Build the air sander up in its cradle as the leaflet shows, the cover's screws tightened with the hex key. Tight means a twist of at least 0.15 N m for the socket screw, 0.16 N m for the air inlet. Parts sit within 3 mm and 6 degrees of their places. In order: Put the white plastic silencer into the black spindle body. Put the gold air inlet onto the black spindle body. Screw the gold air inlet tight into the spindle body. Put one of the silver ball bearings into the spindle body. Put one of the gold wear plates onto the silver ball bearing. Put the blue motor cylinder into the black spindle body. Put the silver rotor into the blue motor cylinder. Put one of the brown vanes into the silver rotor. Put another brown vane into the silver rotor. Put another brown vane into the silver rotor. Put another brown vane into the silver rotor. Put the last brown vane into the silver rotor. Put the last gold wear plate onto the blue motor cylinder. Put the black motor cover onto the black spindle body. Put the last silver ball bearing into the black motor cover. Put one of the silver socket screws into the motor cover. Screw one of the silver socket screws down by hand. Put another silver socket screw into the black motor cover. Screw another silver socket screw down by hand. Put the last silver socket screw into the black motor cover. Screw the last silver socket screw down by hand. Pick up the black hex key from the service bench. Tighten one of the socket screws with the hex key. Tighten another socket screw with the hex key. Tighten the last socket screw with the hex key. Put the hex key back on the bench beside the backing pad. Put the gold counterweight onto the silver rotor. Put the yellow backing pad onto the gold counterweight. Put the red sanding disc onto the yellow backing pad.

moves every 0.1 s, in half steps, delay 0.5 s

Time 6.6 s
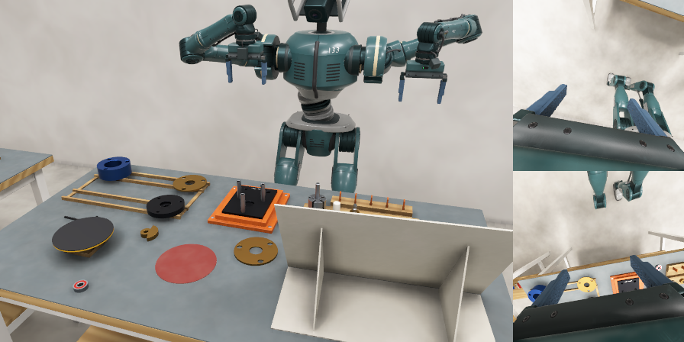C526 R491583598500600500596500472110e438562641 L634598579500600500404500529110e688548631

hold
R500494500 L500494500
R500482500e500482500 L500482500e500482500
R500464500e500464500 L500464500e500464500
R500452500e501454498 L500452500e500454500
R500448500e503452499 L500448500e500454500
R500452500e501454498 L500452500e500456500
R500456500e500456500 L500456500e500456500
R500466500e499460502 L500466500e500458500
R500480500e497472503 L500480500e502470501
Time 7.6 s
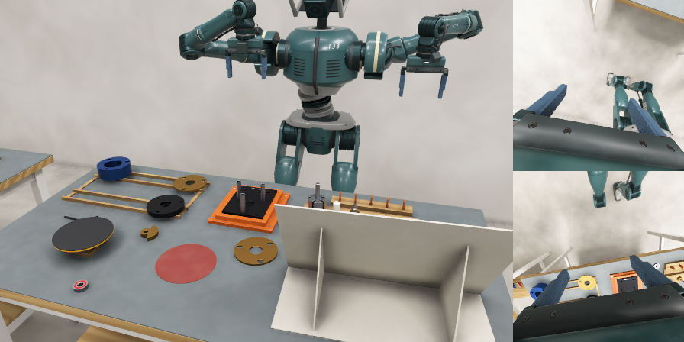C526 R491578598500600500596500472110e438558641 L634592579500600500404500529110e688544631

hold
hold
hold
hold
hold
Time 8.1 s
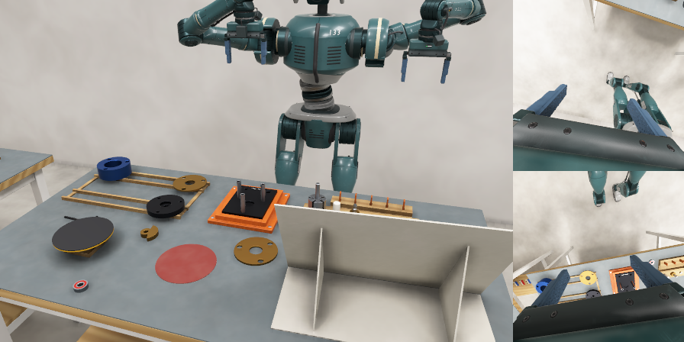C526 R491566598500600500596500472110e439546640 L634581579500600500404500529110e687532631

B503499500
B511497500
B523494500
B534491500
B544488500
B552486501
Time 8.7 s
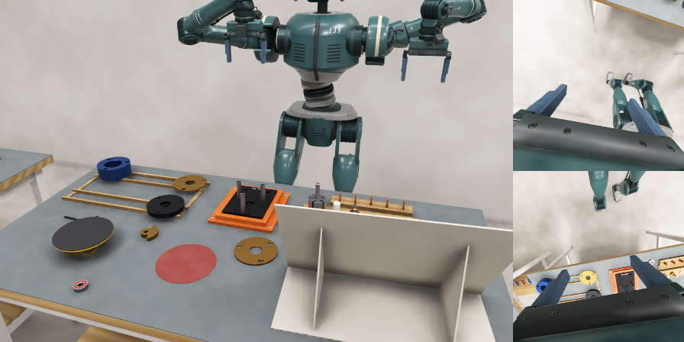C526 R491566598500600500596500472110e438544641 L634580579500600500404500529110e688531631

B558485501
B561484500
B563484500
B563484500
B561484501
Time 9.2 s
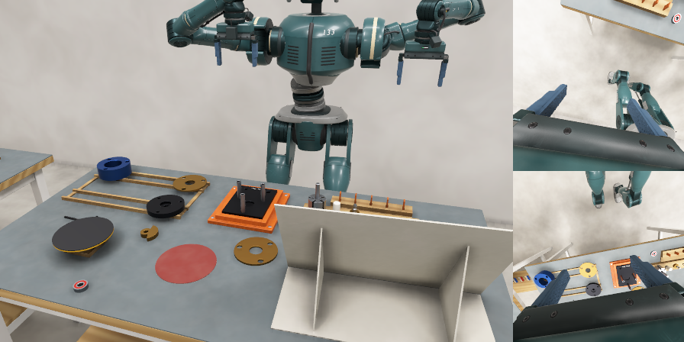C526 R482566583500600500596500472110e431544628 L625580564500600500404500528110e680531619

B556485501
B550487500
B542489500
B532491500
B521494500
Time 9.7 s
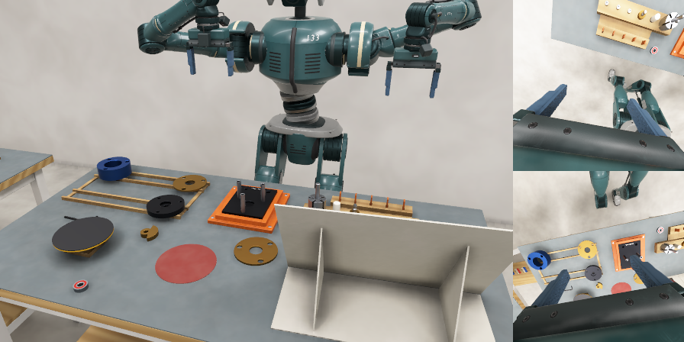C526 R464566553500600500596500472110e413544599 L607580534500600500404500528110e663531590

B510497500
hold
hold
hold
hold
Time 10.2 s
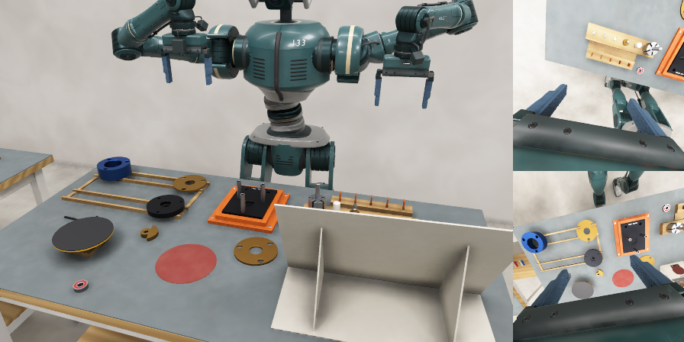C526 R451566532500600500596500472110e399544576 L594580514500600500404500528110e649531568

hold
hold
hold
L496504499500496500460
L493506496500492500460
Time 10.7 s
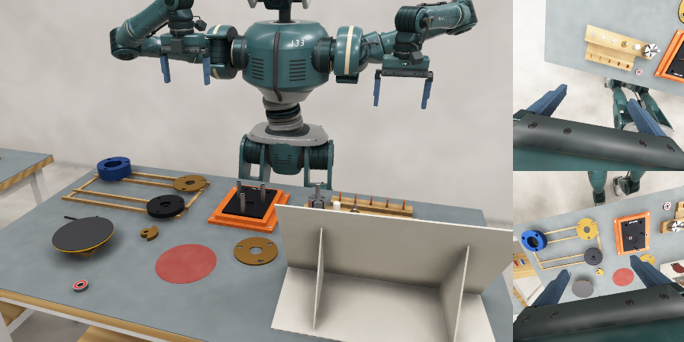C526 R451566532500600500596500472110e398544574 L594580513500600500404500528110e647531566

L489508494500490500460
L487512494500488500460
L483518493500482500460
L478522489500476500462
L471526485500470500500
L466528481500466500500
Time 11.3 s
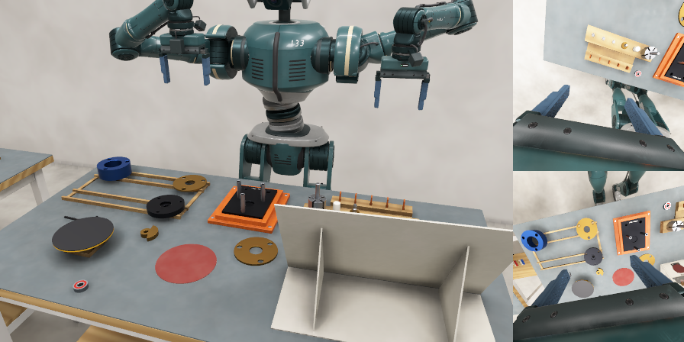C526 R450566531500600500596500472110e398544574 L593581512500600500403500524096e647530565

L464530480500466500500
L464530480499466502500
L464530480499464502500
L466532483499464502500
L466532483497464501500
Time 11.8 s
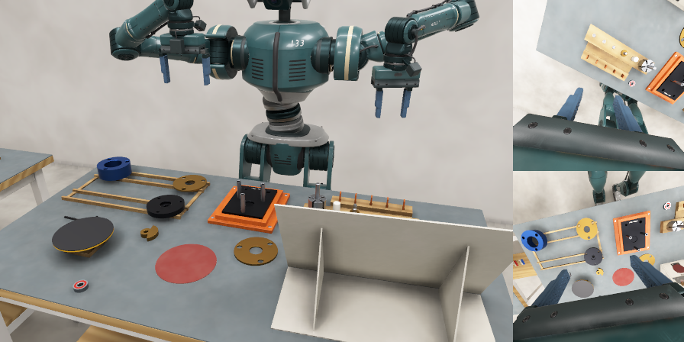C526 R450566531500600500596500472110e398544574 L587587509501600500400501503051e645527559

L466532483498464499500
L466532481500464500500
L466532481499466502500
L466530483499466502500
L463528484499464502500e461496458
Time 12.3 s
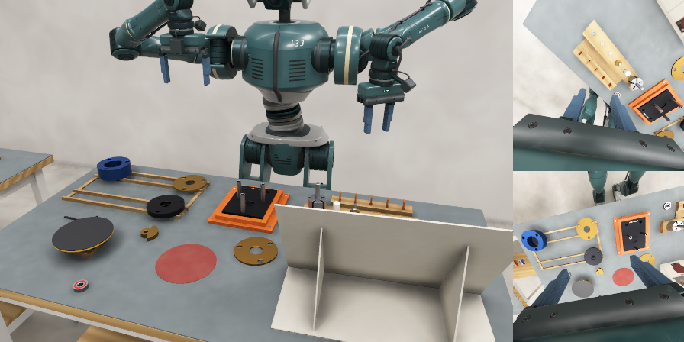C526 R450566531500600500596500472110e398544574 L577596504500600501405500470045e636518548

L465532485500464500500e470510457
L467534485500464500500e476518457
L467534485499464502500e475522459
L467534485497466501500e475522459
L469538484500466500500e475526461
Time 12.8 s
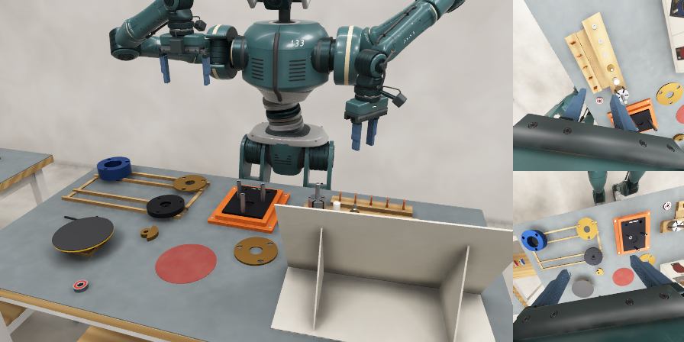C526 R450566531500600500596500472110e398544574 L568604500500600500420500440045e623512536

L471540485500466500500e477530461
L474548488500468500500e478534462
L480556491499472502500
L486562491499478502500
L492562491498484499500e480536471
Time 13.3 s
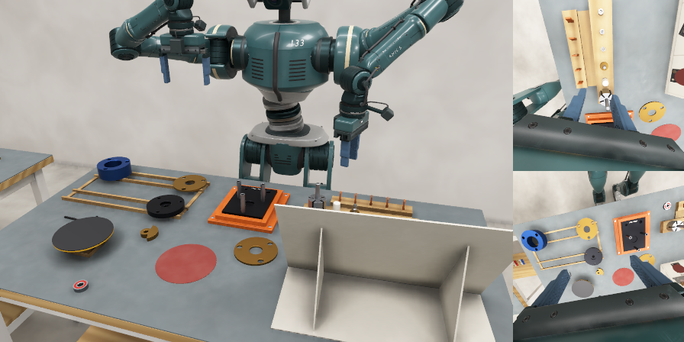C526 R450566531500600500596500472110e398544574 L558613496500600500444500417045e615516525

L497554497498490499500e495544475
L500544500499494502500
L500530500499496502500
L499520502
L498508499
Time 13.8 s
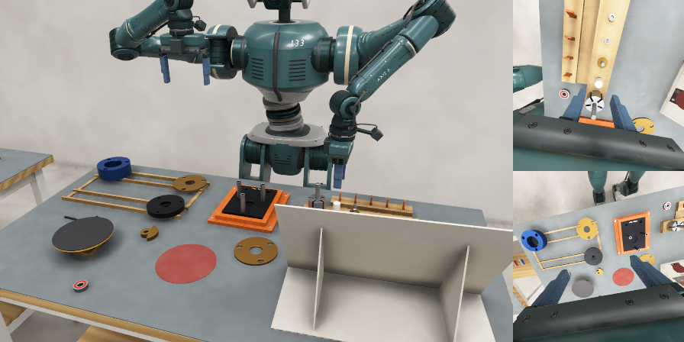C526 R450566531500600500596500472110e398544574 L553628493500600500467500406045e607524514

hold
hold
hold
L499506502500498500490
L499512502
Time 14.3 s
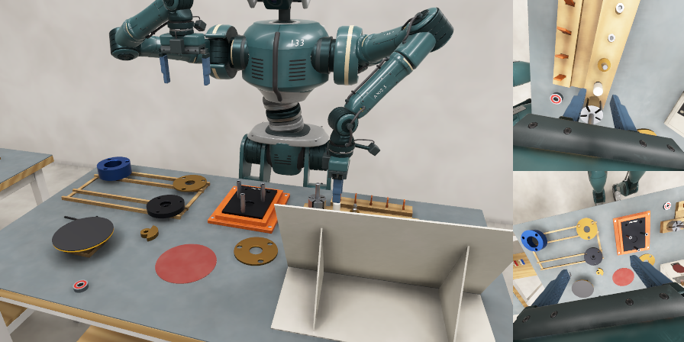C526 R450566531500600500596500472110e398544574 L552638493500600500471500404045e605532510

L501520504
L501528504
L501532503
L500532500
L498524499
L499514502
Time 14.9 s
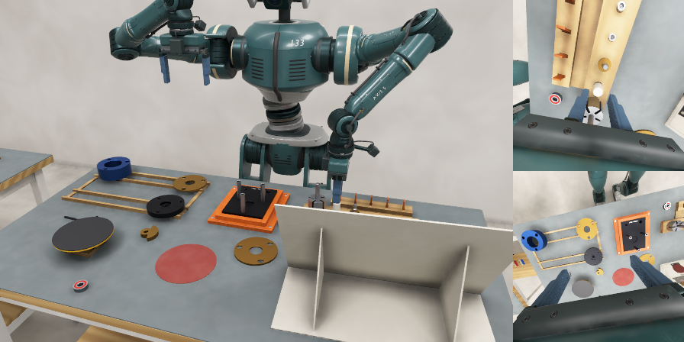C526 R450566531500600500596500472110e398544574 L552639493500600500472500404035e604532509

L500506500
hold
hold
hold
L500500500500500500466
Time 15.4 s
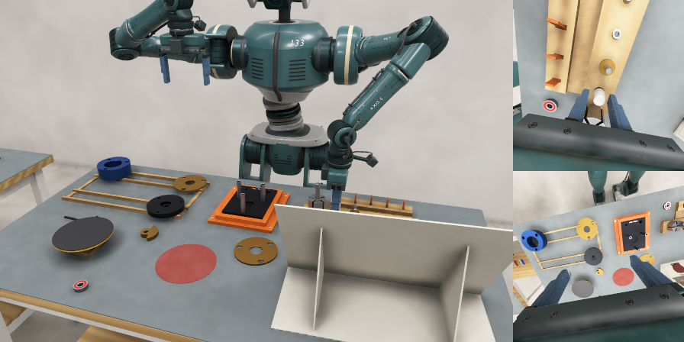C526 R450566531500600500596500472110e398544574 L552646493500600500472500404035e602536507

hold
hold
hold
hold
hold
hold
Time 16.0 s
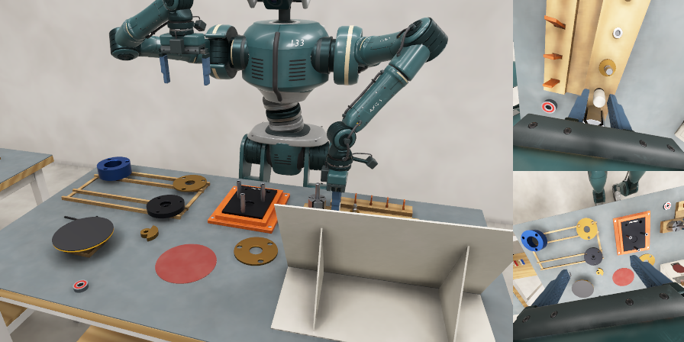C526 R450566531500600500596500472110e398544574 L552647493500600500472500404030e601537506

hold
L500494500
L500488500
L499476502
L499464502
L500452500
L503444499
L503436497
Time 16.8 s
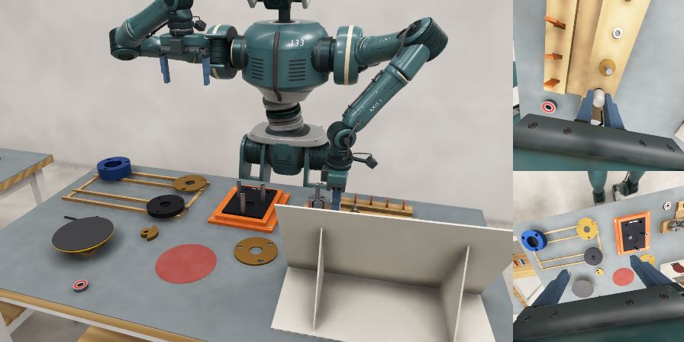C526 R450566531500600500596500472110e398544574 L552647493500600500472500404019e601537507

L503430497
L503422499
L502418501
L500424500
L499434502
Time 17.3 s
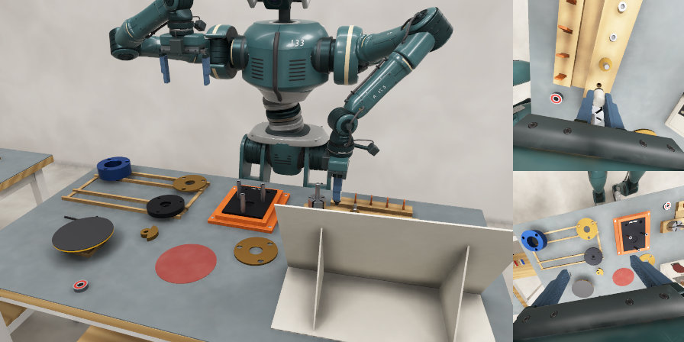C526 R450566531500600500596500472110e398544574 L552636493500600500472500404019e605531510

L499446502e515488519
L499458502
L500472500
L498482499
L498492499
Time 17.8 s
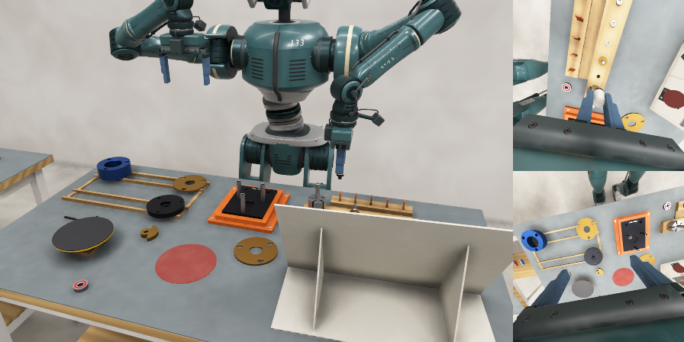C526 R450566531500600500596500472110e398544574 L553615493500600500472500404019e612522519

hold
hold
L502500501
L507498498
L518494497
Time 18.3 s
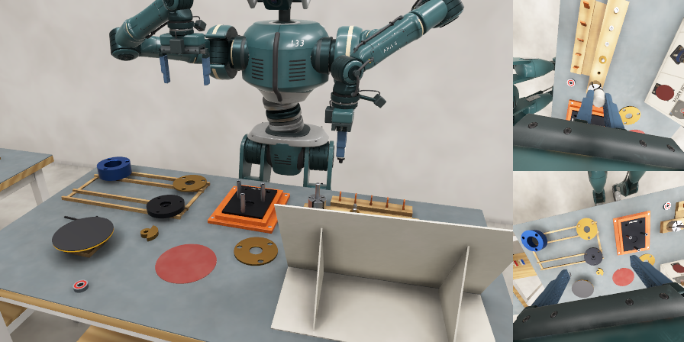C526 R450566531500600500596500472110e398544574 L553605493500600500472500404019e615519522

L531490495500498500500
L542486494500496500500
L552484495501496498500e536502532
L559484500501496498500
L562484503500496500500e546508542
L565486506500496500500
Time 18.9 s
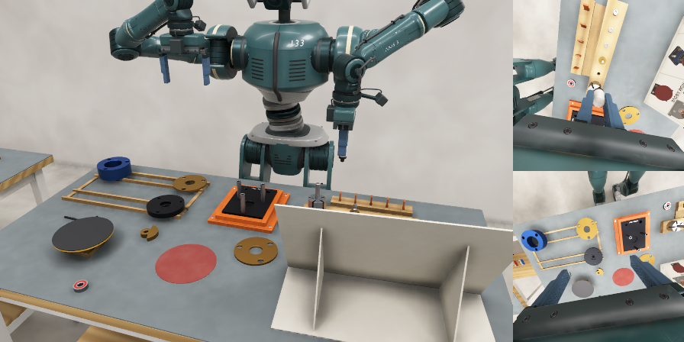C526 R450566531500600500596500472110e398544574 L554604493500600500472500404019e616519523

L566488510e548518549
L564492516
L559494519e544528547
L554500523
L544506526501504498500e535538541
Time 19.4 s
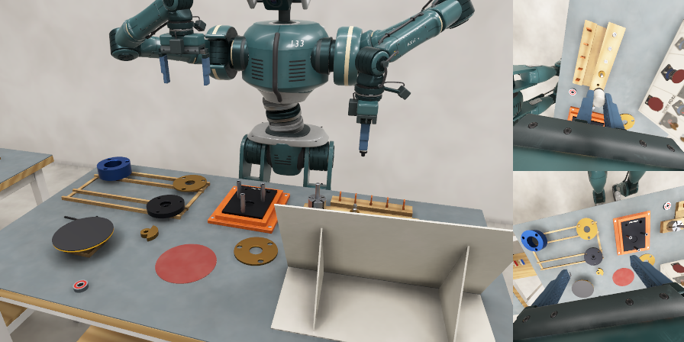C526 R450566531500600500596500472110e398544574 L569600492499600500476500403019e628521533

L535512528501508498500
L525514527501510498500
L514516528500512500500
L505522531500520500500e520552517
L489526534501530498500e516572503
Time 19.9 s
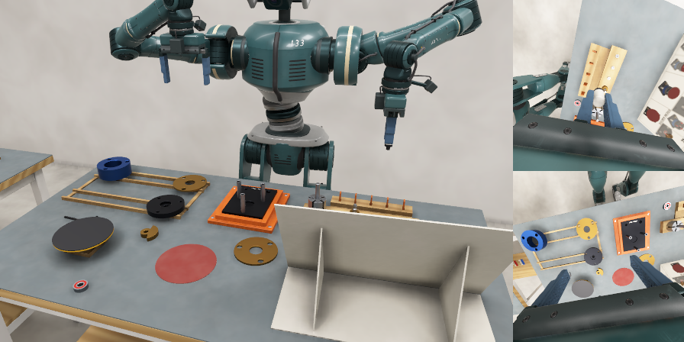C526 R450566531500600500596500472110e398544574 L585598497499600500477500403019e641530546

L476524530501534498500e509590486
L470520522500532500500e500590475
L466512514500532500500e491574470
Re499498502 L464510514500532500500e486560466
L463506511500532500500e482548463
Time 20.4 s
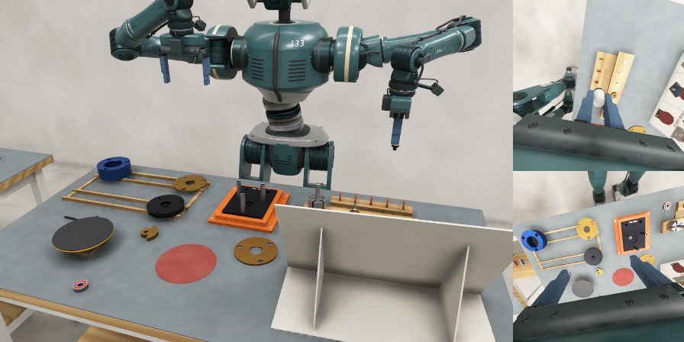C526 R450566531500600500596500472110e398544574 L591602504499600500465500406019e648543553

L461500511500534500500e479544460
L462496507500532500500e477530461
L467498506502530501500e477522466
L471498506502528501500
L474496502500524500500e483510474
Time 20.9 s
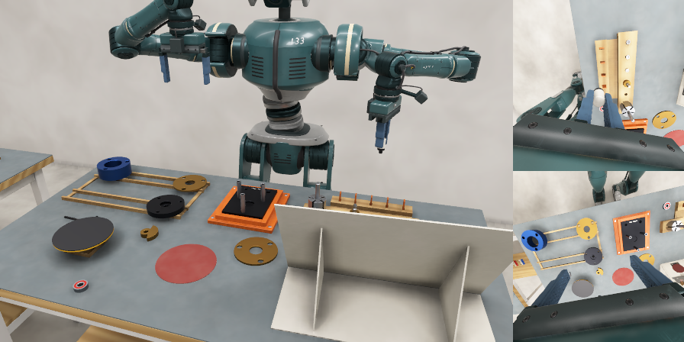C526 R451566531500600500596500472110e398544574 L583607510500600500439500421019e648563547

L479496502500518500500
L485496502500514500500
L491498501499510502500
hold
L499500502500500500500
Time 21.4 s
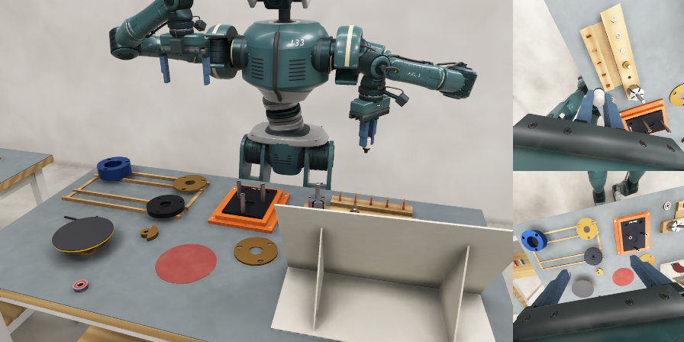C526 R450566531500600500596500472110e398544574 L574607512500600501418500442019e642572537

hold
hold
hold
L494500500500502500500
L484502503500504500500e490504484
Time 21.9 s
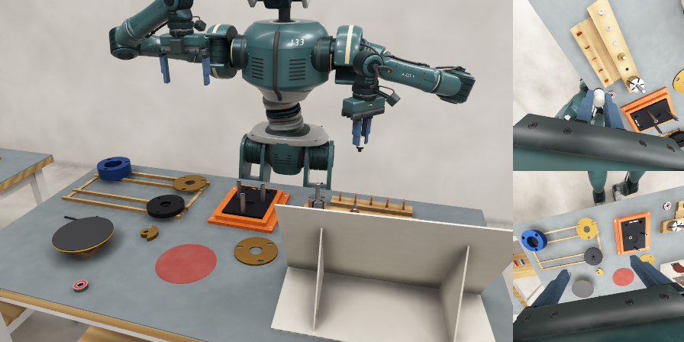C526 R450566531500600500596500472110e398544574 L570606513500600500412500452019e639573534

L477504505500504500500
L470506507500506500500e481502475
L458512508500510500500e470500463
L441518509500514500500e457502451
L424520514500516500500e440502439
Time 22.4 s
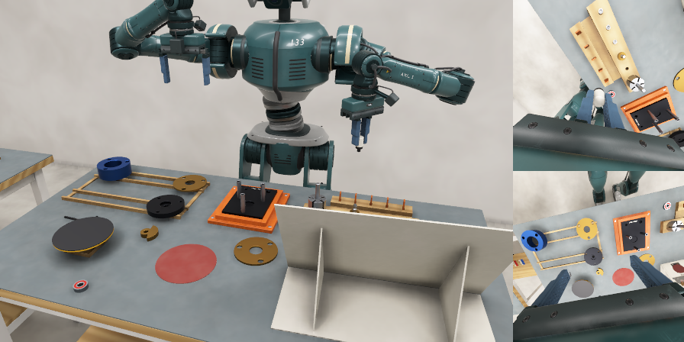C526 R450566531500600500596500472110e398544574 L569606513500600500412500453019e638574533

L413520517499518502500e427492433
L409522517499518502500e416496434
L407522517500520500500e408498440
L405522516500520500500e404498447
L407524517499520502500
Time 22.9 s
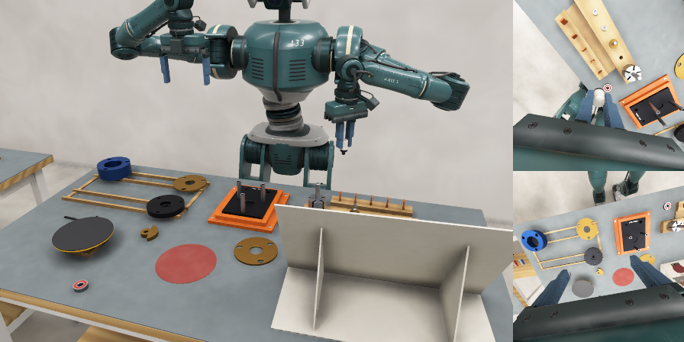C526 R451566531500600500596500472110e398544574 L557610515500600500408500461019e631575524

L409524517499520502500
L408522519501520503500
L411522516501520503500
L413522510499520502500
L411522510500520500500e409504495
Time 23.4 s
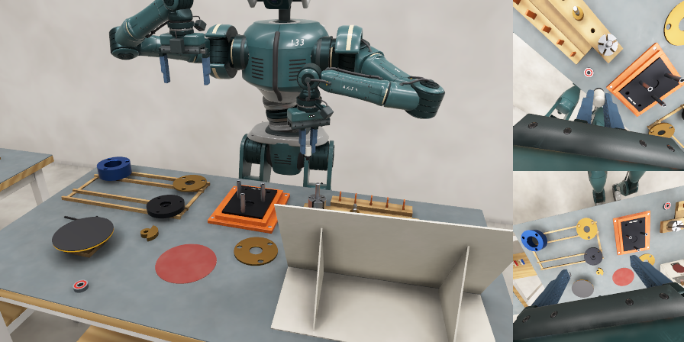C526 R450566531500600500596500472110e398544574 L532616520501600500402501479019e607574507

L410522512500518500500
L421528513499516502500
L433536512499514502500
L455540509499510502500
L473544506499506502500
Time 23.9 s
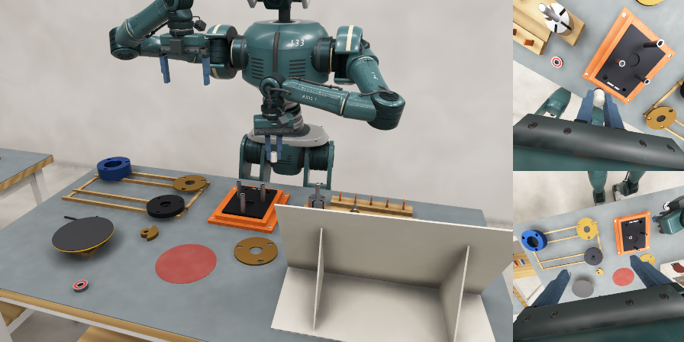C526 R450566531500600500596500472110e398544574 L508622524500600500400500497019e581579502

L486542504
L493536502500502500500
L497526501
L501516503
L502508501
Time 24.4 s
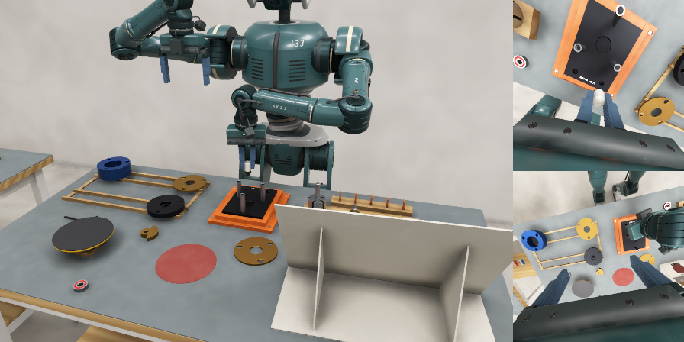C526 R450566531500600500596500472110e398544574 L490631527500600500401500510019e562582504

hold
hold
hold
L499502502
L499506502
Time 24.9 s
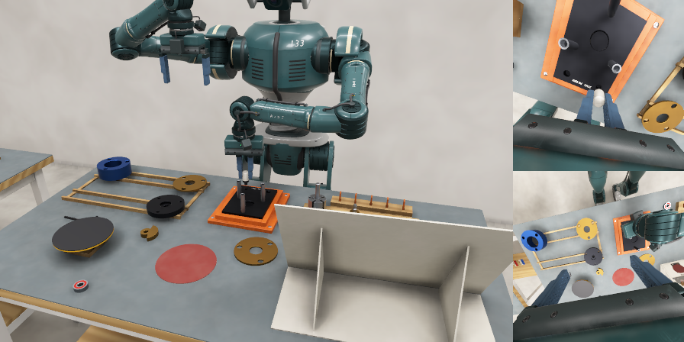C526 R450566531500600500596500472110e398544574 L489639528500600500401500511019e560586505

L499510502
L498510499
L498510499
L499510502
L501510503
L502510501
L501510498
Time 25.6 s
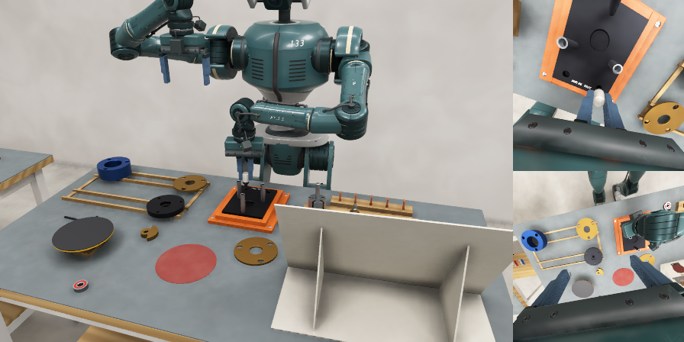C526 R450566531500600500596500472110e398544574 L489640528500600500401500511019e560587506

L501512498
hold
hold
L500500500
hold
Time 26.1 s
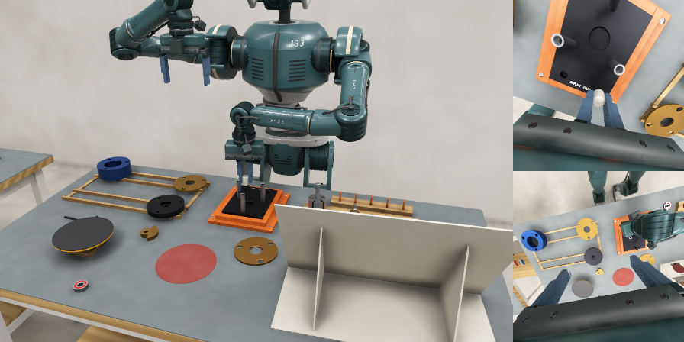C526 R450566531500600500596500472110e398544574 L489643528500600500401500512019e560588506

hold
L498502499
hold
L498504499
L499506502
L499506502
L497506501
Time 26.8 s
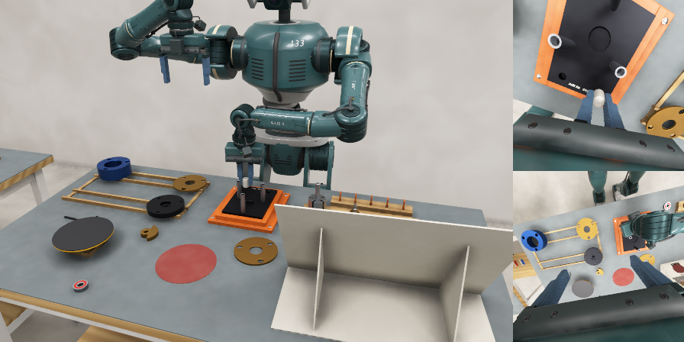C526 R450566531500600500596500472110e398544574 L489644528500600500401500511019e561589506

L497508501
L497510501
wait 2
L497508501
L498506499
L500502500
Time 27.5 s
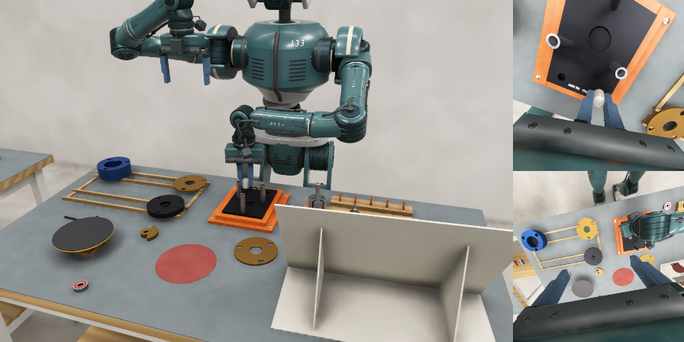C526 R451566532500600500596500472110e398544574 L489645528500600500401500511019e560589507

L500500500
L500498500
L500496500
hold
hold
L500496500500500500524
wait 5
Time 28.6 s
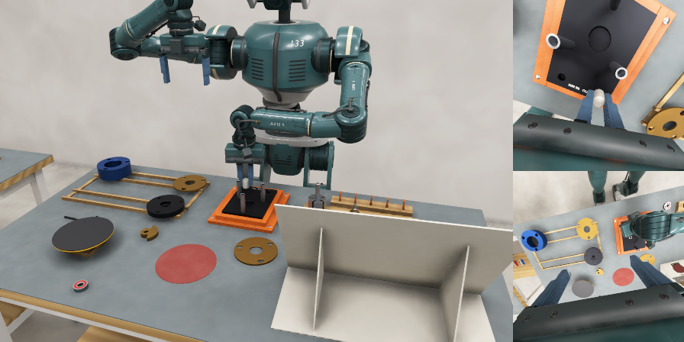C526 R450566531500600500596500472110e398544574 L489645528500600500401500511019e561589507

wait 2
L500494500
L500486500
L498474499e498480493
L498462499
L500448500
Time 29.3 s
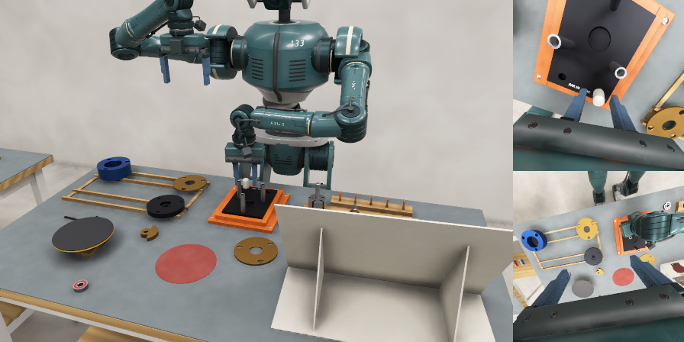C526 R450566531500600500596500472110e398544574 L489645528500600500401500511043e561589506

L505440497500498500500
L519440491500492500500
L538446487500484500500
L556464482500476500500
L570482476500470500500
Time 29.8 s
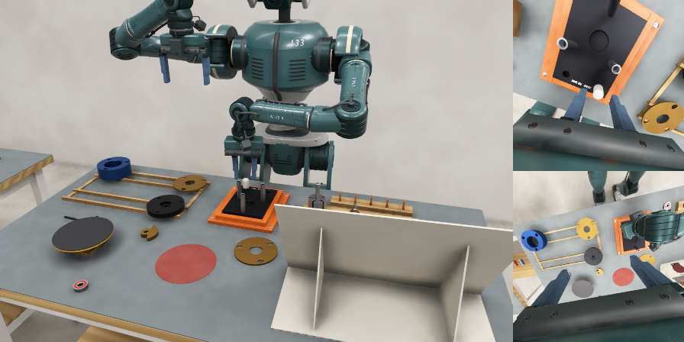C526 R450566531500600500596500472110e398544574 L488638528500600500401500511043e560585505

L580492473501468498500
L580494471501466498500
L580496471500466500500e591492505
L582496473500466500500
L582496471500466500500
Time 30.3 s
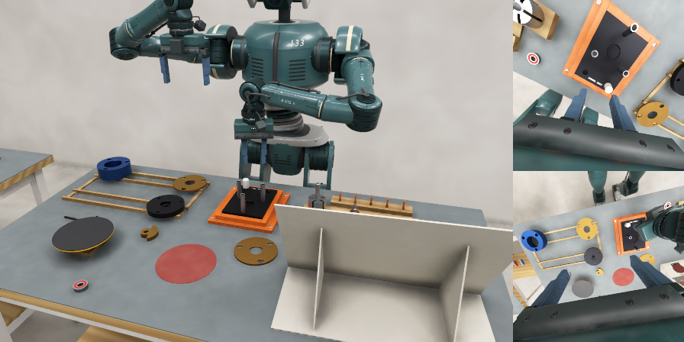C526 R450566531500600500596500472110e398544574 L498625524500600500400500497043e567580502

L582496471501466498500
L583496470501464498500
L582496467500464500500
L582498461500466500500
L581502454501466498500
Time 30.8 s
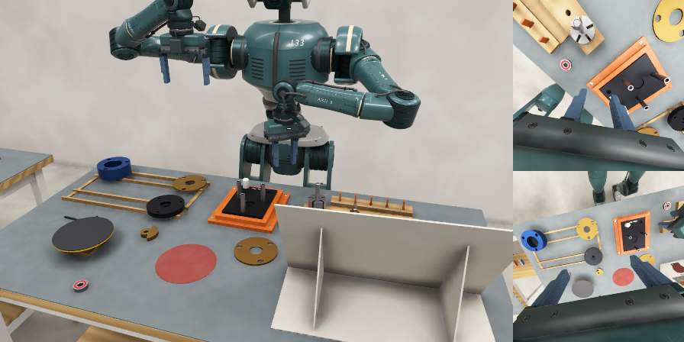C526 R450566531500600500596500472110e398544574 L520623517499600500406499466043e591579503

L578506447501466498500
L574510444500468500500
L569510442500470500500
L560512448500474500500
L549524459500480500500
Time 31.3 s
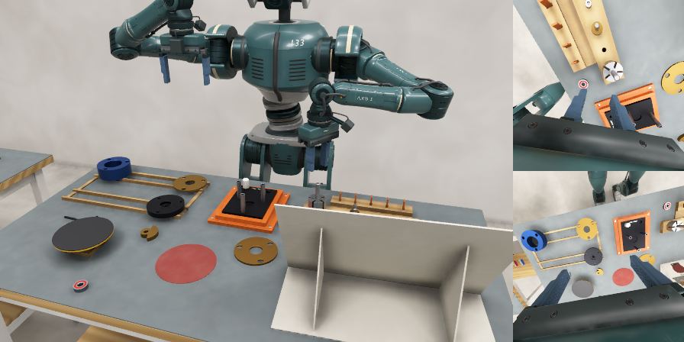C526 R450566531500600500596500472110e398544574 L542622507500600500422500437043e615576512

L537534470498484499500e515496513
L521542481498490499500
L509542490
L503540499
L500536500500500500500
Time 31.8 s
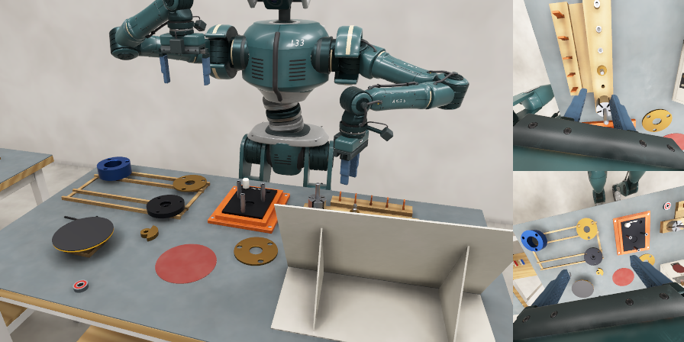C526 R450566531500600500596500472110e398544574 L561625492499600501443500418043e629573522

L499534502
L501532503
L502526501
L500516500
L500508500
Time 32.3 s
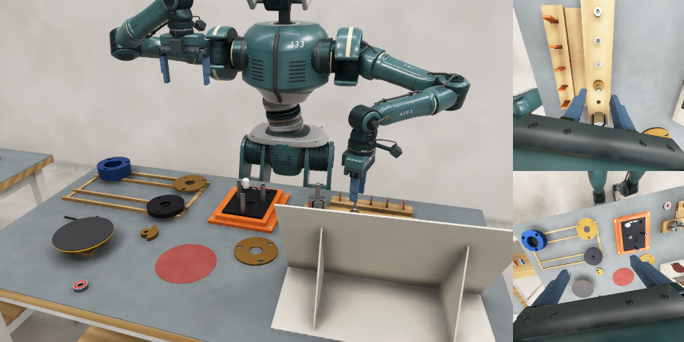C526 R450566531500600500596500472110e398544574 L565636489500600500447500415043e631574524

hold
L500500500
hold
L500500500500500500494
L498506499
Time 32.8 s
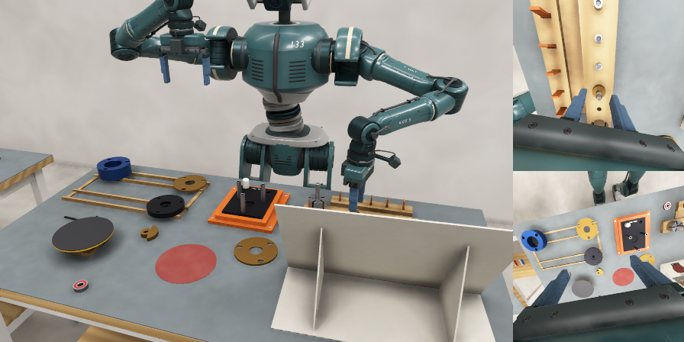C526 R450566531500600500596500472110e398545574 L565643489500600500448500415043e631577524

L497512497
L497516497
L496518499
L498518499
L501518498
L500516500
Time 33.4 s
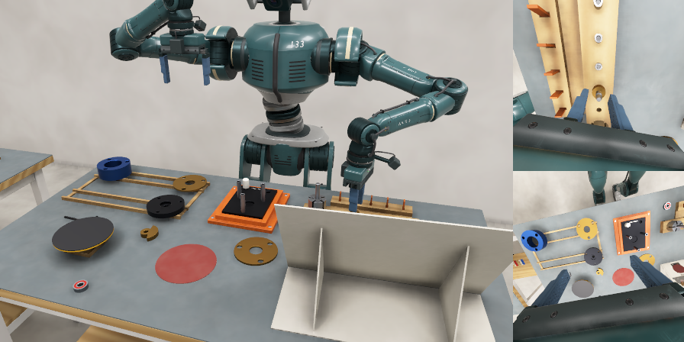C526 R450566531500600500596500472110e398545574 L565644489500600500448500415037e631577524

L499512502
L499506502
hold
L500500500
hold
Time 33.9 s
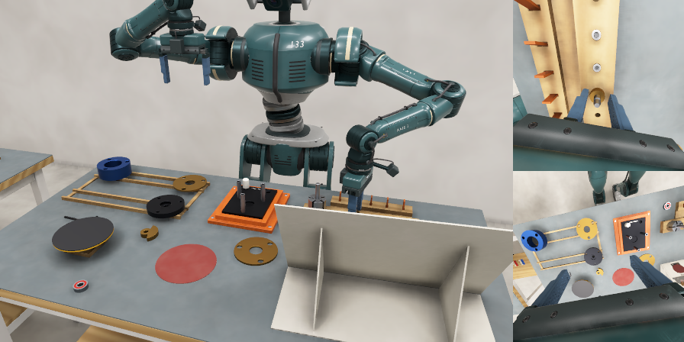C526 R450566531500600500596500472110e398545574 L564648489500600500448500415037e629579524

L500500500500500500464
hold
hold
hold
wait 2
L500494500
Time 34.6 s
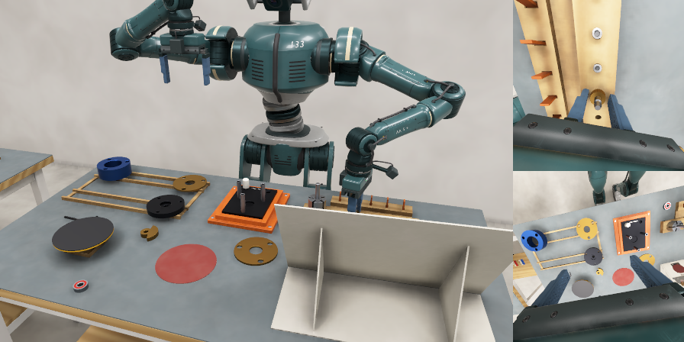C526 R450566531500600500596500472110e398545574 L564650489500600500448500415031e629580524

L498486499
L498476499
L498468499
L500464500
L499460502
L494458513
L487460529
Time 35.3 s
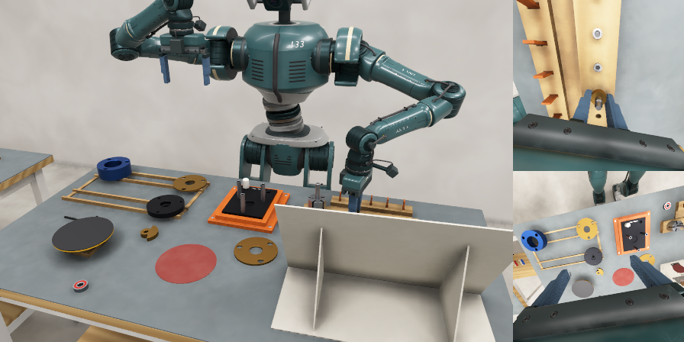C526 R450566531500600500596500472110e398545574 L564648489500600500448500415026e629580524

L475472545
L466484556e490496491
L455492561
L450494560
L441496553
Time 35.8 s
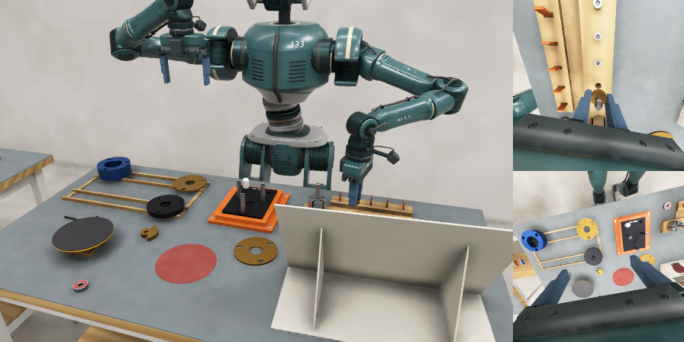C526 R450566531500600500596500472110e398545574 L563638490500600500448500415026e630576524

L432496544
L420498534
L411498529
L409496530
L408494532
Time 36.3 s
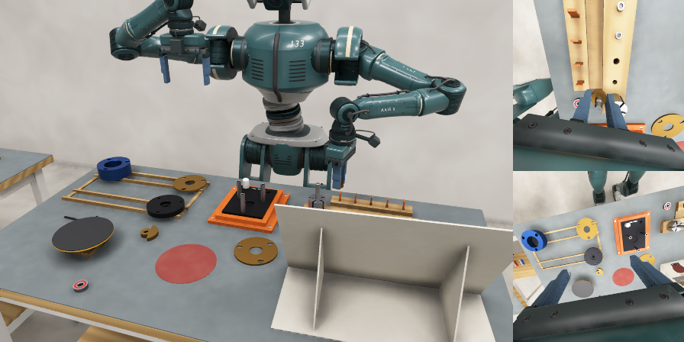C526 R450566531500600500596500472110e398544574 L554634504500600500448500415026e627577521

L408496532e398514470
L407498529
L415504524
L429510518
L452522512
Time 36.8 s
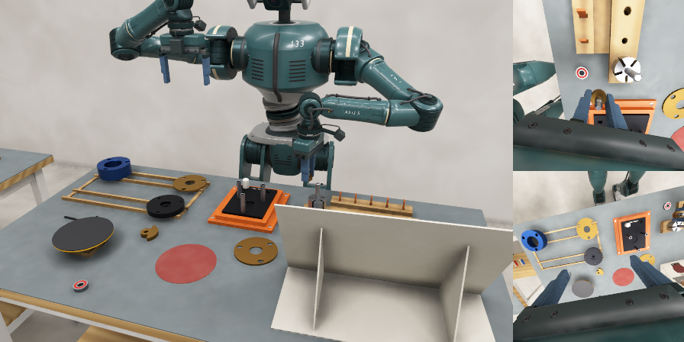C526 R450566531500600500596500472110e398544574 L532633514500600500448500415026e607585510

L473532506
L489534503
L498528499
L501522498
L501516498
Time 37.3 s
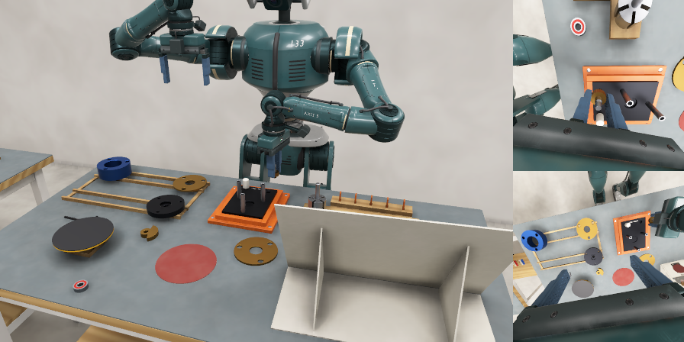C526 R450566531500600500596500472110e398544574 L509633522500600500448500415026e581589505

hold
hold
hold
L503504499
L503508497
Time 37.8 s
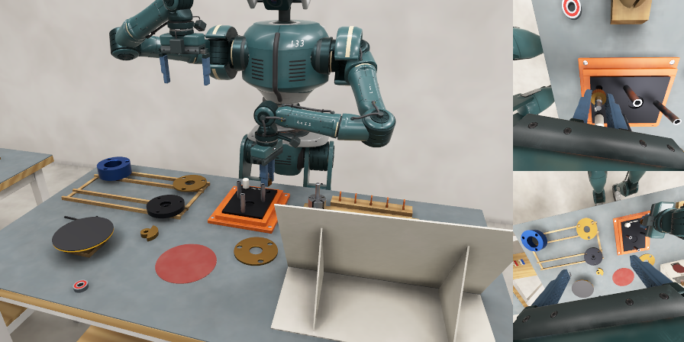C526 R450566531500600500596500472110e398544574 L505641522500600500448500415026e579593507

L503510499
L503510499
L504510499
L504510499e503496499
hold
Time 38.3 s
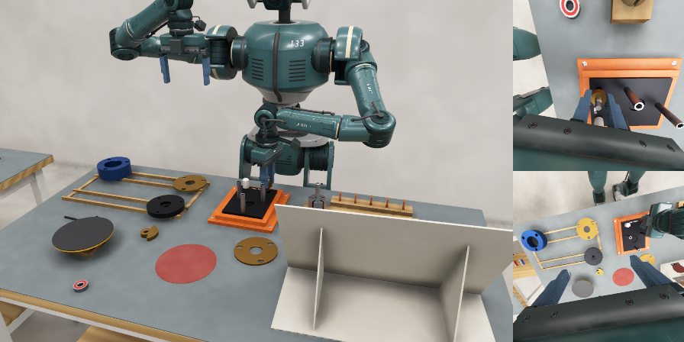C526 R450566531500600500596500472110e398544574 L505643522500600500448500415026e579593507

hold
hold
L498500499
hold
L497500501
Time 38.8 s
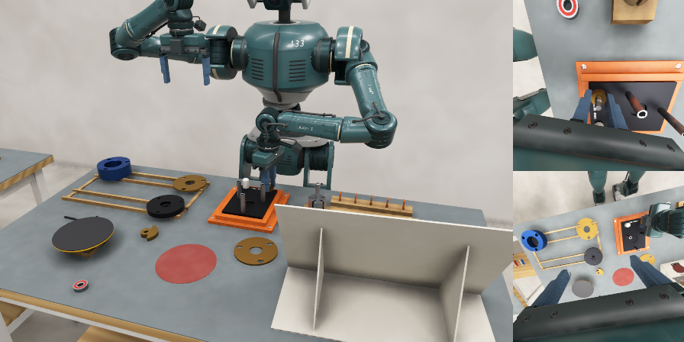C526 R450566531500600500596500472110e398544574 L506646522500600500448500415026e580594507

L497500503
hold
hold
hold
hold
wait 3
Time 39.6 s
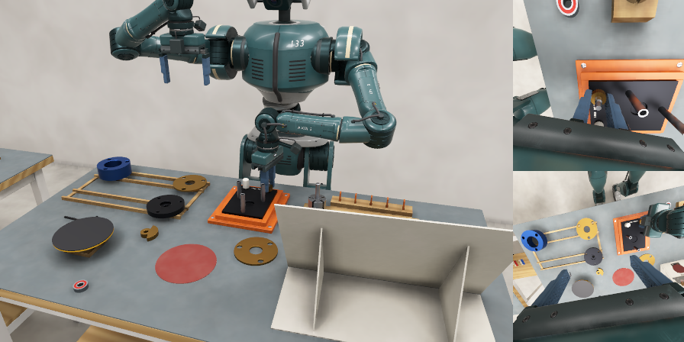C526 R450566531500600500596500472110e398544574 L506646522500600500448500415026e579594507

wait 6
L500502500
L501504498
L501504498
L502504501
L502504501
L502506501
L502508501
hold
hold
L500508500501516498500
L500508500501536498500
L500508500500558500500
L500508500500576500500
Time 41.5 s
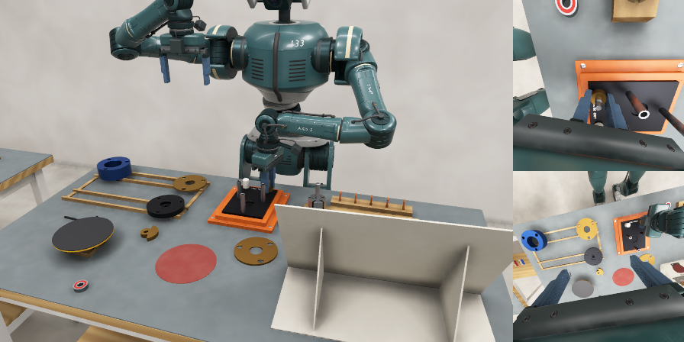C526 R450566532500600500596500472110e398544574 L506646522500600500448500415026e580594507

L501508498500584500500e499478491
L501508498500584500500
L501508498500584500500
L501508498500584500500
L501508498500584500500e494478492
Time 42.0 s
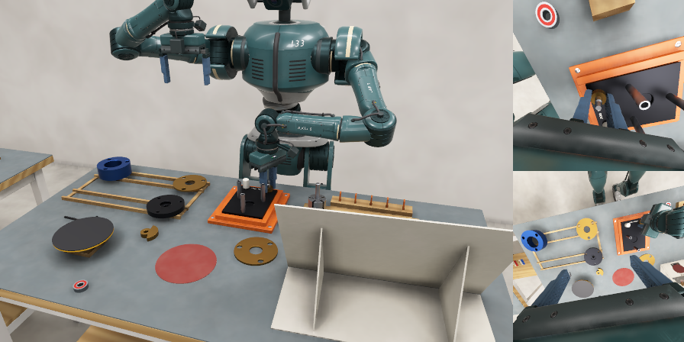C526 R451566532500600500596500472110e398544574 L506646522500600500424500436026e579592506

L499508497500584500500
L499508497500584500500
L498508499500584500500
L498508499500584500500
L498508499500584500500e494480494
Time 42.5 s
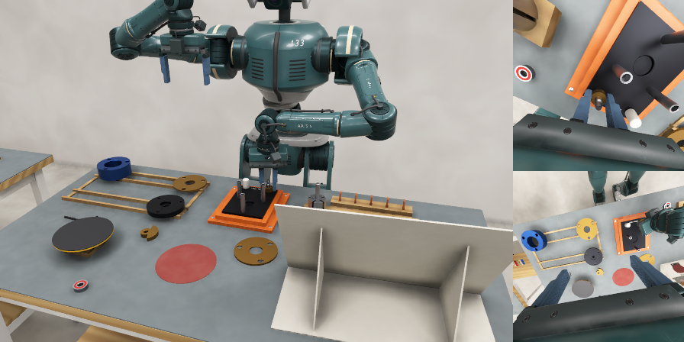C526 R451566532500600500596500472110e398544574 L506646522500600500400500508026e579587504

L499508497500584500500
L499508497500584500500
L499508497500584500500
L499508497500584500500
L498508499500584500500e491482495
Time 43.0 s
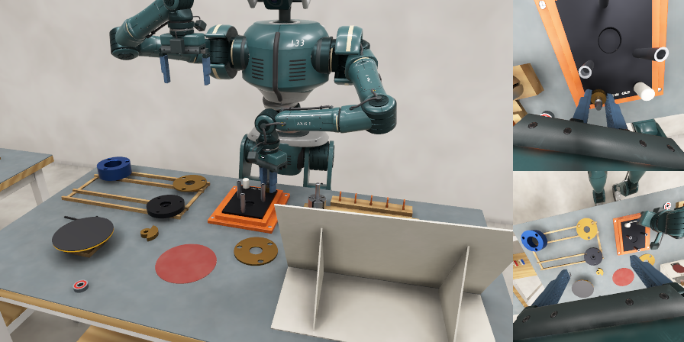C526 R451566532500600500596500472110e398544574 L506646522500600500434500575026e578582502

L498508499500584500500
L498508499500584500500
L498506499500584500500
L498506499500584500500
L500506500500584500500e492484498
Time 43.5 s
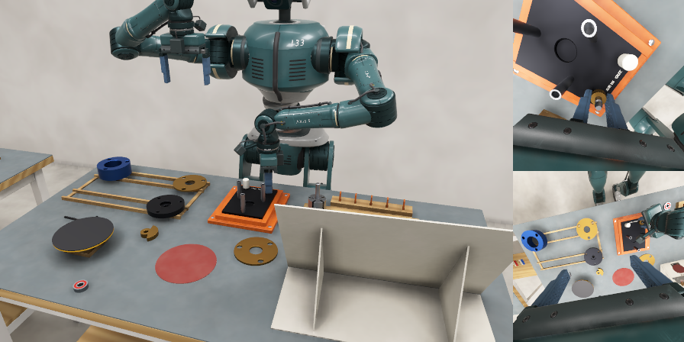C526 R451566532500600500596500472110e398544574 L506647522500600500506500600026e576577501

L499506502500584500500
L499506502500584500500
L499506502500586500500
L497506501500586500500
L497506501500584500500e492484498
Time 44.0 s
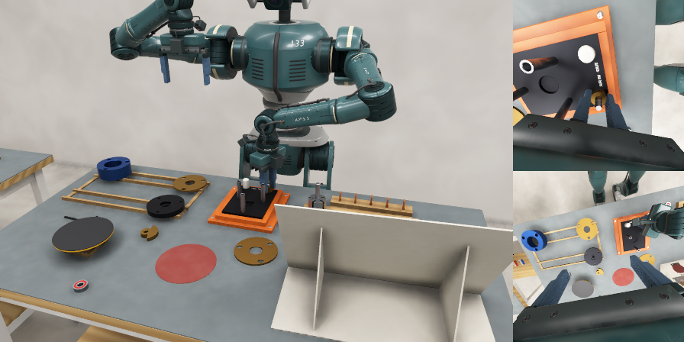C526 R451566532500600500596500472110e398544574 L506647522500600500574500568026e575572500

L497506501500584500500
L499506502500584500500
L499506502502584501500
L499506502502584501500
L497506501500586500500e492486500
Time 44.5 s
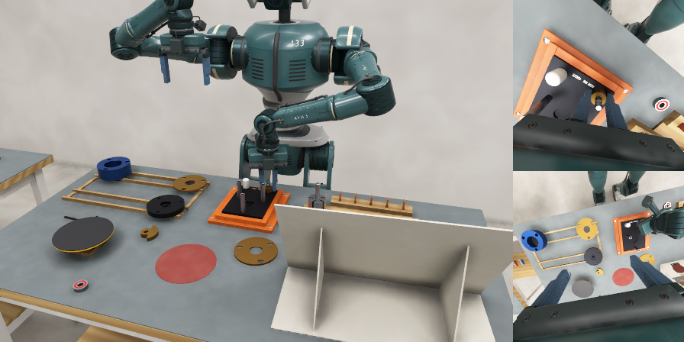C526 R451566531500600500596500472110e398544574 L506647522500600500600500496026e573568499

L499506502500586500500
L499506502500582500500
L499506502500566500500
L499506502502548501500
L499506502500528500500
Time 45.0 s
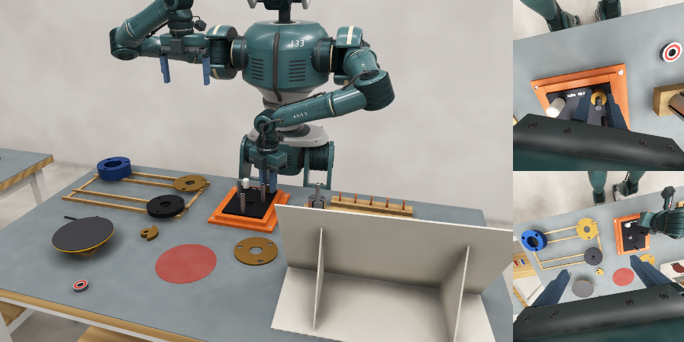C526 R451566532500600500596500472110e398544574 L506647522500600500569500428026e572565499

hold
hold
L500504500502500501506
L501502498502500501515
L501500498500500500508
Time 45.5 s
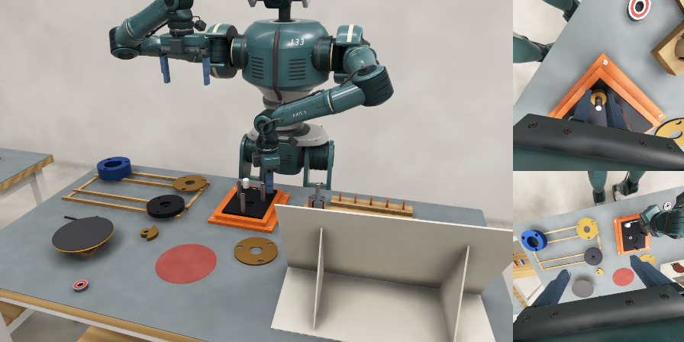C526 R451566532500600500596500472110e398544574 L506647522500600500517500401026e571562499

L500500500500498500500
L499500502500480500500
L499500502500458500500
L500500500500432500500e502504501
Re501506498 L501500498500412500500
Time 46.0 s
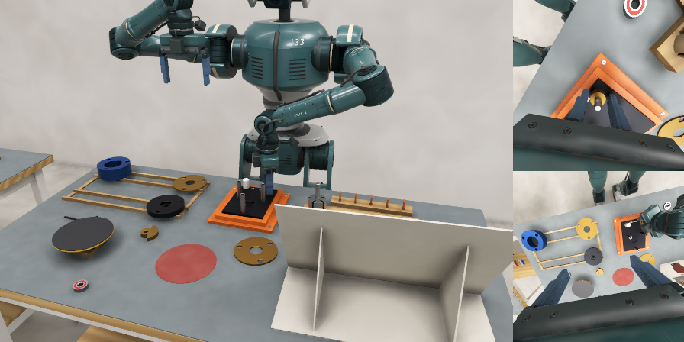C526 R450566531500600500596500472110e398544574 L506647521500600500515500401039e571562499

L501500498500402500500
L502502501500400500500e504512499
Re500498500 L500500500498400499500
L499500502500400500500e504514501
L498498499500400500500
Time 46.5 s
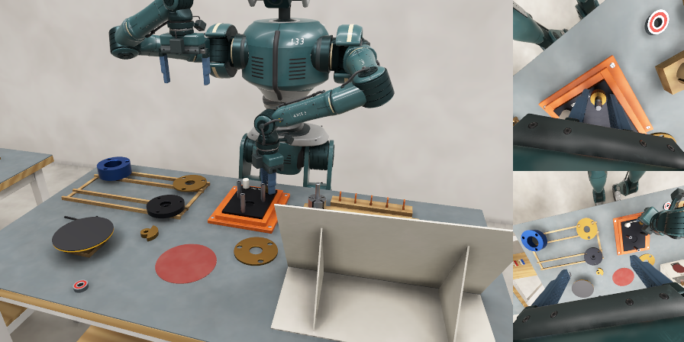C526 R450566531500600500596500472110e398543574 L506647522500600500551500414034e571563499

L502504501500402500500
L498498499500402500500
L499502502500400500500
L500502500500400500500
L500502500500402500500e505512504
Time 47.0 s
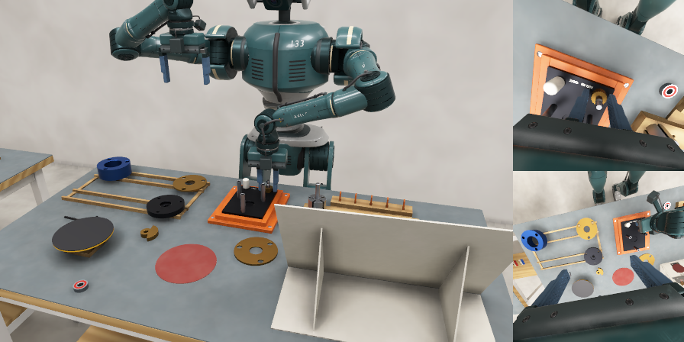C526 R450566532500600500596500472110e398544574 L506647522500600500600500490034e573566499

L501500498500402500500
L498500499500400500500
L500500500500400500500
L501500498500402500500e506516502
L500500500500402500500
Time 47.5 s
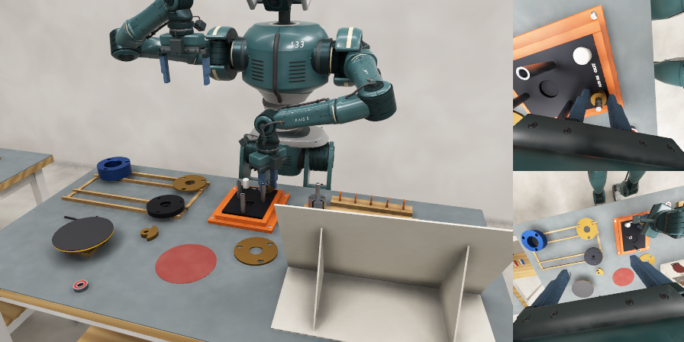C526 R450566531500600500596500472110e398545574 L506647522500600500567500574034e575572500

L498500499500400500500
L498500499500400500500
L500500500500400500500e505518506
L500500500500402500500
L499502502500402500500
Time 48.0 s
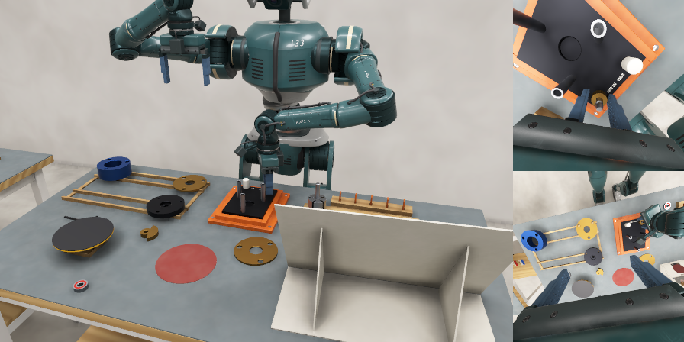C526 R450566531500600500596500472110e398544574 L506647521500600500481500598034e576576501

L502502501500400500500
L500498500500400500500e506520506
L500498500500402500500
L500500500500402500500
L500500500500400500500
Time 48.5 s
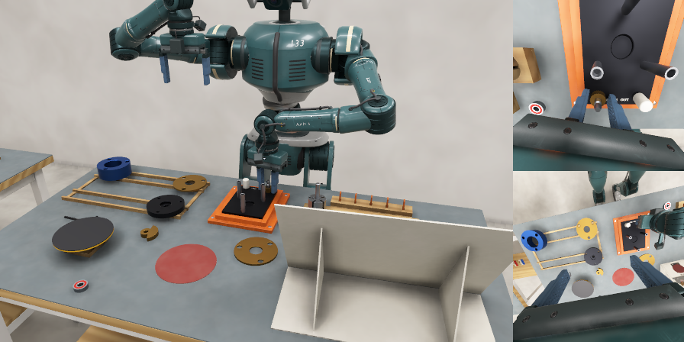C526 R450566531500600500596500472110e398544574 L505647521500600500410500544034e577582502

L500500500500404500500e503520509
L499500502500422500500
L502500501498444499500
L502500501498470499500
L500500500500490500500
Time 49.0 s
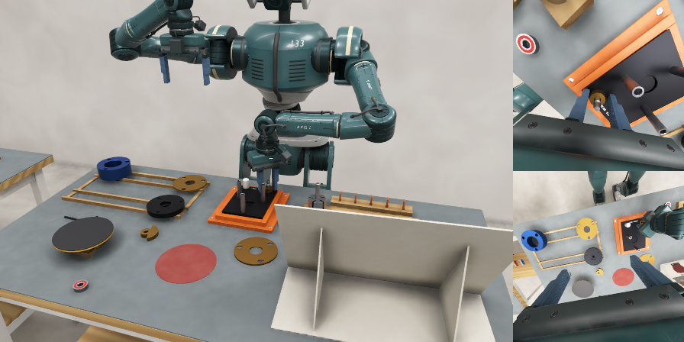C526 R450566531500600500596500472110e398544574 L506647521500600501411500454034e579588505

hold
L500500500500500500496
hold
L500500500500500500496
L500500500500500500496
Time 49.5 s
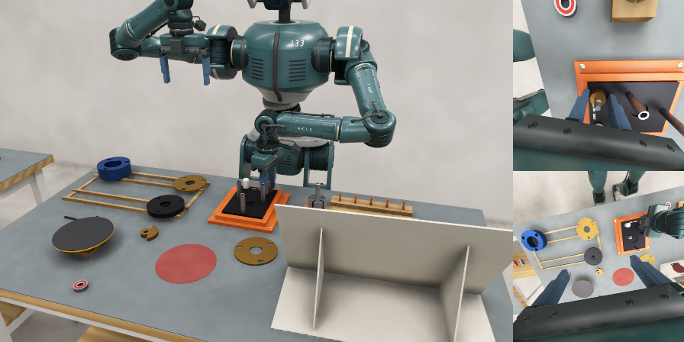C526 R450566531500600500596500472110e398544574 L506647522500600500448500415034e579593507

L498500499500500500496
hold
L498500499499500502496
hold
hold
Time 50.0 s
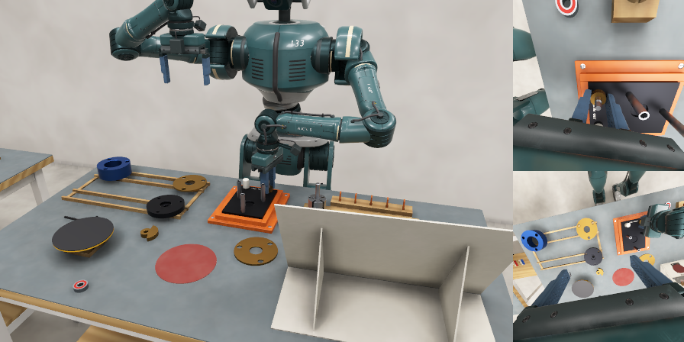C526 R450566531500600500596500472110e398544574 L506647522500600500448500415027e579593507

L499500497500520500500
L499500497500542500500
L499500497500566500500e499478491
L499500497500584500500
L500500500500592500500
L500500500500594500500
L498500499500594500500e495474488
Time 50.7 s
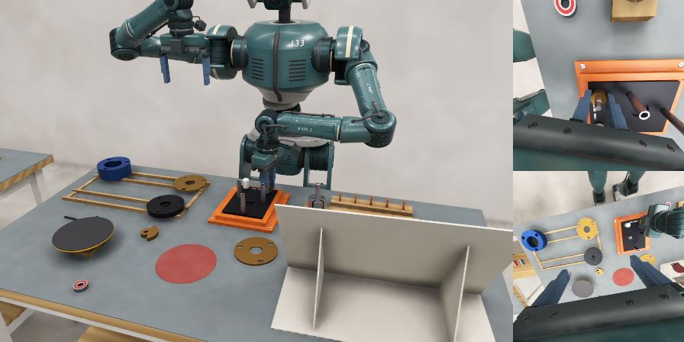C526 R450566531500600500596500472110e398544574 L506647522500600500443500418027e579593507

L499500497500594500500
L501500498500594500500
L501500498500592500500
L501500498500592500500e496474492
L501500498500594500500
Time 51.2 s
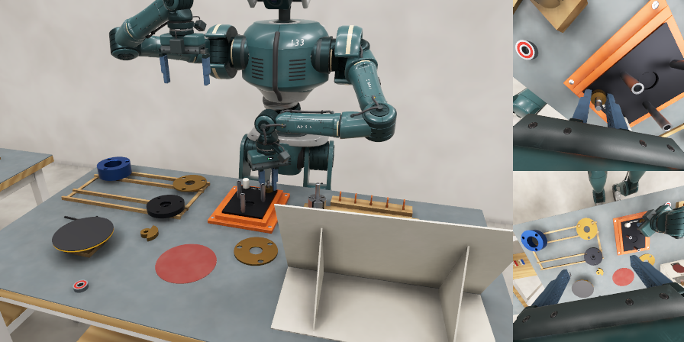C526 R450566531500600500596500472110e398544574 L506647522500600500402500478026e579587504

L501500498500594500500
L501500498500592500500
L501500498500592500500
L501500498500594500500e494476494
L501500498500594500500
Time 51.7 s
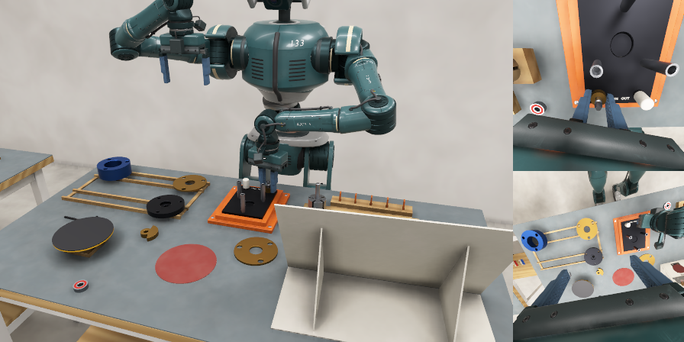C526 R450566531500600500596500472110e398544574 L506647522500600500421500561027e577581502

L500498500500594500500
L500498500500592500500
L500498500500592500500
L501498498500594500500e493478496
L501498498500594500500
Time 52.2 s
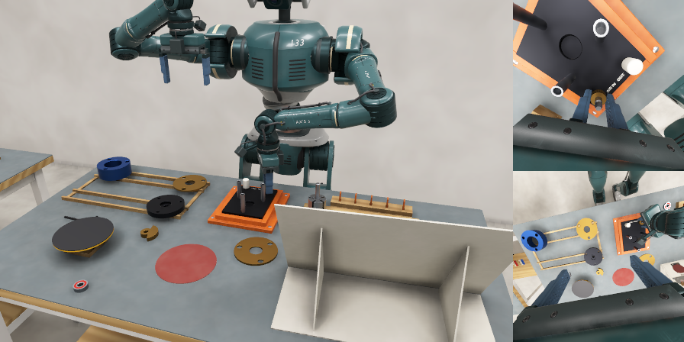C526 R450566532500600500596500472110e398544574 L506647522500600500496500600027e576576501

L501498498500592500500
L501498498499592502500
L501498498499594502500e492480498
L500498500498594499500
L500498500498592499500
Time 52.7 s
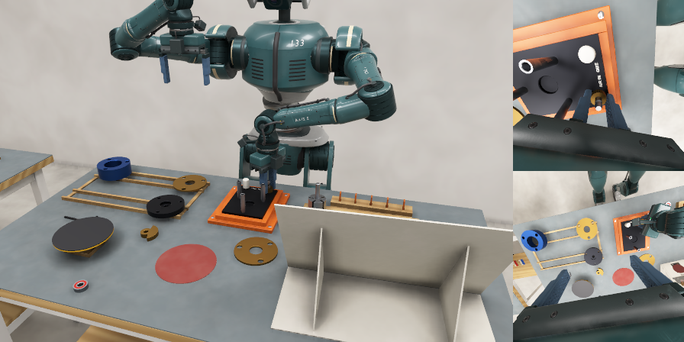C526 R450566531500600500596500472110e398544574 L506647522500600500574500567027e574571500

L498498499500592500500
L498498499500594500500e494482500
L499498497500594500500
L499498497500594500500
L501500498499590502500
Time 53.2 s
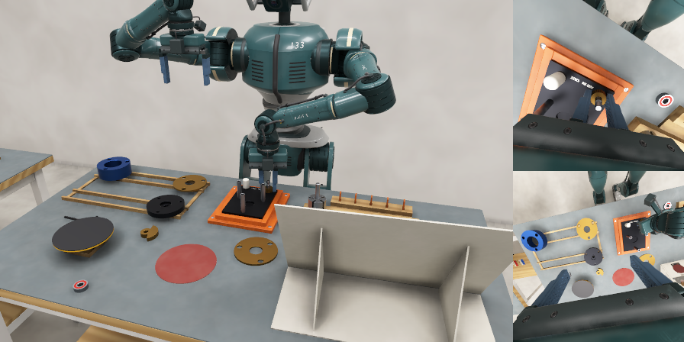C526 R450566531500600500596500472110e398545574 L506647522500600500599500487027e573567499

L499500497499574502500
L499500497500552500500
L499500497500528500500
hold
hold
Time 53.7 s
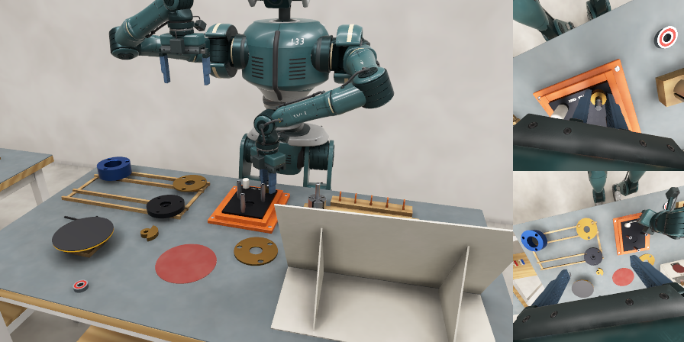C526 R451566532500600500596500472110e398544574 L506647522500600500553500415027e571563499

L499502497
L498502499500500500514
L498504499500500500508
hold
hold
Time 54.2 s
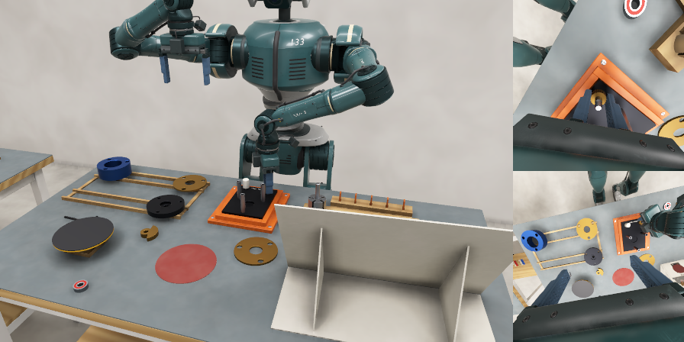C526 R450566532500600500596500472110e398544574 L506647522500600500514500401027e571562499

L502498501500496500500
L500500500500478500500
L500500500500456500500e500500500
L500500500500432500500
L500498500500412500500
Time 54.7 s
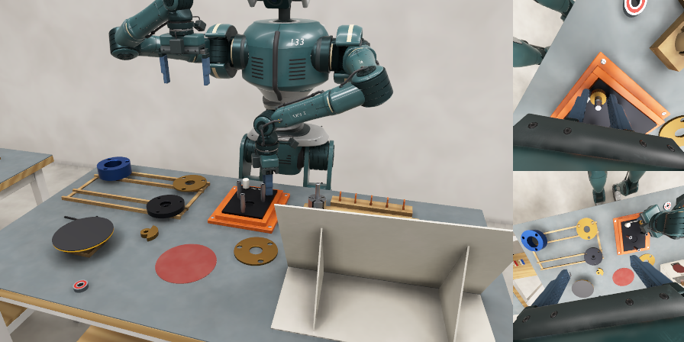C526 R450566531500600500596500472110e398544574 L505647522500600500514500401035e570562499

L502500501500402500500
L500500500500400500500e504510499
L500500500500400500500
L500498500500402500500
L502498501500402500500
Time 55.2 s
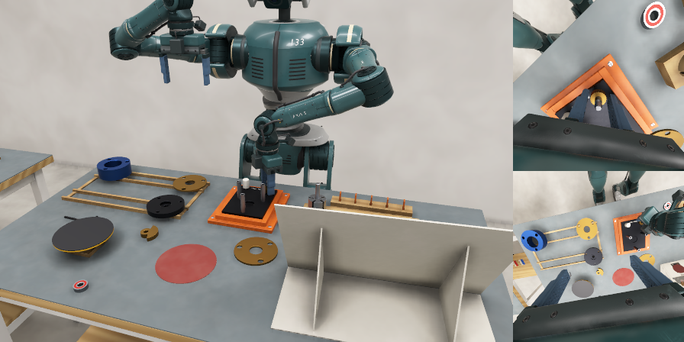C526 R450566531500600500596500472110e398544574 L506647522500600500544500410035e571563499

L502500501500400500500
L500500500501400498500
L499502502501402498500
L500502500500402500500e503512503
L499500502500400500500
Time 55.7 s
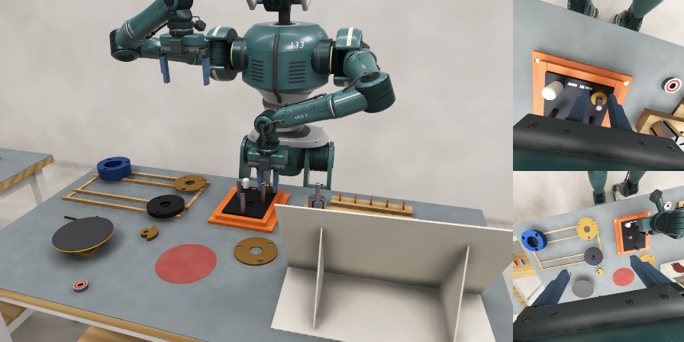C526 R450566531500600500596500472110e398545574 L506647522500600500598500481035e573567499

L500500500500400500500
L500502500500400500500
L498500499500400500500
L500500500500402500500e503516503
L501500498500402500500
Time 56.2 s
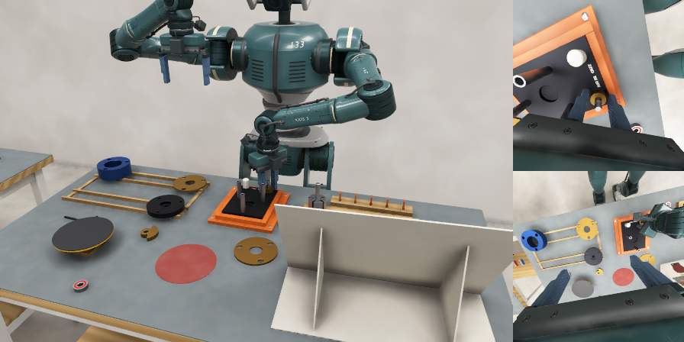C526 R450566531500600500596500472110e398545574 L506647522500600500574500567035e575571500

L500500500500402500500
L500498500500400500500
L501500498500400500500e505518506
L501500498500400500500
L500500500500400500500
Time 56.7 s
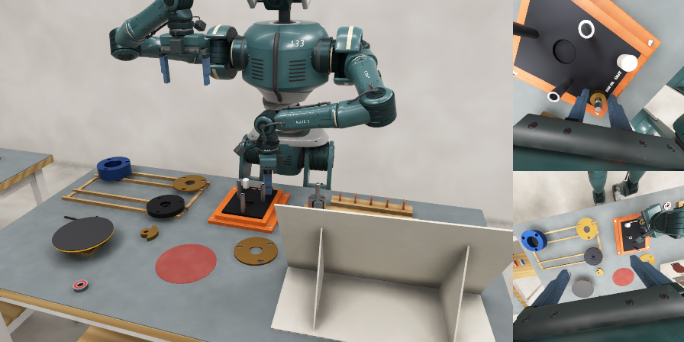C526 R450566531500600500596500472110e398545574 L506647522500600500490500600035e576576501

L499500502500402500500
L500500500500402500500e504520508
L500500500500400500500
L500502500500400500500
L500502500500402500500
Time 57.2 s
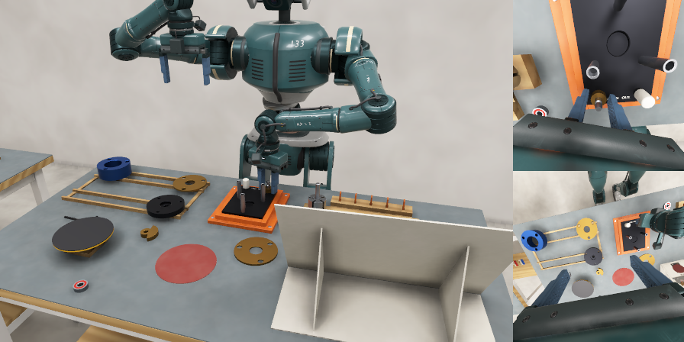C526 R450566531500600500596500472110e398544574 L506647522500600500414500551035e578582502

L500500500500404500500e503520509
L500500500500422500500
L500500500500444500500
L500500500500470500500
hold
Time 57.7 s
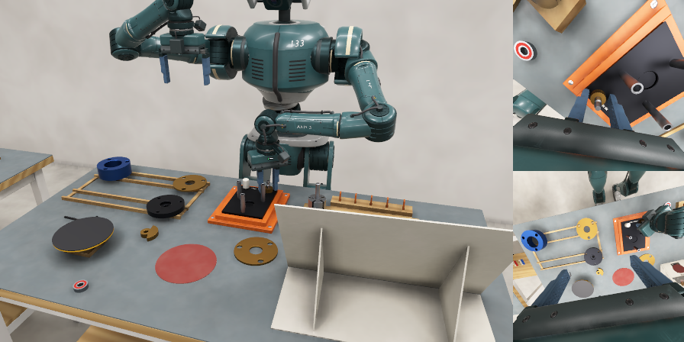C526 R450566531500600500596500472110e398544574 L506647522500600500408500462035e579589505

hold
L499500502500500500496
hold
L502500501500500500496
hold
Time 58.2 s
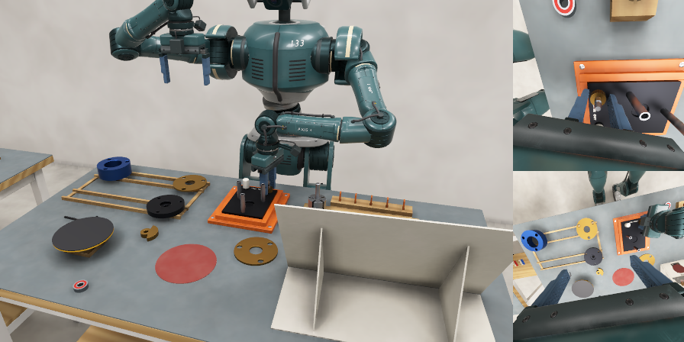C526 R450566531500600500596500472110e398544574 L506647522500600500447500415035e579593507

L501500498500500500496
hold
hold
hold
L501500498500520500506
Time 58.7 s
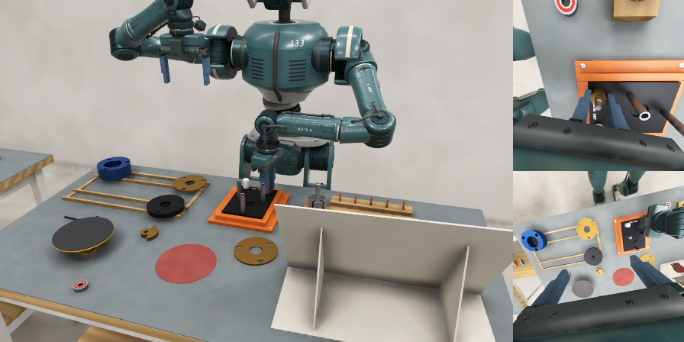C526 R450566531500600500596500472110e398544574 L506647522500600500448500415027e579593507

L498500499500542500500
L498500499500566500500
L498500499500584500500e495474488
L498500499500592500500
L499502497500592500500
L499502497500594500500
L498502499499594502500e495474490
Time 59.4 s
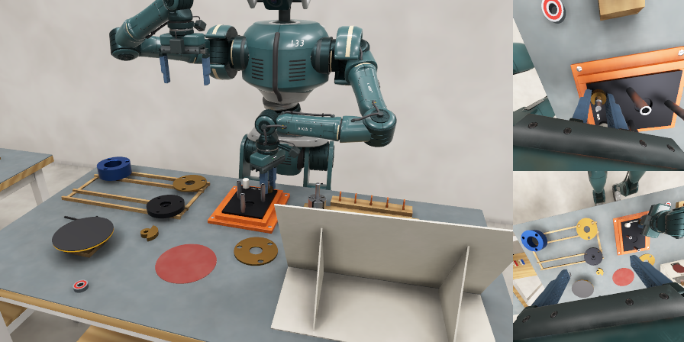C526 R450566531500600500596500472110e398544574 L506647522500600500431500428027e579592506

L498500499499594502500
L498500499500594500500
L500500500500594500500
L500500500500592500500e495476494
L500500500500592500500
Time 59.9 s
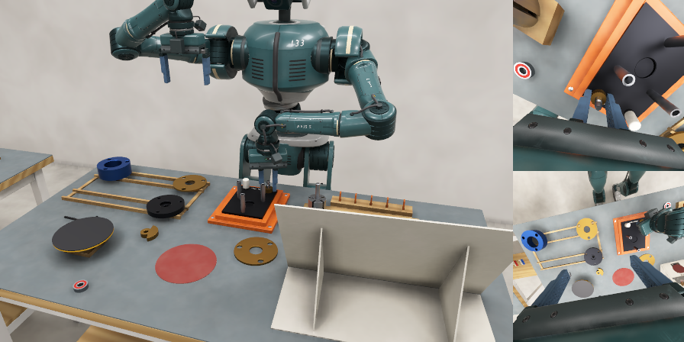C526 R451566532500600500596500472110e398544574 L506647522500600500400500505027e578586504

L500500500500594500500
L498500499500594500500
L498500499500594500500
L498500499499592502500e494476494
L498500499499592502500
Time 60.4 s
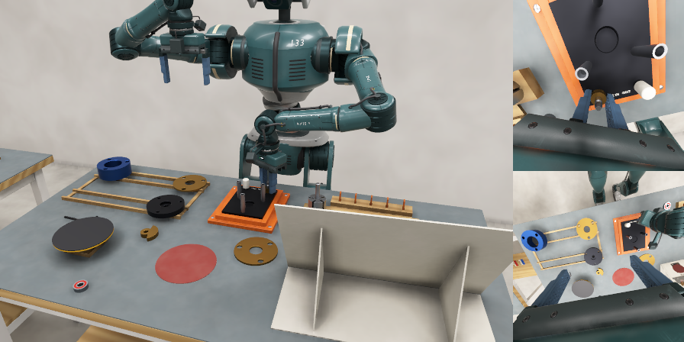C526 R450566531500600500596500472110e398544574 L506647522500600500439500579026e577580502

L500500500500594500500
L500500500500594500500
L500500500500592500500
L500500500500592500500
L500500500500594500500e492480498
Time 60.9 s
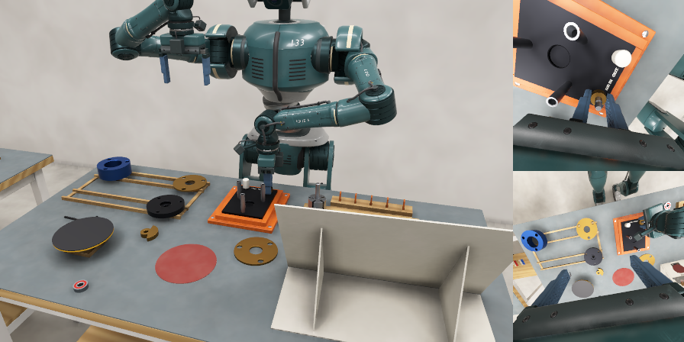C526 R450566531500600500596500472110e398544574 L506647522500600500522500598027e576575501

L501500498500594500500
L500502500500594500500
L500502500500592500500
L500502500500592500500
L500502500499594502500e492482498
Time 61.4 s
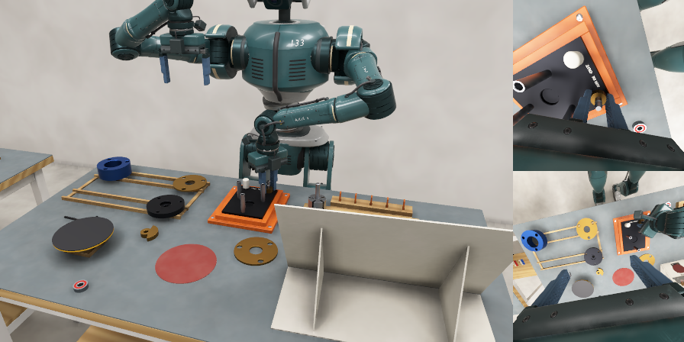C526 R450566531500600500596500472110e398544574 L506647522500600500589500546026e574571500

L500502500499594502500
L500500500500594500500
L500500500500592500506
L500498500500590500500
L500498500500574500500e492484500
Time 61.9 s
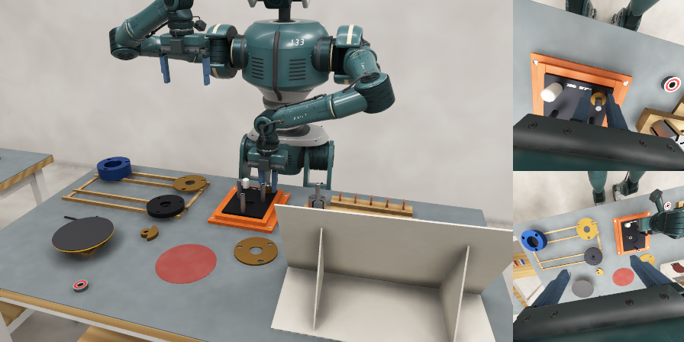C526 R450566531500600500596500472110e398544574 L506647522500600500592500462026e572567499

Re497494501 L500498500500554500500
L500498500500528500500e496494501
hold
hold
L500498500500500500500
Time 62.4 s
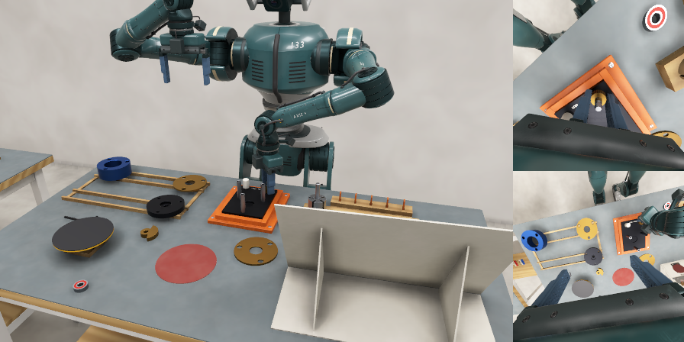C526 R450566531500600500596500472110e398545574 L506648522500600500532500405026e571563499

hold
L498500499
L498502499500500500514
L498502499500500500508
hold
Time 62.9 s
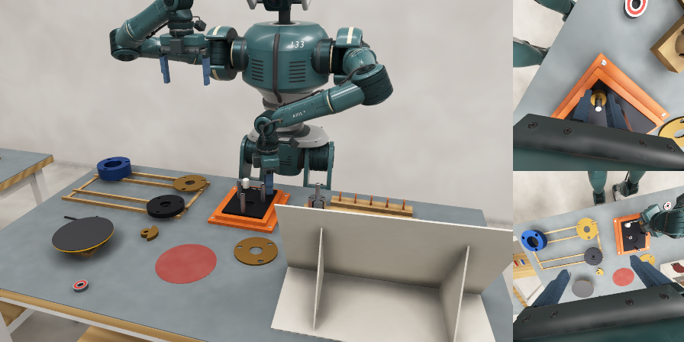C526 R450566531500600500596500472110e398545574 L506648522500600500515500401026e570561499

hold
L499500502500496500500
L499500502500480500500
L500498500500458500500
L503498499500432500500
L503500499500412500500
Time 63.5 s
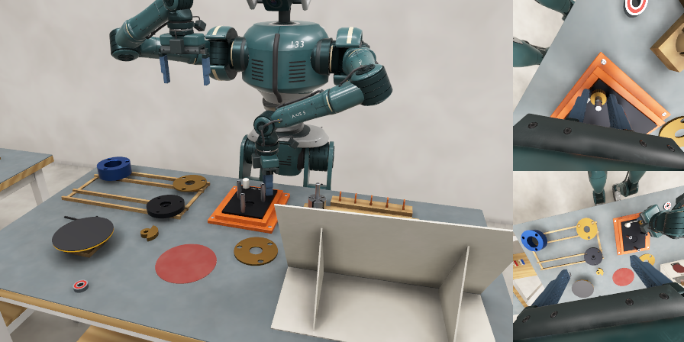C526 R450566531500600500596500472110e398545574 L506648522500600500515500401034e570561499

L500500500500402500500
L500498500500400500500
L500498500500400500500e504508501
L500500500500400500500
L498500499498400499500
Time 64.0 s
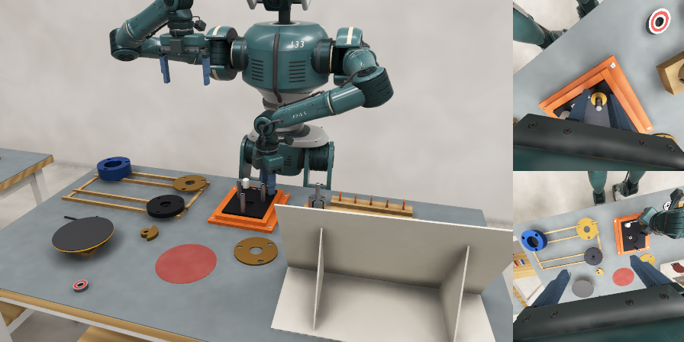C526 R450566531500600500596500472110e398545574 L506647522500600500551500414034e571563499

L498500499500402500500
L500500500500402500500
L500500500500400500500e504514501
L499500502500400500500
L500500500500402500500
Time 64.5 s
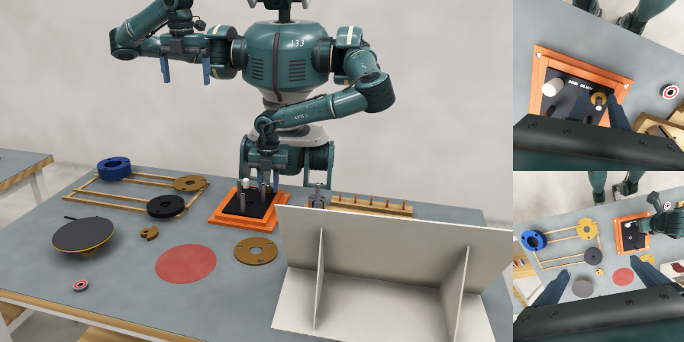C526 R450566531500600500596500472110e398544574 L506647522500600500600500490034e573566499

L502502501500402500500
L503502499500400500500
L501500498500400500500e505514504
L500500500500400500500
L497500501500402500500
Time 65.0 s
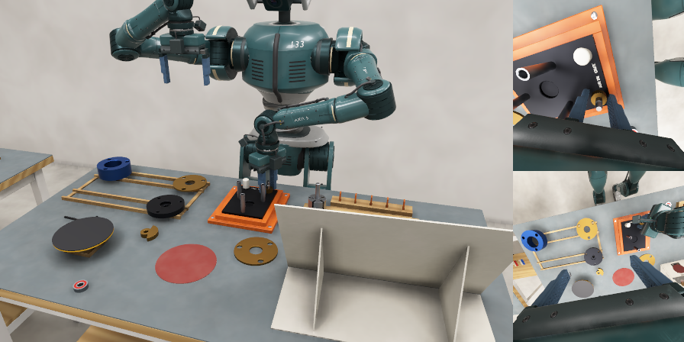C526 R450566531500600500596500472110e398545574 L505647522500600500567500574034e574571500

L499502502500402500500
L498500499500400500500e505518506
L500502500500400500500
L500502500500402500500
L500502500500402500500e505520506
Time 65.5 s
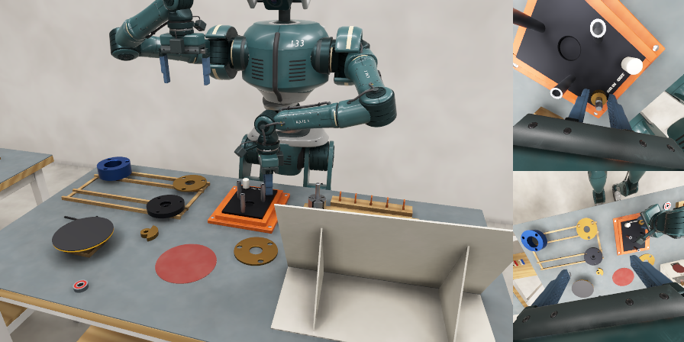C526 R450566531500600500596500472110e398544574 L506647522500600500481500598034e576576501

L498498499500400500500
L500498500500400500500
L500500500500400500500
L500500500499402502500e506522508
L500500500500402500500
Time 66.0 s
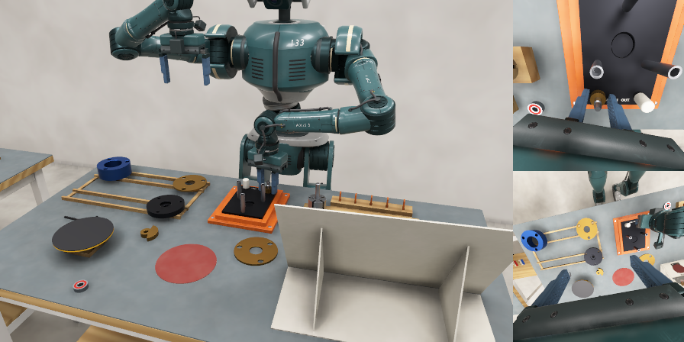C526 R450566531500600500596500472110e398544574 L505648522500600500410500544034e577582503

L500502500500404500500
L500500500500422500500
L502500501500444500500
L502500501500470500500
L500500500500490500500
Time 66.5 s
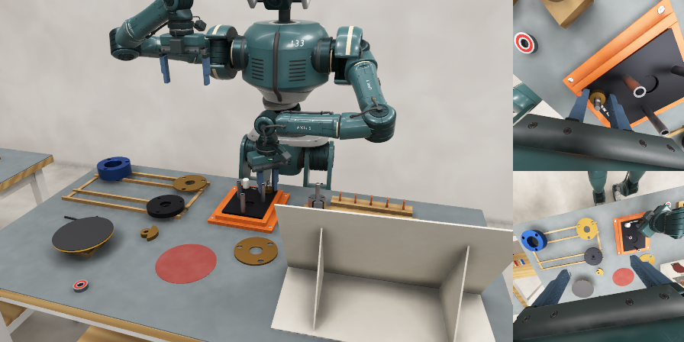C526 R450566531500600500596500472110e398544574 L505647522500600500411500454034e578588505

hold
L499500502500500500496
hold
L500500500500500500496
hold
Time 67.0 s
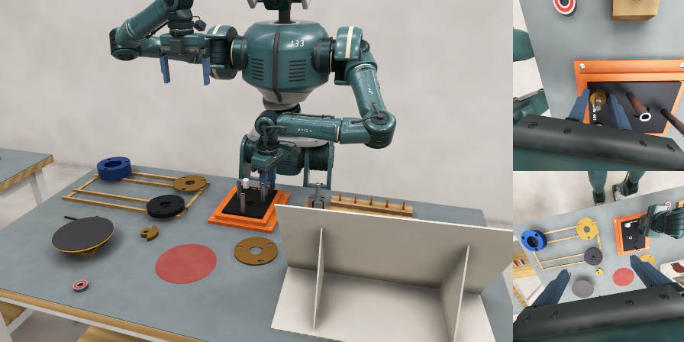C526 R450566531500600500596500472110e398544574 L506647522500600500448500415034e579594507

L500500500500500500496
hold
hold
hold
L501500498500520500500e499488496
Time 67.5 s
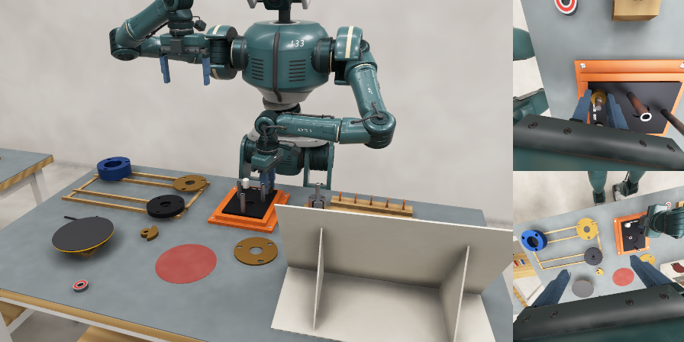C526 R450566531500600500596500472110e398544574 L506647522500600500448500415027e579594507

L501502498500542500500
L501502498500566500500
L501502498500584500500
L501502498500592500500e495472488
L501502498500592500500
L499502497498592499500
L499500497498594499500
L499500497499594502500
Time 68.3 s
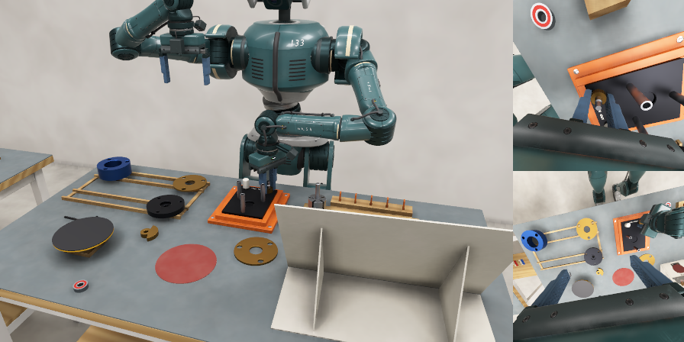C526 R450566532500600500596500472110e398544574 L506647522500600501420500440027e579591506

L499500497500594500500e495474490
L497498497500594500500
L497498497500594500500
L497498497499592502500
L497498497499594502500e494476494
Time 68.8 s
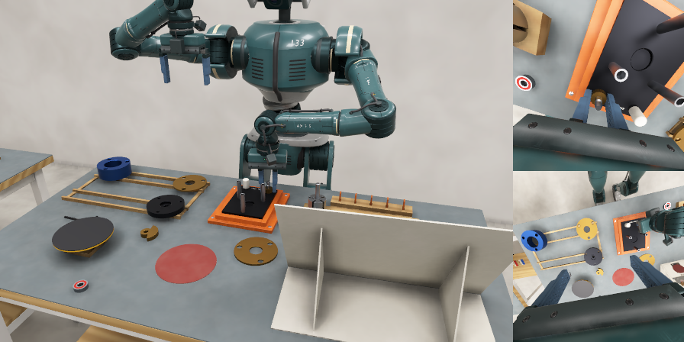C526 R451566531500600500596500472110e398544574 L506648522500600500402500522027e578585503

L496498499499594502500
L496498499499594502500
L498498499499594502500
L497498501499594502500e491476495
L497498501500594500500
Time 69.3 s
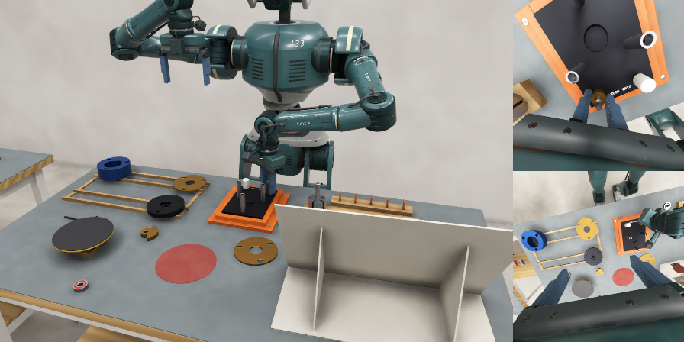C526 R450566531500600500596500472110e398544574 L506648522500600500454500589027e577579502

L497498501500592500500
L497498501500592500500
L497498501500594500500
L497498501500594500500e492480498
L498498499499594502500
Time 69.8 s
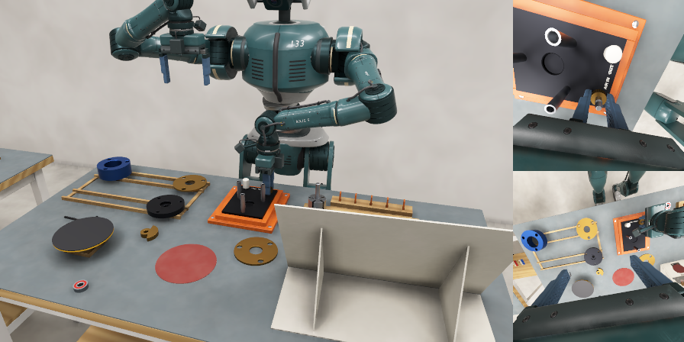C526 R450566531500600500596500472110e398544574 L506648522500600500539500592027e575574500

L500498500500592500500
L500498500500592500500
L500498500500594500500
L500498500500594500500e492480498
L500498500500592500500
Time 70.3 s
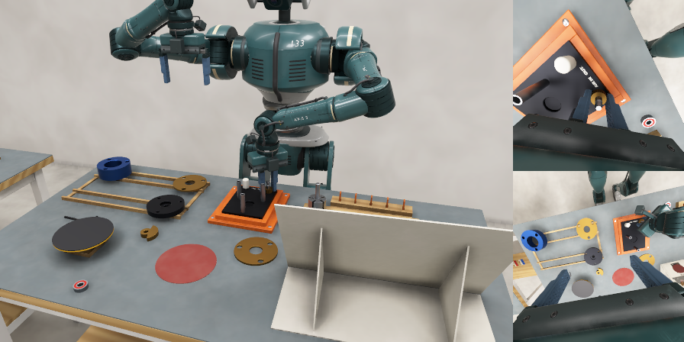C526 R451566531500600500596500472110e398544574 L506648522500600500596500530027e573569500

L501498498500592500500
L501496498500594500500
L501496498500590500500e494482500
L500496500500574500500
L500496500500554500500
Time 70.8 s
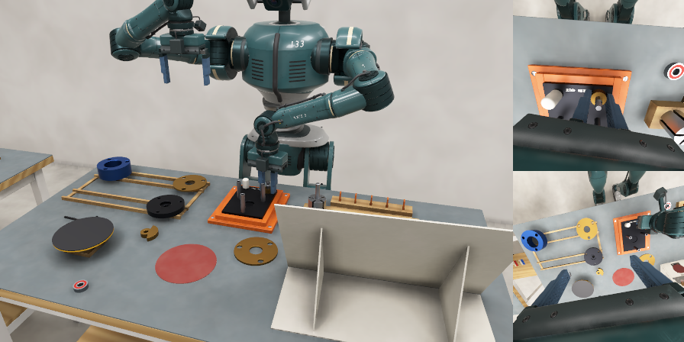C526 R450566531500600500596500472110e398545574 L506648522500600500584500446027e572565499

L500496500500528500500
hold
L500496500500502500500
hold
hold
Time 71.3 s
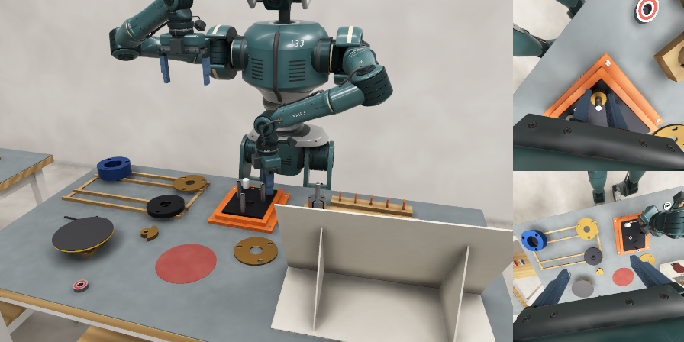C526 R450566531500600500596500472110e398544574 L506648522500600500522500403027e570562499

hold
L500498500500500500515
L500498500500500500508
hold
L502500501
L502502501500496500500
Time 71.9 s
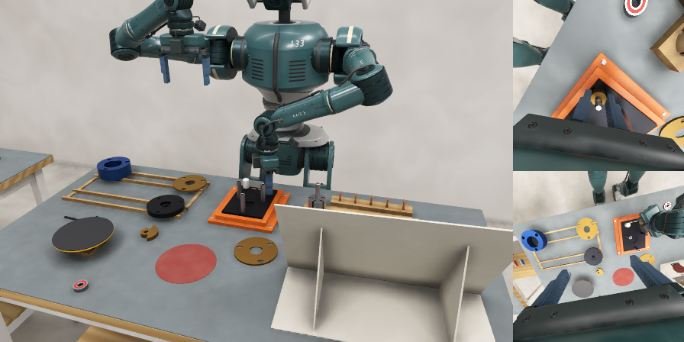C526 R450566531500600500596500472110e398544574 L506648522500600500514500401027e570562499

L500502500500478500500
L500502500500456500500
L500500500500432500500
L500500500500412500500e504508501
L500500500500404500500
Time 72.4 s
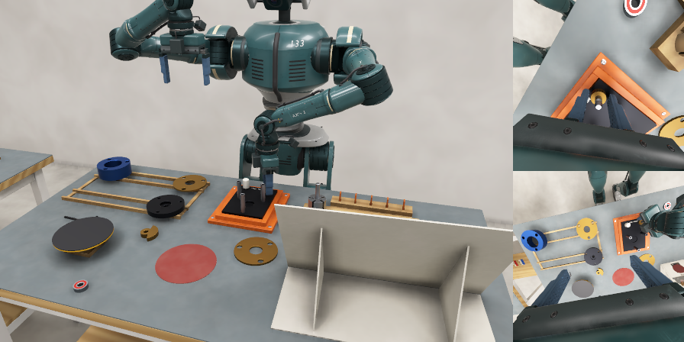C526 R450566531500600500596500472110e398544574 L506647522500600500515500401035e570561499

L500502500500402500500
L500504500500400500500
L500500500500400500500e504512499
L500500500500400500500
L500500500500400500500
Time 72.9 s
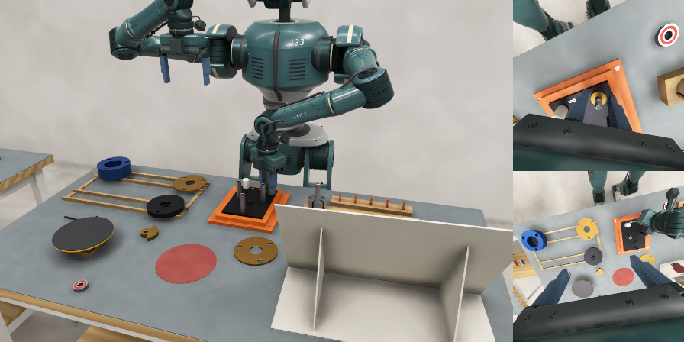C526 R450566531500600500596500472110e398544574 L506647522500600500566500425035e571563499

L500498500500400500500
L500500500500402500500
L500500500500402500500e503512503
L499502502501400498500
L500500500500400500500
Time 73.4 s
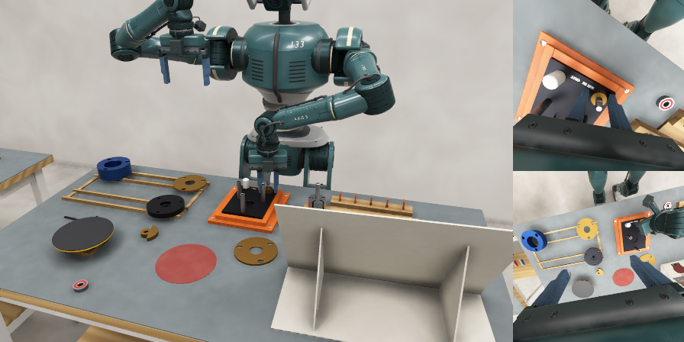C526 R450566531500600500596500472110e398545574 L506648522500600500600500509035e573568499

L500500500500402500500
L500500500500402500500
L500500500500400500500e505516504
L500500500500400500500
L500500500500402500500
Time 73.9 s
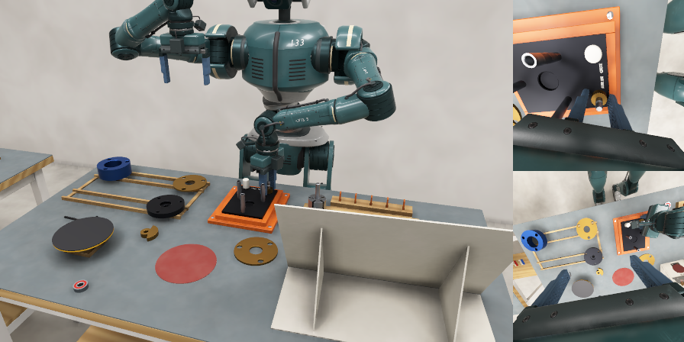C526 R450566531500600500596500472110e398544574 L505648522500600500553500585035e574572500

L500500500500402500500
L500500500500400500500e505518504
L499500502500400500500
L499498502500400500500
L500498500500402500500
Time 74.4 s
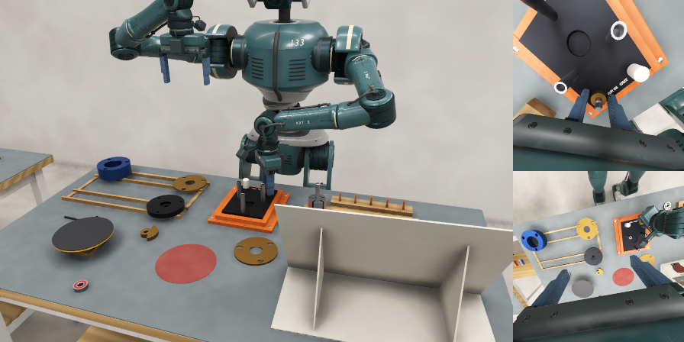C526 R450566531500600500596500472110e398544574 L506648522500600500463500593035e576577501

L502500501500402500500e506520508
L502502501500400500500
L501502498500400500500
L501502498500400500500e503522509
L498500499500404500500
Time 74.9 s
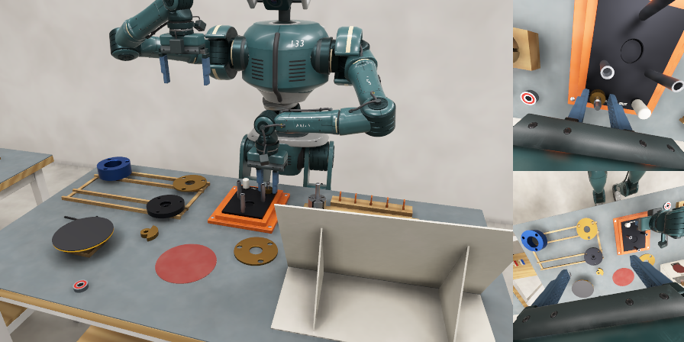C526 R450566531500600500596500472110e398544574 L505647522500600500403500526035e578583503

L498500499500422500500
L500500500500444500500
L500500500498470499500
hold
L499500502500500500500
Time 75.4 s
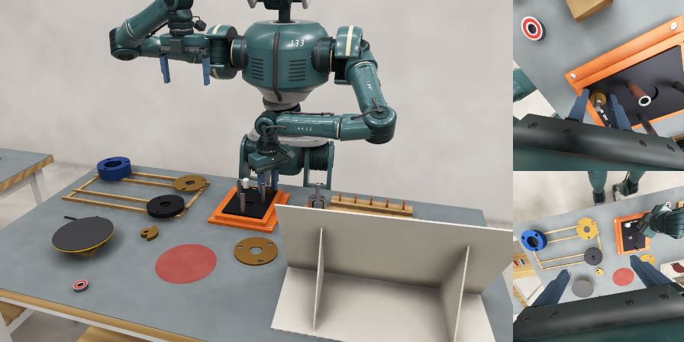C526 R450566531500600500596500472110e398544574 L506648521500600500421500438035e579590505

L500500500500500500496
hold
L500500500500500500496
L500500500500500500496
hold
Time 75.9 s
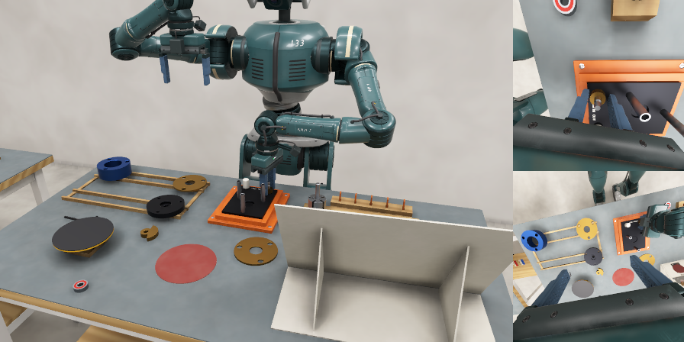C526 R450566531500600500596500472110e398544574 L505648522500600500448500415035e579593507

L499500497500500500496
hold
hold
hold
L499500497499500502506
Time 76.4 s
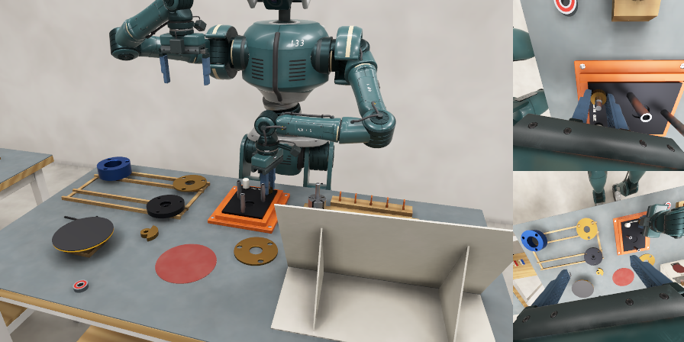C526 R450566532500600500596500472110e398544574 L506648522500600500448500415027e579593507

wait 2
L499500497500518500500
L499500497500538500500
L501500498500558500500e497480491
L501500498500574500500
L501500498500582500500
L499500497500584500500
L499500497500584500500e495474490
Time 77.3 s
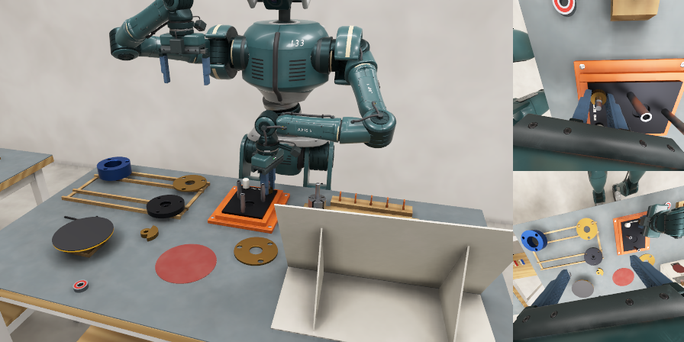C526 R450566532500600500596500472110e398544574 L506648522500600500443500417027e579593507

L499500497499582502500
L499500497499582502500
L499500497498582499500
L499500497498584499500
L499500497500580500500e494476492
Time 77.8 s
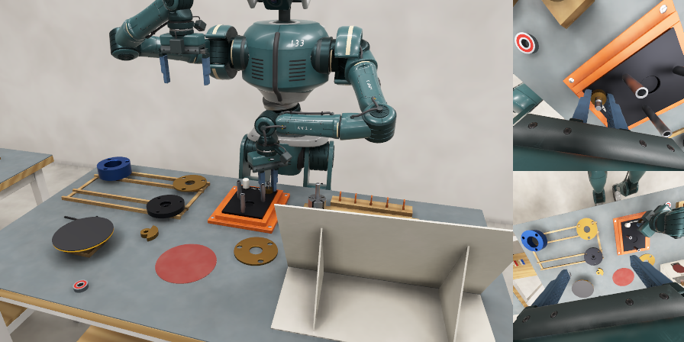C526 R450566531500600500596500472110e398544574 L506648522500600501405501470027e579588505

L498500499500566500500
L498500499500548500500
L500500500500526500500
hold
hold
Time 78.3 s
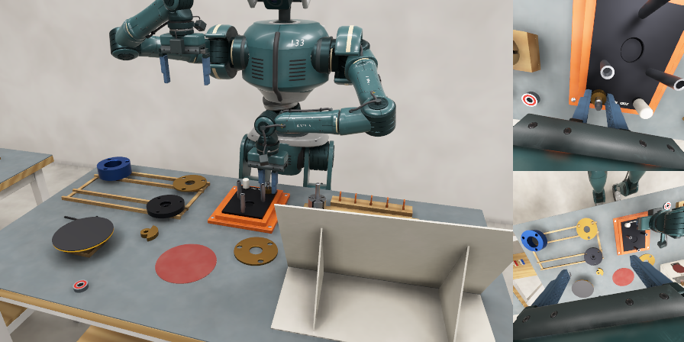C526 R450566531500600500596500472110e398544574 L506648522500600500410500544027e578583503

L500500500500518500500
L500498500500538500500
L500498500500558500500
L498498499500574500500
L498498499500580500500e494478494
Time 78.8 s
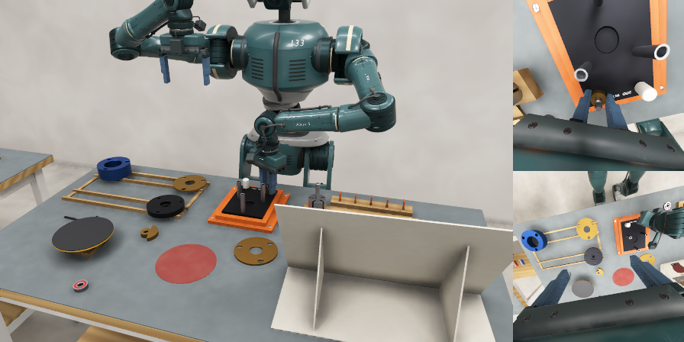C526 R450566531500600500596500472110e398544574 L506648522500600500432500574026e577580502

L498498499499582502500
L500498500500582500506
L501498498500582500500
L501500498500582500500
L501500498500582500500e495480496
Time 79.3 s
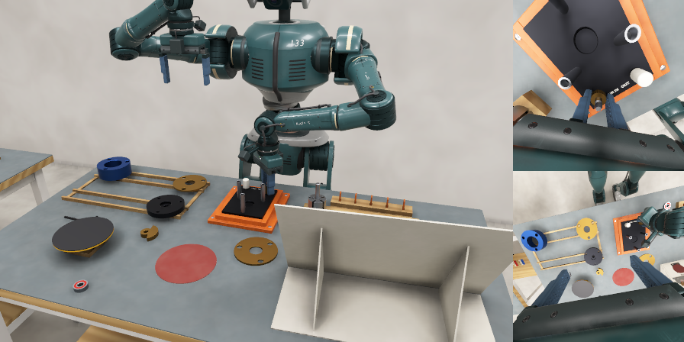C526 R450566531500600500596500472110e398544574 L506648522501600500467500595026e576578501

L501500498500582500500
L501500498498580499500
L501500498500566500500
L501500498500548500500
L501500498500526500500
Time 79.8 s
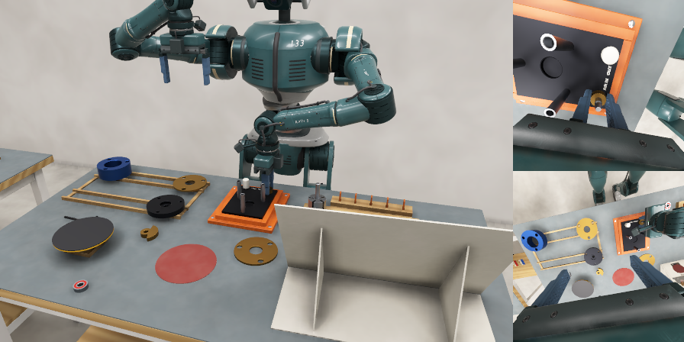C526 R450566532500600500596500472110e398544574 L505648522500600500542500591027e575574500

hold
hold
L499500497500518500500
L499500497500538500500
L499500497499558502500e494484498
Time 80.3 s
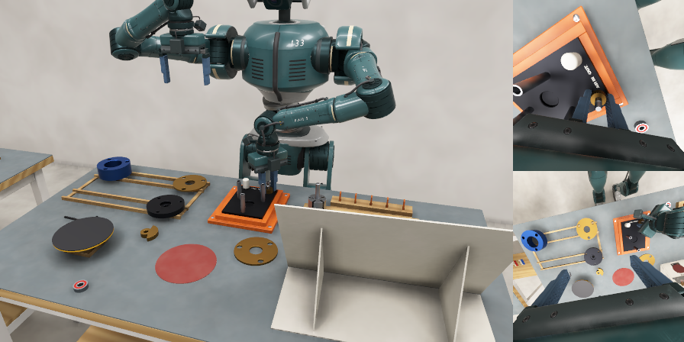C526 R450566531500600500596500472110e398544574 L506648522500600500588500548027e574570500

L498500499499574502500
L499498502500580500500
L499500502500582500500
L499500502500584500500
L500500500500582500500
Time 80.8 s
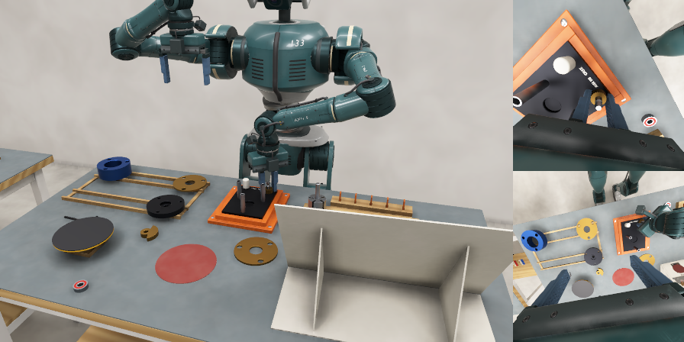C526 R451566531500600500596500472110e398544574 L506648522500600500595500532027e574569500

L500500500500582500500e494484500
L502500501500584500500
L502500501500584500500
L503500499500580500500
L501498498500566500500
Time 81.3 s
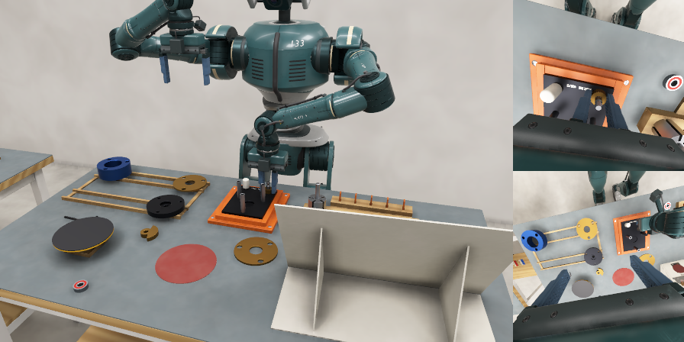C526 R450566531500600500596500472110e398544574 L506648522500600500592500461026e572566499

L499498497500548500500
L499498497500524500500
L501498498500508500500
hold
hold
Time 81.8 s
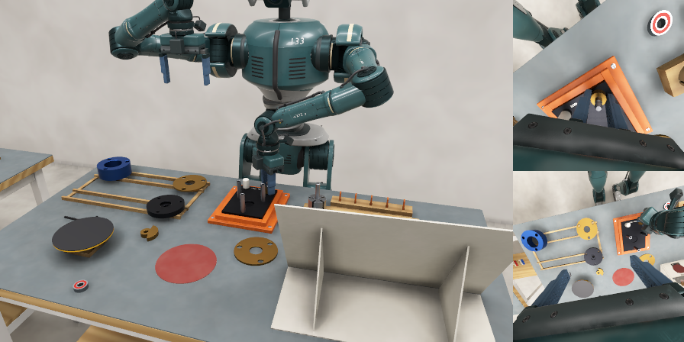C526 R450566531500600500596500472110e398544574 L506648522500600500539500408027e571563499

hold
hold
hold
hold
hold
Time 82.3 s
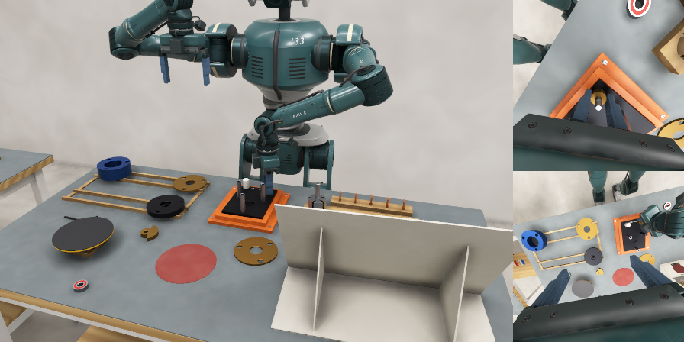C526 R450566531500600500596500472110e398544574 L506648522500600500517500402026e570562499

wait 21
L501498498500498500490
hold
hold
hold
hold
L501498498500508500500
L501500498500516500500
L501500498500514500500
hold
hold
L501500498498508499500
L501500498498516499500
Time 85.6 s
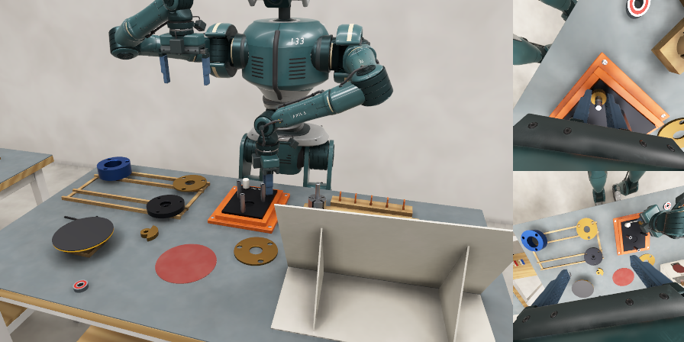C526 R450566531500600500596500472110e398544574 L506648522500600500515500401026e570562499

hold
hold
hold
L503500499500502500500
hold
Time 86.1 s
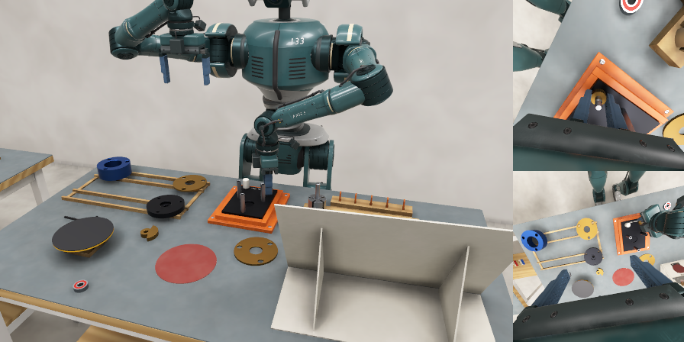C526 R450566531500600500596500472110e398544574 L505648522500600500508500400026e570562499

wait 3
L503500499500502500518
hold
hold
L500500500
hold
hold
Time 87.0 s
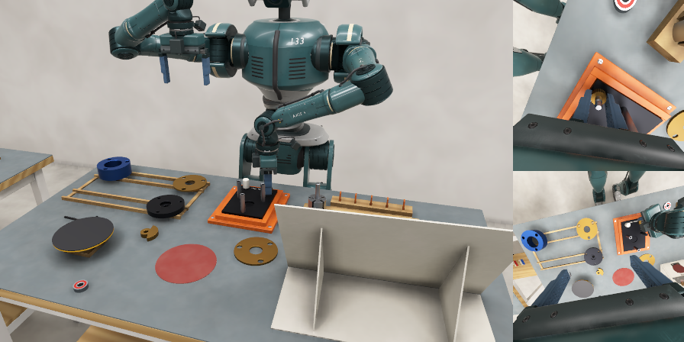C526 R450566531500600500596500472110e398544574 L505648522499600500503500400026e570561499

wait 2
L500492500
L500484500
L500472500
L503462499
L503454499
L504452499501496498500
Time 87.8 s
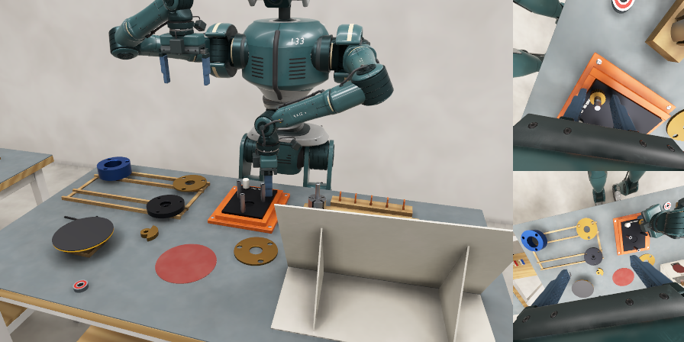C526 R450566531500600500596500472110e398544574 L506648521500600500502500400044e570561499

L513456500501486498500
L521466500500478500500
L529482501500472500500
L534496500500466500500
L537502501500464500500
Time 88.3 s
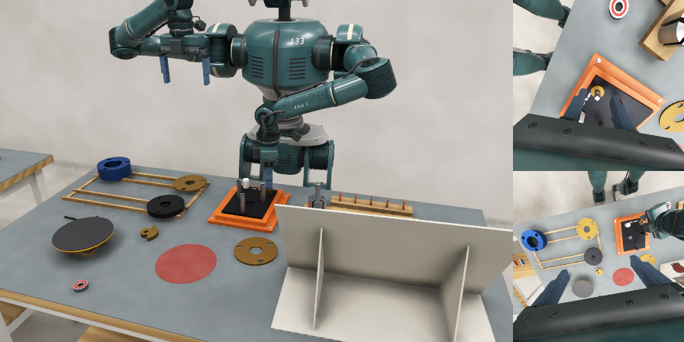C526 R450566531500600500596500472110e398544574 L506639521499600500502500400044e572557499

L537502503500464500500
L537504501500464500500
L537504501501464498500
L535504501501466498500
L536504499500466500500
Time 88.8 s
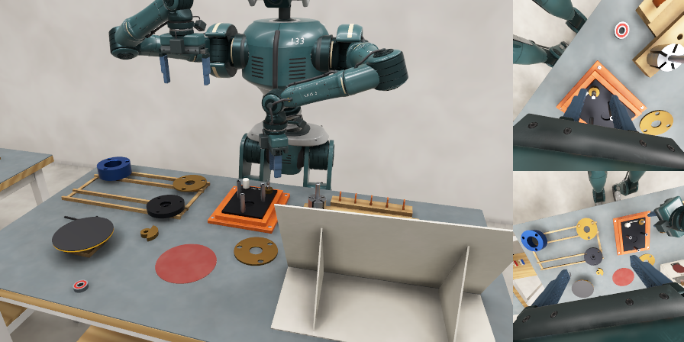C526 R450566531500600500596500472110e398544574 L512632521500600500524500403044e580553499

L538504499500464500500
L538504499500464500500e537496510
Re503506499 L538502499500466500500
L536502499500466500500e538500512
Re503504499 L534502500501464498500
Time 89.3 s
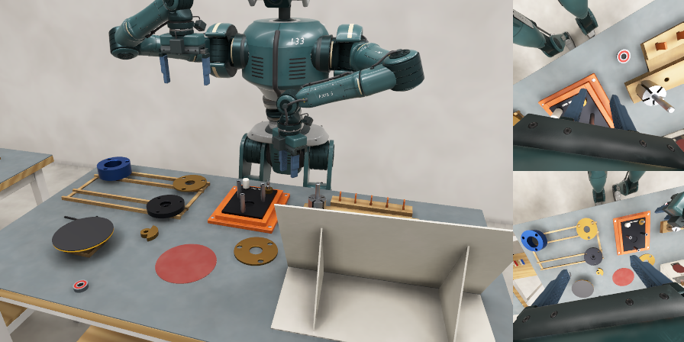C526 R450566531500600500596500472110e398544574 L522633522500600500555500416044e590553500

L534504500500464500500e534500513
Re501508498 L537506503500464500500
L535506503500466500500
L530526503501472498500e526514512
Re500498500 L521540500500480500500
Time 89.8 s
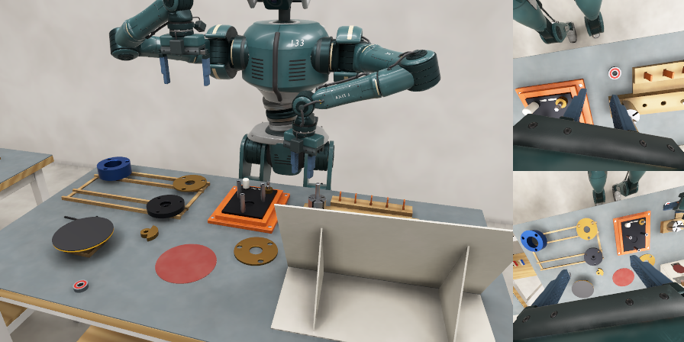C526 R450566531500600500596500472110e398544574 L532634521499600500579501439044e601554503

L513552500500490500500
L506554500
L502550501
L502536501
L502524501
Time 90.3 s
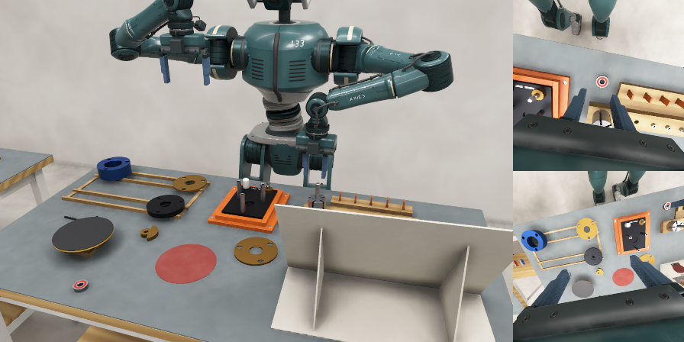C526 R450566531500600500596500472110e398545574 L541637522500600500594500467044e611556507

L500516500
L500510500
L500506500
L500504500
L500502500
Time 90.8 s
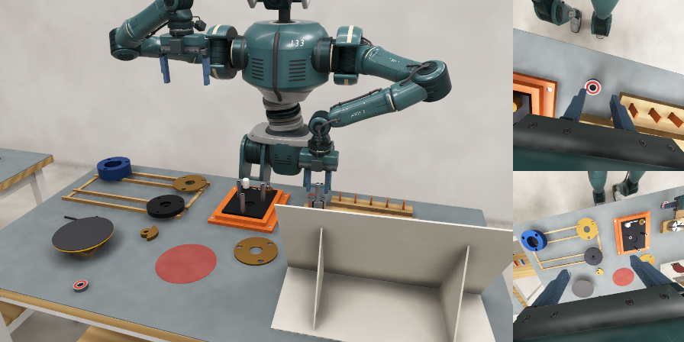C526 R450566531500600500596500472110e398544574 L543649522500600500596500471044e610562507

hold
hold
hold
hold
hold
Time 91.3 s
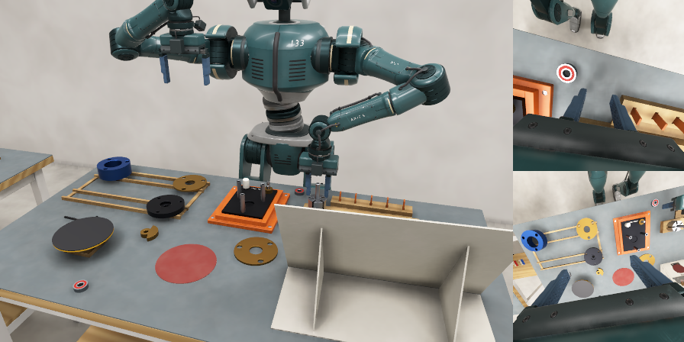C526 R450566531500600500596500472110e398544574 L543652522500600500596500471044e609564506

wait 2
L500498500
L500494500
L501488498
L498482499
L495478503
L489478507
L483484514
L477492520
L476498522
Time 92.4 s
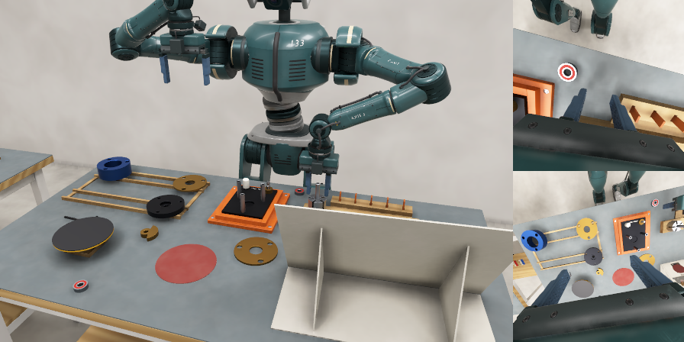C526 R450566531500600500596500472110e398544574 L543650522500600500596500471044e610563507

L476500522
L476500522
L476502522
L479502521
L480502517
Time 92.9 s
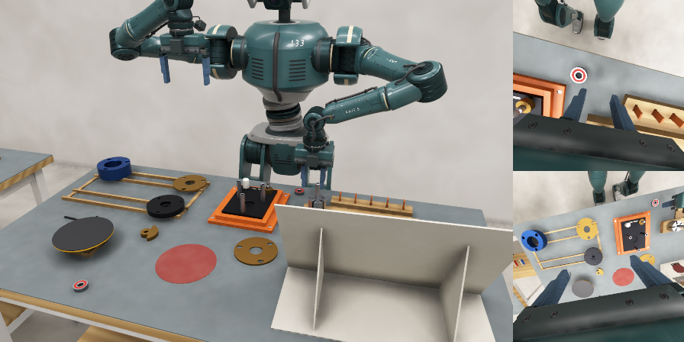C526 R450566531500600500596500472110e398544574 L539646525500600500596500471044e606562505

L483504514
L489510509
L494514505
L497514501
L500512500
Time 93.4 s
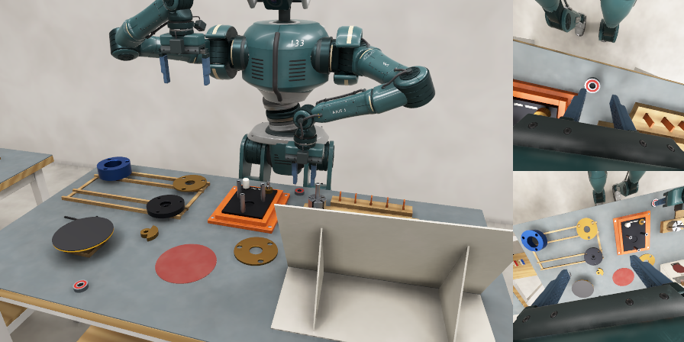C526 R450566531500600500596500472110e398544574 L533647531500600500596500471044e598564502

L500508500
L500504500
hold
hold
hold
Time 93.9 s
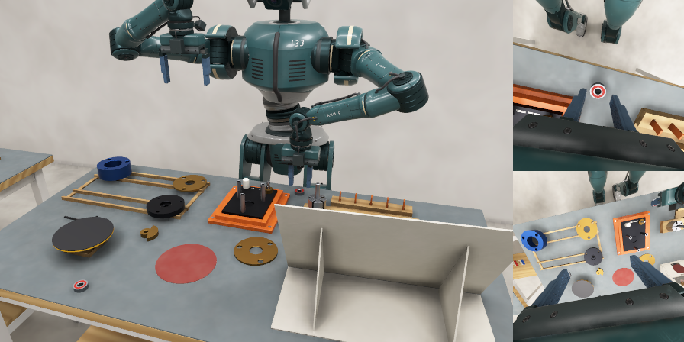C526 R450566531500600500596500472110e398544574 L531649532500600500596500471044e594567501

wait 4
L500504500500498500494
L500508500
L500508500
L500508500
L500510500
L500512500
L500510500
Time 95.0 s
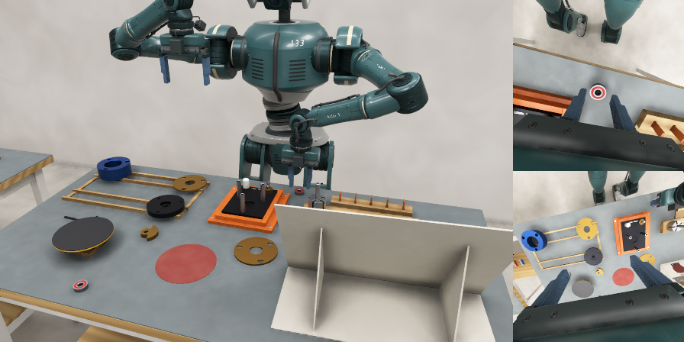C526 R450566531500600500596500472110e398544574 L531651532500600500596500471042e594568501

L500508500
L498506499
hold
L500500500
hold
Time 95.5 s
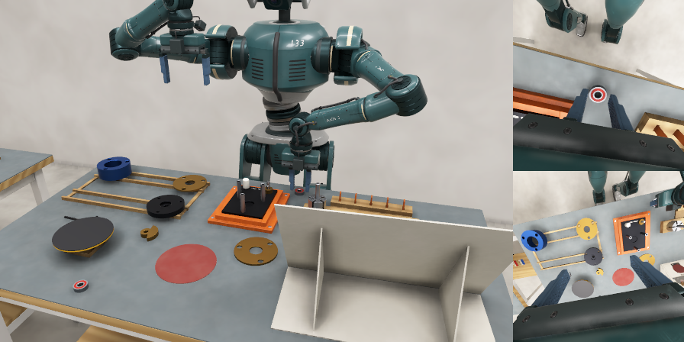C526 R450566531500600500596500472110e398544574 L531653532500600500596500472038e593570502

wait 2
L500500500501498498462
hold
L500500500500500500500
L500500500
hold
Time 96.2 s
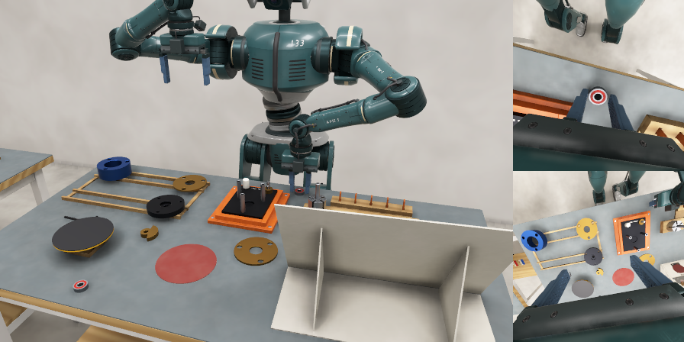C526 R450566531500600500596500472110e398544574 L531655532500600500596500472038e593570502

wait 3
L500496500
L500490500
L498482499
L498476499
L501470498
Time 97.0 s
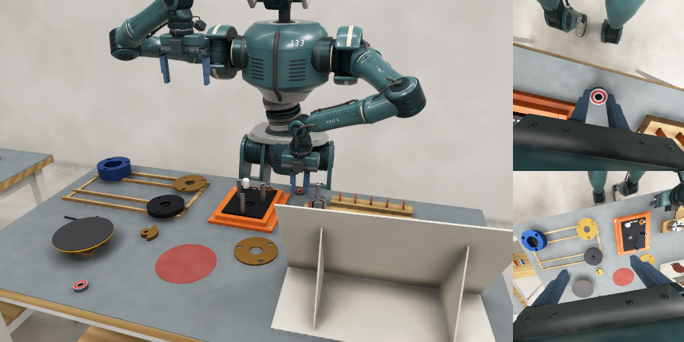C526 R450566531500600500596500472110e398544574 L531655532500600500596500472030e593570502

L501462498
L500452500
L502448501
L499444497500502500500
L492444493
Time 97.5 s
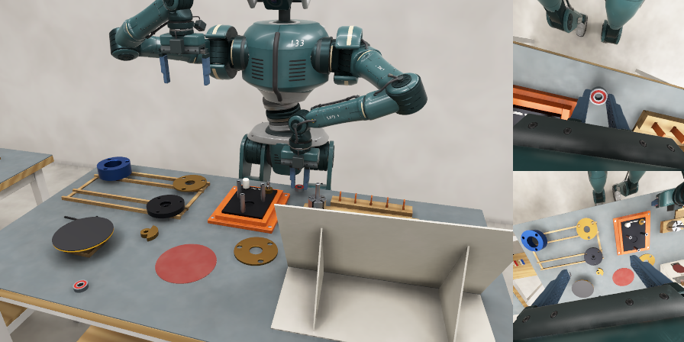C526 R450566531500600500596500472110e398544574 L531650532500600500596500472030e593568501

L480448485
L467454479
L457466472
L448478465e460480494
L441486460
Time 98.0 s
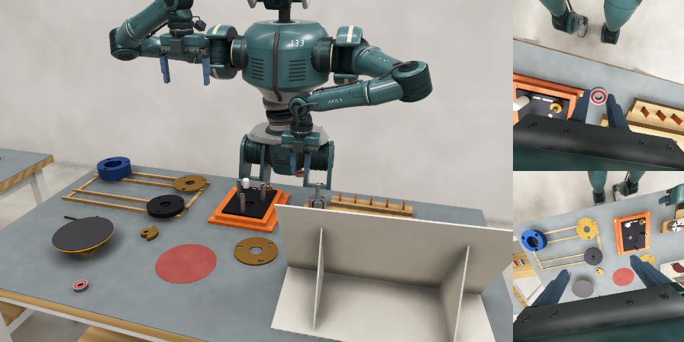C526 R450566531500600500596500472110e398544574 L531636532500600500596500471030e596561501

L437488459
L439490460
L441492460
L443490461
L444490464
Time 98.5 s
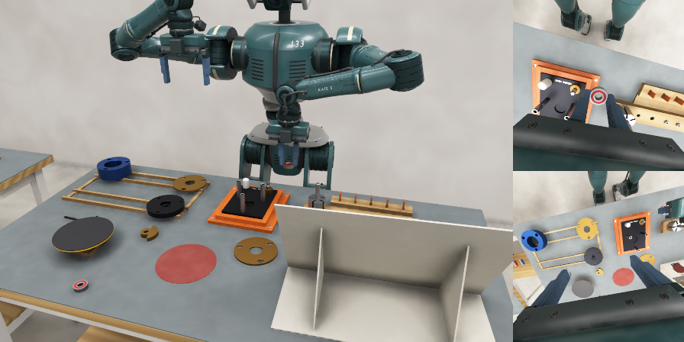C526 R450566531500600500596500472110e398545574 L520627525500600500596500471030e589554500

L444492464
L448498465
L456512467
L465526472e466512502
L478534483
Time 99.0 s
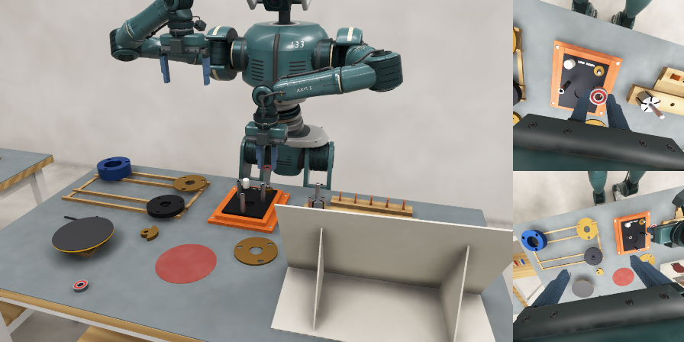C526 R450566531500600500596500472110e398545574 L503624514500600500596500471030e576553499

L490538493
L497542497
L498536499
L500534500
L502530501
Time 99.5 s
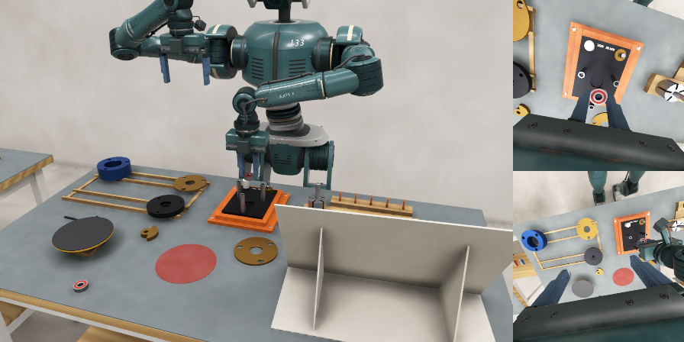C526 R450565531500600500596500472110e398544574 L491627505500600500596500471030e565556500

L502524501
L500518500
L499514502
L499512502
L500510500
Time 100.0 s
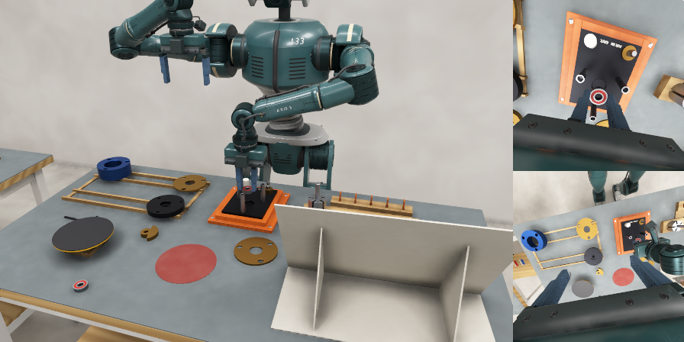C526 R450566531500600500596500472110e398544574 L491637505500600500596500471030e563561500

L501510498
L501512498
L500512500
L502510501
L502508501
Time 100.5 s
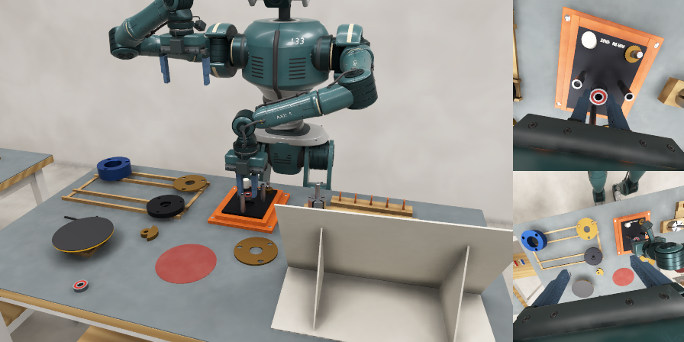C526 R450566531500600500596500472110e398544574 L491642505500600500596500471030e562564500

hold
hold
hold
hold
hold
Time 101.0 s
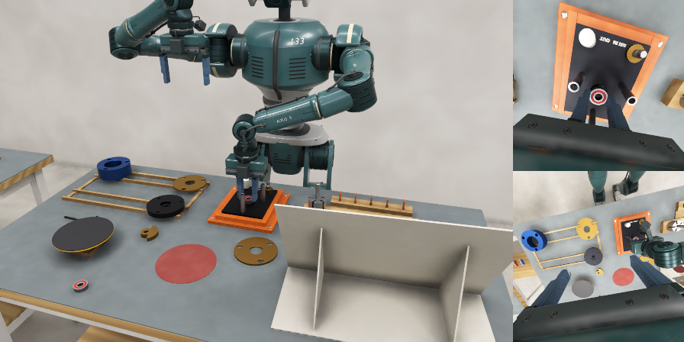C526 R450566531500600500596500472110e398544574 L491645505500600500596500471030e562566501

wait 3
L499502502
hold
L497504501
L497504501
L500504500
L500504500
L500506500
hold
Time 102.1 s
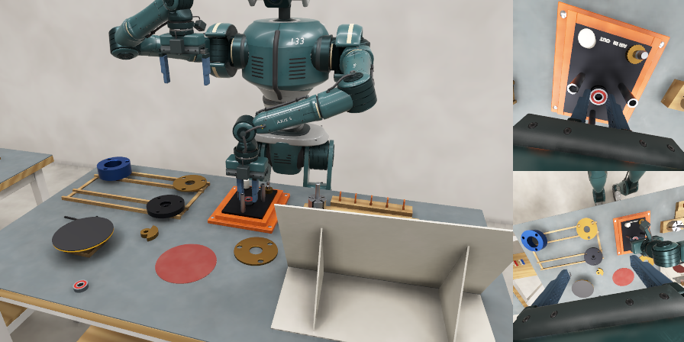C526 R450566531500600500596500472110e398544574 L491645505500600500596500471030e562567501

L500504500
L499504502
L499504502
hold
hold
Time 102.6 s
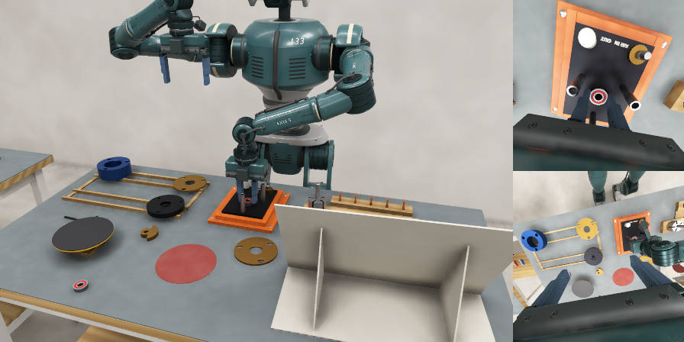C526 R450566531500600500596500472110e398544574 L491647505500600500596500471030e561567501

hold
L500502500
L500504500
L500504500
L500504500
L500504500
L500504500
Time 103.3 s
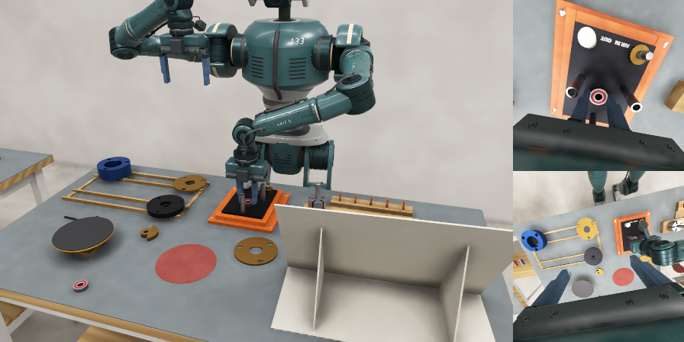C526 R450566531500600500596500472110e398544574 L491647505500600500596500471030e561568501

L500506500
L500508500
hold
L500510500
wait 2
L500512500
L500514500
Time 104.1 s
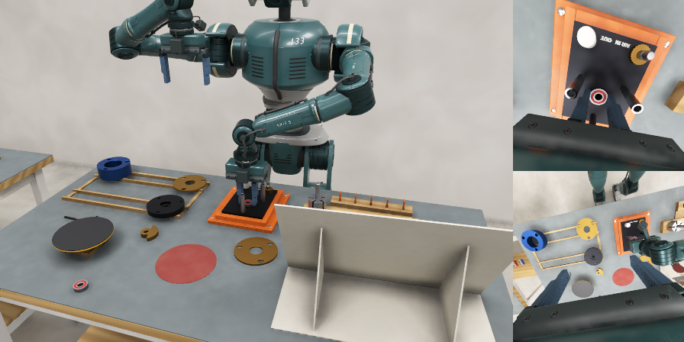C526 R451566532500600500596500472110e398544574 L491648505500600500596500471030e561568501

hold
L502516501
hold
hold
L500512500
hold
L500508500
L500506500
L502504501
hold
L502502501
L502500501
L503498499
L501496498
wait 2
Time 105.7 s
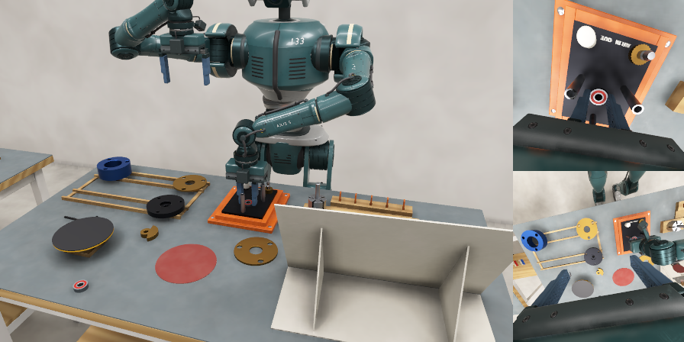C526 R450566531500600500596500472110e398544574 L491648505500600500596500471030e561569501

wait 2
L500502500
L499504502
hold
L500502500
L501502498
hold
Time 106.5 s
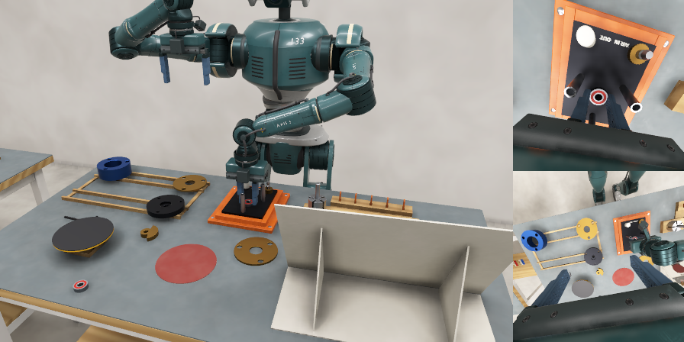C526 R450566531500600500596500472110e398544574 L491648505500600500596500471030e562568501

hold
L500504500500500500515
L500504500500500500508
hold
hold
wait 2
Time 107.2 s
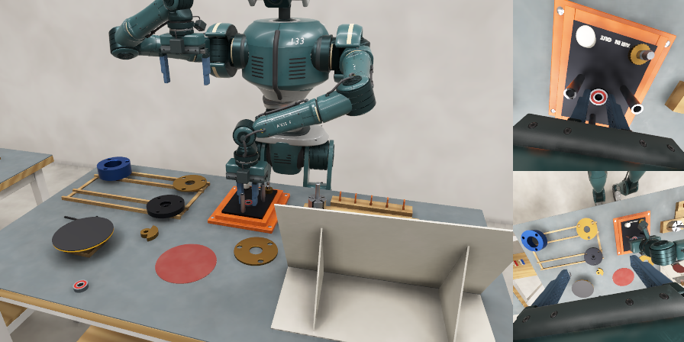C526 R450566531500600500596500472110e398544574 L491648505500600500596500471030e561569501

L500500500
L500496500
L500486500
L500474500
L500466500
L498462499
L499458497
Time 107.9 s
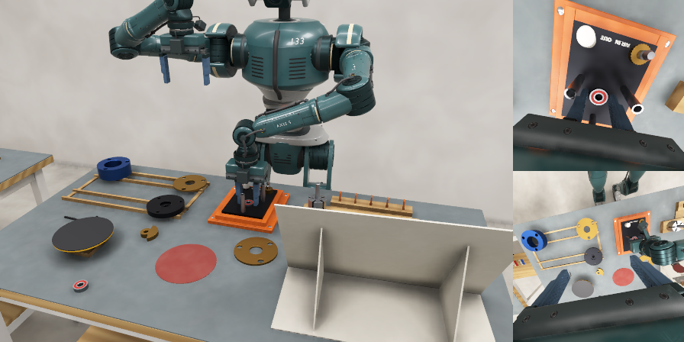C526 R450566531500600500596500472110e398544574 L491648505500600500596500471038e561569501

L497456497e501470498
L499456497
L503456499500498500540
L502462492500490500540
L501468484500484500540
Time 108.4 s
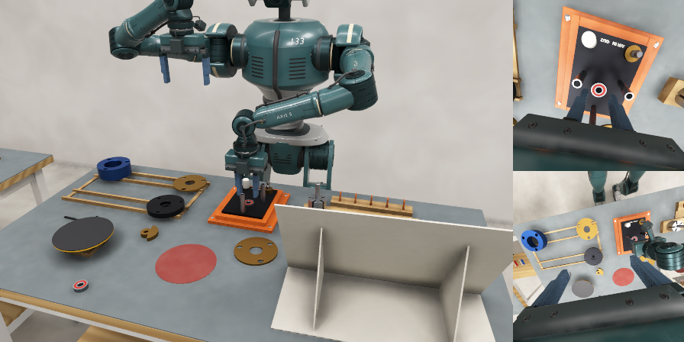C526 R450566531500600500596500472110e398544574 L490640505500600500596500471038e562565500

L501484477500478500540
L500496473500472500540
L499502470500468500540
L498502468500466500500
L496502465500466500500
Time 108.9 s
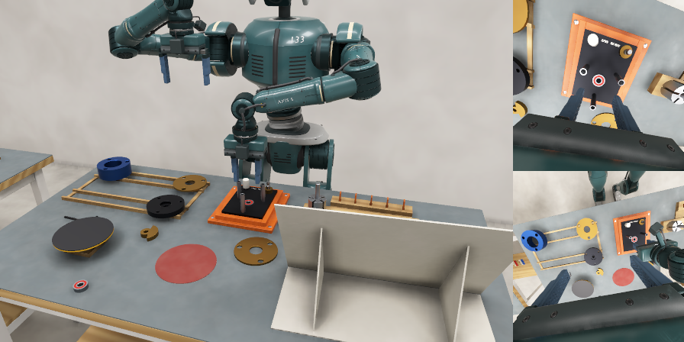C526 R450566531500600500596500472110e398543574 L491629504500600500597500476056e564558500

L498502466500466500500
L498502466500466500500e491496501
Re503506499 L496502465500464500500
L497502463500464500500e491500501
L501502465500464500500
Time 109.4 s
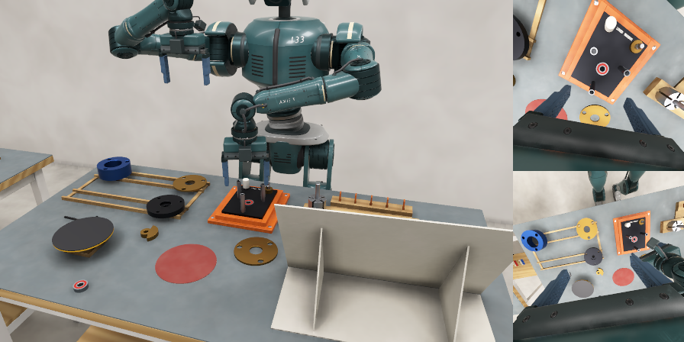C526 R450566531500600500596500472110e398543574 L490628496500600500600500504101e564558500

L499498462498466499500
L500504466500466500500
L498502466500466500500
L501502465500464500500
L501500463498464499500
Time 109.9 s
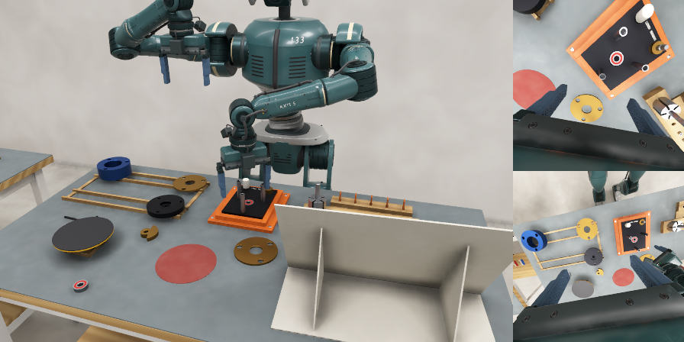C526 R450566531500600500596500472110e398544574 L489628486500600500593500537110e562559500

L501498465498466499500
L500498466500466500500
L500500466500464500500
L500502466500466500500
L498502468500468500500
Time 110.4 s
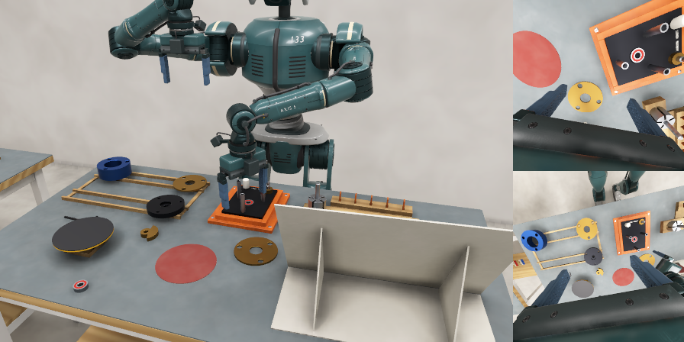C526 R450566531500600500596500472110e398543574 L490629476500600500576500565110e559560501

L499502470498470499500
L500506475498474499500
L500518481499480502500
L498532485499486502500
L499538491500492500500
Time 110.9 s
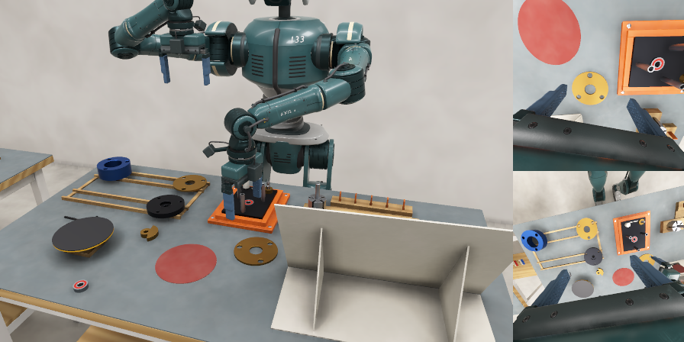C526 R450566531500600500596500472110e398543574 L489628467500600501551499586110e555561502

L499536497
L500536500
L501536498e493512502
Re502502501 L501532498
L499524497498498499500
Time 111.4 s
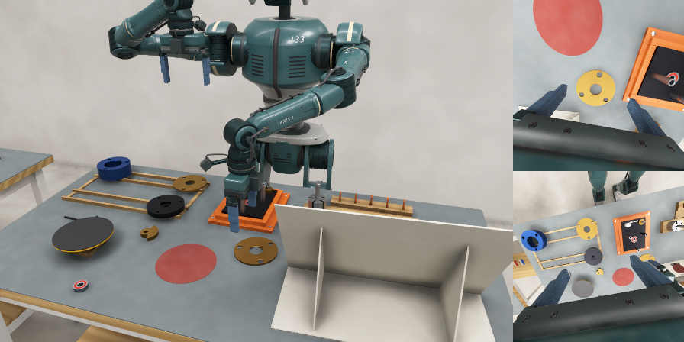C526 R450566531500600500596500472110e398543574 L489633462500600500533500594110e550565504

L498518499
L500520500500500500500
L502516501
L499514502
L500514500
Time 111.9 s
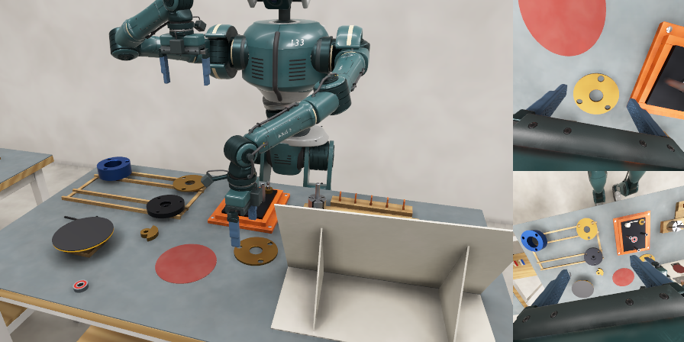C526 R450566531500600500596500472110e398544574 L489642461500600500532500595110e547569505

L502514501
L501512503
L499510502
L500506500
hold
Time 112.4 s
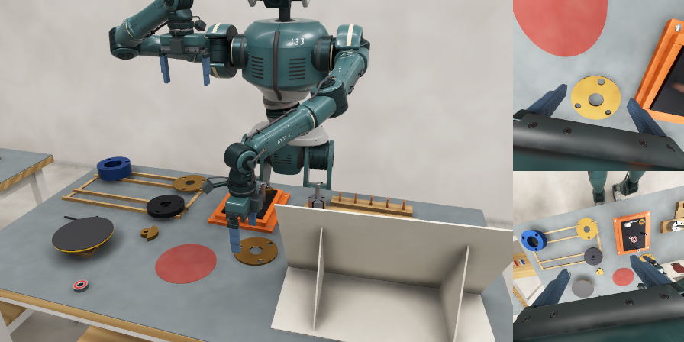C526 R450566531500600500596500472110e398544574 L489647461500600500532500595110e546572506

hold
hold
hold
hold
hold
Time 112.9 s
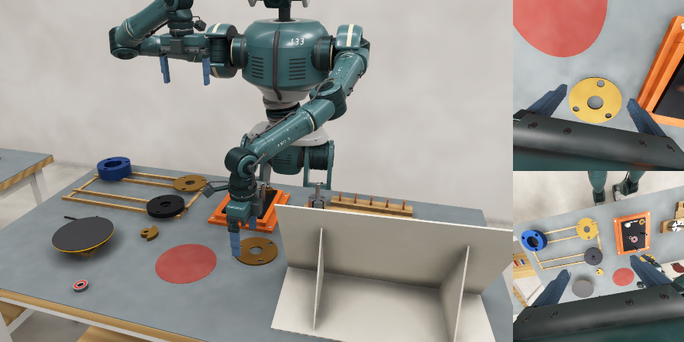C526 R450566531500600500596500472110e398544574 L489650461500600500532500595110e545574507

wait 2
L500504500
L498510499
L498512499
L500512500
L502512501
L502514501
L500512500
L500512500
L500510500
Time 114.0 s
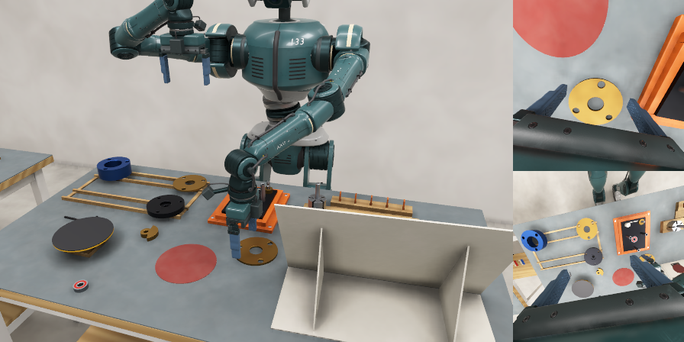C526 R450566531500600500596500472110e398544574 L489651461500600500532500595110e544575508

L502510501
L504508499
hold
L505502497
L507500498
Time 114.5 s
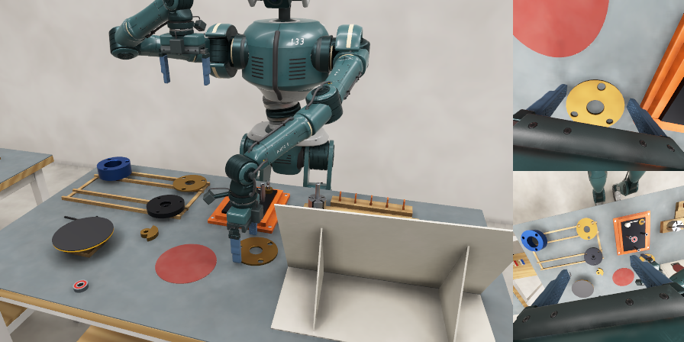C526 R450566531500600500596500472110e398544574 L489654461500600500532500595110e543577509

L507500498
L507500498
L507500498
hold
L503500499
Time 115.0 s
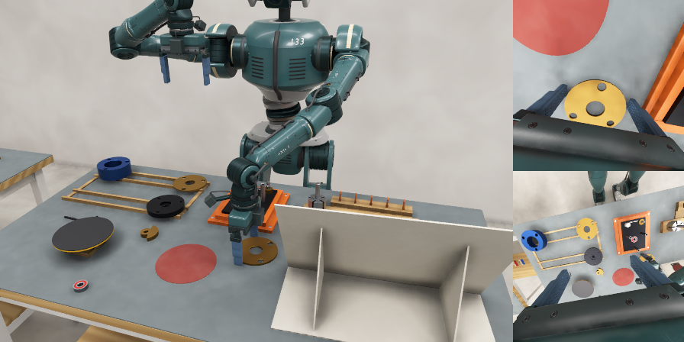C526 R450566531500600500596500472110e398544574 L490656461500600500532500595110e543578509

hold
hold
hold
hold
hold
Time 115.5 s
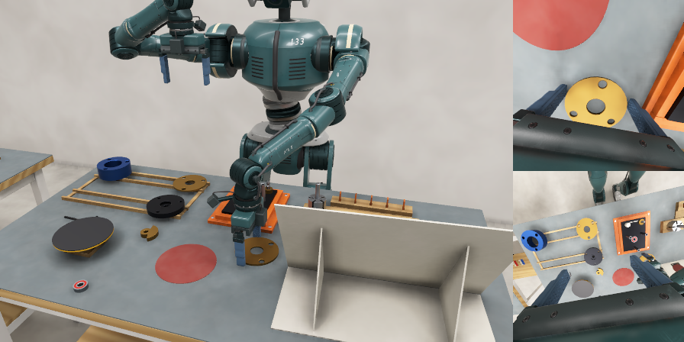C526 R450566531500600500596500472110e398544574 L492656461500600500532500595110e545578508

hold
hold
hold
L500500500500500500490
L500500500500500500490
L500500500500500500490
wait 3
L501498498
L501496498
L500494500
L500492500
L500490500
L500492500
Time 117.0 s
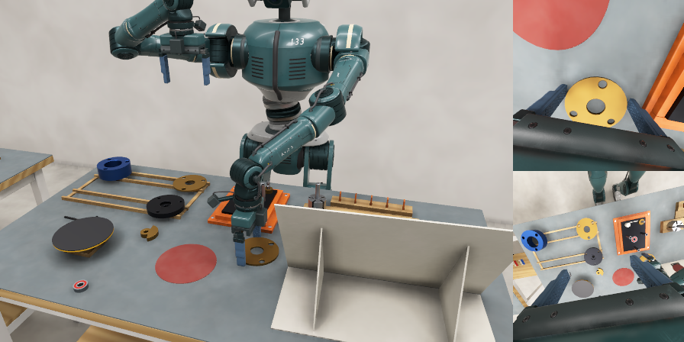C526 R450566531500600500596500472110e398544574 L492656461500600500532500595110e545578508

L501494498
hold
L500496500
hold
hold
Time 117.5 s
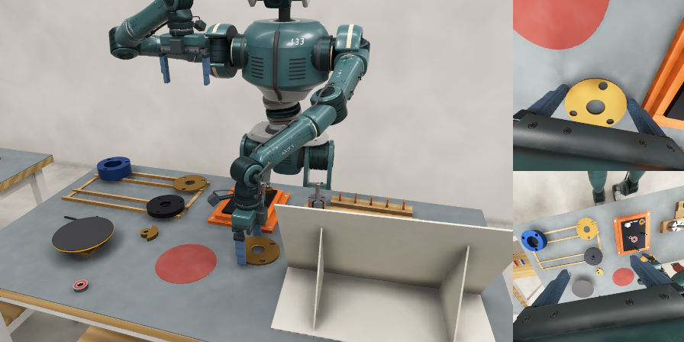C526 R450566531500600500596500472110e398544574 L492655460500600500532500595109e546577507

L500500500
L500502500
L500504500
L500504500
L499504502
L499504502
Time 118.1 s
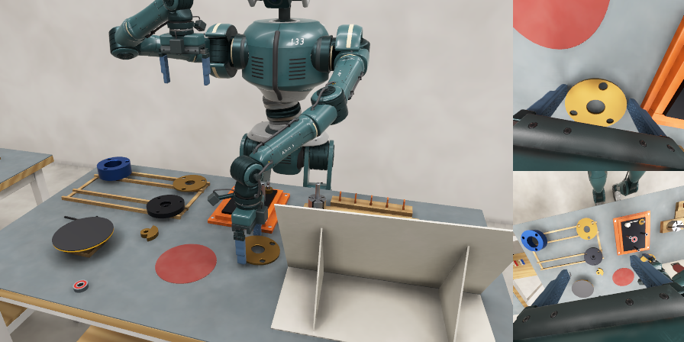C526 R450566531500600500596500472110e398544574 L492655460500600500532500595109e546577507

hold
hold
L500502500500500500514
hold
hold
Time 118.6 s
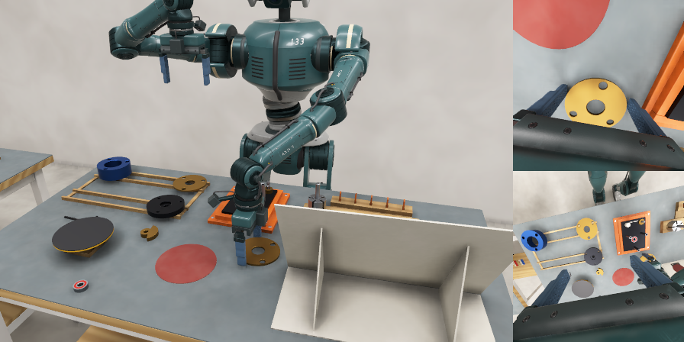C526 R450566531500600500596500472110e398544574 L492656460500600500532500595109e546577508

hold
hold
hold
L498500499
L496500501
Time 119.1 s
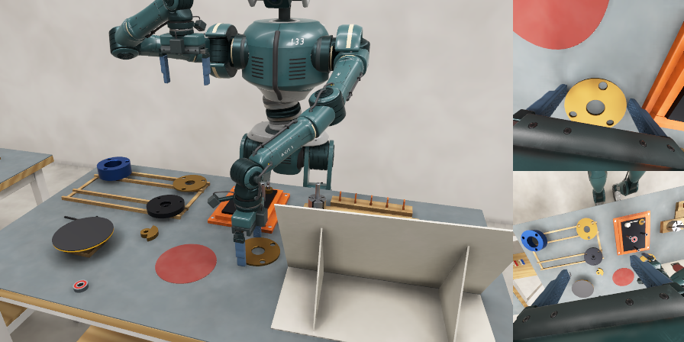C526 R450566531500600500596500472110e398544574 L492656461500600500532500595110e545578508

L495494503
L497488501
L498480499
L500478500500500500460
L503480503500500500460
L510486507500502500460
L516494509500502500460
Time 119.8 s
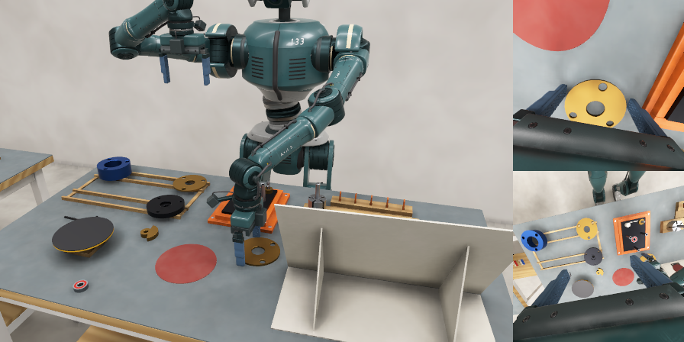C526 R450566531500600500596500472110e398544574 L491656461500600500532500595110e545578508

L518498510500502500461
L518500510
L517498512
L517498512
L517500512500502500500
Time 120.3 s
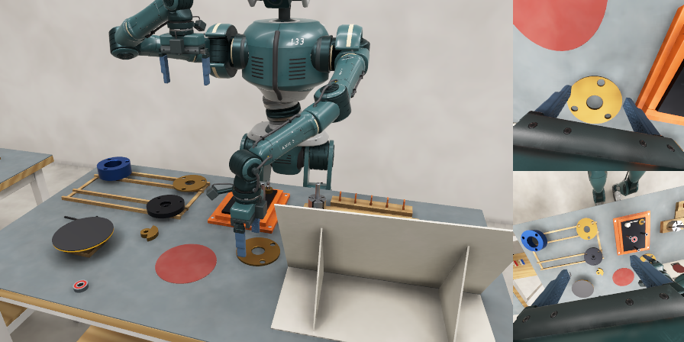C526 R450566531500600500596500472110e398544574 L492651461500600500533500595091e549574506

L515504513
L513506511
L510508507
L507510504
L503510503e498498499
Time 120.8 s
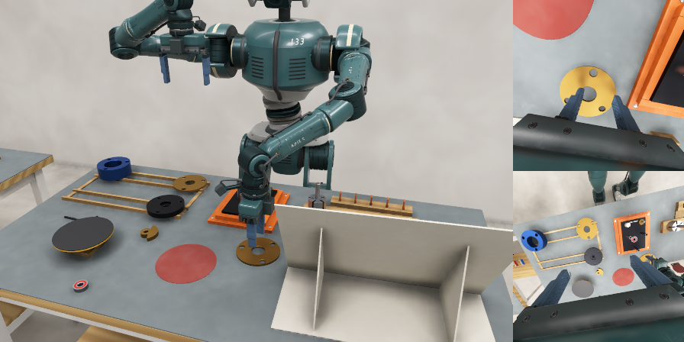C526 R450566531500600500596500472110e398544574 L497650464500600500533500594052e558573502

L502508501
hold
hold
hold
hold
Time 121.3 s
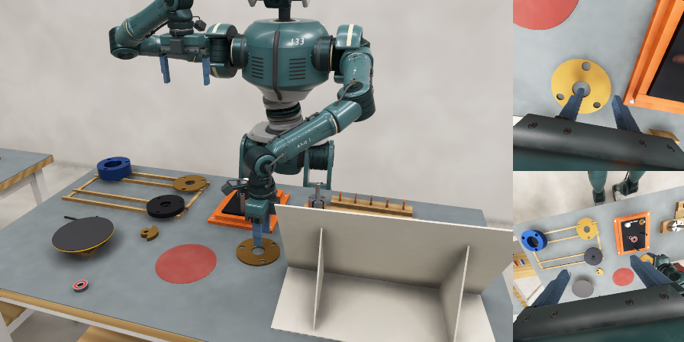C526 R450566531500600500596500472110e398544574 L500652467500600500534500594052e562573502

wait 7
L499504502
L499506502
L500508500
L501508498
L500508500
L502508501
L502508501
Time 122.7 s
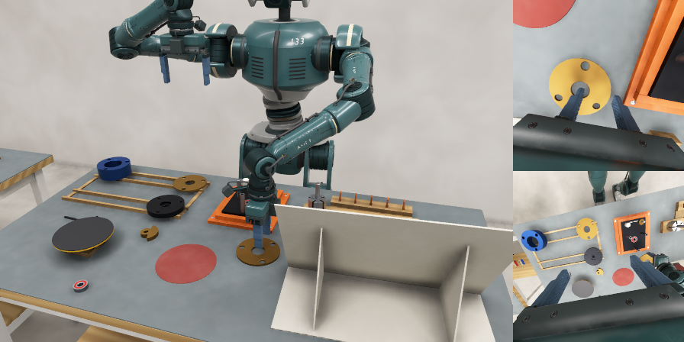C526 R450566531500600500596500472110e398544574 L500653467500600500534500594052e562573502

L502506501
L500504500
hold
hold
L500502500500500500460
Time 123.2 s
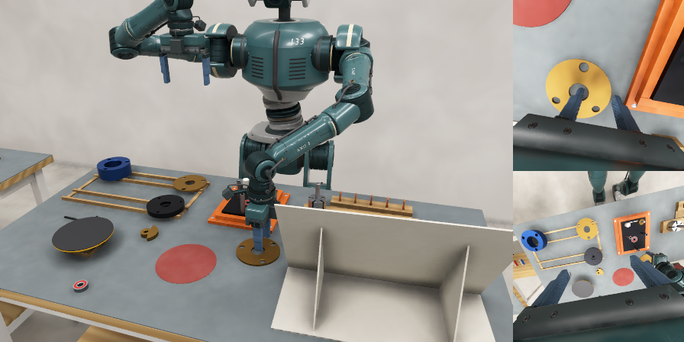C526 R450566531500600500596500472110e398544574 L500655467500600500534500594052e561574502

L500502500500500500460
L500502500500500500460
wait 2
L500502500500500500460
L500502500500500500490
L500502500500500500490
L500502500500502500490
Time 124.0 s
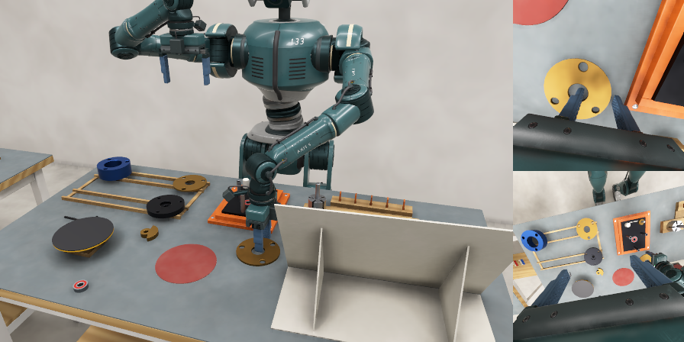C526 R450566531500600500596500472110e398544574 L501656467500600500534500594048e561574502

hold
L500502500500500500500
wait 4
L500498500
L500496500
L500492500
L501490498
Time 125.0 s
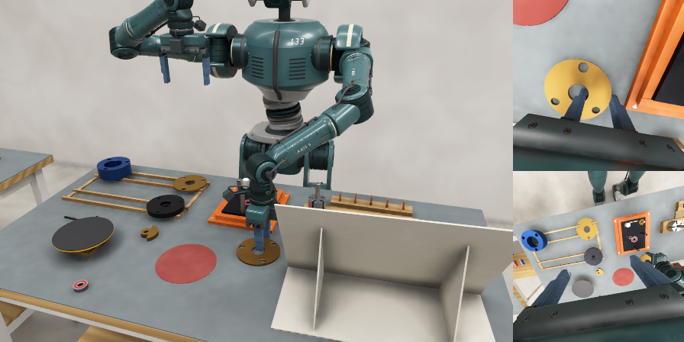C526 R450566531500600500596500472110e398544574 L501656467500600500534500594042e561574502

L499488497
L499488497
L498490499
L500490500
hold
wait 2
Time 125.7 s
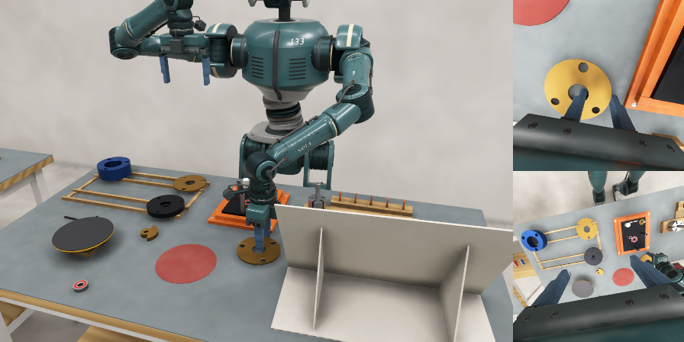C526 R450566531500600500596500472110e398544574 L501655467500600500534500594042e562574502

L497496501
L497492501
L498484499
L501478498
L501472498
L501468498
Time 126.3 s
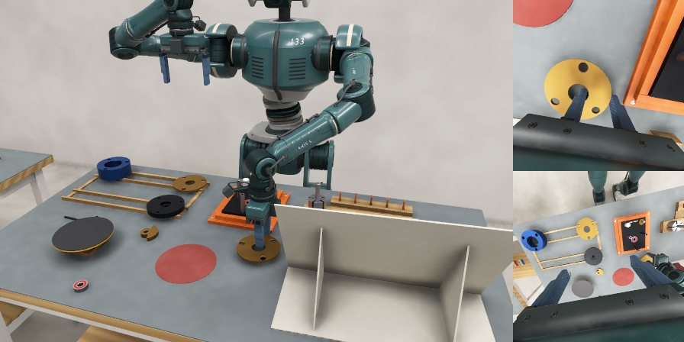C526 R450566531500600500596500472110e398544574 L501653467500600500534500594042e562573502

L500460500
L500458500
L501454498e508470496
L502454501
L502454501
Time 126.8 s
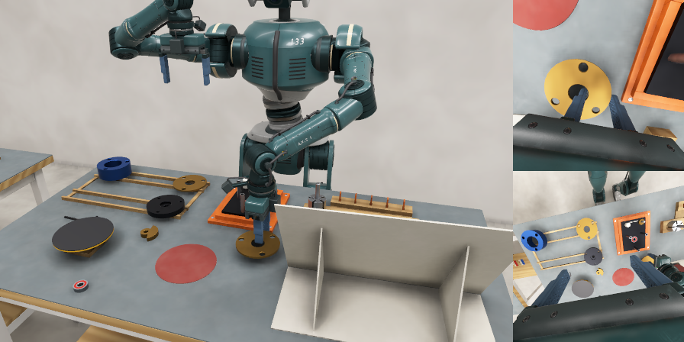C526 R450566531500600500596500472110e398544574 L500649467500600500534500594042e563571501

L500454500
L495452503500496500500
L493454508500492500500
L491466514498486499500
L492478518498478499500
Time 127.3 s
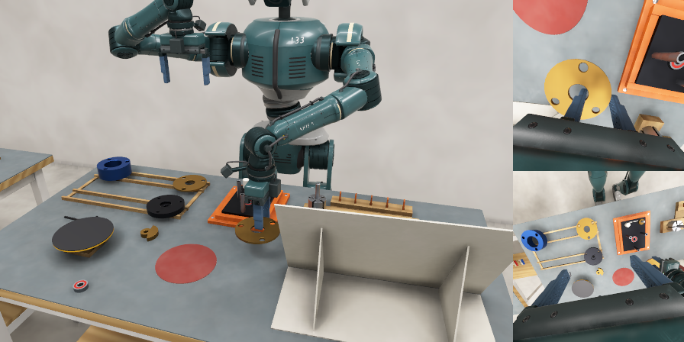C526 R450566531500600500596500472110e398543574 L501638467500600500534500594042e565564500

L491490522500474500500e500488500
Re501504498 L490496524499472502500
L487498527499472502500e500494500
Re503506499 L488500530500470500500
L487496527500470500500e494490500
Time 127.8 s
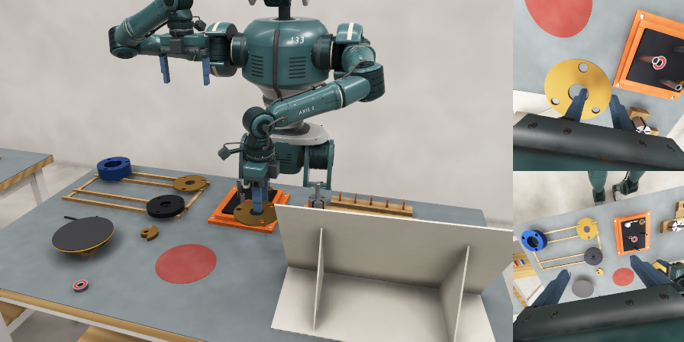C526 R450566531500600500596500472110e398543574 L500627468500600500529500596042e566559499

L489500528500470500500
L486492525497468501500
L488502530500468500500
L487498527500470500500
L487498527500470500500
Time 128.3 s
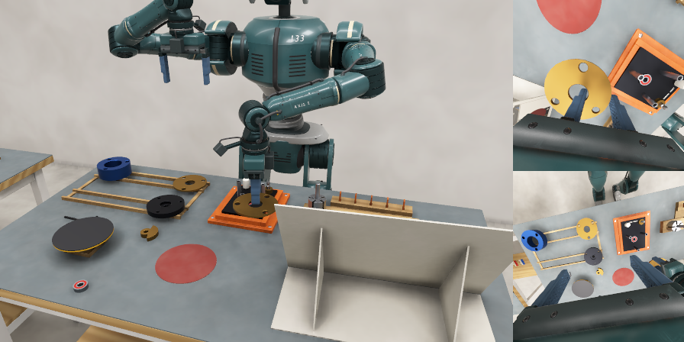C526 R450566531500600500596500472110e398543574 L497626475500600500502500600042e567558499

L490496526498470499500
L490496526498470499500e491490501
Re503506499 L487498527500468500500
L487500529500468500500e489496503
L487500529500470500500
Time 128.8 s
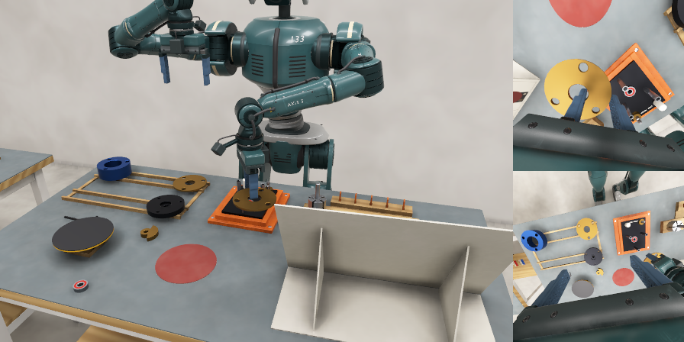C526 R450566531500600500596500472110e397543574 L493626483500600500473500596042e565557500

L486492525500470500500
L487496527500470500500
L488500526498468499500
L488500526498468499500
L487498527500470500500e487492502
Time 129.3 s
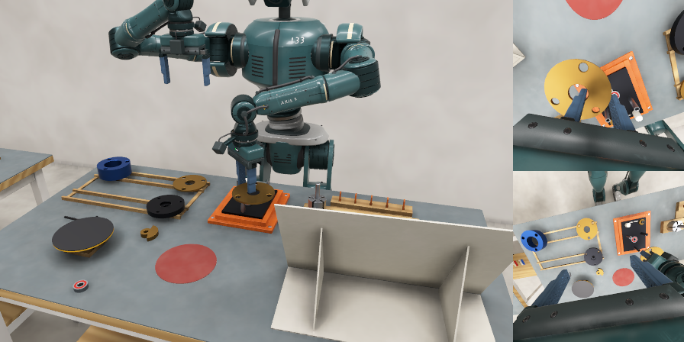C526 R450566531500600500596500472110e398544574 L490627490500600500446500584042e563556500

L488498526500472500500
L490500524500472500500
L492502525501474498500
L489496522500476500500
L492494518498480499500
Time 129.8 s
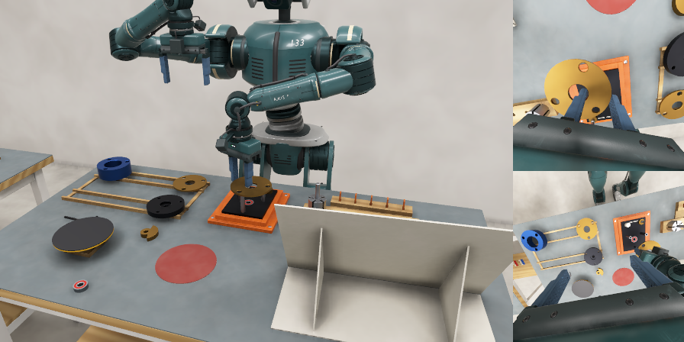C526 R450566531500600500596500472110e398544574 L487627497500600500424500565042e560555500

L495494515498482499500
L496498513501484498500
L494504511501486498500
L496510507500490500500e493500502
L499514504
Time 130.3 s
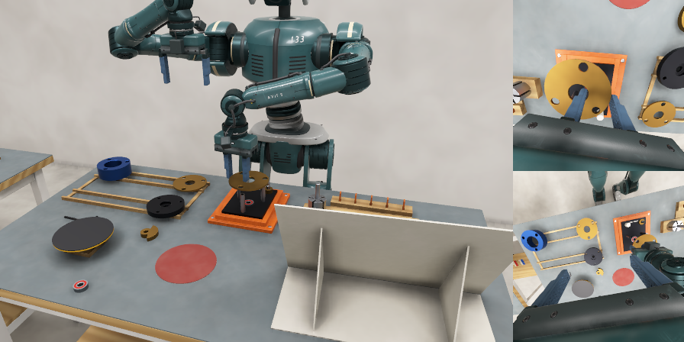C526 R450566531500600500596500472110e398543574 L484627504500600500410500543042e557555501

L500514500500498500500
L500512500
L501508503
L501508503
L502506501
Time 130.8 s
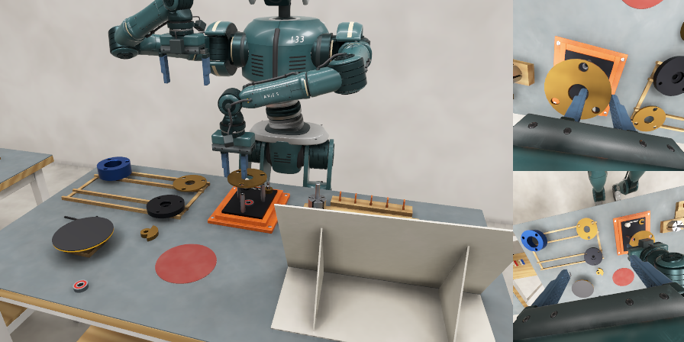C526 R450566531500600500596500472110e398543574 L482628507500600500405500530042e555555502

L500506500
L499504502
L499504502
hold
hold
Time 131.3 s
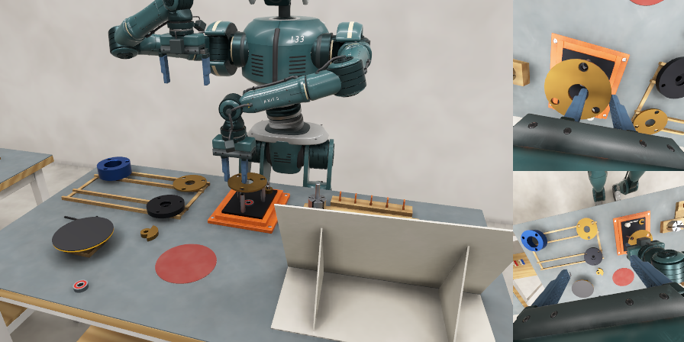C526 R450566531500600500596500472110e398543574 L482631508500600500404500529042e555557502

hold
hold
hold
hold
hold
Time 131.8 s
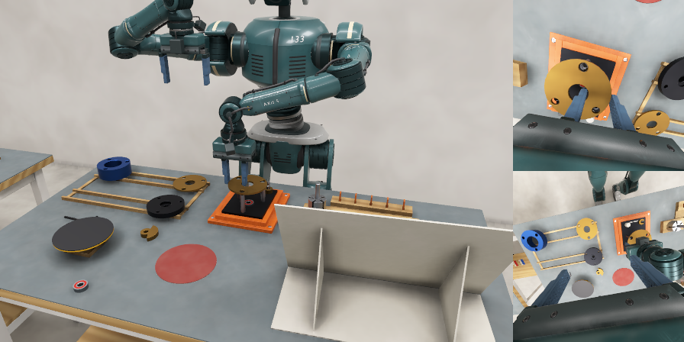C526 R450566531500600500596500472110e398543574 L482633508500600500404500529042e555558502

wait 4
L500500500
L500502500
L500504500
L500504500
L500504500
L500504500
hold
L500504500
L500504500
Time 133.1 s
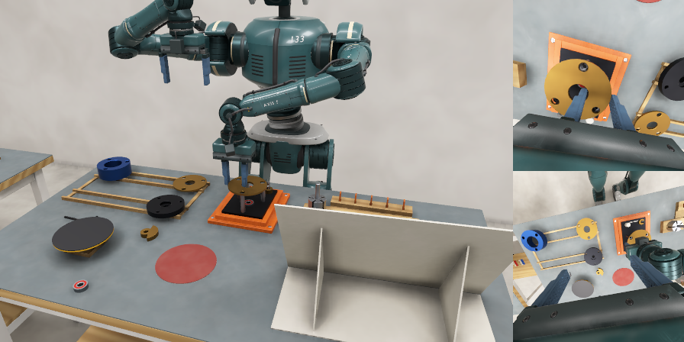C526 R450566531500600500596500472110e398543574 L482634508500600500404500529042e555558502

L500502500
L500500500
hold
hold
L500502500
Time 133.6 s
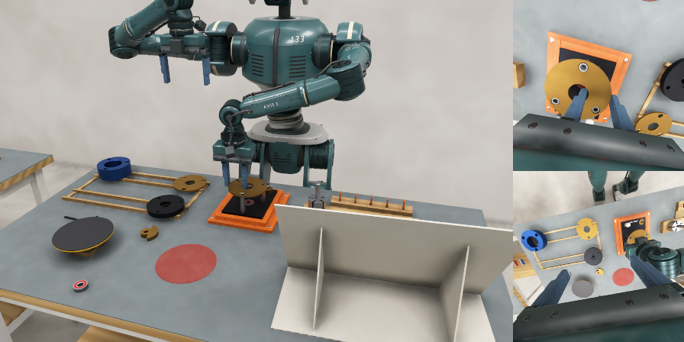C526 R450566531500600500596500472110e398543574 L482635508500600500404500529042e554559502

L500508500
L501512498
L501512498
L501512498
L500514500
L500514500
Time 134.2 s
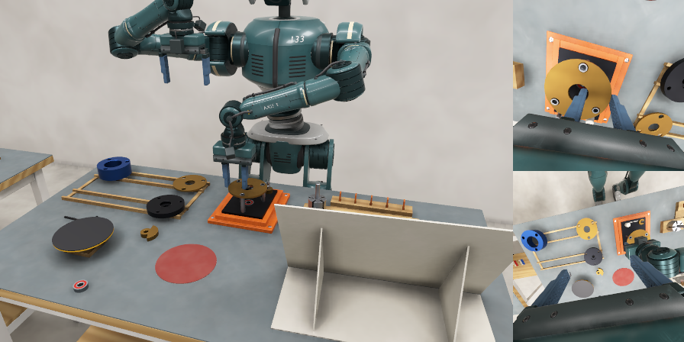C526 R450566531500600500596500472110e398543574 L482636508500600500404500529042e554560502

L500514500
L500512500
L499512502
L500512500
L500512500
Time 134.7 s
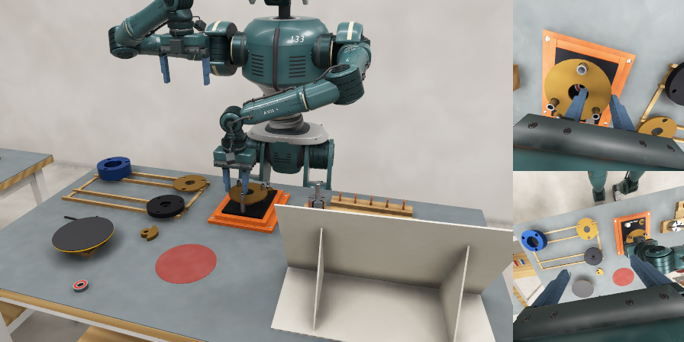C526 R450566531500600500596500472110e398543574 L482640508500600500404500529042e554562502

L500512500
L500510500
hold
L500500500
hold
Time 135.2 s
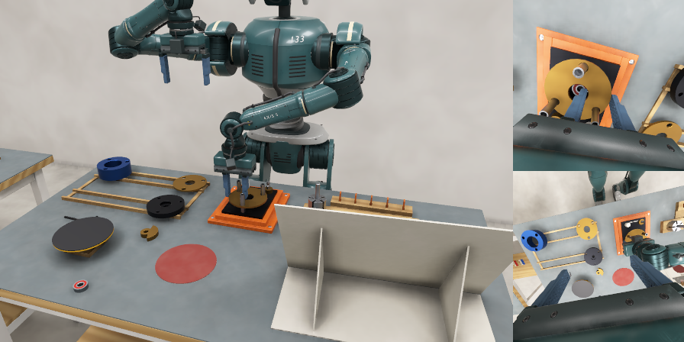C526 R450566531500600500596500472110e398543574 L482644508500600500404500529042e553565503

hold
L502498501
L503500499
hold
L502500501
hold
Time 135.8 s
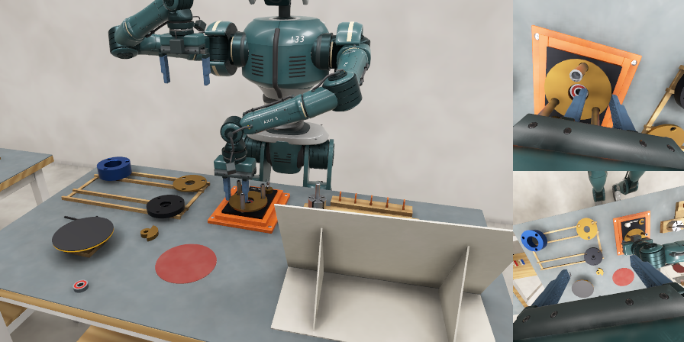C526 R450566531500600500596500472110e398543574 L482647508500600500404500529042e553566503

hold
L502500501501500498514
L502500501501498498507
L500500500
L500502500500500500500
hold
L500500500
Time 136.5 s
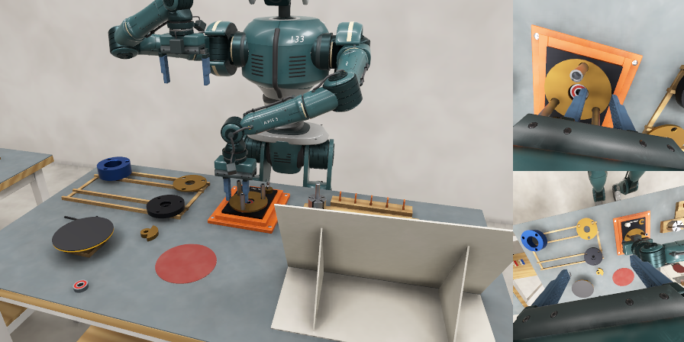C526 R450566531500600500596500472110e398543574 L482647508500600500404500529042e553566503

hold
hold
hold
hold
hold
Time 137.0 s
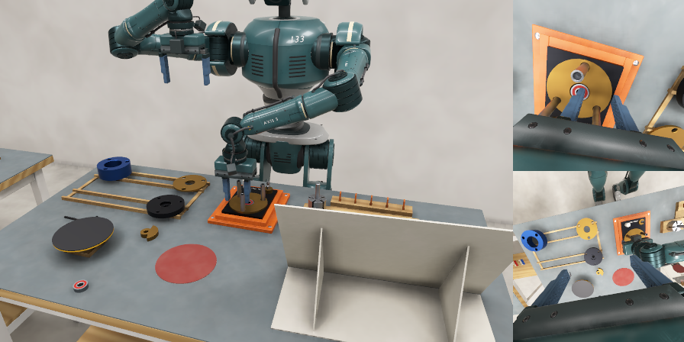C526 R450566531500600500596500472110e398543574 L483647508500600500404500529049e553567503

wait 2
R495502503500502500460 L500496500
R492506506500506500460 L498492499
R489508507500506500460e495500517 L498486499
R490508505500506500460 L500478500
R487508507500508500460e493494523 L503466499
R484512512500512500461 L500458500
R478516516500514500500e486494538 L499456502
R472516516500516500500e486492544 L499456502
R469518519500520500500e485496548 L498456499
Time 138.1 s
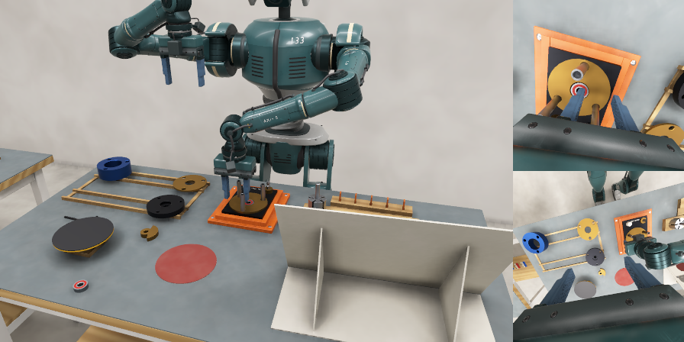C526 R449567533500600500595500469086e397543576 L482645508500600500404500529049e553566503

R467522525500522500500 L499458497
R460522527500524500500 L501454498
R451526531500528500500 L509454499500500500479
R447528534500530500500 L522458496
R447532536500532500500 L533466494
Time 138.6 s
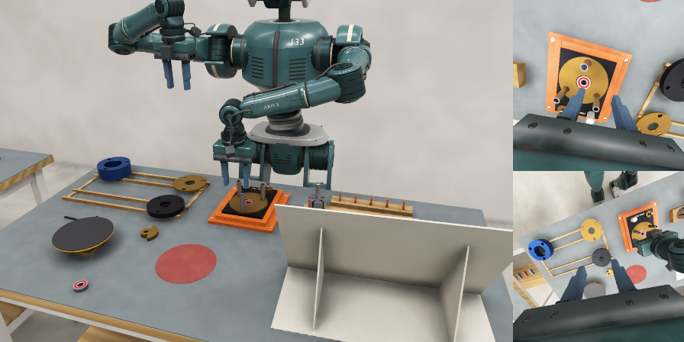C526 R443571536500600500590500457042e394542585 L482633508500600500404500529049e555561502

R443536534502534501500 L545478491
R439536535502534501500 L554488490e552484493
R437534539500534500500 L562496488
R439532540499536502500 L569500486
R440532538499536502500 L572502485
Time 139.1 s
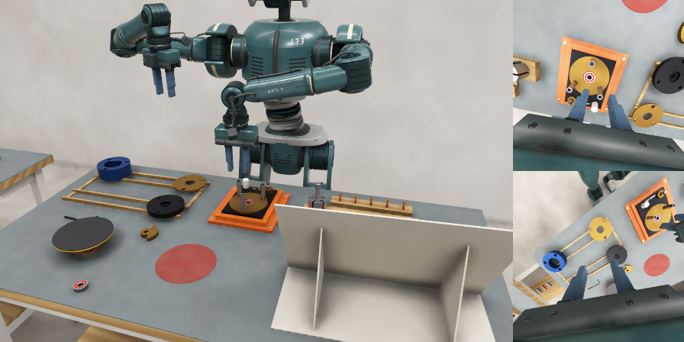C526 R431578544500600500576499435042e389547600 L485622507500600500404500529030e558554501

R442534536500536500500 L572504485
R442534536500536500500 L571502487
R440534538502536501500 L571500489e566492510
R442534538502534501500 L569500486
R444536539500534500500 L569500486
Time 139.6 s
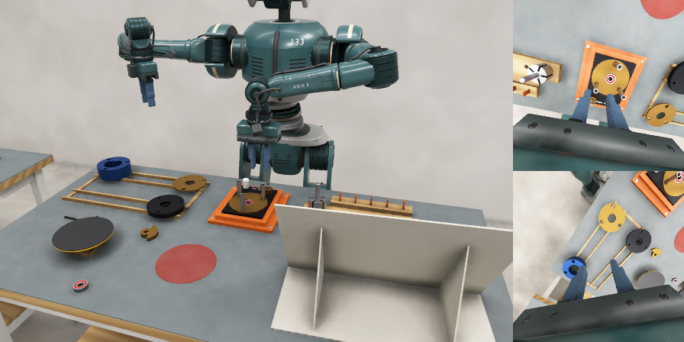C526 R414587555500600500551500414042e389555620 L502619504500600500404500529028e574551499

R444536539499536502500e521514546 L570498484
R442534538499536502500 L570498484
R442532532500534500500 L569500486e561498526
R444532531500532500500e513506525 L567500486
R449532528499530502500 L564500484e554500528
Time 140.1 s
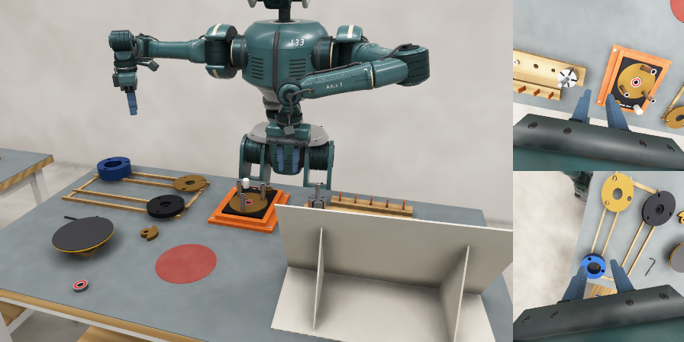C526 R398597565501600500520500402042e393559637 L521620500500600500404500529028e593551501

R456536526500528500500e511506518 L559500487
R464546522500522500500 L550498488e538498525
R471554518500516500500 L542500492
R482554511 L532496493
R491556508499504502500e501504503 L525500495
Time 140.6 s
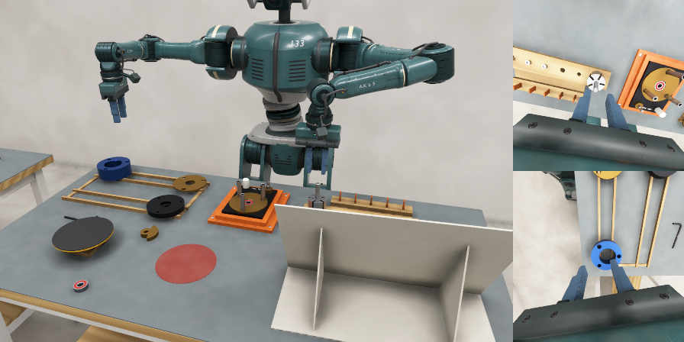C526 R383606574500600500488500401042e398561647 L540620496500600500404500529028e611551508

R497554501 L518498495e512498508
R499550502e497502495 L516498497
R500544500500500500500 Le505496504
R499538502e497510495
R500528500 Le498492499
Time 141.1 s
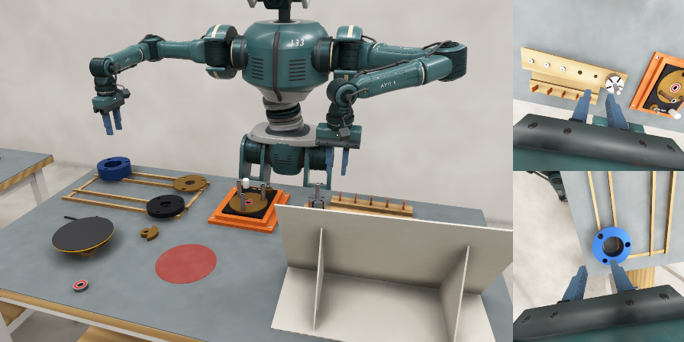C526 R375620579501600500473500404042e400561650 L551619493500600500404500529028e622552514

R502526501
R503518499
R503518499
R503514499
R502514501
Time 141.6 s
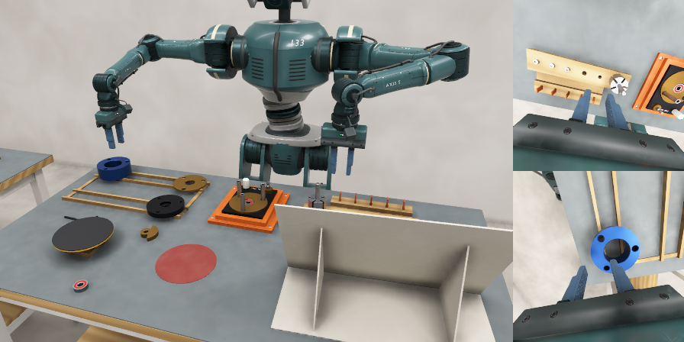C526 R375632580500600500472500404042e400560649 L554619493500600500404500529028e624552516

R500514500
R500512500
R500510500
R498508499
hold
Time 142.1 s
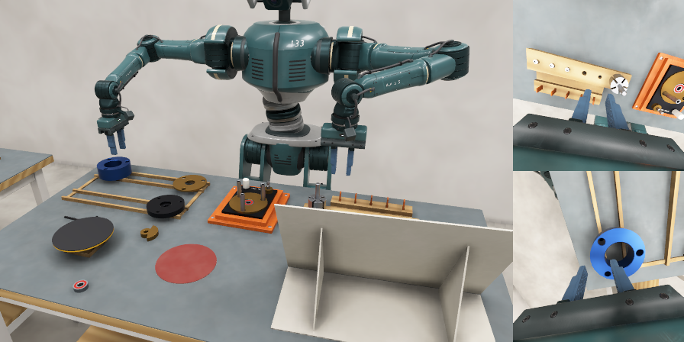C526 R375637579500600500472500404042e399560648 L554619493500600500404500529028e624552516

hold
hold
hold
hold
hold
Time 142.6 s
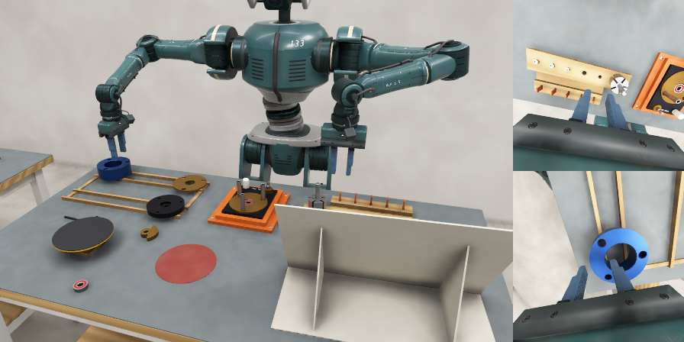C526 R375640579500600500472500404042e398560647 L554619493500600500404500529028e624552516

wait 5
R502506501
R502514501
R502518501
R499520502
R499520502
R500520500
R500520500
R500520500
R500520500
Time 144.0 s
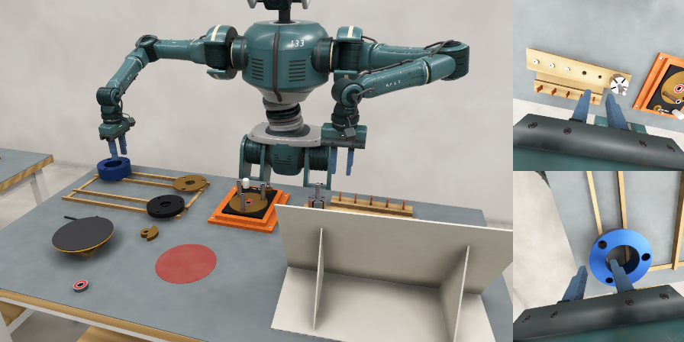C526 R376643579500600500472500404042e398560646 L554619493500600500404500529028e624552516

R500518500
R500516500
R501514503
hold
R500502500
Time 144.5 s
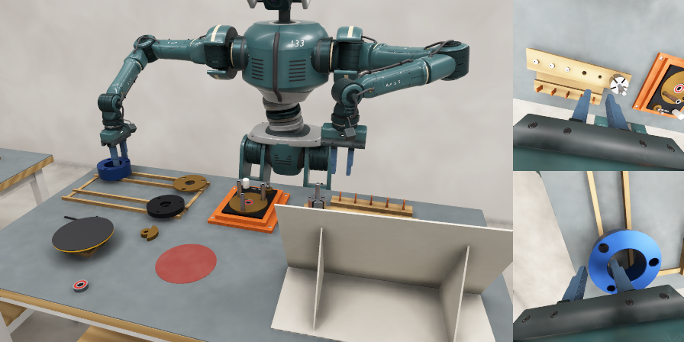C526 R376648580500600500472500404042e397560644 L554619493500600500404500529028e624552516

hold
hold
R500500500500500500460
R500500500500500500460
R500500500500500500460
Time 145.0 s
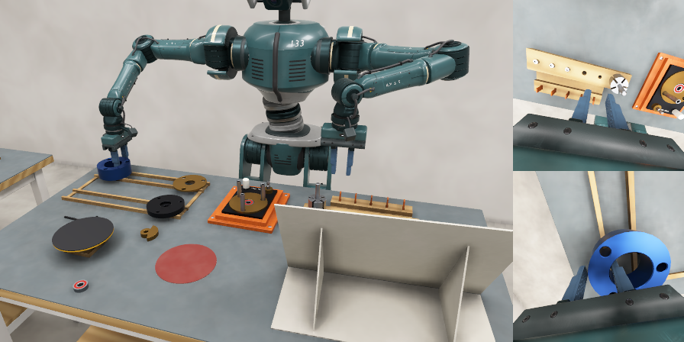C526 R376652580500600500472500404042e396560643 L554619493500600500404500529028e624552516

hold
hold
hold
hold
R502496501
R502492501
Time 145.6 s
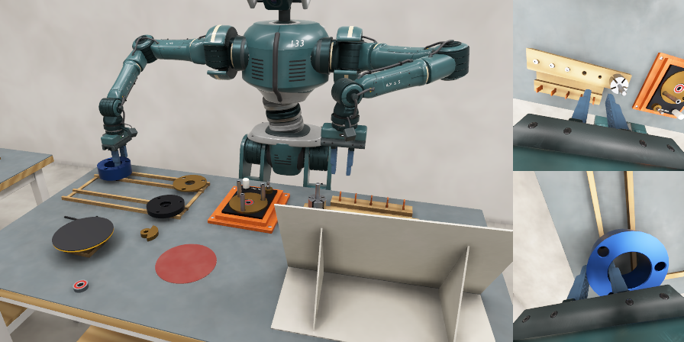C526 R376652580500600499472499404032e396560643 L554619493500600500404500529028e624552516

R501486498
R499482496
R499480497
R500482500
R501480498
R501482498
R501488498497500501500
hold
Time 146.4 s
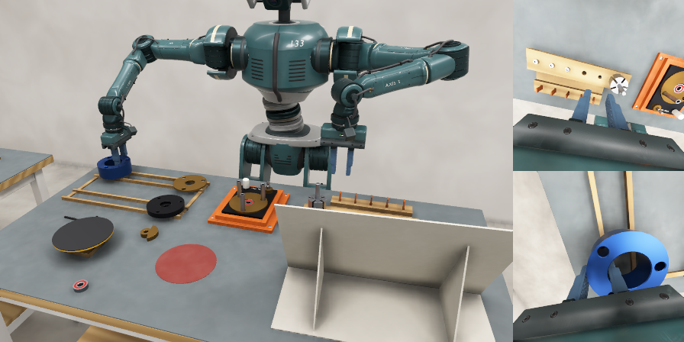C526 R376650580501600501472501404032e396560643 L554619493500600500404500529028e624552516

hold
R498492499
R500490500
R500482500
R503476499
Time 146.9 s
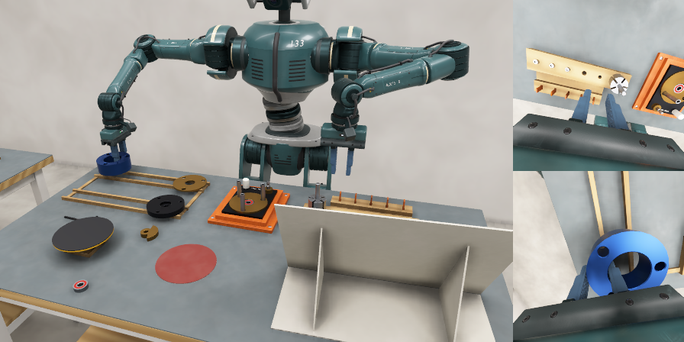C526 R376647580500600500472500404032e397560644 L554619493500600500404500529028e624552516

R503470499
R502464501e508506515
R501458503
R501454503
R504450499
R508450494
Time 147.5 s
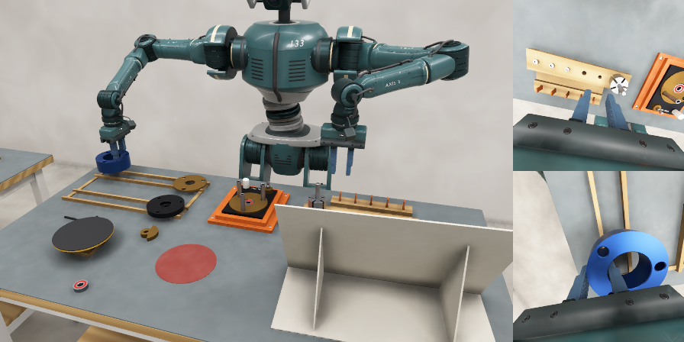C526 R376644580500600500472500404032e398559645 L554619493500600500404500529028e624552516

R518450489
R528454484
R538462478e497508495
R546474475
R551484472
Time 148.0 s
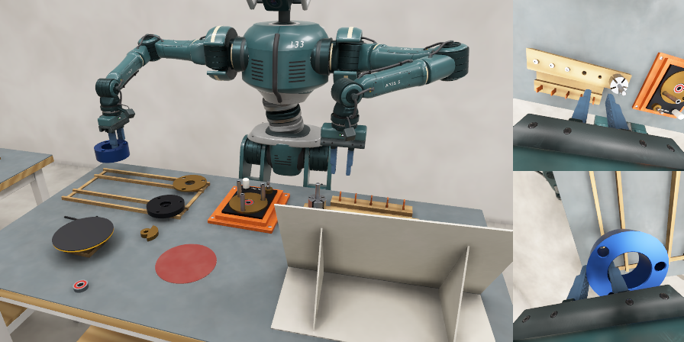C526 R376634580500600500472500404032e400560649 L554619493500600500404500529028e624552516

R553492471
R558496468
R563496465
R566494462
R566492462
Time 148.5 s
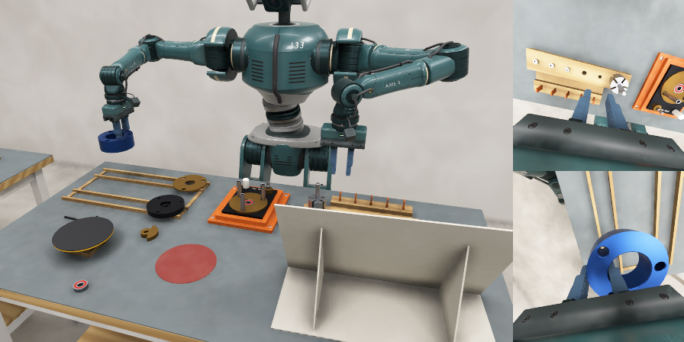C526 R384624575500600500472500404032e399560649 L554619493500600500404500529028e624553516

R566492464
R566494464
R568496463e481496440
R569498461
R567500460e485494428
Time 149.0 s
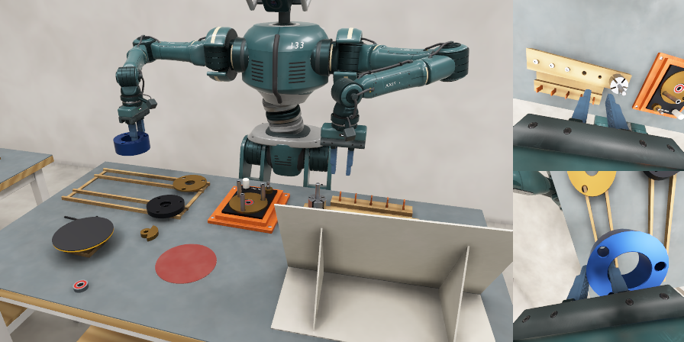C526 R400623566500600500472500404032e395560641 L554619493500600500404500529028e624552516

R568498463
R568496463e494496420
R568498465498502499500
R563494465e502496421
R561494467
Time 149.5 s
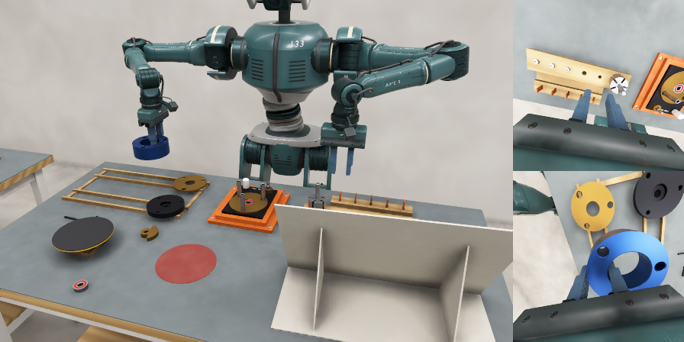C526 R418623556500600500472500404032e390560625 L554619492500600500404500529028e624552516

R559492466
R561492465
R564494464e521496419
R565496466
R565494468
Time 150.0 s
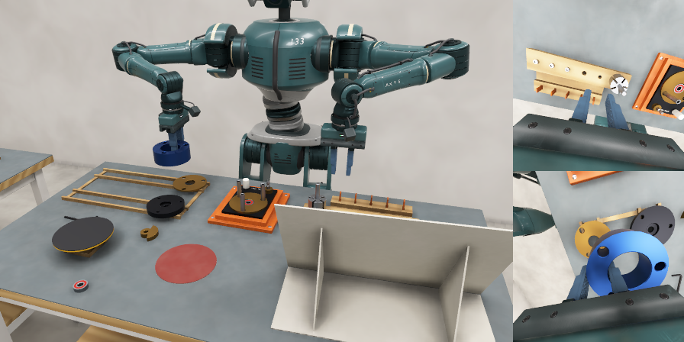C526 R437624546500600501471501404032e389560603 L554619493500600500404500529028e624551516

R564494470
R565494468e539496429
R565496466 Le502506501
R565494466
R563492467
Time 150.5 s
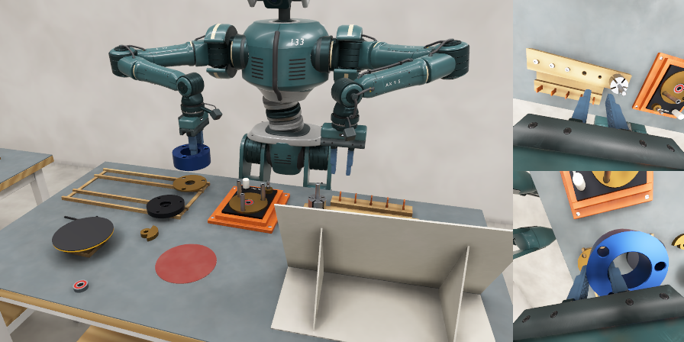C526 R453623537500600501471501404032e393559581 L554619492500600500404500529028e624551516

R561492467e549494444
R560498469
R557496472
R551494472
R543494476
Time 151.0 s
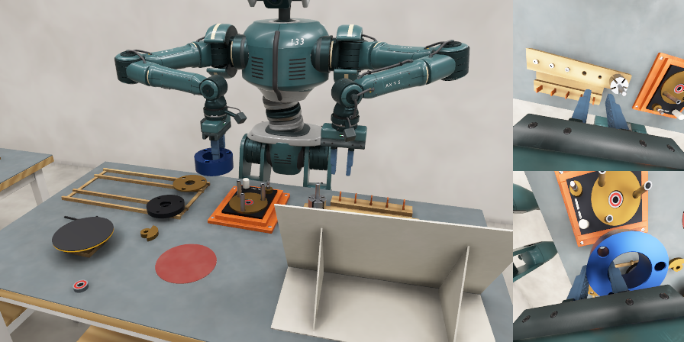C526 R471623528500600501471501404032e404560562 L554619492500600500404500529028e624552516

R536494480
R529500482
R521506486
R513512492
R506514495
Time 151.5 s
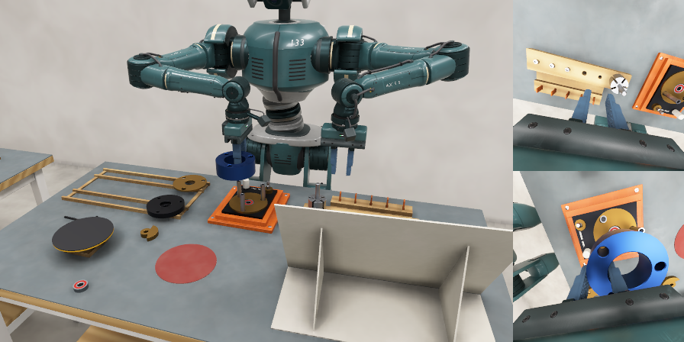C526 R487623519500600501471501404032e418560548 L554619492500600500404500529028e624552516

R501514496
R499514497
R501510498
R500506500
R500504500
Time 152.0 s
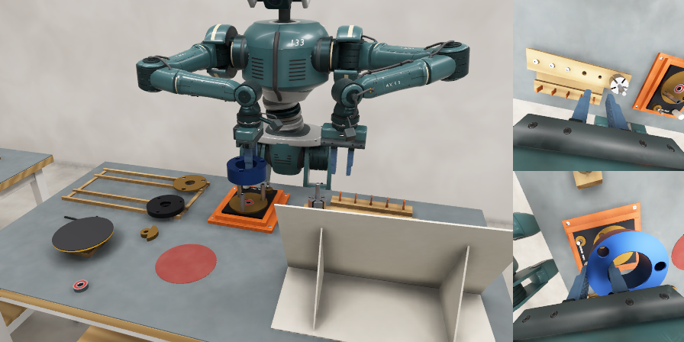C526 R494625515500600500471501404032e424562543 L554619492500600500404500529028e624552516

R499504502
R500502500
R500502500
hold
hold
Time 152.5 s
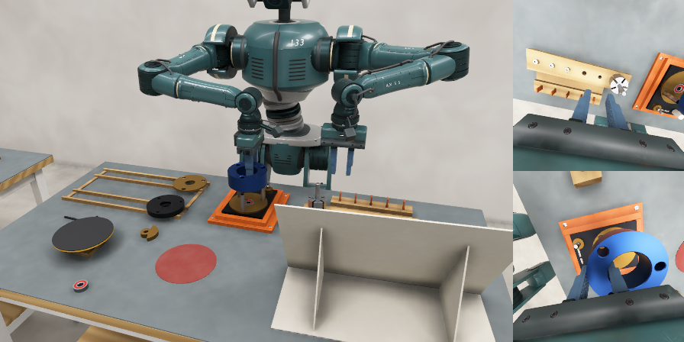C526 R494629515500600500471501404032e425564543 L554619492500600500404500529028e624552516

hold
hold
hold
hold
hold
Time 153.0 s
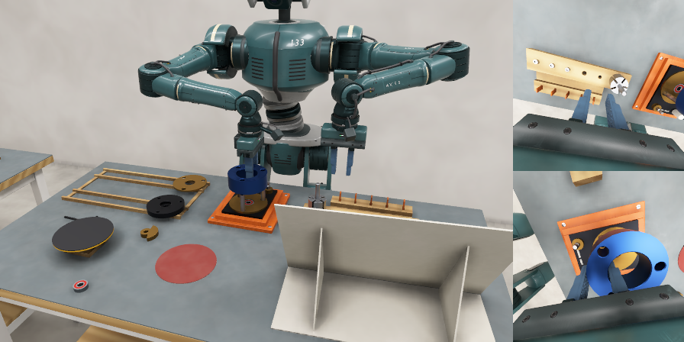C526 R494631515500600500471500404032e425565543 L554619492500600500404500529028e624552516

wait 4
R501496498497502501500
R501498498
hold
R500500500
R500500500
R500500500
R501500498
R500500500
R500500500
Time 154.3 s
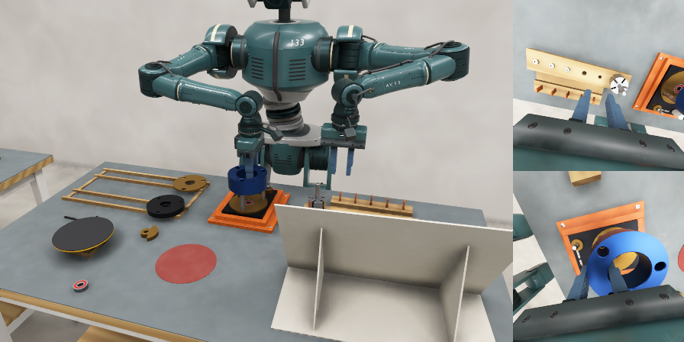C526 R494631514500600500470500405032e425565543 L554619492500600500404500529028e624552516

R498502499
R500504500
R500506500
R501502498
hold
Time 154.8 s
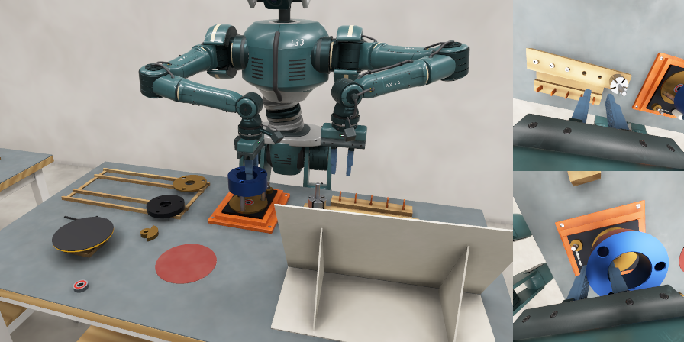C526 R494633514500600500470500405032e425566543 L554619492500600500404500529028e624552516

hold
hold
R500498500
R500502500
R500506500
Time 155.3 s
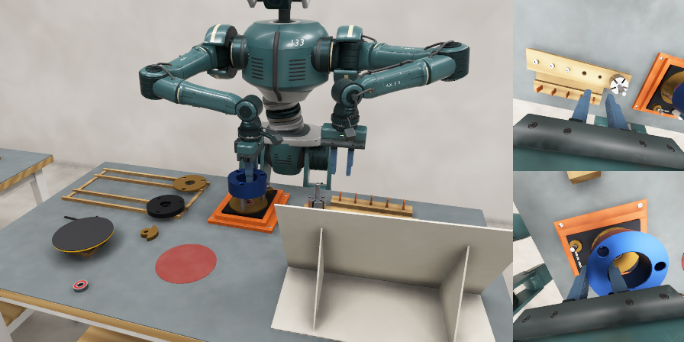C526 R494634514500600500470500405032e425567543 L554619492500600500404500529028e624552516

R501508498
R500510500
R502510501
R502510501
R502508501
R500508500
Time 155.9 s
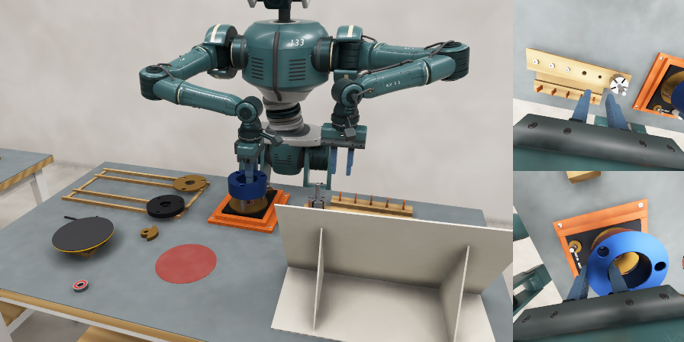C526 R494636514500600500470500405032e425568543 L554619492500600500404500529028e624552516

R500508500
R500508500
R500508500
R500510500
R500508500
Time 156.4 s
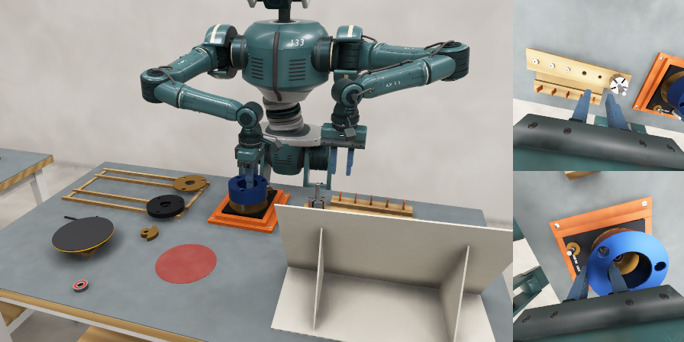C526 R494639515500600500470500405032e426570543 L554619492500600500404500529028e624552516

R498506499
R498504499
hold
hold
R500496500
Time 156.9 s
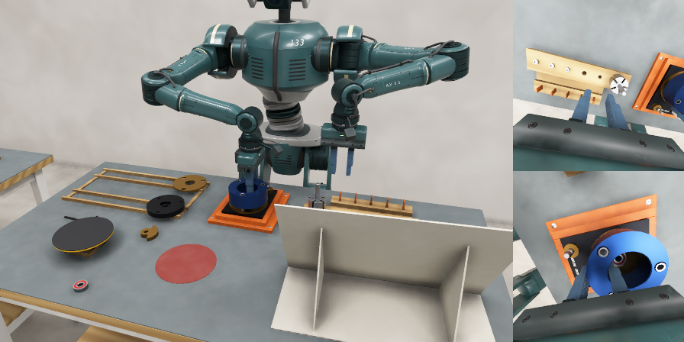C526 R494643515500600500470500405032e426572543 L554619492500600500404500529028e624552516

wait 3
R498498499
R498500499
R498500499
hold
hold
R498504499500500500514
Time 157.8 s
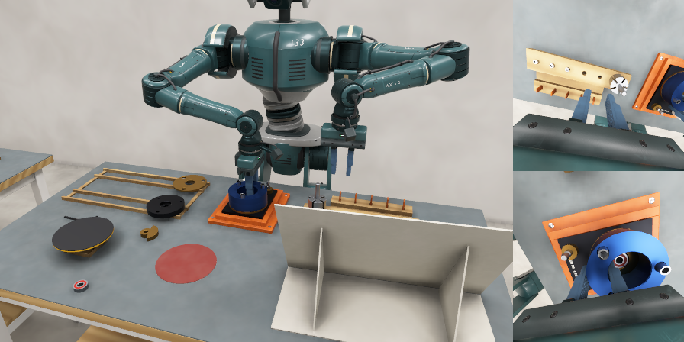C526 R494645515500600500470500405032e426573544 L554619492500600500404500529028e624552516

R498504499500500500510
hold
hold
hold
hold
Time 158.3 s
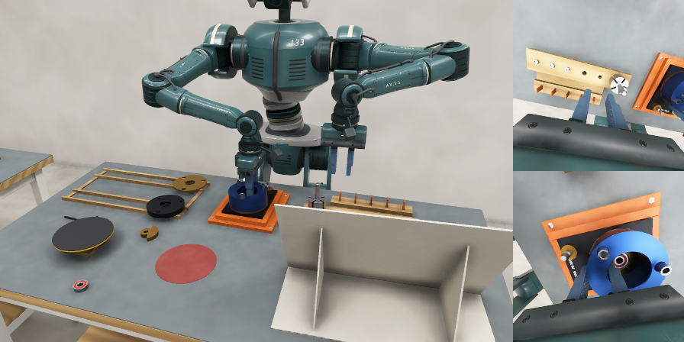C526 R494645514500600500470500405032e426573544 L554619493500600500404500529028e624552516

R502496501
R502490501
R502482501e499484496
R502476501 Le500496500
R503468499
R501462498
R500460500
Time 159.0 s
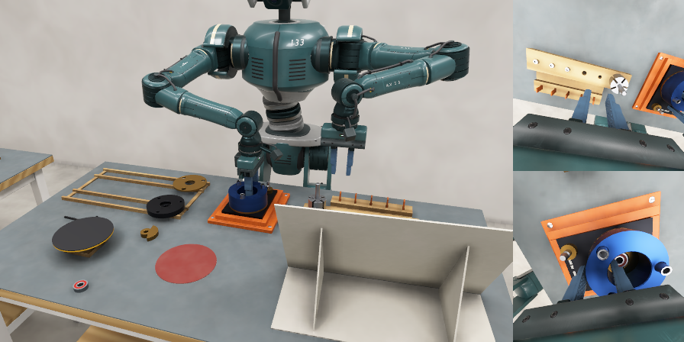C526 R493645514500600500470500405042e426573544 L554619493500600500404500529028e624552516

R499456502
R499452502
R497452501500502500500
R492452504500504500500
R488456505500508500500
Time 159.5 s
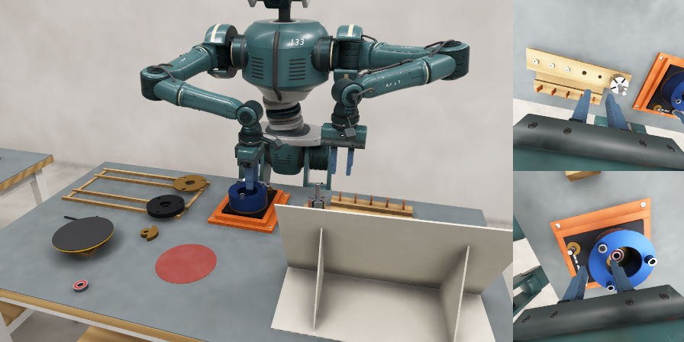C526 R494637514500600500470500405042e426568543 L554619493500600500404500529028e624551516

R477470505500516500500
R468484507502524501500
R464490508502528501500
R462492509500532500500
R459492510500534500500 L497500501
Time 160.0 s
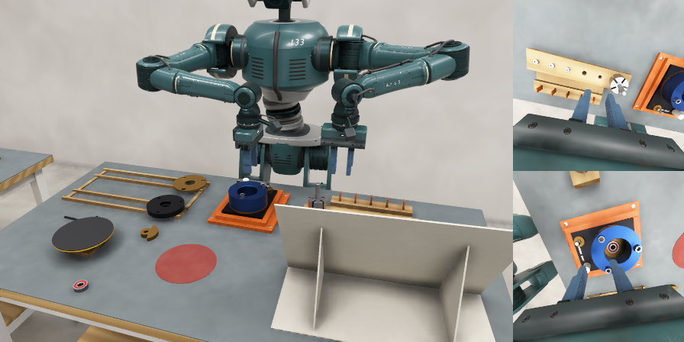C526 R493624515500600499468499405042e424561544 L554619493500600500404500529028e624551516

R455494509500536500500 L495500503
R453496508500536500500 L488500505
R455496511500536500500 L482502505
R455496511500536500500 L475502507
R455496509500536500500 L471502506
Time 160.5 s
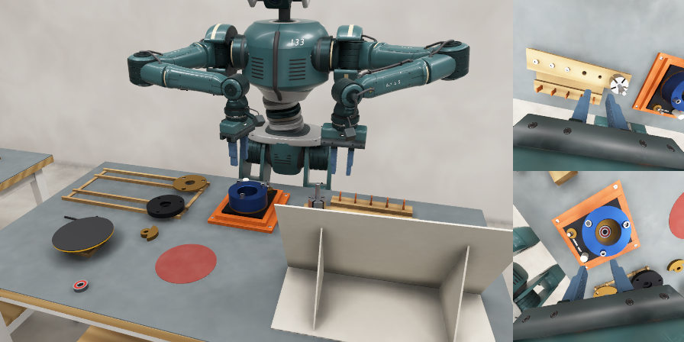C526 R484620517500600500445500416042e417559549 L554619493500600500404500529028e624551516

R455494509502536501500 L470504507
R455492511502536501500 L470504509
R454492513500536500500 L472502510
R452494512500536500500 L472500508
R452494512500536500500 L477506507
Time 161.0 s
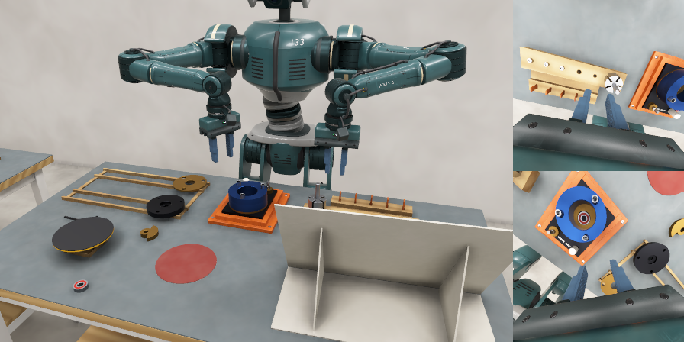C526 R471619520500600499421500439042e408558558 L549619494500600500404500529028e621551514

R452494512500536500500 L481514507
R455492511500534500500 L488516505
R457492510502534501500 L493516502
R460494508501532503500 L497514501
R460496506499528502500 L501512503
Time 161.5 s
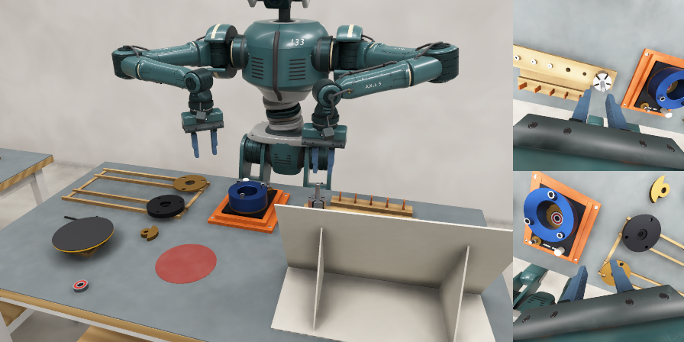C526 R459617523500600500405500470042e400558568 L541620496500600500404500529028e615551509

R467496504500524500500 L502510501
R474498504500522500500 L502512501
R477498505500520500500 L500510500
R481496507500516500500 L500508500e498496499
R486496504500512500500e496492511
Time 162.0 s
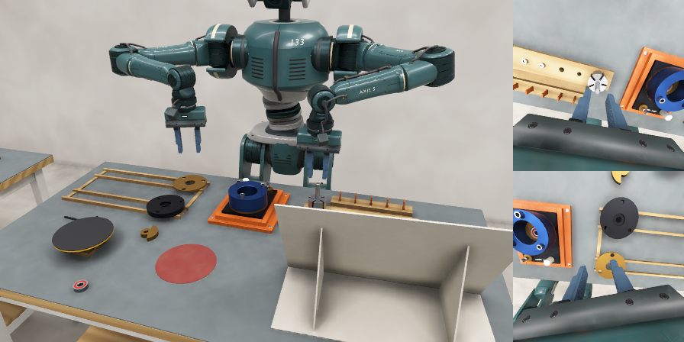C526 R447615526500600500400500501042e394557579 L539624497500600500404500529028e612553508

R491498501500508500500
R492498500500506500500
R492500504502506501500
hold
R499500502500502500500
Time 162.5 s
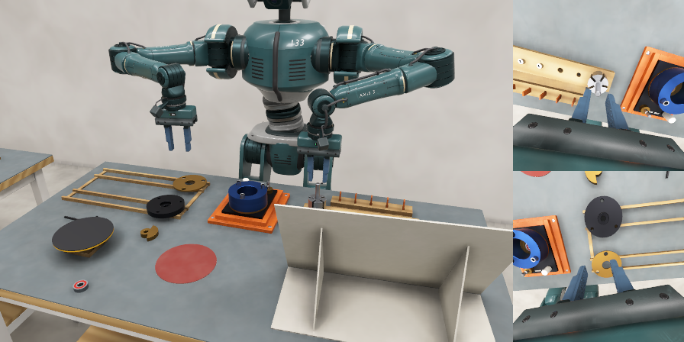C526 R440614528500600500402500519042e392558585 L539627497500600500404500529028e611554508

hold
hold
hold
hold
hold
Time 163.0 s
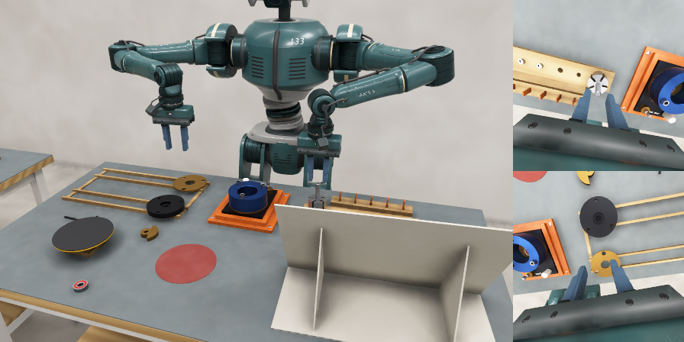C526 R439614528500600500403500525042e392556586 L539626497500600500404500529028e611553507

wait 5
L500504500500500500494
L502510501
L503516499
L503518499
L502516501
L502516501
L500516500
L497516501
L497518501
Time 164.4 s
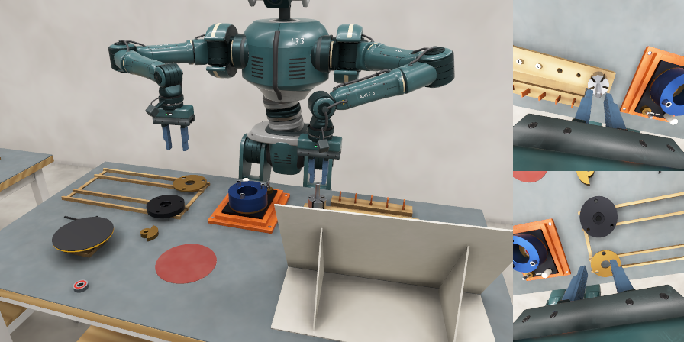C526 R439614528500600500403500525042e392556587 L539628497500600500404500529022e611554507

L497520501
L498520499
L500520500
L500516500
L500512500
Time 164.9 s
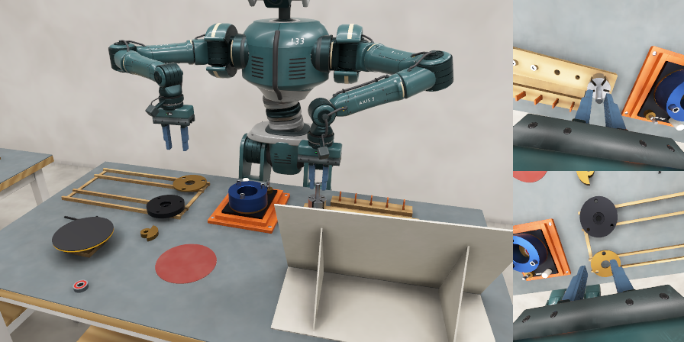C526 R439614528500600500403500525042e392556587 L540633497500600500404500529022e611556507

hold
L500502500
hold
hold
L500500500500500500478
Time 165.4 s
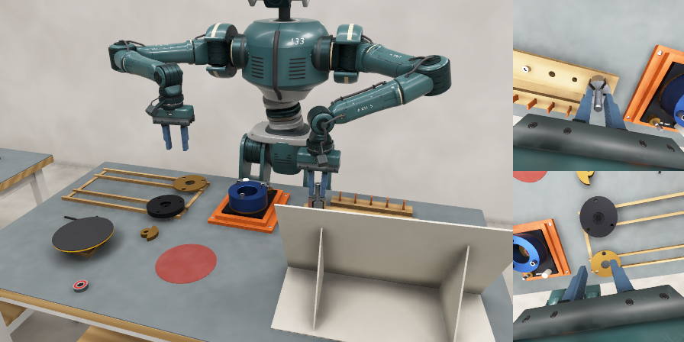C526 R439614528500600500403500525042e392556587 L539638497500600500404500529022e610559507

hold
hold
hold
hold
hold
hold
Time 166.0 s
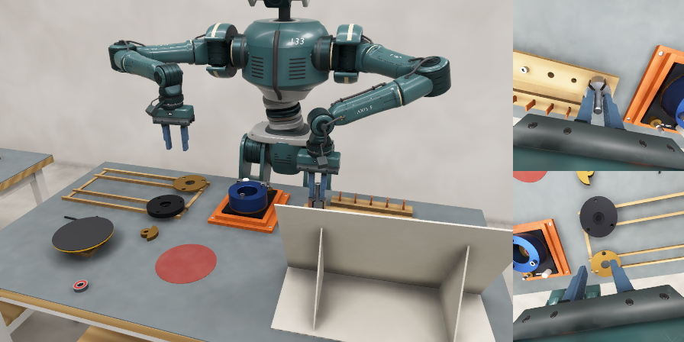C526 R439614528500600500403500525042e392556587 L539639497500600500404500529014e610559507

hold
L500496500
L500490500
L498484499
L498482499
L500484500
L500482500
L500480500
R500500500 L500482500
L500486500
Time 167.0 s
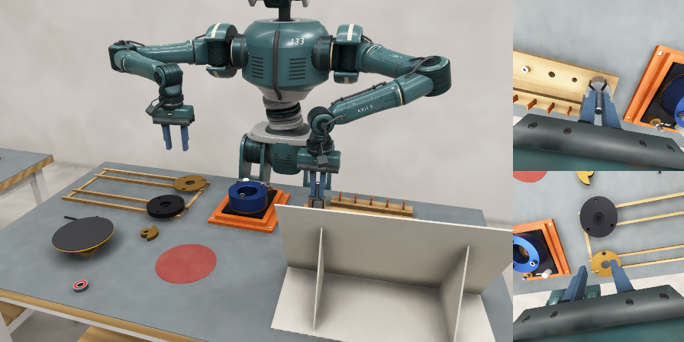C526 R439614528500600500403500525042e392556587 L539638497500600500404500529012e610559507

L501488498
L500490500
L500494500
hold
hold
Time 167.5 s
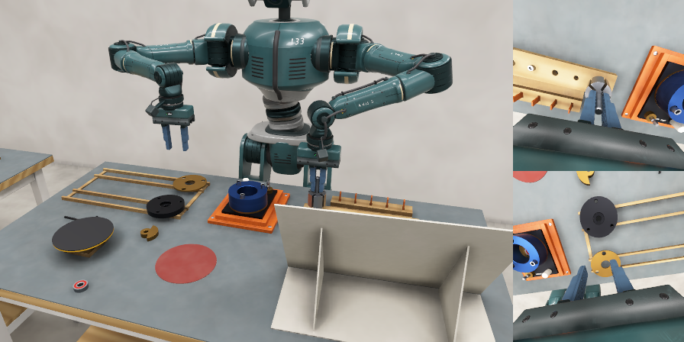C526 R439614528500600500403500525042e392556587 L539634497500600500404500529012e610557507

L500494500
L502490501
L500484500e500488500
Re500500500 L500480500
L500474500
L501466503
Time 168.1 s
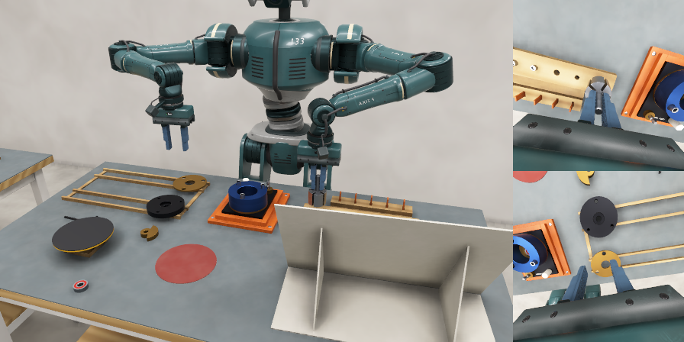C526 R439614528500600500403500525042e392556586 L539632497500600500404500529012e611556507

L497456501e501474503
L499454504
L495452503
L489452503
L475460505
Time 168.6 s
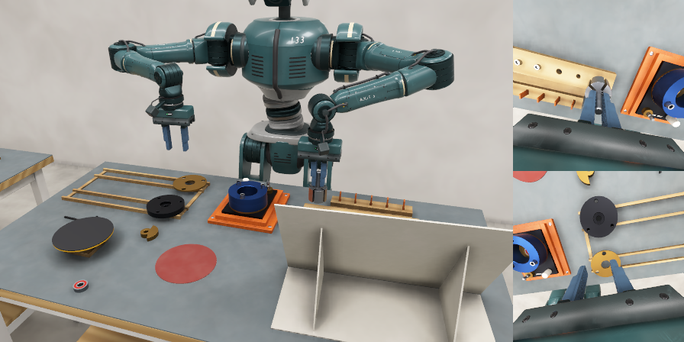C526 R439614528500600500403500525042e392557586 L540629497500600501404500529012e612555508

L463470505
L452484506
L445490508
L443494509e443492480
L441496509
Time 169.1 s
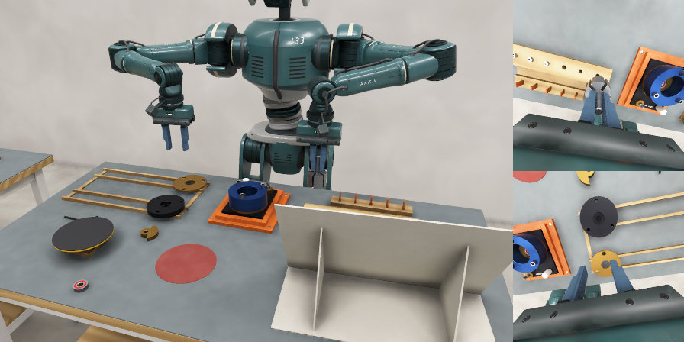C526 R439614528500600500403500525042e392557586 L538617498500600500404500529012e612549508

L438498510
L438500512
L438498512e436496490
L438498512
L438496512
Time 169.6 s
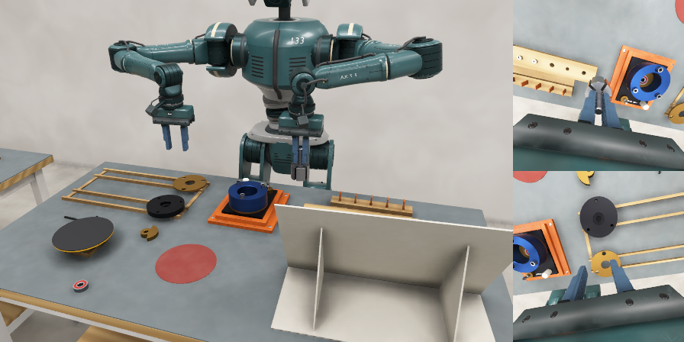C526 R439614528500600500403500525042e392556586 L526613500500600500404500529012e600547503

L438496510
L445498508
L451498508
L458500506
L463504503e463500503
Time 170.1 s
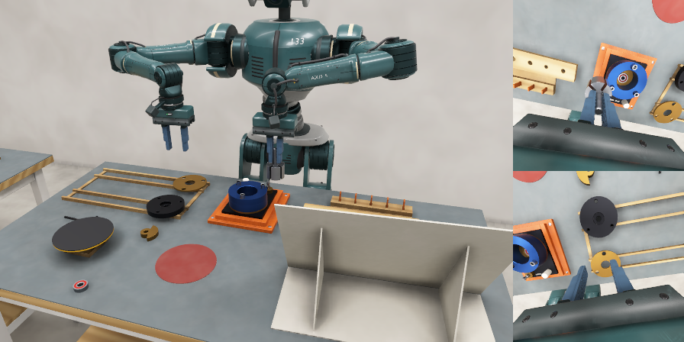C526 R439614528500600500403500525042e392557586 L509614503500600500404500529012e583547500

L474512502
L487520502
L497522503
L499520502
L497518501
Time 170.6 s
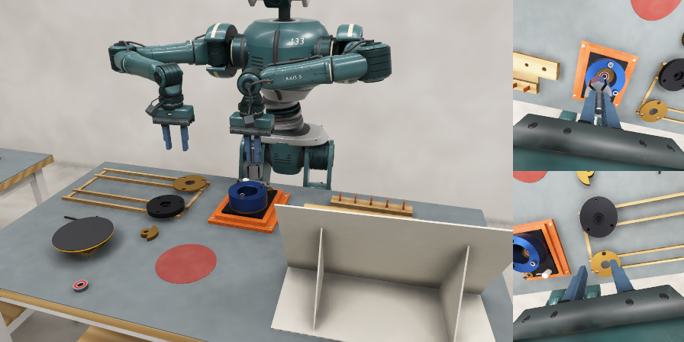C526 R439614528500600500403500525042e392557586 L494614505500600500404500529012e568548500

L498516499
L500510500
L502506501
L502506501
L502506501
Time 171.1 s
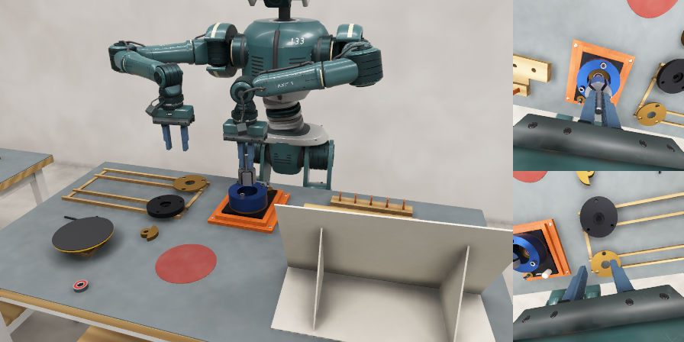C526 R439614528500600500403500525042e392557586 L491620505500600500404500529012e564551500

L500504500
hold
L499498502
hold
L500498500
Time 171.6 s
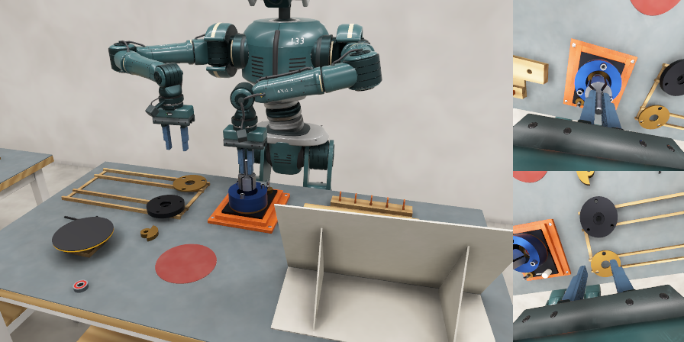C526 R439614528500600500403500525042e392557586 L490623505500600500404500529012e564553500

hold
hold
hold
hold
hold
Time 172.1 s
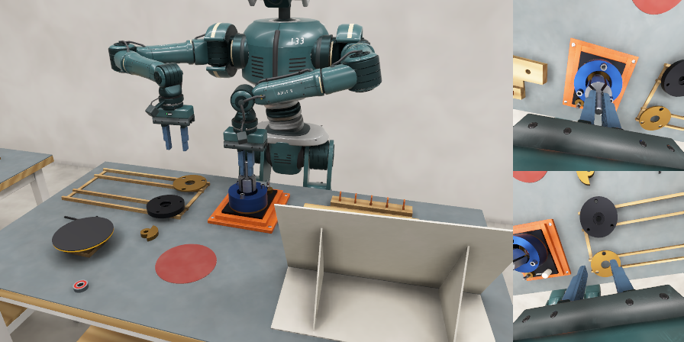C526 R439614528500600500403500525042e392557586 L490625505500600500404500529012e564553500

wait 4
L500500500
L500504500
L499506502
L501504503
L502504501
L500506500
L500506500
L500506500
L500506500
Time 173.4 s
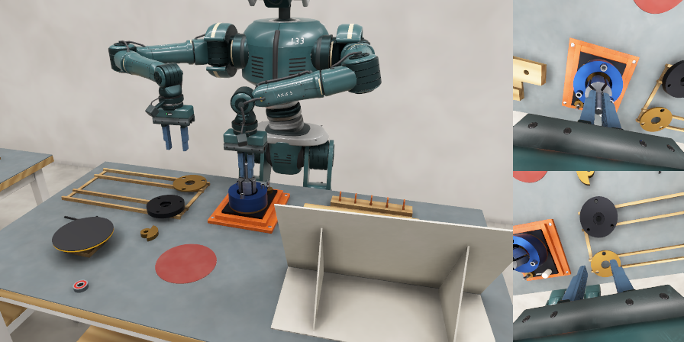C526 R439614528500600500403500525042e392557586 L490626505500600500404500529012e564554500

L499508502
L500506500e496498501
L501504498
L501504498
L502506501
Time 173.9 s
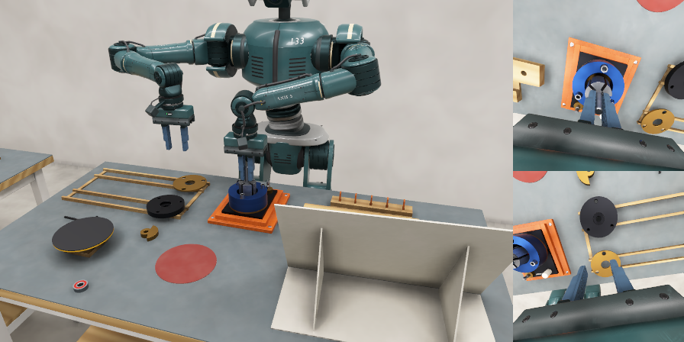C526 R439614528500600500403500525042e392557586 L491629505500600500404500529012e563556500

L502506501
L500502500
hold
hold
hold
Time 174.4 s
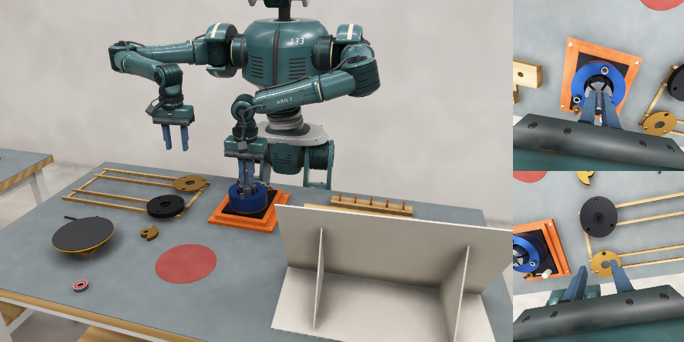C526 R439614528500600500403500525042e392557586 L491631505500600500404500529012e563556500

hold
L499498502
L501500504
hold
L502500501
L502502501
L500502500
L500500500
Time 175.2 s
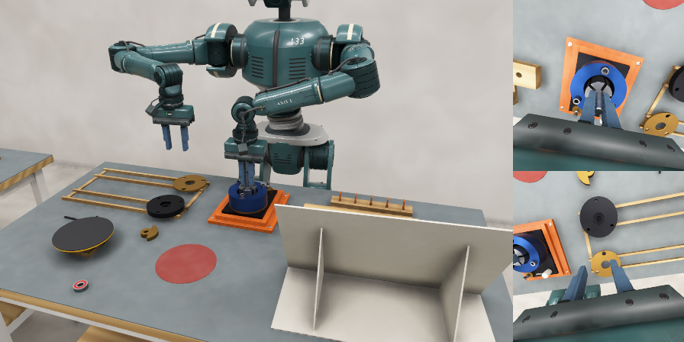C526 R439614528500600500403500525042e392557586 L491632505500600500404500529012e563557500

L500500500
L500500500
L500500500
hold
hold
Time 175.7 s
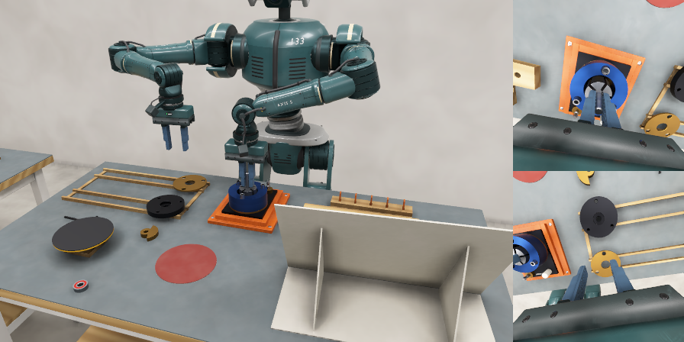C526 R439614528500600500403500525042e392557586 L491633505500600500404500529012e563558500

hold
L500498500
L500500500
hold
L500500500
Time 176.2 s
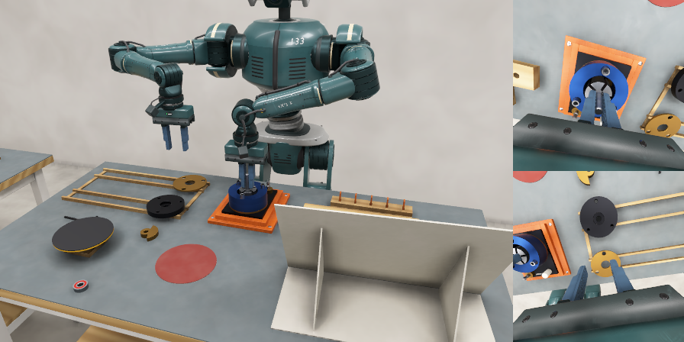C526 R439614528500600500403500525042e392557586 L491634505500600500404500529012e563558500

hold
L502500501
L502500501
L500502500
L500500500
L502500501
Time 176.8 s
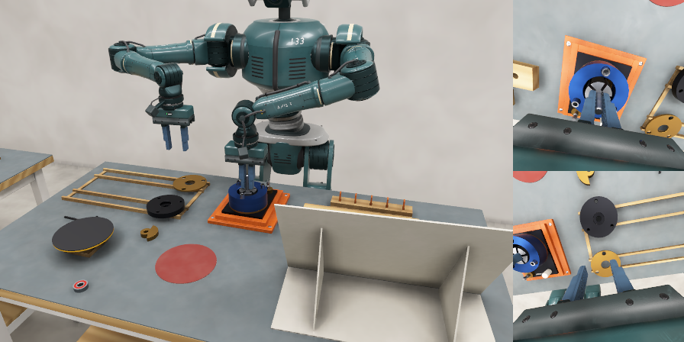C526 R439614528500600500403500525042e392557586 L491635505500600500404500529012e563559500

hold
hold
L502504501500500500514
L502504501500500500510
L500502500
hold
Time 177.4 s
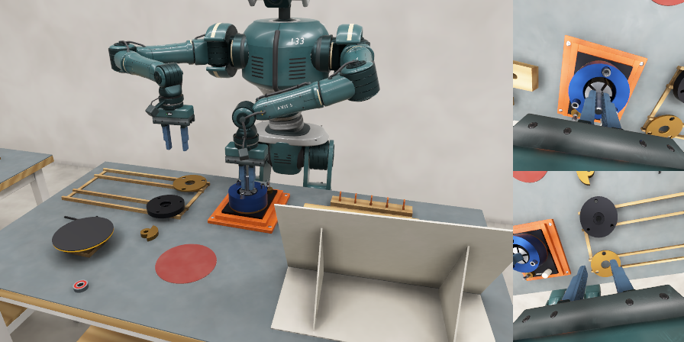C526 R439614528500600500403500525042e392557586 L491636505500600500404500529012e563559500

hold
hold
L500496500
L499490502
L497482501
L498476499
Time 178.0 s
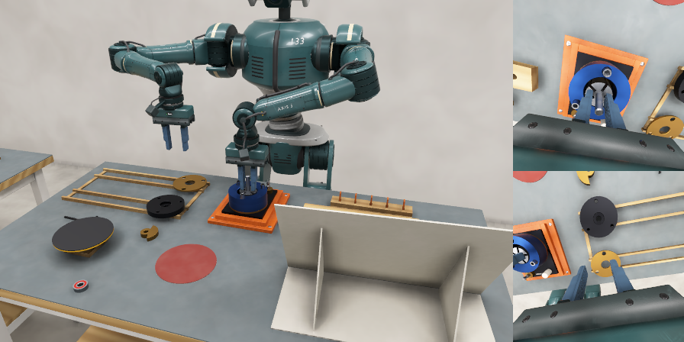C526 R439614528500600500403500525042e392557586 L491636505500600500404500529022e563559500

L500468500
L502460501
L500456500e502470501
L503456499500500500492
L515460498
L531468501
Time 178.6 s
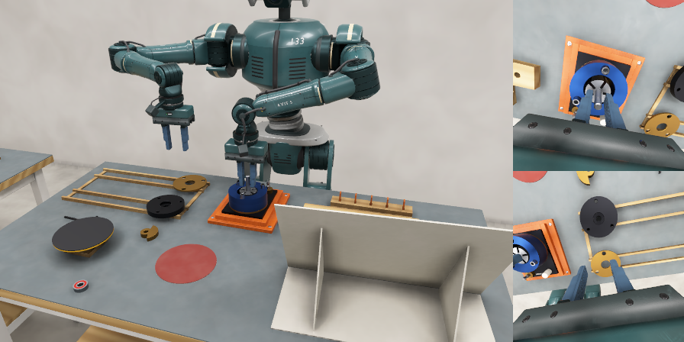C526 R439614528500600500403500525042e392557586 L491633505500600500404500529022e563558500

L544482506
L556496509
L562504509
L568508511501502498500
L570508510e565494506
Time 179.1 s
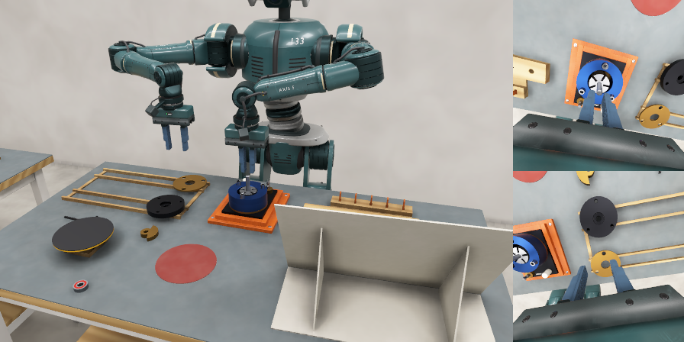C526 R439614528500600500403500525042e392557586 L492621505500600500404500529014e566551500

L573508508
L575508509
L579510508
L577510508
L575510507500502500500
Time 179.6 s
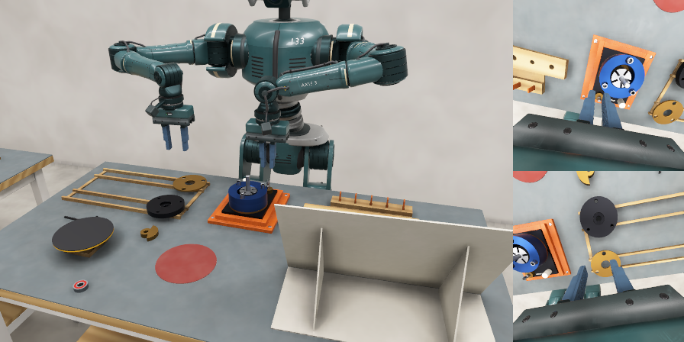C526 R439614528500600500403500525042e392557587 L507620508500600500404500529014e581550499

L575512509e574500532
Re500492500 L579512510
L577510509
L572508510
L564510510501502498500
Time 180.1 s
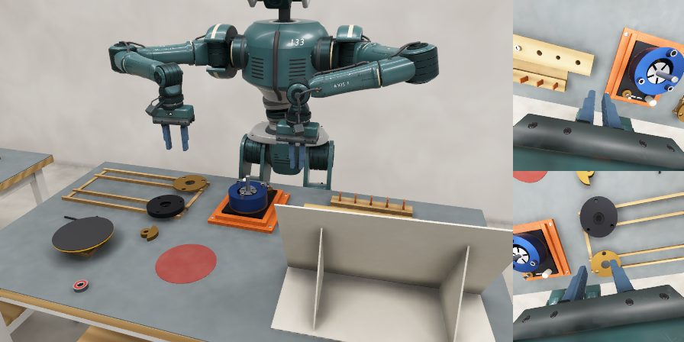C526 R439614528500600500403500525042e392557587 L528622510500600500404500530014e601550503

L554508509
L544518506
L534530504
L518536502
L506534500
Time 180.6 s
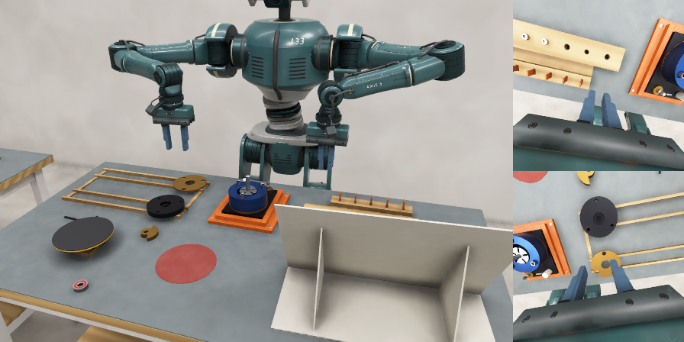C526 R439614528500600500403500525042e392556586 L549625512500600500405500531014e621551514

L500532500
L500532500
L500528500
L500522500
L500516500
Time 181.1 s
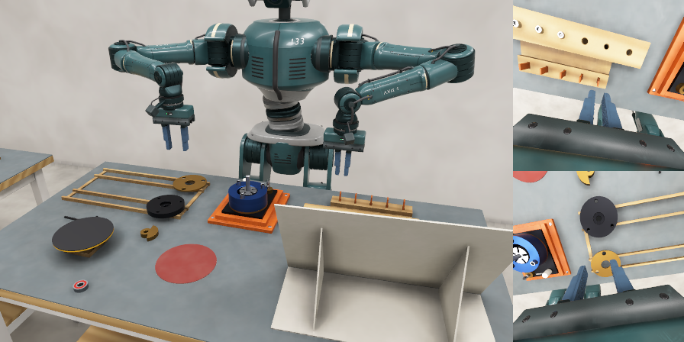C526 R439614528500600500403500525042e392556586 L559631513500600500405500531014e631555522

L500512500
L500510500
L500508500
L498508499
L498508499
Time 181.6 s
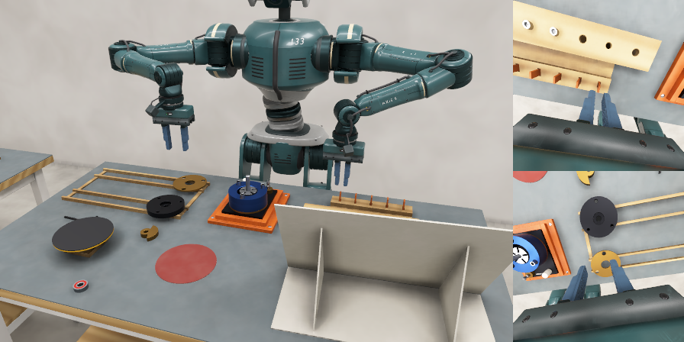C526 R439614528500600500403500525042e392556586 L559639513500600500405500531014e629558520

hold
hold
hold
hold
hold
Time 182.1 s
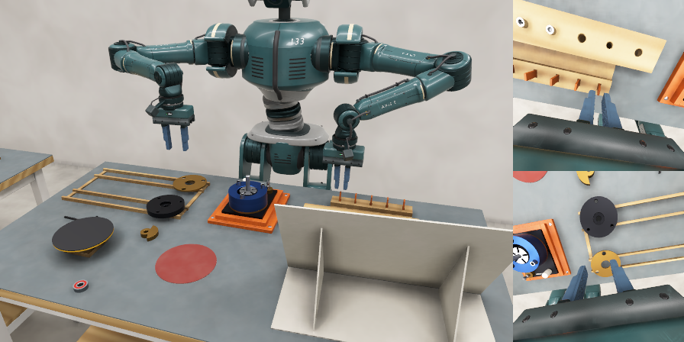C526 R439614528500600500403500525042e392556586 L559642513500600500405500531014e629559520

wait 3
L499504502
L501510504
L501512504
L501512503
L499512502
L499514502
L500514500
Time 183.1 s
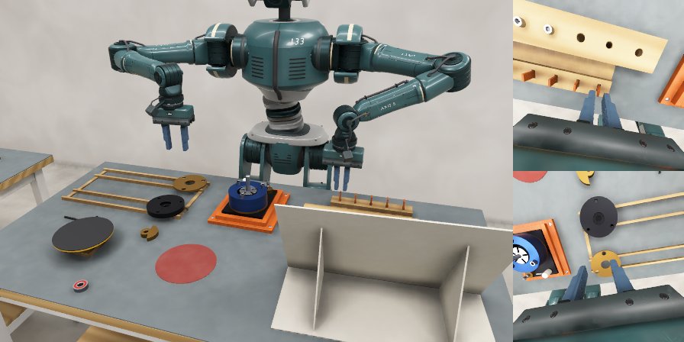C526 R439614528500600500403500525042e392556586 L559643514500600500405500531014e628560519

L501510498
hold
L500502500
hold
hold
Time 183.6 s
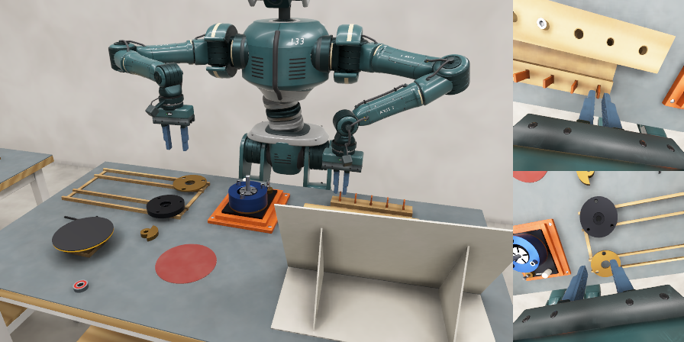C526 R439614528500600500403500525042e392556586 L559647514500600500405500531014e628561519

L498500499500500500486
hold
L500500500
hold
hold
hold
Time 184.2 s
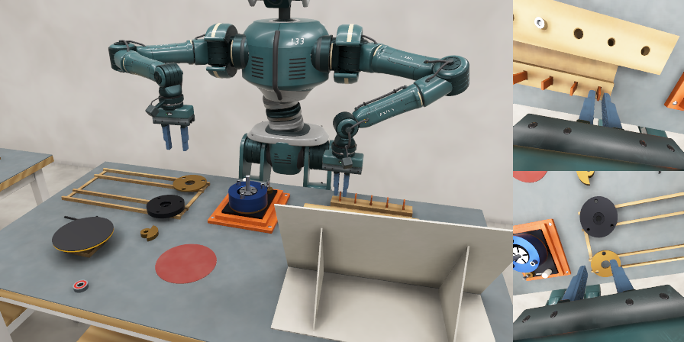C526 R439614528500600500403500525042e392556586 L559648514500600500405500531014e628562519

L500494500
L501490498e500488500
Re500500500 L501484498
L502480501
L500474500
L500472500
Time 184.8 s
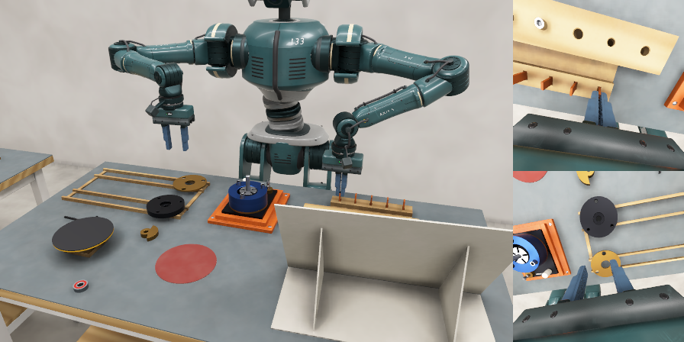C526 R439614528500600500403500525042e392556586 L559648514500600500405500531003e627562519

L500472500
L499470502
L499466502
L500458500
L499448497
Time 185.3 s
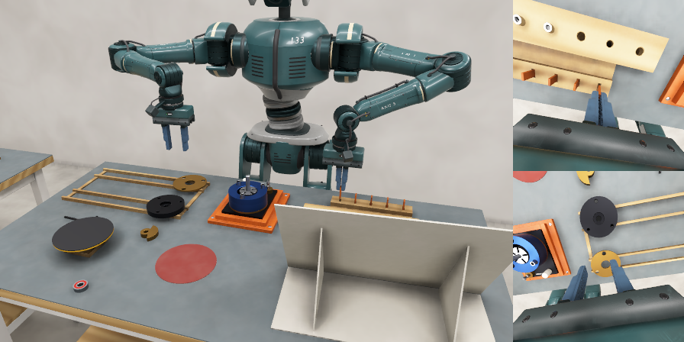C526 R439614528500600500403500525042e392556586 L559642514500600500405500531003e629559520

L497442497e505472506
L490436499500496500500
L481438500500490500500
L470452497503482499500
L458470495503474499500
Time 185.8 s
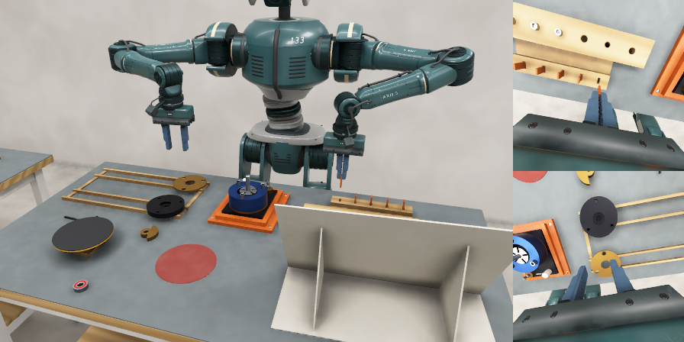C526 R439614528500600500403500525042e392556586 L559632514500600500405500531003e631556521

L448486492500468500500
L445494493498466499500
L445498495500466500500
L443498495499464502500e444488466
L443498495499464502500
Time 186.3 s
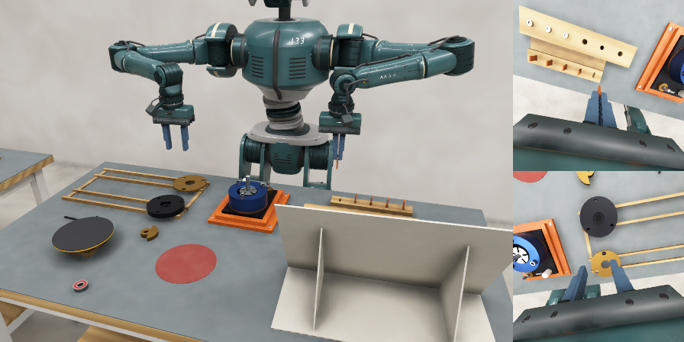C526 R439614528500600500403500525042e392557586 L554617513500600501402500522003e629550520

L444498493499464502500
L445498493500464500500
L445494493500464500500
L442496492500466500500e443490482
L440498492499466502500
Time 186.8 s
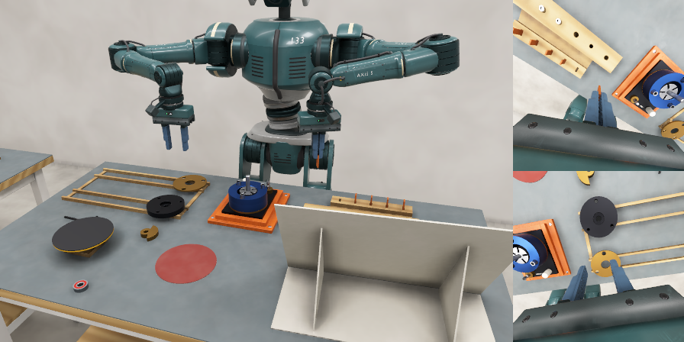C526 R439614528500600500403500525042e392556586 L539616512501600500401501489003e614547510

L444500493499464502500
L445500495500464500500
L445502495500464500500
L441502494500464500500
L441500494499466502500
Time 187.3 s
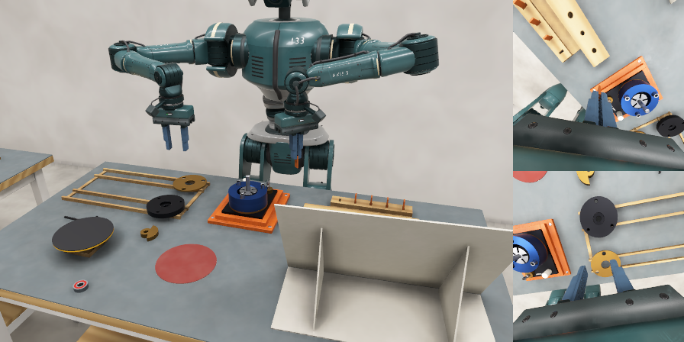C526 R439614528500600500403500525042e392557586 L524615510501600501410501457003e598545503

L441498494497466501500
L445498495498466499500
L447498496500468500500e447494502
L451498495499470502500
L455498496499474502500
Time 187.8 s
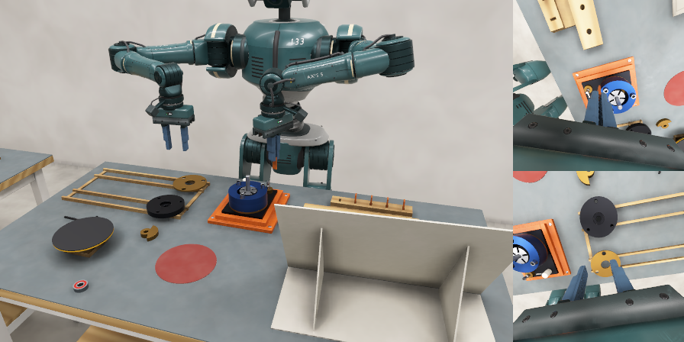C526 R439614528500600500403500525042e392557586 L508615509501600501429501429003e582545500

L461498498500476500500
L465500497500478500500
L473512498500484500500
L482524496500490500500
L490530497500494500500
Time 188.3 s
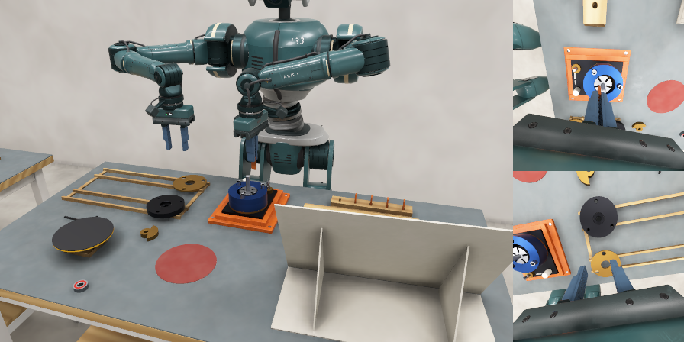C526 R439614528500600500403500525042e392557586 L494615507500600500454500411003e568544500

L496530499
L500530500
L502530501
L502526501
L501522498
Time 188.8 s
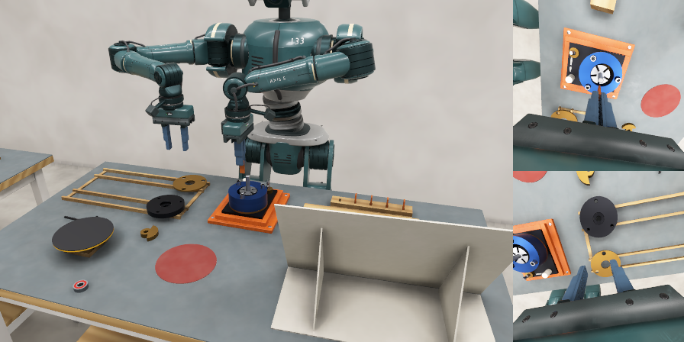C526 R439614528500600500403500525042e392557586 L486618507501600501468501405003e559547501

L501518498
L502512501
L502510501
L500510500e497498501
L498508499
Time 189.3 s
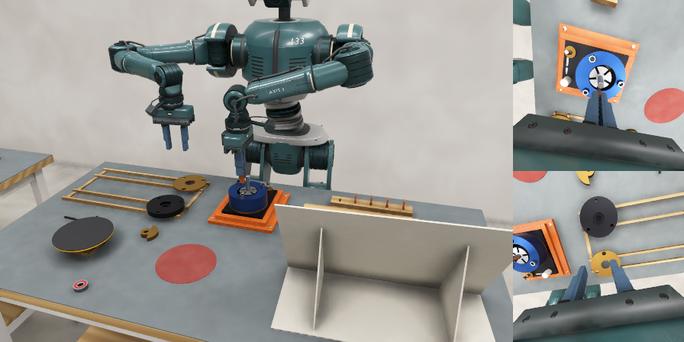C526 R439614528500600500403500525042e392557586 L486625507500600501469501405003e558551501

L497504501
L500502500
hold
hold
hold
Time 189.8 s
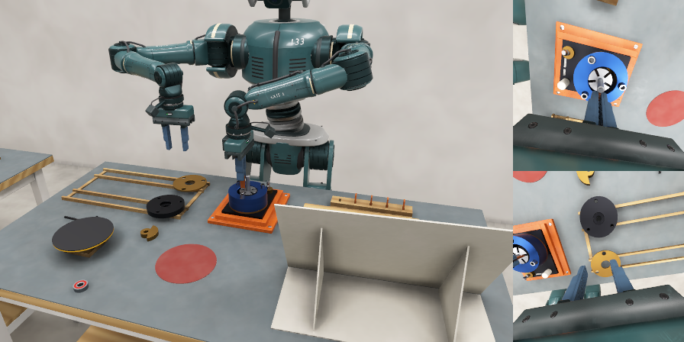C526 R439614528500600500403500525042e392557586 L486629507500600501469501405003e558553501

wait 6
L500502500
L499502502
hold
L497500501
hold
L498502499
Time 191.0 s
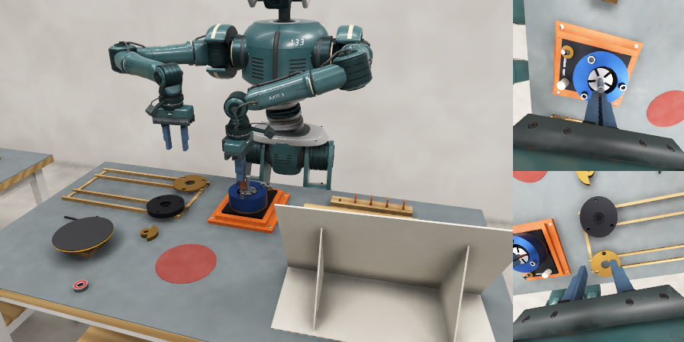C526 R439614528500600500403500525042e392557586 L486629507500600501469501405003e558553501

hold
L500500500
hold
hold
hold
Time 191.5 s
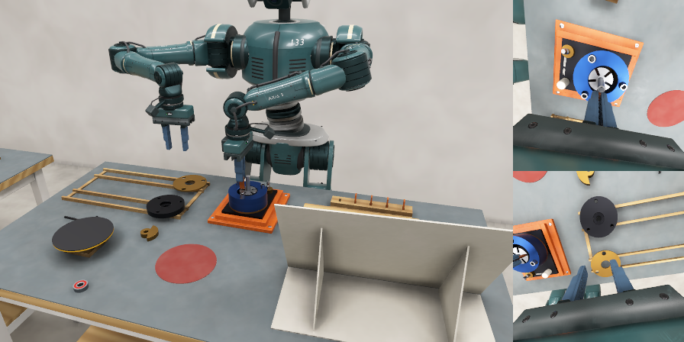C526 R439614528500600500403500525042e392557586 L486630507500600501469501405003e557553501

L502500501
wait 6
L500502500
hold
L500504500
L502504501
L502504501
L500504500
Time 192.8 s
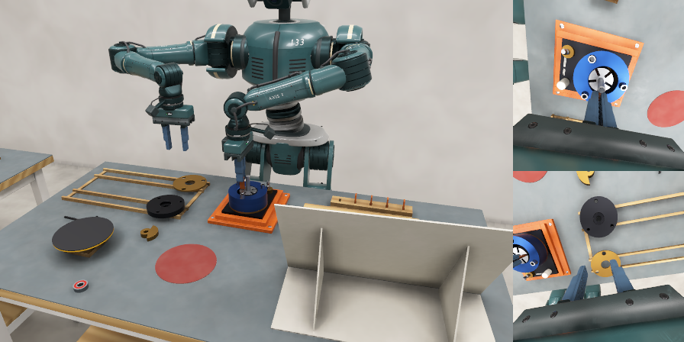C526 R439614528500600500403500525042e392557586 L486630507500600501469501405003e557553501

L498504499
L498504499
L501502498
hold
L500500500
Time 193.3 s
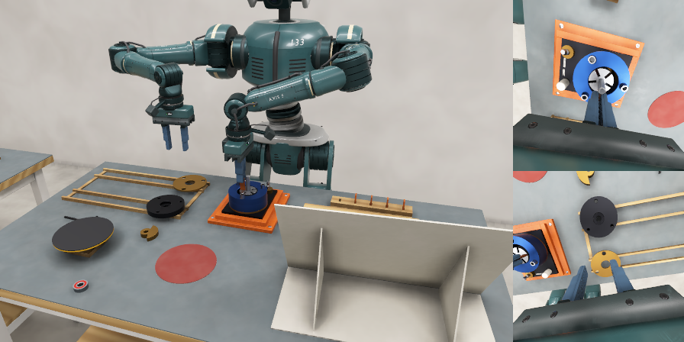C526 R439614528500600500403500525042e392557586 L486630507500600501469501405003e557553501

hold
hold
L500504500
L499508502
L499512502
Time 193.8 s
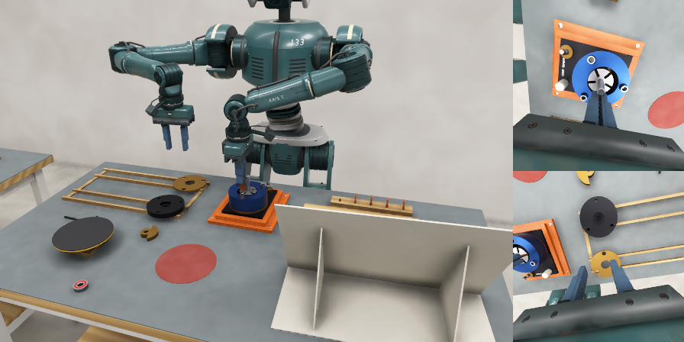C526 R439614528500600500403500525042e392557586 L486631507500600501469501405003e557554501

L500512500
L500510500
L500510500
L500510500
L500512500
L500512500
L500510500
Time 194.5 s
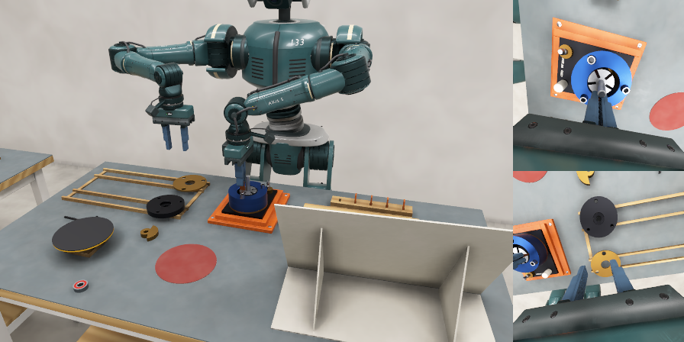C526 R439614528500600500403500525042e392557586 L486633507501600501469501405003e557555501

hold
hold
L498500499
hold
L500500500500500500514
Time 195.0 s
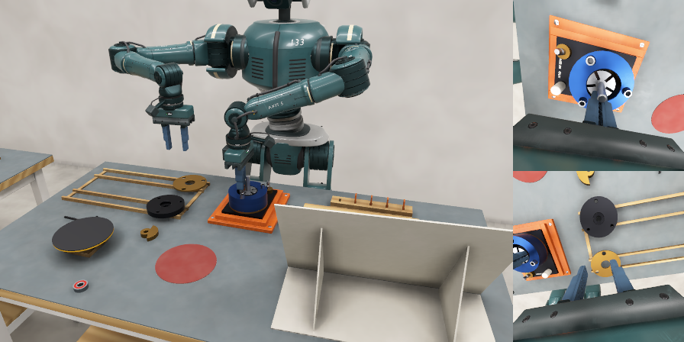C526 R439614528500600500403500525042e392557586 L486636507500600501469501405003e557557501

L500500500499500502507
hold
hold
hold
hold
L500496500
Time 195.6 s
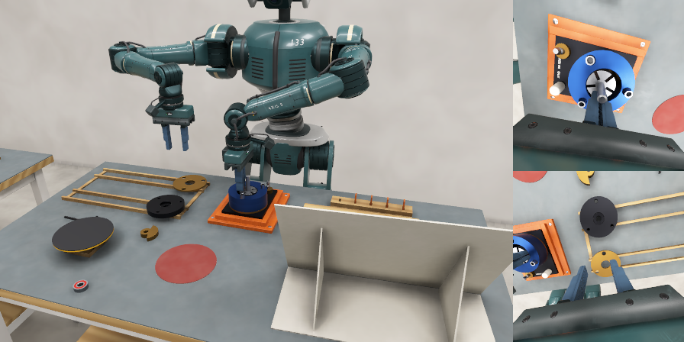C526 R439614528500600500403500525042e392557586 L486637507500600501469501405003e556557501

L500492500
L500484500
L500476500
L501466498
L501460498
L502456501e504468501
L505454504501502498504
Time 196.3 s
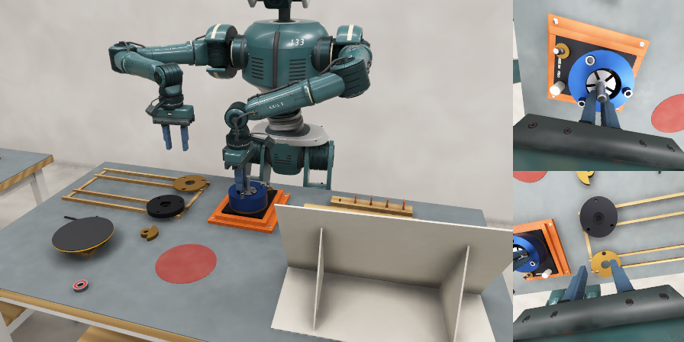C526 R439614528500600500403500525042e392557586 L486636507500600500469500405010e557557501

L513458504501508498500
L522468503500514500500
L533482502500518500500
L542494501500522500500
L550502501500528500500
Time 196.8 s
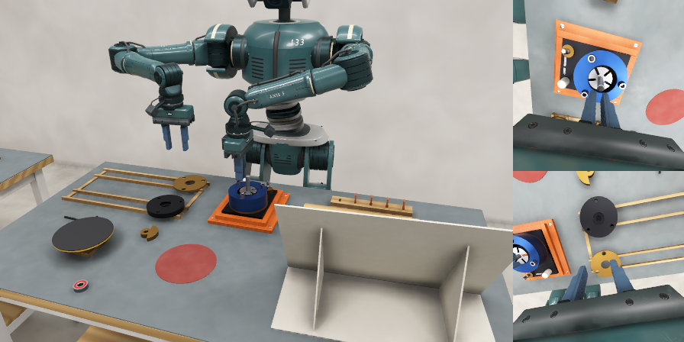C526 R439614528500600500403500525042e392557586 L486627507500600500469500405010e558552501

L556506501500530500500
L561506498500532500500
L565506500500534500500
L568506503501536498500e564494503
L570506505501536498500
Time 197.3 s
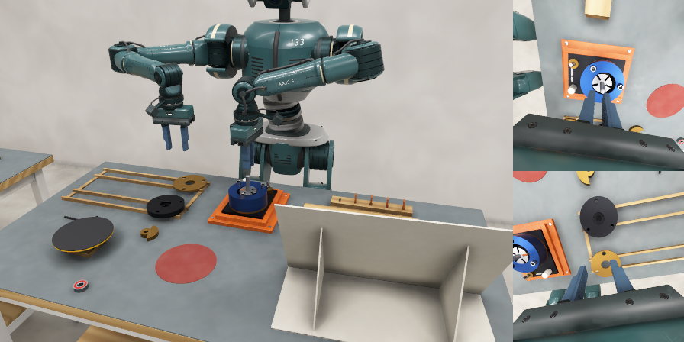C526 R439614528500600500403500525042e392557586 L493620507500600500456500410014e566547500

L570506505501536498500
R500500500 L568508505500536500500
L568508503500536500500
L568508503501536498500
L566506504501536498500e564498522
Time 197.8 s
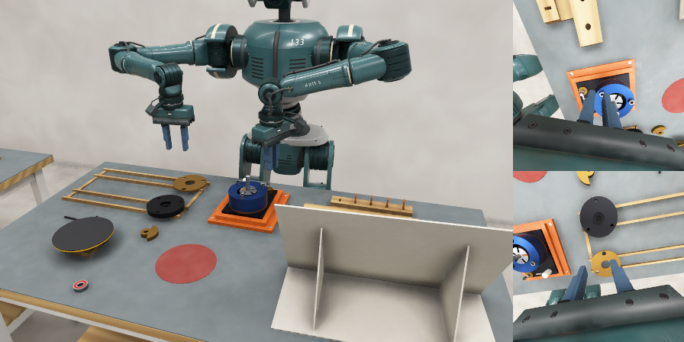C526 R439614528500600500403500525042e392557587 L510621508500600500430500428014e582547500

L566504504500536500500
L566502504500534500500
L566504502501534498500
L565506500501536498500
L565506500500536500500e561502540
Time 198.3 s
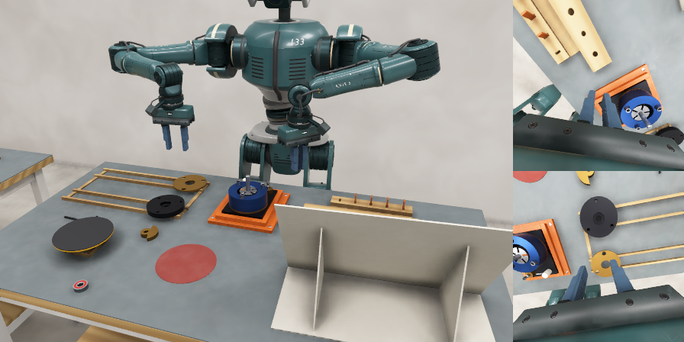C526 R439614528500600500403500525042e392557587 L529623509500600500410500456014e601548504

L565502501500534500500
L562502503500534500500
L557504505501530498500
L551502504501528498500
L546504502501524498500
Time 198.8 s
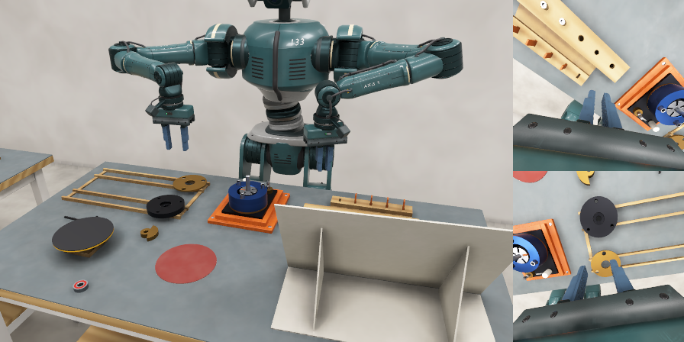C526 R439614528500600500403500525042e392557587 L546624509500600500401500488014e619549512

L539510502500522500500
L529522501500516500500
L518532502500510500500
L510534501500506500500
L504532501
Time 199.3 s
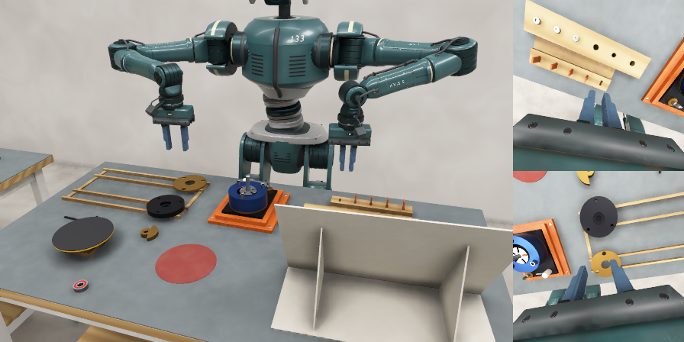C526 R439614528500600500403500525042e392556586 L563625510500600500402500518014e634551525

L500532500
L497530497
L499526497
L500520500
L502516501
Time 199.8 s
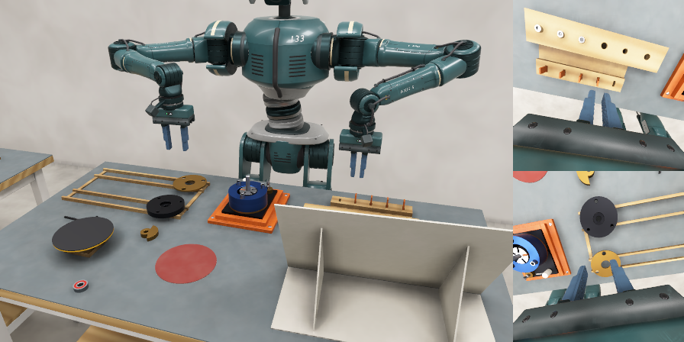C526 R439614528500600500403500525042e392556586 L570631510500600500405500531014e638554531

L502514501
L502512501
L500510500
L501508498
L501506498
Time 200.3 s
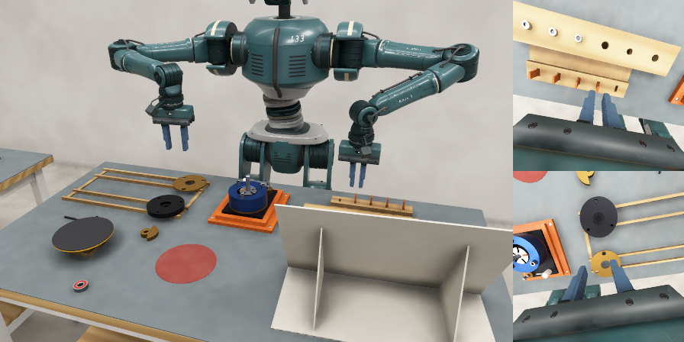C526 R439614528500600500403500525042e392556586 L569639510500600500405500531014e637556528

L500504500
hold
hold
hold
hold
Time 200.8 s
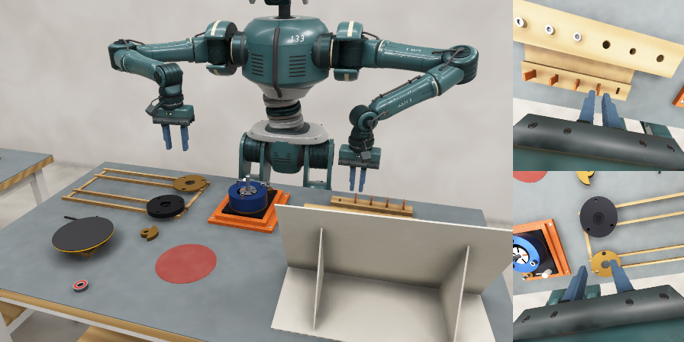C526 R439614528500600500403500525042e392556586 L570642510500600500405500531014e636557528

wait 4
L500504500
L501508503
L501512503
L502512501
L502512501
L502512501
L499512502
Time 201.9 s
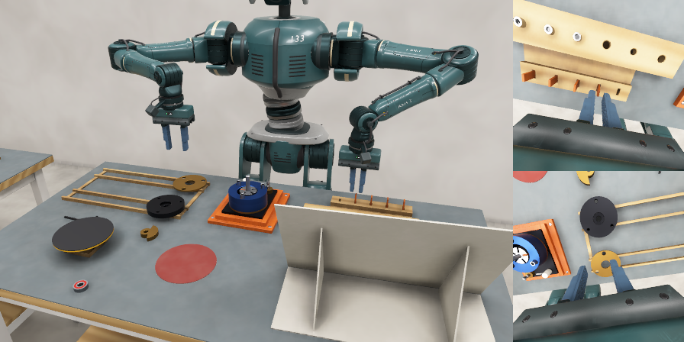C526 R439614528500600500403500525042e392556586 L570643510500600500405500531014e636557528

L499510502
L500506500
hold
hold
L500500500500500500486
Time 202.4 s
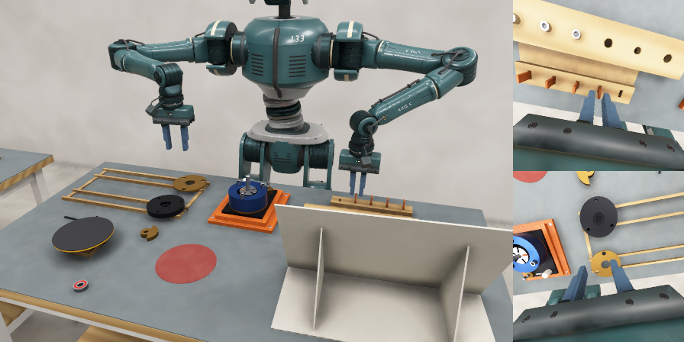C526 R439614528500600500403500525042e392556586 L570646510500600500405500531014e636558527

hold
hold
hold
hold
hold
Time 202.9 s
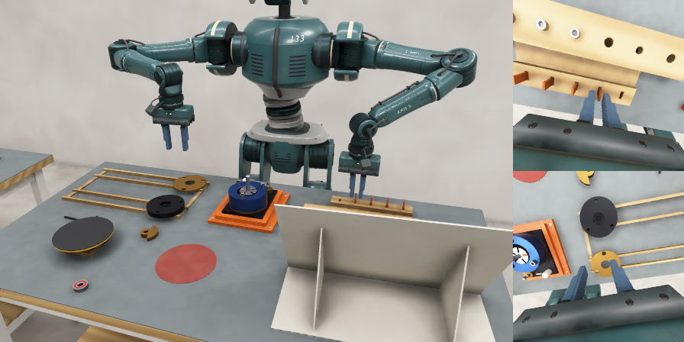C526 R439614528500600500403500525042e392556586 L570647510500600500405500531014e635559527

L500496500
L499490502
L498482499
L498476499
L499474497
L501474498
L500474500
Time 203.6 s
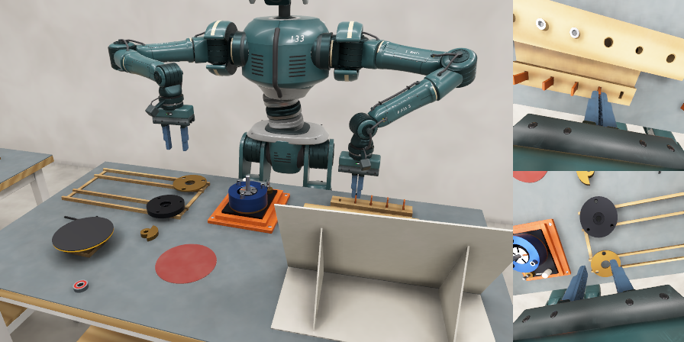C526 R439614528500600500403500525042e392556586 L570647510500600500405500531003e635559527

L499472502
L499464502
L499454502
L499446502
L496442499
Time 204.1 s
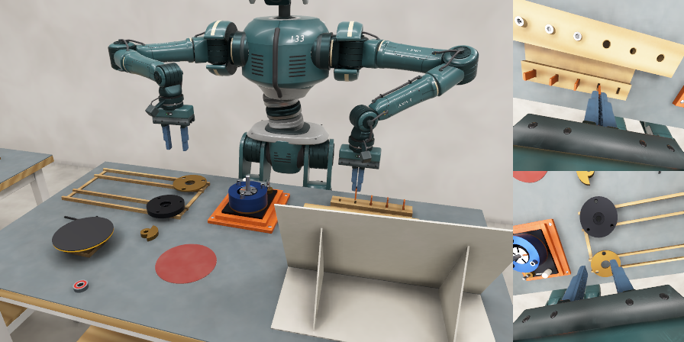C526 R439614528500600500403500525042e392556586 L570641510500600500405500531003e637557529

L485438500501498498500
L473440500501496498500e483474480
Re500500500 L456454501500496500500
L441472500500494500500e454476448
L429488499500492500500
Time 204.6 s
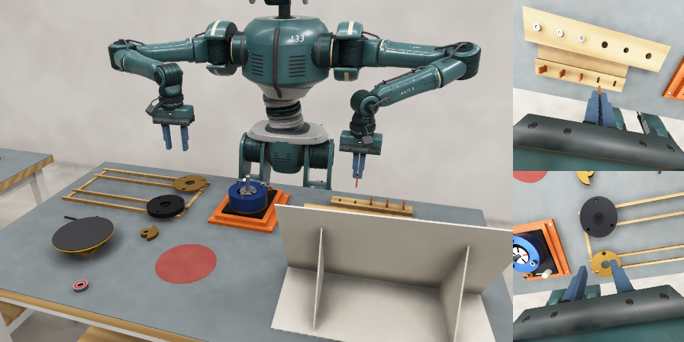C526 R439614528500600500403500525042e392556586 L570630511500600500405500531003e639555532

L425500499502490501500
L421498498500490500500
L420496500499492502500
L422496501499492502500
L423498499499492502500e425488459
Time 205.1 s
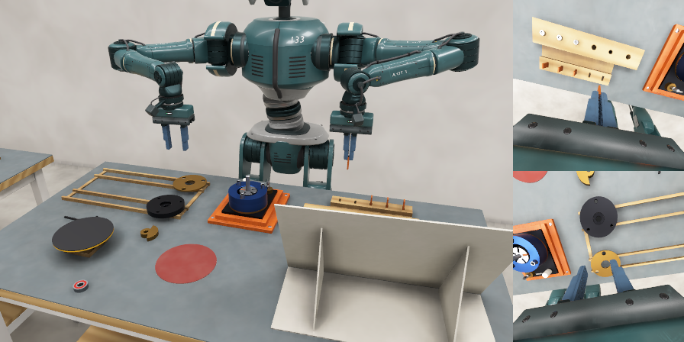C526 R439614528500600500403500525042e392555586 L561616511501600500404501528003e633548524

L425498497500492500500
L425498497500490500500
L421498498499490502500
L419496498499492502500
L421498498500492500500
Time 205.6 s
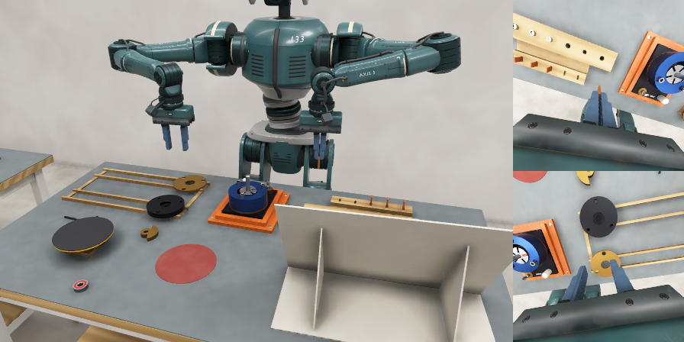C526 R439614528500600500403500525042e392556586 L539616511501600500402501520003e613546509

L425498499500492500500e423496491
L426500502499492502500
L426500502499492502500
L432500502499492502500
L441502500500494500500
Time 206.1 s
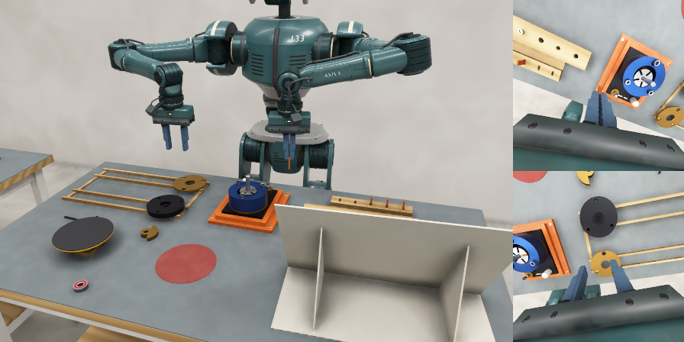C526 R439614528500600500403500525042e392555586 L518615510501600500401501511003e591544501

L454512498500494500500
L468522496
L482528496
L492530498
L496528501e494508500
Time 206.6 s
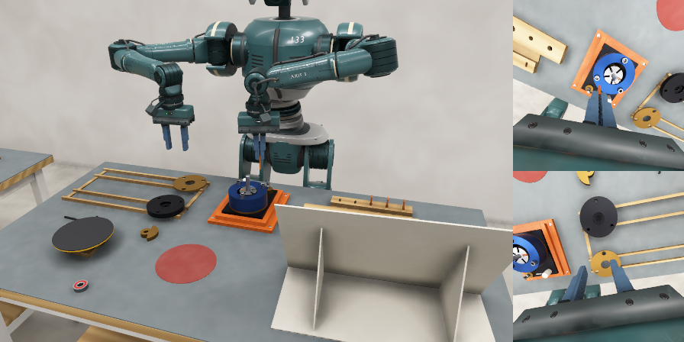C526 R439614528500600500403500525042e392556586 L498615511500600500400500503003e571545500

L499526502
L499526502
L500524500
L501518498
L501512498
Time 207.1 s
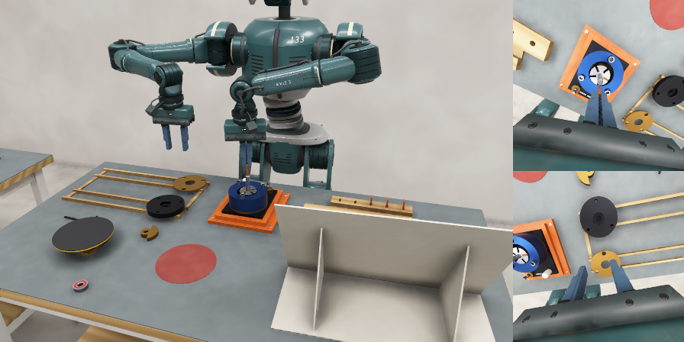C526 R439614528500600500403500525042e392556586 L491621510501600501400501501003e563549500

L500510500
L499508502
L500508500
L500506500
L500504500
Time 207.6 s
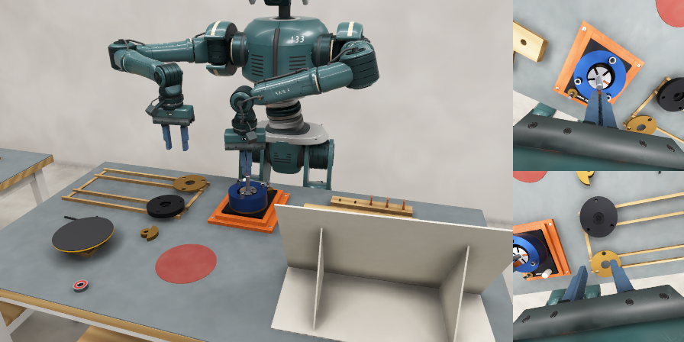C526 R439614528500600500403500525042e392556586 L490627510500600500400500501003e562552500

hold
hold
hold
hold
hold
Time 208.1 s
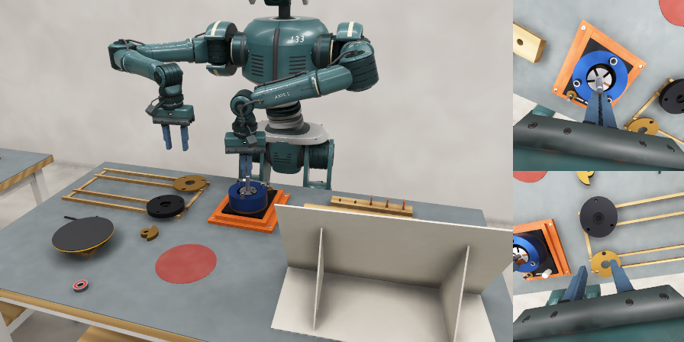C526 R439614528500600500403500525042e392556586 L490629510500600500400500501003e562553500

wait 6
L503500499
L502502501
L502502501
L504502501
hold
hold
hold
hold
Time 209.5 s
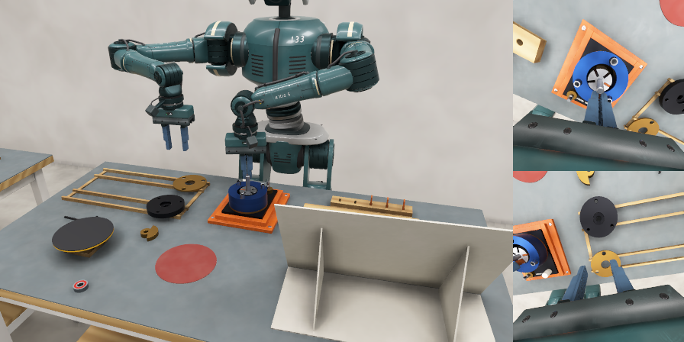C526 R439614528500600500403500525042e392556586 L491630510500600500400500501003e562553500

L500502500
L500504500
L500504500
L500504500
L500506500
hold
L500502500
hold
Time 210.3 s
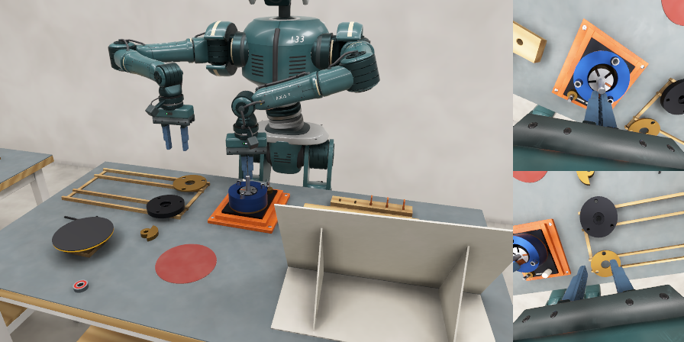C526 R439614528500600500403500525042e392556586 L491630510500600500400500501003e562554500

hold
L500504500
L502508501
L502510501
L501510503
L499512502
L500512500
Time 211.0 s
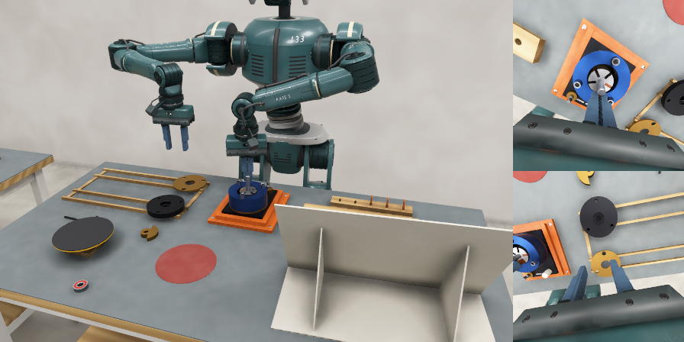C526 R439614528500600500403500525042e392556586 L491631510500600500400500501003e562554500

L498512499
L498512499
L498510499
L499508502
L499506502
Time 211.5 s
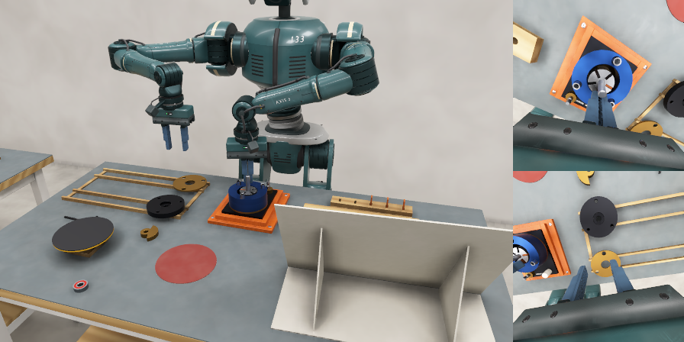C526 R439614528500600500403500525042e392556586 L491634511500600500400500501003e562556500

hold
hold
hold
L500500500500498500515
L500500500500498500507
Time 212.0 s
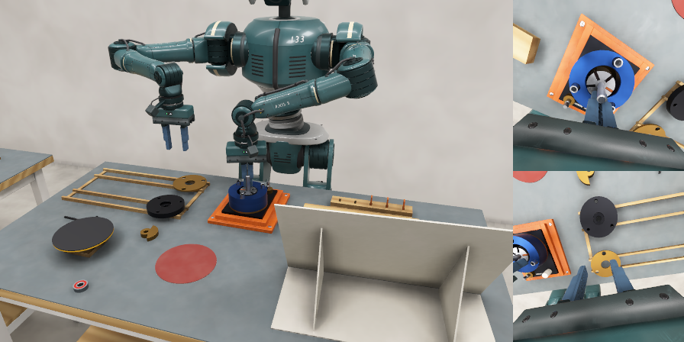C526 R439614528500600500403500525042e392556586 L491636510501600500400501501003e561557500

hold
hold
hold
hold
hold
L500496500
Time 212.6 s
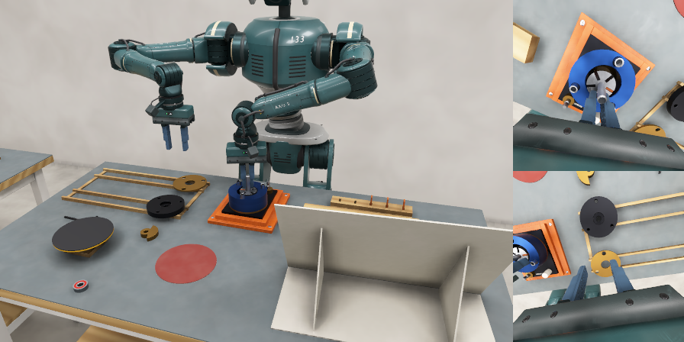C526 R439614528500600500403500525042e392556586 L491637511501600500400501500010e561558500

L503490499
L500482500
L498476499e500480500
L499466502
L502458501
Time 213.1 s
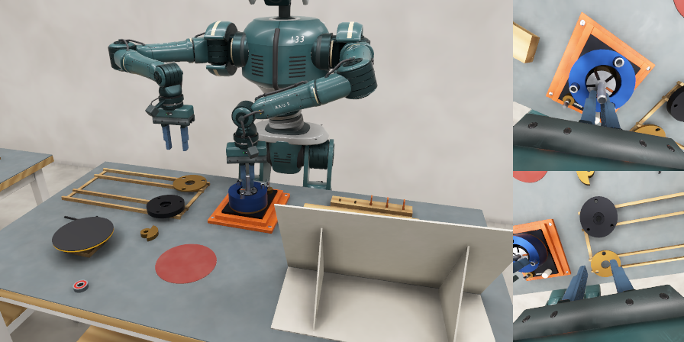C526 R439614528500600500403500525042e392556586 L491637511501600500400501500010e561558500

L504452499
L508450496500502500504
L522462496
L539474497500504500500
L552488495500506500500
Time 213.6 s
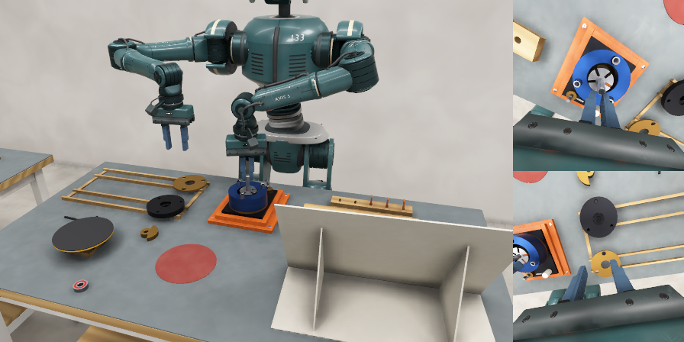C526 R439614528500600500403500525042e392555586 L491630511500600500400500500010e562554500

L560500496500506500500e559490500
L568506496500506500500
L575506496500508500500
L576506497500508500500
L576506499501508498500
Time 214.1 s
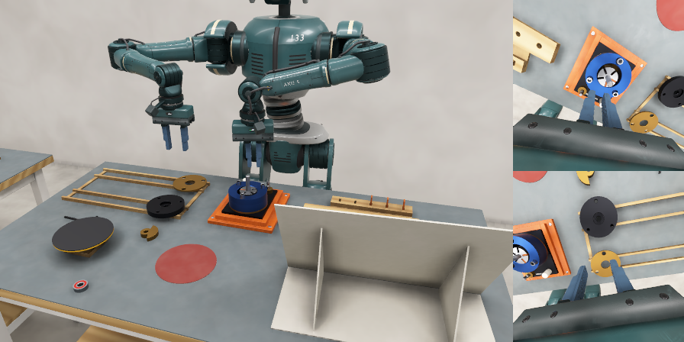C526 R439614528500600500403500525042e392555586 L497620510500600500400500502014e568548500

L576506499501508498500e573496515
L578506497501508498500
L578506497500508500500
L574508498500508500500
L572506498501508498500
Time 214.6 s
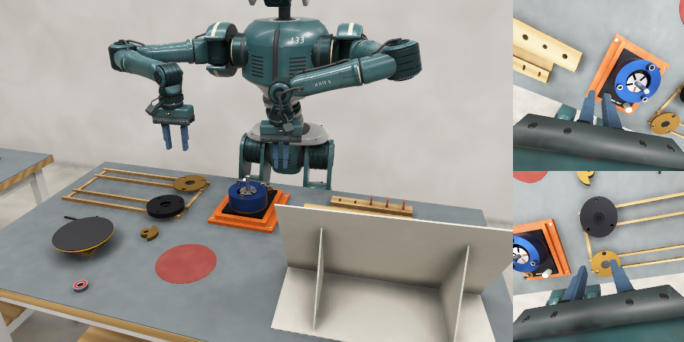C526 R439614528500600500403500525042e392556586 L516621509500600500400500509014e587547500

L574504498501508498500e570500537
L576504499500506500500
L578504499500506500500
L578506497501508498500
L579506496501508498500
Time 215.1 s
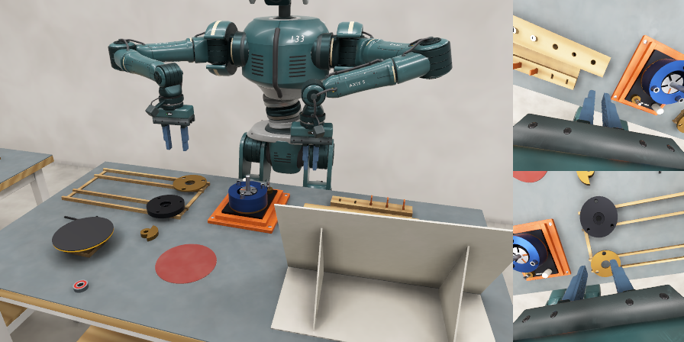C526 R439614528500600500403500525042e392555586 L537623508500600500401500517014e608548506

L576506497500508500500
L572506498500508500500
L568506496501506498500
L563508495501506498500
L552520495
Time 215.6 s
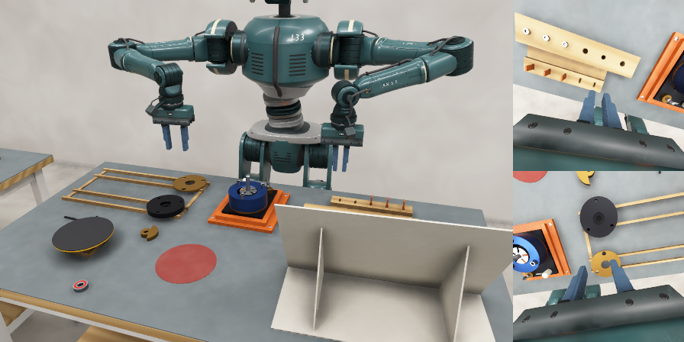C526 R439614528500600500403500525042e392555586 L558624508500600500403500524014e628549519

L540530498500504500500
L523534499
L508534500
L502532501
L500530500
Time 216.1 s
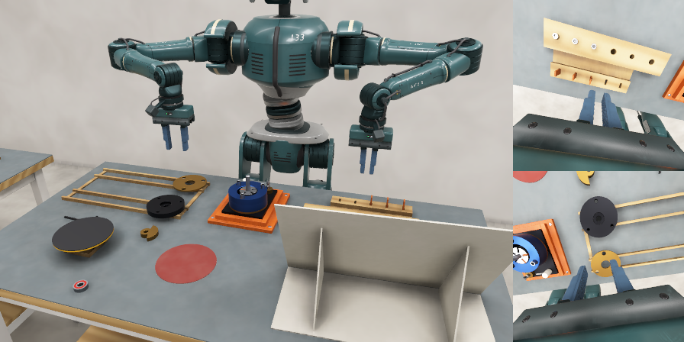C526 R439614528500600500403500525042e392555586 L576626506500600500405500530014e642553536

L500526500
L499522502
L497518501
L497514501
L498512499
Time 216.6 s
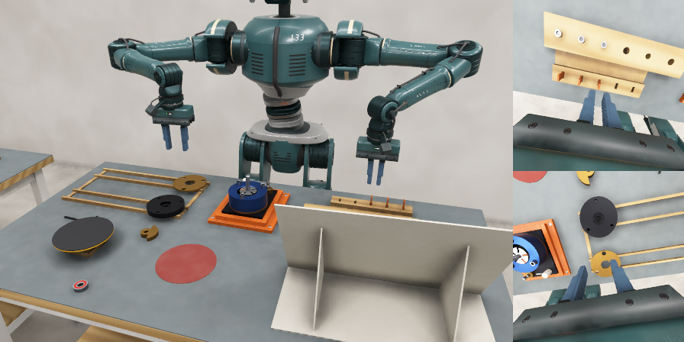C526 R439614528500600500403500525042e392555586 L581635506500600501405500531014e644555539

L498510499
L500508500
L500506500
L500504500
hold
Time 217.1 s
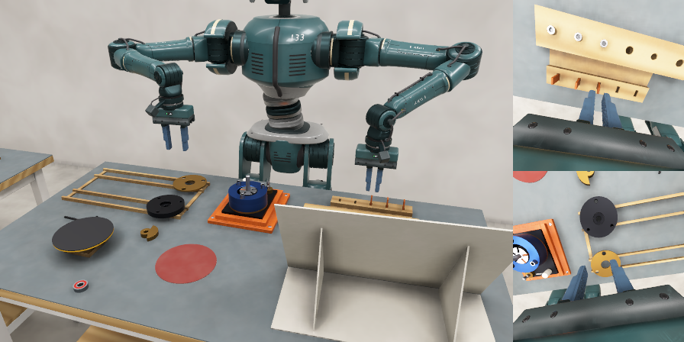C526 R439614528500600500403500525042e392555586 L580641507500600501405500531014e643556537

hold
hold
hold
hold
hold
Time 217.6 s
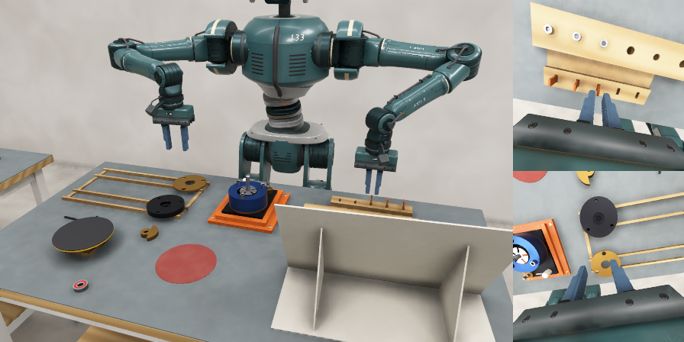C526 R439614528500600500403500525042e392555586 L580642507500600500405500531014e642557536

hold
L502504501
L502510501
L502514501
L499514502
L501512503
L502512501
L500510500
L498508499
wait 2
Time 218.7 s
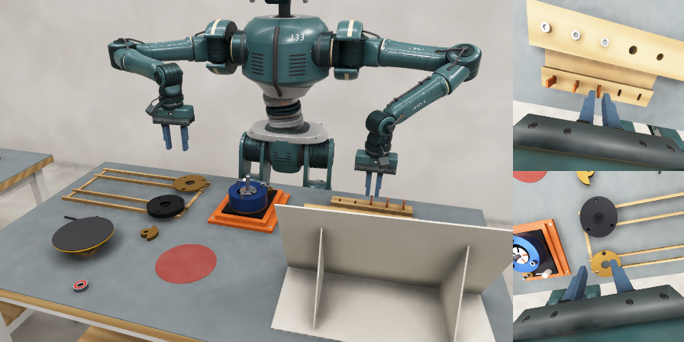C526 R439614528500600500403500525042e392555586 L581645507500600501405500531014e642557536

hold
L500500500500500500486
hold
hold
hold
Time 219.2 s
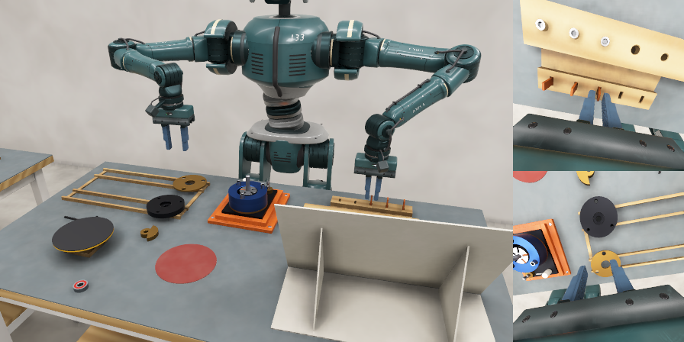C526 R439614528500600500403500525042e392555586 L581647507500600501405500531014e641558535

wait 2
L500496500
L500492500
L499484502
L499478502
L498476499
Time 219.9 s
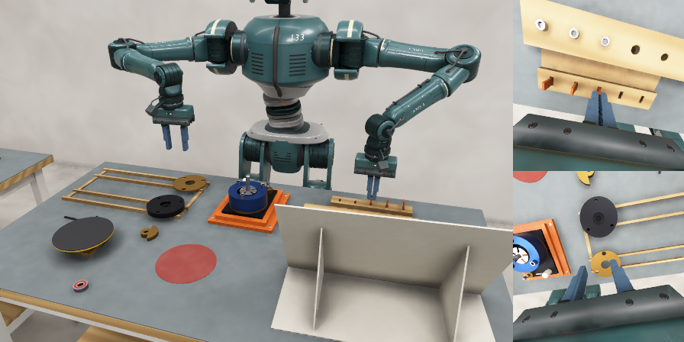C526 R439614528500600500403500525042e392555586 L581647507500600501405500531003e641558535

L498474499
L498472499
L500470500
L501464498
L501458498
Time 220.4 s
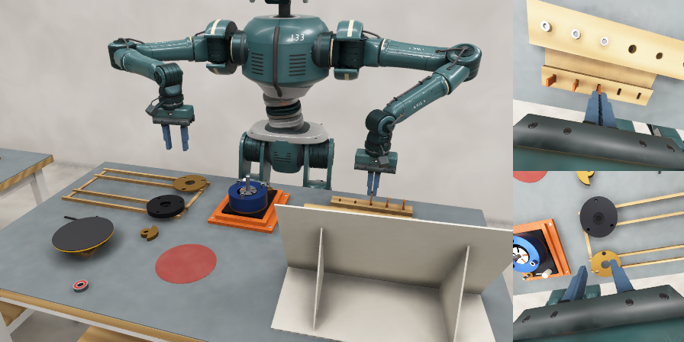C526 R439614528500600500403500525042e392555586 L581643507500600501405500531003e642557536

L501448498
L498440499
L487436500500504500500
L475438500500510500500
L456454501501516498500
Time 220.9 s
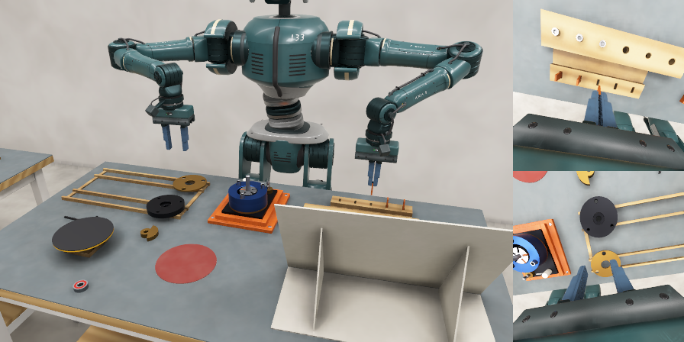C526 R439614528500600500403500525042e392555586 L580635507500600500405500531003e644556539

L440472498501518498500e464474442
L429486499500522500500
L425492499500524500500
L422498501502524501500
L421500498501524503500
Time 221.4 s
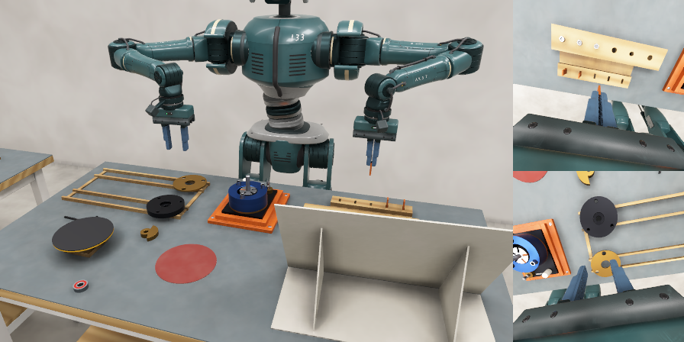C526 R439614528500600500403500525042e392555586 L577618507500600500407500536003e644554540

L423498497499524502500
L425498499499524502500
L424498501499524502500
L422500503500524500500
L420500502500524500500e420490460
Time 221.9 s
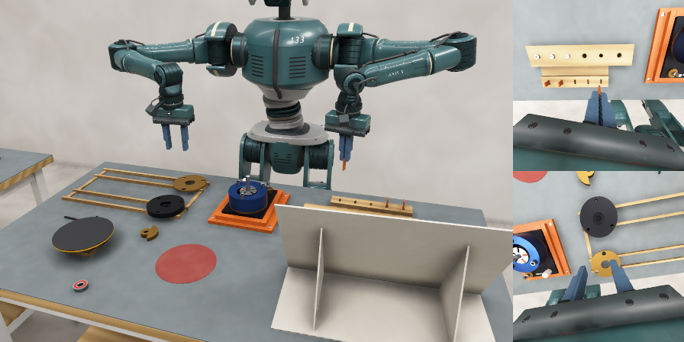C526 R439614528500600500403500525042e392556586 L557616507501600501416500555003e631547522

L420500500499524502500
L423500499499524502500
L425500499500526500500
L423498499500526500500
L421496498499524502500e423496484
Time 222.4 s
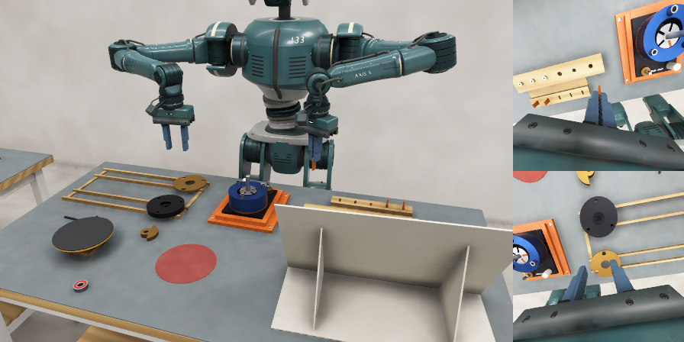C526 R439614528500600500403500525042e392556586 L536615507501600500431500572003e611545508

L427500498499522502500
L436502497499520502500
L444504499500518500500
L448502498500516500500
L458510499500514500500
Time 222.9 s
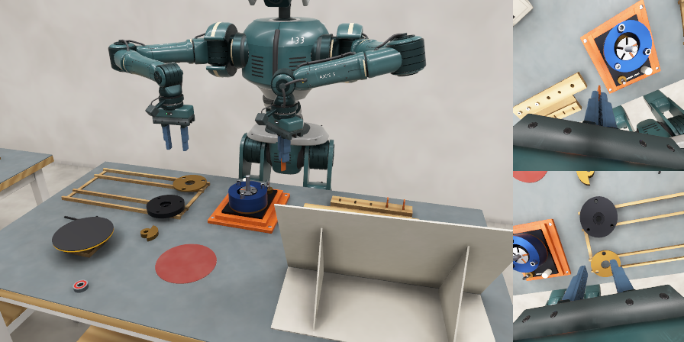C526 R439614528500600500403500525042e392556586 L514615507501600500450500587003e589545501

L469520499499510502500
L484526499
L494528498500502500500
L498528499
L499528502
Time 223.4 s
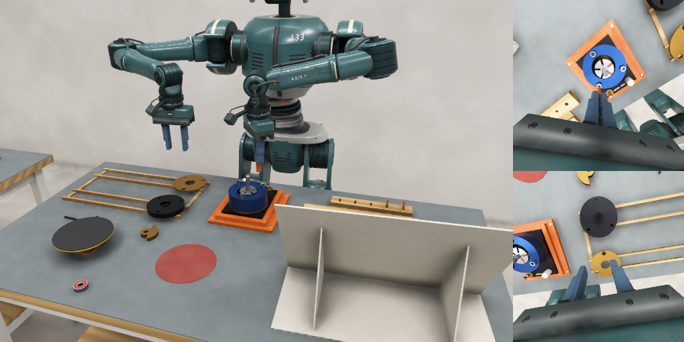C526 R439614528500600500403500525042e392555586 L498616506501600501466500594003e572546499

L501526503e497506501
L502524501
L500516500
L502510501
L502510501
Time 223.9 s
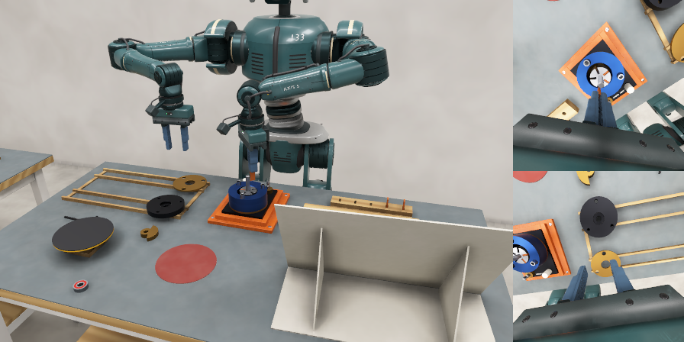C526 R439614528500600500403500525042e392555586 L495623506501600501469500595003e568550499

L500508500
L500508500
L500506500
L500504500
hold
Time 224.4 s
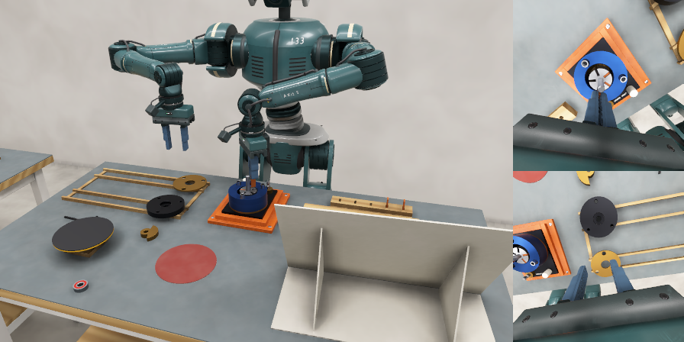C526 R439614528500600500403500525042e392556587 L495628507501600501469500595003e567552499

hold
hold
hold
hold
hold
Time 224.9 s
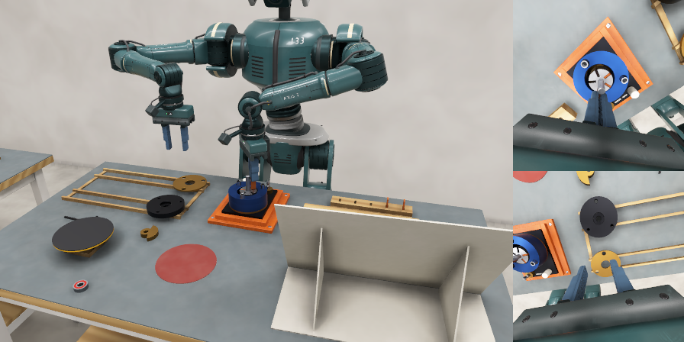C526 R439614528500600500403500525042e392556586 L495629507501600500469500595003e567553499

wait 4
L502502501
hold
hold
hold
L501502498
L501504498
L500504500
L499506502
hold
L500504500
L502504501
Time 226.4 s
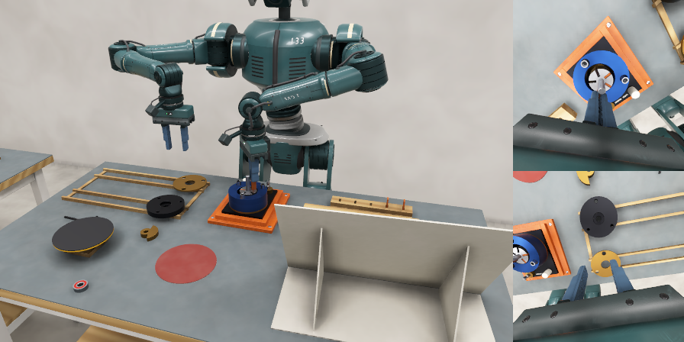C526 R439614528500600500403500525042e392556586 L496630507501600501469500595003e567553499

L501504498
L501504498
hold
hold
hold
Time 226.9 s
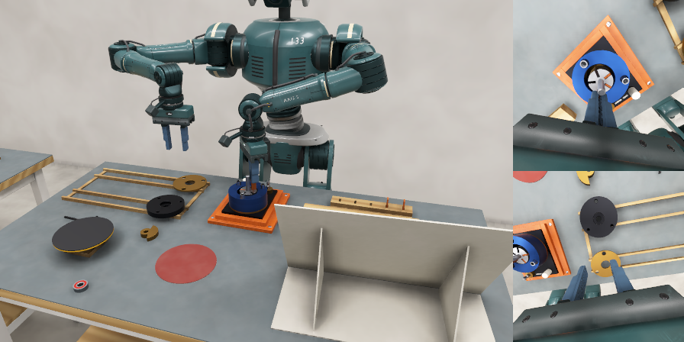C526 R439614528500600500403500525042e392556586 L496631507501600501469500595003e567554499

L500502500
L500506500
L500510500
L500512500
L501514498
L499516497
L499514497
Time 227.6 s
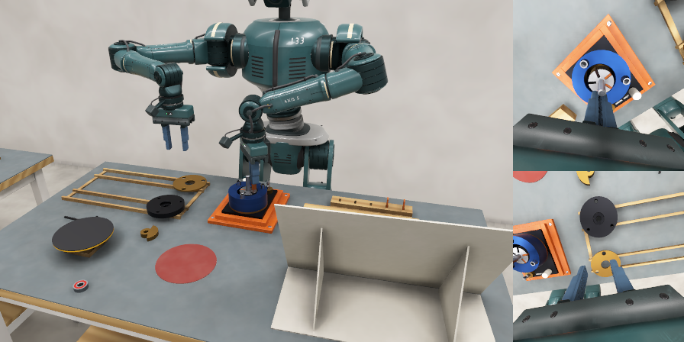C526 R439614528500600500403500525042e392556586 L496632507500600501469500595003e567555499

L498510499
hold
hold
hold
L500500500499500502515
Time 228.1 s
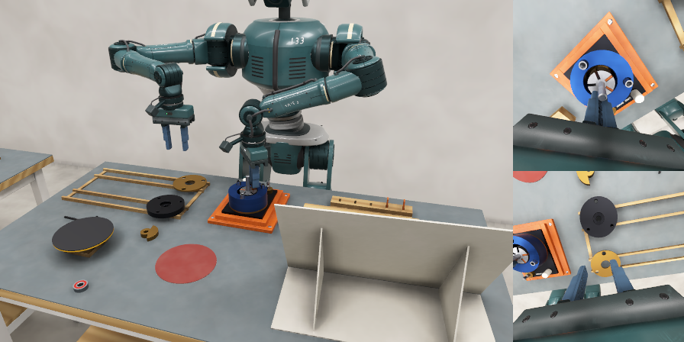C526 R439614528500600500403500525042e392556586 L496635507501600501469500595003e566557499

L500500500499500502507
hold
hold
hold
hold
L498496499
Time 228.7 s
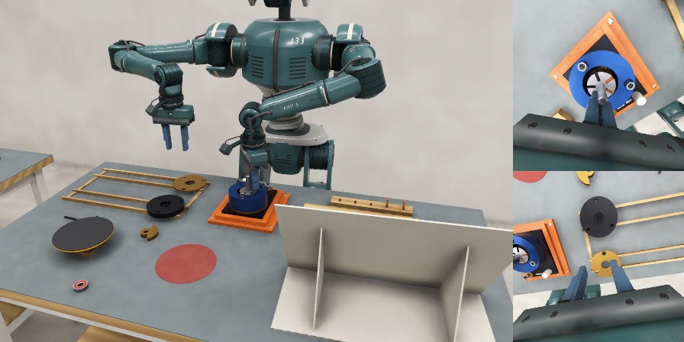C526 R439614528500600500403500525042e392556586 L496636506500600500469500595005e566557499

L498490499
L500480500
L499474502
L499466502
L499458502
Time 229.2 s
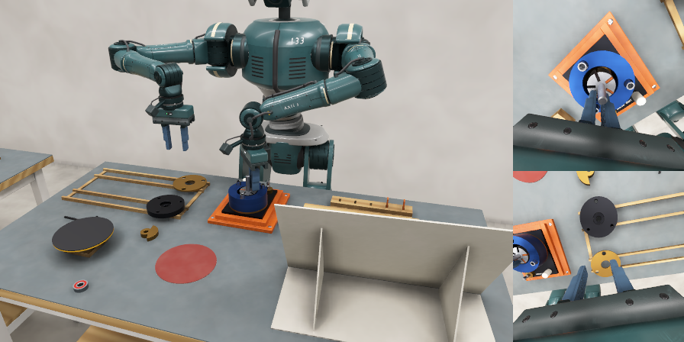C526 R439614528500600500403500525042e392556586 L496636506500600500469500595010e566557499

L504452499e506468502
L511454499500498500504
L526462498500494500500
L539474497501490498500
L551490497501486498500
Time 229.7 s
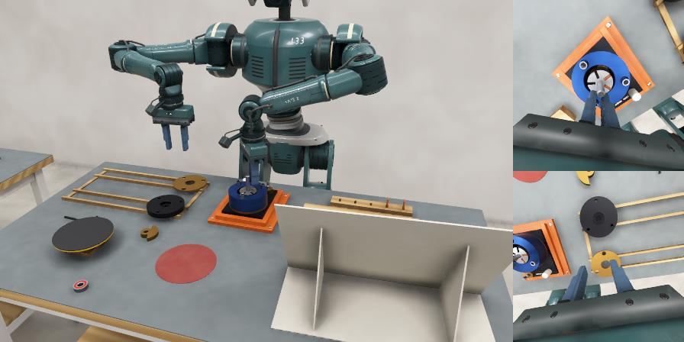C526 R439614528500600500403500525042e392556586 L495631507500600500469500595010e567554499

L559500500500482500500
L567504500500480500500
L572504498500480500500
L575504496500480500500e572494512
L575504496501478498500
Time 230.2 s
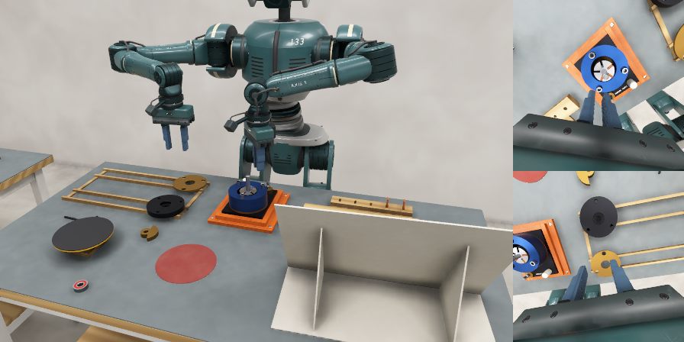C526 R439614528500600500403500525042e392557586 L500620506500600500465500594014e573548499

L575506496501478498500
L577508495500478500500
L579506496500478500500
L580504500501480498500
L579504502501480498500e573500540
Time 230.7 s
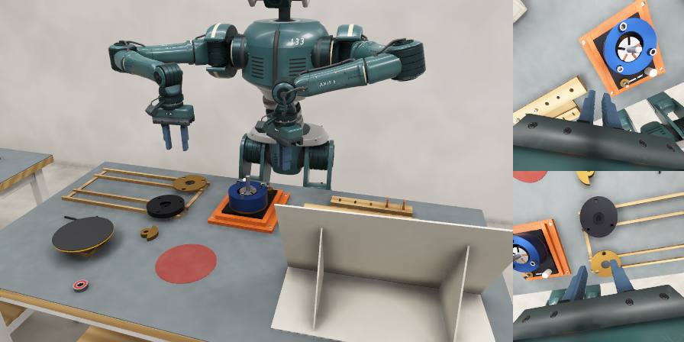C526 R439614528500600500403500525042e392556587 L519620506500600500449500586014e591547501

L578506499500478500500
L575508501500478500500
L575508501501478498500
L576506499501478498500
L575506496500478500500
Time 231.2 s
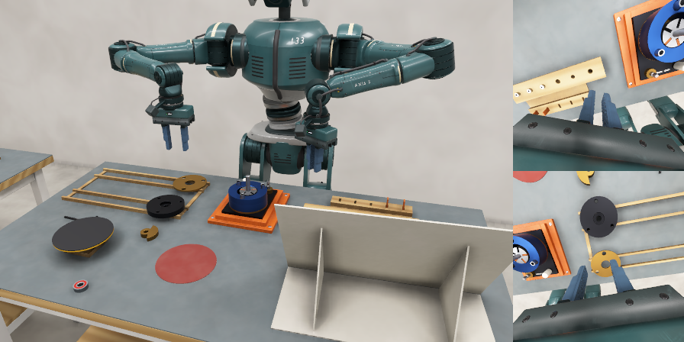C526 R439614528500600500403500525042e392556586 L540622505500600500433500574014e612548508

L575506494500478500500
L575508494501480498500
L573508496501480498500
L570506497500480500500
L564504497500482500500
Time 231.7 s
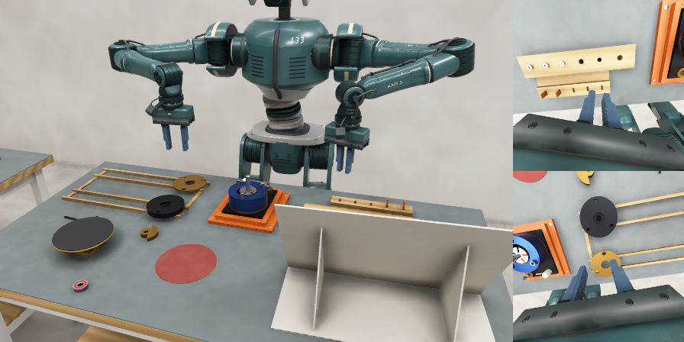C526 R439614528500600500403500525042e392556586 L560624505500600500419500558014e631551522

L555508498500484500500
L543518497499488497500
L532528498499490497500
L518534497500494500500
L506534500
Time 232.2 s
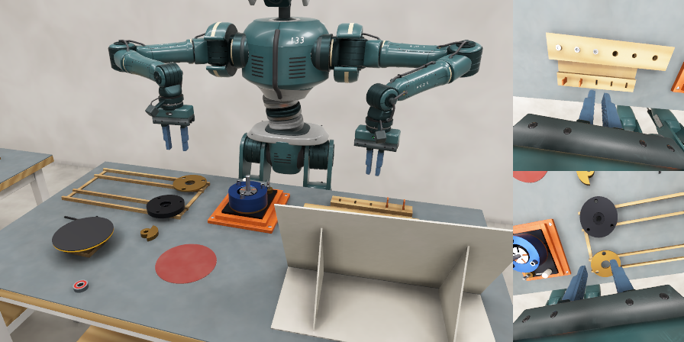C526 R439614528500600500403500525042e392556586 L580625503500600500409500541014e644556540

L502534501
L500532500
L500526500
L499522502
L499516502
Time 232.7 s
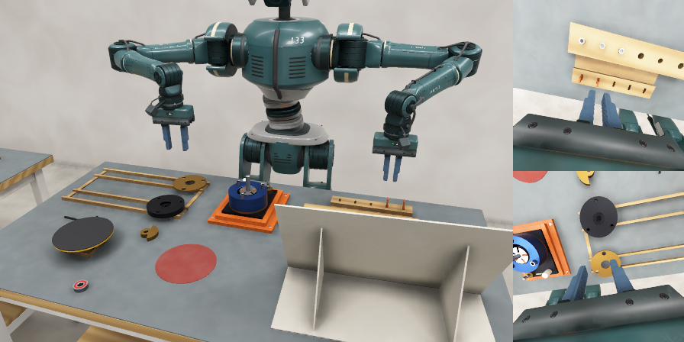C526 R439614528500600500403500525042e392556586 L591631503500600500405500531014e648558548

L500512500
L500512500
L500510500
L500508500
L500508500
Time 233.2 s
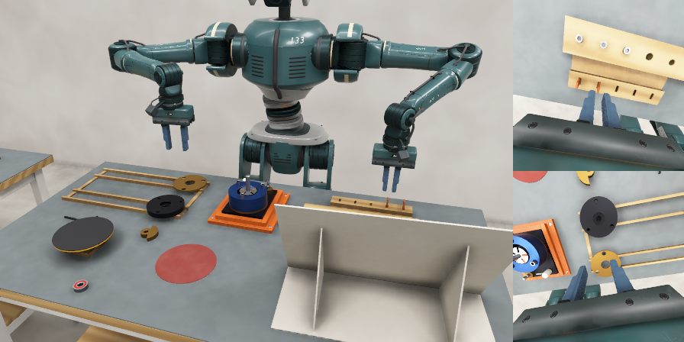C526 R439614528500600500403500525042e392556586 L591639503500600500405500531014e647558546

L500506500
hold
hold
hold
hold
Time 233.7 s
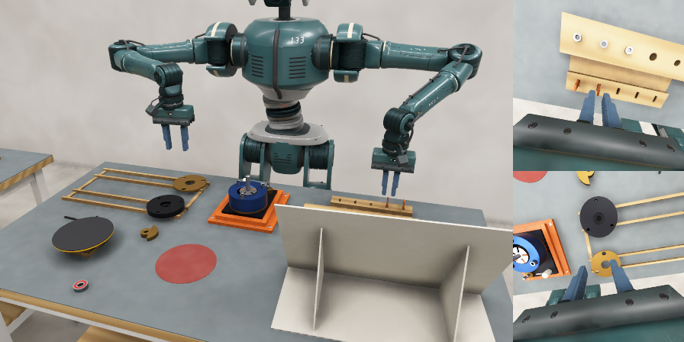C526 R439614528500600500403500525042e392556586 L591642503500600500405500531014e647559545

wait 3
L499504502
L501508503
L501510503
L501510503
L499510502
L500510500
L500512500
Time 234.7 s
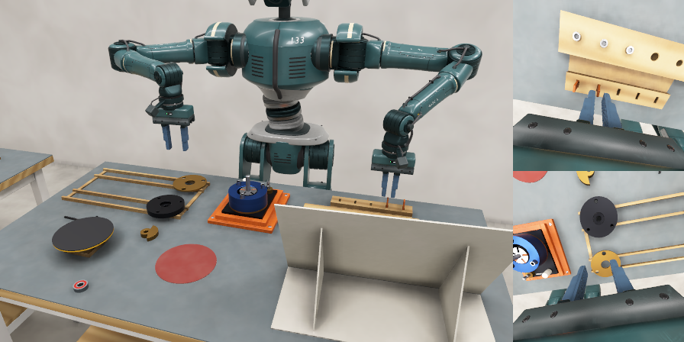C526 R439614528500600500403500525042e392556586 L591643503500600500405500531014e647559544

L500512500
hold
hold
hold
L500500500500500500486
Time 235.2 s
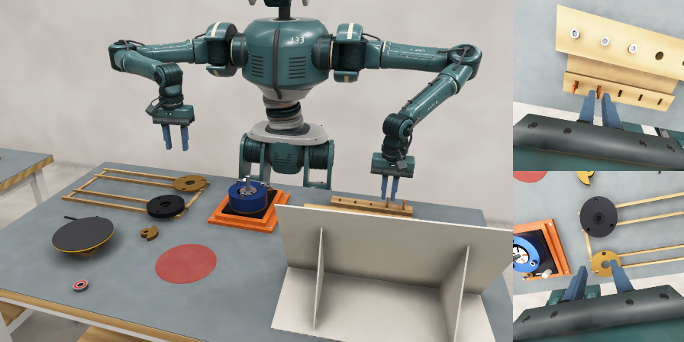C526 R439614528500600500403500525042e392556586 L591646503500600500405500531014e646559544

hold
hold
hold
hold
hold
L500496500
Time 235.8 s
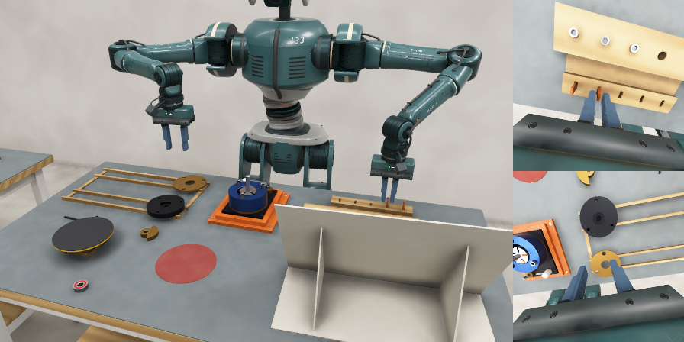C526 R439614528500600500403500525042e392556586 L591647504500600500405500531008e646559543

L500492500
L501484498
L501478498
L501474498
L499472497
L499470497
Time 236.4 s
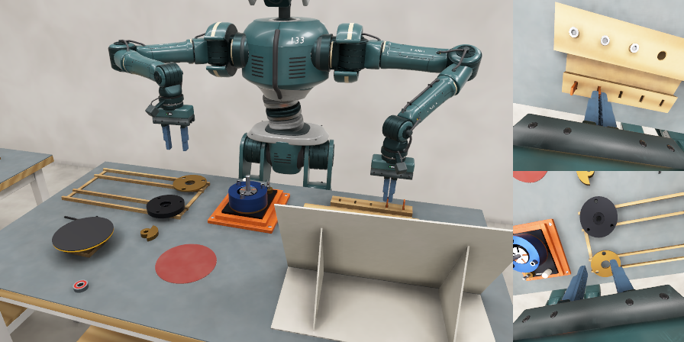C526 R439614528500600500403500525042e392556586 L591647504500600500405500531003e646559543

L500468500
L500464500
L502458501
L502448501
L498440499500502500500
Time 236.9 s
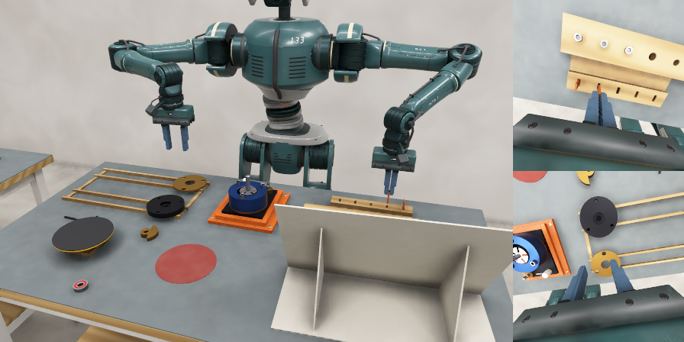C526 R439614528500600500403500525042e392556586 L591640503500600500405500531003e647559545

L490436499500506500500
L481438500500512500500
L466454500501520498500
L454474500501528498500
L448490498502534501500
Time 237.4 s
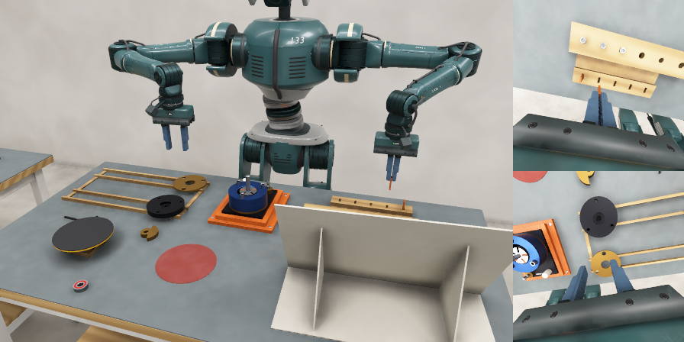C526 R439614528500600500403500525042e392556586 L591628503500600500405500531003e648558549

L446500500502536501500
L446502500500536500500e473482452
L445500502499536502500
L441498500499536502500
L442500498500536500500
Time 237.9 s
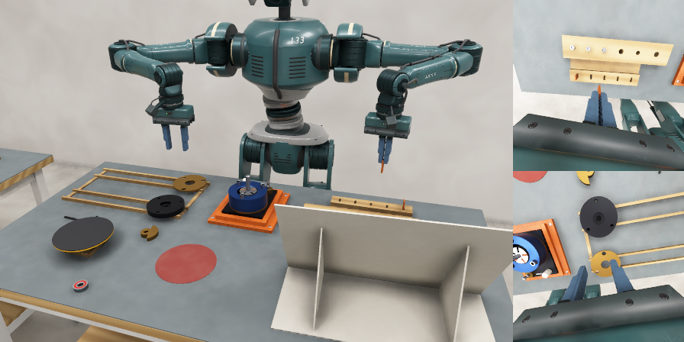C526 R439614528500600500403500525042e392556586 L583616503501600500412501548003e647556545

L442500497500536500500
L442500497499536502500e456484453
L445500495499536502500
L447500494500536500500
L445500493500536500500
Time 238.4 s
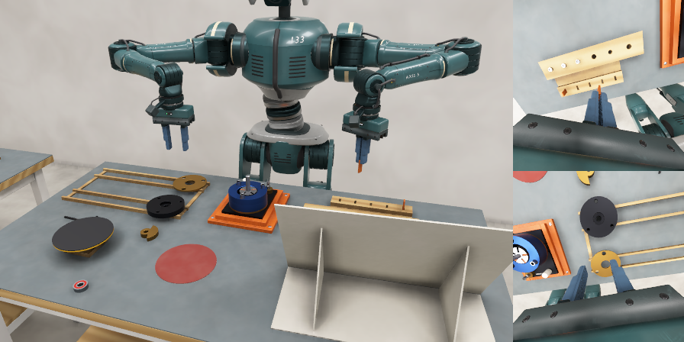C526 R439614528500600500403500525042e392556586 L568616503500600500434500575003e639552531

L443496495500536500500
L444496497500536500500
L445498502499536502500e451490470
L445500502499536502500
L443498501500536500500
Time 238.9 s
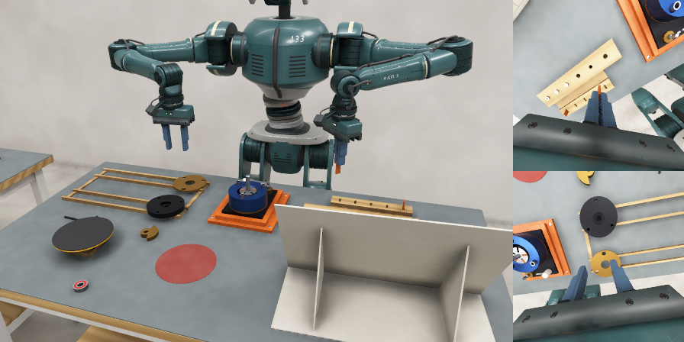C526 R439614528500600500403500525042e392555586 L553616502501600500463500593003e627549518

L441500500500536500500
L442500498500536500500
L444500499500536500500
L446500500499536502500
L448500500499536502500
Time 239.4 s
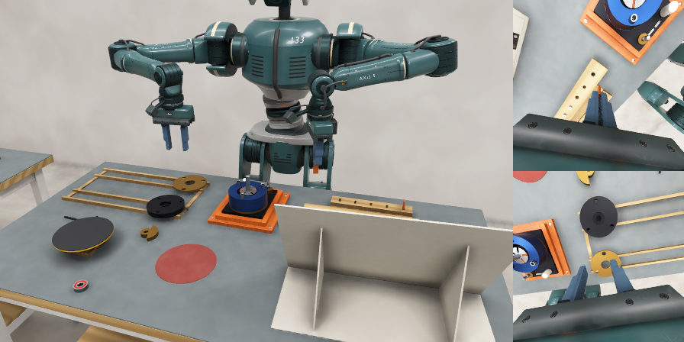C526 R439614528500600500403500525042e392556586 L538616502500600500496500600003e613547509

L447498502500536500500e447496488
L445498502500536500500
L445498502500536500500
L446498500499536502500
L446500500499534502500
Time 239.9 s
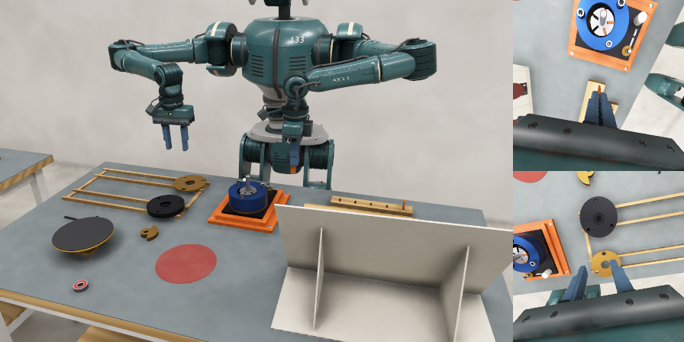C526 R439614528500600500403500525042e392556586 L522616502500600500530500595003e597548502

L448498498500530500500
L454498498500528500500
L459498498499526502500e462496501
L465500497499522502500
L471510497500518500500
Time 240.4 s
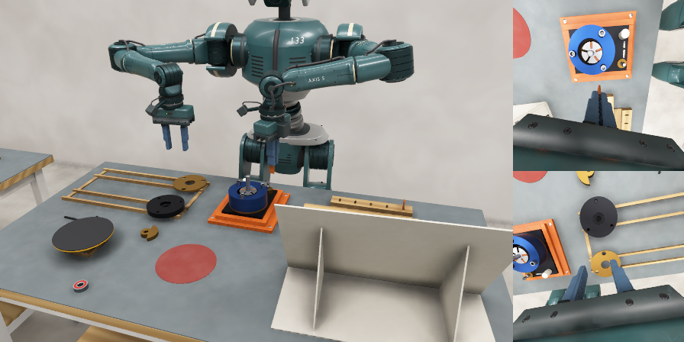C526 R439614528500600500403500525042e392556586 L507615502500600500561500580003e583548500

L480520498500514500500
L488526498500508500500
L496530499
L500530500
L502528501
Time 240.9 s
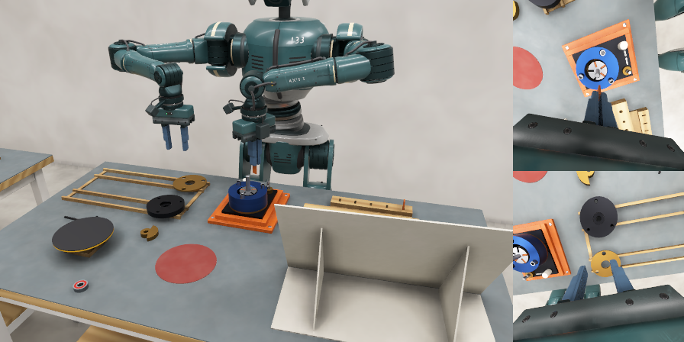C526 R439614528500600500403500525042e392556586 L496615502500600500578500563003e571548499

L502526501
L501524498
L498520499
L500514500
L500510500
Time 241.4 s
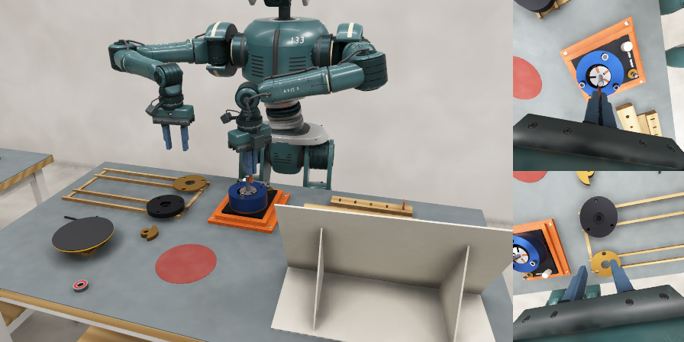C526 R439614528500600500403500525042e392556586 L494623501500600500581499559003e567553499

L500508500
L498508499
L498506499
hold
hold
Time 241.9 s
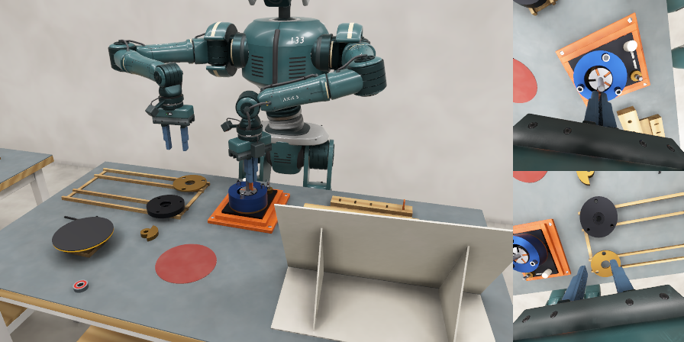C526 R439614528500600500403500525042e392556586 L494628501500600500581500559003e567556499

hold
hold
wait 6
L501500498500502500500
hold
L501502498500502500500
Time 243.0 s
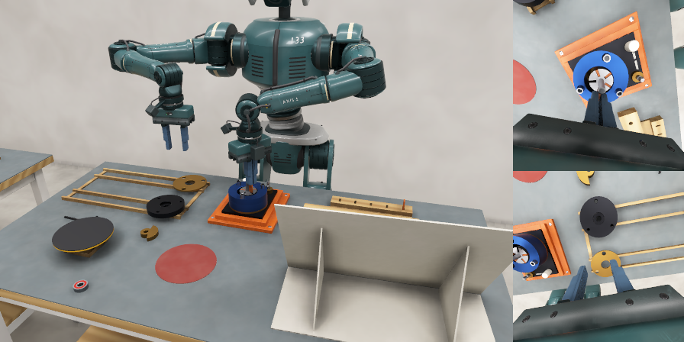C526 R439614528500600500403500525042e392556586 L494629501500600500581500559003e566557499

L500502500500504500500
L500502500
hold
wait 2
L502502501
hold
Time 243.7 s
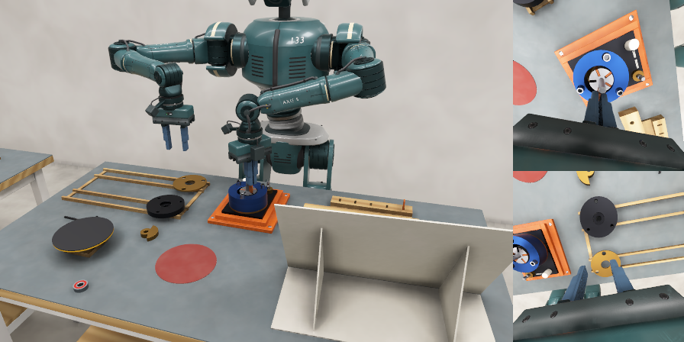C526 R439614528500600500403500525042e392556586 L494630501500600500582500557003e567557499

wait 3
L500502500
L500504500
L500504500
L500504500
L500504500
hold
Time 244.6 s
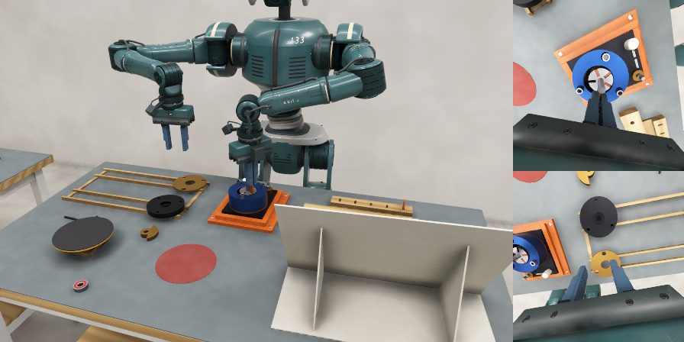C526 R439614528500600500403500525042e392556586 L494630501500600500582500557003e567557499

L500502500
hold
hold
hold
L502504501
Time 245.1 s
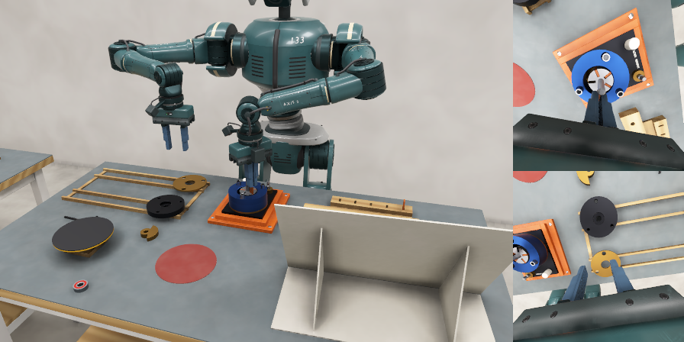C526 R439614528500600500403500525042e392556586 L494631501500600500582500557003e567558499

L502508501
L502512501
L502512501
L502512501e497498501
Re500502500 L500510500
L500512500
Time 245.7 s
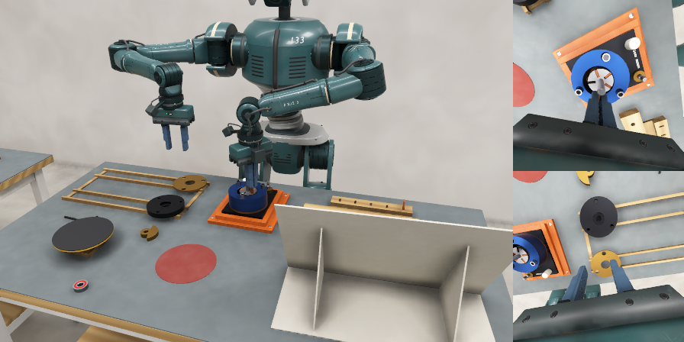C526 R439614528500600500403500525042e392556586 L494632501500600500582500557003e567558499

L500512500
L500506500
L498508499
hold
hold
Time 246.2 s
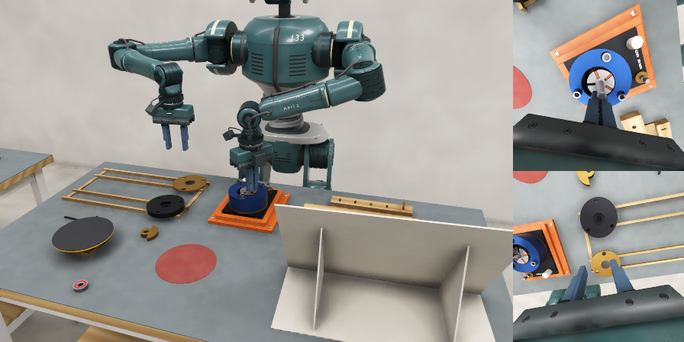C526 R439614528500600500403500525042e392555586 L494635501500600500582500557003e566559499

hold
L500500500500500500514
L500500500500500500507
hold
hold
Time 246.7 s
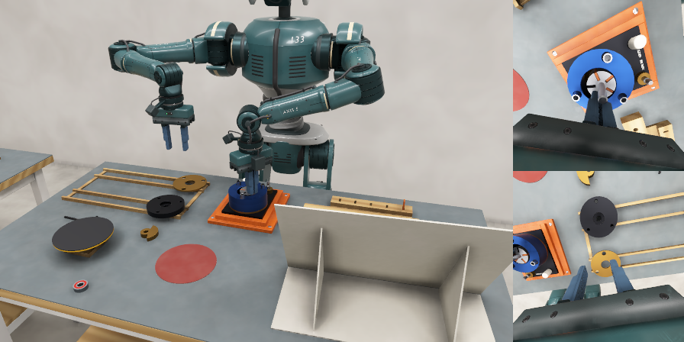C526 R439614528500600500403500525042e392556586 L494637501500600500582499557003e566561500

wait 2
L500496500e500490500
L501492498
L501484498
L500476500
L500464500
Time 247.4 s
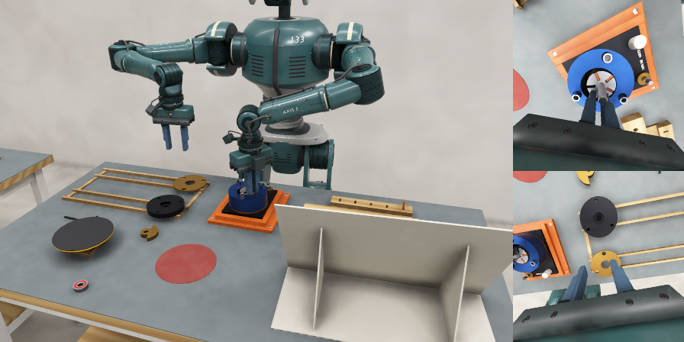C526 R439614528500600500403500525042e392556586 L494637501500600500582499557010e566561500

L502458501
L501456498
L501456498500502500504
L515462500500504500500
L531468501500508500500
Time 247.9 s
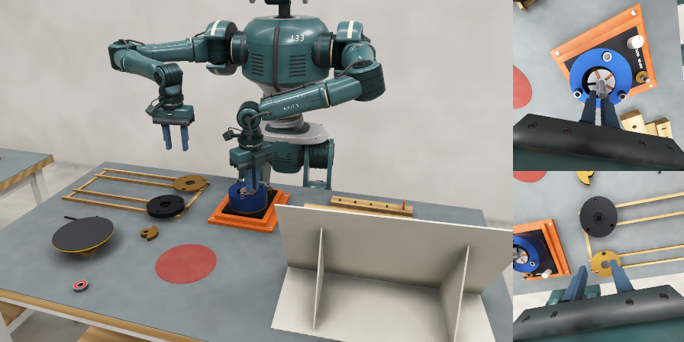C526 R439614528500600500403500525042e392556586 L494633501500600500582500557010e566559499

L546484502500510500500
L556498501500512500500e554490500
L565504500500516500500
L570504499500518500500
L572504498500518500500
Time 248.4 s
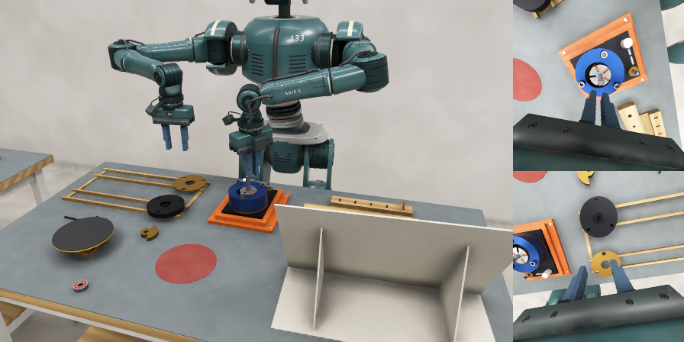C526 R439614528500600500403500525042e392556586 L495622501500600500583500555010e569553499

L574506498501518498500
L576504497501518498500
L577502495500518500500e574494523
L577502495500518500500
L576502499501518498500
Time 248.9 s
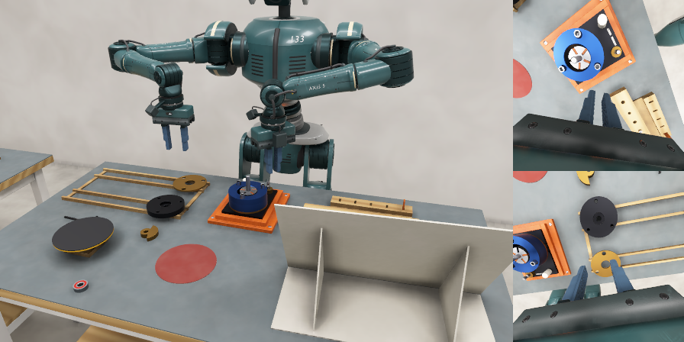C526 R439614528500600500403500525042e392556586 L511620501500600500590500544014e585551499

L575502501501518498500
L575506501500518500500
L575506501500518500500
L573506500501520498500
L572506498501520498500
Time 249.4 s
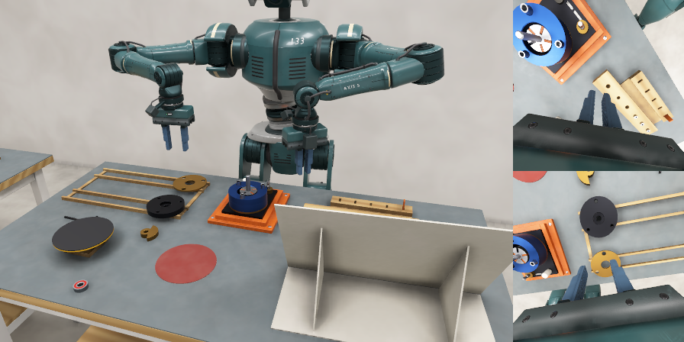C526 R439614528500600500403500525042e392557587 L532622499500600500596500528014e605551505

L573506496500518500500e556502549
L576506497500518500500
L577506501500518500500
L577508503501518498500
L576504499501518498500
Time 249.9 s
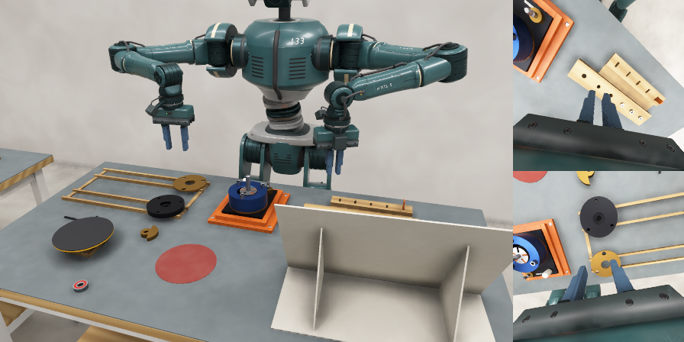C526 R439614528500600500403500525042e392557587 L552623499500600500599500511014e624553516

L576504499500518500500
L572504498500518500500e535516563
L570506499500518500500
L568508498500516500500
L562506496500516500500
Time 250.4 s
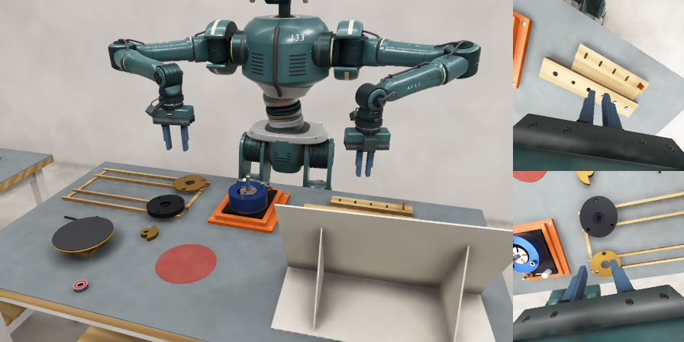C526 R439614528500600500403500525042e392555586 L572624499500600500600500493014e639554531

L553508498501514498500e514510536
L538520499501510498500
L525532500500506500500
L513536500
L506534502
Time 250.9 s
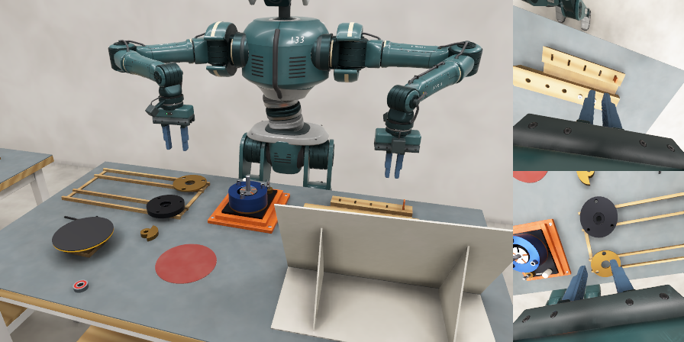C526 R439614528500600500403500525042e392556586 L592626498500600500597500477014e648557547

L501530498
L501528498
L500524500
L502518501
L500514500
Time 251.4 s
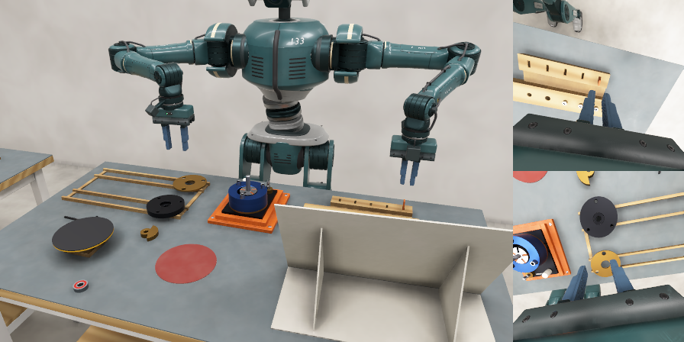C526 R439614528500600500403500525042e392557586 L601632498500600500595500469014e650559553

L498512499
L498512499
L499512502
L499510502
L500508500
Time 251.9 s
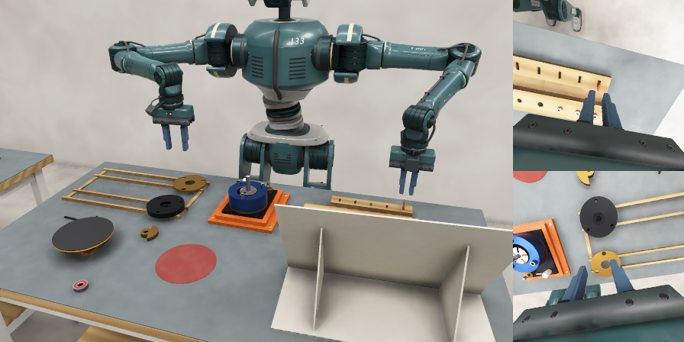C526 R439614528500600500403500525042e392557586 L602639498500600500595500469014e649559551

hold
hold
hold
hold
hold
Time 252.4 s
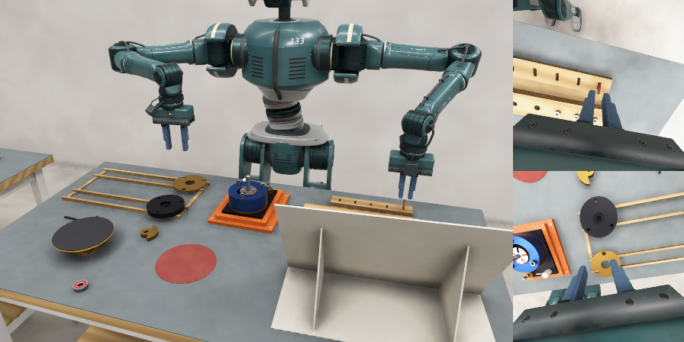C526 R439614528500600500403500525042e392557586 L602642498500600500595500469014e649559550

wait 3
L500504500
L499508502
L501512503
L501512503
L501514503
L502514501
L500512500
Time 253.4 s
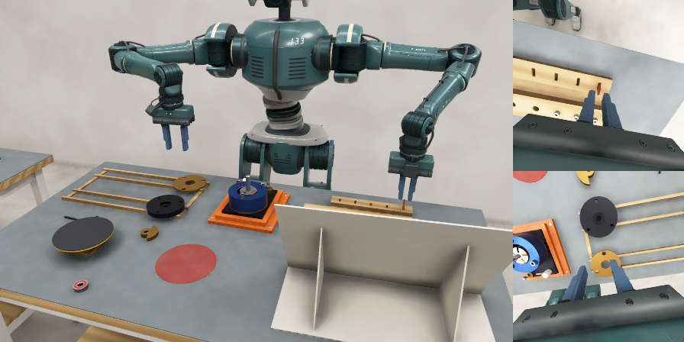C526 R439614528500600500403500525042e392557586 L602643498500600500595500469014e649559549

L498508499
L500504500
L500502500
hold
hold
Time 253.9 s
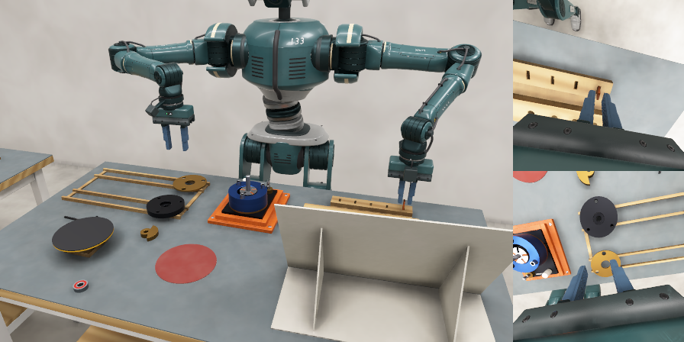C526 R439614528500600500403500525042e392557586 L602647499500600500595500469014e648560548

L500500500500500500486
hold
hold
hold
hold
hold
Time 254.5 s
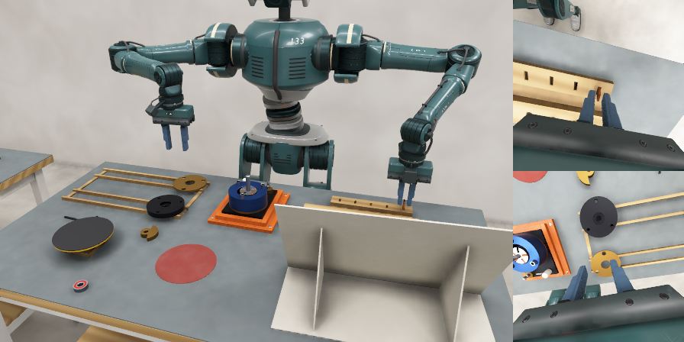C526 R439614528500600500403500525042e392557586 L602648499500600500595500469014e648560548

L499496502
L497490501
L498482499
L498476499
L498474499
L500474500
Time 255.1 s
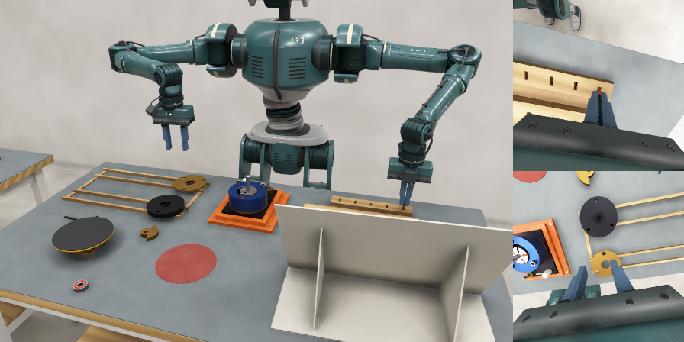C526 R439614528500600500403500525042e392557586 L602647499500600500595500469003e648560548

L500474500
L500470500
L500464500
L498456499
L498448499
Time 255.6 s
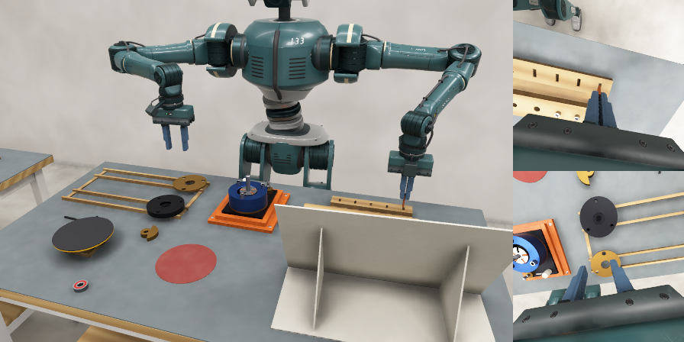C526 R439614528500600500403500525042e392557586 L601642499500600500595500469003e649559550

L495440496
L485440500500502500500
L472442504500504500500
L453456502501504498500
L437472499501504498500
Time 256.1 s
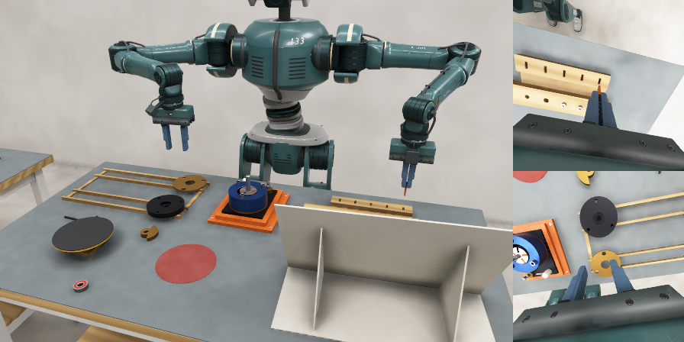C526 R439614528500600500403500525042e392557586 L601632499500600500595500469003e650559553

L429488501502506501500
L427496500501506503500
L424498501500506500500e467490437
L422496501500506500500
L420496500500506500500
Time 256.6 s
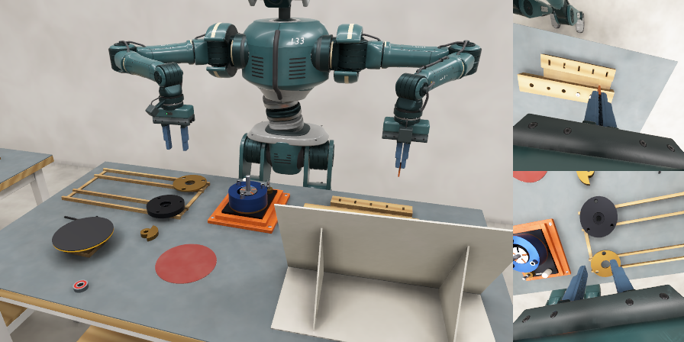C526 R439614528500600500403500525042e392557586 L593617499501600500594499467003e649558551

L418498499499506502500e451492434
Re500506500 L420498502499506502500
L424500503500506500500e447492443
L428498502500506500500
L429492501500506500500
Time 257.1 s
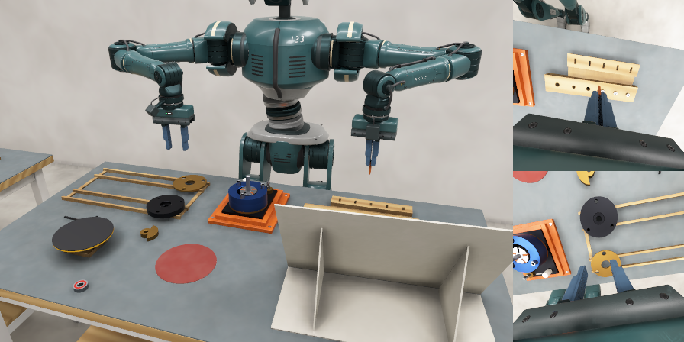C526 R439614528500600500403500525042e392556586 L573616499501600500592500461003e641556534

L428496502500506500500
L425500504499506502500
L422502503499506502500e431494459
L422504503500506500500
L420504500500506500500
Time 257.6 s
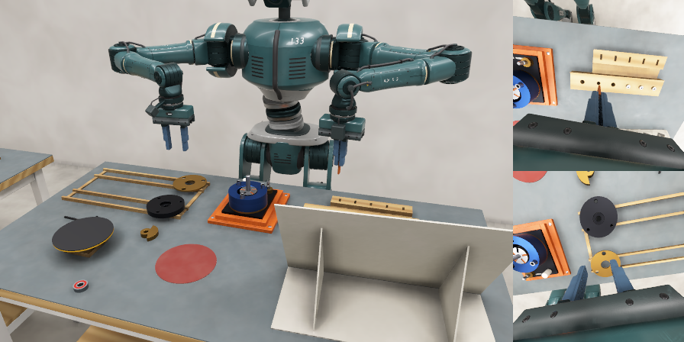C526 R439614528500600500403500525042e392557586 L552615500501600500590500456003e626554517

L420504500499506502500
L422502501499506502500
L422500503499506502500
L422498501500506500500e423496486
Re500498500 L425498499500506500500
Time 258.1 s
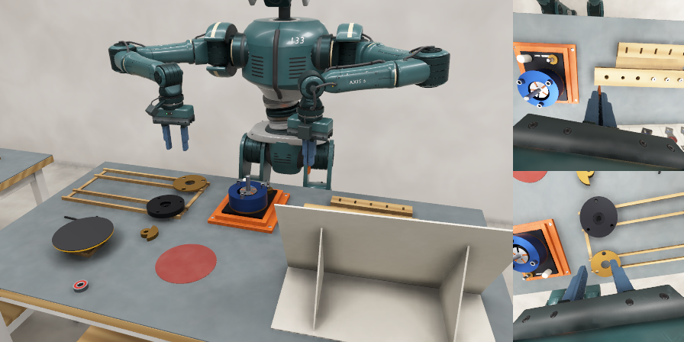C526 R439614528500600500403500525042e392557586 L531616500501600500587499451003e607553506

L427496500499506502500
L429496501499506502500
L437500501500506500500
L443500501
L454510500499504502500
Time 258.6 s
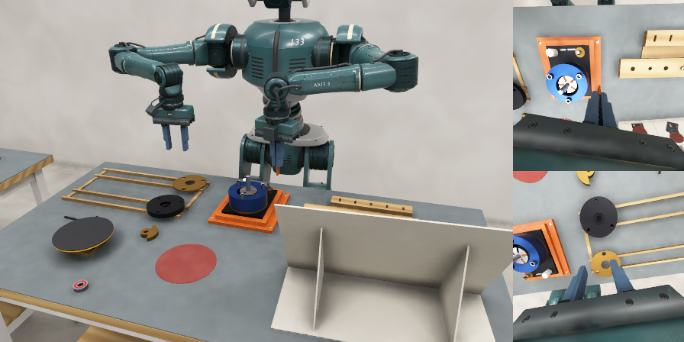C526 R439614528500600500403500525042e392558586 L510616501501600500584500446003e586554500

L463522499
L477528499500502500500
L489528501
L497526501
L499526502
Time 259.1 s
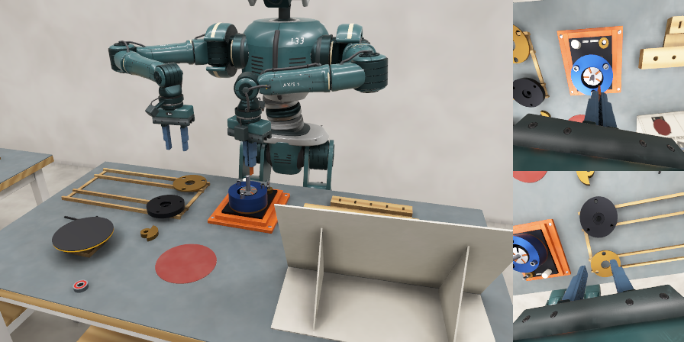C526 R439614528500600500403500525042e392557586 L492616501500600501582500442003e568554499

L499526502
L500524500
L500520500
L500514500
L500510500
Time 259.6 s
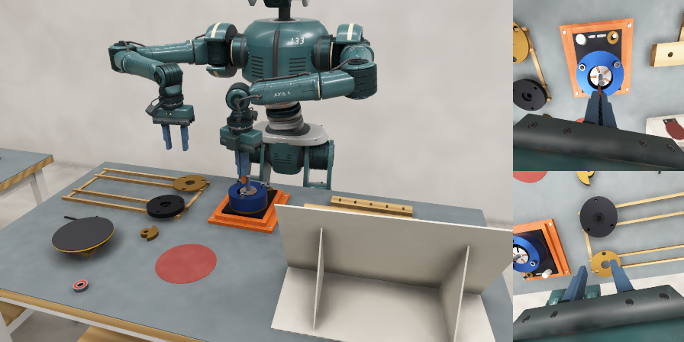C526 R439614528500600500403500525042e392557586 L488623501500600501581500441003e562558500

L500508500
L500506500
L500506500
hold
L500502500
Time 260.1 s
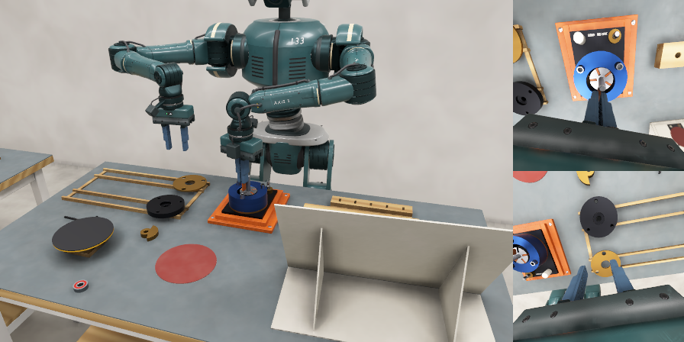C526 R439614528500600500403500525042e392557586 L488628501500600501581500441003e562561500

hold
hold
hold
hold
hold
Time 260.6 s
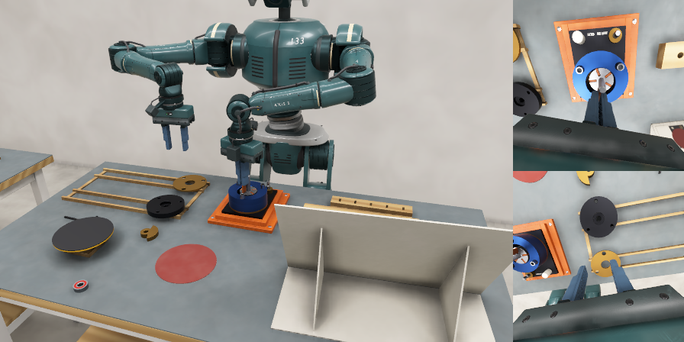C526 R439614528500600500403500525042e392557586 L488630501500600501581500441003e562562500

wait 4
L500502500500502500500
hold
L502500501
hold
hold
L500500500
hold
hold
hold
L500502500
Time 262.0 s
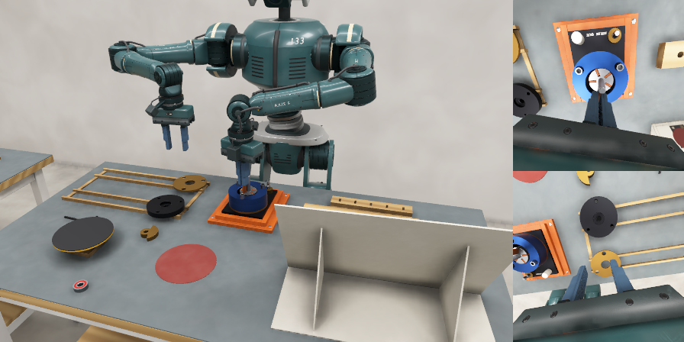C526 R439614528500600500403500525042e392557586 L488630501500600501580500440003e562562500

hold
hold
hold
L501500498
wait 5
L500502500
L500504500
L500504500
L500502500
L500502500
L500502500
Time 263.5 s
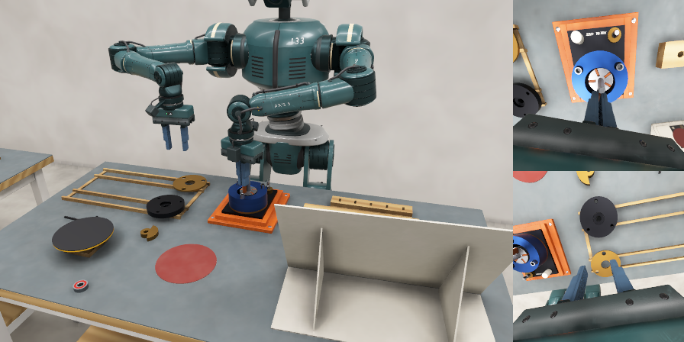C526 R439614528500600500403500525042e392557586 L488630501500600501580500440003e562562500

L500502500
hold
hold
hold
L500504500
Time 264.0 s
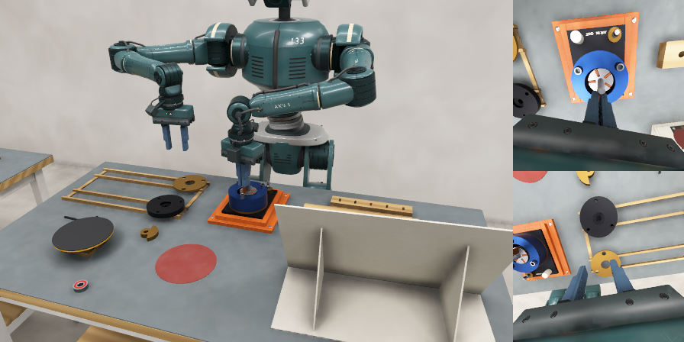C526 R439614528500600500403500525042e392557586 L488631501500600501580500440003e562563500

L500506500
L500510500
L500512500
L502512501
L502510501
L500512500
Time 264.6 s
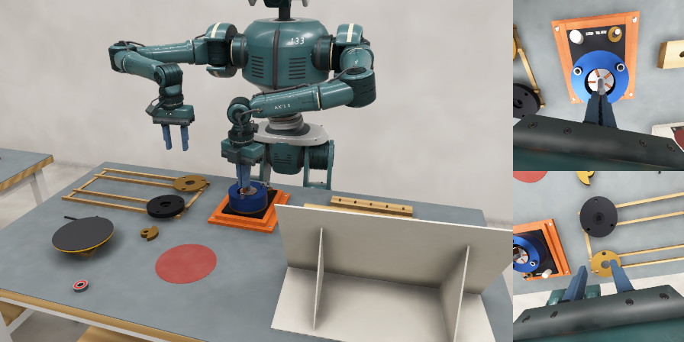C526 R439614528500600500403500525042e392557586 L488632501500600501580500440003e562563500

L500514500
L500512500498502499500
L500508500e500496500
L502504501500500500500
hold
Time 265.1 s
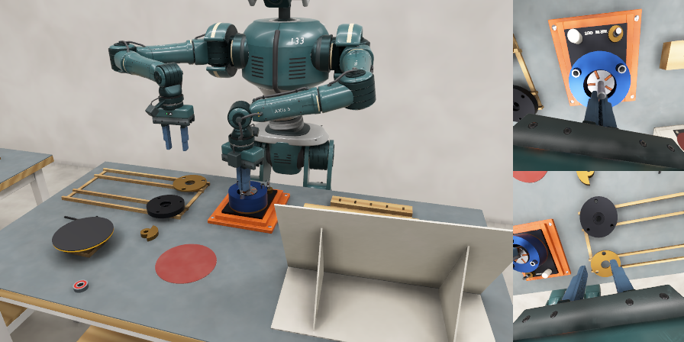C526 R439614528500600500403500525042e392557586 L488634501500600501580500440003e562565500

hold
L500500500500500500514
L500500500500500500507
hold
hold
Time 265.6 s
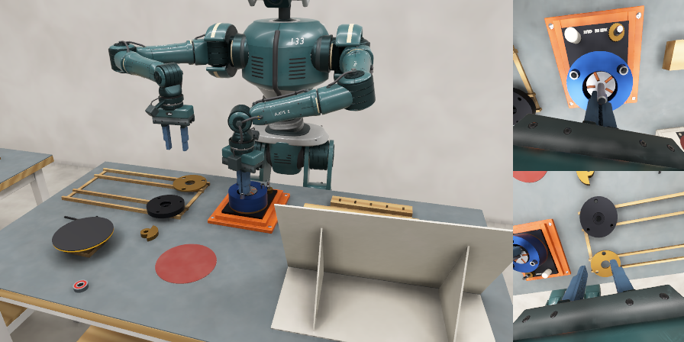C526 R439614528500600500403500525042e392557586 L488637501500600500580500440003e561565501

hold
hold
R500500500500502500503 L500496500
R499500502 L500492500
R501500503500502500495 L500482500
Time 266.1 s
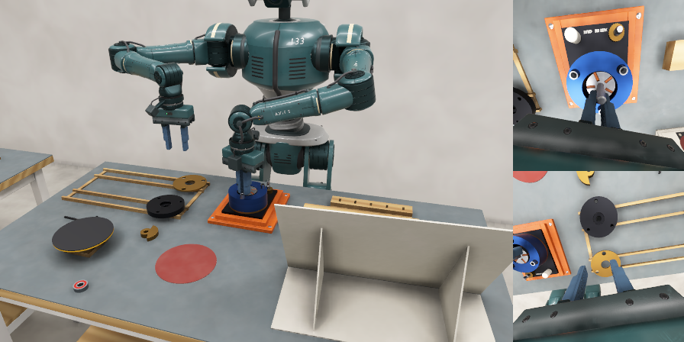C526 R439614528500600500403500525042e392557586 L488637501500600500580500440010e562565501

R501500503500504500500 L501474498
R501500503500504500500 L501464498
R499500504500504500500 L498456499
R499500504500504500500 L496454501
R501502504500506500500 L496454501500498500530
R503502505500506500500 L497458501500494500500
R502502507500508500500 L503466503500488500500
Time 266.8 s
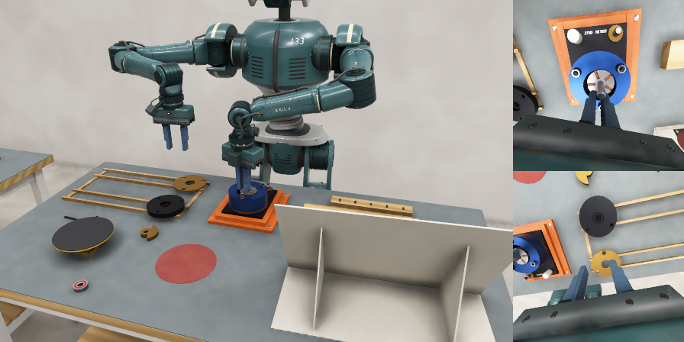C526 R439614529500600500404500527040e391557587 L488633501500600500580500440010e562564500

R502502507500510500500 L505478510500480500500e504482499
R504502508501510498500 L505492516500474500500
R503502509501512498500 L505498518500468500500
R503502509502512501500 L506496521501466498500
R503502509502514501500 L505494523501464498500
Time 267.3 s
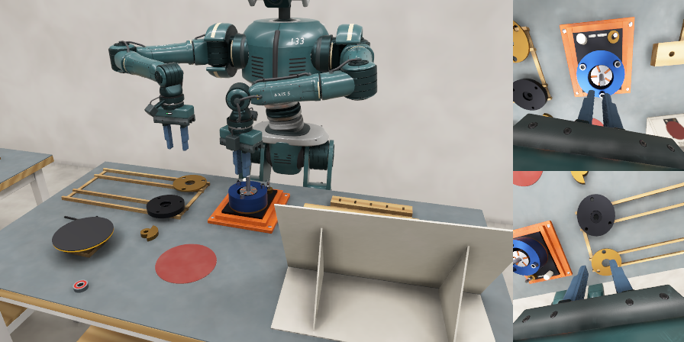C526 R439614530500600500405500531040e391557588 L488621501500600500581500442020e562558500

R503502509500514500500 L505494525500464500500
R503500511500516500500 L503494524500464500500
R505500512501516498500 L503496524500464500500e500490500
R505502512501518498500 L505496525500464500500
R505502512500518500500 L505496525500464500500
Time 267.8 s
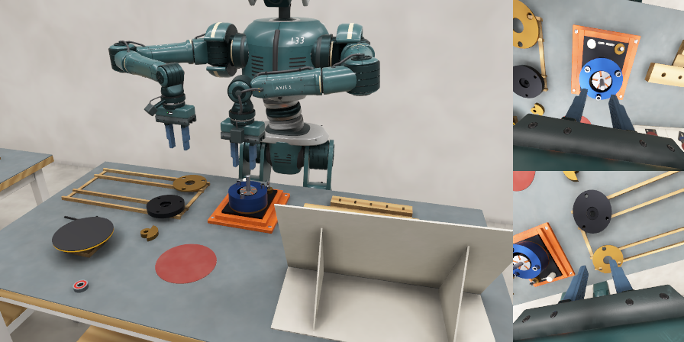C526 R440615532501600501409500541040e391557589 L489618505500600500593500464040e564556500

R506502514500518500500 L505494525500464500500
R506502514503520499500 L503492524500464500500
R504502514503520499500 L502494526500464500500
R505500512500518500500 L504498528502464501500
R504500514500518500500 L504500528502464501500e497494501
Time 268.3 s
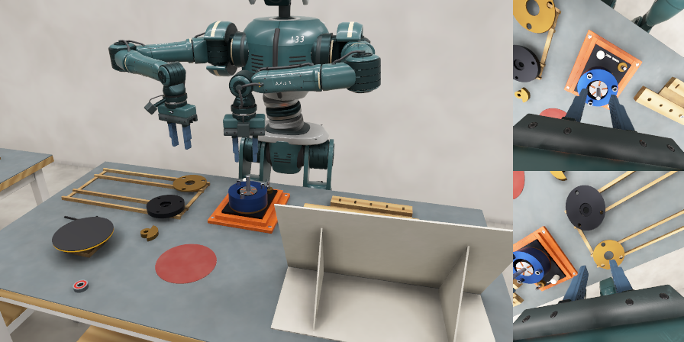C526 R441615535502600501416501554040e390557591 L490617512500600500600500498040e564554500

R506500514501520498500 L503502530502464501500
R504500514501520498500 L501500532500462500500
R504502514500520500500 L499498531500462500500
R506504514502520501500 L498502533502464501500
R506502514503518499500 L497502537502464501500
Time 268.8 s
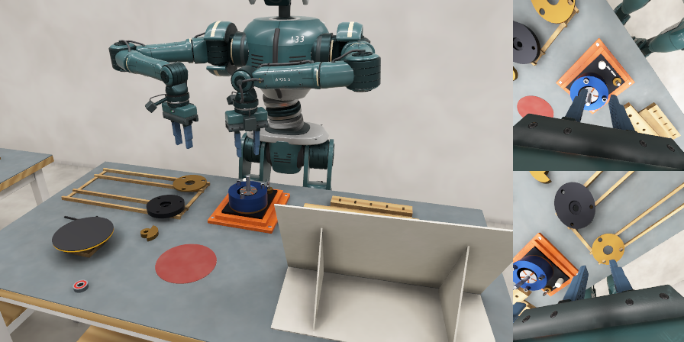C526 R442615539502600501427501569040e390557593 L491615519500600500595500531040e564553500

R504502514501518498500 L497502537501464503500
R504502514500518500500 L495502536499464502500
R505502512500518500500 L496502534502464501500
R503502509501518498500 L496502534502464501500e482494505
R501500509501516498500 L497500537501464503500
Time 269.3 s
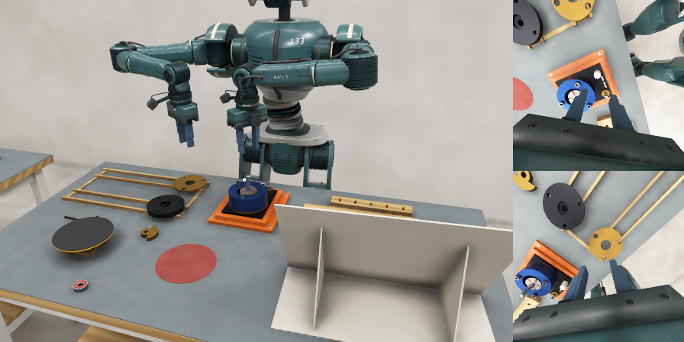C526 R444616543503600501441501581040e390559595 L491615527499600500578500562040e562553500

R503500509502514501500 L498500541499464502500
R503502509502514501500 L498500541500462500500
R504504508500512500500 L499502537502462501500
R502502507500512500500e500492506 L501502536501464503500
R502500507501512498500 L501502536501466503500
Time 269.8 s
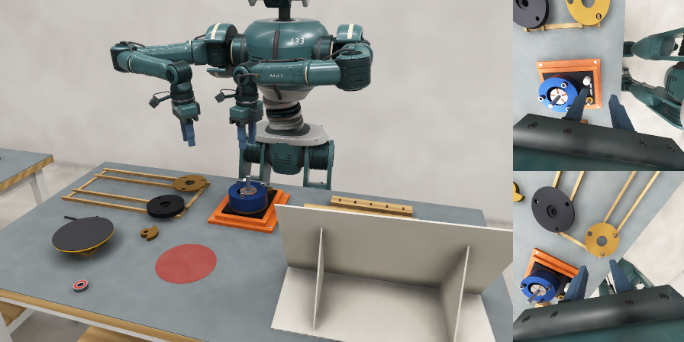C526 R445616546504600501456501590040e389559598 L490616537498600501553501585040e557553501

R501500509501510498500 L497504535502468501500
R501502509500508500500 L497506530502468501500
R500500506500508500500 L496500526500472500500
R501500504500506500500 L497498524500476500500
R501500504500504500500 L498500520500480500500
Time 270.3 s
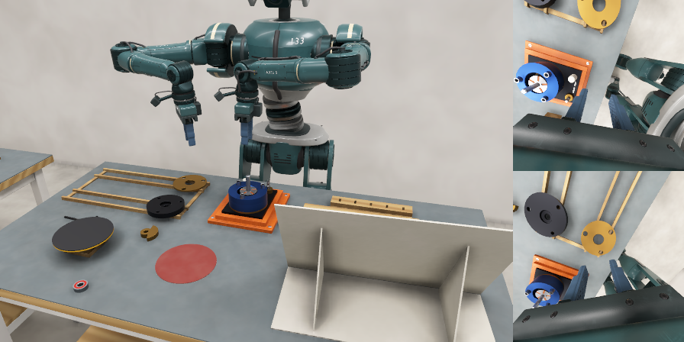C526 R446617548504600501468500595040e389559599 L490616548496600500521501598040e552552503

R501500503500504500500 L501500517501482503500
L501500511502488501500
R501500503500504500500 L500500508500492500500
L498502508500494500500
R499500502500502500500 L498502506500494500500
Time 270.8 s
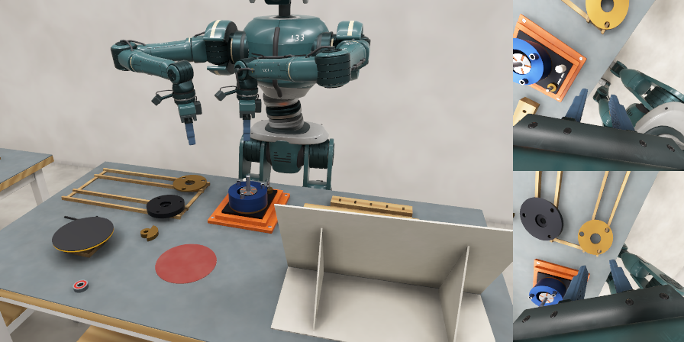C526 R446617550505600501476500597040e389558601 L489617556496600499493500600040e546552505

R501500503 L499500504
hold
R500500500 L500500500
hold
hold
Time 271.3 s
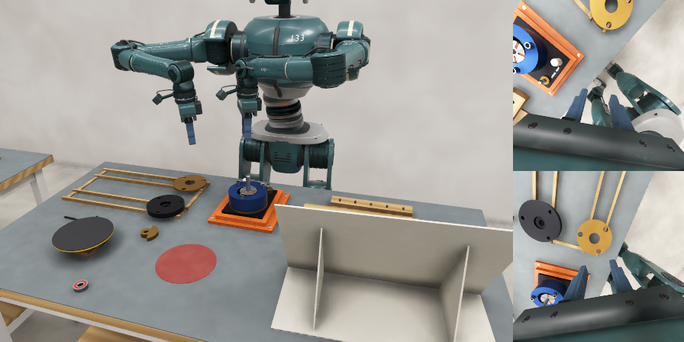C526 R446617551505600501479500598040e389558602 L489617559495600499482500598040e544552506

B502496500
B507488500
B513480500
B517474500
B519470500
B520469500
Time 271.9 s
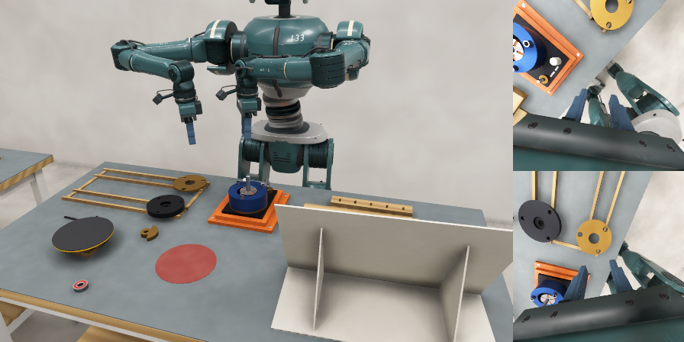C526 R446617551505600501479500598040e389558602 L489617559495600499481500598040e543552506

B519471500
B516475499
B512481499
B507489500
hold
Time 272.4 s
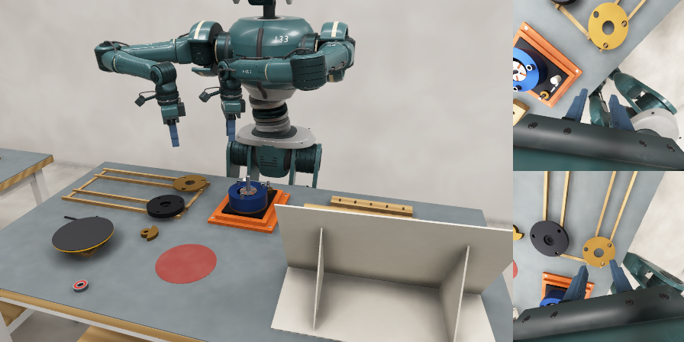C526 R432617547505600501479500598040e376558598 L475617555495600499481500598040e531552502

hold
hold
hold
hold
hold
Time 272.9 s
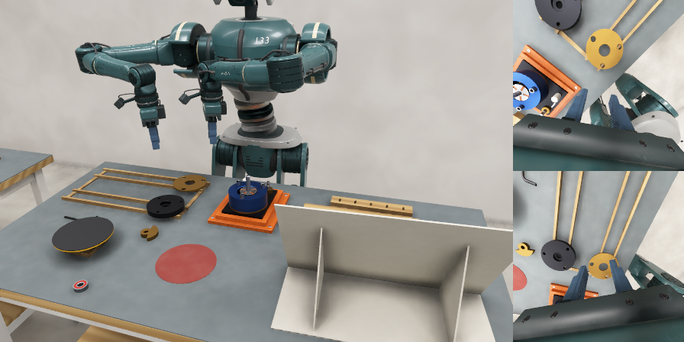C526 R419617543505600501479500598040e362558594 L462617552496600499481500598040e517552498

hold
R502504501 L500504500
R502510501 L498508499
R502516501 L498516499
R503522499 L498522499
R503528499500502500500 L496530499500502500500
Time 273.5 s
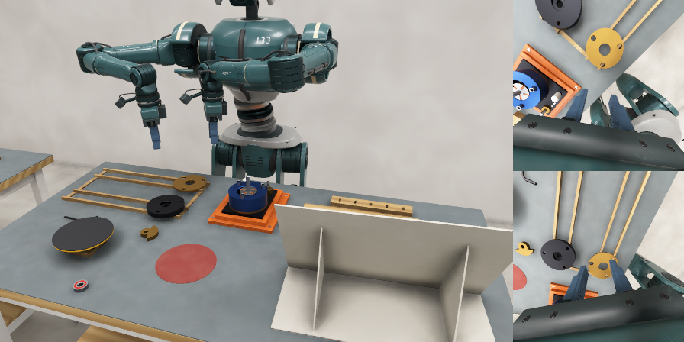C526 R420617543505600501479500598040e363558594 L463617552495600499481500598040e517552498

R502536501 L494538498
R505548504 L495546496
R507556504500502500500 L495552496500502500500
R508558502 L493556496
R507560504500502500500 L493556496500502500500
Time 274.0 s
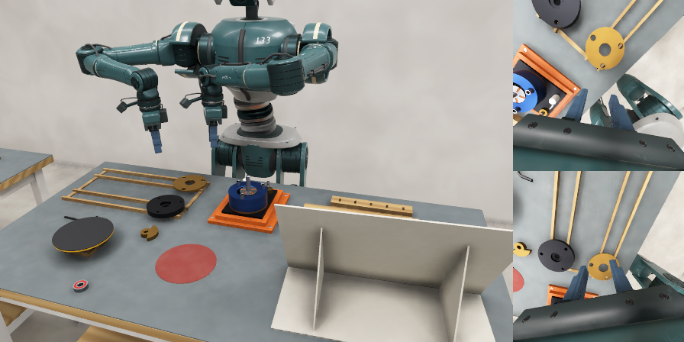C526 R421621543505600501479500598040e363559594 L463621552495600499481500598040e517554498

R507554504 L492554498
R507548504500502500500 L492548500499502502500
R506542502 L494540500
R504536499 L493536502
R505530497e504508489 L494532500
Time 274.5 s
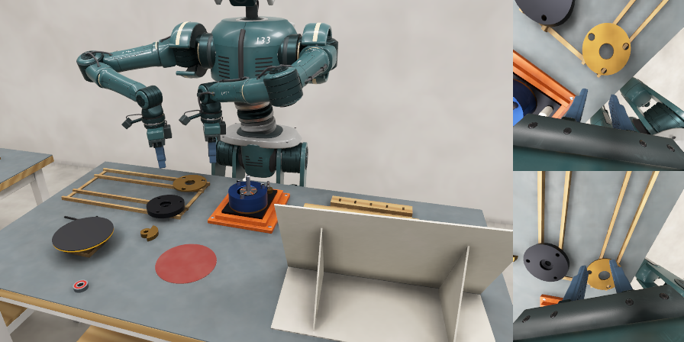C526 R422635544505600501481500598040e363564592 L461635551496600499483500598040e515561499

R503526499 L496528499
R502522501 L498522499
R503520503 L497520501
R503516503 L497516501
R501512503 L499512502
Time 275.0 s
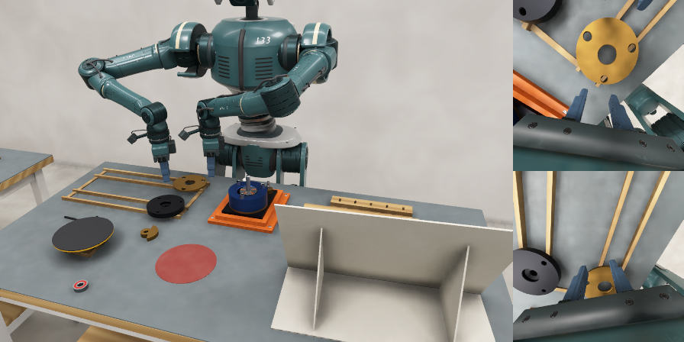C526 R424647545505600501482500598040e365570589 L459646551495600499484500599040e514569501

R499510502 L500510500
R500510500 L498510499
R502508501 L498508499
R500506500 L498506499
L500504500
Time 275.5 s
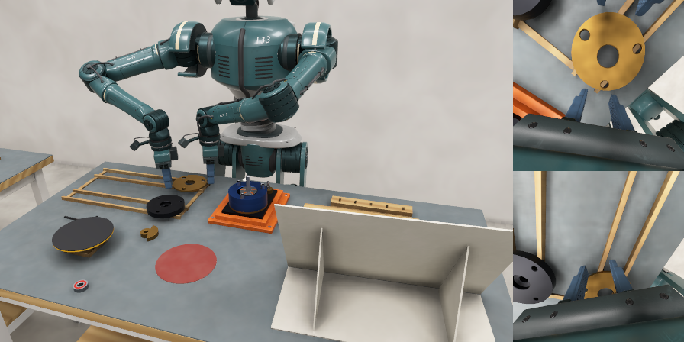C526 R425652545505600501482500598040e366572587 L458652551495600499484500599040e513572503

hold
L500500500
hold
hold
hold
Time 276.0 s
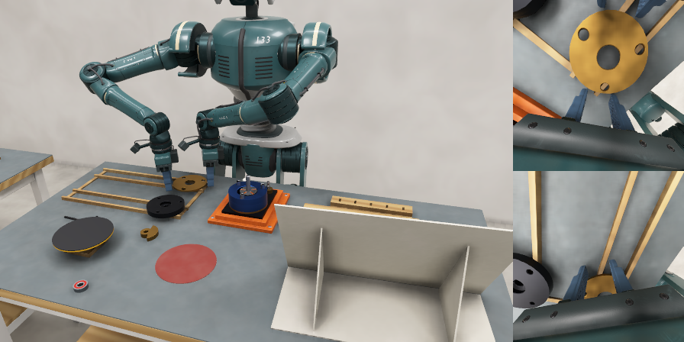C526 R425655545505600501482500598040e366573587 L458654551495600499484500599040e513574503

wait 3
R502500501
R504500501 L499500497
R504500499
R504500499 L498500499
L498500499
R504500499 L498500499
L496500499
R504498501 L496500499e494494500
R504498501e499498496 L496500499
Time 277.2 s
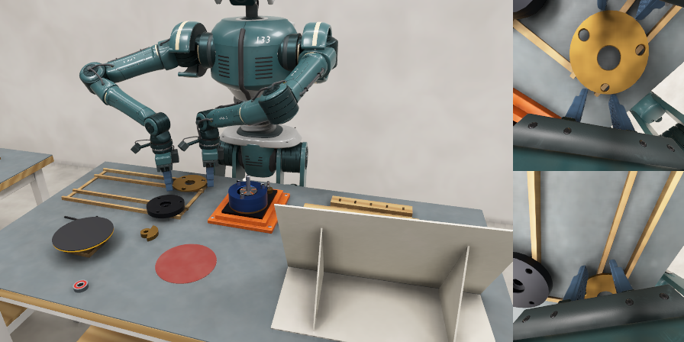C526 R425655545505600501482500598040e366573586 L458654550495600499484500599040e513574503

R504500501
R504500501 L496500499
R506500502 L496500499
L496500499500500500500
hold
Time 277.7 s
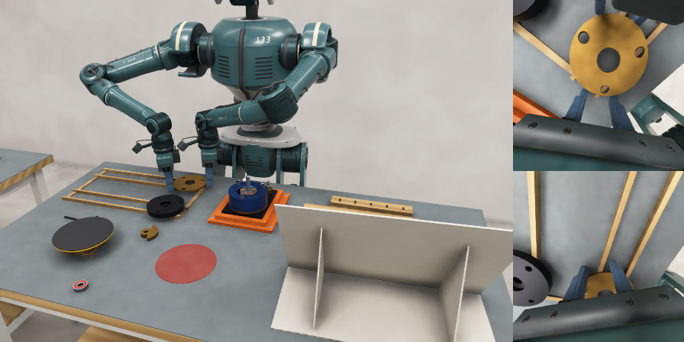C526 R426655545505600501482500598040e366574586 L457654550495600499484500599040e512573503

hold
hold
hold
hold
hold
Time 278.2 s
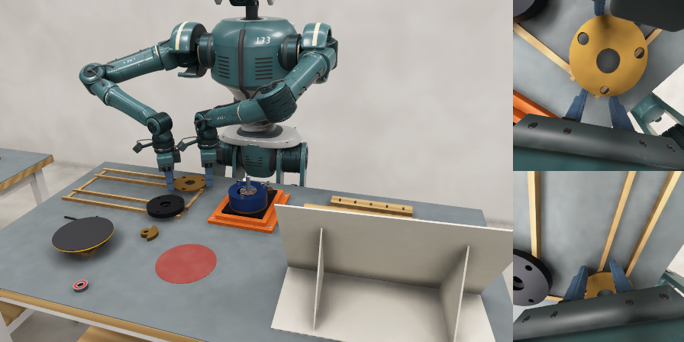C526 R426654545504600501482500598040e366574585 L457654550496600499484500599040e512573504

hold
L494500498
R508500502
L492500500
R510500503
L490500499
R512500502
hold
R512500502499500496500
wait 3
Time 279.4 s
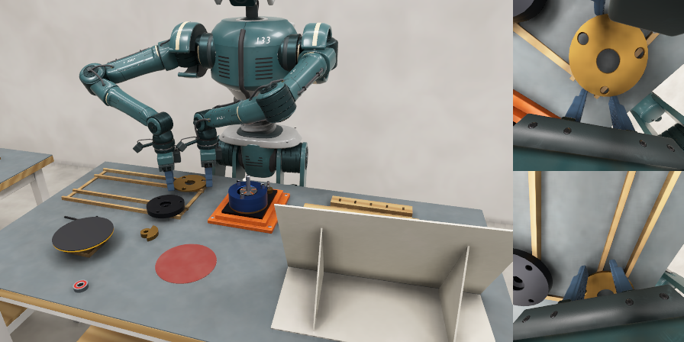C526 R426654545503600501482500598040e366574585 L457654550497600499484500599040e511573504

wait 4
L488500498
R514500502 L486500498
hold
hold
hold
R514498502 L484498497
R514496502 L484496497
R516492503 L486492498
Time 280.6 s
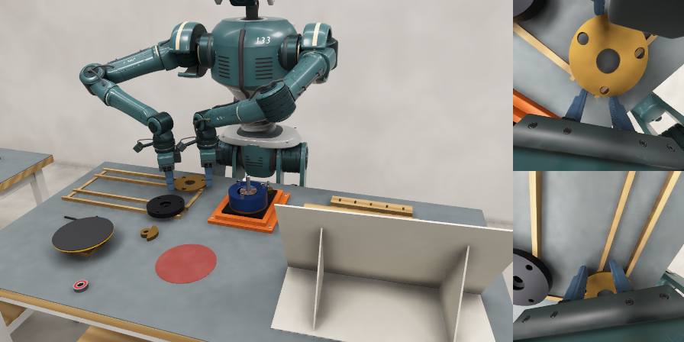C526 R426654545503600500482500598040e366574585 L457654550498600499484500599040e511573504

R516490503 L488490498
R515488505 L488486498
R513488504 L486486498
R513488504 L486486498
R515490505 L488486498
R516492503 L486488498
R516494503
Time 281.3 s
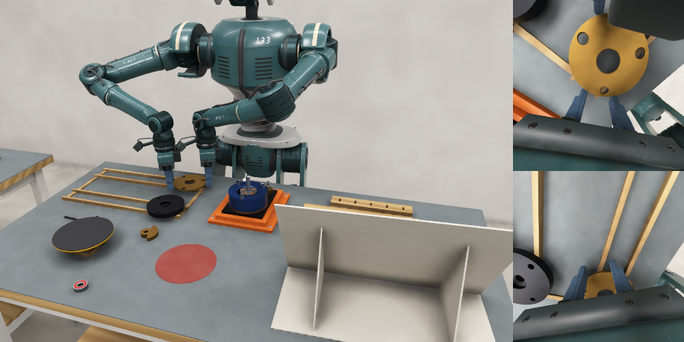C526 R426653545503600500482500598040e366574585 L457654550498600499484500599040e511572504

hold
hold
hold
R516498503
hold
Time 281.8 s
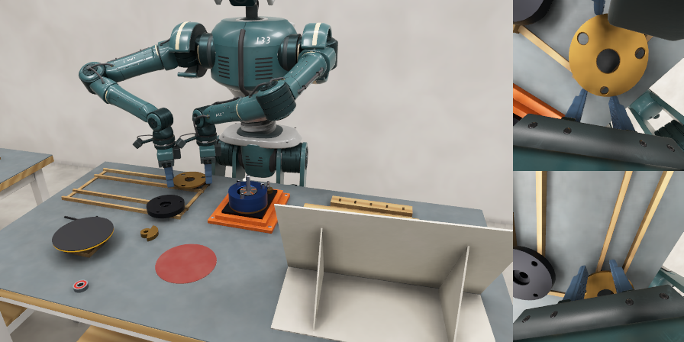C526 R426651545503600500483500598040e366573585 L457651550498600499484500599040e511571503

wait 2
R516496503 L486494498
R516494503 L487492496
R516490503 L486488498
R515486505 L484484497
R515482505 L486480498
R515480505 L486476498
R516476503 L487470496
R518470504 L485466495
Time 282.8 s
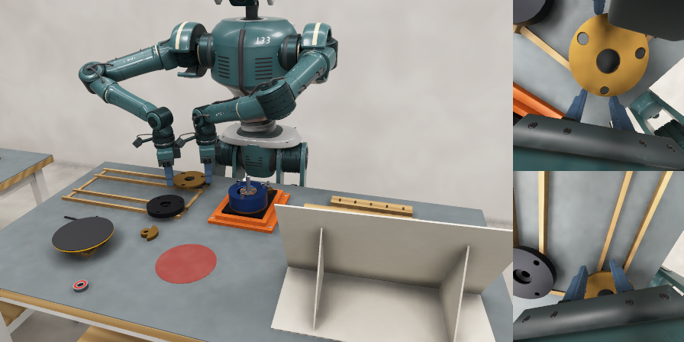C526 R426650545503600500483500598040e366572585 L457650550498600499484500599040e511571503

R518466504 L485464493
R520464502 L487460494
R523460501 L490458493
R526458498 L493456489
R532462493e503486476 L498458487
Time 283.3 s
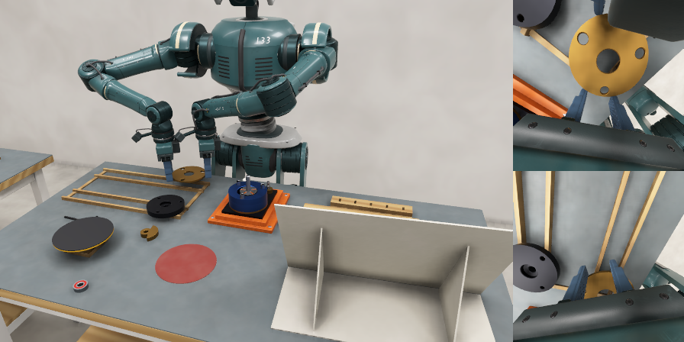C526 R426645545503600500483500598040e365571586 L457645550498600499484500599040e512569503

R537466491 L502460482
R538468487 L504464480
R538470485 L505466478
R539472483 L508468475
R540474479 L510470474e534474486
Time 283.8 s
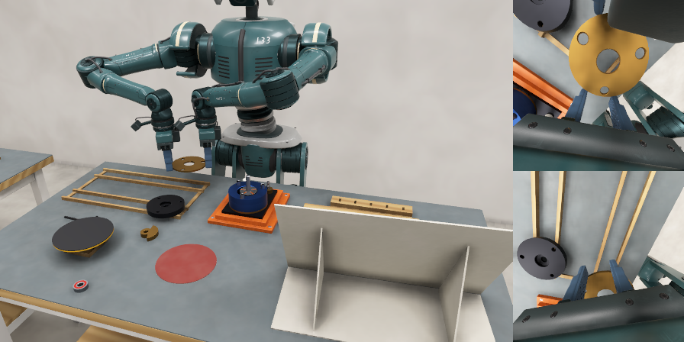C526 R428635544502600500483500598040e365568585 L458635549498600499484500599040e513563501

R540476479 L511474472
R542478480 L513476473
R545480478 L515480471
R546482479 L516482469
R546486479 L517486467
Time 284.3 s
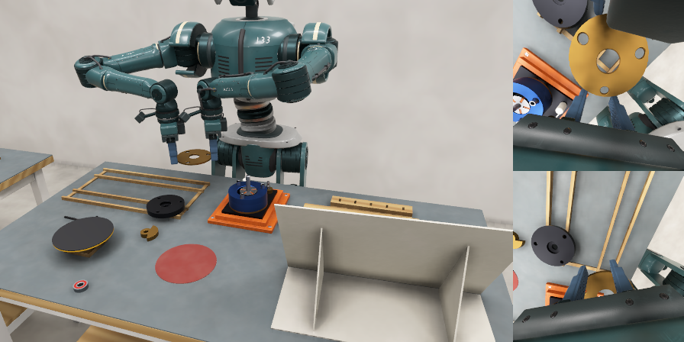C526 R434628539502600500483500598040e367565577 L464627544498600499484500599041e520558497

R546490479 L517490467
R547492477 L515492467
R546494475 L515492467
R548496475 L517492466
R550498476 L517494466
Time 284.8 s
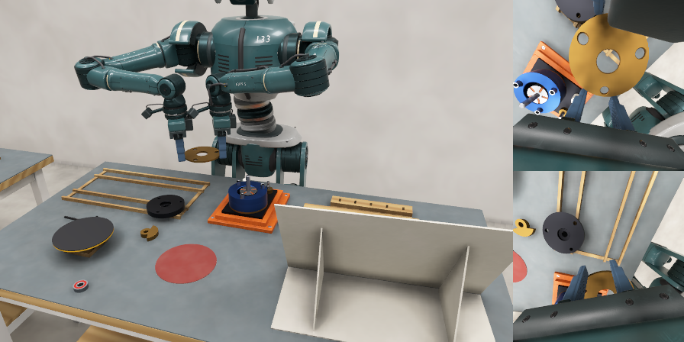C526 R441623532502600500483500599040e372564566 L472623537498600500484500599041e531554494

R549498478 L517494467
R548498480 L516494469
R548500480 L515494471
R549500478e532500466 L518496470
R551500478 L518496470e545494504
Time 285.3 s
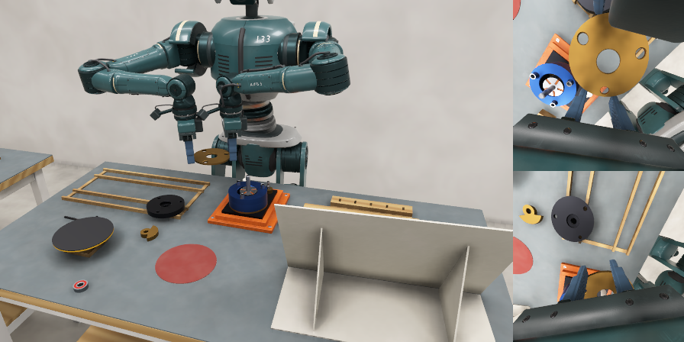C526 R450621525502600500483500599041e378565555 L480622530498600500485500599041e543552492

R551498478 L518496470
R549498478 L518494468
R549500478 L518496468
R550498476 L519496466
R549498478 L517496467
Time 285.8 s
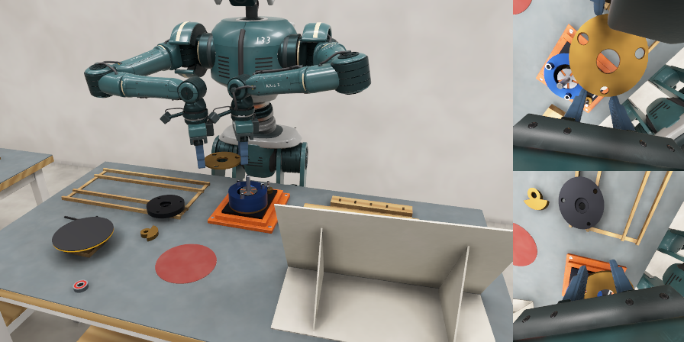C526 R458622518502600500483500599041e386565546 L488622523498600500484500599041e555552491

R546498479 L516496469
R544498480 L515496473
R543496482 L512496474
R541498484 L510498476
R537504489 L507504477
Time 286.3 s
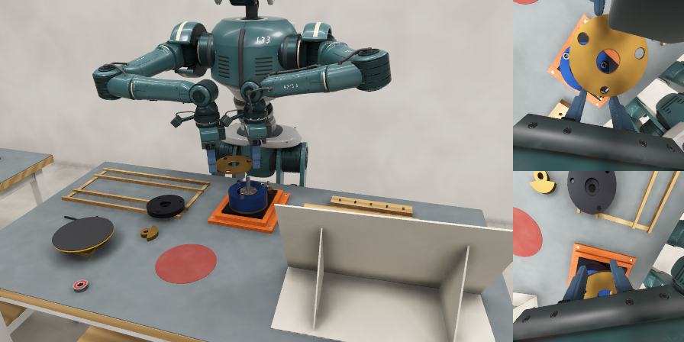C526 R467622510502600501483500599041e395565539 L497622515498600500485500599041e567551493

R533512494 L502512482
R526516498 L493516487
R521518500 L488516492
R520518504 L487514496
R520516504 L487514496
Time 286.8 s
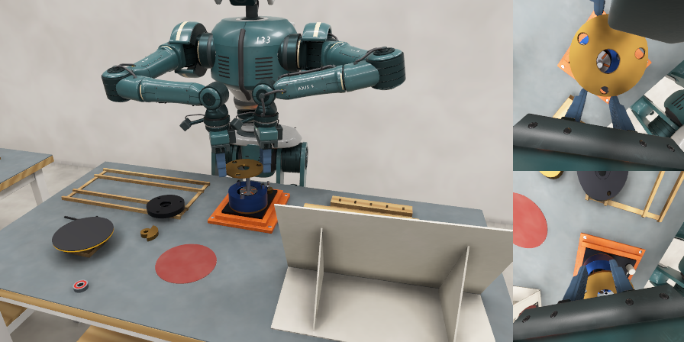C526 R474622504502600500483500599041e403566534 L504622509498600500484500599041e577551496

R518516504 L487514496e494504498
R516514503 L486514498
R516512503 L484510497
R516510503 L484508497
R518508504 L487506496
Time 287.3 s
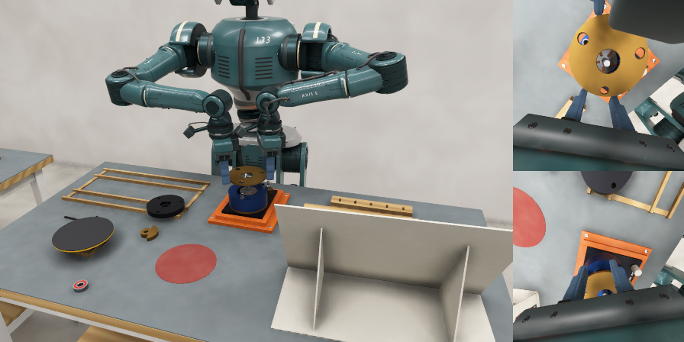C526 R475627503502600500483500599041e405568533 L506627508498600500484500599041e579554497

R518506504 L487504496
R520506504 L487504496
R519508506 L487504496
R518506504 L487504496
R518502504
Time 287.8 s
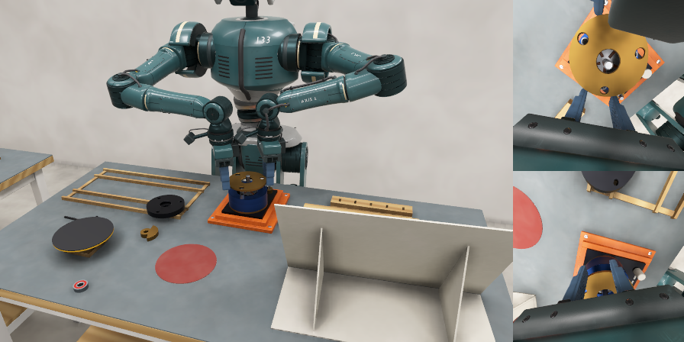C526 R475632503502600500482500598041e406570533 L505631508498600500484500599041e578555496

L486498498
hold
hold
hold
hold
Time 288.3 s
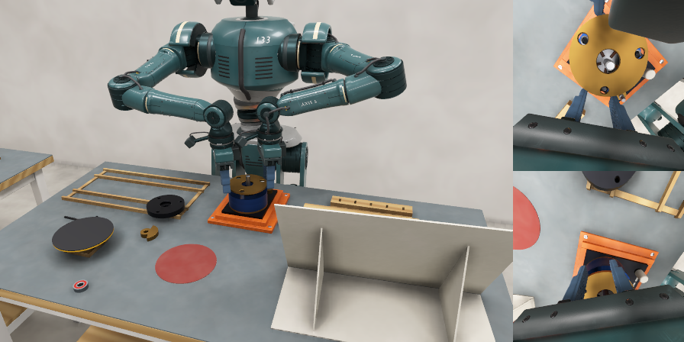C526 R475634502502600500483500598041e406571533 L506634507498600500484500599041e578557497

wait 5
R517500505 L486498498
hold
R519500506 L486498498
R519500506 L484498497
R519500506 L484500497
R517500505
R519502506 L484500497
R518504508 L485500495
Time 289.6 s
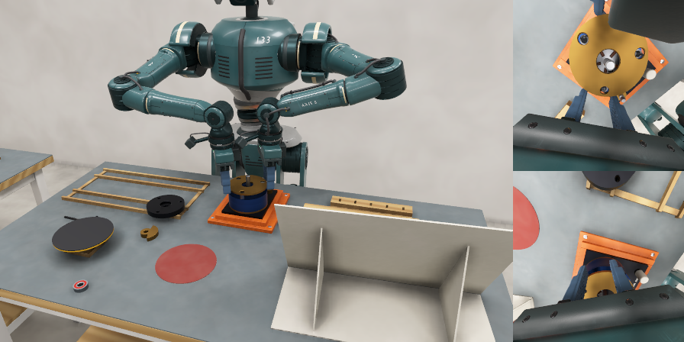C526 R475634503502600500482500598041e406572533 L506634508498600500484500599041e578557497

R519502506 L485500495
R519502506 L485502495
R519502506
R519502506 L484498497
hold
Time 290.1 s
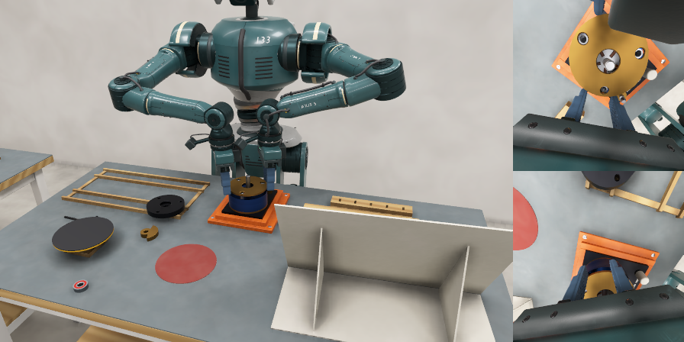C526 R475635503502600500483500598041e406572533 L506635508498600500484500599041e578558496

hold
hold
hold
hold
hold
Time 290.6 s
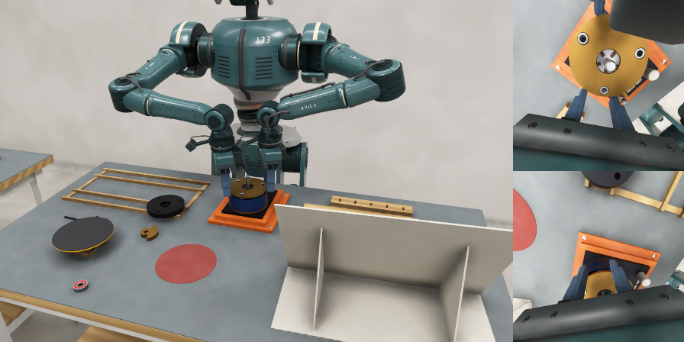C526 R476637503502600500483500599041e406573534 L506636508498600500484500599041e577558496

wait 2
R517498505 L487496496
R515498505 L489498496
R513498504 L490498497
R511498506 L495496496
R507496504 L496494499
R505496504 L498496499
R503498503 L500498500
R501498503
R499498502 L502498501
R497498501 L506498502
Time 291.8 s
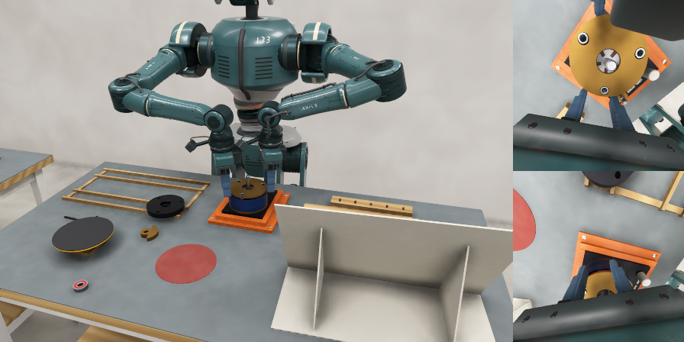C526 R476637503503600500483500599041e406573534 L506637508497600500484500599041e578558497

R494500500 L508500502
R492500500 L506500500
L504500499
R496498499 L504500501
hold
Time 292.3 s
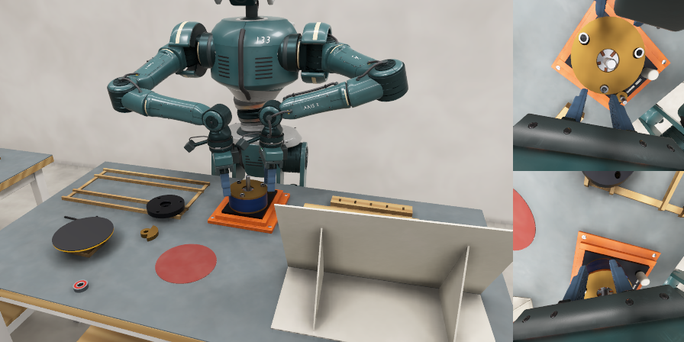C526 R475636503505600500483501598040e405573534 L506636508496600499484500599040e579558497

hold
R498500499
hold
hold
R500496500 L500498500
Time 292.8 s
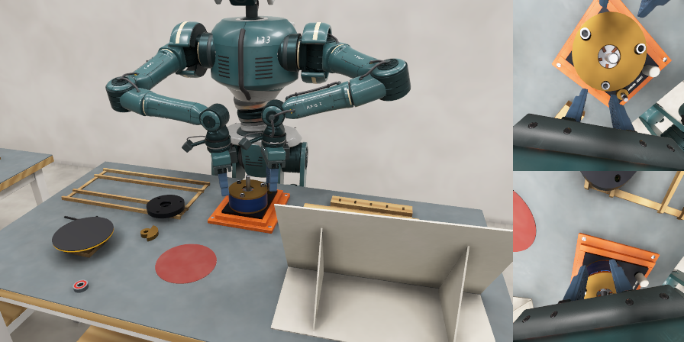C526 R474636503505600500482500598040e404573535 L508636508495600499484500599040e581558498

R500492500 L500494500
R500486500 L502484501
R500478500 L502476501
R500468500 L502468501
R501462498 L500460500
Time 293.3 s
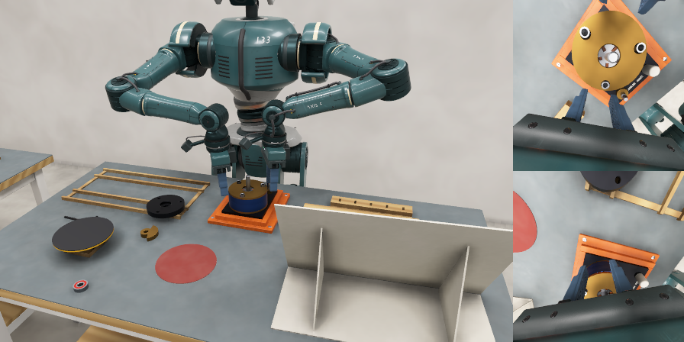C526 R474636503505600501482500598040e404573535 L508636508495600499484500599040e581558498

R498456499 L500456500e505472504
R495454503 L500454500
R486458504 L491458501
R475464500 L477464501
R462478501 L460480500
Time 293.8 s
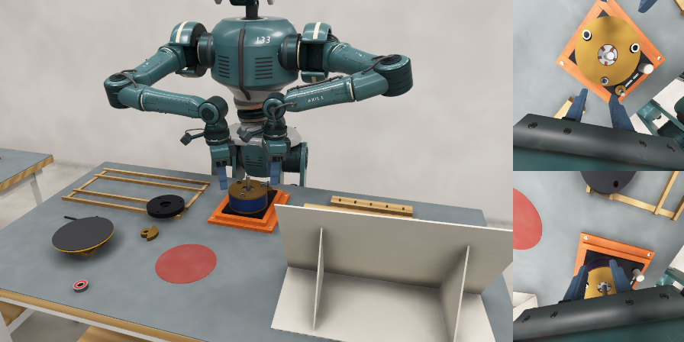C526 R474630503505600500482501598040e403571535 L508630508495600499484500599040e582556498

R453490502 L449494501
R442498503 L443498501
R436500505e453490536 L437498501
R431504506 L432500504
R429506507 L427502504
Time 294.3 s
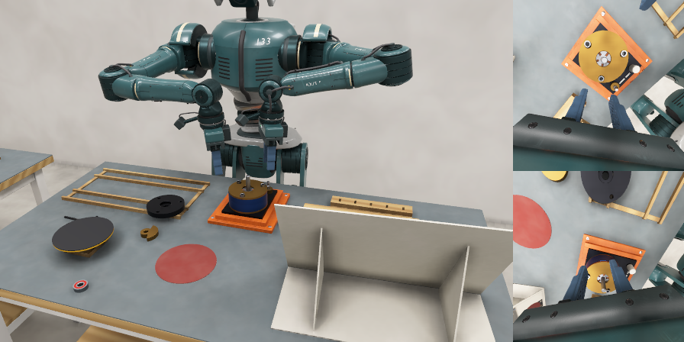C526 R470619503505600500482501598040e400566535 L505619508495600499484500599040e581550498

R429506505 L430502503
R430500501 L432500504
R428500502 L431500506
R425498504 L429500507e430500501
R427500504 L427500506
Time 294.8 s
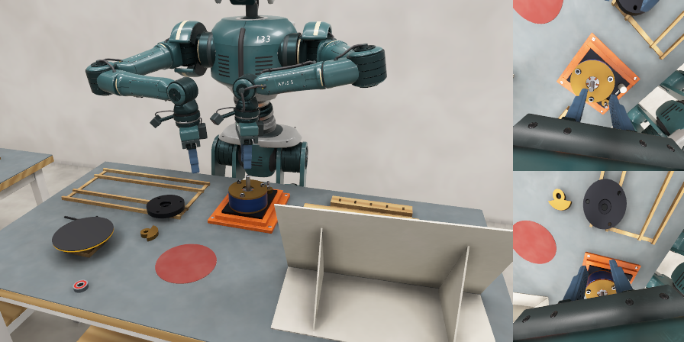C526 R453619505505600500482501598040e388563544 L488619509496600499484500599040e564549493

R429502505 L427500504
R429506505 L429502505
R432510504 L431510506
R438524504e483498534 L436524505
R446542504 L444538503
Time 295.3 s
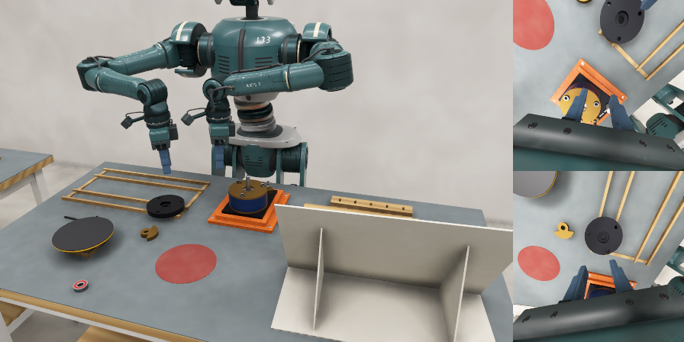C526 R433619506505600500482501598040e377563556 L469619511496600499484500599040e545550491

R465554504 L462552501
R483558501 L481562500
R494556498 L495560503
R501554498 L501556504
R500548500 L501550503e497522503
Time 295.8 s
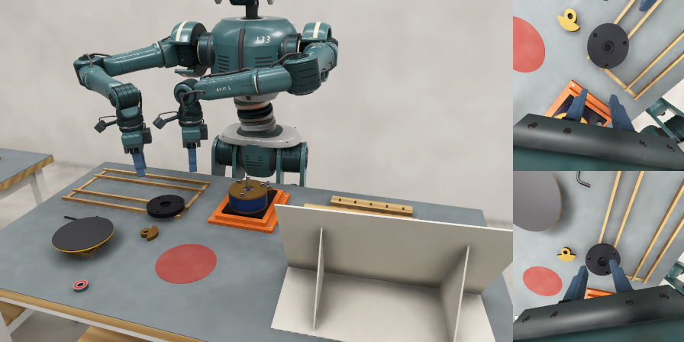C526 R415623507505600501482500598040e370563568 L450622512496600499484500599040e526553495

R499542502 L501546503
R500536500 L500536500
R503532499 L500532500
R504528501e504504493 L498528499
R504524501 L496524499
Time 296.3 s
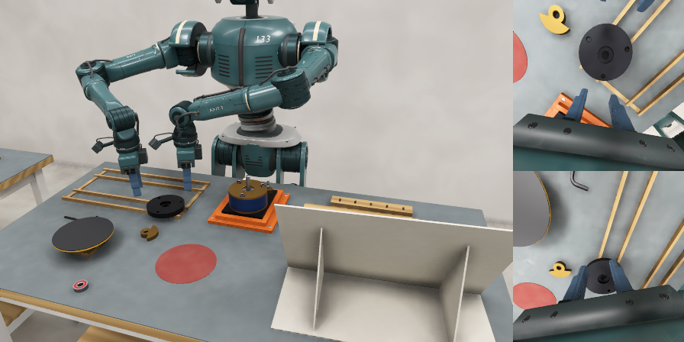C526 R412638507505600501482500598040e370568570 L447638513496600499484500599040e520562498

R504518501 L498520499
R504516501 L498518499
R503512499 L498514499
R501510498 L498510499
R498510499 L499508497
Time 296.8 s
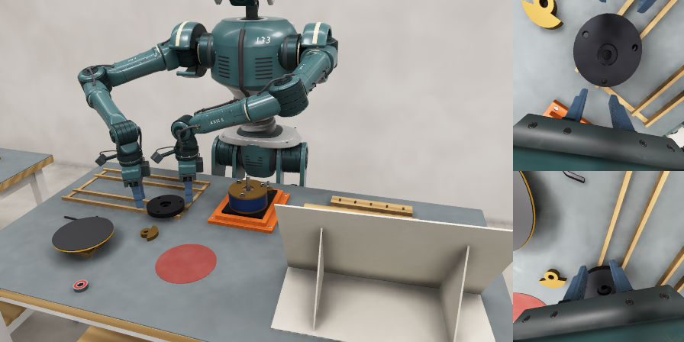C526 R412647507505600501482500598040e372572569 L446647513495600499484500599040e519568499

R500510500 L499508497
R500508500 L498508499
R498506499 L500506500
L500504500
hold
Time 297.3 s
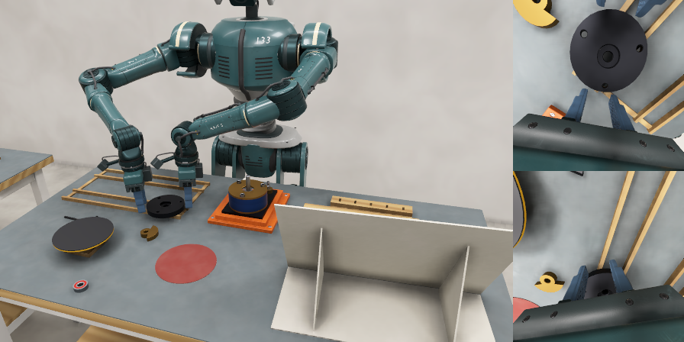C526 R413651507505600501482500598040e372574568 L446651512495600499484500599040e518570500

hold
hold
hold
hold
hold
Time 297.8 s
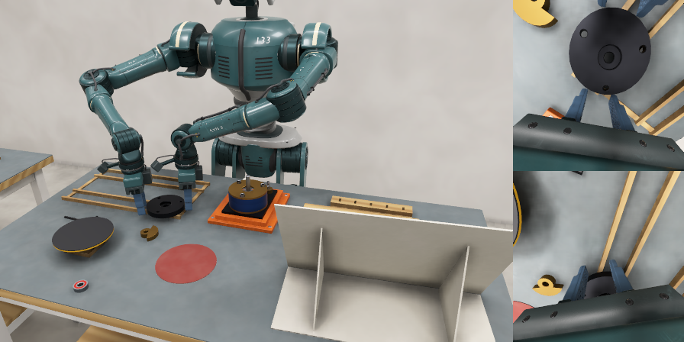C526 R412653507505600501482500598040e373574568 L446653512495600499484500599040e517572500

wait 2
R502500501 L498500499
R504500501
R504500501 L496500501
R504500501 L496502501
R506500502 L496502501
R506500502 L494500498
R506500502 L494498498
R508500500 L494498500
R510500501 L492498500
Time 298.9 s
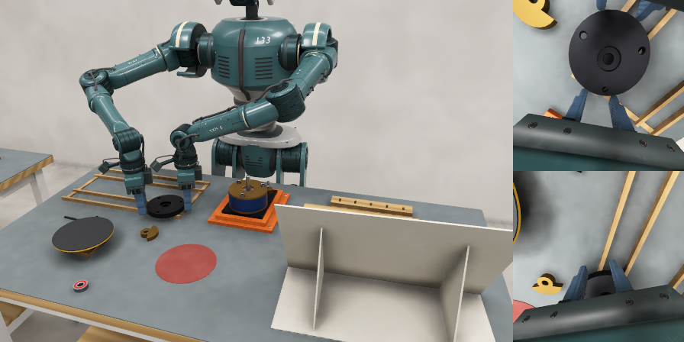C526 R413653507505600500482500598040e373574568 L445653512495600499484500599040e517572500

R512500502 L489500501
L487500500
R514502502
R516502503 L485498500
R518502504
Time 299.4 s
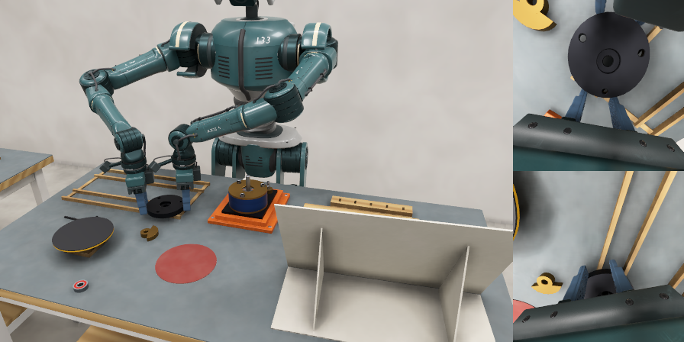C526 R414653507504600500483500599040e373575567 L444653512496600499484500599040e516572501

hold
L484498499
hold
hold
hold
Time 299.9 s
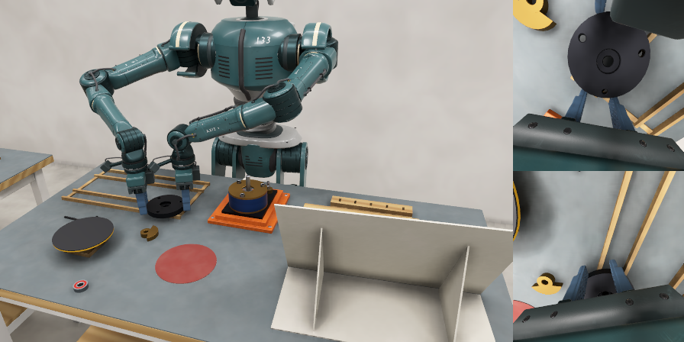C526 R414653507503600500483501599040e373575567 L444653512498600499483500599040e515572502

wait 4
R520500504
R520498504 L484496499
R520494504 L484492499
R520492504 L484490499
R520490502 L485486500
R520488502 L485484500
R518488502 L484484499e497486497
R518488502 L484484499
L484486499
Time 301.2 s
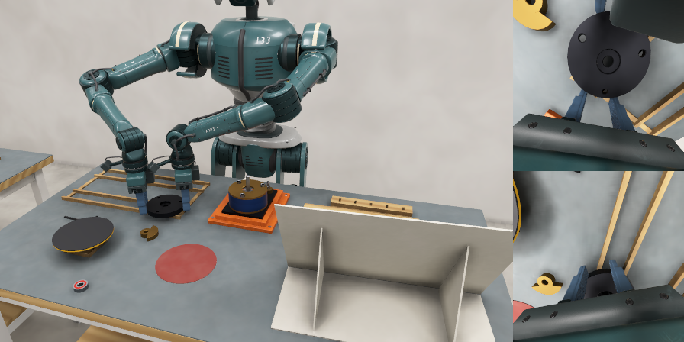C526 R414652507502600500484500599040e373574567 L444653512498600499484500599040e515572502

R520494502 L484486499
L485490500
hold
R520498502
hold
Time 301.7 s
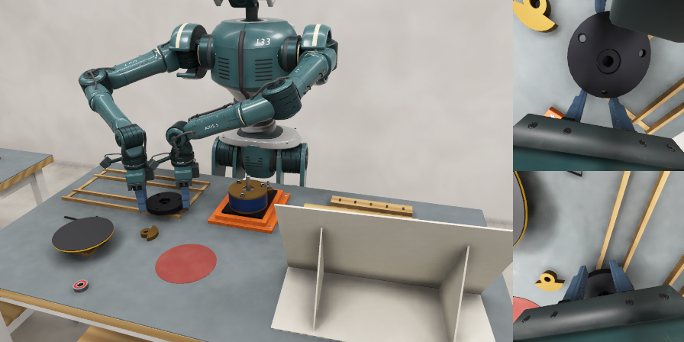C526 R414650507502600500483500599040e372574567 L444650512498600499483500599040e515570501

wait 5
R520496502 L484492499
R520494502 L484490499
R520490502 L484486499
R520488502 L484482499
R520482502 L484478499
R522478503 L484476499
R520476502 L484470499
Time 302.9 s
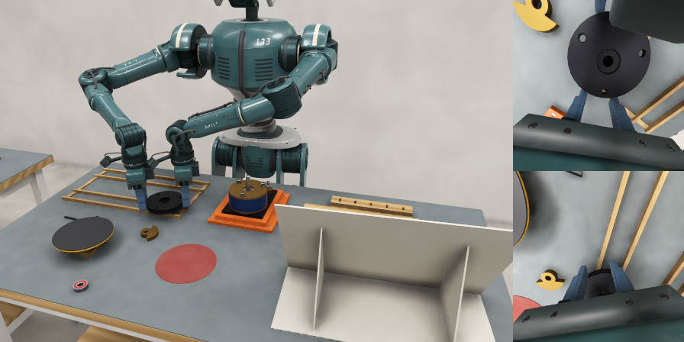C526 R414649507502600500483500599040e372574567 L444650512499600499483500599040e515570501

R520472502e499484497 L484466499
R518468502 L484462499
R520464502 L484458499
R524462503 L488456498
R529460501 L492454498
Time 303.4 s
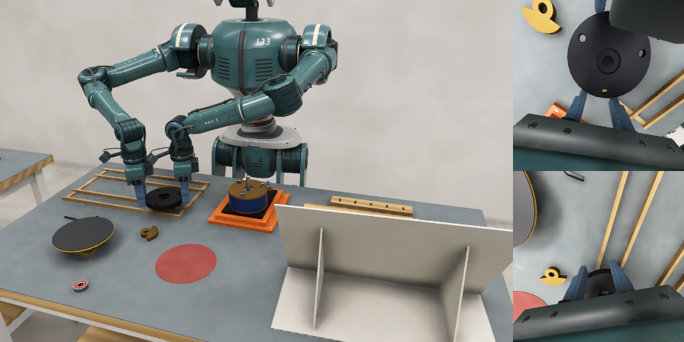C526 R414645507502600500483500599040e372572568 L444646512499600499483500599040e515568500

R535462503 L497456497
R541464502 L503458497
R547468502 L509460497
R553470504 L516462497
R556472503 L518466495e533474487
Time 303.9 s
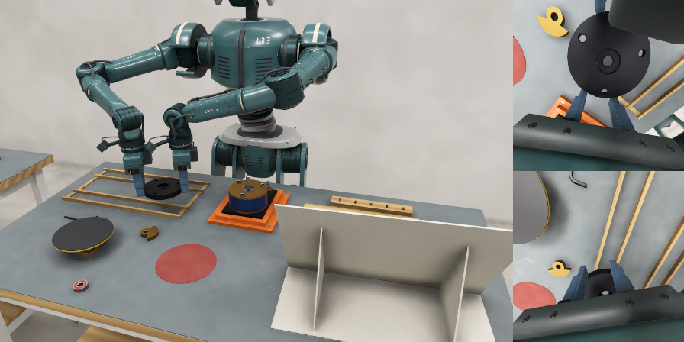C526 R414636507502600500483500599040e371568568 L445637512499600499483500599040e516563499

R554474502 L518470495
R556476501 L516474495
R558480502 L518476495
R561482500 L521476494
R561484500 L521478494
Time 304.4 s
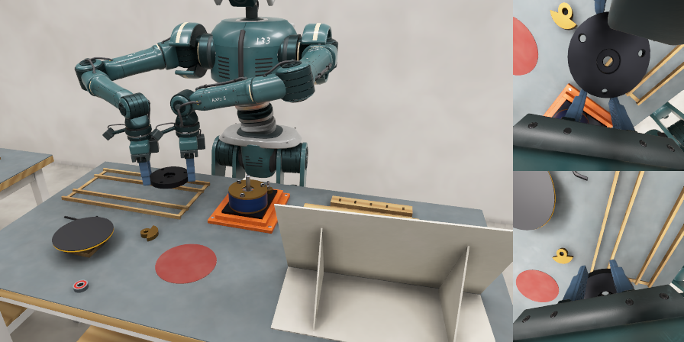C526 R421628507502600500484500599040e372566565 L451628512499600499484500599041e523558496

R561486500 L521482492
R560488502 L521486492
R560490502 L523488495
R560492504 L525486495
R561494505 L525486495
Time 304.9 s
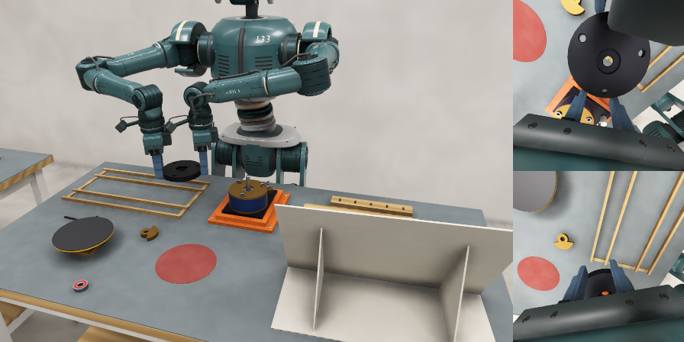C526 R430623506502600500484500599040e375564559 L461623511499600499484500599041e532553493

R562496503 L527488494e542488499
R560496502 L528490492
R560496502 L528492492
R560498502 L526494491
R560498504 L525496493
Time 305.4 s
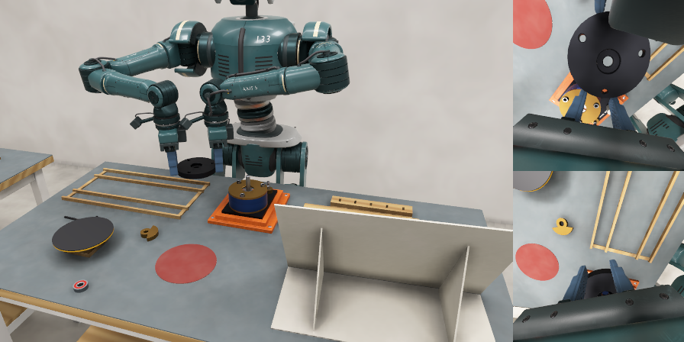C526 R441621505502600500484500599040e380564552 L471621510499600500484500599041e542552492

R558498503 L525494493
R558498503e529498475 L525494493
R558498503 L525496493
R560498502 L524496491
R563498501 L524494491
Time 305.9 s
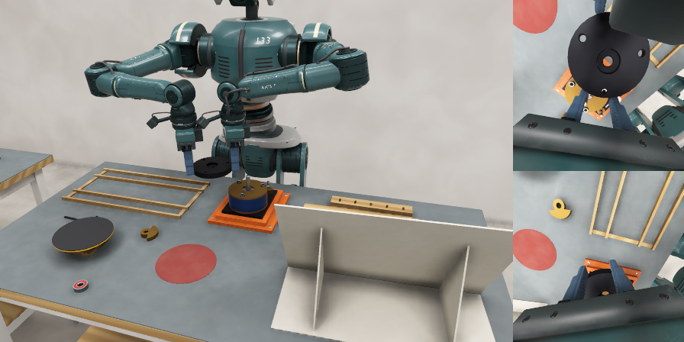C526 R452620505502600500484500599041e387565545 L483620509499600500484500599041e554550491

R563498501 L524492491
R560498502 L519492491e539492510
R557498505 L518494491
R553498506 L514496494
R549498505 L512498495
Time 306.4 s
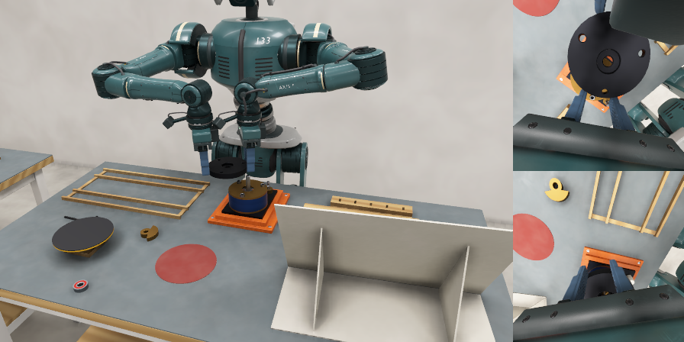C526 R463620504502600500484500599041e394564539 L493621509499600500484500599041e565550493

R541502502 L506502494
R534508504 L500506494
R528510505 L493508496
R523510505 L489506496
R519506506 L487502496
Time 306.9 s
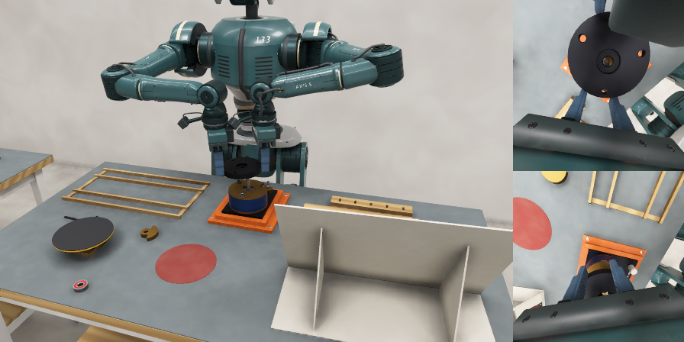C526 R472621503501600500484500599041e402565534 L503621508499600500484500599041e575549496

R519504506 L485498495
hold
hold
R517498505
hold
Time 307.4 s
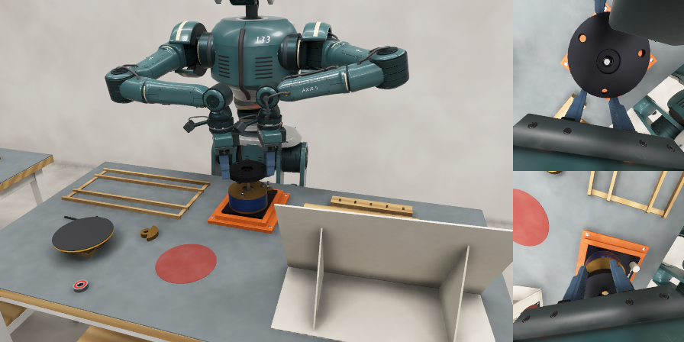C526 R475623503502600500484500599041e406566533 L506623508499600500484500599041e579551497

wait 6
R519498506
R519500506 L485496495
R519502506 L485498495
R519504506 L485500495
R520506504 L485502495
R520506504 L485502495
R518504504 L484502497
R518502504 L484502497
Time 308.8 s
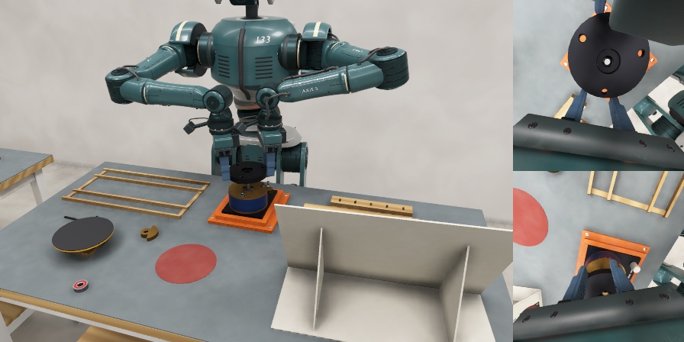C526 R476624503502600500484500599041e406567533 L506624508499600500484500599041e579551497

R517504505 L484504497
R519506506 L485506495
R519508506 L485506495
R520510504 L485508495
R520512504 L485508495
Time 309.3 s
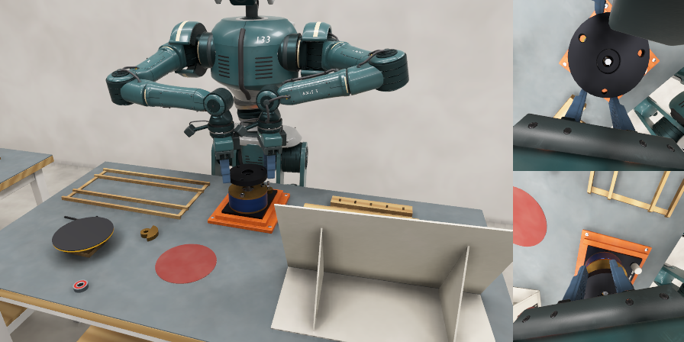C526 R476626503502600500483500599041e406568533 L506626508499600500483500599041e579552497

R519512506 L484506497
R519510506 L484506497
R519510506 L482506496
R519508506 L482504496
R519506506 L482502496
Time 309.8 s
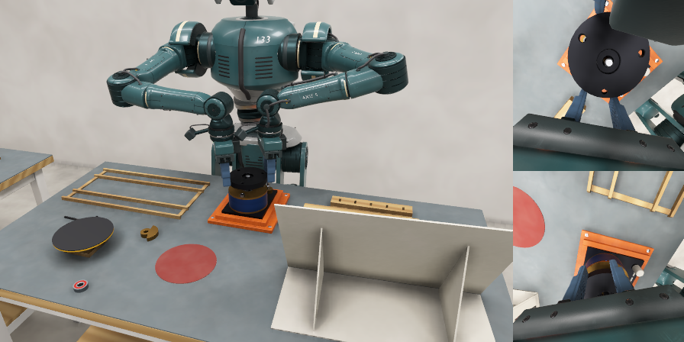C526 R476629503502600500483500599041e406569533 L506629507499600500483500599041e579554497

R519504506 L482500496
R519504506 L482500496
R519502506 L484500497
R519502506 L485498495
hold
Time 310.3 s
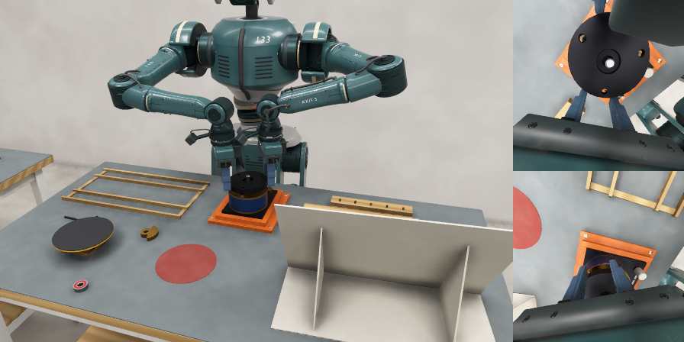C526 R476632503502600500483500599041e406571533 L506632508499600500483500599041e578556497

hold
hold
hold
hold
hold
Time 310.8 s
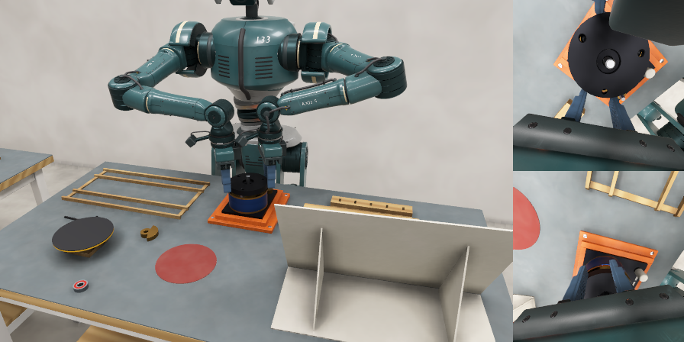C526 R476633503502600500484500599041e406571533 L506633508499600500483500599041e578556497

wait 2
L482496496
R518498508
R517500507 L484496497
L484496497
R517500507 L484498497
R517500507
R519502506 L485498495
R519502506 L485498495
R519504506 L484500497
hold
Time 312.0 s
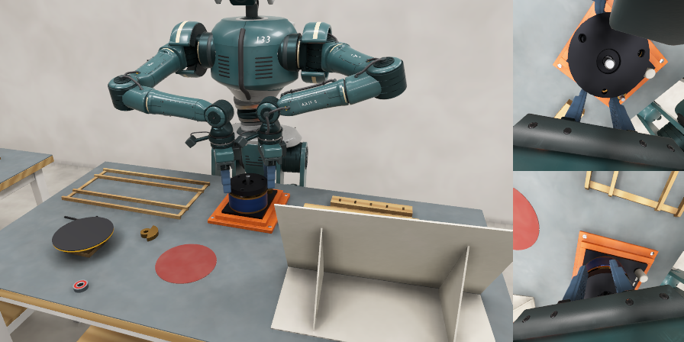C526 R476634503502600500484500599041e406572533 L506634508499600500483500599041e578557497

R519506506 L484500497
hold
L484498497
hold
hold
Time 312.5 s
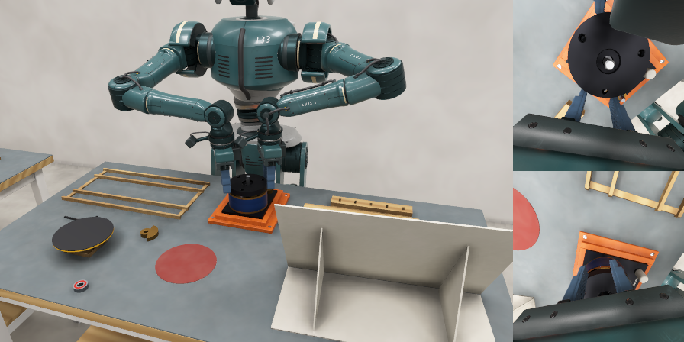C526 R475634503502600500484501599041e406572534 L506634508499600499484500599041e578557496

hold
hold
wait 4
R519500506 L487496496
R517500507 L489498496
R513500506 L490496497
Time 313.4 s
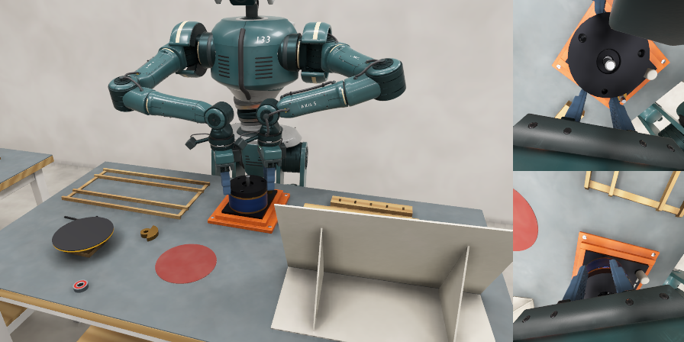C526 R475635503502600500484500599041e406572534 L506635508499600500484500599041e578558496

R511500506 L494496498
R507500504 L496496499
R505500504 L498496499e506492502
R503500503 L500496500
R499498502 L502496501
R497498501 L504498499
R497500501 L506500500
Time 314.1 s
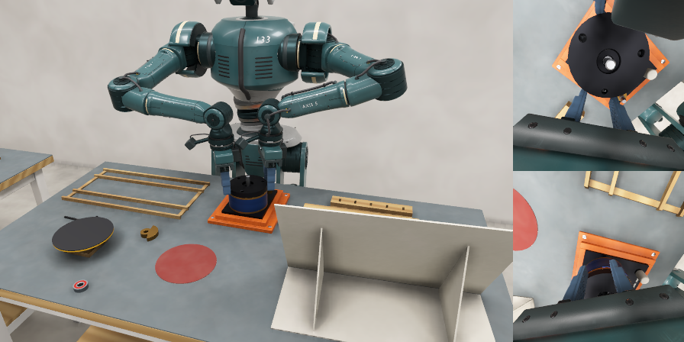C526 R476635503503600500484501599040e406572534 L506635508497600499484500599041e578558497

R496500501 L508500502
R492500498 L506500502
R492500498 L506500502
L506500502
R498500499
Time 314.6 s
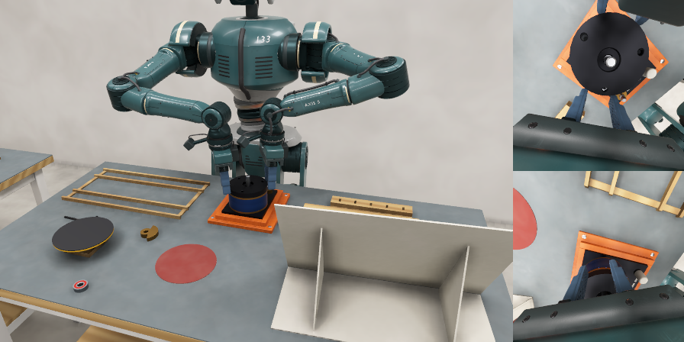C526 R475635503505600500482501598040e405572534 L507634508495600499484500599040e580557497

hold
hold
R500496500 L500498500
R497492501
R497484501 L500496500
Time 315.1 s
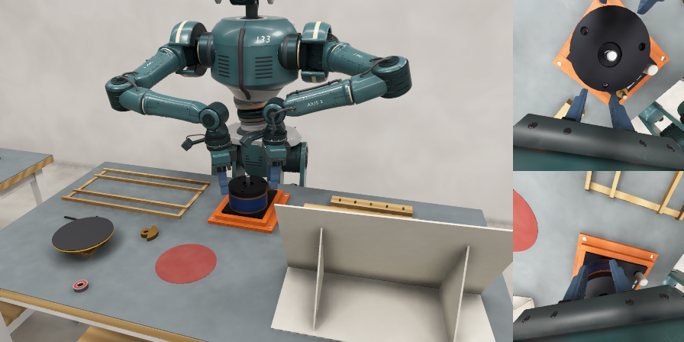C526 R474635503505600500482500598040e404572535 L508634508495600499484500599040e582557498

R498476499 L500494500
R498466499 L503490499
R498460499 L503488499
R496454501 L503484499
R490450497500498500510 L502482501
R485456489499496502500 L503480499
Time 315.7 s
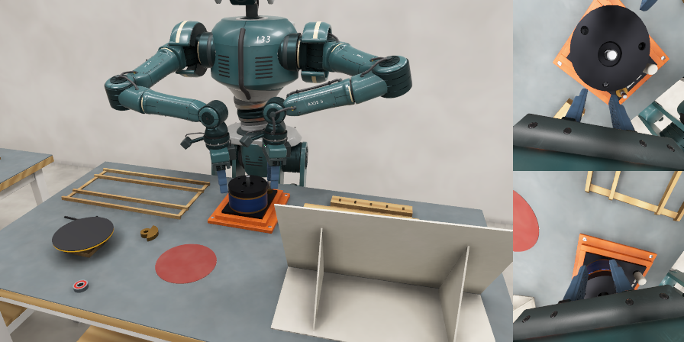C526 R473633503505600501482500598040e403572535 L508634508495600499484500599040e582556498

R478464478496492505500 L503478499
R466478468496488507500 L504476499
R456488461493484508500 L506476500500502500486
R449494455491480510500 L511476497500506500500
R446492452491478510500 L514478496500508500500
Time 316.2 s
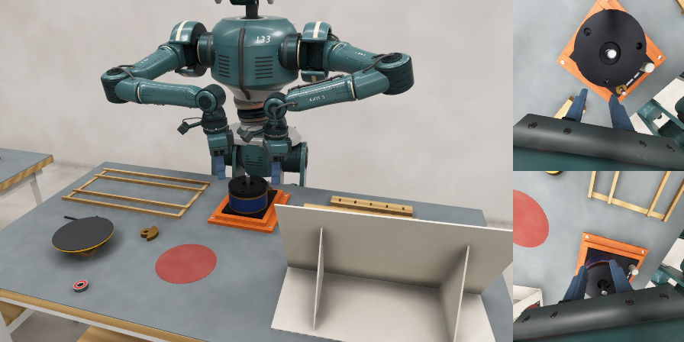C526 R472622503505600500482501598041e401566535 L509630508495600499484500599040e583555499

R443490448491476510500 L516482495501510498500
R442490444490476512500 L518488491501512498500
R439490441488474513500 L523492488501512498500
R440492439488474513500 L525496487501512498500
R437492440489474513500 L525498487501514498500
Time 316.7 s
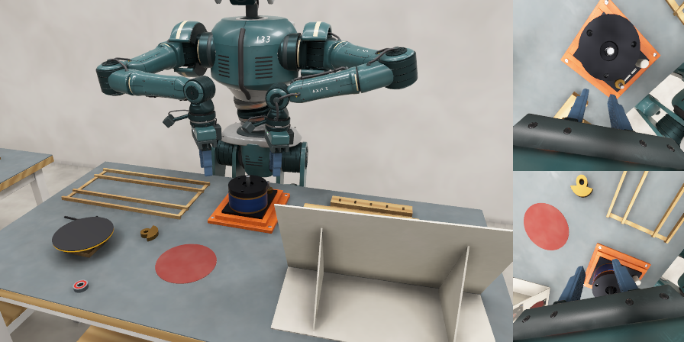C526 R462616494499600495469504595050e399561536 L511624508495600499486500599031e586552500

R435492442488472513500 L527498488499516497500
R433492441488472513500 L527498488499516497500
R433492441488474513500 L524498489501514498500
R437492440488474513500 L523500488501512498500
R439490441488472513500 L523500488501512498500
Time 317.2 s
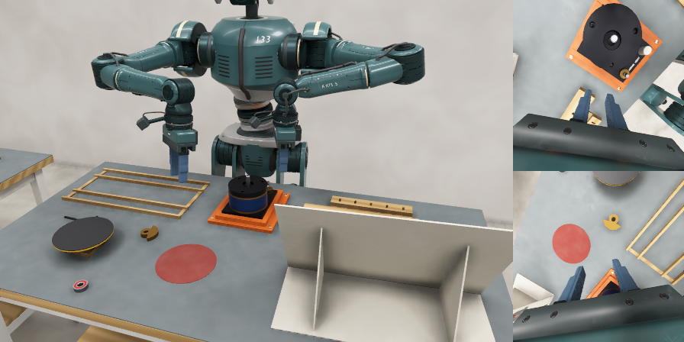C526 R446614479491598485447508585050e396557538 L516621505496600500496500600026e592550504

R438486443490472512500 L522500490499512497500
R438484443490474512500 L519500491498512499500
R444486445488476511500 L517498493500510500500
R447488448488478511500 L516498495501508498500
R452490453491480510500 L516498495501508498500
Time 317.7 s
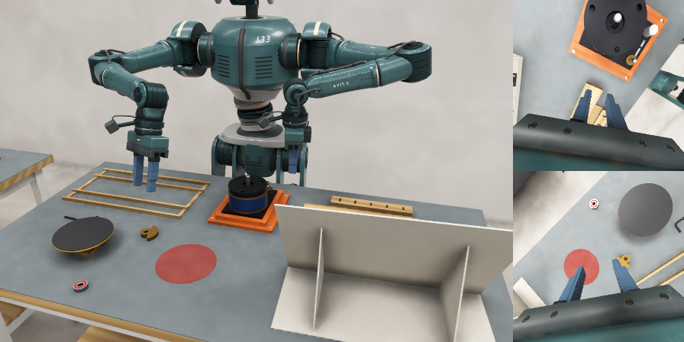C526 R428612463485595471427509568050e393556539 L523620502498600500510500599026e597550508

R456492455491480510500 L514498494501508498500
R462494461491482508500 L513498493500508500500
R466494468494486506500 L510500495500506500500
R474494475494488505500 L508500496498504499500
R479496479494490505500 L508500496499504497500
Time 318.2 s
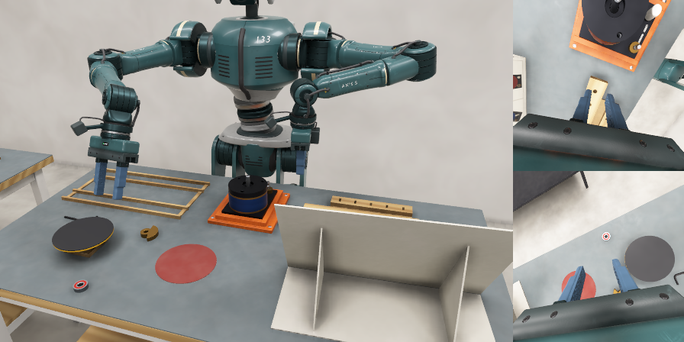C526 R412608448483589459412505547050e393555540 L528620500499600500520500598026e601550511

R483498482496494505500 L506500495
R486498485497496503500 L503500497500502500500
R489498488497496501500 L505498497
R488498490497494501500 L504498499500502500500
hold
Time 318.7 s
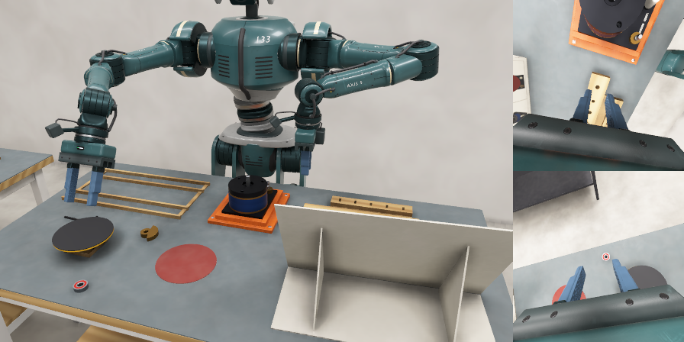C526 R402606438484586451406502533050e394556538 L531620498500600500526500596026e604550513

R499500497 L501500498
hold
L500500500
Re500496500 Le498492499
R500504500
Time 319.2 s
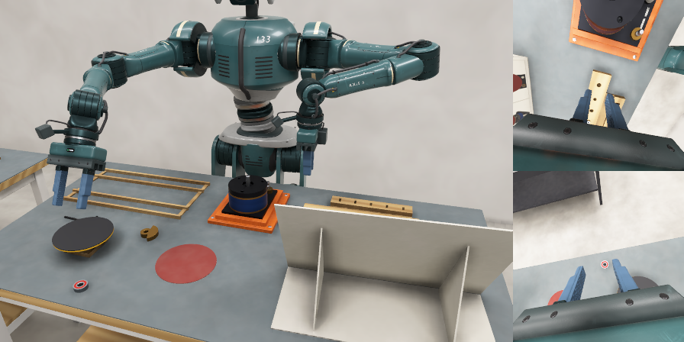C526 R398606434485584447404500528050e396557537 L533619497500600500529500596026e604550514

R500508500e500506500 L498498499e500502500
R500514500e500514500 Le503508503
R500518500
R500522500e500524500 L500498500e503518503
R500524500e500530500 Le503522503
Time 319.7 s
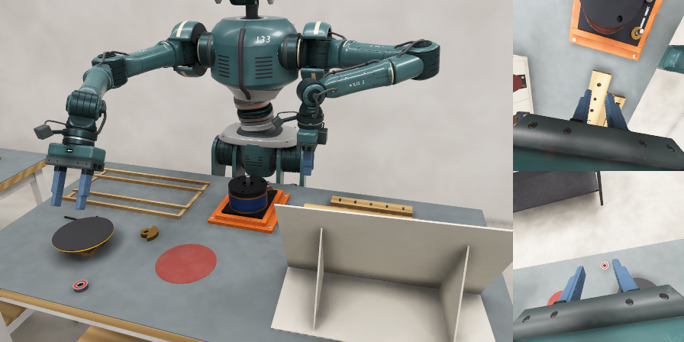C526 R398606434485584447404500527050e396557537 L533620497501600500529500596026e604550514

R500534500e500534500 Le503524505
R500534500e500536500 Le503524505
R500538500e500540500 Le503528505
R500540500e500540500 L500498500e503528505
R500542500e501542498 Le501528504
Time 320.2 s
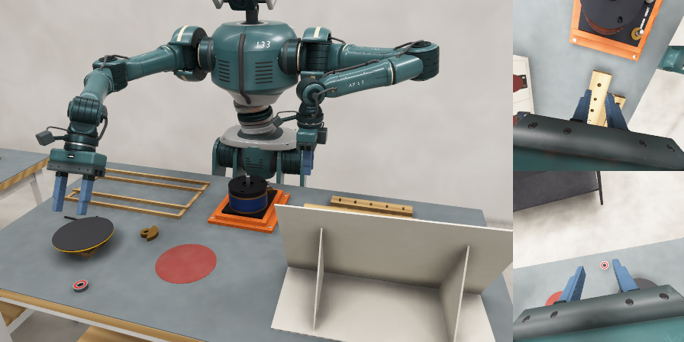C526 R398609434485584447404500527050e396560537 L532619497500600499529500596026e604552514

R500542500e500544500 Le501530503
R500542500e500542500 Le499528502
R500544500e500542500 Le499528502
R500542500e501542498 Le499528502
R500540500e501540498 Le497526501
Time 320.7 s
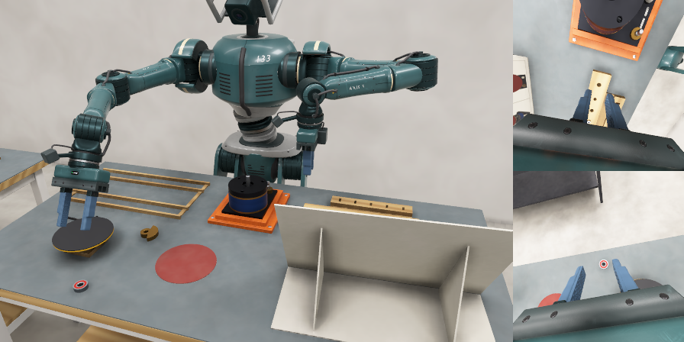C526 R398620434485584447404500527050e396571537 L532619497500600499529500596026e605559515

R500538500e500538500 Le497526501
R500534500e500536500 L500502500e497526501
R500530500e500532500 Le497522501
R500526500e500526500 Le498518499
R500522500e500522500 Le498514499
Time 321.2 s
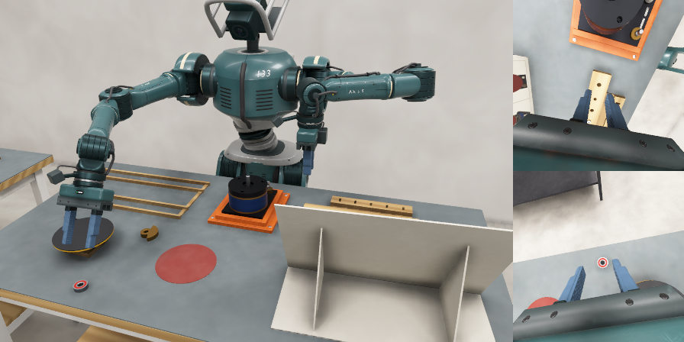C526 R398631434485584447404500527050e396582537 L533619497500600500529500596026e605567516

R500518500e500516500 Le498510499
R500514500e500512500 L500502500e500508500
hold
hold
R500500500500500500496
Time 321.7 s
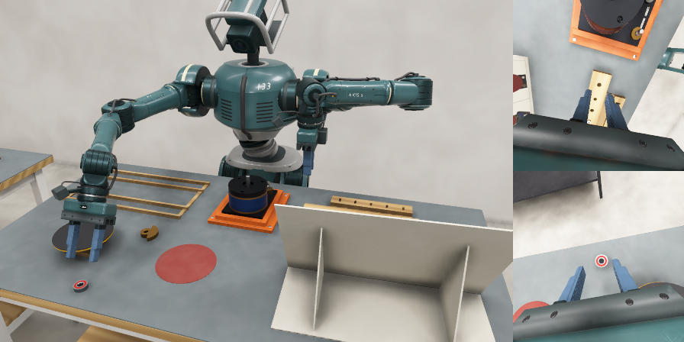C526 R398640434485584447404500527050e396591537 L533619497501600500529500596026e604573516

R498504499
R499506497
R499508496
R498510493
R495514490
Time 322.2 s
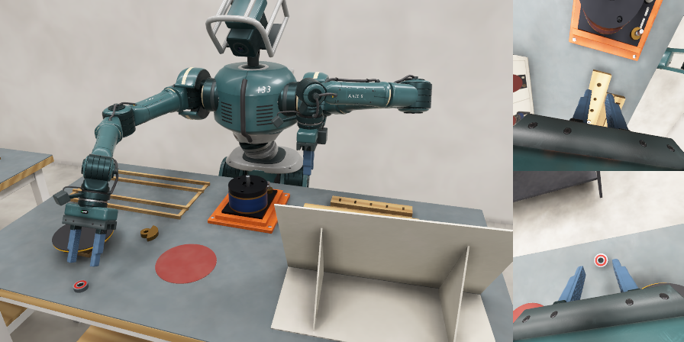C526 R398643434485584447404500527050e396594537 L533619497501600500529500596026e604575516

R495516488
R498516487
R496518486
R495518488
R497518491
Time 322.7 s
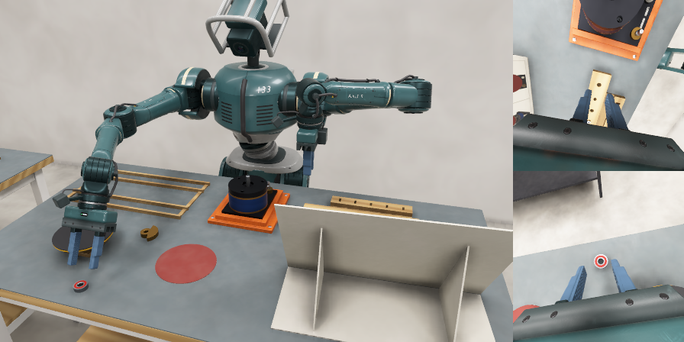C526 R397645433485584447404500527046e397595536 L533619497501600500529500596026e604575516

R499516491
R498514493
R497510495
R497508497
R498506499
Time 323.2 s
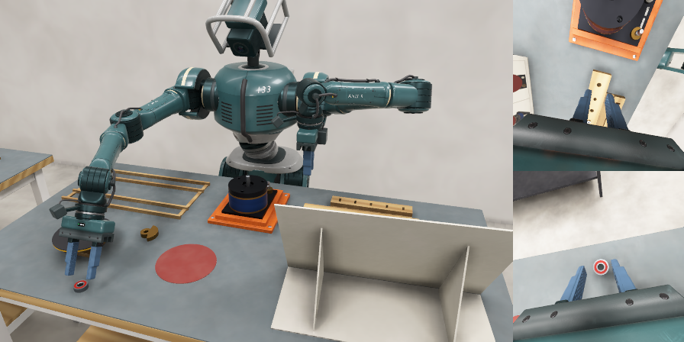C526 R396649429485584447404500527046e403597533 L533619497501600500529500596026e604575516

R501504498
hold
hold
hold
hold
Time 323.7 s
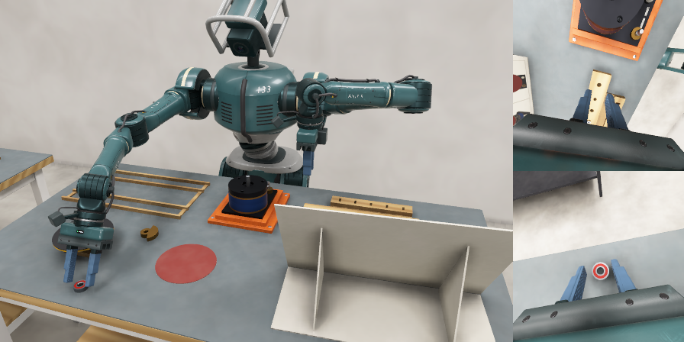C526 R395652428485584447404500527046e407599531 L533619497501600500529500596026e604575516

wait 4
R497502501
R497504501
R499506502
R500506500
hold
R500504500
hold
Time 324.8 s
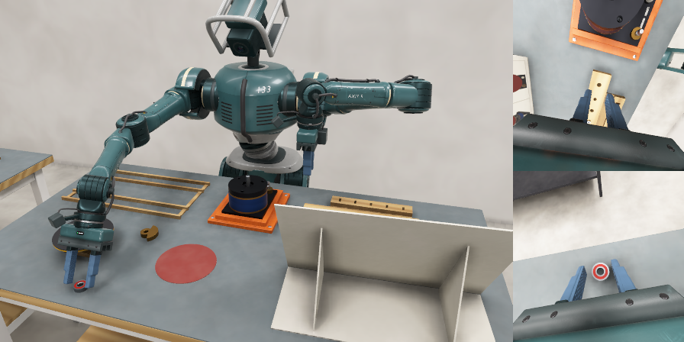C526 R395653427485584447404500527046e407600531 L533619497501600500529500596026e604575516

hold
hold
R500500500500500500460
R500500500500500500460
R500500500500500500460
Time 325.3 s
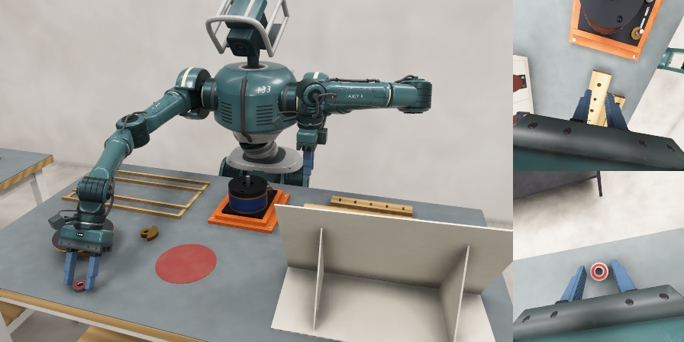C526 R395654428485584447404500527046e407600531 L533619497501600500529500596026e604575516

R500500500500500500464
hold
hold
hold
hold
R502498501
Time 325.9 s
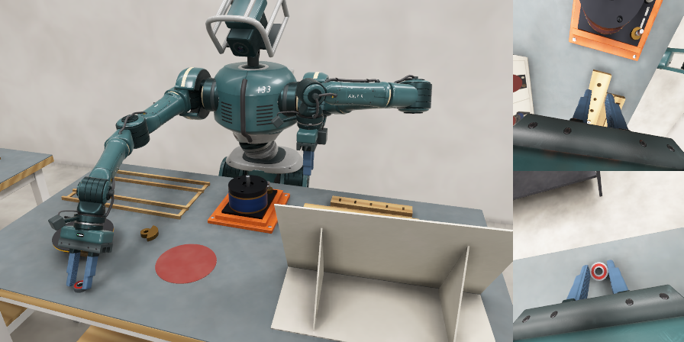C526 R395655428485584447404500527030e407600531 L533619497501600500529500596026e604575516

R502494501
R501484503
R501476504
R503472505
R504470508
R508466513
R509464518
R512460523
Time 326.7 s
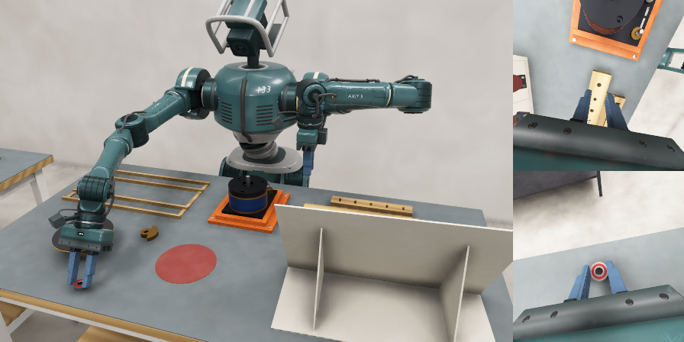C526 R395653428485584447404500527029e406600532 L533620497501600500529500596026e604575516

R512454527
R514450534
R518444537
R528442538502498501500
R536444539502496501500
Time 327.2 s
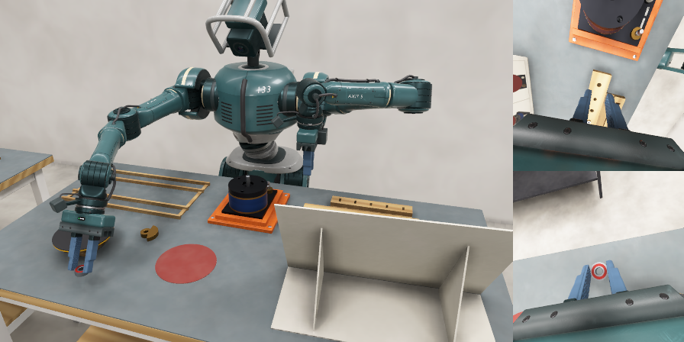C526 R397644431485583447404500527029e400595535 L533619497501600500529500596026e604575516

R544454541500494500500
R549464545501492498500
R553474546503490499500
R555480545502488501500
R560486544500486500500
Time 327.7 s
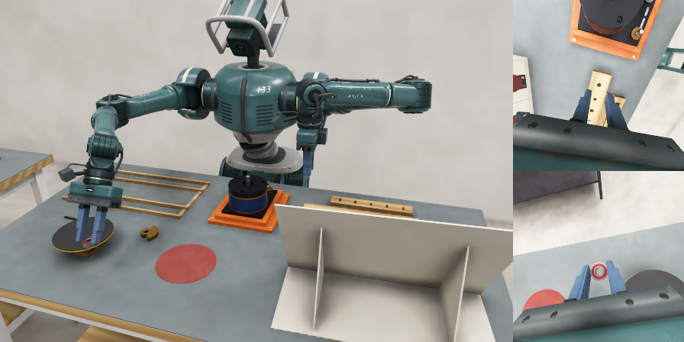C526 R402630440485583447404500527029e391587541 L532619497501600500529500596026e604575516

R560488544500486500500
R563490545500486500500
R563490545501486498500
R561490546503488499500
R558492548502486501500e501484504
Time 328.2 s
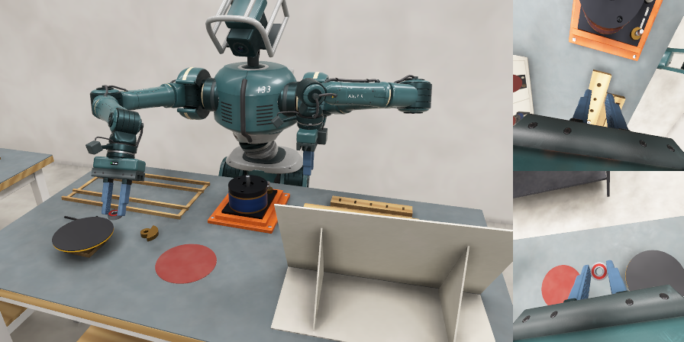C526 R415621452489584446402499519029e385582547 L533619497501600500529500596026e604575516

R561492545500486500500
R563492541500486500500
R566492537500486500500
R565494539500486500500
R564494543501486498500
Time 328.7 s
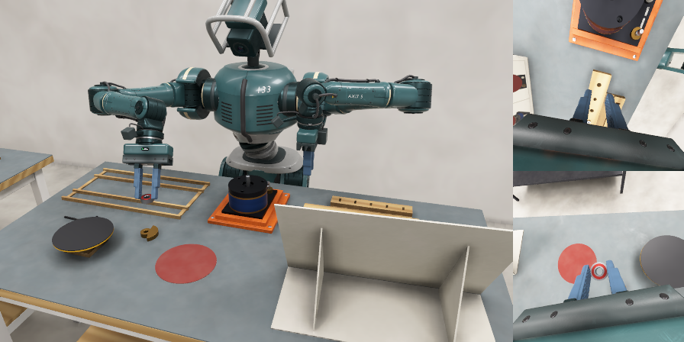C526 R432618464496584445400500507029e384581549 L533619497501600500529500596026e604575516

R563494545501486498500
R563492545502486501500
R566492544502486501500
R568494544500486500500
R566496544500486500500
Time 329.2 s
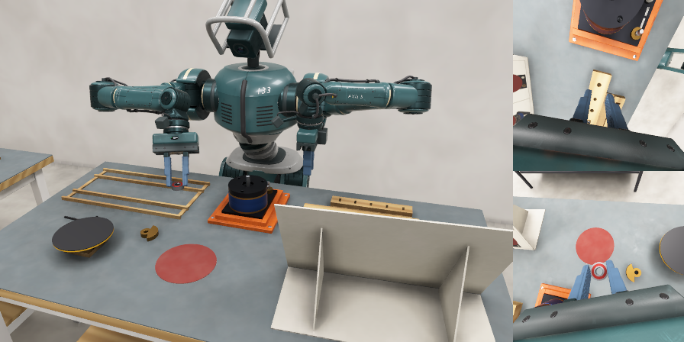C526 R449616475503583445400499494029e386577548 L533619497501600500529500596026e604575516

R560494542500488500500e528482484
R556492541500488500500
R548492540500488500500
R543494537500490500500
R538502531501492498500
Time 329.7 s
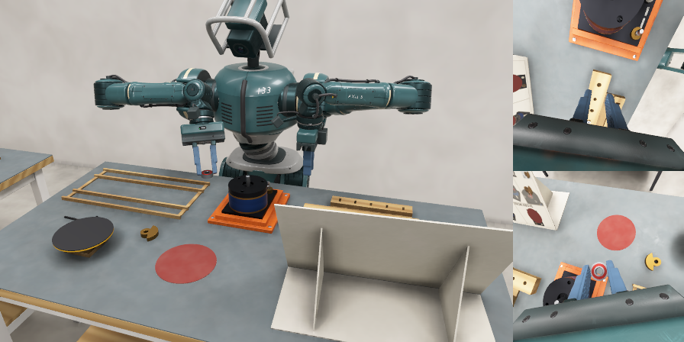C526 R467614487510584446402500481029e391575543 L533619497501600500529500596026e604575516

R536510526501494498500
R528516519
R521518513
R516518509
R515518507
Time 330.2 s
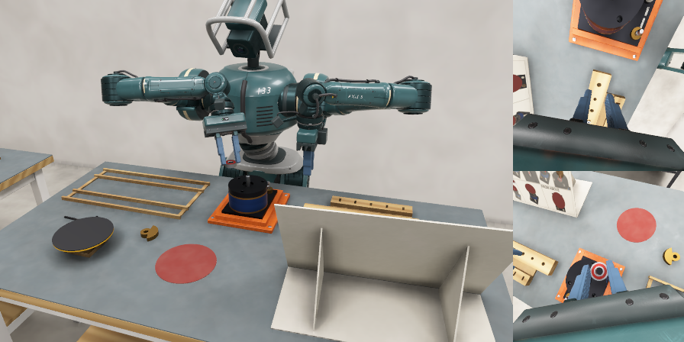C526 R481612498516584447405499470029e399571539 L533619497501600500529500596026e604575516

R511516506
R509516505
R507514504
R505512504
R503510503
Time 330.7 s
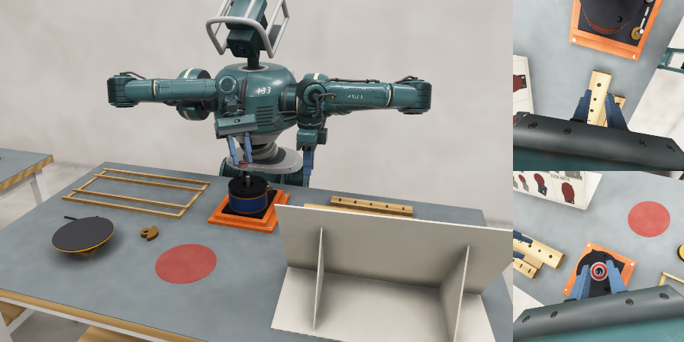C526 R489616503518584448405500468029e404572536 L533619497501600500529500596026e604575516

R502508501
R500508500
R500508500
R499508502
R501506503
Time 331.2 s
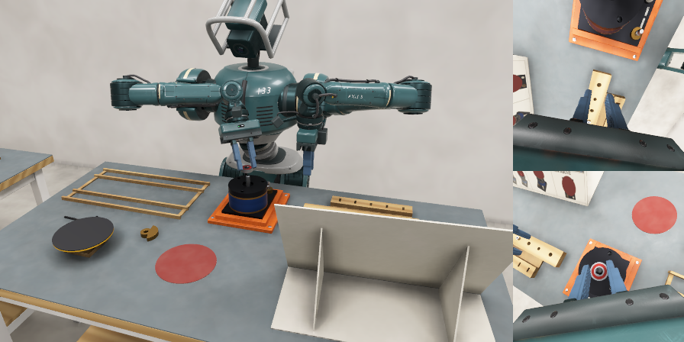C526 R491620504518584448405500468029e406573534 L533619497501600500529500596026e604575516

hold
hold
hold
hold
hold
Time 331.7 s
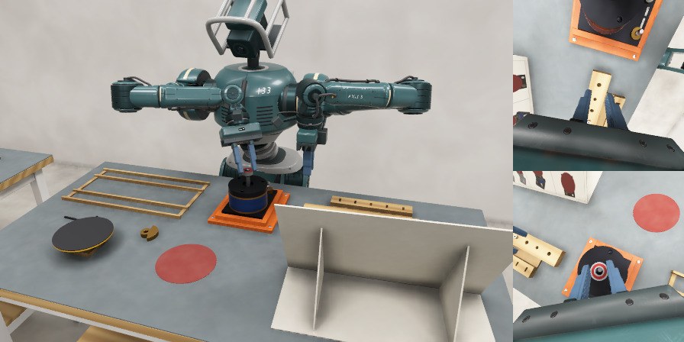C526 R491623504518584448405500468029e406574534 L533619497501600500529500596026e604575516

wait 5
R499500497
R499502496
R499502496
R502500494
R502500494
hold
hold
hold
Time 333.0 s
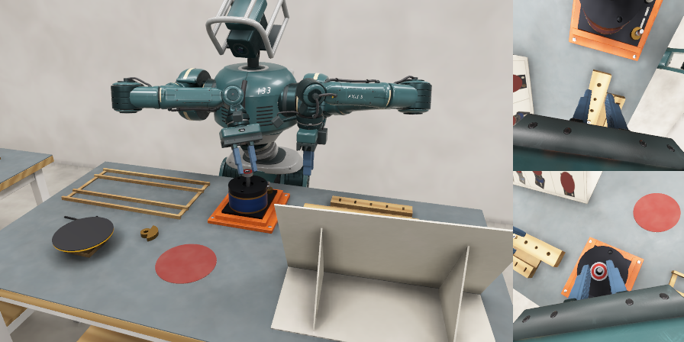C526 R491623504518584448405500468029e407575533 L533619497501600500529500596026e604575516

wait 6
R498502499
hold
R497502501
R499502502
R499504502
hold
R498502499
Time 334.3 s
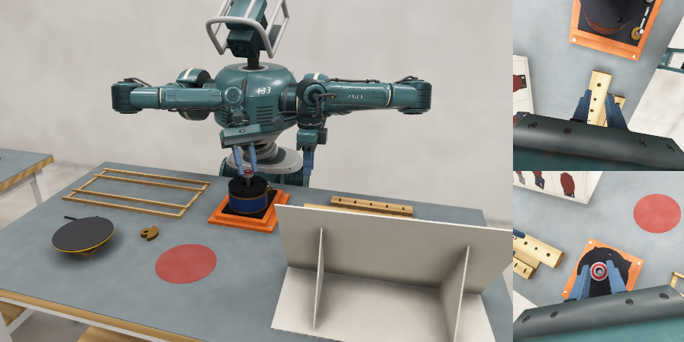C526 R491623503518584448405500468029e407575533 L533619497501600500529500596026e604575516

R498504499
hold
R498506499
R498508499501500503500
hold
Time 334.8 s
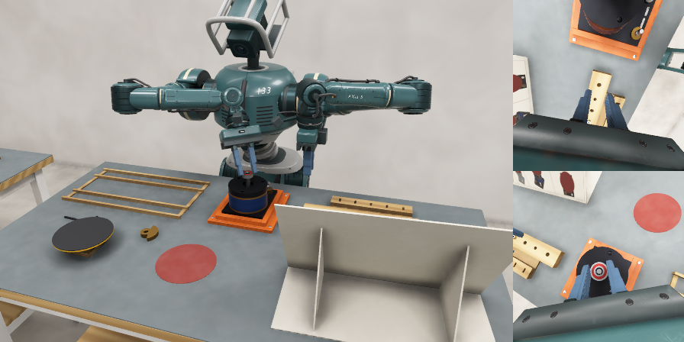C526 R491624503518583448405500468029e406575533 L533619497501600500529500596026e604575516

R498504499
R498504499
R498504499
hold
R498502499
R498504499
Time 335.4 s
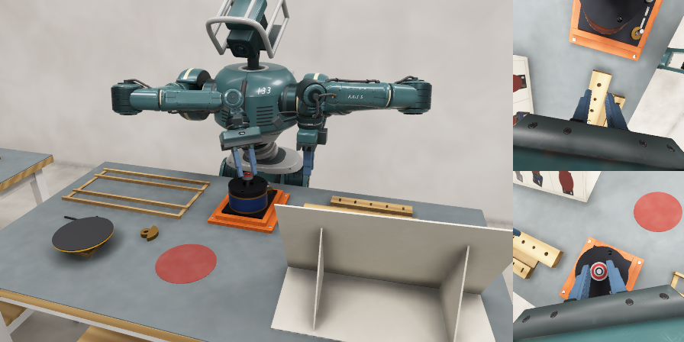C526 R491625503518584448405500467029e406576533 L533620497501600500529500596026e604575516

hold
hold
R500500500
hold
hold
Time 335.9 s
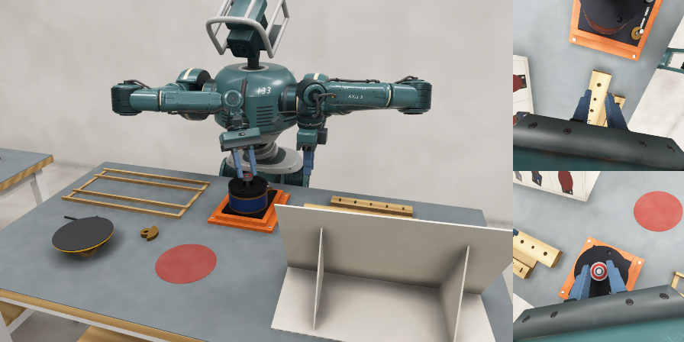C526 R491626503518584448405500467029e406576533 L533619497501600500529500596026e604575516

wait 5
R500502500
R502502501
R501504503
R501504503
R502506501
R502506501
R501506503
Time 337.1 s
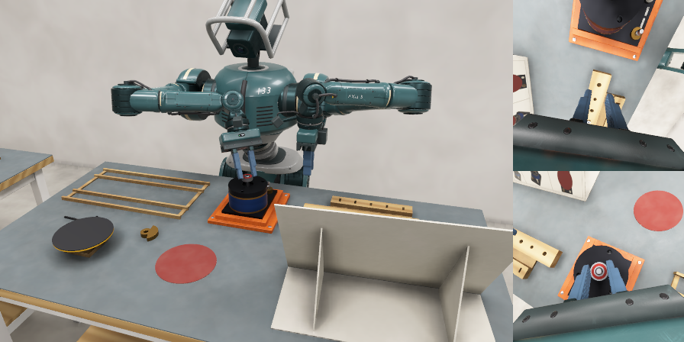C526 R491627503517584448405500468029e406577533 L533619497501600500529500596026e604575516

R501506503
hold
R502504501
R500504500
R500504500
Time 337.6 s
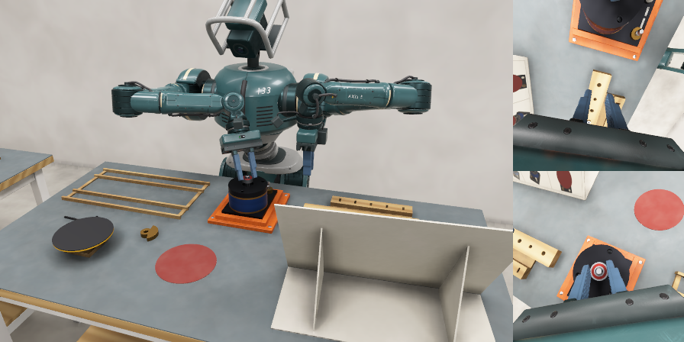C526 R491628503517584448405499468029e407577533 L532619497501600500529500596026e604575516

R499504502e500496500
R501504503
hold
hold
hold
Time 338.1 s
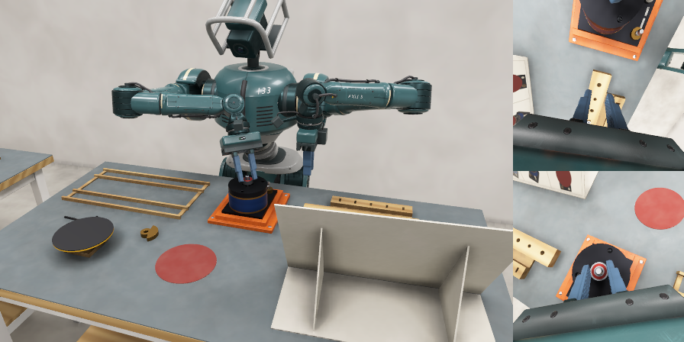C526 R491629504517584448405499468029e407578533 L533619497501600500529500596026e604575516

hold
hold
hold
hold
hold
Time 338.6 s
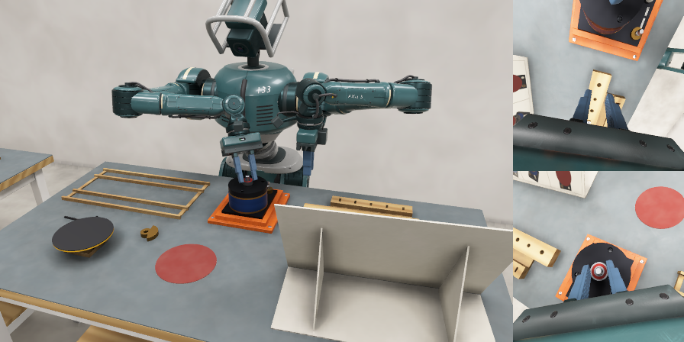C526 R491630504517584448405499468029e407578532 L532620497501600500529500596026e604575516

hold
R499502502
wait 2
R499504502
hold
R499504502
R499504502
R500504500
hold
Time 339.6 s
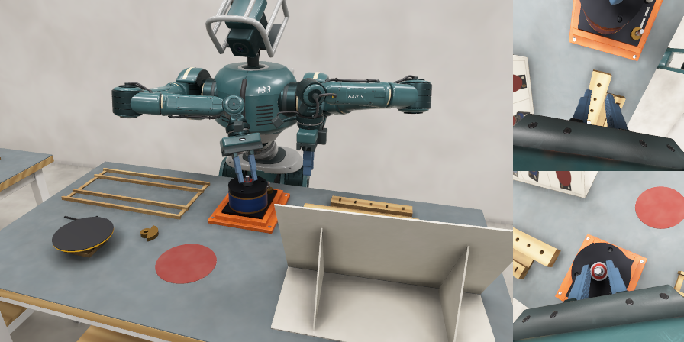C526 R491630504517584448405499467029e407578532 L533619497501600500529500596026e604575516

hold
hold
hold
hold
hold
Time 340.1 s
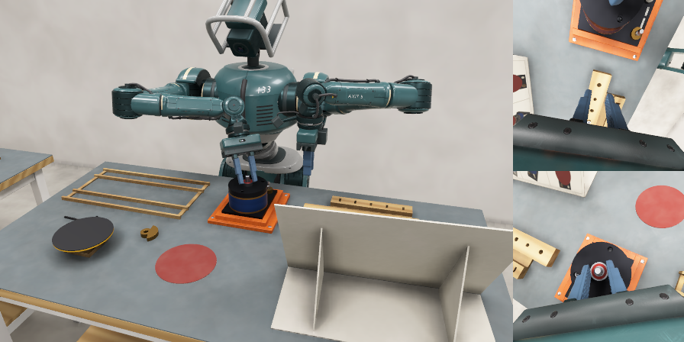C526 R491631504518584448405500467029e407578532 L533619497501600500529500596026e604575516

hold
R499502502500500500514
R499502502500500500513
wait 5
R501496498 L500494500
R501484498e502482501 L500482500e499482502
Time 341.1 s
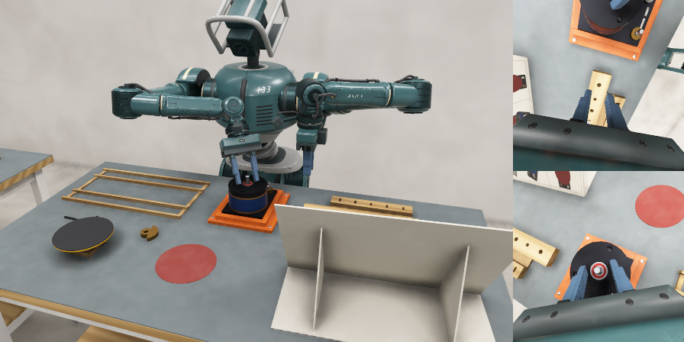C526 R491631504518584448405500468042e407578532 L533619497501600500529500596026e604575516

R501468498e502466501 L500468500e500468500
R500458500e500456500 L500458500e500458500
R500450500e500454500 L500450500e500454500
R500448500e499452502 L500448500e500454500
R500452500e500456500 L500454500e500456500
R500458500e500458500 L500460500e500458500
R500460500e500458500 L500460500e500458500
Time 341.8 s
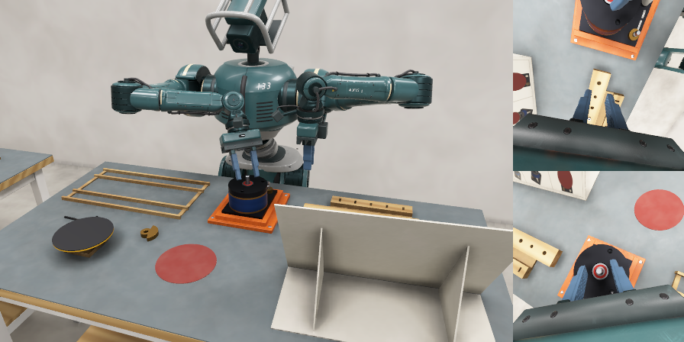C526 R491626504518584448405500467042e407575533 L533614497501600500529500596026e604571517

R500460500e500458500 L500458500e500458500
R500456500e500458500 L500456500e500458500
R500458500e500458500 L500458500e500458500
R500458500e500458500 L500460500e500458500
R500460500e500460500 L500462500e500458500
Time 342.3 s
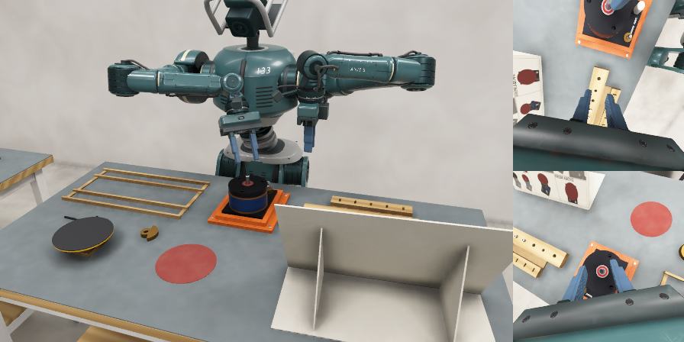C526 R491613504517584448405500468042e407562533 L533602497501600500529500596026e604559517

R500460500e500460500 L500460500e500460500
R500462500e500460500 L500460500e500460500
R500468500e501464498 L500468500e500462500
R500480500e501474498 L500480500e502470501
hold
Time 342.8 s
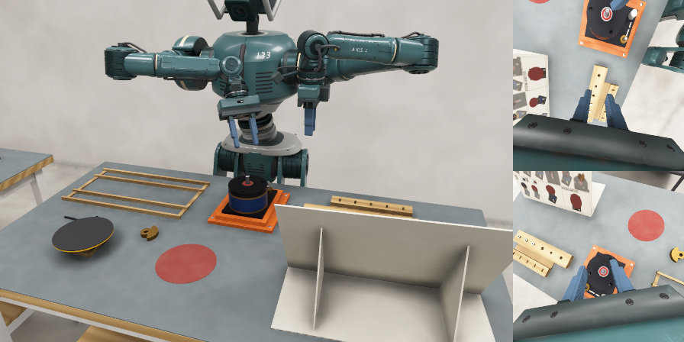C526 R491602504517584448405500467042e407551533 L533590497501600500529500596026e604547517

hold
hold
hold
R500498500
R500498500500500500484
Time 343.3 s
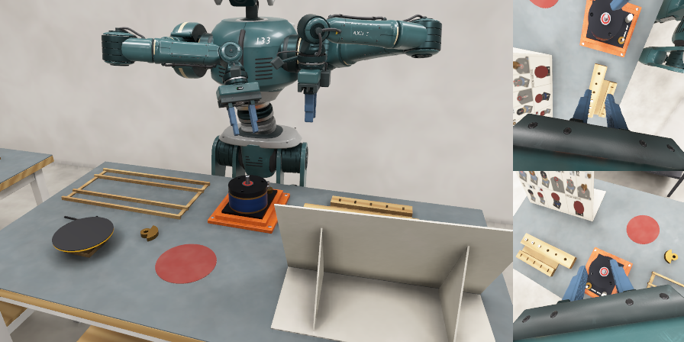C526 R491594504518584448405500467042e407541532 L533582497501600500529500596026e604537517

R496500499 L503502499500496500500
R494502500502502501500 L507504498500494500500
R493504502 L508506500500492500500
R493502502502502501500 L509508499500492500500
R493502502503502499500 L511510497500490500500
R493502502503502499500 L514512496500486500500
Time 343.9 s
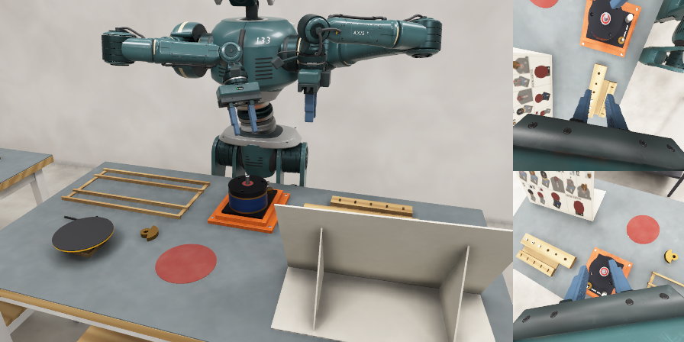C526 R491594504518584448405500467033e407541532 L533582497501600500528500596026e604537517

R489504503504504501500 L516516495500482500500
R486506506504504501500 L519520491500478500500
R484504505504504499500 L524526491500476500500
R481504507504504499500 L526530491500472500500
R477506507506506502500 L528532492500470500500
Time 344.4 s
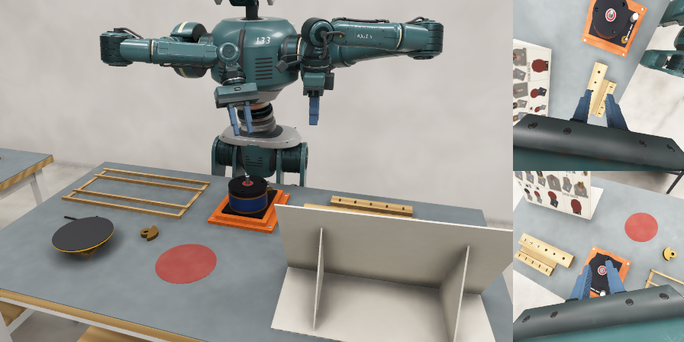C526 R489594504517585450405501469026e405541533 L535584497501600500520500598026e606539518

R474510509506506502500 L530534493500466500500
R474510509508506500500 L534538492500464500500
R472512508508508500500 L537540491500464500500
R470514507508508500500 L537536489500464500500
R468514509508508500500 L537536489500464500500
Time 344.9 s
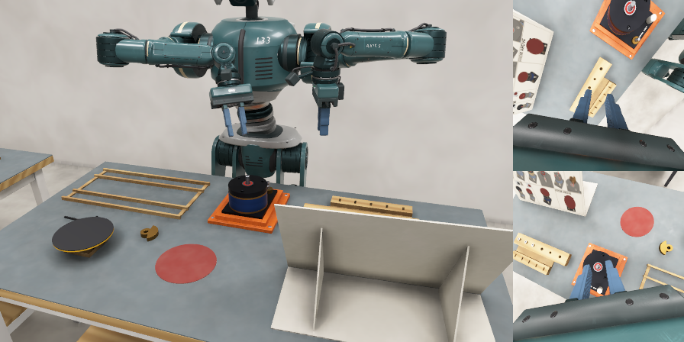C526 R485596506515587452404501473026e402542535 L541591494500600500497500600026e610543522

R463514509510510501500 L537538489498464499500
R463512511510510501500 L535538490498464499500
R462512513510510501500 L535534490500464500500
R460512515511510499500e472500523 L535532488500464500500
R456512513513512500500 L537532491500464500500
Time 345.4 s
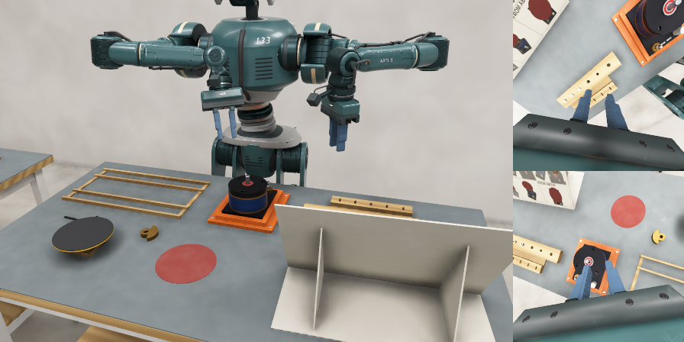C526 R477599508511590458402503480026e397544537 L551601492500600500464500593026e615549528

R454512513512512502500 L537532491500464500500
R454516513512512502500 L537534491500464500500
R457514511513510500500 L537534491500464500500
R458514512513510500500 L533534489498466499500
R459514510512512502500 L531534489499468497500
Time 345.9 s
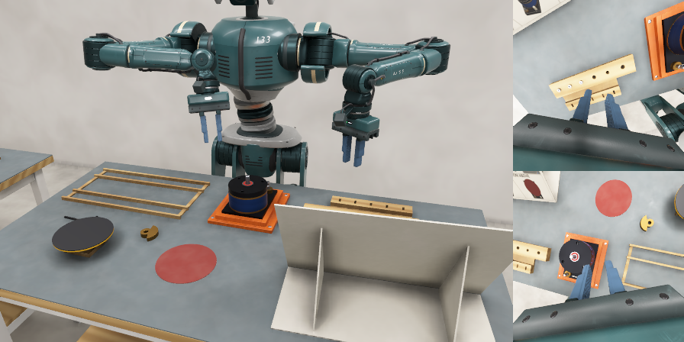C526 R467602512508594466401504489026e390545543 L560611489500600500435500576026e619552534

R461514511512512502500 L528532490500470500500
R463514511510510501500 L526532491500472500500
R462512513510510501500 L523534493500476500500
R463512511510510501500 L517536493500482500500
R465512510510510501500 L509540497500490500500
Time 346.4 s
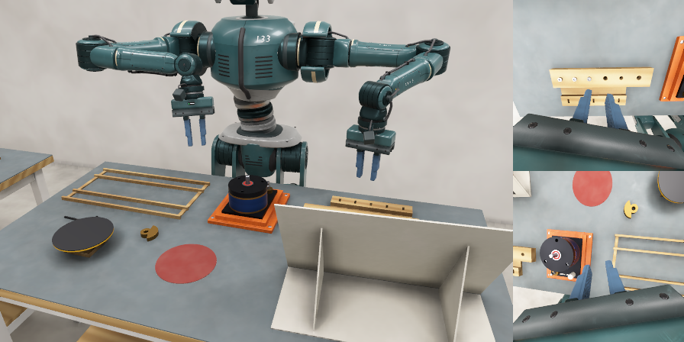C526 R455606515504597476400504501026e382548550 L570620486500600500414500550026e621554539

R470510509510508501500 L505540497
R472508510508508500500 L502536501500498500500
R474508511508508500500 L501534503
R476508509506506500500 L501532503
R477506507506506500500 L499528502
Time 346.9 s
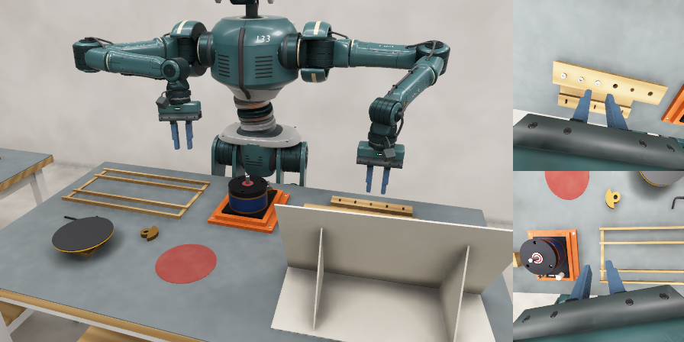C526 R444610518501599486401503511026e376550557 L576630484500600500405500530026e622555540

R479506508506506500500 L500526500
R481506507506506502500 L500524500
R486504506504504501500 L500518500
R488504505504504501500 L498512499
R491504503 L500510500
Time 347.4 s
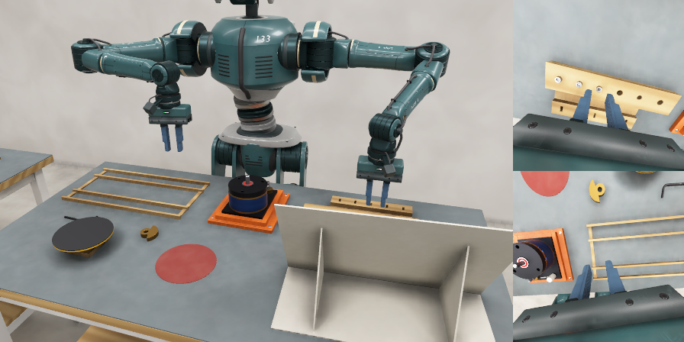C526 R437612521501600493402502518026e373551562 L577640484500600501404500529026e621556538

R493502502502502501500 L502510501
R493502502 L502510501
R493502502503502499500 L500508500
R493502502 L500508500
R494502500502502501500 L500506500
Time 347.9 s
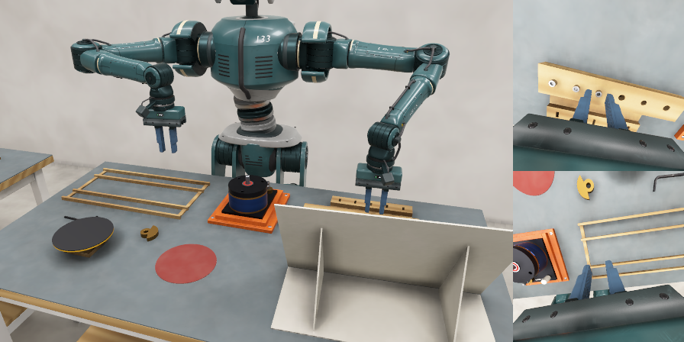C526 R433613523500600498403500522026e371552565 L576645484500600500404500529026e620556535

hold
hold
hold
hold
hold
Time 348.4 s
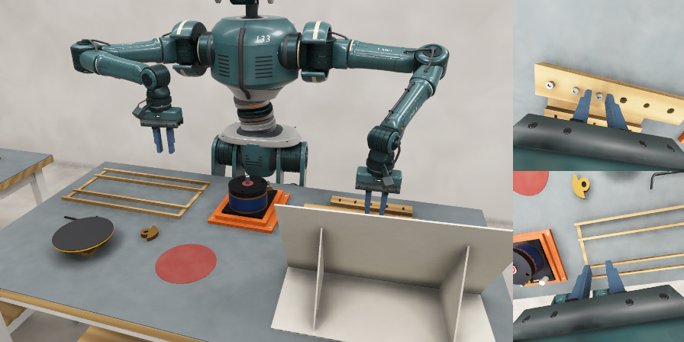C526 R431614523500600499403500524026e370552567 L577647484500600500404500529026e619557535

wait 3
L499502502
L499504504
L498504506
L498504506
L499504504
L499504502
L500504500
L500506500
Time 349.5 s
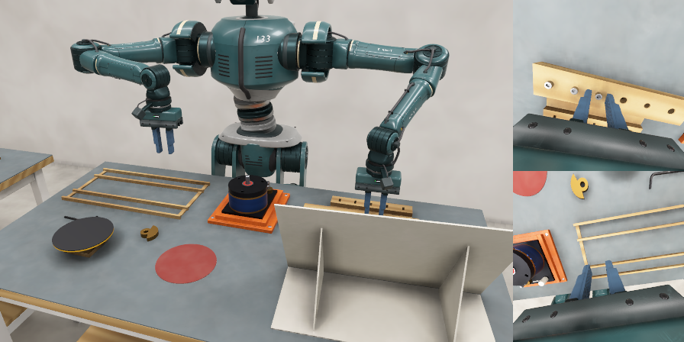C526 R431614523500600500403500524026e370552567 L576648485500600500404500529026e619557535

L500506500
L498506499
L498504499
L500504500
hold
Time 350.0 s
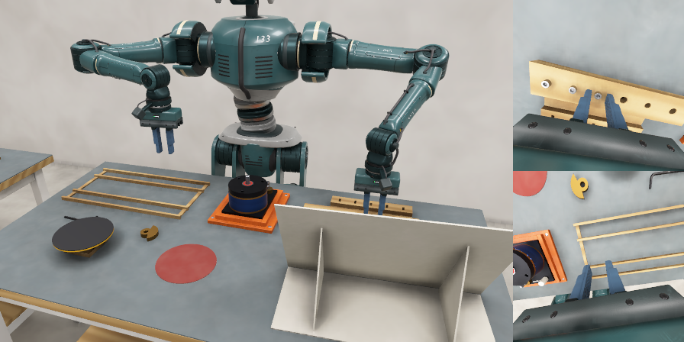C526 R431614523500600500403500524026e370552567 L576649485500600500404500529026e619557534

hold
hold
hold
hold
hold
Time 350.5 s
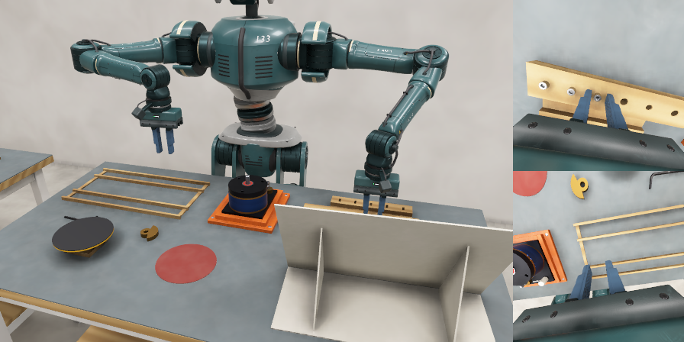C526 R431614523500600500403500524026e370552567 L576650485500600500404500529026e619557534

hold
hold
L500500500500500500474
hold
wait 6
L500498500
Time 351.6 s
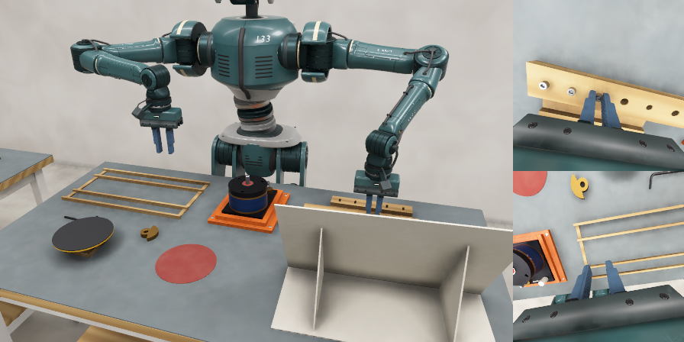C526 R431614523500600500403500524026e370552567 L576650485500600500404500529012e619557534

L500494500
L500486500
L501482498
L501480498
L500478500
L502476501
L502474501
L498470499
L496464499
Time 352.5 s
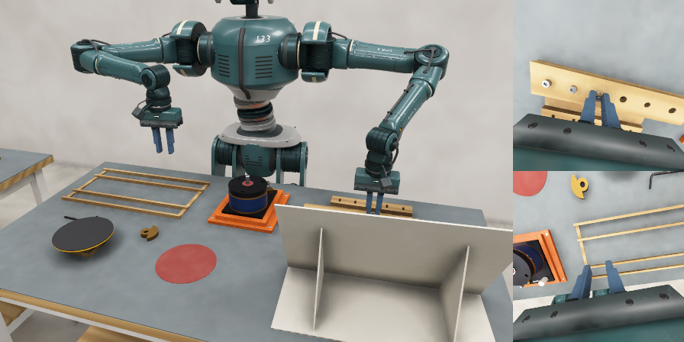C526 R431614523500600500403500524026e370552567 L576648485500600500404500529012e619557535

L496458501
L494450500
L493440502
L489434501500498500500
L478436504500492500500
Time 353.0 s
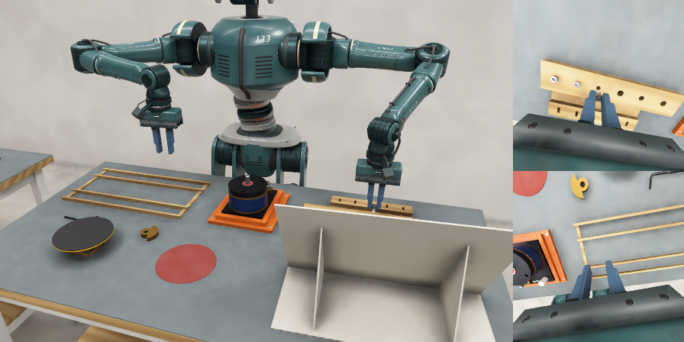C526 R431614523500600500403500524026e370552567 L576641485500600500404500529012e621556538

L463442505500486500500
L448458507500478500500
L437474505501472498500
L431486507500468500500
L426490508500466500500e474486450
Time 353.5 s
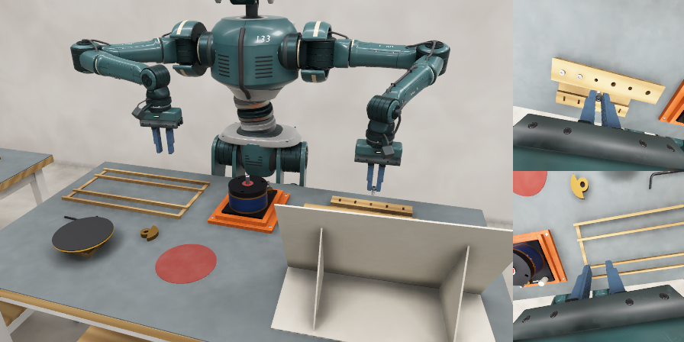C526 R431614523500600500403500524026e370552567 L574626486500600500404500528012e622555541

L424496509500464500500
L422500509499462502500
L422502507501462503500e459492443
L425500506499464502500
L426500508500464500500
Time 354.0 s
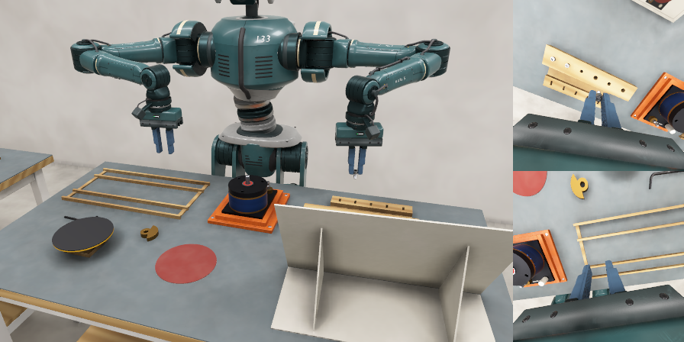C526 R431614523500600500403500524026e370552567 L560616487501600500400501507012e619554533

L425500512500462500500e447492448
L426496510500462500500
L429494507500464500500
L427496506499464502500
L425500506499464502500
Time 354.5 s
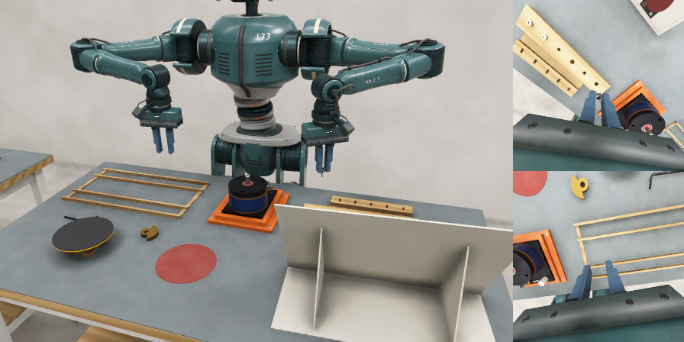C526 R431614523500600500403500524026e370551567 L539615490501600500404501473012e608551517

L425498504500464500500
L429496505500464500500
L436496505499466502500e439492473
L440496504499468502500
L444500505499472502500
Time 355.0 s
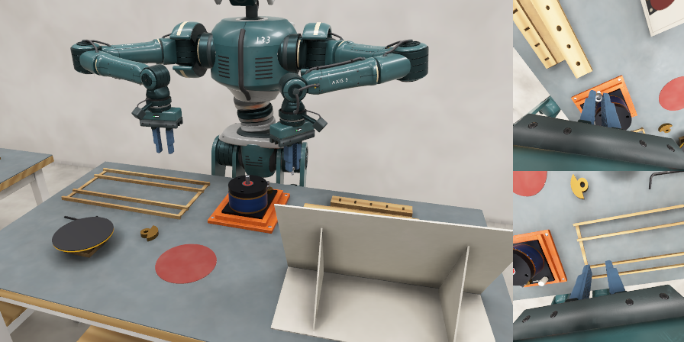C526 R431614523500600500403500524026e370553567 L519615492501600500419501442012e592549504

L448502507500474500500
L453500504500478500500
L461500503500482500500
L472510502500484500500
L479520502500488500500
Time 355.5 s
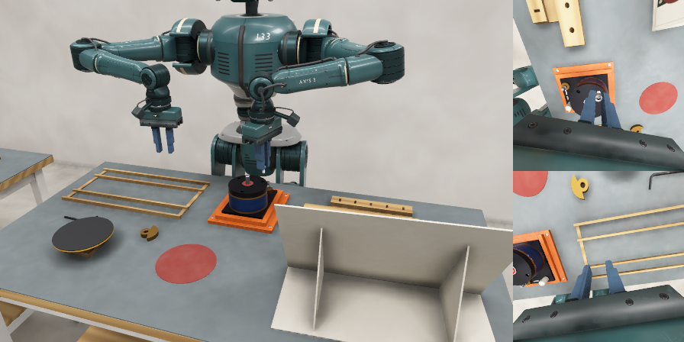C526 R431614523500600500403500524026e370551567 L500614493500600500442501419012e574548495

L487526500e486506498
L496526501
L500524500497500501500
L500524500
L500520500
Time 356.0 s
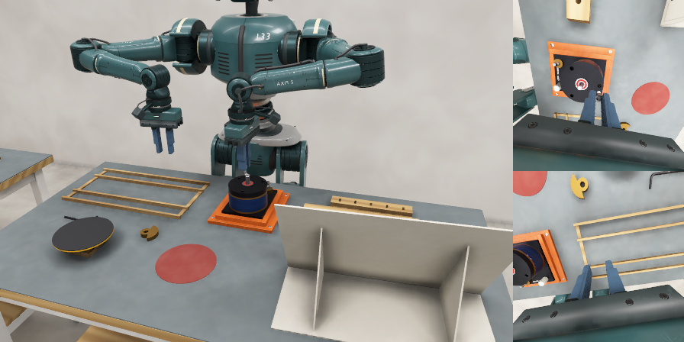C526 R431614523500600500403500524026e370551567 L489615495501600501459501409012e563549492

L500514500
L500510500
L500508500
L500508500
L498508499
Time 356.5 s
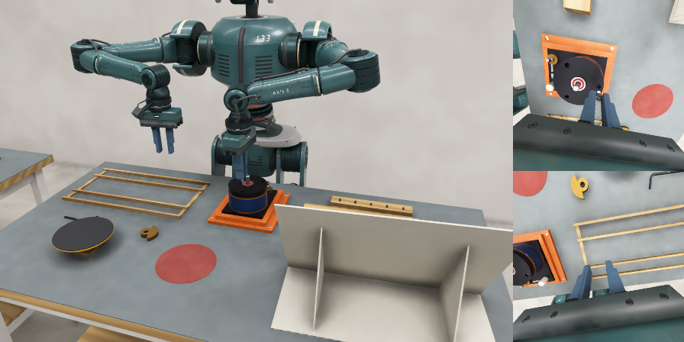C526 R431614523500600500403500524026e370552567 L487622495500600500461500408012e561552492

hold
L500500500
hold
hold
hold
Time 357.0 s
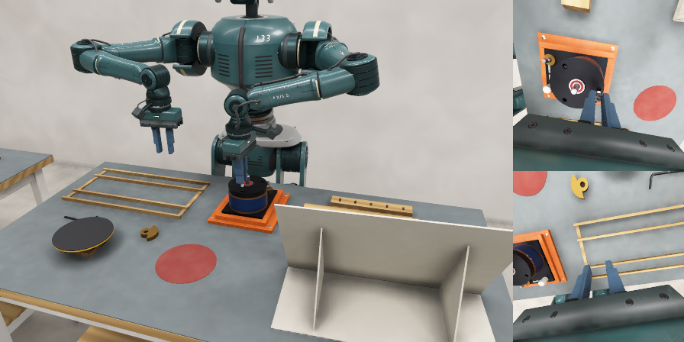C526 R431614523500600500403500524026e370552567 L487625495500600500461500408012e560553492

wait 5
L500502500
L500504500
L502506501
L502506501
L501504498
L501504498
L500506500
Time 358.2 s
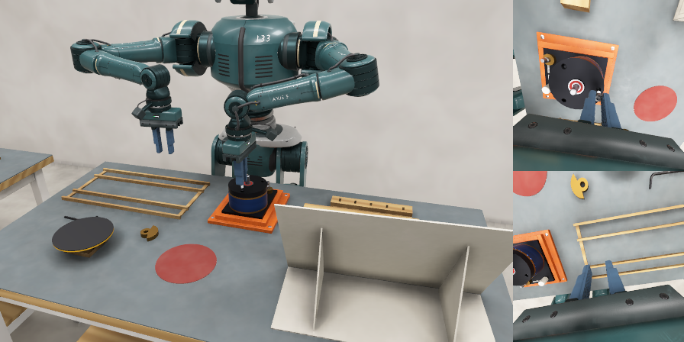C526 R431614523500600500403500524026e370552567 L487625495500600500461500408012e560554492

L500506500
hold
hold
hold
hold
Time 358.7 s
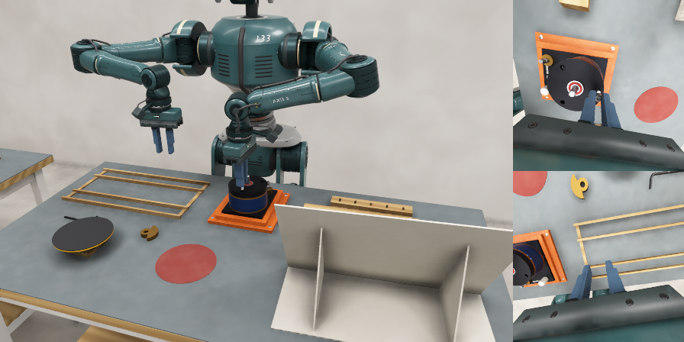C526 R431614523500600500403500524026e370552567 L487627495500600500461500408012e560554492

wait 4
L502502501
hold
L502504501
L500506500
L500508500
L500506500
L501504498
L501504498
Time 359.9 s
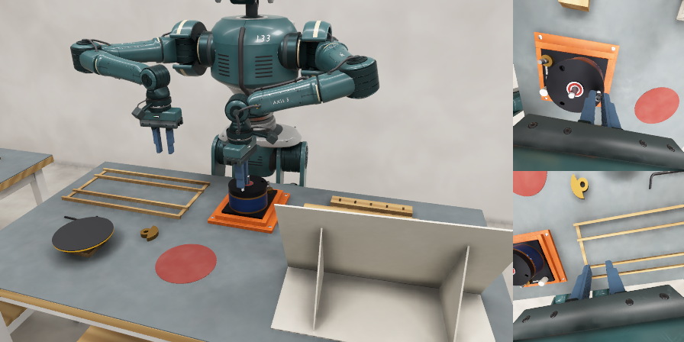C526 R431614523500600500403500524026e370552567 L487628495500600500461500408012e560555492

L501506498
L502506501
L500506500
hold
L500502500
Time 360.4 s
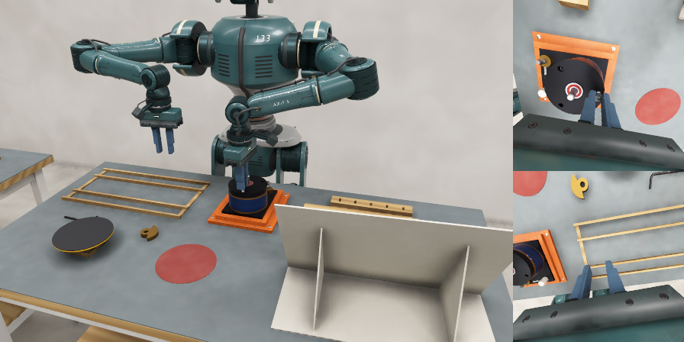C526 R431614523500600500403500524026e370552567 L487629494500600500461500408012e560556492

hold
hold
hold
hold
hold
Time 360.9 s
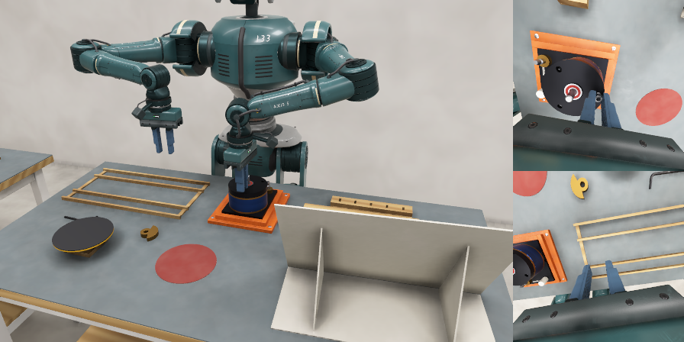C526 R431614523500600500403500524026e370552567 L487630494500600500461500408012e560557492

hold
hold
hold
L502502501
hold
hold
L502502501
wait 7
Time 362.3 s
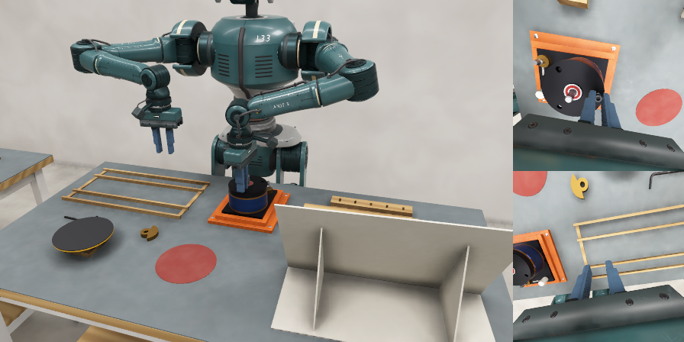C526 R431614523500600500403500524026e370552567 L487631494500600500461500408012e560557492

L501502503501518498500
R500500500 L499502502501540498500
L499502502503564499500e496492499
L499502504502582501500
L499502504500588500500
L499500504502590501500
L499500504503592499500e496492499
L499500502503590499500
L499500502500590500500
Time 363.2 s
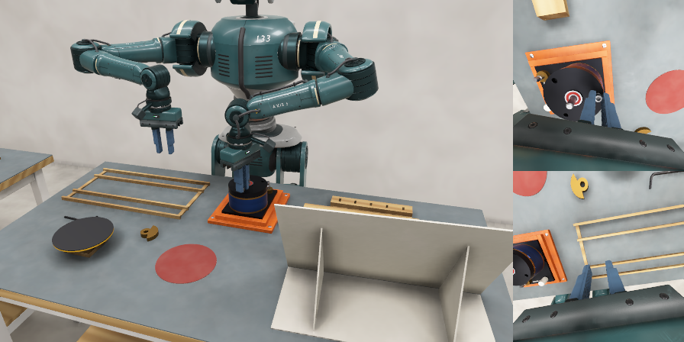C526 R431614523500600500403500524026e370552567 L487631494500600500432500427012e560556492

L499500502500592500500
L501502503500592500500e498494499
L501502503503590499500
L501502503503588499500
L501502503501590498500e498496499
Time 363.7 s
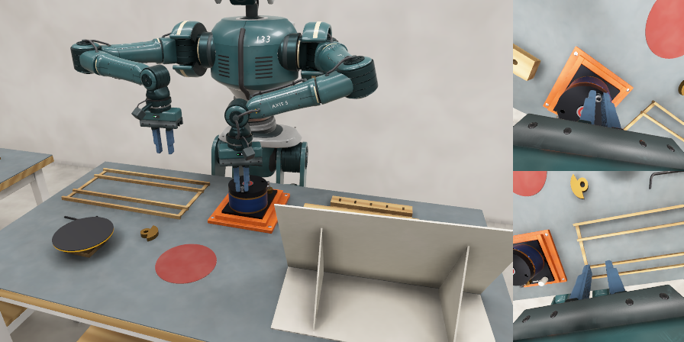C526 R431614523500600500403500524026e370552567 L487631494501600500400501502012e559555492

L501502503500590500500
L501502503500590500500
L503500503501590498500e498494499
L503500503501590498500
L501500503501590498500
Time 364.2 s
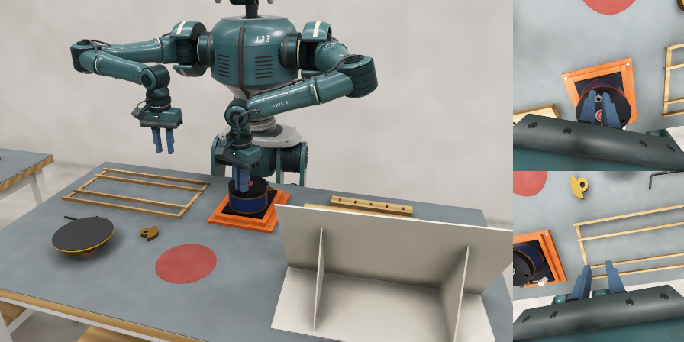C526 R431614523500600500403500524026e370552567 L487631494500600500435500576012e559554492

L502500501501590498500
L502500501500588500500e498494499
L502498501500588500500
L502498501501590498500
L502498501501590498500
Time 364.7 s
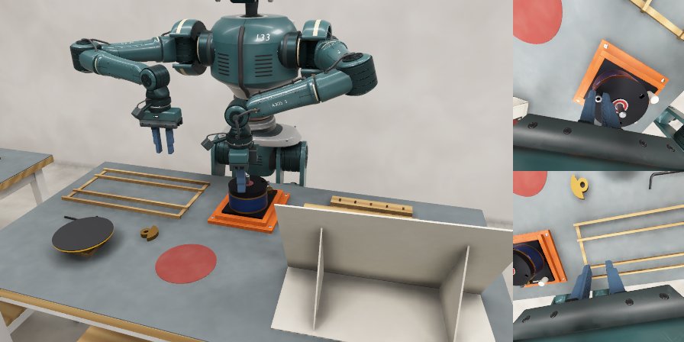C526 R431614523500600500403500524026e370552567 L487631495500600500514500599012e559553492

L502498501500590500500
L502498501500590500500e500494500
Re499508502 L502500501500590500500
L502500501500590500500e500494500
L502500501501590498500
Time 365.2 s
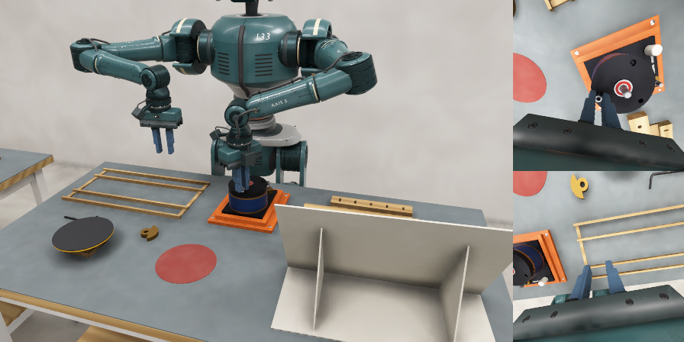C526 R431614523500600500403500524026e370551567 L487631495501600500583500556012e558552492

L502500501501588498500
L500500500502588501500
L500500500502590501500e500496500
L500500500500590500500
L500500500500586500500
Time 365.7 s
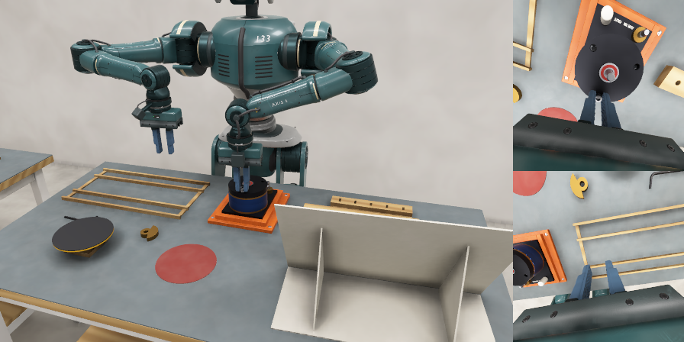C526 R431614523500600500403500524026e370552567 L487631495500600499597500475012e558552492

L500500500500572500500
L499500502500552500500
L499498502500528500500
hold
hold
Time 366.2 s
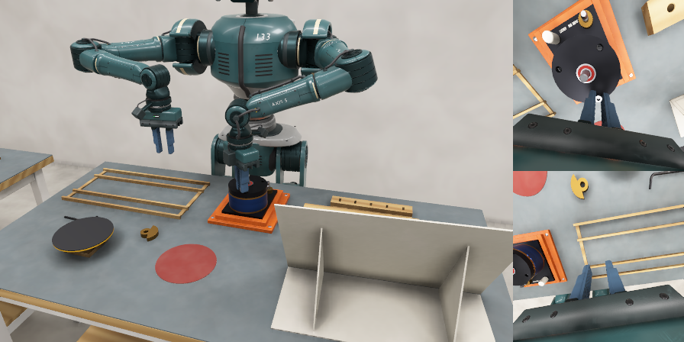C526 R431614523500600500403500524026e370551567 L487631495500600500547500412012e558551492

hold
hold
hold
hold
hold
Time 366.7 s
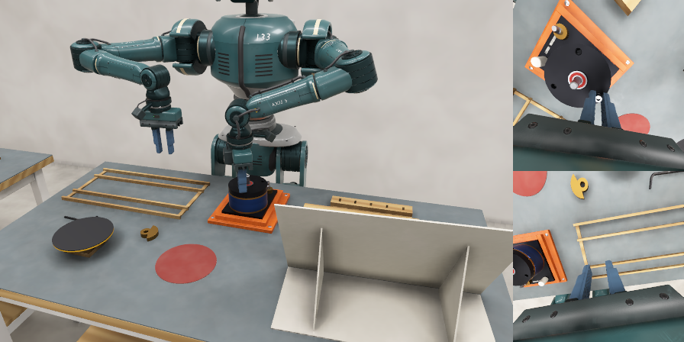C526 R431614523500600500403500524026e370551567 L487631495500600500516500401012e558551492

L499500502500498500506
L499502502500498500515
L500502500500500500507
L501500498500496500500
L501500498500478500500
L500498500500456500500
L500498500500430500500
L500500500500410500500e500502500
L500502500500400500500
L499500502500398500500
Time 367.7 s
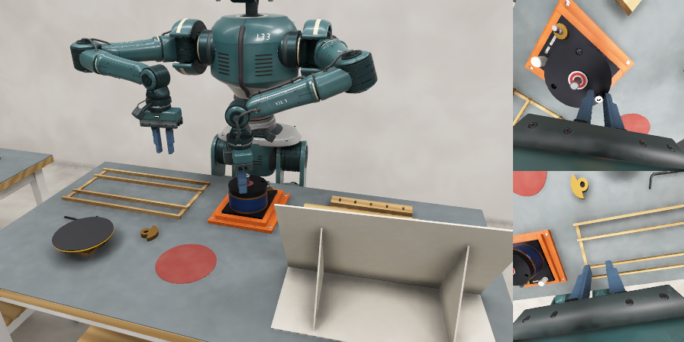C526 R431614523500600500403500524026e370551567 L487631495500600500517500401019e558551492

L500500500500398500500e500502500
L498500499498398499500
L498500499498398499500
L500500500500398500500e502504501
L502500501500398500500
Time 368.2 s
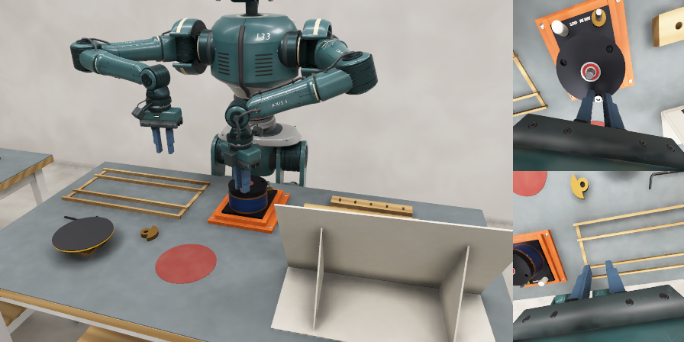C526 R431614523500600500403500524026e370551567 L487631495500600500575500434019e558552492

L500500500500398500500
L499502502500398500500e500504500
L500500500500398500500
L500500500500398500500
L500500500500398500500e500504500
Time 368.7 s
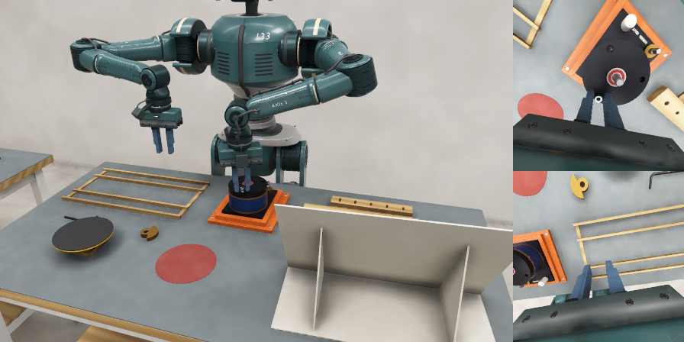C526 R431614523500600500403500524026e370551567 L487631495500600500597500523019e559554492

L500500500500398500500
L498498499500400500500
L500500500500400500500
L500500500500398500500e500502500
L502500501500398500500
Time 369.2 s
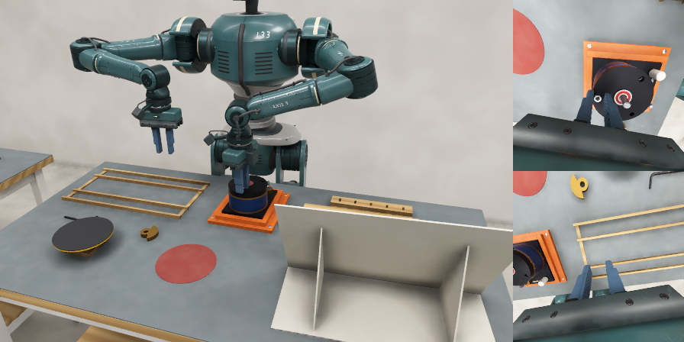C526 R431614523500600500403500524026e370551567 L487631495500600500537500593019e559555492

L500500500500398500500
L500500500500398500500
L500500500500398500500e500504500
L500500500500398500500
L500498500500398500500
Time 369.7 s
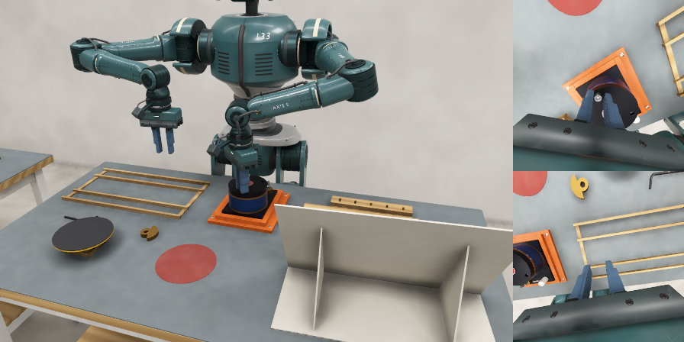C526 R431614523500600500403500524026e370551567 L487631495500600500446500584019e560557492

L502498501500398500500
L500500500500398500500e500504500
L500500500500398500500
L500500500500402500500
L500500500500420500500
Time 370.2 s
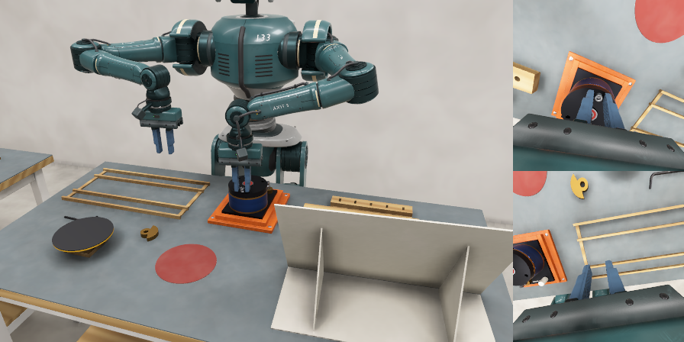C526 R431614523500600500403500524026e370552567 L487631495500600500400500504019e560558492

L500502500500442500500
L498500499500468500500
hold
L500500500
L500500500500500500496
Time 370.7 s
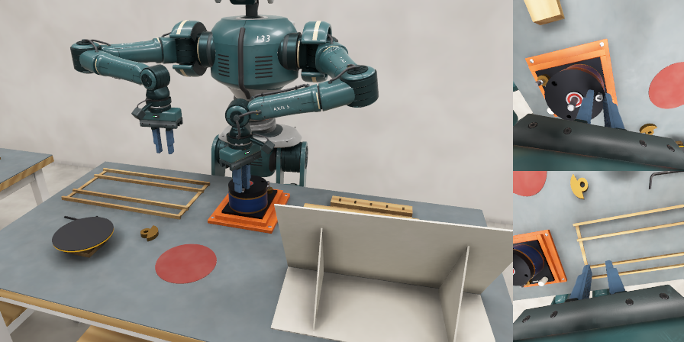C526 R431614523500600500403500524026e370552567 L487631495500600500438500422019e561561492

hold
L500500500500502500496
hold
L501500503500500500497
Le498492499
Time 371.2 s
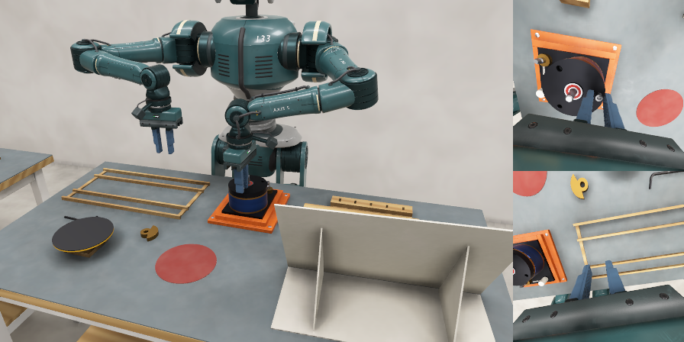C526 R431614523500600500403500524026e370552567 L487631495500600500462500408019e561562492

L502500501500500500497
L502500501501500498497
L502500501501500498497
L501500503500500500497
L501500503500500500497
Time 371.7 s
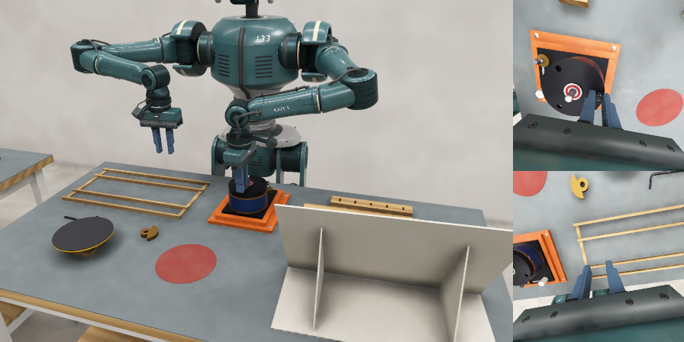C526 R431614523500600500403500524026e370552567 L487631495500600500462500408013e561562492

L502500501500504500497
L502500501500520500497
L502502501500540500497
L502502501501566498506
L502502501501586498500
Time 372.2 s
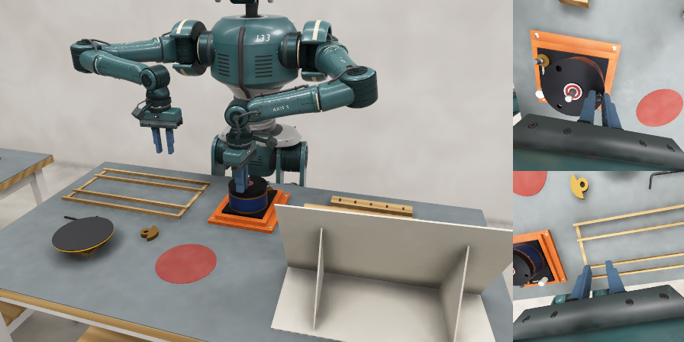C526 R431614523500600500403500524026e370552567 L487631495500600500462500408013e561561492

L502502501501594498500e496488499
L502502501502594501500
L502502501502594501500
L502502501501596498500
L502500501501596498500e494488498
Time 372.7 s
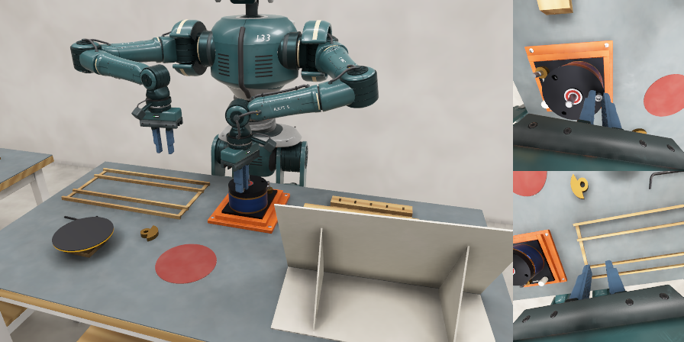C526 R431614523500600500403500524026e370552567 L487631495500600500436500423013e561561492

L502500501500596500500
L502502501500596500500
L502502501500596500500
L502502501501594498500e496490499
L502502501501594498500
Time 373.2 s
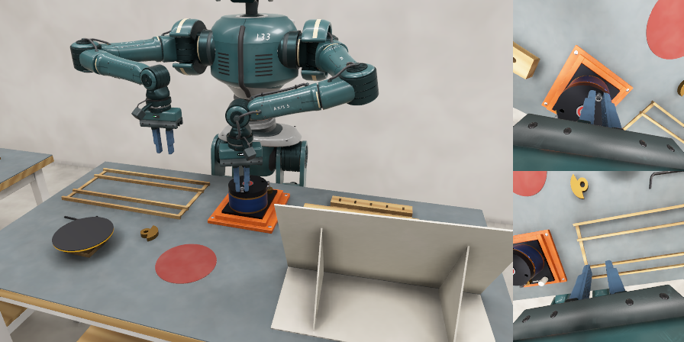C526 R431614523500600500403500524026e370551567 L487631495500600500400500501013e560559492

L501502503500596500500
R500500500 L501500503500596500500
L499500502500596500500e496490499
L499500502501596498500
L499500504501596498500
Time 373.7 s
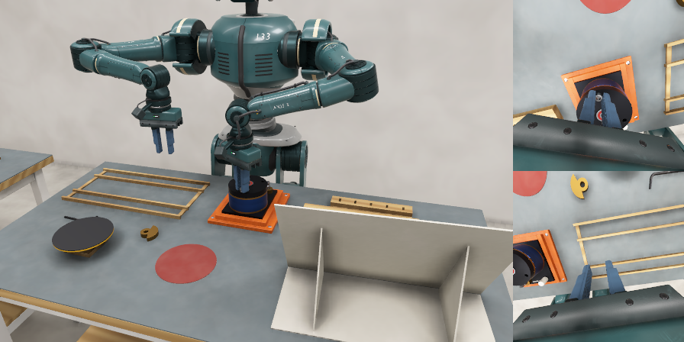C526 R431614523500600500403500524026e370551567 L487631495500600500438500578013e560557492

L499500504502596501500
L499500504502596501506e498492499
L499500504502596501500
L499500504503596499500
L501500504502596501500
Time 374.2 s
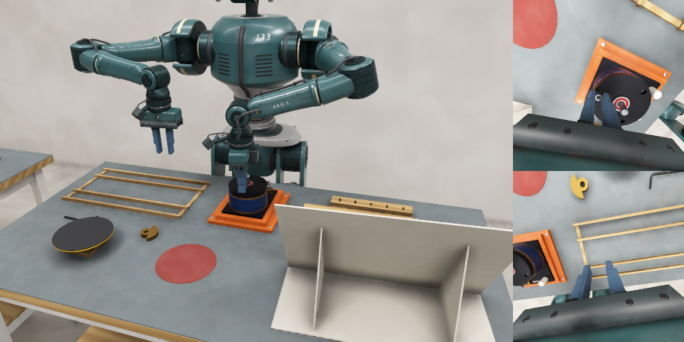C526 R431614523500600500403500524026e370552567 L488631495500600499522501597012e559555492

L501500504500596500500e498494499
L500500506500594500500
L503500505501594498500
L503500505503596499500e498494499
L503500505503596499500
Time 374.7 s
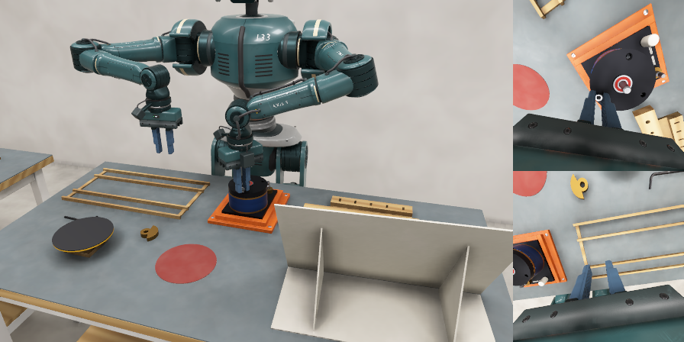C526 R431614523500600500403500524026e370552567 L487631494500600500590500544012e559554492

L503500505503596499500
L503500503501596498500
L503500503501592498500e500494500
L503500503500576500500
L502500501502554501500
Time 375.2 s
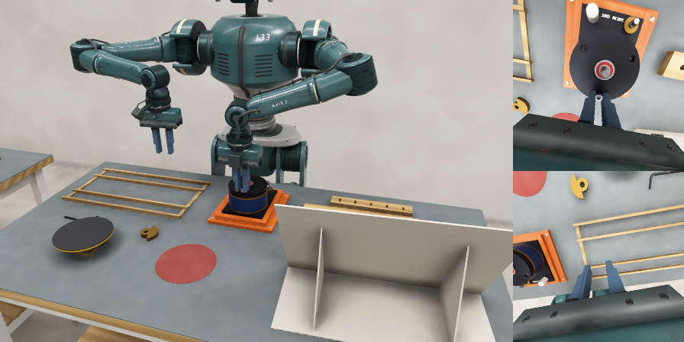C526 R431614523500600500403500524026e370551567 L487631494500600499590500457012e559553492

L502500501503530499500
hold
hold
hold
L501502503500498500514
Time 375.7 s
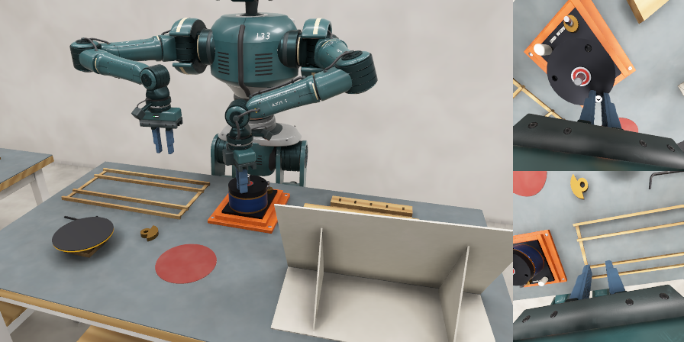C526 R431614523500600500403500524026e370551567 L487631495500600499529499404012e558552492

L501502503500498500507
hold
hold
L499500497500496500500
L499500497500480500500
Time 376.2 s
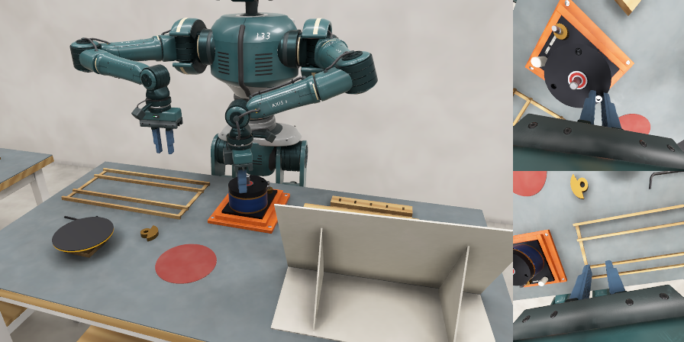C526 R431614523500600500403500524026e370551567 L487631495500600500516500401012e558552492

L500500500500456500500
L500500500498430499500e500496500
L500500500498410499500
L500500500500400500500
L501500503500398500500e502504501
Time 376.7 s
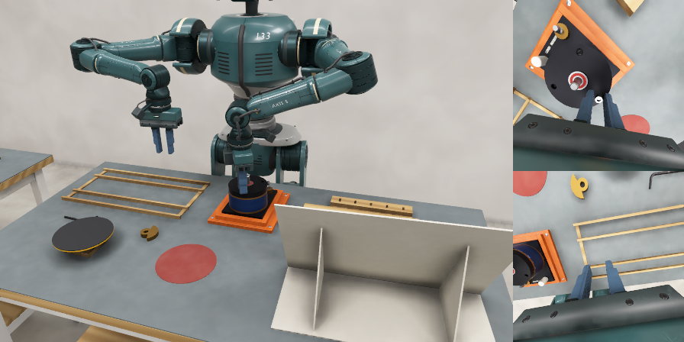C526 R431614523500600500403500524026e370551567 L488632495500600500519500402019e558552492

Re499506502 L500498500500398500500
L498500499500398500500
L500502500500398500500e500504500
L500500500498398499500
L500500500498398499500
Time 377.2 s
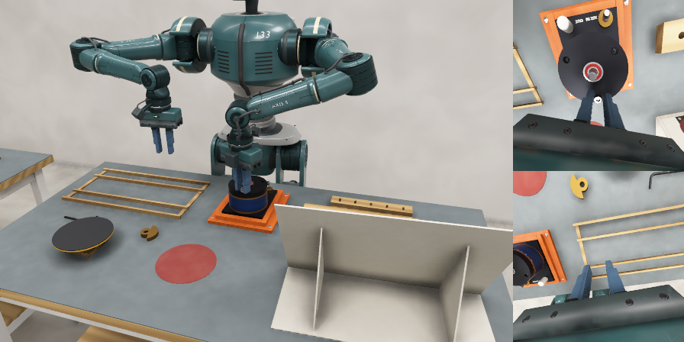C526 R431614523500600500403500524026e370551567 L488632495500600500581500442019e559553492

L498500499500398500500e500504500
L501500498500398500500
L500498500500398500500
L500500500500398500500e502504501
L500500500500398500500
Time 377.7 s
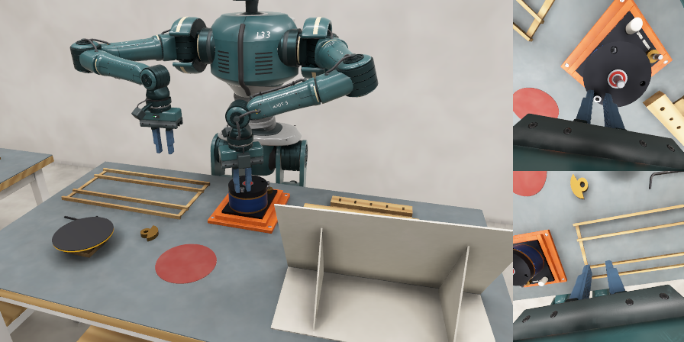C526 R431614523500600500403500524026e370552567 L488631495500600500595500533019e559554492

L500500500500398500500
L500500500500398500500e500504500
L500500500500400500500
L500500500500400500500
L500500500500398500500e500504500
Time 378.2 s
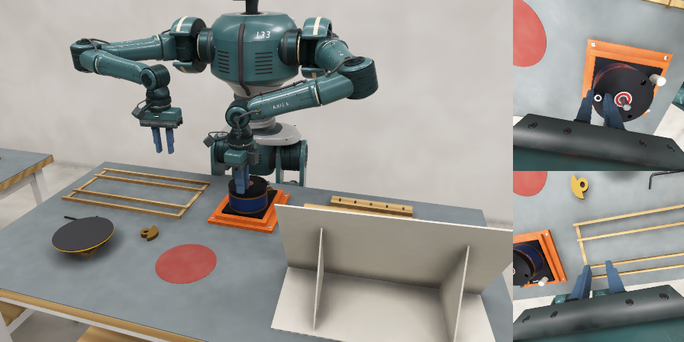C526 R431614523500600500403500524026e370552567 L488631495500600500528500596019e559555492

L500500500500398500500
L499500502500398500500
L499500502500398500500
L500502500500398500500e500506500
Re500492500 L500500500498398499500
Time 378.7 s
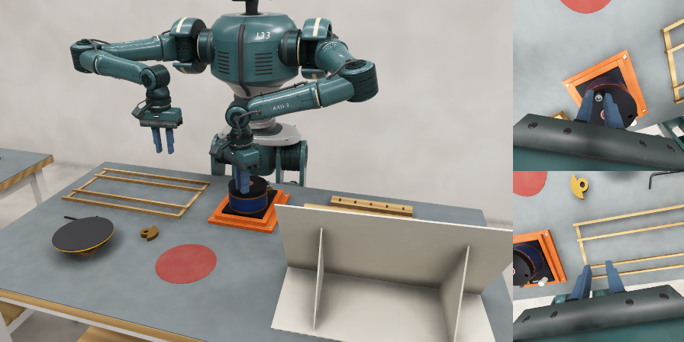C526 R431614523500600500403500524026e370552567 L487631495500600500438500579019e560557492

L500500500500398500500
L500500500500398500500
L502502501500398500500
L500498500500402500500
L500500500500420500500e502504501
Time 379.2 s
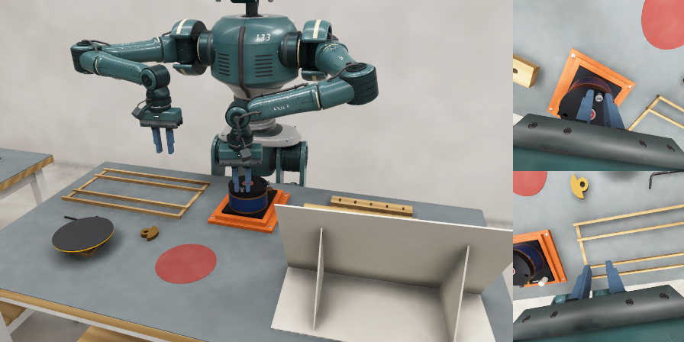C526 R431614523500600500403500524026e370553567 L487632495500600500400500495019e560559492

L500502500500442500500
L498500499500468500500
hold
L500500500
L500500500500502500496
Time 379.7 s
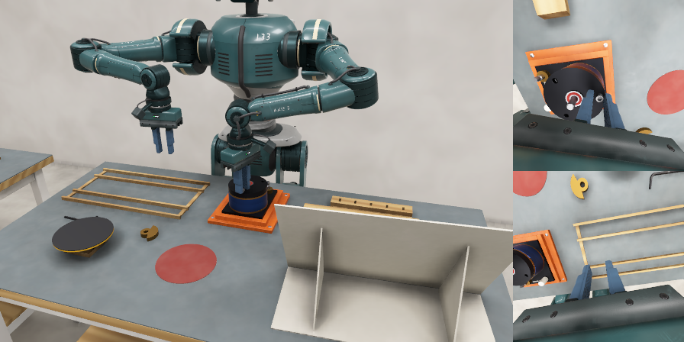C526 R431614523500600500403500524026e370551567 L488631495500600501444501417019e561561493

hold
L500500500500500500496
hold
L501500503500500500497
hold
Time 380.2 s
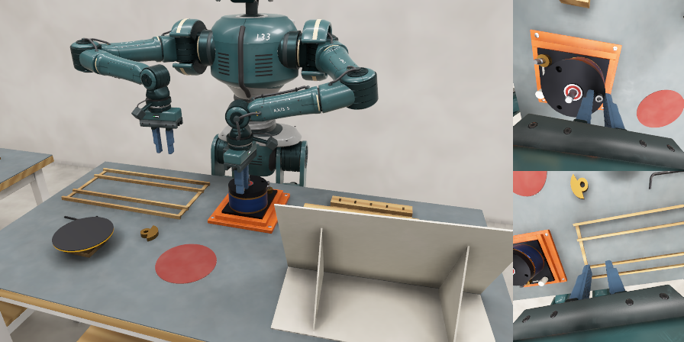C526 R431614523500600500403500524026e370551567 L487631495500600501462501408019e561562493

L501500503500500500497
L501500503500500500497
L501500503500500500497
L501500503500500500497
L501500503501500498497
L501500503501500498497
L501500503500500500497
L501500503500500500497
L501500503500504500506
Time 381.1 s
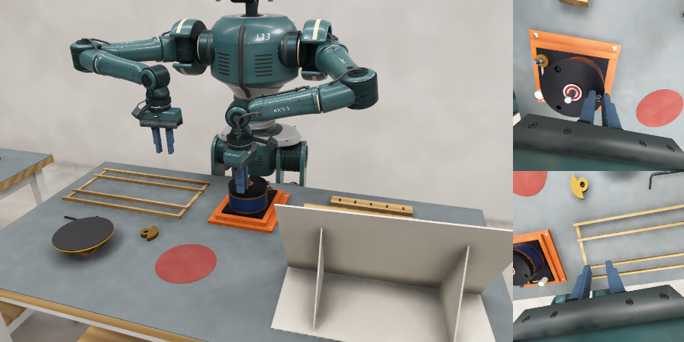C526 R431614523500600500403500524026e370551567 L487631494500600500462500408013e561562493

L501500503500520500500
L501500503502542501500
L499500502503566499500
L499500502501586498500e494488498
L501500503500594500500
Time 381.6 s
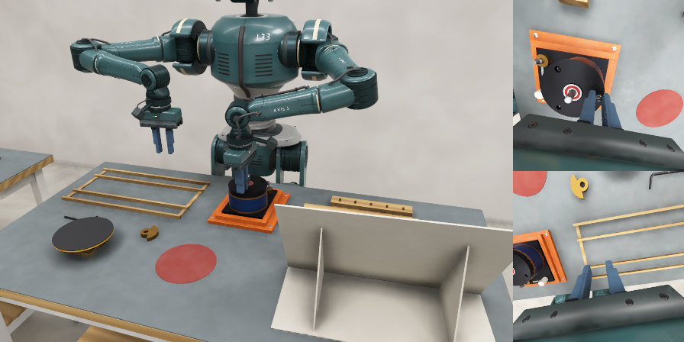C526 R431614523500600500403500524026e370551567 L487631494500600500462500408013e561562493

L501500503502596501500
L501498503503596499500
L501498503501596498500e496488499
L501498503500598500500
L501498503500598500500
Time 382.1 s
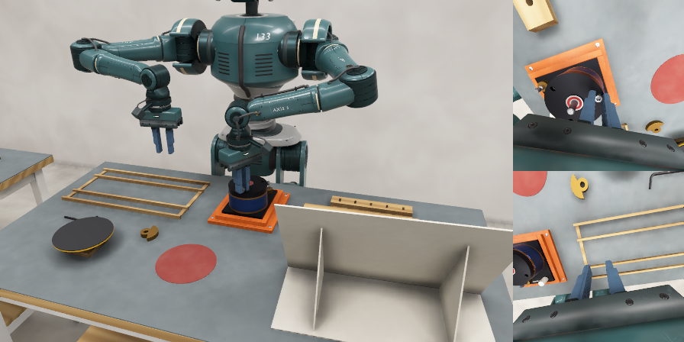C526 R431614523500600500403500524026e370551567 L487632494500600500419500441013e560561492

L501498503501596498500
L501498503501596498500e497488497
L501498503503596499500
L501498503500596500500
L500498500500596500500e498490499
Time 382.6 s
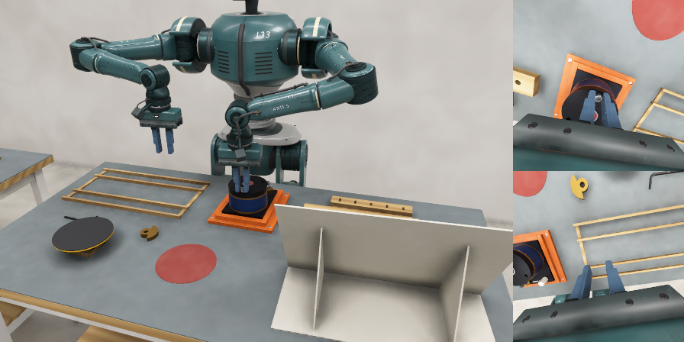C526 R431614523500600500403500524026e370550567 L487632495500600500404500527012e560558492

L499498502500596500500
L500498500501594498500
L500498500500594500500e498492499
L502498501500596500500
L502498501500596500500
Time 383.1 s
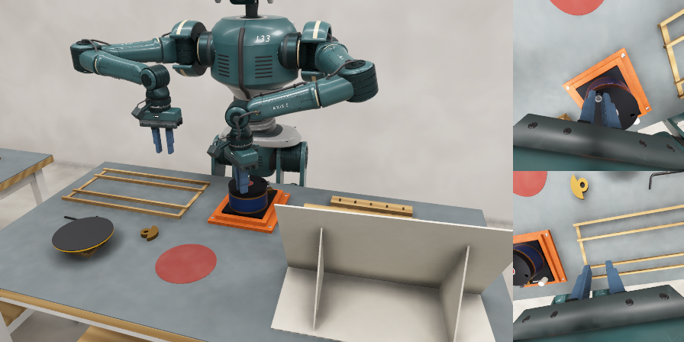C526 R431614523500600500403500524026e370552567 L487632495500600500461500592012e560557492

L502498501500596500506e498492499
L502498501500596500500
L502498501501596498500
L502498501501594498500e496494499
L502498501500594500500
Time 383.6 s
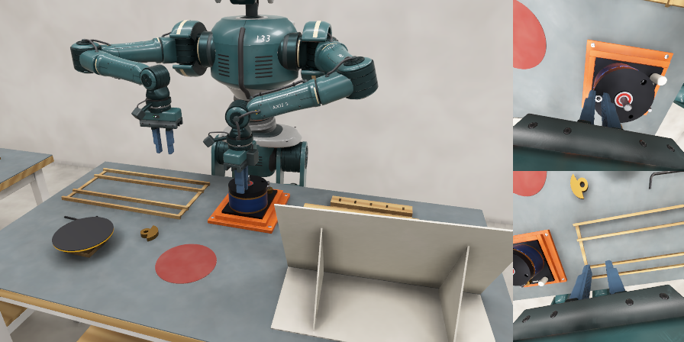C526 R431614523500600500403500524026e370552567 L487632495500600500547500588012e559555492

L502498501500596500500
L502498501500596500500e498492499
L502498501500596500500
L502498501500596500500
L501498503500594500500
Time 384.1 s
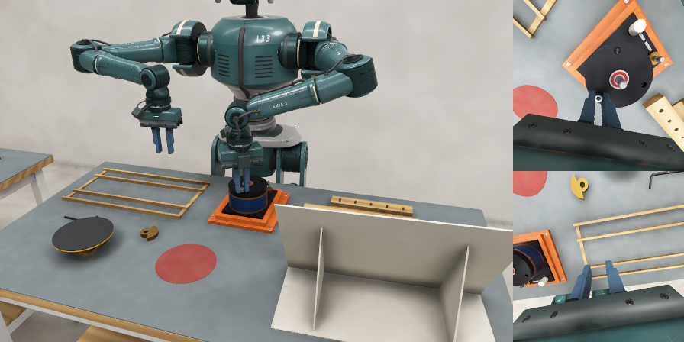C526 R431614523500600500403500524026e370552567 L487632495500600500598500519012e559554492

L501498503501594498500e498492499
L501498503501592498500
L502498501500576500500
L502498501500554500500
L502496501500530500500
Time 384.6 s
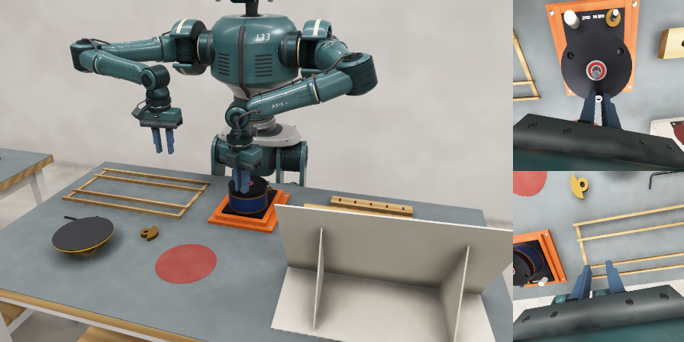C526 R431614523500600500403500524026e370551567 L487632495500600500576500435012e558553492

hold
hold
hold
hold
hold
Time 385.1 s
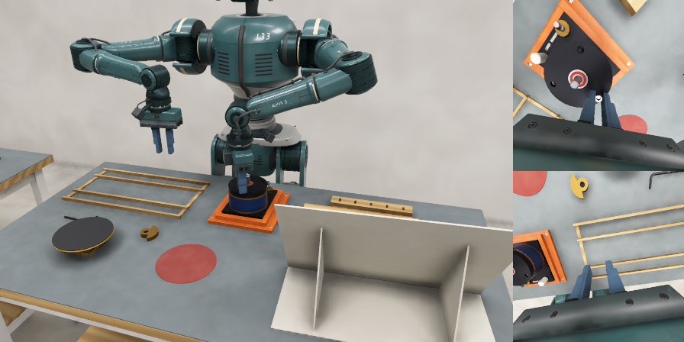C526 R431614523500600500403500524026e370551567 L487632495500600500518500402012e558552492

hold
hold
L502498501
L502498501501498498514
L502500501501498498507
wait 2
L500500500500496500500
L500500500500478500500
L500500500500456500500e500496500
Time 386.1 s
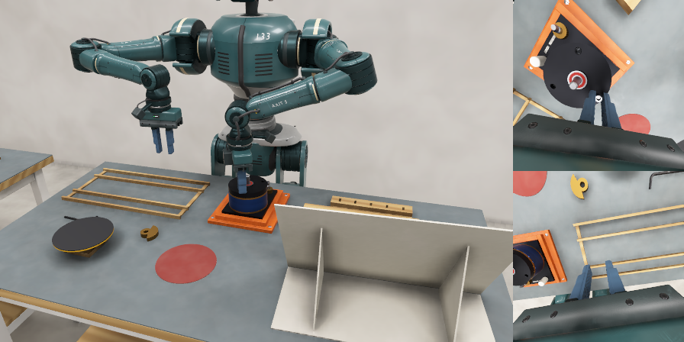C526 R431614523500600500403500524026e370551567 L487632495500600500516500401016e558552492

L500500500500430500500
L500500500500410500500
L501500498500400500500e504504501
Re499504502 L501500498500398500500
L500500500498398499500
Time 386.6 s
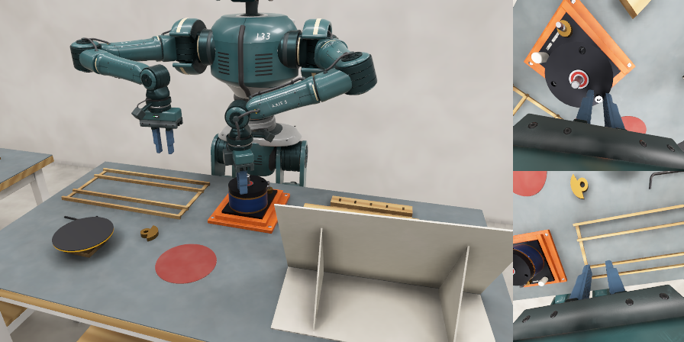C526 R431614523500600500403500524026e370551567 L487632495501600500527500404019e558552492

L499500502498398499500e500502500
L499498502500398500500
L499500502500398500500
L500502500500398500500e500504500
L500500500500398500500
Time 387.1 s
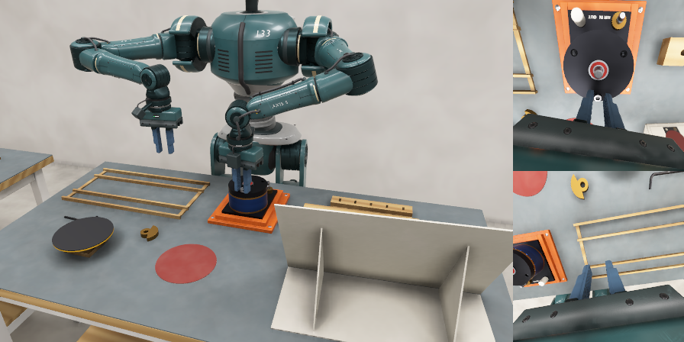C526 R431614523500600500403500524026e370551567 L488632494500600500591500458019e558553492

L500500500500400500500
L500500500498398499500e500504500
L500500500498398499500
L500500500500398500500
L500500500500398500500e502504501
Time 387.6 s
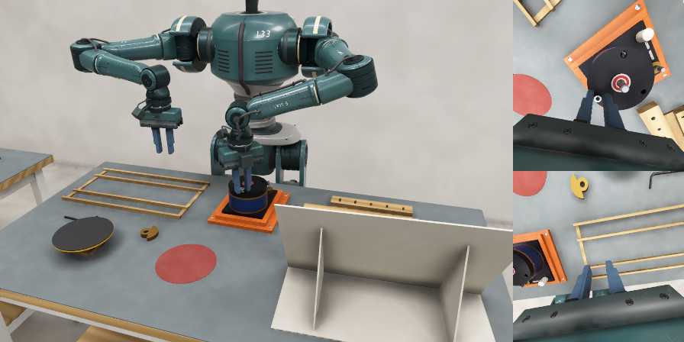C526 R431614523500600500403500524026e370551567 L487632495500600500587500550019e559554492

L500500500500398500500
L498500499500398500500e500504500
L500502500500398500500
L500500500500400500500
L500500500500398500500e502504501
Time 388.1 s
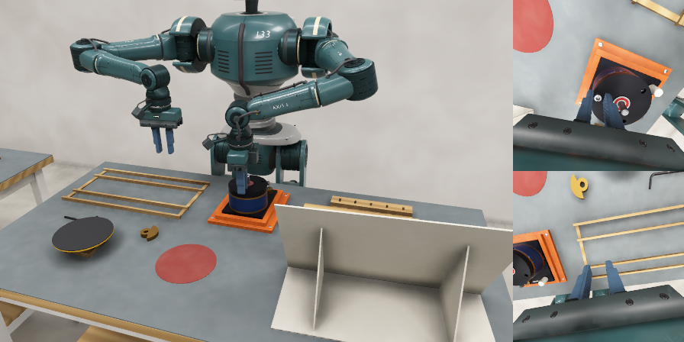C526 R431614523500600500403500524026e370551567 L487632495500600500509500600019e559556492

L500500500500398500500
L500500500500398500500
L502500501500398500500e504506499
Re500500500 L502500501500398500500
L500498500500398500500
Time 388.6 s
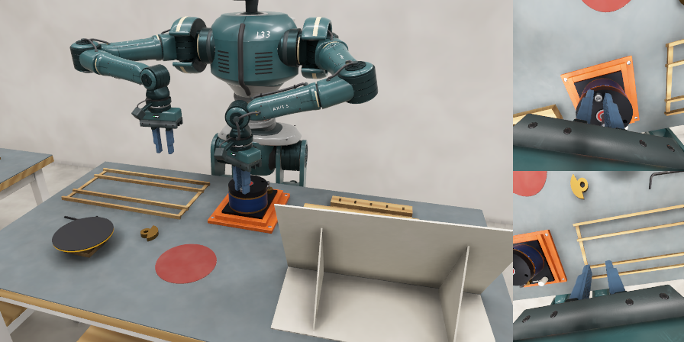C526 R431614523500600500403500524026e370552567 L487632495501600500424500565019e560558492

L501500498498398499500
L502504501498398499500
L500500500500402500500
L500498500500420500500
L500498500500442500500e500500500
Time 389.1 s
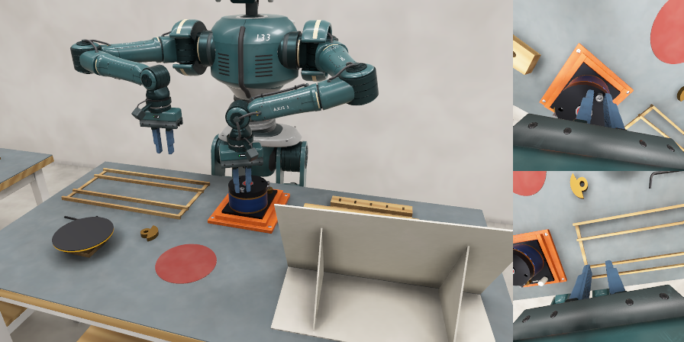C526 R431614523500600500403500524026e370552567 L487631495500600501403500476019e560559492

L500500500500468500500
hold
hold
L500498500500502500496
hold
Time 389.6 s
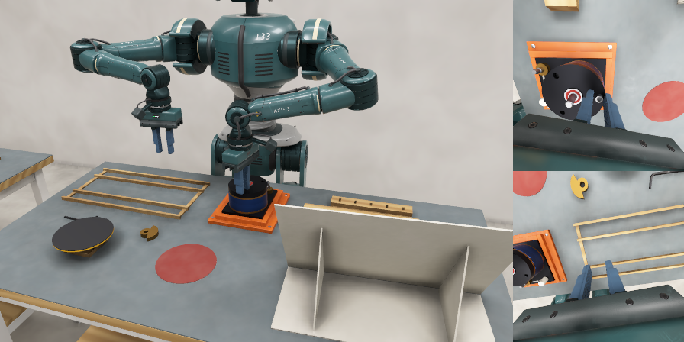C526 R431614523500600500403500524026e370552567 L488632495500600500454500411019e561562493

L500500500500500500496
hold
L499500502500500500497
hold
L499500502500500500497
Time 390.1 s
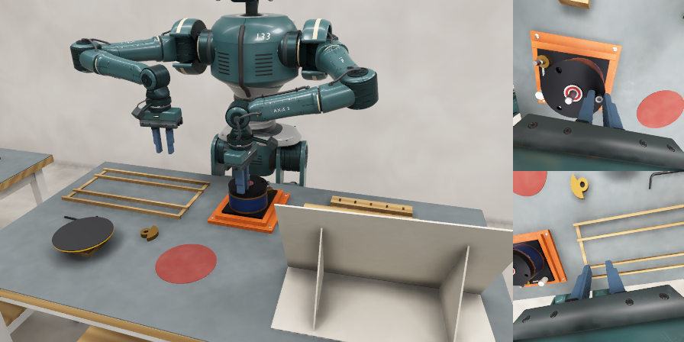C526 R431614523500600500403500524026e370552567 L488632495501600500462500408015e561562493

L499500502500500500497
L499500502500500500497
L499500502500500500497
L499500502500500500497
L499500502502504501497
L499500502502520501497
L499500502500540500506
L499502502500564500500
L499502504500582500500
L499502504502590501500e496488499
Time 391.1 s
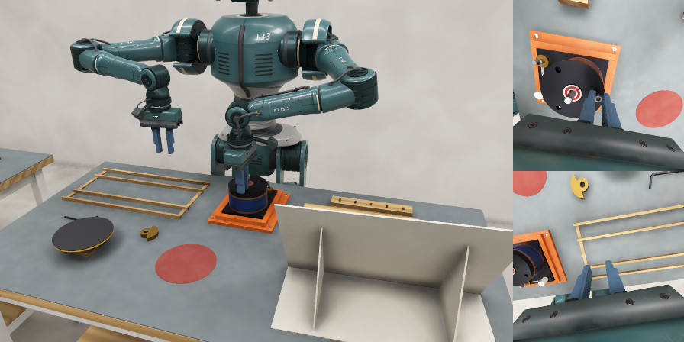C526 R431614523500600500403500524026e370552567 L488631494501600500462500407013e561562493

L499500504502592501500
L501500504503592499500
L501500504501592498500
L501500504500592500500
L501500504502592501500e499490497
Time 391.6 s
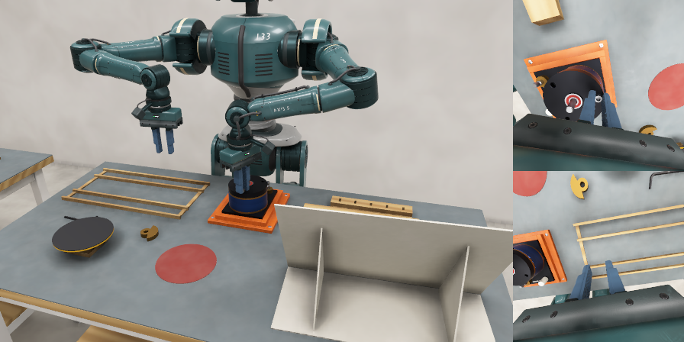C526 R431614523500600500403500524026e370552567 L487632494500600499426500433013e561561493

Re500502500 L501500504503592499500
L501500503501592498500
L501500503501592498500
L501500503500592500500
L501500503503592499500
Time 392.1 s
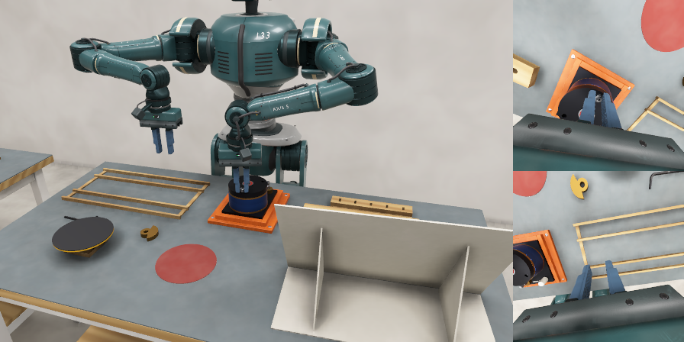C526 R431614523500600500403500524026e370551567 L487632494500600499401500511013e560559492

L503500503501588498500
L501500503500572500500
L501500503500552500500e498492499
L501500503501528498500
hold
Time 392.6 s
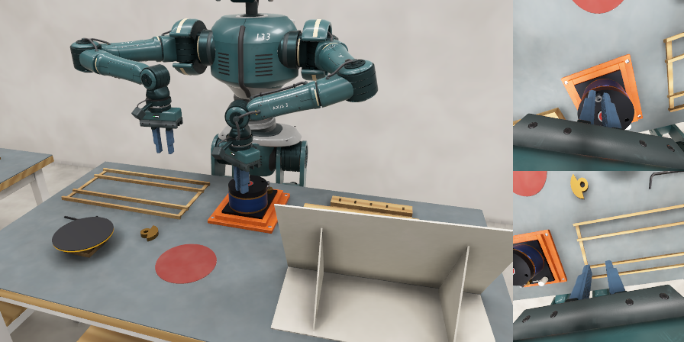C526 R431614523500600500403500524026e370551567 L487632494500600499444500583013e560557492

hold
hold
hold
hold
hold
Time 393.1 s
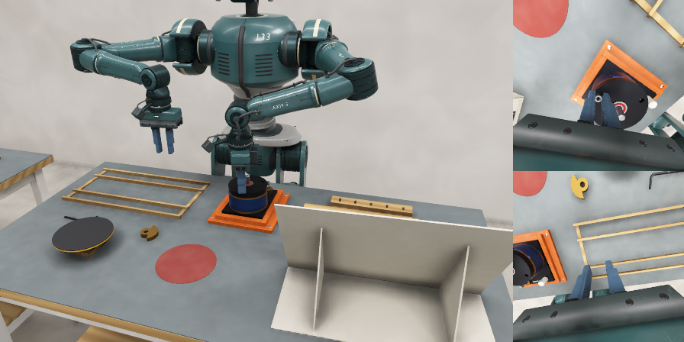C526 R431614523500600500403500524026e370551567 L487632495500600499497501600013e559556492

hold
L501500503502500501514
L501500503502500501512
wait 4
L500496500
L501492498
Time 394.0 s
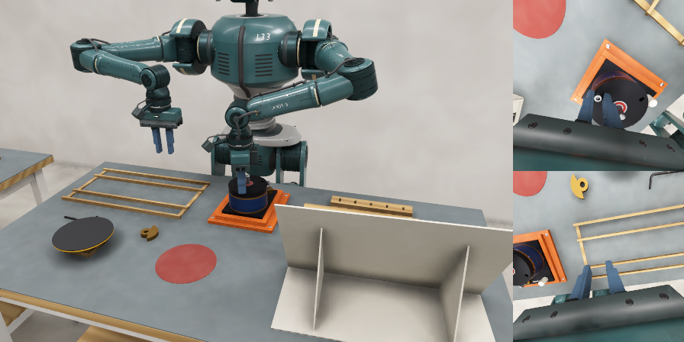C526 R431614523500600500403500524026e370551567 L487632495500600500498500600021e559556492

L501484498
L501476498
L500466500
L503460499500498500505
L511462497500494500500
L522466496500492500500
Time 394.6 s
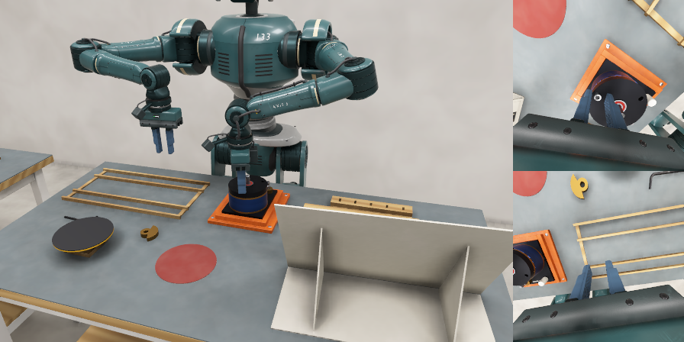C526 R431614523500600500403500524026e370551567 L487631495500600500498500600024e559555492

L537480495500486500497
L551494497500482500500
L560500496500478500500e556492516
L564502495501476498500
L569502494501476498500
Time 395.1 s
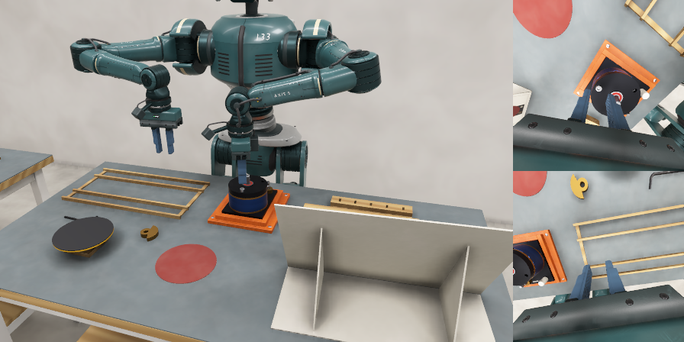C526 R431614523500600500403500524026e370551567 L488622494500600500496500600029e562551492

L573504494500474500500
L577502489500472500500
L579502487500472500500
L578502487501474498500
L574504490501474498500
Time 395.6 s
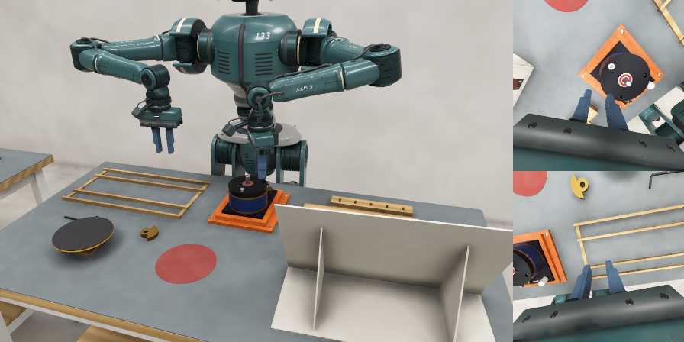C526 R431614523500600500403500524026e370551567 L502619493500600500479500598026e575549496

L574504490500472500500
L576504491500472500500
L574502490500474500500
L572502491501474498500
L574502492501472498500
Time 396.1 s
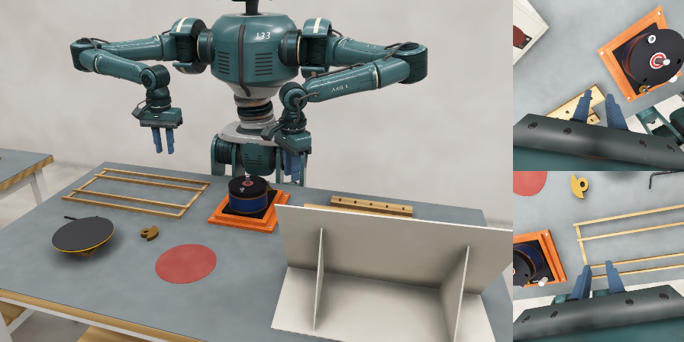C526 R431614523500600500403500524026e370551567 L523620490500600500455500589026e595550506

L576502491500472500500
L576504492498474499500
L575504496498474499500
L575502496500472500500
L576500492500472500500
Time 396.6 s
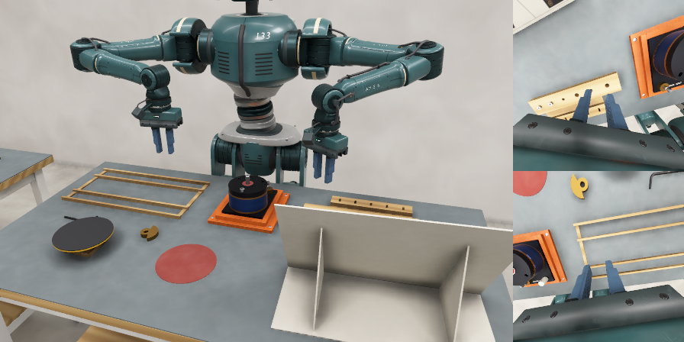C526 R431614523500600500403500524026e370551567 L543621487500600500434500575026e609552519

L573500489501474498500
L568502490501476498500
L562504490500478500500
L556508490500480500500e509508526
L547520492500484500500
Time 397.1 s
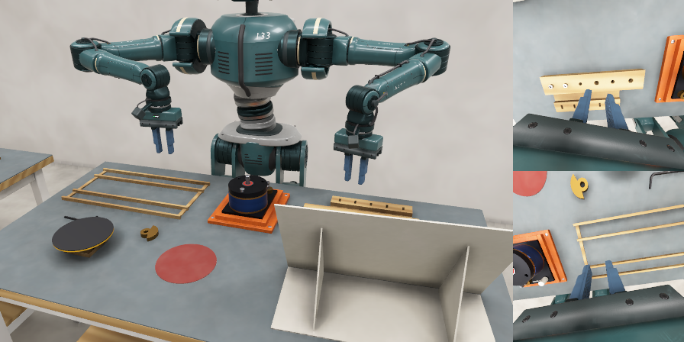C526 R431614523500600500403500524026e370551567 L564622486500600500417500555026e619553534

L535530494500486500500
L522536496
L513538498499496497500
L507536498
L503534499500498500500
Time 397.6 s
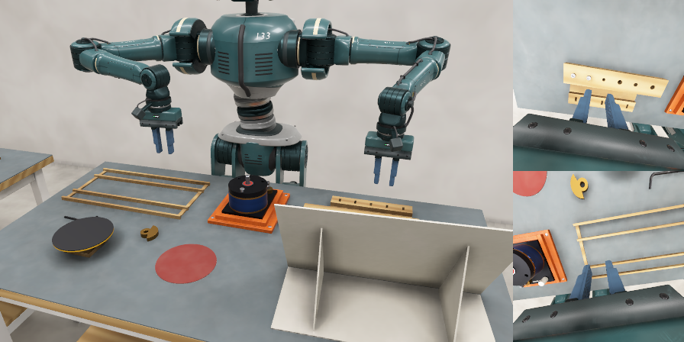C526 R431614523500600500403500524026e370551567 L581623483500600500407500536026e623553544

L500532500
L500532500
L500532500
L498530499
L498526499
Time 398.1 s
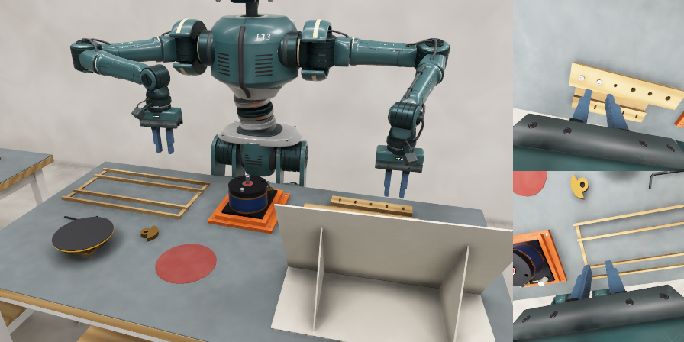C526 R431614523500600500403500524026e370552567 L587632482501600500404501529026e623554544

L496522499
L498518499
L500512500
L502510501
L499510502
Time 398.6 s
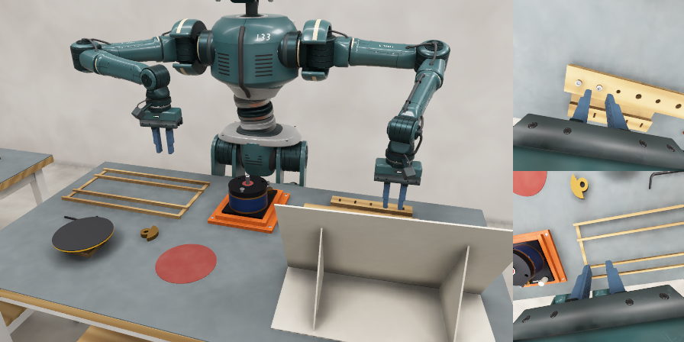C526 R431614523500600500403500524026e370552567 L587641482501600500404500528026e622555541

L500510500
L500510500
L500510500e496494492
hold
L498504499
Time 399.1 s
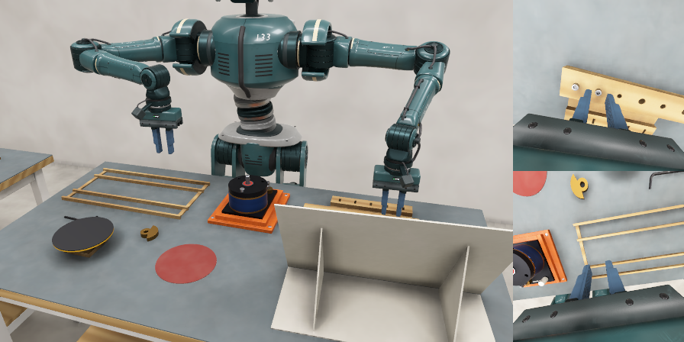C526 R431614523500600500403500524026e370552567 L587645482500600500404500528026e621556539

L500502500
hold
hold
hold
hold
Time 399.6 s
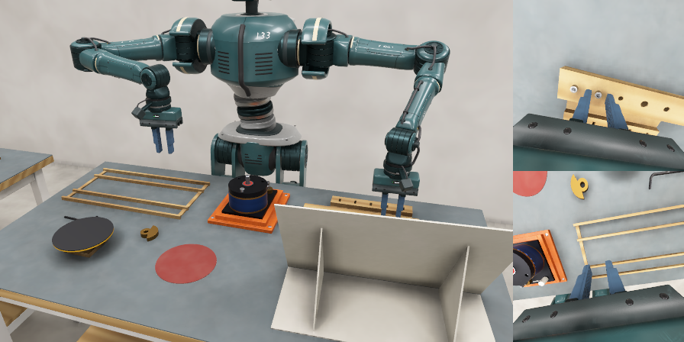C526 R431614523500600500403500524026e370551567 L587647482500600500404500528026e621555537

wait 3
L500502500
L499504502
L501504503
L502504501
L502504501
L500506500
hold
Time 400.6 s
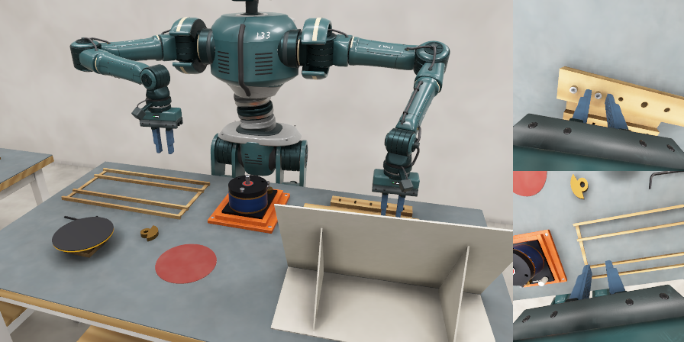C526 R431614523500600500403500524026e370551567 L587648482500600500404500528026e621555537

L501504498
L500504500
L500504500
hold
L500500500
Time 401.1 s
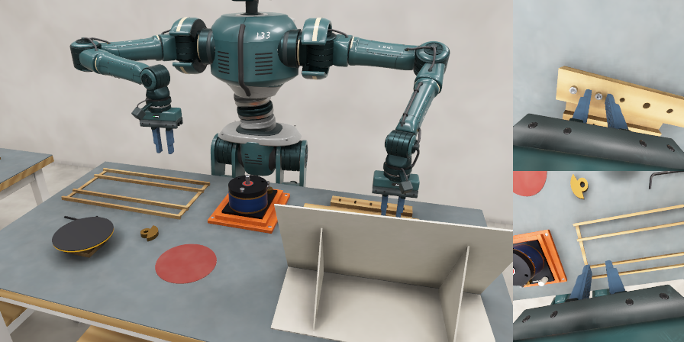C526 R431614523500600500403500524026e370551567 L587649482501600500404500528026e620555537

hold
hold
hold
hold
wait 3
L500500500500500500474
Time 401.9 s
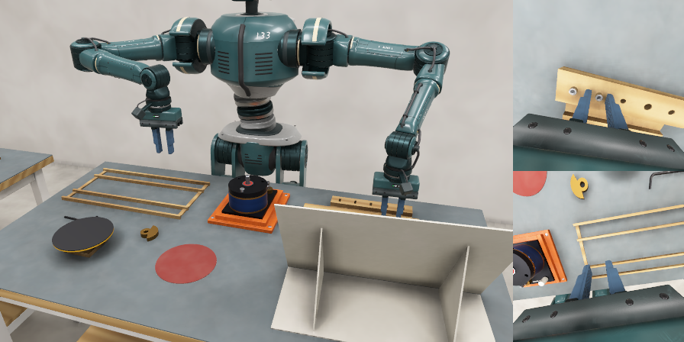C526 R431614523500600500403500524026e370551567 L587650482500600500404500528026e620556537

hold
hold
hold
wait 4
L500498500
L500494500
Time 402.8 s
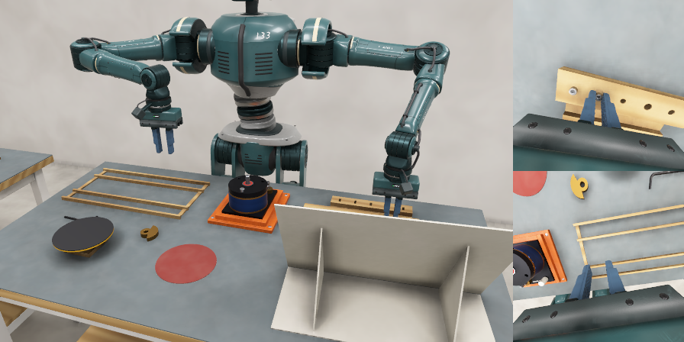C526 R431614523500600500403500524026e370551567 L587650482500600500404500528012e620556537

L500486500
L497482501
L497480501
L499480502
L499478502
L500474500
L498470499
L497468501
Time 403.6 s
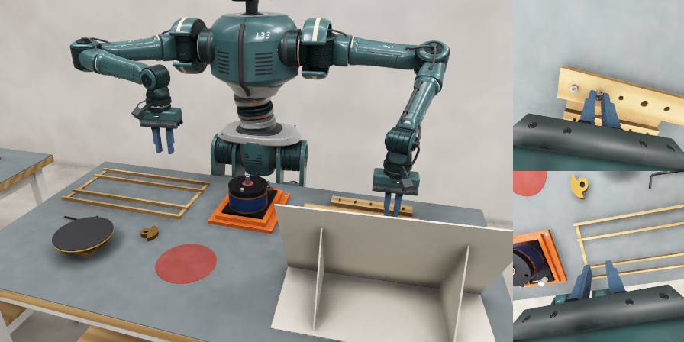C526 R431614523500600500403500524026e370551567 L587647482500600500404500528012e621555538

L495462503
L493454502
L491442503
L486436504
L480434504500496500500
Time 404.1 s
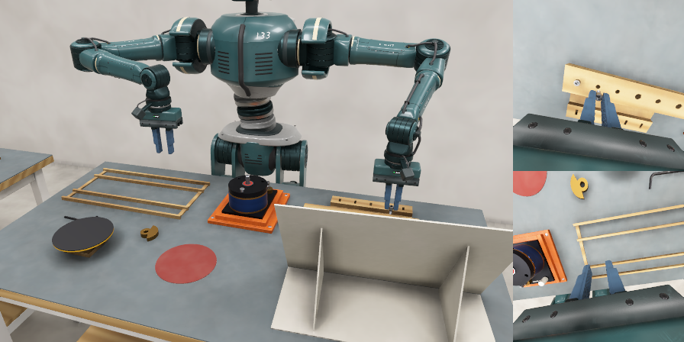C526 R431614523500600500403500524026e370551567 L587640482500600500404500528012e622554541

L472440508500492500500
L458456512500486500500
L444472518502482501500
L435486521502478501500
L432494523500476500500
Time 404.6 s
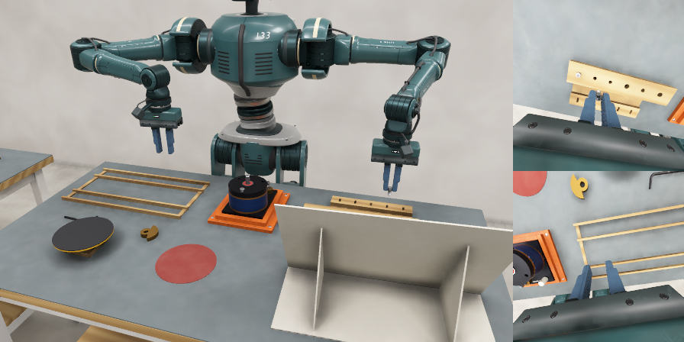C526 R431614523500600500403500524026e370551567 L584625483500600500404501528012e623553544

L431496525500476500500
L431496525500476500500
L430498522500476500500
L426502521499476502500e476498450
L426502521501476503500
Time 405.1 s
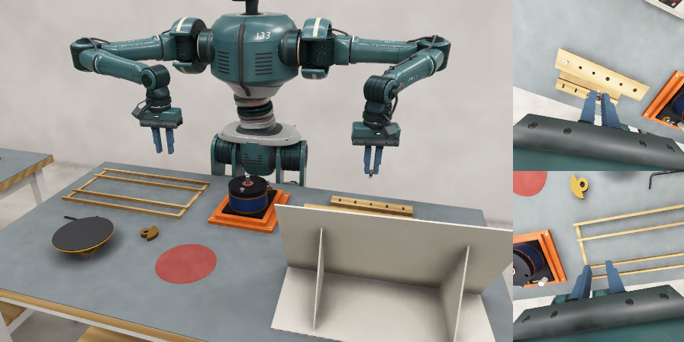C526 R431614523500600500403500524026e370551567 L570616488501600500401501512012e622552542

L428502521500476500500
L430502524500476500500
L428498521499476502500e459498445
L427496519499476502500
L426496516500476500500
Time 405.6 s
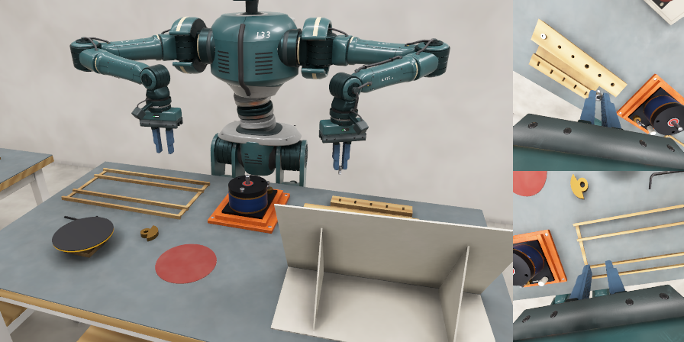C526 R431614523500600500403500524026e370551567 L551616494501600500401501489012e617553531

L427498519502476501500
L430496522500476500500
L430498524500476500500
L430500524499476502500e432500456
L428502523499476502500
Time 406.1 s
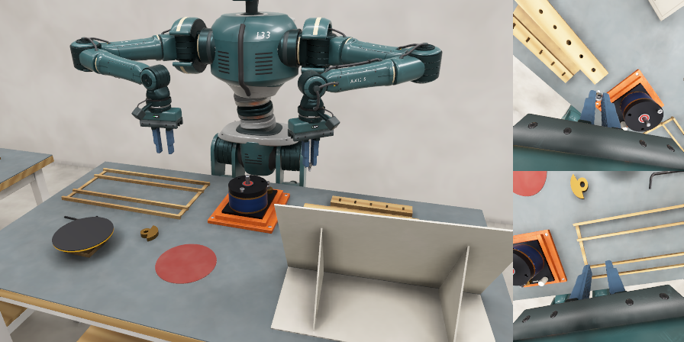C526 R431614523500600500403500524026e370551567 L531615500501600500405500468012e606553516

L428502523500476500500
L430502522500476500500
L431502520499476502500
L435500519499478502500
L440498519500482500500
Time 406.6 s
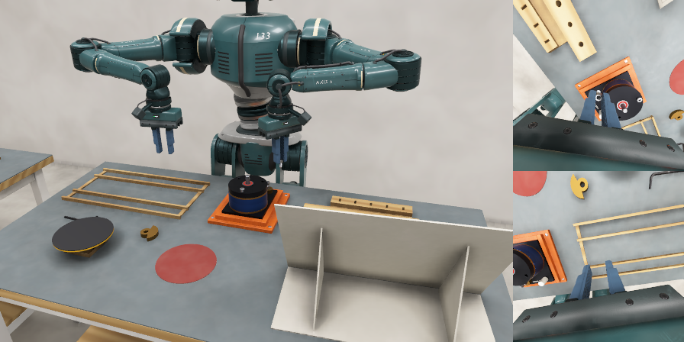C526 R431614523500600500403500524026e370551567 L512615506501600500415500447012e588554502

L447498517500484500500
L455500515500486500500e452498493
L467512511499488502500
L479524506499492502500
L491530501
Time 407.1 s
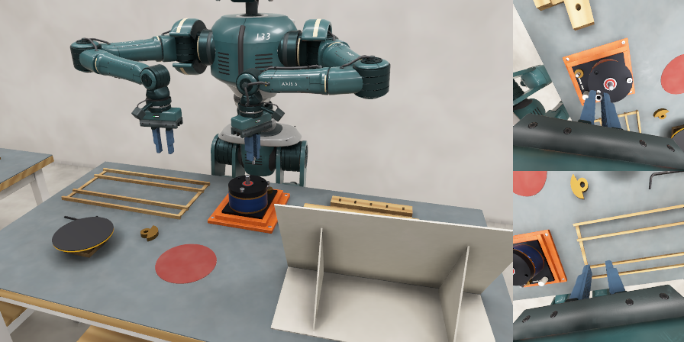C526 R431614523500600500403500524026e370551567 L494615512501600500428500430012e568556493

L496526499
L500524500
L500522500
L500516500
L498512499
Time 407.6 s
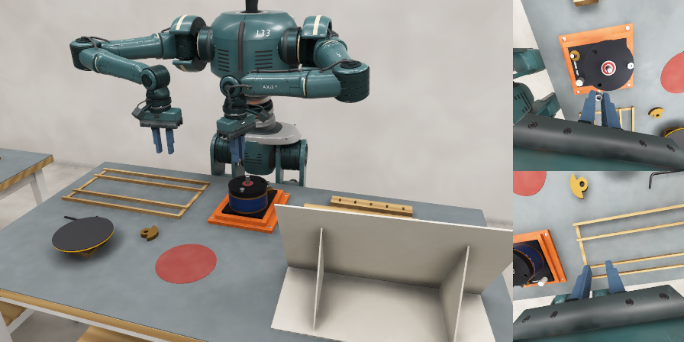C526 R431614523500600500403500524026e370550567 L484618515501600500436500423012e555557492

L499510502
L499510502
L501508503
L502506501
hold
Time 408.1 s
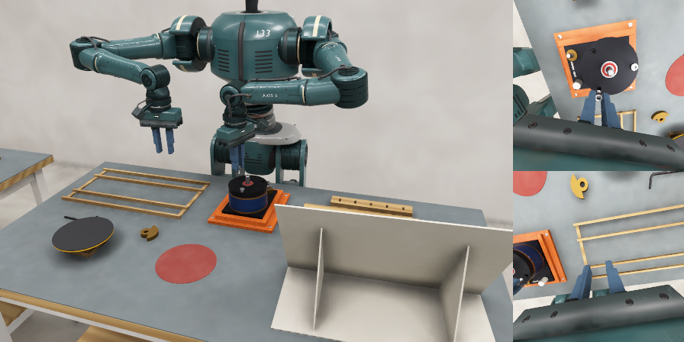C526 R431614523500600500403500524026e370550567 L484624515500600500436500423012e555561492

hold
L500500500
hold
R500496500 L500496500
hold
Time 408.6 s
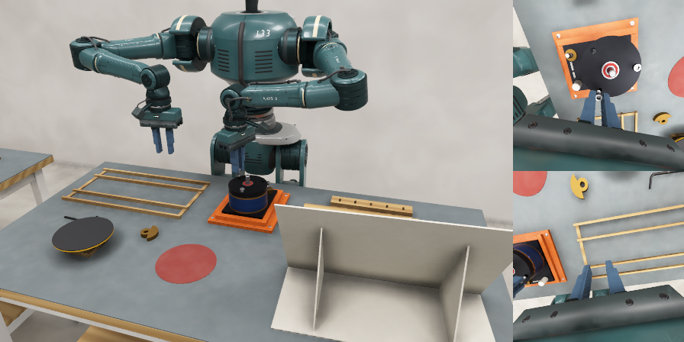C526 R431614523500600500403500524026e370550567 L484626515500600500436500423012e555562492

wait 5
L501502498
L499502496
L499504496
L499504497
L500504500
hold
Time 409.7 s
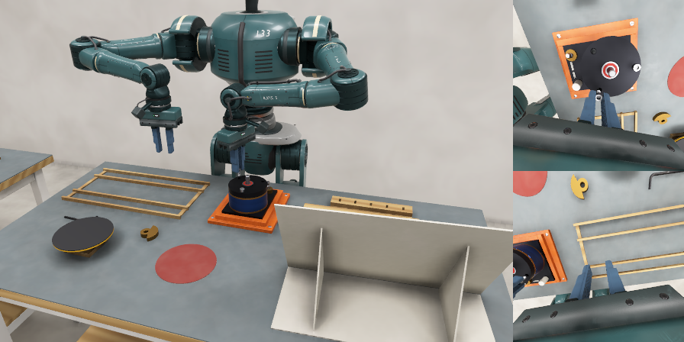C526 R431614523500600500403500524026e370550567 L484626515500600500436500423012e555562492

hold
hold
hold
L498502499
L500504500
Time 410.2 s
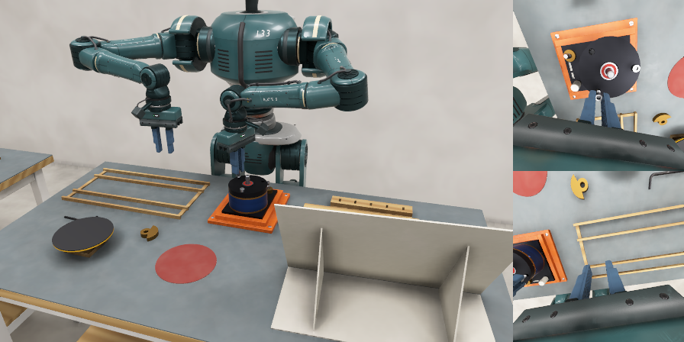C526 R431614523500600500403500524026e370550567 L484627514500600500436500423012e555563492

L500504500
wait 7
L500502500
L502504501
hold
L500502500
L500504500
L500506500
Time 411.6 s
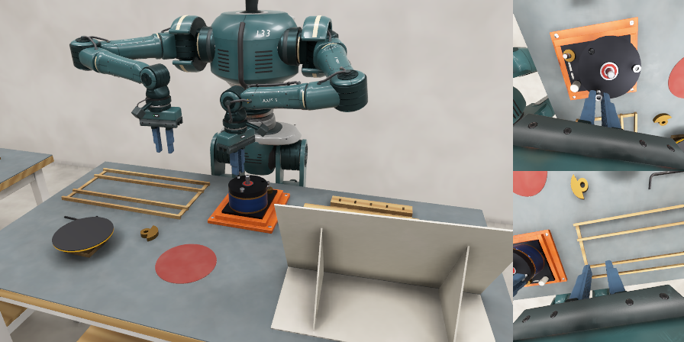C526 R431614523500600500403500524026e370550567 L484628514500600500436500423012e555563492

hold
L499504502
L499504502
L500504500
L500504500
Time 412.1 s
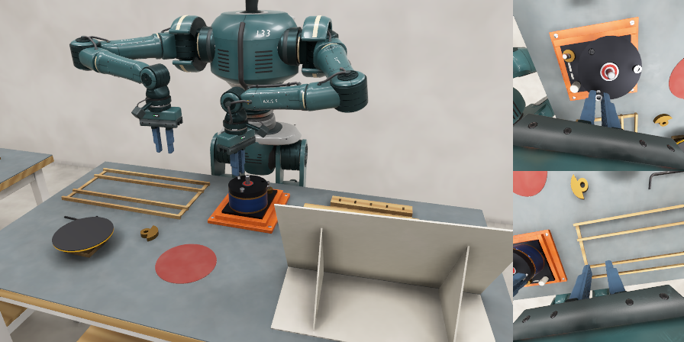C526 R431614523500600500403500524026e370550567 L484628514500600500436500423012e555563493

L502504501
L500504500
L501504498
hold
hold
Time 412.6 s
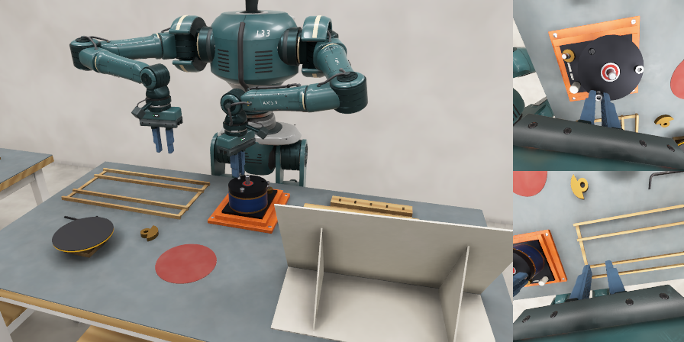C526 R431614523500600500403500524026e370550567 L484630514500600500436500423012e555564493

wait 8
L501500498500520500500
L501500498500542500500
L501500498500566500500
L501500498500586500500e495482496
L501500498500596500500
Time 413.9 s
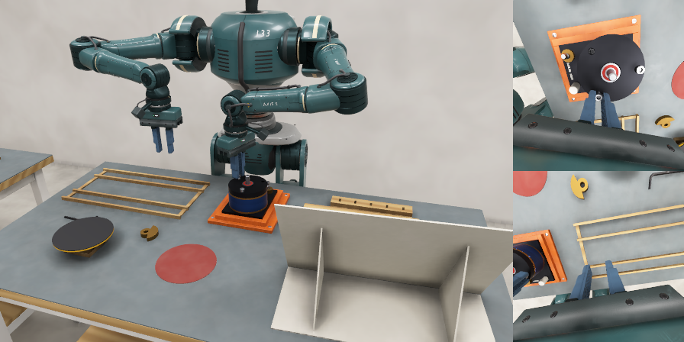C526 R431614523500600500403500524026e370550567 L484630514500600500436500423012e555565493

L501502498500596500500
L501502498500596500500e492482498
R500500500 L501502498500596500500
L501502498498596499500
L501502498498596499500
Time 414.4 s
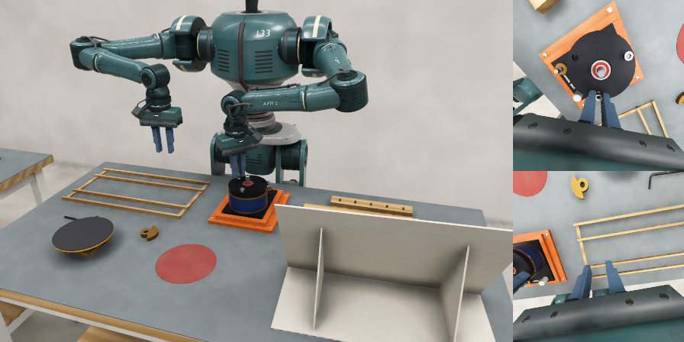C526 R431614523500600500403500524026e370550567 L484630514500600500409500459012e555563492

L499502497500596500500e494484498
L499502497500596500500
L498502499500596500500
L498502499500596500500
L498502499500596500500e494484500
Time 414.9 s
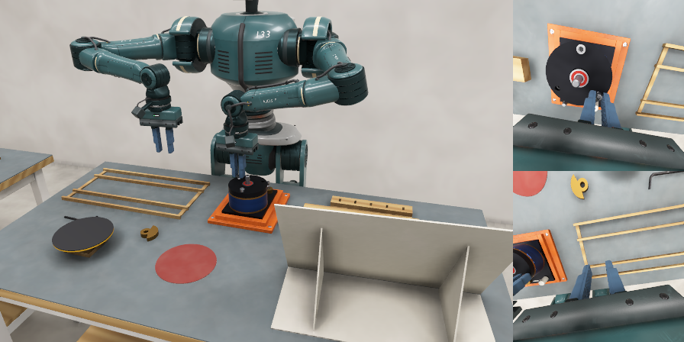C526 R431613523500600500403500524026e370550567 L484630514500600500411500546012e554559492

L500502500500596500500
L500502500500594500500
L500502500500594500500
L500502500500596500500e494486500
L498502499500596500500
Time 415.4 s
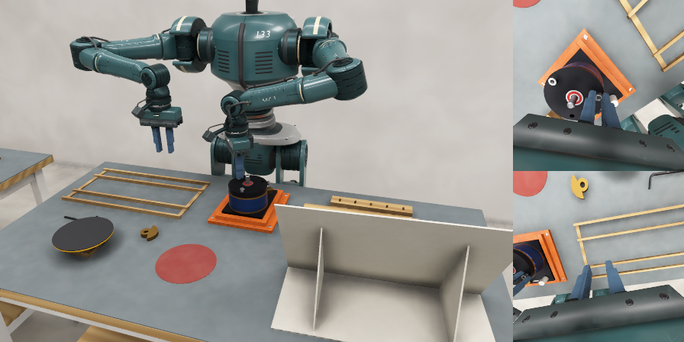C526 R431614523500600500403500524026e370550567 L484630514501600500481500598012e553555491

L500502500500596500500
L500502500502596501500
L500500500502596501500e496488501
L500500500500594500500
L502500501500594500500
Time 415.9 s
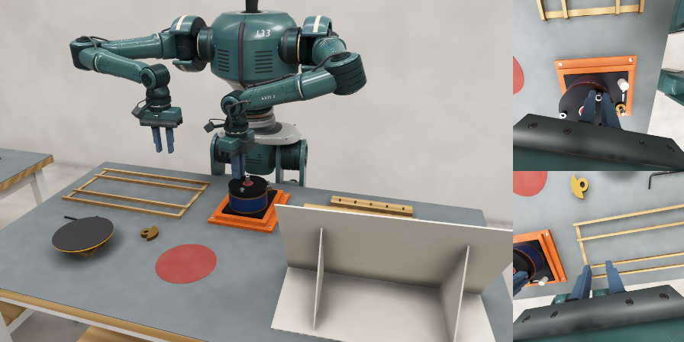C526 R431614523500600500403500524026e370550567 L484631514500600500564500577012e551552491

L502500501500596500500
L501500503500596500500e494486500
L501500503500596500500
L499500502501596498500
L500500500501594498500
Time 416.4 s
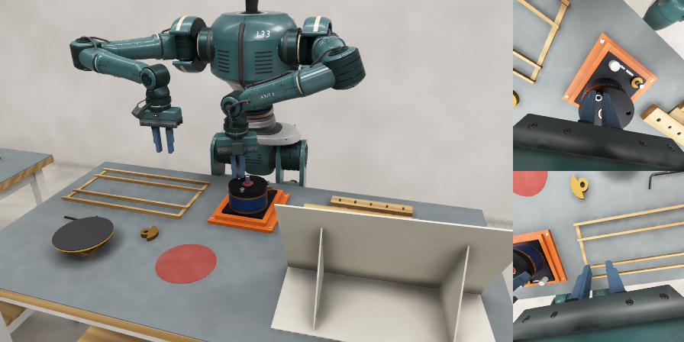C526 R431614523500600500403500524026e370550567 L484631514500600500600500498012e550549491

L500500500500594500500
L502500501500592500500e497488501
L501500503500576500500
L501498503500554500500
L501498503500530500500
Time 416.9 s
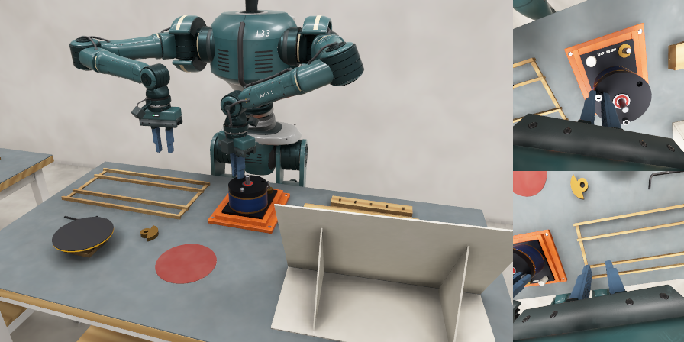C526 R431614523500600500403500524026e370550567 L484631514500600500561500420012e549546491

hold
hold
R500504500 L501504503
hold
hold
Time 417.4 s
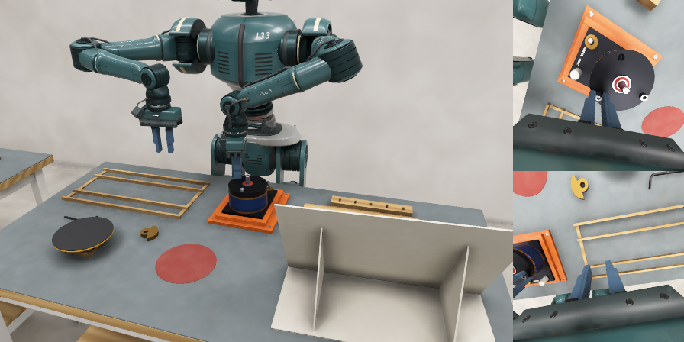C526 R431613523500600500403500524026e370551567 L484631514500600500491500400012e548545491

hold
hold
L502504501503500499506
L502506501503500499514
R500500500 L502506501500498500507
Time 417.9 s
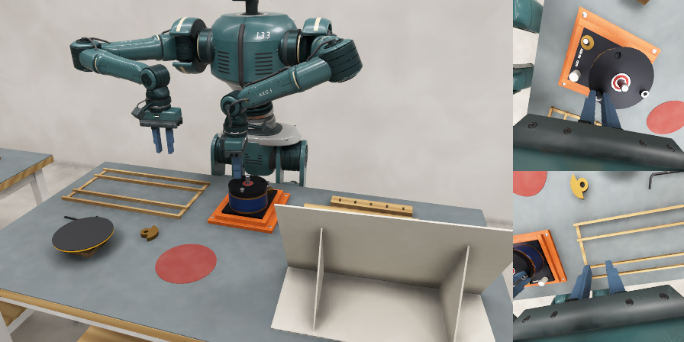C526 R431614523500600500403500524026e370551567 L484631514500600499486499401012e548545491

L498500499499494502500
L498498499500478500500
L498500499500456500500
L500502500500430500500
L502502501500410500500
L500502500500400500500e502504501
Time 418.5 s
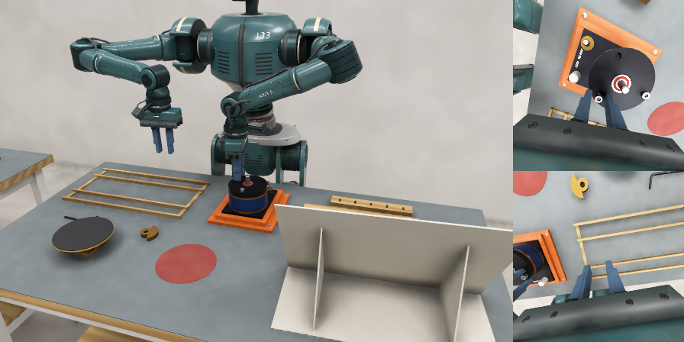C526 R431614523500600500403500524026e370551567 L484632514500600500487500401020e548545491

Re500500500 L500500500500398500500
L500500500500398500500
L501500498500398500500
L500502500500398500500
L500500500498398499500
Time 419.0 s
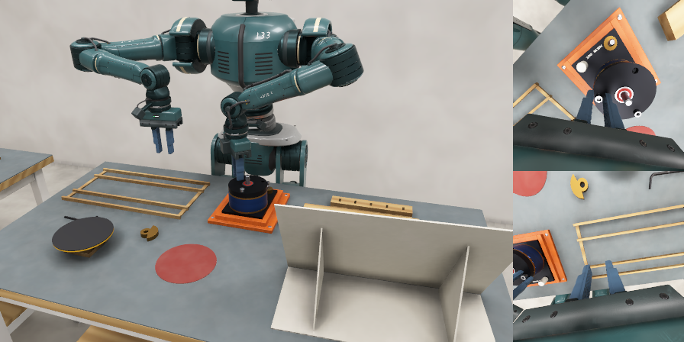C526 R431614523500600500403500524026e370551567 L484632514500600500544500410019e549547491

L500500500498398499500
L500500500500398500500e502506501
Re500500500 L500500500500398500500
L500500500500398500500
L500500500500398500500
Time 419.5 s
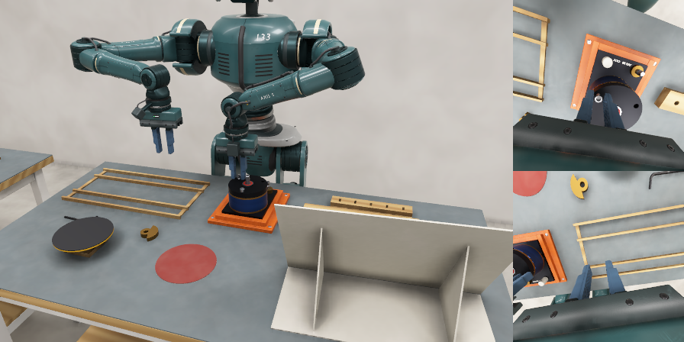C526 R431614523500600500403500524026e370551567 L484632514500600500599500484019e550549491

L499502502500398500500
L500500500500398500500
L500500500500398500500
L500500500500398500500
L500498500500398500500
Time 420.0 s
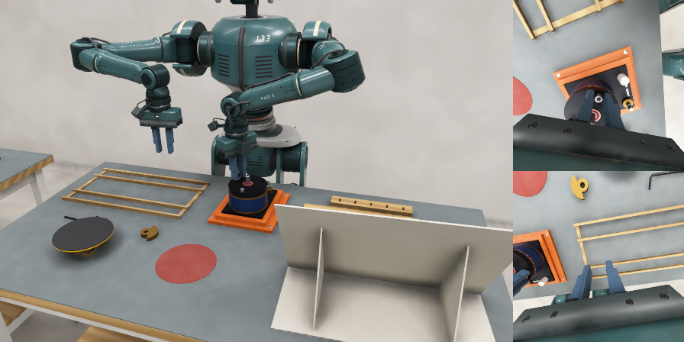C526 R431614523500600500403500524026e370551567 L484632514500600500570500572019e551551491

L500500500500398500500
L500500500500400500500e502508501
L500500500500400500500
L500500500500398500500
L502500501500398500500
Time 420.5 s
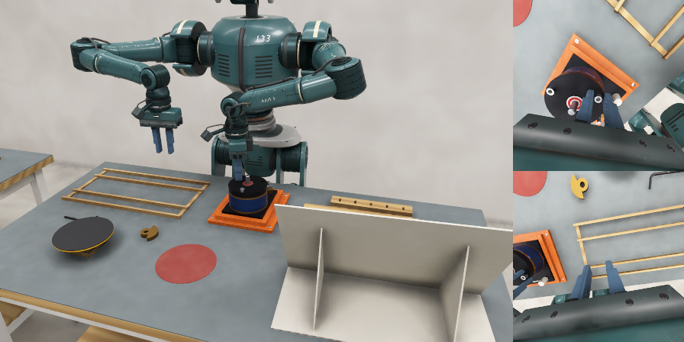C526 R431614523500600500403500524026e370551567 L484632514500600500482500598019e552555491

L502500501500398500500
L502502501500398500500e503510503
Re500500500 L500500500498398499500
L500502500498398499500
L499502502500402500500
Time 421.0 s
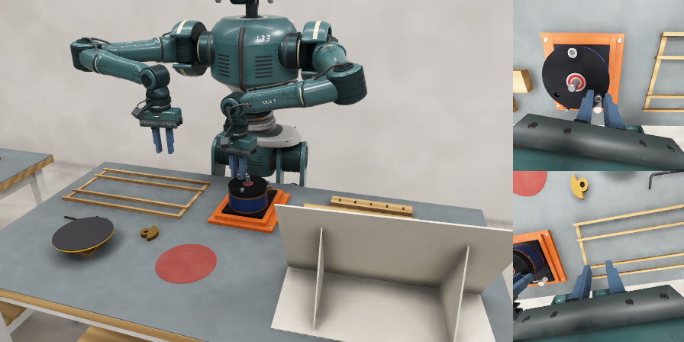C526 R431614523500600500403500524026e370551567 L484632514500600500409500542019e553558491

L500498500500420500500e503508503
L500500500500442500500
L498502499500468500500
hold
L500498500
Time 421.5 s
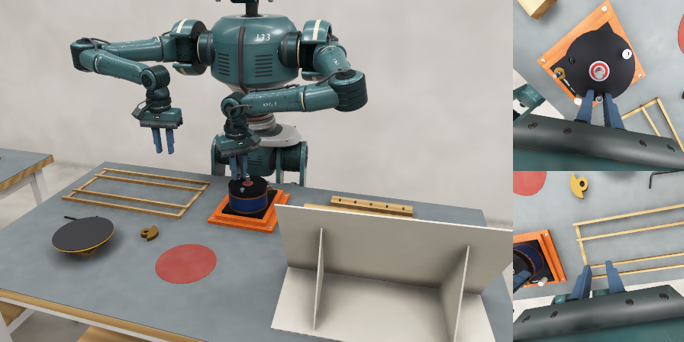C526 R431614523500600500403500524026e370551567 L484632514501600500413501451019e554563492

L502498501500500500496
hold
L500500500500500500496
hold
L500500500500502500497
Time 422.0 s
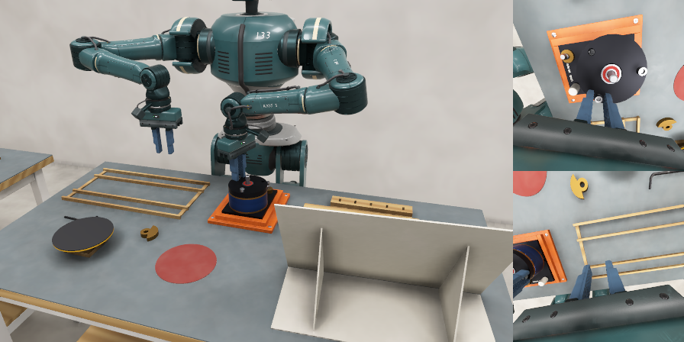C526 R431614523500600500403500524026e370550567 L484632514501600500437501423019e555565493

hold
L500500500500500500497
L500500500500500500497
L500500500500500500497
L500500500500500500497
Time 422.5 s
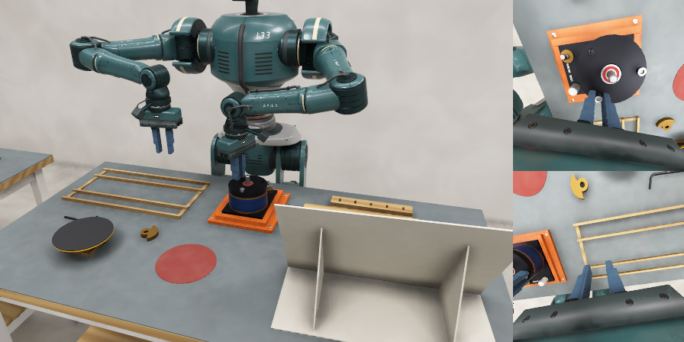C526 R431614523500600500403500524026e370550567 L484632514500600500437500423013e555565492

L500500500500500500497
L500500500500500500497
L500500500500500500497
L501498503500500500497
L501496503500500500497
L501496503500500500506
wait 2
L500496500500520500500
L500496500500542500500
L500496500500566500500
L500496500500586500500e497480497
Re500508500 L500496500500594500500
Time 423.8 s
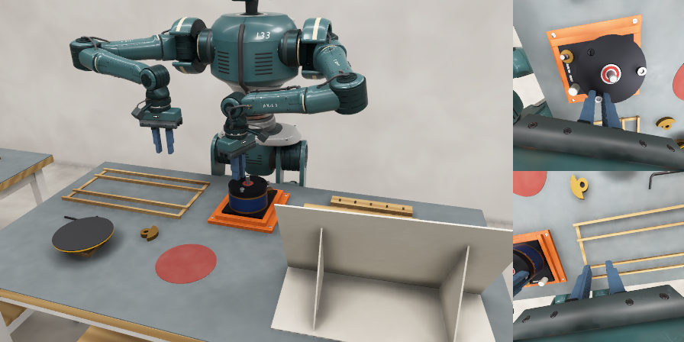C526 R431614523500600500403500524026e370550567 L484632514500600500436500423013e555565492

L502496501500596500500
L502496501500596500500
L502496501501594498500e494480498
L501496503501594498500
L499496502500596500500
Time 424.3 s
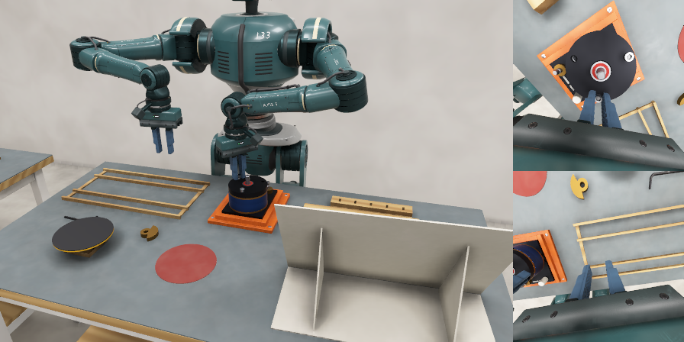C526 R431614523500600500403500524026e370550567 L484632514500600500408500460013e554562492

L501498503500596500500
L501498503500596500500e494484498
L501498503501596498500
L499498502501594498500
L500498500500594500500
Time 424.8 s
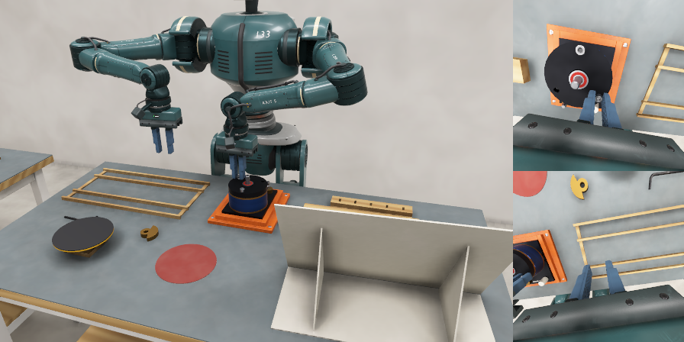C526 R430614523500600500403500524026e370550567 L484632514500600500411500546013e553558492

L498498499502596501500e496484499
L498498499500596500500
L497498501500596500500
L499498502500596500500
L499498502502596501506e498486499
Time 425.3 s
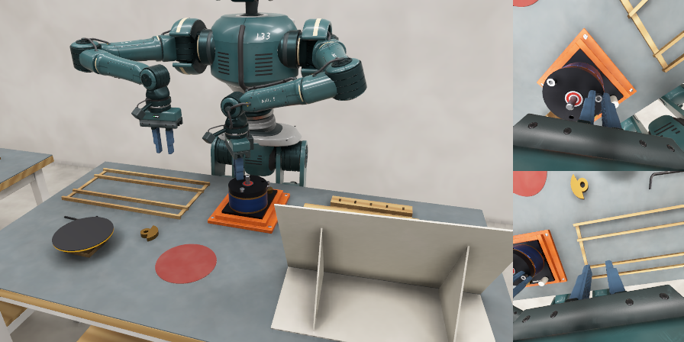C526 R431614523500600500403500524026e370551567 L484632514501600500480500598013e552555491

L499496502502596501500
L499496502500594500500
L499498502500594500500
L499498502500596500500e496486501
Re500498500 L499496502502596501500
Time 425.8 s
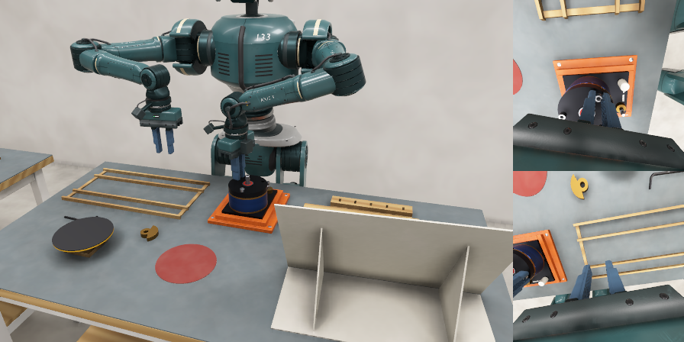C526 R431614523500600500403500524026e370551567 L484632514501600500564500577012e551553491

L499496502502596501500
L499498502500596500500
L499498502500596500500
L500498500500596500500
L500498500502594501500e498488499
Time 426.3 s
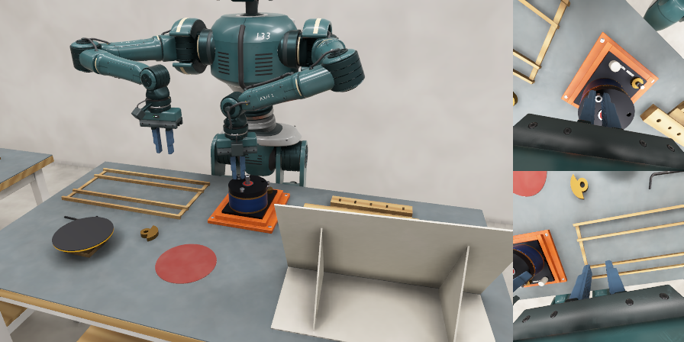C526 R431614523500600500403500524026e370552567 L484632514500600500600500498012e550550491

Re500500500 L500498500502594501500
L500496500500592500500
L500498500500576500500
L500498500500556500500
L500498500500530500500
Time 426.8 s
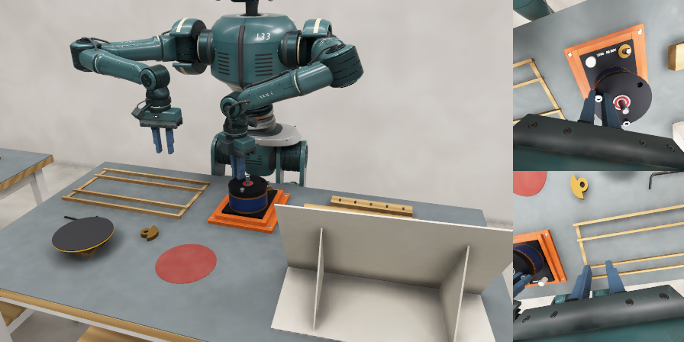C526 R431614523500600500403500524026e370551567 L484631514501600500561499420012e549548491

hold
hold
hold
L500500500500500500514
L500500500500500500507
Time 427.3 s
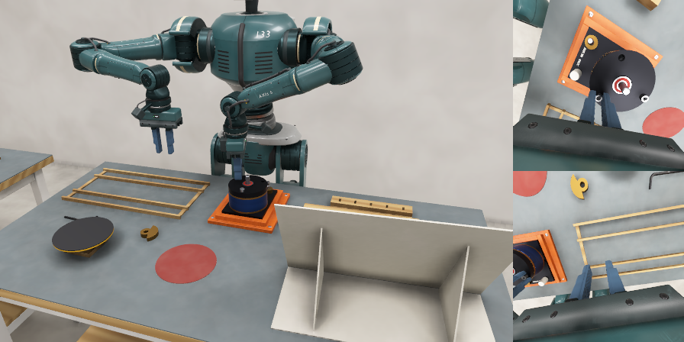C526 R431614523500600500403500524026e370551567 L484631514501600500491500400012e548546491

hold
L500500500
L500500500500496500500
L500500500500478500500
L500500500500456500500
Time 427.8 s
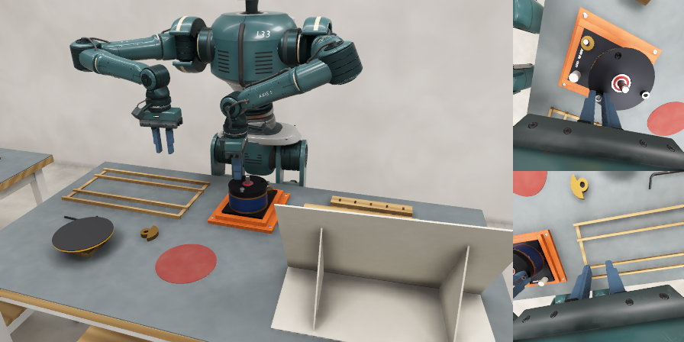C526 R431614523500600500403500524026e370551567 L484631514501600500487500401016e548546491

L500500500500430500500e502500501
L500500500500410500500
L500500500500400500500
L502500501500398500500
L502500501498398499500e503506499
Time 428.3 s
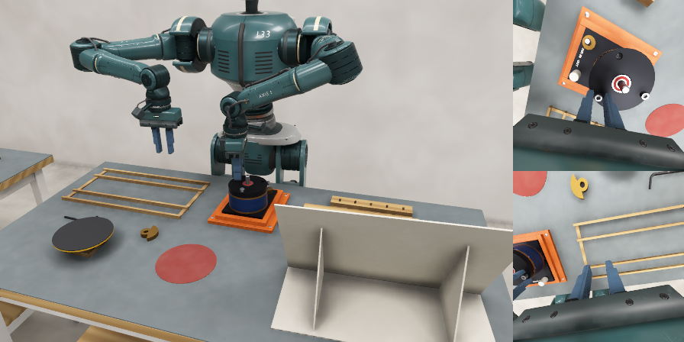C526 R431614523500600500403500524026e370551567 L484631514501600500493500400019e548546491

L499500502498398499500
L497502501500398500500
L500502500500398500500e502508501
L501498498500398500500
L499498502500398500500
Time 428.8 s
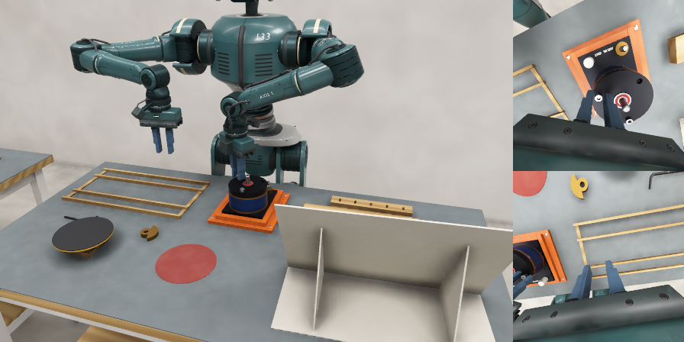C526 R431614523500600500403500524026e370552567 L484631514500600501568500427019e550548491

L499498502500398500500
L502500501500398500500e502506501
L503500499498398499500
L501500498498398499500
L500502500500398500500
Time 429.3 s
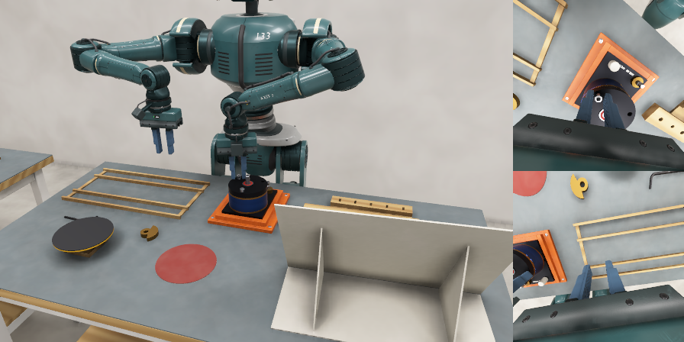C526 R431614523500600500403500524026e370552567 L484631514500600500599500513019e550550491

L500502500500398500500e502510501
L500500500500398500500
L498500499500400500500
L500500500500400500500e504512501
L500500500500398500500
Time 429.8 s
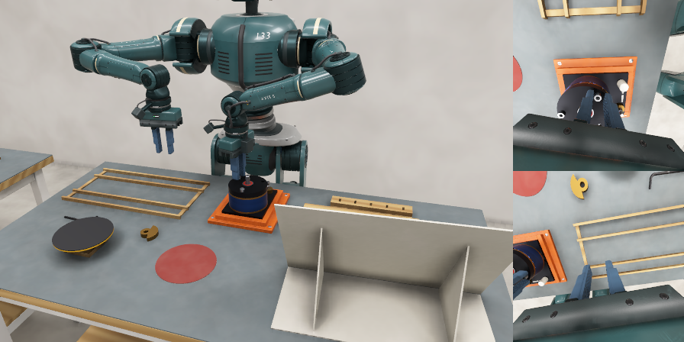C526 R431614523500600500403500524026e370551567 L484631515500600499546500589019e551553491

L499500502500398500500
L500502500500398500500e502512501
L501500498500398500500
L500500500500398500500
L500500500500398500500
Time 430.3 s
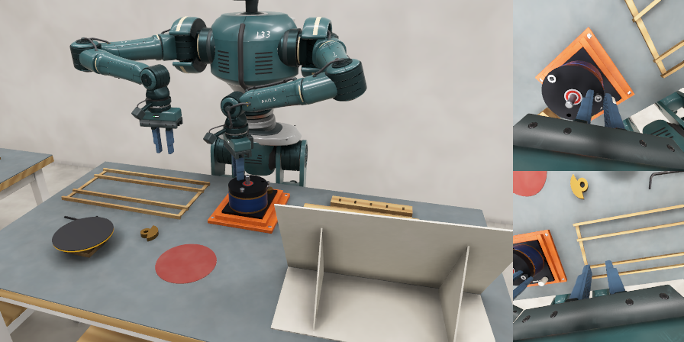C526 R431614523500600500403500524026e370551567 L484631514501600500455500589019e552556491

L500500500498398499500e504512501
L498500499498398499500
L497500501500402500500
L500500500500420500500e504510501
L503500499500442500500
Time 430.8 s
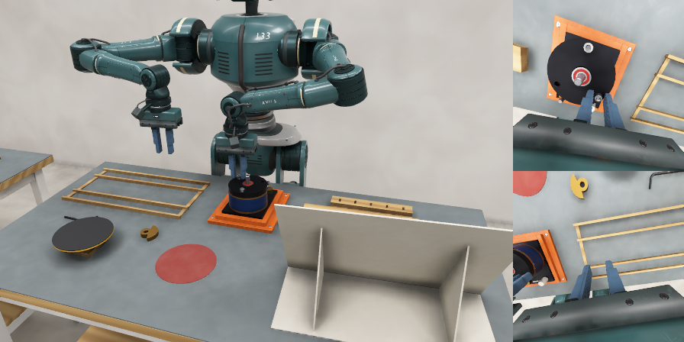C526 R431614523500600500403500524026e370551567 L484631514501600500401500515019e554560492

L502500501500468500500
hold
hold
L500500500500502500496
hold
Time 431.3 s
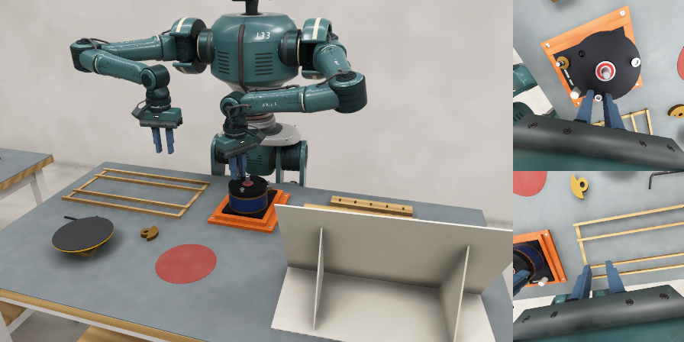C526 R431614523500600500403500524026e370551567 L484631514501600500426501432019e554564492

hold
L498500499500500500496
hold
L500500500499500502497
hold
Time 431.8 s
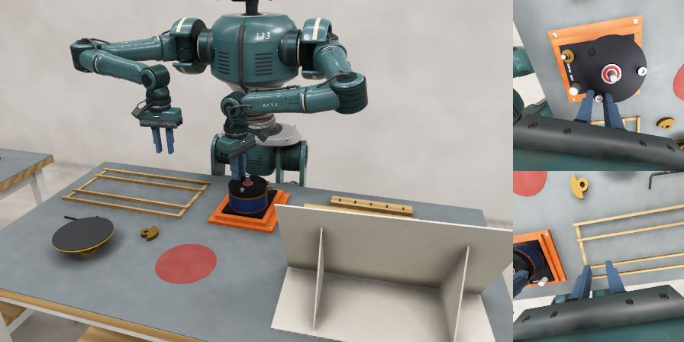C526 R431614523500600500403500524026e370551567 L484631514501600501436501423019e555564492

L500500500500500500497
L500500500500500500497
L500500500500500500497
L500500500500500500497
L500500500500500500497
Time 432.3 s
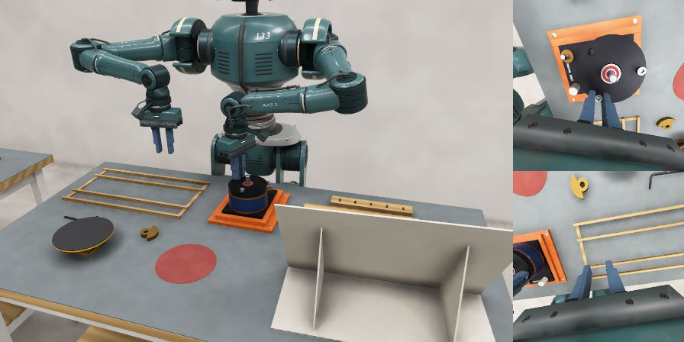C526 R431614523500600500403500524026e370551567 L484631514500600500436500423013e555564492

L500500500500500500497
L500500500500502500497
L502500501500520500497
L502500501500542500497
L502500501500566500506
L502500501500584500500e492480498
L502500501501594498500
L502500501501596498500
L502500501500596500500
L500500500500596500500e494484498
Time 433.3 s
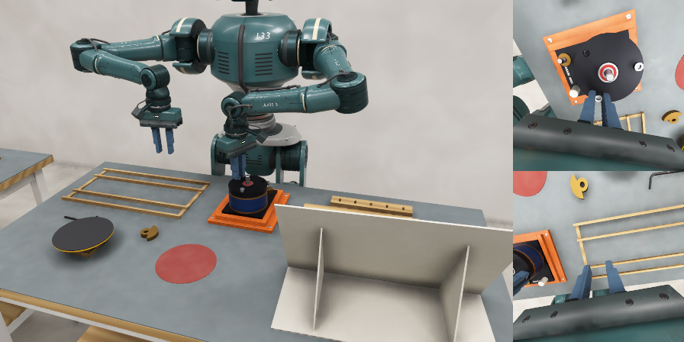C526 R431614523500600500403500524026e370551567 L484631514500600500425500434013e555564492

L500500500500594500500
L502500501500594500500
L502498501500596500500
L502498501501596498500e494482498
L502498501501596498500
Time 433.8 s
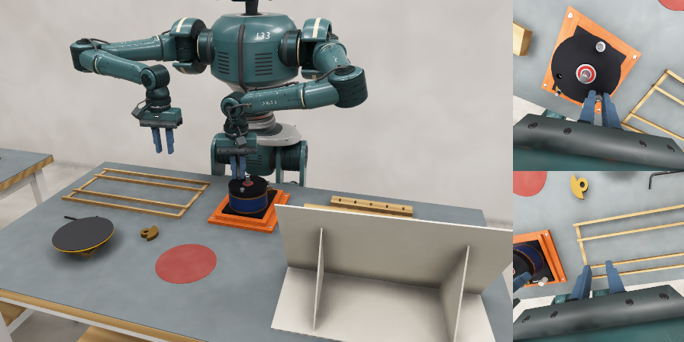C526 R431614523500600500403500524026e370551567 L484631514500600500401500512013e554560492

L500498500500594500500
L500500500500594500500
L499500502500596500500e494484500
L500498500500596500500
L502498501500596500500
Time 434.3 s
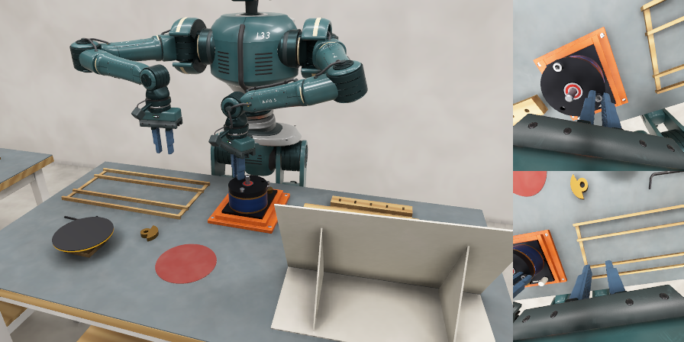C526 R431614523500600500403500524026e370551567 L484631514500600500448500585013e553556491

L500498500500596500500
L500498500500596500500
L500500500500594500500
L500500500500594500500e494484500
L500500500500596500500
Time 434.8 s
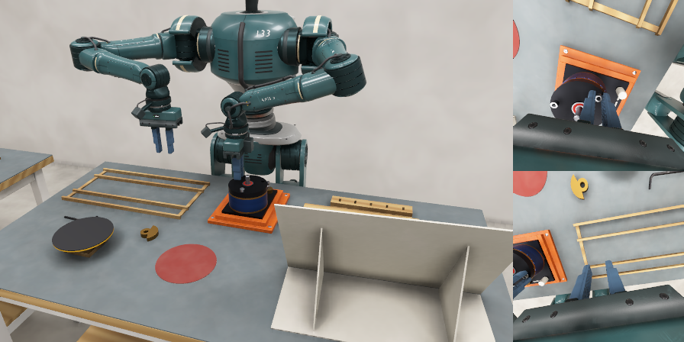C526 R431614523500600500403500524026e370550567 L484631514500600500533500594013e551553491

L499500502500596500500
L500498500500596500500
L500498500500596500500
L500498500500596500500
L499498502500596500500
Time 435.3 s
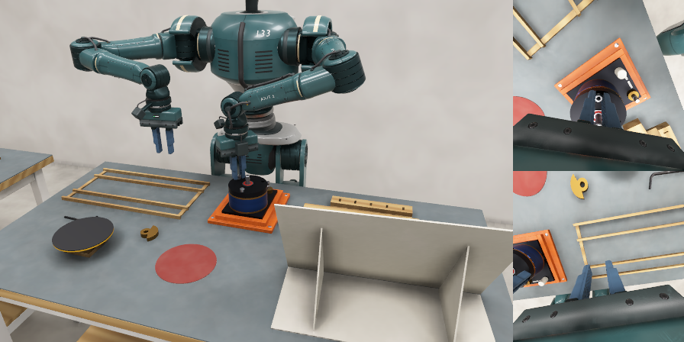C526 R431614523500600500403500524026e370550567 L484632514500600500594500533013e550550491

L499498502500594500500e494486500
L500498500500594500500
L499498502500596500500
L499498502500592500500
L499498502502576501500
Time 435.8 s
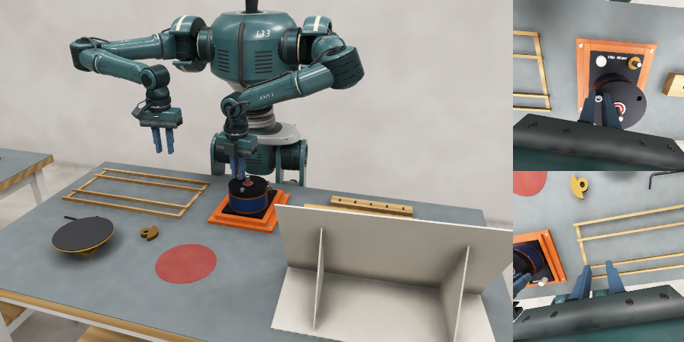C526 R431614523500600500403500524026e370550567 L484632514500600500585500447013e550548491

L501498503502554501500
L501498503500530500500
hold
hold
R500496500 L501492503
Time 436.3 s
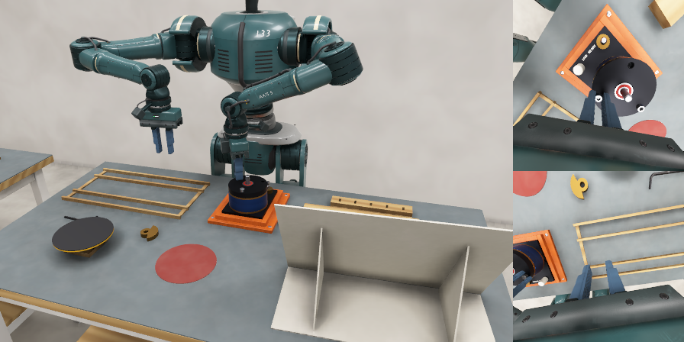C526 R431614523500600500403500524026e370550567 L484632514500600499513499401013e548546491

hold
hold
R501498503
hold
hold
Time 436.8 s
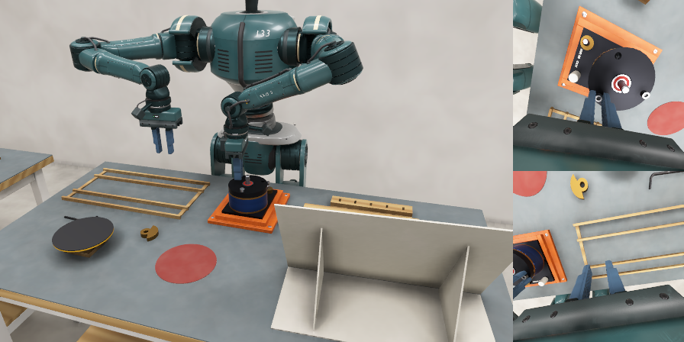C526 R431614523500600500403500524026e370550567 L484632514500600500486500401013e549546491

L499496502
L499498502503498499515
L499498502500498500507
L499498502500500500500
hold
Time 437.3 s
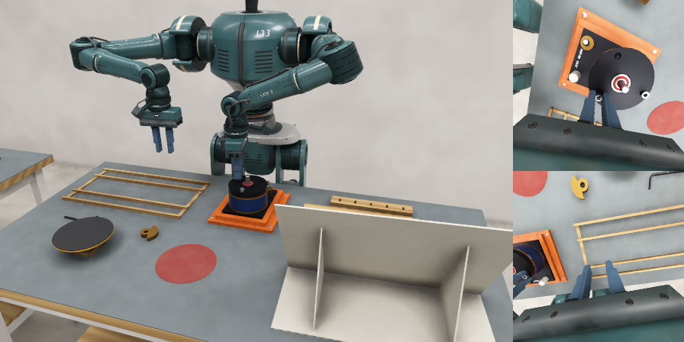C526 R431613523500600500403500524026e370550567 L484631514500600500486500401013e549546491

L501500498500496500500
L501500498500480500500
L501500498500458500500
L501500498500432500500
L501500498500410500500
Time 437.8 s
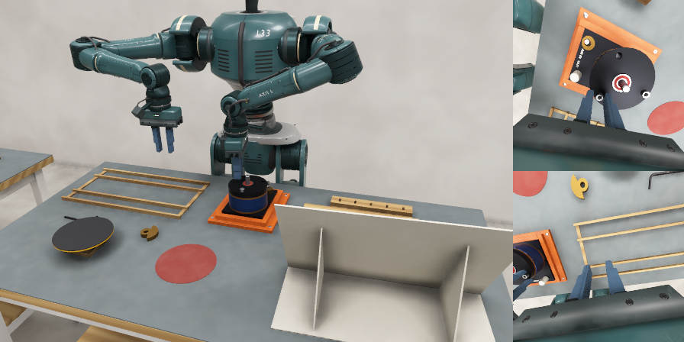C526 R431613523500600500403500524026e370550567 L484631515500600500486500401020e548545491

L500500500500400500500e502506501
L500500500500398500500
L499500502500400500500
L500500500500398500500
L500502500500398500500
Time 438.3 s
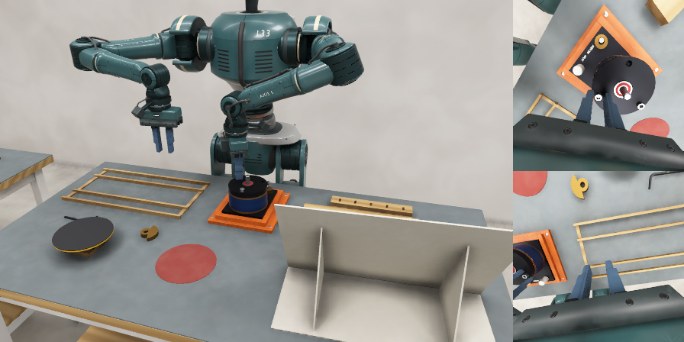C526 R431613523500600500403500524026e370550567 L484631514500600500525500403020e549547491

L500500500498398499500e500506500
L500500500500398500500
L500500500500398500500
L502500501501398498500
L502498501500398500500
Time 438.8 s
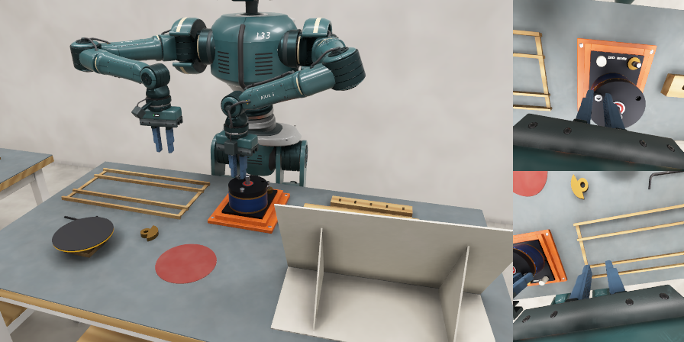C526 R431613523500600500403500524026e370551567 L484631514500600500593500465020e551549491

L499500502500398500500e502506501
L497500501500398500500
L498500499500398500500
L500500500500400500500
R500500500 L500500500500400500500
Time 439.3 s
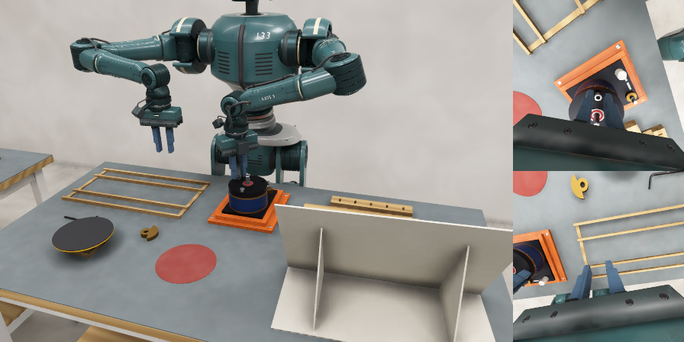C526 R431613523500600500403500524026e370551567 L484631514500600500583500556020e552553491

L500500500500398500500e502510501
L500500500500398500500
L500500500500398500500
L500500500500398500500
L500500500500398500500
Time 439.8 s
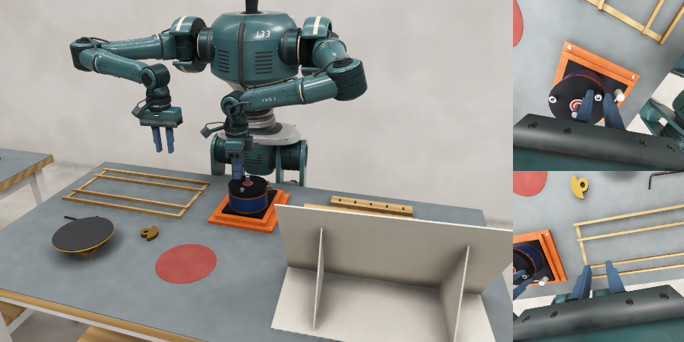C526 R431613523500600500403500524026e370551567 L484631514500600500503500600020e553556491

L500500500500398500500e503512503
L500502500500398500500
L500502500500398500500
L502500501500398500500e503516503
L500500500500398500500
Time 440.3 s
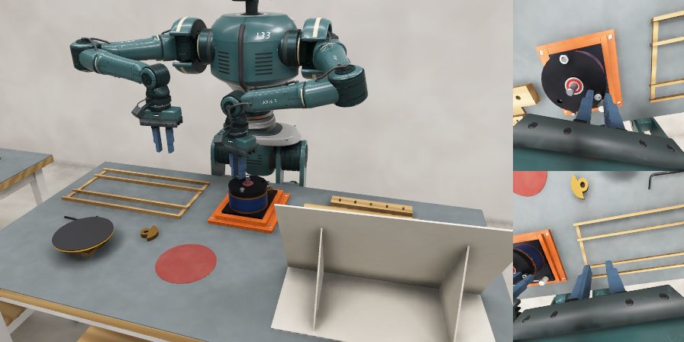C526 R431613523500600500403500524026e370551567 L484631515500600500420500560020e554560492

L500500500500400500500
L500500500500418500500
L500500500500440500500e499506502
L500502500500466500500
L500500500
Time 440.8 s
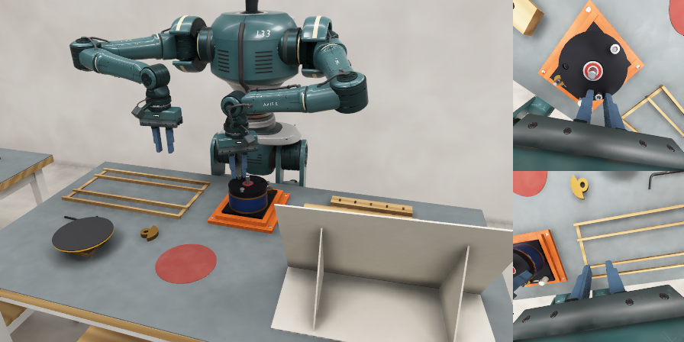C526 R431614523500600500403500524026e370550567 L484631514500600500405500469020e555564493

hold
L500500500500500500496
hold
L500500500
L500500500500502500496
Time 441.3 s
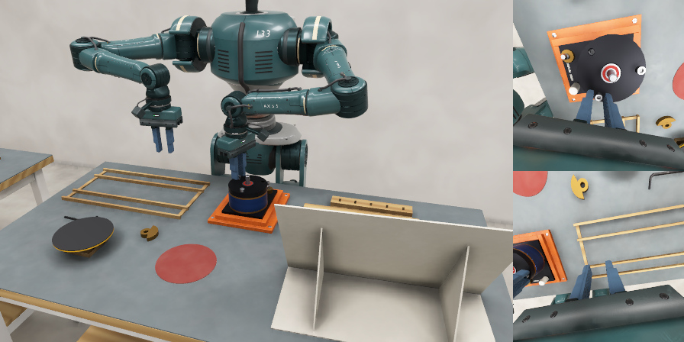C526 R431613523500600500403500524026e370550567 L484631514500600500437500423020e556567493

hold
L500500500500500500497
hold
L500500500500500500497
L500500500500500500497
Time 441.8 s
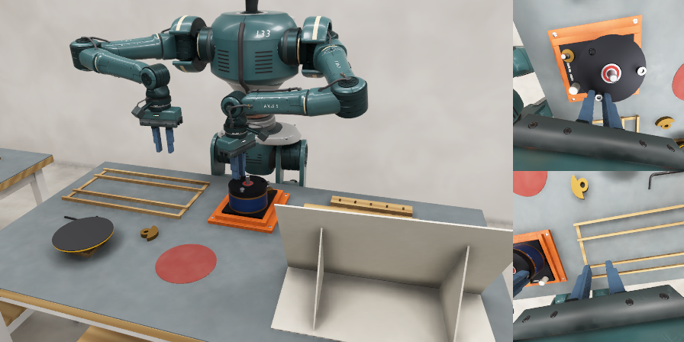C526 R431613523500600500403500524026e370550567 L484631514500600500437500423013e556567493

L502500501500500500497
L502500501500500500497
hold
L500500500501500498497
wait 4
L502502501
L502504501
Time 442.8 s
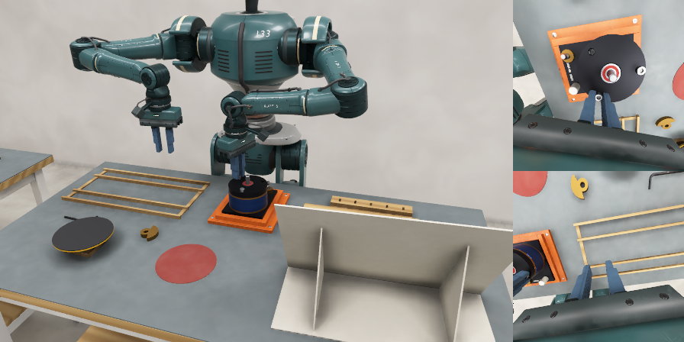C526 R431613523500600500403500524026e370550567 L484631514501600501436501423012e556567493

hold
L502504501500500500500
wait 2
L502504501500520500500
L502504501500542500500
L501504503501568498500
L501504503501586498500
L501504503500594500500e495480496
L501502503502596501500
L501502503503598499500
L502502501501598498500
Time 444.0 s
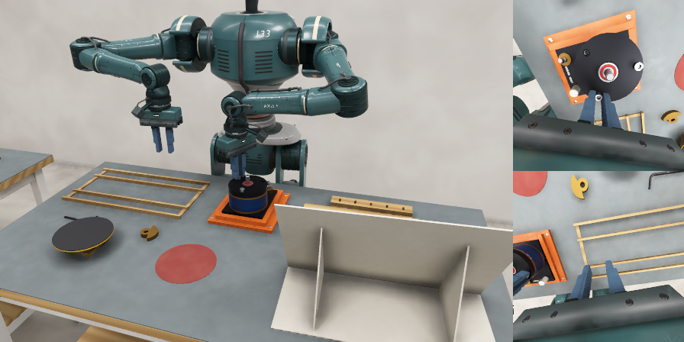C526 R431613523500600500403500524026e370550567 L484631514500600500426500433012e556567493

L502502501500596500500e494482498
L500504500500596500497
L502504501500596500500
L502504501501596498500
L502504501501594498500e492484498
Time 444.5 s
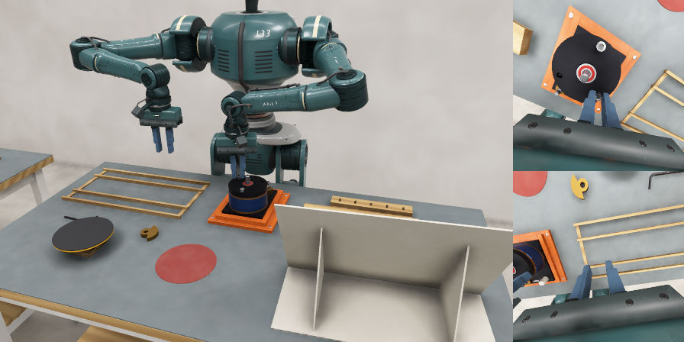C526 R431613523500600500403500524026e370550567 L484631514500600500401500512012e555562492

L499502502500592500500
L499502502502576501500
L499502502503554499500
L499502502500530500500
L499502502500510500500
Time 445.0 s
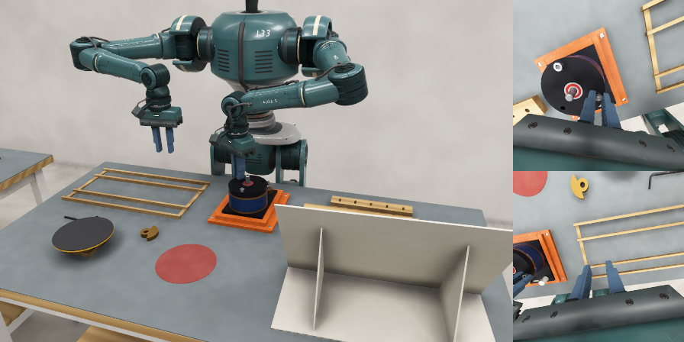C526 R431613523500600500403500524026e370550567 L484631514500600500448500585012e553558492

hold
hold
hold
hold
L499502502500498500497
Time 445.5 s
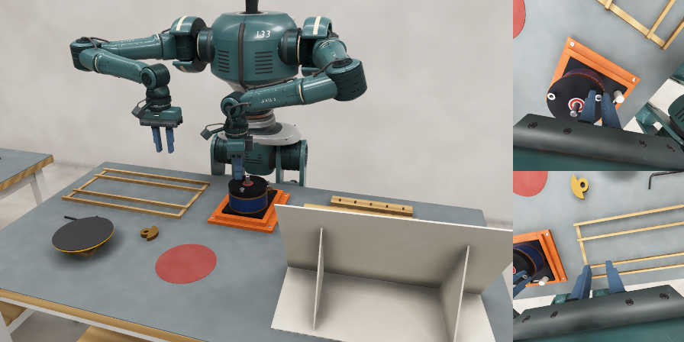C526 R431613523500600500403500524026e370550567 L484631514500600500505500600012e553556491

hold
hold
L499502502500500500512
hold
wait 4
L500496500
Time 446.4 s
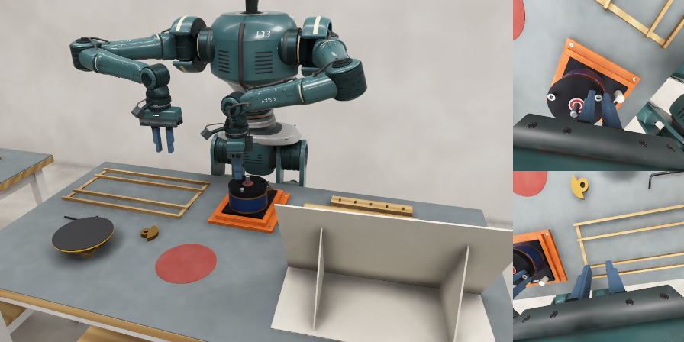C526 R431613523500600500403500524026e370550567 L484632515501600500506500600018e552556491

L499492502
L500482500
L500474500
L501466498
L504460499500498500505
L513458498502496501500e518470502
L525464493500492500500
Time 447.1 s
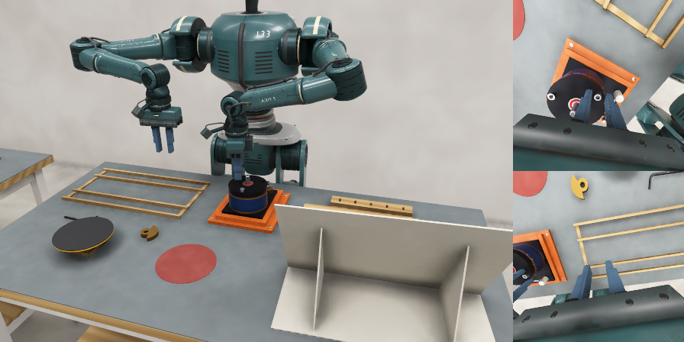C526 R431613523500600500403500524026e370550567 L484631515501600500506500600024e552556491

L539480489500486500497
L551494485500482500500
L561500479500480500500
L566500477501480498500
L570500478501478498500
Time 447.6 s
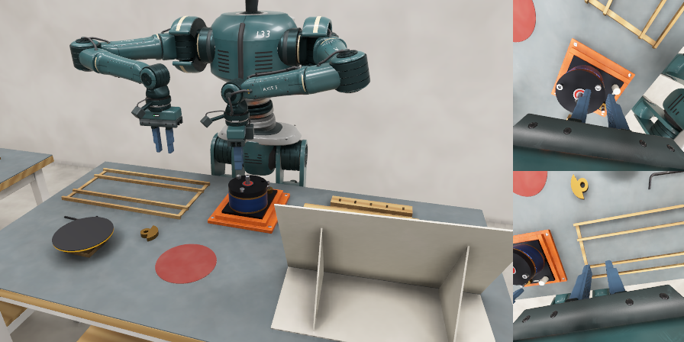C526 R431613523500600500403500524026e370551567 L485621514500600500504500600029e555550491

L571502480500476500500
L574504479500476500500e579496535
Re500498500 L577504476500476500500
L572504477500476500500
L570506478501476498500
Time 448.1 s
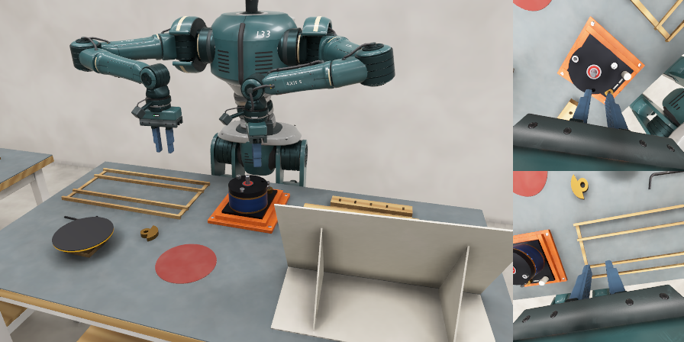C526 R431613523500600500403500524026e370551567 L499619510500600500488500599026e571548494

L570508478501476498500
L572506477500474500500
L574504477500474500500e557500553
L574502477499476497500
L571502474499476497500
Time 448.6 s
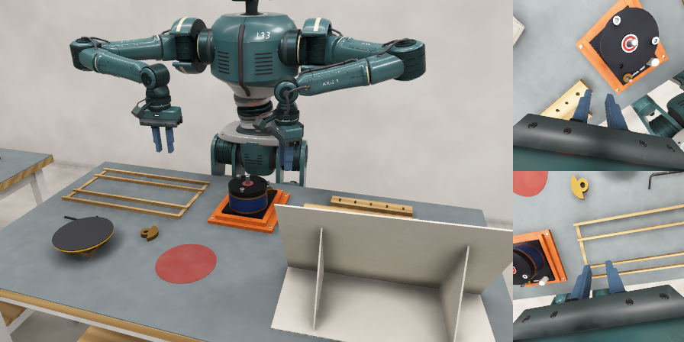C526 R431613523500600500403500524026e370550567 L519619504500600500466500594026e593548504

L571502474500476500500
L571500474500476500500
L572500477500476500500
L570500478500476500500
L567502479501476498500
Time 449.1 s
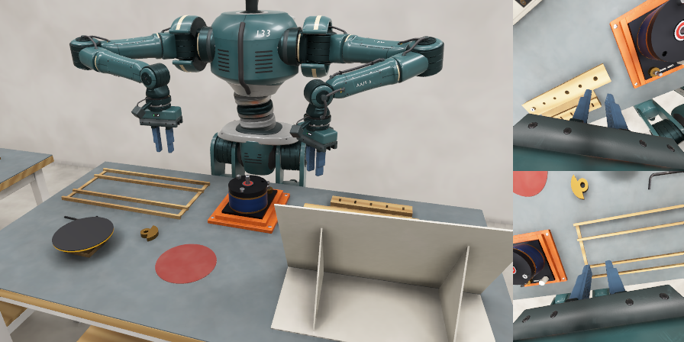C526 R431613523500600500403500524026e370549567 L539621497500600500445500583026e609549519

L567502479501476498500
L570502478498476499500
L574502477498474499500
L576502478500474500500
L572502479500476500500
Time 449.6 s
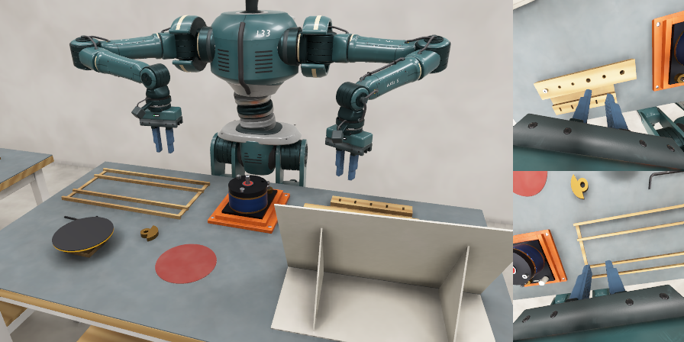C526 R431613523500600500403500524026e370550567 L558621491500600500427500569026e619550533

L570504478500478500500
L565506481501478498500
L556508482501480498500
L545518485498484499500
L535528488498488499500
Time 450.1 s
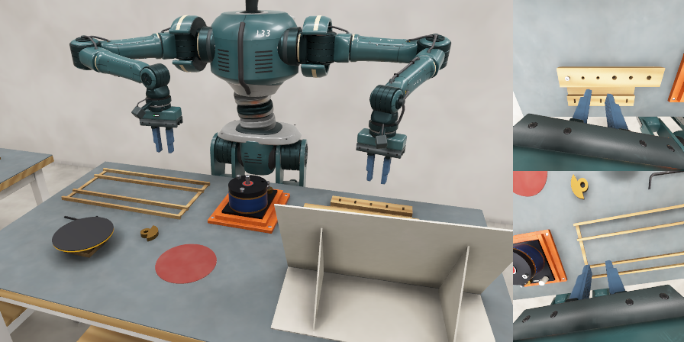C526 R431613523500600500403500524026e370549567 L578621485500600500413500550026e623551543

L525536493500492500500
L514538494500496500500
L505534497
L503530499
L502530501
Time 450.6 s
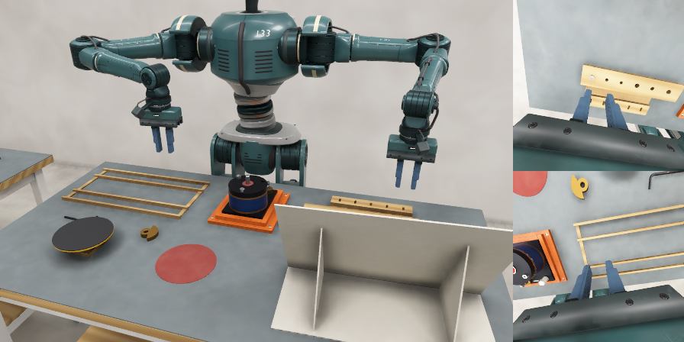C526 R431613523500600500403500524026e370549567 L594624479500600500405500532026e624551546

L502532501
L500532500
L500532500
L500528500
L500524500
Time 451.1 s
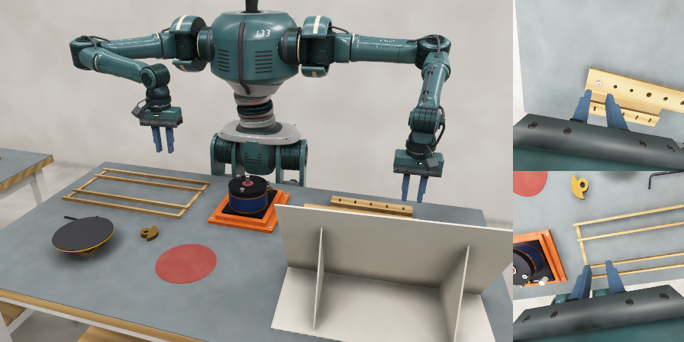C526 R431613523500600500403500524026e370549567 L598633478500600500404500529026e623552544

L497520501
L497514501
L499510502
L500508500
L500508500
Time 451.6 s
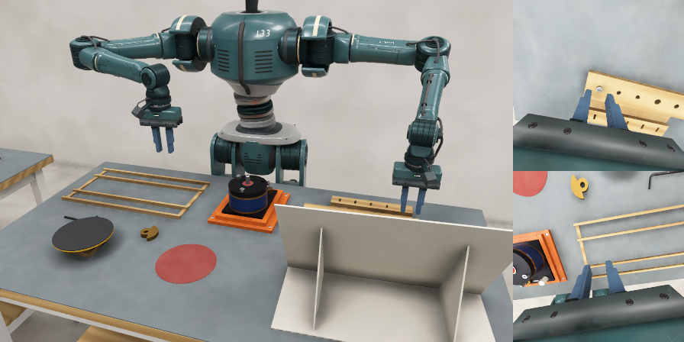C526 R431613523500600500403500524026e370549567 L598642478500600500404500529026e622553540

L502510501
L502508501
L500506500
L500504500
hold
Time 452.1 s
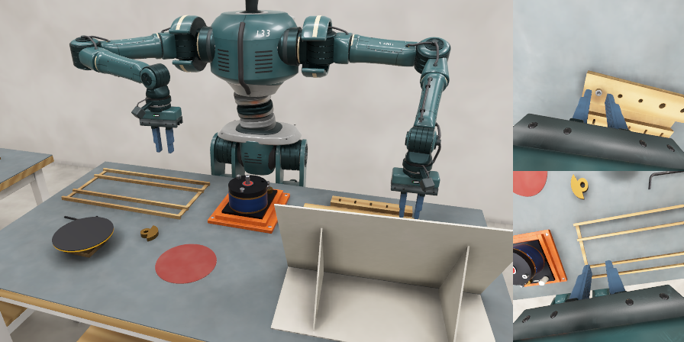C526 R431613523500600500403500524026e370549567 L598646478500600500404500529026e621553539

hold
hold
hold
hold
hold
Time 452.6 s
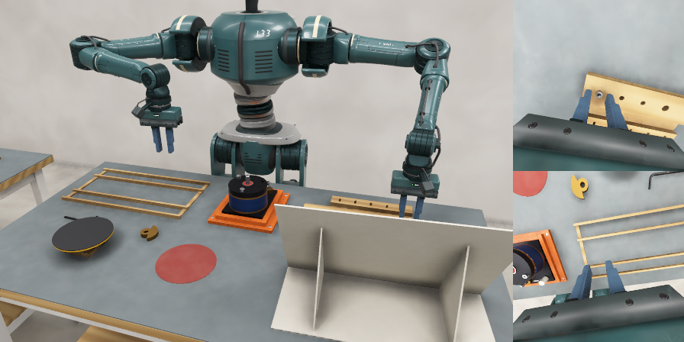C526 R431613523500600500403500524026e370549567 L598648478500600500404500529026e621553538

hold
L498502499
L498504499
L498504499
L498504499
L498506499
L500506500
L500506500
L500504500
L500504500
L500504500
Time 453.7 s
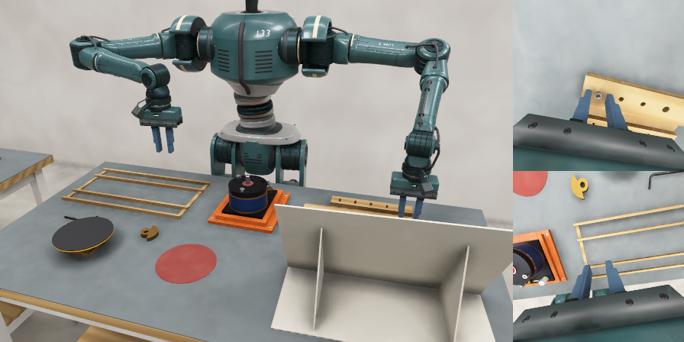C526 R431613523500600500403500524026e370549567 L598648478500600500404500529026e621554538

hold
hold
hold
hold
hold
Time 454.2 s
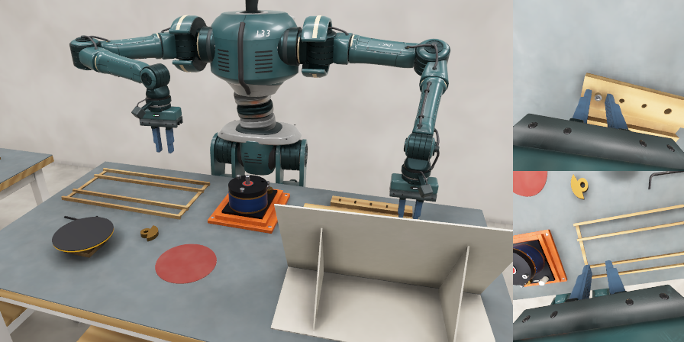C526 R431613523500600500403500524026e370549567 L597650478500600500404500529026e620554537

hold
hold
hold
L500500500500498500474
hold
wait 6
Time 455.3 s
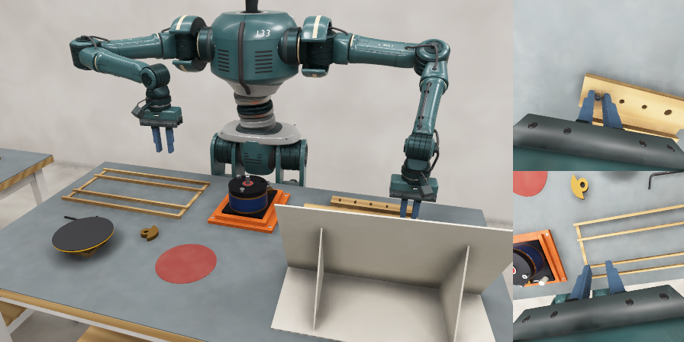C526 R431613523500600500403500524026e370549567 L597650478500600500404500528013e620554537

L500496500
L502492501
L502486501
L502482501
L500480500
L500480500
L500478500
L499476502
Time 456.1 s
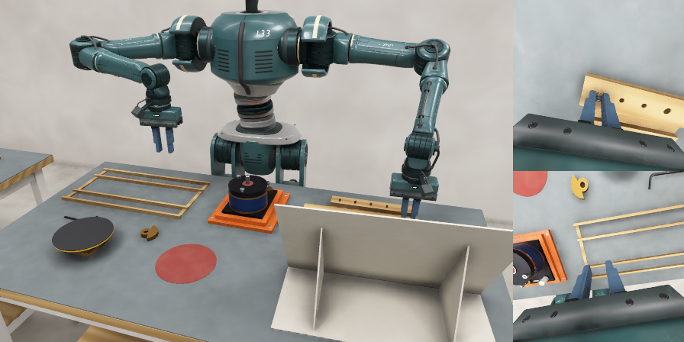C526 R431613523500600500403500524026e370549567 L598649478500600500404500528012e621554537

L498472499
L496466499
L496456501
L495448503
L493440502
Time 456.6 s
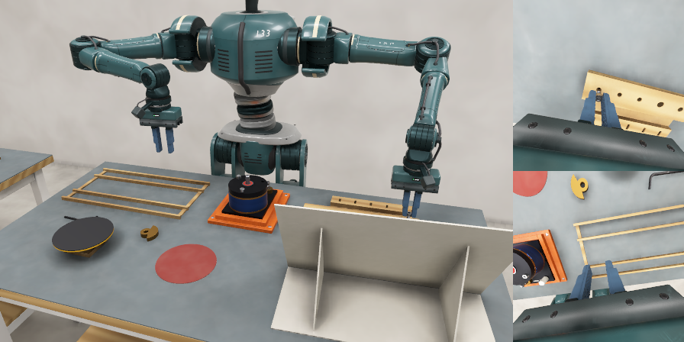C526 R431613523500600500403500524026e370549567 L598643479500600500404500528012e622553540

L489436503
L479434506500494500500
L470440509500488500500
L456458513500482500500
L440478517502478501500
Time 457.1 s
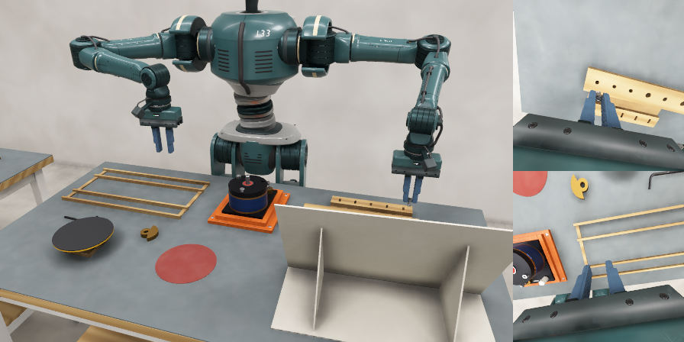C526 R431613523500600500403500524026e370549567 L597632479500600500404500528012e623552544

L430492522502474501500
L426496523500472500500
L428498523500472500500
L428500523500470500500
L428502521500470500500
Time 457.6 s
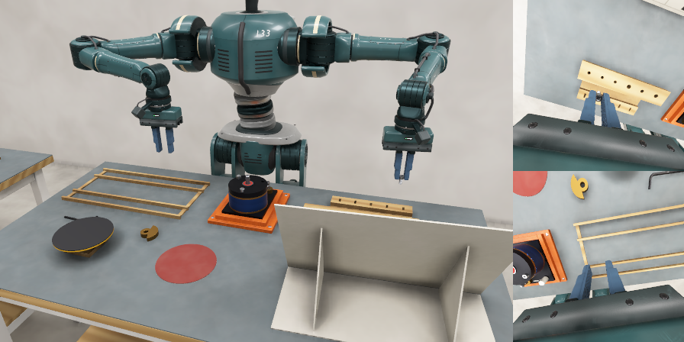C526 R431613523500600500403500524026e370549567 L588617482501600500402501518012e624551547

L428502521501470503500
L426500523501470503500
L423498526500470500500e477496453
L425496525500470500500
L426496521500470500500
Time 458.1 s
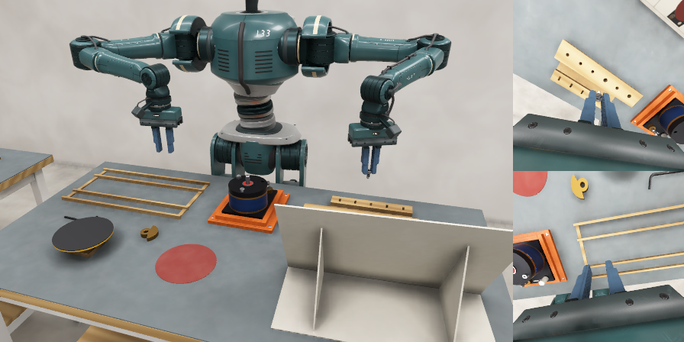C526 R431613523500600500403500524026e370549567 L569616488501600500400501491012e622551541

L426498523500470500500
L424496522499472502500
L424496520499472502500e453496443
L426498521500470500500
L428500523500470500500
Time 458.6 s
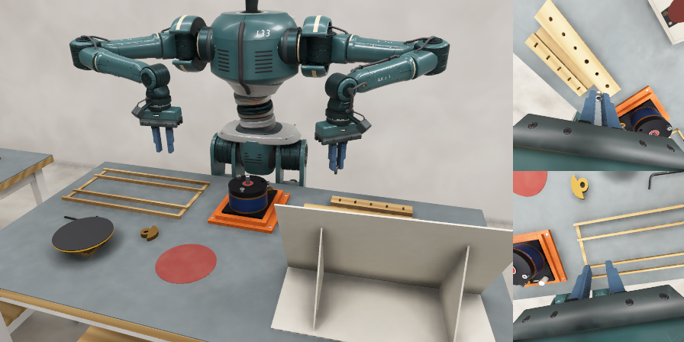C526 R431613523500600500403500524026e370549567 L549616494501600500407501464012e616551528

L429502526500470500500
L434500523499472502500
L439498521499472502500
L441500519502474501500
L444500518502478501500e443498469
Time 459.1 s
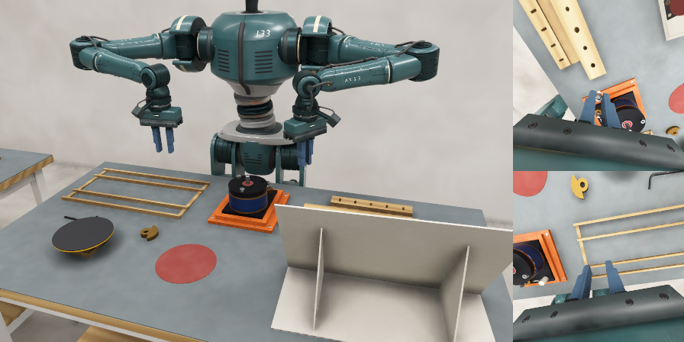C526 R431613523500600500403500524026e370550567 L528615500501600500420501440012e603551513

L452498514499482502500
L459500510499484502500
L468510509500486500500
L477520505500490500500
L487526502
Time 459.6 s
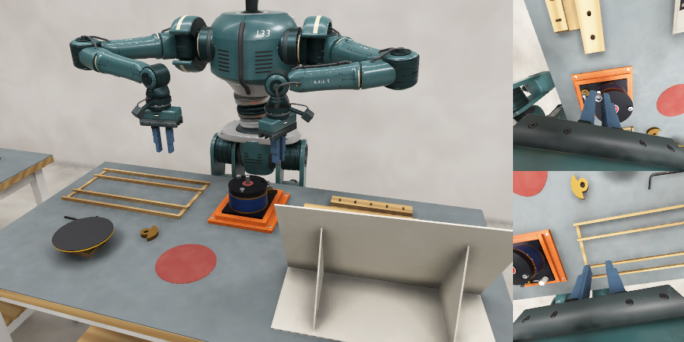C526 R431613523500600500403500524026e370550567 L511615506501600501438501422012e587553501

L496528501
L500526500
L500524500
L500520500
L500514500
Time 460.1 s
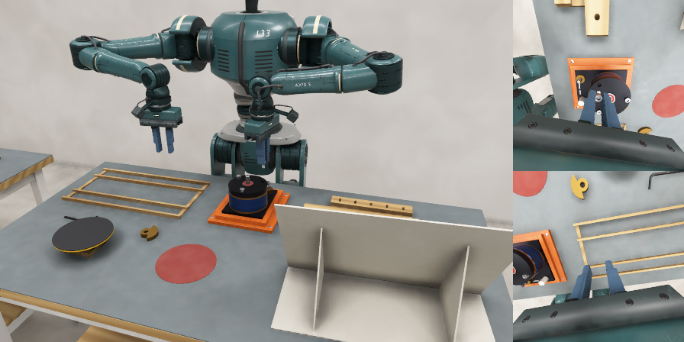C526 R431613523500600500403500524026e370549567 L502618509500600500448501415012e576554496

L500510500
L500508500
L500506500
L500506500
hold
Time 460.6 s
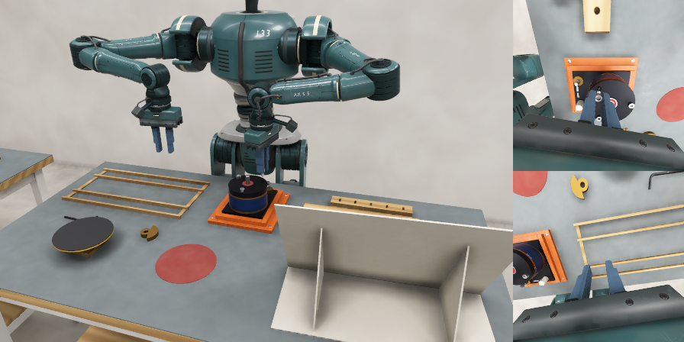C526 R431613523500600500403500524026e370549567 L502624509500600500448501415012e575558496

hold
hold
hold
hold
hold
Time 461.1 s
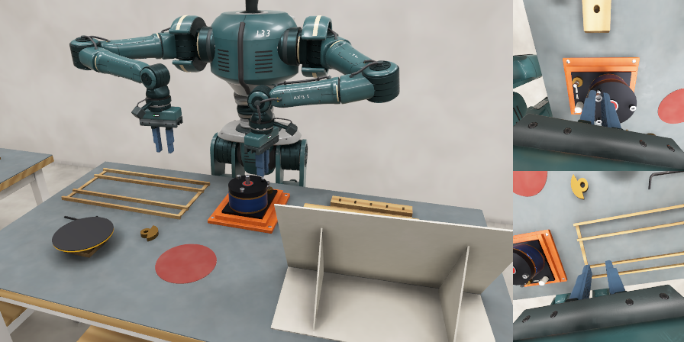C526 R431613523500600500403500524026e370549567 L502626509500600500448501415012e574559496

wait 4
L498502499
L498504499
L500506500
hold
L503504499
hold
L500502500
hold
hold
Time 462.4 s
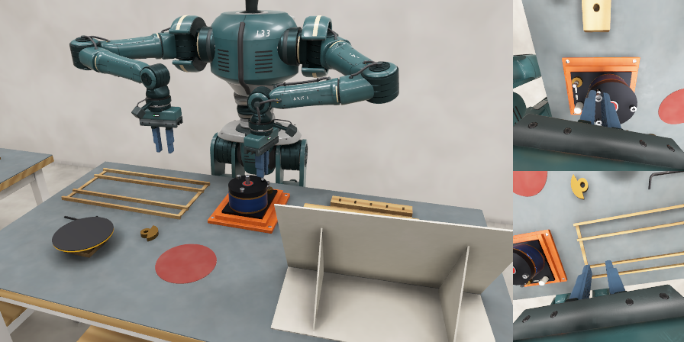C526 R431613523500600500403500524026e370549567 L501627509500600500448500415012e574559496

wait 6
L500502500
L500504500
L500504500
L500504500
L500506500
L499506502
L500504500
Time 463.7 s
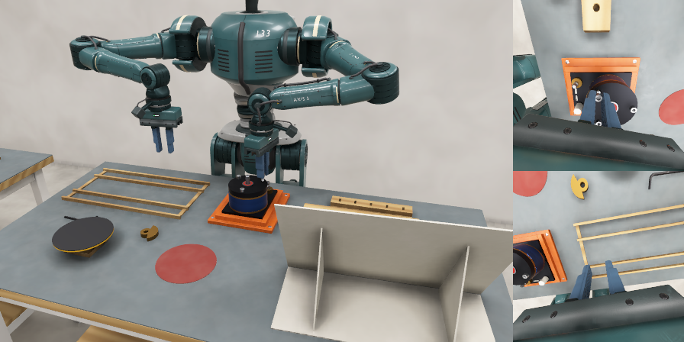C526 R431613523500600500403500524026e370549567 L502628509500600500448500415012e574560496

L502504501
L503506499
L500506500
L500504500
L500504500
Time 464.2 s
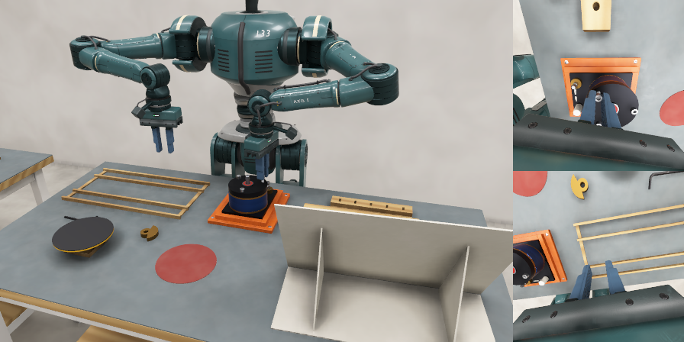C526 R431613523500600500403500524026e370549567 L502629509500600500448500415012e574560496

hold
L502502501
L500504500
hold
hold
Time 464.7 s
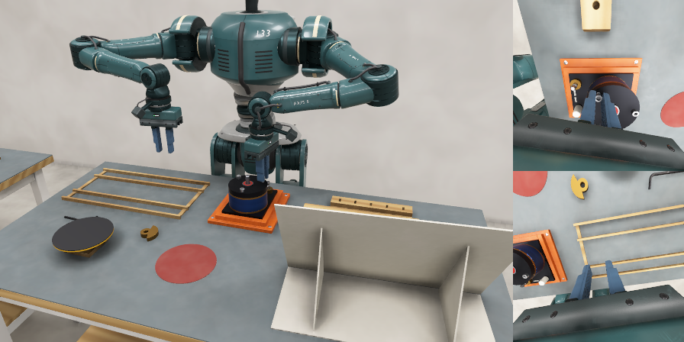C526 R431613523500600500403500524026e370549567 L502630508500600500448500415012e574561496

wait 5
L502504501500520500500e497492497
L502504501500542500500
L502504501500566500500
L501504503501586498500
L502504501501594498500e492484498
L502504501500596500500
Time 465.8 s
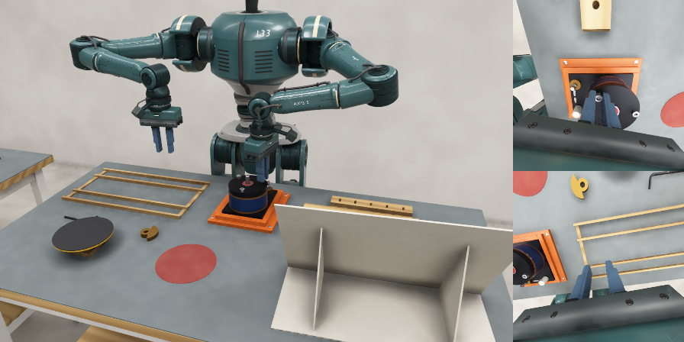C526 R431613523500600500403500524026e370550567 L502631508500600500446500416012e574561496

L502504501500596500500
L502504501501596498500
L501504503503596499500e493484496
L501502503503596499500
L501502503501596498500
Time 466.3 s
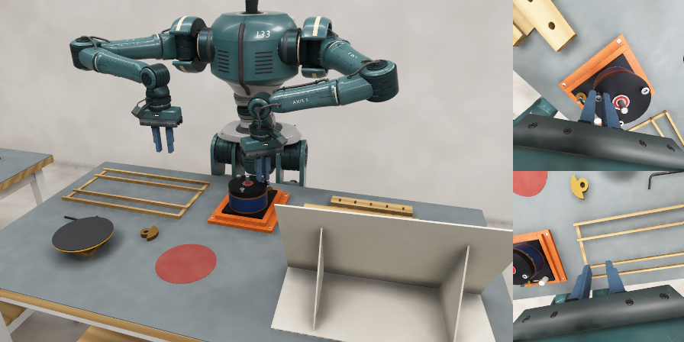C526 R431613523500600500403500524026e370550567 L502631508500600500404500471012e573558495

L502502501500596500500
L500502500500596500500e494484498
L500502500501594498500
L500502500501594498500
L502502501500596500500
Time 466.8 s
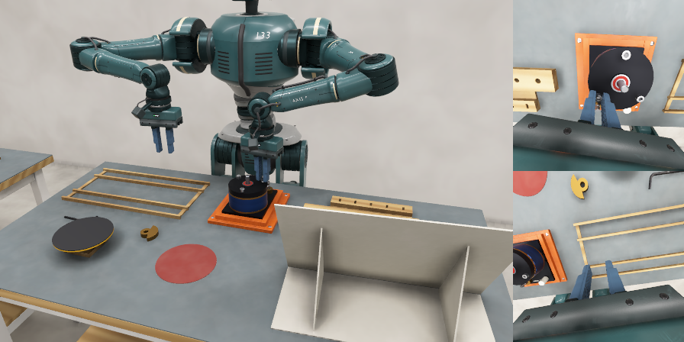C526 R431613523500600500403500524026e370550567 L501631508500600500417500556012e572554495

L502502501500596500500e496486499
L502502501500594500500
L502502501500594500500
L502502501500594500500e494488498
L502502501501594498500
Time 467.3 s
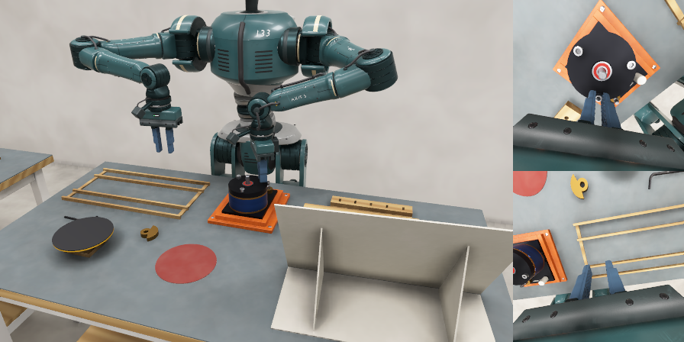C526 R431614523500600500403500524026e370549567 L502631508501600500492500600012e571551494

L504502501501596498500
L504502501500596500500
L501502503500594500500e494486500
Re500500500 L501502503501594498500
L501502503501596498500
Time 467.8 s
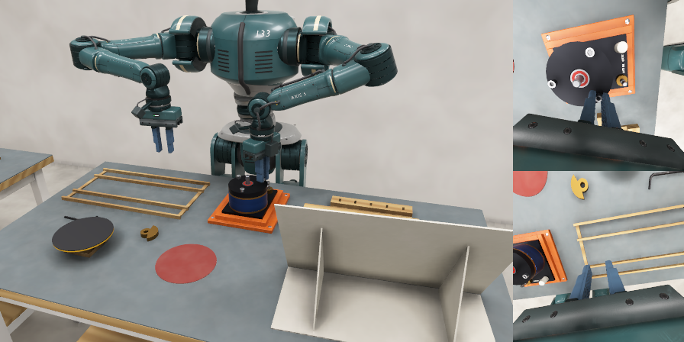C526 R431613523500600500403500524026e370550567 L502631509500600500572500569012e570548494

L502502501502596501500
L502502501502594501500
L502502501500594500500
L502500501500594500500e492488500
L502500501501594498500
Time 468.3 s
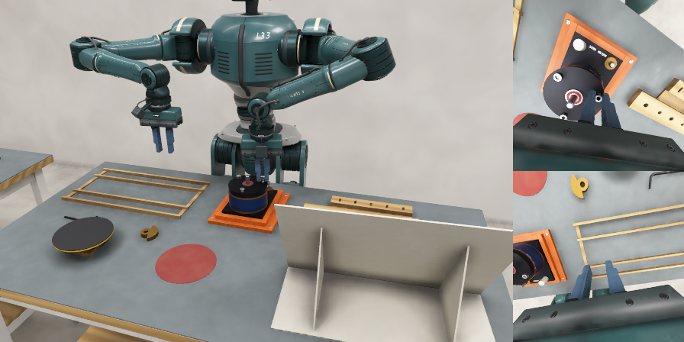C526 R431613523500600500403500524026e370550567 L502631509500600500599500488012e568545494

L502500501501592498500
L502500501500576500500
L502500501500554500500
L502500501500530500500
hold
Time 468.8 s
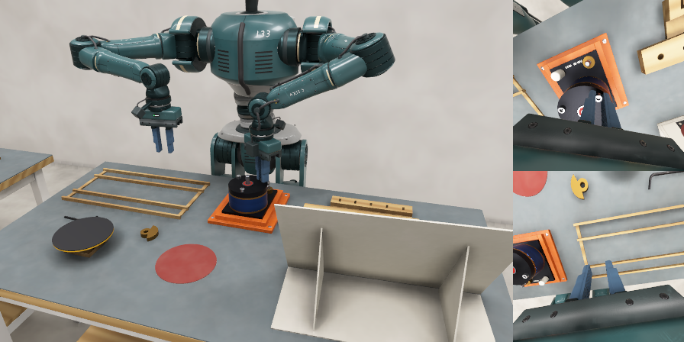C526 R431613523500600500403500524026e370549567 L502631508500600500553500415012e567542494

hold
hold
hold
hold
hold
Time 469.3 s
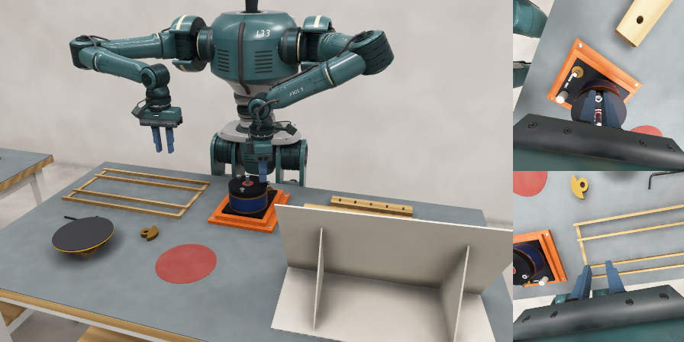C526 R431613523500600500403500524026e370549567 L502631508500600500504500400012e566541494

hold
L502502501501498498506
L500502500501498498515
L500502500500498500507
L500500500500496500500
L500500500500480500496
L500500500500456500500e500498500
L500500500500430500500
L500500500500410500500
L500500500500402500500
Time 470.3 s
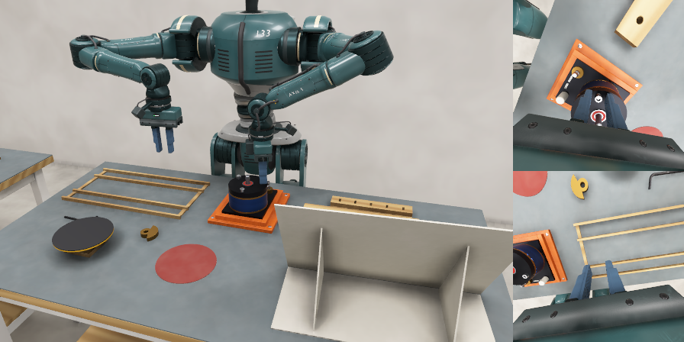C526 R431613523500600500403500524026e370549567 L502631508500600500504500400025e566541493

L498500499498400499500e504508501
L500500500498398499500
L500500500500398500503
L500498500500400500500
L500500500500400500496e503506499
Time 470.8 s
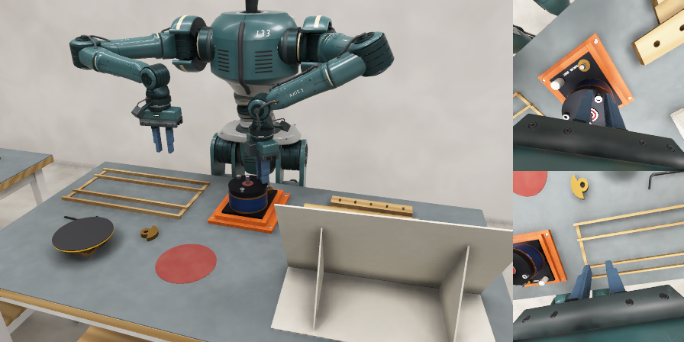C526 R431613523500600500403500524026e370549567 L502631509500600500551500414021e567542493

L500500500500398500500
L498500499500398500497
L500502500500400500500
L500500500498400499500
L500500500500400500500e502508501
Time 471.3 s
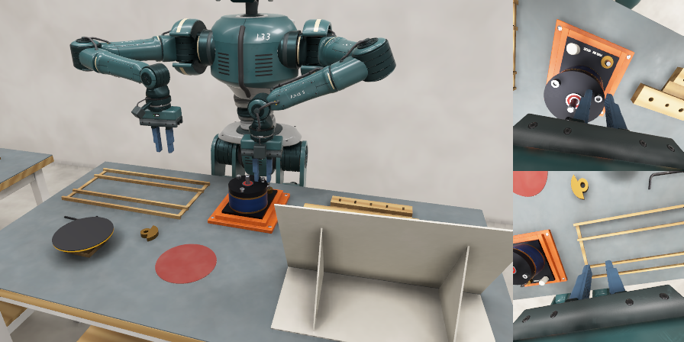C526 R431613523500600500403500524026e370550567 L502631509500600500600500491024e568545494

L500500500500398500500
L500500500500398500500
L500502500500400500500
L500500500500400500500e504510501
L500500500500398500500
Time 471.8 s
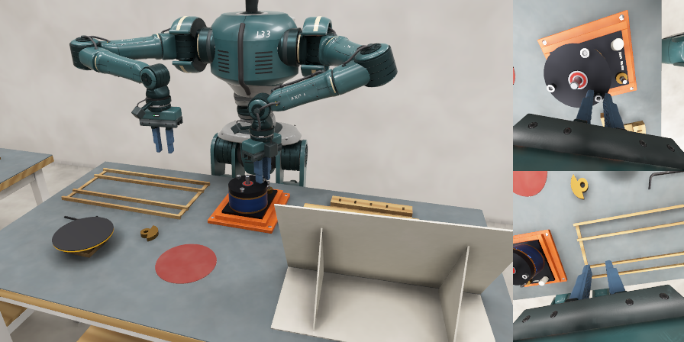C526 R431613523500600500403500524026e370549567 L502631509500600500566500575019e570549494

L500500500500398500500
L502500501500400500500e504510501
L502500501500400500500
L499500502500400500500
L498498499500398500500
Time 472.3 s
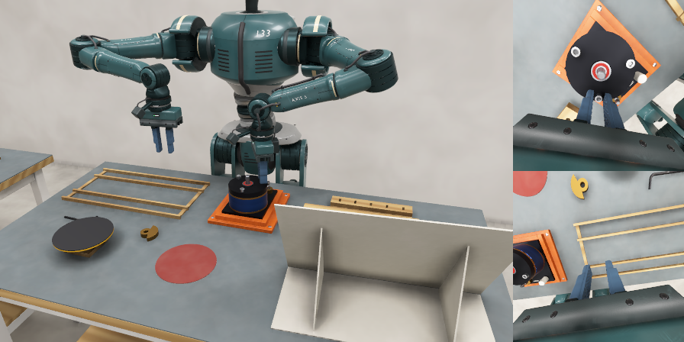C526 R431613523500600500403500524026e370549567 L502631508500600500477500597019e571552494

L500500500500398500500
L502500501500400500500e503510503
L500500500500400500500
L500500500500398500500
L500502500500402500500
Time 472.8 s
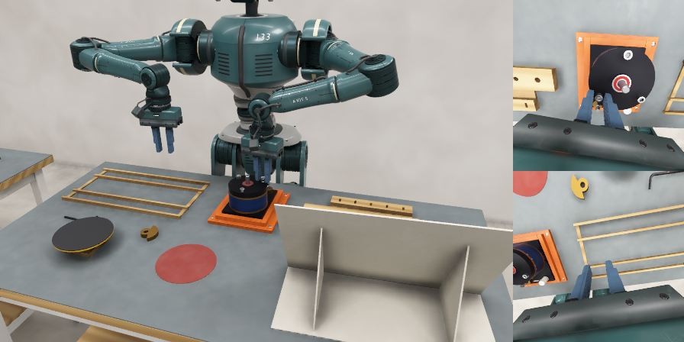C526 R431613523500600500403500524026e370550567 L502631509500600500408500539019e572555495

L500500500500420500500e501508503
L500500500500442500500
L500500500498470499500
hold
L499500502500500500500
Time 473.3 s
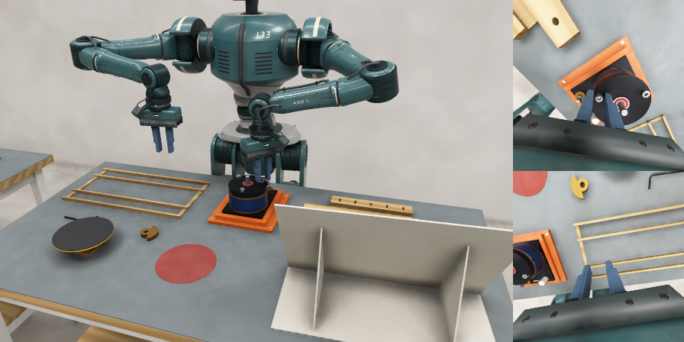C526 R431613523500600500403500524026e370550567 L502631509500600500415500447019e574559495

L499500502500500500496
hold
L500500500500500500496
hold
L501500503502500501497
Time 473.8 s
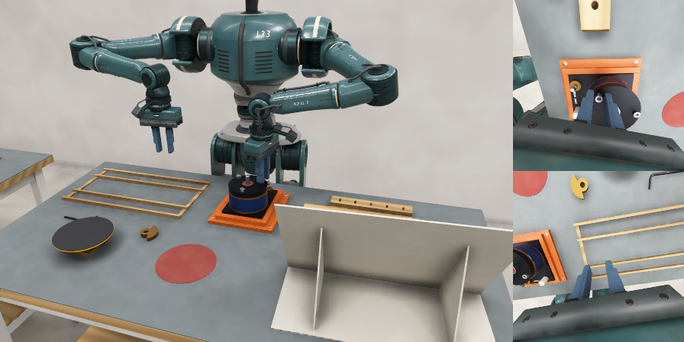C526 R431613523500600500403500524026e370549567 L502631509500600500446500416019e574561496

hold
L501500503500500500497
L501500503500500500497
L501500503501500498497
L501500503501500498497
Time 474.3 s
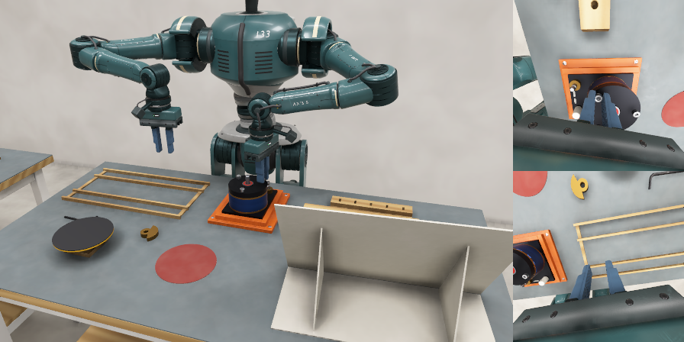C526 R431613523500600500403500524026e370549567 L502631508500600500447500415013e574561496

L501500503500502500497
L501500503502502501497
L501500503502500501497
L501500503500502500506
L502500501501520498500
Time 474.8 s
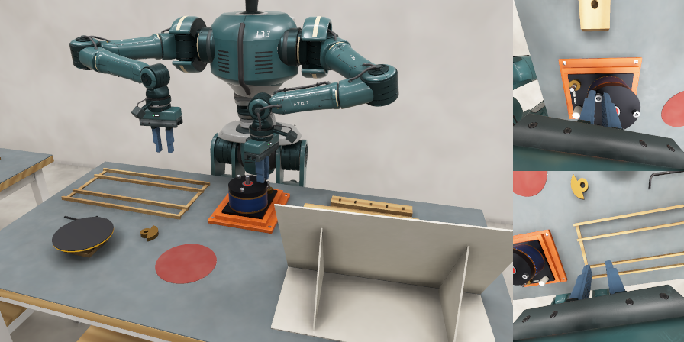C526 R431613523500600500403500524026e370549567 L502631508500600500447500415013e574561496

L500500500501542498500
L500500500500566500500e497488497
L500500500500584500500
L500500500500592500500
L499500502502594501500e496484499
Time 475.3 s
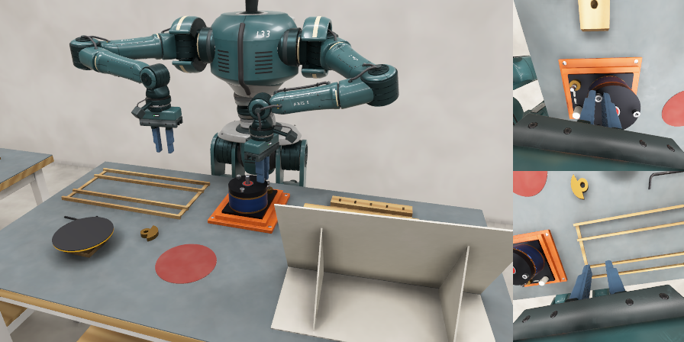C526 R431613523500600500403500524026e370549567 L502631508500600500446500416013e574561496

L499500502502594501500
L500500500500594500500
L500500500500594500500
L500500500500596500500e493484496
Re500504500 L500500500500596500500
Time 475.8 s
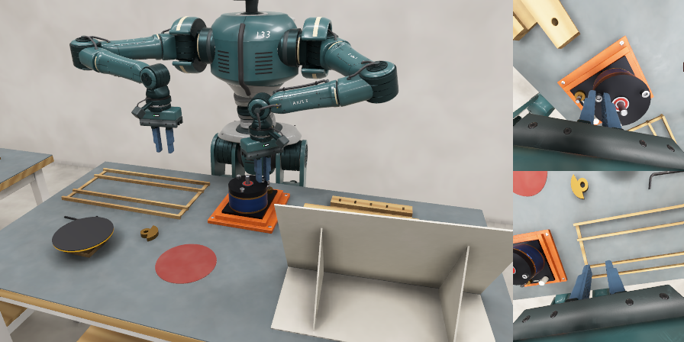C526 R431613523500600500403500524026e370550567 L502631508500600500407500464013e573559495

L500500500500594500500
L501498498500594500500
L501498498500594500500
L501498498500594500506
L498498499498594499500
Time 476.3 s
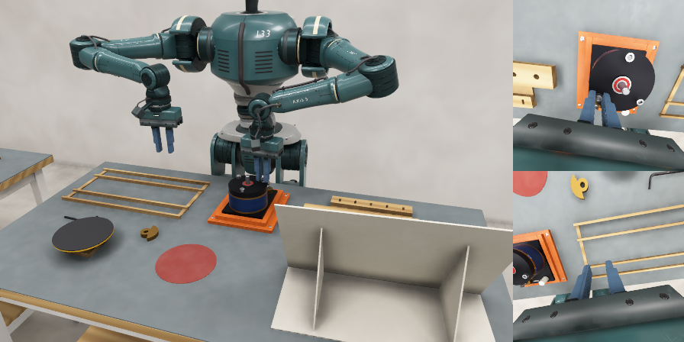C526 R431614523500600500403500524026e370550567 L502631509500600500413500550013e572555495

L498498499498594499500e490484497
L498498499500596500500
L500498500500596500500
L500498500500594500500e496486499
L500498500500594500500
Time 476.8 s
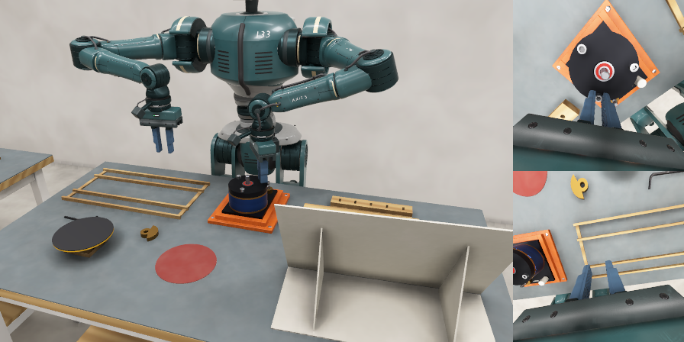C526 R431613523500600500403500524026e370550567 L502631509500600501484499599012e571552494

L500498500500594500500
L500498500500594500500
L500498500500594500500e494484500
L500498500500594500500
L500498500500594500500
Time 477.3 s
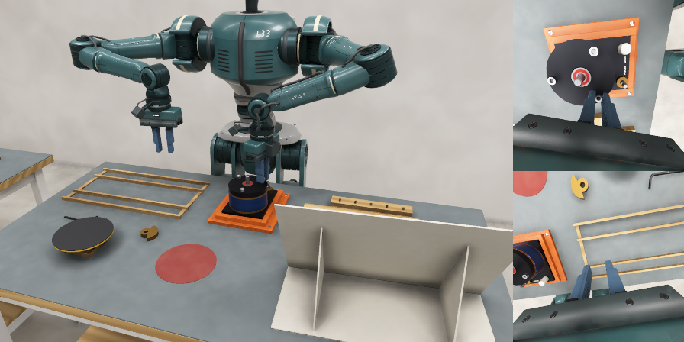C526 R431613523500600500403500524026e370549567 L502631508500600500566500575012e569548494

L502498501500596500500e496486499
L502498501500596500500
L502498501501594498500
L502498501501594498500
L499498502500594500500
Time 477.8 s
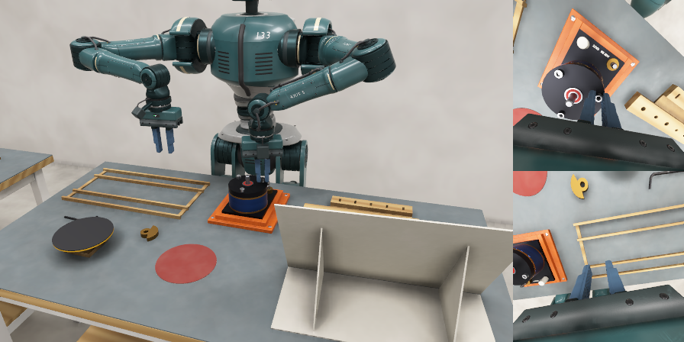C526 R431614523500600500403500524026e370550567 L502631508500600500600500496012e568545494

L499498502500590500500e494486500
L502498501500576500500
L502498501500554500500
L502498501501528498500
L502498501501510498500
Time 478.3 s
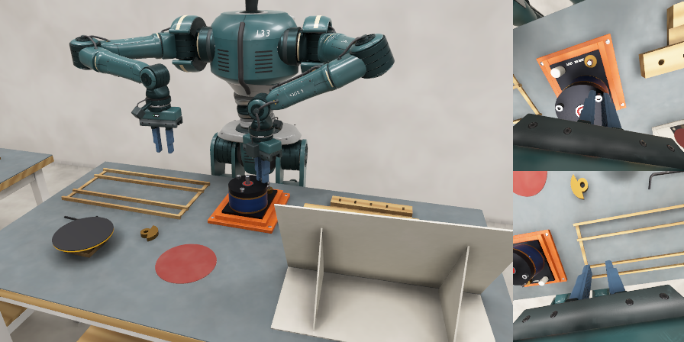C526 R431614523500600500403500524026e370549567 L502631508500600500560500420012e567543493

hold
hold
hold
L502500501500498500514
L502500501500498500507
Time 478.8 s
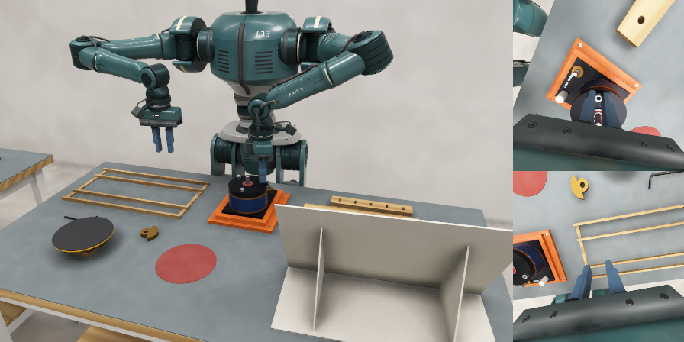C526 R431613523500600500403500524026e370549567 L502631508500600500505500400012e566541493

hold
hold
L498500499500496500500
L498500499500480500500
L500500500500458500500
L500500500500430500500e504504499
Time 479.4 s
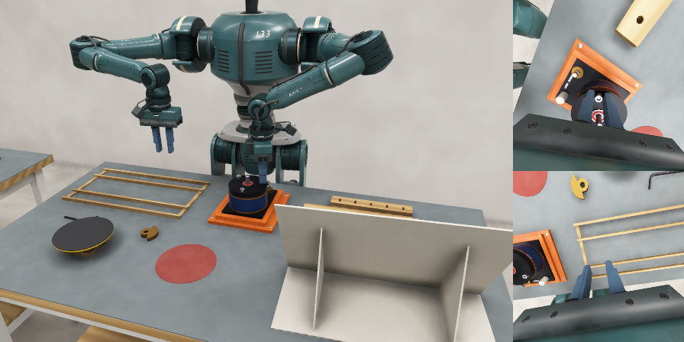C526 R431613523500600500403500524026e370549567 L502631509500600500504500400019e566541494

L500500500500410500500
L500502500500400500500
L500502500500398500500e506510500
L500500500500398500500
L500500500500400500500
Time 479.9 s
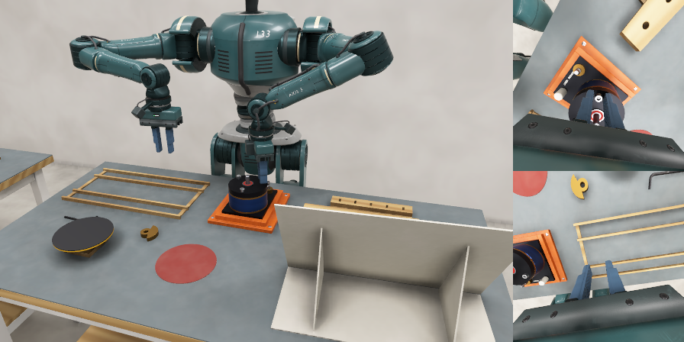C526 R431613523500600500403500524026e370549567 L502631508500600500520500402019e566542493

L500500500498400499500
L500500500498400499500e502506501
L499500502500400500500
L497500501500398500500
L500500500500398500500
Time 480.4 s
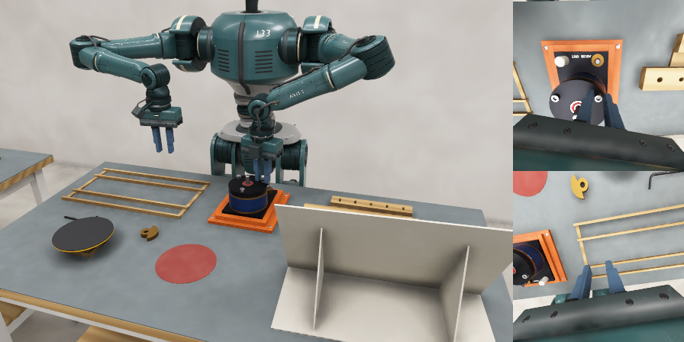C526 R431613523500600500403500524026e370549567 L502631508500600500589500455019e568544494

L502502501500400500500
L500500500500400500500e504508501
L502500501500398500500
L501498498500398500500
L501500498500400500500
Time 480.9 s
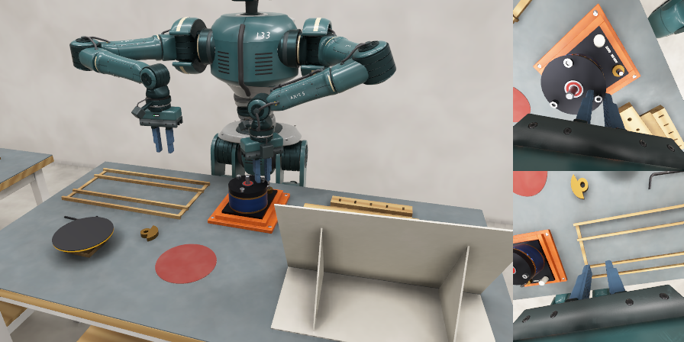C526 R431613523500600500403500524026e370550567 L501631509500600500589500546019e569547494

L500502500500400500500
L499500502500398500500e502508501
L497500501500398500500
L498500499500400500500
L501500498500400500500
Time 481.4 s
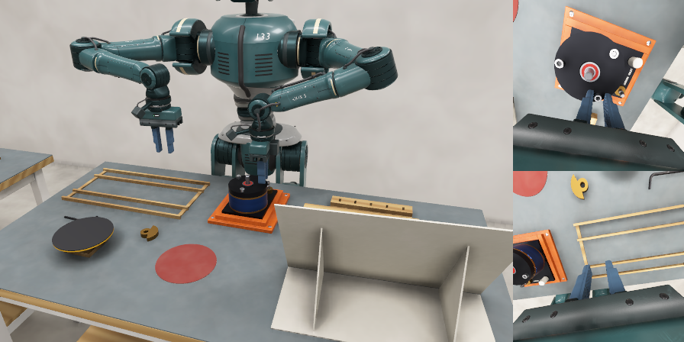C526 R431613523500600500403500524026e370550567 L502631509500600500514500599019e571551494

L500500500500400500500
L499500502500400500500e501510503
L502500501500398500500
L500500500500398500500
L500502500500400500500
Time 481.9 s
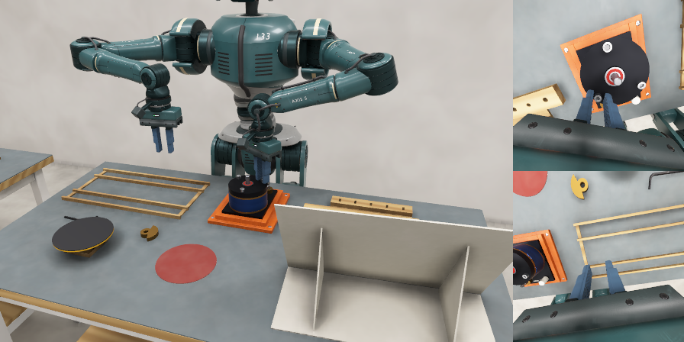C526 R431613523500600500403500524026e370550567 L501632509500600500428500570019e572554494

L500500500498400499500e501510503
L500500500500402500500
L500498500500420500500
L500500500500442500500
L499500502500470500500
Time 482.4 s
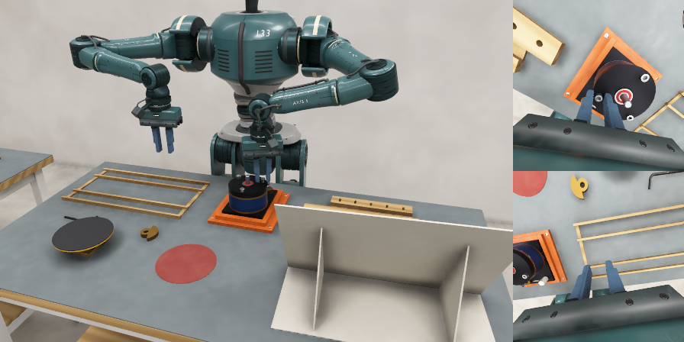C526 R431614523500600500403500524026e370549567 L502632509500600500402500482019e573558495

L500500500500490500500
hold
L500500500500500500496
hold
L500500500500502500496
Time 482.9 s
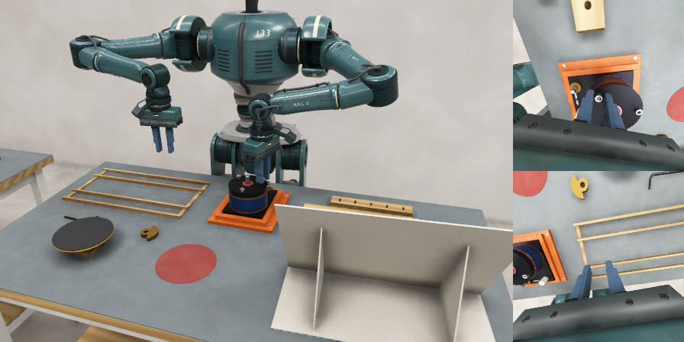C526 R431613523500600500403500524026e370549567 L502631509500600500443500418019e574562496

L500500500500502500496
hold
L499500502500500500497
L499500502500500500497
L499500502500500500497
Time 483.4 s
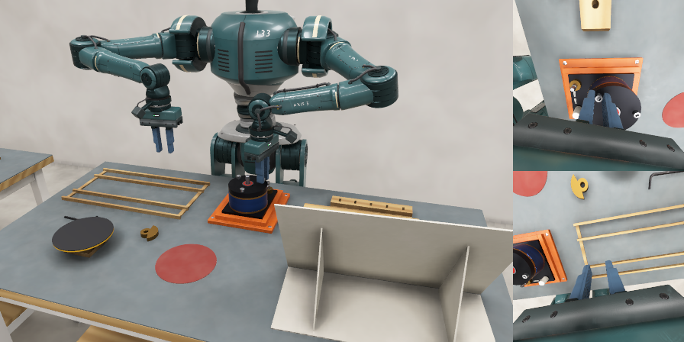C526 R431613523500600500403500524026e370549567 L502631509500600500447500415015e574562496

L499500502500500500497
L499500502500500500497
L499500502500500500497
L499500502500500500497
L499500502500500500497
L500500500500504500497
L502500501502520501497
L502500501502540501497e499488497
L502500501500564500506
L502500501500584500500
L502500501500594500500
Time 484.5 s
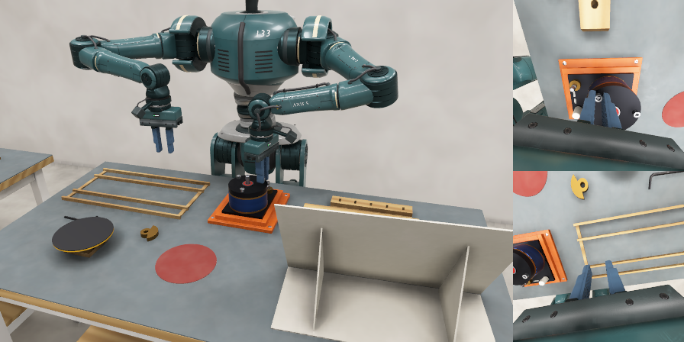C526 R431613523500600500403500524026e370549567 L502631508500600500446500416013e574562496

L502500501501596498500e493482496
L500500500501594498500
L502500501500594500500
L503500499500594500500e496484499
L503500499500594500500
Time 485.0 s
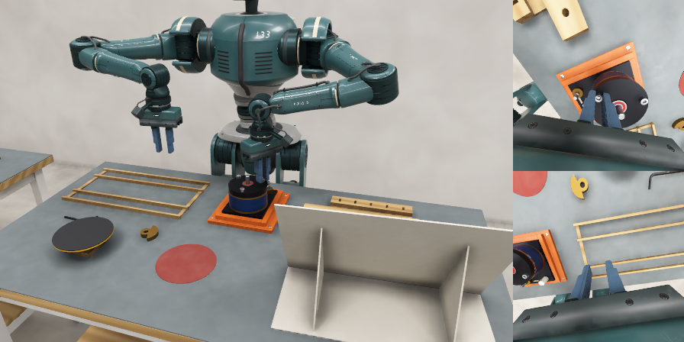C526 R431613523500600500403500524026e370550567 L502631509500600500414500448013e574560496

L502500501500594500500
L502500501500594500500
L502500501501594498500e492484498
L500500500501594498500
L501500503500596500500
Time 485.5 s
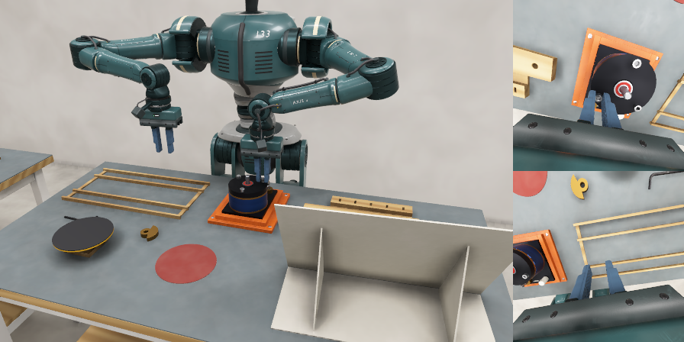C526 R431613523500600500403500524026e370549567 L502632509500600500406500534013e573556495

L501500503500596500500e494484498
L501500503500594500500
L501500503500594500500
L500498500500594500500
L500498500501594498500e492484498
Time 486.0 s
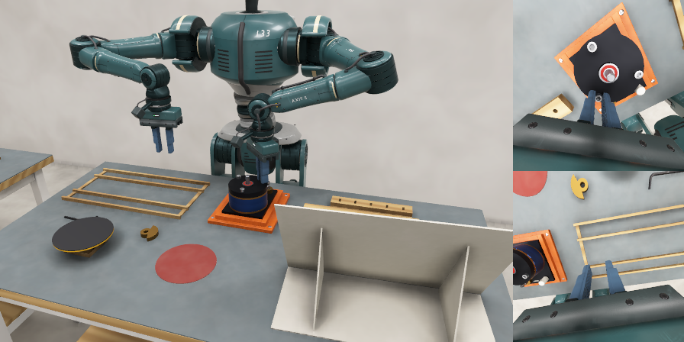C526 R431613523500600500403500524026e370549567 L502632509501600500466500594013e571552494

L500498500501594498500
L500498500500596500500
L499498502500596500500e494486498
L499498502500594500500
L499498502500594500500
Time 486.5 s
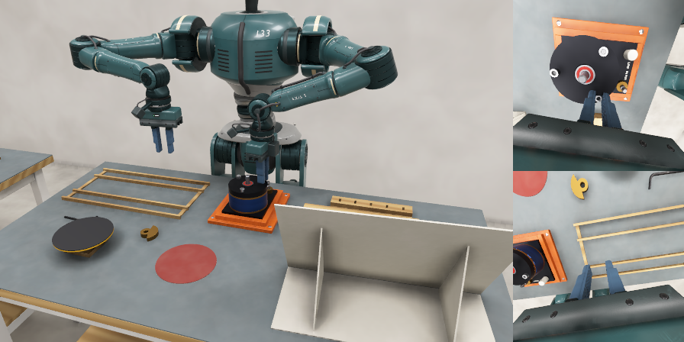C526 R431613523500600500403500524026e370549567 L502632508500600500552500586013e570549494

L500498500502594501500
L500498500502594501500e494484500
L500498500500594500500
L500498500500596500500
L500498500500596500500
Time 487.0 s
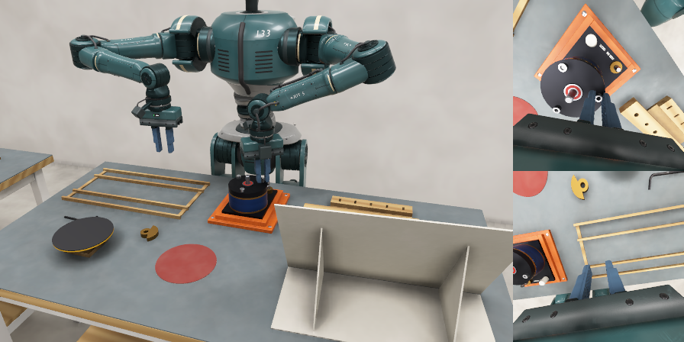C526 R431613523500600500403500524026e370549567 L502632508501600500599500514013e568546494

L500498500500594500500e494486500
L500498500500590500500
L499498502500574500500
L499498502500554500500
L499498502500530500500
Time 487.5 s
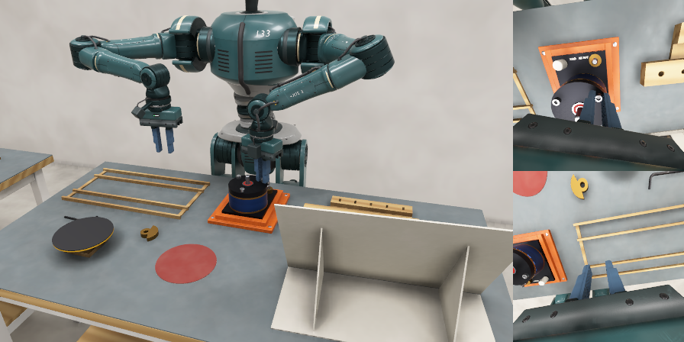C526 R431613523500600500403500524026e370549567 L502632508500600500573500432013e567543493

hold
hold
hold
hold
hold
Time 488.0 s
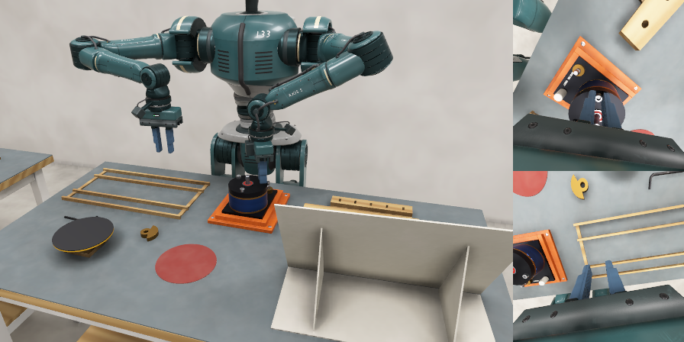C526 R431613523500600500403500524026e370549567 L502632508500600500509500400013e566541493

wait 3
L502500501500500500515
L502500501500500500506
hold
L500500500
L500500500500496500500
L500500500500478500500
L500500500500456500500
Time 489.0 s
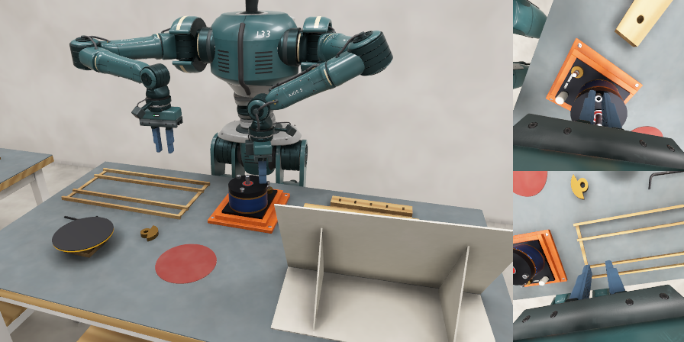C526 R431613523500600500403500524026e370549567 L502632509500600500504500400018e566541493

L500500500500430500500e502504501
L500502500500410500500
L499500502500402500500
L500500500500400500500
L500500500500400500500e504508499
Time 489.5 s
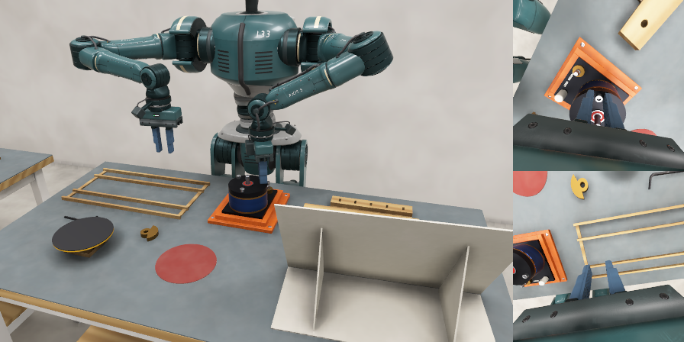C526 R431613523500600500403500524026e370549567 L502632509500600500516500401019e566541493

L501502498500398500500
L501500498498398499500
L500500500498400499500
L500500500500400500500e504508501
L500500500500400500500
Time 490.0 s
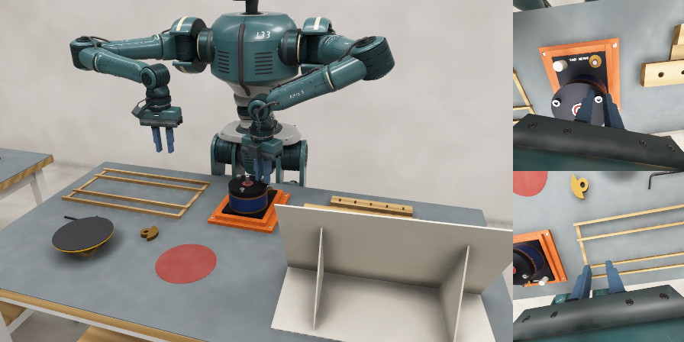C526 R431613523500600500403500524026e370550567 L502632509500600500585500447019e567544494

L500498500500400500500
L500500500500398500500
L500502500500398500500e504510501
L502502501500400500500
L500500500498400499500
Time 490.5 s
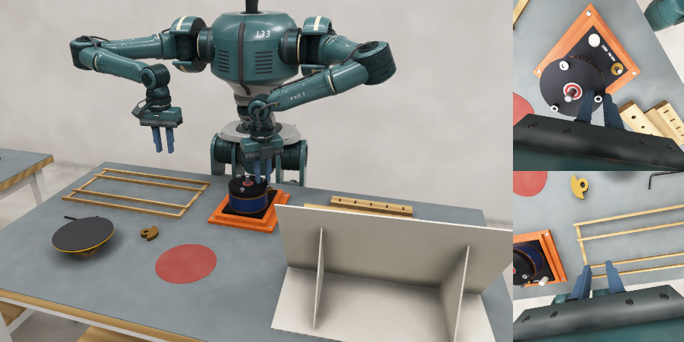C526 R431614523500600500403500524026e370550567 L502632509500600500593500538019e569547494

L500498500500398500500
L500498500500398500500
L500500500500400500500e502510501
Re500494500 L498500499500400500500
L498500499500400500500
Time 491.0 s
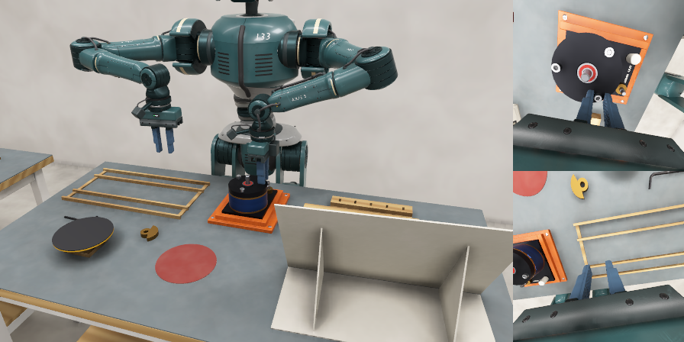C526 R431613523500600500403500524026e370551567 L502632509500600500524500597019e570550494

L500500500500398500500
L502502501500398500500
L500500500500400500500
L500500500500400500500
L500500500500398500500e503510503
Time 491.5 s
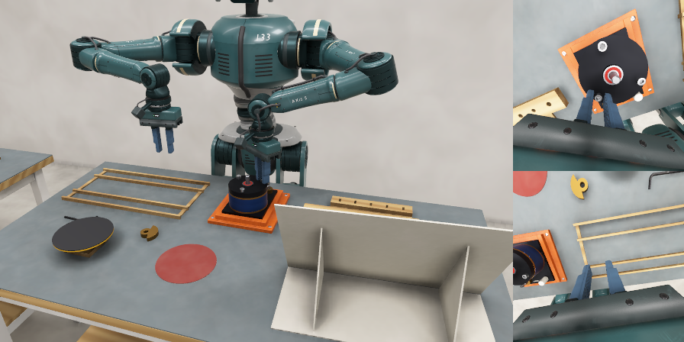C526 R431613523500600500403500524026e370550567 L502631509500600500435500576019e572553494

L503500499500398500500
L501500498498400499500
L500502500500404500500
L497500501500420500500e501508503
Re499506502 L500500500500442500500
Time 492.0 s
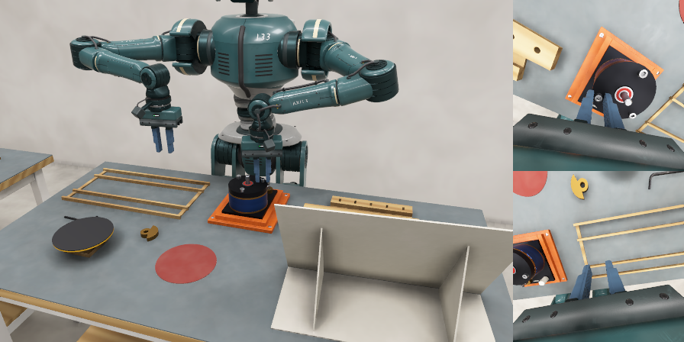C526 R431613523500600500403500524026e370550567 L502632509500600500400500492019e573558495

L500500500500470500500e500502500
L500498500500490500500
hold
L499504502500500500496
L500500500
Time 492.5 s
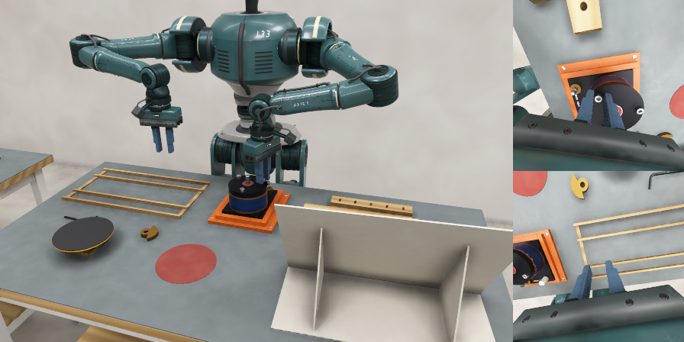C526 R431613523500600500403500524026e370548567 L502631508500600500439501420019e574561496

L500500500500502500496
L500500500500502500496
L500500500500500500496
hold
L500500500500500500497
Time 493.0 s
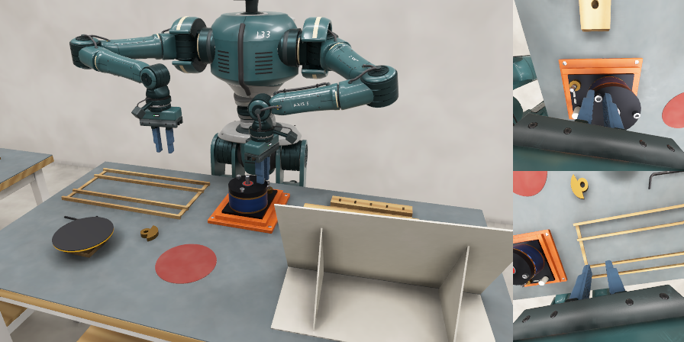C526 R431614523500600500403500524026e370549567 L502632508500600500447500415015e574562496

L500500500500500500497
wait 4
L500500500500518500500
L500500500500540500500
L500500500500564500500
L500500500500580500500e497484497
Re499506502 L502500501500588500500
L501500503500590500500e497486497
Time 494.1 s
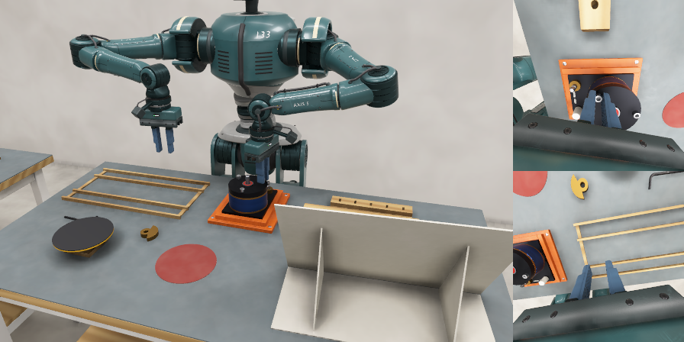C526 R431613523500600500403500524026e370549567 L502632508500600500445500416012e574562496

L501500503500590500500
L501500503501590498500
L501500503501590498500e494486498
Re499508502 L501500503503590499500
L502500501502590501500e496484499
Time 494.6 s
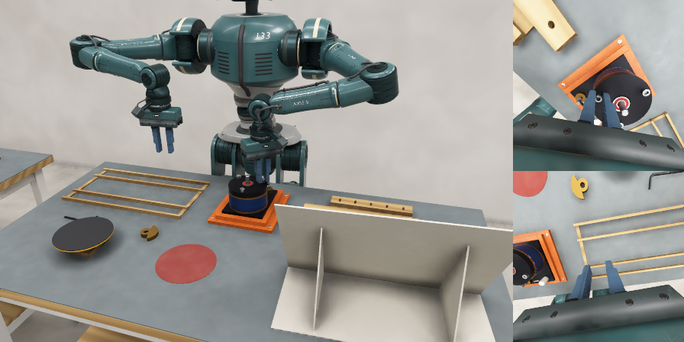C526 R431614523500600500403500524026e370549567 L502632508500600500405500469012e574559495

Re499506502 L502500501500590500500
L502500501500590500500e494482498
Re499506502 L502500501501590498500
L502500501501590498500e492484498
L502500501500588500500
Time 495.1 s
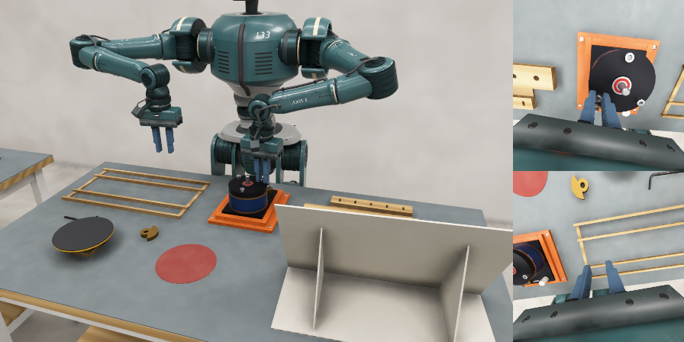C526 R431614523500600500403500524026e370549567 L501632508500600500414500551012e572556495

L502498501500590500500
L502498501500588500500e494486498
Re500506500 L502498501500570500500
L502498501500550500500
L502498501501528498500
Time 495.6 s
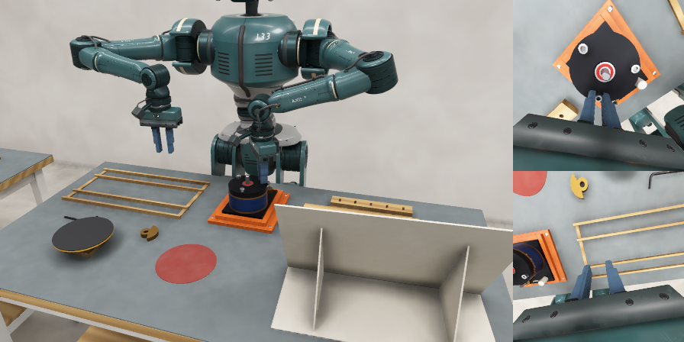C526 R431613523500600500403500524026e370549567 L502632509500600500481500598012e571553494

hold
hold
R500506500 L502502501
hold
R500502500
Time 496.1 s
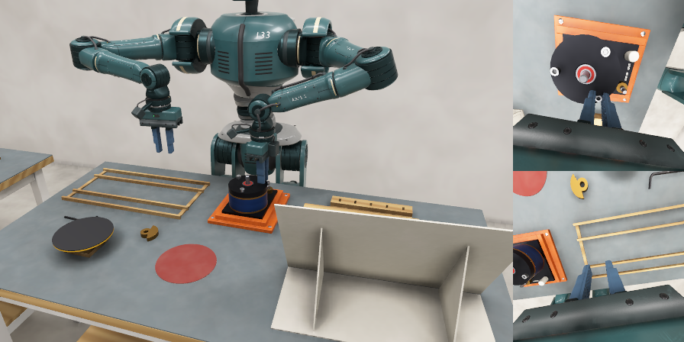C526 R431614523500600500403500524026e370550567 L502632509500600500543500590012e571550494

hold
hold
L502502501500500500515
L502502501500500500512
L500502500
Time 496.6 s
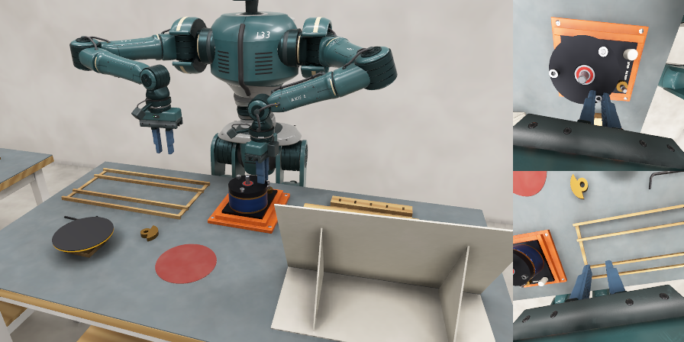C526 R431614523500600500403500524026e370550567 L502632509500600500545500590012e570550494

hold
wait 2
R496502501500502500496
R492502500500506500500 L500498500
R490502499500508500500 L501492498
R489500496500508500506 L501484498
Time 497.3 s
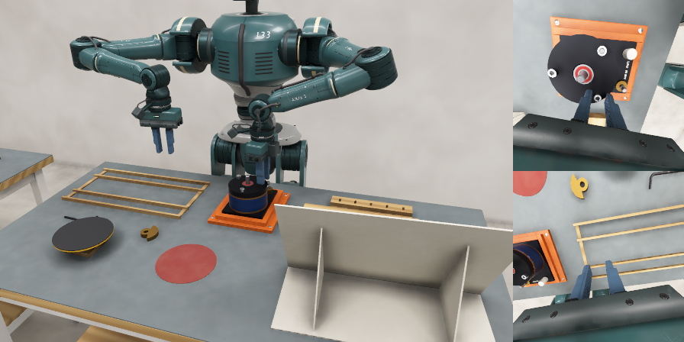C526 R431614523500600500403500524026e370550567 L502632509500600500545500589024e570550494

R487502496500510500500 L500478500
R483504495500512500500 L500474500
R477504493500516500500 L500472500
R471504491500520500500 L499468502
R466504489500524500500 L497464501500498500500
R460504487500526500500 L496466499500494500503
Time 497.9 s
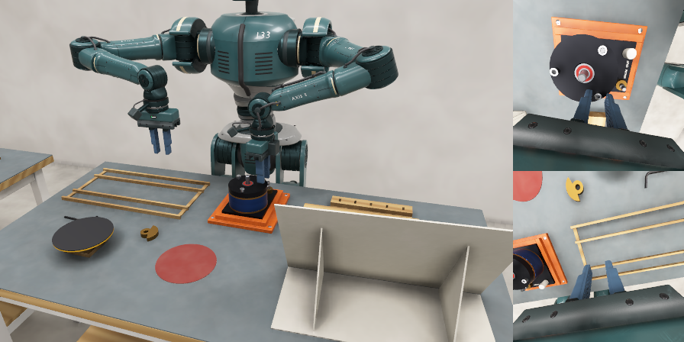C526 R429614523500600500404500529022e370550568 L502630509500600500545500589024e571549494

R454504487500530500500 L492468498500490500500
R453506489500532500500 L490472499500486500495
R451508489500534500500 L488480498500482500500
R452510487500536500500 L487488496500478500500
R452508487500536500500 L485492495500476500500
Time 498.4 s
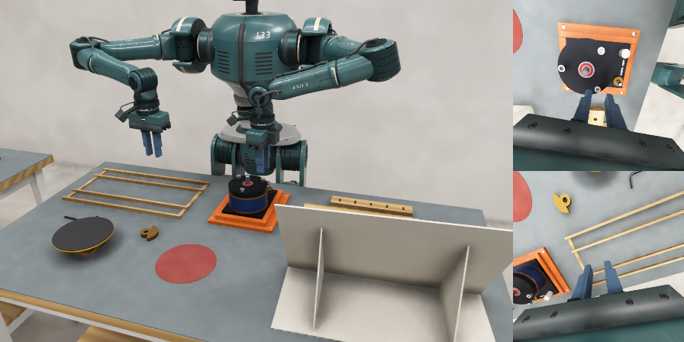C526 R422615521500600500410500544022e368551572 L502622509500600500544500590024e572545495

R452506487500536500500 L485494495500474500500e482490496
R448506486499536502500 L485492495500472500500
R448508484499536502500 L482490496500472500500
R448508484500536500500 L482488496500472500500
R448506486500536500500 L482488496500472500500
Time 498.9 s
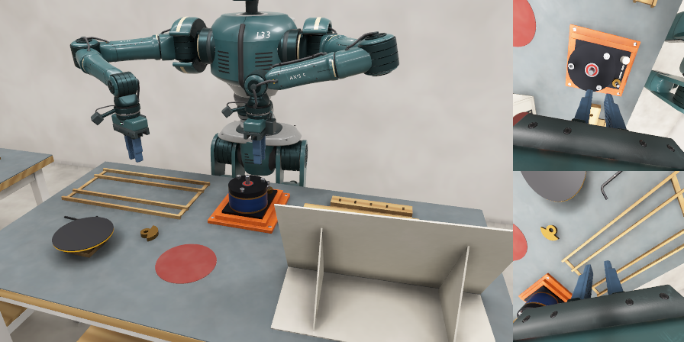C526 R409617518500600500428500570022e366552578 L499616508500600500530500595022e571542495

R448506486500536500500 L482490496500470500500
R446508485500536500500 L482492496500470500500
R446508485499536502500 L482490496500472500500
R446508485499536502500 L482488496500472500500
R448508486500536500500 L484488497500472500500
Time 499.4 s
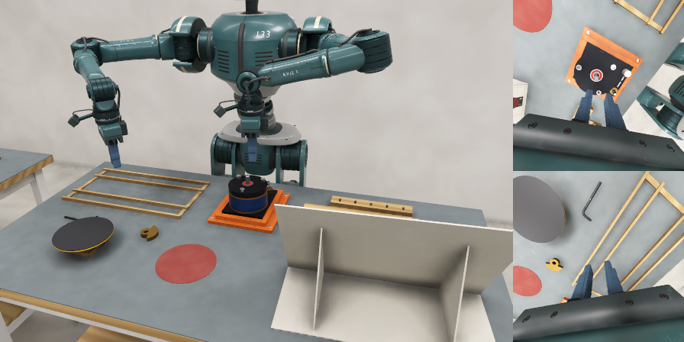C526 R395619514500600500456500590022e365552581 L495613507500600500505500600022e566540494

R450510486500534500500 L484490497500472500500
R452510487500534500500e502496492 L485492495500472500500e485488502
R452508485497534501500 L483492495500472500500
R455508484497532501500 L482492496500472500500
R461512485500528500500 L483490495500472500500
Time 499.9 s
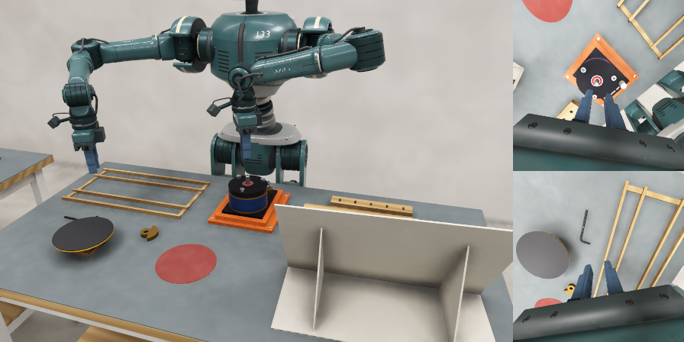C526 R381621510500600500489500599022e365553582 L490610506501600500478500597022e562539493

R468526488500522500500 L483492495500472500500
R474536490500516500500 L483492495500472500500
R481542494500510500500 L483492495500472500500
R486542498499506502500 L482490496500472500500
R492540500 L482490496500472500500
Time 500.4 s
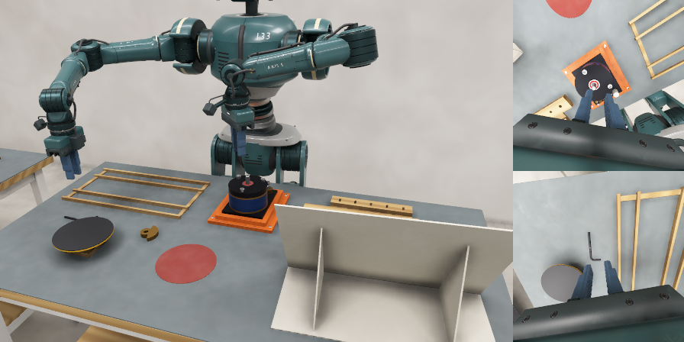C526 R368624506500600500521500598022e365554580 L485608505501600500453500588022e558537493

R496538499 L482490496500472500500
R496536499 L483490495499472502500
R494536498 L483490495497472501500
R495536496 L485492495498474499500
R495534494 L484492497500476500500e485488502
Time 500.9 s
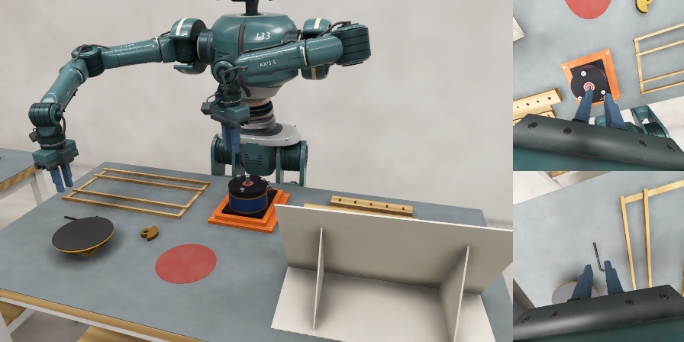C526 R361633504500600500534500594022e367557576 L481605504501600500431500572022e553536493

R497532497 L486492498500480500500
R496528499 L489494496500482500500
R497522501 L490496497500482500500
R498514499 L490496497500484500500
R498512499 L494498500500488500500
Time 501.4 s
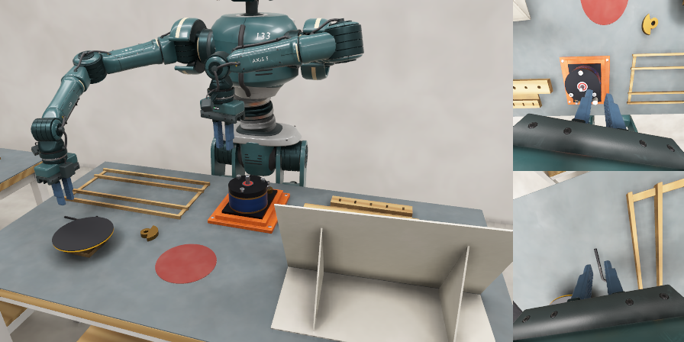C526 R360643503500600500535500594022e368562573 L476603503501600500415501552022e549535493

R500512500 L496498501500492500500
R500512500 L497498501500494500500
R500512500 L497498501500494500500
R500512500 L496496501500494500500
R502510501 L496496501500494500500
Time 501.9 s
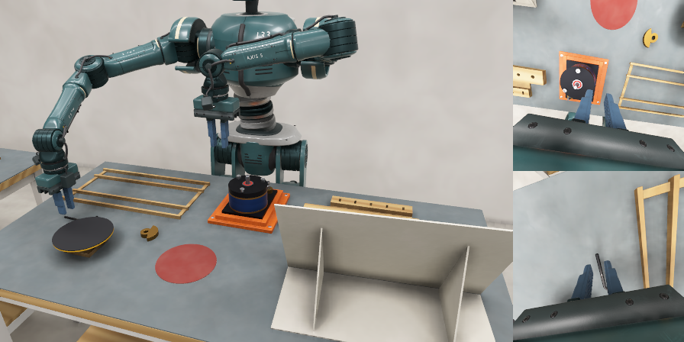C526 R359650503500600500534500594022e370565571 L473601502501600500407501536022e546533493

hold
hold
hold
hold
hold
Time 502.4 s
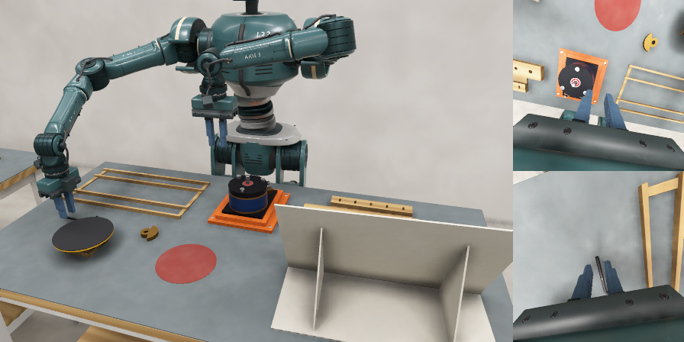C526 R359653503500600500535500594022e370566570 L472600502501600500404501529022e545532494

L501496498
hold
hold
hold
hold
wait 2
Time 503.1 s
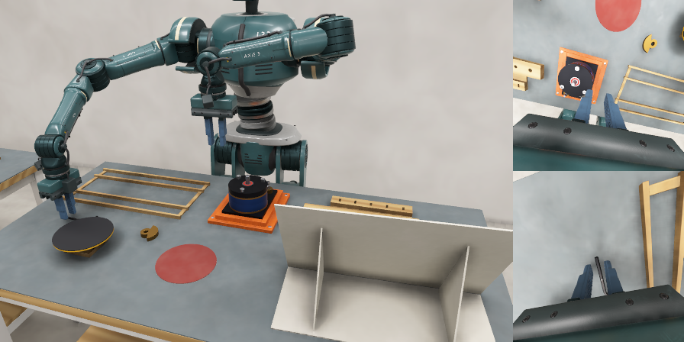C526 R359654503500600500535500594022e370567570 L472600502501600500404501528022e545532494

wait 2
R500502500
R498506499
R500508500
R503506499
R501504498
R501504498
R500506500
R500506500
R500504500
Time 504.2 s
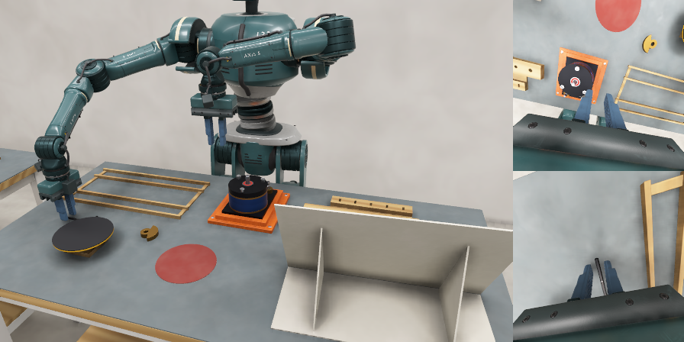C526 R359655503500600500535500594022e371567570 L472600502501600500404501528022e545532494

R500504500
hold
hold
hold
hold
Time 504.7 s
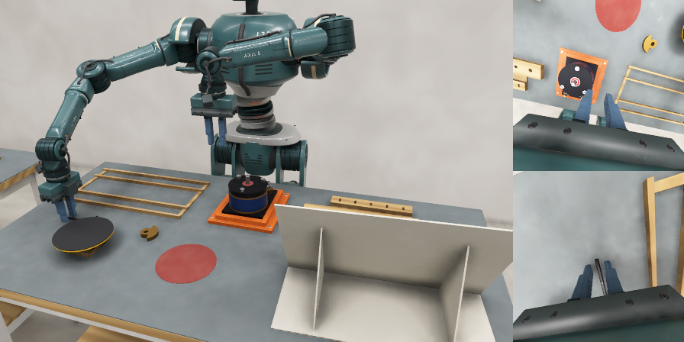C526 R359656503500600500535500594022e371568569 L472600502501600500404501528022e545532494

hold
hold
hold
R500502500500500500478
hold
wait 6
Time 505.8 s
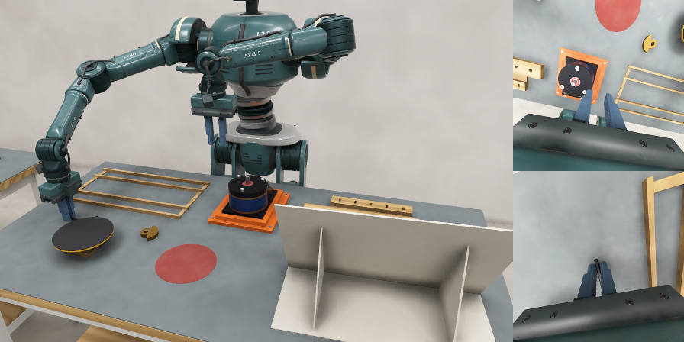C526 R359656503500600500535500594007e371568569 L472600502501600500404501528022e545532494

R499498497
R501494498
R500488500
R499484502
R499480502
R501478503
R501474503
R501468503
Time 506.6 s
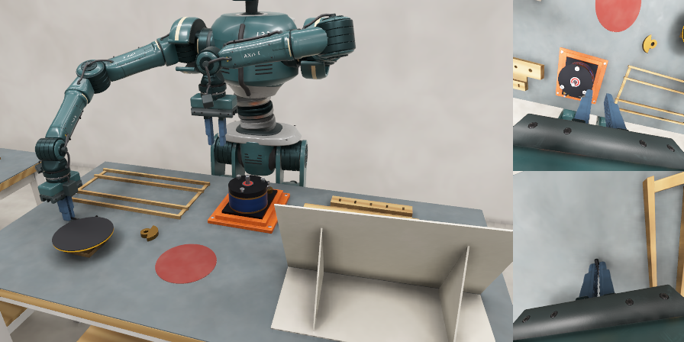C526 R359656503500600500535500594006e371568569 L472600502501600500404501528022e545532494

R499458502
R503450503
R504440499
R505436497499498497500
R514436494495494496500
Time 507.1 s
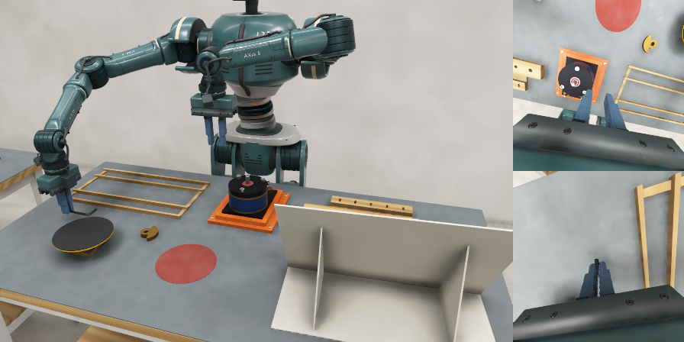C526 R359650503500600500535501594006e370565571 L472600502501600500404501528022e545532494

R526442491489492494500
R535458488484486491500
R542476486479482487500
R549486484475480486500
R551490485473478485500
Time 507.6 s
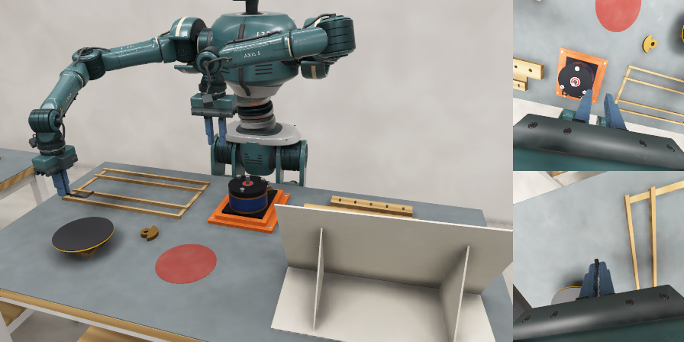C526 R360634503501600498533501594006e367559575 L472600502501600500404501528022e545532494

R549492484473478485500
R547492483473478487500
R549492484473478487500e495500522
R550492488473478485500
R552492489473478485500
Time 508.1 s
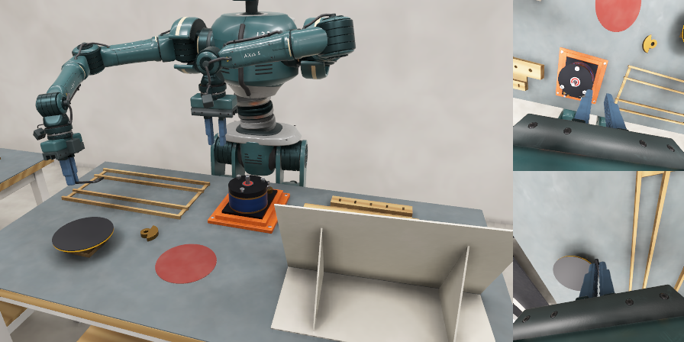C526 R371626499511598481520516597006e365557582 L472600502501600500404501528022e545532494

R552492489475478486500
R552490489475478486500
R548490488473478485500 L500500500
R548490488473478485500
R548490486473478485500
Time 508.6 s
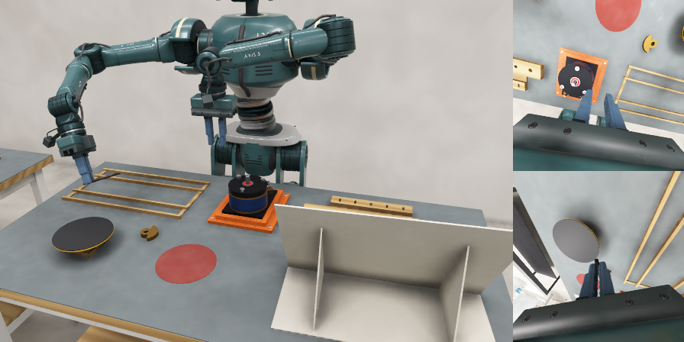C526 R385624495529588462503539592006e363558589 L472600502501600500404501528022e545532494

R548490486473478485500
R548490488474480488500
R550490493474480488500
R550490493473478485500
R549490492473478485500
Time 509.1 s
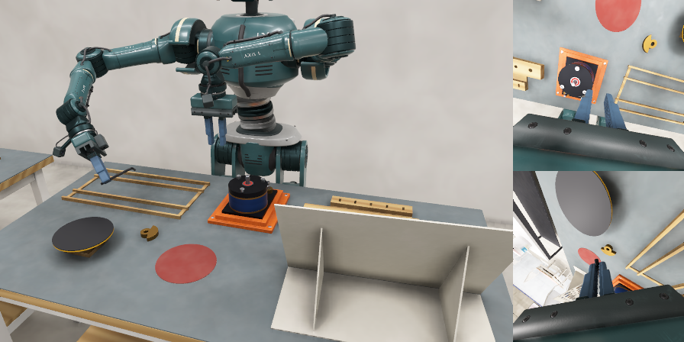C526 R398621492549571450492561579006e363562592 L472600502501600500404501528022e545532494

R549490492473478487500
R549492492473478487500
R550490493473478485500
R550488495473478485500
R549488497473478487500
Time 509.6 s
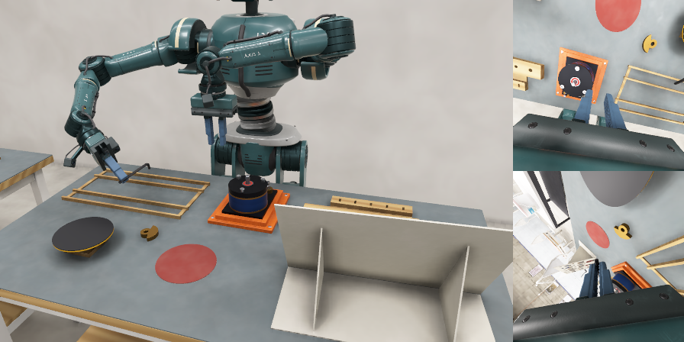C526 R412618489567551447487579559006e365568590 L472600502501600500404501528022e545532494

R549490497474480488500
R548492494475480486500
R546492494475480486500
R544492493476480488500
R540492494480482491500
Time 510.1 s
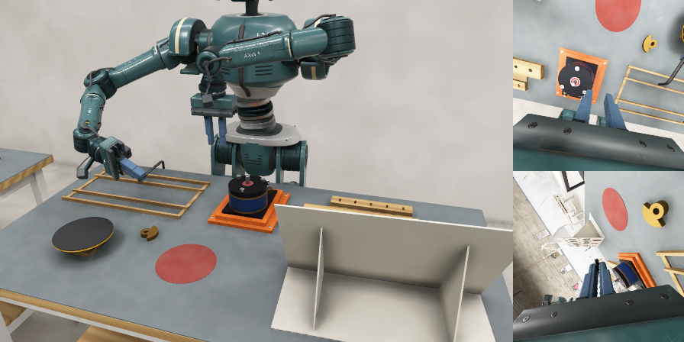C526 R425616487583528452488593534006e369579586 L472600502501600500404501528022e545532494

R535492494482486490500
R536494492486488491500
R538494491489492494500
R537494491494496498500
R534498492498498499500
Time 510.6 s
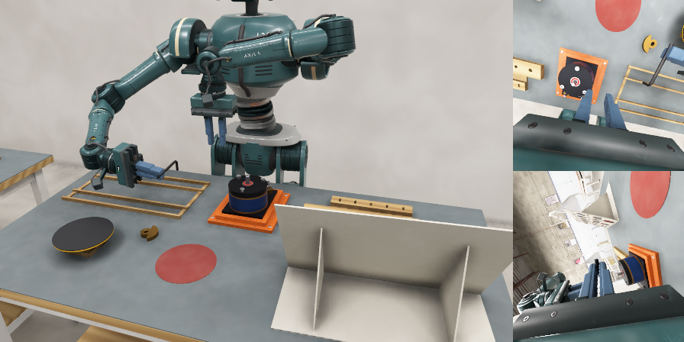C526 R438613486593508465495599510006e376589578 L472600502501600500404501528022e545532494

R530498493
R523500495
R516500497
R509500499
R504500499
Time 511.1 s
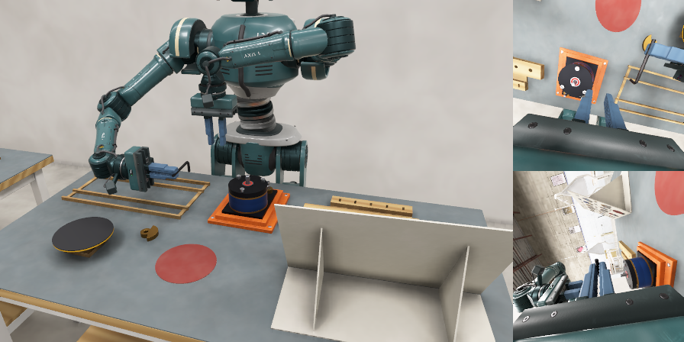C526 R447612483596500472500600500006e382594571 L472600502501600500404501528022e545532494

hold
hold
hold
hold
hold
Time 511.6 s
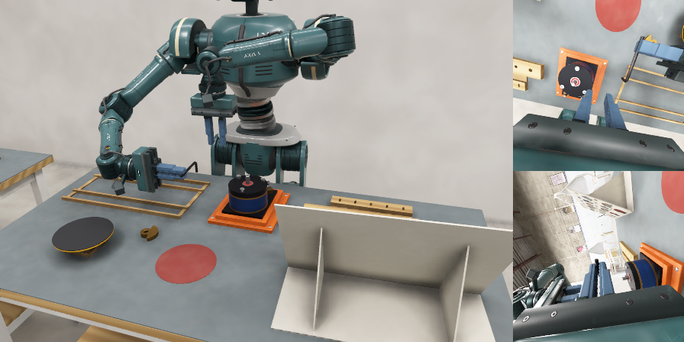C526 R452611482596500472500600500006e384595569 L472600502501600500404501528022e545532494

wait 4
L496500499
L492502500
L487504500
L481504500
L473508498e475500500
L468510496
L464512495499500502500
L463514497
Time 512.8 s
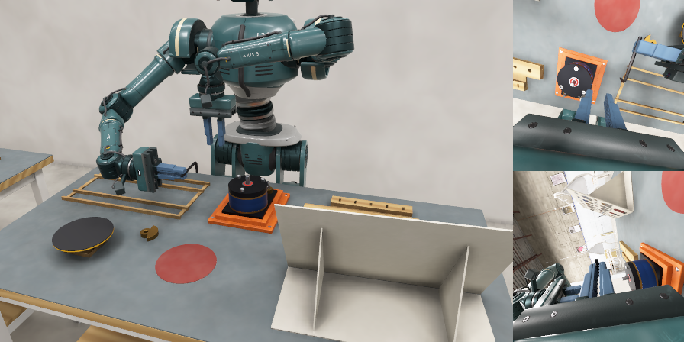C526 R452612482596500472500600500006e384595569 L470600502501600500404501528022e544533494

L466512496
L470514497
L478520495
L489524496
L496524501
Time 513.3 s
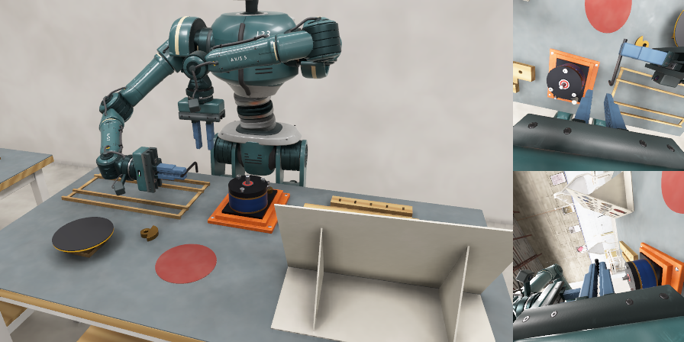C526 R452612482596500472500600500006e384594569 L462602501500600500404500528022e537534494

L499522502
L500520500
L501518498
L501514498
L500508500
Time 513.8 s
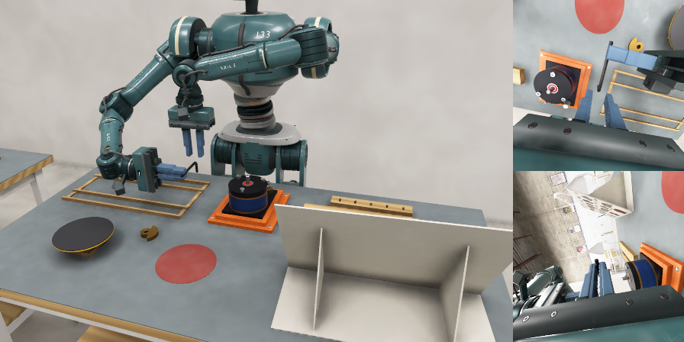C526 R452612482596500472500600500006e384594569 L456607500500600500404500528022e530537495

L500508500e497496501
L500508500
L500506500
L501506498
hold
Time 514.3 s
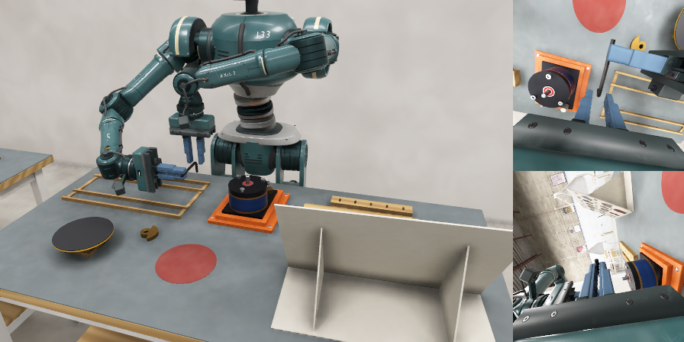C526 R452612482596500472500600500006e384594569 L456612500500600500404500528022e530540495

hold
hold
hold
hold
hold
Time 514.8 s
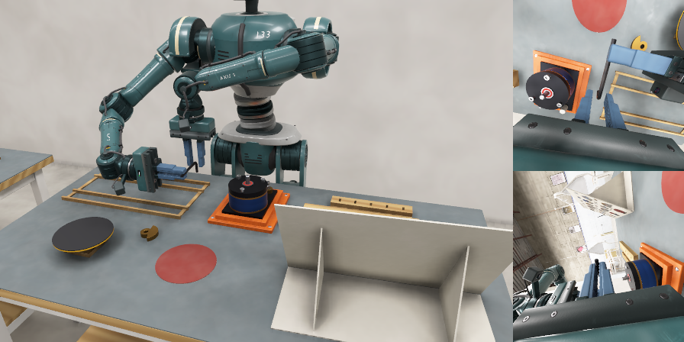C526 R452612482596500472500600500006e384594569 L456614500500600500404500528022e529540495

hold
hold
hold
L499500502
hold
L499502502
hold
hold
L499502502
hold
L500502500
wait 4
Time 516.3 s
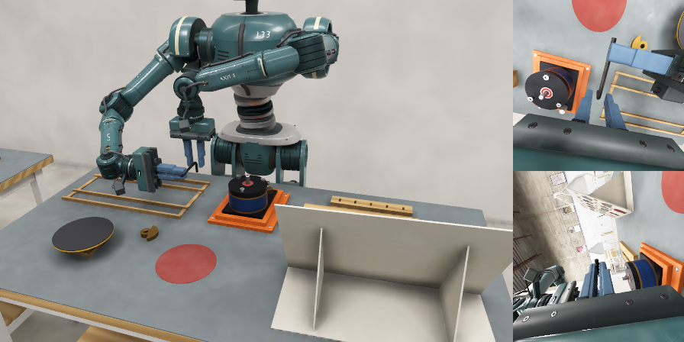C526 R452612482596500472500600500006e384594569 L456614500500600500404500528022e529541495

hold
hold
hold
L500500500500500500478
hold
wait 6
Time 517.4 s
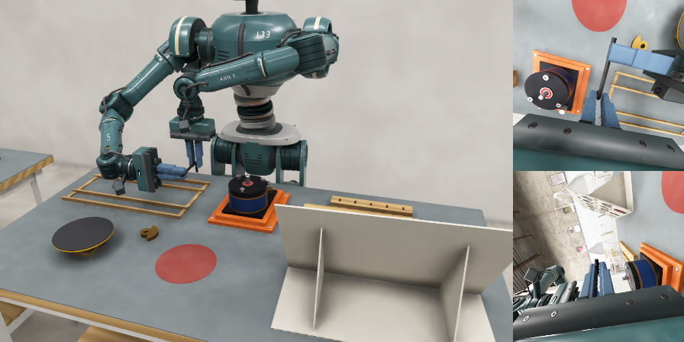C526 R452612482596500472500600500006e384594569 L456615500500600500404500528006e529541495

R500500500500500500516
hold
hold
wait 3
R497500501
R495502503
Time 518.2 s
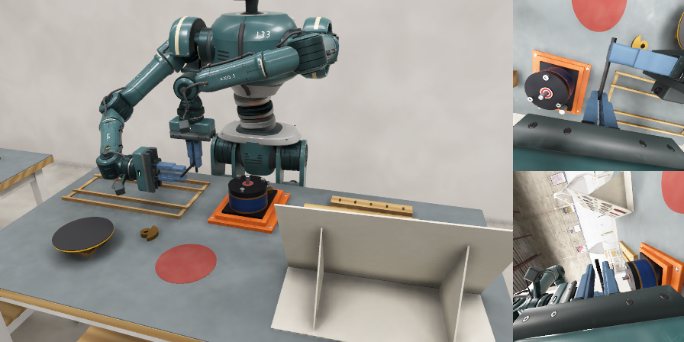C526 R452612482596500472500600500020e384594569 L456615500500600500404500528006e529541495

R492502504
R489502503
R482500505
R475502507
R472502508
R472500508
R472498508
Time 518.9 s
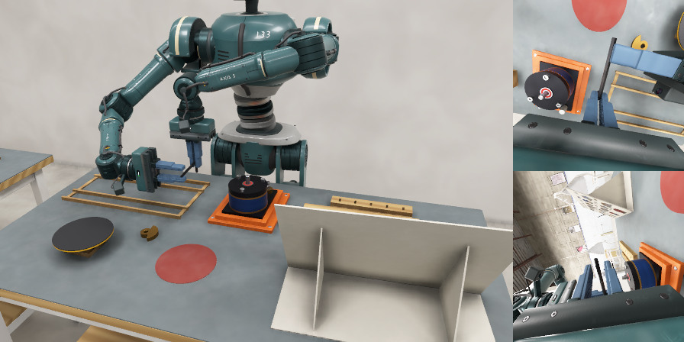C526 R451612483596500472500600500022e384594570 L456615500500600500404500528006e529541495

R472498508
R477498505
R484498503
R489500501
hold
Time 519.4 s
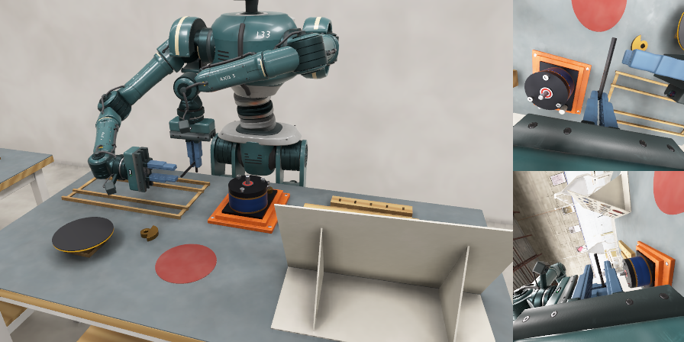C526 R445612484596500472500600500022e382593572 L456615500500600500404500528006e529541495

R497500501
hold
hold
hold
hold
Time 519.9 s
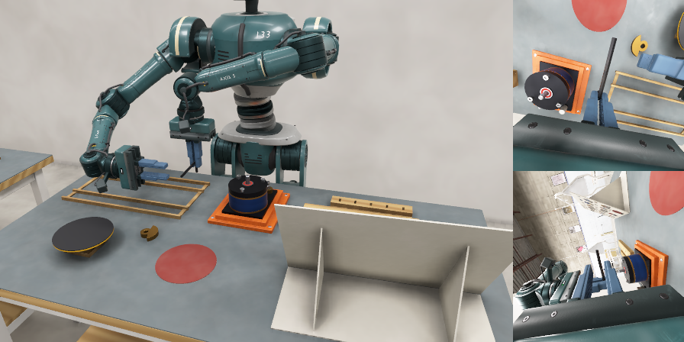C526 R440612486596500472500600500022e380592574 L456615500500600500404500528006e529541495

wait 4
L504500501500498500500
L505500504500496500500
L507498504500496500500
L509498505500494500500
L514500509500492500500
L519500512500490500500
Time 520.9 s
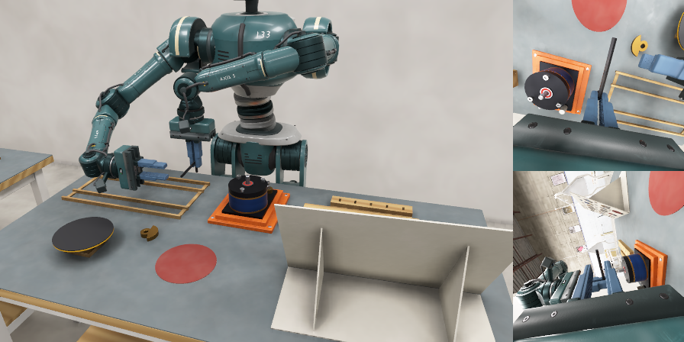C526 R439612486596500472500600500022e380592574 L456615500500600500404500528006e529541495

L524500512500486500500
L526500510500484500500
L531500514502482501500
L534500517502478501500
L540500521500476500500
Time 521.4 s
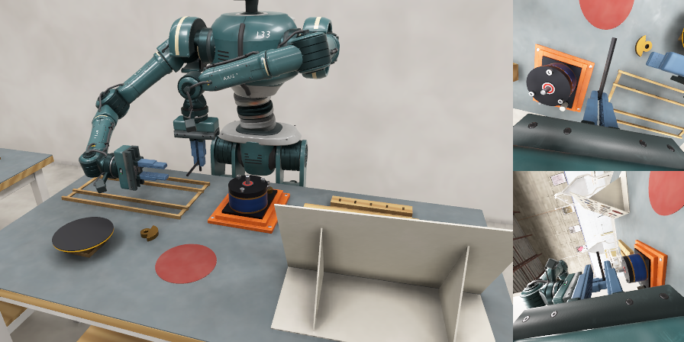C526 R439612486596500472500600500022e380592574 L459614502500600500402500522006e531540494

L541500521501474498500
L541502521501474498500e530486499
L541502521500474500500
L538502520500476500500
L534500517500480500500
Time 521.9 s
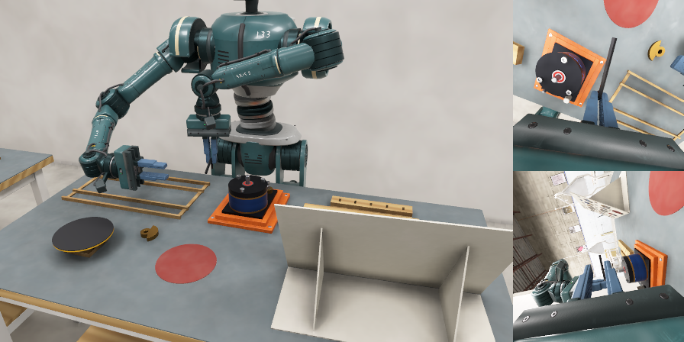C526 R439612486596500472500600500022e380592574 L467614506499600500400499505006e538539493

L529498515501482498500
L524500512501484498500
L518508510500486500500
L513518506500490500500
L506522506
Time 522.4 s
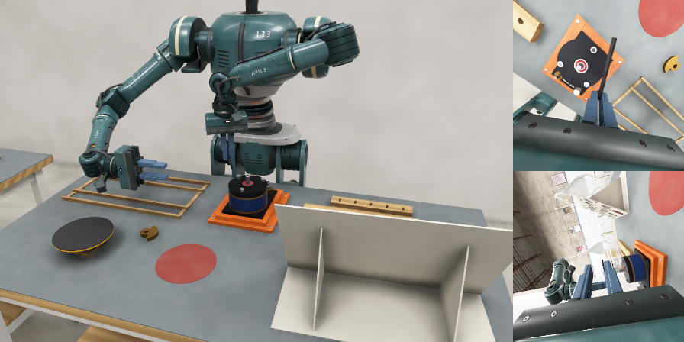C526 R439612486596500472500600500022e380592574 L478615512500600500402500481006e547536493

L501524504
L499522502
L500520500
L500516500
L500512500
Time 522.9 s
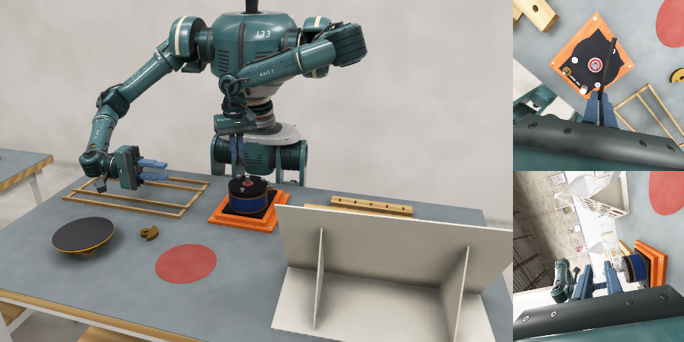C526 R439612486596500472500600500022e380592574 L484617514500600500405500469006e551536493

L500506500
L500504500
L500506500
L501506498e499498502
Re497498497
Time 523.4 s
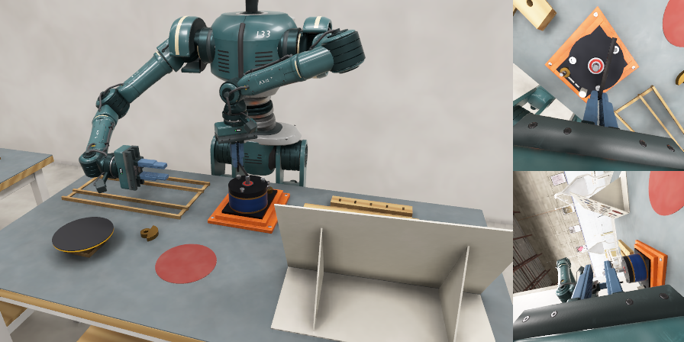C526 R439612486596500472500600500022e380592574 L484622515500600500405500469006e550539492

L500500500
hold
hold
hold
hold
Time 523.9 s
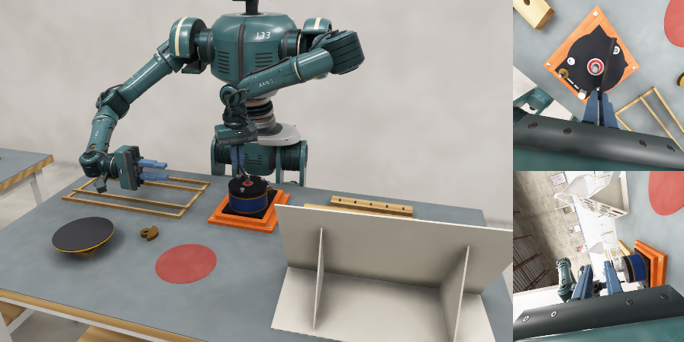C526 R439612486596500472500600500022e380593574 L484624514500600500405500469006e549540492

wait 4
L502500501
L502502501
L501502498
L501502498
L502502501
L502502501
L502502501
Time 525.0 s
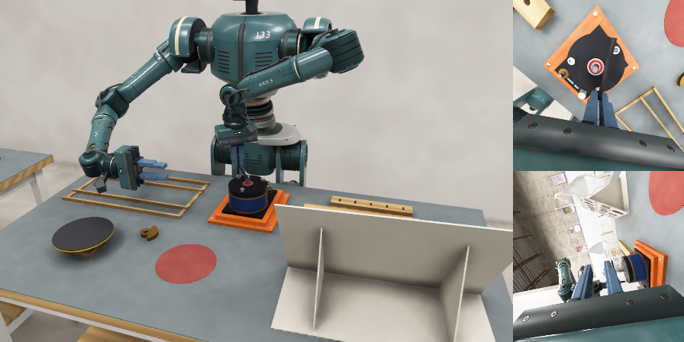C526 R439612486596500472500600500022e380592574 L484624515500600500405500469006e549539492

hold
hold
hold
hold
hold
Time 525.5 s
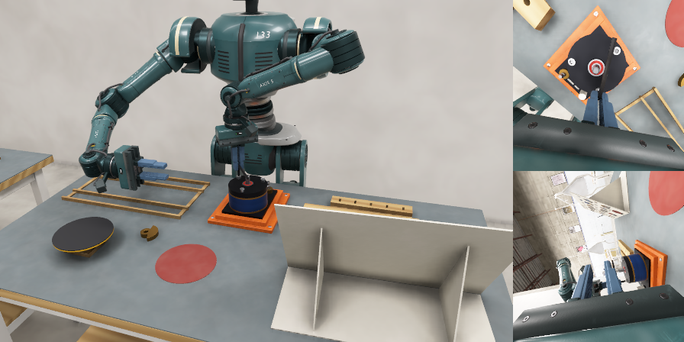C526 R439612486596500472500600500022e380592574 L484625514500600500405500469006e549540492

hold
hold
hold
hold
L499500497
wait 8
L500498500
hold
hold
hold
hold
hold
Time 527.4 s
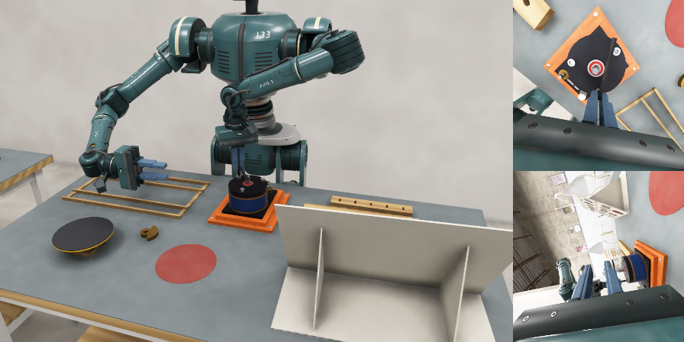C526 R439612486596500472500600500022e380592574 L484625514500600500405500469006e549540492

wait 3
L498502499
L497502501
L499502502
hold
L502502501
L501502498
L501502498
L500504500
L500504500
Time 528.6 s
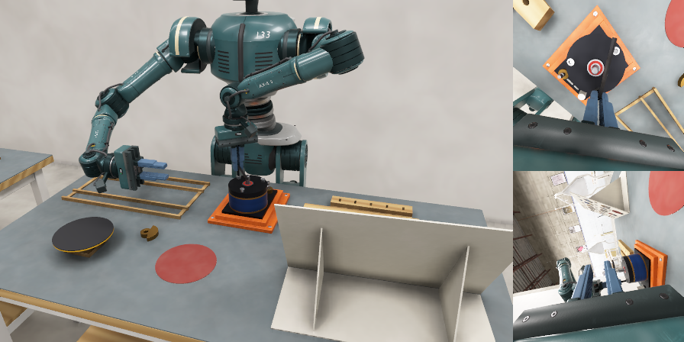C526 R439612486596500472500600500022e380592574 L484625514500600500405500469006e549540492

L500504500
hold
hold
hold
hold
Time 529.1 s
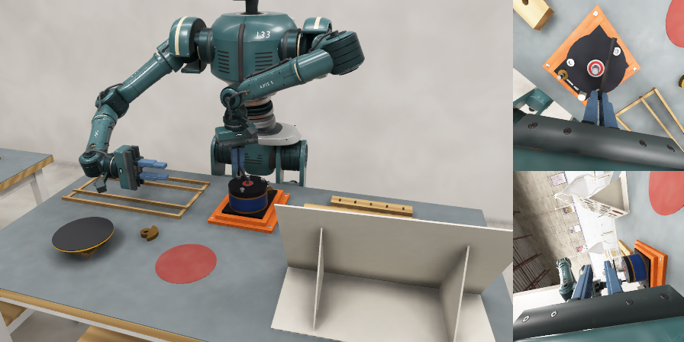C526 R439612486596500472500600500022e380592574 L484626514500600500405500469006e549540492

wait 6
L499502502
hold
hold
L500502500
hold
L500502500
hold
hold
L500502500500514500500
L500502500500528500500
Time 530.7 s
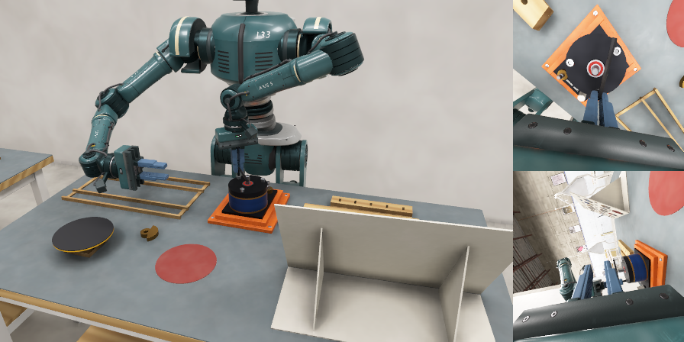C526 R439612486596500472500600500022e380592573 L484626514500600500405500469006e549541492

L500502500502544501500
L500500500502558501500
L500500500500564500500
L500500500500564500500e496494501
L500500500500564500500
L500502500500564500500
L500502500500564500500
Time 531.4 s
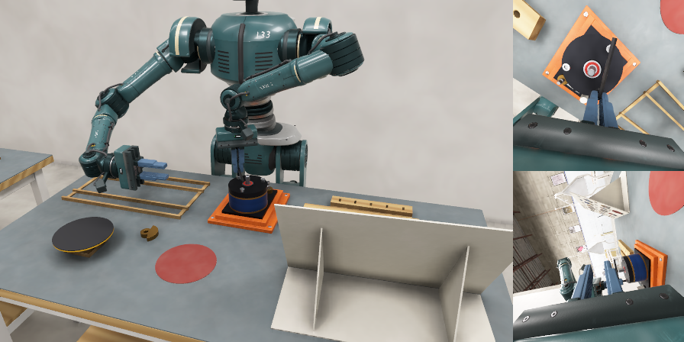C526 R439612486596500472500600500022e380592574 L484626514500600500401500488006e549541492

L502500501500564500500
L502500501500564500500e499494502
R500500500 L500500500500564500500
L500500500500562500500
L500500500500562500500
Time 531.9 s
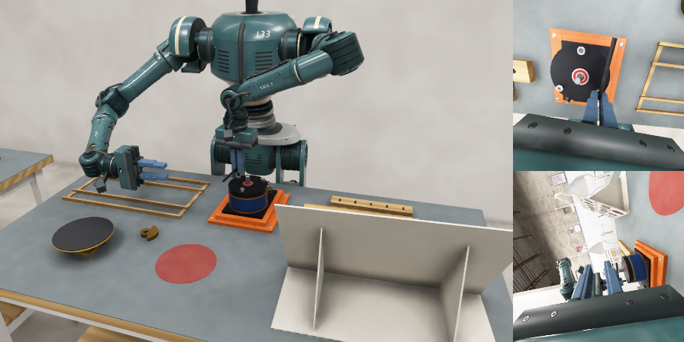C526 R439612486596500472500600500022e380592573 L484626514500600500411500546006e549541492

L500500500500564500500
L498500499500562500500e496494501
L498500499500550500500
L498500499500536500500
L498500499500520500500
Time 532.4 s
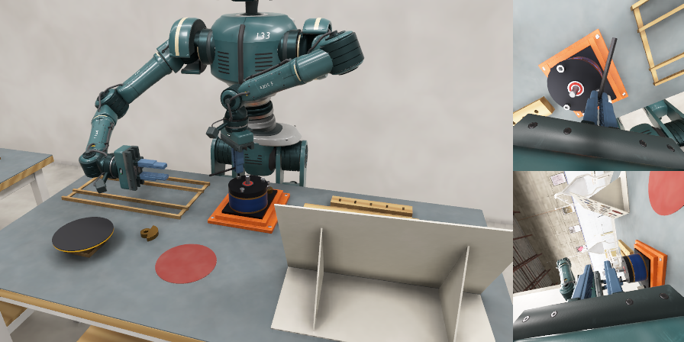C526 R439612486596500472500600500022e380592574 L484626514500600500453500588006e549540492

hold
hold
L498500499499512502500
L498500499499524502500
L498500499499526502500
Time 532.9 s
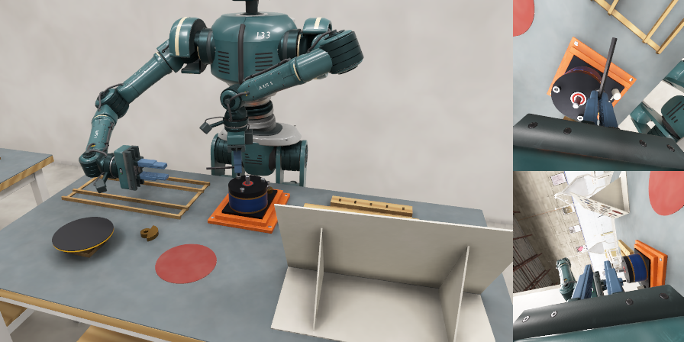C526 R439612486596500472500600500022e380592574 L484626514500600500501500600006e548540492

L500502500500524500500
L500502500500516500500
hold
hold
L500502500500512500500
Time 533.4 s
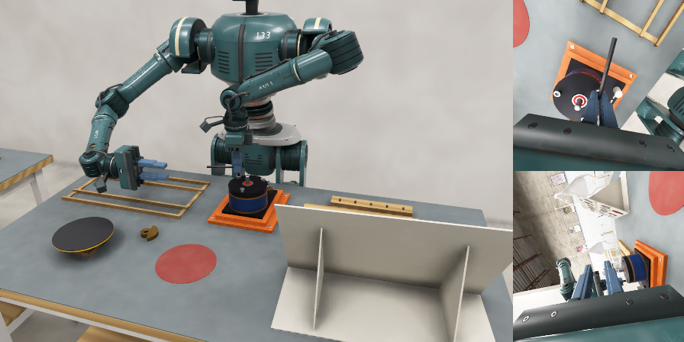C526 R439612486596500472500600500022e380592574 L484626514500600500513500599006e549540492

L500500500500524500500
L500502500500528500500
L500502500500526500500e498494499
L500502500500516500500
hold
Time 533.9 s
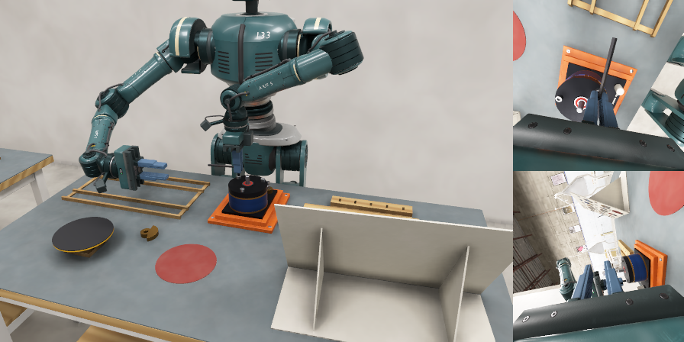C526 R439612486596500472500600500022e380592574 L484626514500600500524500597006e549540492

hold
hold
L501502498500512500500
L501502498500522500500
L501502498500526500500
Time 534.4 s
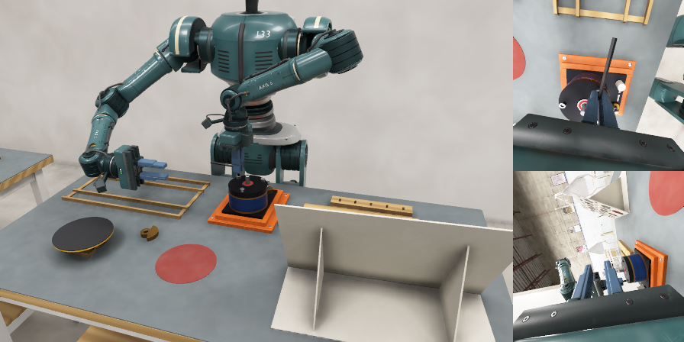C526 R439612486596500472500600500022e380591573 L484626514500600500544500590006e548540492

L500502500500526500500
L500502500500516500500
hold
hold
L500502500500512500500
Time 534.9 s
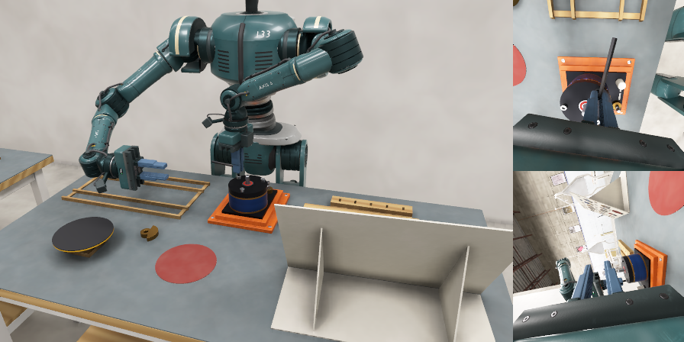C526 R439612486596500472500600500022e380592573 L484626514500600500552500586006e548540492

L500502500500524500500
L500502500500528500500
L500502500499526502500
hold
L500502500500504500500
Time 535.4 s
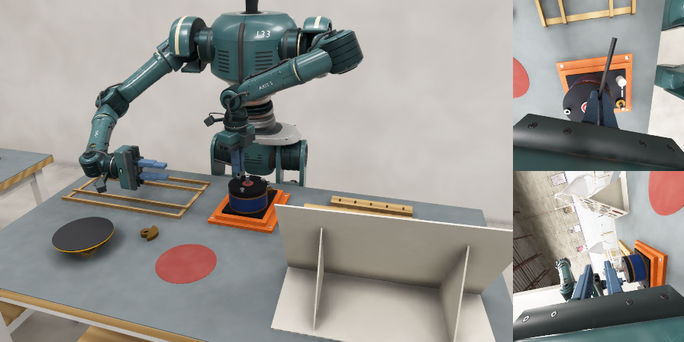C526 R439612486596500472500600500022e380592573 L484626514500600500562500579006e548540492

hold
hold
L500502500500512500500
L499502502500524500500
L500502500500528500500e497494501
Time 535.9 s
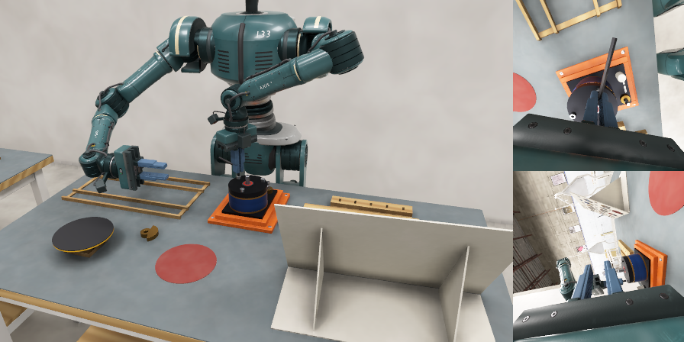C526 R439612486596500472500600500022e380592573 L484626514500600500576500565006e549540492

L500502500500526500500
L500502500500516500500
hold
hold
L498502499500512500500
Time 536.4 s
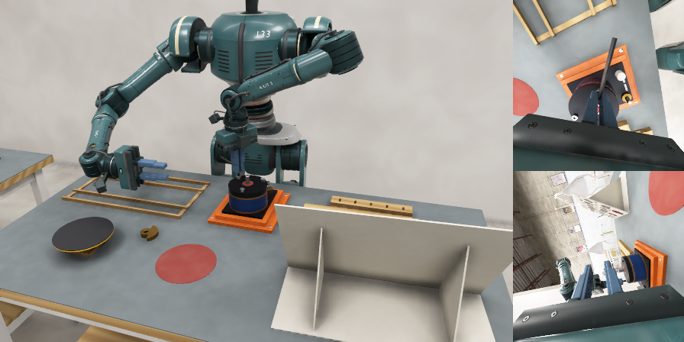C526 R439612486596500472500600500022e380592573 L484626514500600500582500557006e548540492

L498502499500522500500
L500502500500526500500
L500502500500526500500
L500502500500518500500
hold
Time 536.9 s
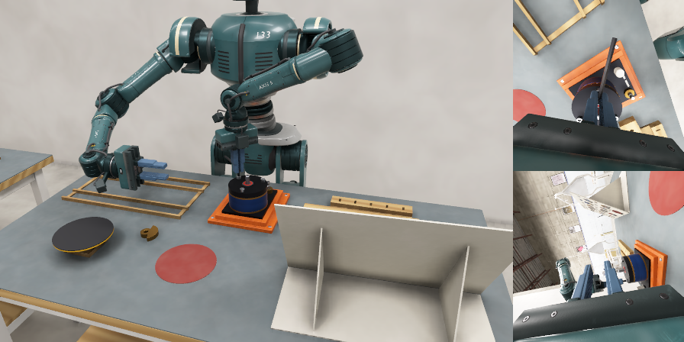C526 R439612486596500472500600500022e380592574 L484626514500600500588500547006e548539492

hold
L500502500500510500500
L500500500500522500500
L500500500500528500500
L500500500500526500500
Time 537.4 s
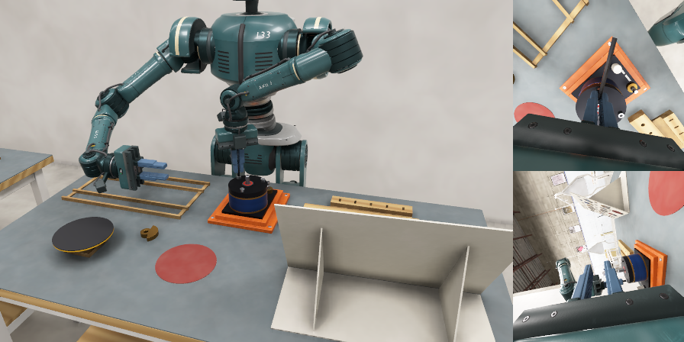C526 R439612486596500472500600500022e380592574 L484626514500600500596500528006e548539492

L500500500500516500500
hold
hold
L499500502502512501500
L499500502502524501500e497494501
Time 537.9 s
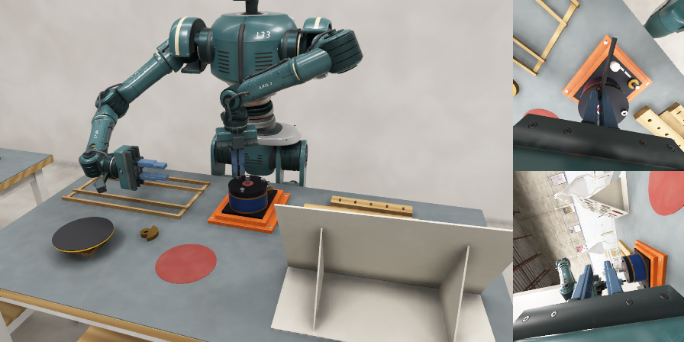C526 R439612486596500472500600500022e380592573 L484626514500600500599500514006e548540492

L499500502500528500500
L499500502499526502500
L500500500499516502500
hold
hold
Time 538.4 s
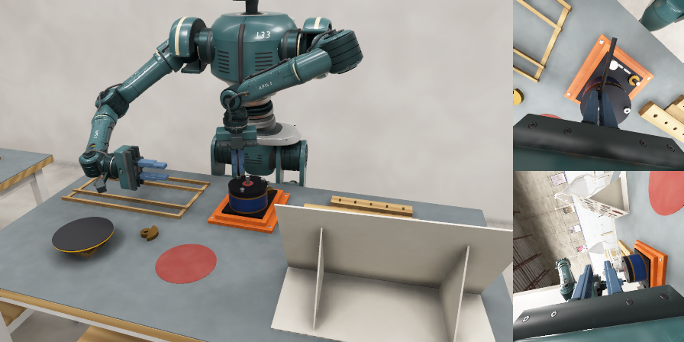C526 R439612486596500472500600500022e380592573 L484626514500600500600500503006e548540492

L499500502500512500500
L499500502500522500500
L499500502500528500500
L499500502502526501500
L499500502502516501500
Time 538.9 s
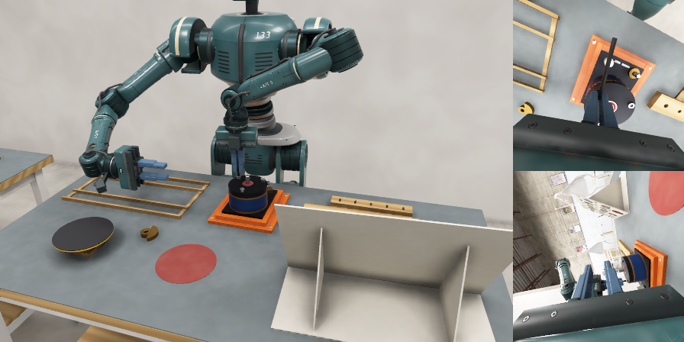C526 R439612486596500472500600500022e380592574 L484626514500600500599500486006e548539492

hold
hold
R500500500 L499500502500512500500
L499500502500522500500
L499500502500528500500
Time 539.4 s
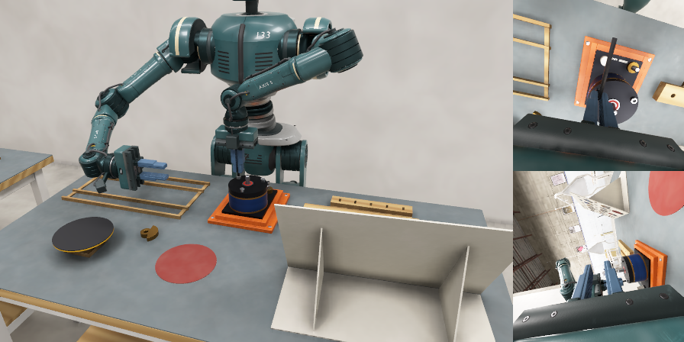C526 R439612486596500472500600500022e380592574 L484626514500600500595500468006e548539492

L499500502502526501500
L499500502502516501500
hold
hold
L499500502500512500500
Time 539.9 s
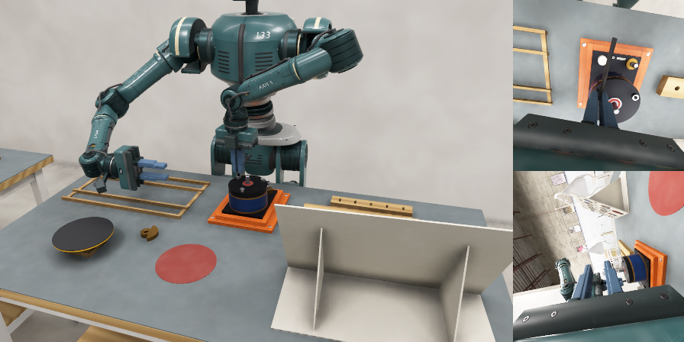C526 R439612486596500472500600500022e380592573 L484626514500600500591500458006e548539492

L499500502500522500500e496494501
L499500502500526500500
L498500499502526501500
L498500499502516501500
hold
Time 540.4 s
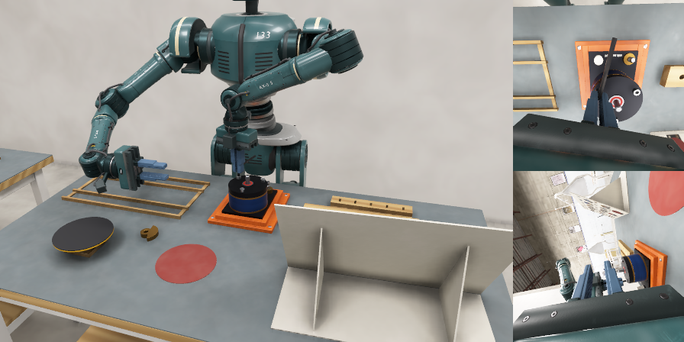C526 R439612486596500472500600500022e380592573 L484626514500600500585500447006e548539492

hold
L499500502500512500500
L499500502500524500500
L499500502500528500500
L500500500502526501500
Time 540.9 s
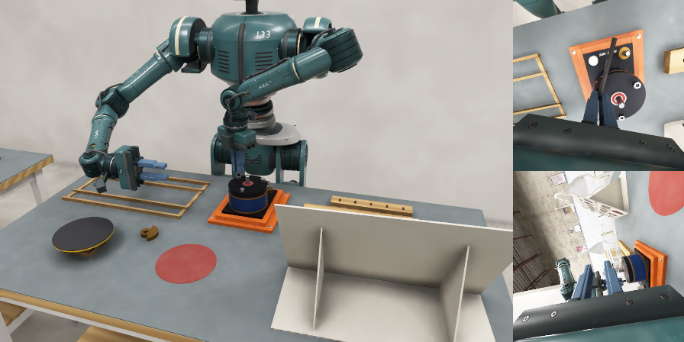C526 R439612486596500472500600500022e380592573 L484626514500600500572500431006e548539492

L500500500502516501500
hold
hold
L498500499500512500500
L498500499500524500500
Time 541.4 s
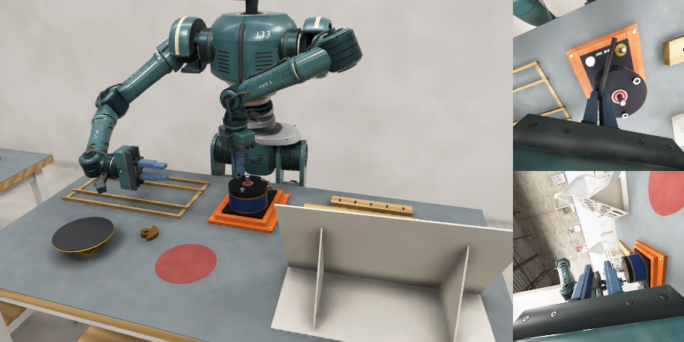C526 R439612486596500472500600500022e380592573 L484626514500600500562500421006e548539492

L500500500499528502500
L500500500499526502500
Le497494501
L497500501500504500500
hold
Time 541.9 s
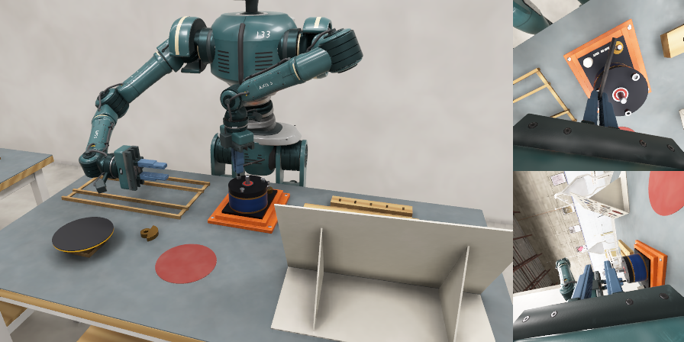C526 R439612486596500472500600500022e380592573 L484626514500600500553500415006e548539492

hold
L500502500500512500500
L500502500500524500500
L498502499500528500500
L498502499502526501500
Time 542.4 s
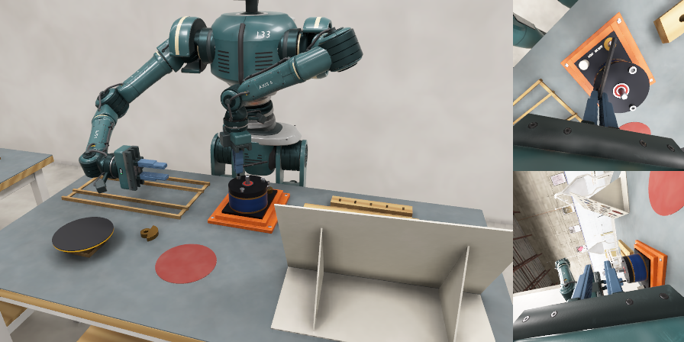C526 R439612486596500472500600500022e380592573 L484626514500600500538500407006e548538492

L498502499502516501500
hold
L498502499499500502500
hold
hold
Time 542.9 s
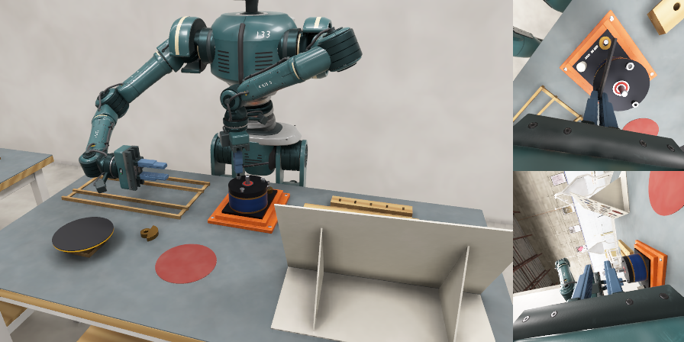C526 R439612486596500472500600500022e380592573 L484627514500600500524500403006e548539492

L498502499500512500500
L498500499500522500500
L498500499499526502500
L498500499499526502500
L498500499500518500500
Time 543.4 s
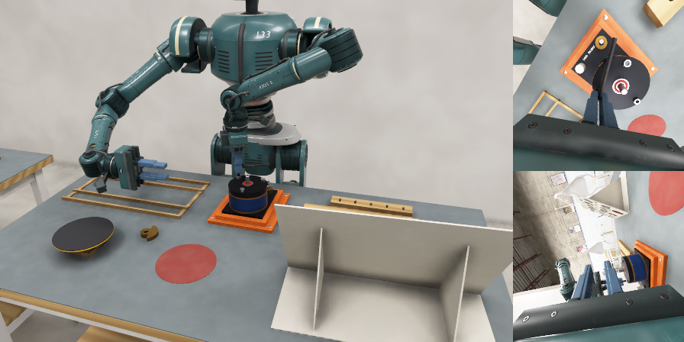C526 R439612486596500472500600500022e380592573 L484627514500600500517500401006e548539492

L498500499500506500500
hold
hold
L498500499499510502500
L498500499499520502500
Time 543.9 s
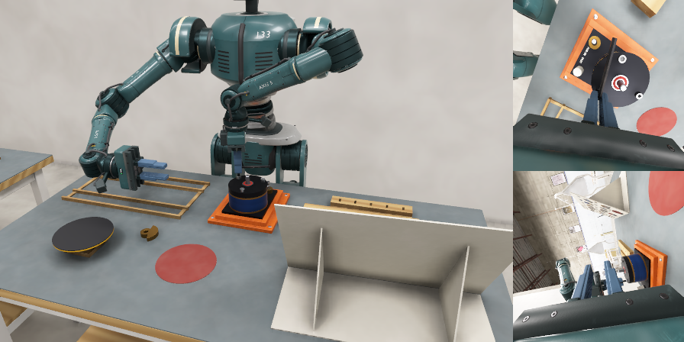C526 R439612486596500472500600500022e380592573 L484627514500600500499500400006e548539492

L498500499500522500500e497494501
L498500499500520500500
L498500499500514500500
hold
hold
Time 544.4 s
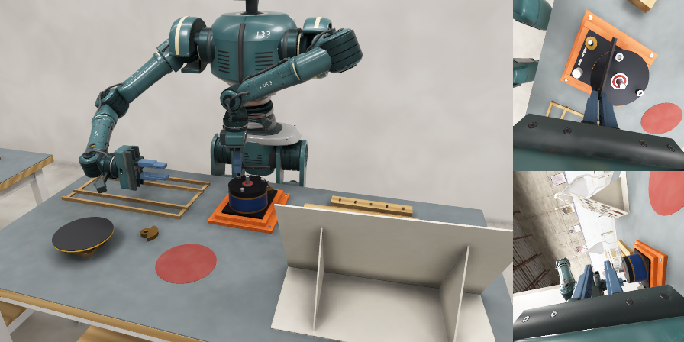C526 R439612486596500472500600500022e380592573 L484627514500600500491500400006e548539492

hold
hold
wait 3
L500498500499500502500
L500496500
L498494499
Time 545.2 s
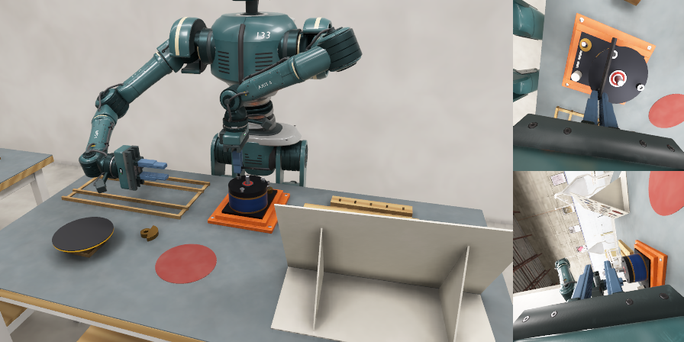C526 R439612486596500472500600500022e380592573 L484627514501600500479500402006e547538492

L498490499
L498488499
L498490499
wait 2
L502500501500484500500
L502500501500464500500
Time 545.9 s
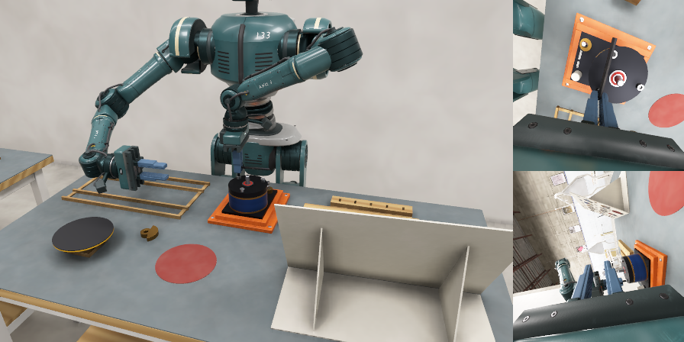C526 R439612486596500472500600500022e380592573 L484626514500600500479500402006e548538492

L502500501500442500500
L500500500500428500500e497496501
L498500499500422500500
L498500499500420500500
L500500500500418500500e498498499
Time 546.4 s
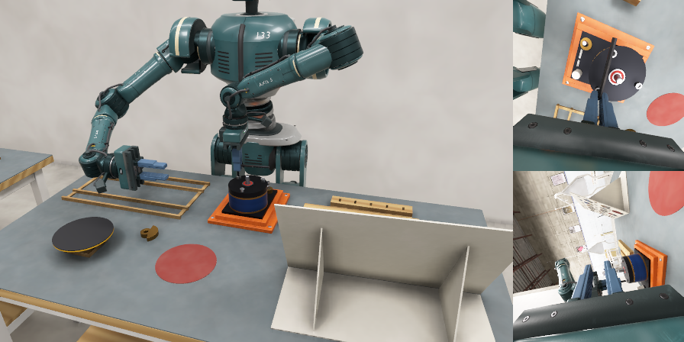C526 R439612486596500472500600500022e380592573 L484625514500600500484500401006e548538492

L502500501500418500500
L500500500500420500500
L500502500502420501500e498500499
L500500500500420500500
L500500500501420498500
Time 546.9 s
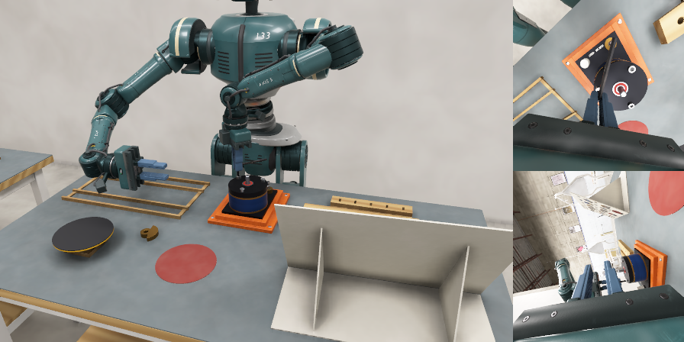C526 R439612486596500472500600500022e380592574 L484625514500600500547500412006e548538492

L500500500500420500500
L498500499500422500500e499498502
L500500500500436500500
L500500500500454500500
L502498501500476500500
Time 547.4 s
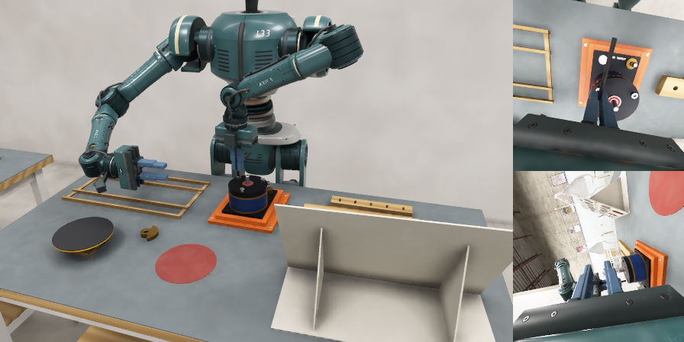C526 R439612486596500472500600500022e380591573 L484625514500600500595500468006e548537492

L502500501
hold
L500500500500500500500
hold
L500500500
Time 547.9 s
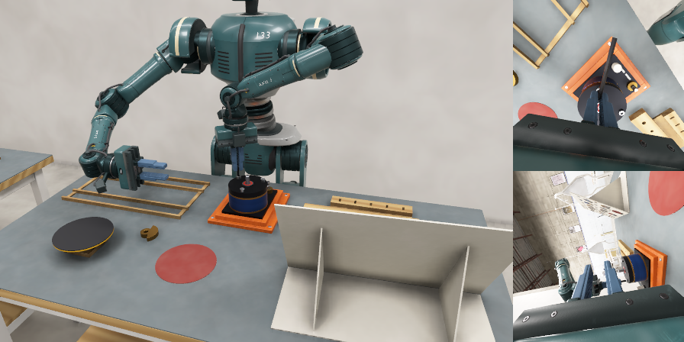C526 R439612486596500472500600500022e380592573 L484625514500600500595500530006e548537492

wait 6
L500502500
hold
hold
L500502500
hold
L502502501
L502504501
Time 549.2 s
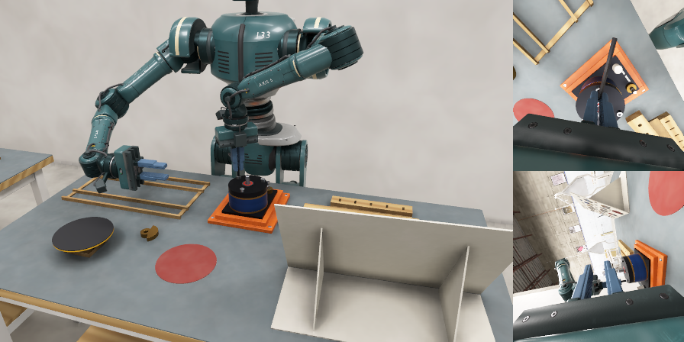C526 R439612486596500472500600500022e380592573 L484625514500600500594500533006e548538492

hold
hold
hold
hold
hold
hold
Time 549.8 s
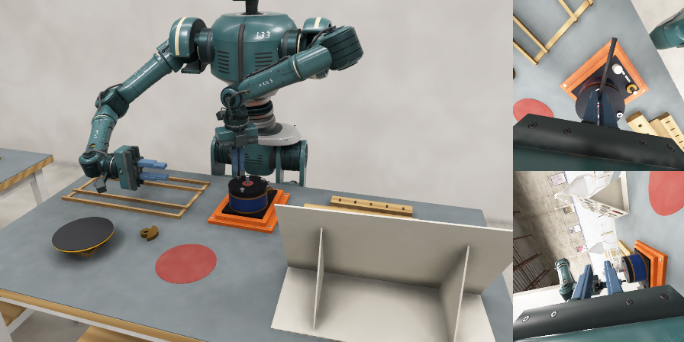C526 R439612486596500472500600500022e380592573 L484626514500600500594500533006e548538492

hold
hold
hold
L500502500
hold
hold
L500502500
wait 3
L499500502500510500500
L499500502500518500500
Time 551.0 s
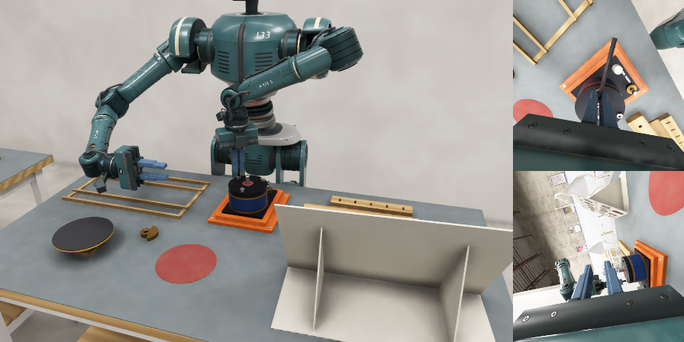C526 R439612486596500472500600500022e380592573 L484626514500600500594500533006e548538492

L499500502500522500500
L499500502500522500500
L499500502502514501500
L499500502502506501500
hold
hold
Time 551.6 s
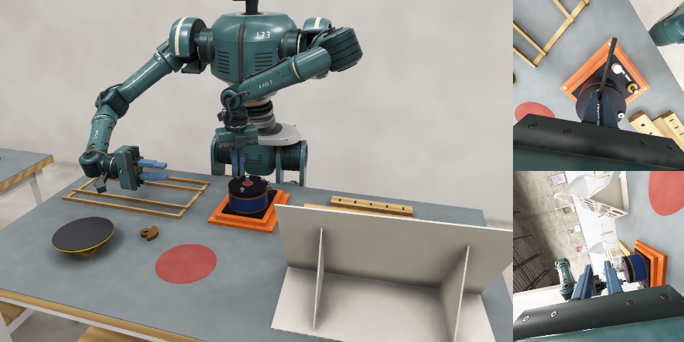C526 R439612486596500472500600500022e380592573 L484626514500600500596500527006e548538492

L499500502500510500500e496494501
L499500502500520500500
L499500502500522500500
L499500502502520501500
L499500502502514501500
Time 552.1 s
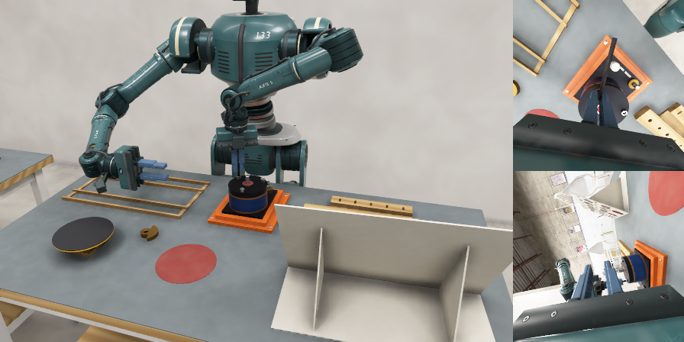C526 R439612486596500472500600500022e380592573 L484626514500600500599500516006e548539492

hold
hold
L499500502500510500500
L499500502500520500500
L499502502500522500500
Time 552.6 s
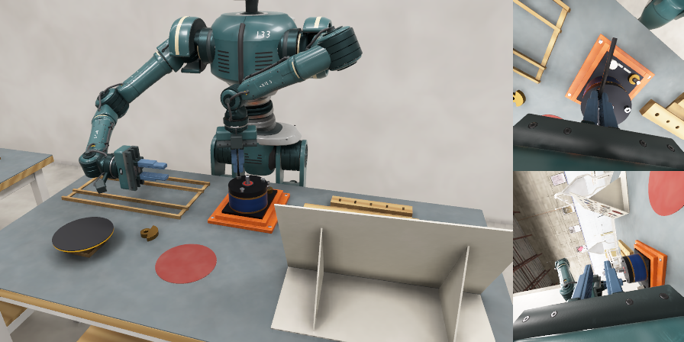C526 R439612486596500472500600500022e380592573 L484626514500600500600500501006e548538492

L499502502502522501500
L499502502502514501500
hold
hold
L499502502500510500500
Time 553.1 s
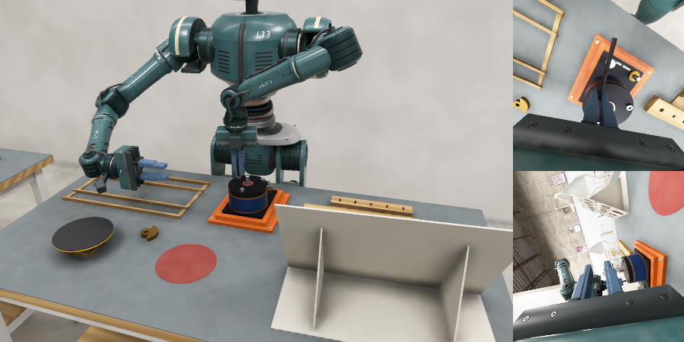C526 R439612486596500472500600500022e380592573 L484626514500600500600500492006e548538492

L500502500500520500500
L500502500500524500500
L500502500500522500500
hold
L500502500500504500500
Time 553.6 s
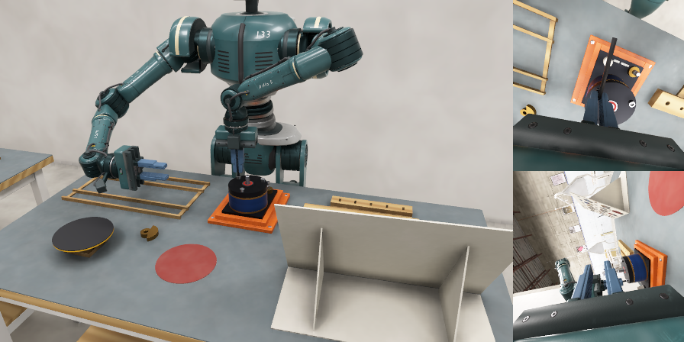C526 R439612486596500472500600500022e380592573 L484626514500600500598500482006e548538492

hold
hold
L500502500500510500500e497496501
L500502500500520500500
L500502500500524500500
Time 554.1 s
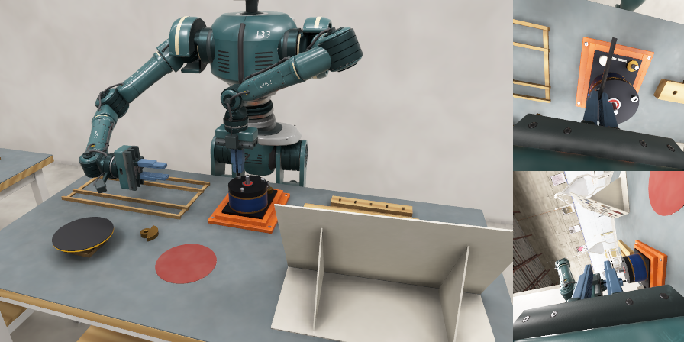C526 R439612486596500472500600500022e380592573 L484626514500600500594500465006e548538492

L500502500500522500500
hold
L500502500500504500500
hold
hold
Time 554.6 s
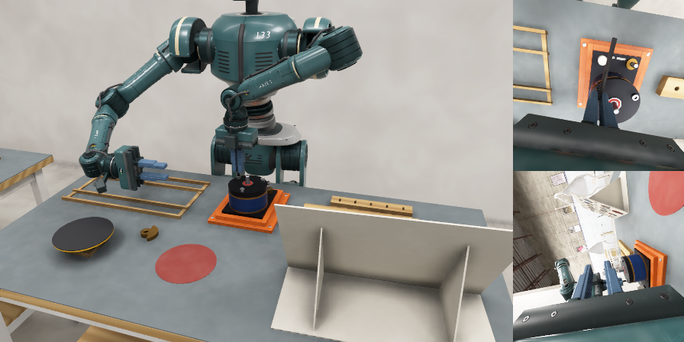C526 R439612486596500472500600500022e380592573 L484626514500600500591500458006e548538492

L500502500500510500500
L500502500500520500500
L500502500500524500500
L500502500500522500500
L500502500500514500500
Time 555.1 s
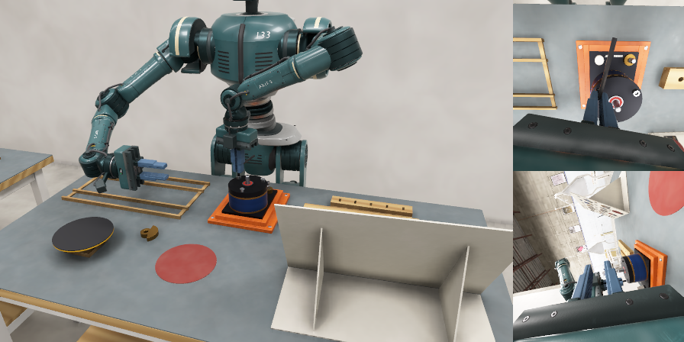C526 R439612486596500472500600500022e380592573 L484626514500600500586500449006e548538492

hold
hold
L500502500500510500500
L500502500500518500500
L500502500502522501500e497496501
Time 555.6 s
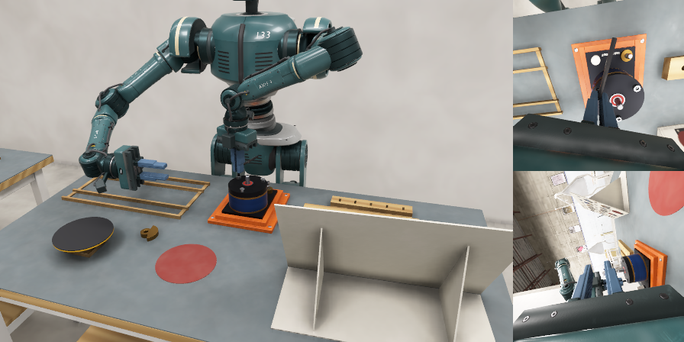C526 R439612486596500472500600500022e380592573 L484626514500600500577500437006e548538492

L500502500502522501500
L500502500500514500500
hold
hold
L499502502500510500500
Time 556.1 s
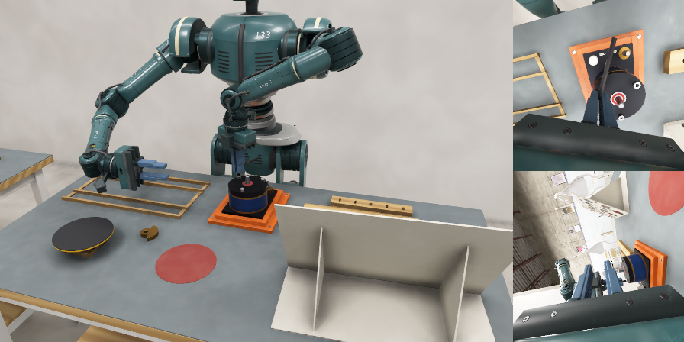C526 R439612486596500472500600500022e380592573 L484626514500600500571500430006e548538492

L499502502500520500500
L499502502500524500500
L499502502500522500500
L499502502502514501500
L499502502501506503500
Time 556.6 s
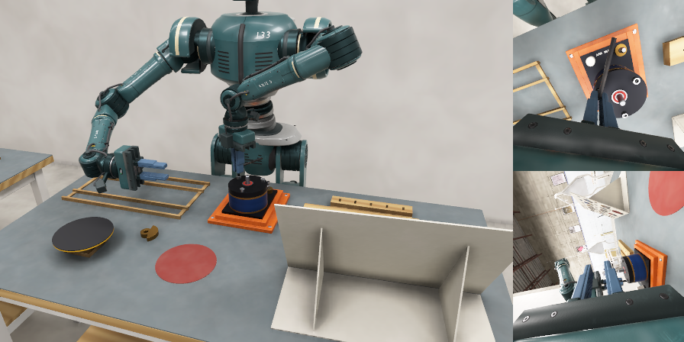C526 R439612486596500472500600500022e380592573 L484626514500600500564500423006e547538492

hold
hold
L500502500502510501500
L500502500502520501500
L500502500500524500500
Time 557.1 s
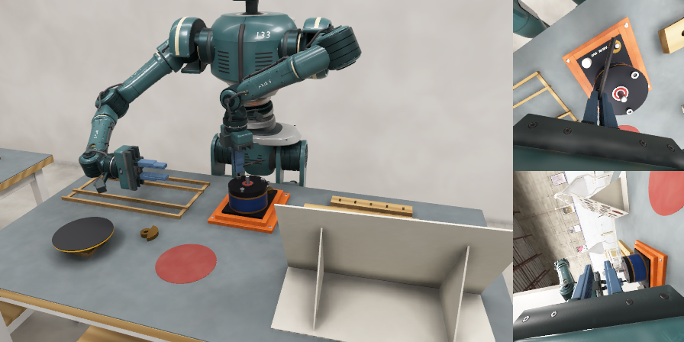C526 R439612486596500472500600500022e380592573 L484626514501600500550500413006e547538492

L500502500500522500500
L500502500500514500500
hold
hold
L500502500500510500500
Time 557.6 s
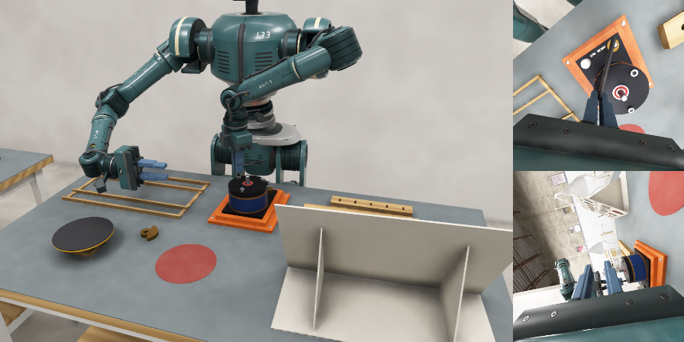C526 R439612486596500472500600500022e380592573 L484626514500600500543500410006e548538492

L500502500500520500500
L500502500501524503500
L500502500501522503500
L500502500500514500500
L500502500500506500500
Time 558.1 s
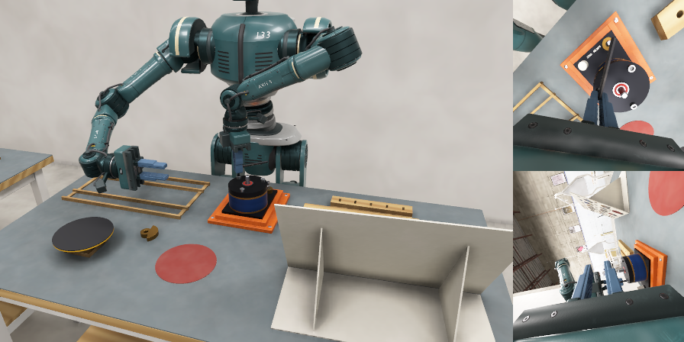C526 R439612486596500472500600500022e380592573 L484626514500600500533500406006e547538492

hold
hold
L500502500500510500500e497494501
L500502500500520500500
L500502500500524500500
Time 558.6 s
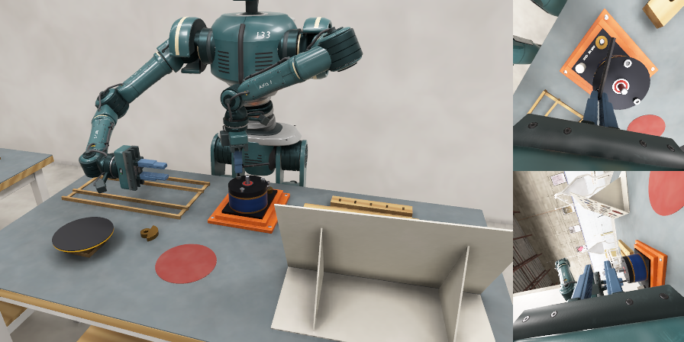C526 R439612486596500472500600500022e380592573 L484626514500600500517500402006e548538492

L500502500502522501500
L500502500502514501500
hold
hold
L500502500500506500500
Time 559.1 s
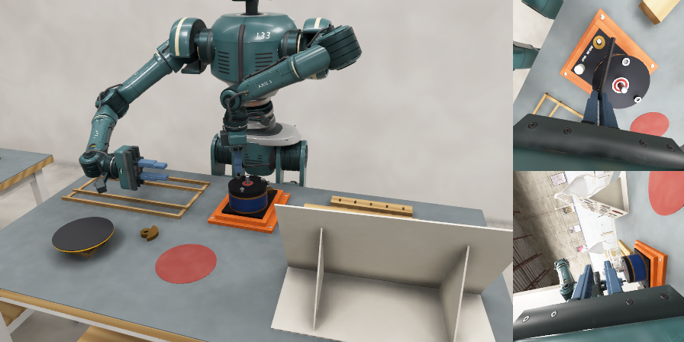C526 R439612486596500472500600500022e380592574 L484626514500600500510500400006e547538493

L500500500500510500500
L500500500500516500500
L502500501501520503500
L502500501501522503500
L500500500500520500500
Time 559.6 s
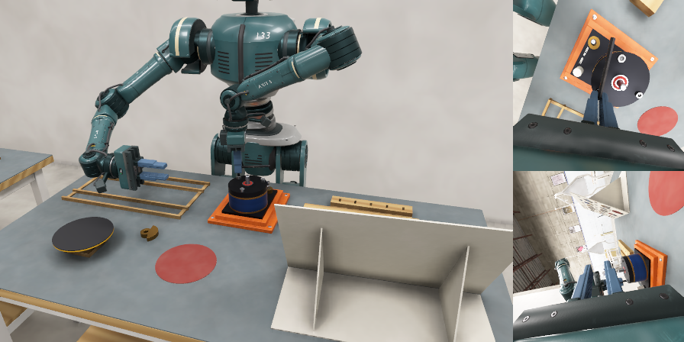C526 R439612486596500472500600500022e380592574 L484626514500600500500500400006e547538492

L500500500501516498500
L500502500500512500500
L500502500502508501500
hold
hold
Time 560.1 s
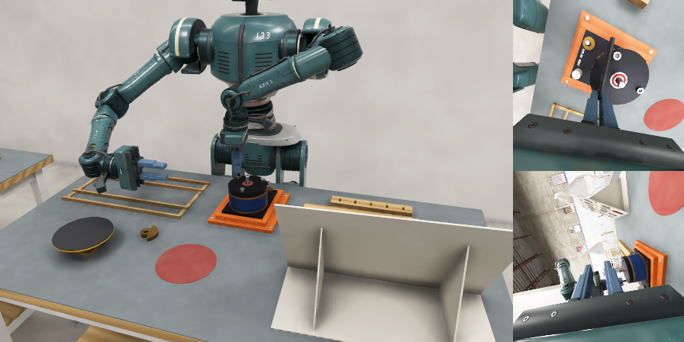C526 R439612486596500472500600500022e380592574 L484626514499600500486500401006e548538492

hold
hold
hold
hold
hold
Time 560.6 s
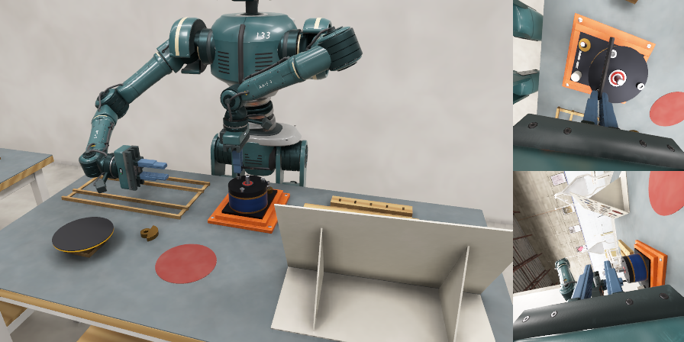C526 R439612486596500472500600500022e380592574 L484626514500600500477500403006e548538492

L500502500500496500500
L500500500500492500500
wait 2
L499498502500498500500
L499494502
L499492502
L499490502
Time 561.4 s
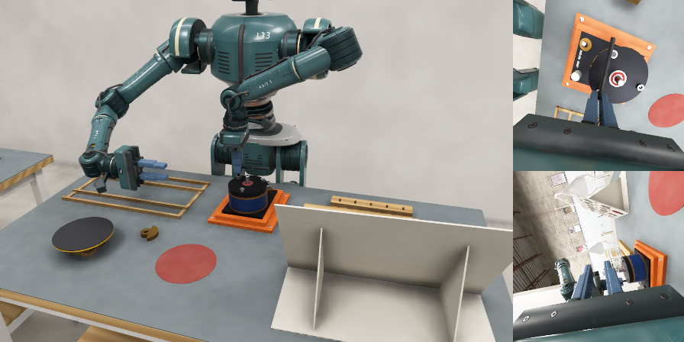C526 R439612486596500472500600500022e380592574 L484626514500600500480500402006e548538492

Le499488502
L501492503
hold
hold
hold
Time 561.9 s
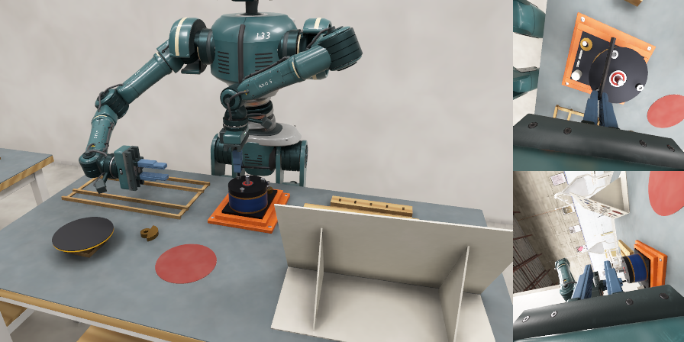C526 R439612486596500472500600500022e380592573 L484626514500600500481500402006e548538492

L499500497500480500500
L499500497500458500500
L500500500500436500500
L502500501500418500500
L502500501500408500500e498496499
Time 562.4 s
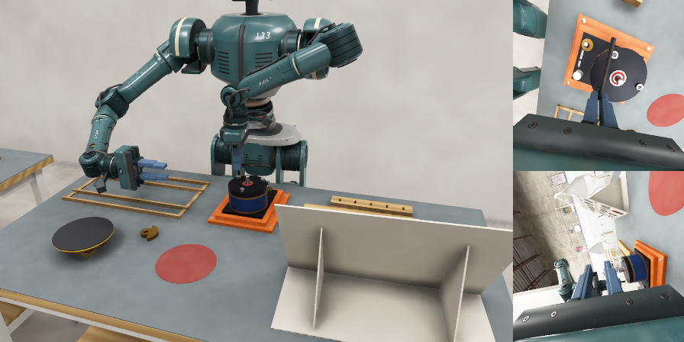C526 R439612486596500472500600500022e380592574 L484625515500600500481500402006e548536493

L500502500500410500500
L498502499500426500500
L498502499500448500500
L500498500500472500500
hold
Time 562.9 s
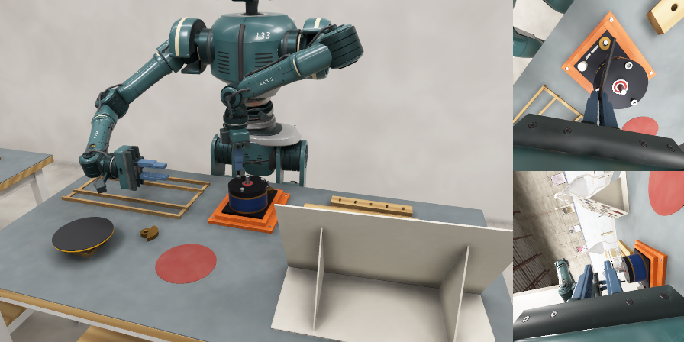C526 R439612486596500472500600500022e380592574 L484625514500600500534500406006e548537493

hold
hold
hold
hold
hold
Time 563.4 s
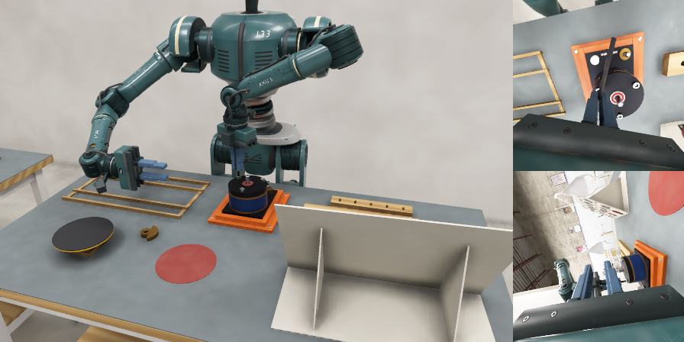C526 R439612486596500472500600500022e380591573 L484625514500600500575500434006e548537492

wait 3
L498502499
L499502497
hold
L500502500
L500502500
L500502500
L500502500
L500504500
hold
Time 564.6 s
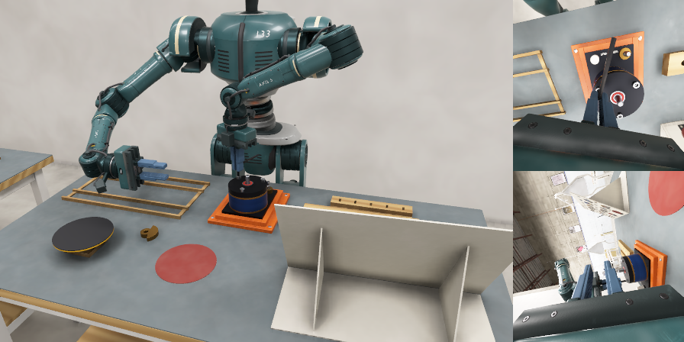C526 R439612486596500472500600500022e380591573 L484625514500600500575500434006e548537492

L499504502e495496503
hold
hold
hold
hold
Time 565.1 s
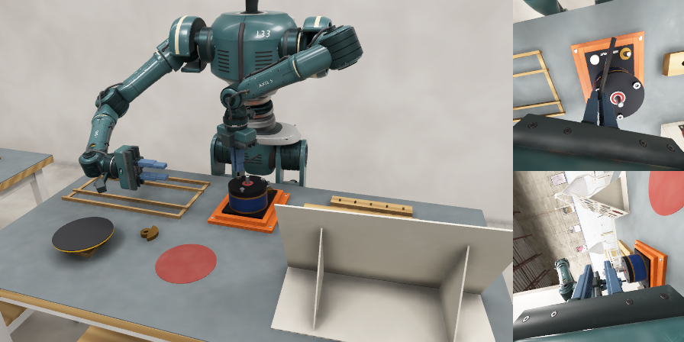C526 R439612486596500472500600500022e380591573 L484625514500600500575500434006e548537492

hold
hold
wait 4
L499502502
L501502503
hold
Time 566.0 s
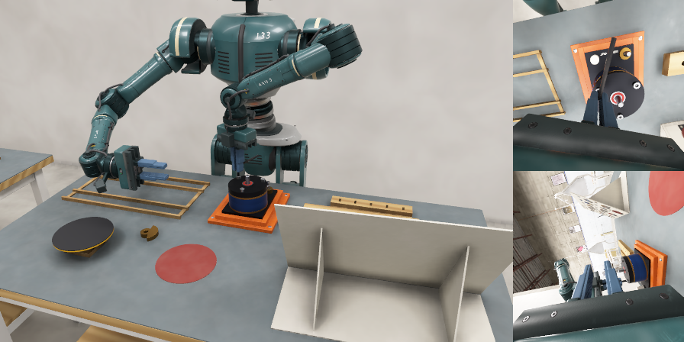C526 R439612486596500472500600500022e380592574 L484625514500600500575500434006e547537493

hold
L504504501
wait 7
L501502503501498498500
hold
L501502503501496498500
L501504503
L499504502502496501500
L499504502502496501500
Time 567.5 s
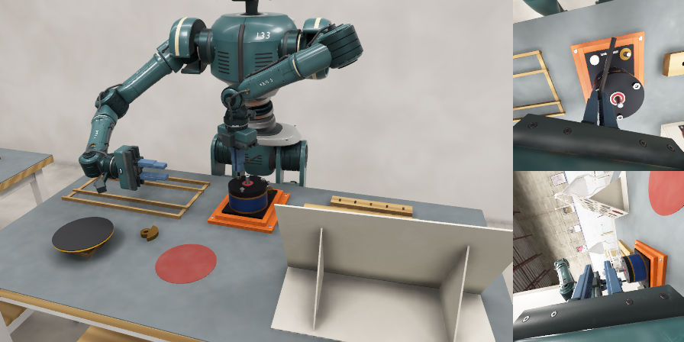C526 R439612486596500472500600500022e380592574 L484626514499600500575501434006e548537493

L499500502500496500500
hold
L500500500500498500500
hold
hold
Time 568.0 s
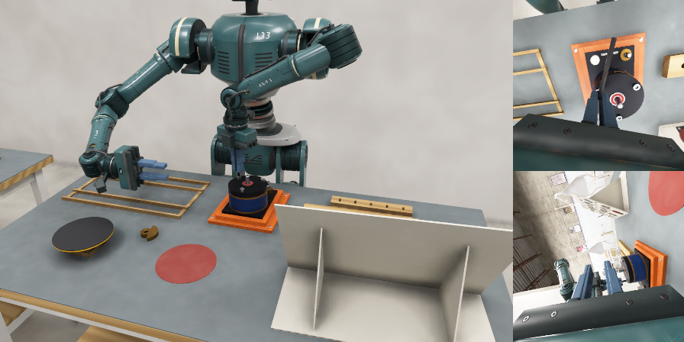C526 R439612486596500472500600500022e380592574 L484626514500600500577500436006e548537493

hold
hold
hold
hold
hold
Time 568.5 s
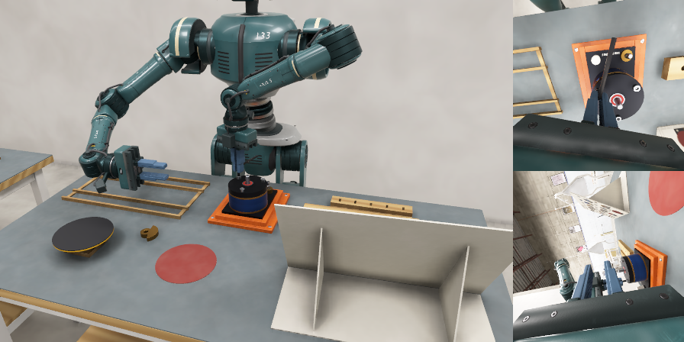C526 R439612486596500472500600500022e380592574 L484626514500600500579500438006e547537493

hold
L502502501
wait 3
L500502500501528498500
L500502500501550498500
L502502501500538500500
hold
hold
L500502500502510501500
L500502500502518501500
L500502500500520500500
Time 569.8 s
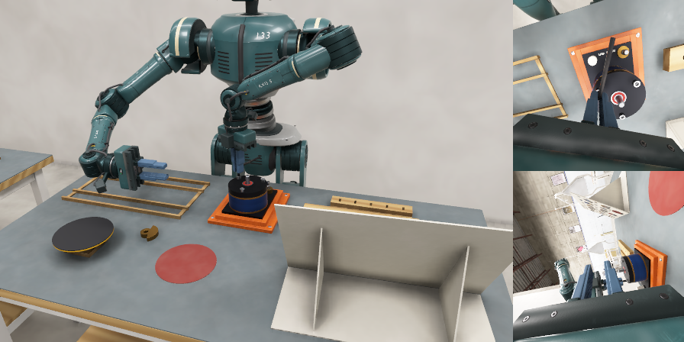C526 R439612486596500472500600500022e380592574 L484626514500600500567500425006e547538493

L500502500500518500500
Le497494501
L500502500502506501500
hold
hold
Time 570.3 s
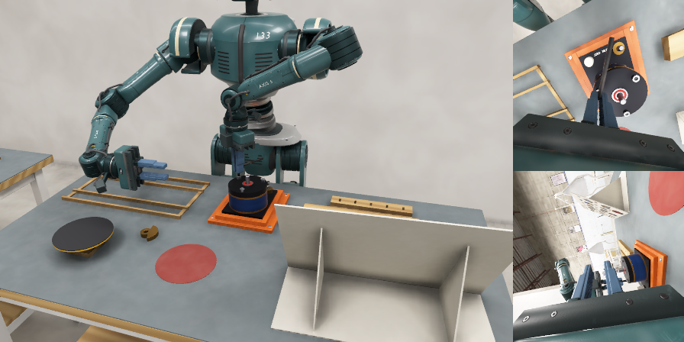C526 R439612486596500472500600500022e380592574 L484626514500600500557500418006e548538492

L500502500500508500500
L500502500500516500500
L501502498500520500500
L501502498502518501500
L501500498502512501500
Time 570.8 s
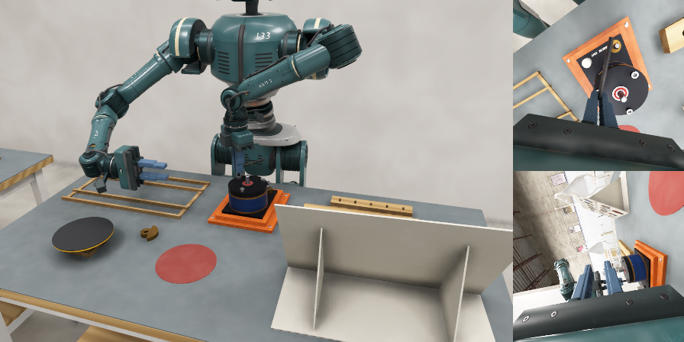C526 R439612486596500472500600500022e380592574 L484626514500600500550500413006e547537493

hold
hold
L501502498500510500500
L501502498500518500500
L501502498500520500500
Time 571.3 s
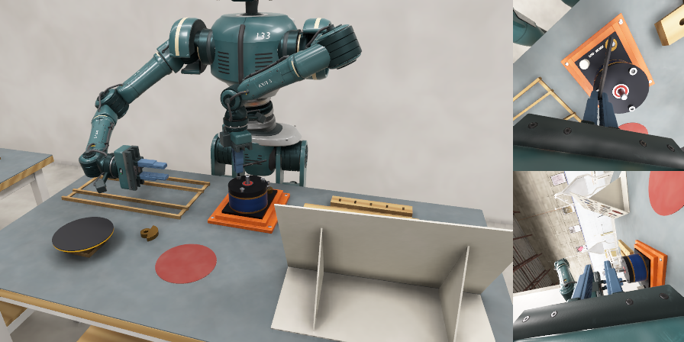C526 R439612486596500472500600500022e380592574 L484626514500600500540500408006e547537493

L501502498500518500500
L501502498500512500500
hold
hold
L501502498500510500500
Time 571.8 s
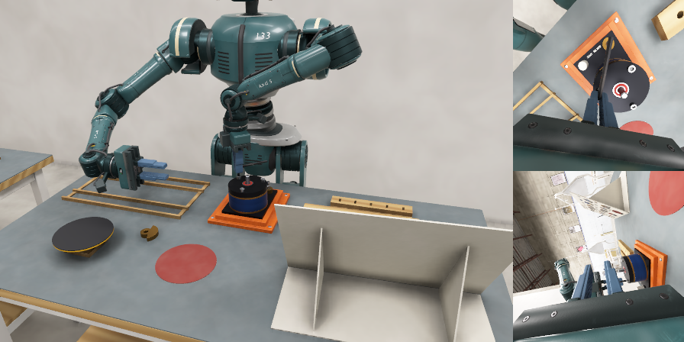C526 R439612486596500472500600500022e380592574 L484626514500600500532500405006e547537493

L501502498500518500500
L501502498502520501500
L501502498502518501500
L500502500500512500500
hold
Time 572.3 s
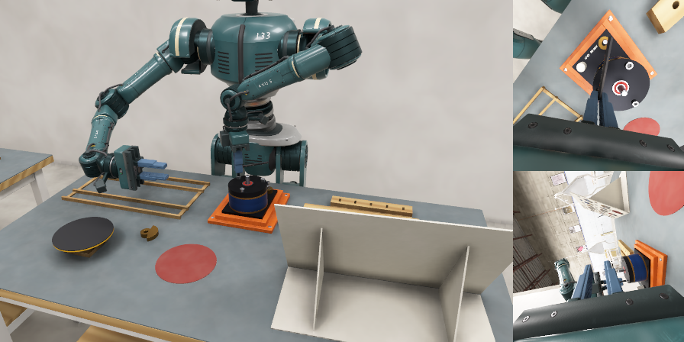C526 R439612486596500472500600500022e380592574 L484626514500600500525500403006e547537493

hold
L501502498502510501500
L501502498502518501500e500496500
L501502498500520500500
L501502498500520500500
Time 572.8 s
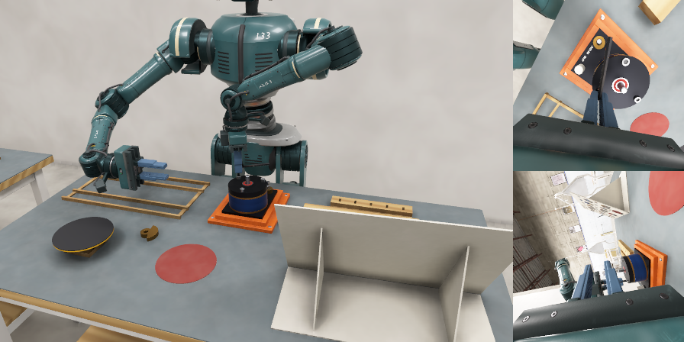C526 R439612486596500472500600500022e380592574 L484626514500600500512500401006e547538492

hold
L501502498502506501500
hold
hold
L500500500500494500500
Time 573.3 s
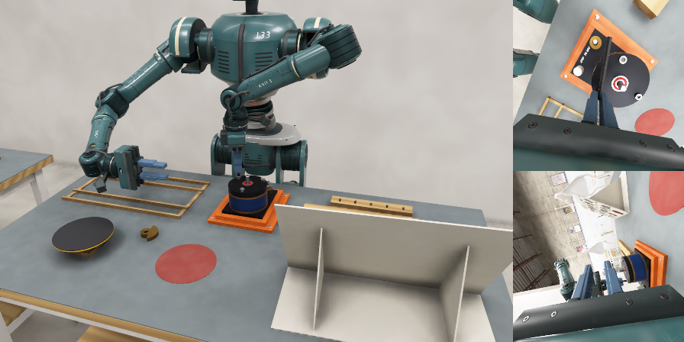C526 R439612486596500472500600500022e380592573 L484626514500600500502500400006e547537493

L502500501500488500500
L503500499500486500500
L501500498500486500500
L501500498500490500500
hold
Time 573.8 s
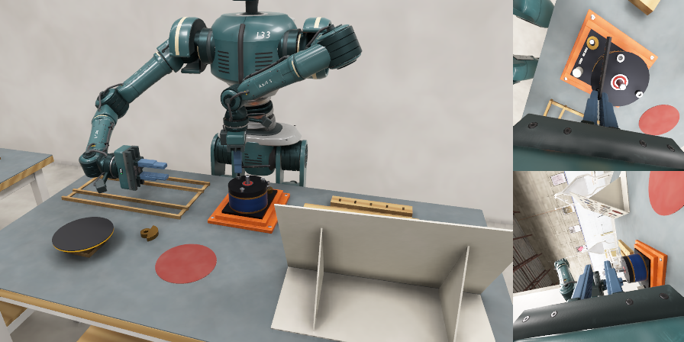C526 R439612486596500472500600500022e380592573 L484626514500600500497500400006e547537493

hold
L500498500
L501496498
L501494498
L501492498
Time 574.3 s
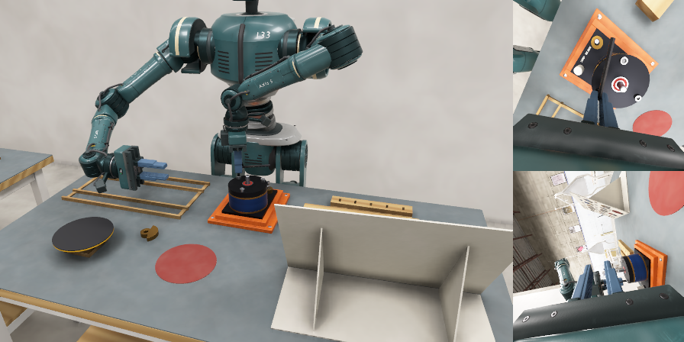C526 R439612486596500472500600500022e380592573 L484626514500600500508500400006e548537492

L500490500
L499486502
L499482502
L499478502
L500480500
L499484502
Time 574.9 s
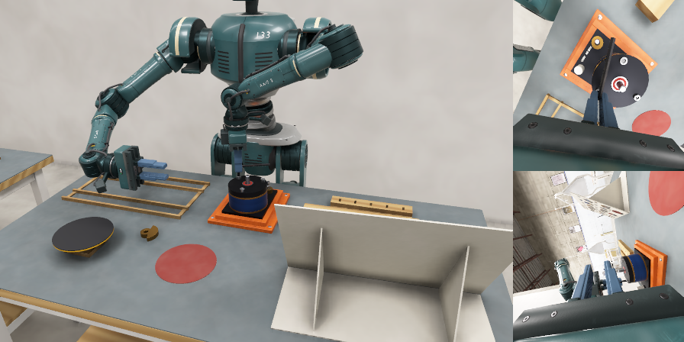C526 R439612486596500472500600500022e380592573 L484625514500600500509500400006e548537493

L499488502
L500492500
hold
hold
hold
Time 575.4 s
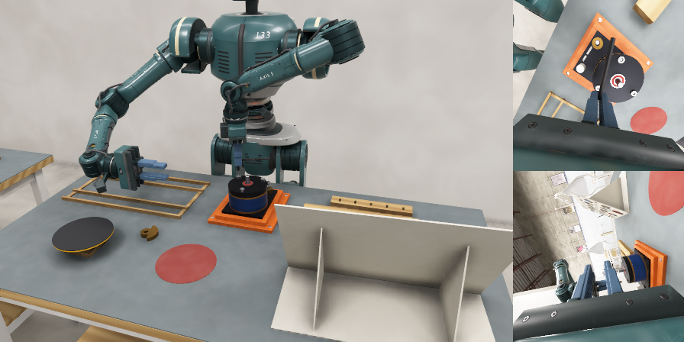C526 R439612486596500472500600500022e380592573 L484620514500600500508500400006e549534493

L500500500500478500500e496494501
L500500500500454500500
L500500500500430500500
L500502500500410500500e497494503
L500500500500400500500
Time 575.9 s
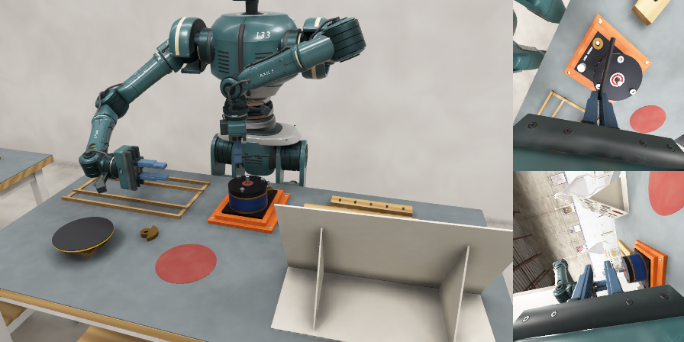C526 R439612486596500472500600500022e380592573 L484619514500600500508500400006e550533493

L500498500500398500500e497490503
L500498500500398500500
L500500500500400500500e497492501
L500502500502400501500
L500500500502398501500e497490503
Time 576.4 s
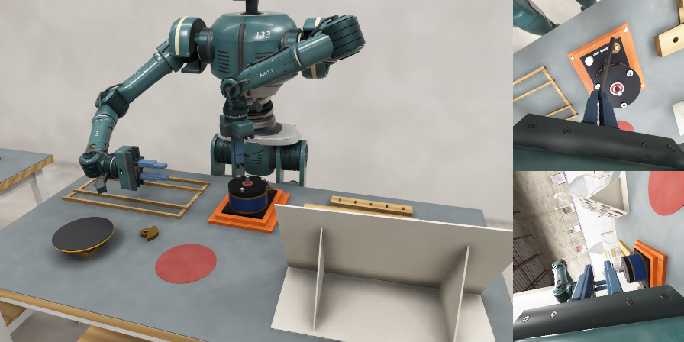C526 R439612486596500472500600500022e380592573 L484619514500600500563500422006e549532494

L502500501501398498500
L500500500501398498500
L501500498500398500500e495490503
L501500498500398500500
L500500500500400500500
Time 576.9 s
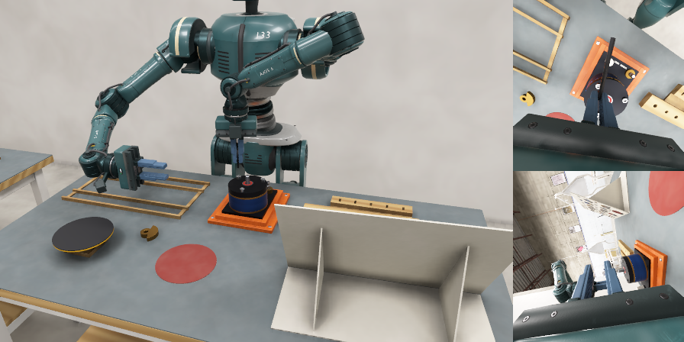C526 R439612486596500472500600500022e380592573 L484619514499600500600501506006e549530494

L497500501500400500500e492490504
L498500499500398500500
L500500500500398500500e492486506
L500500500500398500500
L500500500500398500500
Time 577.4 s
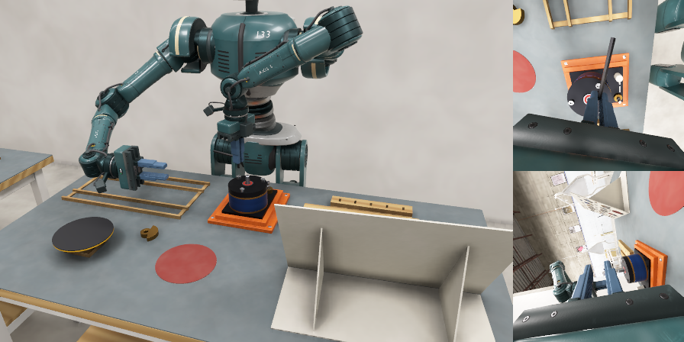C526 R439612486596500472500600500022e380592573 L484619514500600500553500585006e547528495

L500500500500398500500e494486506
L500500500500402500500
L499500502500420500500
L499500502500442500500e495490503
L502500501500470500500
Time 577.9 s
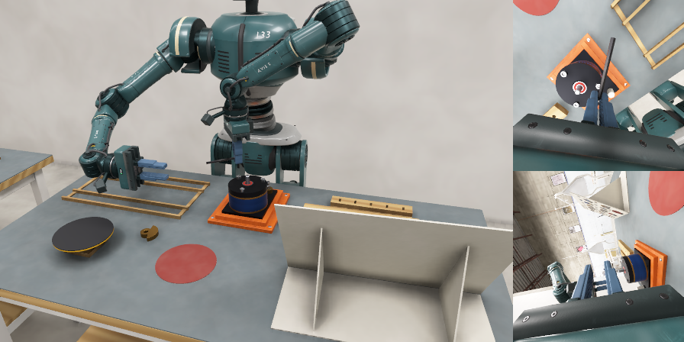C526 R439612486596500472500600500022e380592573 L484619514500600500462500592006e545525496

L500500500500490500500
L500500500
hold
hold
L501498498500498500500
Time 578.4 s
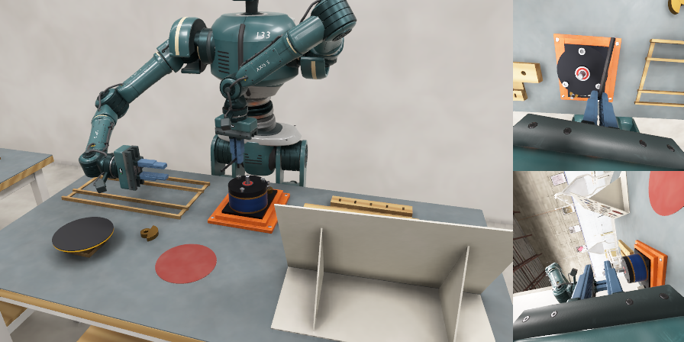C526 R439612486596500472500600500022e380592573 L484619514500600500410500544006e544522497

L501498496500496500500
L499500496500494500500
L499500496500492500500
L502500494500490500500
L503500490500486500500
L501500490500482500500
L504500489500480500500
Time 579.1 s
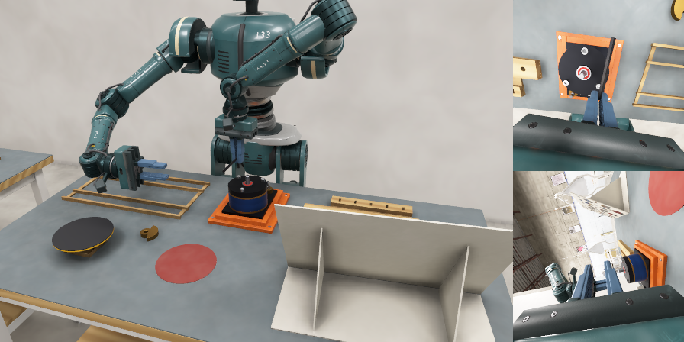C526 R439612486596500472500600500022e380592573 L484619514500600500409500541006e544522497

L504498487500478500500
L502496486500474500500
L501498484500470500500e503492503
L502498482500468500500
L502498480500466500500
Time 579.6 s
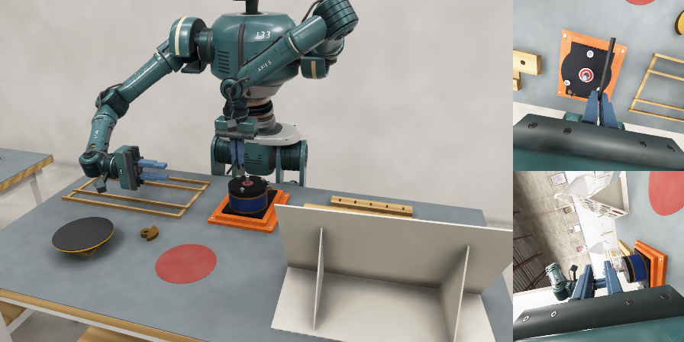C526 R439612486596500472500600500022e380592573 L485619512500600500404500528006e545522497

L504500480500464500500
L504500480500464500500
L502498480500464500500
L502498480500464500500e501492503
L502500480500464500500
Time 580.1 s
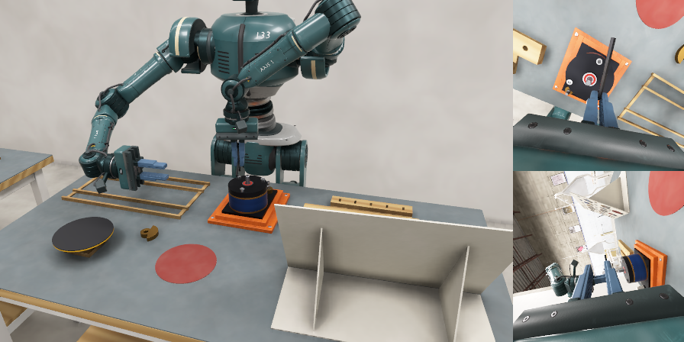C526 R439612486596500472500600500022e380592573 L485618507500600500400500502006e546521498

L502500482498464499500e508506496
L504500482498466499500e515518492
L504500482500468500500
L503500484500470500500
L502498486500474500500
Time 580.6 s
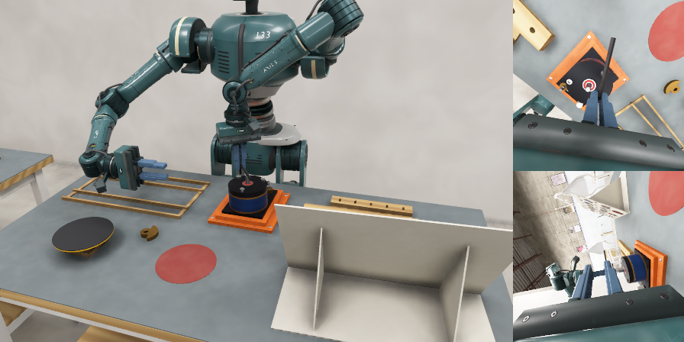C526 R439612486596500472500600500022e380592573 L486618502500600501405500468006e548520498

L502498486500476500500
L504500489500480500500
L503502490500482500500
L500508494500488500500
L499516497500492500500
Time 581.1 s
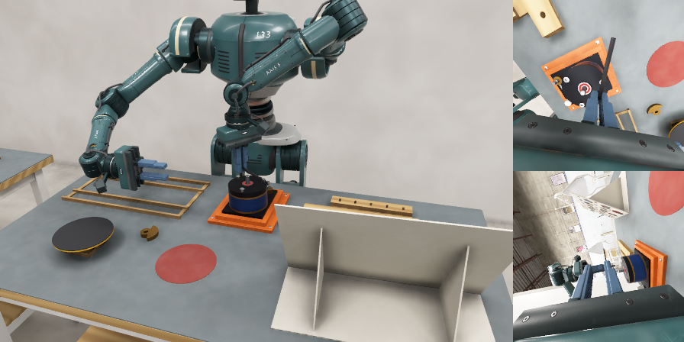C526 R439612486596500472500600500022e380592573 L487618497500600500420500441006e550522497

L499518497
L501516498e502516494
L502514501
L502510501e508518494
L500508500
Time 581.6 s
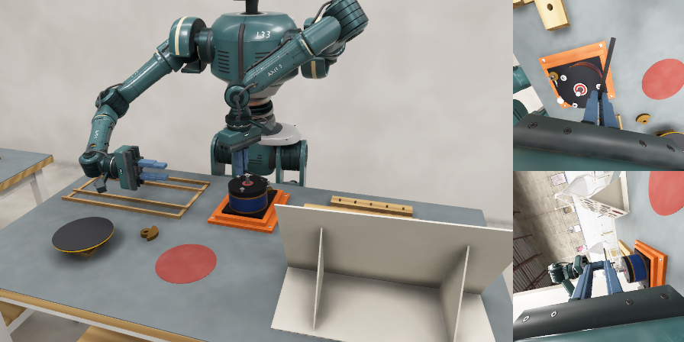C526 R439612486596500472500600500022e380592573 L487619495500600501430501429006e550523497

L498506499
L498506499
L499506502
hold
hold
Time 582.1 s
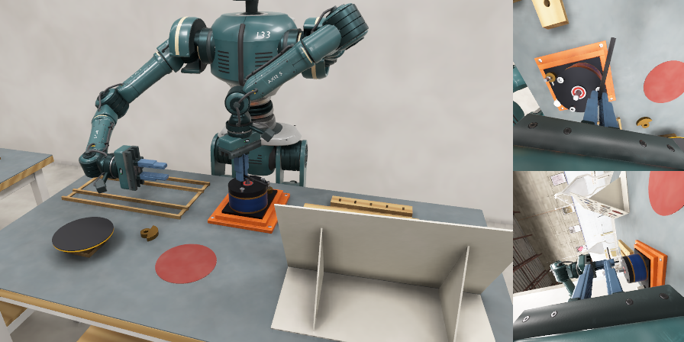C526 R439612486596500472500600500022e380592573 L487623495500600501431500428006e550527495

hold
hold
hold
hold
hold
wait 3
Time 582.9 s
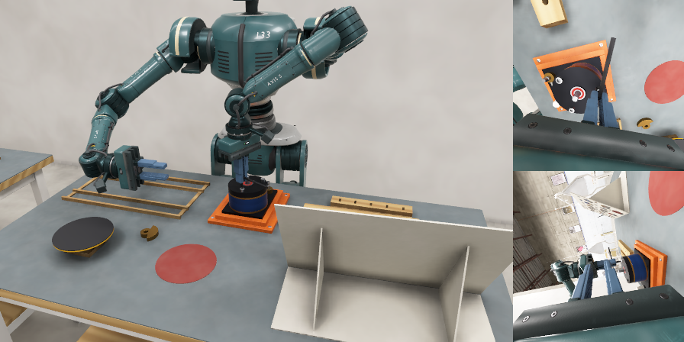C526 R439612486596500472500600500022e380592573 L487624495500600500431500428006e550528495

L502502501500502500500
hold
L500504500500502500500
L499504497500504500500
hold
hold
L500500500
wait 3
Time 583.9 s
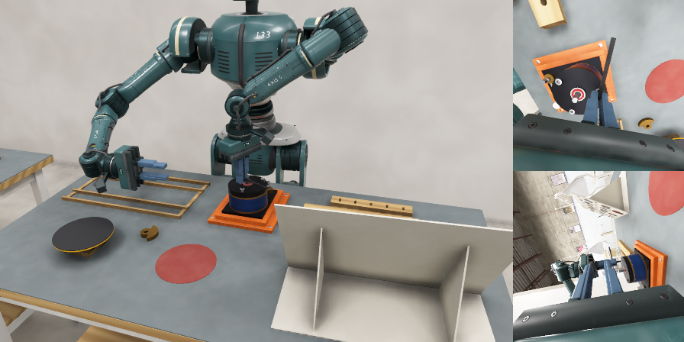C526 R439612486596500472500600500022e380592573 L487625495500600501429500429006e550529495

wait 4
L500502500
hold
L500502500
L501502498
hold
hold
L501502498
hold
L501502498
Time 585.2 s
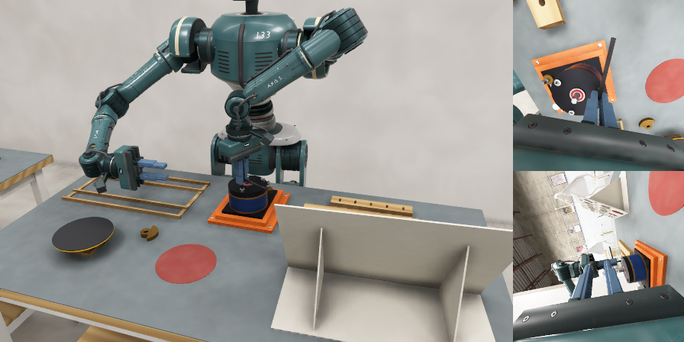C526 R439612486596500472500600500022e380592573 L487625494500600501429500430006e550529494

hold
hold
hold
hold
hold
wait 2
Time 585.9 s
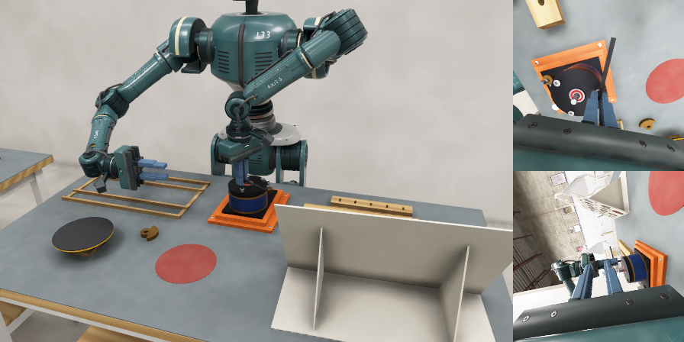C526 R439612486596500472500600500022e380592573 L487626494500600501429501430006e550529494

L501502498
hold
hold
L500502500
hold
L500504500
L500502500
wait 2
L500500500500514500500
L500500500500530500500
L500500500500546500500
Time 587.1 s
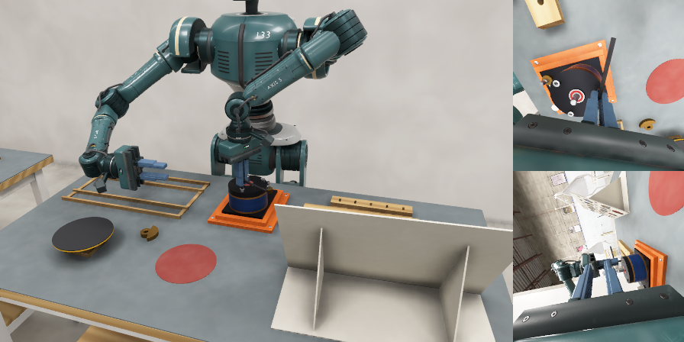C526 R439612486596500472500600500022e380592573 L487626494500600501429500430006e550530494

L500502500500558500500
L500500500500562500500e504504499
L500500500500564500500
L502500501500564500500
L503500499500564500500
L501500498500564500500e503502499
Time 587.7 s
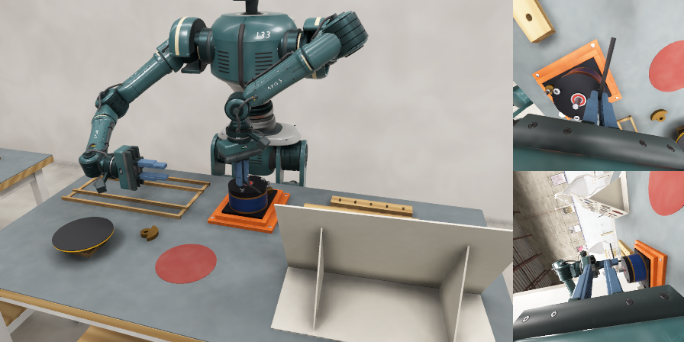C526 R439612486596500472500600500022e380592573 L487626494500600500413500450006e550531494

L501500498500564500500
L501500498500564500500
L501500498500564500500
L501500498498564499500e500502500
L501500498498564499500
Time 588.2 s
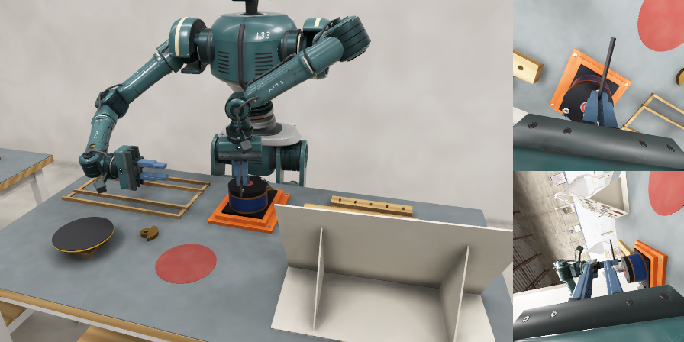C526 R439612486596500472500600500022e380592574 L487626494500600500400500508006e552533493

L501500498500566500500
L503500499500566500500
L503500499498564499500e500500500
L503500497498564499500
L503500497501564498500
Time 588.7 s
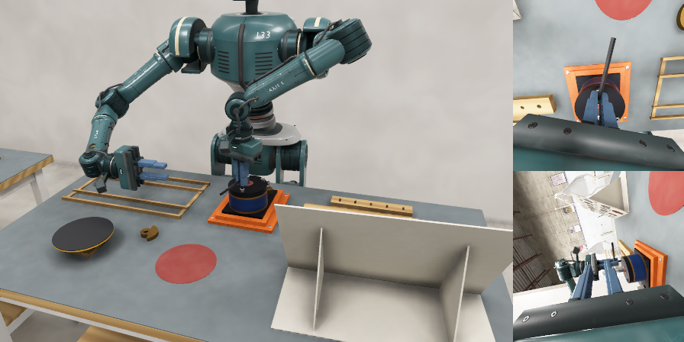C526 R439612486596500472500600500022e380592573 L487626495500600500422500563006e553534493

L501500496501564498500e498502499
L501500496498564499500
L501500496498564499500
L501500496498564499500
L503500497498566499500e500500500
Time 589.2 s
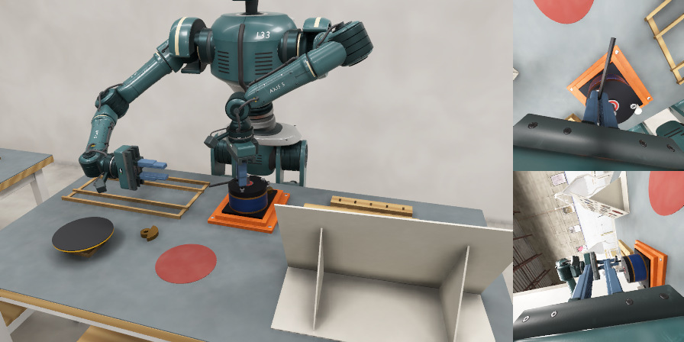C526 R439612486596500472500600500022e380592573 L487626495499600500472499596006e554536493

L503500497498566499500
L501500496498564499500
L501500496498564499500
L501498496498564499500e500498500
L501498496498564499500
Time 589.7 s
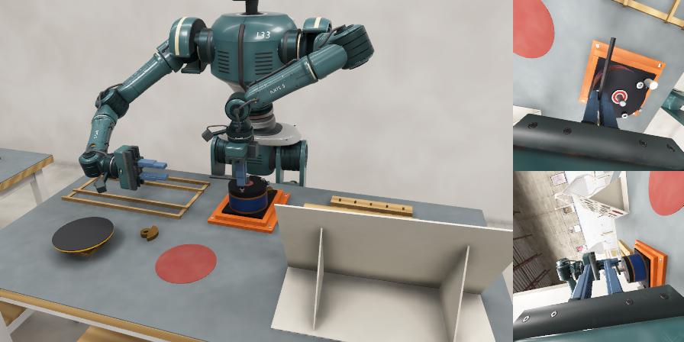C526 R439612486596500472500600500022e380592573 L487626495500600501532499595006e554537493

L501498496498564499500
L501498496498564499500
L501498498498564499500e500498500
L499498497500566500500
L499498497500566500500
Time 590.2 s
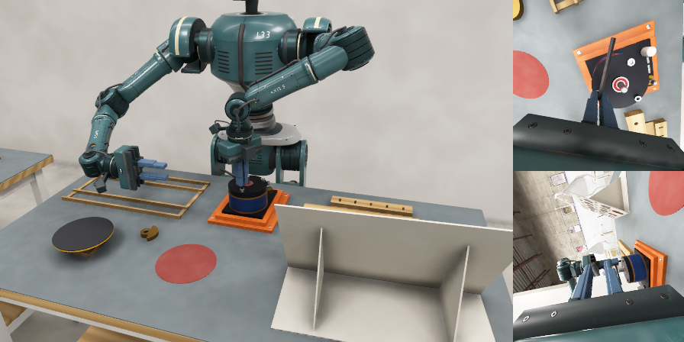C526 R439612486596500472500600500022e380592573 L487626495500600501580500560006e555538492

L499498497499564502500e502498501
L501498498497564501500
L499498497497564501500
L499498497499566502500
L499498497499566502500e502498501
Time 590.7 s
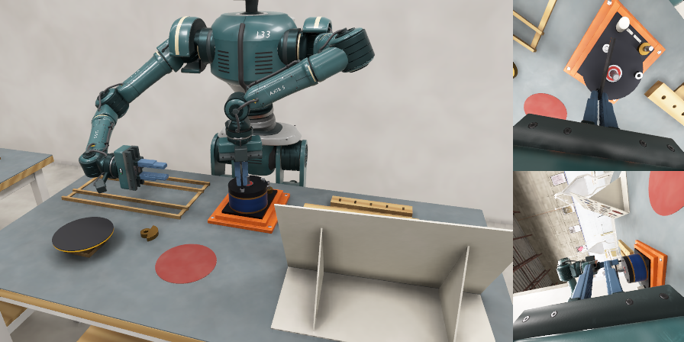C526 R439612486596500472500600500022e380592573 L487626495501600501600499503006e555539492

L499498497499564502500
L499498497497564501500
L499498497499564502500
L501500498499566502500e502500501
L501500498499564502500
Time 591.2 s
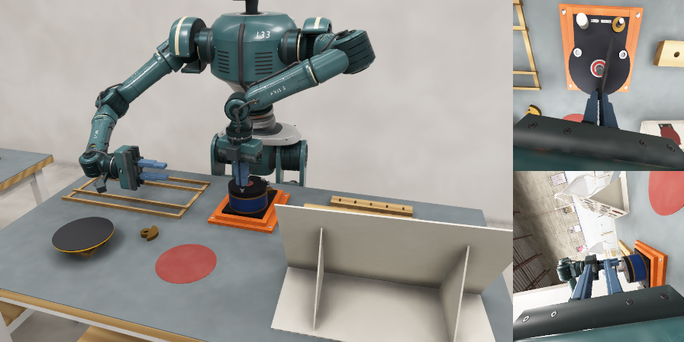C526 R439612486596500472500600500022e380592573 L487626495500600501584500446006e555540492

L500500500500552500500
L500500500500536500500
L500500500500520500500
hold
hold
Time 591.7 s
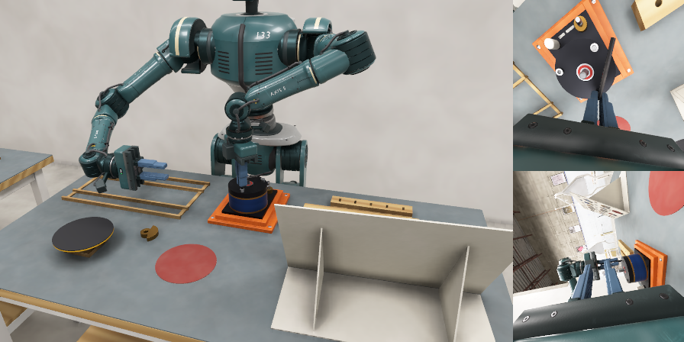C526 R439612486596500472500600500022e380592573 L487626495500600500539501408006e556540492

L501500498500494500500
L501500498499488502500
L501500498499490502500
hold
hold
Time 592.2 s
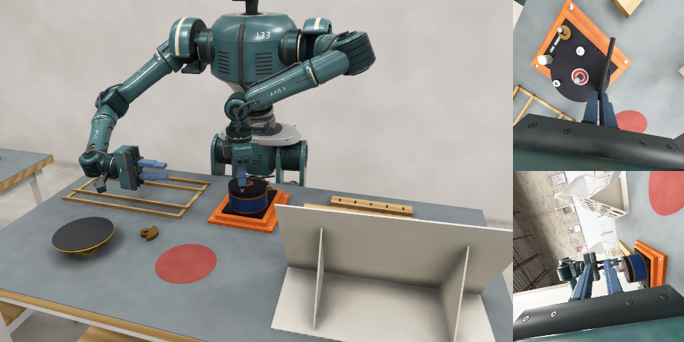C526 R439612486596500472500600500022e380592573 L487626495500600500517500401006e556541492

L500498500
L500494500
L498492499
L498494499
L498494499
L500494500
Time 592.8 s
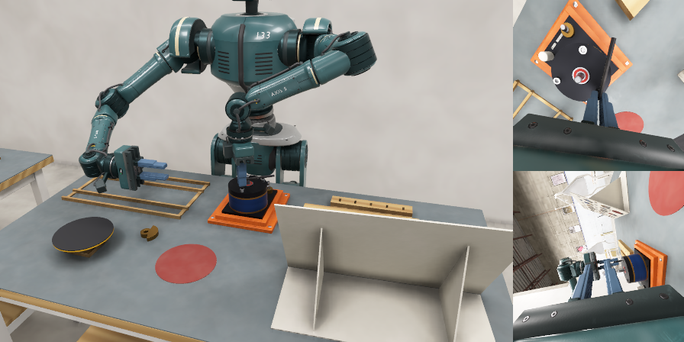C526 R439612486596500472500600500022e380592573 L487626494499600501523501403006e556541492

hold
hold
L500500500
hold
L500500500501498498500
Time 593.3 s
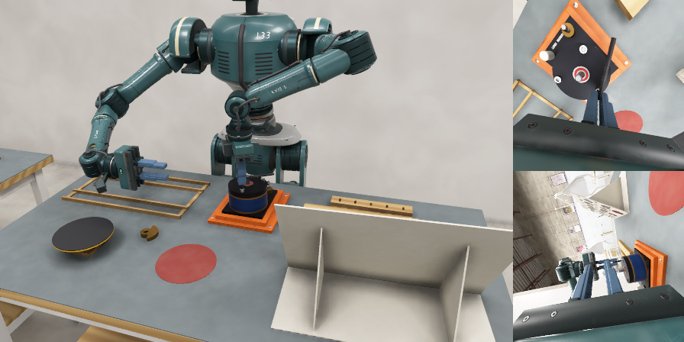C526 R439612486596500472500600500022e380592573 L487625494499600500523500403006e556540492

L500500500501482498500e496492501
L502500501500464500500
L502500501500442500500
L500500500500424500500
L498500499500418500500e496492501
L500500500500416500500
L500498500500416500500
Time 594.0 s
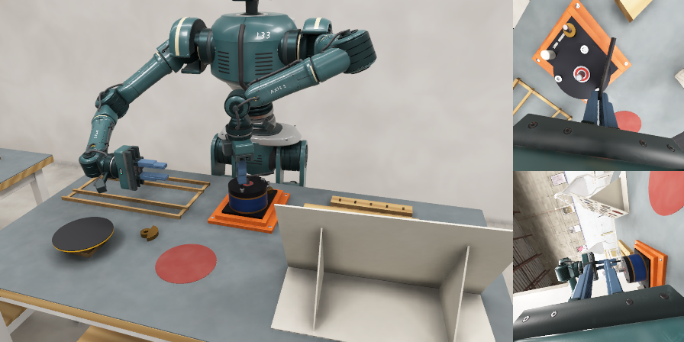C526 R439612486596500472500600500022e380592573 L487625494500600500528500404006e556540492

L500500500500416500500
L500500500500416500500e496492501
L500500500500416500500
L500498500501416498500
L502500501501416498500e496494501
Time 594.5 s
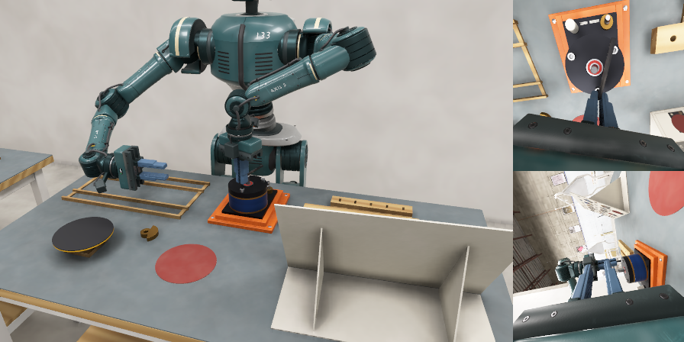C526 R439612486596500472500600500022e380592574 L487625494500600500582500443006e556538493

L500500500500416500500
L499500502500416500500
L499500502500416500500e496492501
L500500500500416500500
L500500500500416500500
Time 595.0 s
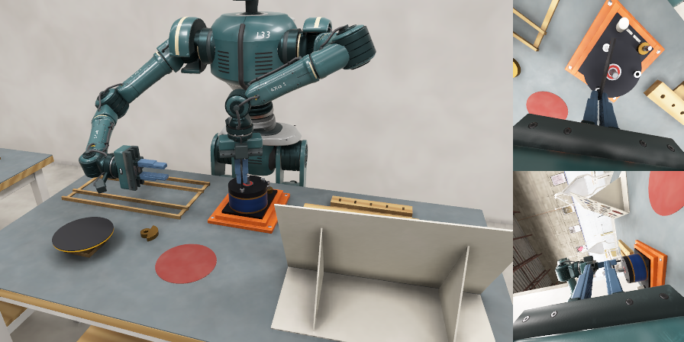C526 R439612486596500472500600500022e380592573 L487624494500600500598500518006e555537493

L500500500500416500500e497492503
L500500500500416500500
L500498500500420500500
L500498500500434500500e496492501
L501500498500452500500
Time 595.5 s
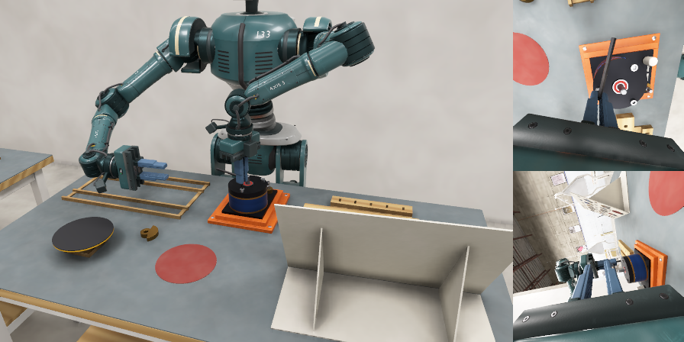C526 R439612486596500472500600500022e380592573 L487624495500600500557500582006e554536493

L499500497500474500500
hold
L499500502
hold
hold
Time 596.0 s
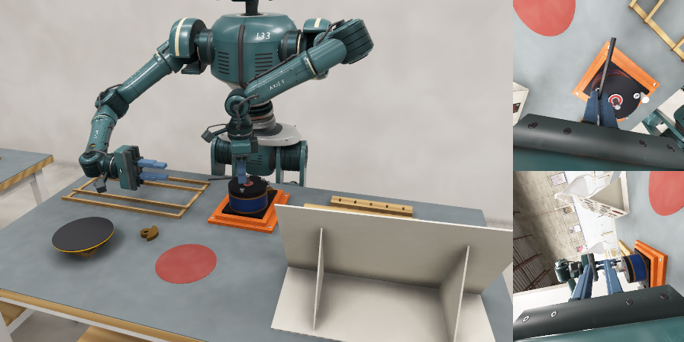C526 R439612486596500472500600500022e380592574 L487624495500600500487500599006e554534493

hold
hold
hold
hold
hold
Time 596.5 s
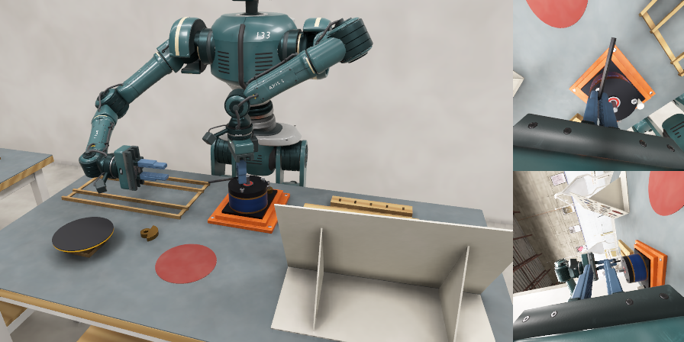C526 R439612486596500472500600500022e380592573 L487624495500600500476500597006e553534493

L501502498
hold
L500502500
L499502502
hold
L500502500
L500502500
L500504500
hold
L500504500
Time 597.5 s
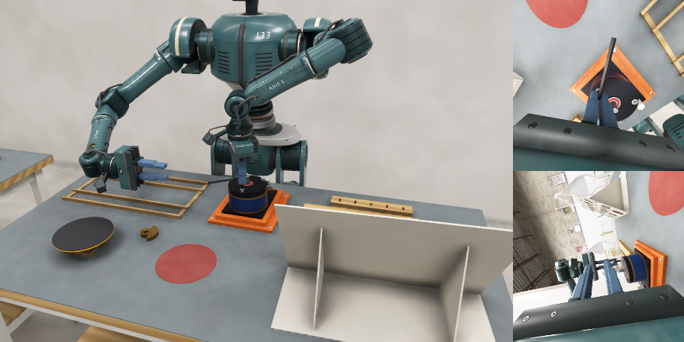C526 R439612486596500472500600500022e380592573 L487625494500600500476500597006e553534493

L499504502
hold
hold
L500504500
hold
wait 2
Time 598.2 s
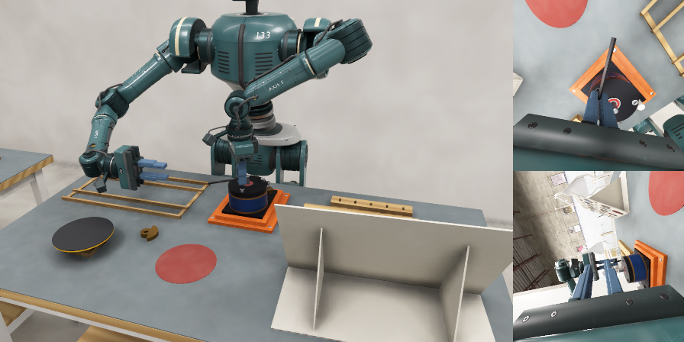C526 R439612486596500472500600500022e380592573 L487625494500600500476501597006e553534493

hold
hold
L502502501
hold
hold
L500502500
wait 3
L500500500500508500500
L501500498500516500500
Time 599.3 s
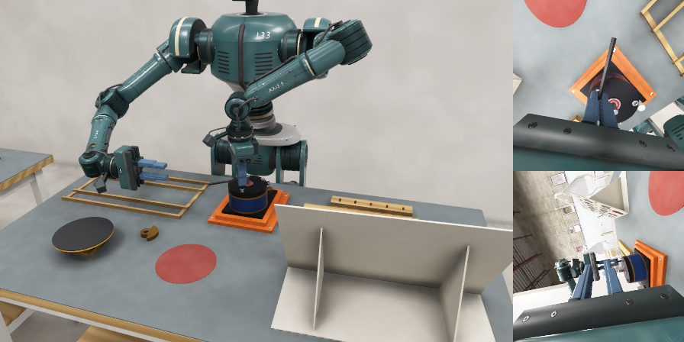C526 R439612486596500472500600500022e380592573 L487626495500600500476500597006e553535493

L501500498500526500500
L501500498500536500500
L500500500500540500500e500498500
L500500500500538500500
L500500500500530500500
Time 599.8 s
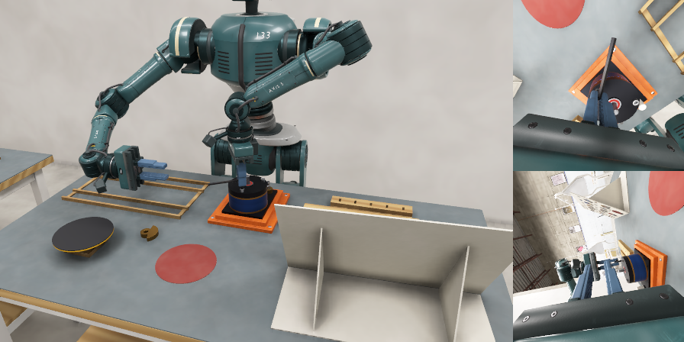C526 R439612486596500472500600500022e380592573 L487626495500600500480500598006e553535493

L500500500500522500500
L501500498500512500500
hold
hold
L500500500498506499500
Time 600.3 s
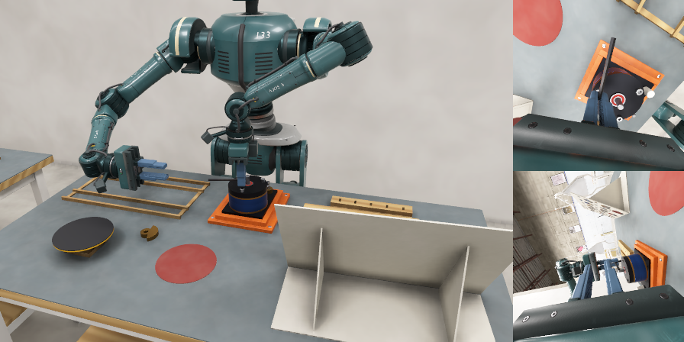C526 R439612486596500472500600500022e380592573 L487626495500600500511500599006e553536493

L500500500498512499500
L500502500500518500500
L498502499500524500500
L500500500500526500500
L501500498500526500500e497496501
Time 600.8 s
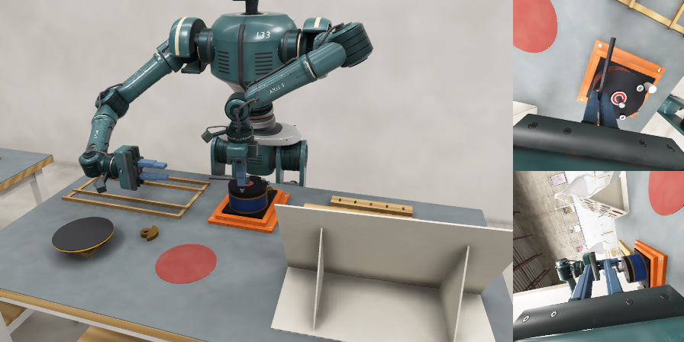C526 R439612486596500472500600500022e380592573 L487626495500600501519499598006e554536493

L501500498500520500500
L500500500498514499500
L500500500497508501500
hold
L500500500500502500500
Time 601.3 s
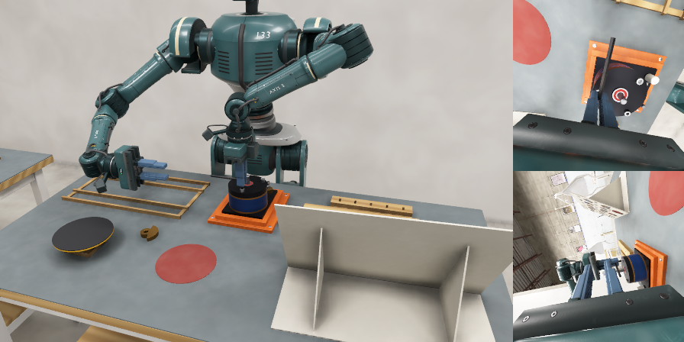C526 R439612486596500472500600500022e380592573 L487627495500600501537499593006e554537493

hold
hold
L501500498500506500500
L501500498500512500500
L501500498498518499500
L501500498498524499500
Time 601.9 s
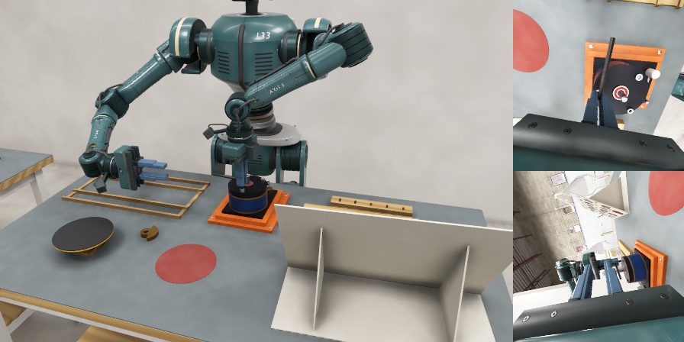C526 R439612486596500472500600500022e380592574 L487627495500600500545500589006e554536493

L501500498500526500500
L503500499499526502500
L503500499497522501500
L503500499498516499500
L503500499498510499500
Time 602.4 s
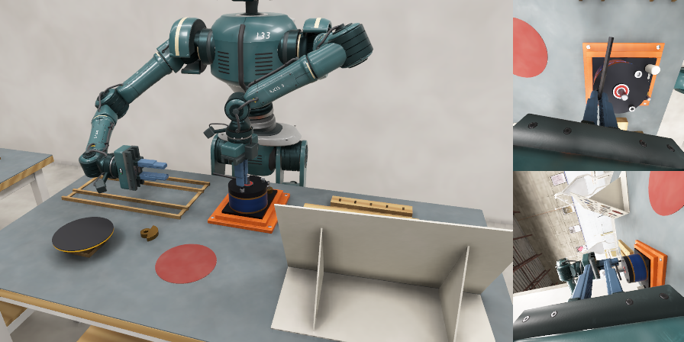C526 R439612486596500472500600500022e380592574 L487627495500600500553499585006e554537493

hold
hold
L502500501500498500500
L502500501500496500500
L502500501500492500500
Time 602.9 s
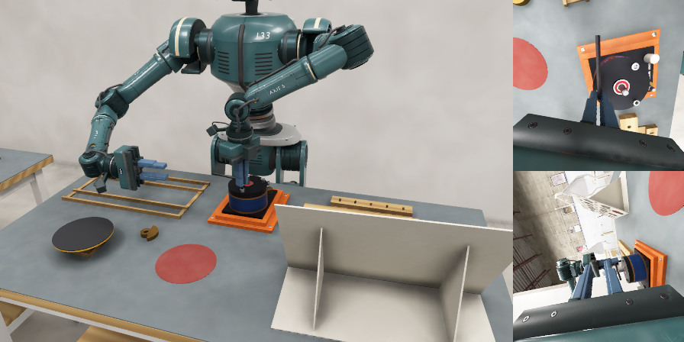C526 R439612486596500472500600500022e380592574 L487627494500600501567499574008e554537493

L502500501497488501500
L502500501497488501500e497492501
L502500501500488500500
L500500500500490500500
L500502500500494500500
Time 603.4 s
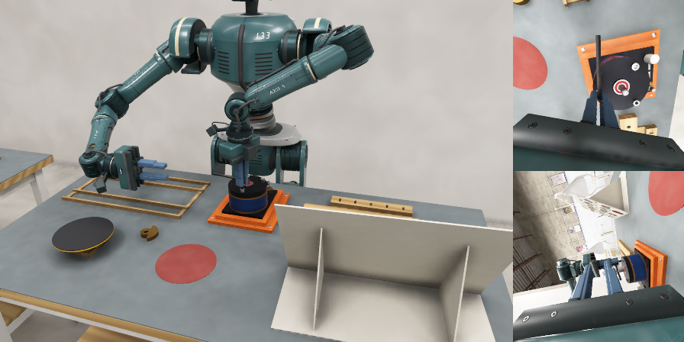C526 R439612486596500472500600500022e380592574 L487627494500600501566499575007e554537493

hold
hold
L500500500497492501500
L500500500497486501500
L500500500500490500500
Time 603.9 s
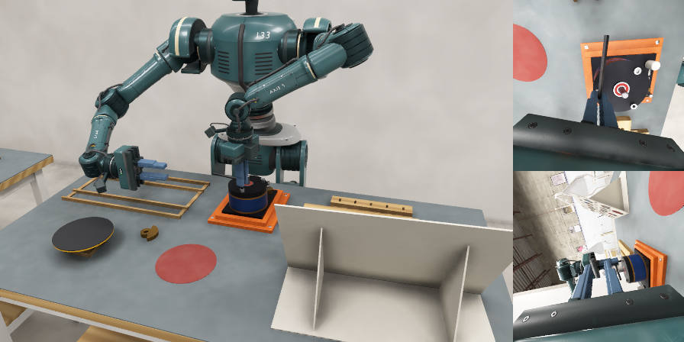C526 R439612486596500472500600500022e380592573 L487627494500600501557499582006e554537493

hold
hold
hold
L500496500
L500494500
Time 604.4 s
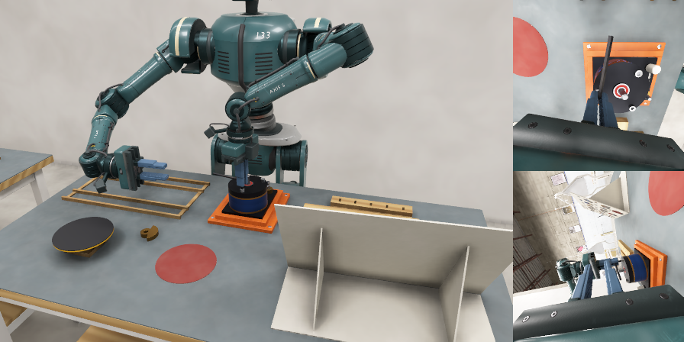C526 R439612486596500472500600500022e380592573 L488627494500600500551500586006e554536493

L499492502
L499486502
L500478500
L500466500
L500458500
L498460499
L499474502
L500488500
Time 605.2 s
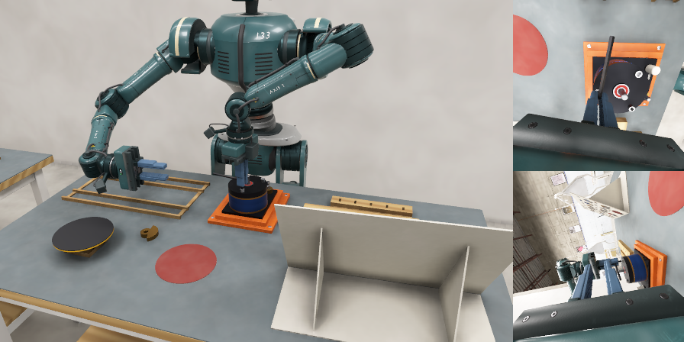C526 R439612486596500472500600500022e380592573 L488626495500600500550499587006e554536493

L500494500
hold
hold
hold
L499500502500482500500e496492501
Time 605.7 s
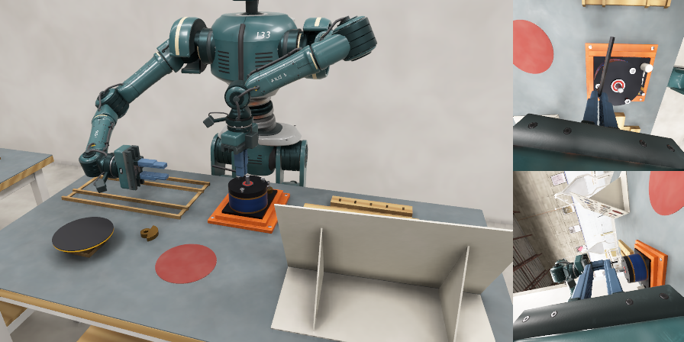C526 R439612486596500472500600500022e380592574 L487619495500600500550500586005e556533494

L499500502500462500500
L500500500500440500500
L500500500500424500500e497490503
L500498500500418500500
L500498500500416500500
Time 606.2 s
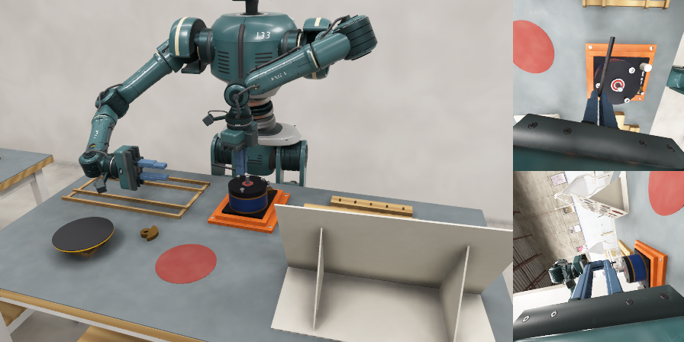C526 R439612486596500472500600500022e380592573 L487618495500600500549500587005e556532494

L501500498500414500500e495486503
L501500498500414500500
L498498499500416500500
L500500500500418500500e494488505
L500500500500432500500
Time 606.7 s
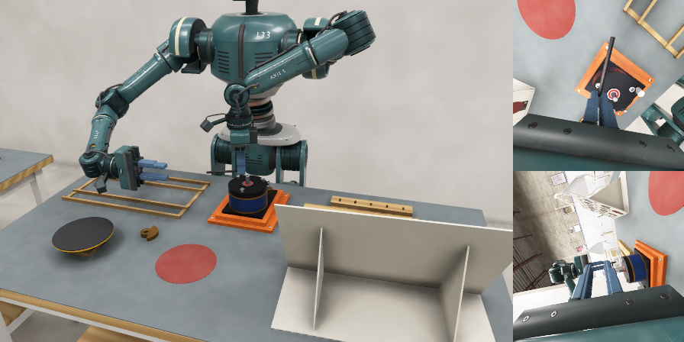C526 R439612486596500472500600500022e380592573 L487618495500600500487500599005e555530494

L502500501500452500500
L502500501500474500500
hold
hold
L502500501500498500500
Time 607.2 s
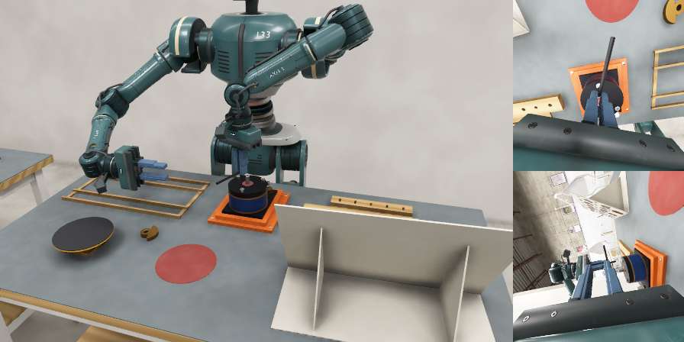C526 R439612486596500472500600500022e380592573 L487618494500600500421500562005e553527495

L504500501500496500500
L505500504500496500500
L505502506500494500500
L506502508500490500500
L508500509500488500500
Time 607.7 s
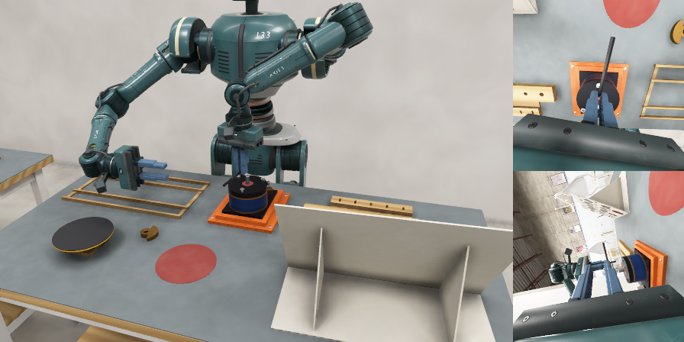C526 R439612486596500472500600500022e380592573 L487618495500600500412500548005e553526495

L510498509500484500500
L511498512500482500500e505488506
L513500512500480500500
L514500515500476500500
L516498516500472500500
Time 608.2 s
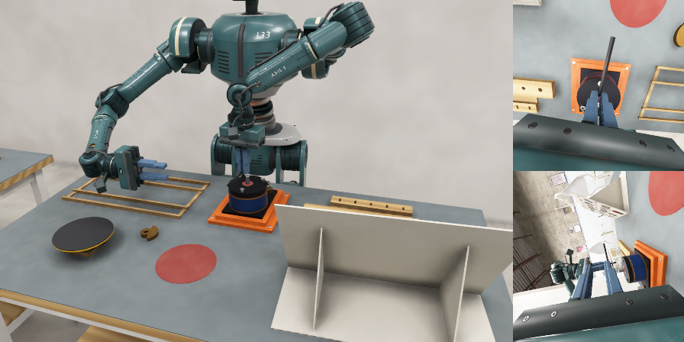C526 R439612486596500472500600500022e380592573 L489618496500600500409500541005e554526496

L519496519500472500500e518498502
L521498521500470500500e525508500
L521500521500470500500
L521500519500470500500
L519498519500472500500
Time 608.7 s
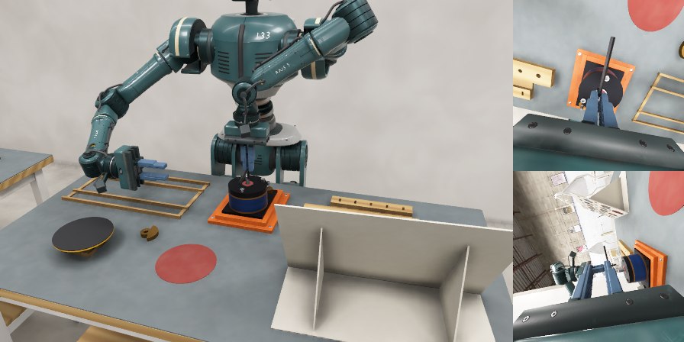C526 R439612486596500472500600500022e380592574 L492618499500600500403500523005e556523497

L515498517502476501500
L515500513500480500500
L513500512501482498500
L510502509500484500500e511510497
L508510509500490500500e513522493
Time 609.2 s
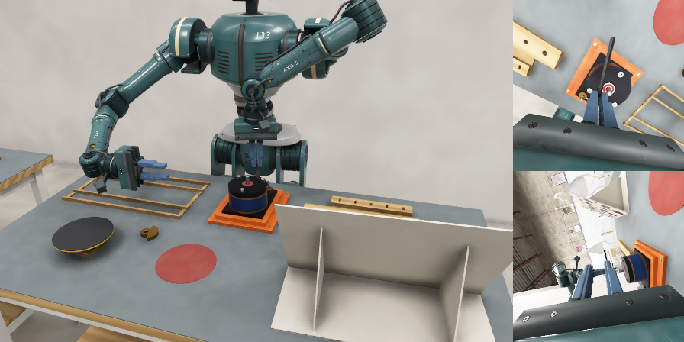C526 R439612486596500472500600500022e380592573 L498617505500600500400500495005e561523497

L506518506500494500500
L503520503
L499518502
L498516499
L499514497
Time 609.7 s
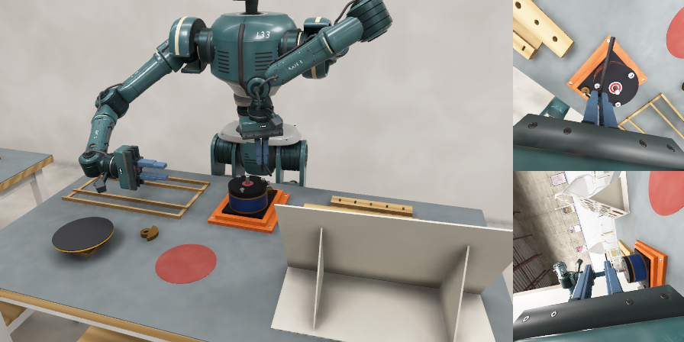C526 R439612486596500472500600500022e380592573 L501617508500600500403500477005e564523498

L501510498
L501506498
L501506498
hold
L500508500
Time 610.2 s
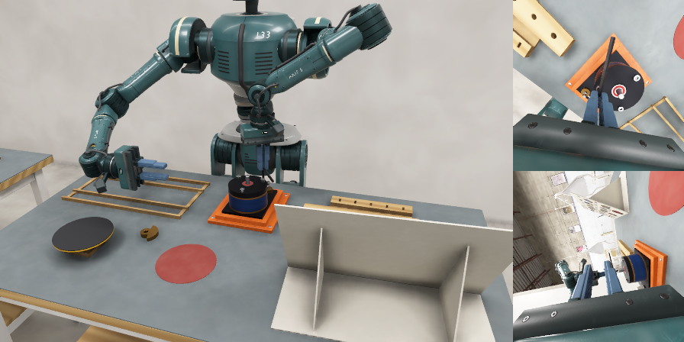C526 R439612486596500472500600500022e380592573 L502622509500600500403500476005e564527496

hold
hold
hold
hold
hold
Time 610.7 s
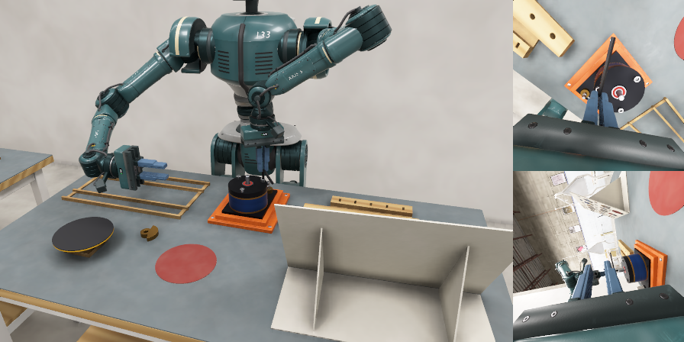C526 R439612486596500472500600500022e380592573 L502623508500600500403500475005e564528496

hold
hold
hold
L500506500
L500504500
L499502502
L499498502
L499496502
L500494500
hold
L500498500
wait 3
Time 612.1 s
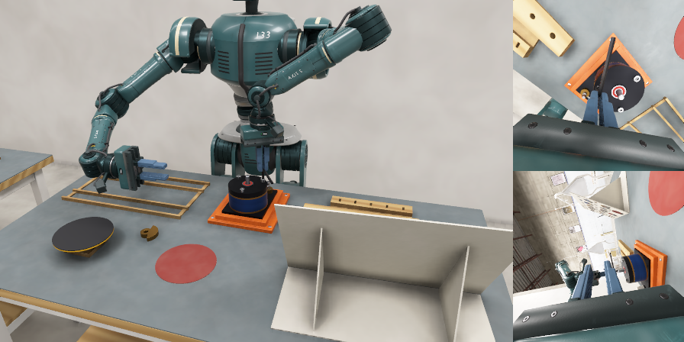C526 R439612486596500472500600500022e380592573 L502623509500600500403500476005e564528496

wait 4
L499502502
L499502502500498500500
L499502502500496500500
L498502499
L500502500
L500502500
hold
hold
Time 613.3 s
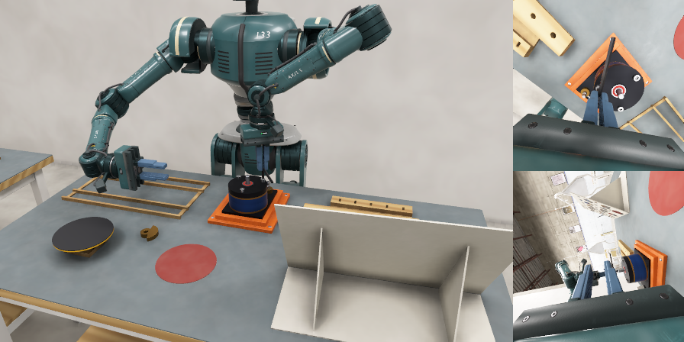C526 R439612486596500472500600500022e380592573 L502622509500600500403500475005e564527496

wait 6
L498500499
hold
L500502500
hold
L500502500
L500502500
L501502498
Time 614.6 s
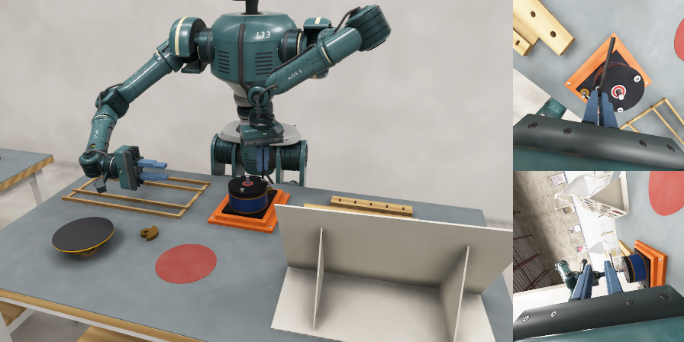C526 R439612486596500472500600500022e380592573 L501623509500600500403500474005e564528496

hold
hold
hold
hold
hold
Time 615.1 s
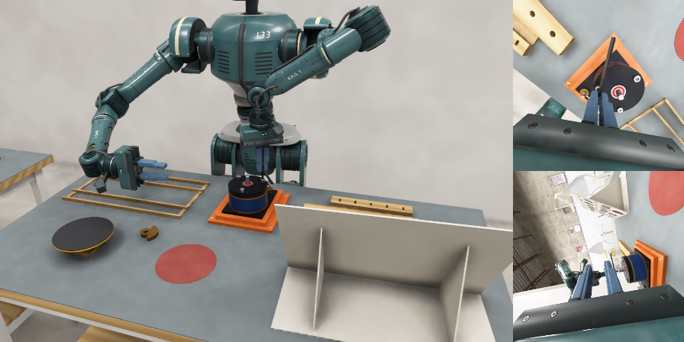C526 R439612486596500472500600500022e380592573 L501623509500600500403500474005e563528496

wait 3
L500502500
hold
L500504500
hold
L500504500
L498504499
hold
hold
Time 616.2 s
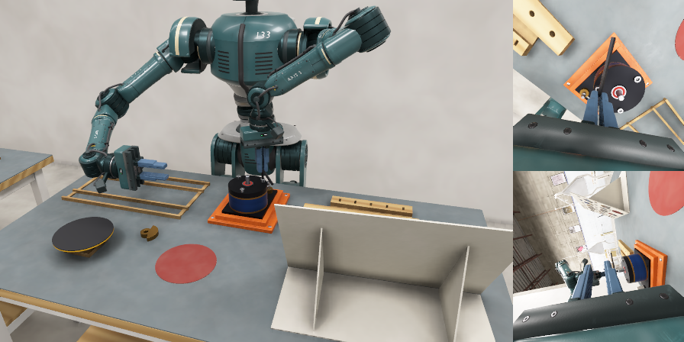C526 R439612486596500472500600500022e380592573 L501624509500600500403500474005e563528496

hold
L500504500
hold
hold
L500504500500500500506
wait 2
L500506500
hold
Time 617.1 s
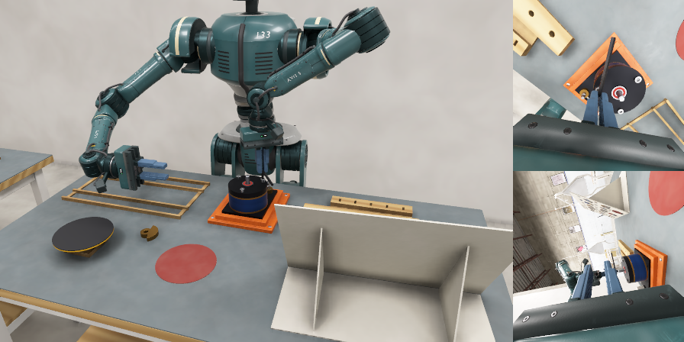C526 R439612486596500472500600500022e380592573 L501624509500600500403500474005e563529496

L502508501
hold
L501510503
hold
hold
L499510502
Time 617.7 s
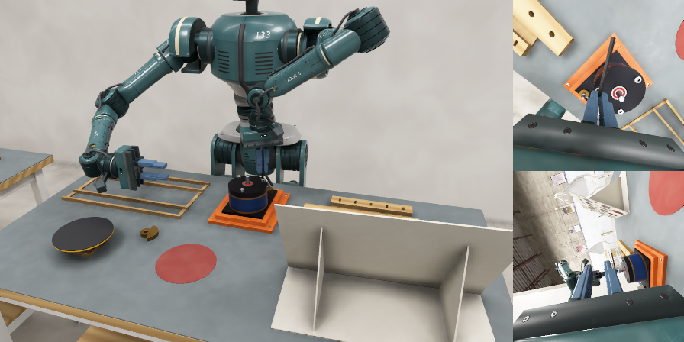C526 R439612486596500472500600500022e380592573 L501624509500600500403500474006e563529496

hold
L500510500e503516497
L500512500
Le510524495
hold
hold
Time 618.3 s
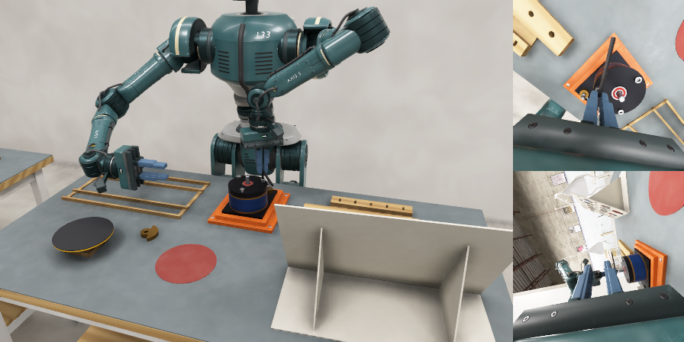C526 R439612486596500472500600500022e380592573 L501625509500600499403500474006e563529496

L499508502
hold
hold
L500506500502498501490
hold
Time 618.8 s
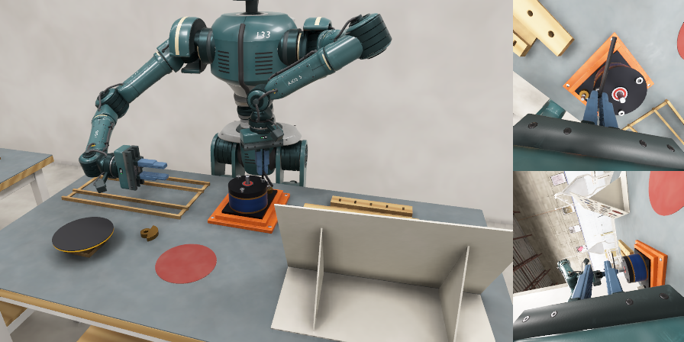C526 R439612486596500472500600500022e380592573 L501626509500600500403500474006e564532495

L500506500502500501500
L500504500
L497504501
hold
L497502501
L499502502
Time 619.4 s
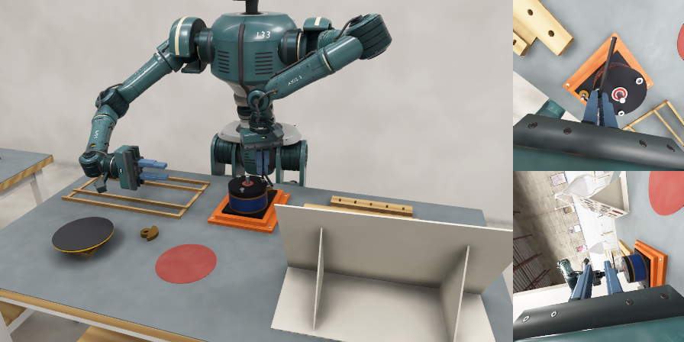C526 R439612486596500472500600500022e380592573 L501626509500600500404500473006e564532495

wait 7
L499502502500508500500
L499502502500518500500
L499502502502528501500
L499502502502534501500
L499502502502538501500
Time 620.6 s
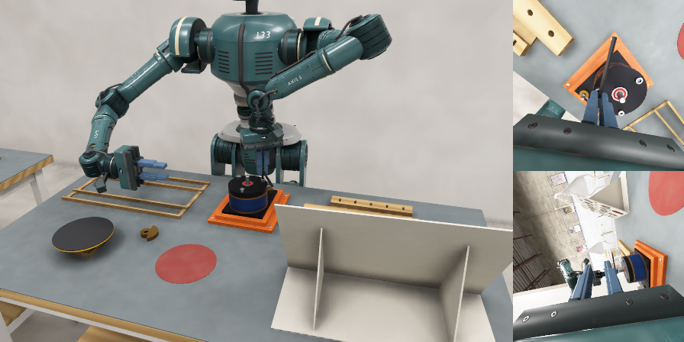C526 R439612486596500472500600500022e380592573 L501626509500600500404500474006e564532495

L499502502500540500500
L499502502499538502500
L500502500501538503500
L500502500502540501500
L500504500500540500500
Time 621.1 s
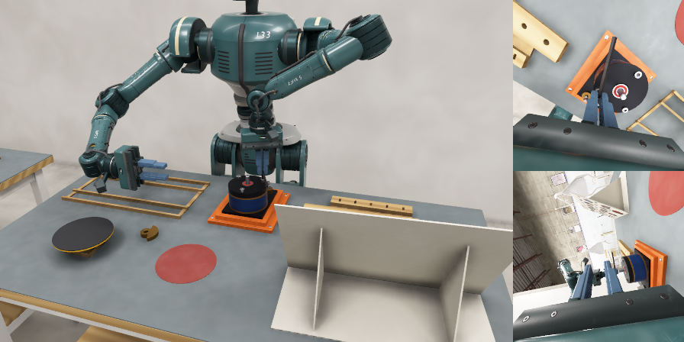C526 R439612486596500472500600500022e380592573 L501626509500600500400500492006e564533495

L500504500500540500500
L500504500500540500500
L500504500500538500500e496496501
L500504500500538500500
L500504500500540500500
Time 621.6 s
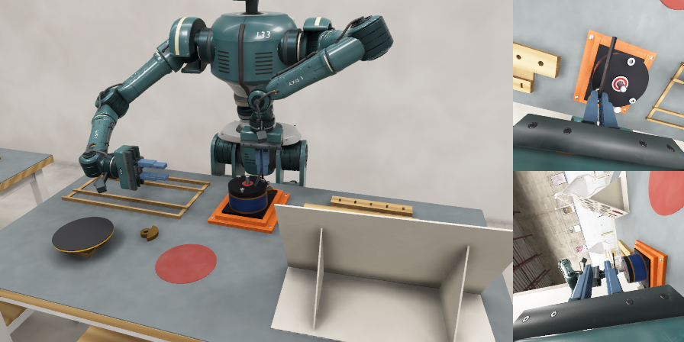C526 R439612486596500472500600500022e380592573 L502626509500600500404500528006e565533495

L500502500500540500500
L500502500502538501500
L500502500502538501500
L500502500500540500500
L500502500500540500500e494494500
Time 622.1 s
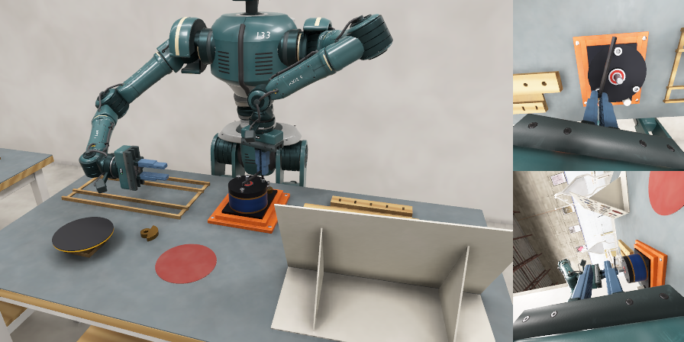C526 R439612486596500472500600500022e380592573 L502626509500600500420500560006e565532495

L498502499500538500500
L498502499500538500500
L498502499500540500500
L498502499500538500500
L500502500499530502500
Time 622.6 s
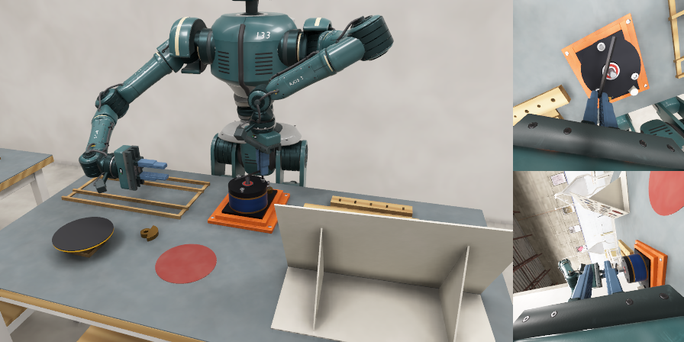C526 R439612486596500472500600500022e380592573 L502626509500600500447500585006e565533495

L500504500499522502500
L500504500500512500500
hold
hold
L500502500500508500500
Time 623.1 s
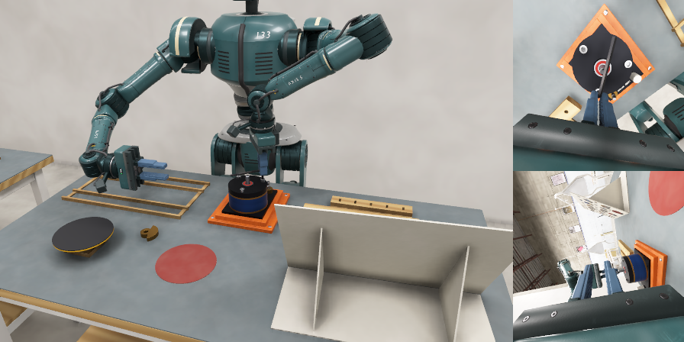C526 R439612486596500472500600500022e380592573 L502626509501600500480500598006e564532495

L500502500500516500500
L500502500500524500500
L500502500502532501500e497496501
L498502499502536501500
L498502499500536500500
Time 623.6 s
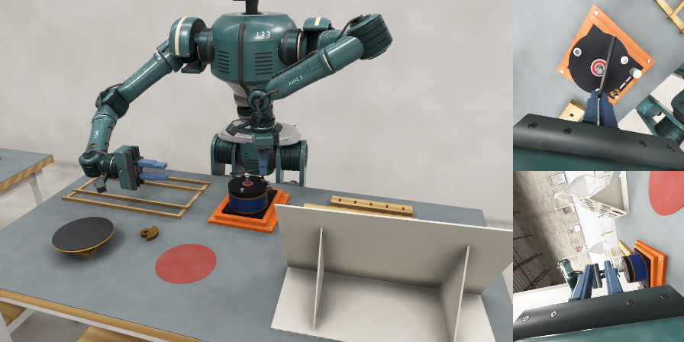C526 R439612486596500472500600500022e380592573 L502626509500600500491500600006e565532495

L500502500499536502500
L500502500499536502500
L500502500500536500500
L500502500500536500500
L500502500500536500500
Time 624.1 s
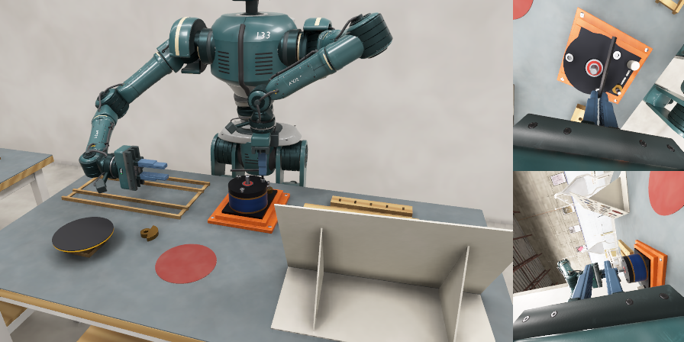C526 R439612486596500472500600500022e380592573 L502626509500600501515499599006e565532495

L500502500500536500500e496496501
L500502500500536500500
L500502500500536500500
L498502499500536500500
L498502499500536500500
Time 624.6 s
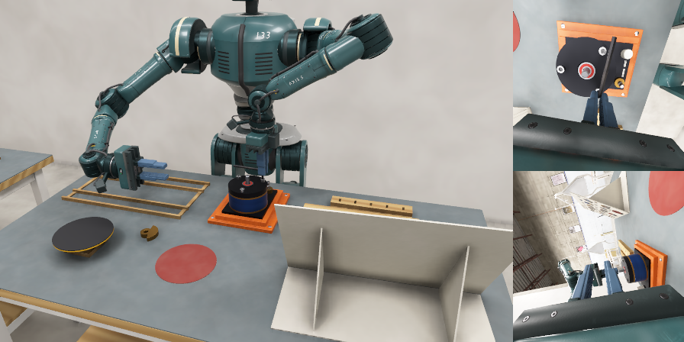C526 R439612486596500472500600500022e380592573 L502626508500600500547500588006e565532495

L498502499500536500500
L500504500500536500500
L500504500500530500500e496496499
L500504500500520500500
L500504500500510500500
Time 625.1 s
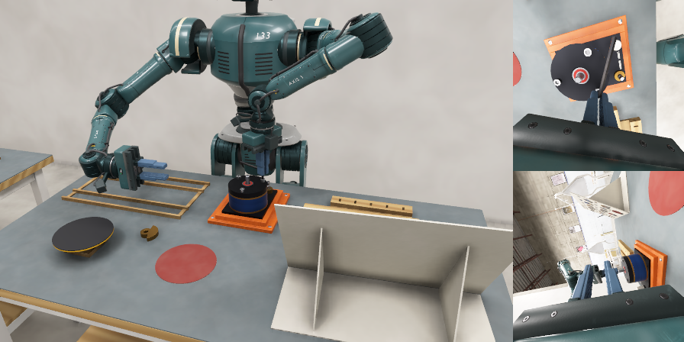C526 R439612486596500472500600500022e380592574 L502626508500600500574500568006e565532495

hold
hold
L500504500500508500500
L500504500500518500500
L500504500500528500500
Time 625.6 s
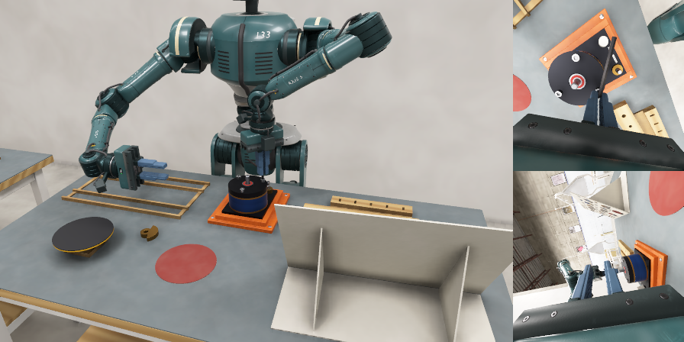C526 R439612486596500472500600500022e380592573 L502626508500600500590500544006e564531495

L500502500500534500500
L500502500500538500500
L500502500500538500500
L500502500500538500500
L500502500500538500500e497496501
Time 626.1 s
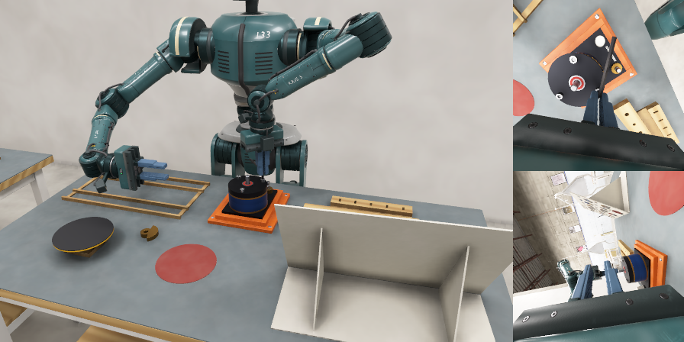C526 R439612486596500472500600500022e380592573 L502626508500600500593500537006e564531495

L500502500500538500500
L500502500500540500500
L499502502500540500500
L499502502500538500500
L499502502500530500500
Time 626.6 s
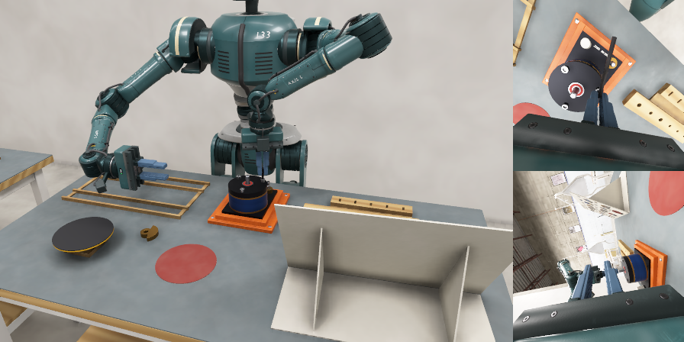C526 R439612486596500472500600500022e380592573 L502626508500600500600500504006e564532495

L499502502502522501500
L499502502502512501500
hold
hold
L499502502500508500500
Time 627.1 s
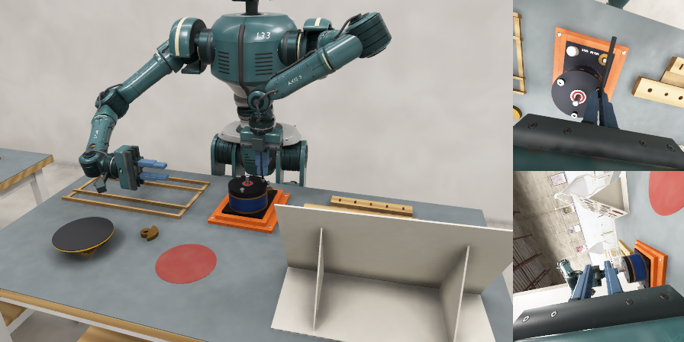C526 R439612486596500472500600500022e380592574 L502626508500600500595500468006e564531495

L499502502500516500500e496496499
L499502502500524500500
L499504502500530500500
L500504500502534501500
L500504500502536501500
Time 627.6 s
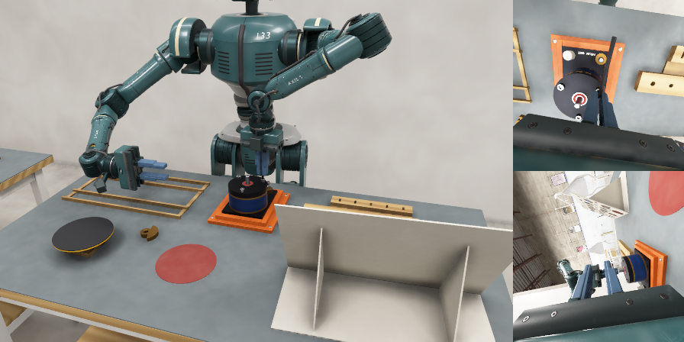C526 R439612486596500472500600500022e380592574 L502626508500600500591500458006e564532495

L500502500500536500500
L499502502500536500500e496496501
L499502502500534500500
L499502502500534500500
L499502502500528500500
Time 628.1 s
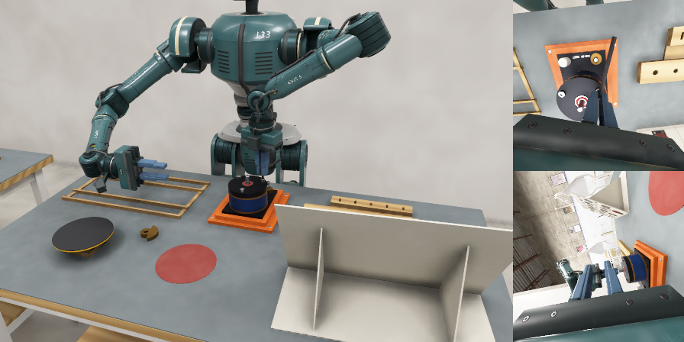C526 R439612486596500472500600500022e380592573 L501626508500600500579500438006e564531495

L499502502502520501500
L499500502502512501500
hold
hold
L499500502500506500500
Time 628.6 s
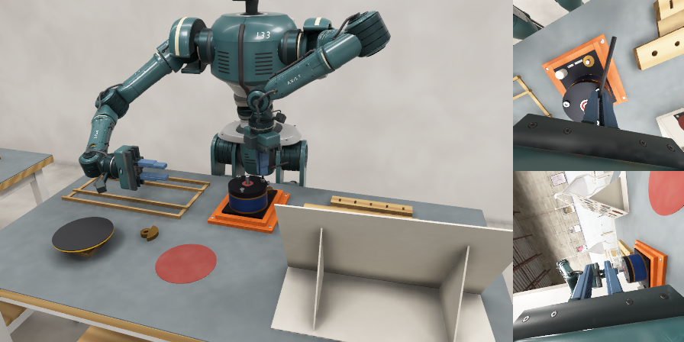C526 R439612486596500472500600500022e380592573 L501626508500600500554500416006e563531495

L501502503500514500500
L499502502500522500500
L499502502502528501500
L499502502502532501500
L499502502502532501500e497496501
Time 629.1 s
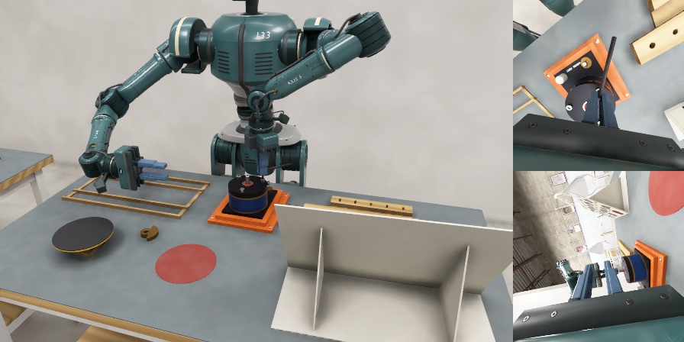C526 R439612486596500472500600500022e380592573 L501626508500600500546500411006e564531495

L499502502500532500500
L500502500500532500500
L500502500502526501500
L500504500502518501500
L500504500500510500500
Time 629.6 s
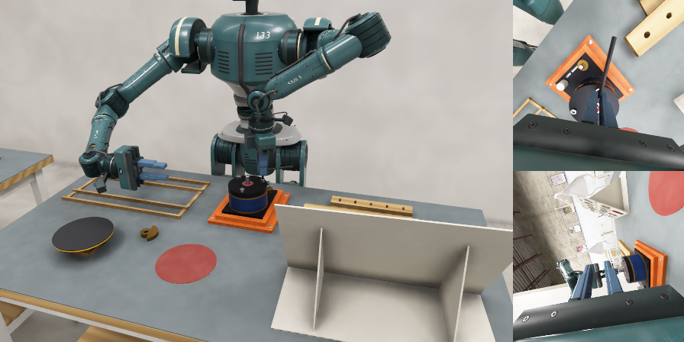C526 R439612486596500472500600500022e380592573 L501626508500600500526500403006e564531495

hold
hold
L500502500500496500500
L500502500500492500500
L500502500500492500500
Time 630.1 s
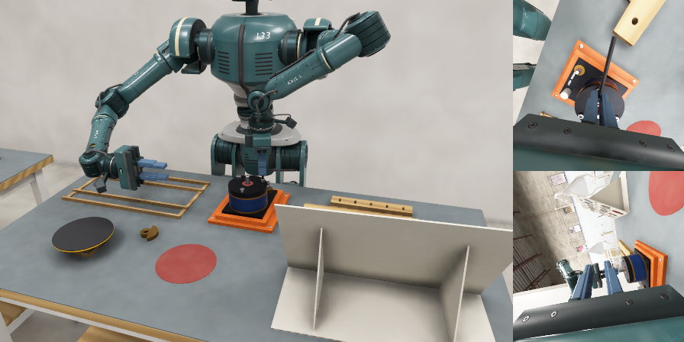C526 R439612486596500472500600500022e380592574 L501626508500600500501500400006e563531495

hold
hold
hold
L500500500
L498498499
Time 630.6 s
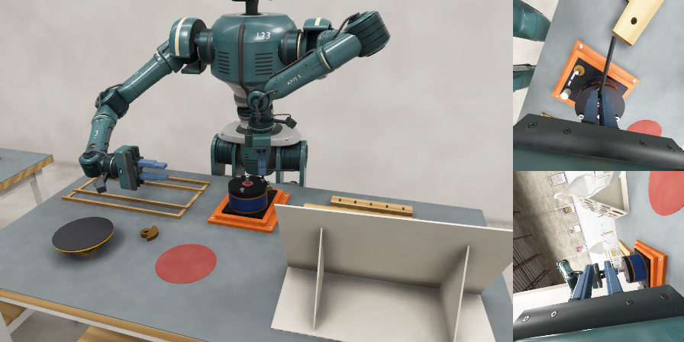C526 R439612486596500472500600500022e380592574 L501626508500600500502500400006e563531495

hold
hold
L499496497
L499494497
L498494499499500502500
L497494501
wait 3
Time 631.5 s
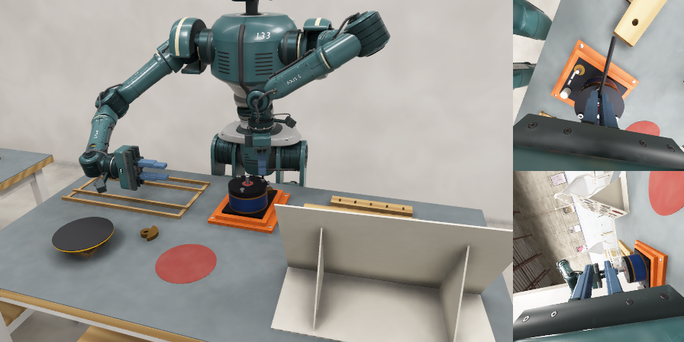C526 R439612486596500472500600500022e380592574 L501625508501600500503500400006e563531495

L502500501500480500500
L502500501500458500500
L503498499500436500500e498496499
L501500498500418500500
L500500500500408500500e497498501
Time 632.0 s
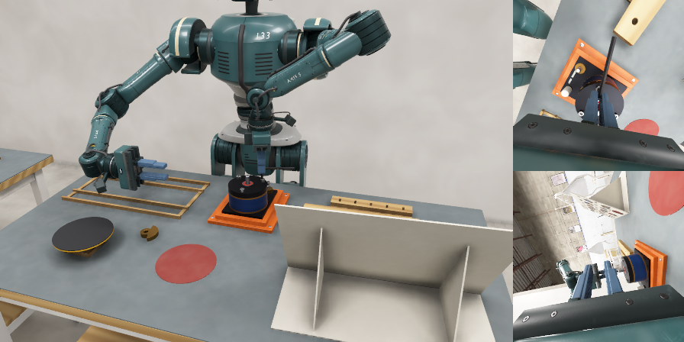C526 R439612486596500472500600500022e380592574 L501624509500600500503500400006e564530496

L500502500500406500500
L500500500500408500500e497496501
L499500502502408501500
L499500502500406500500
L500500500501406498500e498498499
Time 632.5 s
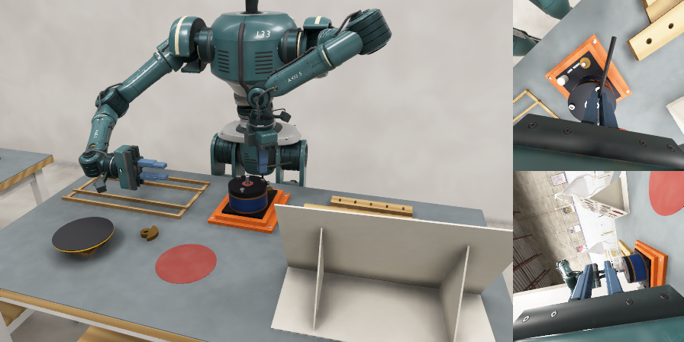C526 R439612486596500472500600500022e380591573 L501624508500600500547500412006e564530495

L501500498500408500500
L501500498500408500500
L500500500500408500500e498498499
L500500500500406500500
L499500502500406500500e497496501
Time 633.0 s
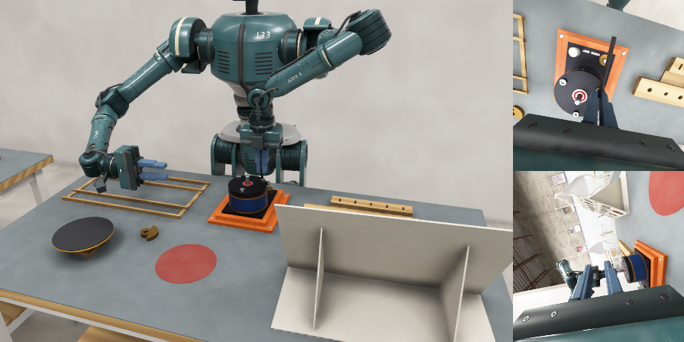C526 R439612486596500472500600500022e380592573 L501624509500600500598500479006e564530496

L501500503500406500500
L502500501500408500500
L500498500502408501500e500498500
L499500502502406501500
L499500502500410500500
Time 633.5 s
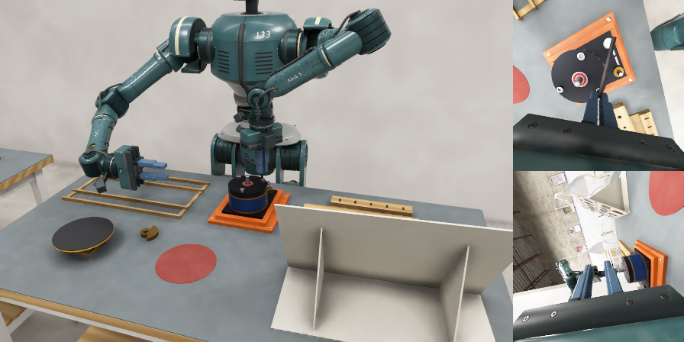C526 R439612486596500472500600500022e380592573 L501624508500600500579500562006e564530496

L500500500500426500500
L500500500500448500500e497496501
L500502500500472500500
hold
hold
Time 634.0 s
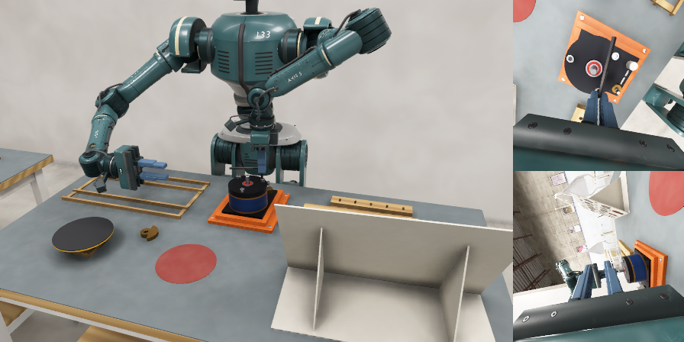C526 R439612486596500472500600500022e380592573 L501624509500600500503500600006e564529496

L500500500500500500500
hold
hold
L501498498500498500500
L501498498500494500500
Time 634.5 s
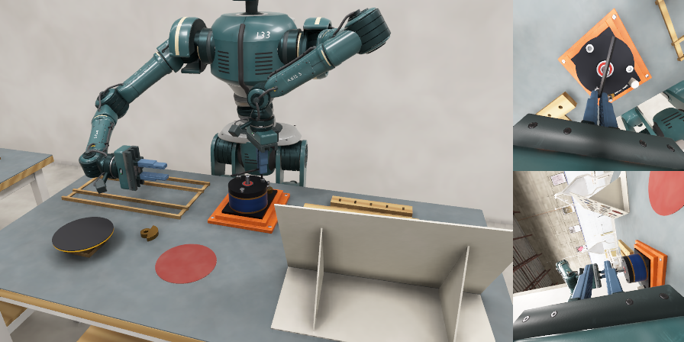C526 R439612486596500472500600500022e380592573 L501624509500600500463500593006e563529496

L499500497500488500500
L500502500500482500500
L500500500500476500500
L502500501500470500500
L502500501500466500500
L502500501500464500500
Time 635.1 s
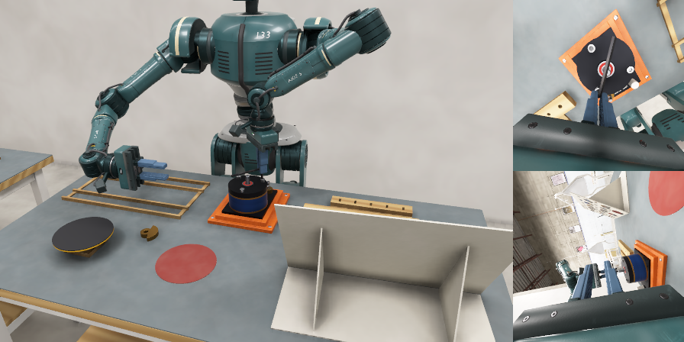C526 R439612486596500472500600500022e380592573 L501624509500600500460500591006e564529496

L499500502500464500500e497494501
L499500502500464500500
L499500502500466500500
L500500500500468500500
L500500500500474500500
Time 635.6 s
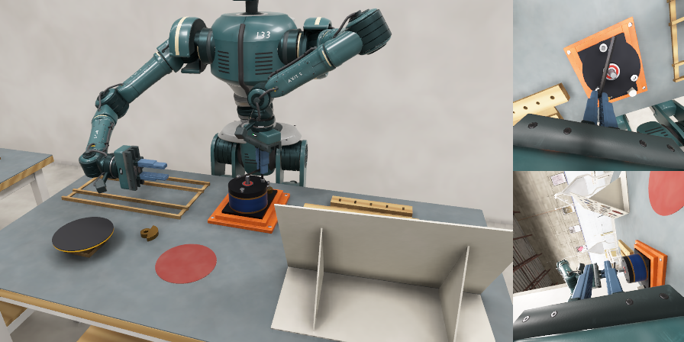C526 R439612486596500472500600500022e380592573 L502624509500600500437500578006e564530496

L500500500500480500500
L500500500500486500500
L500500500500492500500
L500500500500496500500
hold
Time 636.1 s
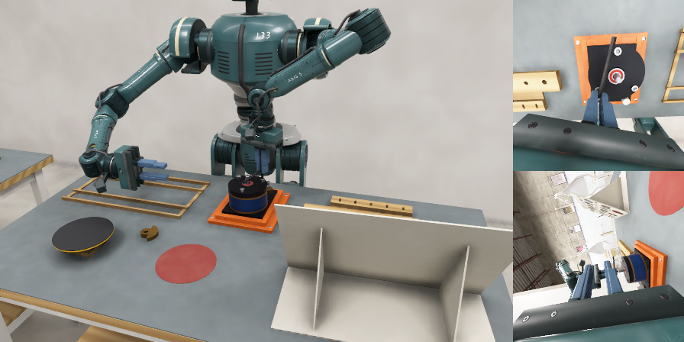C526 R439612486596500472500600500022e380592574 L501624509500600500416500554006e564529496

hold
hold
hold
hold
hold
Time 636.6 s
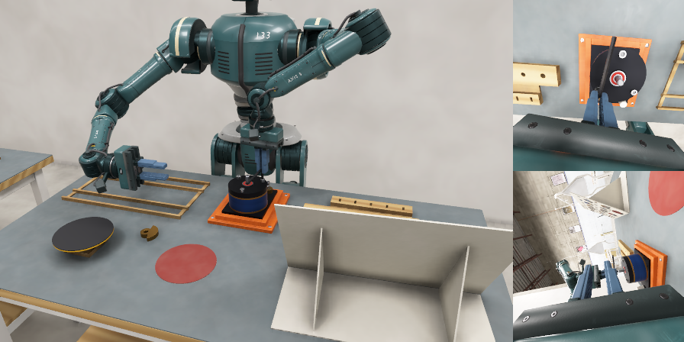C526 R439612486596500472500600500022e380592574 L501625509500600500411500546006e564529496

hold
hold
L501500498
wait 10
L502502501
hold
L500502500
L500502500
hold
hold
hold
hold
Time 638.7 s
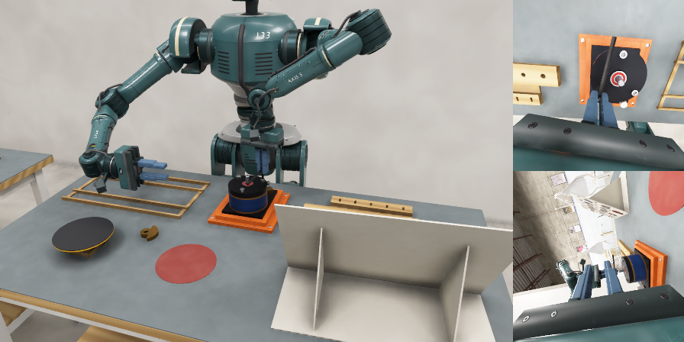C526 R439612486596500472500600500022e380592573 L502625509500600500411500546006e564530496

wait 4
L500502500
hold
L500502500
L500502500e505510497
L500502500
L500502500e509516497
L500502500
hold
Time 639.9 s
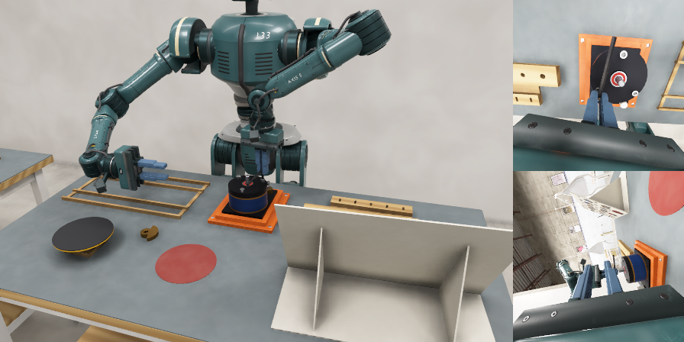C526 R439612486596500472500600500022e380592573 L502625509500600500411500546006e564530496

hold
L500502500500508500500
L500502500500516500500
L500502500500526500500
L502502501500534500500
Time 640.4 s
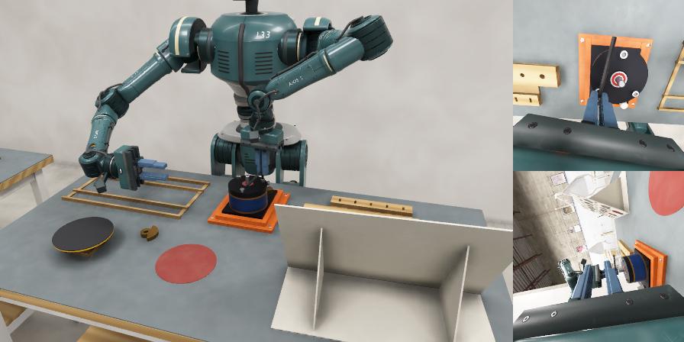C526 R439612486596500472500600500022e380592573 L502626509500600500411500546006e565533495

L500502500500538500500
L500502500500536500500
L500502500500530500500
L500502500500522500500
L500502500501512498500
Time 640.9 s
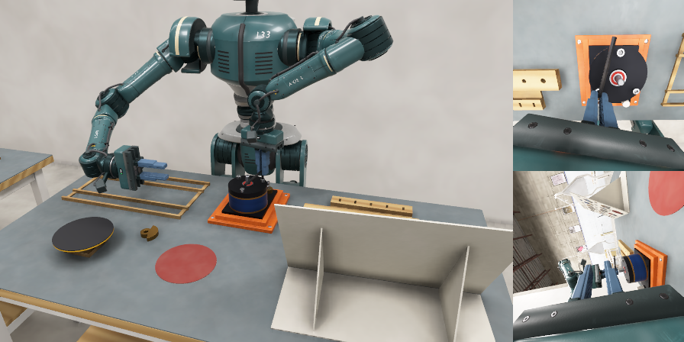C526 R439612486596500472500600500022e380592573 L502626509500600500417500555006e565533495

hold
hold
L500500500500516500500
L502500501500530500500
L502500501500522500500
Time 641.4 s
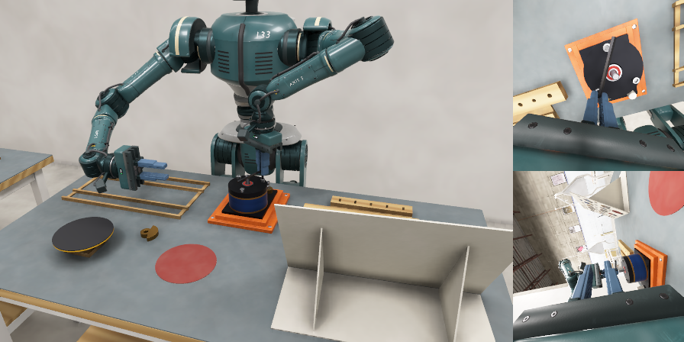C526 R439612486596500472500600500022e380592573 L502626509500600500436500577006e566533495

hold
hold
L502500501501516498500e494494500
L502502501501532498500
L500502500501538498500
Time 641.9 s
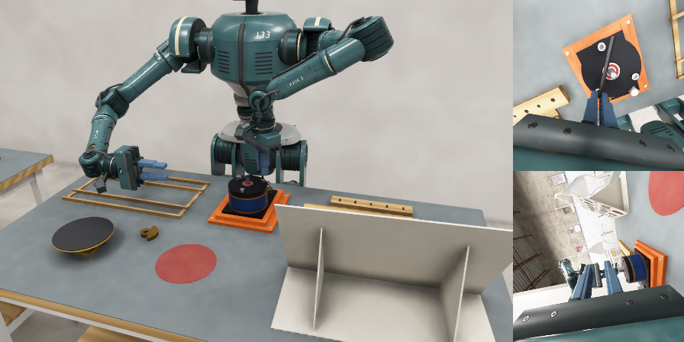C526 R439612486596500472500600500022e380592573 L502626509500600500446500584006e566533495

L501502498500534500500
L501502498500522500500
hold
hold
L500502500500516500500
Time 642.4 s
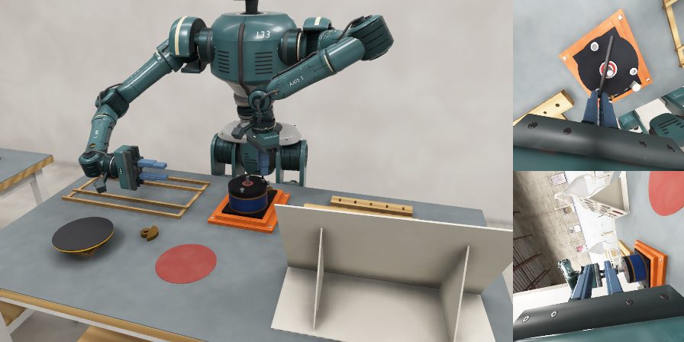C526 R439612486596500472500600500022e380592573 L502626509500600500459500591006e565533495

L500502500500530500500
L500502500501522498500
hold
hold
L500502500500516500500e496494501
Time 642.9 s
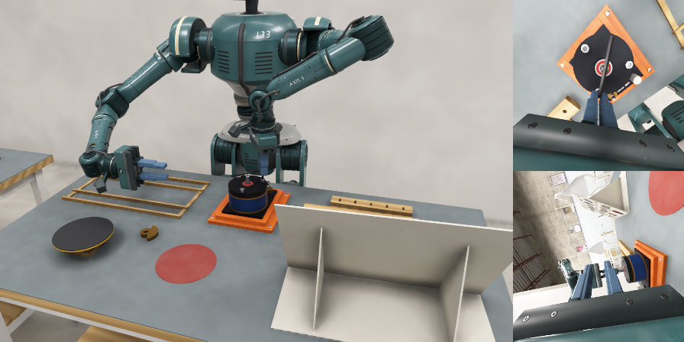C526 R439612486596500472500600500022e380592573 L502626509500600500474500597006e566533495

L500502500500530500500
L500502500500522500500
hold
hold
L500502500498516499500
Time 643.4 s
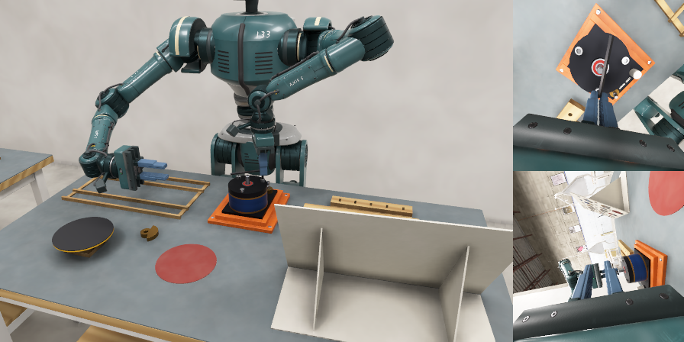C526 R439612486596500472500600500022e380592573 L502626509500600500488500599006e566533495

L499504502498530499500
L499504502500524500500
hold
hold
L499504502500516500500
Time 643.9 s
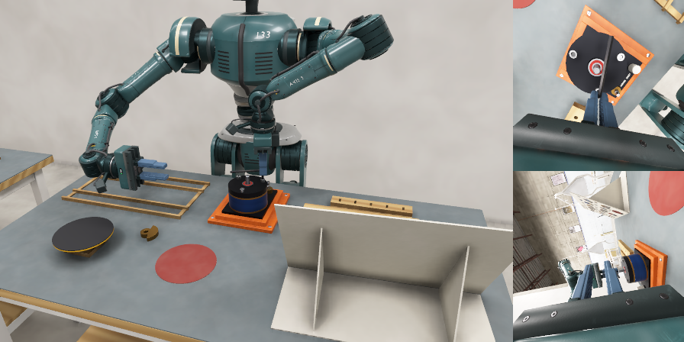C526 R439612486596500472500600500022e380592573 L502626509500600501501499600006e565532495

L497502501500528500500
L497502501500522500500
hold
hold
L499502502500518500500
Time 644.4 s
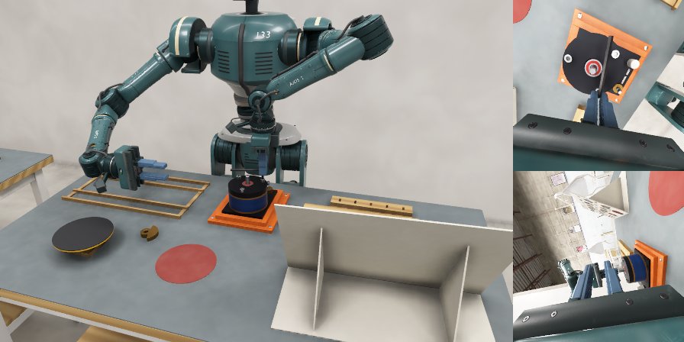C526 R439612486596500472500600500022e380592573 L502626509500600500516500599006e565533495

L499502502500530500500
L499502502500522500500
hold
hold
L499502502500518500500e494494500
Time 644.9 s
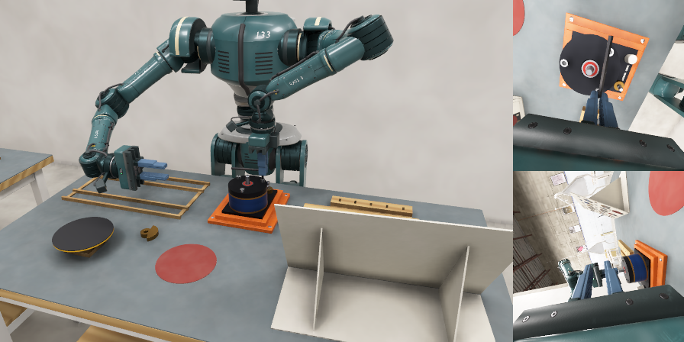C526 R439612486596500472500600500022e380592573 L502626508500600500529500596006e565533495

L497502501500530500500
L497502501500522500500
hold
hold
L499502504499518502500
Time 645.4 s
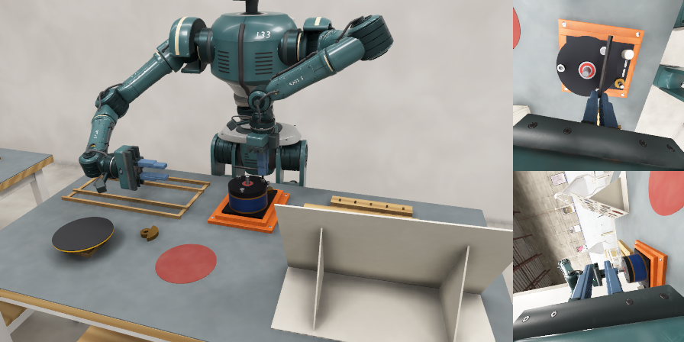C526 R439612486596500472500600500022e380592573 L502626508500600500542500591006e565533495

L499502504499530502500
L499502504500522500500
hold
hold
L499502504500518500500
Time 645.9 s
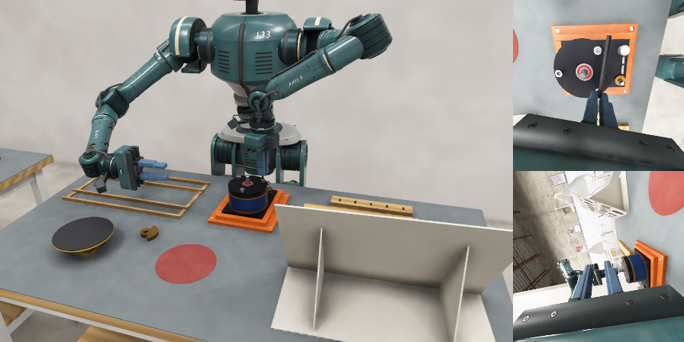C526 R439612486596500472500600500022e380592573 L502626508500600500554500584006e564532495

L499502502500530500500
L499502502502522501500
hold
L499502504499504502500
hold
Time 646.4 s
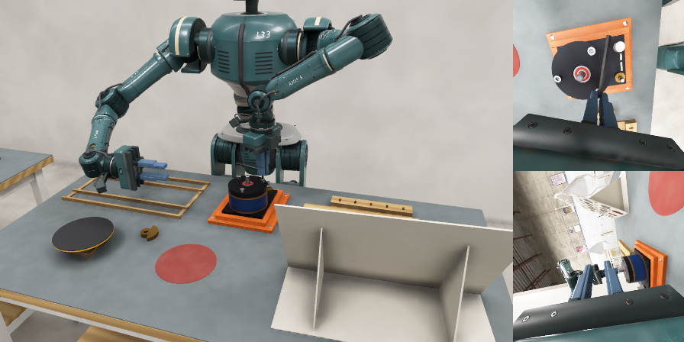C526 R439612486596500472500600500022e380592573 L502626508500600500565500576006e565532495

hold
L499502504500492500500
L499502502500482500500
L499502502500476500500
L499500502500478500500e499496502
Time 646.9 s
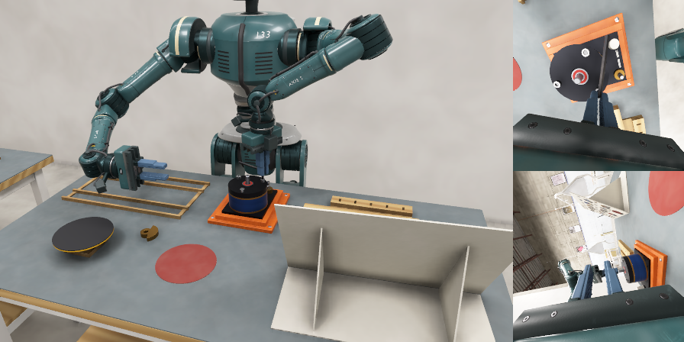C526 R439612486596500472500600500022e380592573 L502626508500600500575500566006e565532495

L499500502502486501500
hold
hold
hold
L499502502499496502500
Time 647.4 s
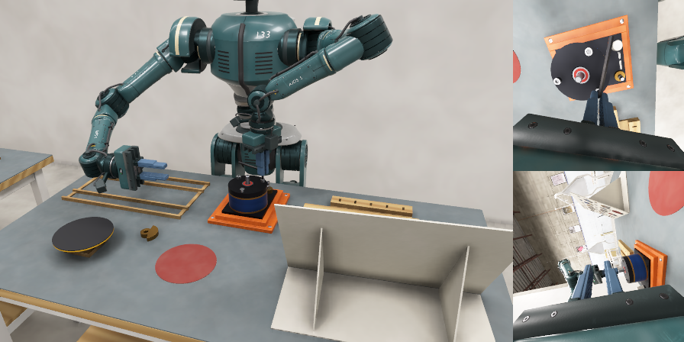C526 R439612486596500472500600500022e380592573 L502626508501600500568500573006e565532495

L499502502500492500500
hold
hold
hold
hold
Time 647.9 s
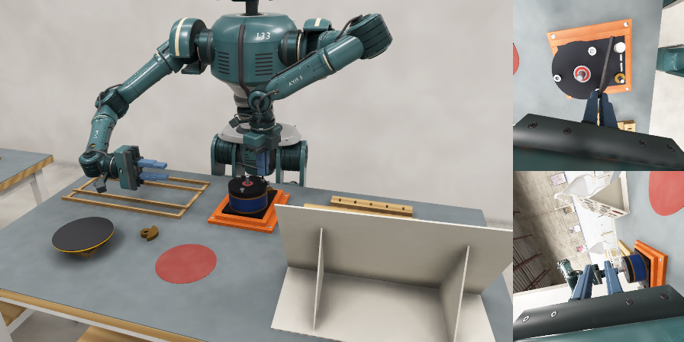C526 R439612486596500472500600500022e380592574 L502626508500600500563500577006e565532495

L500500500
L500498500
hold
hold
hold
L500496500
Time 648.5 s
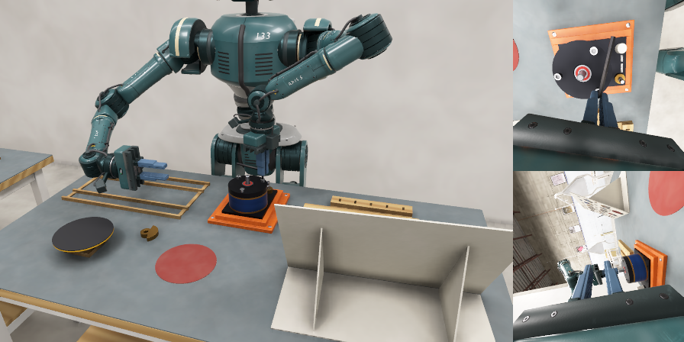C526 R439612486596500472500600500022e380592574 L502626508500600500561500580006e564532495

L500492500
L500490500
L500490500
L499484502
L499478502
L497474501500498500500
L496474501500496500500
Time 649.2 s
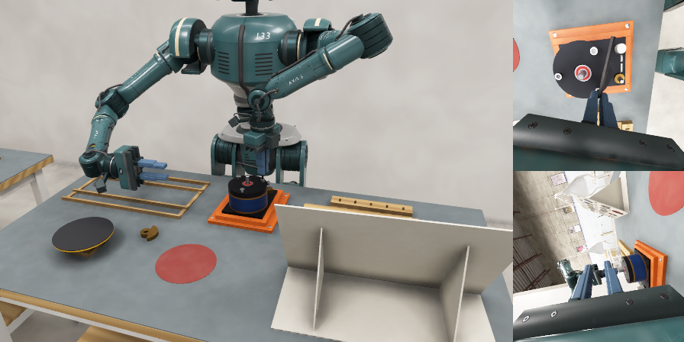C526 R439612486596500472500600500022e380592574 L502625508500600500561500580006e565532495

L493482502500492500500
L488492505500486500500
L484498505500482500500e478492495
L480500504500480500500
L477502505500478500500
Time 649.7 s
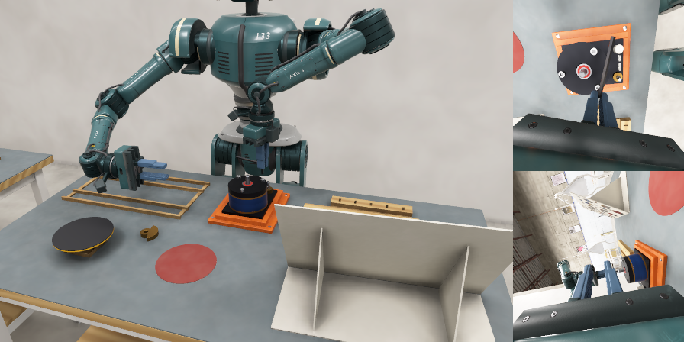C526 R439612486596500472500600500022e380592574 L502620509500600500560500580006e566529496

L477502507500476500500
L474498509499472502500
L474498511499470502500
L474498511500470500500
L474500509500472500500e468494501
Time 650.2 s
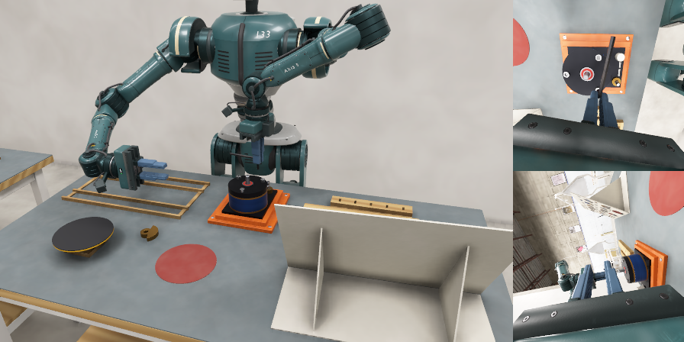C526 R439612486596500472500600500022e380592573 L498617510500600500549500587006e563527496

L477500507500474500500
L479498508500476500500
L481500507500480500500
L484502503500482500500
L487506502502486501500
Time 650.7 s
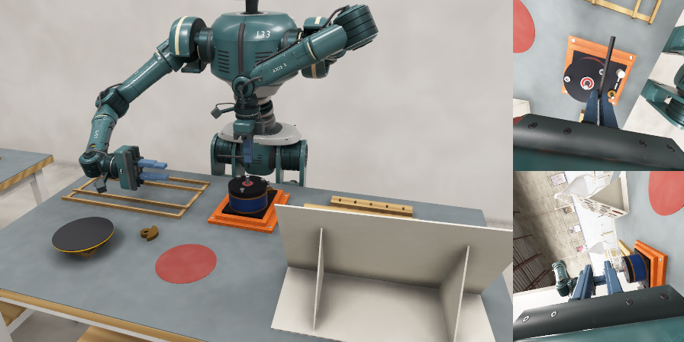C526 R439612486596500472500600500022e380592573 L491617512500600500525500597006e555527495

L491512503502490501500
L495516503500494500500
L497518501
L500516500
L500512500
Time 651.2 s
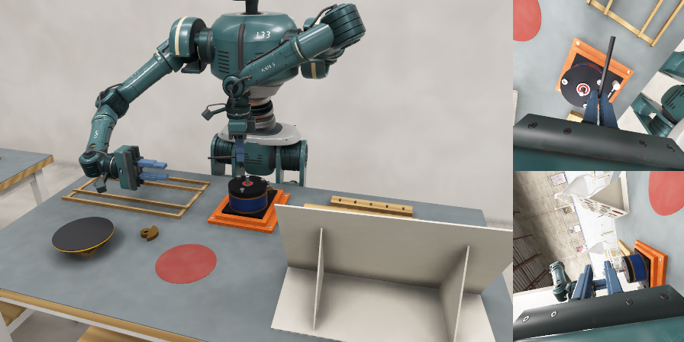C526 R439612486596500472500600500022e380592573 L486617514500600500503500600006e549526495

hold
hold
hold
hold
hold
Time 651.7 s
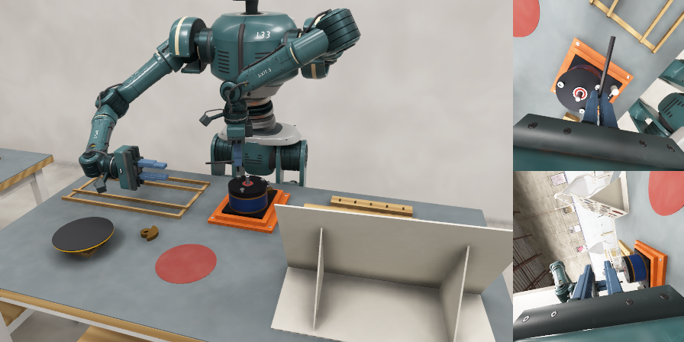C526 R439612486596500472500600500022e380592573 L484621515500600500498500600006e546529494

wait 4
L500502500500498500500
L500502500500496500500
L502504501500494500500
L502506501500492500500
L500506500500492500500
L498506499500492500500
L500506500500494500500
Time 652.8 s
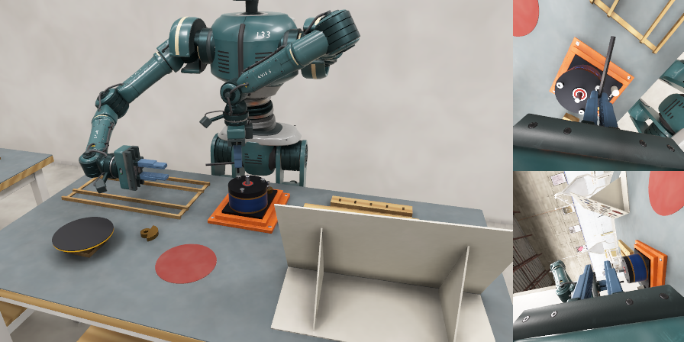C526 R439612486596500472500600500022e380592573 L484622515500600500497500600006e546530494

L502504501499496502500
hold
hold
hold
hold
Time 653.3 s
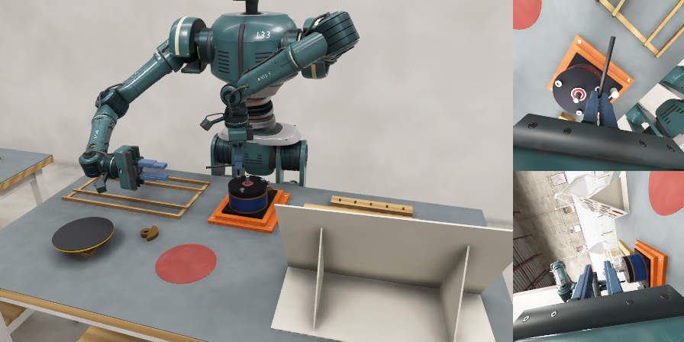C526 R439612486596500472500600500022e380592573 L484624515500600500490500600006e546530494

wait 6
L498502499
Le493494502
hold
hold
hold
hold
hold
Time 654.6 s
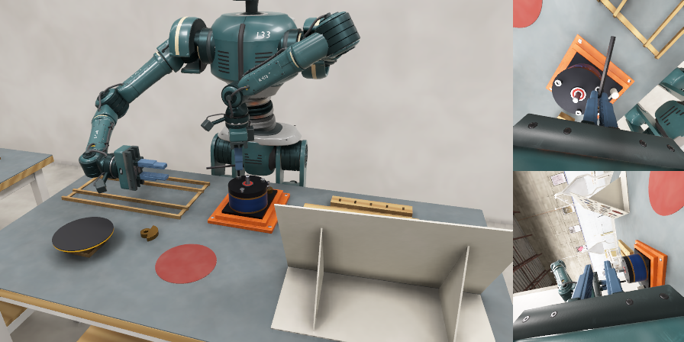C526 R439612486596500472500600500022e380592573 L484624515500600500489500599006e546531494

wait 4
L501502498
hold
hold
L500502500
hold
L500502500
hold
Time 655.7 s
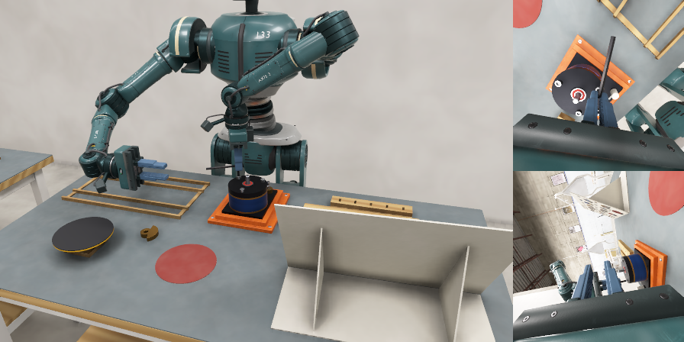C526 R439612486596500472500600500022e380592573 L484625514500600500489500599006e545530494

L500502500
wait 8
L500502500
hold
L500502500
L500502500
L500502500
L500502500
L500502500
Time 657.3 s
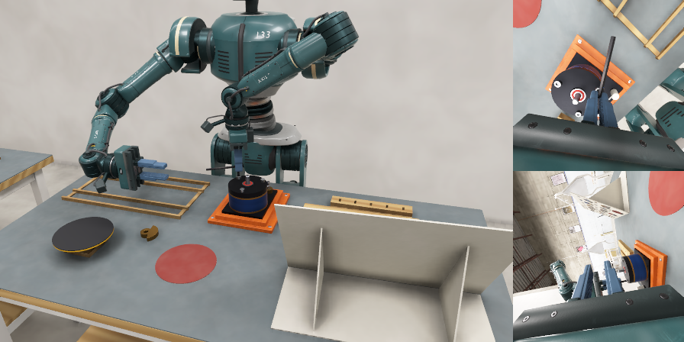C526 R439612486596500472500600500022e380592573 L484625514500600500489500599006e545530494

L500502500
hold
hold
L498502499500512500500
L498502499500520500500
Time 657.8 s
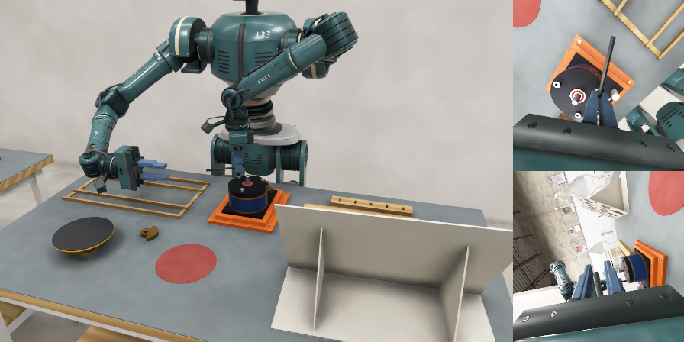C526 R439612486596500472500600500022e380592573 L484626514500600500489500599006e545531494

L498502499500516500500
hold
hold
L500502500500506500500
L500502500500512500500
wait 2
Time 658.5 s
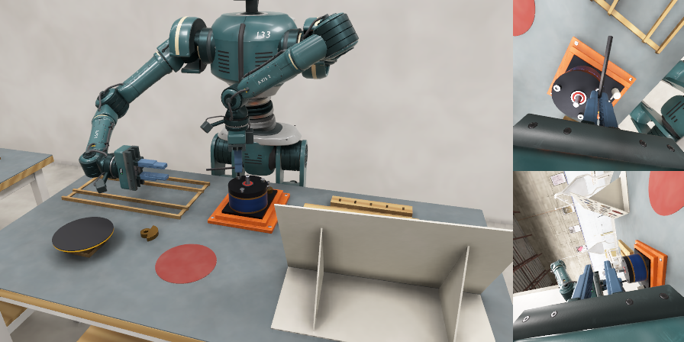C526 R439612486596500472500600500022e380592573 L484626514500600500499500600006e545531494

L500504500498496499500
L500504500498488499500
L500504500500484500500
L499504502500482500500
hold
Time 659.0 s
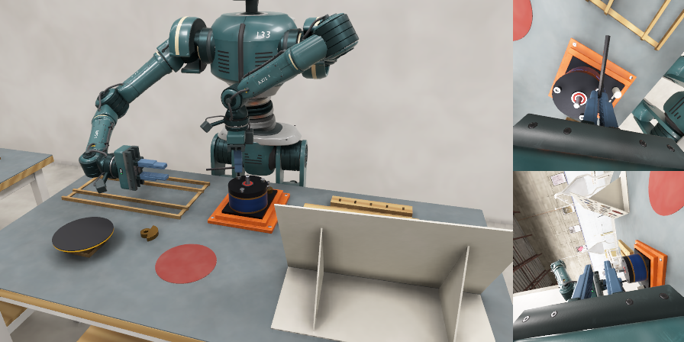C526 R439612486596500472500600500022e380592573 L484626514500600501503499600006e545531494

hold
hold
L500502500
hold
L499500502
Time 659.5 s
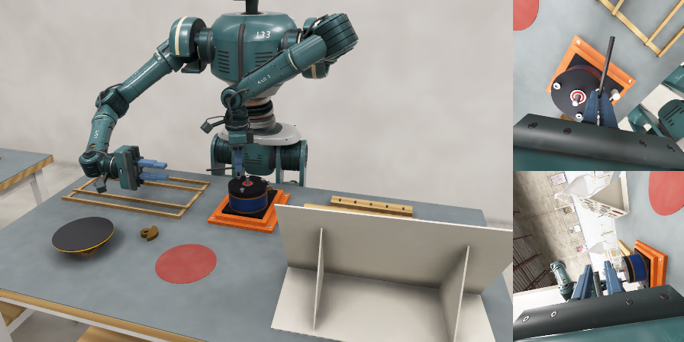C526 R439612486596500472500600500022e380592573 L484626514500600500491500600006e545531494

L497498501
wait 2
L500498500
L500496500
L498492499
L497490501
L498484499
L501478498
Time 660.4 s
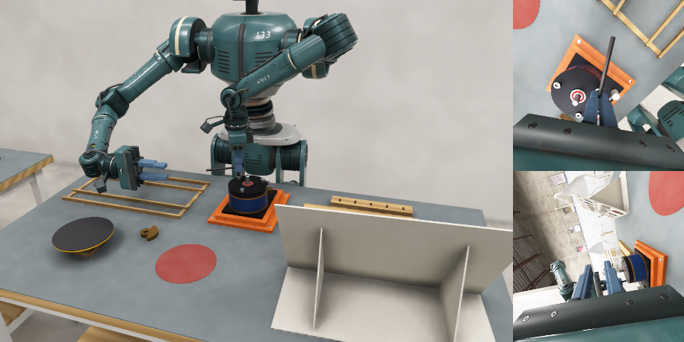C526 R439612486596500472500600500022e380592573 L484626515500600500491500600006e544531494

L501472498500498500500
L499472497e506480506
L500480492500494500500
L502490486500488500500
L506498481500482500500
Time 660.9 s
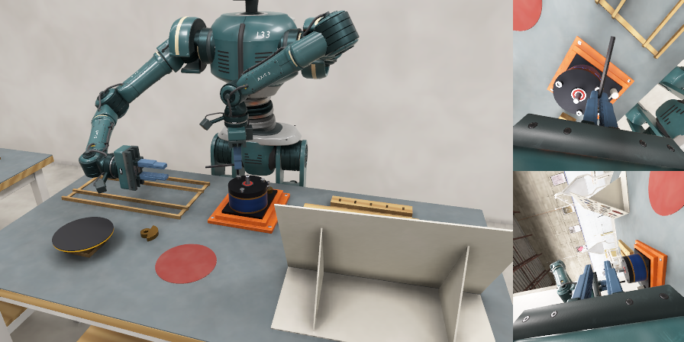C526 R439612486596500472500600500022e380592573 L484623514500600500491500600006e545530494

L507500479500480500500
L506500475500480500500
L505500472500478500500
L505500470500474500500
L506500468500472500500
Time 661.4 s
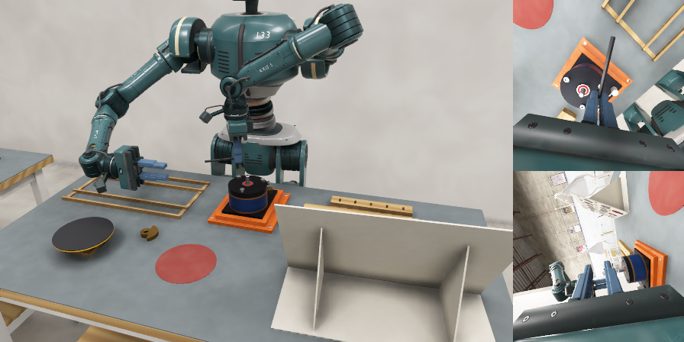C526 R439612486596500472500600500022e380592573 L484618512500600500484500599006e548526495

L506500468500472500500e506496502
L505500470500474500500
L502498473500476500500
L503498478500480500500
L504498480500482500500
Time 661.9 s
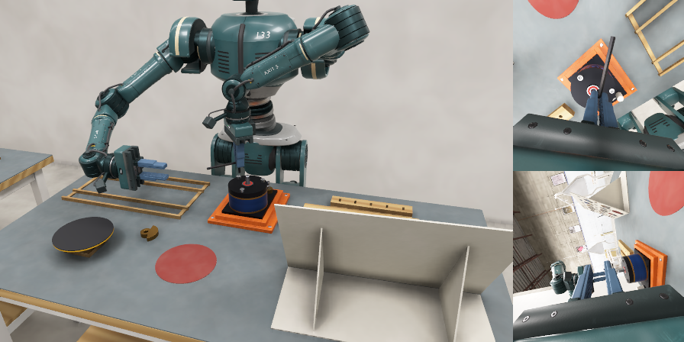C526 R439612486596500472500600500022e380592573 L486618505500600500463500593006e551527495

L504500482500484500500
L502508486500488500500
L500516492500494500500
L499520496500496500500
L500520500
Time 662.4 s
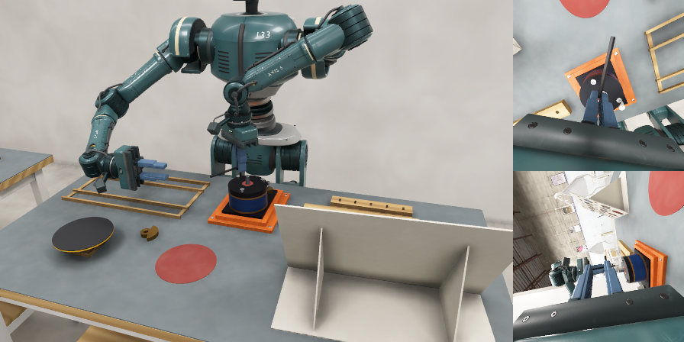C526 R439612486596500472500600500022e380592573 L487617498500600500443500582006e553527495

L500516500
L499510502
L500508500
L500506500
L500506500
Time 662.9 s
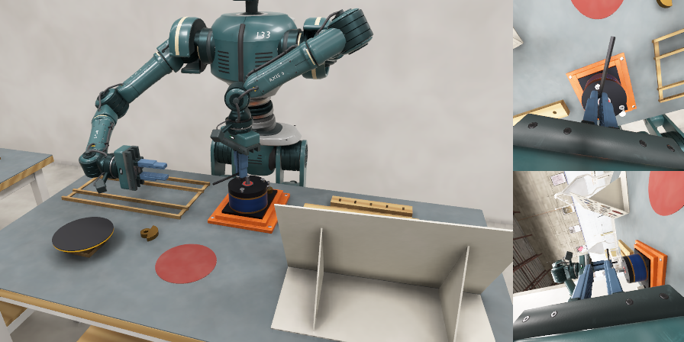C526 R439612486596500472500600500022e380592573 L487621495500600500437500577006e553529494

L501506498
hold
hold
hold
hold
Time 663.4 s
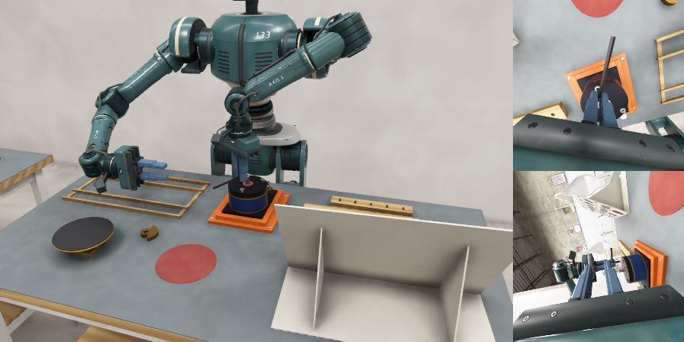C526 R439612486596500472500600500022e380592573 L487623495500600500437500577006e552531494

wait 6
L500502500
hold
L502504501
hold
L500502500
hold
L500502500
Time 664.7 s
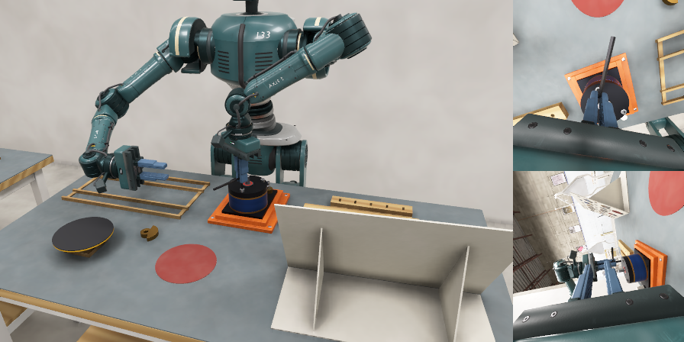C526 R439612486596500472500600500022e380592573 L487624495500600500437500577006e552531494

hold
L500504500
L502504501
hold
L502502501
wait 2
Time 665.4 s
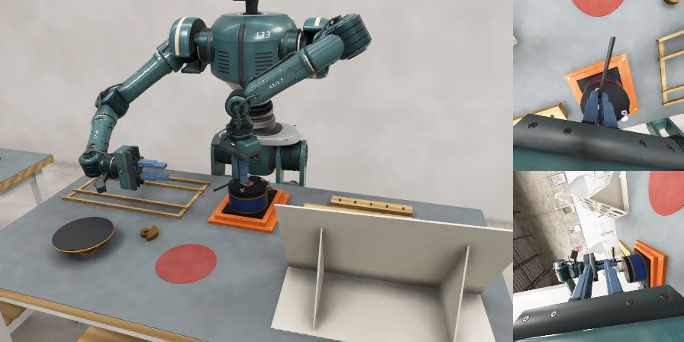C526 R439612486596500472500600500022e380592573 L487625495500600500437500577006e552532494

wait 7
L502502501
hold
L502502501
L502502501
hold
hold
L502500501501512498500e496494501
L502500501501522498500
L502500501500516500500
L502500501500506500500
hold
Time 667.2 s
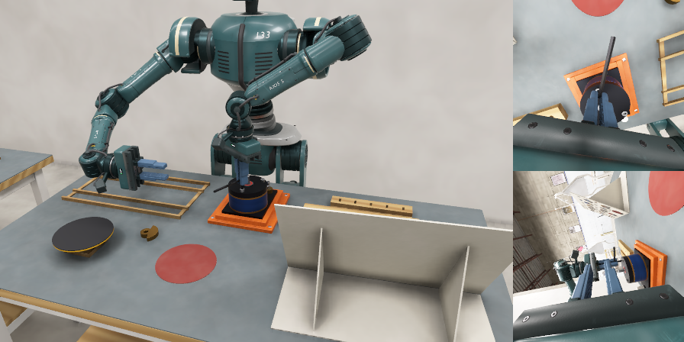C526 R439612486596500472500600500022e380592573 L487626495499600500437499577006e552532494

hold
L502500501501506498500
L502500501501512498500
hold
L502500501500504500500
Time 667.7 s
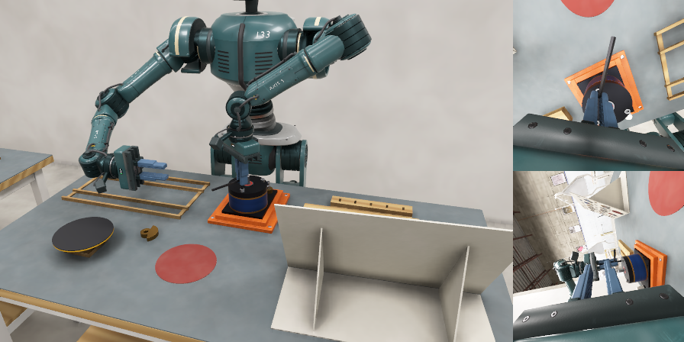C526 R439612486596500472500600500022e380592573 L487626495499600500445499584006e552532494

hold
hold
L502500501501506498500
L501500503499512497500
hold
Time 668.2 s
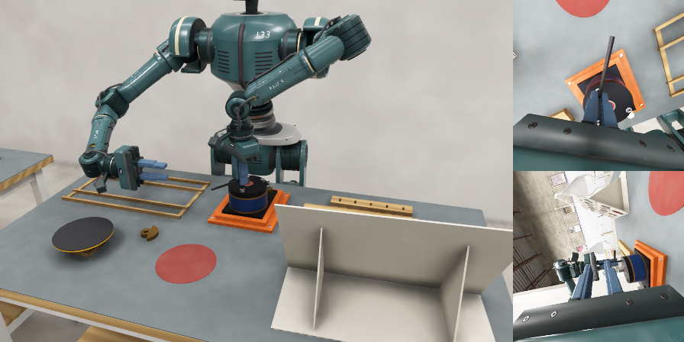C526 R439612486596500472500600500022e380592573 L487626495500600500449499586006e552532494

hold
L499500502500500500500
L499500502500496500500
L501500503500492500500
L502500501501490498500
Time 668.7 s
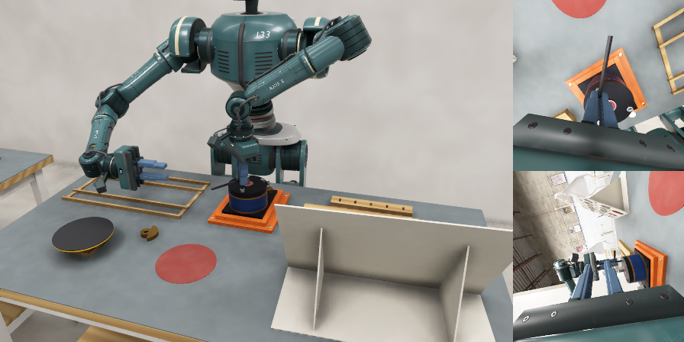C526 R439612486596500472500600500022e380592573 L488626495500600500453500588006e552532493

L500500500501488498500
L500500500500488500500
L500500500500490500500
L500500500500492500500
hold
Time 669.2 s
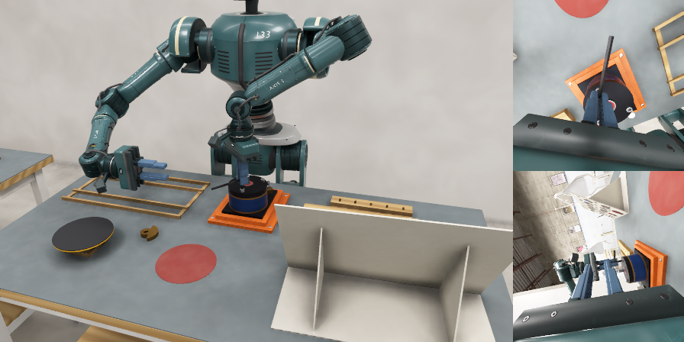C526 R439612486596500472500600500022e380592573 L488626495500600500449500586006e552532494

hold
L500498500
hold
L498496499
L498496499
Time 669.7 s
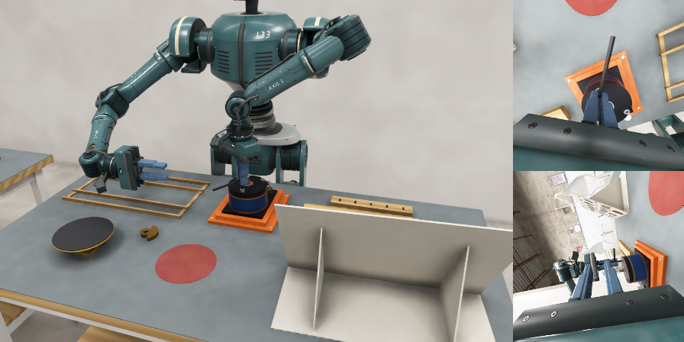C526 R439612486596500472500600500022e380592573 L488626495500600500442500581006e552532494

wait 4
L500498500
R502500501 L500496500
L501492498
R502500501 L501490498
R503500499 L502484501e503486505
R505500497 L499476502
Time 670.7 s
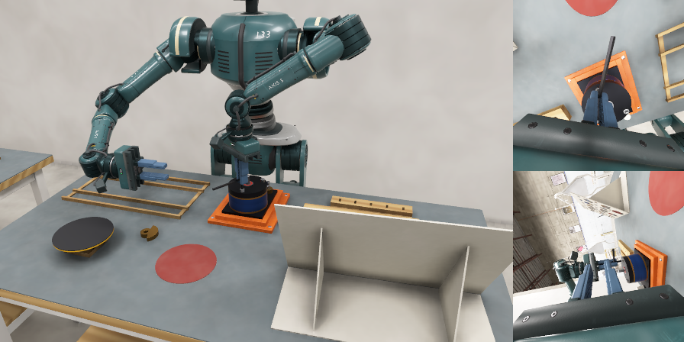C526 R439612486596500472500600500022e380592573 L487625495500600500442500581006e552532494

L497470501500498500500
R506500500 L494468500500496500500
R507500498 L484476503500490500500
R509500499 L473486506500484500500
R507500498 L465494506499480502500
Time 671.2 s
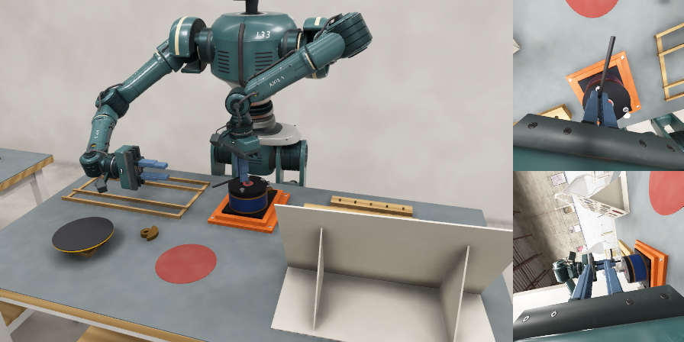C526 R440612486596500472500600500022e380592573 L488623495500600500442500581006e553530494

R509500499 L463496505499478502500
R509500499 L460496508499474502500e460494502
R511500497 L455498511499472502500
R509502497 L453496510499472502500
R509502497 L451496508499472502500
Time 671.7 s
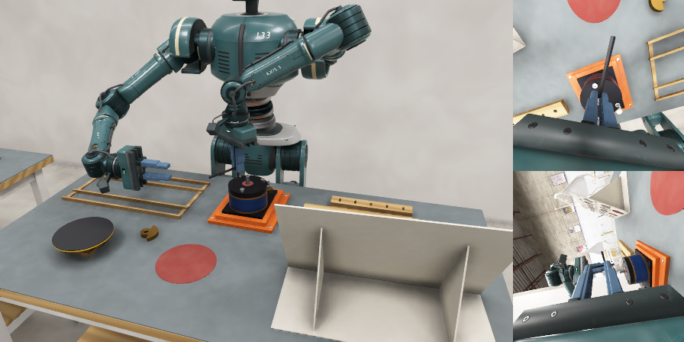C526 R442612485596500472500600500022e380592573 L484616496500600500436500577006e551527495

R509500497 L454496506499472502500
R509498499 L460498506499474502500
R507500498 L465498504497478501500e467494511
R507500498 L468498502497482501500
L472496504499484502500
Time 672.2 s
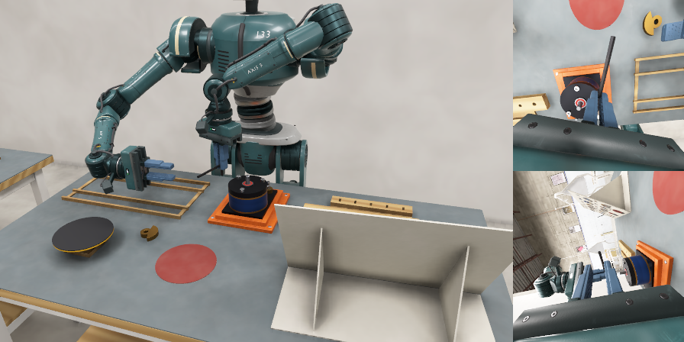C526 R444612485596500472500600500022e381593572 L473615498499600499419500559006e541526496

R503498499 L475498505499486502500
R503500499 L482498505499488502500
R503500499 L487498502499492502500
R503500499 L489498501500494500500
L491500501500496500500
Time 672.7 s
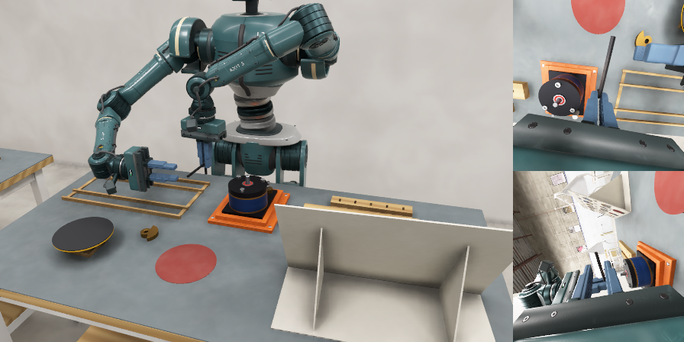C526 R446612484596500472500600500022e382593571 L462614499498600497408499539006e530526498

hold
hold
L500500500
hold
hold
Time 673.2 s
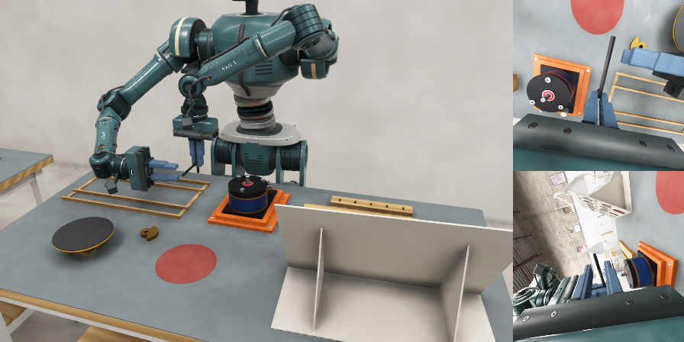C526 R447611484596500472500600500022e382593571 L457614500497600497405498530006e527527499

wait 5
R505502497
R511502497 L500498500503500499500
R514502496
R516502497 L500500500504502499500
R516502497 L500502500504502499500
R516500497 L500500500504502499500
R512500495 L500498500
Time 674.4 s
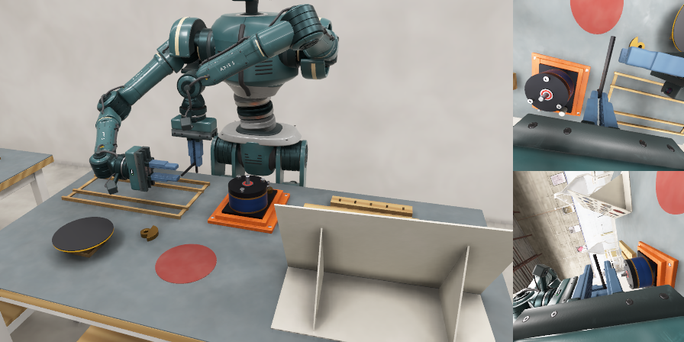C526 R447612484596500472500600500022e382594571 L457614500497600497404498529006e526527499

R509500497
L501500498502500501500
hold
hold
R500498500
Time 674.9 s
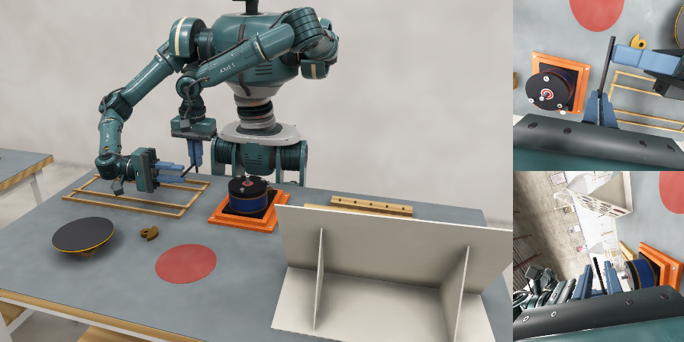C526 R451612483596500472500600500022e384595569 L457614500498600501405498531006e526528499

hold
hold
hold
hold
hold
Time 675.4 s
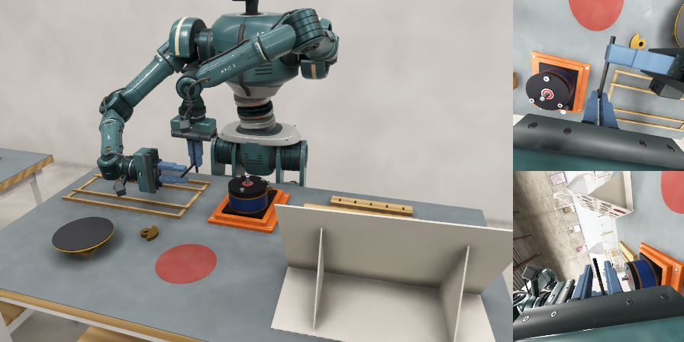C526 R453612482596500472500600500022e384595569 L457614500498600502405497531006e527529498

hold
R500498500
hold
hold
hold
R500500500500500500478
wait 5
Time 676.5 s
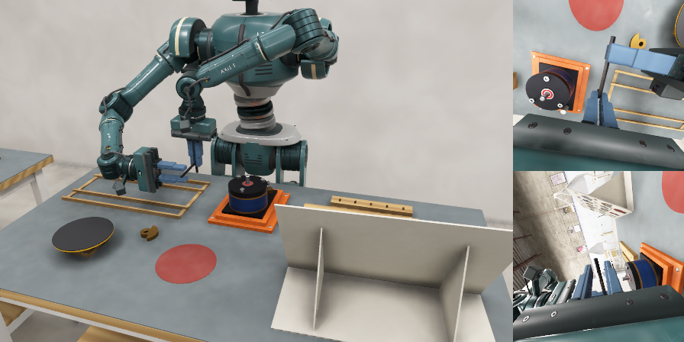C526 R453612482596500472500600500022e384595569 L457614500498600502405497531006e527529498

hold
hold
L500500500500500500515
hold
hold
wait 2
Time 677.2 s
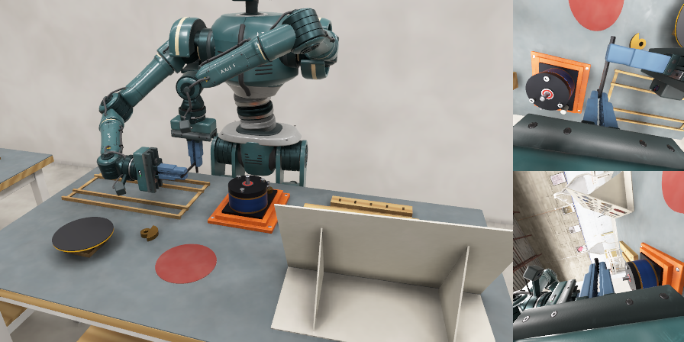C526 R453612482596500472500600500006e384595569 L457614500498600502405497531006e527529498

hold
Re496510501 L500494500e503504503
L500486500
L500476500
L502468501500502500500
L513472498500506500500
L525478493499508497500
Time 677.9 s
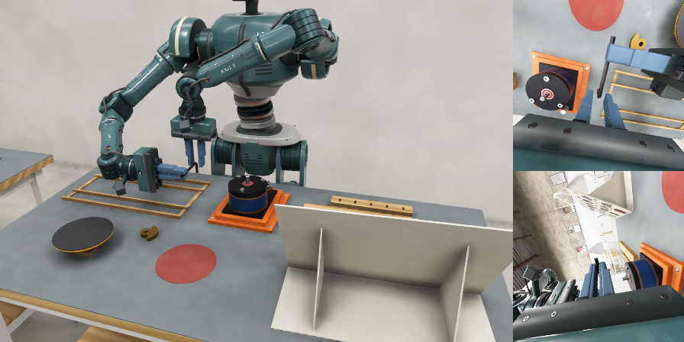C526 R453612482596500472500600500006e384595569 L457614500498600502405497531021e527529498

R494500500 L539486489499514497500
R484500503 L552490487500520500500
R470500509 L563492486500526500500
R460500513 L569490486499528497500e564488497
R452500514 L572490483499530497500
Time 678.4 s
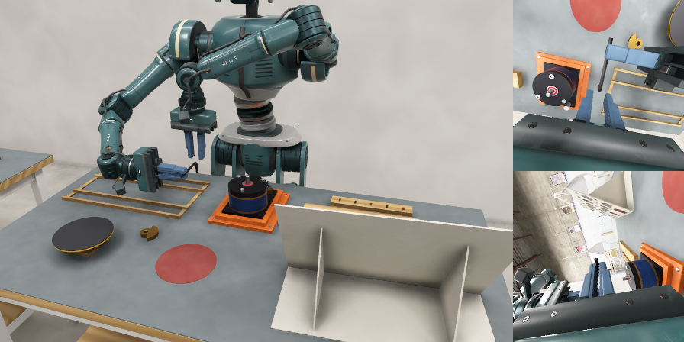C526 R453612482596500472500600500006e383596569 L458608500498600502406497533021e530527499

R447500515 L573492481499530497500
R444500512505504504500 L575496482499532497500
R444504512511508506500 L574498484501534498500e571500508
R448508511517514507500 L571502482500534500500
R455510509522518511500 L568506484500536500500
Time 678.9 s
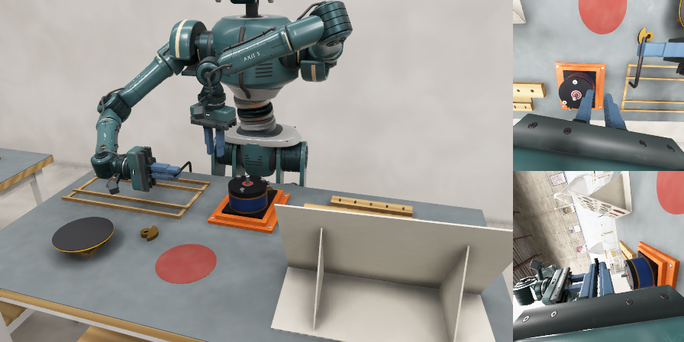C526 R447612484596500472500600500006e381595571 L472604496499600501414499551021e544524497

R459510504525522514500 L566508483501536498500
R460510502527522515500 L564508482501536498500
R459512504527522513500 L567510481500536500500e560512517
R457510503527522513500 L569512482500536500500
R458510506527522515500 L568510484500534500500
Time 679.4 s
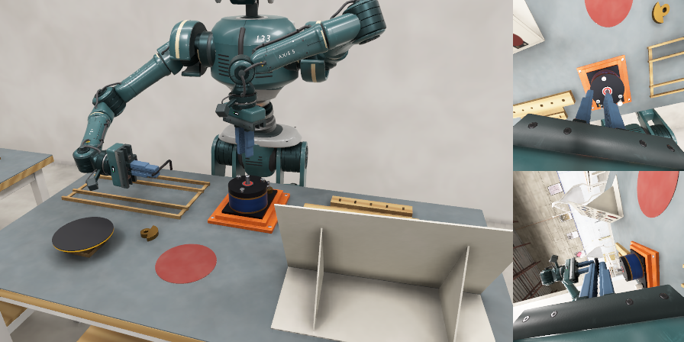C526 R432613487594506467496600508006e376591578 L492603491500600500433500575021e563525498

R458510506525522514500 L565508487500534500500
R458512508526522512500 L556508488500530500500
R456512507527522513500 L547510490499526497500
R456512507527520515500 L538508491499520497500
R458512508527520515500 L532504493500516500500e522502515
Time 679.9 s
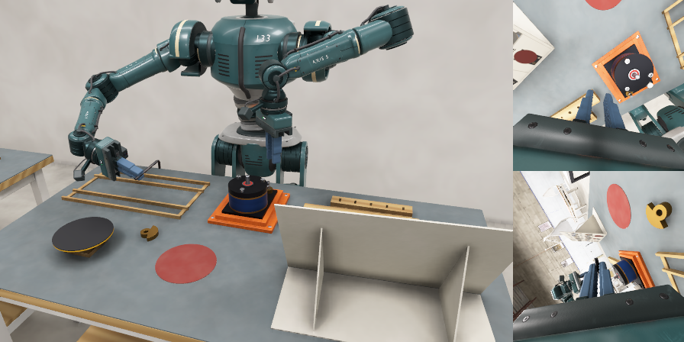C526 R421615488583527452488593534006e369581587 L510606486500600500462500593021e581529502

R457512510527522513500 L523502495500510500500
R456510513527522513500 L514500496500506500500
R456510513527522515500
R455510511527522515500 L503500499
R455510509527522513500
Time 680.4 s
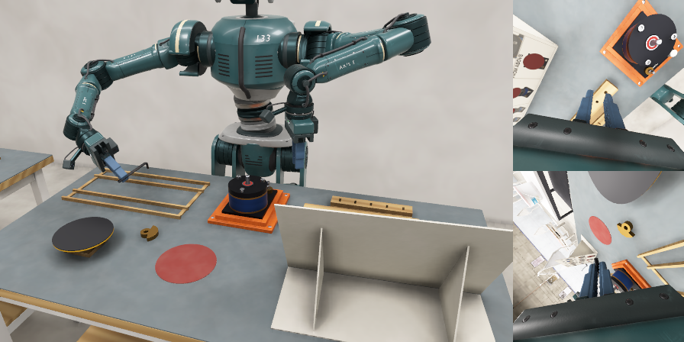C526 R409618490568550446486580558006e365571592 L525608483500600500488500599021e593534508

R455510509527522513500
R455510511525522514500
R454510513525522514500
R454510513527522513500
R454510513527522513500
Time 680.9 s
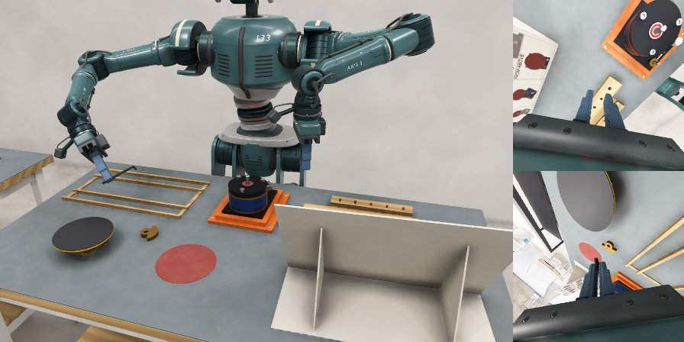C526 R397621494549571450491562578006e363564594 L528608483500600500493500600021e596534509

R453510515527522515500e502486480
R453510515527522515500
R454510513527522515500
R454514513527520513500
R455530511526520512500
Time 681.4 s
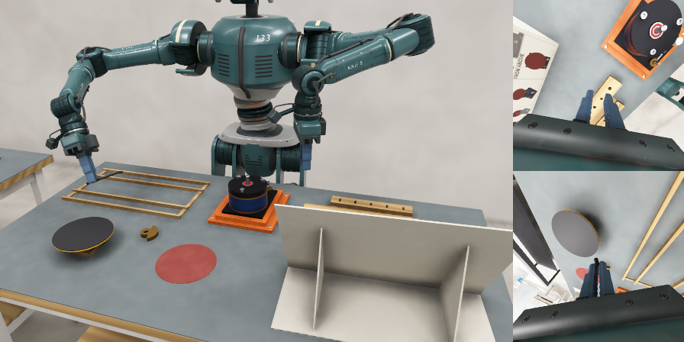C526 R385624497530587461503540592006e363561592 L528608482500600500493500600021e596534509

R455548509524520512500
R460560506519516512500
R465562504516514509500
R472558504512512508500
R476550503511508506500
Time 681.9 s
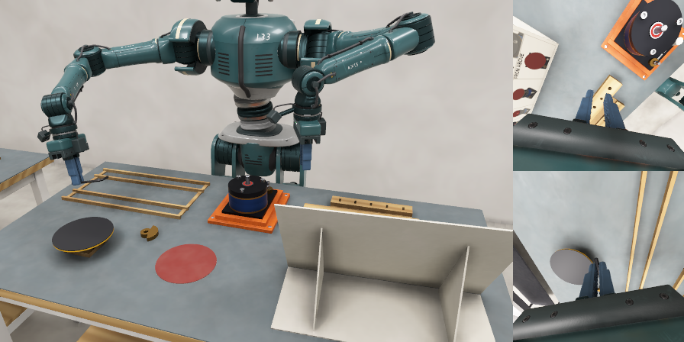C526 R372627501512597480519517597006e364559585 L528609482500600500493500600021e596533509

R485540502505504504500
R494532500501502503500
R498526499
R501522498500500500500
R500522500
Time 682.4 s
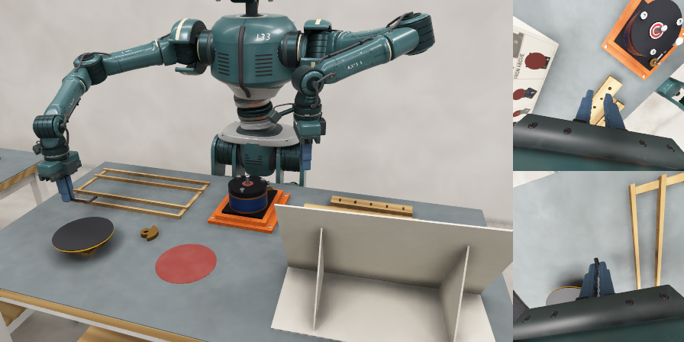C526 R362642502502600497532502595006e368564575 L528608482500600500493500600021e596533509

R499520502
R500518500
R501514498
hold
hold
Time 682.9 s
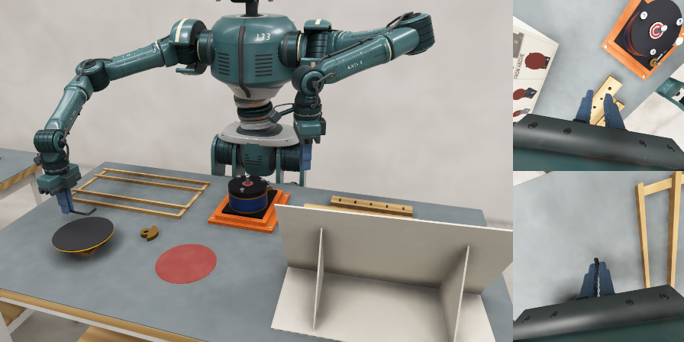C526 R360651502500600500534500594006e370568572 L528608482500600500493500600021e596533509

hold
hold
hold
hold
hold
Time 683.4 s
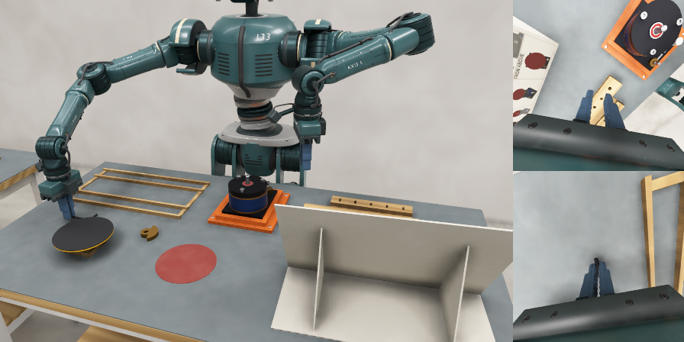C526 R360655502500600500534500594006e371570570 L528608482500600500493500600021e596533509

hold
R502502501
R502504501
R500506500
R500506500
hold
R502504501
R500506500
hold
R499502502
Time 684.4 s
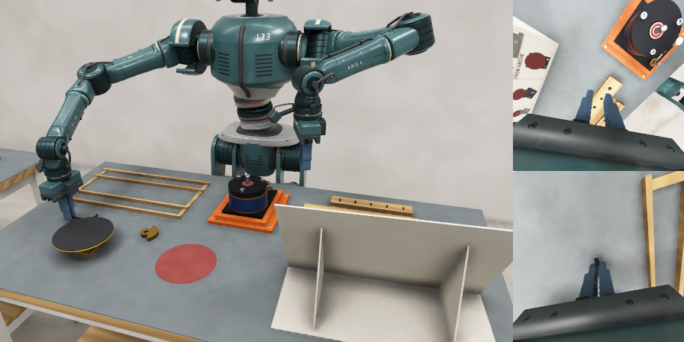C526 R360655502500600500534500594006e371570570 L528608482500600500493500600021e596533509

hold
hold
hold
hold
hold
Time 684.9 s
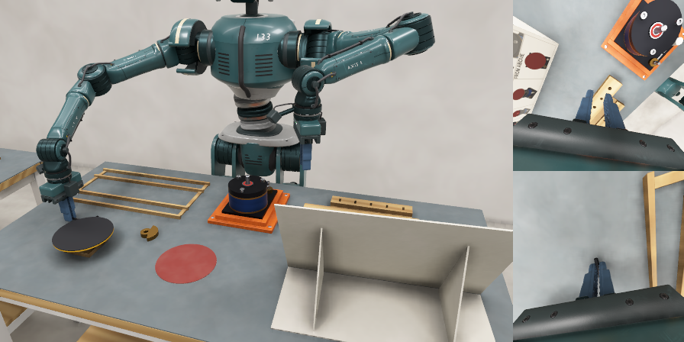C526 R360656502500600500534500594006e371570570 L528608482500600500493500600021e596533509

hold
hold
R500502500500500500515
hold
hold
R501502503
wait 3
R500496500
R500488500e497488497
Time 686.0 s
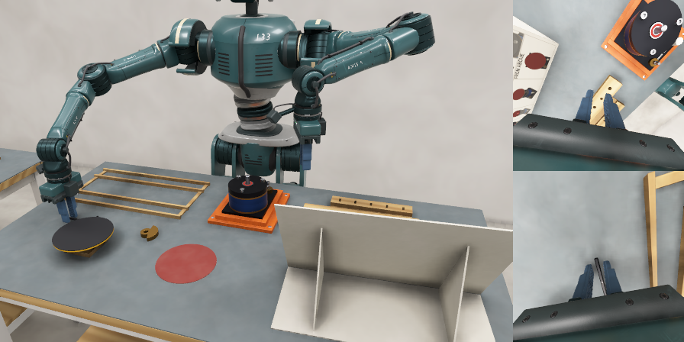C526 R360656502500600499534501594020e371570570 L528608482500600500493500600021e596533509

R501474498500498500500
R505464497500496500500
R516462497500490500500
R523466495500482500500
R530462493500476500500
R536458492500472500540
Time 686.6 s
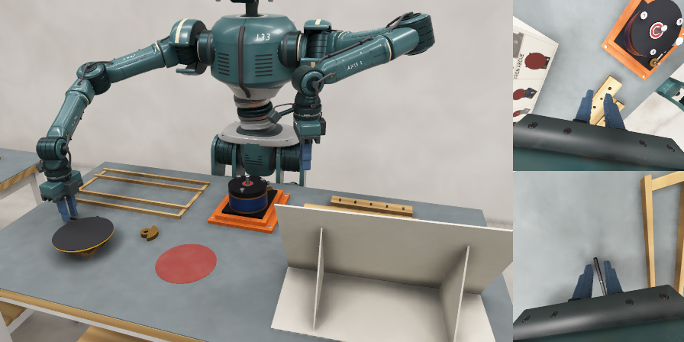C526 R360655503500600500534500594021e371569570 L528608482500600500493500600021e596534509

R542456492500466500540
R545460491500462500540
R543472490500462500532
R541486490503462499500
R542494488503462499500
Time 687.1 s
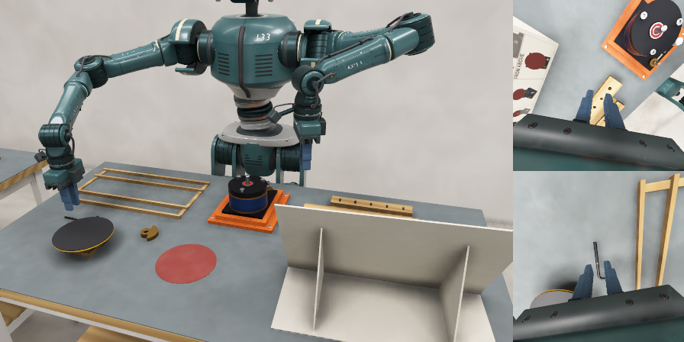C526 R365645501500600500520501598021e369565572 L528608482500600500493500600021e596534509

R544498487500462500500
R542500486500462500500
R542502488500462500500
R543502489500462500500
R546502487500462500500
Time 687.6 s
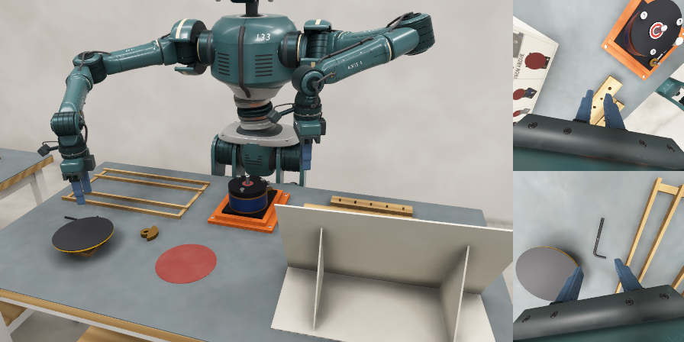C526 R377637499500600500485500599061e369561571 L528608482500600500493500600021e596534509

R544502487500464500500
R542504486500464500500
R542502486500462500500e514496477
R542500486500462500500
R542498486500462500500
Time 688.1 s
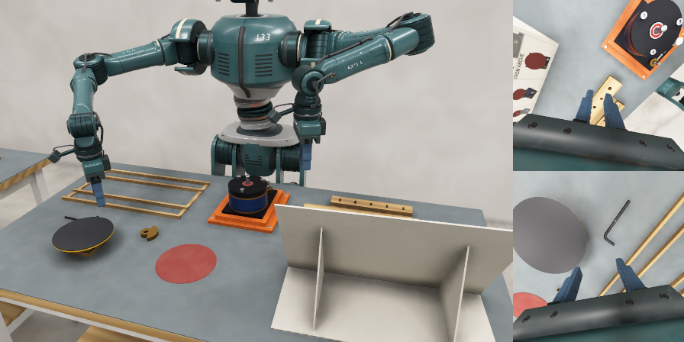C526 R389637495500600500450500587062e371562566 L528608482500600500493500600021e596534509

R542500486500462500500
R543500484500462500500
R541502484500462500500
R543504482501462498500
R543510482501464498500
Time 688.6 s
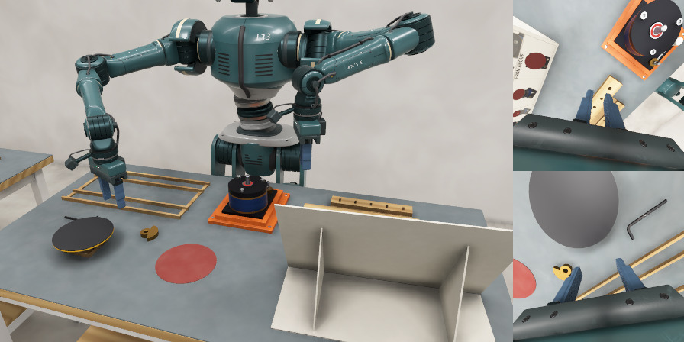C526 R400637491499600500423500564062e375562560 L528608482500600500493500600021e596533509

R540522479500470500500
R534532479500474500500
R531536481498478499500
R529536482498482499500
R526532485500484500500
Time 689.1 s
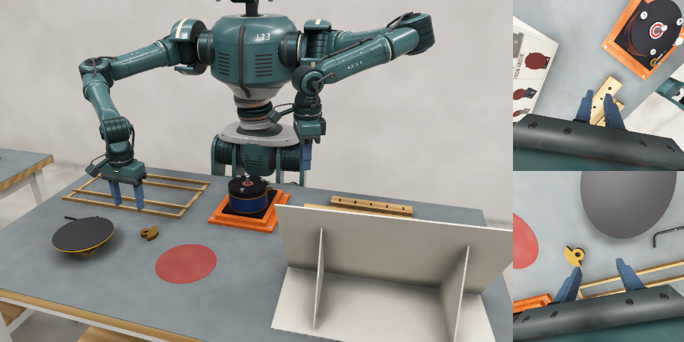C526 R412638487500600500406500533062e380563553 L528608482500600500493500600021e596533509

R521526488500486500500
R514518494500490500500
R509510497
R505504497497498501500
R502500501
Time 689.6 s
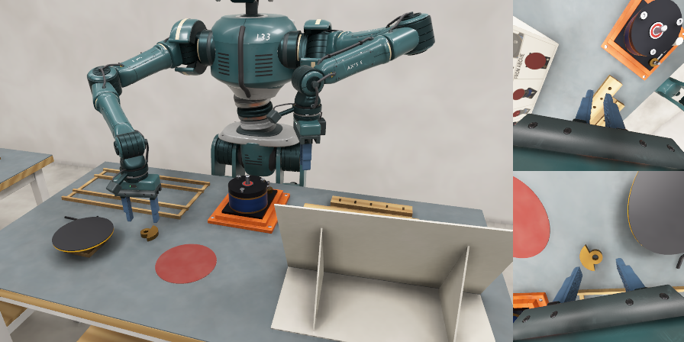C526 R421647482500600500401500511062e388568546 L528608482500600500493500600021e596533509

R500498500500500500500
hold
R500500500
hold
hold
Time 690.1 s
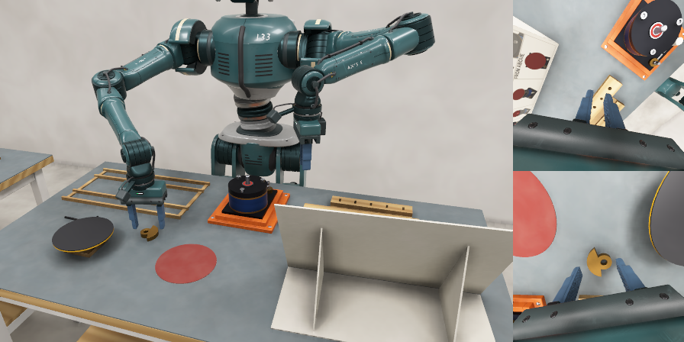C526 R424650480499600499400499505062e391570543 L528608482500600500493500600021e596533509

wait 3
R500504500e498510499 Le501510503
R501510498
R501514498
R500514500
R497518501
R498516499
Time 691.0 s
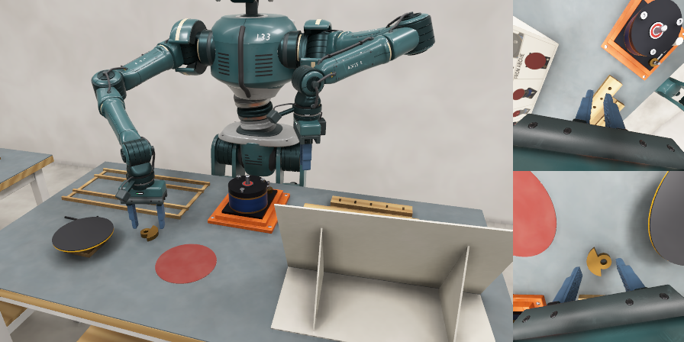C526 R424650480500600500400500505062e391570543 L528608482500600500493500600021e596533509

R500514500
R500510500
R500506500
hold
hold
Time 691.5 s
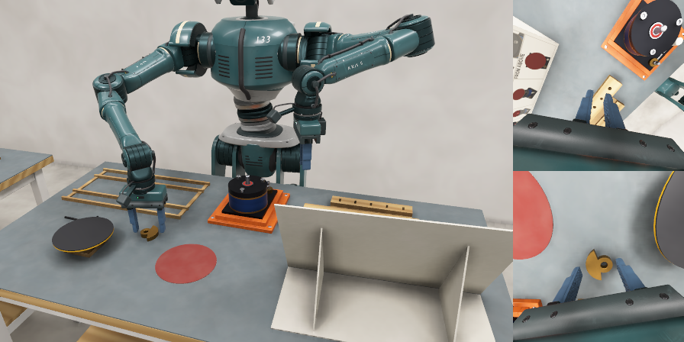C526 R423654480500600500400500505062e392573543 L528608482500600500493500600021e596535510

hold
R500500500500502500460
R500500500500502500460
R500500500500500500460
R500500500500500500460
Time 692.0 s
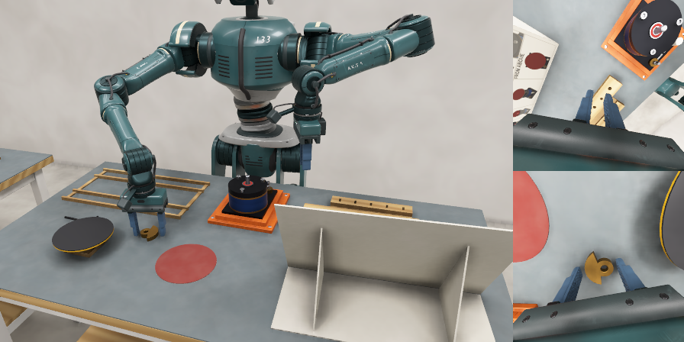C526 R423656480500600500400500505062e392574543 L528608482500600500493500600021e596535510

R500500500500500500490
R500500500500500500490
R500500500500500500490
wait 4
R500494500
R499486502
R498472499500498500500
R500464500500496500500
R505464504500488500500
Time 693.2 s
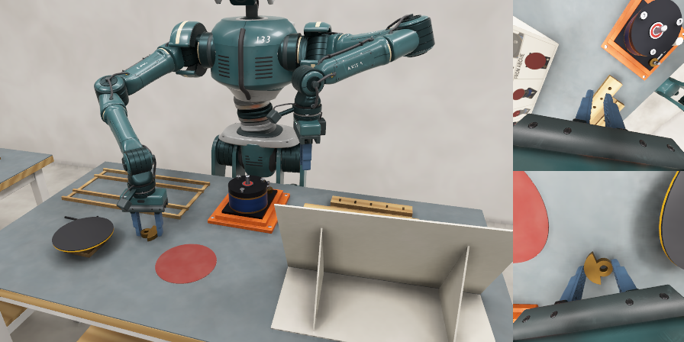C526 R423656480500600500400500506047e392574543 L528608482500600500493500600021e596535510

R510468507500480500500
R516468509500472500500
R519468512500468500500
R521466513500464500500
R522464515503462499500
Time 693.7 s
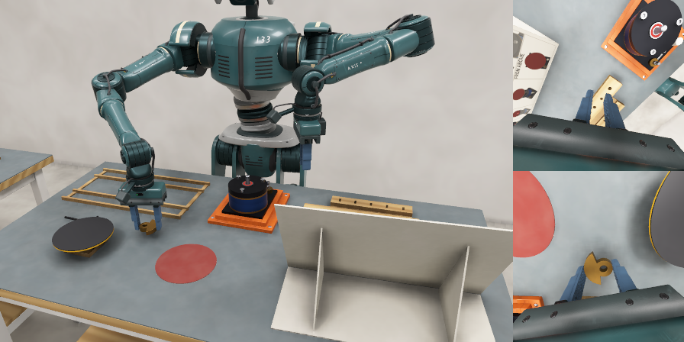C526 R423650480499600500400499503047e391572543 L528608482500600500493500600021e596535510

R522460515503462499500
R520460517500464500500
R520462517500464500500
R520464517500462500500
R525470514500462500500
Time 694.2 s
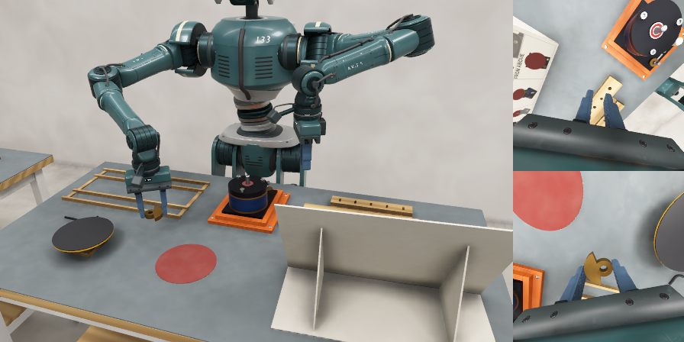C526 R428641483500600499403499474047e389567544 L528608482500600500493500600021e596535510

R526476512500462500500
R527482513500462500500
R529486513500464500500
R529490513500464500500
R529492513500462500500
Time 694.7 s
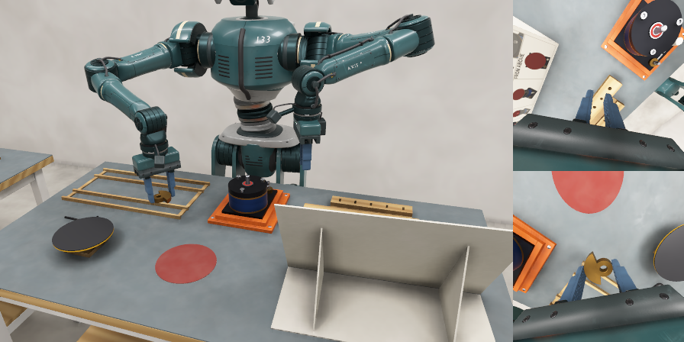C526 R434631487500600499418499442047e387562545 L528608482500600500493500600021e596535510

R530492512500462500500
R530492512502462501500
R528492511502464501500
R530492512500464500500
R530492512500462500500
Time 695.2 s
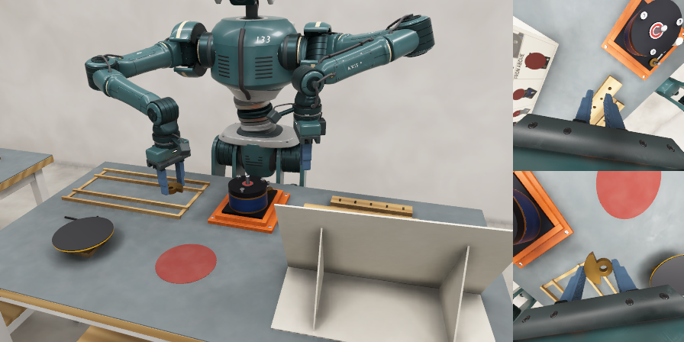C526 R442627491500600499443499418047e388560543 L528608482500600500493500600021e596535510

R529492509500462500500e512490489
R529492509501462498500 Le498500499
R531490510501462498500 L500500500
R531488510500464500500
R529494513500464500500
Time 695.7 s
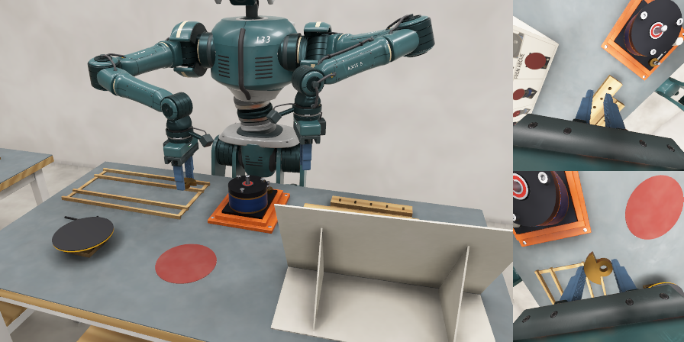C526 R450625494500600500476500403047e391559541 L528608482500600500493500600021e596535510

R530492512500462500500
R532494512500462500500
R532492512500462500500
R531492510500462500500
R531492510500464500500
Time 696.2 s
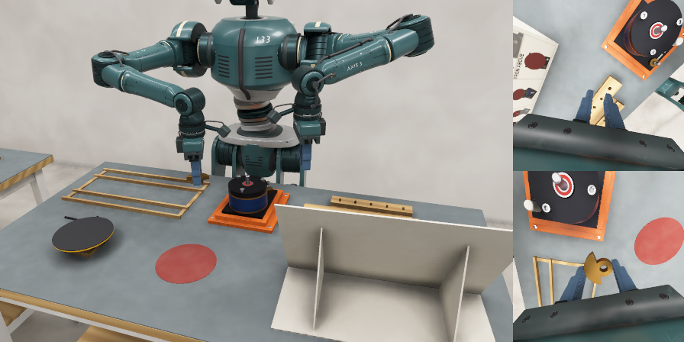C526 R458623497500600500511500401047e395556538 L528609483500600500493500600021e596535510

R530492512500464500500
R532492512500462500500
R532492510500462500500
R536494511500462500500
R536496511500464500500
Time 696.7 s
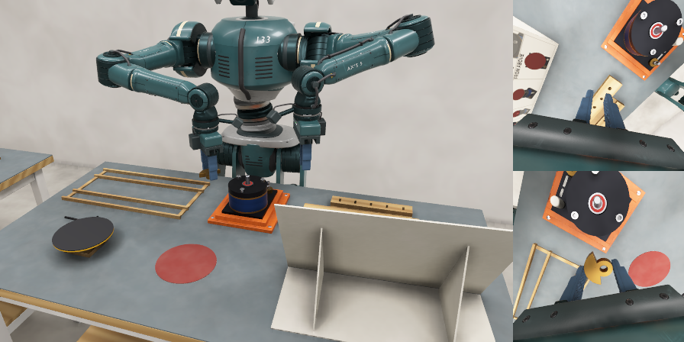C526 R466622500500600500546500411047e400555535 L528609482500600500493500600021e596535510

R538500512500464500500
R540502513500462500500
R540502513500464500500
R538502512500468500500
R532502510500472500500
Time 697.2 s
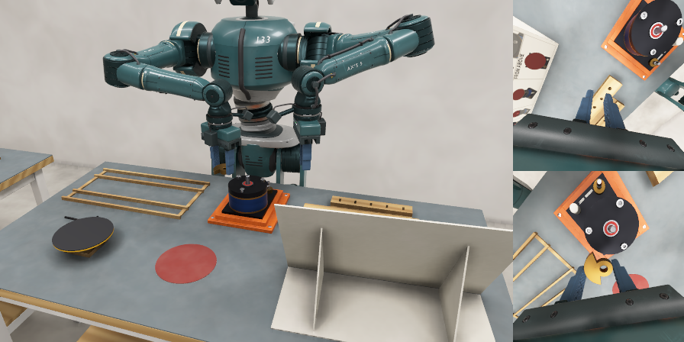C526 R475620503500600500574500433047e406555532 L528609482500600500493500600021e596535510

R527502508500478500500
R517508507500486500500
R507514504500492500500
R502516501500496500500
R500512500
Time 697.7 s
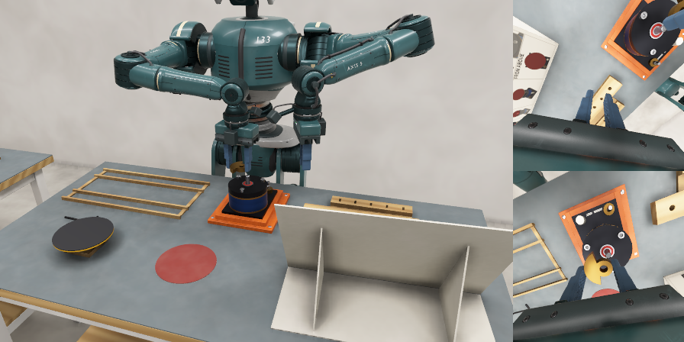C526 R486620506500600500592500460047e414555528 L528609482500600500493500600021e596535510

hold
hold
hold
hold
hold
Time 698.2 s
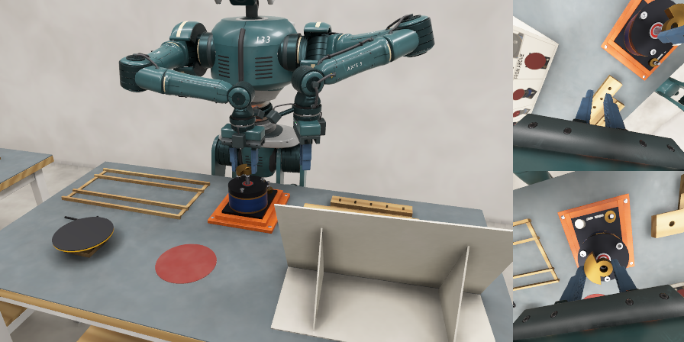C526 R489624507500600500595500470047e417557527 L528609482500600500493500600021e596535510

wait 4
R501500498
R501500496
R501500496502500501500
R499500496
R501500498499500502500
R500500500
hold
hold
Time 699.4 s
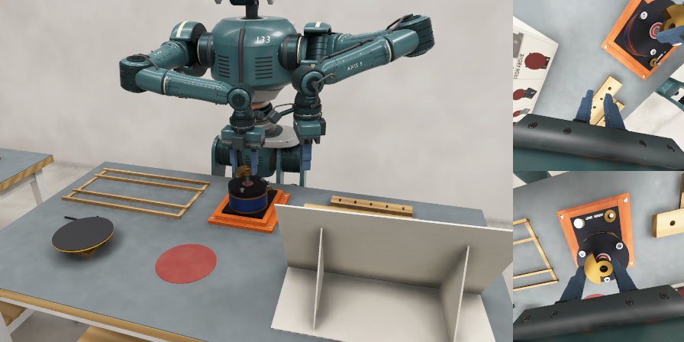C526 R489624507500600500595500469047e417557527 L528609482500600500493500600021e596535510

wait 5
R500500500
R500502500
hold
R501502498
R501502498
R501502498
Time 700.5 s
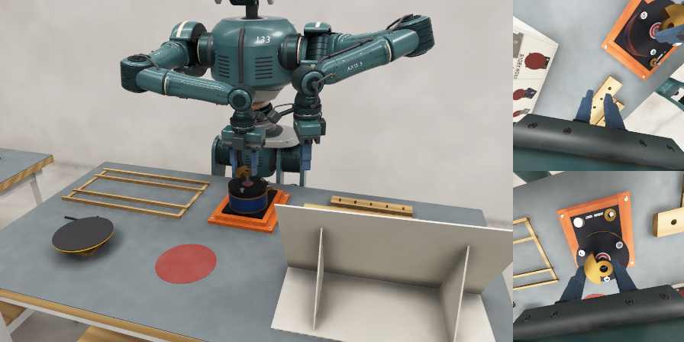C526 R489624506499600500595501469047e418557527 L528609482500600500493500600021e596535510

R500502500
R500504500
R499504502
hold
R500504500
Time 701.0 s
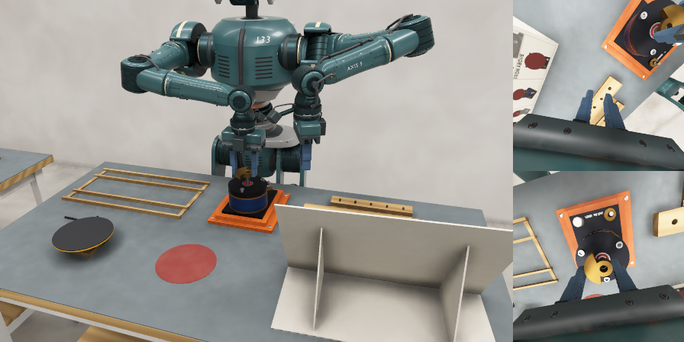C526 R489625506499600500595501469047e418558527 L528609482500600500493500600021e596535510

hold
hold
hold
hold
hold
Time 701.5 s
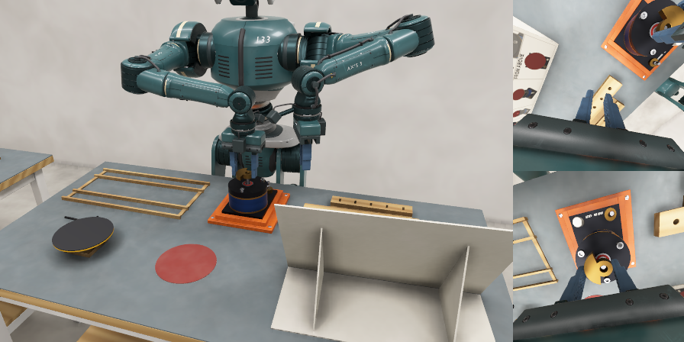C526 R489626506499600500595501469047e418558527 L528609482500600500493500600021e596535510

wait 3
R500502500
R500504500
R500506500
R500506500
R500506500
R500506500
R500506500
R501504498
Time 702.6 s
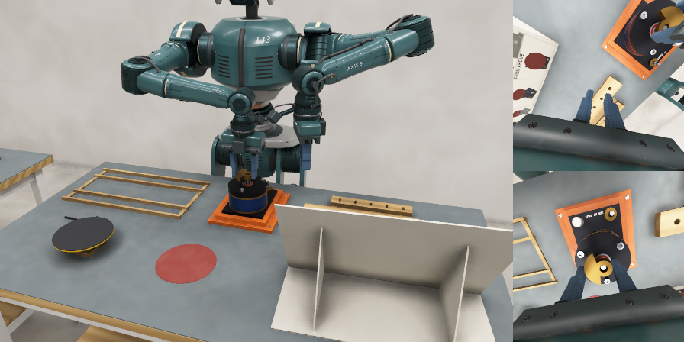C526 R489627506499600500595501469047e418559527 L528609482500600500493500600021e596535510

R501504498
R500506500
R500506500
R500506500
hold
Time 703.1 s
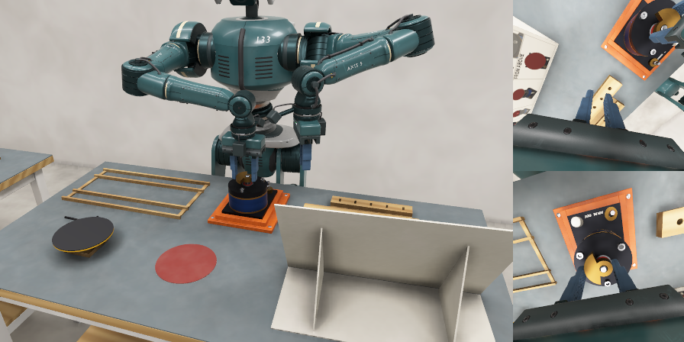C526 R489629506499600500595501469047e419560527 L528609482500600500493500600021e596535510

R500502500
hold
hold
R501500498
hold
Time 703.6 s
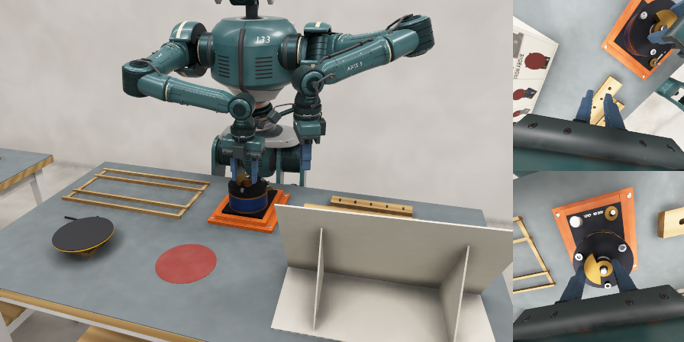C526 R489630506499600500595501469047e419561527 L528609482500600500493500600021e596535510

hold
R500500500
R500502500
hold
R500502500
R500502500
R500502500
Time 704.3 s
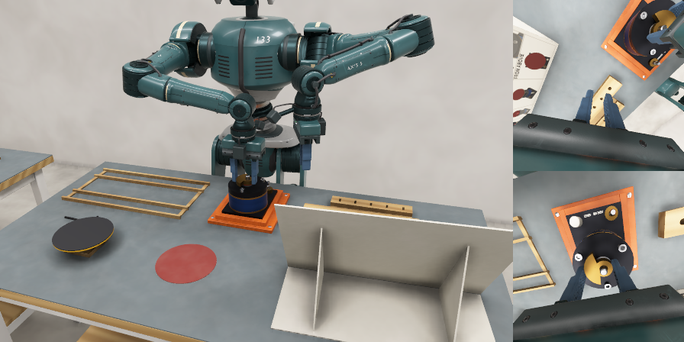C526 R489631506499600500595501469047e419561527 L528609483500600500493500600021e596535510

R499502502
R499506502
hold
R500508500
hold
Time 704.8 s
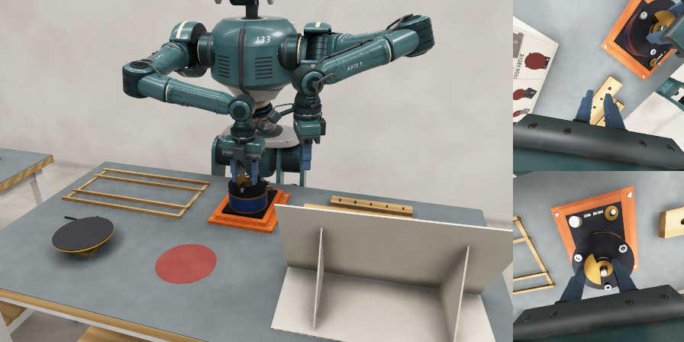C526 R489631506499600500595501469047e419561527 L528609482500600500493500600021e596535510

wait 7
R502510501
hold
R502512501
hold
hold
hold
hold
hold
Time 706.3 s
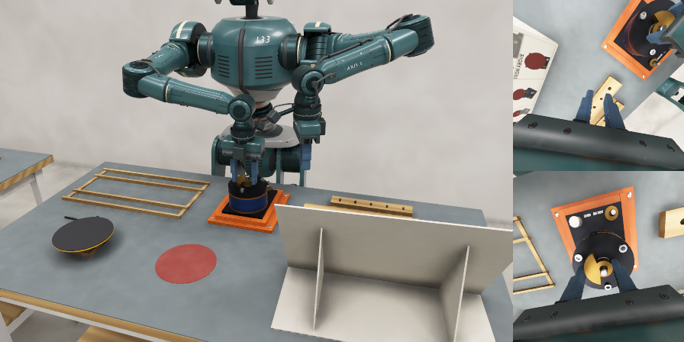C526 R489631506499600500595501469047e419561527 L528608483500600500493500600021e596535510

hold
hold
hold
R502510501
hold
R502508501
R502506501
R502504501
R502502501
hold
hold
R502502501501500498514
R502502501501500498511
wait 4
R500494500
R500484500
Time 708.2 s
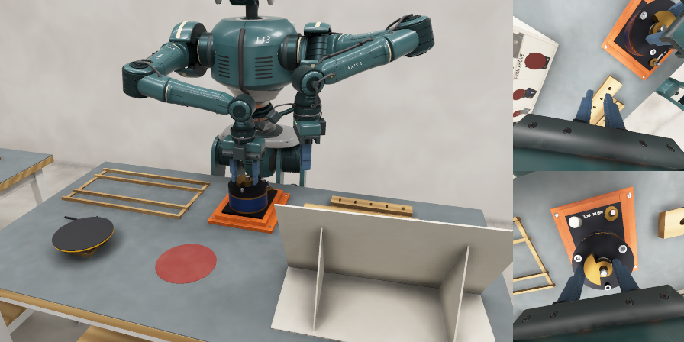C526 R489631506499600500595501469056e419561527 L528608482500600500493500600021e596535510

R500472500
R500464500500500500492
R497458501500502500500
R496458501501504503500
R489470496500512500500
R480482491500522500500
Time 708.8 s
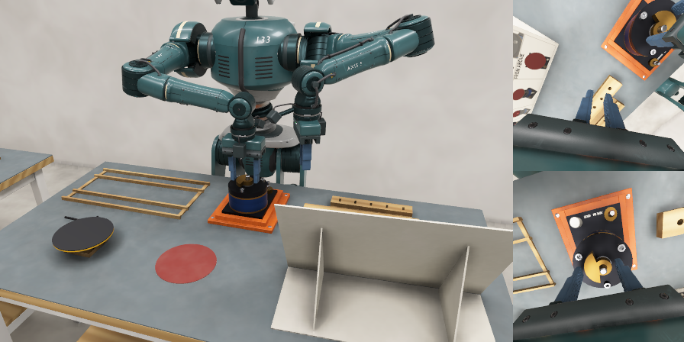C526 R489629506500600500595500469058e418560527 L528609482500600500493500600021e596535510

R468486488500528500500
R463484484500534500500
R459484483500536500500
R459484483500538500500
R459486483500538500500
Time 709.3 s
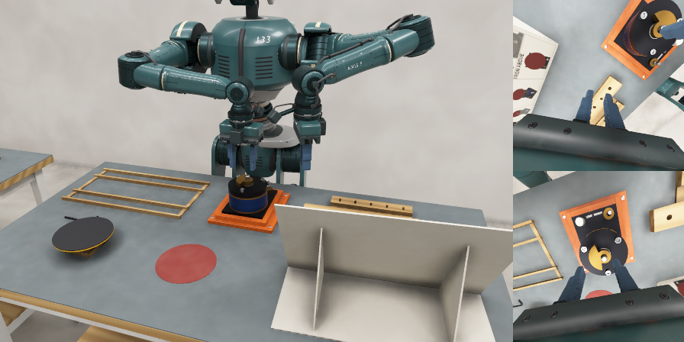C526 R487619506499600500593501463050e417555527 L528609482500600500493500600021e596535510

R457486482500538500500
R457486482498538499500
R461486484498538499500
R463488484500538500500
R462490482500538500500
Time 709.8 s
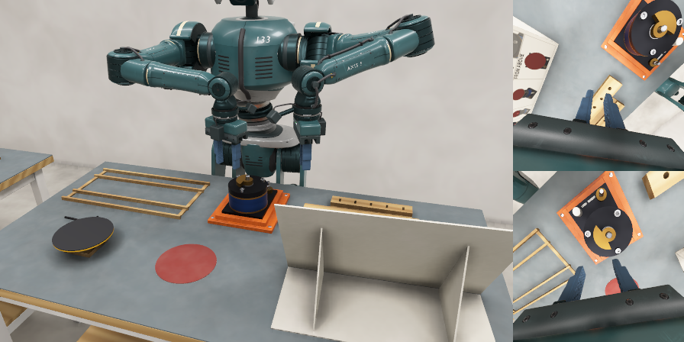C526 R477615501500600500576500435050e409553530 L528609482500600500493500600021e596535510

R461490484500538500500
R462492486500538500500
R464496487500538500500
R464500487500536500500
R462498486500538500500
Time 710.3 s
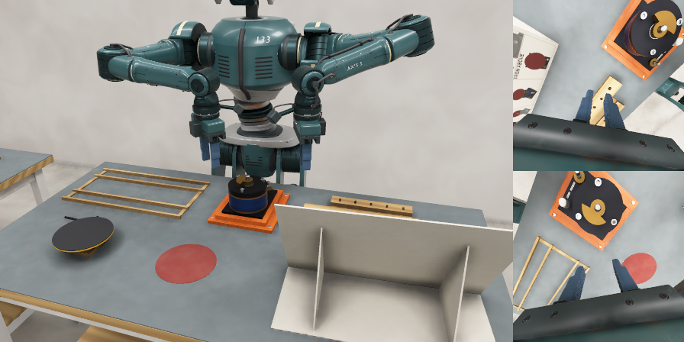C526 R466612497500600500548500412050e401551534 L528609482500600500493500600021e596535510

R462496486500538500500 L500500500500500500530
R463496484500538500500 L497500501
R464498482500538500500 L494500500
R462496482500538500500 L490500499
R461496484500536500500 L488500498
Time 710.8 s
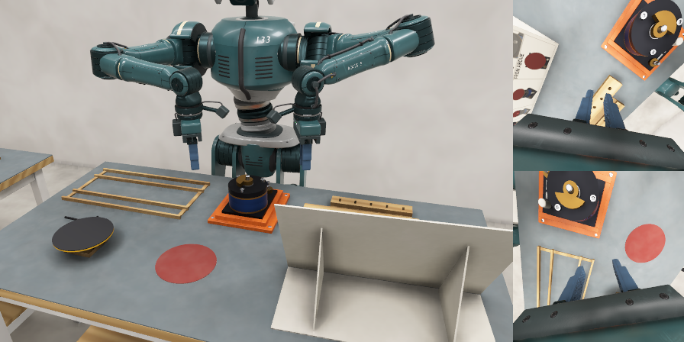C526 R456610493500600500514500401050e396551537 L528609482500600500493500600021e596535510

R463496484500538500500 L485498500
R463496484500538500500 L481498500
R466496483500538500500 L477500501500498500500
R466498483499538502500 L470500501
R465498485499538502500 L466500500
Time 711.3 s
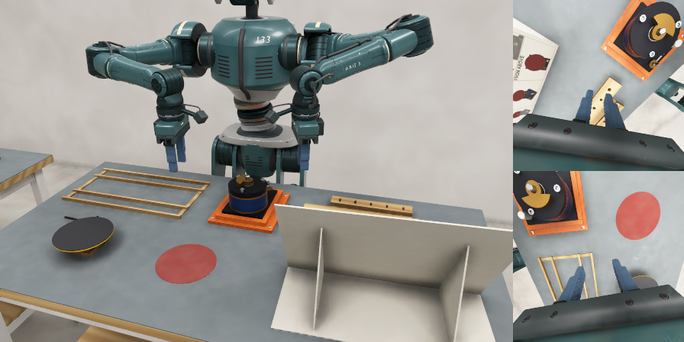C526 R445609488500600500478500402050e392550541 L527609482500600500493500600026e595535509

R462496486500536500500 L465500499500498500500
R462494486500538500500 L461498498
R462496488500538500500 L457496497500498500500
R462498486500538500500e493492508 L453496498e455488482
R465500485500538500500 L451496497500498500500
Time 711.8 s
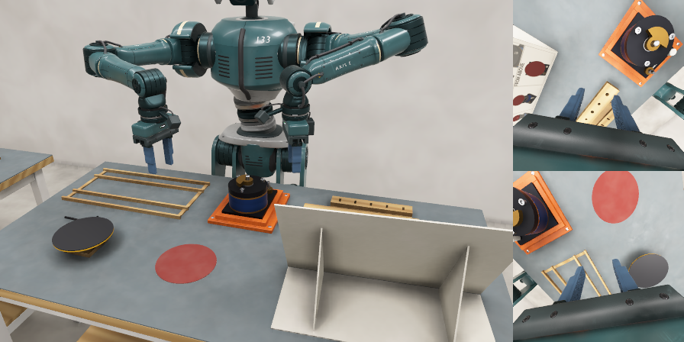C526 R436608484500600500445500417050e389550543 L521608483500600500492500600051e590534506

R469500486500538500500 L450496499
R473502487500538500500 L452496500500498500500
R476502484499538502500 L451496497499496502500
R476500482499536502500 L451496497
R478500485500536500500 L449498496500498500500
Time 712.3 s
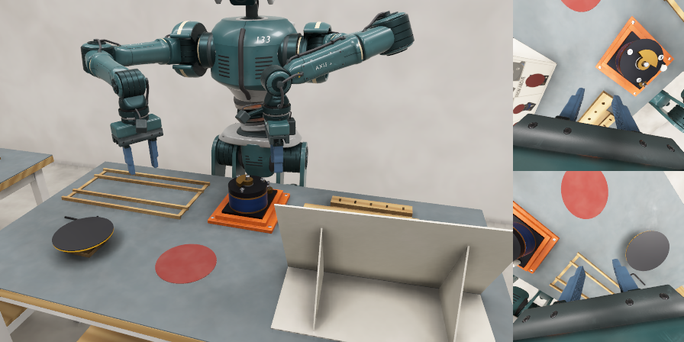C526 R425607480500600500419500441050e387549545 L509608482501600500491500600051e580532501

R477500486498538499500 L449498496500498500500e448496492
R477502486498538499500 L447500496
R478500485500538500500 L447498494499498502500
R478500485500538500500 L450500493
R478502485500538500500 L451502491499498502500
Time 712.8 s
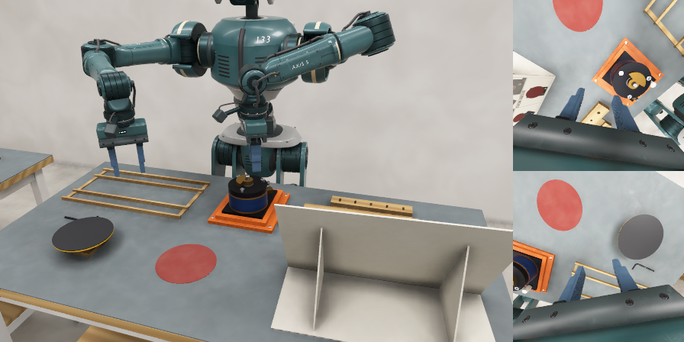C526 R418608476500600500404500473050e387549545 L495607482500600500488500599051e567531497

R478502485500538500500 L451502491499498502500
R478500485500538500500 L452500491499498502500e454502498
R478498485500538500500 L451500491499498502500
R479500487500538500500 L447500489499498502500
R480502490500538500500 L447502489499498502500
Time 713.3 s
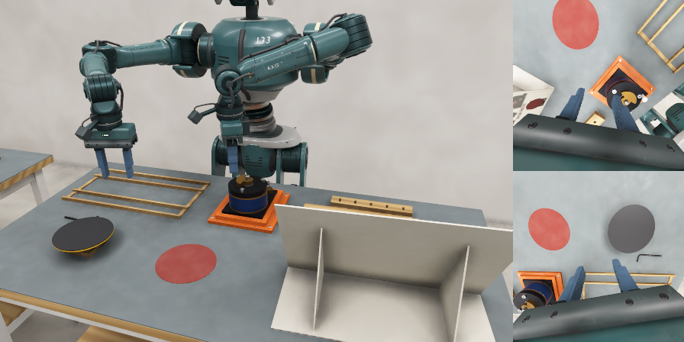C526 R412608473500600500400500509050e388550544 L481606480500600500487500599051e554532495

R482500490500536500500 L449504488499498502500
R486500491500536500500 L449504488499498502500
R490500493501538498500 L449502488499498504500
R491500495503538499500 L451500491
R489498496503538499500 L453500489e452506514
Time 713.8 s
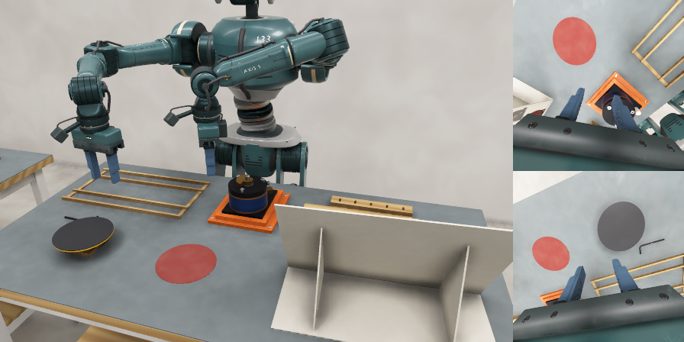C526 R406608469500600500410500544050e390550542 L467607477499600500485500599051e541534494

R489500496501538498500 L459502491497498501500
R489500494501538498500 L464502493
R490500493501538498500 L470502495
R492500493501536498500 L475502494499500502500
R491502495501534498500 L477502495
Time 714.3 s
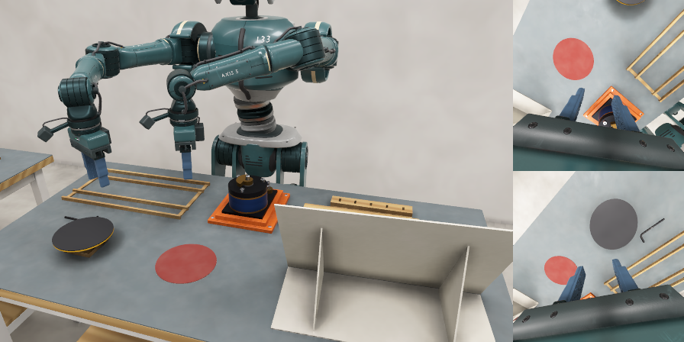C526 R402608467501600501431500573050e391550541 L454607475497600500483499599051e528538496

R491502495503532499500 L478500495499498502500
R493502496503526499500 L482500496
R494500498501518498500 L489500496
R496500499500512500500 L490500497
R496500499500508500500 L492500500
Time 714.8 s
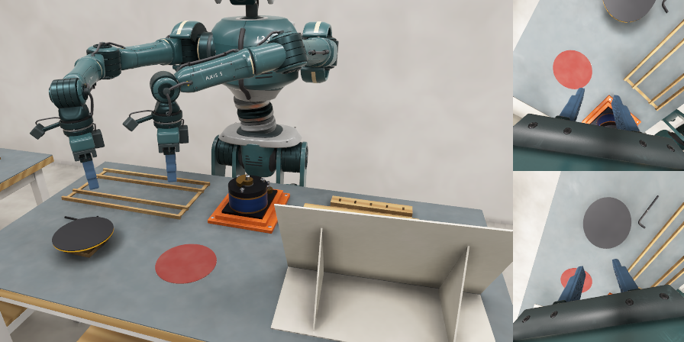C526 R400608465504600501461501592050e392551540 L445608473496600499482500598051e517541499

R498500499500504500500
hold
R500500500
hold
hold
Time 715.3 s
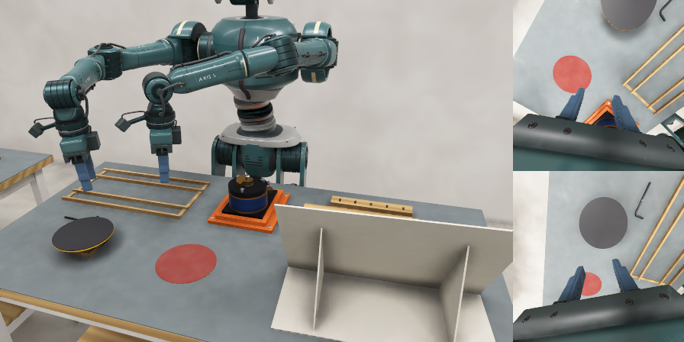C526 R398608465505600501479500598050e393551539 L441608472495600499481500598051e513543501

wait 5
B501497500
B502491500
B504484500
B506477500
B508472500
B509468500
B509467500
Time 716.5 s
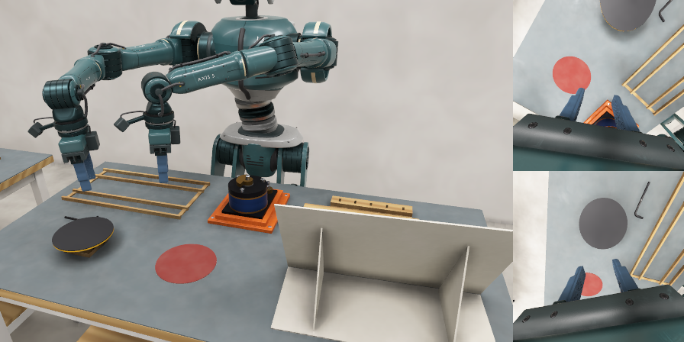C526 R397608465505600501480500598050e393551539 L440608472495600499481500598051e512543502

B509467500
R500500500 B509468500
B508471500
B507475500
B505481500
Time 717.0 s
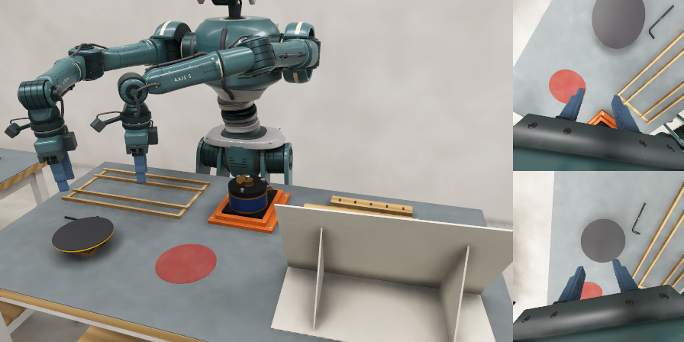C526 R383608465505600501480500598050e380551539 L426608472495600499481500598051e499543502

B503488500
B501495500
hold
hold
hold
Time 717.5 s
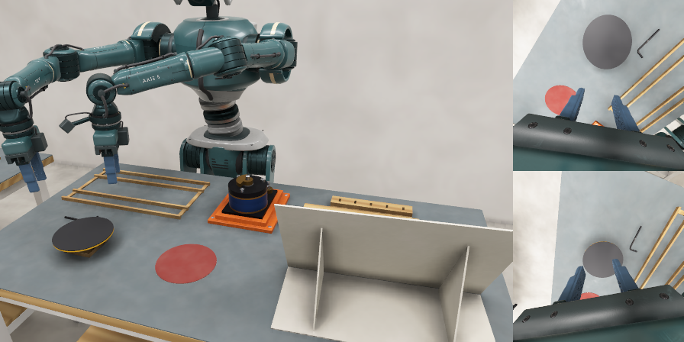C526 R366608465505600501480500598050e363551540 L409608473496600499481500598051e482543502

hold
hold
R500506500e500506500 L500506500e500506500
R500520500e500520500 L500520500e500520500
R500536500e500534500 L500536500e500534500
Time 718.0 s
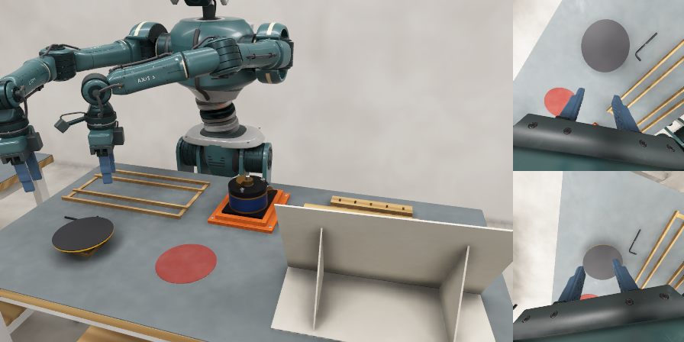C526 R364608465505600501480500598050e360551540 L407608473495600499481500598051e478543503

R500548500e500544500 L500546500e500544500
R500552500e500548500 L500552500e500548500
R500550500e500548500 L500550500e500548500
R500546500e500546500 L500546500e500546500
R500544500e500544500 L500544500e500546500
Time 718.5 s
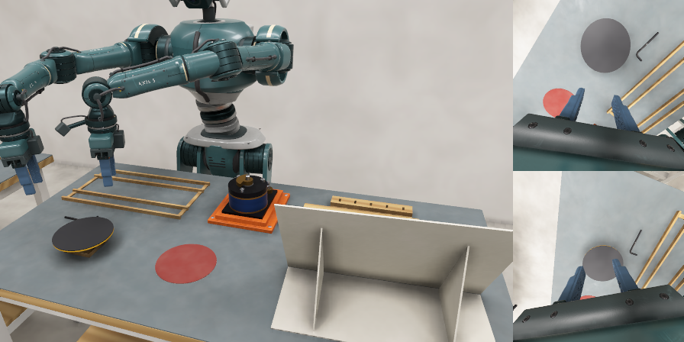C526 R364611465505600501480500598050e360553540 L407611473495600499481500598051e478545502

R500546500e500546500 L500546500e500546500
R500546500e500546500 L500546500e500546500
R500544500e500546500 L500544500e500544500
R500540500e500542500 L500540500e500542500
R500530500e500538500 L500530500e500536500
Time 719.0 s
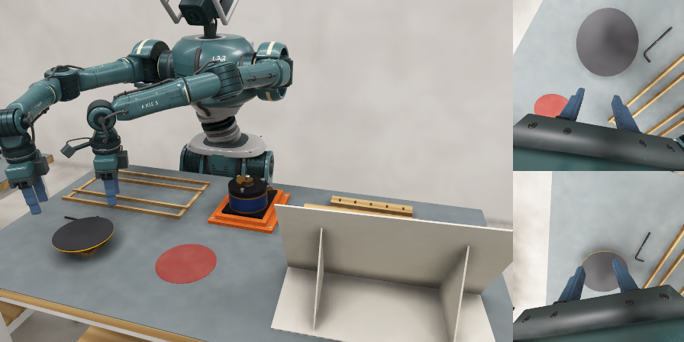C526 R364625465505600501480500598050e360566540 L407624473495600499481500598051e478558502

R500516500 L500516500
hold
L500500500
hold
hold
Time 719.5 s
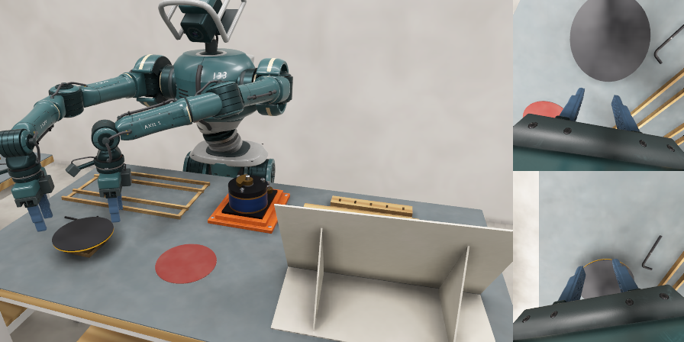C526 R364637465505600501480500598050e360578540 L407636473495600499481500598051e478570502

R500502500 L500502500
R500506500 L497506501
R500512500 L496512501
R500518500 L496518501
R499522502 L496520501
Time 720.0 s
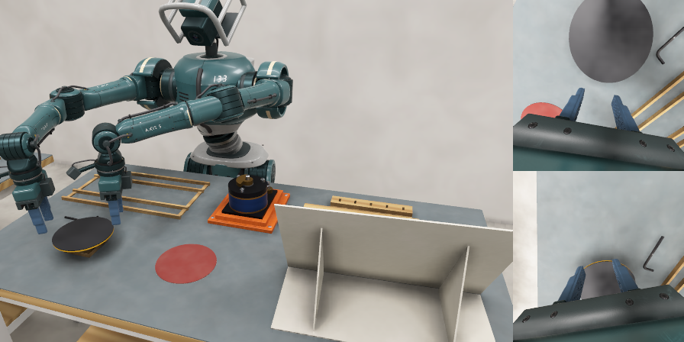C526 R364638465505600501480500598050e360581540 L407637473495600499481500598051e478572502

R497522501 L494522500
R498520499 L494520500
R498518499 L496518499
R498516499 L501516498
R498514499 L501516498
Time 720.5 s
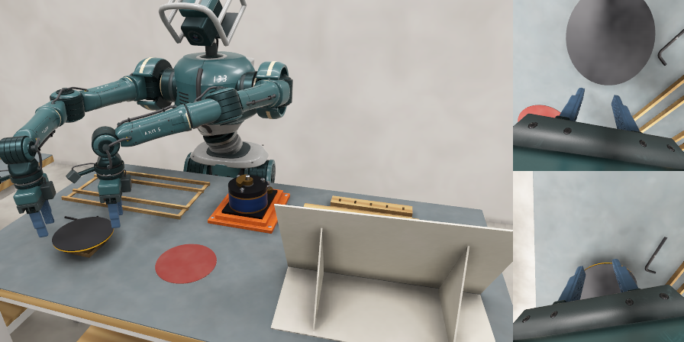C526 R364641465505600501480500598050e360582540 L406640473495600499481500598051e477574503

R500514500 L500516500
R500514500 L497514501
R498512499 L497512501
R499510497 L498512499
R501510498 L498512499
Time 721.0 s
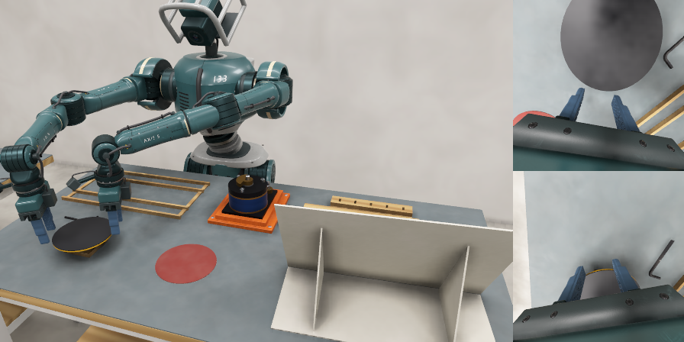C526 R363646465505600501480500598050e360584540 L405645473495600499481500598051e476577503

L500508500
L500502500
hold
hold
hold
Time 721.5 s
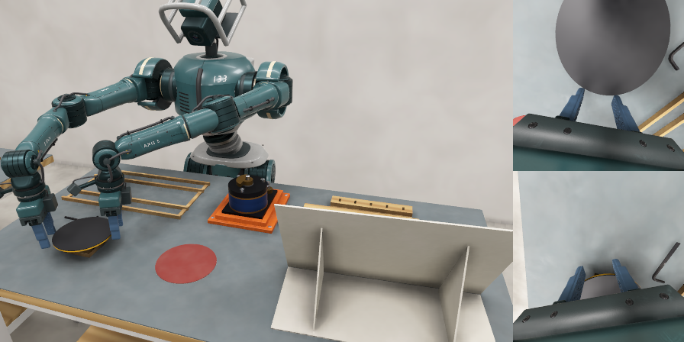C526 R363649465505600501480500598050e360586539 L405649473495600499481500598051e475580504

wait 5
R502500501
hold
R502500501 L498500499
R502500501 L496500499
R504502501 L496500501
R504502499 L496500501
R504500499
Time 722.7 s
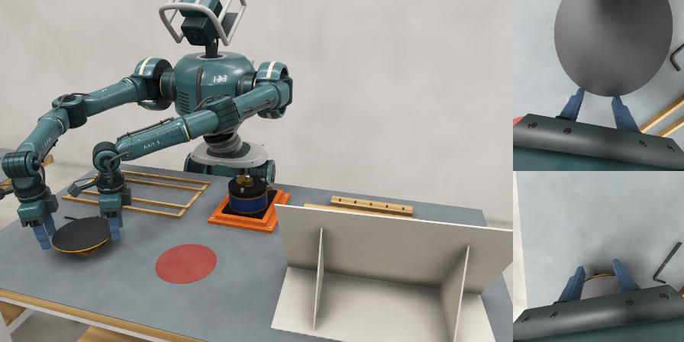C526 R364649465505600501480500598050e360586539 L405649473495600499481500598051e475580504

R504500499 L498500499
R504500501 L496500499
R504500501 L496500499
R506500502 L496500499
R508500502 L494500498
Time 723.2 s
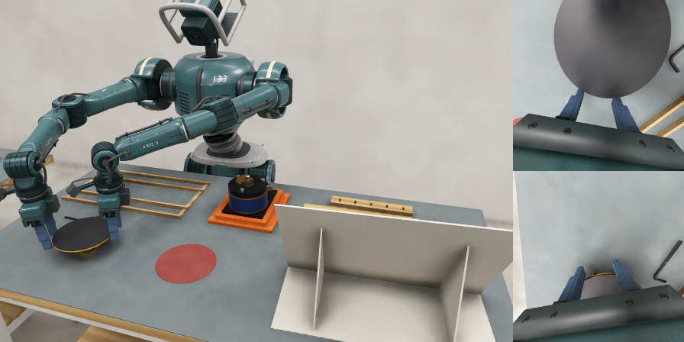C526 R364649465505600501480500598050e360586539 L404649473495600499481500598051e474581504

R510502503
R512502502 L492500500
L490500499
R514502502 L488500498
hold
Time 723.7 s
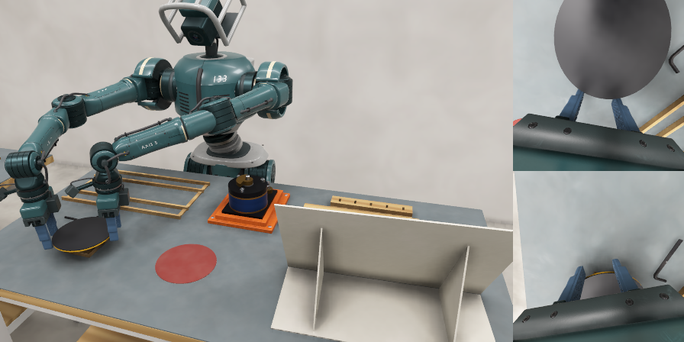C526 R365649465504600501481500598050e360586540 L404649473496600499482500598051e473581505

hold
hold
hold
hold
hold
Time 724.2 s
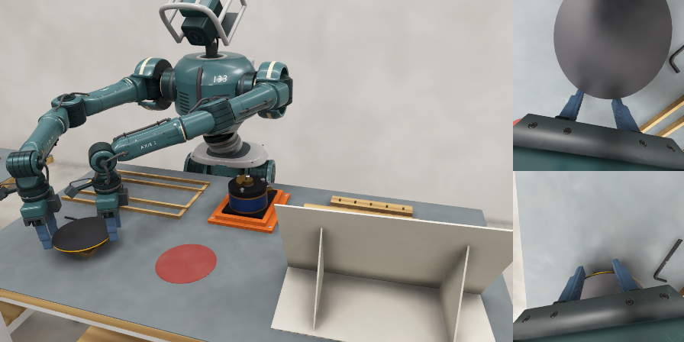C526 R365649466504600500481500598050e360586540 L404649473497600499482500598051e472582506

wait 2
R514500502 L488498498
R514498502 L490496499
R514492502 L490492499
R514488502 L490488499
R514486502 L490486499
R514486502 L488484498
R514486502 L488484498
R516486503 L488482498
R518486504 L490482497
R518486502 L490482497
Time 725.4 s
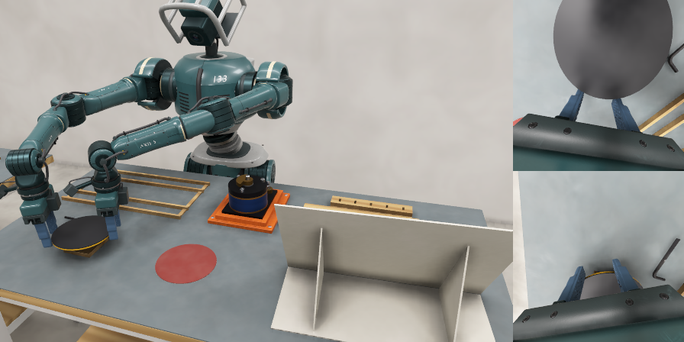C526 R365648466503600500481500598051e359585540 L404648473497600499482500598051e472581506

R518486502 L490482497
R518486504 L490482499
R518488504 L490484499
R516490503 L490486499
R516494501 L490488499
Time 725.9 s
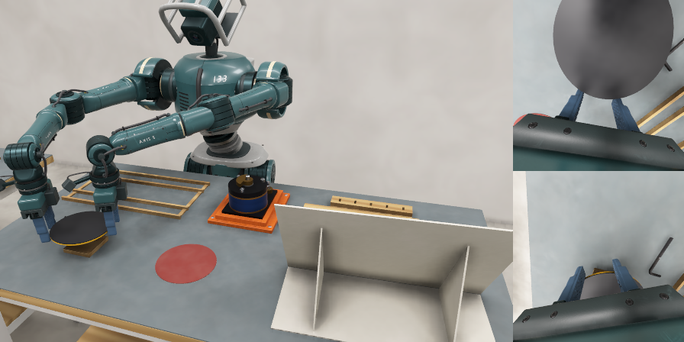C526 R364644466503600500482500598051e359584540 L403644473497600499482500598051e472580506

R516496501 L490490497
hold
hold
hold
hold
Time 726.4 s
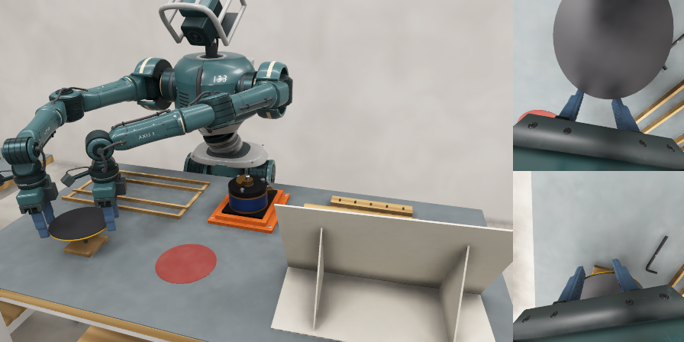C526 R365641466503600500482500598051e359582540 L403641473497600499482500598051e472578505

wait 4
R518498504 L492496500
R520496504 L496494501
R523492507 L499492502
R527490508501498496500 L503490503e517482493
R532488512 L508484507
R538486514 L513480511
R543484518 L515478511
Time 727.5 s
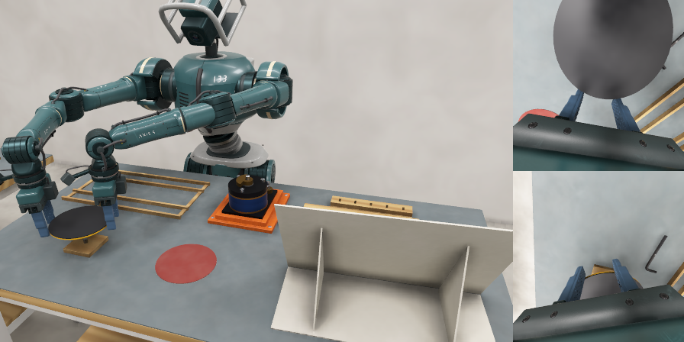C526 R365640466503600500482500598051e359582540 L404640473497600499482500598051e473577505

R546480519 L519474514
R550476520 L522472515
R552474523 L526470517
R555474526502498494500 L528470517501500504500e544468493
R555474526 L528468517
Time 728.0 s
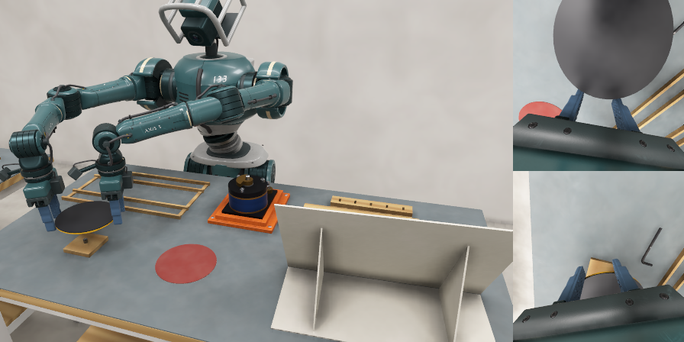C526 R369637468503600500482500598051e357580542 L408638475497600499482500598051e479573502

R555474526501498496500 L526468517
R552474527e496480505 L526470517
R555474526 L529472515
R557476526 L529472513
R559476527 L531474514
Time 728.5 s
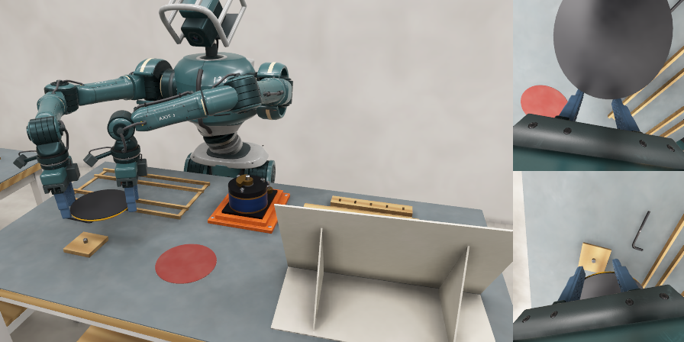C526 R379631473503600500483500598051e354577544 L418631480497600499483500599051e490565499

R559478527502498494500 L533474515
R561482526 L534478517498498506500
R562484524 L534482517
R562484522 L534484517
R562486522 L537484516e544484507
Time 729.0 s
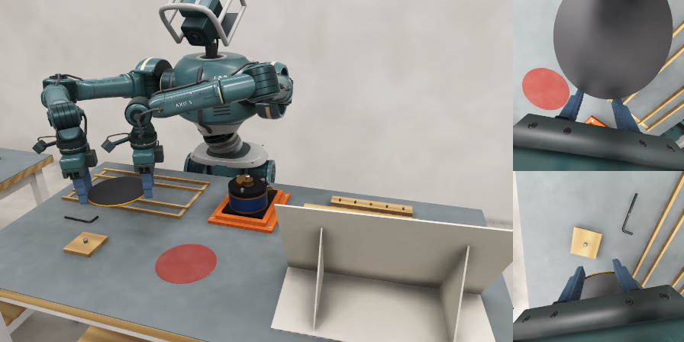C526 R389624479503600500483501599051e353573546 L428625485497600500484500599052e501558497

R562490522 L537486516
R564492522 L537488516
R564492522501498496500 L538488514
R564492522 L540488513499500504500
R564494522 L540488513
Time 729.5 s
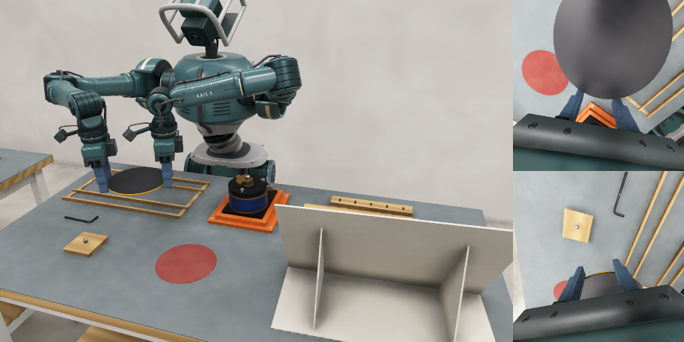C526 R401620484503600500484500599051e355570545 L440620490496600499484500599051e515554497

R564496522 L539490515e546492514
R563494520502498494500 L538490514
R561492519 L538490512
R560492521 L539490510
R560492523 L541490511499500504500
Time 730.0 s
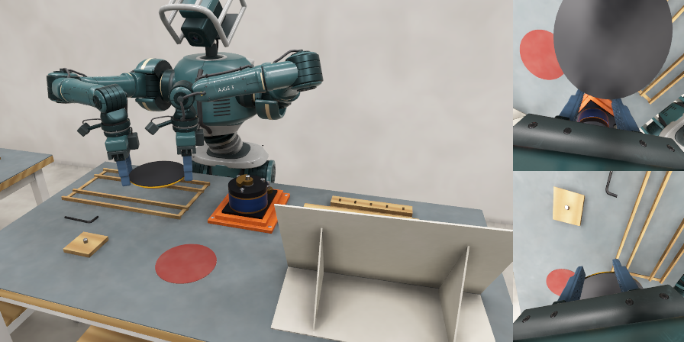C526 R414618489503600500484500599051e359569542 L453618495497600499485500599051e528552500

R560494523501498496500 L540492513
R560498523 L538494514
R560498523501498496500e530488486 L538496512
R560494523 L540496513
R562494522 L540496513
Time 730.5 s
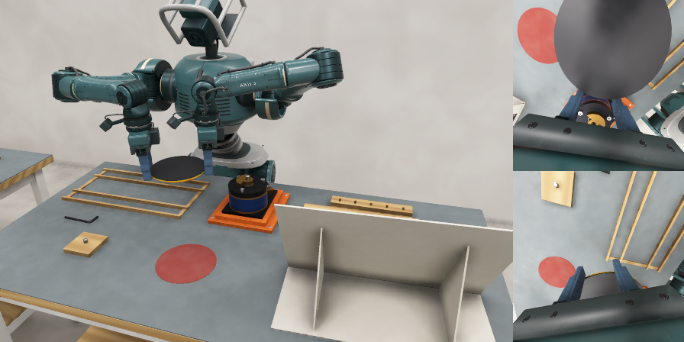C526 R427617493504600500485500599051e364567539 L466616499496600500485500599051e541552503

R563498520 L541496511
R564498518 L541496509499500502500e547512531
R564500518 L541496509
R564500518 L543496509
R564498516499498496500 L543498509
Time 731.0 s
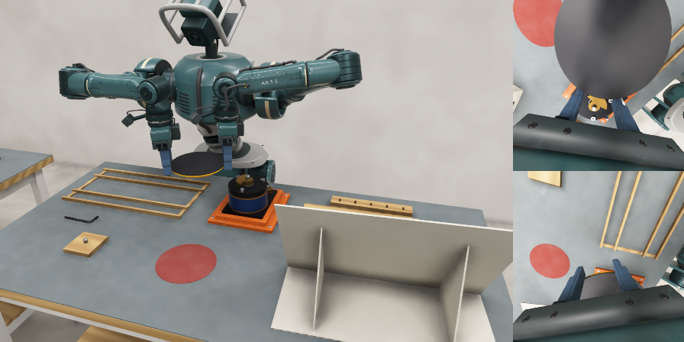C526 R439616498503600500486500599051e372564535 L479616503496600500486500599051e554554509

R565500512 L544502507
R564500510 L542502505
R562500509 L539502504
R558500510502500494500 L532502504
R551500512 L527502502
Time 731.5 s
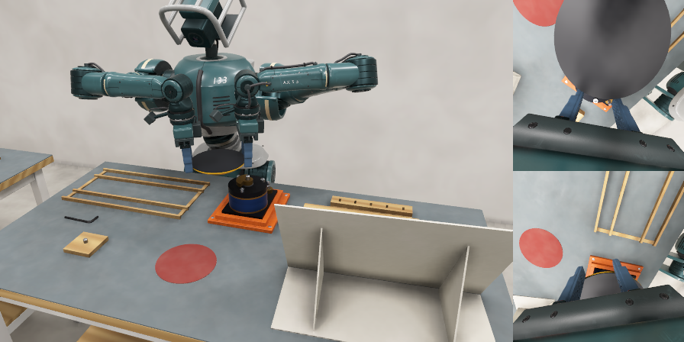C526 R453616501503600501486500599051e381563531 L492615507497600500486500599051e567559517

R545500510 L523500501499500504500
R539502508 L515500500
R533502508 L508500500499500504500
R527500508 L501500498
R523498507 L497500497
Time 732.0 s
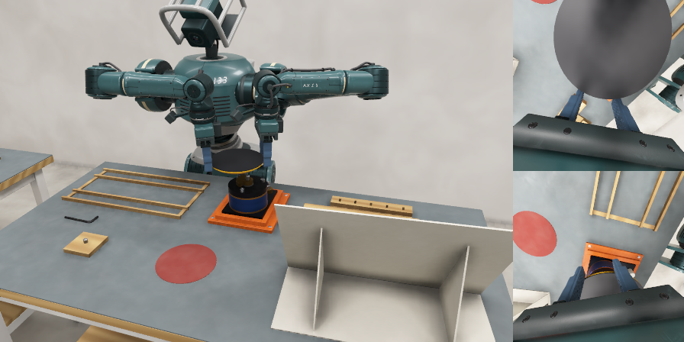C526 R465616503503600501486499599051e392563529 L505616508497600500486500599051e578567526

hold
hold
L490498497
hold
hold
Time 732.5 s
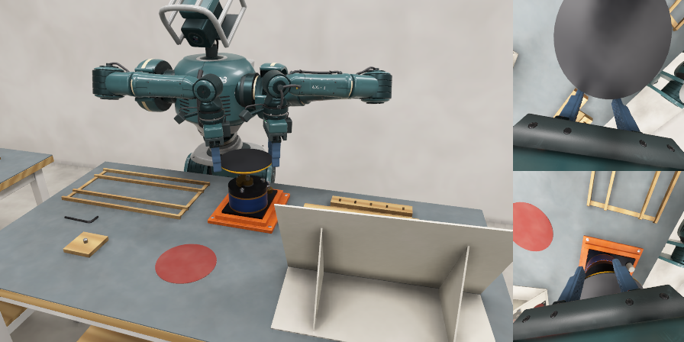C526 R470617504503600501486499599051e398563528 L510617509497600500487500599051e582572531

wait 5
R515502505 L490500497
R515506505 L491504495
R515506505499498496500 L491506495
R515506505 L491504495
R517506505 L493506496
R517506507 L494506494
R515506507 L491506495
R515506507 L491506495
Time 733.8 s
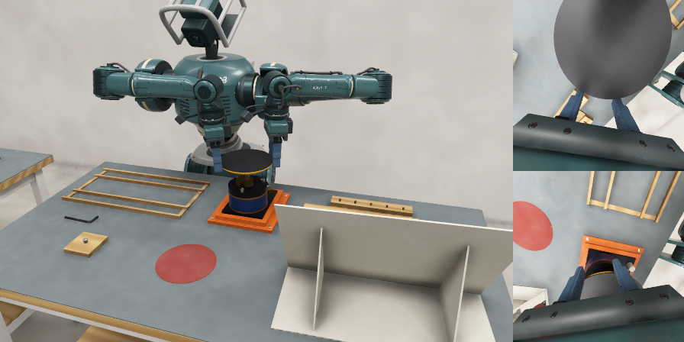C526 R471617503503600501487500599051e398563528 L510617508497600500487500599051e583572532

R515506507 L491506495
R515506507 L493506496
R514504509
hold
hold
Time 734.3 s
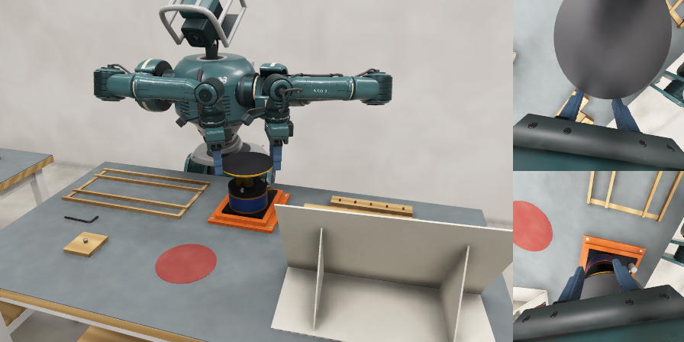C526 R471619503503600500487500599051e398564527 L510619508497600500487500599051e583573532

hold
hold
hold
hold
hold
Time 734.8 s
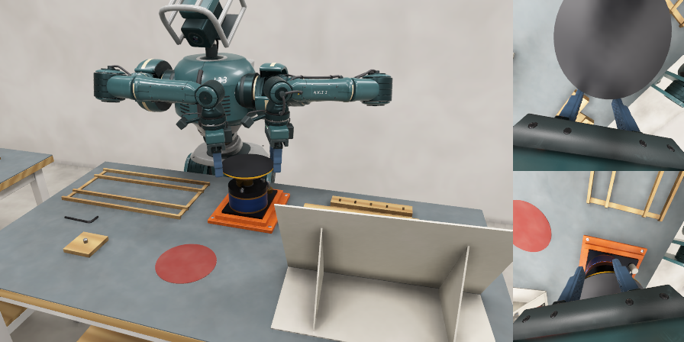C526 R471621503503600500487500599051e398565527 L510621508497600500488500599051e583574532

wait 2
R513500506 L490500497
R513502506
R513504506 L490502497
hold
R513502506 L490502497
R513504506
L490502497
L491502495
R515502507 L491502495
L491504495
R513504506 L491504495
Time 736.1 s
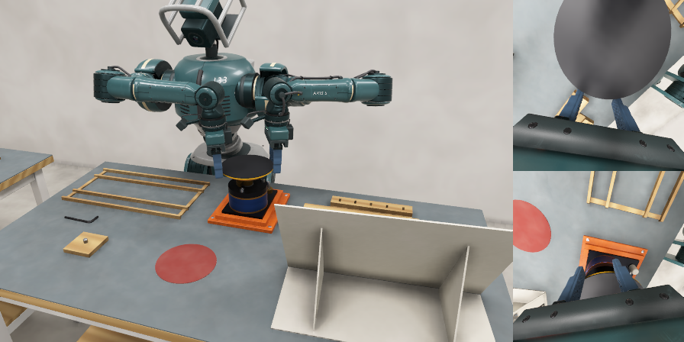C526 R471622503503600500487500599051e398565527 L510621508497600500487500599051e583574532

R513504506 L490502497
R513504506 L490502497
L491502495
R513500506
hold
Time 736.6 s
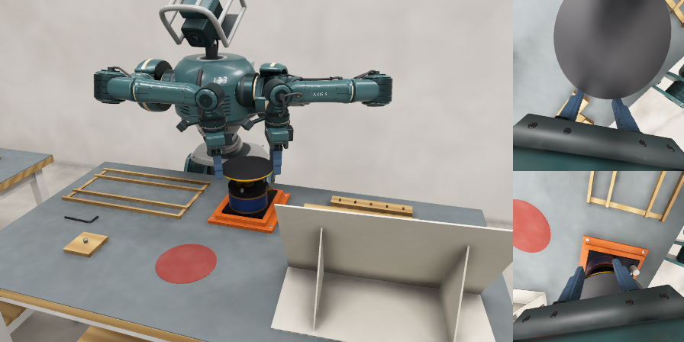C526 R471623503503600500487500599051e398565527 L510622508497600500487500599051e583574532

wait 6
R513500506
L490500497
R513502506 L490502497
L490502497
L490502497
R512500508 L491502495e500492500
L491502495
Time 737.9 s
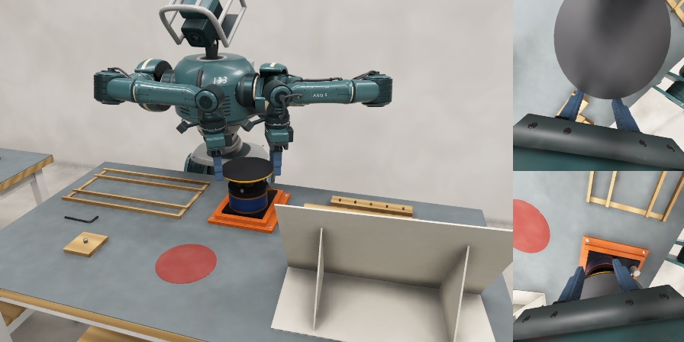C526 R471624503503600500487500599051e398566527 L510623508497600500487500599051e583574532

L489502494
R513502506 L491502495
L491502495
R512502508
L490502497
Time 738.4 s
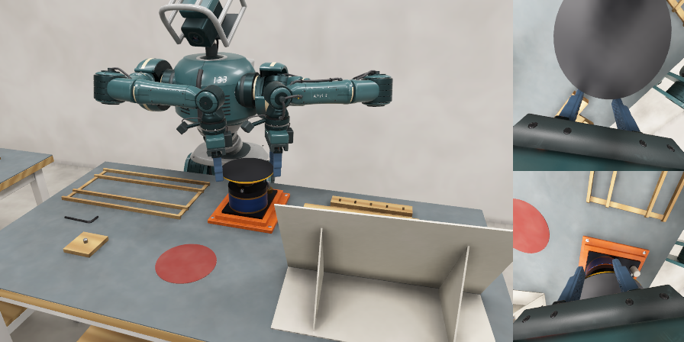C526 R471624503503600500487500599051e398566527 L510624508497600500487499599051e583574532

R511502506
R511504506
hold
L490504497
hold
hold
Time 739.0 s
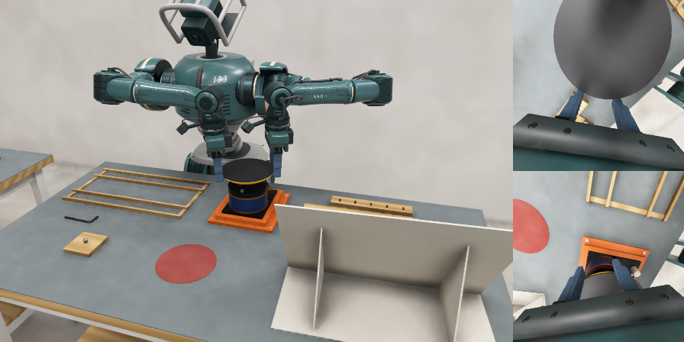C526 R471624503503600500487501599051e398566527 L510624508497600500488500599051e583574532

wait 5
R511502506 L490502497
R511498506 L491500495
R509498505 L495498496
R507496504 L499498497
R503496505 L503498499
R499496504 L506498500
R493498502 L508500500
R492498500 L510500501
R492496500 L508492500
R492492500500500500460 L506482502
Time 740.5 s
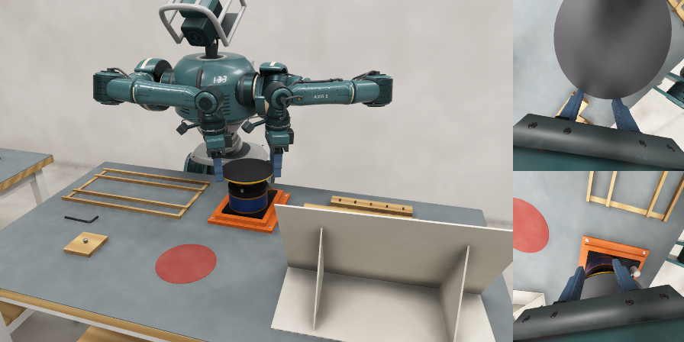C526 R471624503504600500486500599050e398566527 L511624508496600500487500599051e583574533

R490484499 L502474501
R487476494500502500500 L501470498500500500460
R480482485500506500500 L496470499500502500460
R472494475499510502500 L492474500500504500463
R461502465501512504500 L484484497501508498500
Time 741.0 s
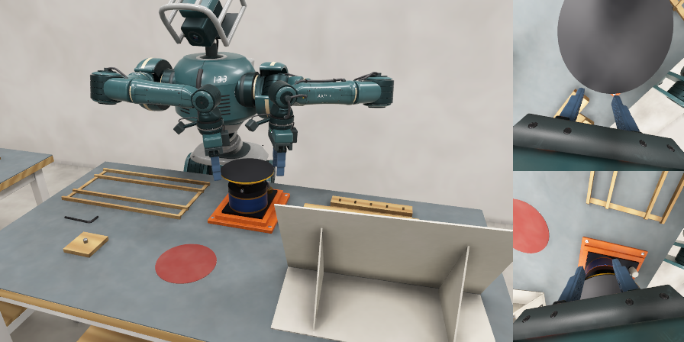C526 R470623503505600501486500599050e396566527 L513623508495600499487500599051e585576535

R451506457501516504500 L478492495501512496500
R442510450501520504500 L475496494501514496500
R441512448499522504500 L475498494501514498500
R443518447499526504500 L477500495499514497500
R446526445499530502500 L475500494499514497500e478474478
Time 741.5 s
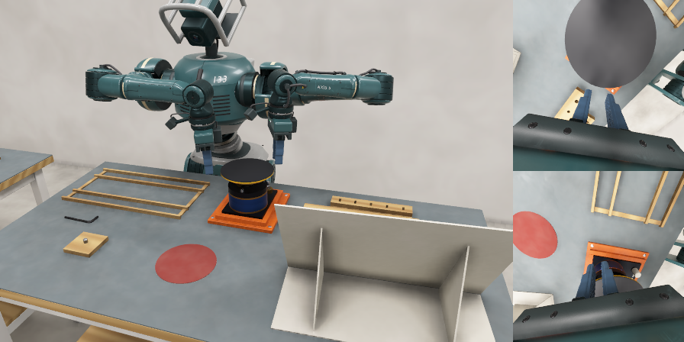C526 R464620499504600500491500600010e393564528 L512615508495600499489500599022e584574534

R454532448499534502500 L473500493501514498500
R461536450499536502500 L473498493501512498500
R467536452500534500500 L475500494499512497500
R466536454500534500500 L475502494499510497500
R467536458500534500500 L474504496500508500500
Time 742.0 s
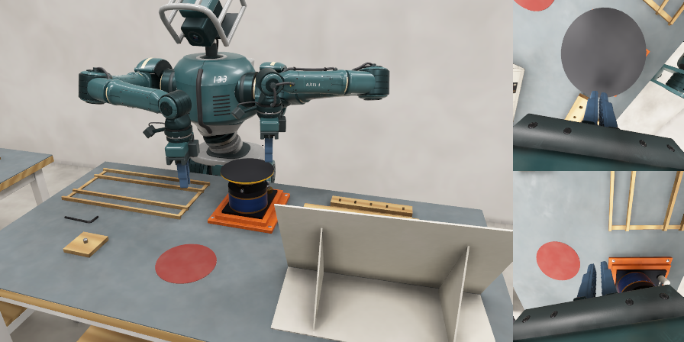C526 R449623486501600500512500599010e387566529 L505615506498600500502500600005e579568527

R472536462500530500500 L475508499
R478540470498524499500 L479510500500502500500
R484542476497518501500 L481510500
R490542484 L481510500
R499540489500504500500 L483510501
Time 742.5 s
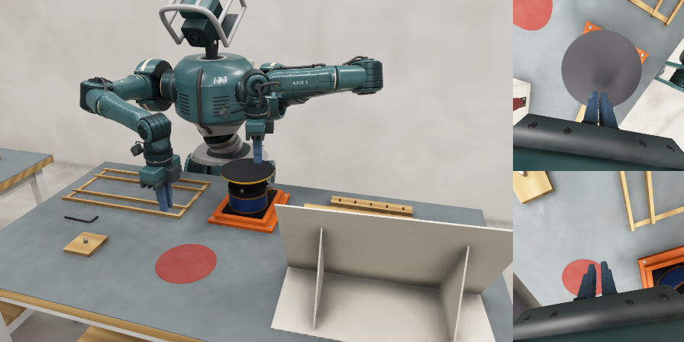C526 R438633473500600500543500590010e387572528 L498615505501600500512500599005e572562521

R502538492 L485508500
R502534494 L487506500
R502526494
R503518497
hold
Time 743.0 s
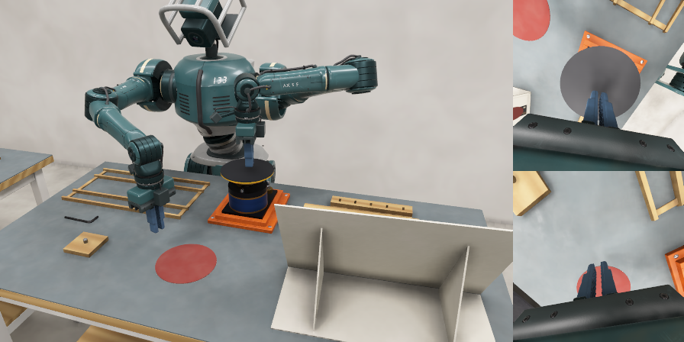C526 R434644466500600500558500582010e390579526 L492617505501600500514500599005e567560516

hold
hold
R500500500
hold
hold
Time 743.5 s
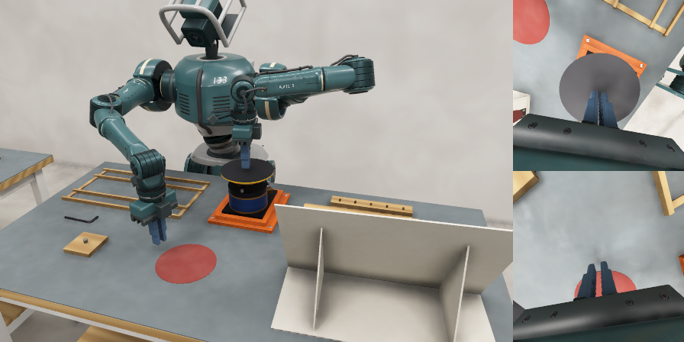C526 R435651465500600500558500581010e392583526 L490618505500600500514500599005e564559514

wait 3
L500502500
L501504503
L503506503
hold
L502504501
L501504498
L501506498
L500506500
L499506502
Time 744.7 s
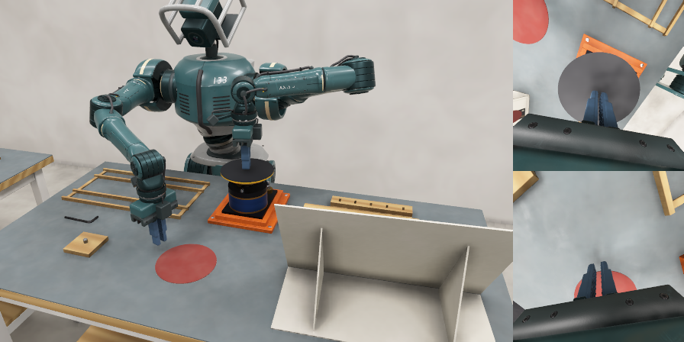C526 R435651465500600500558500581010e392583526 L490619505500600500514500599005e565560514

L500506500
hold
hold
hold
hold
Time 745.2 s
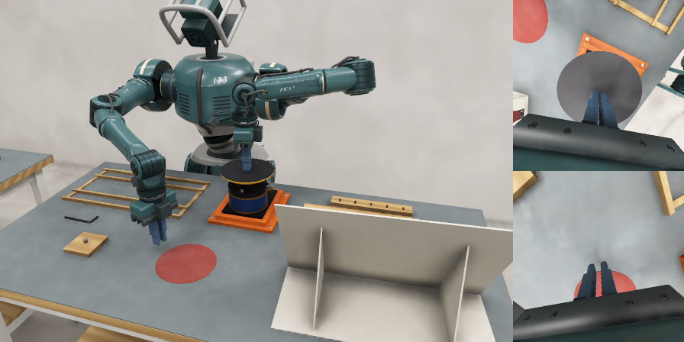C526 R435651465500600500558500581010e392583526 L491620505500600500514500599005e565560514

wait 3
L500506500
L498508499
hold
L498510499
L498512499
hold
hold
L498514499e496496499
hold
L498516499
hold
L500518500
L500520500
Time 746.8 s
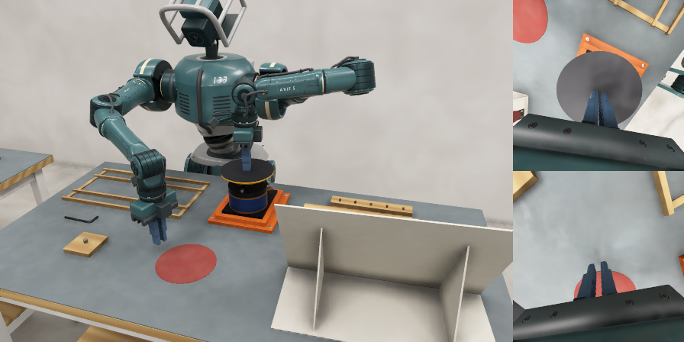C526 R435651465500600500558500581010e392583526 L491620505501600499514500599005e565560514

hold
L498520499
hold
hold
hold
hold
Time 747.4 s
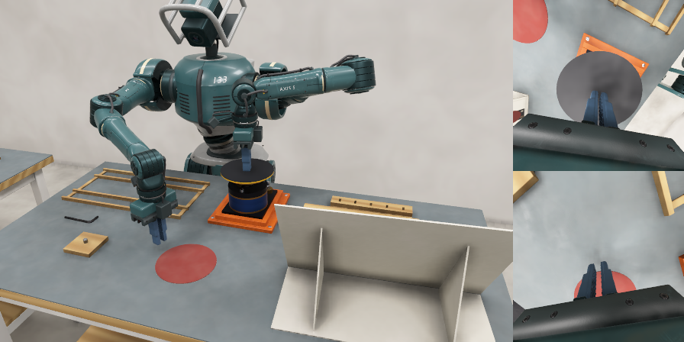C526 R435651465500600500558500581010e392583526 L491620505500600499514501599005e565560515

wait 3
L498522499
L500524500
L500526500
L500528500
L500530500
L500532500
L500534500
hold
hold
L500530500
L497524501
L497518501
L497508501
L497502501
L497492501
L498480499
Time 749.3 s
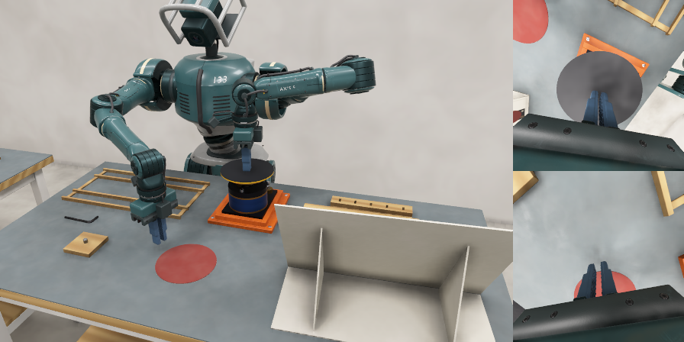C526 R435651465500600500558500581010e392583526 L491621505500600499514501599005e565560515

L499472496500502500535
L498476480500504500500
L496484465500506500500
L495492450500510500500
L495496437500512500500e483496486
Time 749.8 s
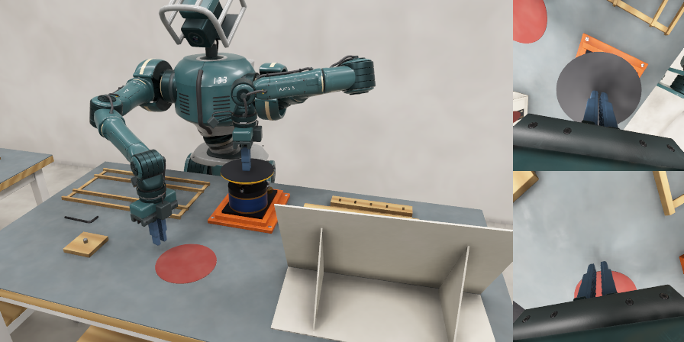C526 R435651465500600500558500581010e392583526 L490620505501600500514500599005e564559514

L492498426500514500500
L487498421500514500500
L486500418500516500500
L486502418498516499500e464500476
L482510419498516499500
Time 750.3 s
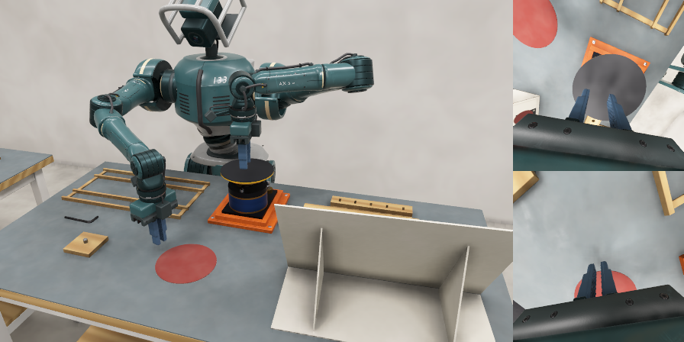C526 R435651465500600500558500581010e392583526 L490614498501600500519500598038e563558513

L477520421497516501500
L474530423497516501500
L475536427498516499500e448514471
L474542431500516500500
L473546433499516502500
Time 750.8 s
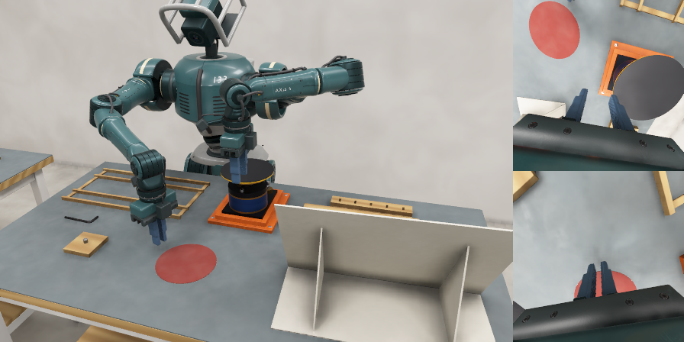C526 R435651465500600500558500581010e392583526 L486614477501600501532499595040e555558507

L477550434497516501500
L477550438498514499500
L478550445498512499500e445528483
L477548453498512499500
L482546465
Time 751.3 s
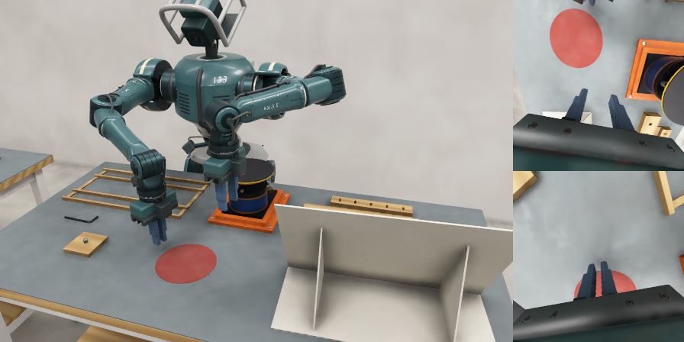C526 R435651465500600500558500581010e392583526 L480622457501600501546499589040e541562499

L487544475497504501500
L495542484
L497538491
L497536495
L497536495500500500500
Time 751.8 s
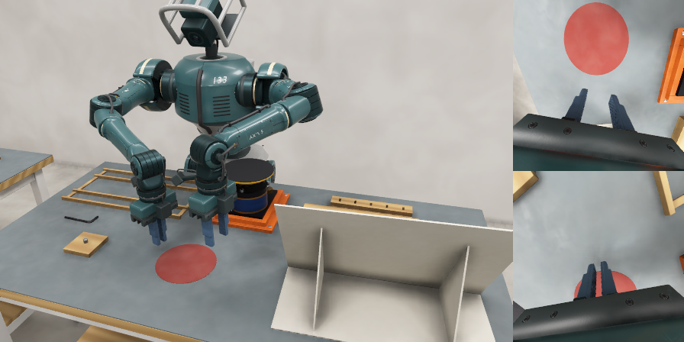C526 R435651465500600500558500581010e392583526 L474635441501600500558499582040e526571494

L497528495
L499518497
L501508498
hold
hold
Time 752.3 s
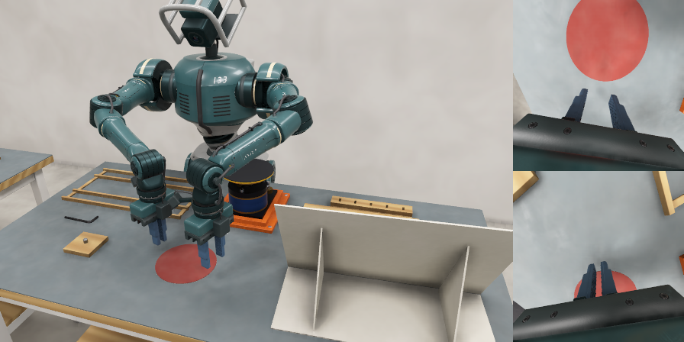C526 R435651465500600500558500581010e392583526 L472646437500600500559500581040e521578492

hold
hold
L500500500
hold
hold
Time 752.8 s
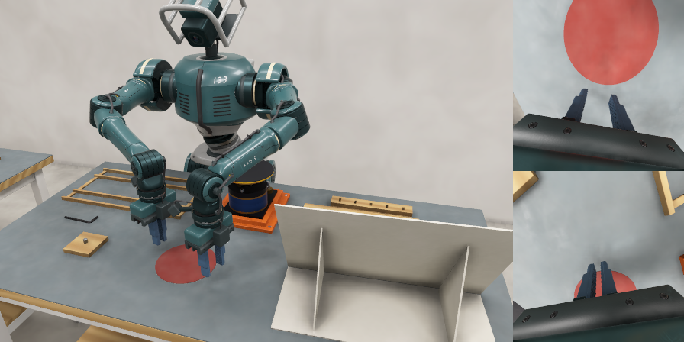C526 R435651465500600500558500581010e392583526 L471650436501600500559500581040e519581492

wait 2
R501504498 L497506501
R502508494 L495510503
R502512492 L493514502
R502514492 L495514503e494500500
R504514495 L497512503
R501512496 L499508502
R501508498 L500508500
R500508500 L501508498
R502506501 L501508498
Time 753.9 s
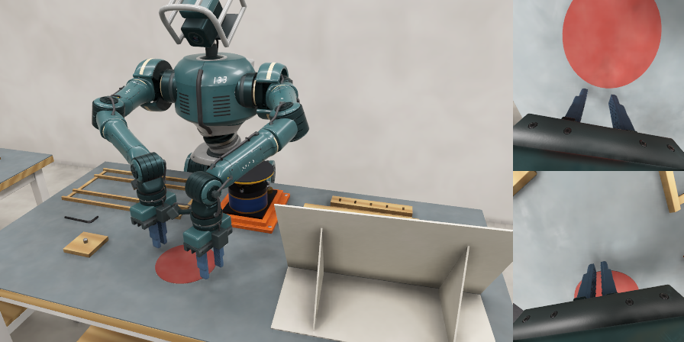C526 R435653463500600500558500581010e394584525 L470653437500600500559500581040e519582492

R502506501 L500506500
L500504500
hold
hold
hold
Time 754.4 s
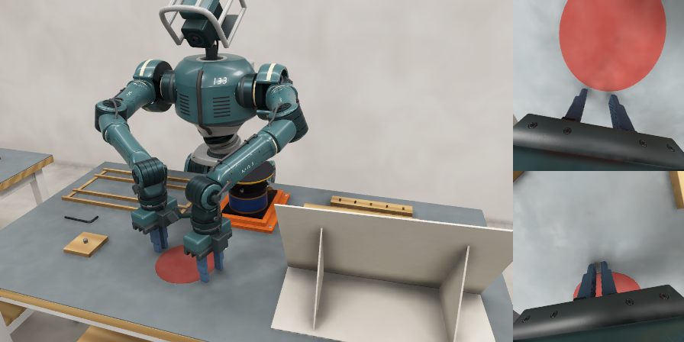C526 R435656463500600500558500581010e395587525 L470655437501600500559500581040e518582492

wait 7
R501502498 L500502500
L500504500
R500504500
L500504500
L499506502
R500504500
hold
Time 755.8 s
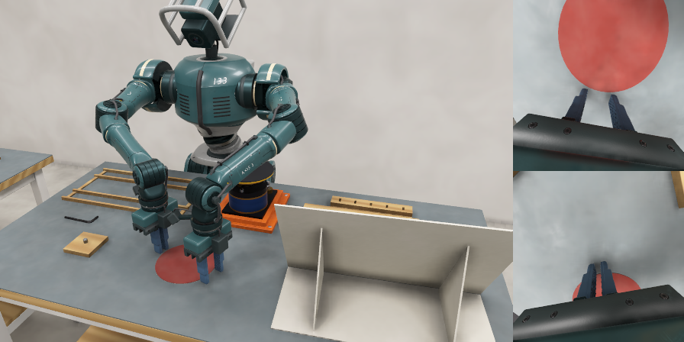C526 R435656463500600500558500581010e396587525 L470656437501600500559500581040e518583492

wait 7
L497506501
hold
R503504499
R503504497 L495504503
hold
R505504497 L495504503
R505504497 L495504503
hold
R503504497 L495506503
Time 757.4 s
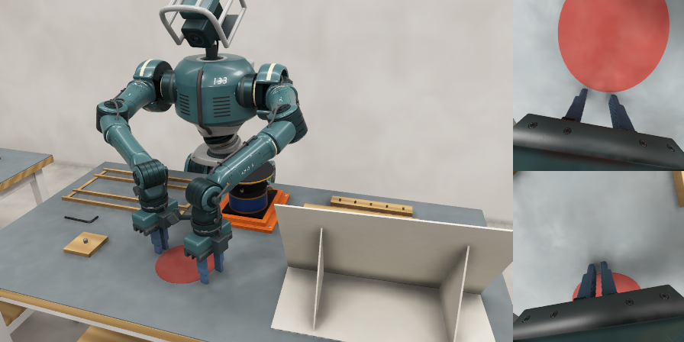C526 R435656463500600500558500581010e396588525 L470656437501600499559500581040e518583492

R505504497 L495506503
R505504497 L494506505
hold
R506504495 L494506506
L492506506
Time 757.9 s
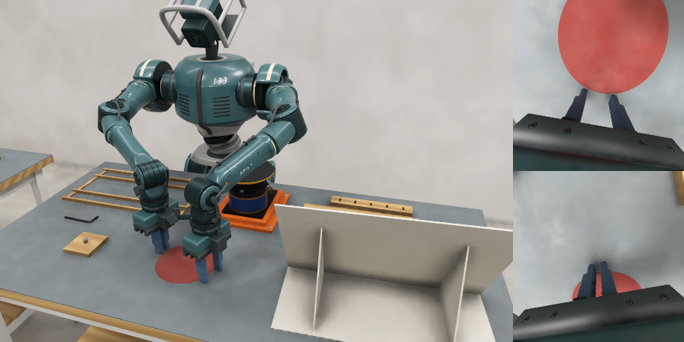C526 R436656462500600500558500581010e397588525 L470656437501600499559500581040e517583492

R508504496
L489506507
hold
hold
hold
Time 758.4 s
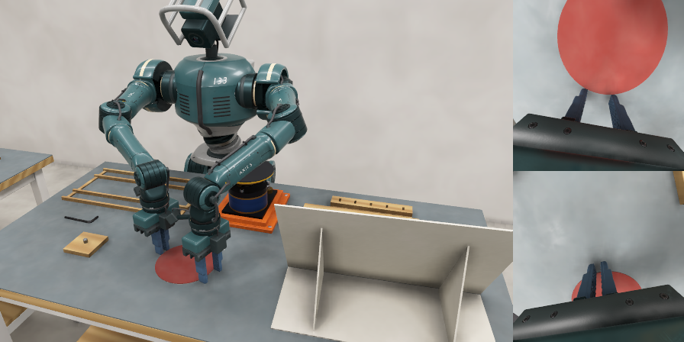C526 R436656462499600500558500581010e398588525 L469656438501600499559500581040e517583492

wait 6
R508502496 L492504506
R508500494 L492502506
R510498495 L492500506
R509496497 L492498506
R509494497
L490496505
R508494494 L488494505
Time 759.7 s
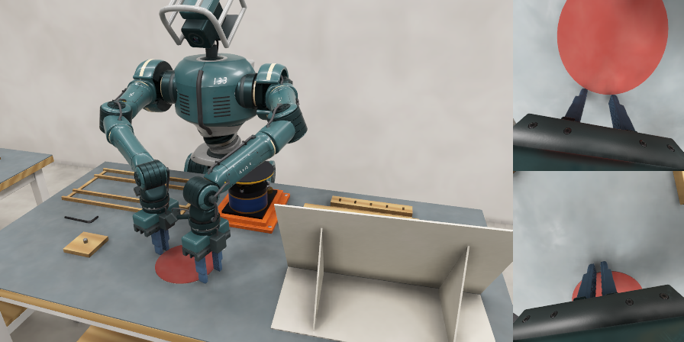C526 R436656462499600501559500581010e398588525 L469656438502600499559500581040e518583492

R508494496 L488492505
R509494497 L490494505
R509494497 L490494505
R509494497 L490494505
R509492497
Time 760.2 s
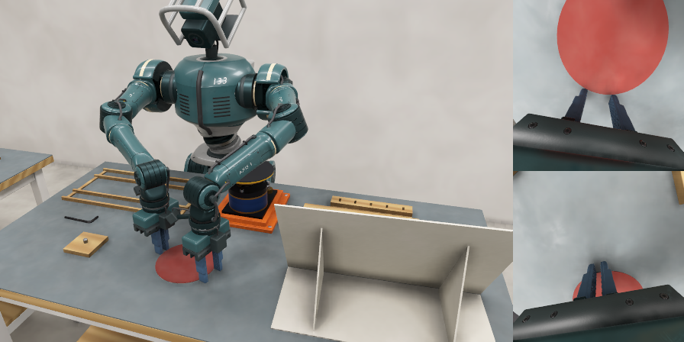C526 R436656462499600501559500581010e399588525 L470656438502600499559500581040e518583492

R509492497 L490496505
R509492497 L490494505
L490494505
R508494494
L490496505
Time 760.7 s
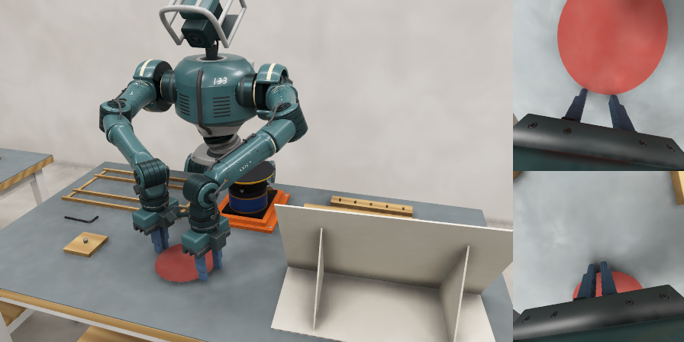C526 R436655462499600501559500581010e399587525 L469655438502600499559500581040e518582492

hold
hold
hold
hold
hold
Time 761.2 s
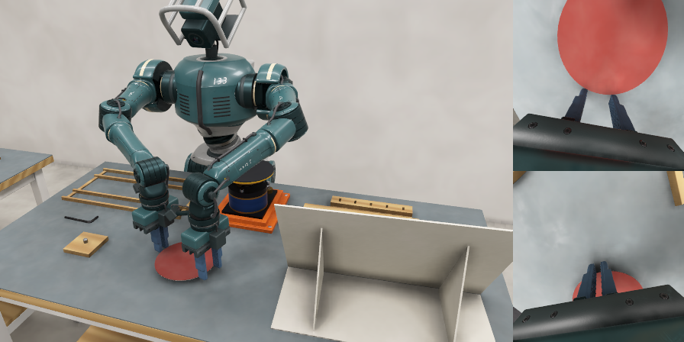C526 R436654462499600501559500581010e398587525 L469654438502600499559500581040e518582492

L490500505
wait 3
R511498497 L490500505
L490502505
R509500499
R509502499 L489502507
R509504497 L489504507
R509504497 L492506506
R508502496 L490506505
R508502496 L488504505
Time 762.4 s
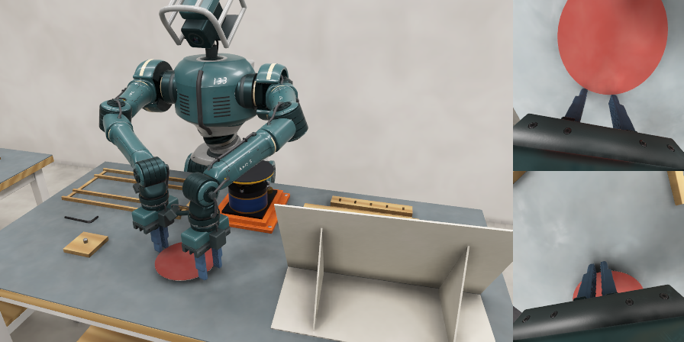C526 R436654462499600501559500581010e399587525 L469654438502600499559500581040e518582492

R508504496 L491504503
R509504497 L491504503
R509502497 L492504506
R509502497 L490504505
hold
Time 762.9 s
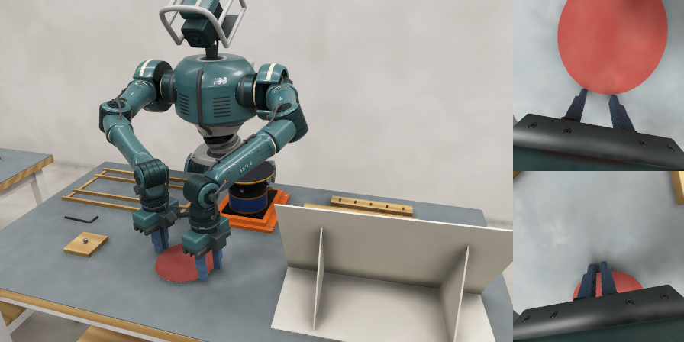C526 R436656462499600501559500581010e398587525 L469655438502600499559500581040e518582492

R509504497
hold
hold
L490504505503502503540
L490504505503502503540
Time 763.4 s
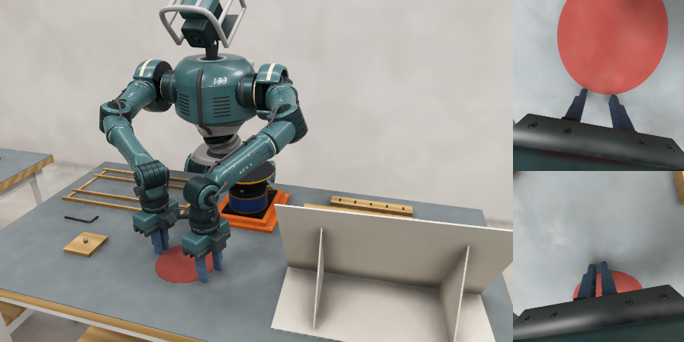C526 R436656462499600501559500581010e399588525 L469656438502600499559500581040e518583492

L492504506501500503540
L494502505501500503534
R509504497
hold
hold
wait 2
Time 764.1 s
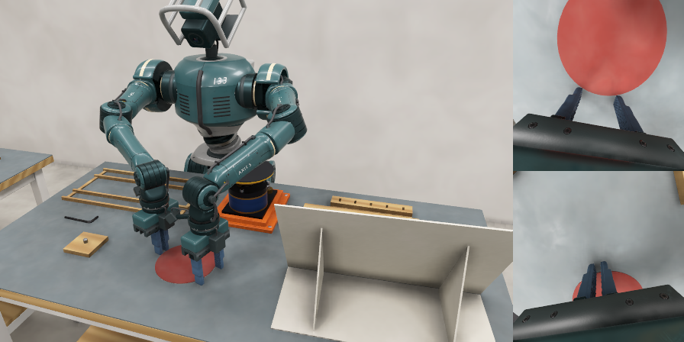C526 R436656462499600501559500581010e399588525 L469656438501600499559500581063e518583492

hold
L500504500
hold
L497504501
hold
L495504503
hold
L495504503
L492504504
hold
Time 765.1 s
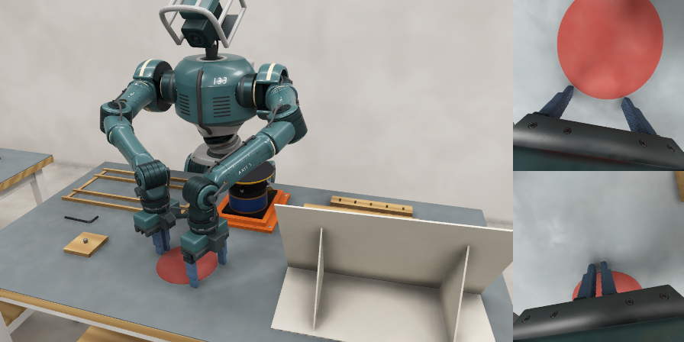C526 R437656462500600500558500581010e399588525 L468656439500600500559500581088e518583492

L492504506
L490504505
hold
L487506507
L487506508
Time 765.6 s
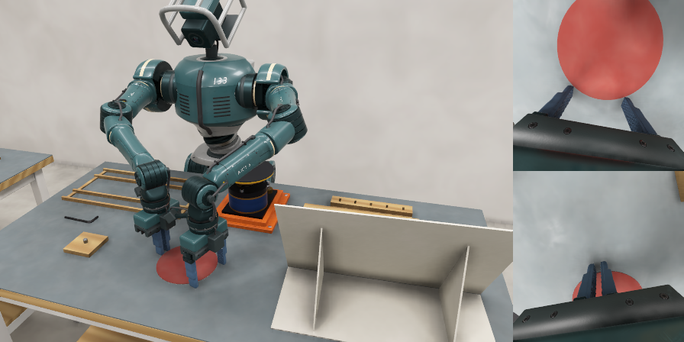C526 R437656462500600500559500581010e399588525 L468656439501600499559500581088e518583492

hold
L487506508
hold
hold
hold
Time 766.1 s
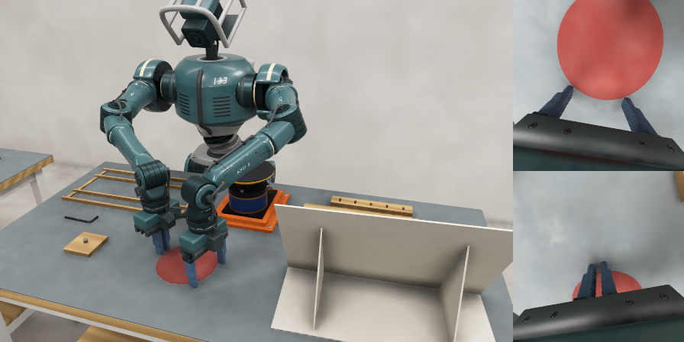C526 R437656462500600500559500581010e399588525 L468656439501600499559500581089e517583492

hold
hold
R508504496
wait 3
L490504505
R508502496 L490502505
R508500496 L490500505
R508498496 L489496507
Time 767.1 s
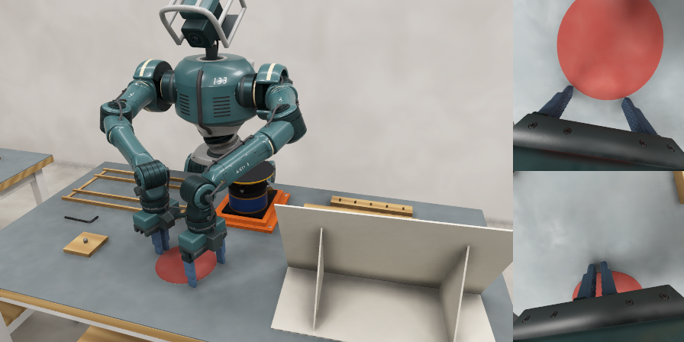C526 R436656462499600501559500581010e399588525 L467656439501600499559500581089e517583492

R508494496 L489494507
R508492496 L489494509
R509492497497500497500 L489494509
R509492497 L487494507503502503500e496492501
R509490497 L487492507
R509492497 L487492507
R509494497 L489496507
R508490496497498495500 L490492505503500505500
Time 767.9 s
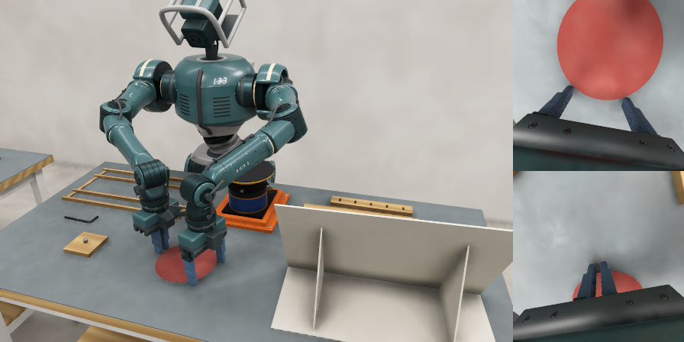C526 R436656462499600501559500581010e399588525 L467655440502600499558500581089e518583492

R509488497 L491492508
R509490497497496495500 L491492510503498505500
R511492497497494497500 L493496510503496505500
R511494497497494497500 L494498513503494503500
R511496497497492495500 L495498515503494503500
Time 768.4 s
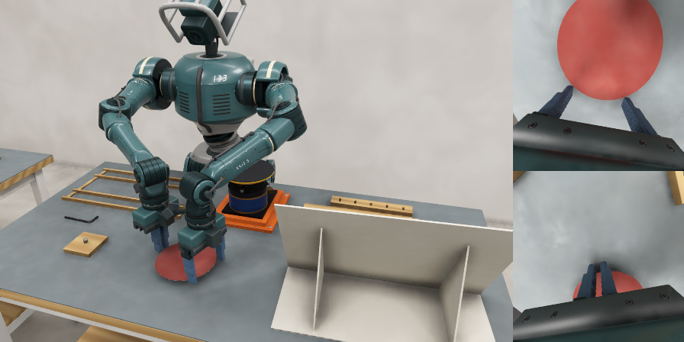C526 R436654462499600501559500581010e398586525 L467654439502600499559500581089e517581492

R509498497497492495500 L495496517501494504500
R509498497497492497500 L495496517501494504500
R511496497497490497500 L495496515503492505500
R511494497497490495500 L496496518503492503500
R511494499497490495500 L496496518503492503500
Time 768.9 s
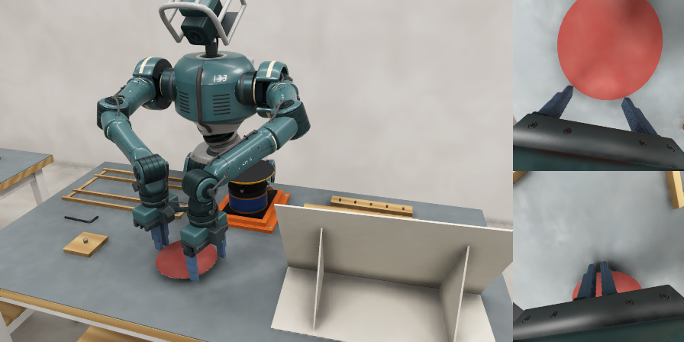C526 R436653462500600500555500583010e397585525 L468653441501600500555499584089e519581492

R513494500497490495500 L496498520503492505500
R513496500497488495500 L496498520503492505500
R513496498497488495500 L496498518503492505500
R513496498497490495500 L496498518503490505500e511490504
R515496500497490497500 L496498518501490504500
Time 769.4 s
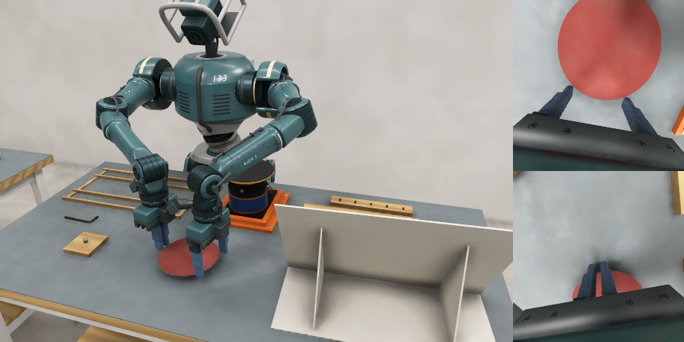C526 R436653462501600500549500587010e397585525 L470652444500600500548500588089e524579492

R515496500499488497500 L496498520501492503500
R515494500499488496500 L496496520503492503500
R515498500497490495500 L496498518503492505500
R515498500497492495500 L495496517501492504500
R503498499499492497500 L505498510501492503500
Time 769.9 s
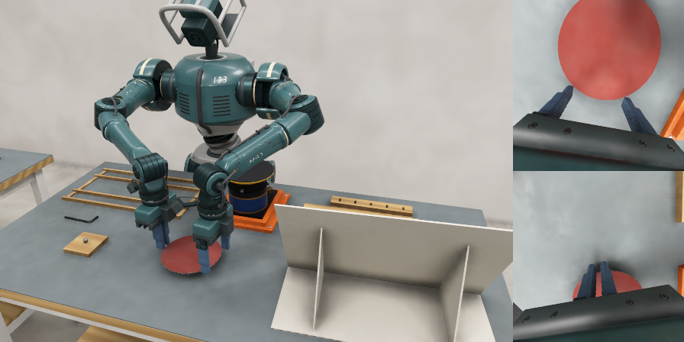C526 R437653463502600499541500591010e395585525 L472652447498600501540500592089e528578493

R503498499501492498500 L506500508501492503500
R501500498501494498500 L506500508499494502500
R502500501500494500500 L503500509500494500500
R502498501500494500500 L504500508
L505500506500496500500
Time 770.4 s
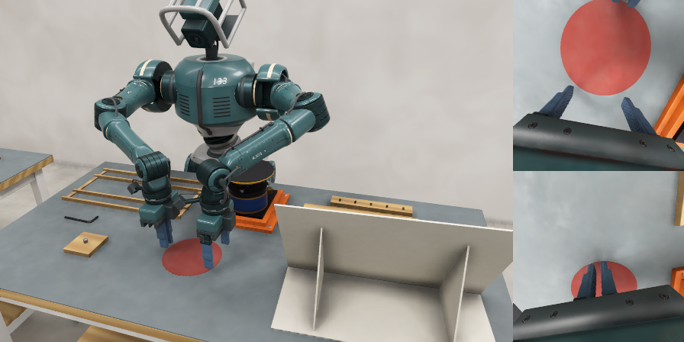C526 R439652463504600498532500595010e395586525 L473652451497600501532500595088e532576494

R500498500500498500500 L505498504500496500500
R502500501498496499500 L503498503
R500500500 L501500503500498500500
R500500500 L501500503
hold
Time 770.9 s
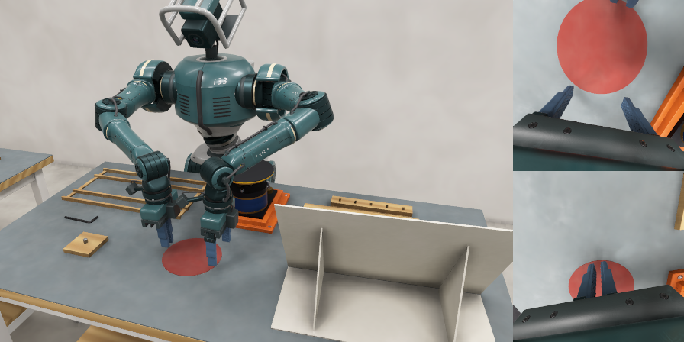C526 R440652463505600499526500596010e396586525 L474652453496600501527500596088e534576495

R502500501500498500500
hold
hold
hold
hold
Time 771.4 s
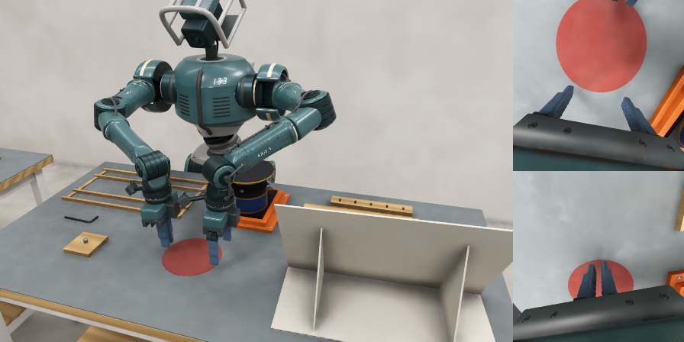C526 R440651463505600498525501597010e395586525 L475651454496600501525500597088e536576495

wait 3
R498502499502500501540
R497502497502500501540 L501502496
R495502496501502503540 L502502494501498498500
R495502494501500503540 L499502496
R495502494501500503540 L497502497499500497500
R495502494501500503540 L497502495499500497500
R495502496499500502538 L500502494499500497500
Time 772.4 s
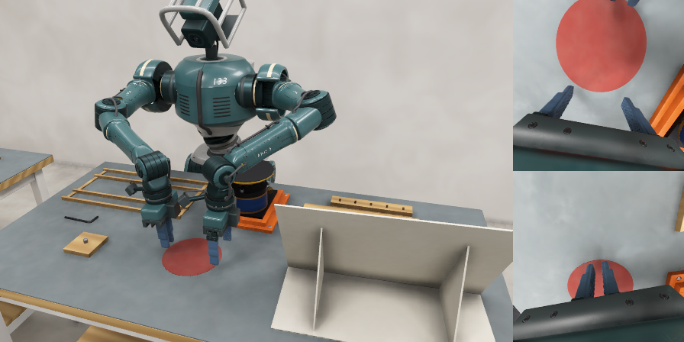C526 R440652463505600499524500597019e396586525 L475651454496600501525500597088e536576495

R495502496499500502500 L500504494
R495502496501500504500 L500504494501500498500
R497504497 L499504496499500497500
R497506497 L499504496499500497500
R497506497501502503500 L499504497
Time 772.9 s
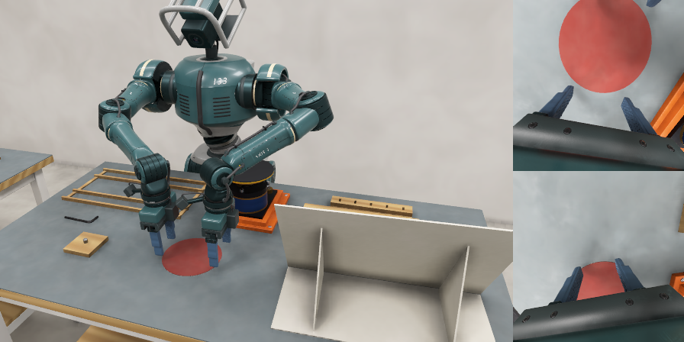C526 R438652461502600500524499597064e398586525 L474652453498600501524500597088e534576495

R499506497 L499506497
R500506500 L500506500
R500506500 L500504500
R500506500 L500504500
R502508501 L500506500
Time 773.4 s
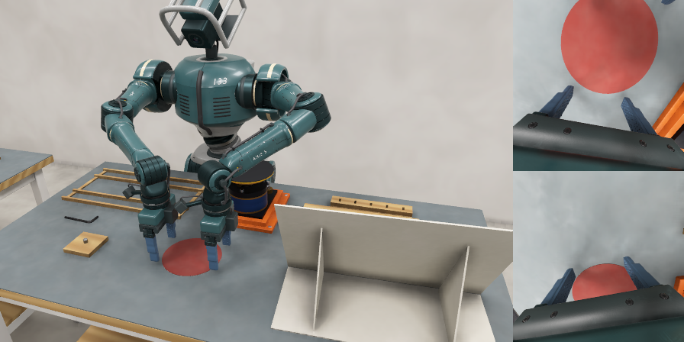C526 R437653461500600500524500597088e400587525 L474653451500600500525500597088e532577494

R502508501 L500506500
R500506500 L500506500
L500504500
hold
R500500500 L500502500
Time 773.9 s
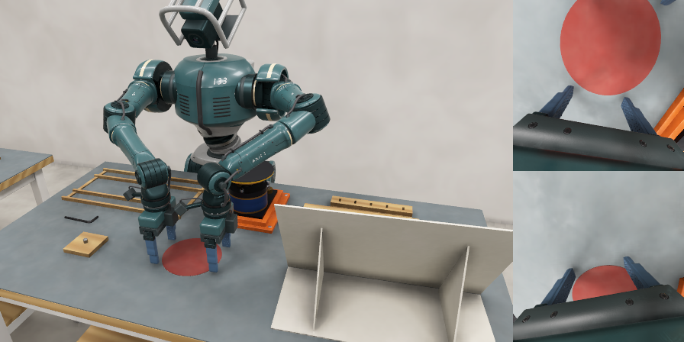C526 R437655460499600501525499597088e401588525 L474654451500600500525500597088e532577494

hold
hold
hold
hold
hold
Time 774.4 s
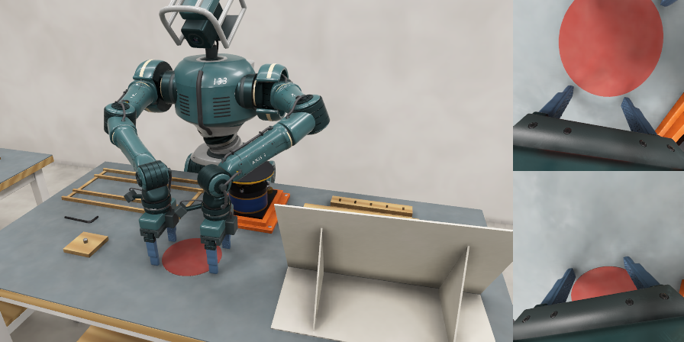C526 R438656461499600501525499597088e402589525 L474655451500600500525500597088e532578494

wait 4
R500502500 L500502500
L500502500501500498500
R499504502 L500502500
R499504502498500499500 L499504502
R500504500
R502504501 L497504501
hold
R504506499 L497504503
hold
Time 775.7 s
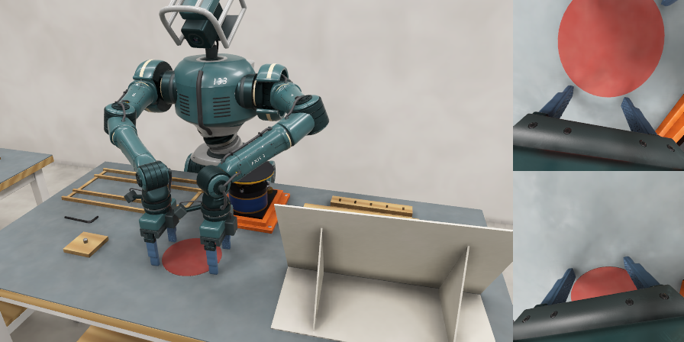C526 R438656461500600501525499597088e401589525 L474656451501600500525499597088e531578494

R506506500 L495504503
R508506500
L493502502
R509506499
R509508499 L493504502
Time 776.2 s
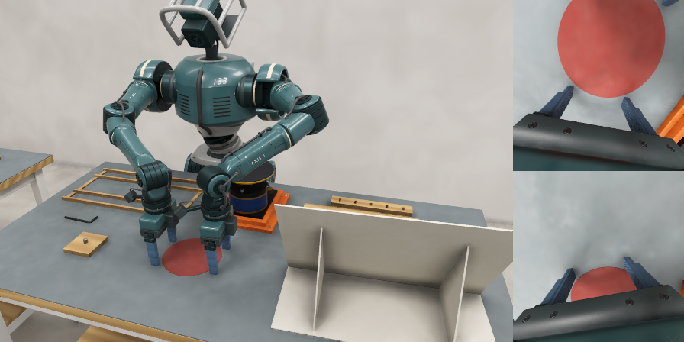C526 R438656461500600500525500597088e401589525 L474656451501600500524500597088e531578494

R509508497
R511508497 L496504501
hold
R509506497 L496504501
hold
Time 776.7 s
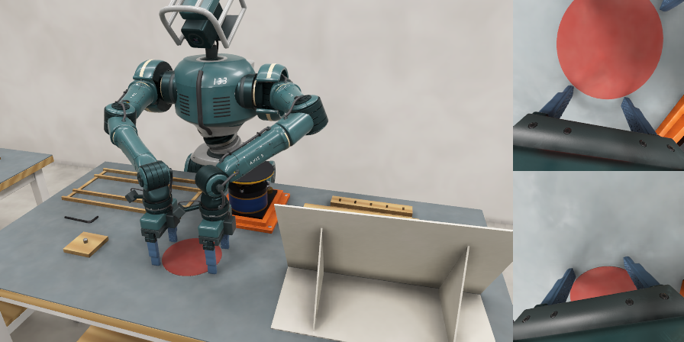C526 R438656461499600500525500597088e402589525 L473656452501600500524500597088e531578494

R509504499500500500497
R509504499500500500508
hold
R507506498499498497514
hold
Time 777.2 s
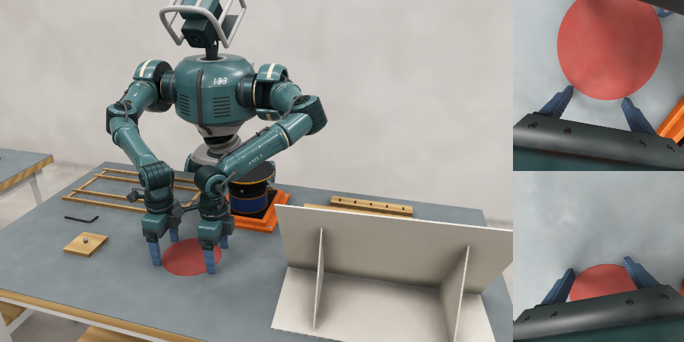C526 R439656460499600500525500597089e403589525 L473656452501600500524500597089e530578494

R504506499499500497490
hold
hold
hold
hold
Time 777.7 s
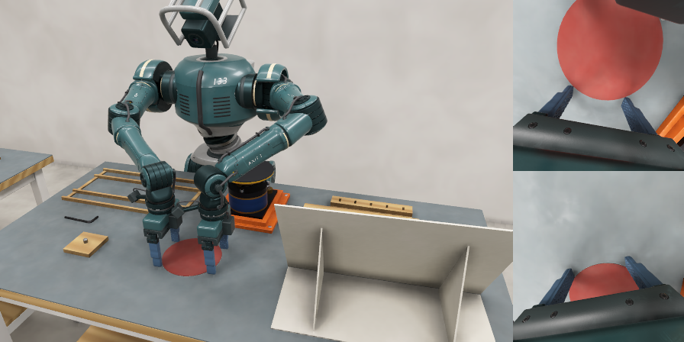C526 R439656460499600500524500597097e404589524 L472656452501600500524500597088e530578494

hold
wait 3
R507504498
L495506503
R508500500 L495508503
R508498500
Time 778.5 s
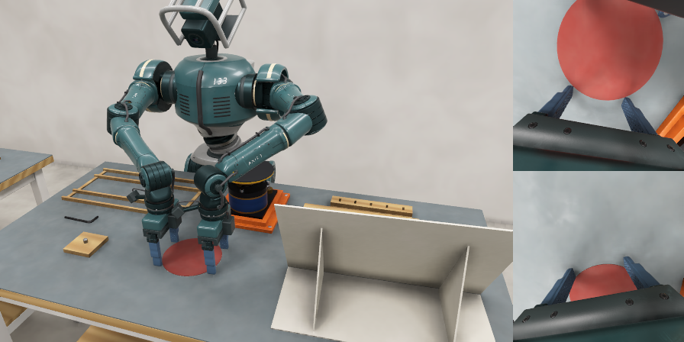C526 R439656460499600500525500597088e403589525 L473656452501600500524500597089e530578494

R507494498
R507492498
R506490500
R506488500
R505488497 L495508503
R503490499
R503490499
R501488498
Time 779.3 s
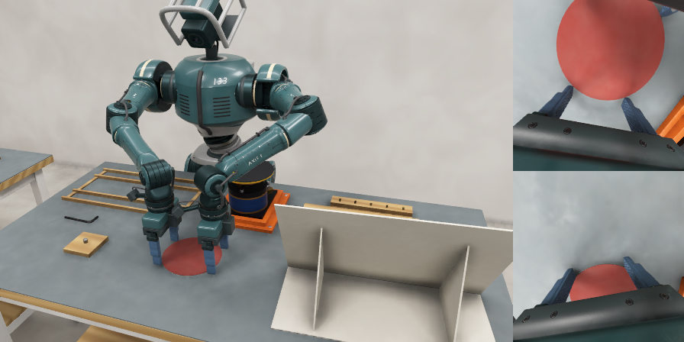C526 R439655460499600500525500597088e403589525 L473656452501600500524500597089e530578494

R501488496
R501490496
R503490499
R503492499
R501494498 L499508502
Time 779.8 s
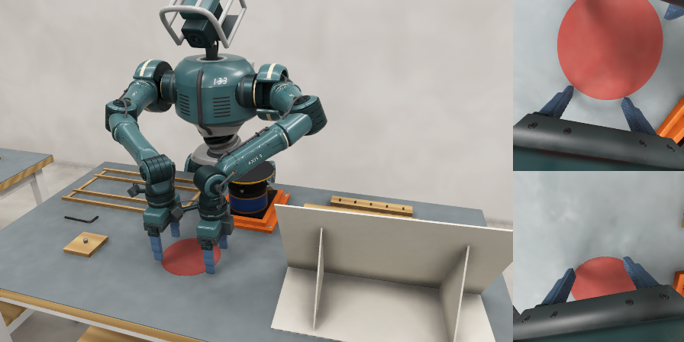C526 R440652460500600500524500597087e403587524 L472656452501600500524500597088e530578494

R499496497
R498496499
R500498500
hold
hold
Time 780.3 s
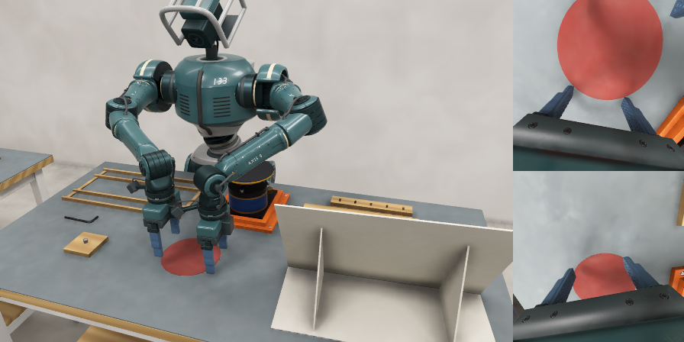C526 R441649460500600500524500597087e403585524 L472656452501600500524500597088e530578494

hold
hold
R501502498
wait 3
R497500501500500500460
R494500505500500500460 L496508505
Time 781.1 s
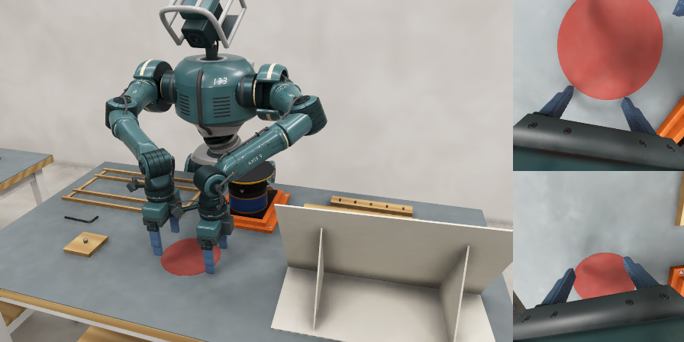C526 R441648460500600500524500597087e403585524 L472656452501600500524500597088e530578494

R492500506500500500460 L494506506
R489502507500500500460 L488504511
R484500510502500501460 L488502511
R479498514502500501468 L484502512
R476498517 L483504514
R474500521 L480504517
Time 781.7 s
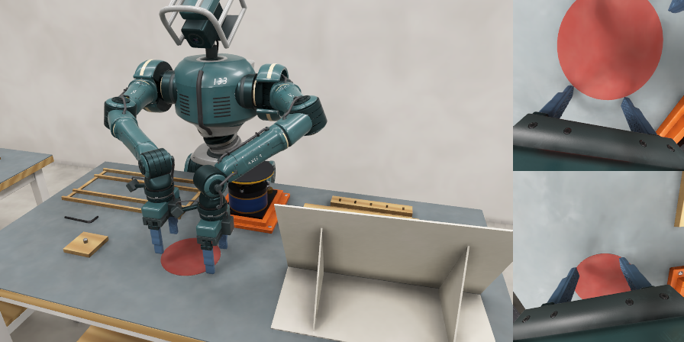C526 R440648460500600500524500597069e402585524 L472656452501600500524500597088e530578494

R474502523 L477504520e486494498
R474500521 L474504521
R475500519 L475504519
R476502517 L477504520
R474502517 L476506522
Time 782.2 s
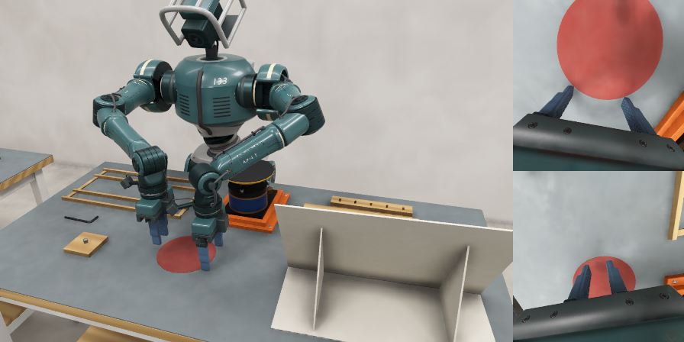C526 R435648464499600500524500597025e395583525 L468656455501600500524500597088e529578493

R473502519 L476506522
R473502521 L477506520
R473502519 L477506520
R476502517 L477506520
R475504519 L475506519
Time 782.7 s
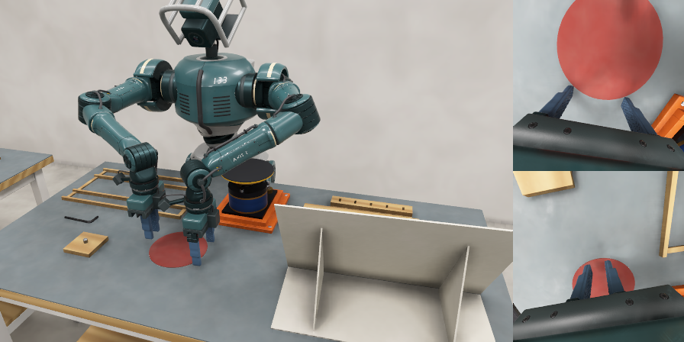C526 R428648470499600500524500597024e384581528 L462656460501600500524500597088e525577493

R473506519 L478506518e481496500
R473508519 L474506521
R473508519 L476506522
R474508517 L476506524
R474510517 L479506521
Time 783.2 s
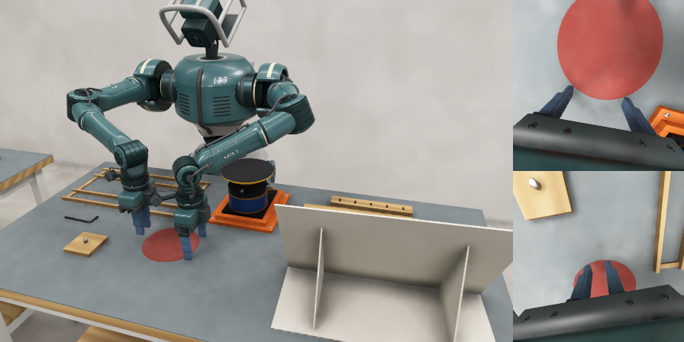C526 R421649475499600500524500597024e375580531 L456656465501600500525500597088e522577493

R474512517501500498500 L477506520
R474512517 L474506521
R472512516 L472504523
R474510517500500500500 L474504521
R474510517 L478506516
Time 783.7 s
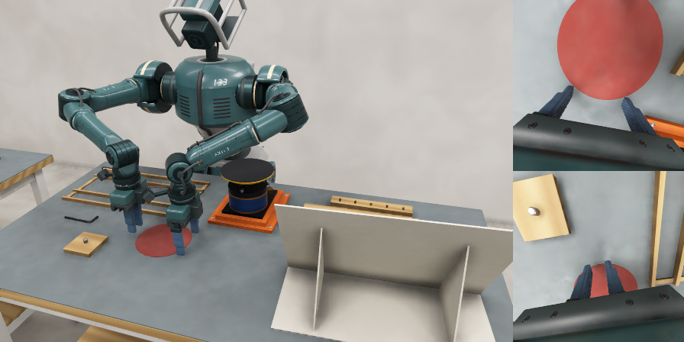C526 R414651480499600500524500597024e367581535 L451656471501600500524500597088e518576493

R476510516 L480506517
R478510516e481496515 L481506513
R485508514 L486506510
R489508509 L487506508
R492506506 L491506508
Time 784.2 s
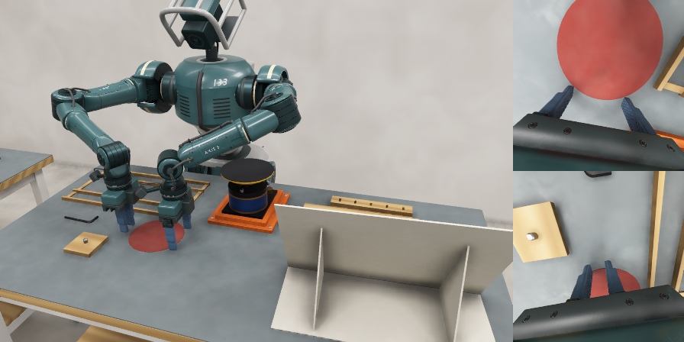C526 R407654485500600500524500597024e360582540 L445656476501600500524500597088e513576493

R493502502 L492506504
L494506505
hold
hold
hold
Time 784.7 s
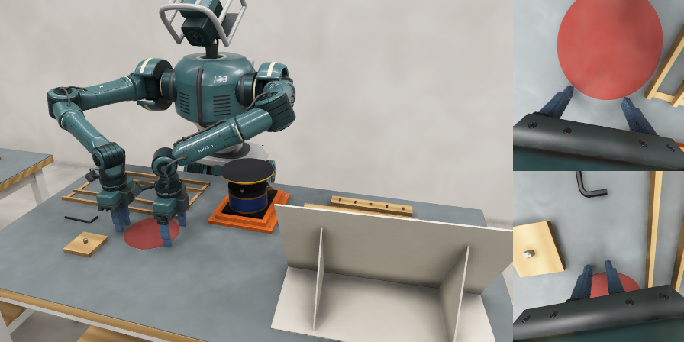C526 R403656489500600500524500597024e355582543 L441656479501600500524500597088e510575493

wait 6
R500504500
R500506500
R501506498
hold
R501504498
R501504498
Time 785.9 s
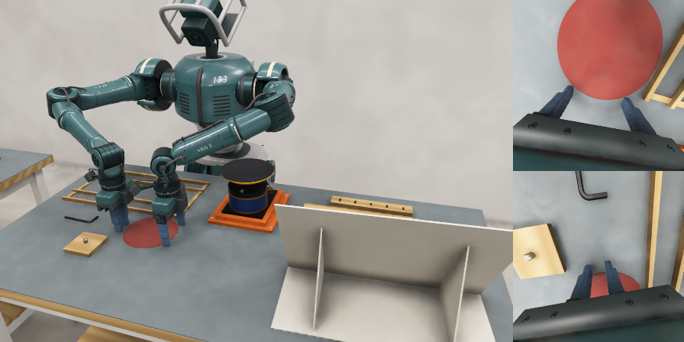C526 R402656489500600500524500597024e355582544 L440656479500600500524500597088e509575493

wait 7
R503504499
L498504499
R504504499
R504504499
R506504500 L499504497
R506504500 L499502497
L496502499
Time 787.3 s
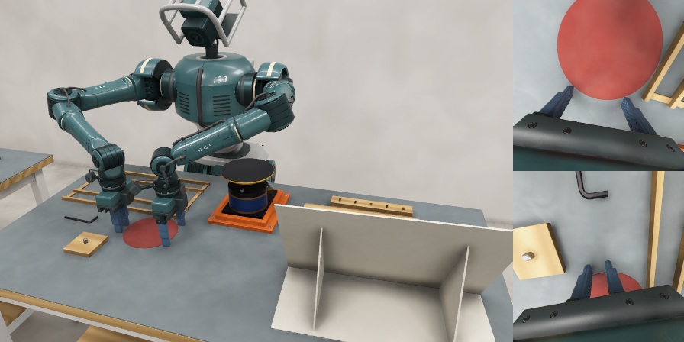C526 R402656489500600500524500597024e355582543 L440656479500600500524500597088e509575493

R507504498
hold
L496504499
hold
hold
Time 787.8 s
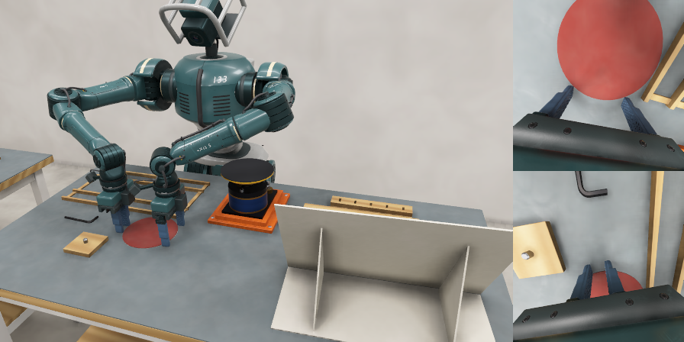C526 R403656489500600500525500597024e355582543 L440656479501600500524500597088e509575493

R507498498 L496498501
R505492497 L497492501
R505484497499500497500 L496486501
R504480499 L496480501
R506482502 L496480501
R505484504 L497482503
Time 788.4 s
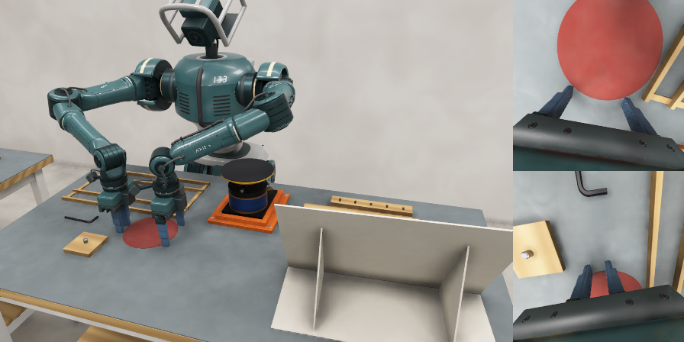C526 R403656489499600500525500597024e356582543 L440656479501600500524500597089e509575493

R509488511 L500486513
R511492518 L502490521
R512496523 L502494526
R511498524 L502496528
R512498523 L500498525
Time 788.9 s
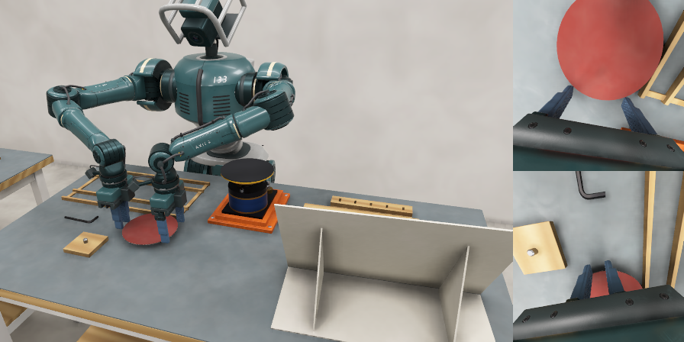C526 R403653489499600500525500597024e355581543 L440653480502600500524499597089e509574493

R510500520 L502498521
R512502516501500496500 L501498517e504492501
R510502514503500497500 L500500513504500501500
R508502509506500495500 L500502508506500500500
R507504504508500496500 L498504506508500500500
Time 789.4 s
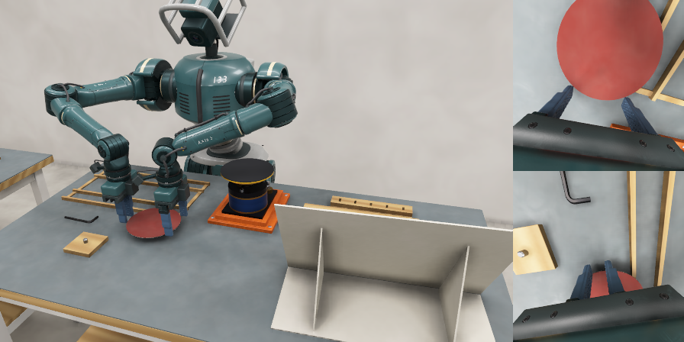C526 R405652495499600500524500597024e353579545 L442652486502600500524499597089e511572493

R506506502508500496500 L497504501511500499500
R506506500508500494500 L496502499511500499500
R505504497508500496500 L496502499508500500500
R505502497505500497500 L496502501
R504500499 L497500501502500501500
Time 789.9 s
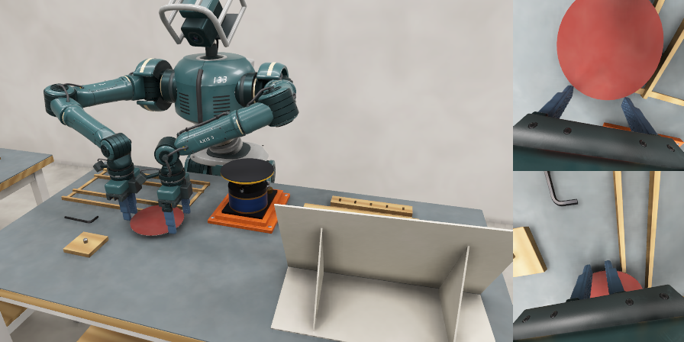C526 R406653499501600504524496597024e352580546 L443653490503600503524496597089e512572493

R497500501
R493500502 L505498497
R493500502 L508500496
R494500500 L508500496
R496502501 L508500496500500500496
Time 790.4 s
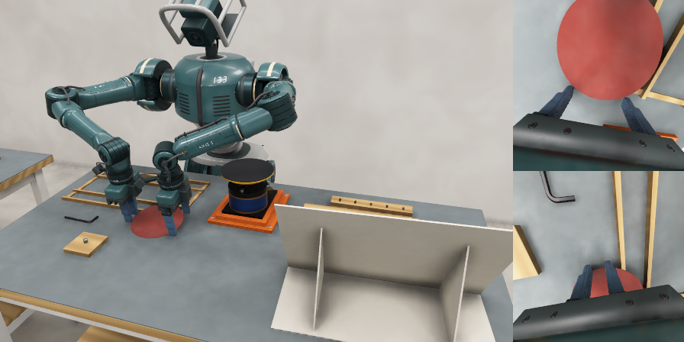C526 R407654499503599510524489596024e353581545 L443654490504599510524489596088e511575493

L508498496
L507498498500500500487
L508498500
L509500499500500500483
L507500498
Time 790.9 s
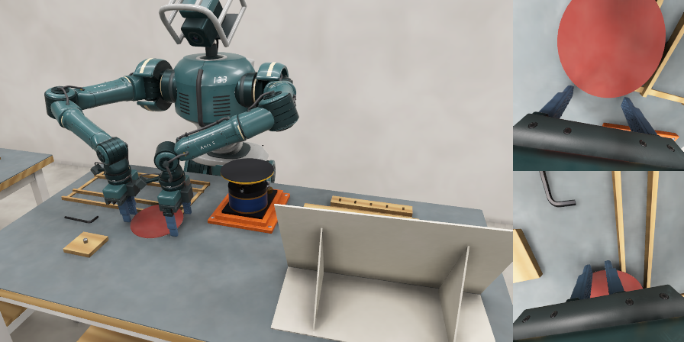C526 R405654499503599510524489596024e353582546 L444654490504599510524489596088e512575493

L507500498500500500480
L507500498
L505500497
hold
hold
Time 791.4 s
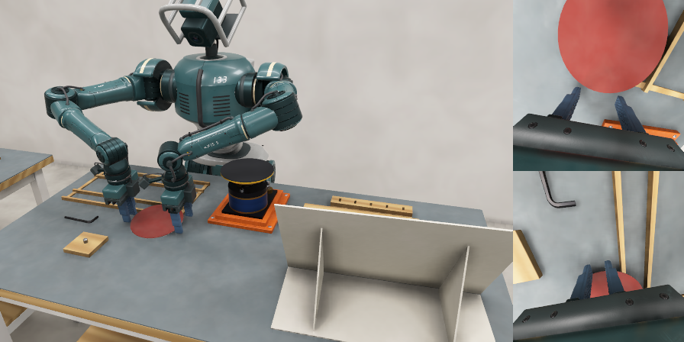C526 R405654499503599510524489596024e352582546 L446654489504599510524489596059e514575493

hold
R499500502501500498500 L498502499
R497500501501500496500 L497502501501500503500
R497500501499500496500 L495504503
R499502502499502496500 L495504503501500504500
R499504504 L495504503501500504500
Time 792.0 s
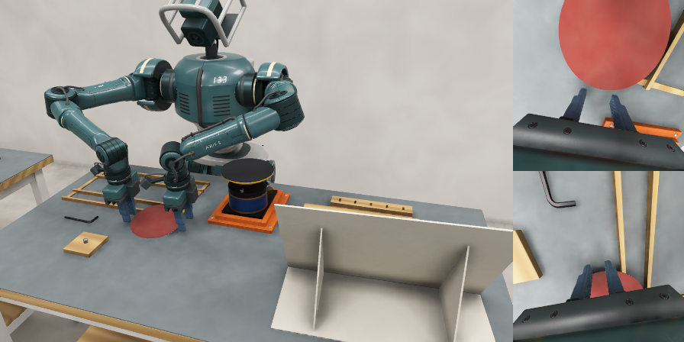C526 R405654499503599510524489596024e352582546 L447654489504599510524489596044e516575492

R499506502501500498500 L497504501501500504500
R500506500501500498500 L497504501
R500506500 L497504501501500503500
R500502500499500497500
hold
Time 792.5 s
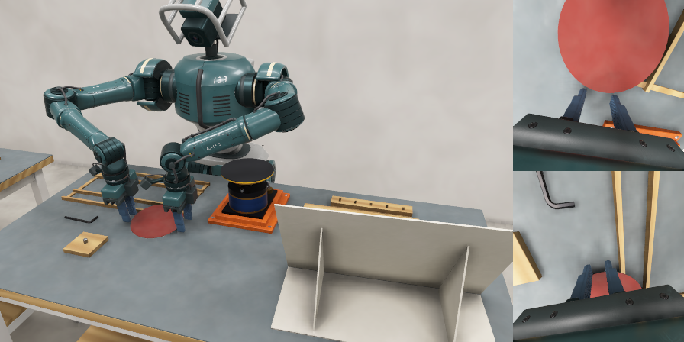C526 R405655500506599510524489596024e351582547 L446655489501599511524489596044e516575492

hold
R502502501
R503502499 L497500501
R504502499
R505502497 L497500501e494492500
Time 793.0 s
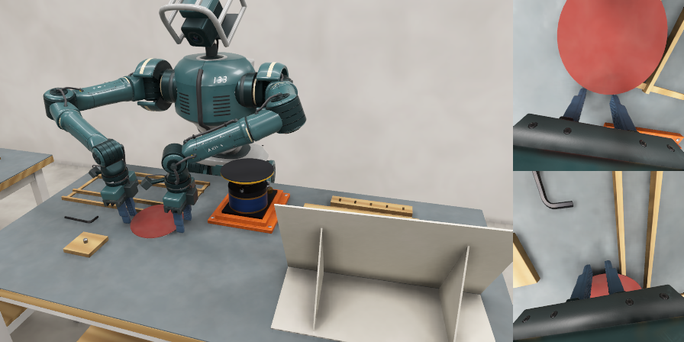C526 R405656500508599510524489596024e350583548 L446655489499599512525489596044e517576492

R507502498 L497500501
L496500501
R506502500
L494500500
R509502499 L493500502
hold
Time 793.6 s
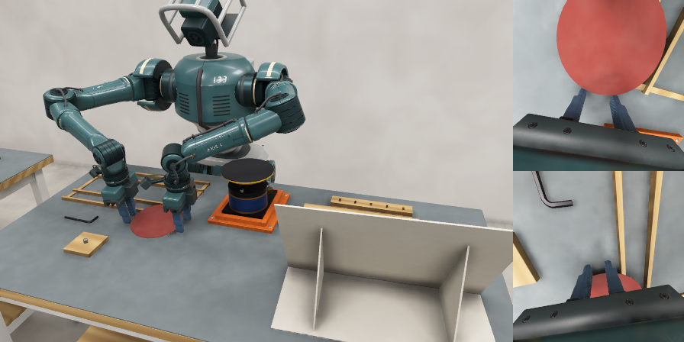C526 R405656500508599510524489596024e351583547 L445655490499599512525489596044e516576492

R511504499
hold
hold
R511502499 L493500502
R511500499 L493498502499502502500
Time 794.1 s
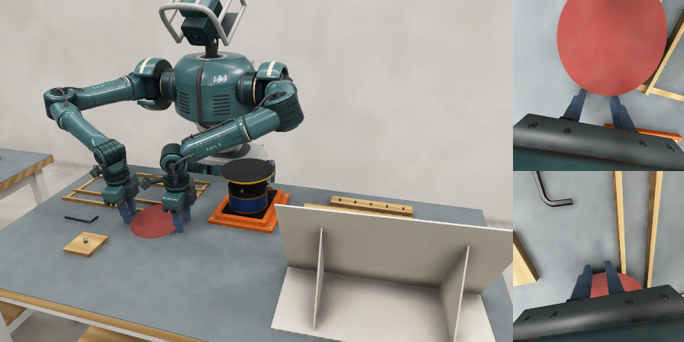C526 R406656500507599510525489596024e351583547 L445655489500599512524489596044e515575492

R509496497496500499500 L491496501497502503500
R509492497 L491492503496500505500
R509486497492500500500 L491486503494500506500
R509482497490500499500 L489482503494500506500
R509482497490498499500 L489480503492502506500
R509482497492498500500 L489480501492502506500
R511484497492500498500 L491484503
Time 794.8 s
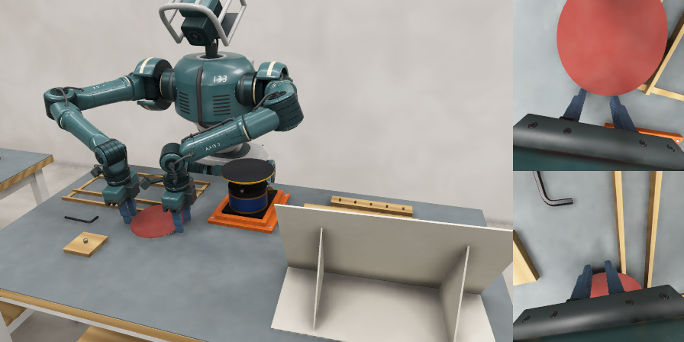C526 R406655500506599509525490596024e351583547 L445655489500600510525490596044e515575492

R509486499494500498500 L491486503496500505500
R509490499494500498500 L491490503496500505500
R509492497 L491492503
hold
hold
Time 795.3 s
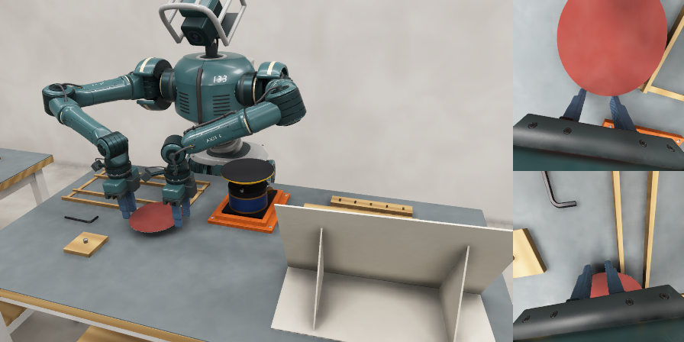C526 R406651499504600503525497597024e350580548 L445651489498600503525497597044e517571493

L491498503501502504500
hold
L491496503
R511494497 L492494504
R511488497499498496500 L492488504
R513480498499496497500 L494480505501498504500
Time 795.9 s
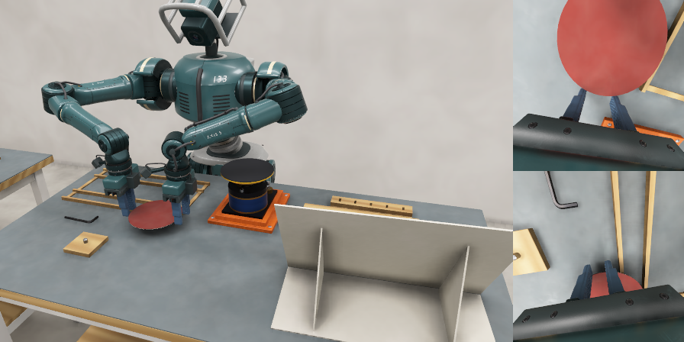C526 R405650499503600500525499597024e350579549 L445649489497600501525500597044e517570493

R514472496497496497500 L496470507
R516462497497496495500 L498460508501498503500
R516452497499494496500 L498452508501496503500
R516440497499494497500 L498444508501494504500e512468510
R518434495499492497500e509466499 L499436510501494504500
R520430496499492496500 L502432513501494504500
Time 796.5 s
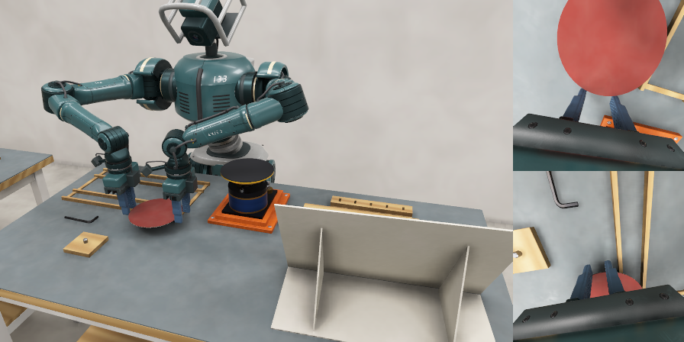C526 R406648499503600500524499597024e350578549 L445647489497600501524500597044e518569493

R523428495499492496500 L505432512501494504500
R535430496499490496500 L513436512501494503500
R547438496499490497500 L523440514501492503500
R559450500499490496500 L534450517501492504500
R570462503499490496500 L545460518501492504500e555480519
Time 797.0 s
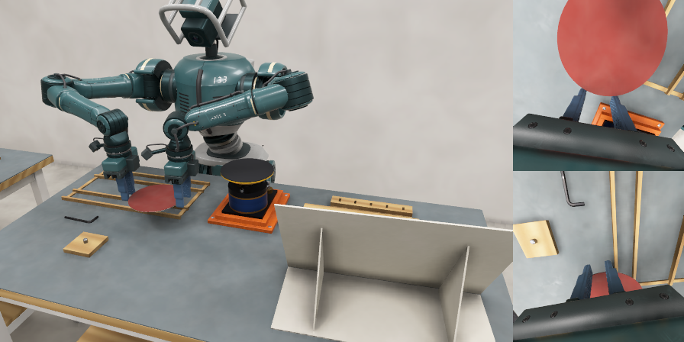C526 R407635499503600500519499598024e351572549 L447635491497600501519500598044e522562495

R577476503497490495500 L553472519501492504500
R580488504497490495500 L557484518501492504500
R582494505499490496500 L559494519501492504500
R582496507500490494500 L559498519501492504500
R581500509500490494500 L559500519501492504500e568510532
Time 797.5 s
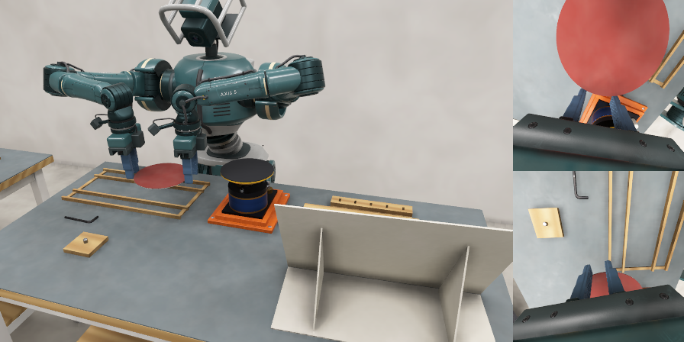C526 R415619498502600501512499599024e356564546 L455619494498600500511500599044e531555499

R581502509499490496500 L559498519501492504500
R580502506499490496500 L559498519501492504500
R580500506498490493500 L559500519501492504500
R582500507498490493500 L559500521499492504500
R581500509499490496500 L560500521499494502500
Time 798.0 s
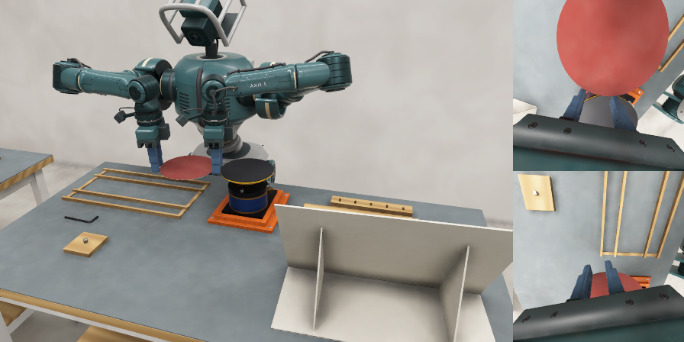C526 R432615500502600501503499600024e367561539 L473616498498600500503500600044e549555505

R582500505499492496500 L559500519501494503500
R581500502499492496500 L556500516501494504500
R574498504500492494500 L550500514501494504500
R565496506500494494500 L540500513499496504500
R551502505500496494500 L526504510499498504500
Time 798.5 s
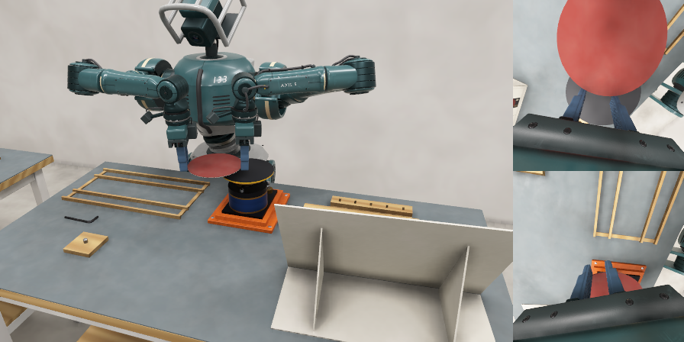C526 R450616501502600501495499600024e381561532 L491616503497600500494500600044e567560516

R538508506498496493500 L515508507
R526510504 L503510503
R518508504 L496508501
R514506502 L492504500
R512502502
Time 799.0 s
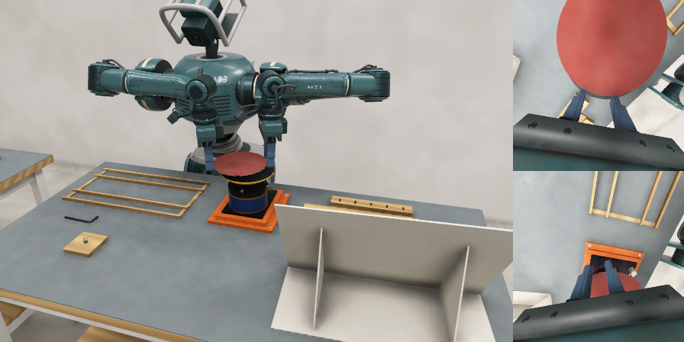C526 R467616502502600502488499599024e396561528 L507616507497600500487500599044e580570529

hold
hold
R511500504 L493500502
L495502503
R509500505 L495504503
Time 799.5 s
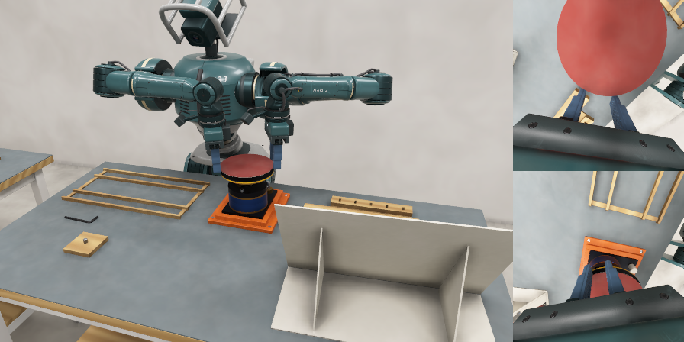C526 R470619502502600501487499599024e398562528 L511618508497600499486500599044e583573532

R507502504 L497504503
R507504504 L497504501
R505504504501500498500 L498504499499500502500
R506504502 L498504499
R504504501 L497504501
L497504501
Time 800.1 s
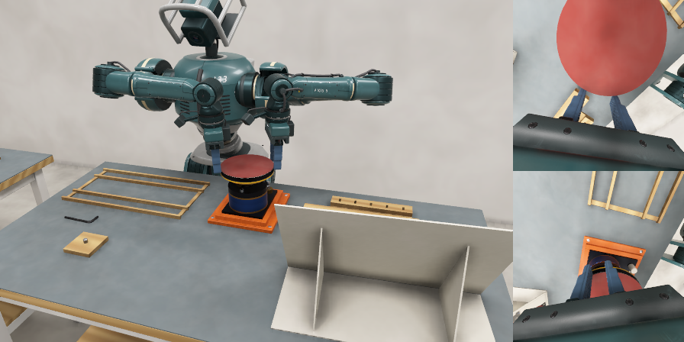C526 R470619503503600501486500599024e398562528 L511619508497600499487500599044e583574532

R504502501 L497502501
L497502501
hold
hold
hold
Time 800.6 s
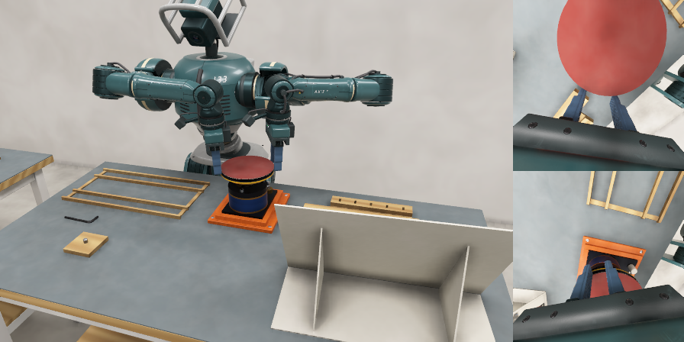C526 R470620503503600501486499599024e398563528 L511620508496600499487500599044e584574533

hold
L496500499
R502500501
L497500497
R503500499
R503500499 L499502497
R500500500
L500500500
R500500500 L502500501
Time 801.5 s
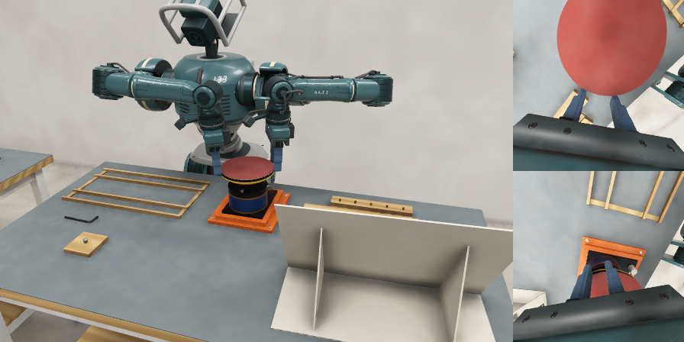C526 R470621503504600501486499599024e398563528 L511620508496600499487500599044e584574533

R498500499
L503500499
L503500499
R498500499
L502500501
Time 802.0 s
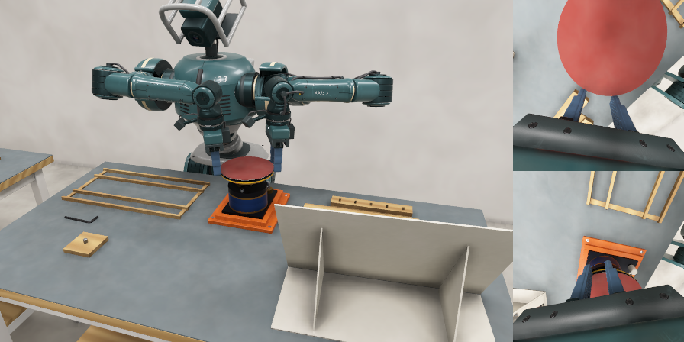C526 R470621503504600501486499599024e397563528 L511621508496600499487500599044e584575533

R498500499
hold
hold
hold
hold
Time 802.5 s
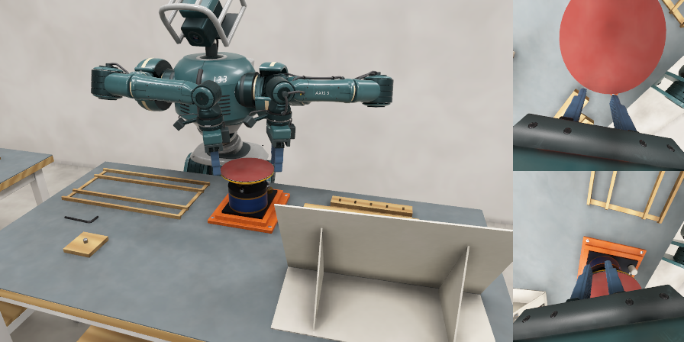C526 R470621503504600501486499599024e397563528 L511621508496600499487500599044e584575534

hold
hold
R499500502
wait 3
R496494499 L500496500
R494488500 L500488500
R490480499 L502482501
R484476497500500500540 L502480501500500500464
R471476497500502500540 L492482500
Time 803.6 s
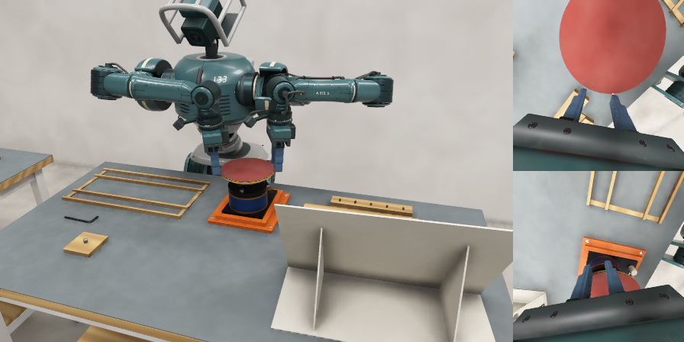C526 R469621503504600501486499599024e396563528 L512621508496600499487500599044e584575534

R461482496500504500540 L478484495501500498500e484470478
R448486492500506500540 L468490494
R437488488499508502540 L464494493501500498500
R426488487501510503540 L464500493501500498500
R422486488501512503540 L464502493501500498500
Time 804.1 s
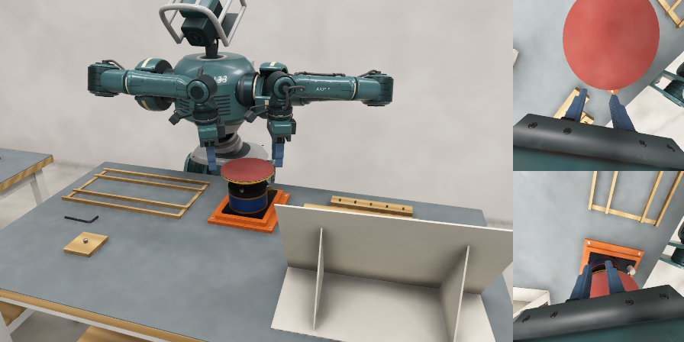C526 R467616503504600501487500599030e394561529 L512617508496600499487500599037e584575534

R420486487499512502539 L464502495501500498500
R419486485499512504500 L462500494501500498500
R417484484501510504500 L462500494501500498500
R417484484501510503500 L464502493
R426486483499510502500 L472508495
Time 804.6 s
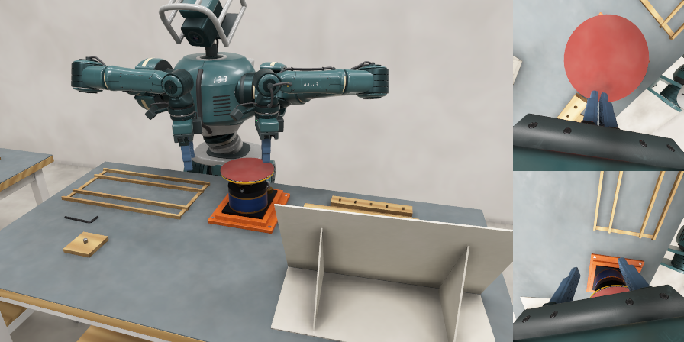C526 R450612500503600501494499600075e382559532 L503615507498600500487500599005e578567526

R434490483499510502500 L482514498500500500500
R450492486499508502500 L492516500e490494493
R461494490499506502500 L498514499
R473496493
R482498496499502502500 L502502501
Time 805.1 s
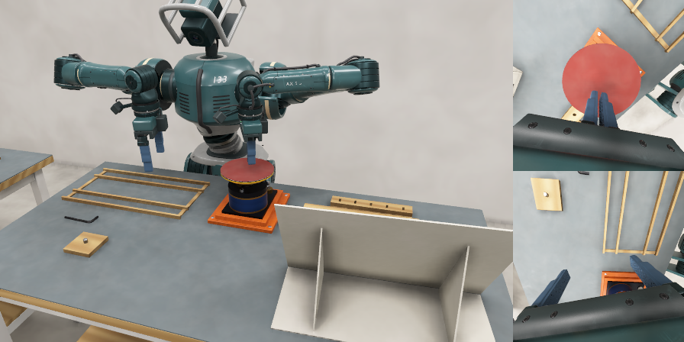C526 R428608496501600500504500600109e368558539 L493616505500600500487500599005e568561517

R492498498
hold
R500500500
hold
hold
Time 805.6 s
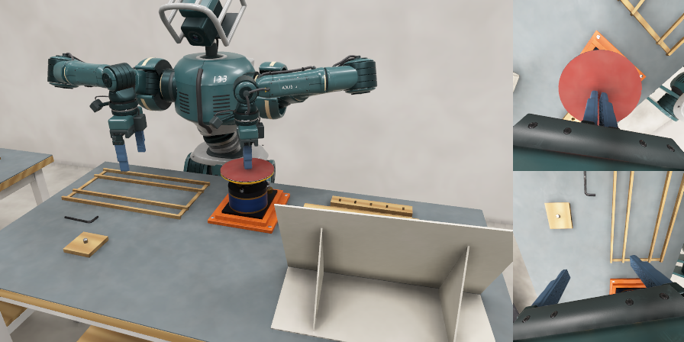C526 R417607494500600500510500600109e361558544 L491619505500600500487500599005e566560515

L497502501
L495502503
L495502503
L495504503
L495506503
L497506501
L498506499
L498506499
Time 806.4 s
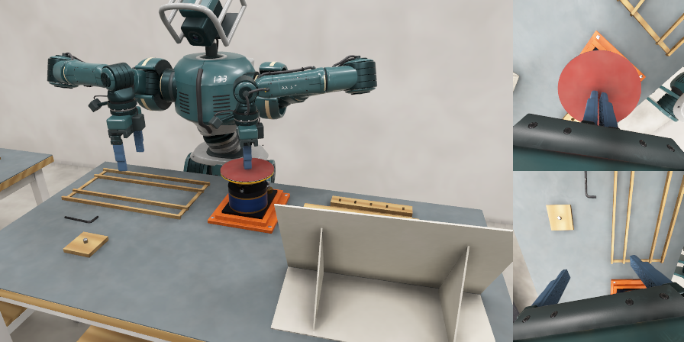C526 R416606493500600500510500599109e361558544 L491619505500600500487500599005e566560515

L497508501
L497512501
L497514501
hold
L497516501
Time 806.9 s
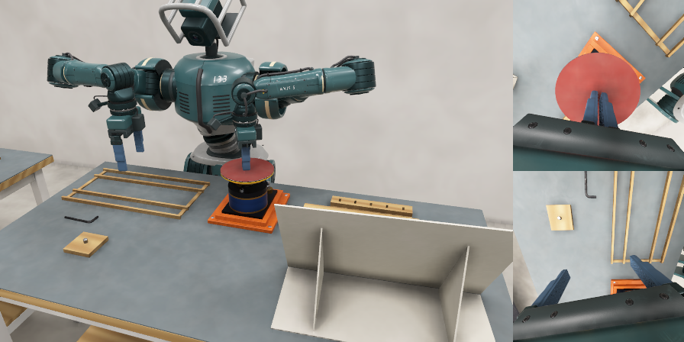C526 R416606493500600500510500599109e361558544 L490620506500600500487500599005e565560514

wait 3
L500518500502500501500
L498520499
L498524499
L498526499
L498528499
L497530501
L497532501
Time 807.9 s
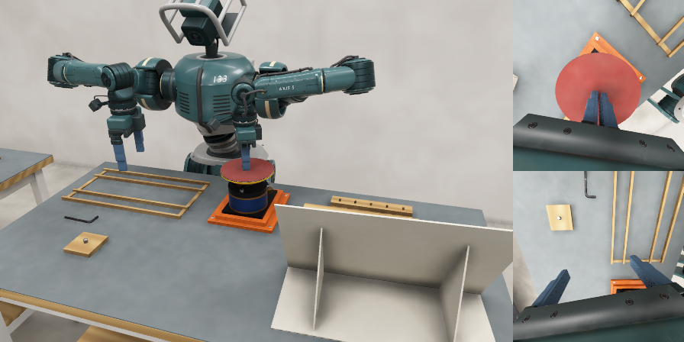C526 R416606494500600499510501599109e361558544 L490620506500600499487501599005e565560514

L497534501
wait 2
L499526502
L499518502
L499506502
L500492500
L498478499
L499466497500500500540
L498466487500500500540
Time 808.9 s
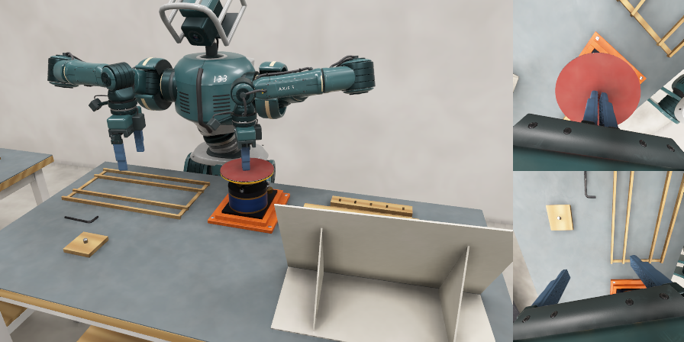C526 R416606494500600499510501599109e361558544 L490620506500600499487501599005e564560514

L493472468500500500540e490484499
L488482450500500500540
L484490436500500500540
L479492426500500500540
L475490419500500500540e460490475
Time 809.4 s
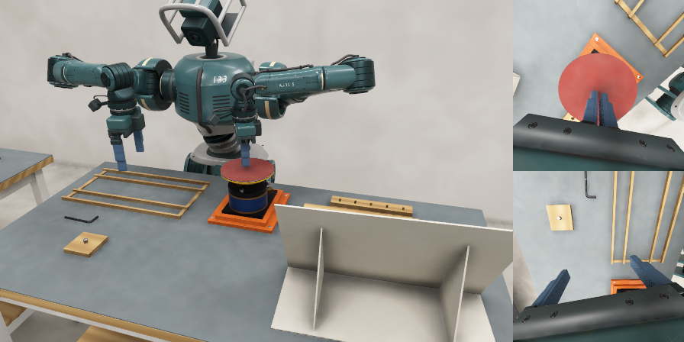C526 R416606493500600500510500599109e361558544 L490616506500600500487500599010e564559514

L476488415498500499540
L478488416498500499540
L476488415500500500538
L476490415e449496476
L480492418497500501500
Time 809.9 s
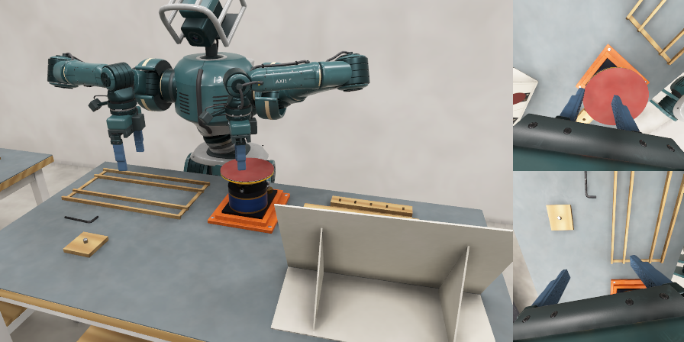C526 R416606493500600500510500599109e361558544 L486611491500600501487499599055e559557511

L482494425
L482494438
L482494450
L488496465
L495500477
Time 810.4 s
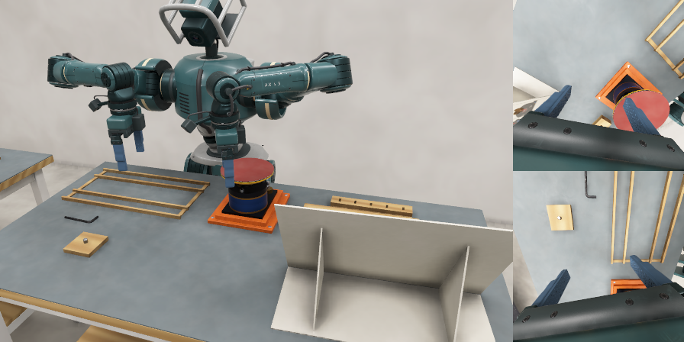C526 R416606493500600500510500599109e361558544 L480608468500600501487499599100e546555504

L497500489
hold
L500500500
hold
hold
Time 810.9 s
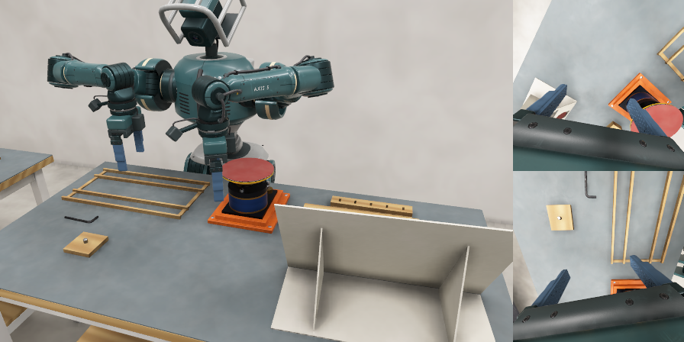C526 R416606493500600500510500599109e361558544 L475606453500600501487499599110e534556499

hold
hold
hold
hold
hold
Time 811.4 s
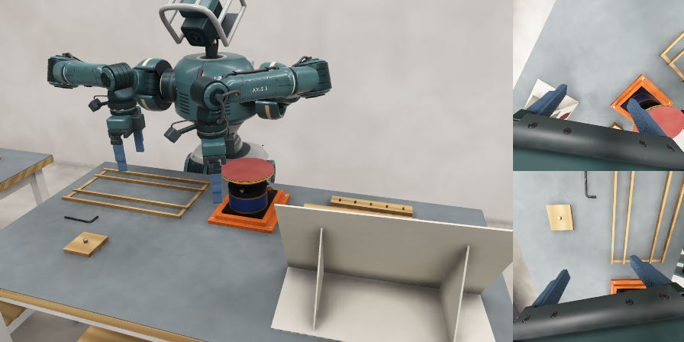C526 R416606493500600500510500599109e361558544 L475606452500600500487500599110e533557499

hold
hold
hold
hold
hold
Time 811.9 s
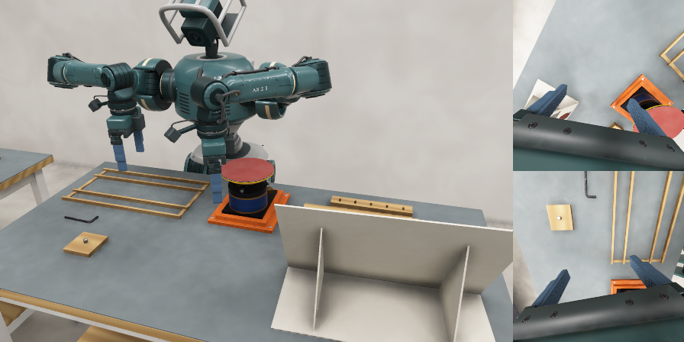C526 R416606493500600500510500599109e361558544 L475606452500600500487500599110e533557499

done
